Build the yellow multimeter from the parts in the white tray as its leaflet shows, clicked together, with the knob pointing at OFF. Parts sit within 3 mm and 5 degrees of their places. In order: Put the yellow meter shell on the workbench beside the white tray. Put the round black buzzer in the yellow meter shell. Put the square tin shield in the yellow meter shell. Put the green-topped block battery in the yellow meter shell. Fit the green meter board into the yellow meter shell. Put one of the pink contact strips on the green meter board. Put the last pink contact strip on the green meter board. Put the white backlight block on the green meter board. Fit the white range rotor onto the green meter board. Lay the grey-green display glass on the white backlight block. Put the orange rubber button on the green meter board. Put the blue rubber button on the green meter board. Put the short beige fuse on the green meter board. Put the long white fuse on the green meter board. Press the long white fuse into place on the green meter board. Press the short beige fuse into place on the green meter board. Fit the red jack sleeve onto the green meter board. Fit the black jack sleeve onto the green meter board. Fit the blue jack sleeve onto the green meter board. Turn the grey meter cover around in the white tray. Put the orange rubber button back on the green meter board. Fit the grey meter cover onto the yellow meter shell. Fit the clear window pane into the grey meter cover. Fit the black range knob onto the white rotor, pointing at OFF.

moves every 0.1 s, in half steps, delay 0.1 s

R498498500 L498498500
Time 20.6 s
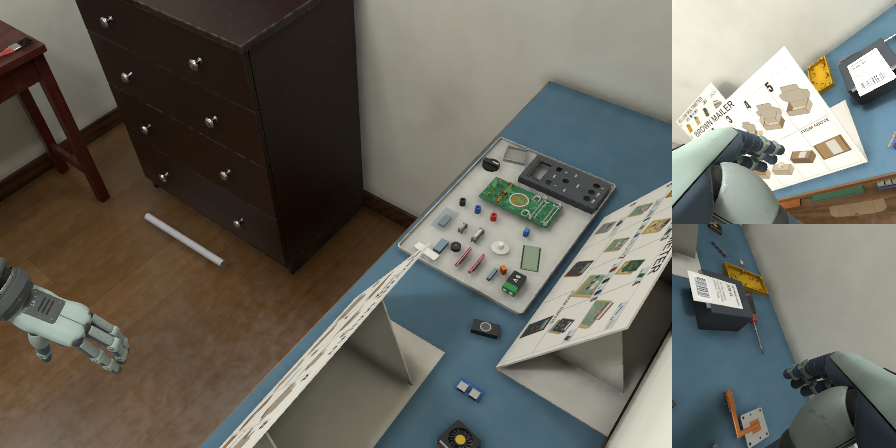C547 R389684257500600500599500485081t513490603i518589604m503589605r489590602e302640237 L407674355500600500401500515081t513510603i518411604m503411605r489410602e326632398

R498494500 L498494502
R498484500e502486502 L498486502e502486500
R498470502e504470500 L498470502e504470500
R498456502e504458500 L496456500e504458500
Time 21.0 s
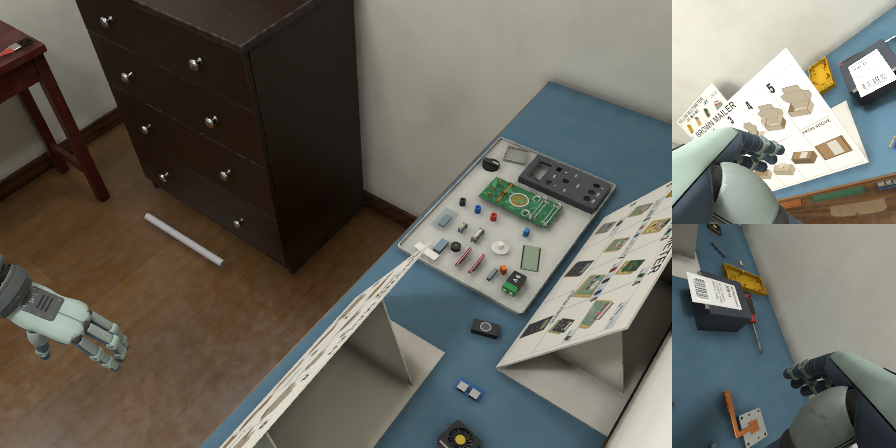C547 R390682257500600500599500485081t513490603i518589604m503589605r489590602e302639237 L407672355500600500401500515081t513510603i518411604m503411605r489410602e326631398

R496448502e502454504 L496448500e502456494
R498444500e502454506 L498444500e500456492
R498450500e502456504 L498450502e502458494
R498456502e502458502 L498458502e502458498
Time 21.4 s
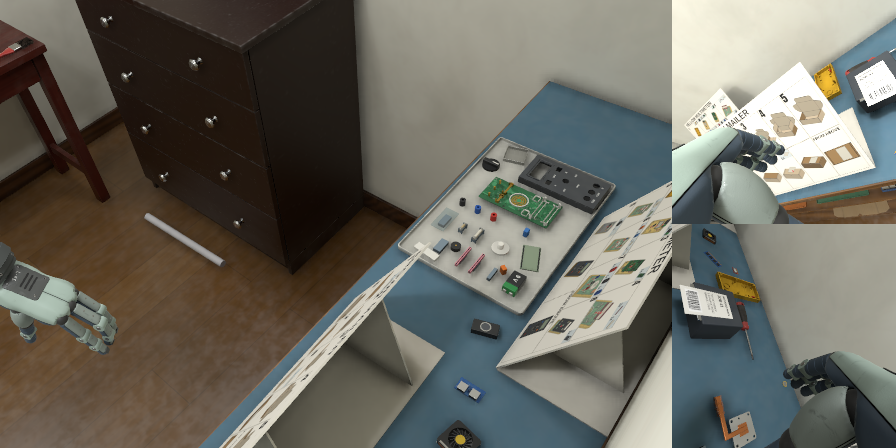C547 R390671257500600500599500485081t513490603i518589604m503589605r489590602e302630238 L407661355500600500401500515081t513510603i518411604m503411605r489410602e325622397

R498460502e502458500 L498460500e504460500
R498458502e504458500 L498458500e504458500
R498456500e504458500 L498456502e504458500
R498456500e502458500 L498456502e502458498
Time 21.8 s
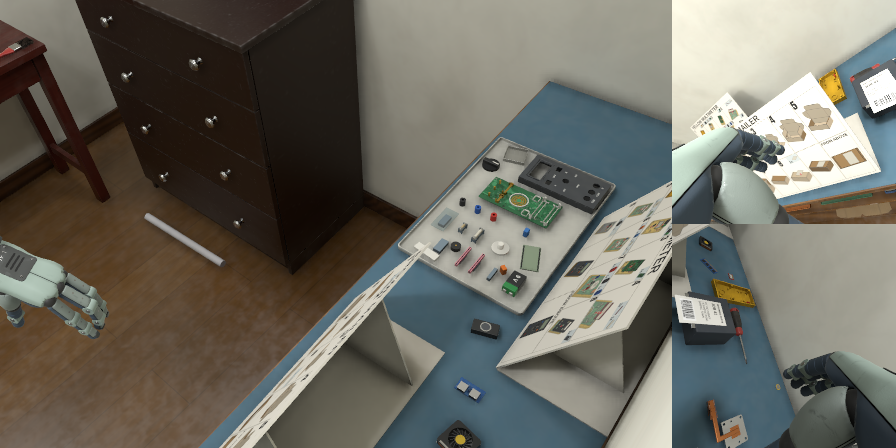C547 R390663257500600500599500485081t513490603i518589604m503589605r489590602e302621238 L407652355500600500401500515081t513510603i518411604m503411605r489410602e325613397

R496458500e502458500 L498458500e502458498
R496458502e502458500 L498458500e504458500
R498464502e504460496 L496464500e504460504
R498476502e506470496 L496476502e506470504
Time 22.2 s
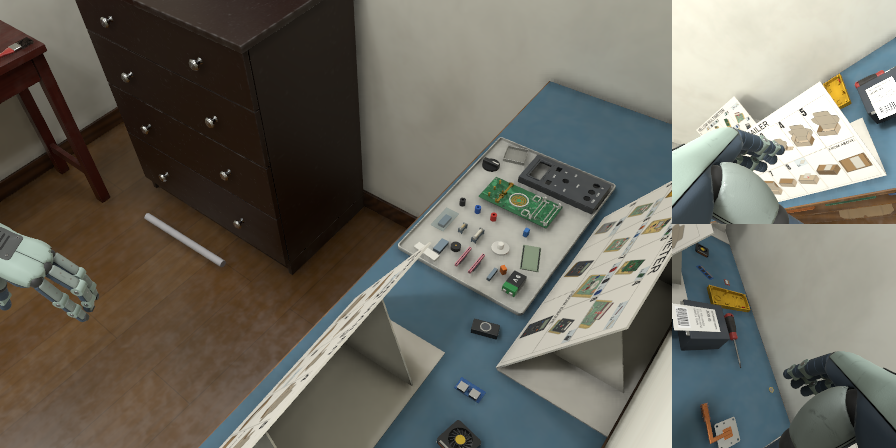C547 R389654257500600500599500485081t513490603i518589604m503589605r489590602e302612238 L407643355500600500401500515081t513510603i518411604m503411605r489410602e325604397

R498490500 Le504486502
hold
hold
hold
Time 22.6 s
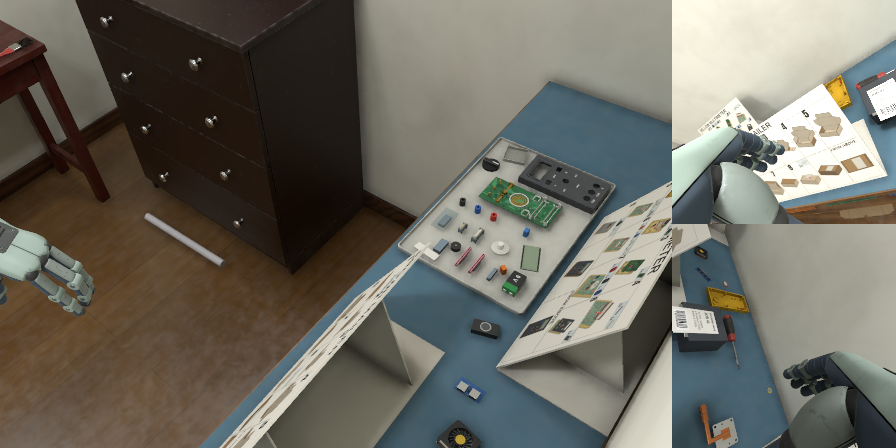C547 R390652257500600500599500485081t513490603i518589604m503589605r489590602e302608237 L407641355500600500401500515081t513510603i518411604m503411605r489410602e326600398

hold
B501501501
B506503505
B514507513
L504502504 B523513521
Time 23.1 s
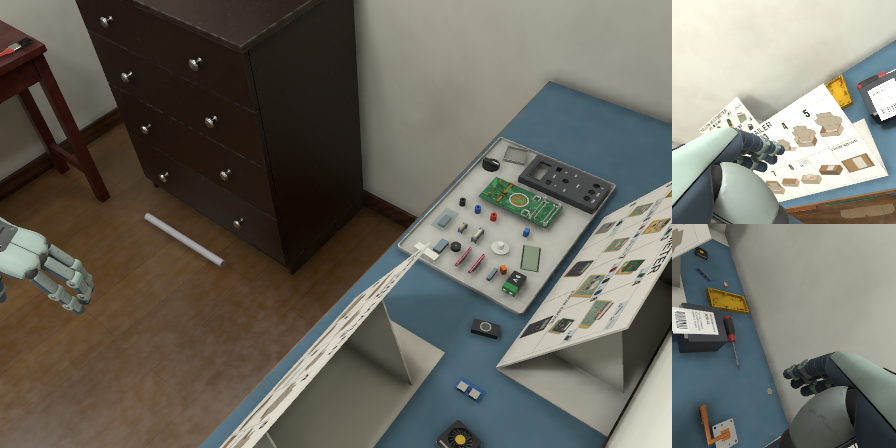C547 R390652258500600500599500485081t513490603i518589604m503589605r489590602e304608237 L407641356500600500401500514081t513510603i518411604m503411605r489410602e326600399

B531518528
B539523535
B545526541
B549529545
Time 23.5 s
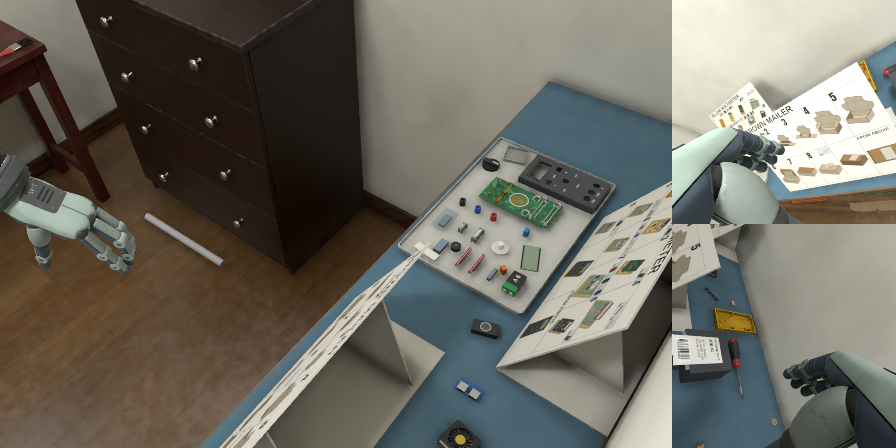C547 R409652272500600500600500493081t513490603i518589604m503589605r489590602e325608246 L418641372500600500400500507081t513510603i518411604m503411605r489410602e334600408

B552531549
B554533550
B555533551
B553532549
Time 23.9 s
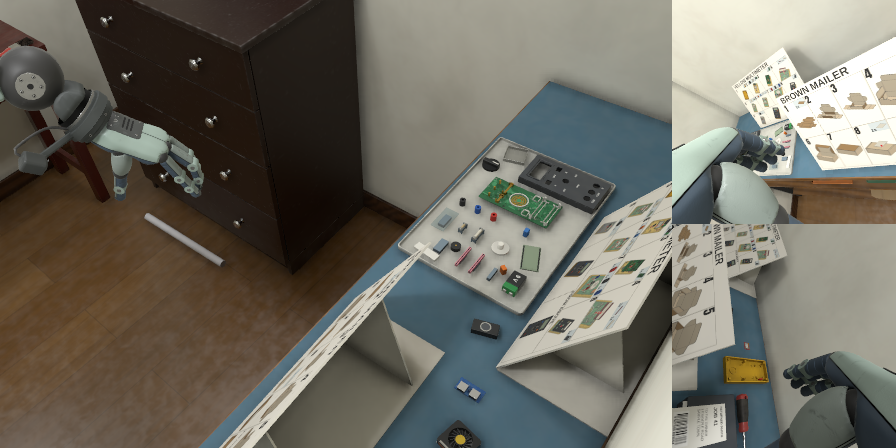C547 R440652302500600500600500507081t513490603i518589604m503589605r489590602e359608264 L434641402500600500400500493081t513510603i518411604m503411605r489410602e346600426

B550530547
B547527543
B542524538
B535520532
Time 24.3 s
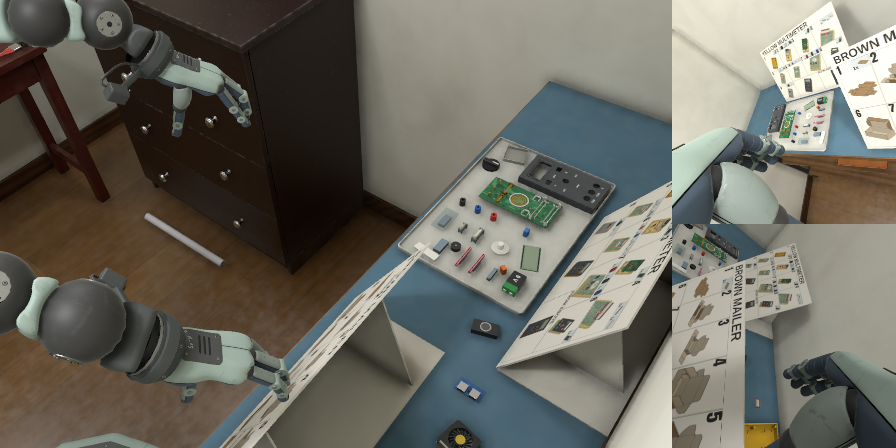C547 R465652337499600500598501521081t513490603i518589604m503589605r489590602e390608286 L446641435500600500402500479081t513510603i518411604m503411605r489410602e355600446

B527516525
B518510517
B509505509
hold
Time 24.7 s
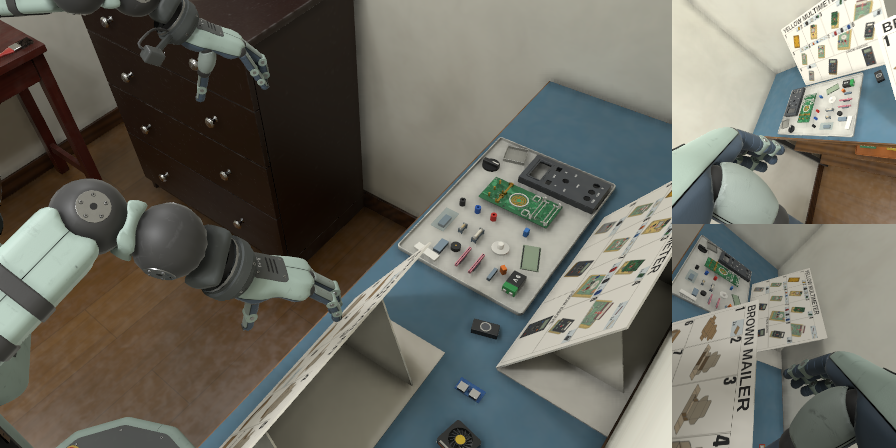C547 R477652357499600499596501528081t513490603i518589604m503589605r489590602e406608301 L451642454500600500404500471081t513510603i518411604m503411605r489410602e359600457

hold
hold
hold
hold
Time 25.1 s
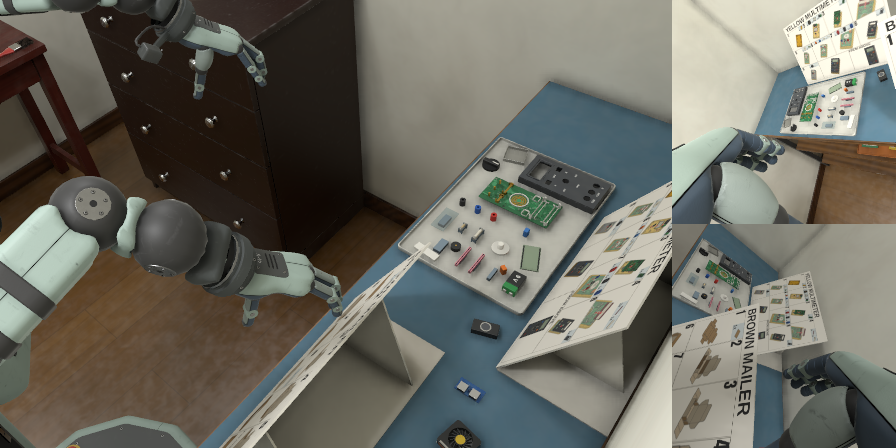C547 R477652357500600500596500529081t513490603i518589604m503589605r489590602e407608302 L450641453500600500404500471081t513510603i518411604m503411605r489410602e359600458

hold
hold
hold
hold
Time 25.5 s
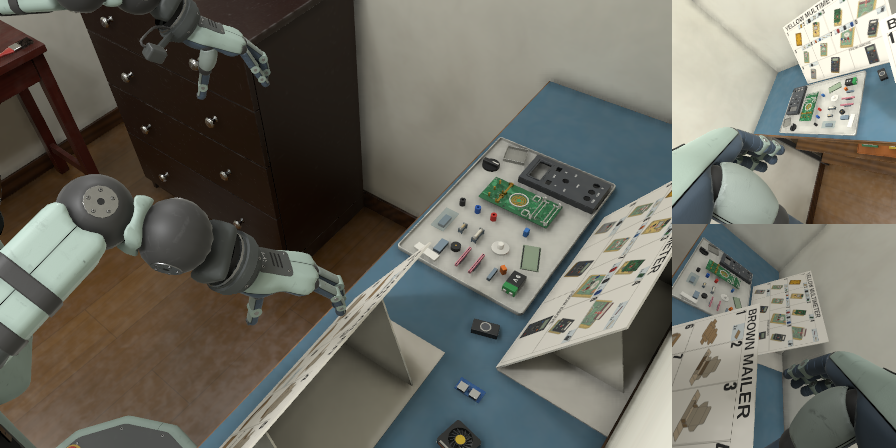C547 R478652358500600500596500529081t513490603i518589604m503589605r489590602e407608302 L451641454500600500404500471081t513510603i518411604m503411605r489410602e359600458

hold
R502500494500498500500
R507500484498496500500
R514498465498492498500
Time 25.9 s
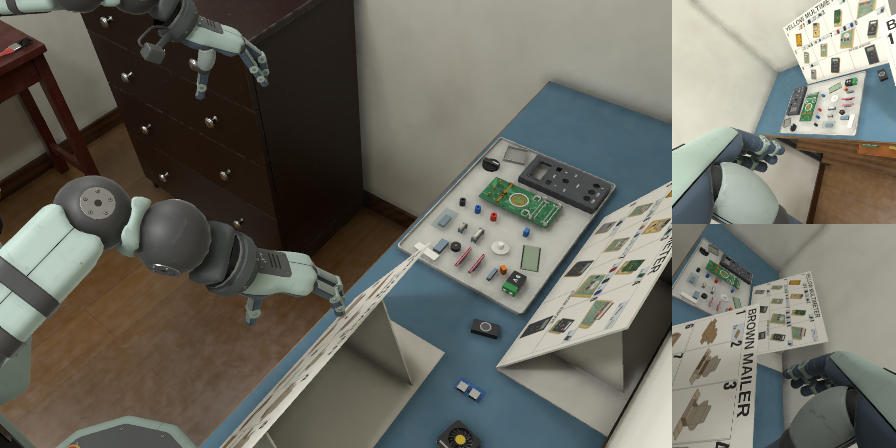C547 R478652357500600500596500530081t513490603i518589604m503589605r489590602e408608302 L451641454500600500404500471081t513510603i518411604m503411605r489410602e359600458

R520498451498488498500
R525498439498486498500
R529500433496484496500
R533502430496482496500
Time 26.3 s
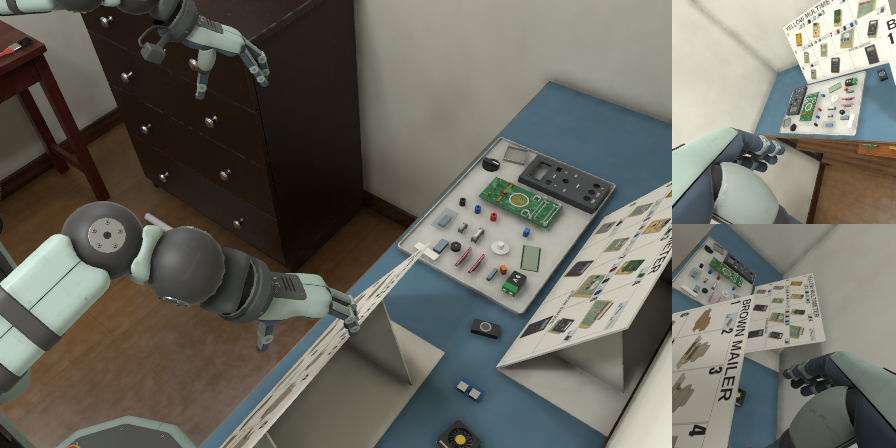C547 R482652348501600498593500537081t513490603i518589604m503589605r489590602e407610297 L451641454500600500404500471081t513510603i518411604m503411605r489410602e359600458

R533504432496482496500
R531504430496482496500
R531502428496482496500
R531500428496482496500
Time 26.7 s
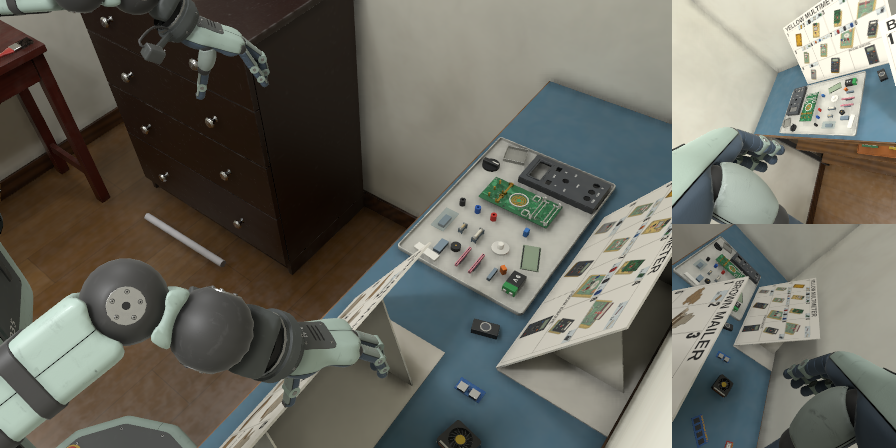C547 R490653333504600496587499549081t513490603i518589604m503589605r489590602e408614291 L451641454500600500404500471081t513510603i518411604m503411605r489410602e359600458

R531498430494482498500
R527498431494484498500
R525498433496484496500
R525502435496482496500
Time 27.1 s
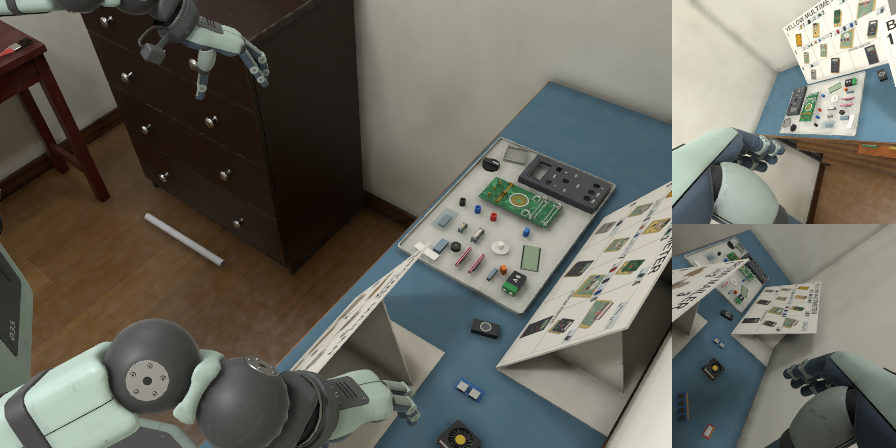C547 R497653318506600493580500560081t513490603i518589604m503589605r489590602e410616291 L451641454500600500404500471081t513510603i518411604m503411605r489410602e359600458

R527506437496482496500
R523518447496486496500
R518532457496490498500
R509548474498492498500
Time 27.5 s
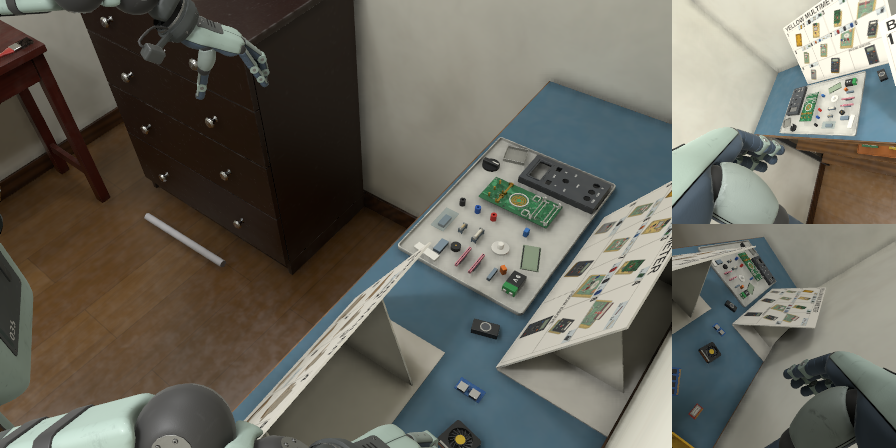C547 R503655304509599491572499569081t513490603i518589604m503589605r489590602e414618293 L451641454500600500404500471081t513510603i518411604m503411605r489410602e359600458

R499562484498494498500
R496572492498496498500
R498576494e506540466
R500576494500498498500
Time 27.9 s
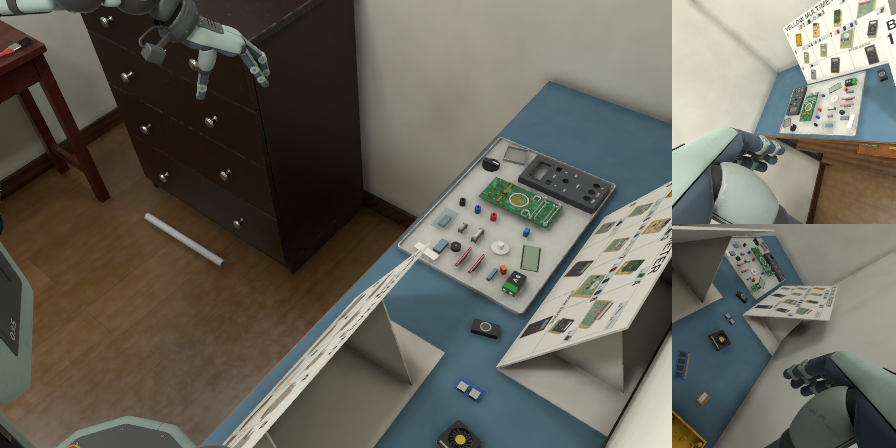C547 R505668300511599490569500573081t513490603i518589604m503589605r489590602e415624287 L451641454500600500404500471081t513510603i518411604m503411605r489410602e359600458

R498576492500496498500
R496576494498496498500
R496576494498496500500
R496576496500496500500
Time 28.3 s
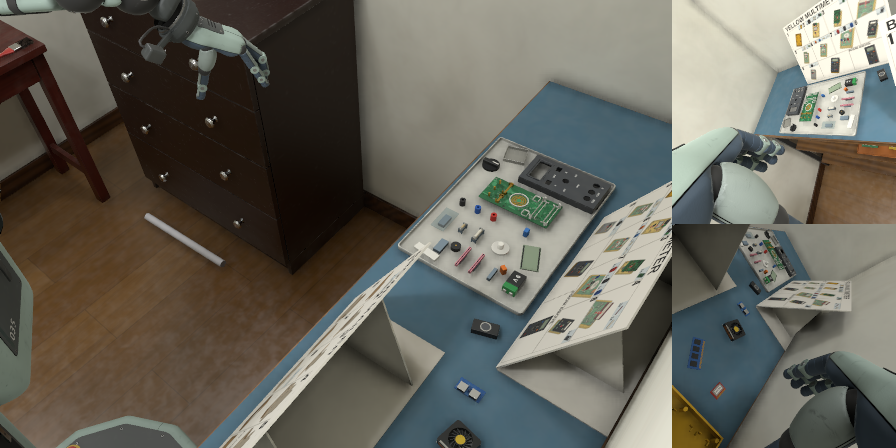C547 R505685298512599490567500574081t513490603i518589604m503589605r489590602e415632280 L451641454500600500404500471081t513510603i518411604m503411605r489410602e359600458

R496576496500496498500
R498576494
R500576494498498498500
R498568494498498498500
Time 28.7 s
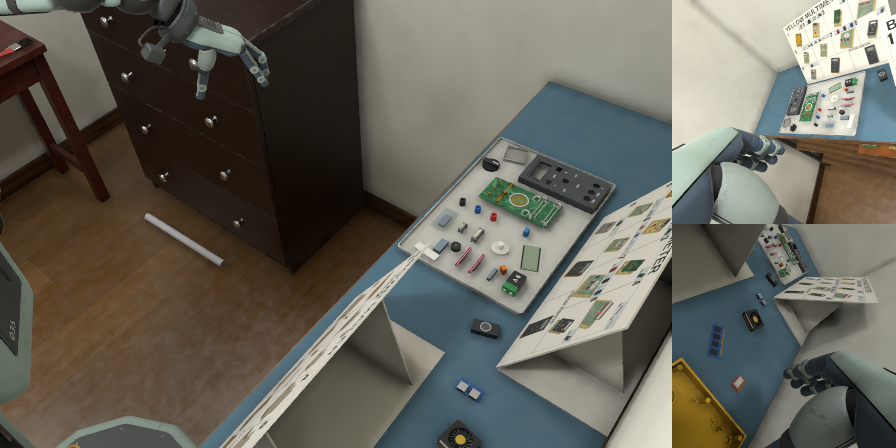C547 R505701297512599490565500576081t513490603i518589604m503589605r489590602e416640277 L451641454500600500404500471081t513510603i518411604m503411605r489410602e359600458

R496558496500498498500
R498540498
R498524500500498500500
R498508500
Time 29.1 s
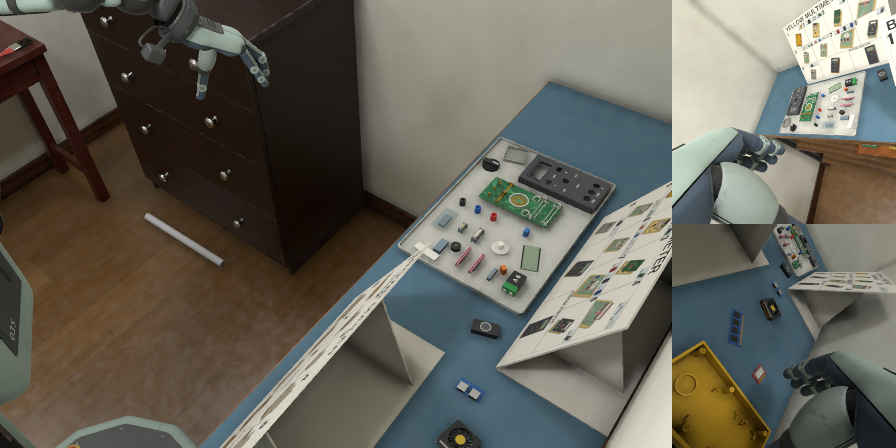C547 R505714296513599489564500577081t513490603i518589604m503589605r489590602e417645276 L451641454500600500404500471081t513510603i518411604m503411605r489410602e359600458

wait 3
R498498502
Rt500499500i500501500
Rt500494498i500507497m500504498r500502499
Rt498487493i500515492m500511494r500508496
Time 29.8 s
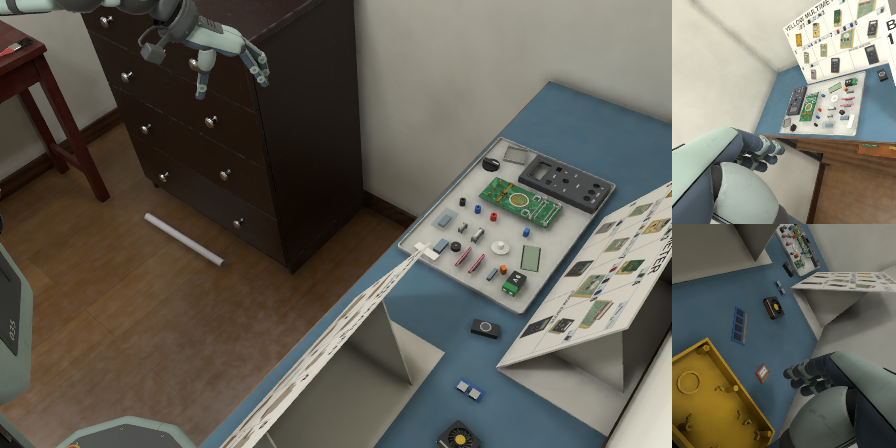C547 R505716295513599489564500577081t513490603i518589604m503589605r489590602e418646276 L451641454500600500404500471081t513510603i518411604m503411605r489410602e359600458

Rt500483489i500517489m500517489r500513492
Rt500485488i500515489m500516488r500514491
Ri500511490m500511491r500513490
Ri500508492
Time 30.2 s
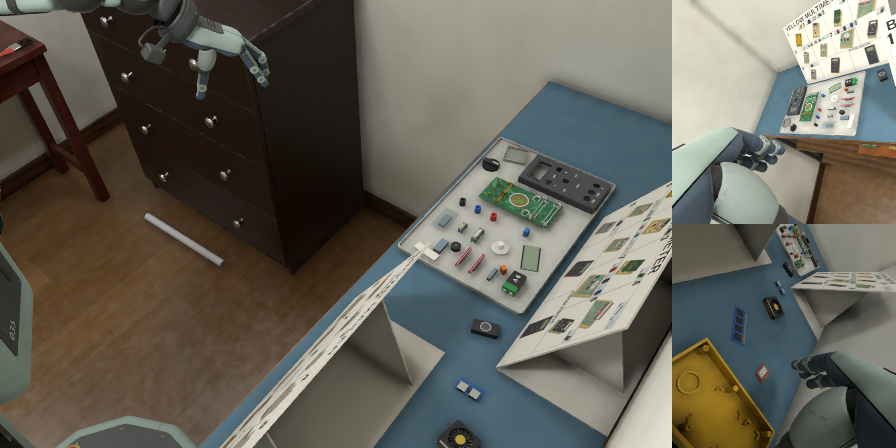C547 R505716295513599489564500577081t512473593i518604597m503605595r489602595e418646276 L451641454500600500404500471081t513510603i518411604m503411605r489410602e359600458

Rt501498498r500505495
Ri500501498
R496500502t500503503i500492506m500497503r500495504
R496502502t500507506m500493506r500491507
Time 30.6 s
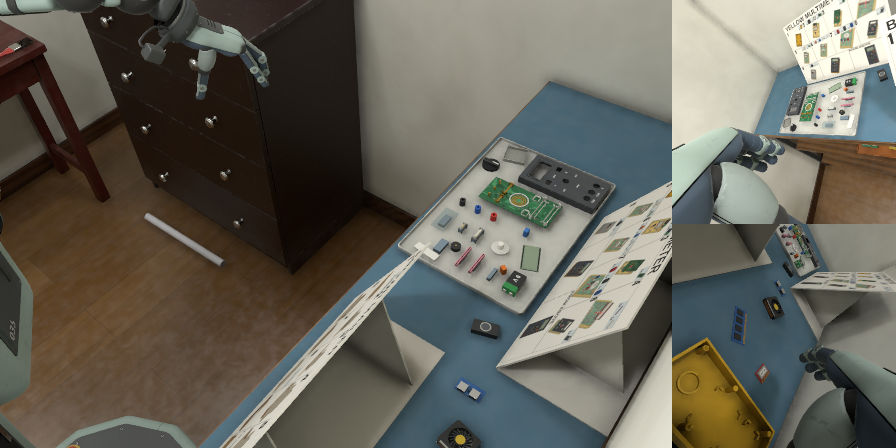C547 R505716296513599489564500577081t513469589i518611589m503611591r489611588e418646276 L451641454500600500404500471081t513510603i518411604m503411605r489410602e359600458

R496510502t500510508m500490508r500490508
R496518504i500494504m500495504r500496503
R498526504t500502502m500495503r500497502
R500532504500498498500t500498498r500499501
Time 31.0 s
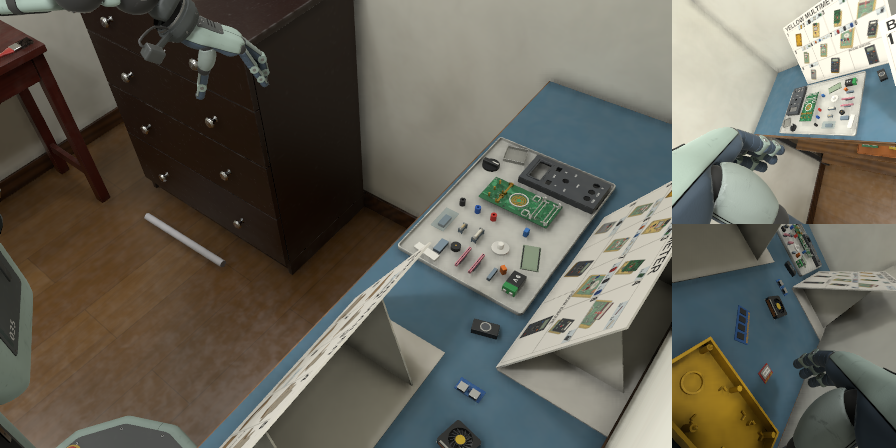C547 R505718296513599489564500577081t513477597i518602596m503602598r489601595e418647276 L451641454500600500404500471081t513510603i518411604m503411605r489410602e359600458

R498536504t500499499
R498536502t500502501
R498536502
R500536502t500501500i500498501m500499501
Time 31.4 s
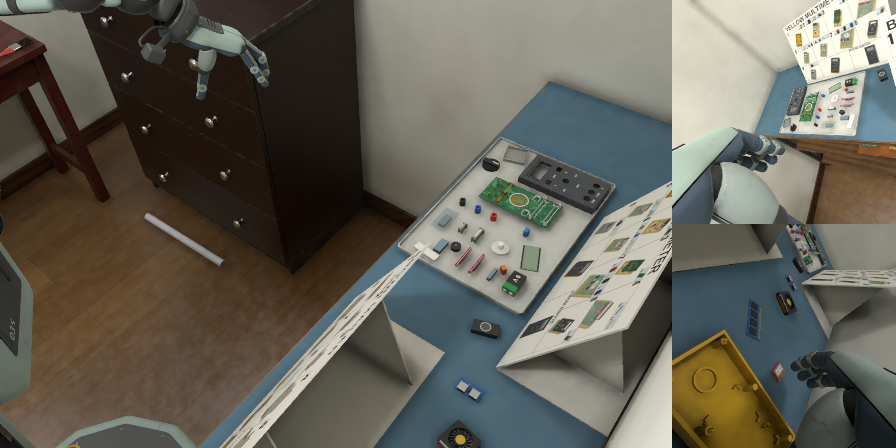C547 R505726296514598489563500578081t513478596i518599598m503600599r489600596e420650276 L451641454500600500404500471081t513510603i518411604m503411605r489410602e359600458

R498534504500498500500t500507503i500494503m500497501
R498530504t500501500i500501500m500501500
R498522504t500499500i500502499
R498514504
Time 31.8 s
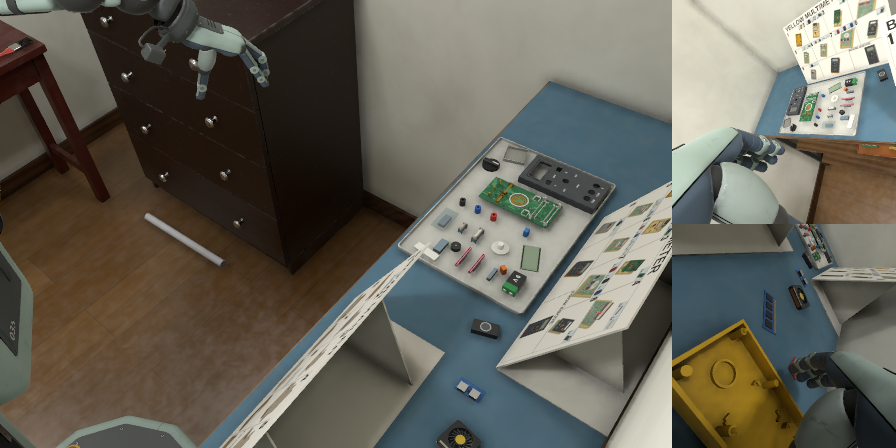C547 R506733297514599489562500578081t513483599i517596600m503598600r489600596e422653278 L451641454500600500404500471081t513510603i518411604m503411605r489410602e359600458

R498506504
hold
R496498500
Re500508498
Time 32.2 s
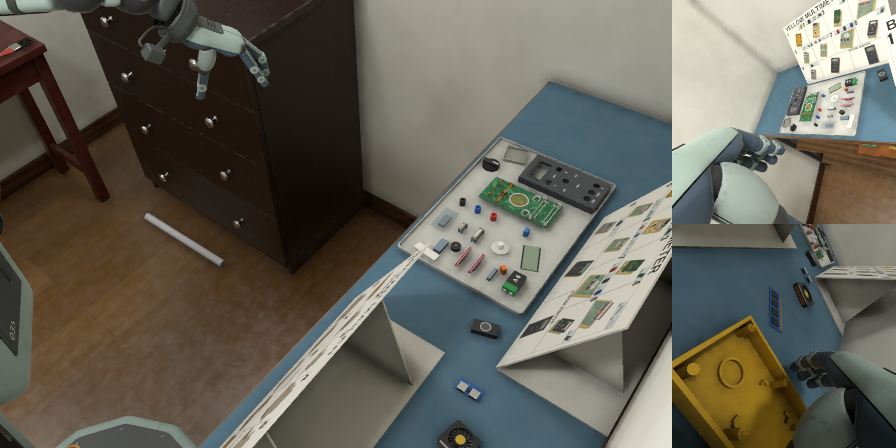C547 R506736297514598489562500578081t513480598i518599598m503600599r489600596e423654278 L451641454500600500404500471081t513510603i518411604m503411605r489410602e359600458

hold
hold
hold
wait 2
R496494504
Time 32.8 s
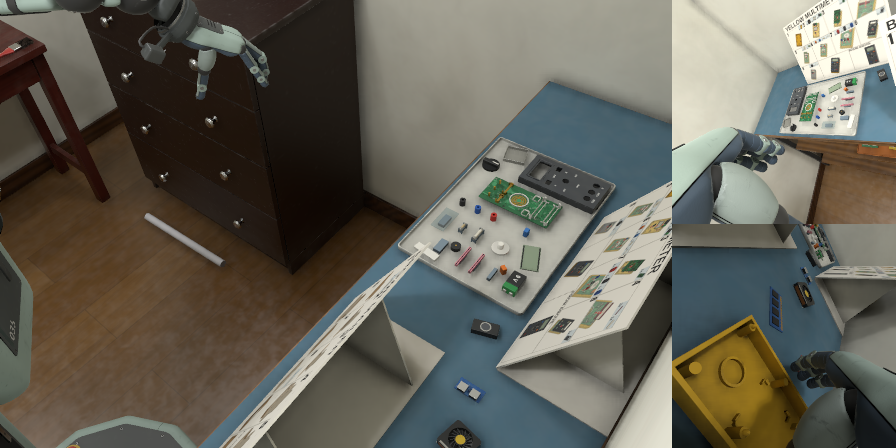C547 R506736297514598489562500578081t513480598i518599598m503600599r489600596e423655278 L451641454500600500404500471081t513510603i518411604m503411605r489410602e359600458

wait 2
R496498500
hold
Rt500501501m500498501r500498501
R498498502t500504502i500496502m500495503r500495503
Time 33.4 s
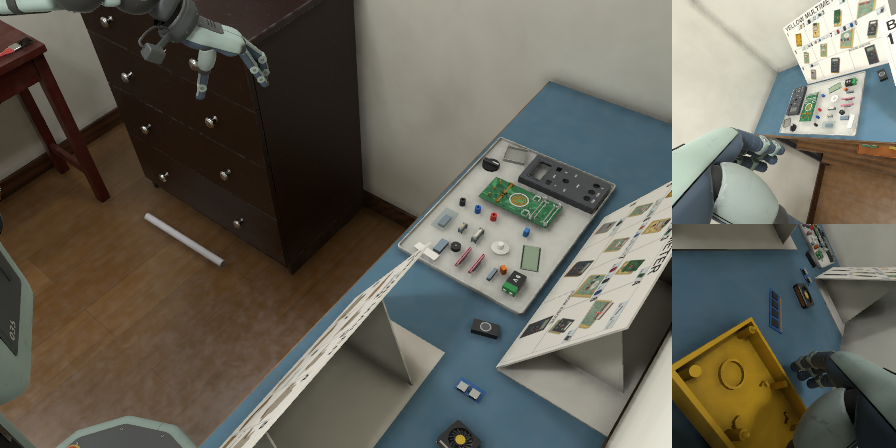C547 R506735297514598489562500578081t513480598i518599598m503600599r489600596e423655277 L451641454500600500404500471081t513510603i518411604m503411605r489410602e359600458

R500500502t500508504i500493505m500491505r500492505
R500502502t500510505i500490506m500490505r500490505
R498502500t500508504i500489505m500489503r500489503
R498500500i500488503m500489501r500489501
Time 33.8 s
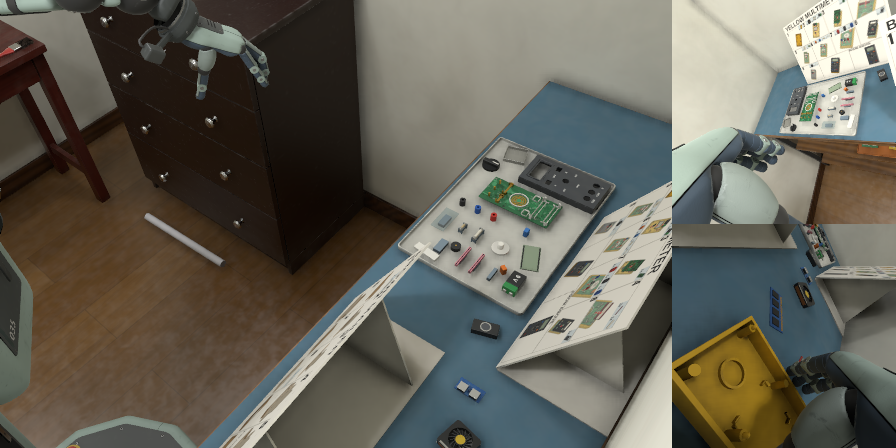C547 R506736297514598489562500578081t513487602i517591603m503590605r490591602e423655278 L451641454500600500404500471081t513510603i518411604m503411605r489410602e359600458

Rt500503501i500499500m500501500r500496500
Rt500509502i500500501m500503500
Rt500517503i500496501m500501500
Rt500522504i500491503m500496501
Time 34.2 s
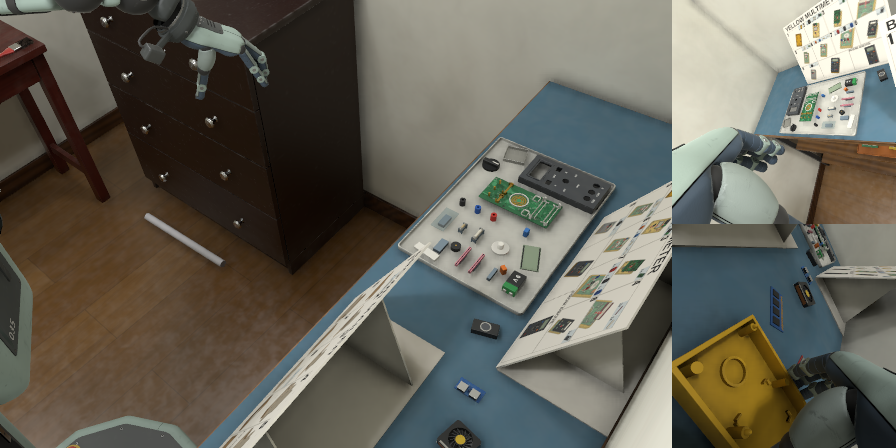C547 R506736297514598489562500578081t513490603i518587605m503588605r490585602e423655278 L451641454500600500404500471081t513510603i518411604m503411605r489410602e359600458

Rt500519503r500497501
Rt501524503i500484502m500491500r500494501
Ri500482503r500495501
hold
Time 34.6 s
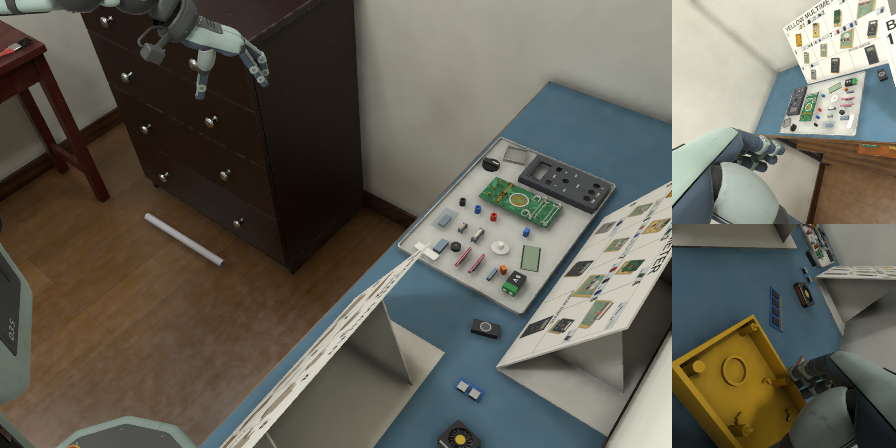C547 R506736297514598490562500578081t512492604i518585605m503585606r489585602e423655278 L451641454500600500404500471081t513510603i518411604m503411605r489410602e359600458

Ri500487502m500494500
hold
R496498502
R496494502
R496486502
R494478504
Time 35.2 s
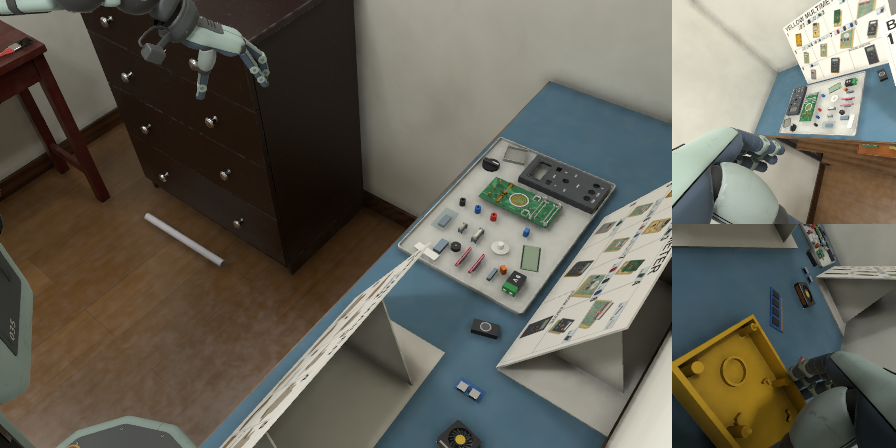C547 R506736297513599489562500578080t513491604i518584605m503584605r489584602e423655278 L451641454500600500404500471081t513510603i518411604m503411605r489410602e359600458

R494472504
R496468502
R496468502
R496468504
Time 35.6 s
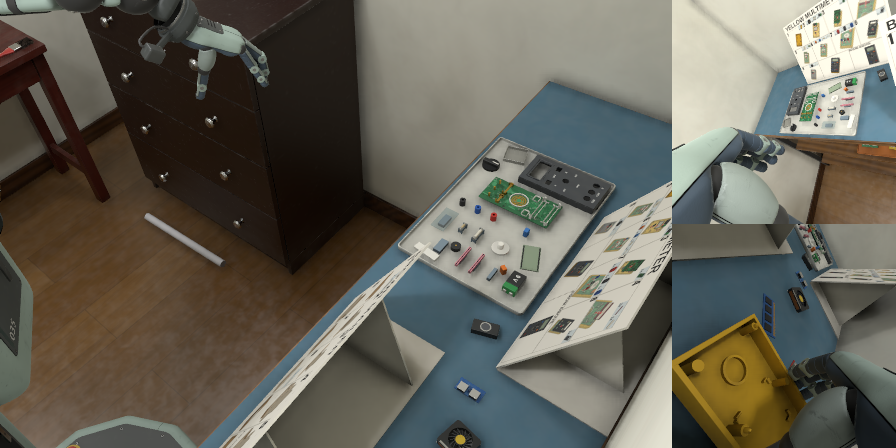C547 R505731298514598489562500578080t513492604i518584605m503584605r489584602e422653277 L451641454500600500404500471081t513510603i518411604m503411605r489410602e359600458

R496470502
R496472502
R496478502t499525503
R496484504
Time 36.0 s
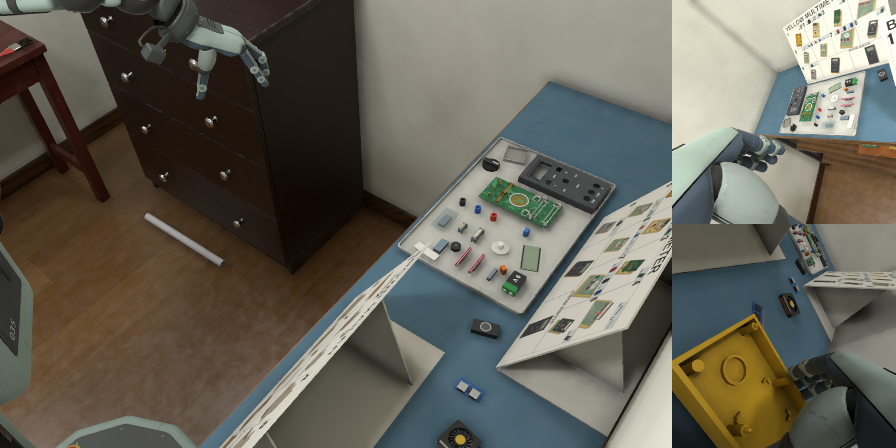C547 R505726298514598489562500578080t513492604i518584605m503584605r489584602e420650276 L451641454500600500404500471081t513510603i518411604m503411605r489410602e359600458

R496492502
hold
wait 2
R496494502 L496496502
R496484502e502490502 L496486502e504490498
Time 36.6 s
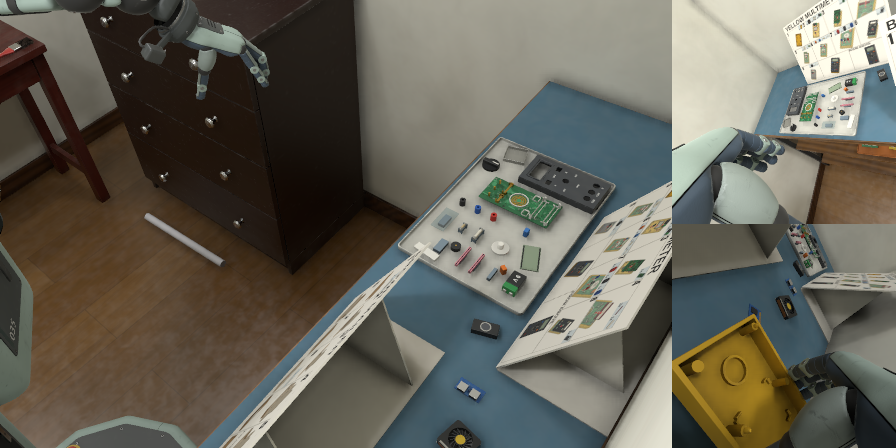C547 R505724298514599490562500578080t513492604i518584605m503584605r489584602e420649276 L451641454500600500404500471081t513510603i518411604m503411605r489410602e359600458

R498468500e504472502 L496470502e504472498
R498452502e504458504 L496454500e504458498
R496442502e502452504 L496446500e506454494
R496444502e502454502 L496448502e506456494
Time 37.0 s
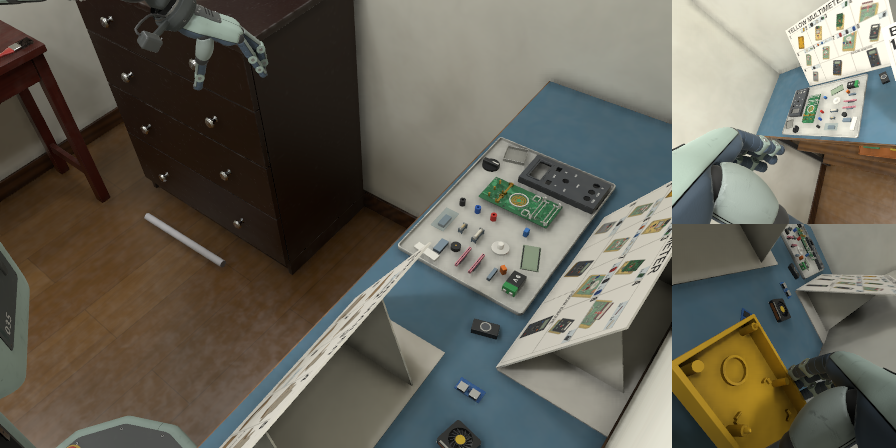C547 R505718298514599489562500578080t513492604i518584605m503584605r489584602e420644276 L451635454500600500404500471081t513510603i518411604m503411605r489410602e359595457

R496450500e502456504 L496452502e506458496
R498456500e504458504 L498458502e506460500
R498458502e504460504 L498460502e504460500
R496462502t498524503i499487502r501496501e504462504 L496464502e504460502
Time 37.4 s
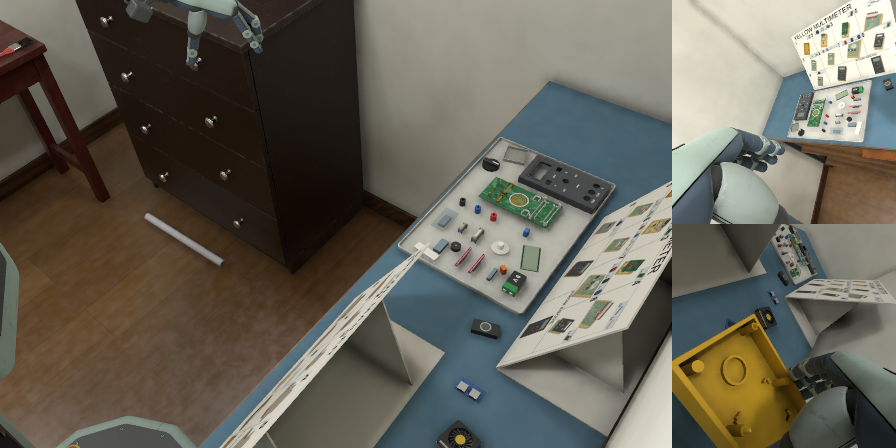C547 R505708298514599490562500578080t513492604i518584605m503584605r489584602e419635276 L451625454500600500404500471081t513510603i518411604m503411605r489410602e359585457

R496472502e506468504 L494474502e504466506
Re506486504
hold
hold
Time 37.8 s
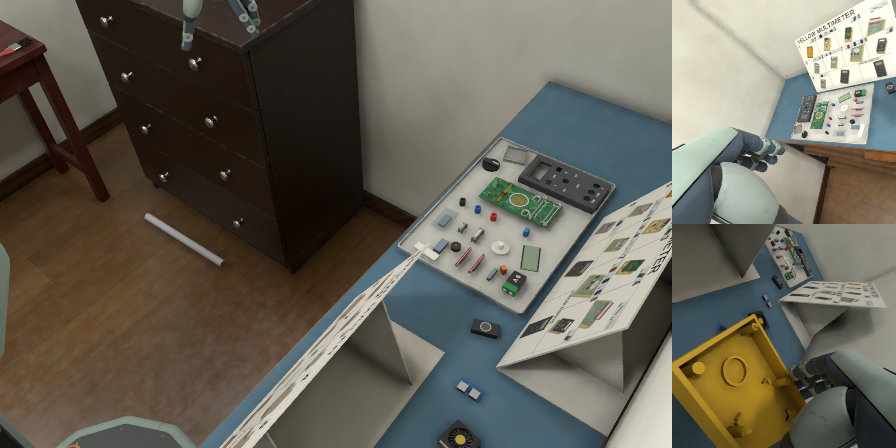C547 R505703298514598490562500578080t512491604i517584605m503584605r490584602e420628276 L450620454500600500404500471081t513510603i518411604m503411605r489410602e359578458

hold
hold
L496498500
Rt501524503i500488502m500493500r500497500 L498504500498500500500
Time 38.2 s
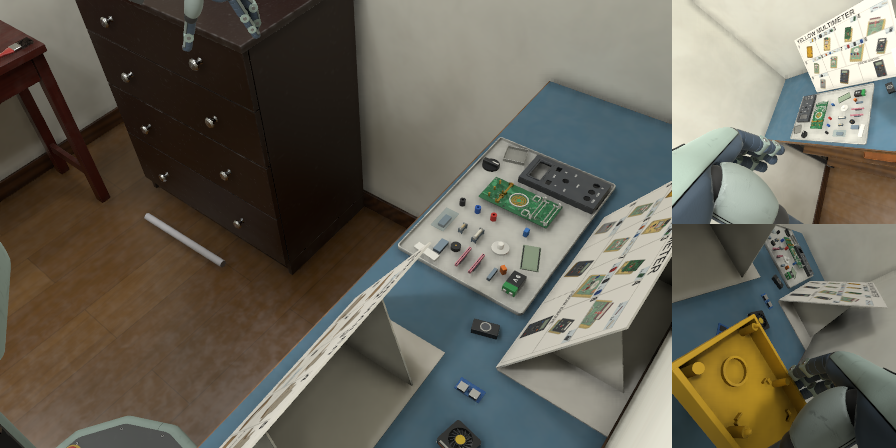C547 R505703298514599489562500578080t512491604i517584605m503584605r490584602e420628276 L451620454500600500404500471081t513510603i518411604m503411605r489410602e359579458

L502514498492502502500
L508528496486502505500
L512540491480502509500
Rr500495501 L513552487477502511500e529520521
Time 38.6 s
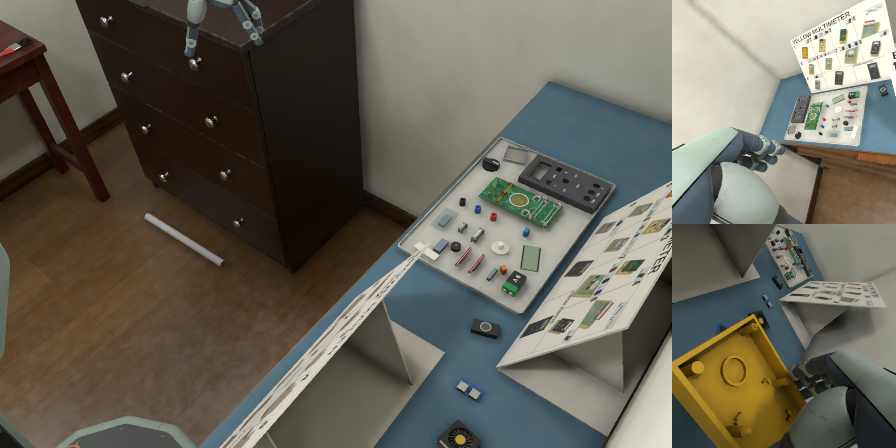C547 R505703298514598490562500578080t512491604i517584605m503584605r490584602e420628276 L452623453498600495404497472081t513510603i518411604m503411605r489410602e361580460

L513562481471502513500e531524527
L511572477465502516500e536534532
L509580476459500518500e540544540
L505588474455500522500e542552544
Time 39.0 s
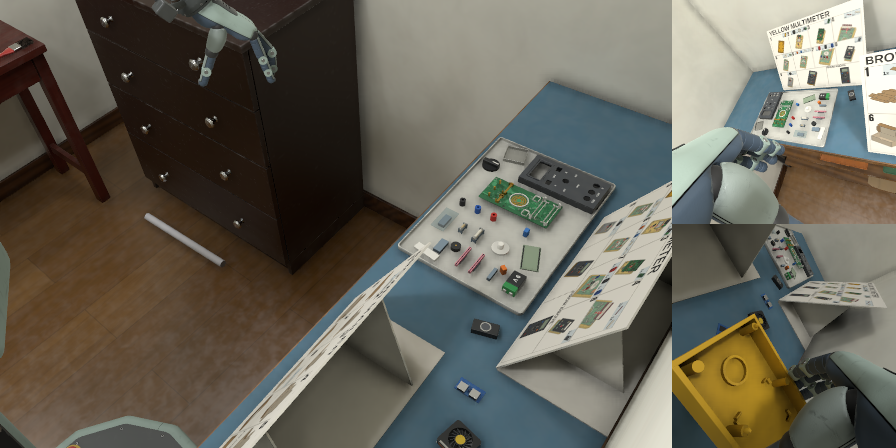C547 R505703298514598490562500578080t513491604i517584605m503584605r489584602e420628276 L455636448488596475405482476081t513510603i518411604m503411605r489410602e367585465

L499592472449500526500e542560546
L493598474449498528500e540568546
L493610486455492530500e544574540
L502642510475486529500e555576525
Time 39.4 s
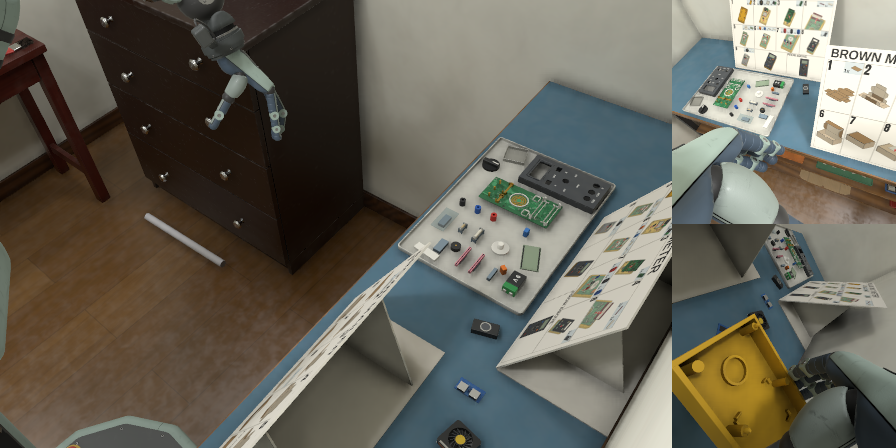C547 R505703298514598489562500578080t513491604i517584605m503584605r489584602e420629276 L455655441472578444411457486081t513510603i518411604m503411605r489410602e375597475

L510680536497480524500e566578507
L506708552513480521500e570584497
L489720557521482521500e568592491
L471720555523484519500e561598485
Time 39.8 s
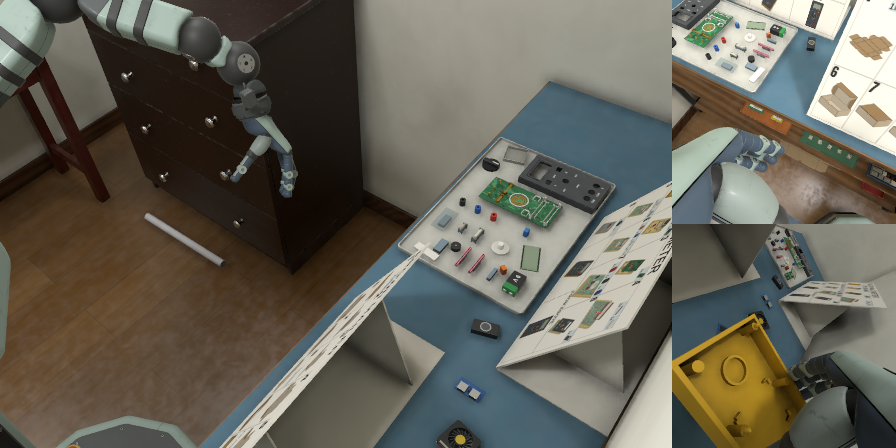C547 R505703298514598489562500578080t513491604i517584605m503584605r489584602e420628276 L456691446466567434423440479081t513510603i518411604m503410605r489410602e387613478

L456714552525488515500
L446704547527494511500
L436696541526498509500
L424690536526502509500
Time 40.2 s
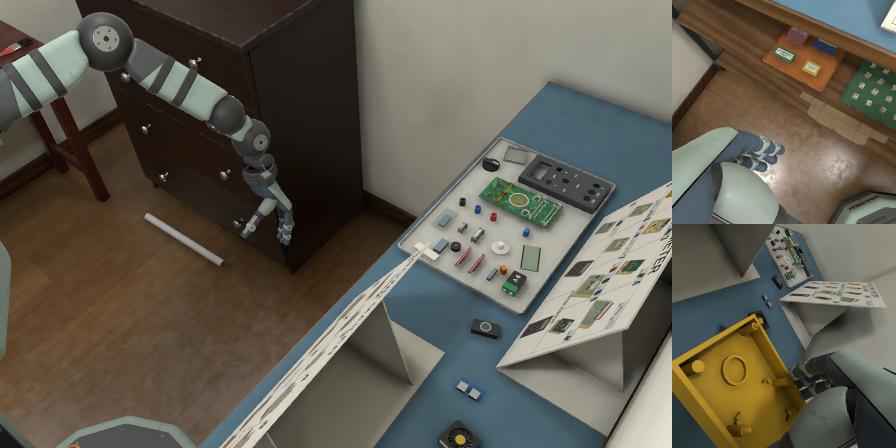C547 R505703298514598489562500578080t513491604i517584605m503584605r489584602e419628276 L449736457462573443434436462081t513510603i518411604m503410605r489410602e398635475

L411680528526506509500e516616465
L403666521524508505500e508612462
L396652511522512503500
L392638503518514503500
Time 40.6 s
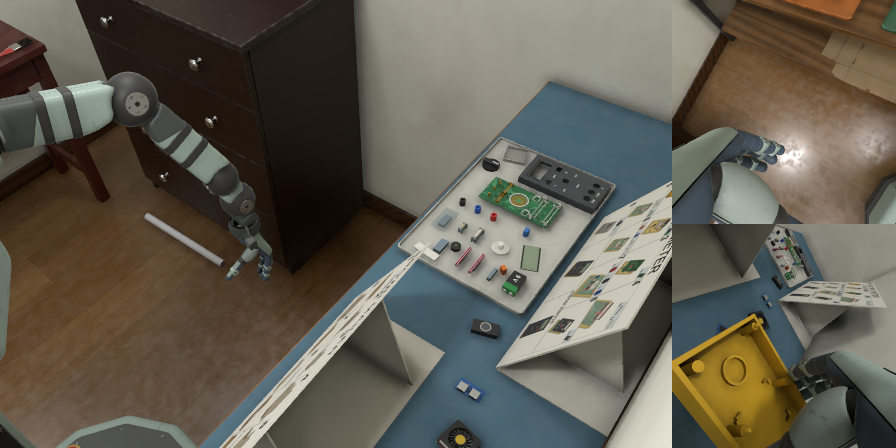C547 R505703298514599489562500578080t513491604i517584605m503584605r489584602e419628276 L431775463455579458436439453081t513510603i518411604m503410605r489410602e401659469

Rt499524503r500496501 L392626495516516501500e476602463
L395612491512516499500e472594459
L399598483510518500500e468586459
L403586477508518500500e462578464
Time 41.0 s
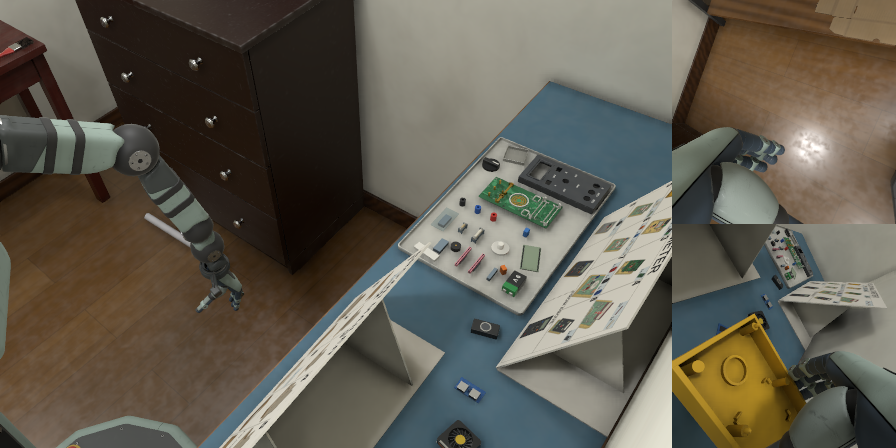C547 R505703298514598489562500578080t513491604i517584605m503584605r489584602e420628276 L408802463449582473432443454081t513510603i518411604m503410605r489410602e396680462

L408572470504516498500e460568466
L414562470502514498500e460558468
L422552470500514498500e463552470
L430544469500512496500e465542472
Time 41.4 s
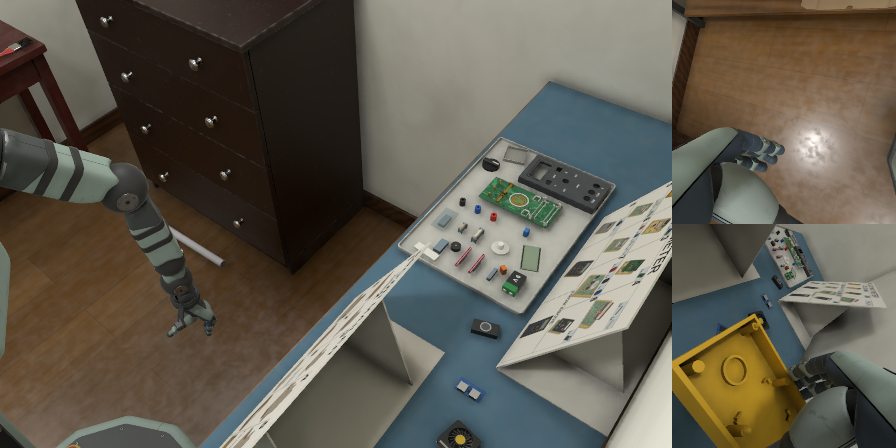C547 R505703298514598490562500578080t513491604i517584605m503584605r489584603e420628276 L389819457447583482427445460081t513510603i518411604m503410605r489410602e388695455

L443534471498510496500e469534475
L451526474498508498500
L463518480498506498500
L473512485500504498500
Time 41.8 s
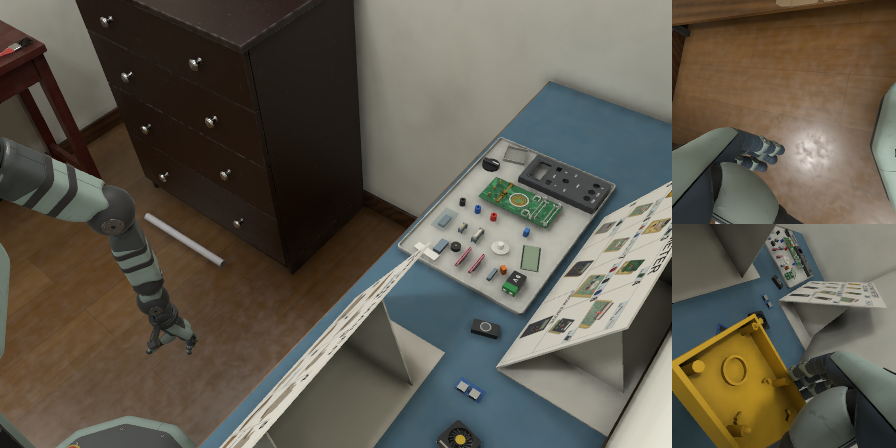C547 R505703298514598490562500578080t513491604i517584605m503584605r489584603e420628276 L377827451447584485423445467081t513510603i518411604m503410605r489410602e382703450

L484506493
L494502498500502500500
Rt498523503m501493501r501497500
hold
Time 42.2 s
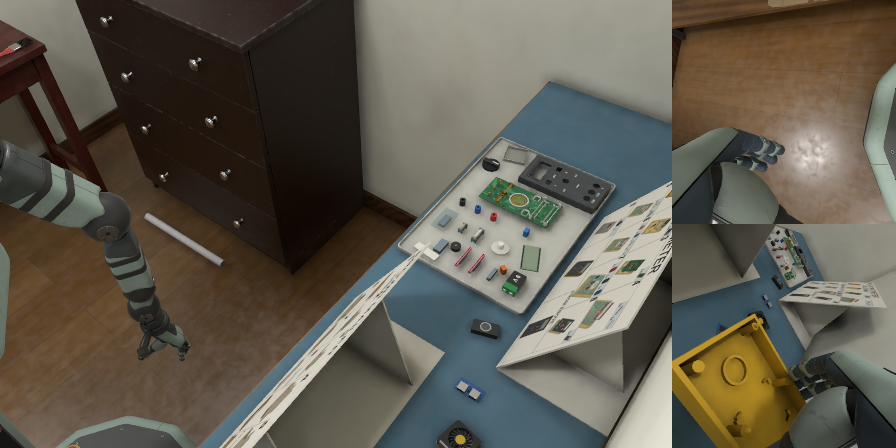C547 R505703298514598490562500578080t513491604i517584605m503584605r489584603e420628276 L373828449447584486422446469081t513510603i518411604m503410605r489410602e380704448

L498500500
R496494502
R494488502t500523503r500495501
R492478502
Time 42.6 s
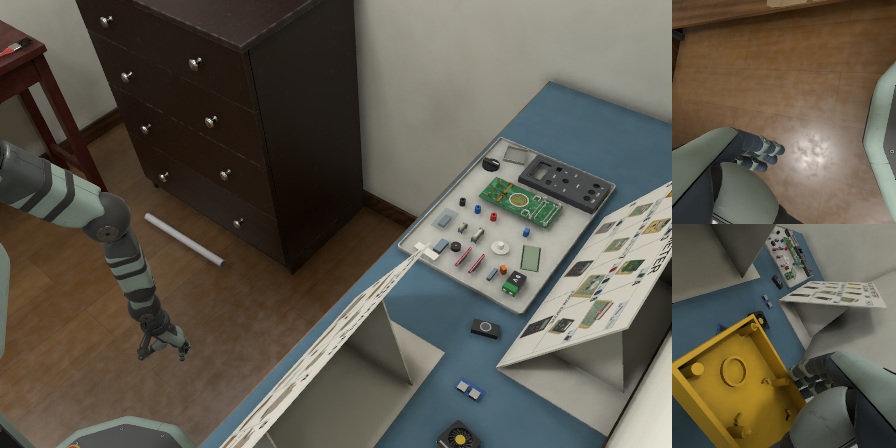C547 R505703298514598489562500578080t511491604i518584605m504585606r490585602e420628276 L373828449447584486422446469081t513510603i518411604m503410605r489410602e380705448

R490460506498500500500
R486444509
R484428511
R482420509
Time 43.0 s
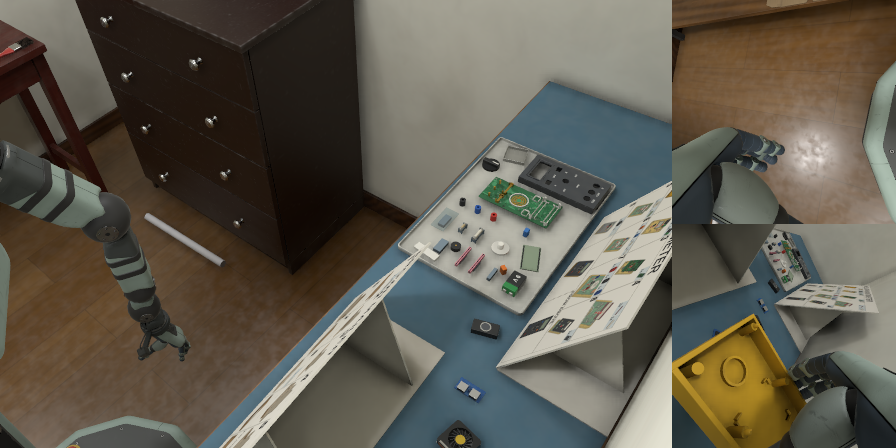C547 R504696299514598489562500578080t512491604i518584605m504584606r490584602e417625275 L373828449447584486422446469081t513510603i518411604m503410605r489410602e380705448

R484416511t501523503m499493500r500496501
R488414511
R490414510
R488416509
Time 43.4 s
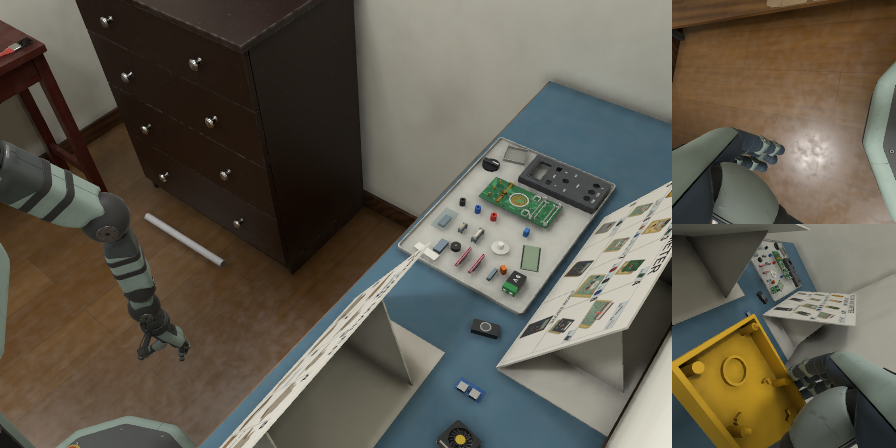C547 R501679301514598489562500578080t512491604i518584605m503584606r490584603e414618275 L373828449447584486422446469081t513510603i518411604m503410605r489410602e380705448

R488418509
R490420510e499470518
R489428521500496500500
R483444531498494500500
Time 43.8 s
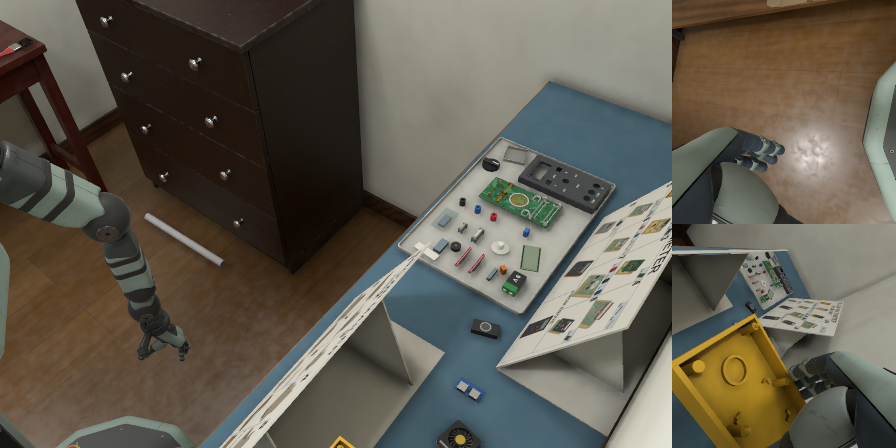C547 R500662303514598489562500578080t513491604i517584605m503584606r490584603e411610278 L373828449447584486422446469081t513510603i518411604m503410605r489410602e380705448

R476462547498490500500
R469478562500488500500
R463488570500486500500
R464494574500484500500
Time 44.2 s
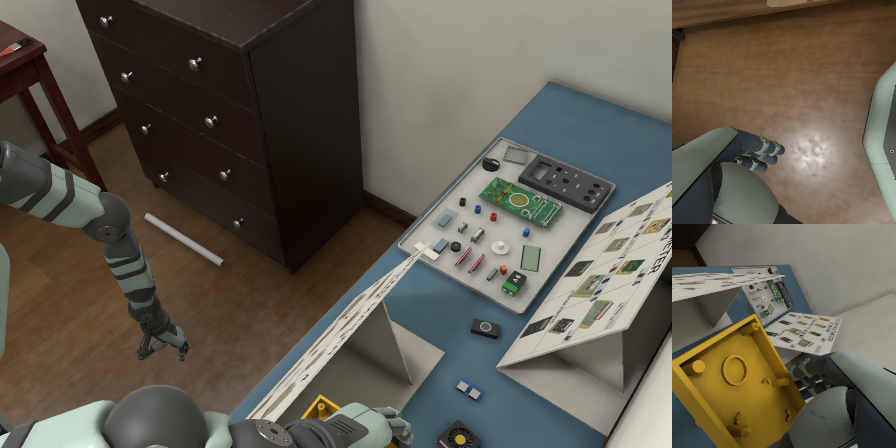C547 R496654312514598489557501582080t513491604i517584605m503584606r490584603e410606280 L373828449447584486422446469081t513510603i518411604m503410605r489410602e380705448

R464496576500482500500
R464498576500482500500
R462498578502484500500
R462498578502484500500
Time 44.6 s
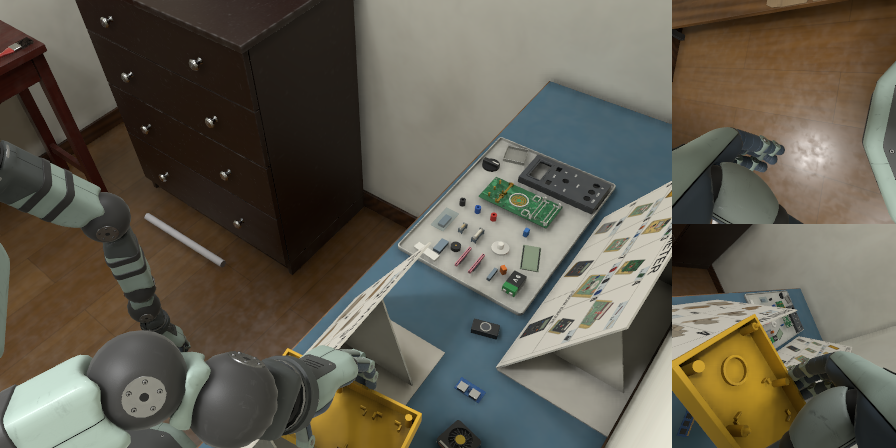C547 R489653327516598491547501588080t513491604i517584605m503584606r490584603e409604280 L373828449447584486422446469081t513510603i518411604m503410605r489410602e380705448

R462496576500484500500
R464496574500482500500e515494517
R464498574500482500500
R464498576500484500500
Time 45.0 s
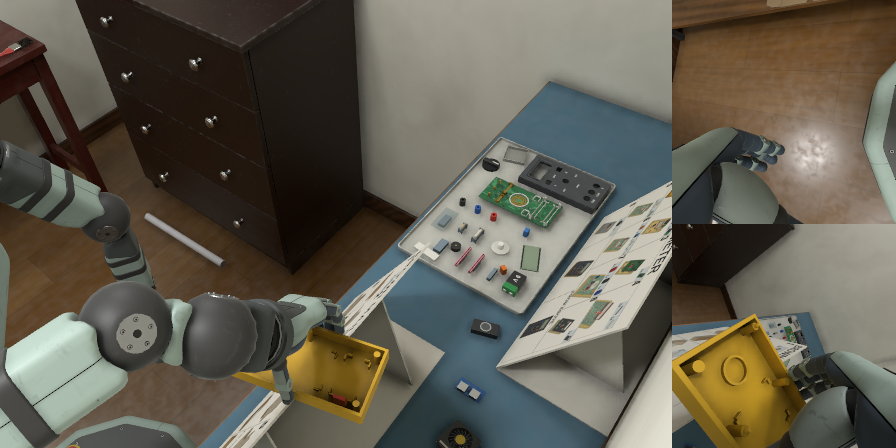C547 R481653343517598493536501593080t513491604i517584605m503584606r490584603e410603283 L373828449447584486422446469081t513510603i518411604m503410605r489410602e380704448

R464496576500484500500
R465496574500484500500
R464498574502482500500
R464500574502482500500
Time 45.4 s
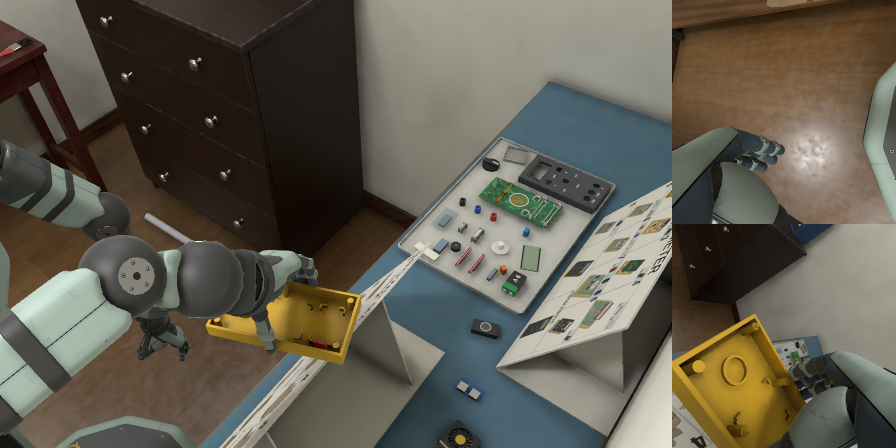C547 R474653359517598494524501597080t513491604i517584605m503584606r490584603e413600288 L373828449447584486422446469081t513510603i518411604m503410605r489410602e380705448

R465504574500482500500
R470510576500482500500
R472516577500482500500
R474520575500482502500e532504549
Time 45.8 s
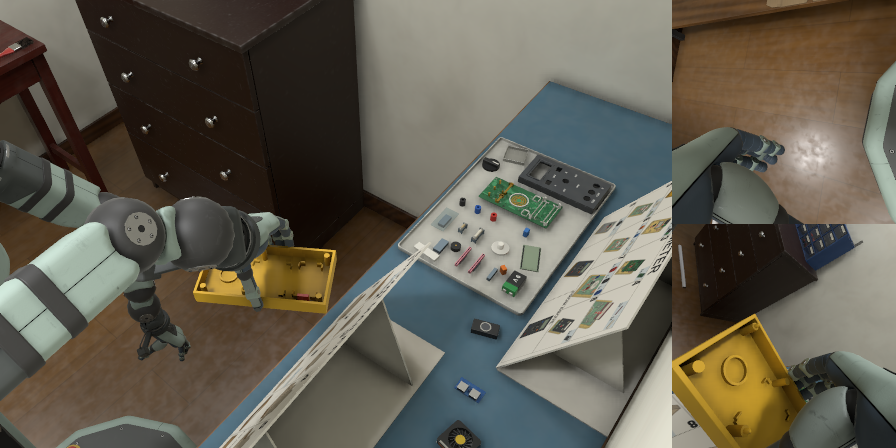C547 R467654375518598497511501599080t513491604i517584605m503584606r490584603e417597296 L373828449447584486422446469081t513510603i518411604m503410605r489410602e380705448

R474520575500480500500m501493501r499497500
R476518575502480500500
R478516575502480500500
R479518573500480500500
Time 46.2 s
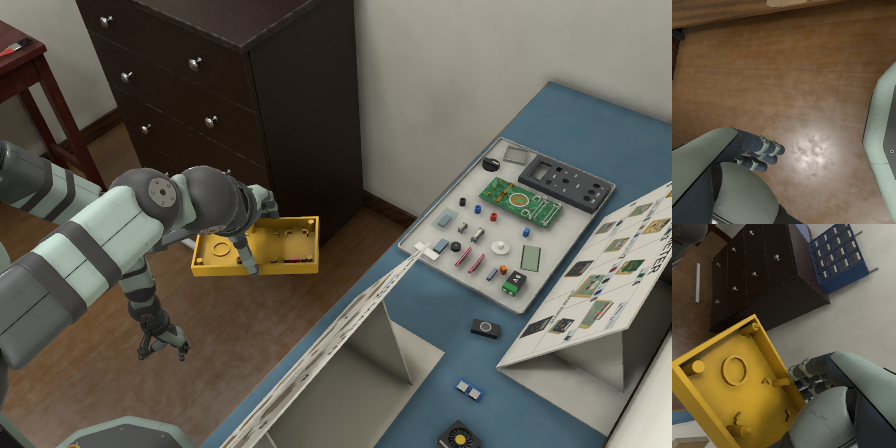C547 R462659391517598499497501600080t513492604i517584605m503584606r489584602e423597307 L373828449447584486422446469081t513510603i518411604m503410605r489410602e380704448

R478518575500480500500
R474520575500482500500
R474520575502482500500t499522503r500496501
R474518575502480500500
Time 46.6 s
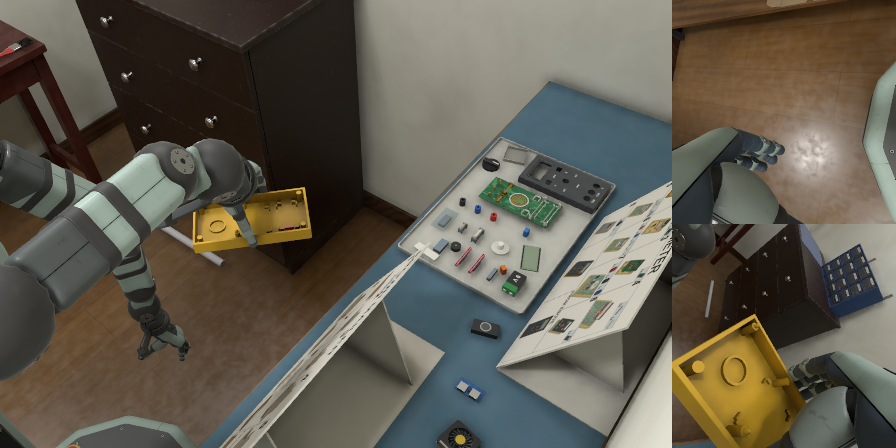C547 R458663407517599501483501599080t513492604i517584605m504584606r489584602e427598320 L373829449447584486422446469081t513510603i518411604m503410605r489410602e380704448

R473518573500480500500
R473518573500482500500
R475516569502484500500
R477514557502484498500e509524556
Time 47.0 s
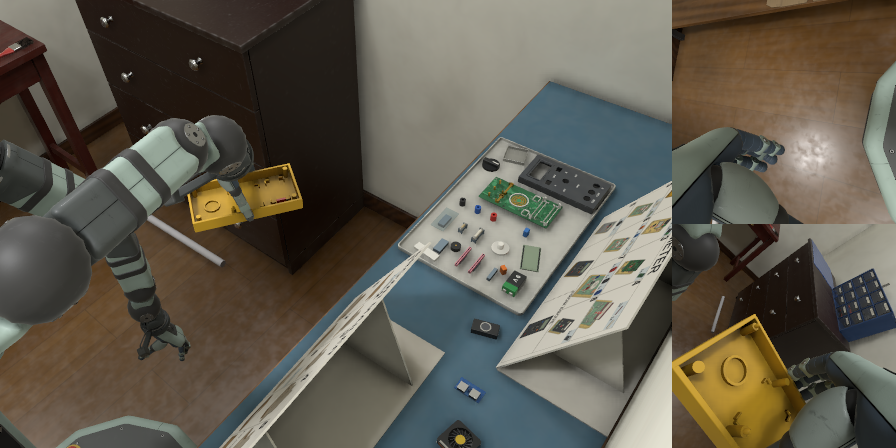C547 R453667423516599504469501595080t513491604i517584605m504584606r489584603e429601335 L373829449447584486422446469081t513510603i518411604m503410605r489410602e380705448

R484510539500488498500e508520540
R491506522500494500500e503512526
R494502508
hold
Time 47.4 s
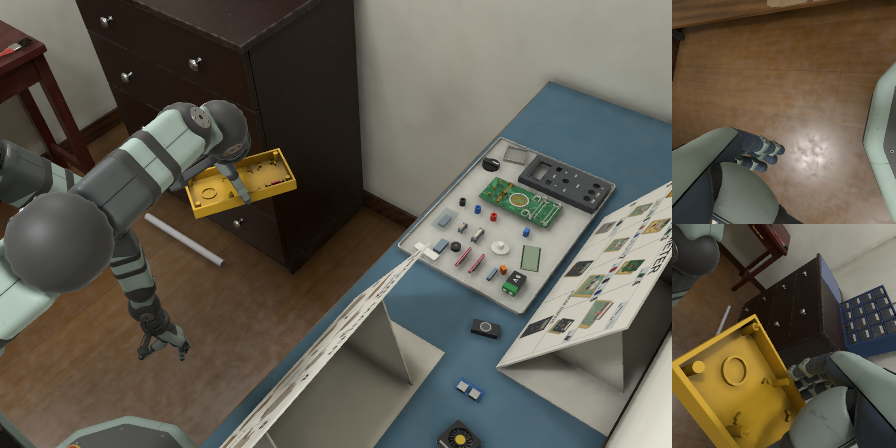C547 R450670433516599506461501592080t513491604i517584605m504584606r489584603e430604344 L373829449447584486422446469081t513510603i518411604m503410605r489410602e380704448

hold
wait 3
R498498496m500493500r501497500
R500500494
R500500494
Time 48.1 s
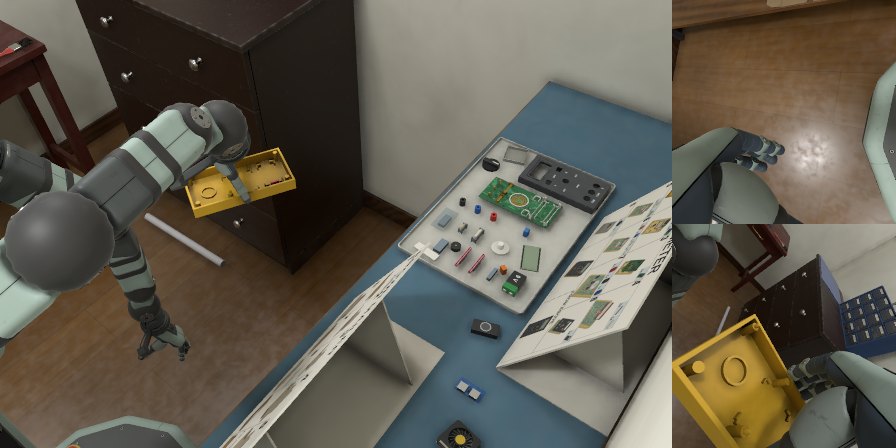C547 R449670433516599506461501592080t513491604i517584605m504584606r489584603e430604344 L373829449447584486422446469081t513510603i518411604m503410605r489410602e380704448

hold
hold
hold
B502502498
B505507494
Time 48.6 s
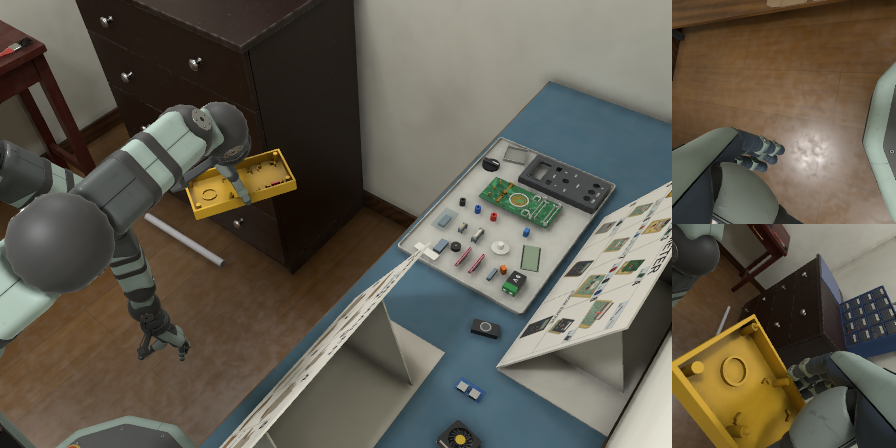C547 R450671433516599506461501592080t513491604i518584605m504584606r490584602e430604344 L373829449447584486422446469081t513510603i518411604m503410605r489410602e380704448

B509513488
B513519482
R498500504 B517525477
B521530473
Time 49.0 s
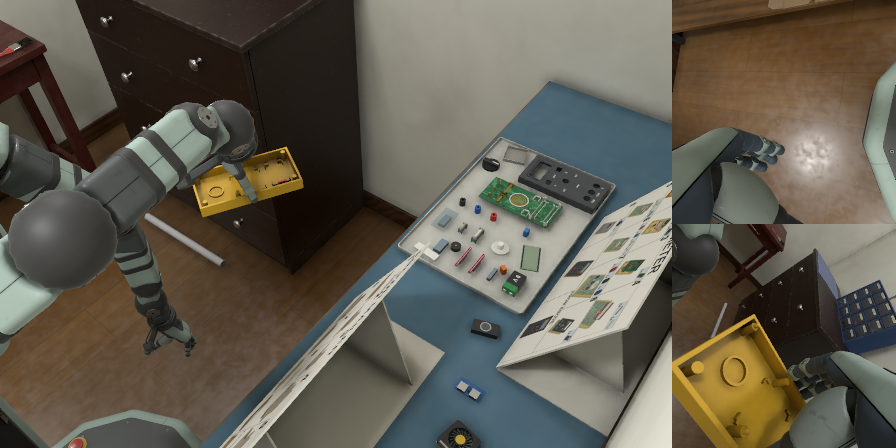C547 R453670434516599505464501593080t513491604i518584605m504584606r490584602e431604346 L377828453447584488421446471081t513510603i518411604m503410605r489410602e384705452

B525535468
B529540463
Rr500496501 B532544459
B535547455
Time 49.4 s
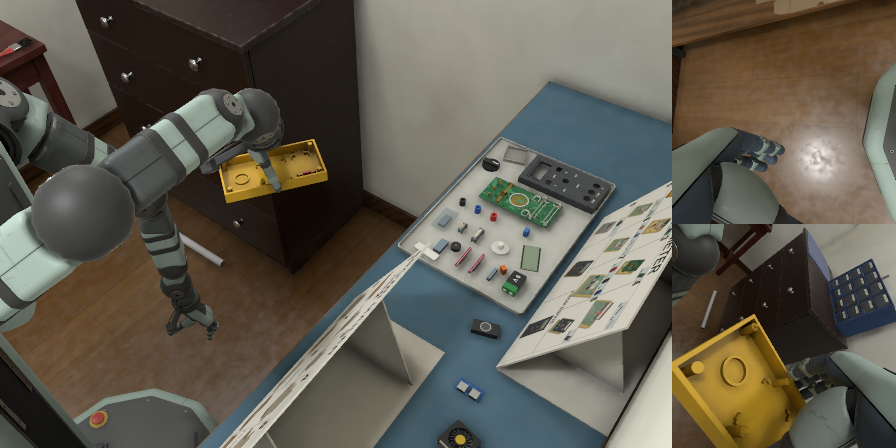C547 R464670440517599504473501596080t513491604i518584605m504584606r490584602e434604355 L390828466446584493419446479081t513510603i518411604m503410605r489410602e397705465

B538551452
B541554449
B542556448
B543558446
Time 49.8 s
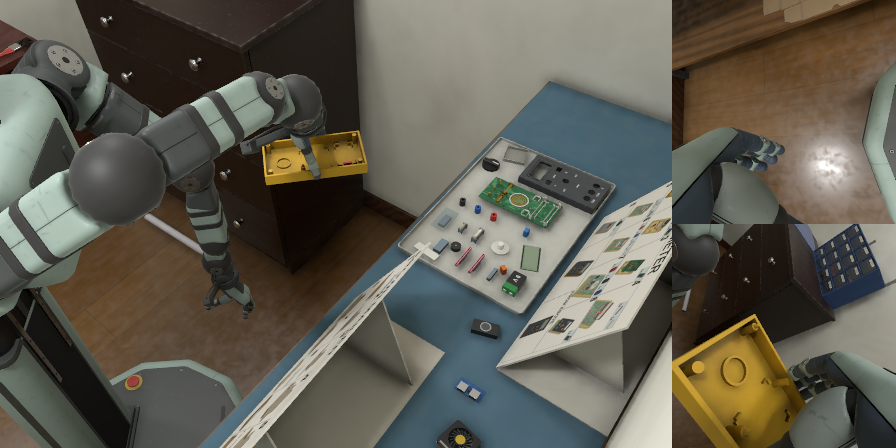C547 R482670447517599501487501599080t513491604i518584605m504584606r490584602e440604366 L412828483446584501416446491081t513510603i518411604m503410605r489410602e418705480

B544559445
B545559444
B545559444
B544559444
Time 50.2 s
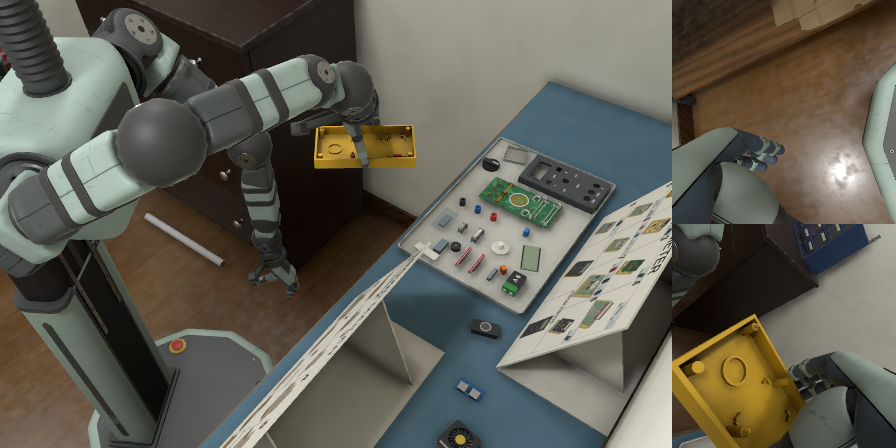C547 R503670452517599498503501600080t513491604i518584605m504584606r490584602e449604378 L440829498446584509416446504081t513510603i518411604m503410605r489410602e446705495

B544558445
B542556447
B540554449
B538551452
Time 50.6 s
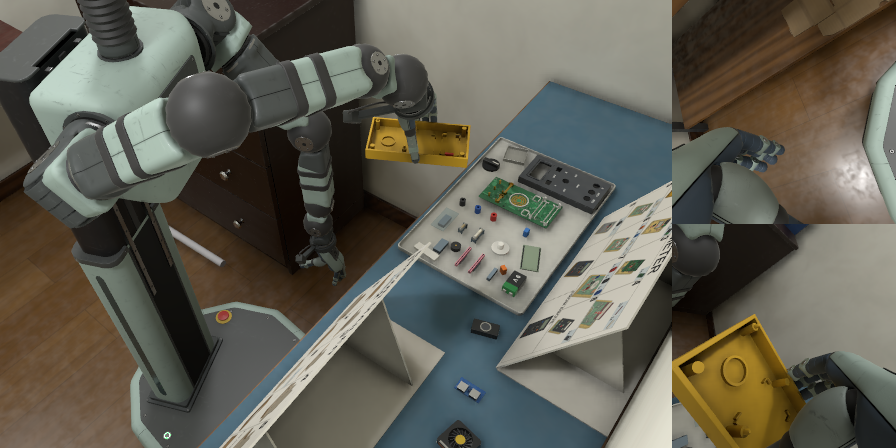C547 R525671453516599496519501598080t513491604i518584605m504584606r490584602e459604389 L470829509448584518418446518081t513510603i518411604m503410605r489410602e475704504

B536548455
B533545458
B530541462
B526536467
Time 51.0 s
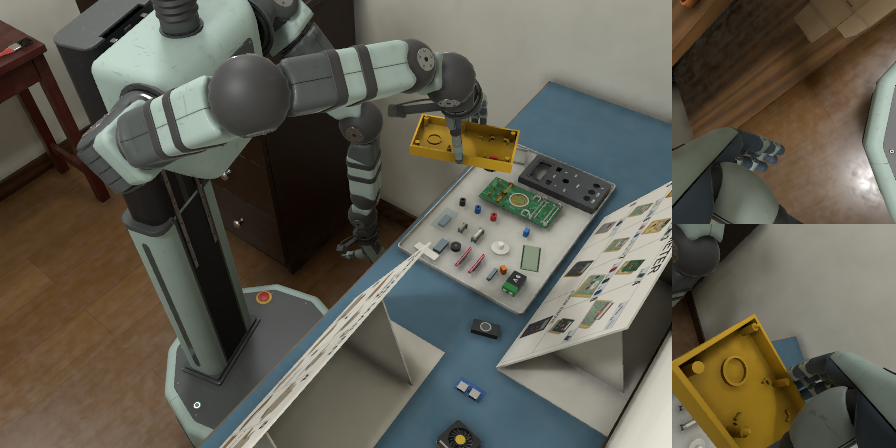C547 R543671451516599494532501595080t513491604i518584605m504584606r490584602e469604396 L496829514451584525421446529081t513510603i518411604m503410605r489410602e501704508

B522530472
B518525476
B514520481
B509514487
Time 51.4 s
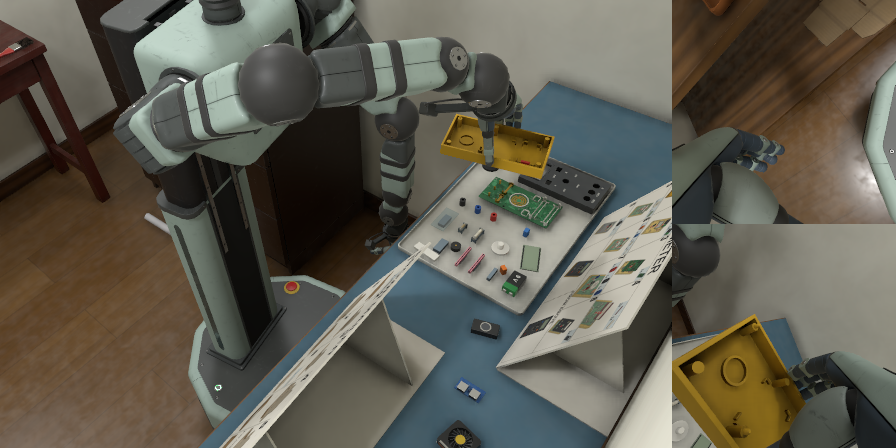C547 R555671448515599492540501592080t513491604i518584605m504584606r490584602e476604400 L514829515454584529424446535081t513510603i518411604m503410605r489410602e518704509

B505508493
hold
hold
hold
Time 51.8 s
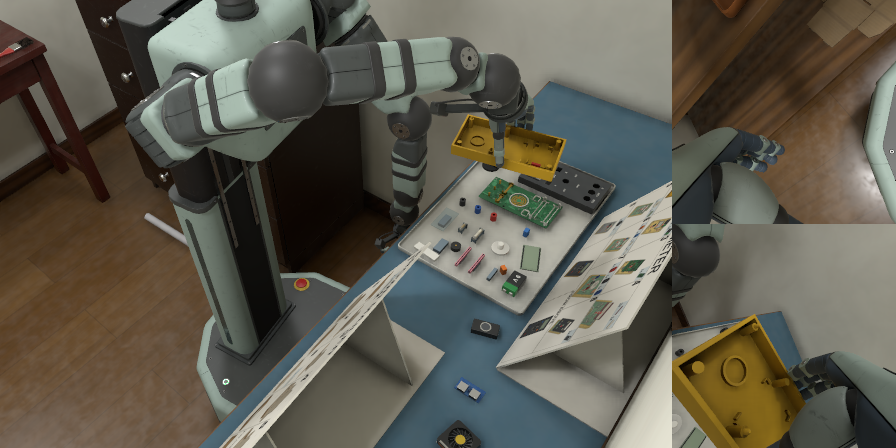C547 R558671447515599492542501591080t513491604i518584605m504584606r490584602e478604401 L519829515454584530425446537081t513510603i518411604m503410605r489410602e523704509

hold
hold
hold
hold
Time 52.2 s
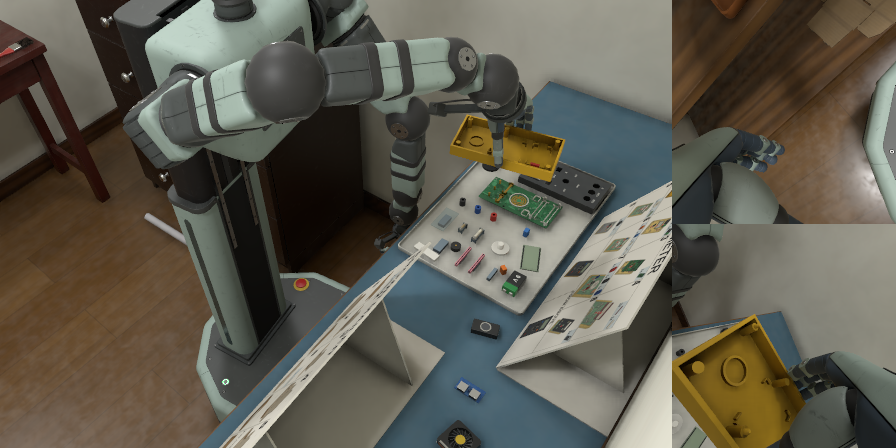C547 R558671447515599492542501591080t513491604i518584605m504584606r490584602e478604401 L518829515454584530425446537081t513510603i518411604m503410605r489410602e522705509

hold
hold
B501504500
B502511500
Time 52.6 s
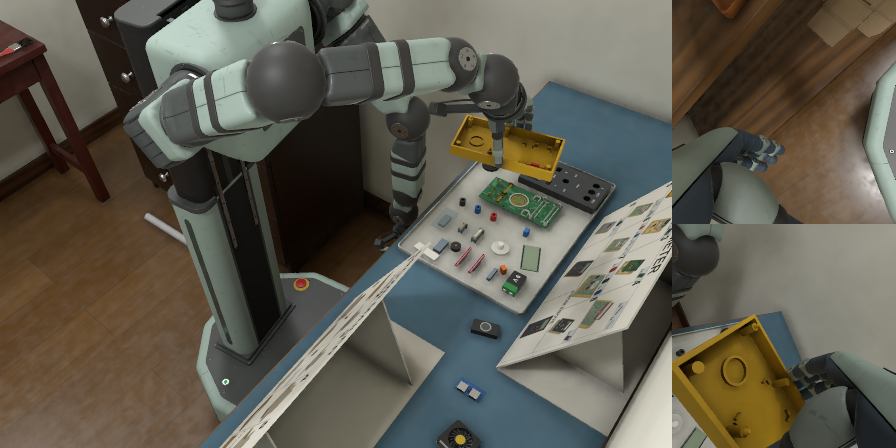C547 R558671447515599492542501591080t513491604i518584605m504584606r490584602e478604401 L518829515454584530425446537081t513510603i518411604m503410605r489410602e522705509

B504521500
B506531500
B507540500
B508548500
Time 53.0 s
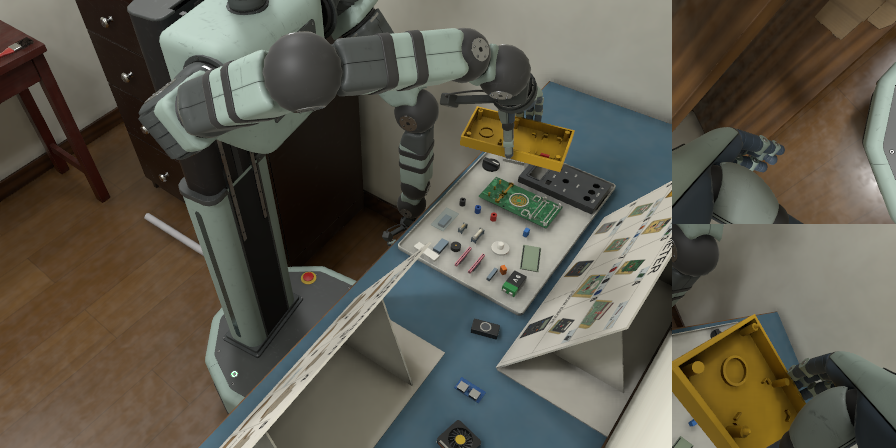C547 R564670454515599492542501591080t513491604i518584605m504584606r490584603e484604407 L525828522455584530425446537081t513510603i518411604m503410605r489410602e528705515

B510554500
B511559500
B512562500
B512564500
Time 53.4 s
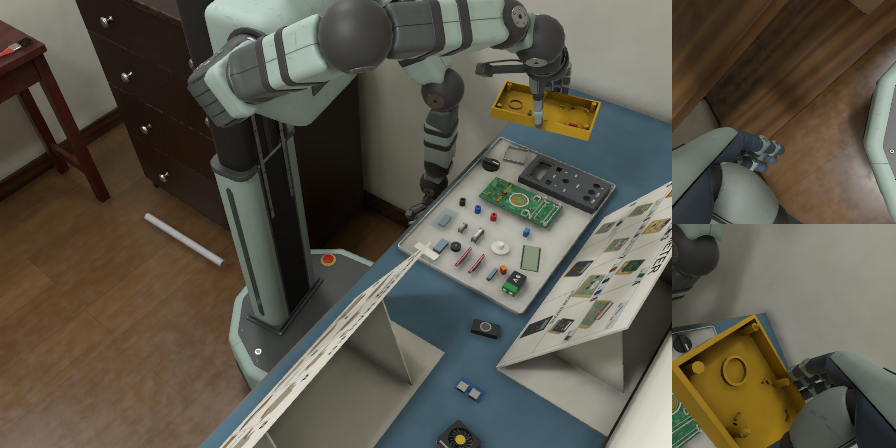C547 R580671472515599492542501591080t513491604i518584605m504584606r490584603e499604424 L541828540455584530425446537081t513510603i518411604m503410605r489410602e543705532

B512565500
B512565500
B512562500
B511558500
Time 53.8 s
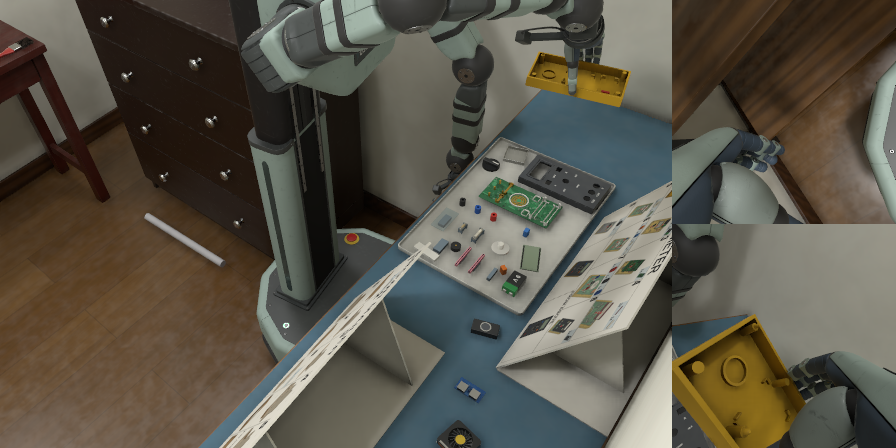C547 R599671493515599492542501591080t513491604i518584605m504584606r490584603e517604445 L560829561454584530425446537081t513510603i518411604m503410605r489410602e561704553

B510553500
B508546500
B507538500
B505530500
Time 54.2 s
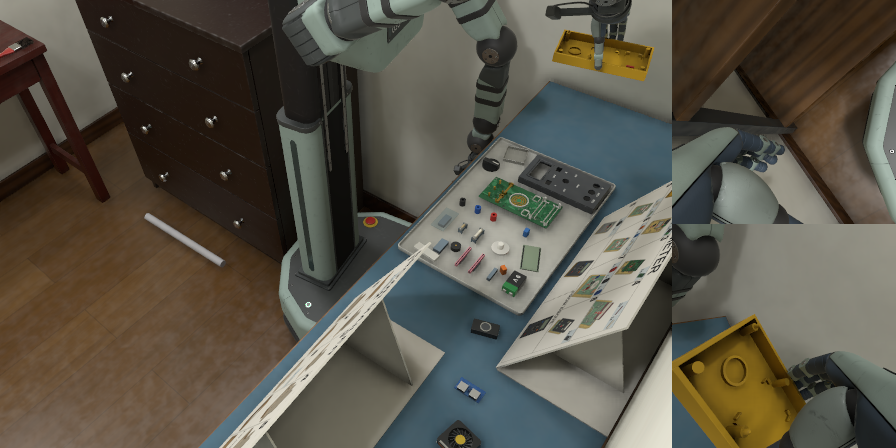C547 R614671510515599492542501591080t513491604i518584605m504584606r490584603e532604462 L574829578454584530425446537081t513510603i518411604m503410605r489410602e577704570

B504521500
B502510500
hold
hold
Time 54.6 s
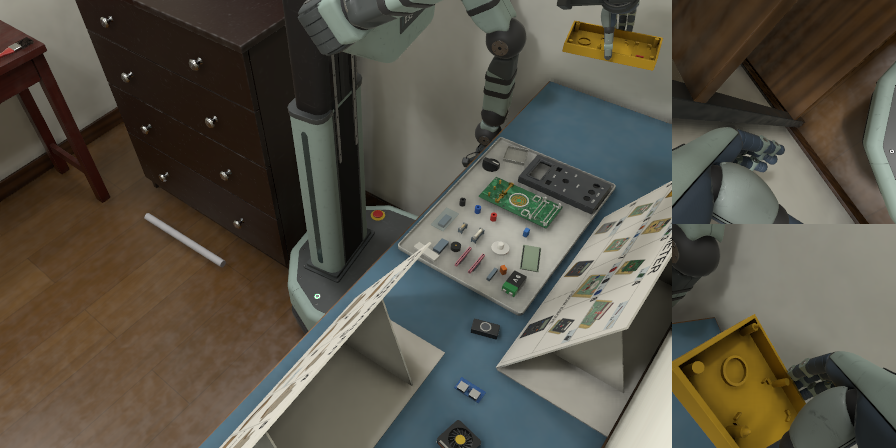C547 R619671516515599492542501591080t513491604i518584605m504584606r490584603e539604469 L579829583454584530425446537081t513510603i518411604m503410605r489410602e583704577

hold
hold
hold
hold
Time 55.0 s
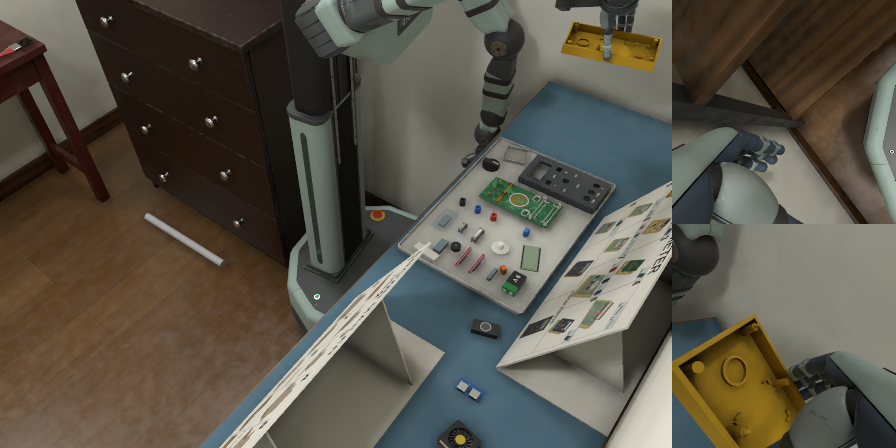C547 R618670515515599492542501591080t513491604i518584605m504584606r490584603e539604469 L579828583455584530425446537081t513510603i518411604m503410605r489410602e583704577

Rt500521503m499493500
hold
hold
hold
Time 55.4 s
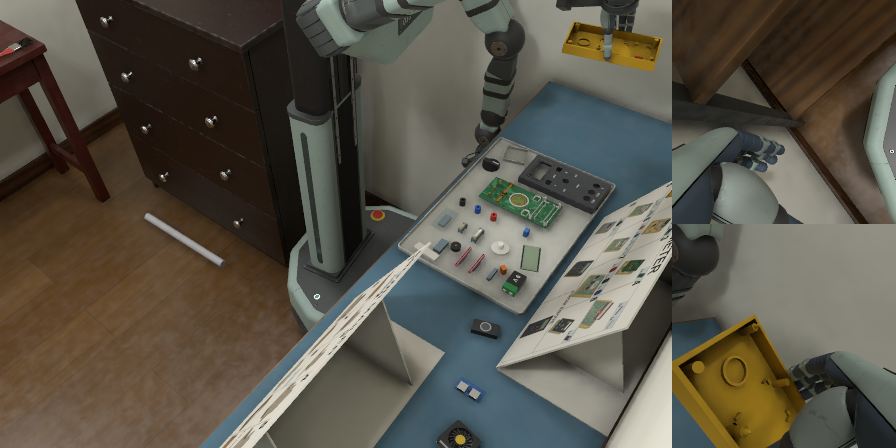C547 R618671515515599492542501591080t513491604i517584605m503584606r489584603e539604469 L579829583454584530425446537081t513510603i518411604m503410605r489410602e583705577

R496506502
R494516504
R492534508500498500500
R491546512
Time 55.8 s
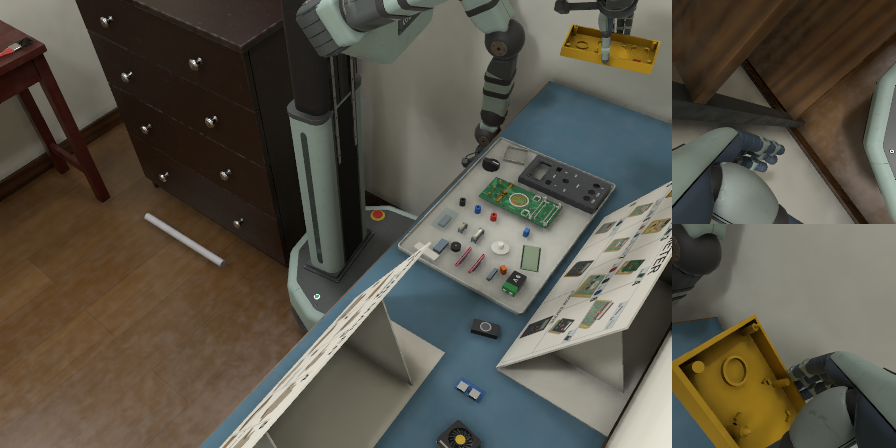C547 R618673515515599492542501591080t513491604i517584605m503584606r489584603e539605469 L579829583454584530425446537081t513510603i518411604m503410605r489410602e583705577

R489560517500496500500
R487568519500496500500
R487572521500496498500
R487572521500496498500
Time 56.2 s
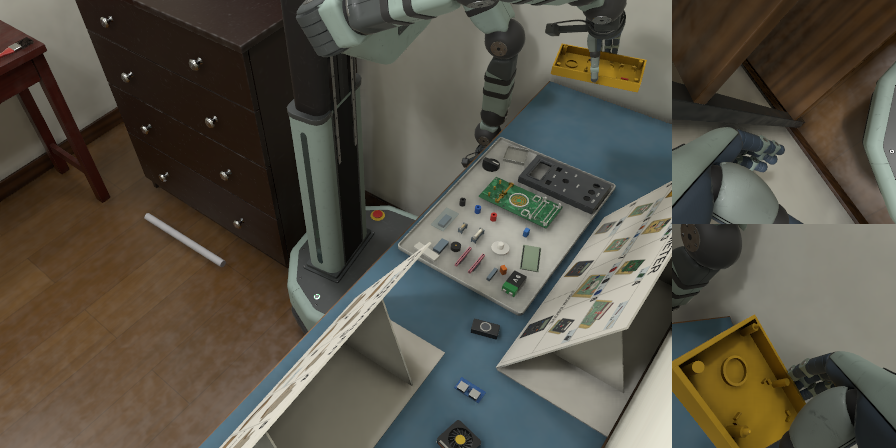C547 R616687519515599492540501592080t513491604i517584605m503584606r489584603e543610469 L579829583454584530425446537081t513510603i518411604m503410605r489410602e583704577

R487572519
R489572517500496500500e524548499
R491572516
R489572515502496500500
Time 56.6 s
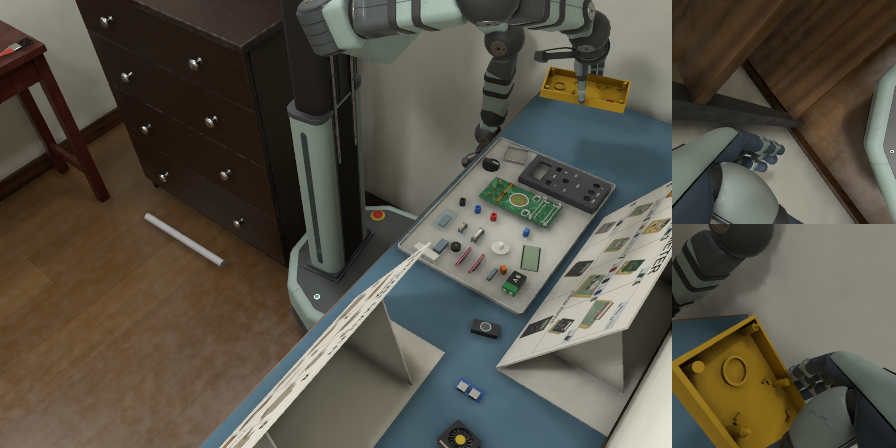C547 R614702523516599493537501593080t513491604i517584605m503584606r489584603e547618469 L579829583455584530425446537081t513510603i518411604m503410605r489410602e583704577

R487572515500496498500t498521503
R487570515500496498500
R487570519500496500500
R489570519500496500500
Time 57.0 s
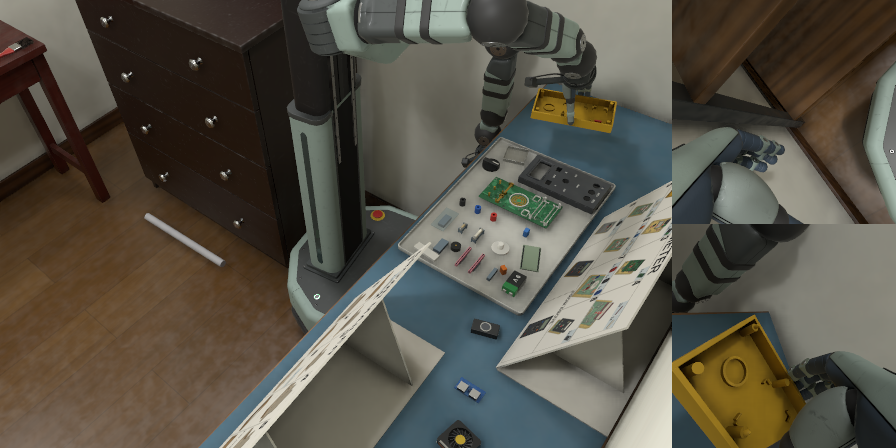C547 R612718526516598493535501594080t512491604i517584605m503584606r489584603e552627471 L579829583454584530425446537081t513510603i518411604m503410605r489410602e582704577

R489564517
R491554514500498498500
R492536510
R494520506500498500500
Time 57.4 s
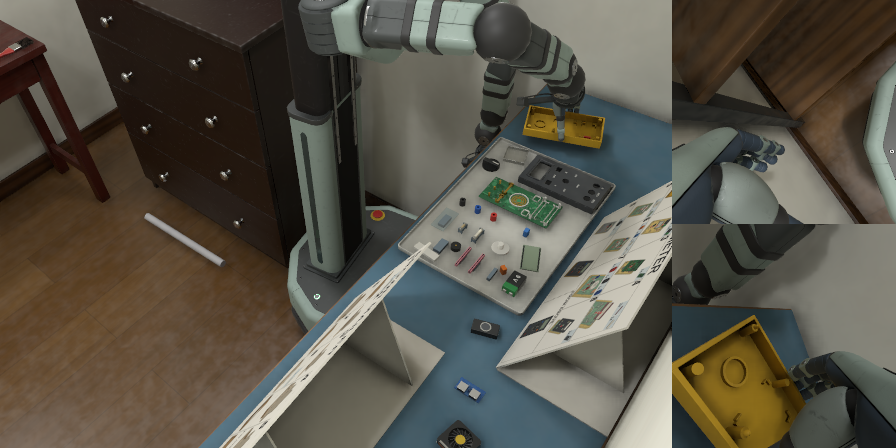C547 R610731530516598494533501595080t512491604i517584605m503584606r489584603e555637474 L579829583454584530425446537081t513510603i518411604m503410605r489410602e582704577

R496508502
hold
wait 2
R498498500
R498502500
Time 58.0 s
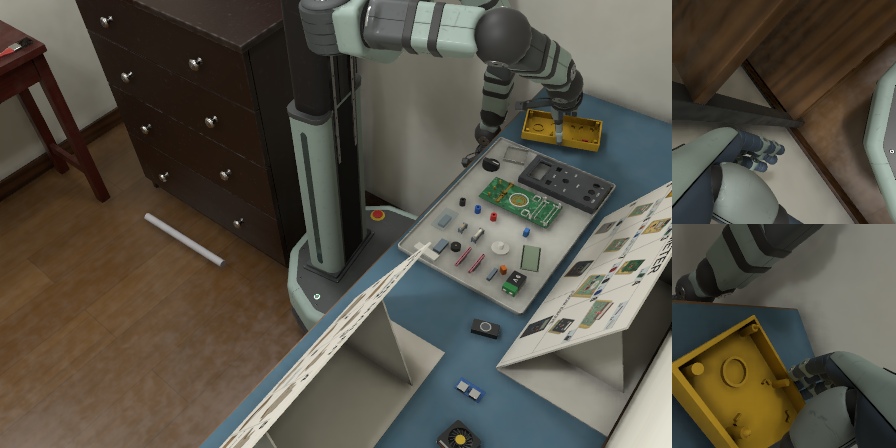C547 R610733530516599494532501595080t512491604i517584605m503584606r489584603e555639475 L579829583454584530425446537081t513510603i518411604m503410605r489410602e582704577

R496504500
R496504500
R498504500
R498504500
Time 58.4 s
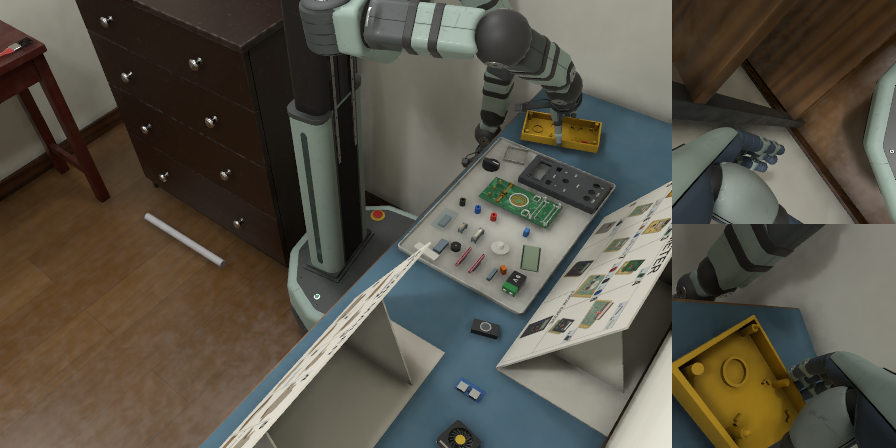C547 R610734530516599494532501595080t512491604i517584605m503584606r489584603e556640475 L579829583454584530425446537081t513510603i518411604m503410605r489410602e582704577

R498504500t500521503m501493500
R498504500
R496504500
R496504500
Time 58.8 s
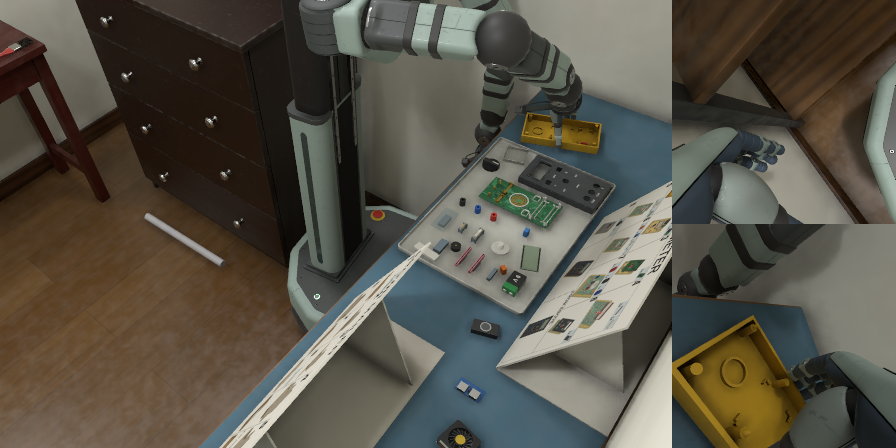C547 R610736530516598494532501595080t512491604i517584605m503584606r489584603e556641475 L579829583454584530425446537081t513510603i518411604m503410605r489410602e582704577

R496506500
R498498500
hold
hold
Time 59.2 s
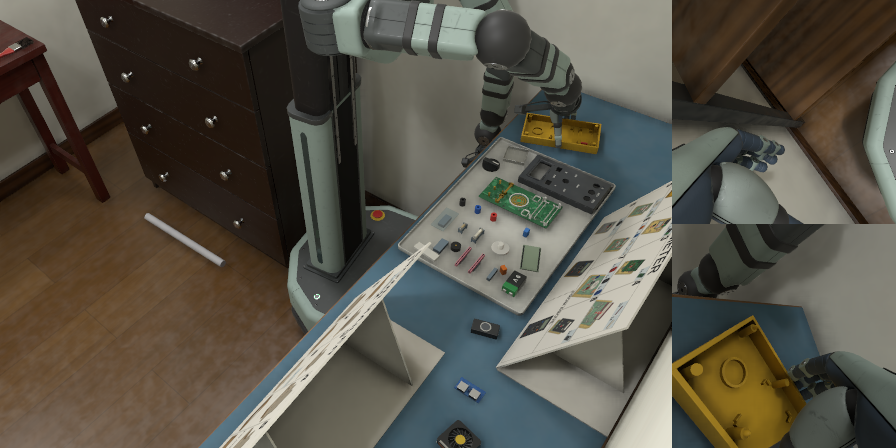C547 R610736531516598493532501595080t512491603i517583605m503584606r489584603e556641476 L579829583454584530425446537081t513510603i518411604m503410605r489410602e582704577

hold
R496498498t501522504r500497500
hold
Rt501516503i500492501m500495500r500498500
Rt500506501i500497500m500498500r500499500
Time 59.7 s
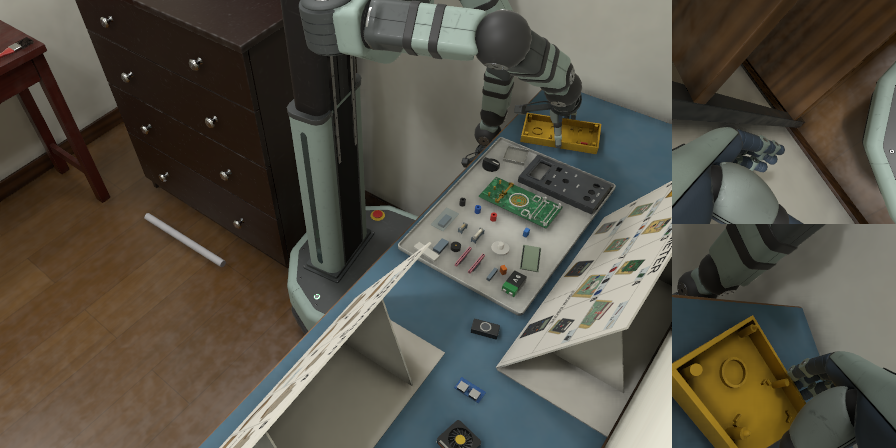C547 R610736530516598494532501595081t512490603i518583605m503584606r489584602e556641475 L579829583454584530425446537081t513510603i518411604m503410605r489410602e582704577

Rt499500500i500501500m500501500r500500501
Rt500499500r500501500
Ri500501500m500501500
Rt501500500m500501500r500501500
Rt500498499i500502500m500503500r500503500
Rt500496498i500507498m500506499r500507499
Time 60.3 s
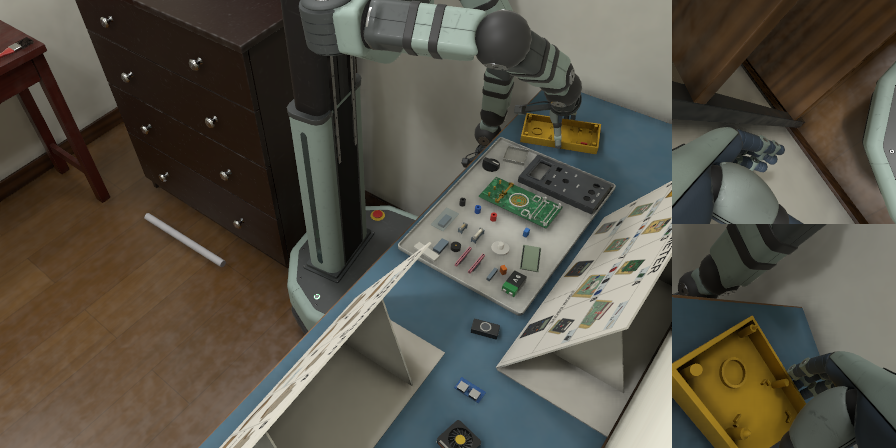C547 R610736530516598494532501595081t512488603i518586605m503585605r489585602e556641475 L579829583454584530425446537081t513510603i518411604m503410605r489410602e582704577

Rt500494496i500510495m500510496r500510496
Rt501494496i500509495m500509495r500510495
Rt501496498i500506496
Ri500504497
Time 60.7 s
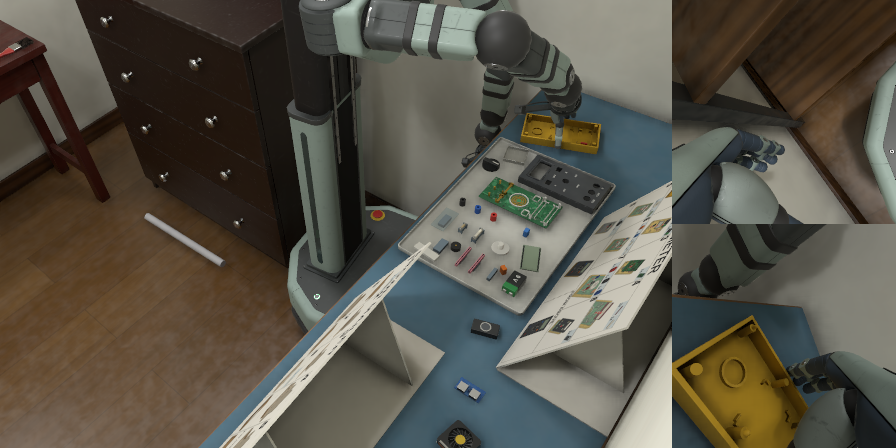C547 R610736530516598494532501595081t512482599i518594602m503595602r489595599e556641475 L579829583454584530425446537081t513510603i518411604m503410605r489410602e582704577

Ri500503498
Ri500503498m500501500
Rt500501500i500503498
Ri500503498
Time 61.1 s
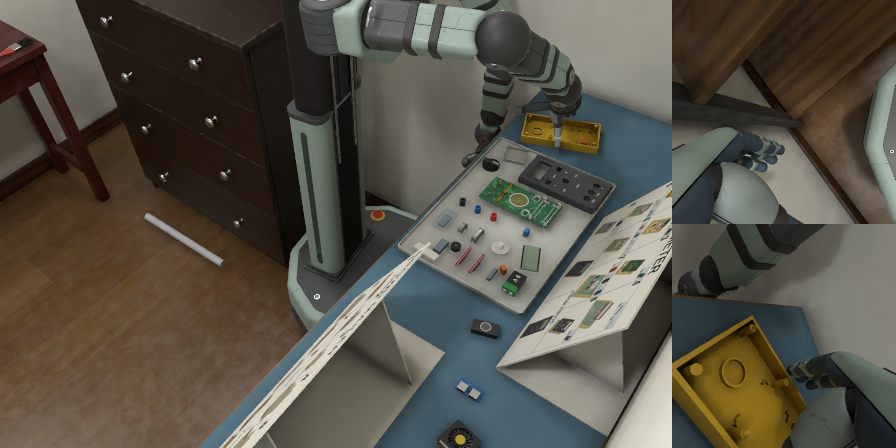C547 R610736530516599494532501595081t513482599i517594602m503598601r489598597e556641475 L579829583454584530425446537081t513510603i518411604m503410605r489410602e582704577

Ri500503498
R498494500
R498486500i500503497
R498470498
R498458498
R498450498
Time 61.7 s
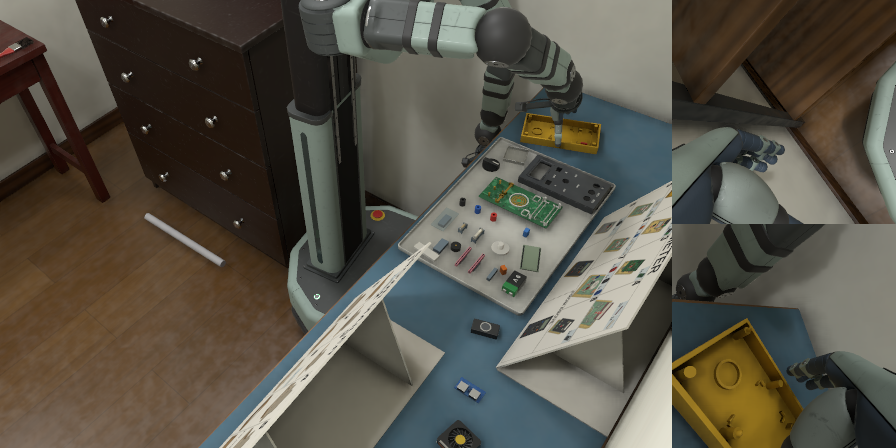C547 R610733530516599494532501595081t513482599i517594602m503598601r489598597e555639475 L579829583454584530425446537081t513510603i518411604m503410605r489410602e582704577

R496446500
R496448500
R496454500
R498466498
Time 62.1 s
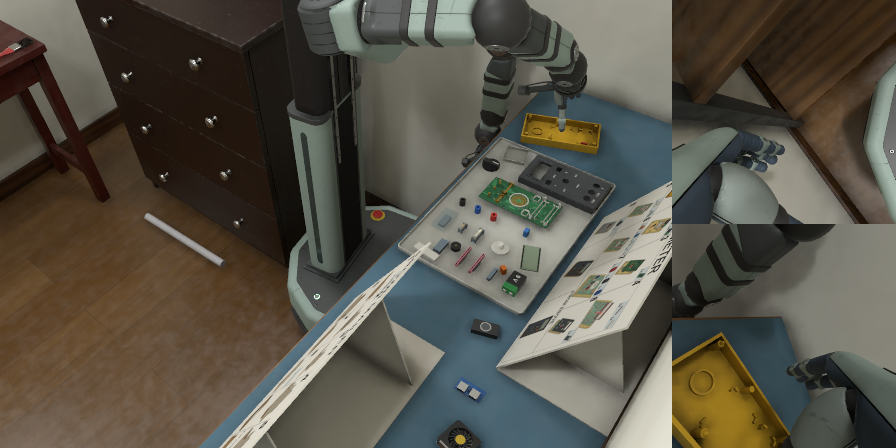C547 R610722530516598494532501595081t513482599i517594602m503598601r489598597e554630474 L579829583454584530425446537081t513510603i518411604m503410605r489410602e582704577

R498478498
R498488500
hold
R498498500
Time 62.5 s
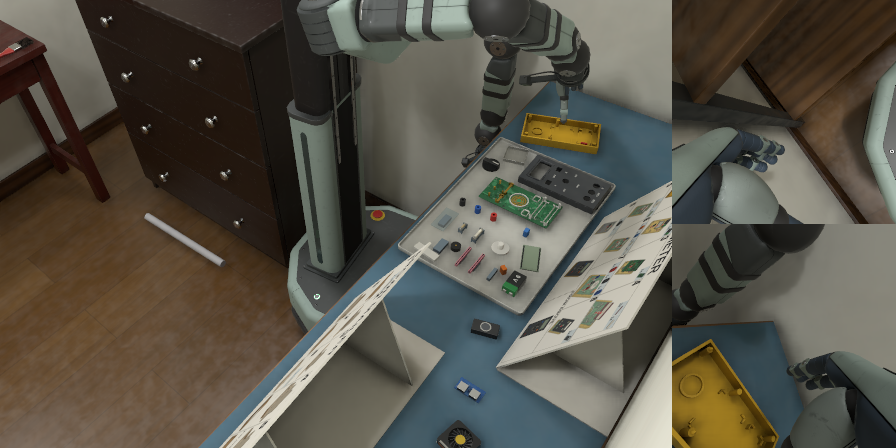C547 R610717530516599494532501595081t513482599i517594602m503598601r489598597e553627473 L579829583454584530425446537081t513510603i518411604m503410605r489410602e582704577

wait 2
L494502504
L483512513
L467524524
L452532536502502500500
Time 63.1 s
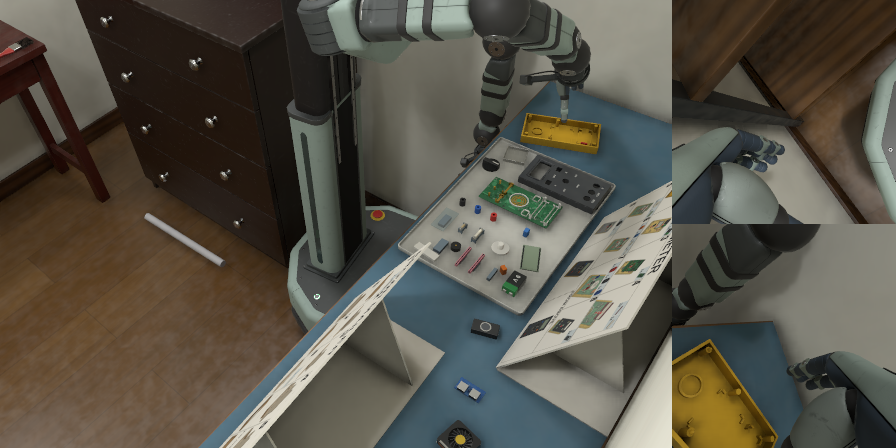C547 R610717530516599494532501595081t513482599i517594602m503598601r489598597e553627473 L578830584454584530425446537081t513510603i518411604m503410605r489410602e581706578

L436538547
L424538554502502500500
L419534556502502500500
L418526554
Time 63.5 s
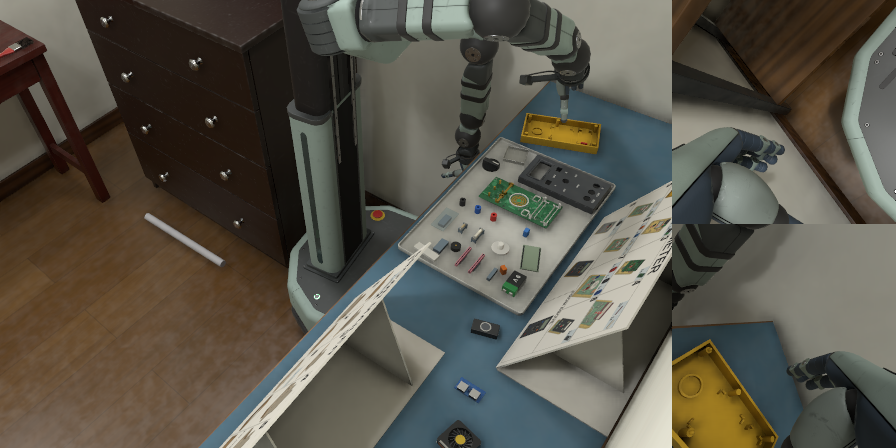C547 R610717530516599494532501595081t513482599i517594602m503598601r489598597e553627473 L565837593454583532426445537081t513510603i518411604m503410605r489410602e568714586

L422518550500502500500
L434510541500502500500
L449504530500502500500
L471502517
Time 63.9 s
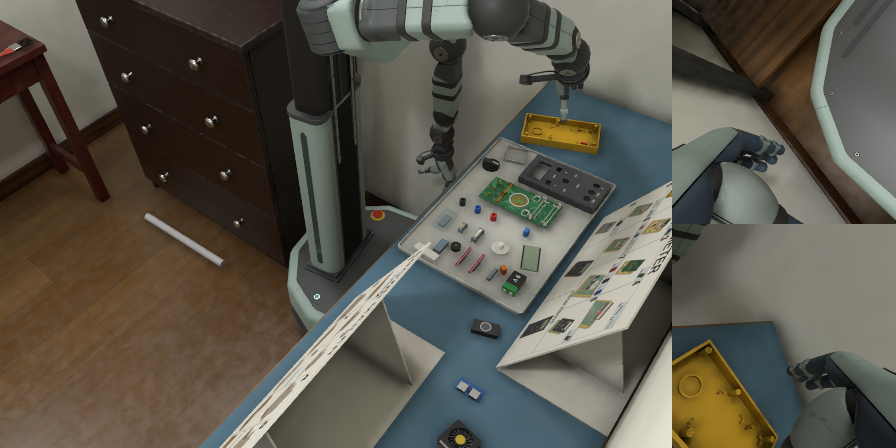C547 R610717530516598494532501595081t513482599i517594602m503598601r489598597e553627473 L549842604454583533426444538081t513510603i518411604m503410605r489410602e552718596

L488500507
hold
hold
hold
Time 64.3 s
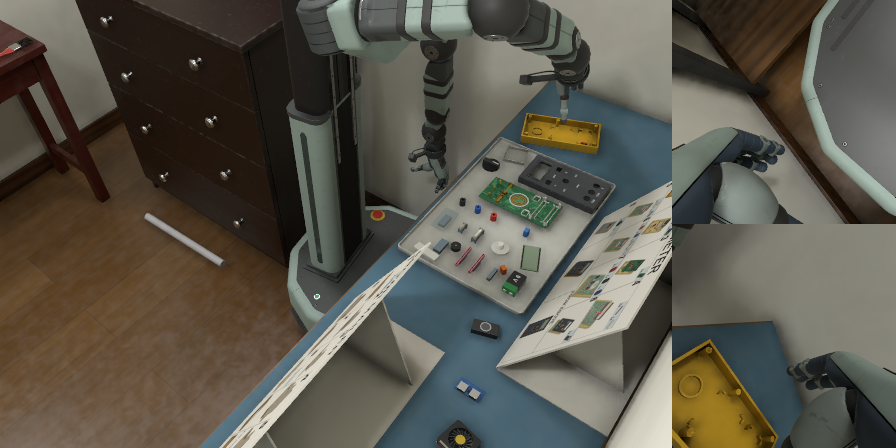C547 R610717530516598494532501595081t513482599i517594602m503598601r489598597e553627473 L546842606455583533426444539081t513510603i518411604m503410605r489410602e548718598

hold
R496498498502502500500t500502501i501498501m500498501r500499501
R494496494502506500500t500505503i501495502m500495503r500495503
R493494488502514502500
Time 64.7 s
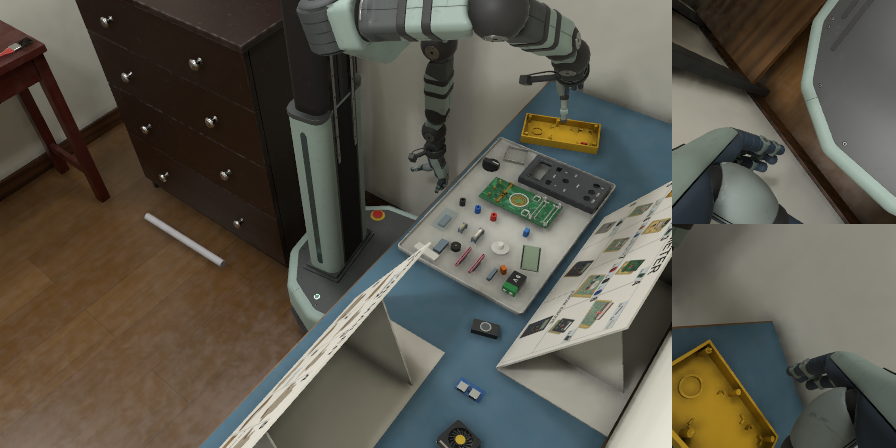C547 R610717530516599494533500594081t513483600i518593603m503597601r489598598e553627473 L545842606455583533426444539081t513510603i518411604m503410605r489410602e548718598

R493492484502520502500i500498501m500495503r500495503
R491492480504526504500t500503502m500499501r500496502
R489492479504530504500t500507502i500498500m500498500e485500473
R489492479504530504500t500502501i500501500m500498501r500498501
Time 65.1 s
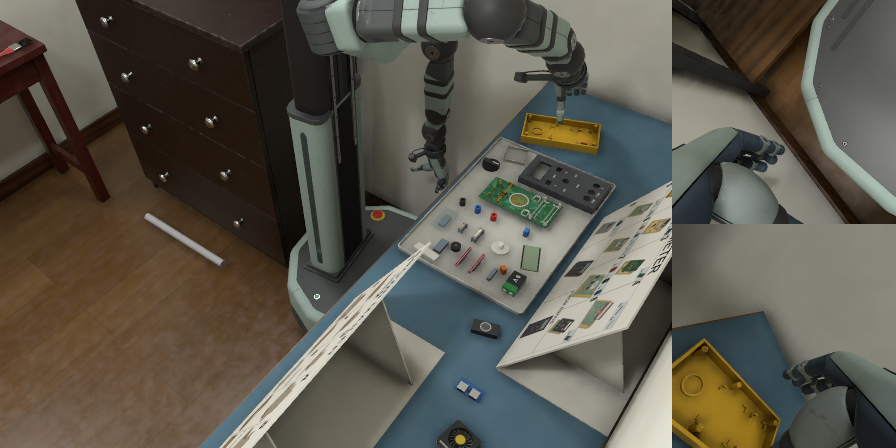C547 R609716526513599494548499588081t513487602i518588605m503592604r489592601e551626470 L545842606455583533426444539081t513510603i518411604m503410605r489410602e548718598

R487492477504530504500
R487492477504530504500t500499500
R487492477504530504500
R489492477504530504500
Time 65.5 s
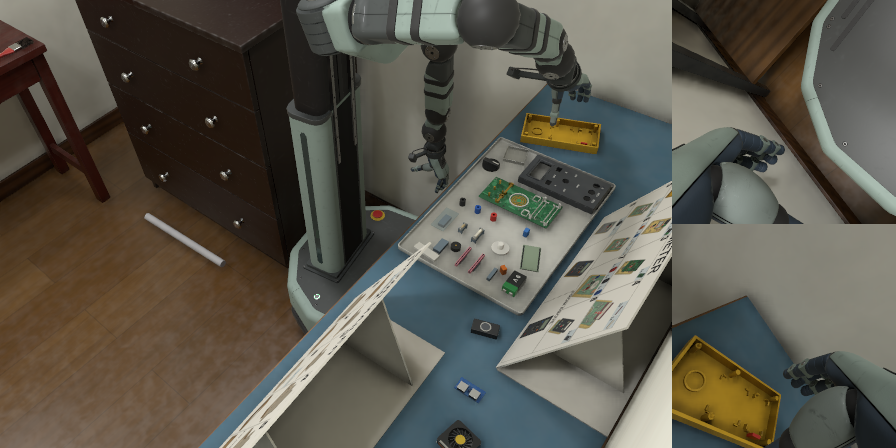C547 R606714522509599495566498575081t513490603i518589604m503590605r489590602e547625465 L546842606455583533426444539081t513510603i518411604m503410605r489410602e548718598

R489490477504530504500
R489490479504530504500
R489492479504528504500
R489492477504530504500
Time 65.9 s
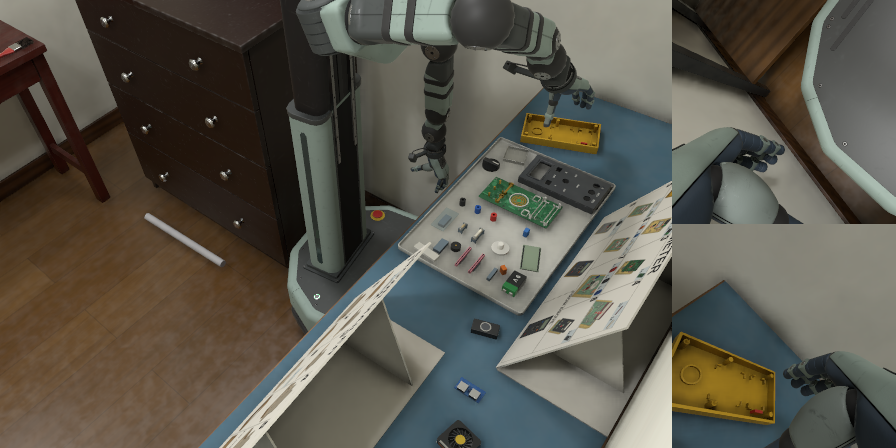C547 R604713517505600497581498559081t513490603i518589604m503590605r489590602e545623462 L545842606455583533426444539081t513510603i518411604m503410605r489410602e548718598

R489492479504530504500
R491492480504526504500
R491494482504522504500
R493496486502516502500
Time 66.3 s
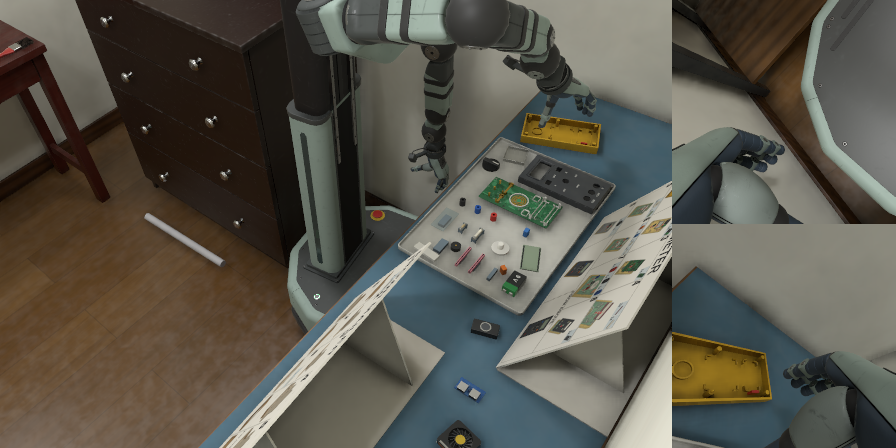C547 R603711512502600500591499541081t513490603i518589604m503590605r489590602e542621460 L545842606455583533426444539081t513510603i518411604m503410605r489410602e548718598

R494496492500510502500
hold
R498498500500502500500e500506496
hold
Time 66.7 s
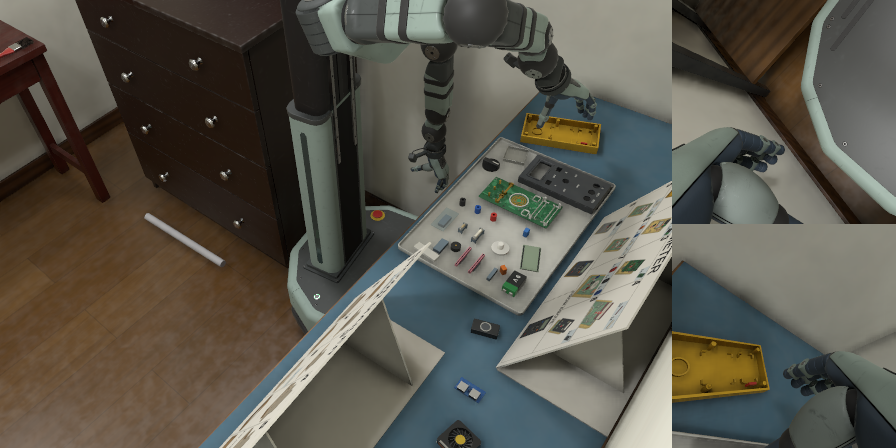C547 R602711511500600500594500535081t513490603i518589604m503590605r489590602e542620459 L546842606455583533426444539081t513510603i518411604m503410605r489410602e548718598

hold
R496498492
R491494482502502496500
R486490465502506494500
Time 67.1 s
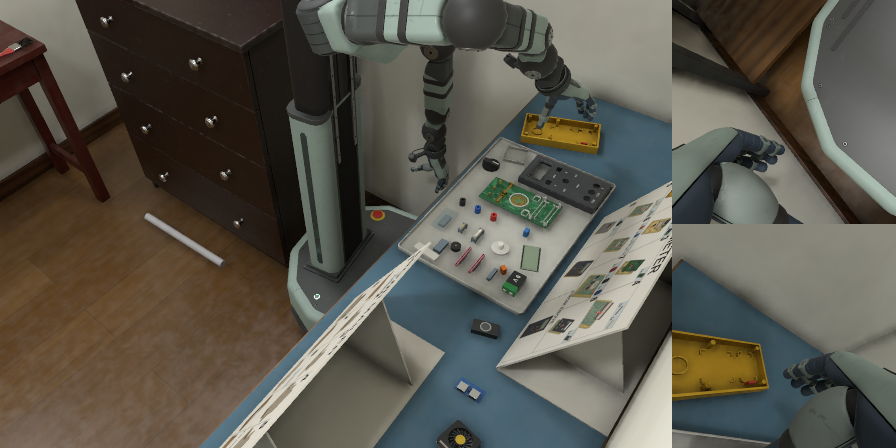C547 R602711510501600500594499535081t513490603i518589604m503590605r489590602e541621458 L546842606455583533426444539081t513510603i518411604m503410605r489410602e548718598

R482488449502510490500
R477488437503512488500
R473488429503514486500
R472488423503514486500
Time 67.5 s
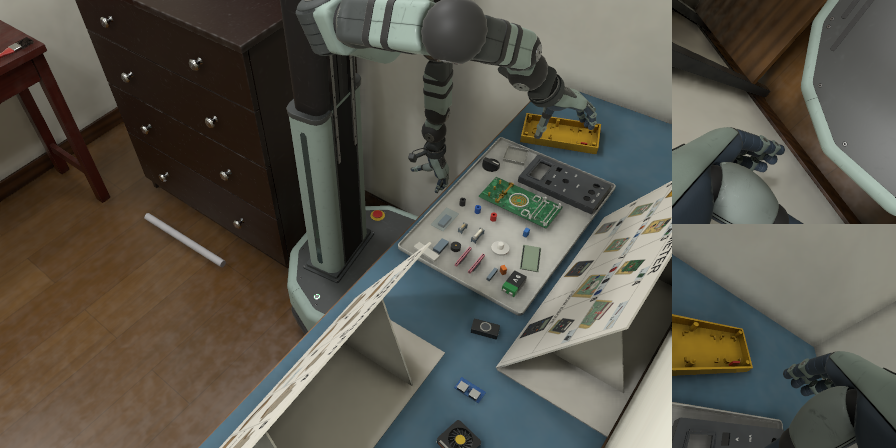C547 R598709499508600502596491528081t513490603i518589604m503590605r489590602e533621450 L545842606455583533426444539081t513510603i518411604m503410605r489410602e548718598

R474488421503514486500e423518448
R474486421503514486500e420520452
R472486425503514488500e418520458
R475484433501512488500
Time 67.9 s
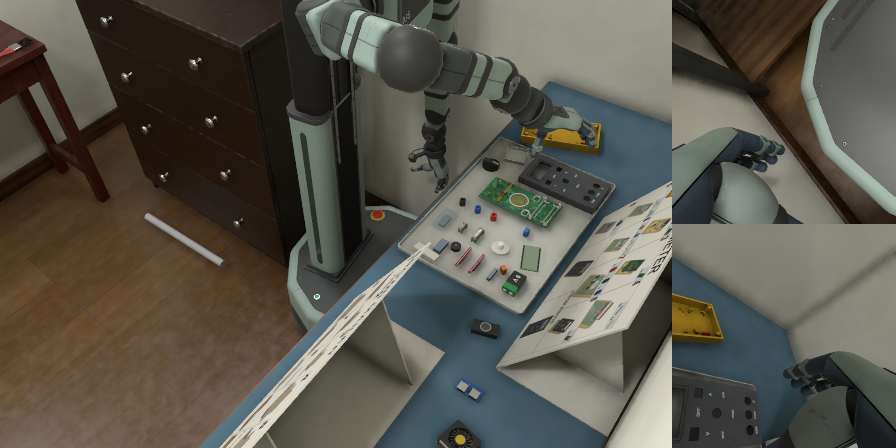C547 R593706482519598503597481517081t513490603i518589604m503590605r489590602e517623439 L545842606455583533426444539081t513510603i518411604m503410605r489410602e548718598

R477488443502510490500
R486490459502508492500
R491494476502506496500
R496496492
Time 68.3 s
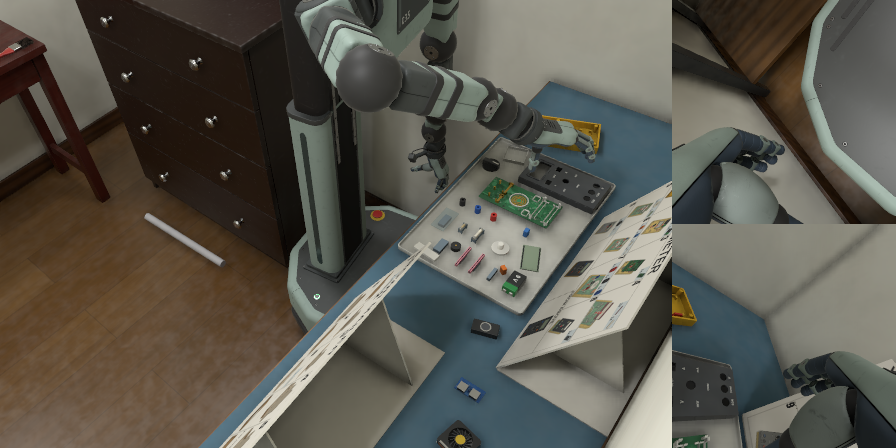C547 R590704471526597503596474510081t513490603i518589604m503590605r489590602e503627434 L545842606455583533426444539081t513510603i518411604m503410605r489410602e548718598

hold
R500500502
hold
hold
R498496500498502498500
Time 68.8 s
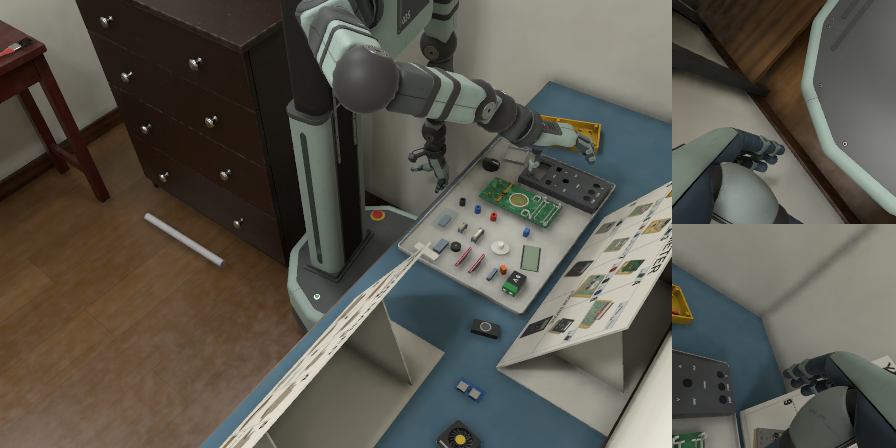C547 R590704470526597503596474509081t513490603i518589604m503590605r489590602e502627433 L545842606455583533426444539081t513510603i518411604m503410605r489410602e548718598

R498494494496506498500
R495490486496512496500
R495486478494518494500
R497484470492524494500
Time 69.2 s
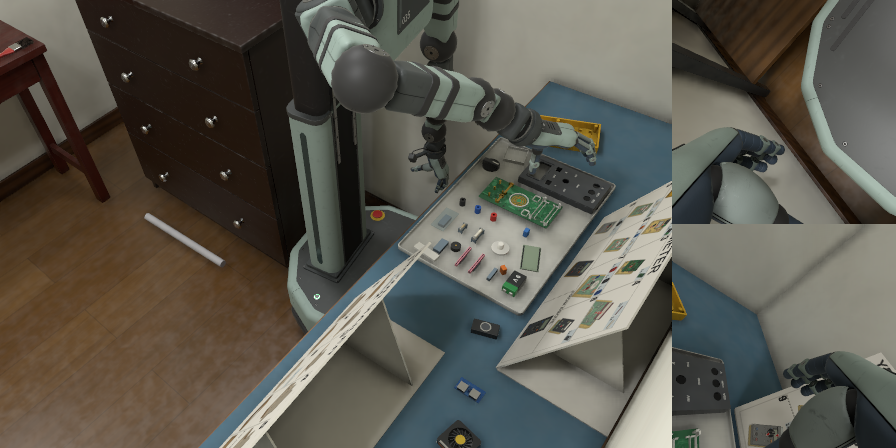C547 R589703469527596500596473506081t513490603i518589604m503590605r489590602e501627433 L545842606455583533426444539081t513510603i518411604m503410605r489410602e548718598

R496482466490526492500
R496480466490526492500
R494480466490526492500
R494482468490526494500
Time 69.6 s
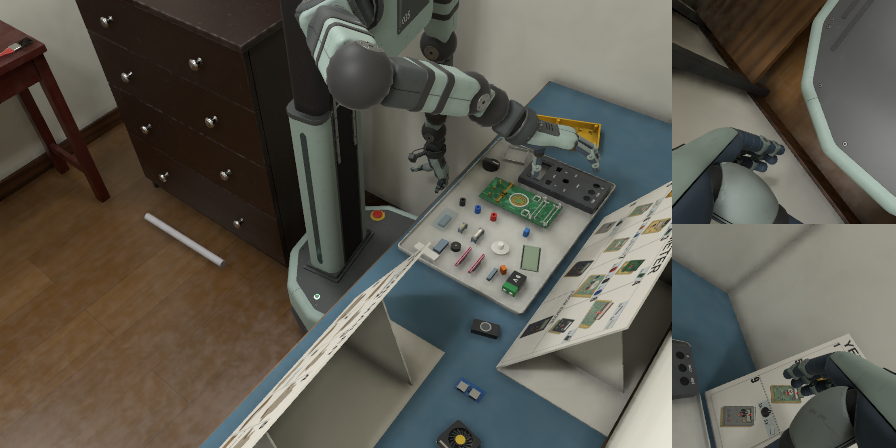C547 R589699461531594488594468490081t513490603i518589604m503590605r489590602e500625434 L545842606455583533426444539081t513510603i518411604m503410605r489410602e548718598

R494482468490528494500
R498480466490528492500
R498482466490526492500
R498484464490526492500e533490510
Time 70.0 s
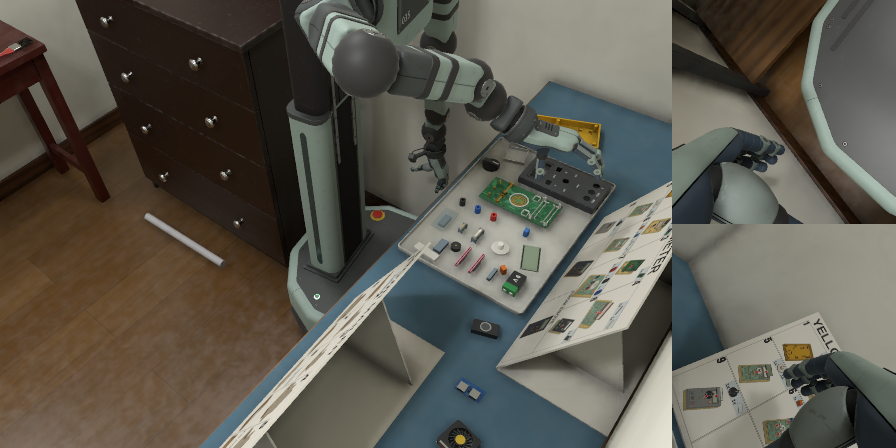C547 R588695453532592476589462474081t513490603i518589604m503590605r489590602e502621435 L545842606455583533426444539081t513510603i518411604m503410605r489410602e548718598

R498484464490526492500e539492514 Le502500498
R498484468490524494500e543492516
R497486472492522494500
R497490480494516496500
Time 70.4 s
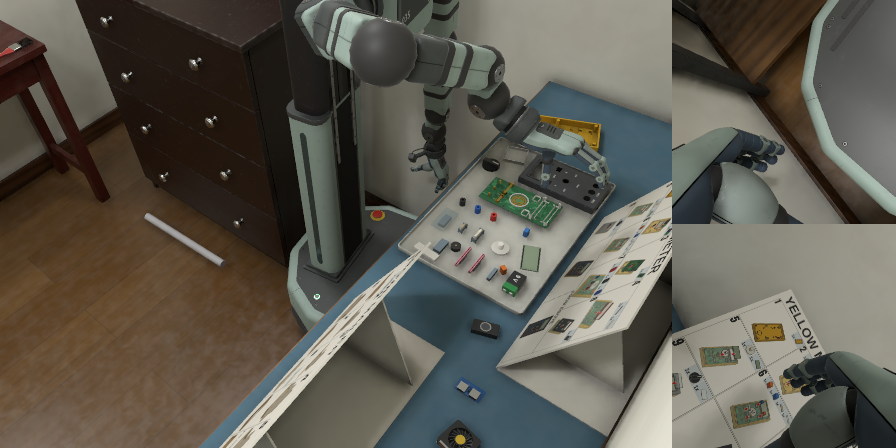C547 R588692445531588463581455462081t513490603i518589604m503590605r489590602e509619438 L545842606455583533426444539081t513510603i518411604m503410605r489410602e548718598

R497492488496510498500
hold
R498498500
hold
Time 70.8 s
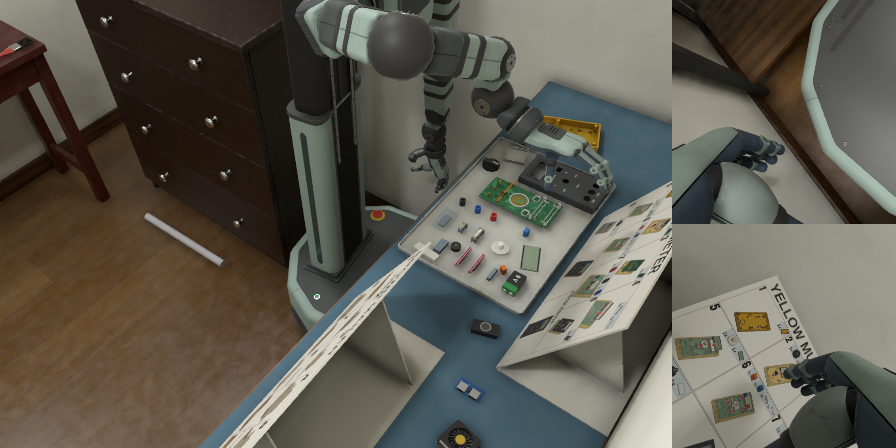C547 R588691442530586459577453457081t513490603i518589604m503590605r489590602e514619440 L545842606455583533426444539081t513510603i518411604m503410605r489410602e548718598

hold
hold
hold
R498500504
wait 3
R496496496500502498500
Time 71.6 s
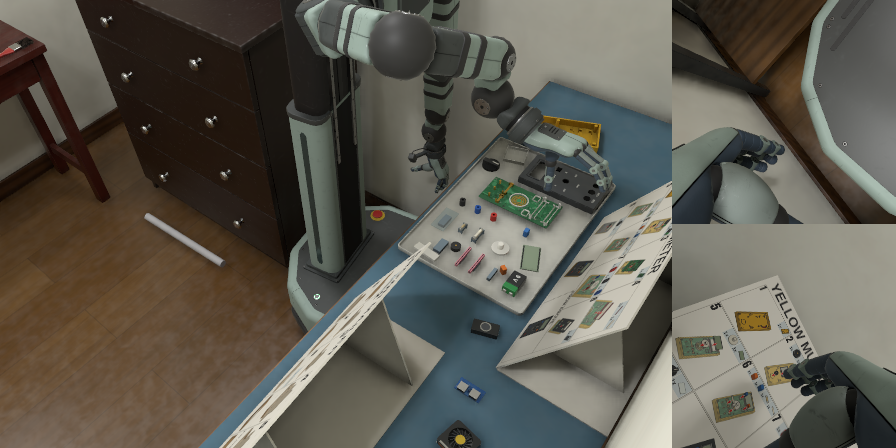C547 R588691442530586458577453457081t513490603i518589604m503590605r489590602e514619440 L545842606455583533426444539081t513510603i518411604m503410605r489410602e548718598

R493492488502502498500
R487488475504502498500
R480484463504504498500
R472480453504506496500
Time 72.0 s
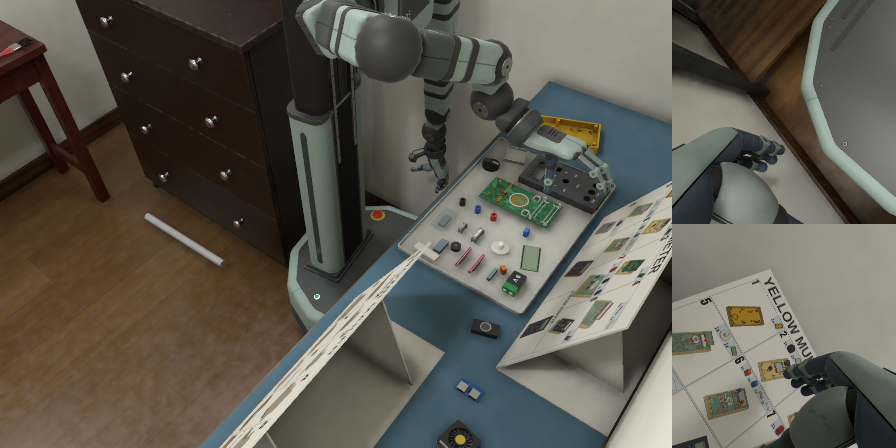C547 R586689438530586460575453455081t513490603i518589604m503590605r489590602e509618438 L546842606455583533426444539081t513510603i518411604m503410605r489410602e548718598

R469476447506508496500
R469474445508508496500
R471474443508506496500
R469476443506506496500
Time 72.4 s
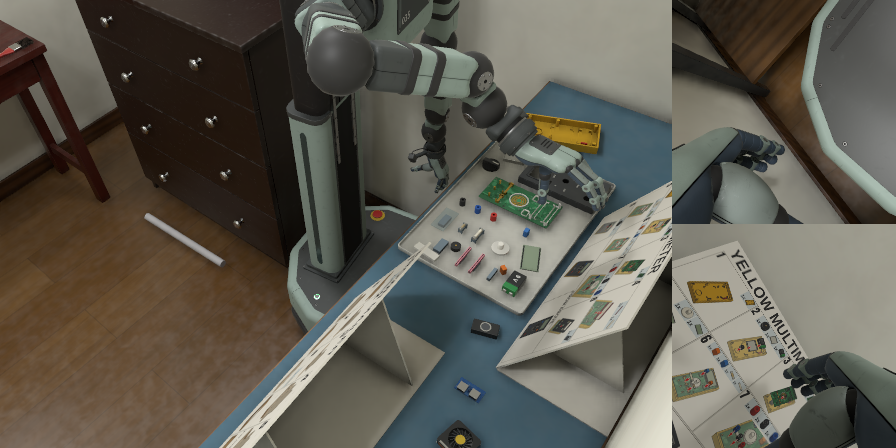C547 R580685427530587462572453448081t513490603i518589604m503590605r489590602e493619435 L545842606455583533426444539081t513510603i518411604m503410605r489410602e548718598

R469478445506508496500e432530493
R474480453506506496500e446528497
R480482461506506496500
R487486475
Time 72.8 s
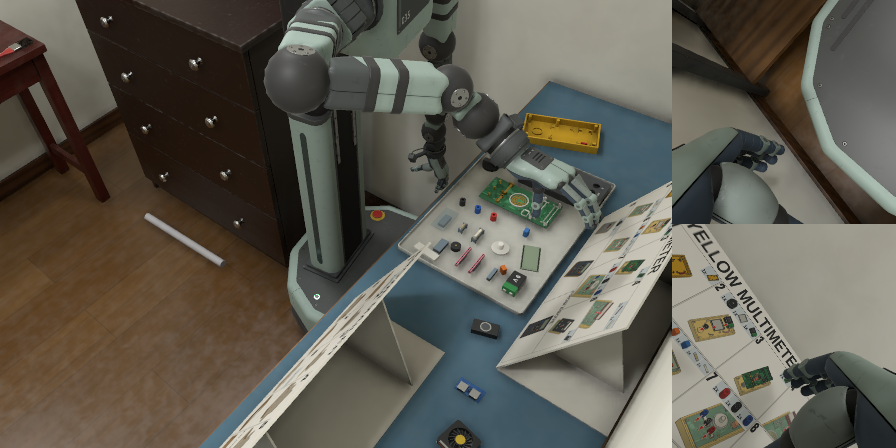C547 R575680415531588465568453443081t513490603i518589604m503590605r489590602e479625433 L545842606455583533426444538081t513510603i518411604m503410605r489410602e547718598

R491490486
R496494494500502500500
R498496500
hold
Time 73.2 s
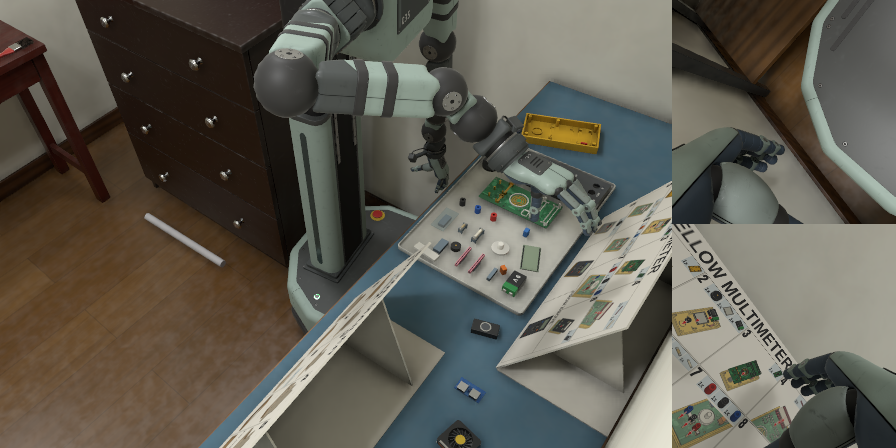C547 R573679412531588465566453441081t513490603i518589604m503590605r489590602e475626433 L545842606455583533426444539081t513510603i518411604m503410605r489410602e548718598

hold
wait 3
R500496504
hold
hold
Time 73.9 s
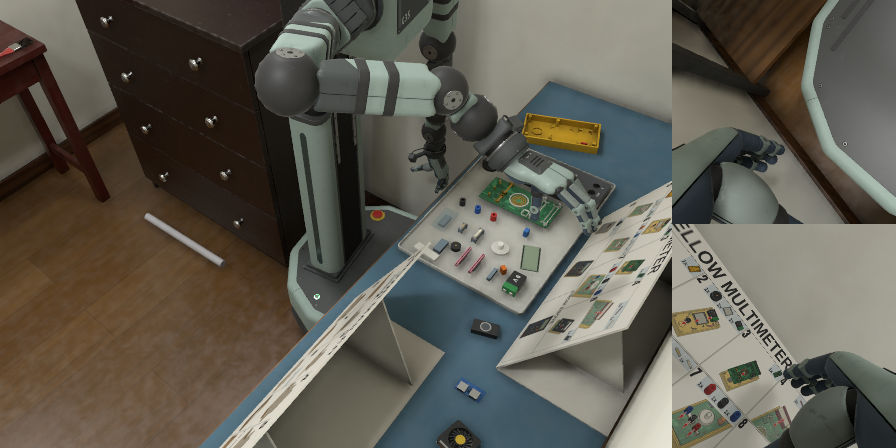C547 R573679412531588465566453441081t513490603i518589604m503590605r489590602e475626433 L545842606455583533426444539081t513510603i518411604m503410605r489410602e548718598

R498498502
R498500502
R494504506502498502500
R490510510504496504500
R485522519506494508500
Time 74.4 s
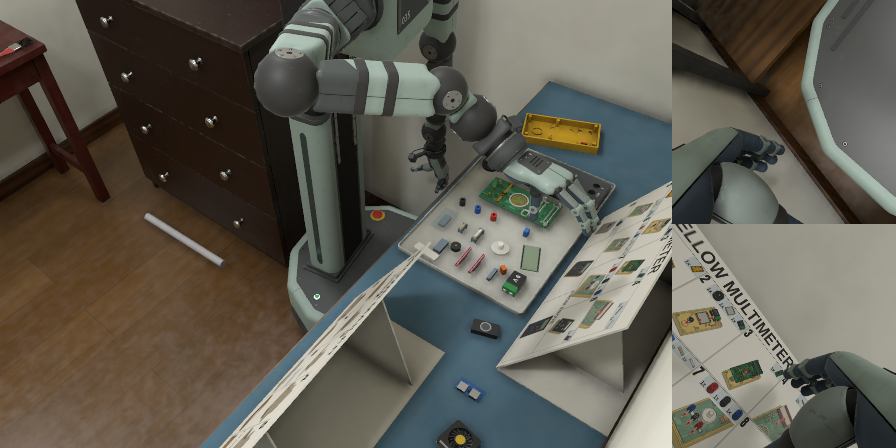C547 R573680413531589466567455441081t513490603i518589604m503590605r489590602e475626433 L545842606455583533426444539081t513510603i518411604m503410605r489410602e548718598

R479534527508492510500
R474542535511488514500
R470548539513486515500
R470550539515486517500
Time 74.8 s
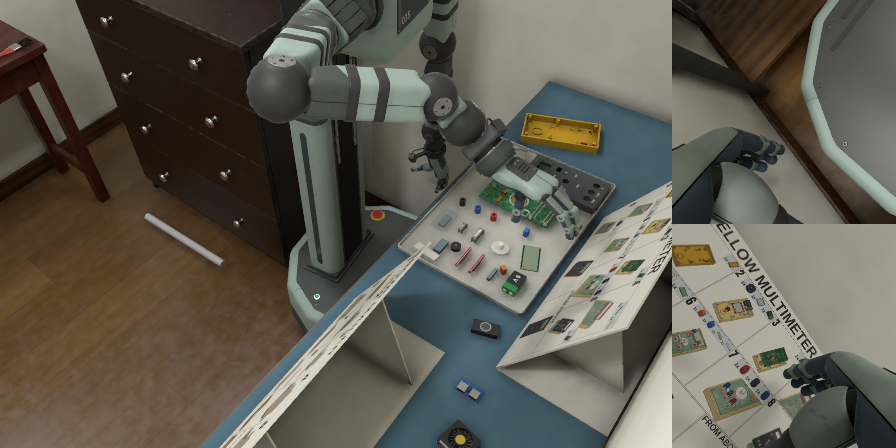C547 R568688419525593474575464444081t513490603i518589604m503590605r489590602e472629433 L545842606455583533426444539081t513510603i518411604m503410605r489410602e548718598

R472550537515486517500
R472552537515486517500
R470552539513486517500
R470552541513486517500
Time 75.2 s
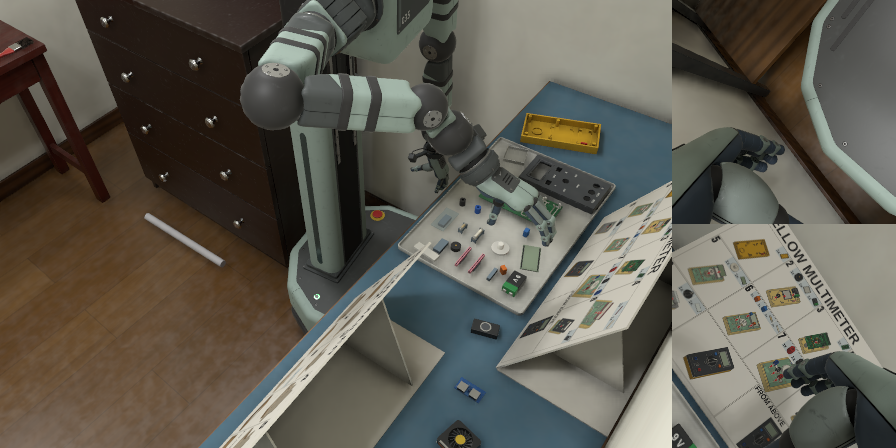C547 R562699427515598487584480449081t513490603i518589604m503590605r489590602e469632433 L545842606455583533426444539081t513510603i518411604m503410605r489410602e548718598

R472550541515486517500
R476544537513488515500
R477538531511490514500
R483526523508492510500
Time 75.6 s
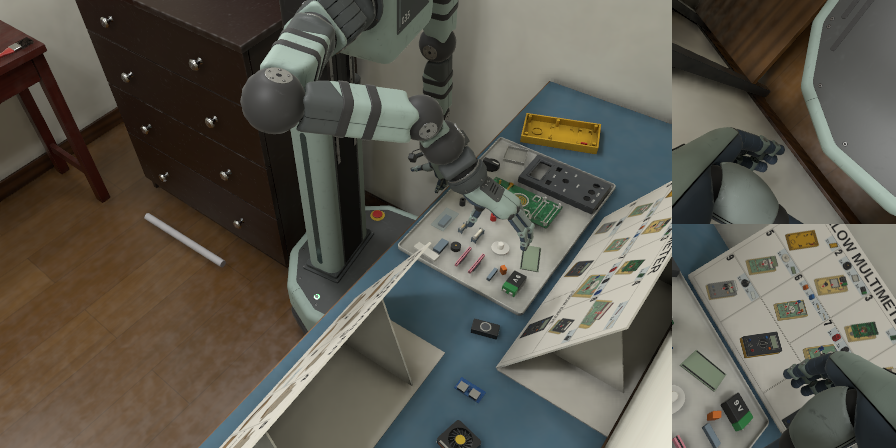C547 R556709435504600497590495456081t513490603i518589604m503590605r489590602e469633433 L545842606455583533426444539081t513510603i518411604m503410605r489410602e548718598

R489514515
R494506508502498502500
hold
hold
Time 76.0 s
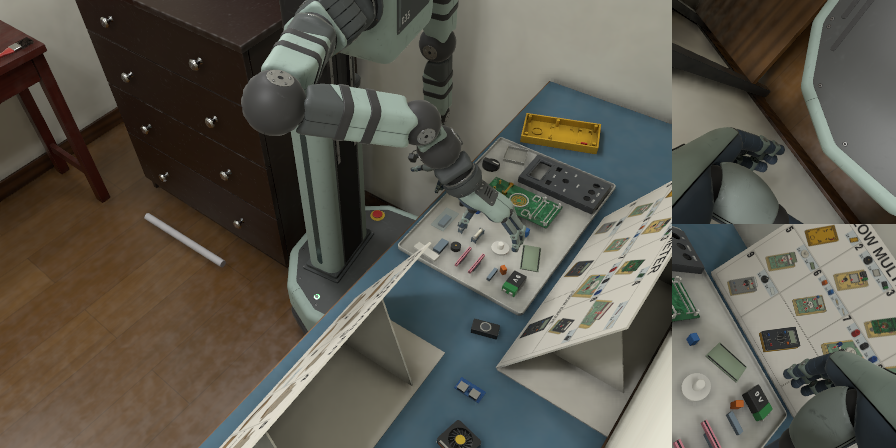C547 R554713437501600500591500459081t513490603i518589604m503590605r489590602e469634433 L545842606455583533426444539081t513510603i518411604m503410605r489410602e548718598

hold
Rm500499500
Ri498500500m500487500r500493501
Ri497500500m500460488r500468497
Ri496500500m501453471r502447476
Ri497500500m502464461r502454460
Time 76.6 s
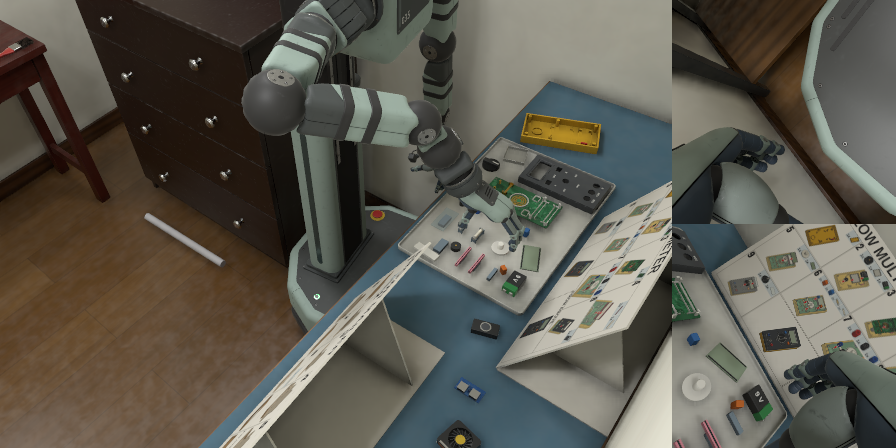C547 R554713437500600500591500459079t513490603i516589604m503573604r489579603e469634433 L545842606455583533426444539081t513510603i518411604m503410605r489410602e548718598

Ri498500500m502484469r503477459
hold
hold
Rm500500499r500500497
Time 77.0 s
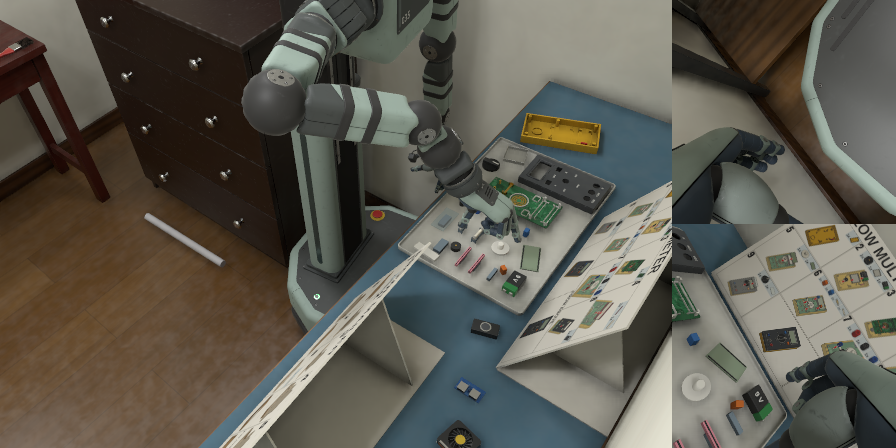C547 R554713437501600500591500459061t513490603i513589604m505537564r492533559e469634433 L545842606455583533426444539081t513510603i518411604m503410605r489410602e548718598

R498500504500498500500t500503501i500497501
R498500504500494500500t500506501i500494501
R496504506500488500500t500509501i500491501
R494508508500482500500t499511500i499490500
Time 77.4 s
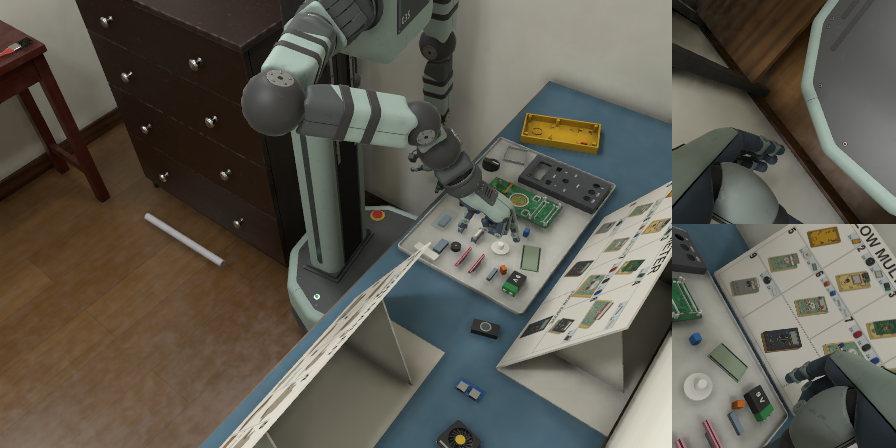C547 R554713437500600500592500460056t513492604i513586605m505536563r492533556e469634433 L545842606455583533426444539081t513510603i518411604m503410605r489410602e548718598

R491512512500476500500t499511500i499490500
R489512515500470500500t500511500i500490500
R489512515500468500500t500511500i500489500
R489512513498468500500t500511500i500489500
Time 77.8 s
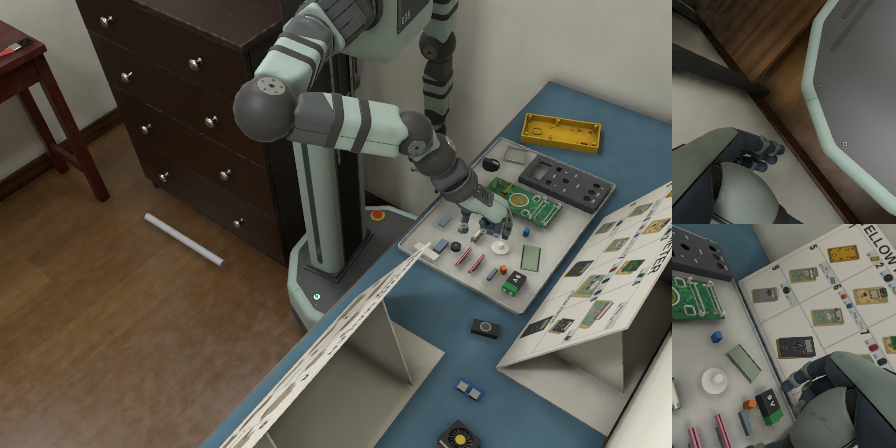C547 R552715439500600500597500476036t512506605i512573605m505536563r492533556e465638434 L545842606455583533426444539081t513510603i518411604m503410605r489410602e548718598

R489514515500466500500t500502500i500497500
R489514515500466500500t501507499i501492499m500500498r500501498
R489514515500468500500t500498500i500498500m500500499r500500499
R489514515500468500500t500502500i500497500
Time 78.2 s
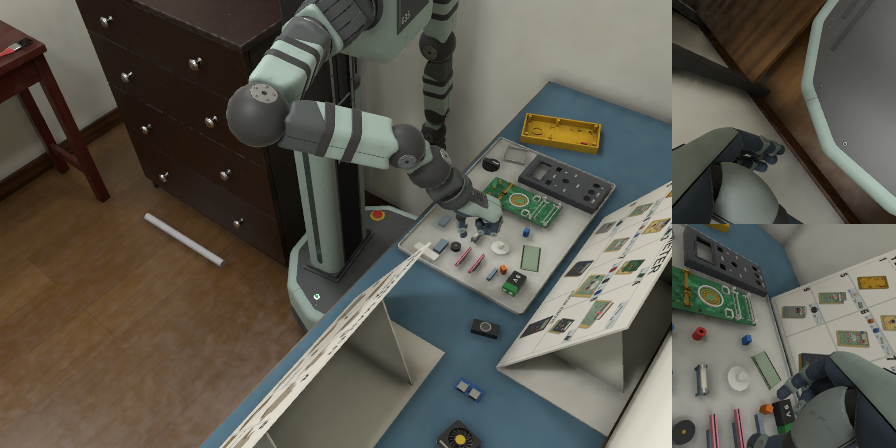C547 R550718442500600500600500501023t513514604i513564605m505537562r492534555e462640435 L545842606455583533426444539081t513510603i518411604m503410605r489410602e548718598

R489514515500466500500m500500501r500500501
R489512515500466500500t501510499i501492499m500500499r500500499
R489514515500468500500t500501500i500500501m500500501r500500501
R489514517500468500500t500502500i500499500
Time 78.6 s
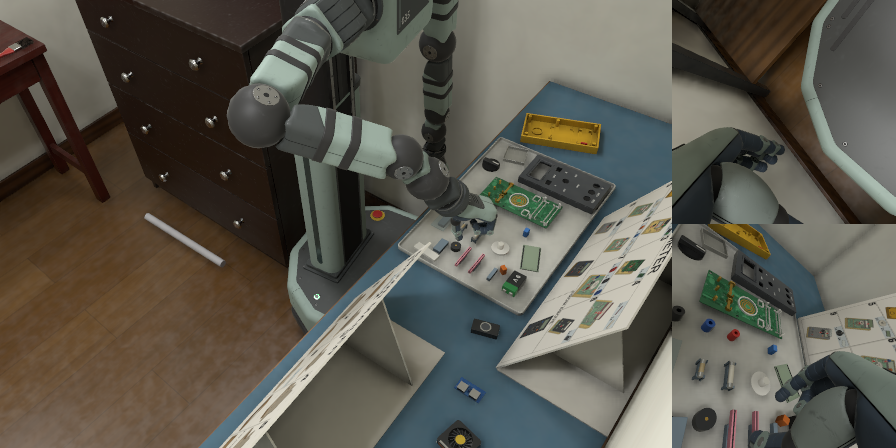C547 R548722444500600500597500525018t513517604i513559605m505536562r492534555e463640434 L545842606455583533426444539081t513510603i518411604m503410605r489410602e548718598

R489514515500466500500t499498500i499503500r500500501
R487516515500466500500e514500495
R487516515500468500500e516500495
R487516515500468500500
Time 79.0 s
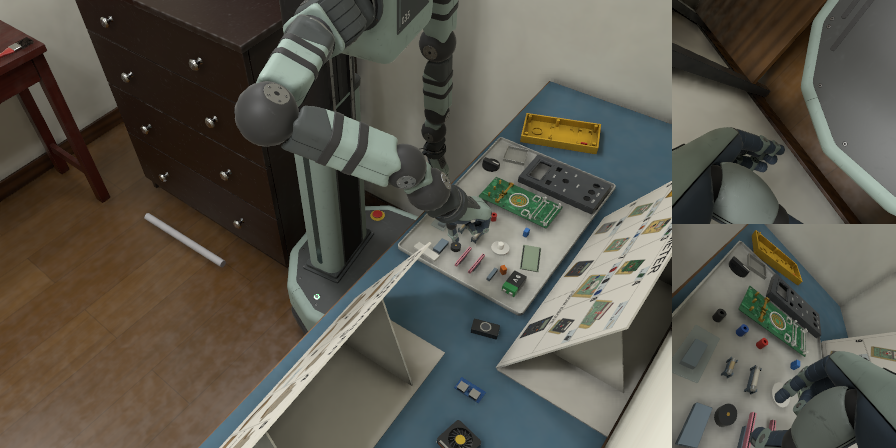C547 R545725447500600500588500548017t513518604i513560605m505536563r492534556e466639433 L545842606455583533426444538081t513510603i518411604m503410605r489410602e548718598

R489514513500468500500
R491512512500472500500
R492508510500478500500
R494504508500486500500
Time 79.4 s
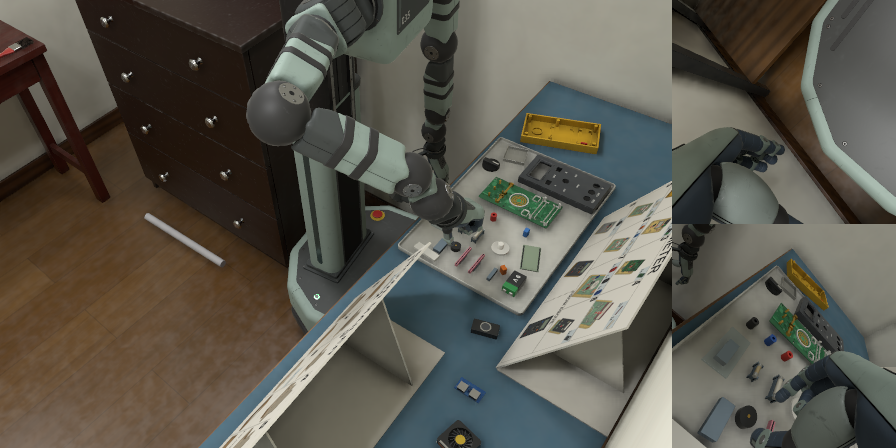C547 R543729449500600500575500566018t513518604i512560605m505536563r492534556e471638432 L545842606455583533426444538081t513510603i518411604m503410605r489410602e548718598

R496502506500492500500
hold
hold
hold
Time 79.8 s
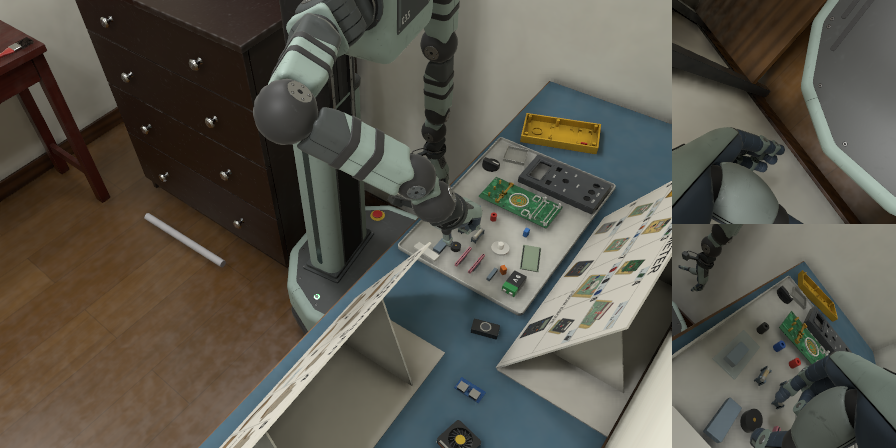C547 R542729450500600500570500571018t513518604i512560605m505536563r492534556e473637432 L545842606455583533426444539081t513510603i518411604m503410605r489410602e548718598

R500500502
R500504502
R500508502
R500512502
R500516502
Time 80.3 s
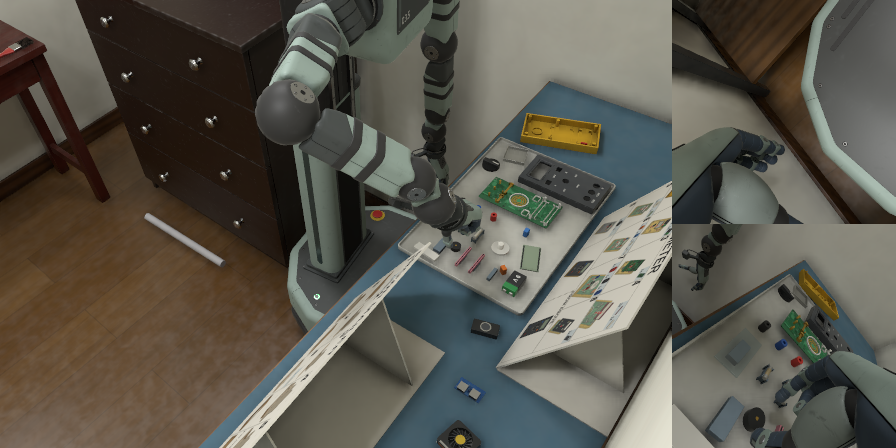C547 R542731450500600500570500571018t513518604i512560605m505536563r492534556e474638432 L545842606455583533426444539081t513510603i518411604m503410605r489410602e548718598

R500518502
R500516502
R500514502498500500500
R500510504
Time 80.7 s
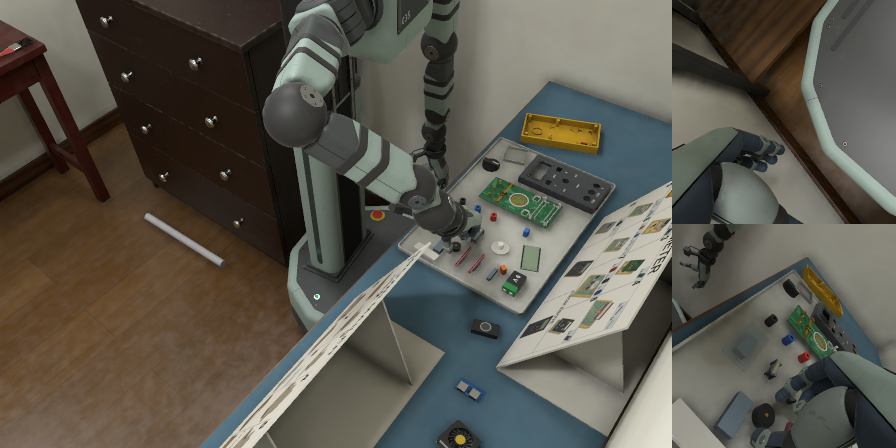C547 R542735450500600500570500571018t512518604i512560605m505536563r492534556e476638431 L545842606455583533426444539081t513510603i518411604m503410605r489410602e548718598

R500506504
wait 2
R498498502
hold
Rt500501500i500499500
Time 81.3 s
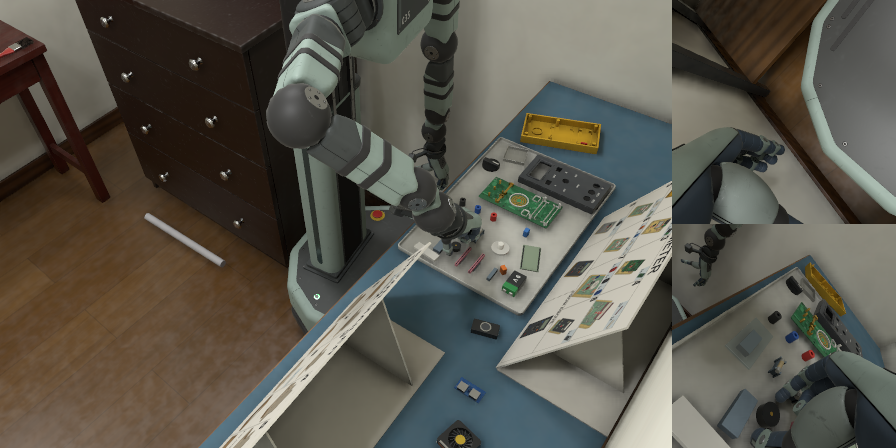C547 R542736450500600500570500571018t512518604i512560605m505536563r492534556e478639431 L545842606455583533426444539081t513510603i518411604m503410605r489410602e548718598

Rt500504500i500496500
hold
Rt500504500i500496500
Rt500504500i500496500
Ri500496500
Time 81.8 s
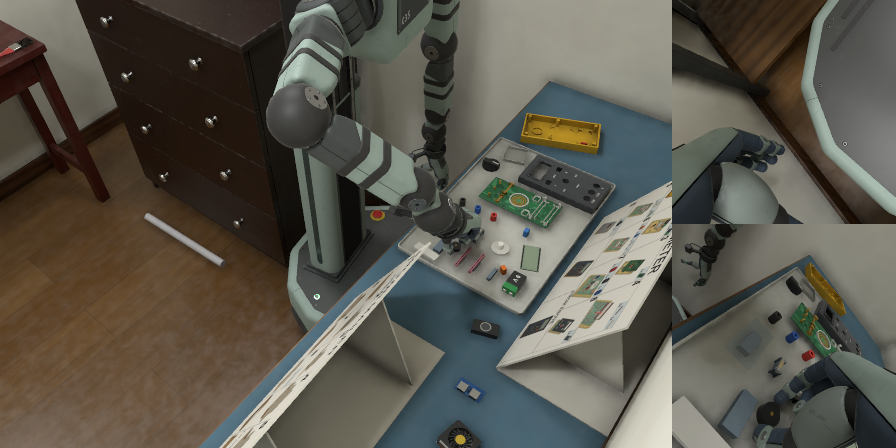C547 R542736450500600500570500571012t513522604i513557605m505536563r492534556e477639431 L545842606455583533426444539081t513510603i518411604m503410605r489410602e548718598

Rt500503500i500496500
Rt500503500i500498500
Rt500502499i500497499r500500499
Rt500506498i501493498m500500498r500500498
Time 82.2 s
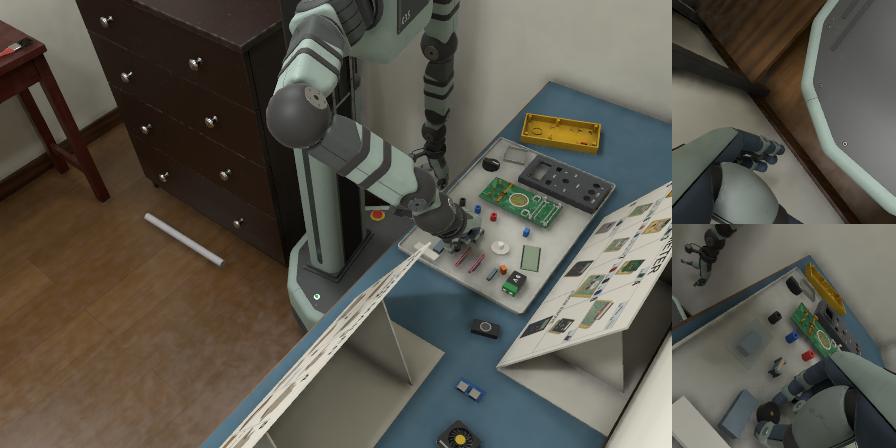C547 R542736450500600500570500571008t513524604i513554605m505536563r492534556e477639431 L545842606455583533426444539081t513510603i518411604m503410605r489410602e548718598

Rt501510497i502489497m500500497r500500497
Ri502490497
Rt501511497m500500497r500500498
Rm500500497r500500498
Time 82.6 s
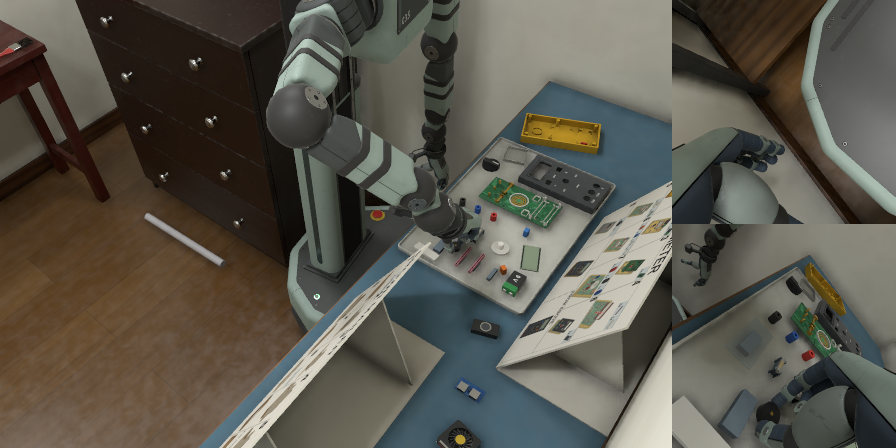C547 R542736450500600500570500571007t513525604i513552605m505536560r492534553e477639431 L545842606455583533426444539081t513510603i518411604m503410605r489410602e548718598

Rr500500498
Ri501490497m500500497r500500498
hold
Rm500500497r500500498
R500496502
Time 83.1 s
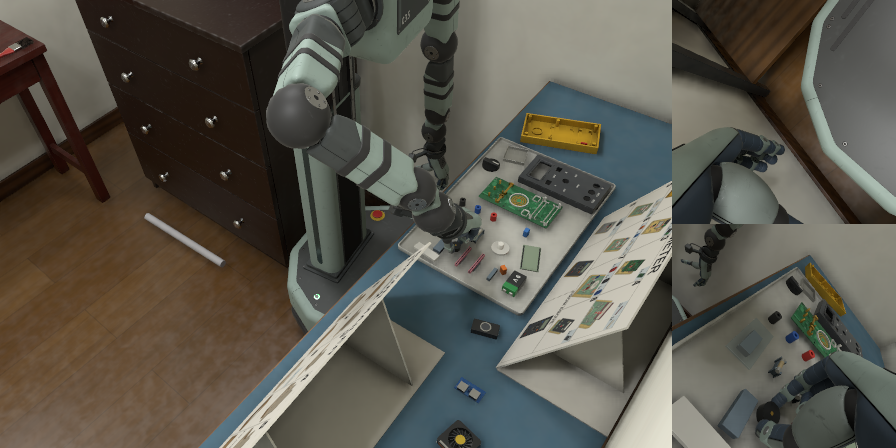C547 R542736450500600500570500571007t513525604i513552605m506537556r492534550e477639431 L545842606455583533426444539081t513510603i518411604m503410605r489410602e548718598

R500492504
R500486504m500501499r500501498
R498480502
R498474502
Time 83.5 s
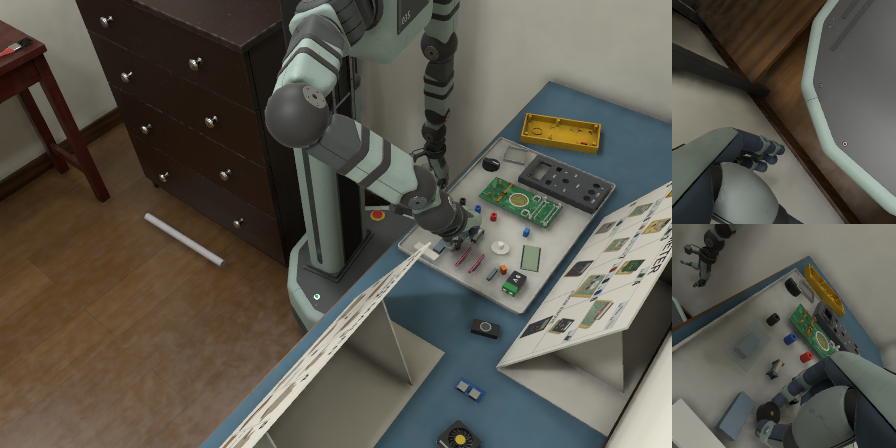C547 R543735450500600500570500571007t513525604i513553605m506537554r492534548e477638431 L545842606455583533426444539081t513510603i518411604m503410605r489410602e548718598

R498472502
R500474502m500500499r500501500
R500478502
R502482502
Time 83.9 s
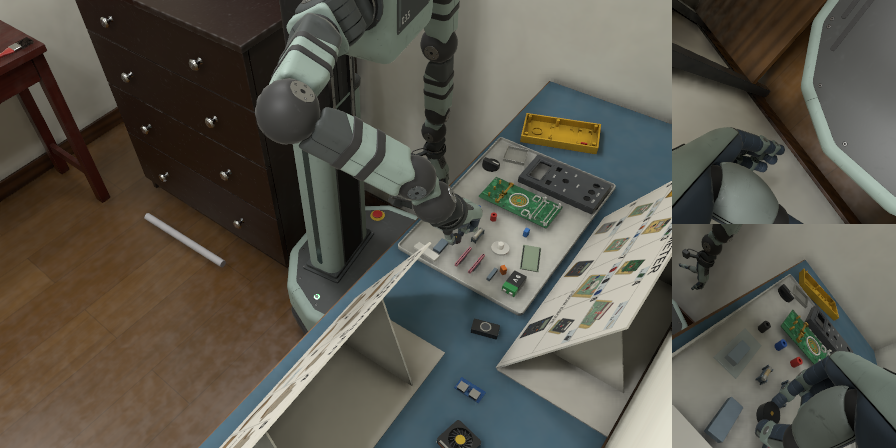C547 R542730450500600500570500571007t513525604i513553605m506538553r492535547e474637432 L545842606455583533426444539081t513510603i518411604m503410605r489410602e548718598

R500488502
hold
hold
hold
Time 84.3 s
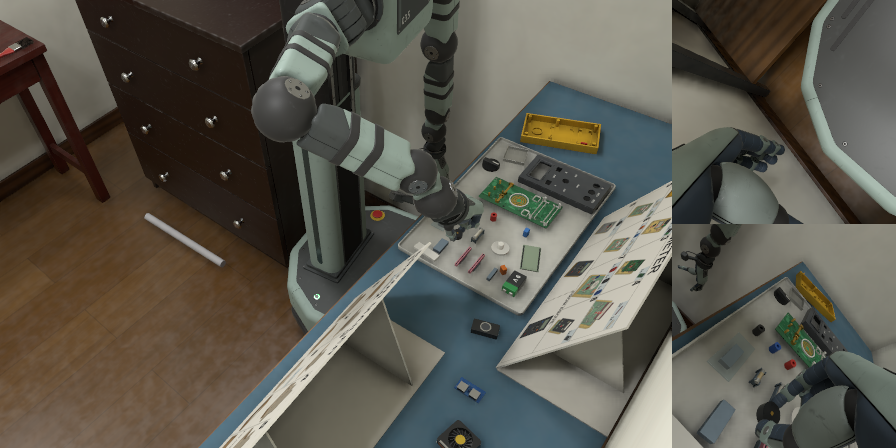C547 R543727450500600500570500571007t513525604i513553605m506537552r492536547e473636432 L545842606455583533426444539081t513510603i518411604m503410605r489410602e548718598

R504496508
R511492516
R519486529500498500500
R530482539
R538478550500496500500
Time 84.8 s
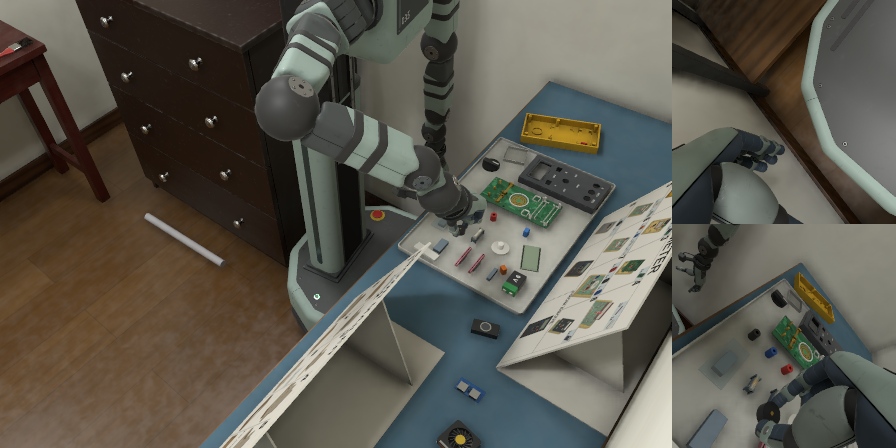C547 R545726453500600500570500572007t513525604i513553605m506537552r492536547e475635432 L545842606455583533426444538081t513510603i518411604m503410605r489410602e548718598

R543478558500496500500
R543482562500496500500
R543488564500496500500
R543492564500496498500e560496501
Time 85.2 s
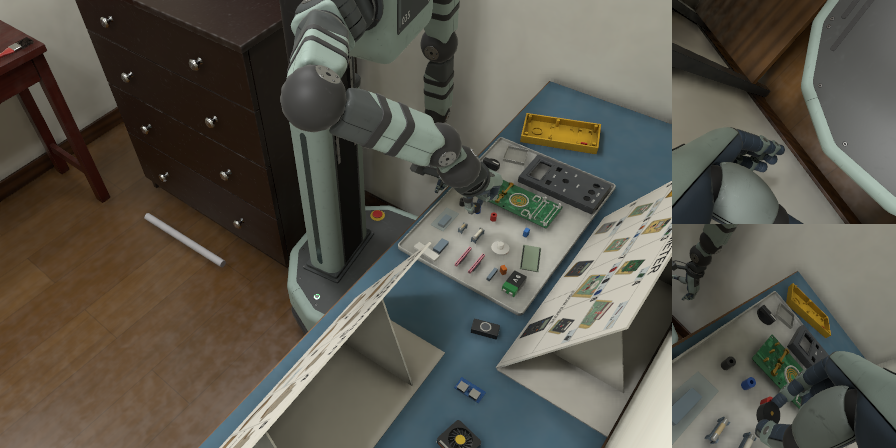C547 R553722464500600500568500574007t513525604i513553605m506537552r492536547e485631431 L545842606455583533426444539081t513510603i518411604m503410605r489410602e548718598

R541496566500496498500
R539498566500496500500
R541498568500496500500
R543496568
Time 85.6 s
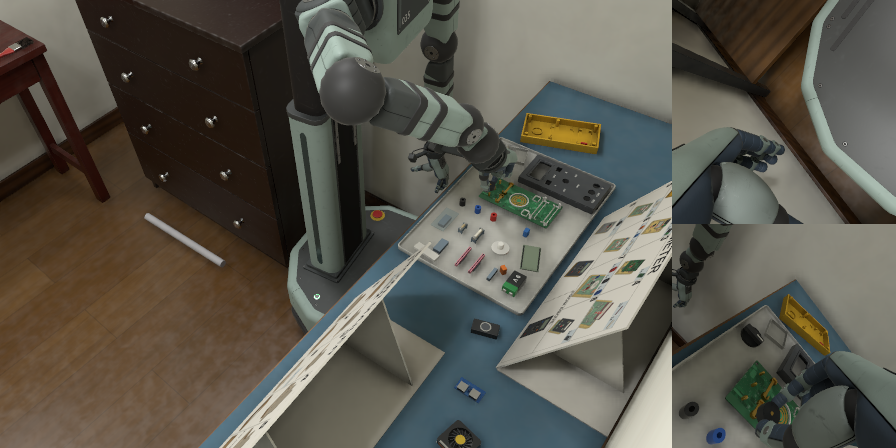C547 R562721478500600500565500576007t513525604i513553605m506537552r492536547e499630432 L545842606455583533426444539081t513510603i518411604m503410605r489410602e548718598

R543496566500496498500
R541498566
R541498566500496500500e569506527
R541498568500496500500e567508529
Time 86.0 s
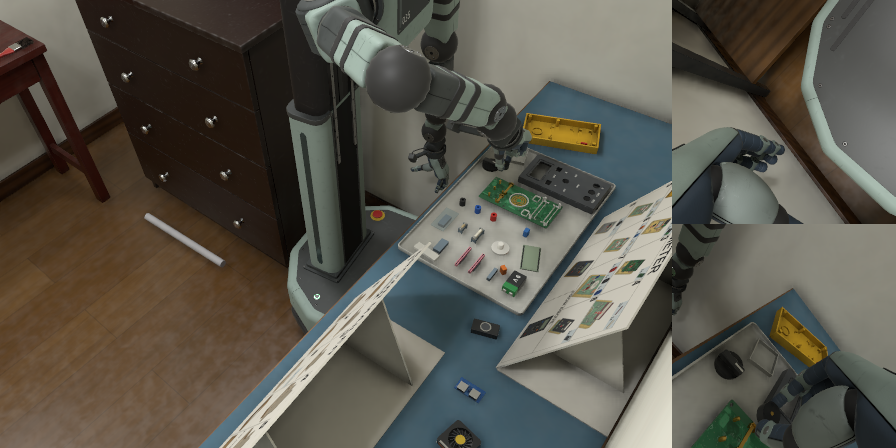C547 R572721492500600500564500577007t513525604i513553605m506537552r492536547e515629437 L545842606455583533426444539081t513510603i518411604m503410605r489410602e548718598

R541498568500496500500
R541500566500496498500
R539500566
R537500566500496500500
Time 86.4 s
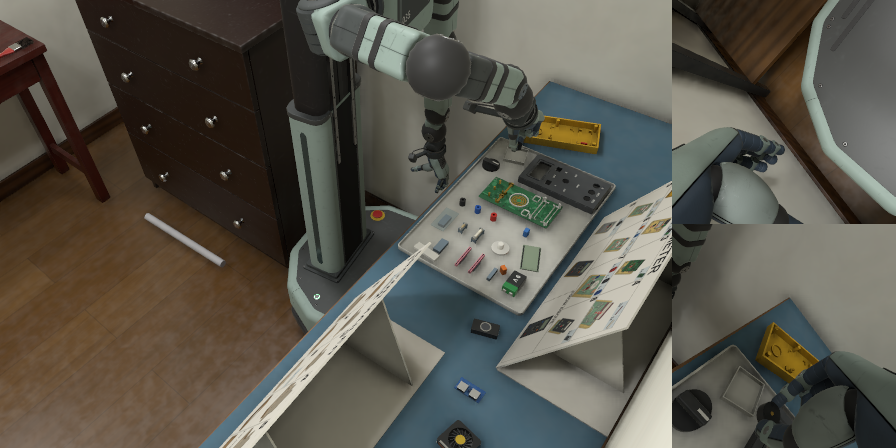C547 R581721506500600500561500579007t513525604i513553605m506537552r492536547e529630444 L546842606455583533426444539081t513510603i518411604m503410605r489410602e548718598

R537498564500496500500
R537498566500496500500
R539500566e548514548
R539502564500496498500
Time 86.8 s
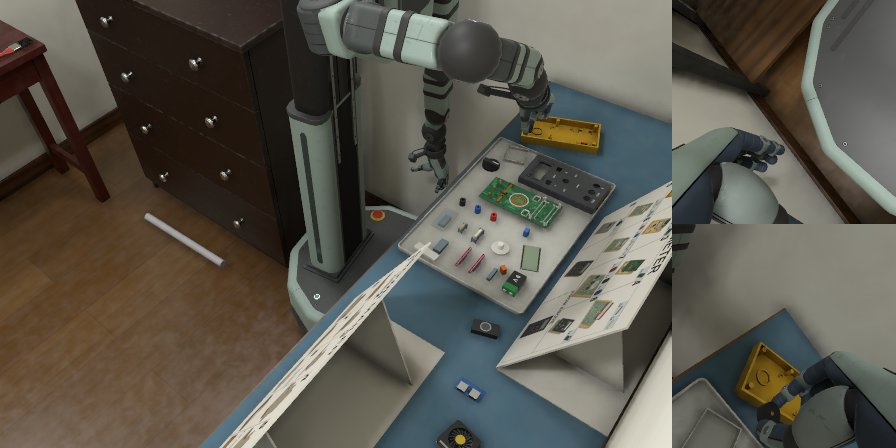C547 R589721520500600500559501581007t513525604i513553605m506537552r492536547e541631454 L546842606455583533426444539081t513510603i518411604m503410605r489410602e548718598

R537508558
R530520547
R520534533500498500500
R509544518
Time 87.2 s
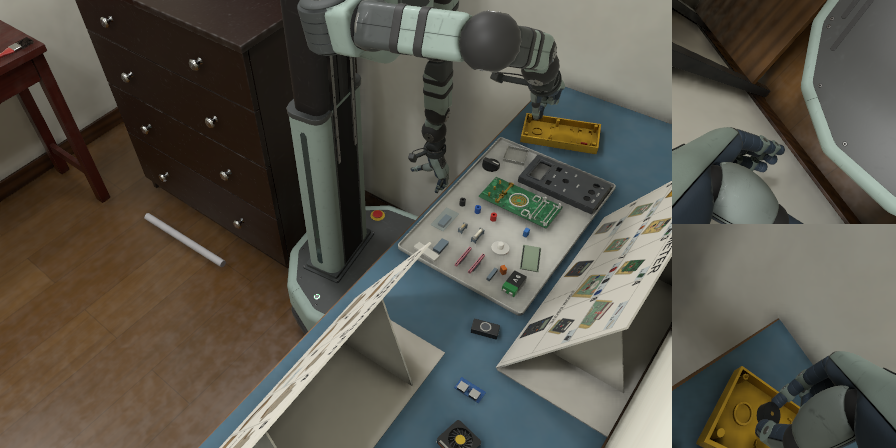C547 R597723532500600499557500582007t513525604i513553605m506537552r492536547e550635465 L546842606455583533426444539081t513510603i518411604m503410605r489410602e547718598

R500546506t502510498r500501499
R498536500
R498524498
R498512500
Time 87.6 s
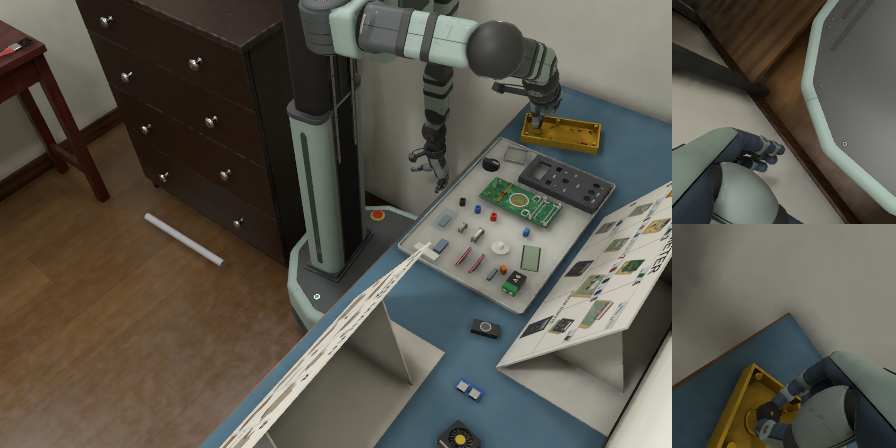C547 R599732534500600499557501582007t514525604i513553605m506537552r492536547e552641468 L546842606455583533426444539081t513510603i518411604m503410605r489410602e547718598

R498504500
hold
hold
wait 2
R498498498
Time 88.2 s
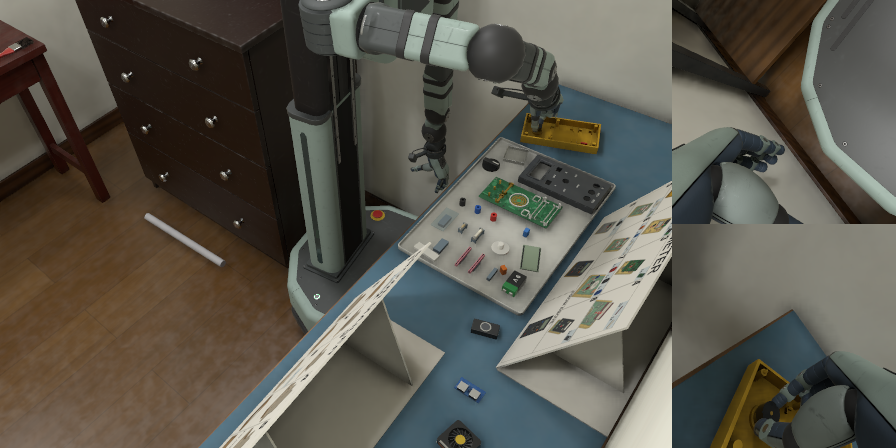C547 R599734534500600499557501582007t514525604i513553605m506537552r492536546e553643468 L546842606455583533426444539081t513510603i518411604m503410605r489410602e547718598

R496498496
hold
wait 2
R500500500t500510497
hold
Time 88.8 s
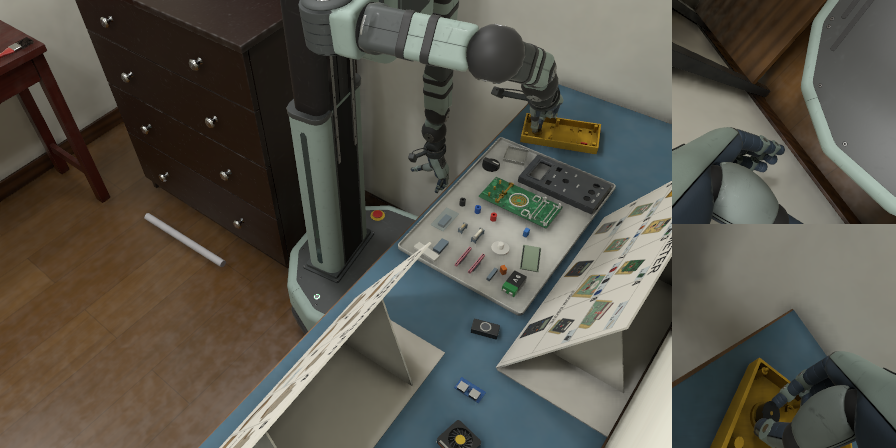C547 R598734534500600499557501582007t514525604i513553605m506537552r492536546e552643468 L546842606455583533426444539081t513510603i518411604m503410605r489410602e547718598

R500502500
R500502500
R500502500
R500502500
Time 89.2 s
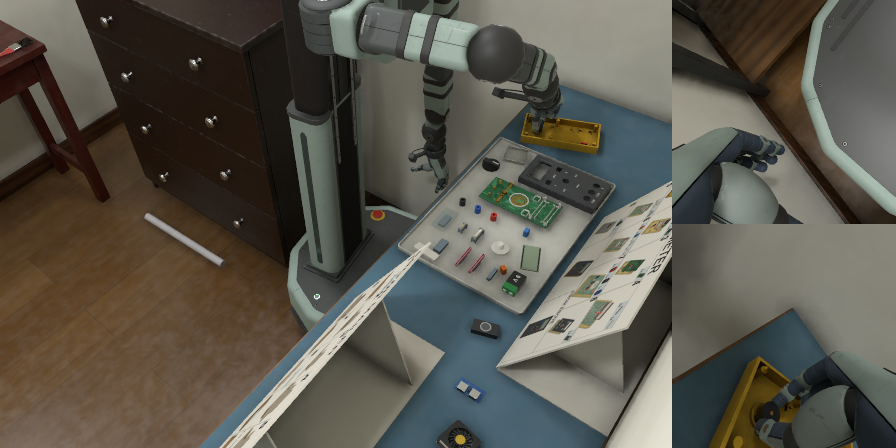C547 R599735534500600499557501582007t514525604i513553605m506537552r492536546e553643468 L546842606455583533426444539081t513510603i518411604m503410605r489410602e547718598

R498502500502500500500
R498502500
hold
hold
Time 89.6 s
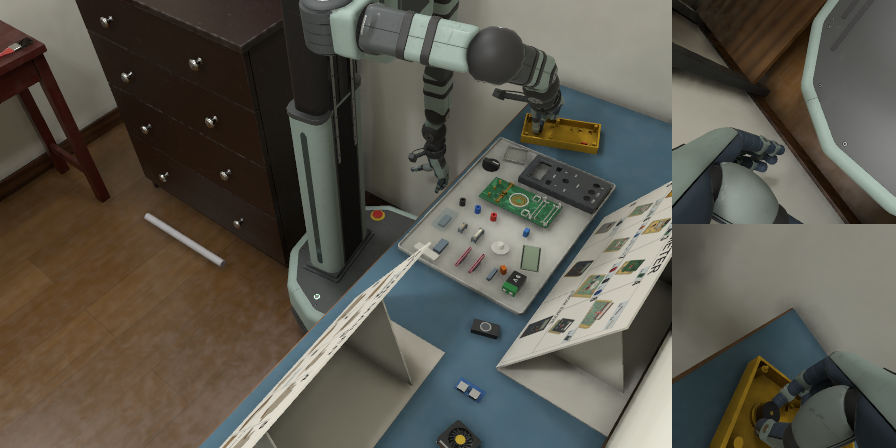C547 R599735534500600500557500582007t514525604i513553605m506537552r492536546e553644468 L546842606455583533426444539081t513510603i518411604m503410605r489410602e547718598

hold
R496500500
R494500500
hold
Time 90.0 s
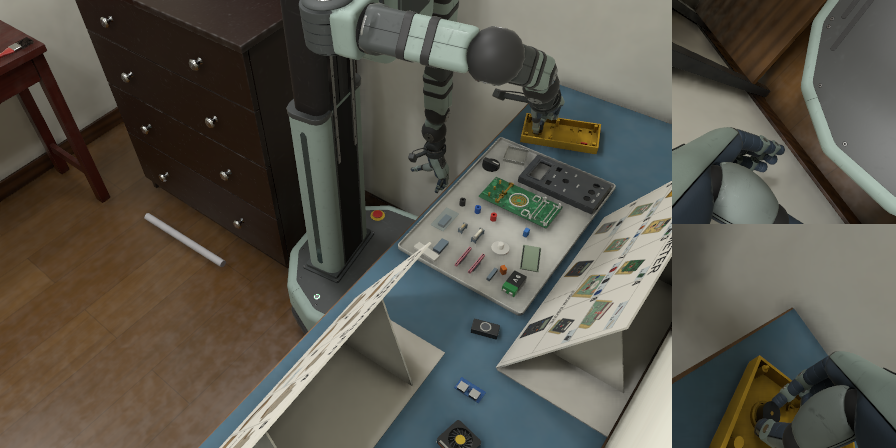C547 R599735534500600500557500582007t514525604i513553605m506537552r492536546e553644468 L546842606455583533426444539081t513510603i518411604m503410605r489410602e547718598

hold
hold
hold
Rt499510497
R498500500
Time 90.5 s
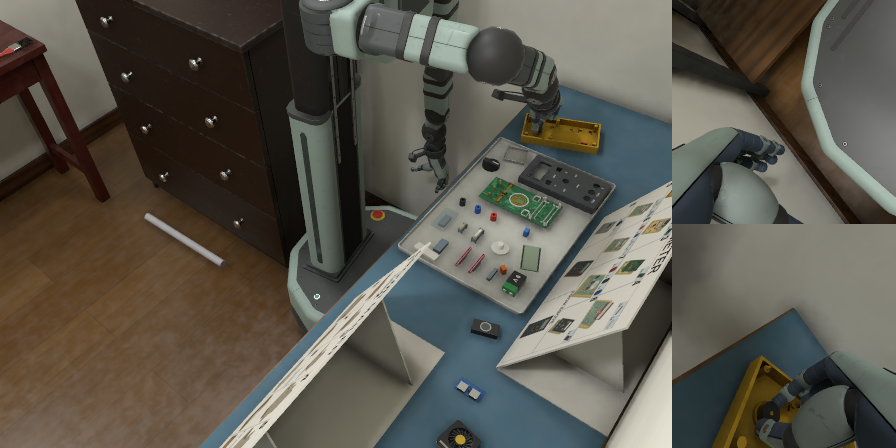C547 R599735534500600500557500582007t514525604i513553605m506537552r492536546e553644468 L546842606455583533426444539081t513510603i518411604m503410605r489410602e547718598

hold
hold
R498500500
R498502500
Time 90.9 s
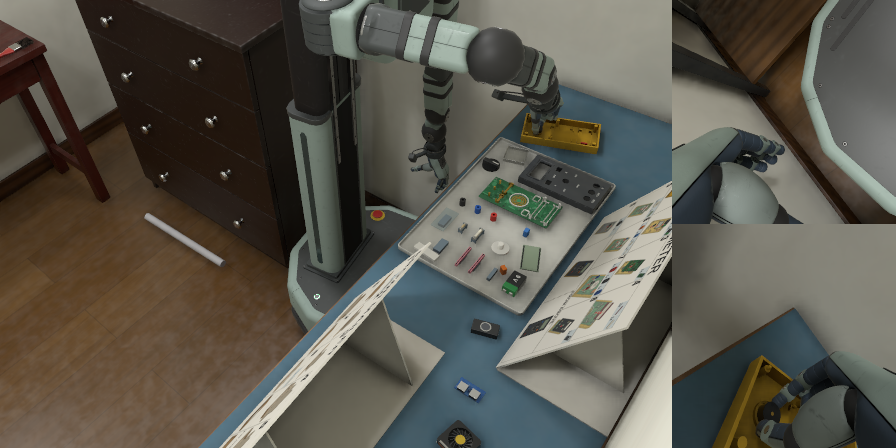C547 R599736534500600500557500582007t512526604i513553605m506537552r492536546e553644468 L546842606455583533426444539081t513510603i518411604m503410605r489410602e547718598

hold
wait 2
R498502500
hold
hold
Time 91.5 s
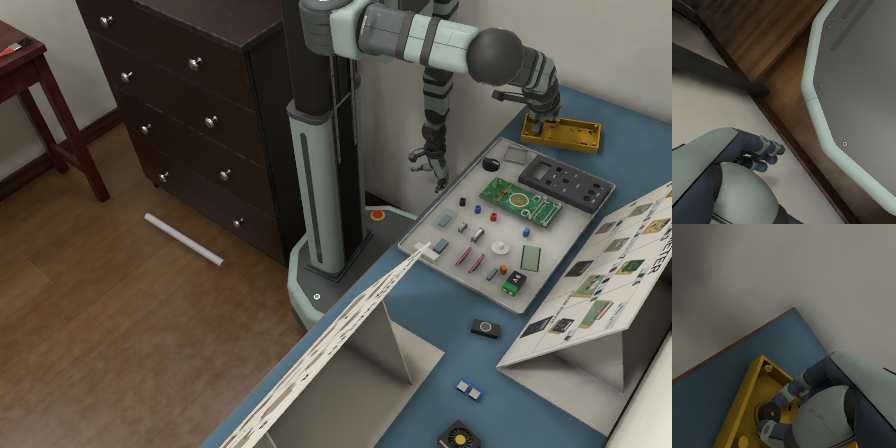C547 R599736534500600500557500582007t512525604i513553605m506537552r492536546e553644468 L546842606455583533426444539081t513510603i518411604m503410605r489410602e547718598

R498502498
hold
R498502500
R498504500
hold
R498498500
Rt502510497
hold
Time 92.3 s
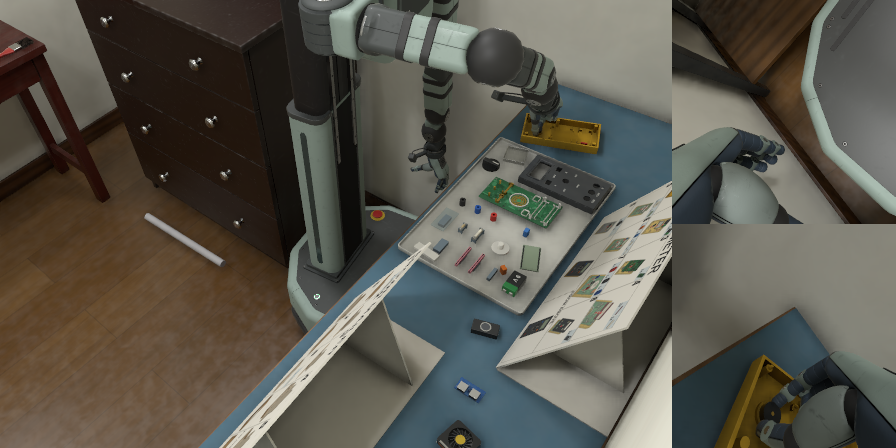C547 R599736534500600500557500582007t512525604i513552605m506537552r492536546e553644468 L545842606455583533426444539081t513510603i518411604m503410605r489410602e547718598

R498500500
hold
hold
R498498500
hold
hold
R498496498
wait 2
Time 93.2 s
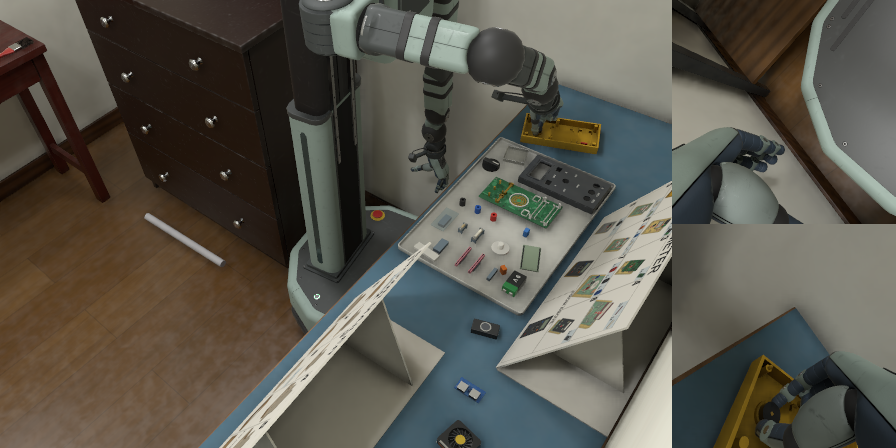C547 R599736534500600500557500582007t513525604i513552605m506537552r492536546e553644468 L546842606455583533426444539081t513510603i518411604m503410605r489410602e547718598

hold
R498500500
hold
R498500500
R498500500
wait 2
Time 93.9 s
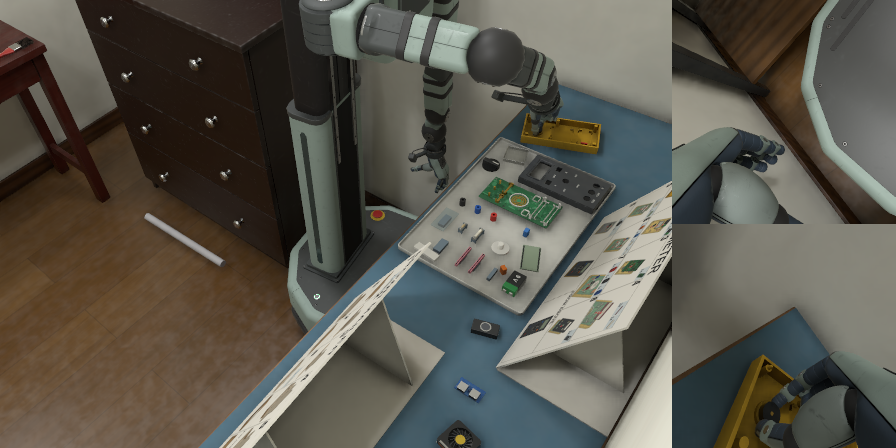C547 R599736534500600500557500582009t513524604i513553605m506537552r492536546e553644468 L546842606455583533426444539081t513510603i518411604m503410605r489410602e547718598

Rt501505499i501495499
Rt500499500i500499500
Ri500501500
hold
Rt500499500i500501500
Ri500501500
Rt500495500i500506500
Rt500494500i500508500m500499505r500499504
Rm500500506
Ri500503500m500501506r500499504
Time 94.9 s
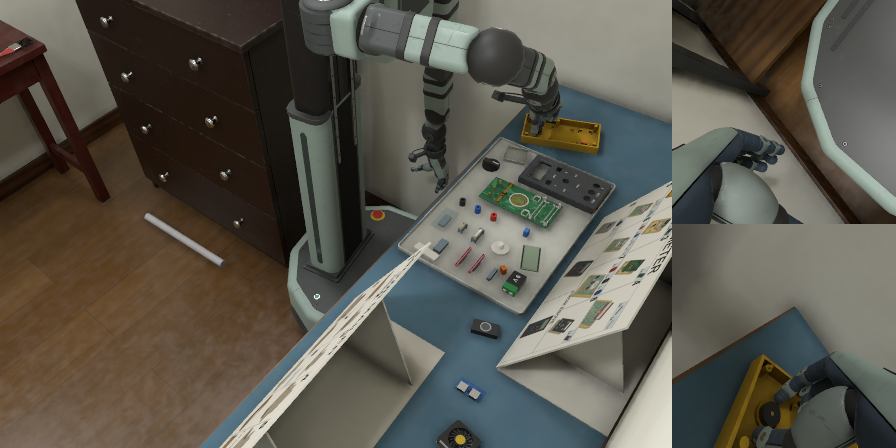C547 R599736534500600500557500582017t513519604i513560605m506537555r492536548e553644468 L546842606455583533426444539081t513510603i518411604m503410605r489410602e547718598

Rm500500505r500499505
Rm500499504
Rr500499504
hold
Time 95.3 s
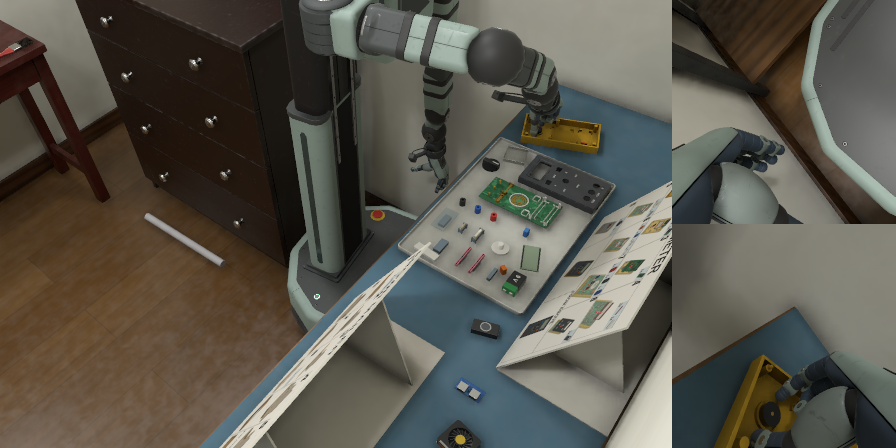C547 R599736534500600500557500582019t513517604i513562605m506536561r492534554e553644468 L546842606455583533426444539081t513510603i518411604m503410605r489410602e547718598

R498498500
R498494500
R498488500
R496482500
R496476500
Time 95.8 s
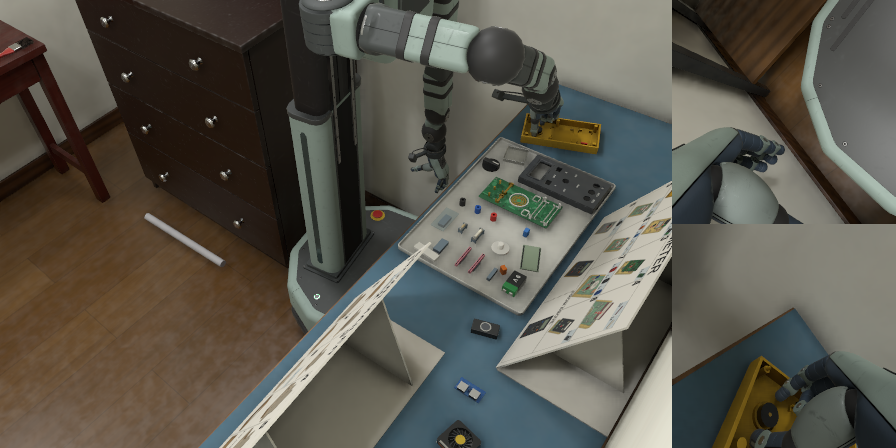C547 R599735534500600500557500582019t513517604i513562605m506536562r492534555e553644468 L546842606455583533426444539081t513510603i518411604m503410605r489410602e547718598

R498470498
R500468498
R500470500
R500476502
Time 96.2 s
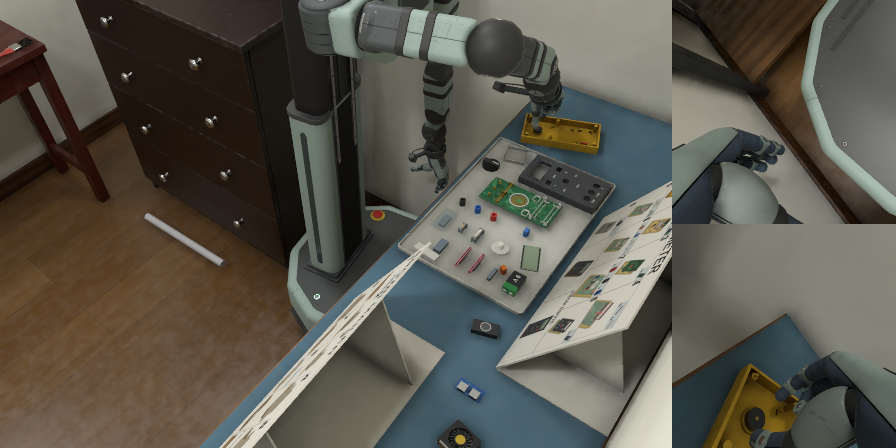C547 R599730534500600500557500582019t513517604i513562605m506536562r492534555e552639468 L546842606455583533426444539081t513510603i518411604m503410605r489410602e547718598

R498486500
R496492498
hold
R498498500
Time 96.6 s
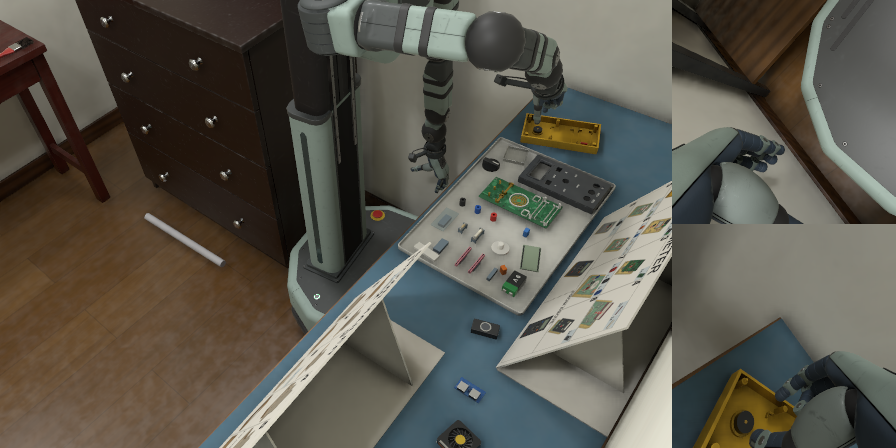C547 R599726534500600500557500582019t513517604i513562605m506536562r492534555e552637467 L546842606455583533426444539081t513510603i518411604m503410605r489410602e547718598

hold
hold
R496498498500504500500t500496500i500504500
R494498496500508498500t500493500i500507500
R494498492500514498500t500491500i500509500
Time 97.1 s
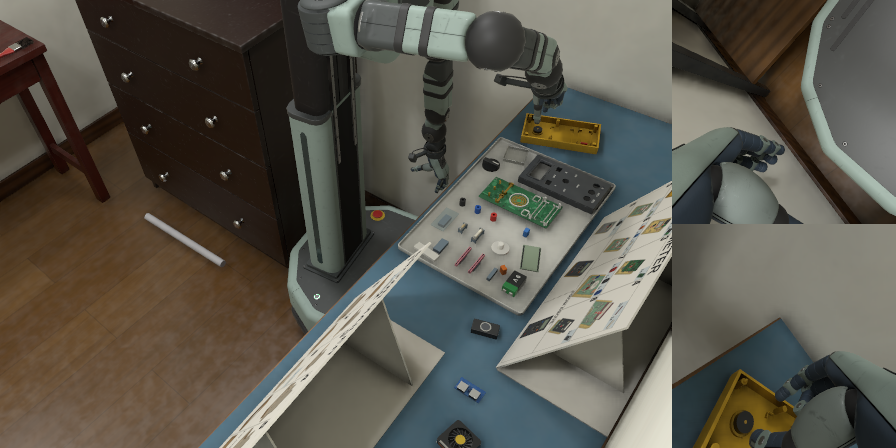C547 R599726534500600500558500582020t513516604i513562605m506536562r492534555e551637467 L546842606455583533426444539081t513510603i518411604m503410605r489410602e547718598

R491498488500520500500t500493500
R487496487500526500500
R485496487500530500500
R485496487500530500500e493502488
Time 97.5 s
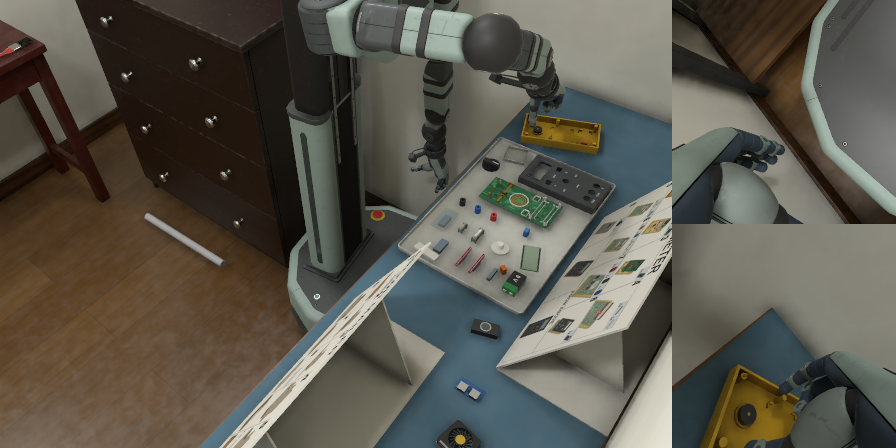C547 R597726532500600500568500573033t512508604i513571605m506536562r492534555e550636465 L546842606455583533426444539081t513510603i518411604m503410605r489410602e547718598

R487496487500530500500e494502490
R487496487500532500500e496500494
R487496485498532500500e498498496
R487496485498532498500
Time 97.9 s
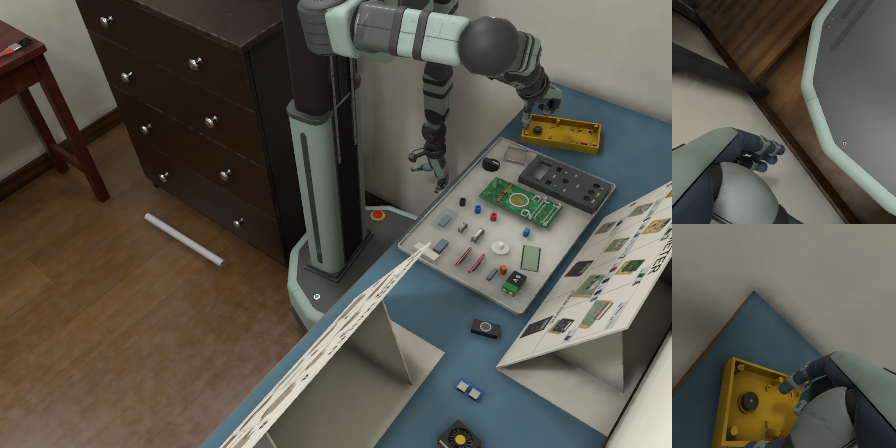C547 R595725529500600500583500555034t512507604i513571605m506536562r492534555e549636463 L545842606455583533426444539081t513510603i518411604m503410605r489410602e547718598

R485496485500530498500
R485496485500530500500
R485498485500532500500
R485500487500532500500
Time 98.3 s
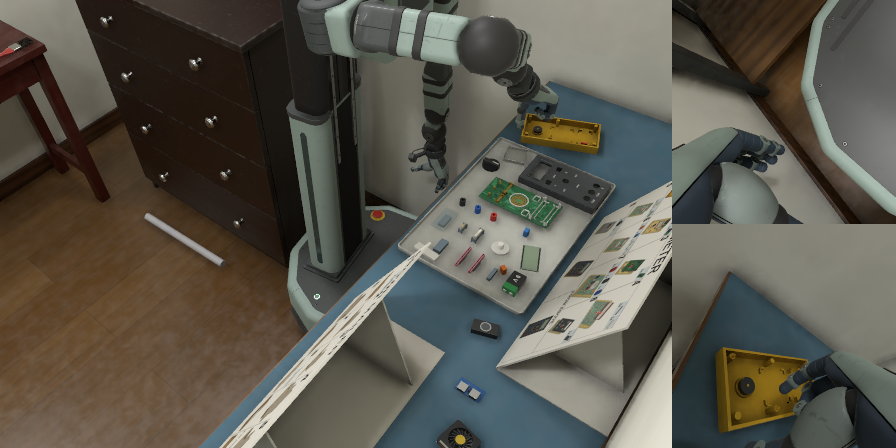C547 R593725525500600500594500535034t512507604i513571605m506536562r492534555e549635463 L545842606455583533426444539081t513510603i518411604m503410605r489410602e547718599

R483504487500530500500
R483506485498532500500
R483508483498532500500
R483508483500532500500
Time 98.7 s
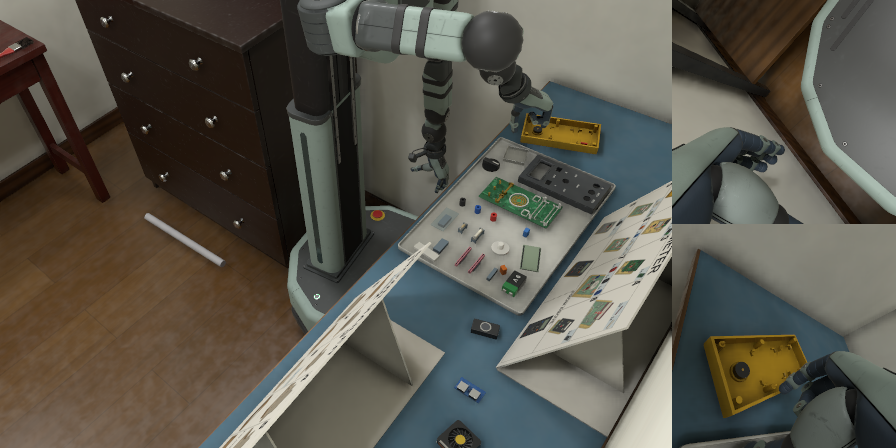C547 R590726522500600500599500513034t512507604i513571605m506536562r492534555e551635466 L546842606455583533426444539081t513510603i518411604m503410605r489410602e547718599

R483508483500532500500
R483506483500530500500e513512521
R483506485500530500500e513514523
R483506485500532500500e515510529
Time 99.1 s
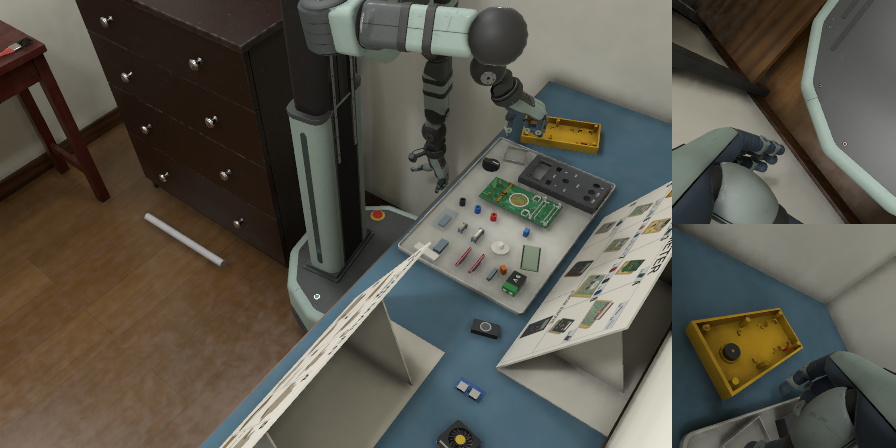C547 R587727518500600500599500490034t512507604i513571605m506536562r492534555e553637471 L545842606455583533426444539081t513510603i518411604m503410605r489410602e547718599

R483506485500532500500e518496541
R485506485500528500500e516484545
R487506487500524500500e514480545
R490504490500518500500e510484536 Le500500500
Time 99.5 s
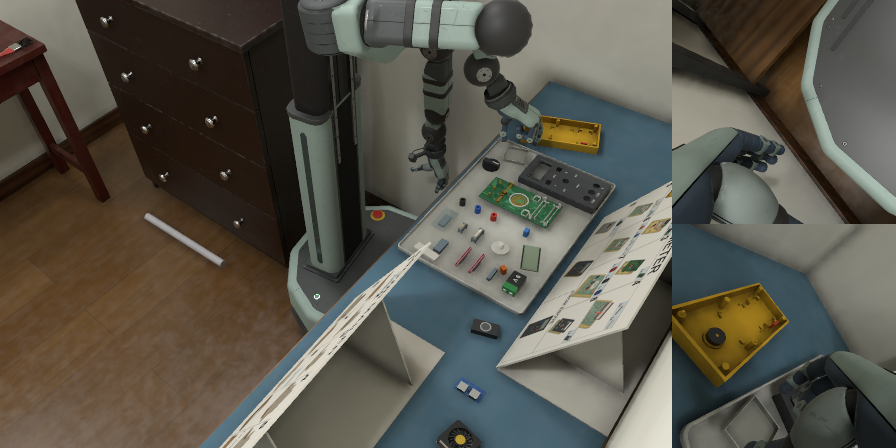C547 R584729515500600500595500468034t512507604i513571605m506536562r492534555e557636478 L545842606455583533426444539081t513510603i518411604m503410605r489410602e547718598

R494502494500512500500e507490526
hold
hold
hold
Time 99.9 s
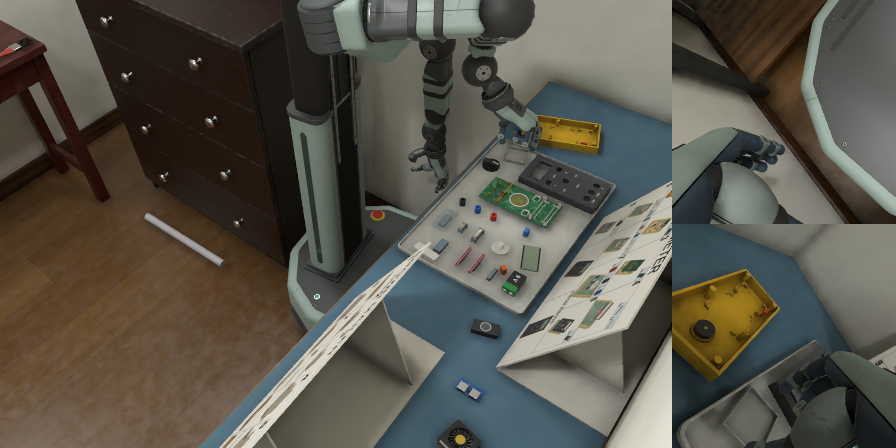C547 R582730514500600500591500459034t512507604i513571605m506536562r492534555e558634483 L546842606455583533426444539081t513510603i518411604m503410605r489410602e547718598

R498500500
R498502500
R498508500498500498500
R498514498
R498518498
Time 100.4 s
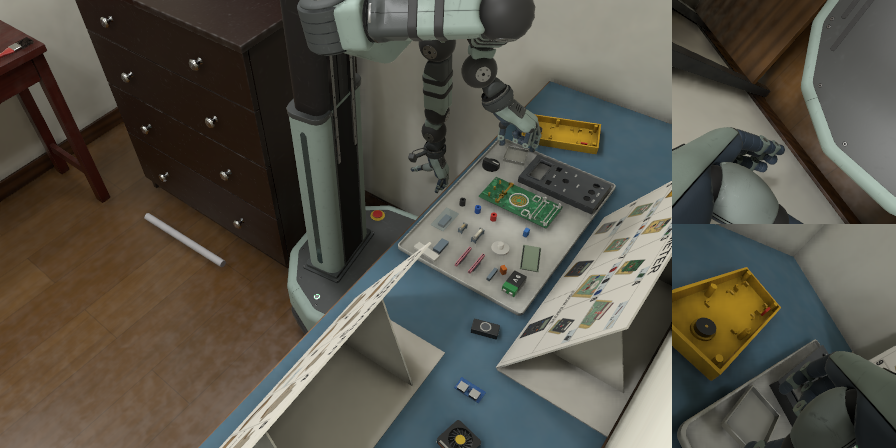C547 R583731514501600499591499459034t512507604i513571605m506536562r492534555e558634484 L546842606455583533426444539081t513510603i518411604m503410605r489410602e547718599

R498520498500500498500
R498518500
R498514500500498498500
R496510498
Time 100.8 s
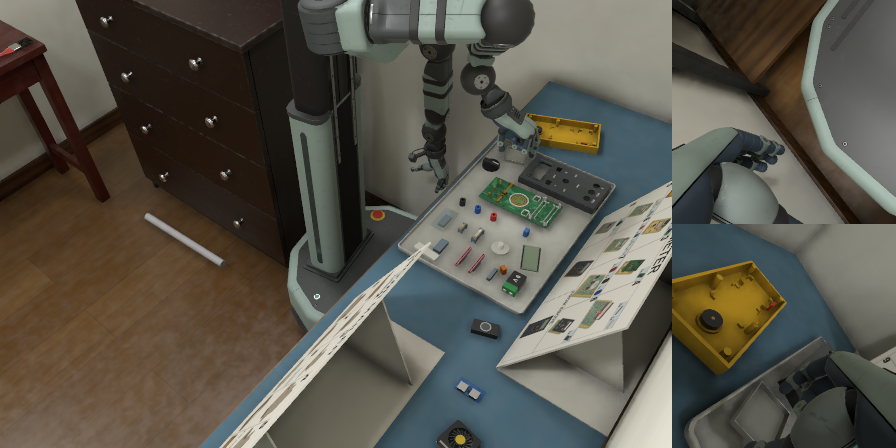C547 R583735514502600499591498460034t512507604i513571605m506536562r492534555e559638485 L546842606455583533426444539081t513510603i518411604m503410605r489410602e547718599

R496506496498500498500
R498502498
hold
hold
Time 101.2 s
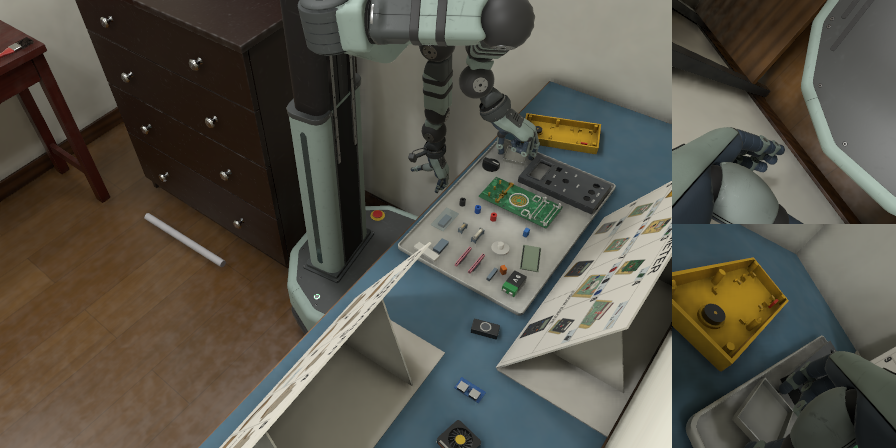C547 R583736513502600498592497460034t512507604i513571605m506536562r492534555e559639486 L546842606455583533426444539081t513510603i518411604m503410605r489410602e547718599

hold
R498502500502500502500
R498502502504500504500
hold
hold
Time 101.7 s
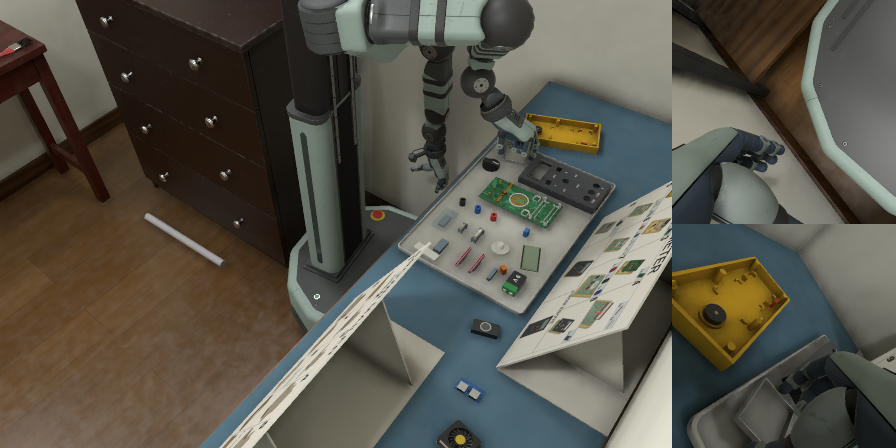C547 R583736514501600499592499460034t512507604i513571605m506536562r492534555e559639484 L546842606455583533426444539081t513510603i518411604m503410605r489410602e547718599

Rt501503500i499498500
Rt501506500i500494500
Ri500491500
Ri500495500
Rt501505500i500495500
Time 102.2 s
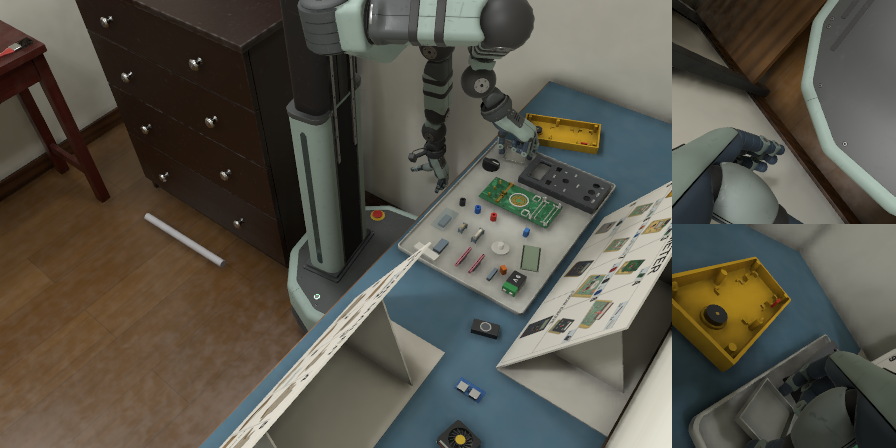C547 R583736514500600500592500460029t512510604i513567605m506536562r492534555e559639484 L546842606455583533426444539081t513510603i518411604m503410605r489410602e547718599

Rt501504500i501496500
Rt501508499i501493499m500500498r500500497
Rm500500497
Ri501492499
Rt501508500m500500497r500500498
R496498500
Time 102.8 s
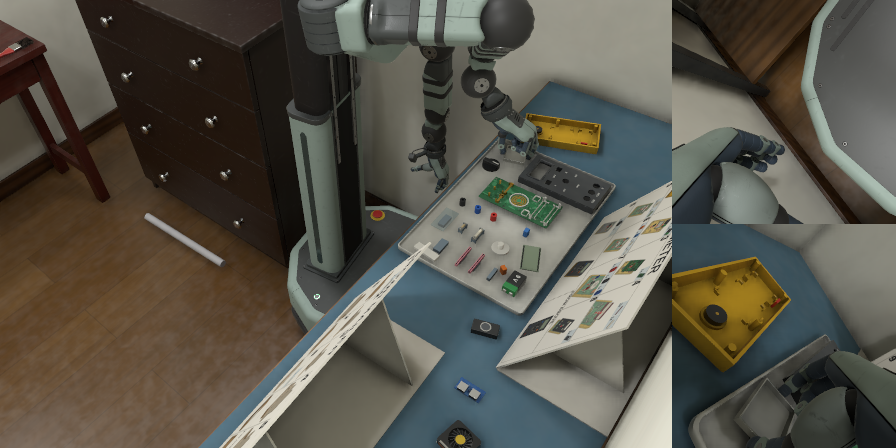C547 R583736514501600500592499460027t512511604i513566605m506536559r492534553e559639484 L546842606455583533426444539081t513510603i518411604m503410605r489410602e547718599

R496494500m500500497r500500498
R498492500
R498490500500500500500t500507499m500500498r500500498
R498490498
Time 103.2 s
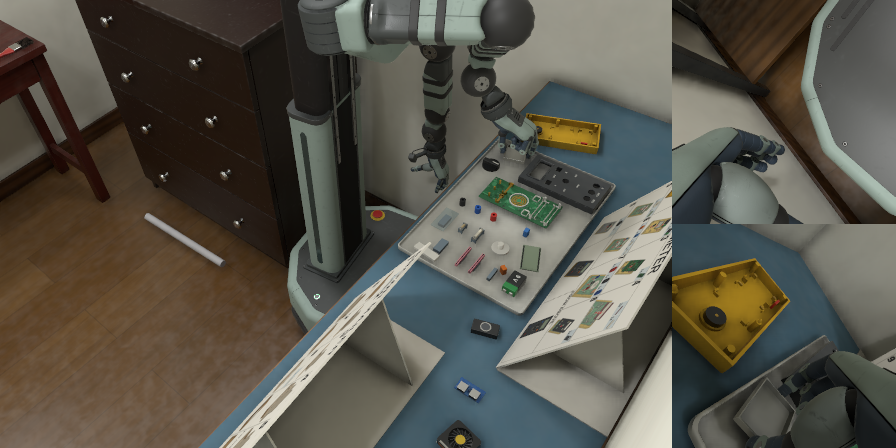C547 R583735514500600500592500460027t513512605i513566605m506536556r492534551e559638484 L546842606455583533426444539081t513510603i518411604m503410605r489410602e547718599

R498490498
Rm500501499r500501499
R498496500
hold
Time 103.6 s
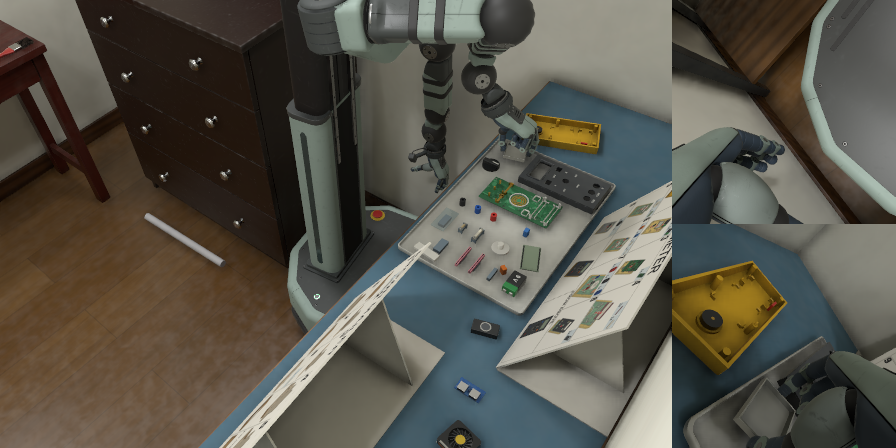C547 R583734514500600500592500460027t512512604i513566605m506537555r492535549e559637484 L546842606455583533426444539081t513510603i518411604m503410605r489410602e547718599

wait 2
R498492498
R498486498
R500476502
R502470504
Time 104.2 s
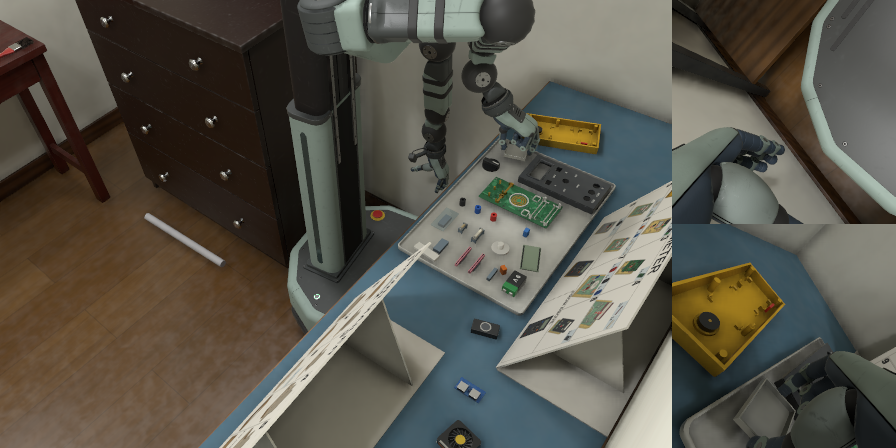C547 R583733513500600500592500460027t512512604i513566605m506537554r492535549e558636484 L546842606455583533426444539081t513510603i518411604m503410605r489410602e547718599

R512470509500498500500
R525476515
R535486520500498500500
R543494524500496500500
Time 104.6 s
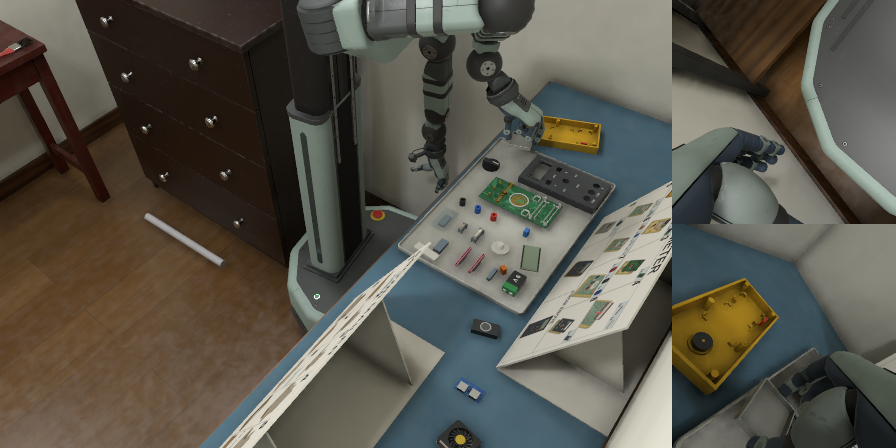C547 R586727515500600500592500461027t512512604i513566605m506537554r492535549e558631484 L545842606455583533426444539081t513510603i518411604m503410605r489410602e547718599

R545498526500494500500e504510508
R545498526
R545498528500496498500
R547500530500496498500
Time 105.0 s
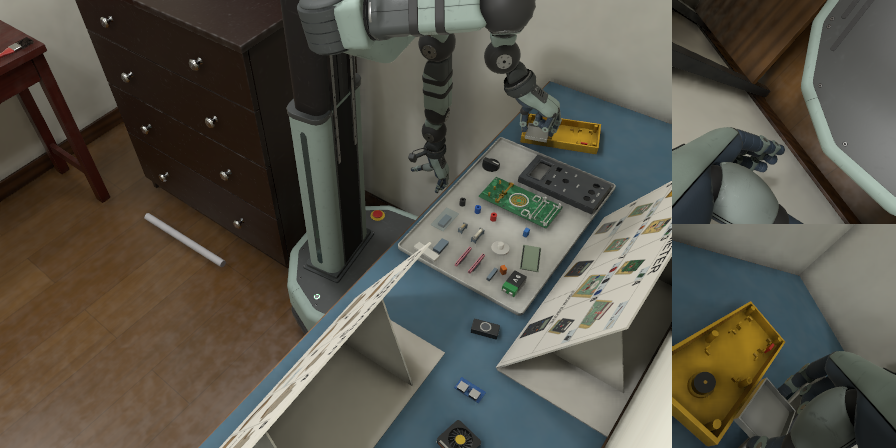C547 R596726521500600500593500463027t512512604i513566605m506537554r492535549e559632487 L546842606455583533427444539081t513510603i518411604m503410605r489410602e547718599

R547502530500494500500
R545504528e507524514
R537510522502496498500e504536506 Le506500498
R527518517e504536506
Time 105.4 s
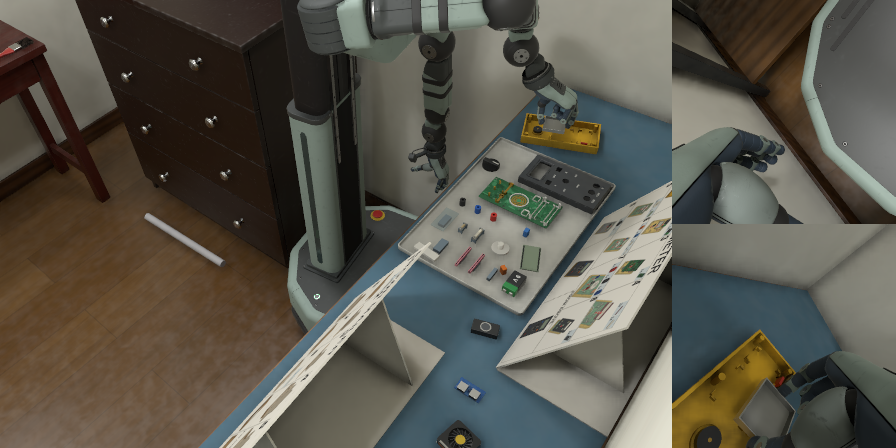C547 R606727527500600500594500467027t512512604i513566605m506537554r492535549e560635492 L546842606455583533426444539081t513510603i518411604m503410605r489410602e547718599

R517524511e502538504
R508528506e502542498
R502524500e500532496
R500516498e500518498
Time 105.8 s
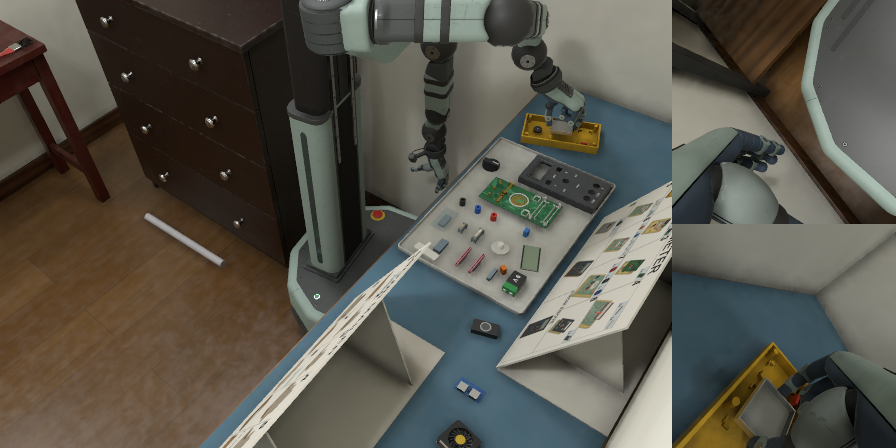C547 R611732530500600500595500468027t512512604i513566605m506537554r492535549e561643492 L546842606455583533426444539081t513510603i518411604m503410605r489410602e548718598

hold
hold
R496500500500498500500
hold
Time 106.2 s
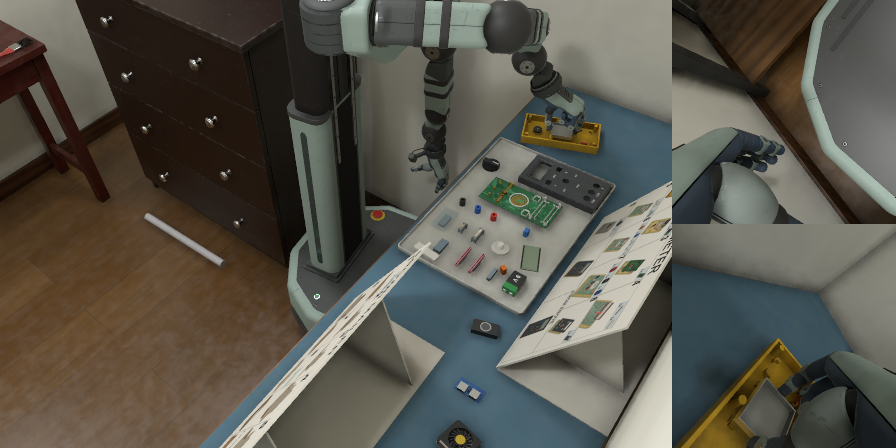C547 R611734530501600500595499468027t512512604i513566605m506537554r492535549e561646492 L546842606455583533426444539081t513510603i518411604m503410605r489410602e548718598

hold
hold
R498498498500502500500
hold
R496500496500502500500
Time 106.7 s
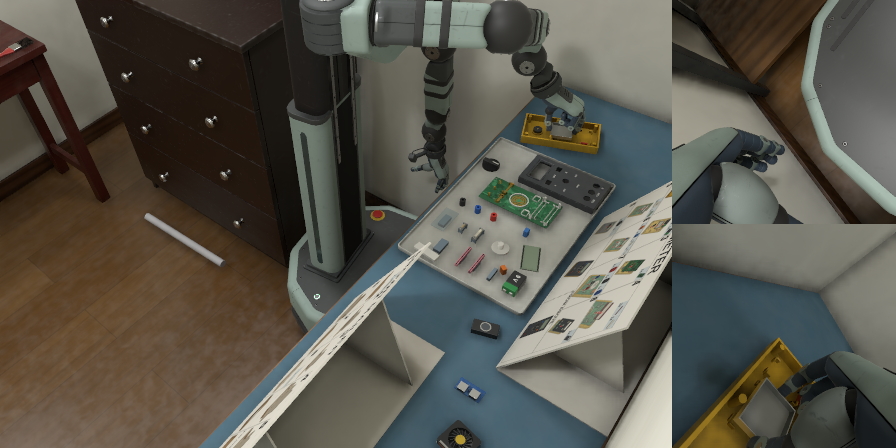C547 R611734530501600500595500468027t512512604i513566605m506537554r492535549e561646492 L546842606455583533426444539081t513510603i518411604m503410605r489410602e548718598

hold
R498502496
hold
R498502498
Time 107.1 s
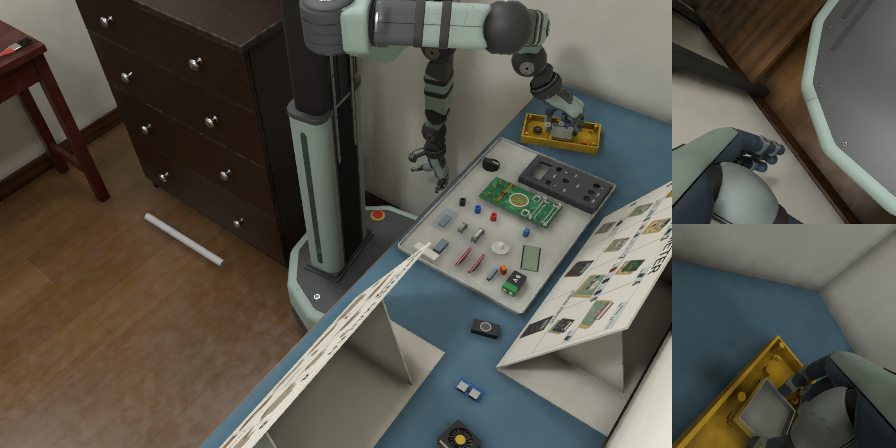C547 R611735529500600500594500467027t512512604i513566605m506537554r492535549e561646492 L546842606455583533426444539081t513510603i518411604m503410605r489410602e548718598

hold
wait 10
R498500500
R498500502
hold
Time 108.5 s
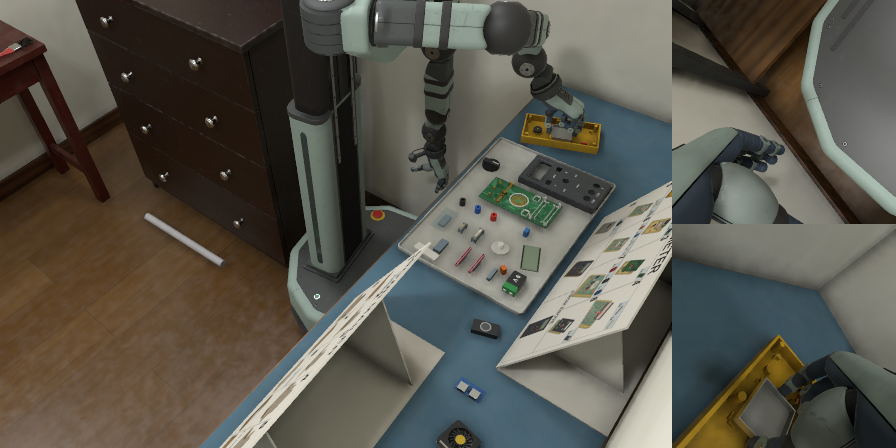C547 R611735529500600500594500467027t512512604i513566605m506537554r492535549e561646492 L546842606455583533426444539081t513510603i518411604m503410605r489410602e548718598

R496498502
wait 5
R498500500
hold
R496500500
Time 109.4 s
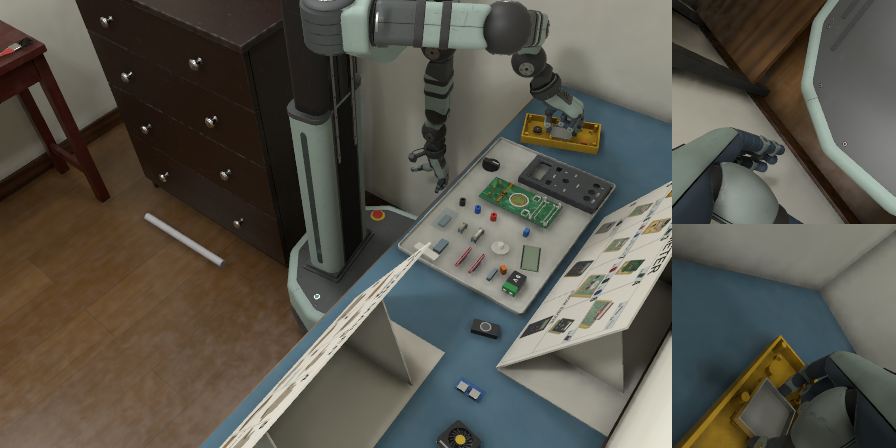C547 R611736530500600500594500467027t512512604i513566605m506537554r492535549e561646492 L546842606455583533426444539081t513510603i518411604m503410605r489410602e548718598

R496500498
hold
R498502498
hold
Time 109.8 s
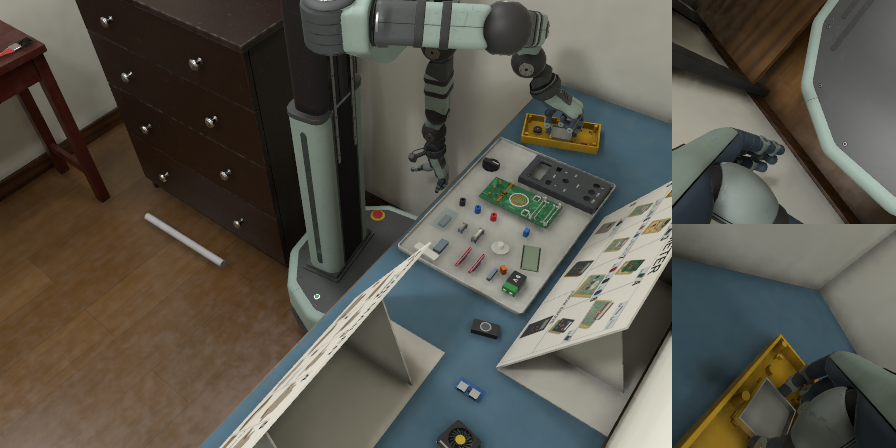C547 R611736530500600500594500467027t512512604i513566605m506537554r492535549e561646492 L546842606455583533426444539081t513510603i518411604m503410605r489410602e548718598

Re500512496
R498500500t502507499i500492499r500501499 Le496500502
Re498516494
R498500500 Le492500502
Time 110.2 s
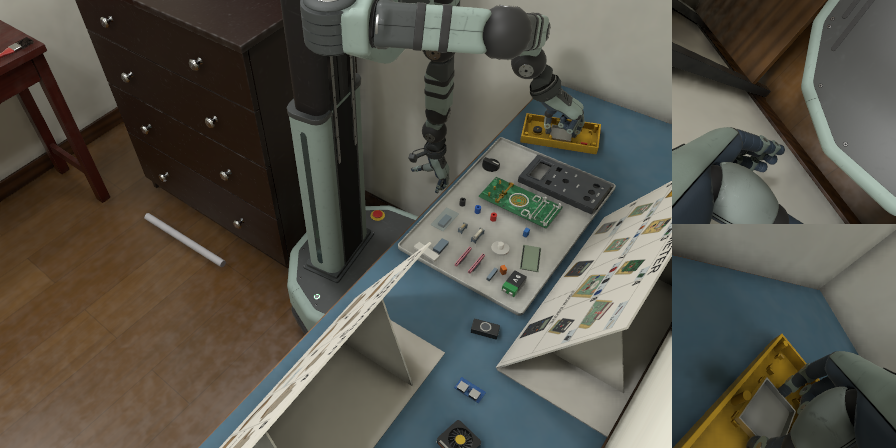C547 R611736529500600500594500467027t513512604i513566605m506537554r492536548e561648492 L546842606455583533426444539081t513510603i518411604m503410605r489410602e549718598

hold
R498502500
hold
hold
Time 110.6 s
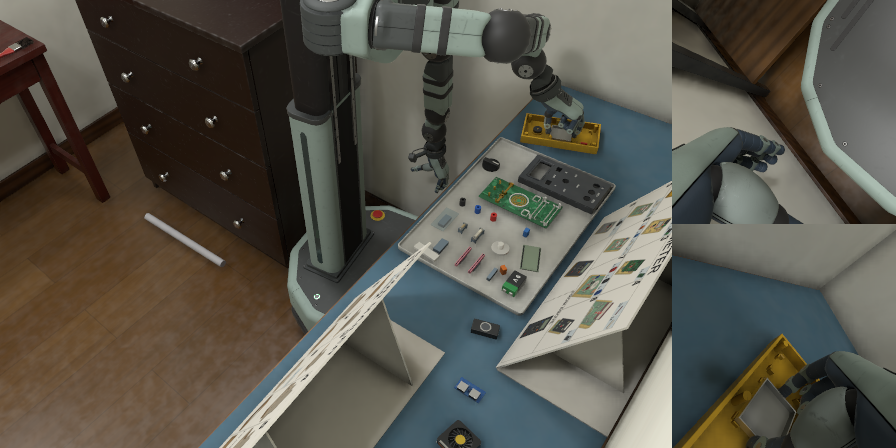C547 R611736530501600500594499467028t513511604i512566605m506537554r492536548e560649491 L546842606455583533426444539081t513510603i518411604m503410605r489410602e548718598

hold
hold
R498504500t500508500
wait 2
R496500500
hold
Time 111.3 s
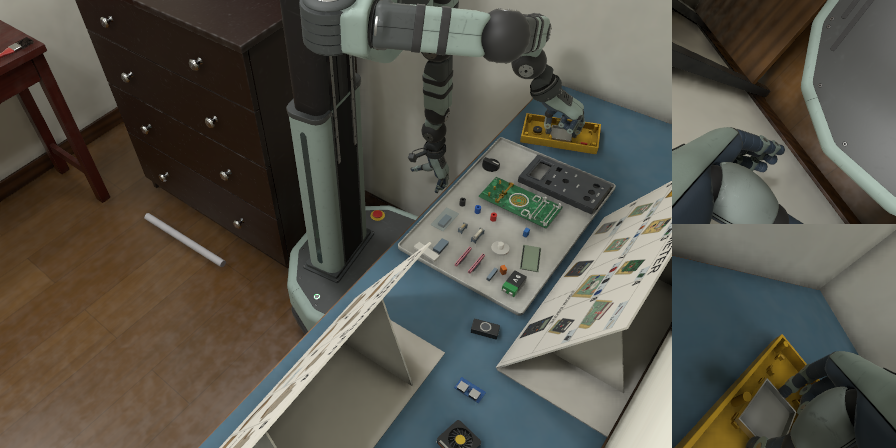C547 R611736530500600500594500467028t512511604i512565605m506537554r492536548e560649491 L545842606455583533426444539081t513510603i518411604m503410605r489410602e548718598

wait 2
R498500498
hold
R496500498t500504500i500496500
Rt500501500i499500500
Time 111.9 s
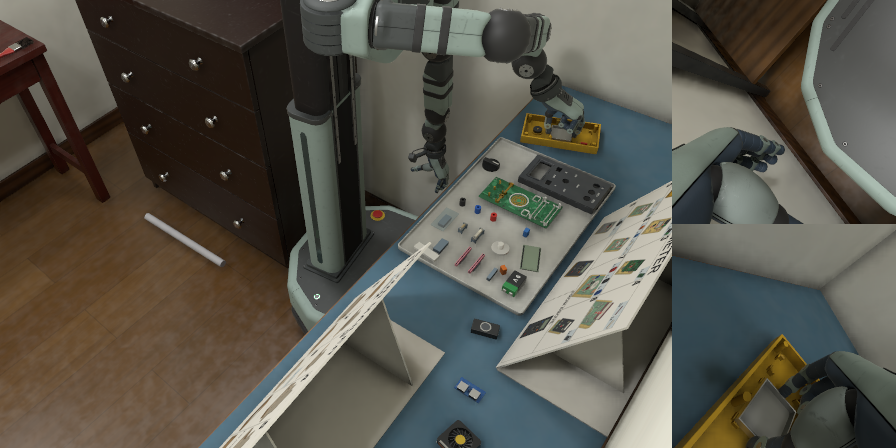C547 R611736530500600500594500467028t512511605i512566605m506537554r492536548e560649491 L546842606455583533426444539081t513510603i518411604m503410605r489410602e548718598

Rt500499500i500501500
hold
Rt500498500i501500500
R498500500t500498500i500501500
Rt500496500i500502500
Rt500496500
Rt500496500
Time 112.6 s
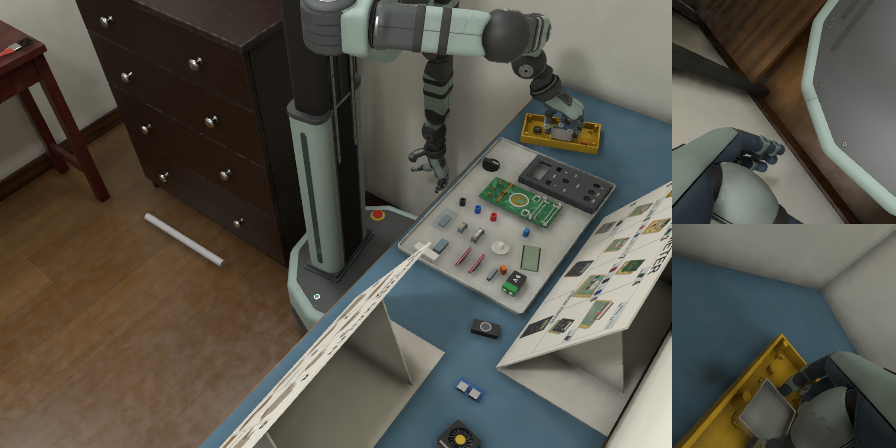C547 R611736529500600500594500467031t513510604i512569605m506537554r492536548e560649491 L546842606455583533426444539081t513510603i518411604m503410605r489410602e548718598

Rt500496500
hold
R496498500t499496500
R496496500
R498492500t500498500
R500490498t500501500
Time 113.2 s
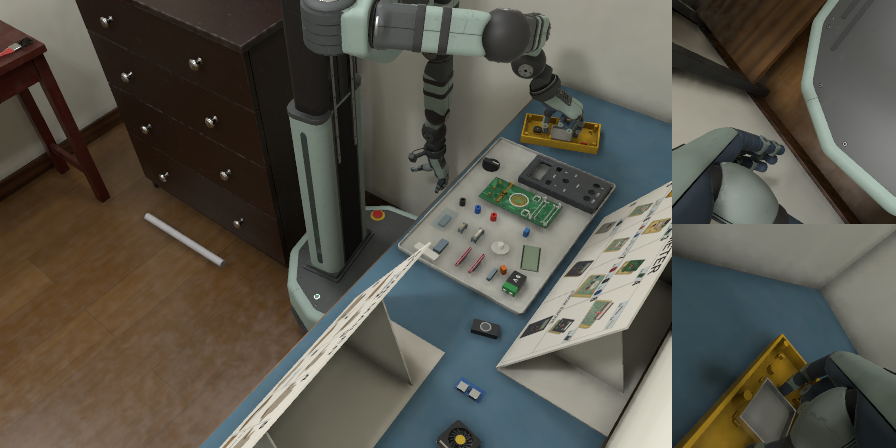C547 R611736530500600500594500467035t512505605i512570605m506537554r492536548e560649491 L546842606455583533426444539081t513510603i518411604m503410605r489410602e548718598

R498488498t500503500m500499503r500499503
R498490498m500500505r500498505
R498490500m500499506r500498505
R498492500m500500505r500499504
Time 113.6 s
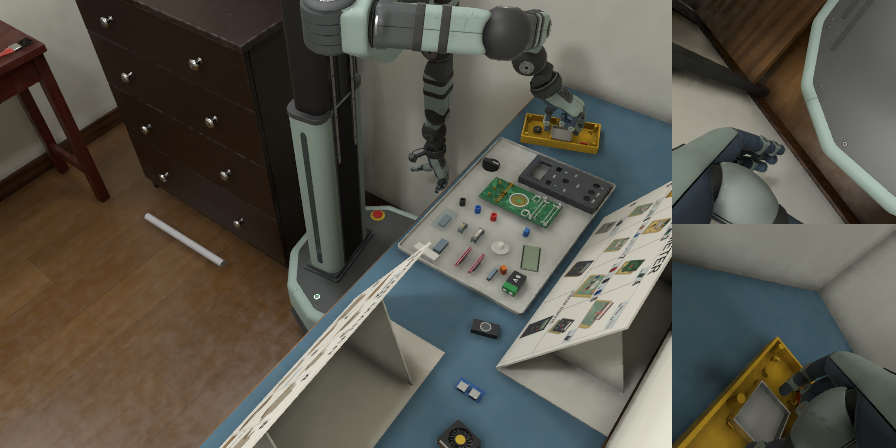C547 R611734529500600500594500467033t512507605i512570605m506537558r492534551e560648491 L546842606455583533426444539081t513510603i518411604m503410605r489410602e548718598

R496494500r500500503
hold
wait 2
Rt500503500i500496500
Rt500507500i500493500
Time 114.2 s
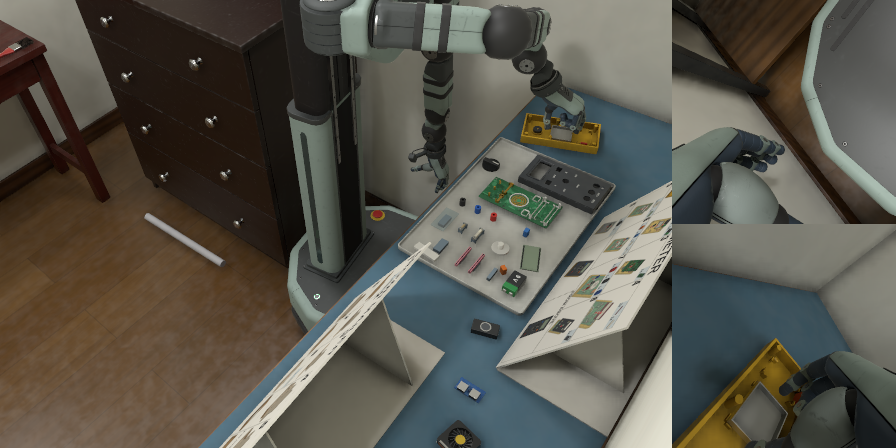C547 R611733530500600500594500467032t512508605i512569605m506537562r492534555e560647491 L546842606455583533426444539081t513510603i518411604m503410605r489410602e548718598

Rt500510500i500490500
Rt500511500i500489500
Rt501511500i501489500
Rt500511500i501489500
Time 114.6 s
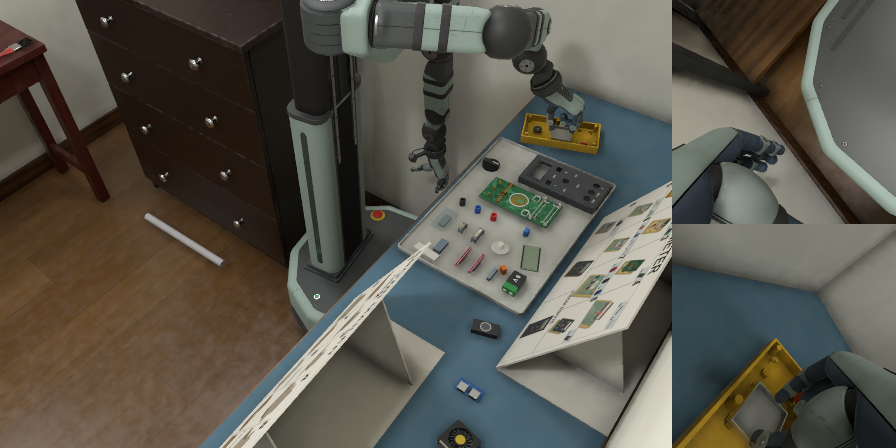C547 R611733530500600500594500467016t512519605i512558605m506537562r492534555e560647491 L546842606455583533426444539081t513510603i518411604m503410605r489410602e548718598

Rt500510500i500495500
Rt500504500i500496500
Rt500502500i500499500
Rt501504499i501494499
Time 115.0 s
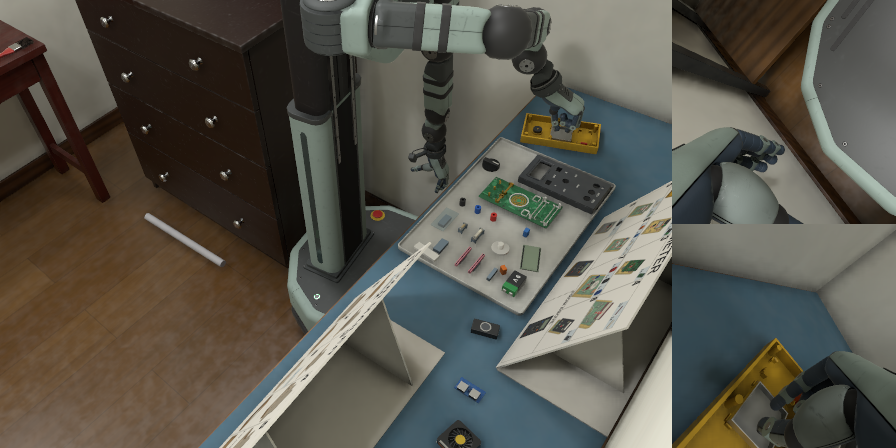C547 R611733530500600500594500467003t512528605i513550606m506537562r492534555e560647491 L546842606455583533426444539081t513510603i518411604m503410605r489410602e548718598

Rt500502500i500499500
hold
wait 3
R498500500
R498502500
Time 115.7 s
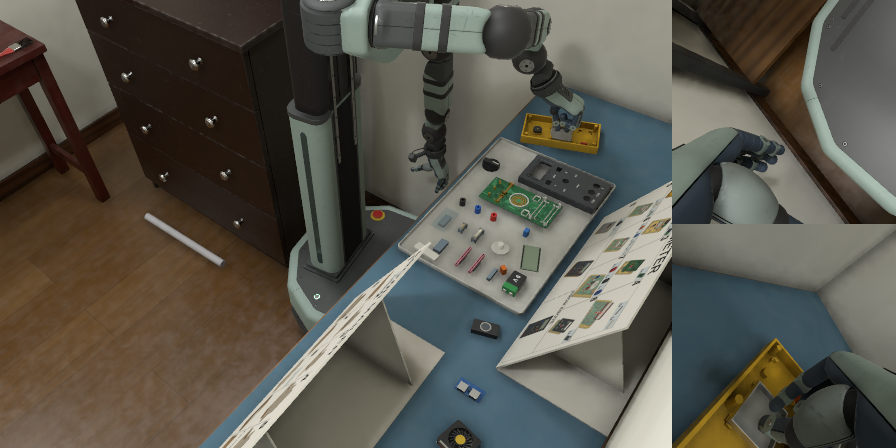C547 R611733530500600500594500467000t513530605i513549605m506537562r492534555e561647491 L546842606455583533426444539081t513510603i518411604m503410605r489410602e548718598

R498504500
R498504500
R498504498
hold
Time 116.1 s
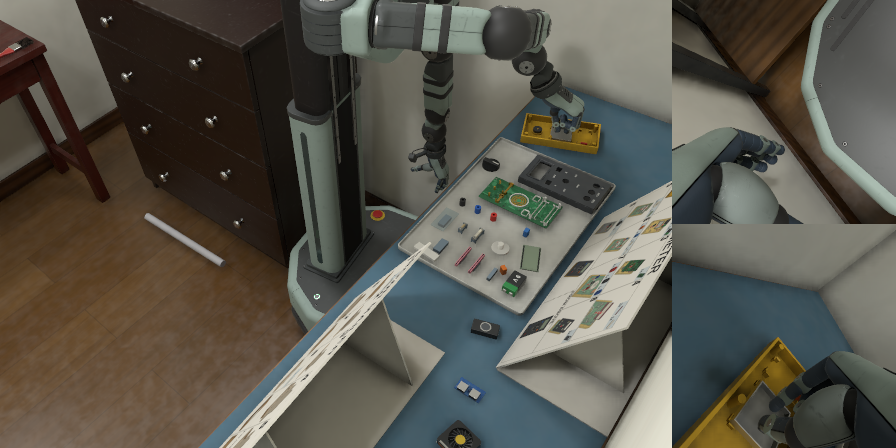C547 R611734530500600500594500467000t513530605i513549605m506537562r492534555e561648491 L546842606455583533426444539081t513510603i518411604m503410605r489410602e548718598

R498502498
R498504500
R498504500
R498504498
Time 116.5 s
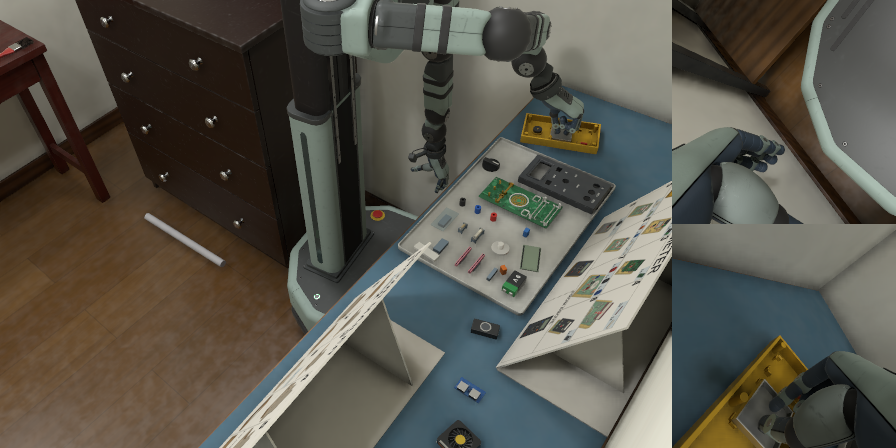C547 R611735530500600500594500467000t513530605i513549605m506537562r492534555e561648491 L546842606455583533426444539081t513510603i518411604m503410605r489410602e548718598

hold
R496502500
R496504500
R498506498
R498508498
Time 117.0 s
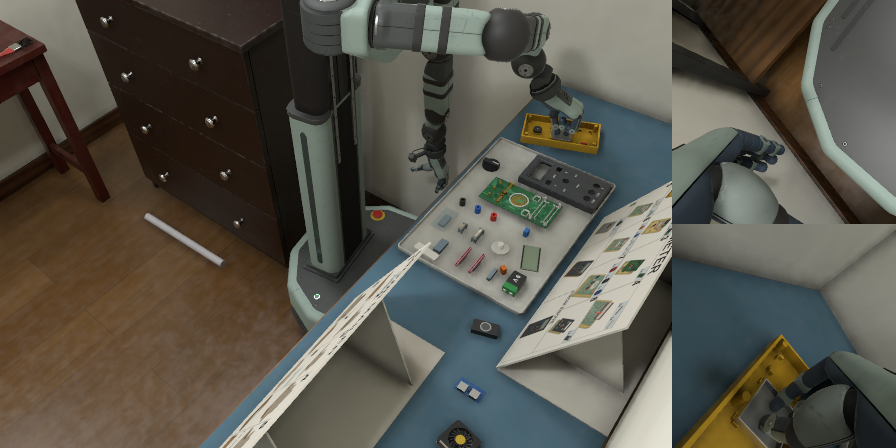C547 R611736530501600500594499467000t512531605i513549605m506537562r492534555e561649491 L545842606455583533426444539081t513510603i518411604m503410605r489410602e548718598

R496510498t500499500
R498500500
hold
Rt500499500
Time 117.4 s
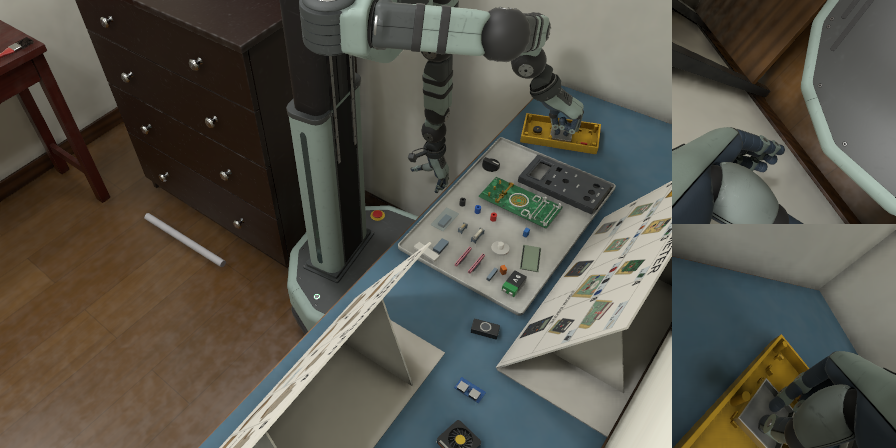C547 R611736530500600500594500467000t512530605i513549605m506537562r492534555e561649491 L545842606455583533426444539081t513510603i518411604m503410605r489410602e548718598

hold
R496500498
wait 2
R496504498
R496508498
R496512498t501500500
hold
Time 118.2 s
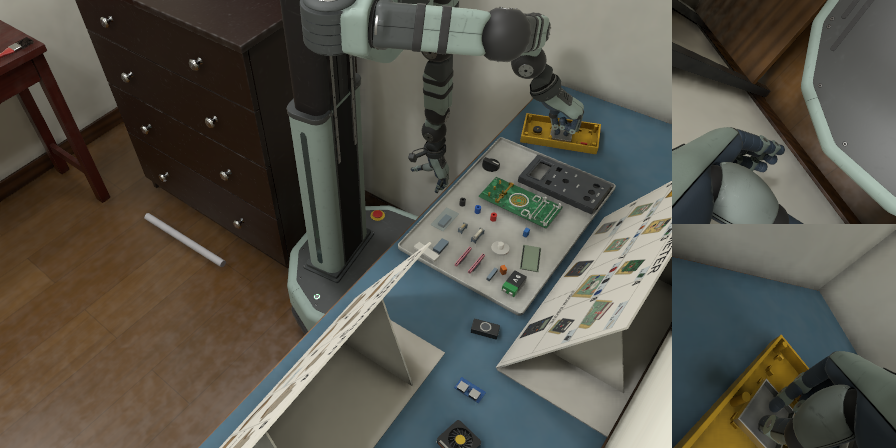C547 R611736530501600500594499467000t512530604i513548605m506537562r492534555e561649491 L546842606455583533426444539081t513510603i518411604m503410605r489410602e548718598

R496514500
Ri500501500
hold
Rt501501500
Rt501500500
Rt501504499i501496499
Rt501507498i501494498m500500497r500500497
hold
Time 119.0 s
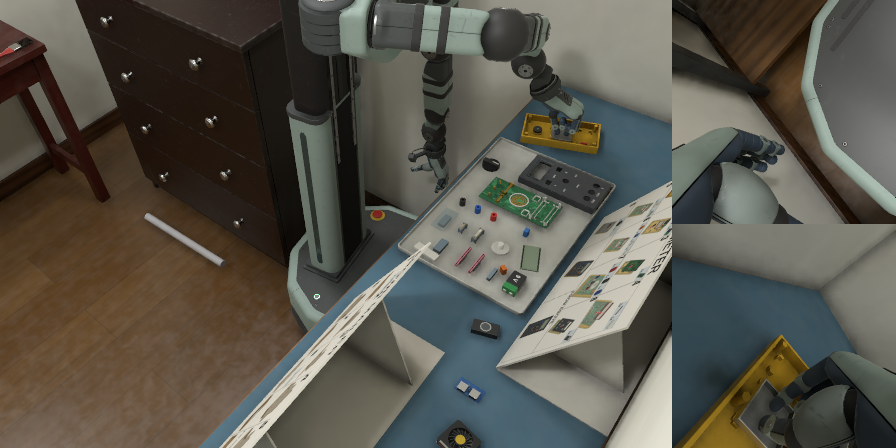C547 R611736530501600500594499467000t513530604i513549605m506537562r492534555e561649491 L545842606455583533426444539081t513510603i518411604m503410605r489410602e548718598

R498514498
Rt501504499m500500497r500500498
Rr500500498
Rm500500497r500500498
Rm500500497r500500498
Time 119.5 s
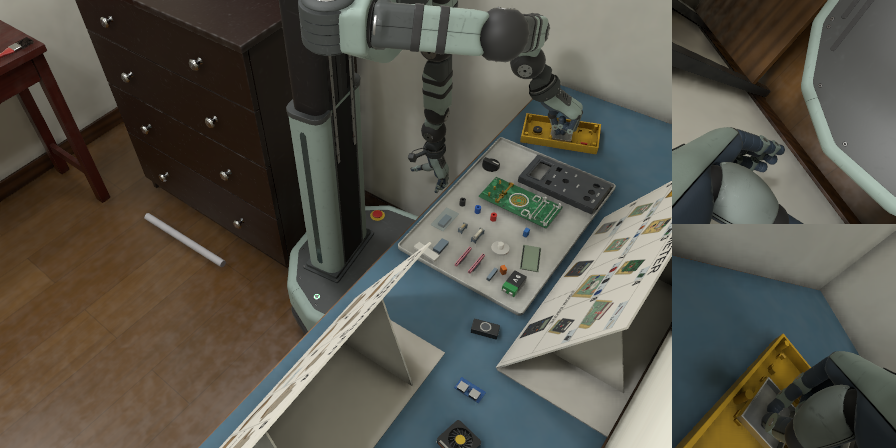C547 R611736530500600501594500467000t512533603i514544603m506537557r492534551e560649491 L545842606455583533426444539081t513510603i518411604m503410605r489410602e548718598

Rr500501498
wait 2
R498498498t501502500
R498492496t500495501i499506501m500500502r500500502
R498474496t500487502i499514502m500500506r500499505
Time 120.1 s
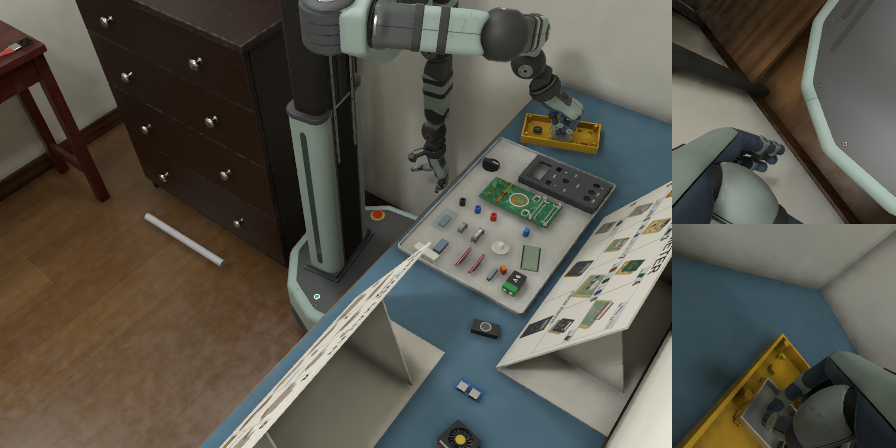C547 R611736530500600500594500467000t513534603i514544604m506537555r492535549e561649491 L545842606455583533426444539081t513510603i518411604m503410605r489410602e548718598

R492454494t500484501i499517501m499500505
R485448485500502498500i499512501r500499505
R482454469500504500500m500500502
R478470451500506500500m500500502
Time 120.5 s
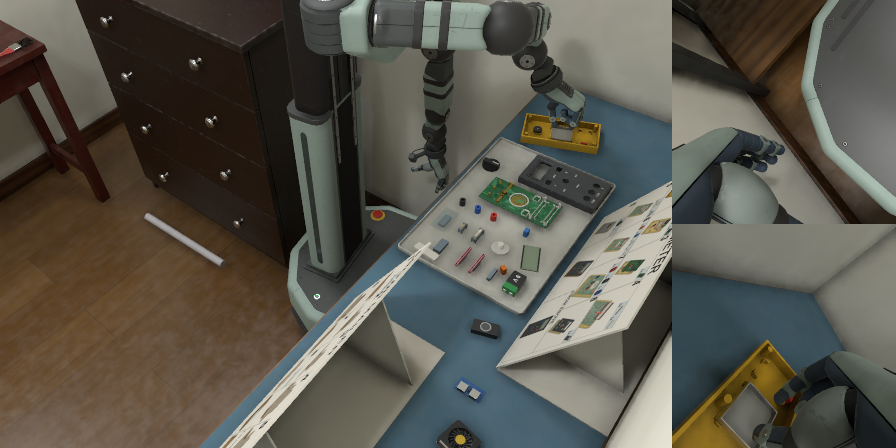C547 R610729528501600500594499467016t513520604i513560605m505537560r492534554e560644489 L546842606455583533426444539081t513510603i518411604m503410605r489410602e548718598

R473484437500506500500
R466492428500506500500m500500501e477492437
R462494426500506500500m500500501e473494433 Le506500496
R462496426500508500500e471492437
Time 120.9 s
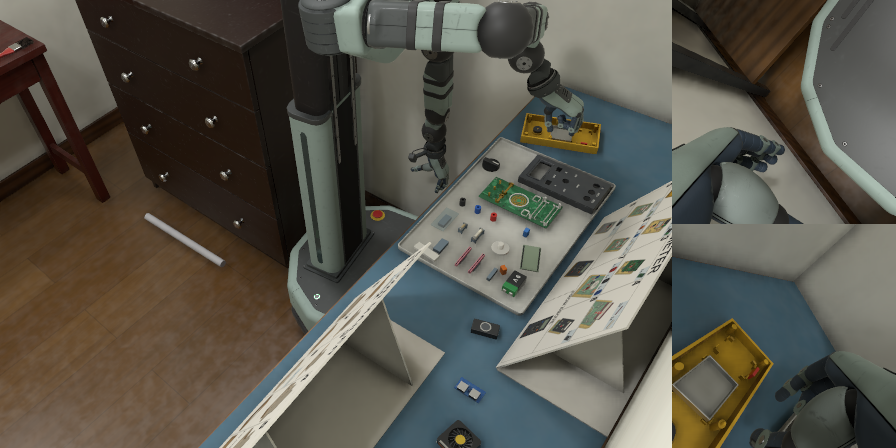C547 R605725516501600500593499463019t513517604i513561605m505537562r492534556e557639478 L546842606455583533426444539081t513510603i518411604m503410605r489410602e548718598

R464498428500508500500e467492442
R466498428500506502500e465492442 Le500500500
R466496428500506502500e459490440
R466494426500506500500e455492442
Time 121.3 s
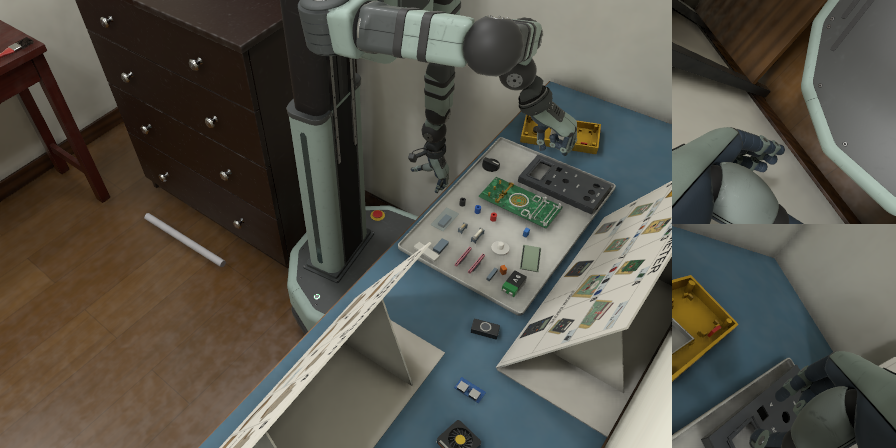C547 R598724500500600500591500458019t513517604i513561605m505536562r492534556e550637464 L546842606455583533426444539081t513510603i518411604m503410605r489410602e549718597

R464496426500508500500e451494442 Le500500500
R462498426500508500500e447494442
R460498428500506500500e443494445
R460498428498506500500e437496447
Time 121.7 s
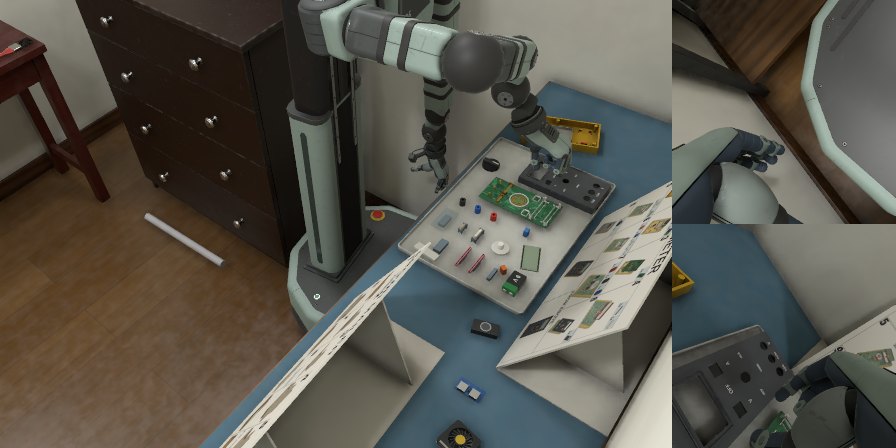C547 R591723484500600501588500453019t513517604i513561605m505537562r492534556e540636452 L545842606454583533427444539081t513510603i518411604m503410605r489410602e548718598

R464496428500506500500
R466496426500508500500
R464496426500508500500
R464496428500506500500
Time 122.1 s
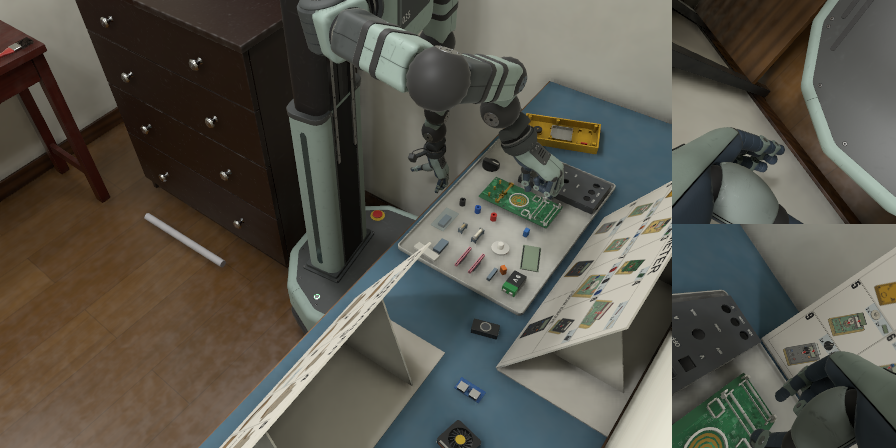C547 R583723469500600500586500449019t513517604i513561605m505537562r492534556e526634441 L545842606455583533426444539081t513510603i518411604m503410605r489410602e547718599

R465496430500506500500
R467498430500506500500e425508472
R467498430500508500500e427512475
R469500429500508500500
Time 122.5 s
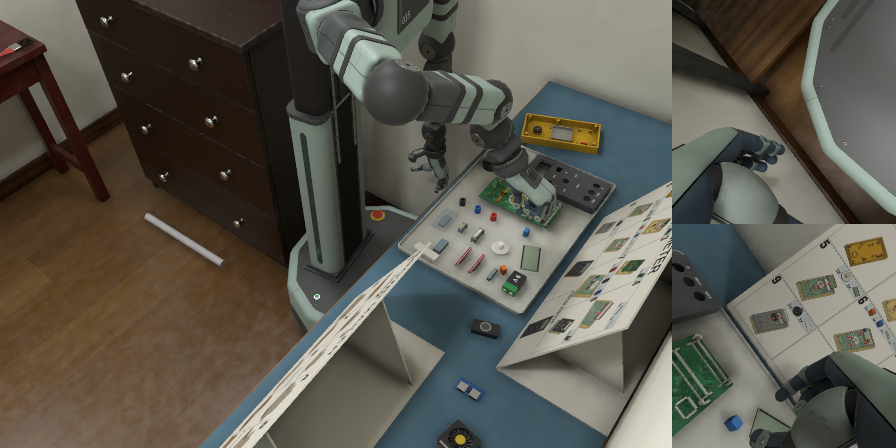C547 R576722453500600500584500445019t513517604i513561605m505537562r492534556e510634434 L545842606455583533426444539081t513510603i518411604m503410605r489410602e547718599

R469502429498506500500
R469508431498506500500
R469516433500508500500
R475524439500508500500
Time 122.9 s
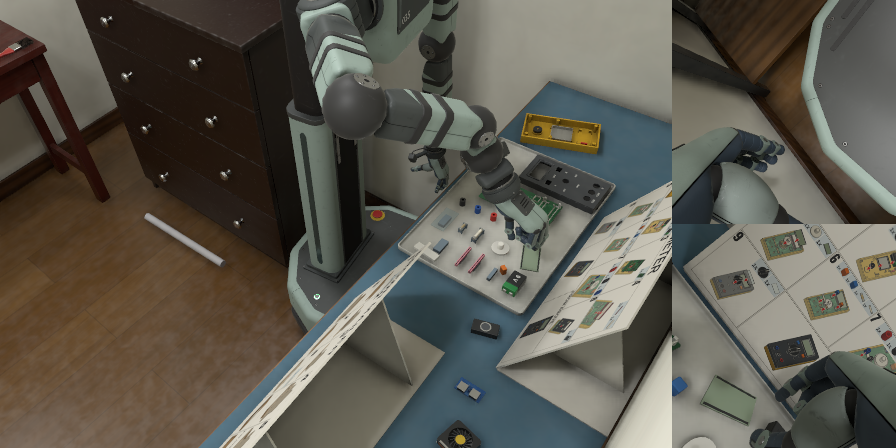C547 R570723438500600500581500441019t513517604i513561605m505537562r492534556e496636431 L545842606455583533426444539081t513510603i518411604m503410605r489410602e547718598

R480528451500506500500
R486520467
R491512480500502500500
R498504492
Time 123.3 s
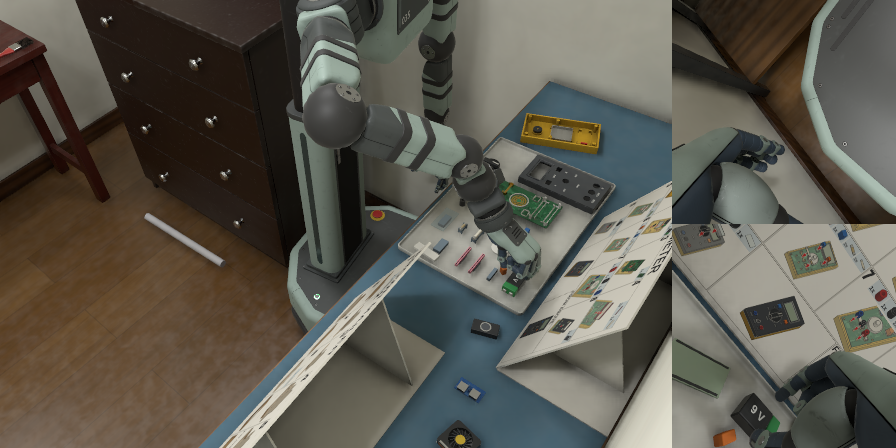C547 R565729427500600500578500437019t513517604i513561605m505537562r492534556e490639430 L545842606455583533426444538081t513510603i518411604m503410605r489410602e547718598

hold
R500498502
hold
hold
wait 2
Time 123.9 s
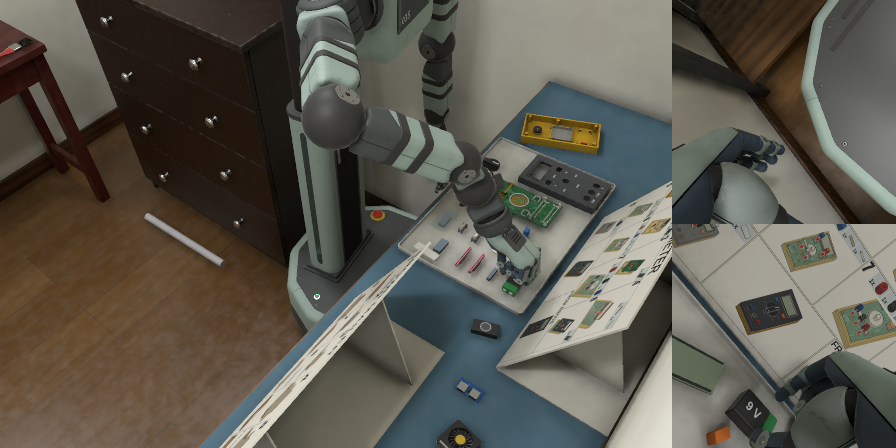C547 R565729425500600500578500437019t513517604i513561605m505537562r492534556e490640430 L545842606455583533426444539081t513510603i518411604m503410605r489410602e547718598

R500498506
hold
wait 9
R498502502
R498506502
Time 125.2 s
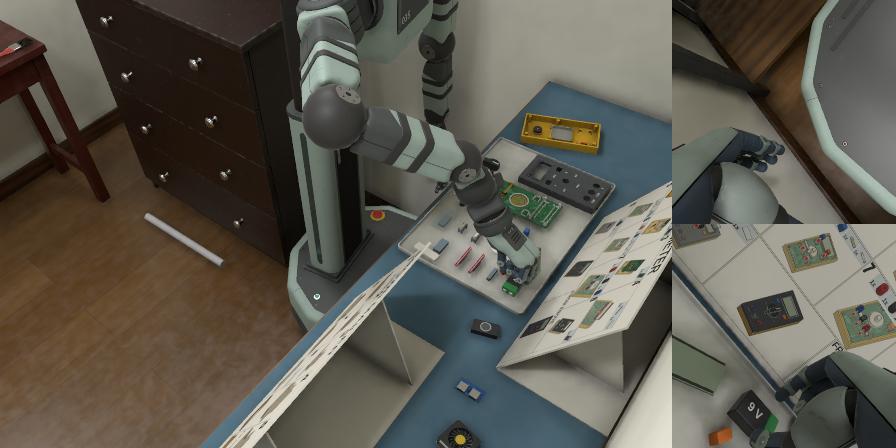C547 R565729426500600500578500437019t513517604i513561605m505537562r492534556e490640430 L545842606455583533426444539081t513510603i518411604m503410605r489410602e547718598

R500510502
R500512500
R498514500
R498512502
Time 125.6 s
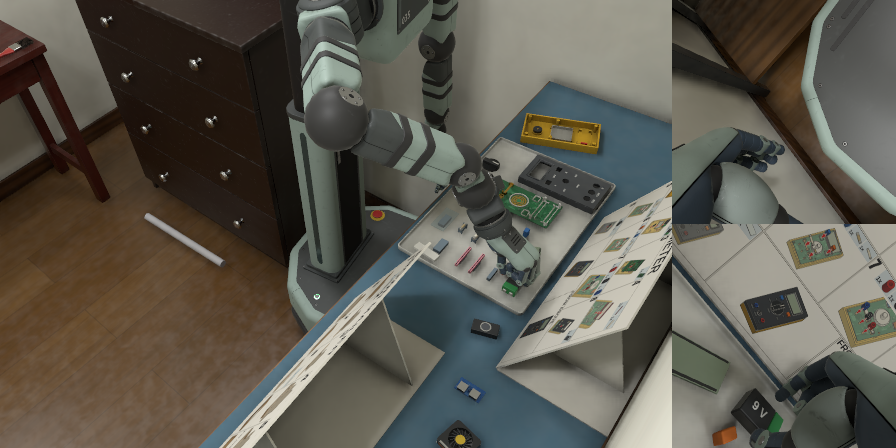C547 R565732426500600500578500437019t513517604i513561605m505537562r492534556e491640430 L545842606455583533426444539081t513510603i518411604m503410605r489410602e547718598

R498510502
R498506502
R498504502
hold
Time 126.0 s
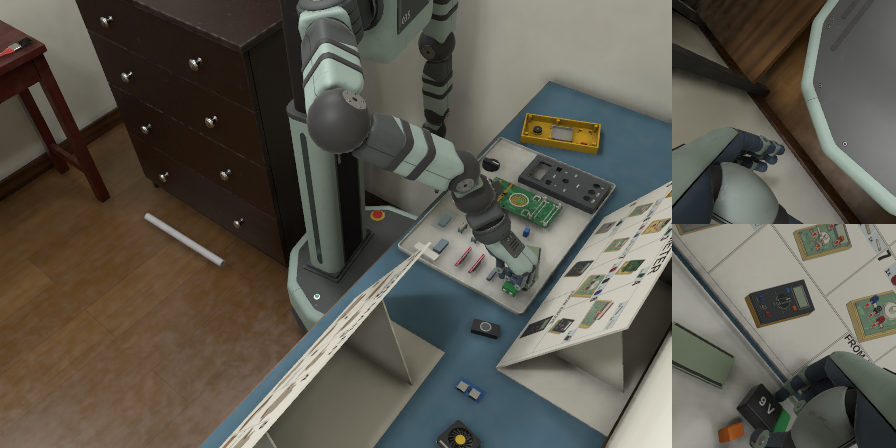C547 R565734426500600500578500437019t513517604i513561605m505537562r492534556e491641430 L545842606455583533426444539081t513510603i518411604m503410605r489410602e547718598

hold
hold
Rt500503500i500496500
Rt500504500i500494500
hold
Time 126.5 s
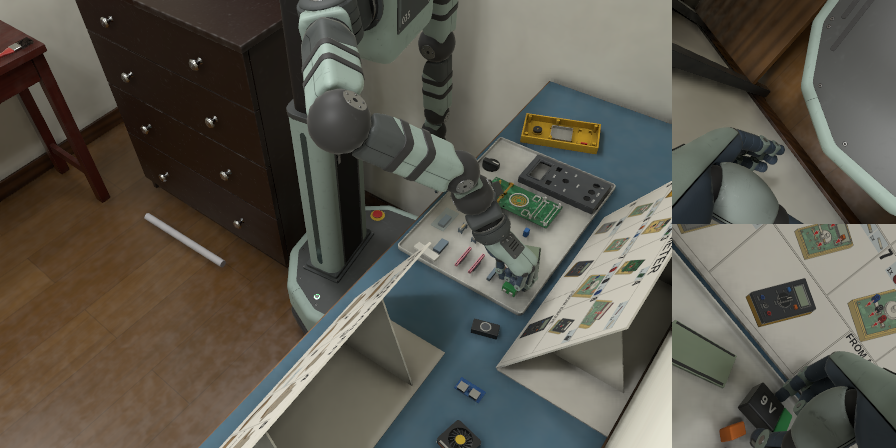C547 R565735426500600500578500437017t513518604i513560606m505537562r492534556e492642430 L545842606455583533426444539081t513510603i518411604m503410605r489410602e547718598

Rt500503501i500494500
Rt500503501i500499500
Rt500505499i501492498r500500499
Rt501513496i502485495m500500497r500500498
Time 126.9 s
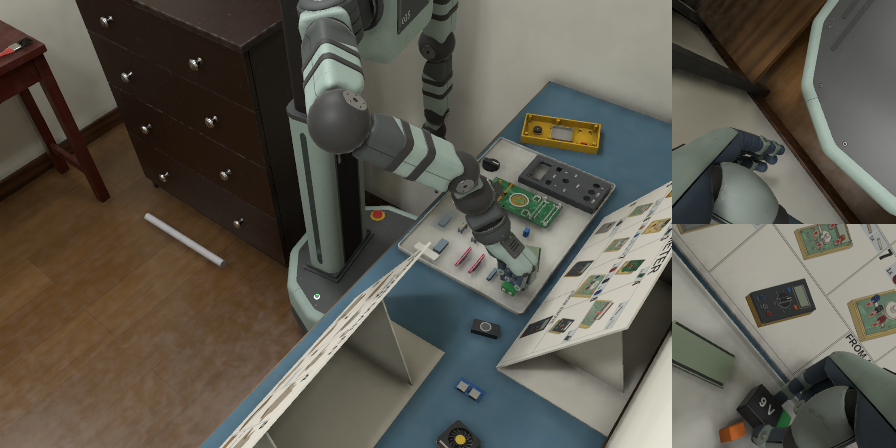C547 R565734426500600500578500437013t513521605i513557606m505537562r492534556e492642430 L545842606455583533426444539081t513510603i518411604m503410605r489410602e547718598

Rt501519493i503479492r500500497
Rt502519494i503481493
Rt502520494i504480493m500500497r500500498
Rr500500498
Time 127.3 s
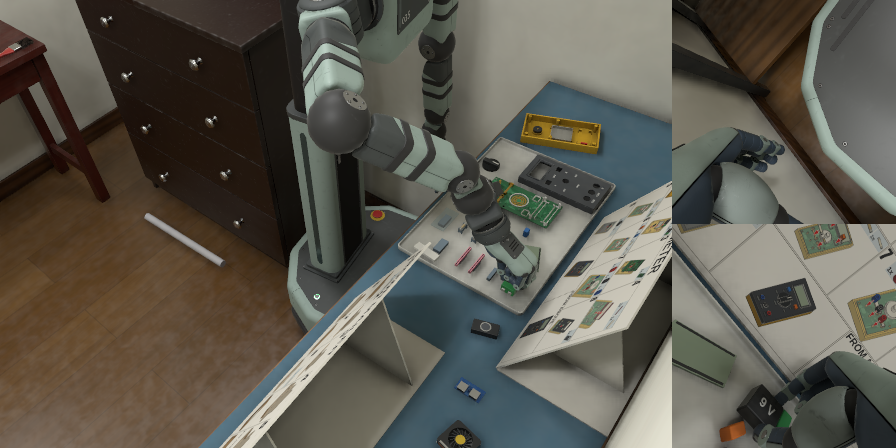C547 R565735426500600500578500437011t513522604i513555605m505537559r492534553e492642430 L545842606455583533426444539081t513510603i518411604m503410605r489410602e547718598

Rm500500497r500500498
hold
R500494504i500481493m500500497r500500498
R498488504
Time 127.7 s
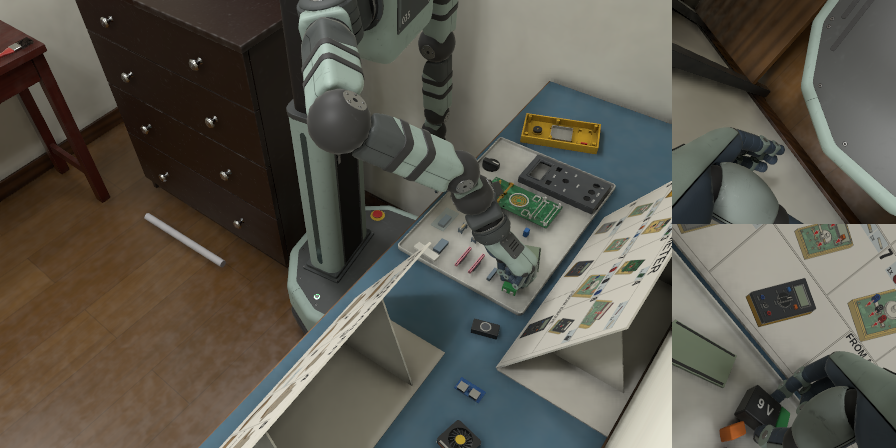C547 R565734426500600500578500437011t512522604i516554605m505537556r492534551e492642430 L545842606455583533426444539081t513510603i518411604m503410605r489410602e547718598

R496476506t504520494m500500498r500500498e488498501
R494462508
R497456516m500501499r500501498
R505458528498498500500
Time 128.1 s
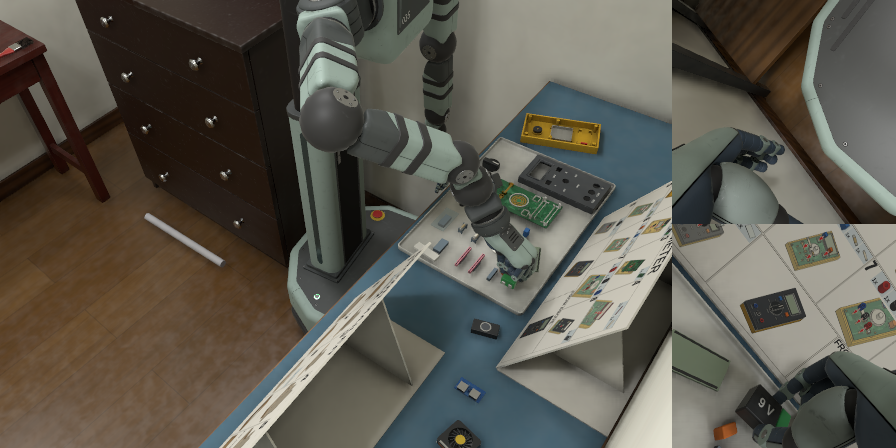C547 R564729427500600500578500437011t513522604i514554605m505537554r492534548e489641430 L546842606455583533426444539081t513510603i518411604m503410605r489410602e548718598

R514470539
R526484549500496500500
R533492556500496500500r499501500
R535496562500496500500
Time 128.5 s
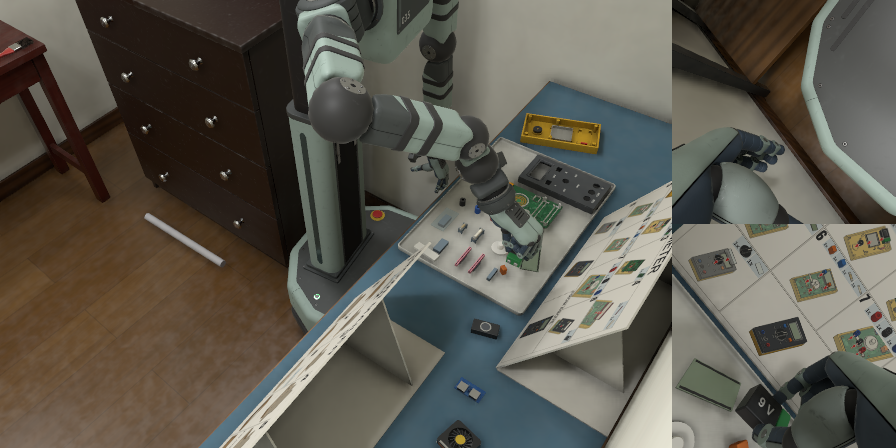C547 R568724435500600500579500439012t513522604i514554605m505538553r492535547e493637431 L545842606455583533426444539081t513510603i518411604m503410605r489410602e548718598

R535498564500496500500
R535500564500494500500e567500515
R535500562500494500500e565502517
R535498558500496500500e565500521
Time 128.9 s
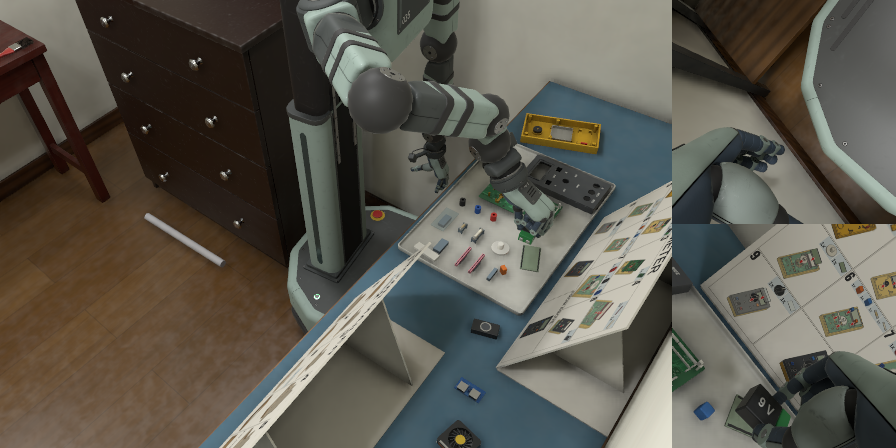C547 R576724448500600500581500441012t513522604i514554605m505538553r491536547e506636433 L545842606455583533426444538081t513510603i518411604m503410605r489410602e548718598

R537494558500496500500e565498525
R537496560500494500500t504521493r500501499
R535498562500494500500
R535498562500496500500
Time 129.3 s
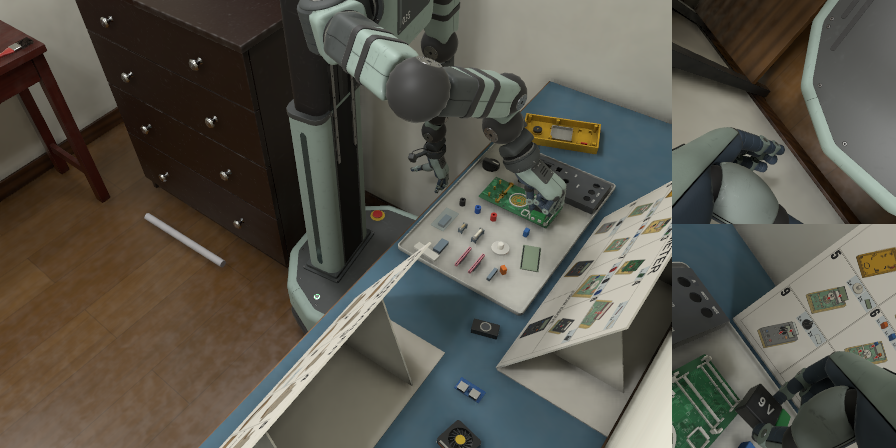C547 R584724461500600500583500445012t514522604i514554605m505538553r491536547e520635438 L545842606455583533426444539081t513510603i518411604m503410605r489410602e548718597

R535498562500496500500
R533500562500494500500
R535498560
R537498560500496500500t501520494e550510542
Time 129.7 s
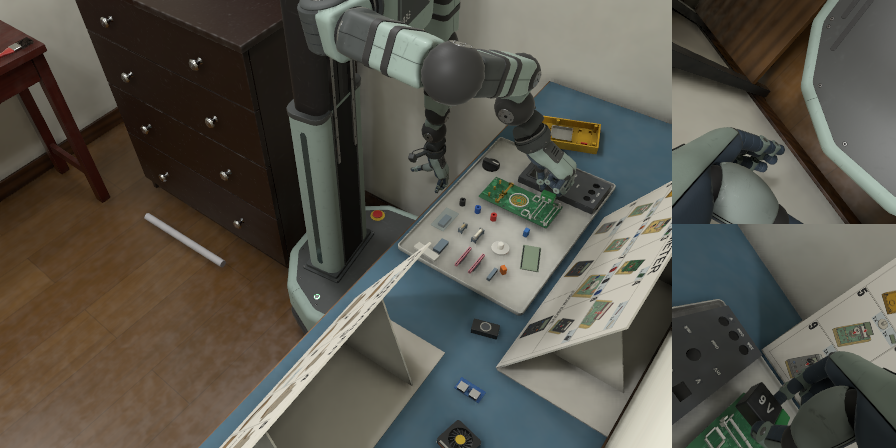C547 R591724474500600500585500447011t515522604i514555606m505538553r491537546e533635446 L545842606455583533426444539081t513510603i518411604m503410605r489410602e548718597

R537498560500494500500
R537498558
R535496558500496498500
R535498560500494498500
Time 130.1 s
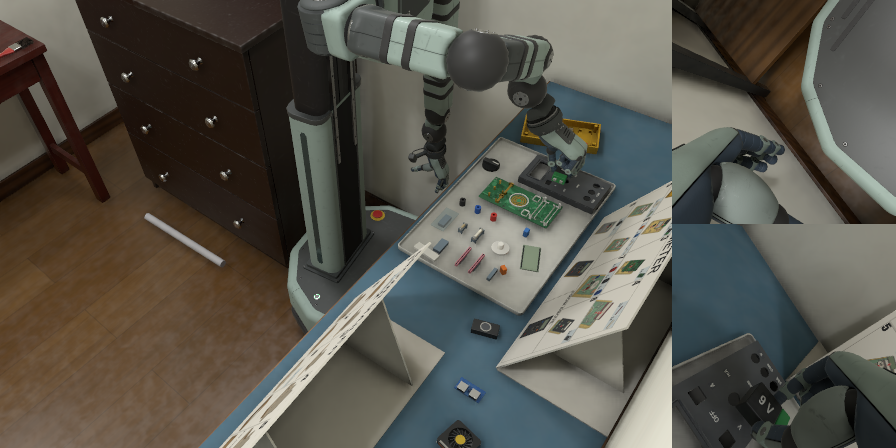C547 R600724486500600500587500450011t515522604i514555606m505538553r491537546e543637456 L546842606455583533426444539081t513510603i518411604m503410605r489410602e548718598

R535500560500494500500
R535500560500496500500
R535498558500496500500e530514551
R533498560500494500500 Le502500500
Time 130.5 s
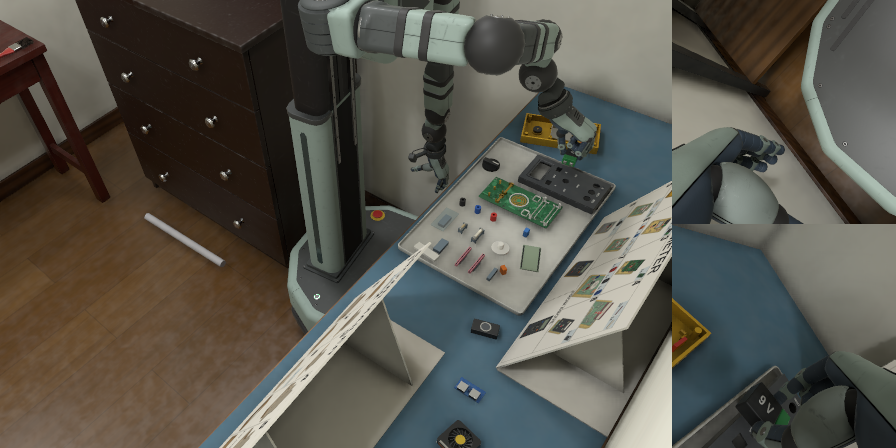C547 R607724499500600500588500453011t515522604i514555606m505538553r491537546e551638467 L545842606455583533426444539081t513510603i518411604m503410605r489410602e548718598

R533498560500494498500
R535496560500496498500
R535498560500496500500
R535500560500494500500
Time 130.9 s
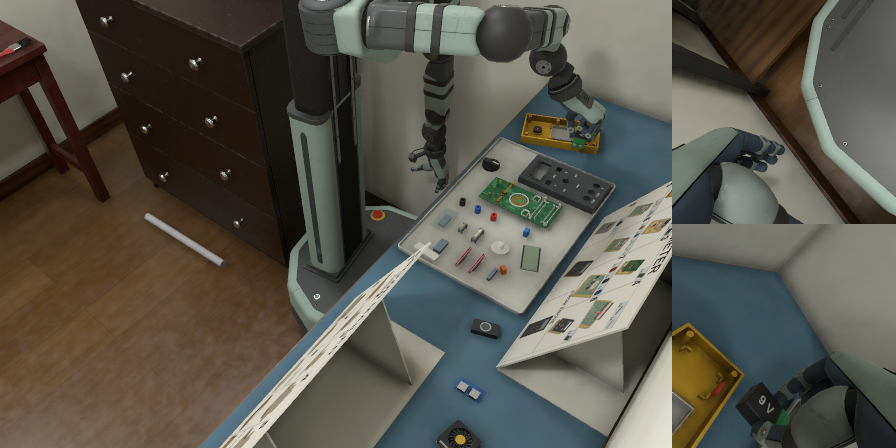C547 R615724512500600500590500456011t515522604i514555606m505538553r491537546e557640478 L546842606455583533426444539081t513510603i518411604m503410605r489410602e548718598

R533504556
R526510549500496498500
R520520537t500520494
R513528523
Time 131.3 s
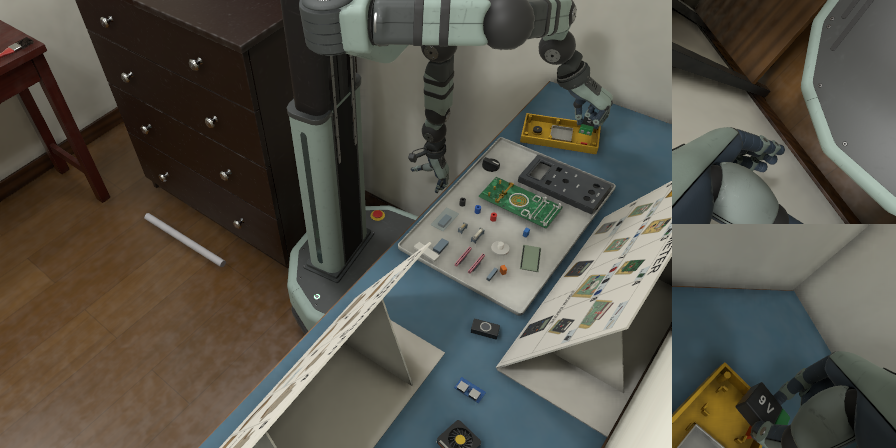C547 R622725523500600500591500460011t515522604i514555606m505538553r491537546e560642490 L546842606455583533426444539081t513510603i518411604m503410605r489410602e548718598

R506530510500498500500
R502522502
R498512500
hold
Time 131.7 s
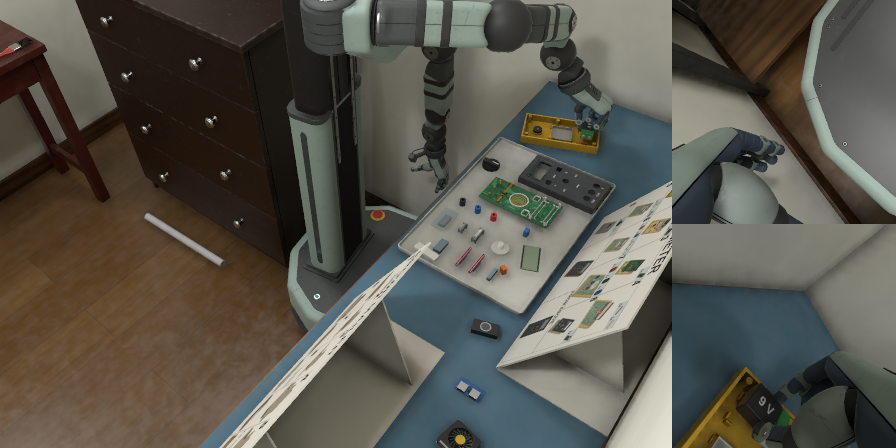C547 R624731525500600499592500460011t514522605i514555606m505538553r491537546e561647495 L546842606455583533426444539081t513510603i518411604m503410605r489410602e548718598

hold
hold
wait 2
R496500496
hold
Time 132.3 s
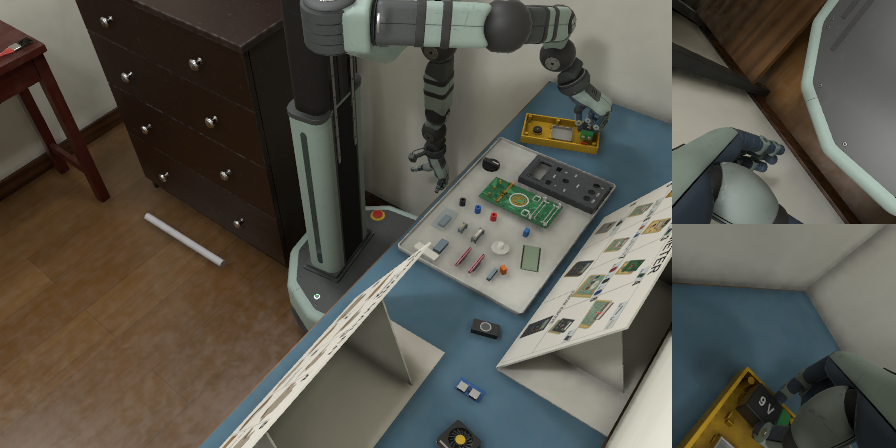C547 R624731525500600500592500460011t514522605i514555606m505538553r491537546e561647495 L546842606455583533426444539081t513510603i518411604m503410605r489410602e548718598

R496498496
hold
hold
R496500500500496500500
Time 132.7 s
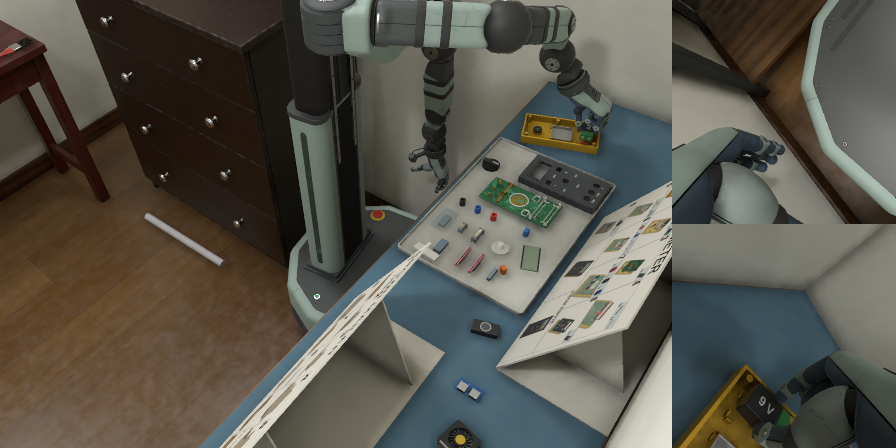C547 R623732525500600500592500460011t514522605i514555606m505538553r491537546e561647495 L546842606455583533426444539081t513510603i518411604m503410605r489410602e548718598

R494500500500494500500
R494500498500492500500
R494500498500492500500
R496500498
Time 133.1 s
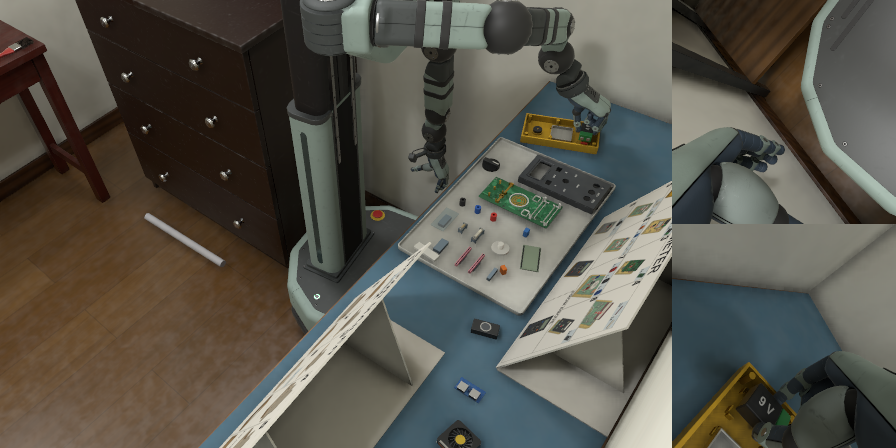C547 R623732525500600499594500465011t514522605i514555606m505538553r491537546e561647493 L546842606455583533426444539081t513510603i518411604m503410605r489410602e548718598

R496502500
R498502500
R498502500
hold
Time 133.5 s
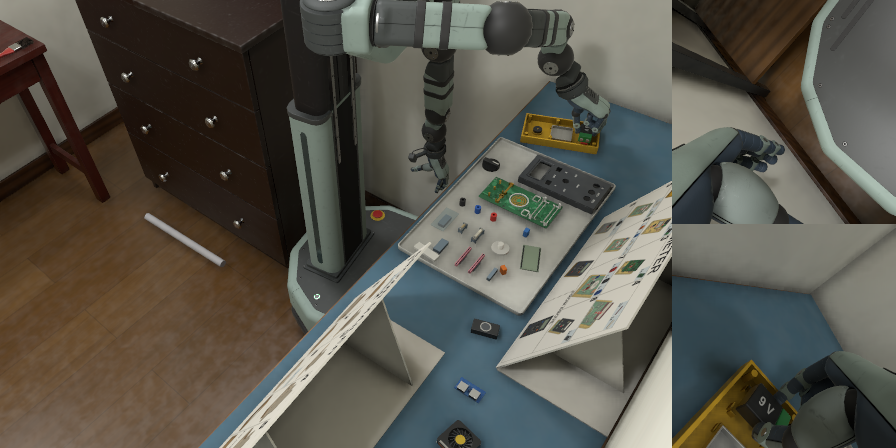C547 R623733525500600499594500466011t514522605i514555606m505538553r491537546e561647493 L546842606455583533426444539081t513510603i518411604m503410605r489410602e548718598

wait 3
R496498500
R494498500500498500500
Re498506492
hold
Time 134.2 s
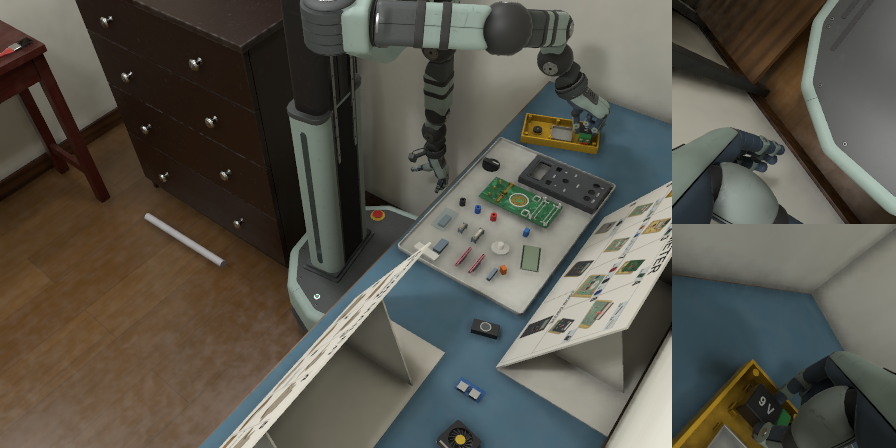C547 R622733525500600499594500466011t514522605i514555606m505538553r491537546e561647493 L546842606455583533426444539081t513510603i518411604m503410605r489410602e548718598

hold
hold
hold
hold
R496500500
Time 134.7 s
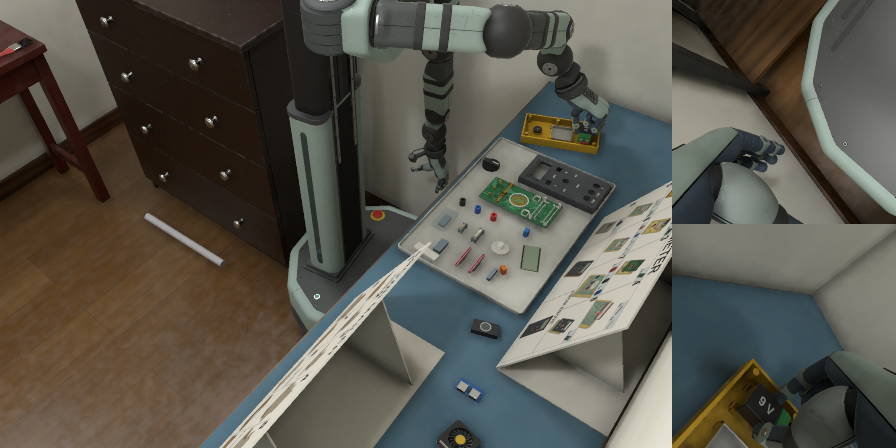C547 R622733525500600499594500466011t514522605i514555606m505538553r491537546e561648492 L546842606455583533426444539081t513510603i518411604m503410605r489410602e548718598

R496502500
R498502500
R498504500
hold
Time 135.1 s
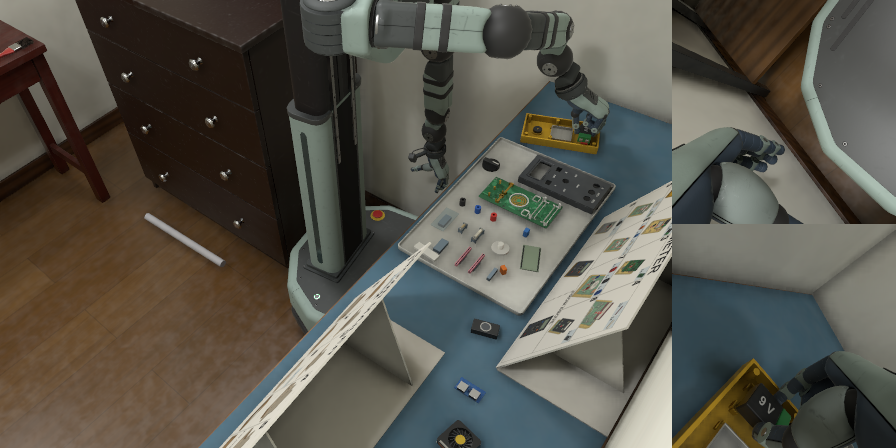C547 R622733525500600499594500466011t514522604i514555606m505538553r491537546e561648492 L546842606455583533426444539081t513510603i518411604m503410605r489410602e548718598

R496502500
R496502498
hold
R498500498
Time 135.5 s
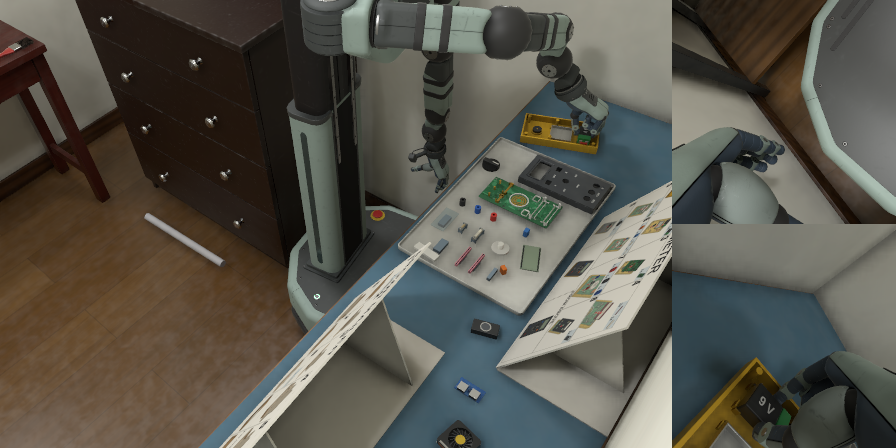C547 R622734525500600499594500466011t514522604i514555606m505538553r491537546e561648492 L546842606455583533426444539081t513510603i518411604m503410605r489410602e548718598

R498500500
hold
R498502500t503520493
hold
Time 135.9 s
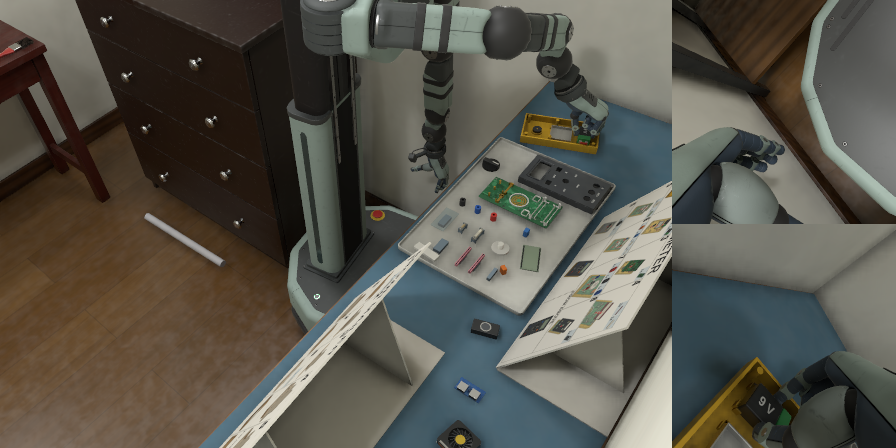C547 R622734525500600499594500466011t514522604i514555606m505538553r491537546e561649492 L546842606455583533426444539081t513510603i518411604m503410605r489410602e548718598

hold
R498502498
hold
R496502498
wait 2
R496504498
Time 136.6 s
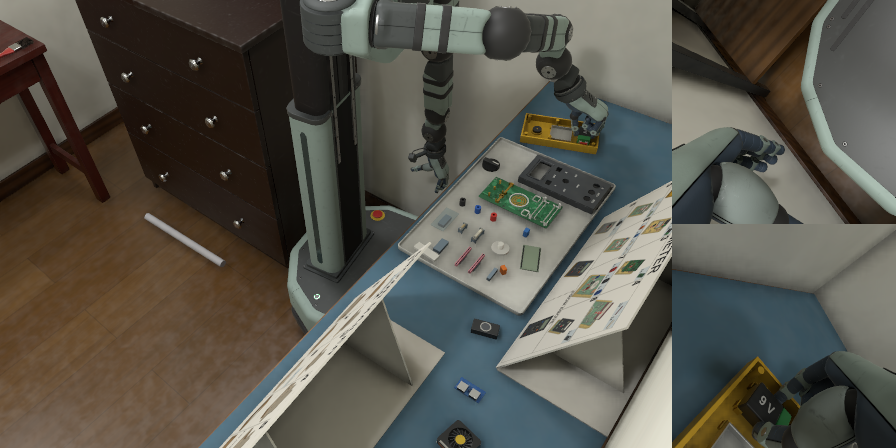C547 R622735525500600499594500466011t514522604i514555606m505538553r491537546e561649492 L546842606455583533426444539081t513510603i518411604m503410605r489410602e548718598

hold
R496506500
hold
R496506498
hold
R496508498
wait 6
R496510500
R496512500
R496514498
hold
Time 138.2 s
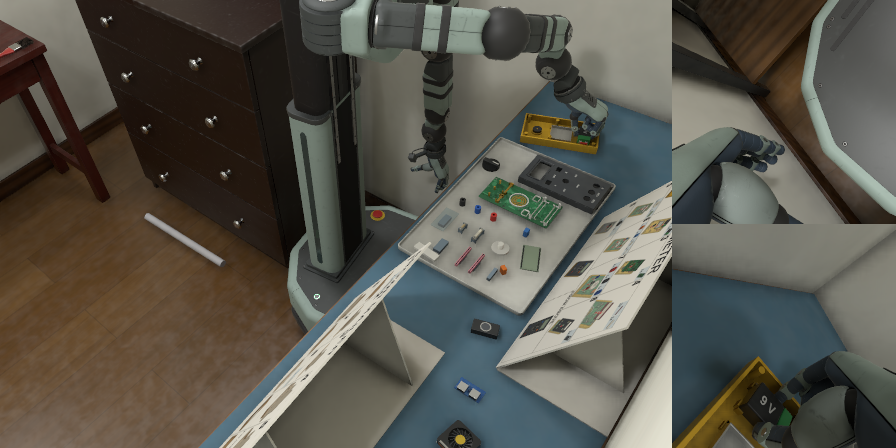C547 R622735525500600499594499466011t514522604i514555606m505538553r491537546e561649493 L545842606455583533426444539081t513510603i518411604m503410605r489410602e548718598

hold
R496514498
hold
hold
hold
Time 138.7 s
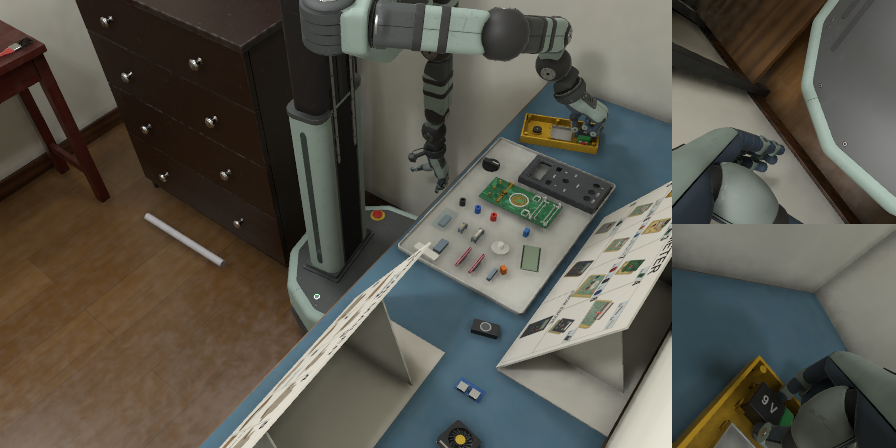C547 R622736525500600499594499466011t514522604i514554605m505538553r491537546e561650493 L545842606455583533426444539081t513510603i518411604m503410605r489410602e548718598

R498506500500500500500
R496510500
R496510500
R494506498
R496502498
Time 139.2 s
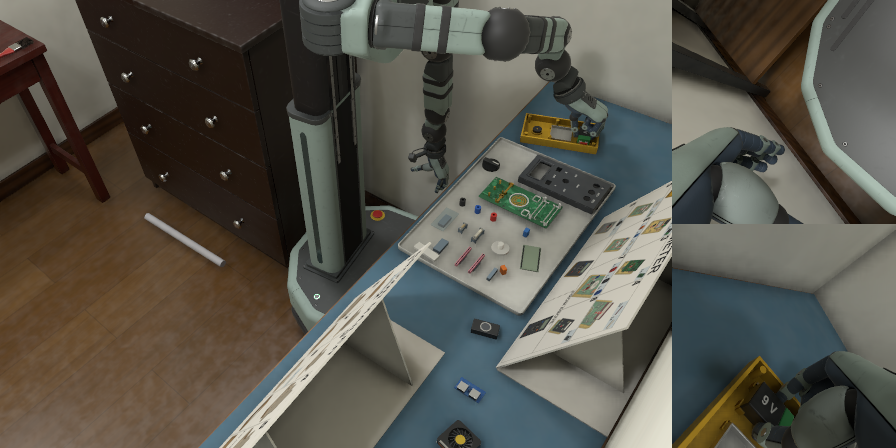C547 R622736525501600499594499466011t514522604i514554605m505538553r491537546e561650493 L546842606455583533426444539081t513510603i518411604m503410605r489410602e548718598

hold
R496500500
R496500498
hold
hold
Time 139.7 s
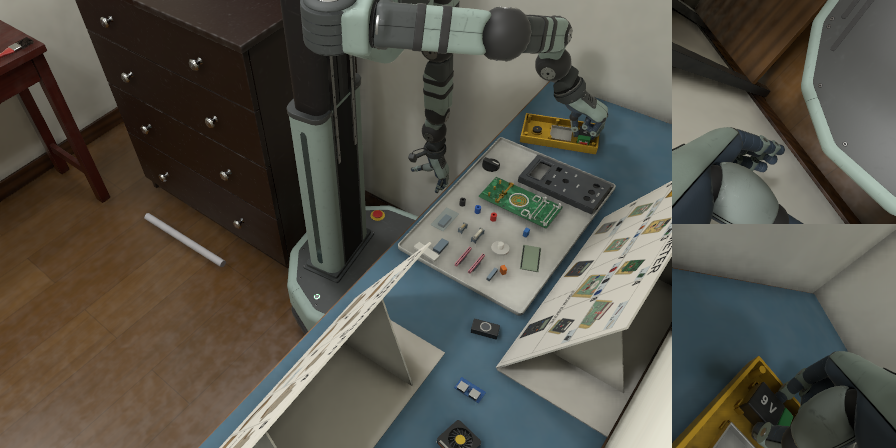C547 R622735525501600499594499466012t514522604i513555605m505538553r491537546e561649492 L546842606455583533426444539081t513510603i518411604m503410605r489410602e548718598

Rt500510497i500490497
Rt499500500i500499500
Rt500499500i500501500
hold
Rt500499500i500501500
Rt500499500
Rt500498500i500502500
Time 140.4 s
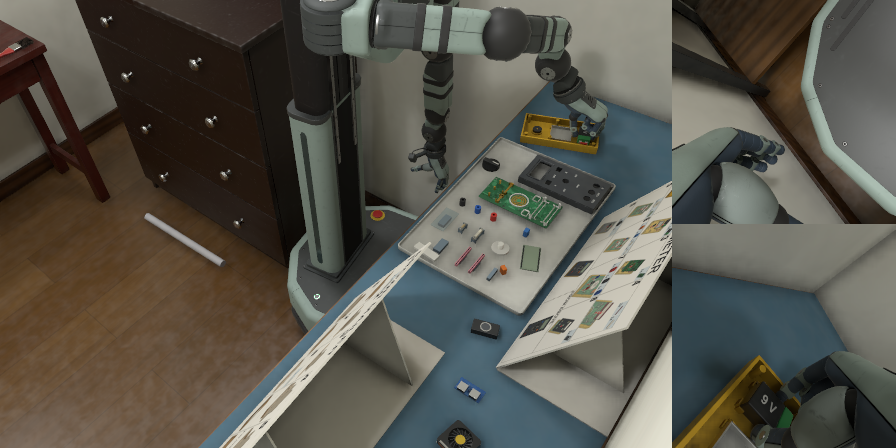C547 R622735525501600499594499466015t514519604i514556606m505538553r491537546e561649492 L545842606455583533426444539081t513510603i518411604m503410605r489410602e548718598

Ri501502500
Rt501499500i501503500
hold
R498498500
R498496500i500503500
R498488500i500503500
R498480498
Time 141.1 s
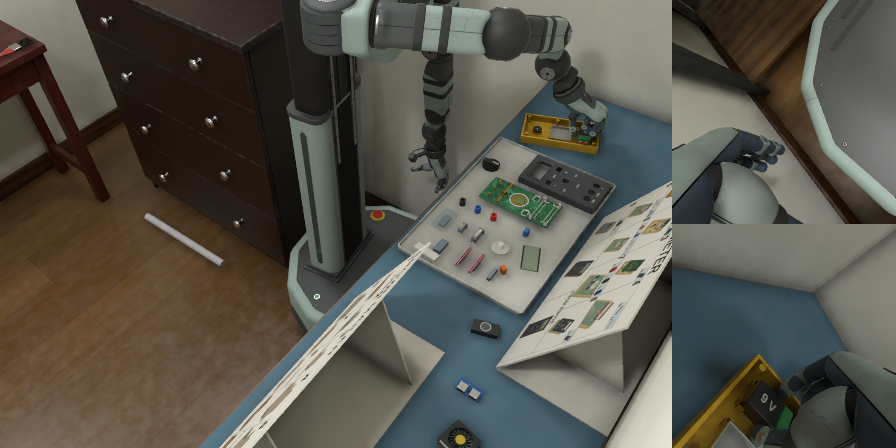C547 R622735525500600499594499466016t515519604i515557605m505538553r491537546e561649492 L546842606455583533426444539081t513510603i518411604m503410605r489410602e548718598

R498472500
R498470502t499501500i499500500m500499504r500499504
R498470502t498501500m500499506
R500472502i498499500m500499506r500499504
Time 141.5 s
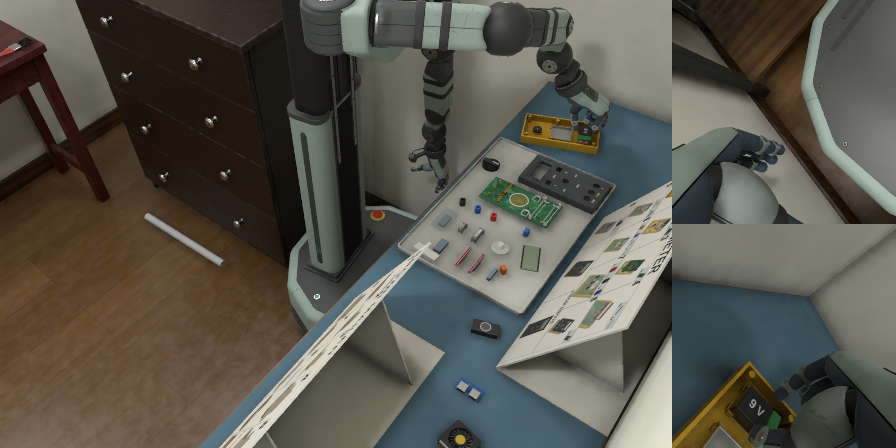C547 R622730525500600499594499466017t515519604i514560605m505537554r491536547e561646492 L546842606455583533426444539081t513510603i518411604m503410605r489410602e548718598

R498476502i499499500m500500505r500499504
R496484500r500499504
R496492498r501499504
Rm500500501
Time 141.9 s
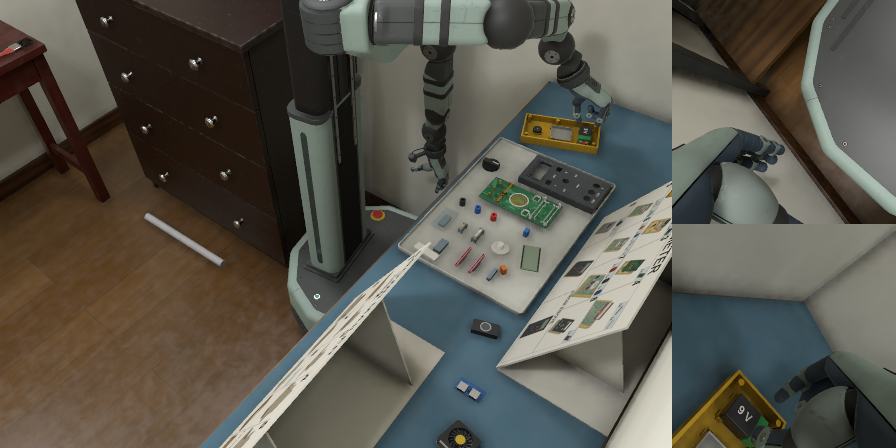C547 R622726525500600499594499466016t513519604i513559605m505536561r491535553e561643491 L546842606455583533426444539081t513510603i518411604m503410605r489410602e548718598

Rm500500501
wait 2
Rt500499500i500501500m500500501
Rt499493501i501509501m499501510
Rt499483502i503519502m498511529
Rt500475500i504522500m499536540
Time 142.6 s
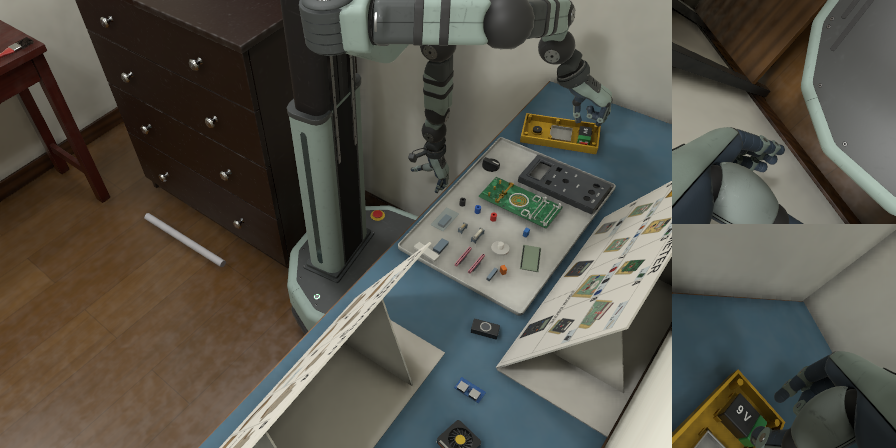C547 R622726525500600499594499466018t513518604i513562606m505536565r492534555e561643491 L546842606455583533426444539081t513510603i518411604m503410605r489410602e548718598

Rt500477498i505519498m500546532
Ri505511497m502541513
Rm502524501
hold
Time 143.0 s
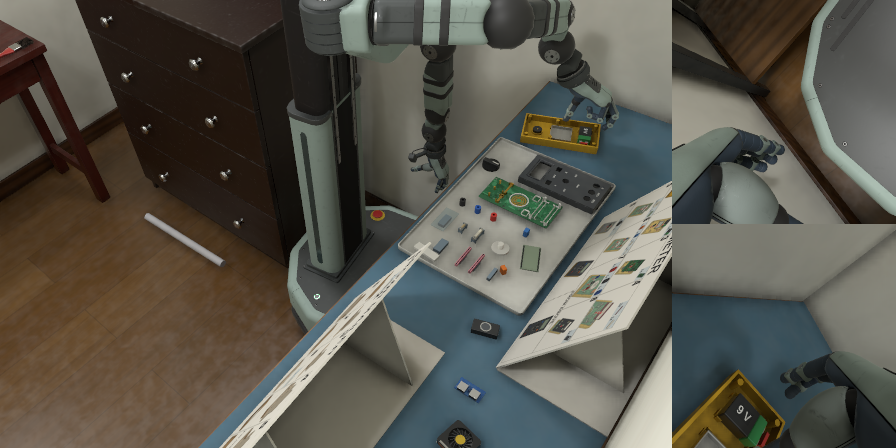C547 R622726525500600499594499466077t512492604i518584606m504579606r492534555e561643491 L546842606455583533426444539081t513510603i518411604m503410605r489410602e548718598

hold
Rm500501500
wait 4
Ri500503499
R496498496500498500500t500502500i500501499m500498500
R492496492500494500500
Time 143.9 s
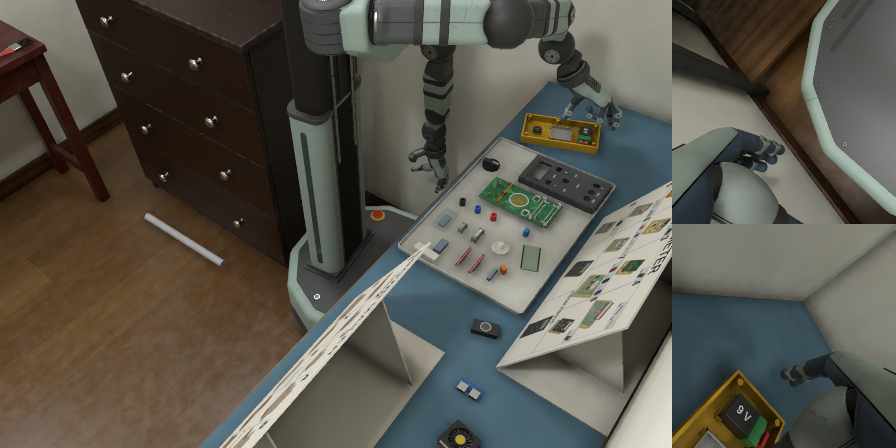C547 R622726525500600499594499466081t512490603i520586605m506590605r492534555e561643491 L546842606455583533426444539081t513510603i518411604m503410605r489410602e548718598

R483496483500488500500
R475496473500480500500
R466494464502470500500
R460494458502466500500e468480415
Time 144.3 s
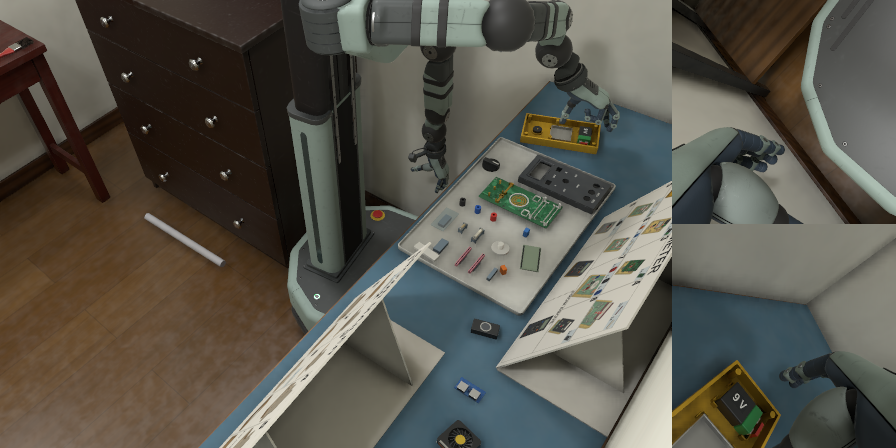C547 R620725522500600499597500475081t512492603i520584606m505588605r492534555e559640485 L546842606455583533426444539081t513510603i518411604m503410605r489410602e548718598

R456494456500464500500e462482416
R456494456500462500500
R458494456502462500500
R456496454502462502500
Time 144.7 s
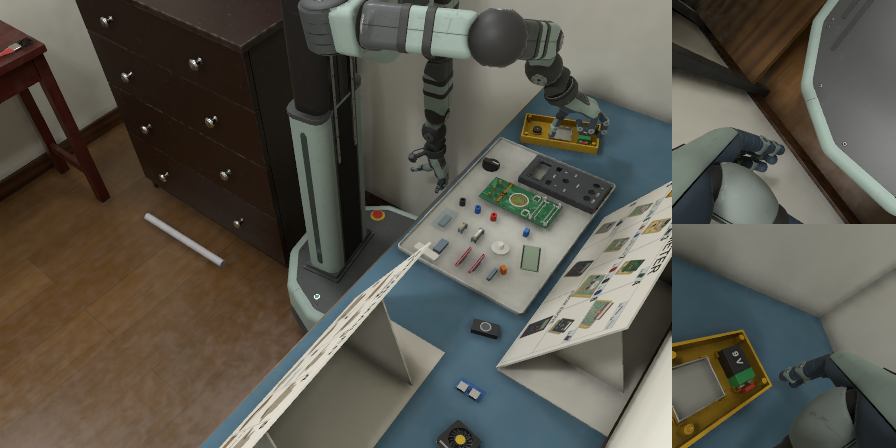C547 R611724513500600499600500501081t512492603i520584606m506588605r492534555e552636468 L545842606455583533426444539081t513510603i518411604m503410605r489410602e547718598

R456498452500462502500
R454500450500462500500
R449500448500462500500e439500439
R447500448500462500500
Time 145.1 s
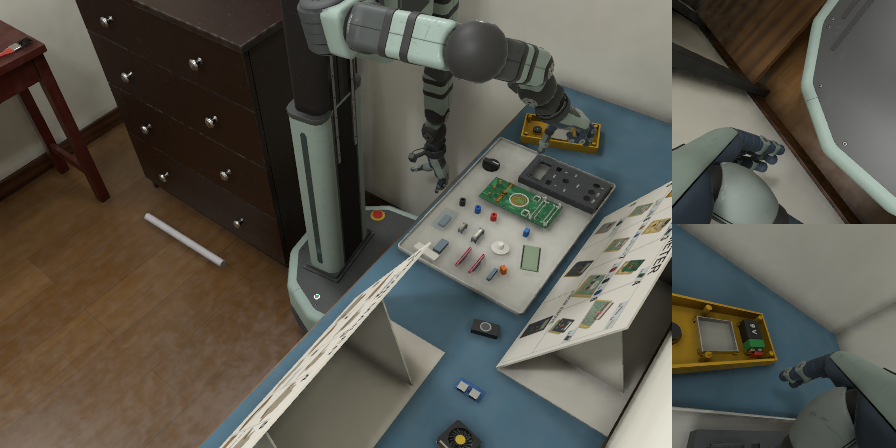C547 R602724503500600500596500528081t512492603i520584606m506588605r492534555e541633454 L545842606455583533426444539081t513510603i518411604m503410605r489410602e547718598

R445500447500462500500
R445500447500462500500
R445502447500462500500
R443506447500462500500
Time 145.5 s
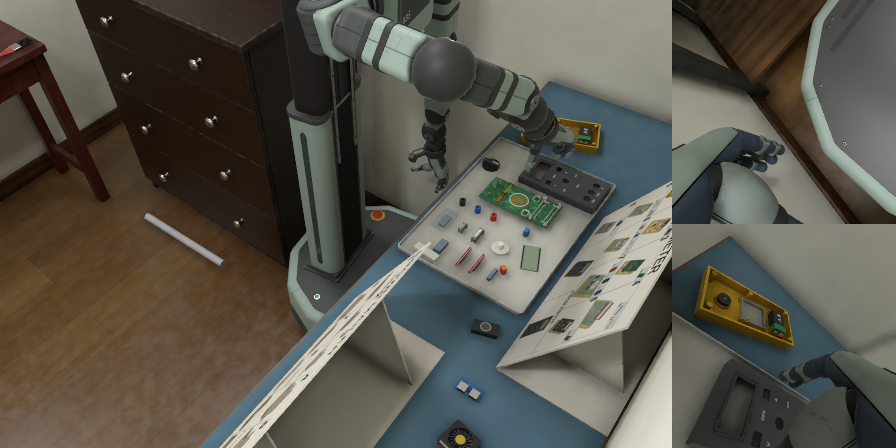C547 R591724492500600500584500554081t512492603i520584606m506588605r492534555e528632443 L545842606455583533426444539081t513510603i518411604m503410605r489410602e548718598

R447510448500466500500
R456518454500472502500
R466518464500478502500
R477514477500486500500
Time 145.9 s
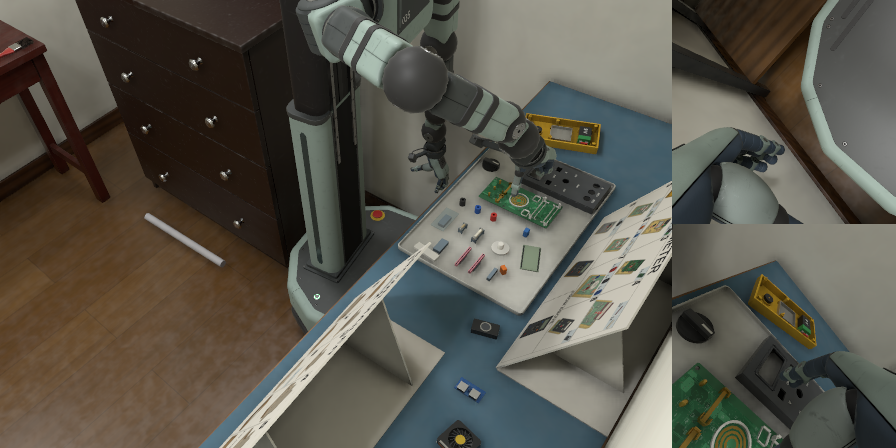C547 R581726481500600500569500573081t512492603i520584606m505588605r492534555e518631438 L545842606455583533426444539081t513510603i518411604m503410605r489410602e548718598

R485508489
R494502496500498500500
hold
hold
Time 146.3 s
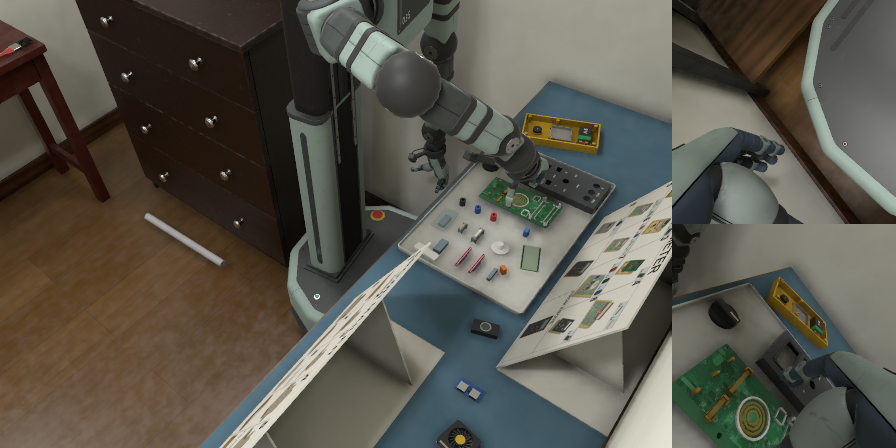C547 R577729477500600500564500577081t512492603i520584606m505588605r492534555e516632437 L545842606455583533426444539081t513510603i518411604m503410605r489410602e548718598

hold
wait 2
R500500504
hold
hold
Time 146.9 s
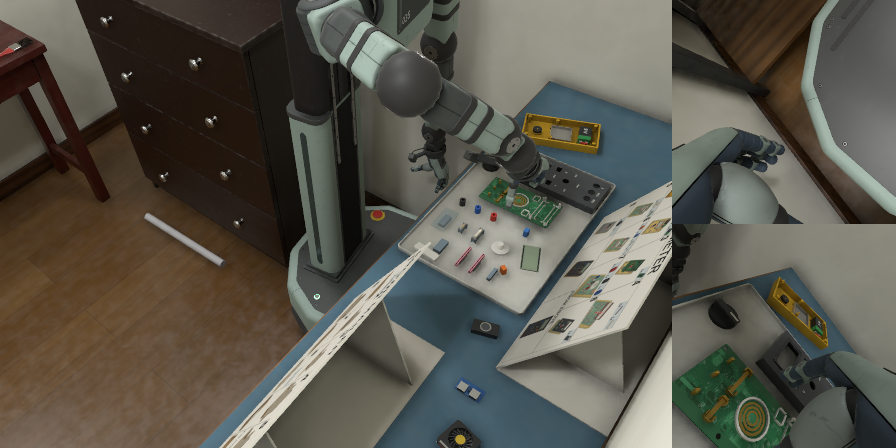C547 R578729478500600500564500577081t512492603i520585606m505588605r492534555e517632437 L545842606455583533426444539081t513510603i518411604m503410605r489410602e548718598

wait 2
R498502500
R500504500
R500508500
R500510502
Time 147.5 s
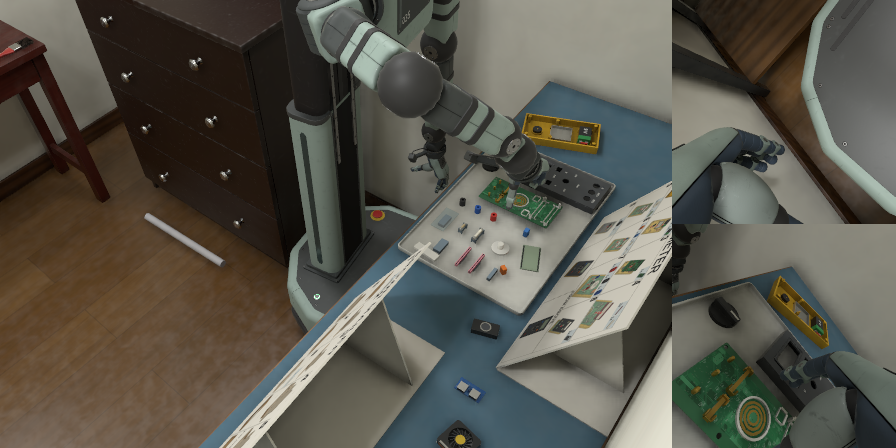C547 R578729477500600500564500577081t512492603i520585606m505588605r492534555e517633437 L545842606455583533426444539081t513510603i518411604m503410605r489410602e548718598

R498512502
R500510502e500514498
R500510502500500498500 Le500500500
R500510502
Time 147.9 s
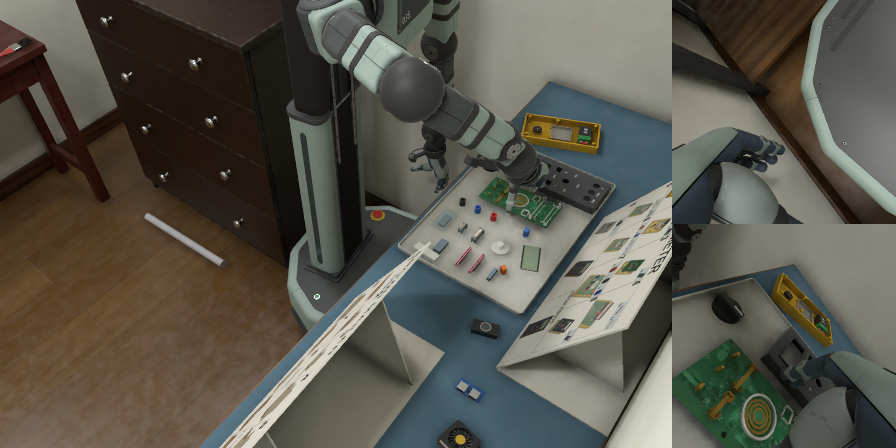C547 R578732478500600500564500577081t512492603i520585606m505588605r492534555e518635437 L545842606455583533426444538081t513510603i518411604m503410605r489410602e548718598

R500510500
R500510502
R500510502
R500506502
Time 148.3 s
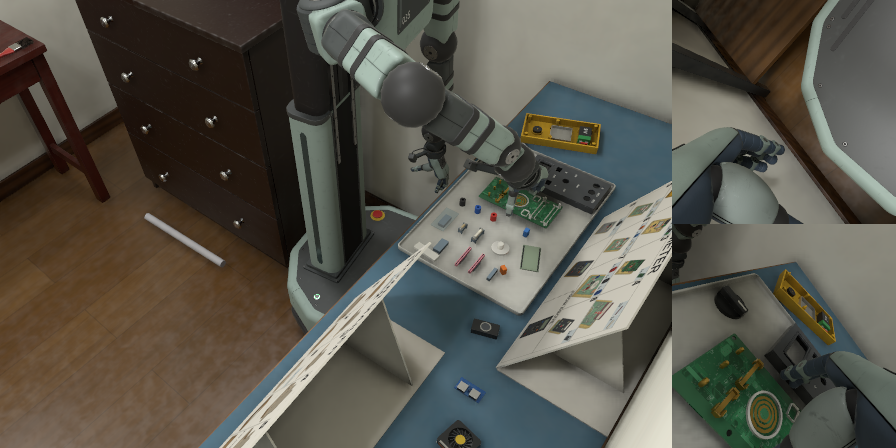C547 R578734478501600500564499577081t512492603i520586605m505588605r492534555e518637437 L546842606455583533426444539081t513510603i518411604m503410605r489410602e548718598

R500502502
R498502502500498500500
hold
R500500502500500500500
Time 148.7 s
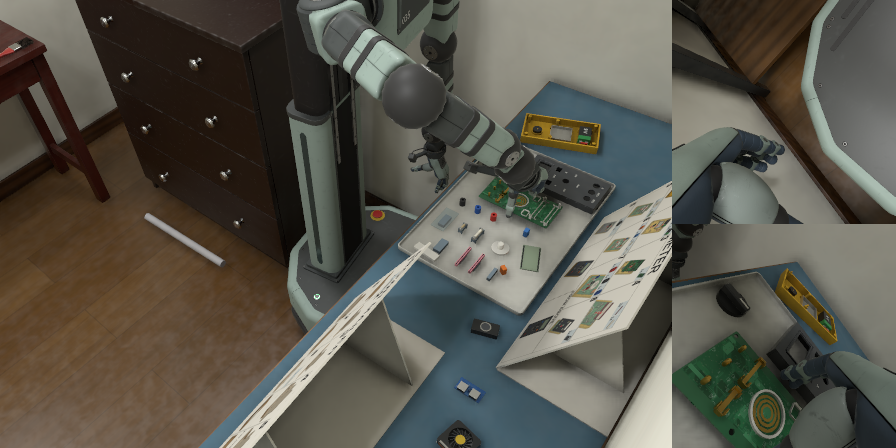C547 R578735478501600501563499578081t512492603i520586605m505587605r492534555e518638437 L545842606455583533426444539081t513510603i518411604m503410605r489410602e548718598

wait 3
Rm499501500
Rm499502500
hold
Rt500507501i500500499m500498500
R498500500t500510501i500497500m500495500
Ri500497500
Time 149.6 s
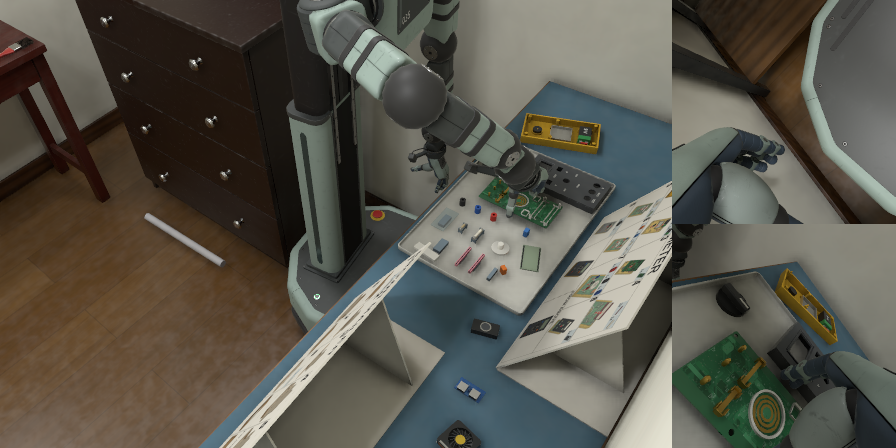C547 R579735478501600501563499577081t512493603i520585606m505588605r492534555e519638437 L545842606455583533426444539081t513510603i518411604m503410605r489410602e548718598

Rt500507500i500500499m500495500
Rt500501500i500506498m501495500
Rm501495500
Rt500505500i500503499m500499500
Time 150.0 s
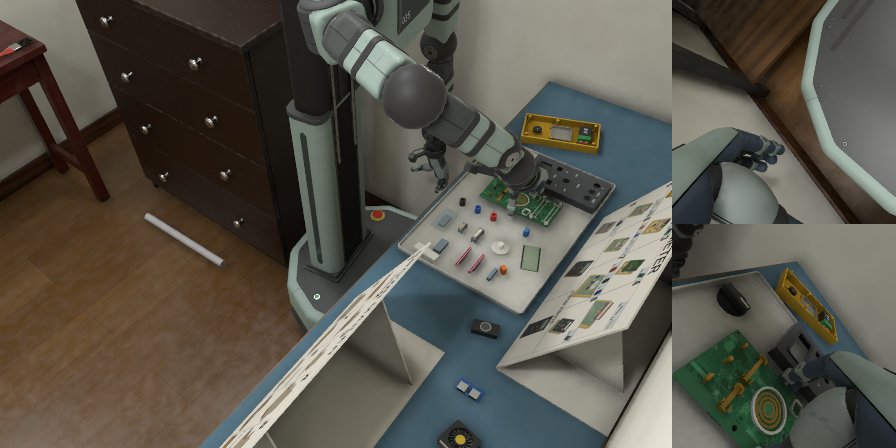C547 R578735477501600501563499577070t512500604i520583606m505582605r492534555e518638437 L545842606455583533426444539081t513510603i518411604m503410605r489410602e548718598

Rt500512501i501500500m500497500r500500499
Rt501517500i500498500m500495500r500500497
Ri500497500m500493500
Rm500492500
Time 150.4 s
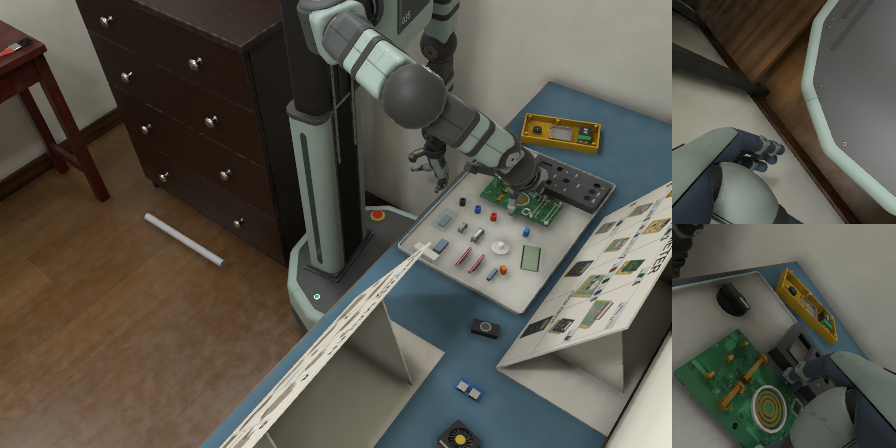C547 R578735477501600501563499577067t513503604i520583606m505582605r492534553e518638437 L545842606455583533426444539081t513510603i518411604m503410605r489410602e548718598

Rr500500498
Rt500508500i500500501m500495500r500500498
Ri500501500r500500498
hold
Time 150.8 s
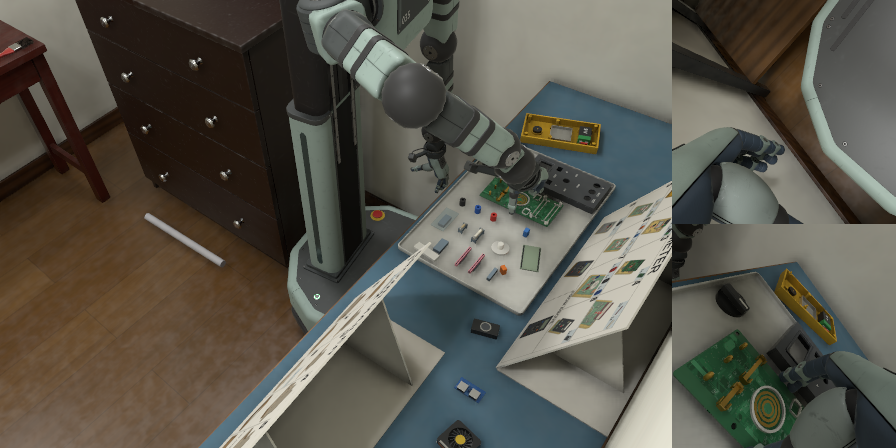C547 R578735477501600501563499577067t513503604i520583606m505581605r492534551e518637437 L545842606455583533426444539081t513510603i518411604m503410605r489410602e548718598

hold
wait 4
R496500500
R494500498
Rt500507501i500498501r499501500
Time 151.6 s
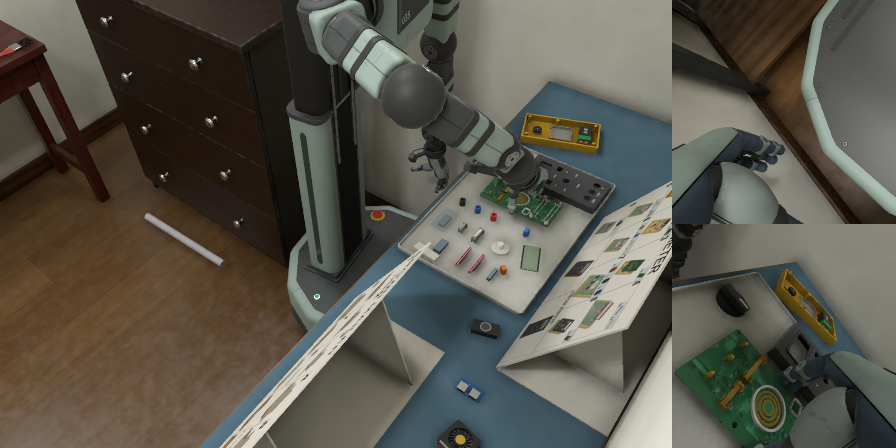C547 R578735477501600501563499577067t513504604i520584606m505582605r492534550e518637437 L545842606455583533426444539081t513510603i518411604m503410605r489410602e548718598

R494500496t500507501i500497501m499494501
Ri500496501
R496502498
Rt501507500
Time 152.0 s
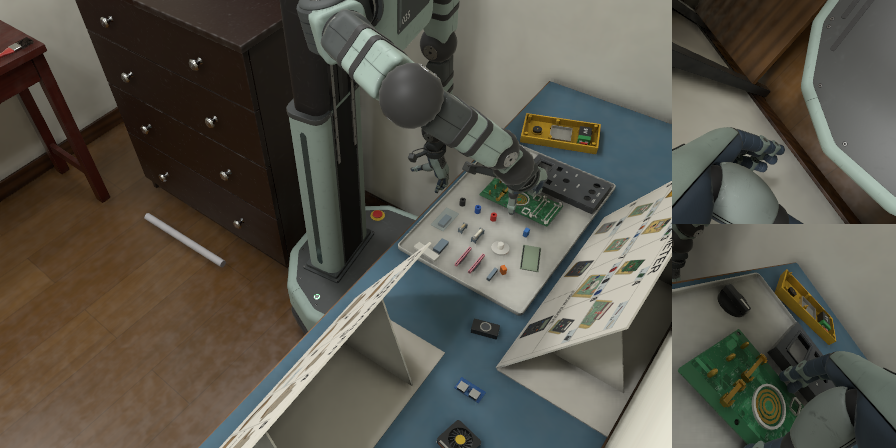C547 R578735477501600501563499577064t513505605i520584606m505581605r491535550e517637437 L545842606455583533426444539081t513510603i518411604m503410605r489410602e548718598

Ri500496501m500494500
R500500500500500500500t501509500i500495501m500493500r500500499
Rt500510499i500494501m500492500
R498500500
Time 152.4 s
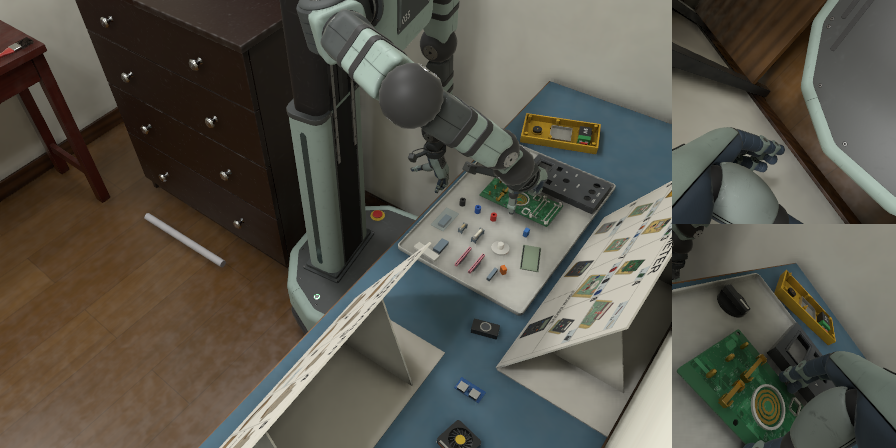C547 R578734477502600501563498578062t513506605i520582606m505580605r491535550e517637437 L545842606455583533426444539081t513510603i518411604m503410605r489410602e548718598

Rt500510499i500498500m500495499r500501499
Rt500509499i500498500m500495499
Rr500501498
Rm500494500
R498504502t500502501i500499500m500497500r500499501
Rt500491502i500502500m500502501r500499504
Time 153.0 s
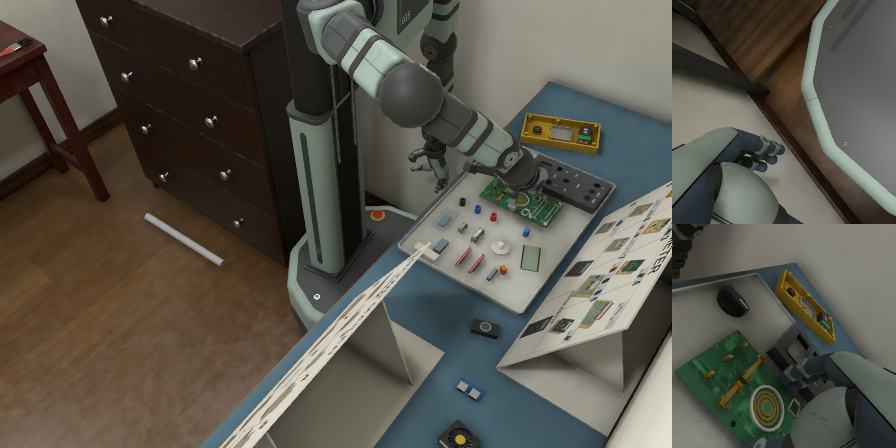C547 R578734477501600501563499577058t513510604i520581606m505580605r491536547e517637437 L545842606455583533426444539081t513510603i518411604m503410605r489410602e548718598

Rt500484500i500504499m500506500r501497506
R496506500t500482498i500504499m500508500r501498506
Rt500486497r500499504
Rt500495499
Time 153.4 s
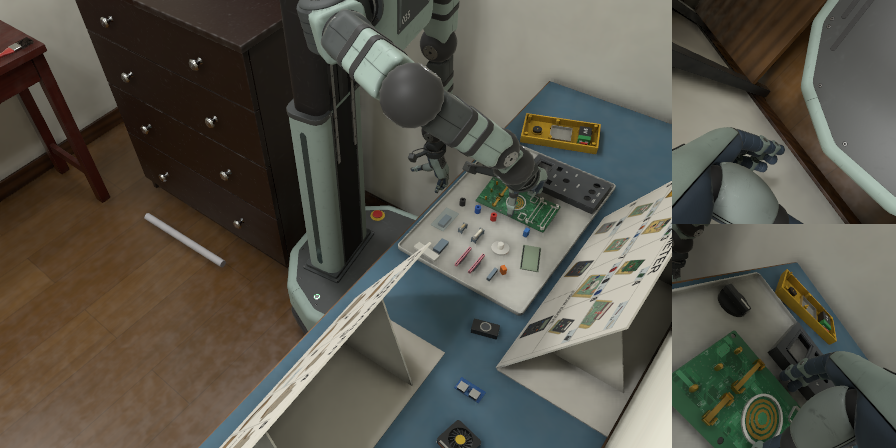C547 R578735477501600501563499577075t512497605i520585605m505584605r492533553e518637437 L545842606455583533426444539081t513510603i518411604m503410605r489410602e548718598

hold
R500496504
R502496506498500500500t500501500
R504496506
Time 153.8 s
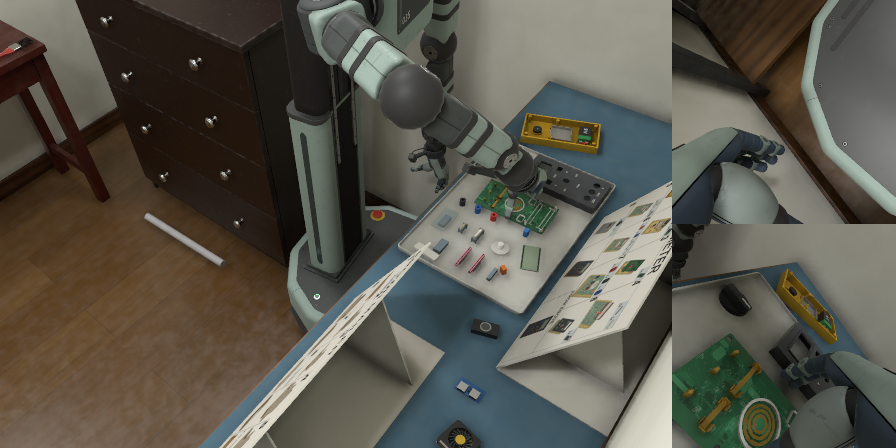C547 R578735477501600501563498577081t512492604i520586605m505586605r491533555e518637437 L545842606455583533426444539081t513510603i518411604m503410605r489410602e548718598

hold
R500498504
hold
R500498502
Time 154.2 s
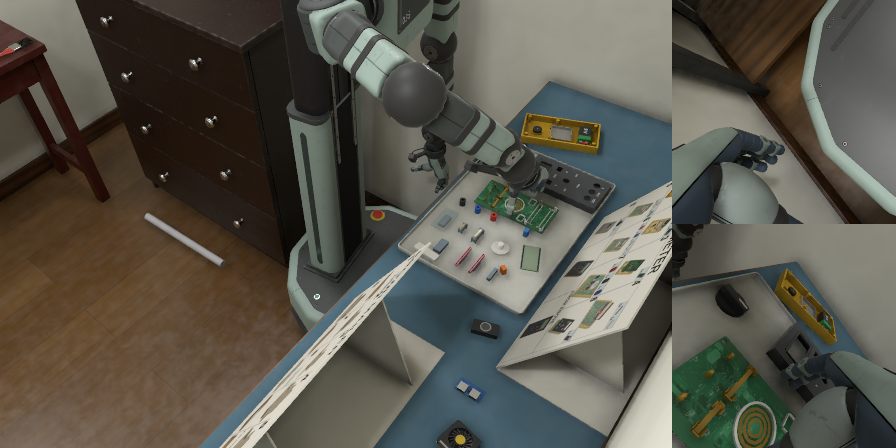C547 R578735478501600500563499577081t512492604i520586605m505587605r491533555e518637437 L545842606455583533426444539081t513510603i518411604m503410605r489410602e548718598

R500498502
hold
hold
hold
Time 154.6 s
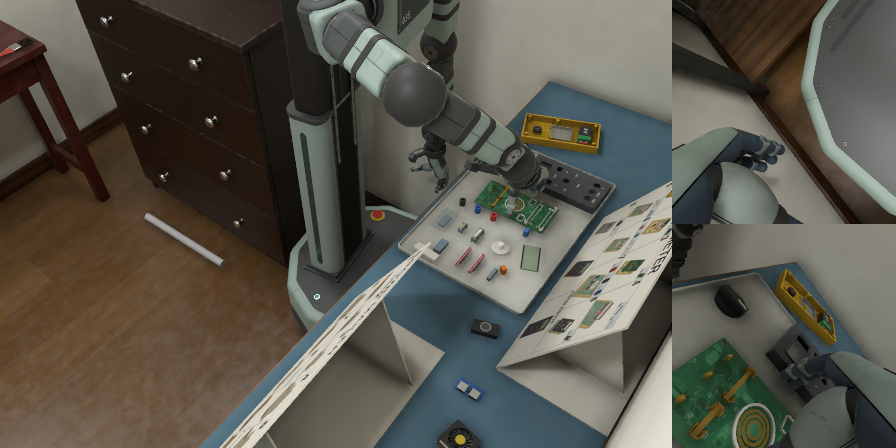C547 R579735478501600500563499577081t512492604i520586605m505587605r491533555e519637437 L545842606455583533426444539081t513510603i518411604m503410605r489410602e548718598

hold
R498498500t500498500i500502500m500502500
R498496500i500503500
R498492500
R498490502
R496490500
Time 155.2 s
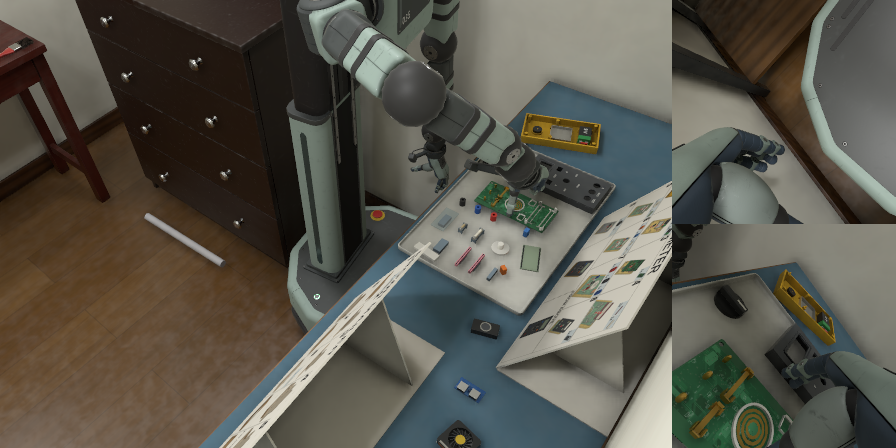C547 R579734478501600500563499577081t512491604i520588605m505588605r491533555e518636437 L545842606455583533426444539081t513510603i518411604m503410605r489410602e548718598

R494492496
R492494492
R490494490
R490494492
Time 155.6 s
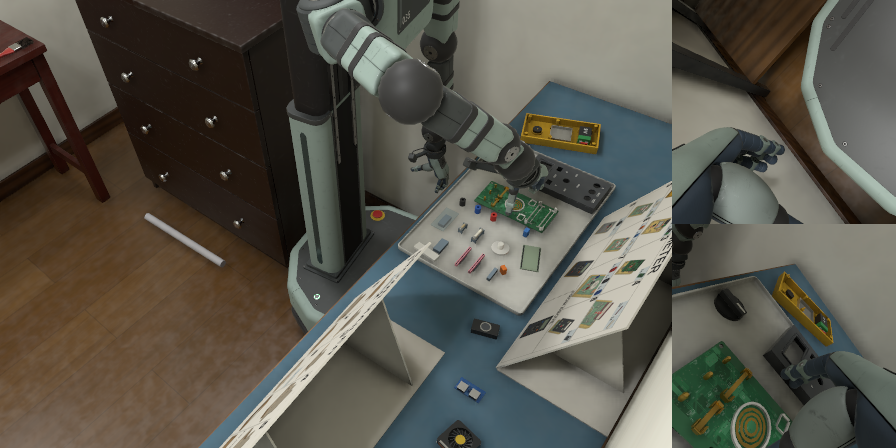C547 R578732477501600500563499577081t512491604i520587605m505588605r491533555e517635437 L545842606455583533426444539081t513510603i518411604m503410605r489410602e548718598

R492496494
R494498496
R496498498500498500500
hold
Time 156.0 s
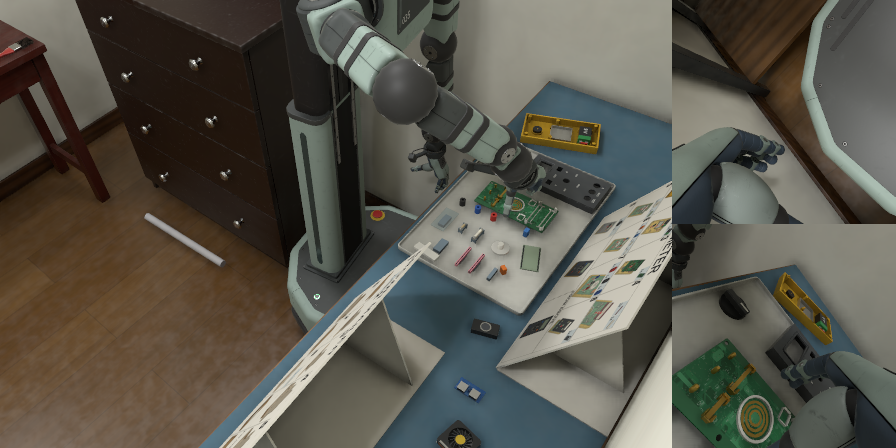C547 R576732475501600500563499577081t512491604i520587605m505588605r491533555e515635436 L545842606455583533426444539081t513510603i518411604m503410605r489410602e548718598

R498498500
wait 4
R500502500
R498504500
R498508500
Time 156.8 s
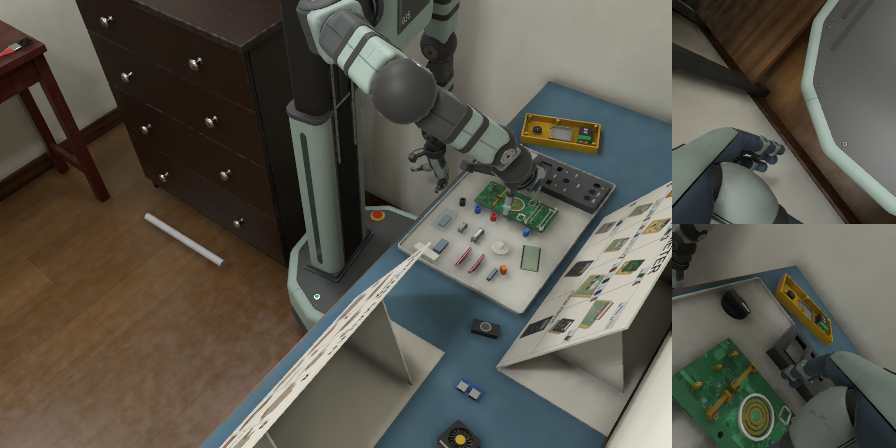C547 R576732475501600500563499578081t512491604i520587605m505588605r491533555e515635436 L545842606455583533426444539081t513510603i518411604m503410605r489410602e548718598

R498510502
R498512502
R498510500
R500508500
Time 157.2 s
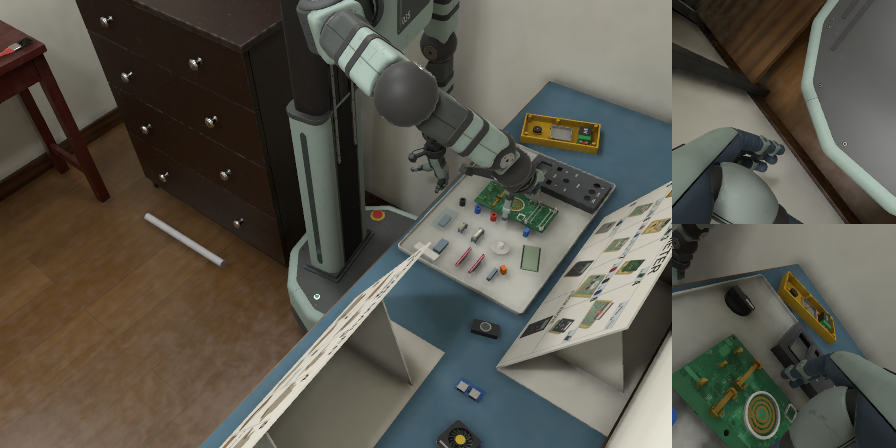C547 R576734475501600500563499578081t512491604i520587605m505588605r491533555e516636436 L545842606455583533426444539081t513510603i518411604m503410605r489410602e548718598

R500506502
R500504502
hold
R498500502
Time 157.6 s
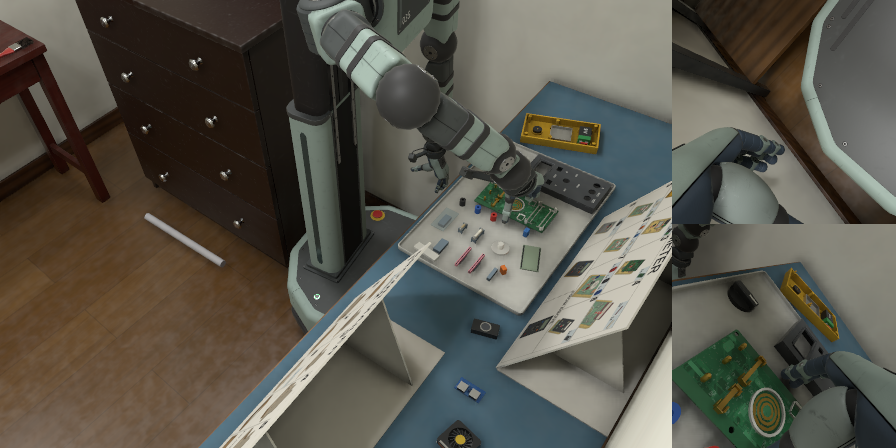C547 R576736474501600500563499578081t512491604i520587605m505588605r491533555e516637436 L545842606455583533426444539081t513510603i518411604m503410605r489410602e548718598

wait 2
Rt500504501i500501500
Rt500507501i500497500m500496500
Rt500508501i500496500m500495500
Ri500495500
Rt500504500i500495500m500495500
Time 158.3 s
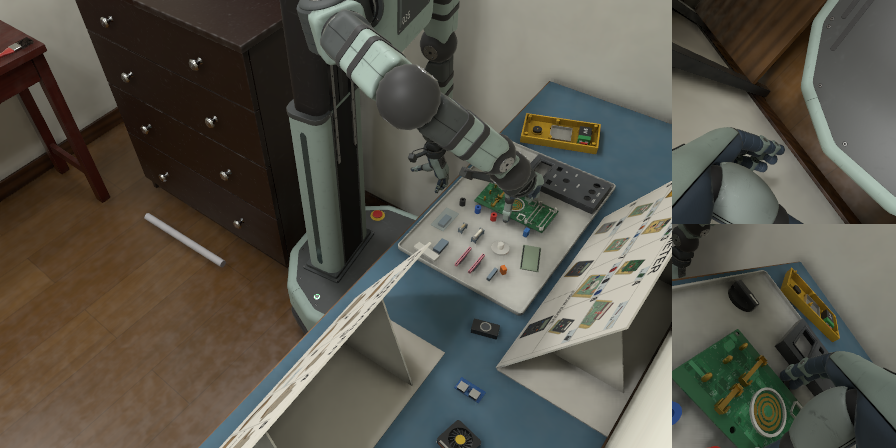C547 R576736474501600500563499578075t512497605i520584605m505585605r491533555e516637436 L545842606455583533426444539081t513510603i518411604m503410605r489410602e548718598

Rt500503500i500495500m500495500
Rt500499500i501500500m500495500
Rt500501500i500499500m501500500
Rt500506501i500497501m500499500
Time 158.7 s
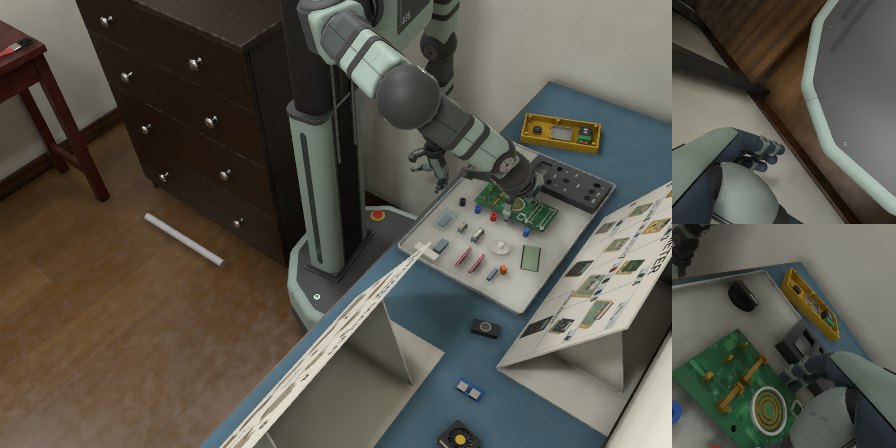C547 R576736474501600500563499578070t512498604i520580605m505580605r491533555e516637436 L545842606455583533426444539081t513510603i518411604m503410605r489410602e548718598

Rt500512501i499494501m500497500r500500498
Rt500512501m500495500
Rr500500497
hold
R498494500t501510501r500500498
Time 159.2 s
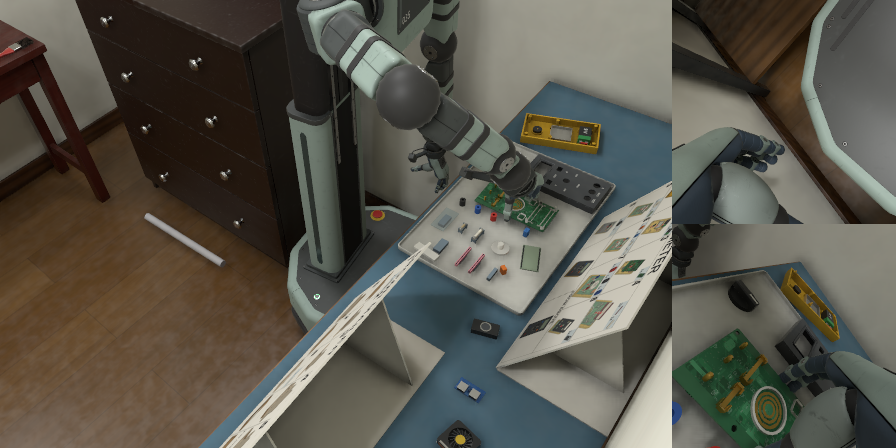C547 R576736474501600500563499578068t512500605i520580606m505580605r491533553e516637436 L545842606455583533426444539081t513510603i518411604m503410605r489410602e548718598

R498490500r500500498
R498488502
R498486502r500500498
R498482502
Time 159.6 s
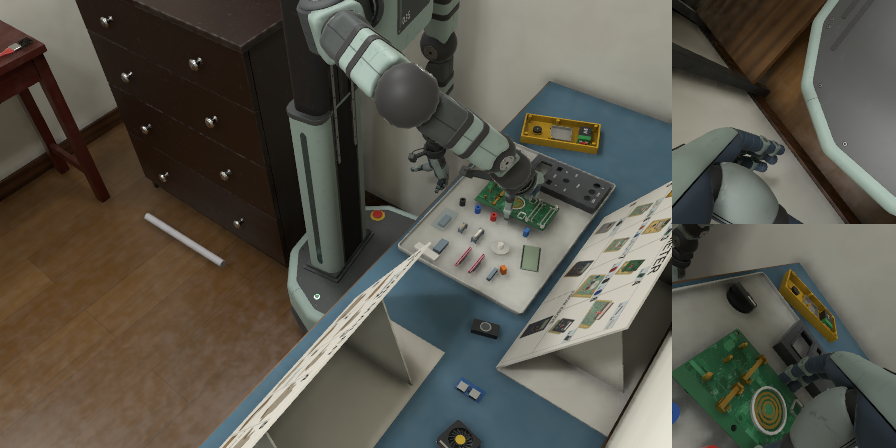C547 R576734474501600500563499578068t513500605i520580605m505580605r491533550e516636436 L545842606455583533426444539081t513510603i518411604m503410605r489410602e548718598

R498480502r500501498
R498480504
R498482502
R500484502
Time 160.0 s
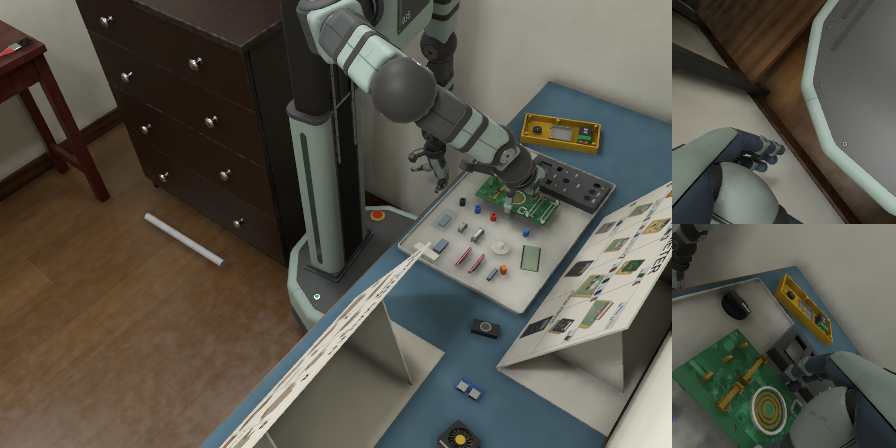C547 R576731475501600500563499578068t513500605i520580605m505580605r491534548e515634436 L545842606455583533426444539081t513510603i518411604m503410605r489410602e548718598

R500488502i500494500r500501499
R500490502
hold
hold
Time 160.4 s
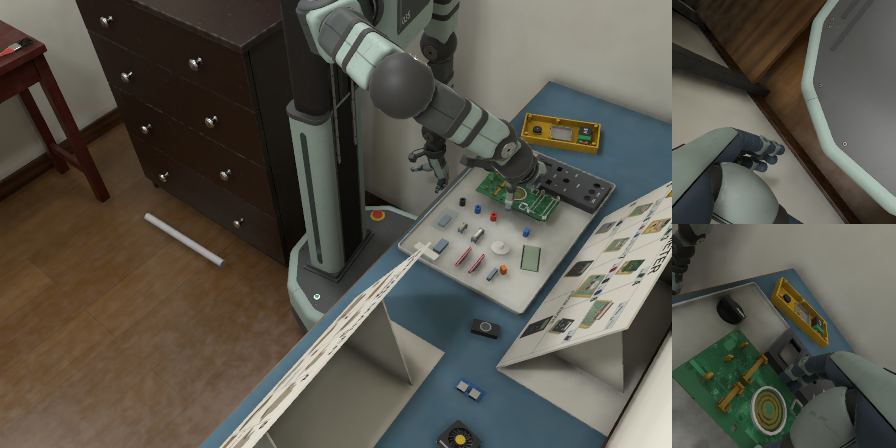C547 R576728475501600500563499578068t513500605i520580605m505580605r491535547e514632436 L545842606455583533426444539081t513510603i518411604m503410605r489410602e548718598

hold
R500500508
R507500516500498502500
R515498529500496502500
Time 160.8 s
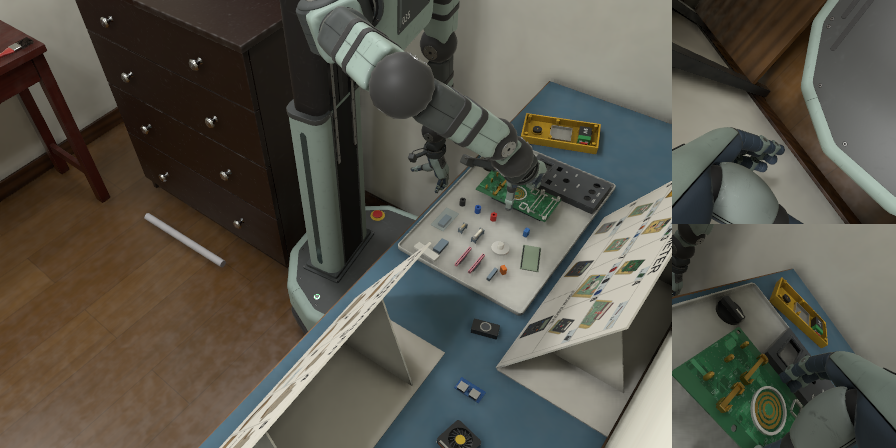C547 R576728475501600500563499578068t513500605i520580605m505580605r491535547e514632436 L545842606455583533426444539081t513510603i518411604m503410605r489410602e548718598

R524498539500494500500
R530500549500492498500e541510518
R535498556500490500500e547510522
R533498558500490500500
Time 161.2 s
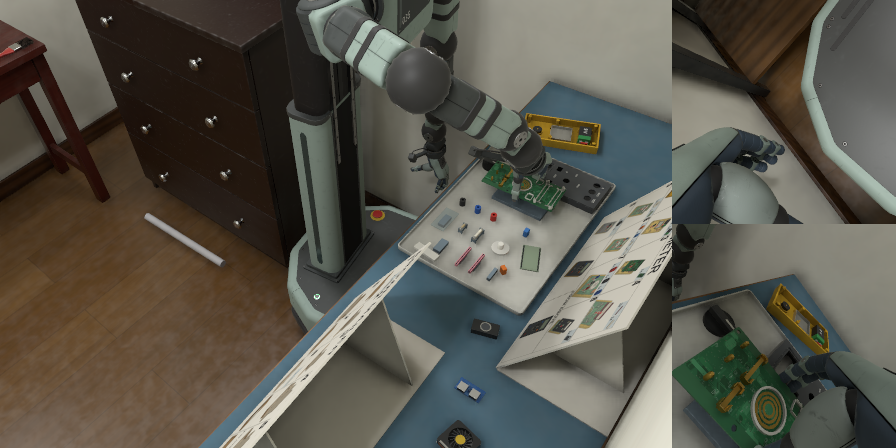C547 R581728483501600501559499581068t513500605i520580605m505580605r491535547e521633439 L545842606455583533426444539081t513510603i518411604m503410605r489410602e548718598

R533498560500490500500
R533500560500490500500
R535498558500490498500
R537496556500488498500
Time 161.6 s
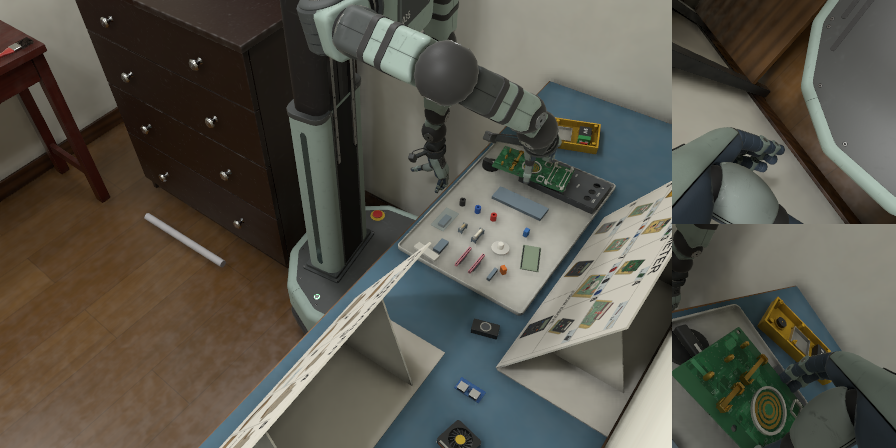C547 R588729495500600500553500585068t513500605i520580605m505580605r491535547e532634445 L545842606455583533426444539081t513510603i518411604m503410605r489410602e548718598

R537498556500490500500
R535498558500490500500
R533496558500490500500
R535496558500490498500e538514542
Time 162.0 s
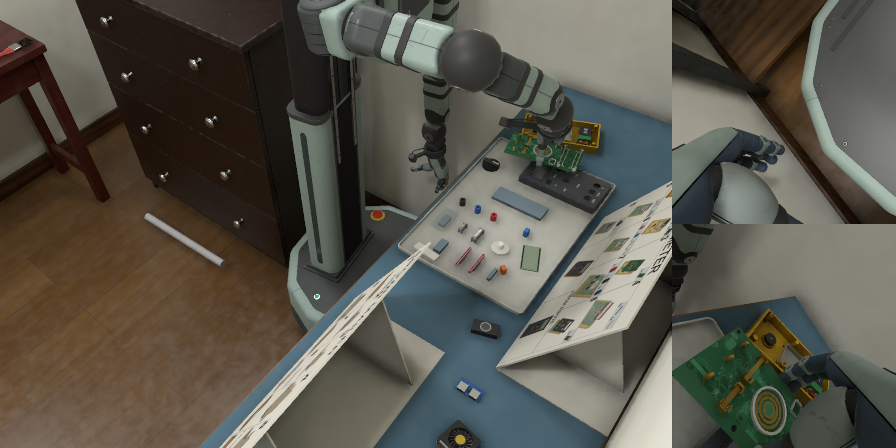C547 R596728507500600501546499589068t513500605i520580605m505580605r491535547e541635454 L546842606455583533426444539081t513510603i518411604m503410605r489410602e548718598

R537498558500490498500e538518544
R535500556500490500500
R535502554500490498500
R532506551498490498500
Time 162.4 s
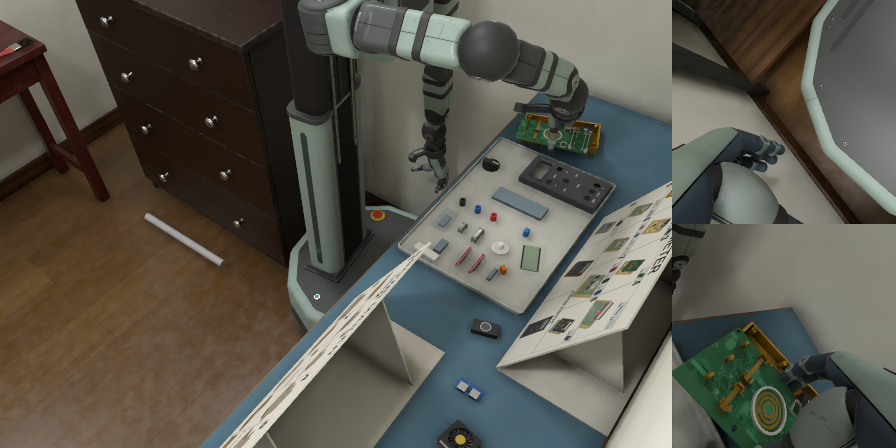C547 R604728519500600501539499592068t513500605i520580605m505580605r491535547e549638464 L545842606455583533426444539081t513510603i518411604m503410605r489410602e547718598

R528508543498492496500
R519508529
R511506516500498498500
R502502506
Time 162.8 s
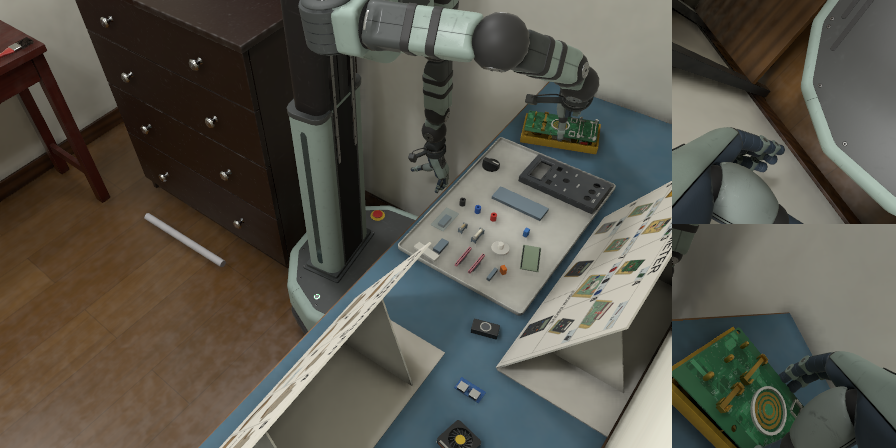C547 R610730528502600499534500594068t513500605i520580605m505580605r491535547e555641473 L546842606455583533426444539081t513510603i518411604m503410605r489410602e547718598

Ri501494501m499496500r500501499
R498498500
hold
hold
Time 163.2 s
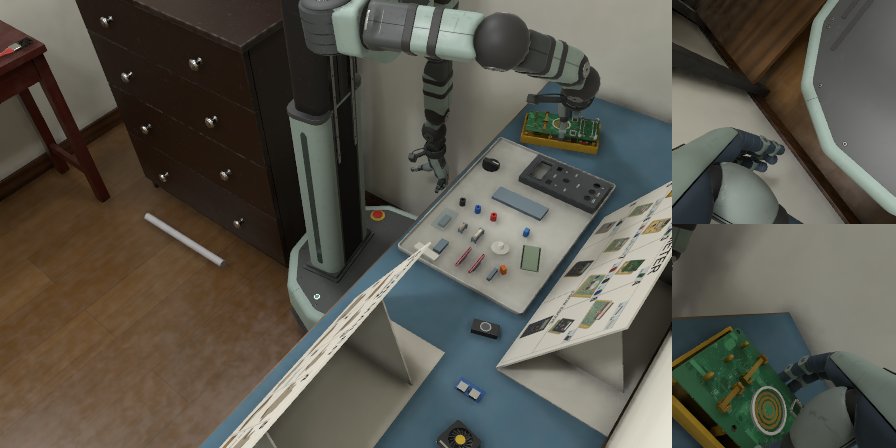C547 R611730529502600499534500594068t513500605i521580605m505580605r491536547e555641474 L546842606455583533426444539081t513510603i518411604m503410605r489410602e547718598

R496498500500498500500
hold
R496500498
hold
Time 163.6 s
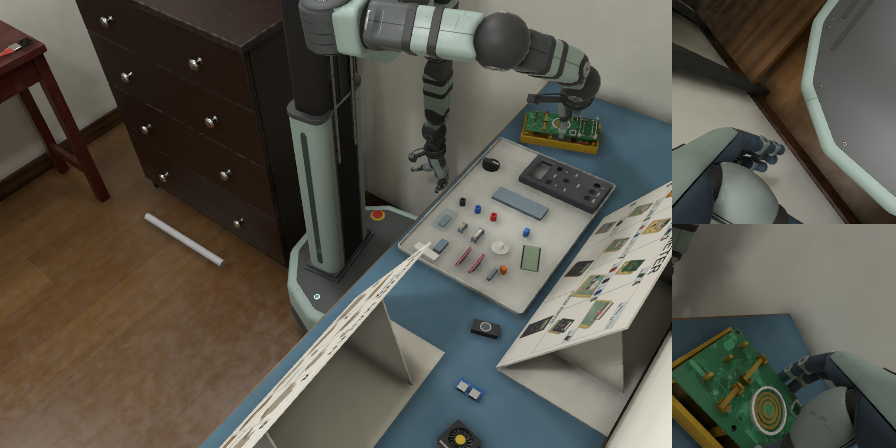C547 R611730529502600499533500594068t513500605i521580605m505580605r491536546e555641474 L546842606455583533426444539081t513510603i518411604m503410605r489410602e547718598

R496502498
R498502500
R498502500
R498502500
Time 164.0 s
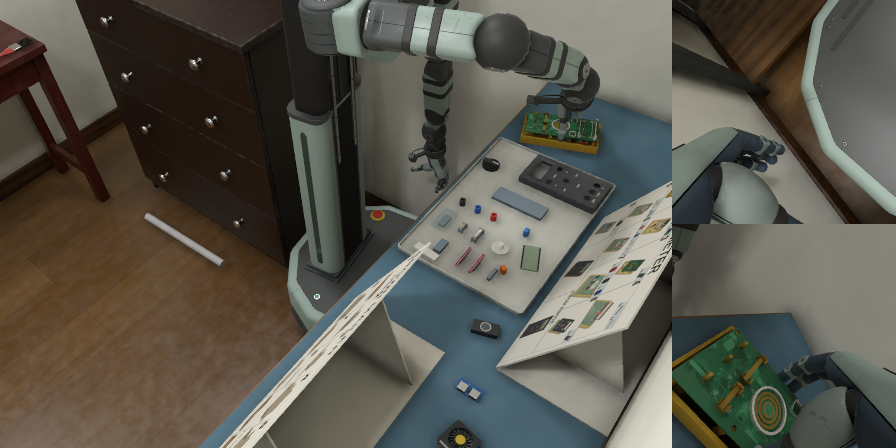C547 R611731529502600499533500594068t513500605i521580605m505580605r491536546e555642474 L546842606455583533426444539081t513510603i518411604m503410605r489410602e547718598

hold
R498500500
R498500500
R498502500
R498502500
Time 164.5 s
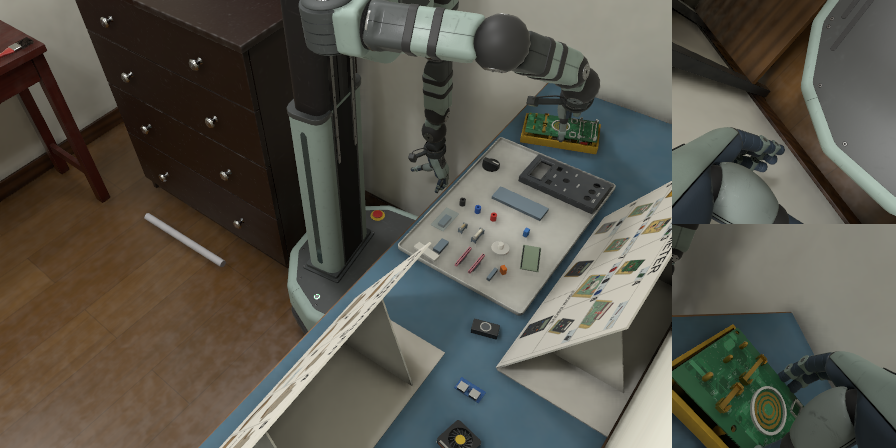C547 R611732529502600499533500594068t513500605i521580605m505580605r491536546e556642475 L546842606455583533426444539081t513510603i518411604m503410605r489410602e547718598

R498502500
hold
R498502498
R498498500
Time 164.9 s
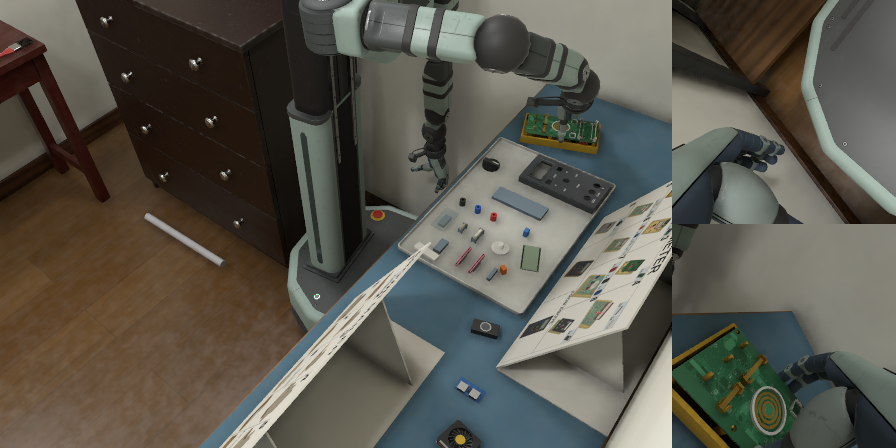C547 R611732529502600500533500594068t513500605i521580605m505580605r491536546e556643475 L546842606455583533426444539081t513510603i518411604m503410605r489410602e547718598

hold
Ri498494501
hold
hold
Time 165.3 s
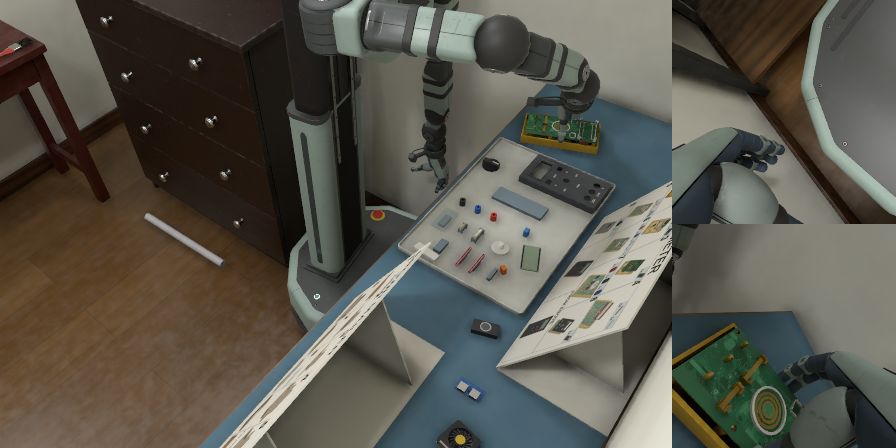C547 R611732529502600500533500594068t513500605i521580605m505580605r491536546e556643475 L546842606455583533426444539081t513510603i518411604m503410605r489410602e547718598

hold
hold
R496500500
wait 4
Rt500507500i500496500m501497500
Rt500502500i500499500m500499500
R496498500t500499500i500501500m500501500
hold
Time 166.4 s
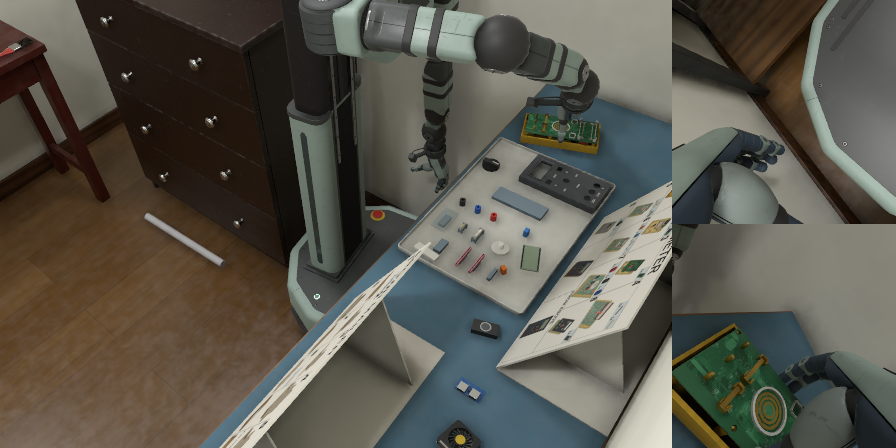C547 R611732529502600500533500594069t513499604i520580605m504580605r491536546e556643475 L546842606455583533426444539081t513510603i518411604m503410605r489410602e547718598

Ri500501500m500501500
Rt500499500i500501500m500502500
Rt500497500i500503500m500504500
Ri500503500m500504500
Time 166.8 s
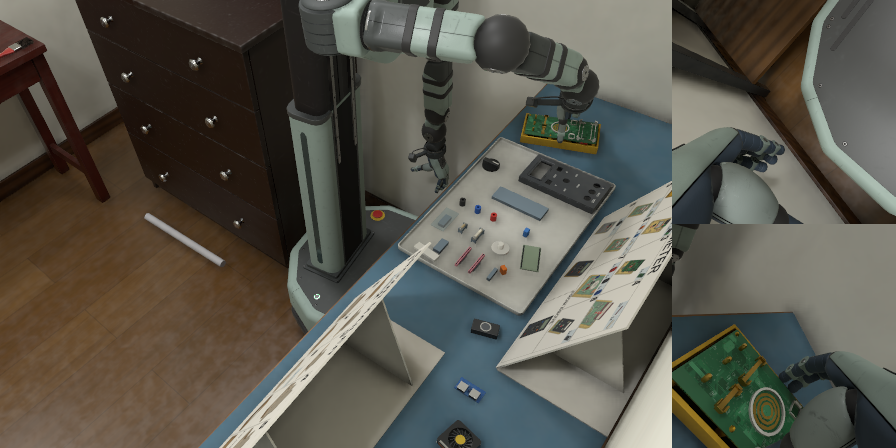C547 R611732530502600500533500594072t513497605i520582605m504582605r491536546e556643475 L546842606455583533426444539081t513510603i518411604m503410605r489410602e547718598

Rt500497500i500503500r500499504
Rm501501500r500499505
Rr500500505
Rr500499504
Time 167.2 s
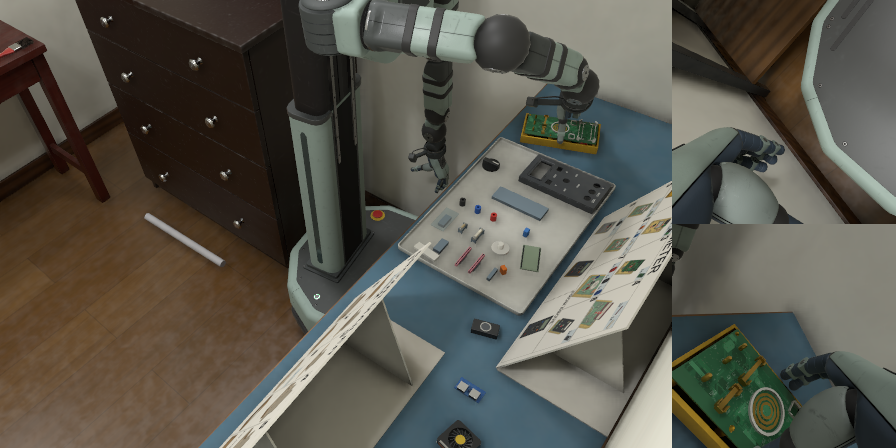C547 R611732530502600499533500594079t512494604i520586605m505585605r491535550e556643475 L546842606455583533426444539081t513510603i518411604m503410605r489410602e547718598

Rr500499504
hold
Rr500499502
hold
R496496500
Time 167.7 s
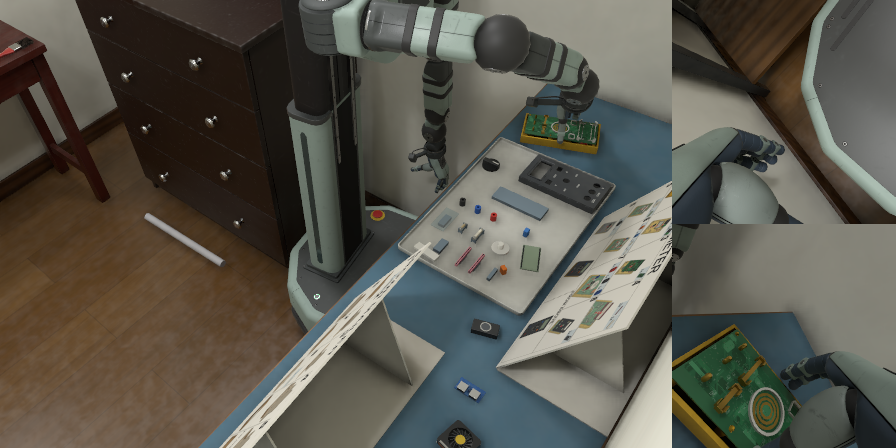C547 R611732530502600499533500594079t512494604i520586605m505585605r491534555e556643475 L546842606455583533426444539081t513510603i518411604m503410605r489410602e547718598

R496492500
R496488498
R496488498
R496486500
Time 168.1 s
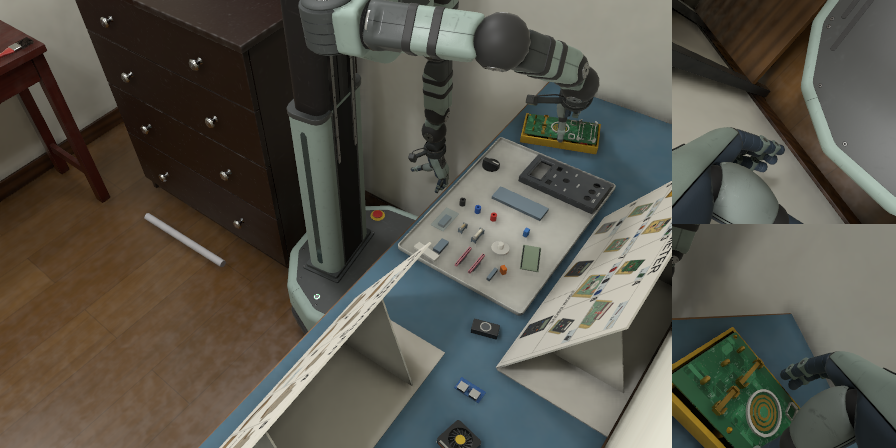C547 R610731529502600499533500594079t512494604i520586605m505585605r491534555e555642474 L546842606455583533426444539081t513510603i518411604m503410605r489410602e547718598

R496486500
R496486500
R496490500
R496494500
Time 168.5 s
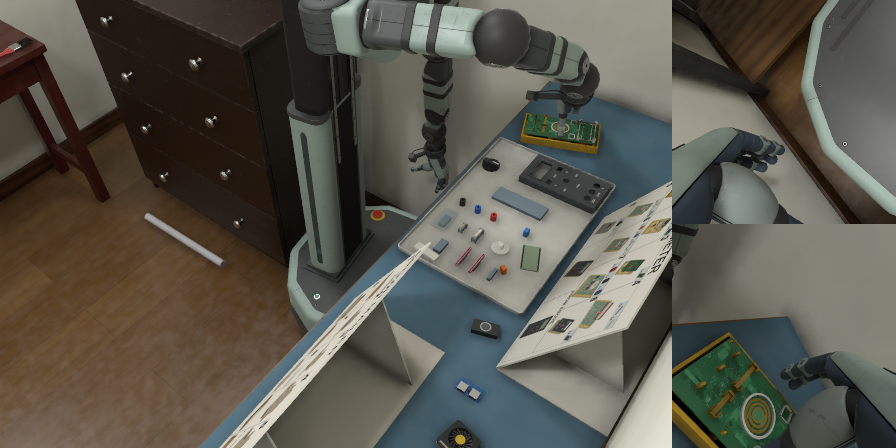C547 R610728530502600499533500594079t512494604i520586605m505585605r491534555e555640474 L546842606455583533426444539081t513510603i518411604m503410605r489410602e547718598

hold
hold
R498498500
hold
hold
R496498498
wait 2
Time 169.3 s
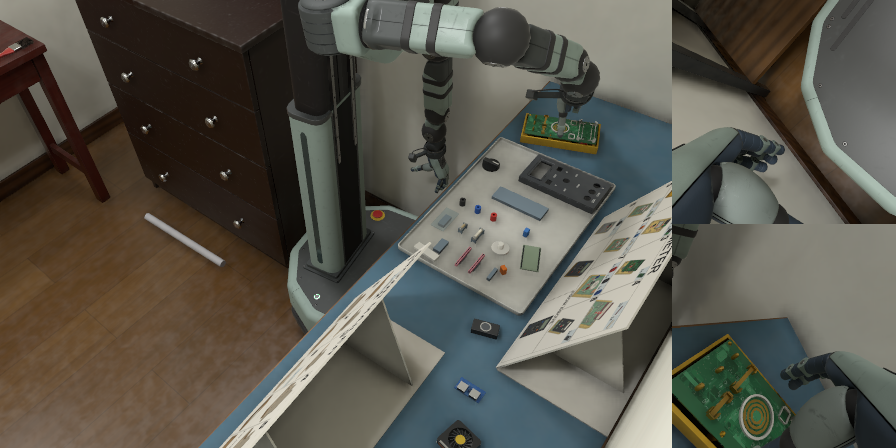C547 R610728530502600499533500594079t512494604i520586605m505585605r491534555e555639474 L546842606455583533426444539081t513510603i518411604m503410605r489410602e547718598

hold
Rt500499500m500499500
Ri498501500m499488499
Rt500498499i495502499m499465488
Rt500497499i494503499m500456468
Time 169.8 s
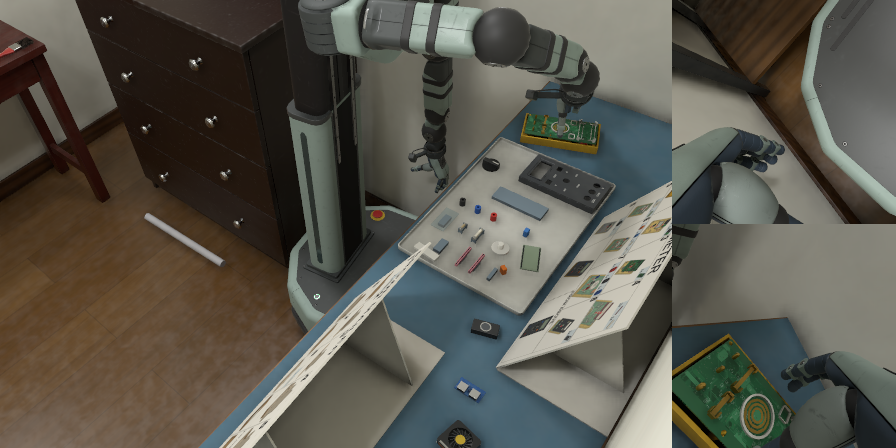C547 R610728529502600499533500594077t512493604i519587605m505578605r491534555e555639473 L546842606455583533426444539081t513510603i518411604m503410605r489410602e547718598

Ri495502499m501468463
Rm501486474
hold
Rm500498494
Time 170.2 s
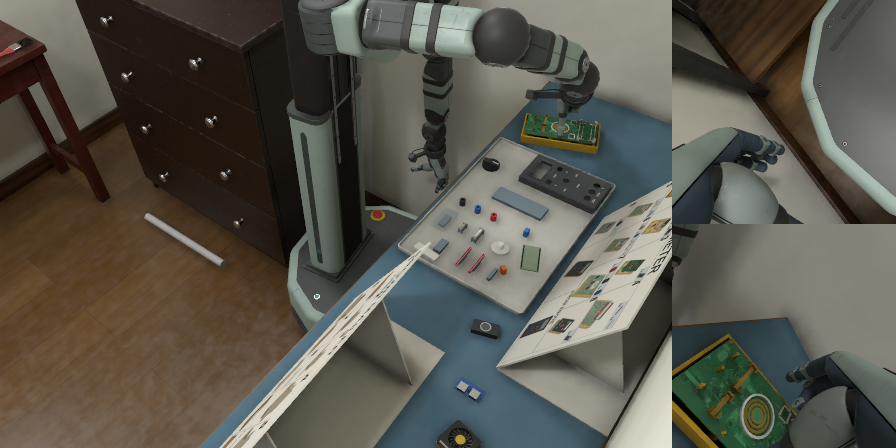C547 R610728529502600499533500594061t512490603i513589604m505538567r491534555e555639473 L546842606455583533426444539081t513510603i518411604m503410605r489410602e547718598

hold
Rt500508501i500497501
Rt500511501i500493501m500500499
Rt500513501i500490502
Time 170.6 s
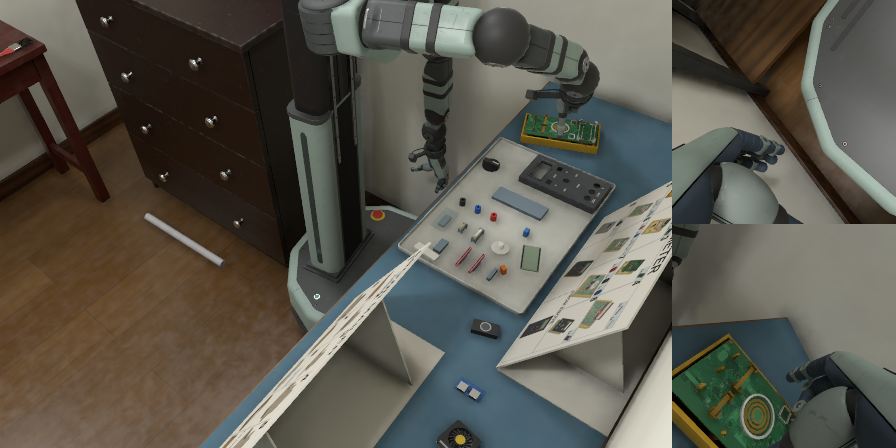C547 R610728529502600499533500594055t512494604i513587604m505536563r491534555e555639473 L546842606455583533426444539081t513510603i518411604m503410605r489410602e547718598

Rt500511500i500490500
Rt500511500i500490500
Rt500511500i500490500
Rt500512500i500490500
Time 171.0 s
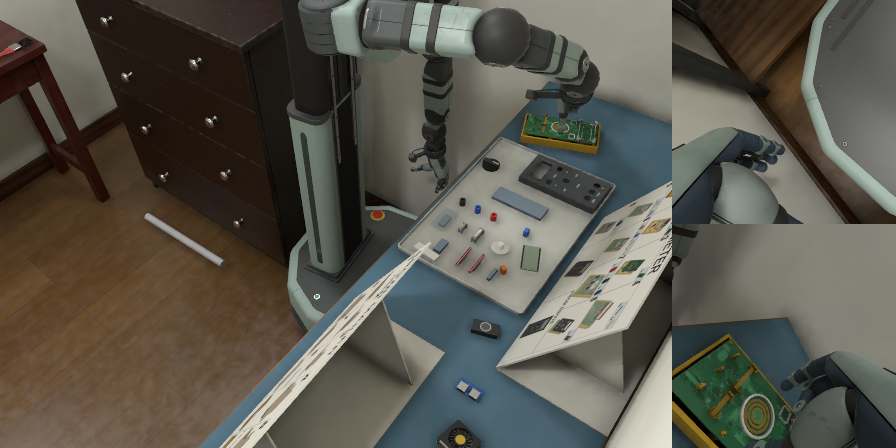C547 R610728529502600499533500594034t512508605i513574605m505536563r491534555e555639473 L546842606455583533426444539081t513510603i518411604m503410605r489410602e547718598

Rt500511500i500489500
Rt500508500i500489500
Rt500508500i500489500
Rt500508500i500489500
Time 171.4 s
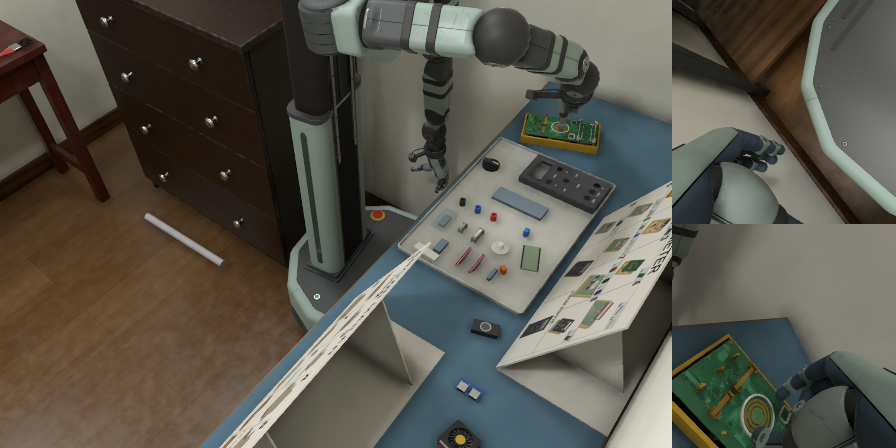C547 R610728529502600499533500594016t512520605i513561606m505536563r491534555e555639473 L546842606455583533426444539081t513510603i518411604m503410605r489410602e547718598

Rt500503499i500496499m500500499
Rt501507498i501492498m500500498r500500498
Rt500501500i500497500m500501500r501500500
Ri499500500m500500501r500500501
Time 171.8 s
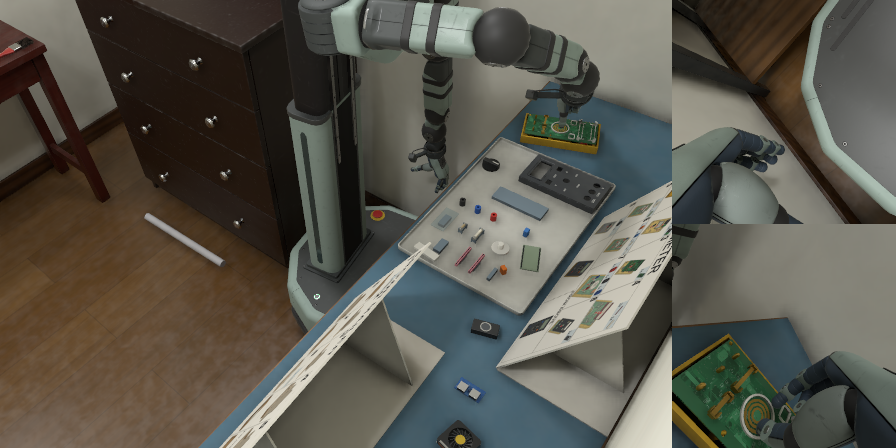C547 R610728529502600499533500594004t513528604i513551604m505537561r491534554e555639473 L546842606455583533426444539081t513510603i518411604m503410605r489410602e547718598

Rt500503499i500497499m500500499r500500499
Rt500501500i500500501m500500501r500500501
Rt500502500i500498500m500499500r500501500
Rt501505499i501495499m500500498r500500499
Rt500499500i500499500m500500501r500500501
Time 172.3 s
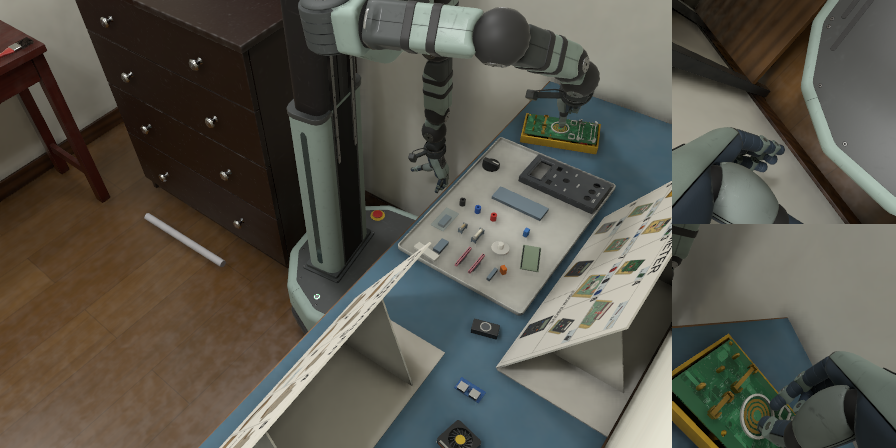C547 R610728529502600499533500594001t513529604i513549605m505536562r492534555e555639473 L546842606455583533426444539081t513510603i518411604m503410605r489410602e547718598

Ri500502501m500500501r500500501
Rt499497501i499504501r500500501
hold
hold
hold
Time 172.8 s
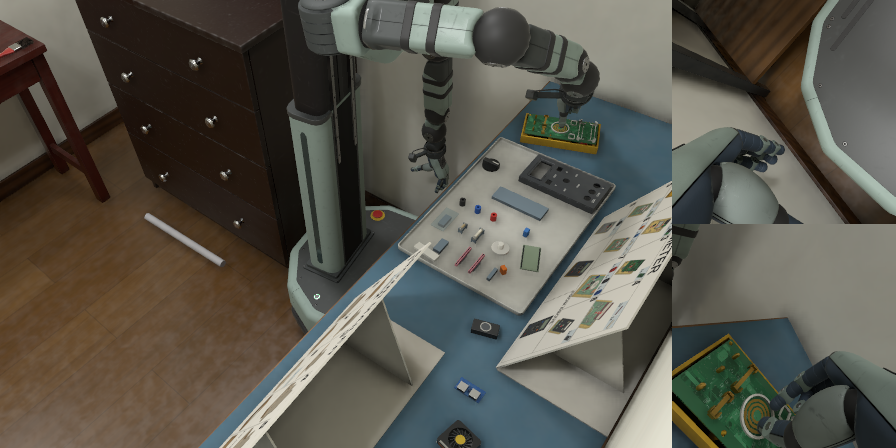C547 R610728529502600499533500594003t512528604i513551605m505536563r492534556e555639473 L546842606455583533426444539081t513510603i518411604m503410605r489410602e547718598

hold
R496500500
R496502500
R496504500500500502500
R498504500
R498504502
R498504500
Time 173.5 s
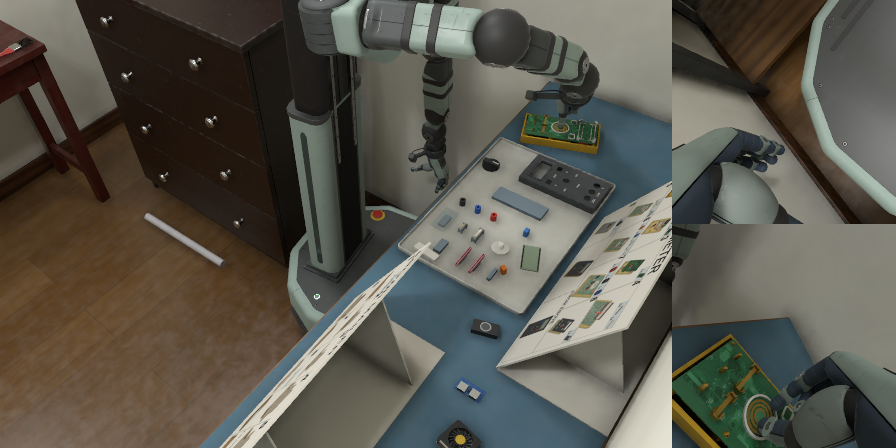C547 R609729530501600500533500594003t512528604i513551605m505536563r492534556e555640474 L546842606455583533426444539081t513510603i518411604m503410605r489410602e547718598

R498504500500500502500
R498504500
R498504500
hold
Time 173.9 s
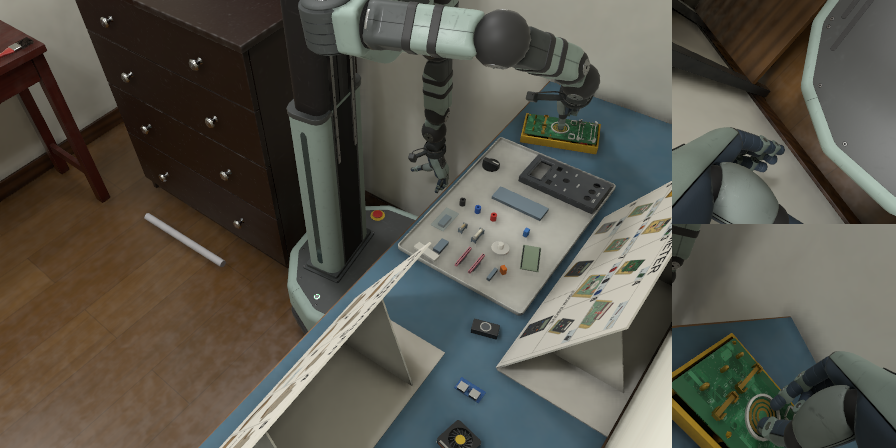C547 R610730530500600500533500594003t512528604i513551605m505536563r492534556e556640475 L546842606455583533426444539081t513510603i518411604m503410605r489410602e547718598

hold
hold
R496500500
R496502500
R498504500
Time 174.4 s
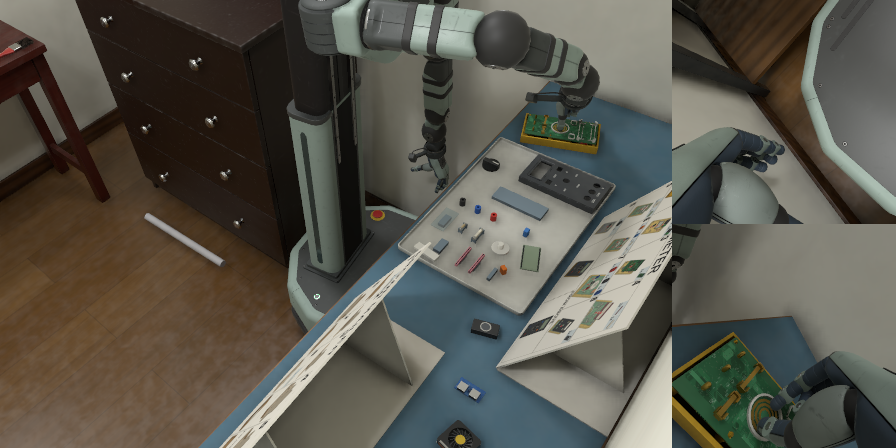C547 R609730530500600500533500594003t512528604i513551605m505536563r492534556e556641475 L546842606455583533426444539081t513510603i518411604m503410605r489410602e547718598

R498504500
R498504500
R498504500
R498504498
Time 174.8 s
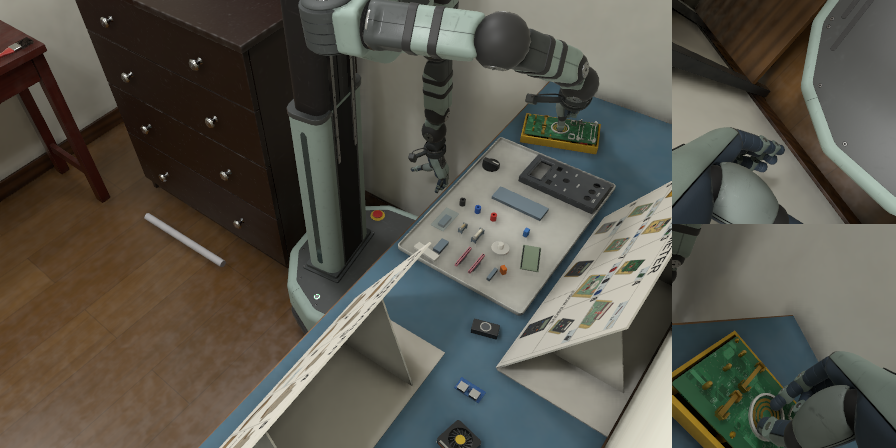C547 R610731530500600500533500594003t512528604i513550605m505536563r492534556e556641475 L546842606455583533426444539081t513510603i518411604m503410605r489410602e547718598

R498506498
R498508498
R498510498
R498512498
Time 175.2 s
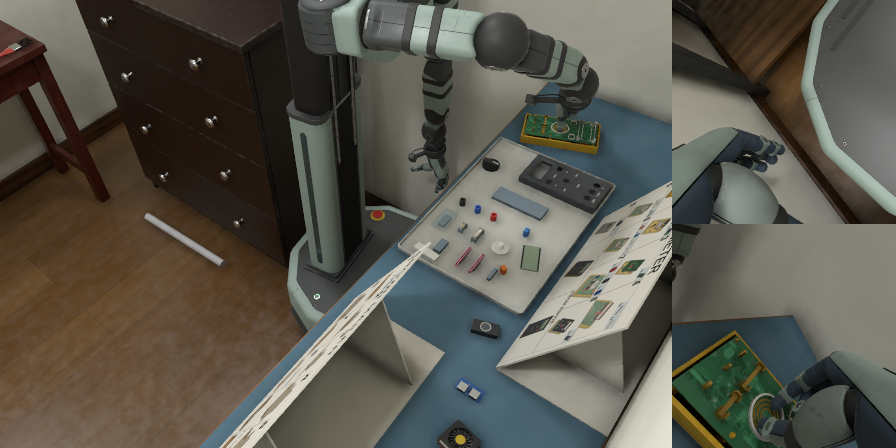C547 R610731530500600500533500594003t513528604i513550605m505536563r492534556e556642475 L545842606455583533426444539081t513510603i518411604m503410605r489410602e547718598

hold
R498514498
R500500498
Ri500502501
hold
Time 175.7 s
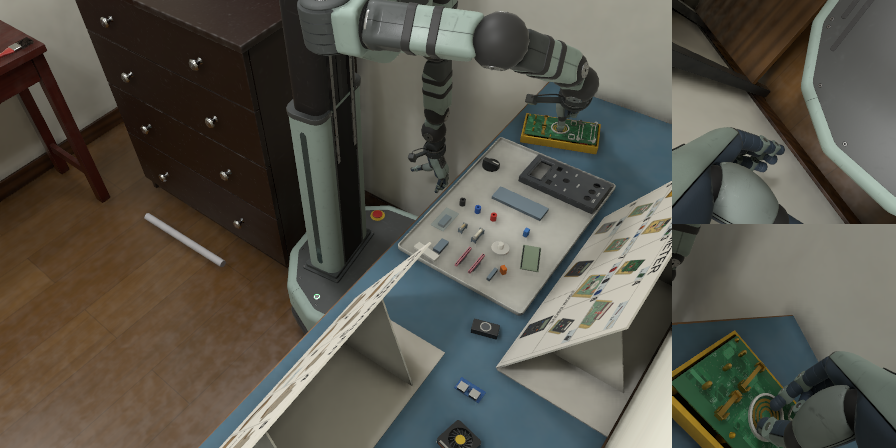C547 R610731530500600500533501594003t513528604i513550605m505536563r492534556e556642475 L545842606455583533426444539081t513510603i518411604m503410605r489410602e547718598

R496500500
hold
Ri499502500
R494498500t500497500i499505500
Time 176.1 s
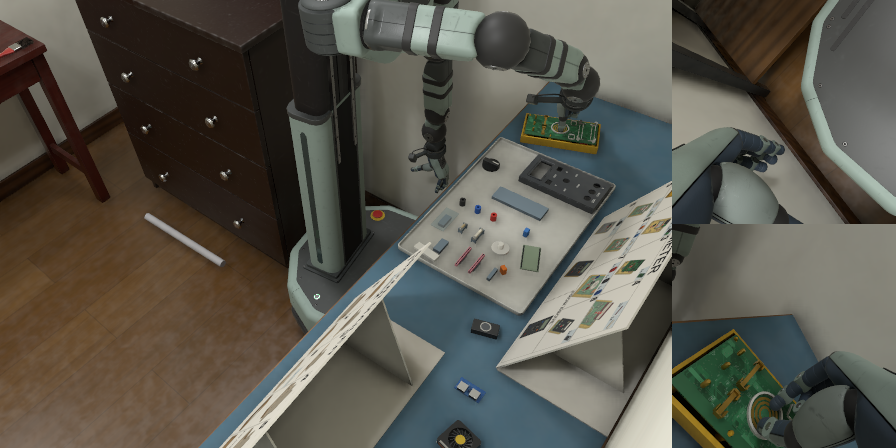C547 R610731530500600500533500594003t512528604i513550606m505536563r492534556e556642475 L546842606455583533426444539081t513510603i518411604m503410605r489410602e547718598

R494490498i499506500
R492478494500504500500
R489466486500508500500i500501500
R487466477500516500500i500499500
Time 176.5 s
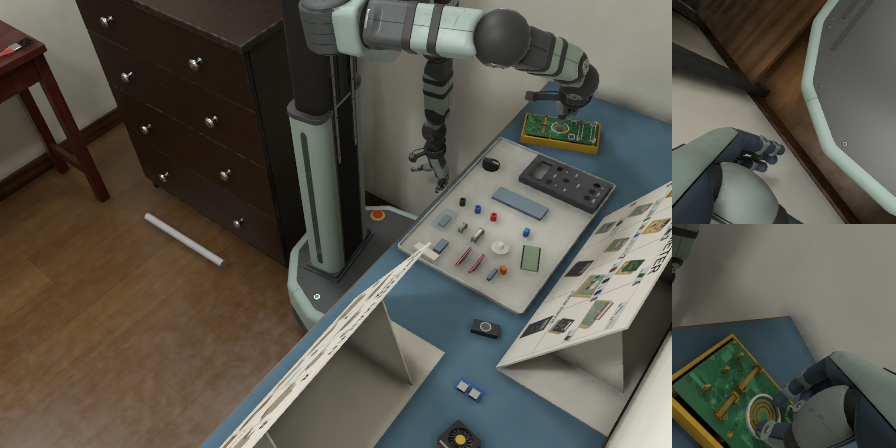C547 R609729529500600500535501594008t512525604i513555605m505536563r492534556e555640474 L546842606455583533426444539081t513510603i518411604m503410605r489410602e547718598

R480472463500526500500
R474482453500532500500
R471488447500536498500
R469492447500536500500
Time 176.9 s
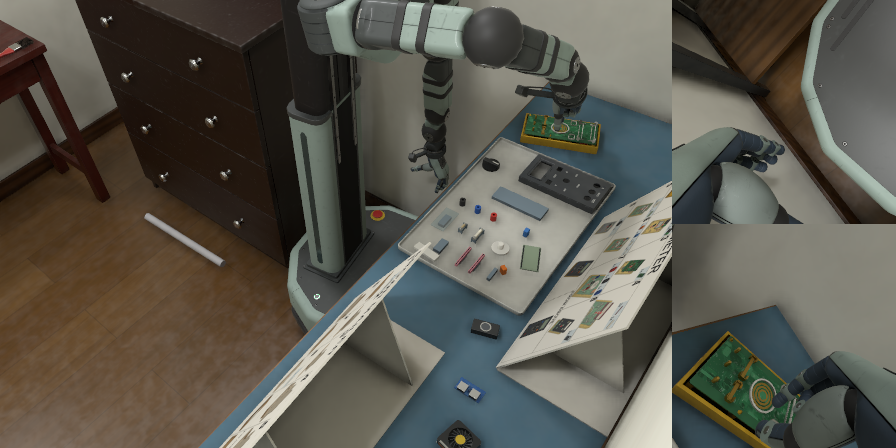C547 R605724521500600500552501585007t512525604i513554605m505536563r492534556e550634466 L545842606455583533426444539081t513510603i518411604m503410605r489410602e547718598

R469494445500538500500
R467496446500538500500e458496452
R467496446500538500500e456498454 Le500500500
R465496446500536500500e456498458
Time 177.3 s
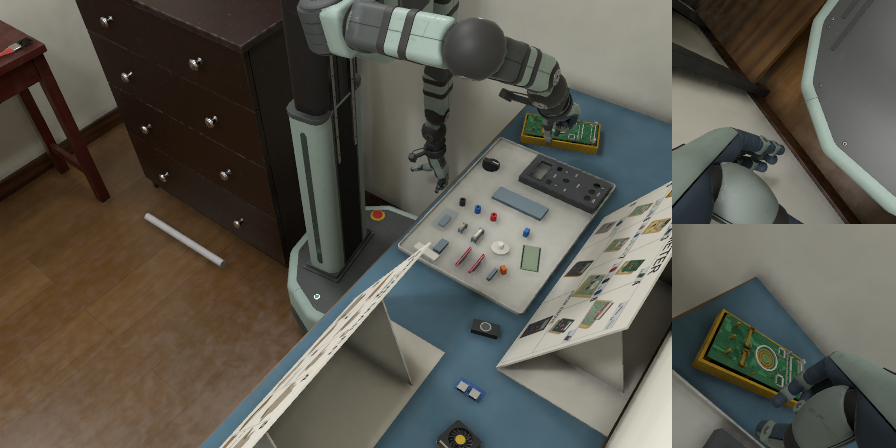C547 R599723510500600500574500568007t512525604i513554605m505536563r492534556e542632455 L546842606455583533426444539081t513510603i518411604m503410605r489410602e547718598

R463498442500536500500 Le498500500
R461500440500538500500
R457502438500538500500
R455504438500538500500
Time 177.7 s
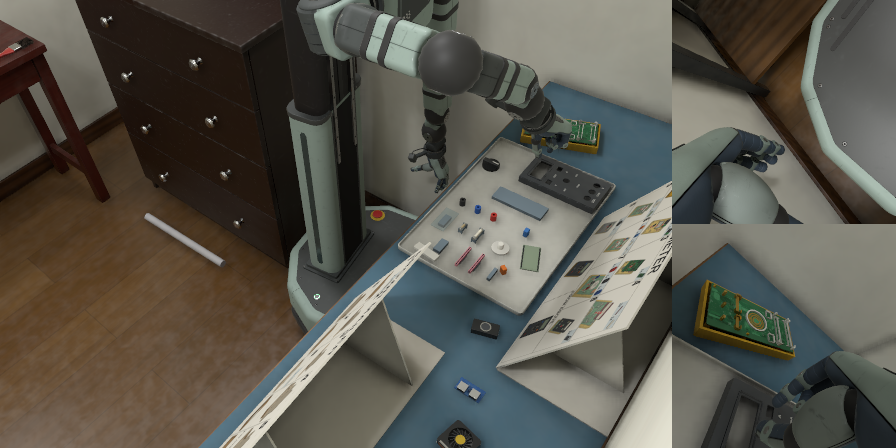C547 R591723497500600500589500545007t512525604i513554605m505536563r492534556e532631446 L545842606455583533426444539081t513510603i518411604m503410605r489410602e547718598

R455502436500538500500
R455502436498538500500
R455502436498536500500
R457502438500536500500e445504475
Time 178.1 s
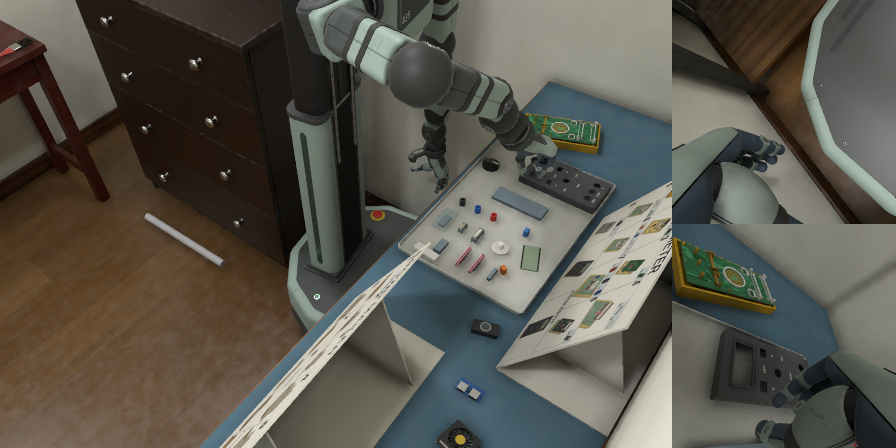C547 R582723483500600500598500519007t512525604i513554605m505536563r492534556e521630439 L545842606455583533426444539081t513510603i518411604m503410605r489410602e547718598

R455502438500538500500e443508477
R453502436500538500500 Le502500500
R453502438500538500500
R455502438500538500500
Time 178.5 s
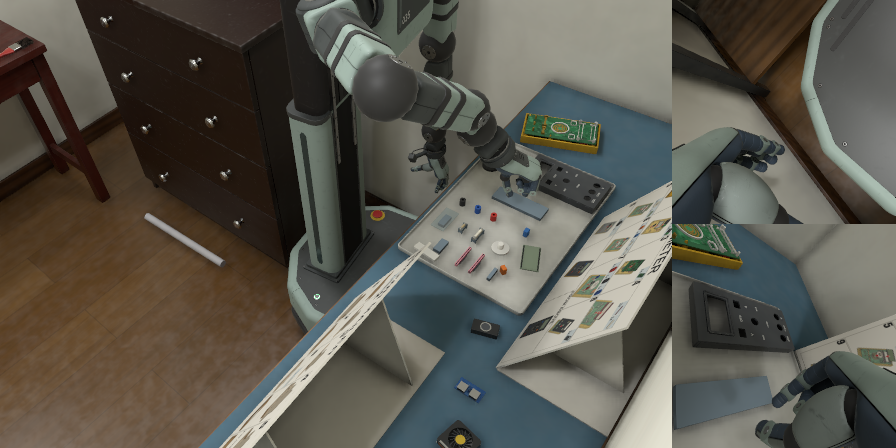C547 R573724470500600500600500491007t512525604i513554605m505536563r492534556e508631434 L546842606455583533426444538081t513510603i518411604m503410605r489410602e547718598

R457502436498538500500
R455504436498538502500
R455504440500538502500
R455506440500536500500
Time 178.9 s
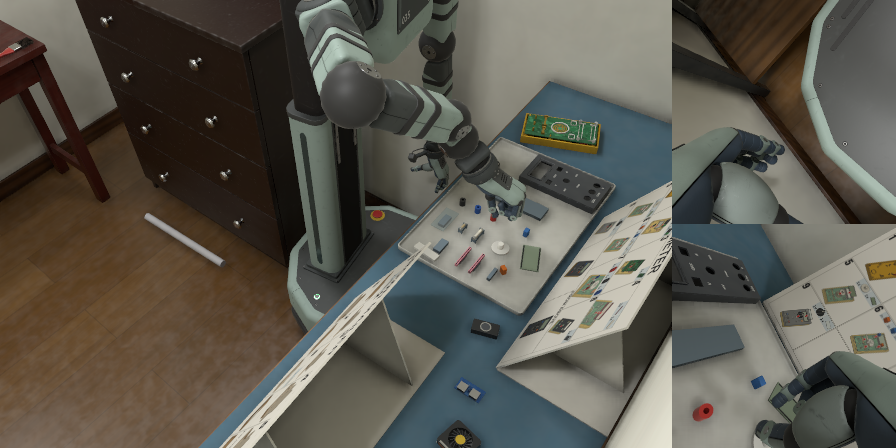C547 R563725456500600500593500464007t512525604i513554605m505536563r492534556e497632432 L545842606455583533426444539081t513510603i518411604m503410605r489410602e547718598

R457508440498534500500e450514494
R457512440498532500500
R459518446500526500500
R468520459500518500500
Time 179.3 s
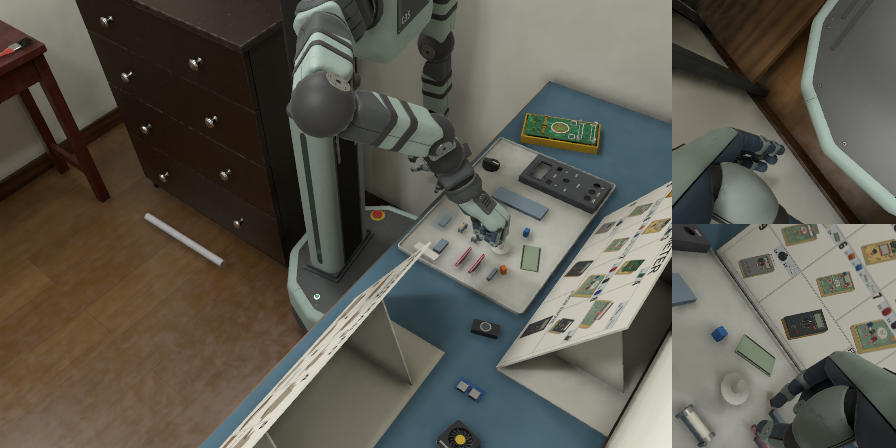C547 R554727443500600500582500443007t512525604i513554605m505536563r492534556e486634431 L545842606455583533426444539081t513510603i518411604m503410605r489410602e547718599

R479516475500510500500
R487508487
R494502496500502500500
hold
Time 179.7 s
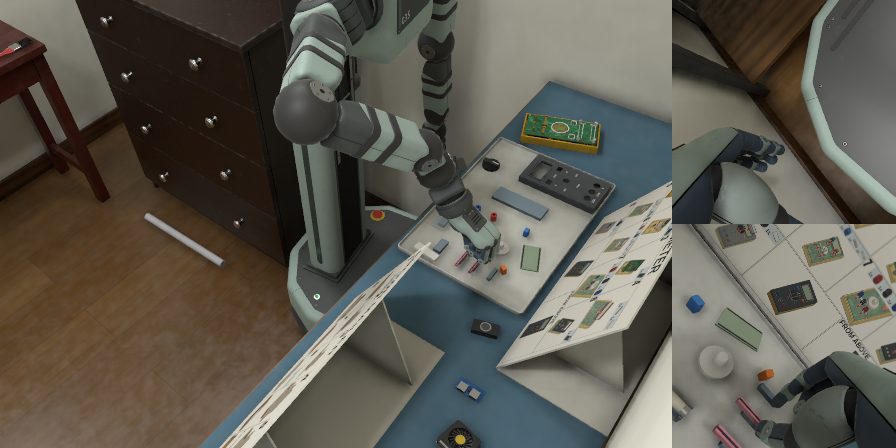C547 R550730438500600500578500437007t512525604i513554605m505536563r492534556e480637431 L545842606455583533426444538081t513510603i518411604m503410605r489410602e547718599

hold
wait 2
R500500504
hold
hold
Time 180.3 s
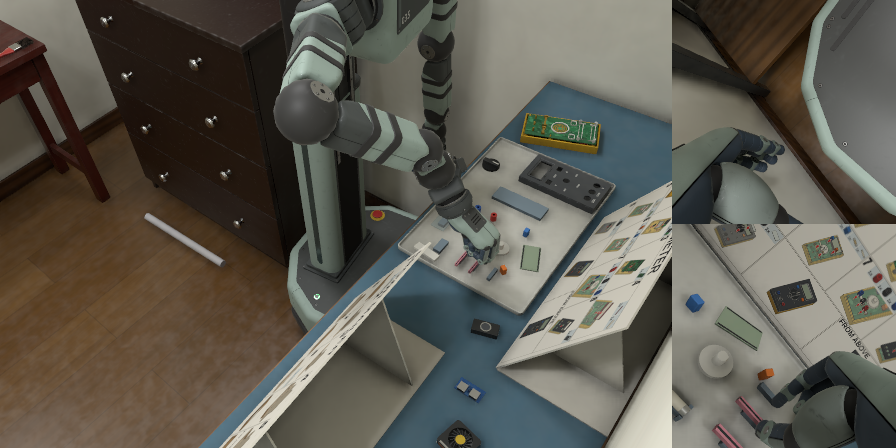C547 R551730438500600500578500437007t512525604i513554605m505536563r492534556e480637431 L545842606455583533426444539081t513510603i518411604m503410605r489410602e547718599

R500498502
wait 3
R500500502
R498504502
R498506502
R498508502
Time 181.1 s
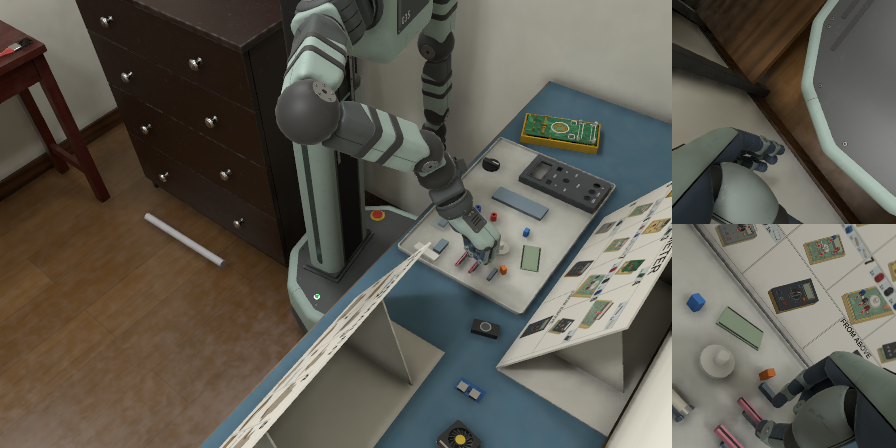C547 R551731438500600500578500437007t512525604i513554605m505536563r492534556e481637431 L545842606455583533426444539081t513510603i518411604m503410605r489410602e547718599

R498510502
R498510502
R500510502
R500510502
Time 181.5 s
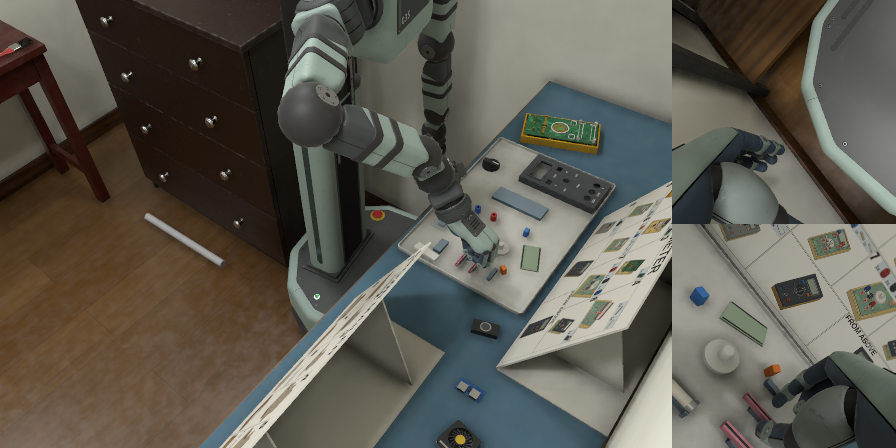C547 R550733438500600500578500437007t512525604i513554605m505536563r492534556e482638430 L545842606455583533426444539081t513510603i518411604m503410605r489410602e547718599

R498506502
R498504502
hold
hold
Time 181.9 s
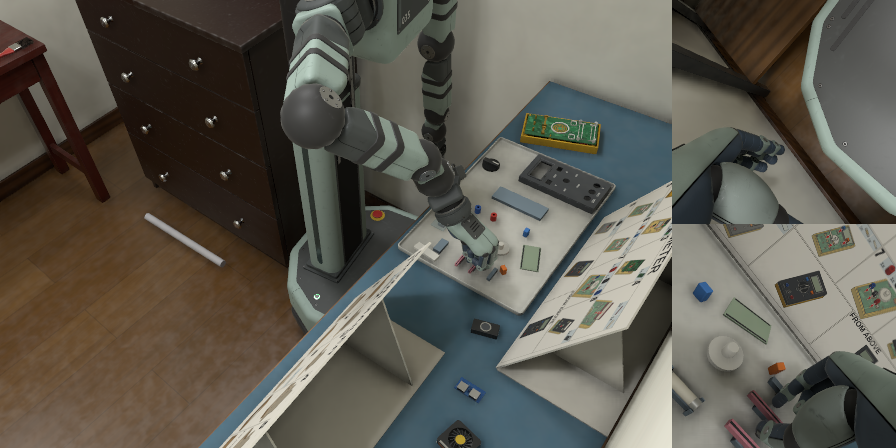C547 R550735438500600500578500437007t512525604i513554605m505536563r492534556e483639430 L545842606455583533426444539081t513510603i518411604m503410605r489410602e547718599

hold
Rt500503500i500497500
R500496502t500505500i500495500
Ri500495500
Rt500504500i501494500
Rt500504500i501494500
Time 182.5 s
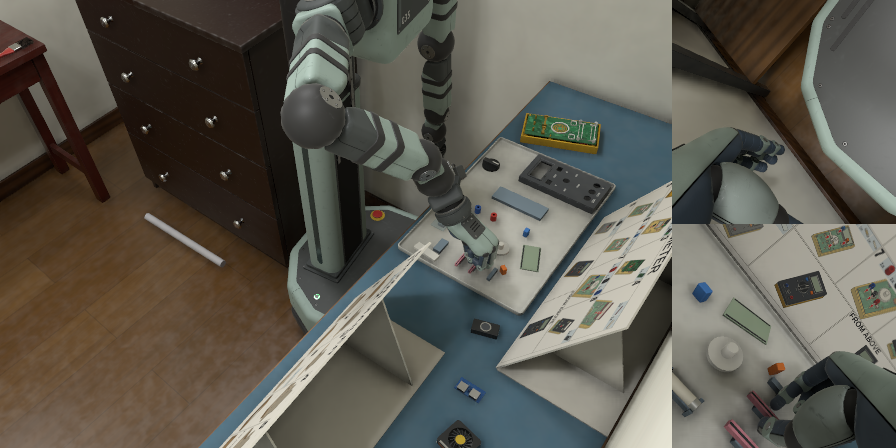C547 R550735438500600500578500437002t512529604i513550606m505536563r492534556e483639430 L545842606455583533426444539081t513510603i518411604m503410605r489410602e547718599

Rt500504500i501494500
hold
Rt501504499i501495498m500500499r500500499
Rt501506497i501493497m500500497r500500497
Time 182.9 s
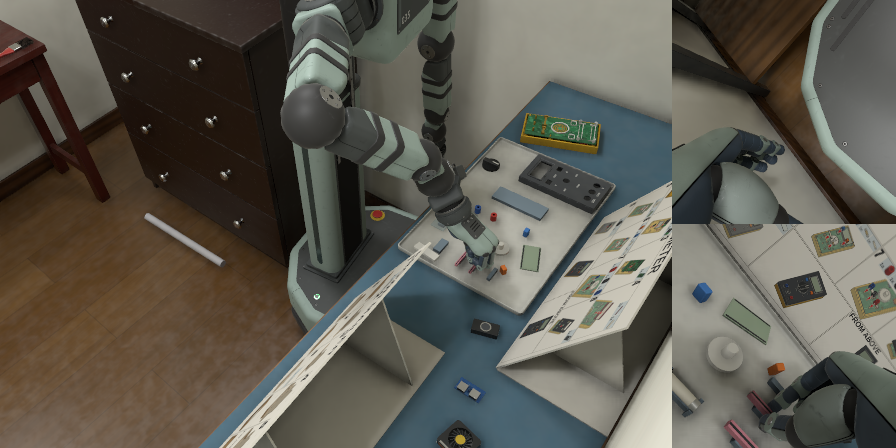C547 R551735438500600500578500437000t512531605i514546606m505536563r492534556e483639430 L545842606455583533426444539081t513510603i518411604m503410605r489410602e547718599

Rt501508497
Ri501493498m500500497
Rm500500497r500500498
Ri501492498r500500498
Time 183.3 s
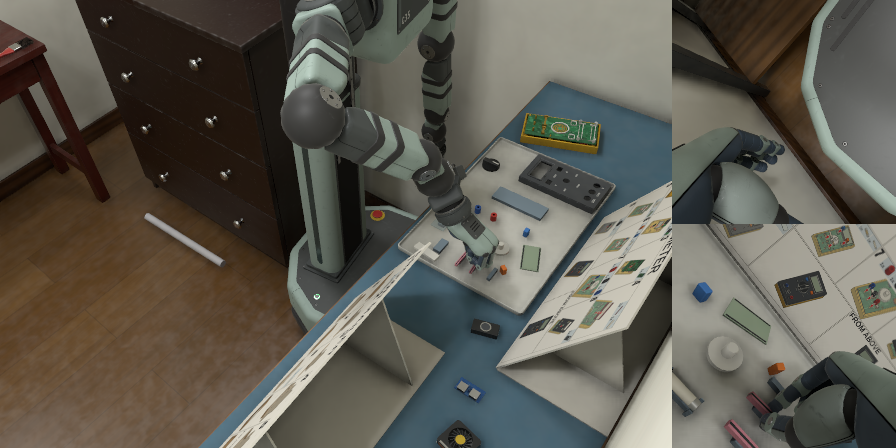C547 R550735438500600500578500437000t513532604i514545606m505536560r492534553e483639430 L545842606455583533426444539081t513510603i518411604m503410605r489410602e547718599

hold
Rm500501498r500501498
hold
hold
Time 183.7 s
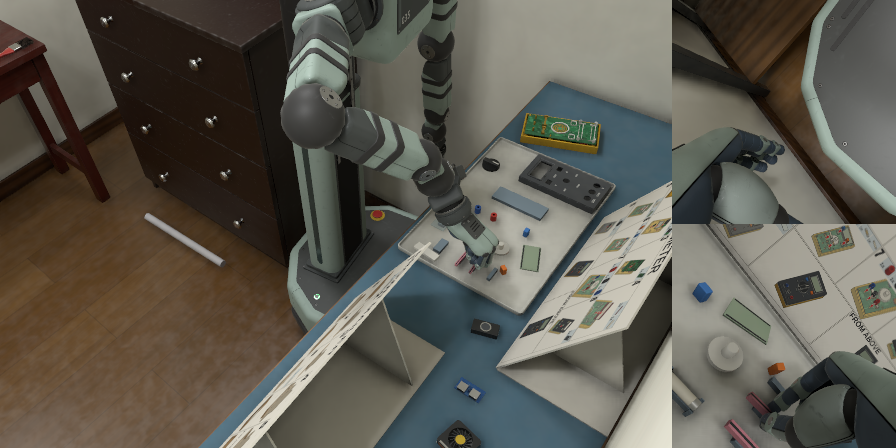C547 R550735438500600500578500437000t513532604i514545606m505537557r492534551e483639430 L545842606455583533426444539081t513510603i518411604m503410605r489410602e547718599

hold
hold
hold
R502492506498500500500
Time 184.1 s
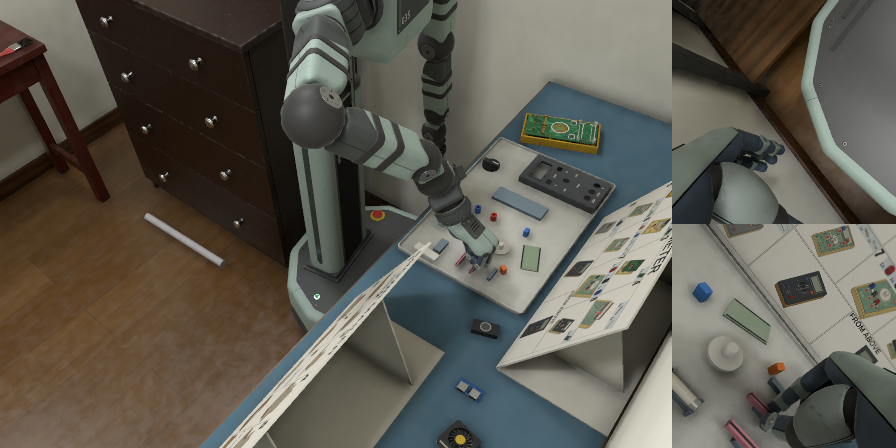C547 R550735438500600500578500437000t513532604i514545606m505537556r492535550e483639430 L545842606455583533426444539081t513510603i518411604m503410605r489410602e547718599

R504484510
R513474517498498500500
R521466527500496498500
R534464542498494498500
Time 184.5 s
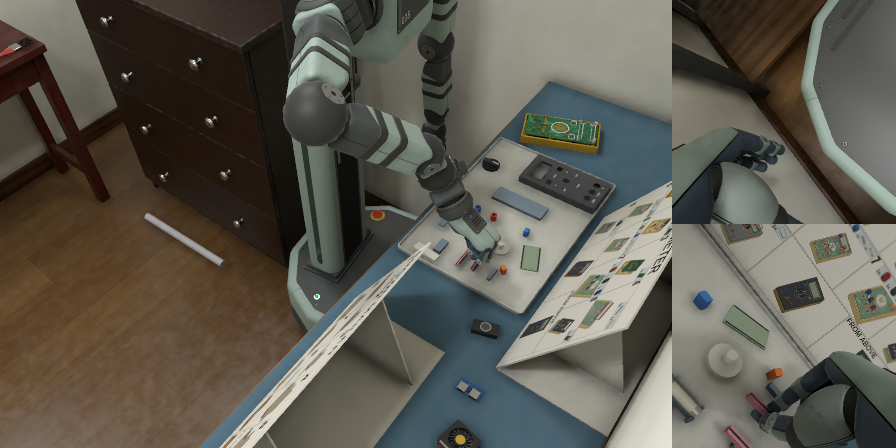C547 R552732439500600499578500437000t512532604i514545606m505537556r492535550e484637430 L545842606455583533426444538081t513510603i518411604m503410605r489410602e547718599

R543468554498494498500
R553472562498494496500e593476512
R555480567498494496500e601482519
R555486569498492498500e612486529
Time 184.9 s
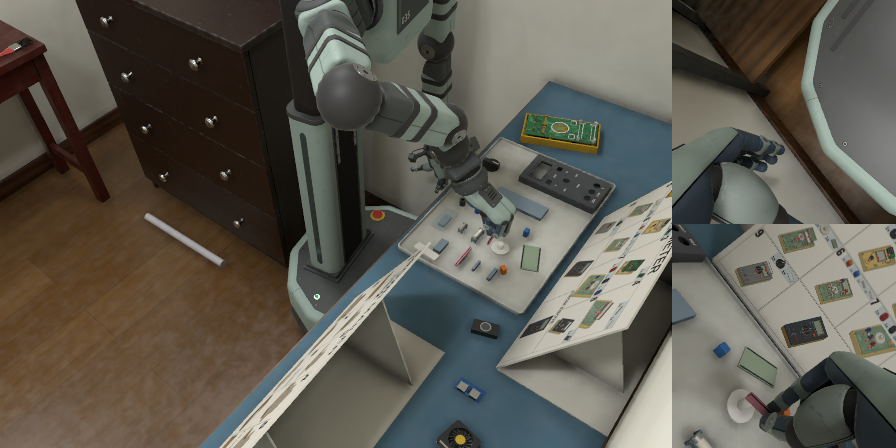C547 R561725449502600498580497441000t512532604i514545606m505537556r492535550e498632432 L545842606455583533426444539081t513510603i518411604m503410605r489410602e547718599

R555492571498492498500 Le506500496
R555496569498494496500
R557500567498494496500
R557502565498494496500
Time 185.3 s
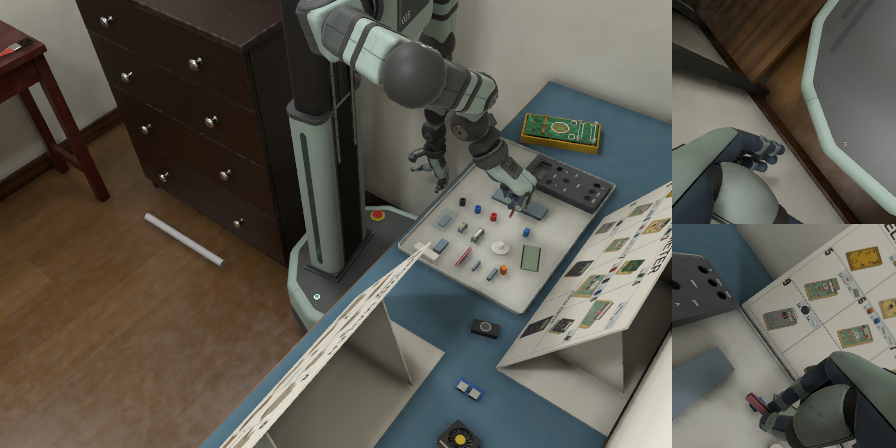C547 R573724464504600497583495445000t512532604i514545606m505537556r492535550e521629440 L546842606455583533426444538081t513510603i518411604m503410605r489410602e547718598

R555500565498494496500
R555500565500494496500
R555502567500492496500e559514553
R557500567498492496500e555516555 Le500500500
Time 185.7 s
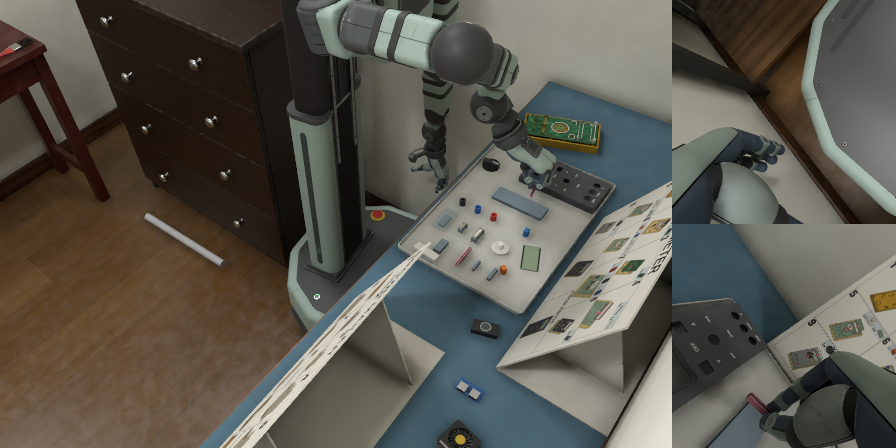C547 R585724478507600496586492449000t512532604i514545606m505537556r492535550e538630452 L546842606455583533426444539081t513510603i518411604m503410605r489410602e547718598

R557498569498494496500e551516560
R557498567498494496500 Le500500500
R555500565498492496500
R555500565498492496500
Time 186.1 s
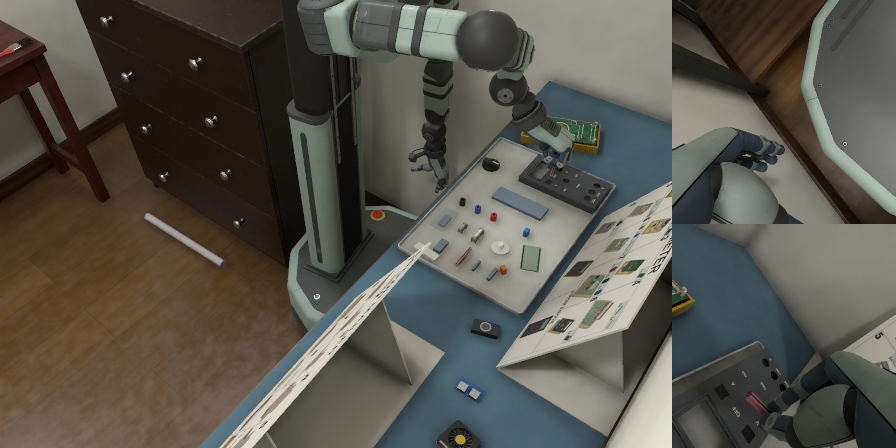C547 R598724492510599495588489453000t512532604i514545606m505537556r492535550e549634464 L546842606455583533426444539081t513510603i518411604m503410605r489410602e547718598

R553500568500494496500
R553502568500494496500
R555502565498494496500
R555504565498494496500
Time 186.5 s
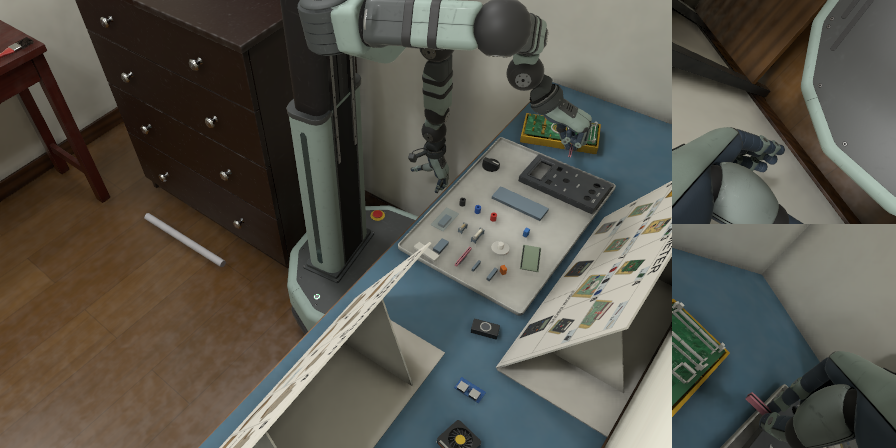C547 R610725506512599495590487458000t512532604i514545606m505537556r492535550e556636477 L546842606455583533426444539081t513510603i518411604m503410605r489410602e547718598

R555506563500494496500
R549512558500496498500e514536549
R540516548500498498500e510548538
R526514533500498498500e505542524
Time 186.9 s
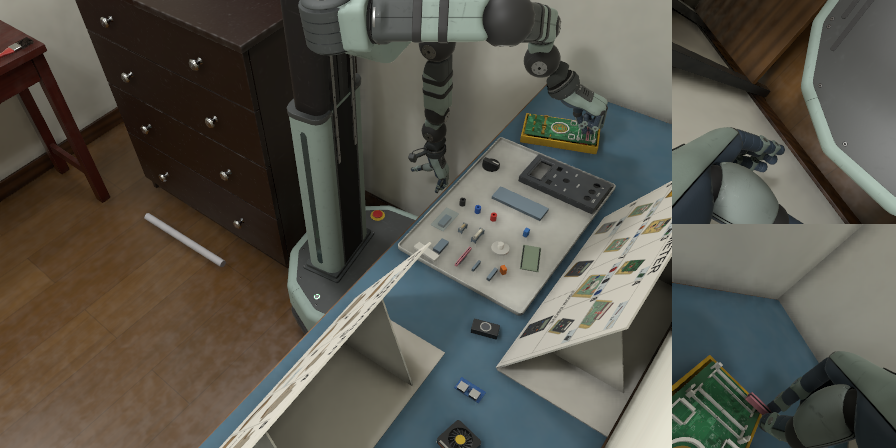C547 R622727519514599495591485462000t512532604i514545606m505537556r492535550e560641490 L546842606455583533426444539081t513510603i518411604m503410605r489410602e547718599

R515508521e503528514
R506502510 Le502500498
hold
hold
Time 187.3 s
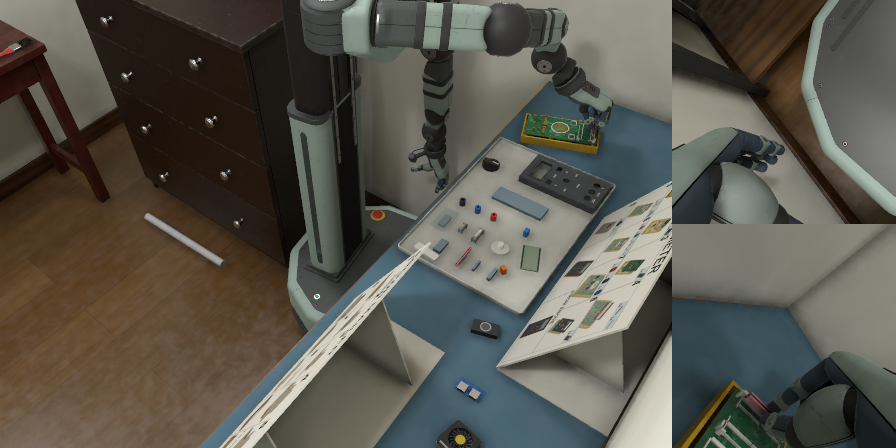C547 R626729525515599495591484462000t512532604i514545606m505537556r492535550e561648494 L546842606455583533426444539081t513510603i518411604m503410605r489410602e547718598

hold
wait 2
R496500496
hold
R496500496
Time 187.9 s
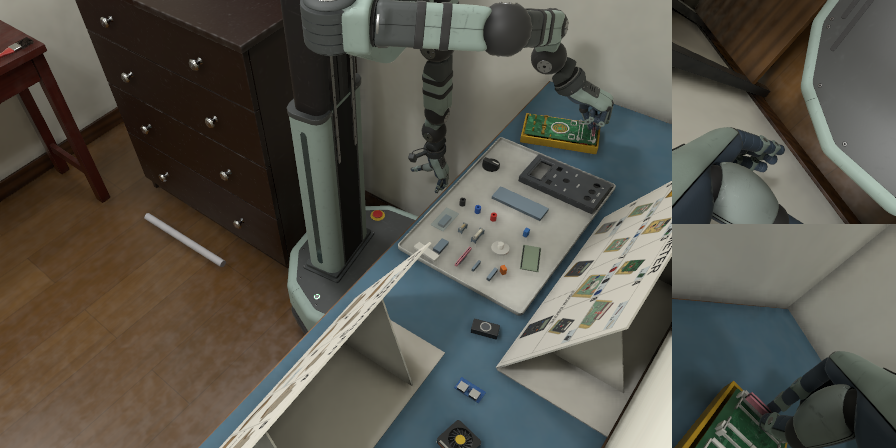C547 R626729525515599495591484462000t512532604i514545606m505537556r492535550e561648494 L546842606455583533426444539081t513510603i518411604m503410605r489410602e547718598

hold
hold
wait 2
R498498500500502500500
R498500500
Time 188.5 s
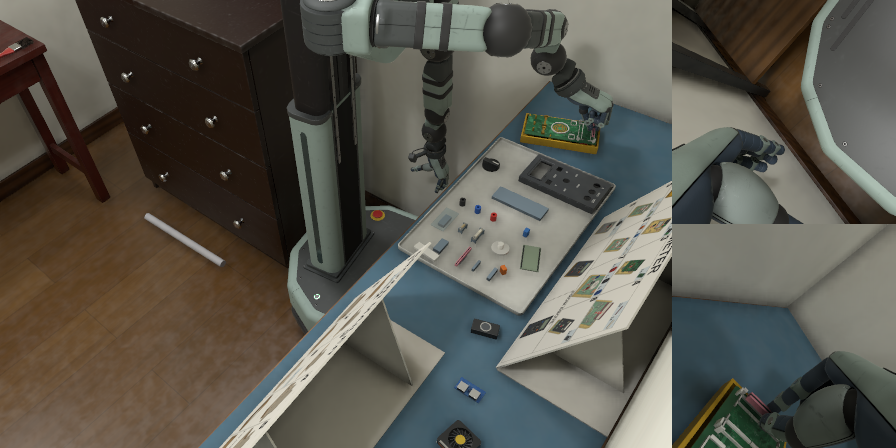C547 R626729524515599495591484462000t512532604i514545606m505537556r492535550e561648493 L546842606455583533426444539081t513510603i518411604m503410605r489410602e547718598

R498502502500502500500e500510500
R498502500500502500500e498516498
R498502498e498516496
R498502498500502500500e498514498
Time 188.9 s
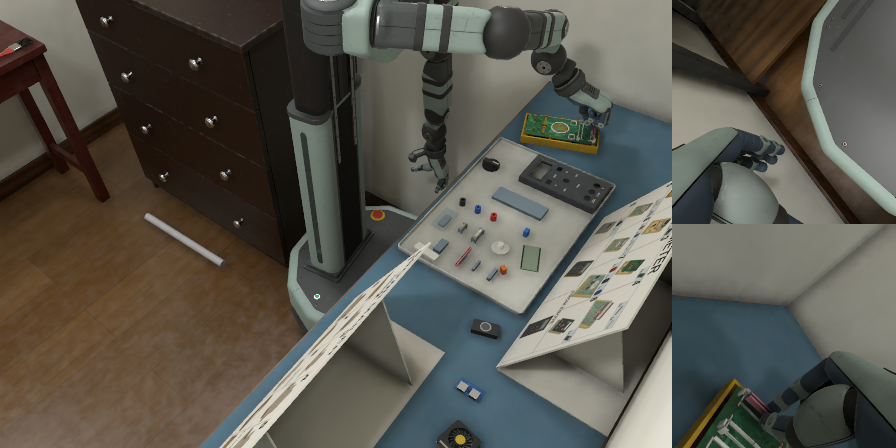C547 R626730525514599494591484461000t512532604i514545606m505537556r492535550e561650493 L545842606455583533427444539081t513510603i518411604m503410605r489410602e547718599

R498502498
R498500500500502500500
R496500500
hold
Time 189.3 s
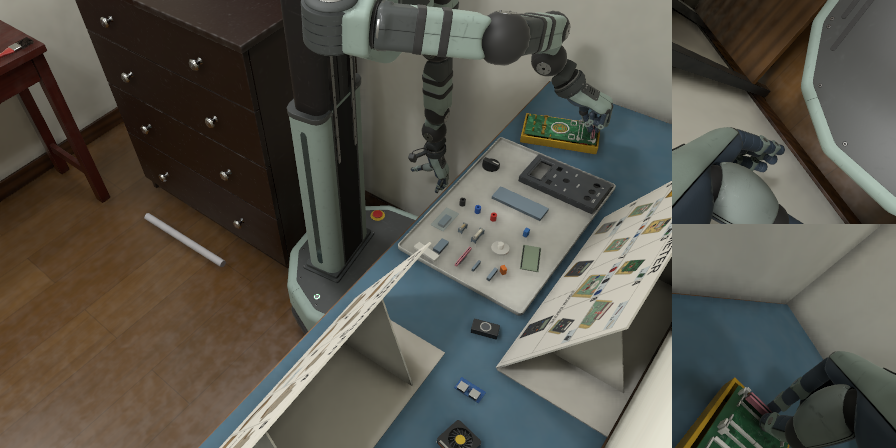C547 R626730524514599494590485460000t512532604i514545606m505537556r492535550e561651493 L546842606455583533426444539081t513510603i518411604m503410605r489410602e547718598

hold
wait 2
R498500500
hold
R498500500
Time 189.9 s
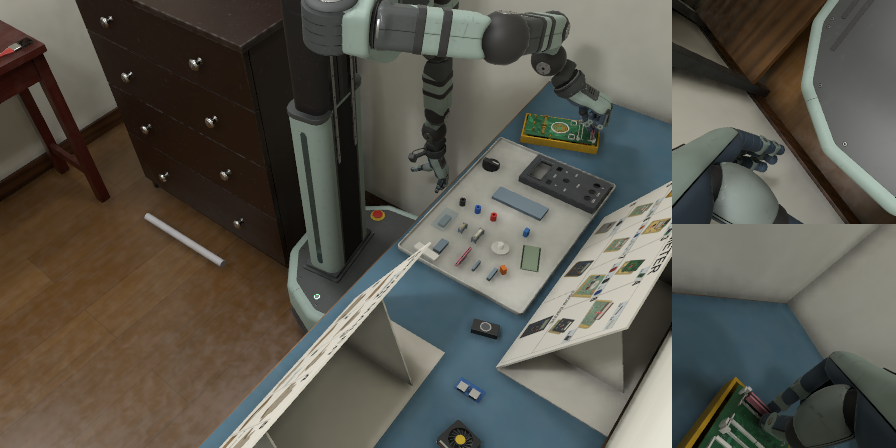C547 R626731524514599494590485460000t512532604i514545606m505537556r492535550e561652493 L546842606455583533426444539081t513510603i518411604m503410605r489410602e547718598

R498500500
R498502500
hold
R498498500
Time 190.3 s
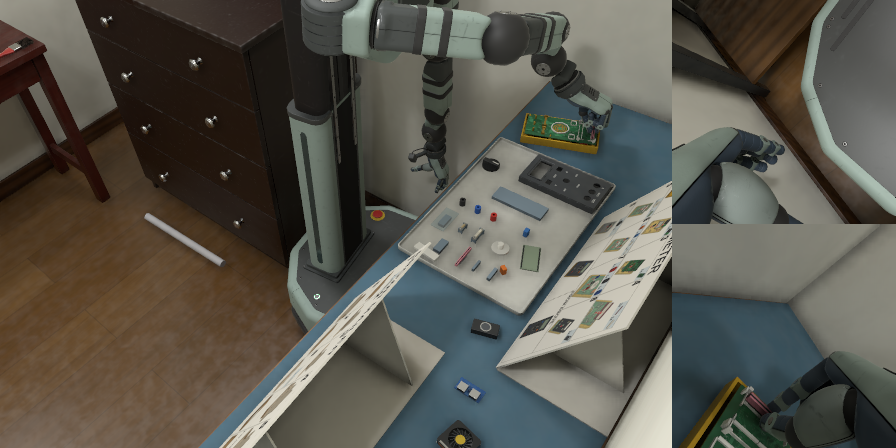C547 R626731525514599494590485460000t512532604i514545606m505537556r492535550e561652494 L546842606455583533426444539081t513510603i518411604m503410605r489410602e547718598

hold
Rt502507499
hold
hold
hold
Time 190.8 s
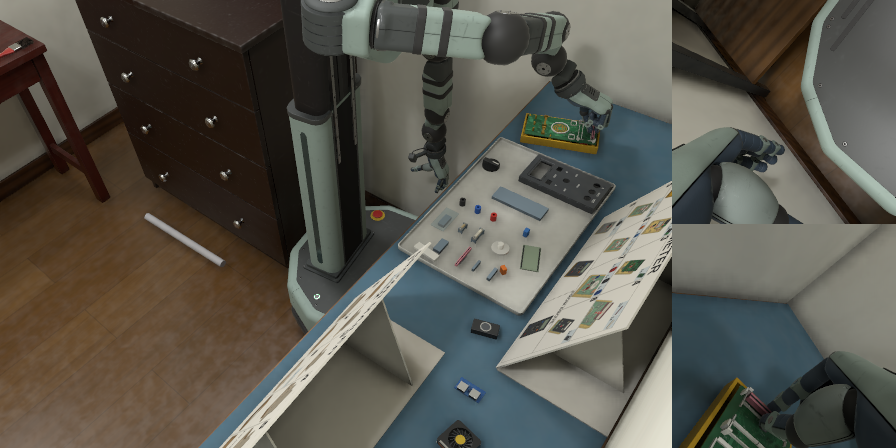C547 R626731525514599494590485460000t512532605i514545606m505537556r492535550e561652494 L546842606455583533426444539081t513510603i518411604m503410605r489410602e547718598

R496500498
hold
hold
R498500498
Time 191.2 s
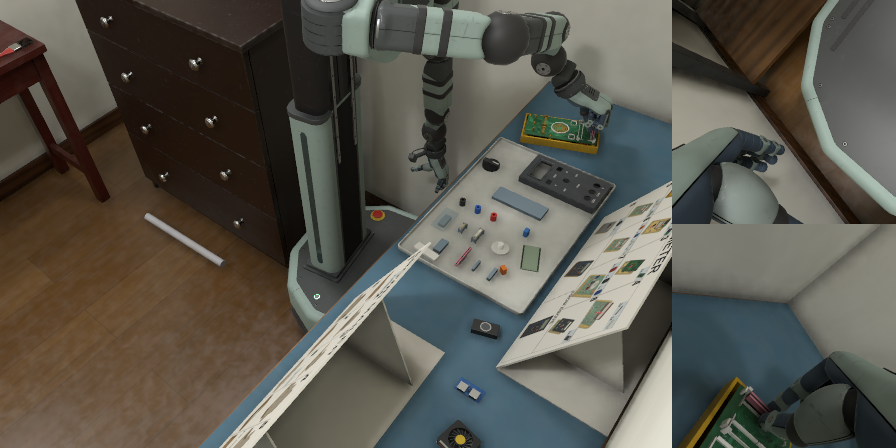C547 R626731524514599494590485460000t513532605i514545606m505537556r492535550e561652493 L546842606455583533426444539081t513510603i518411604m503410605r489410602e547718598

hold
hold
Rt501504499i501496499
Rt499500500i500501500
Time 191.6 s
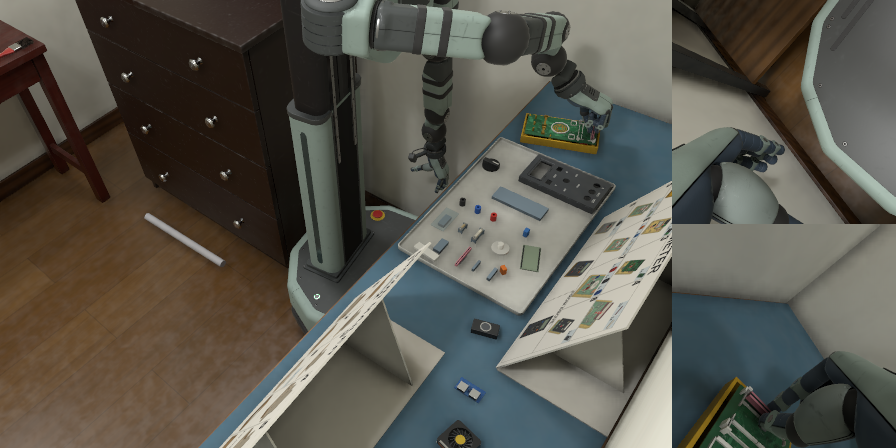C547 R626731524514599494590485460000t513532605i514545606m505537556r492535550e561652493 L546842606455583533426444539081t513510603i518411604m503410605r489410602e547718598

Rt500499500
hold
Rt500498500i500501500
Rt500498500i500502500
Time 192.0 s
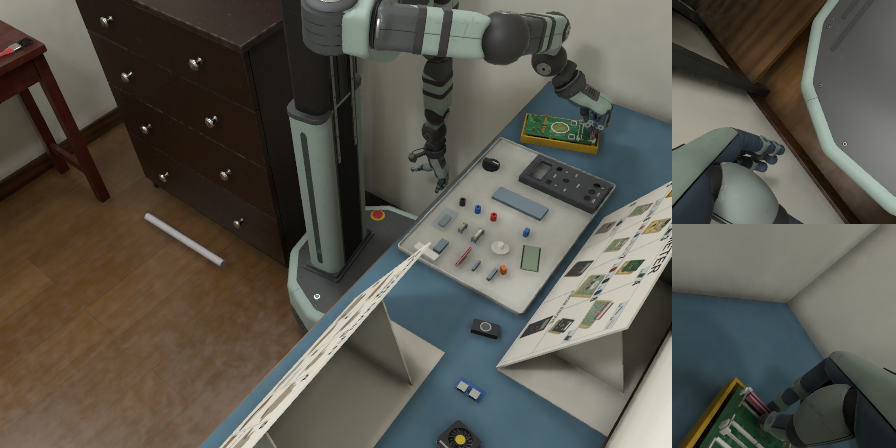C547 R626731524514599494590485460000t513531605i514545606m505537556r492535550e561652493 L546842606455583533426444539081t513510603i518411604m503410605r489410602e547718598

Rt500494500i499507500
Rt500492499i499510498m500499503r500499503
Rt500492499i499511497m500500504r500499504
Rt499493500i499505498m500500505r500499504
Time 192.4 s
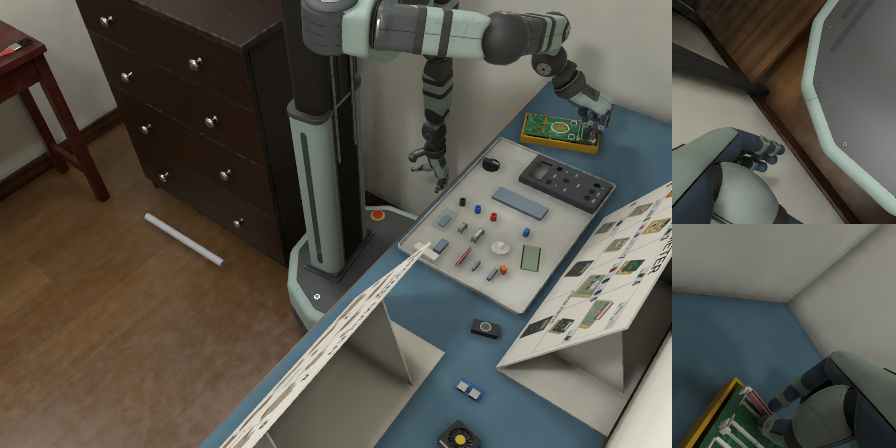C547 R626731524514599494590485460003t513528604i513550606m505537557r492534551e561652493 L546842606455583533426444539081t513510603i518411604m503410605r489410602e547718598

Rt499494500i499501500m500499503r500500503
Rm500500502
Rt499496501i500497501
Rm500500501
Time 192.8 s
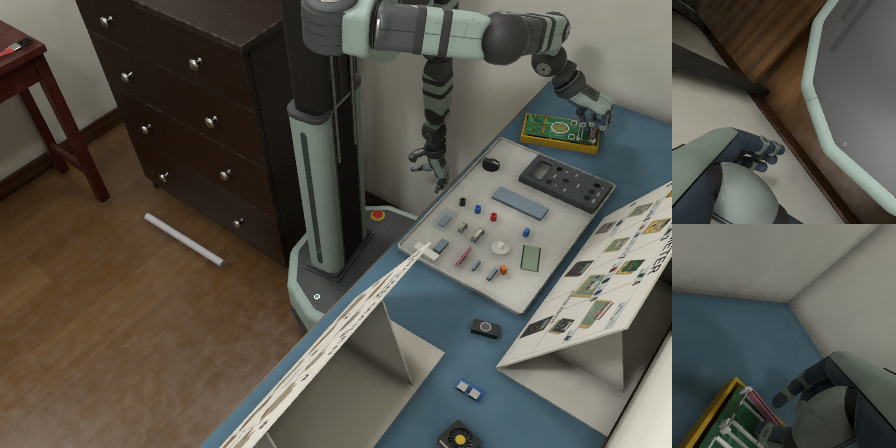C547 R626731524514599494590485460008t513524603i513553605m505536561r492534555e561652493 L546842606455583533426444539081t513510603i518411604m503410605r489410602e547718598

Rt499498501m500500501
hold
Rt500498501
Rt500499501
hold
Rt500499501
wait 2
R498500498t500499501
hold
R498496498
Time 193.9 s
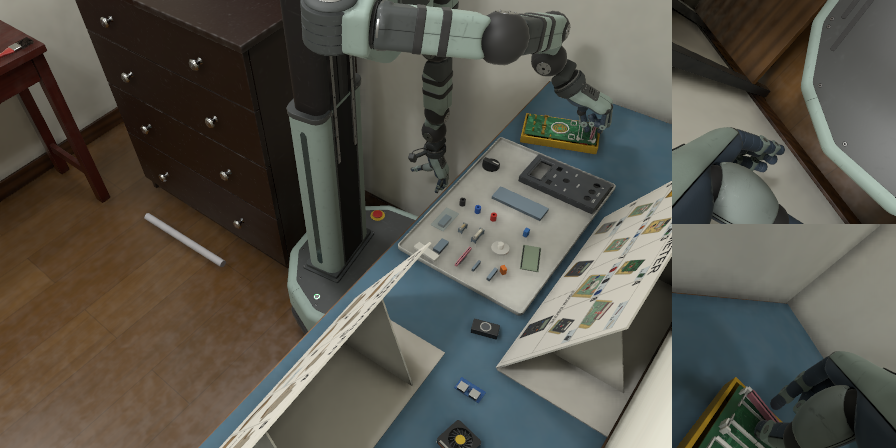C547 R626731524514599494590485460007t513525605i513552606m505537562r492534555e561652493 L546842606455583533426444539081t513510603i518411604m503410605r489410602e547718598

R498492498t500499500
R496486498
R496480496t500502499
R496480496t500503499
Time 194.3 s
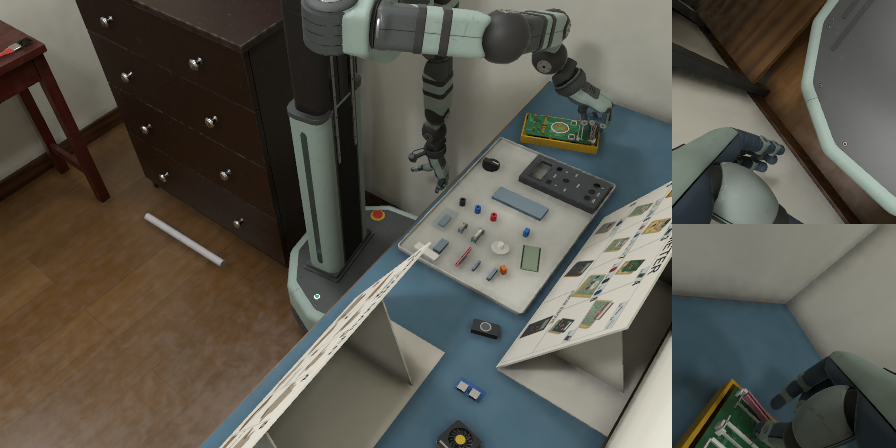C547 R626729524514599494590485460007t512524605i513552606m505537562r492534555e561651493 L546842606455583533426444539081t513510603i518411604m503410605r489410602e547718598

R494482496
R494486496
R494492498
R496496500
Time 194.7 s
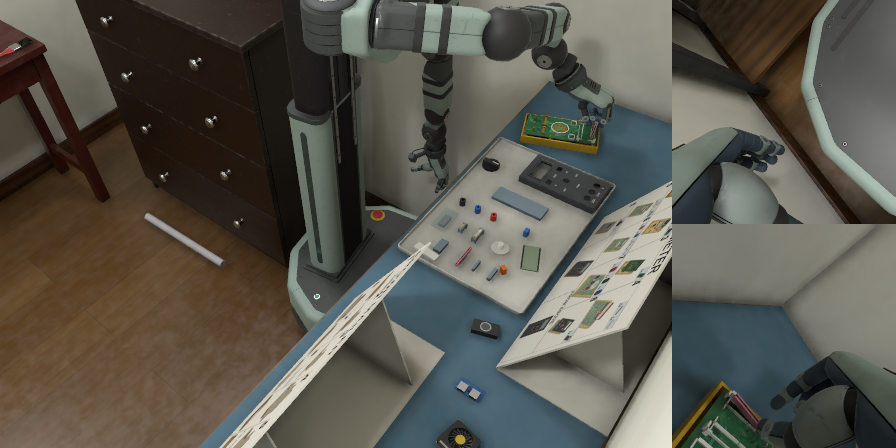C547 R625726523514599494590485460005t513527604i513552606m505537562r492534555e561648492 L546842606455583533426444539081t513510603i518411604m503410605r489410602e547718598

hold
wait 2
Rt500499500i500502500
Rt500491502i499511502
Rt500478502i499524501
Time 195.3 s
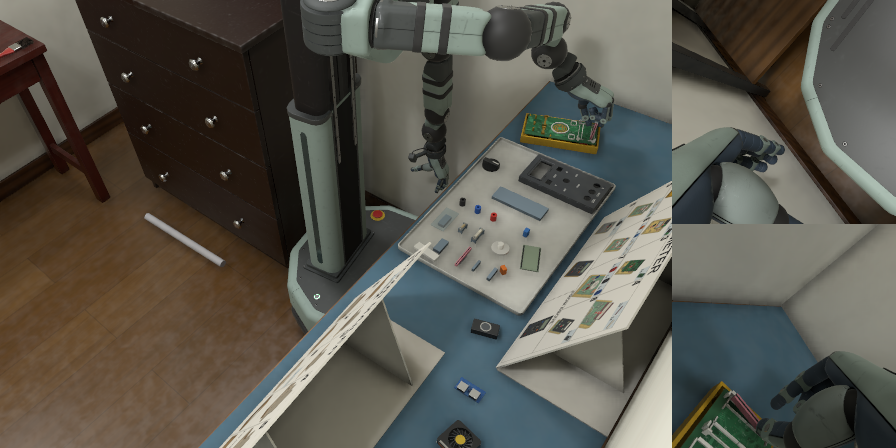C547 R625726524514599494590485460006t513526604i513553606m505537562r492534555e561648492 L546842606455583533426444539081t513510603i518411604m503410605r489410602e547718598

Rt500469499i500531498
Rt500471497i501526496
hold
hold
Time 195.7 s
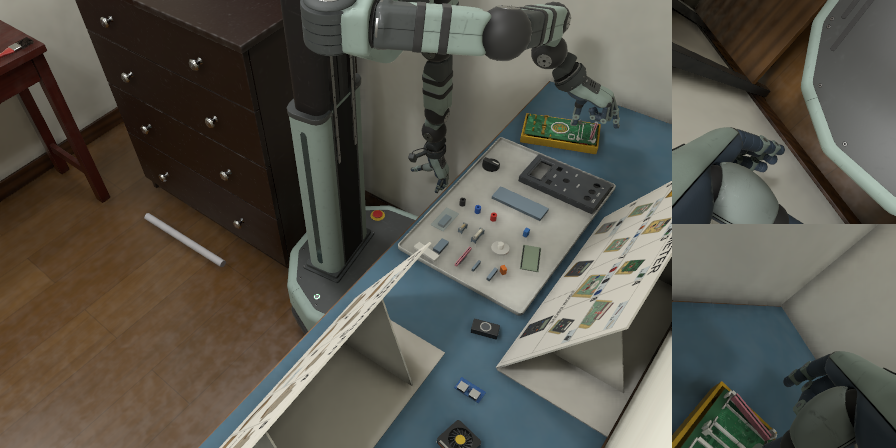C547 R625726524514599494590485460054t512494605i513585605m505537562r492534555e561648492 L546842606455583533426444539081t513510603i518411604m503410605r489410602e547718598

hold
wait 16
Rt500501500i499495501
R498498500502500502500t500504501i500490498
R498498500502500504500t500507501i500487494
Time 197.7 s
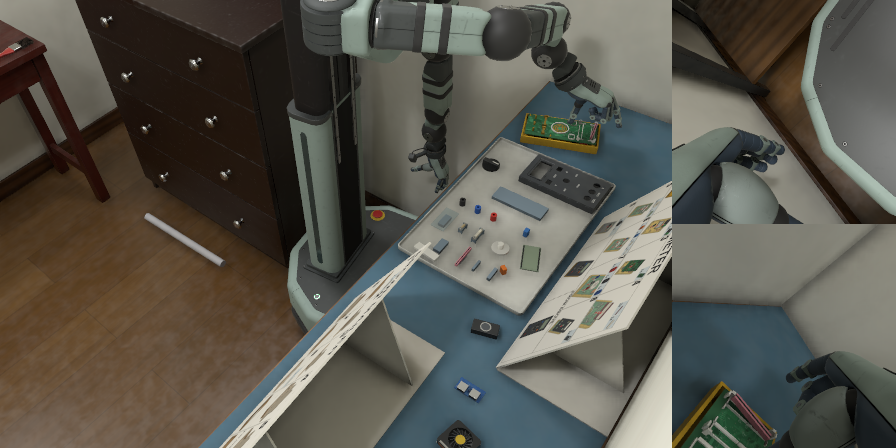C547 R625726524514599494590485460059t513490603i512586604m505537562r492534555e561648492 L546842606455583533426444539081t513510603i518411604m503410605r489410602e547718598

R500498500502502506500t500509498i500488489
R500500500502502508500t500511493i500490489
R500500502504500510500t500511488i501491493
R500500502504500510500t500510488i501491497
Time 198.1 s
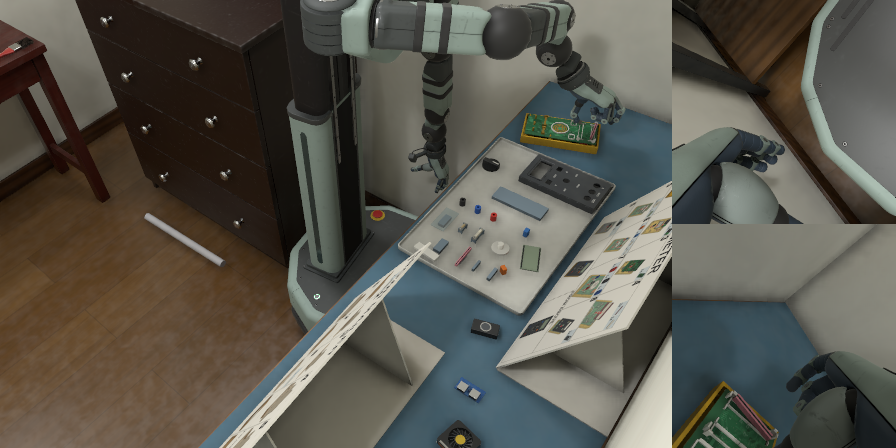C547 R625726524509600496590490458038t513502600i513569593m505537562r492534555e561648492 L546842606455583533426444539081t513510603i518411604m503410605r489410602e547718598

R500500500504502510500t500510493i501490500
R500500500504502508500t501510497i501489500
R500500500502500508500t501510499i500495500
R500500502502500506500t501511499i500495500
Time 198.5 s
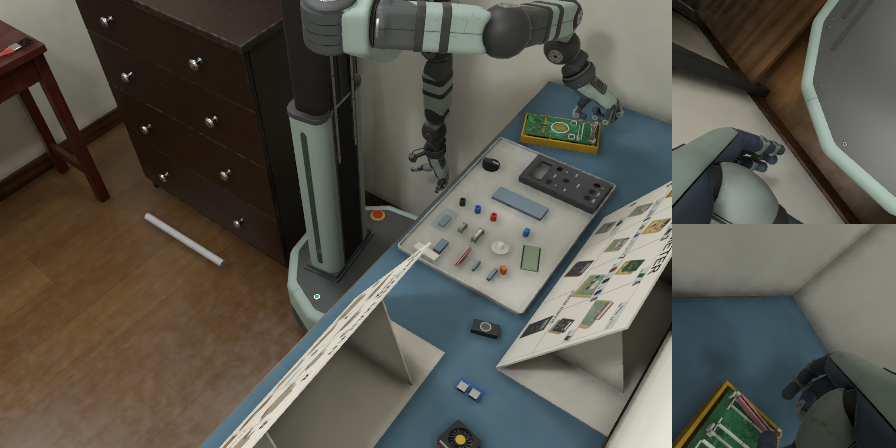C547 R626726524502600499591498458019t513515591i514557592m505537562r492534555e561648493 L546842606455583533426444539081t513510603i518411604m503410605r489410602e547718598

Rt501508500i500497500
Rt501506500
Rt500496499i501497499
Rt500497499i501496499m500500497r500500498
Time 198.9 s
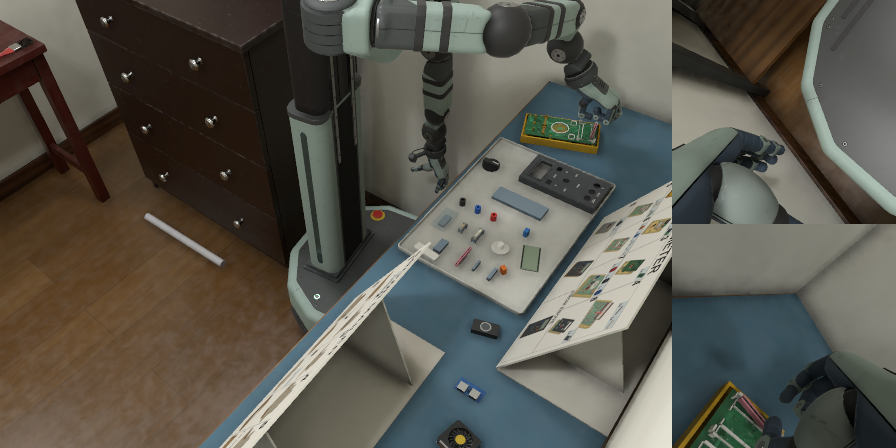C547 R626726525500600500591500458008t515525591i515553592m505537562r492534555e561648494 L546842606455583533426444539081t513510603i518411604m503410605r489410602e547718598

Rt500499500i500499500m499500500r500500501
Rt500503501i499501501m500500501r500500501
Rt500504501
Rt500501500i500499500
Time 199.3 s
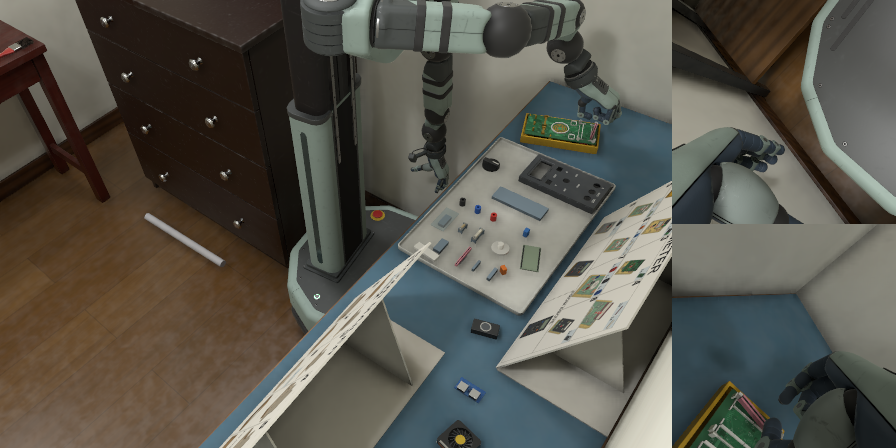C547 R626726525500600500591500458009t514523591i515552592m505536562r492534555e561648494 L546842606455583533426444539081t513510603i518411604m503410605r489410602e547718598

Rt500502498i500497498m500500498r500500498
Rt500502500i500501500m499500500r500499500
Rm500500501
Ri500502501m500500501r500500501
hold
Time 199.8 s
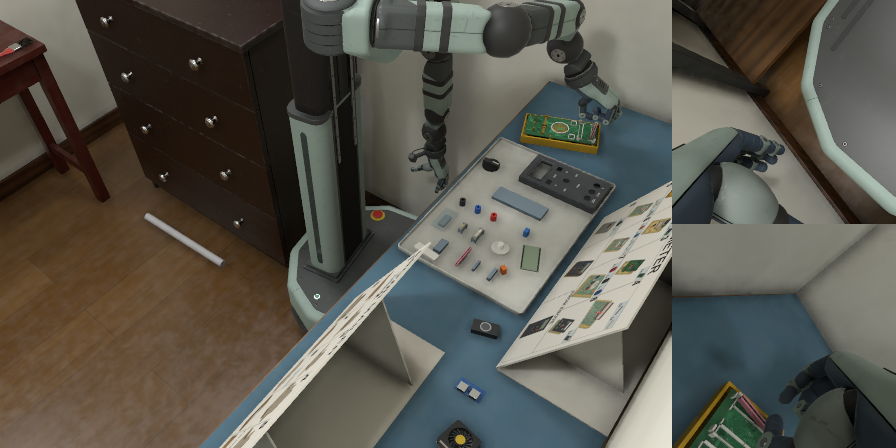C547 R626726525500600500591500458006t514526591i515553592m505536562r492534555e561648494 L546842606455583533426444539081t513510603i518411604m503410605r489410602e547718598

hold
Rt500497503i499504505
Rt500488510i497515512
Rt500475513i498527512
Rt498469509i499527506
Rt500479504i501520500
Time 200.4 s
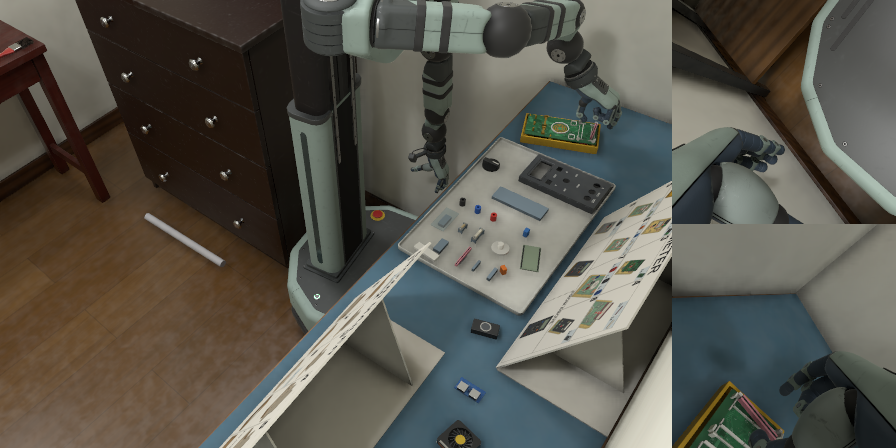C547 R626726525500600500591500458034t514509603i512575605m505537562r492534556e561648494 L546842606455583533426444539081t513510603i518411604m503410605r489410602e547718598

Rt499488499
Rt499494498i500504499
Rt499496499
hold
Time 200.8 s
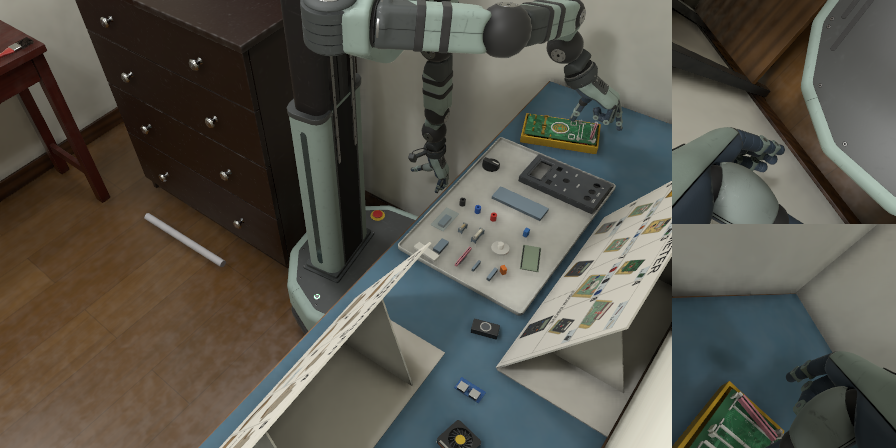C547 R626726525500600500591500458059t513491604i513589604m505537562r492534556e561648494 L546842606455583533426444539081t513510603i518411604m503410605r489410602e547718598

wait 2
R498498498500498500500t500506501i500493501
R498498500500494500500t500509501i500490501
R498500500500488500500t500512501i500488501
R496500500500482500500t500511500i500489500
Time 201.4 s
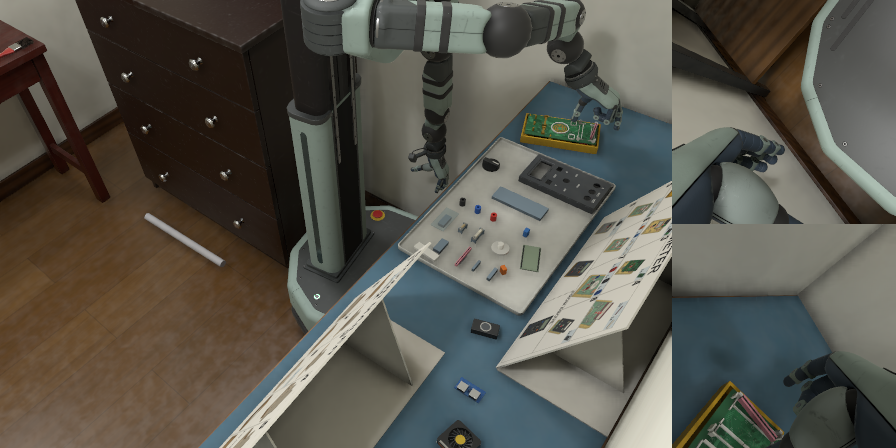C547 R626726525500600500592500460049t513496604i513580605m505537562r492534556e561648493 L546842606455583533426444539081t513510603i518411604m503410605r489410602e547718598

R496500498500478500500t500511500i500489500
R498500498500474500500t500511500i500489500
R498500498500472500500t500511500i500489500
R498500498500472500500t500511500i500489500
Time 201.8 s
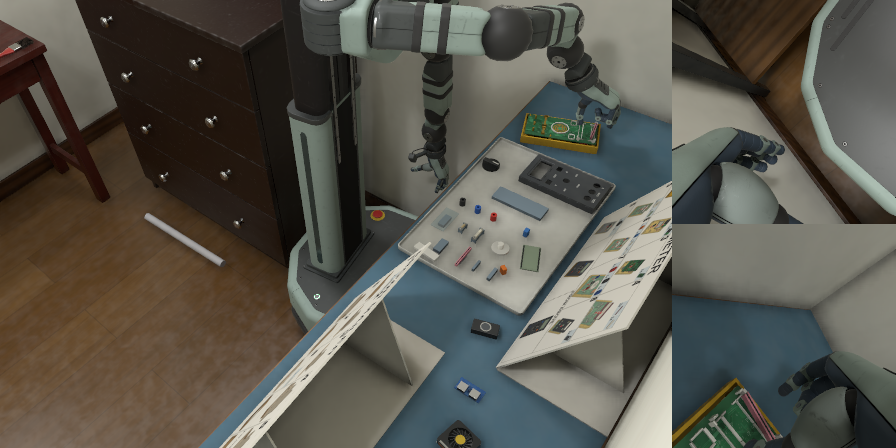C547 R626727525500600499597500476029t513510605i513567605m505537562r492534556e560646489 L546842606455583533426444539081t513510603i518411604m503410605r489410602e547718598

R498500498502474500500t500509500i500496500
R496500500502474500500t500502500i500496500
R496502500500474500500t500503500
R498502498500474500500t500501500e493502478
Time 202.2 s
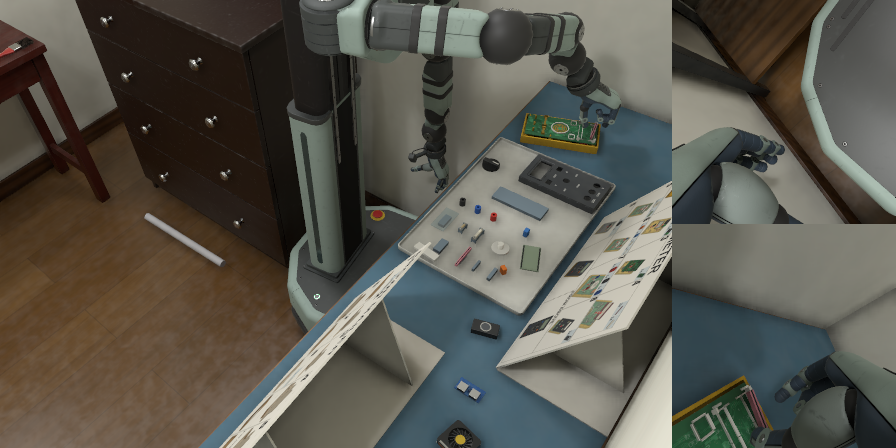C547 R626727525500600500600500496017t513518605i513559605m505536562r492534556e559645484 L546842606455583533426444539081t513510603i518411604m503410605r489410602e547718598

R498502498500472500500t500505499i500495499m500500498r500500498
R498500500502472500500t500502500i500499500m500501500r499500500
R498500500500474500500t500504500i500498500m500501500r500500499
R498500500500474498500t500499501i500502501m500500501r500500501
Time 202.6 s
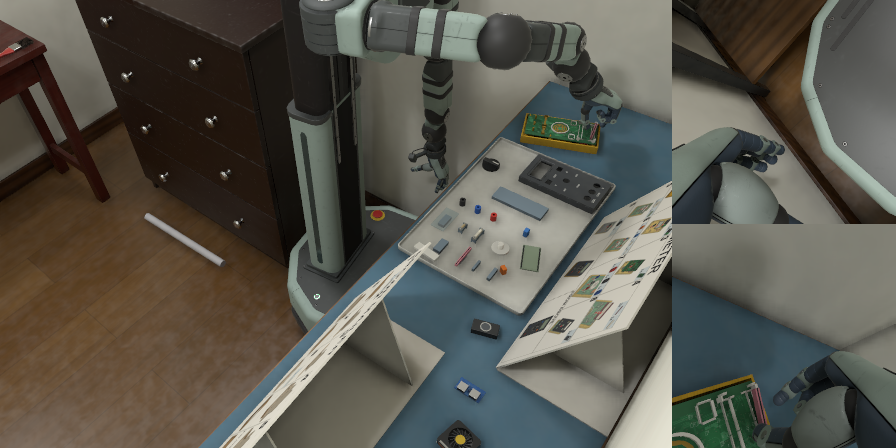C547 R626728525499600500599501516012t513522604i513556605m505537561r491534555e558644480 L546842606455583533426444539081t513510603i518411604m503410605r489410602e547718598

R498500498500474498500t500499500
R498498498502474500500
R498500498500476500500
R496500500500478500500
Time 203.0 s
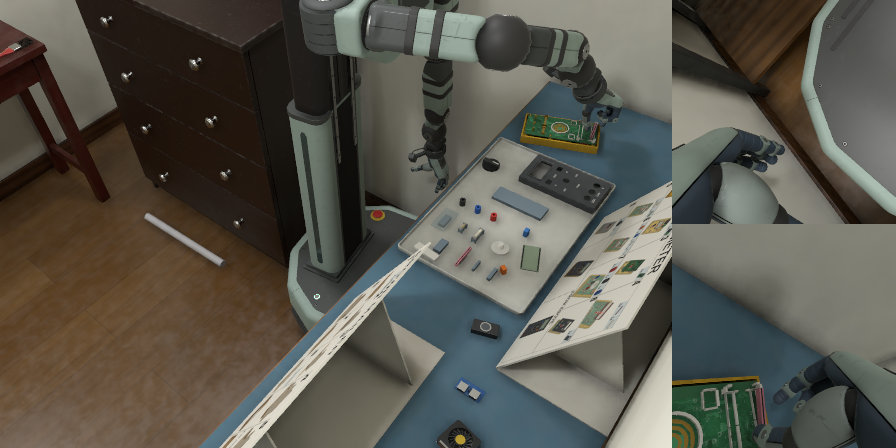C547 R626728524500600500594500534013t513521604i513558606m505537562r492534555e557644477 L546842606455583533426444539081t513510603i518411604m503410605r489410602e547718598

R496500500500484500500
R498500498500492500500
R498500498500496500500
hold
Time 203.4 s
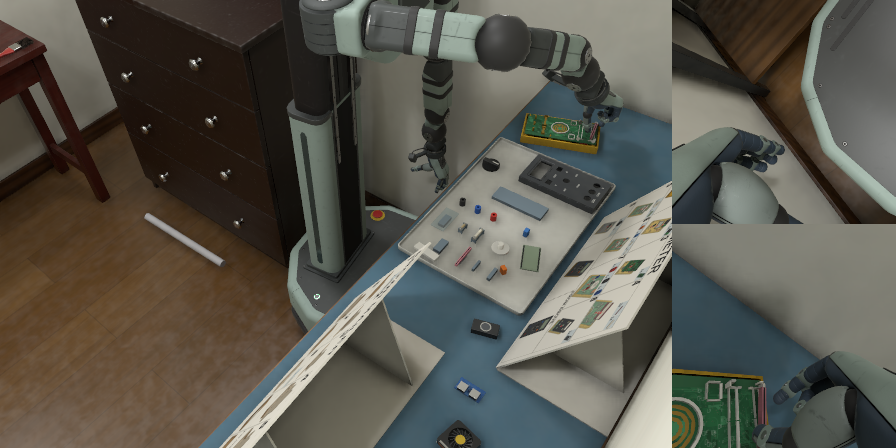C547 R626729524500600499590500543014t513521604i513558606m505537562r492534555e556643477 L546842606455583533426444539081t513510603i518411604m503410605r489410602e547718598

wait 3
R496500500
R496504500502500498500
R498506500502500496500
R498504498502500496500
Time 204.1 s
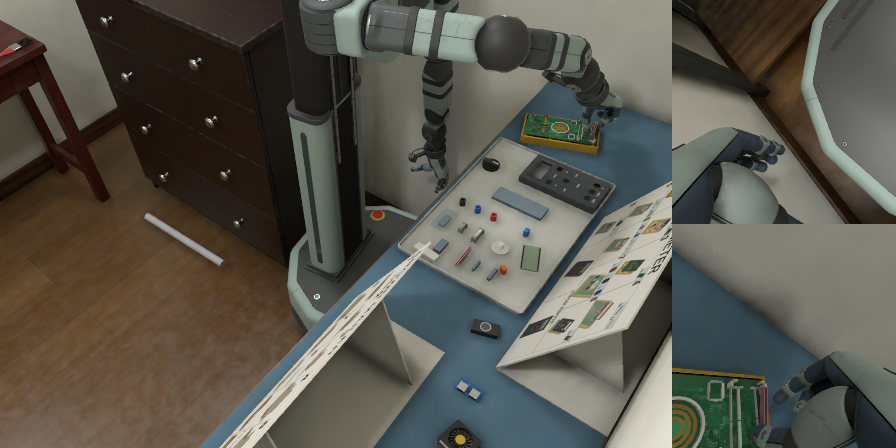C547 R626729524500600500590500544014t513521604i513558606m505537562r492534555e556644476 L546842606455583533426444539081t513510603i518411604m503410605r489410602e547718598

R498504498
R498504500502500498500
hold
R496502500500498498500
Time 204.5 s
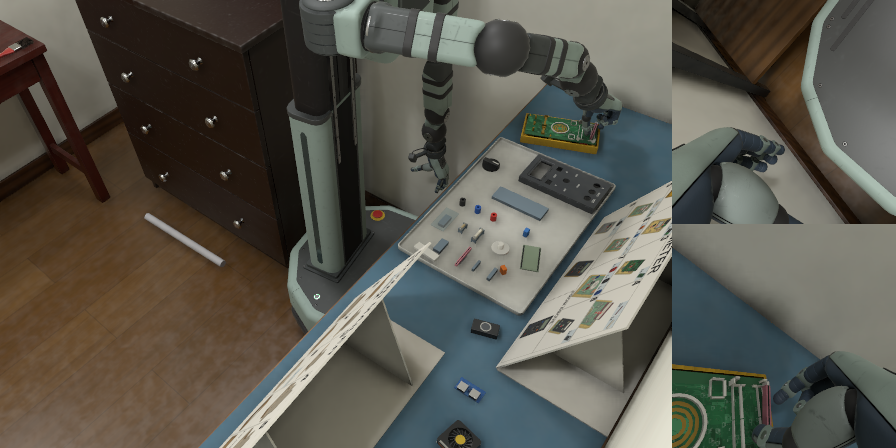C547 R626730524502600501590497544014t513521604i513558606m505537562r492534555e556645476 L546842606455583533426444539081t513510603i518411604m503410605r489410602e547718598

R496500498500496498500
R498500498500494500500
R498498500500492500500
R498498500500490500500
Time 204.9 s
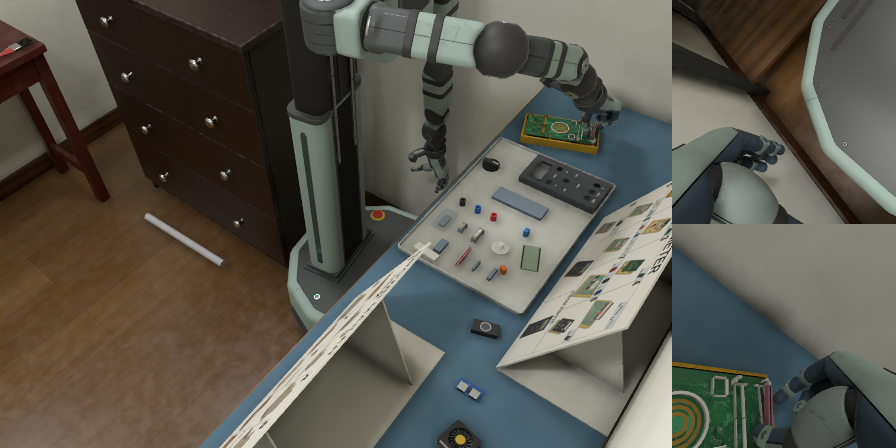C547 R626731524503600501589497546014t513521604i513558606m505537562r492534555e556645475 L546842606455583533426444539081t513510603i518411604m503410605r489410602e547718598

R498498500500490500500
R498498500500490500500
R498498500500490500500
R498498498500490500500
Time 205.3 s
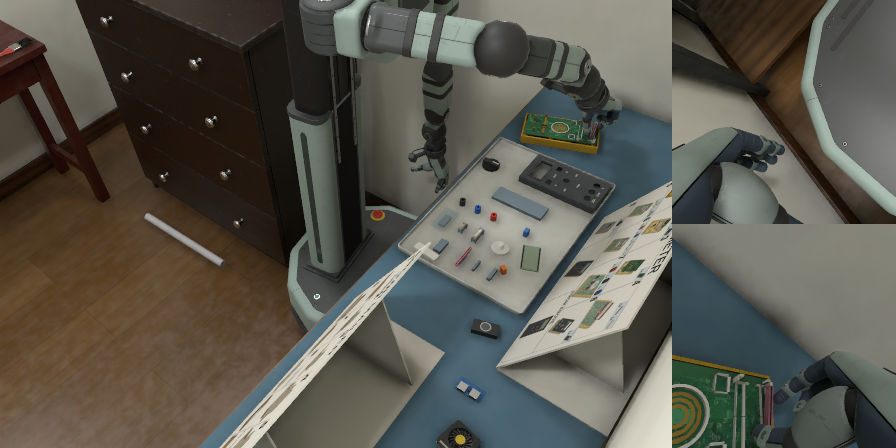C547 R626731524503600501585497552014t513521604i513558606m505537562r492534555e556645475 L546842606455583533426444539081t513510603i518411604m503410605r489410602e547718598

R498498498500492500500
R496498500500492500500
R496498500500490500500
R496498500500490500500
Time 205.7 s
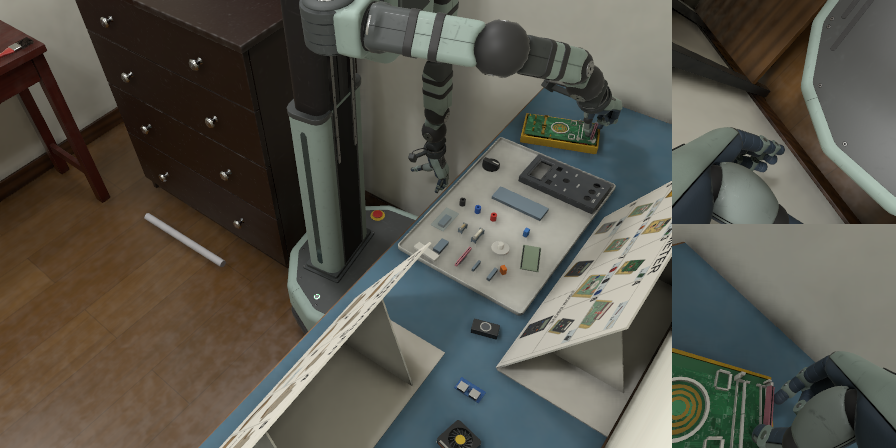C547 R626731524502600501582497558014t513521604i513558606m505537562r492534555e556645475 L546842606455583533426444539081t513510603i518411604m503410605r489410602e547718598

R498498500500490498500
R498498500502490498500
R498498500502490500500
R498498498500492500500
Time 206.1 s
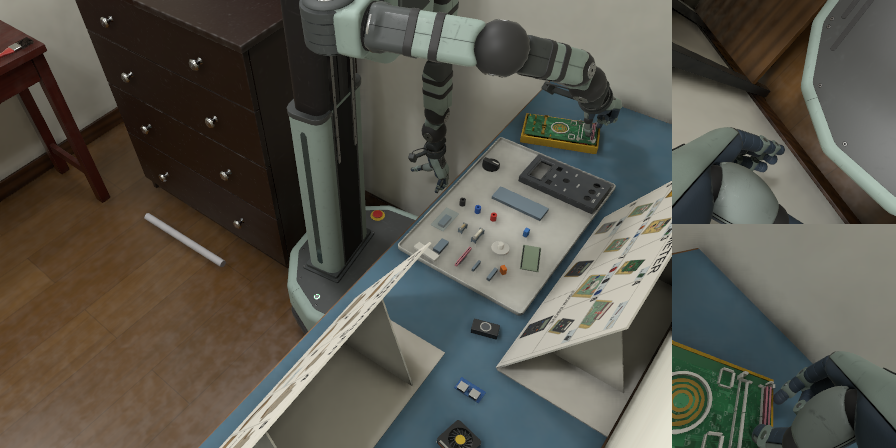C547 R626731525503600502577496564014t513521604i513558606m505537562r492534555e556645475 L546842606455583533426444539081t513510603i518411604m503410605r489410602e547718598

R498498500500492500500
R496498500500492500500
R496500500500494500500
hold
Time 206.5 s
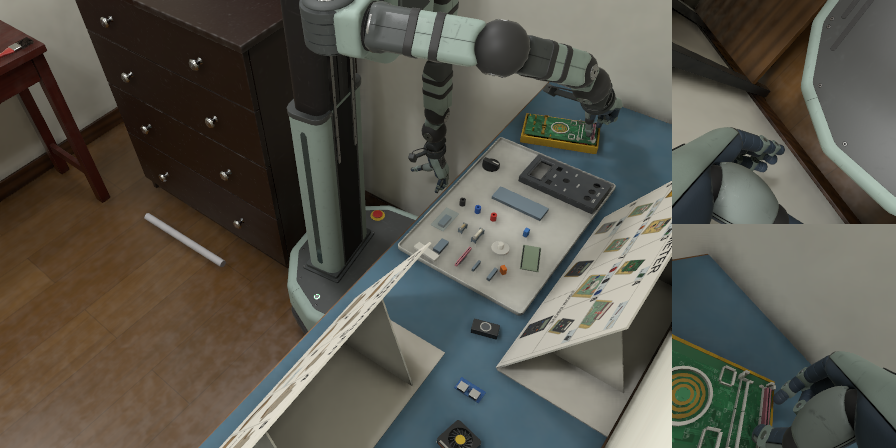C547 R626731525502600502573497568014t513521604i513558606m505537562r492534555e556645476 L546842606455583533426444539081t513510603i518411604m503410605r489410602e547718598

hold
hold
R496492496e498502492
R492484494500504500500
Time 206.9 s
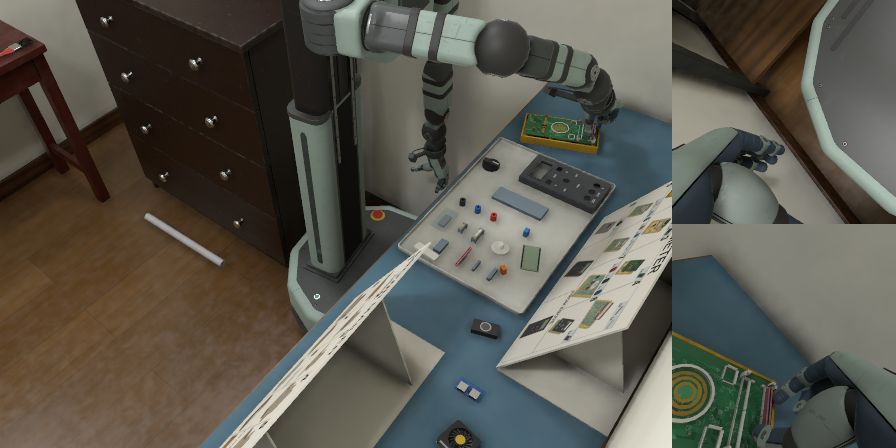C547 R626731524503600502572497569014t513521604i513558606m505537562r492534555e556645476 L546842606455583533426444539081t513510603i518411604m503410605r489410602e547718598

R481474487500508500500
R471468477500512500500
R458472462498520502500
R446478451498528502500
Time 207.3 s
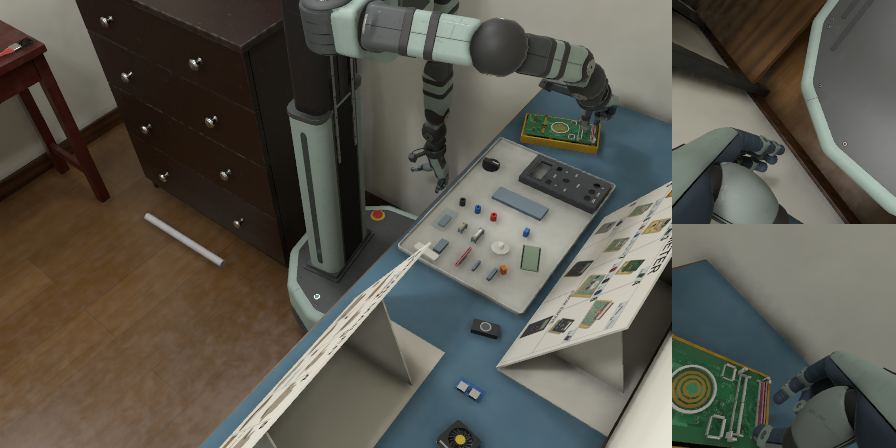C547 R622725521503600502577497564014t513521604i513558606m505537562r492534555e554642471 L546842606455583533426444539081t513510603i518411604m503410605r489410602e547718598

R437486445500532502500
R433490443500534502500e453484438
R431492441498534502500
R431490441498534502500
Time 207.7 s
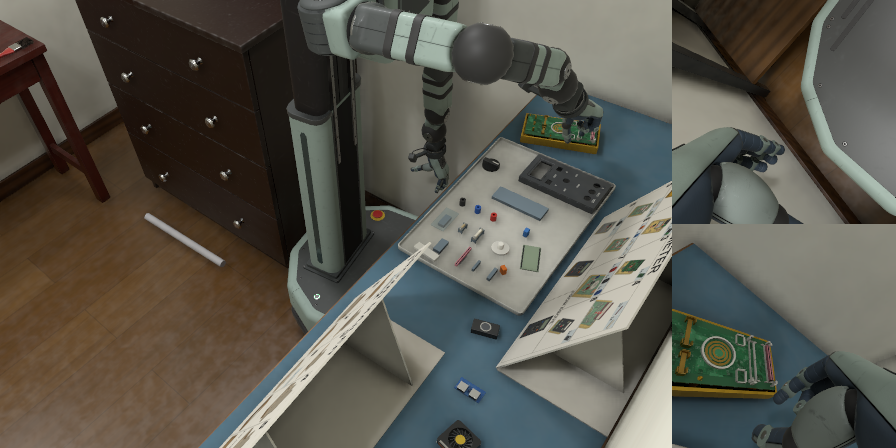C547 R609723509501600501590498544014t513521604i513558606m505537562r492534555e545636458 L545842606455583533426444539081t513510603i518411604m503410605r489410602e547718598

R433494441500532502500
R433500439500532502500
R433502437498534500500e446498457
R433502435498534500500
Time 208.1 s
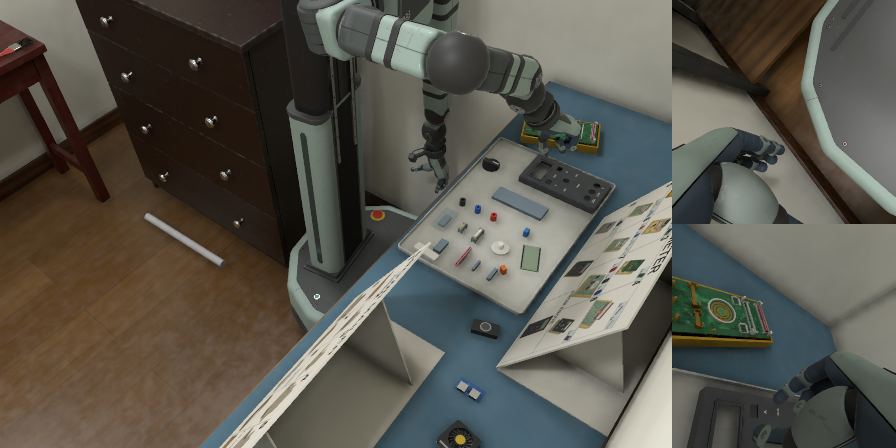C547 R595722496501600500598499521014t513521604i513558606m505537562r492534555e535633448 L545842606455583533426444539081t513510603i518411604m503410605r489410602e547718598

R435502437500532498500
R439502439500532498500
R437502439500534498500
R437502439498534498500
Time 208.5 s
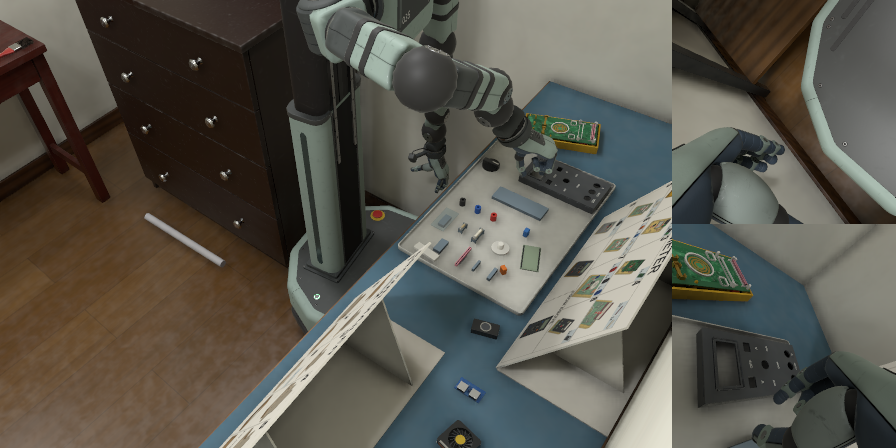C547 R582723483502600500600498497014t513521604i513558606m505537562r492534555e522632440 L545842606455583533426444539081t513510603i518411604m503410605r489410602e547718598

R437506437498532500500e435510473
R437508437500532500500 Le498500502
R435508437500534498500
R435504437498534498500
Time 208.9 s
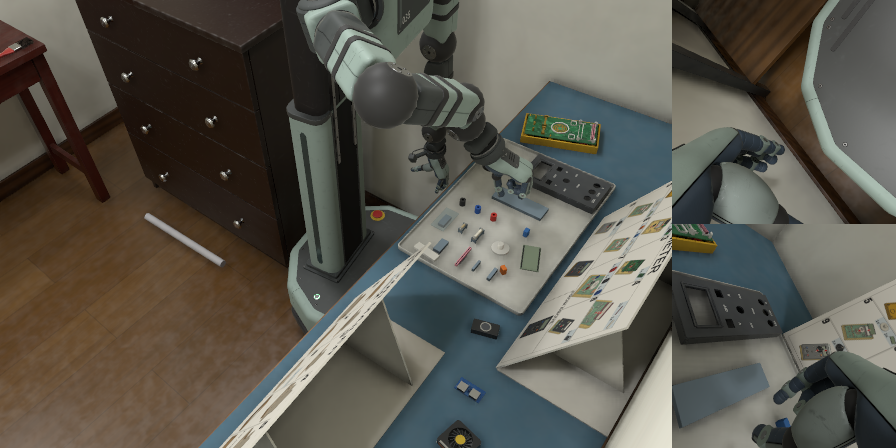C547 R569724469503600499596497473014t513521604i513558606m505537562r492534555e508634434 L545842606455583533426444539081t513510603i518411604m503410605r489410602e548718598

R437502439498532498500
R439502439500532498500
R439508439500532498500
R441514441498528500500
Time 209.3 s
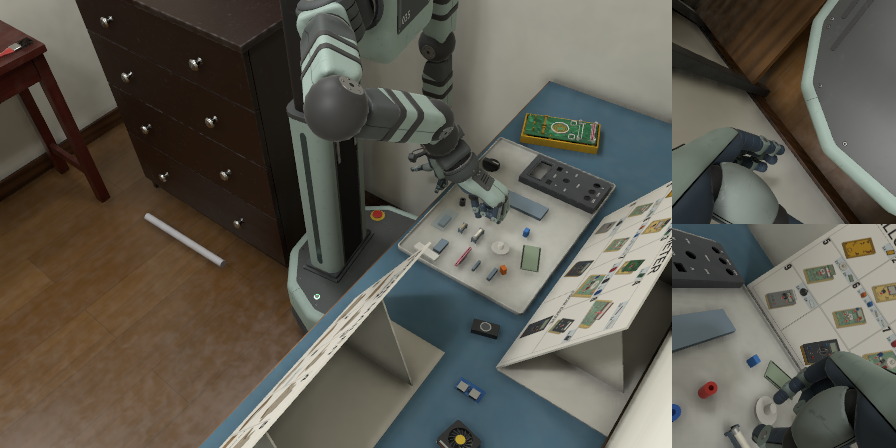C547 R556725455504600498587496450014t513521604i513558606m505537562r492534555e491636430 L545842606455583533426444539081t513510603i518411604m503410605r489410602e547718598

R447522446498522500500
R456524454500516500500
R468520467500510500500
R481512481
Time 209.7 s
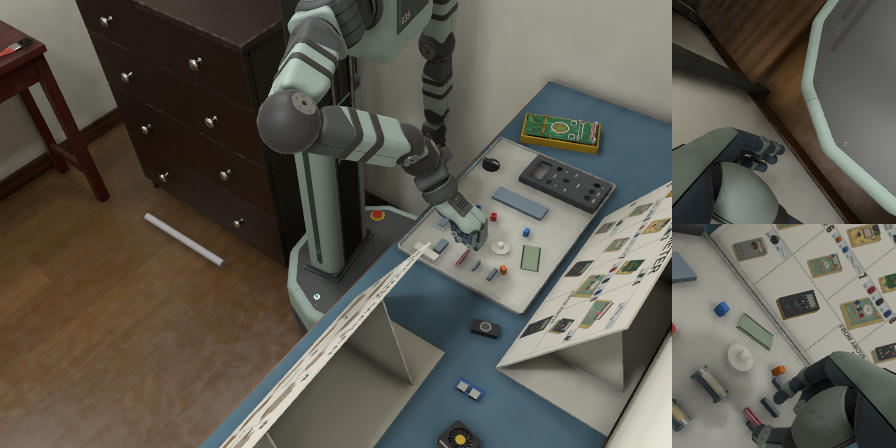C547 R546729444504600497578495438014t513521604i513558606m505537562r492534555e474641431 L545842606455583533426444539081t513510603i518411604m503410605r489410602e547718598

R492504492498502500500
hold
hold
hold
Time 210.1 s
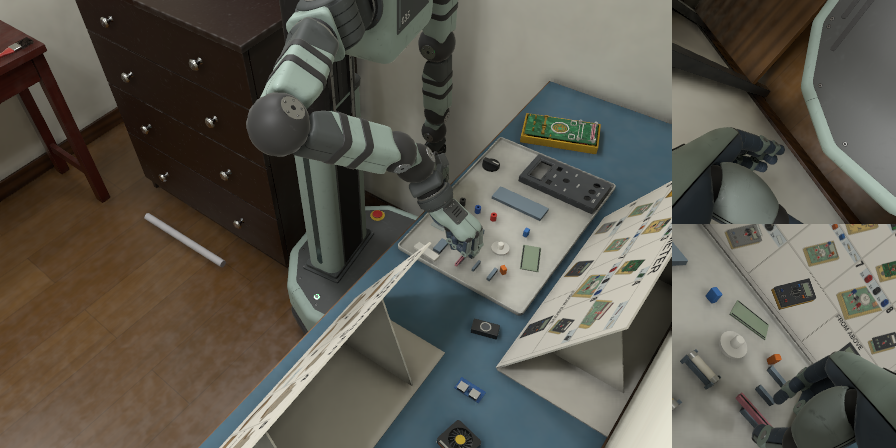C547 R544731442504600496577495437014t513521604i513558606m505537562r492534555e470643432 L545842606455583533426444538081t513510603i518411604m503410605r489410602e547718598

hold
hold
R500498504
R502498506
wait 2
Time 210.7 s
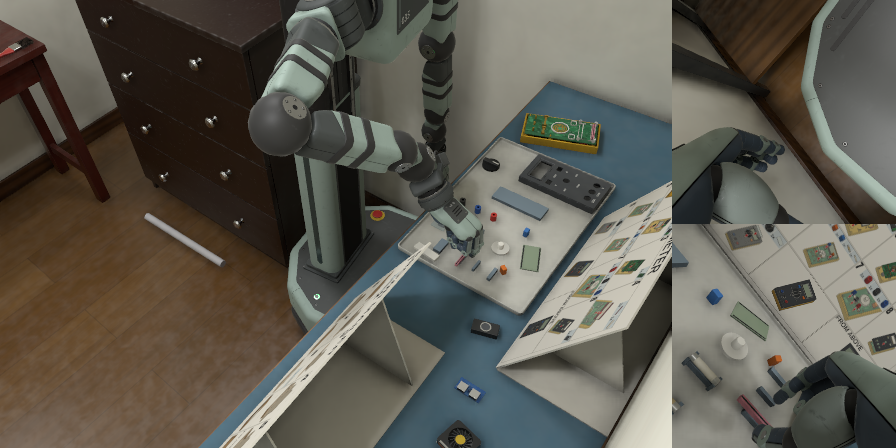C547 R544731443504600496577495437014t513521604i513558606m505537562r492534555e470643432 L545842606455583533426444539081t513510603i518411604m503410605r489410602e547718598

hold
Rt500503500i500496500
R500500502t500505500i500494500
R500502502
R500506502t500504499i500495499
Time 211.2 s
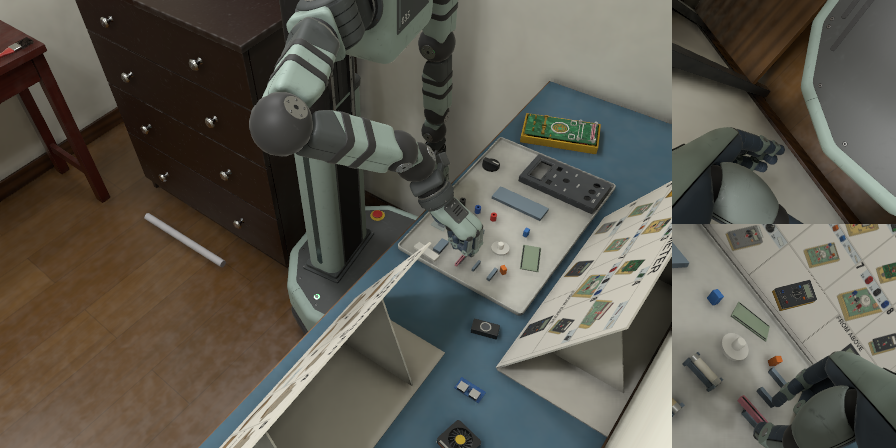C547 R545731443504600496577495437008t513524604i513554606m505537562r492534555e471643432 L545842606455583533426444539081t513510603i518411604m503410605r489410602e547718598

R500508500t499500500i500499500
R500510500t500501500
R500510502
R498510502
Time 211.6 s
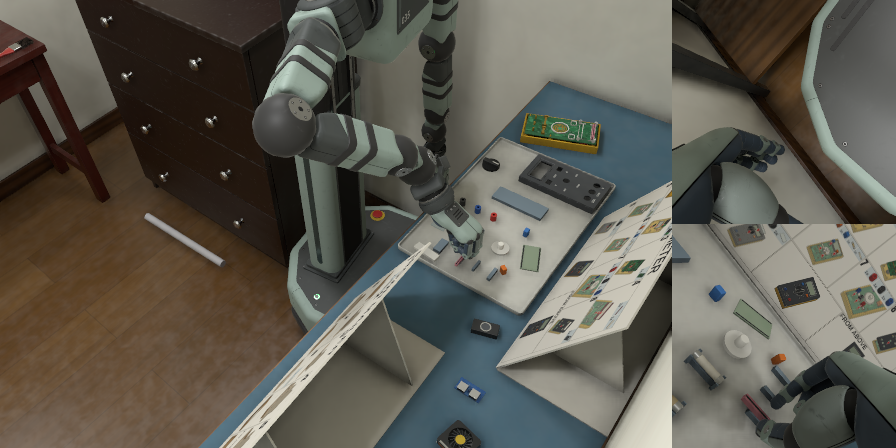C547 R545733442504600496577495437006t513526604i513552606m505537562r492534555e472643432 L545842606455583533426444539081t513510603i518411604m503410605r489410602e547718598

R498508502
R500506502
Re496506500
R500500502
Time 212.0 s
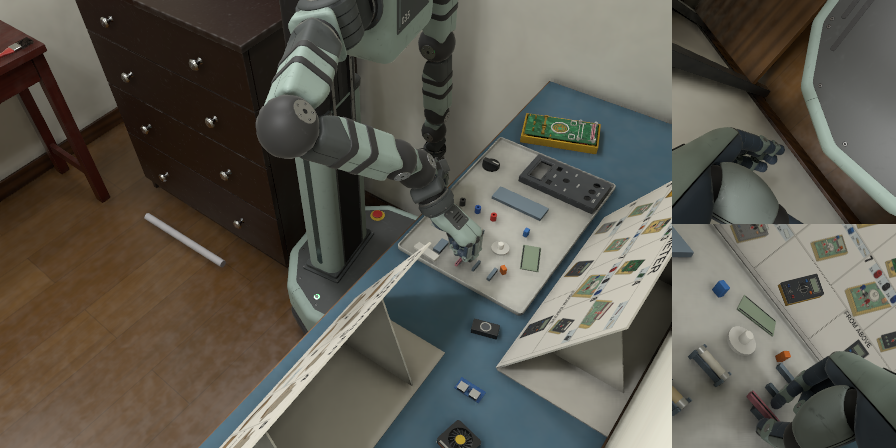C547 R545735442504600496577495437005t513527604i513552606m505537562r492534555e473644431 L545842606455583533426444539081t513510603i518411604m503410605r489410602e547718598

hold
hold
R500498502502500500500t500501500i500497500
Rt500504500i501494500
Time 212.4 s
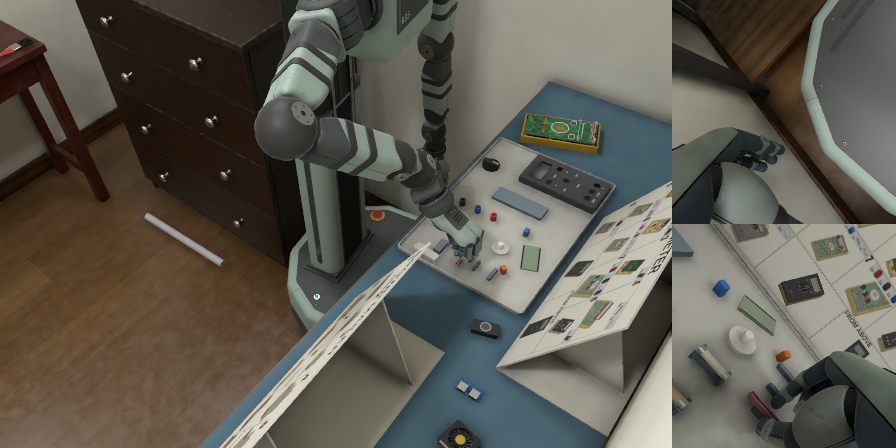C547 R545735442504600497577495437005t513527604i513552606m505537562r492534555e472645432 L545842606455583533426444538081t513510603i518411604m503410605r489410602e547718599

Ri501494500
Rt500504500i501493499
Rt500504500i501494499
Rt500501500i500497499
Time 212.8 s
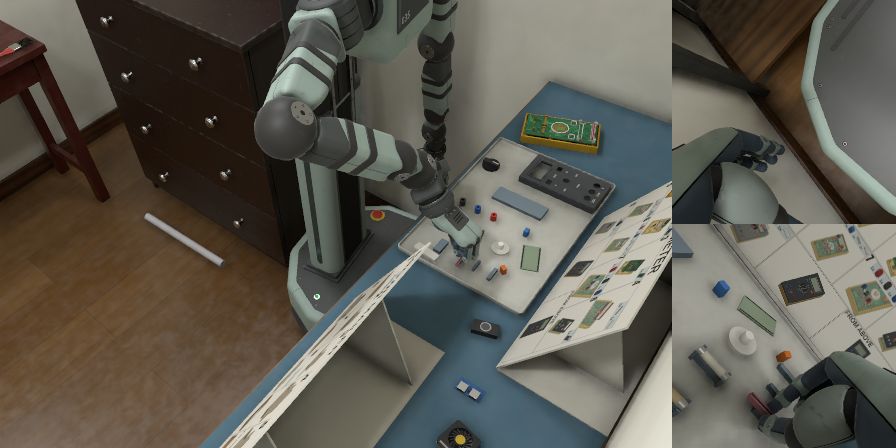C547 R545735442504600497577496437000t513530604i514546606m505537562r492534555e472645432 L545842606455583533426444539081t513510603i518411604m503410605r489410602e547718599

Rt500502499i500497499m500500499r500500499
Rm500500498r500500498
Rt500504499i500497499
Rm500500498r500500498
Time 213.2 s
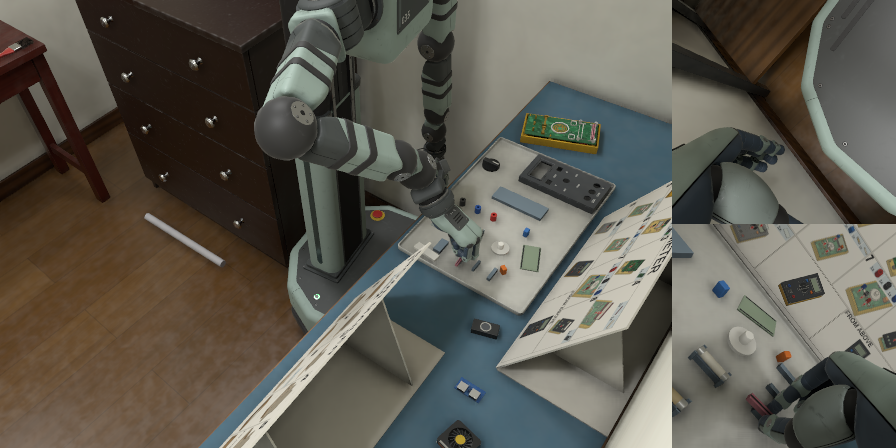C547 R545735442504600497577496437000t513530604i514545606m505537561r492534554e472645432 L545842606455583533426444539081t513510603i518411604m503410605r489410602e547718599

hold
hold
R500496502
R500492504
R502486506
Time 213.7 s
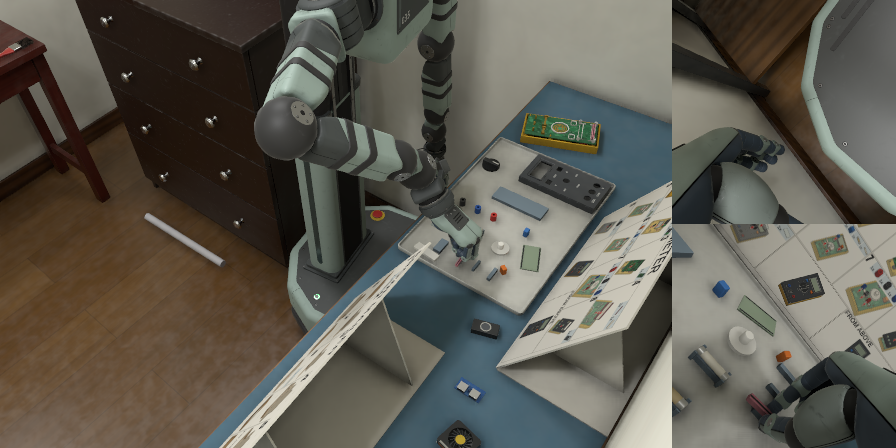C547 R545735442503600497577496437000t513530605i514545606m505537559r492534553e472645432 L545842606455583533426444539081t513510603i518411604m503410605r489410602e547718599

R506480510
R517474521500498500500
R530470535500496500500
R542470548498494500500
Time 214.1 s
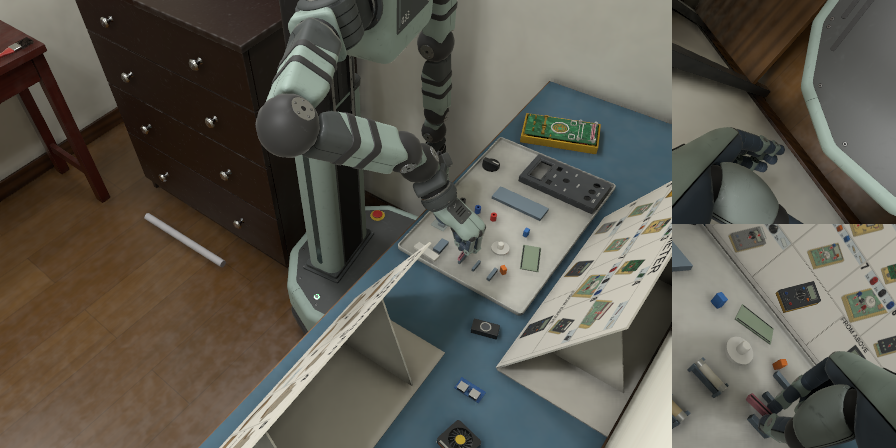C547 R547731444504600497578495437000t513530605i514545606m505537559r492534553e474643431 L545842606455583533426444539081t513510603i518411604m503410605r489410602e547718599

R553470556498494500500
R557474561500492500500
R557478563500492500500
R555484565500494500500
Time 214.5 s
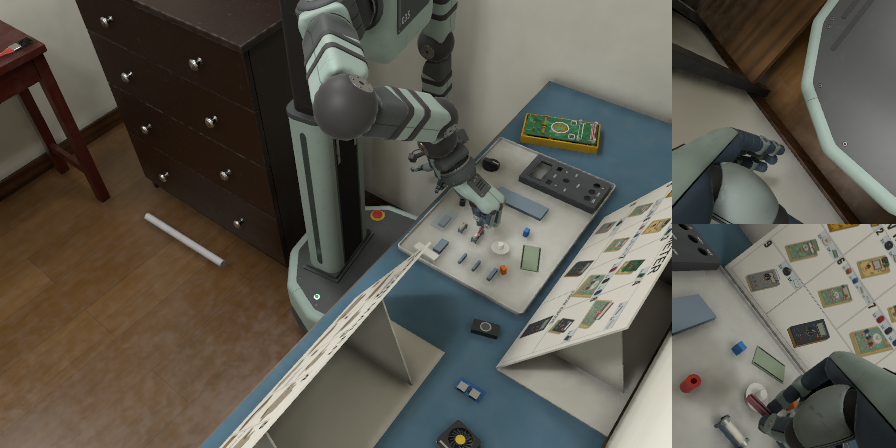C547 R557725455504600497581495441000t513530605i514545606m505537559r492534553e498635431 L545842606455583533426444538081t513510603i518411604m503410605r489410602e547718599

R555490565500494500500e624484546
R555498565500494500500e609496551 Le506500496
R555500567500494500500e597500555
R555502567500494500500
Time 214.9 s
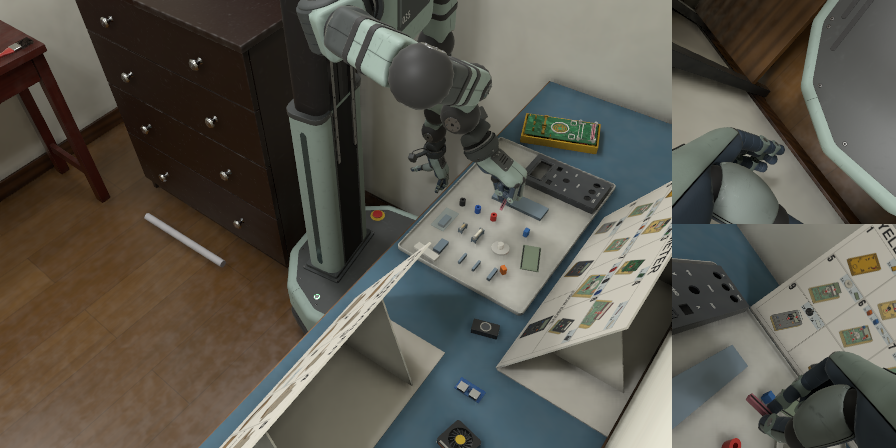C547 R569723469504600497584495446000t513530605i514545606m505537559r492534553e524631441 L545842606455583533426444539081t513510603i518411604m503410605r489410602e547718599

R555502567500492500500
R555502567500492500500
R555502565500492500500
R555502563500492500500
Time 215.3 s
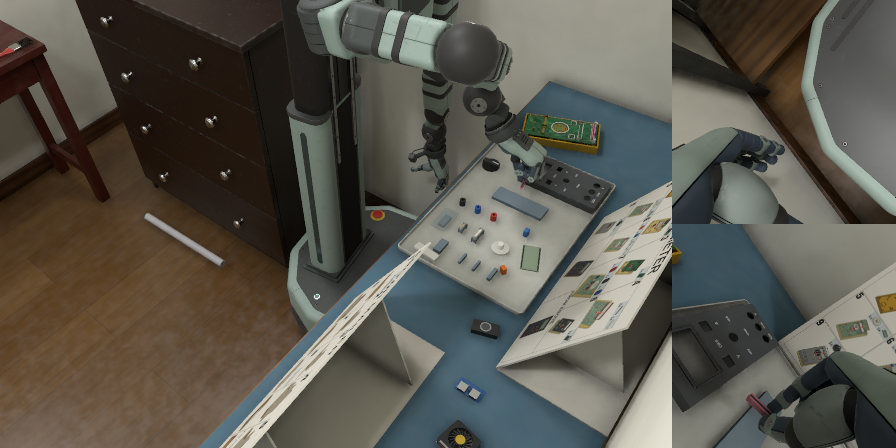C547 R581724483504600498587495450000t513530605i514545606m505537559r492534553e540631454 L546842606455583533426444539081t513510603i518411604m503410605r489410602e547718599

R555502565502492500500e540514550
R555502567502492500500e538516550
R555500567500492498500e537516552
R557498565500494498500
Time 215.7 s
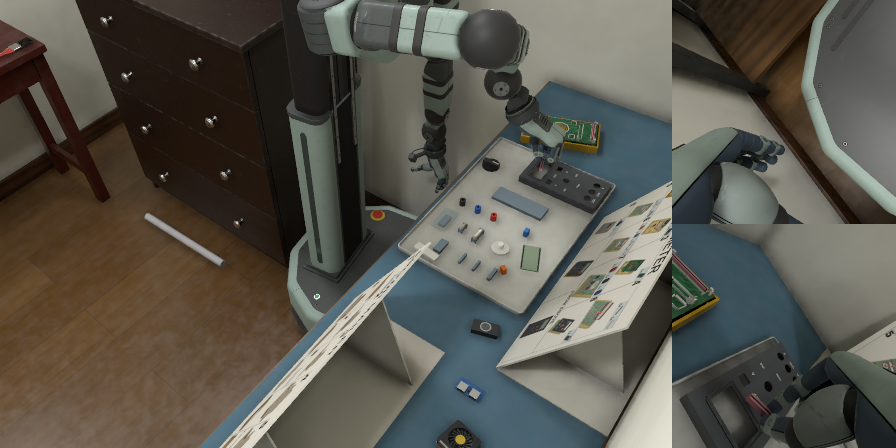C547 R593725497504600498589496455000t513531605i514545606m505537559r492534553e550634465 L546842606455583533426444539081t513510603i518411604m503410605r489410602e547718598

R559498565500494500500
R559498565500492500500
R555498565500492500500
R549500562502494498500
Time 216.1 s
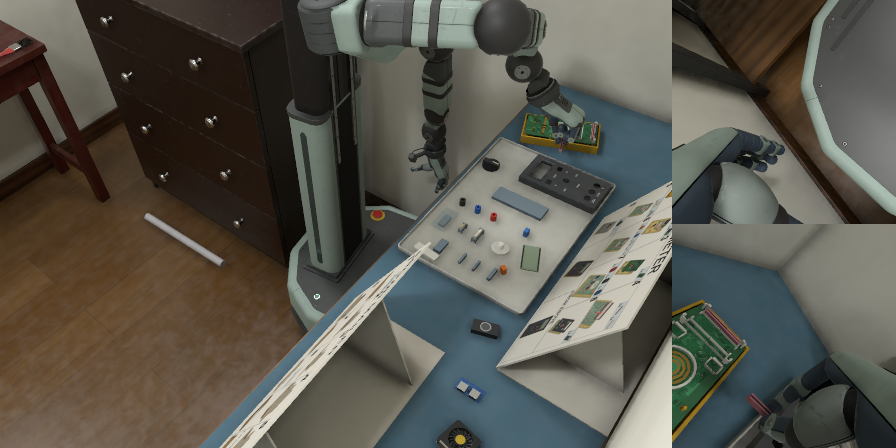C547 R606725511504600498591496460000t513531605i514545606m505537559r492534553e556636478 L545842606455583533426444539081t513510603i518411604m503410605r489410602e547718599

R545502554502494498500
R536506540
R528510531
R519512523
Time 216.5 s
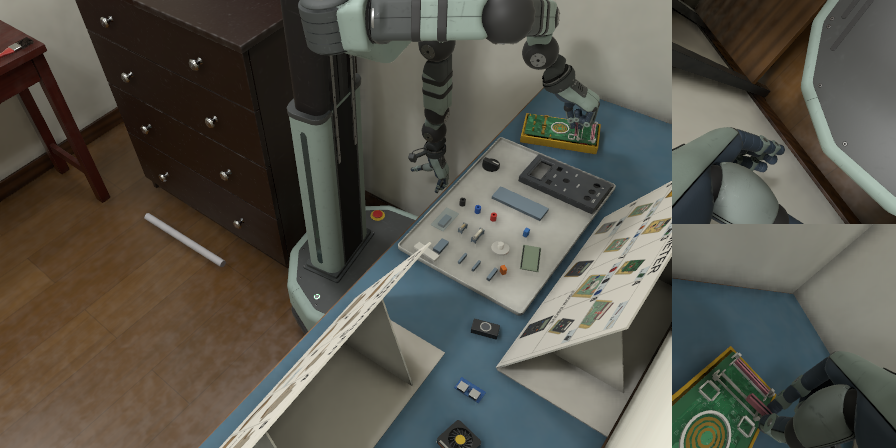C547 R616725522504600499593496463000t513531604i514545606m505537559r492534553e560638489 L546842606455583533426444539081t513510603i518411604m503410605r489410602e547718599

R515514521e505524522
R511510516e503524512
R504506508e500518504
Re500510500
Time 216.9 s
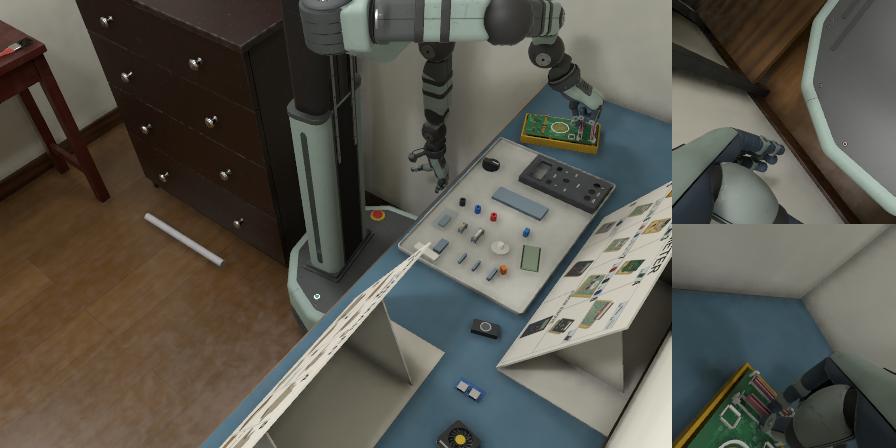C547 R620728527504600499593496463000t513531604i514545606m505537559r492534553e561643493 L546842606455583533426444539081t513510603i518411604m503410605r489410602e547718599

R498500500
hold
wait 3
R496498498
hold
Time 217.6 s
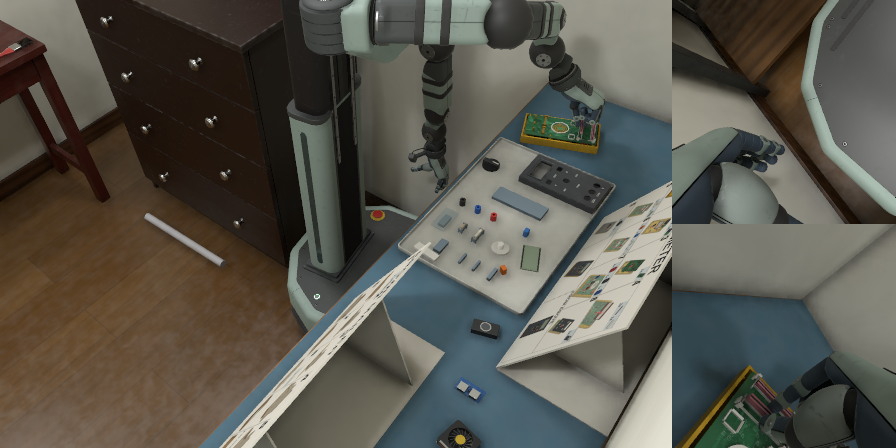C547 R620729527504600499593496463000t513531604i514545606m505537559r492534553e561644493 L546842606455583533426444539081t513510603i518411604m503410605r489410602e547718599

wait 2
R496500498
hold
R498502498
R498502498
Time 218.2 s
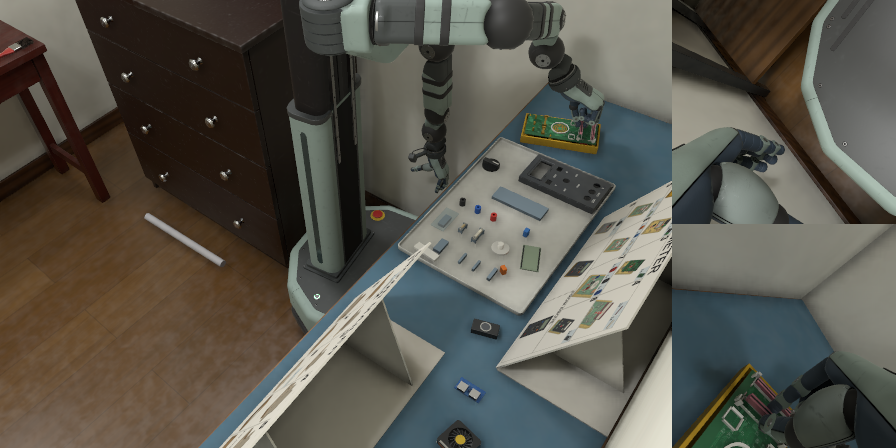C547 R620729527504600499593496463000t513531604i514545606m505537559r492534553e561644493 L546842606455583533426444539081t513510603i518411604m503410605r489410602e547718599

R498504498
R498504498
R498504498
hold
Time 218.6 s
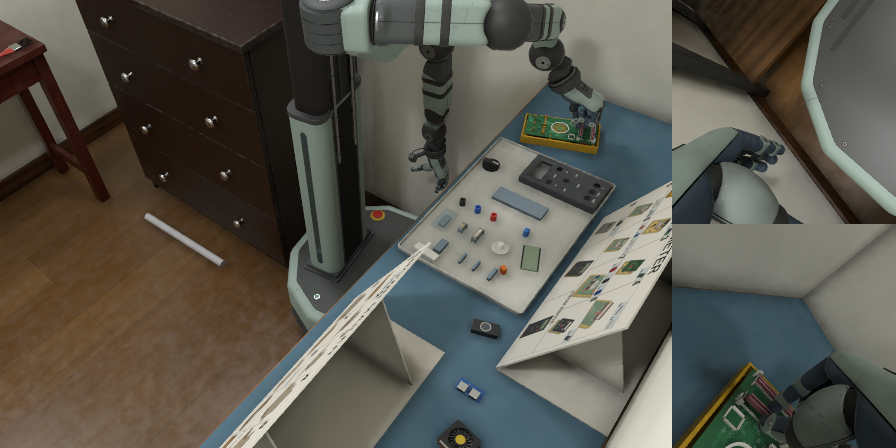C547 R620730527504600499593496463000t513531604i514545606m505537559r492534553e561645493 L546842606455583533426444539081t513510603i518411604m503410605r489410602e547718599

hold
hold
R496500500
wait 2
R496500500
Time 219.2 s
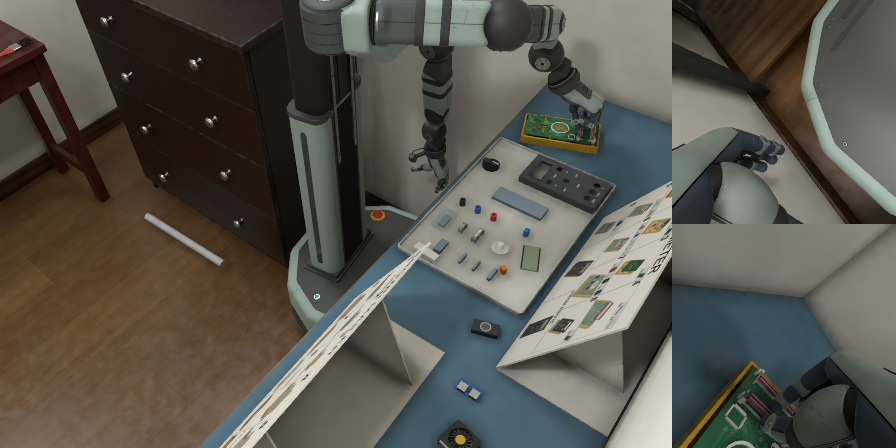C547 R620731527504600499593496463000t513531604i514545606m505537559r492534553e561645493 L546842606455583533426444539081t513510603i518411604m503410605r489410602e547718599

hold
R496500498
hold
R498500498
hold
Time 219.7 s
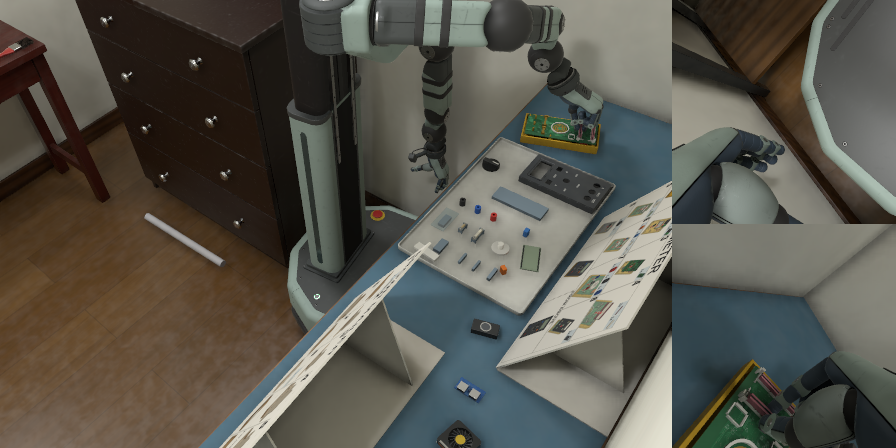C547 R620731527504600499593496463000t513531604i514545606m505537559r492534553e561645493 L546842606455583533426444539081t513510603i518411604m503410605r489410602e547718599

R496500500
R496500500
hold
R498500500
hold
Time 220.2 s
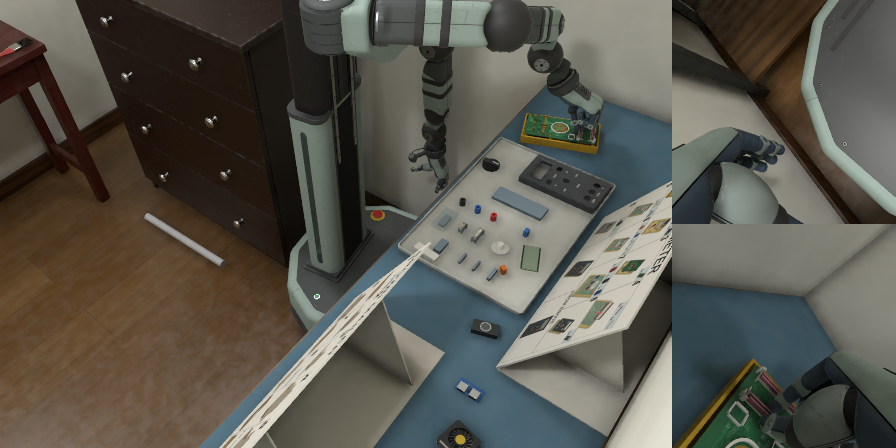C547 R620731527504600499593496463000t513531604i514545606m505537559r492534553e561645493 L546842606455583533426444539081t513510603i518411604m503410605r489410602e547718599

hold
hold
hold
hold
Rt500502500i500499500
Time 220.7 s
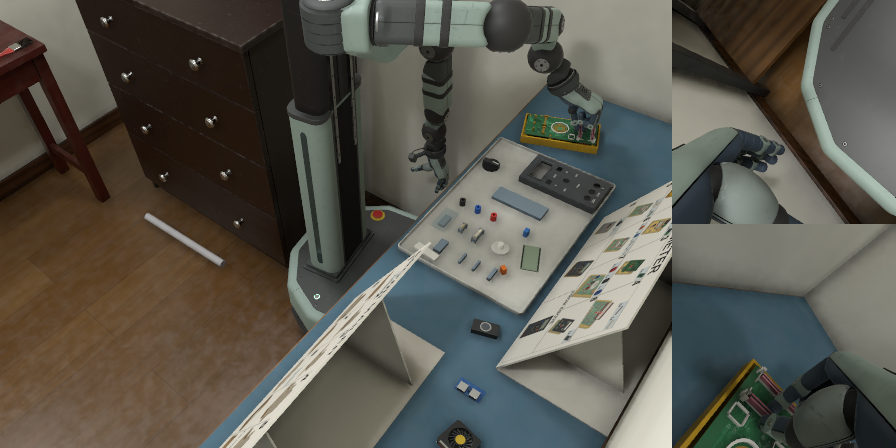C547 R620731527504600499593496463000t512531604i514545606m505537559r492534553e561646493 L546842606455583533426444539081t513510603i518411604m503410605r489410602e547718599

Rt501500500i500499500
Rt500499500i500501500
hold
Rt500499500i500501500
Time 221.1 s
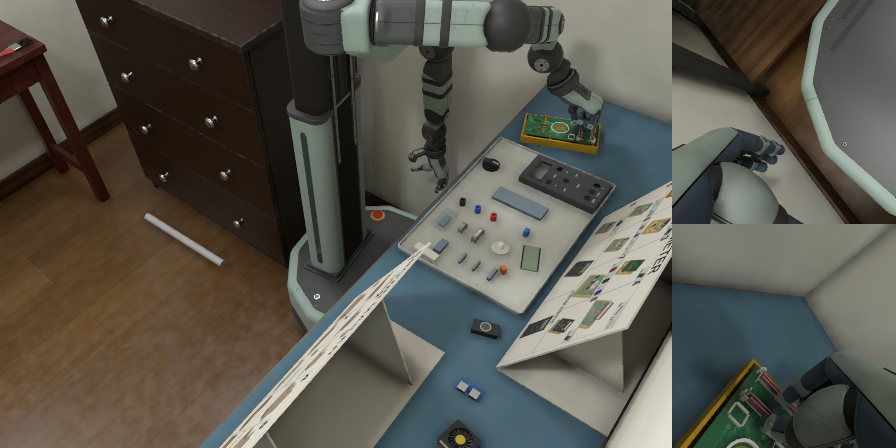C547 R620731527504600499593496463000t512530605i514546606m505537559r492534553e561645493 L546842606455583533426444539081t513510603i518411604m503410605r489410602e547718599

Rt500498500i500502500
Rt500496500i499504500
Rt500495500i499505500
Ri499503500
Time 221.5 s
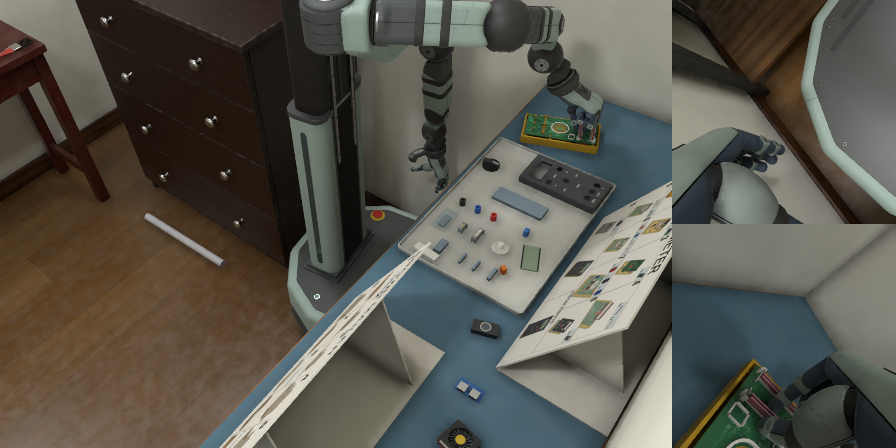C547 R620731527504600499593496463002t512528604i513548606m505537559r492534553e561646493 L546842606455583533426444539081t513510603i518411604m503410605r489410602e547718599

Rt500496500i500501500
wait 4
Rt500499500
R498496500
R498494500t501500500
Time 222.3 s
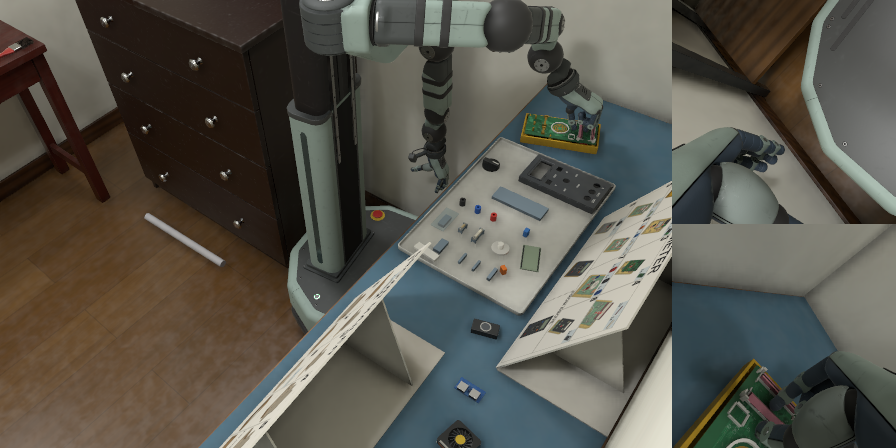C547 R620731527504600499593496463006t512524604i513550606m505537559r492534553e561646493 L546842606455583533426444539081t513510603i518411604m503410605r489410602e547718599

R498490500t501502500i500501500m500500501r500500501
R496486498t500503500m500500502r500500502
R496484498t500503500
R496484498m500500502r500500502
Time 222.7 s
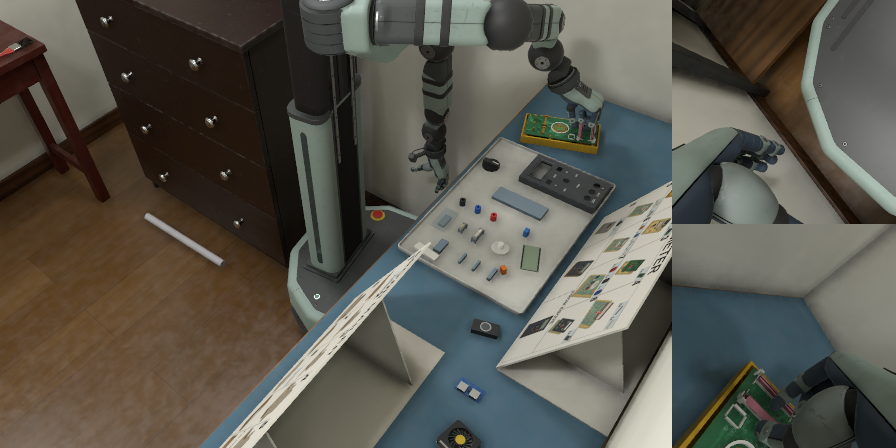C547 R620730527504600499593496463005t513525604i513550606m505537560r492534554e561644493 L546842606455583533426444539081t513510603i518411604m503410605r489410602e547718599

R498484498
R498484498
R498486500
R496488500
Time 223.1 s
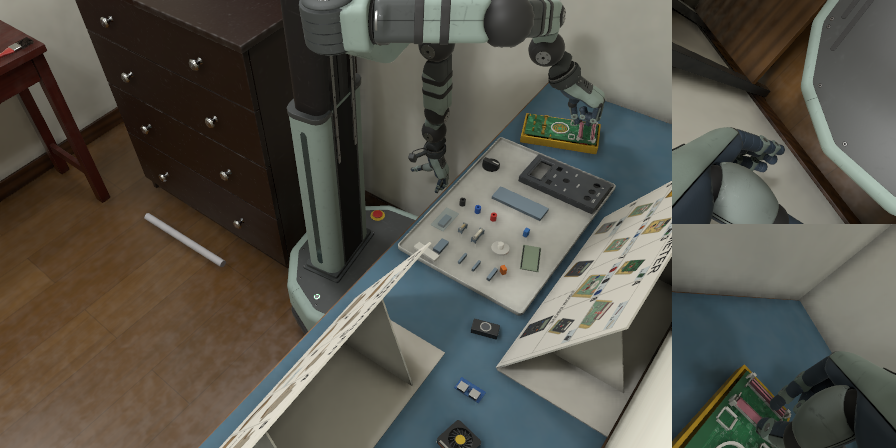C547 R620727527504600499593496463004t513527604i513551606m505537562r492534555e561642492 L546842606455583533426444539081t513510603i518411604m503410605r489410602e547718599

hold
R498496498
hold
hold
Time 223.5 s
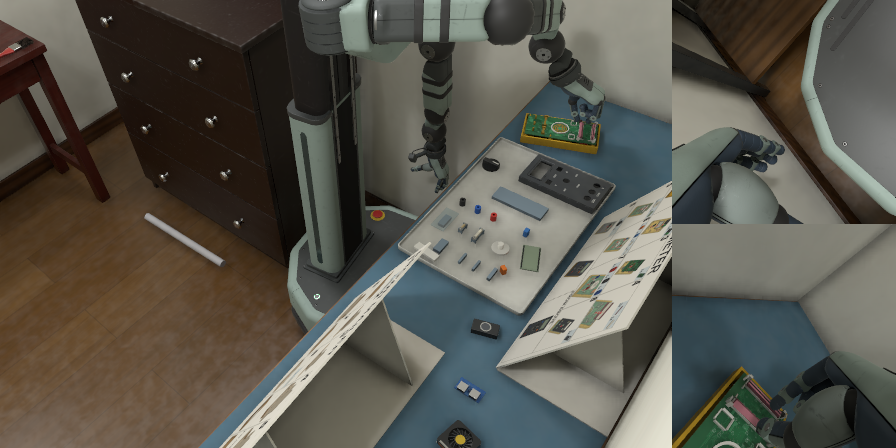C547 R620725527504600499593496463004t513527604i513551606m505537562r492534555e561641492 L546842606455583533426444539081t513510603i518411604m503410605r489410602e547718599

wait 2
R498500500
R498502500
R496506500
R496508500
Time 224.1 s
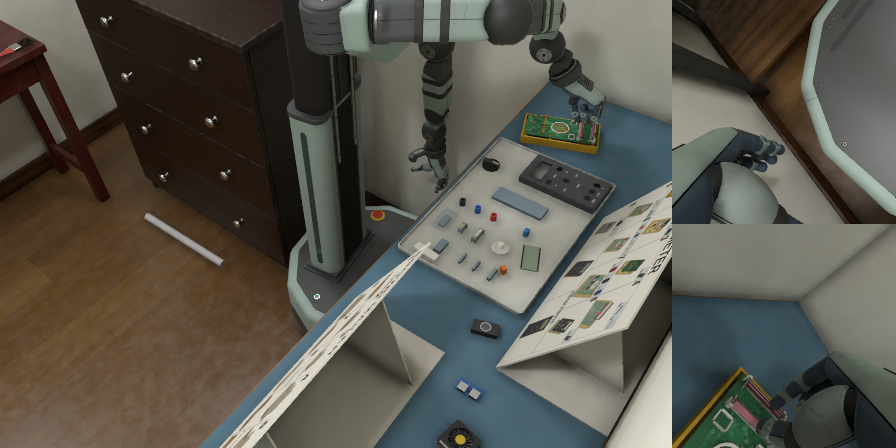C547 R620726527504600499593496463004t513527604i513551606m505537562r492534555e561642492 L546842606455583533426444539081t513510603i518411604m503410605r489410602e547718599

R496508498
R496508498
R496508498
R496508500
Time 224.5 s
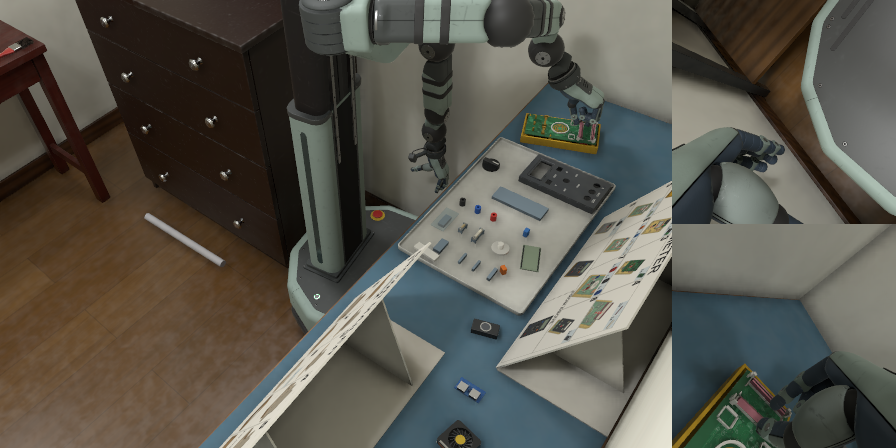C547 R620727526504600499593496463004t513527604i513551606m505537562r492534555e561643492 L546842606455583533426444539081t513510603i518411604m503410605r489410602e547718599

R496508500
R498506500
R498504500
hold
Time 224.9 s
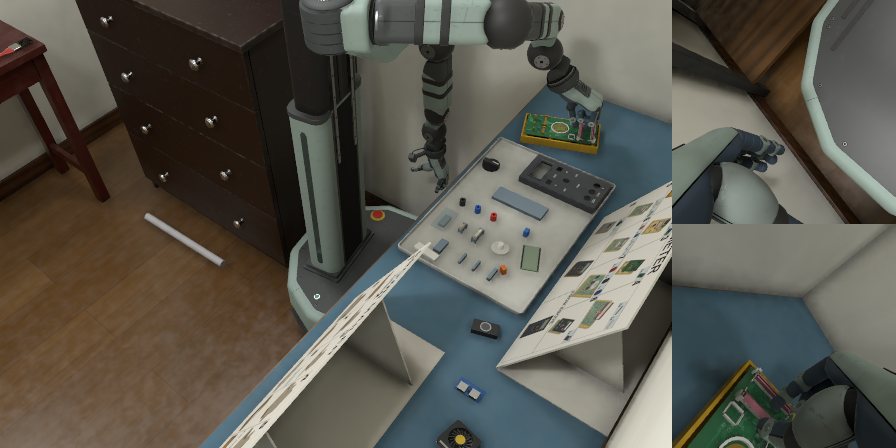C547 R619729527504600499593496463004t513527604i513551606m505537562r492534555e561644493 L546842606455583533426444539081t513510603i518411604m503410605r489410602e547718599

hold
R498498498
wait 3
R496498500
R494500500
hold
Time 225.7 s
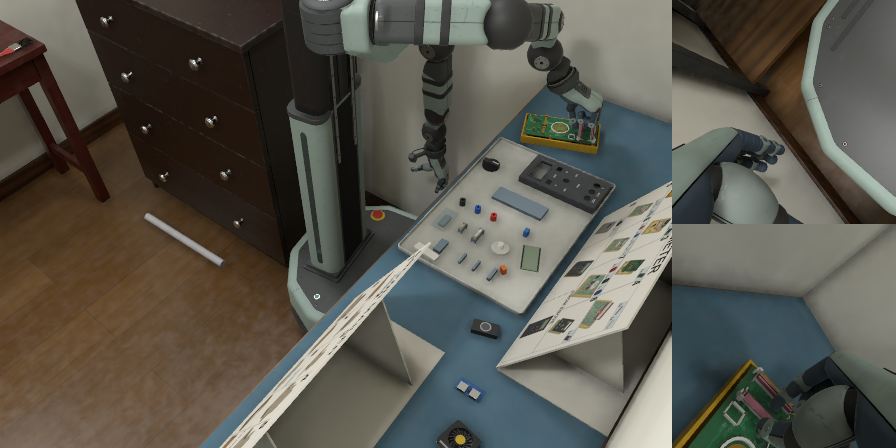C547 R619730526504600499593496463004t513527604i513551606m505537562r492534555e561644493 L546842606455583533426444539081t513510603i518411604m503410605r489410602e547718599

R494500500
hold
R494500500
hold
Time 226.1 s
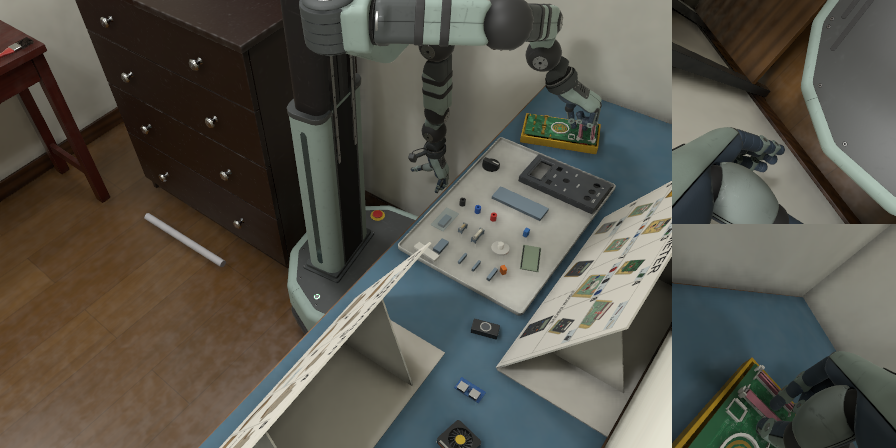C547 R619730527504600499593496463004t513527604i513551606m505537562r492534555e561644493 L546842606455583533426444539081t513510603i518411604m503410605r489410602e547718599

R494498500
hold
R494498502
hold
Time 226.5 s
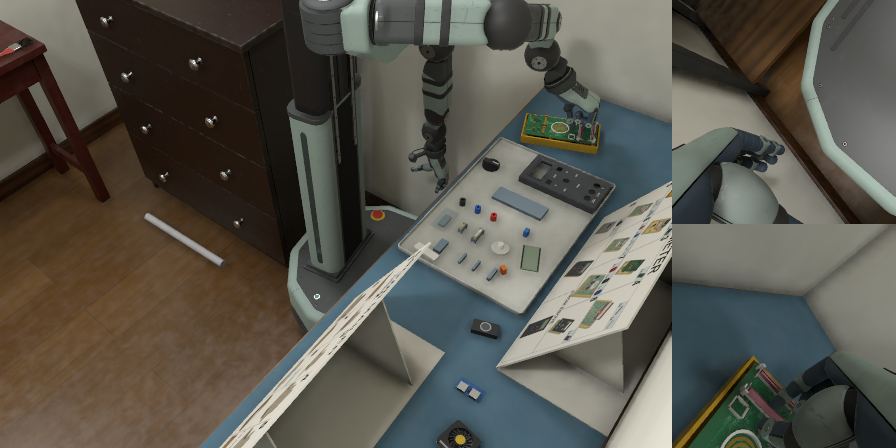C547 R618730527504600499593496463004t513527604i513551606m505537562r492534555e561644493 L546842606455583533426444539081t513510603i518411604m503410605r489410602e547718599

R494498500
R494496500
hold
R496498500
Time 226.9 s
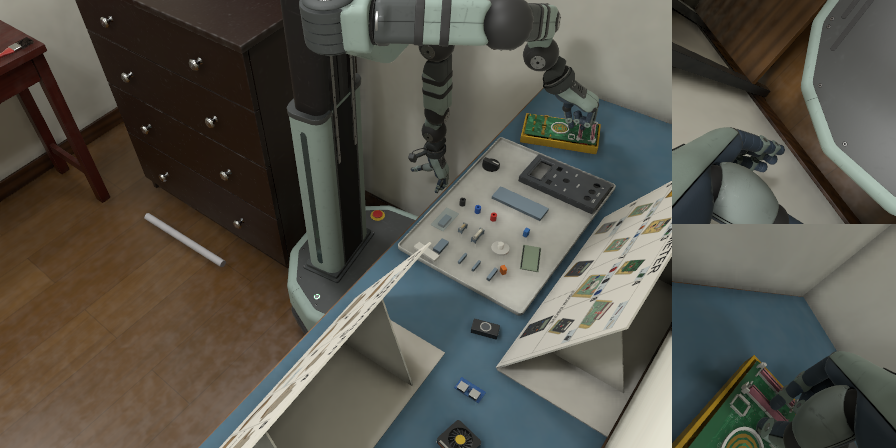C547 R618730527504600499593496463004t513527604i513551606m505537562r492534555e561644493 L546842606455583533426444539081t513510603i518411604m503410605r489410602e547718599

hold
hold
R496498500
hold
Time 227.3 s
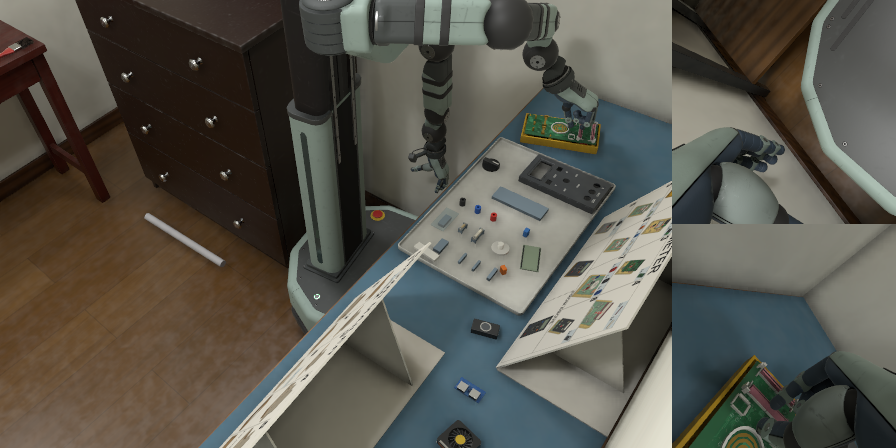C547 R617730527504600499593496463004t513527604i513551606m505537562r492534555e561644493 L546842606455583533426444539081t513510603i518411604m503410605r489410602e547718599

hold
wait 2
R498500498
R496502498
hold
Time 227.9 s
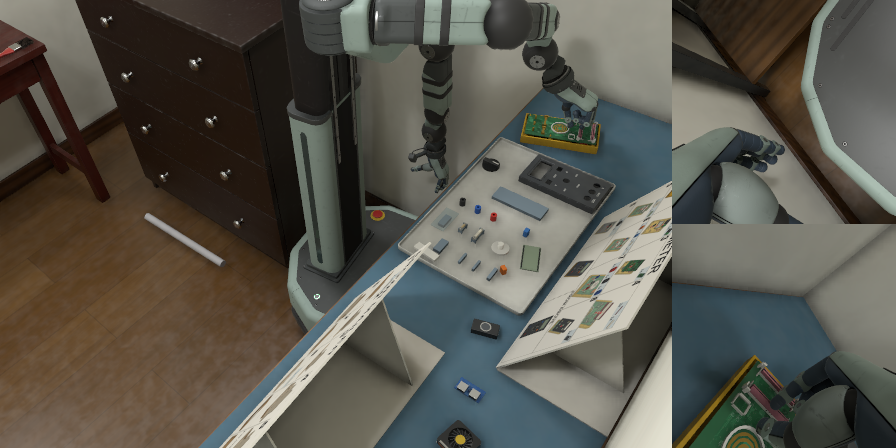C547 R617730527504600499593496463004t513527604i513551606m505537562r492534555e561644493 L546842606455583533426444539081t513510603i518411604m503410605r489410602e547718599

R494502500
R496498500
hold
hold
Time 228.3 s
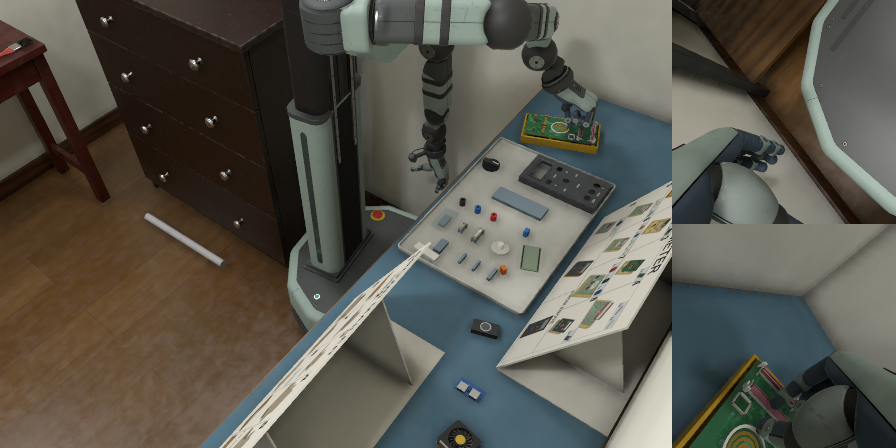C547 R617730527505600499593495463004t513527604i513552606m505537562r492534555e561644493 L546842606455583533426444539081t513510603i518411604m503410605r489410602e547718599

hold
hold
Ri500499499
hold
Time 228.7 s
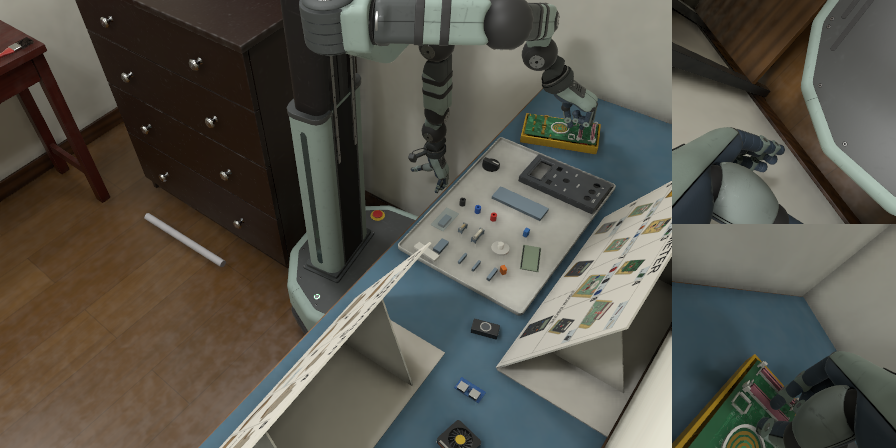C547 R617730527504600499593496463004t513527604i513551606m505537562r492534555e561644493 L546842606455583533426444539081t513510603i518411604m503410605r489410602e547718599

hold
hold
hold
hold
R496498500
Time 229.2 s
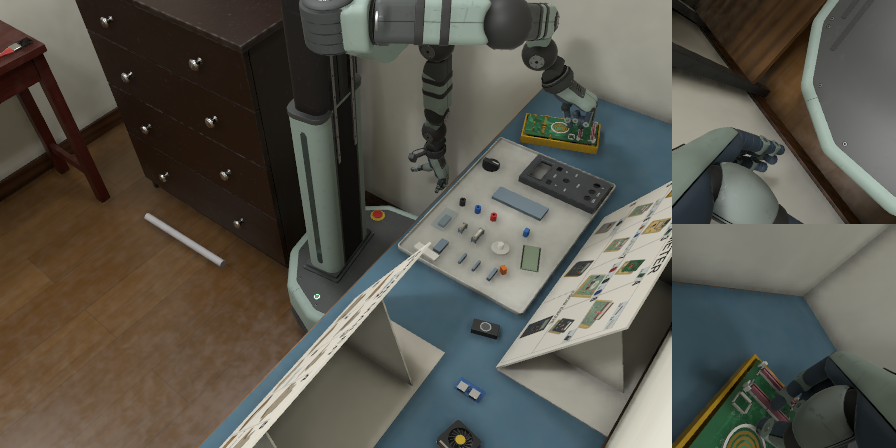C547 R617730527504600499593496463004t513527604i513550605m505537562r492534555e561644493 L546842606455583533426444539081t513510603i518411604m503410605r489410602e547718599

hold
R496500500
R496500500
hold
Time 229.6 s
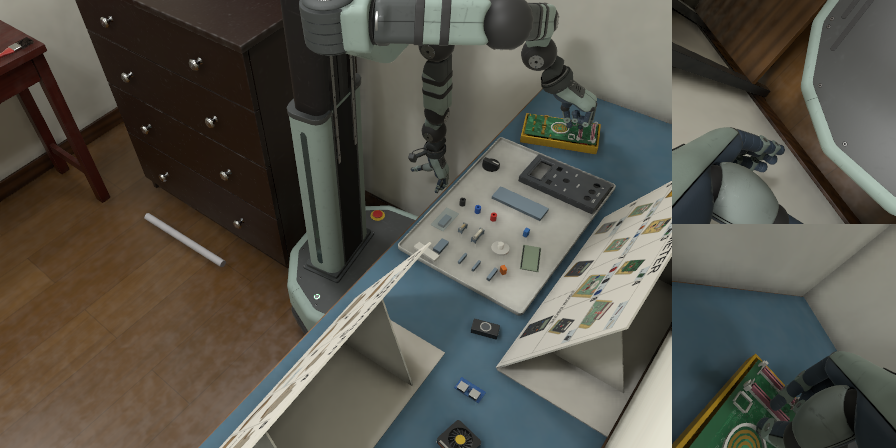C547 R617730527504600499593496463004t513527604i513550605m505537562r492534555e561644493 L546842606455583533426444539081t513510603i518411604m503410605r489410602e547718599

R496498500
R496496500
R496494500
R498492498
R498490498
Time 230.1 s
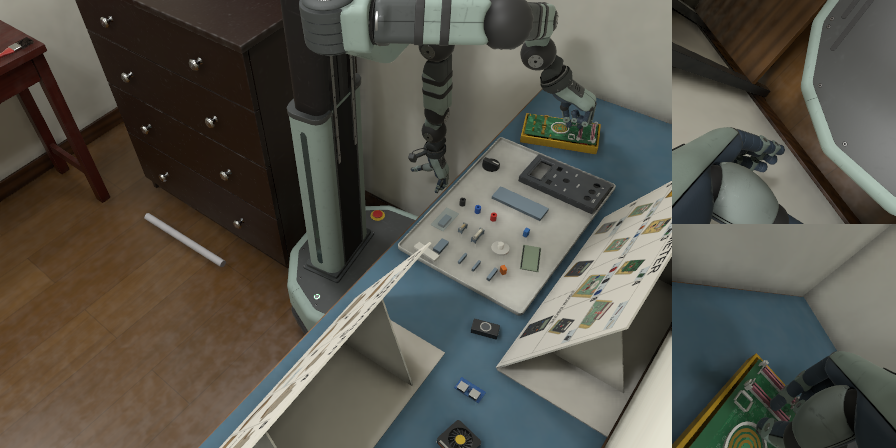C547 R616730528504600499593496463004t513527604i513550605m505537562r492534555e561644493 L546842606455583533426444539081t513510603i518411604m503410605r489410602e547718599

R498488498
R496486500
R498484500
R498484500
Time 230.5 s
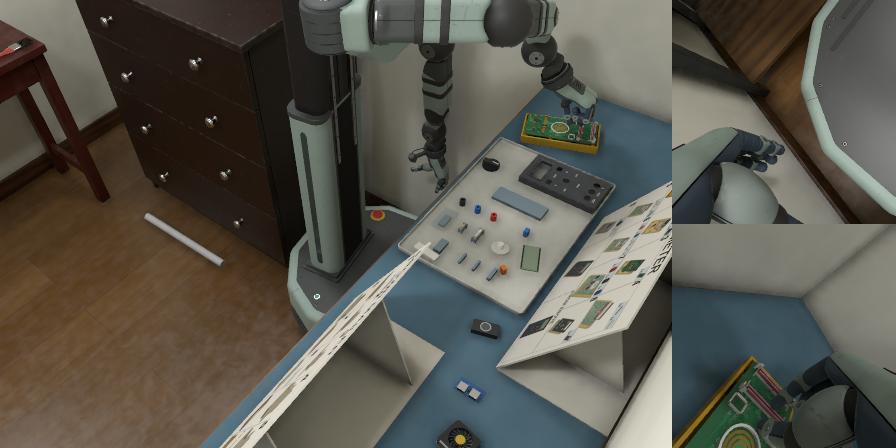C547 R616728528504600499593496463004t513527604i513550605m505537562r492534555e561642492 L546842606455583533426444539081t513510603i518411604m503410605r489410602e547718599

R498486500
hold
hold
hold
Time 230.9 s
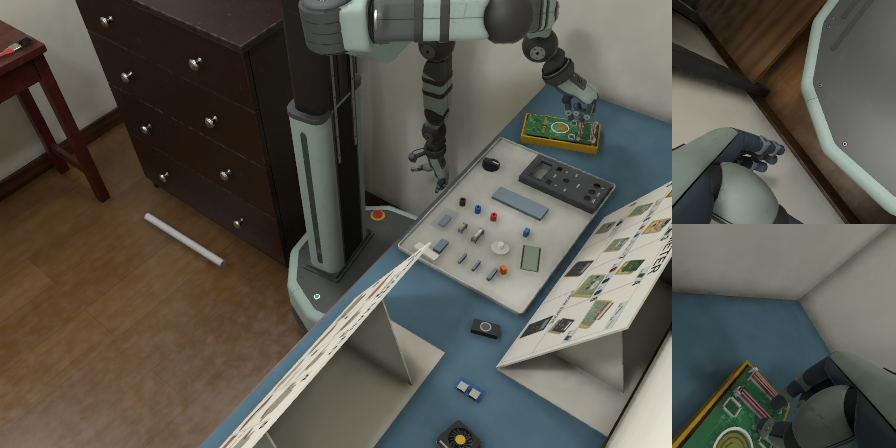C547 R616725528505600499593495463004t513527604i513550605m505537562r492534555e561641492 L546842606455583533426444539081t513510603i518411604m503410605r489410602e547718599

R490498490t499495500i499506500
R477498479500502500500t499492500i499509500
R460496458500504500500t500489500i500512500
R445496441500506500500t500489500i500512500
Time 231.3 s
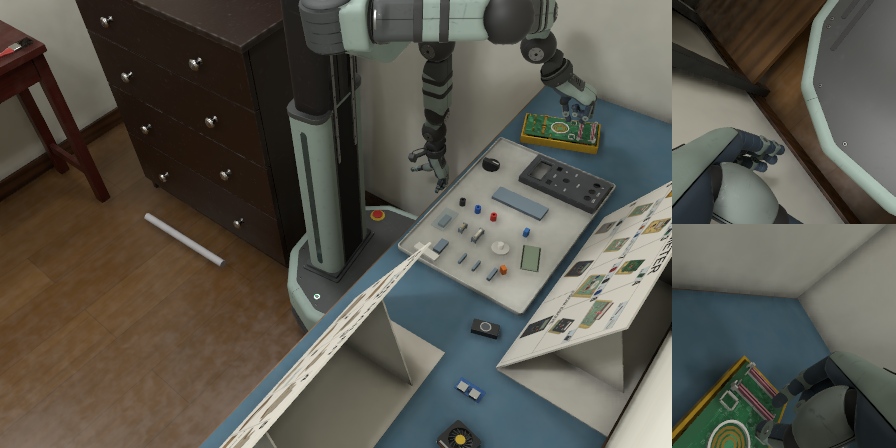C547 R615725526504600499593496463010t512523604i513555605m505537562r492534555e560640490 L546842606455583533426444539081t513510603i518411604m503410605r489410602e547718599

R437494431500508502500t501489500i500512500
R435494433500508502500t500488500i500511500e479490439
R437494437500508502500t500489500i500510500e477486445
R439496437498508502500e478472459
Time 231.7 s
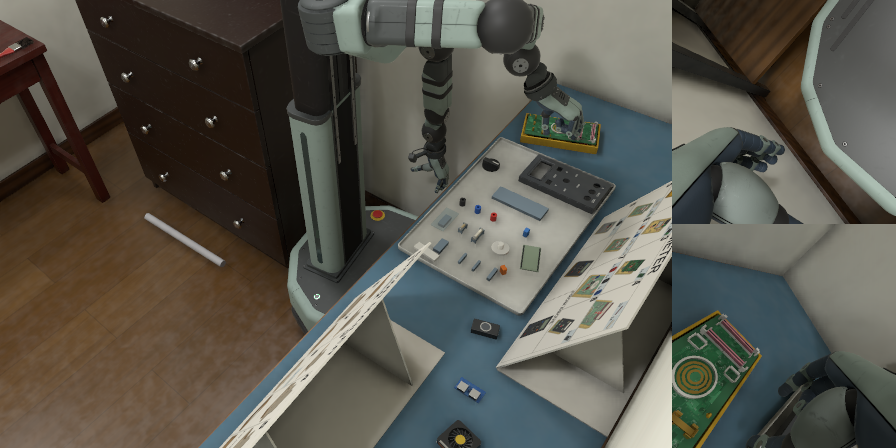C547 R603724513504600499591496458031t513510604i513570605m505537562r492534555e557637478 L546842606455583533426444539081t513510603i518411604m503410605r489410602e547718599

R439498437498508500500e476470461
R437502439500506500500
R437504439500506502500
R437504437500508502500
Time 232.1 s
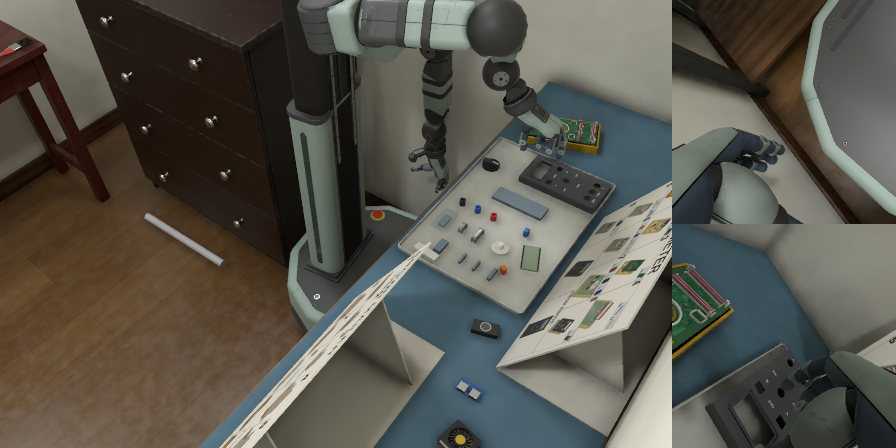C547 R590724499503600498589496454041t512503604i513576605m505537562r492534555e551632468 L546842606455583533426444539081t513510603i518411604m503410605r489410602e547718599

R435506437500508500500
R435508437500508500500e453504440
R437506437500506502500
R437504435500506502500
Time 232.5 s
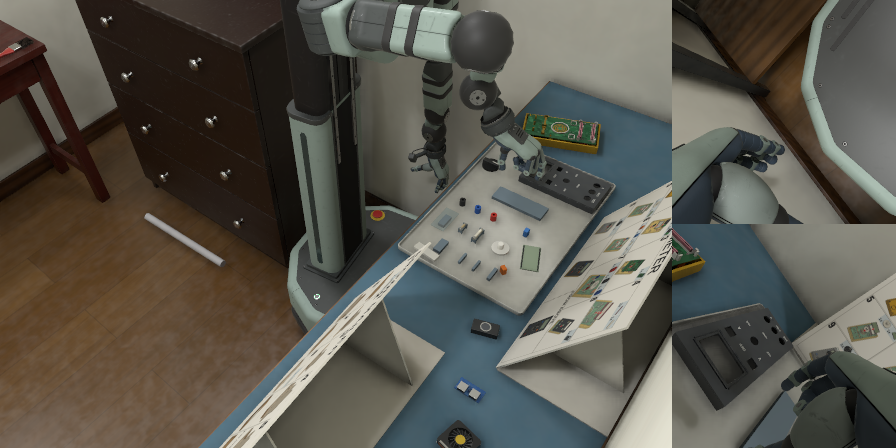C547 R577725486503600499586497449041t512502604i513576605m505537562r492534555e544632457 L545842606455583533426444539081t513510603i518411604m503410605r489410602e547718598

R437504437500506500500
R435504439500508500500
R435504441500508500500e399510435
R435504441500506500500e375516434 Le494500504
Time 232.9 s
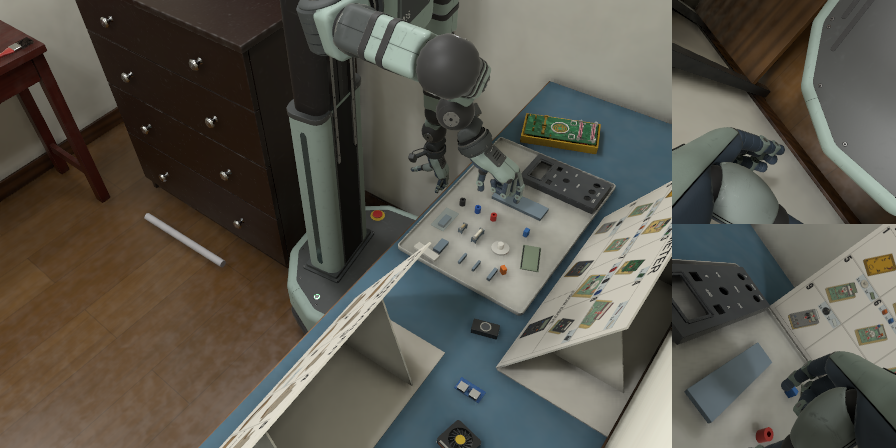C547 R564727472502600499583498445041t512502604i513576605m505537562r492534555e529632444 L546842606455583533426444539081t513510603i518411604m503410605r489410602e547718598

R435506441500506500500e351522439
R435506443500508500500e334528454
R435506449500508502500e335534474
R436506457500510502500
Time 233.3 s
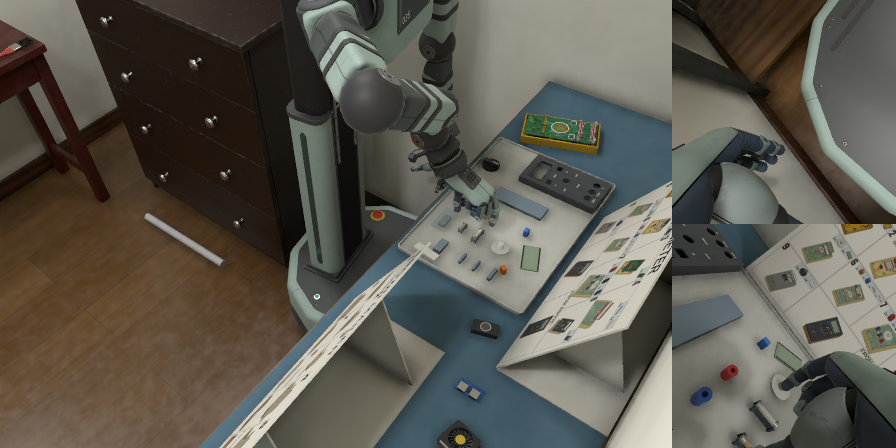C547 R550728460502600499580498440041t512502604i513576605m505537562r492534555e499636431 L546842606455583533426444539081t513510603i518411604m503410605r489410602e547718599

R438510467500512500500
R441512473500512500500
R439514477500512500500
R441514479498514500500
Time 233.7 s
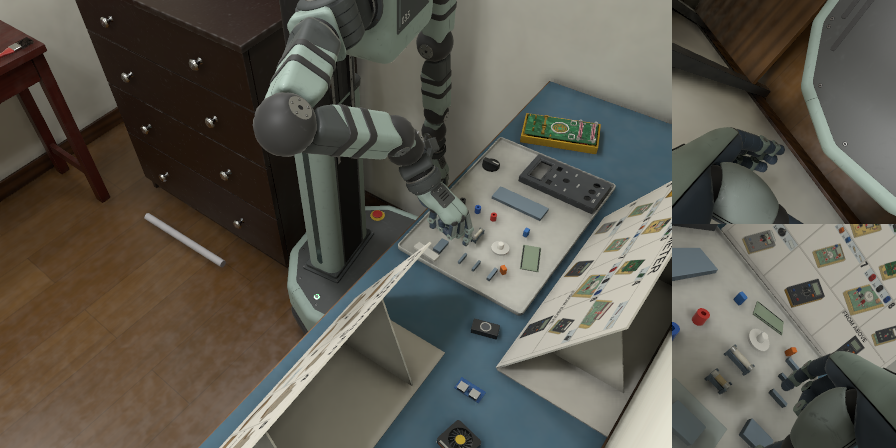C547 R537730451501600499575499434041t512502604i513576605m505537562r492534555e469644432 L545842606455583533426444539081t513510603i518411604m503410605r489410602e546718599

R455510486498510500500
R474504491500506500500
hold
R498500500
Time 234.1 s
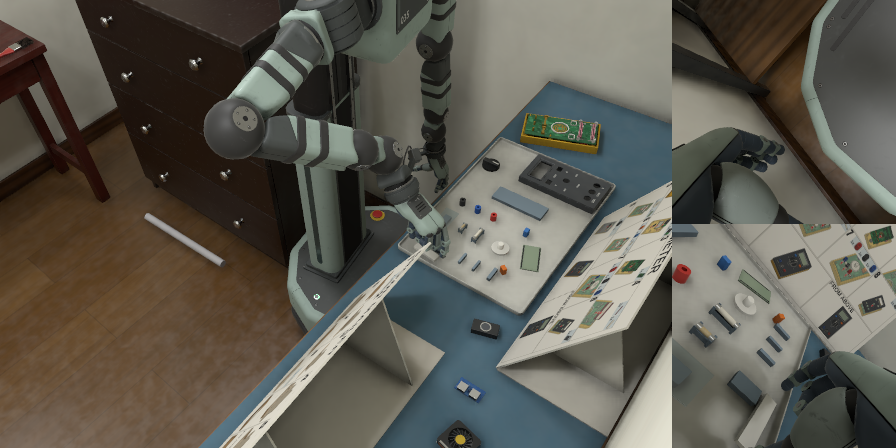C547 R528733448501600499570499428041t512502604i513576605m505537562r492534555e451650440 L545842606455583533426444539081t513510603i518411604m503410605r489410602e546718599

hold
hold
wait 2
R500498504
R502498504
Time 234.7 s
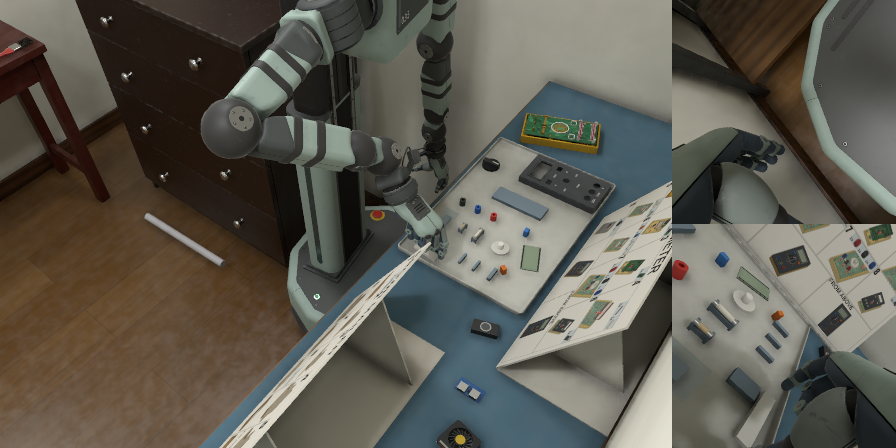C547 R528733448501600499569499428041t512502604i513576605m505537562r492534555e450651440 L545842606455583533426444539081t513510603i518411604m503410605r489410602e546718599

hold
hold
hold
R500500502
R500502502
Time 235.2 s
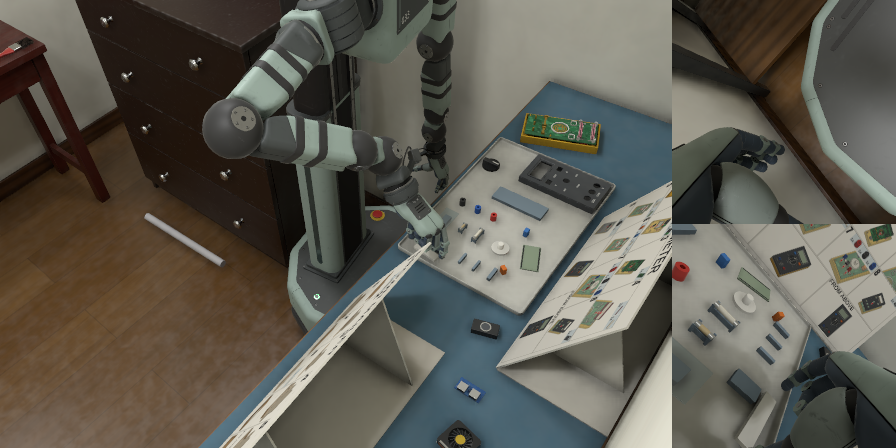C547 R528733448501600499570499428041t512502604i513576605m505537562r492534555e451650440 L545842606455583533426444539081t513510603i518411604m503410605r489410602e546718599

R500506504
R498510504
R498510502
R500506502
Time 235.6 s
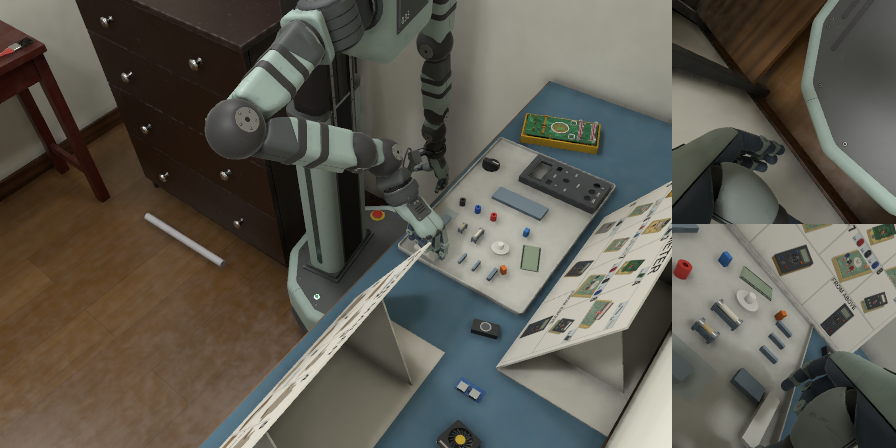C547 R528734448501600499570499428041t512502604i513576605m505537562r492534555e452650439 L545842606455583533426444539081t513510603i518411604m503410605r489410602e546718599

R500504504
hold
R500502502
hold
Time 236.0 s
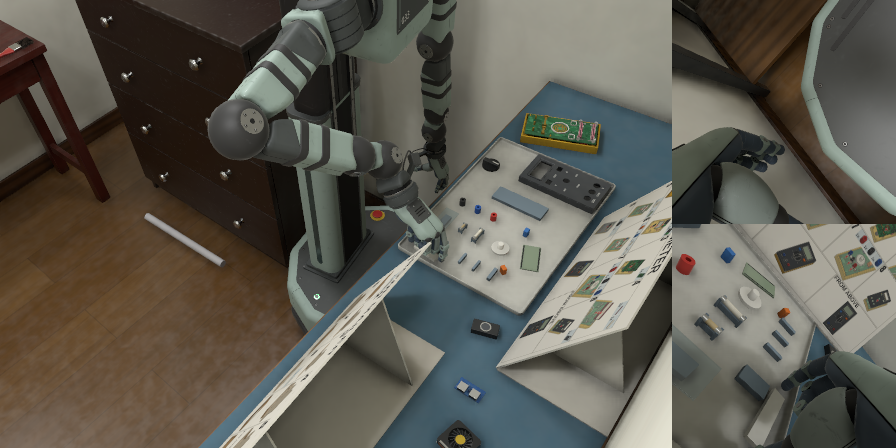C547 R528735448501600499569499428041t512502604i513576605m505537562r492534555e453650439 L545842606455583533426444539081t513510603i518411604m503410605r489410602e546718599

hold
R498500502
hold
R498502502
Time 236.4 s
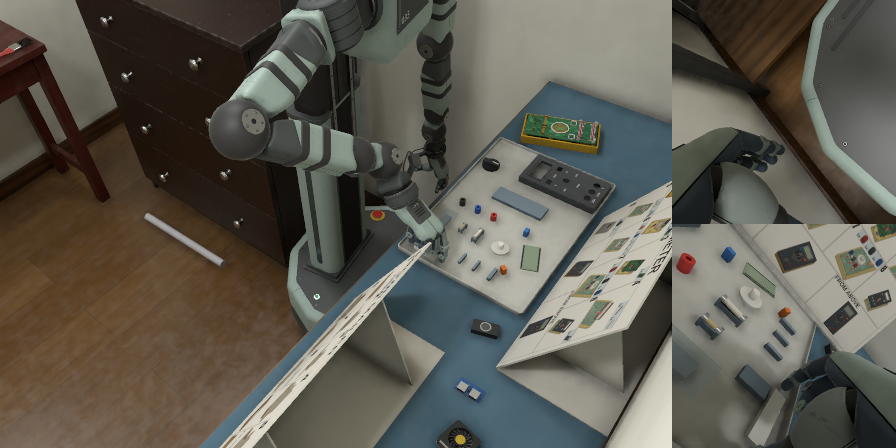C547 R528736448501600499570499428041t512502604i513576605m505537562r492534555e454650438 L545842606455583533426444539081t513510603i518411604m503410605r489410602e546718599

hold
R500502502
hold
R500498502
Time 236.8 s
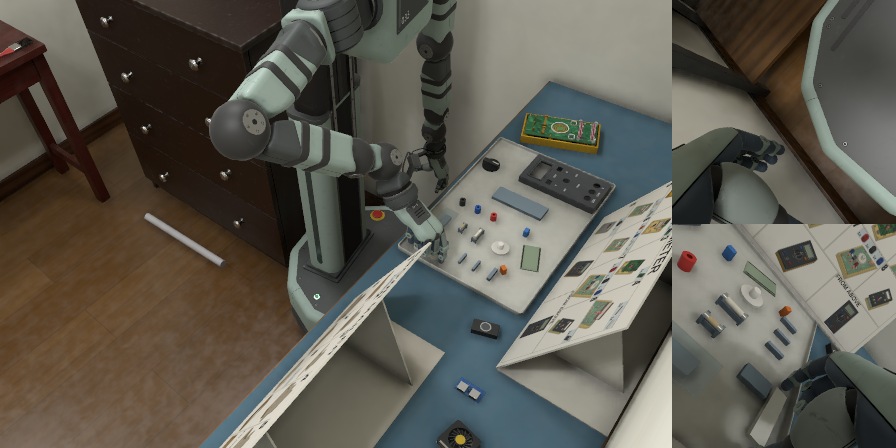C547 R528736448501600499570499428042t512502604i513576605m505537562r492534555e454650438 L545842606455583533426444539081t513510603i518411604m503410605r489410602e546718599

hold
hold
hold
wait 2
Rt501502500i500497500
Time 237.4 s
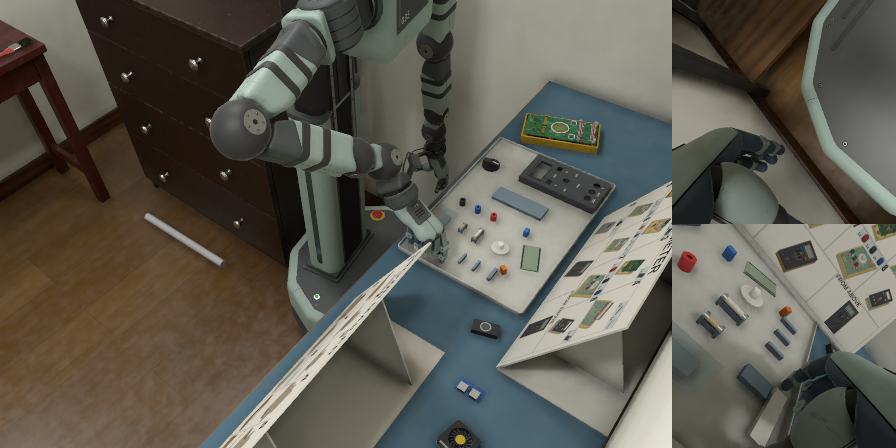C547 R528736448501600499570499428041t512502604i513576605m505537562r492534555e454650438 L545842606455583533426444539081t513510603i518411604m503410605r489410602e546718599

Rt500505500i500493500
Rt500506500
Ri500494500
Rt500505500i500494500
Rt500500501i500498500
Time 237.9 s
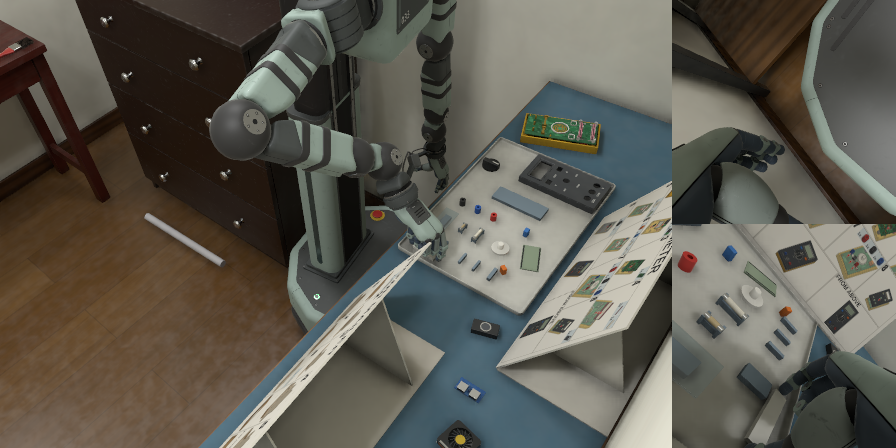C547 R528736448501600499570499428034t512506604i513569605m505537562r492534555e454650438 L545842606455583533426444539081t513510603i518411604m503410605r489410602e546718599

R500500500t500504500i500496500m500500499r500500499
Rm500500497r500500498
Rr500500497
Rt500505500i500496500m500500497
Ri500495500r500500498
Rm500500498r500501498
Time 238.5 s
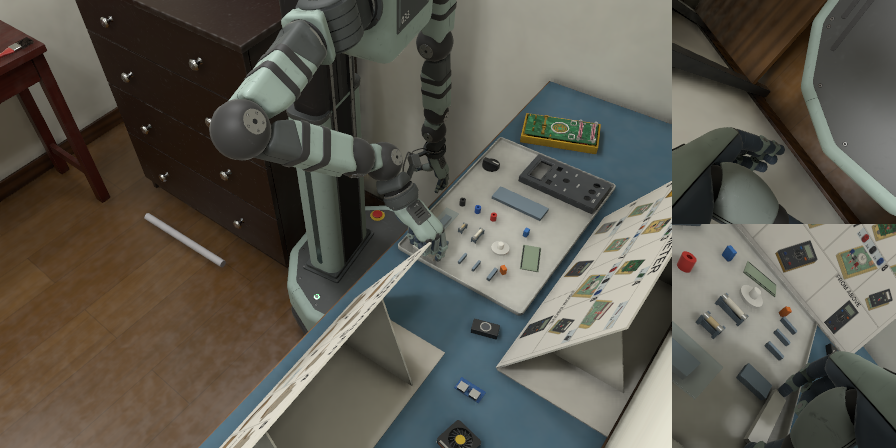C547 R528736448501600499570499428033t513506604i512568605m505537559r492534553e454650438 L545842606455583533426444539081t513510603i518411604m503410605r489410602e546718599

R500498502
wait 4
R500498500
R500494502
R498490502
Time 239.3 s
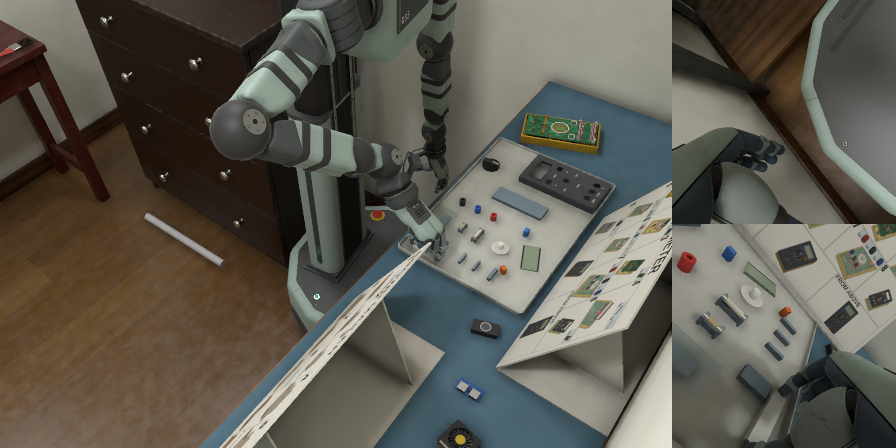C547 R528736448501600499570499428033t512507604i512567605m505537557r492535551e454650438 L545842606455583533426444539081t513510603i518411604m503410605r489410602e546718599

R498488502t500506500i501496500
R500488502t500505500i500496500
R500488502t500505500i500496500
R500488502t500504500i500496500
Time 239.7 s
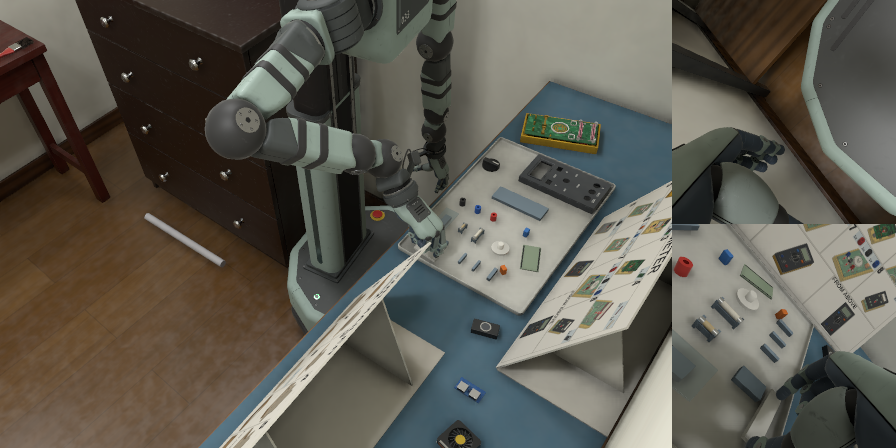C547 R528734448501600499570499428025t513512605i513563605m505537557r492535551e452650439 L545842606455583533426444539081t513510603i518411604m503410605r489410602e546718599

R500498502t500501500i500499500m500500505r500499505
Rt500503500i500497500
Rt500505500i500496500
hold
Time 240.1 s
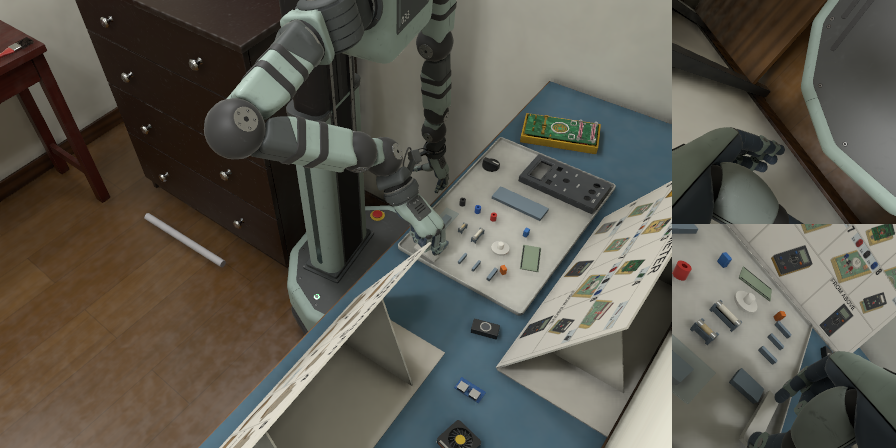C547 R528733448501600499569499428021t513515605i513560605m505536561r492534554e452650440 L545842606455583533426444539081t513510603i518411604m503410605r489410602e546718599

Rt500505500i500496500
Rt500505500i500496500
Rt500505500i500496500
Rt500505500i500495500
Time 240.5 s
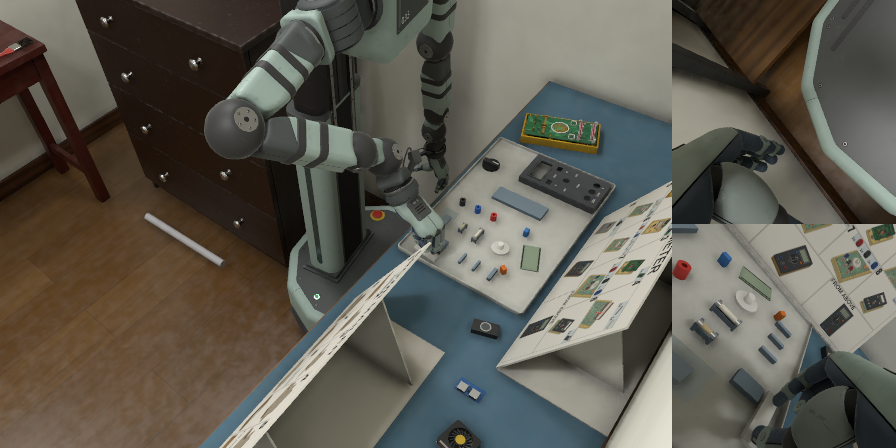C547 R528733448501600499570499428012t513521605i513555605m505537562r492534556e452650440 L545842606455583533426444539081t513510603i518411604m503410605r489410602e546718599

Rt500505500i501495500
Rt500505500i501495500
Rt500505500i501495500
Rt500505500i500495500
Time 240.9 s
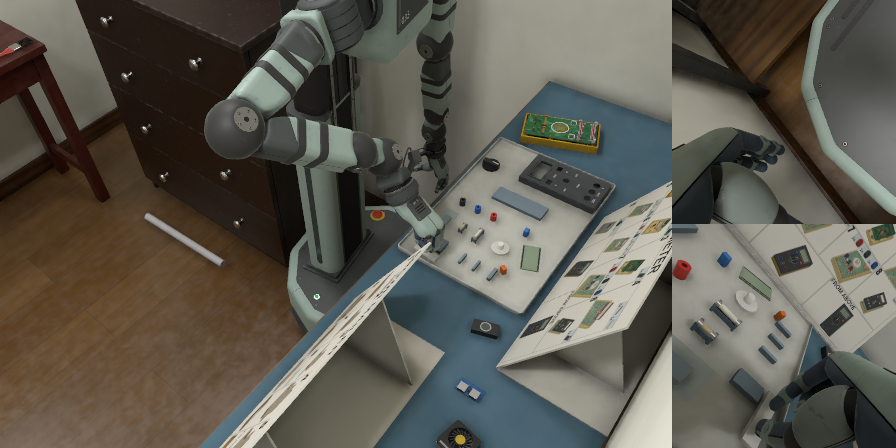C547 R528733448501600499570499428004t513527605i514549605m505537562r492534556e452650440 L545842606455583533426444539081t513510603i518411604m503410605r489410602e546718599

Rt499505500i500495500
Rt500503500i500498500
Rt499493502i499510502
Rt500477502i499522502
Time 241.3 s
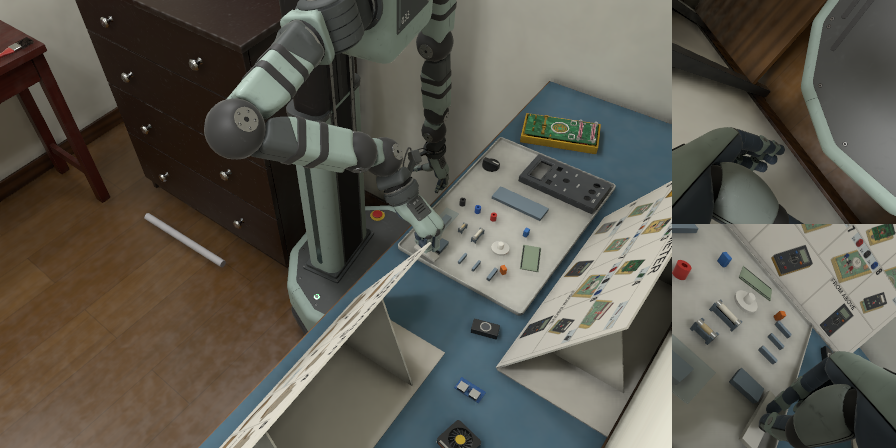C547 R528733448501600499570499428000t513532605i514544606m505537562r492534556e452650440 L545842606455583533426444539081t513510603i518411604m503410605r489410602e546718599

Rt500468500i499540499
Rt501467497i500532498
Rt500476496
Ri500513496
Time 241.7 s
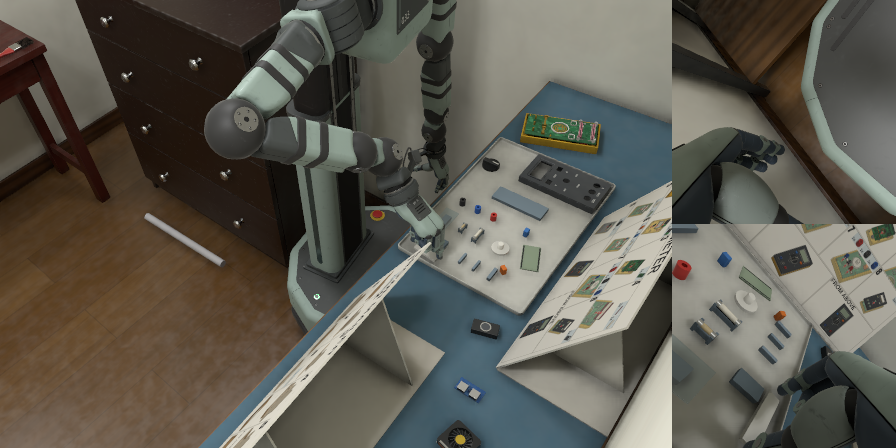C547 R528733448501600499570499428041t513503606i513576607m505537562r492534556e452650440 L545842606455583533426444539081t513510603i518411604m503410605r489410602e546718599

hold
hold
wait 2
Rt500504501i500499500
Rt501509501i500496500
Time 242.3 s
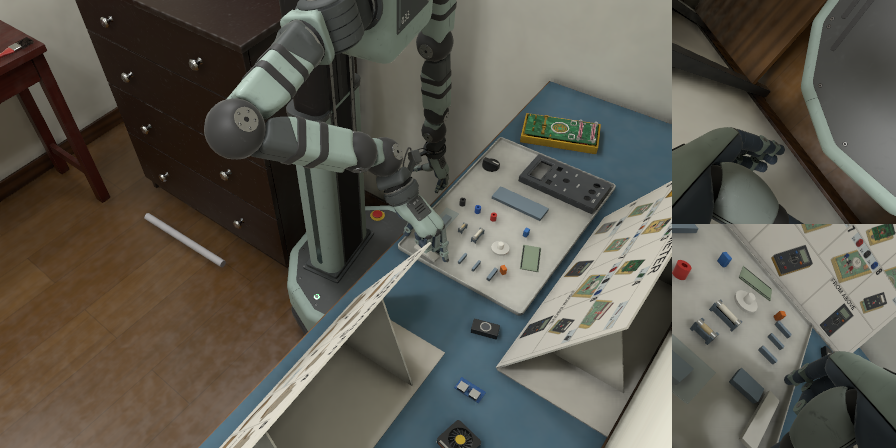C547 R528733448501600499570499428059t512489603i513585605m505537562r492534556e452650440 L545842606455583533426444539081t513510603i518411604m503410605r489410602e546718599

Rt501511497i500494496
Rt500512491i500493491
Rt500505494i500494488
Rt500503494i500499494
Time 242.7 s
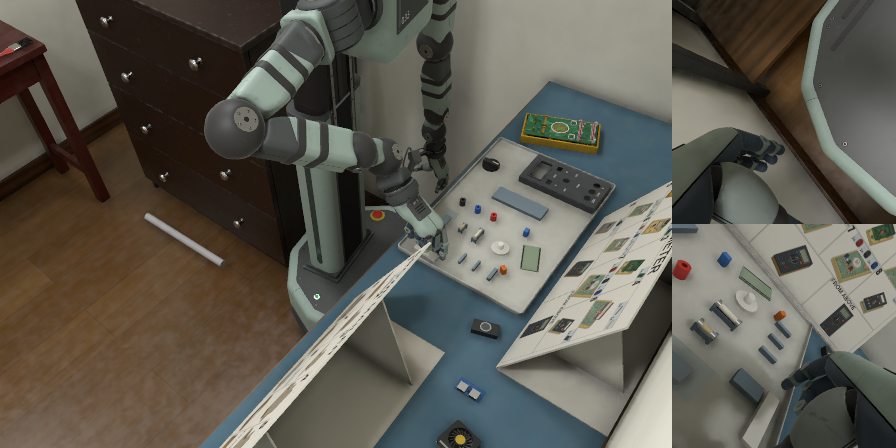C547 R528733448501600499570499428042t513502601i513575603m505537562r492534556e452650440 L545842606455583533426444539081t513510603i518411604m503410605r489410602e546718599

Rt500502498i500501500
Rt500506497i500497501m500500499r500500498
Rt500501499i500499499m500500501r500500499
Rt500502500i500497499m500500499
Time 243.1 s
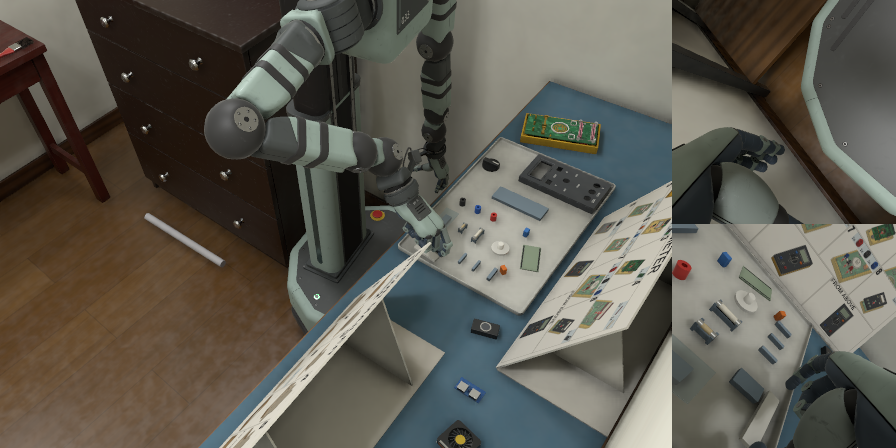C547 R528733448501600499570499428036t513506595i513573598m505537562r492534555e452650440 L545842606455583533426444539081t513510603i518411604m503410605r489410602e546718599

Rt499503500i500496499m500500497r500500498
Rm500500497
Rt500503500m500500497r500500498
Rt500496499i500504499m500500503r500500502
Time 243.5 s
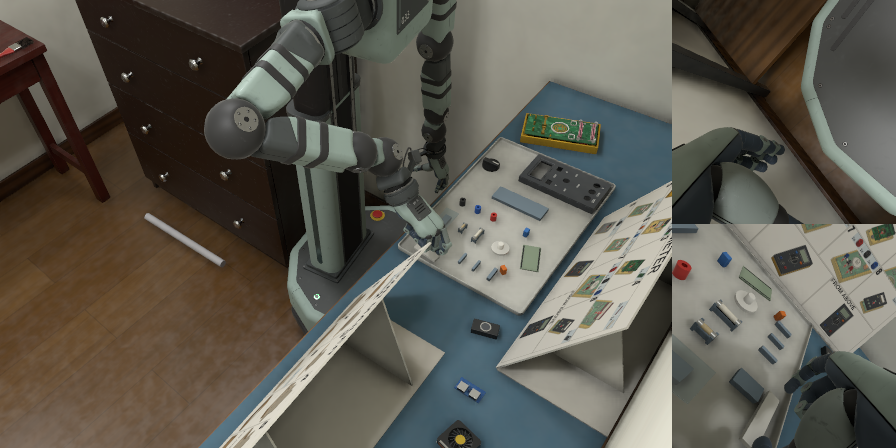C547 R528733448501600499570499428030t512510595i513568596m505537559r492534553e452650440 L545842606455583533426444539081t513510603i518411604m503410605r489410602e546718599

R500500502r500500503 L500496502e500496500
R500502502e510486494 L500488502e500488500
Re519476489 L500480500e500480500
R500498502e531466484 L500472500e500472500
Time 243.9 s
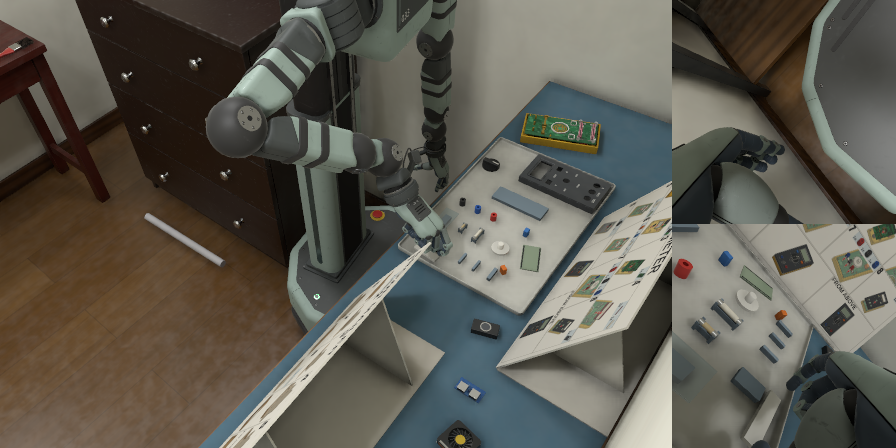C547 R528734448501600499570499428036t513506594i513573595m505537562r492534555e453649439 L545840606455583533426444539081t513510603i518411604m503410605r489410602e546717599

Re543462480 L500466500e500466500
Re549462480 L500462502e500462500
Re547468482 L500464502e500464500
R500498502e541476486 L498470502e500470500
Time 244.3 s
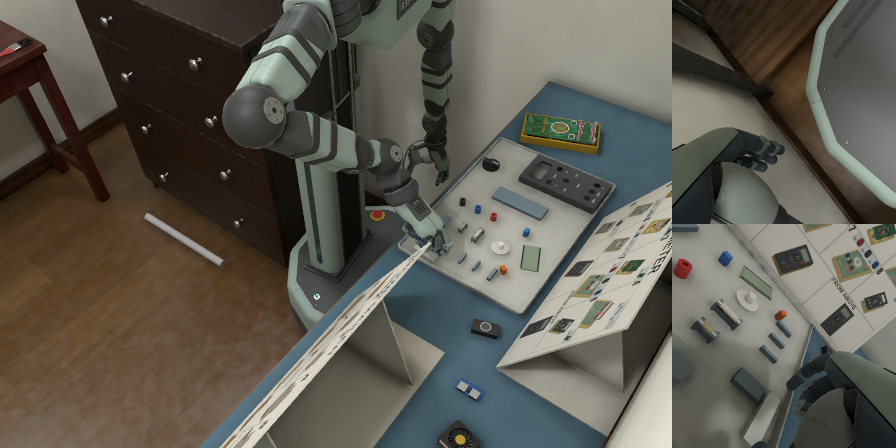C547 R528734448501600499570499428036t513506594i513573595m505537563r492534556e461642435 L546833606455583533426444538081t513510603i518411604m503410605r489410602e546711599

Re528484491 L498480500e500480500
L500490500e500490500
hold
L500500502
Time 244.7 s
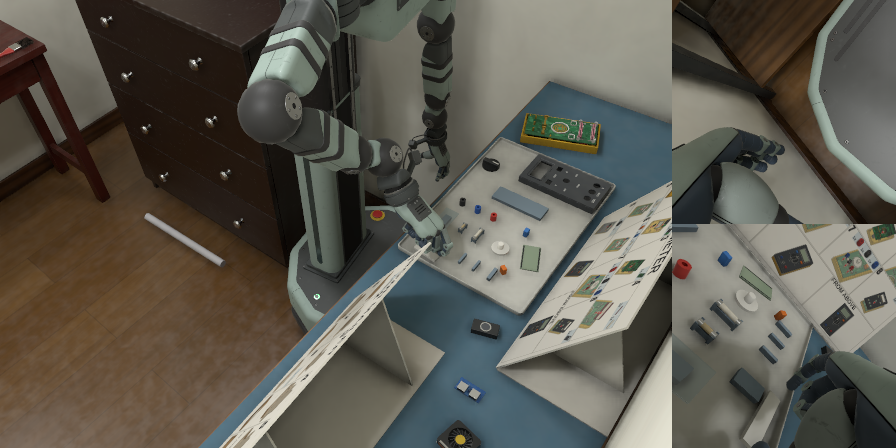C547 R528734448501600499570499428036t513506594i513573595m505537563r492534556e467638433 L546829606455583533426444538081t513510603i518411604m503410605r489410602e546706599

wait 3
Rt500500501i499501501
Rt500497505i499505505
Rt501491509i499514508
Rt500487508i501511507
Rt501487504i501511502
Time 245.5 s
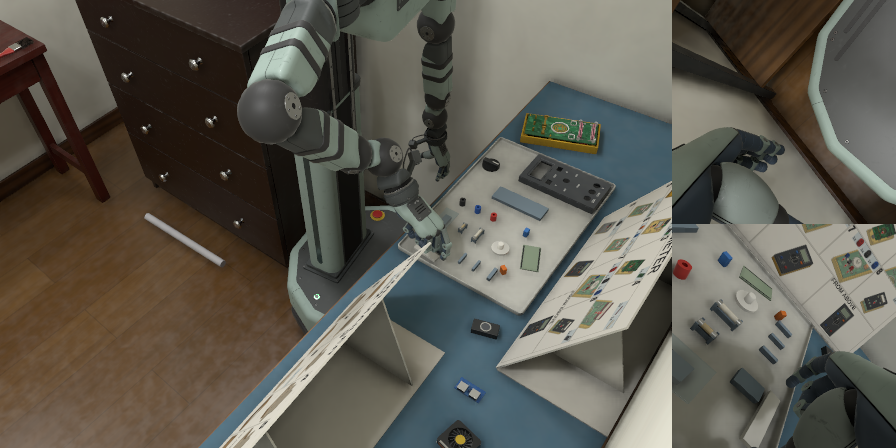C547 R528734448501600499570499428048t513500601i511584602m505537563r492534556e467638433 L546830606455583533426444539081t513510603i518411604m503410605r489410602e546706599

Ri501502501
Rt500497500i500501500
hold
Ri500498501
Rt499503501i500492502
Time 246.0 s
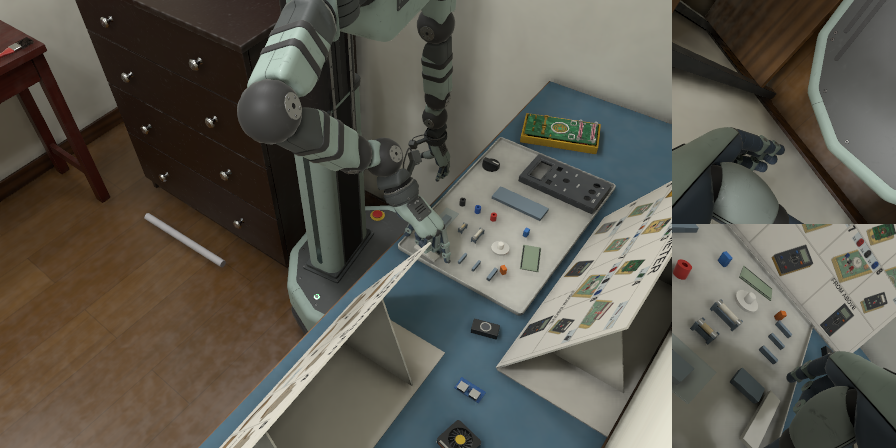C547 R528734448501600499570499428061t513490603i512589604m505537563r492534556e467638433 L546830606455583533426444539081t513510603i518411604m503410605r489410602e546706599

Rt500507501i500491501
Rt500510501
Rt500506500i500496500
Rt500504500i500496500
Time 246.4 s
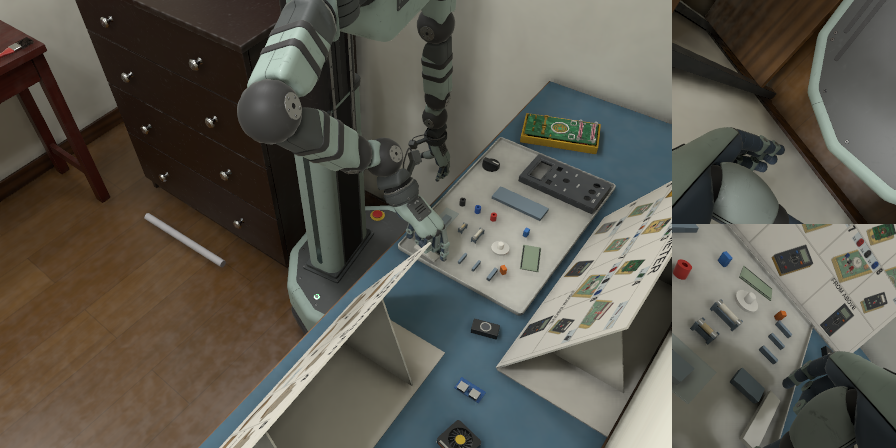C547 R528734448501600499570499428048t513498605i513579605m505537563r492534556e467638433 L546830606455583533426444539081t513510603i518411604m503410605r489410602e546706599

Rt500501500i500498500
Rt500506501i500494501m500500499r500500499
Rt500502500i500499500m500499500r500499500
Rt500502500i500497500r500500499
Rt500504500i500495500m500500498r500500499
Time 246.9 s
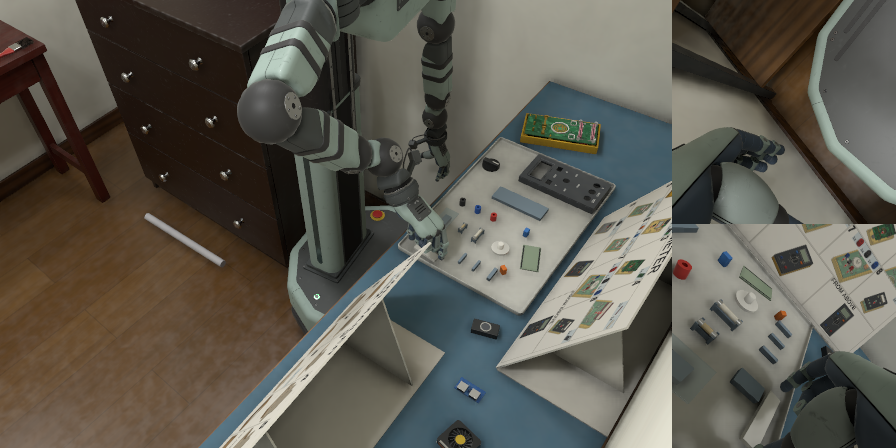C547 R528734448501600499570499428040t513503605i513574606m505536562r492533555e467638433 L546830606455583533426444539081t513510603i518411604m503410605r489410602e546706599

Rt499500500i500502500m500501500r500501500
Rt500499500r500500501
R500500502m500500501
R500502500500498500500
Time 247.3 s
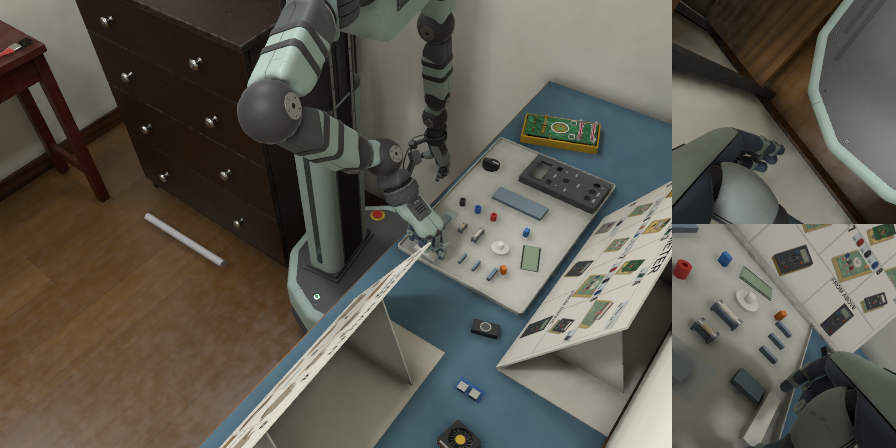C547 R528734448501600499570499428040t513503605i513575606m505537562r492534555e467638433 L546830606455583533426444539081t513510603i518411604m503410605r489410602e546706599

R498504500
R498504500
R498502502500498500500
R500502502
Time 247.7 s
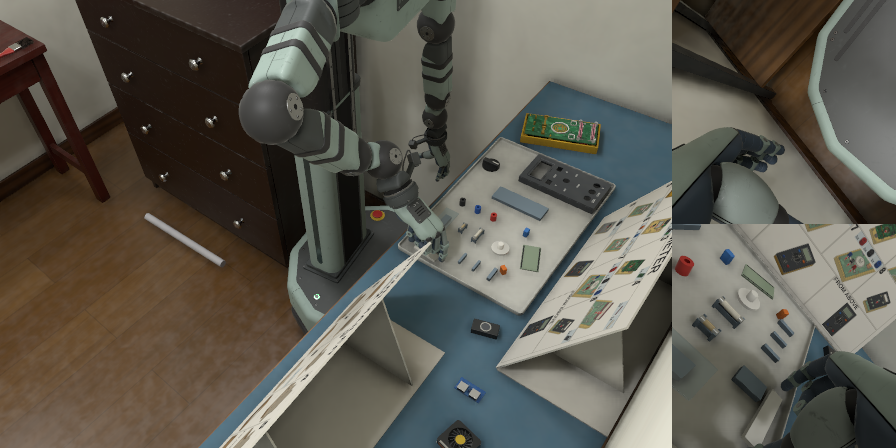C547 R528735448501600499570499429041t513502605i513576606m505537562r492534556e468638433 L546830606455583533426444539081t513510603i518411604m503410605r489410602e546706599

hold
R500500502
R500500502
R498502502
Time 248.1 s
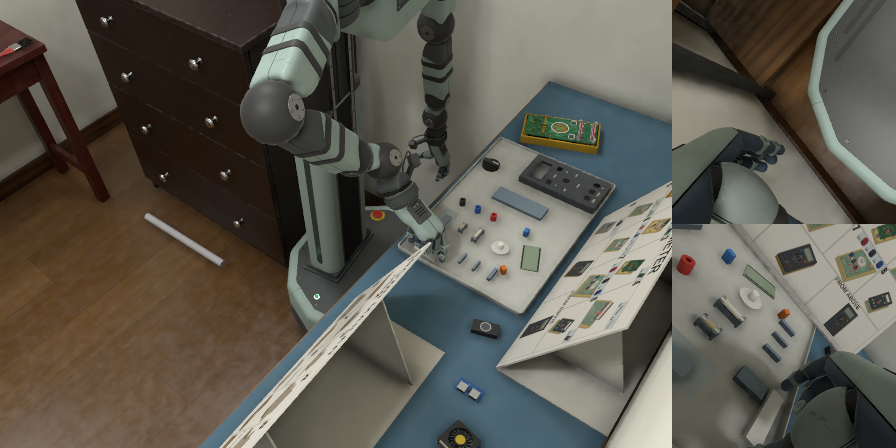C547 R528735448501600499571499429041t513502605i513576606m505537562r492534556e468638433 L546830606455583533426444539081t513510603i518411604m503410605r489410602e546706599

hold
R500500502
R500500502
R500500504
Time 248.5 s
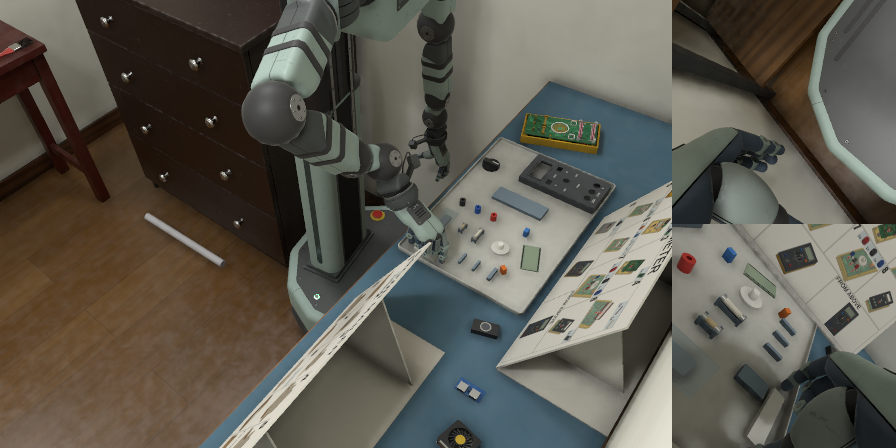C547 R528736448501600499571499429041t513502605i513576606m505537562r492534556e469638433 L546830606455583533426444539081t513510603i518411604m503410605r489410602e546706599

R500500504
R500500502
hold
R498502502
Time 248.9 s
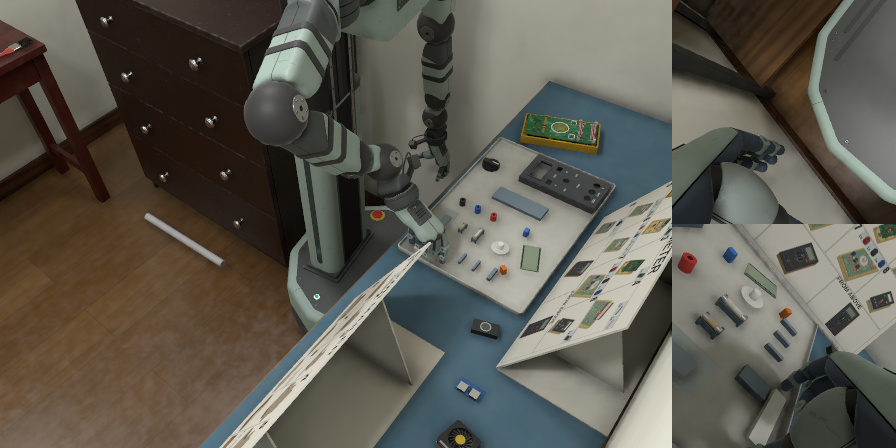C547 R528736448501600499571499429041t513502605i513576606m505537562r492534556e469639433 L546830606455583533426444539081t513510603i518411604m503410605r489410602e546706599

hold
R500498502
hold
hold
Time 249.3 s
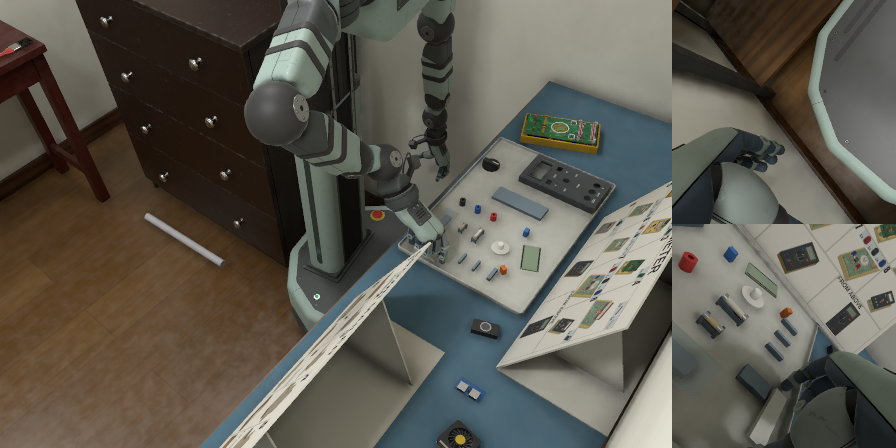C547 R528736448501600500571499429041t513503605i513576606m505537562r492534556e470639433 L546830606455583533426444539081t513510603i518411604m503410605r489410602e546706599

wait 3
Rt500499500
Rt500502500i500497500
Rt500503500i500496500
Ri500496500
Rt500503500i500496500
Rt500503500i500496500
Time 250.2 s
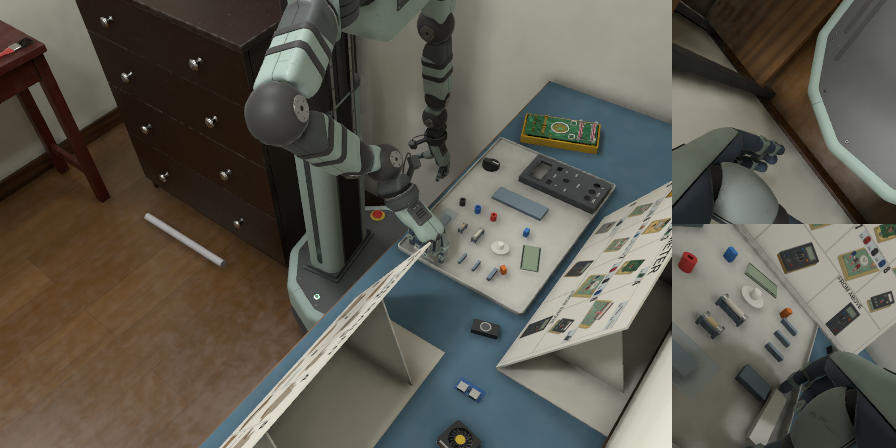C547 R528736448501600499571499429038t513504605i513572606m505537562r492534556e470639432 L546830606455583533426444539081t513510603i518411604m503410605r489410602e546706599

Rt500503500
Rt500503500
R498500502t500503500
Rt500499500
Rt500502500i500496500m500500499r500500499
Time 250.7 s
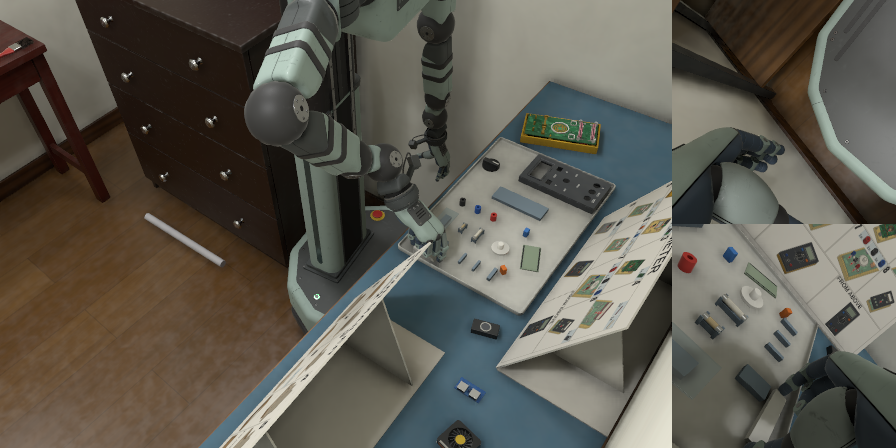C547 R528736448501600499571499429034t513507605i513569606m505537562r492534556e470639433 L546830606455583533426444539081t513510603i518411604m503410605r489410602e546706599

Rm500500498r500500498
Ri500496500m500500497
Rt500503500i500496500r500500498
Rm500500498
Rr500501498
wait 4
R500502502
hold
hold
hold
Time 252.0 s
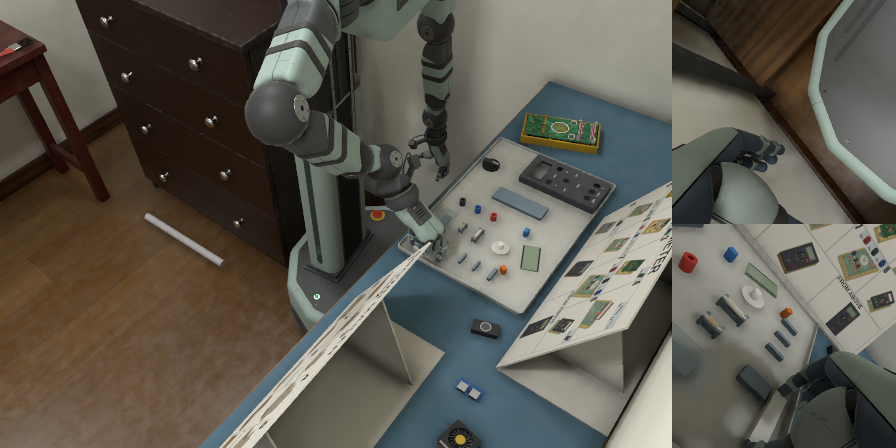C547 R528736448501600500571499429033t512507605i512568606m505537558r492535552e470639432 L546830606455583533426444539081t513510603i518411604m503410605r489410602e546706599

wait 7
R498502502498504500500
R498500504498508500500
R496498506500512500500
R496498508500518500500
R496498508500520500500
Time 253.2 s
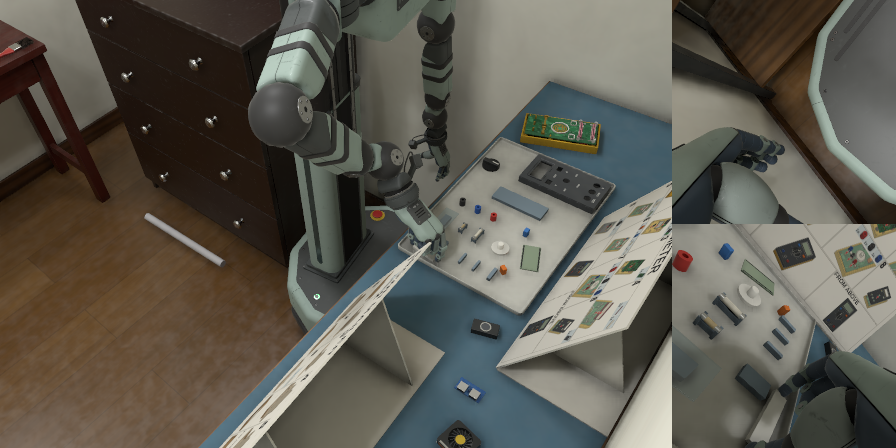C547 R528736448501600499567499426033t512507605i512568606m505537558r492535552e471639432 L546830606455583533426444539081t513510603i518411604m503410605r489410602e546706599

R498498508500520500500
R498498508500522500500
R498500508500522500500
R498500508500520500500
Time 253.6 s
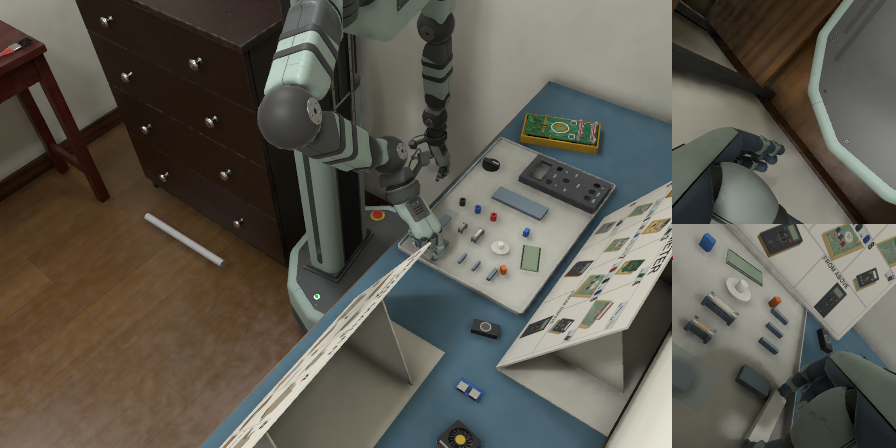C547 R527736449501600499555499416033t513507605i512568606m505537558r492535552e475640432 L546830606455583533426444539081t513510603i518411604m503410605r489410602e546706599

R463518520501518512500
R483508513500516506500
R502502504500510500500
R518498495500506496500
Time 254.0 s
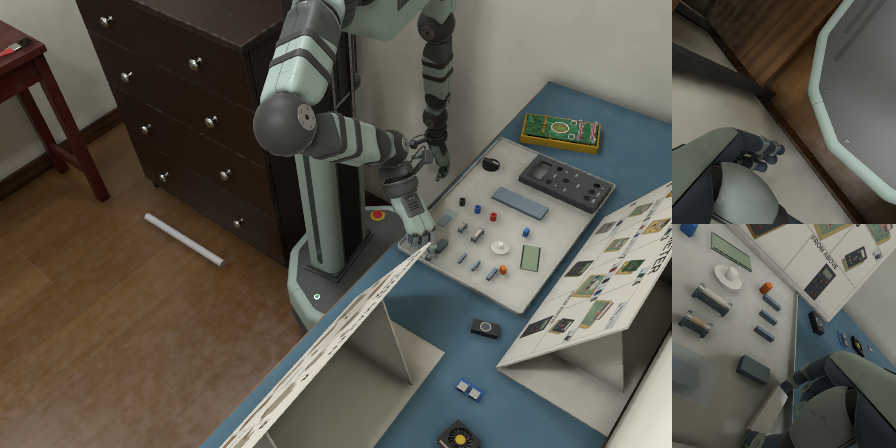C547 R525736451499600499543500410030t515512604i512573606m505537558r492535552e471645433 L546830606455583533426444539081t513510603i518411604m503410605r489410602e546706599

hold
Rt503502500
R504498502
hold
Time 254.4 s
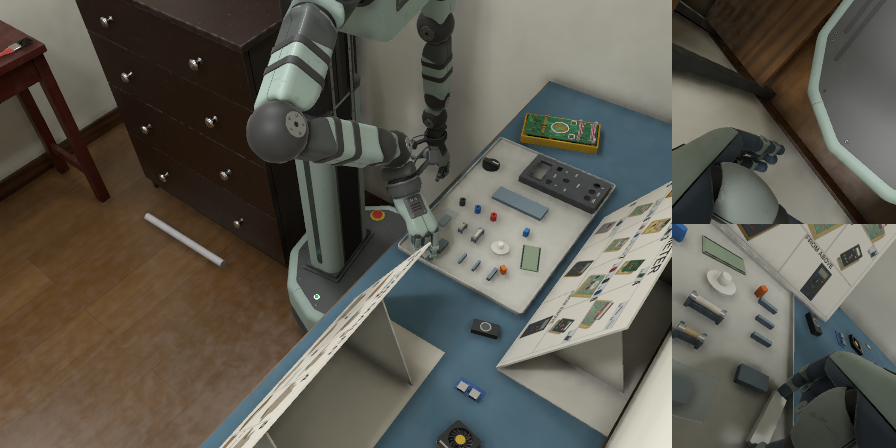C547 R527736451501600499541499409033t511507604i512568606m505537558r492535552e468649434 L545830606455583533426444539081t513510603i518411604m503410605r489410602e546706599

hold
hold
Re492518506
R502500504
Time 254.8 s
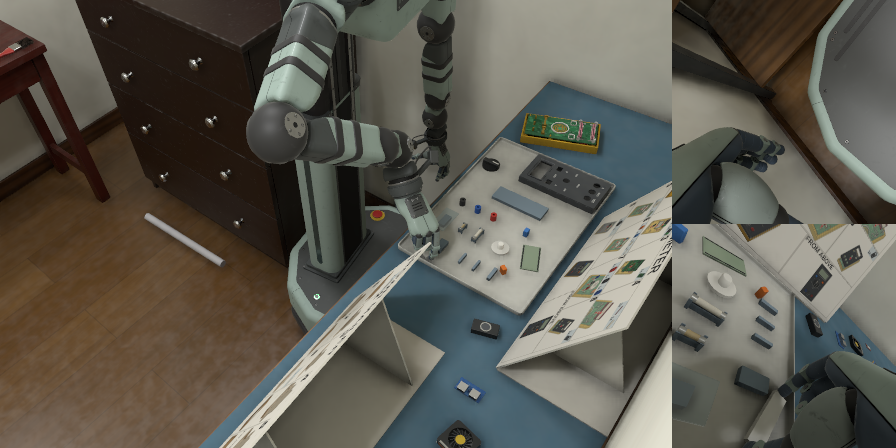C547 R527736450501600499541499409033t513506604i512568606m505537558r492535552e468649435 L546830606455583533426444539081t513510603i518411604m503410605r489410602e546706599

hold
R502500504
hold
R502500506e502514504
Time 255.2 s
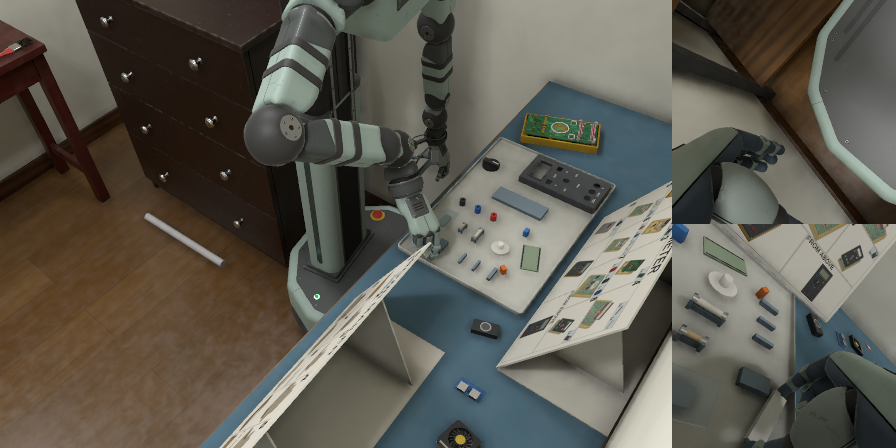C547 R527736451501600499541499409033t513507604i512568606m505537558r492535552e467651436 L546829606455583533426444539081t513510603i518411604m503410605r489410602e546706599

Re500516504
R502500506
R500498502
R498500502
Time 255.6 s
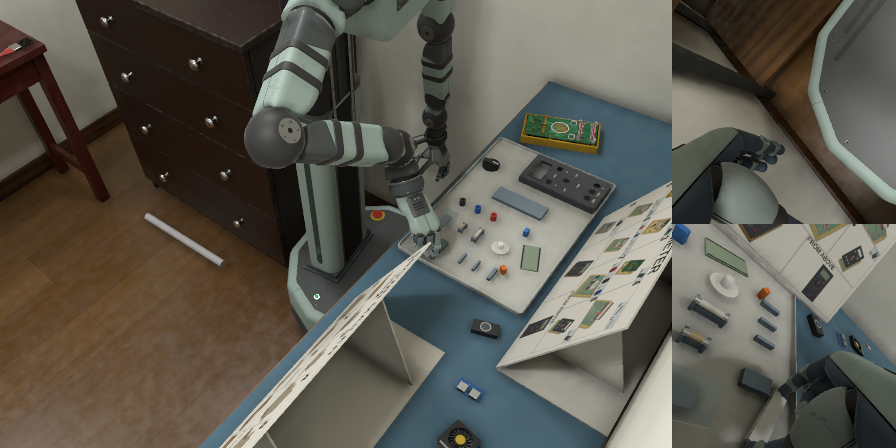C547 R528736451501600499541499409033t513507604i512568606m505537558r492535552e467653436 L545830606455583533426444539081t513510603i518411604m503410605r489410602e546706599

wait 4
Rt501502500i500498499
Rt500501500i500499500
Rt500499500i500501500
hold
Rt500498500i500501500
Rt500498500i500501500
Rt500496500i500503500
R500500502
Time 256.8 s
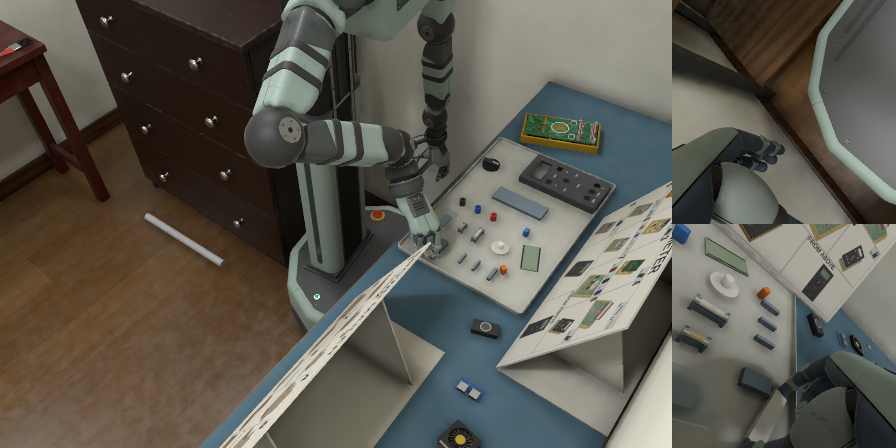C547 R528736451501600499541499409034t514506604i512570605m505537558r492535552e467653436 L546830606455583533426444539081t513510603i518411604m503410605r489410602e546706599

Rt500495500
Rt500495500
Rt500495500
Rt500495500
Rt500494499
R498498504
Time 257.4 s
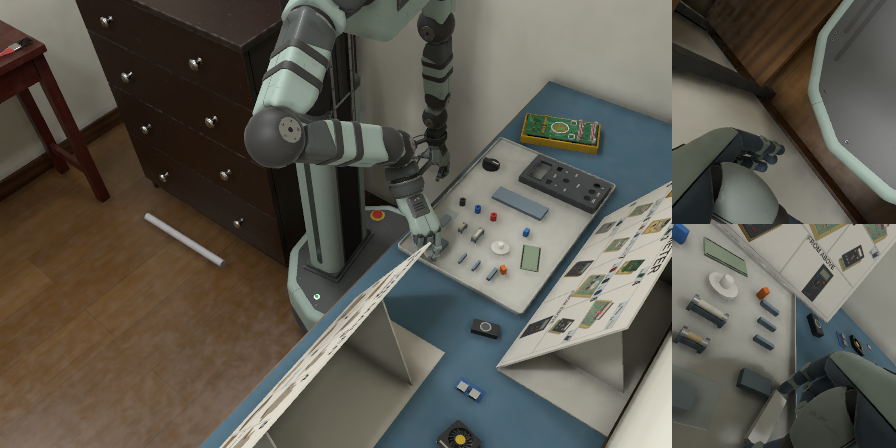C547 R528736451501600499541499409037t514505605i512572605m505537558r492535552e467652436 L546830606455583533426444539081t513510603i518411604m503410605r489410602e546706599

R498496504
R500492504t500499500i500499500e488514509
R502488504t499502500e481524515
R502488506500498500500t499504501i500501500m500500502r500500502e479536521
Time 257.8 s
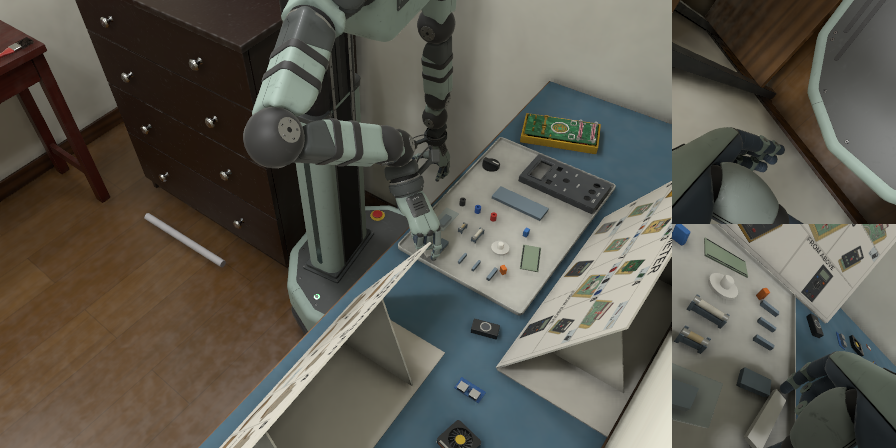C547 R528736451501600499541499409042t514500604i512573605m505537558r492535552e466653437 L546830606455583533426444538081t513510603i518411604m503410605r489410602e546706599

R502486504t499504501m500500503r500499503e479544525
R500488500e479546529
R498488498498502500500t500502500m500500502e481542529
R498492498r500500501e487530523
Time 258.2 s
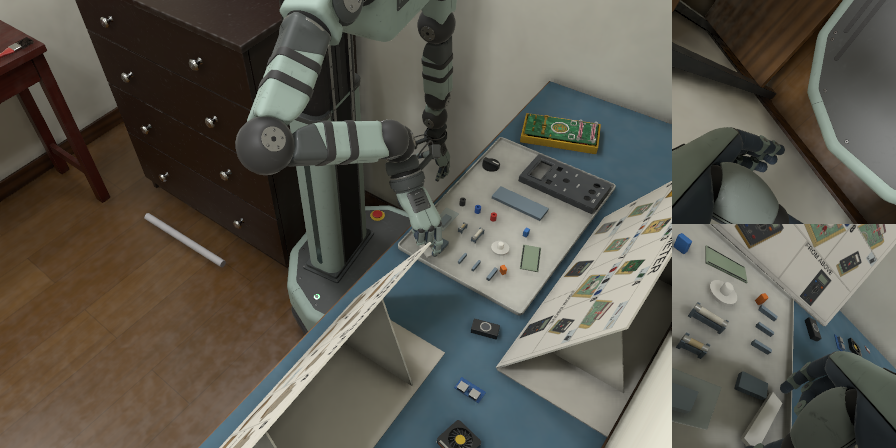C547 R528733452500600500542499409038t513504605i512573605m505537561r492534554e461661441 L545830606455583533426444538081t513510603i518411604m503410605r489410602e546706599

Re491516512
hold
R500498502
hold
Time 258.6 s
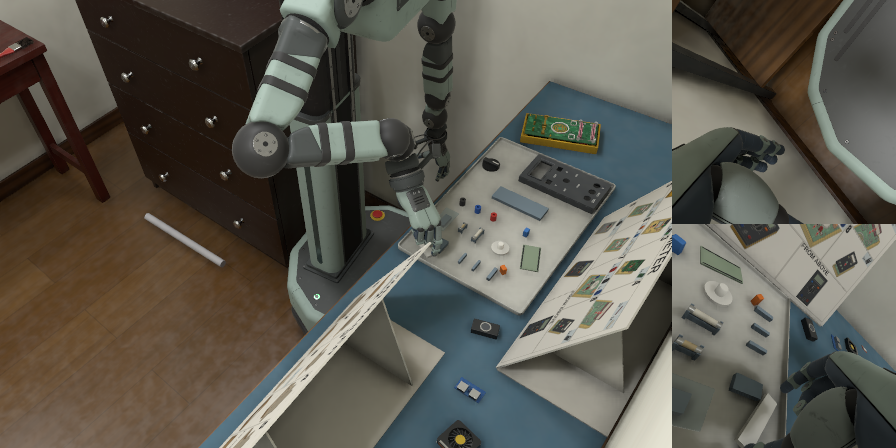C547 R528733451500600499541499409037t513505605i512573605m505537562r492534555e459665444 L545830606455583533426444539081t513510603i518411604m503410605r489410602e546706599

R498498502
hold
Rt500498500i501502500
Rt500494500i501507500
Rt499489500i500512500
Rt500487499i500513499
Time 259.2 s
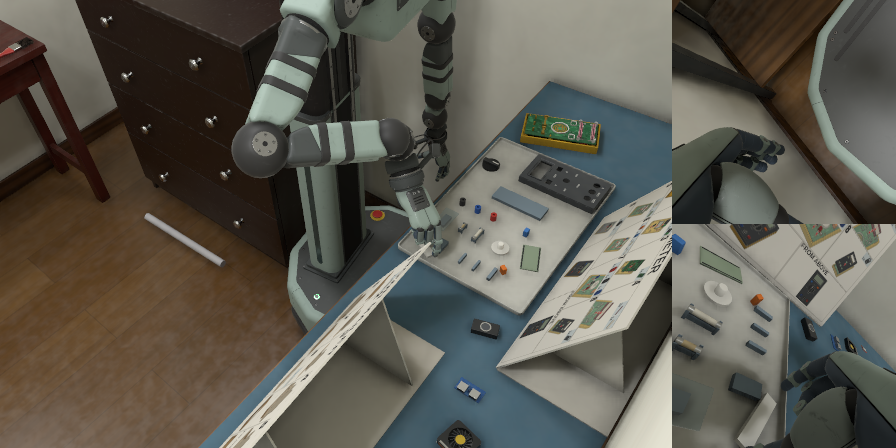C547 R527732451500600499541499409043t513501605i513578606m505537562r492534555e459665444 L546830606455583533426444539081t513510603i518411604m503410605r489410602e546706599

Rt500490498
hold
hold
Rt500499500
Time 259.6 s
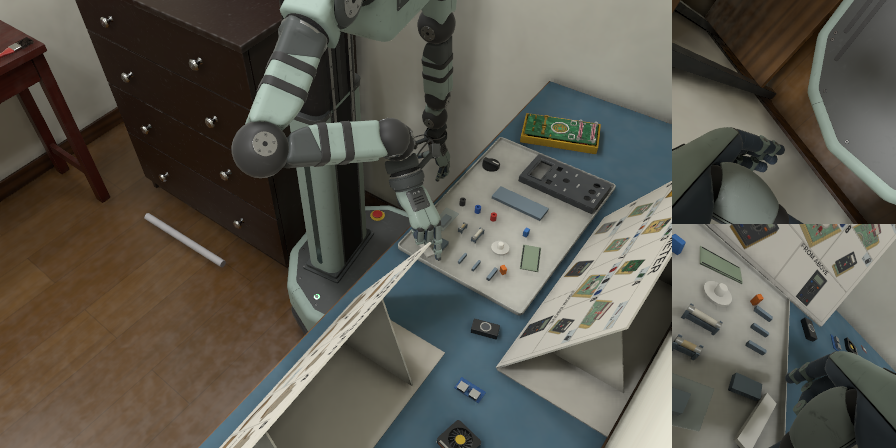C547 R527732451500600499541499409059t513490603i513587604m505537562r492534555e459665444 L546830606455583533426444539081t513510603i518411604m503410605r489410602e546706599

hold
hold
hold
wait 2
Re490496502
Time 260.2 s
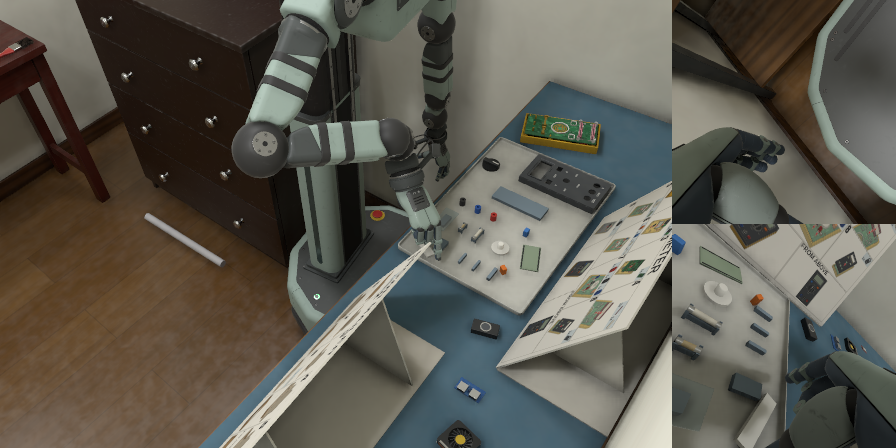C547 R528732451500600499541499409060t513489603i513587604m505537562r492534555e459665444 L546830606455583533426444539081t513510603i518411604m503410605r489410602e546706599

hold
R500498502i500499500e486490501
R508498508500496498500t500504501i500496501e499474486
R508498510500490500500t500507501i500493498e517450469
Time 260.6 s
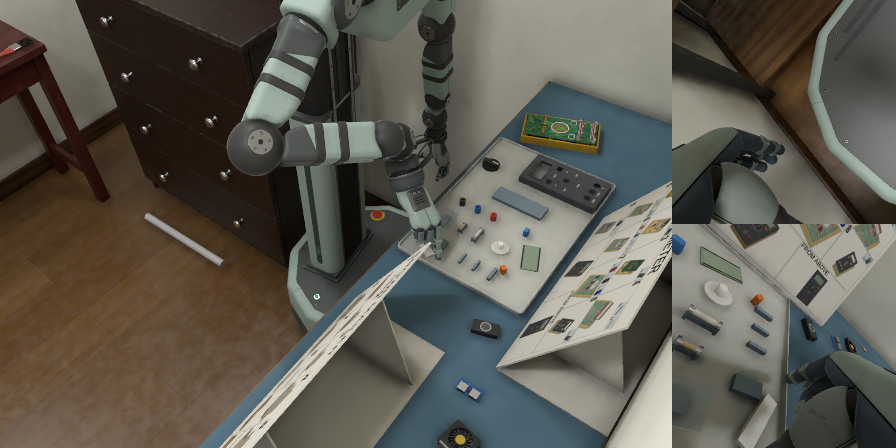C547 R528733451500600499541499409059t513489603i513585605m505537562r492534555e457664445 L545830606455583533426444539081t513510603i518411604m503410605r489410602e546706599

R500496502500492500500t500509499i500493494e522434461
R496500500502490500500t500510494i500492489e515438471
R498502502502488500500t500511489i500492487e507452482 Le496500502
R494500498500488500500t500511488i500491491e500462490
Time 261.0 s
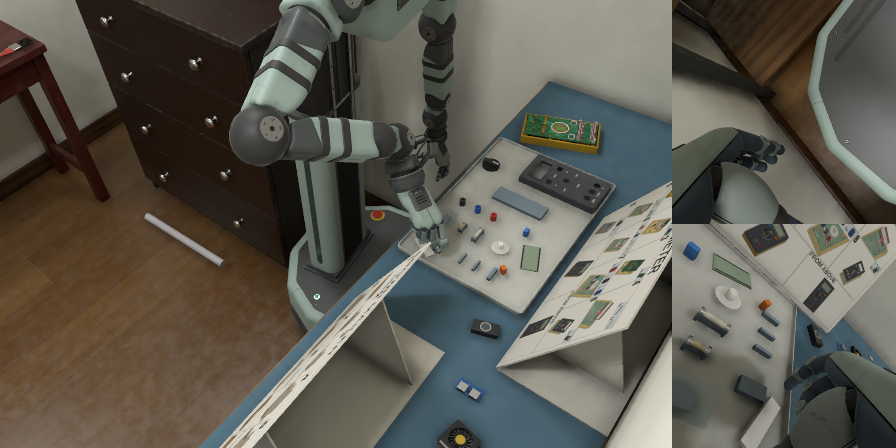C547 R528733452500600500548500412041t513502601i513573598m505537562r492534555e461653438 L546830606455583533426444538081t513510603i518411604m503410605r489410602e547706599

R492496496498488500500t500510492i500491496e496474494
R496498500498488498500t501510496i501490500e494484498
R500500502500482498500t501510498i501495500 Le498500502
R500498500500474500500t501504499i501495500
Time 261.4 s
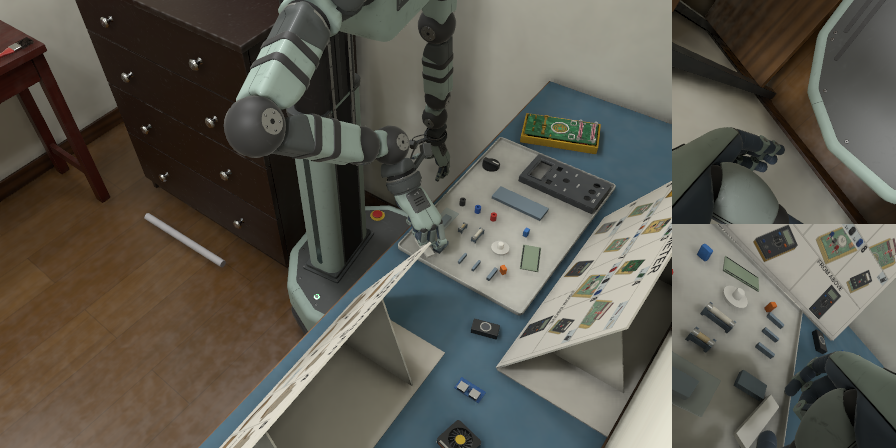C547 R527733451500600500556500417022t514515591i514562592m505537562r492534555e460648437 L546830606455583533426444539081t513510603i518411604m503410605r489410602e547706599

R500498500500466500500i501496500
R500498500500464500500
R500500502500464500500t500501500i500498500
R498500502500464500500t500504500
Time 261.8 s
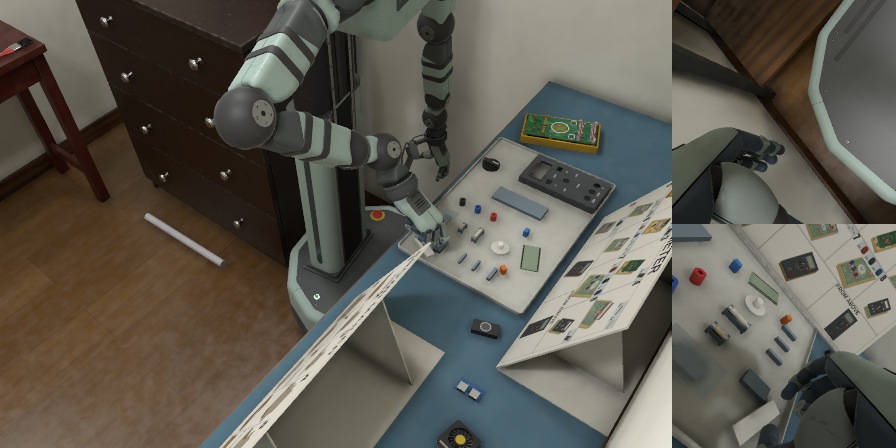C547 R528733451500600500574500433017t514517590i515557592m505537562r492534555e457644438 L546829606455583533426444539081t513510603i518411604m503410605r489410602e546706599

R498500502500464500500t500502500
R500500500500464500500i500498499m500500499r500500499
R500500502502464500500i500500499m500500501r500500501
R500500502502464500500t500501500i500499500
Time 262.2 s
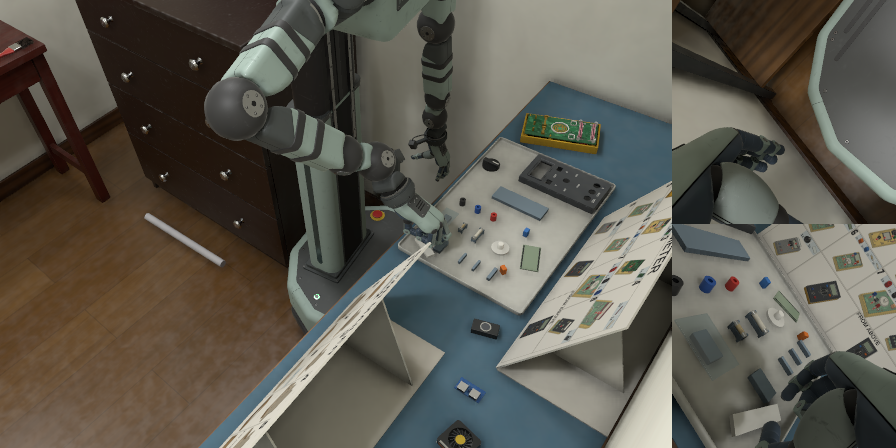C547 R528733451500600500589500455014t514520590i514556591m505537562r492534555e454640438 L545829606455583533426444539081t513510603i518411604m503410605r489410602e546706599

R498502502500464500500t500502500i500499500m500500499r500500499
R498502502500464500500m500500497r500500498
R498502504500464500500i500501500m499500500r500500501
R500502504500464500500m500500501r500500501
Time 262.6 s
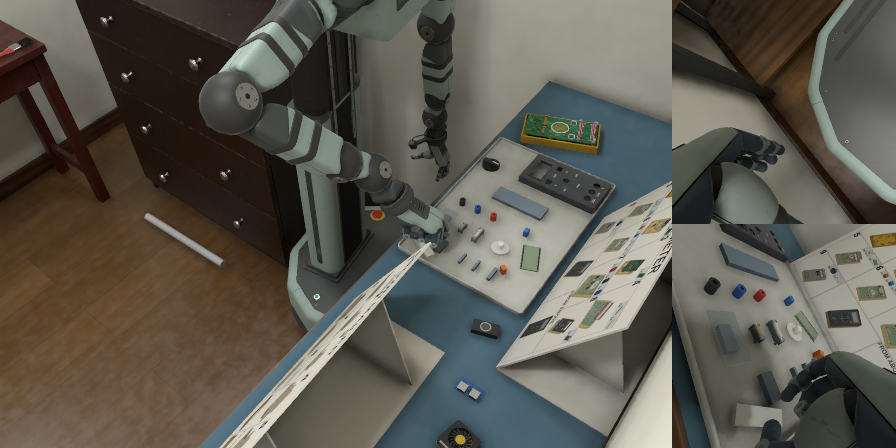C547 R527734451500600500598500480012t514521590i514555591m505537560r492534554e453638439 L545829606455583533426444538081t513510603i518411604m503410605r489410602e546706599

R498502504500466500500m500500502
R498502504500466500500
R498502504500464500500
R500502506500464500500
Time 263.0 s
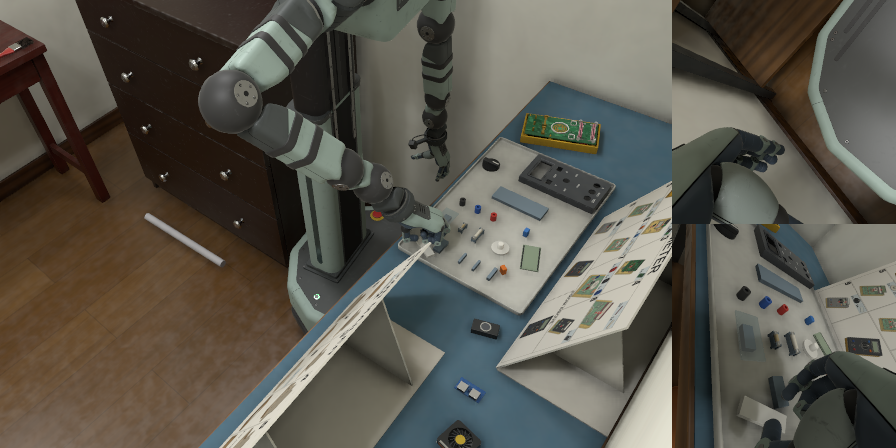C547 R527734451500600500600500505012t514522590i514557591m505536562r492534555e453637439 L545829606455583533426444539081t513510603i518411604m503410605r489410602e546706599

R500502506500464500500
R500502504500464500500
R500502504500468500500
R498502504500478500500
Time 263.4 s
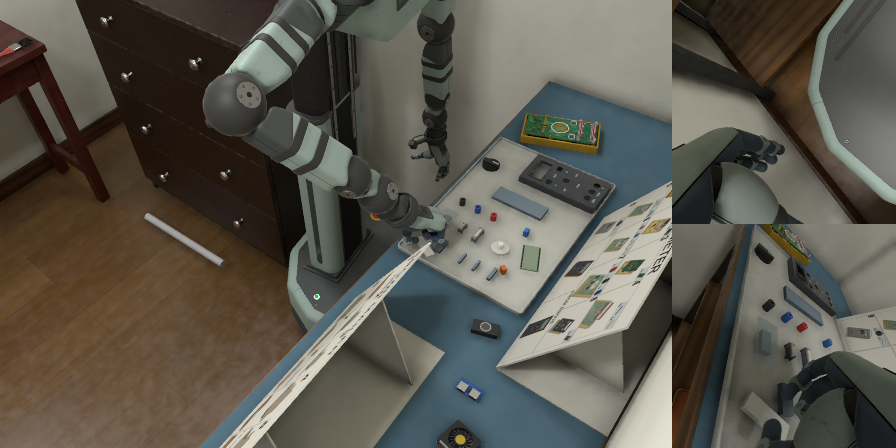C547 R527735452500600500595500531012t514522590i514557591m505536562r492534555e454638438 L545829606455583533426444539081t513510603i518411604m503410605r489410602e546706599

R498500502500488500500
hold
hold
R500500502500500500500
R500502502
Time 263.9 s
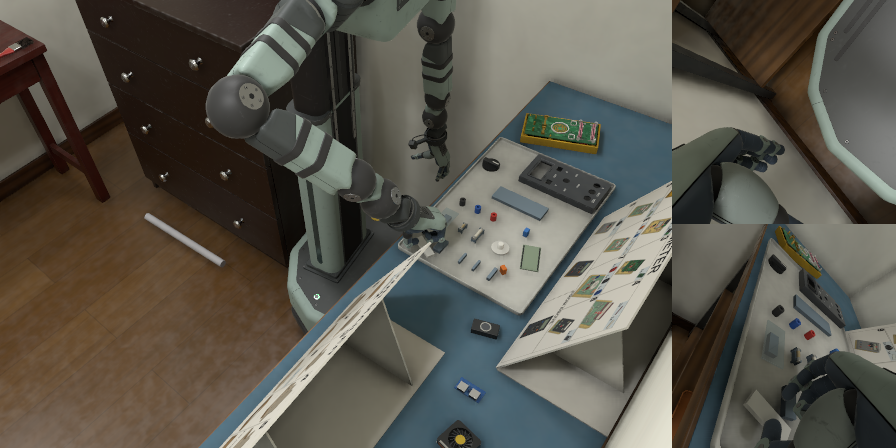C547 R527735452500600500592500539012t514522590i514557591m505536562r492534555e455639438 L546829606455583533426444538081t513510603i518411604m503410605r489410602e546706599

R500504504
R500506504500498498500
R500508504
R498510504
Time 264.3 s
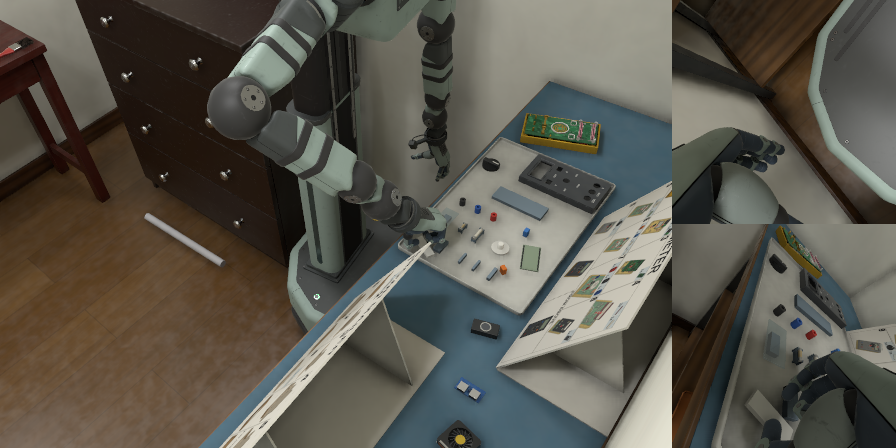C547 R527736452500600500592500540012t514522590i514557591m505536562r492534555e456639438 L546829606455583533426444538081t513510603i518411604m503410605r489410602e546706599

R500510506502500498500
R500506504
R500504502
R500502502
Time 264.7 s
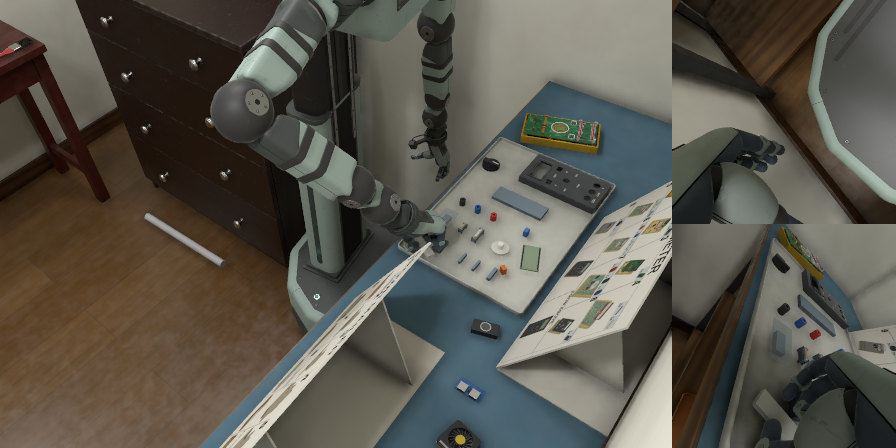C547 R527739452502600501592498540012t514522590i514557591m505536562r492534555e457640437 L546829606455583533426444538081t513510603i518411604m503410605r489410602e546706599

R500502502
R500502502
R500504502
R500498502
hold
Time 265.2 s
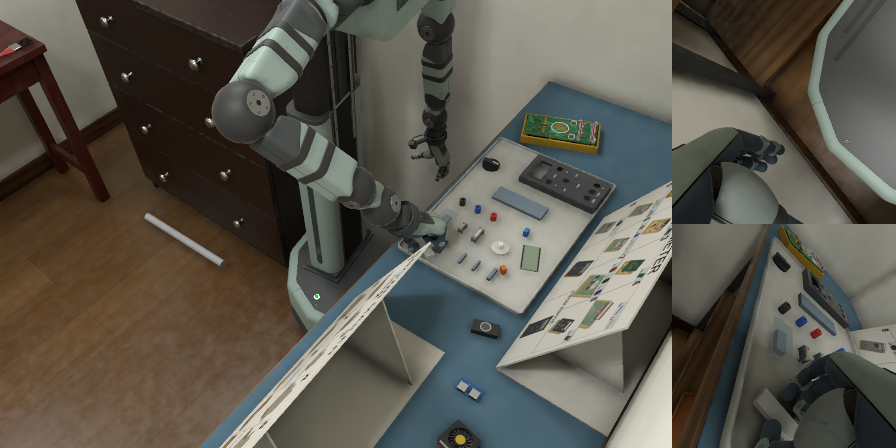C547 R528739452501600501592498540012t514522590i514557591m505536562r492534555e457641437 L545829606455583533426444539081t513510603i518411604m503410605r489410602e546706599

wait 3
Rt500501500
hold
R498498504
R496498506
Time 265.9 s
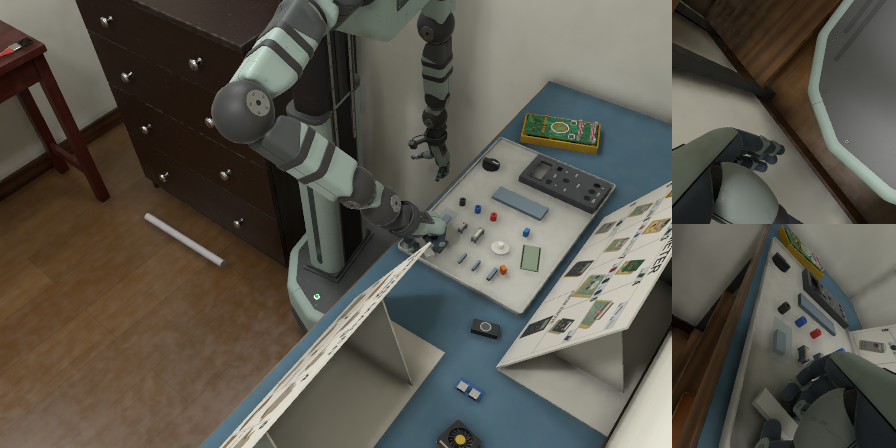C547 R528739452501600501592498540012t514522590i514557591m505536562r492534555e457641437 L546829606455583533426444539081t513510603i518411604m503410605r489410602e546706599

R496498508
R496498508
R496498510
R496498510
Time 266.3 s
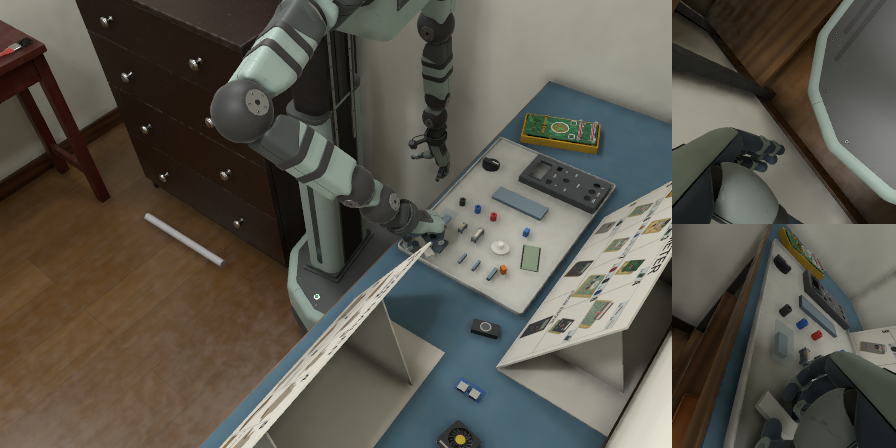C547 R527739453502600501592498540012t514523590i514557591m505536562r492534555e457640437 L546829606455583533426444538081t513510603i518411604m503410605r489410602e546706599

R496498510t500499500
R498500510
R498500508
hold
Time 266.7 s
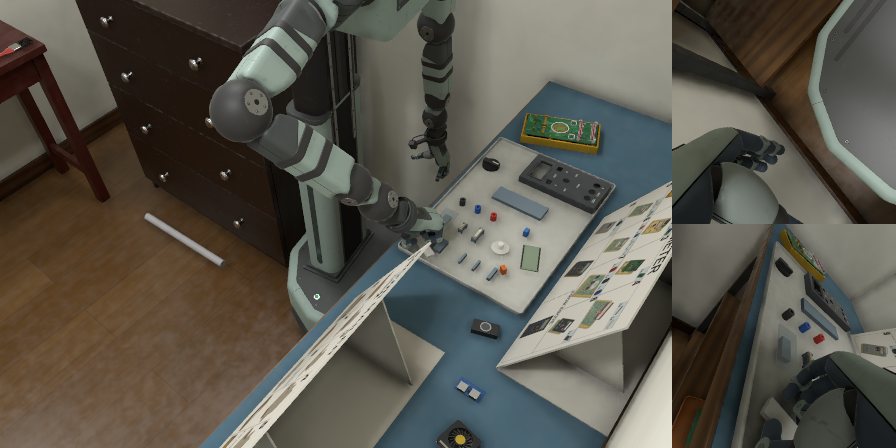C547 R527739455502600501592498540012t514522590i514557591m505536562r492534555e456640437 L545829606455583533426444538081t513510603i518411604m503410605r489410602e546706599

R500500504
hold
R498502502
hold
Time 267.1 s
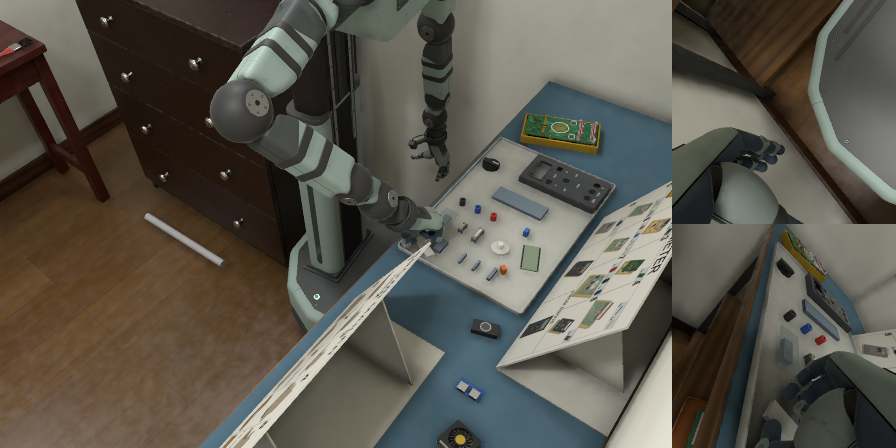C547 R527739455502600501592498540012t514522590i514557591m505536562r492534555e456641437 L546829606455583533426444538081t513510603i518411604m503410605r489410602e546706599

R500502502
hold
R500502502
hold
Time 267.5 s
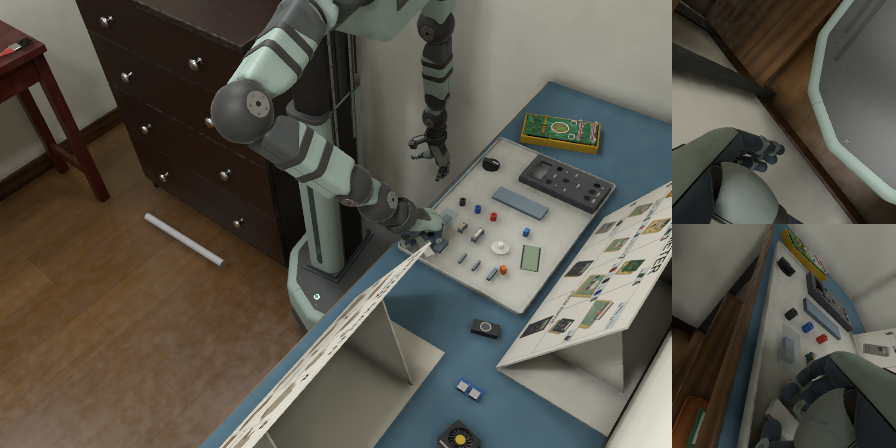C547 R526740455501600501592498540012t514522590i514557591m505536562r492534555e457641437 L545829606455583533426444538081t513510603i518411604m503410605r489410602e546706599

hold
R500502502
hold
R500498502
Rt500501501
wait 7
Rt501500499
R500502502
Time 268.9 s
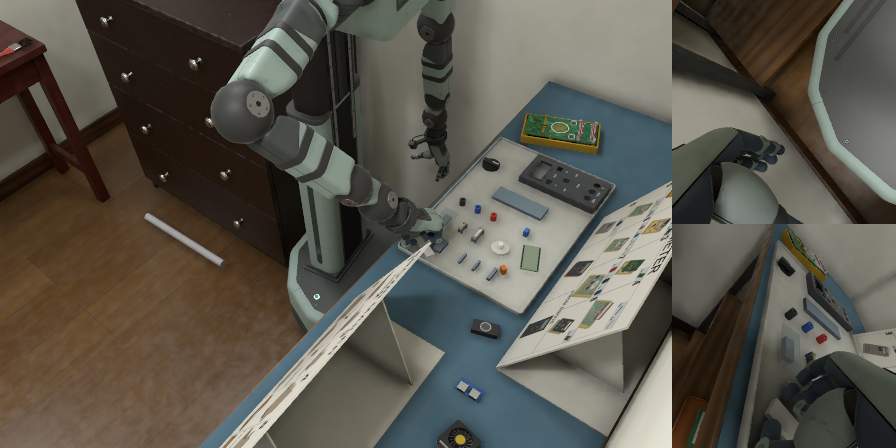C547 R526740455502600501592498540012t514522591i514557591m505536562r492534555e457641437 L545829606455583533426444539081t513510603i518411604m503410605r489410602e546706599

hold
Rt499500500
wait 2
R498500502t500503501i500498501
Rt500505501i500496501
hold
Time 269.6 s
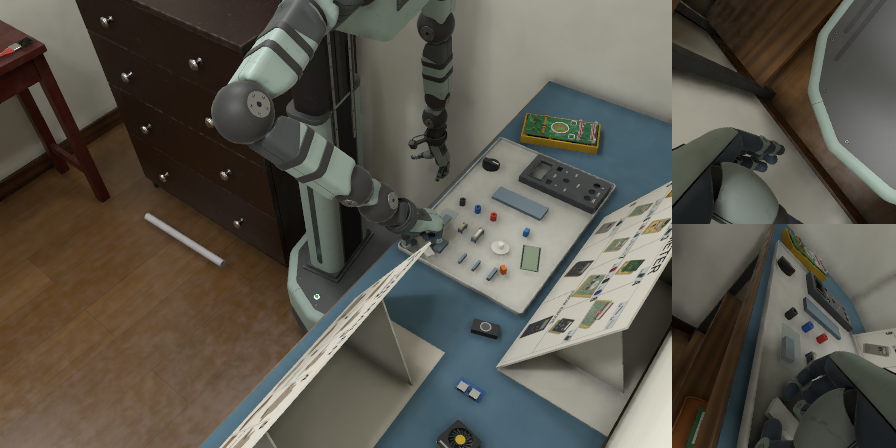C547 R527740455502600501592498540012t514522590i514557591m505536562r492534555e457641437 L545829606455583533426444539081t513510603i518411604m503410605r489410602e546706599

Ri500495500
Ri501495500
Ri501495500
Rt500499499i500498499
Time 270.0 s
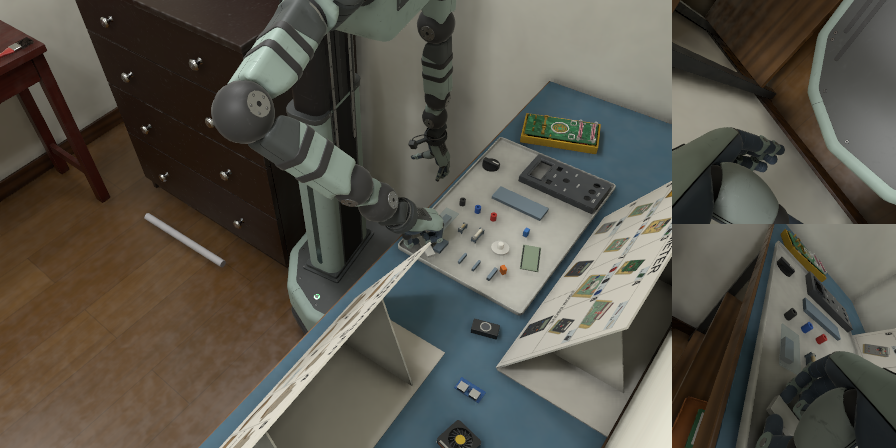C547 R527740455502600501592498540006t514526591i515553592m505536562r492534555e457641437 L546830606455583533426444539081t513510603i518411604m503410605r489410602e546706599

Rt500501498i500497498m500500498r500500498
Rm500500497
R498500502t501504499i501496499r500500497
Rm500500497
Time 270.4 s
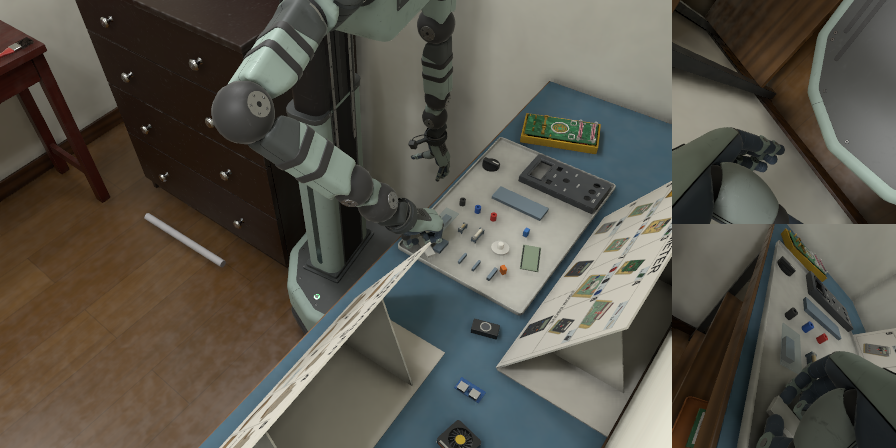C547 R527740455502600501592498540006t514526590i515552591m505537561r492534554e457641437 L546830606455583533426444539081t513510603i518411604m503410605r489410602e546706599

Rr500500498
Rm500500497r500500498
R500498502i500496499r500500498
R498494502m500500497r500500498
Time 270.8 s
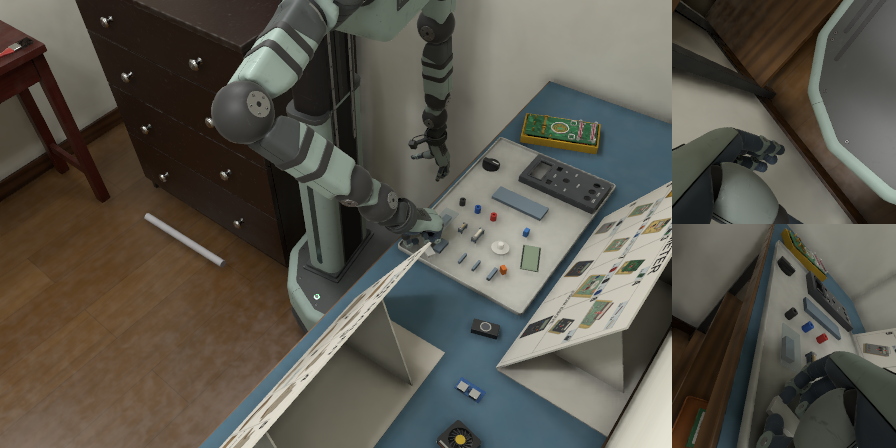C547 R527740455502600501592498540005t514526590i515551591m505537557r492534551e457641437 L546830606455583533426444539081t513510603i518411604m503410605r489410602e546706599

R498490502
R500486502
R500484502m500501499r500501499
R500484502
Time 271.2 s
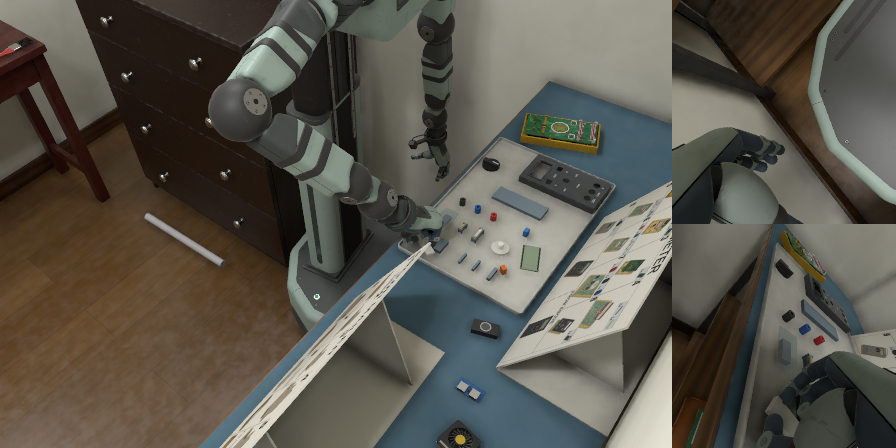C547 R526738455502600501592498540005t515526590i515551592m505537555r492534549e456640438 L545829606455583533426444538081t513510603i518411604m503410605r489410602e546706599

R500486502
hold
hold
hold
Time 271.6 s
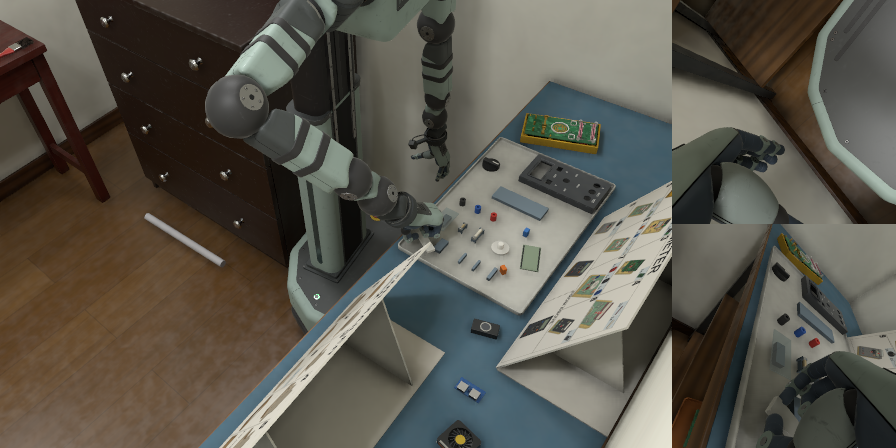C547 R526736455502600501592498540005t515526591i515551592m505538554r492535549e455639438 L545829606455583533426444538081t513510603i518411604m503410605r489410602e546706599

R502494504
R504488506
R510480508
R517474513
R529474523500506498500
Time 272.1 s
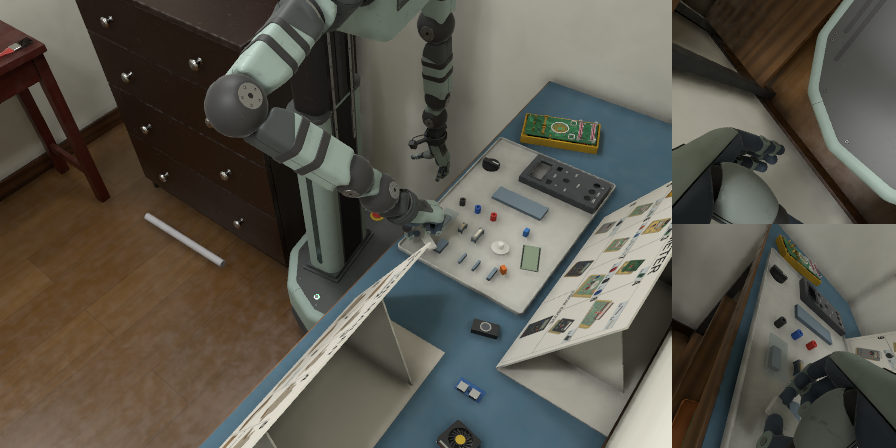C547 R528734456502600501592498540005t515526591i515551592m505538554r492535549e455638438 L545829606455583533426444538081t513510603i518411604m503410605r489410602e546706599

R542480532500510500500
R554484543500514500500
R562486549500516500500
R565490553500518500500
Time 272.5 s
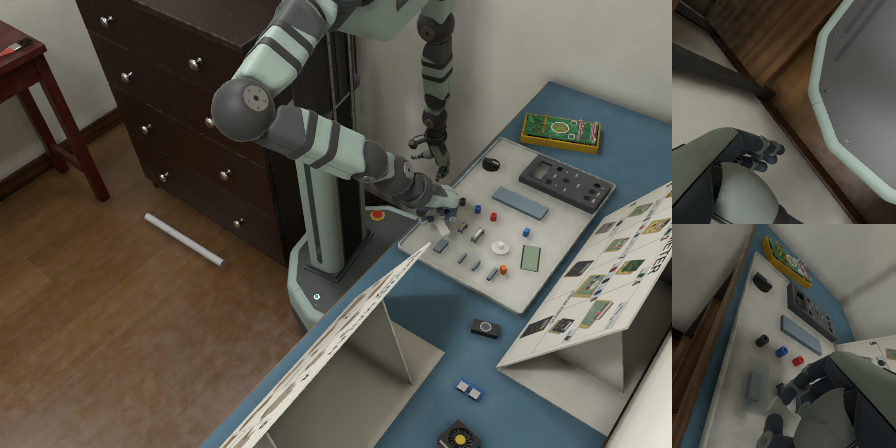C547 R536730462502600501594498534005t515526591i515551592m505538554r492535549e458640437 L545829606455583533426444538081t513510603i518411604m503410605r489410602e546706599

R565492553498518500500
R565494553498518500500
R565494553500518500500e570546495
R565494553500518500500e574546498
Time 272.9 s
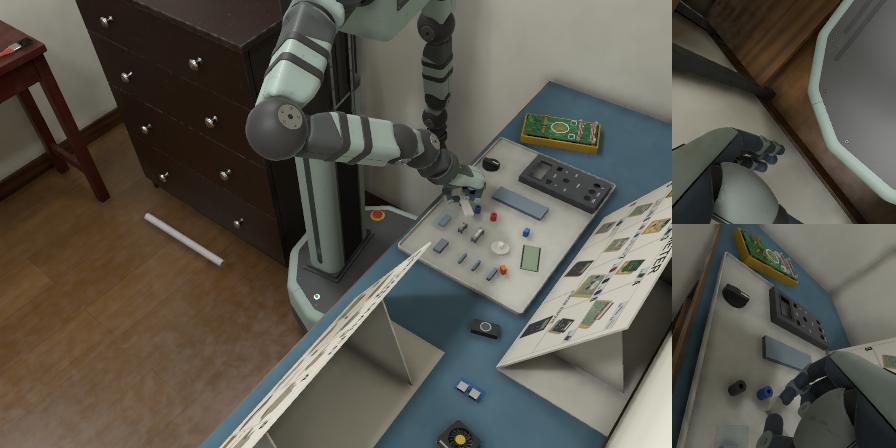C547 R550728472502600500598498521005t515526591i515551592m505538554r492535549e471648434 L546830606455583533426444538081t513510603i518411604m503410605r489410602e546706599

R565492553500518500500e582544502
R567492551498518500500
R567496551498516500500
R569496551498516500500
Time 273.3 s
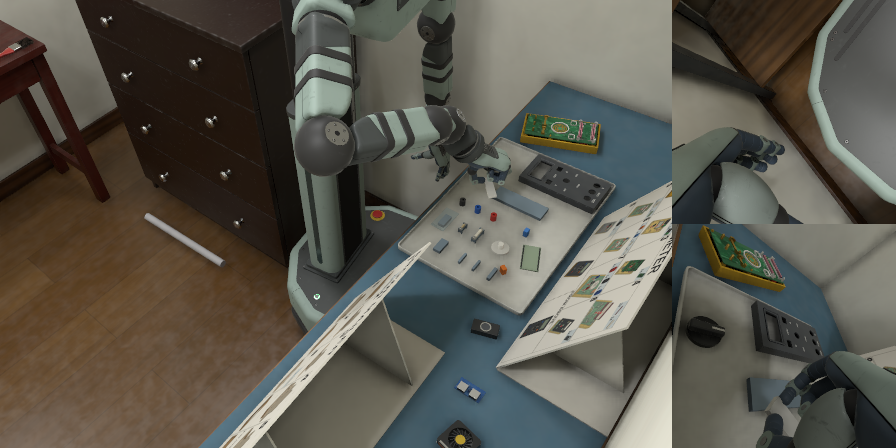C547 R564727483501600500600499508005t515526591i515551592m505538554r492535549e488657434 L545830606455583533426444538081t513510603i518411604m503410605r489410602e546706599

R569498551500516500500
R571498551500514500500e600528539
R569498551498512502500e598528549
R567500553498512502500e597524555
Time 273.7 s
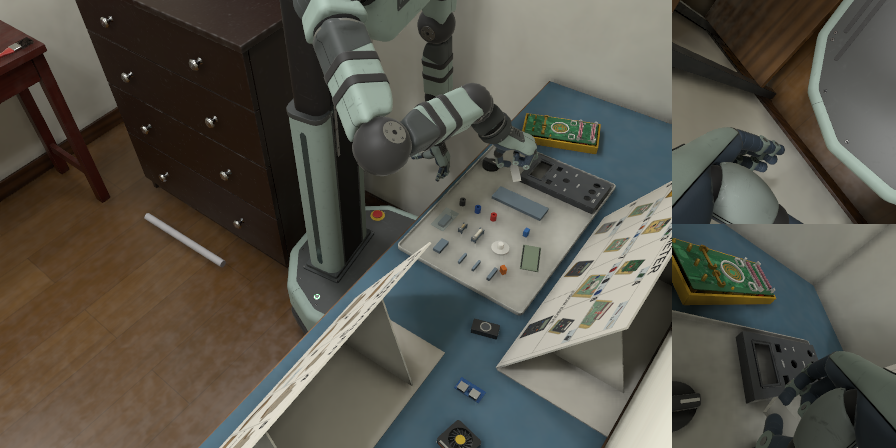C547 R578727493501600500600499497005t515526591i515551592m505538554r492535549e509663440 L546830606455583533426444539081t513510603i518411604m503410605r489410602e546706599

R569500553498514502500e591518562 Le504500498
R567500551498514502500e581516566
R565500551498512502500e573512569
R565502551498512502500e565508571
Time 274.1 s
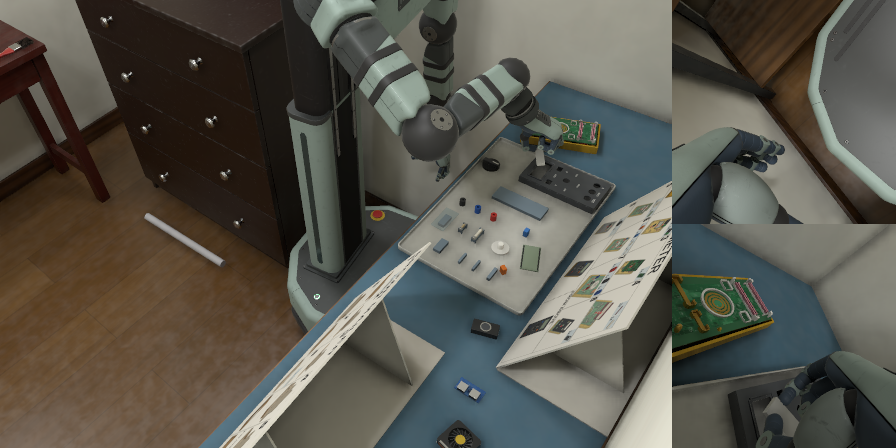C547 R593727504499600499599501487005t515526591i515550592m505538554r492535549e528667453 L546830606454583533427444539081t513510603i518411604m503410605r489410602e546706599

R566502547498512502500e561504571 Le508500496
R566500547498512502500e558498573
R566500547498512500500e552494574
R562500545500512500500
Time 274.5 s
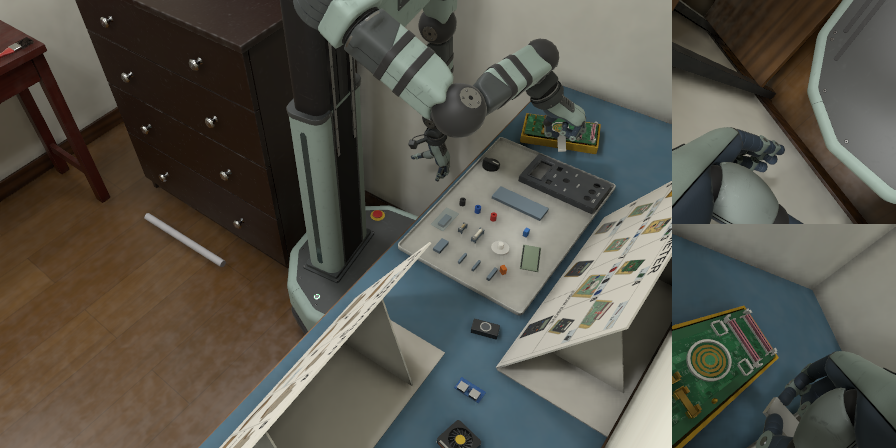C547 R607728514497600498598503479005t515526591i515550592m505538554r492535549e542668469 L546830606455583533426444539081t513510603i518411604m503410605r489410602e547706599

R556502541500510500500
R546506536500506500500
R534510532498504500500
R525512527
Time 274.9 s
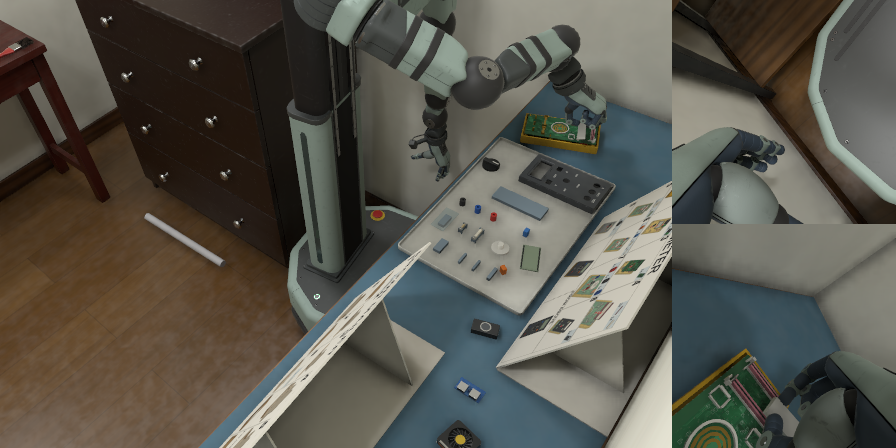C547 R620729524496600498596503472005t515526591i515550592m505538554r492535549e550666483 L546830606455583533426444539081t513510603i518411604m503410605r489410602e546706599

R519512523
R511510516
R506504510
R502500504
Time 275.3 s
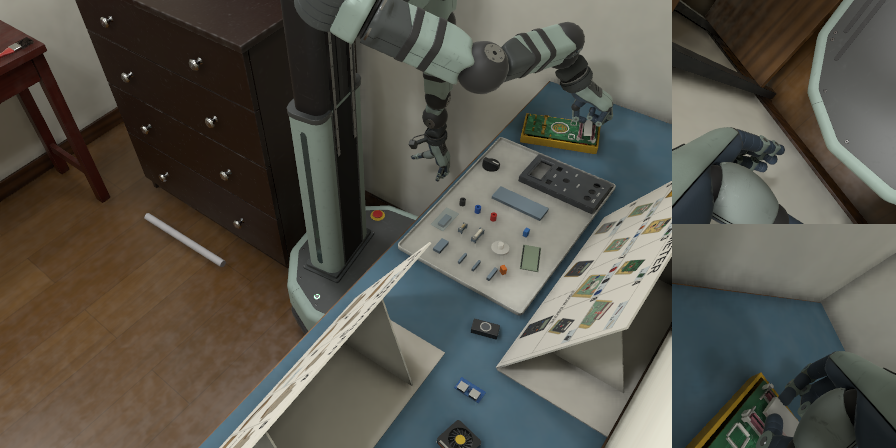C547 R624732529496600497596503471005t515526591i515550592m505538554r492535549e553664491 L546830606455583533426444539081t513510603i518411604m503410605r489410602e546706599

hold
hold
R496500500
hold
R496498500502500498500
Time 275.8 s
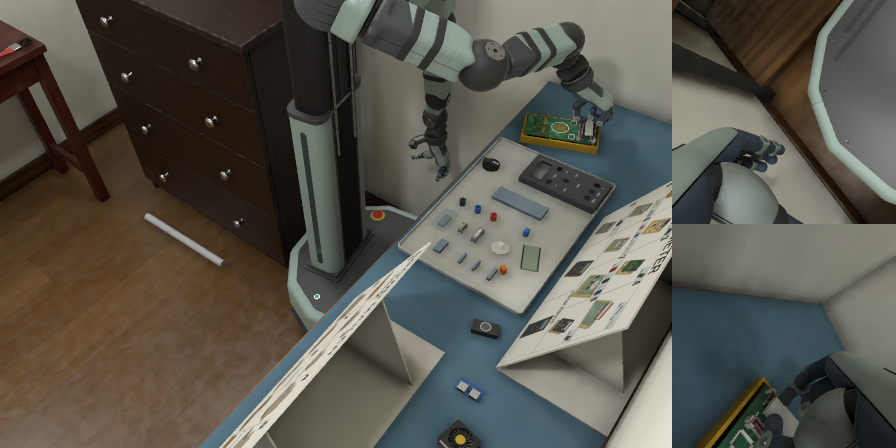C547 R625732529496600497596503471005t515526591i515550592m505538554r492535549e553664492 L546830606455583533426444539081t513510603i518411604m503410605r489410602e546706599

hold
R498498498504502500500
R496498498508504498500
R496498496510506498500
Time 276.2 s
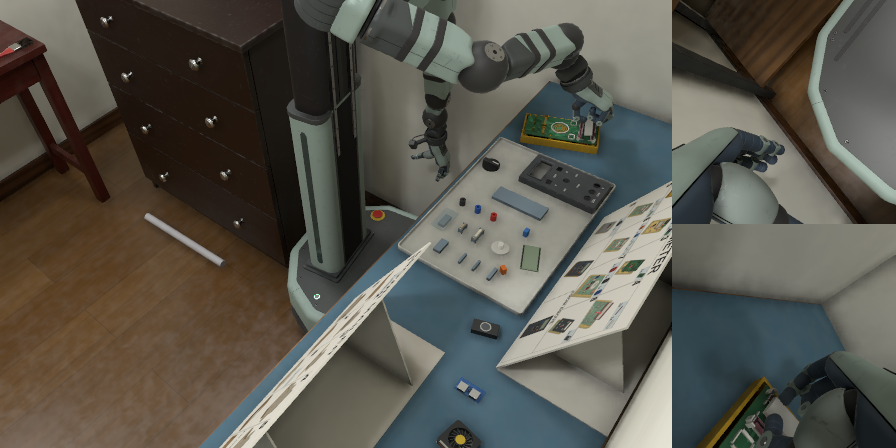C547 R625732529497600499596503471005t515526591i515550592m505538554r492535549e553664491 L546830606455583533426444539081t513510603i518411604m503410605r489410602e546706599

R496500496510506498500
R498498496510504496500
R496498498510504496500
R496498498508504498500
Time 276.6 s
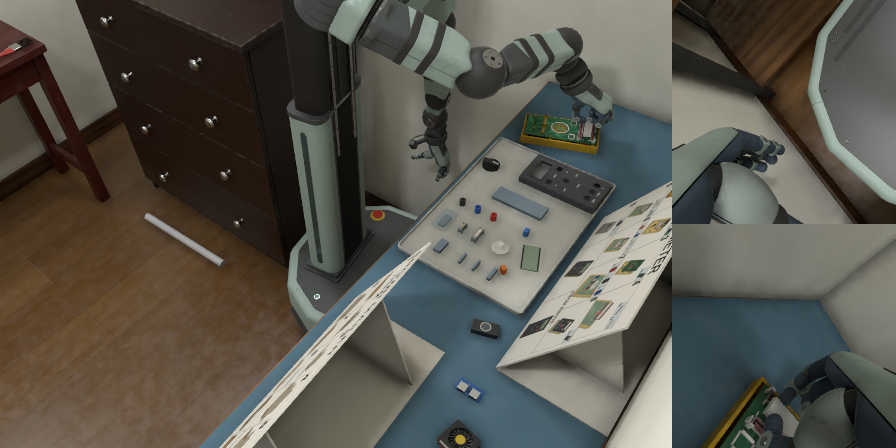C547 R625732529499600506594503467005t515526591i515550592m505538554r492535549e552666488 L546830606455583533426444539081t513510603i518411604m503410605r489410602e546706599

R496498500506502498500
R496498500504502498500
Rt500505498i501496498r500501499
hold
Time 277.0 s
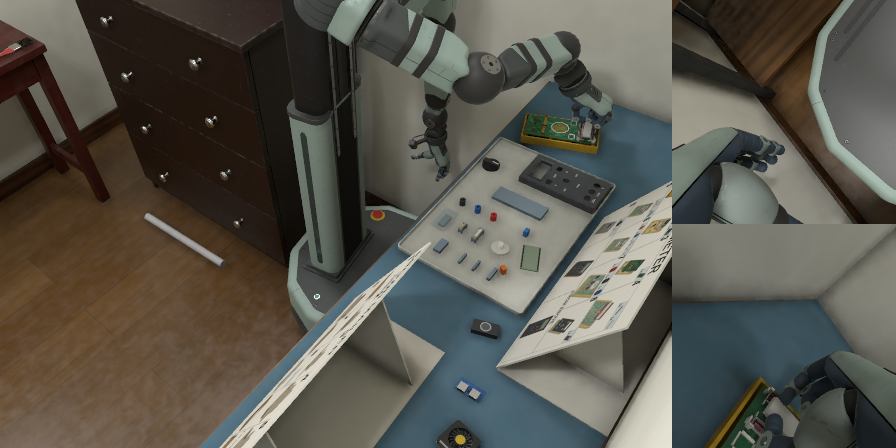C547 R625732529501599510594503465005t515526591i515550592m505538554r492535549e551667486 L546830606455583533426444539081t513510603i518411604m503410605r489410602e546706599

R498498498
hold
hold
hold
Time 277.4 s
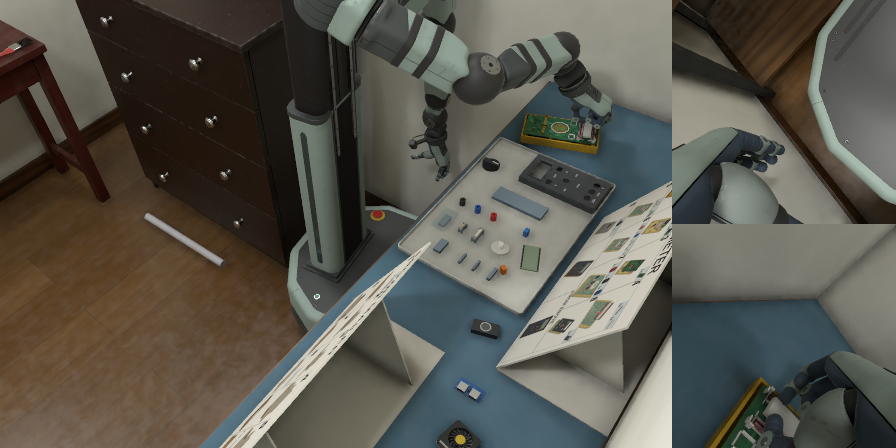C547 R625732529501599511594503465005t514526591i515550592m505538554r492536548e551667486 L546830606455583533426444539081t513510603i518411604m503410605r489410602e546706599

R496498498
R496498496
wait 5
R498498500500502500500
hold
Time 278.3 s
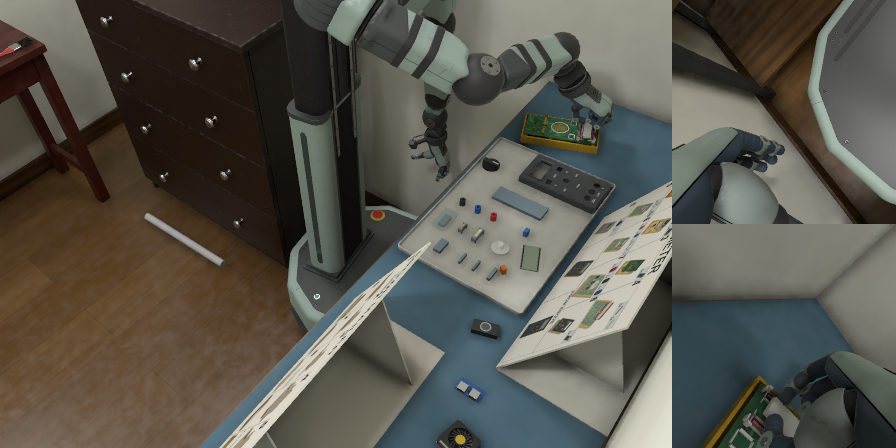C547 R624732529501599511594503465005t514526591i515550592m505538554r492536548e550667485 L546830606455583533426444539081t513510603i518411604m503410605r489410602e546706599

R498500502500504500500
R498500500500504500500
R498500500500504500500
R496500498
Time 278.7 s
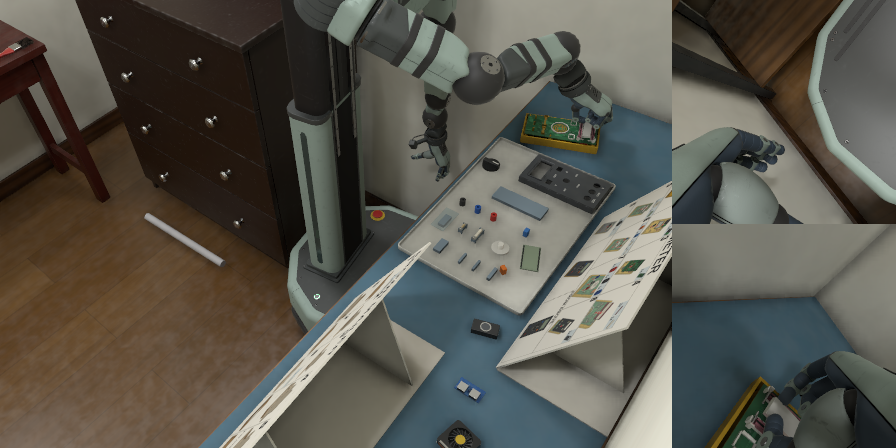C547 R625732529501599511593503463005t514526591i515550592m505538554r492536548e551667486 L546830606455583533426444539081t513510603i518411604m503410605r489410602e546706599

R496502500
R498502498
hold
R498500498
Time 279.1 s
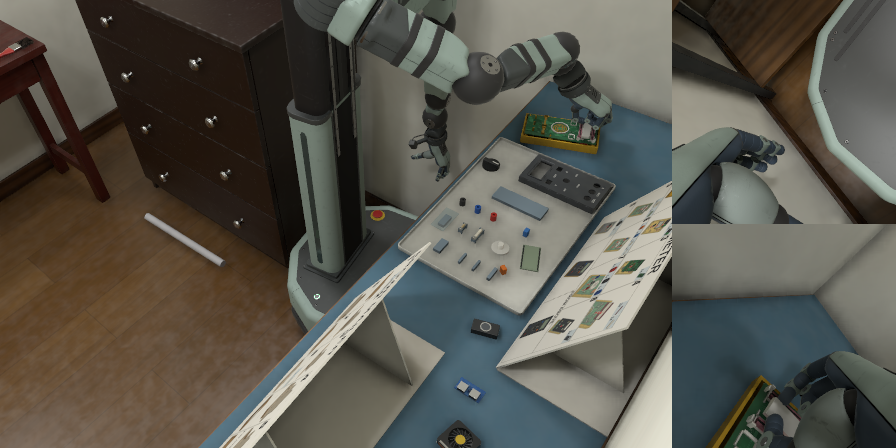C547 R624733529501599511592503462005t514526591i515550592m505538554r492536548e551667487 L546830606455583533426444539081t513510603i518411604m503410605r489410602e546706599

hold
hold
hold
hold
R496500500
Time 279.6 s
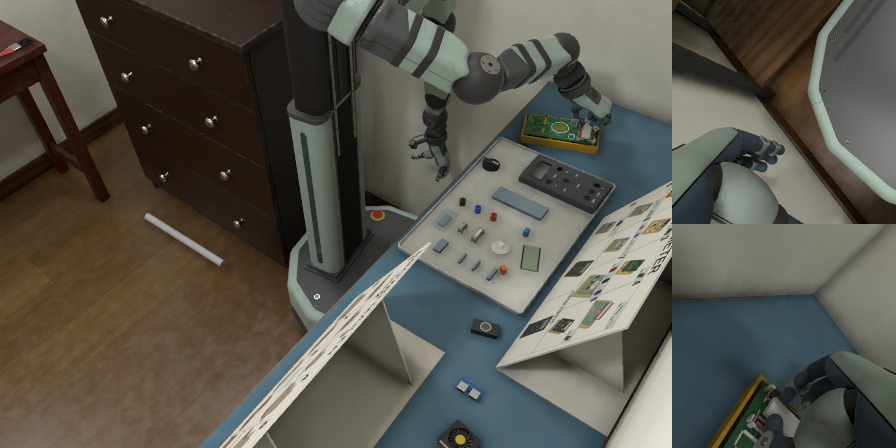C547 R625733529501599510592503462005t514526591i515550592m505538554r492536548e551667487 L546830606455583533426444539081t513510603i518411604m503410605r489410602e546706599

hold
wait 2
Rt502504498
hold
hold
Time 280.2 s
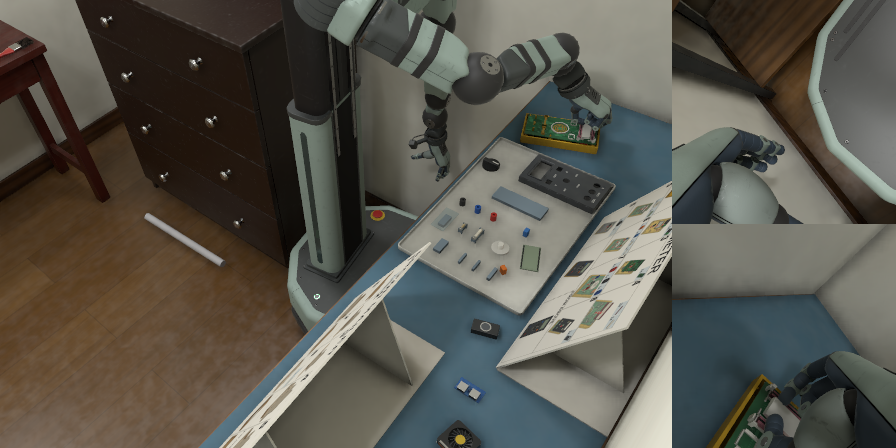C547 R624733529501599510592503462005t514526591i515550592m505538554r492536548e551667487 L546830606455583533426444539081t513510603i518411604m503410605r489410602e546706599

Rt500502499i500498499
Rt499500500i500500501
Rt499499500i500501500
hold
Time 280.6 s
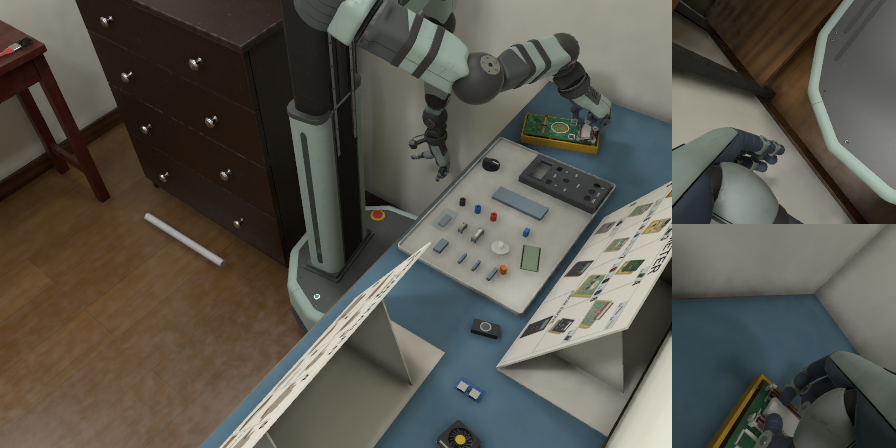C547 R624733529501599510592503462005t515526591i515550592m505538554r492536548e551667487 L546830606455583533426444539081t513510603i518411604m503410605r489410602e546706599

Rt500498500i500502500
Rt500497500i500504500m500500502r500499502
Rt500497500i499505500m500499505r500499504
Rm500499506r500498505
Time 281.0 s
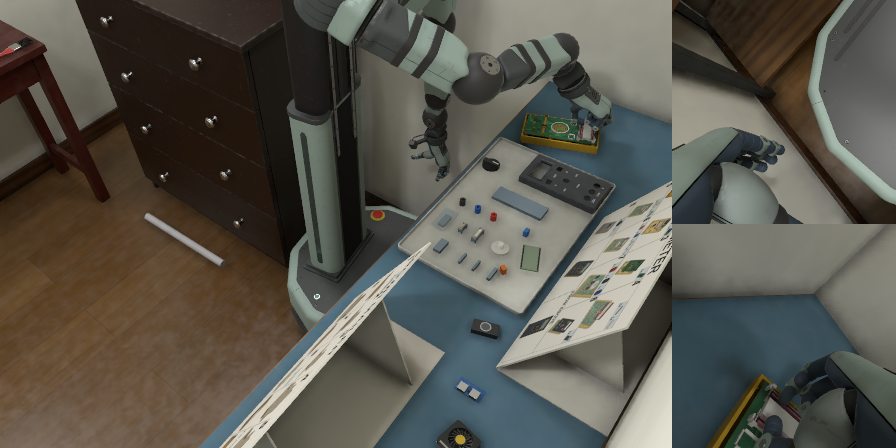C547 R624733529501599510592503462008t514524591i515553592m505538554r492536548e551667487 L546830606455583533426444539081t513510603i518411604m503410605r489410602e546706599

Rm500500505r500499505
Rm500500503
Rm500500502r500500502
hold
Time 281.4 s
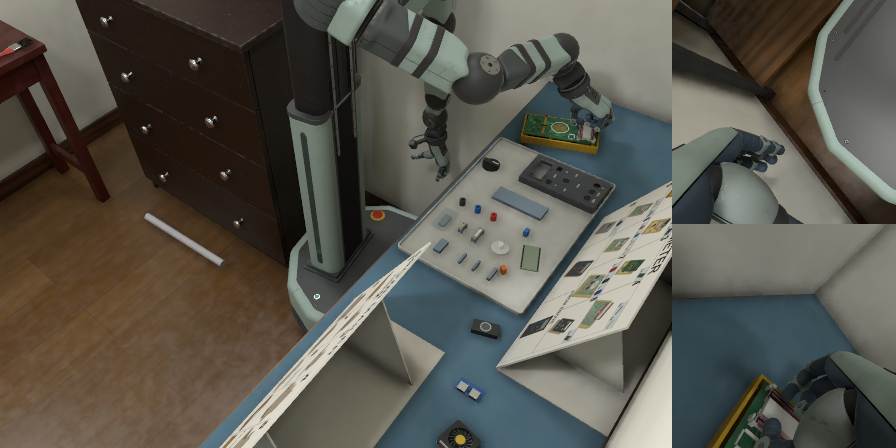C547 R624733529501599510592503462012t514522591i514556592m505537561r492534554e551667487 L546830606455583533426444539081t513510603i518411604m503410605r489410602e546706599

Rm500500501r500500501
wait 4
Re512478501
Re522458503
Re524450507
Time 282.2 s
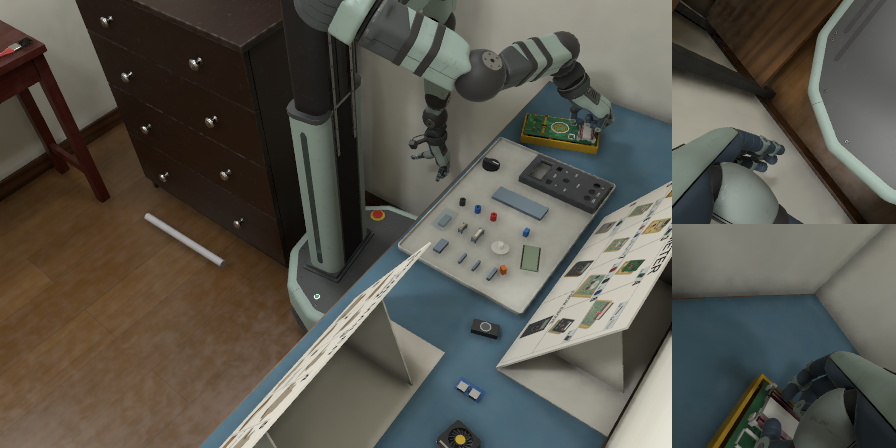C547 R624733529501599510592503462012t514522591i514557592m505536562r492534555e551666487 L546830606455583533426444539081t513510603i518411604m503410605r489410602e546706599

Re523452511
Re523452513
Re521452517
Re519452521
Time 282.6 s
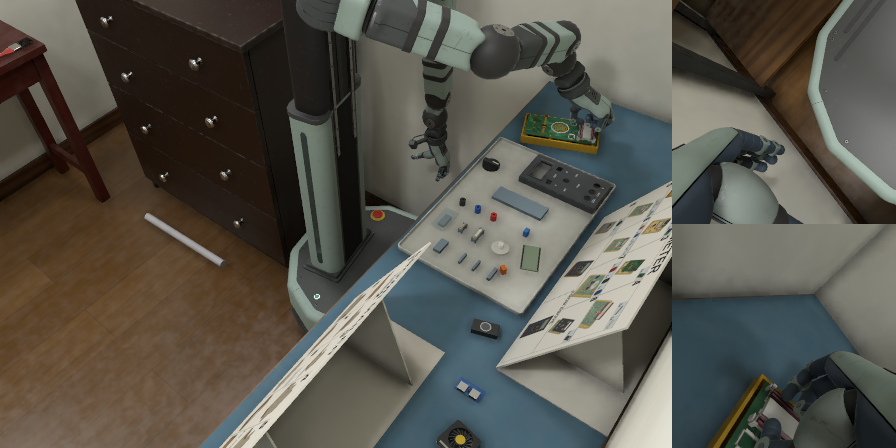C547 R624733529501599510592503462012t514522591i514557592m505536562r492534555e556655489 L546830606455583533426444539081t513510603i518411604m503410605r489410602e546706599

Re517454523
R494488496 Le498500500
R490476490498502500500
R479460475494506500500
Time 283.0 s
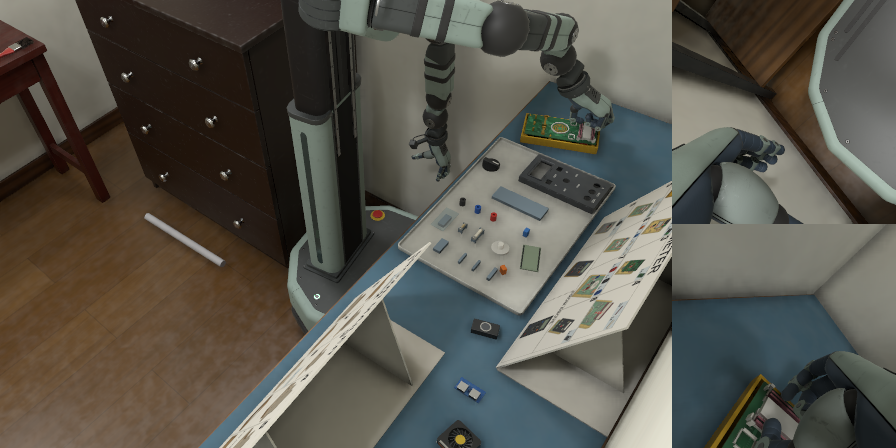C547 R624732528501599510592503462012t514522591i514557592m505537562r492534555e559647492 L546830606455583533427444539081t513510603i518411604m503410605r489410602e548706598

R468448461488510503500
R457454444486512503500
R447468436488512503500
R445486429492512500500e488474449
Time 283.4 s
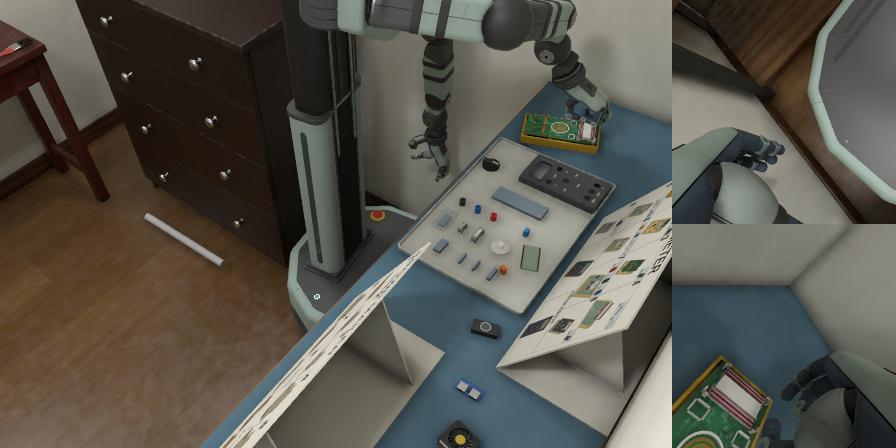C547 R617723519500600503589501455012t514522591i514557592m505537562r492534555e559640487 L546830606455583533426444539081t513510603i518411604m503410605r489410602e547706599

R444496425496510500500e483476445
R442500423498508502500e475482435
R440500421500508502500
R440498421500508500500
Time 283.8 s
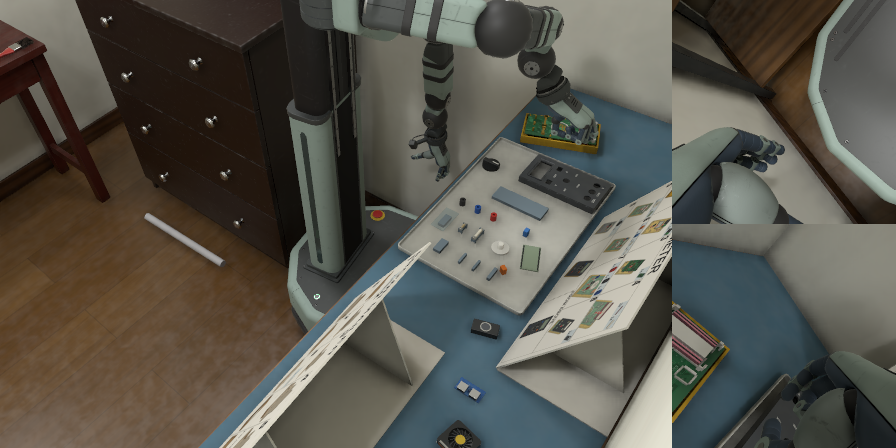C547 R605722503500600500586500449012t514522591i514557592m505537562r492534555e555635474 L546830606455583533426444539081t513510603i518411604m503410605r489410602e546706599

R438498423500508500500
R438500423500508500500
R438502425500508500500e447496432
R438502423500508500500
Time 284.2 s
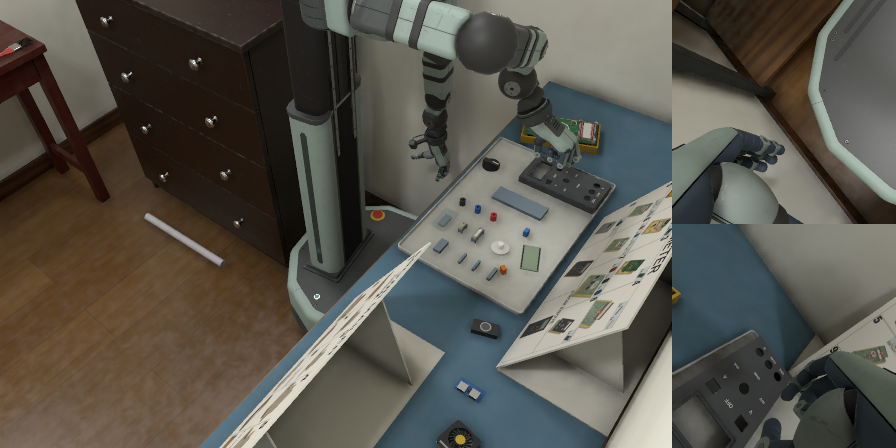C547 R593722486500600500583500444012t514522591i514557592m505537562r492534555e547632460 L546830606455583533426444539081t513510603i518411604m503410605r489410602e546706599

R438502421500508500500
R438500421500508500500
R436502423500508502500e421492440
R436504425500506500500e413496444
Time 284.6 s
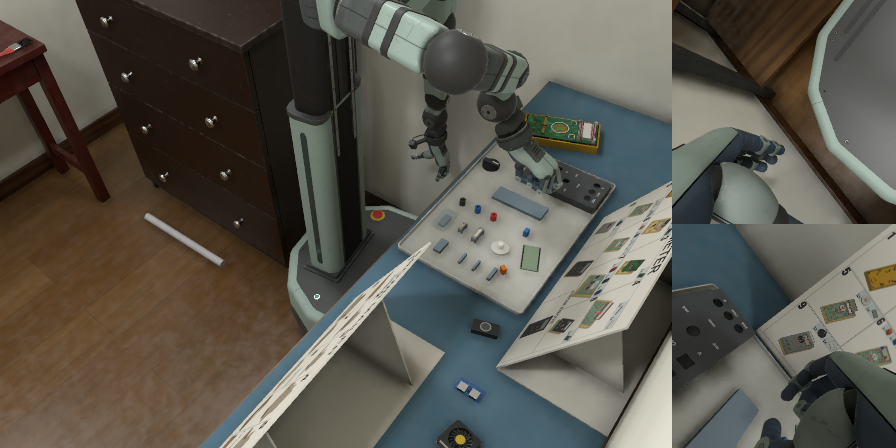C547 R580723470500600500579500439012t514522591i514557592m505537562r492534555e534630446 L546830606455583533426444539081t513510603i518411604m503410605r489410602e546706599

R438508427500504500500e408498450
R440516427500504500500e404504457
R445524431e406508464 Le500500500
R457522446e427508477
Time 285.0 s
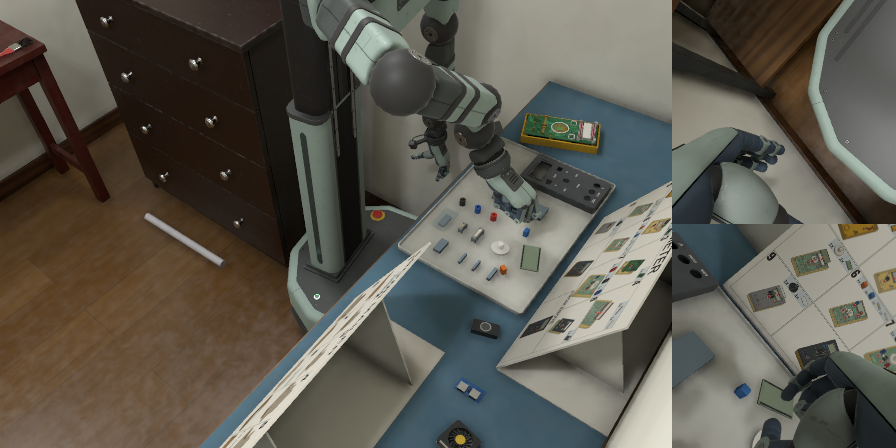C547 R568726454500600500577500436012t514522591i514557592m505537562r492534555e514630435 L546830606455583533426444539081t513510603i518411604m503410605r489410602e548706598

R472516467
R487508487
hold
hold
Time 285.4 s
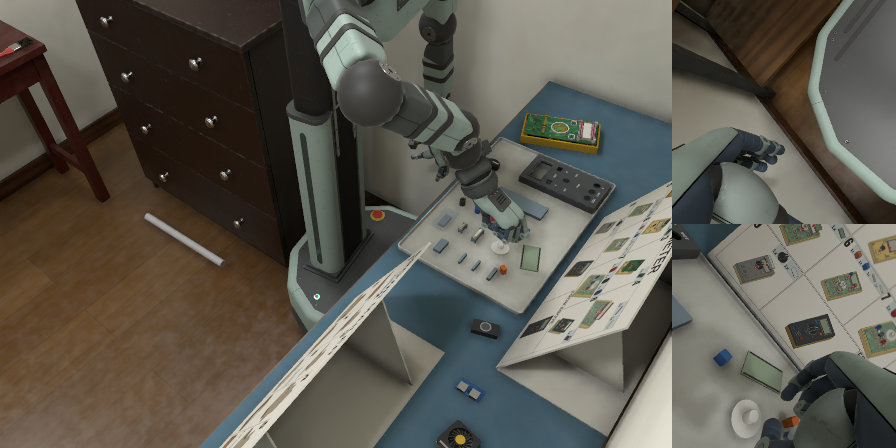C547 R563729447500600500577500436012t514522591i514557592m505537562r492534555e503631432 L545830606455583533426444539081t513510603i518411604m503410605r489410602e547706599

hold
hold
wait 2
R500498504
hold
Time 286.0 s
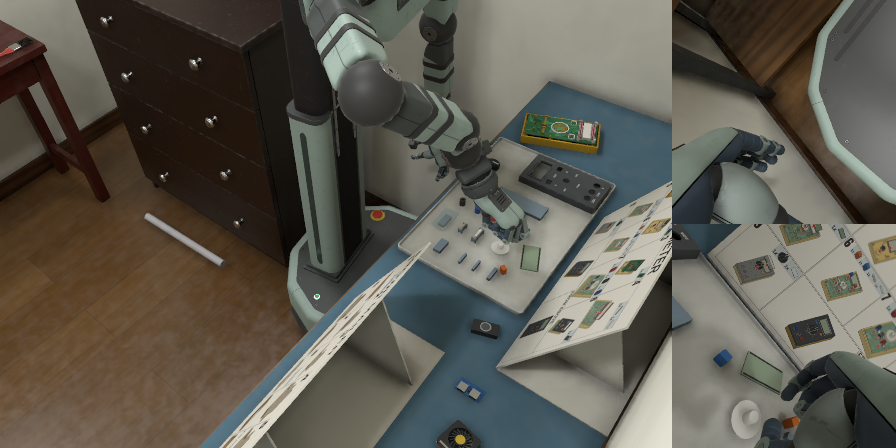C547 R563729448500600500577500436012t514522591i514557592m505537562r492534555e503631432 L546830606455583533426444539081t513510603i518411604m503410605r489410602e547706599

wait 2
Ri500501501
Rt500495506i498506507
Rt500484513i498518513
Rt501473512i499524511
Rt500473506i500524504
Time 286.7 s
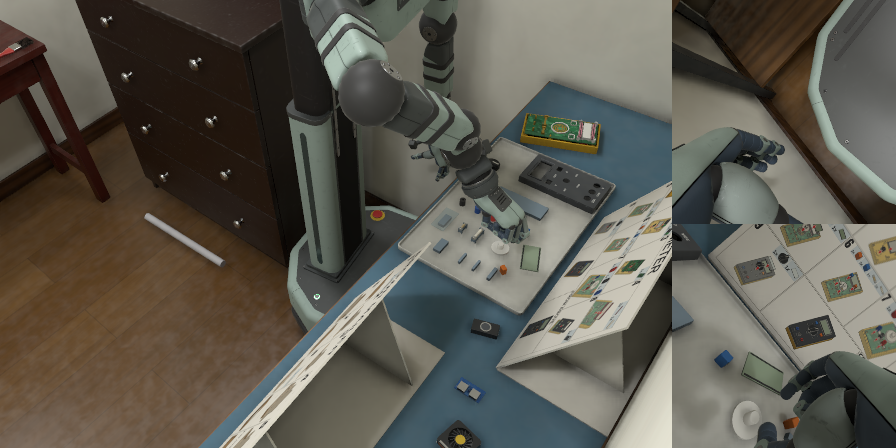C547 R563729448500600500577500436021t515517597i512565600m505537562r492534555e503631432 L546830606455583533426444539081t513510603i518411604m503410605r489410602e547706599

Rt498483501
Rt498492499
hold
hold
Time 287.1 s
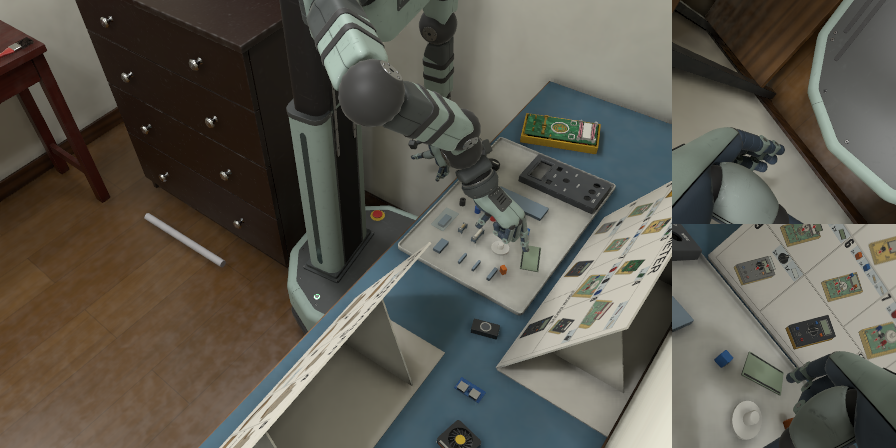C547 R563729448500600500577500436060t513490603i512589604m505537562r492534555e503631432 L546830606455583533426444539081t513510603i518411604m503410605r489410602e547706599

Rt499503501i500497501
Rt499507501i500494501
Rt500510501i500491501
Rt500511500i500490500
Rt500511500i500490500
Rt500511500i500490500
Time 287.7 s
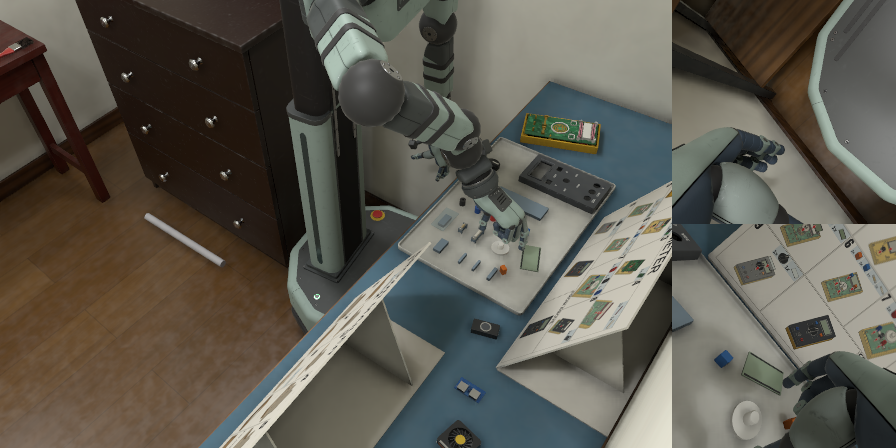C547 R563729448500600500577500436045t513500605i512579605m505537562r492534555e503631432 L546830606455583533426444539081t513510603i518411604m503410605r489410602e547706599

Rt500511500i500490500
Rt500511500i500489500
Rt500502500i500496500
Rt500503500i500496500m500500499r500500499
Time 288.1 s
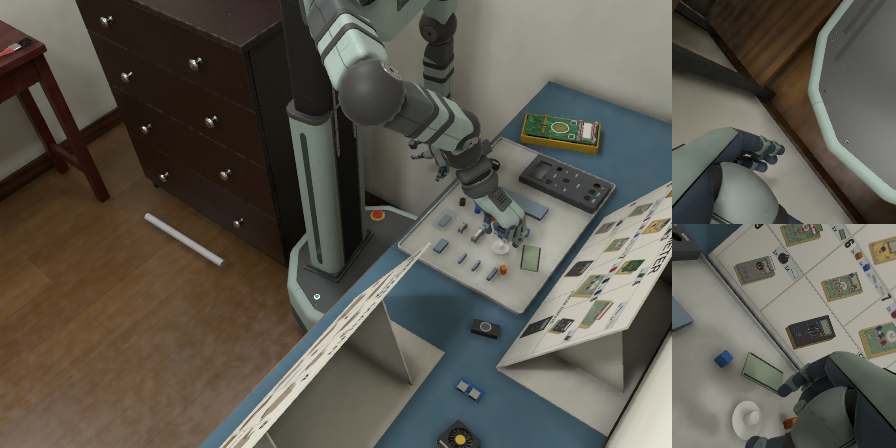C547 R563729448500600500577500436026t513513605i512566605m505537562r492534555e503631432 L546830606455583533426444539081t513510603i518411604m503410605r489410602e547706599

Rt500498500i500499500m500500501r500499500
Rt500502500i500496500m500500501r500500501
Rt500505500m500500501r500500501
Rt500504499i500496499m500500499r500501500
Rt500501500i500499500m500500499
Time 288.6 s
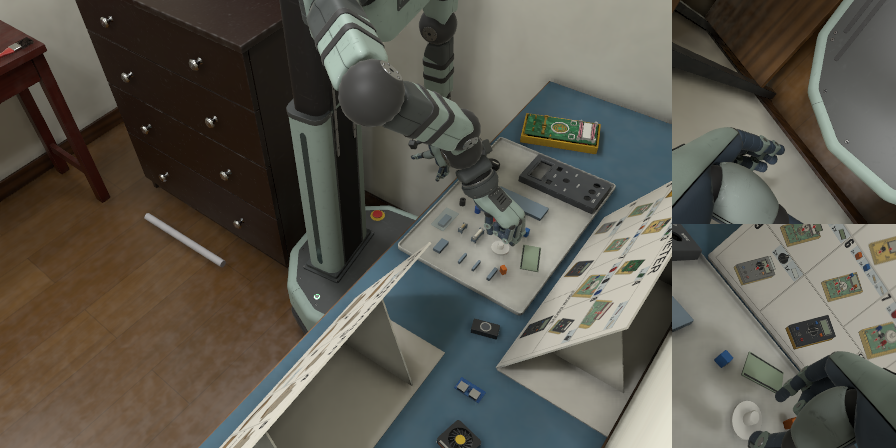C547 R563729448500600500577500436019t513517605i513561605m505536563r492534556e503631432 L546830606455583533426444539081t513510603i518411604m503410605r489410602e547706599

Rt500499500
Rt500504500i500497500r500500499
R500500504500498500500t500501500i500499500m500500501r500499500
R500502504498496500500t500503500i500498500
R500504504498492500500t500499500i500501500
R500504502500490500500t500499500
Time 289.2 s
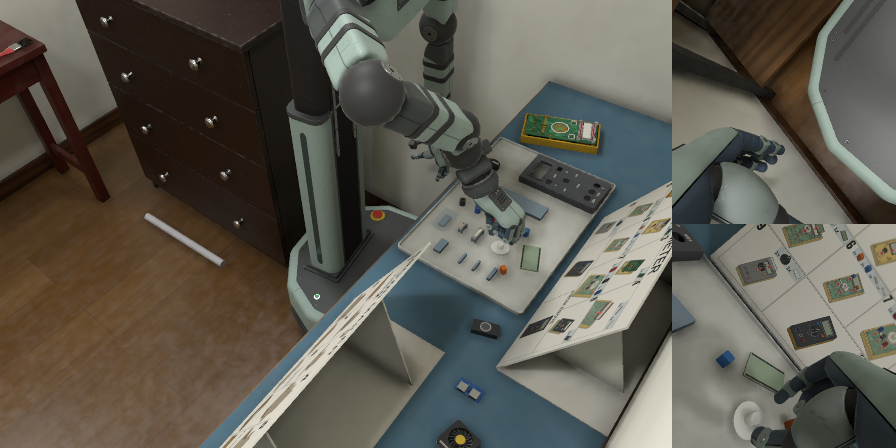C547 R563729448500600500578500438016t513519604i513558605m505536562r492533555e504631432 L546830606455583533426444539081t513510603i518411604m503410605r489410602e547706599

R498504502500490500500t500499500
R498504502500490500500
R498506504500490500500
R498506502500492498500
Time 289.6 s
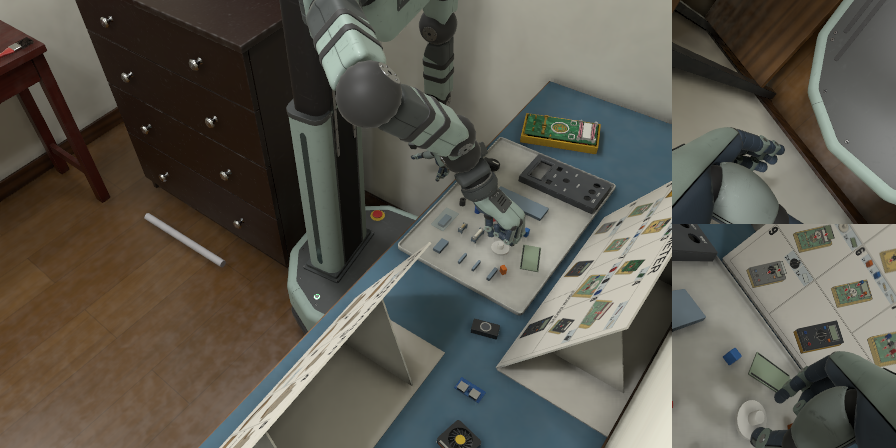C547 R563730448499600500582500443017t513519604i513559605m505536563r492533555e502632431 L546830606455583533426444539081t513510603i518411604m503410605r489410602e547706599

R498508504500494500500
R498508504500496500500
R500508504
R498508502
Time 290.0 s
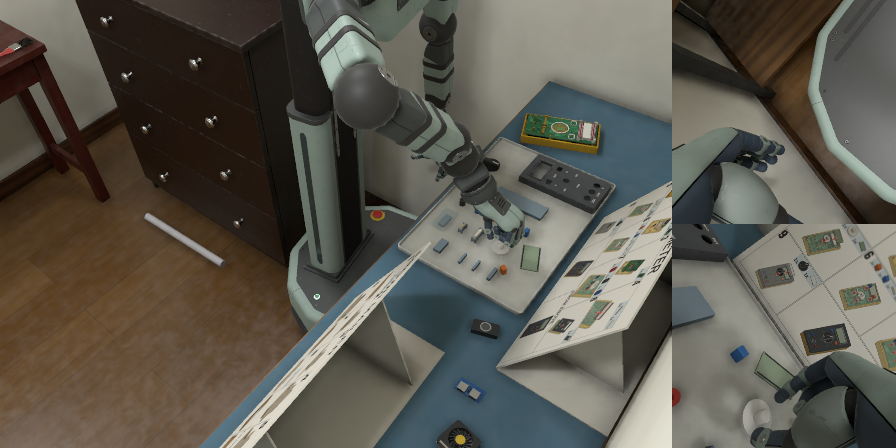C547 R563732449500600500585500447017t513518604i513559605m505536563r492533555e502632431 L546830606455583533426444539081t513510603i518411604m503410605r489410602e547706599

R500508502
R500508500
R500506502
hold
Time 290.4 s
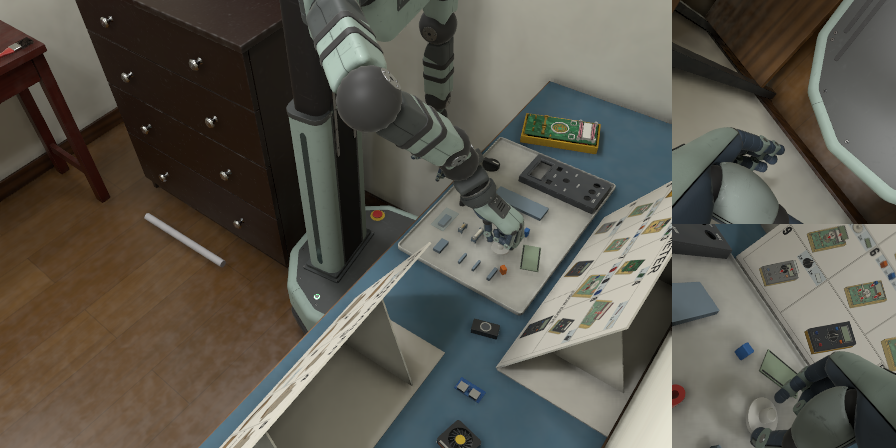C547 R563734449500600500585500447017t513518604i513559605m505536563r492533555e503634432 L546830606455583533426444539081t513510603i518411604m503410605r489410602e547706599

R500500502
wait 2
R498500502t500501500
R498500500t500505500i500496500
R496500500
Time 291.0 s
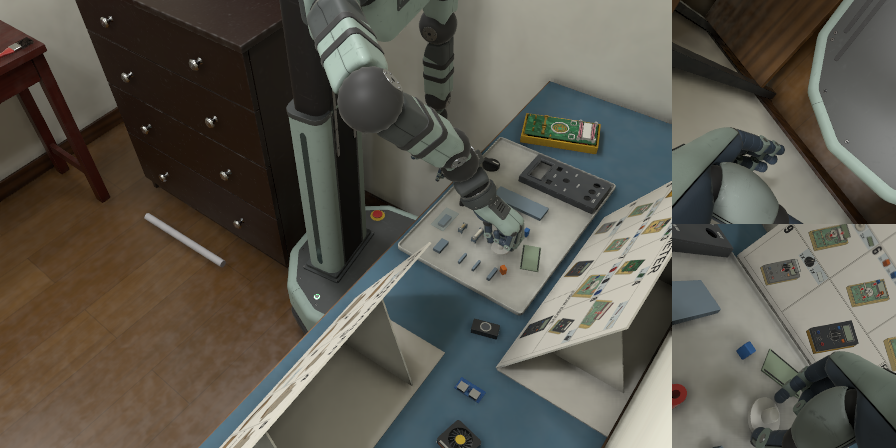C547 R563735449500600500585500447016t513519604i513559605m505536563r492533555e503634432 L546830606455583533426444539081t513510603i518411604m503410605r489410602e547706599

R496500498t500505500i500496500
R498500500t500504500i500496500
Rt500504500i500496500
Rt500504500i500501500
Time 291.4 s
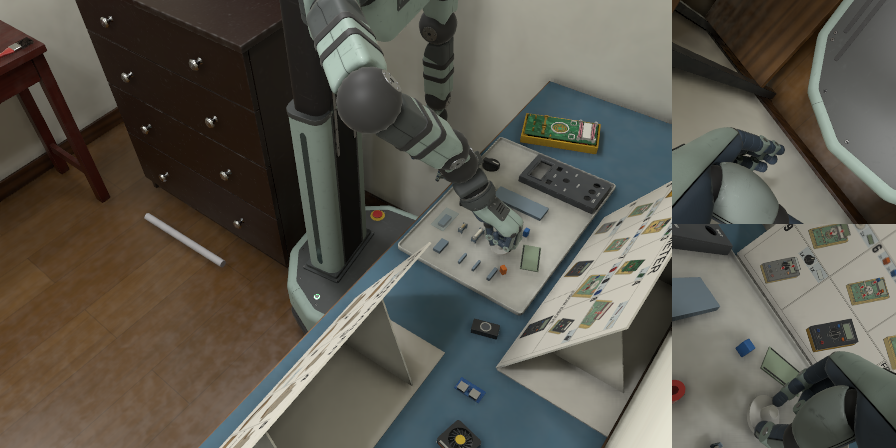C547 R563735448500600500585500448008t513525604i513555605m505536563r492533555e503634432 L546830606455583533426444539081t513510603i518411604m503410605r489410602e547706599

Rt500504500i500501500
Rt500504500
Rt500501500
Rt500504499i500495499m500500499
Rt501508497i501491497m500500497r500500498
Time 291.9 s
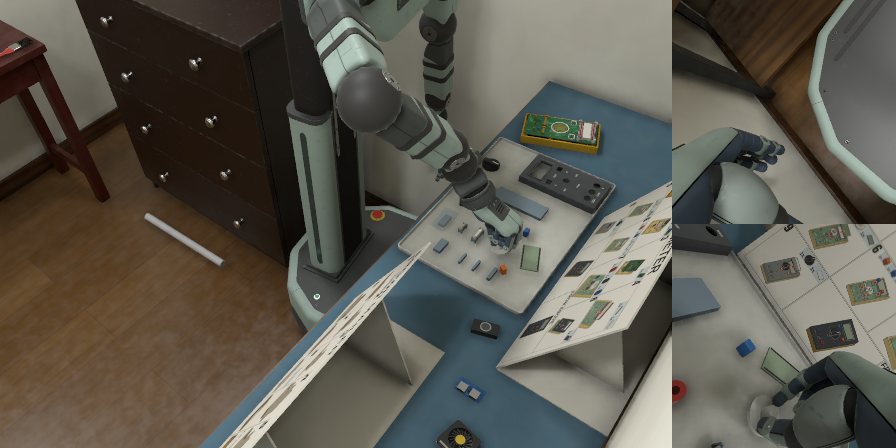C547 R563735448500600500585500448005t513528605i513555605m505536563r492533555e503634432 L546830606455583533426444539081t513510603i518411604m503410605r489410602e547706599

Rt501509497i501490497
Rt500508497i501492498m500500497r500500497
Rt500506498i501494499m500500497
Rt500503499i500497499r500500498
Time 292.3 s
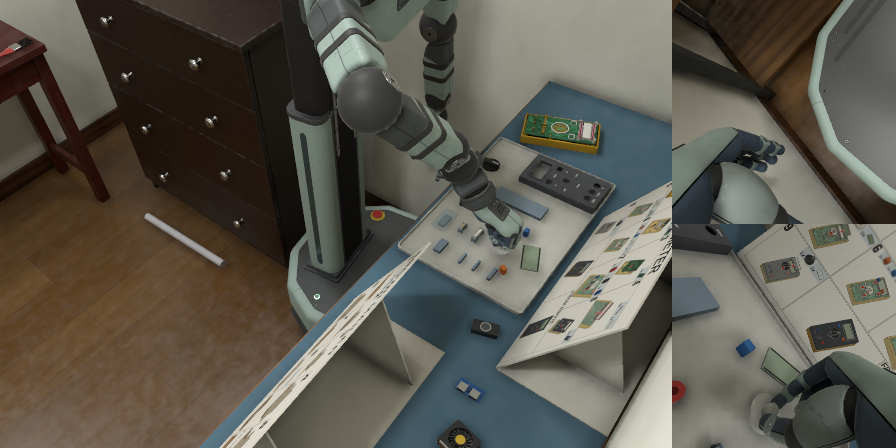C547 R563735448500600500585500447000t513531604i513551605m505537559r492533553e503634432 L546830606455583533426444539081t513510603i518411604m503410605r489410602e547706599

Rt500502500i500498500m500500497r500500498
R498494502r500501498
R500488502
R500478502t501504499i501496499
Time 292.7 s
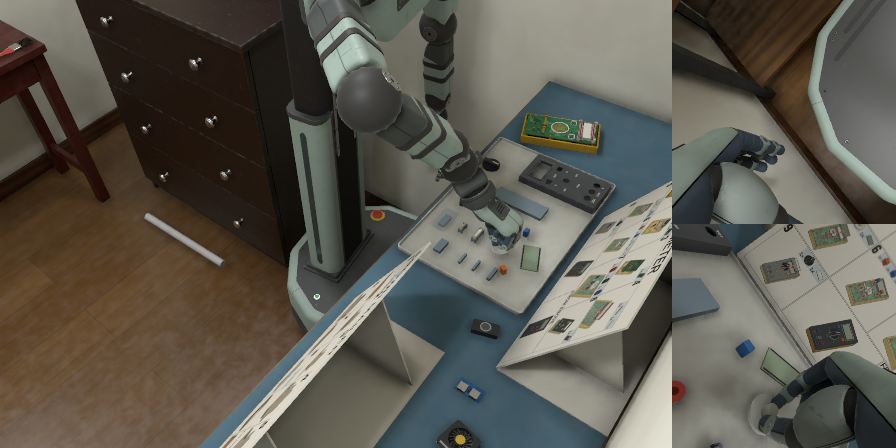C547 R563734448500600500585500447001t513530604i513552605m506537556r492534550e503634432 L546830606455583533426444539081t513510603i518411604m503410605r489410602e547706599

R502468506
R507466516
R515466529500498500500e516488503
R528470549
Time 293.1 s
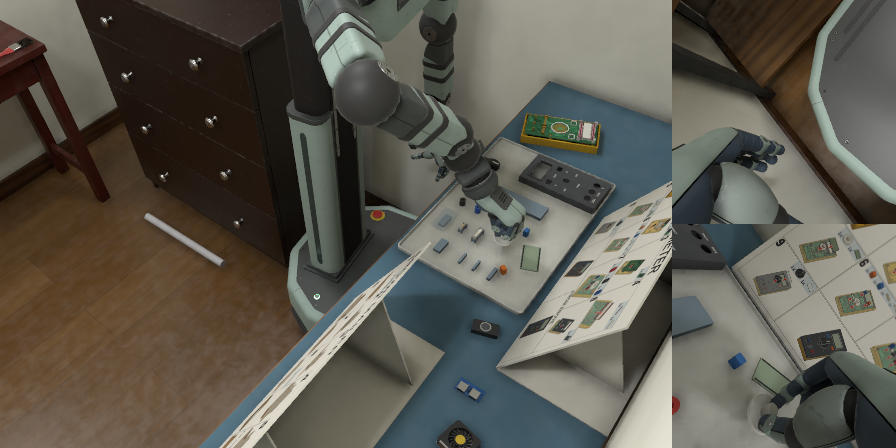C547 R564729450500600500585500448001t513530604i513551605m506537556r492534550e502631431 L545830606455583533426444539081t513510603i518411604m503410605r489410602e547706599

R537474564500498500500
R546480574500498500500
R548484578500496500500
R548490582e598506547
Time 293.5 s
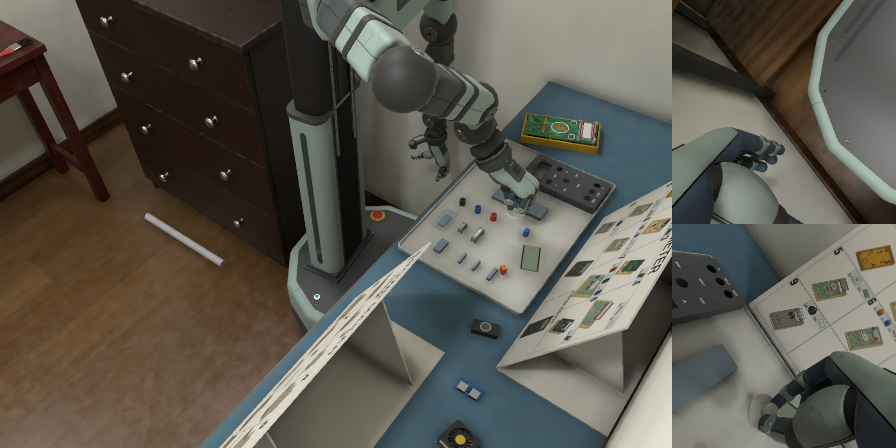C547 R573724464500600500586500449001t513530604i513551605m506537556r492534550e515629435 L546830606455583533426444539081t513510603i518411604m503410605r489410602e547706598

R548494586500496500500e597514557
R548498588e593516566 Le496500502
R548500586500496502500e585516570
R546498586e576516572 Le488498509
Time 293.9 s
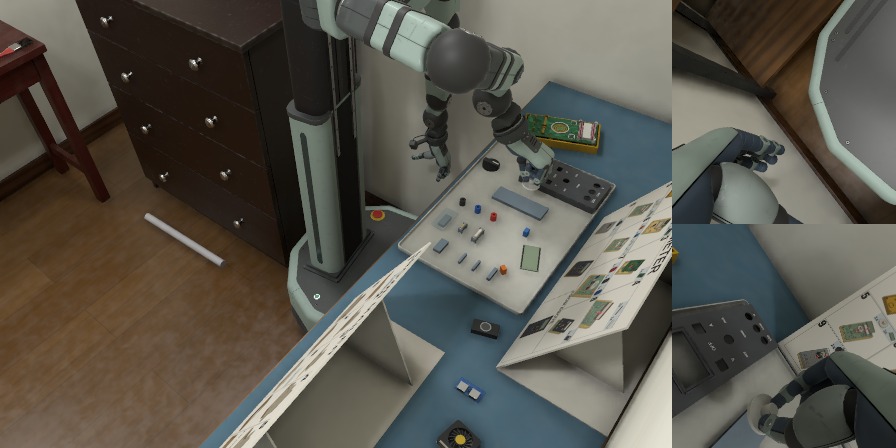C547 R583723481500600500587500452001t513530604i513551605m506537556r492534550e535631447 L546830606455583533427444539081t513510603i518411604m503410605r489410602e548706598

R544498586498496500500
R546498584
R546498584500496500500
R548498586
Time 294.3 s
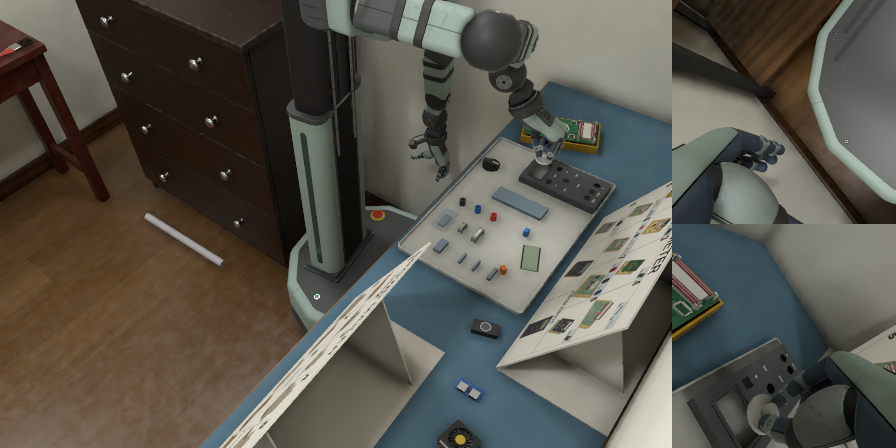C547 R593723499499600500589500454001t513530604i513551605m506537556r492534550e549633463 L546830606455583533426444539081t513510603i518411604m503410605r489410602e547706599

R546498584500496498500e536518574
R544498582
R540500576500496500500
R533506566
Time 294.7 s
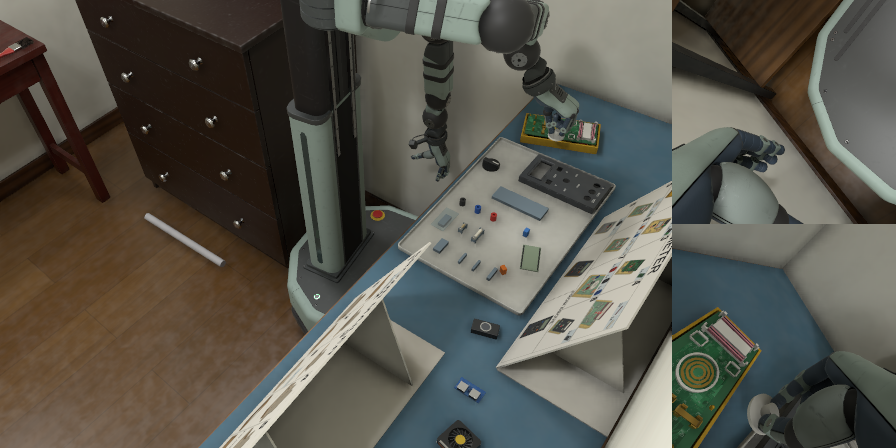C547 R603723517500600500590500456001t513530604i513551605m506537556r492534550e557636479 L546830606455583533426444539081t513510603i518411604m503410605r489410602e547706599

R527512555
R518514543
R512512531
R505512522
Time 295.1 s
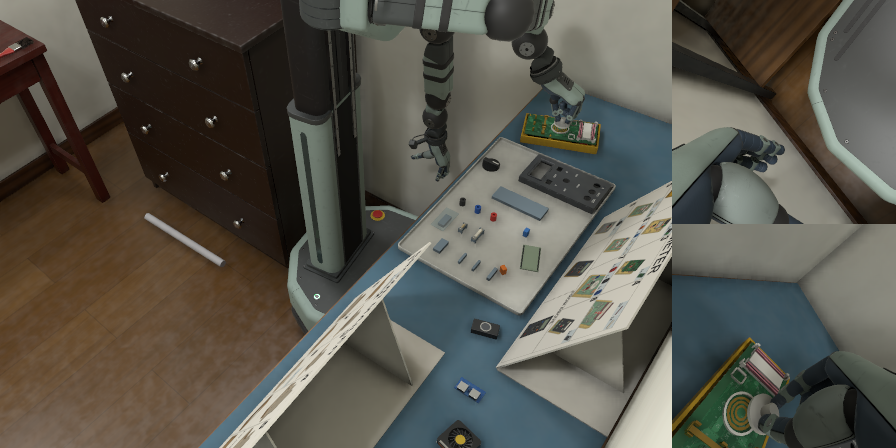C547 R609725528499600500590501457001t513530604i513551605m506537556r492534550e560639492 L546830606455583533426444539081t513510603i518411604m503410605r489410602e547706599

R503512512
R500510504
R498506500
hold
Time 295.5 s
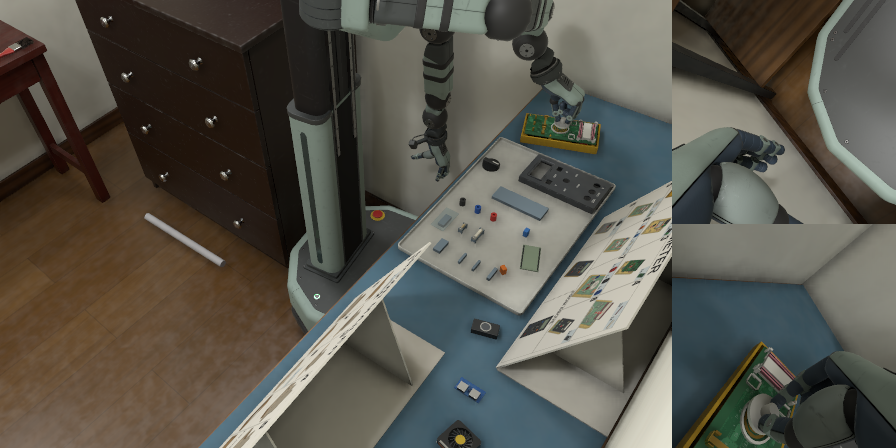C547 R610728530499600500590500457001t513530604i513551605m506537556r492534550e561641496 L546830606455583533426444539081t513510603i518411604m503410605r489410602e547706599

hold
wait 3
R496498496
hold
hold
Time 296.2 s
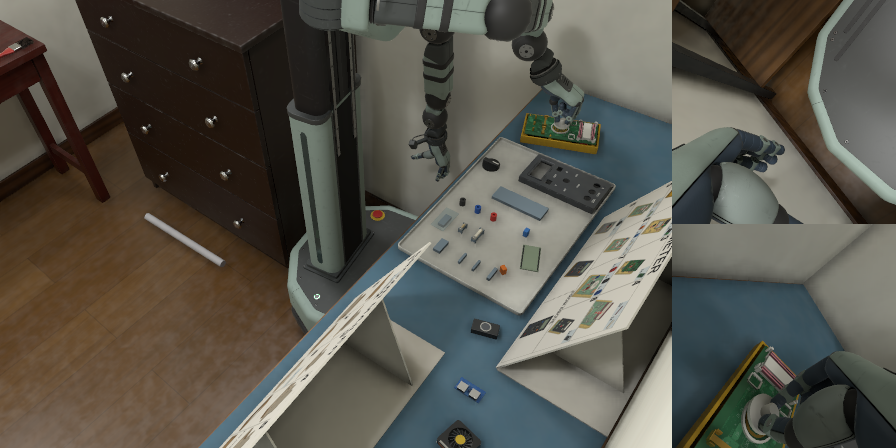C547 R610728530499600500590500457001t513530604i513551605m506537556r492534550e561642496 L546830606455583533426444539081t513510603i518411604m503410605r489410602e547706599

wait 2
R498500498500500498500
hold
R496502498502500498500
R494502498502500498500
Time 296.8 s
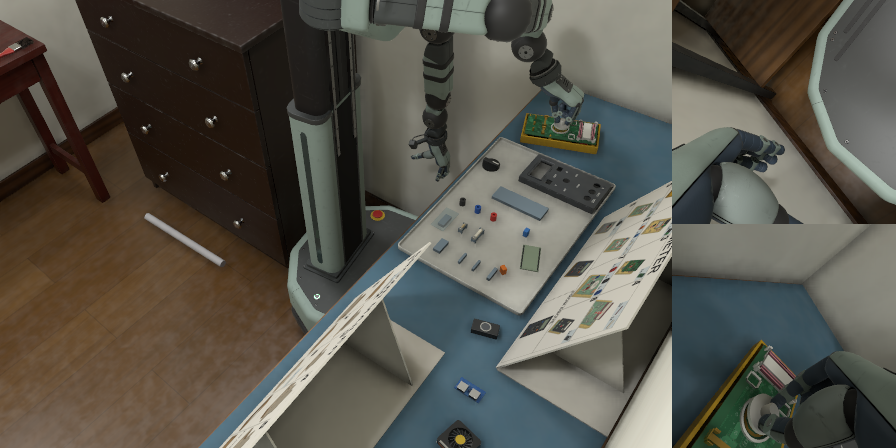C547 R610728530500600500590500457001t513530604i513551605m506537556r492534550e561642495 L546830606455583533426444539081t513510603i518411604m503410605r489410602e547706599

R494502498500500496500
R496500500500500496500
R496502500
R498502498502500498500
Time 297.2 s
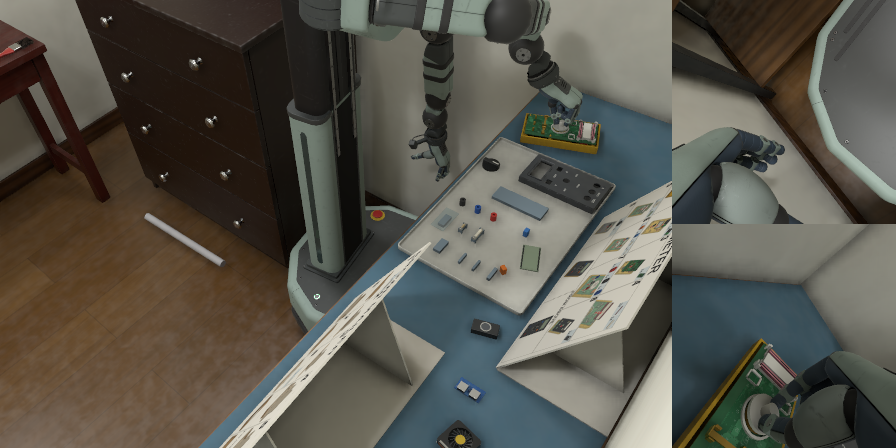C547 R609729530502600500590498457001t513530604i513551605m506537556r492534550e560642495 L546830606455583533426444539081t513510603i518411604m503410605r489410602e547706599

hold
R498500498500500498500
hold
hold
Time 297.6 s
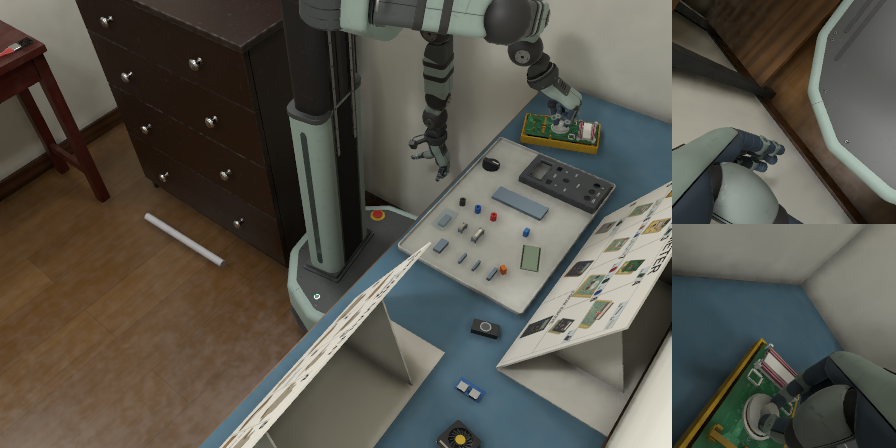C547 R609729530503600501590497457001t513530604i513551605m506537556r492534550e560642494 L546830606455583533426444539081t513510603i518411604m503410605r489410602e547706599

hold
hold
R496498500
hold
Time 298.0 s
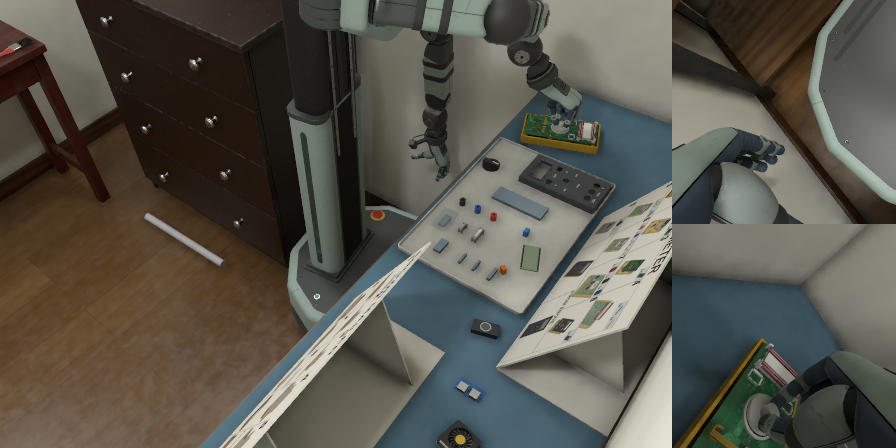C547 R609730530503600501590497457001t513530604i513551605m506537556r492534550e560642494 L546830606455583533426444539081t513510603i518411604m503410605r489410602e547706599

R496500498
hold
hold
R498500500
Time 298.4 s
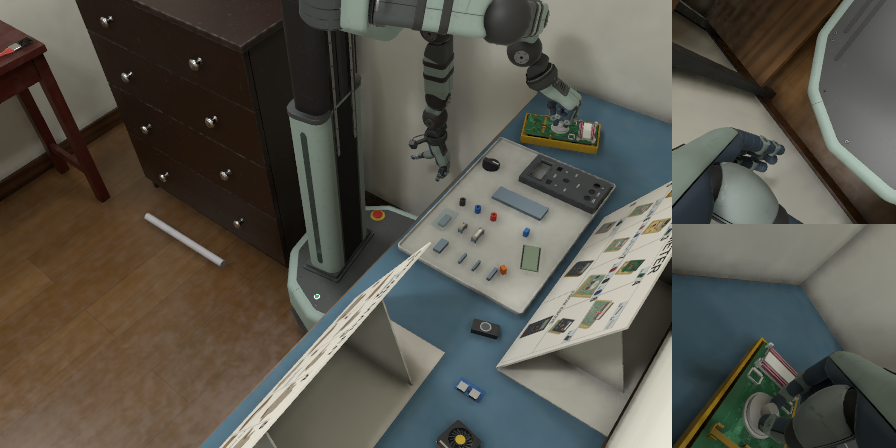C547 R609730530503600501590497457001t513530604i513551605m506537556r492534550e560643494 L546830606455583533426444539081t513510603i518411604m503410605r489410602e547706599

R498502500
Re498510494
R498502498
R498498498i500496499m500500501e502494502
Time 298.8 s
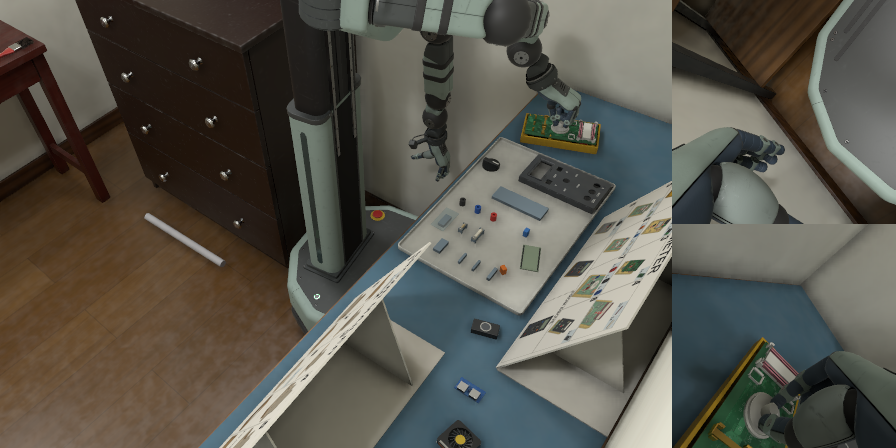C547 R609730530503600500590497457001t513530604i513551605m506537556r492534550e560643494 L546830606455583533426444539081t513510603i518411604m503410605r489410602e547706599

hold
hold
hold
hold
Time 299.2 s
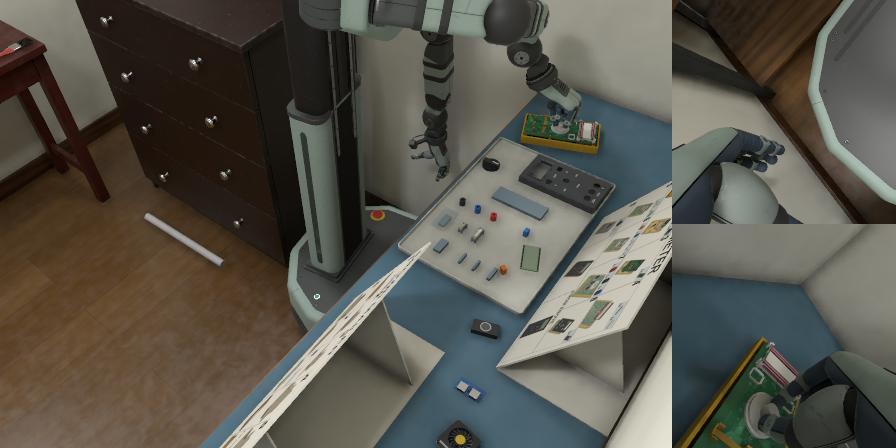C547 R609730530503600501590497457001t513530604i513551605m506537557r492534550e560643494 L546830606455583533426444539081t513510603i518411604m503410605r489410602e547706599

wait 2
R498500500e498508496
Re498514492
hold
R498502498
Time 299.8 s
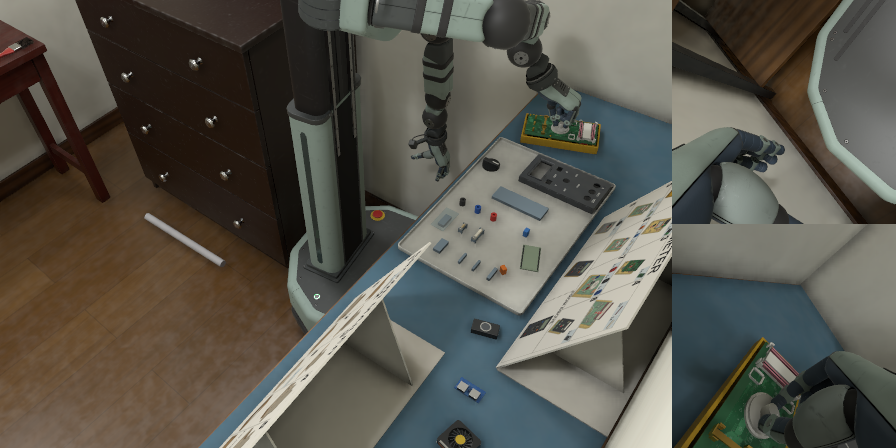C547 R609730530503600501590497457001t513530604i513551605m506537557r492534550e560644493 L546830606455583533426444539081t513510603i518411604m503410605r489410602e547706599

hold
R498498500t501505499i501496499
Ri501495499m500500499r500501500
hold
Rt501506498r500501499
hold
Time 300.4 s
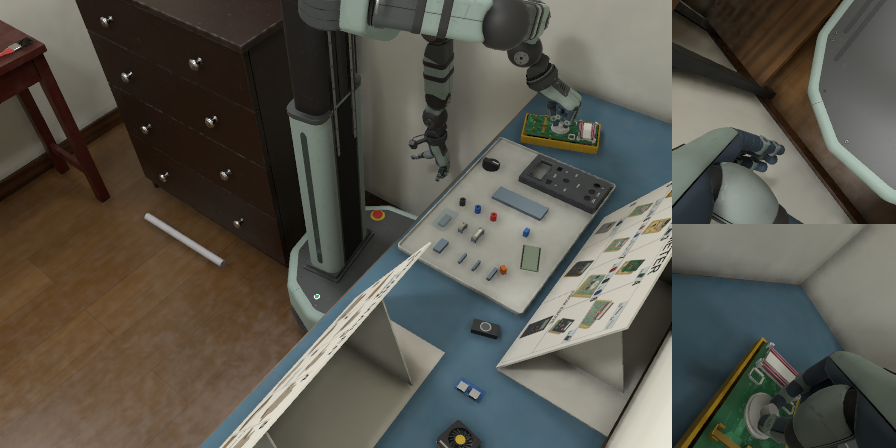C547 R609730530503600501590497457001t513530604i513551605m506537556r492535550e560644493 L546830606455583533426444539081t513510603i518411604m503410605r489410602e547706599

hold
Rt501504499i500497499
R496500500
R498500500m500500501r500499501
R498502500
Ri501496499
R498504498t501505498i501495498
Rt501506498i501494498m500501499
R498506498t501507498i501493498m500501498r500501499
Rt501508498i501492498r500501498
Rt501509497i501491497m500500498
R498508500m500500498r500501498
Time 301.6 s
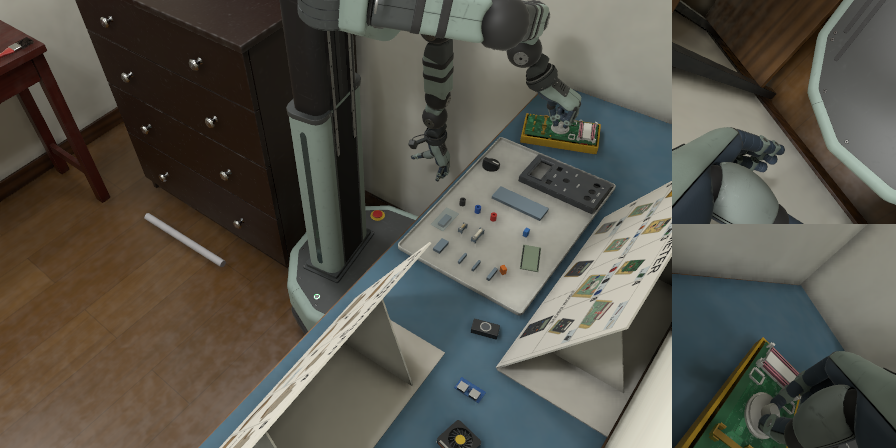C547 R609730530503600501590497457001t513530604i513550605m506537555r492535548e560644493 L546830606455583533426444539081t513510603i518411604m503410605r489410602e547706599

hold
R498500500
hold
hold
hold
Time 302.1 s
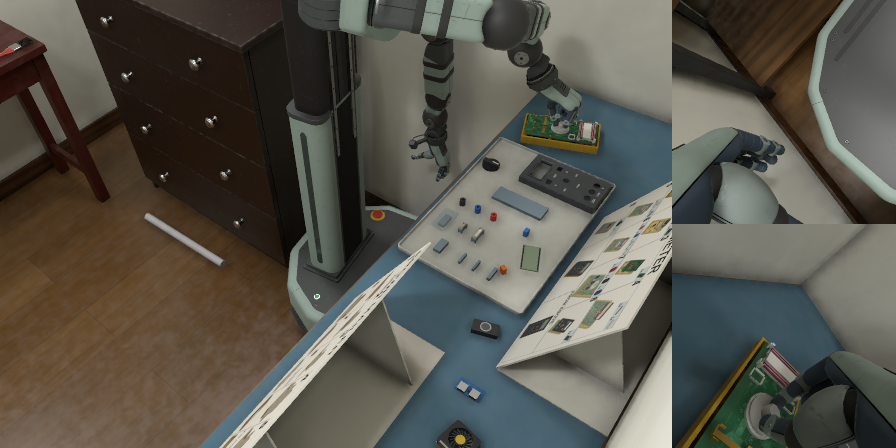C547 R609730530503600501590497457001t513531604i513550605m506537553r492536547e560644493 L546830606455583533426444539081t513510603i518411604m503410605r489410602e547706599

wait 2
R496498498
hold
R498496500t502507498i501493497
Rt501504499i500496499
Ri500497499m500500502r500499501
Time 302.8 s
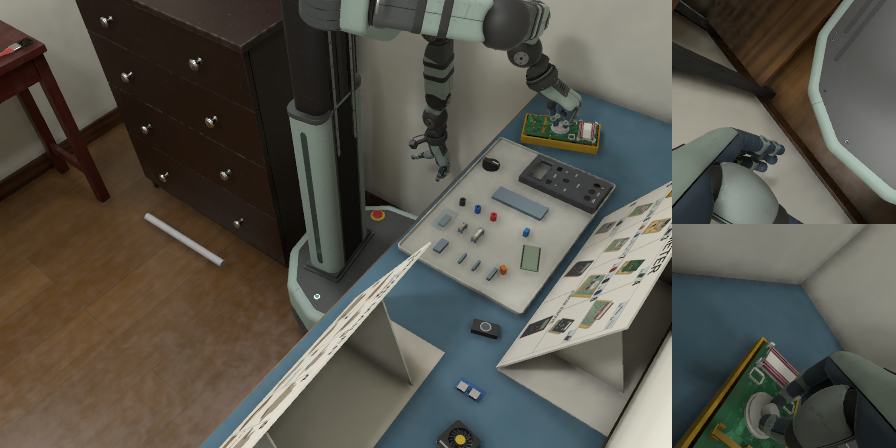C547 R609730530503600501590497457001t513531604i513550605m506537553r492536547e560644493 L546830606455583533426444539081t513510603i518411604m503410605r489410602e547706599

R498494500r500499502
Rm500500503
R498494498r500499502
R496496498
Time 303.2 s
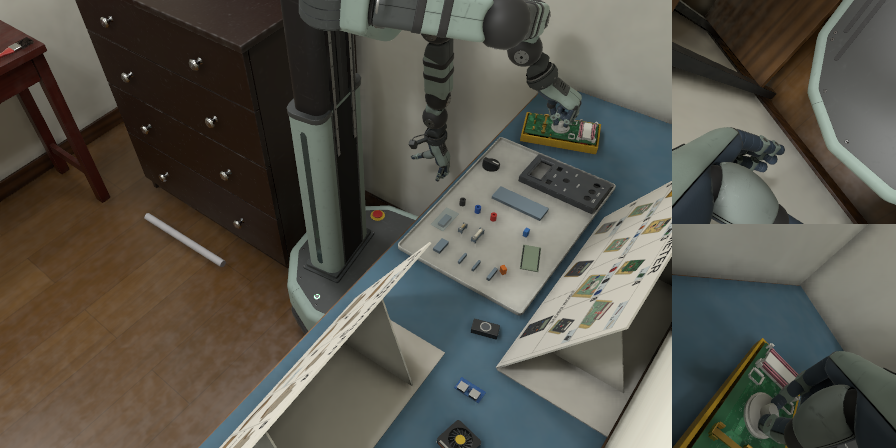C547 R609730530503600501590497457001t513530604i513551605m506537555r492535549e560644493 L546830606455583533426444539081t513510603i518411604m503410605r489410602e547706599

Ri501495499
Rt500504499i500496499
Ri501495498
Rt501506499i501493498
Rt501505499i501495499m500500499r500501499
Rt501507498i501494498
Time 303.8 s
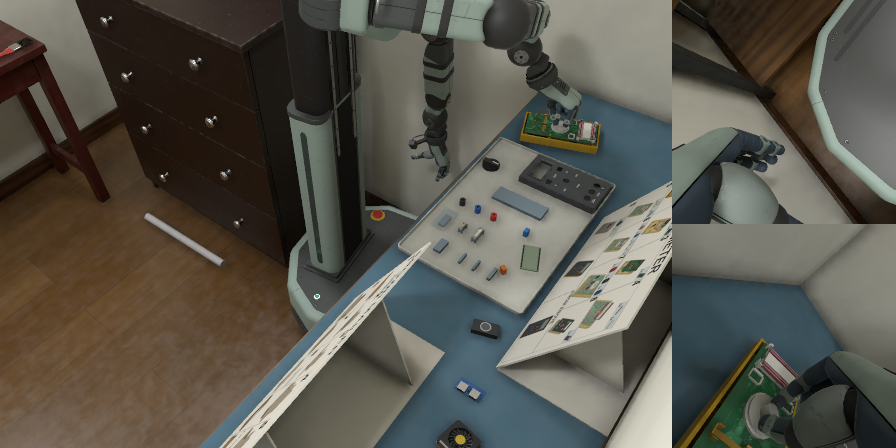C547 R609729530503600501590497457001t513530604i513551605m506537556r492534550e560644493 L546830606455583533426444539081t513510603i518411604m503410605r489410602e547706599

R498500500t500504499i500496499
R496500500
Rm500500501r500499501
hold
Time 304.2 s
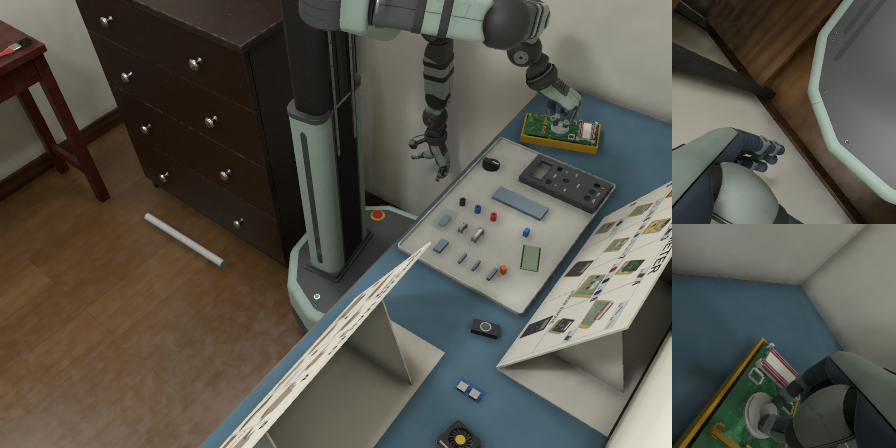C547 R609730530503600501590497457001t513530605i513551605m506537555r492535549e560644493 L546830606455583533426444539081t513510603i518411604m503410605r489410602e547706599

hold
Rt500502499i500498499
Rt500500499i500499500m500500499r500501499
Rt500499500i500501500
hold
Rt500499501i500501500
Rt500499500i500502500
Rt500495500i500505500m500500501r500500501
Rt500492500i500506500m500500502r500499503
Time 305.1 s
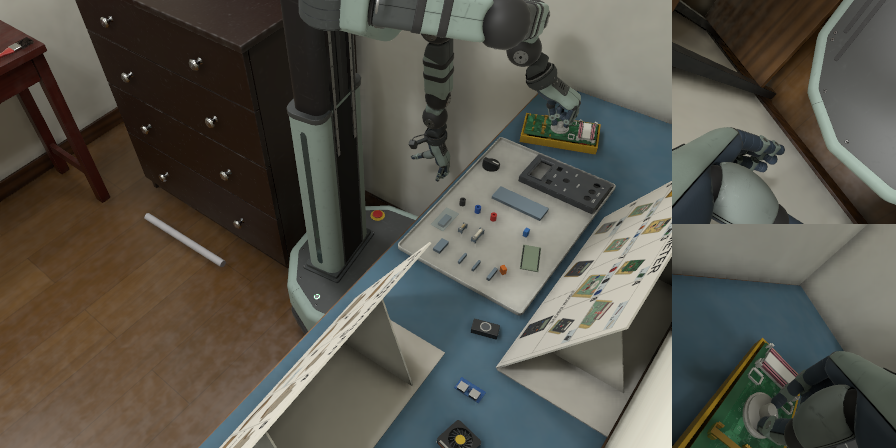C547 R609730530503600501590497457004t513528605i513554605m506537555r492535549e560644493 L546830606455583533426444539081t513510603i518411604m503410605r489410602e547706599

Ri500503500m499501503r500499504
Rt500496500m499500505r500499504
Rr500499503
Rm500499503
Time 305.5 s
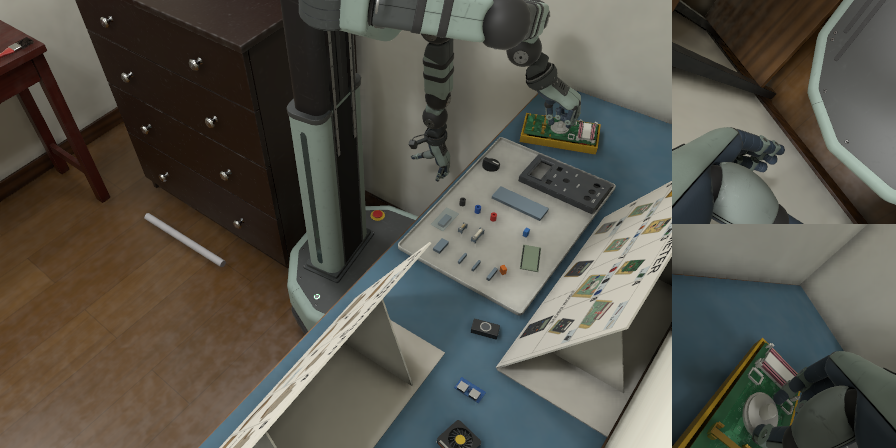C547 R609730530503600501590497457014t512521605i513558605m505537560r492534554e560644493 L546830606455583533426444539081t513510603i518411604m503410605r489410602e547706599

Rr500500501
Rm500500501r500500501
Rm500500501
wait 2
R498494498
R498490498
R496480494
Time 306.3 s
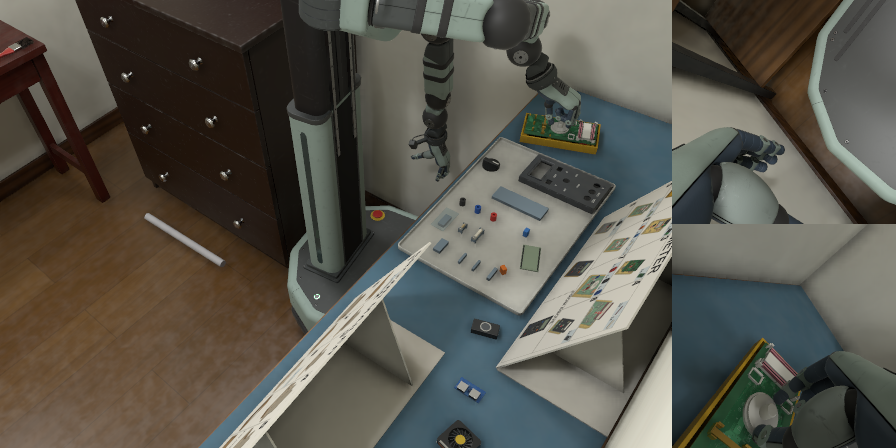C547 R609729530503600501590497457013t512521605i513558605m505537562r492534555e560644493 L546830606455583533426444539081t513510603i518411604m503410605r489410602e547706599

R491472486
R486472465500498502500
R479478443500498504500
R474486423498496504500
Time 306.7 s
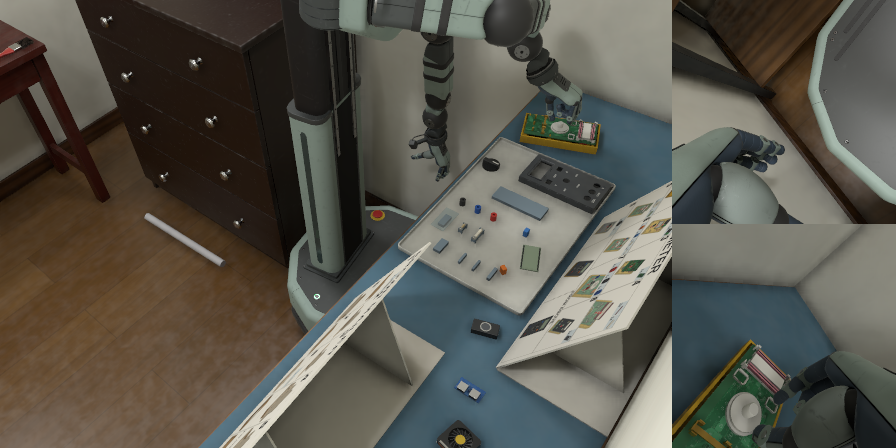C547 R608725526503600501590498457013t512521605i513558605m505537562r492534555e560640489 L546830606455583533426444539081t513510603i518411604m503410605r489410602e547706599

R470492413498496504500e472482417
R468496411500496502500
R466500412500494502500
R464500410500494500500
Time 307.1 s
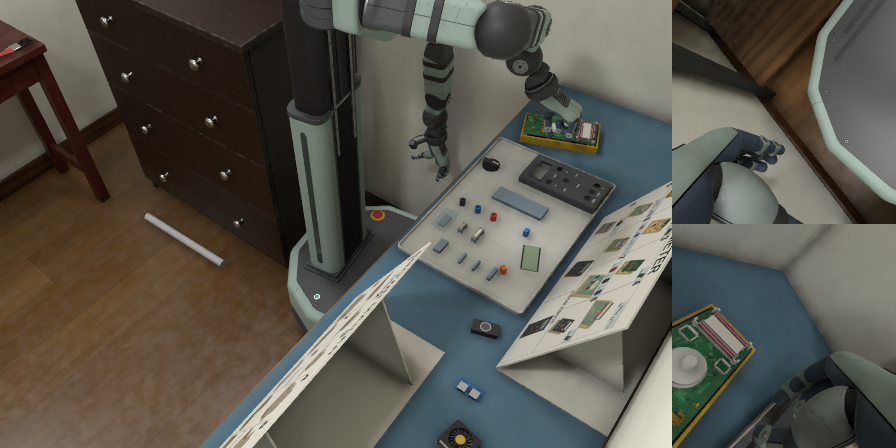C547 R602723509500600500591500460013t512521605i513558605m505537562r492534555e554636472 L546830606454583533427444539081t513510603i518411604m503410605r489410602e547706599

R462502408500494500500
R462502408500494500500e434484417
R464502410500494500500e428488421
R464500410500494500500e425486430
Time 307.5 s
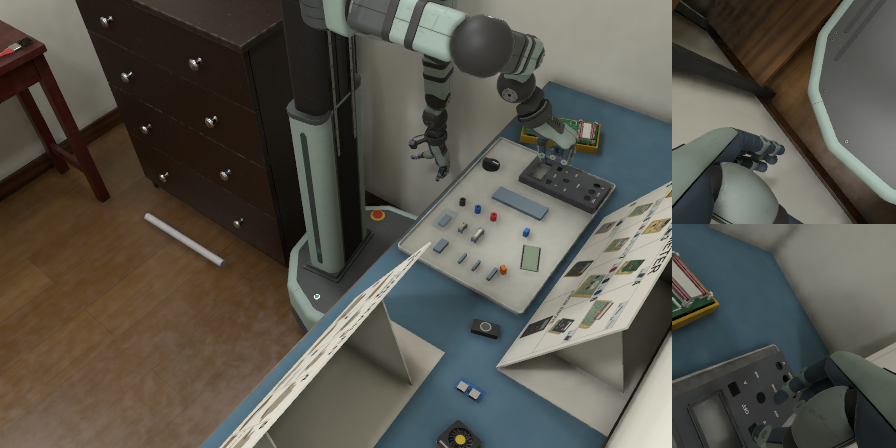C547 R595724490500600500593500464013t512521605i513558605m505537562r492534555e543631455 L546830606455583533426444539081t513510603i518411604m503410605r489410602e547706599

R464500412e423486438
R462500412500494500500
R460502412500494500500
R464502414500494500500
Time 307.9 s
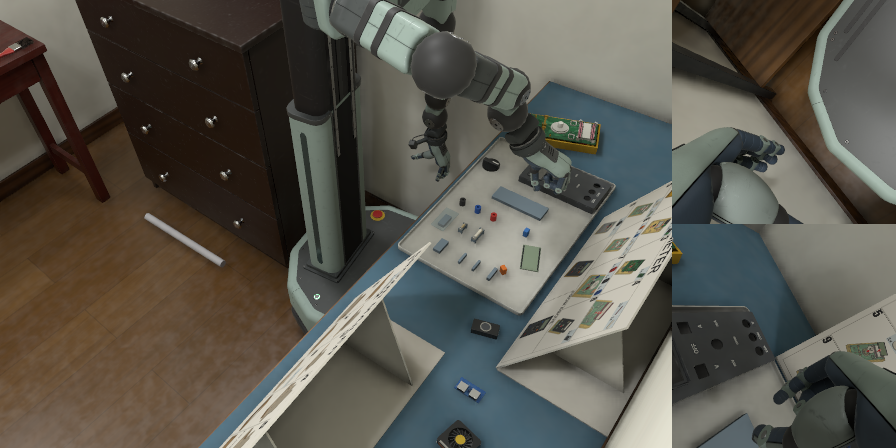C547 R587724471500600500595500468013t512521605i513558605m505537562r492534555e527629441 L546830606455583533426444539081t513510603i518411604m503410605r489410602e546706599

R468506419
R473510429500496500500
R475514441e453512482
R480518453
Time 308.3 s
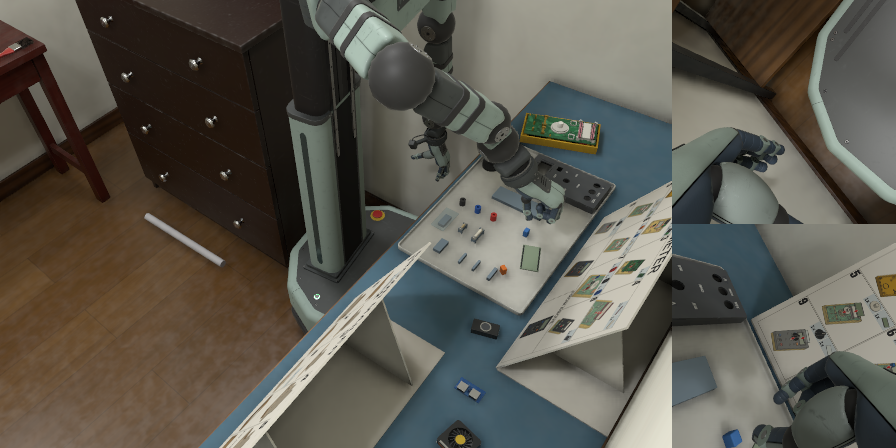C547 R581725453500600500596500471013t512521605i513558605m505537562r492534555e513627434 L546830606455583533426444539081t513510603i518411604m503410605r489410602e546706599

R482520461
R484520467
R489518473
R491516480
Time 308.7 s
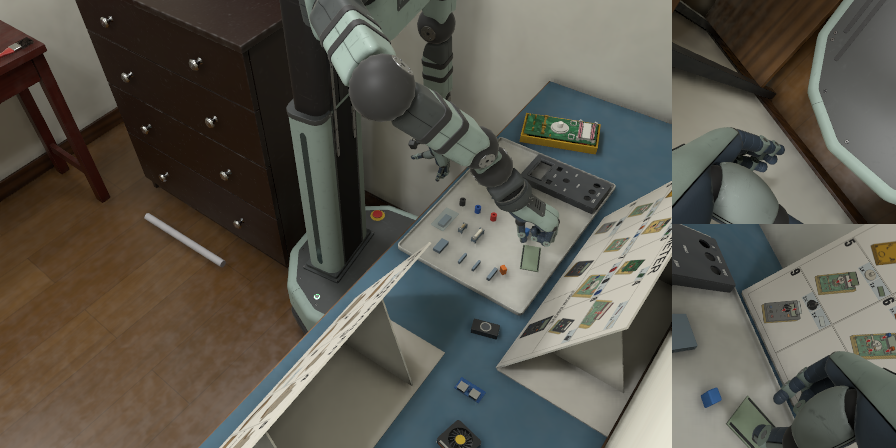C547 R577730444500600500596500471013t512521605i513558605m505537562r492534555e507630433 L546830606455583533426444539081t513510603i518411604m503410605r489410602e546706599

R494514490
R496510498
R498506502
hold
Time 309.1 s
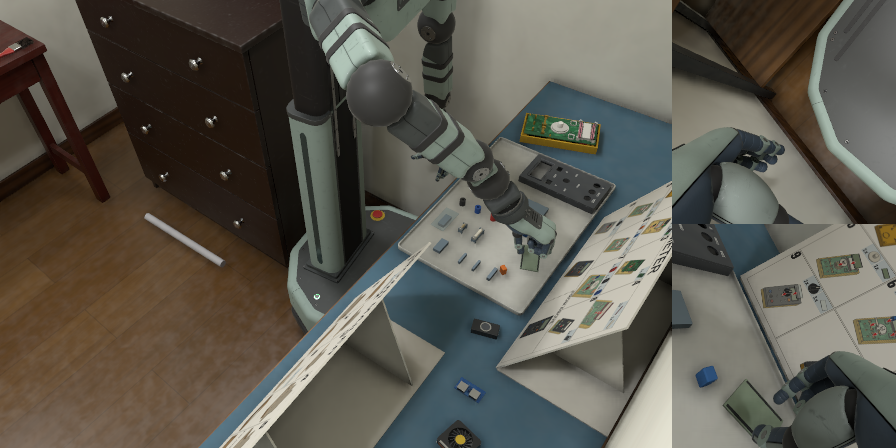C547 R576733441500600500596500471013t512521605i513558605m505537562r492534555e506632432 L546830606455583533426444539081t513510603i518411604m503410605r489410602e546706599

hold
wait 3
R500498504
hold
R500498504
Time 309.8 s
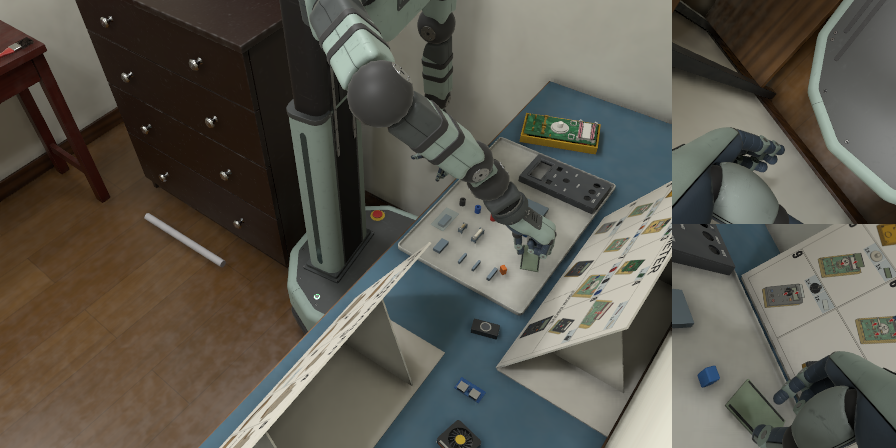C547 R576733441500600500596500471013t512521605i513558605m505537562r492534555e506632432 L546830606455583533426444539081t513510603i518411604m503410605r489410602e546706599

hold
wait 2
Rt500497501i499505501
Rt500487502i499515502
Rt500477500i499524500
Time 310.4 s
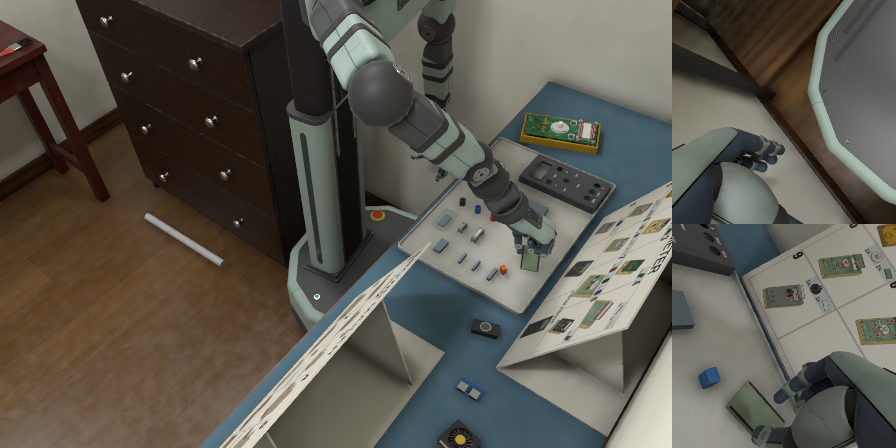C547 R576733442500600500596500471017t512519605i513561606m505537562r492534555e507632432 L546830606455583533426444539081t513510603i518411604m503410605r489410602e546706599

Rt500474498i500525497
Rt501480497
Rt500489498i501508498
hold
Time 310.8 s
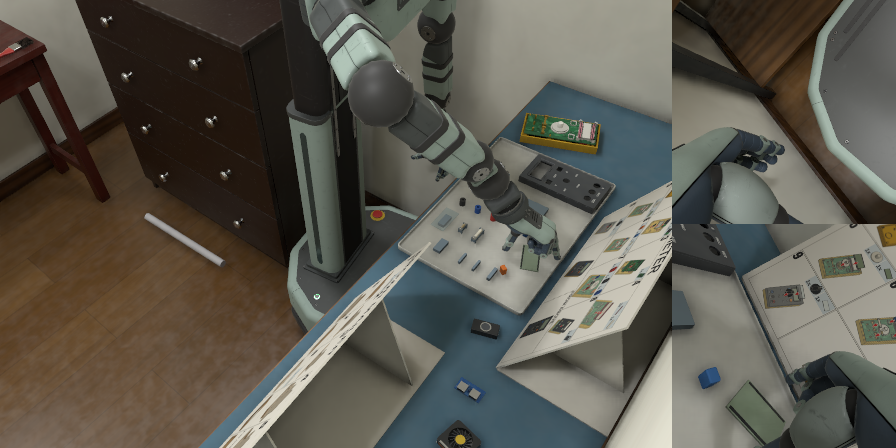C547 R576733442500600500596500471057t513492604i512588604m505537562r492534555e507632432 L546830606455583533426444539081t513510603i518411604m503410605r489410602e546706599

hold
Rt500505501i500498501
Rt500508500i500495501
Rt500511496i500492499
Rt500511490i500490494
Rt500511488i500490490
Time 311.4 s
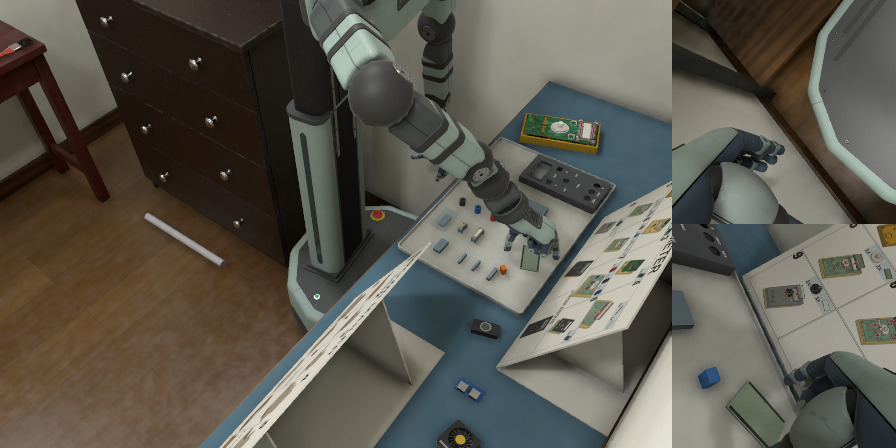C547 R576733442500600500596500471048t513498603i513582605m505537562r492534555e507632432 L546830606455583533426444539081t513510603i518411604m503410605r489410602e546706599

Ri500491488
Rt500504495i500497494
Rt500503498i500497496
Rt500501500i500499500
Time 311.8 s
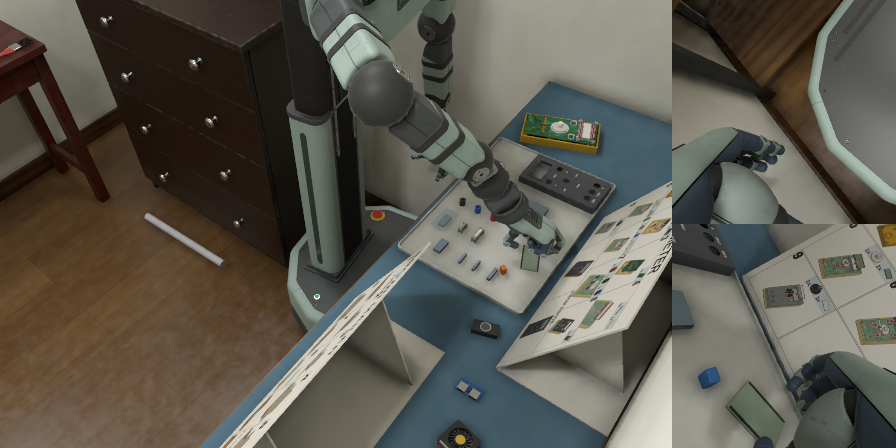C547 R576733442500600500596500471031t513509592i513570593m505537562r492534555e507632432 L546830606455583533426444539081t513510603i518411604m503410605r489410602e546706599

Rt500503500i500496500m500500498r500500498
Rt500500499i500498499m500500501r500500501
Rt500500499i500499499m500500501r500500501
Rm500500501r500500501
R500500502
R500502502
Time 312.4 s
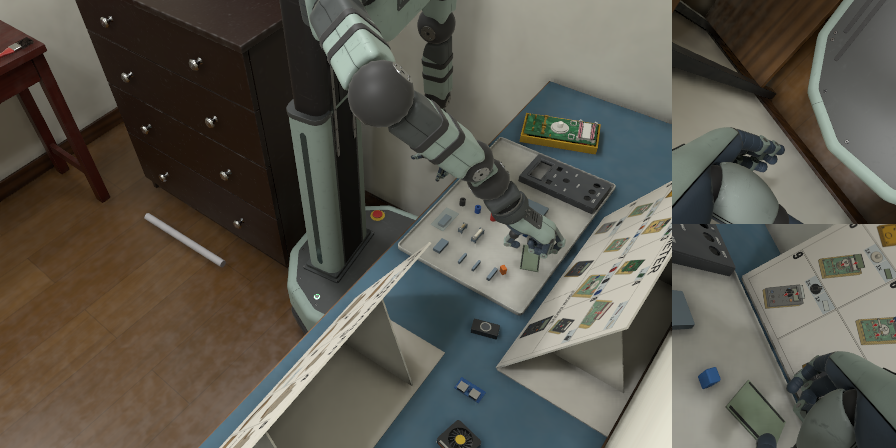C547 R576733442500600500596500471028t513511591i513567592m505537563r492534556e507632432 L546830606455583533426444539081t513510603i518411604m503410605r489410602e546706599

R500504500
R500506500
R500508500
R500508502
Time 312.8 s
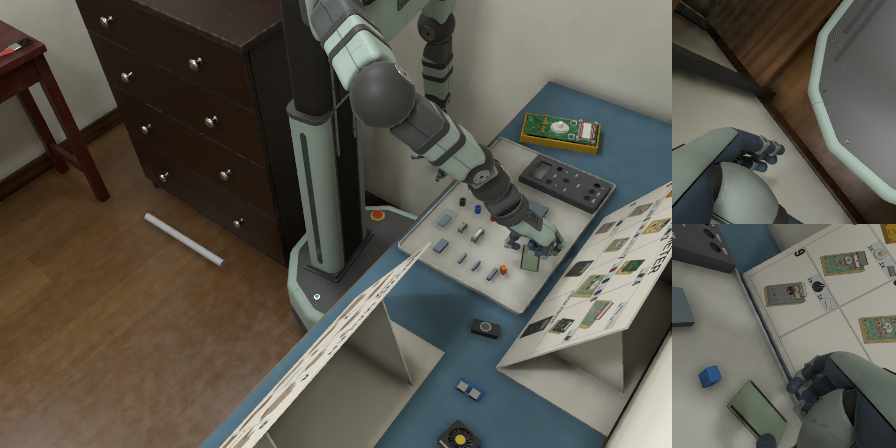C547 R576735441500600500596500471029t513511590i513567592m505537563r492534556e507633433 L546830606455583533426444539081t513510603i518411604m503410605r489410602e546706599

R500508502
R498508500
R498508500
R498508502
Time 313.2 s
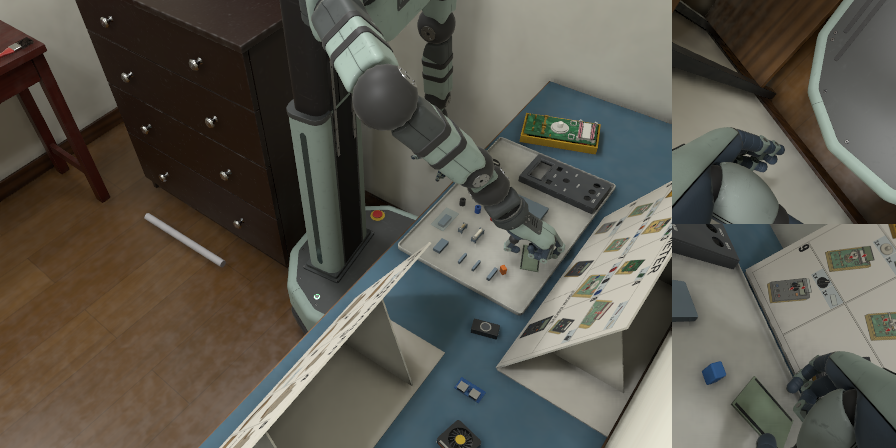C547 R576737441500600500596500471029t513511590i513567592m505537563r492534556e508634433 L546830606455583533426444539081t513510603i518411604m503410605r489410602e546706599

R500506502
R500504502
hold
hold
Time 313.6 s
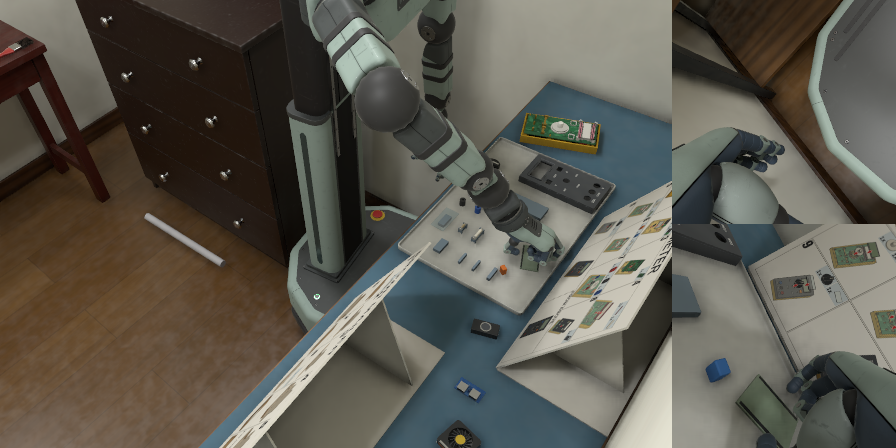C547 R576738441500600500596500471029t513511590i513567592m505537563r492534556e509635433 L546830606455583533426444539081t513510603i518411604m503410605r489410602e546706599

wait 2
R498500502
hold
R498502502500500498500
hold
R498502502500500498500
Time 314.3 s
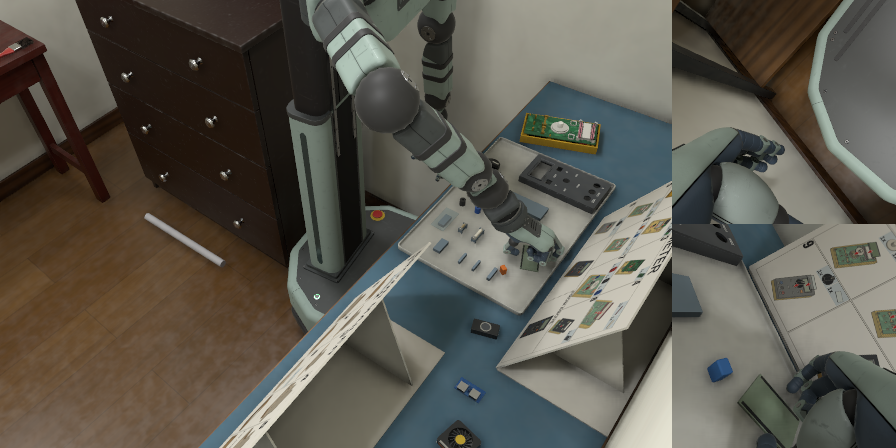C547 R576739441501600500596499471029t513511590i513567592m505537563r492534556e509636433 L546830606455583533426444539081t513510603i518411604m503410605r489410602e546706599

hold
hold
R500500500
hold
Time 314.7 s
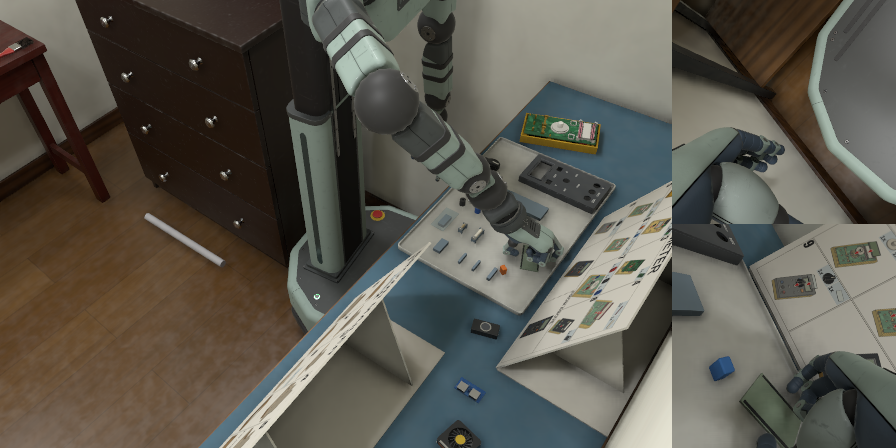C547 R576739441501600500596499471029t513511590i513567592m505537563r492534556e509636433 L546830606455583533426444539081t513510603i518411604m503410605r489410602e546706599

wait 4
R500500502
R498502502
R498502502
R498502502
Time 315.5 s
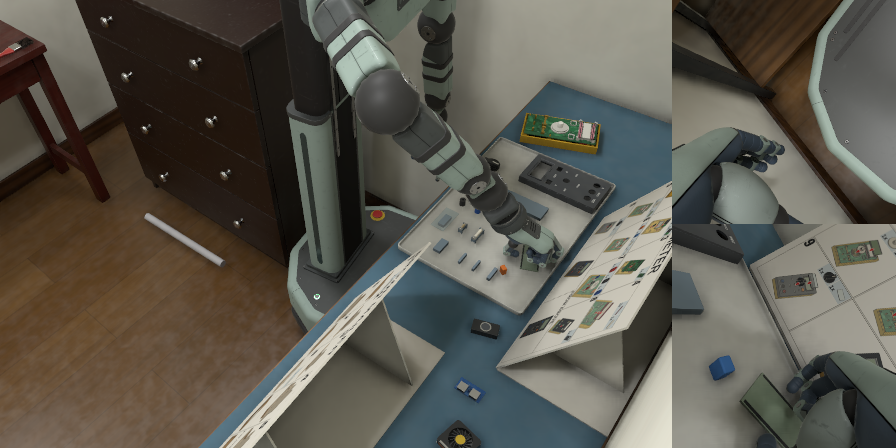C547 R576740441501600500596499471029t513511590i513567592m505537563r492534556e509637433 L546830606455583533426444539081t513510603i518411604m503410605r489410602e546706599

R500502502
hold
hold
hold
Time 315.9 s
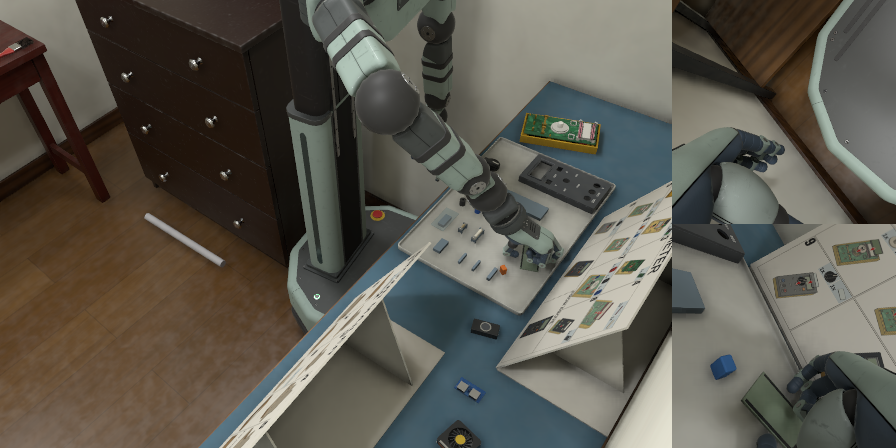C547 R576740441501600500596499471029t513511590i513567592m505537563r492534556e509637433 L545830606455583533426444539081t513510603i518411604m503410605r489410602e546706599

Rt500503500i500496500
Rt501505500i501495500
Ri501495500
Rt501504500i501495500
Ri500495500
Rt500502500i500495500
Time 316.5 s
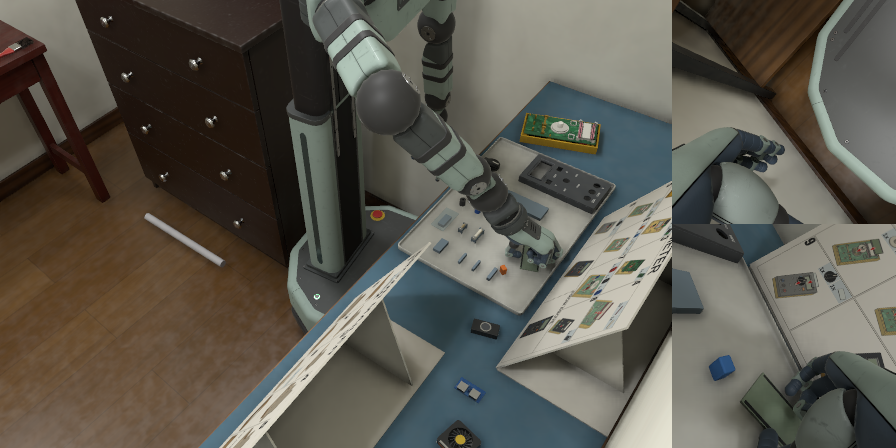C547 R577740441501600500596499471022t514515590i514563592m505537563r492534556e509637433 L546830606455583533426444539081t513510603i518411604m503410605r489410602e546706599

Rt500502500i500495500
Rt500503500i500495500
Rt500500499i500498499
R496502502t500502499i501496498m500500497r500500498
hold
Rt500504500i501495499r500500497
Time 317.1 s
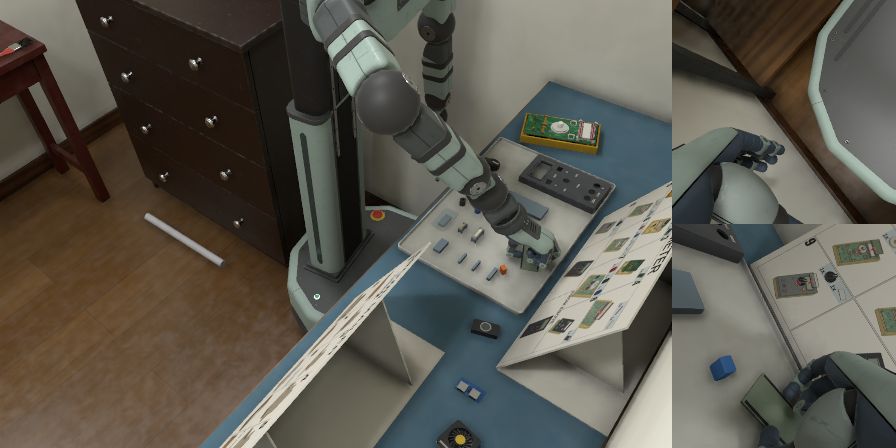C547 R577740441501600500596499471019t514517590i514559591m505537562r492534555e509637433 L546830606455583533426444539081t513510603i518411604m503410605r489410602e546706599

Rm500500497
Rr500500498
Rt500503499m500500497r500500498
hold
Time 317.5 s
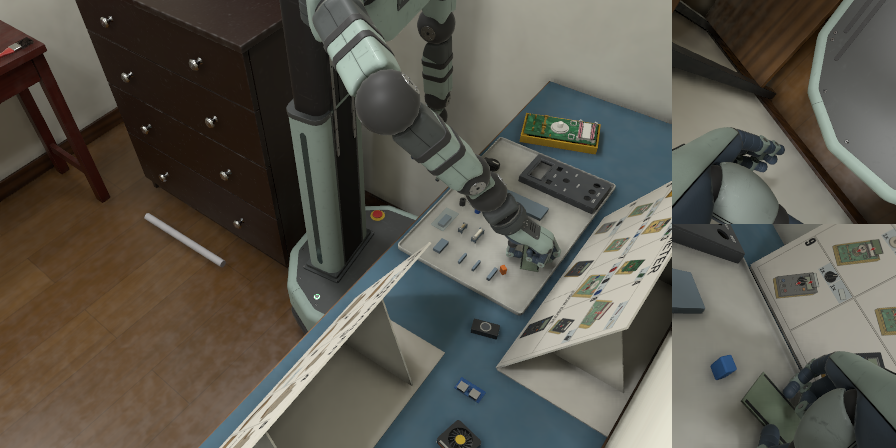C547 R577740441501600500596499471018t514518591i514560592m505537558r492534552e509637433 L546830606455583533426444539081t513510603i518411604m503410605r489410602e546706599

Rm500500497r500500498
R498496502
R498488502
R500482500m500501499r500501499
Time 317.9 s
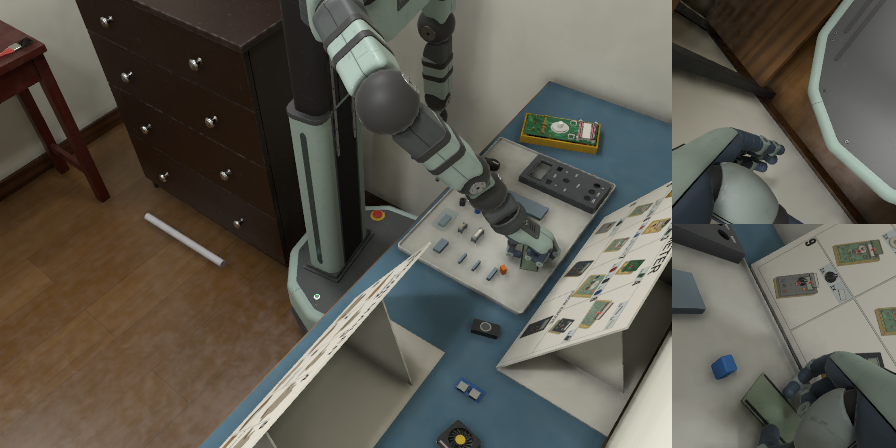C547 R576740442501600500596499471018t514518591i514559592m505537555r492534550e509637433 L546830606455583533426444539081t513510603i518411604m503410605r489410602e546706599

R500478500
R498484502
R500490502
R500496502r500501499
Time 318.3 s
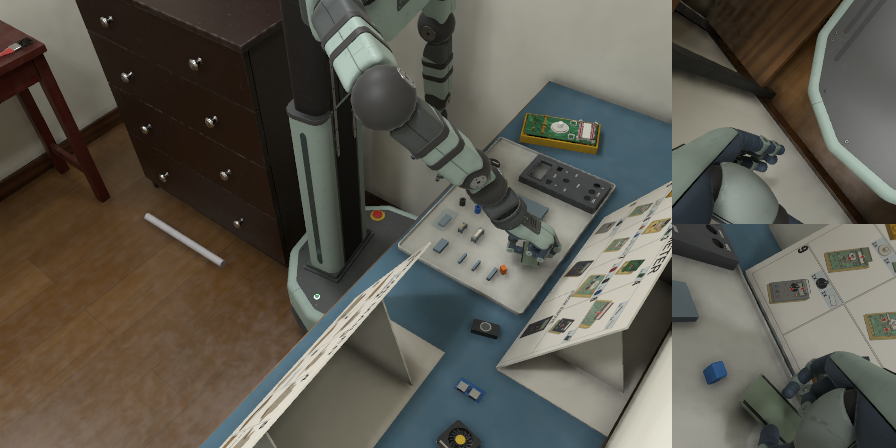C547 R576736441501600500596499471018t514518591i514559592m505538554r492535549e508634433 L546830606455583533426444539081t513510603i518411604m503410605r489410602e546706599

hold
hold
R500496502
R498490504
R498482504
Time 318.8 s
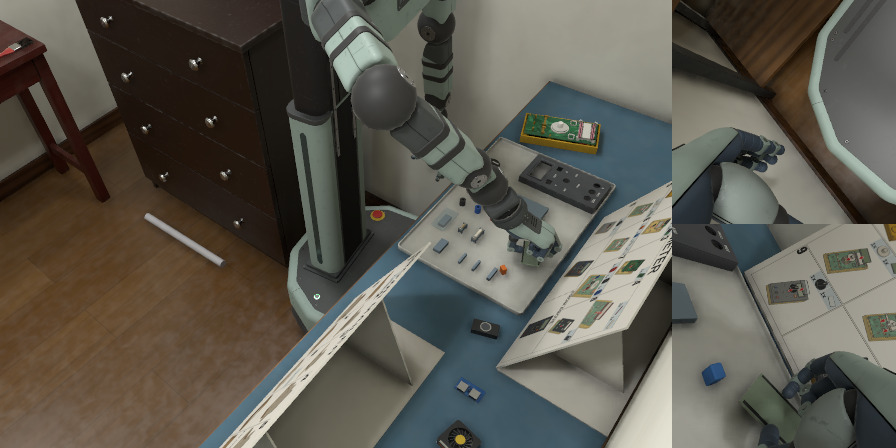C547 R576736441501600500596499471018t514518591i514559592m505538554r492536548e508634433 L546830606455583533426444539081t513510603i518411604m503410605r489410602e546706599

R498476502
R500472504
R502472508
R507474520
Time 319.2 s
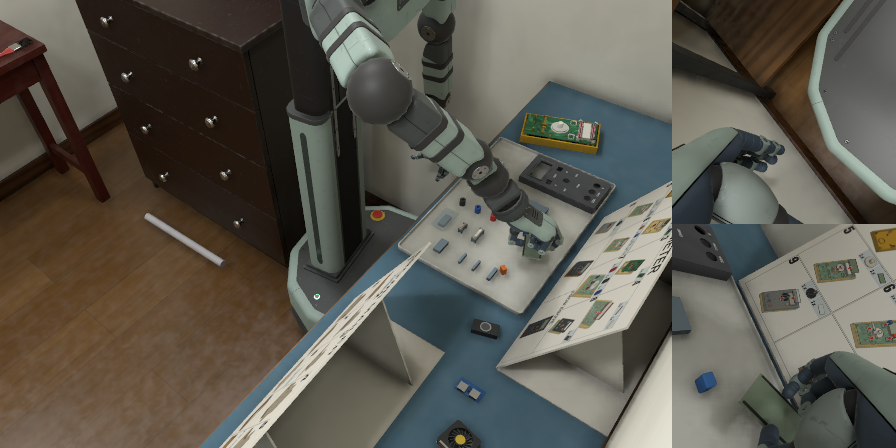C547 R576731442501600500596499471018t514518591i514559592m505538554r492536548e506631432 L546830606455583533426444539081t513510603i518411604m503410605r489410602e546706599

R514478535
R520482549
R525484557500500502500
R529486563e547498516
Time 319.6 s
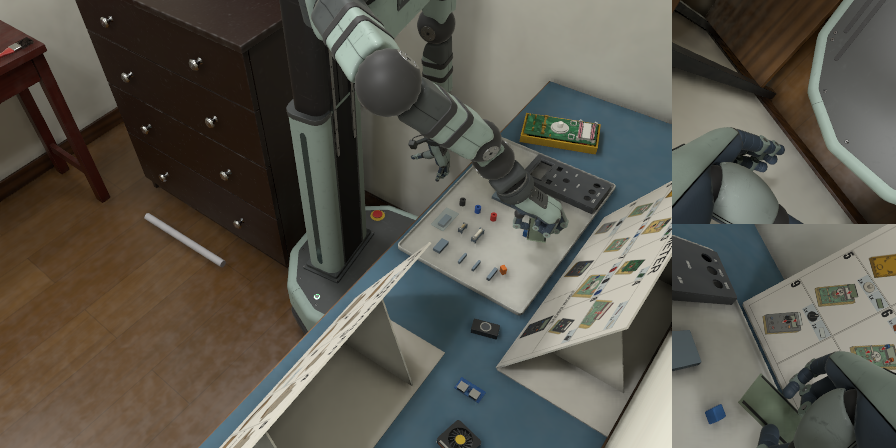C547 R580727449501600500596499471018t514518591i514559592m505538554r492536548e509628433 L546830606455583533426444539081t513510603i518411604m503410605r489410602e546706599

R533488564e551502520
R535494568502500500500e557504525
R539496570e561506529
R539496570502502498500
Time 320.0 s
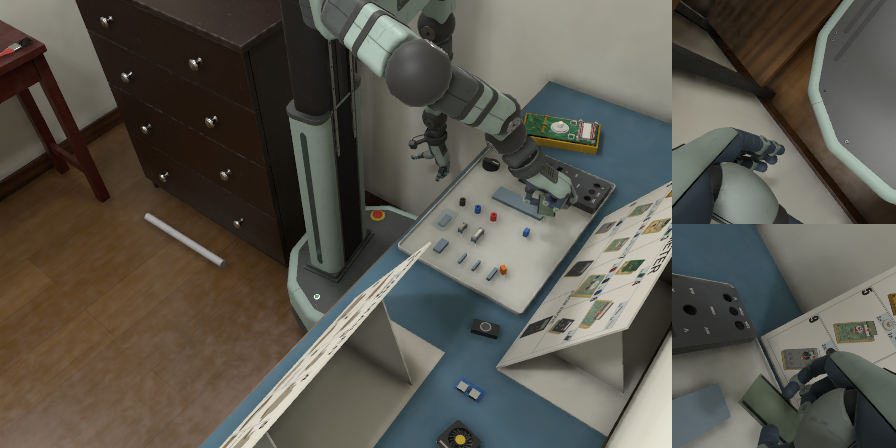C547 R587725463501600501596500471018t514518591i514559592m505538554r492536548e520628437 L546830606455583533426444539081t513510603i518411604m503410605r489410602e546706599

R539496570
R539496570502502498500
R541496570
R541494570502500498500
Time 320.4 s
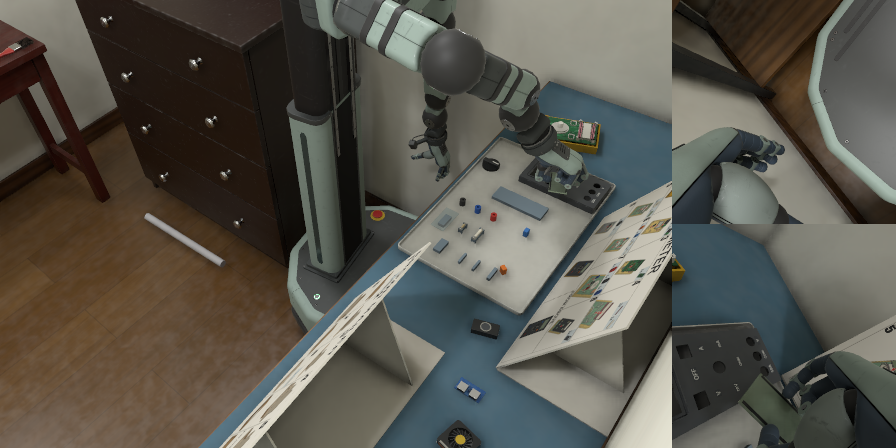C547 R596725478502600502595499470018t514518591i514559592m505538554r492536548e533630445 L546830606455583533426444539081t513510603i518411604m503410605r489410602e546706599

R541494570502500498500e548516546
R539494568502502498500
R539496568502502498500
R539496570502502498500
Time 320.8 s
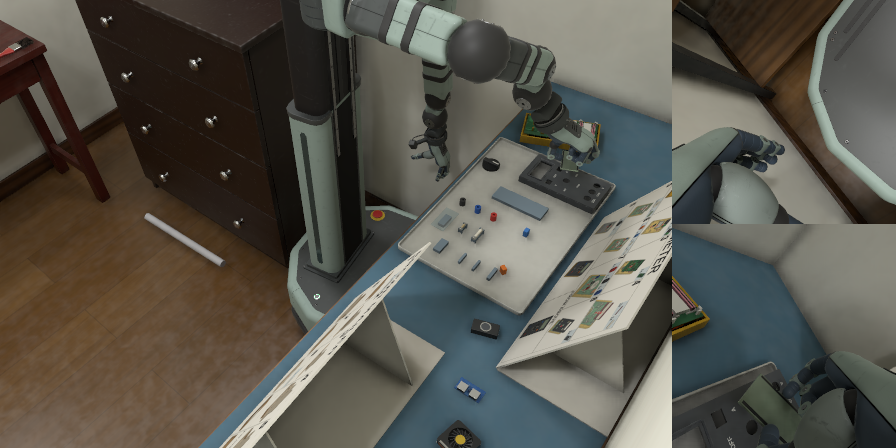C547 R605724492503600504595498469018t514518591i514559592m505538554r492536548e543633455 L546830606455583533426444539081t513510603i518411604m503410605r489410602e546706599

R538500572
R538500572502500498500
R535500568502500498500
R531502561502502498500e524522551
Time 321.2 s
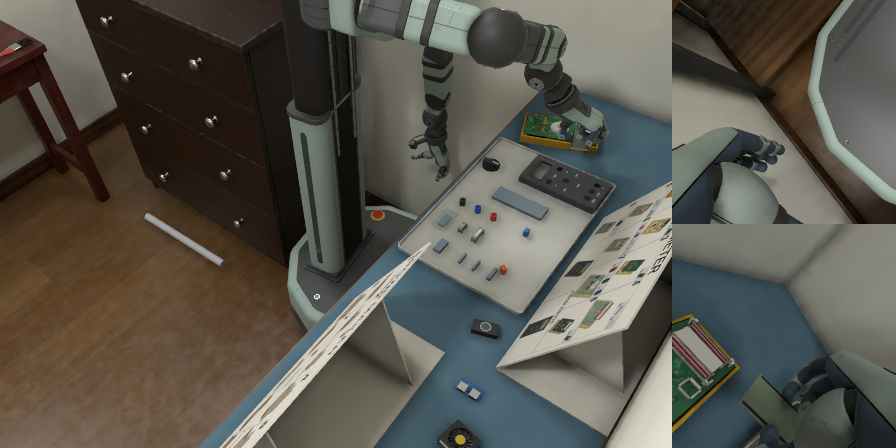C547 R613724508504600505595498469018t514518591i514559592m505538554r492536548e552635468 L546830606455583533426444539081t513510603i518411604m503410605r489410602e546706599

R528504551
R524508543502500498500
R520510537
R518514533
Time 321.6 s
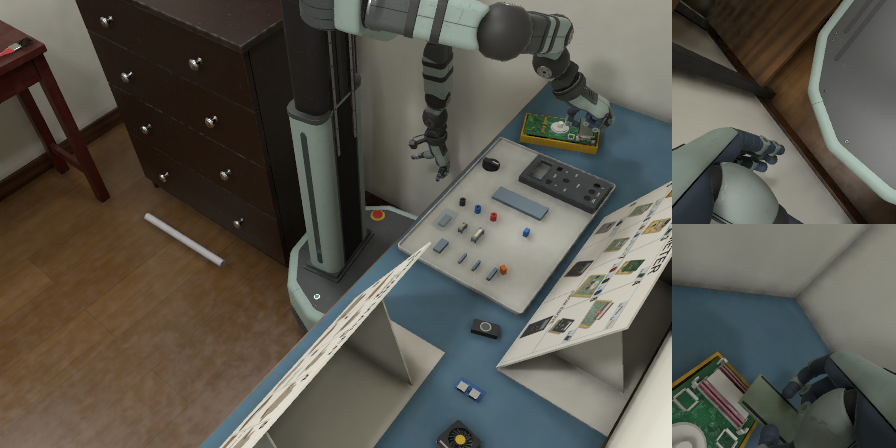C547 R620725518505600506595498468018t514518591i514559592m505538554r492536548e557639478 L546830606455583533426444539081t513510603i518411604m503410605r489410602e546706599

R516514531
R511512525
R507512516
R502512506
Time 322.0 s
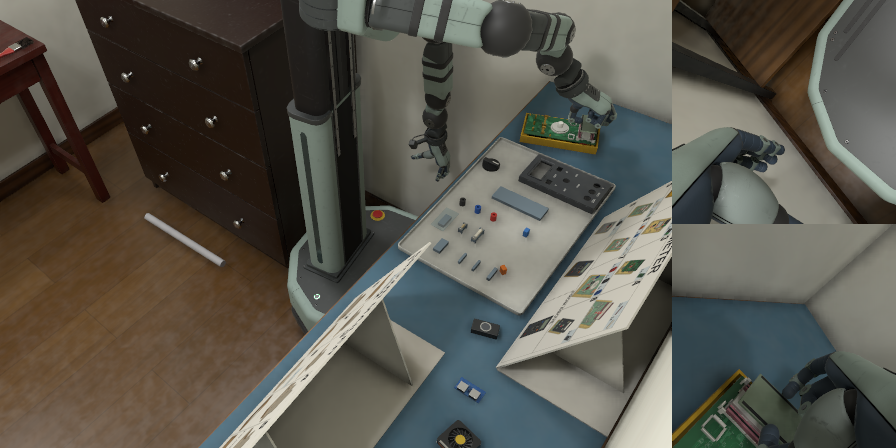C547 R623729525505600506595497468018t514518591i514559592m505538554r492536548e559643486 L546830606455583533426444539081t513510603i518411604m503410605r489410602e546706599

R500510502
R498508500
R496504500
hold
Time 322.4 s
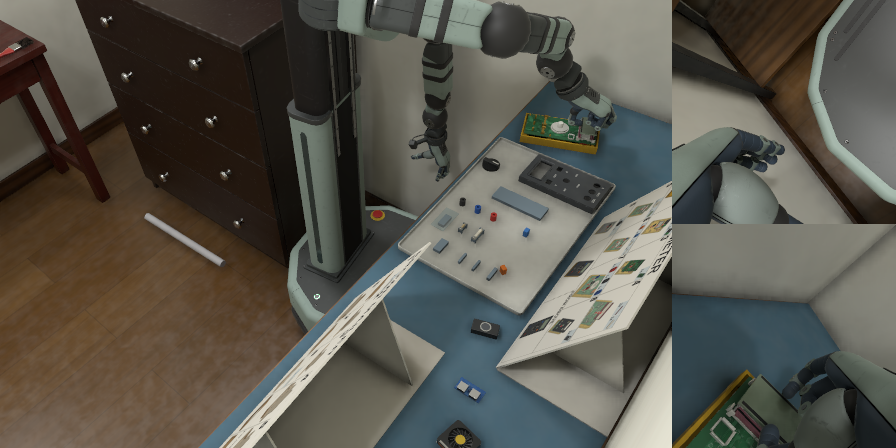C547 R623731525505600506595497468018t514518591i514559592m505538554r492536548e559644488 L546830606455583533426444539081t513510603i518411604m503410605r489410602e546706599

hold
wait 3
R498498496
hold
hold
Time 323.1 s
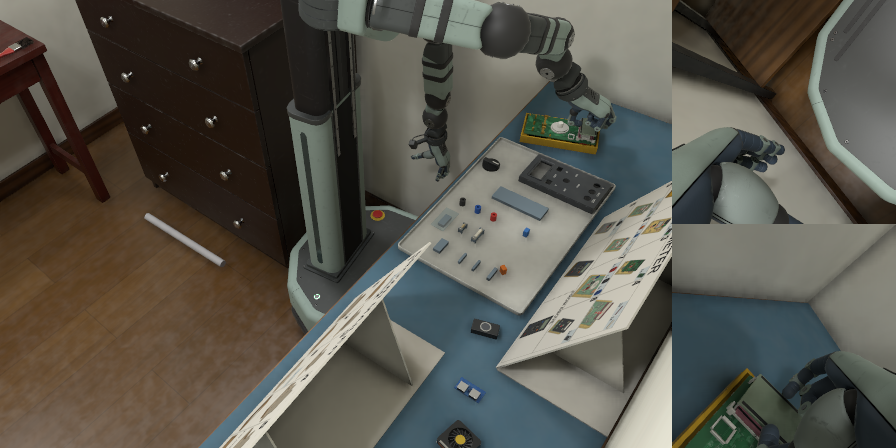C547 R623731525505600506595497468018t514518591i514559592m505538554r492536548e559645488 L546830606455583533426444539081t513510603i518411604m503410605r489410602e546706599

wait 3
R496500500502500500500
R496502500504500500500
R496502498506502498500
R496502498
R496502498504500498500
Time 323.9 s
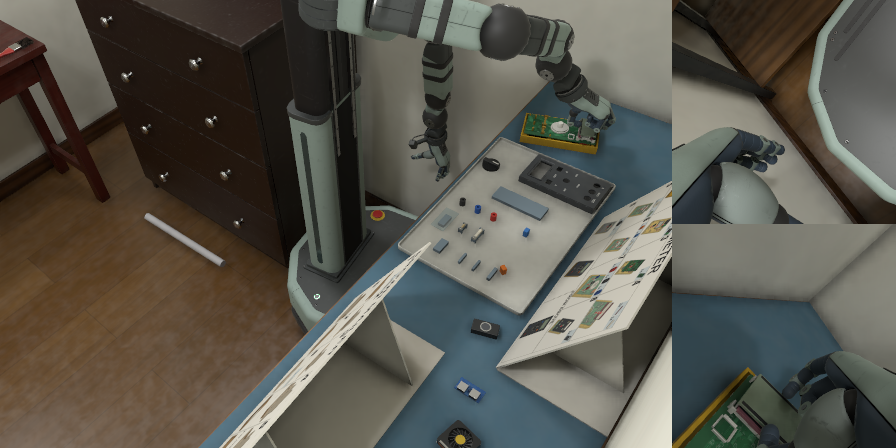C547 R623732525505599509595498468018t514518591i514559592m505538554r492536548e558645486 L546830606455583533426444539081t513510603i518411604m503410605r489410602e546706599

R496502500506500498500
hold
R496500500504500498500
Rt501503499
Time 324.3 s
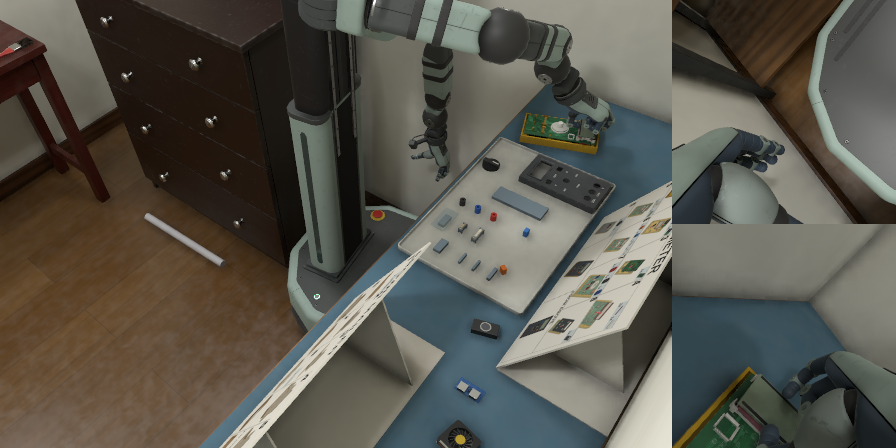C547 R623732525507599512594497467018t514518591i514559592m505538554r492536548e558645485 L546830606455583533426444539081t513510603i518411604m503410605r489410602e546706599

R498500498
hold
hold
hold
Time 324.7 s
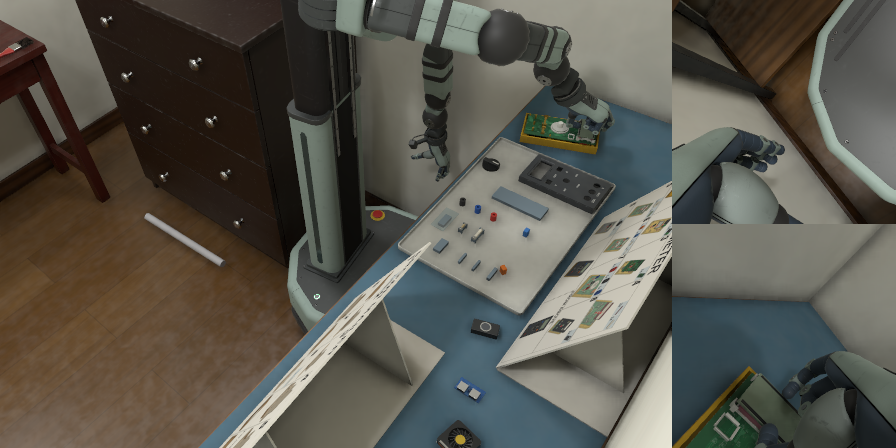C547 R623732525507599513594497467018t515518591i514559592m505538554r492536548e558646484 L546830606455583533426444539081t513510603i518411604m503410605r489410602e546706599

hold
R498498500
hold
R498500500498498502500
hold
R498498500498498500500
R498498500500498500500
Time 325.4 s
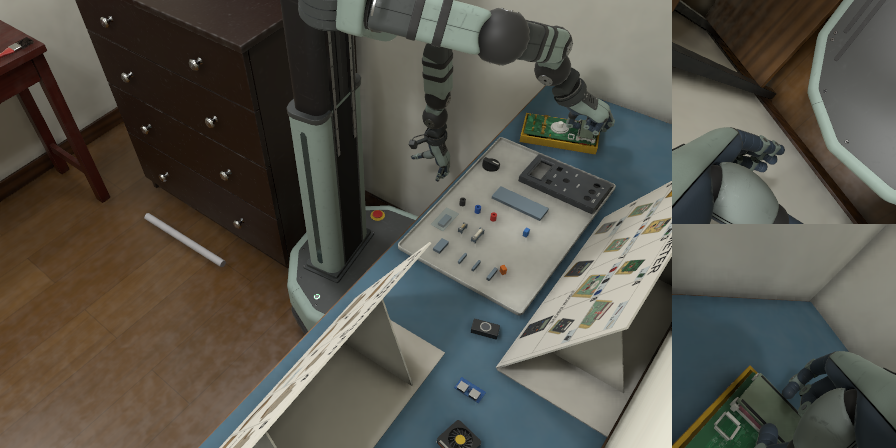C547 R623733525506599512595498468018t515518591i514559592m505538554r492536548e558646485 L546830606455583533426444539081t513510603i518411604m503410605r489410602e546706599

R498498500500498500500
hold
hold
R496500500
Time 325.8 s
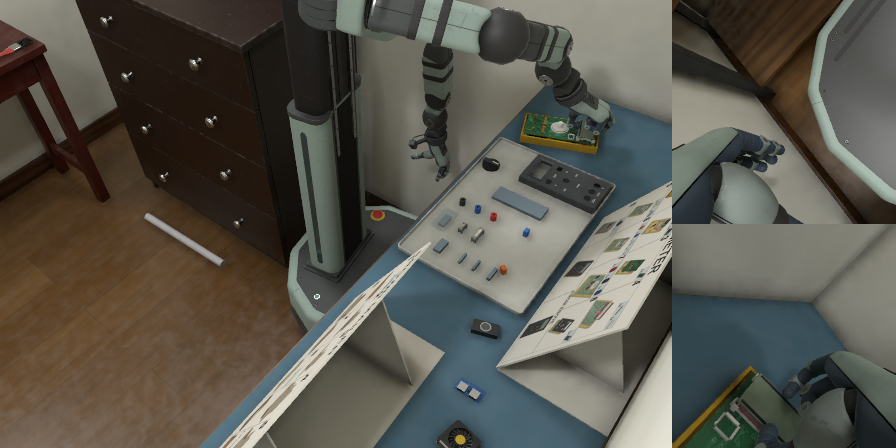C547 R623733525506599512595498469018t515518591i514559592m505538554r492536548e558645485 L546830606455583533426444539081t513510603i518411604m503410605r489410602e546706599

R498502500
hold
R498498500
hold
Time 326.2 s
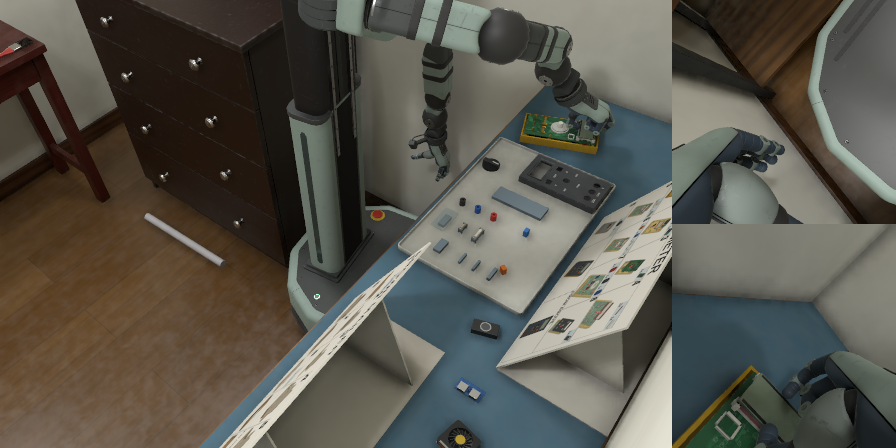C547 R623733525506599512595498469018t515518591i514559592m505538554r492536548e558646485 L546830606455583533426444539081t513510603i518411604m503410605r489410602e546706599

hold
hold
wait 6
R496498498
R496498498500498500500
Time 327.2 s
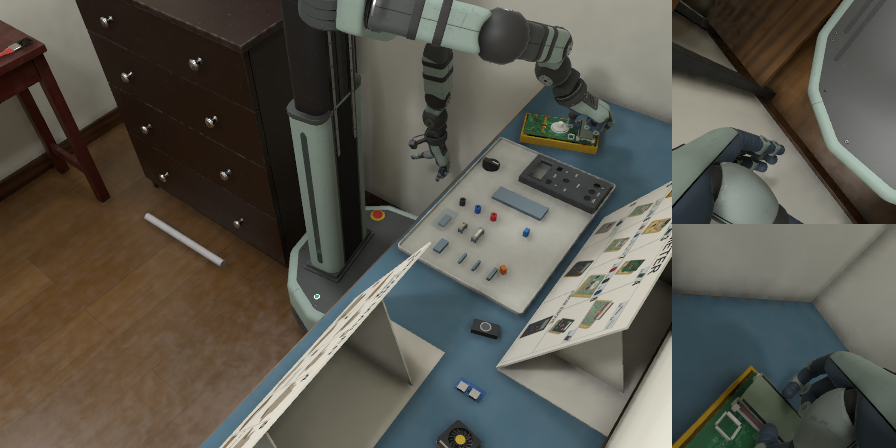C547 R623733525506599512595498469018t515518591i514559592m505538554r492536548e558645485 L546830606455583533426444539081t513510603i518411604m503410605r489410602e546706599

R496498498t499503499
hold
R496500498
hold
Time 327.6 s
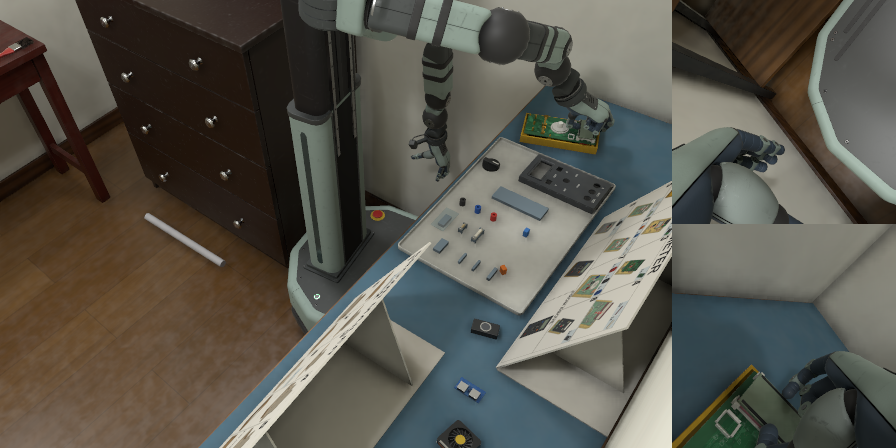C547 R623733525506599512595498470018t515518591i514559592m505538554r492536548e558645485 L546830606455583533426444539081t513510603i518411604m503410605r489410602e546706599

hold
R498502498
R498502500
hold
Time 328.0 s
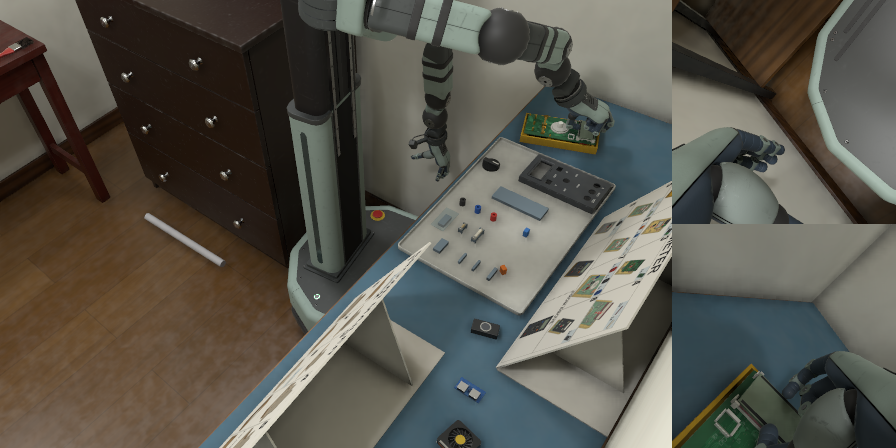C547 R623733525506599512595498470018t515518591i514559592m505538554r492536548e558645485 L546830606455583533426444539081t513510603i518411604m503410605r489410602e546706599

R498498500
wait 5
Rt499502499i500497499
Rt500501500i500499500
Rt500499500i500501500
hold
Rt500498500i500502500
Rt499496500i499505500m500499503r500499503
Rt499495500i499506500m500500505r500499504
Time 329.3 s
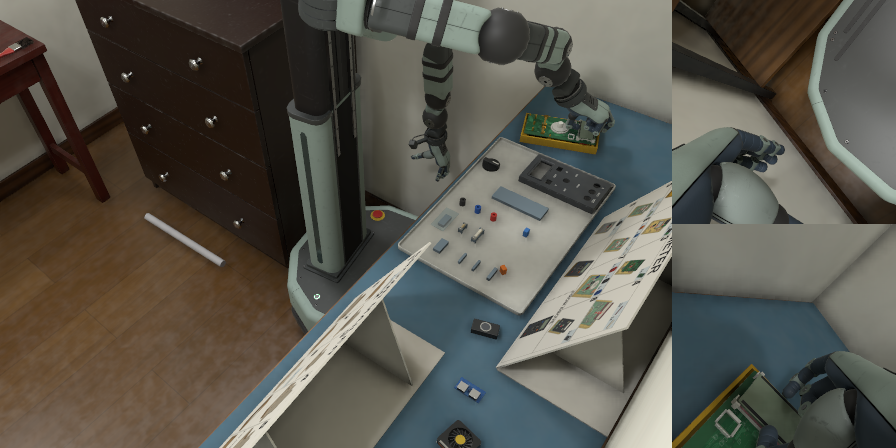C547 R623733525506599512595498470020t514516591i514561592m505538554r492536548e558645485 L546830606455583533426444539081t513510603i518411604m503410605r489410602e546706599

Rt499497499i499505499m500500505r500499505
Rm500500505r500499504
Rm500499504r500499503
hold
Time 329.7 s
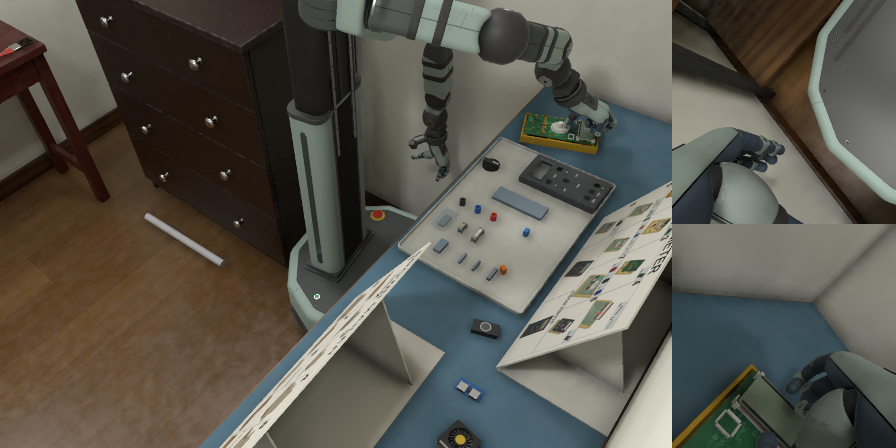C547 R623733525506599512595498470027t513512590i513566591m505537560r492534554e558645485 L546830606455583533426444539081t513510603i518411604m503410605r489410602e546706599

Rr500500501
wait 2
R498494500
R498488498
R496478496
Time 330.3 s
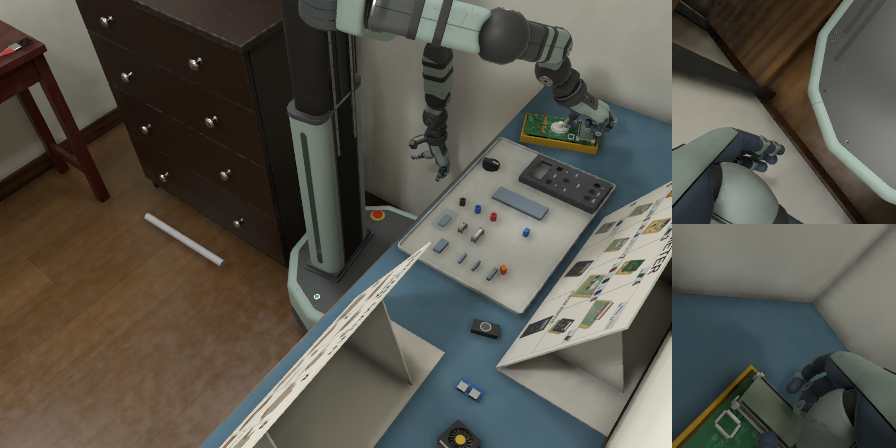C547 R623733525506599512595498470026t513512590i513566591m505536562r492534555e558645485 L546830606455583533426444539081t513510603i518411604m503410605r489410602e546706599

R494470492498502500500
R483468479494504502500
R472470463490508506500
R461478446486512509500
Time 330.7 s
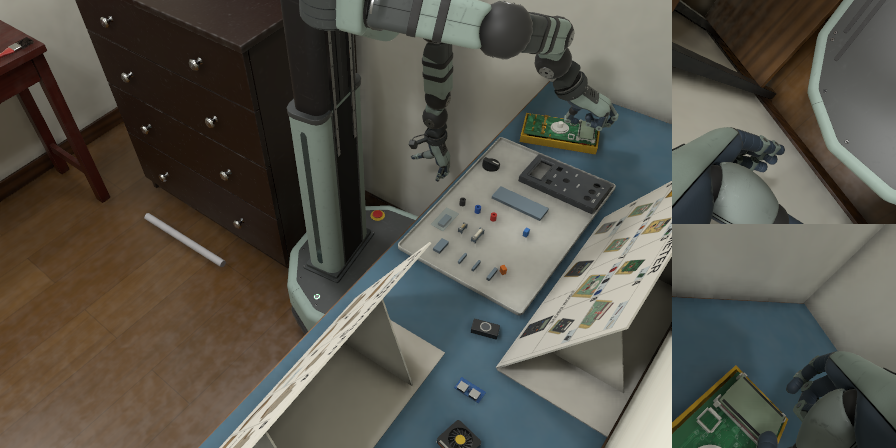C547 R621727522505600509595498468026t513512590i513566591m505536562r492534555e558641482 L546830606455583533426444539081t513510603i518411604m503410605r489410602e546706599

R455484432486516509500
R448492424490518506500
R448496420494522502500e478498449
R446500420498524502500
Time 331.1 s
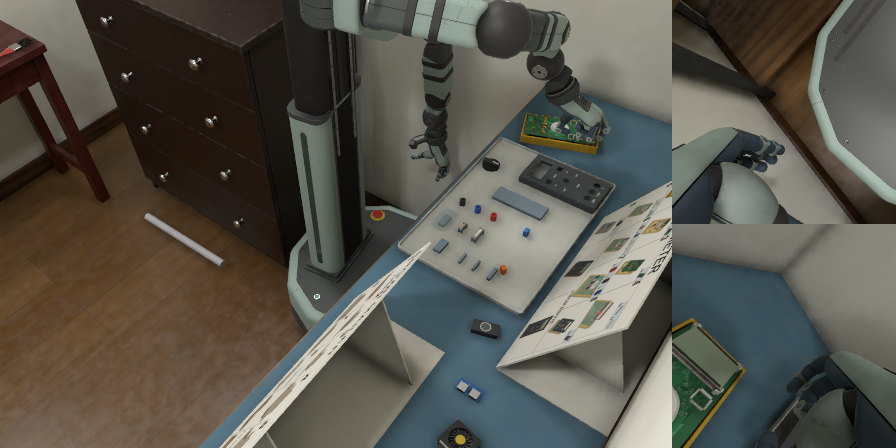C547 R612724507500600501590500457026t513512590i513566591m505536562r492534555e556637476 L546830606455583533426444539081t513510603i518411604m503410605r489410602e546706599

R446500422500524502500
R446500420500522500500
R446500420498524500500
R444502421498524500500
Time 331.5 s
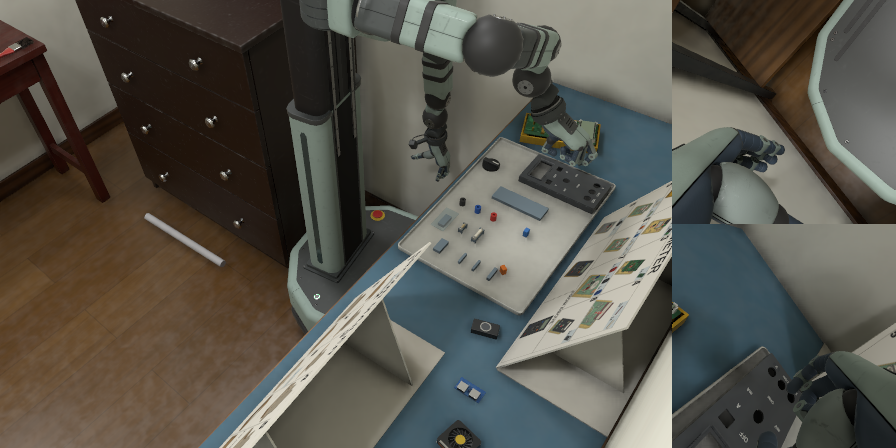C547 R601725490500600500582500442026t513512590i513566591m505536562r492534555e550636464 L546830606455583533426444539081t513510603i518411604m503410605r489410602e546706599

R444500423500524500500e459500448
R446500422500524500500e455502448
R448500422500524500500
R448502422500522500500
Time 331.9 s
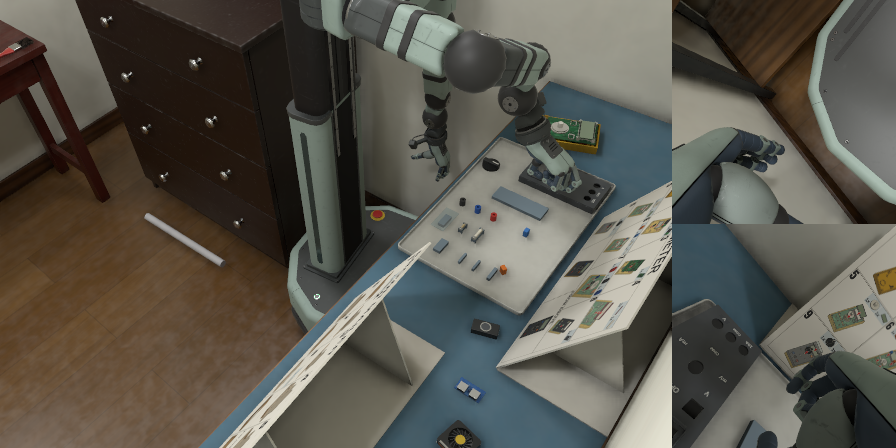C547 R590725474500600500570500429026t513512590i513566591m505536562r492534555e542636454 L546830606455583533426444539081t513510603i518411604m503410605r489410602e546706599

R446502426500522500500
R446500426500524500500
R448500424500524502500e448498462
R452500428500522500500
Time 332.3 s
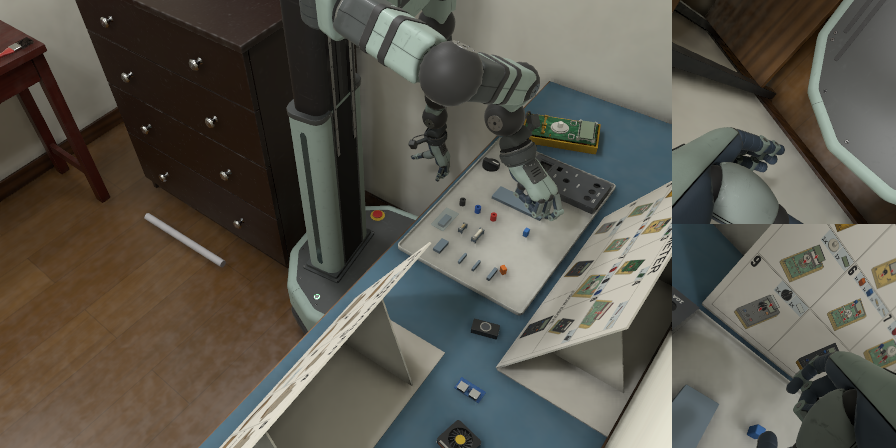C547 R579725457500600500557500418026t513512590i513566591m505536562r492534555e532634445 L546830606455583533426444539081t513510603i518411604m503410605r489410602e546706599

R453504436500520500500
R459504448498518500500
R466506458498516500500
R468506463500514500500
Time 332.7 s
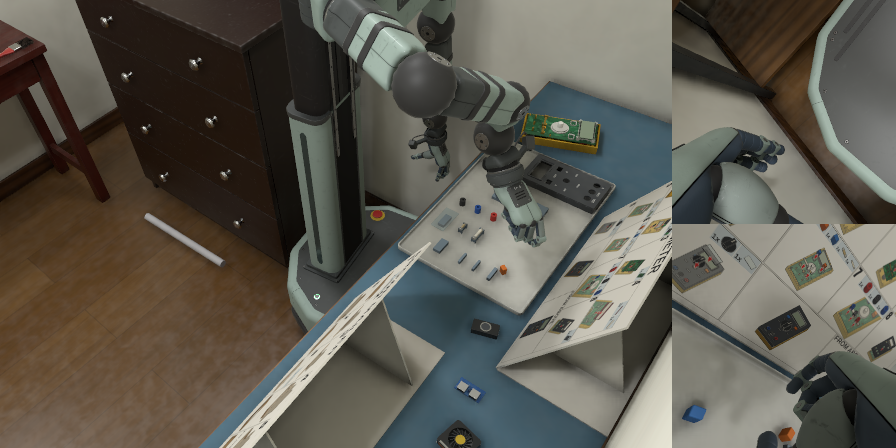C547 R570726444500600500545500411026t513512590i513566591m505536562r492534555e522634439 L545830606455583533426444539081t513510603i518411604m503410605r489410602e546706599

R470506465500512500500
R472508467500512500500
R475510471500510500500e476510491
R479510477500508500500
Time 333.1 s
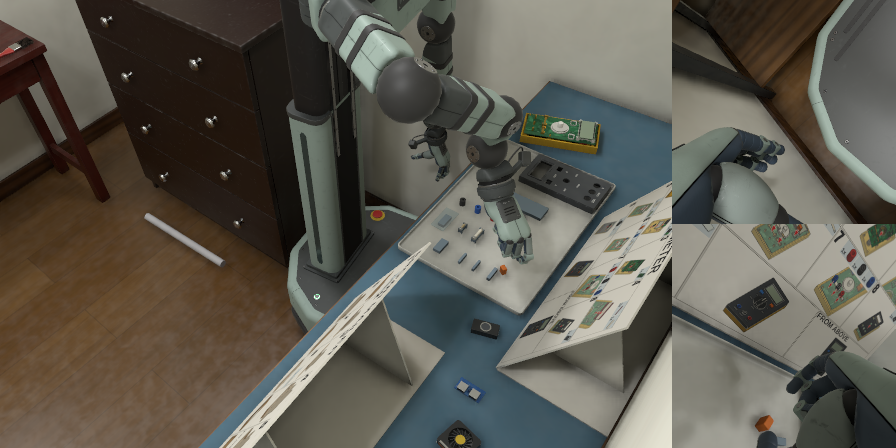C547 R564728437500600500536500407026t513512590i513566591m505536562r492534555e516634436 L546830606455583533426444539081t513510603i518411604m503410605r489410602e546706599

R485510485500506500500
R492508492
R496504500
hold
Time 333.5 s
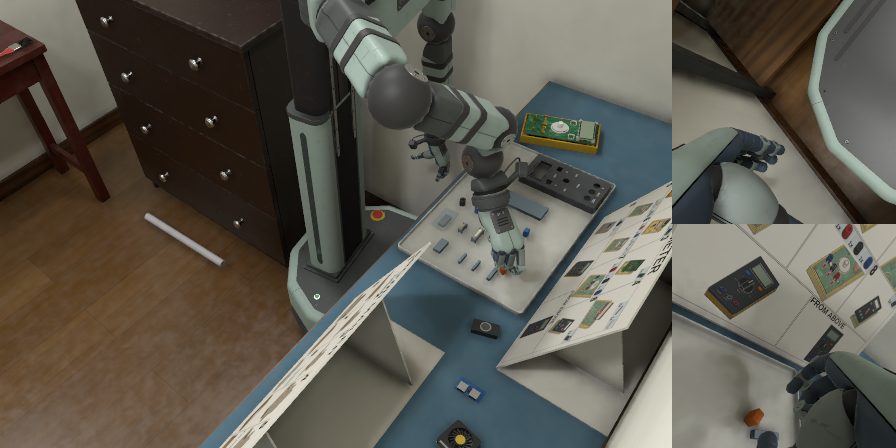C547 R562730434500600501533501406026t513512590i513566591m505536562r492534555e513636435 L546830606455583533426444539081t513510603i518411604m503410605r489410602e546706599

hold
hold
hold
R500500504
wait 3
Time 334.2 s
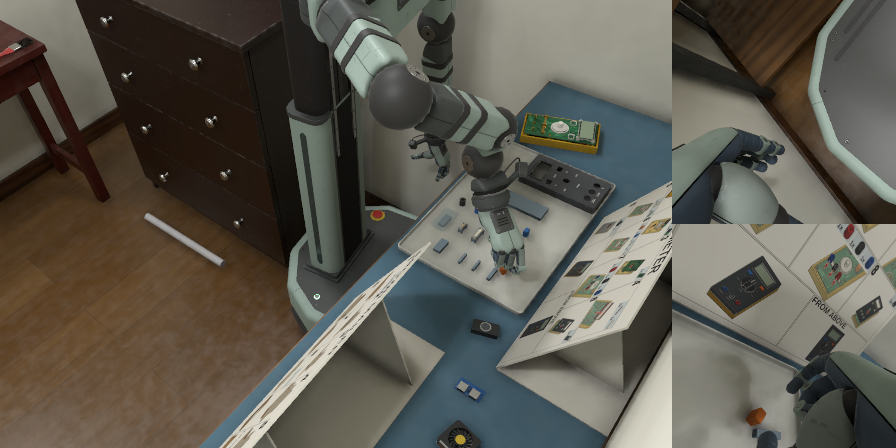C547 R562731434500600500533500406026t513512590i513566591m505536562r492534555e513636435 L546830606455583533426444539081t513510603i518411604m503410605r489410602e546706599

Rt500500501i500501502
Rt501497507i499505508
Rt501490512i499514512
Rt500482512i500517510
Rt501481506i501513505
Rt499488501i501508500
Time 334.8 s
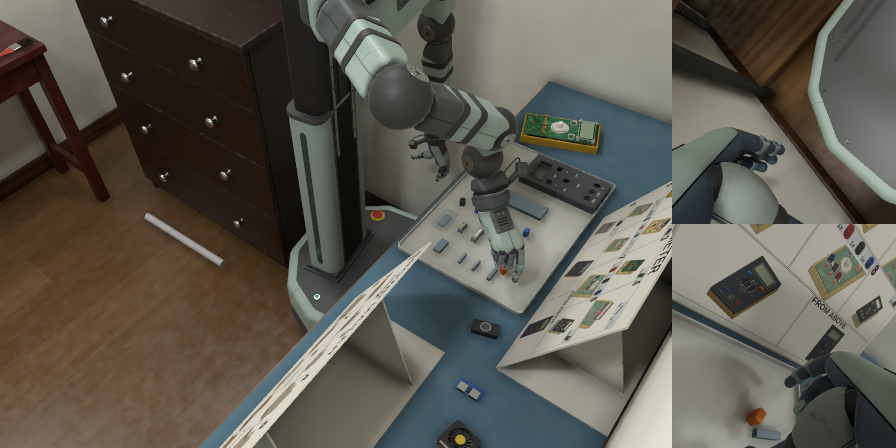C547 R562731434500600501533500406049t514499604i512584604m505536562r492534555e513636435 L546830606455583533426444539081t513510603i518411604m503410605r489410602e546706599

Rt499494499
hold
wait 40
Rt500506501i500499500
Rt500509501i500495500
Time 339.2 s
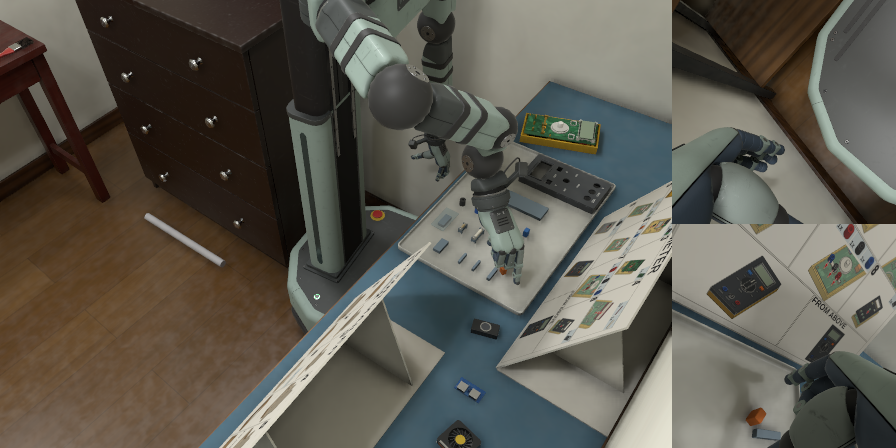C547 R562731434500600501533500406059t513490603i513586605m505536562r492534555e513636435 L546830606455583533426444539081t513510603i518411604m503410605r489410602e546706599

Rt500511501i500493500
Rt500511500i500492499
Rt500511500
Rt500511500i500494499
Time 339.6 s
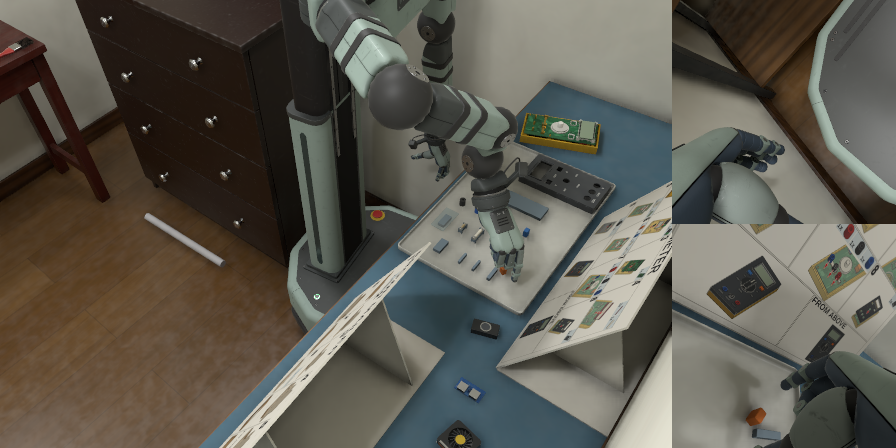C547 R562731434500600501533500406042t513501605i513576606m505536562r492534555e513636435 L546830606455583533426444539081t513510603i518411604m503410605r489410602e546706599

Rt500511500i500493500
Rt500511500i500490500
Rt500510500i500489500
Rt500505500
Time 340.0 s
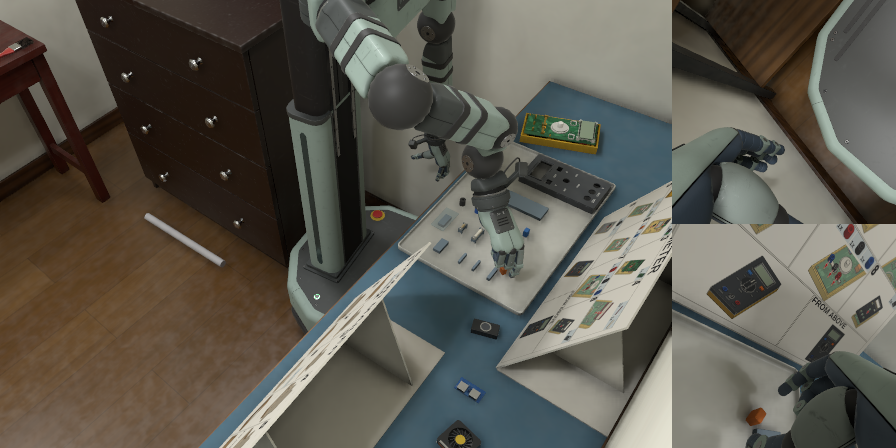C547 R562731434500600501533500406025t513514605i513567605m505536562r492534555e513636435 L546830606455583533426444539081t513510603i518411604m503410605r489410602e546706599

Rt500502499i500495499m500500499r500500499
Rt500499500i500499500m500500501r500500501
Rt500502500i500497500m500500501
Rt500501500i500499500r500500501
Rt500507499i500493499m500500498r500500498
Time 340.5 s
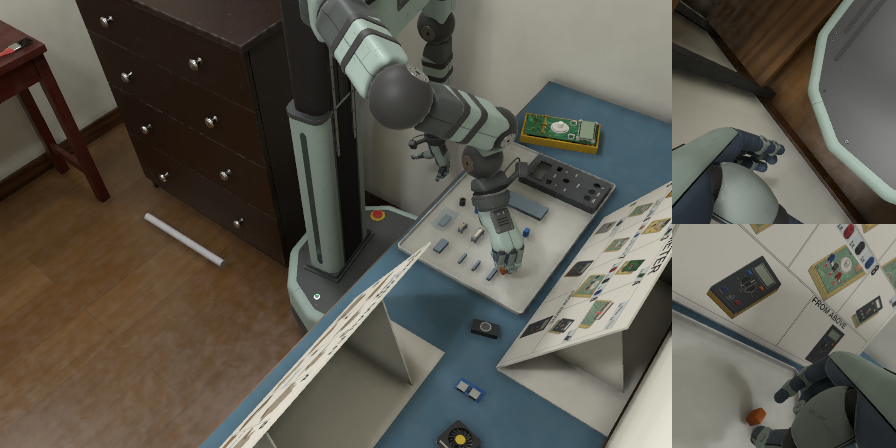C547 R562731434500600501533500406015t513520604i513559605m505536563r492534556e513636435 L546830606455583533426444539081t513510603i518411604m503410605r489410602e546706599

Rt499501500i499499500m500501500r500500499
Rt500502500i500499500
Rt500498501i500501501m500500501r500500501
Rt500502500i500498500
Rt500499500i499500500
hold
R500500502i500501500
R500502502
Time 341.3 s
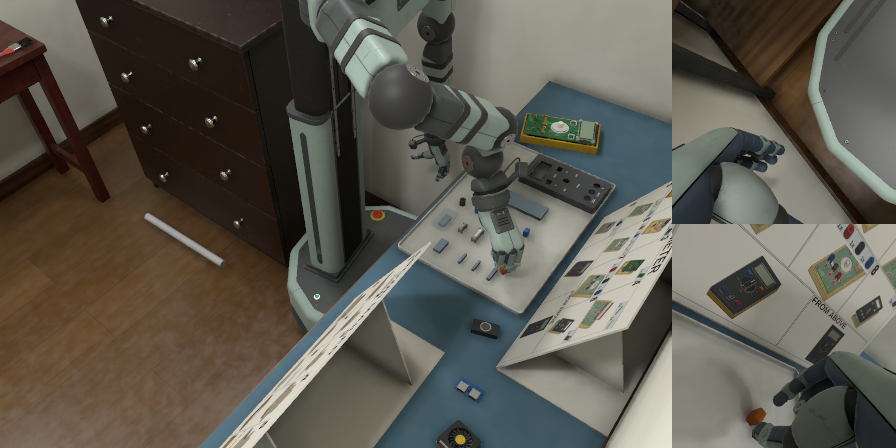C547 R562731434500600501533500406011t513522604i512556605m505536562r492534556e513636435 L546830606455583533426444539081t513510603i518411604m503410605r489410602e546706599

R500504502
R500506500
R500508500
R498508500
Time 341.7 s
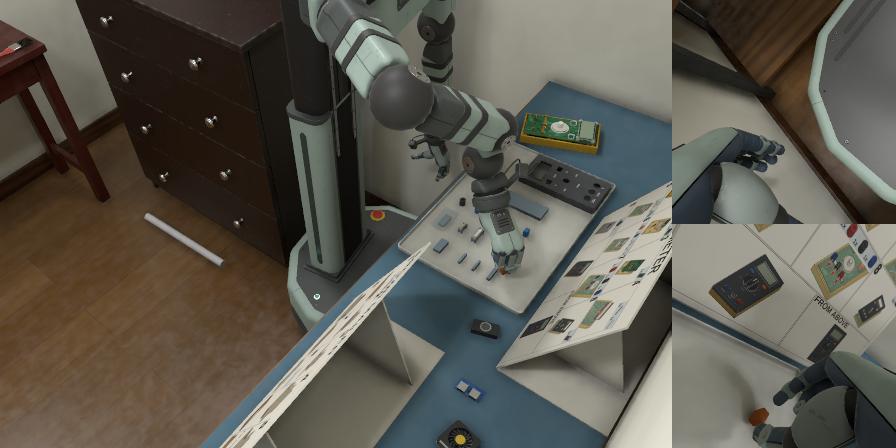C547 R562732434500600501533501406012t513522604i513556605m505536562r492534556e514636435 L546830606455583533426444539081t513510603i518411604m503410605r489410602e546706599

R498508500
R498508500
R500508502
R500508502
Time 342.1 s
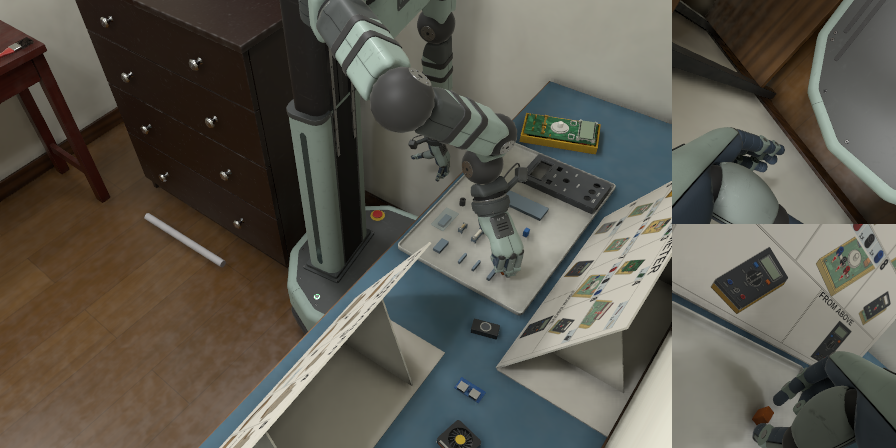C547 R562734434500600501533501406012t513522604i513556605m505536562r492534556e514638435 L546830606455583533426444539081t513510603i518411604m503410605r489410602e546706599

hold
R498502502
hold
hold
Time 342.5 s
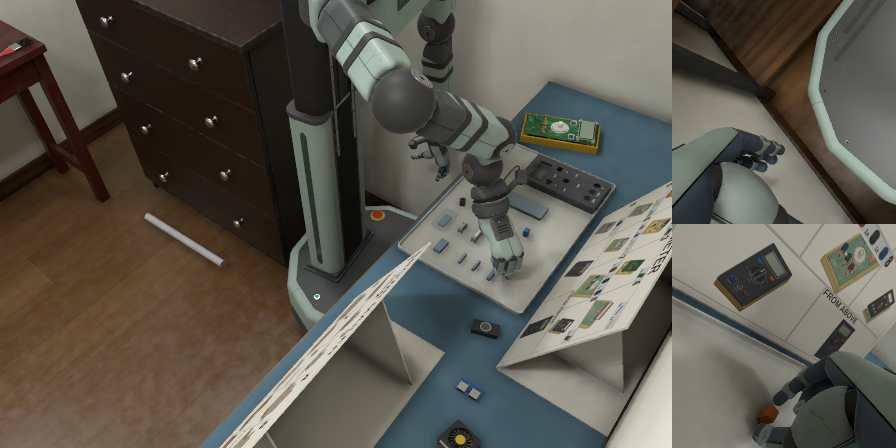C547 R562735434500600500533500406012t513522604i513556605m505536562r492534556e515638435 L546830606455583533426444539081t513510603i518411604m503410605r489410602e546706599

hold
Rt500503500i500497500
Rt500505500i500496500
Ri500495500
Rt500504500i501495500
Rt500504500i501495500
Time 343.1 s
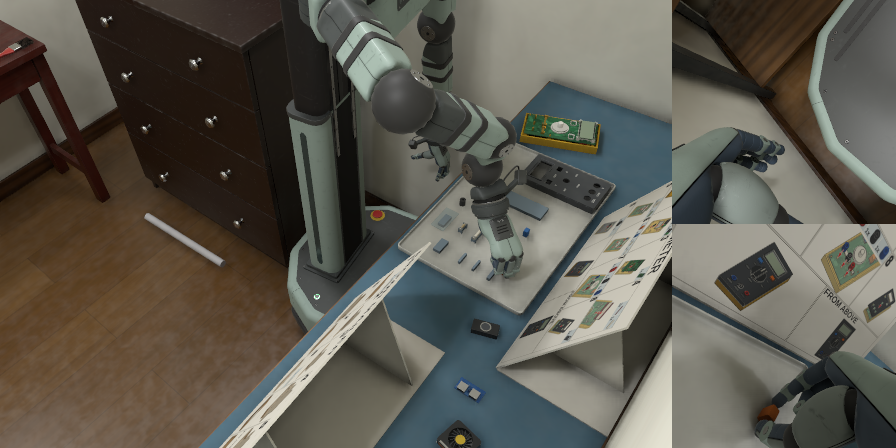C547 R562735434500600501533500406006t513526604i513553605m505536562r492534556e515638435 L546830606455583533426444539081t513510603i518411604m503410605r489410602e546706599

Ri501495500
Rt499500500i500499500
Rt500504498i500495498m500500499r500500499
Rt501507497i501493497m500500497r500500497
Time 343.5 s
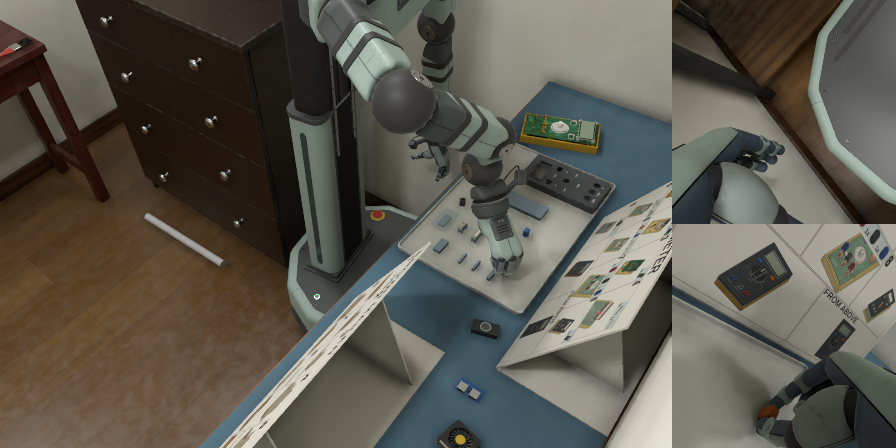C547 R562735434500600500533500406003t513527605i514550606m505536562r492534556e515638435 L546830606455583533426444539081t513510603i518411604m503410605r489410602e546706599

Rt501507498i501494498
Rt501508498i501494498m500500497
Rm500500497r500500498
Rr500500498
hold
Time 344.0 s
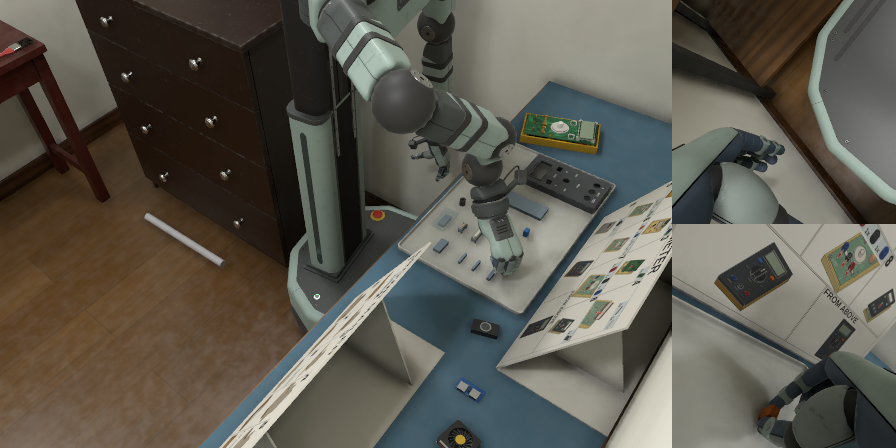C547 R562735434500600501533500406002t513528604i513549605m505537558r492534552e515638435 L546830606455583533426444539081t513510603i518411604m503410605r489410602e546706599

Rt501507498m500500497r500500498
hold
hold
Rm500501499r500501499
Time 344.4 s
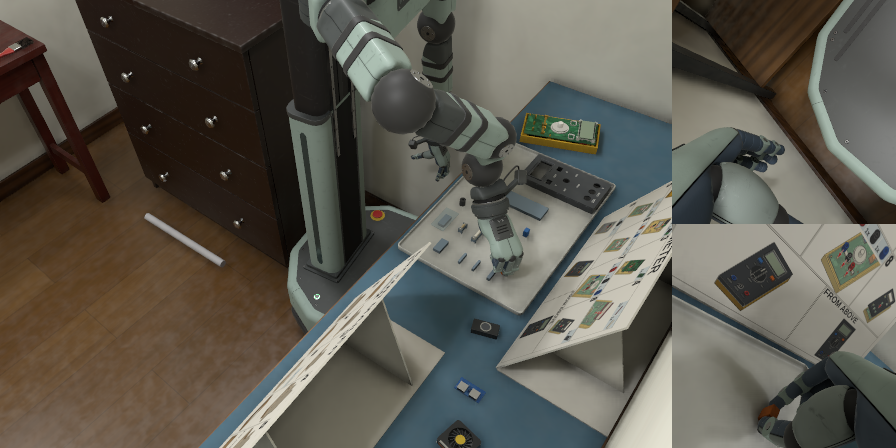C547 R562735434500600501533500406002t513528604i513549605m505537555r492534549e515638435 L546830606455583533426444539081t513510603i518411604m503410605r489410602e546706599

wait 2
R498494502
R498490502r500501499
R500478504
R500470506498496500500
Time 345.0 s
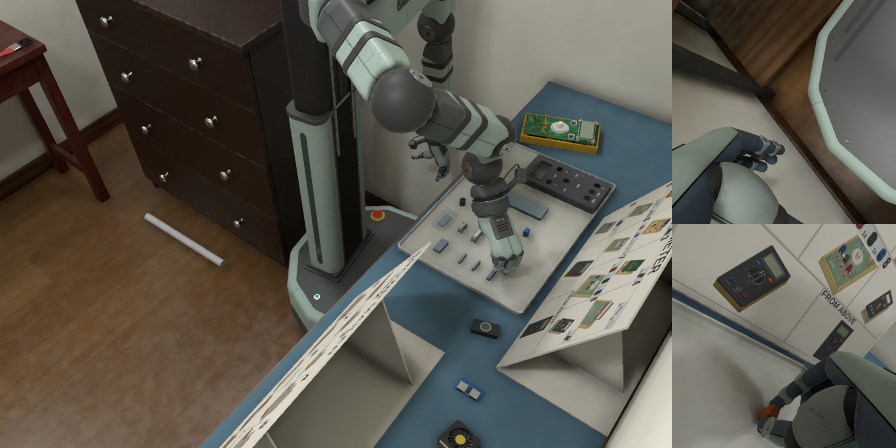C547 R562734434500600501533501406002t513528604i513549605m505538554r492535549e514638435 L546830606455583533426444539081t513510603i518411604m503410605r489410602e546706599

R505470514498488500500
R509476522500480500500
R518482531500472500500
R520486537500466500500e492492496
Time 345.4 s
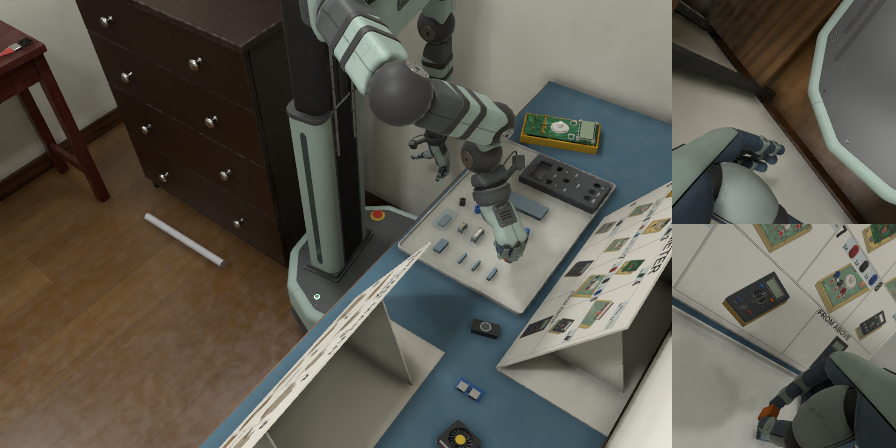C547 R564728437500600500543500410002t513528604i513549605m505538554r492536548e513634435 L546830606455583533426444539081t513510603i518411604m503410605r489410602e546706599

R522488541500464500500e490494496
R522488541500462500500
R522488543500462500500
R522488543500462500500
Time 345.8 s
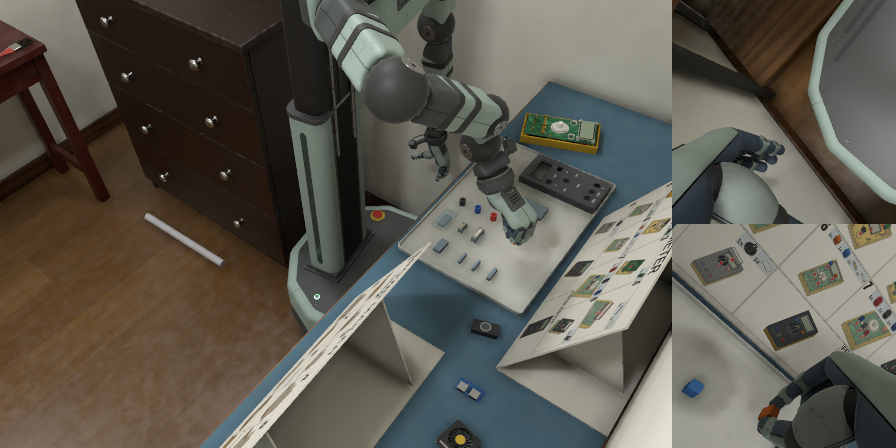C547 R568726445500600500565500424002t513528604i513549605m505538554r492536548e512632434 L546830606455583533426444539081t513510603i518411604m503410605r489410602e546706599

R522490545502460500500
R522492547502460500500
R524494547500462498500
R526496547500462498500
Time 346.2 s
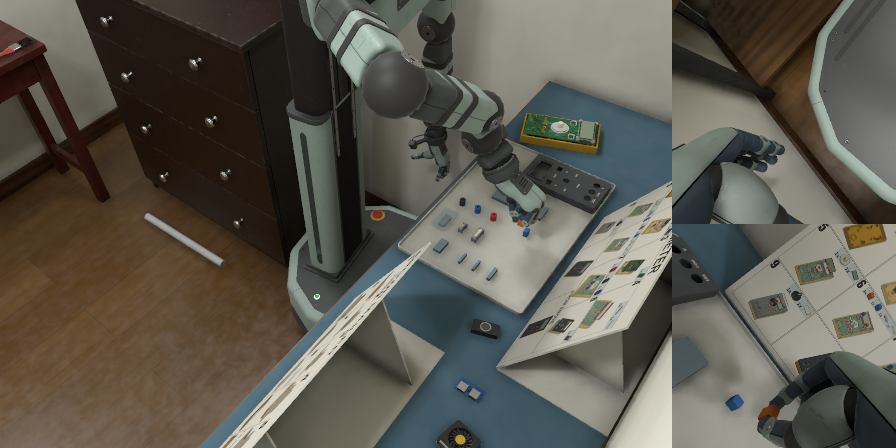C547 R573724455500600500584500446002t513528604i513549605m505538554r492536548e512630434 L546830606455583533426444539081t513510603i518411604m503410605r489410602e546706599

R526496547500462500500e510502504
R528496549500462500500e512502505
R528496549500462500500e516502507
R528496547500460500500
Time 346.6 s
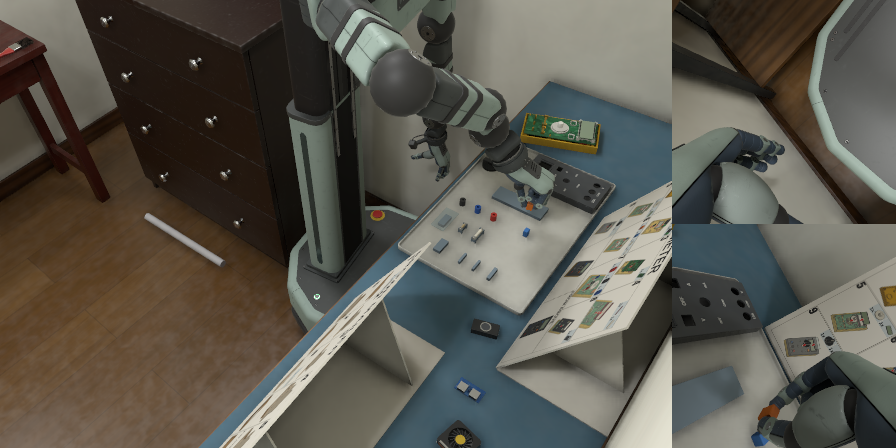C547 R579724465500600500596500471002t513528604i513549605m505538554r492536548e514630435 L546830606455583533426444539081t513510603i518411604m503410605r489410602e546706599

R526498545502460500500
R524498545502462500500
R524498545500462500500
R524496547500462498500
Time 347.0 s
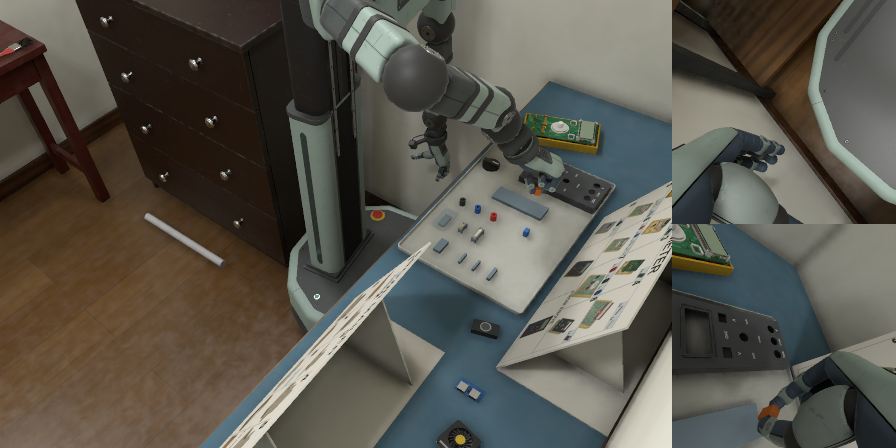C547 R585724474499600500600501499002t513528604i513549605m505538554r492536548e519630437 L546830606455583533426444539081t513510603i518411604m503410605r489410602e546706599

R526496547500462498500
R526496549500462500500
R528496549500462500500
R530498551500462500500
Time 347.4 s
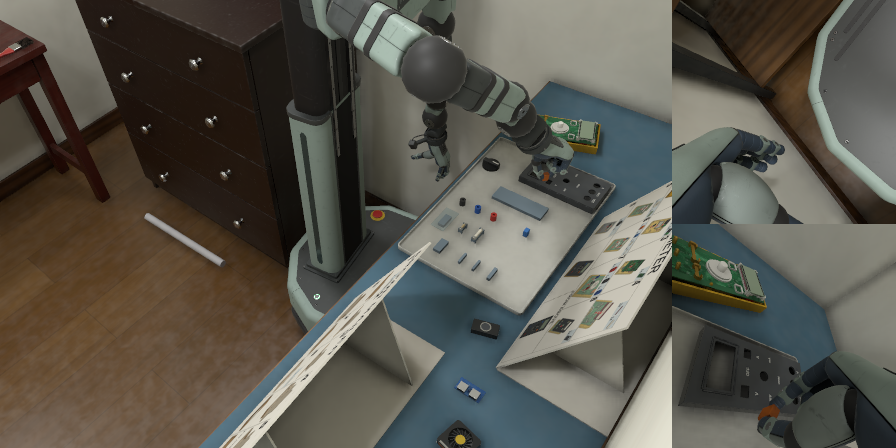C547 R591723484500600500596500527002t513528604i513549605m505538554r492536548e525629440 L546830606455583533426444539081t513510603i518411604m503410605r489410602e546706599

R531498555500462500500e539506526
R531498557502462500500
R531500555502462500500
R533500552500462500500
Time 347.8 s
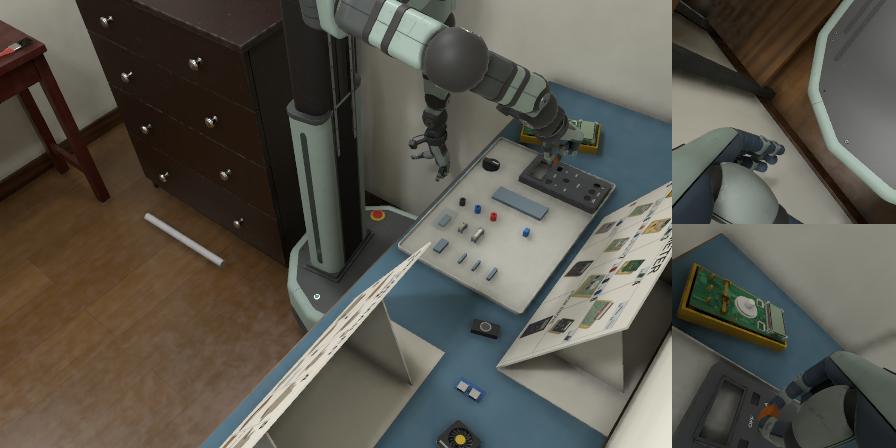C547 R598723495500600500585500553002t513528604i513549605m505538554r492536548e534630446 L546830606455583533426444539081t513510603i518411604m503410605r489410602e546706599

R531500553500462500500
R529498553500462498500
R529498553500462498500
R530496551500462500500
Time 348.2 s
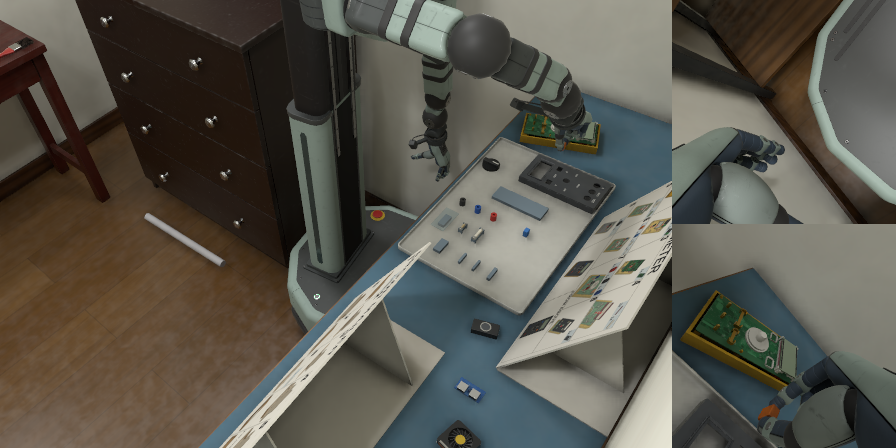C547 R605723506500600500567500575002t513528604i513549605m505538554r492536548e543630455 L546830606455583533426444539081t513510603i518411604m503410605r489410602e546706599

R530500551500464500500
R530504551500466500500
R526508545500470500500
R522510537500476500500
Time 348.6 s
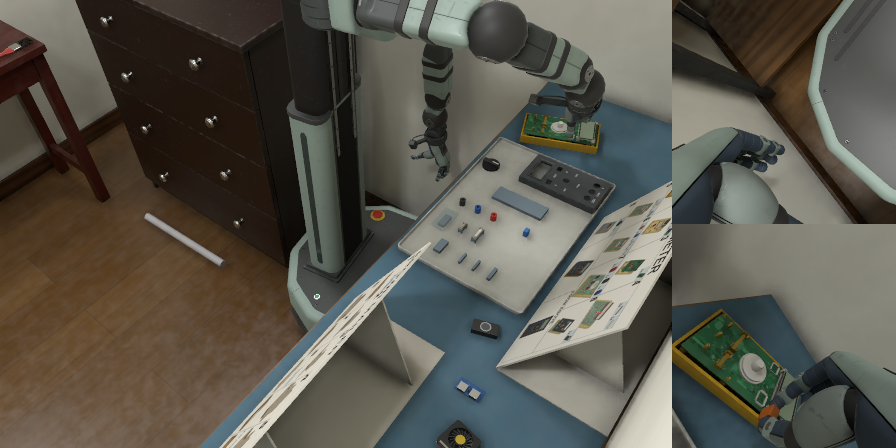C547 R611724517500600500545500589002t513528604i513549605m505538554r492536548e552632467 L546830606455583533426444539081t513510603i518411604m503410605r489410602e546706599

R513512525500482498500
R507514518500488498500
R502514510
R498512504500498500500
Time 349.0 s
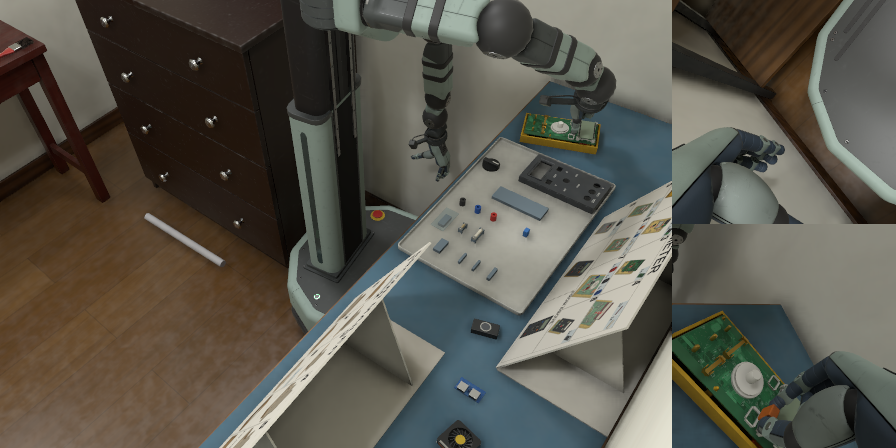C547 R615727522500600500534500594002t513528604i513549605m505538554r492536548e556636475 L546830606455583533426444539081t513510603i518411604m503410605r489410602e546706599

R496510500
R498506500
R498502500
hold
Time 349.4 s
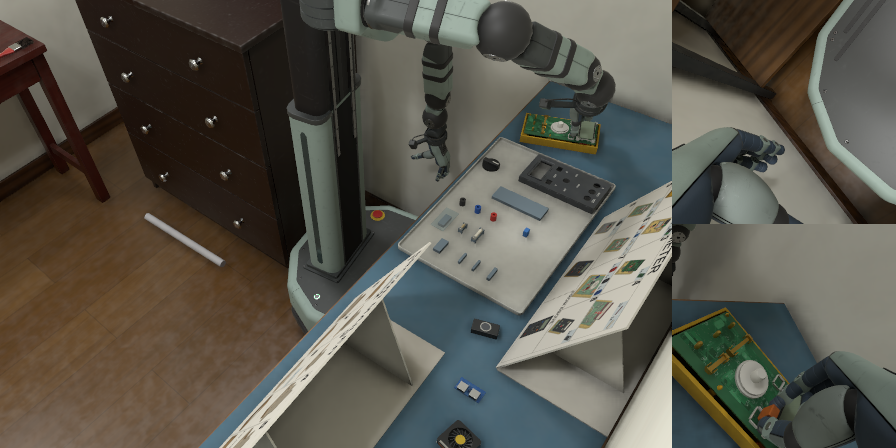C547 R615729522500600500533500594002t513528604i513549605m505538554r492536548e556638477 L546830606455583533426444539081t513510603i518411604m503410605r489410602e546706599

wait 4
R496498498
R496498496
hold
hold
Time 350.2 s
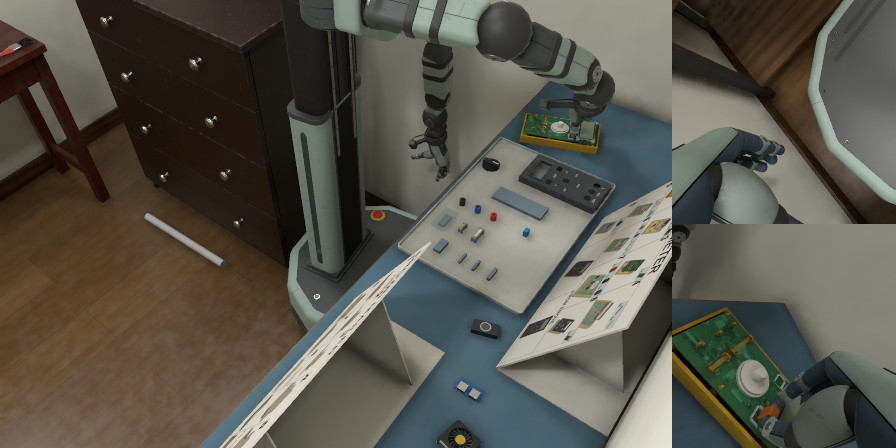C547 R614729522500600500534500594002t513528604i513549605m505538554r492536548e556638476 L546830606455583533426444539081t513510603i518411604m503410605r489410602e546706599

R498498500
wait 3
R496500500
R496502502
hold
R498502500
R498502500500498500500
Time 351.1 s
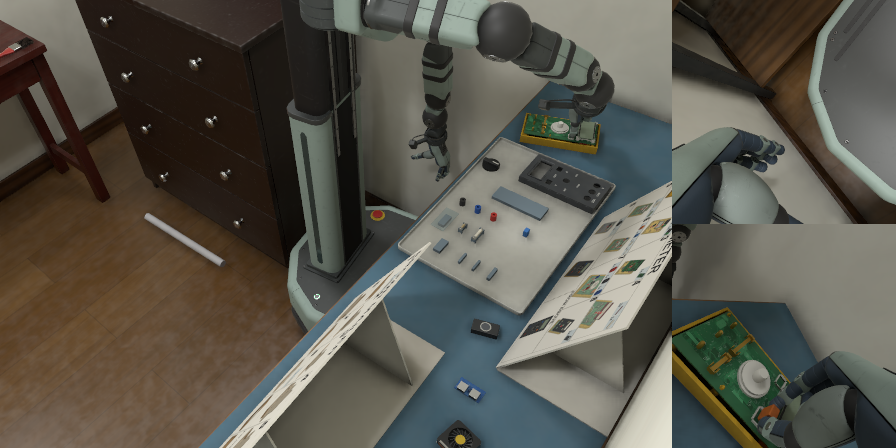C547 R614729522500600500533500594002t513528604i513549605m505538554r492536548e556638476 L546830606455583533426444539081t513510603i518411604m503410605r489410602e546706599

Rt502506499
R498500502
R498502500
hold
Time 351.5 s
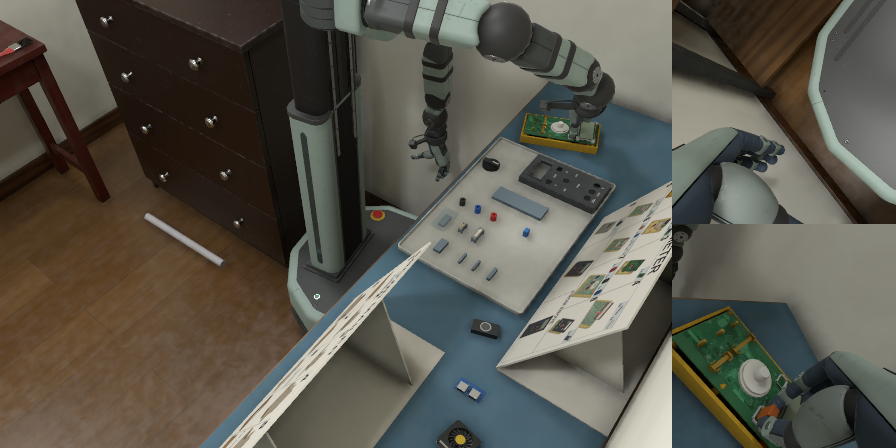C547 R614730522500600500533500595003t514528604i513549605m505538554r492536548e556639477 L546830606455583533426444539081t513510603i518411604m503410605r489410602e546706599

R496502500
hold
hold
hold
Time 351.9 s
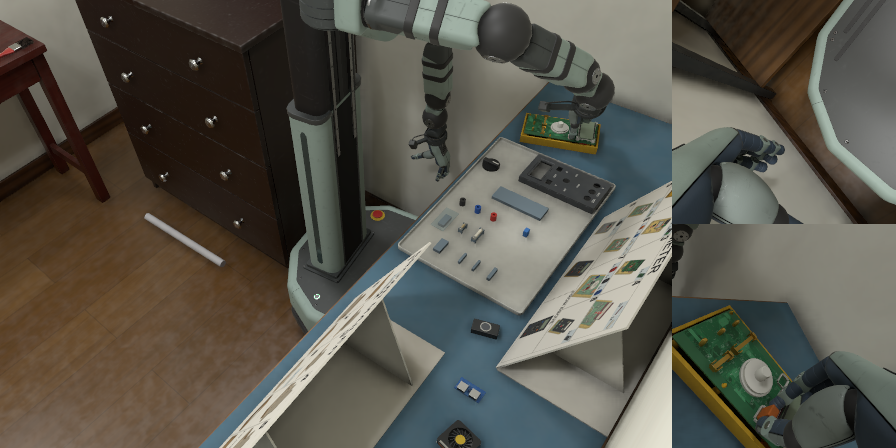C547 R614730522500600500533500595003t514528605i513548605m505538554r492536548e556639477 L546830606455583533426444539081t513510603i518411604m503410605r489410602e546706599

R496502500t500508498
hold
R498498500
hold
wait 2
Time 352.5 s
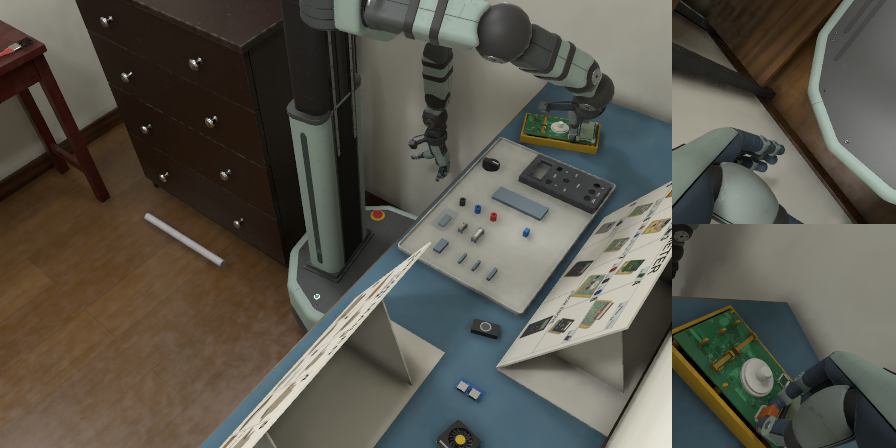C547 R614730522500600500533500595003t513528605i514549605m505538554r492536548e556639477 L546830606455583533426444539081t513510603i518411604m503410605r489410602e546706599

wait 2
Rt501506498i501495499
Rt500502499i500498499
Rt500499500i500500499
Ri500501500
Ri500501500
Rt500499500i500501500
Rt500498500i500502500
Rt500495500i500505500m500500501r500499501
Rt499497500m500501503r500499504
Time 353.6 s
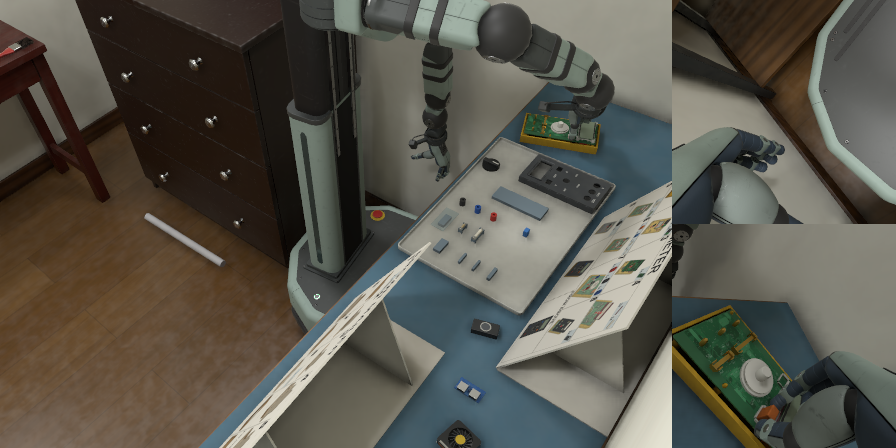C547 R614730522500600500533500595007t513525605i513551605m505538554r492536548e556639477 L546830606455583533426444539081t513510603i518411604m503410605r489410602e546706599

Ri499504501m500499505r500499505
R496498500m500499504r500499505
Ri499501500m500500502
R498498500m500500502r500500502
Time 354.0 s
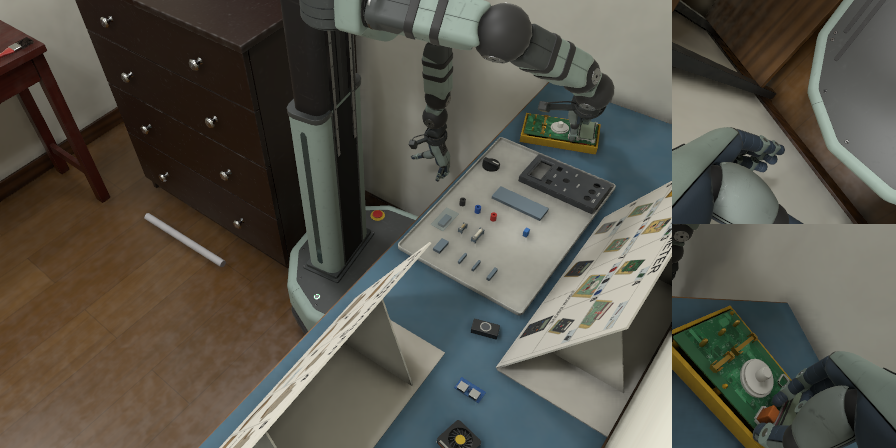C547 R614730523500600500533500595011t512522605i513556606m506537559r492534554e556639477 L546830606455583533426444539081t513510603i518411604m503410605r489410602e546706599

hold
Rr500500501
Ri500501500m500500502
R498496500t500499500i500502500
R498492500
R496482498
R494474492500502500500
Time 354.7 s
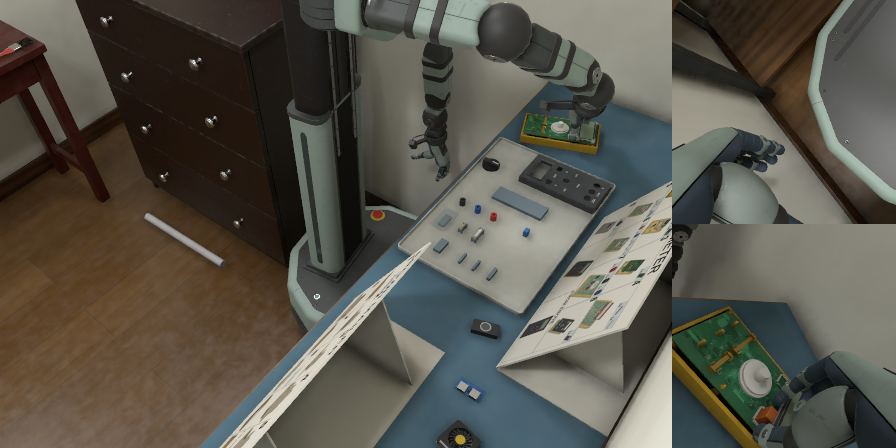C547 R614730523500600500533500595013t512522605i513558605m506537562r492534555e556639477 L546830606455583533426444539081t513510603i518411604m503410605r489410602e546706599

R489472481500504500500
R478476465500506500500
R469482445500510500500
R461490430500512500500
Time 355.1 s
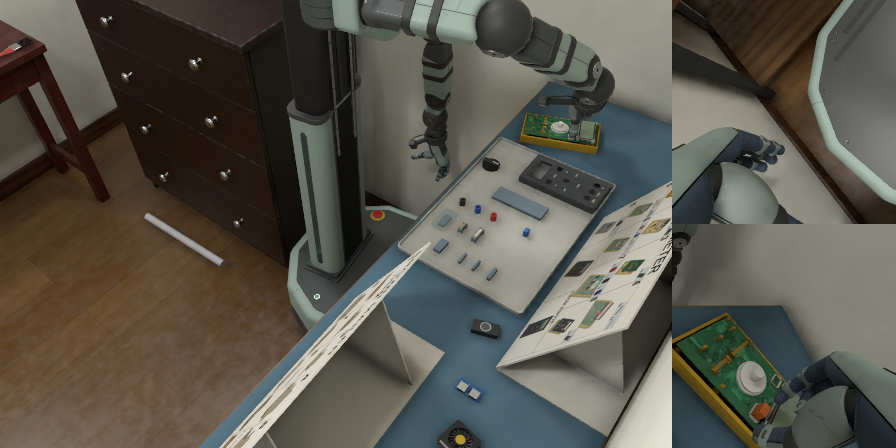C547 R612725519500600500535500594013t512521605i513558605m506537562r492534555e555633472 L546830606455583533426444539081t513510603i518411604m503410605r489410602e546706599

R456496422500512500500
R452500420500512500500
R450502420500512500500e451492438
R450502420500512500500
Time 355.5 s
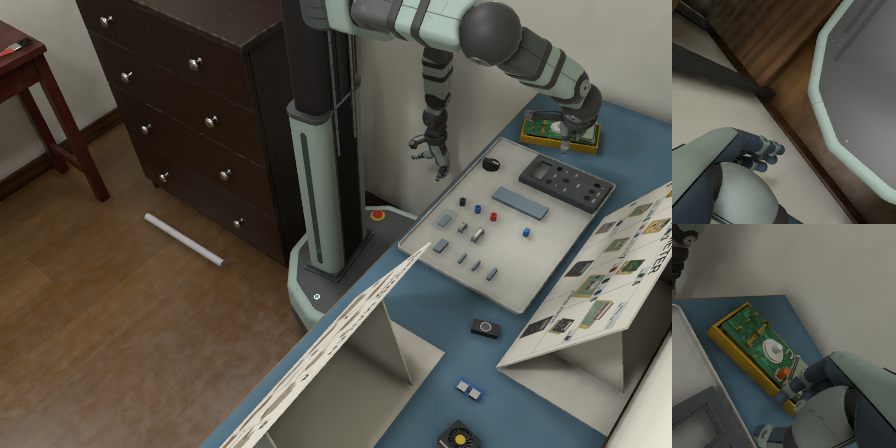C547 R604724503500600500543500590013t512521605i513558605m506537562r492534555e547629459 L546830606455583533426444539081t513510603i518411604m503410605r489410602e546706599

R452504418500512500500
R454504418500512500500
R454504420500512500500
R454502422500512500500
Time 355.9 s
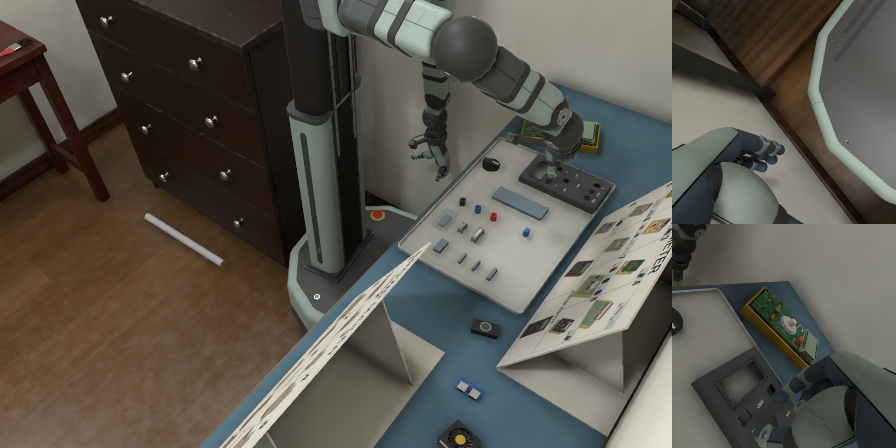C547 R594725486500600500551500586013t512521605i513558605m506537562r492534555e536627448 L546830606455583533426444539081t513510603i518411604m503410605r489410602e546706599

R452504422500512500500
R454506424500512500500e446504467
R459508430500510500500
R463512440500506500500
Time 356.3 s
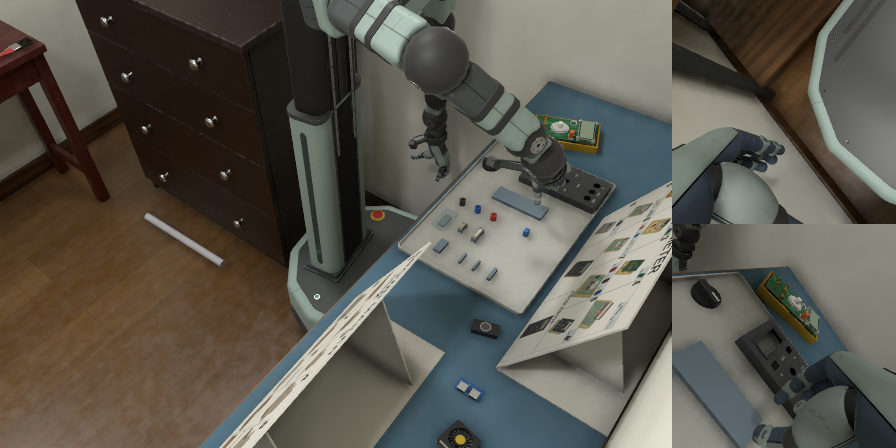C547 R585726469500600500559500581013t512521605i513558605m506537562r492534555e524626440 L546830606455583533426444539081t513510603i518411604m503410605r489410602e546706599

R472514453500504502500
R478518465
R485518479
R489518486
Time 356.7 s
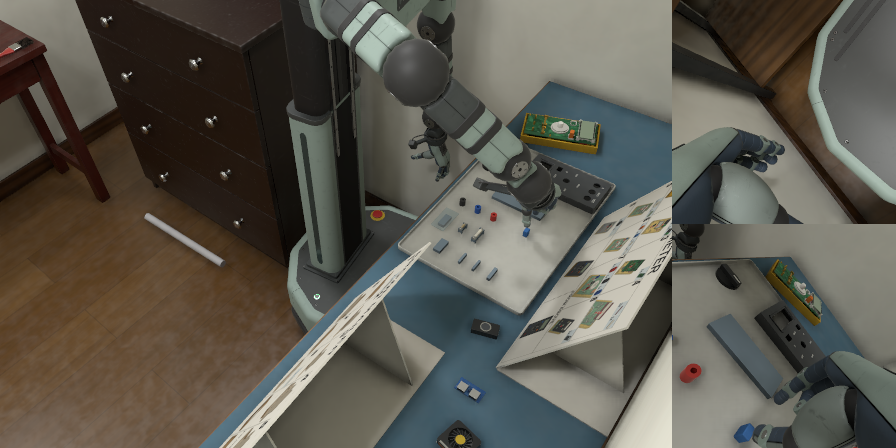C547 R579729458500600500561500579013t512521605i513558605m506537562r492534555e519628437 L546830606455583533426444539081t513510603i518411604m503410605r489410602e546706599

R494516494
R496512498
R498512502
R500512502
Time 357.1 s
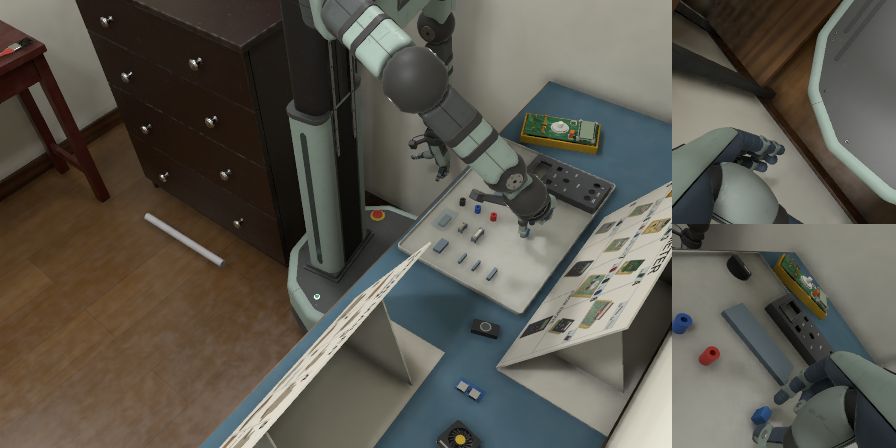C547 R577733456500600500561500579013t512521605i513558605m506537562r492534555e519631437 L546830606455583533426444539081t513510603i518411604m503410605r489410602e546706599

R500508502
R498504502
hold
hold
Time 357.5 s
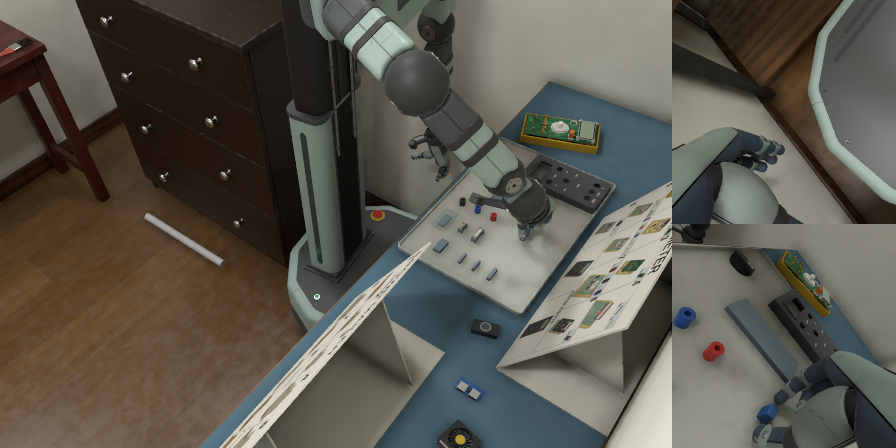C547 R577735456499600500562500579013t512521605i513558605m506537562r492534555e519632437 L546830606455583533426444539081t513510603i518411604m503410605r489410602e546706599

hold
hold
hold
R500498504
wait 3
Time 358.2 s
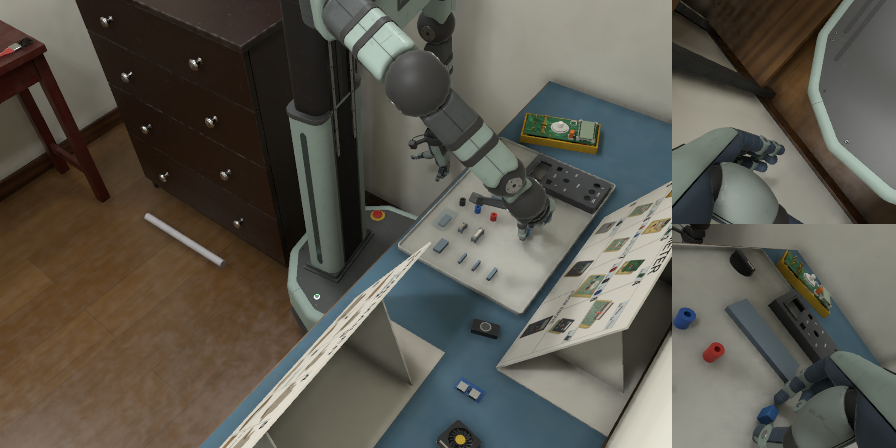C547 R577735457500600500562500579013t512521605i513558605m506537562r492534555e519632437 L546830606455583533426444539081t513510603i518411604m503410605r489410602e546706599

R498500502t500504500i500497500
Rt500506500i500495500
Rt500506500
Rt500506500i500495500
Rt500505500i500495500
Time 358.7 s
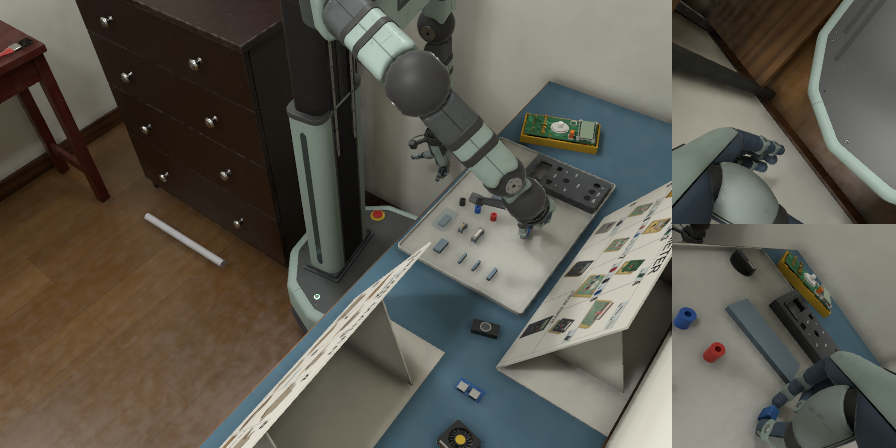C547 R577735457500600500562500579006t512527605i513553605m506537562r492534555e519632437 L546830606455583533426444539081t513510603i518411604m503410605r489410602e546706599

Rt500505500i500495500
Rt500502499i500498499
Rt501506498i501495498m500500499r500500499
Rt501508497i501493497m500500497r500500497
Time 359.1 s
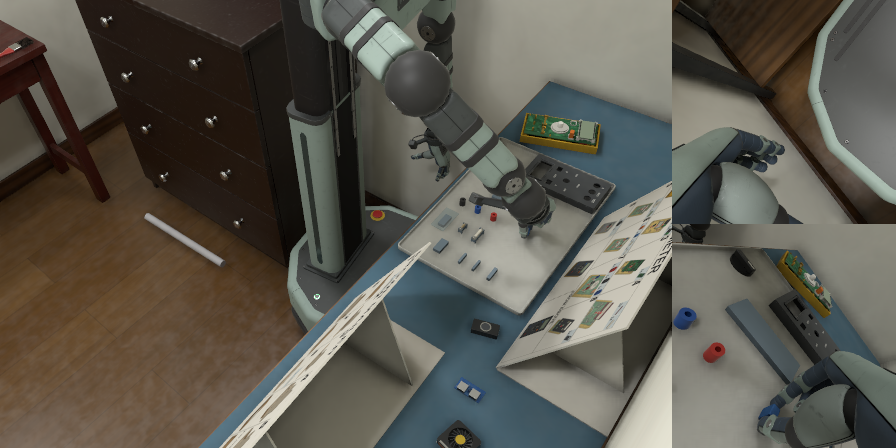C547 R577735457500600500562500579002t512529605i513551606m506537562r492534555e519632437 L546830606455583533426444539081t513510603i518411604m503410605r489410602e546706599

R500500500i501493498
Rm500500497
Rm500500497r500500498
Rr500500498
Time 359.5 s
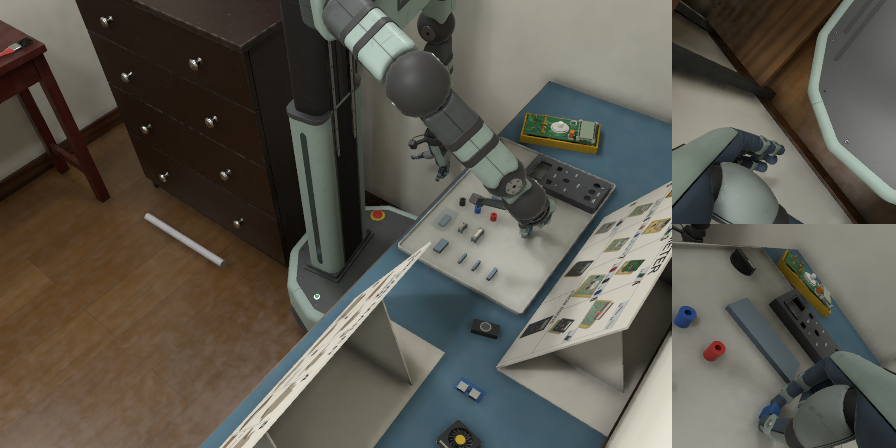C547 R577735456499600500562500579001t513530604i513551605m506537559r492534552e520632437 L546830606455583533426444539081t513510603i518411604m503410605r489410602e546706599

hold
Rm500500497r500500498
hold
hold
Rr500501499
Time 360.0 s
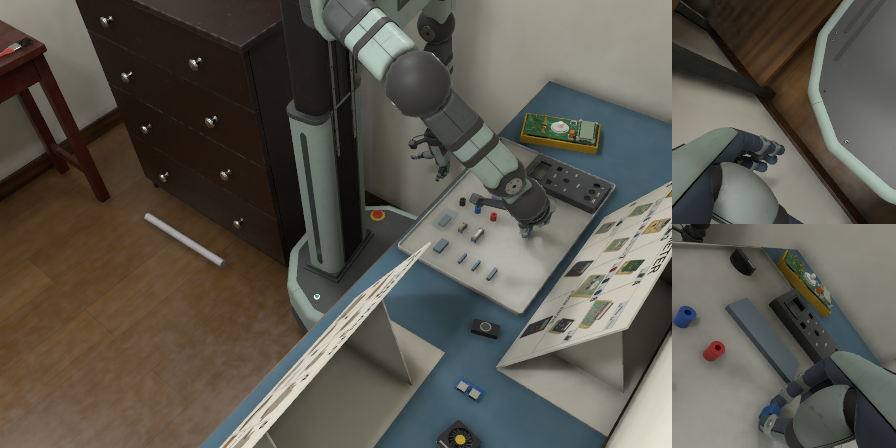C547 R577735456500600500562500579001t513530604i513551605m506537555r492534550e520632437 L546830606455583533426444539081t513510603i518411604m503410605r489410602e546706599

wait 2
R498494502
R500488504
R500478504
R500470506
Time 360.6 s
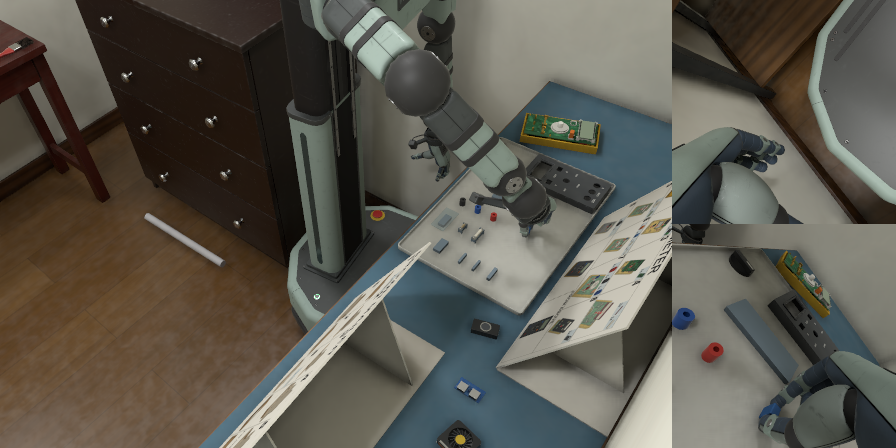C547 R578734457500600500562500579001t513530604i513551605m506537555r492535549e519632437 L546830606455583533426444539081t513510603i518411604m503410605r489410602e546706599

R507464516500498498500
R516466531500496500500
R526468551500494500500
R535472564498492500500e531488517
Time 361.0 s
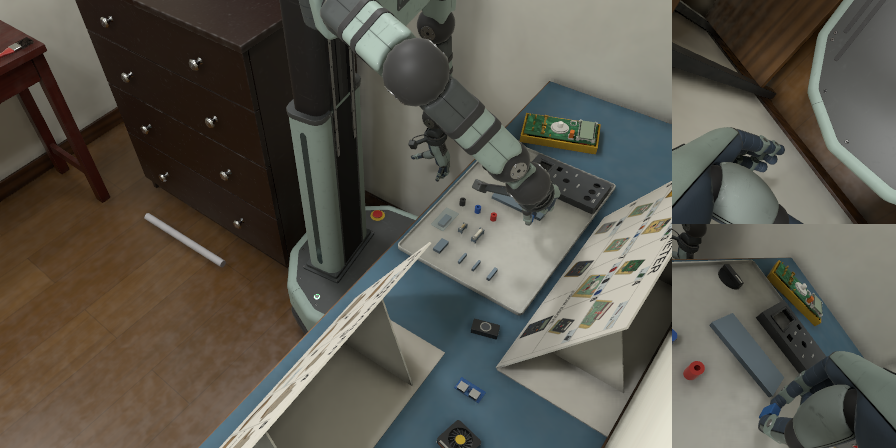C547 R579728460500600500560500580001t513530604i513551605m506537555r492535549e519627437 L545830606455583533426444539081t513510603i518411604m503410605r489410602e546706599

R540478578500490500500
R544484584500490500500
R544490586500490500500
R544496586500490500500
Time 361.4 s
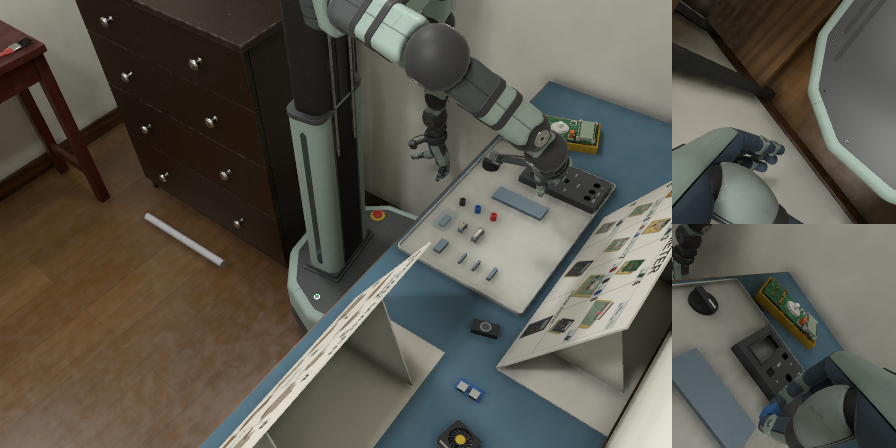C547 R587723475500600500555500583001t513530604i513551605m506537555r492535549e528625442 L546830606455583533426444539081t513510603i518411604m503410605r489410602e546706599

R544500584500490500500
R544500584500492498500
R544500582500492498500
R544498582500490500500e548520550
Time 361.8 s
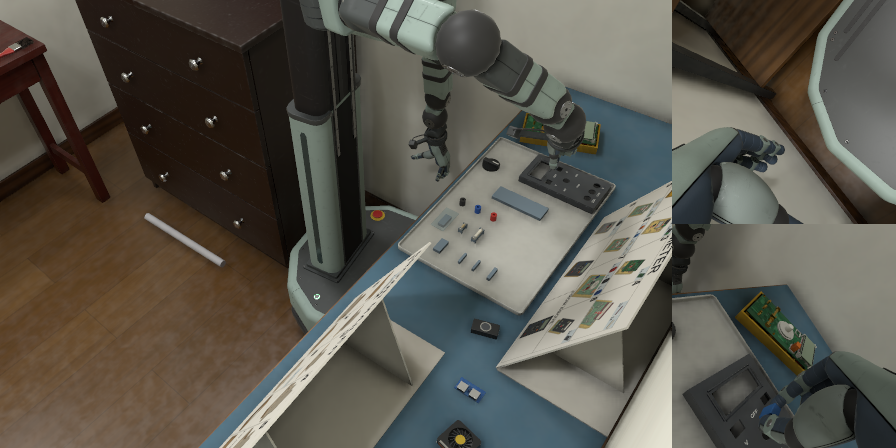C547 R597723493500600500549500587001t513530604i513551605m506537555r492535549e539626451 L546830606455583533426444539081t513510603i518411604m503410605r489410602e546706599

R542496582500490500500
R540496584500492498500
R540496584500492498500
R538496582500490500500
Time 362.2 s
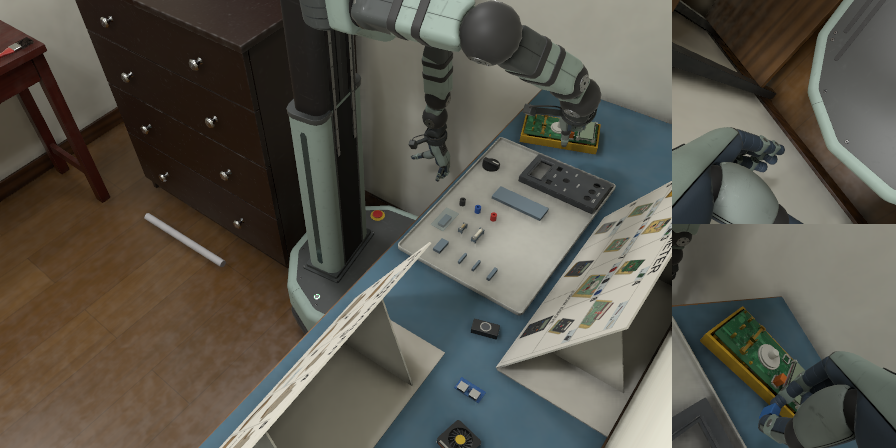C547 R607723510500600500543500590001t513530604i513551605m506537555r492535549e549629463 L546830606455583533426444539081t513510603i518411604m503410605r489410602e546706599

R536500576500490500500
R533504568500492500500
R525510557500494500500
R518512543500494498500
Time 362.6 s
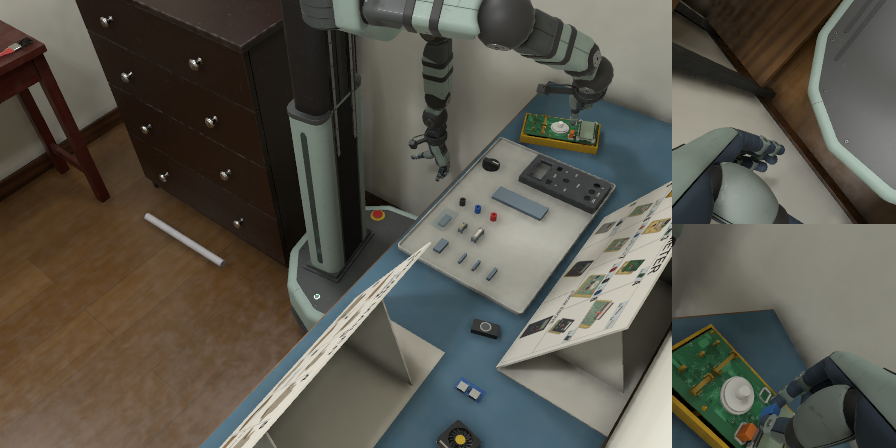C547 R615723526499600500537501593001t513530604i513551605m506537555r492535549e557633477 L546830606455583533426444539081t513510603i518411604m503410605r489410602e546706599

R511514527
R507514516500496500500
R502514506500498500500
R500512502
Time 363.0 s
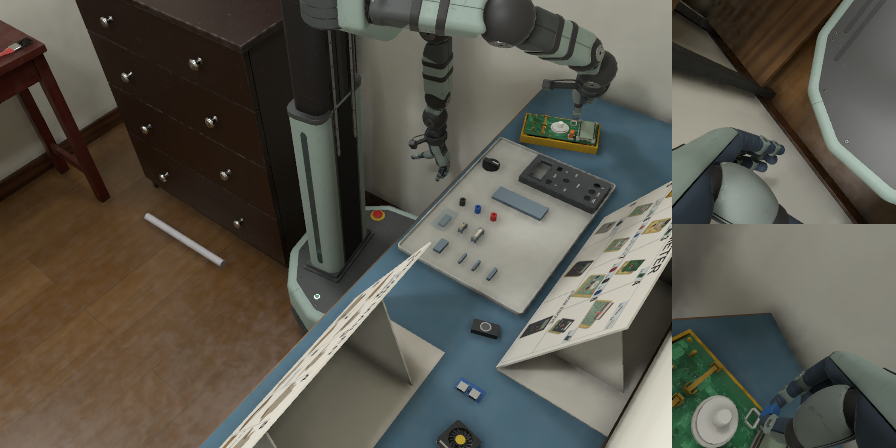C547 R618726533500600500534501594001t513530604i513551605m506537555r492535549e559638485 L546830606455583533426444539081t513510603i518411604m503410605r489410602e546706599

R498510500
hold
hold
hold
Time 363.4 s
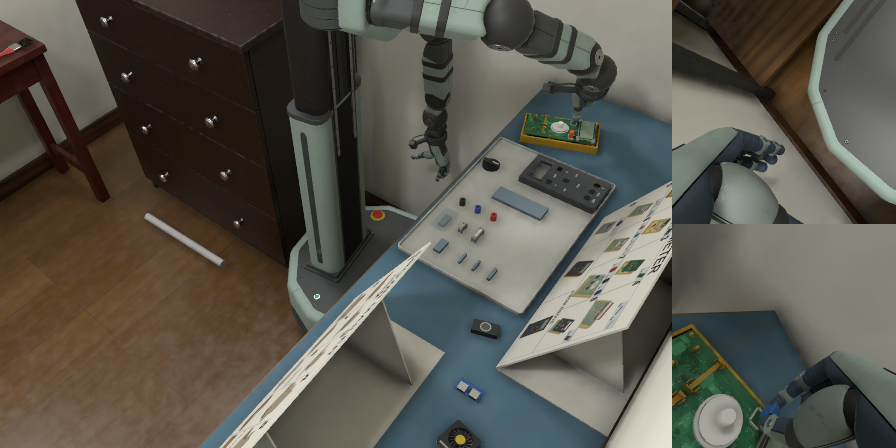C547 R618729534500600500534501594001t513530604i513551605m506537555r492535549e559640486 L546830606455583533426444539081t513510603i518411604m503410605r489410602e546706599

hold
hold
R496498496
hold
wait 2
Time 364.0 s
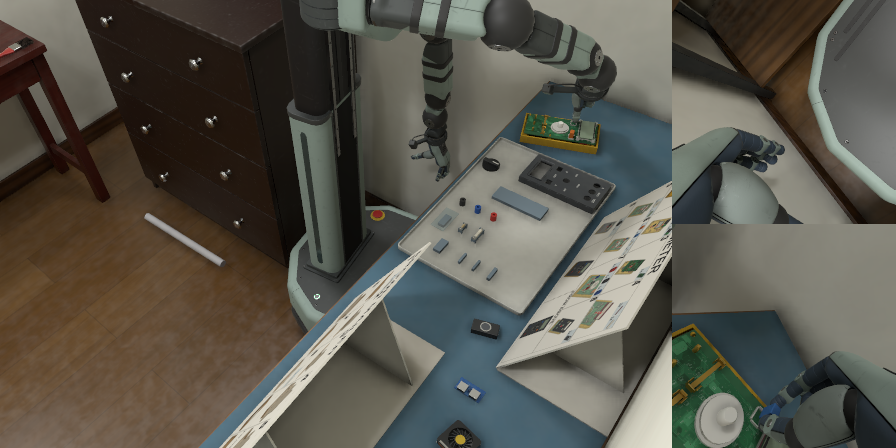C547 R618728533500600500534501594001t513530604i513551605m506537555r492535549e559639486 L546830606455583533426444539081t513510603i518411604m503410605r489410602e546706599

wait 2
R496500500
R496502498
hold
R498502498
R498502500
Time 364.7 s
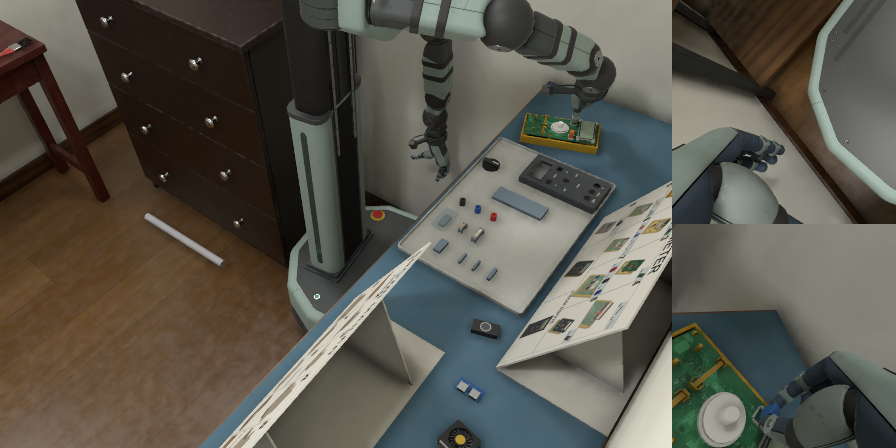C547 R618729533500600500534501594001t513530604i513551605m506537555r492535549e559640486 L546830606455583533426444539081t513510603i518411604m503410605r489410602e546706599

R496502500
R496502500
hold
R498500500
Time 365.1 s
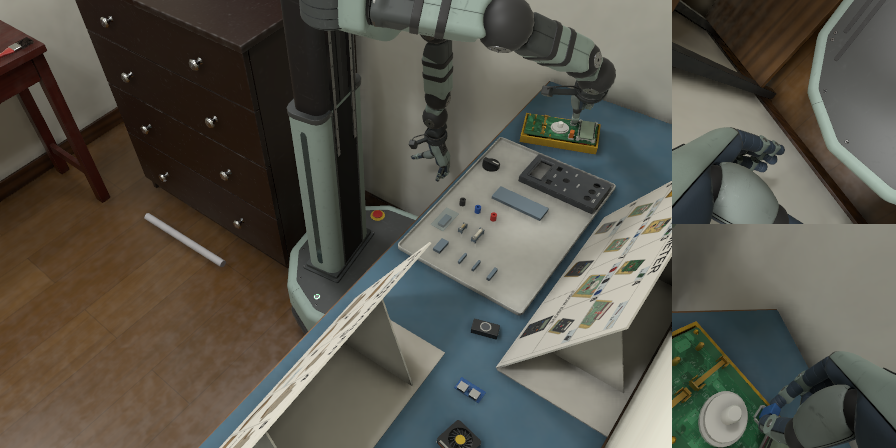C547 R618730533500600500534501594001t513530604i513551605m506537555r492535549e559640486 L546830606455583533426444539081t513510603i518411604m503410605r489410602e546706599

R498500500
R498502500
hold
R498500498
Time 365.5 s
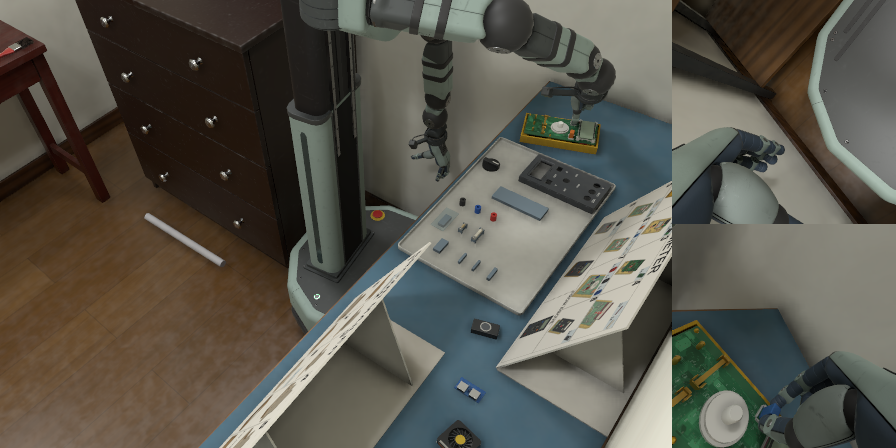C547 R618730533500600500534500594001t513530604i513551605m506537555r492535549e559641486 L546830606455583533426444539081t513510603i518411604m503410605r489410602e546706599

R498500498
R498502498
hold
R498498500
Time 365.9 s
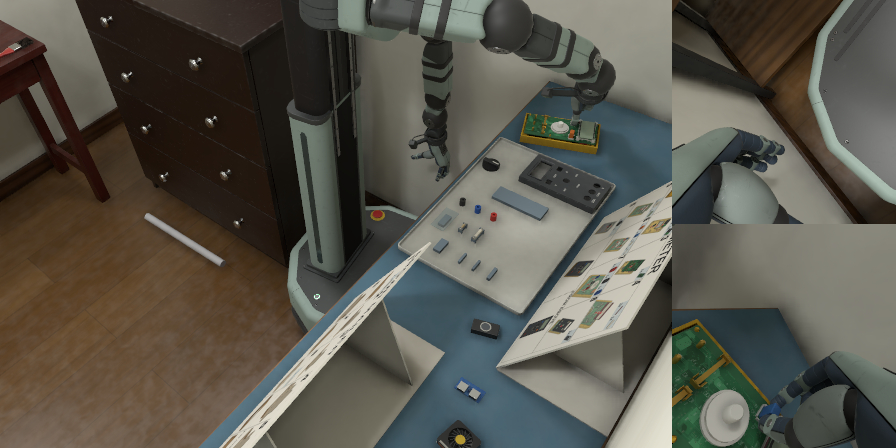C547 R618731533500600500534500594001t513530604i513550605m506537555r492535549e559641486 L546830606455583533426444539081t513510603i518411604m503410605r489410602e546706599

hold
hold
R498498498
hold
hold
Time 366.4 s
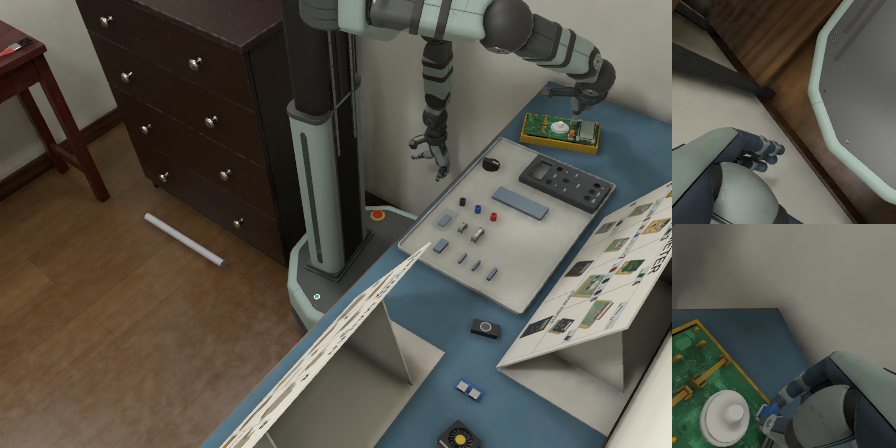C547 R618730533500600500534500594001t513530604i513550605m506537555r492535549e559641486 L546830606455583533426444539081t513510603i518411604m503410605r489410602e546706599

Rt500506498r500501499
Rt500502499i500497499
Rt500499500i500501500r500499500
Rr500499501
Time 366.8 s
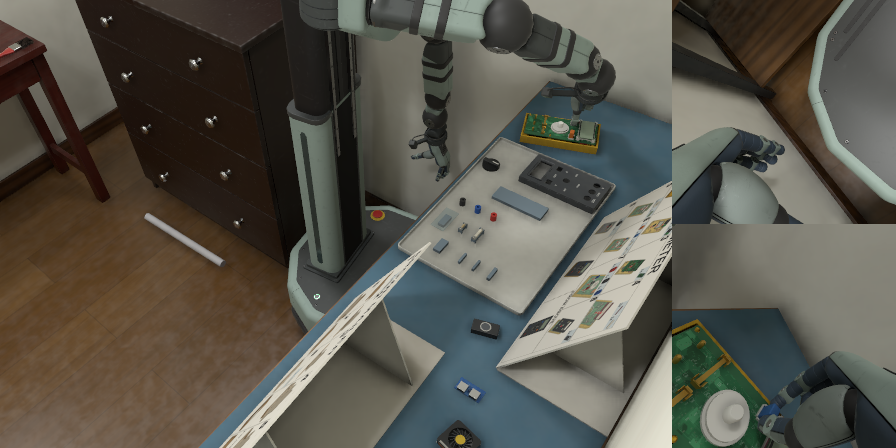C547 R618730533500600500534500594002t513529604i513550605m506537555r492536548e559641486 L546830606455583533426444539081t513510603i518411604m503410605r489410602e546706599

Ri500501500
Rt500499500i500501500
Rt500498500i500502500
Rt500494500i500505500m500500502r500500501
Rm500498503r500499504
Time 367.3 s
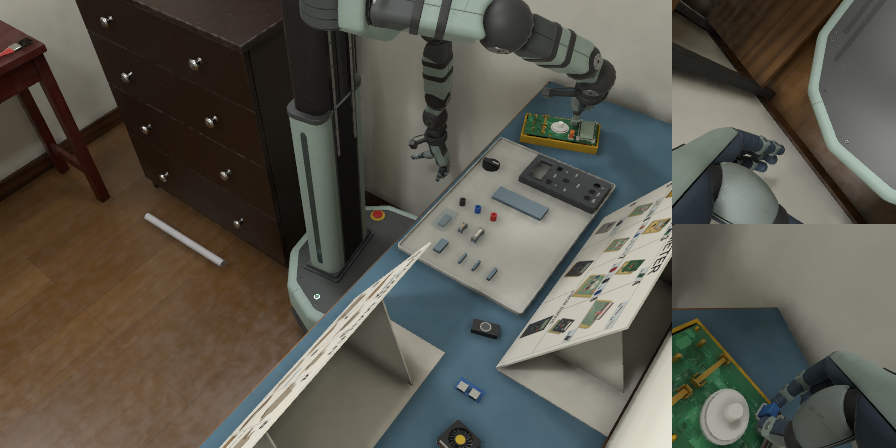C547 R618730533500600500534500594005t513528605i513552605m506537555r492535549e559641486 L546830606455583533426444539081t513510603i518411604m503410605r489410602e546706599

Ri500502500m500498504r500499505
Rm499500505
Rm499501504r500500503
Rm500501503
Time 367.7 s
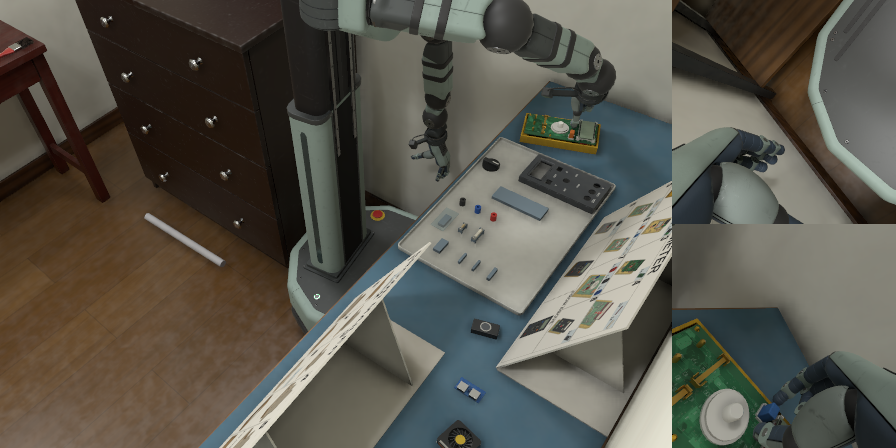C547 R618730533500600500534501594011t513523605i513556605m506535559r492534554e559641486 L546830606455583533426444539081t513510603i518411604m503410605r489410602e546706599

hold
hold
R496494500m500500501
R496488498
R496478496
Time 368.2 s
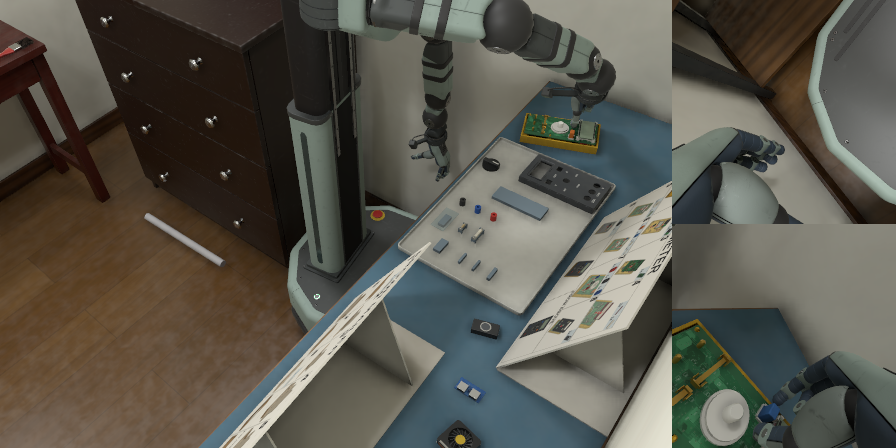C547 R618730533500600500534501594011t513522605i513556605m506536562r492534555e559641486 L546830606455583533426444539081t513510603i518411604m503410605r489410602e546706599

R492472494500502500500
R483474483500510500500
R475478471500518500500
R464482458502526500500
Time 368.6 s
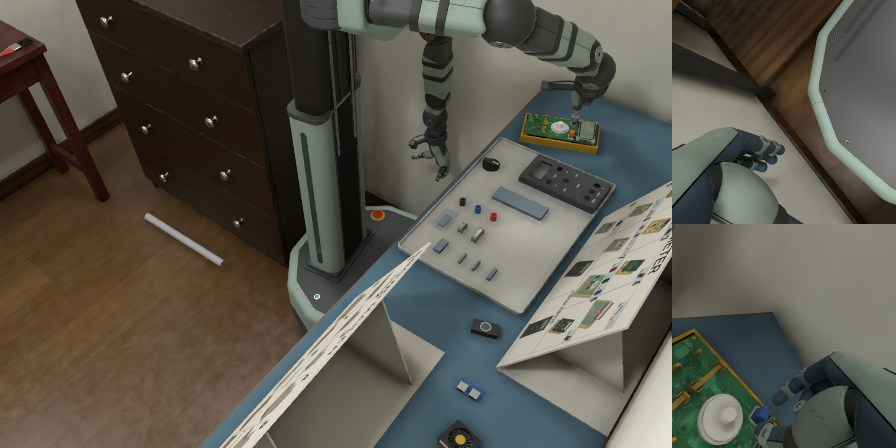C547 R617726532500600499536501593011t513522605i513556605m505536562r492534555e558636482 L546830606455583533426444539081t513510603i518411604m503410605r489410602e546706599

R456486452502532500500
R454492450500536500500
R454498454500536500500
R454500456500538500500e465494444
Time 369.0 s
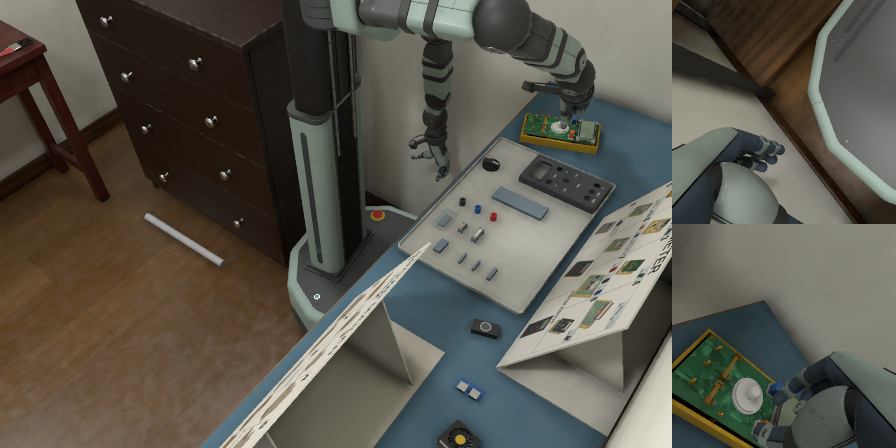C547 R609723522500600500556500583011t513522605i513556605m505536562r492534555e553630469 L546830606455583533426444539081t513510603i518411604m503410605r489410602e546706599

R454502458500538500500e463498448
R456502458500536500500e466498454
R456502458500536500500e466498460
R456502458500538500500e466500462
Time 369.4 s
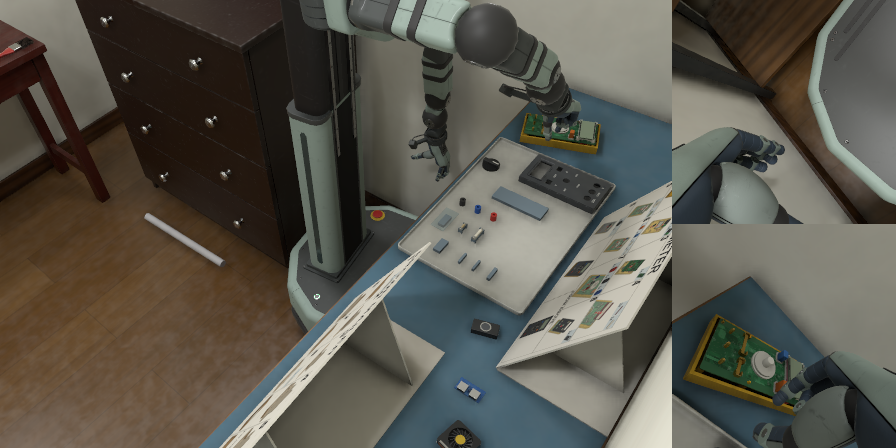C547 R600723513500600500576500565011t513522605i513556605m505536562r492534555e545628457 L546830606455583533426444539081t513510603i518411604m503410605r489410602e546706599

R454502458498538500500e466500464
R456502458498538500500
R456502456500536500500
R456506456500536500500
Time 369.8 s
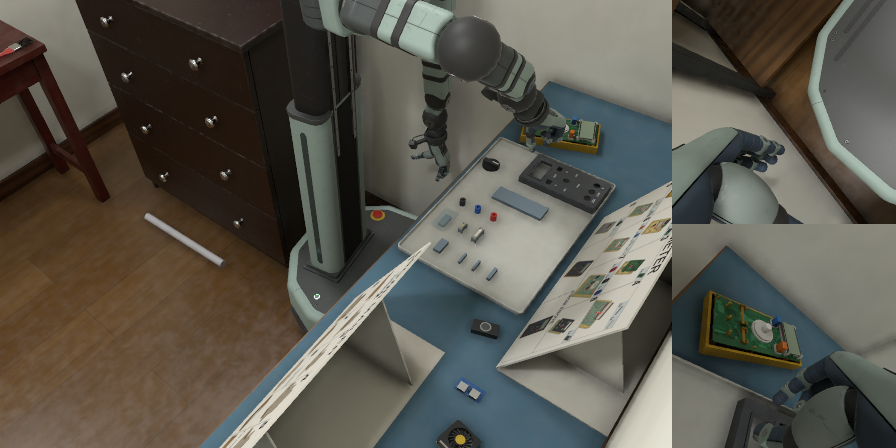C547 R591724504500600500591500541011t513522605i513556605m505536562r492534555e538628450 L546830606455583533426444539081t513510603i518411604m503410605r489410602e546706599

R454508456500538500500
R452506456500538502500
R452504454500536502500
R450502454500536502500
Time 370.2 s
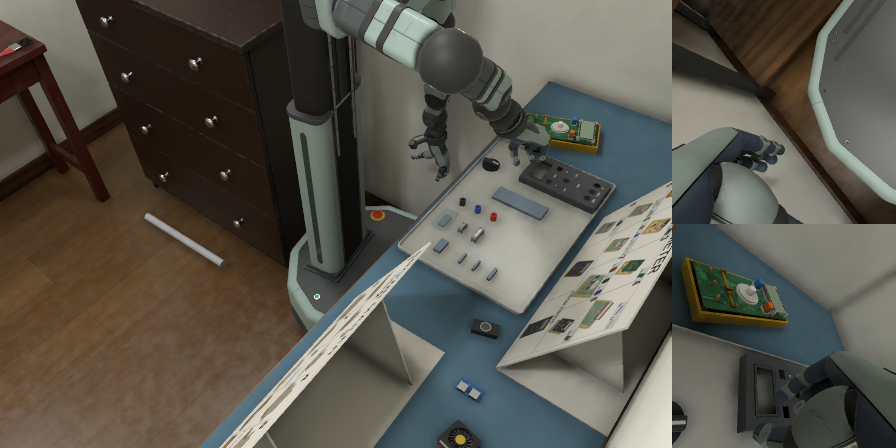C547 R581725494500600500599500514011t513522605i513556605m505536562r492534555e531629444 L546830606455583533426444539081t513510603i518411604m503410605r489410602e546706599

R448502454500538502500e461506476
R446504453500538504500e461506478
R446504453500538504500e463504480
R450504452500536502500
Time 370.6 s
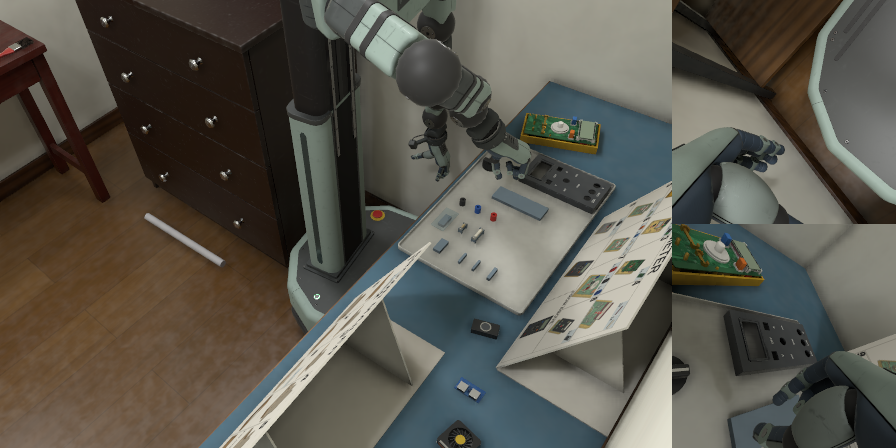C547 R570726484498600501599502487011t513522605i513556605m505536562r492534555e522630439 L546830606455583533426444539081t513510603i518411604m503410605r489410602e546706599

R452506452500536502500
R452506452500536504500
R454504452500536504500
R454504456498534502500
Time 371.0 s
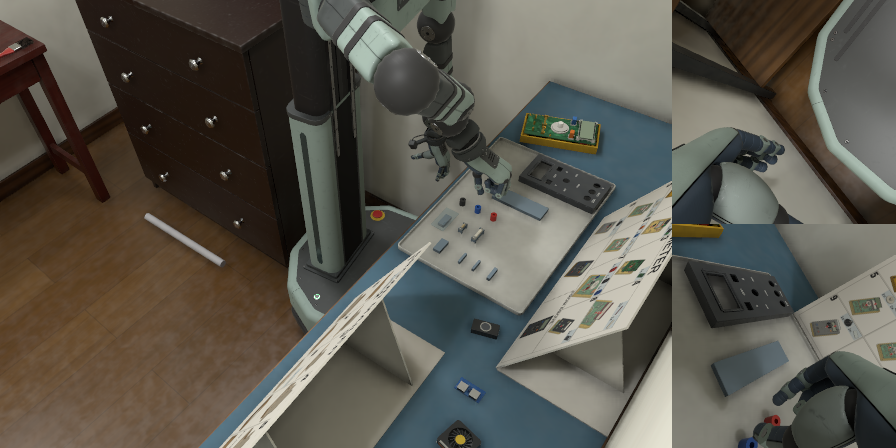C547 R560727474496600503592504461011t513522605i513556605m505536562r492534555e515630435 L546830606455583533426444539081t513510603i518411604m503410605r489410602e546706599

R454506460498530502500
R460508466500522502500e461508488
R465510472500516500500
R471512477500512500500
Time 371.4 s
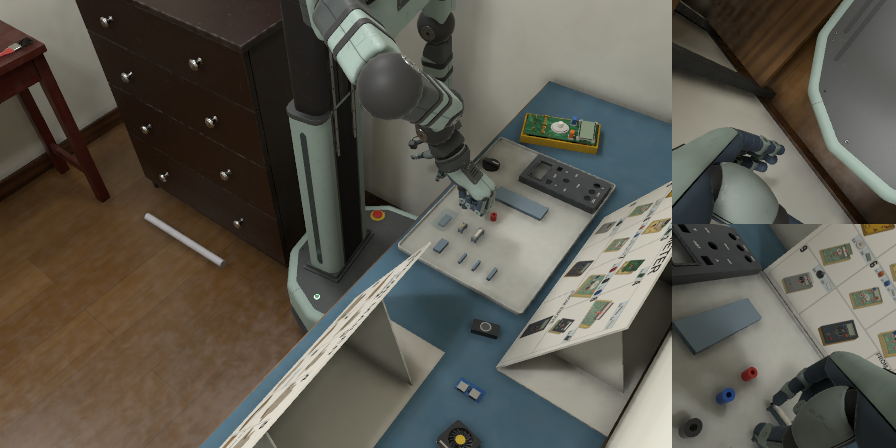C547 R551728465496600503582506442011t513522605i513556605m505536562r492534555e508631433 L546830606455583533426444539081t513510603i518411604m503410605r489410602e546706599

R479512485500508500500
R490510492
R496506498498502500500
hold
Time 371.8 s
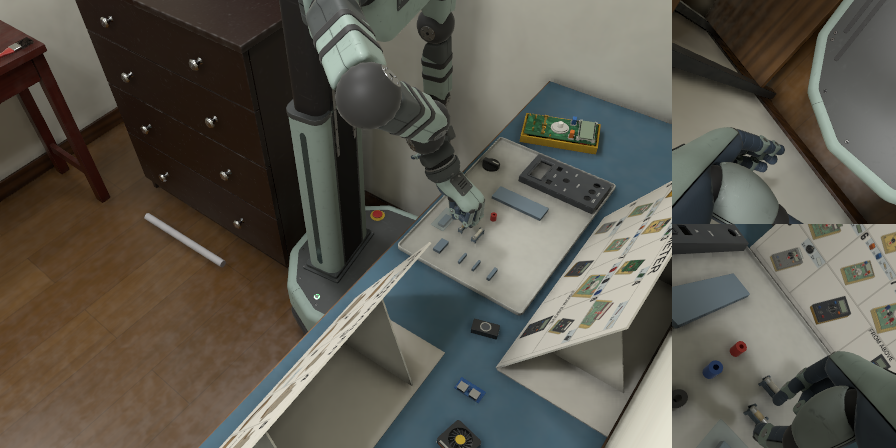C547 R547731461496600504578506437011t513522605i513556605m505536562r492534555e502632431 L545830606455583533426444539081t513510603i518411604m503410605r489410602e546706599

hold
hold
hold
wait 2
R500500504
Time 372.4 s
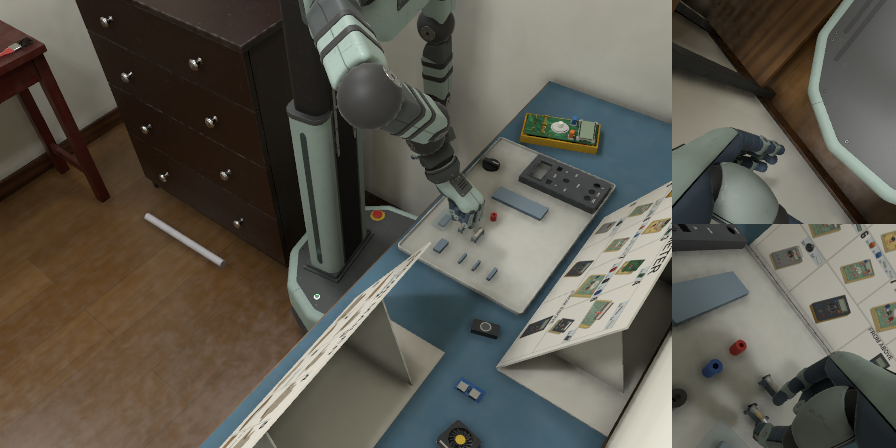C547 R547731461496600503577505437011t513522605i513556605m505536562r492534555e503633432 L546830606455583533426444539081t513510603i518411604m503410605r489410602e546706599

hold
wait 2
Rt500499500i499502500
Rt500492502i499510502
Rt500481501i499521501
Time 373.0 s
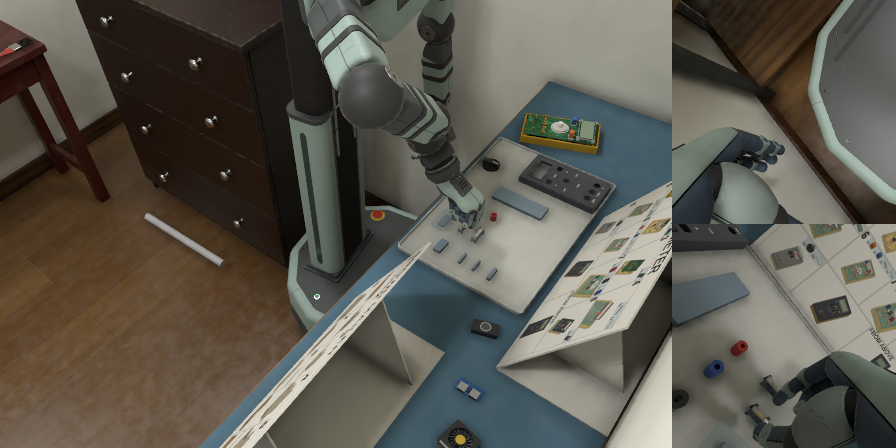C547 R547732461496600503577505437011t513522605i513556605m505536562r492534555e503633432 L546830606455583533426444539081t513510603i518411604m503410605r489410602e546706599

Rt500473499i500527498
Rt500475497i501523497
hold
hold
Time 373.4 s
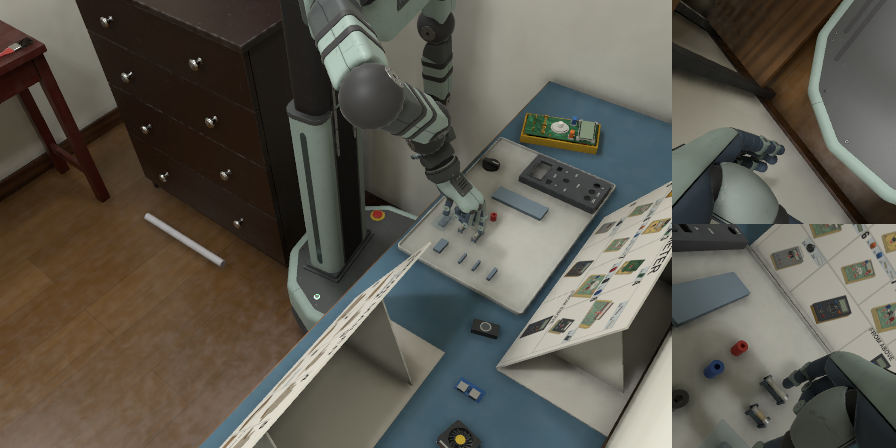C547 R547732462496600503577505437050t513497605i512584605m505536562r492534555e503633432 L546830606455583533426444539081t513510603i518411604m503410605r489410602e546706599

hold
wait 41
Rt500508501i499492501
Rt500511497i499488497
Rt500514491i500487492
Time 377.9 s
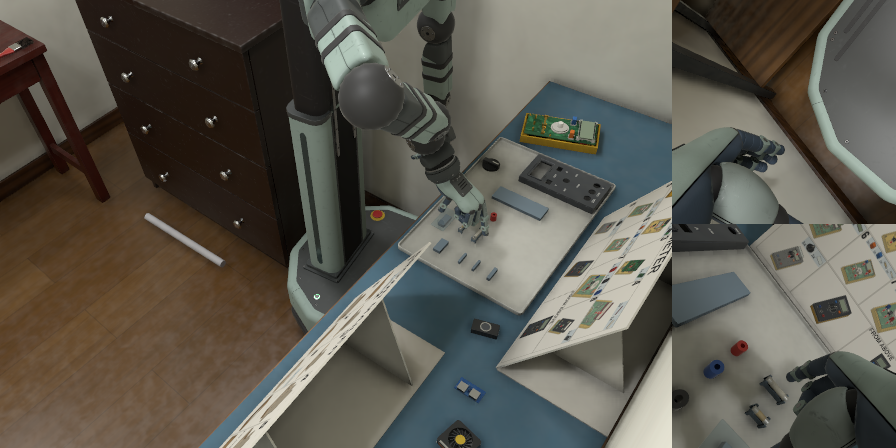C547 R547732461496600503577505437058t513491603i513587604m505536562r492534555e503633432 L546830606455583533426444539081t513510603i518411604m503410605r489410602e546706599

Rt500512488i500490488
Rt500511490i500491490
Rt501510494i501491494
Rt501510497i501490498
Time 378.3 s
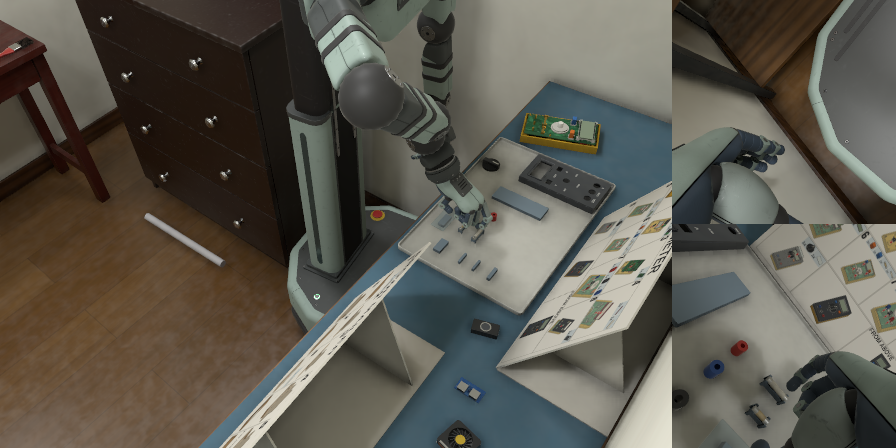C547 R547732462496600503577505437032t513508593i513570593m505536562r492534555e503633432 L546830606455583533426444539081t513510603i518411604m503410605r489410602e546706599

Rt501509499i501490500
Rt501509500i501489501
Rt501507500i501495500
Ri501495500
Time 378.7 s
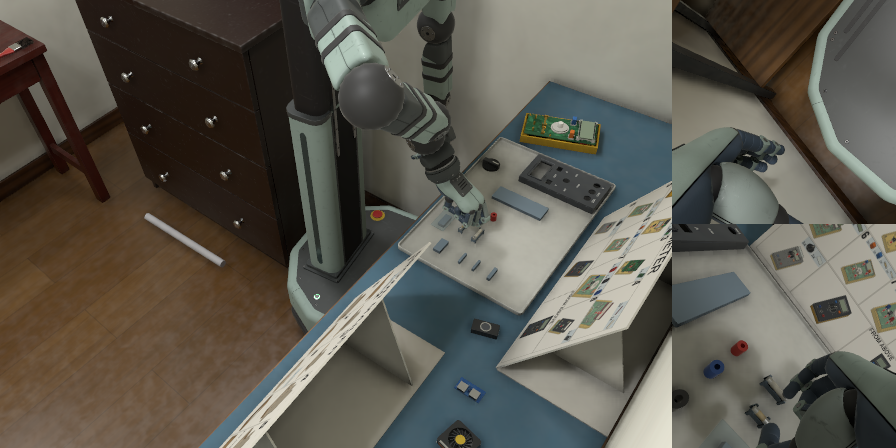C547 R547732461496600503577505437015t514520591i514558592m505536562r492534555e503633432 L546830606455583533426444539081t513510603i518411604m503410605r489410602e546706599

Rt500503500i500499500
Rt499496499i500496499m500500499r500500499
Rt499497500i500498500m500501500r500500501
Rt500501500
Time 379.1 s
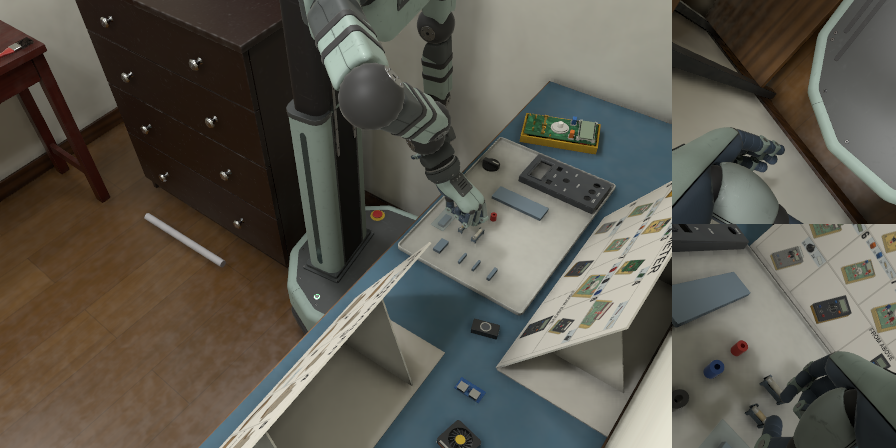C547 R547732462496600503577505437008t514524590i515554592m505536562r492534555e503633432 L546830606455583533426444539081t513510603i518411604m503410605r489410602e546706599

Rm500500501r500500501
hold
Rt500501499i500497499m500500499r500500499
Rt500501500i500500499m499500500
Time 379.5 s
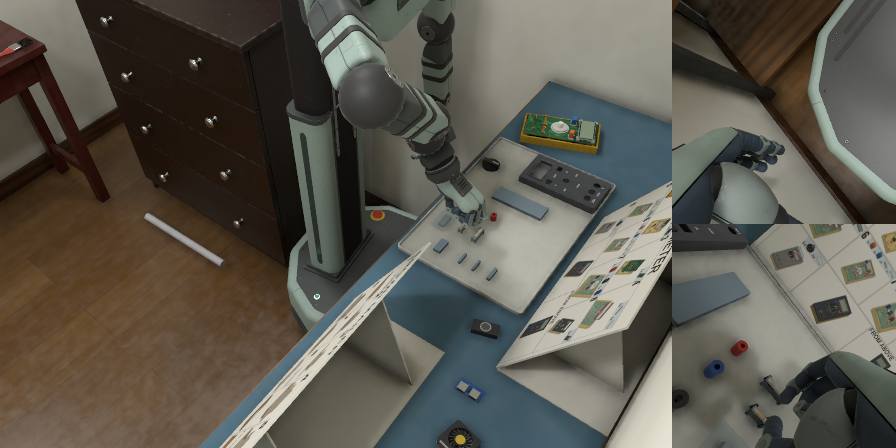C547 R547732462496600503577505437006t514525590i515551591m505537562r492534556e503633432 L546830606455583533426444539081t513510603i518411604m503410605r489410602e546706599

Ri500499500
Rt500501500i500501500
hold
Rt500501500i500501500
hold
R500502502
R500504502
R500506500
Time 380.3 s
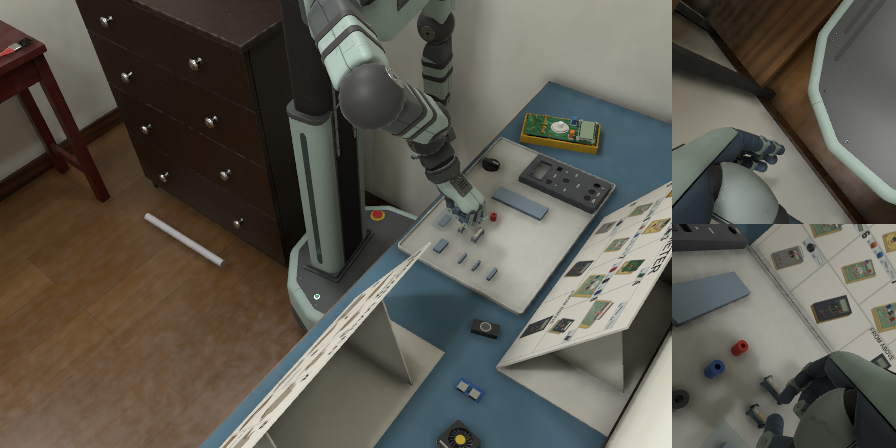C547 R547732462496600503577505437005t514526590i515552591m505537563r492534555e504633432 L546830606455583533426444539081t513510603i518411604m503410605r489410602e546706599

R498506500
R498506500
R498506500
R498506500
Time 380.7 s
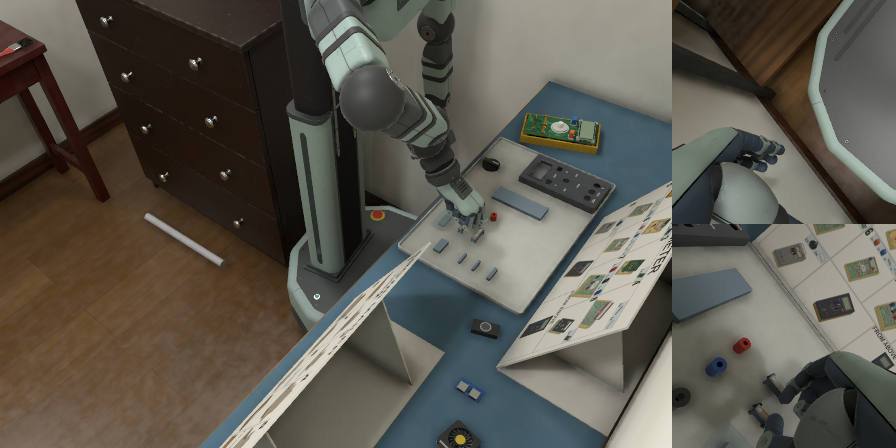C547 R547733461496600503577505437005t514526590i515552591m505537563r492534555e504634432 L546830606455583533426444539081t513510603i518411604m503410605r489410602e546706599

R498506500
R498506502
R498506502
R498506502
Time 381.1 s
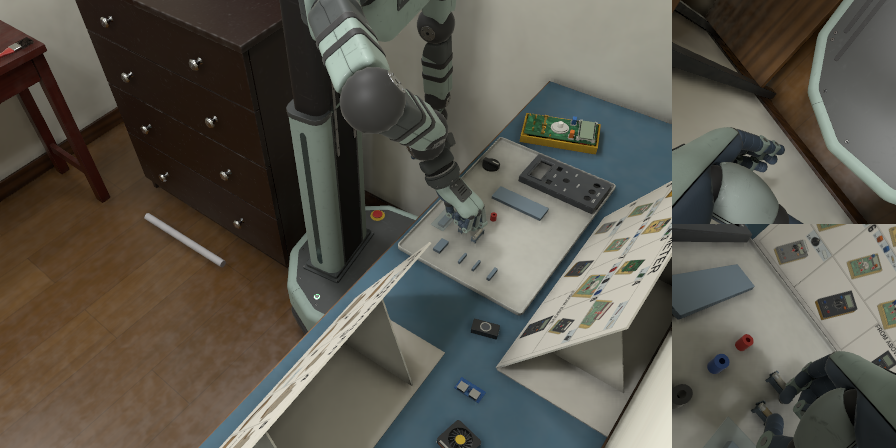C547 R547735461496600503577505437005t514526590i515552591m505537563r492534555e504635432 L546830606455583533426444539081t513510603i518411604m503410605r489410602e546706599

R500506502
R500506502
R500508500
R500506500
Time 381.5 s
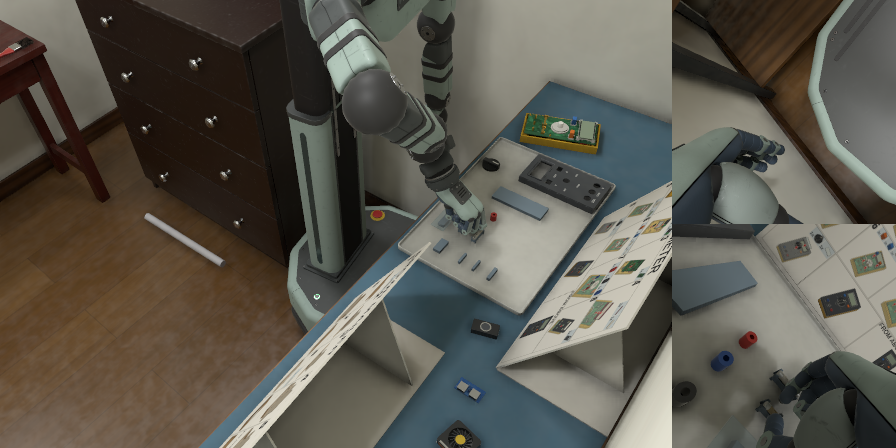C547 R547737461496600503577505437005t514526590i515552591m505537563r492534555e504635432 L546830606455583533426444539081t513510603i518411604m503410605r489410602e546706599

R498504502
R498502502
hold
hold
hold
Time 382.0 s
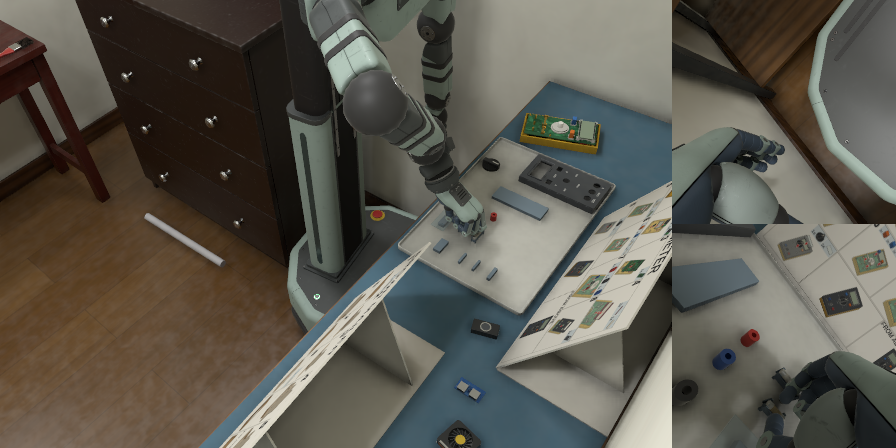C547 R547738461496600503577505437005t514526590i515552591m505537563r492534555e505636432 L546830606455583533426444539081t513510603i518411604m503410605r489410602e546706599

Ri499501501
hold
hold
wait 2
R498500502
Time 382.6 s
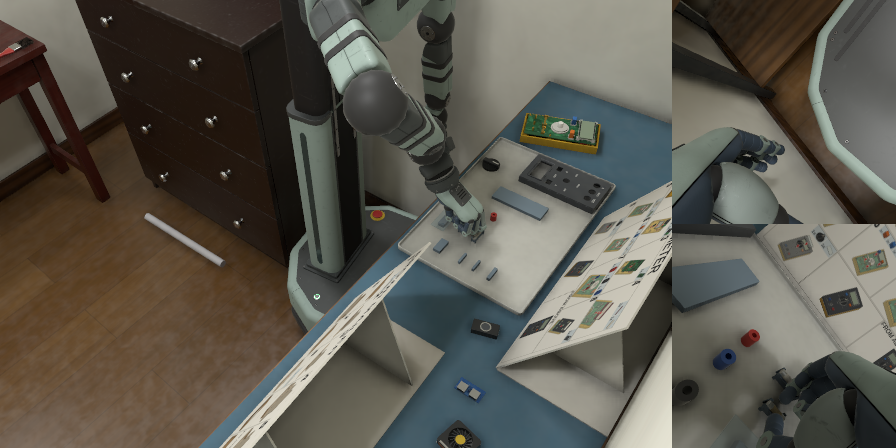C547 R547738461496600503577505437005t514526590i515552592m505537563r492534555e505636432 L546830606455583533426444539081t513510603i518411604m503410605r489410602e546706599

R498500504
hold
R498500504
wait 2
Ri500500499
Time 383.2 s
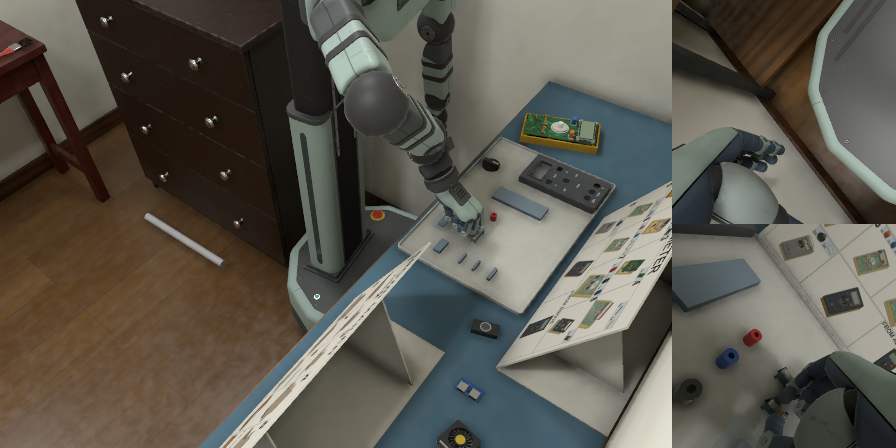C547 R547738462496600503577505437006t514526590i515553592m505537563r492534555e505636432 L546830606455583533426444539081t513510603i518411604m503410605r489410602e546706599

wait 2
Rt500503500i500496500m501500500
Rt500504500
Rt500504500i500495500
Rt500503500i501495500
Rt500503500i501495500
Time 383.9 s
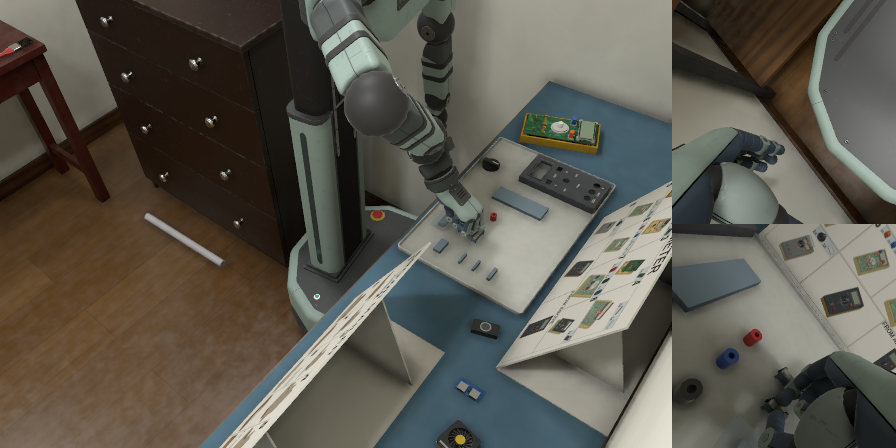C547 R547738462496600503577505437000t515530590i515549592m506537562r492534555e505636432 L546830606455583533426444539081t513510603i518411604m503410605r489410602e546706599

Rt500503500i501495500
Rt500503500i499500500
Rt500499499i500499499
Rt500502498i500496498m500500499
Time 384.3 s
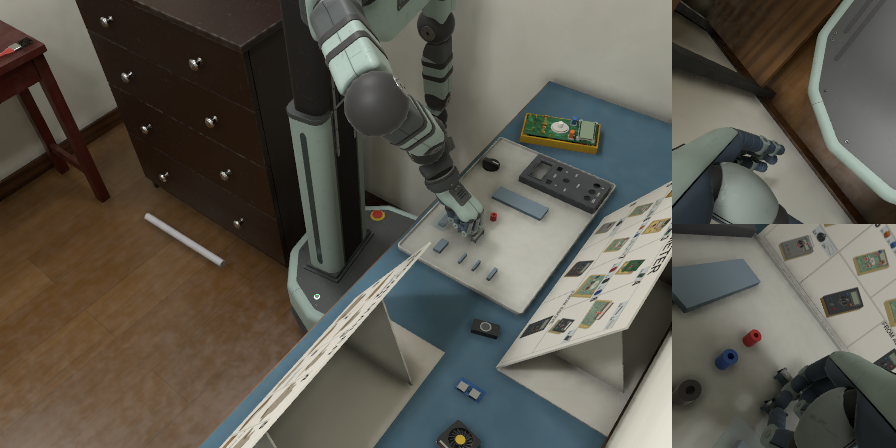C547 R547738461496600503577505437000t514532591i516546593m506537562r492534555e505636432 L546830606455583533426444539081t513510603i518411604m503410605r489410602e546706599

Ri501495498m500500497r500500498
Ri501496498
Rm500500497r500500497
Rm500500497
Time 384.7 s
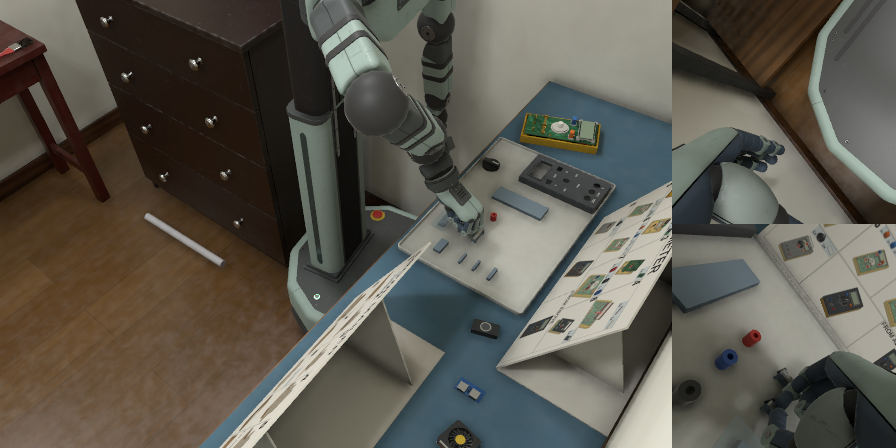C547 R547738461496600503577505437000t514532590i516545592m506537560r492534554e505636432 L546830606455583533426444539081t513510603i518411604m503410605r489410602e546706599

Rr500500498
Rm500500498r500501498
hold
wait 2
R498496502
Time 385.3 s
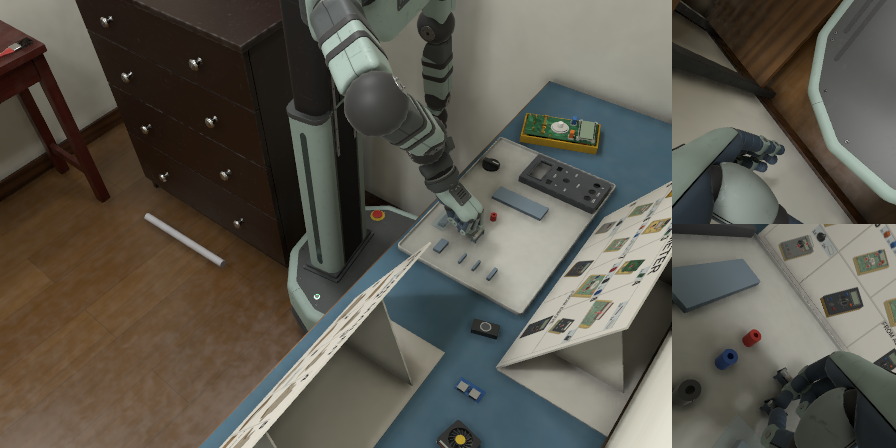C547 R547738461496600503577505437000t514532590i516545592m506537557r492535550e505636432 L546830606455583533426444539081t513510603i518411604m503410605r489410602e546706599

R498494502
R498492502m500500499r500500499
R498492502500500500500t501503499
R498490502
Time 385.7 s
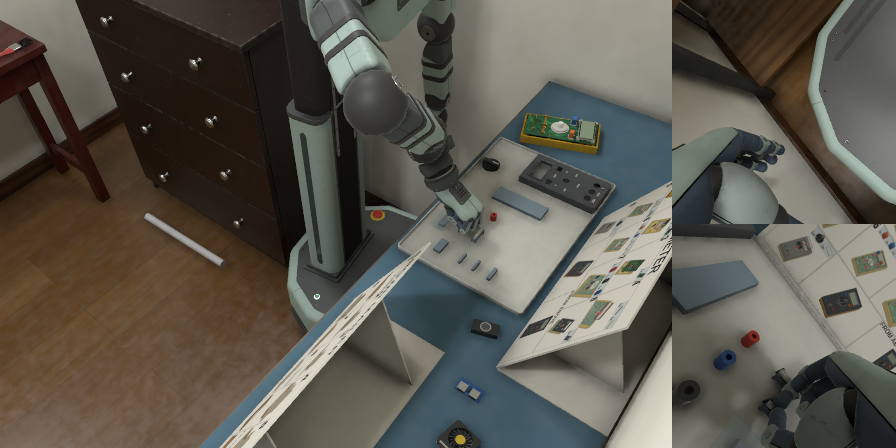C547 R547737461496600503577505437000t514532590i516545592m506537556r492535550e505636432 L546830606455583533426444539081t513510603i518411604m503410605r489410602e546706599

R500490502
hold
hold
hold
R500496500
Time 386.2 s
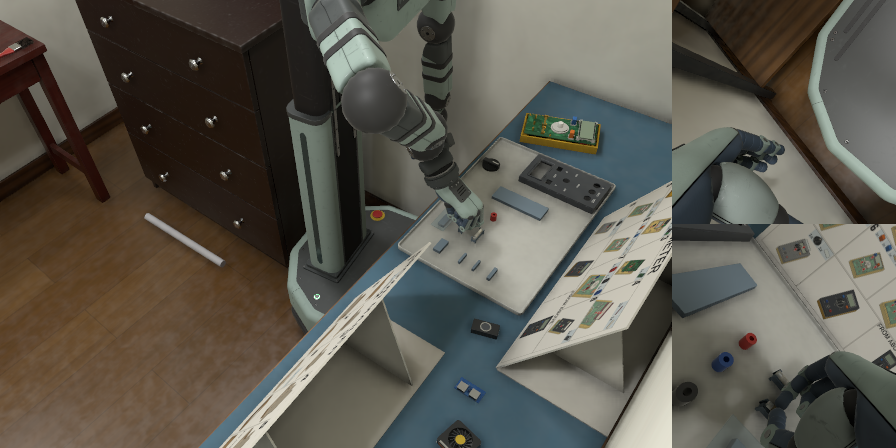C547 R547735462496600503577506437000t515532591i516545592m506537556r492535549e504635432 L546830606455583533426444539081t513510603i518411604m503410605r489410602e546706599

R500492502
R502484504
R504478510500498500500
R517478519500494502500
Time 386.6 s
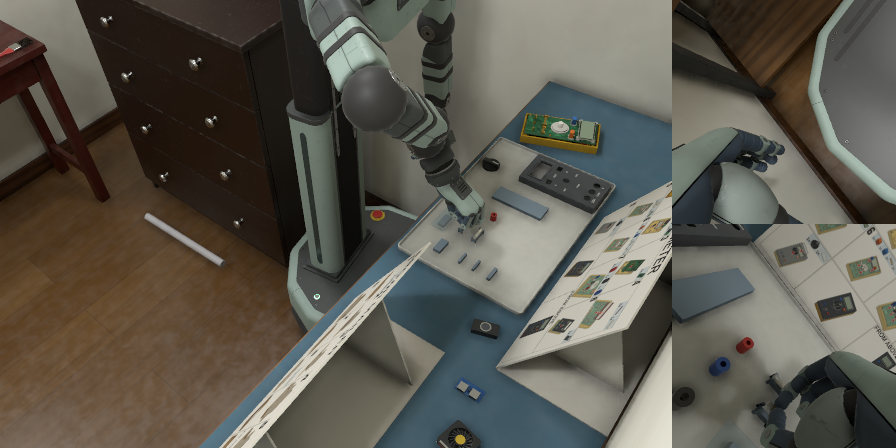C547 R547733462496600503577505437000t515532591i516545592m506537556r492535549e504634432 L546830606455583533426444539081t513510603i518411604m503410605r489410602e546706599

R530480531502492502500
R542484544502490504500
R549488556502488504500e586500534
R553490564502488504500e590504544
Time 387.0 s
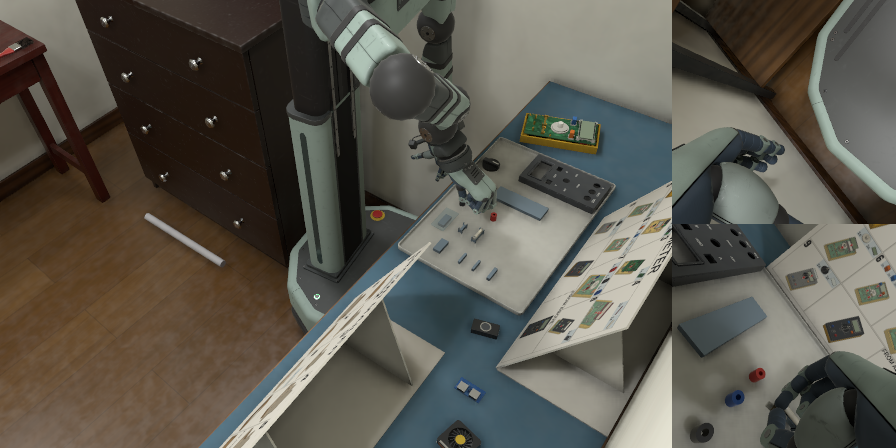C547 R554730469494600505581508442000t515532591i516545592m506537556r492535549e514632435 L546830606455583533426444538081t513510603i518411604m503410605r489410602e546706599

R551494568502488504500e588504550
R551494570500488504500e585504556
R553496572500490502500
R553496572502490502500
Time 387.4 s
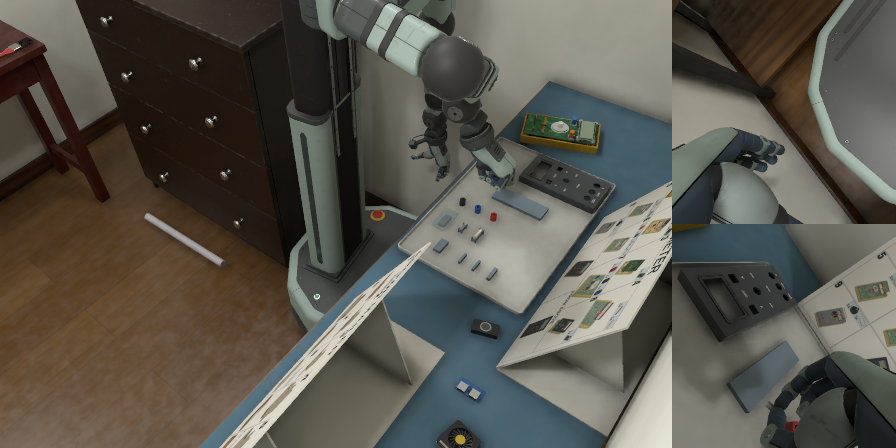C547 R565728483490599505586511450000t515532591i516545592m506537556r492535549e533633445 L546830606455583533426444539081t513510603i518411604m503410605r489410602e546706599

R553498572502490502500
R551498572500490502500
R553496572500488502500
R553496572502488502500e539508554
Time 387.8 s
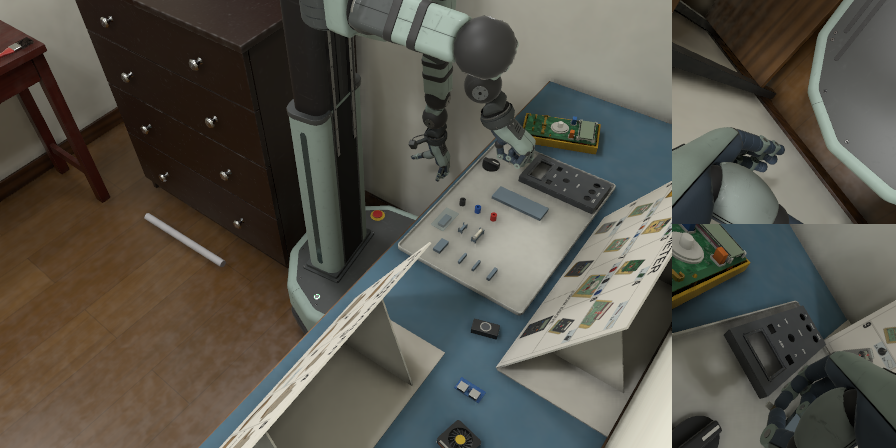C547 R577728498489599505589512456000t515532591i516545592m506537556r492535549e546633459 L546830606455583533426444539081t513510603i518411604m503410605r489410602e546706599

R553496570502490502500e533510552
R551498570502490502500e531510557
R551496568502490502500e529508557
R545500562502492502500
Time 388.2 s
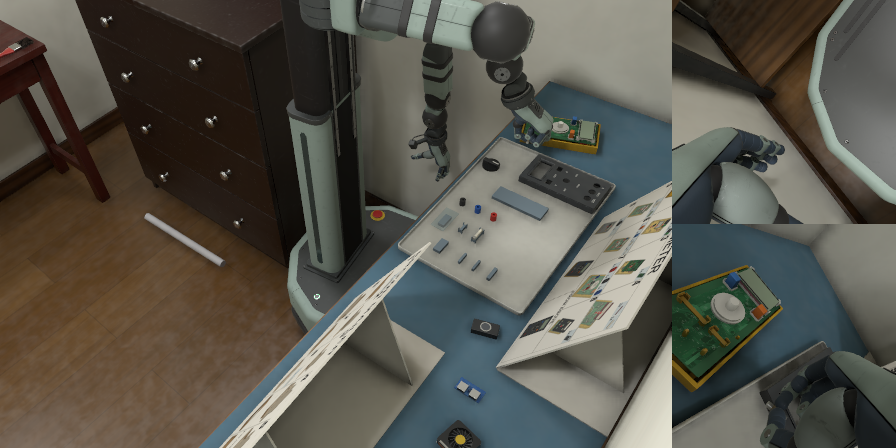C547 R588728513486599505592515464000t515532591i516545592m506537556r492535549e554635471 L546830606455583533426444539081t513510603i518411604m503410605r489410602e546706599

R539502554500494502500
R532506545
R526506537
R519508527
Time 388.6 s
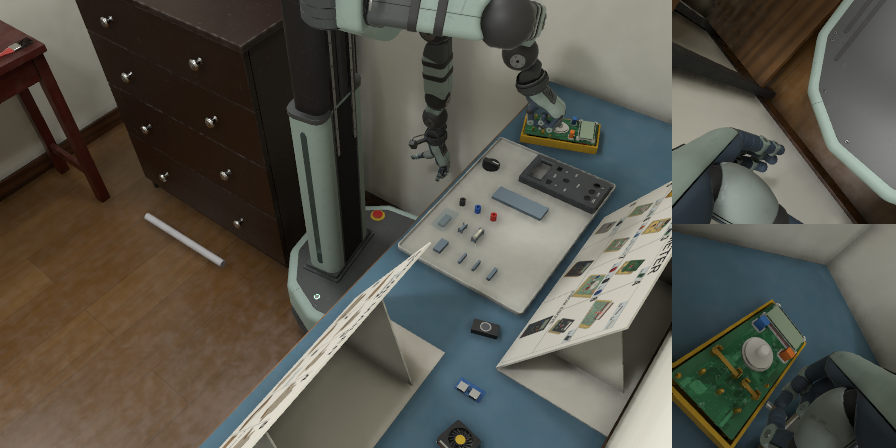C547 R597729524484599505593516467000t515532591i516545592m506537556r492535549e558637482 L546830606455583533426444539081t513510603i518411604m503410605r489410602e546706599

R515510521
R511512514
R504510506
R500508500
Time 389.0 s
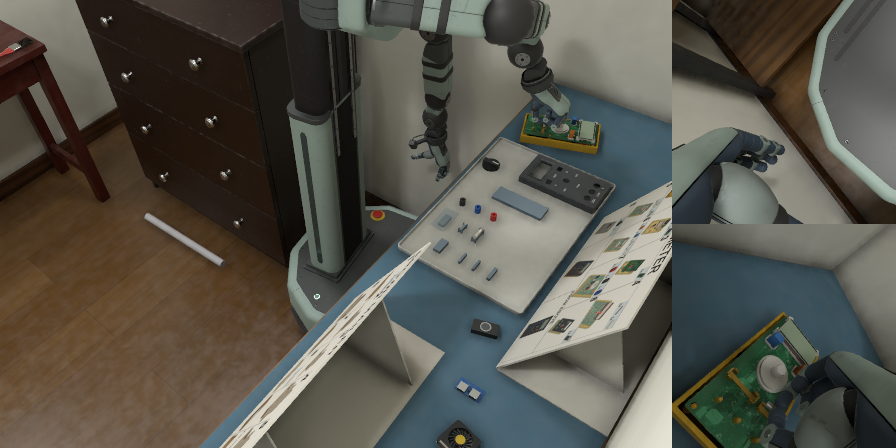C547 R600731528485599505593516467000t515532591i516545592m506537556r492535549e560639488 L546830606455583533426444539081t513510603i518411604m503410605r489410602e546706599

Rt500504497i500498499
R498502498
hold
hold
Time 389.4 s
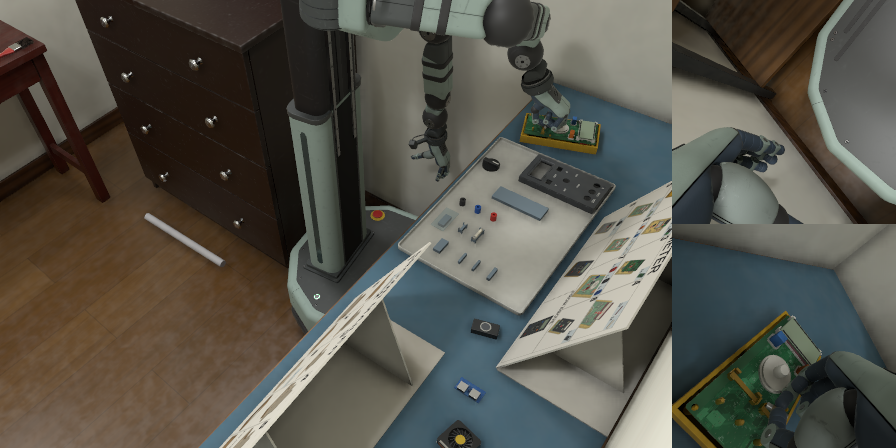C547 R600732528485599505593516467000t515532590i516545592m506537556r492535549e560640488 L546830606455583533426444539081t513510603i518411604m503410605r489410602e546706599

R498498500
hold
hold
hold
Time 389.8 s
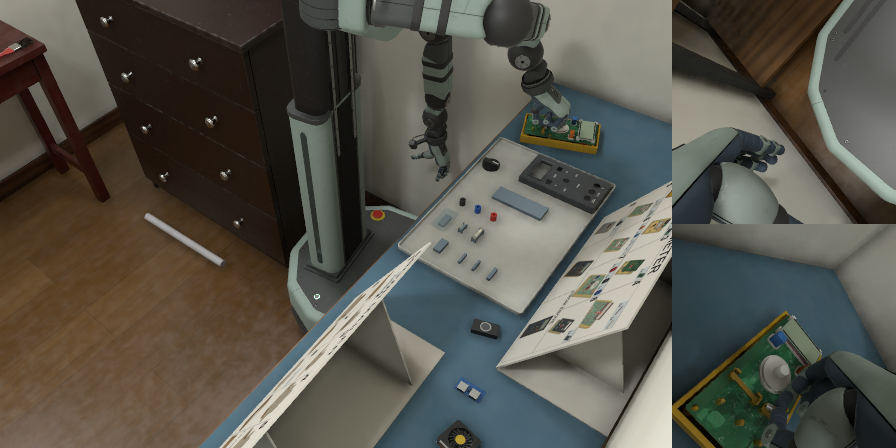C547 R600732528485599505593516467000t514532590i516545592m506537556r492535549e560640488 L546830606455583533426444539081t513510603i518411604m503410605r489410602e546706599

R496498498
hold
hold
hold
R498498498504500498500
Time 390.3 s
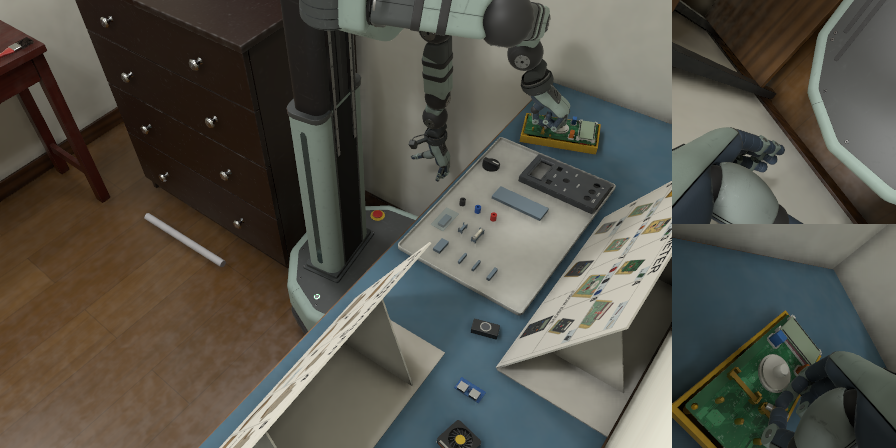C547 R600732528485599505593516467000t514532590i516545592m506537556r492535549e560640488 L546830606455583533426444539081t513510603i518411604m503410605r489410602e546706599

R496498498508502498500
R496500496512504495500
R498500498516506493500t501502499
R498500498518506493500
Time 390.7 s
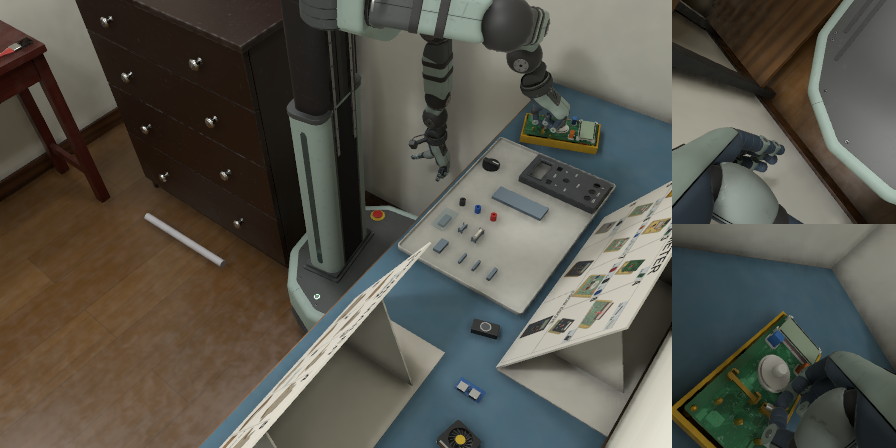C547 R600732528487599511593516466000t514532590i516545592m506537556r492535549e559640485 L546830606455583533426444539081t513510603i518411604m503410605r489410602e546706599

R496500498520506493500
R496502498520506493500e482516457
R498502498520506493500
R498502498520506491500
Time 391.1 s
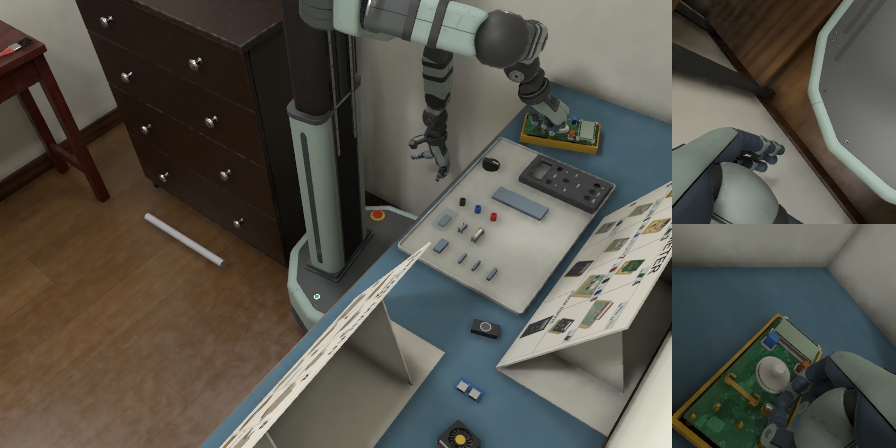C547 R600733528493596526592516464000t515532590i516545592m506537556r492535549e556642477 L546830606455583533426444539081t513510603i518411604m503410605r489410602e546706599

R496500498520506491500
R496500498520506493500
R496502498520506493500
R496502498516506495500
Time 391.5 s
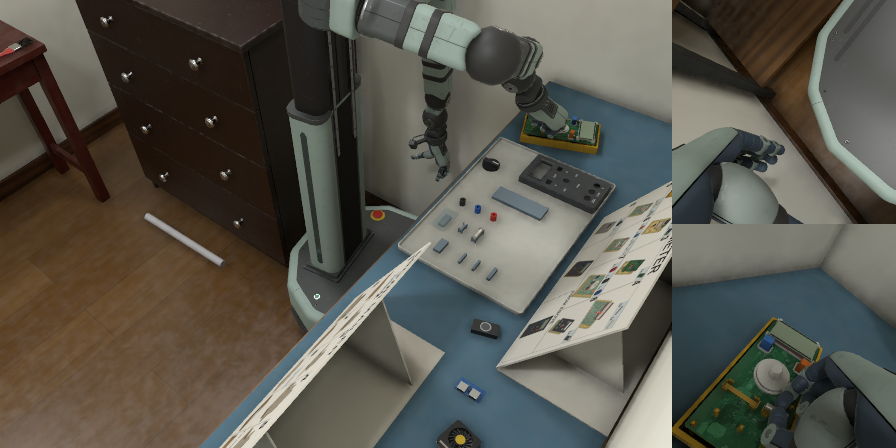C547 R600733529499592539591517462000t515532590i516545592m506537556r492535549e552644469 L546830606455583533426444539081t513510603i518411604m503410605r489410602e546706599

R496500498510504496500
hold
hold
hold
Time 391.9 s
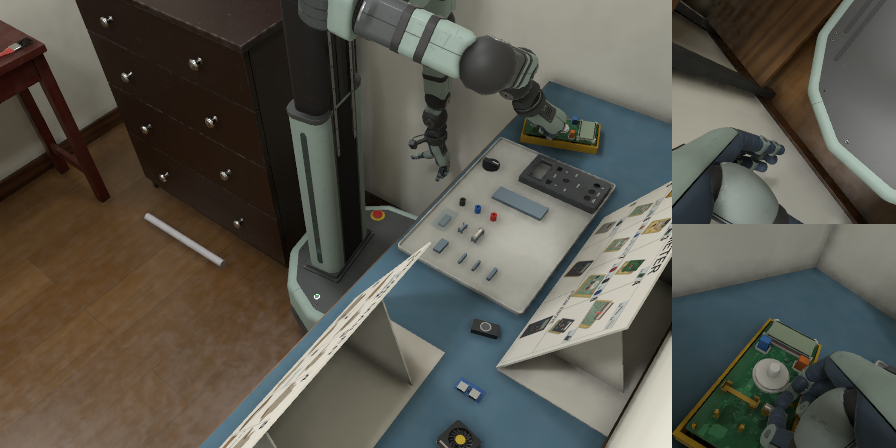C547 R600733528503589545591517461000t515532590i516545592m506537556r492535549e550646466 L546830606455583533426444539081t513510603i518411604m503410605r489410602e546706599

hold
R498500500
R498502500
hold
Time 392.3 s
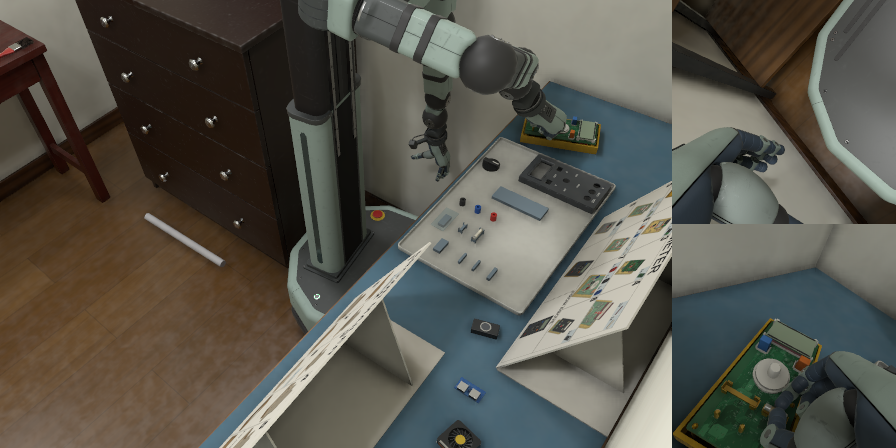C547 R600733529503589545591517461000t515532590i516545592m506537556r492535549e550646466 L546830606455583533426444539081t513510603i518411604m503410605r489410602e546706599

R498502500
R500502498
R500502498
R498502498
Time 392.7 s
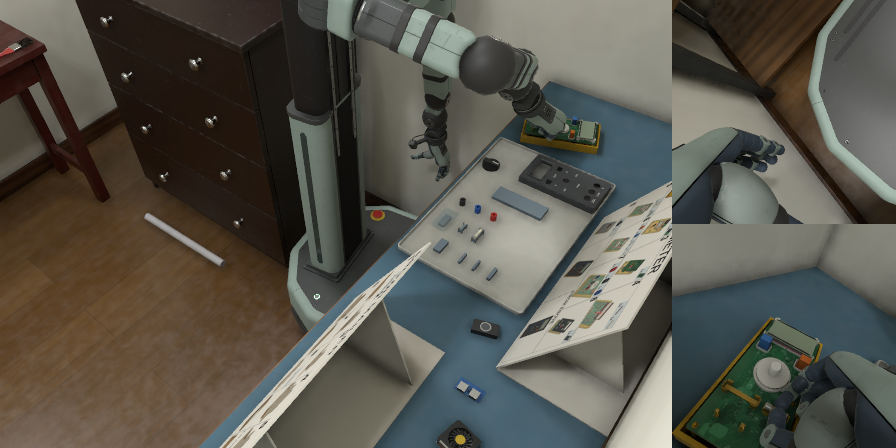C547 R600734528503590545591517461000t515531590i516545592m506537556r492535549e550646466 L546830606455583533426444539081t513510603i518411604m503410605r489410602e546706599

R498498500
hold
hold
hold
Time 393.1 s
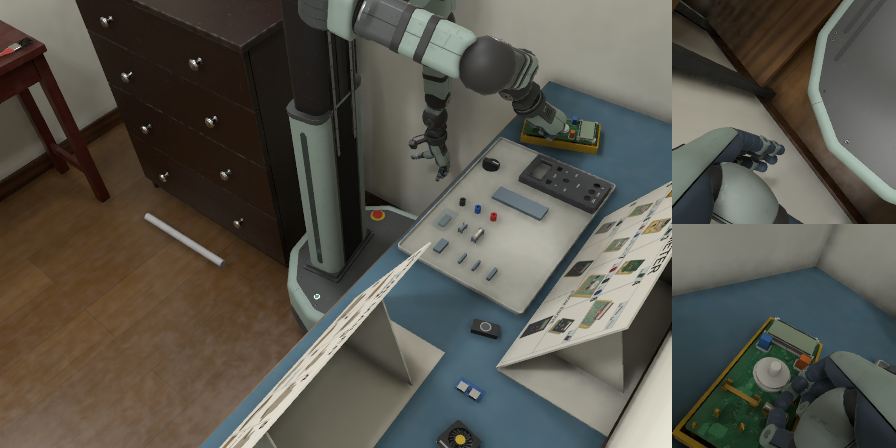C547 R600734528503590544591517461000t515531590i516545592m506537556r492535549e550646466 L546830606455583533426444539081t513510603i518411604m503410605r489410602e546706599

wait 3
R498500498
hold
hold
R498502498
hold
R500504500
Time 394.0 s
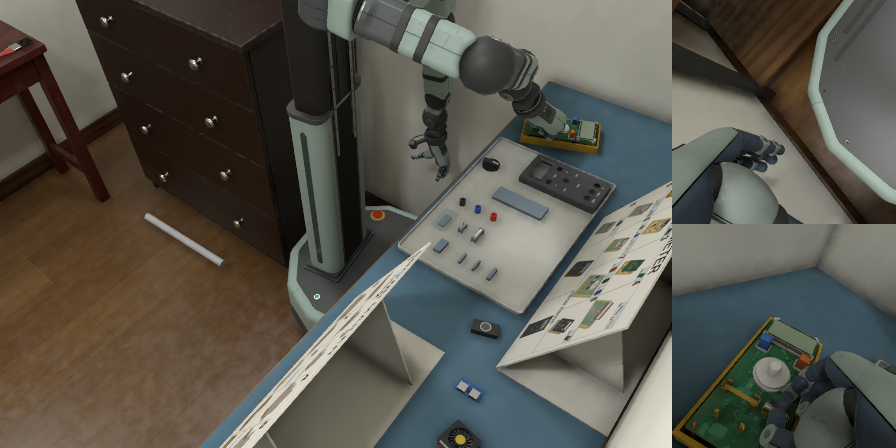C547 R600734528503589545591517461000t515531590i516545592m506537556r492535549e550646466 L546830606455583533426444539081t513510603i518411604m503410605r489410602e546706599

hold
hold
R498504498
hold
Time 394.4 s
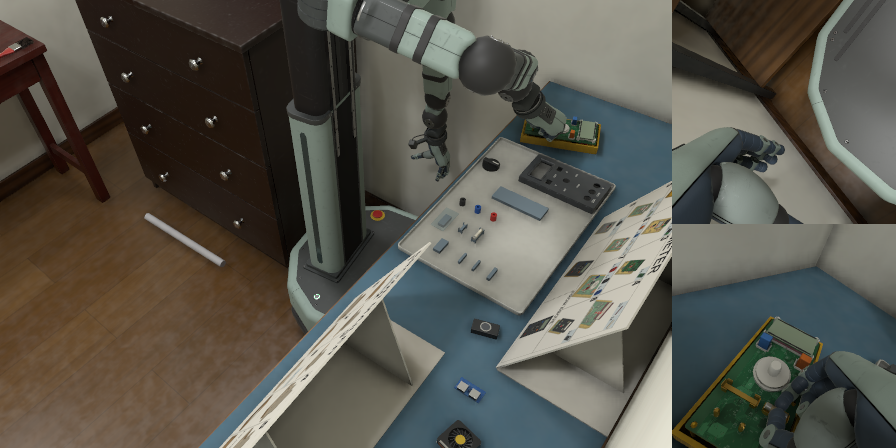C547 R600734528503589545591517461000t515531590i516544591m506537556r492535549e550647466 L546830606455583533426444539081t513510603i518411604m503410605r489410602e546706599

R498506498
hold
R498506498
hold
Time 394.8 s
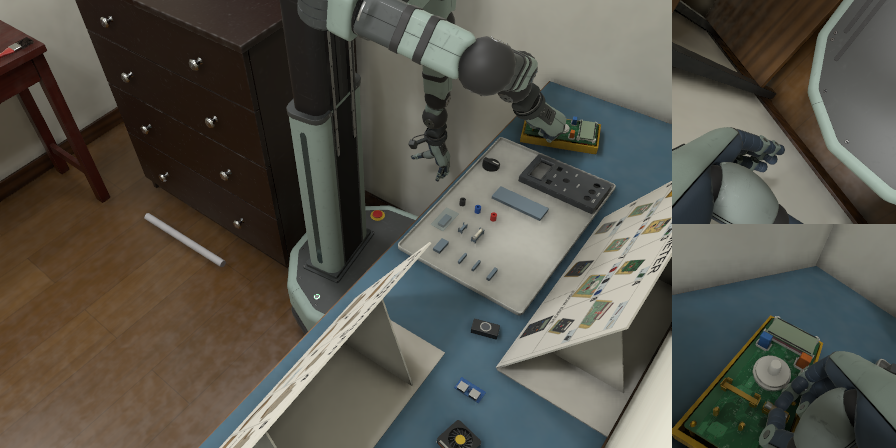C547 R600735528503589545591517461000t515531590i516544591m506537556r492535549e549647466 L546830606455583533426444539081t513510603i518411604m503410605r489410602e546706599

R498506498
hold
R498500500
hold
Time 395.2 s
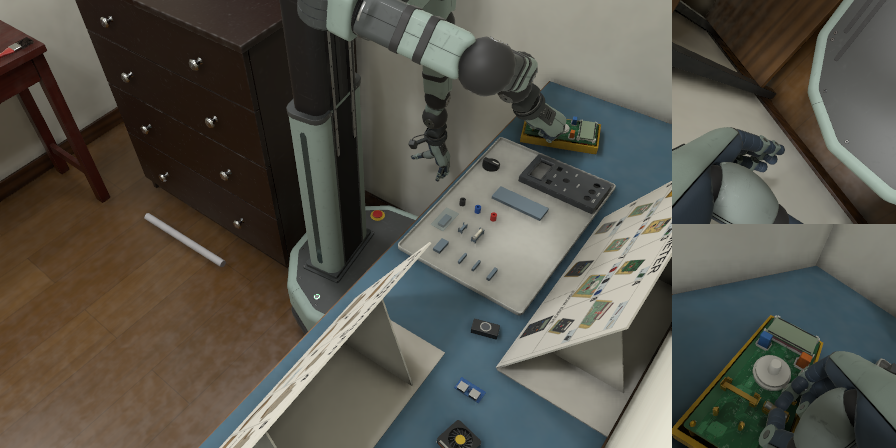C547 R600735528503589545591517461000t515531590i516544591m506537556r492535549e549647466 L546830606455583533426444539081t513510603i518411604m503410605r489410602e546706599

R498500500
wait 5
R498500498
hold
R498498498
hold
Rt500505498i500499500
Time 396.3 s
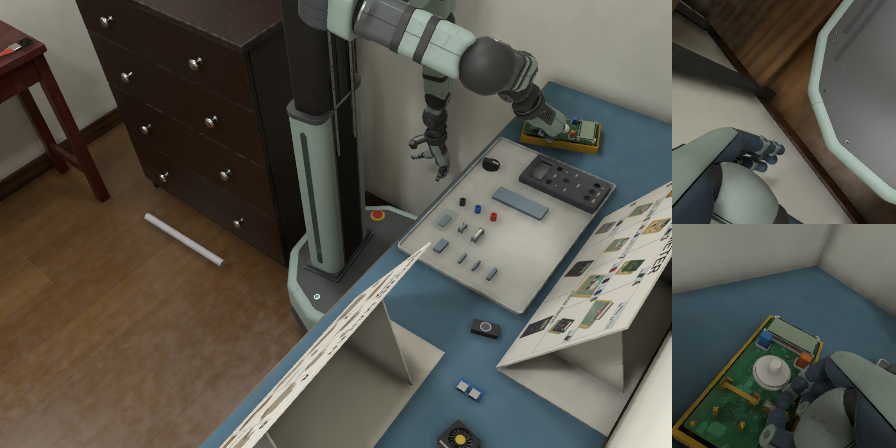C547 R600734528503590544591517461000t515531590i516544591m506537556r492535549e550647466 L546830606455583533426444539081t513510603i518411604m503410605r489410602e546706599

hold
hold
R498500498
R498502498
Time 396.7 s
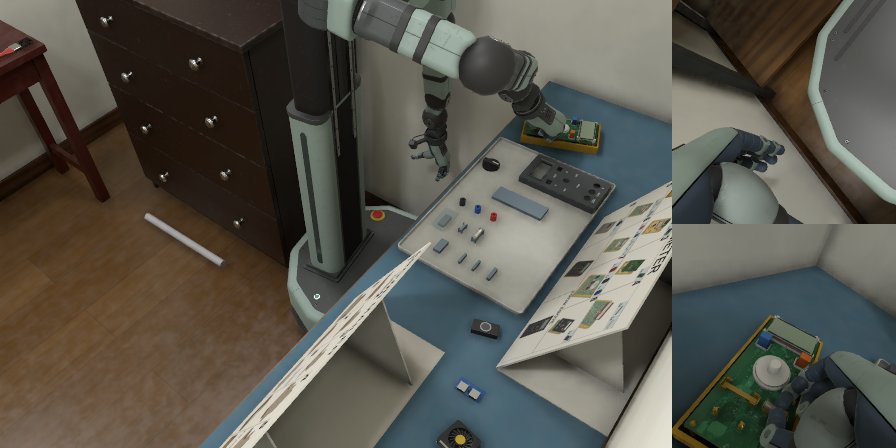C547 R600734528503590544591517461000t515531590i516544592m506537556r492535549e549647466 L546830606455583533426444539081t513510603i518411604m503410605r489410602e546706599

R498504498
hold
R498504498
R498506498
hold
R498500500
hold
R498500500
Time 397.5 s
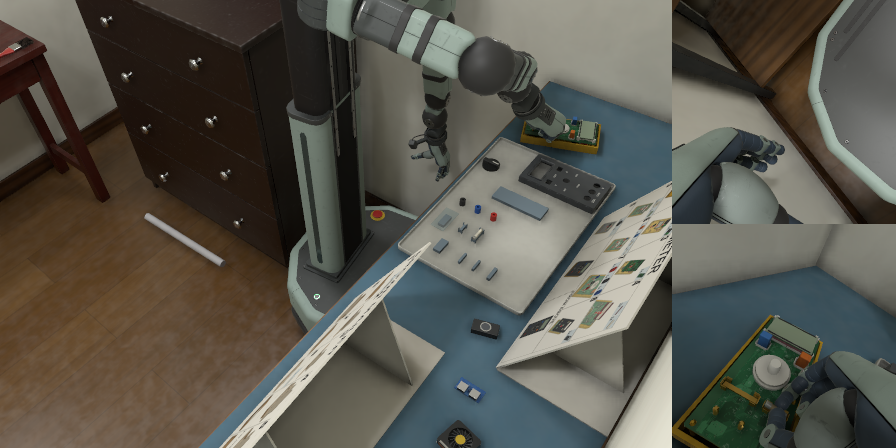C547 R600735528503589545591517461000t515531590i516544591m506537556r492535549e549647466 L546830606455583533426444539081t513510603i518411604m503410605r489410602e546706599

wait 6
R498498498
hold
hold
R496498500
hold
hold
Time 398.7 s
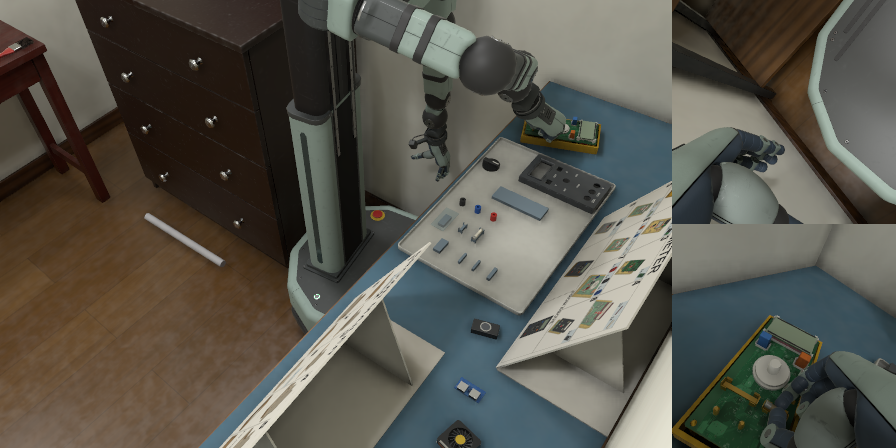C547 R600734528503590544591517461000t515532590i516545592m506537556r492535549e549646466 L546830606455583533426444539081t513510603i518411604m503410605r489410602e546706599

R498498498t500502498
Rm500500501r500500501
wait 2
Rt500501500i500499500
Rt500500501i500500501m500500499r500500499
Rt500499500i500501500
hold
Rt500498499i500502499
Rt500498500i500502500
Rt500495500i499505500m500500501r500500501
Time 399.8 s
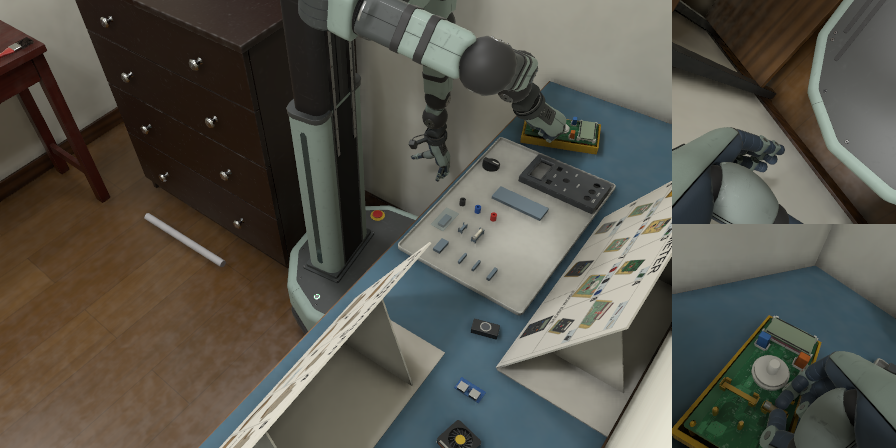C547 R600734528503590544591517461000t515530590i516546592m506537556r492535549e549646466 L546830606455583533426444539081t513510603i518411604m503410605r489410602e546706599

Rt500492501i499509500m500500503r500499503
Rm500500505r500499504
Rt500497501m499500505r500499504
Rr500500503
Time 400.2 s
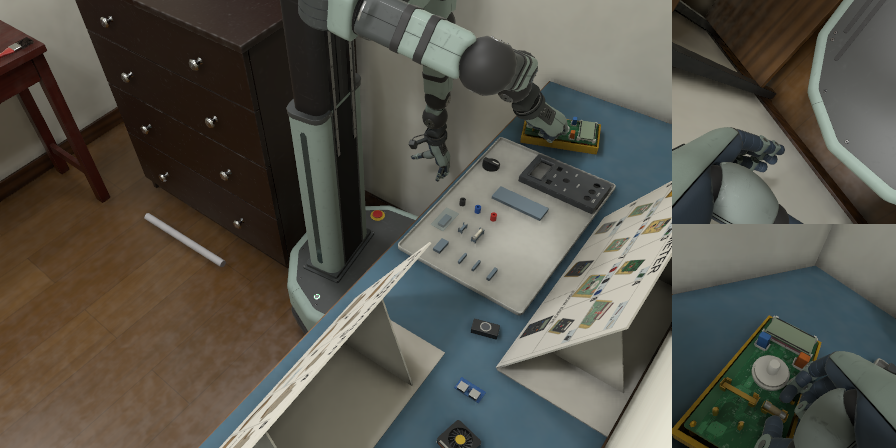C547 R600734528503589545591517461009t515524590i515555592m506536559r492534553e549646466 L546830606455583533426444539081t513510603i518411604m503410605r489410602e546706599

Rt500499501
Rm500500501r500500501
R498498500
hold
R498496500t500498500
R498496500500500500500t499498500
hold
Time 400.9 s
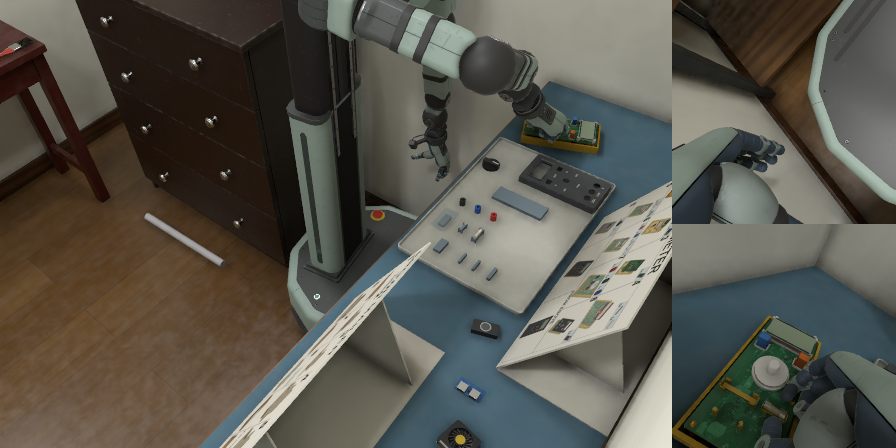C547 R600734528502590545591517461010t515523591i515556592m505536562r492534555e549646466 L546830606455583533426444539081t513510603i518411604m503410605r489410602e546706599

Rt500501500
hold
hold
R498494498t500501500i500499500
R498490498t500502499i500497499m500500499
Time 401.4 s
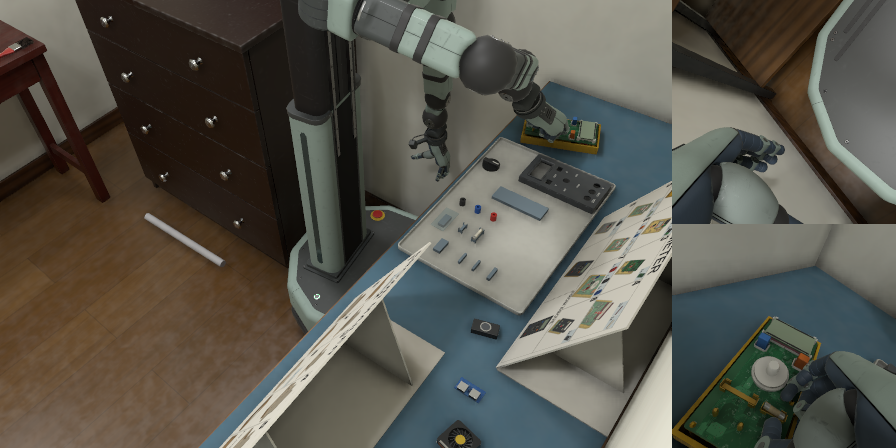C547 R600734528502590545591517461010t514523591i515556592m505536562r492534555e549646466 L546830606455583533426444539081t513510603i518411604m503410605r489410602e546706599

R498482498t500501500i500498500m500500501
R496478496t500501499i500498499m500500501
R489476486498500498500t500503499i500497499m500500499r500500499
R483478473498500496500t500499500i500499500m500501500r500500501
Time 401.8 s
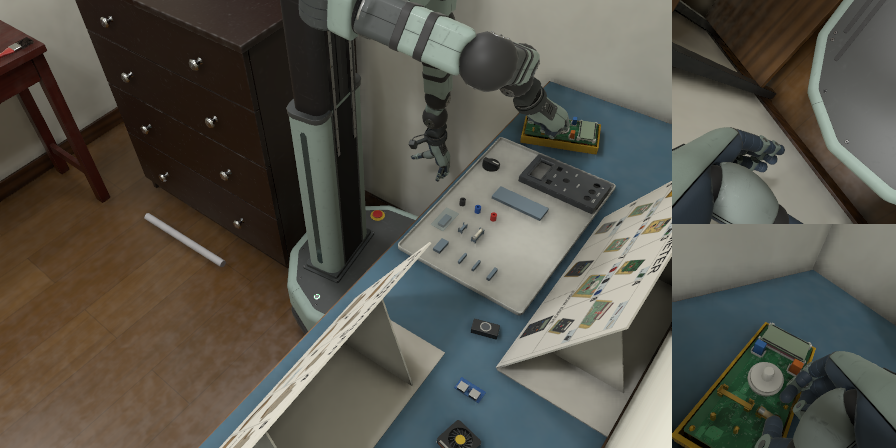C547 R600730527502590544591517461008t514524590i515554591m505536562r492534555e549644465 L546830606455583533426444539081t513510603i518411604m503410605r489410602e546706599

R470484455496502496500t500500501i500501501
R459492442496504494500m500500501
R451494432496506494500i500501500
R446498426498508496500e443494439
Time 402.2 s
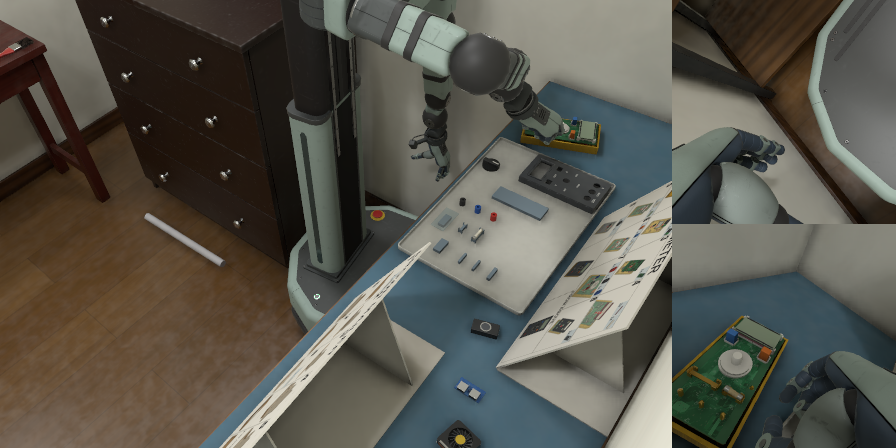C547 R593727517507591542590512459008t514525591i515554592m505537562r492534556e545640457 L546830606455583533426444539081t513510603i518411604m503410605r489410602e546706599

R446500426498510496500e435498439
R448504426498512498500
R450502426498510498500
R452502426500510496500
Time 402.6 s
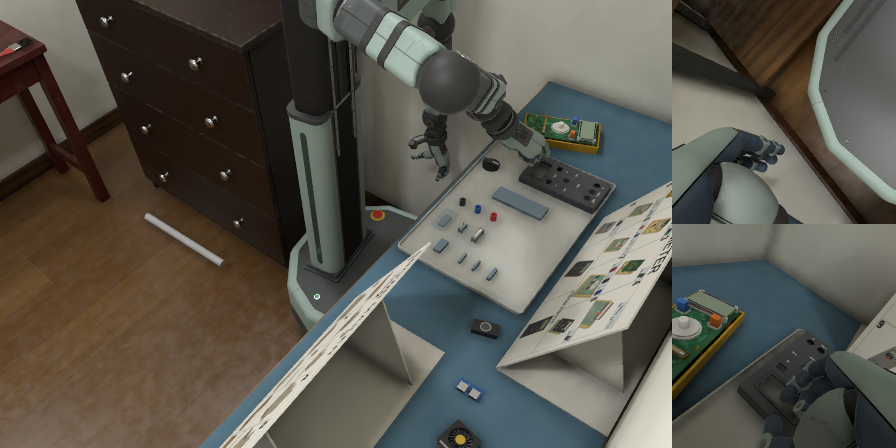C547 R583727501512591539587510452008t514525591i515554592m505536562r492534556e532638445 L546830606455583533426444539081t513510603i518411604m503410605r489410602e546706599

R450504426500510496500
R450504426498510496500
R451504428498510498500e416500466
R451504430498512498500
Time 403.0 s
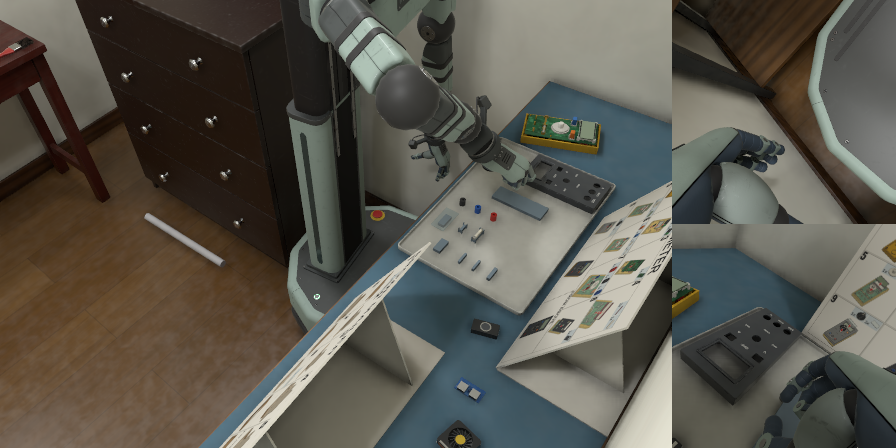C547 R573728485517591537584507446008t514525591i515554592m505536562r492534556e516637436 L546830606455583533426444539081t513510603i518411604m503410605r489410602e546706599

R449506428498512496500
R451506430498510496500
R453506434498508498500
R457508440498508498500
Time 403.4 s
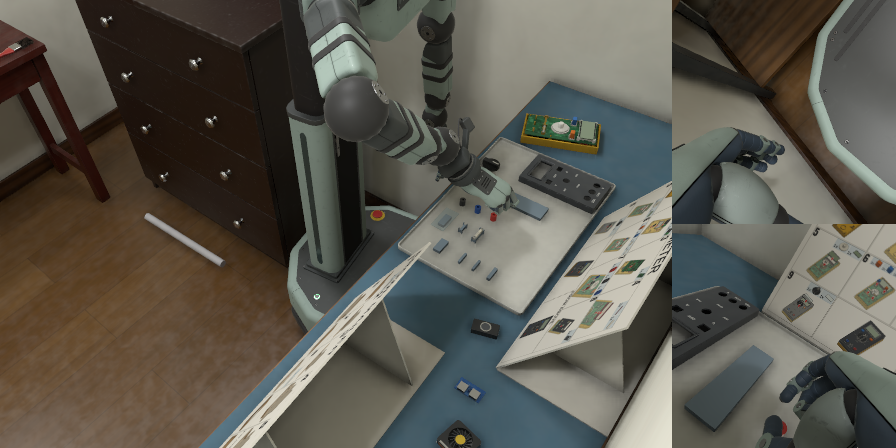C547 R563730470521591535579505439008t514525591i515554592m505536562r492534556e498637431 L545830606455583533426444539081t513510603i518411604m503410605r489410602e546706599

R466514450
R472516459
R481516473
R487514483
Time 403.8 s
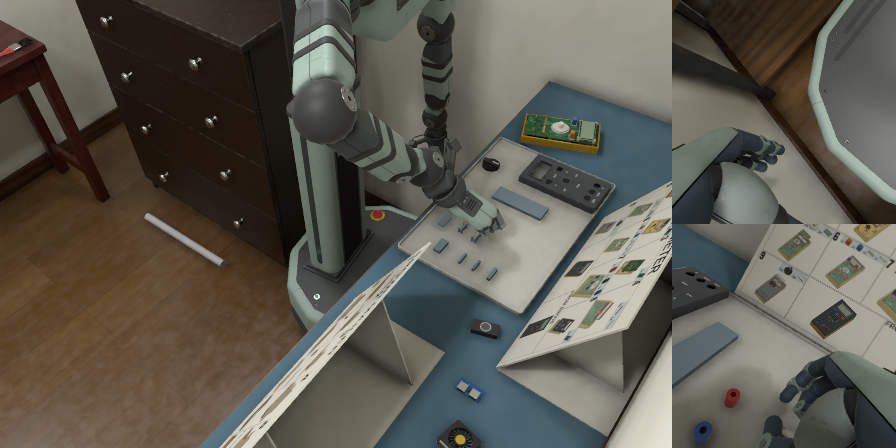C547 R556733459523591534577504437008t514525591i515554592m505536562r492534556e487637430 L546830606455583533426444539081t513510603i518411604m503410605r489410602e546706599

R492512492
R496510496
R498508500
R498506502
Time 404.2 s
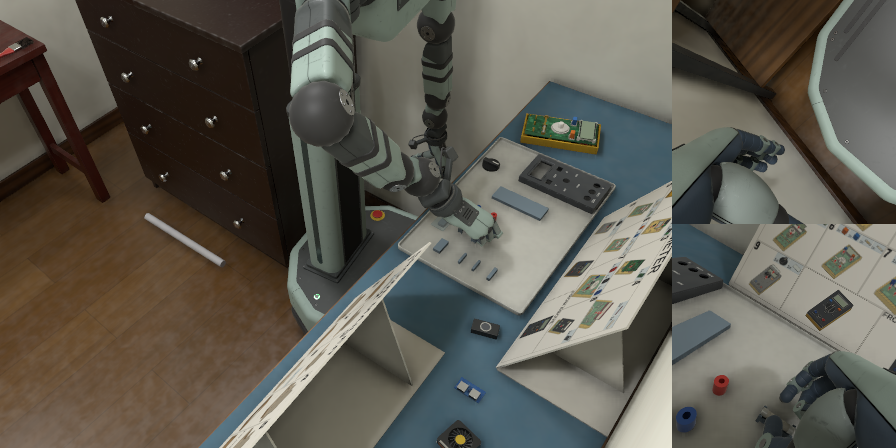C547 R555735457523591534578504437008t514525591i515554592m505536562r492534556e486638430 L546830606455583533426444539081t513510603i518411604m503410605r489410602e546706599

hold
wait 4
R500498504
hold
hold
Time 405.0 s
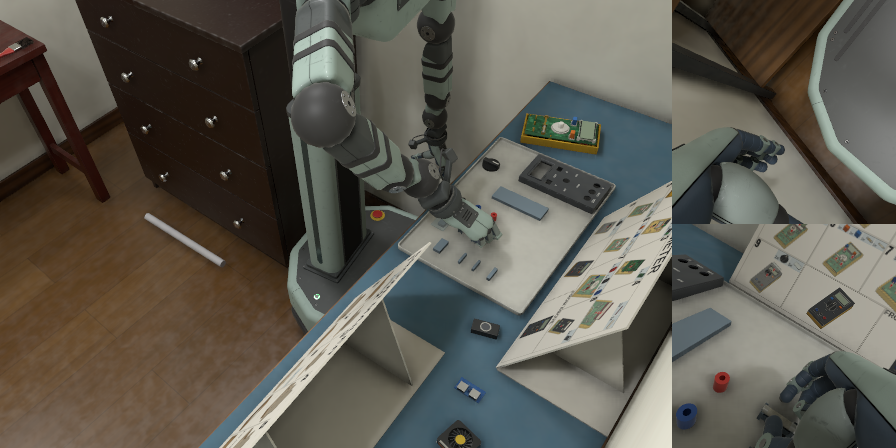C547 R555736457523591534578504437008t514525591i515554592m505536562r492534556e486638430 L546830606455583533426444539081t513510603i518411604m503410605r489410602e546706599

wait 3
R498502502
hold
R498502502
R498504502
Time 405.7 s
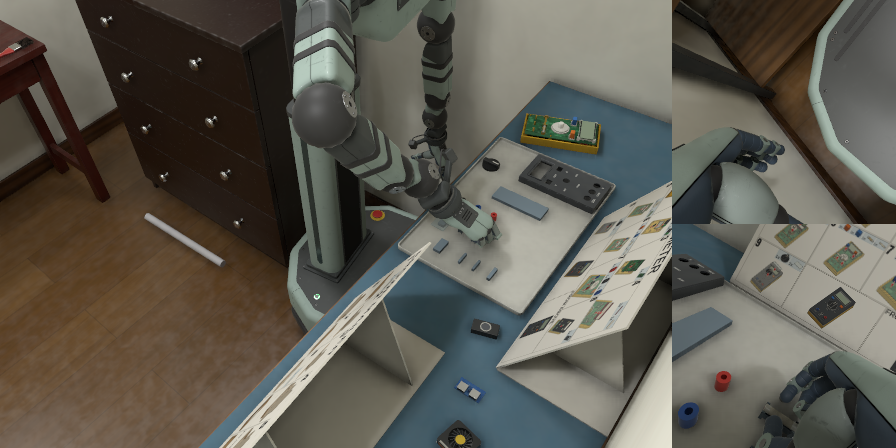C547 R555736457523591534578504437008t514525591i515554592m505536562r492534556e487639430 L546830606455583533426444539081t513510603i518411604m503410605r489410602e546706599

hold
R498502504
R498502504
hold
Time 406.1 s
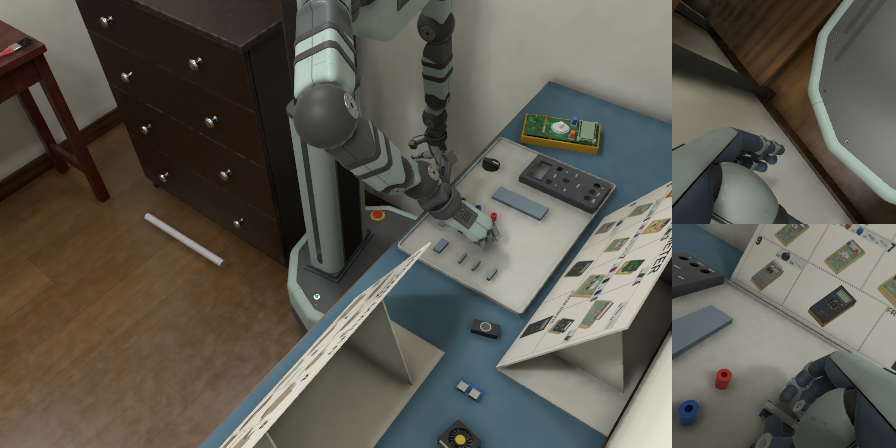C547 R555737457523591534578504437008t514525591i515554592m505536562r492534556e487639430 L546830606455583533426444539081t513510603i518411604m503410605r489410602e546706599

R500500502
R500500502
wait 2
Rt500501500i500498500
Rt500505500i500495500
hold
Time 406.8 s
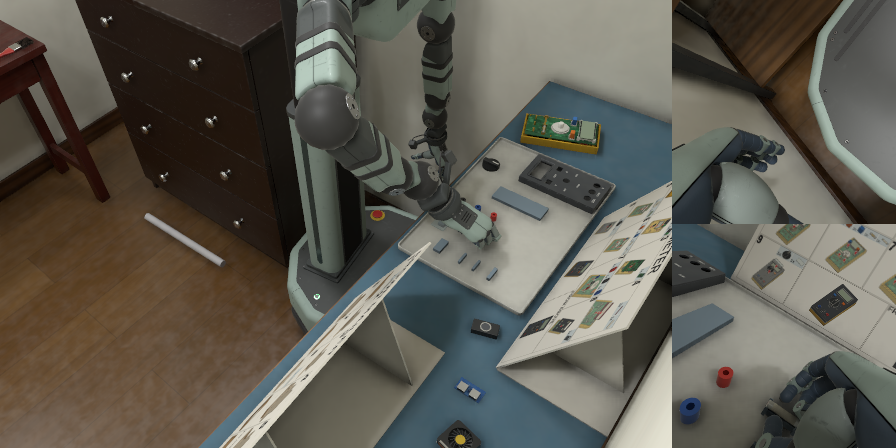C547 R555738458523591534578504437007t514525591i515554592m505536562r492534556e487640430 L546830606455583533426444539081t513510603i518411604m503410605r489410602e546706599

Ri501495500
Rt500502500i501495500
Rt500502500i501495500
Rt500503500i500495500
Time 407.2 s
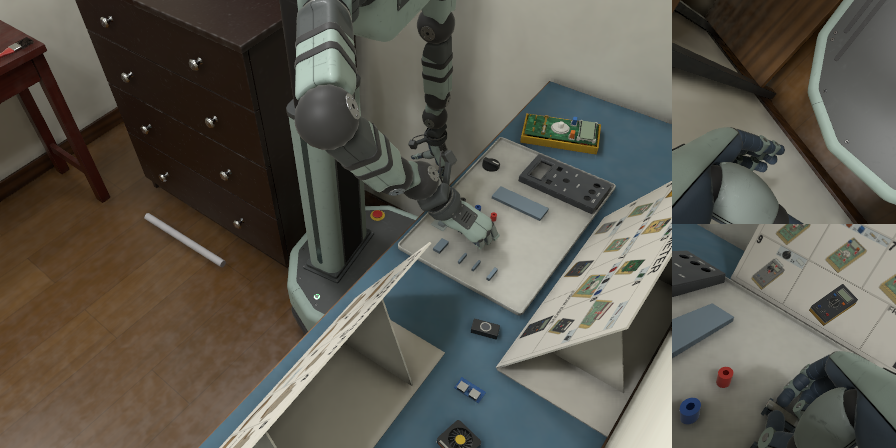C547 R555738458523591534578504437000t514530591i516548592m505536562r492534556e487640430 L546830606455583533426444539081t513510603i518411604m503410605r489410602e546706599

Rt500504500i500500499
Rt500501498i500498498r500500499
Rt501502497i501496497m500500498r500500498
Rm500500497r500500497
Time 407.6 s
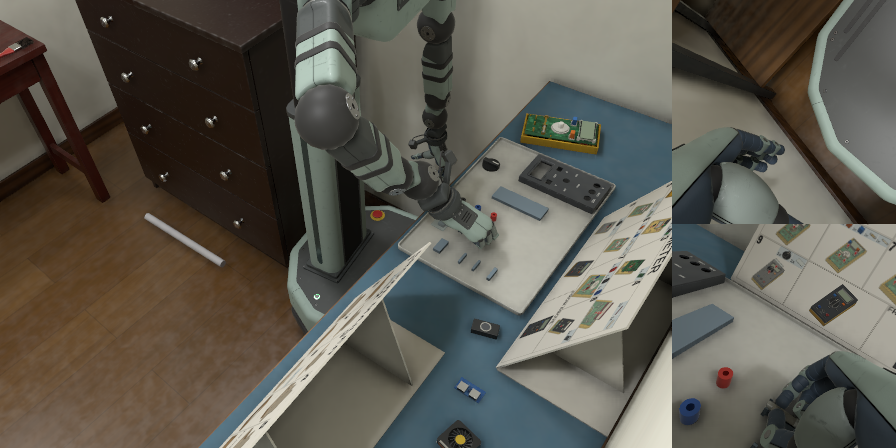C547 R555738458523591534578504437000t514532591i516546592m505536562r492534556e487640430 L546830606455583533426444539081t513510603i518411604m503410605r489410602e546706599

Rt500502499
Rm500500497r500500498
Ri500497499r500500498
Rm500500498
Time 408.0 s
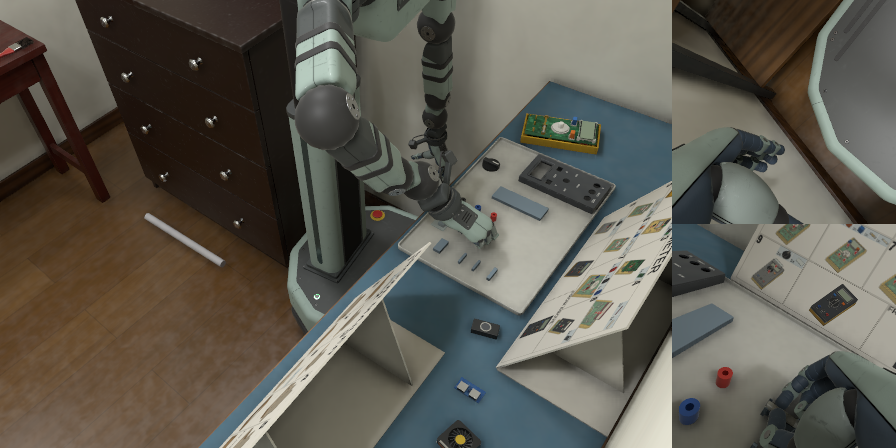C547 R555738457523591534578504437000t515531590i516545591m505536559r492534553e487640430 L546830606455583533426444538081t513510603i518411604m503410605r489410602e546706599

Rr500501498
hold
hold
R498496502
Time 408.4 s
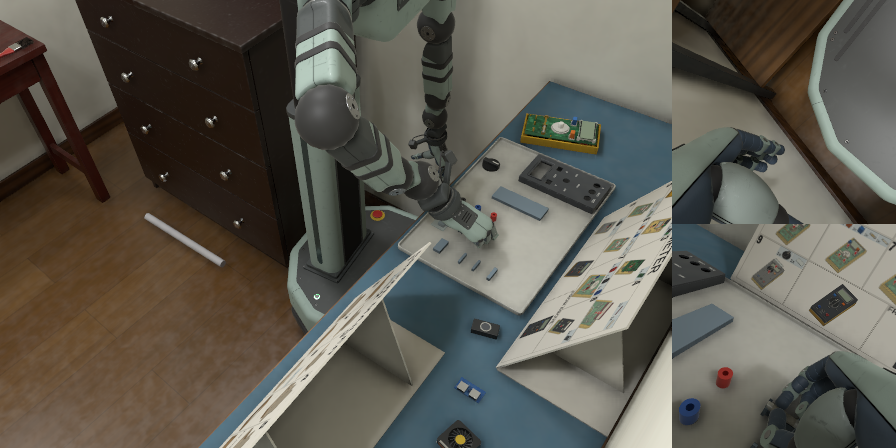C547 R555738457523591534578504437000t515531590i516545592m505536557r492535550e487640430 L546830606455583533426444539081t513510603i518411604m503410605r489410602e546706599

R498494502m500501499
R498492502i501496498e490502500
R498492502
R498492502
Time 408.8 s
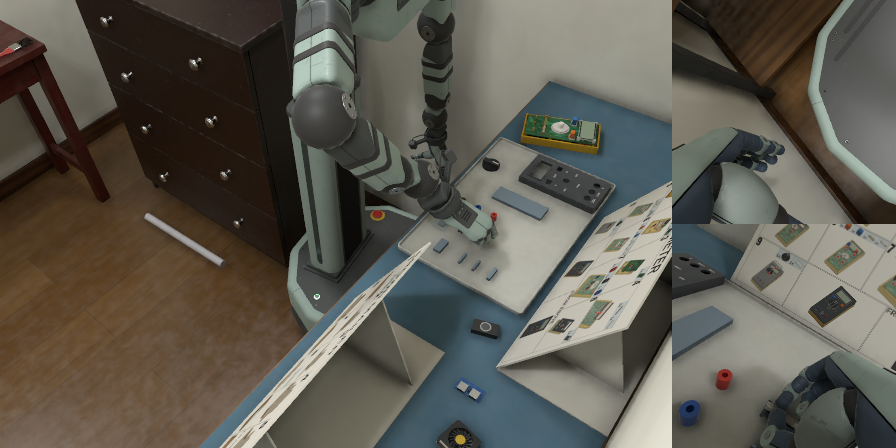C547 R554737457523591534577504437000t514531590i516545592m505537556r492535550e486639430 L546830606455583533426444539081t513510603i518411604m503410605r489410602e546706599

R502492502
R500492502
R500492502
hold
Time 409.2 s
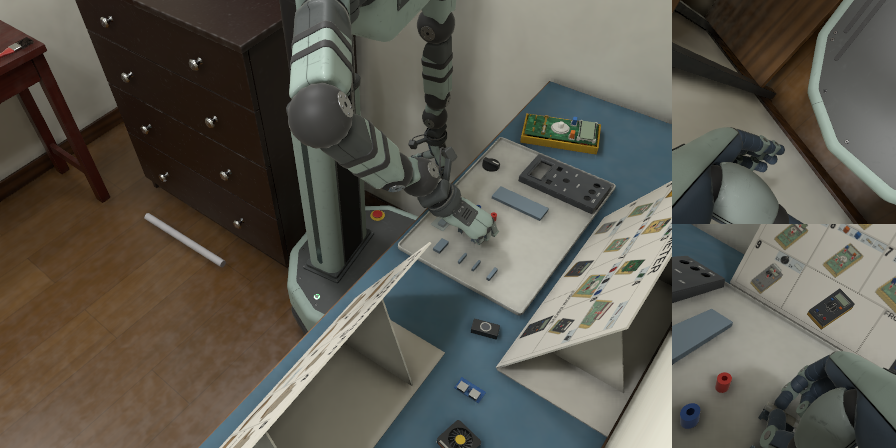C547 R555735458523591534578504437000t514531590i516545592m505537556r492535550e485639430 L546830606455583533426444539081t513510603i518411604m503410605r489410602e546706599

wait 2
R500496502
R500490502
R500484504
R502478510
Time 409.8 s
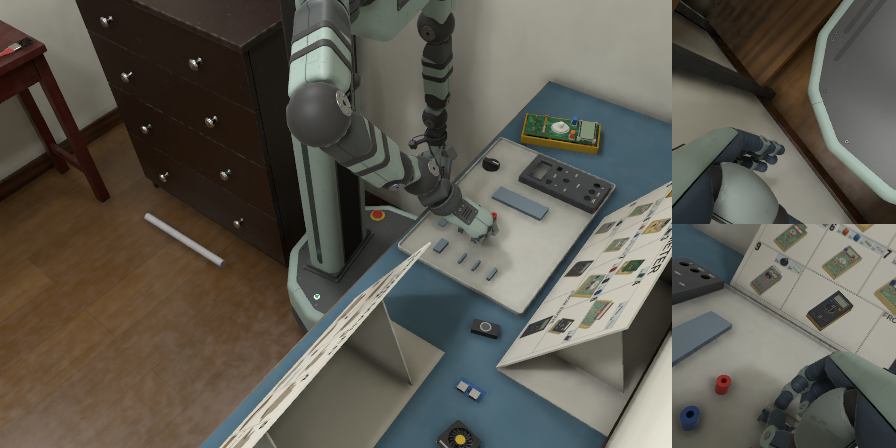C547 R555734458523591534578504437000t514531590i516545592m505537556r492535550e484638430 L546830606455583533426444539081t513510603i518411604m503410605r489410602e546706599

R513478523
R524480539
R535484552
R539488560500498500500
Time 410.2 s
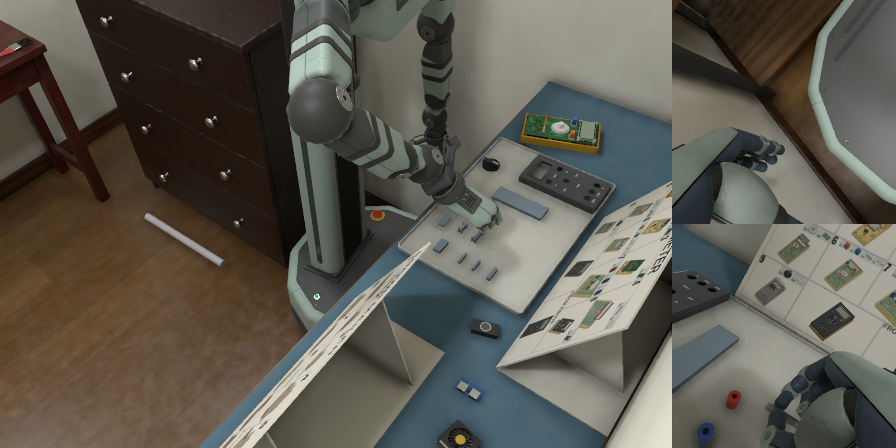C547 R557730462523591534578504437000t514531590i516545592m505537556r492535550e487637430 L545829606455583533426444538081t513510603i518411604m503410605r489410602e546706599

R543492568500496500500
R544494572502492502500
R544494576502488502500e579506516
R544494576500488502500e579508522
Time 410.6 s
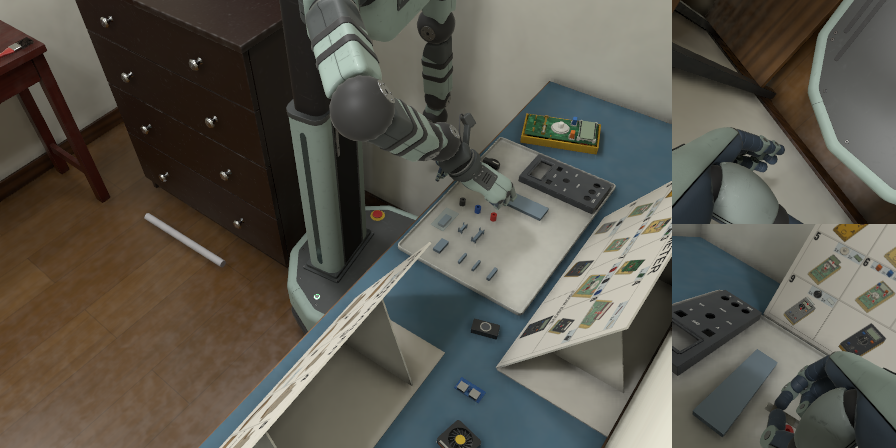C547 R566729475521591535579505440000t514531590i516545592m505537556r492535550e502637432 L546830606455583533426444539081t513510603i518411604m503410605r489410602e546706599

R546496578500486502500
R548496578502486502500
R548496578502486502500
R548494578500486502500
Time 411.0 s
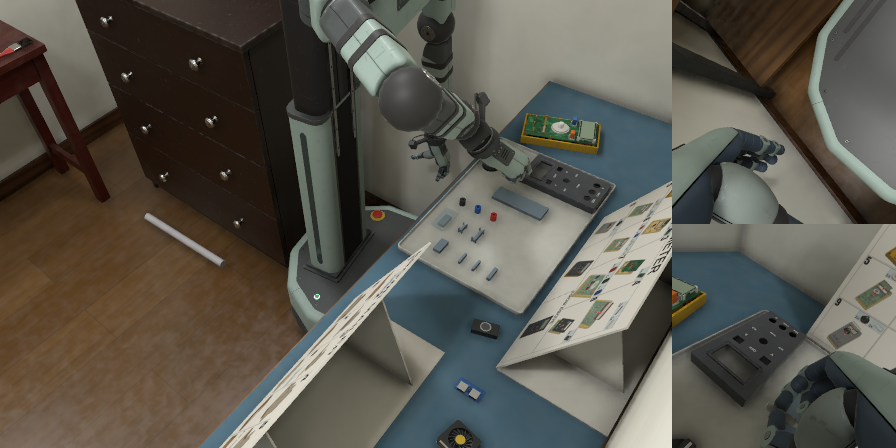C547 R576728492516591538585506448000t514531590i516545592m505537556r492535550e519638437 L546830606455583533426444539081t513510603i518411604m503410605r489410602e546706599

R546494578500486502500
R544496578502488502500e564510549
R544498576502488504500e559514551
R544498576502486504500
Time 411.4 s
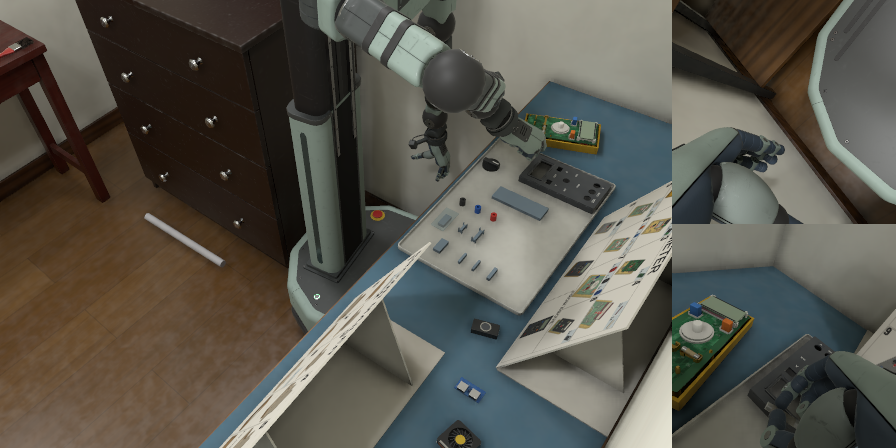C547 R586727508511591540590508456000t514531590i516545592m505537556r492535550e535639448 L546830606455583533426444539081t513510603i518411604m503410605r489410602e546706599

R544498576502486502500
R540500574500488500500
R535502564500490500500
R531504555
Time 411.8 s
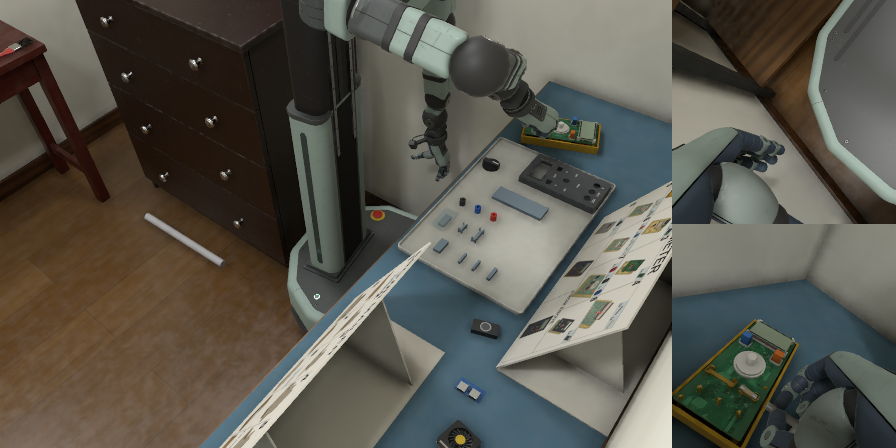C547 R595727524506591542593510465000t514531590i516545592m505537556r492535550e546641460 L546830606455583533426444539081t513510603i518411604m503410605r489410602e546706599

R526506545500496500500
R524508537
R519510529e511520527
R515512521
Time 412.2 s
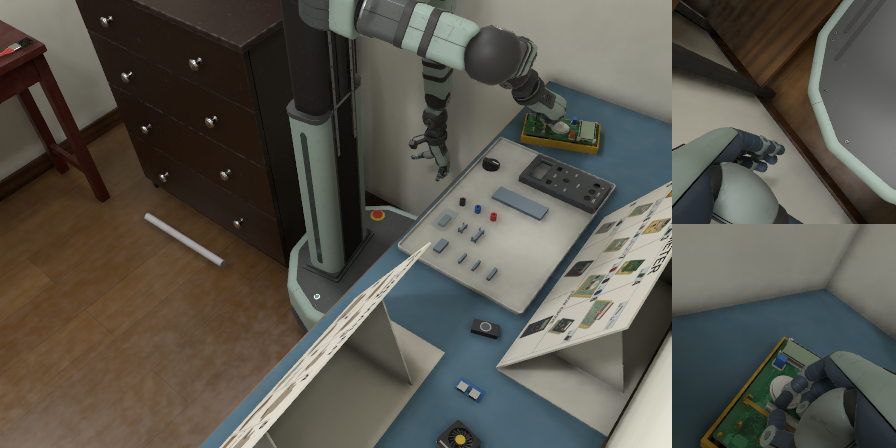C547 R601729534504591542594511468000t514531590i516545592m505537556r492535550e552644469 L546830606455583533426444539081t513510603i518411604m503410605r489410602e546706599

R509512514
R504510508
R498508504
R498506500
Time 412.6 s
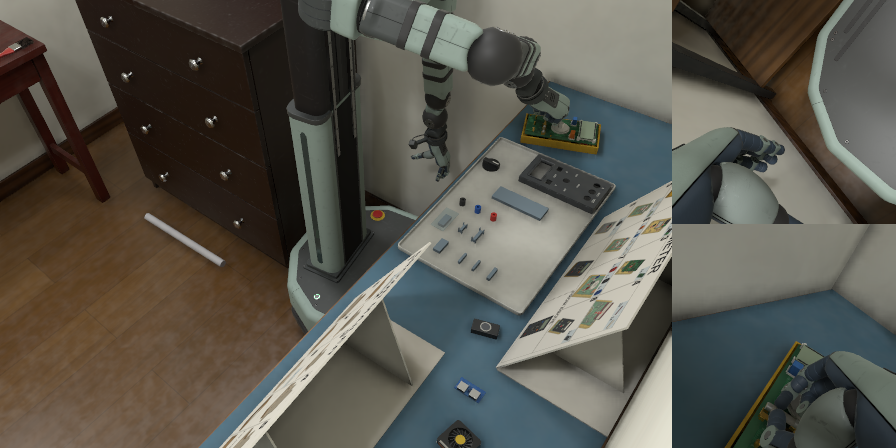C547 R604732538504591542594511468000t514531590i516545592m505537556r492535550e553647473 L546830606455583533426444539081t513510603i518411604m503410605r489410602e546706599

hold
hold
hold
R496500500500500496500
R496500500500500492500
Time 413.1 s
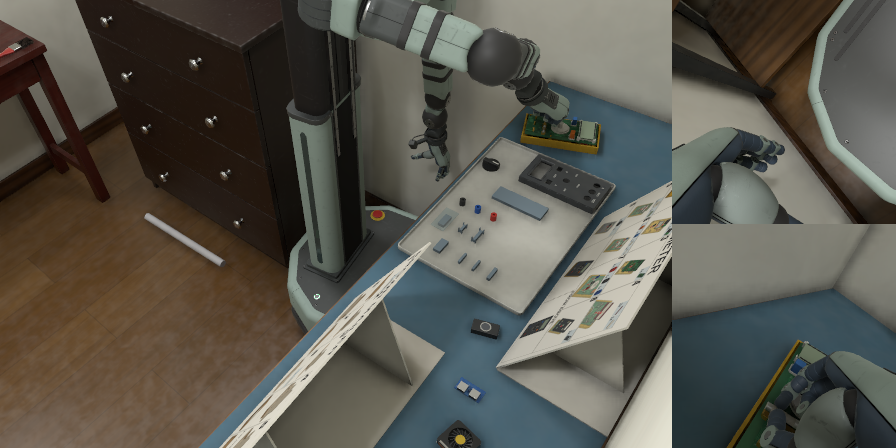C547 R604732538504591542594510468000t514531590i516545592m505537556r492535550e553647473 L546830606455583533426444539081t513510603i518411604m503410605r489410602e546706599

R496500498499502488500
R498498498499502486500
R496498498499500486500
R496498500499500486500
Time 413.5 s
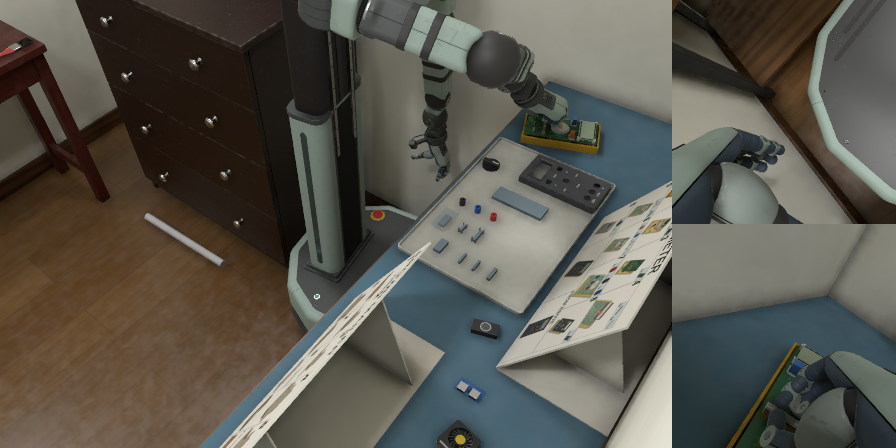C547 R604733538511590541595503467000t514531590i516545592m505537556r492535550e553648472 L546830606455583533426444539081t513510603i518411604m503410605r489410602e546706599

R496500498497502488500
R496500500500502490500
R496500500500500494500
R498500500
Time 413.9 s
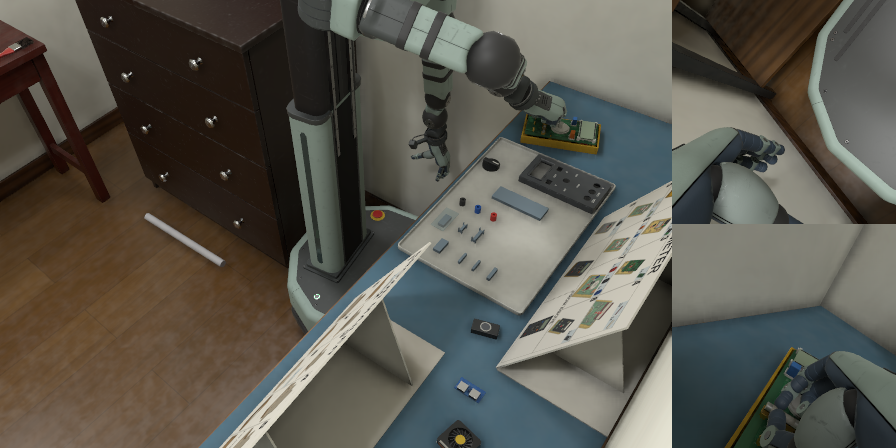C547 R604733537519590540594495467000t514531590i516545592m505537556r492535550e553649472 L546830606455583533426444539081t513510603i518411604m503410605r489410602e546706599

R498500498500500498500
hold
hold
hold
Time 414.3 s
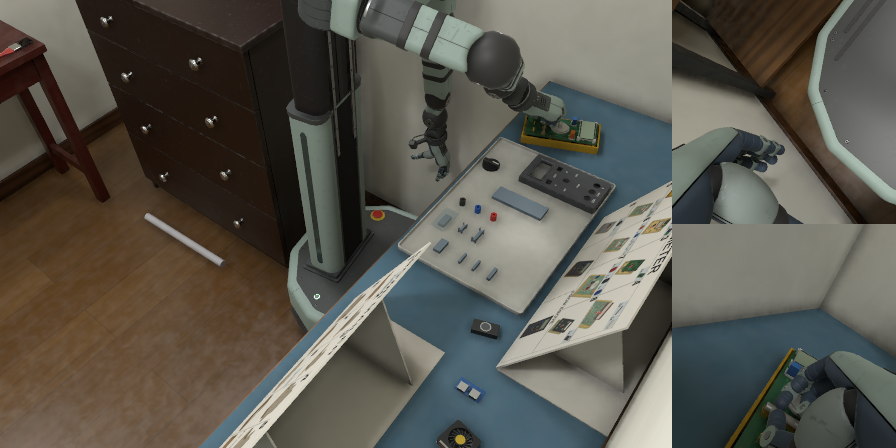C547 R604733537520589540594493467000t514531590i516545592m505537556r492535550e553649473 L546830606455583533426444539081t513510603i518411604m503410605r489410602e546706599

hold
R498500498
R498500496
hold
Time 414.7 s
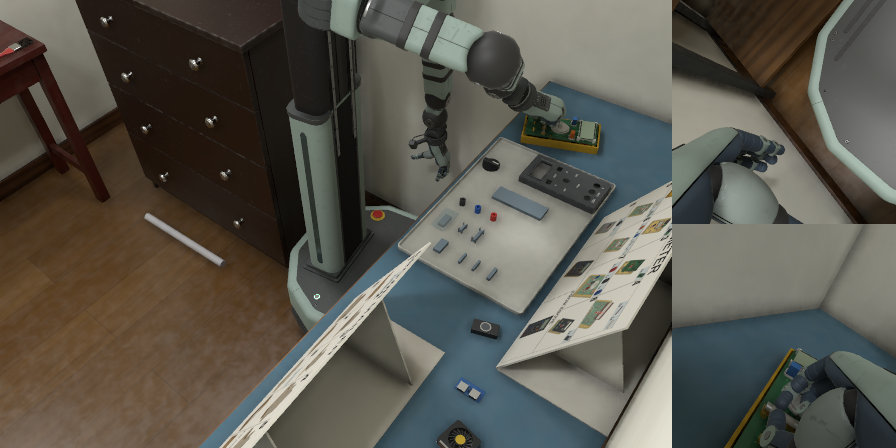C547 R604733537520589540594493467000t514531590i516545592m505537556r492535550e553649473 L546830606455583533426444539081t513510603i518411604m503410605r489410602e546706599

hold
hold
hold
hold
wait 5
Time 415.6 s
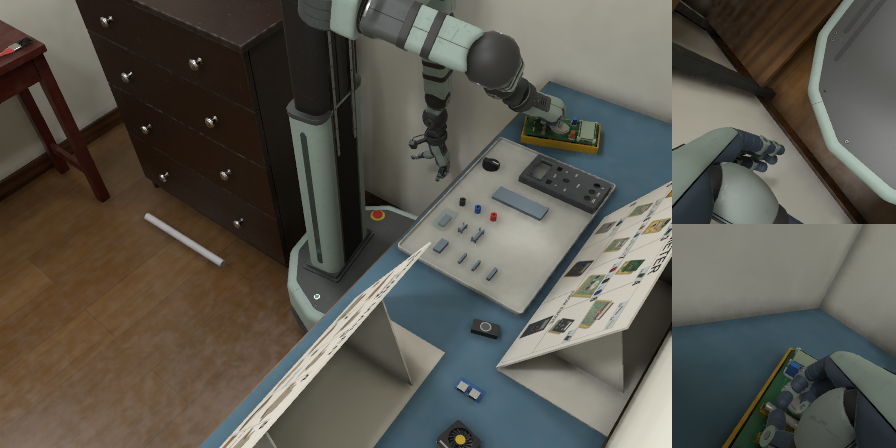C547 R604733537520589540594493467000t515531590i516545592m505537556r492535550e553648472 L546830606455583533426444539081t513510603i518411604m503410605r489410602e546706599

R496500500
hold
hold
R498500502
hold
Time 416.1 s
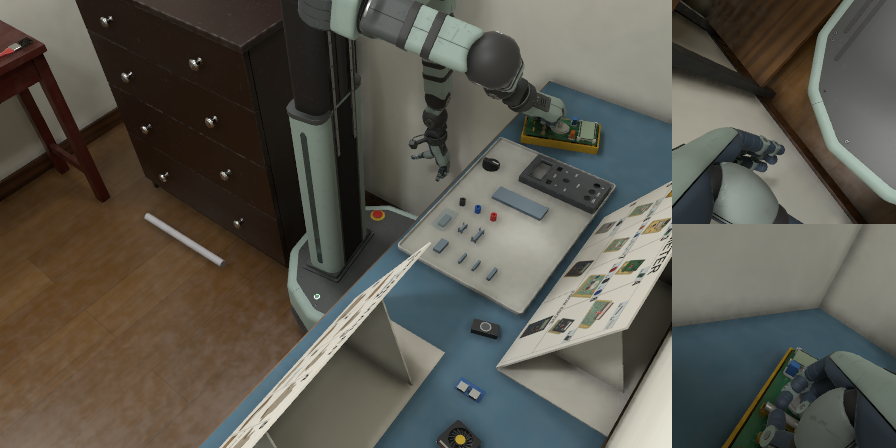C547 R604733537520589540594493467000t515531590i516545592m505537556r492535550e553649472 L546830606455583533426444539081t513510603i518411604m503410605r489410602e546706599

hold
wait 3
R496498500
hold
R498498500
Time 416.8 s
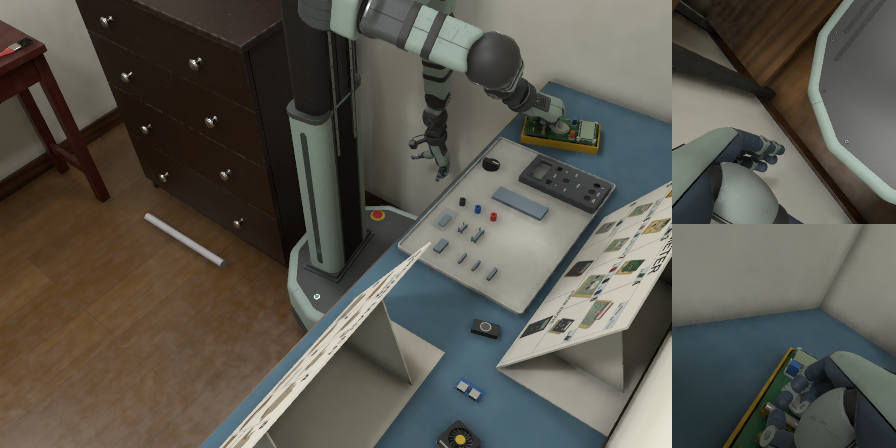C547 R604733537520589540594493467000t514531590i516545592m505537556r492535550e553649473 L546830606455583533426444539081t513510603i518411604m503410605r489410602e546706599

hold
R498498502
hold
R498498502
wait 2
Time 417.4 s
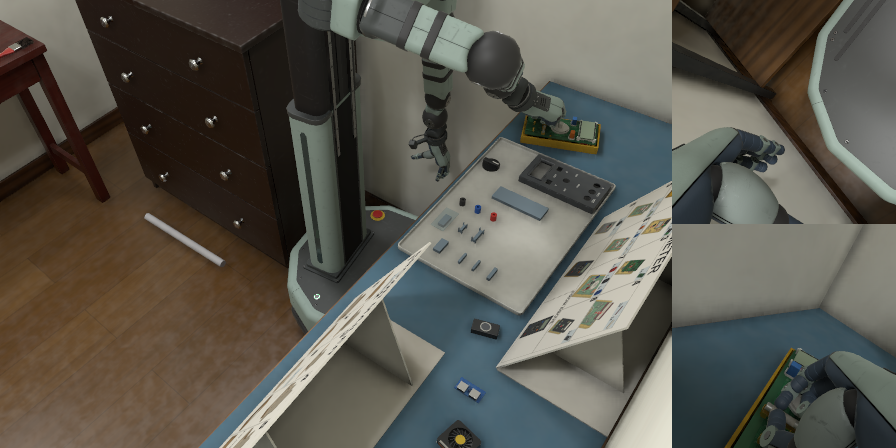C547 R604733537520589540594493467000t514531590i516545592m505537556r492535550e553649473 L546830606455583533426444539081t513510603i518411604m503410605r489410602e546706599

R498498500
hold
hold
hold
hold
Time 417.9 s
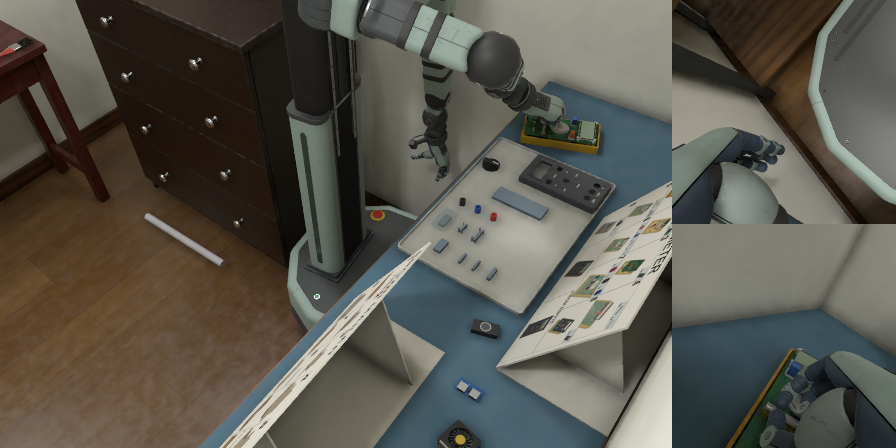C547 R604733538520589540594493467000t514531590i516545592m505537556r492535550e553649473 L546830606455583533426444539081t513510603i518411604m503410605r489410602e546706599

R498500500t501503499m500500499r500501499
hold
R498502500
hold
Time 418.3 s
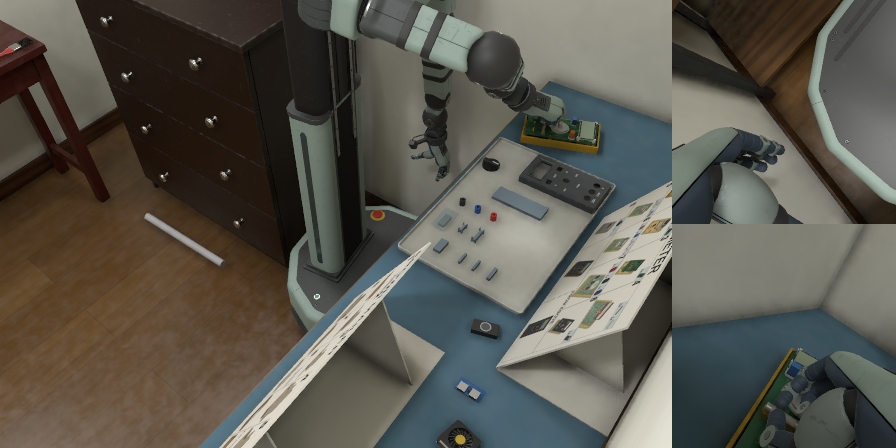C547 R604733538520589540594493467000t515531590i516545592m505537556r492535549e553649473 L546830606455583533426444539081t513510603i518411604m503410605r489410602e546706599

hold
R498502500
hold
R498498500
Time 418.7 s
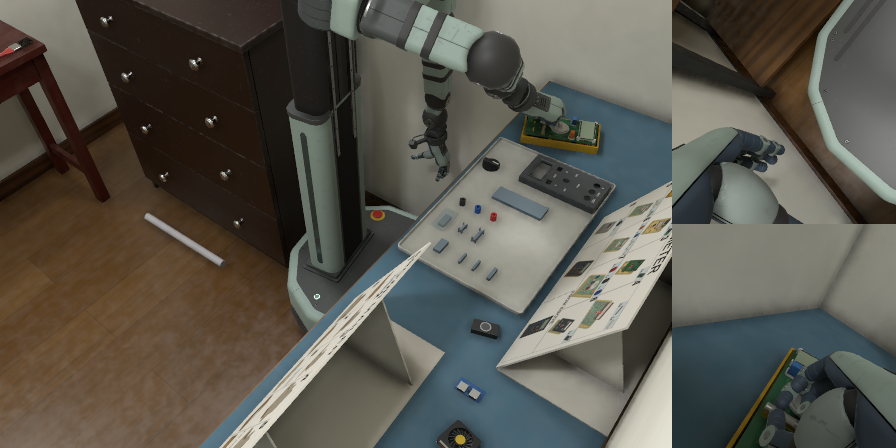C547 R604733538520589540594493467000t515531590i516545592m505537555r492536549e553649473 L546830606455583533426444539081t513510603i518411604m503410605r489410602e546706599

hold
hold
hold
hold
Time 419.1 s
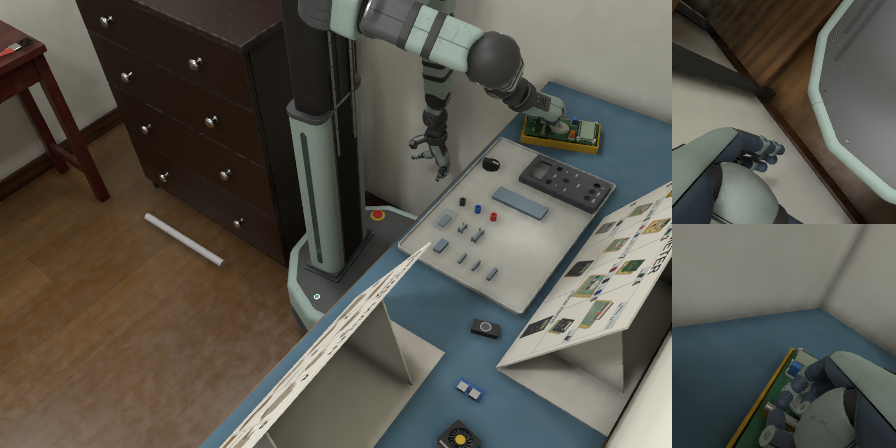C547 R604733538520589540594493467000t515531590i516545592m505537555r492536549e553649473 L546830606455583533426444539081t513510603i518411604m503410605r489410602e546706599

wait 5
R498498498
hold
hold
hold
R498500498
hold
R496502498
hold
hold
R496502500
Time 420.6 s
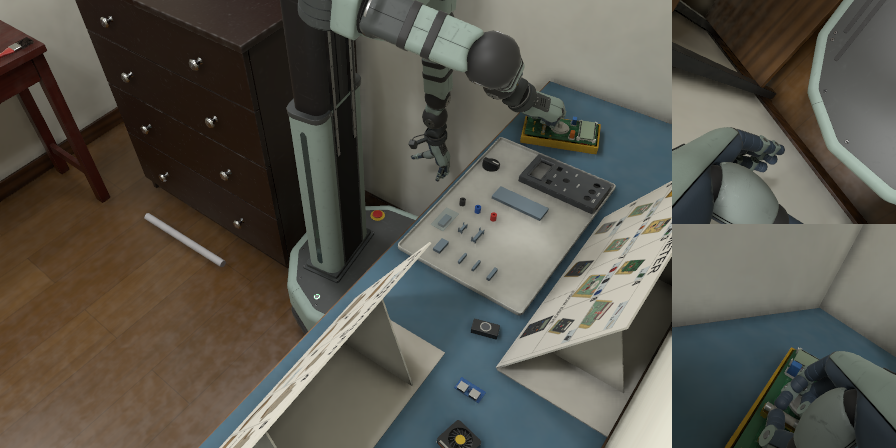C547 R604734537521589540594493467000t515531590i516545592m505537555r492536549e553649473 L546830606455583533426444539081t513510603i518411604m503410605r489410602e546706599

R496504500
R498498500
hold
hold
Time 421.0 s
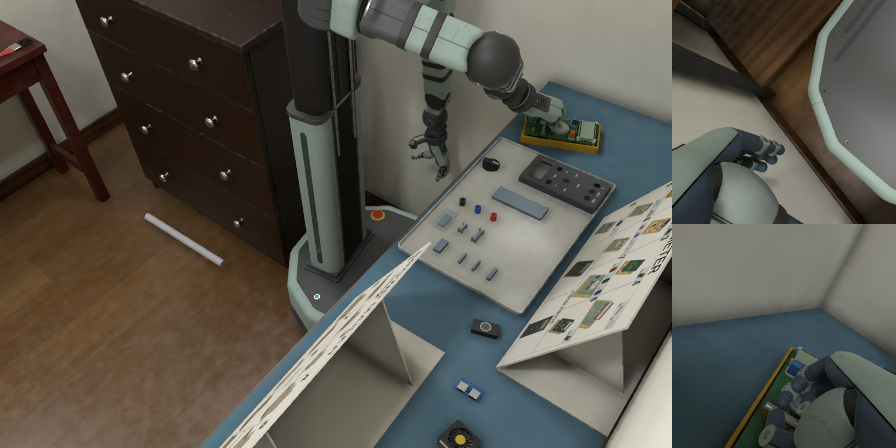C547 R604734537520589540594493467000t515531590i516545592m505537555r492536549e553649473 L546830606455583533426444539081t513510603i518411604m503410605r489410602e546706599

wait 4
R496500498
hold
R496502500
hold
hold
R498502498
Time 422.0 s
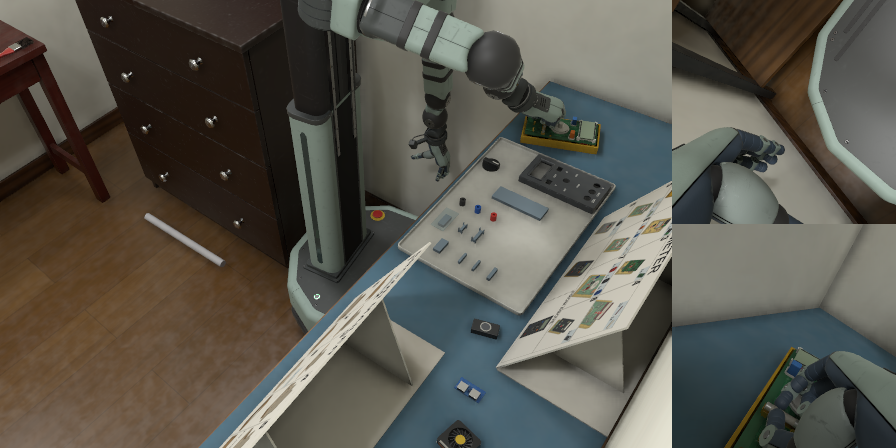C547 R604734537521589540594493467000t515531590i516545592m505537555r492536549e553649473 L546830606455583533426444539081t513510603i518411604m503410605r489410602e546706599

R498504500
R496504500
R496504500
R496506500
hold
R498508500
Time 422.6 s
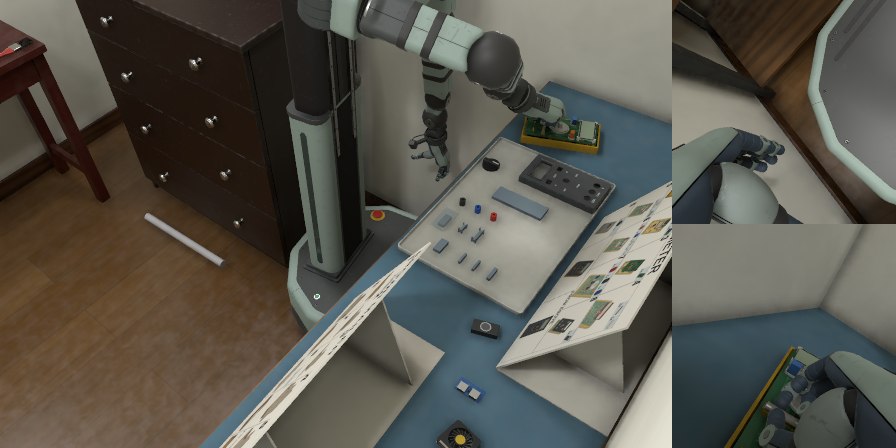C547 R604734537521589540594493467000t515531590i516545592m505537555r492536549e553649473 L546830606455583533426444539081t513510603i518411604m503410605r489410602e546706599

hold
R498498500
hold
R498500500
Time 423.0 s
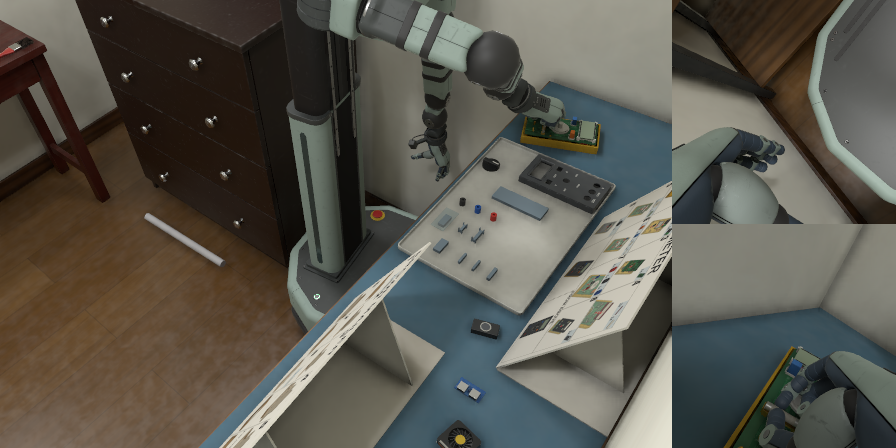C547 R604734537520589540594493467000t515531590i516545592m505537555r492536549e553649473 L546830606455583533426444539081t513510603i518411604m503410605r489410602e546706599

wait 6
Rt500501499i500498499
Rt500499500i500499500
Ri500501500
Rt500499500
Rt500498500i500502500
Ri500502500
Rt500494501i500505500
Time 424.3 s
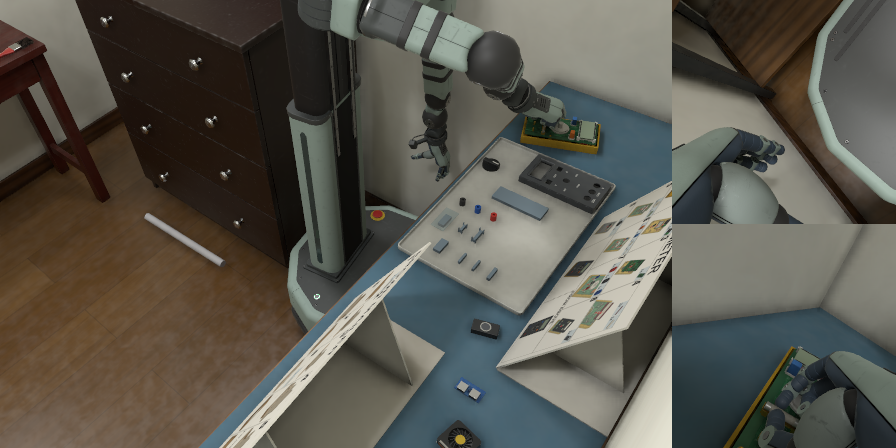C547 R604734537520589540594493467000t515530590i516546592m505537555r492536549e553649473 L546830606455583533426444539081t513510603i518411604m503410605r489410602e546706599

Rt500494501
Rt500493501
hold
Rt501495501
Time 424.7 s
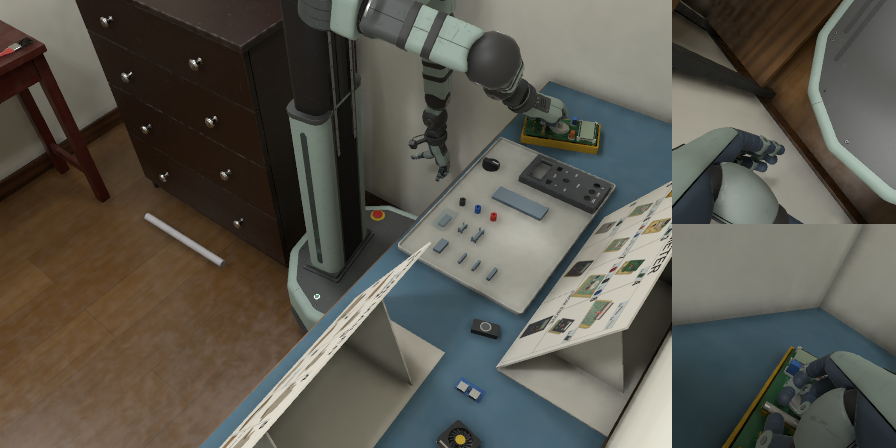C547 R604734537520589540594493467005t515526590i516550592m505537555r492536549e553649473 L546830606455583533426444539081t513510603i518411604m503410605r489410602e546706599

R496498502
Rt501496502
R498496504
R498494504
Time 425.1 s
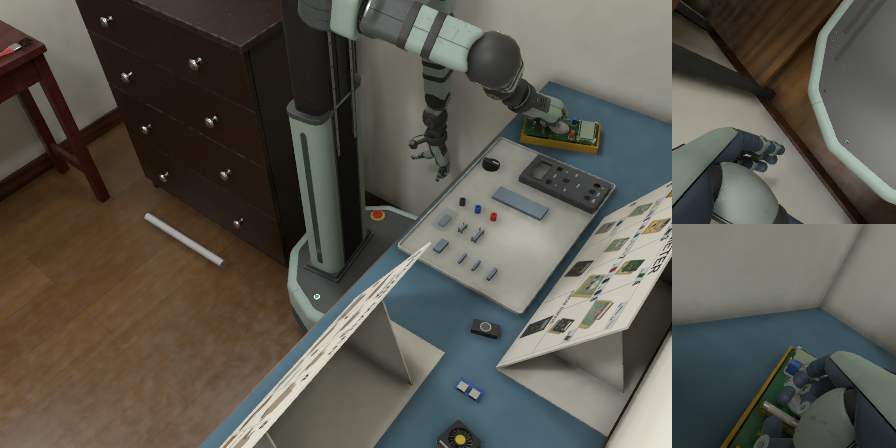C547 R604734537520589540594493467008t515523590i516551592m505537555r492536549e553649473 L546830606455583533426444539081t513510603i518411604m503410605r489410602e546706599

R498492502
R498492500t501499500
Rt500501500
Rt499504499i499502500m500499503r500499503
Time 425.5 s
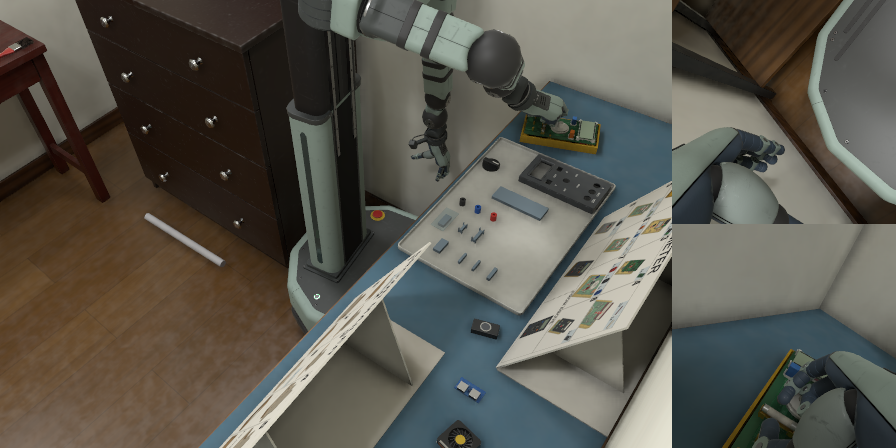C547 R604732538520589540594493467010t516521591i516551592m505537555r492536549e553648473 L546830606455583533426444539081t513510603i518411604m503410605r489410602e546706599

Rt499505500m500500505r500499504
Rm500500505r500499504
R498498500t500502500m500500504r500499503
R498496500r500499502
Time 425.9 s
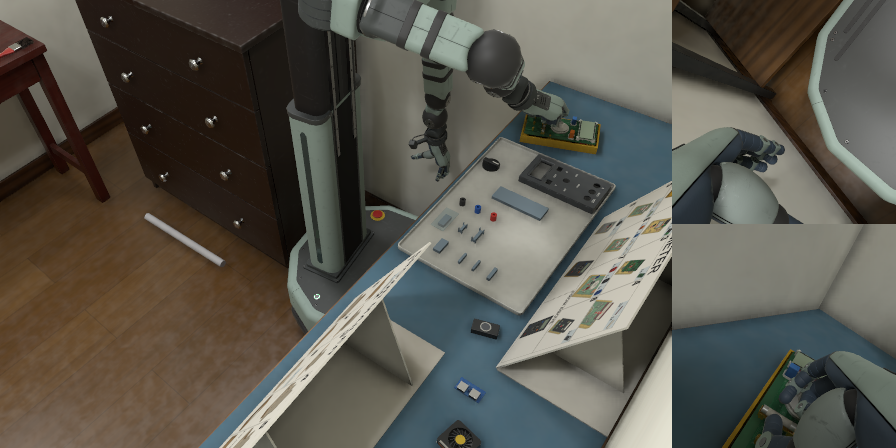C547 R604732538520589540594493467006t515526591i515553592m505537560r492534553e553648473 L546830606455583533426444539081t513510603i518411604m503410605r489410602e546706599

R498490500498500500500
R496486498498500502500m500500501r500500501
R496484500494500504500
R496484502488498509500
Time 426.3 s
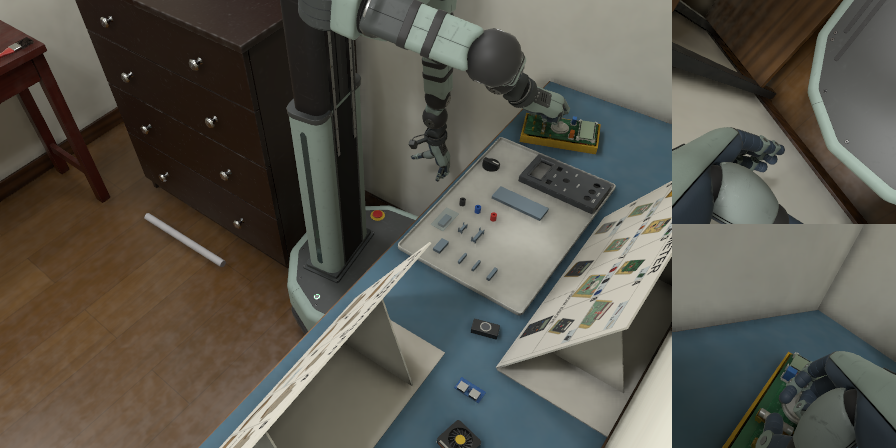C547 R603731537519590539594494467005t515527591i515553592m505536562r492534555e553647472 L546830606455583533426444539081t513510603i518411604m503410605r489410602e546706599

R496484502483498513500
R496484500479500517500
R496486500477500521500
R496486500475498521500
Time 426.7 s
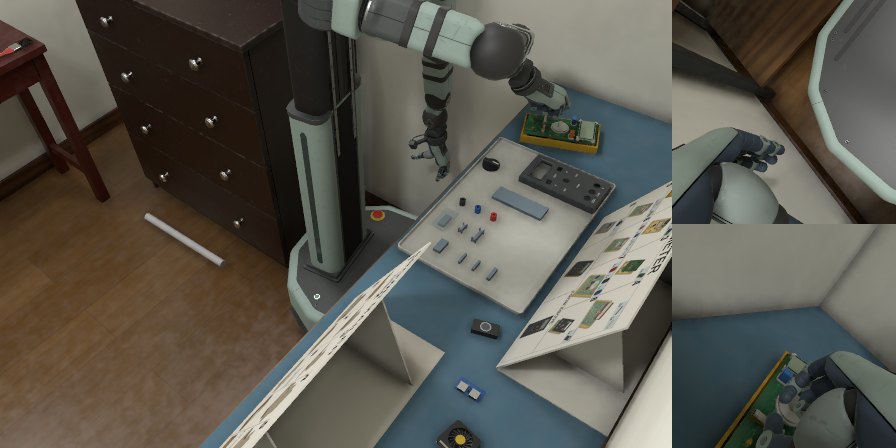C547 R603728537510596527595499468005t515527591i515553592m505536562r492534555e554646475 L546830606455583533426444539081t513510603i518411604m503410605r489410602e546706599

R494486500473498521500
R494488498473498521500e519490557
R494488498477500519500e514494549
R494490498485500513500
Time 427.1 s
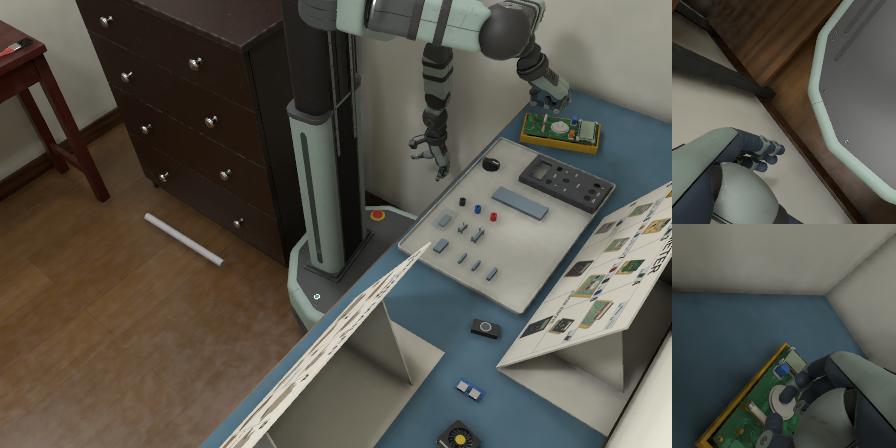C547 R602725537494599509595508469005t515527591i515553592m505536562r492534555e558644486 L546830606455583533426444539081t513510603i518411604m503410605r489410602e546706599

R496494498490500506500
hold
hold
hold
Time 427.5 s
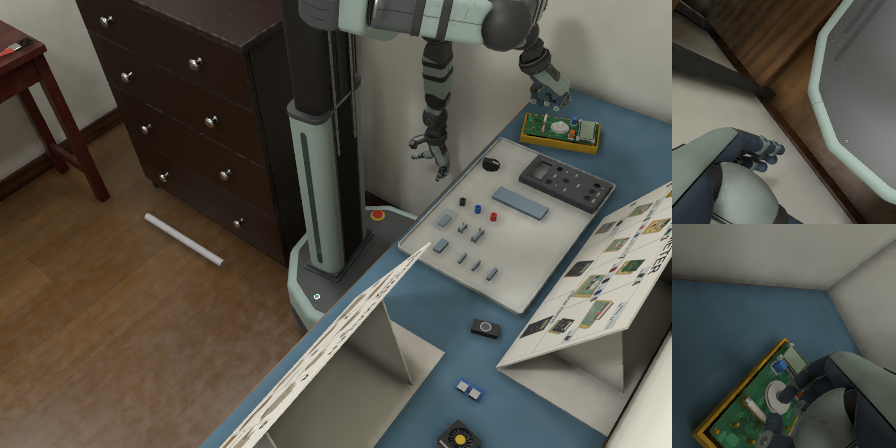C547 R601724536490599503594511468005t515527591i515553592m505536562r492534555e560643491 L546830606455583533426444539081t513510603i518411604m503410605r489410602e546706599

hold
Rt500499501i500501502
Rt500494506i498508508
Rt499480513i497522513
Rt500473513i498530510
Rt499473506i500525503
Rt499481500i501514498
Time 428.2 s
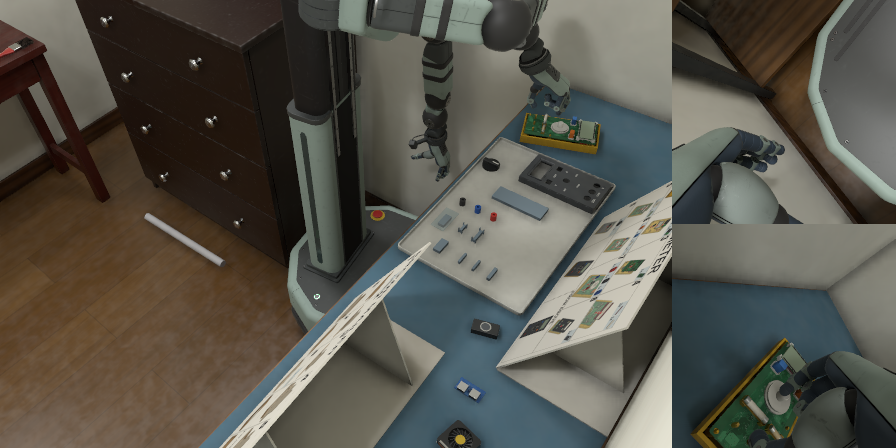C547 R601724536490599503594511468034t514509603i512575605m505537562r492534555e560643491 L546830606455583533426444539081t513510603i518411604m503410605r489410602e546706599

Rt498489498
hold
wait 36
Rt500506501i500498500
Rt500510501i500495500
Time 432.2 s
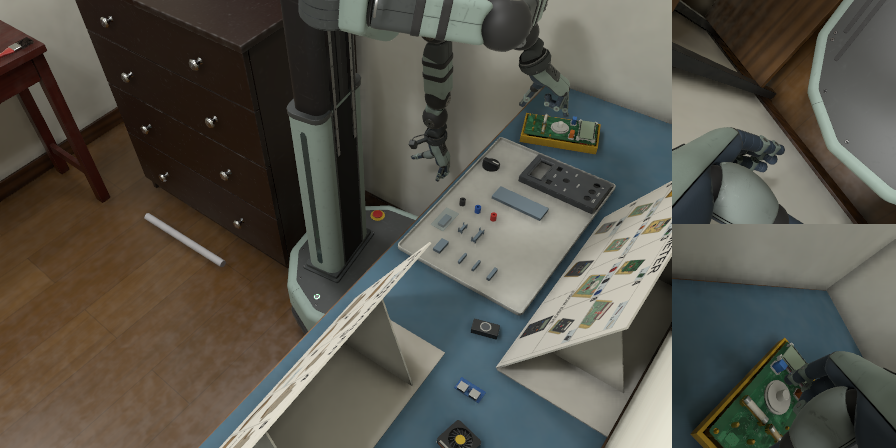C547 R601724536490599503594511468059t513489603i513585605m505537562r492534555e560643491 L546830606455583533426444539081t513510603i518411604m503410605r489410602e546706599

Rt500512501i500493500
Rt500512500i500493499
Rt500511500
Rt500511500i500494499
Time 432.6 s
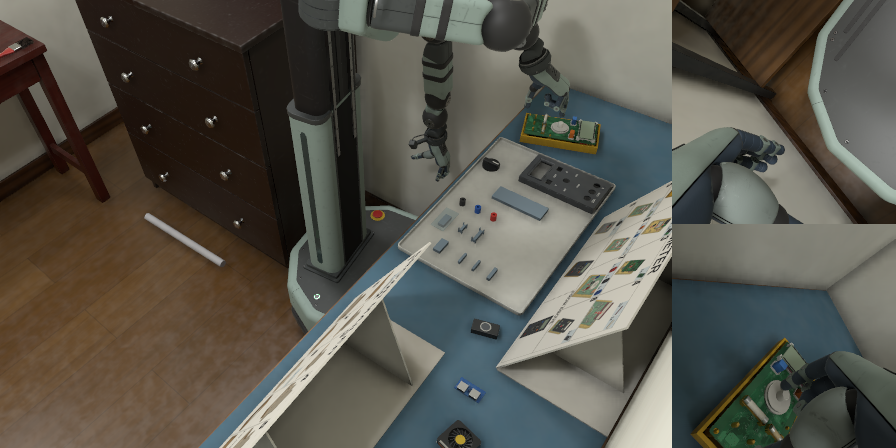C547 R601724536490599503594511468041t513502604i513576606m505537562r492534555e560643491 L546830606455583533426444539081t513510603i518411604m503410605r489410602e546706599

Rt500511500i500493500
Rt500511500i500490500
Rt500509500i500489500
Rt500509500i500489500
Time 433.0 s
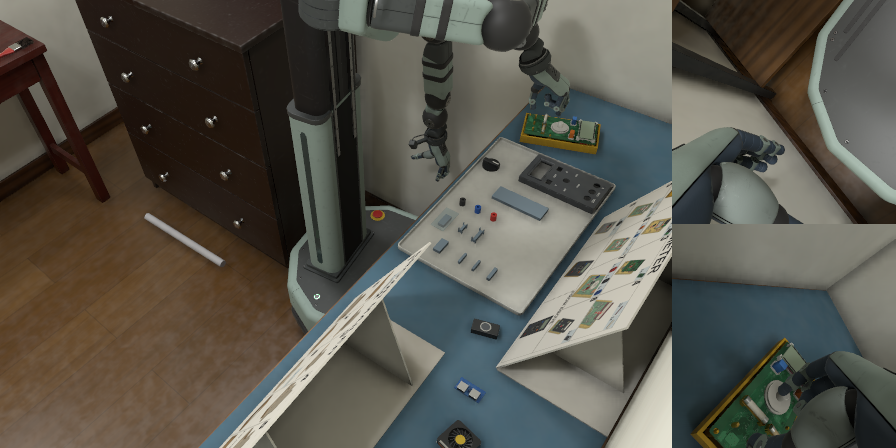C547 R601724536490599503594511468024t513515604i513567605m505537562r492534555e560643491 L546830606455583533426444539081t513510603i518411604m503410605r489410602e546706599

Rt500509500i500489500
Rt500510500i500489500
Rt500501499i500497499
Rt500506498i501492498m500500499r500500499
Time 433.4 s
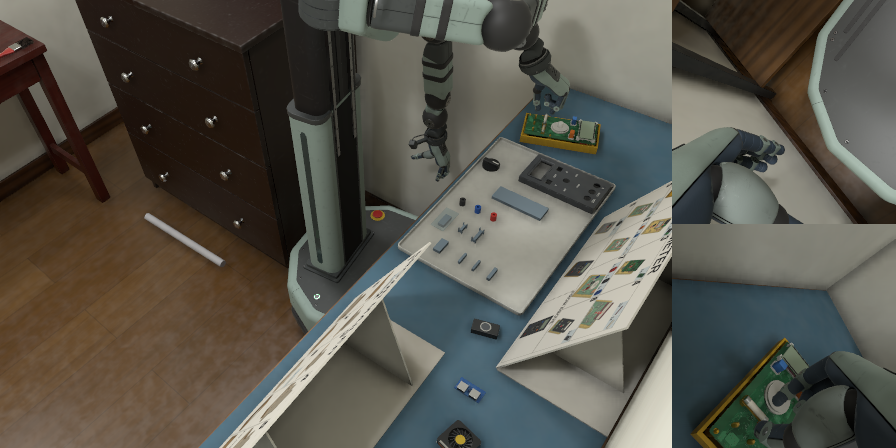C547 R601724536490599503594511468007t513526605i513554606m505537562r492534555e560643491 L546830606455583533426444539081t513510603i518411604m503410605r489410602e546706599

Rt500501500i500497500m500500501r499500500
Rm500500501
Rt500501501r500500501
Rt500503499i500496499m500500499
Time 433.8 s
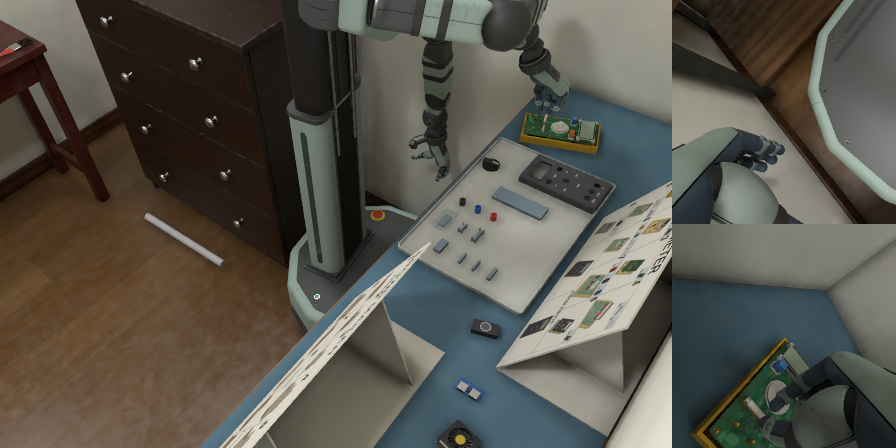C547 R601724536490599503594511468001t513529604i513549605m505536563r491534555e560643491 L546830606455583533426444539081t513510603i518411604m503410605r489410602e546706599

Rt501509498i502490497m500500497r500500498
Rt499500500i500499500m500500499r500500499
Rt500503499i500498499
R496498500500500502500t499498501i499504501r500500501
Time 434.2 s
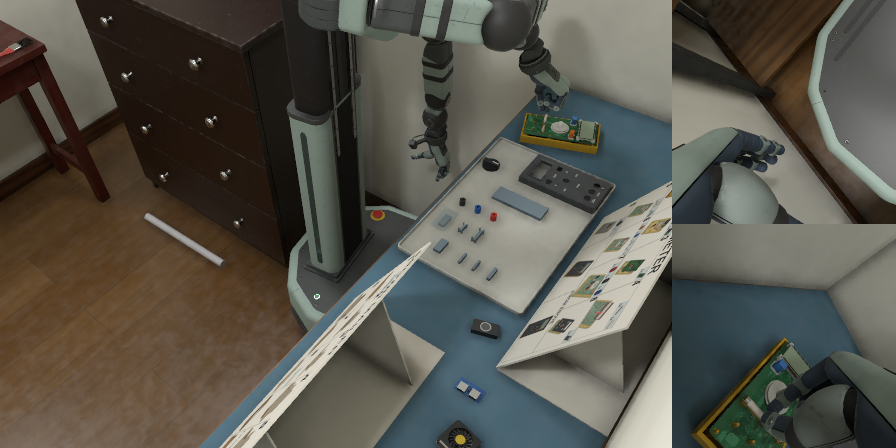C547 R601724536490599503594511468000t513532604i514545604m505537561r491534554e560643491 L546830606455583533426444539081t513510603i518411604m503410605r489410602e546706599

Rt500498501m500500501
R498500498502500506500
R500500498504500508500
R500500498504500510500
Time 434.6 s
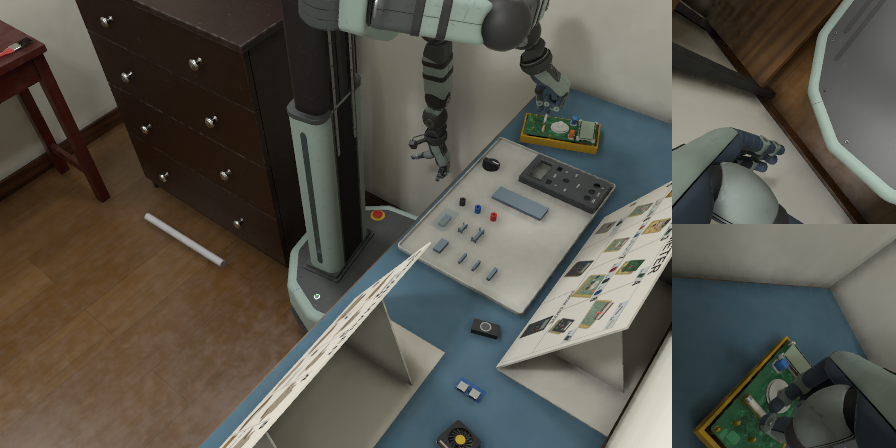C547 R601725536487599504594514468000t513531604i513547605m505537562r491534555e560643491 L546830606455583533426444539081t513510603i518411604m503410605r489410602e546706599

R500500500502500510500i500501500
R500502500502500508500
R498502500502500508500
R498504498504500508500
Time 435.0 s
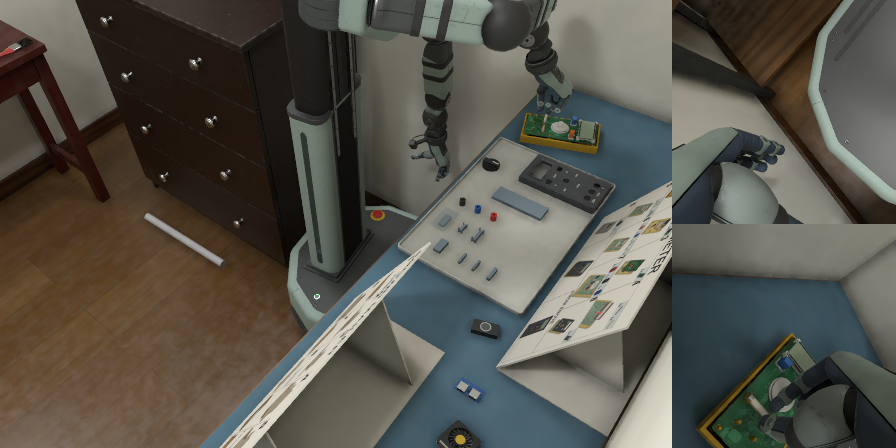C547 R601725536480598506593521469000t513530605i514548605m505537562r491534555e560643491 L546830606455583533426444539081t513510603i518411604m503410605r489410602e546706599

R498504500504500506500
R498504498502500506500
R498504500502500508500
R498504500502500508500
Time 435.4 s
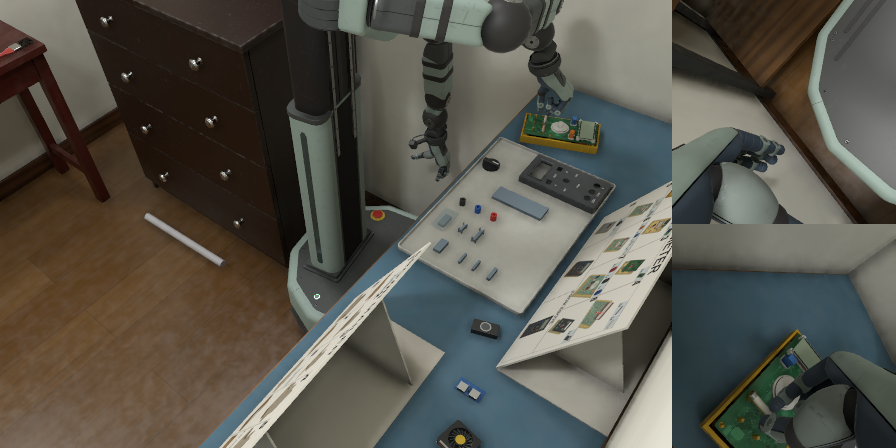C547 R601726536475596509591527469000t513530605i514548605m505537562r491534555e560643491 L546830606455583533426444539081t513510603i518411604m503410605r489410602e546706599

R498504498502500506500
R498504498
R498504498500500502500
R498502500500500502500
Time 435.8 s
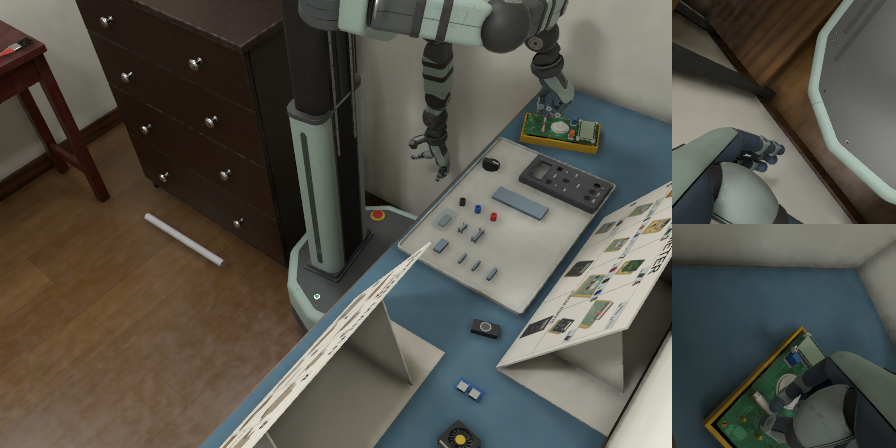C547 R601727536471595510590530469000t513530605i514548605m505537562r491534555e560644491 L546830606455583533426444539081t513510603i518411604m503410605r489410602e546706599

hold
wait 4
R496500500
hold
R498502502
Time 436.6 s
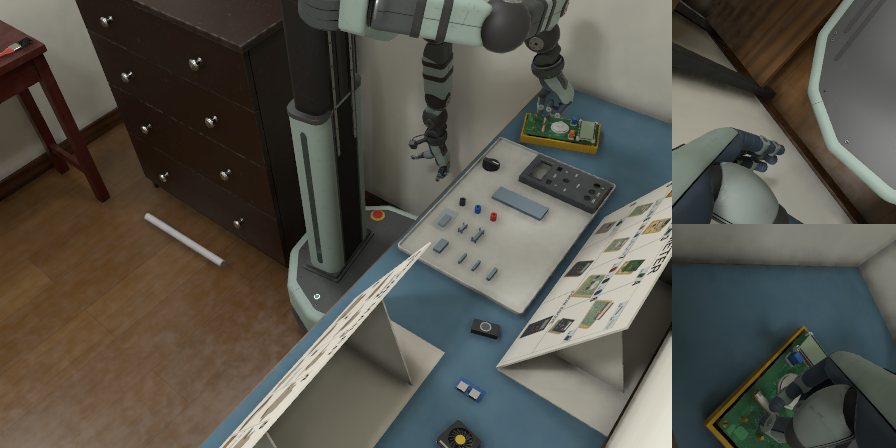C547 R601728536470595510590531469000t513530605i514548605m505537562r491534555e560644492 L546830606455583533426444539081t513510603i518411604m503410605r489410602e546706599

hold
R498502500
R496502500
R496502500
hold
R496504500i500501501
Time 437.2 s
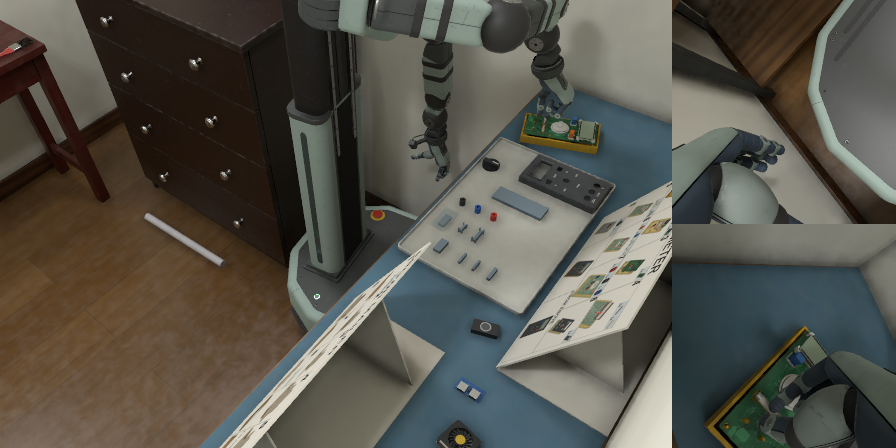C547 R602728537471595510590531469000t513530605i514547605m505537562r491534555e560645492 L546830606455583533426444539081t513510603i518411604m503410605r489410602e546706599

hold
R494506500i499502501
Ri499503501
R496504500i499504501
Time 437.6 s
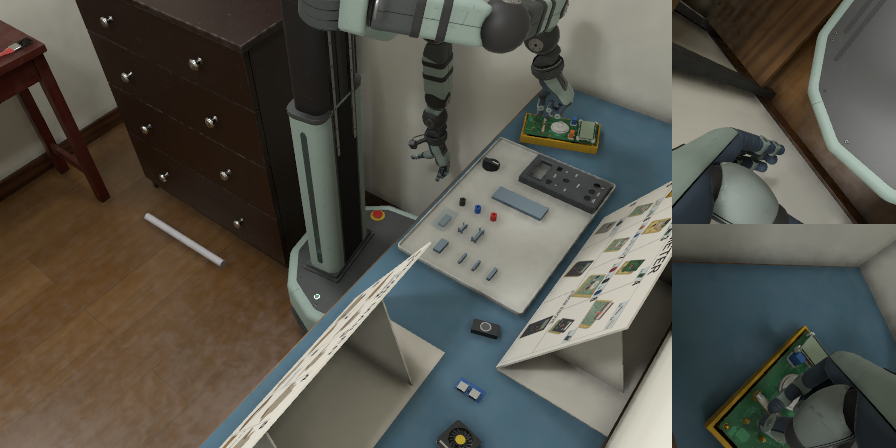C547 R601729537471595510590531469000t513530605i514546605m505537562r491534555e560645492 L546830606455583533426444539081t513510603i518411604m503410605r489410602e546706599

Ri499505502
R498504500i499506502
Ri499507502
R498504498i499508501
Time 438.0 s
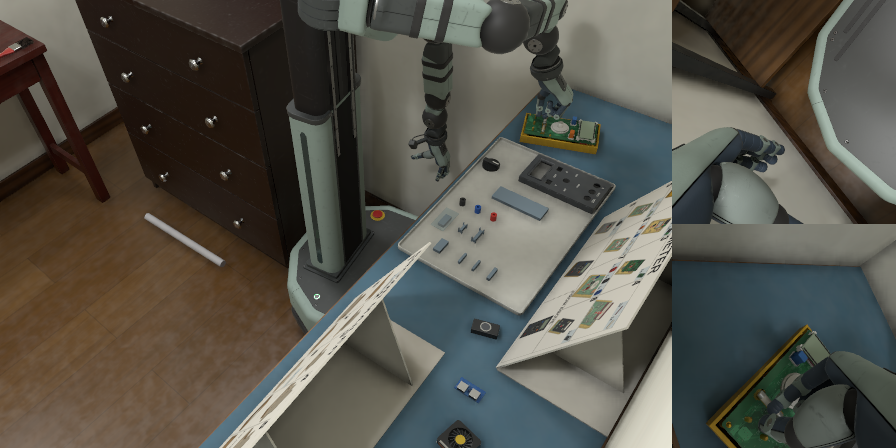C547 R601729537470595510590531469000t513530605i514545605m505537562r491534555e560645492 L546830606455583533426444539081t513510603i518411604m503410605r489410602e546706599

R496504498
R496506498i498509502
Ri498510502
hold
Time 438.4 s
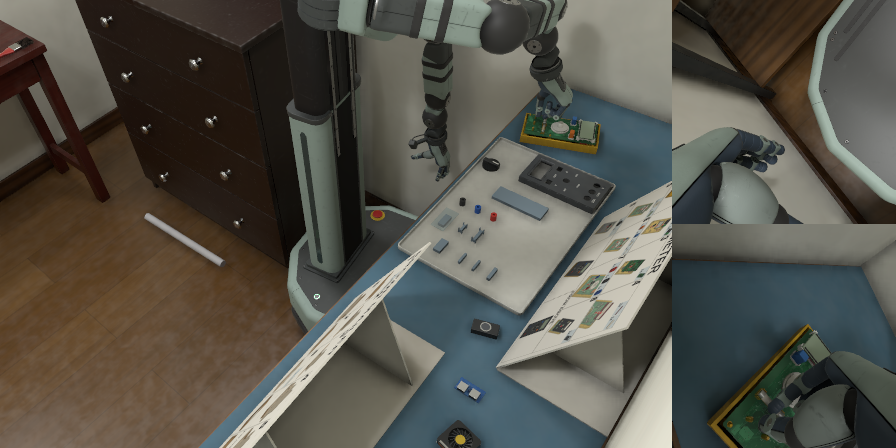C547 R601729537471595510590531470000t513530605i514545604m505537562r491534555e560645492 L546830606455583533426444539081t513510603i518411604m503410605r489410602e546706599

R498506496i498510502
Ri498511503
R500506498
Ri498512503
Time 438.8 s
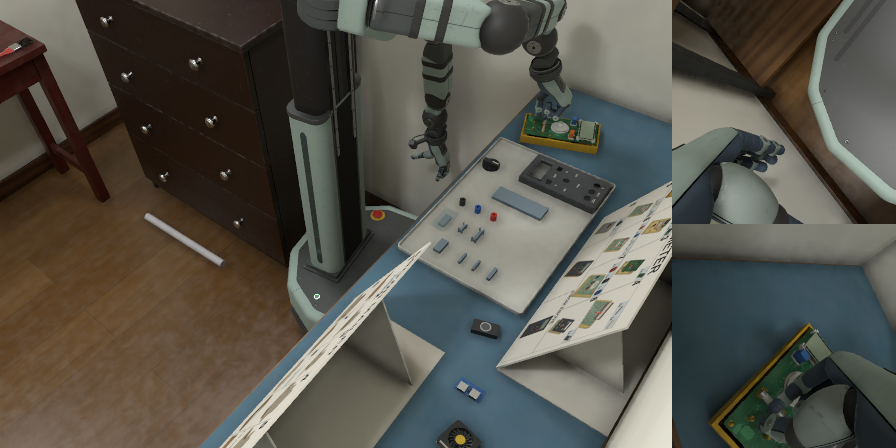C547 R601730537471595510590531470000t513530605i514545604m505537562r491534555e560646492 L546830606455583533426444539081t513510603i518411604m503410605r489410602e546706599

Ri498513503
Ri498514503
Ri497515503
hold
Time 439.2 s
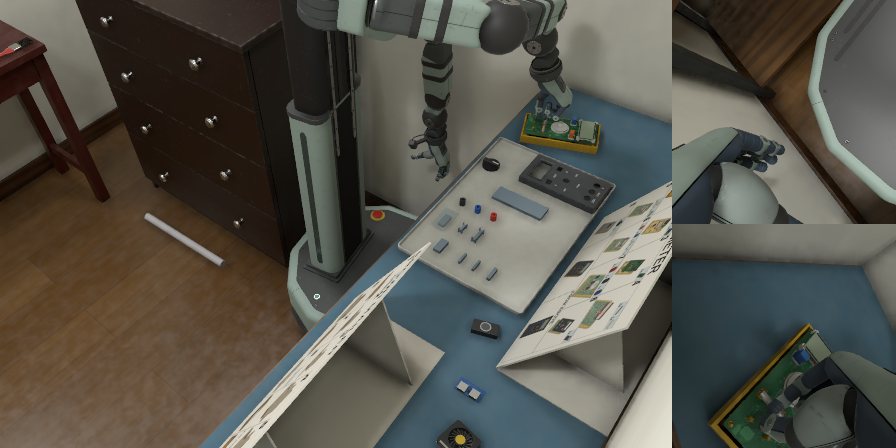C547 R601730537471595510590531470000t513530605i514545605m505537562r491534555e560646492 L546830606455583533426444539081t513510603i518411604m503410605r489410602e546706599

Rt500504500i499502502
R498504498t500505500i500498501
R498500498t500505500i500498500
R498492498t500504499i500498499
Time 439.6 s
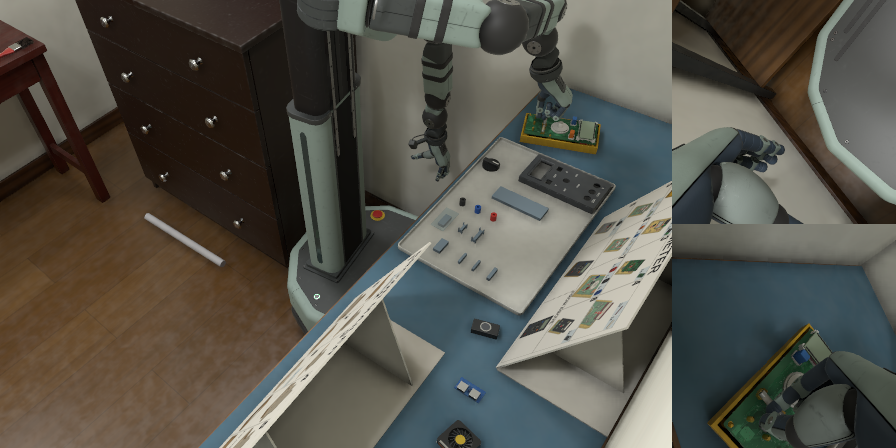C547 R601730537471595510590531470000t513532605i514543605m505537562r491534555e560646492 L546830606455583533426444539081t513510603i518411604m503410605r489410602e546706599

R496486494t501510497i501492497m500500499r500500499
R495486488t502515494i503485494m500500497r500500497
R493490480t502518492i503482492
R493492472m500500497
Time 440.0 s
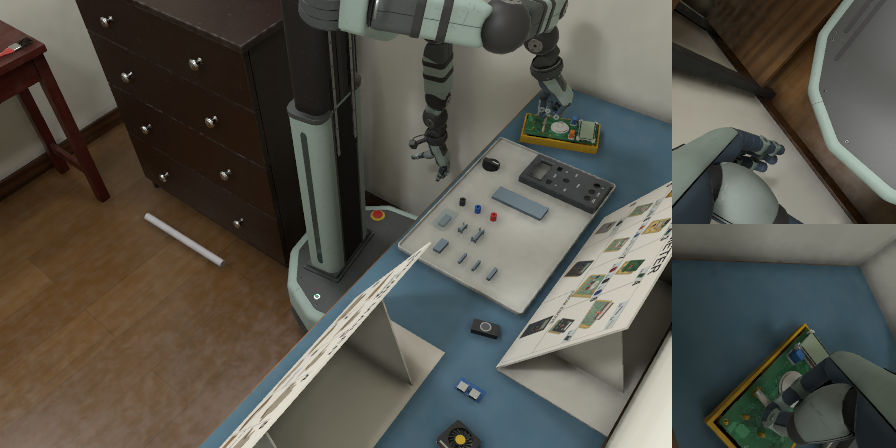C547 R601728536470595510590531469000t512535605i514542605m505537561r491534554e560644491 L546830606455583533426444539081t513510603i518411604m503410605r489410602e546706599

R493496470m500500497r500500498
R493500472t503516493r500500498
R493502480m500500497r500500498
R494502490r500500498
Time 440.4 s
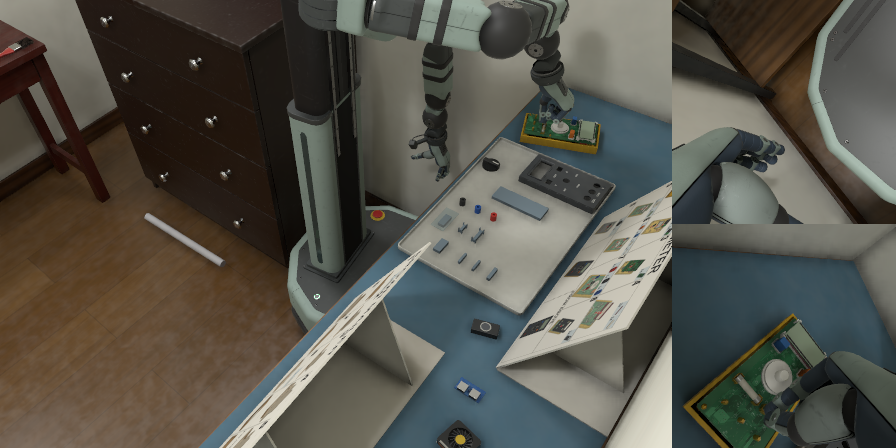C547 R600728530470595510590531469000t511536604i515542605m505537557r492534551e558643485 L546830606455583533426444539081t513510603i518411604m503410605r489410602e546706599

R496502496m500500498r500501498
Rm500500498r500501498
Rm500500498r500501498
Rm500501498
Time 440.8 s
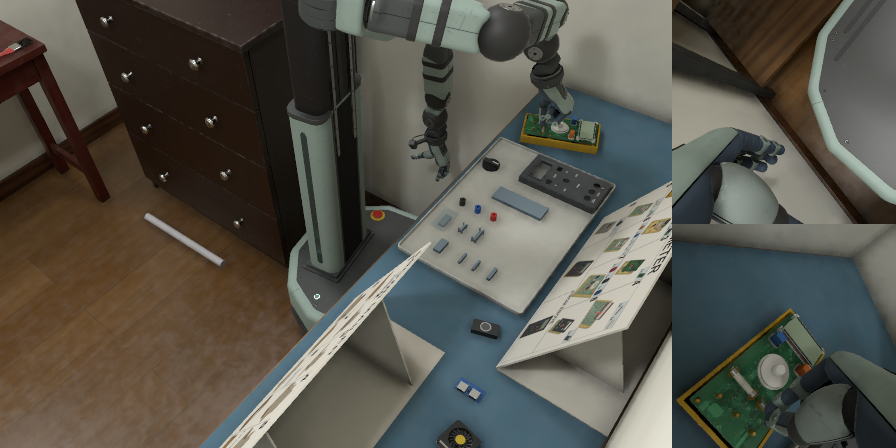C547 R599728529470595510590531469000t511536604i515542605m505537554r491535548e558643484 L546830606455583533426444539081t513510603i518411604m503410605r489410602e546706599

Rr500501499
R498500498r500501499
R498502498
R500504498
R500504498
hold
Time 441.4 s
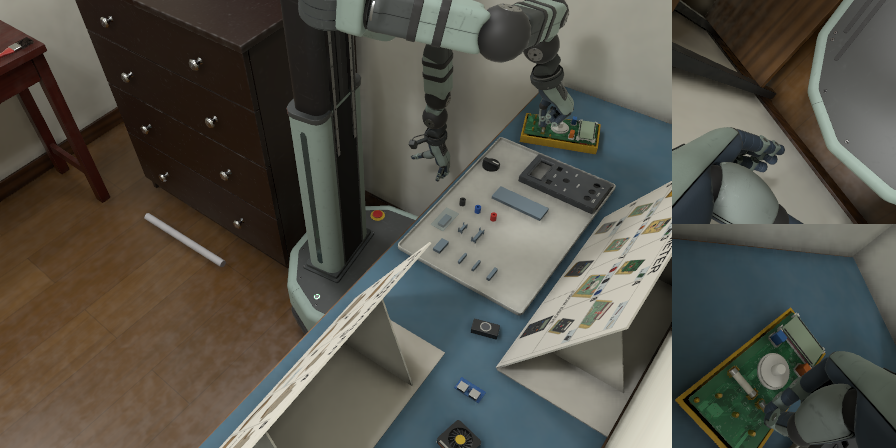C547 R600729528470595510590531469000t511536604i515542605m505538553r491536547e558644484 L546830606455583533426444539081t513510603i518411604m503410605r489410602e546706599

R498504500i502483492
hold
R496504500t504515494i502485493
R496504498t504513496i501488495r500500501
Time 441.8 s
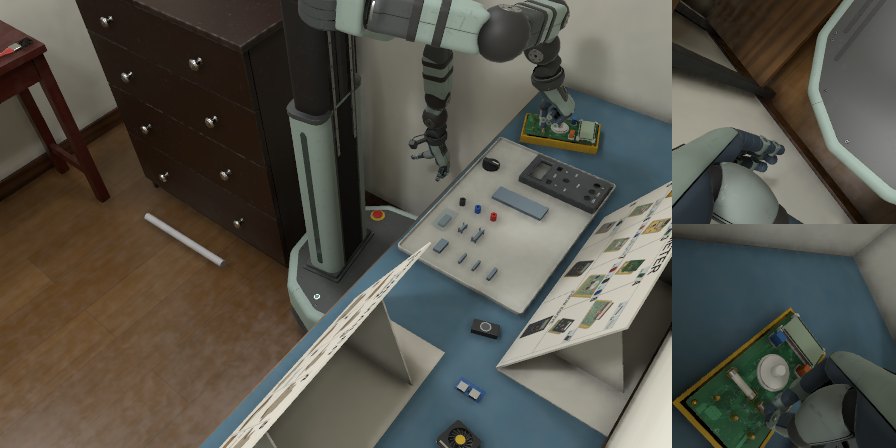C547 R600729528471595510590531469000t510536604i515540605m505538553r491536547e558644484 L546830606455583533426444539081t513510603i518411604m503410605r489410602e546706599

Rm500500501
R496506500t504508498i500494498
Rt503501500i497503501m500499504r500499503
R496504502m500499506r500498505
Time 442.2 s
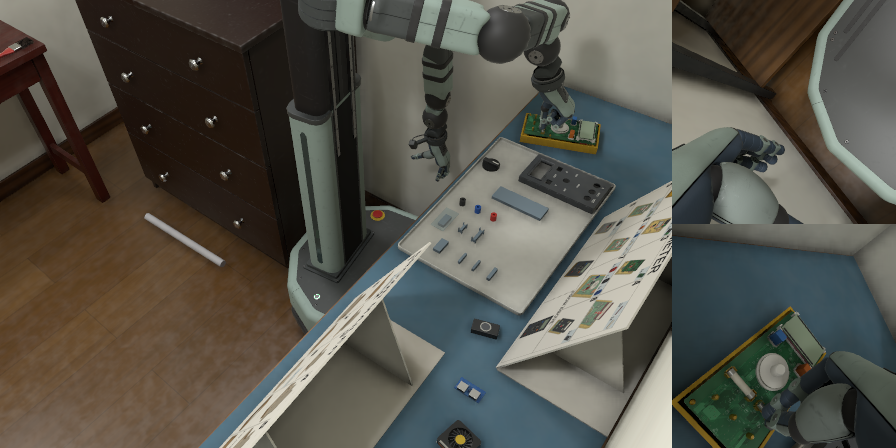C547 R600730528470595510590531469000t509535604i516538604m505538554r491536548e558644484 L546830606455583533426444539081t513510603i518411604m503410605r489410602e546706599

R496504498t504503500m500499506r500498506
R498506496m500500505
Ri499503501r500500503
R498506498
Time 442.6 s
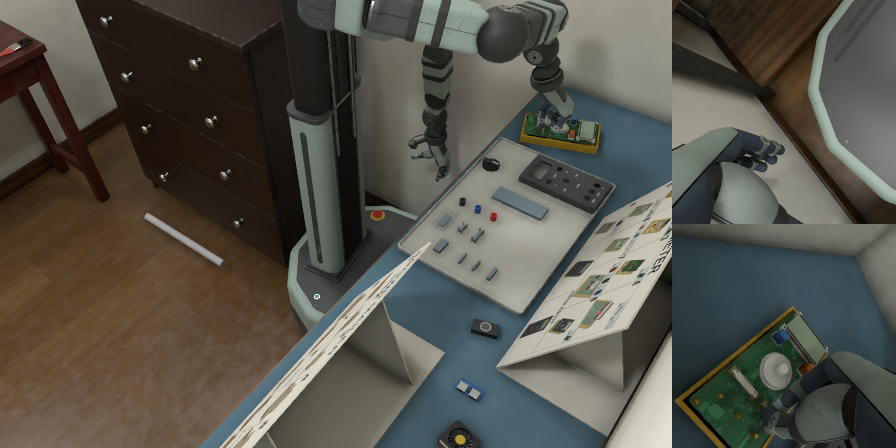C547 R600730528471595510590531470000t509532606i515538604m505536561r491534554e558644484 L546830606455583533426444539081t513510603i518411604m503410605r489410602e546706599

Rm500500501
R498506498
R498508498
Re498512498
hold
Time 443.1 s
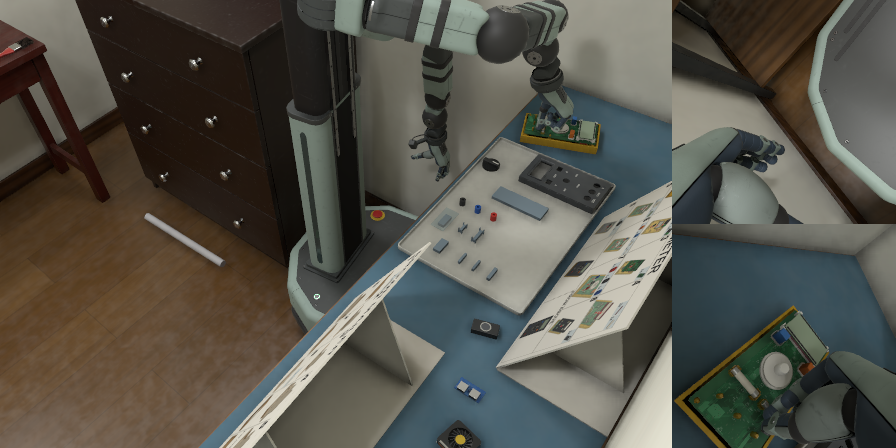C547 R600731528471595510590531470000t509531606i515537603m505536562r491534555e558645484 L546830606455583533426444539081t513510603i518411604m503410605r489410602e546706599

hold
hold
hold
hold
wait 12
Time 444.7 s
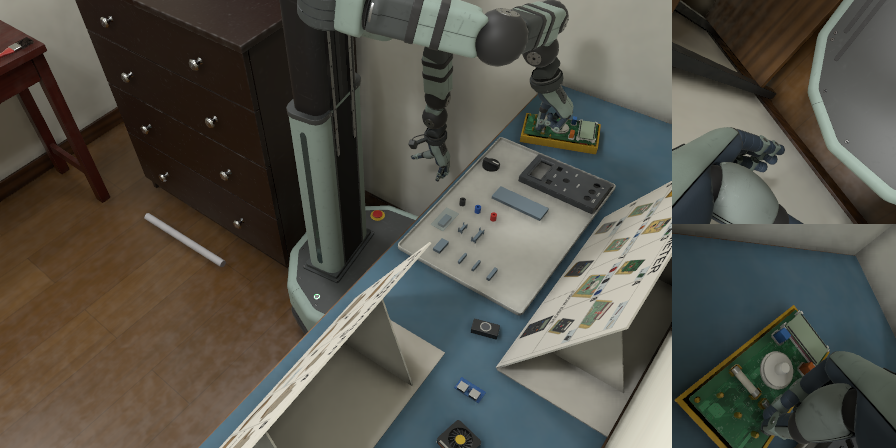C547 R600731528471595510590531470000t509531606i515537603m505536562r491534555e558646484 L546830606455583533426444539081t513510603i518411604m503410605r489410602e546706599

hold
hold
hold
hold
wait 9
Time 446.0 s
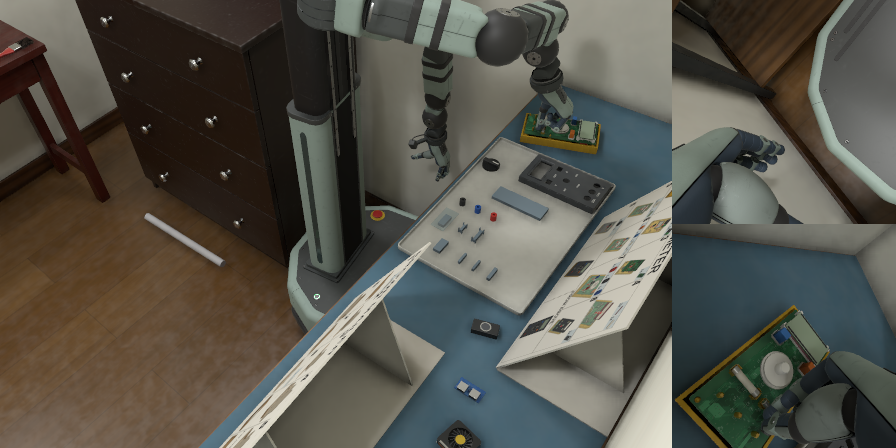C547 R600731528471595510590531470000t509531606i515537603m505536562r491534555e558646484 L546830606455583533426444539081t513510603i518411604m503410605r489410602e546706599

R498504498i499505502
R500502498t504503499i499507502
R500498496t504500499i499510502
R500496496t503499499i498511502
R498492498500500502500t503500499i498512501
R498492500502500504500i498513501
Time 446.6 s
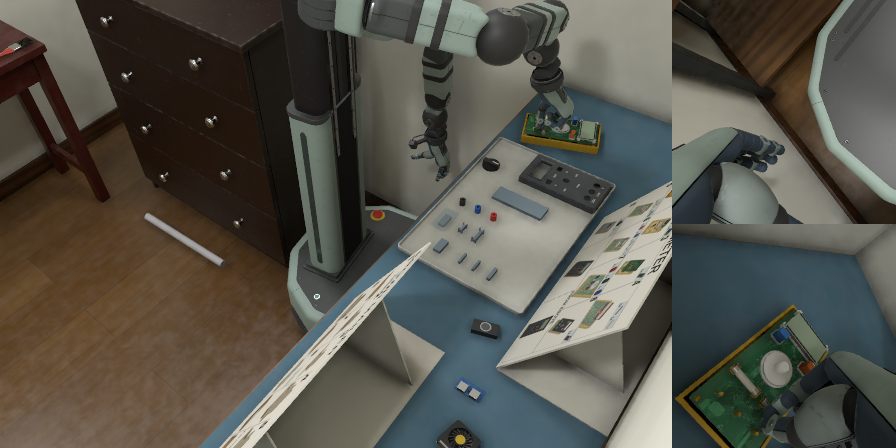C547 R600730528470595510590531470000t510530605i515539604m505536562r491534555e558645484 L546830606455583533426444539081t513510603i518411604m503410605r489410602e546706599

R498494500502502506500i498513500
R498494502504502510500i498511500
R498496504505500514500i498509501
R500496504505500514500i500499501
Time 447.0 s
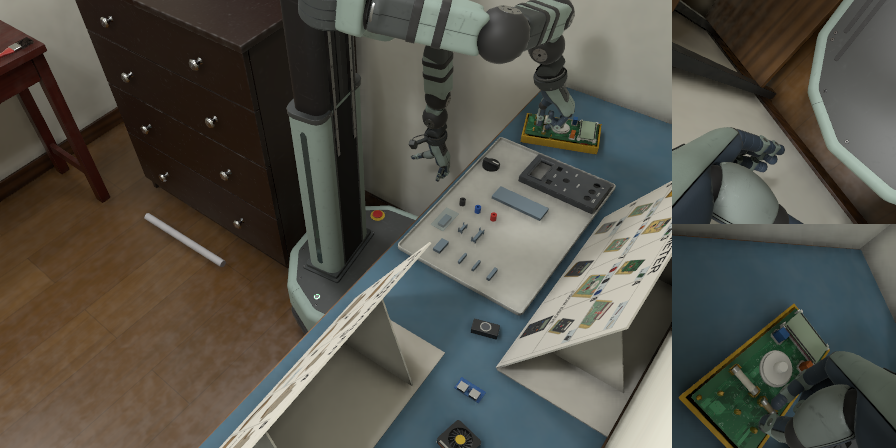C547 R599729529465593512588538470001t512531604i513552604m505537562r491534555e558645485 L546830606455583533426444539081t513510603i518411604m503410605r489410602e546706599

R498496502504502510500i500495501
R496498502502502506500
hold
Ri500498500
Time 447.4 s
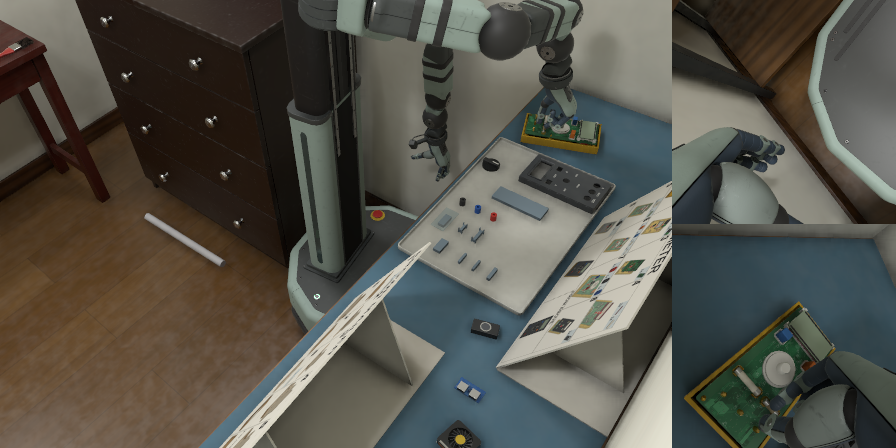C547 R600728529459590515585544470000t513531604i513550606m505537562r491534555e559644486 L546830606455583533426444539081t513510603i518411604m503410605r489410602e546706599

Ri500497500
hold
R496500500i501497499
Ri501497499
R494500502i501497499
Ri500497499
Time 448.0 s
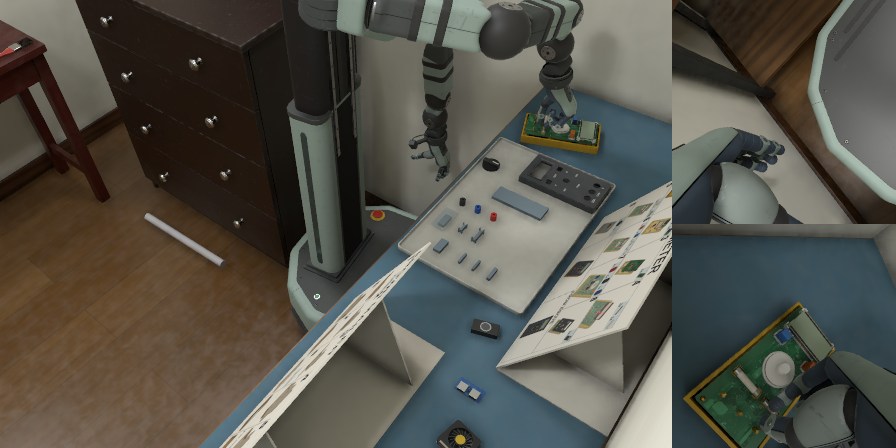C547 R600728529459590515585544470000t513531604i513549606m505537562r491534555e559644487 L546830606455583533426444539081t513510603i518411604m503410605r489410602e546706599

hold
R496502502
Ri500501500
hold
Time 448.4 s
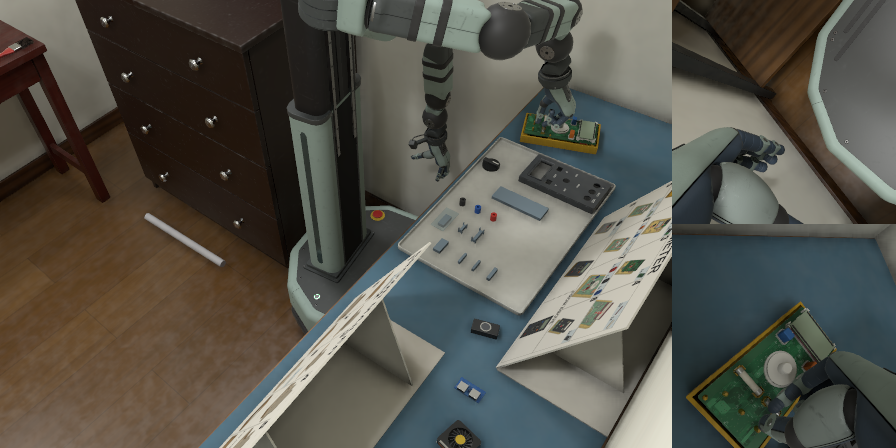C547 R599729530459590515585544470000t513531604i514546605m505537562r491534555e559645487 L546830606455583533426444539081t513510603i518411604m503410605r489410602e546706599

R498502498
Ri500502501
hold
R498502500i499504501
R498504500
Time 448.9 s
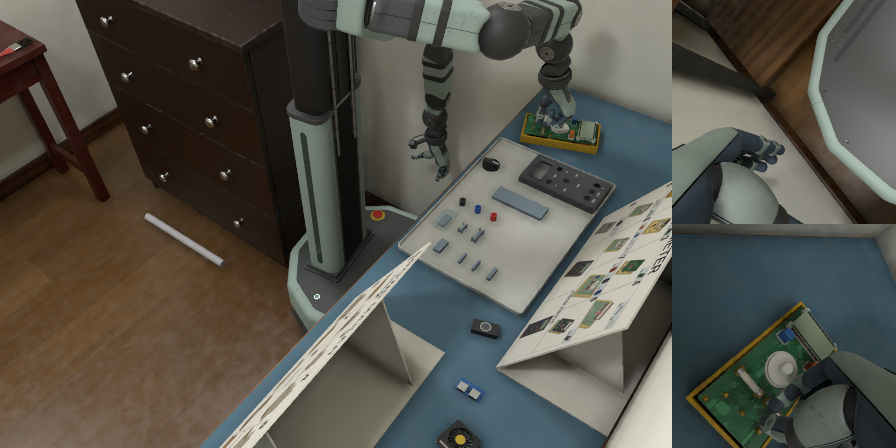C547 R599729530459590515585544470000t513531604i514545605m505537562r491534555e559645487 L546830606455583533426444539081t513510603i518411604m503410605r489410602e546706599

Ri499505501
R496504500i499506502
Ri499507502
R498506500i498508502
R498506500i498509502
Ri498510503
R496506500i498511503
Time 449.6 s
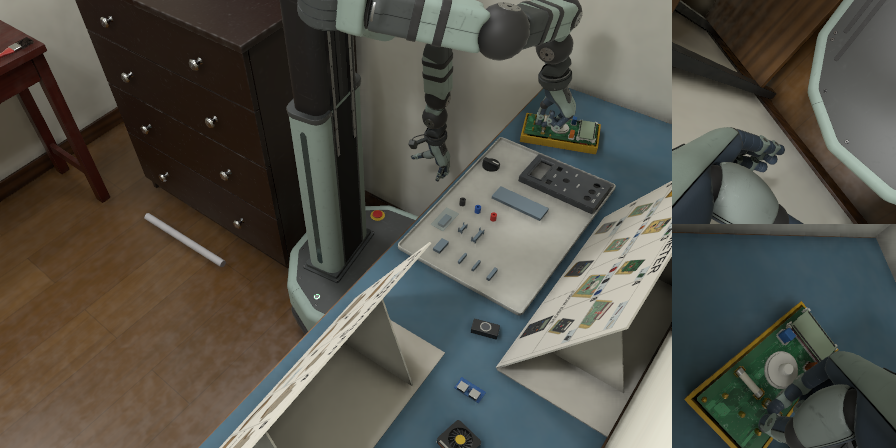C547 R599729530459590515585544470000t513531604i514544604m505537562r491534555e559645487 L546830606455583533426444539081t513510603i518411604m503410605r489410602e546706599

R496508500i498512503
Ri498513503
Ri497515503
Ri497516504
Ri497517504
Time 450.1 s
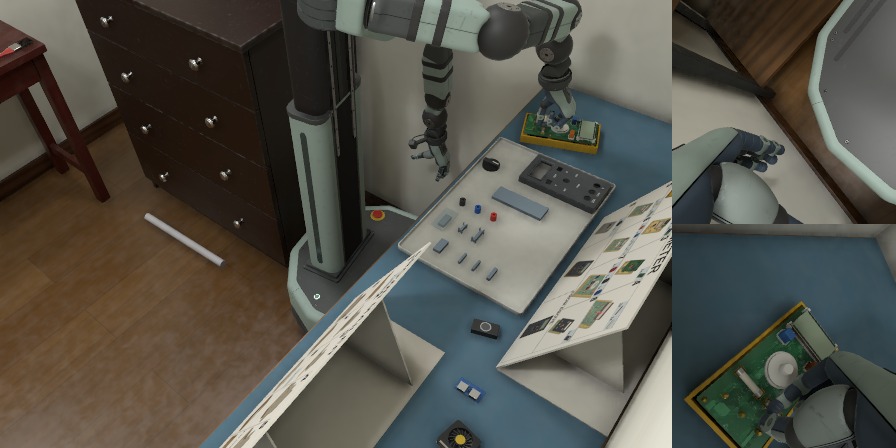C547 R599729530459590515585544470000t513531604i514543604m505537562r491534555e559645487 L546830606455583533426444539081t513510603i518411604m503410605r489410602e546706599

R496508500i497518504
hold
Ri497517502
hold
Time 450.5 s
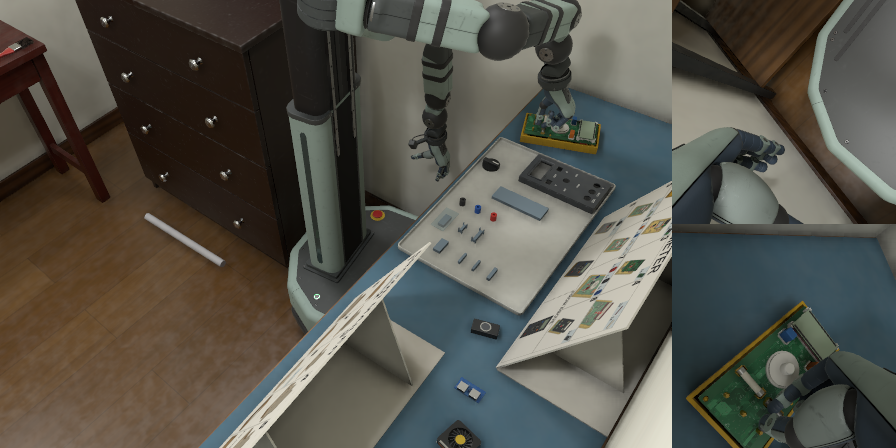C547 R599730530459590515585544470000t513531604i514546605m505537562r491534555e559645487 L546830606455583533426444539081t513510603i518411604m503410605r489410602e546706599

Ri497518502
Rt500498500i497519502
R498502498500500498500t500495500i497523502
R496496498498500496500t500492500i497528501
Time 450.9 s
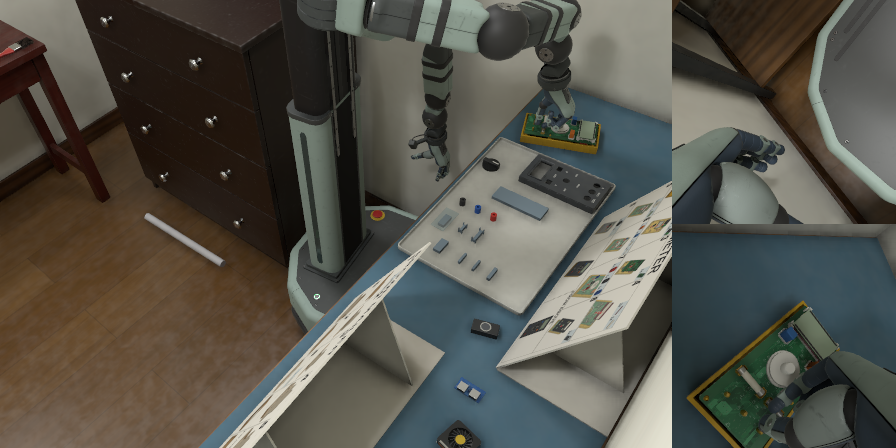C547 R599730530459590515585544470000t512530604i514547605m505537562r491534555e559645487 L546830606455583533426444539081t513510603i518411604m503410605r489410602e546706599

R496486496496500492500t500491500i497531499
R496478492495500488500i497530499
R491476484495500486500i499507499
R483476475495500484500i501487501
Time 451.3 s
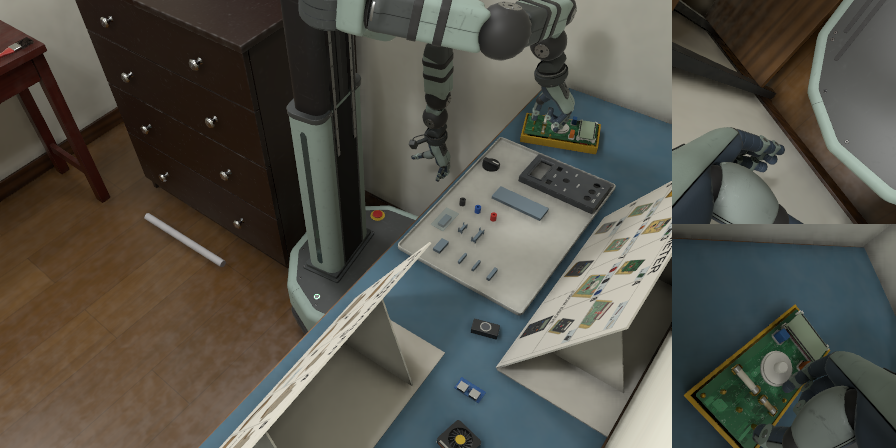C547 R599727529465593512587538469023t512521604i510577604m505537562r491534555e558643485 L546830606454583533427444539081t513510603i518411604m503410605r489410602e546706599

R470484455495498482500i502482501e483478447
R461490438495496482500i502487500e477474433
R454496426495496484500e466482426
R454500424495496484500e458492422
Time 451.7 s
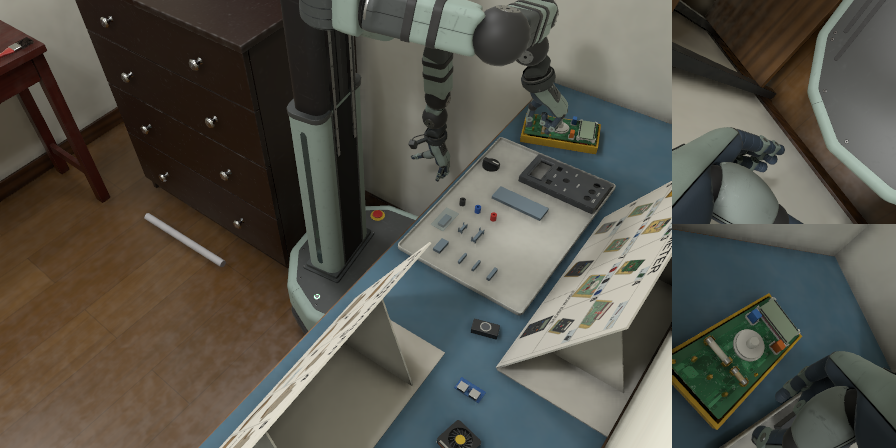C547 R593724518476597508592525470016t512520604i513560605m505537562r491534555e555639474 L546830606455583533426444539081t513510603i518411604m503410605r489410602e546706599

R454500424495496482500
R454498426493494482500i500499500
R452498426493494482500
R452500426495496484500e426500423
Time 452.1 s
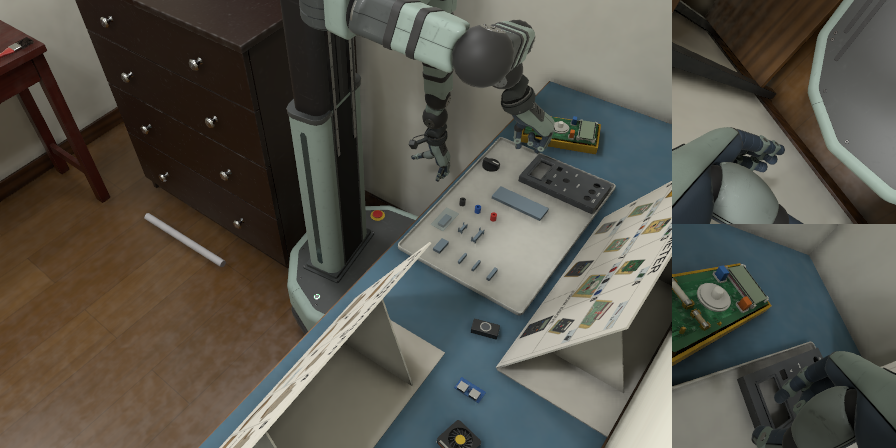C547 R584724502488599503595512473015t512520604i513559605m505537562r491534555e546637458 L546830606455583533426444539081t513510603i518411604m503410605r489410602e546706599

R456500426495498486500e416504426
R459504430495498488500
R461508436498498490500
R463510440
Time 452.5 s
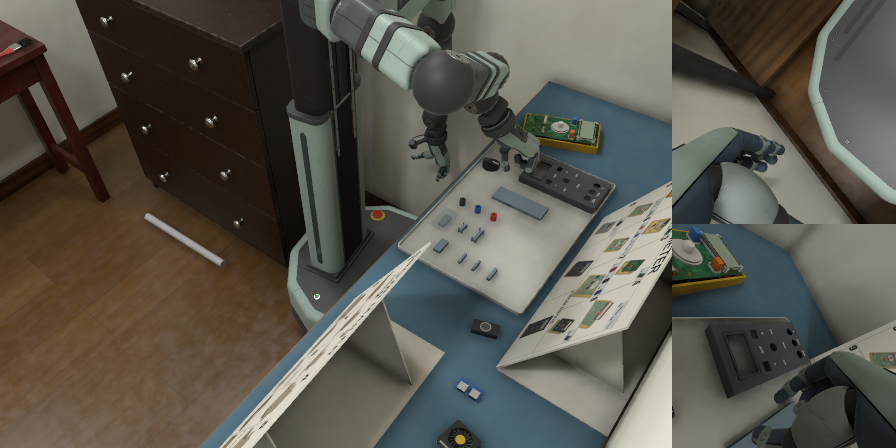C547 R576724487498600500597502474015t512520604i513559605m505537562r491534555e529637443 L546830606455583533426444539081t513510603i518411604m503410605r489410602e546706599

R463512444500498498500
R463512448
R464512450
R466512454
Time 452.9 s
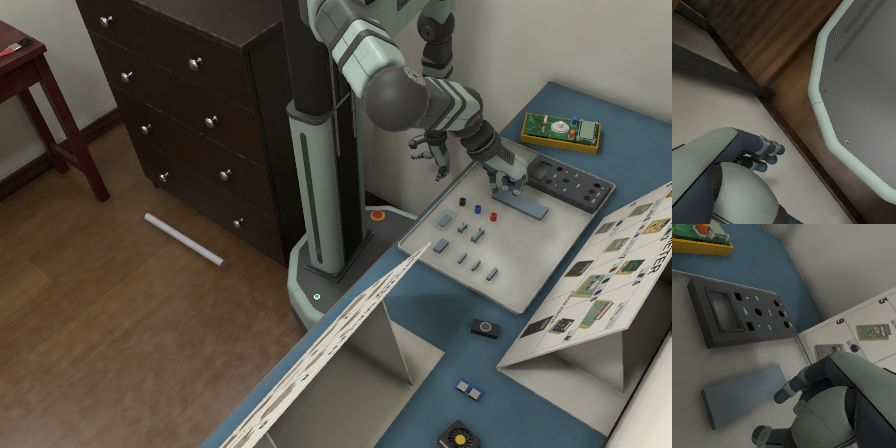C547 R568727475500600500597500475015t512520604i513559605m505537562r491534555e512636434 L546830606455583533426444539081t513510603i518411604m503410605r489410602e546706599

R470514463e443510487
R479514475
R487516487
R494514494
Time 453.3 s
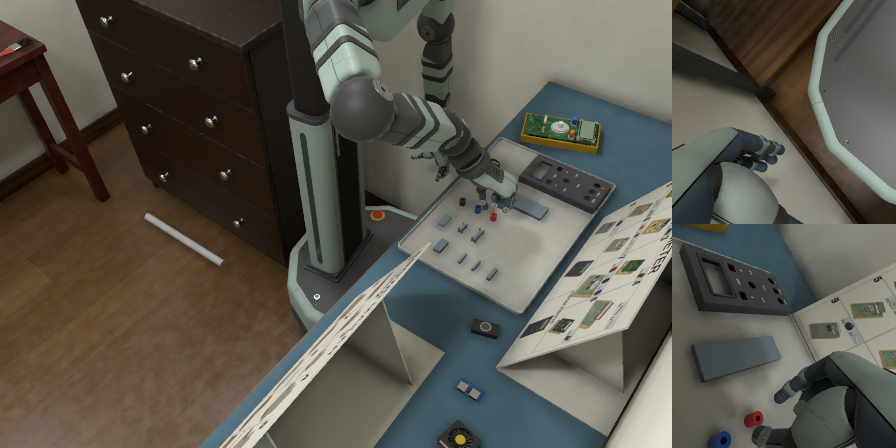C547 R563730467500600500597500475015t512520604i513559605m505537562r491534555e500638431 L545830606455583533426444539081t513510603i518411604m503410605r489410602e546706599

R498510500
hold
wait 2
R500500502
Rt500501500i500499500
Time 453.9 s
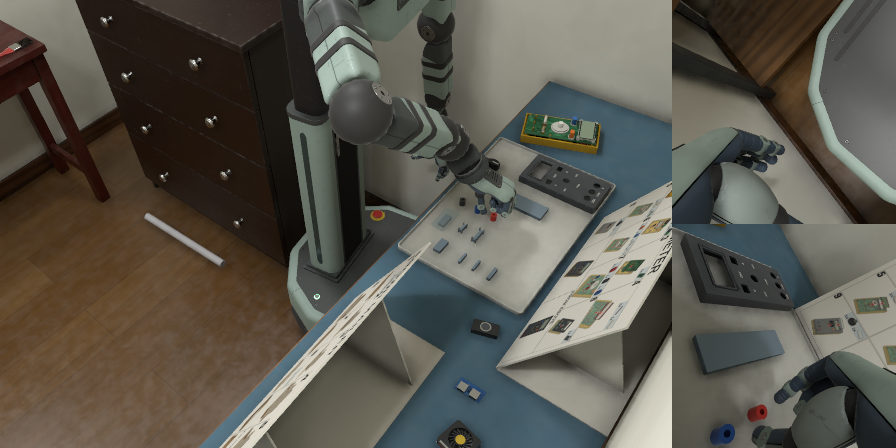C547 R563732467500600500597500475015t512520604i513559605m505537562r491534555e499639431 L546830606455583533426444539081t513510603i518411604m503410605r489410602e546706599

hold
R498500504t501506499i501495499m500500499r500500499
R498504506t500501500i500499500m500500501r500500501
R500506506m500500501
R500508504t500503499i500497499m500500499r500500499
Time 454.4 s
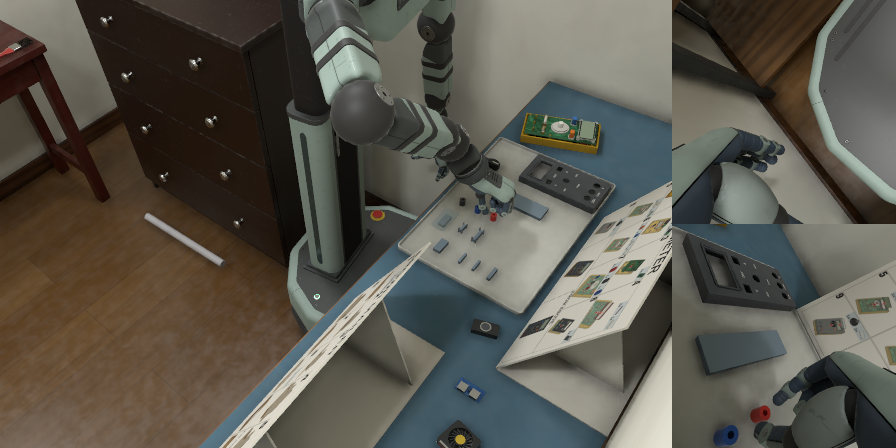C547 R563733467500600500597500475011t513523604i513556605m505536562r491534555e500639431 L546830606455583533426444539081t513510603i518411604m503410605r489410602e546706599

R500508504t500500501i499500500m499500500r500499500
R498508502t500501500i500499500r500499500
R498508500t500505499i500496499m500500499r500500499
R500506502t500500499i500501500m501500500r500501500
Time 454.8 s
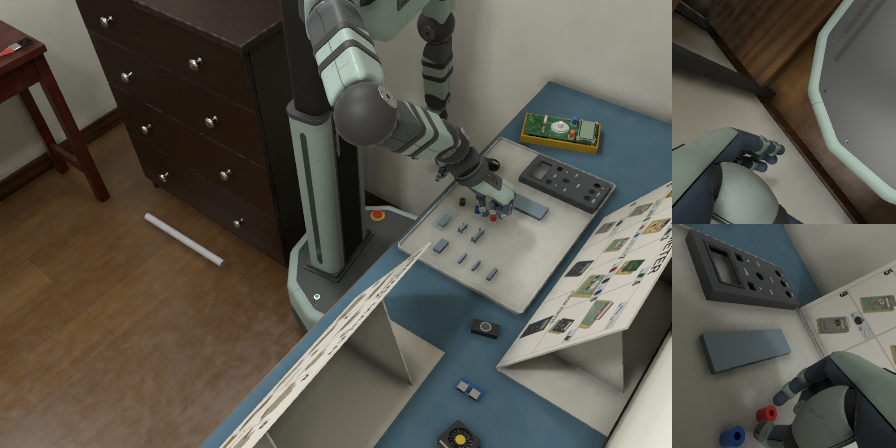C547 R563735468500600500597500475010t513524604i513556605m505536562r491533555e501641432 L546830606455583533426444539081t513510603i518411604m503410605r489410602e546706599

Rt500498500i500501500
R498500502i500502501m500500501r500500501
hold
hold
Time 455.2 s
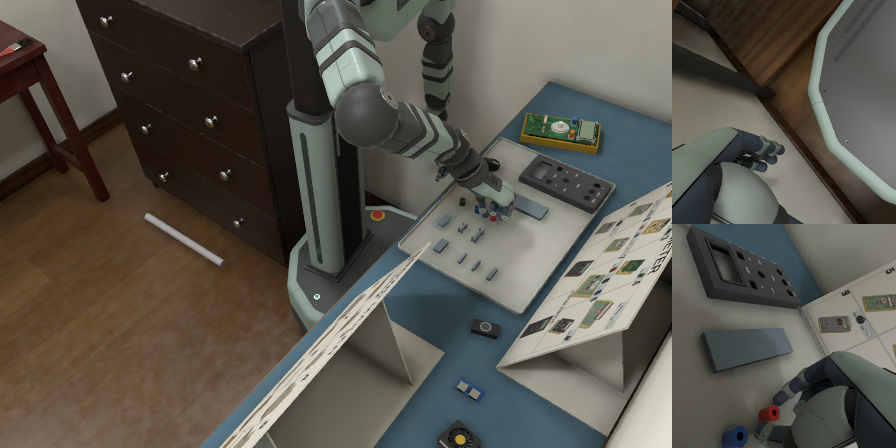C547 R563736468500600500597500475010t513523604i513556605m506536562r491534555e502641432 L546830606455583533426444539081t513510603i518411604m503410605r489410602e546706599

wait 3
R500498504
hold
hold
R500500502
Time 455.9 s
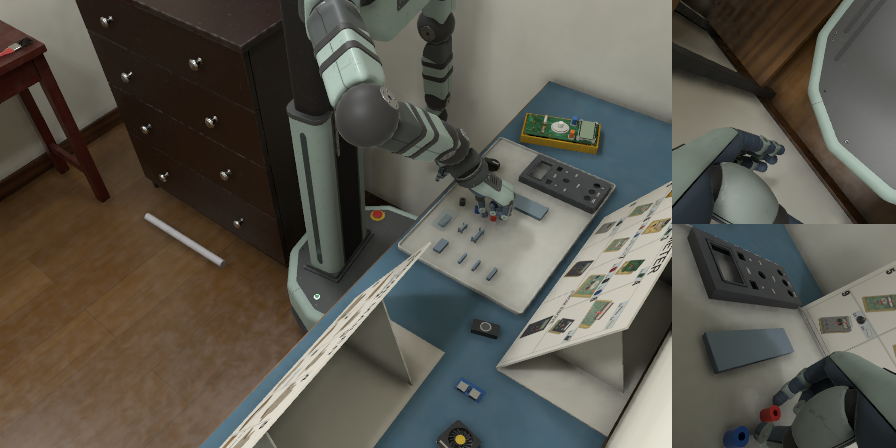C547 R563736468500600500597500475011t513523604i513556605m505536562r491534555e502641432 L546830606455583533426444539081t513510603i518411604m503410605r489410602e546706599

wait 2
R498498500t500503500i500497500
R498498498t500504500i500496500
Rt500504500i500495500
Rt500504500i500495500
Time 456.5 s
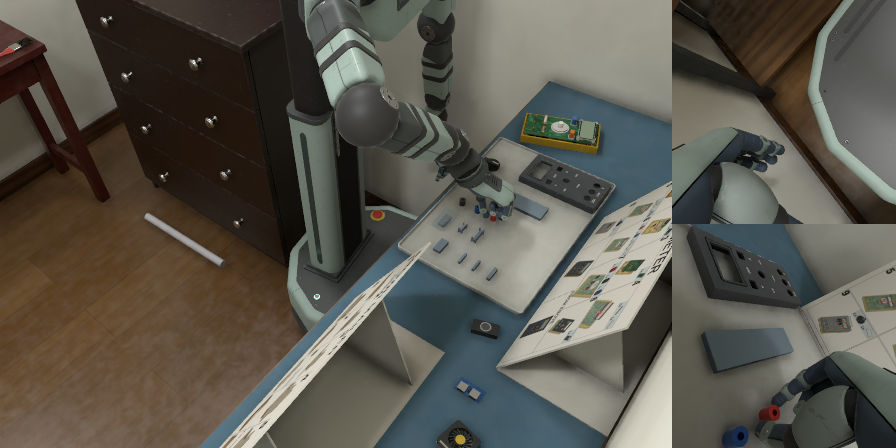C547 R563736468500600500597500475006t513526604i513553605m505536562r491534555e502641432 L546830606455583533426444539081t513510603i518411604m503410605r489410602e546706599

Rt500503500i500495500
Rt500503500i501495500
Rt500501500i500498499
Rt500505498i501494497m500500499r500500499
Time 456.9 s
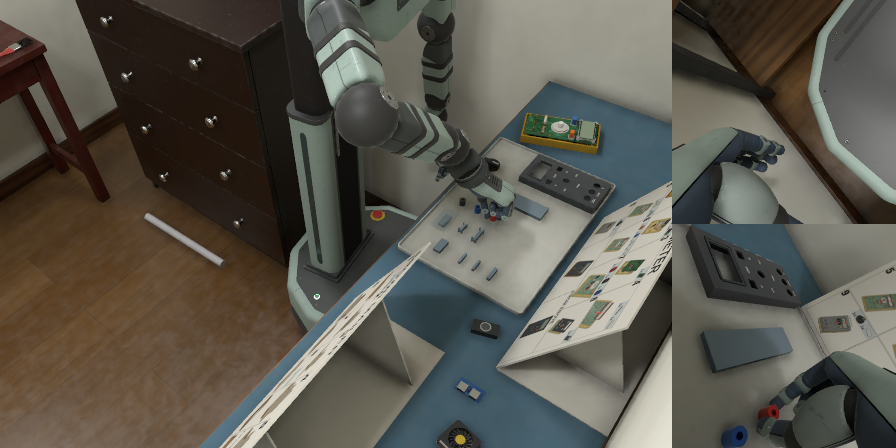C547 R563736468500600500597500475002t513528605i513549606m505536562r491534555e502641432 L546830606455583533426444539081t513510603i518411604m503410605r489410602e546706599

Rt501508497i501492497m500500497r500500497
hold
Rt501508498m500500497
Rm500500497r500500498
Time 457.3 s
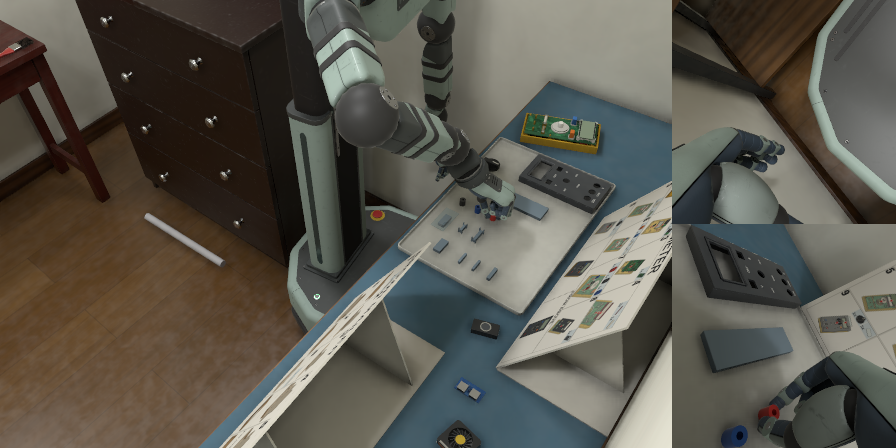C547 R563736468500600500597500475001t513529604i513548605m505536560r492534553e502641432 L546830606455583533426444539081t513510603i518411604m503410605r489410602e546706599

R500498502r500500498
R500496502m500500497r500500498
R500490502
R498478504m500500497r500500498
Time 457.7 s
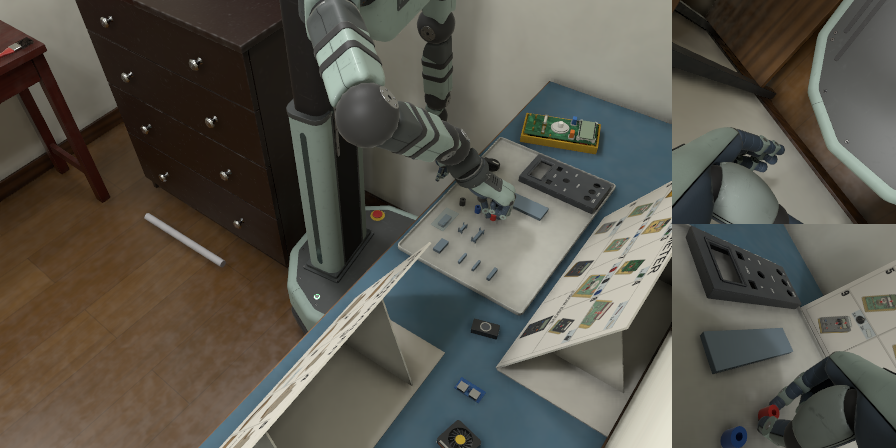C547 R563735468500600500597500475001t513529604i513548605m505537556r492534551e502641432 L546830606455583533426444539081t513510603i518411604m503410605r489410602e546706599

R500468508
R505470518500498500500
R511474529498494500500m500501498r500501498
R518478549498490500500e538496508
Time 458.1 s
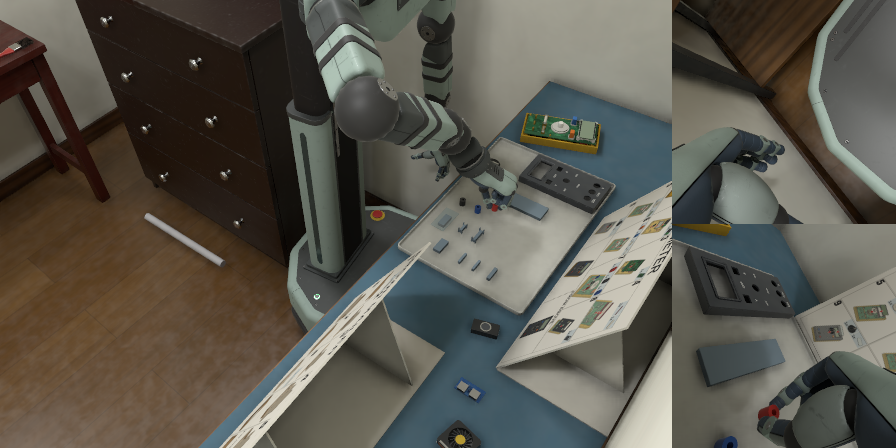C547 R564730470500600500597500476001t513529604i513549605m505537554r492534549e502638432 L545830606455583533426444539081t513510603i518411604m503410605r489410602e546706599

R523482567500486500500
R528486579500484500500
R532488583500484500500r500501499
R532488583500484500500
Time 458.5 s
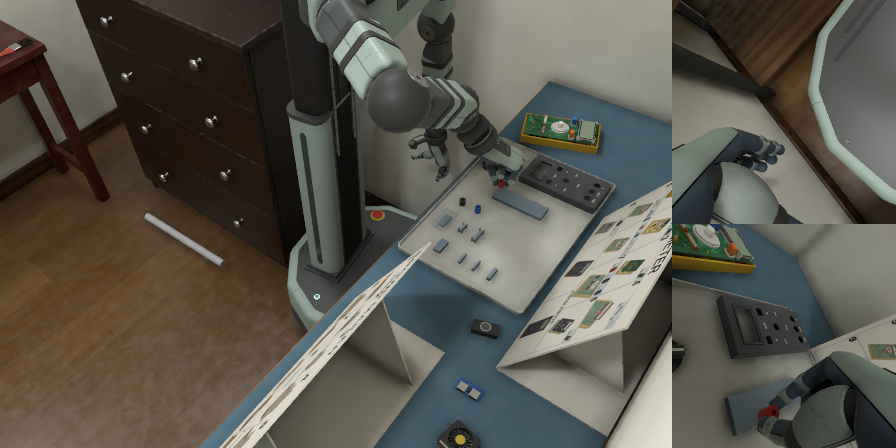C547 R569726484500600500599500486002t513529604i513549605m505538553r492535547e513637435 L546830606455583533426444539081t513510603i518411604m503410605r489410602e546706599

R530486583500484500500e578504542
R530486583500484500500e574504546
R532490583500484500500e573504553
R532492577500484500500e563504551
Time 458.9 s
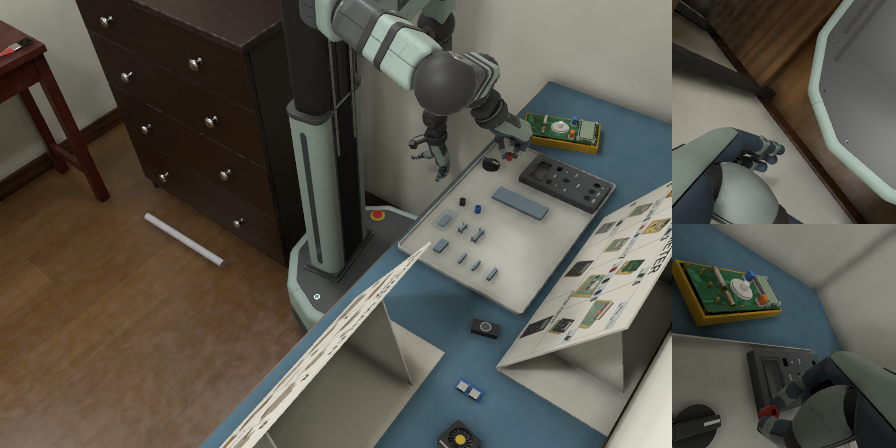C547 R576724501500600500600500498002t513529604i513549605m505538553r491536547e530638444 L546830606455583533426444539081t513510603i518411604m503410605r489410602e546706599

R531494567500486500500
R535496556502488500500
R537500552502488500500
R536502550502488498500
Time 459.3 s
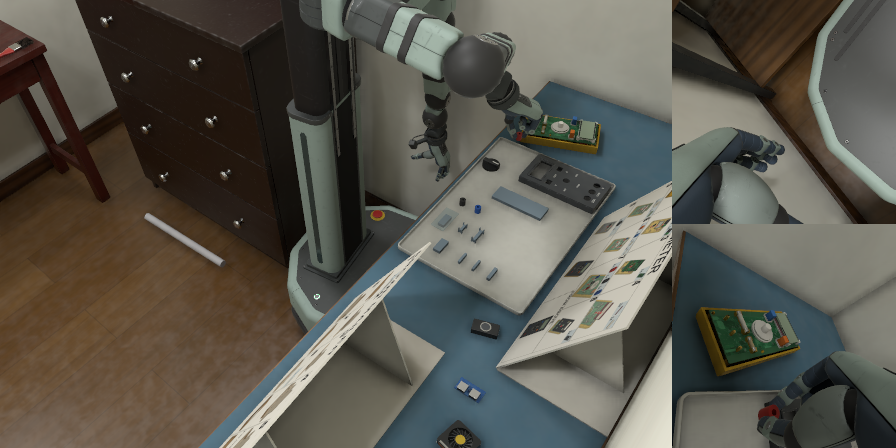C547 R584723515500600501600500508002t513529604i513549605m505538553r491536547e542638454 L546830606455583533426444539081t513510603i518411604m503410605r489410602e546706599

R537502552502490498500
R536502548502490500500e526512537
R532504545502492500500e522514533
R524508533500494500500
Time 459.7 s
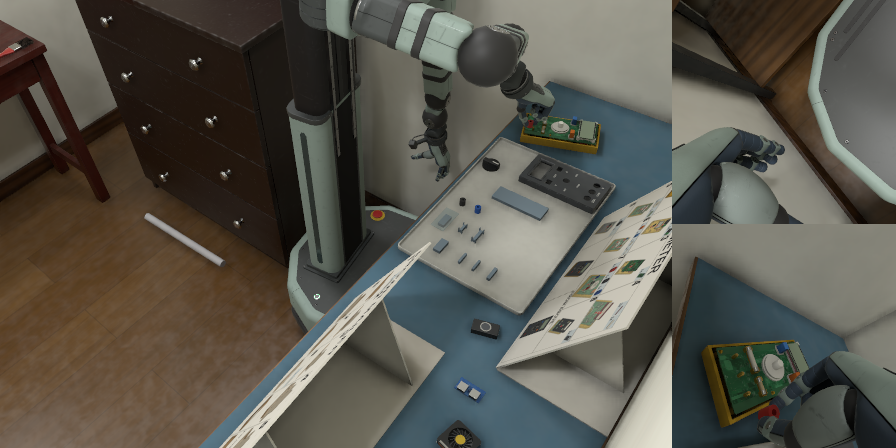C547 R592724526500600502599500516002t513529604i513549605m506538553r491536547e548640462 L546830606455583533426444539081t513510603i518411604m503410605r489410602e546706599

R515508521500496498500
R506510510
R500512502
R498510500
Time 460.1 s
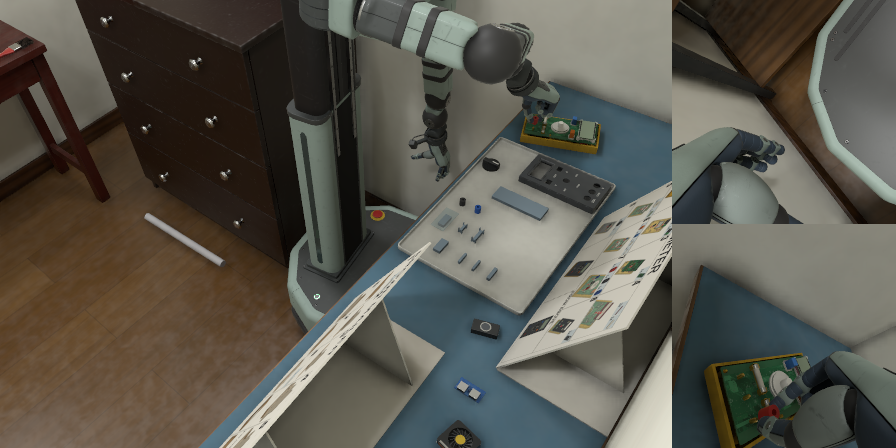C547 R595726530500600502598499518002t513529604i513549605m505538553r491536547e551642467 L546830606455583533426444539081t513510603i518411604m503410605r489410602e546706599

R498506500
hold
hold
hold
hold
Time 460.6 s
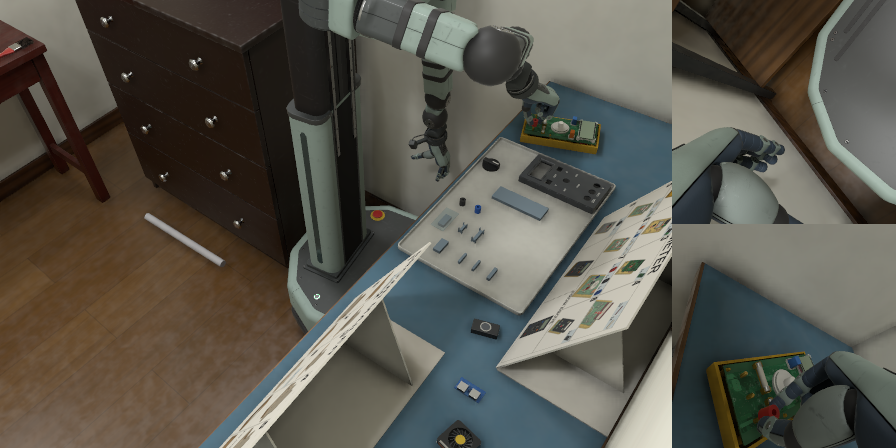C547 R595728530500600502598499518002t513529604i513549605m505538553r491536547e551643467 L546830606455583533426444539081t513510603i518411604m503410605r489410602e546706599

hold
R496498498
hold
hold
R498500498
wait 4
R498500500
R498502500
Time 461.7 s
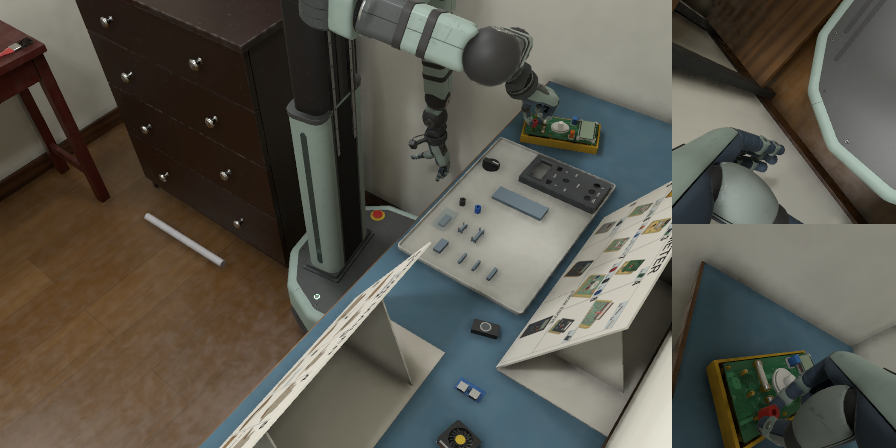C547 R595728529500600502598499518002t513529604i513549605m505538553r491536547e551643467 L546830606455583533426444539081t513510603i518411604m503410605r489410602e546706599

R498504500
hold
R498502498500498500500
R498502498
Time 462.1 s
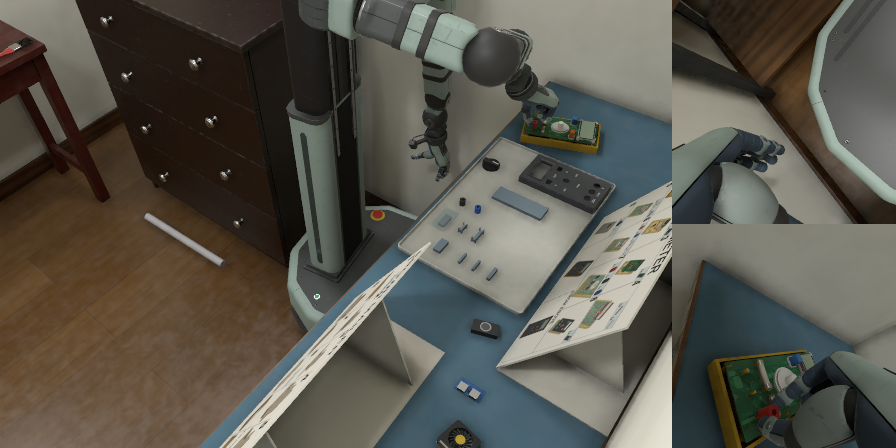C547 R595728529500600502598499518002t513529604i513549605m505538553r491536547e551643467 L546830606455583533426444539081t513510603i518411604m503410605r489410602e546706599

R498502498
hold
R498502500
hold
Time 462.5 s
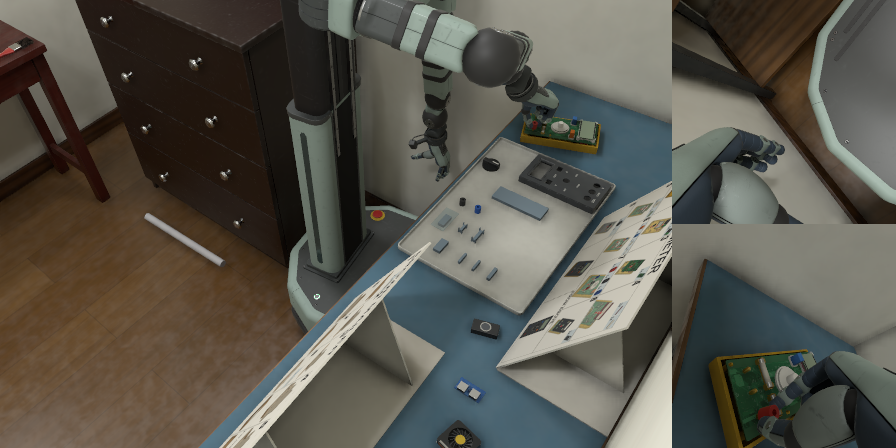C547 R595729529500600502598499519002t513529604i513549605m505538553r491536547e551643467 L546830606455583533426444539081t513510603i518411604m503410605r489410602e546706599

hold
R498500500
hold
R498502500
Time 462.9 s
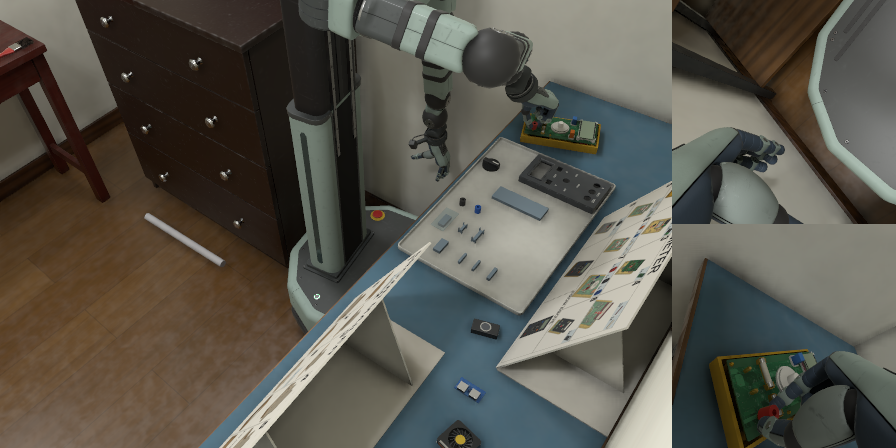C547 R595729529500600502598499519002t513529604i513548605m505538553r491536547e551644467 L546830606455583533426444539081t513510603i518411604m503410605r489410602e546706599

R498502500
R498502500
R498502500
R498502500
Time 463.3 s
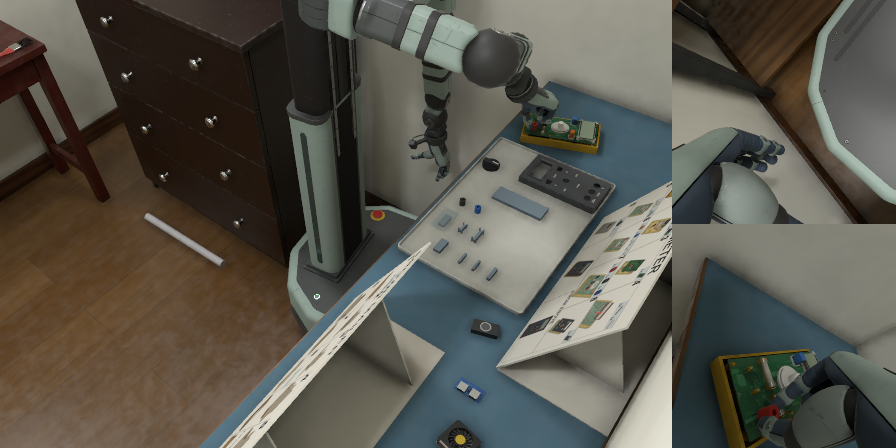C547 R595730529500600502598499519002t513529604i513548605m506538553r491536547e551644467 L546830606455583533426444539081t513510603i518411604m503410605r489410602e546706599

R498502500
hold
R498502498
hold
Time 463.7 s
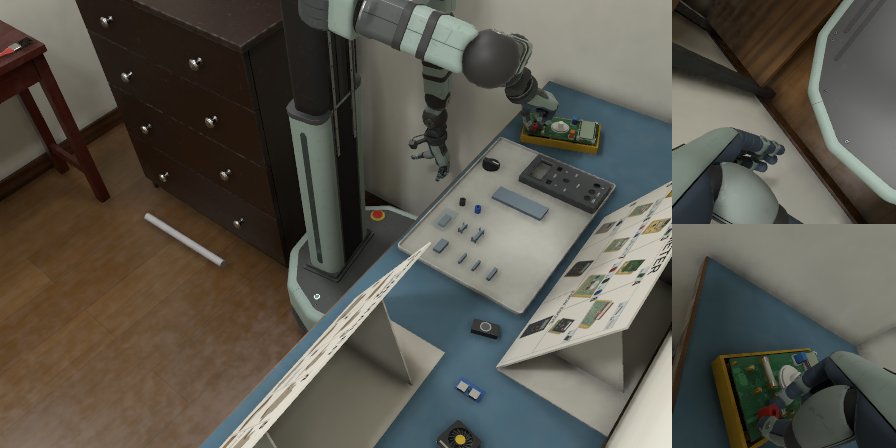C547 R595730529500600502598499519002t513529604i513548605m505538553r491536547e551644467 L546830606455583533426444539081t513510603i518411604m503410605r489410602e546706599

hold
R498502500
hold
R498502500
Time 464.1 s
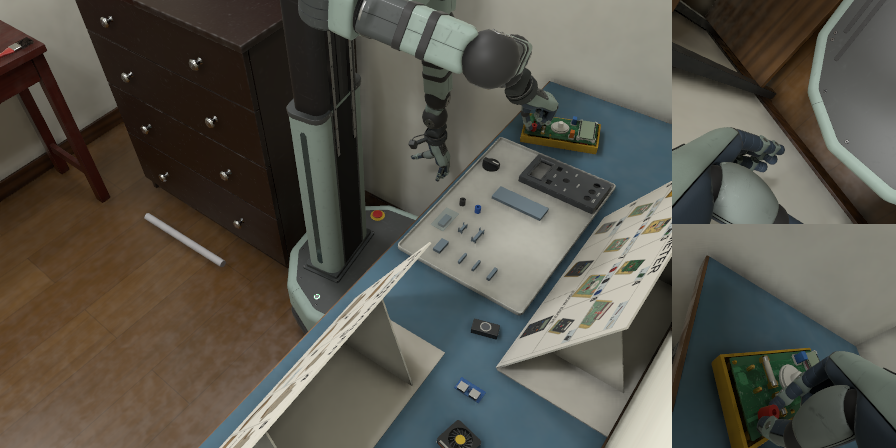C547 R595731529500600502598499519002t513529604i513548605m506538553r491536547e551644467 L546830606455583533426444539081t513510603i518411604m503410605r489410602e546706599

hold
R498502500
hold
R498502498
R498498500
hold
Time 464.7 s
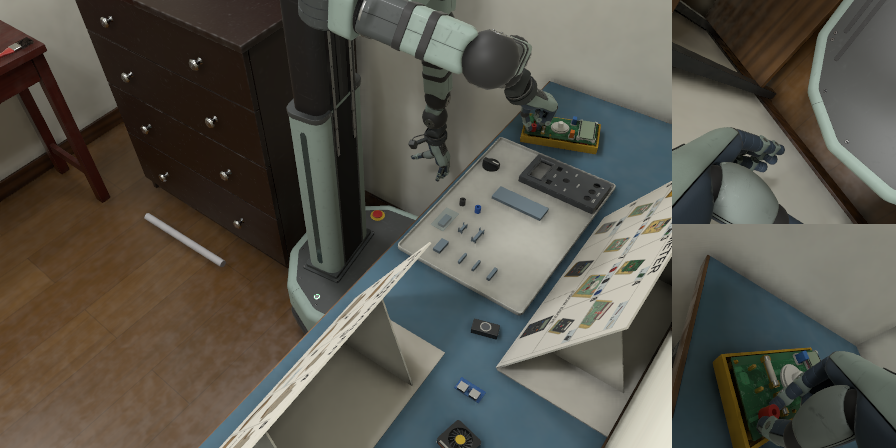C547 R595731529500600502598499519002t513528604i513548605m506538553r491536547e551645467 L546830606455583533426444539081t513510603i518411604m503410605r489410602e546706599

R498500500
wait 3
Rt501506498i501495498
Rt500502499i500498499
Rt500499500i500501500
hold
Rt500499500i500501500
Rt500499500i500501500
Rt500497500i499503500
Rt500496500i499504500
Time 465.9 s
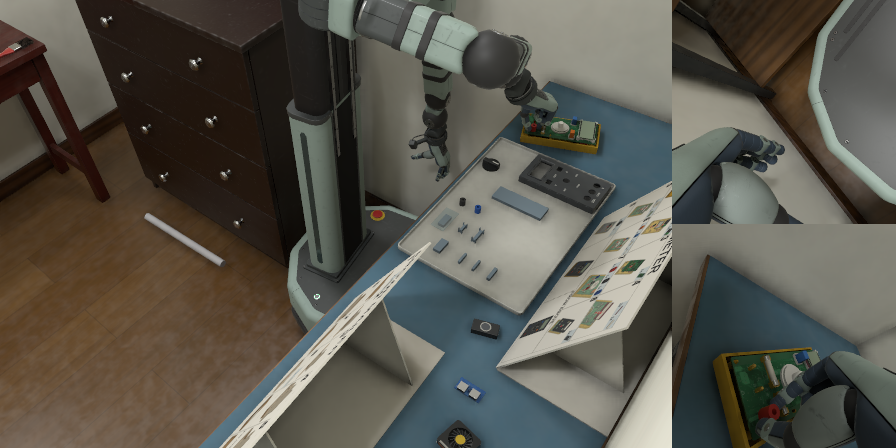C547 R595731529500600502598499519005t513526604i513550605m506538553r491536547e551645467 L546830606455583533426444539081t513510603i518411604m503410605r489410602e546706599

Rt500497500i500504500m500499502r500499503
Rt500499500i500503500m500500504r500498505
Ri500503500m500499503r500498505
Rm500500502
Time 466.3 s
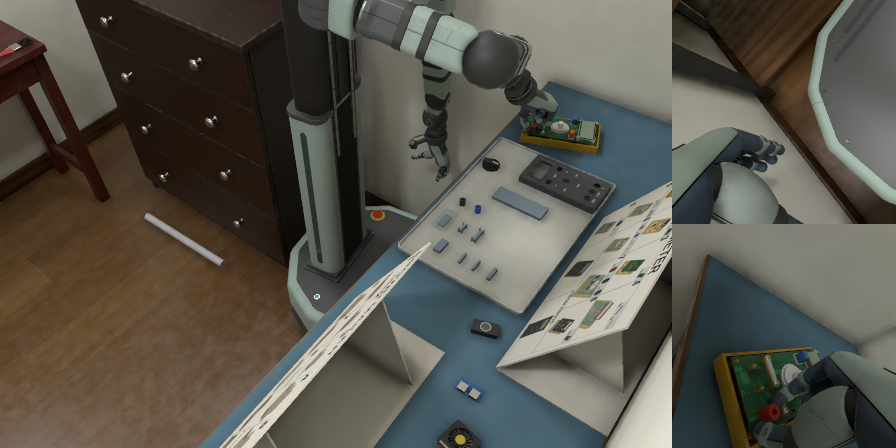C547 R595731529500600502598499519009t513523604i513553605m506537554r492535549e551645467 L546830606455583533426444539081t513510603i518411604m503410605r489410602e546706599

Rm500500502r500500502
R500494500i499503501
R500490498m500500502
R498482498m500500502
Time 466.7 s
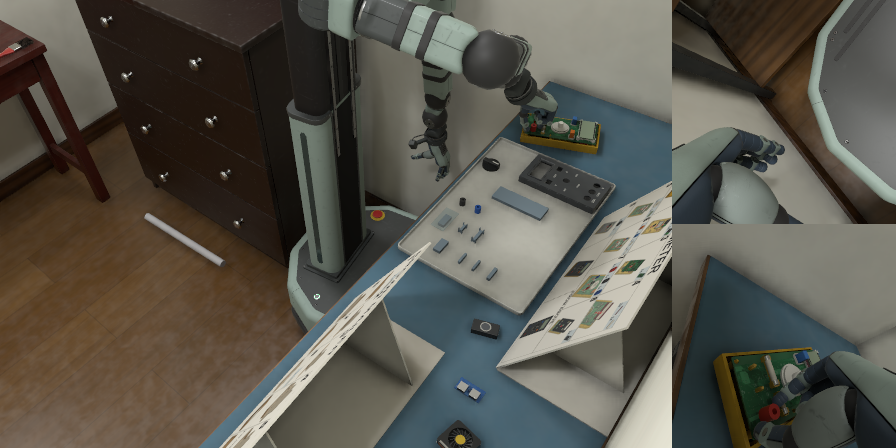C547 R595731529500600502598499519010t513523604i513554605m506537557r492534553e551644467 L546830606455583533426444539081t513510603i518411604m503410605r489410602e546706599

R496476496500502500500
R489474488500504500500i500499500m500500502r500500501
R479478477500506500500r500500502
R464486458500510500500m500500502
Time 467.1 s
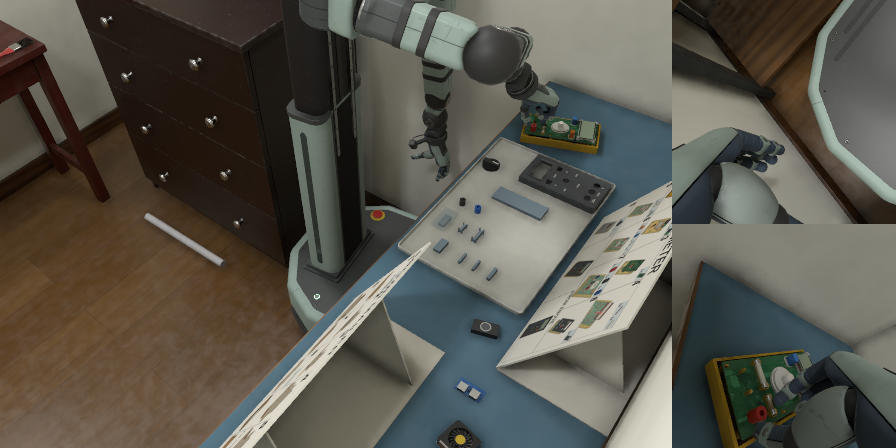C547 R594727528500600502598499518011t513523604i512557606m506537559r492534553e550641466 L546830606455583533426444539081t513510603i518411604m503410605r489410602e546706599

R451494440498514500500e466494452
R441500431498516500500m500500502r500500501e457498446
R439502429498516500500e453496444
R441500429498516500500e449492446
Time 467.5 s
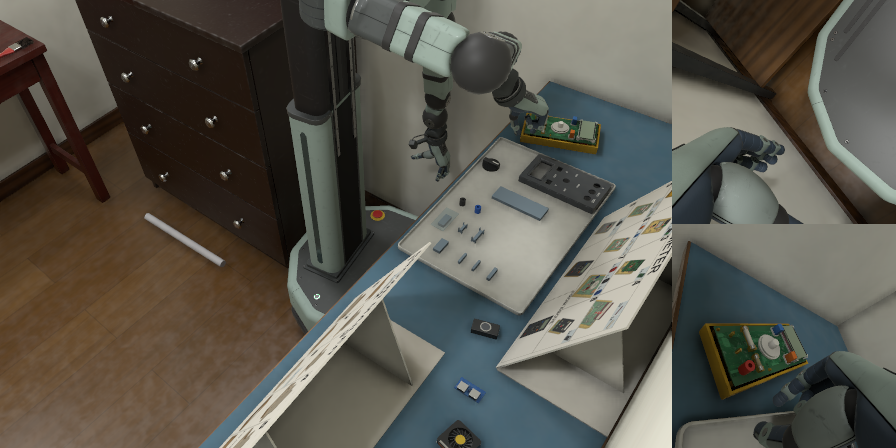C547 R585725517501600501600499508010t513523604i512556606m506537561r492534555e544640457 L546830606455583533426444539081t513510603i518411604m503410605r489410602e546706599

R445500433498516502500e445494449
R447502438498516502500
R447504442498514500500
R447506448500514500500
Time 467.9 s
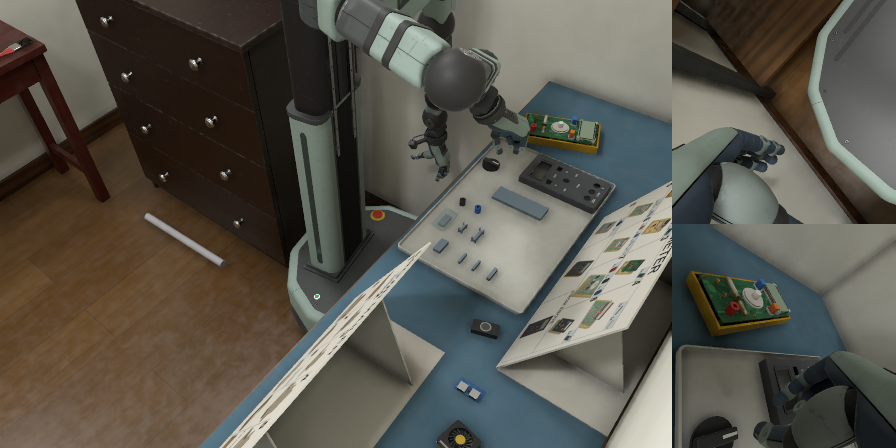C547 R574725502500600500600500497010t513523604i512556606m506537562r492534555e533639446 L546830606455583533426444539081t513510603i518411604m503410605r489410602e546706599

R448508452500514500500
R448510454500512500500
R448508454500512500500e416510464
R448508452500512500500
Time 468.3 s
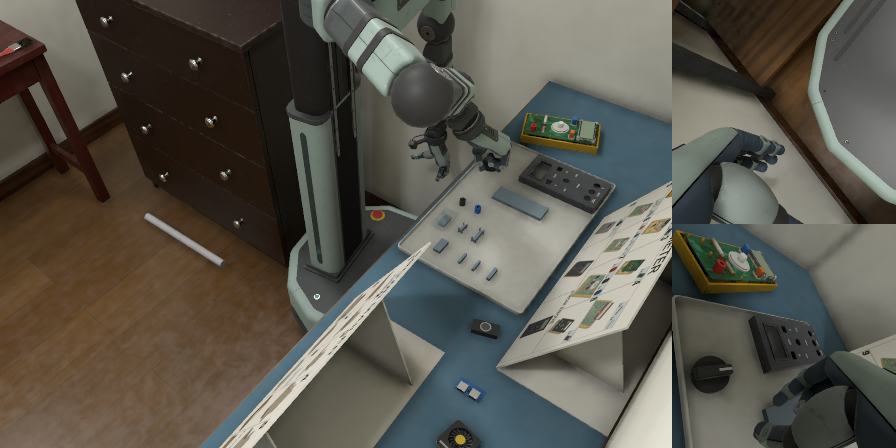C547 R563727492500600500599500487010t513523604i512556606m506537562r492534555e520639438 L546830606455583533426444539081t513510603i518411604m503410605r489410602e546706599

R448508452500514500500
R454510458500512500500
R462510466500510500500
R475512479
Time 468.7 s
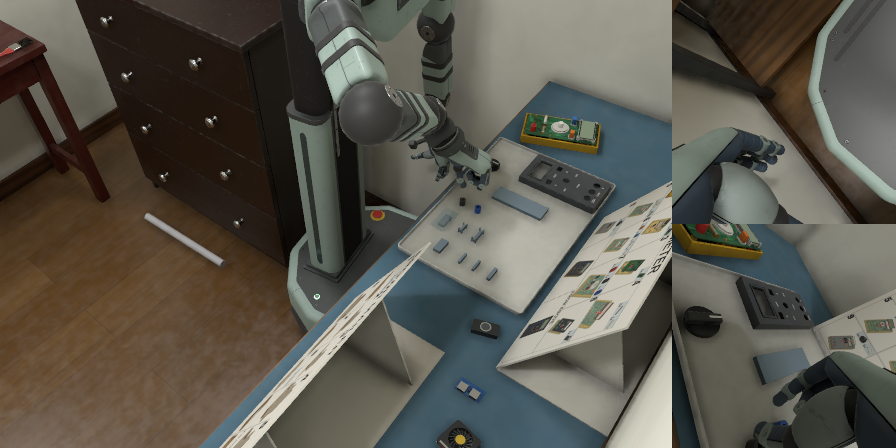C547 R552729482500600500597500478010t513523604i512556606m506537562r492534555e501641432 L545830606455583533426444539081t513510603i518411604m503410605r489410602e546706599

R488514491500502498500
R494512498
R498506502
R500502502
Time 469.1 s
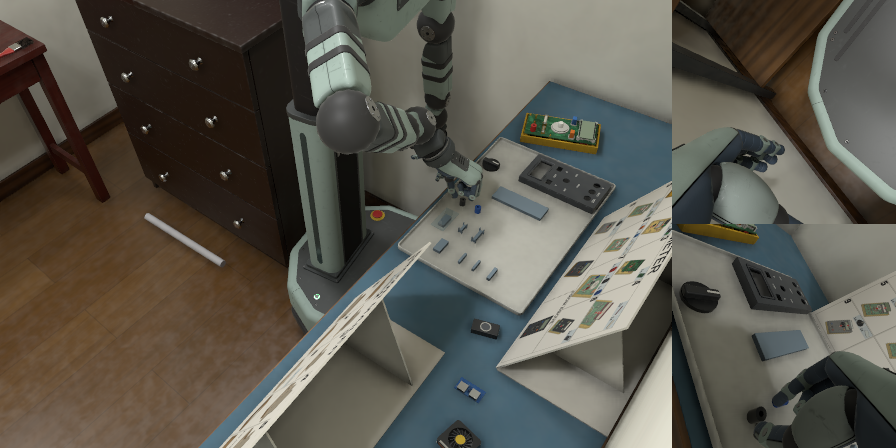C547 R549732479500600500597500475010t513523604i512556606m506537562r492534555e495643431 L546830606455583533426444539081t513510603i518411604m503410605r489410602e546706599

hold
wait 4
R500500504
hold
hold
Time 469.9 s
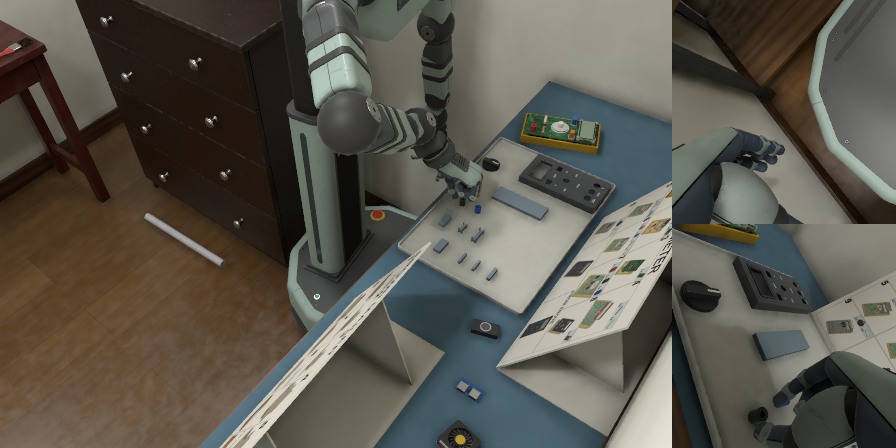C547 R549732479500600500597500475010t513523604i512556606m506537562r492534555e495644431 L546830606455583533426444539081t513510603i518411604m503410605r489410602e546706599

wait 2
R498500502
R498502504
R498506504
R500508502
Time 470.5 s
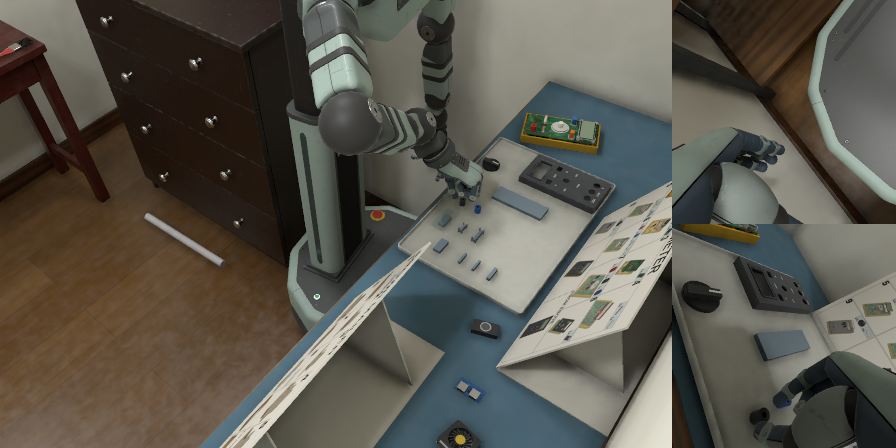C547 R549733479500600500597500475010t513523604i512556606m506537562r492534555e496644431 L546830606455583533426444539081t513510603i518411604m503410605r489410602e546706599

R498508502
R498506502
R498506502
R500506502
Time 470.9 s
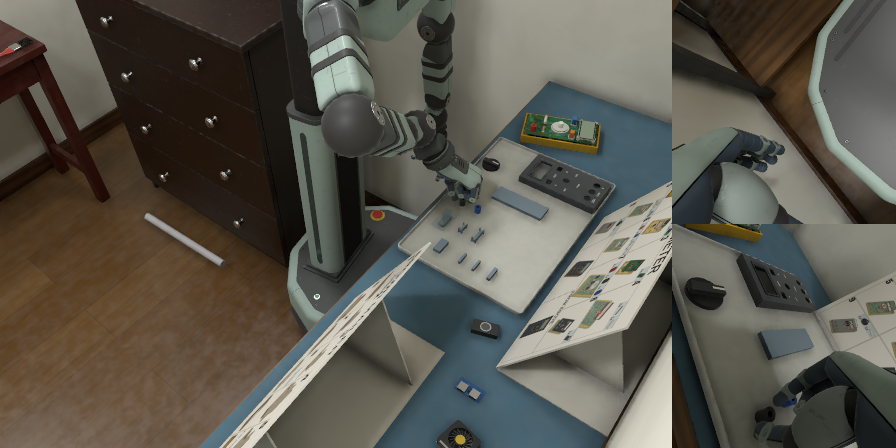C547 R549734479500600500597500475010t513523604i512556606m506537562r492534555e496645432 L546830606455583533426444539081t513510603i518411604m503410605r489410602e546706599

R500504500
R500502500
R498500502
hold
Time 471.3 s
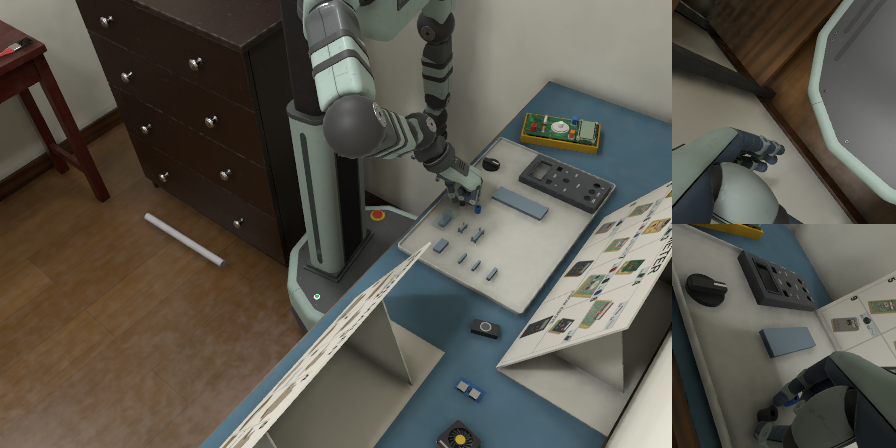C547 R549735479500600500597500475010t513523604i512556606m506537562r492534555e497646432 L546830606455583533426444539081t513510603i518411604m503410605r489410602e546706599

hold
hold
R498500502t500503500i501495499
R498502500t500504500i501493500
hold
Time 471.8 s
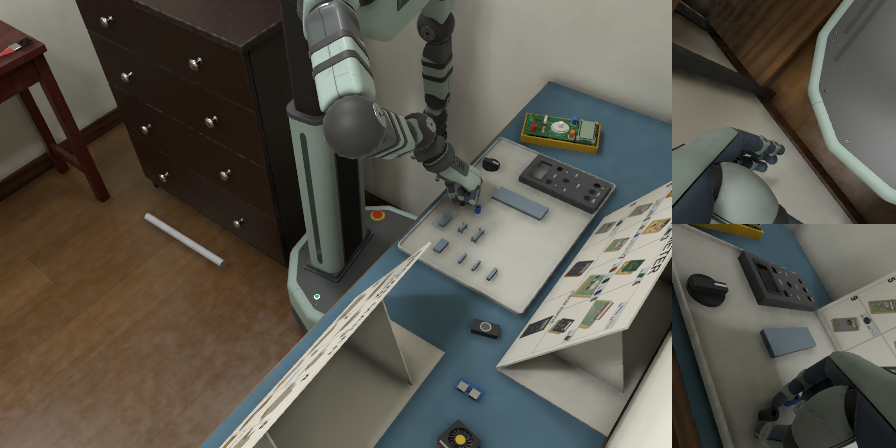C547 R549735479500600500597500475008t513525604i513554605m506537562r492534555e497646432 L546830606455583533426444539081t513510603i518411604m503410605r489410602e546706599

Rt499504500i500495500
Rt500504500i501494500
Rt500499500i500498499
Rt501504499i501494498r500500499
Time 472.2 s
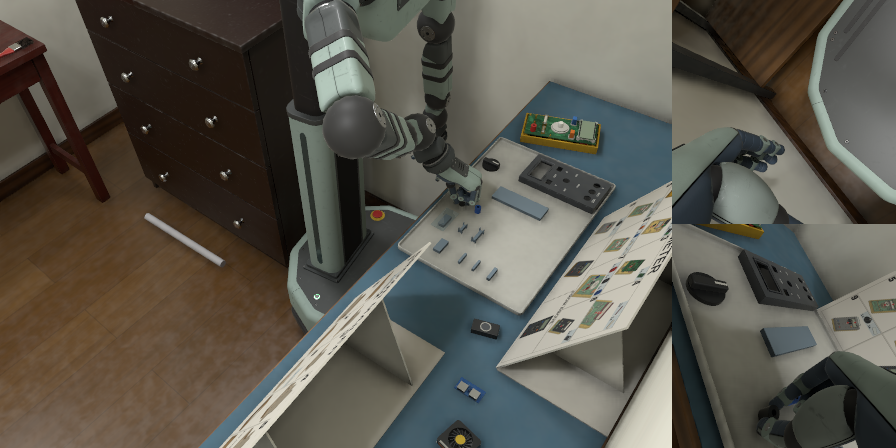C547 R549736479500600500597500475003t513527605i513549606m506537562r492534555e497646432 L546830606455583533426444539081t513510603i518411604m503410605r489410602e546706599

Rt501508497i501491496m500500497r500500497
Rt501509497i501492497
Rt501510497
Rm500500497r500500498
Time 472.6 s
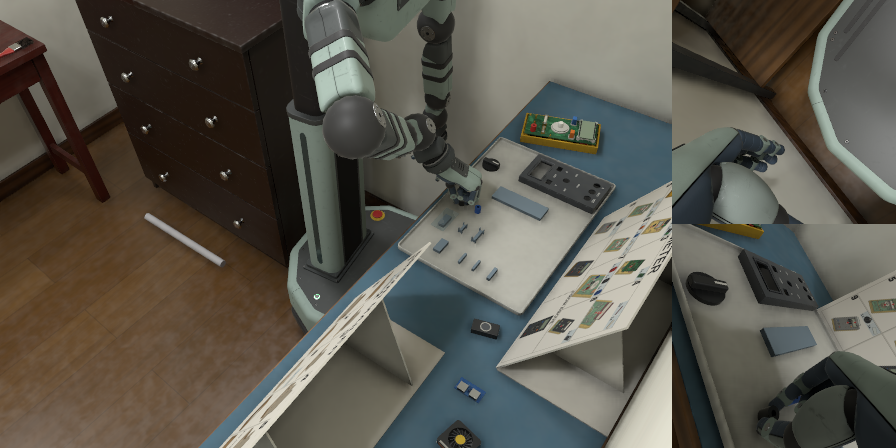C547 R549736479500600500597500475002t513528604i513547605m506537559r492534553e497646432 L546830606455583533426444539081t513510603i518411604m503410605r489410602e546706599

Rt501509498i502492498r500500498
R500498502m500500497r500500498
R500494504
R500488504i501490497m500500497r500500498
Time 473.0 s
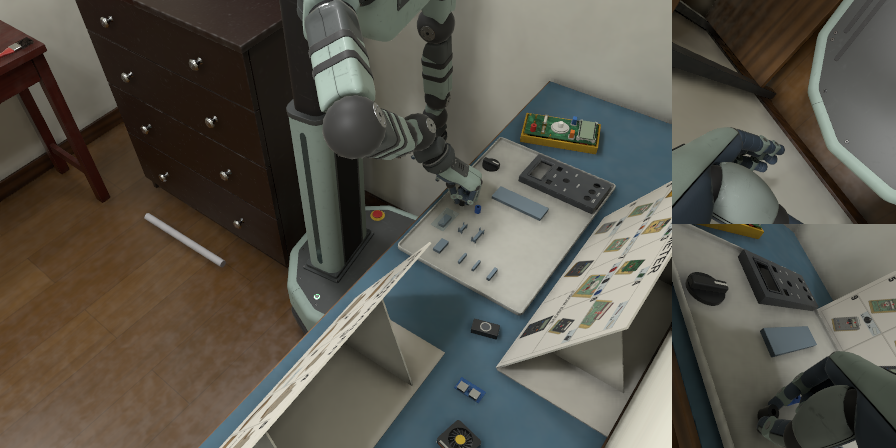C547 R549736479500600500597500475001t513528604i514548606m506537556r492534551e497646432 L546830606455583533426444539081t513510603i518411604m503410605r489410602e546706599

R502478504
R506472508
R517472521500496500500i501491496m500501498r500501498
R532476535500490500500
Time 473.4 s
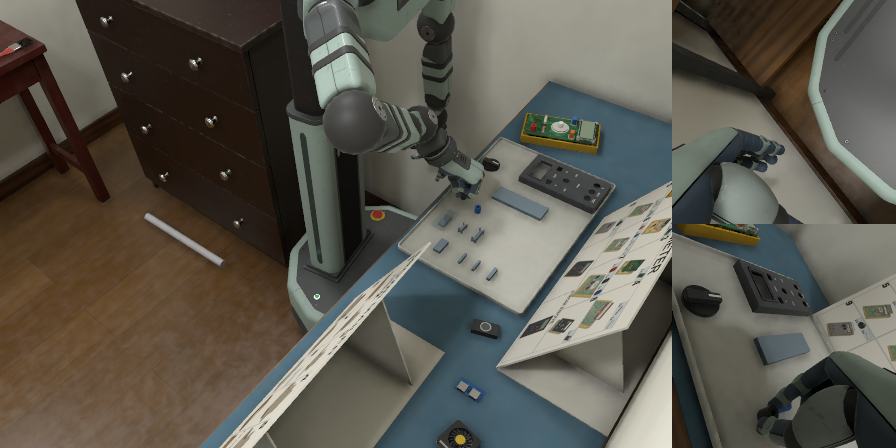C547 R550731480500600500597500475002t513528604i514548606m506537554r492534549e497643432 L546830606455583533426444539081t513510603i518411604m503410605r489410602e546706599

R546480548498486502500e583484516
R555482555498484502500e602486529
R559482559500484500500i501492497r500501499
R559482563500482500500
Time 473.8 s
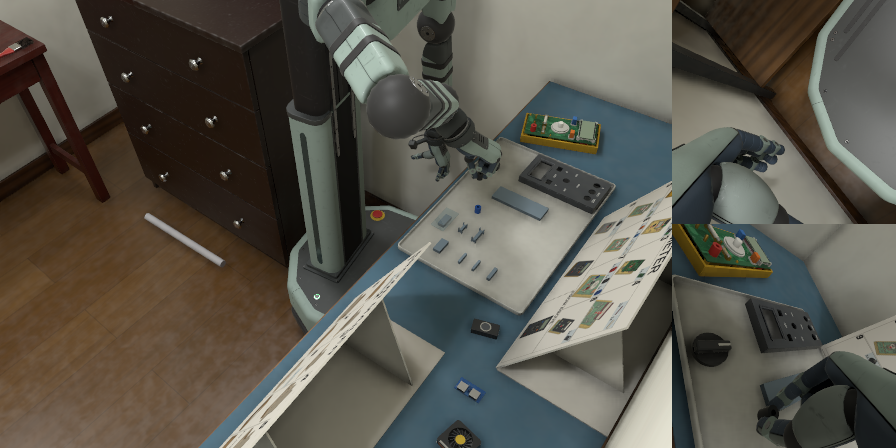C547 R561727490500600500599500486002t513528604i514547605m506538553r492535547e513640435 L546830606455583533426444539081t513510603i518411604m503410605r489410602e546706599

R559484565500482500500
R559486565500482500500
R557488563500484500500e567496551
R553488562498486500500e556500549
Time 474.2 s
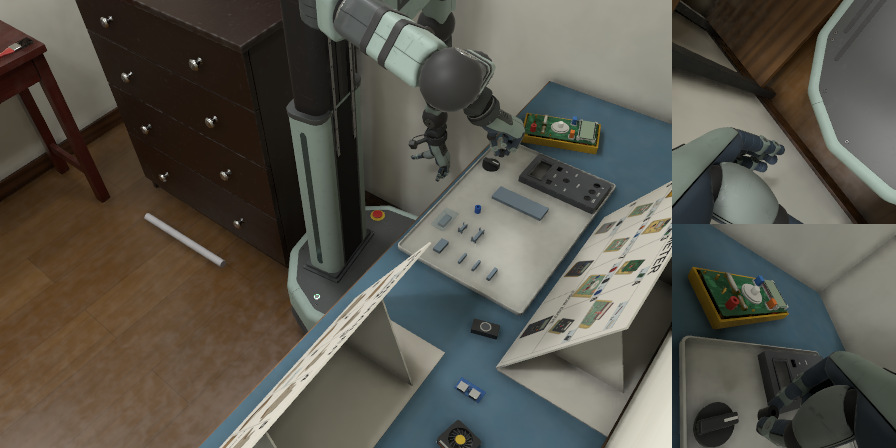C547 R574724504500600500600500499002t513528604i514548605m506538553r491536546e532637445 L546830606455583533426444539081t513510603i518411604m503410605r489410602e546706599

R547494560498488500500
R543498558500488500500
R541502558500490498500
R539502558500490498500
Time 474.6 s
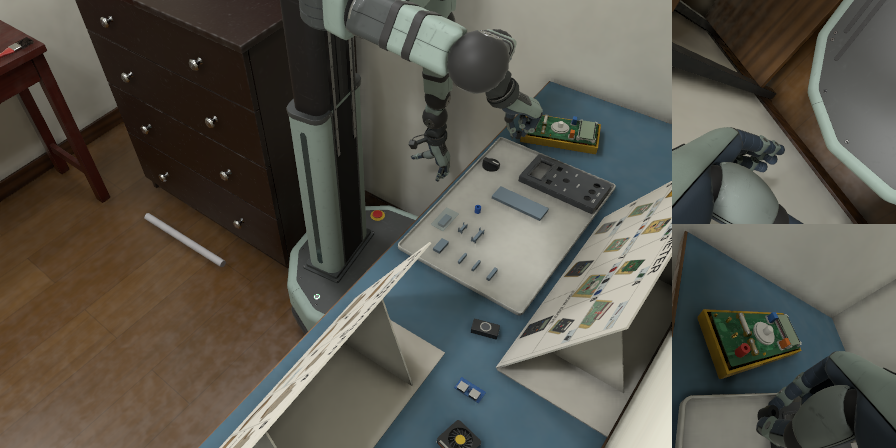C547 R584723516500600499600500508002t513528604i514548605m506538553r491536546e544638456 L546830606455583533426444539081t513510603i518411604m503410605r489410602e546706599

R535502556500490498500
R535502554500492498500e526512543
R534502550498492498500e524514543
R532504547498492498500
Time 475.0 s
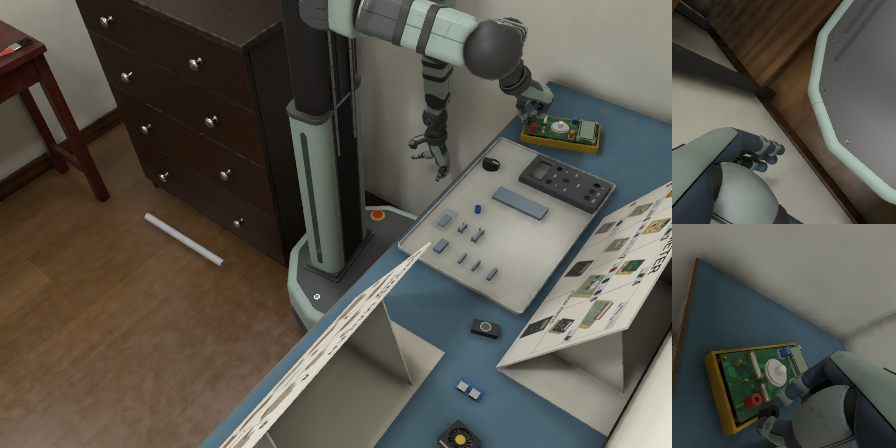C547 R592724528501600499599499514002t513528604i514548605m506538553r491536546e551639466 L546830606455583533426444539081t513510603i518411604m503410605r489410602e546706599

R524506535500494498500
R513508523500496498500
R504510510
R500510502
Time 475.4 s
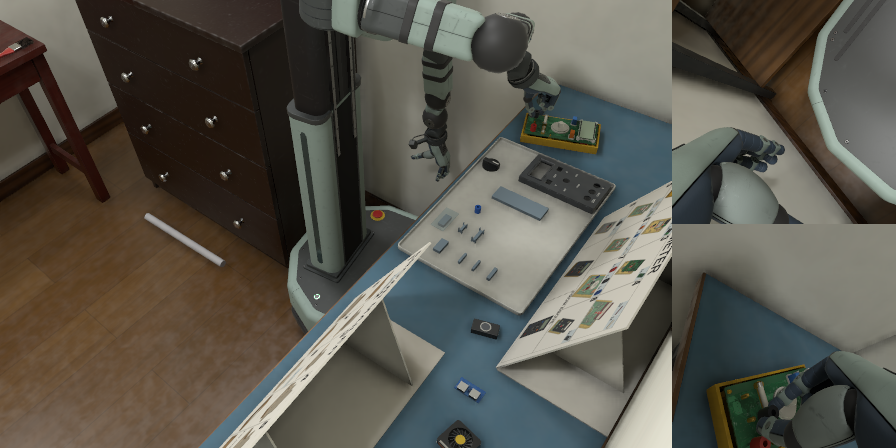C547 R597726535502600498598498518002t513528604i514548605m506538553r491536546e554641473 L546830606455583533426444539081t513510603i518411604m503410605r489410602e546706599

R498508500
R498506500
hold
hold
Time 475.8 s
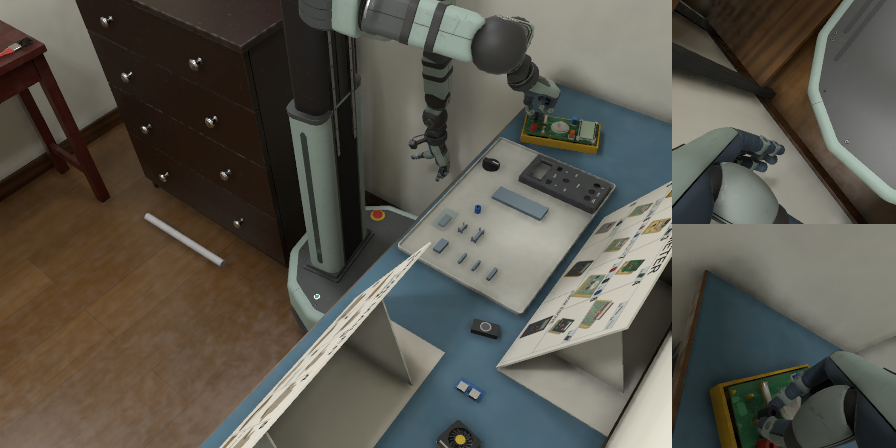C547 R597728535502600498598498518002t513528604i514548605m506538553r491536546e555643474 L546830606455583533426444539081t513510603i518411604m503410605r489410602e546706599

hold
Rt502509497i501492498
R498498498
R496498496
hold
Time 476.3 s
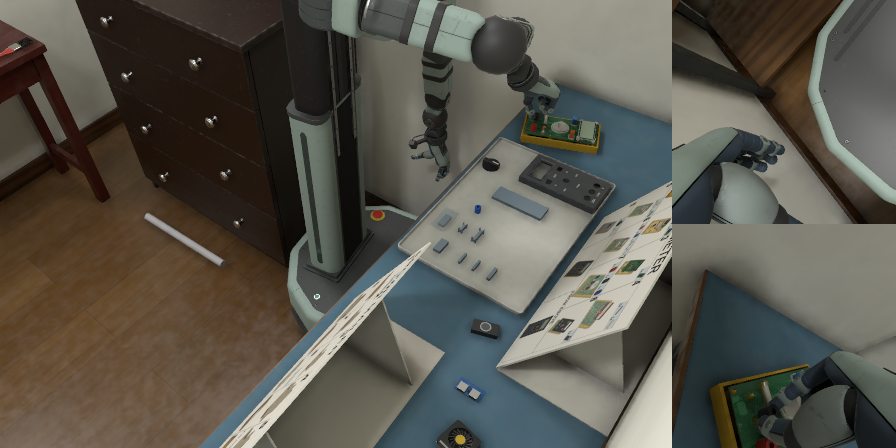C547 R597728535502600498598498518002t514529604i514548606m506538552r491536546e555643474 L546830606455583533426444539081t513510603i518411604m503410605r489410602e546706599

hold
hold
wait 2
R496498498502500498500
R496500498504500496500
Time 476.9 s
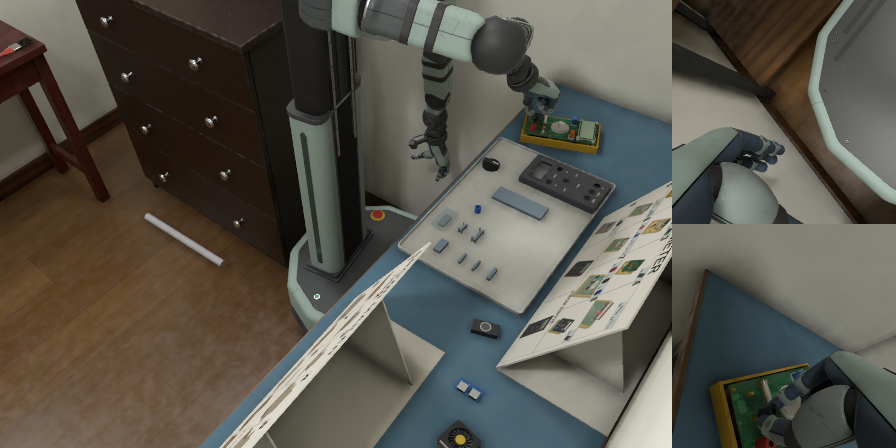C547 R597728535502600498598498518002t514529604i513549606m506538552r491536546e554643474 L546830606455583533426444539081t513510603i518411604m503410605r489410602e546706599

R496500498504500496500
R494500498502500494500
R494498498502500494500
R496500500504500496500
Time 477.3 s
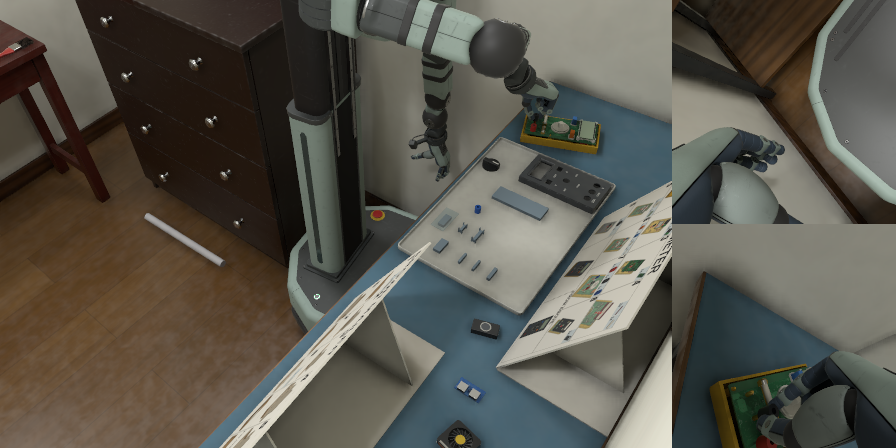C547 R596728534506600500598494518002t514529604i513549606m506538552r491536546e554643472 L546830606455583533426444539081t513510603i518411604m503410605r489410602e546706599

R496500500504500496500t500507498i501490496
R496502498502500496500
hold
hold
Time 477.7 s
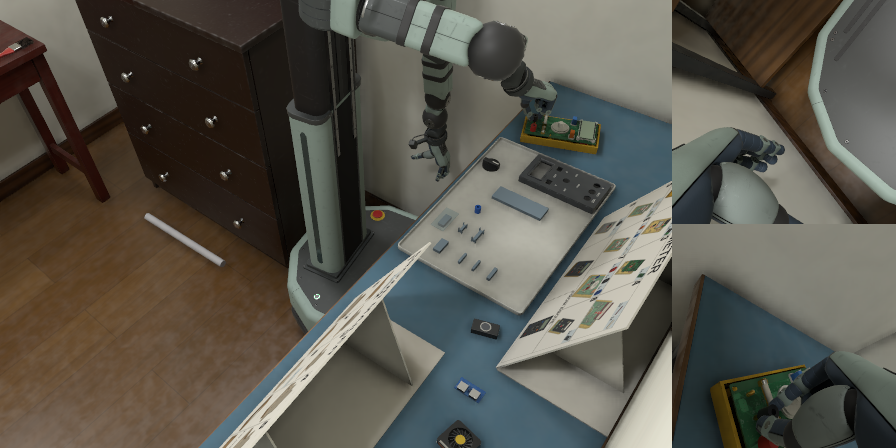C547 R596728534509600502598491518002t514528604i513548605m506538552r491536546e553643471 L546830606455583533426444539081t513510603i518411604m503410605r489410602e546706599

R498500500
R498502500
R498502500
hold
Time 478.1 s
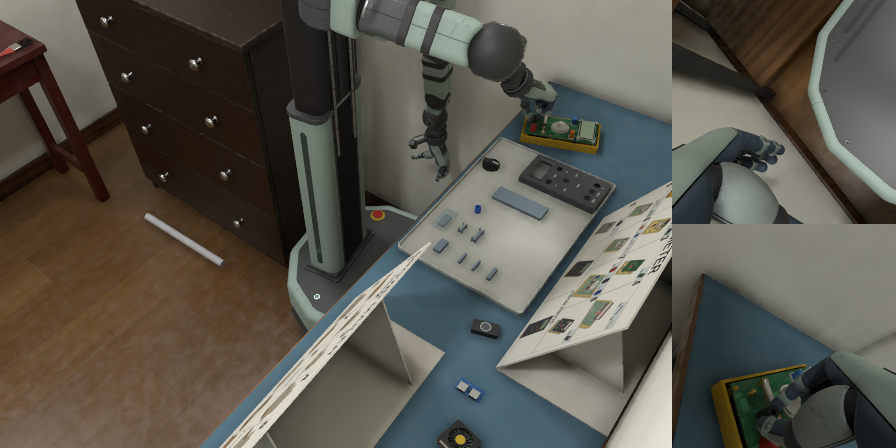C547 R596729534509600502598491518002t514528604i513547605m506538552r491536546e553643471 L546830606455583533426444539081t513510603i518411604m503410605r489410602e546706599

R498500500
R498502502
hold
hold
R496500498
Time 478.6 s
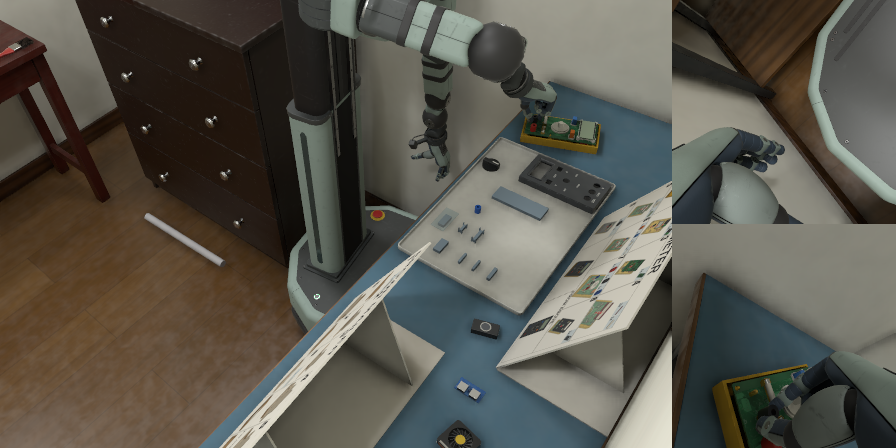C547 R596729535509600502598491518002t514528604i513548605m506538552r491536546e553644471 L546830606455583533426444539081t513510603i518411604m503410605r489410602e546706599

R496502498
hold
R498502500
hold
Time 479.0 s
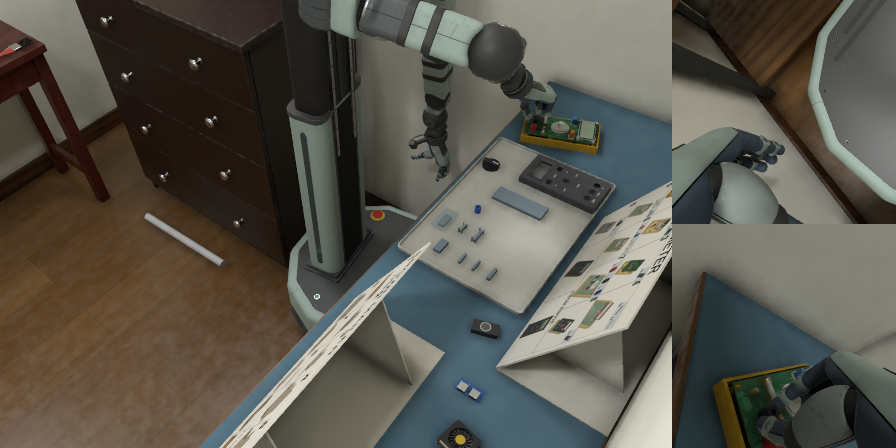C547 R596729534509600502598491518002t514528604i513548605m506538552r491536546e553644471 L546830606455583533426444539081t513510603i518411604m503410605r489410602e546706599

R498502500
hold
R496502500t499509497i501492497
hold
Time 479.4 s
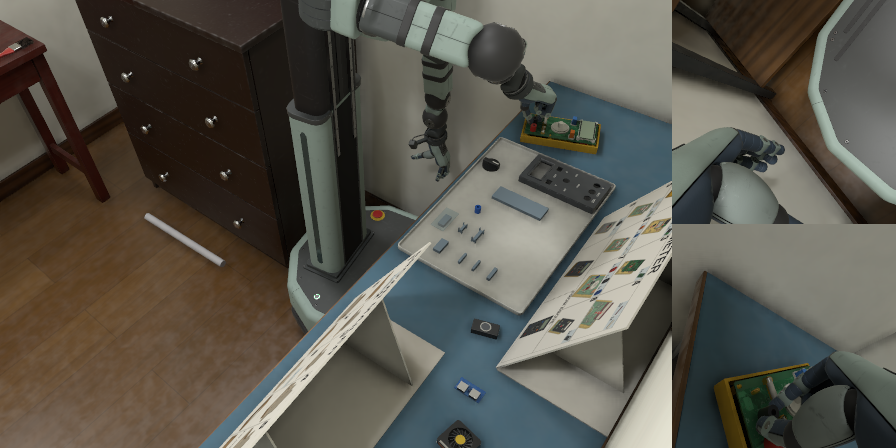C547 R597730534509600502598491518002t514528604i513548605m506538552r491536546e553644471 L546830606455583533426444539081t513510603i518411604m503410605r489410602e546706599

hold
R498502500
hold
hold
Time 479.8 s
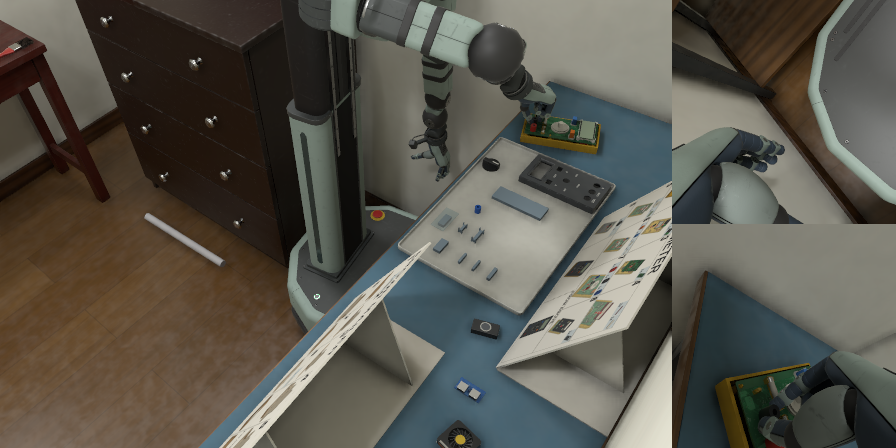C547 R596731535509600502598491518002t512529604i513548605m506538552r491536546e553644472 L546830606455583533426444539081t513510603i518411604m503410605r489410602e546706599

R498500498
R498502498
Rt502508498
hold
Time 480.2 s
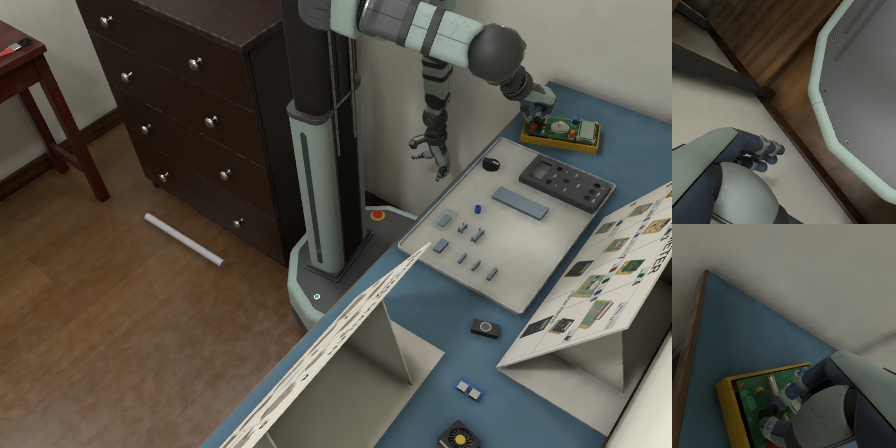C547 R597731534509600502598491518002t512529604i513548605m506538552r491536546e553645472 L546830606455583533426444539081t513510603i518411604m503410605r489410602e546706599

hold
hold
R496502500
hold
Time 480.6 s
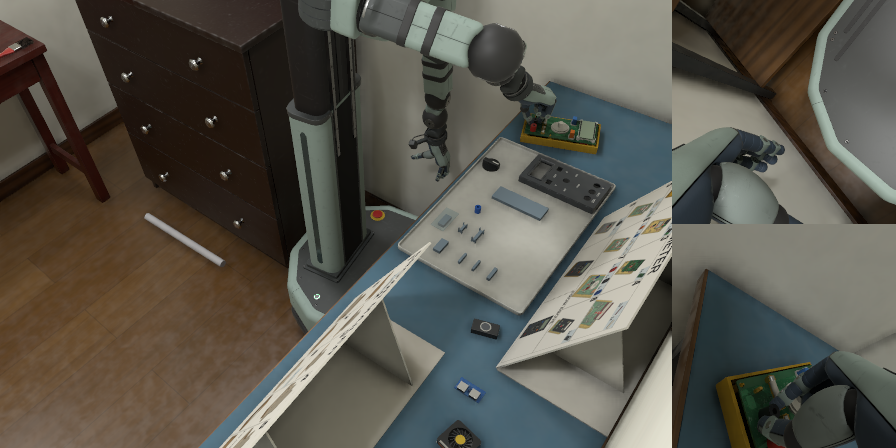C547 R597731534509600502598491518002t513529604i513548605m506538552r491536546e553645472 L546830606455583533426444539081t513510603i518411604m503410605r489410602e546706599

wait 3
R498502500
hold
R496504498
hold
R498498500
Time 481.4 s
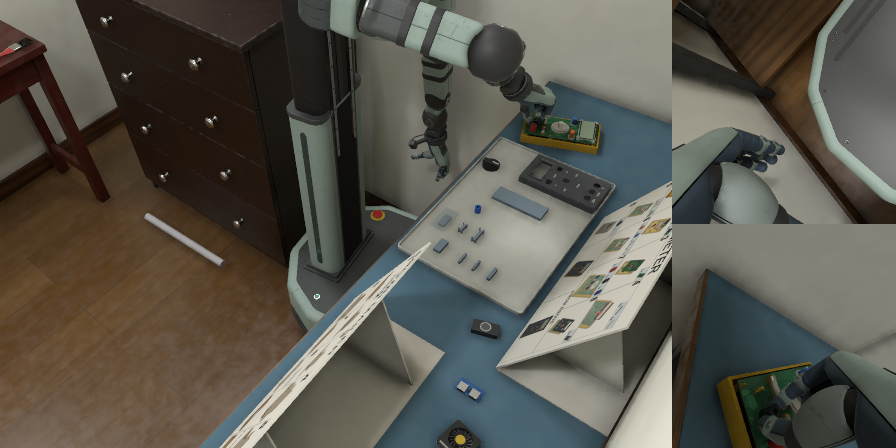C547 R596731535509600502598491518001t513529604i513549606m506538552r491536546e553645472 L546830606455583533426444539081t513510603i518411604m503410605r489410602e546706599

hold
R498500500
hold
hold
hold
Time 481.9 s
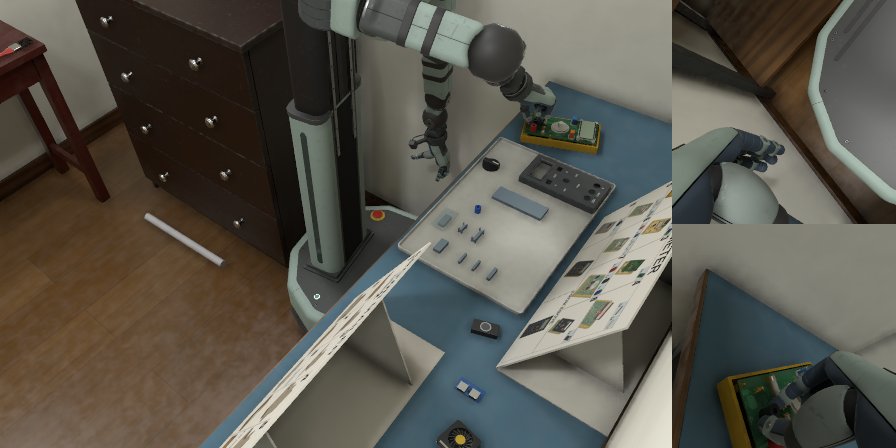C547 R596731535509600502598491518003t513529604i513550606m506538552r491536546e553645472 L546830606455583533426444539081t513510603i518411604m503410605r489410602e546706599

Rt500506498
Rt500503499i500496499
Rt500499500i500501500
hold
Rt500499500i500501500
Rt500499500i500501500
Rt500497500i499502500
Rt500494500i499506499m500500501r500499501
Rt500493501i499505500m500500502r500499504
Rt500492501i500504500m500499506r500499504
Rt500493501i500504501m500499504r500499505
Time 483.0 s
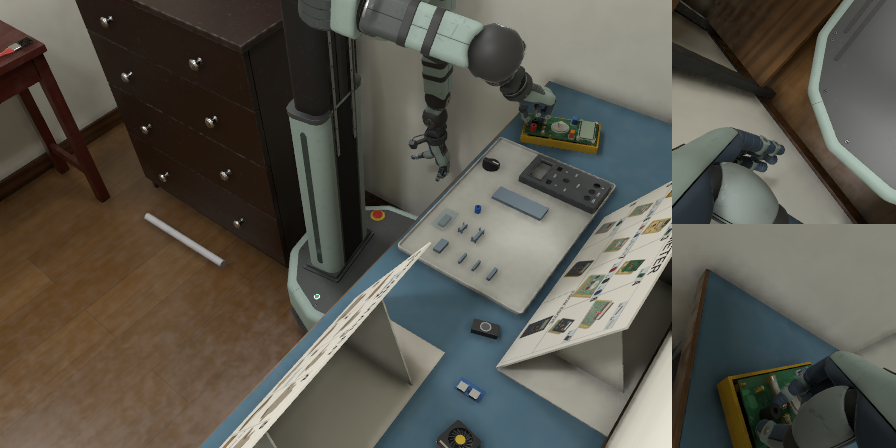C547 R596731535509600502598491518008t513525604i513553605m506538554r492535549e553645472 L546830606455583533426444539081t513510603i518411604m503410605r489410602e546706599

Ri500503500m499499506r500499505
Rt500494501
R496498498m500500504r500500503
R496494498m500500502
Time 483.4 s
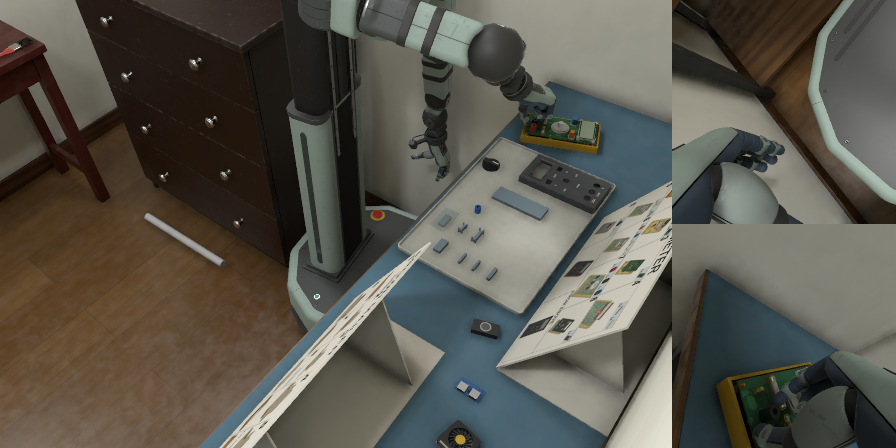C547 R596731535509600502598491518012t513521604i513556605m505536560r492534554e553645472 L546830606455583533426444539081t513510603i518411604m503410605r489410602e546706599

R498484498
R498476496t500503499i500499500
R494474490500502500500t500505499
R487476485500504500500
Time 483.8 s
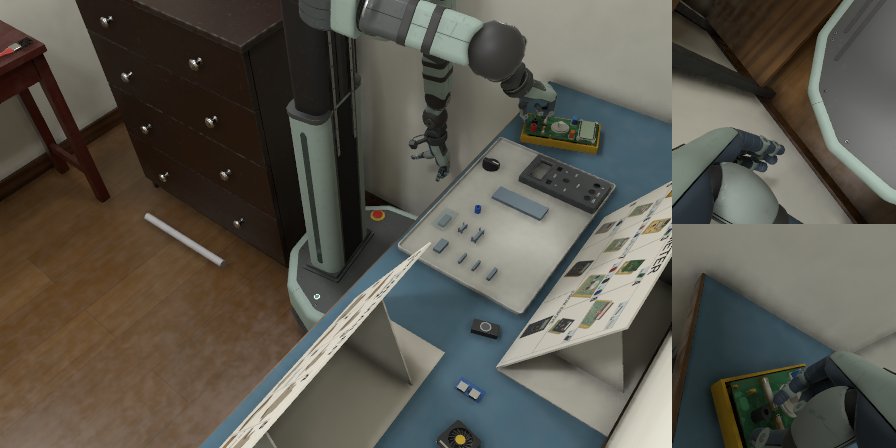C547 R596728534509600502598491518015t513519605i513557605m505536562r492534555e553643471 L546830606455583533426444539081t513510603i518411604m503410605r489410602e546706599

R474484467500508502500t500503500
R462490450500510504500
R453496436498512506500e470492449
R449498432498512506500e463494448
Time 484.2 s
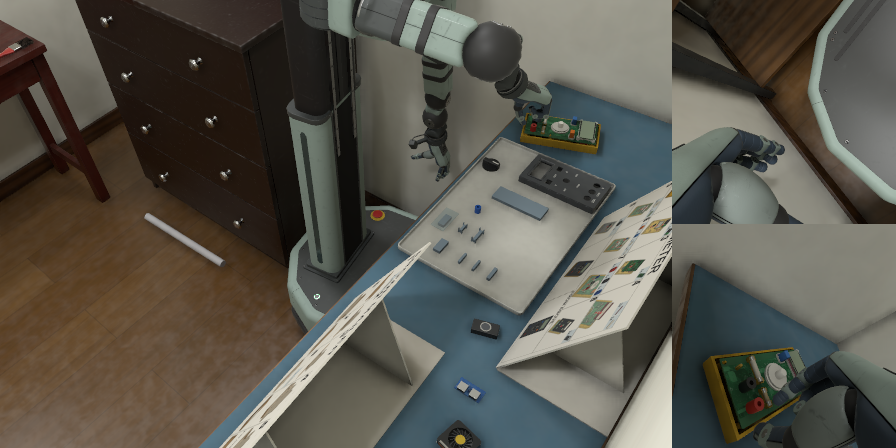C547 R590725526507600502599493512011t513523604i513556605m505536562r492534555e550640465 L546830606455583533426444539081t513510603i518411604m503410605r489410602e546706599

R447498428498514506500e459490446
R446498426498514506500e455486446
R448500426498514506500
R449502430500514506500
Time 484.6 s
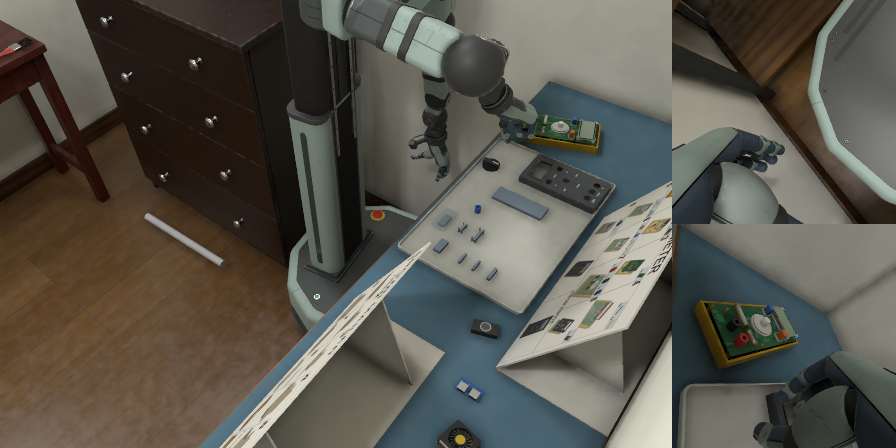C547 R580725511502600500600498502011t513523604i513556605m505536562r492534555e542638454 L546830606455583533426444539081t513510603i518411604m503410605r489410602e546706599

R453504436500514504500
R457504440500512502500
R461506444500512500500e438502457
R465508444500512500500e436506461
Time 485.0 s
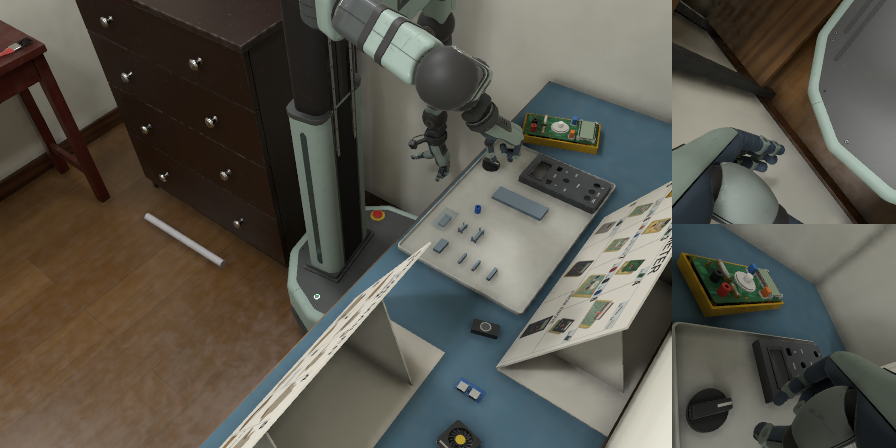C547 R570726497500600500600500493011t513523604i513556605m505536562r492534555e531636444 L546830606455583533426444539081t513510603i518411604m503410605r489410602e546706599

R465510444500512500500e434504465
R465510444500512500500e432502469
R465508446500512500500e431502471
R465506448500512500500e431502475
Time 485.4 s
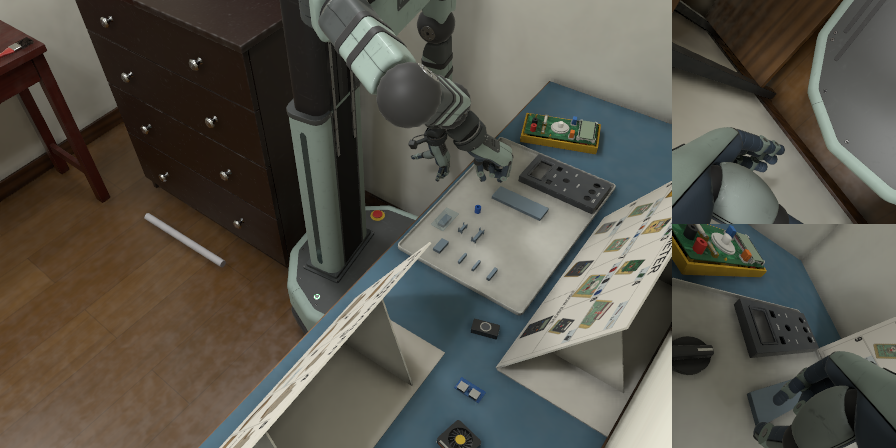C547 R563728485500600500599500484011t513523604i513556605m505536562r492534555e517636436 L546830606455583533426444539081t513510603i518411604m503410605r489410602e546706599

R468506451498512500500e435502481
R474508457498510500500
R480510469500508500500
R489512483
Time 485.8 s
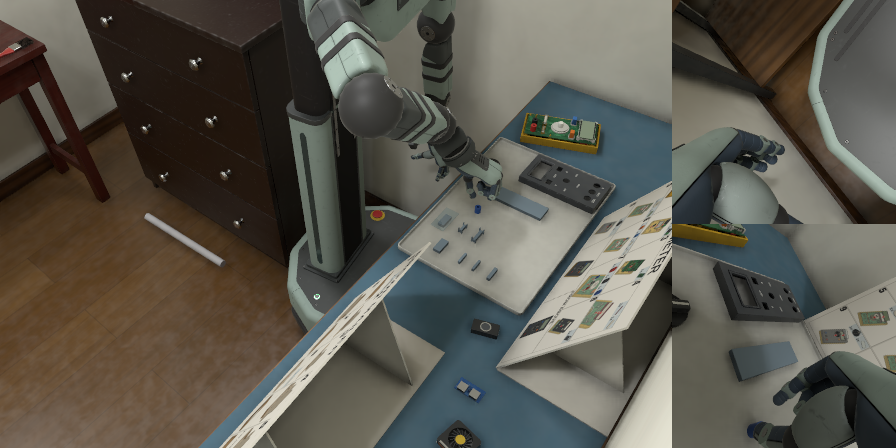C547 R557729475500600500597500476011t513523604i513556605m505536562r492534555e503637432 L546830606455583533426444539081t513510603i518411604m503410605r489410602e546706599

R494512494
R498510500
hold
hold
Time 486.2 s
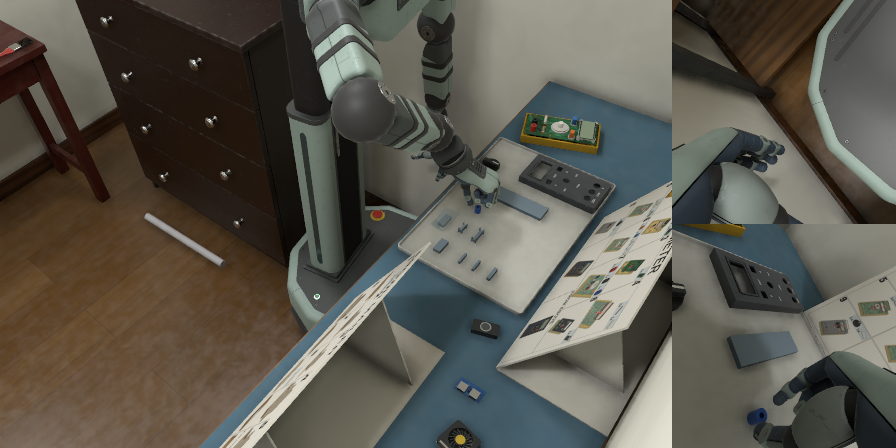C547 R556732473500600500597500475011t513523604i513556605m505536562r492534555e500638431 L546830606455583533426444539081t513510603i518411604m503410605r489410602e546706599

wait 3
R500500504
hold
hold
R500498502
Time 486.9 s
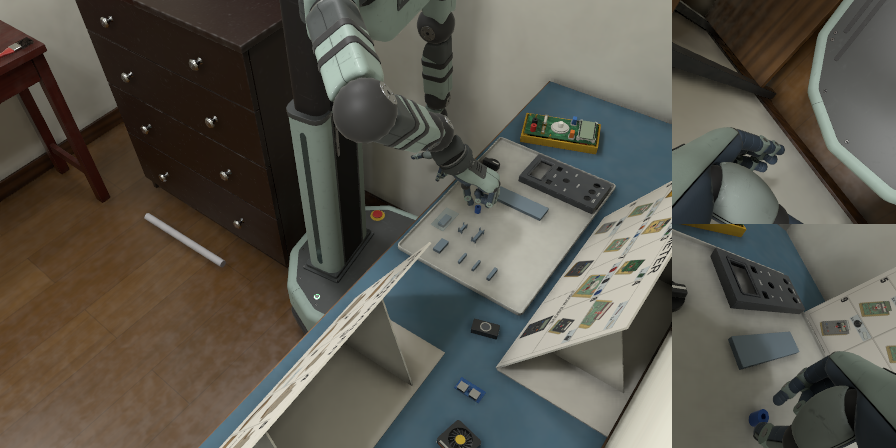C547 R556732473500600500597500475011t513523604i513556605m505536562r492534555e501638431 L546830606455583533426444539081t513510603i518411604m503410605r489410602e546706599

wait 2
R498500502
R498502502
R498504500
R498506500
R498508502
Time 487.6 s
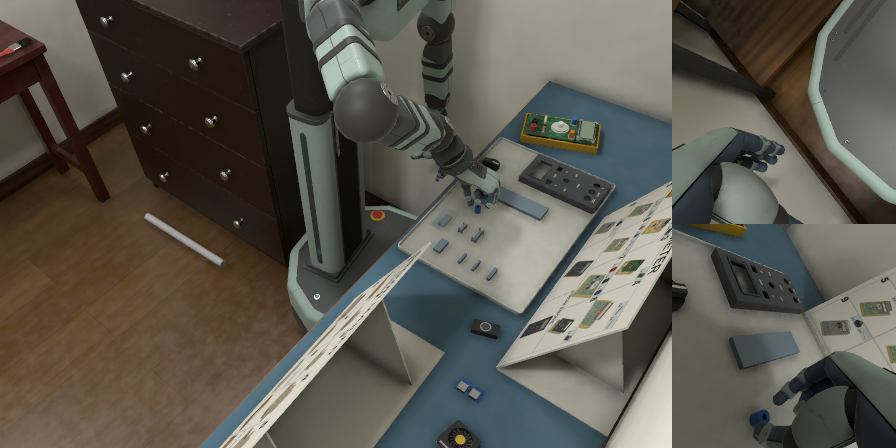C547 R557732473500600500597500475011t513523604i513556605m505536562r492534555e501639432 L546830606455583533426444539081t513510603i518411604m503410605r489410602e546706599

R498508502
R500508502
R500508500
R498506500
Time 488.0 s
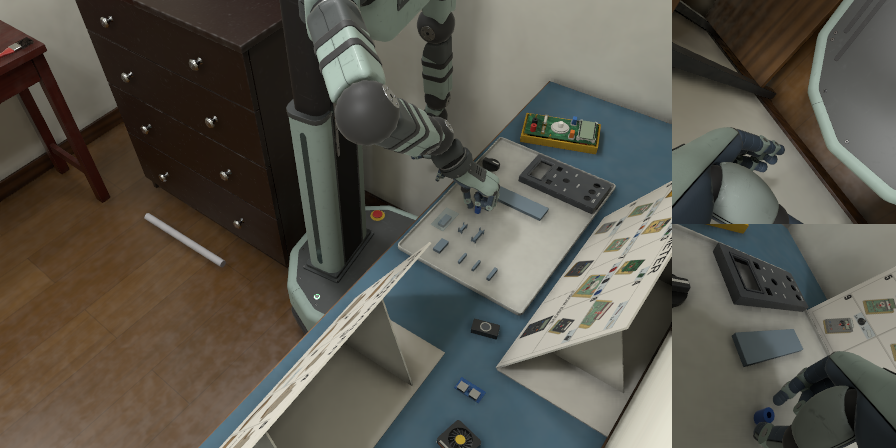C547 R557734473500600500597500475011t513523604i513556605m505536562r492534555e502640432 L546830606455583533426444539081t513510603i518411604m503410605r489410602e546706599

R496504502
hold
hold
hold
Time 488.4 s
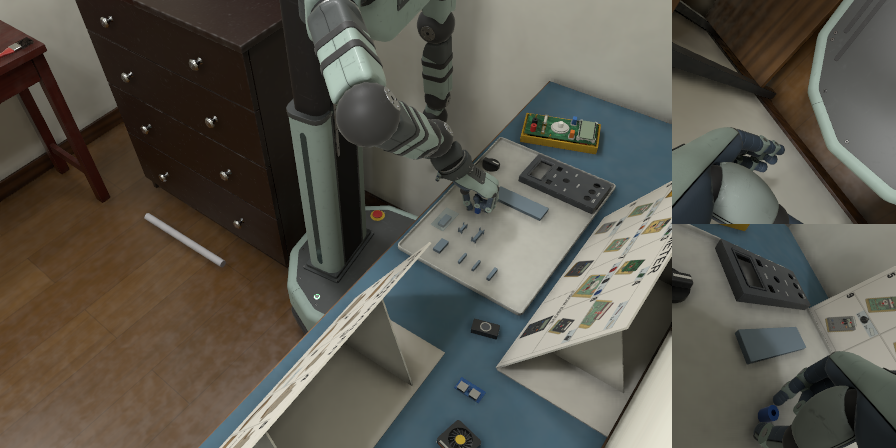C547 R556735473500600500597500475011t513523604i513556605m505536562r492534555e502641432 L546830606455583533426444539081t513510603i518411604m503410605r489410602e546706599

Rt500503500i500497500
Rt500504500i500496500
Rt500504500i500496500
Rt500504500i500496500
Rt499504500i500495500
Rt499504500i500495500
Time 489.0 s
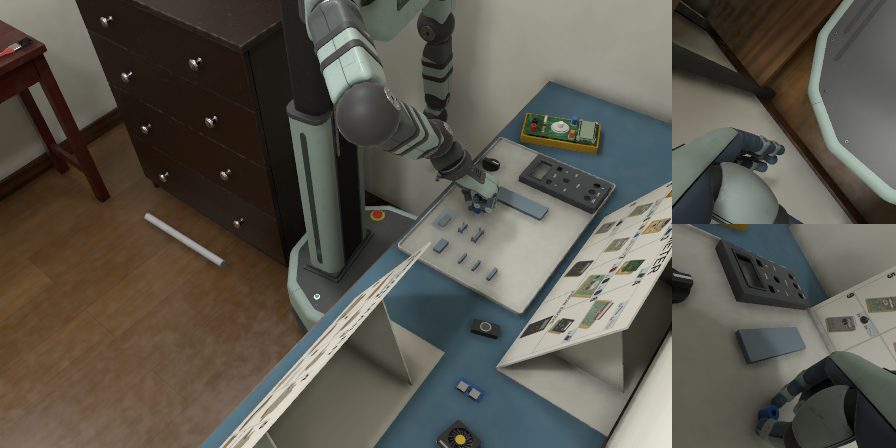C547 R556735473500600500597500475004t513527604i513552605m505536562r492534555e502641432 L546830606455583533426444539081t513510603i518411604m503410605r489410602e546706599

Rt500501500i500498500
Rt501504498i501496498r500500499
Rt501507497i501493497m500500498r500500497
Ri501494498m500500497
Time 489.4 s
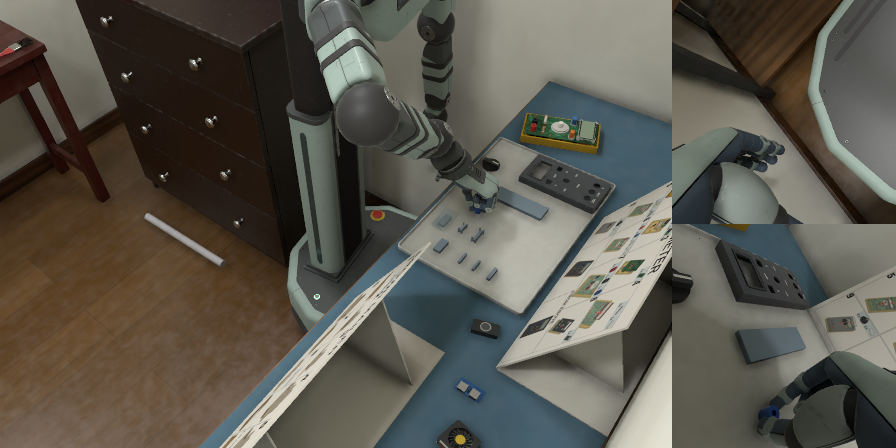C547 R556735473500600500597500475002t512528605i513550606m505536562r492534555e502641432 L546830606455583533426444539081t513510603i518411604m503410605r489410602e546706599

Rt501508498i501494498
Rm500500497r500500498
Ri501493498r500500498
Rt501507498m500500497r500500498
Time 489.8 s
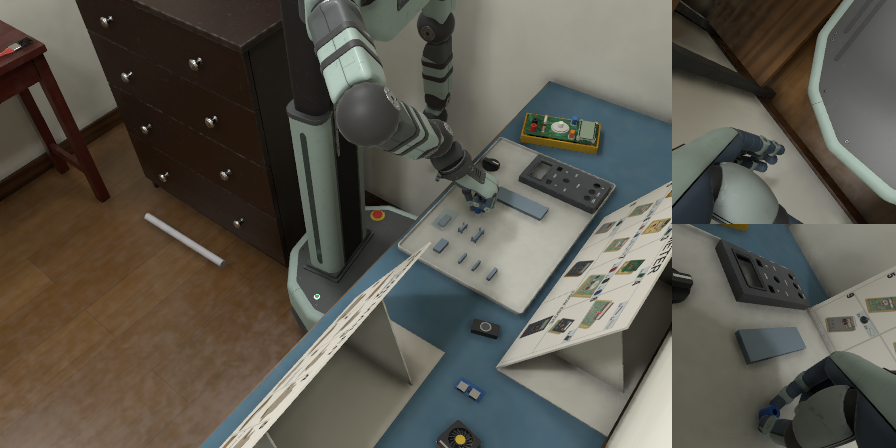C547 R556735473500600500597500475001t513529604i513549605m505536559r492534552e502641432 L546830606455583533426444539081t513510603i518411604m503410605r489410602e546706599

hold
R498496502m500500498r500501498
R498490502
R500482502
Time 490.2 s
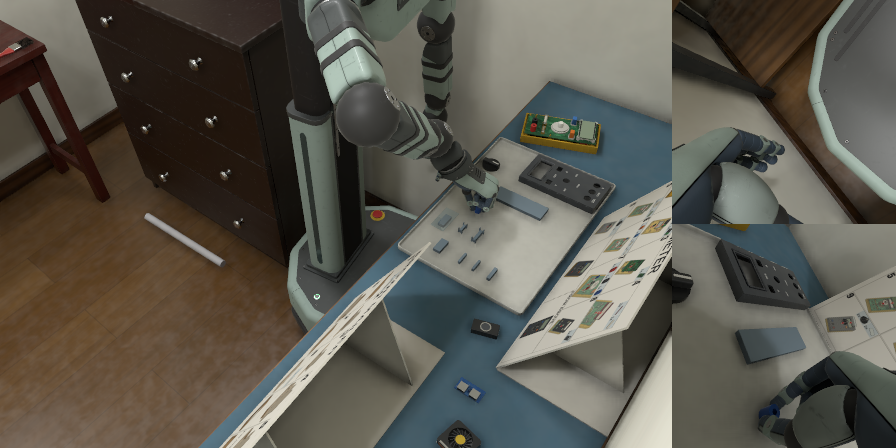C547 R556735473500600500597500475001t513530604i513550605m505536556r492534550e502641432 L546830606455583533426444539081t513510603i518411604m503410605r489410602e546706599

R502474502m500501499r500501499
R507472514500498500500
R515474529500494500500
R528480547500488500500
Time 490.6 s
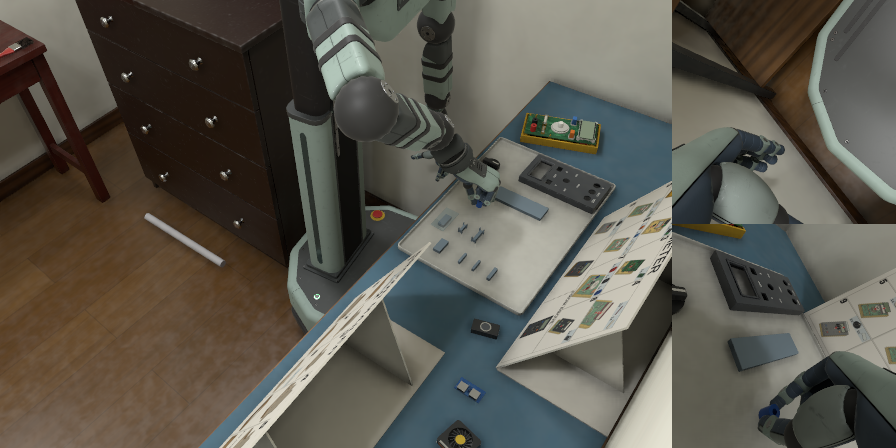C547 R557731474500600500597500475001t513530604i513550605m505537555r492535548e502638432 L546830606455583533426444539081t513510603i518411604m503410605r489410602e546706599

R539484562498484500500e575496522
R545486570498484500500
R548486574500484500500
R550484576500482500500
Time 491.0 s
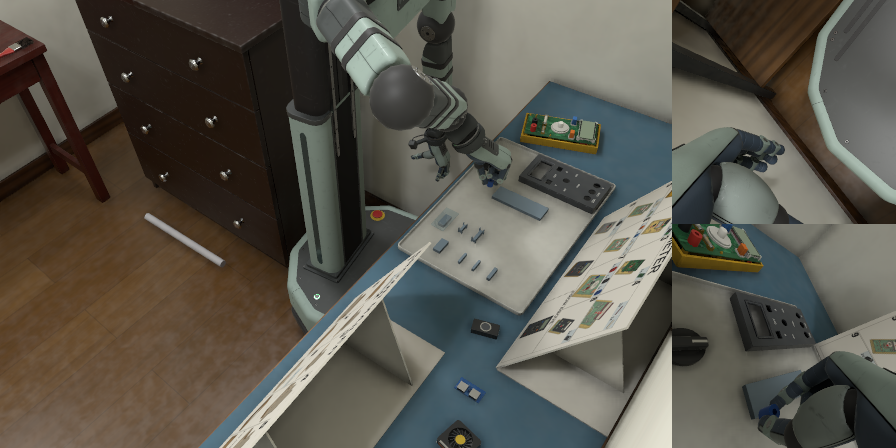C547 R564727486500600500599500485001t513530604i513550605m505537555r492536548e517636436 L546830606455583533426444539081t513510603i518411604m503410605r489410602e546706599

R548484578500482500500
R546486576500482500500e573500553
R544488574500484500500e563502551
R539492568500486500500e557504551
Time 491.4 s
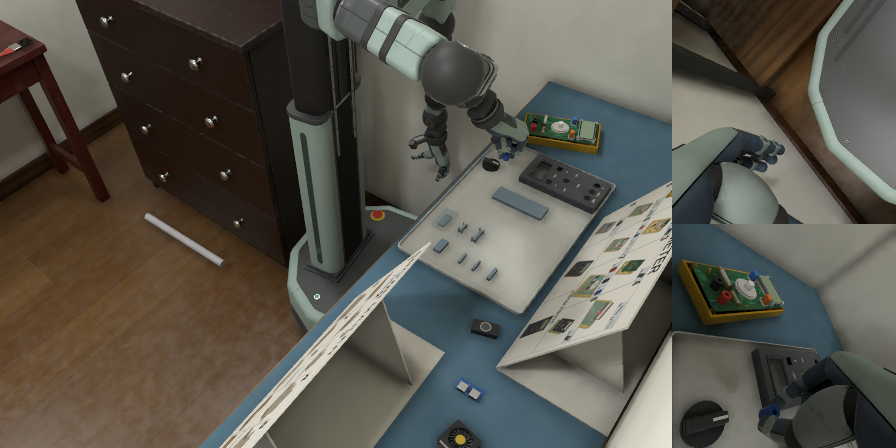C547 R575724502500600500600500498001t513530604i513549605m505537555r492536548e534635447 L546830606455583533426444539081t513510603i518411604m503410605r489410602e546706599

R537494564500488500500e548504550
R535498560500490498500
R535500556500492498500
R533502554500492498500
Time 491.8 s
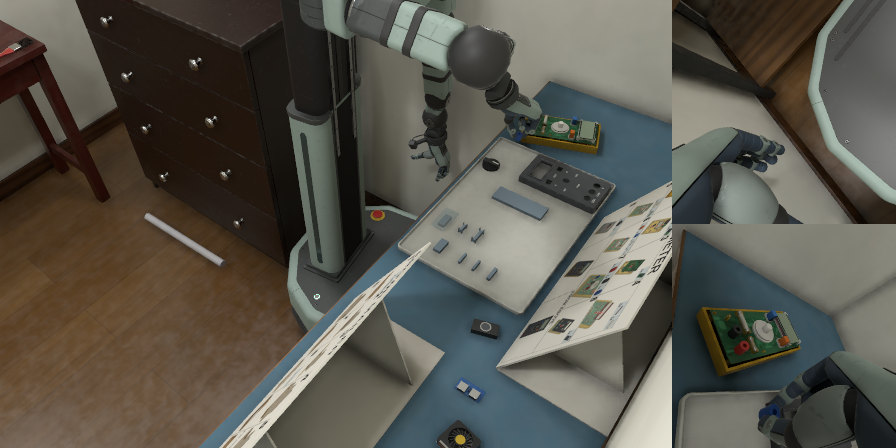C547 R583723516500600500600500507001t513530604i513549605m505537555r492536548e545636457 L546830606455583533426444539081t513510603i518411604m503410605r489410602e546706599

R533500552502492498500
R533500554502492498500
R533500556500494498500e524514545
R531502555500494500500
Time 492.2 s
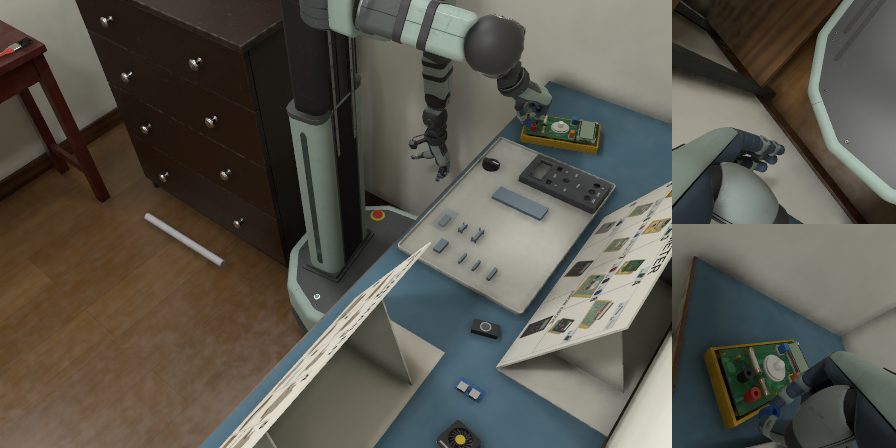C547 R591724527501600500599499513001t513530604i513549605m505537555r492536548e552637467 L546830606455583533426444539081t513510603i518411604m503410605r489410602e546706599

R530502551500494500500
R524504539500494498500
R513506527
R505510514502498498500
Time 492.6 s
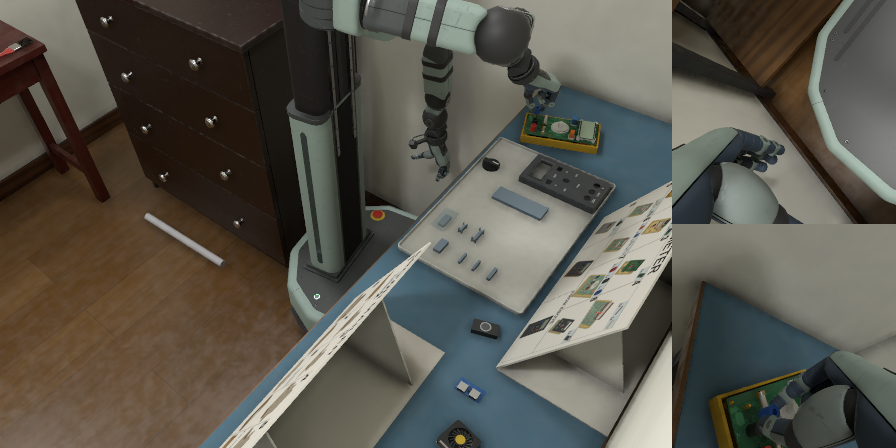C547 R598725538502600500598498517001t513530604i513549605m505537555r492536548e556640476 L546830606455583533426444539081t513510603i518411604m503410605r489410602e546706599

R502510506
R500508500
R498506500
hold
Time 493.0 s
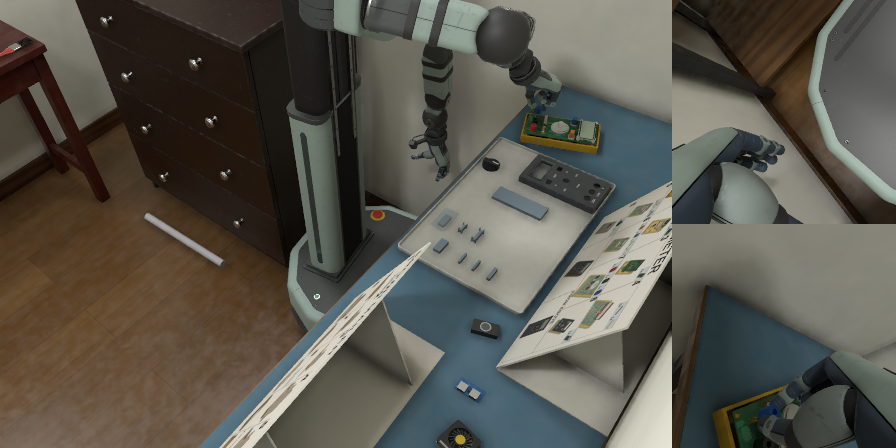C547 R599727540502600501598498518001t513530604i513549605m505537555r492536548e556641478 L546830606455583533426444539081t513510603i518411604m503410605r489410602e546706599

hold
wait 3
R496498498
hold
R496498498
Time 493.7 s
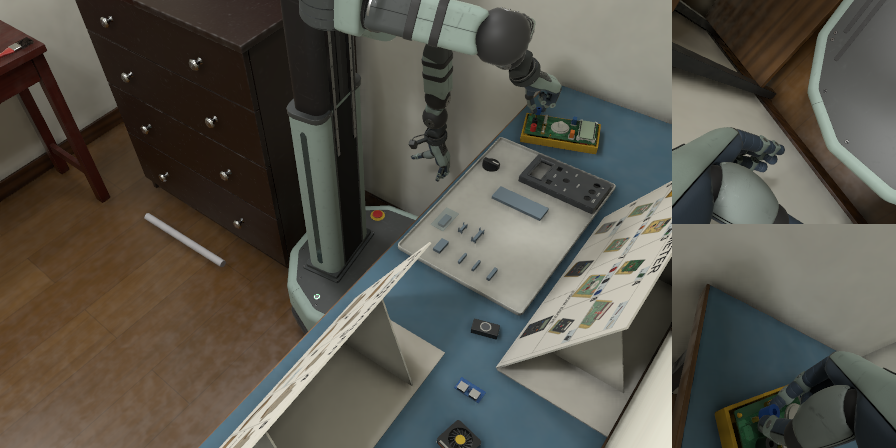C547 R599727540502600501598498518001t513530604i513549605m505537555r492536548e556642478 L546830606455583533426444539081t513510603i518411604m503410605r489410602e546706599

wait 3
R498500500
R498502500
R496502500
R496502500
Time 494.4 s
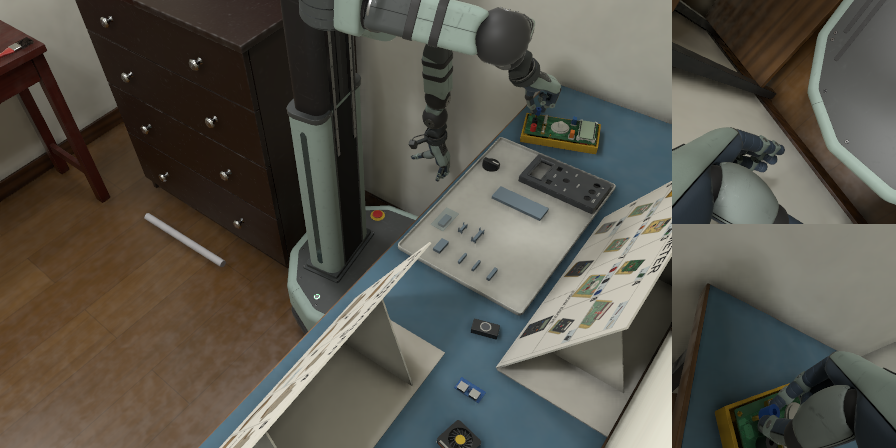C547 R599728540502600501598498518001t513530604i513549605m505537555r492536548e556642478 L546830606455583533426444539081t513510603i518411604m503410605r489410602e546706599

R496502500
R496502500
hold
R496500500
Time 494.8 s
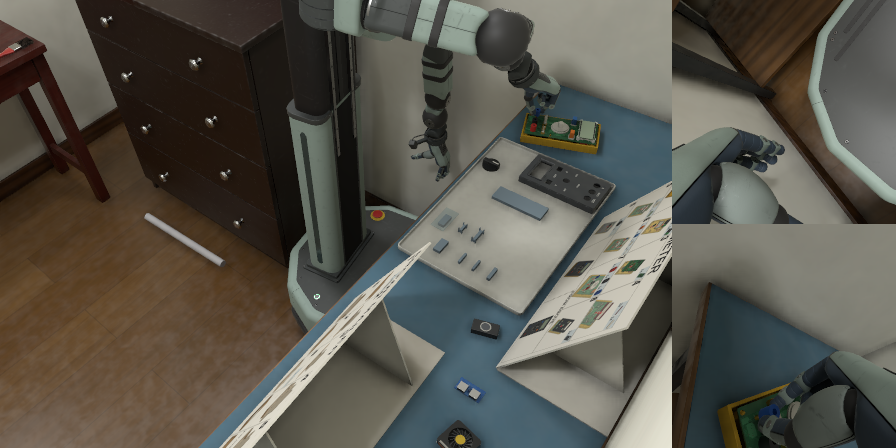C547 R598728540502600501598498518001t513530604i513549605m505537555r492536548e556642478 L546830606455583533426444539081t513510603i518411604m503410605r489410602e546706599

R496500500
R496502500
R498502500
hold
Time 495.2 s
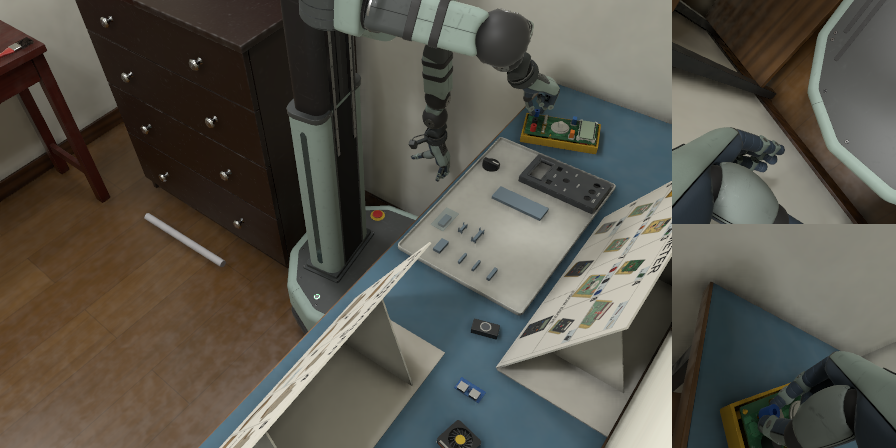C547 R598729540502600501598498518001t513530604i513549605m505537555r492536548e556642478 L546830606455583533426444539081t513510603i518411604m503410605r489410602e546706599

R498500500
hold
R498502498
hold
hold
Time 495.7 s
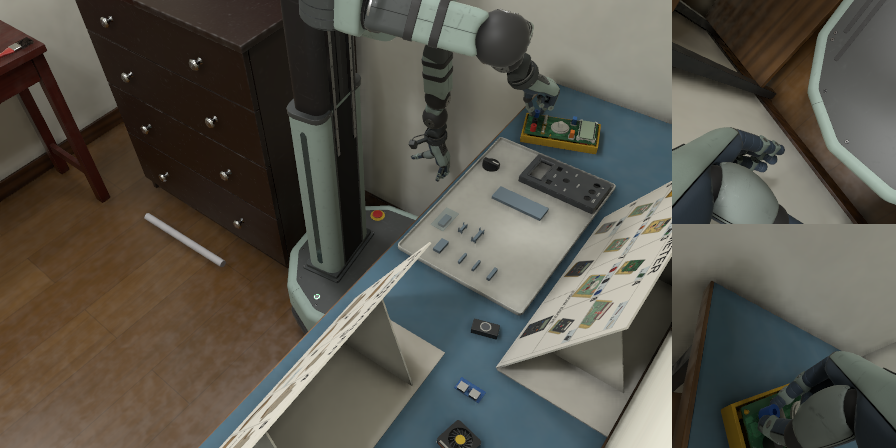C547 R598729540502600501598498518001t513530604i513549605m505537555r492536548e556643478 L546830606455583533426444539081t513510603i518411604m503410605r489410602e546706599

R498500500
hold
R498502500
R498502500
R496502500
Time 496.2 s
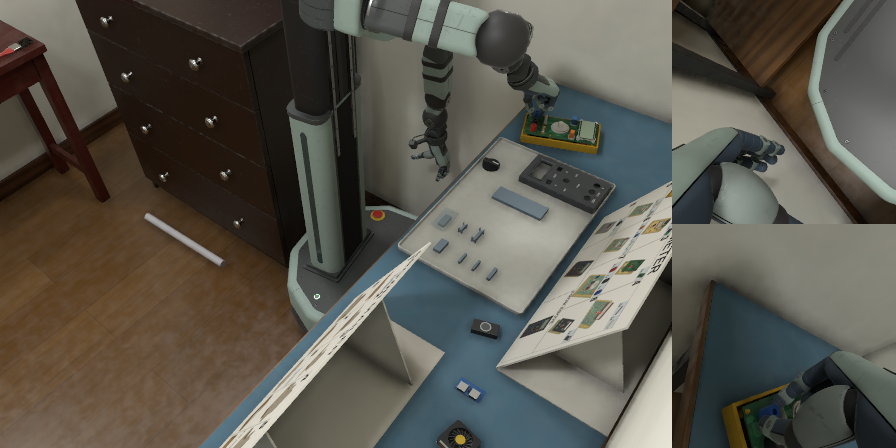C547 R598730540502600501598498518001t513530604i513549605m505537555r492536548e556643479 L546830606455583533426444539081t513510603i518411604m503410605r489410602e546706599

R496502500
R498502500
hold
R498502500
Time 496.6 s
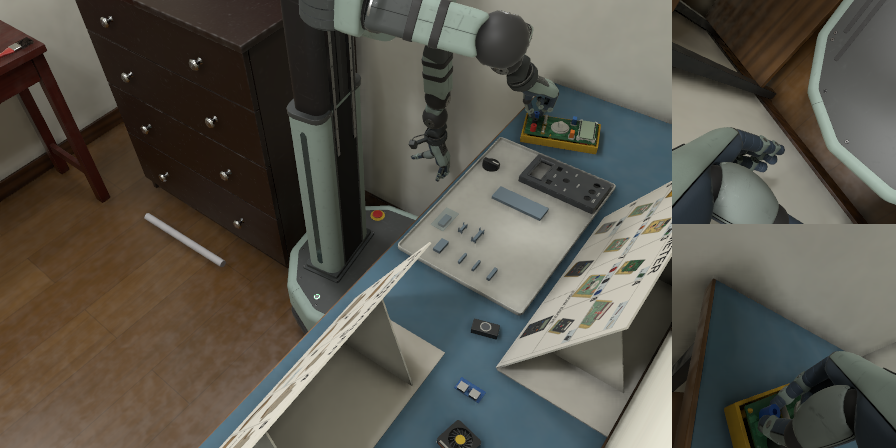C547 R598731540502600501598498518001t513530604i513549605m505537555r492536548e556643479 L546830606455583533426444539081t513510603i518411604m503410605r489410602e546706599

hold
R498502498
hold
R498502498
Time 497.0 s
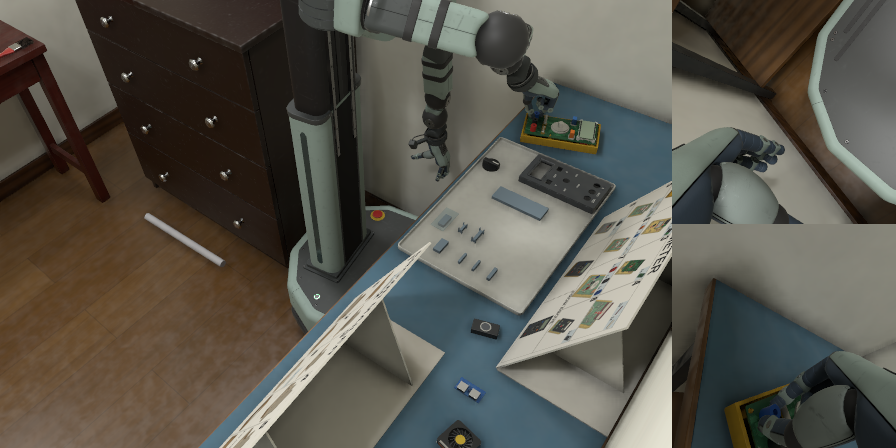C547 R598731540502600501598497518001t513530604i513549605m505537555r492536548e556644479 L546830606455583533426444539081t513510603i518411604m503410605r489410602e546706599

R498502500
R496502500
R496504500
hold
R498504500
R498498500t502506499
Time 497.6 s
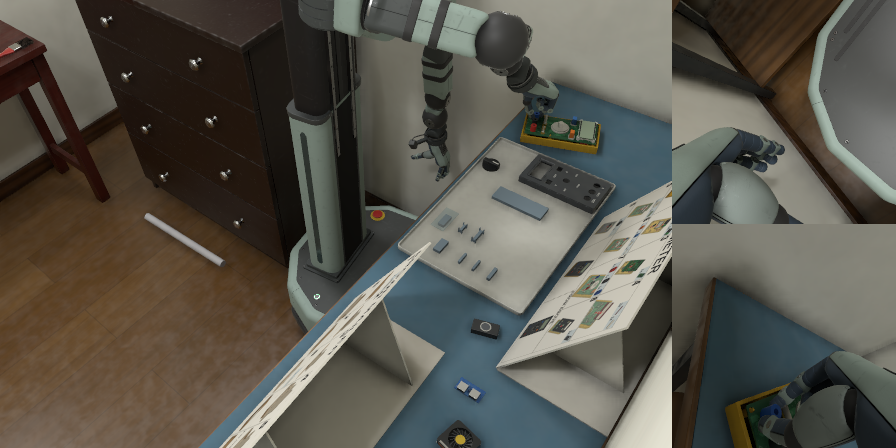C547 R598731540503600501598497518001t513530604i513549605m505537555r492536548e556644479 L546830606455583533426444539081t513510603i518411604m503410605r489410602e546706599

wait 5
Rt501504499i501497499
R496500500t500499500i500499500
Ri500501500
Rt500499500
Rt500499500i500501500
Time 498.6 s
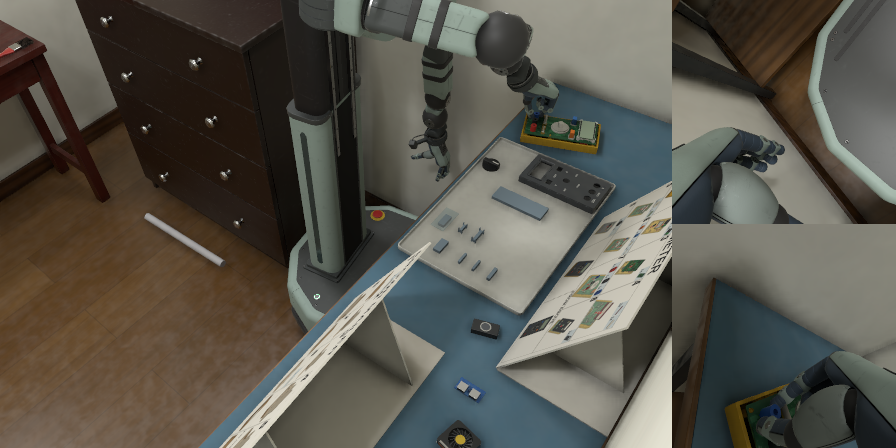C547 R598731540502600501598498518004t513528605i513551605m505537555r492536548e556644479 L546830606455583533426444539081t513510603i518411604m503410605r489410602e546706599

Rt500498500
Rt500495500i499505500
Ri499506500m500500502r500499503
Ri500504500m500498504r500499504
Ri500503500r500499505
Rm500500502r500499504
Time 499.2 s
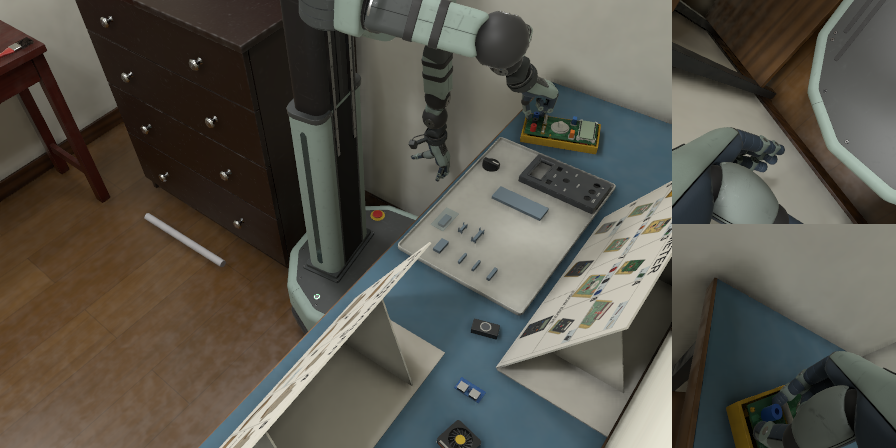C547 R598731540502600501598498518010t513523605i513554605m505537557r492535551e556644479 L546830606455583533426444539081t513510603i518411604m503410605r489410602e546706599

Rm500500502
R500498498m500500502r500500502
R498494498i499503501m500500502r500500501
R498488498m500500502
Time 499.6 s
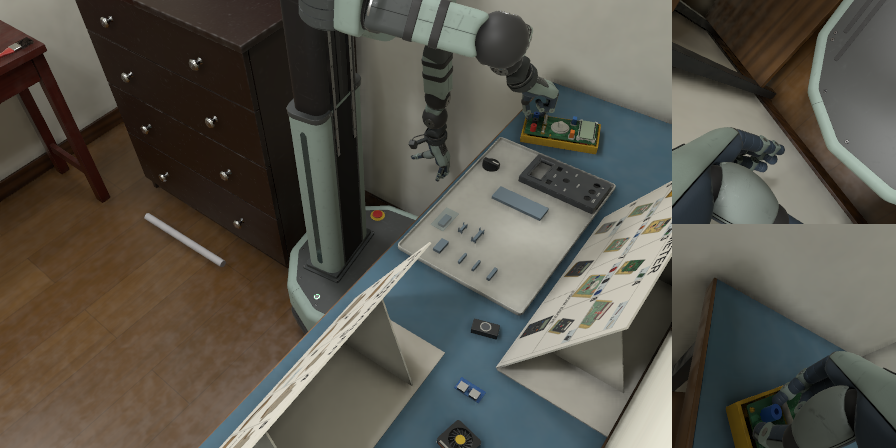C547 R598731540502600501598498518010t513523605i513554605m505536560r492534555e556644479 L546830606455583533426444539081t513510603i518411604m503410605r489410602e546706599

R498482498
R500478496500502500500
R500476494500504502500i500499500m500501501
R499476486498510502500
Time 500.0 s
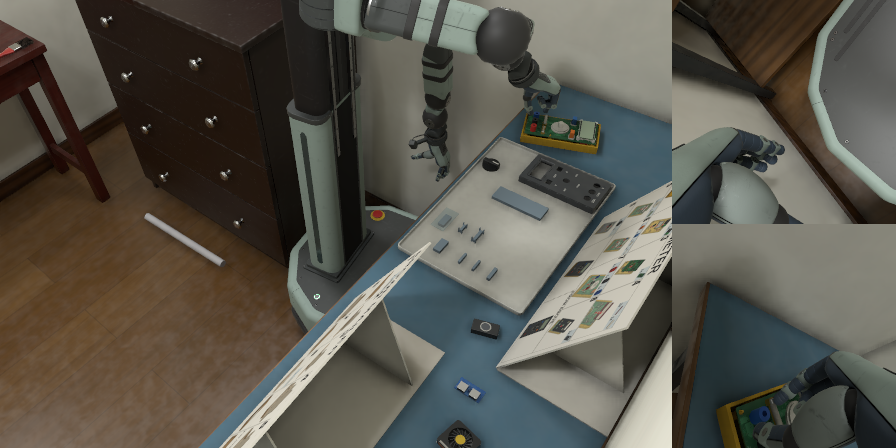C547 R598727539502600501599498517011t513523605i512557606m506536561r492534555e556641478 L546830606455583533426444539081t513510603i518411604m503410605r489410602e546706599

R503478474498516502500
R506480462500522502500
R508482454500528502500
R508486458500526502500
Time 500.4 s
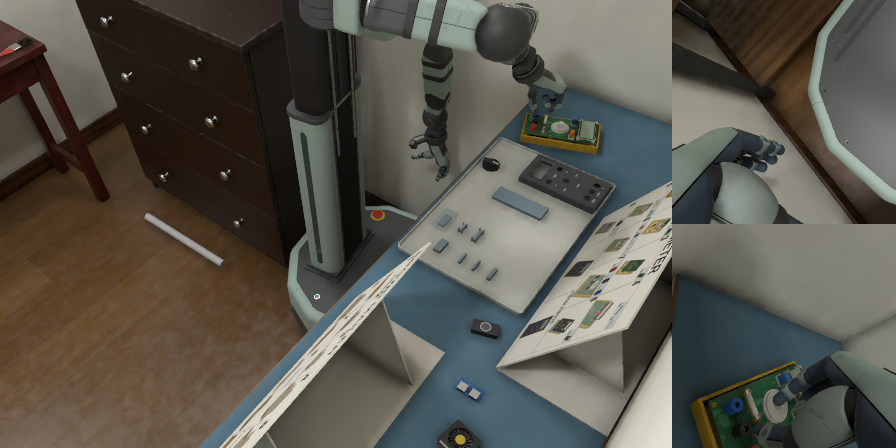C547 R600723533501600500600499504011t513523605i513557606m506537562r492534555e556639477 L546830606455583533426444539081t513510603i518411604m503410605r489410602e546706599

R507490470498518500500
R501494482498510500500
hold
R498498498500502500500
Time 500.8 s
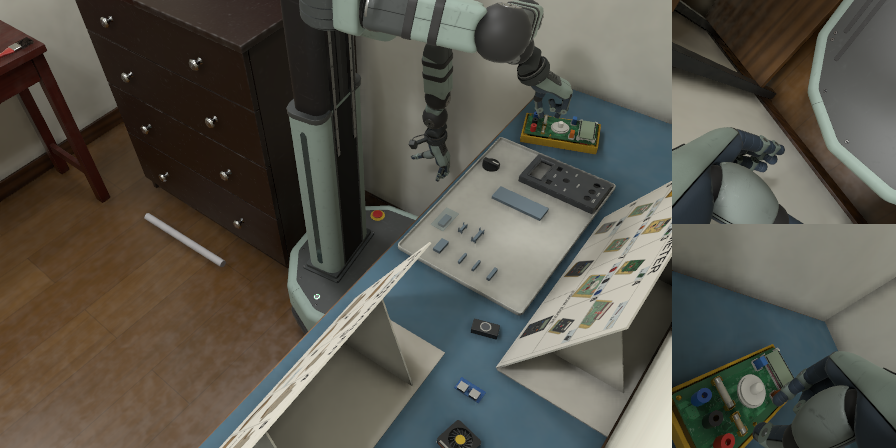C547 R601721527500600500600500492011t513523605i513557606m506537562r492534555e556638475 L546830606455583533426444539081t513510603i518411604m503410605r489410602e546706599

hold
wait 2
R496500498 B500500502
R496500494 B500500504
R496498492500502500500e496506490 B500500505
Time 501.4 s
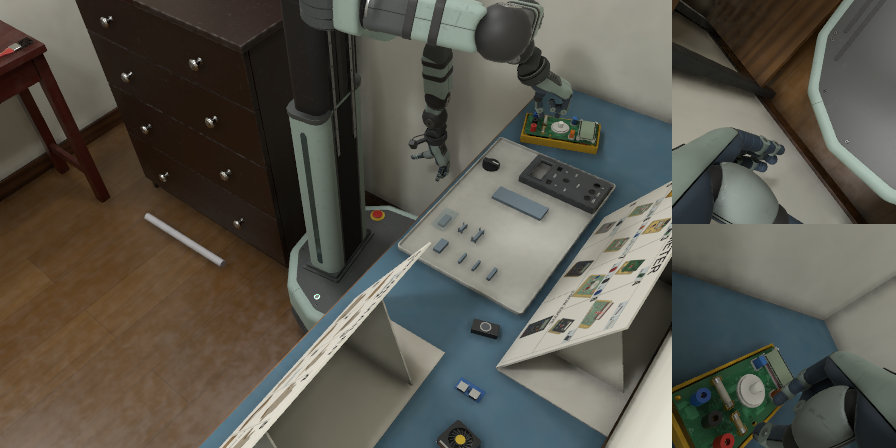C547 R601722528500600500600500492011t513523605i513556606m506537562r492534555e556638475 L545830606454583533426444538081t513510603i518411604m503410605r489410602e546706599

R495498488500504500500 B500500507
R493500486500504500500 B500500509
R491500484500504500500 B500500511
R491498482500506500500 B500500513
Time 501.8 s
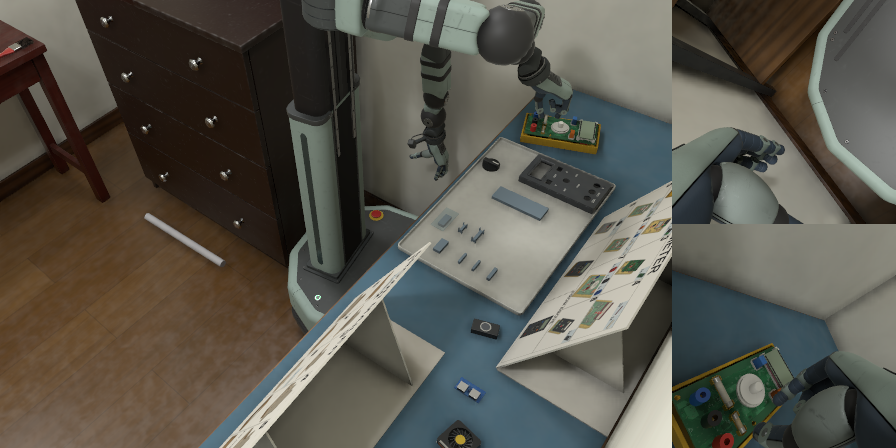C547 R601722527500600500600500492011t513523605i513556606m506537562r492534555e557639475 L544830607454583532426444537081t513510603i518411604m503410605r489410602e545706600

R491498478500506500500 B500500514
R491498476500506500500 B500500515
R489498477500506500500 B500500517
R489498475500508500500 B500500519
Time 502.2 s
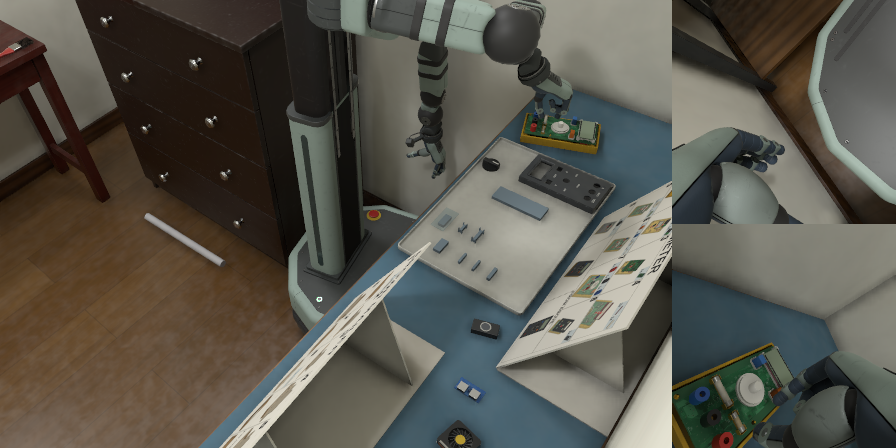C547 R601721527499600500600500492011t513523605i513556606m506537562r492534555e559638474 L542830609452583530424444533081t513510603i518411604m503410605r489410602e543706602

R489500473500508500500 B500500520
R489500471500508500500 B500500521
R486498469500510498500 B500500522
R486498467500510498500 B500500522
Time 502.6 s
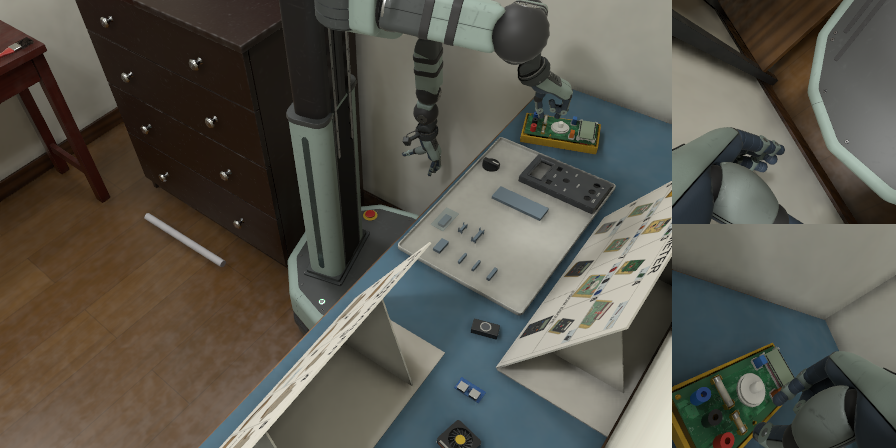C547 R601722527499600500600501492011t513523605i513556606m506537562r492534555e562638474 L539830611451583527422444529081t513510603i518411604m503410605r489410602e541706605

R486498467500510500500e489504477 B500500523
R486500467500510500500 B500500524
R486500467500510500500 B500500525
R486498465500510500500 B500500525
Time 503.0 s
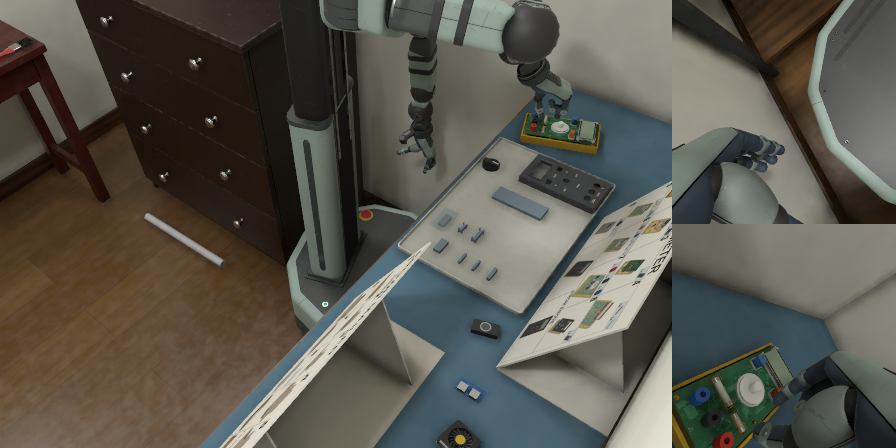C547 R601722527500600500600500491011t513523605i513556606m506537562r492534555e566638474 L535830614449583523420444523081t513510603i518411604m503410605r489410602e537706607

R486498465500510500500 B500500525
R484500465498510500500 B500500525
R484500465498510500500 B500500525
R486498467500510500500 B500500525
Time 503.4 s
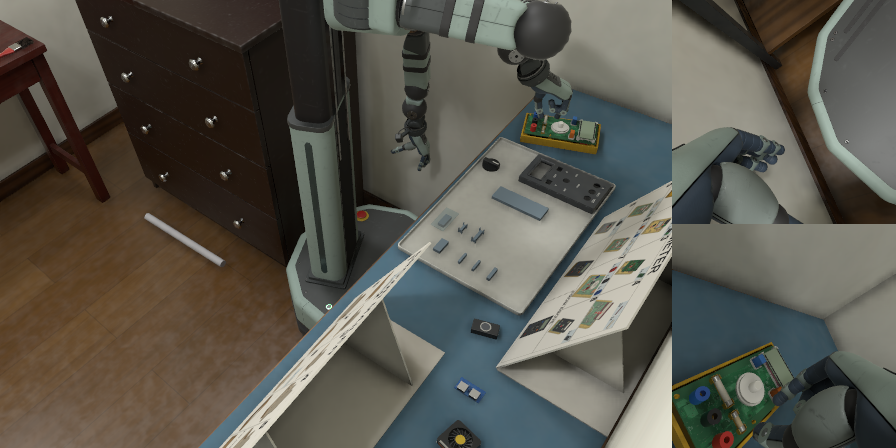C547 R601722527500600500600500491011t513523605i513556606m506537562r492534555e571637475 L531830616447583520419444517081t513510603i518411604m503410605r489410602e534706610

R486498467500510500500 B500500524
R486500467500508500500e489504477 B500500523
R486500467500508500500 B500500523
R486500469500510500500 B500500523
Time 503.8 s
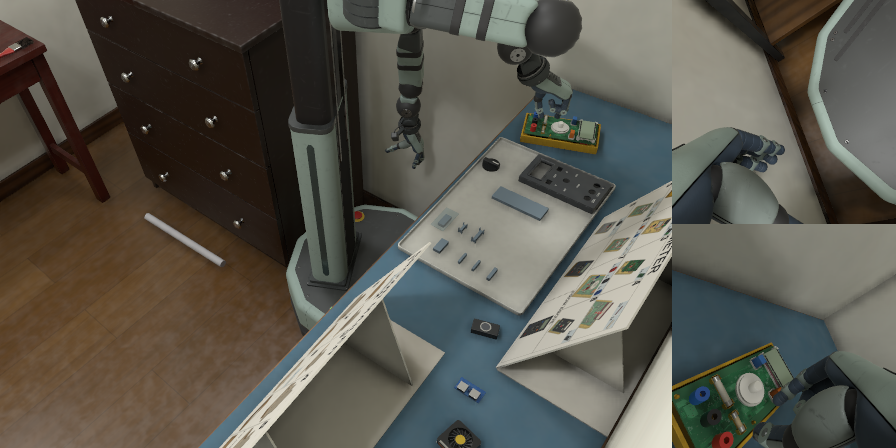C547 R601722527500600500600500492011t513523605i513556606m506537562r492534555e575637476 L527830618446583516418444512081t513510603i518411604m503410605r489410602e530706612

R489498471500510500500 B500500521
R489498473500508500500 B500500520
R491498472500508500500 B500500519
R489498475500506500500 B500500518
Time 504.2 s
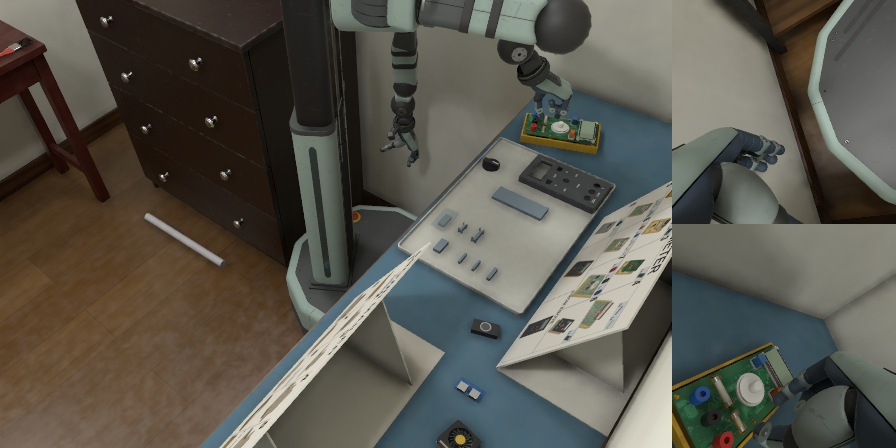C547 R601721527500600500600500492011t513523605i513556606m506537562r492534555e579637477 L523830620445583512417444506081t513510603i518411604m503410605r489410602e527706614

R491500476500506500500 B500500516
R491500480500506500500 B500500515
R491498482500506500500 B500500513
R493498484 B500500512
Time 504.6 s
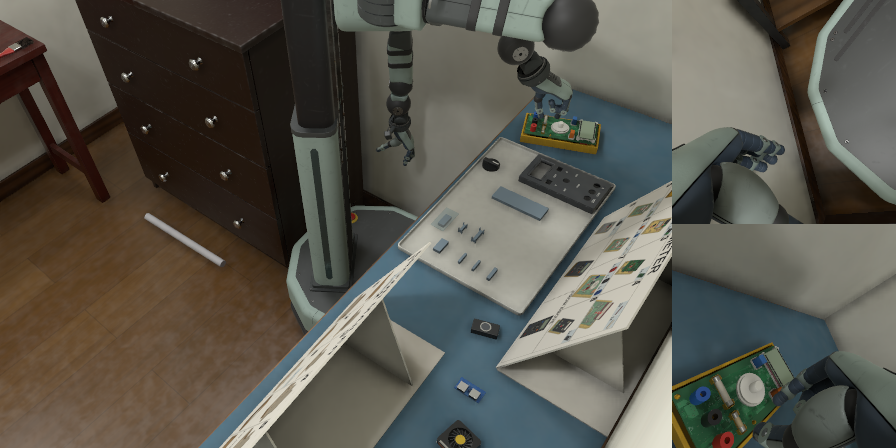C547 R601722527500600500600500492011t513523605i513556606m506537562r492534555e582636478 L520830621445583510417444503081t513510603i518411604m503410605r489410602e524706615

R493498486500504500500 B500500510
R493498488500504500500 B500500508
R496498492 B500500506
R498500494e498506496 B500500505
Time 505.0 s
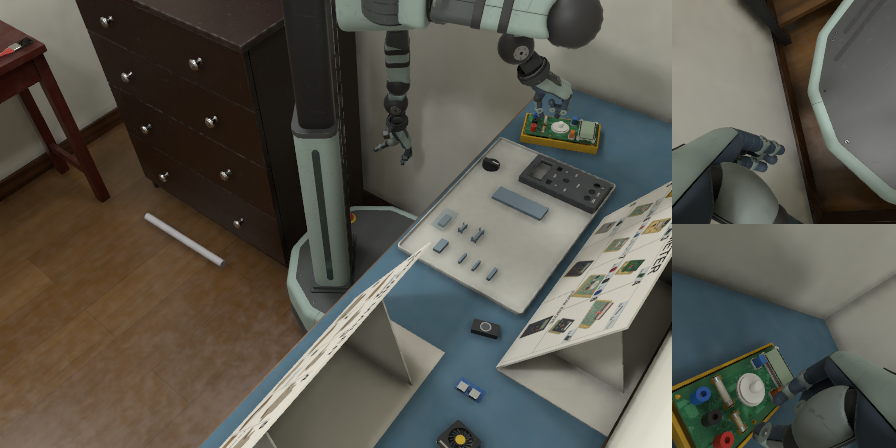C547 R601721527500600500600500492011t513523605i513556606m506537562r492534555e584636479 L519830622445583508417444500081t513510603i518411604m503410605r489410602e522706616

R498500496e498508496
R498500498500502500500 Le500500500
hold
R496498500
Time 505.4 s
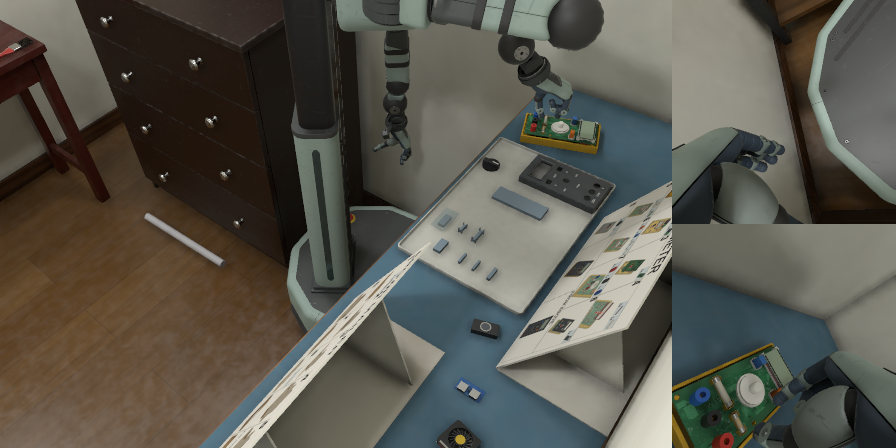C547 R601722527500600500600500492011t513523605i513556606m506537562r492534555e584637479 L518830622444583508417444500081t513510603i518411604m503410605r489410602e522706616

hold
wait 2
Ri500501500
Rt499490502i500513500m499502508r500500503
Rt499470499i500531496m498517526r499504520
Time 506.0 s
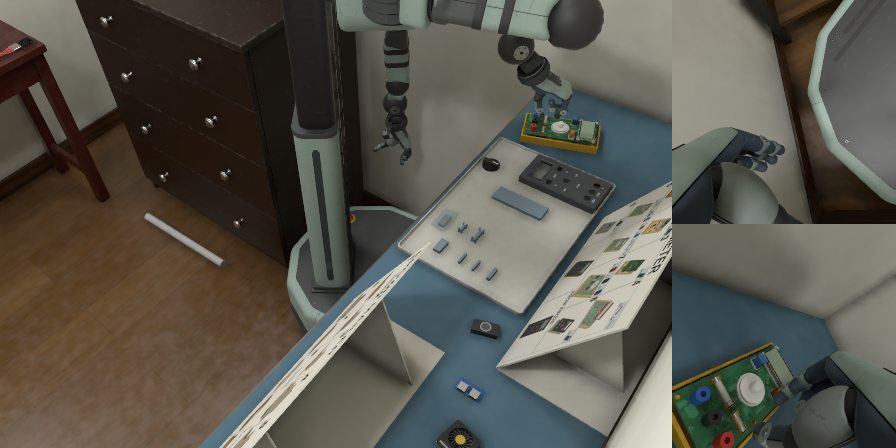C547 R601721527499600500600501491012t513522605i513557606m506537562r492534555e584637479 L518830622444583508417444500081t513510603i518411604m503410605r489410602e522706616

Rt499457491i501541490m497549534r498532540
Rt500458484i504539485m498568520r497565533
Rt499473485m500554503r499567513
Rt501487491i504512492m501528494
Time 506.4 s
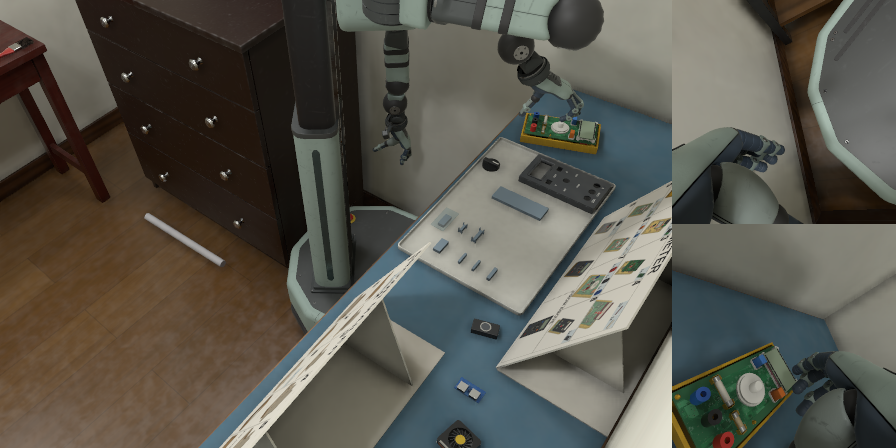C547 R601721527499600500600501491081t512478596i515603595m502592598r489577599e584637479 L518830622444583508417444500081t513510603i518411604m503410605r489410602e522706616

Rm501511494r501517493
Rt501498497m500506497r500510494
R498498498500502500500t500503502i500496503m500498502r500500502
R498498496500506500500t500507506i500493506m500493507r500494506e504494510
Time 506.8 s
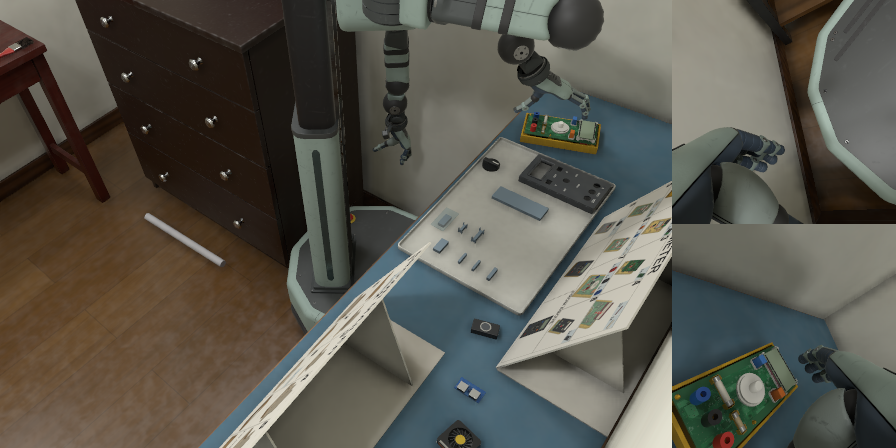C547 R601721527499600500600501491081t513469590i518610590m503610591r489608589e584637479 L518830622444583508417444500081t513510603i518411604m503410605r489410602e522706616

R500500492500514500500t500510508i500490508m500489508r500488509e509486522
R499500486500524500500t500510507i500489508m500489508r500489507e512480535
R499500480500532500500i500493504m500495503r500494503e514476543
R501498476500536500500t500505502i500494503m500495503r500496502e512476545
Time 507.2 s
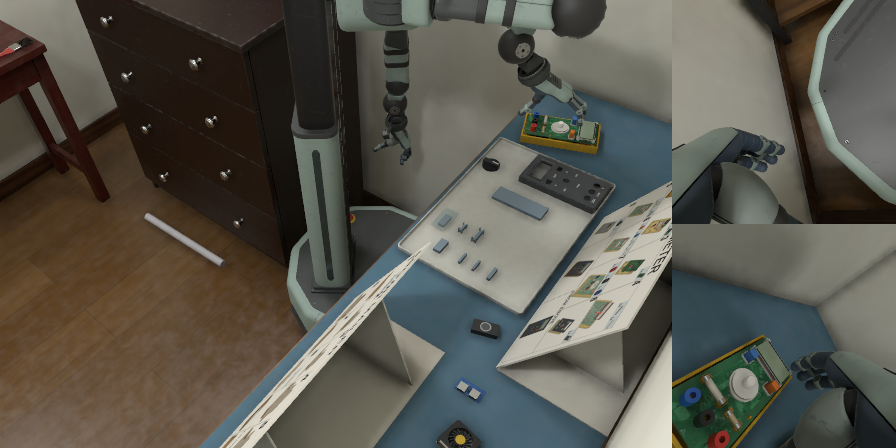C547 R601722525499600500598501479081t513480598i517598599m503598600r490597599e586634483 L518830622444583508417444500081t513510603i518411604m503410605r489410602e522706616

R503498476500536500500t500504502i500496502m500496502e510476544
R501500476500536500500t500499500i500498501m500498501e508478540
R499500476500536500500t500494496i500501499r500501500e506480538
R499500478498536500500t500499499i500499501m500499501r500500501e504482534
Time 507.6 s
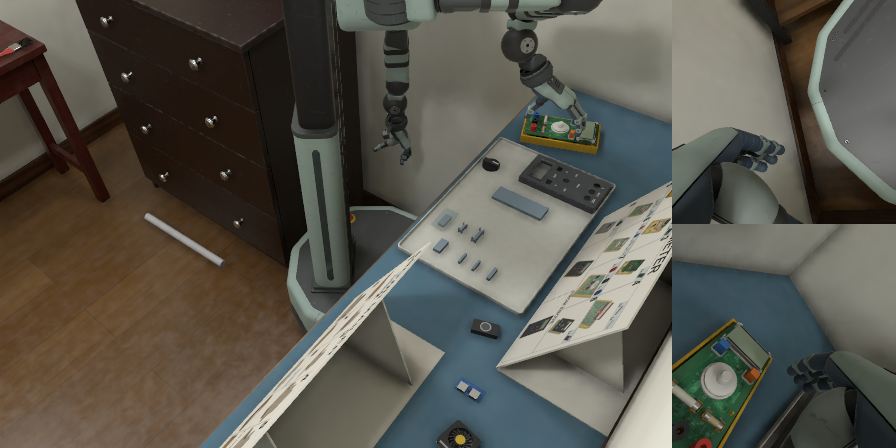C547 R602722520499600501589501454081t513483600i517594601m503595602r490594600e588629492 L518830622444583508417444500081t513510603i518411604m503410605r489410602e522706616

R501500478498536500500t500503501r500500501e504482532
R499500478500534500500t500503502r500499500e501482528
R501498478500534500500t500502501e501480524
R501498476500536500500t500501501e499482522
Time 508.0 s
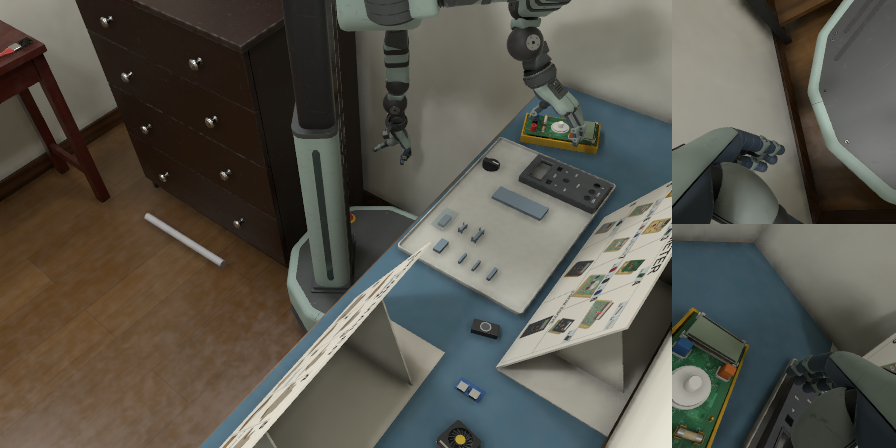C547 R602722515500600500574501433081t513483600i517593602m503594603r490594600e588625498 L518830622444583508417444500081t513510603i518411604m503410605r489410602e522706616

R501500476500536500500t500506502i500496502m500498501e499484520
R499502476500536500500t500501501i501500500m500501500e499486518
R499502478500534500500i500501499m500501499e499486518
R501502478500534500500i500502499e499488516
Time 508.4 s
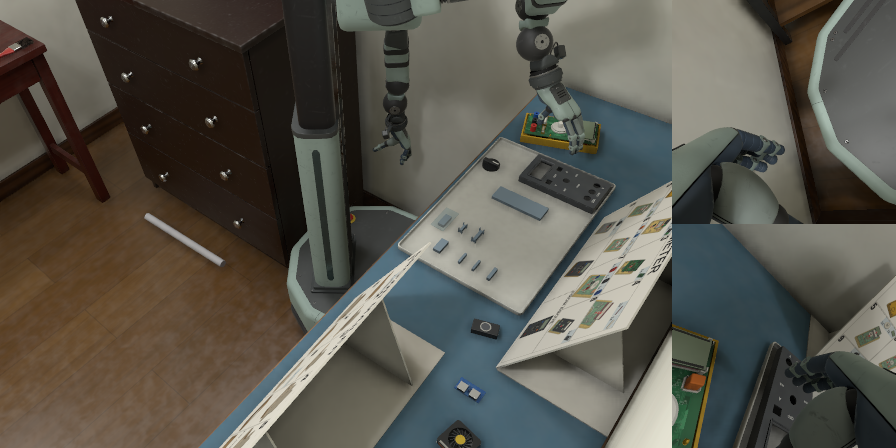C547 R602722510500600501553501415081t513486602i518591603m503593604r490594600e588621502 L518830622444583508417444500081t513510603i518411604m503410605r489410602e522706616

R501502476500536500500e499490514
R501502476500536500500e499490512
R499502476500534500500m500500501e499492512
R497504476500534500500e500498506
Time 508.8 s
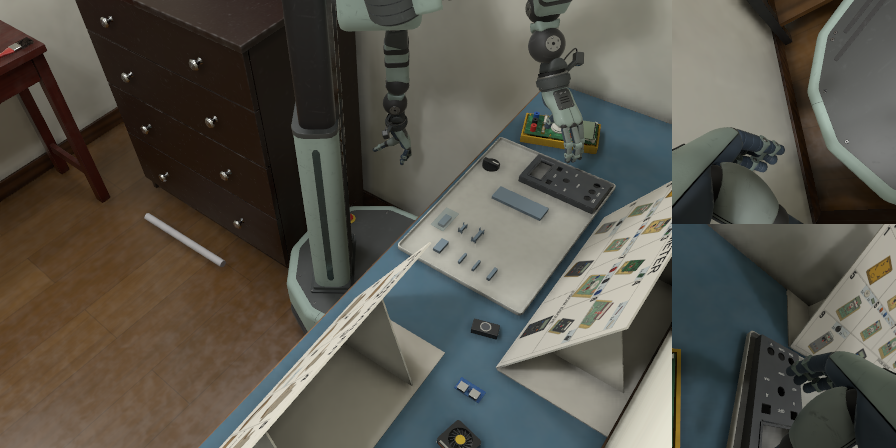C547 R603723506500600501530501405081t513485601i518593602m503594603r490594600e588619506 L518830622444583508417444500081t513510603i518411604m503410605r489410602e522706616

R499504476500536500500e502506496
R497506476500536500500e502510492
R497508474500536500500e502506496
R497508474500536500500e500504498
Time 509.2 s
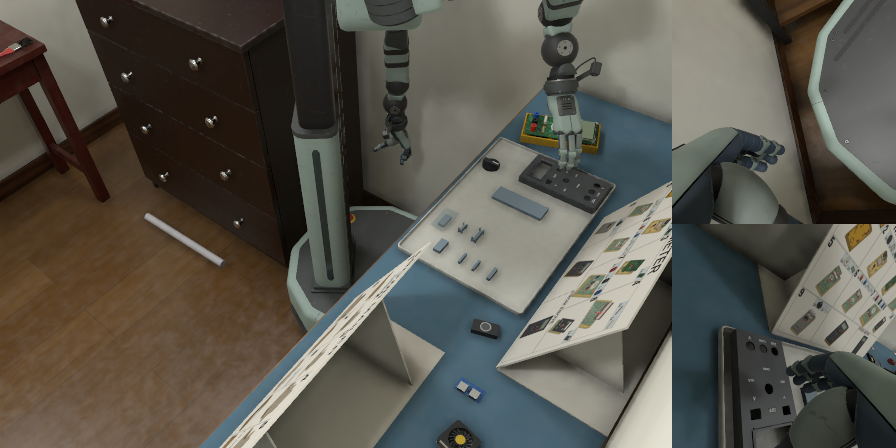C547 R603724501500600501504501400081t513485601i518593602m503594604r490594600e588619505 L518830622444583508417444500081t513510603i518411604m503410605r489410602e522706616

R499506476500534500500
R499504476500534500500
R497504474500536500500
R497506474500536500500
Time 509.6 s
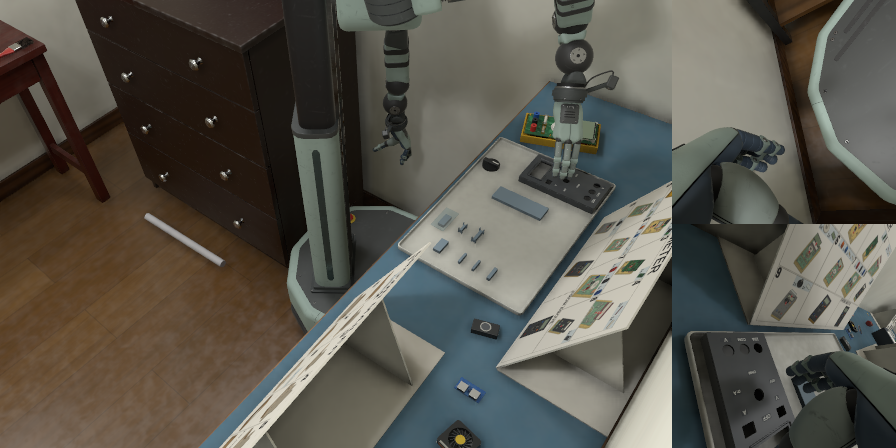C547 R603726496500600501478501402081t513485601i518593602m503594604r490594600e588621503 L518830622444583508417444500081t513510603i518411604m503410605r489410602e522706616

R497506476500534500500
R497506476500534500500
R497506478500534500500
R497508482500530500500
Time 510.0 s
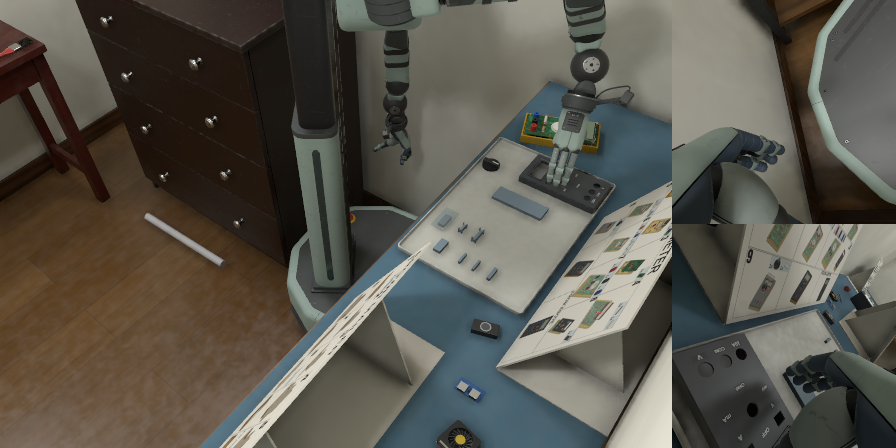C547 R603727491500600501454501411081t513485601i518593602m503594604r490594600e588624499 L518830622444583508417444500081t513510603i518411604m503410605r489410602e522706616

R497510488500524500500
R498512494500520500500
R498512498500516500500
R500508500500510500500
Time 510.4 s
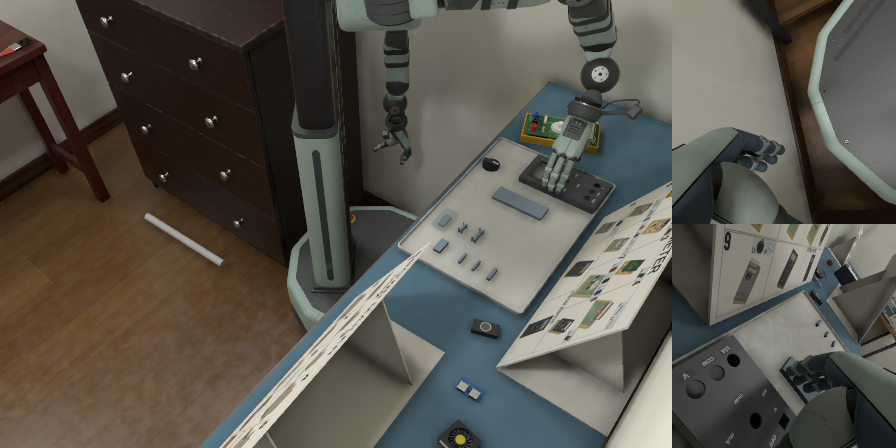C547 R603730488500600501439500420081t513485601i518593602m503594604r490594600e588627497 L518830622444583508417444500081t513510603i518411604m503410605r489410602e522706616

R498504500500506500500
hold
R498500500
hold
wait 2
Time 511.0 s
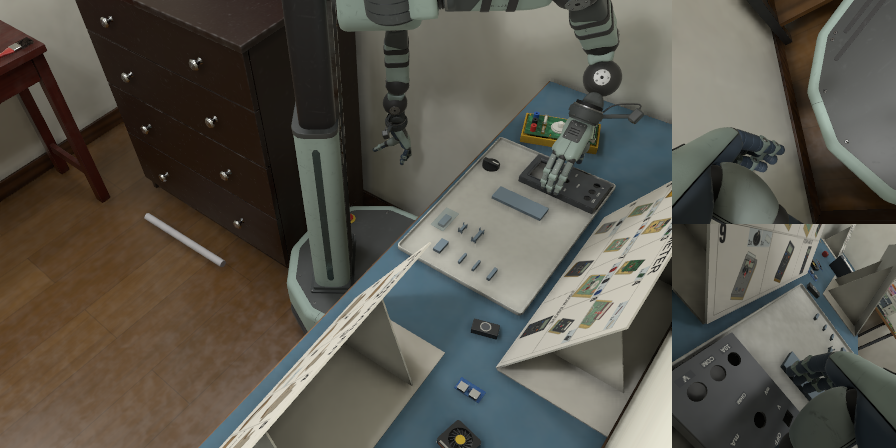C547 R603731489500600500436500423081t513485601i518593602m503594604r490594600e588629497 L518830622444583508417444500081t513510603i518411604m503410605r489410602e522706616

hold
R498498502
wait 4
R498502498
R498504498
R498506498498500502500
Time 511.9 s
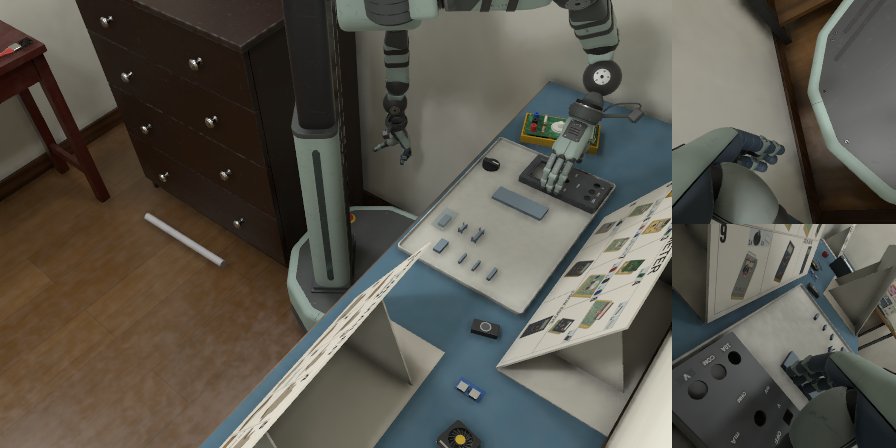C547 R603731489500600500436500423081t513485601i518593602m503594604r490594600e588629497 L518830622444583508417444500081t513510603i518411604m503410605r489410602e522706616

R496508498
R496510500
R498510498
R498508498
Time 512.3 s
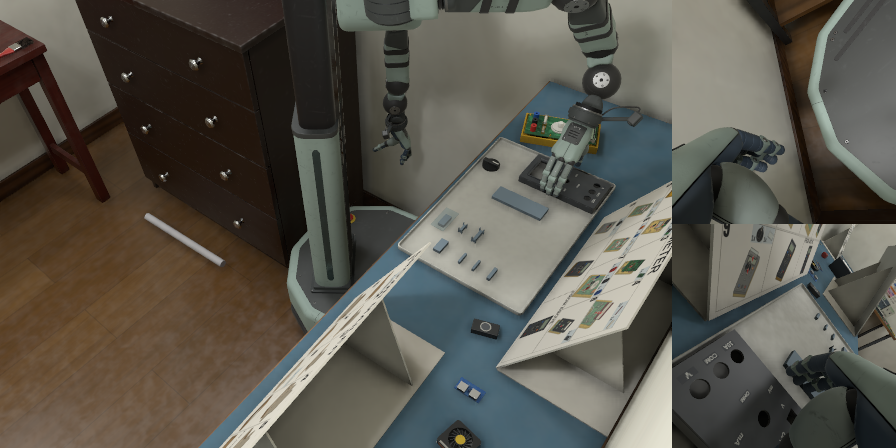C547 R603733489499600500436499423081t513485601i518593602m503594604r490594600e588631498 L518830622444583508417444500081t513510603i518411604m503410605r489410602e522706616

R498508500
R498506500498500500500
R498506500
R496504500500500500500
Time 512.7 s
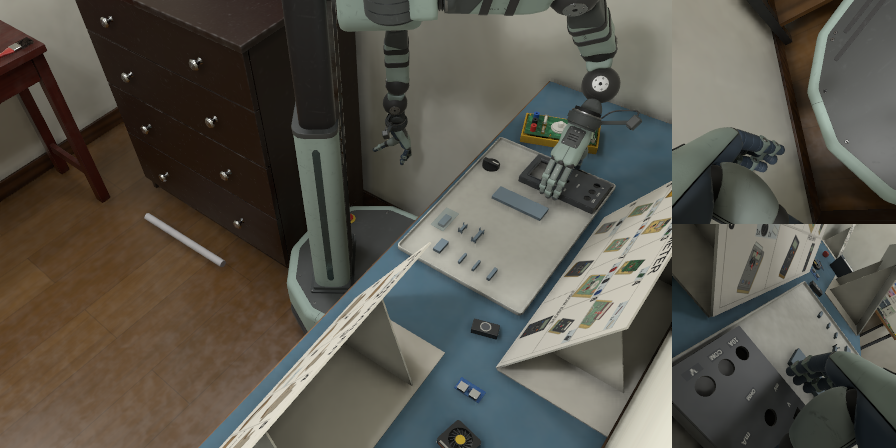C547 R603735488499600499436499423081t513485601i518593602m503594604r490594600e588633499 L518830622444583508417444500081t513510603i518411604m503410605r489410602e522706616

hold
hold
hold
R500502500t500505502i500497502m500496502r500498501
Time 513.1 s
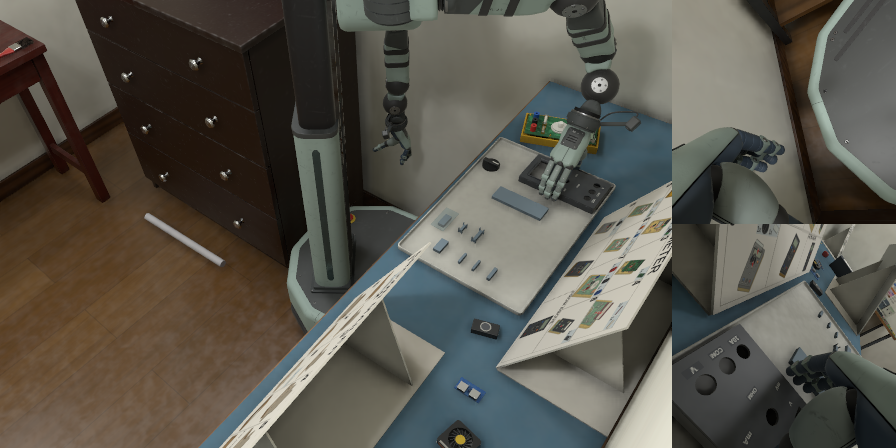C547 R603735488499600499436499423081t513485601i518593602m503594604r490594600e588634499 L518830622444583508417444500081t513510603i518411604m503410605r489410602e522706616

Rt500507503i500495503m500494502r500496502
R498502500i500494502m500494501r500496502
Rt500501500i500494502m500494500r500496501
Ri500495501m500495500r500496501
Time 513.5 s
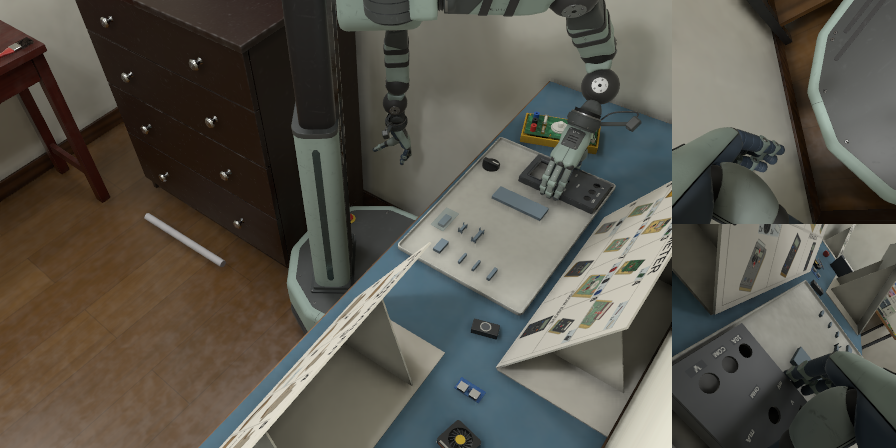C547 R603736489499600499436499423081t513487602i517586605m503588605r490590602e588634499 L518830622444583508417444500081t513510603i518411604m503410605r489410602e522706616

Ri500502499m500495500r500494500
Rm500495500r500495500
Rm500495500r500495500
Rm500495500r500495500
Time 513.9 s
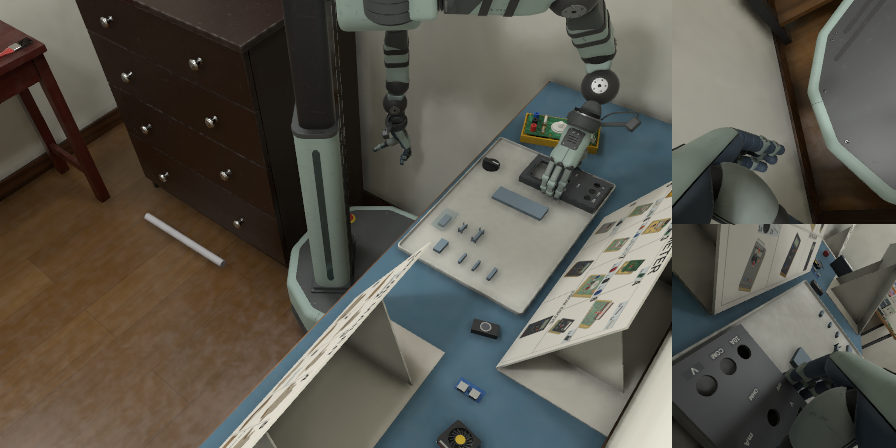C547 R603736488499600499436499423081t513486602i517584606m504582605r490584602e588634499 L518830622444583508417444500081t513510603i518411604m503410605r489410602e522706616

Rt500503501i500502499m500499500
Rt500508502i500499500m500499500
Rt500513503i500497501m500498500
Rm500497500
Rt500511503i500497501m500496500r500497500
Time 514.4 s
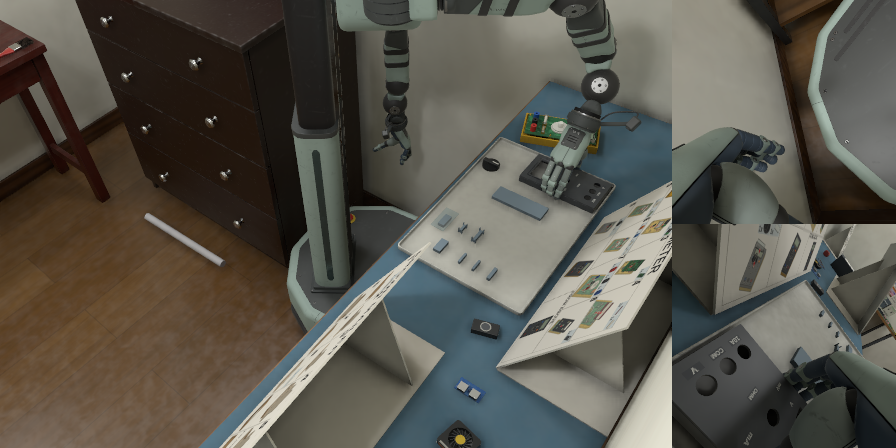C547 R603735489499600500436499423081t513488602i517583606m504581605r490581602e588634499 L518830622444583508417444500081t513510603i518411604m503410605r489410602e522706616

Rt500513503i500495501m500495500
Rt500519504i500491502m500493500r500495501
Rt500521504m500493500
R496498498t500526505i500489501m500489500
R496496498r500497500
R496492500
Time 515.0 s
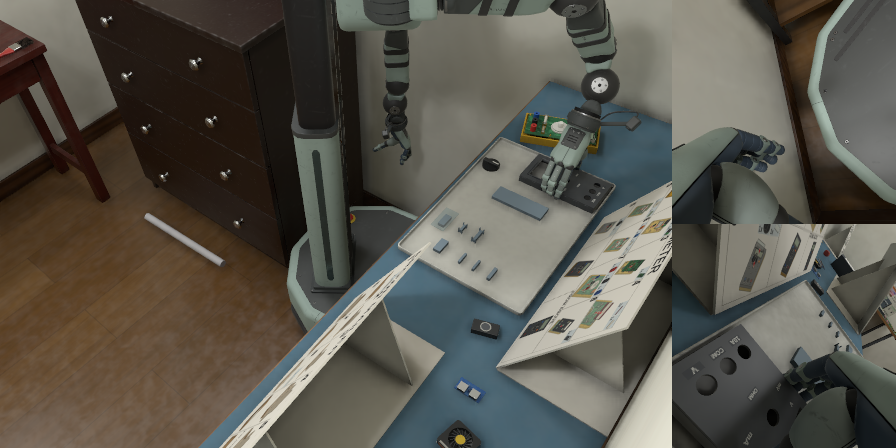C547 R603735489499600500436499423080t513488603i517581607m503580605r490580602e588634499 L518830622444583508417444500081t513510603i518411604m503410605r489410602e522706616

R496490500
R498486498
R498484498t499524504r500496501
R498482500
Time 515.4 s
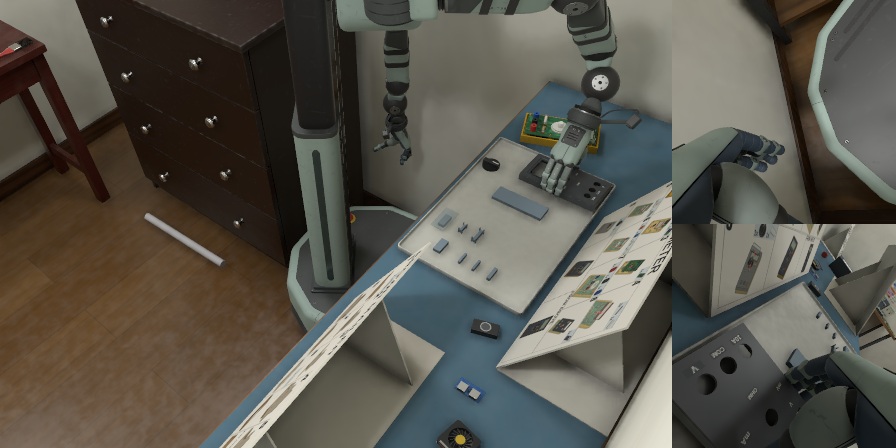C547 R603734488499600499436499423079t513489603i517580606m503580605r489580602e588632498 L518830622444583508417444500081t513510603i518411604m503410605r489410602e522706616

R498480500
R500478500e500478508
R498480500e500478510
R498484502e500484508
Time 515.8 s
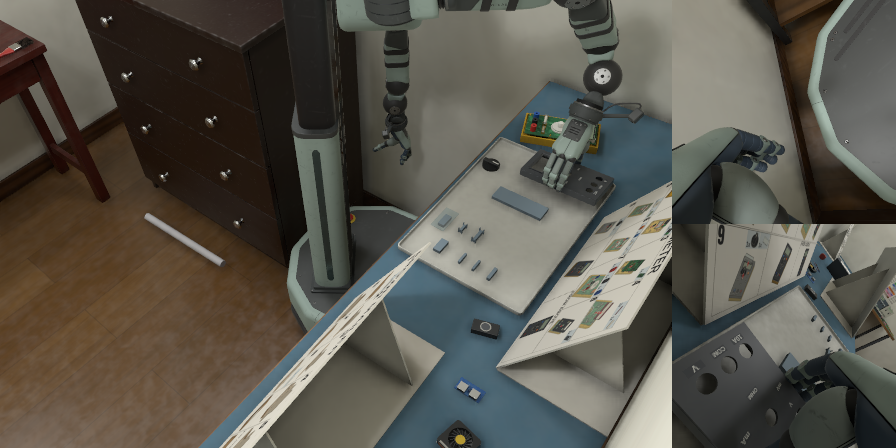C547 R603730488499600499436499423079t513489603i517580606m503580605r489580603e588628498 L518830622444583508417444500081t513510603i518411604m503410605r489410602e522706616

R498490500t498524504r501497500
R498494500
hold
hold
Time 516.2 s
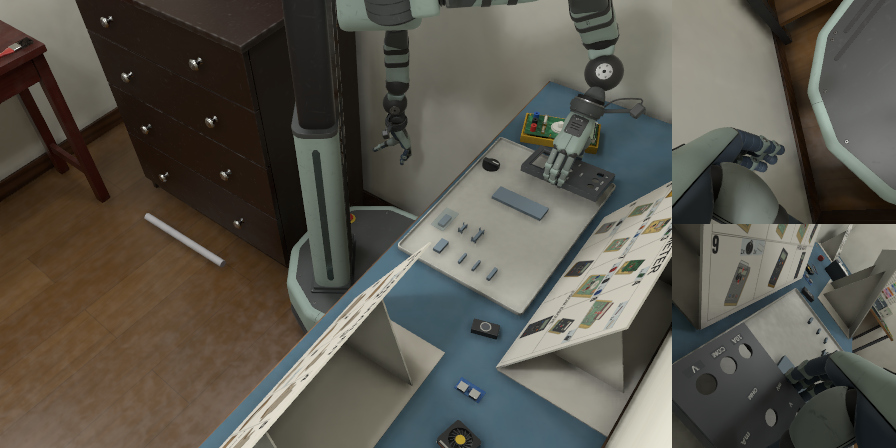C547 R603728489499600499436499423079t513489603i517580606m503580605r490580602e588626499 L518830622444583508417444500081t513510603i518411604m503410605r489410602e522706616

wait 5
Rt498523504
R498498500500498500500
R498496502500494500500
R498494504502486500500
R498490508504476500500
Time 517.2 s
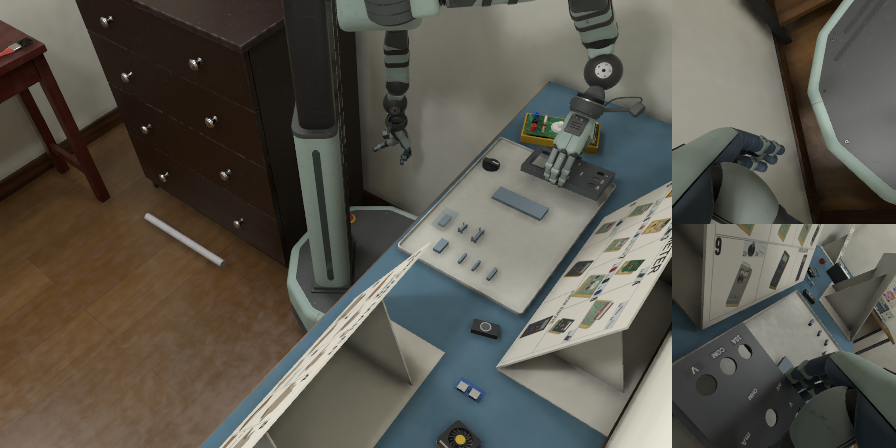C547 R603727489499600499439499421079t512489603i517580606m503580605r490581602e588626499 L518830622444583508417444500081t513510603i518411604m503410605r489410602e522706616

R499488512504468500500
R497488512504464500500
R499488512504464500500
R499488512506466500500
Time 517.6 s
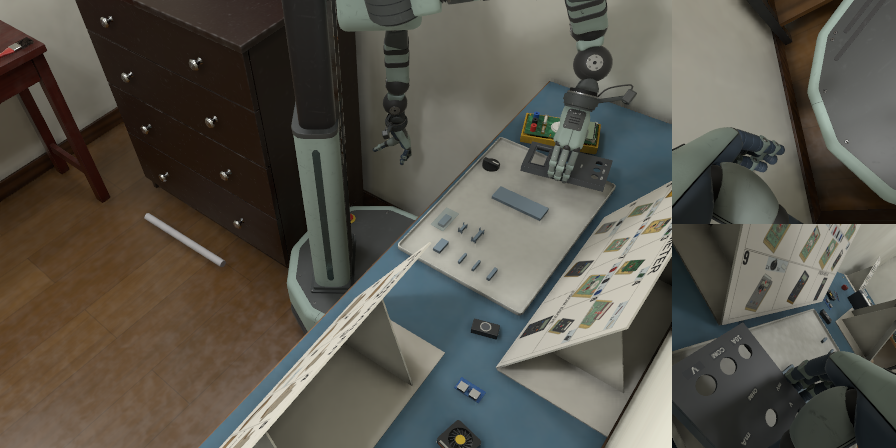C547 R603725491499600502459501409079t512489603i517580606m503580605r490581602e588621500 L518830622444583508417444500081t513510603i518411604m503410605r489410602e522706616

R499488512504466500500
R499490512504466500500
R499490514502466500500
R501492516502466500500
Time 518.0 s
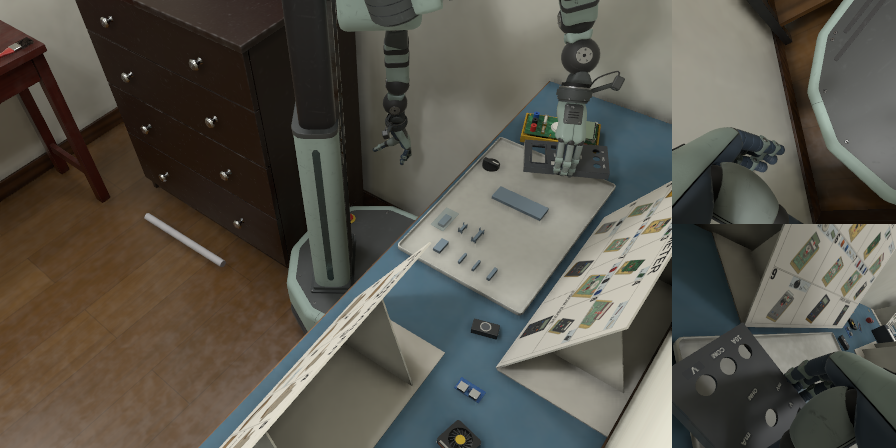C547 R603723494498600504483504402079t512489603i517580606m503580605r490581602e587616502 L518830622444583508417444500081t513510603i518411604m503410605r489410602e522706616

R501496518502466500500
R503498516500466500500
R503498518500464500500
R503496518500464500500
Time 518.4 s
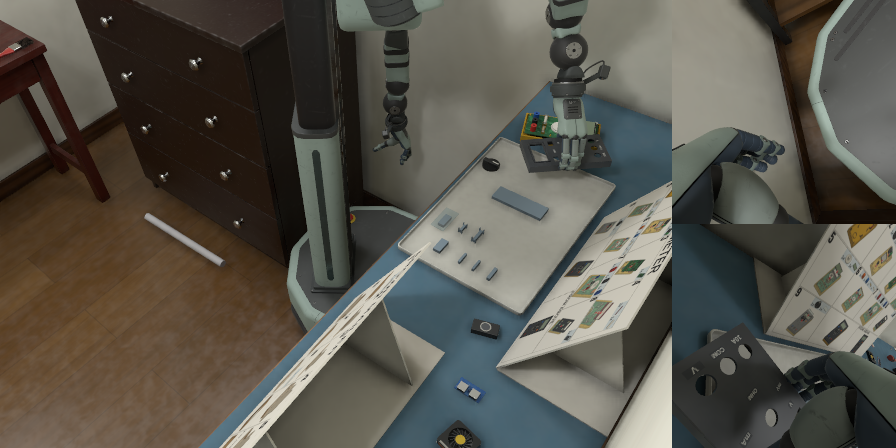C547 R604722498496600504508504400079t512489603i517580606m503580605r490581602e586614505 L518830622444583508417444500081t513510603i518411604m503410605r489410602e522706616

R501496518500466500500t498522504
R501498518500466500500
R501498518500466500500
R501498516500464500500
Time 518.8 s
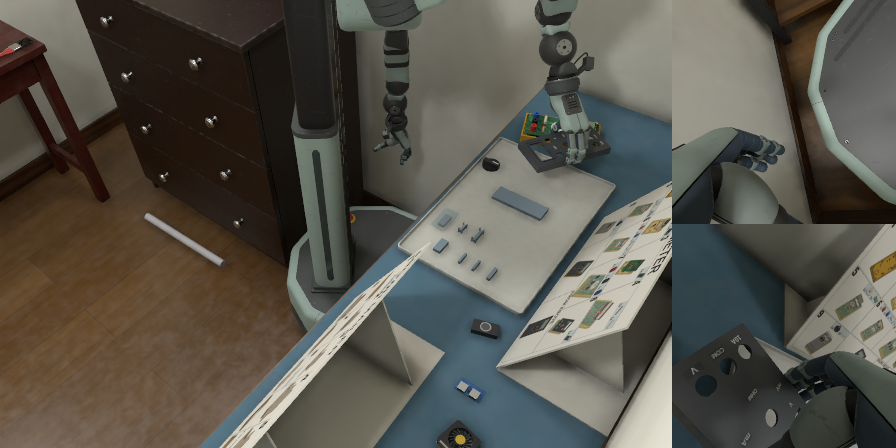C547 R604722502495600503534505406079t512489603i517580606m503580605r490581602e586612509 L518830622444583508417444500081t513510603i518411604m503410605r489410602e522706616

R501498516500466498500
R499498516502466498500
R499498518500466500500
R501498518500464500500t502516501i500494499m500495499r500498500
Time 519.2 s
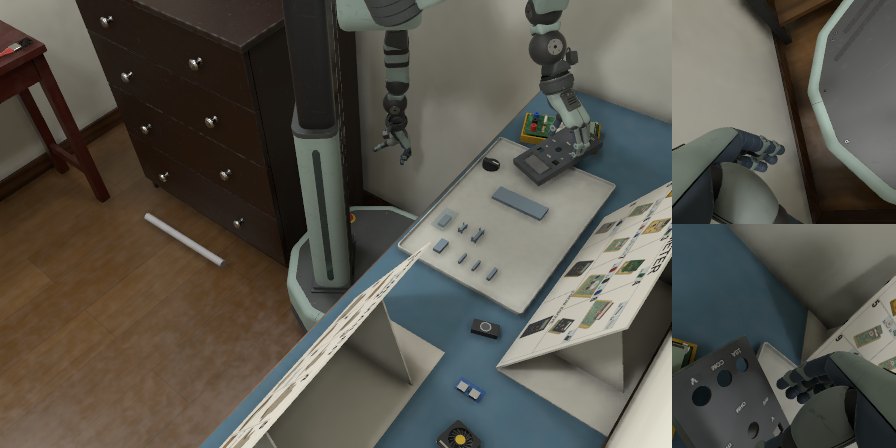C547 R605722505495600502556504417054t510505607i517573607m503572605r490578602e585610511 L518830622444583508417444500081t513510603i518411604m503410605r489410602e522706616

R503498516500464500500t502510500i500495499m500497500r499498500
R496500496500508500500t502486497i501510498
Rt501485498i501508499m500496501r500496500
Rt500488498i500503499m500495500r500496500
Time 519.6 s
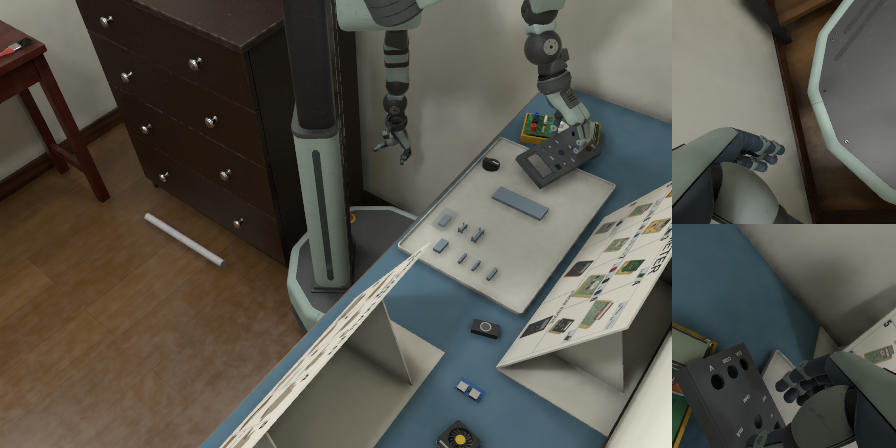C547 R605722507495600501562504422050t512508606i518574606m503568605r489576602e585609512 L518830622444583508417444500081t513510603i518411604m503410605r489410602e522706616

Rt500499499m500495500r500496500
Ri500496500m500495500r500495500
Rt500503500i500495500m500495500r500495500
Rt500504500i500495500m500495500r500495500
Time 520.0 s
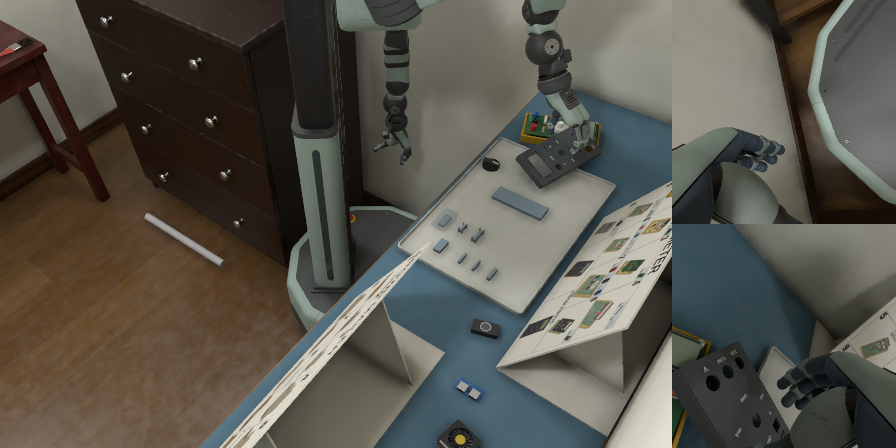C547 R605722507495600501561504421052t513503605i518573605m504562605r490570602e585610512 L518830622444583508417444500081t513510603i518411604m503410605r489410602e522706616

Rt500504500i500495500m500495500r500495500
Ri500495500m500495500r500495500
Rt500504500i500495500m500495500r500495500
Rt500504500i500495500m500495500r500494500
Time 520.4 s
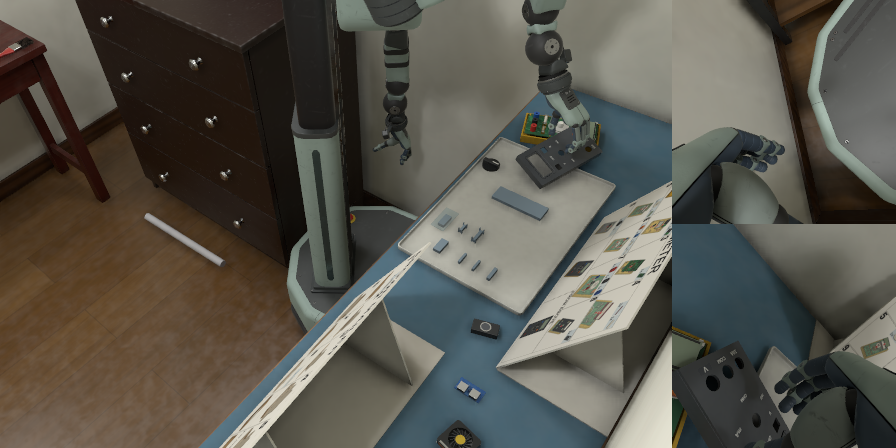C547 R605722507495600501561504421042t513507605i518566605m504556605r490564603e585610512 L518830622444583508417444500081t513510603i518411604m503410605r489410602e522706616

Rt500504500i500495500m500495500r500494500
Rt500505500i500495500m500495500r500494500
Rt500506500i500495500m500495500r500494500
Rt500506500i500495500m500495500r500494500
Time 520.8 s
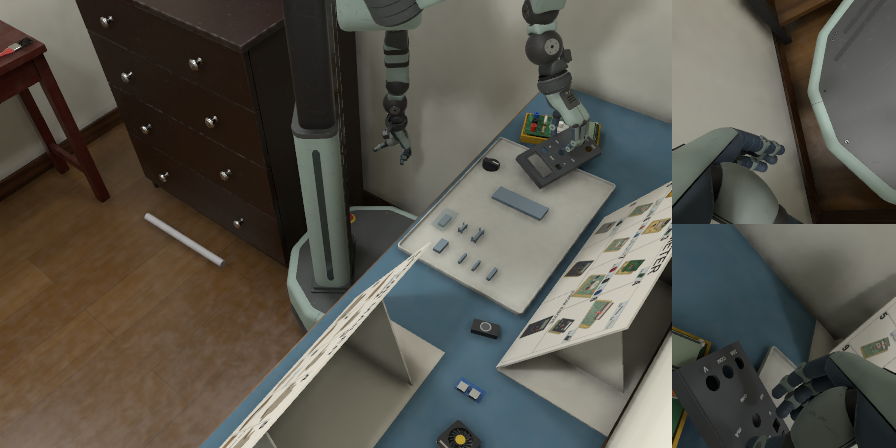C547 R605722507495600501561504421030t513512605i517560605m504549605r490557603e585610512 L518830622444583508417444500081t513510603i518411604m503410605r489410602e522706616

Rt500506500i500495500m500495500r500494500
Rt500506500i500494500m500495500r500494500
Rt500507500i500494500m500496500r500494500
Rt500507500i500494500r500494499
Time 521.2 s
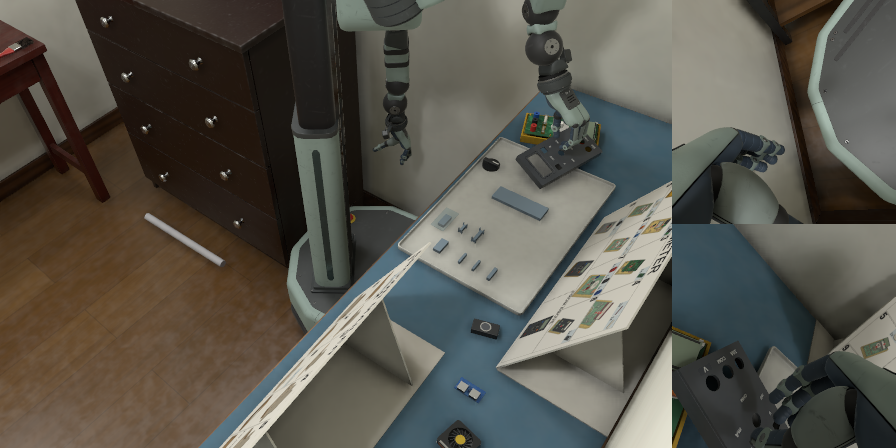C547 R605722507495600501561504421017t513519605i517553606m504543606r490549603e585610512 L518830622444583508417444500081t513510603i518411604m503410605r489410602e522706616

Rt500507500i500494500r500494499
Rt500507500i500494500
Rt500507500i500494500
Rm500502500r500501500
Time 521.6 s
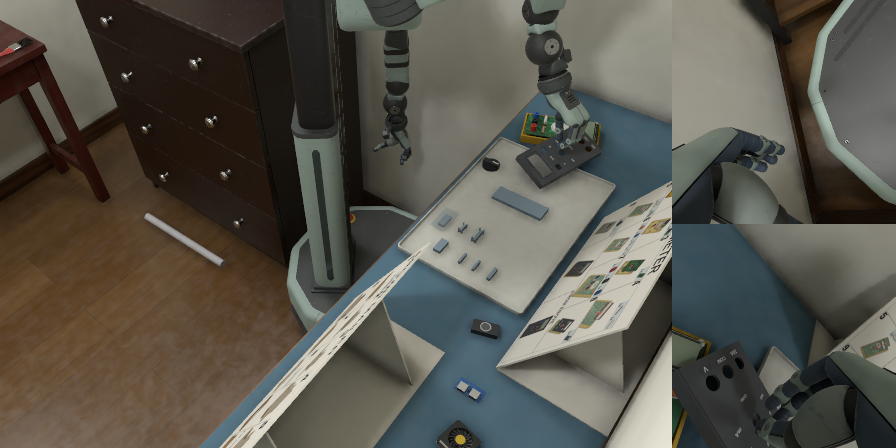C547 R605722507495600501561504421004t513527605i518546606m504542605r490543602e585610512 L518830622444583508417444500081t513510603i518411604m503410605r489410602e522706616

Rt500499500i500505500m500509500r500509500
Rt500494500i500511500m500512500r500508500
Rt500490500i500516501m500513500r500510500
Rt500489500i500513500m500513500r500510500
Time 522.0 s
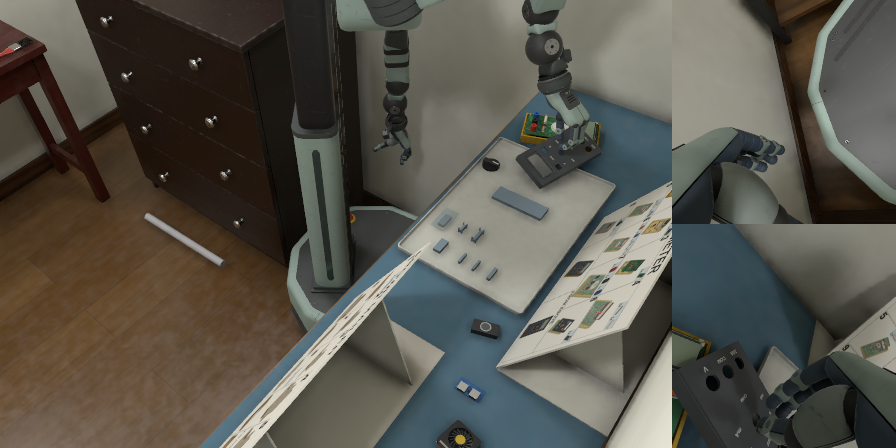C547 R605722507495600501561504421012t513527605i518551606m504551605r490550602e585610512 L518830622444583508417444500081t513510603i518411604m503410605r489410602e522706616

Rt500489499i500511499m500512500r500510500
Rt500489500i500510499m500512500r500512501
Rt500488500i500511500m500511500r500513501
Rt500488500i500511500m500511500r500514500
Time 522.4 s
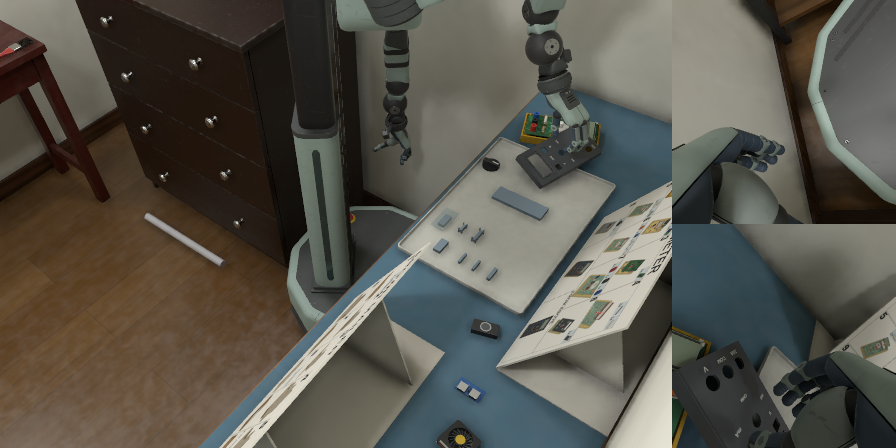C547 R605722507495600501561504421040t513513605i518566606m504566605r489563602e585610512 L518830622444583508417444500081t513510603i518411604m503410605r489410602e522706616

Rt500488500i500511500m500511500r500514500
Rt500488500i500511500m500511500r500513499
Rt500488500i500510500m500511500r500511500
Rt500489498i500510498m500511499r500508500
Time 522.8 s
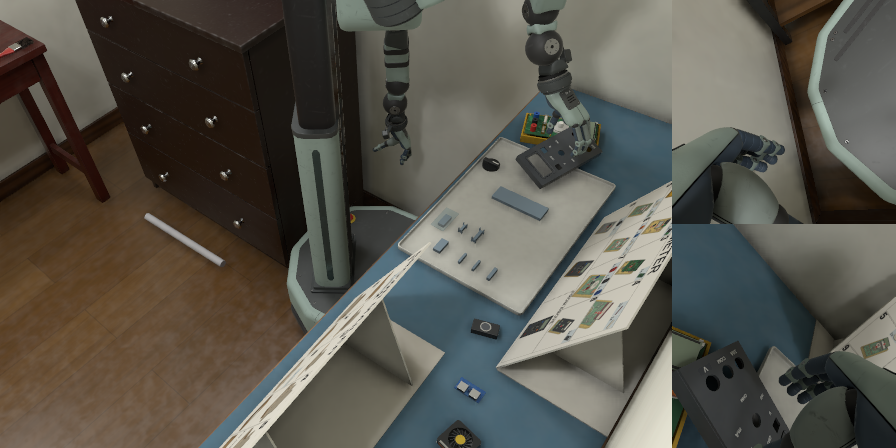C547 R605722507495600501561504421070t513498605i518581606m503580606r489581602e585610512 L518830622444583508417444500081t513510603i518411604m503410605r489410602e522706616

Rt500490497i500510497m500511498r500511498
Rt500490495i500510495m500511496r500512496
Rt500492496i500509495
Ri500506496
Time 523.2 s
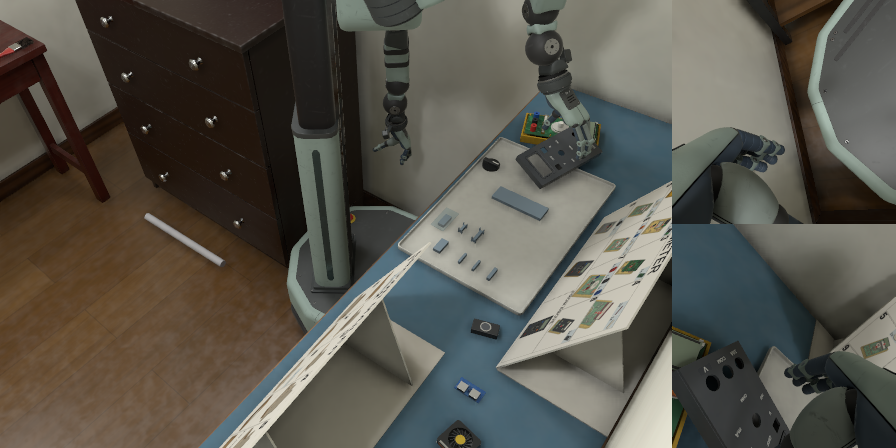C547 R605722507495600501561504421081t513486601i518592603m503594603r489594600e585610512 L518830622444583508417444500081t513510603i518411604m503410605r489410602e522706616

Ri500505497m500502499
Ri500505497
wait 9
R500500498502502500500
R500504496506504500500
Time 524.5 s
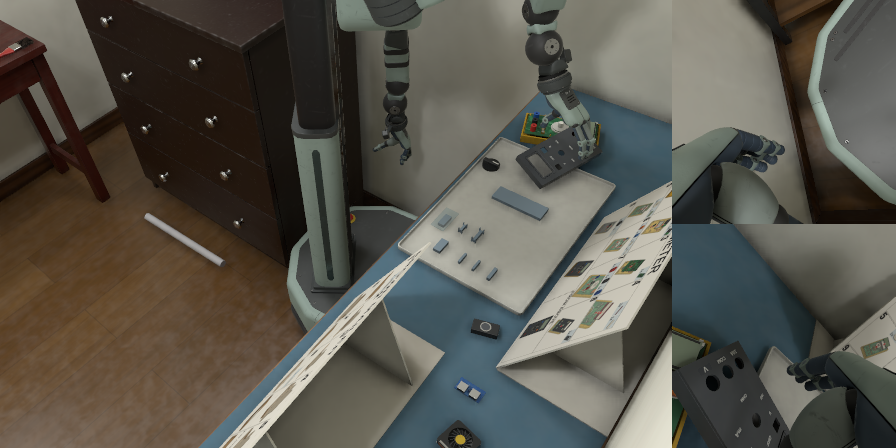C547 R605722507495600501561504421081t513482599i517595602m503597601r489597599e585610512 L518830622444583508417444500081t513510603i518411604m503410605r489410602e522706616

R498506494510506502500
R498506494514506501500
R498506492514506501500
R498508492512506501500
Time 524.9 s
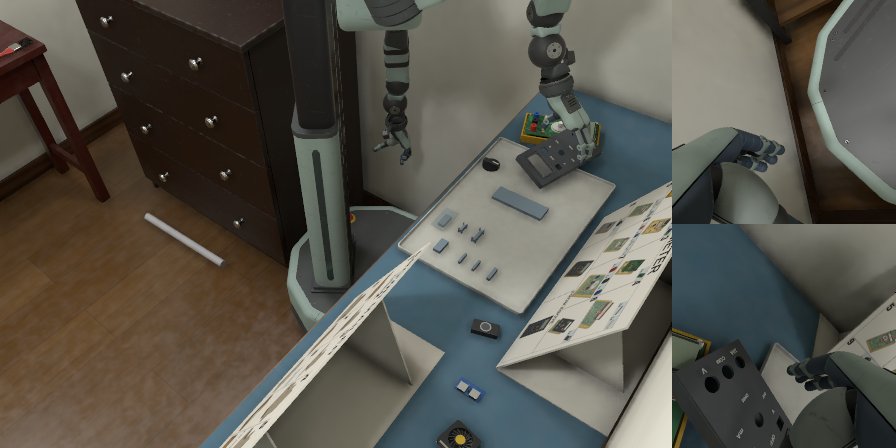C547 R605723506494600508558510419081t513482599i517595602m503597601r489597599e585610507 L518830622444583508417444500081t513510603i518411604m503410605r489410602e522706616

R498508494512506501500
R498506494512506501500
R498506494512506501500
R498506494514508501500
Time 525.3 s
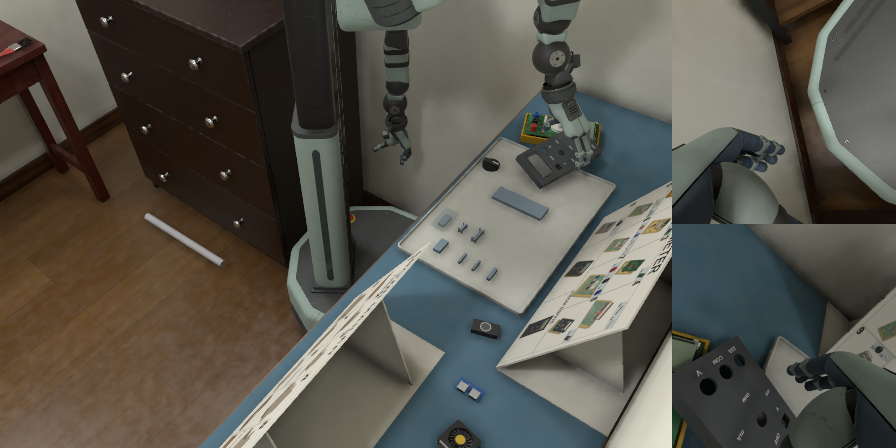C547 R605725505493598517555518418081t513482599i517595602m503597601r489597599e585610501 L518830622444583508417444500081t513510603i518411604m503410605r489410602e522706616

R498506494514508501500
R498506494510506500500
R498504496506504500500
R496502498504502500500
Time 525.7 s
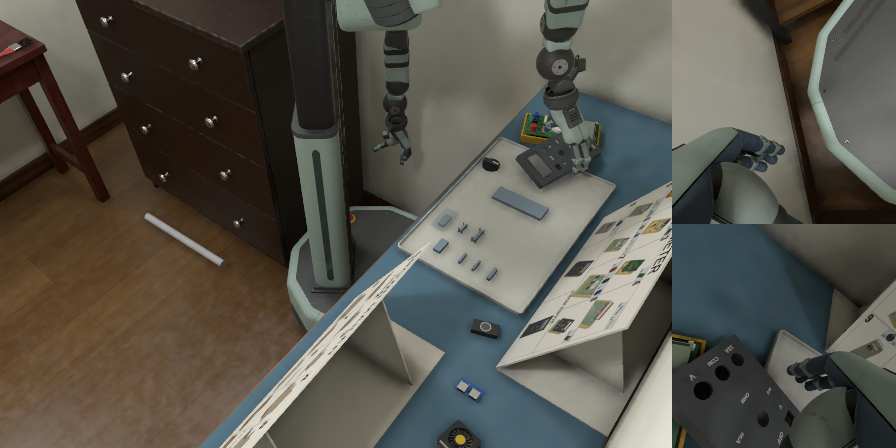C547 R605726504494596526550526418081t513482599i517595602m503597601r489597599e585610494 L518830622444583508417444500081t513510603i518411604m503410605r489410602e522706616

hold
R498500500
hold
hold
hold
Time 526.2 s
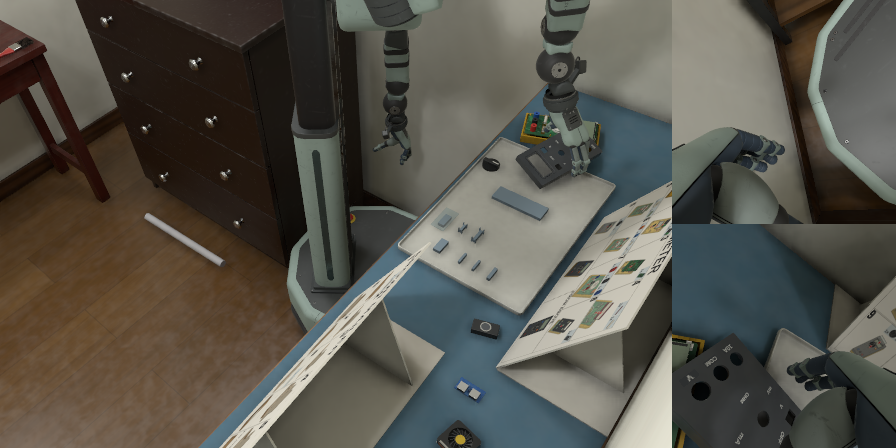C547 R605727504494596528550527418081t513482599i517595602m503597601r489597599e585610493 L518830622444583508417444500081t513510603i518411604m503410605r489410602e522706616

R496500502
R496504502
R496508502
R498508502
R498508502
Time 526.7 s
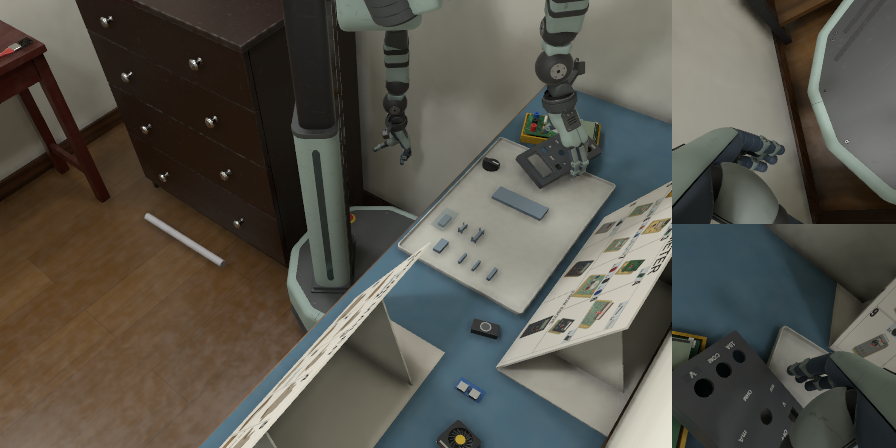C547 R604728505494596528550527418081t513482599i517595602m503597601r489597599e585611493 L518830622444583508417444500081t513510603i518411604m503410605r489410602e522706616

R496506502
R496506502
R498506502
R498506502
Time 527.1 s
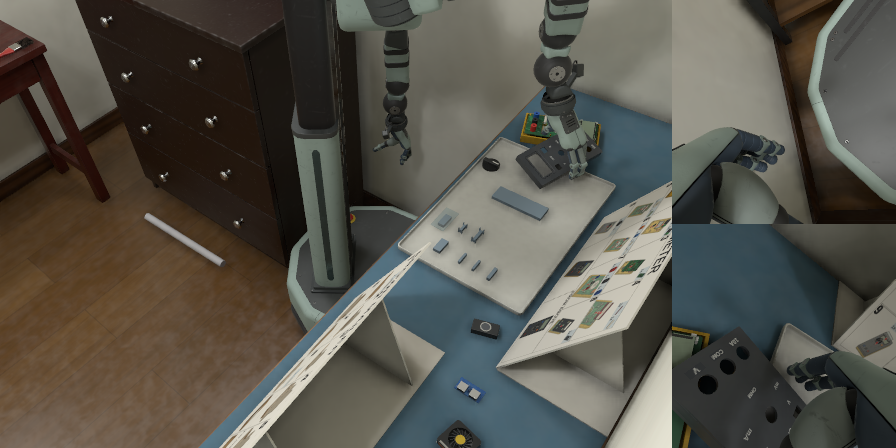C547 R604730505494596528550527418081t513482599i517595602m503597601r489597599e585613494 L518830622444583508417444500081t513510603i518411604m503410605r489410602e522706616

R498506500
R498504500
R498502500
R498502502
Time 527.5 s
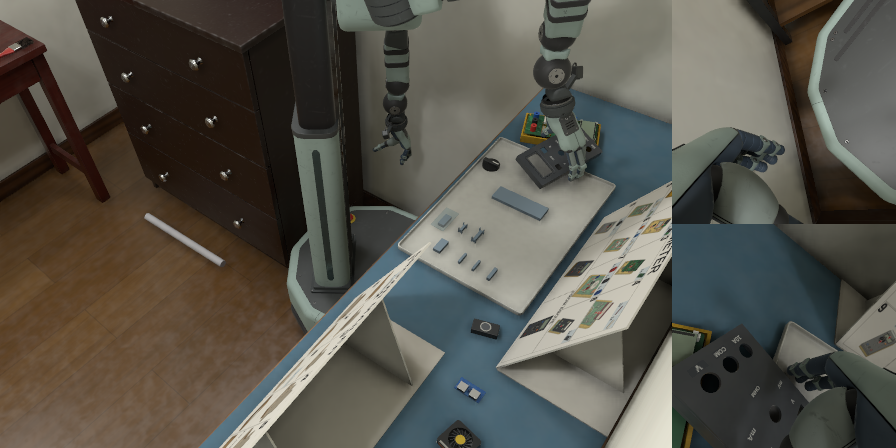C547 R604731505494596528550527418081t513482599i517595602m503597601r489597599e586614494 L518830622444583508417444500081t513510603i518411604m503410605r489410602e522706616

hold
hold
Rt500501500i500500499r500499500
Rt500504502i500491503m500496502r500495502
Rt500505503i500491503m500495503r500495503
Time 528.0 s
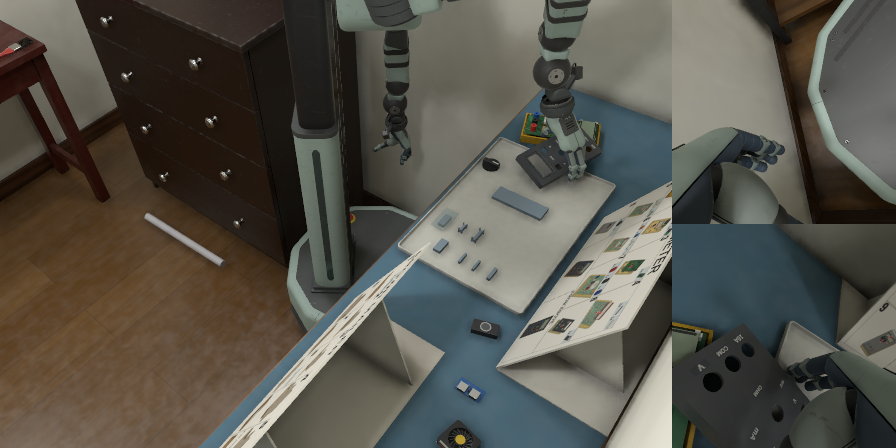C547 R604731506494596528550527418081t513483600i517594602m503597601r489597599e586614495 L518830622444583508417444500081t513510603i518411604m503410605r489410602e522706616

Rm500495503r500496503
Rt500504502i501503499m500495502r500496502
Rt500501500m500495502r500494501
Rm500495501r500494500
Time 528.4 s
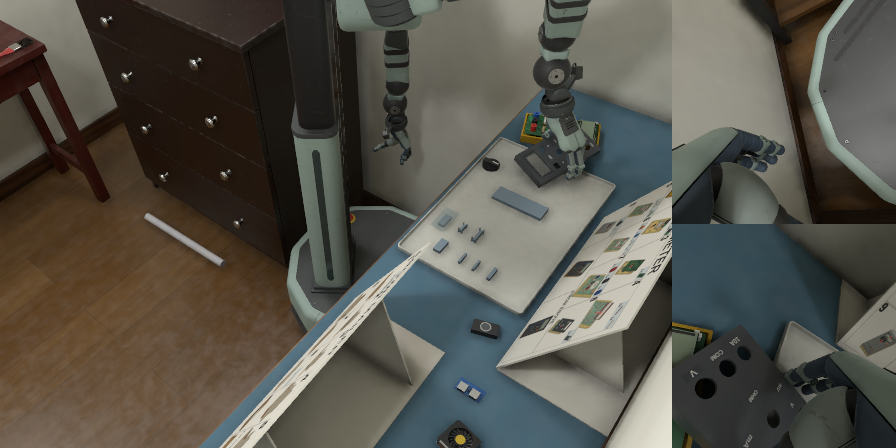C547 R604731505494596528550527418081t512486602i517584606m503591604r489591602e586614495 L518830622444583508417444500081t513510603i518411604m503410605r489410602e522706616

Rm500496500r500495500
Ri500503499m500496500r500495500
Rm500495500r500495500
Rm500495500r500495500
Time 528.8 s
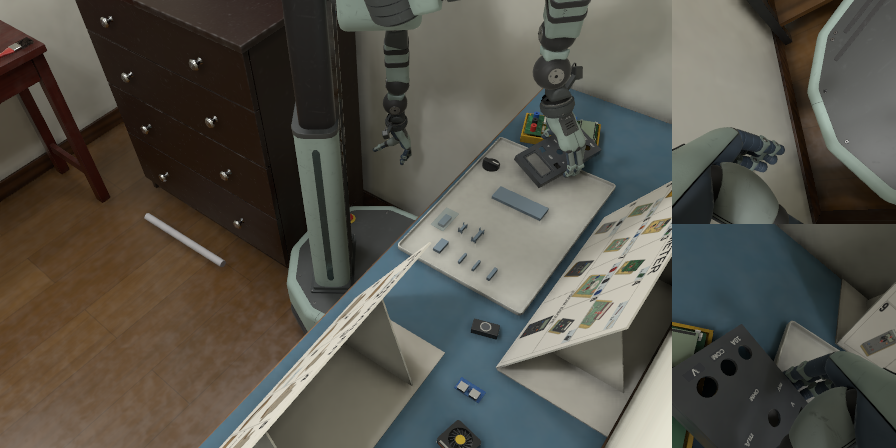C547 R604731506494596528550527418081t513486601i518586605m503585605r489583602e586614495 L518830622444583508417444500081t513510603i518411604m503410605r489410602e522706616

Rm500495500r500495500
Rm500495500r500499500
Rm500495500r500501500
Rt500506502i500497501m500499500r500499500
Rt500513503i500493502m500498500r500498500
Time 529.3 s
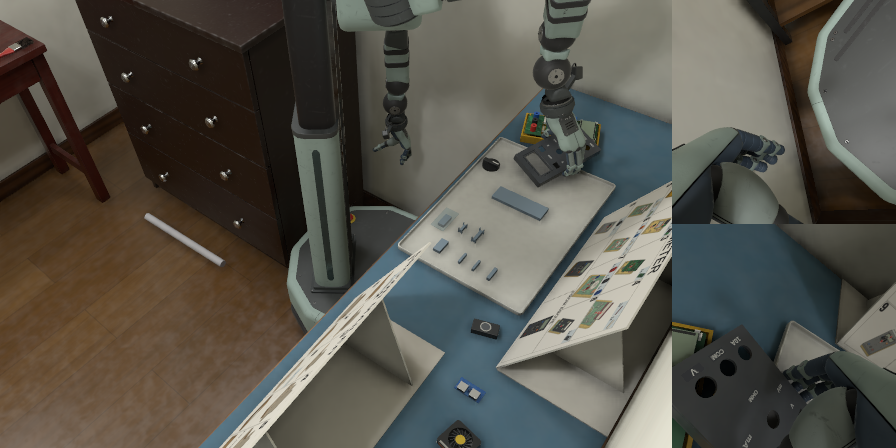C547 R604731506494596528550527418081t513486601i518587605m503580605r489581602e586614495 L518830622444583508417444500081t513510603i518411604m503410605r489410602e522706616

Rt500519504i500490502m500496500r500497500
Rt499516503m500493500r500496501
R498500498t498514502m500492500r500495501
hold
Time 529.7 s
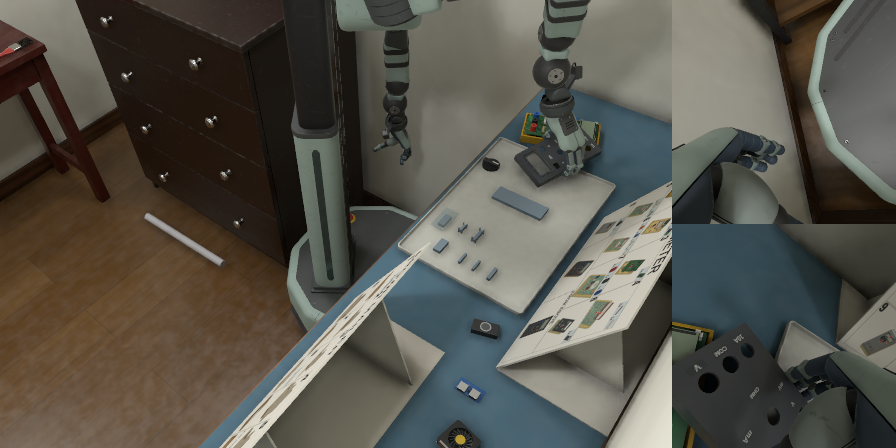C547 R604731506494596528550527418080t514490603i518582606m503582605r489581602e586614495 L518830622444583508417444500081t513510603i518411604m503410605r489410602e522706616

Rt497514502i500495501
hold
Rt497512502i500496501
R498498498t497511502i500497501r501496500
R498496498t496510502m501493500
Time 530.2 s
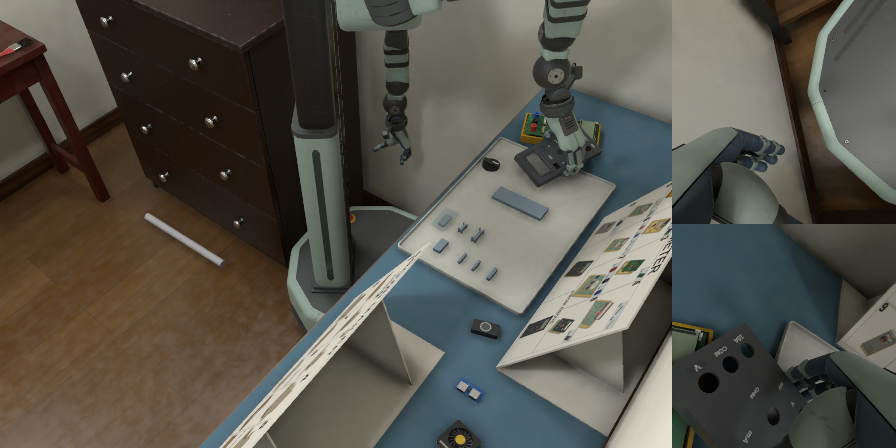C547 R604731506494596528550527418080t514490603i518582606m503581605r489581602e586614495 L518830622444583508417444500081t513510603i518411604m503410605r489410602e522706616

R496492498t496509502i500497501
R496490498
R496490498t499509501i500498500m500494500
R494492494498498500500t500510502m500495500
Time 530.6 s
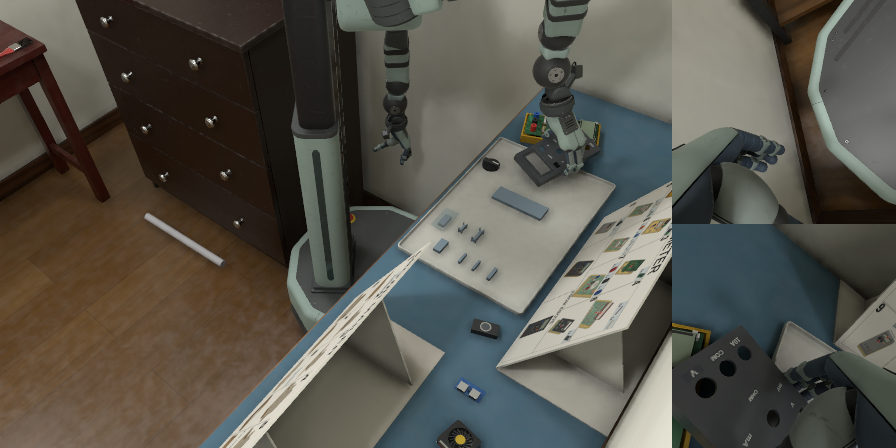C547 R604730505494596528550527418081t511488602i518583606m504581605r490581602e586613494 L518830622444583508417444500081t513510603i518411604m503410605r489410602e522706616

R491494486494496500500t500509502
R489496479492496498500
R489496475492496498500
R487498473492496498500
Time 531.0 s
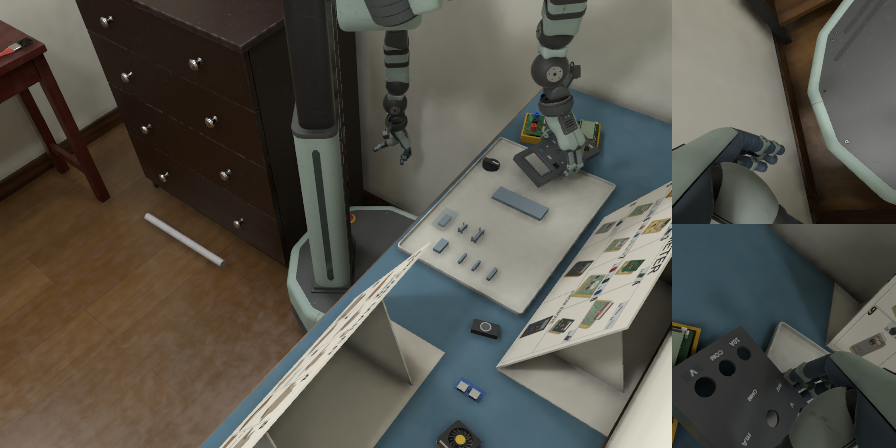C547 R602729502494597524551524418081t513488602i518583606m504581605r490580602e585612494 L518830622444583508417444500081t513510603i518411604m503410605r489410602e522706616

R487498473492496498500
R489500475490496498500
R491500478490494498500
R491502482490490498500
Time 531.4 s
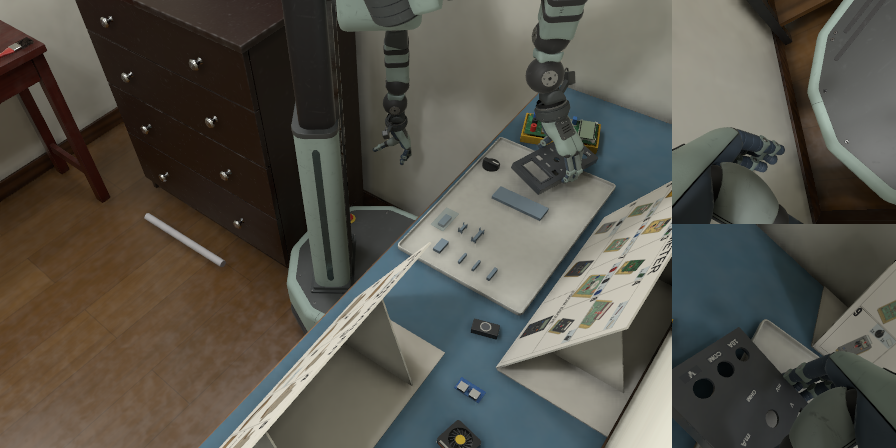C547 R600729497494598518554518418081t513488602i518582606m503581605r490580602e585612494 L518830622444583508417444500081t513510603i518411604m503410605r489410602e522706616

R493504484490488498500
R495506484490488496500
R495506484490486496500
R497504486490486496500
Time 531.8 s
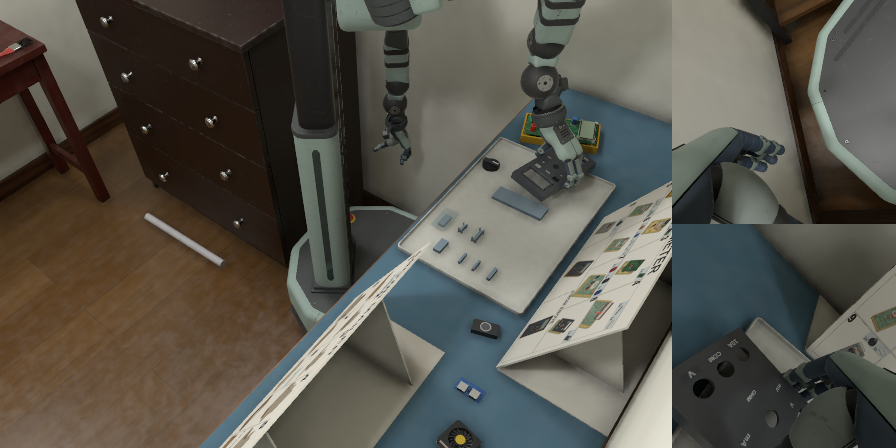C547 R599730493494599510561512421081t513488602i518582606m503581605r490580602e586614496 L518830622444583508417444500081t513510603i518411604m503410605r489410602e522706616

R497504486490486498500
R498504490492488498500
R498504494494492498500
R498502496
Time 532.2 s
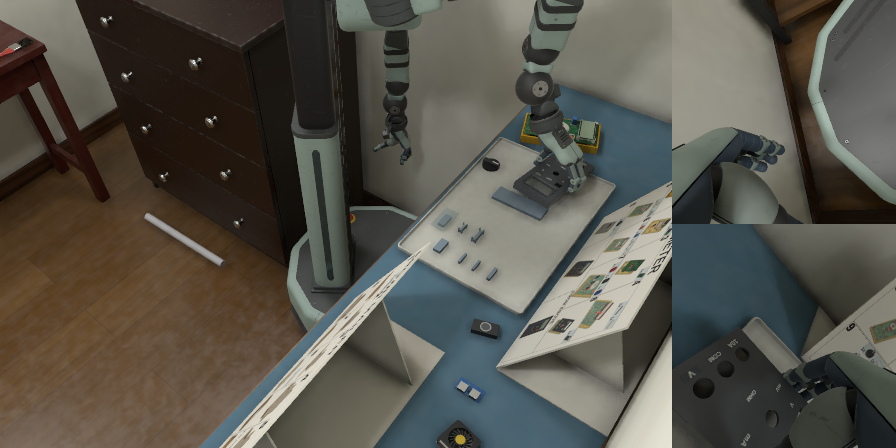C547 R599731490495600503568505427081t513488602i518582606m503581605r490580602e587617498 L518830622444583508417444500081t513510603i518411604m503410605r489410602e522706616

hold
Rt499508501i499499500r500496501
hold
R498498500
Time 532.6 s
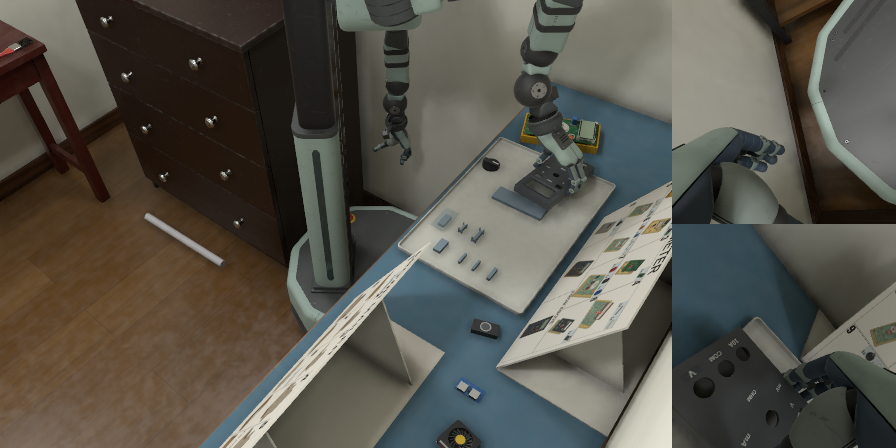C547 R599732489496600502569504428081t513488603i518582606m503581605r490580602e587617499 L518830622444583508417444500081t513510603i518411604m503410605r489410602e522706616

R498498500500496500500
R498498500500494498500r500497500
R500498498504486496500
R500498498506478494500
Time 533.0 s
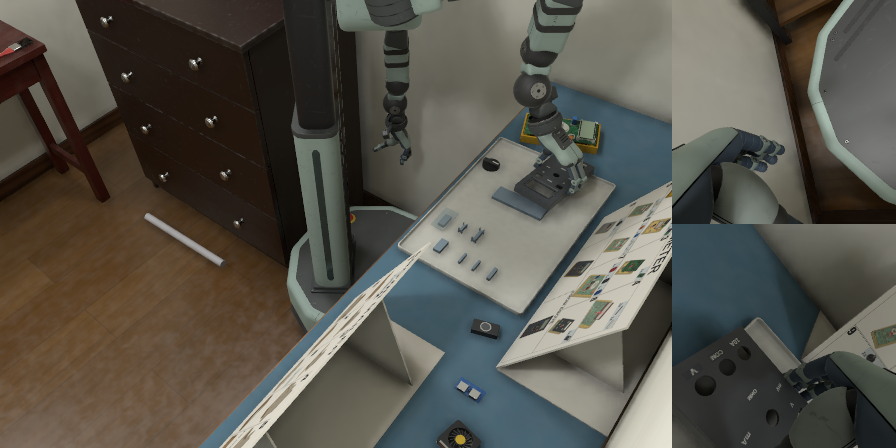C547 R599732489496600501571504430080t513489602i517583606m503581605r489580602e587617499 L518830622444583508417444500081t513510603i518411604m503410605r489410602e522706616

R500496496506472494500
R498496498504470496500t497506501i501498500
R498498500504470498500
R498500500502470498500
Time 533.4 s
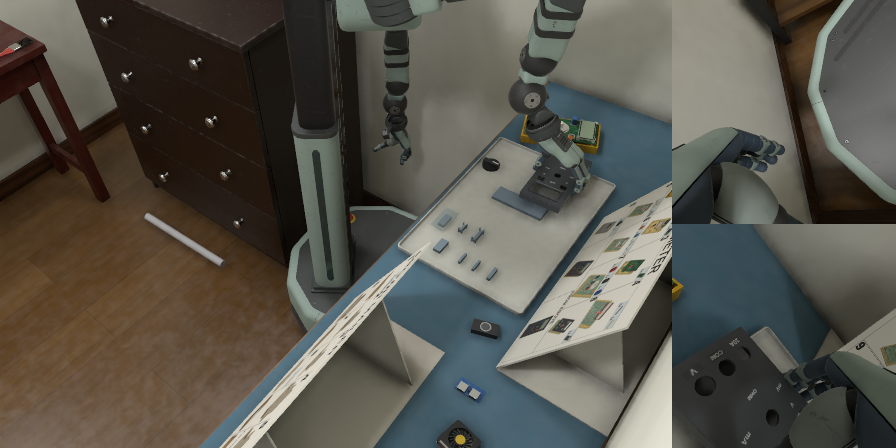C547 R599731489499600504583503444080t513489602i517583606m503581605r489581602e586616493 L518830622444583508417444500081t513510603i518411604m503410605r489410602e522706616

R500498500502470498500
R498498500502470500500
R498498500500470500500
R498500500500470500500
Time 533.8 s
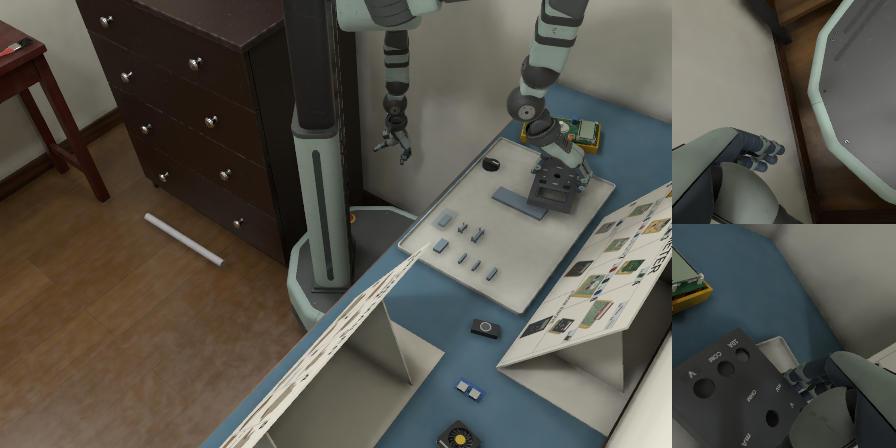C547 R599732489499600506593503464081t512489602i518583606m503581605r489581602e584614488 L518830622444583508417444500081t513510603i518411604m503410605r489410602e522706616

R498498500500470500500
R498498500500470500500
R498498500500468500500
R498500500502468500500
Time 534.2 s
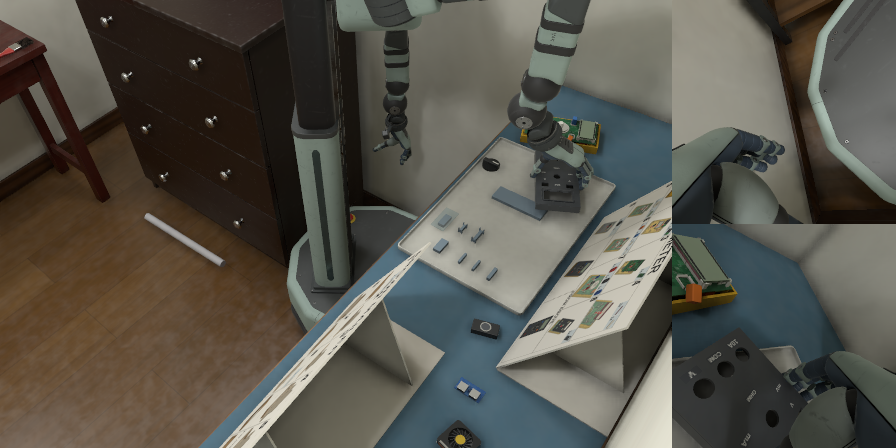C547 R599731489497600505599503485081t512489602i518583606m503581605r489581602e584614484 L518830622444583508417444500081t513510603i518411604m503410605r489410602e522706616

R498498500502470500500
R498498500500470498500
R498498502500470498500
R498498502500468500500t499507501i499499500r500496501
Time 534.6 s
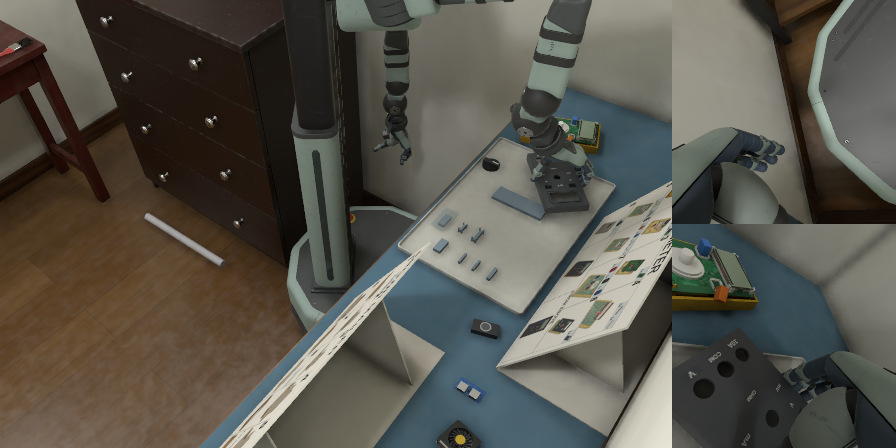C547 R599731488497600504600503507080t512489602i518583606m503581605r489581602e583615480 L518830622444583508417444500081t513510603i518411604m503410605r489410602e522706616

R496498502500470500500
R498500502500470500500
R498500502500470500500
R498498502500470500500r500498500
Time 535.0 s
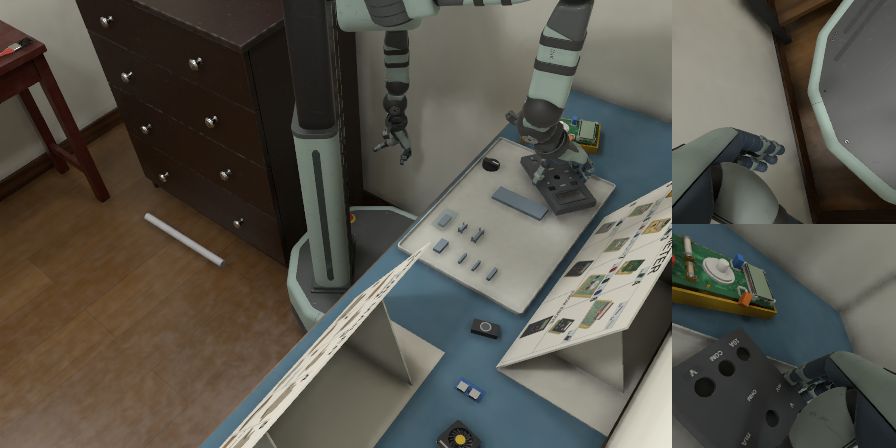C547 R599732489496600503596503529080t513489602i517583606m503581605r489580602e582617478 L518830622444583508417444500081t513510603i518411604m503410605r489410602e522706616

R496498502500470500500
R496498502500470500500
R498498502500470500500
R498498502500470500500
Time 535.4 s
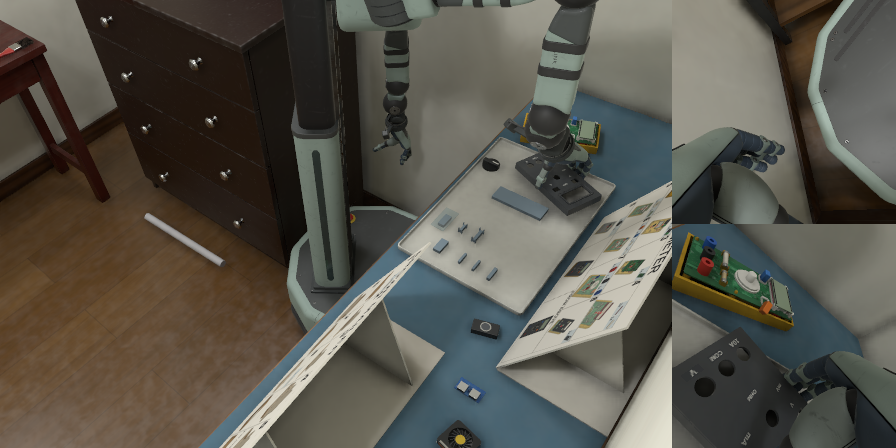C547 R599732489495600502587503550080t513489603i517583606m503581605r489581602e582618478 L518830622444583508417444500081t513510603i518411604m503410605r489410602e522706616

R498500502500470500500
R498500502500472500500
R498502502500474500500
R498502502500480500500
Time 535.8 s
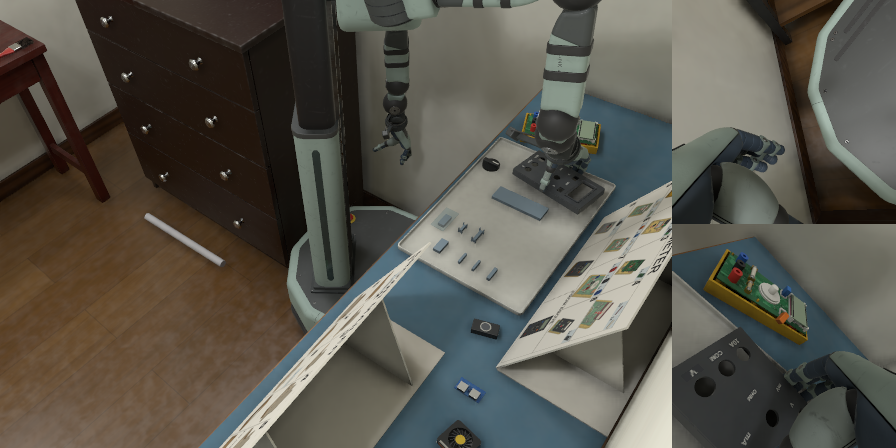C547 R599732489495600501574503567080t513489603i517583606m503581605r489581602e583619478 L518830622444583508417444500081t513510603i518411604m503410605r489410602e522706616

R498504502500484500500
R498506502500488500500
R498506500500492500500
R498504500500496500500
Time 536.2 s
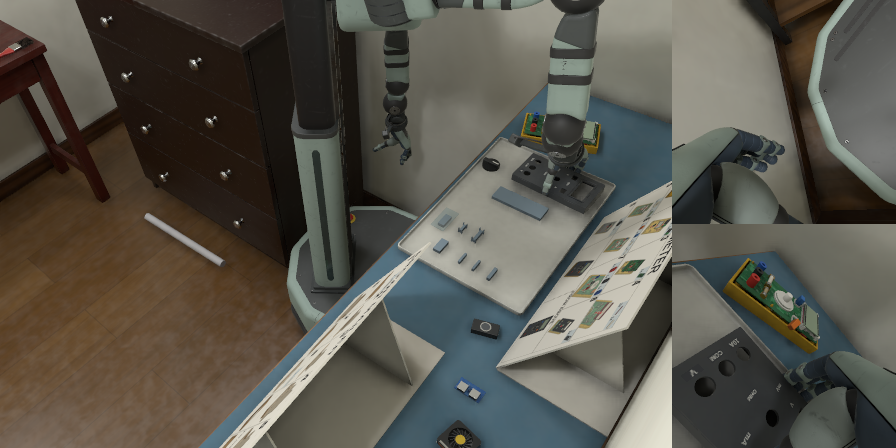C547 R599733489495600500565503576080t513489603i517583606m503581605r489581602e583621478 L518830622444583508417444500081t513510603i518411604m503410605r489410602e522706616

R498502500500498500500t498506501i501498500r500497501
hold
hold
hold
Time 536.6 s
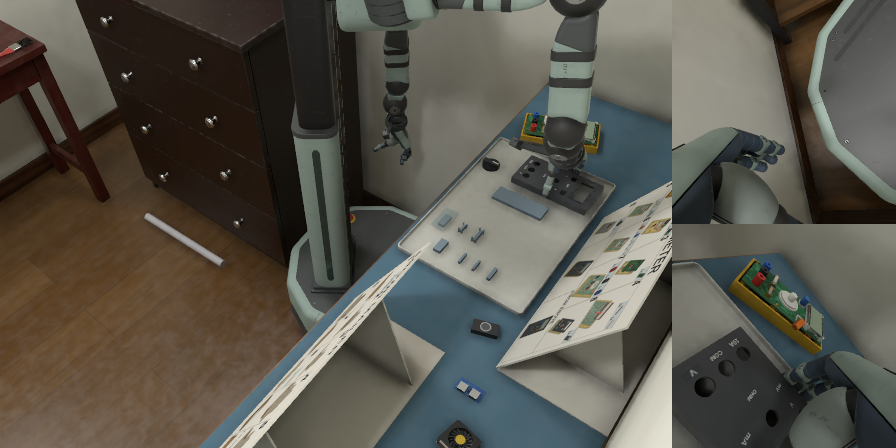C547 R599734489494600500563503578080t513489602i518583606m503581605r489581603e583622478 L518830622444583508417444500081t513510603i518411604m503410605r489410602e522706616

Rr501498500
R498500500
R498502500
hold
R498502502
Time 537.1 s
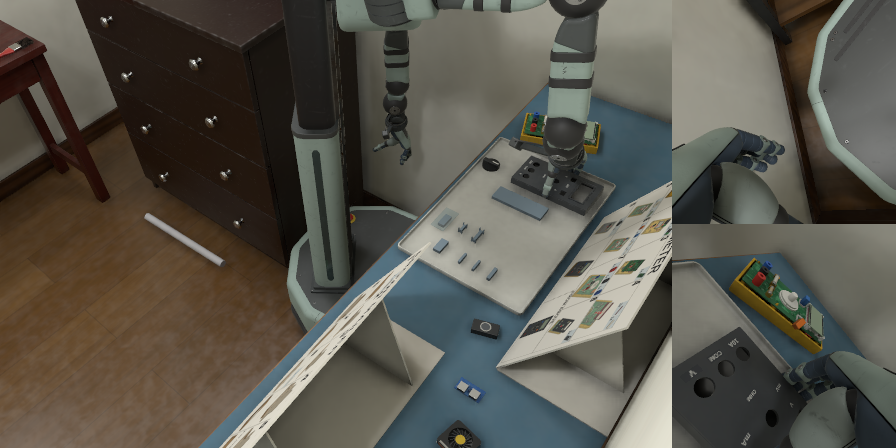C547 R599734489494600500563503578080t513489602i518583606m504581605r490581603e583622478 L518830622444583508417444500081t513510603i518411604m503410605r489410602e522706616

R498502500
R498502500
R498502500
hold
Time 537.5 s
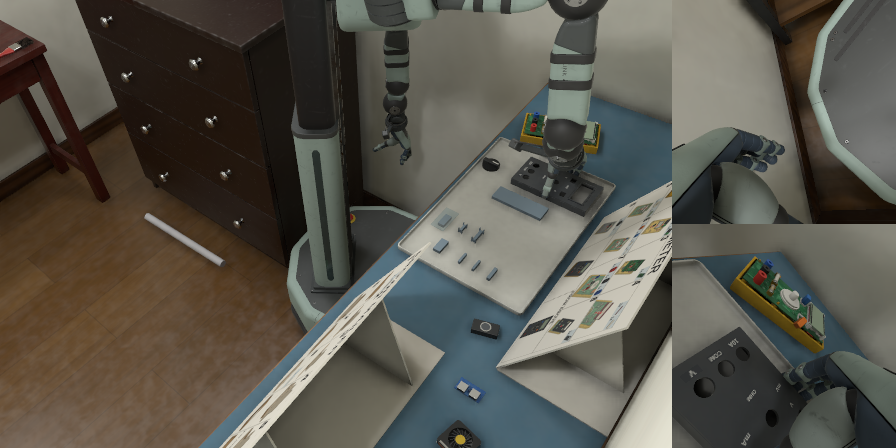C547 R599735489494600500563503578080t513489602i518583606m504581605r490581603e583623478 L518830622444583508417444500081t513510603i518411604m503410605r489410602e522706616

R498498500
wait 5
Rr499498500
Rt499503501i500499500m500498500r500499500
Rt500499500i500501500m500501500r501500500
Rr500501500
Rt500500499m500501500
Rt500500499i500502499m500501500r500502500
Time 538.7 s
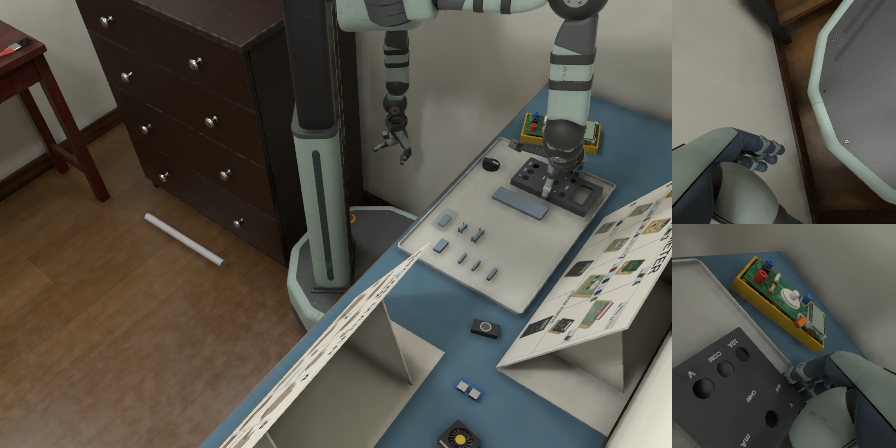C547 R599735489494600500563503578081t513486602i518583606m504582605r490582602e583623478 L518830622444583508417444500081t513510603i518411604m503410605r489410602e522706616

Rt500499499i500502499m500502500r500502500
Rt500497498i500504499m500503500r500503500
Rt500498499i500505498
R498500502
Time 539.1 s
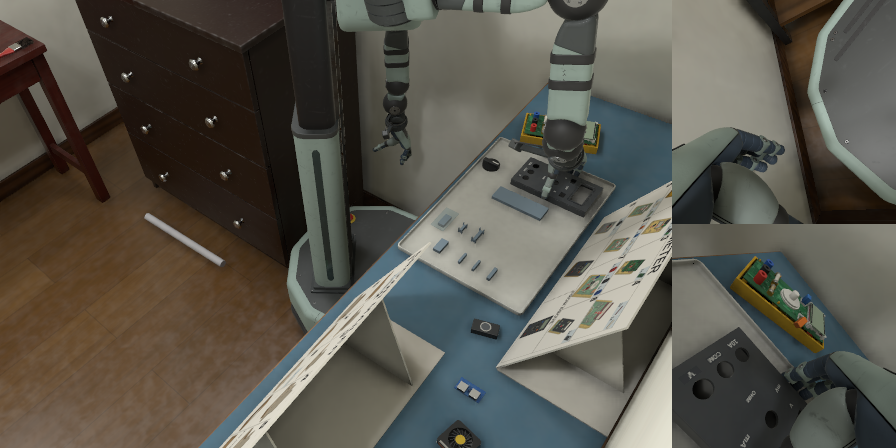C547 R599735489494600500563503578081t513485600i518585606m504584605r490584602e583623478 L518830622444583508417444500081t513510603i518411604m503410605r489410602e522706616

Ri500505498m500504500r500505500
Rt500501501i500506498m500508499r500508498
Rt500502501m500507498
Rt500502502i500505498
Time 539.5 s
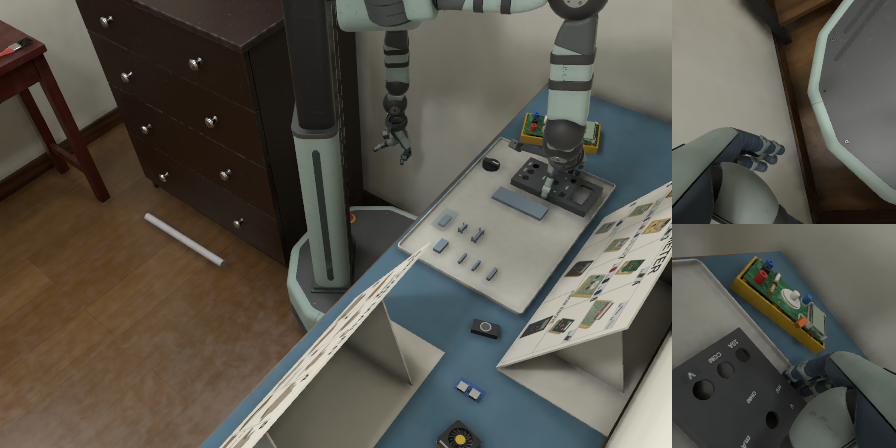C547 R599735489494600500563503578081t513484600i518588604m503590605r490591602e583623478 L518830622444583508417444500081t513510603i518411604m503410605r489410602e522706616

hold
R498496500
R498494500
R498488502
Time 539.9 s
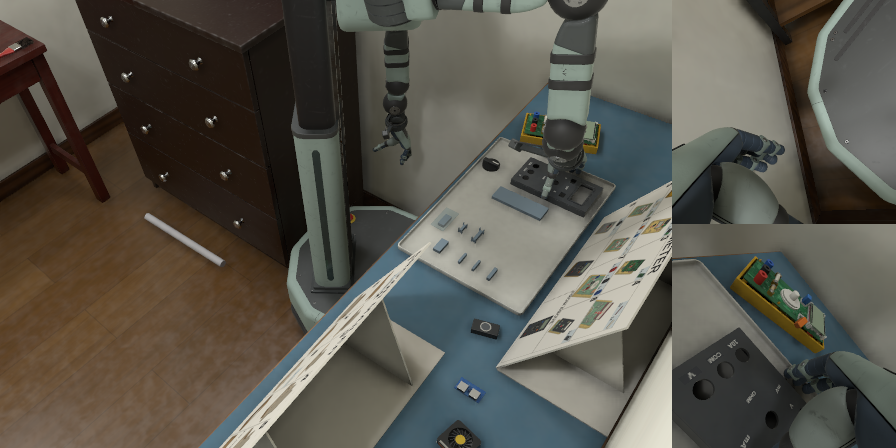C547 R599735489494600500563503578081t512485602i518590604m503593603r490593601e583623478 L518830622444583508417444500081t513510603i518411604m503410605r489410602e522706616

R498482502t500501500
R498480502500502500500
R500480504500506498500
R498480508500512498500
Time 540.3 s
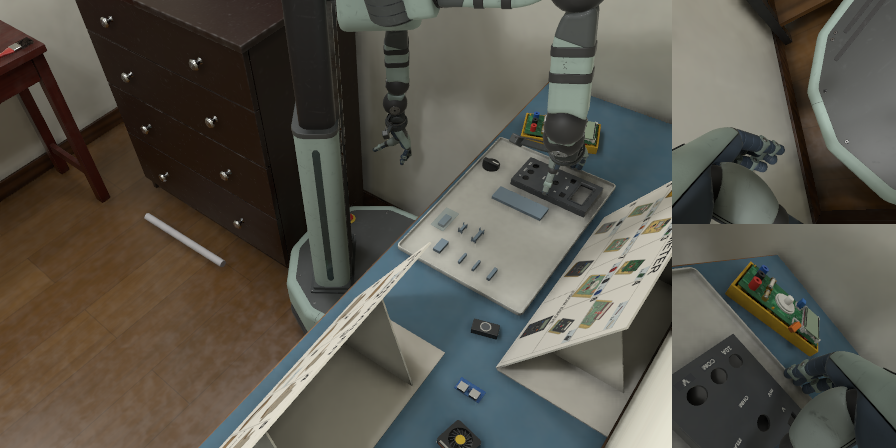C547 R599732489494600500564503577081t513487602i518590604m503593603r490593601e583620479 L518830622444583508417444500081t513510603i518411604m503410605r489410602e522706616

R498480510500520498500
R497482514500526498500
R499482516498530496500
R499482518498532496500
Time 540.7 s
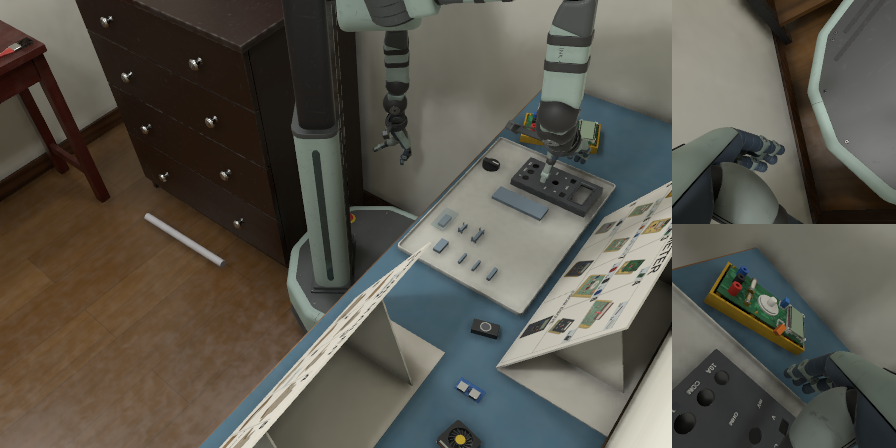C547 R599728492496600501575502566081t513487602i518590604m503593603r490593601e582615479 L518830622444583508417444500081t513510603i518411604m503410605r489410602e522706616

R499482518498532496500
R497482518500534496500
R497482518500534496500i500502499
R497486514498528498500
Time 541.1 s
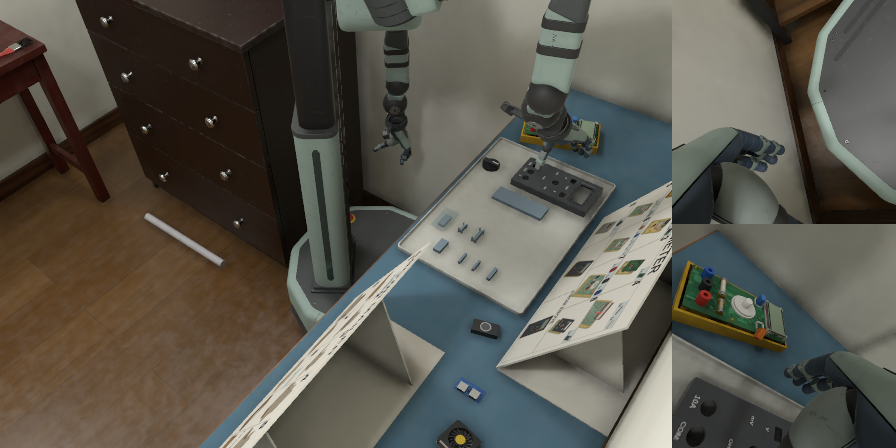C547 R599724495499600501589500546081t513487602i518590604m503593603r490593601e582611482 L518830622444583508417444500081t513510603i518411604m503410605r489410602e522706616

R498490510498518498500
hold
R498498502500502500500
hold
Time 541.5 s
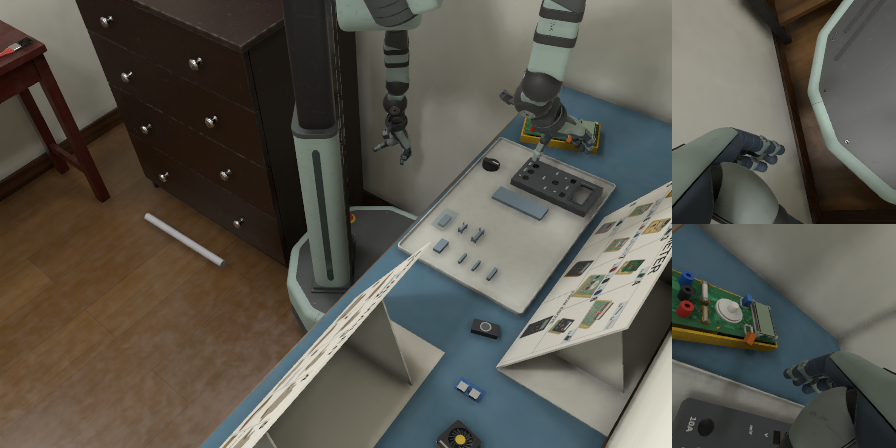C547 R599723497500600500593500536081t513487602i518589604m503593603r490593601e582608485 L518830622444583508417444500081t513510603i518411604m503410605r489410602e522706616

hold
hold
R500500502 B500500499
R500500504 B500500497
R502498508 B500500495
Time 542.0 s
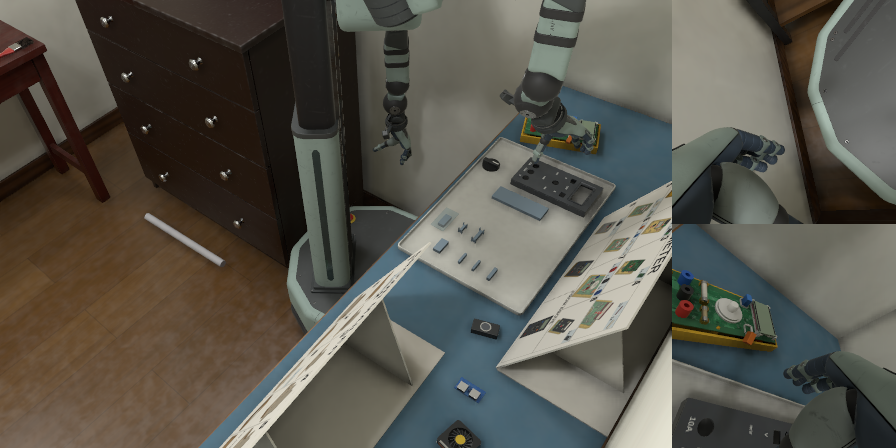C547 R599723497500600500594500535081t513487602i518589604m503593603r490593601e582608485 L518830622444583508417444500081t513510603i518411604m503410605r489410602e522706616

R502498510500498500500 B500500493
R505498512500496500500 B500500492
R507500516500494500500 B500500490
R509498518 B500500488
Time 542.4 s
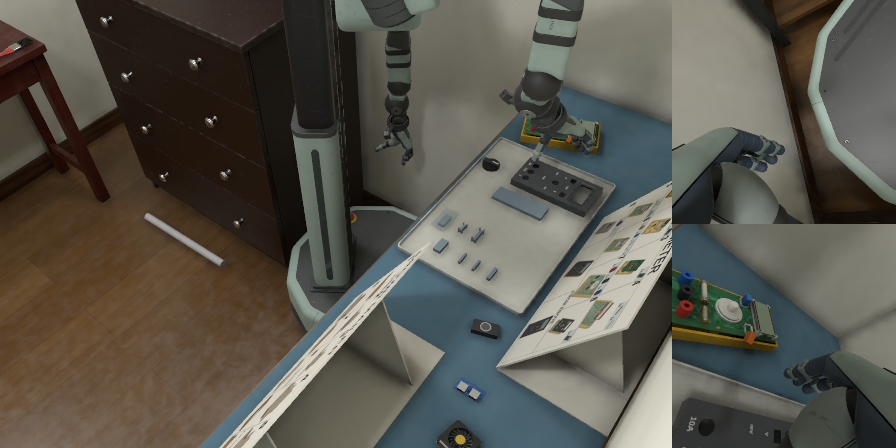C547 R599723497500600500594500535081t513487602i518590604m503593603r490593601e581608486 L520830621445583509417444502081t513510603i518411604m503410605r489410602e523706616

R511498519500494500500 B500500486
R513498521500494500500 B500500485
R511500523500494500500 B500500483
R511500525500492500500 B500500482
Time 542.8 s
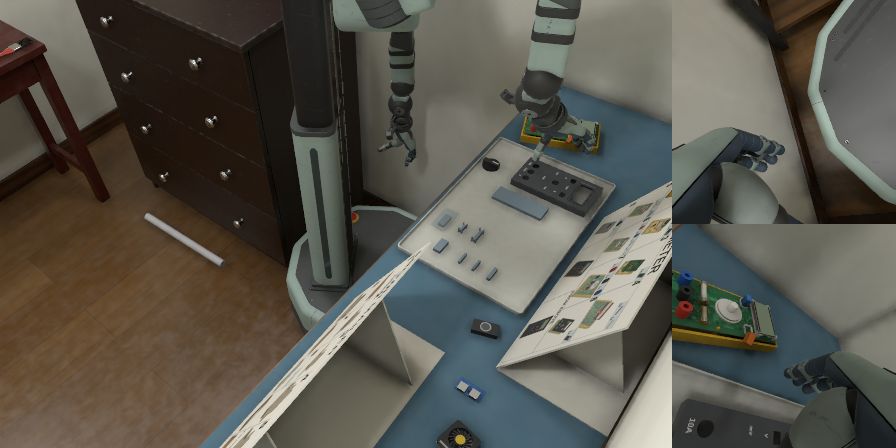C547 R599723497500600500594500535081t513487602i518590604m503593603r490593601e579608486 L522830620445583512417444505081t513510603i518411604m503410605r489410602e525706615

R513498525500492500500 B500500481
R515498527500492500500 B500500479
R517498529500492500500 B500500478
R518500531500492498500 B500500477
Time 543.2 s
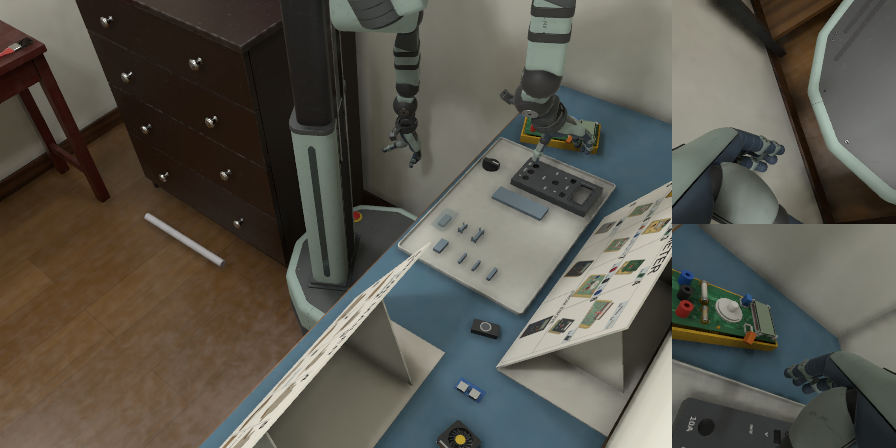C547 R599723497500600500594500535081t513487602i518590604m503593603r490593601e576607486 L526830619446583515418444510081t513510603i518411604m503410605r489410602e528706613

R518498533500490498500i500502499 B500500477
R516498533500490500500 B500500476
R518498533500490500500 B500500476
R520500533500490500500 B500500475
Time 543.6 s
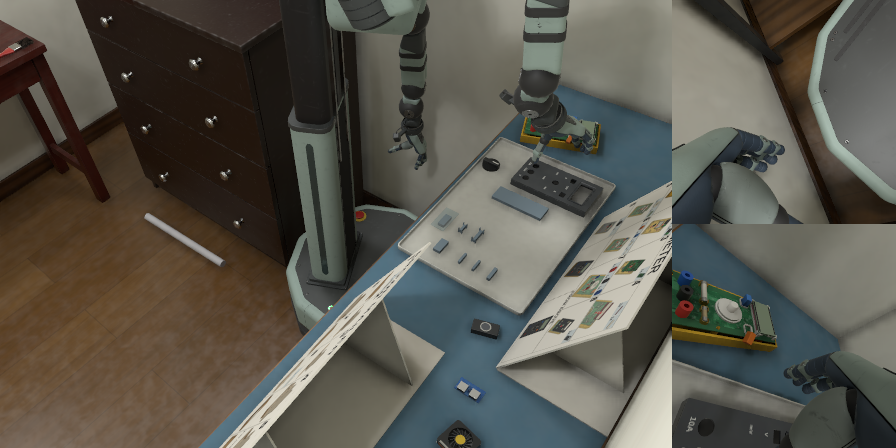C547 R599723497500600500594500535081t513486602i518590604m503593603r490593601e572607486 L530830617447583518418444516081t513510603i518411604m503410605r489410602e532706611

R520500535500490500500 B500500475
R518498535500490500500 B500500475
R518498535500490500500 B500500475
R520498533500490500500 B500500475
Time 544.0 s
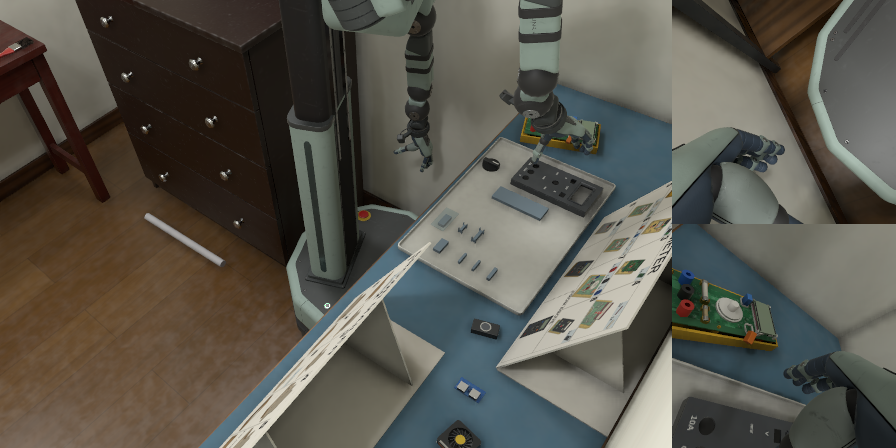C547 R599723497500600500594500535081t513487602i518589604m503593603r490593601e568607487 L534830615448583522420444522081t513510603i518411604m503410605r489410602e536706609

R518500533500490500500 B500500476
R518500533500492500500 B500500477
R516498531500492500500 B500500477
R515498529500492498500 B500500478
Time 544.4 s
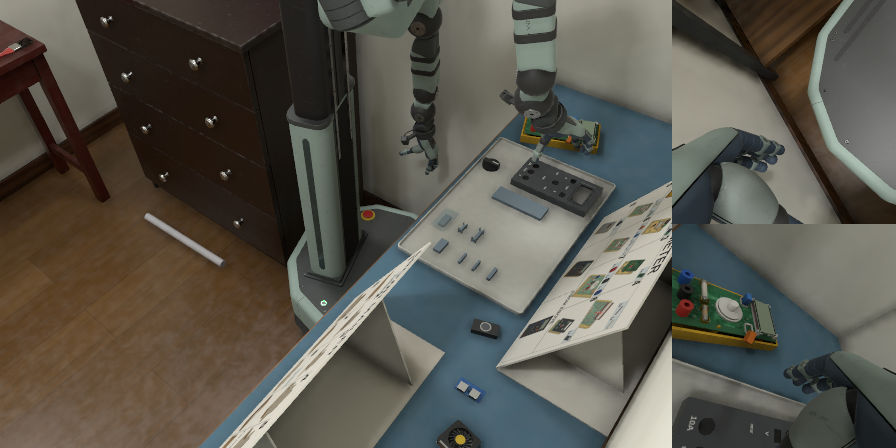C547 R599723497500600500594500535081t513487602i518590604m503593603r490593601e564607487 L538830612450583526422444527081t513510603i518411604m503410605r489410602e539706606

R515498527500492498500 B500500479
R515500527500492500500 B500500480
R515498527500492500500 B500500481
R511498525500492500500 B500500482
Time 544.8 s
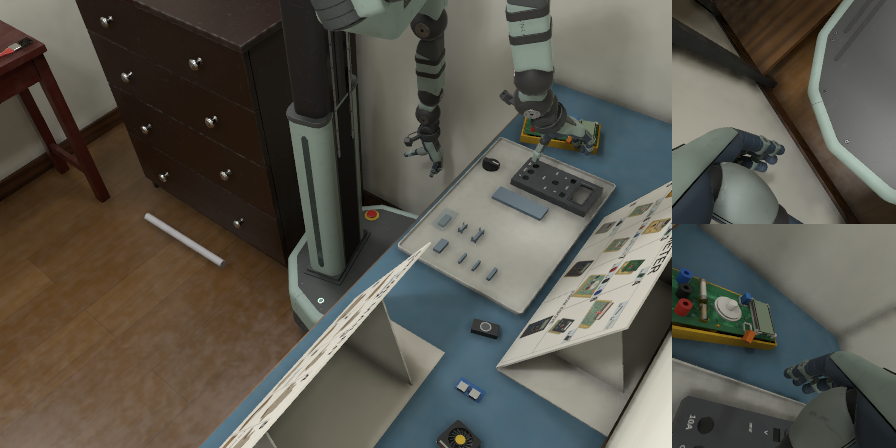C547 R599723497500600500594500535081t513487602i518590604m503593603r490593601e561608487 L541830610452583529423444532081t513510603i518411604m503410605r489410602e542706603

R511498519500494500500 B500500484
R511498519500494500500 B500500485
R509500518 B500500487
R507500516500496498500 B500500489
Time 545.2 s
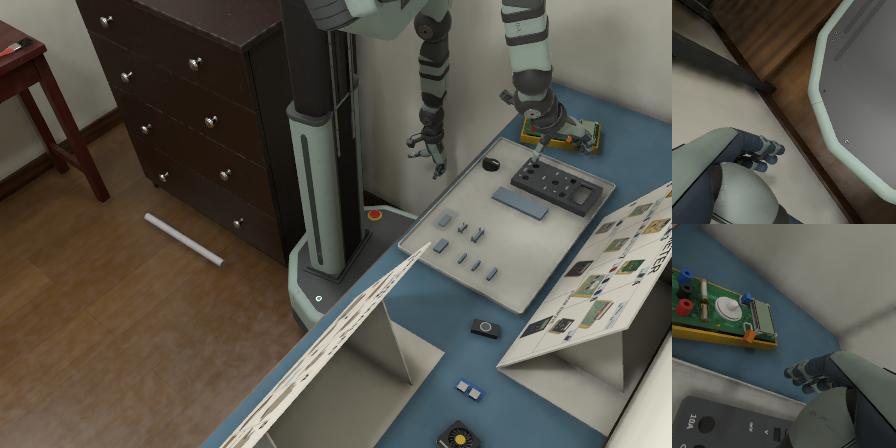C547 R599723497500600500594500535081t513487602i518590604m503593603r490593601e558608487 L544830608453583531425444536081t513510603i518411604m503410605r489410602e544706601

R505498512500496500500 B500500491
R504498510500496500500 B500500492
R502498508 B500500494
R500500506 B500500496
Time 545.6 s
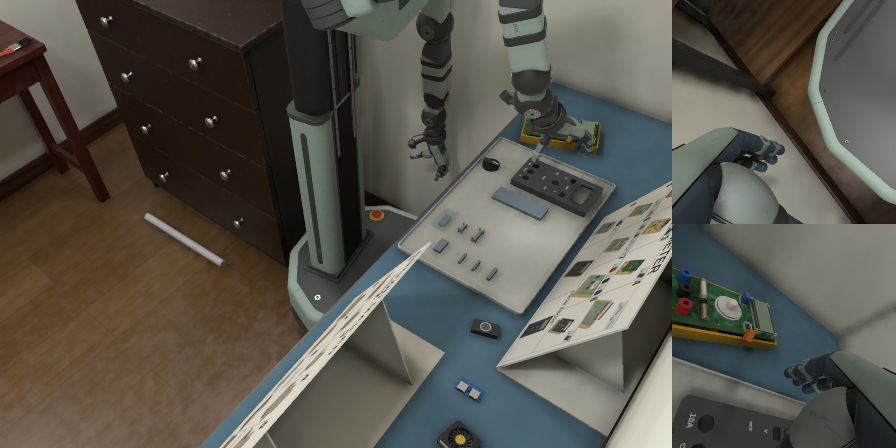C547 R599723496500600500594500534081t513487602i518590604m503593603r490593601e557609487 L545830607454583532426444538081t513510603i518411604m503410605r489410602e545706600

hold
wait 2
Rm500498500
Rt500501500i498501499m500482500r500492502
Rt500502501i496499500m500457488r500468498
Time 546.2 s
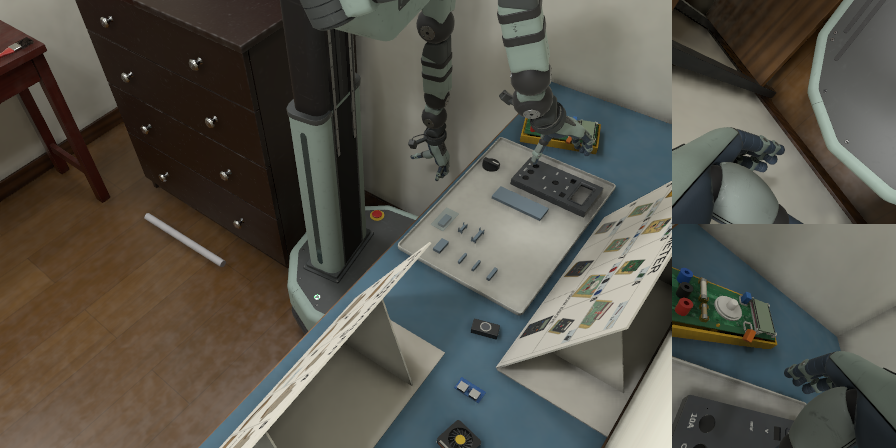C547 R599723497500600500594500534081t513486602i518591604m503591603r490593601e556609487 L545830606454583533426444538081t513510603i518411604m503410605r489410602e546706600

Rt500502501i496499500m501450468r501447477
Rt500502501i497500500m502465462r502452457
Rm501486476r502475461
Rr501494479
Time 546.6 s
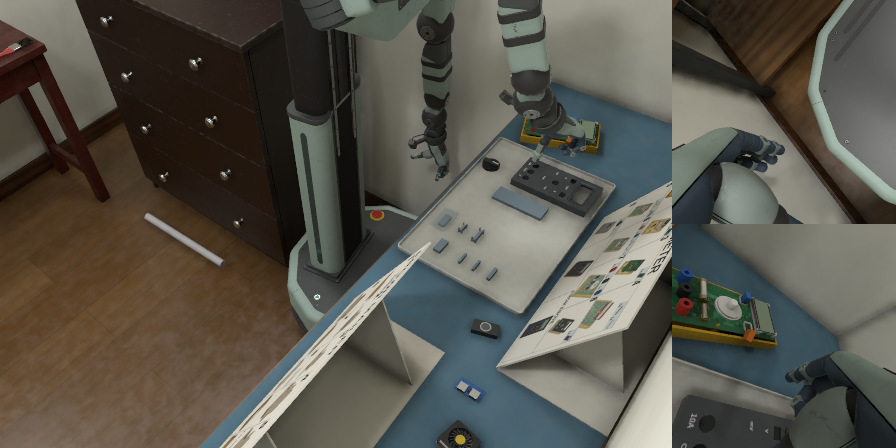C547 R599723497500600500594500534062t513489603i513588604m505538570r491535570e556609487 L545830606454583533426444538081t513510603i518411604m503410605r489410602e546706600

Rm500499495
Rt500502501r500500496
R498498502502502500500t500509501i500497501
R500498502506506500500t500512501i500493501e497504482
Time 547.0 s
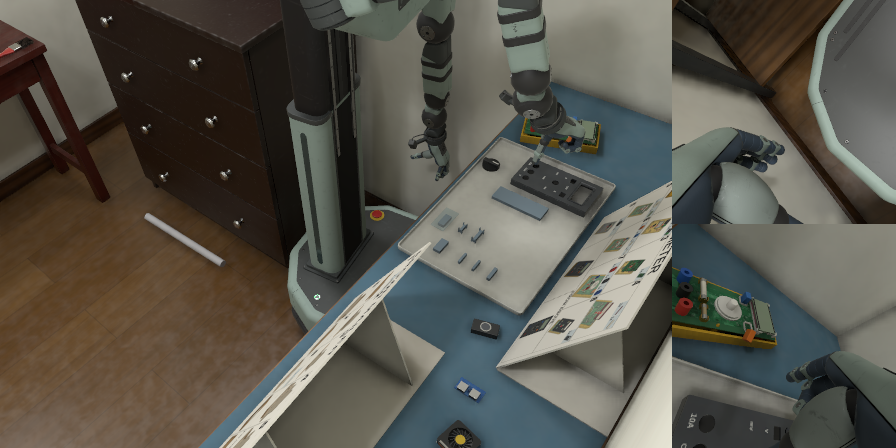C547 R599723497500600500594500534060t513490603i513589604m505537563r491534557e556609487 L545830606454583533426444538081t513510603i518411604m503410605r489410602e546706600

R502500504512512501500t500513500i500490501e492508462
R504500506520520501500t500512500i500490500e490514456
R504500508524526501500t500511500i500490500e492516462
R504502510526526501500t500511500i500490500
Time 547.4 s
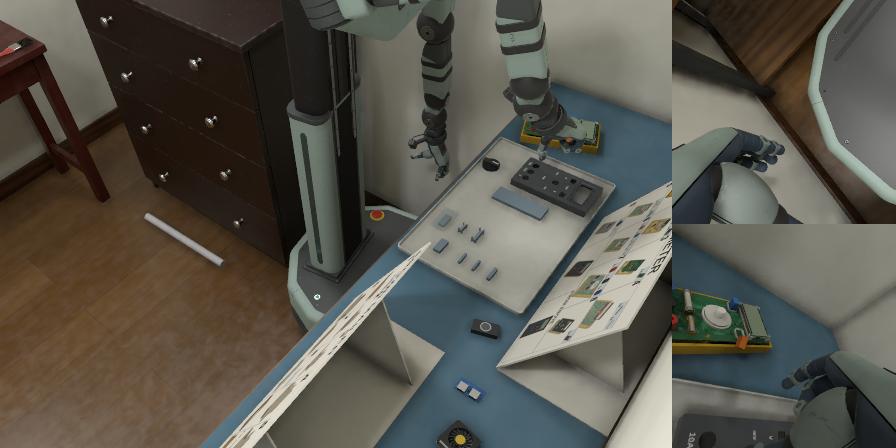C547 R600723498500599511597498523038t513506604i513577605m505536563r491534556e555610481 L545830606454583533426444538081t513510603i518411604m503410605r489410602e546706600

R506502510526526501500t500512500i500489500
R506504510526526501500t500510500i500489500
R506502510526526501500t500508500i500489500
R504502510526526501500t500503500i500490500
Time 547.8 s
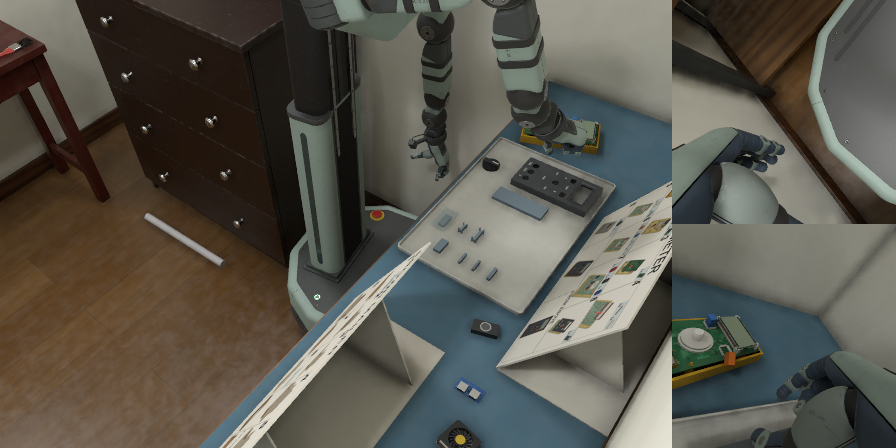C547 R601724501502596529600496503018t513519604i513563605m505536563r491534556e554614474 L545830606454583533426444538081t513510603i518411604m503410605r489410602e546706600

R504502510526528501500t500502499i500496499m500500499r500500499
R502502510526528501500t500499500i499500500r500500499
R504502510526526501500t500502500i500498500r501500500
R504504510526526503500t500501500i500498500r501500500
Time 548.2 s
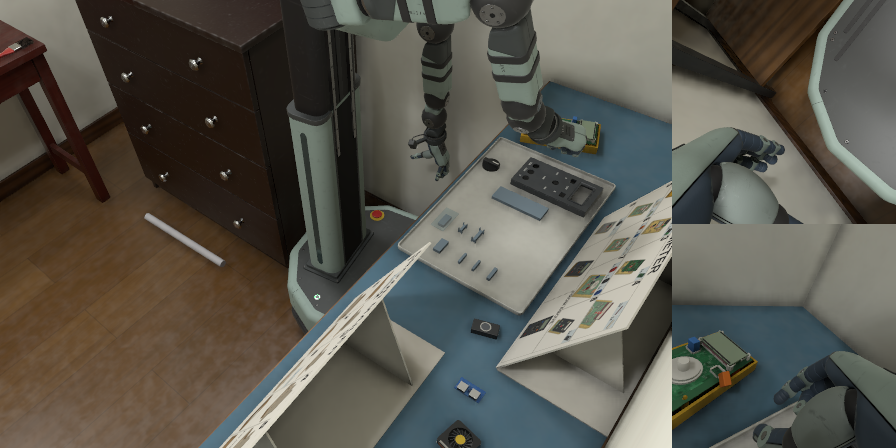C547 R603724503509588546599499483013t513521604i513558605m505536562r491534555e552619469 L545830606454583533426444538081t513510603i518411604m503410605r489410602e546706600

R506502510526526501500t501506499i501493499m500500498r500500498
R506502510526526501500t500501500i500498500m500500501r499500500
R505502512526526501500t500501500i500499500m500500501
R505502512526526501500t500505499i500496499m500500499r500500499
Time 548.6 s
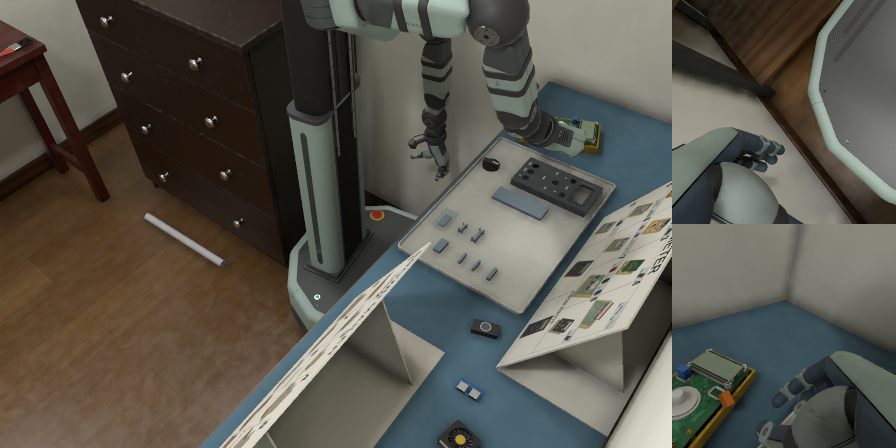C547 R605724506518578559593505465008t513524604i513554605m505536562r492534554e551624465 L545830606454583533426444538081t513510603i518411604m503410605r489410602e546706600

R505504514526526501500t500499500i500501500m500500501r500500501
R505504512526526501500t500502500i500497500m500501500r501500500
R503504512524524501500t499497501i499503501m500500501r500500501
R503504512522522501500
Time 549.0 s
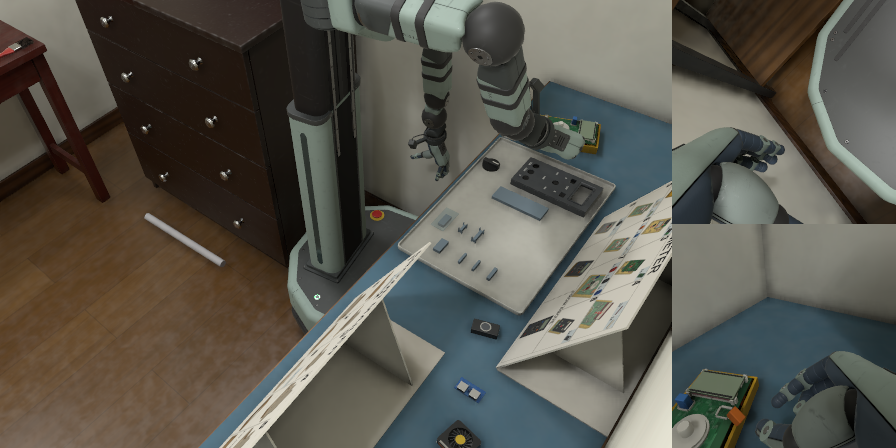C547 R607725509529566569585514450006t513526604i513552605m505537562r492534555e549630462 L545830606454583533426444538081t513510603i518411604m503410605r489410602e546706600

R502506510516518501500
R503508512510510500500
R503512514504504500500
R505512514502502500500
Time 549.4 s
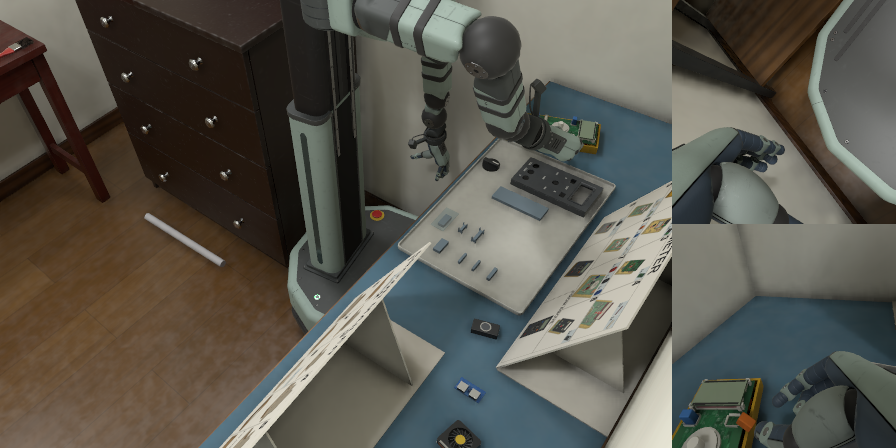C547 R608727511537559572579520443009t512524604i513555605m505536562r492534555e549635461 L545830606454583533426444538081t513510603i518411604m503410605r489410602e546706600

R505512512
R504512510
R502510510
R500506506
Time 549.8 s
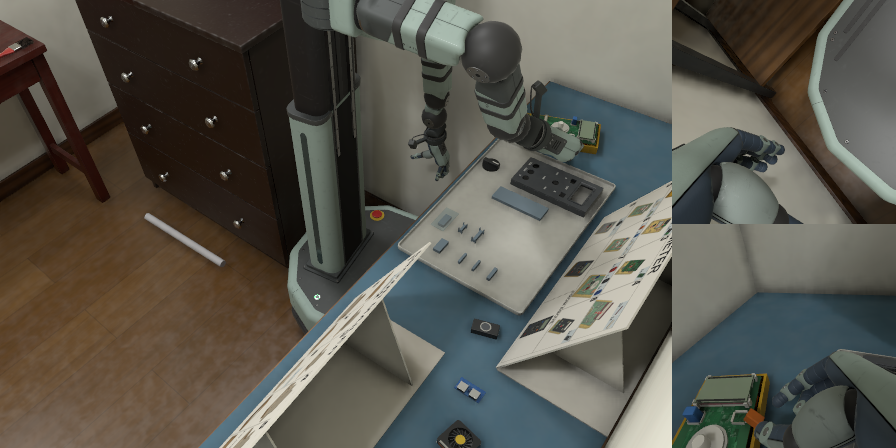C547 R609729514537559572579521442009t512524604i513555605m505536562r492534555e550638463 L545830606454583533426444538081t513510603i518411604m503410605r489410602e546706600

R498502502
hold
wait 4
R498500502
R500500504
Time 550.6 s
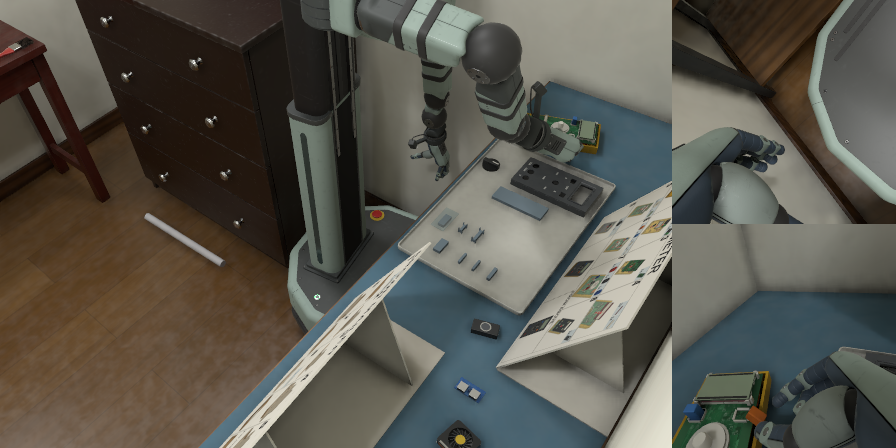C547 R609730514537559572579521442009t512524604i513555605m505536562r492534555e550639464 L545830606454583533426444538081t513510603i518411604m503410605r489410602e546706600

R500502506
R500504506
R500506506
R502506506
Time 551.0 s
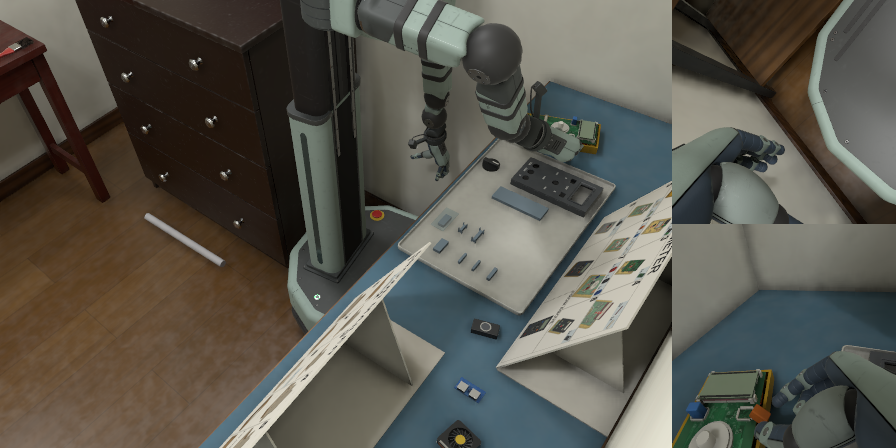C547 R610731515537559572579521442009t512524604i513555605m505536562r492534555e550640465 L545830606454583533426444538081t513510603i518411604m503410605r489410602e546706600

R502504506
R502502506
R500500506
R500502504
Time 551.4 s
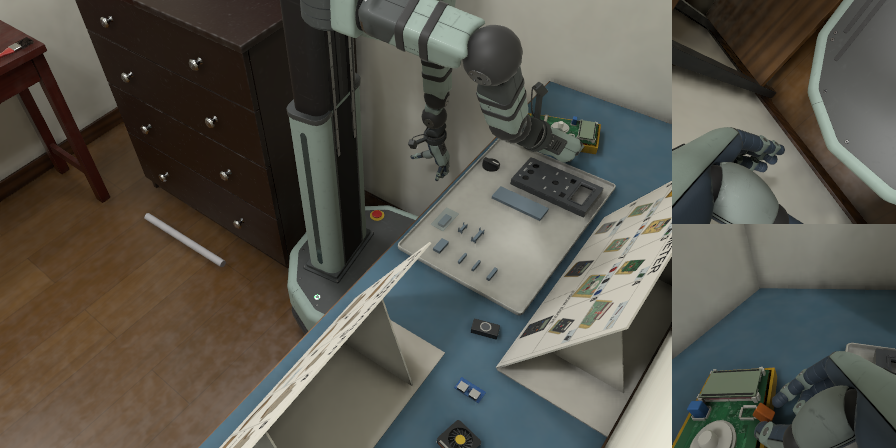C547 R610732516537559572579521442009t512524604i513555605m505536562r492534555e551642466 L545830606454583533426444538081t513510603i518411604m503410605r489410602e546706600

R500502504
R500502504
R500500504
R500500502
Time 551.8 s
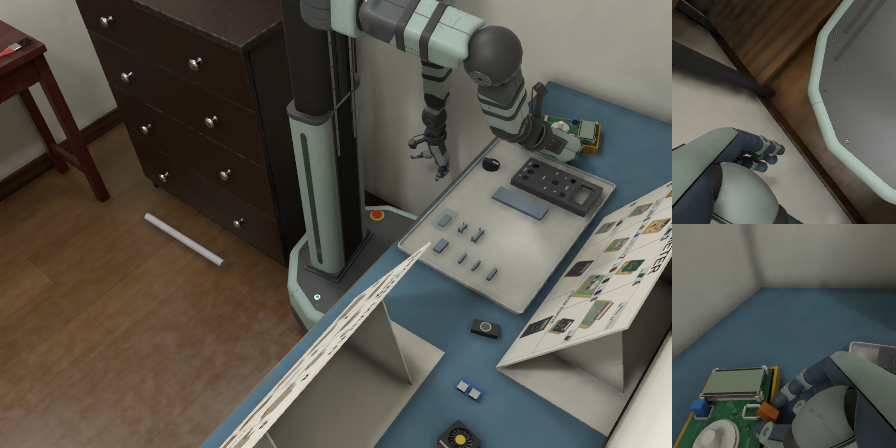C547 R611733517537559572579521442009t512524604i513555605m505536562r492534555e551642466 L545830606454583533426444538081t513510603i518411604m503410605r489410602e546706600

hold
Rt501500500
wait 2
Rt501502500i500498500
Rt500505500i500495500
hold
Rt500504500i501494500
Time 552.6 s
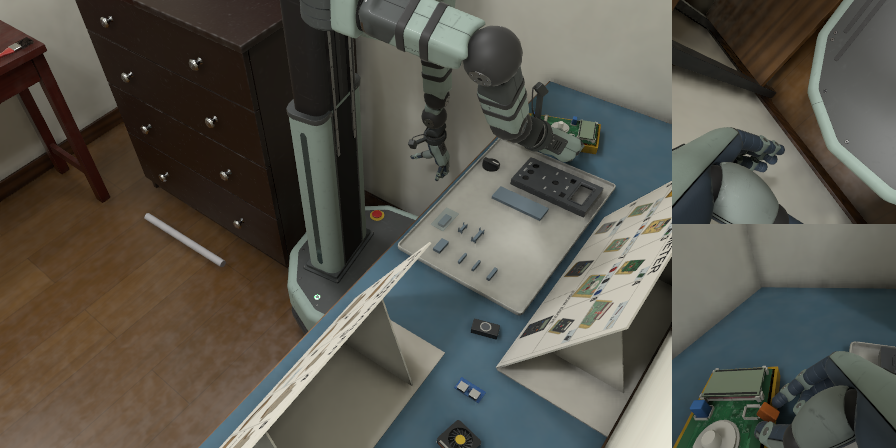C547 R611733517537559572579521442007t513525604i513554606m505536562r492534555e551642466 L545830606454583533426444538081t513510603i518411604m503410605r489410602e546706600

Rt500504500i501493499
Rt500504500i501493499
Rt500504500i501493499
Rt500504500
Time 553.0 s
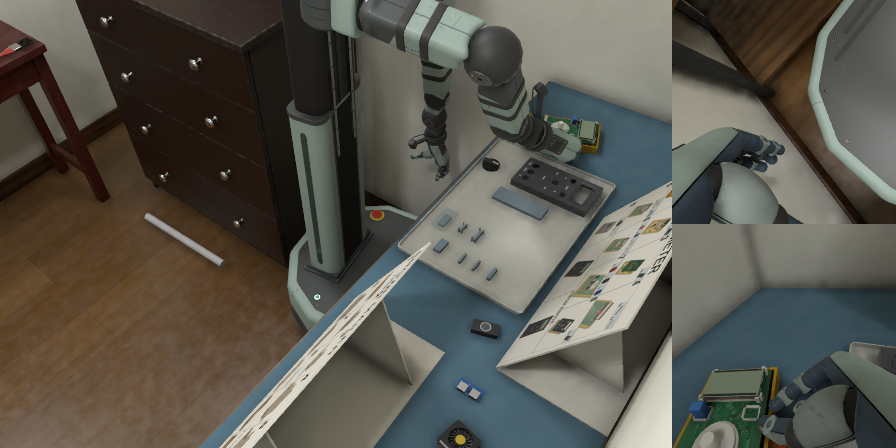C547 R611733517537559572579521442000t513530604i513548606m505536562r492534555e551642466 L545830606454583533426444538081t513510603i518411604m503410605r489410602e546706600

Rt500504500i501495499
Rt500504500
Rt501504499i501495499
Rt501507497i501491497m500500498r500500498
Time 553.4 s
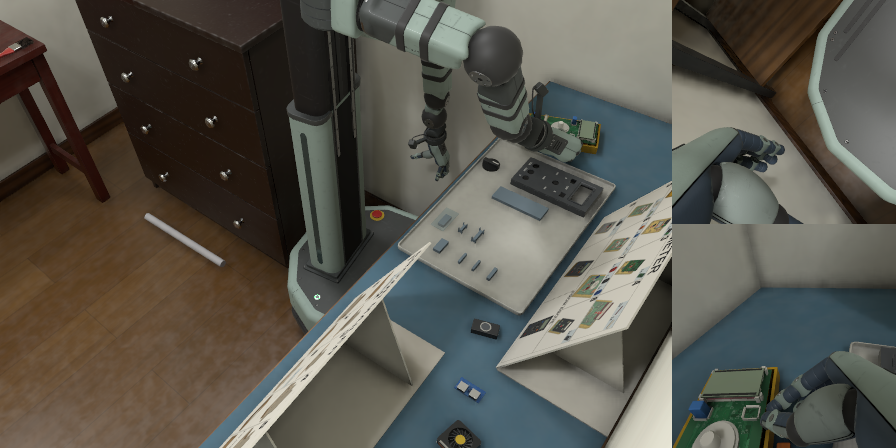C547 R611733517537559572579521442000t513534605i514545606m505536562r492534555e551642466 L545830606454583533426444538081t513510603i518411604m503410605r489410602e546706600

R498498502t501507497m500500497
Ri501491497r500500497
Rm500500497
Rm500500497r500500498
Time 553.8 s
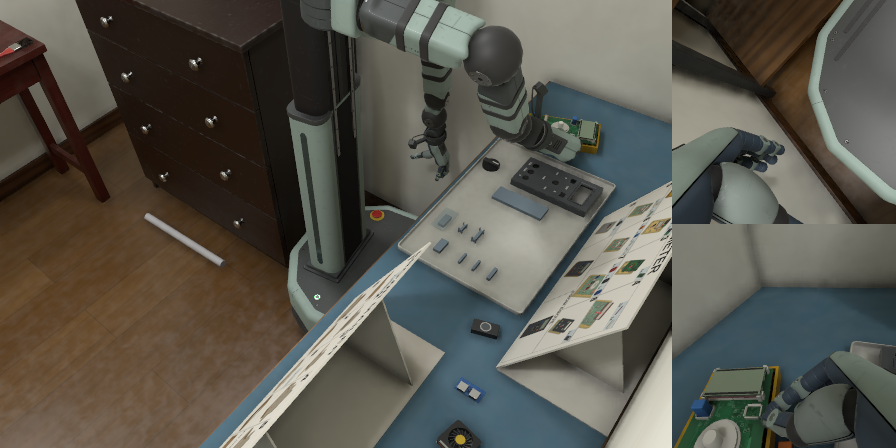C547 R611733518537559572579521442000t513535604i514543605m505536560r492534553e551642467 L545830606454583533426444538081t513510603i518411604m503410605r489410602e546706600

Rr500500498
Rm500500497r500500498
Rr500501498
Rm500501498
Rr500501499
Rr500501499
hold
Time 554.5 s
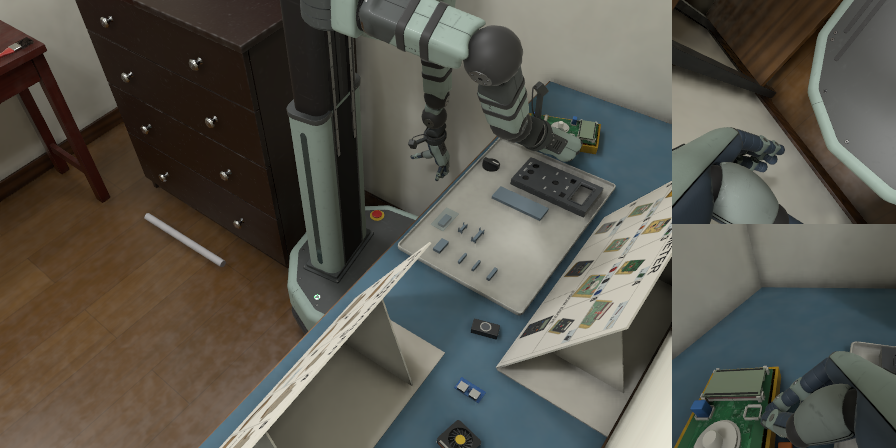C547 R611733517537559572579521442000t513534604i514542605m505537554r492535549e551642467 L545830606454583533426444538081t513510603i518411604m503410605r489410602e546706600

hold
R496496498496498500500i501493498
R494494496490496502500t500501499i500499499m500500502r500500502
R492490496480492505500t500492500i499510500m500500505r500499504
R490484498472488505500t500487500i498519501m500500505r500498506
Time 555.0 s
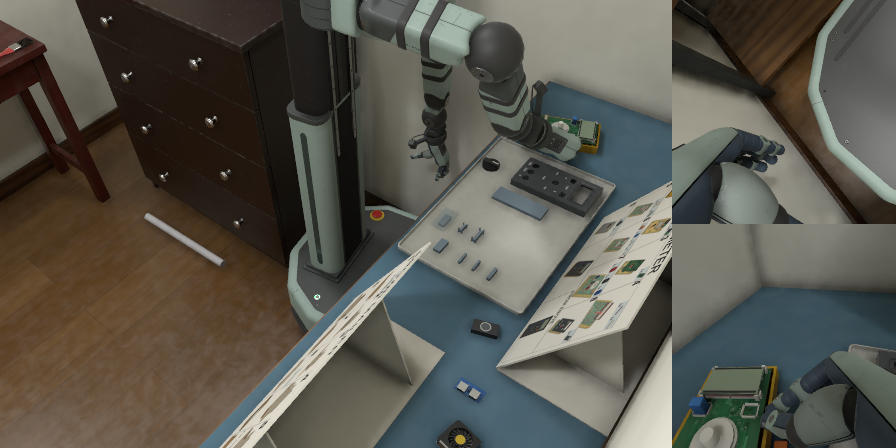C547 R610732517535563569580519443000t512533604i514542605m505537555r492535549e552641467 L545830606454583533426444538081t513510603i518411604m503410605r489410602e546706600

R488484501468486506500t500488500m500500505r500499505
R488486501468486508500i499509499m500499503
R490490500468488508500i500502499m500499503
R492492502468488508500
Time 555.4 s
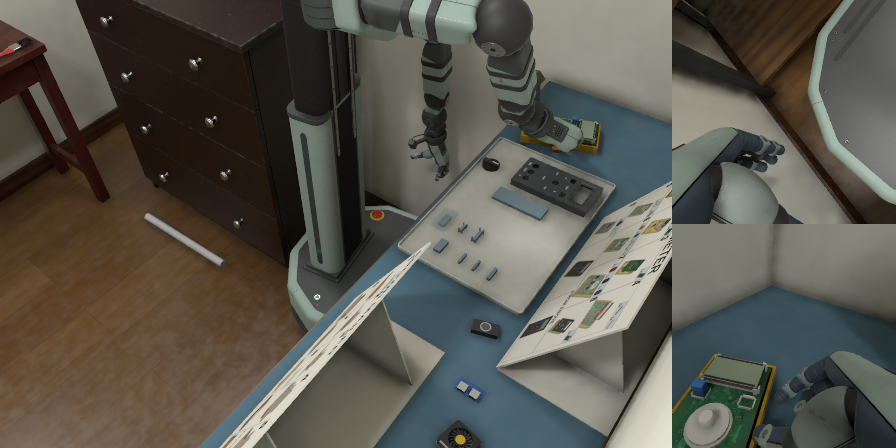C547 R608730516525579556585510448014t512521604i513559605m505537561r492534555e554632470 L545830606454583533426444538081t513510603i518411604m503410605r489410602e546706600

R492496506468486508500m500500501
R494498506468486508500
R496500506468488506500
R496500504468488506500
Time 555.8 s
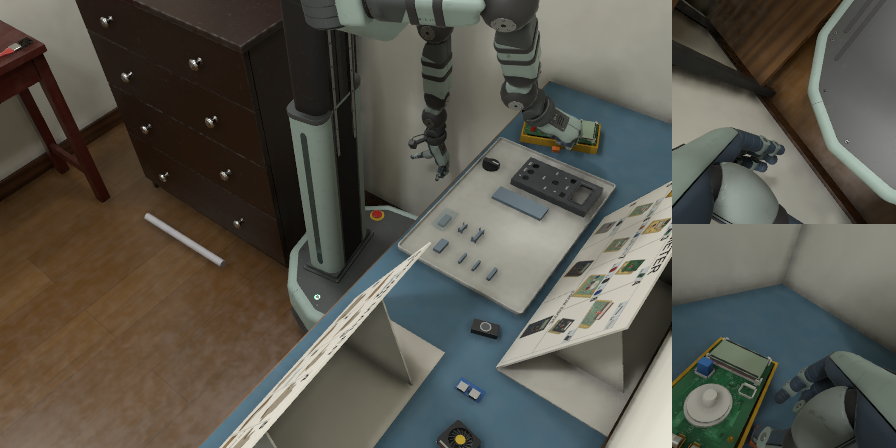C547 R607730516516591539589503454015t512520604i513559605m505536563r492534555e557626478 L545830606454583533426444538081t513510603i518411604m503410605r489410602e546706600

R494500504468488506500e510496534
R492498506468488506500e507506522
R492502506470488507500e505514516
R494502504472488507500e505516514
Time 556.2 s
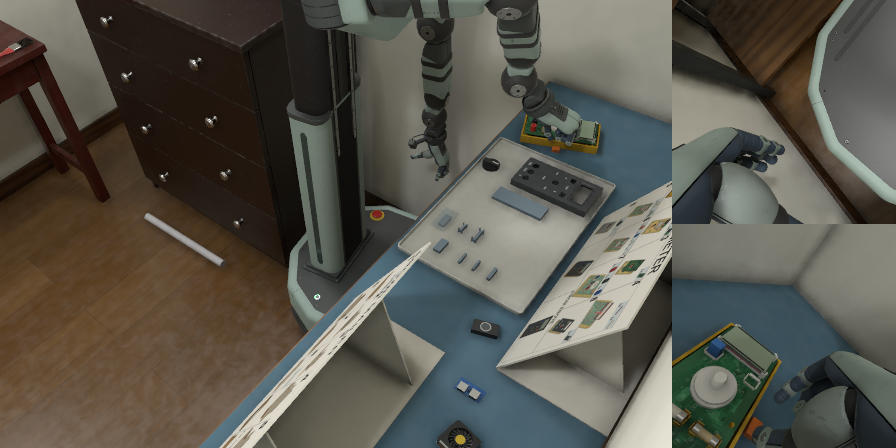C547 R606730517510598518593497463015t512520604i513559605m505536563r492534555e559625485 L545830606454583532426444538081t513510603i518411604m503410605r489410602e546706600

R496506504480492505500e505518512
R496508502488494503500e502518506
R498510500494498500500e500520498
R498510500e500522492
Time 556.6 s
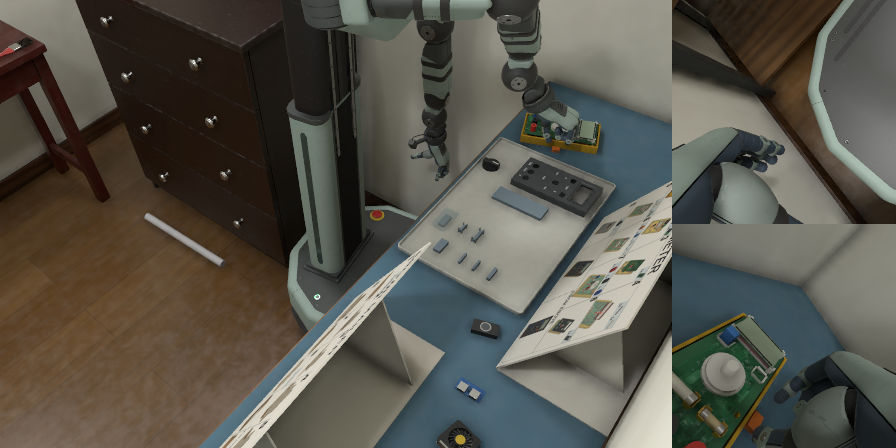C547 R605732517506600506595496469015t512520604i513559605m505536563r492534555e560628487 L545830606454583532426444538081t513510603i518411604m503410605r489410602e546706600

R498508500e498518490
Re498514490
R496502500
hold
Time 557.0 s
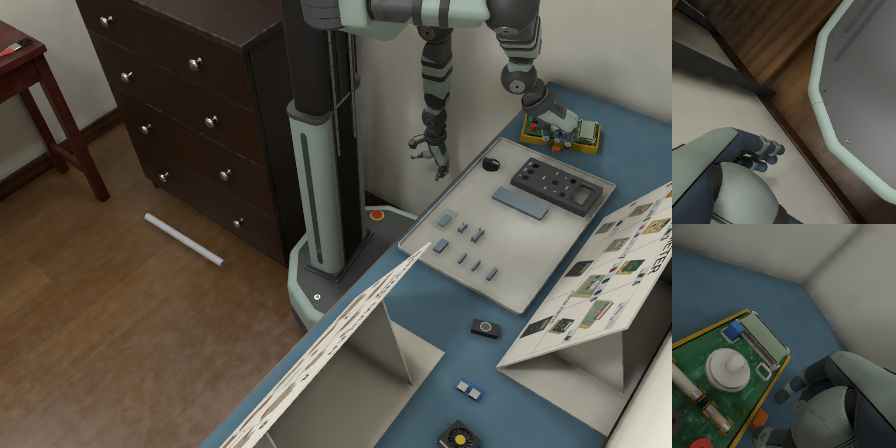C547 R605733517506600506595496468015t512520604i513559605m505536563r492534555e560632486 L545830606454583533426444538081t513510603i518411604m503410605r489410602e546706600

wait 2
R498500500
R498502500
R496506500
R496506500
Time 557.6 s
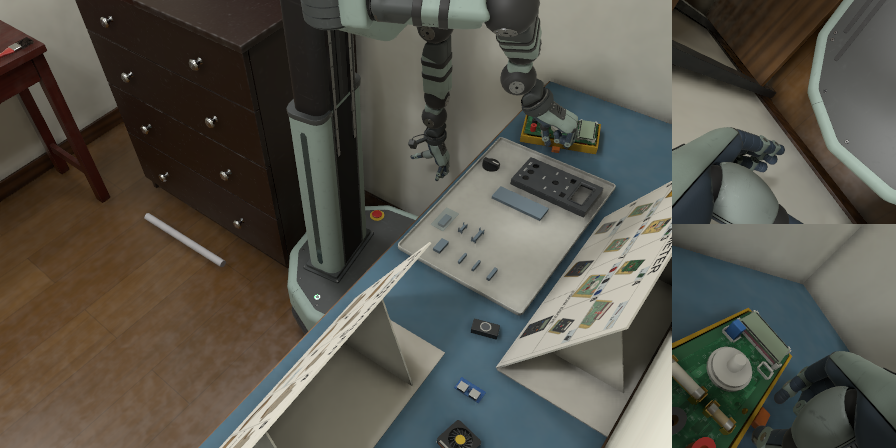C547 R605734518506600506595496468015t512520604i513559605m505536563r492534555e560632485 L545830606454583533426444538081t513510603i518411604m503410605r489410602e546706600

R496506500
R498504500
R498504500
R498504498
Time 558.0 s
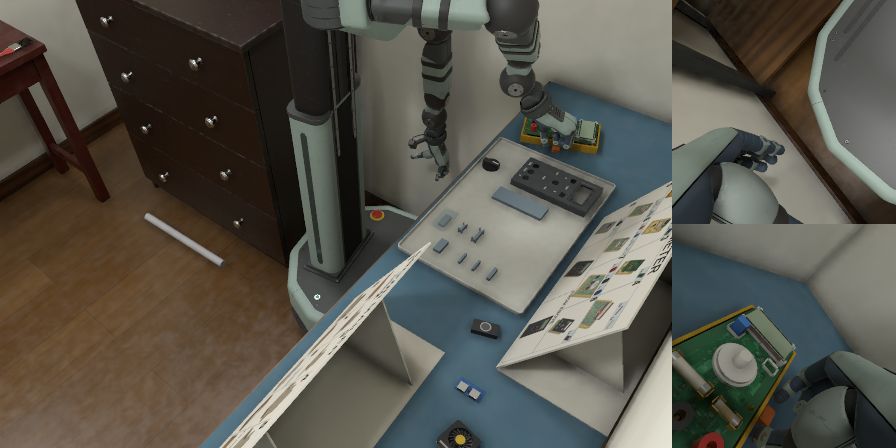C547 R605736518506600506595496468015t512520604i513559605m505536563r492534555e560634486 L545830606454583533426444538081t513510603i518411604m503410605r489410602e546706600

R498504498
hold
R498502500
hold
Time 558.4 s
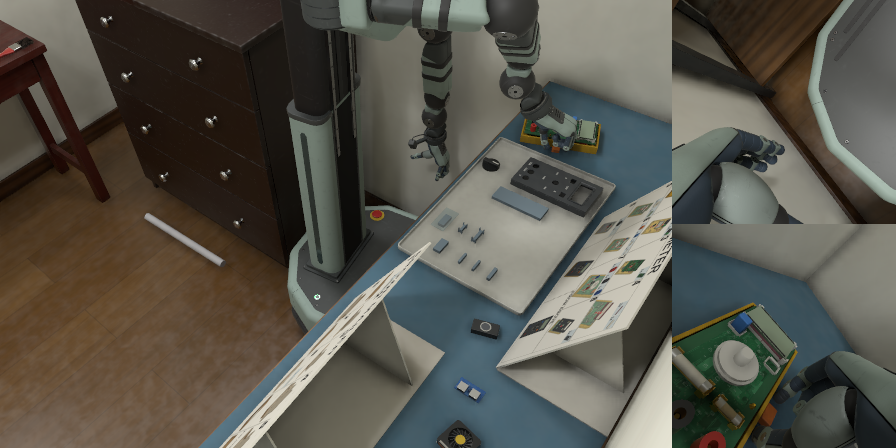C547 R605736518506600506595496468015t512520604i513559605m505536563r492534555e560634486 L545830606454583533426444538081t513510603i518411604m503410605r489410602e546706600

R498502500
hold
hold
R498500500
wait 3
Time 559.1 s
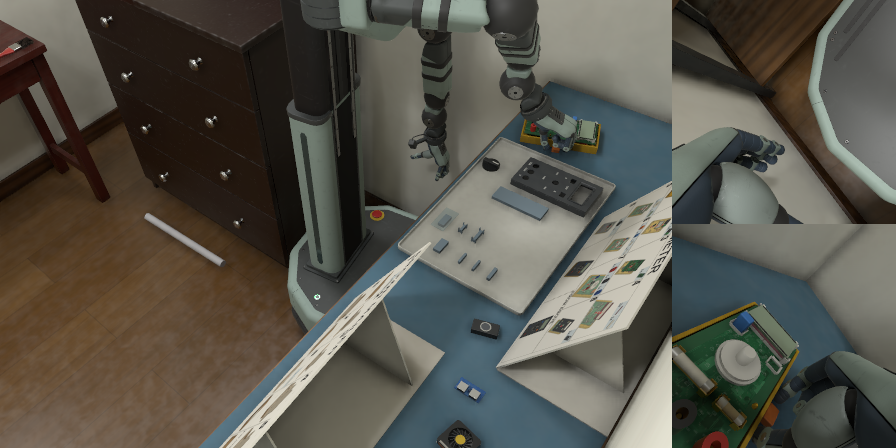C547 R605737518506600506595496468015t512520604i513559605m505536563r492534555e560635486 L545830606454583533426444538081t513510603i518411604m503410605r489410602e546706600

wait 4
Ri500501500
R498498500t501503500i500497500
R498498500500498502500t501504500i500496500
R498498500500498504500t500504500
Rt500504500i500496500
Ri500496500
Rt500503500i500496500
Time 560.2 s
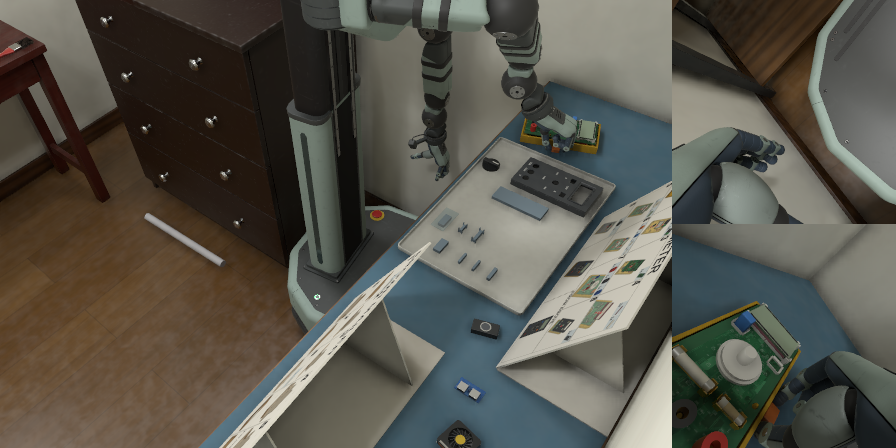C547 R605737518504600506595498469009t513524604i513555605m505536563r492534555e560634486 L545830606454583533426444538081t513510603i518411604m503410605r489410602e546706600

Rt500503500i500496500
R498500498t500501500i500499500
Rt500505498i501495498m500500498r500500499
Rm500500497r500500497
Rt500506499i501494499
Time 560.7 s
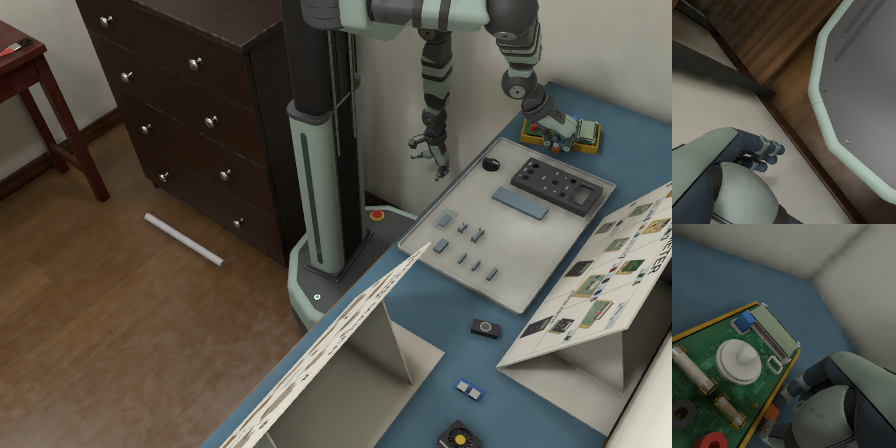C547 R605737518504600506595498469006t513526604i513552605m505536562r492534555e560634486 L545830606454583532426444538081t513510603i518411604m503410605r489410602e546706600

R498500500m500500497
Rm500500497r500500498
Rr500500498
hold
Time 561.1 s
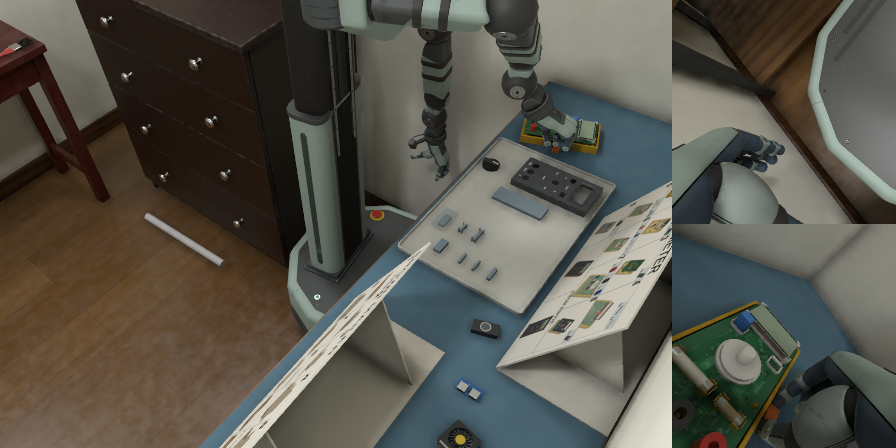C547 R605737518504600506595498469005t512526604i513551606m505536558r492534552e560635486 L545830606454583533426444538081t513510603i518411604m503410605r489410602e546706600

Rm500501498r500501498
R498498500
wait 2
R498494500
R498490500
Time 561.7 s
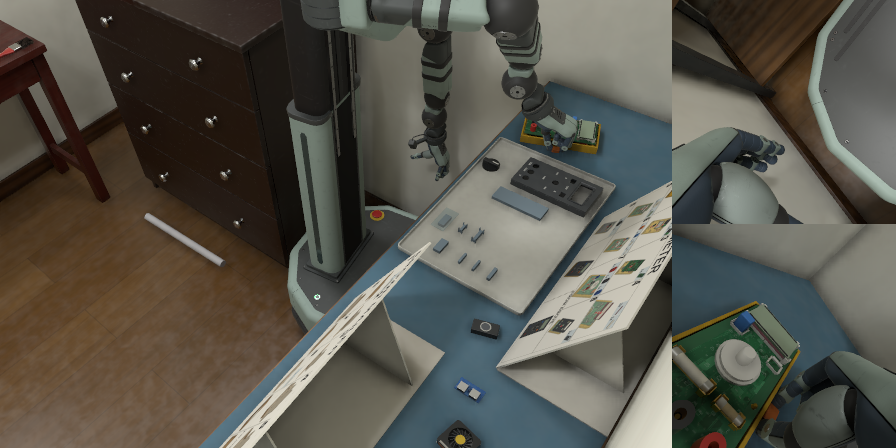C547 R605737518504600506595498469006t512526605i513551606m505538556r492535549e560634486 L545830606454583533426444538081t513510603i518411604m503410605r489410602e546706600

R498484498
R496478498
R498472498
R498470500t502506498
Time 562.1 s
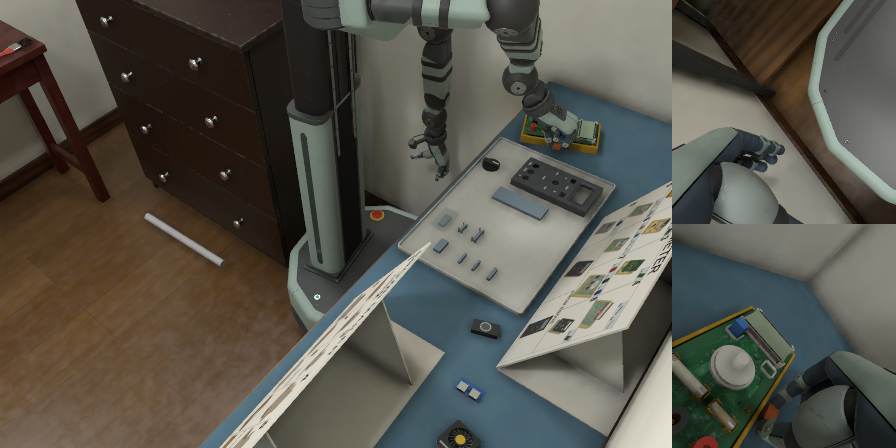C547 R605734518504600506595498469006t512526605i513552606m505538556r492535549e560632486 L545830606454583533426444538081t513510603i518411604m503410605r489410602e546706600

R500470502500502500500
R498470504
R503474514500504500500
R507480524500506500500e505504514
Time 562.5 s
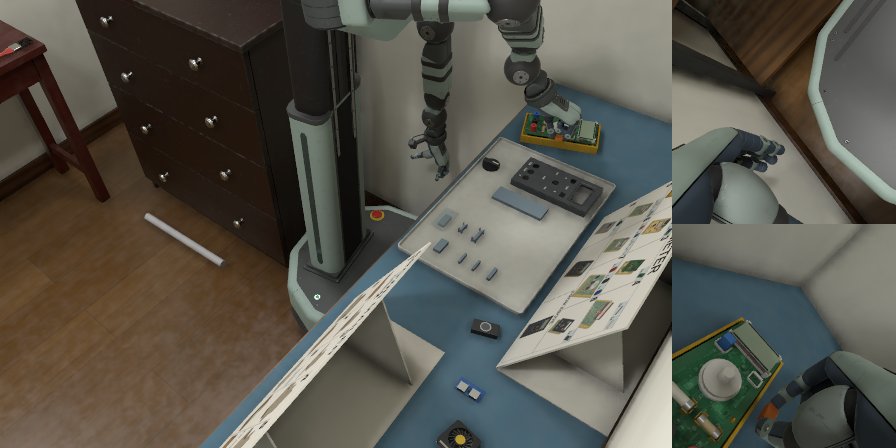C547 R606728518504600506595498468005t514527604i513552606m505538556r492535549e560627485 L545830606454583533426444538081t513510603i518411604m503410605r489410602e546706600

R512486533500508500500e505522516
R512492539500510500500e505532520
R512496537500510500500e505536522
R510498532500508500500e503538518
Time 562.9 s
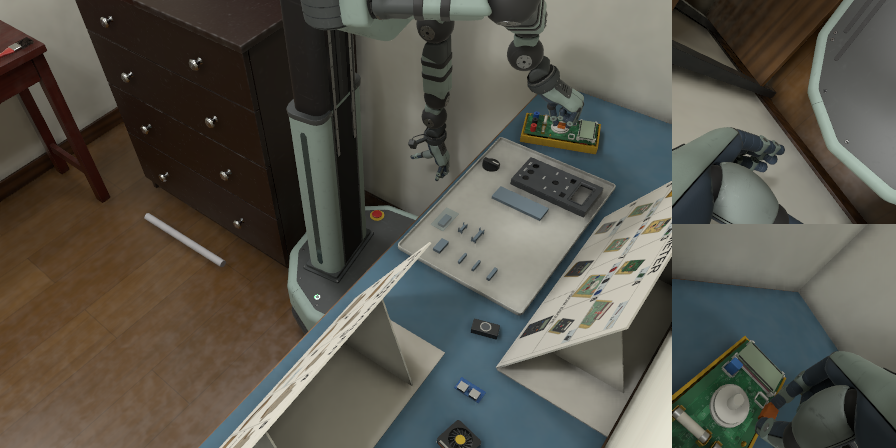C547 R608725525504600506593498463005t514527604i513552606m505538556r492535549e561631489 L545830606454583533426444538081t513510603i518411604m503410605r489410602e546706600

R507502522500506498500e501532512
R503504512t500505499e500526506
R498506506e500518502
hold
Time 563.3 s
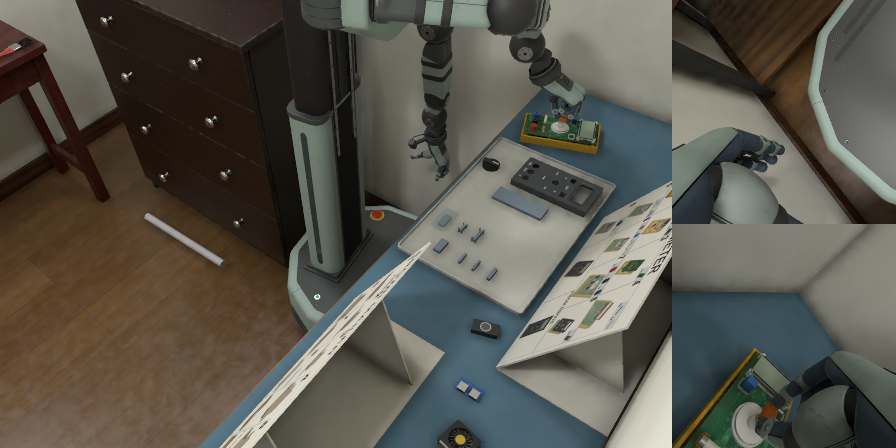C547 R610726530505600505591498459005t514527604i513552606m505538556r492535549e561637491 L545830606454583532426444538081t513510603i518411604m503410605r489410602e546706600

R498502500
hold
hold
hold
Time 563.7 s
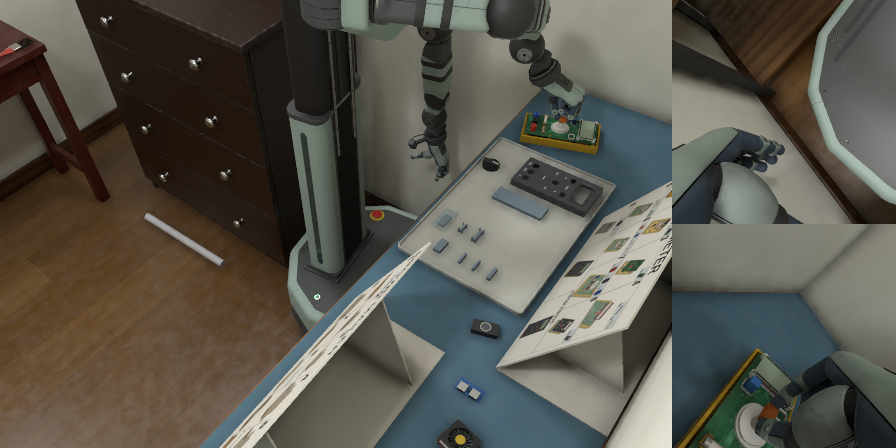C547 R610726530505600505591498459006t514526604i513552606m505538556r492535549e561638491 L545830606454583532426444538081t513510603i518411604m503410605r489410602e546706600

R496500498
hold
R494502498
R494502498
R496502498
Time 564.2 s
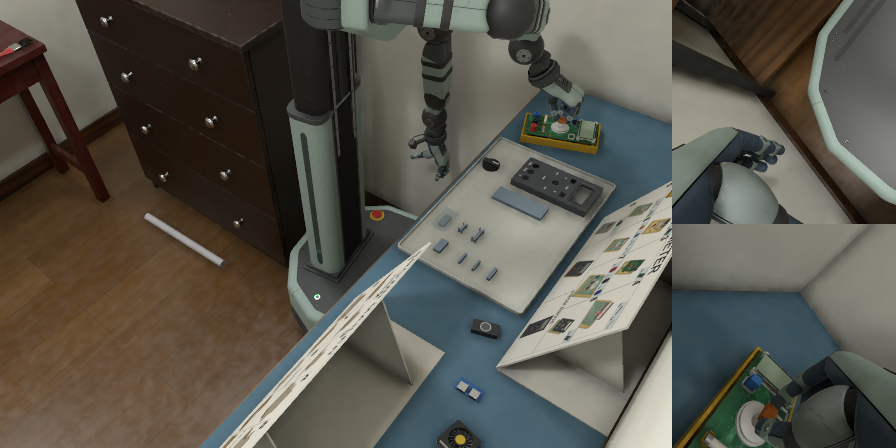C547 R610727530505600505591498459006t514526604i513552606m505538556r492535549e561638491 L545830606454583533426444538081t513510603i518411604m503410605r489410602e546706600

hold
R498500498
R498502498
hold
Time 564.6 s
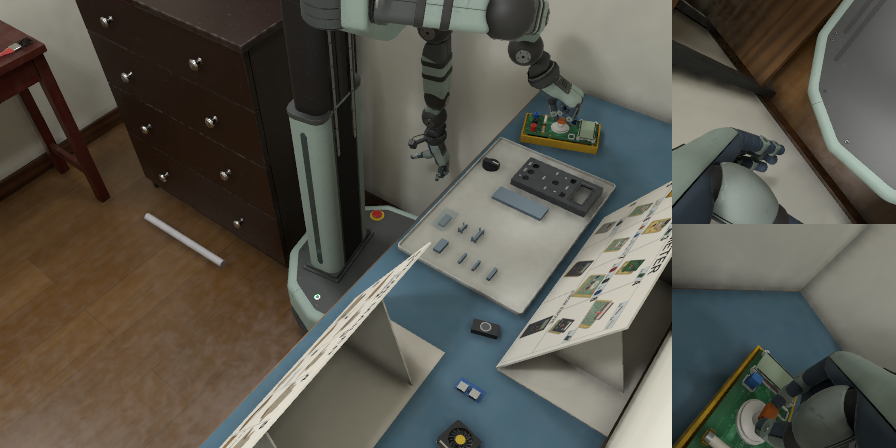C547 R610727530505600505591497459006t514526604i513551606m505538556r492535549e561639491 L545830606454583532426444538081t513510603i518411604m503410605r489410602e546706600

R498498498
hold
hold
hold
hold
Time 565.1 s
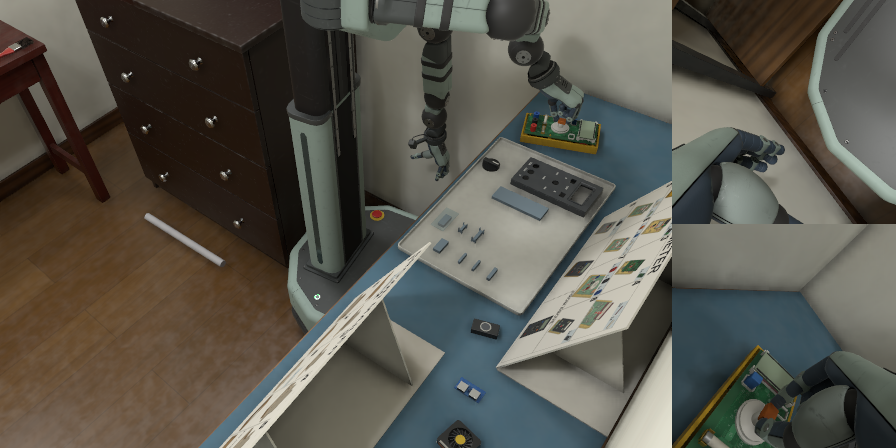C547 R610727530505600505591498459006t514526604i513551606m505537556r492535549e561639491 L545830606454583533426444538081t513510603i518411604m503410605r489410602e546706600

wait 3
R496500500
hold
R498502500
hold
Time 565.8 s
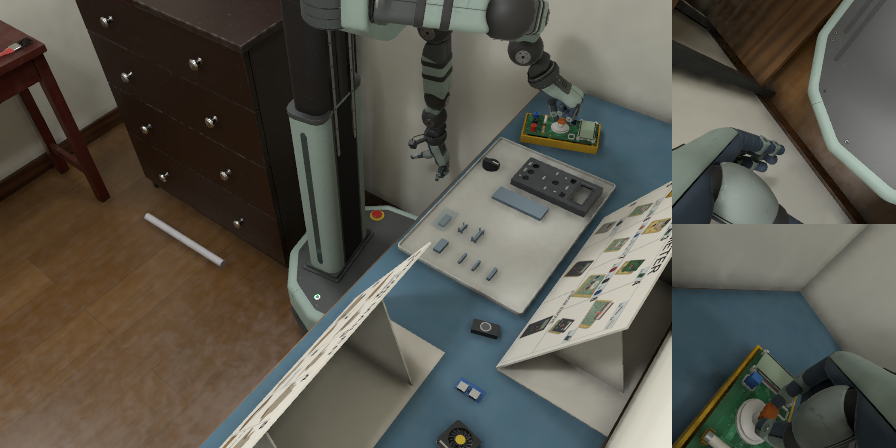C547 R610727530505600505591497459006t514526604i513551606m505537556r492535549e561639491 L545830606454583533426444538081t513510603i518411604m503410605r489410602e546706600

hold
R498498498
hold
hold
hold
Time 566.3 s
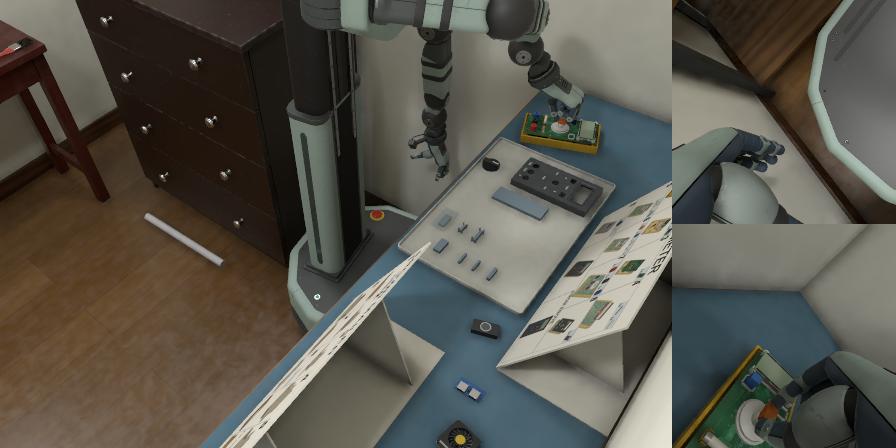C547 R610727530505600505591498459006t514526604i513551606m505537556r492535549e561639491 L545830606454583532426444538081t513510603i518411604m503410605r489410602e546706600

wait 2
Rt499503499i500497499
Rt500501500i500499500
R496500500t500499500i500501500
hold
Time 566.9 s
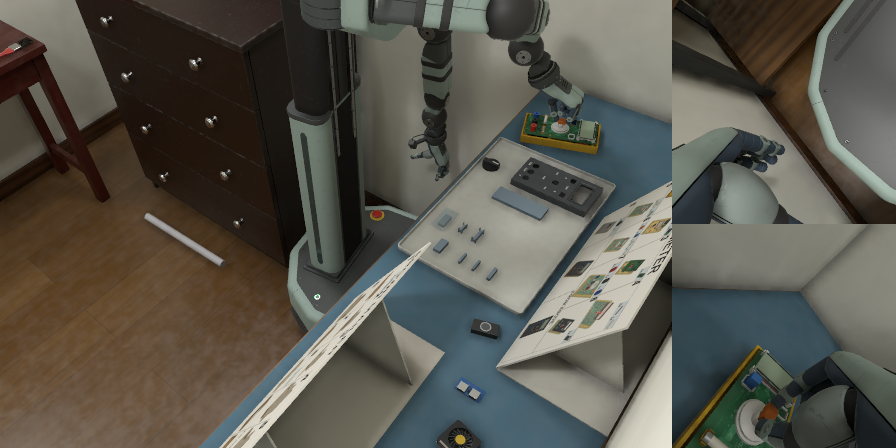C547 R610727530505600505591498459006t513526605i513552606m505537556r492535549e561639491 L545830606454583532426444538081t513510603i518411604m503410605r489410602e546706600

Rt500499500i500501500
Rt500499500i500501500
Rt500496500i499505500
Rt500495500i500506500m500500502r500499503
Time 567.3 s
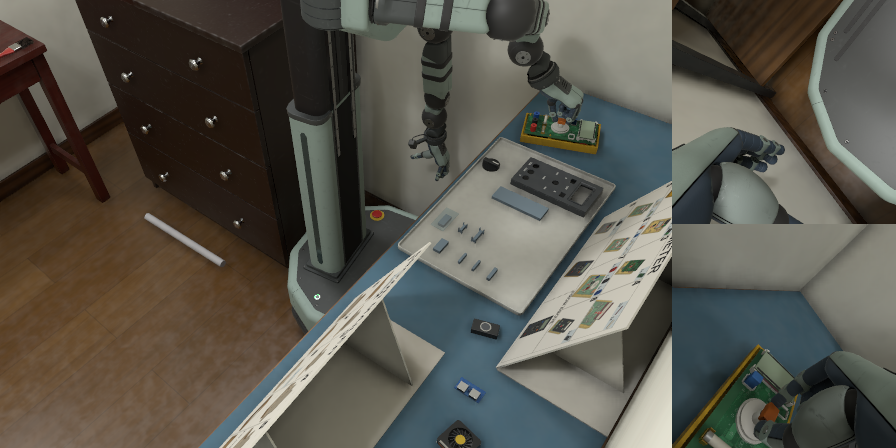C547 R610727530505600505591498459009t513524605i513553606m505537556r492535549e561639491 L545830606454583533426444538081t513510603i518411604m503410605r489410602e546706600

Rt500497500r500499504
Ri500502500r500499504
Rm500500502r500500503
Rr500500502
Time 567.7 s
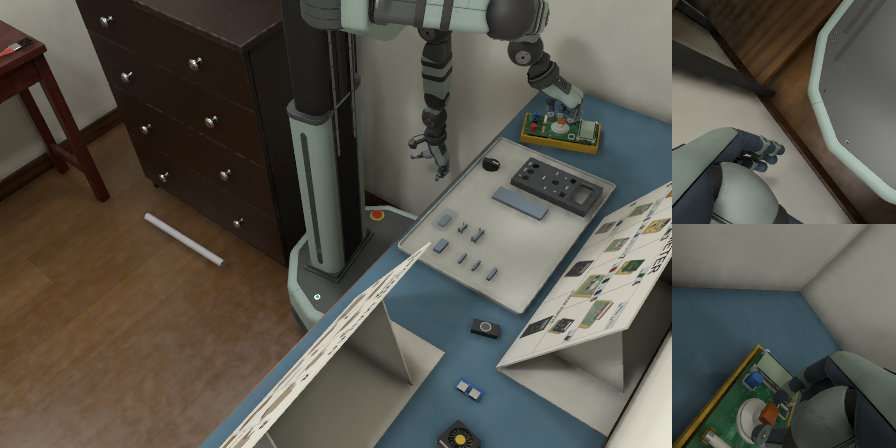C547 R610727530505600505591498459015t513520605i513559606m505537558r492534554e561639491 L545830606454583533426444538081t513510603i518411604m503410605r489410602e546706600

Rm500500502r500500502
Rm500500502
hold
Rm500500502
hold
R498496500
R498490500m500499501
R498484500
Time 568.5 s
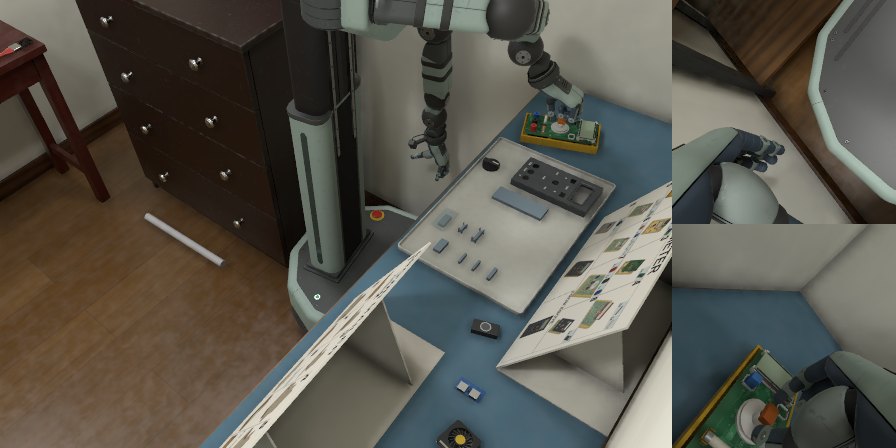C547 R610727530505600505591498459015t513520605i513559606m505537562r492534556e561639491 L545830606454583533426444538081t513510603i518411604m503410605r489410602e546706600

R498482498500498500500
R498484498500494502500
R498486498502488502500
R500488496504480500500
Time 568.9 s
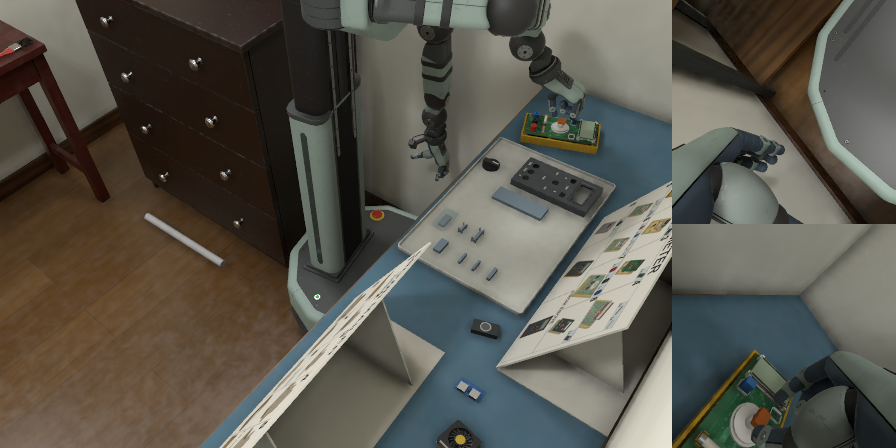C547 R610724530504600506592498462014t513520605i513559606m505536562r492534556e561636490 L545830606454583532426444538081t513510603i518411604m503410605r489410602e546706600

R500492496506472500500
R500494496506468502500
R500494496506466502500
R500494496506466500500
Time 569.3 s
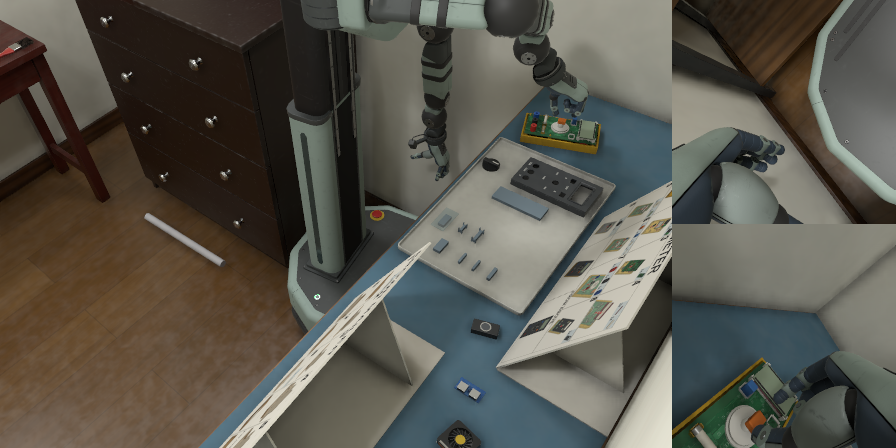C547 R610722529502599510598500481014t513520605i513559606m505536562r492534556e559632483 L545830606454583533426444538081t513510603i518411604m503410605r489410602e546706600

R500494498506466500500
R500494498508466502500
R500492498508464502500
R500492496506464500500
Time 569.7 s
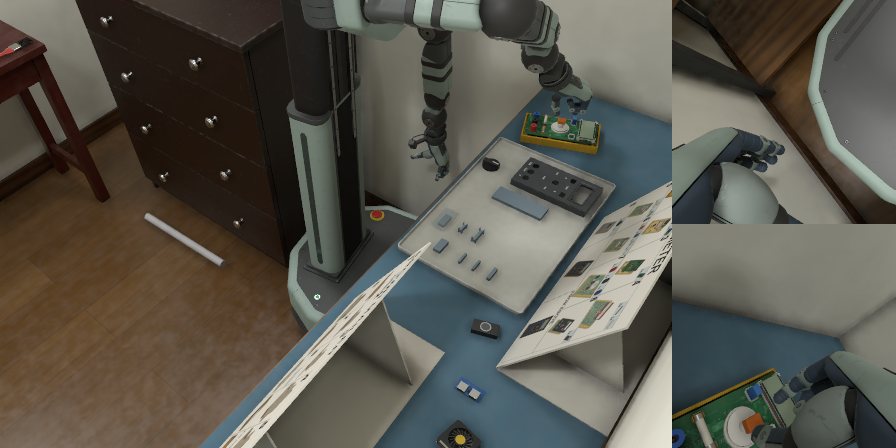C547 R611721529498599515600501506014t513520605i513559606m505536562r492534556e557629476 L545830606454583532426444538081t513510603i518411604m503410605r489410602e546706600

R500492498506466500500
R502492498506466500500
R502494498506470500500e491508482
R500496498504478500500
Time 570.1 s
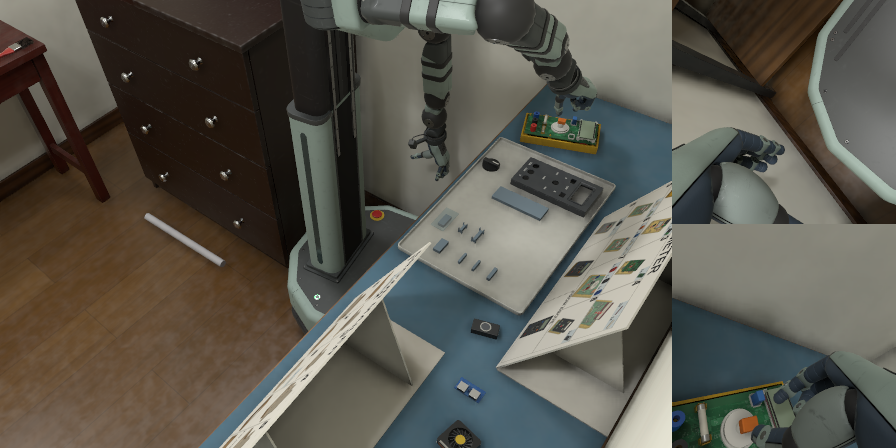C547 R611720529494598518595500531014t513520605i513559606m505536562r492534556e555627471 L545830606454583533426444538081t513510603i518411604m503410605r489410602e546706600

R498498498504488502500
hold
hold
hold
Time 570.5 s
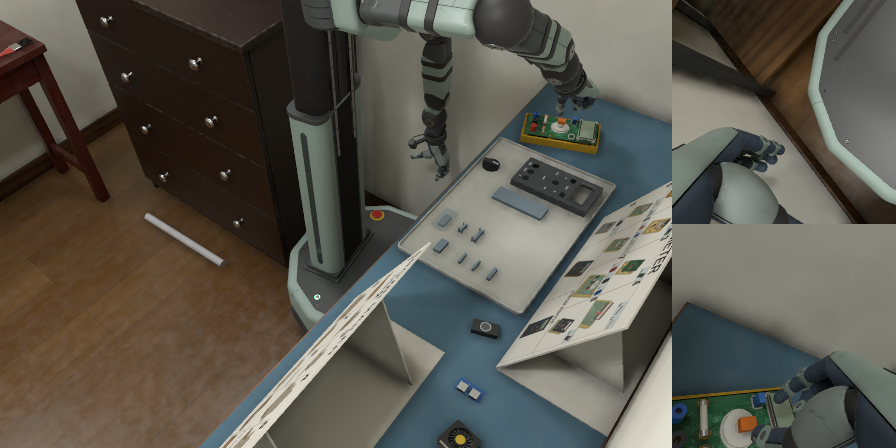C547 R611720528492598519592500539014t513520605i513559606m505536562r492534556e554628470 L545830606454583533426444538081t513510603i518411604m503410605r489410602e546706600

hold
R496500496500502500500 B500500503
R496500490 B500500506
R493500484500504500500 B500500509
R491498480500506500500 B500500512
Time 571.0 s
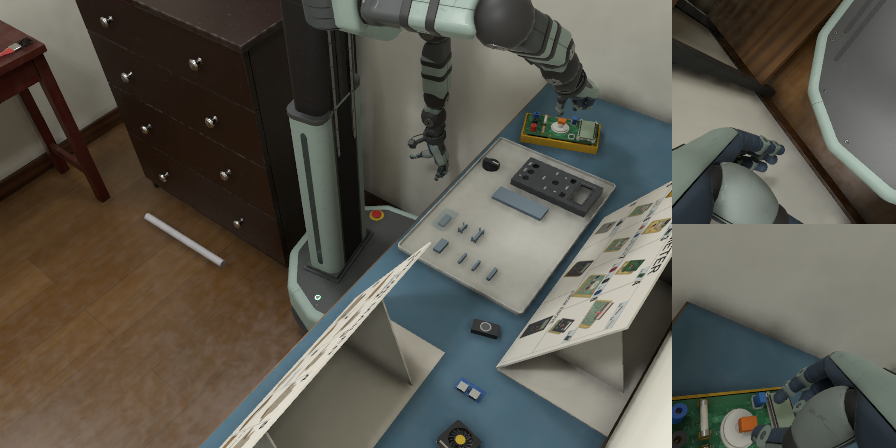C547 R611720528492598519592500538014t513520605i513559606m505536562r492534556e554628469 L545830607454583532426444537081t513510603i518411604m503410605r489410602e545706600

R491498476500506500500 B500500515
R491498474500506498500 B500500517
R489498471500508498500 B500500519
R488498467500508500500 B500500521
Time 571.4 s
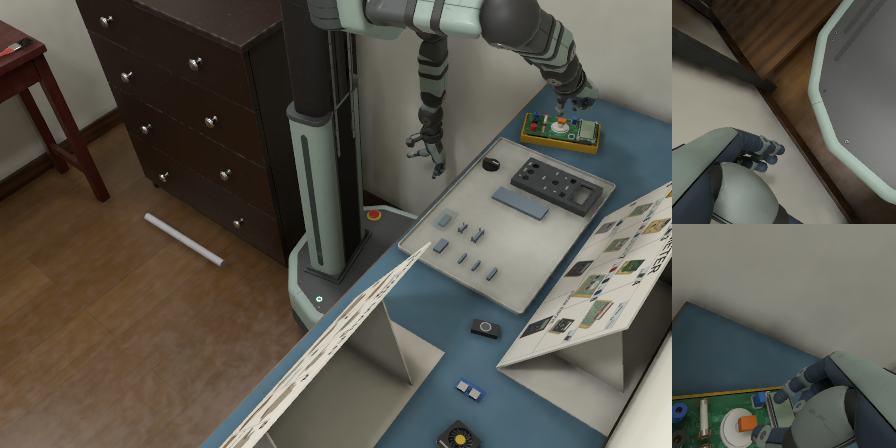C547 R611720528492598519592500538014t513520605i513559606m505536562r492534556e556628468 L542830609453583530424444534081t513510603i518411604m503410605r489410602e543706602

R486498467500508500500 B500500522
R486500465500510500500 B500500523
R486500465500510500500 B500500523
R488498465500510500500 B500500523
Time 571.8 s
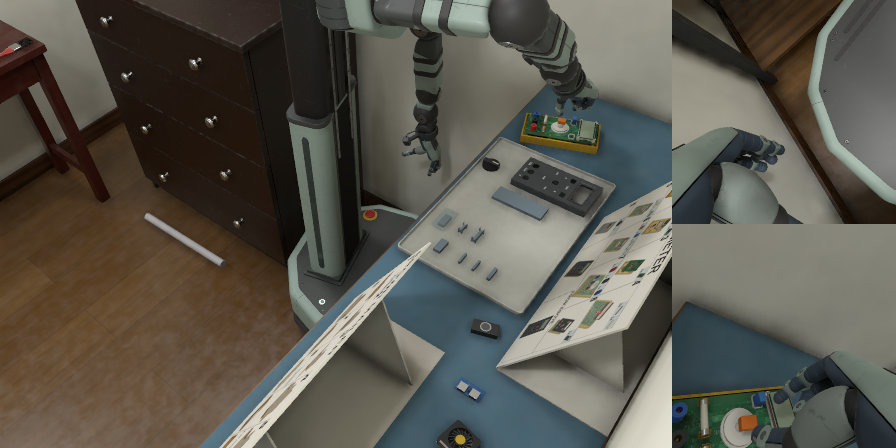C547 R611720528492598519593500538014t513520605i513559606m505536562r492534556e559626467 L539830611451583527422444529081t513510603i518411604m503410605r489410602e541706605

R488498465500508500500 B500500523
R488498467500508500500 B500500522
R487500471500508500500 B500500520
R489500473500508500500 B500500518
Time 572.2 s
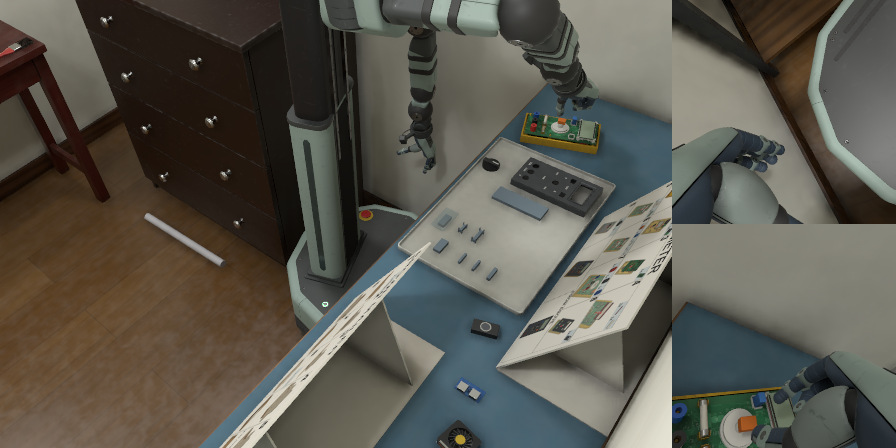C547 R611720528492598519592500538014t513520605i513559606m505536562r492534556e562625466 L535830614449583523420444523081t513510603i518411604m503410605r489410602e537706607

R491498476500506500500 B500500516
R493498478500506500500 B500500513
R493500484 B500500511
R493500488500502500500e493504488 B500500508
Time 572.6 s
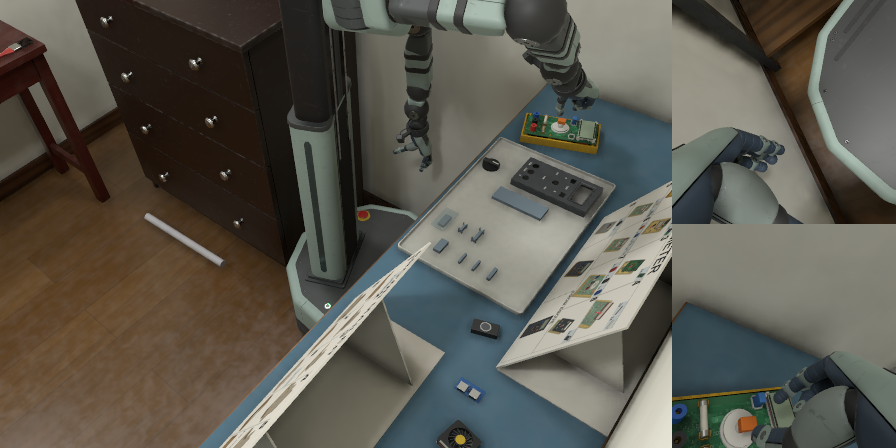C547 R611720528492598519593500538014t513520605i513559606m505536562r492534556e564625465 L533830615448583521419444520081t513510603i518411604m503410605r489410602e535706609

Re496504492 B500500505
R498498498
hold
hold
hold
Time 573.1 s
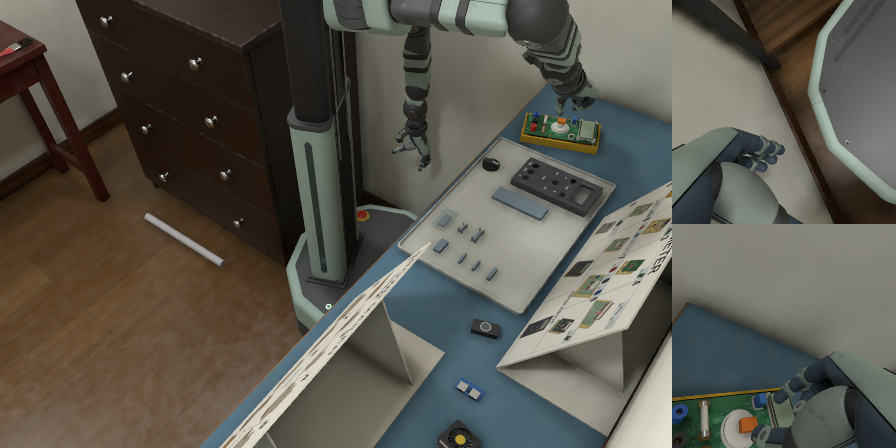C547 R611720529492598519592500539014t513520605i513559606m505536562r492534556e565625465 L532830616448583521419444519081t513510603i518411604m503410605r489410602e534706610

R498500500502496502500
R500500500504492504500
R504502498508484510500
R506504496513476513500
R506504496517472515500
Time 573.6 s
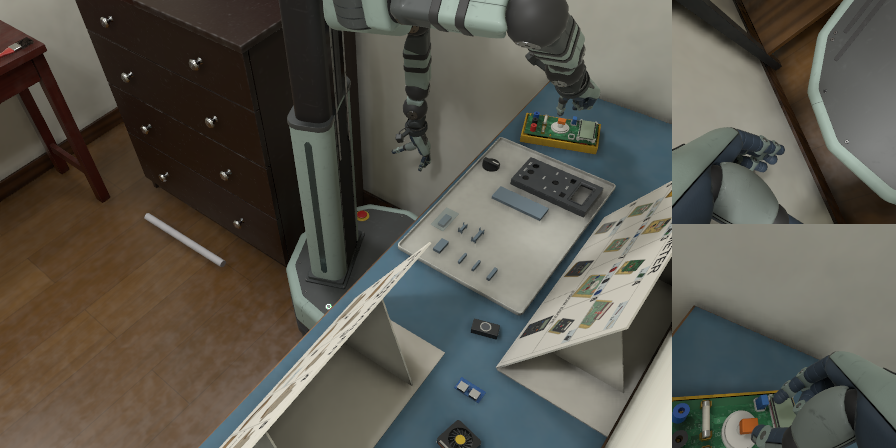C547 R612720529487597522590502544014t513520605i513559606m505536562r492534556e565626464 L532830616448583521419444519081t513510603i518411604m503410605r489410602e534706610

R506504496517472515500
R506502498515474513500
R506502500515474513500
R508502500517472515500
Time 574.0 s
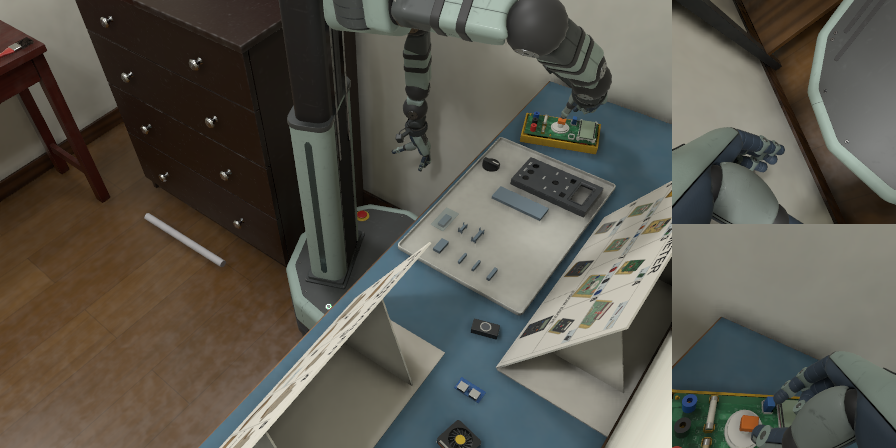C547 R613721528472592528579505562014t513520605i513559606m505536562r492534556e566630465 L532830616448583521419444519081t513510603i518411604m503410605r489410602e534706610

R508502498517472515500
R506502498515472515500
R506502498515472513500
R506502500515474513500
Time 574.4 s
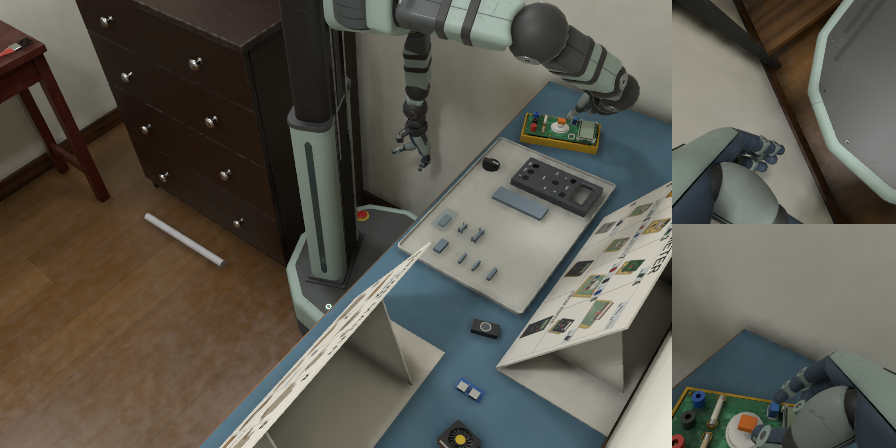C547 R614721528456584531564505577014t513520605i513559606m505536562r492534556e568637471 L532830616448583521419444519081t513510603i518411604m503410605r489410602e534706610

R504504500515474515500
R502504500515476513500
R500506500513480511500
R498506502508486508500
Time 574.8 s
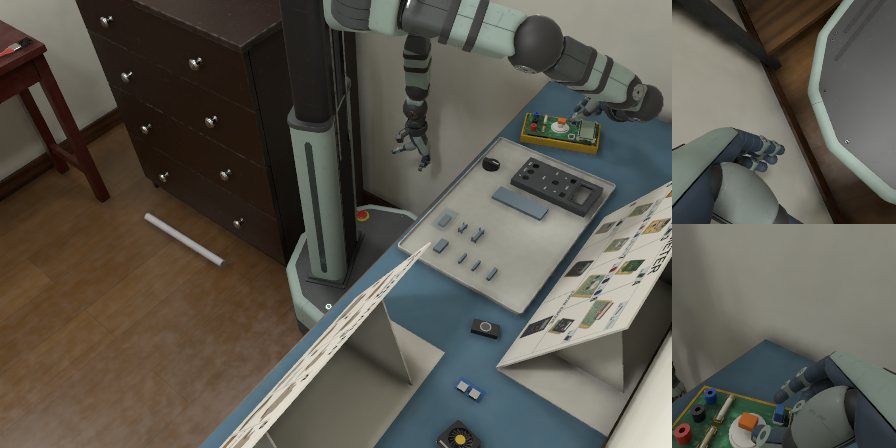C547 R615722527442576530548502588014t513520605i513559606m505536562r492534556e571649481 L532830616448583521419444519081t513510603i518411604m503410605r489410602e534706610

R494508502504492504500
R492510502500496502500
R490510500
R490508500500500500500
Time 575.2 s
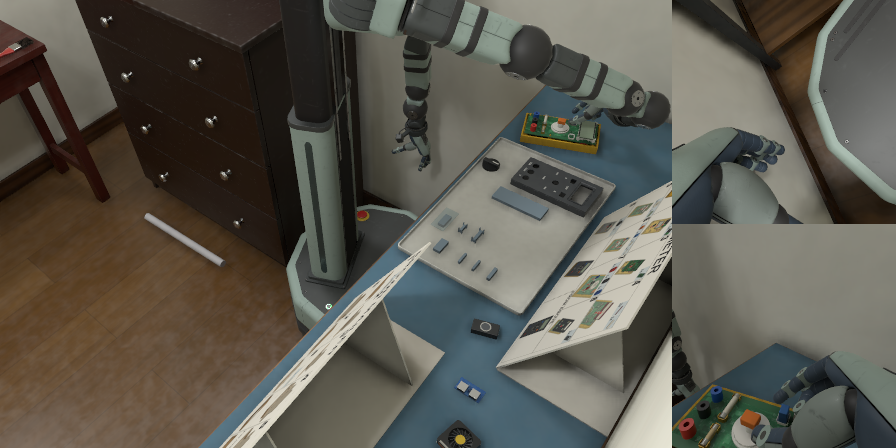C547 R615724528437572528541500591014t513520605i513559606m505536562r492534556e570658490 L532830616448583520419444519081t513510603i518411604m503410605r489410602e534706610

R492504498
hold
hold
hold
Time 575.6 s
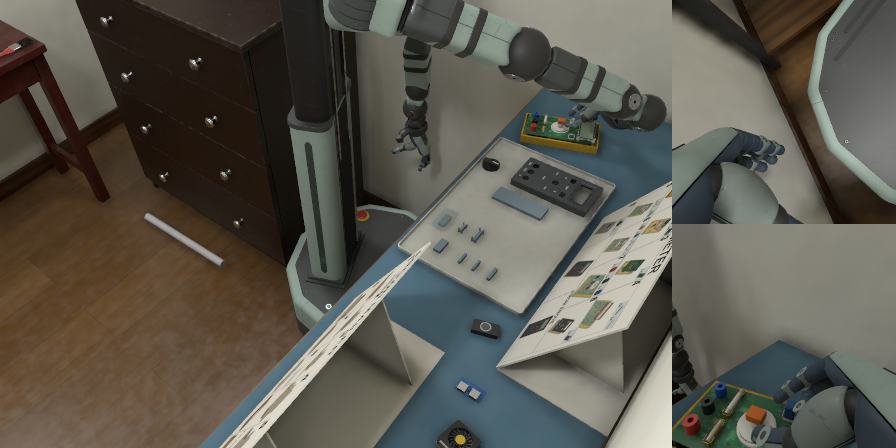C547 R614726528437572528541500591014t513520605i513559606m505536562r492534556e570658490 L532830616448583521419444519081t513510603i518411604m503410605r489410602e534706610

hold
hold
hold
R496496502
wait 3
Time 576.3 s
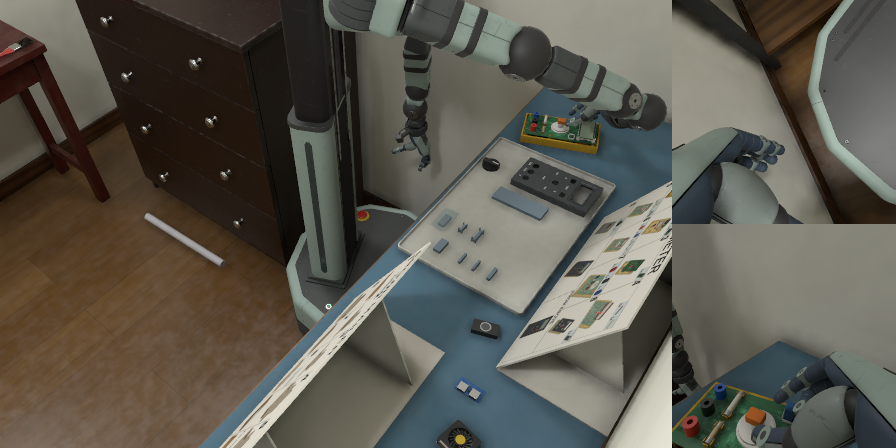C547 R614725528437572528541500591014t513520605i513559606m505536562r492534556e570658489 L532830616448583521419444519081t513510603i518411604m503410605r489410602e534706610

R494500500
R492502500
R492504500
R490504500
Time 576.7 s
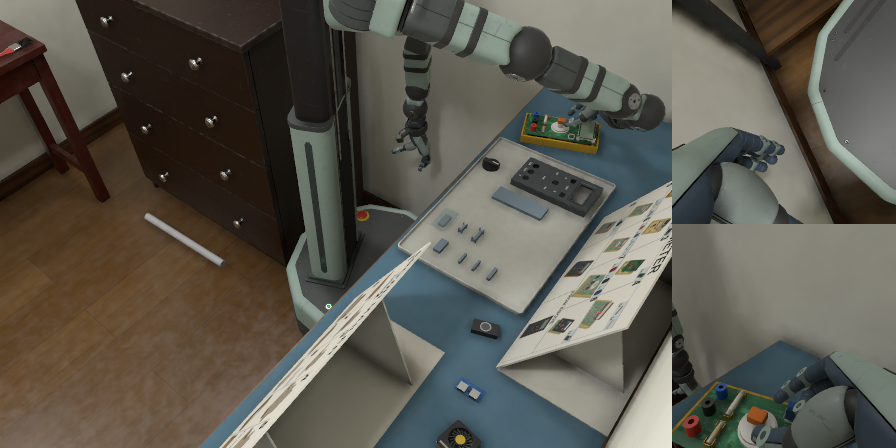C547 R614726528437572528541500591014t513520605i513559606m505536562r492534556e570657489 L532830616448583521419444519081t513510603i518411604m503410605r489410602e534706610

R490504502
R492502502
R492504502
R492502500
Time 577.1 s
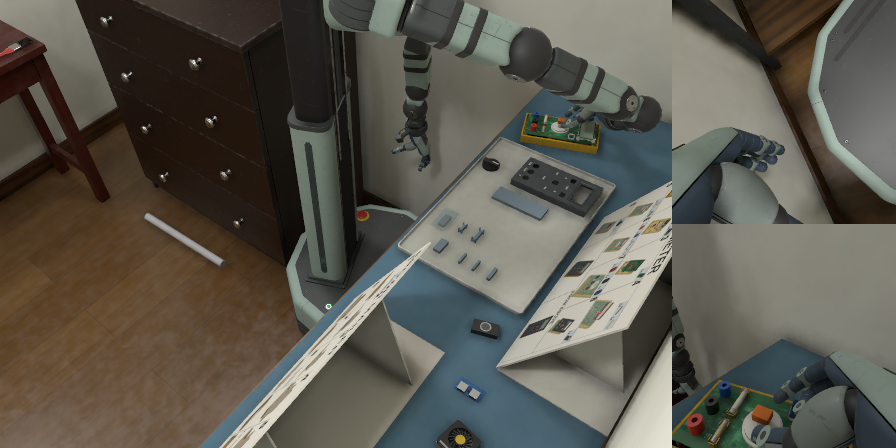C547 R612727529437572528541500591014t513520605i513559606m505536562r492534556e570657488 L532830616448583521419444519081t513510603i518411604m503410605r489410602e534706610

R492502500
R492502500
R492502502
hold
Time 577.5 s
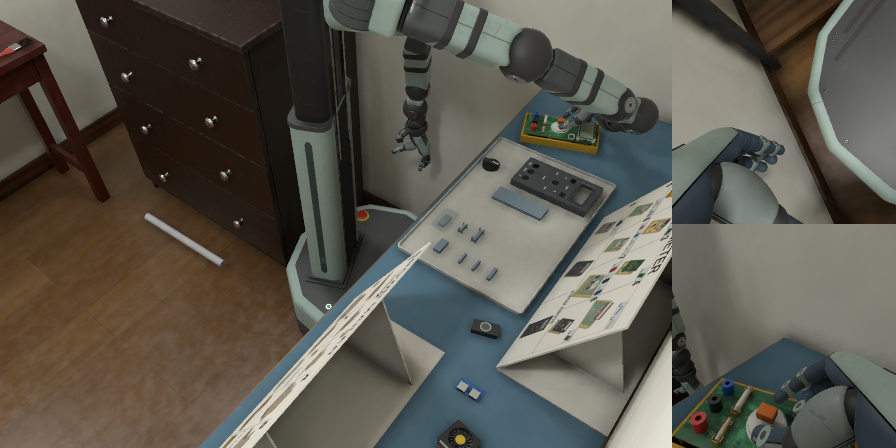C547 R611728529437572528541500591014t513520605i513559606m505536562r492534556e570657487 L532830616448583521419444519081t513510603i518411604m503410605r489410602e534706610

R496500500
hold
R496500500
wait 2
Rt500504500i500495500
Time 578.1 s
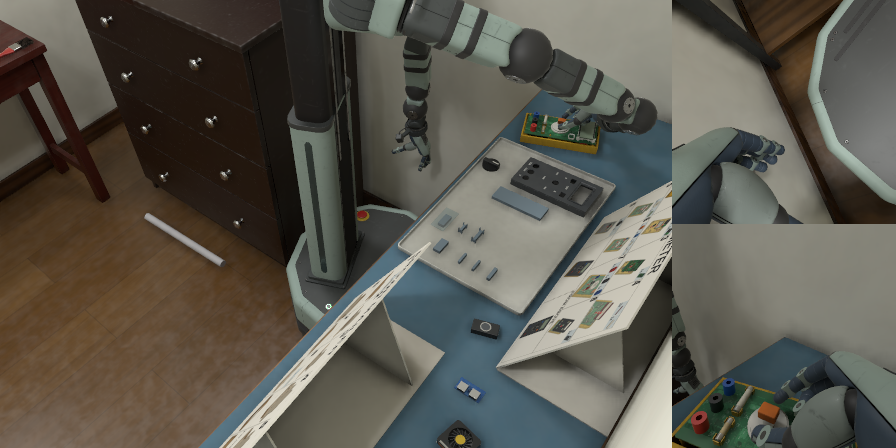C547 R611728529437572528541500591014t513520605i513559606m505536562r492534556e570657487 L532830616448583521419444519081t513510603i518411604m503410605r489410602e534706610

R496496500t500505500i500493500
Rt499505500i500493500
R498496500t499505500i500492500
Rt500505500i501493500
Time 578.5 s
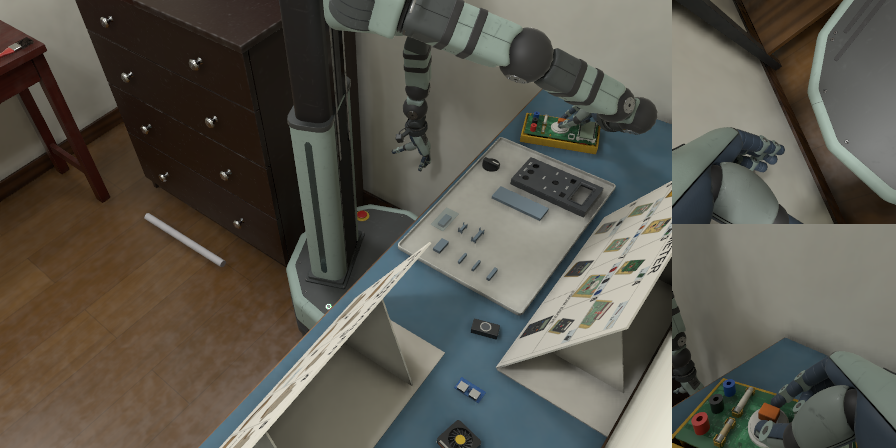C547 R611728529437572528541500591006t513525605i513552606m505536562r492534556e570657487 L532830616448583521419444519081t513510603i518411604m503410605r489410602e534706610

Rt500505500i501492499
Rt500502499i501495498
Rt500507498i501491497m500500498r500500498
Rt501509497m500500497
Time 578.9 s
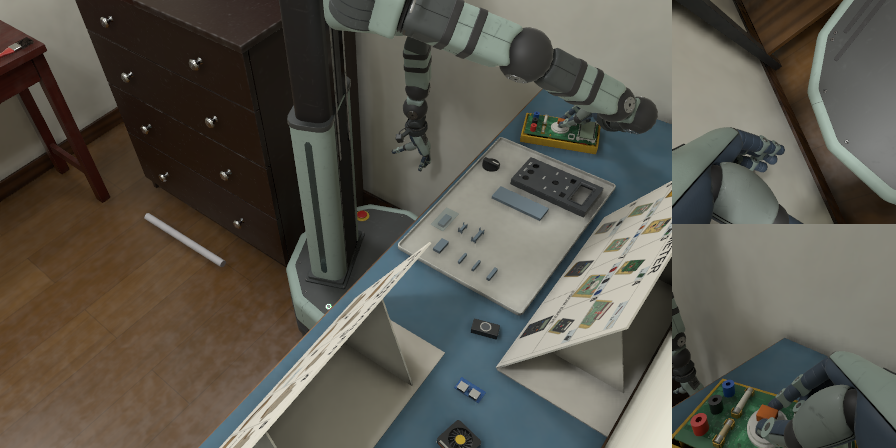C547 R611728529437572528541500591003t512526605i513547606m505536562r492534556e570657487 L532830616448583521419444519081t513510603i518411604m503410605r489410602e534706610

Rt501510497i501491497r500500497
Rm500500497
Rt501508498m500500497r500500498
hold
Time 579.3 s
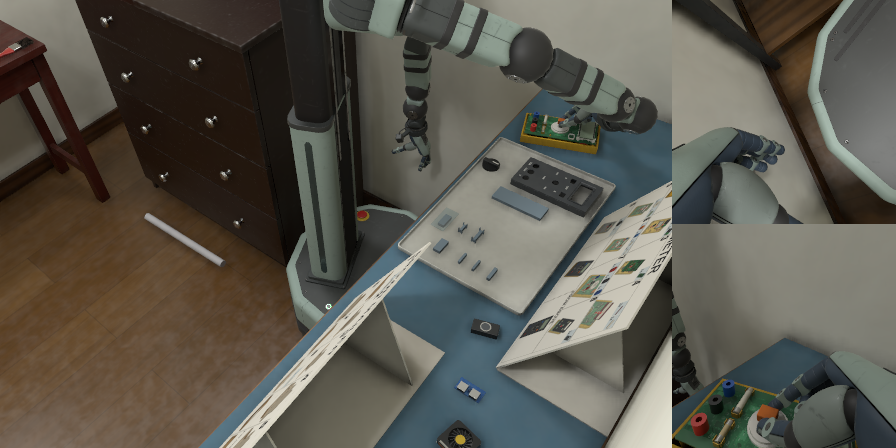C547 R611728529437572528541500591002t512527605i513547606m505536559r492534552e570657487 L532830616448583521419444519081t513510603i518411604m503410605r489410602e534706610

Rm500500497r500500498
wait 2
Rm500501499r500501498
R498494498
R498490498
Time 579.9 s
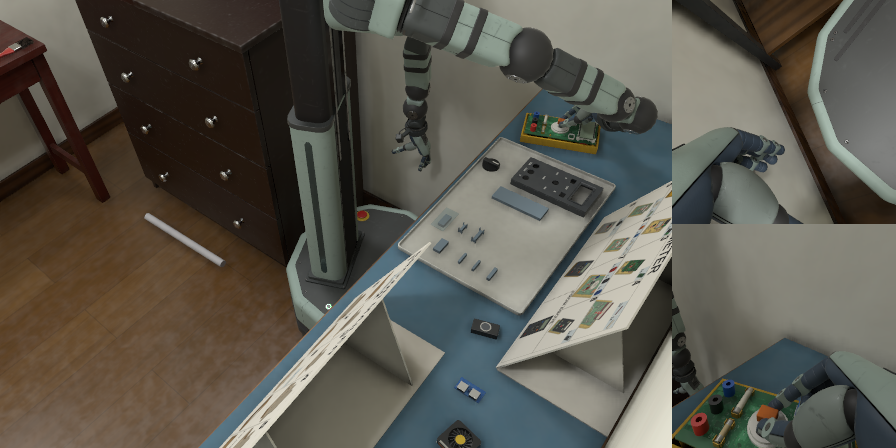C547 R611728529437572528541500591002t512527605i513547606m505537555r492534550e570657487 L532830616448583521419444519081t513510603i518411604m503410605r489410602e534706610

R498486500
R496486500500500498500
R496488500498500494500
R496490498495500488500
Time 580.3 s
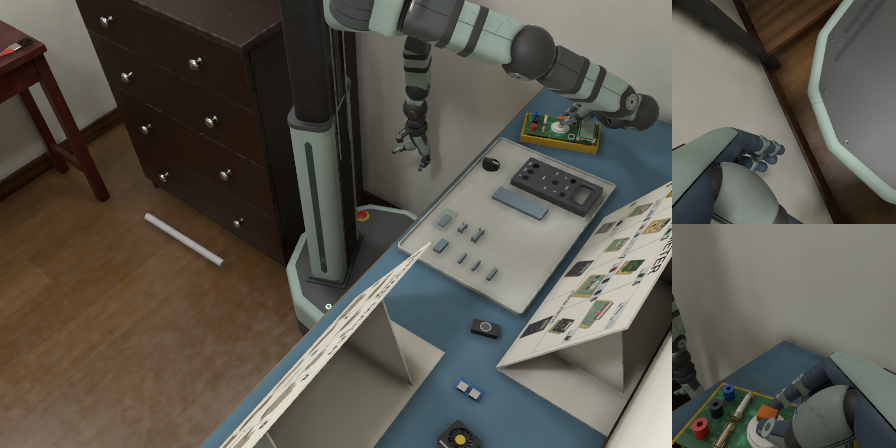C547 R611726529437572528541500591003t512527605i513547606m505537555r492535549e570654485 L532830616448583521419444519081t513510603i518411604m503410605r489410602e534706610

R496490496493500482500
R496490496493500476500
R496490496491500472500
R496490496491500472500
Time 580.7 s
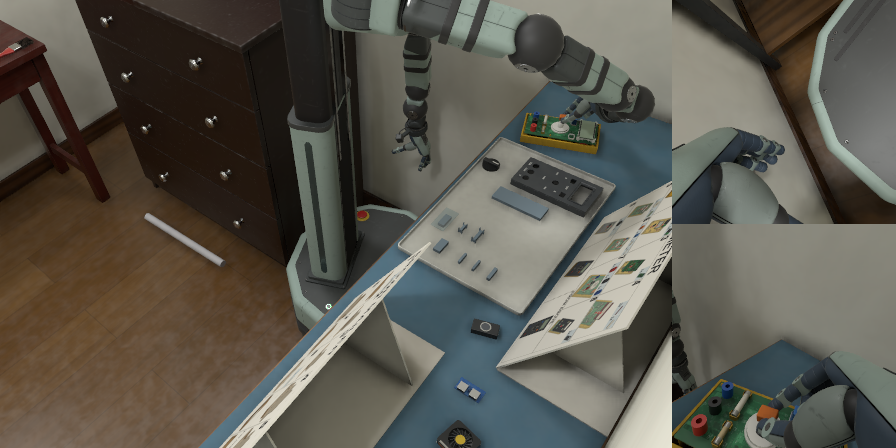C547 R611725529446581525541499591003t512527605i513547606m505537555r492535549e571645479 L532830616448583521419444519081t513510603i518411604m503410605r489410602e534706610

R496490498491500472500
R496490498489500473500
R496492496489500471500
R496492496491500470500e493464482
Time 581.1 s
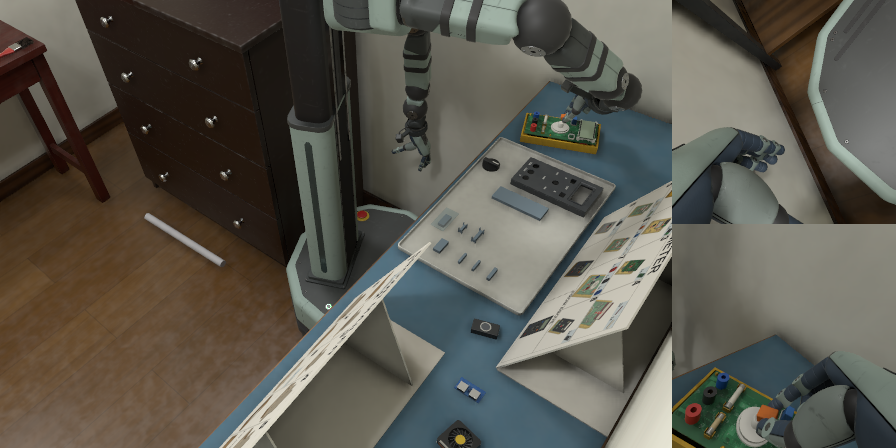C547 R611723528464591519541498591003t512527605i513547606m505537555r492535549e570634475 L532830616448583521419444519081t513510603i518411604m503410605r489410602e534706610

R496492496491500472500e491468484
R496490496489500473500t502509498i501492498r500501499e493468488
R496492496489500473500
R496492498491500470500
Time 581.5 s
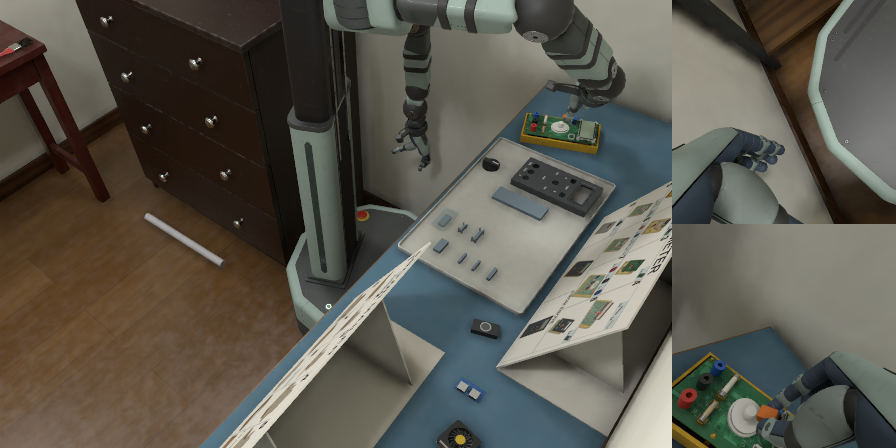C547 R612722527484598511540496591003t512527605i513547606m505537555r492535548e569626472 L532830616448583521419444519081t513510603i518411604m503410605r489410602e534706610

R496494498491500470500
R496498496489500473500
R498500496489500473500
R496504498489498473500
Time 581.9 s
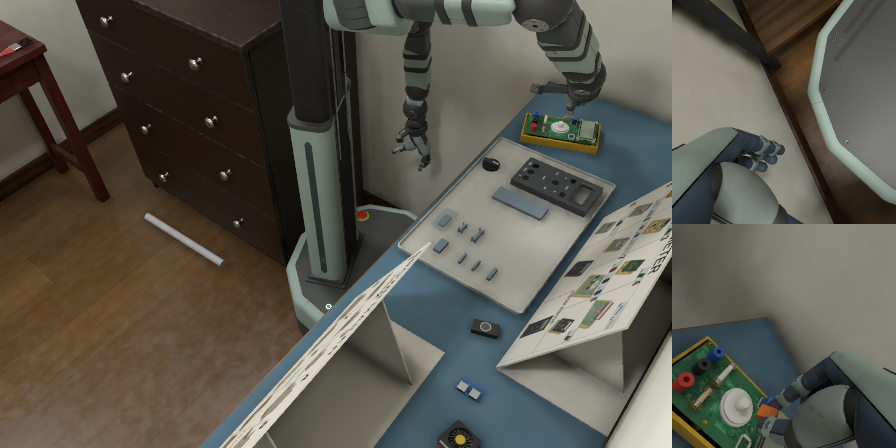C547 R612721526505600504539495592002t513528605i513548607m505537555r492536548e567621470 L532830616448583521419444519081t513510603i518411604m503410605r489410602e534706610

R496506498491498470500
R496506498491500470500
R496506496491502472500
R496506496489500473500
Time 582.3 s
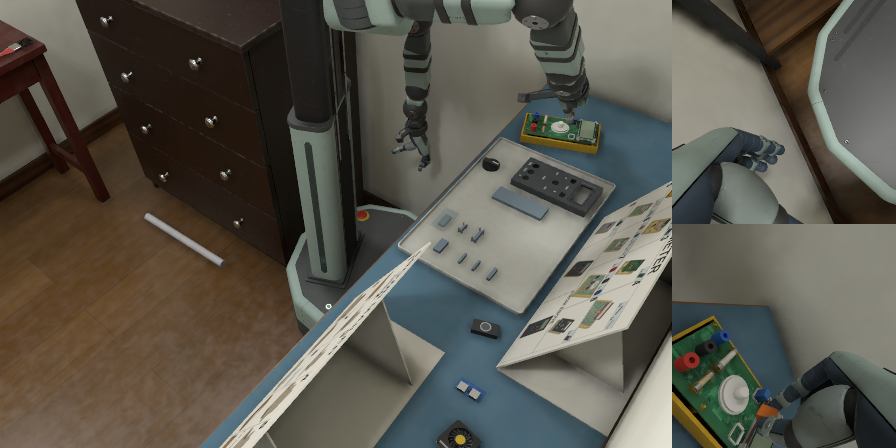C547 R612722525525597497538493592002t513528605i513548607m505537555r492536548e567621470 L532830616448583521419444519081t513510603i518411604m503410605r489410602e534706610

R496506498489500471500
R496506498489500471500
R496508498491500470500
R496506498491500470500
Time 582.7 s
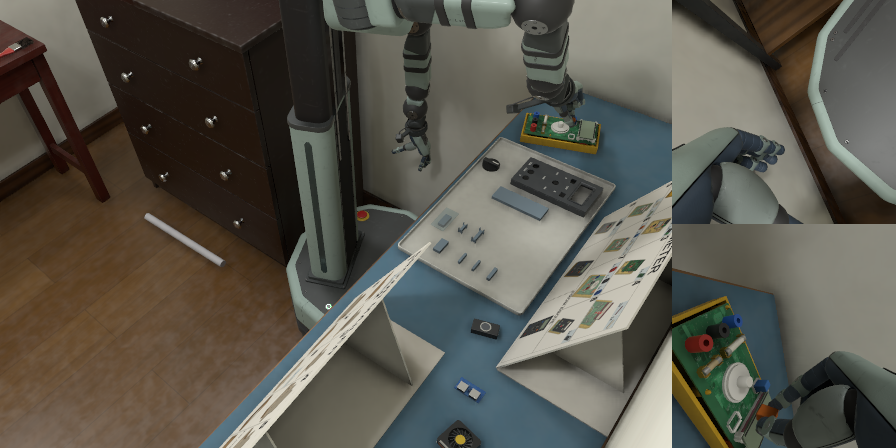C547 R613723524545589489536493593002t513528605i513548607m505537555r492536548e568623470 L532830616448583521419444519081t513510603i518411604m503410605r489410602e534706610

R496508496491500472500e500538494
R496508496491500472500e500540496
R496508496491500474500e500540500
R498508498491500480500e502534504
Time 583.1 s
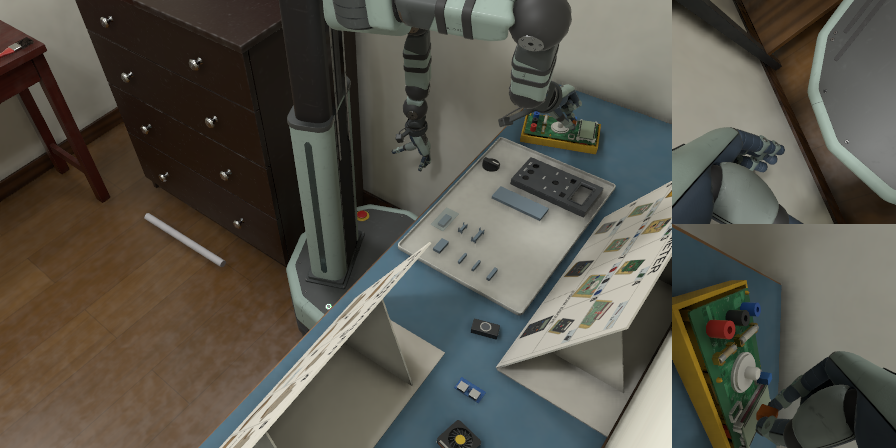C547 R613725523562577483535492593002t513528605i513548607m505537555r492536548e568630469 L532830616448583521419444519081t513510603i518411604m503410605r489410602e534706610

R498510500495500486500
R498510500498500492500
R498510498
R498508500
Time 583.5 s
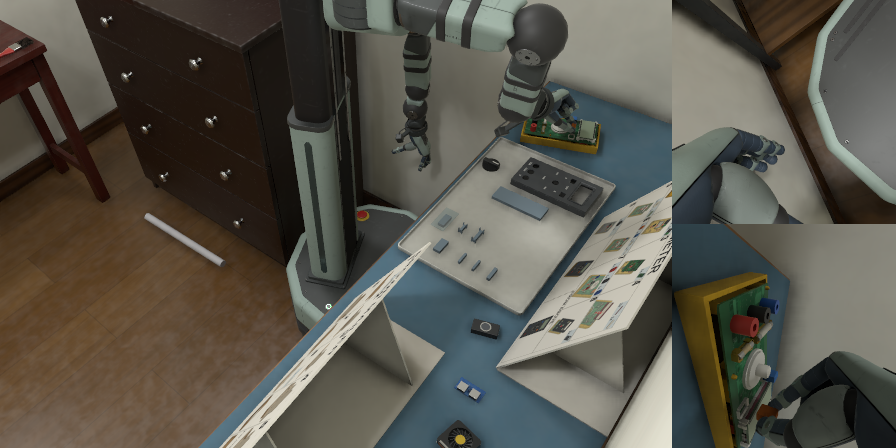C547 R613727523570569480534492594002t513528605i513548607m505537555r492536548e568637470 L532830616448583521419444519081t513510603i518411604m503410605r489410602e534706610

hold
R498500500
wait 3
R500500500
hold
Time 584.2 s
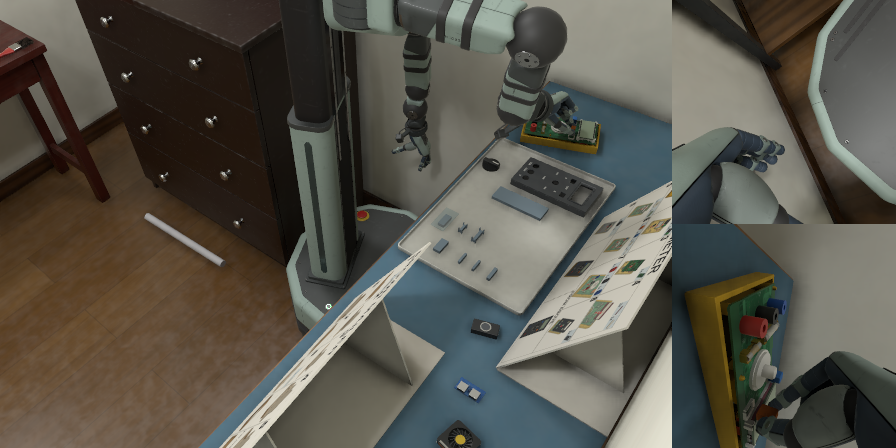C547 R613728523570569480534492594002t513528605i513548607m505537555r492536548e568638470 L532830616448583521419444519081t513510603i518411604m503410605r489410602e534706610

hold
hold
Rt500508497i502490496
R500500500
hold
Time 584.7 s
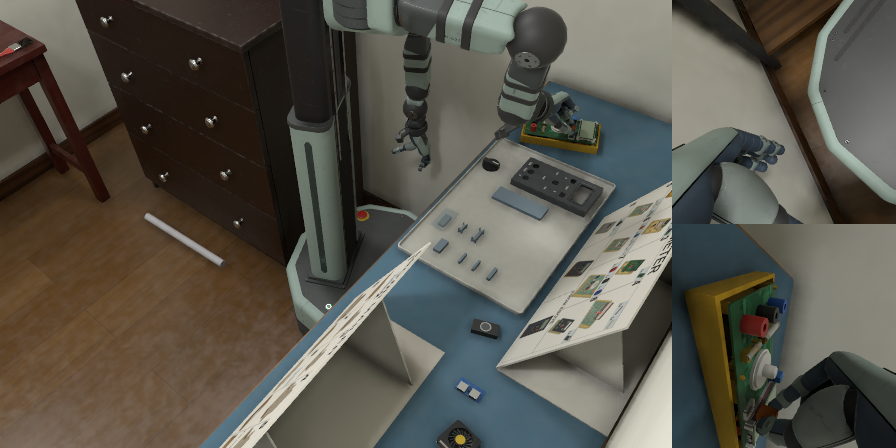C547 R613728523570569480534492594002t513528605i513547606m505537555r492536548e568638470 L532830616448583521419444519081t513510603i518411604m503410605r489410602e534706610

R500502500498500502500i501492498
R498502500
R498502502496502502500
hold
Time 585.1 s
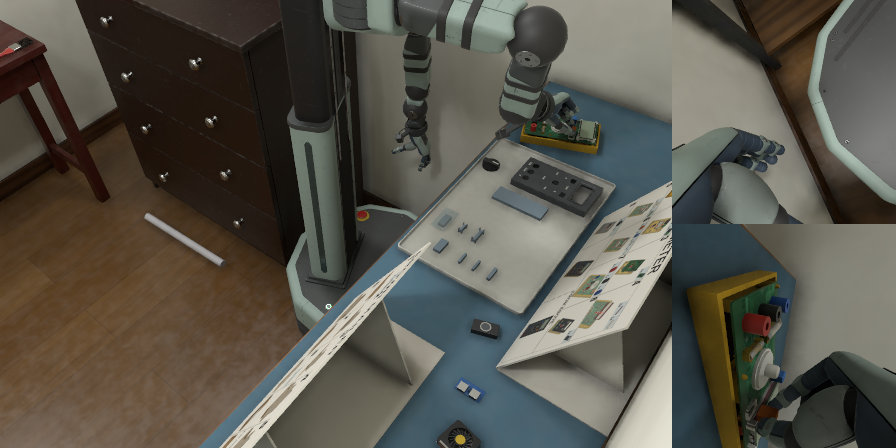C547 R613729523569569480534494594002t512528604i513547606m505537555r492536548e568638471 L532830616448583521419444519081t513510603i518411604m503410605r489410602e534706610

R498500500
R498502500498500502500
hold
R498502502
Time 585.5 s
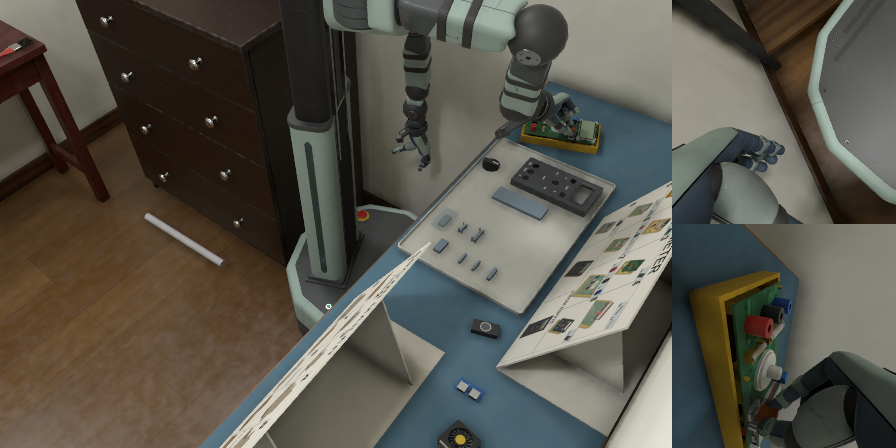C547 R613729523568570478535496594002t512528604i513547606m505537555r492536548e569637471 L532830616448583521419444519081t513510603i518411604m503410605r489410602e534706610

hold
R498502500
hold
R498502500
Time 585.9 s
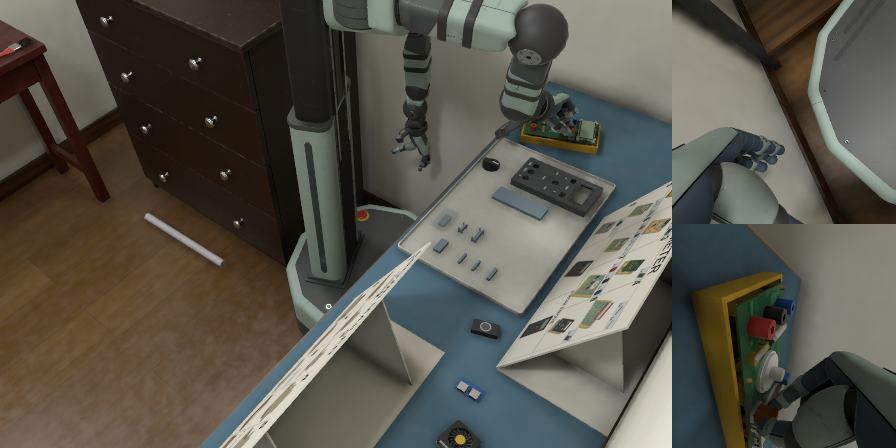C547 R613730523568570477535496594002t512528604i513547606m505537555r492536548e569637472 L532830616448583521419444519081t513510603i518411604m503410605r489410602e534706610

R498502500
R498502500
R500504500
hold
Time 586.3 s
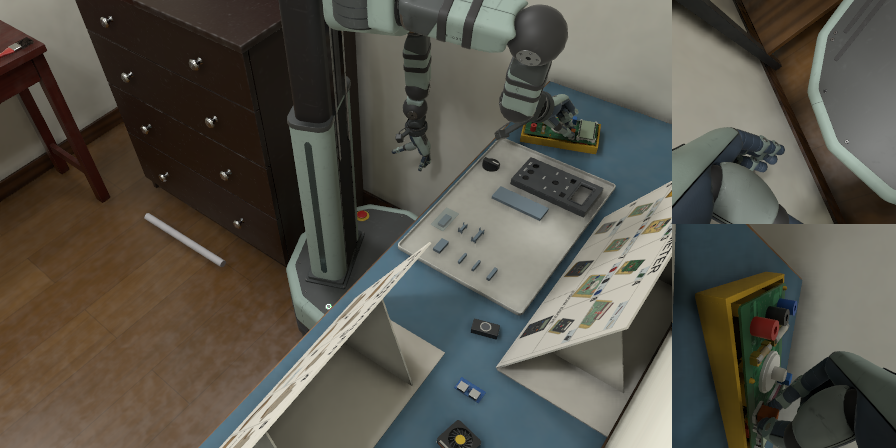C547 R613730523568570477535496594002t512528604i513547606m505537555r492536548e569638472 L532830616448583521419444519081t513510603i518411604m503410605r489410602e534706610

R498498500
hold
Rt502508498i501491497
hold
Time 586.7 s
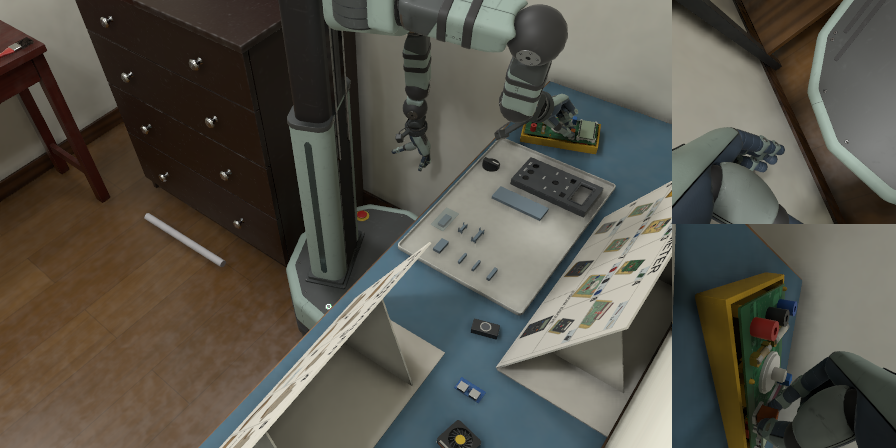C547 R613730523568570477535496594002t512527604i513547606m505537555r492536548e569638472 L532830616448583521419444519081t513510603i518411604m503410605r489410602e534706610

hold
hold
hold
hold
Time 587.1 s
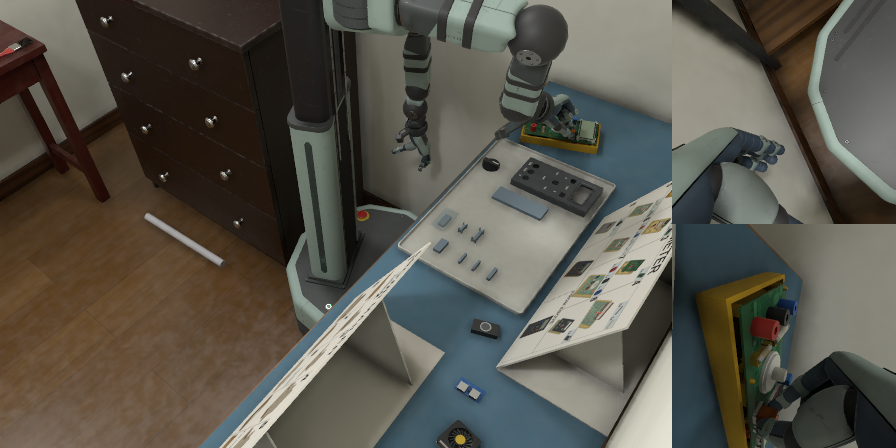C547 R613730523568570477535496594002t513527604i513547606m505537555r492536548e569638472 L532830616448583521419444519081t513510603i518411604m503410605r489410602e534706610

hold
R500500500
hold
hold
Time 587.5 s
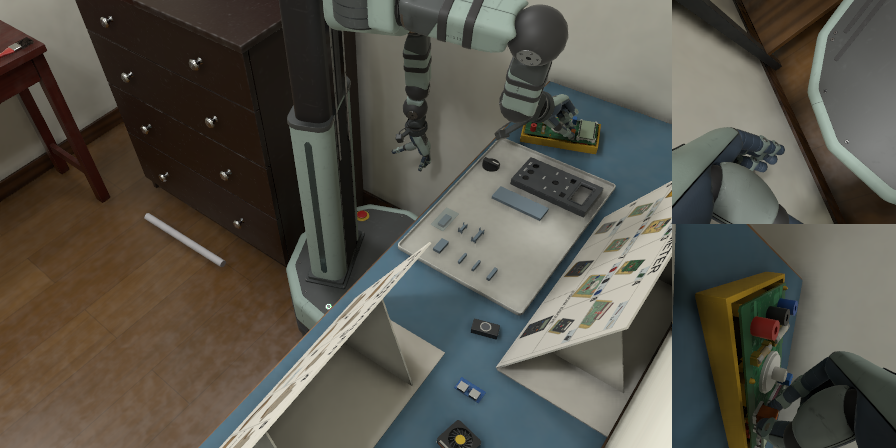C547 R613730523568570477535496594002t513527604i513547606m505537555r492536548e569638472 L532830616448583521419444519081t513510603i518411604m503410605r489410602e534706610

R498502500
hold
hold
hold
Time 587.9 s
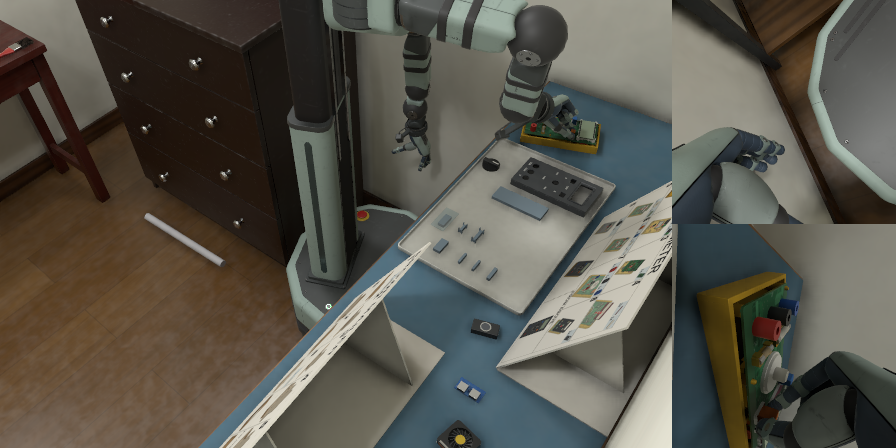C547 R613731523568570477535496594003t513527604i513547606m505537555r492536548e569638472 L532830616448583521419444519081t513510603i518411604m503410605r489410602e534706610

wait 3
R500502500
hold
hold
Rt501507498i501494498
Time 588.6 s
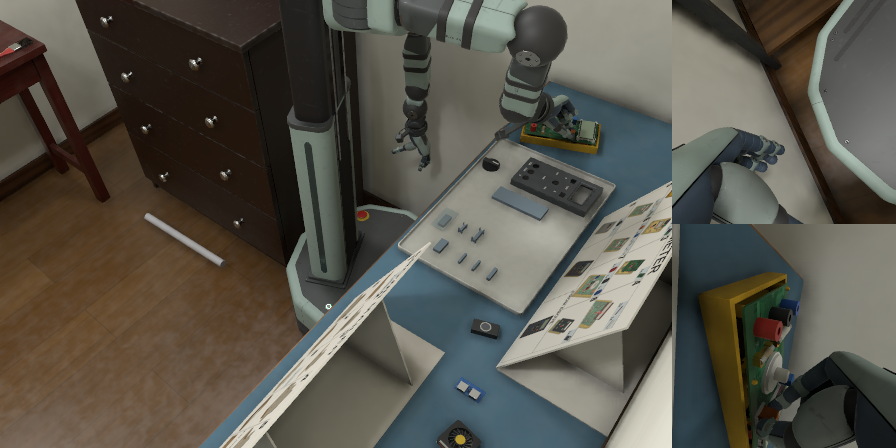C547 R613731523568570477535496594003t513527604i513546606m505537555r492536548e569638472 L532830616448583521419444519081t513510603i518411604m503410605r489410602e534706610

R500502498498500500500t500502499i500498499
Rt500499500i500501500
hold
Rt500499500i500501500
Rt500499500
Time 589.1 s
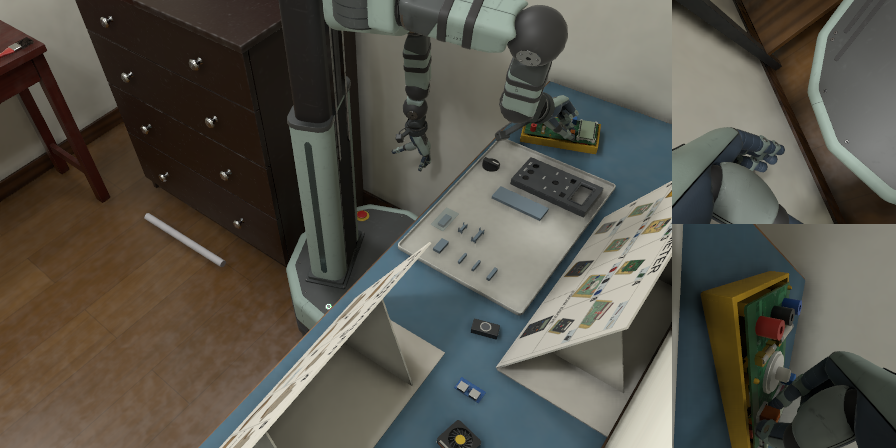C547 R614731523568570477535497594005t513525605i513548606m505537555r492536548e569638472 L532830616448583521419444519081t513510603i518411604m503410605r489410602e534706610

R498498500t500497500i499503500
Rt500496500i499506499m500500502r500499502
Rt500498500i499506499m500499504r500499504
Rm500500504r500498505
Rt500502500i500501500m500501503r500499505
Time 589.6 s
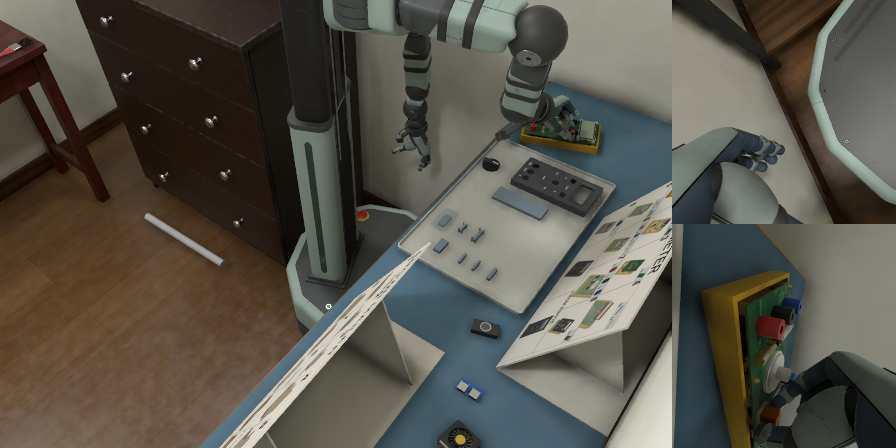C547 R614731523568570477535497594010t512522604i513553605m506537557r492535550e569638472 L532830616448583521419444519081t513510603i518411604m503410605r489410602e534706610

Rt500503500m500500502
R498498500m500500502r500500502
hold
R498498502m500500502r500500501
R498496502
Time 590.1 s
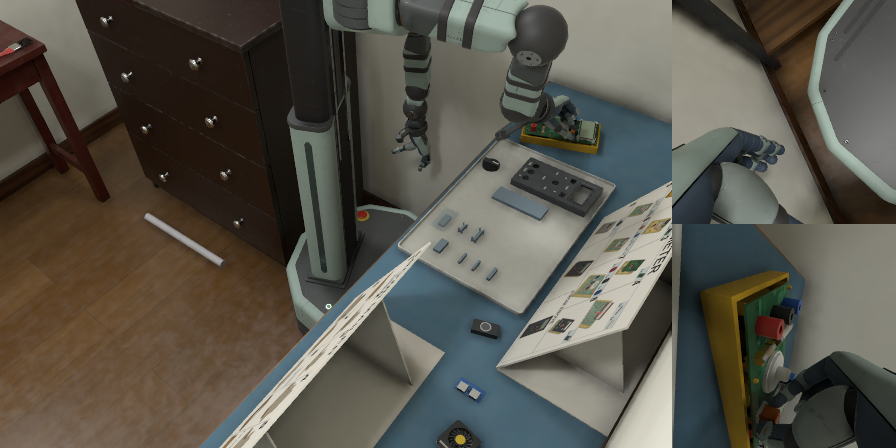C547 R614731523568570477535497594008t512525605i513554605m506537561r492534555e569638472 L532830616448583521419444519081t513510603i518411604m503410605r489410602e534706610

R498492500
R498488500
R496484500
R496480498502500502500
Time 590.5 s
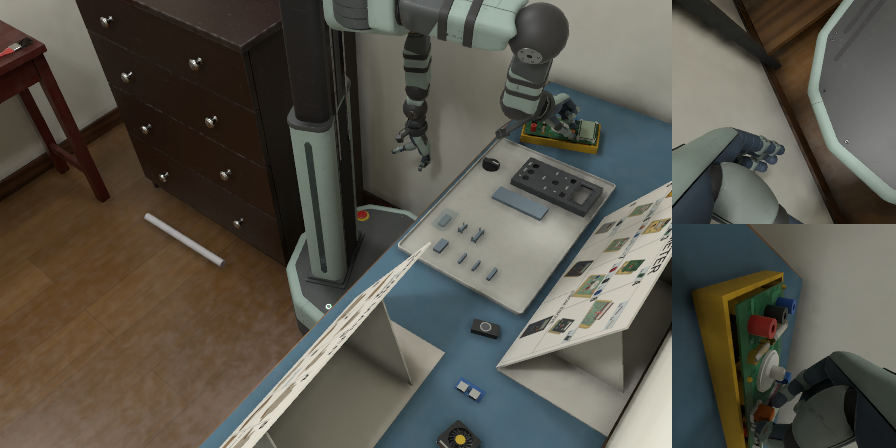C547 R614730523568570477535497594008t512524605i513554605m506537562r492534555e569637472 L532830616448583521419444519081t513510603i518411604m503410605r489410602e534706610

R498478496502502506500
R498478496505502514500
R498478494507504520500
R498478490509506526500
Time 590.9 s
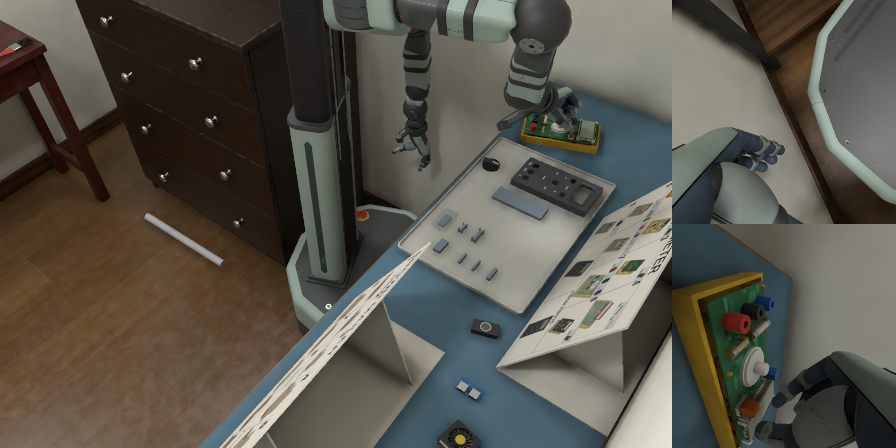C547 R613725523563575478536497593008t512525605i513554605m506537562r492534555e569631471 L532830616448583521419444519081t513510603i518411604m503410605r489410602e534706610

R497478488511506529500
R497476486512506531500
R497476486512506533500e485462487
R497476486512506533500
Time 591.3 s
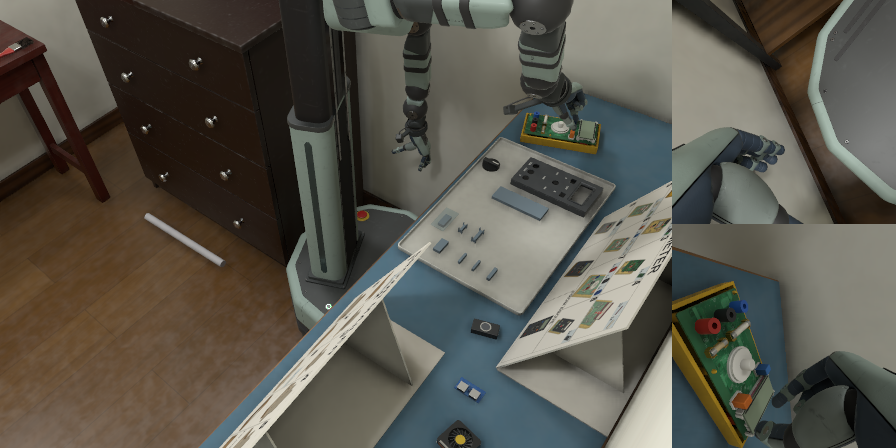C547 R612721520544588482541498591008t512525605i513554605m506537562r492534555e567622468 L532830616448583521419444519081t513510603i518411604m503410605r489410602e534706610

R497478488512506531500
R498482492509504524500
R498488494505502514500
R498494498502502506500
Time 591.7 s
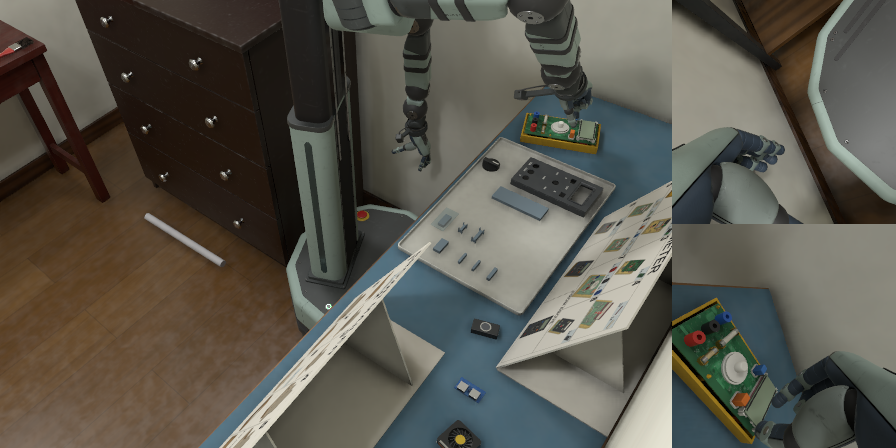C547 R612718518525596488544500590008t512525605i513554605m506537562r492534555e564616466 L532830616448583521419444519081t513510603i518411604m503410605r489410602e534706610

hold
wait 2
Rt500499500i500503500m500500501
Rt500486502i499518500m499502508r500500505
Rt500466499i500533497m497522530r499507525
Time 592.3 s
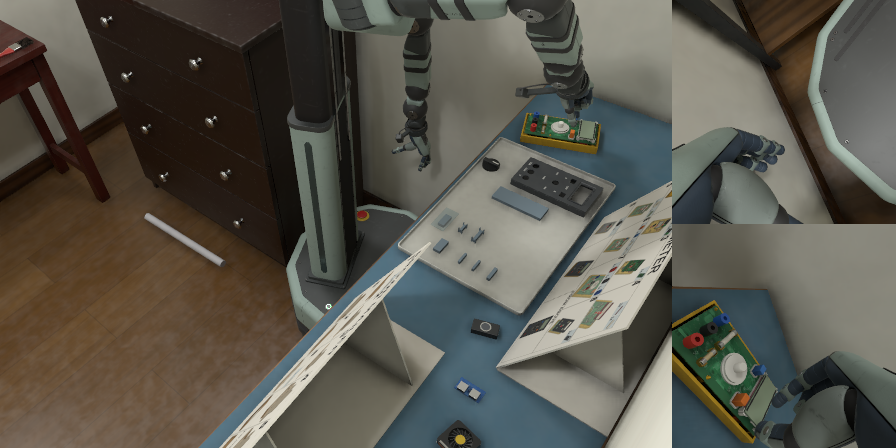C547 R611717518523596488545500589009t512525605i513554605m506537562r492534555e564615466 L532830616448583521419444519081t513510603i518411604m503410605r489410602e534706610

Rt499455491i502547487m496555533r497540541
Rt499460484i503536486m497567518r498564530
Rt498475485i505523487m500550500r499564508
Rt501487490i504510493m502523494
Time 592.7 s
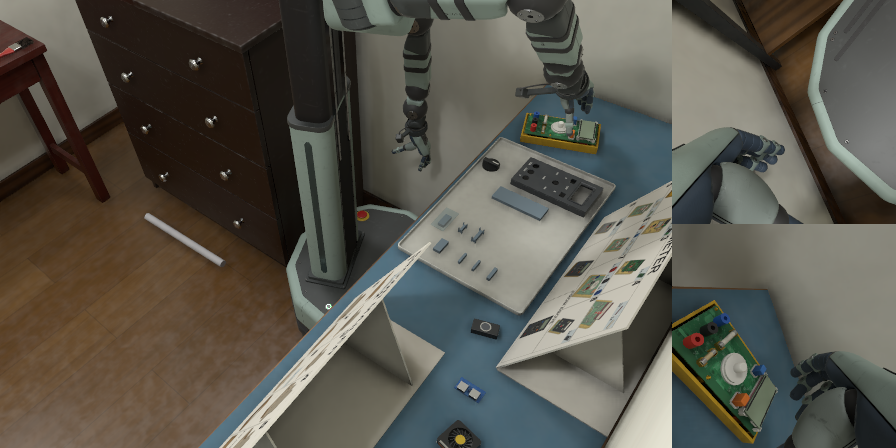C547 R611717518523596488545500589081t512482599i514600596m502584599r490567597e564615466 L532830616448583521419444519081t513510603i518411604m503410605r489410602e534706610

Rm502510496r500516493
Rr500509495
R496500494500500502500t501505504i500497503m500498503r500499502
R491502488502502504500t500509507i500493506m500492506r500494506
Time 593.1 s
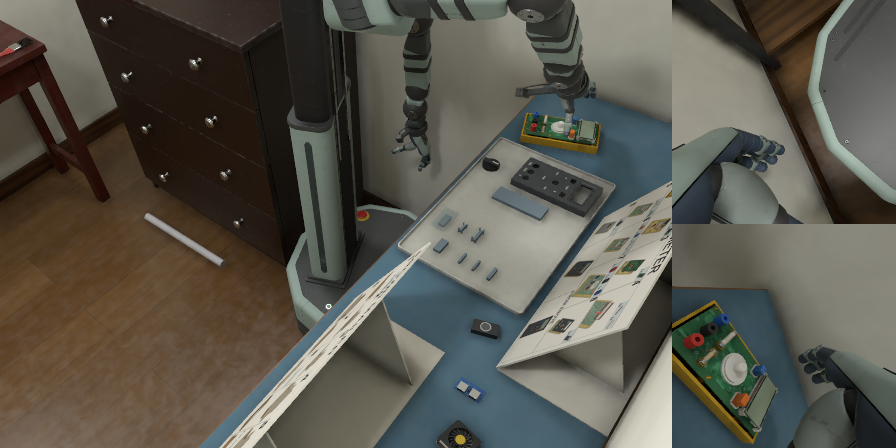C547 R611717518523596488545500589081t512469589i518610590m504610592r489607590e564615466 L532830616448583521419444519081t513510603i518411604m503410605r489410602e534706610

R487504473506508506500t500511508i500490508m500489508r500489508
R480508455508512510500t500509506i500489508m500489508r500489508
R475510441511514514500i500489507m500495503r500496503
R475512437513514515500t500504502i500494503m500495503r500496503
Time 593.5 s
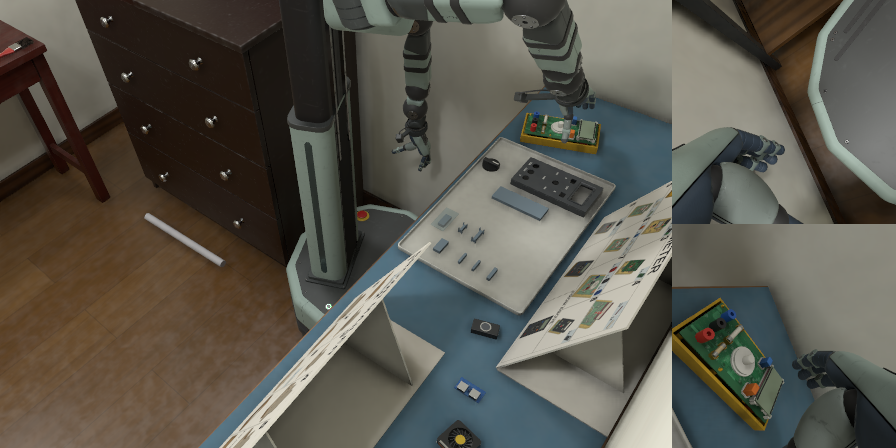C547 R609719513518598490549499587081t513479597i518600598m504599600r489598597e561616462 L532830616448583520419444519081t513510603i518411604m503410605r489410602e534706610

R475512439513516513500t500504502i500496502m500496502
R473514439511516514500t500500501i500498501m500498501
R475514445509512512500t500499499i500495502m500497501
R478516451508510510500t500497499i500499501m500499501r500499500
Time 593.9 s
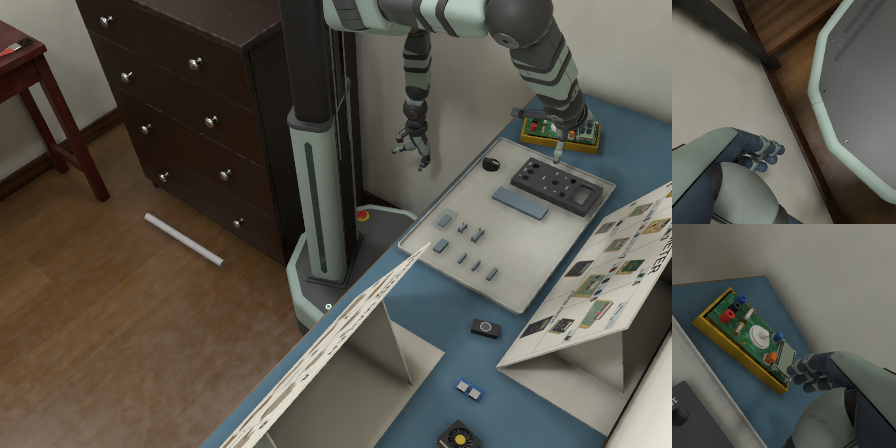C547 R604722500507600498559498581081t513484601i518593602m504594603r489594600e555618453 L532830616448583521419444519081t513510603i518411604m503410605r489410602e534706610

R480518461506508508500t500502501
R485518473t500503501
R489520481e491518488
R489520484t500502501e494520490
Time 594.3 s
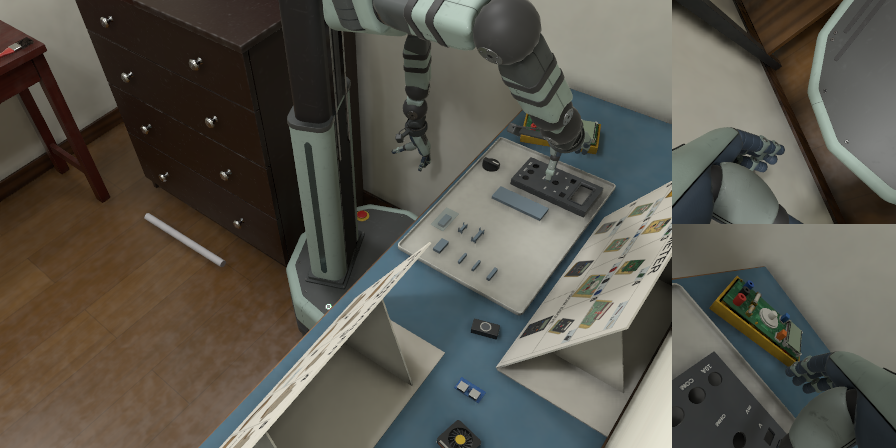C547 R600725491502600502563497577081t513484601i518592603m504593604r489593600e551621448 L532830616448583521419444519081t513510603i518411604m503410605r489410602e534706610

R491516488500500500500e496516494
R494512492
hold
R498500500
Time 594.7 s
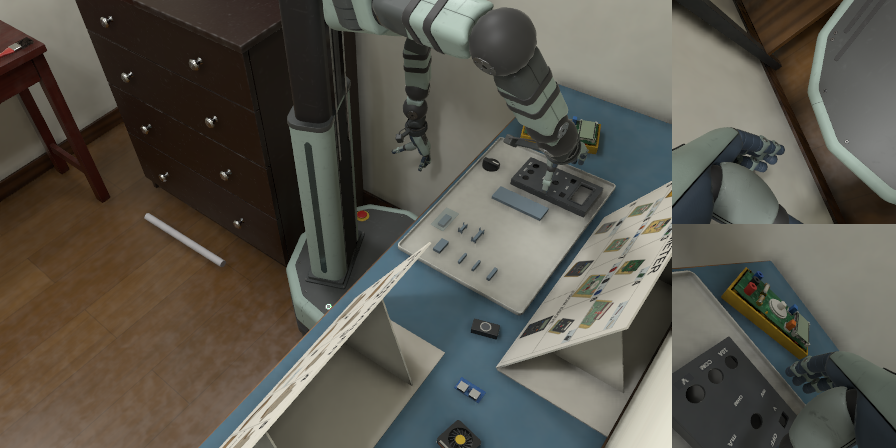C547 R598729488502600502563497577081t513486601i518592603m504593604r489593600e549624447 L532830616448583521419444519081t513510603i518411604m503410605r489410602e534706610

hold
hold
R498500500
R498504500
R498508500
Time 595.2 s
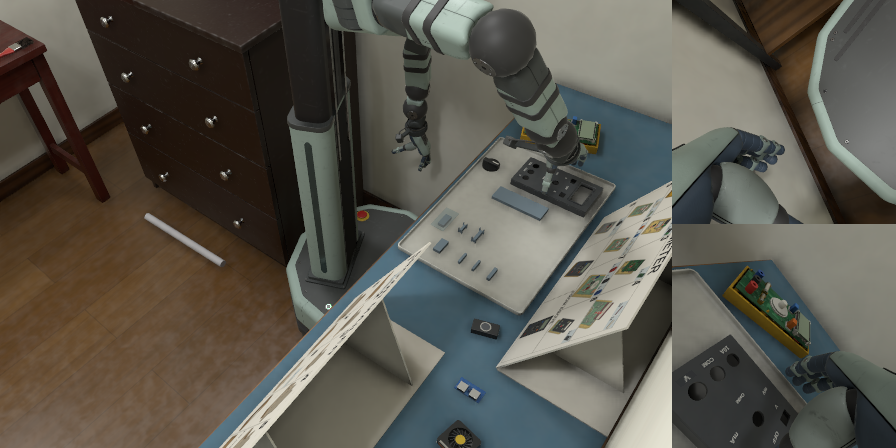C547 R598730488502600502563497577081t513486602i518592603m504593604r489593600e549624446 L532830616448583521419444519081t513510603i518411604m503410605r489410602e534706610

R500510502
R500512502
R498512502
R498510502
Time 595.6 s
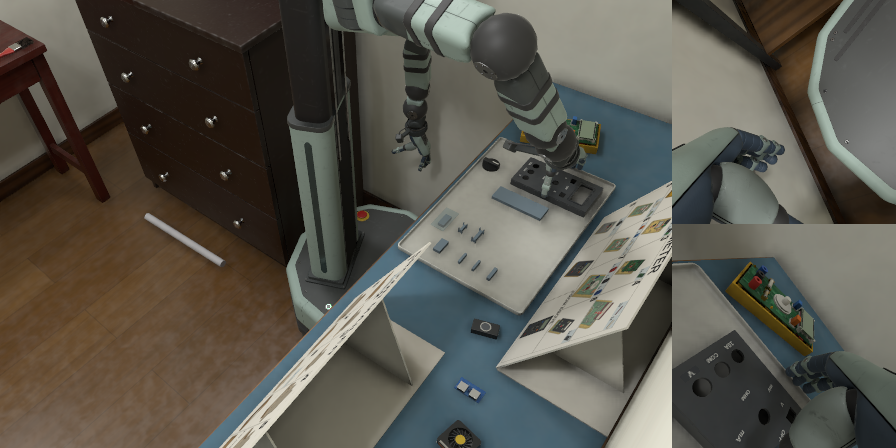C547 R598732488502600502563497577081t513486602i518592603m504593604r489593600e550626447 L532830616448583521419444519081t513510603i518411604m503410605r489410602e534706610

R498510502
R500508502
R500508500
R498506500
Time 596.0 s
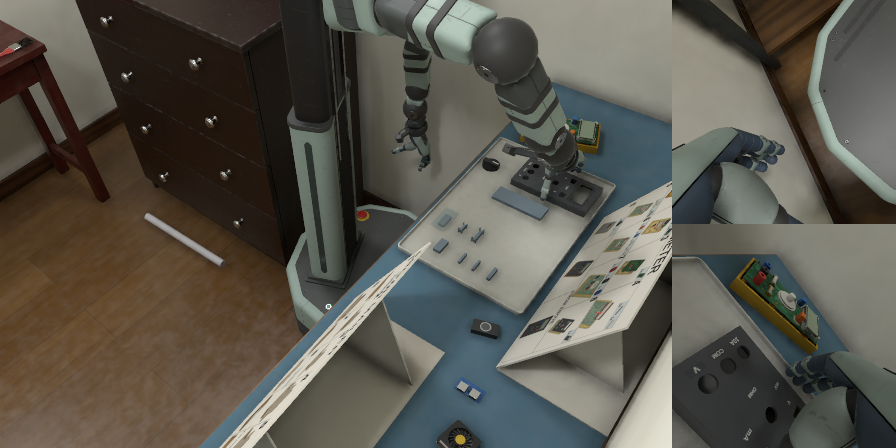C547 R598734488502600502563497577081t513486602i518592603m504593604r489593600e551628447 L532830616448583521419444519081t513510603i518411604m503410605r489410602e534706610

R498504502
R498504502
hold
R498502502
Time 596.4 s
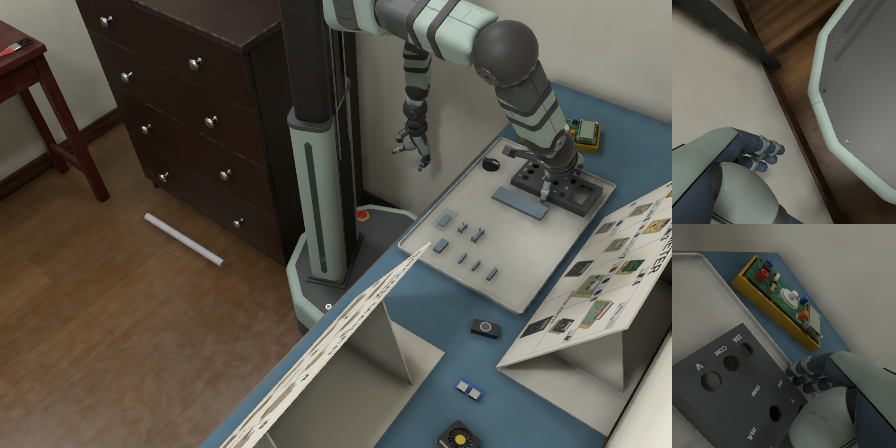C547 R598736488502600502563497577081t513486602i518592603m504593604r489593600e551629448 L532830616448583521419444519081t513510603i518411604m503410605r489410602e534706610

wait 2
R498498500i500499500m500499500r500501500
Rt500504502i500496502m500495502r500497502
Rt500507503i500493503m500492502r500493502
Rt500510502i500490502m500490501r500490502
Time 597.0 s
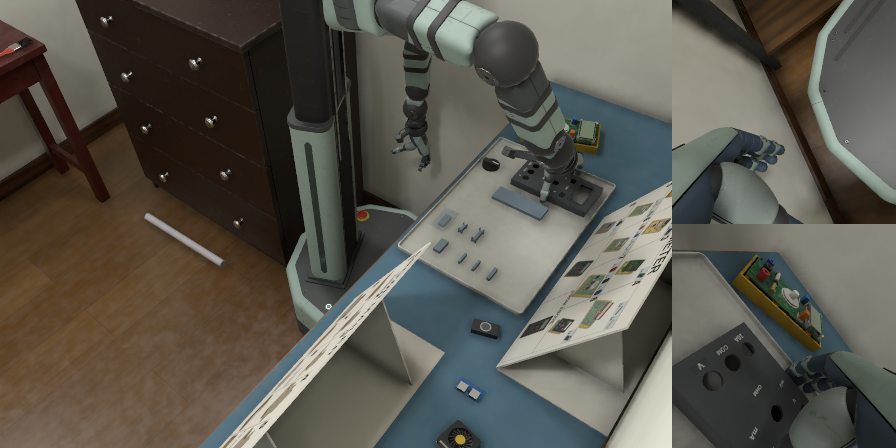C547 R598736488502600502563497577081t513487602i518591603m504592604r489593600e551629448 L532830616448583521419444519081t513510603i518411604m503410605r489410602e534706610

Rt500504501i500489501m500489500r500489501
Rt500499500i500499500m500499500r500494500
Rt500505502i500500501r500500499
Rt500512503i500499501r500499500
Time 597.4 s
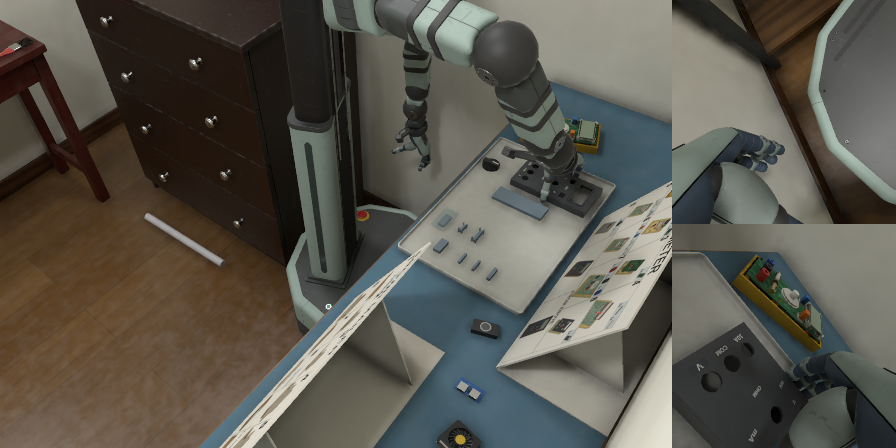C547 R598736488502600502563497577081t513488602i518583605m504583605r489583602e551629448 L532830616448583521419444519081t513510603i518411604m503410605r489410602e534706610

Rt500515504i500494502m500499501r500499500
Rt500512503m500497500
Rt500512503i500493502m500496500
Ri500492502
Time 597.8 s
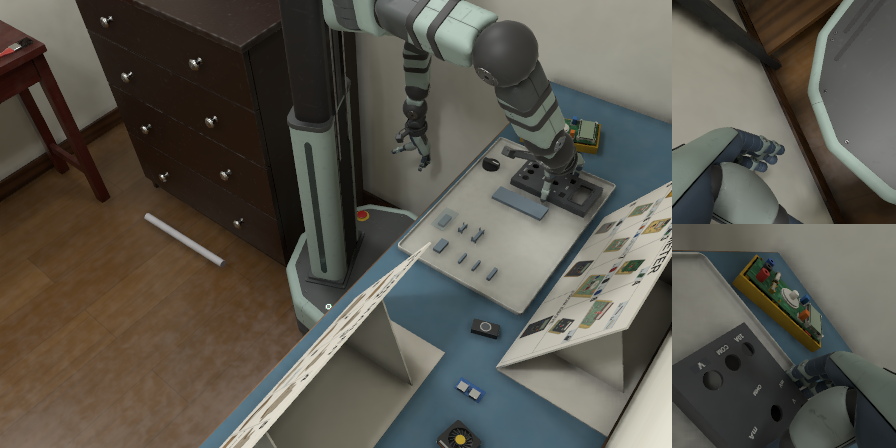C547 R598736488502600502563498577081t513490603i518586605m504585606r489585602e551629448 L532830616448583521419444519081t513510603i518411604m503410605r489410602e534706609

Rm500497500
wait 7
R498498500
R498496500
R498492502
R498490502
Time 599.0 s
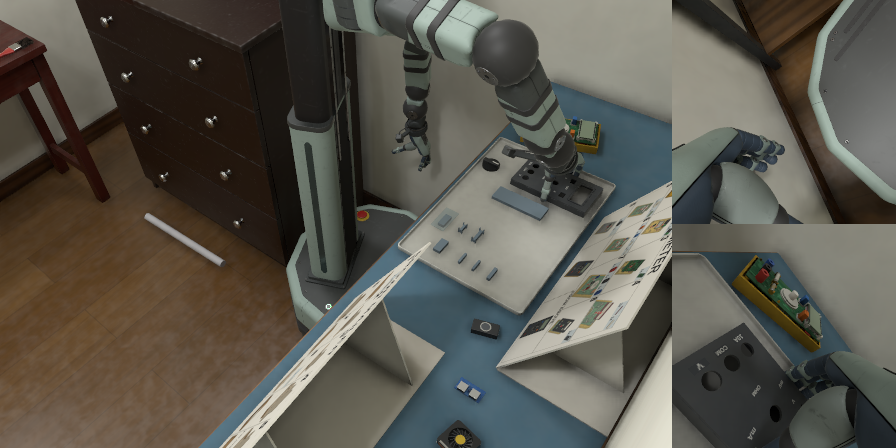C547 R598735488502600502563498577081t513490603i518585605m504584605r489584602e551629448 L532830616448583521419444519081t513510603i518411604m503410605r489410602e534706609

R500486502
R500484500
R500484500t499512503i499494501r501497501
R500484500
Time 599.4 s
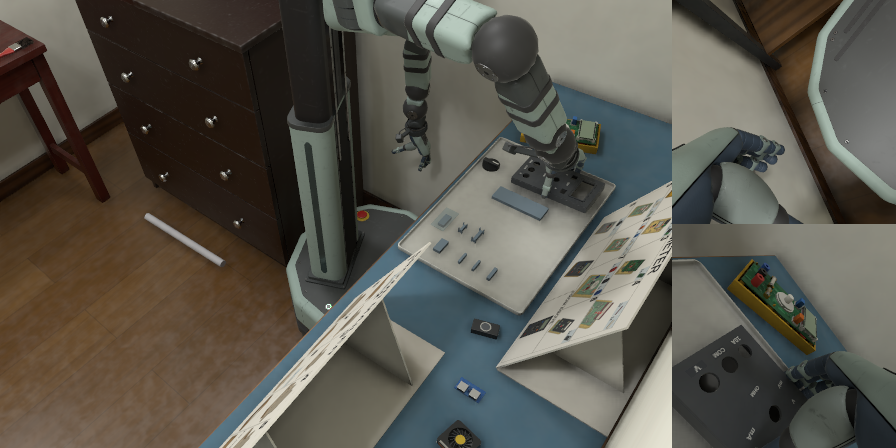C547 R598733488502600502564497577081t513490603i518585606m504584605r489584602e551627447 L532830616448583521419444519081t513510603i518411604m503410605r489410602e534706610

R498486502
R498488502
R500492502r500498500
hold
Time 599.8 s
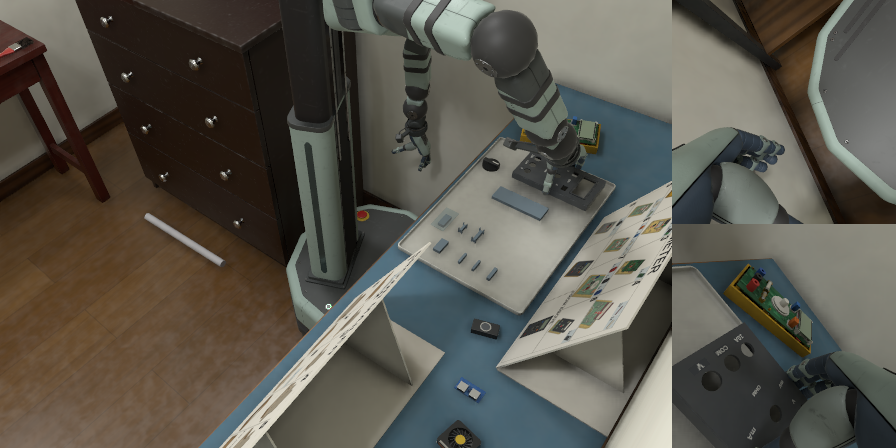C547 R598730488502600502563497577081t513490603i517585605m504585605r490584602e550625447 L532830616448583521419444519081t513510603i518411604m503410605r489410602e534706610

hold
hold
R498496502
R498492506
R499486512500498500500
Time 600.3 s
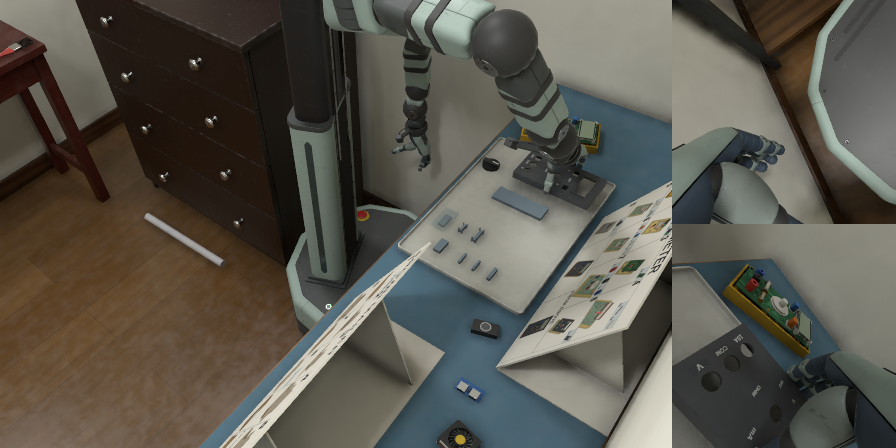C547 R598730488502600502563497577081t513490603i517585605m504585605r490584602e550624447 L532830616448583521419444519081t513510603i518411604m503410605r489410602e534706610

R501480516
R503478518500496500500
R503478520500496500500
R503482526500494500500
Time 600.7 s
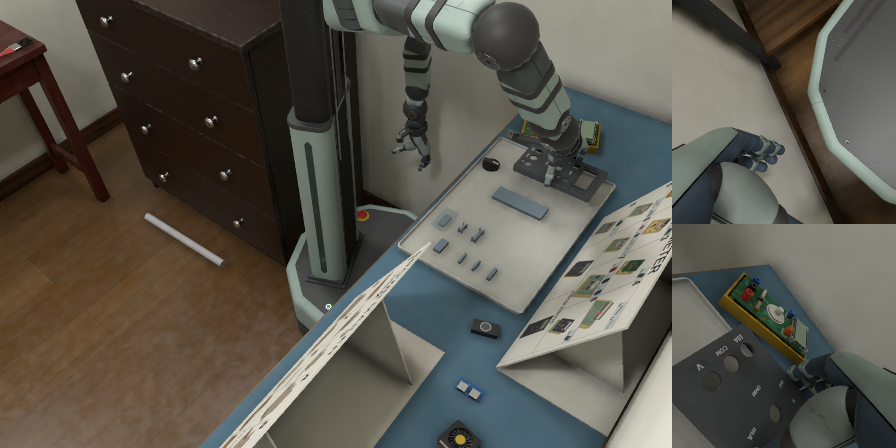C547 R599727491502600502562497578081t513490603i517585605m504585605r490585602e551622448 L532830616448583521419444519081t513510603i518411604m503410605r489410602e534706610

R507484530498494500500
R508490538498492500500
R510494544500490500500
R510496546500488500500
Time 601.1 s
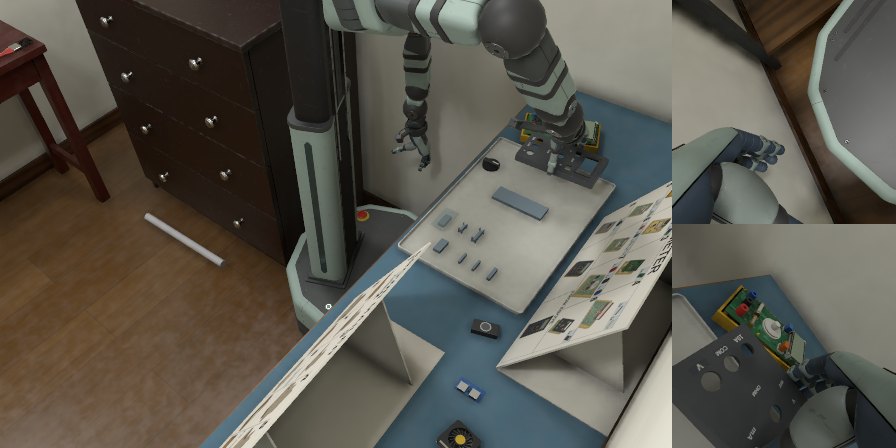C547 R600724497502600501558498581081t513490603i517585605m504585605r490585602e553619451 L532830616448583521419444519081t513510603i518411604m503410605r489410602e534706610

R512498543500486500500e523506523
R512498545500486500500e523508525
R512498547500488500500
R510496550500488500500
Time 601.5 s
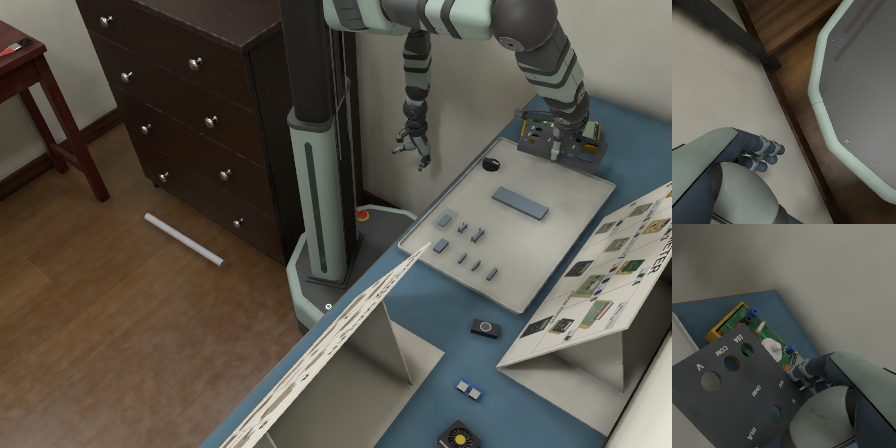C547 R603724506501600501550498586081t513490603i517585605m504585605r490585602e558620456 L532830616448583521419444519081t513510603i518411604m503410605r489410602e534706610

R510494550498488500500
R512494549498488500500
R512496547500488500500
R510498548500488500500
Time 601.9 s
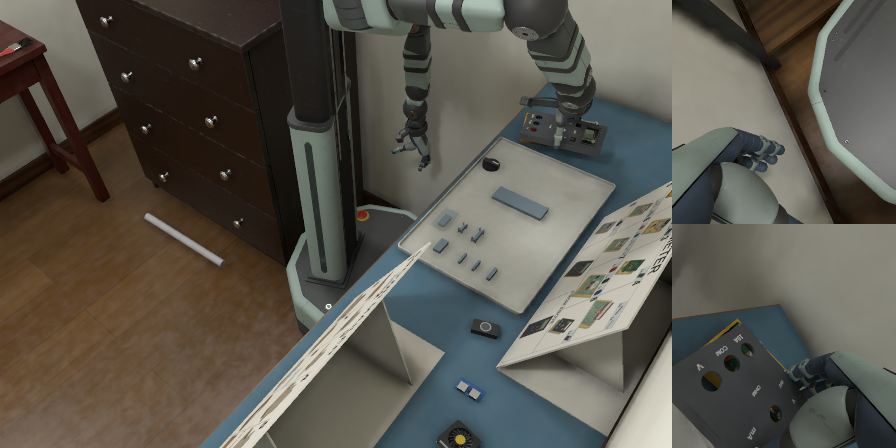C547 R606723517501600501543499590081t513490604i517585605m504585605r490585602e564620464 L532830616448583521419444519081t513510603i518411604m503410605r489410602e534706610

R508498546500488500500i501495501r500497501
R508500540500490500500
R506502534500492500500
R505504526
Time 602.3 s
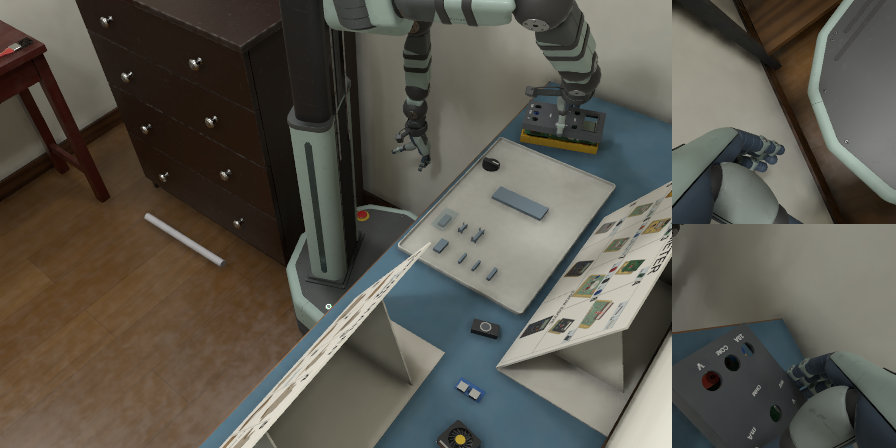C547 R608723526500600501535499594081t513491604i518585605m504585605r489585602e568622471 L532830616448583521419444519081t513510603i518411604m503410605r489410602e534706610

R503506516500498498500
R500508510
R500508508
R500506506
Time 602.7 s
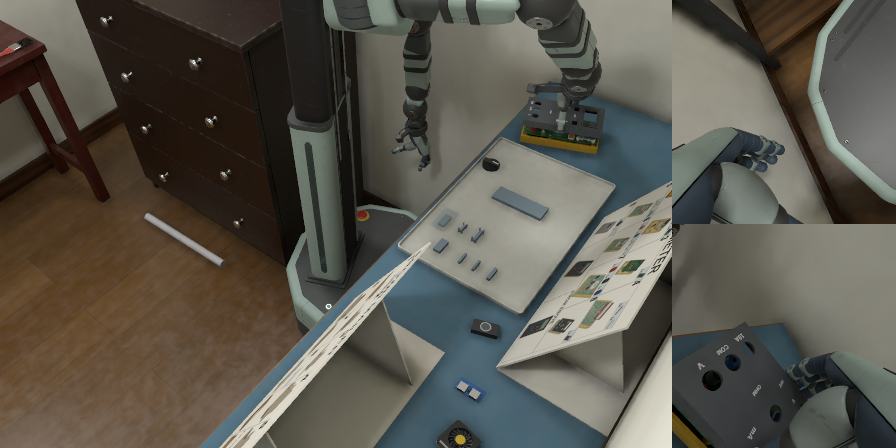C547 R609725530501600501533499595081t513491604i518585605m504585605r489585602e570623474 L532830616448583521419444519081t513510603i518411604m503410605r489410602e534706610

hold
R500500500
hold
hold
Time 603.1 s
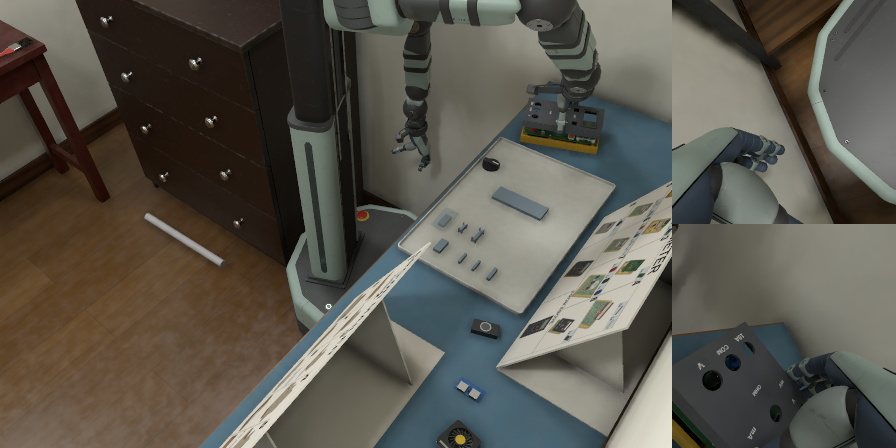C547 R610726531501600501533499594081t513491604i518585605m504585605r489585602e570624475 L532830616448583521419444519081t513510603i518411604m503410605r489410602e534706610

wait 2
R498500500
R496502500
R496504500
R498504500
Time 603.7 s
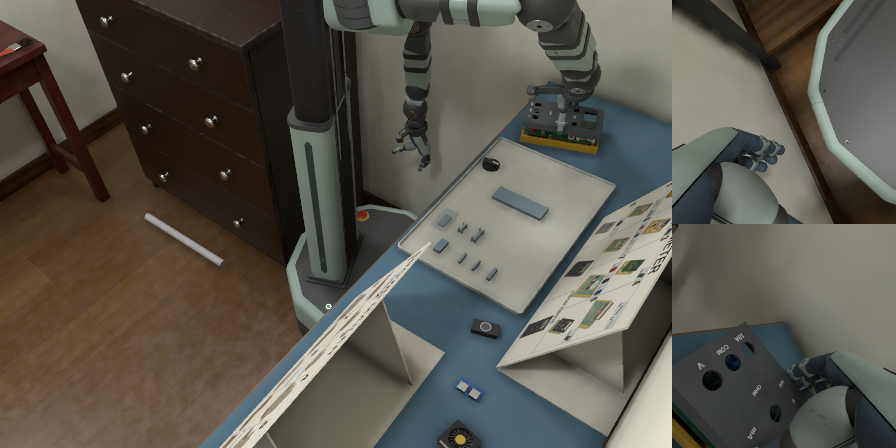C547 R610726531501600501533499594081t513491604i518585605m504585605r489585602e570625475 L532830616448583521419444519081t513510603i518411604m503410605r489410602e534706610

R498506498498498498500
R496506498
R498506498
R498506500
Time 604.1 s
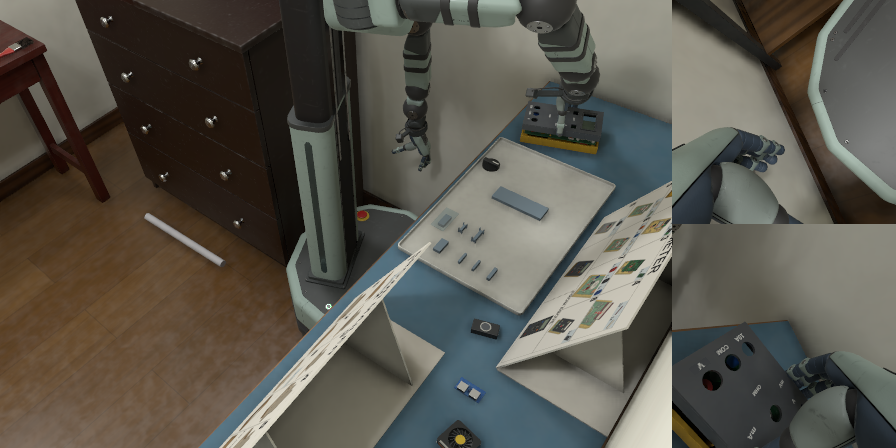C547 R610728531502600500532500595081t513491604i518585605m504585605r489585602e570626475 L532830616448583521419444519081t513510603i518411604m503410605r489410602e534706610

R498506500
R498504500
R498502500
R498502500
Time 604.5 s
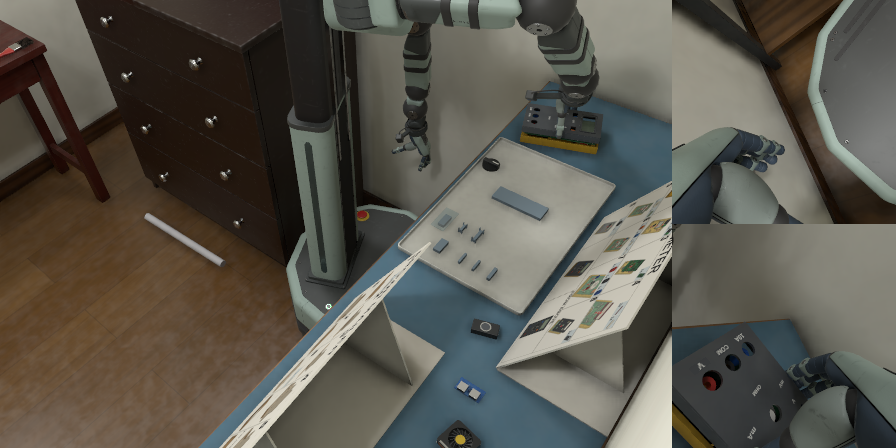C547 R610729531502600500532500595081t513491604i518585605m504585605r489585602e571627476 L532830616448583521419444519081t513510603i518411604m503410605r489410602e534706610

hold
R498500498
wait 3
Rt500510502i499494501
hold
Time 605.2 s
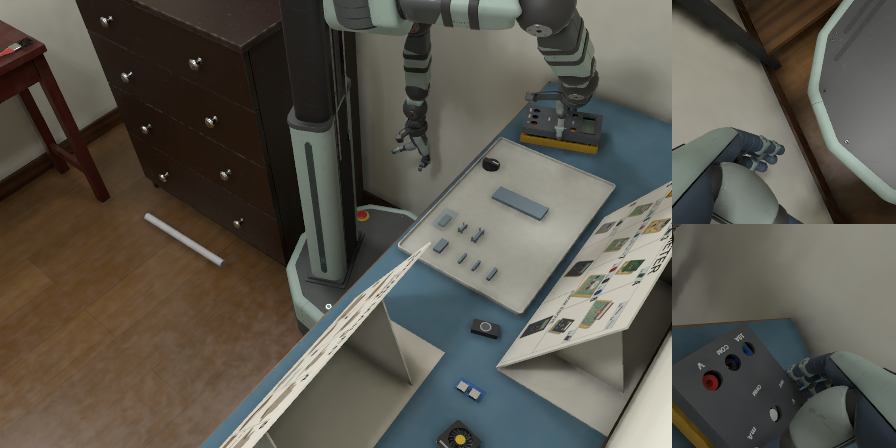C547 R610730531502600500532500595081t513491604i518585605m504585605r489585602e571627476 L532830616448583521419444519081t513510603i518411604m503410605r489410602e534706610

R498500500
R498502500500502498500
hold
R498500500
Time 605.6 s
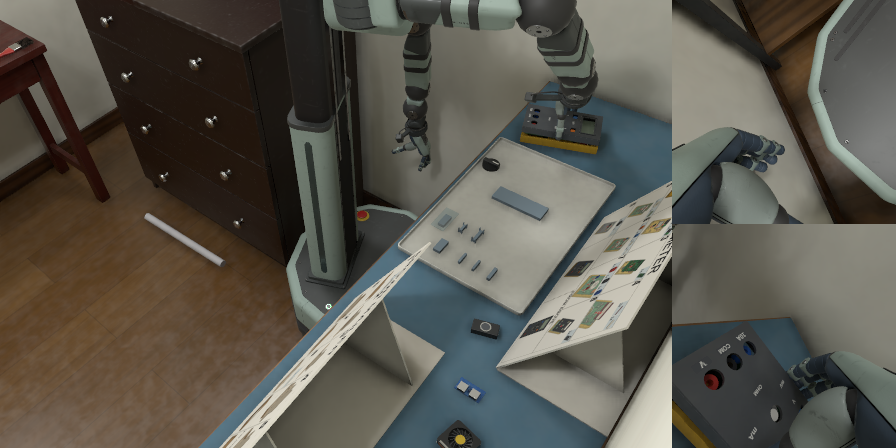C547 R610730531502600500533500595081t513491603i517584605m504585605r489584602e571628476 L532830616448583521419444519081t513510603i518411604m503410605r489410602e534706610

R498500500
hold
R498500500
R498502500
hold
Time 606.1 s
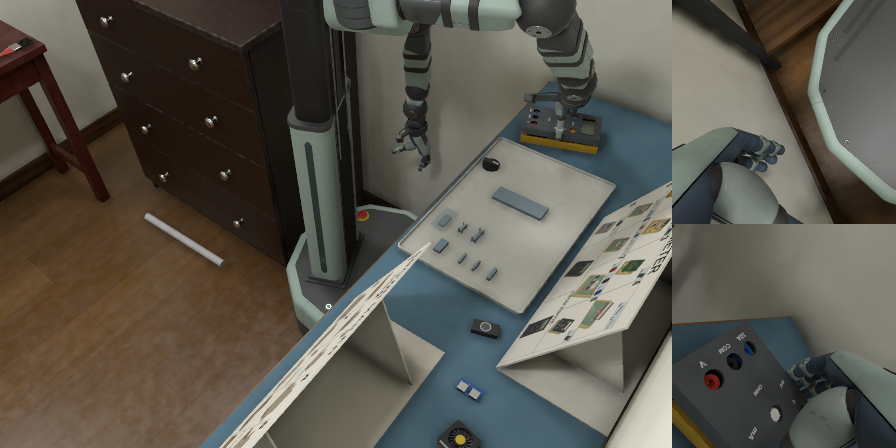C547 R610731531502600500533500594081t513491603i517584605m504585605r489584602e571628476 L532830616448583521419444519081t513510603i518411604m503410605r489410602e534706610

R500500500
R500500500
hold
R496500500
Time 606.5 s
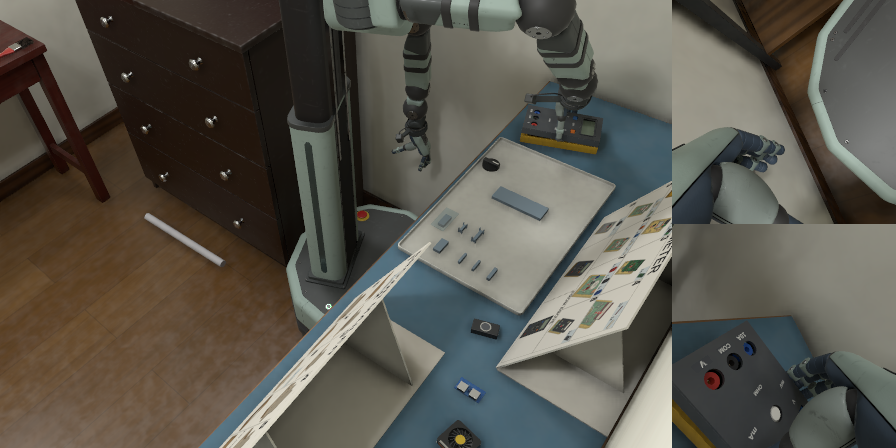C547 R610731531502600500533500594081t513491603i517584605m504585605r489584602e571628476 L532830616448583521419444519081t513510603i518411604m503410605r489410602e534706610

R496500500
R498502500
R498502500
Rt499510503i500496502r500498501
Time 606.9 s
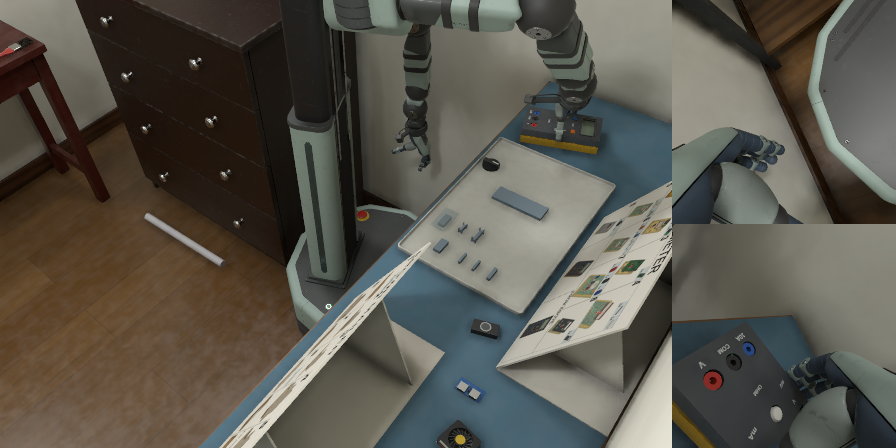C547 R610732531502600500533500594081t513491603i517584605m504584605r489584602e571629476 L532830616448583521419444519081t513510603i518411604m503410605r489410602e534706610

hold
R498502500
R498498500r500499500
hold
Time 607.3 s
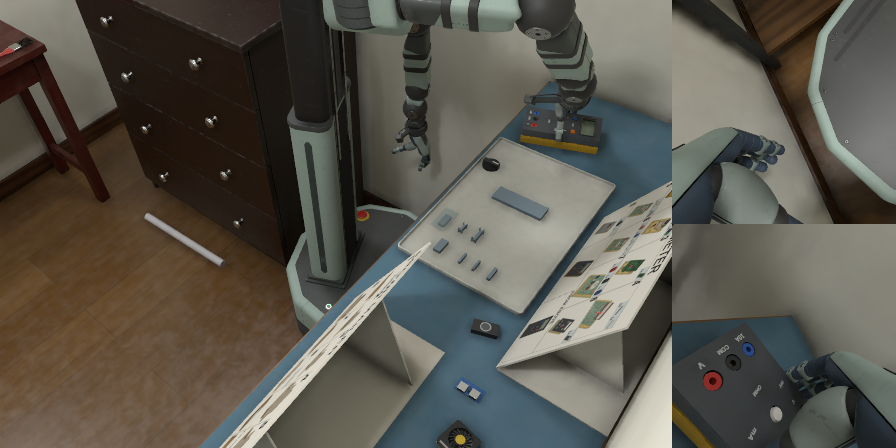C547 R610731531502600500533499594081t513490603i517586605m503584605r489584603e571629476 L532830616448583521419444519081t513510603i518411604m503410605r489410602e534706610

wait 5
R498500500
hold
R498502502
hold
R498502502
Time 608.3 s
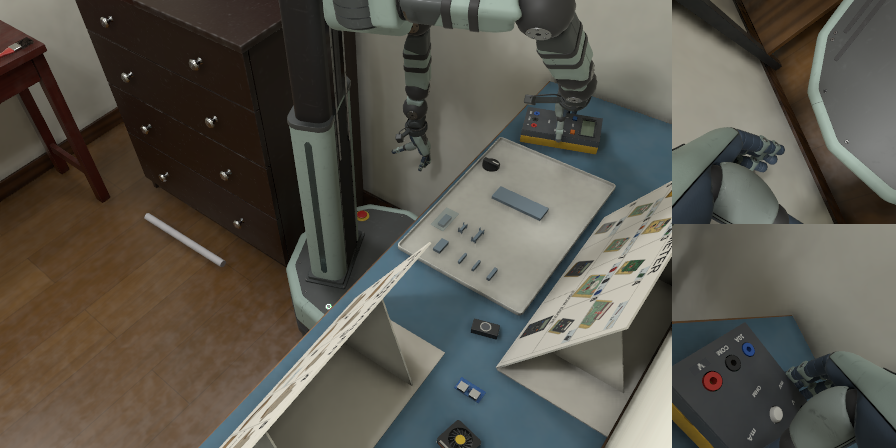C547 R610732531502600500533499594081t512490603i517586605m503584605r489584602e571629476 L532830616448583521419444519081t513510603i518411604m503410605r489410602e534706610

R498504502
hold
R500504500
R500506500
R498506500
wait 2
R498502500
R498500500
R500500500
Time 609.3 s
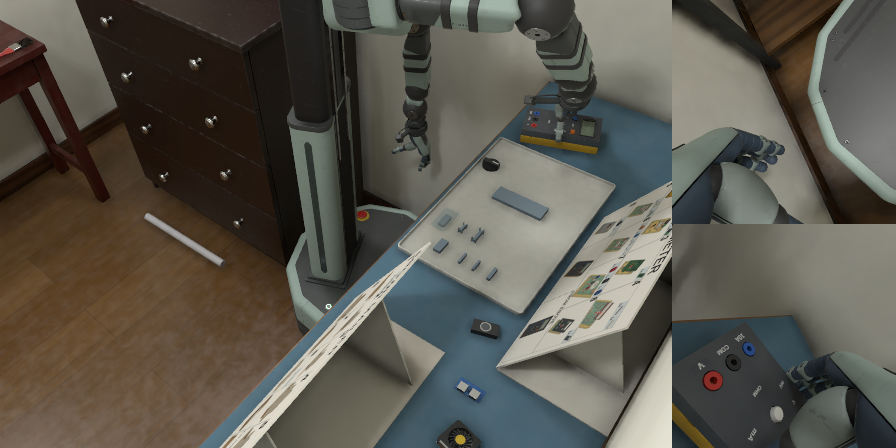C547 R610732531503600500533499594081t512489603i517586605m504584605r489584602e571629476 L532830616448583521419444519081t513510603i518411604m503410605r489410602e534706610

R500498500
R498496500
R498494500
R498494500
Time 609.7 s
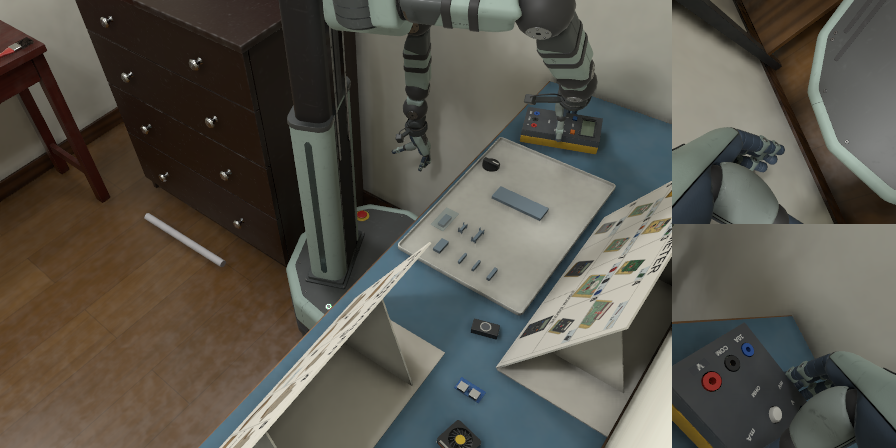C547 R610731531502600500533500594081t513490603i517585605m504584605r489584602e571629476 L532830616448583521419444519081t513510603i518411604m503410605r489410602e534706610

hold
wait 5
Rt499506501i500498500m500499500
R498500500t500499500i500501500m500501500r500501500
hold
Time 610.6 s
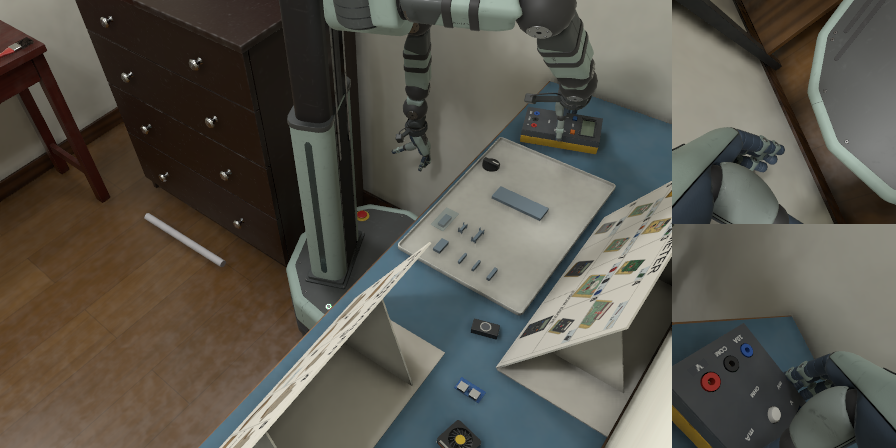C547 R610731531502600500533500594081t513490603i517585605m504584605r489584602e571628476 L532830616448583521419444519081t513510603i518411604m503410605r489410602e534706610

Rm500501500
Rt500499500i500501500m500501500r500502500
R498498500i500502499m500502500
R498494500t500495497i500506497m500506499r500506499
R498490500t500493496i500510495m500511496r500510496
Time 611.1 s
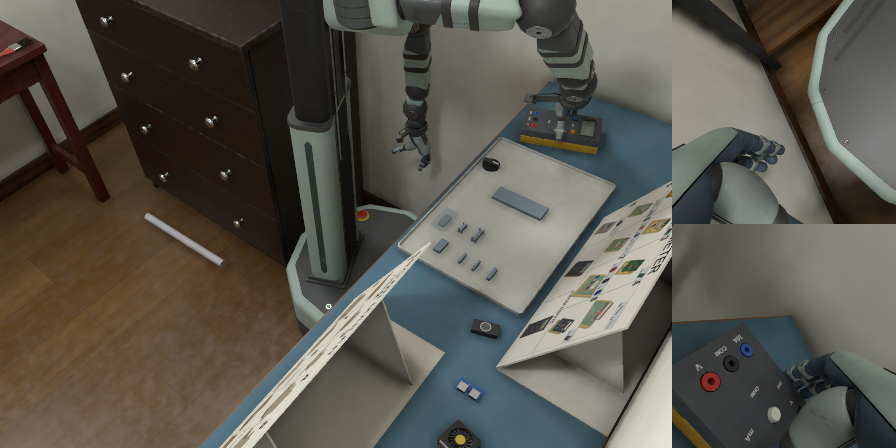C547 R610731531502600500533500594081t513488603i517587605m504586605r489587603e571628476 L532830616448583521419444519081t513510603i518411604m503410605r489410602e534706610

R498484498t500495497i500508496r500509496
R496476498
R498472498t501500500
R496474496
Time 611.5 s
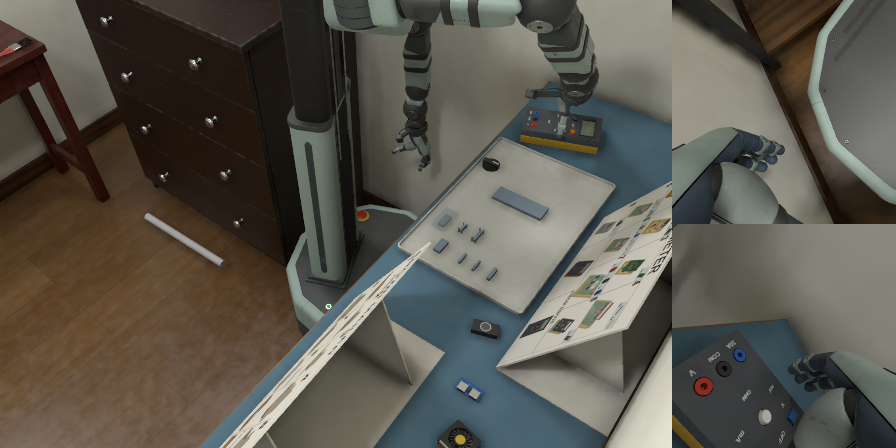C547 R610727531502600500533500594081t513482599i517596600m504596602r489596599e570626476 L532830616448583521419444519081t513510603i518411604m503410605r489410602e534706610

R491478486500506500500t501500500
R485482475500512500500t499500500
R478488459500520502500
R471494447500526502500
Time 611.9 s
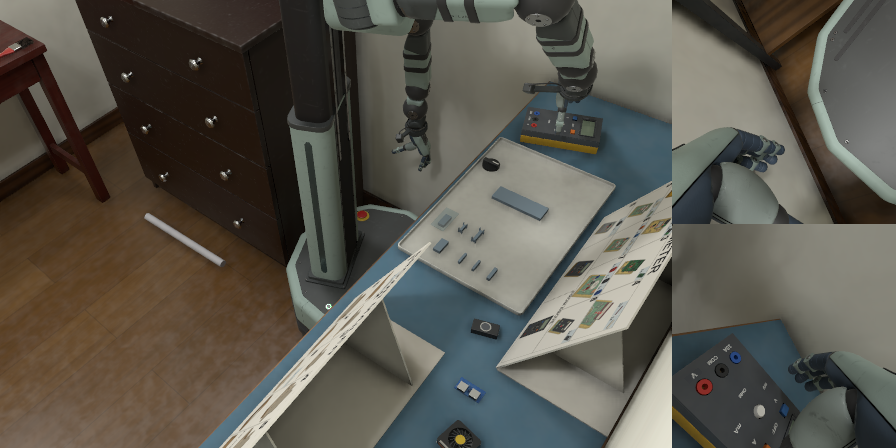C547 R608723527502600499538500592081t513482600i517596600m504597602r489597598e569621473 L532830616448583520419444519081t513510603i518411604m503410605r489410602e534706610

R465498438500530502500
R463502434500532500500
R463504432500534502500e459500442
R465504436500532502500
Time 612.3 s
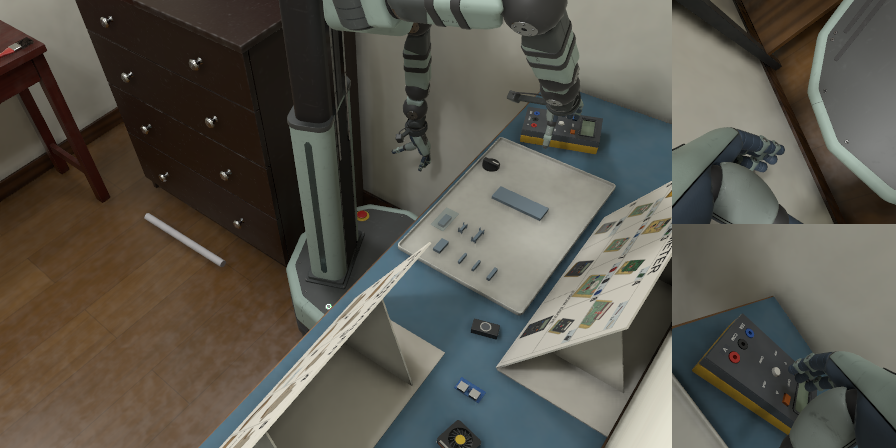C547 R601723514501600499558500581081t513482600i517596600m504597602r489597598e562618462 L532830616448583521419444519081t513510603i518411604m503410605r489410602e534706610

R474502451500524502500
R483500471500514500500
R491498488500506500500
hold
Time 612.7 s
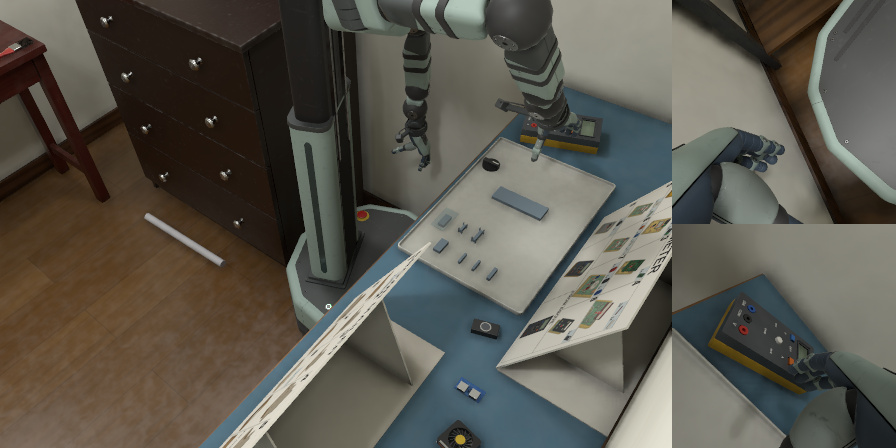C547 R596724505500600500570500572081t513482600i517596600m504597602r489597598e556618454 L532830616448583521419444519081t513510603i518411604m503410605r489410602e534706610

hold
hold
Rm500499500
Rt500502501i499498501m500486501r500493502
Rt500504502i497496502m500461493r500466500
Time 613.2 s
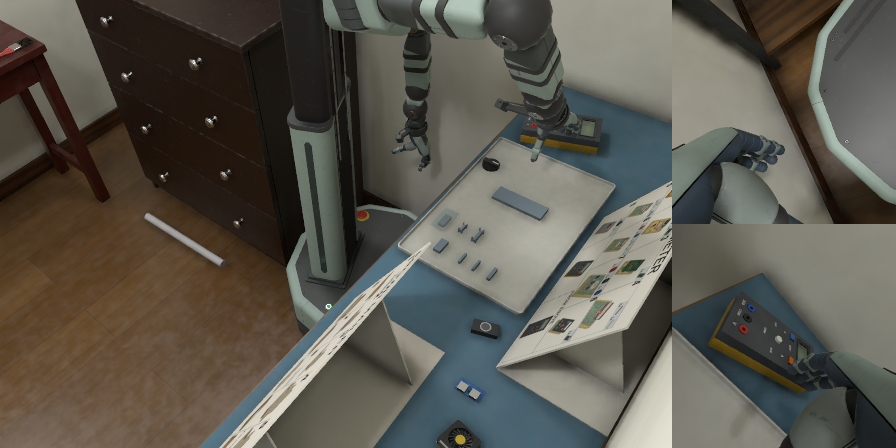C547 R596723505500600500570500572081t513482600i517596600m504597601r489597598e555618453 L532830616448583521419444519081t513510603i518411604m503410605r489410602e534706610

Rt500506503i496494503m501445471r502442479
Rt500506503m502459464r502450461
Rt500504502m502480469r503473460
Rm501495485r501493479
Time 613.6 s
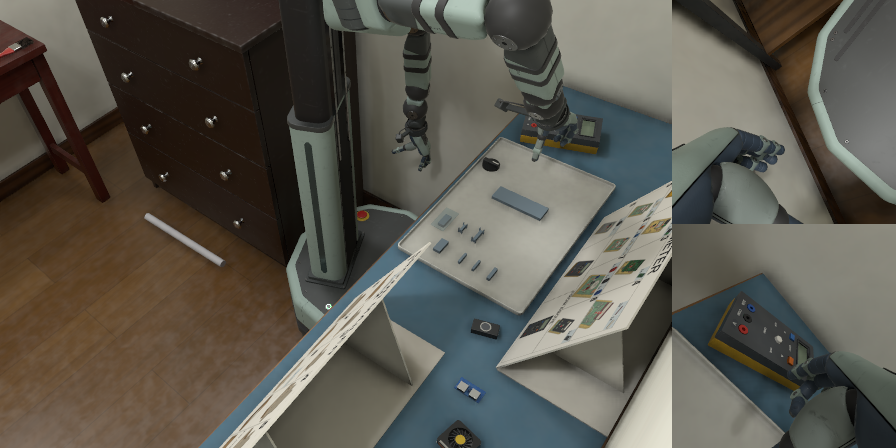C547 R596723505500600500570500572066t512487602i514591603m504542577r490540580e555618453 L532830616448583521419444519081t513510603i518411604m503410605r489410602e534706610

hold
Rr500500496
R496500496500504500500t500503501i499491501
R490502492500508500500t500507501i499487496
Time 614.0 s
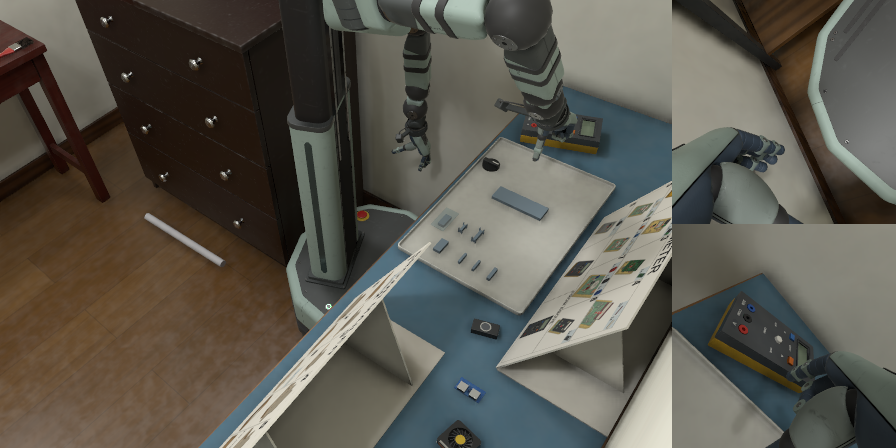C547 R596723505500600500570500572061t512489603i513590604m505537563r491533558e555618453 L532830616448583521419444519081t513510603i518411604m503410605r489410602e534706610

R479502483502516500500t500509500i500486492
R468500469502528500500t500510495i500490488
R460500460502534500500t500511489i500491491
R456502460502536500500t500510487i500497495
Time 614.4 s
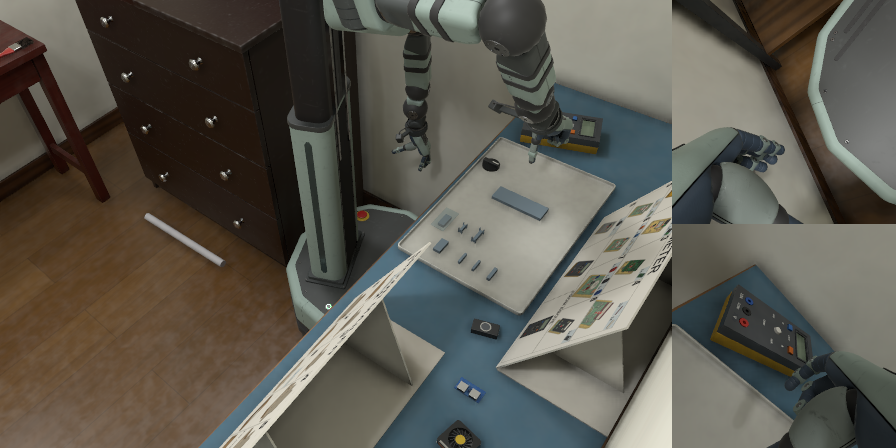C547 R593724501500600501578500563043t512499603i513572596m505537562r491534556e552619449 L532830616448583521419444519081t513510603i518411604m503410605r489410602e534706610

R454502462502538502500t500509491i500497499
R456502464502538502500t500501499i500498499r500500499
R456502464500536502500t500502501i501494499m500500497r500500497
R454502462500536500500t500501499i500499500m500499500r501500500
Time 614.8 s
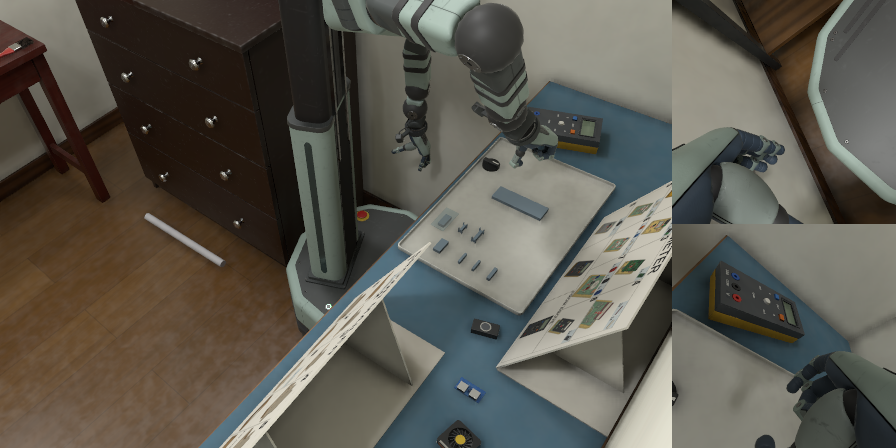C547 R584724492499600502592500539029t513510592i513567592m505537562r491534556e543620442 L532830616448583521419444519081t513510603i518411604m503410605r489410602e534706610

R454502462502536500500t500500498i500499500m500500501r500500501e444518467
R452504466502536500500t500503498i500498500m499500500r500501500e442522469
R450504468502538500500t500500499i500501500m500500501r500500501
R451504470502538498500t500501499i500501500
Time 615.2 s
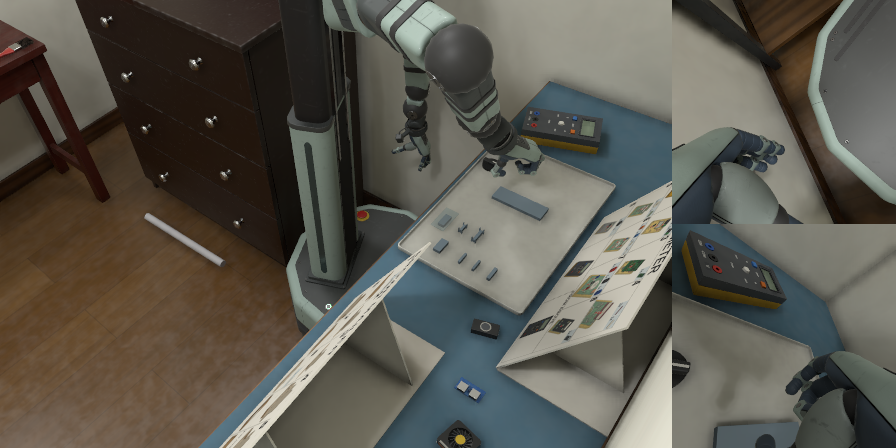C547 R574725485500600504599500514027t513511591i513564591m505537562r492534555e532623435 L532830616448583521419444519081t513510603i518411604m503410605r489410602e534706610

R451504472502536498500t501501499
R451506472502536498500t500501500i500501500
R451506474504536498500t501501500
R451504472504536498500
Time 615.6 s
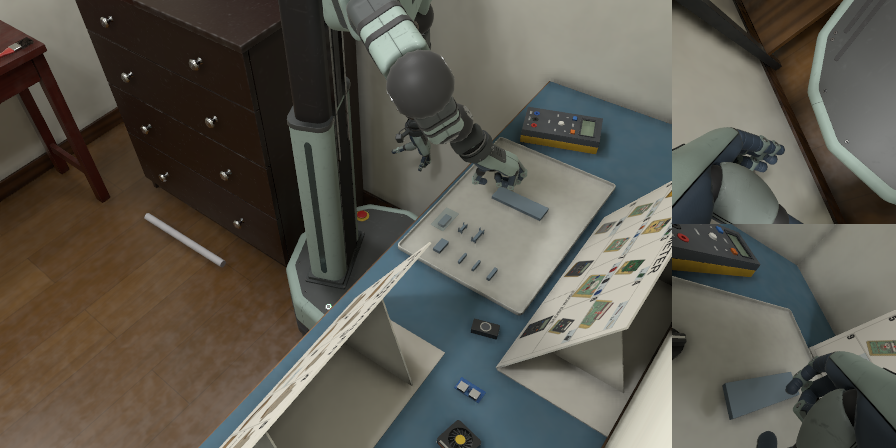C547 R564726478502600505599499486026t513513590i513565591m505536563r492534556e518629430 L532830616448583521419444519081t513510603i518411604m503410605r489410602e534706610

R453504472502536498500t500501500
R455504472502534498500t499500500
R455506476502532498500
R455508480502528498500
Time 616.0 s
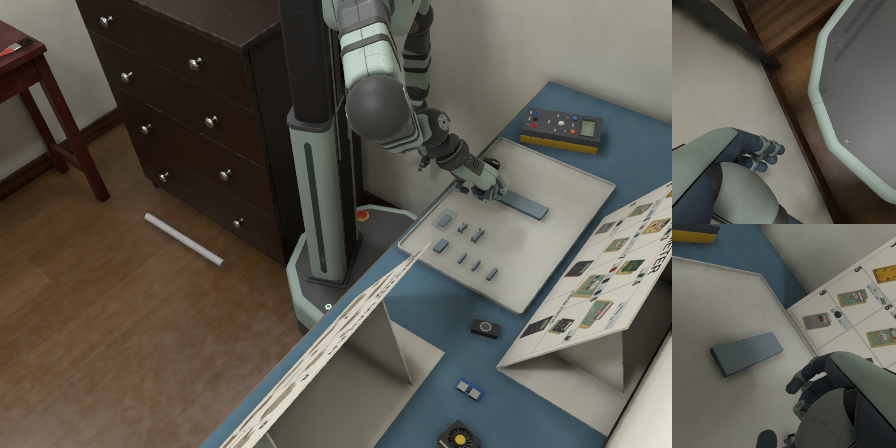C547 R554727472505600507592498461025t513513590i513566591m505536563r492534556e504636429 L532829616448583521419444519081t513510603i518411604m503410605r489410602e534706609

R455512484500524500500
R457514490500520498500
R460516492500518498500
R466516492500516498500e498546510
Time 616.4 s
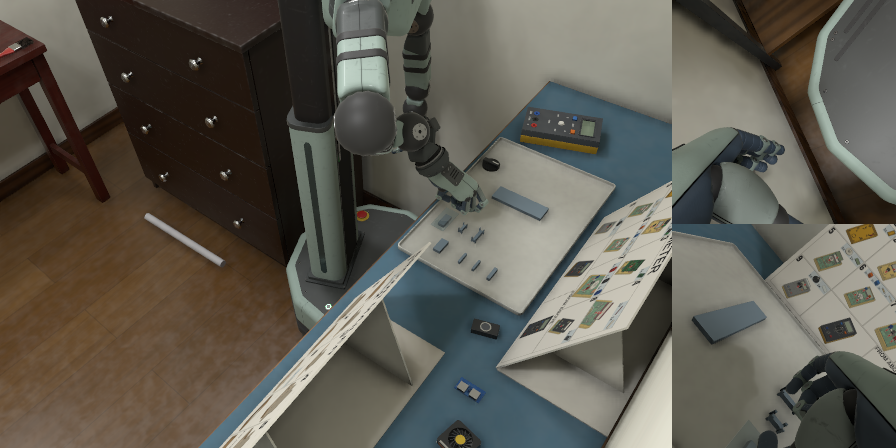C547 R545730468507600507584498445025t513513590i513566591m505536563r492534556e502644430 L532829616448583521419444519081t513510603i518411604m503410605r489410602e534706609

R474514493500514498500e490536508
R482514497500508498500e492526506 Le498500500
R492510500500504500500e496516504
R496506502e496508502 Le490500502
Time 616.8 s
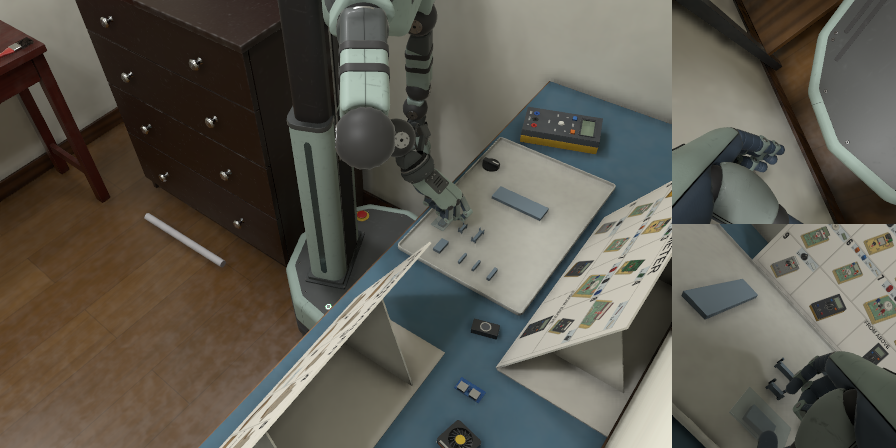C547 R539733467509599507578498437025t513513590i513566591m505536563r492534556e501651431 L533830616448583521419444519081t513510603i518411604m503410605r489410602e536706609

R498502502e494504502
Re496502500
hold
hold
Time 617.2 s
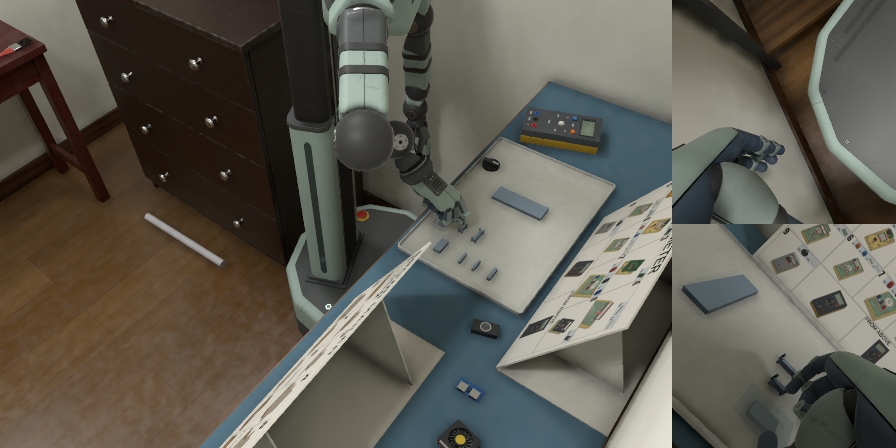C547 R539734467508599507577498437025t513513590i513566591m505536563r492534556e500652431 L532830616448583521419444519081t513510603i518411604m503410605r489410602e534706609

hold
R500500502
hold
hold
R500498502
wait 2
R500500502
Re494506502
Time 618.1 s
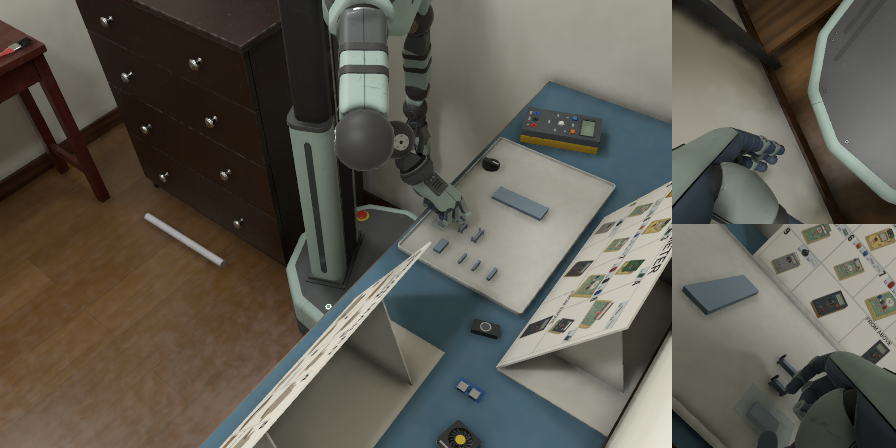C547 R539734467508599507577498437025t513513590i513566591m505536563r492534556e500652431 L532830616448583521419444519081t513510603i518411604m503410605r489410602e534706609

R498502502e490508502
R496506502e488508503 Le500500500
R498508502e492508502
R500506502e496506502 Le488500505
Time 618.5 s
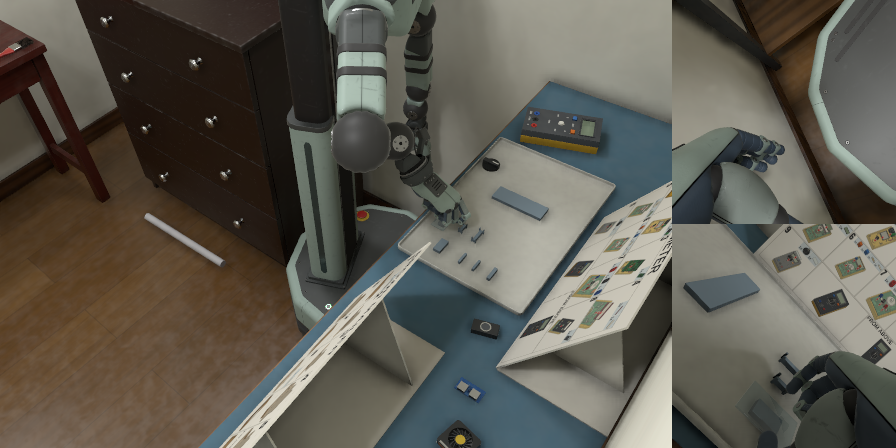C547 R539736467508599507577498437025t513513590i513566591m505536563r492534556e499653432 L532830616448583521419444519081t513510603i518411604m503410605r489410602e536706609

R498506502e494506502
R498504502e494506502
R498504502e492504502 Le502500500
Re492504502
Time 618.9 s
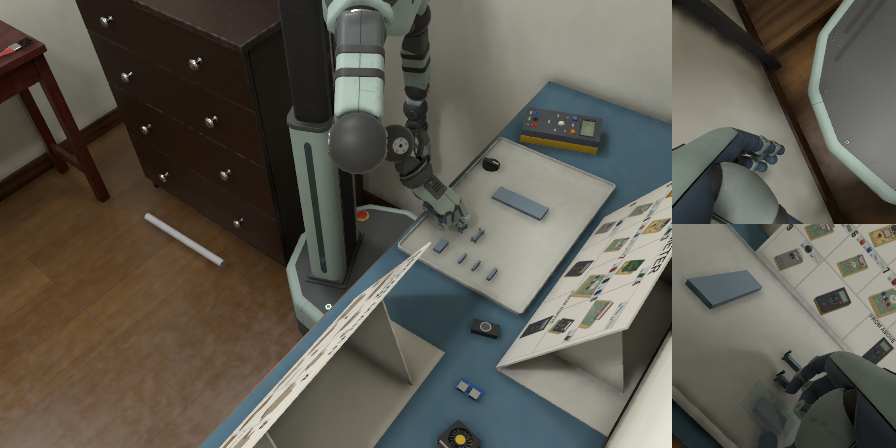C547 R539737467508599507577498437025t513513590i513566591m505536563r492534556e498654432 L532830616448583521419444519081t513510603i518411604m503410605r489410602e533706610

R498502500
R500504500e492504502
Re492504502 Le500500500
R498502500
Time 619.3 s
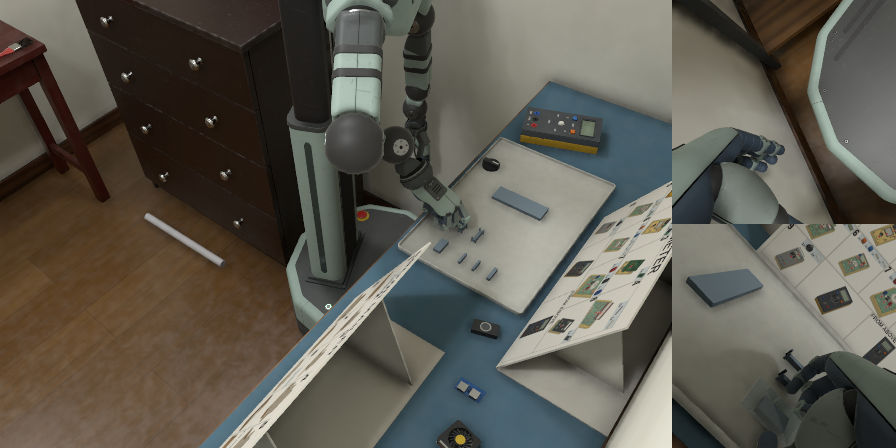C547 R539738467508599507577498437025t513513590i513566591m505536563r492534556e497654432 L532830616448583521419444519081t513510603i518411604m503410605r489410602e535706609

hold
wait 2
Rt500503500i500497500
Rt501505500i501495500
Rt501504500
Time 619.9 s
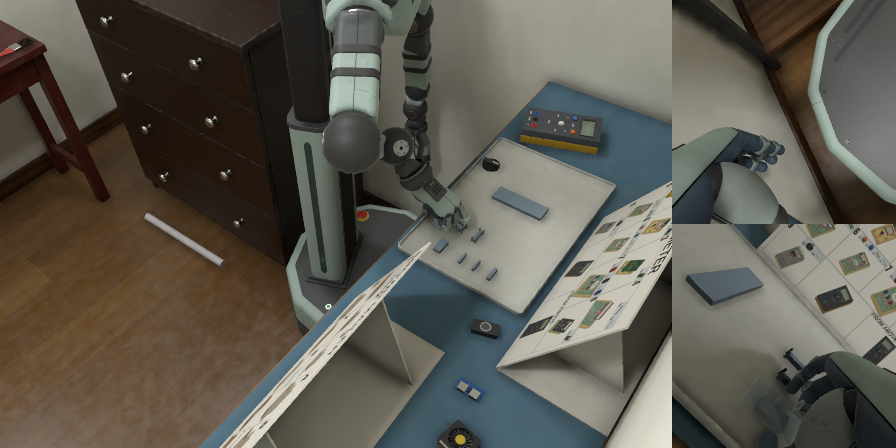C547 R539738467508599507577498437025t513513590i513565591m505536563r492534556e496654432 L532830616448583521419444519081t513510603i518411604m503410605r489410602e534706609

Ri501495500
Rt500501500i500495500
Rt500501500i500495500
Rt500503500i500495500
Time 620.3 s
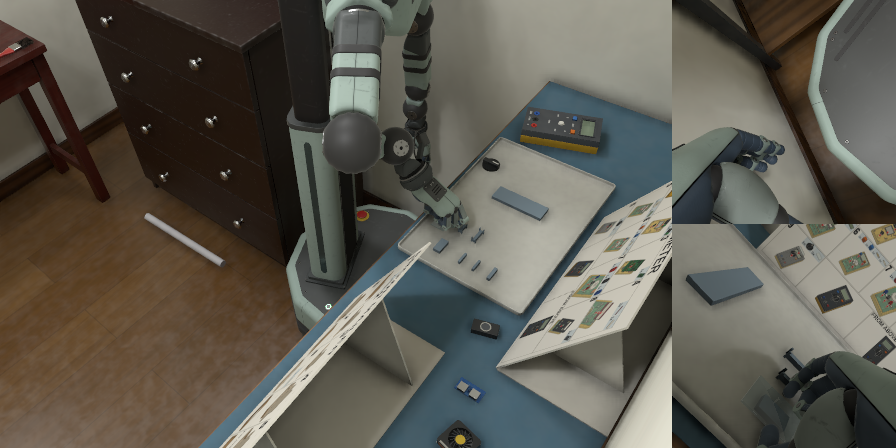C547 R539738467508599507577498437017t514518591i514559591m505536563r492534556e496654432 L532830616448583521419444519081t513510603i518411604m503410605r489410602e534706609

Ri500499500
Rt500502499i500498499m500500499r500500499
Rt500503499i500497499m500500497r500500497
hold
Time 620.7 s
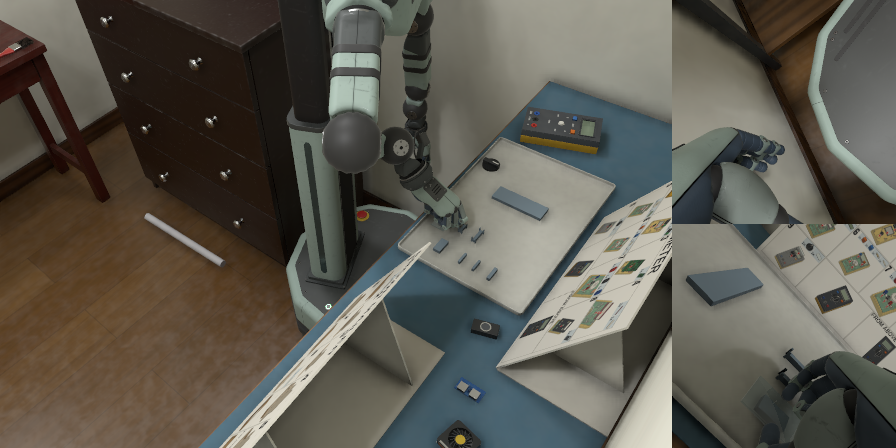C547 R539738467508599507577498437015t514519591i514557592m505536562r492534555e496654432 L532830616448583521419444519081t513510603i518411604m503410605r489410602e534706609

Rt500503499i501495498m500500497
Rm500500497r500500498
Rr500500498
hold
Rm500500498r500500498
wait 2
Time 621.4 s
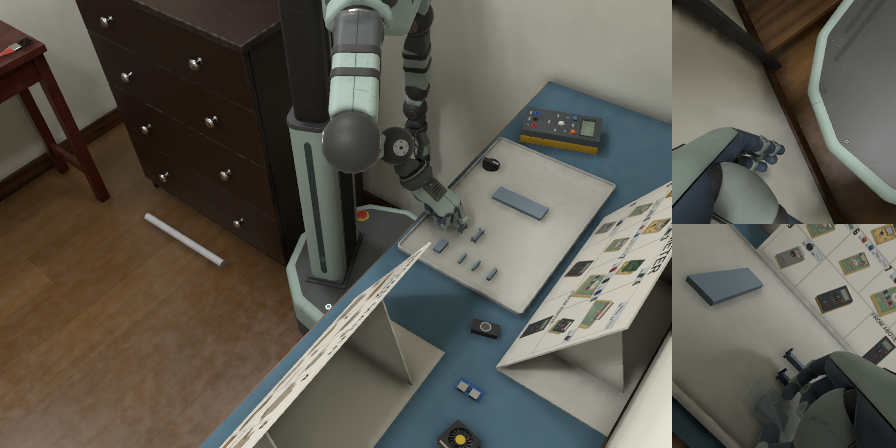C547 R539738467508599507577498437015t514519591i514557592m505536557r492534551e496654432 L532830616448583521419444519081t513510603i518411604m503410605r489410602e534706609

Rm500501499r500501499
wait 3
R500498502
R500496502
R498490502
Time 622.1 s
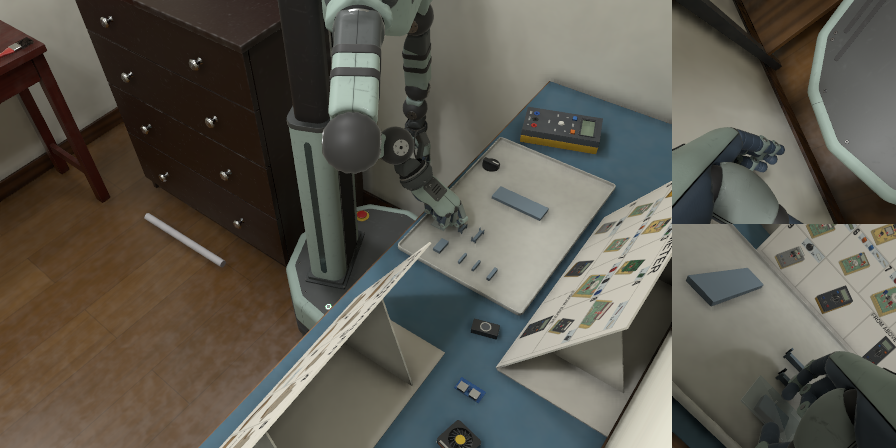C547 R539738467508599507577498437015t514519591i514557592m505537555r492535549e496654432 L532830616448583521419444519081t513510603i518411604m503410605r489410602e534706609

R498486502
R498486502
R500488502
R500488502
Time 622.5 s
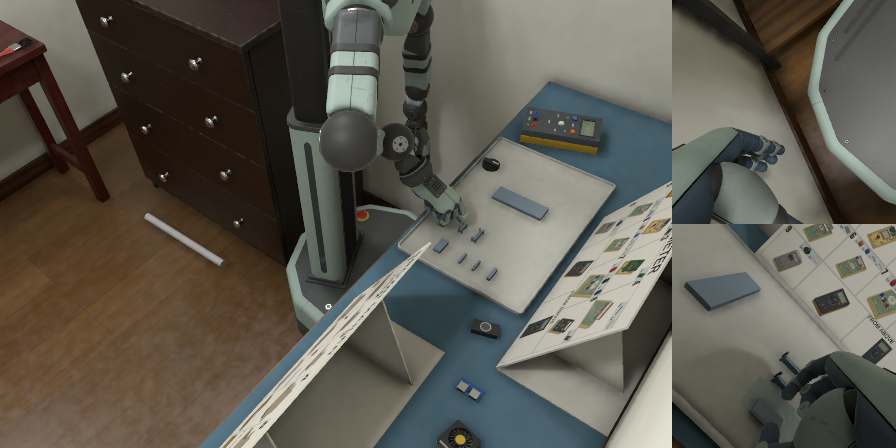C547 R539735467508599507578498437015t514519591i514557592m505537555r492535549e495653432 L532830616448583521419444519081t513510603i518411604m503410605r489410602e534706609

R500488500
hold
hold
hold
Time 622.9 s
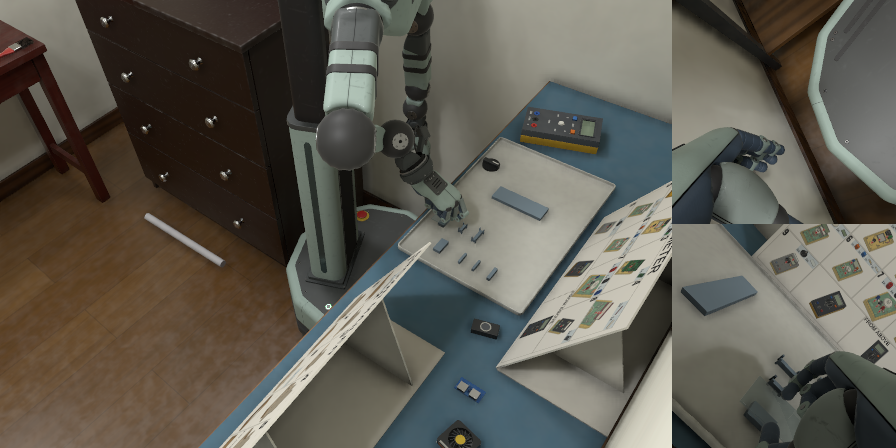C547 R539734467508599507577498437015t514519591i514557592m505537555r492535549e494651432 L532830616448583521419444519081t513510603i518411604m503410605r489410602e534706609

R504496506
R512494507500498498500
R527488511500496498500
R539484512500494500500
R545480516500494500500
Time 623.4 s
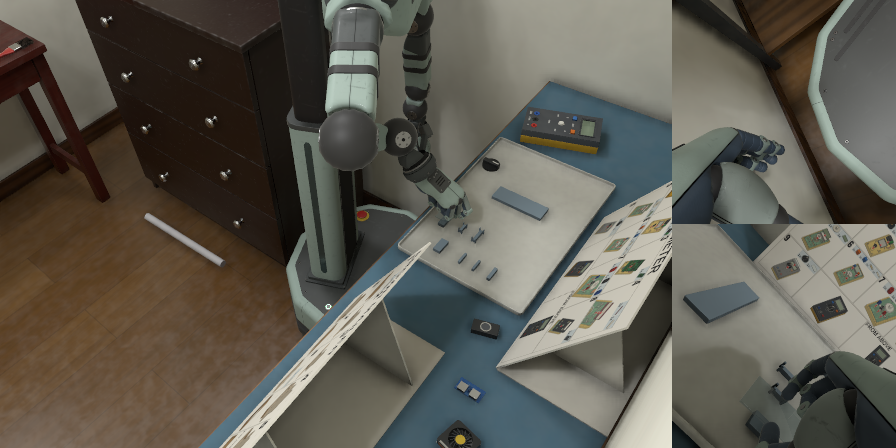C547 R542733468509599507578497438015t514519591i514557592m505537555r492535549e495652432 L532830616448583521419444519081t513510603i518411604m503410605r489410602e534706609

R549482520500494500500
R555484529502494500500
R560488533502492500500
R556490533502492498500
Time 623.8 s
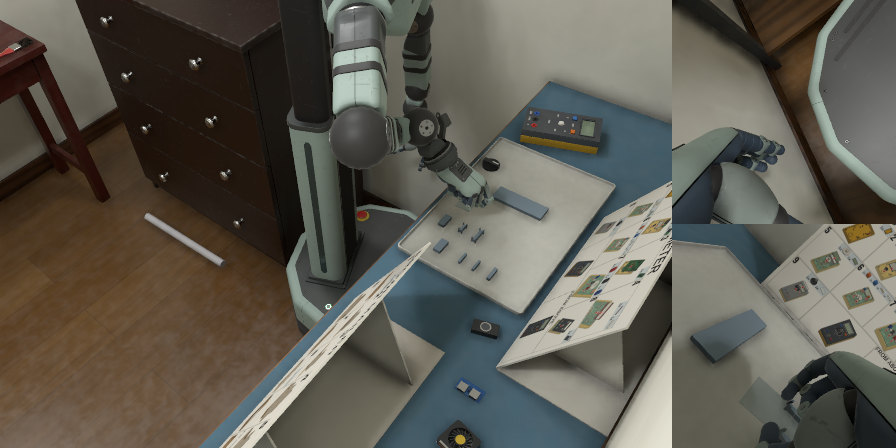C547 R552729472508599508581498441015t514519591i514557592m505537555r492535549e500651431 L532830616448583521419444519081t513510603i518411604m503410605r489410602e535706609

R547492530502494500500e530486499
R543494530502494500500e534480496
R539496526500494500500e536482500
R535498524502494500500e538494502
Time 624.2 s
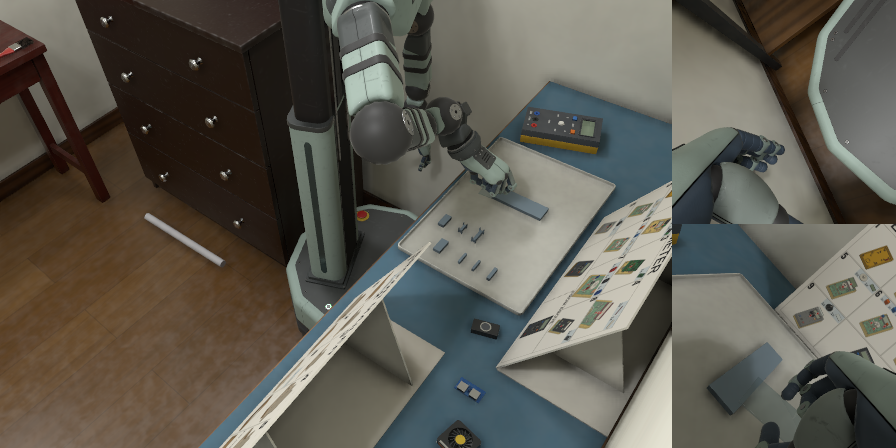C547 R564728478509599509584497445015t514519591i514557592m505537555r492535549e508648431 L532829616448583521419444519081t513510603i518411604m503410605r489410602e534706609

R533498520e540504506
R533498518500496502500e547514512
R541498526500494502500e563526521
R556496533500492502500e578530530
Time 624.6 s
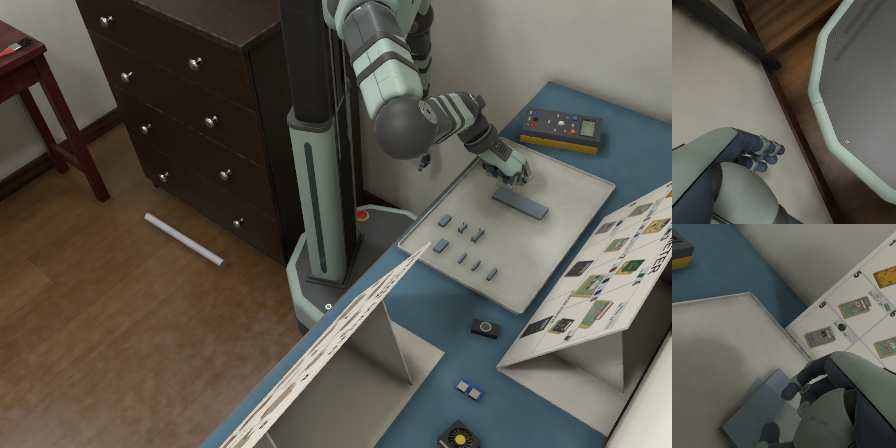C547 R572727483509599510586497448015t514519591i514557592m505537555r492535549e517648432 L532829616448583521419444519081t513510603i518411604m503410605r489410602e534706609

R562496541500492502500
R562496545500492500500
R560496549500492500500
R561496551502492500500
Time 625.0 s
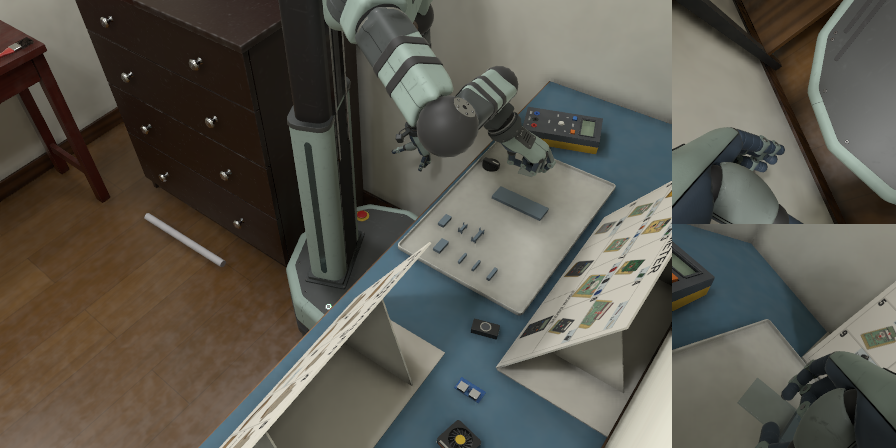C547 R585726491509599511588498453015t514519591i514557592m505537555r492535549e533654439 L532830616448583521419444519081t513510603i518411604m503410605r489410602e534706609

R561496555502492500500e558512543
R561496557500490498500e554512545
R561498557500490498500e550508546
R563500555502492498500e546504544
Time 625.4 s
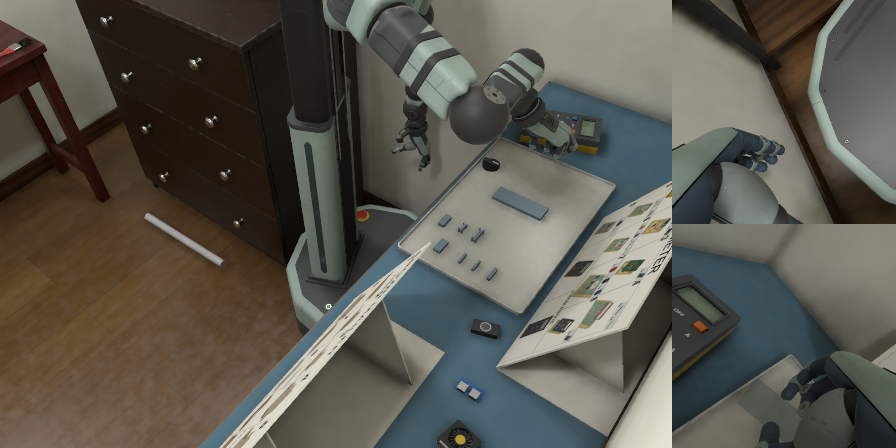C547 R598726502508599513591498459015t514519591i514557592m505537555r492535549e546656448 L532830616448583521419444519081t513510603i518411604m503410605r489410602e534706610

R561500553502492500500e542502544
R561498553502492500500e542500546
R556496549500492498500e538498544
R548498544500494498500e532498541
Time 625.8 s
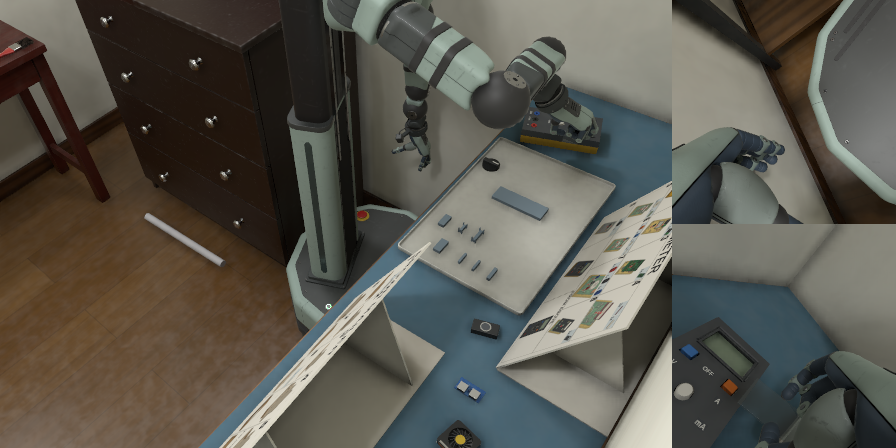C547 R612726514507599514594498465015t514519591i514557592m505537555r492535549e556657458 L532830616448583521419444519081t513510603i518411604m503410605r489410602e534706610

R538500536500496498500e524500535
R528504531
R519506525
R513506519
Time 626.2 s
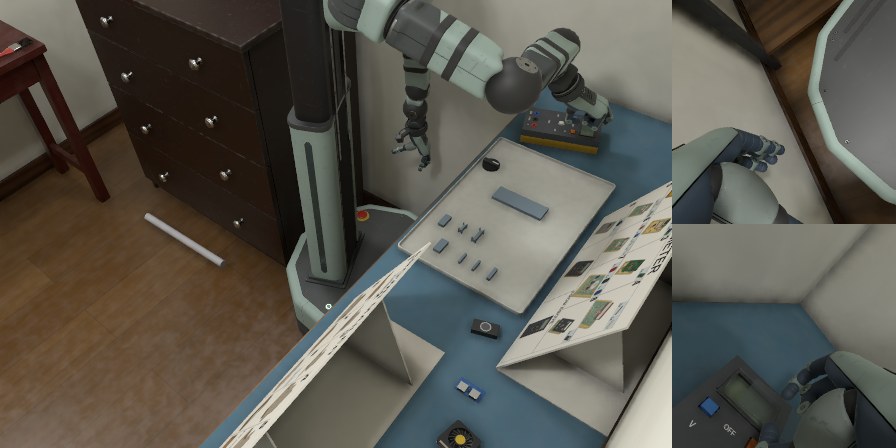C547 R621726522508599514595497468015t514519591i514557592m505537555r492535549e561657466 L532830616448583521419444519081t513510603i518411604m503410605r489410602e534706610

R509508512
R504508506
R500508502
hold
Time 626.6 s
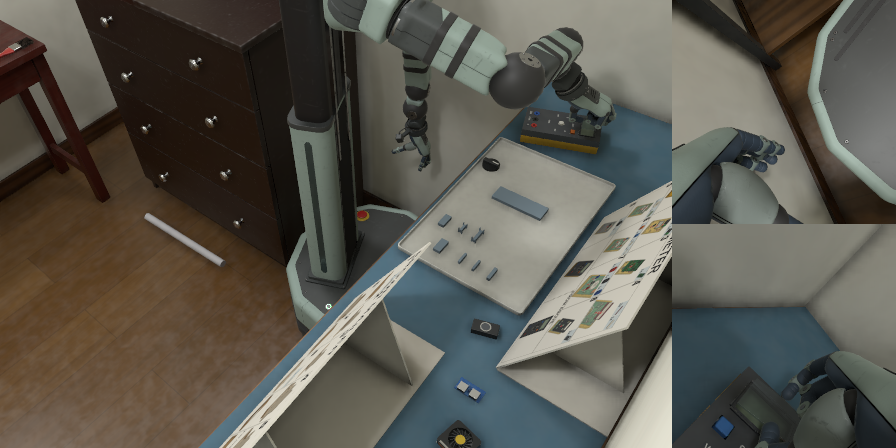C547 R623728525508599514595497468015t514519591i514557592m505537555r492535549e563657470 L532830616448583521419444519081t513510603i518411604m503410605r489410602e534706610

R498502500
hold
hold
hold
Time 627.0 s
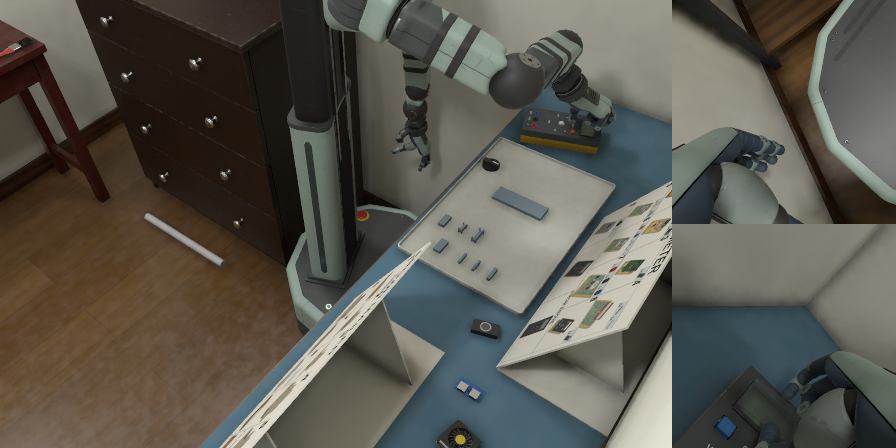C547 R623729525508599514595497468015t514519591i514557592m505537555r492535549e563658470 L532830616448583521419444519081t513510603i518411604m503410605r489410602e534706610

hold
hold
R496498500
hold
hold
R498498498
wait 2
R498498500502500500500
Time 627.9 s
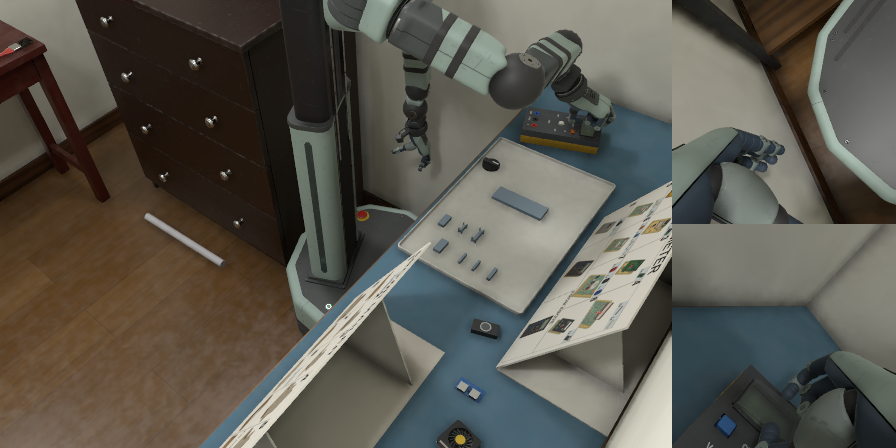C547 R623729525508599514595497468015t514519591i514557592m505537555r492535549e563658470 L532830616448583521419444519081t513510603i518411604m503410605r489410602e534706610

R498500500
R498500498506500498500
R498502498508500498500
R498502496508500496500
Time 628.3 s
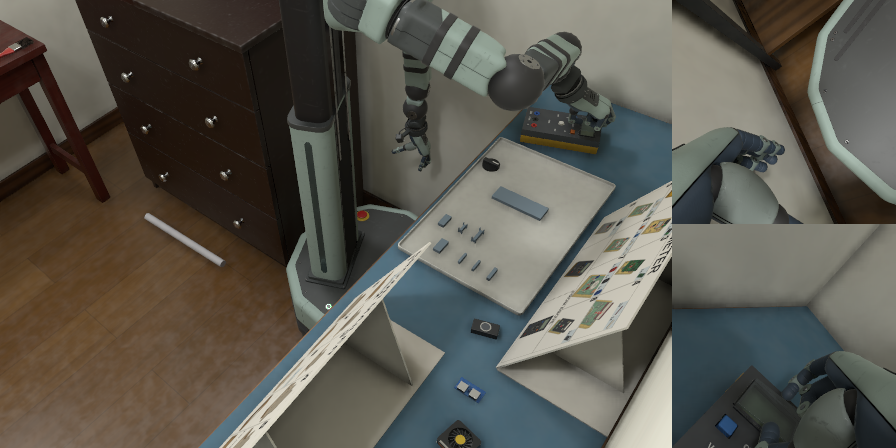C547 R623729525508598517595498468015t514519591i514557592m505537555r492535549e563658469 L532830616448583520419444519081t513510603i518411604m503410605r489410602e534706610

R498502498510500496500
R498504498510500496500
R498504498510500496500
hold
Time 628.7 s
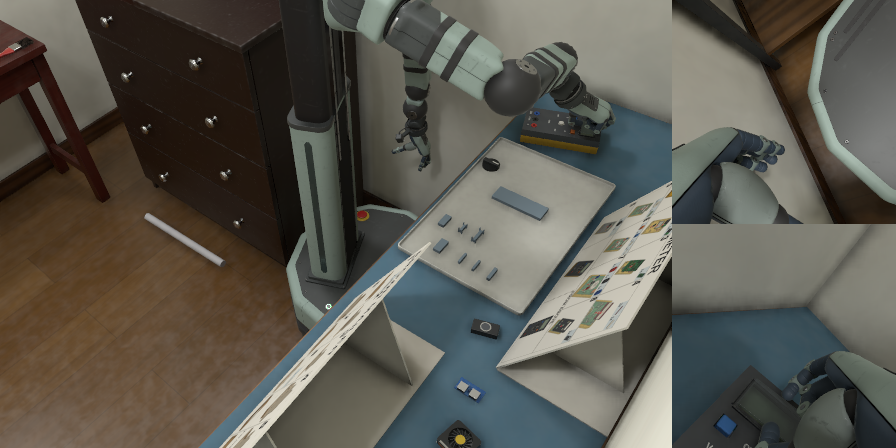C547 R623730525511597524594497467015t514519591i514557592m505537555r492535549e561658466 L532830616448583521419444519081t513510603i518411604m503410605r489410602e534706610

R500500498504502498500
R500500500
R498500500502500500500
hold
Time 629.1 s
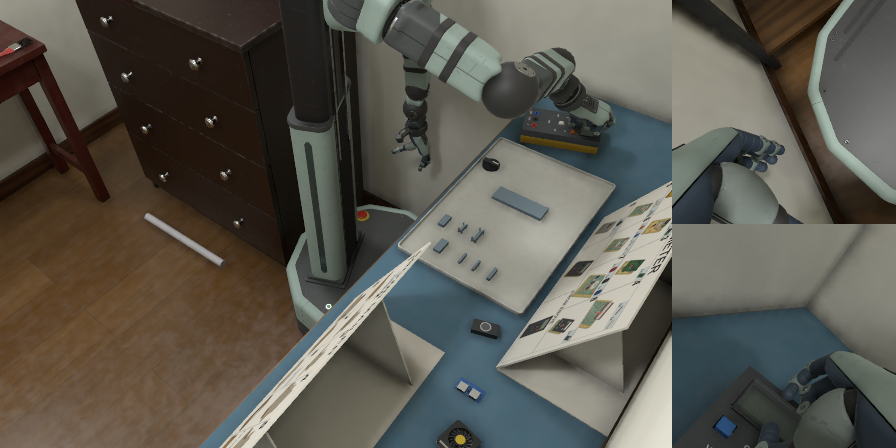C547 R623731525513596526594497467015t514519591i514557592m505537555r492535549e560658464 L532830616448583521419444519081t513510603i518411604m503410605r489410602e534706610

hold
hold
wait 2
R500500500502500500500
R500500500504500498500
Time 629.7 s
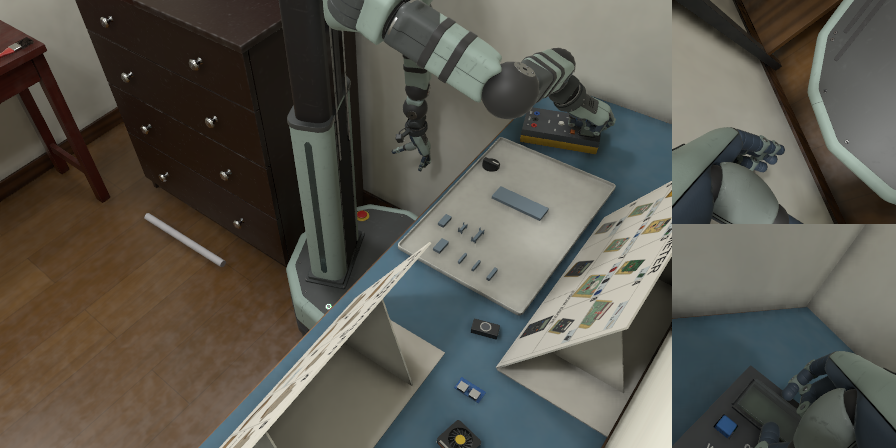C547 R623731525512596527594497467015t514519591i514557592m505537555r492535549e560658464 L532830616448583521419444519081t513510603i518411604m503410605r489410602e534706610

hold
R498500500
hold
R498502500
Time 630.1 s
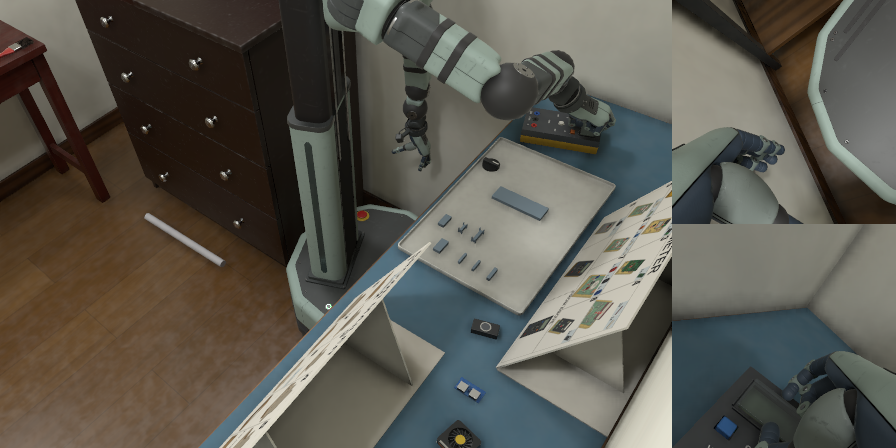C547 R623731525513595528594497467015t514519591i514557592m505537555r492535549e559658464 L532830616448583521419444519081t513510603i518411604m503410605r489410602e534706610

hold
R498498500
hold
hold
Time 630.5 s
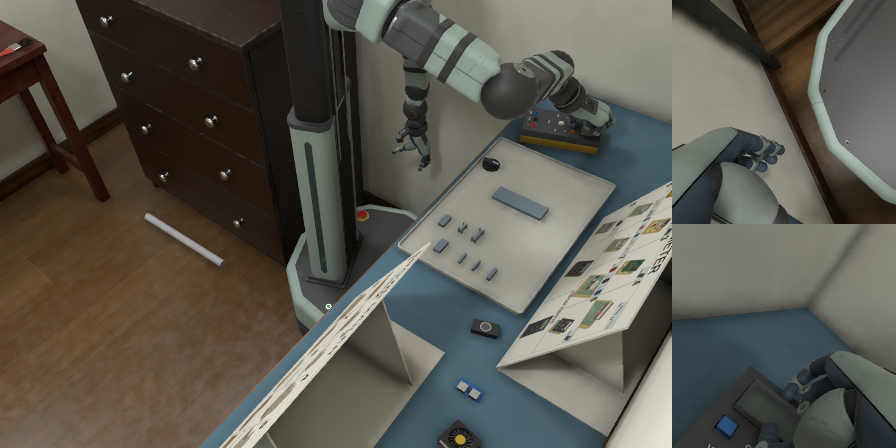C547 R623731525513595528594497467015t514519591i514557592m505537555r492535549e559658464 L532830616448583521419444519081t513510603i518411604m503410605r489410602e534706610

hold
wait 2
R498500498
hold
hold
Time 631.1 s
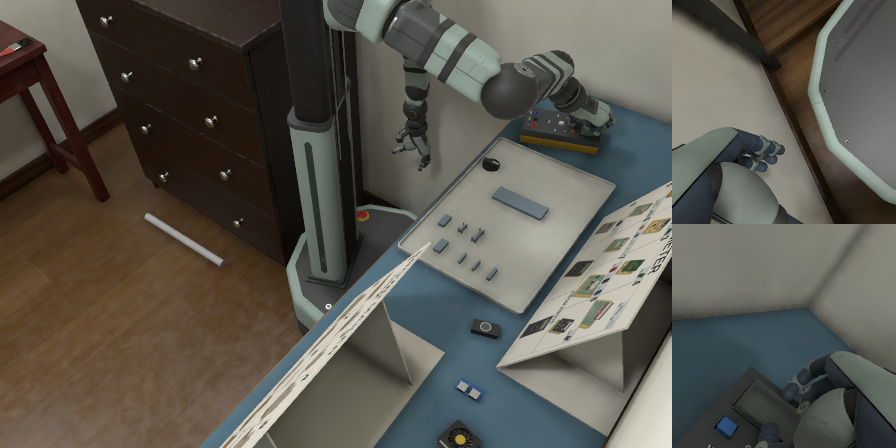C547 R623731525513595528594497467015t514519591i514557592m505537555r492535549e559658464 L532830616448583521419444519081t513510603i518411604m503410605r489410602e534706610

hold
R496500500
hold
R498502500
hold
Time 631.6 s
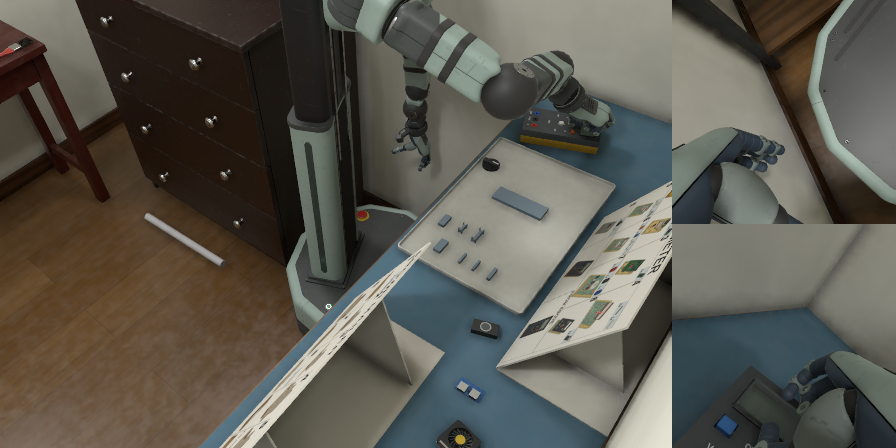C547 R623731525513595528594497467015t515519591i514557592m505537555r492535549e559658464 L532830616448583521419444519081t513510603i518411604m503410605r489410602e534706610

hold
R498502500
Rt498503499i501495499r500501499
hold
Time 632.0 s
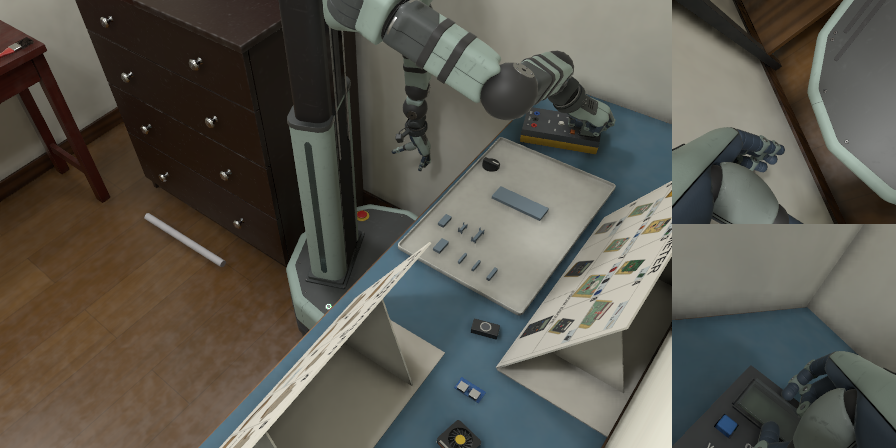C547 R623731525513595528594497467015t515520591i514557592m505537555r492535549e559658464 L532830616448583521419444519081t513510603i518411604m503410605r489410602e534706610

hold
Rt499501499i500497499
Rt501500500i500500499r500499501
Rt500499500
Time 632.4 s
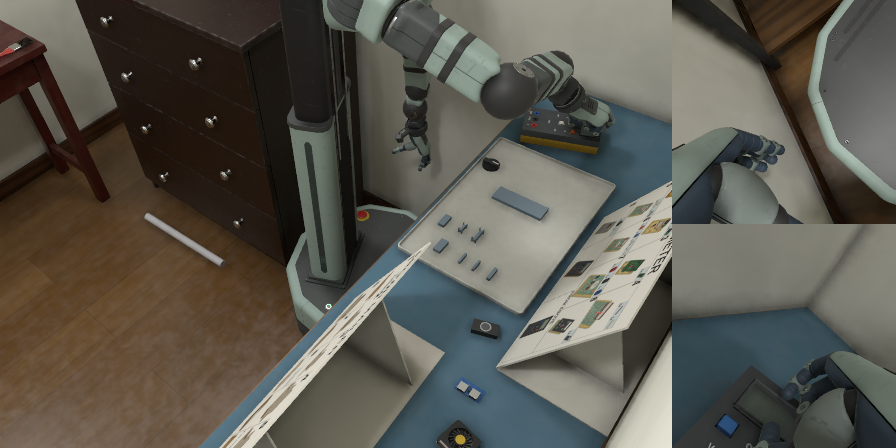C547 R623731525513595528594497467015t514520590i515557592m505537555r492536548e559658464 L532830616448583521419444519081t513510603i518411604m503410605r489410602e534706610

R498500498i500501499
Rt500498500i500502500
Rt499497500
Rt498493501i499505500
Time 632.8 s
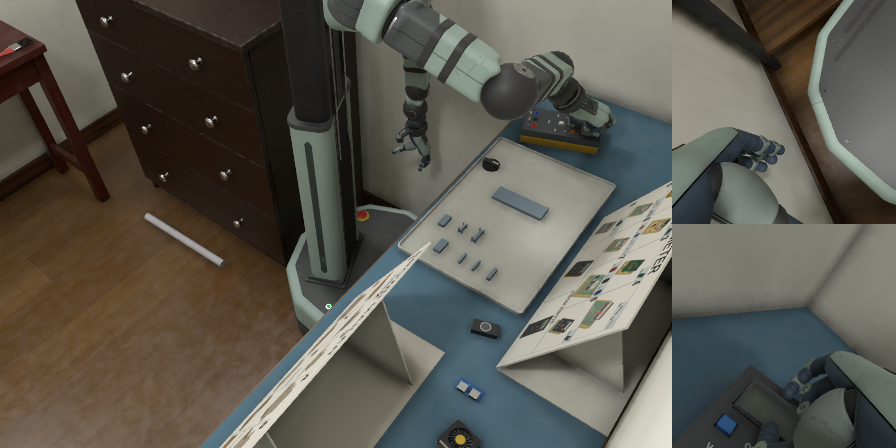C547 R623731525513595528594497467017t515519590i515559591m505537555r492535549e559658464 L532830616448583521419444519081t513510603i518411604m503410605r489410602e534706610

Rt498492501i499506500m500499503r500499503
Rm500500505r500499504
Rt499497500m500500505r500499504
Rt500501500m500500504r500500503
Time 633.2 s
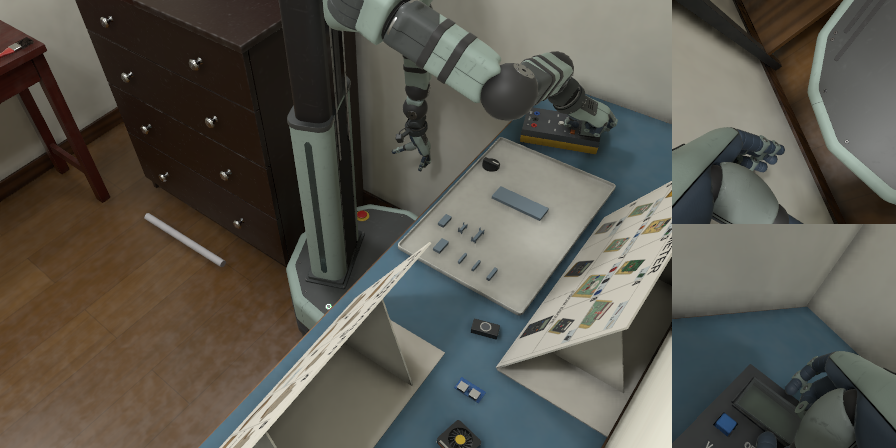C547 R623731524513595528594497467026t513512591i514565592m505537559r492534553e559658464 L532830616448583521419444519081t513510603i518411604m503410605r489410602e534706610

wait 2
Rt500501500r500500501
R498496500
hold
R498494500t500501500
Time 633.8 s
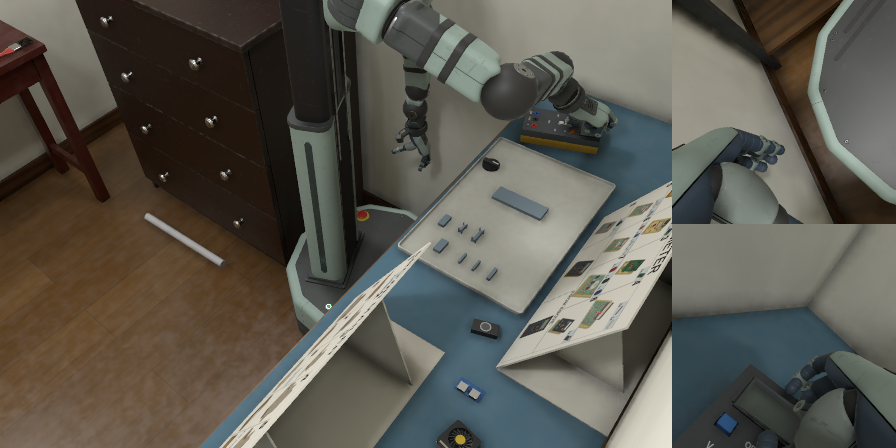C547 R623731525513595528594497467025t513513591i514565592m505537562r492534555e559658464 L532830616448583521419444519081t513510603i518411604m503410605r489410602e534706610

R498492500
R498492500
hold
R498498500
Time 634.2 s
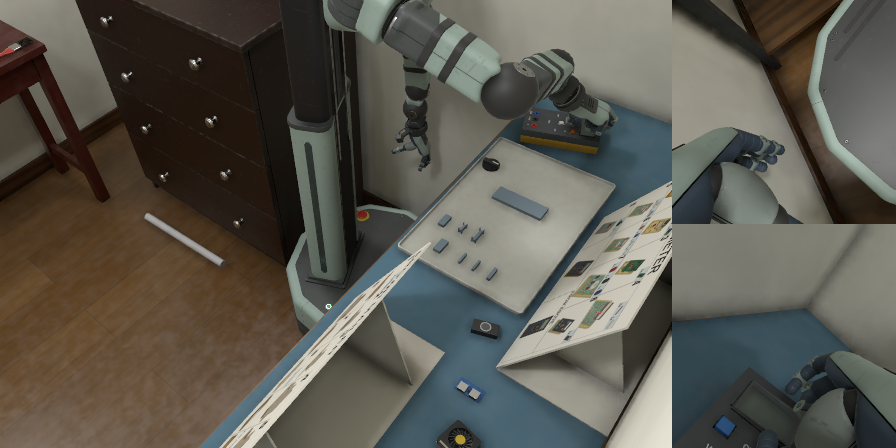C547 R623730525513595528594497467024t513514591i514565592m505537562r492534555e559657463 L532830616448583521419444519081t513510603i518411604m503410605r489410602e534706610

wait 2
Rt500502500i500496500
R498498498498500502500t501506500i501493500
R498498496496502502500t501509500i501490500
R498498494494502502500t501510500i501490500
R496498494492502504500i501490500
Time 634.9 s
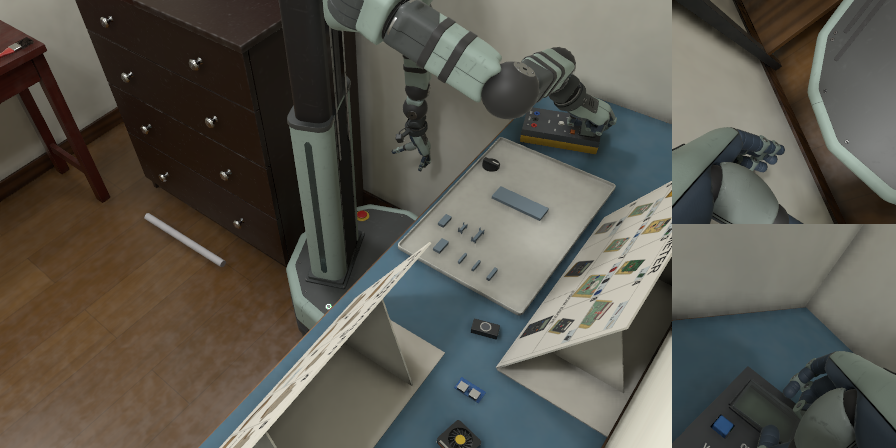C547 R623730524512596527594497466016t514519591i514558592m505537562r492534555e559657464 L532830616448583521419444519081t513510603i518411604m503410605r489410602e534706610

R498498494490500504500t501506500i501495500
R498498494490500504500t500505500i500496500
R498498492492502502500t500497499i500498499
R496498494494502502500t500501497i501492496m500500499r500500498
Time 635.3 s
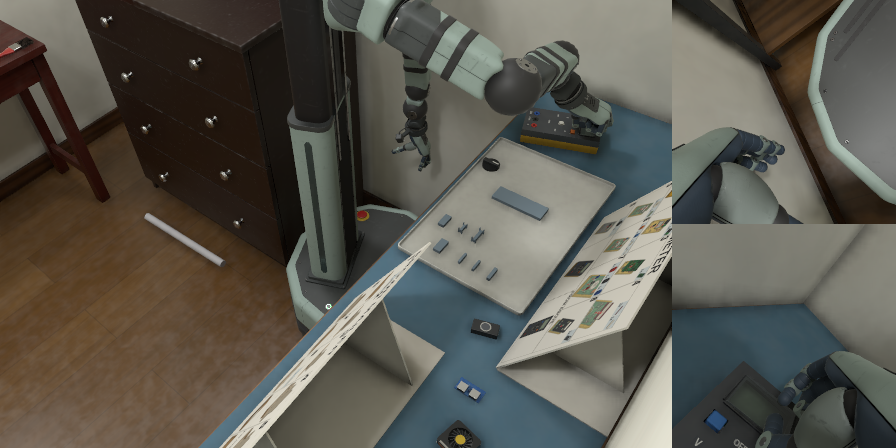C547 R623730523509597521594498466003t515528591i515550592m505537562r492534555e561657466 L532830616448583521419444519081t513510603i518411604m503410605r489410602e534706610

R496500496496500502500t500498500i500499500m500500501r499500500
Rt500502500m500500501
R498500500498500500500t500503501r500500501
Rt501504499i501497499m500500499
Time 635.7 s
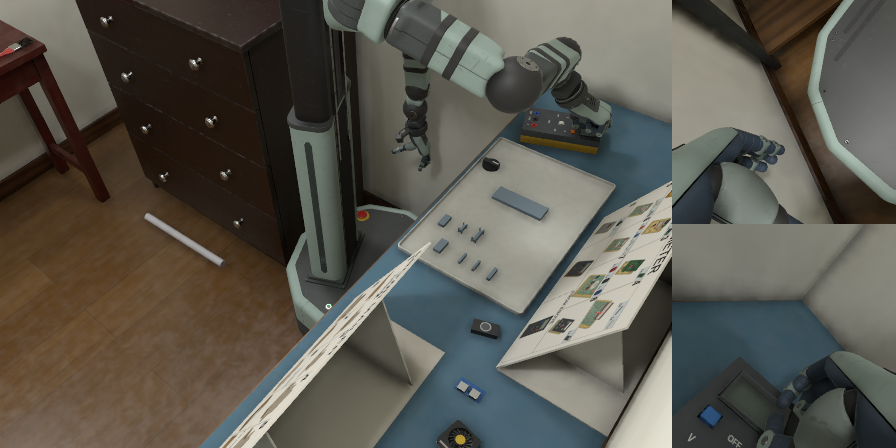C547 R622730521508598518594498465002t514527590i516547591m505536562r491534555e561657466 L532830616448583521419444519081t513510603i518411604m503410605r489410602e534706610

R498500502t501509496i502492495m500500497r500500498
R498502500t500501500i500501500m499500500r500500501
Rm500500501r500500501
Ri499505503
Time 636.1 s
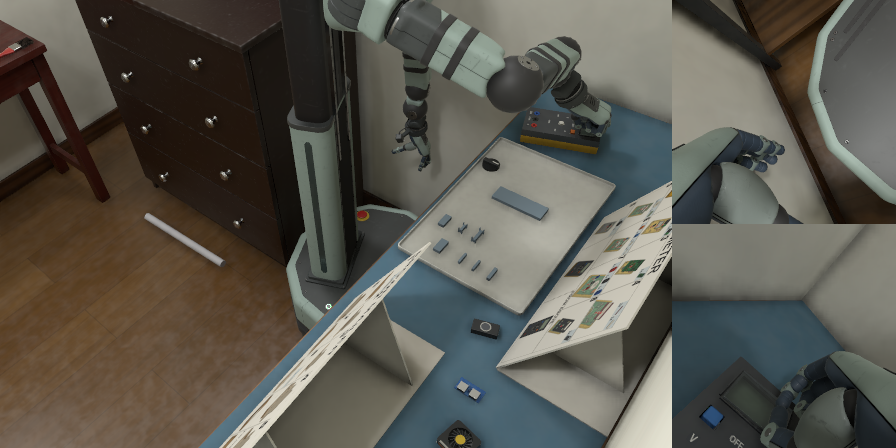C547 R622730522508598517594498465000t515533588i517543589m505537561r491534554e562657467 L532830616448583521419444519081t513510603i518411604m503410605r489410602e534706610

R498500498i499502501
R498502498
hold
R498502500
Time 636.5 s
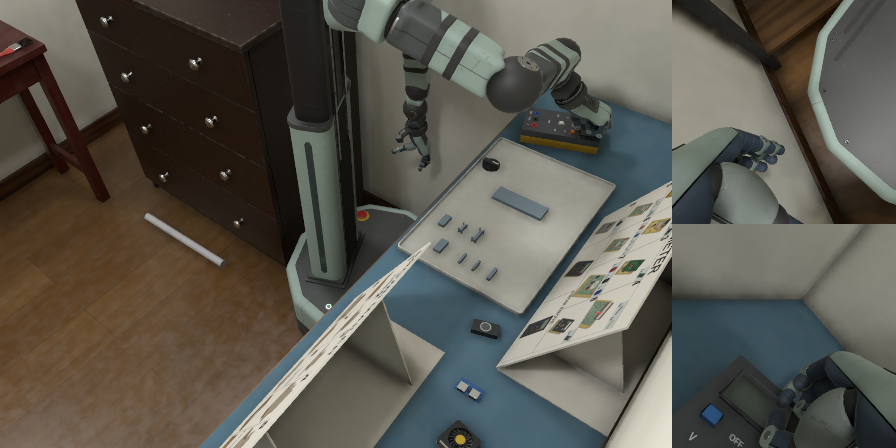C547 R622731521508598517594498465000t515531590i515548592m505537562r492534556e562657467 L532830616448583521419444519081t513510603i518411604m503410605r489410602e534706610

R498502500
Rt500500501
R498502500i500501501
R498498500
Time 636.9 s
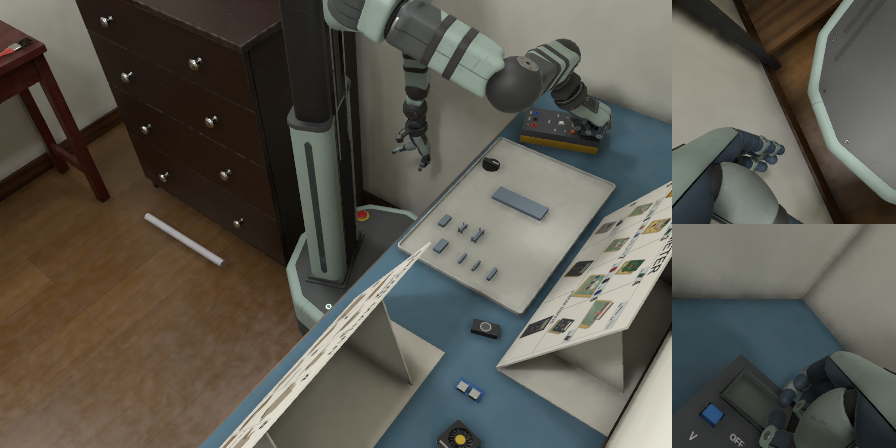C547 R622731521509598517594498465000t515531590i515548591m506537562r492534556e562657467 L532830616448583521419444519081t513510603i518411604m503410605r489410602e534706610

hold
hold
R498500500
hold
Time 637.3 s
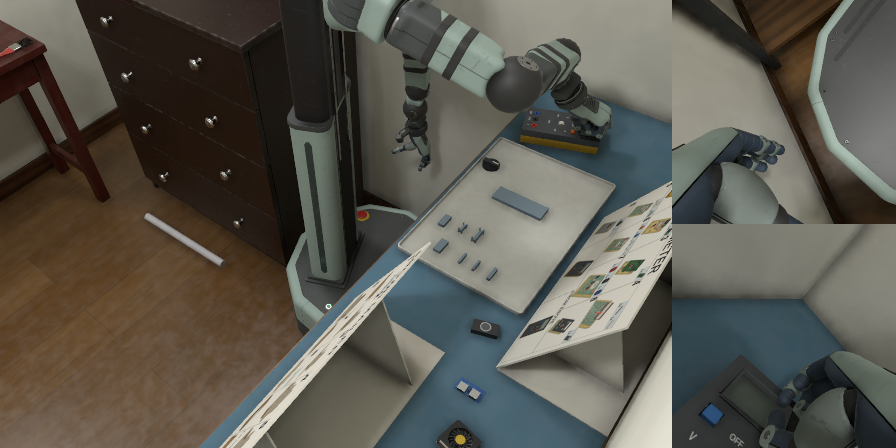C547 R622731521508598517594498465000t515531591i516548592m506537562r492534556e562657467 L532830616448583521419444519081t513510603i518411604m503410605r489410602e534706610

Rt500499500
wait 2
Ri499501500
hold
R498500500500502500500
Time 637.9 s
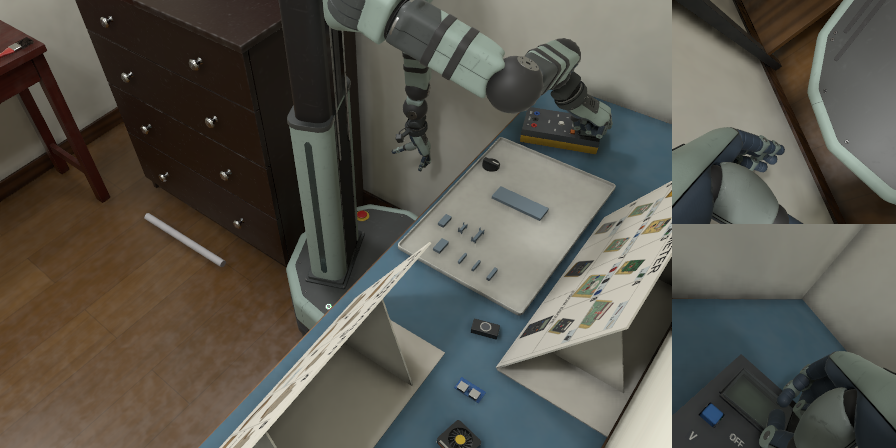C547 R622731521508598517594498465000t515531590i515548592m506537562r492534556e562657467 L532830616448583521419444519081t513510603i518411604m503410605r489410602e534706610

Rt499499501
hold
R496500500500502500500
hold
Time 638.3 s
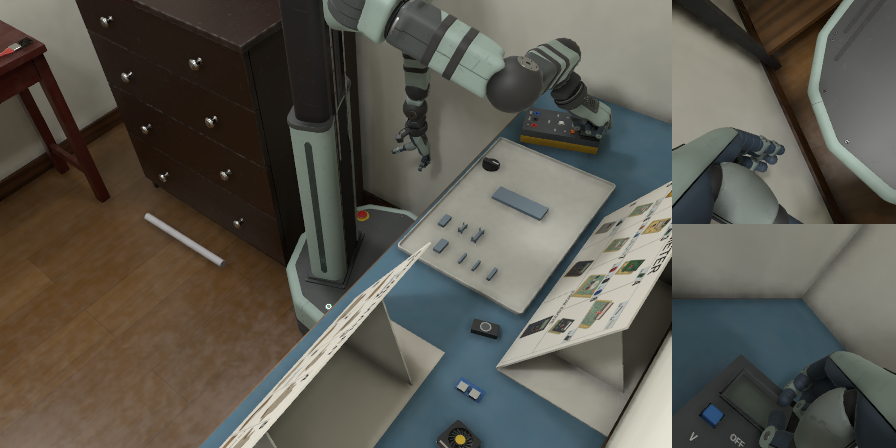C547 R622731521508598517594498465000t514530590i515549591m506537562r492534556e562657467 L532830616448583521419444519081t513510603i518411604m503410605r489410602e534706610

R496502500500502500500
Ri500499500
hold
Rt500499501
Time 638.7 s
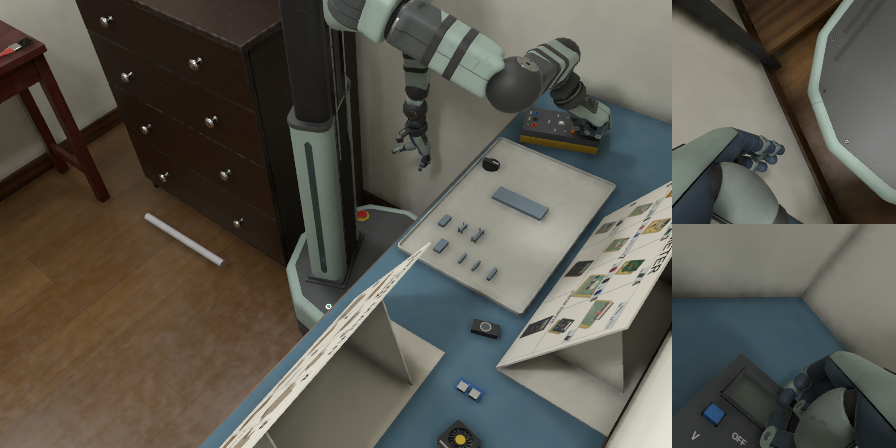C547 R622731522509598517593498463000t514531590i515549592m506537562r492534556e562657467 L532830616448583521419444519081t513510603i518411604m503410605r489410602e534706610

hold
R498502498
hold
hold
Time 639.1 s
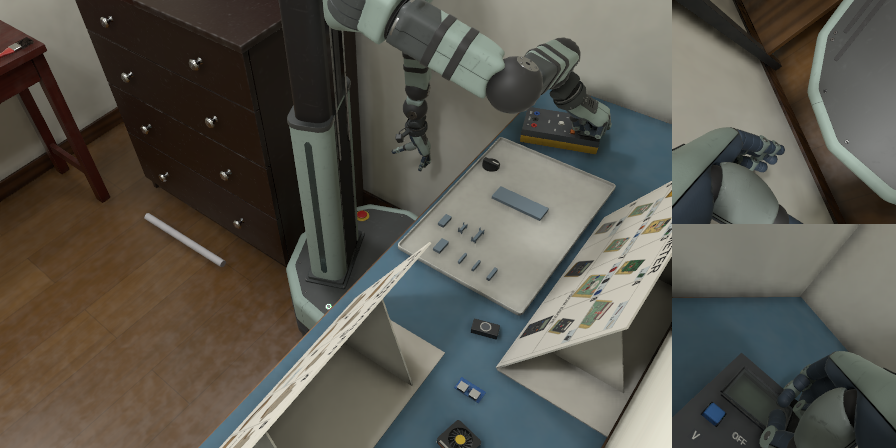C547 R622731522509598517593498463000t514531590i515548592m506537562r492534556e562658467 L532830616448583521419444519081t513510603i518411604m503410605r489410602e534706610

hold
R498498498t500496501i500502500
R498494498t500492501i499506500
R498486500t500488502i499507500
R498478500t500492500
R494476498500498500500t500498499
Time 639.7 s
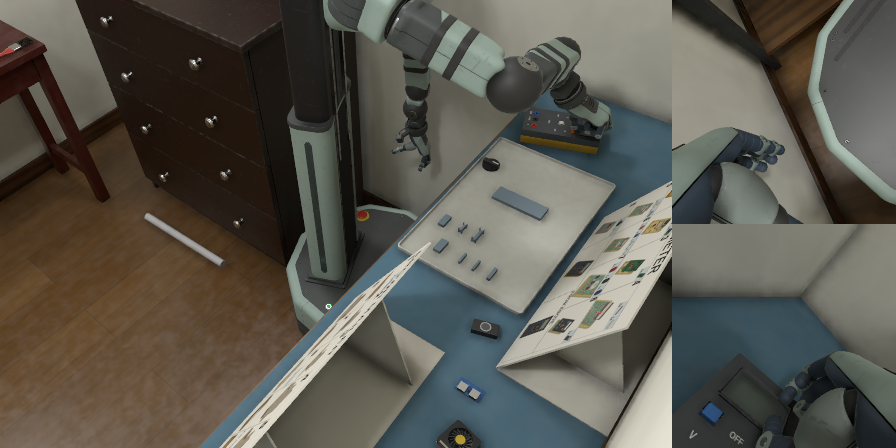C547 R622730521508598517593498463008t515524591i515553592m506537562r492534556e562657467 L532830616448583521419444519081t513510603i518411604m503410605r489410602e534706610

R488478497498492500500t500502499
R476484493496484500500
R465490490494476500500
R457494484494470500500
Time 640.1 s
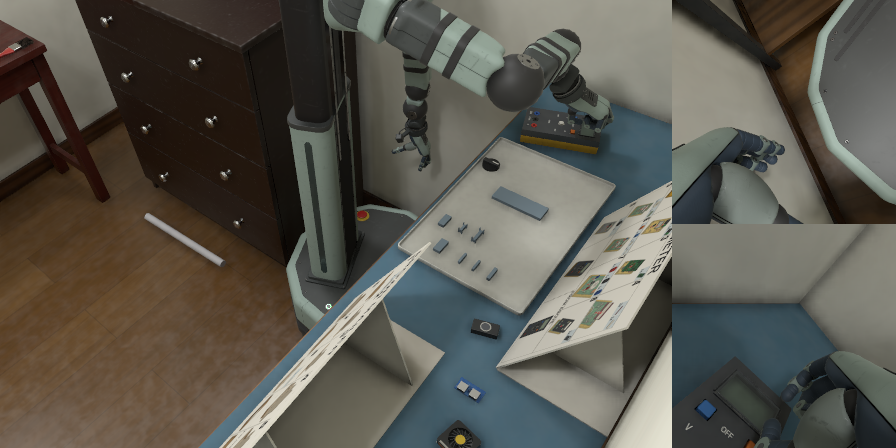C547 R620726521507598516595498469011t515522591i514556592m506537562r492534556e561654464 L532830616448583520419444519081t513510603i518411604m503410605r489410602e534706610

R455496482494466500500
R451496482492464500500e466482454
R451496482492464500500e464484456
R451498484492464502500e464484460
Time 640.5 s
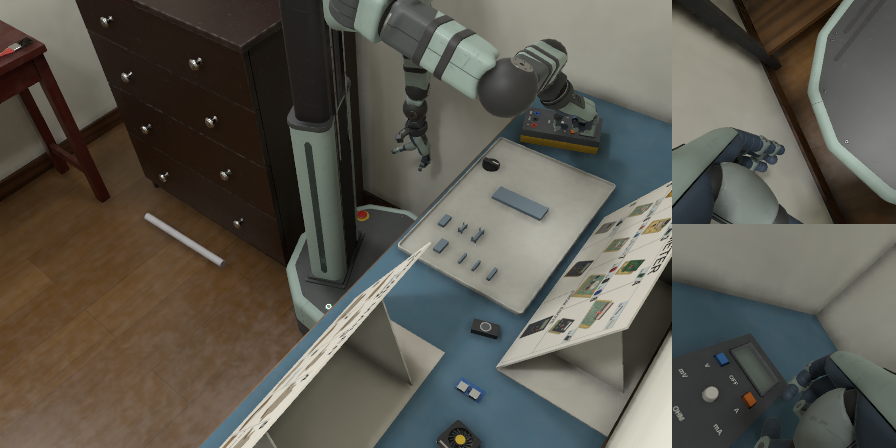C547 R610725517504599512600497492011t515523591i514556592m506537562r492534556e555650455 L532830616448583521419444519081t513510603i518411604m503410605r489410602e534706610

R453498486494464500500
R451500488494464500500
R449504488494464500500
R449508488496464500500
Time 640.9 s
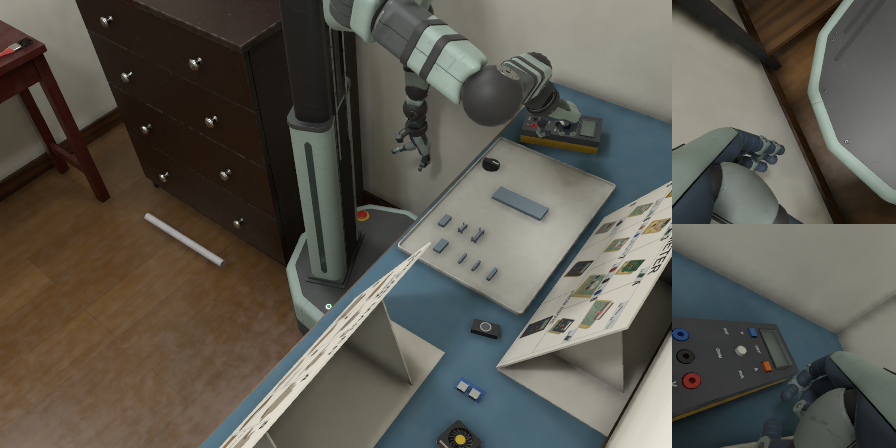C547 R600725514501600507598498519011t515523591i514556592m506537562r492534556e548647447 L532830616448583521419444519081t513510603i518411604m503410605r489410602e534706610

R447510489498464498500
R445510491498462498500
R445510491496462498500
R447510491496464498500
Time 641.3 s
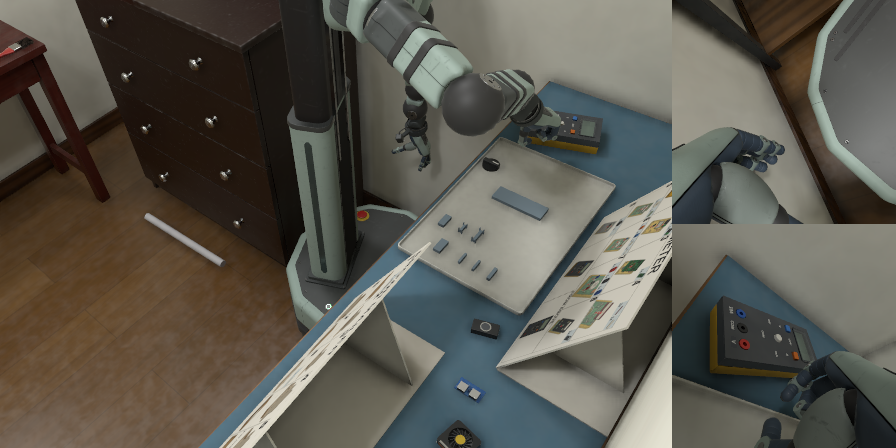C547 R589727511500600505590498544011t515523591i514556592m506537562r492534556e540646440 L532830616448583521419444519081t513510603i518411604m503410605r489410602e534706610

R447510491498464498500e459502480
R448510493498464498500
R452510492498466498500
R460510492498474498500
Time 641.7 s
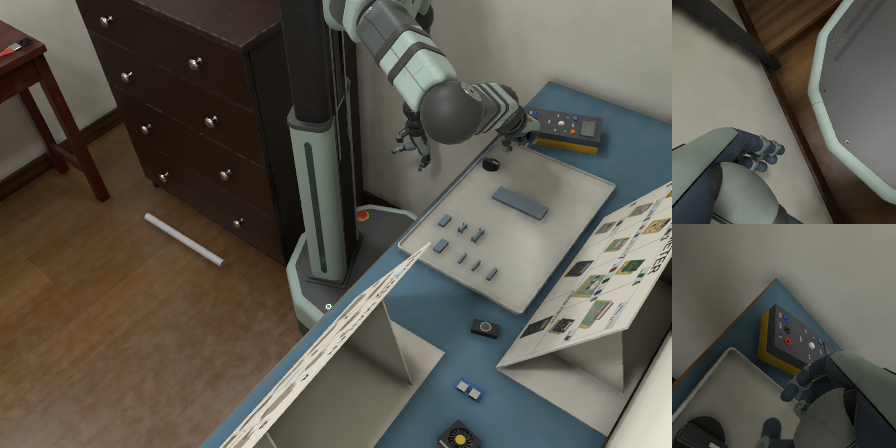C547 R579729509501600503575498567011t515523591i514556592m506537562r492534556e532646436 L532830616448583521419444519081t513510603i518411604m503410605r489410602e534706610

R468510494498482500500
R474512495498490500500
R482512499498494500500
R486514499
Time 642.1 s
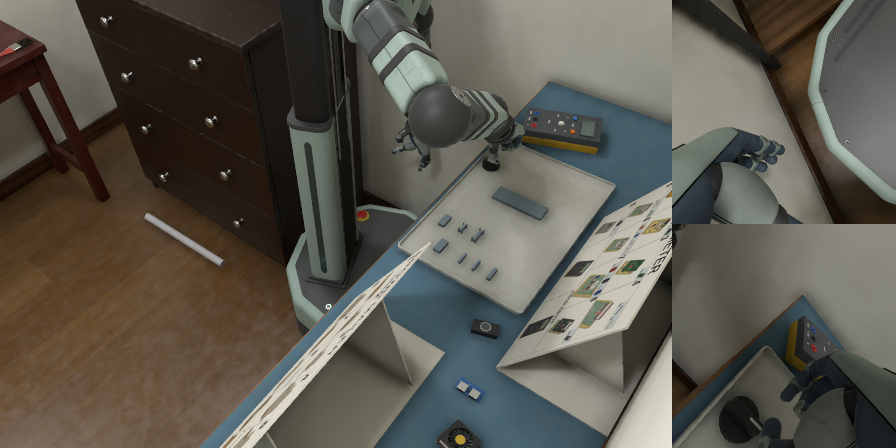C547 R572732507501600501564498577011t515523591i514556592m506537562r492534556e528646435 L532830616448583521419444519081t513510603i518411604m503410605r489410602e534706610

R488514499
R490510498
R492504500
R496502502
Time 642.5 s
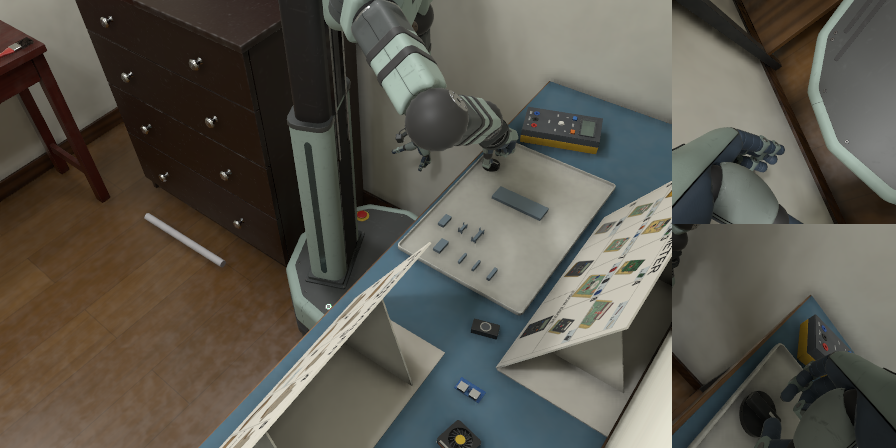C547 R569735507501600501563499578011t515523591i514556592m506537562r492534556e527647434 L532830616448583521419444519081t513510603i518411604m503410605r489410602e534706609

hold
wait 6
R498500502
hold
R498502502
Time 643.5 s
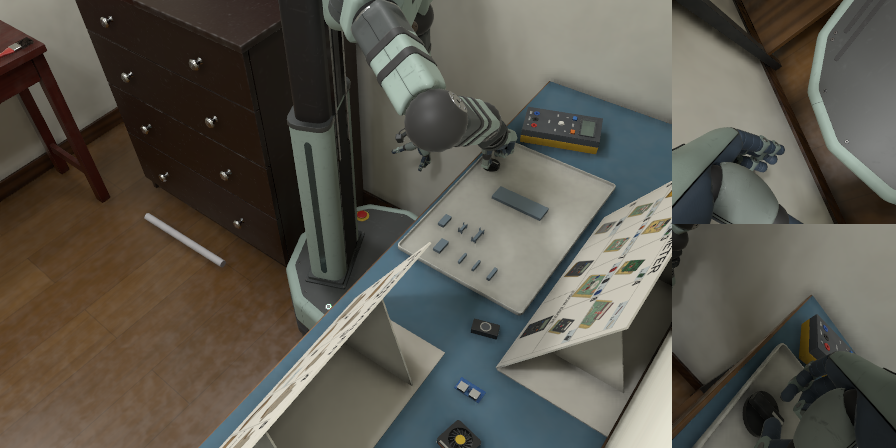C547 R569735507501600501563499577011t515523591i514556592m506537562r492534556e527647435 L532830616448583521419444519081t513510603i518411604m503410605r489410602e534706610

R498504502
R498506504
R498506502
R498504502
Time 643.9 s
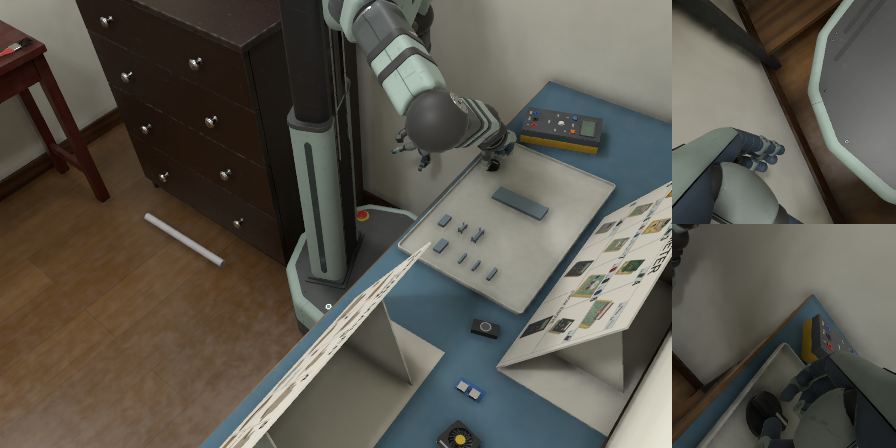C547 R569736507501600501563499577011t515523591i514556592m506537562r492534556e527648435 L532830616448583521419444519081t513510603i518411604m503410605r489410602e534706610

R498502502
R498504502
R498504502
R498504502
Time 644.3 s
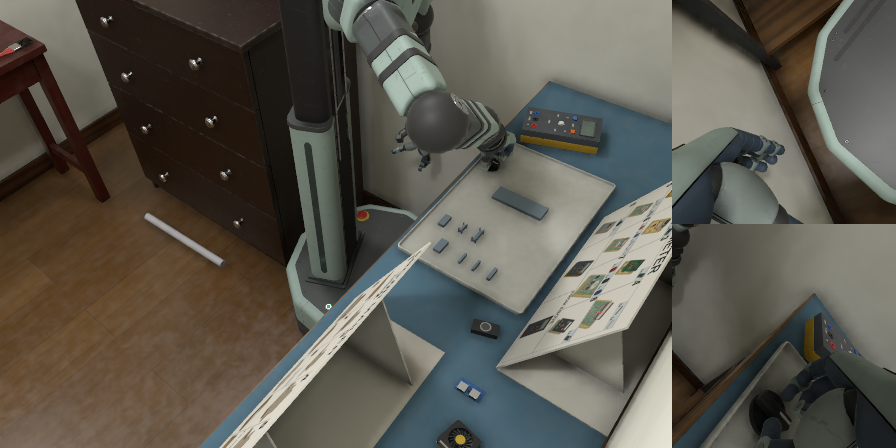C547 R569737507501600501563499577011t515523591i514556592m506537562r492534556e527648435 L532830616448583521419444519081t513510603i518411604m503410605r489410602e534706609

hold
R498502500
R498502500
hold
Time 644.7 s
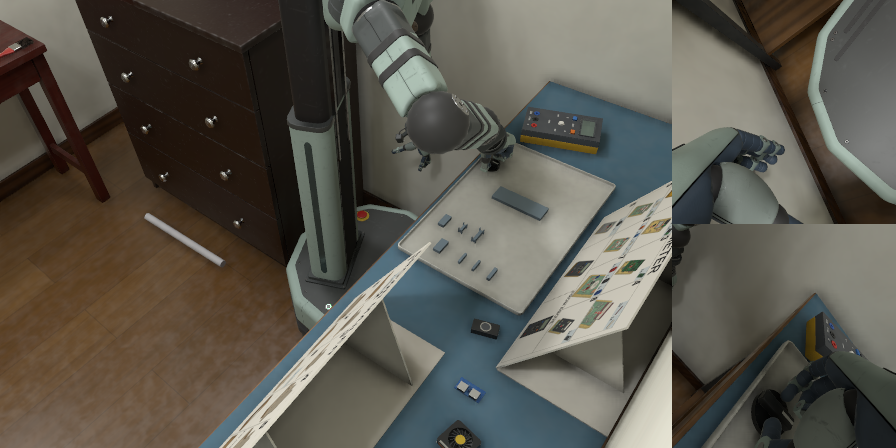C547 R569738507501600501563499577011t515523591i514556592m506537562r492534556e527649435 L532830616448583521419444519081t513510603i518411604m503410605r489410602e534706609

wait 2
R498500502t500503500i500496500
Rt500505500i501495500
Ri501495500
R500500500i501495500
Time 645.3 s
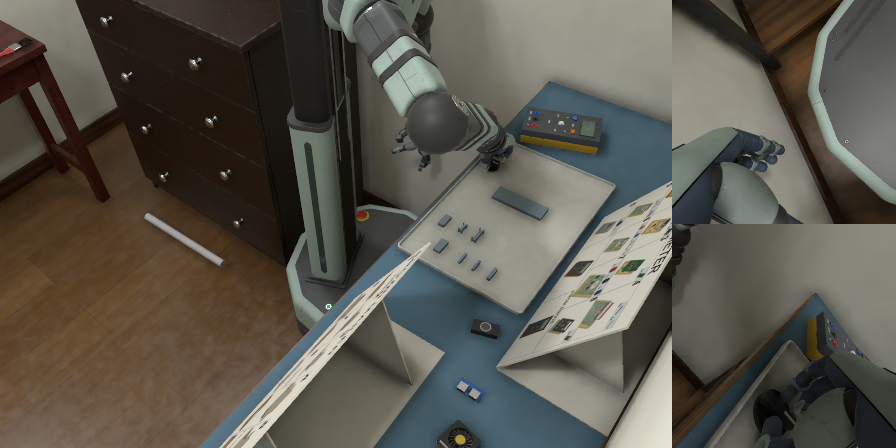C547 R569738507501600501563499577007t515525591i515553592m506537562r492534556e527649435 L532830616448583521419444519081t513510603i518411604m503410605r489410602e534706609

Rt500502500i500495500
Ri500495500
Rt500498499i500499499
Rt501501498i501497497m500500499r500500498
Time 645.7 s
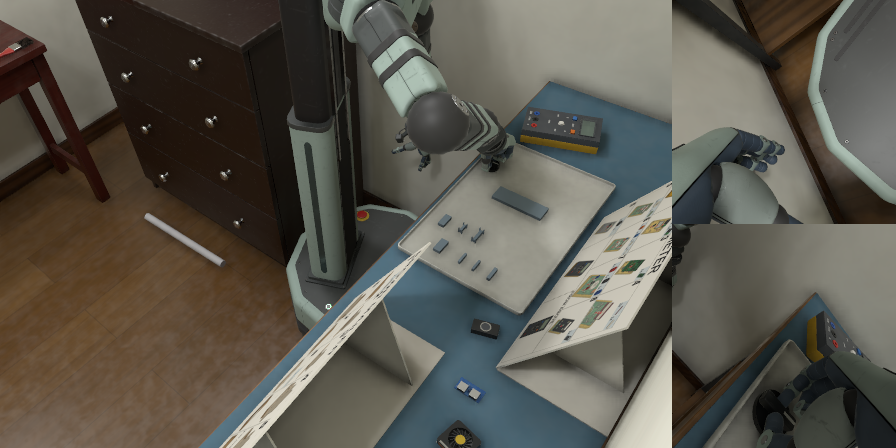C547 R569738507501600501563499577002t515527591i515548593m506537562r492534556e527649435 L532830616448583521419444519081t513510603i518411604m503410605r489410602e534706609

Rm500500497
Rt500504498i500496498r500500497
Ri500497499m500500497
Rt500504499m500500497r500500498
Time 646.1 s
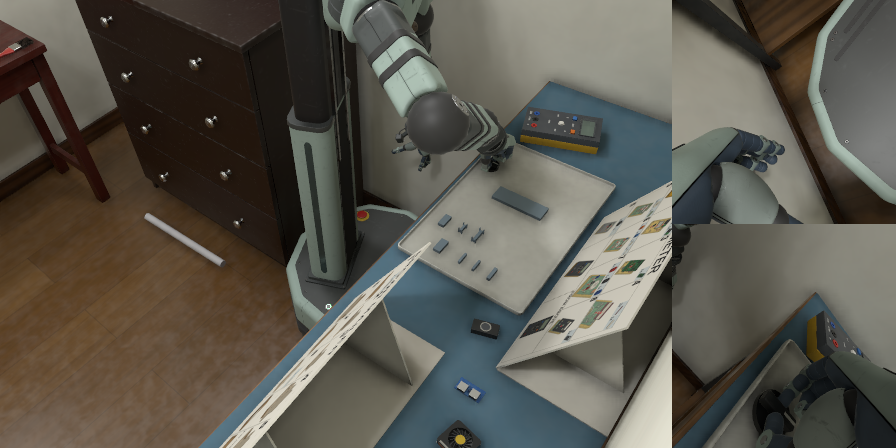C547 R569738507501600501563499577002t515527590i516547591m506537560r492534554e527649435 L532830616448583521419444519081t513510603i518411604m503410605r489410602e534706609

Rr500500498
Ri500496499m500500497r500500498
Ri501496499r500500498
hold
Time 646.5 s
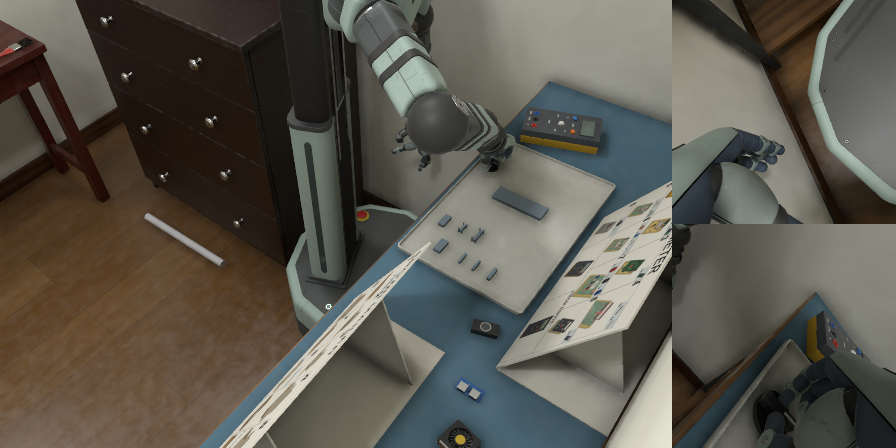C547 R569738507501600501563499577002t515527590i515547591m506537557r492534551e527649435 L532830616448583521419444519081t513510603i518411604m503410605r489410602e534706609

hold
Rm500501499r500501499
hold
hold
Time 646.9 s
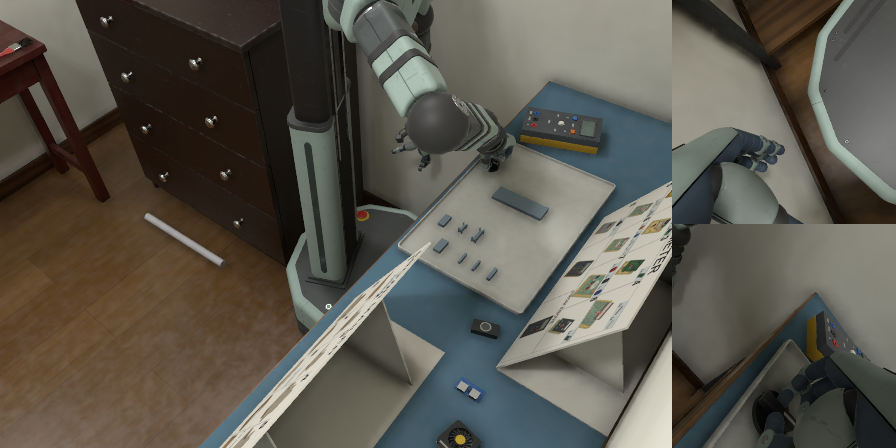C547 R569738507501600501563499577002t515527590i516547592m506537555r492535549e527649435 L532830616448583521419444519081t513510603i518411604m503410605r489410602e534706609

Ri500496498r500501499
hold
hold
R498498502
R498494502
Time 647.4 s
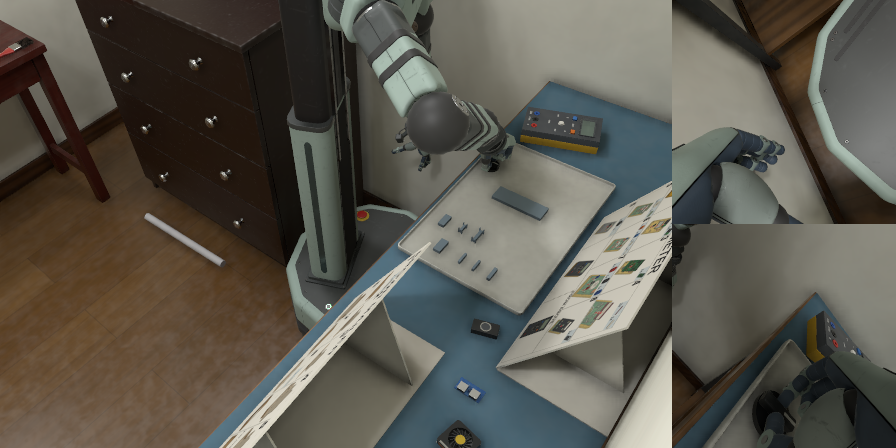C547 R569738507501600501563499577002t515527590i515547592m506538554r492536548e527649435 L532830616448583521419444519081t513510603i518411604m503410605r489410602e534706610

R500490502
R500488502
R498486502
R498484500
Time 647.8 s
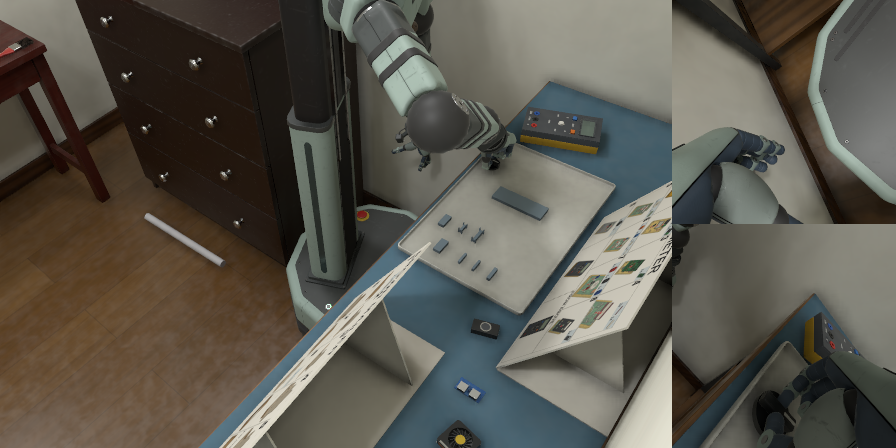C547 R569737507501600501563499577002t515527590i515547592m506538554r492536548e527648435 L532830616448583521419444519081t513510603i518411604m503410605r489410602e534706609

R498484500
R498488502
R498494502
hold
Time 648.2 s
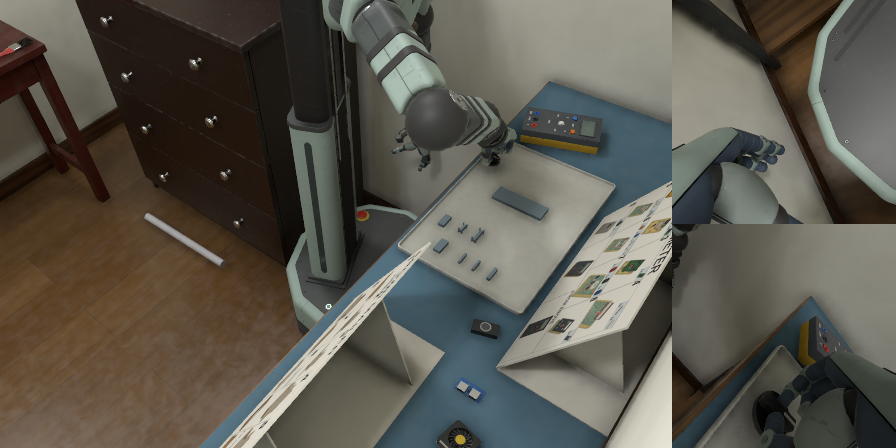C547 R569734507501600501563499577002t515527590i515547592m506538554r492536548e527647434 L532830616448583521419444519081t513510603i518411604m503410605r489410602e534706609

hold
R504496504
R508492506500498500500
R517484511500496500500
R525476517502494500500e520494507
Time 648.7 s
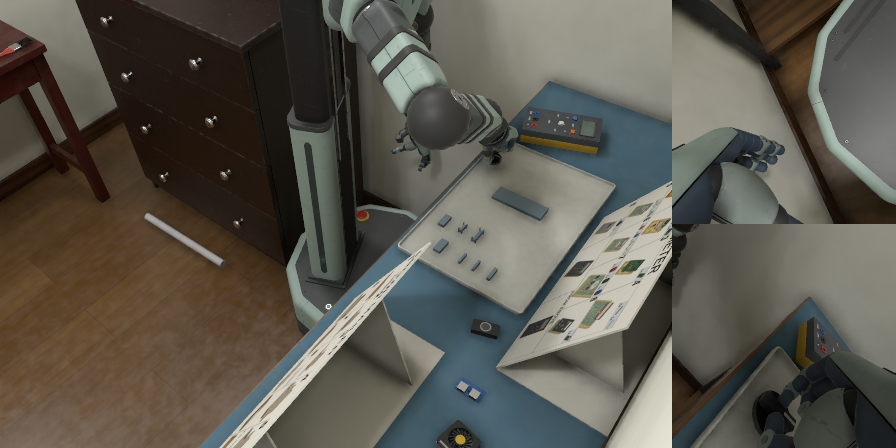C547 R570733507501600501563499578002t515527590i515547592m506538554r492536548e528646435 L532830616448583521419444519081t513510603i518411604m503410605r489410602e534706609

R531474521502492498500
R533478522500492498500
R539484526500490498500
R547488530502488500500
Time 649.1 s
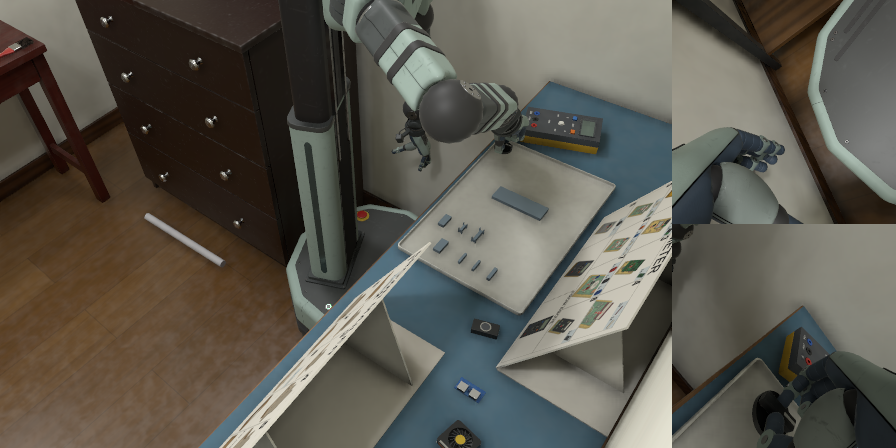C547 R576729511502600502559497581002t515527590i515547592m506538554r492536548e533644437 L532830616448583521419444519081t513510603i518411604m503410605r489410602e534706609

R554488531502486500500
R556490533502486498500
R558492533502484498500
R558494531502484498500
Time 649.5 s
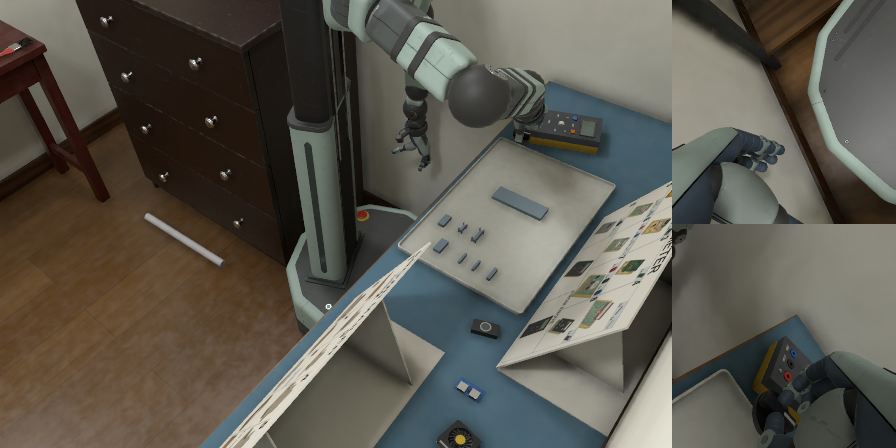C547 R587727518502600503551496586002t515527590i515547592m506538554r492536548e544643443 L532830616448583521419444519081t513510603i518411604m503410605r489410602e534706609

R558494531502484498500
R556494531502486498500e542504540
R550494532502488498500e538506538
R543498528502490498500e532506537
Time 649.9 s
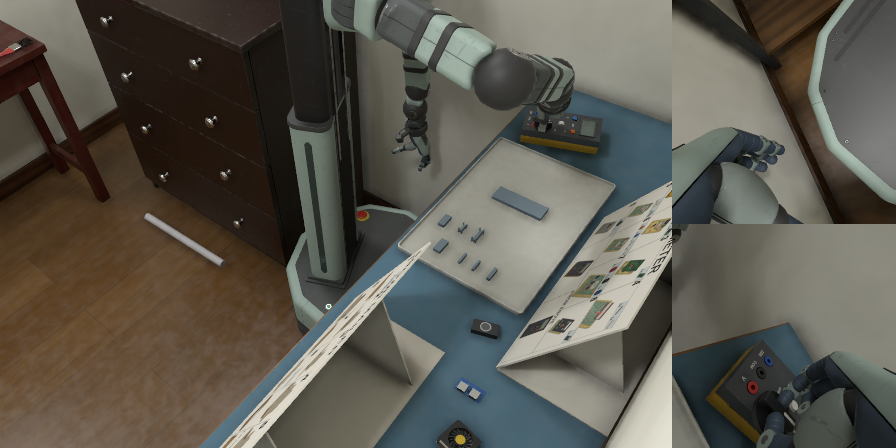C547 R600725524503600505540494591002t515527590i515547592m506538554r492536548e554642451 L532830616448583521419444519081t513510603i518411604m503410605r489410602e534706610

R535502520500492498500
R527504515
R521506511
R516506509
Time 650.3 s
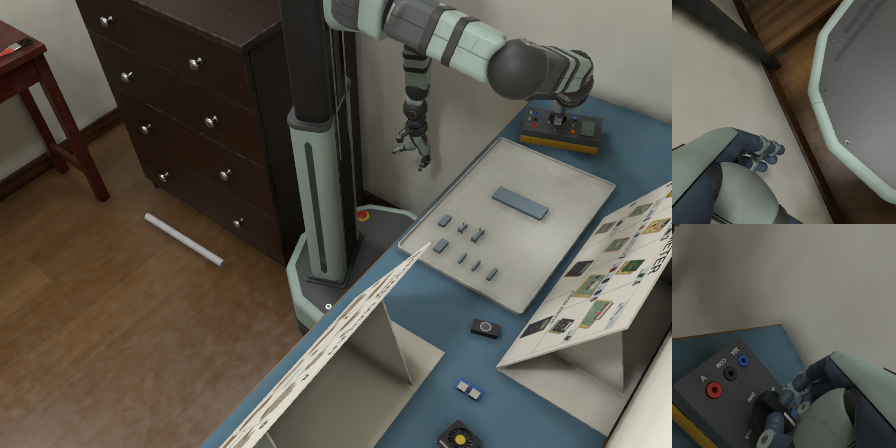C547 R608726529503600505535494593002t515527590i515547592m506538554r492536548e560643458 L532830616448583521419444519081t513510603i518411604m503410605r489410602e534706610

R508506508
R504506504
R500506502
hold
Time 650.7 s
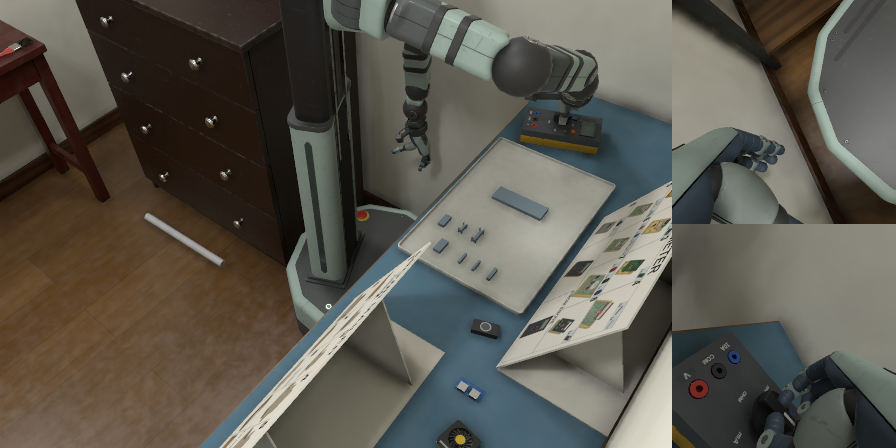C547 R610728531503600506535494593002t515527590i515547592m506538554r492536548e562644461 L532830616448583521419444519081t513510603i518411604m503410605r489410602e534706610

R498500500
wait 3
R498500500t500503499i501495497
R498502500
R498502500502498498500
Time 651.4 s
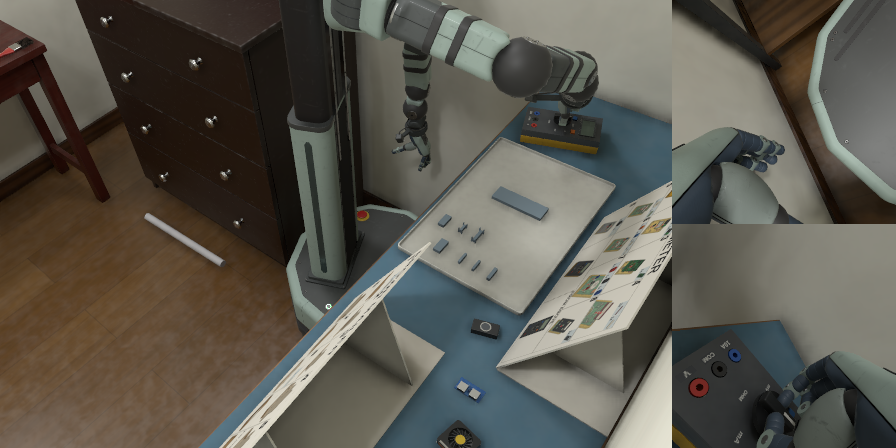C547 R611728531503600506535494593002t515527590i515547592m506538554r492536548e562645461 L532830616448583521419444519081t513510603i518411604m503410605r489410602e534706610

R498502500
R498502500
R498502500
R498502502
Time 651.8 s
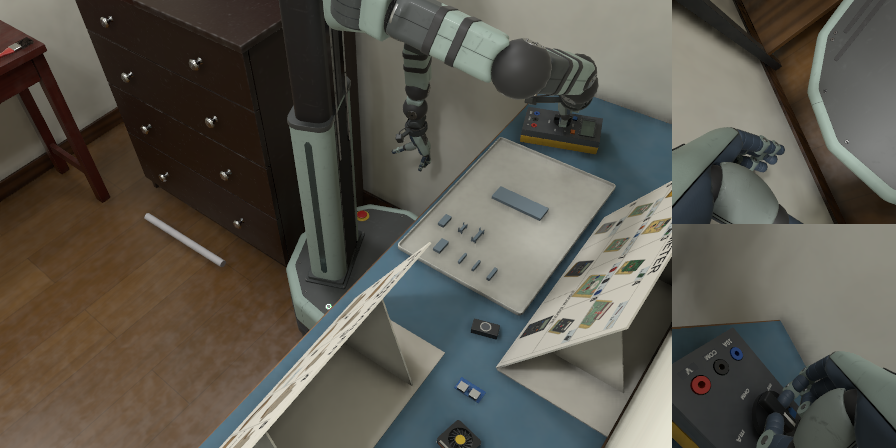C547 R611729531504600506534493594003t515527590i516547592m506538554r492536548e561645461 L532830616448583521419444519081t513510603i518411604m503410605r489410602e534706610

R498502500
R498502500
hold
R498500500
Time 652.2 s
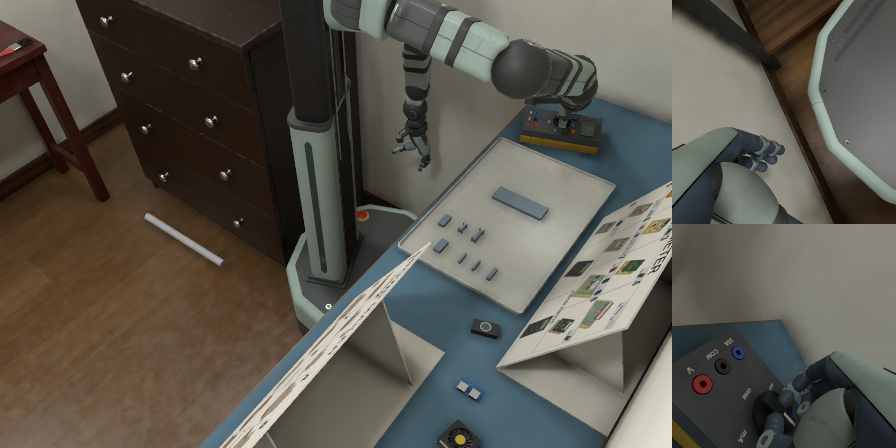C547 R611729531504600506534493594003t515527590i516547592m506538554r492536548e562646461 L532830616448583521419444519081t513510603i518411604m503410605r489410602e534706610

R500500500
R500502500
R498502500
hold
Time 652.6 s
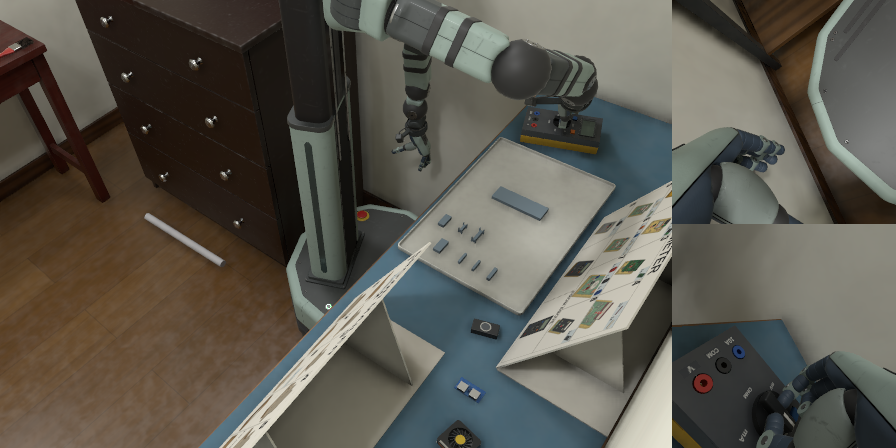C547 R611730531504600506534493594003t515527590i516546591m506538554r492536548e562646461 L532830616448583521419444519081t513510603i518411604m503410605r489410602e534706610

R498502500
hold
hold
R498502498
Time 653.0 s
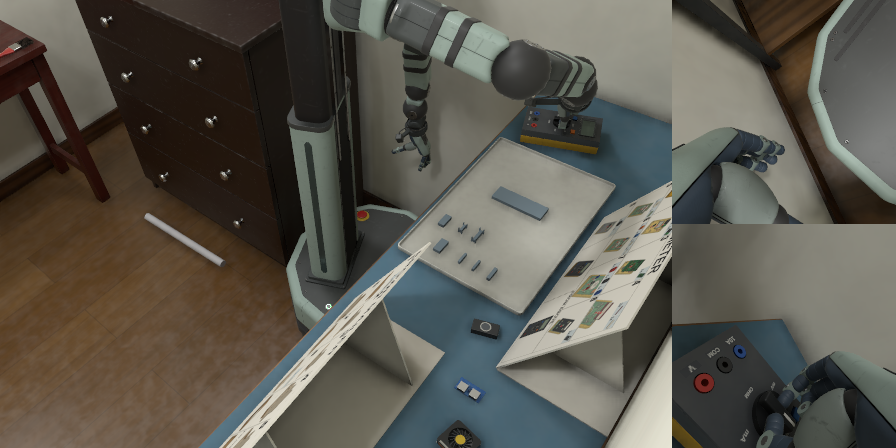C547 R611730531504600506534492594003t515527590i516546591m506538554r492536548e562646461 L532830616448583521419444519081t513510603i518411604m503410605r489410602e534706610

hold
hold
R498502498
hold
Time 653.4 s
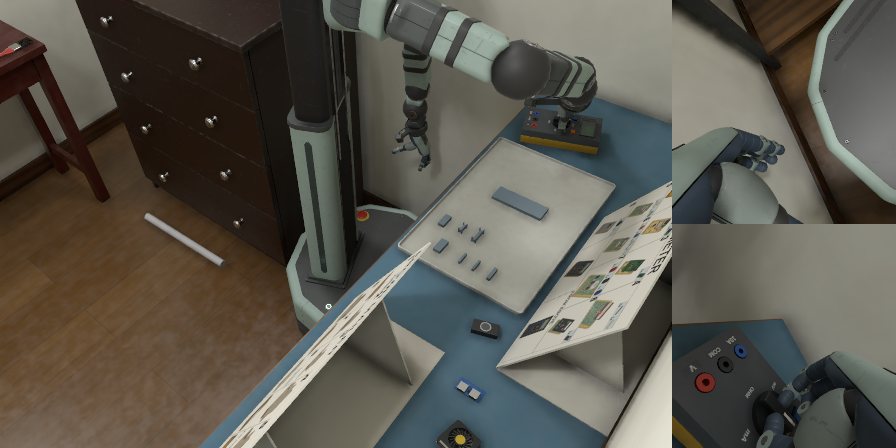C547 R611730531504600506534492594003t515527590i516546591m506538554r492536548e562646461 L532830616448583521419444519081t513510603i518411604m503410605r489410602e534706610

hold
hold
R500500498
R500498498
hold
R498496498
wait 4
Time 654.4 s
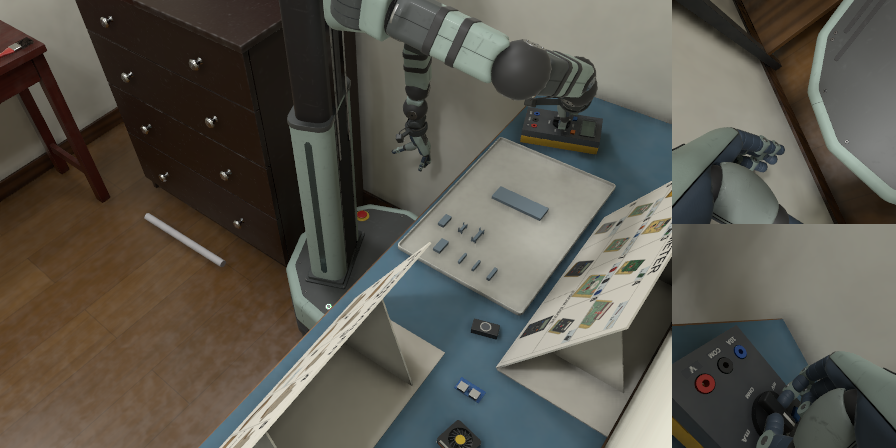C547 R611730531504600506534493594003t515527590i516546592m506538554r492536548e561646461 L532830616448583521419444519081t513510603i518411604m503410605r489410602e534706610

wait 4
Rt500502500i500498499
R500498500t500500499i500499500
Rt500499500i500501500
hold
Rt500499500i500501499
R498500500t500498500i500502500
Rt499494500i499505500
Rt499492500i499510500m500499504r500499503
Rt499491500i498512500m500500505r500499504
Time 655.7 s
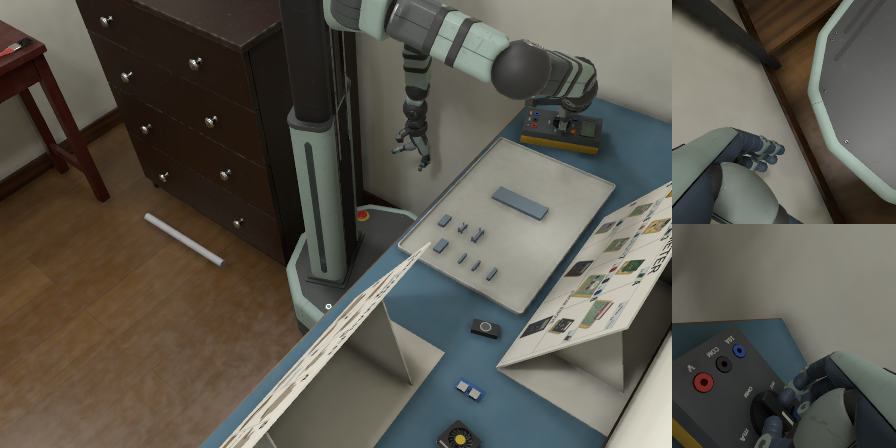C547 R611730531504600506534492594008t514523590i515550592m506538554r492536548e562646461 L532830616448583521419444519081t513510603i518411604m503410605r489410602e534706610

Rt499491500i499513500m500500505r500499505
Rt499490502i499512500m500500504r500499504
Rt499487507i499511503
Rt499487510i499510507m500499502r500500502
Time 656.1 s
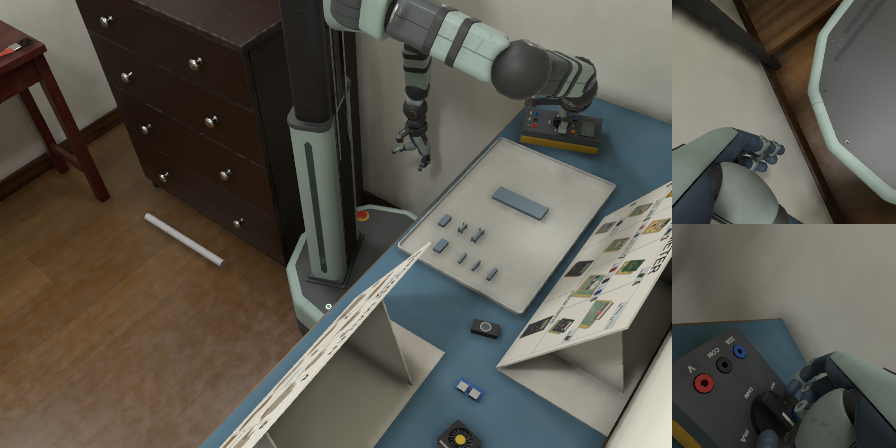C547 R611730531504600506534493594027t513512591i514565592m506537560r492534554e562646461 L532830616448583521419444519081t513510603i518411604m503410605r489410602e534706610

Rt500489511i500511510r500500501
R498504496500500500500t498485507i500508510
Rt499487503i500507506
R496520490t501488500
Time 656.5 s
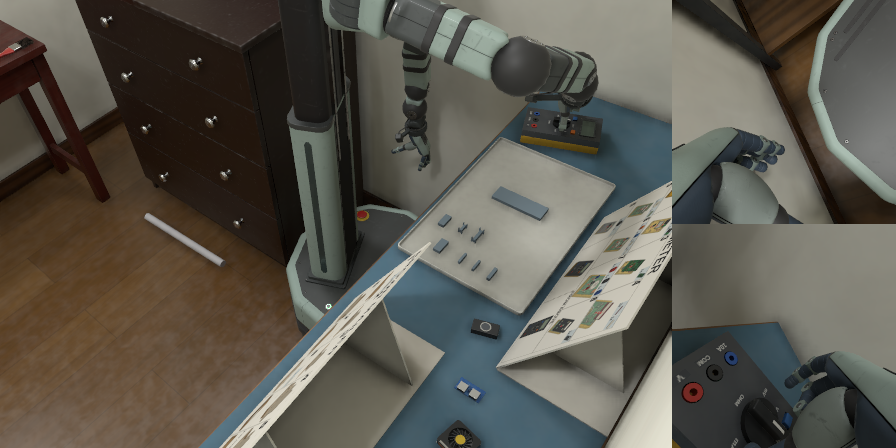C547 R611728532505600507534492594041t514505604i513580603m506536562r492534555e562645461 L532829616448583520419444519081t513510603i518411604m503410605r489410602e534706610

Rt501488499
Rt501487498
Rt499486497
Rt498486496
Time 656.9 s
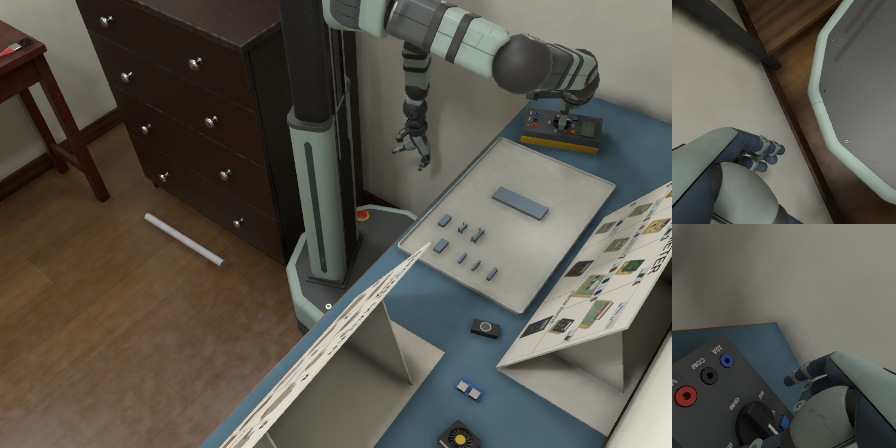C547 R612727533505600506534493594045t515502606i512583605m506536562r492534555e562645462 L532830616448583520419444519081t513510603i518411604m503410605r489410602e534706610

R491520486t498485495
R491516486t498485495
R491508484t499486496
R493496488t501490498
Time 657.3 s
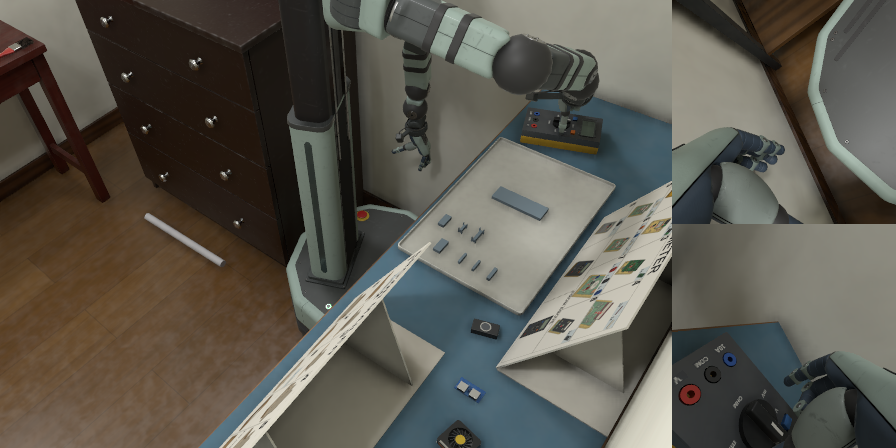C547 R611728532504600506534493594053t513494603i512583605m506536562r492534555e562645462 L532830616448583520419444519081t513510603i518411604m503410605r489410602e534706609

R496478498t502497500
R496464502t500504502
R496462500t499507502
R498462490500504500500t499507502e491484484
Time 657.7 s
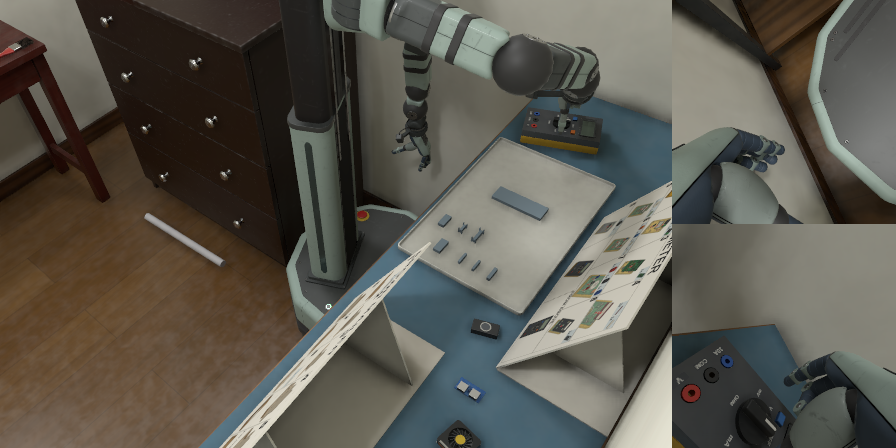C547 R610724530504600507534492594058t514489603i512583605m506536562r492534555e561642460 L532830616448583521419444519081t513510603i518411604m503410605r489410602e534706609

R499462474498508502500t499505501e485482479
R498460460498510502500
R498458454496512502500
R496460448496514504500
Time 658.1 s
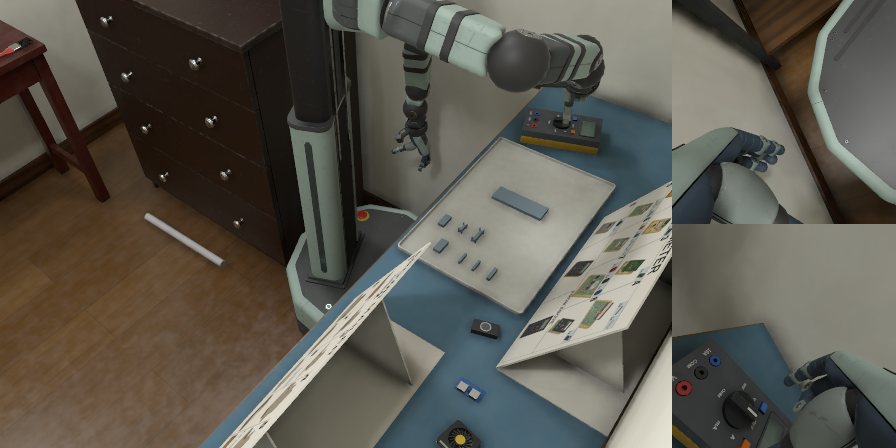C547 R610716524504600505540494591052t512495604i512583605m506536562r492534555e558638455 L532830616448583521419444519081t513510603i518411604m503410605r489410602e534706610

R494460448496516504500
R493462446496516504500
R497462444496514502500
R498468450496512502500
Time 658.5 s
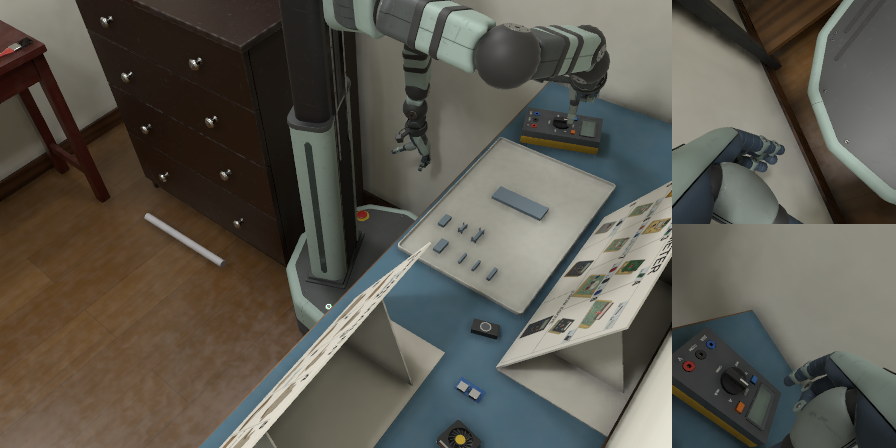C547 R610708513501600502550498586052t512495604i512583605m506536562r492534555e552631449 L532830616448583521419444519081t513510603i518411604m503410605r489410602e534706610

R496476464496510502500
R497486480498506502500
hold
hold
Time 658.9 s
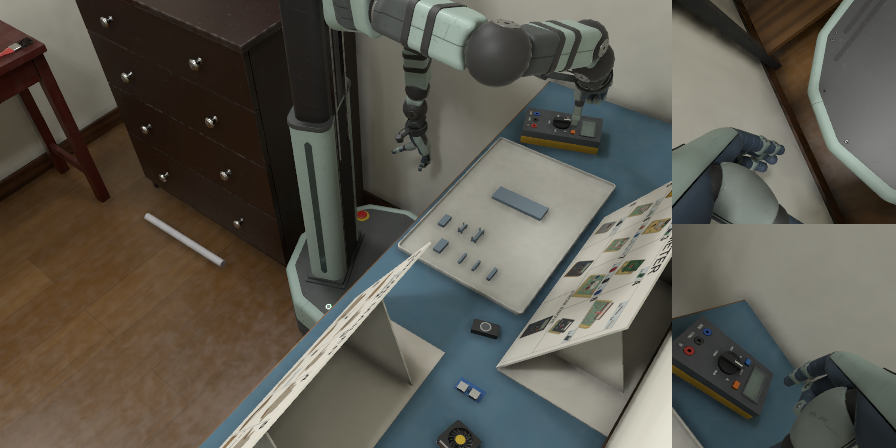C547 R610703506500600500555500583052t512495604i512583605m506536562r492534555e548627445 L532830616448583521419444519081t513510603i518411604m503410605r489410602e534706610

hold
hold
hold
hold
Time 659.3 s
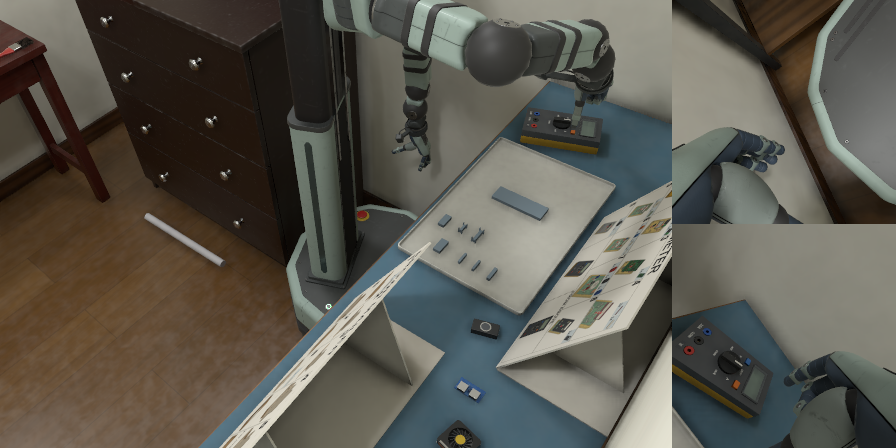C547 R610703506500600500555500583052t512495604i512583605m506536562r492534555e548627445 L532830616448583521419444519081t513510603i518411604m503410605r489410602e534706610

hold
hold
hold
hold
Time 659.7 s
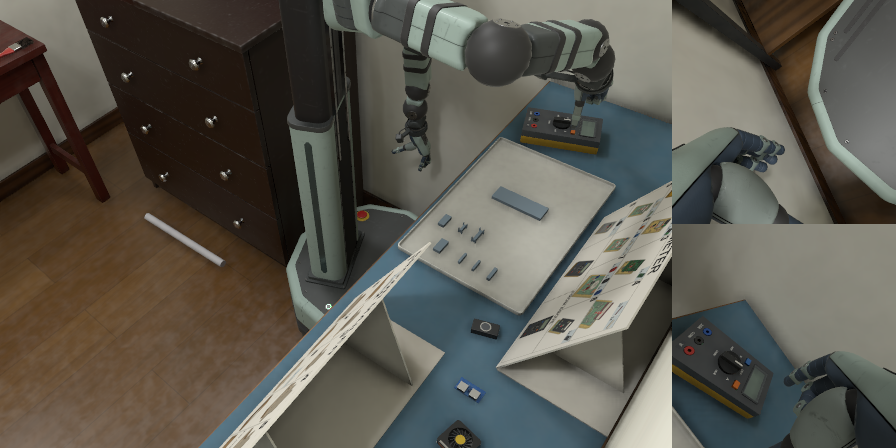C547 R610703506500600500555500583052t512495604i512583605m506536562r492534555e548627445 L532830616448583521419444519081t513510603i518411604m503410605r489410602e534706610

done
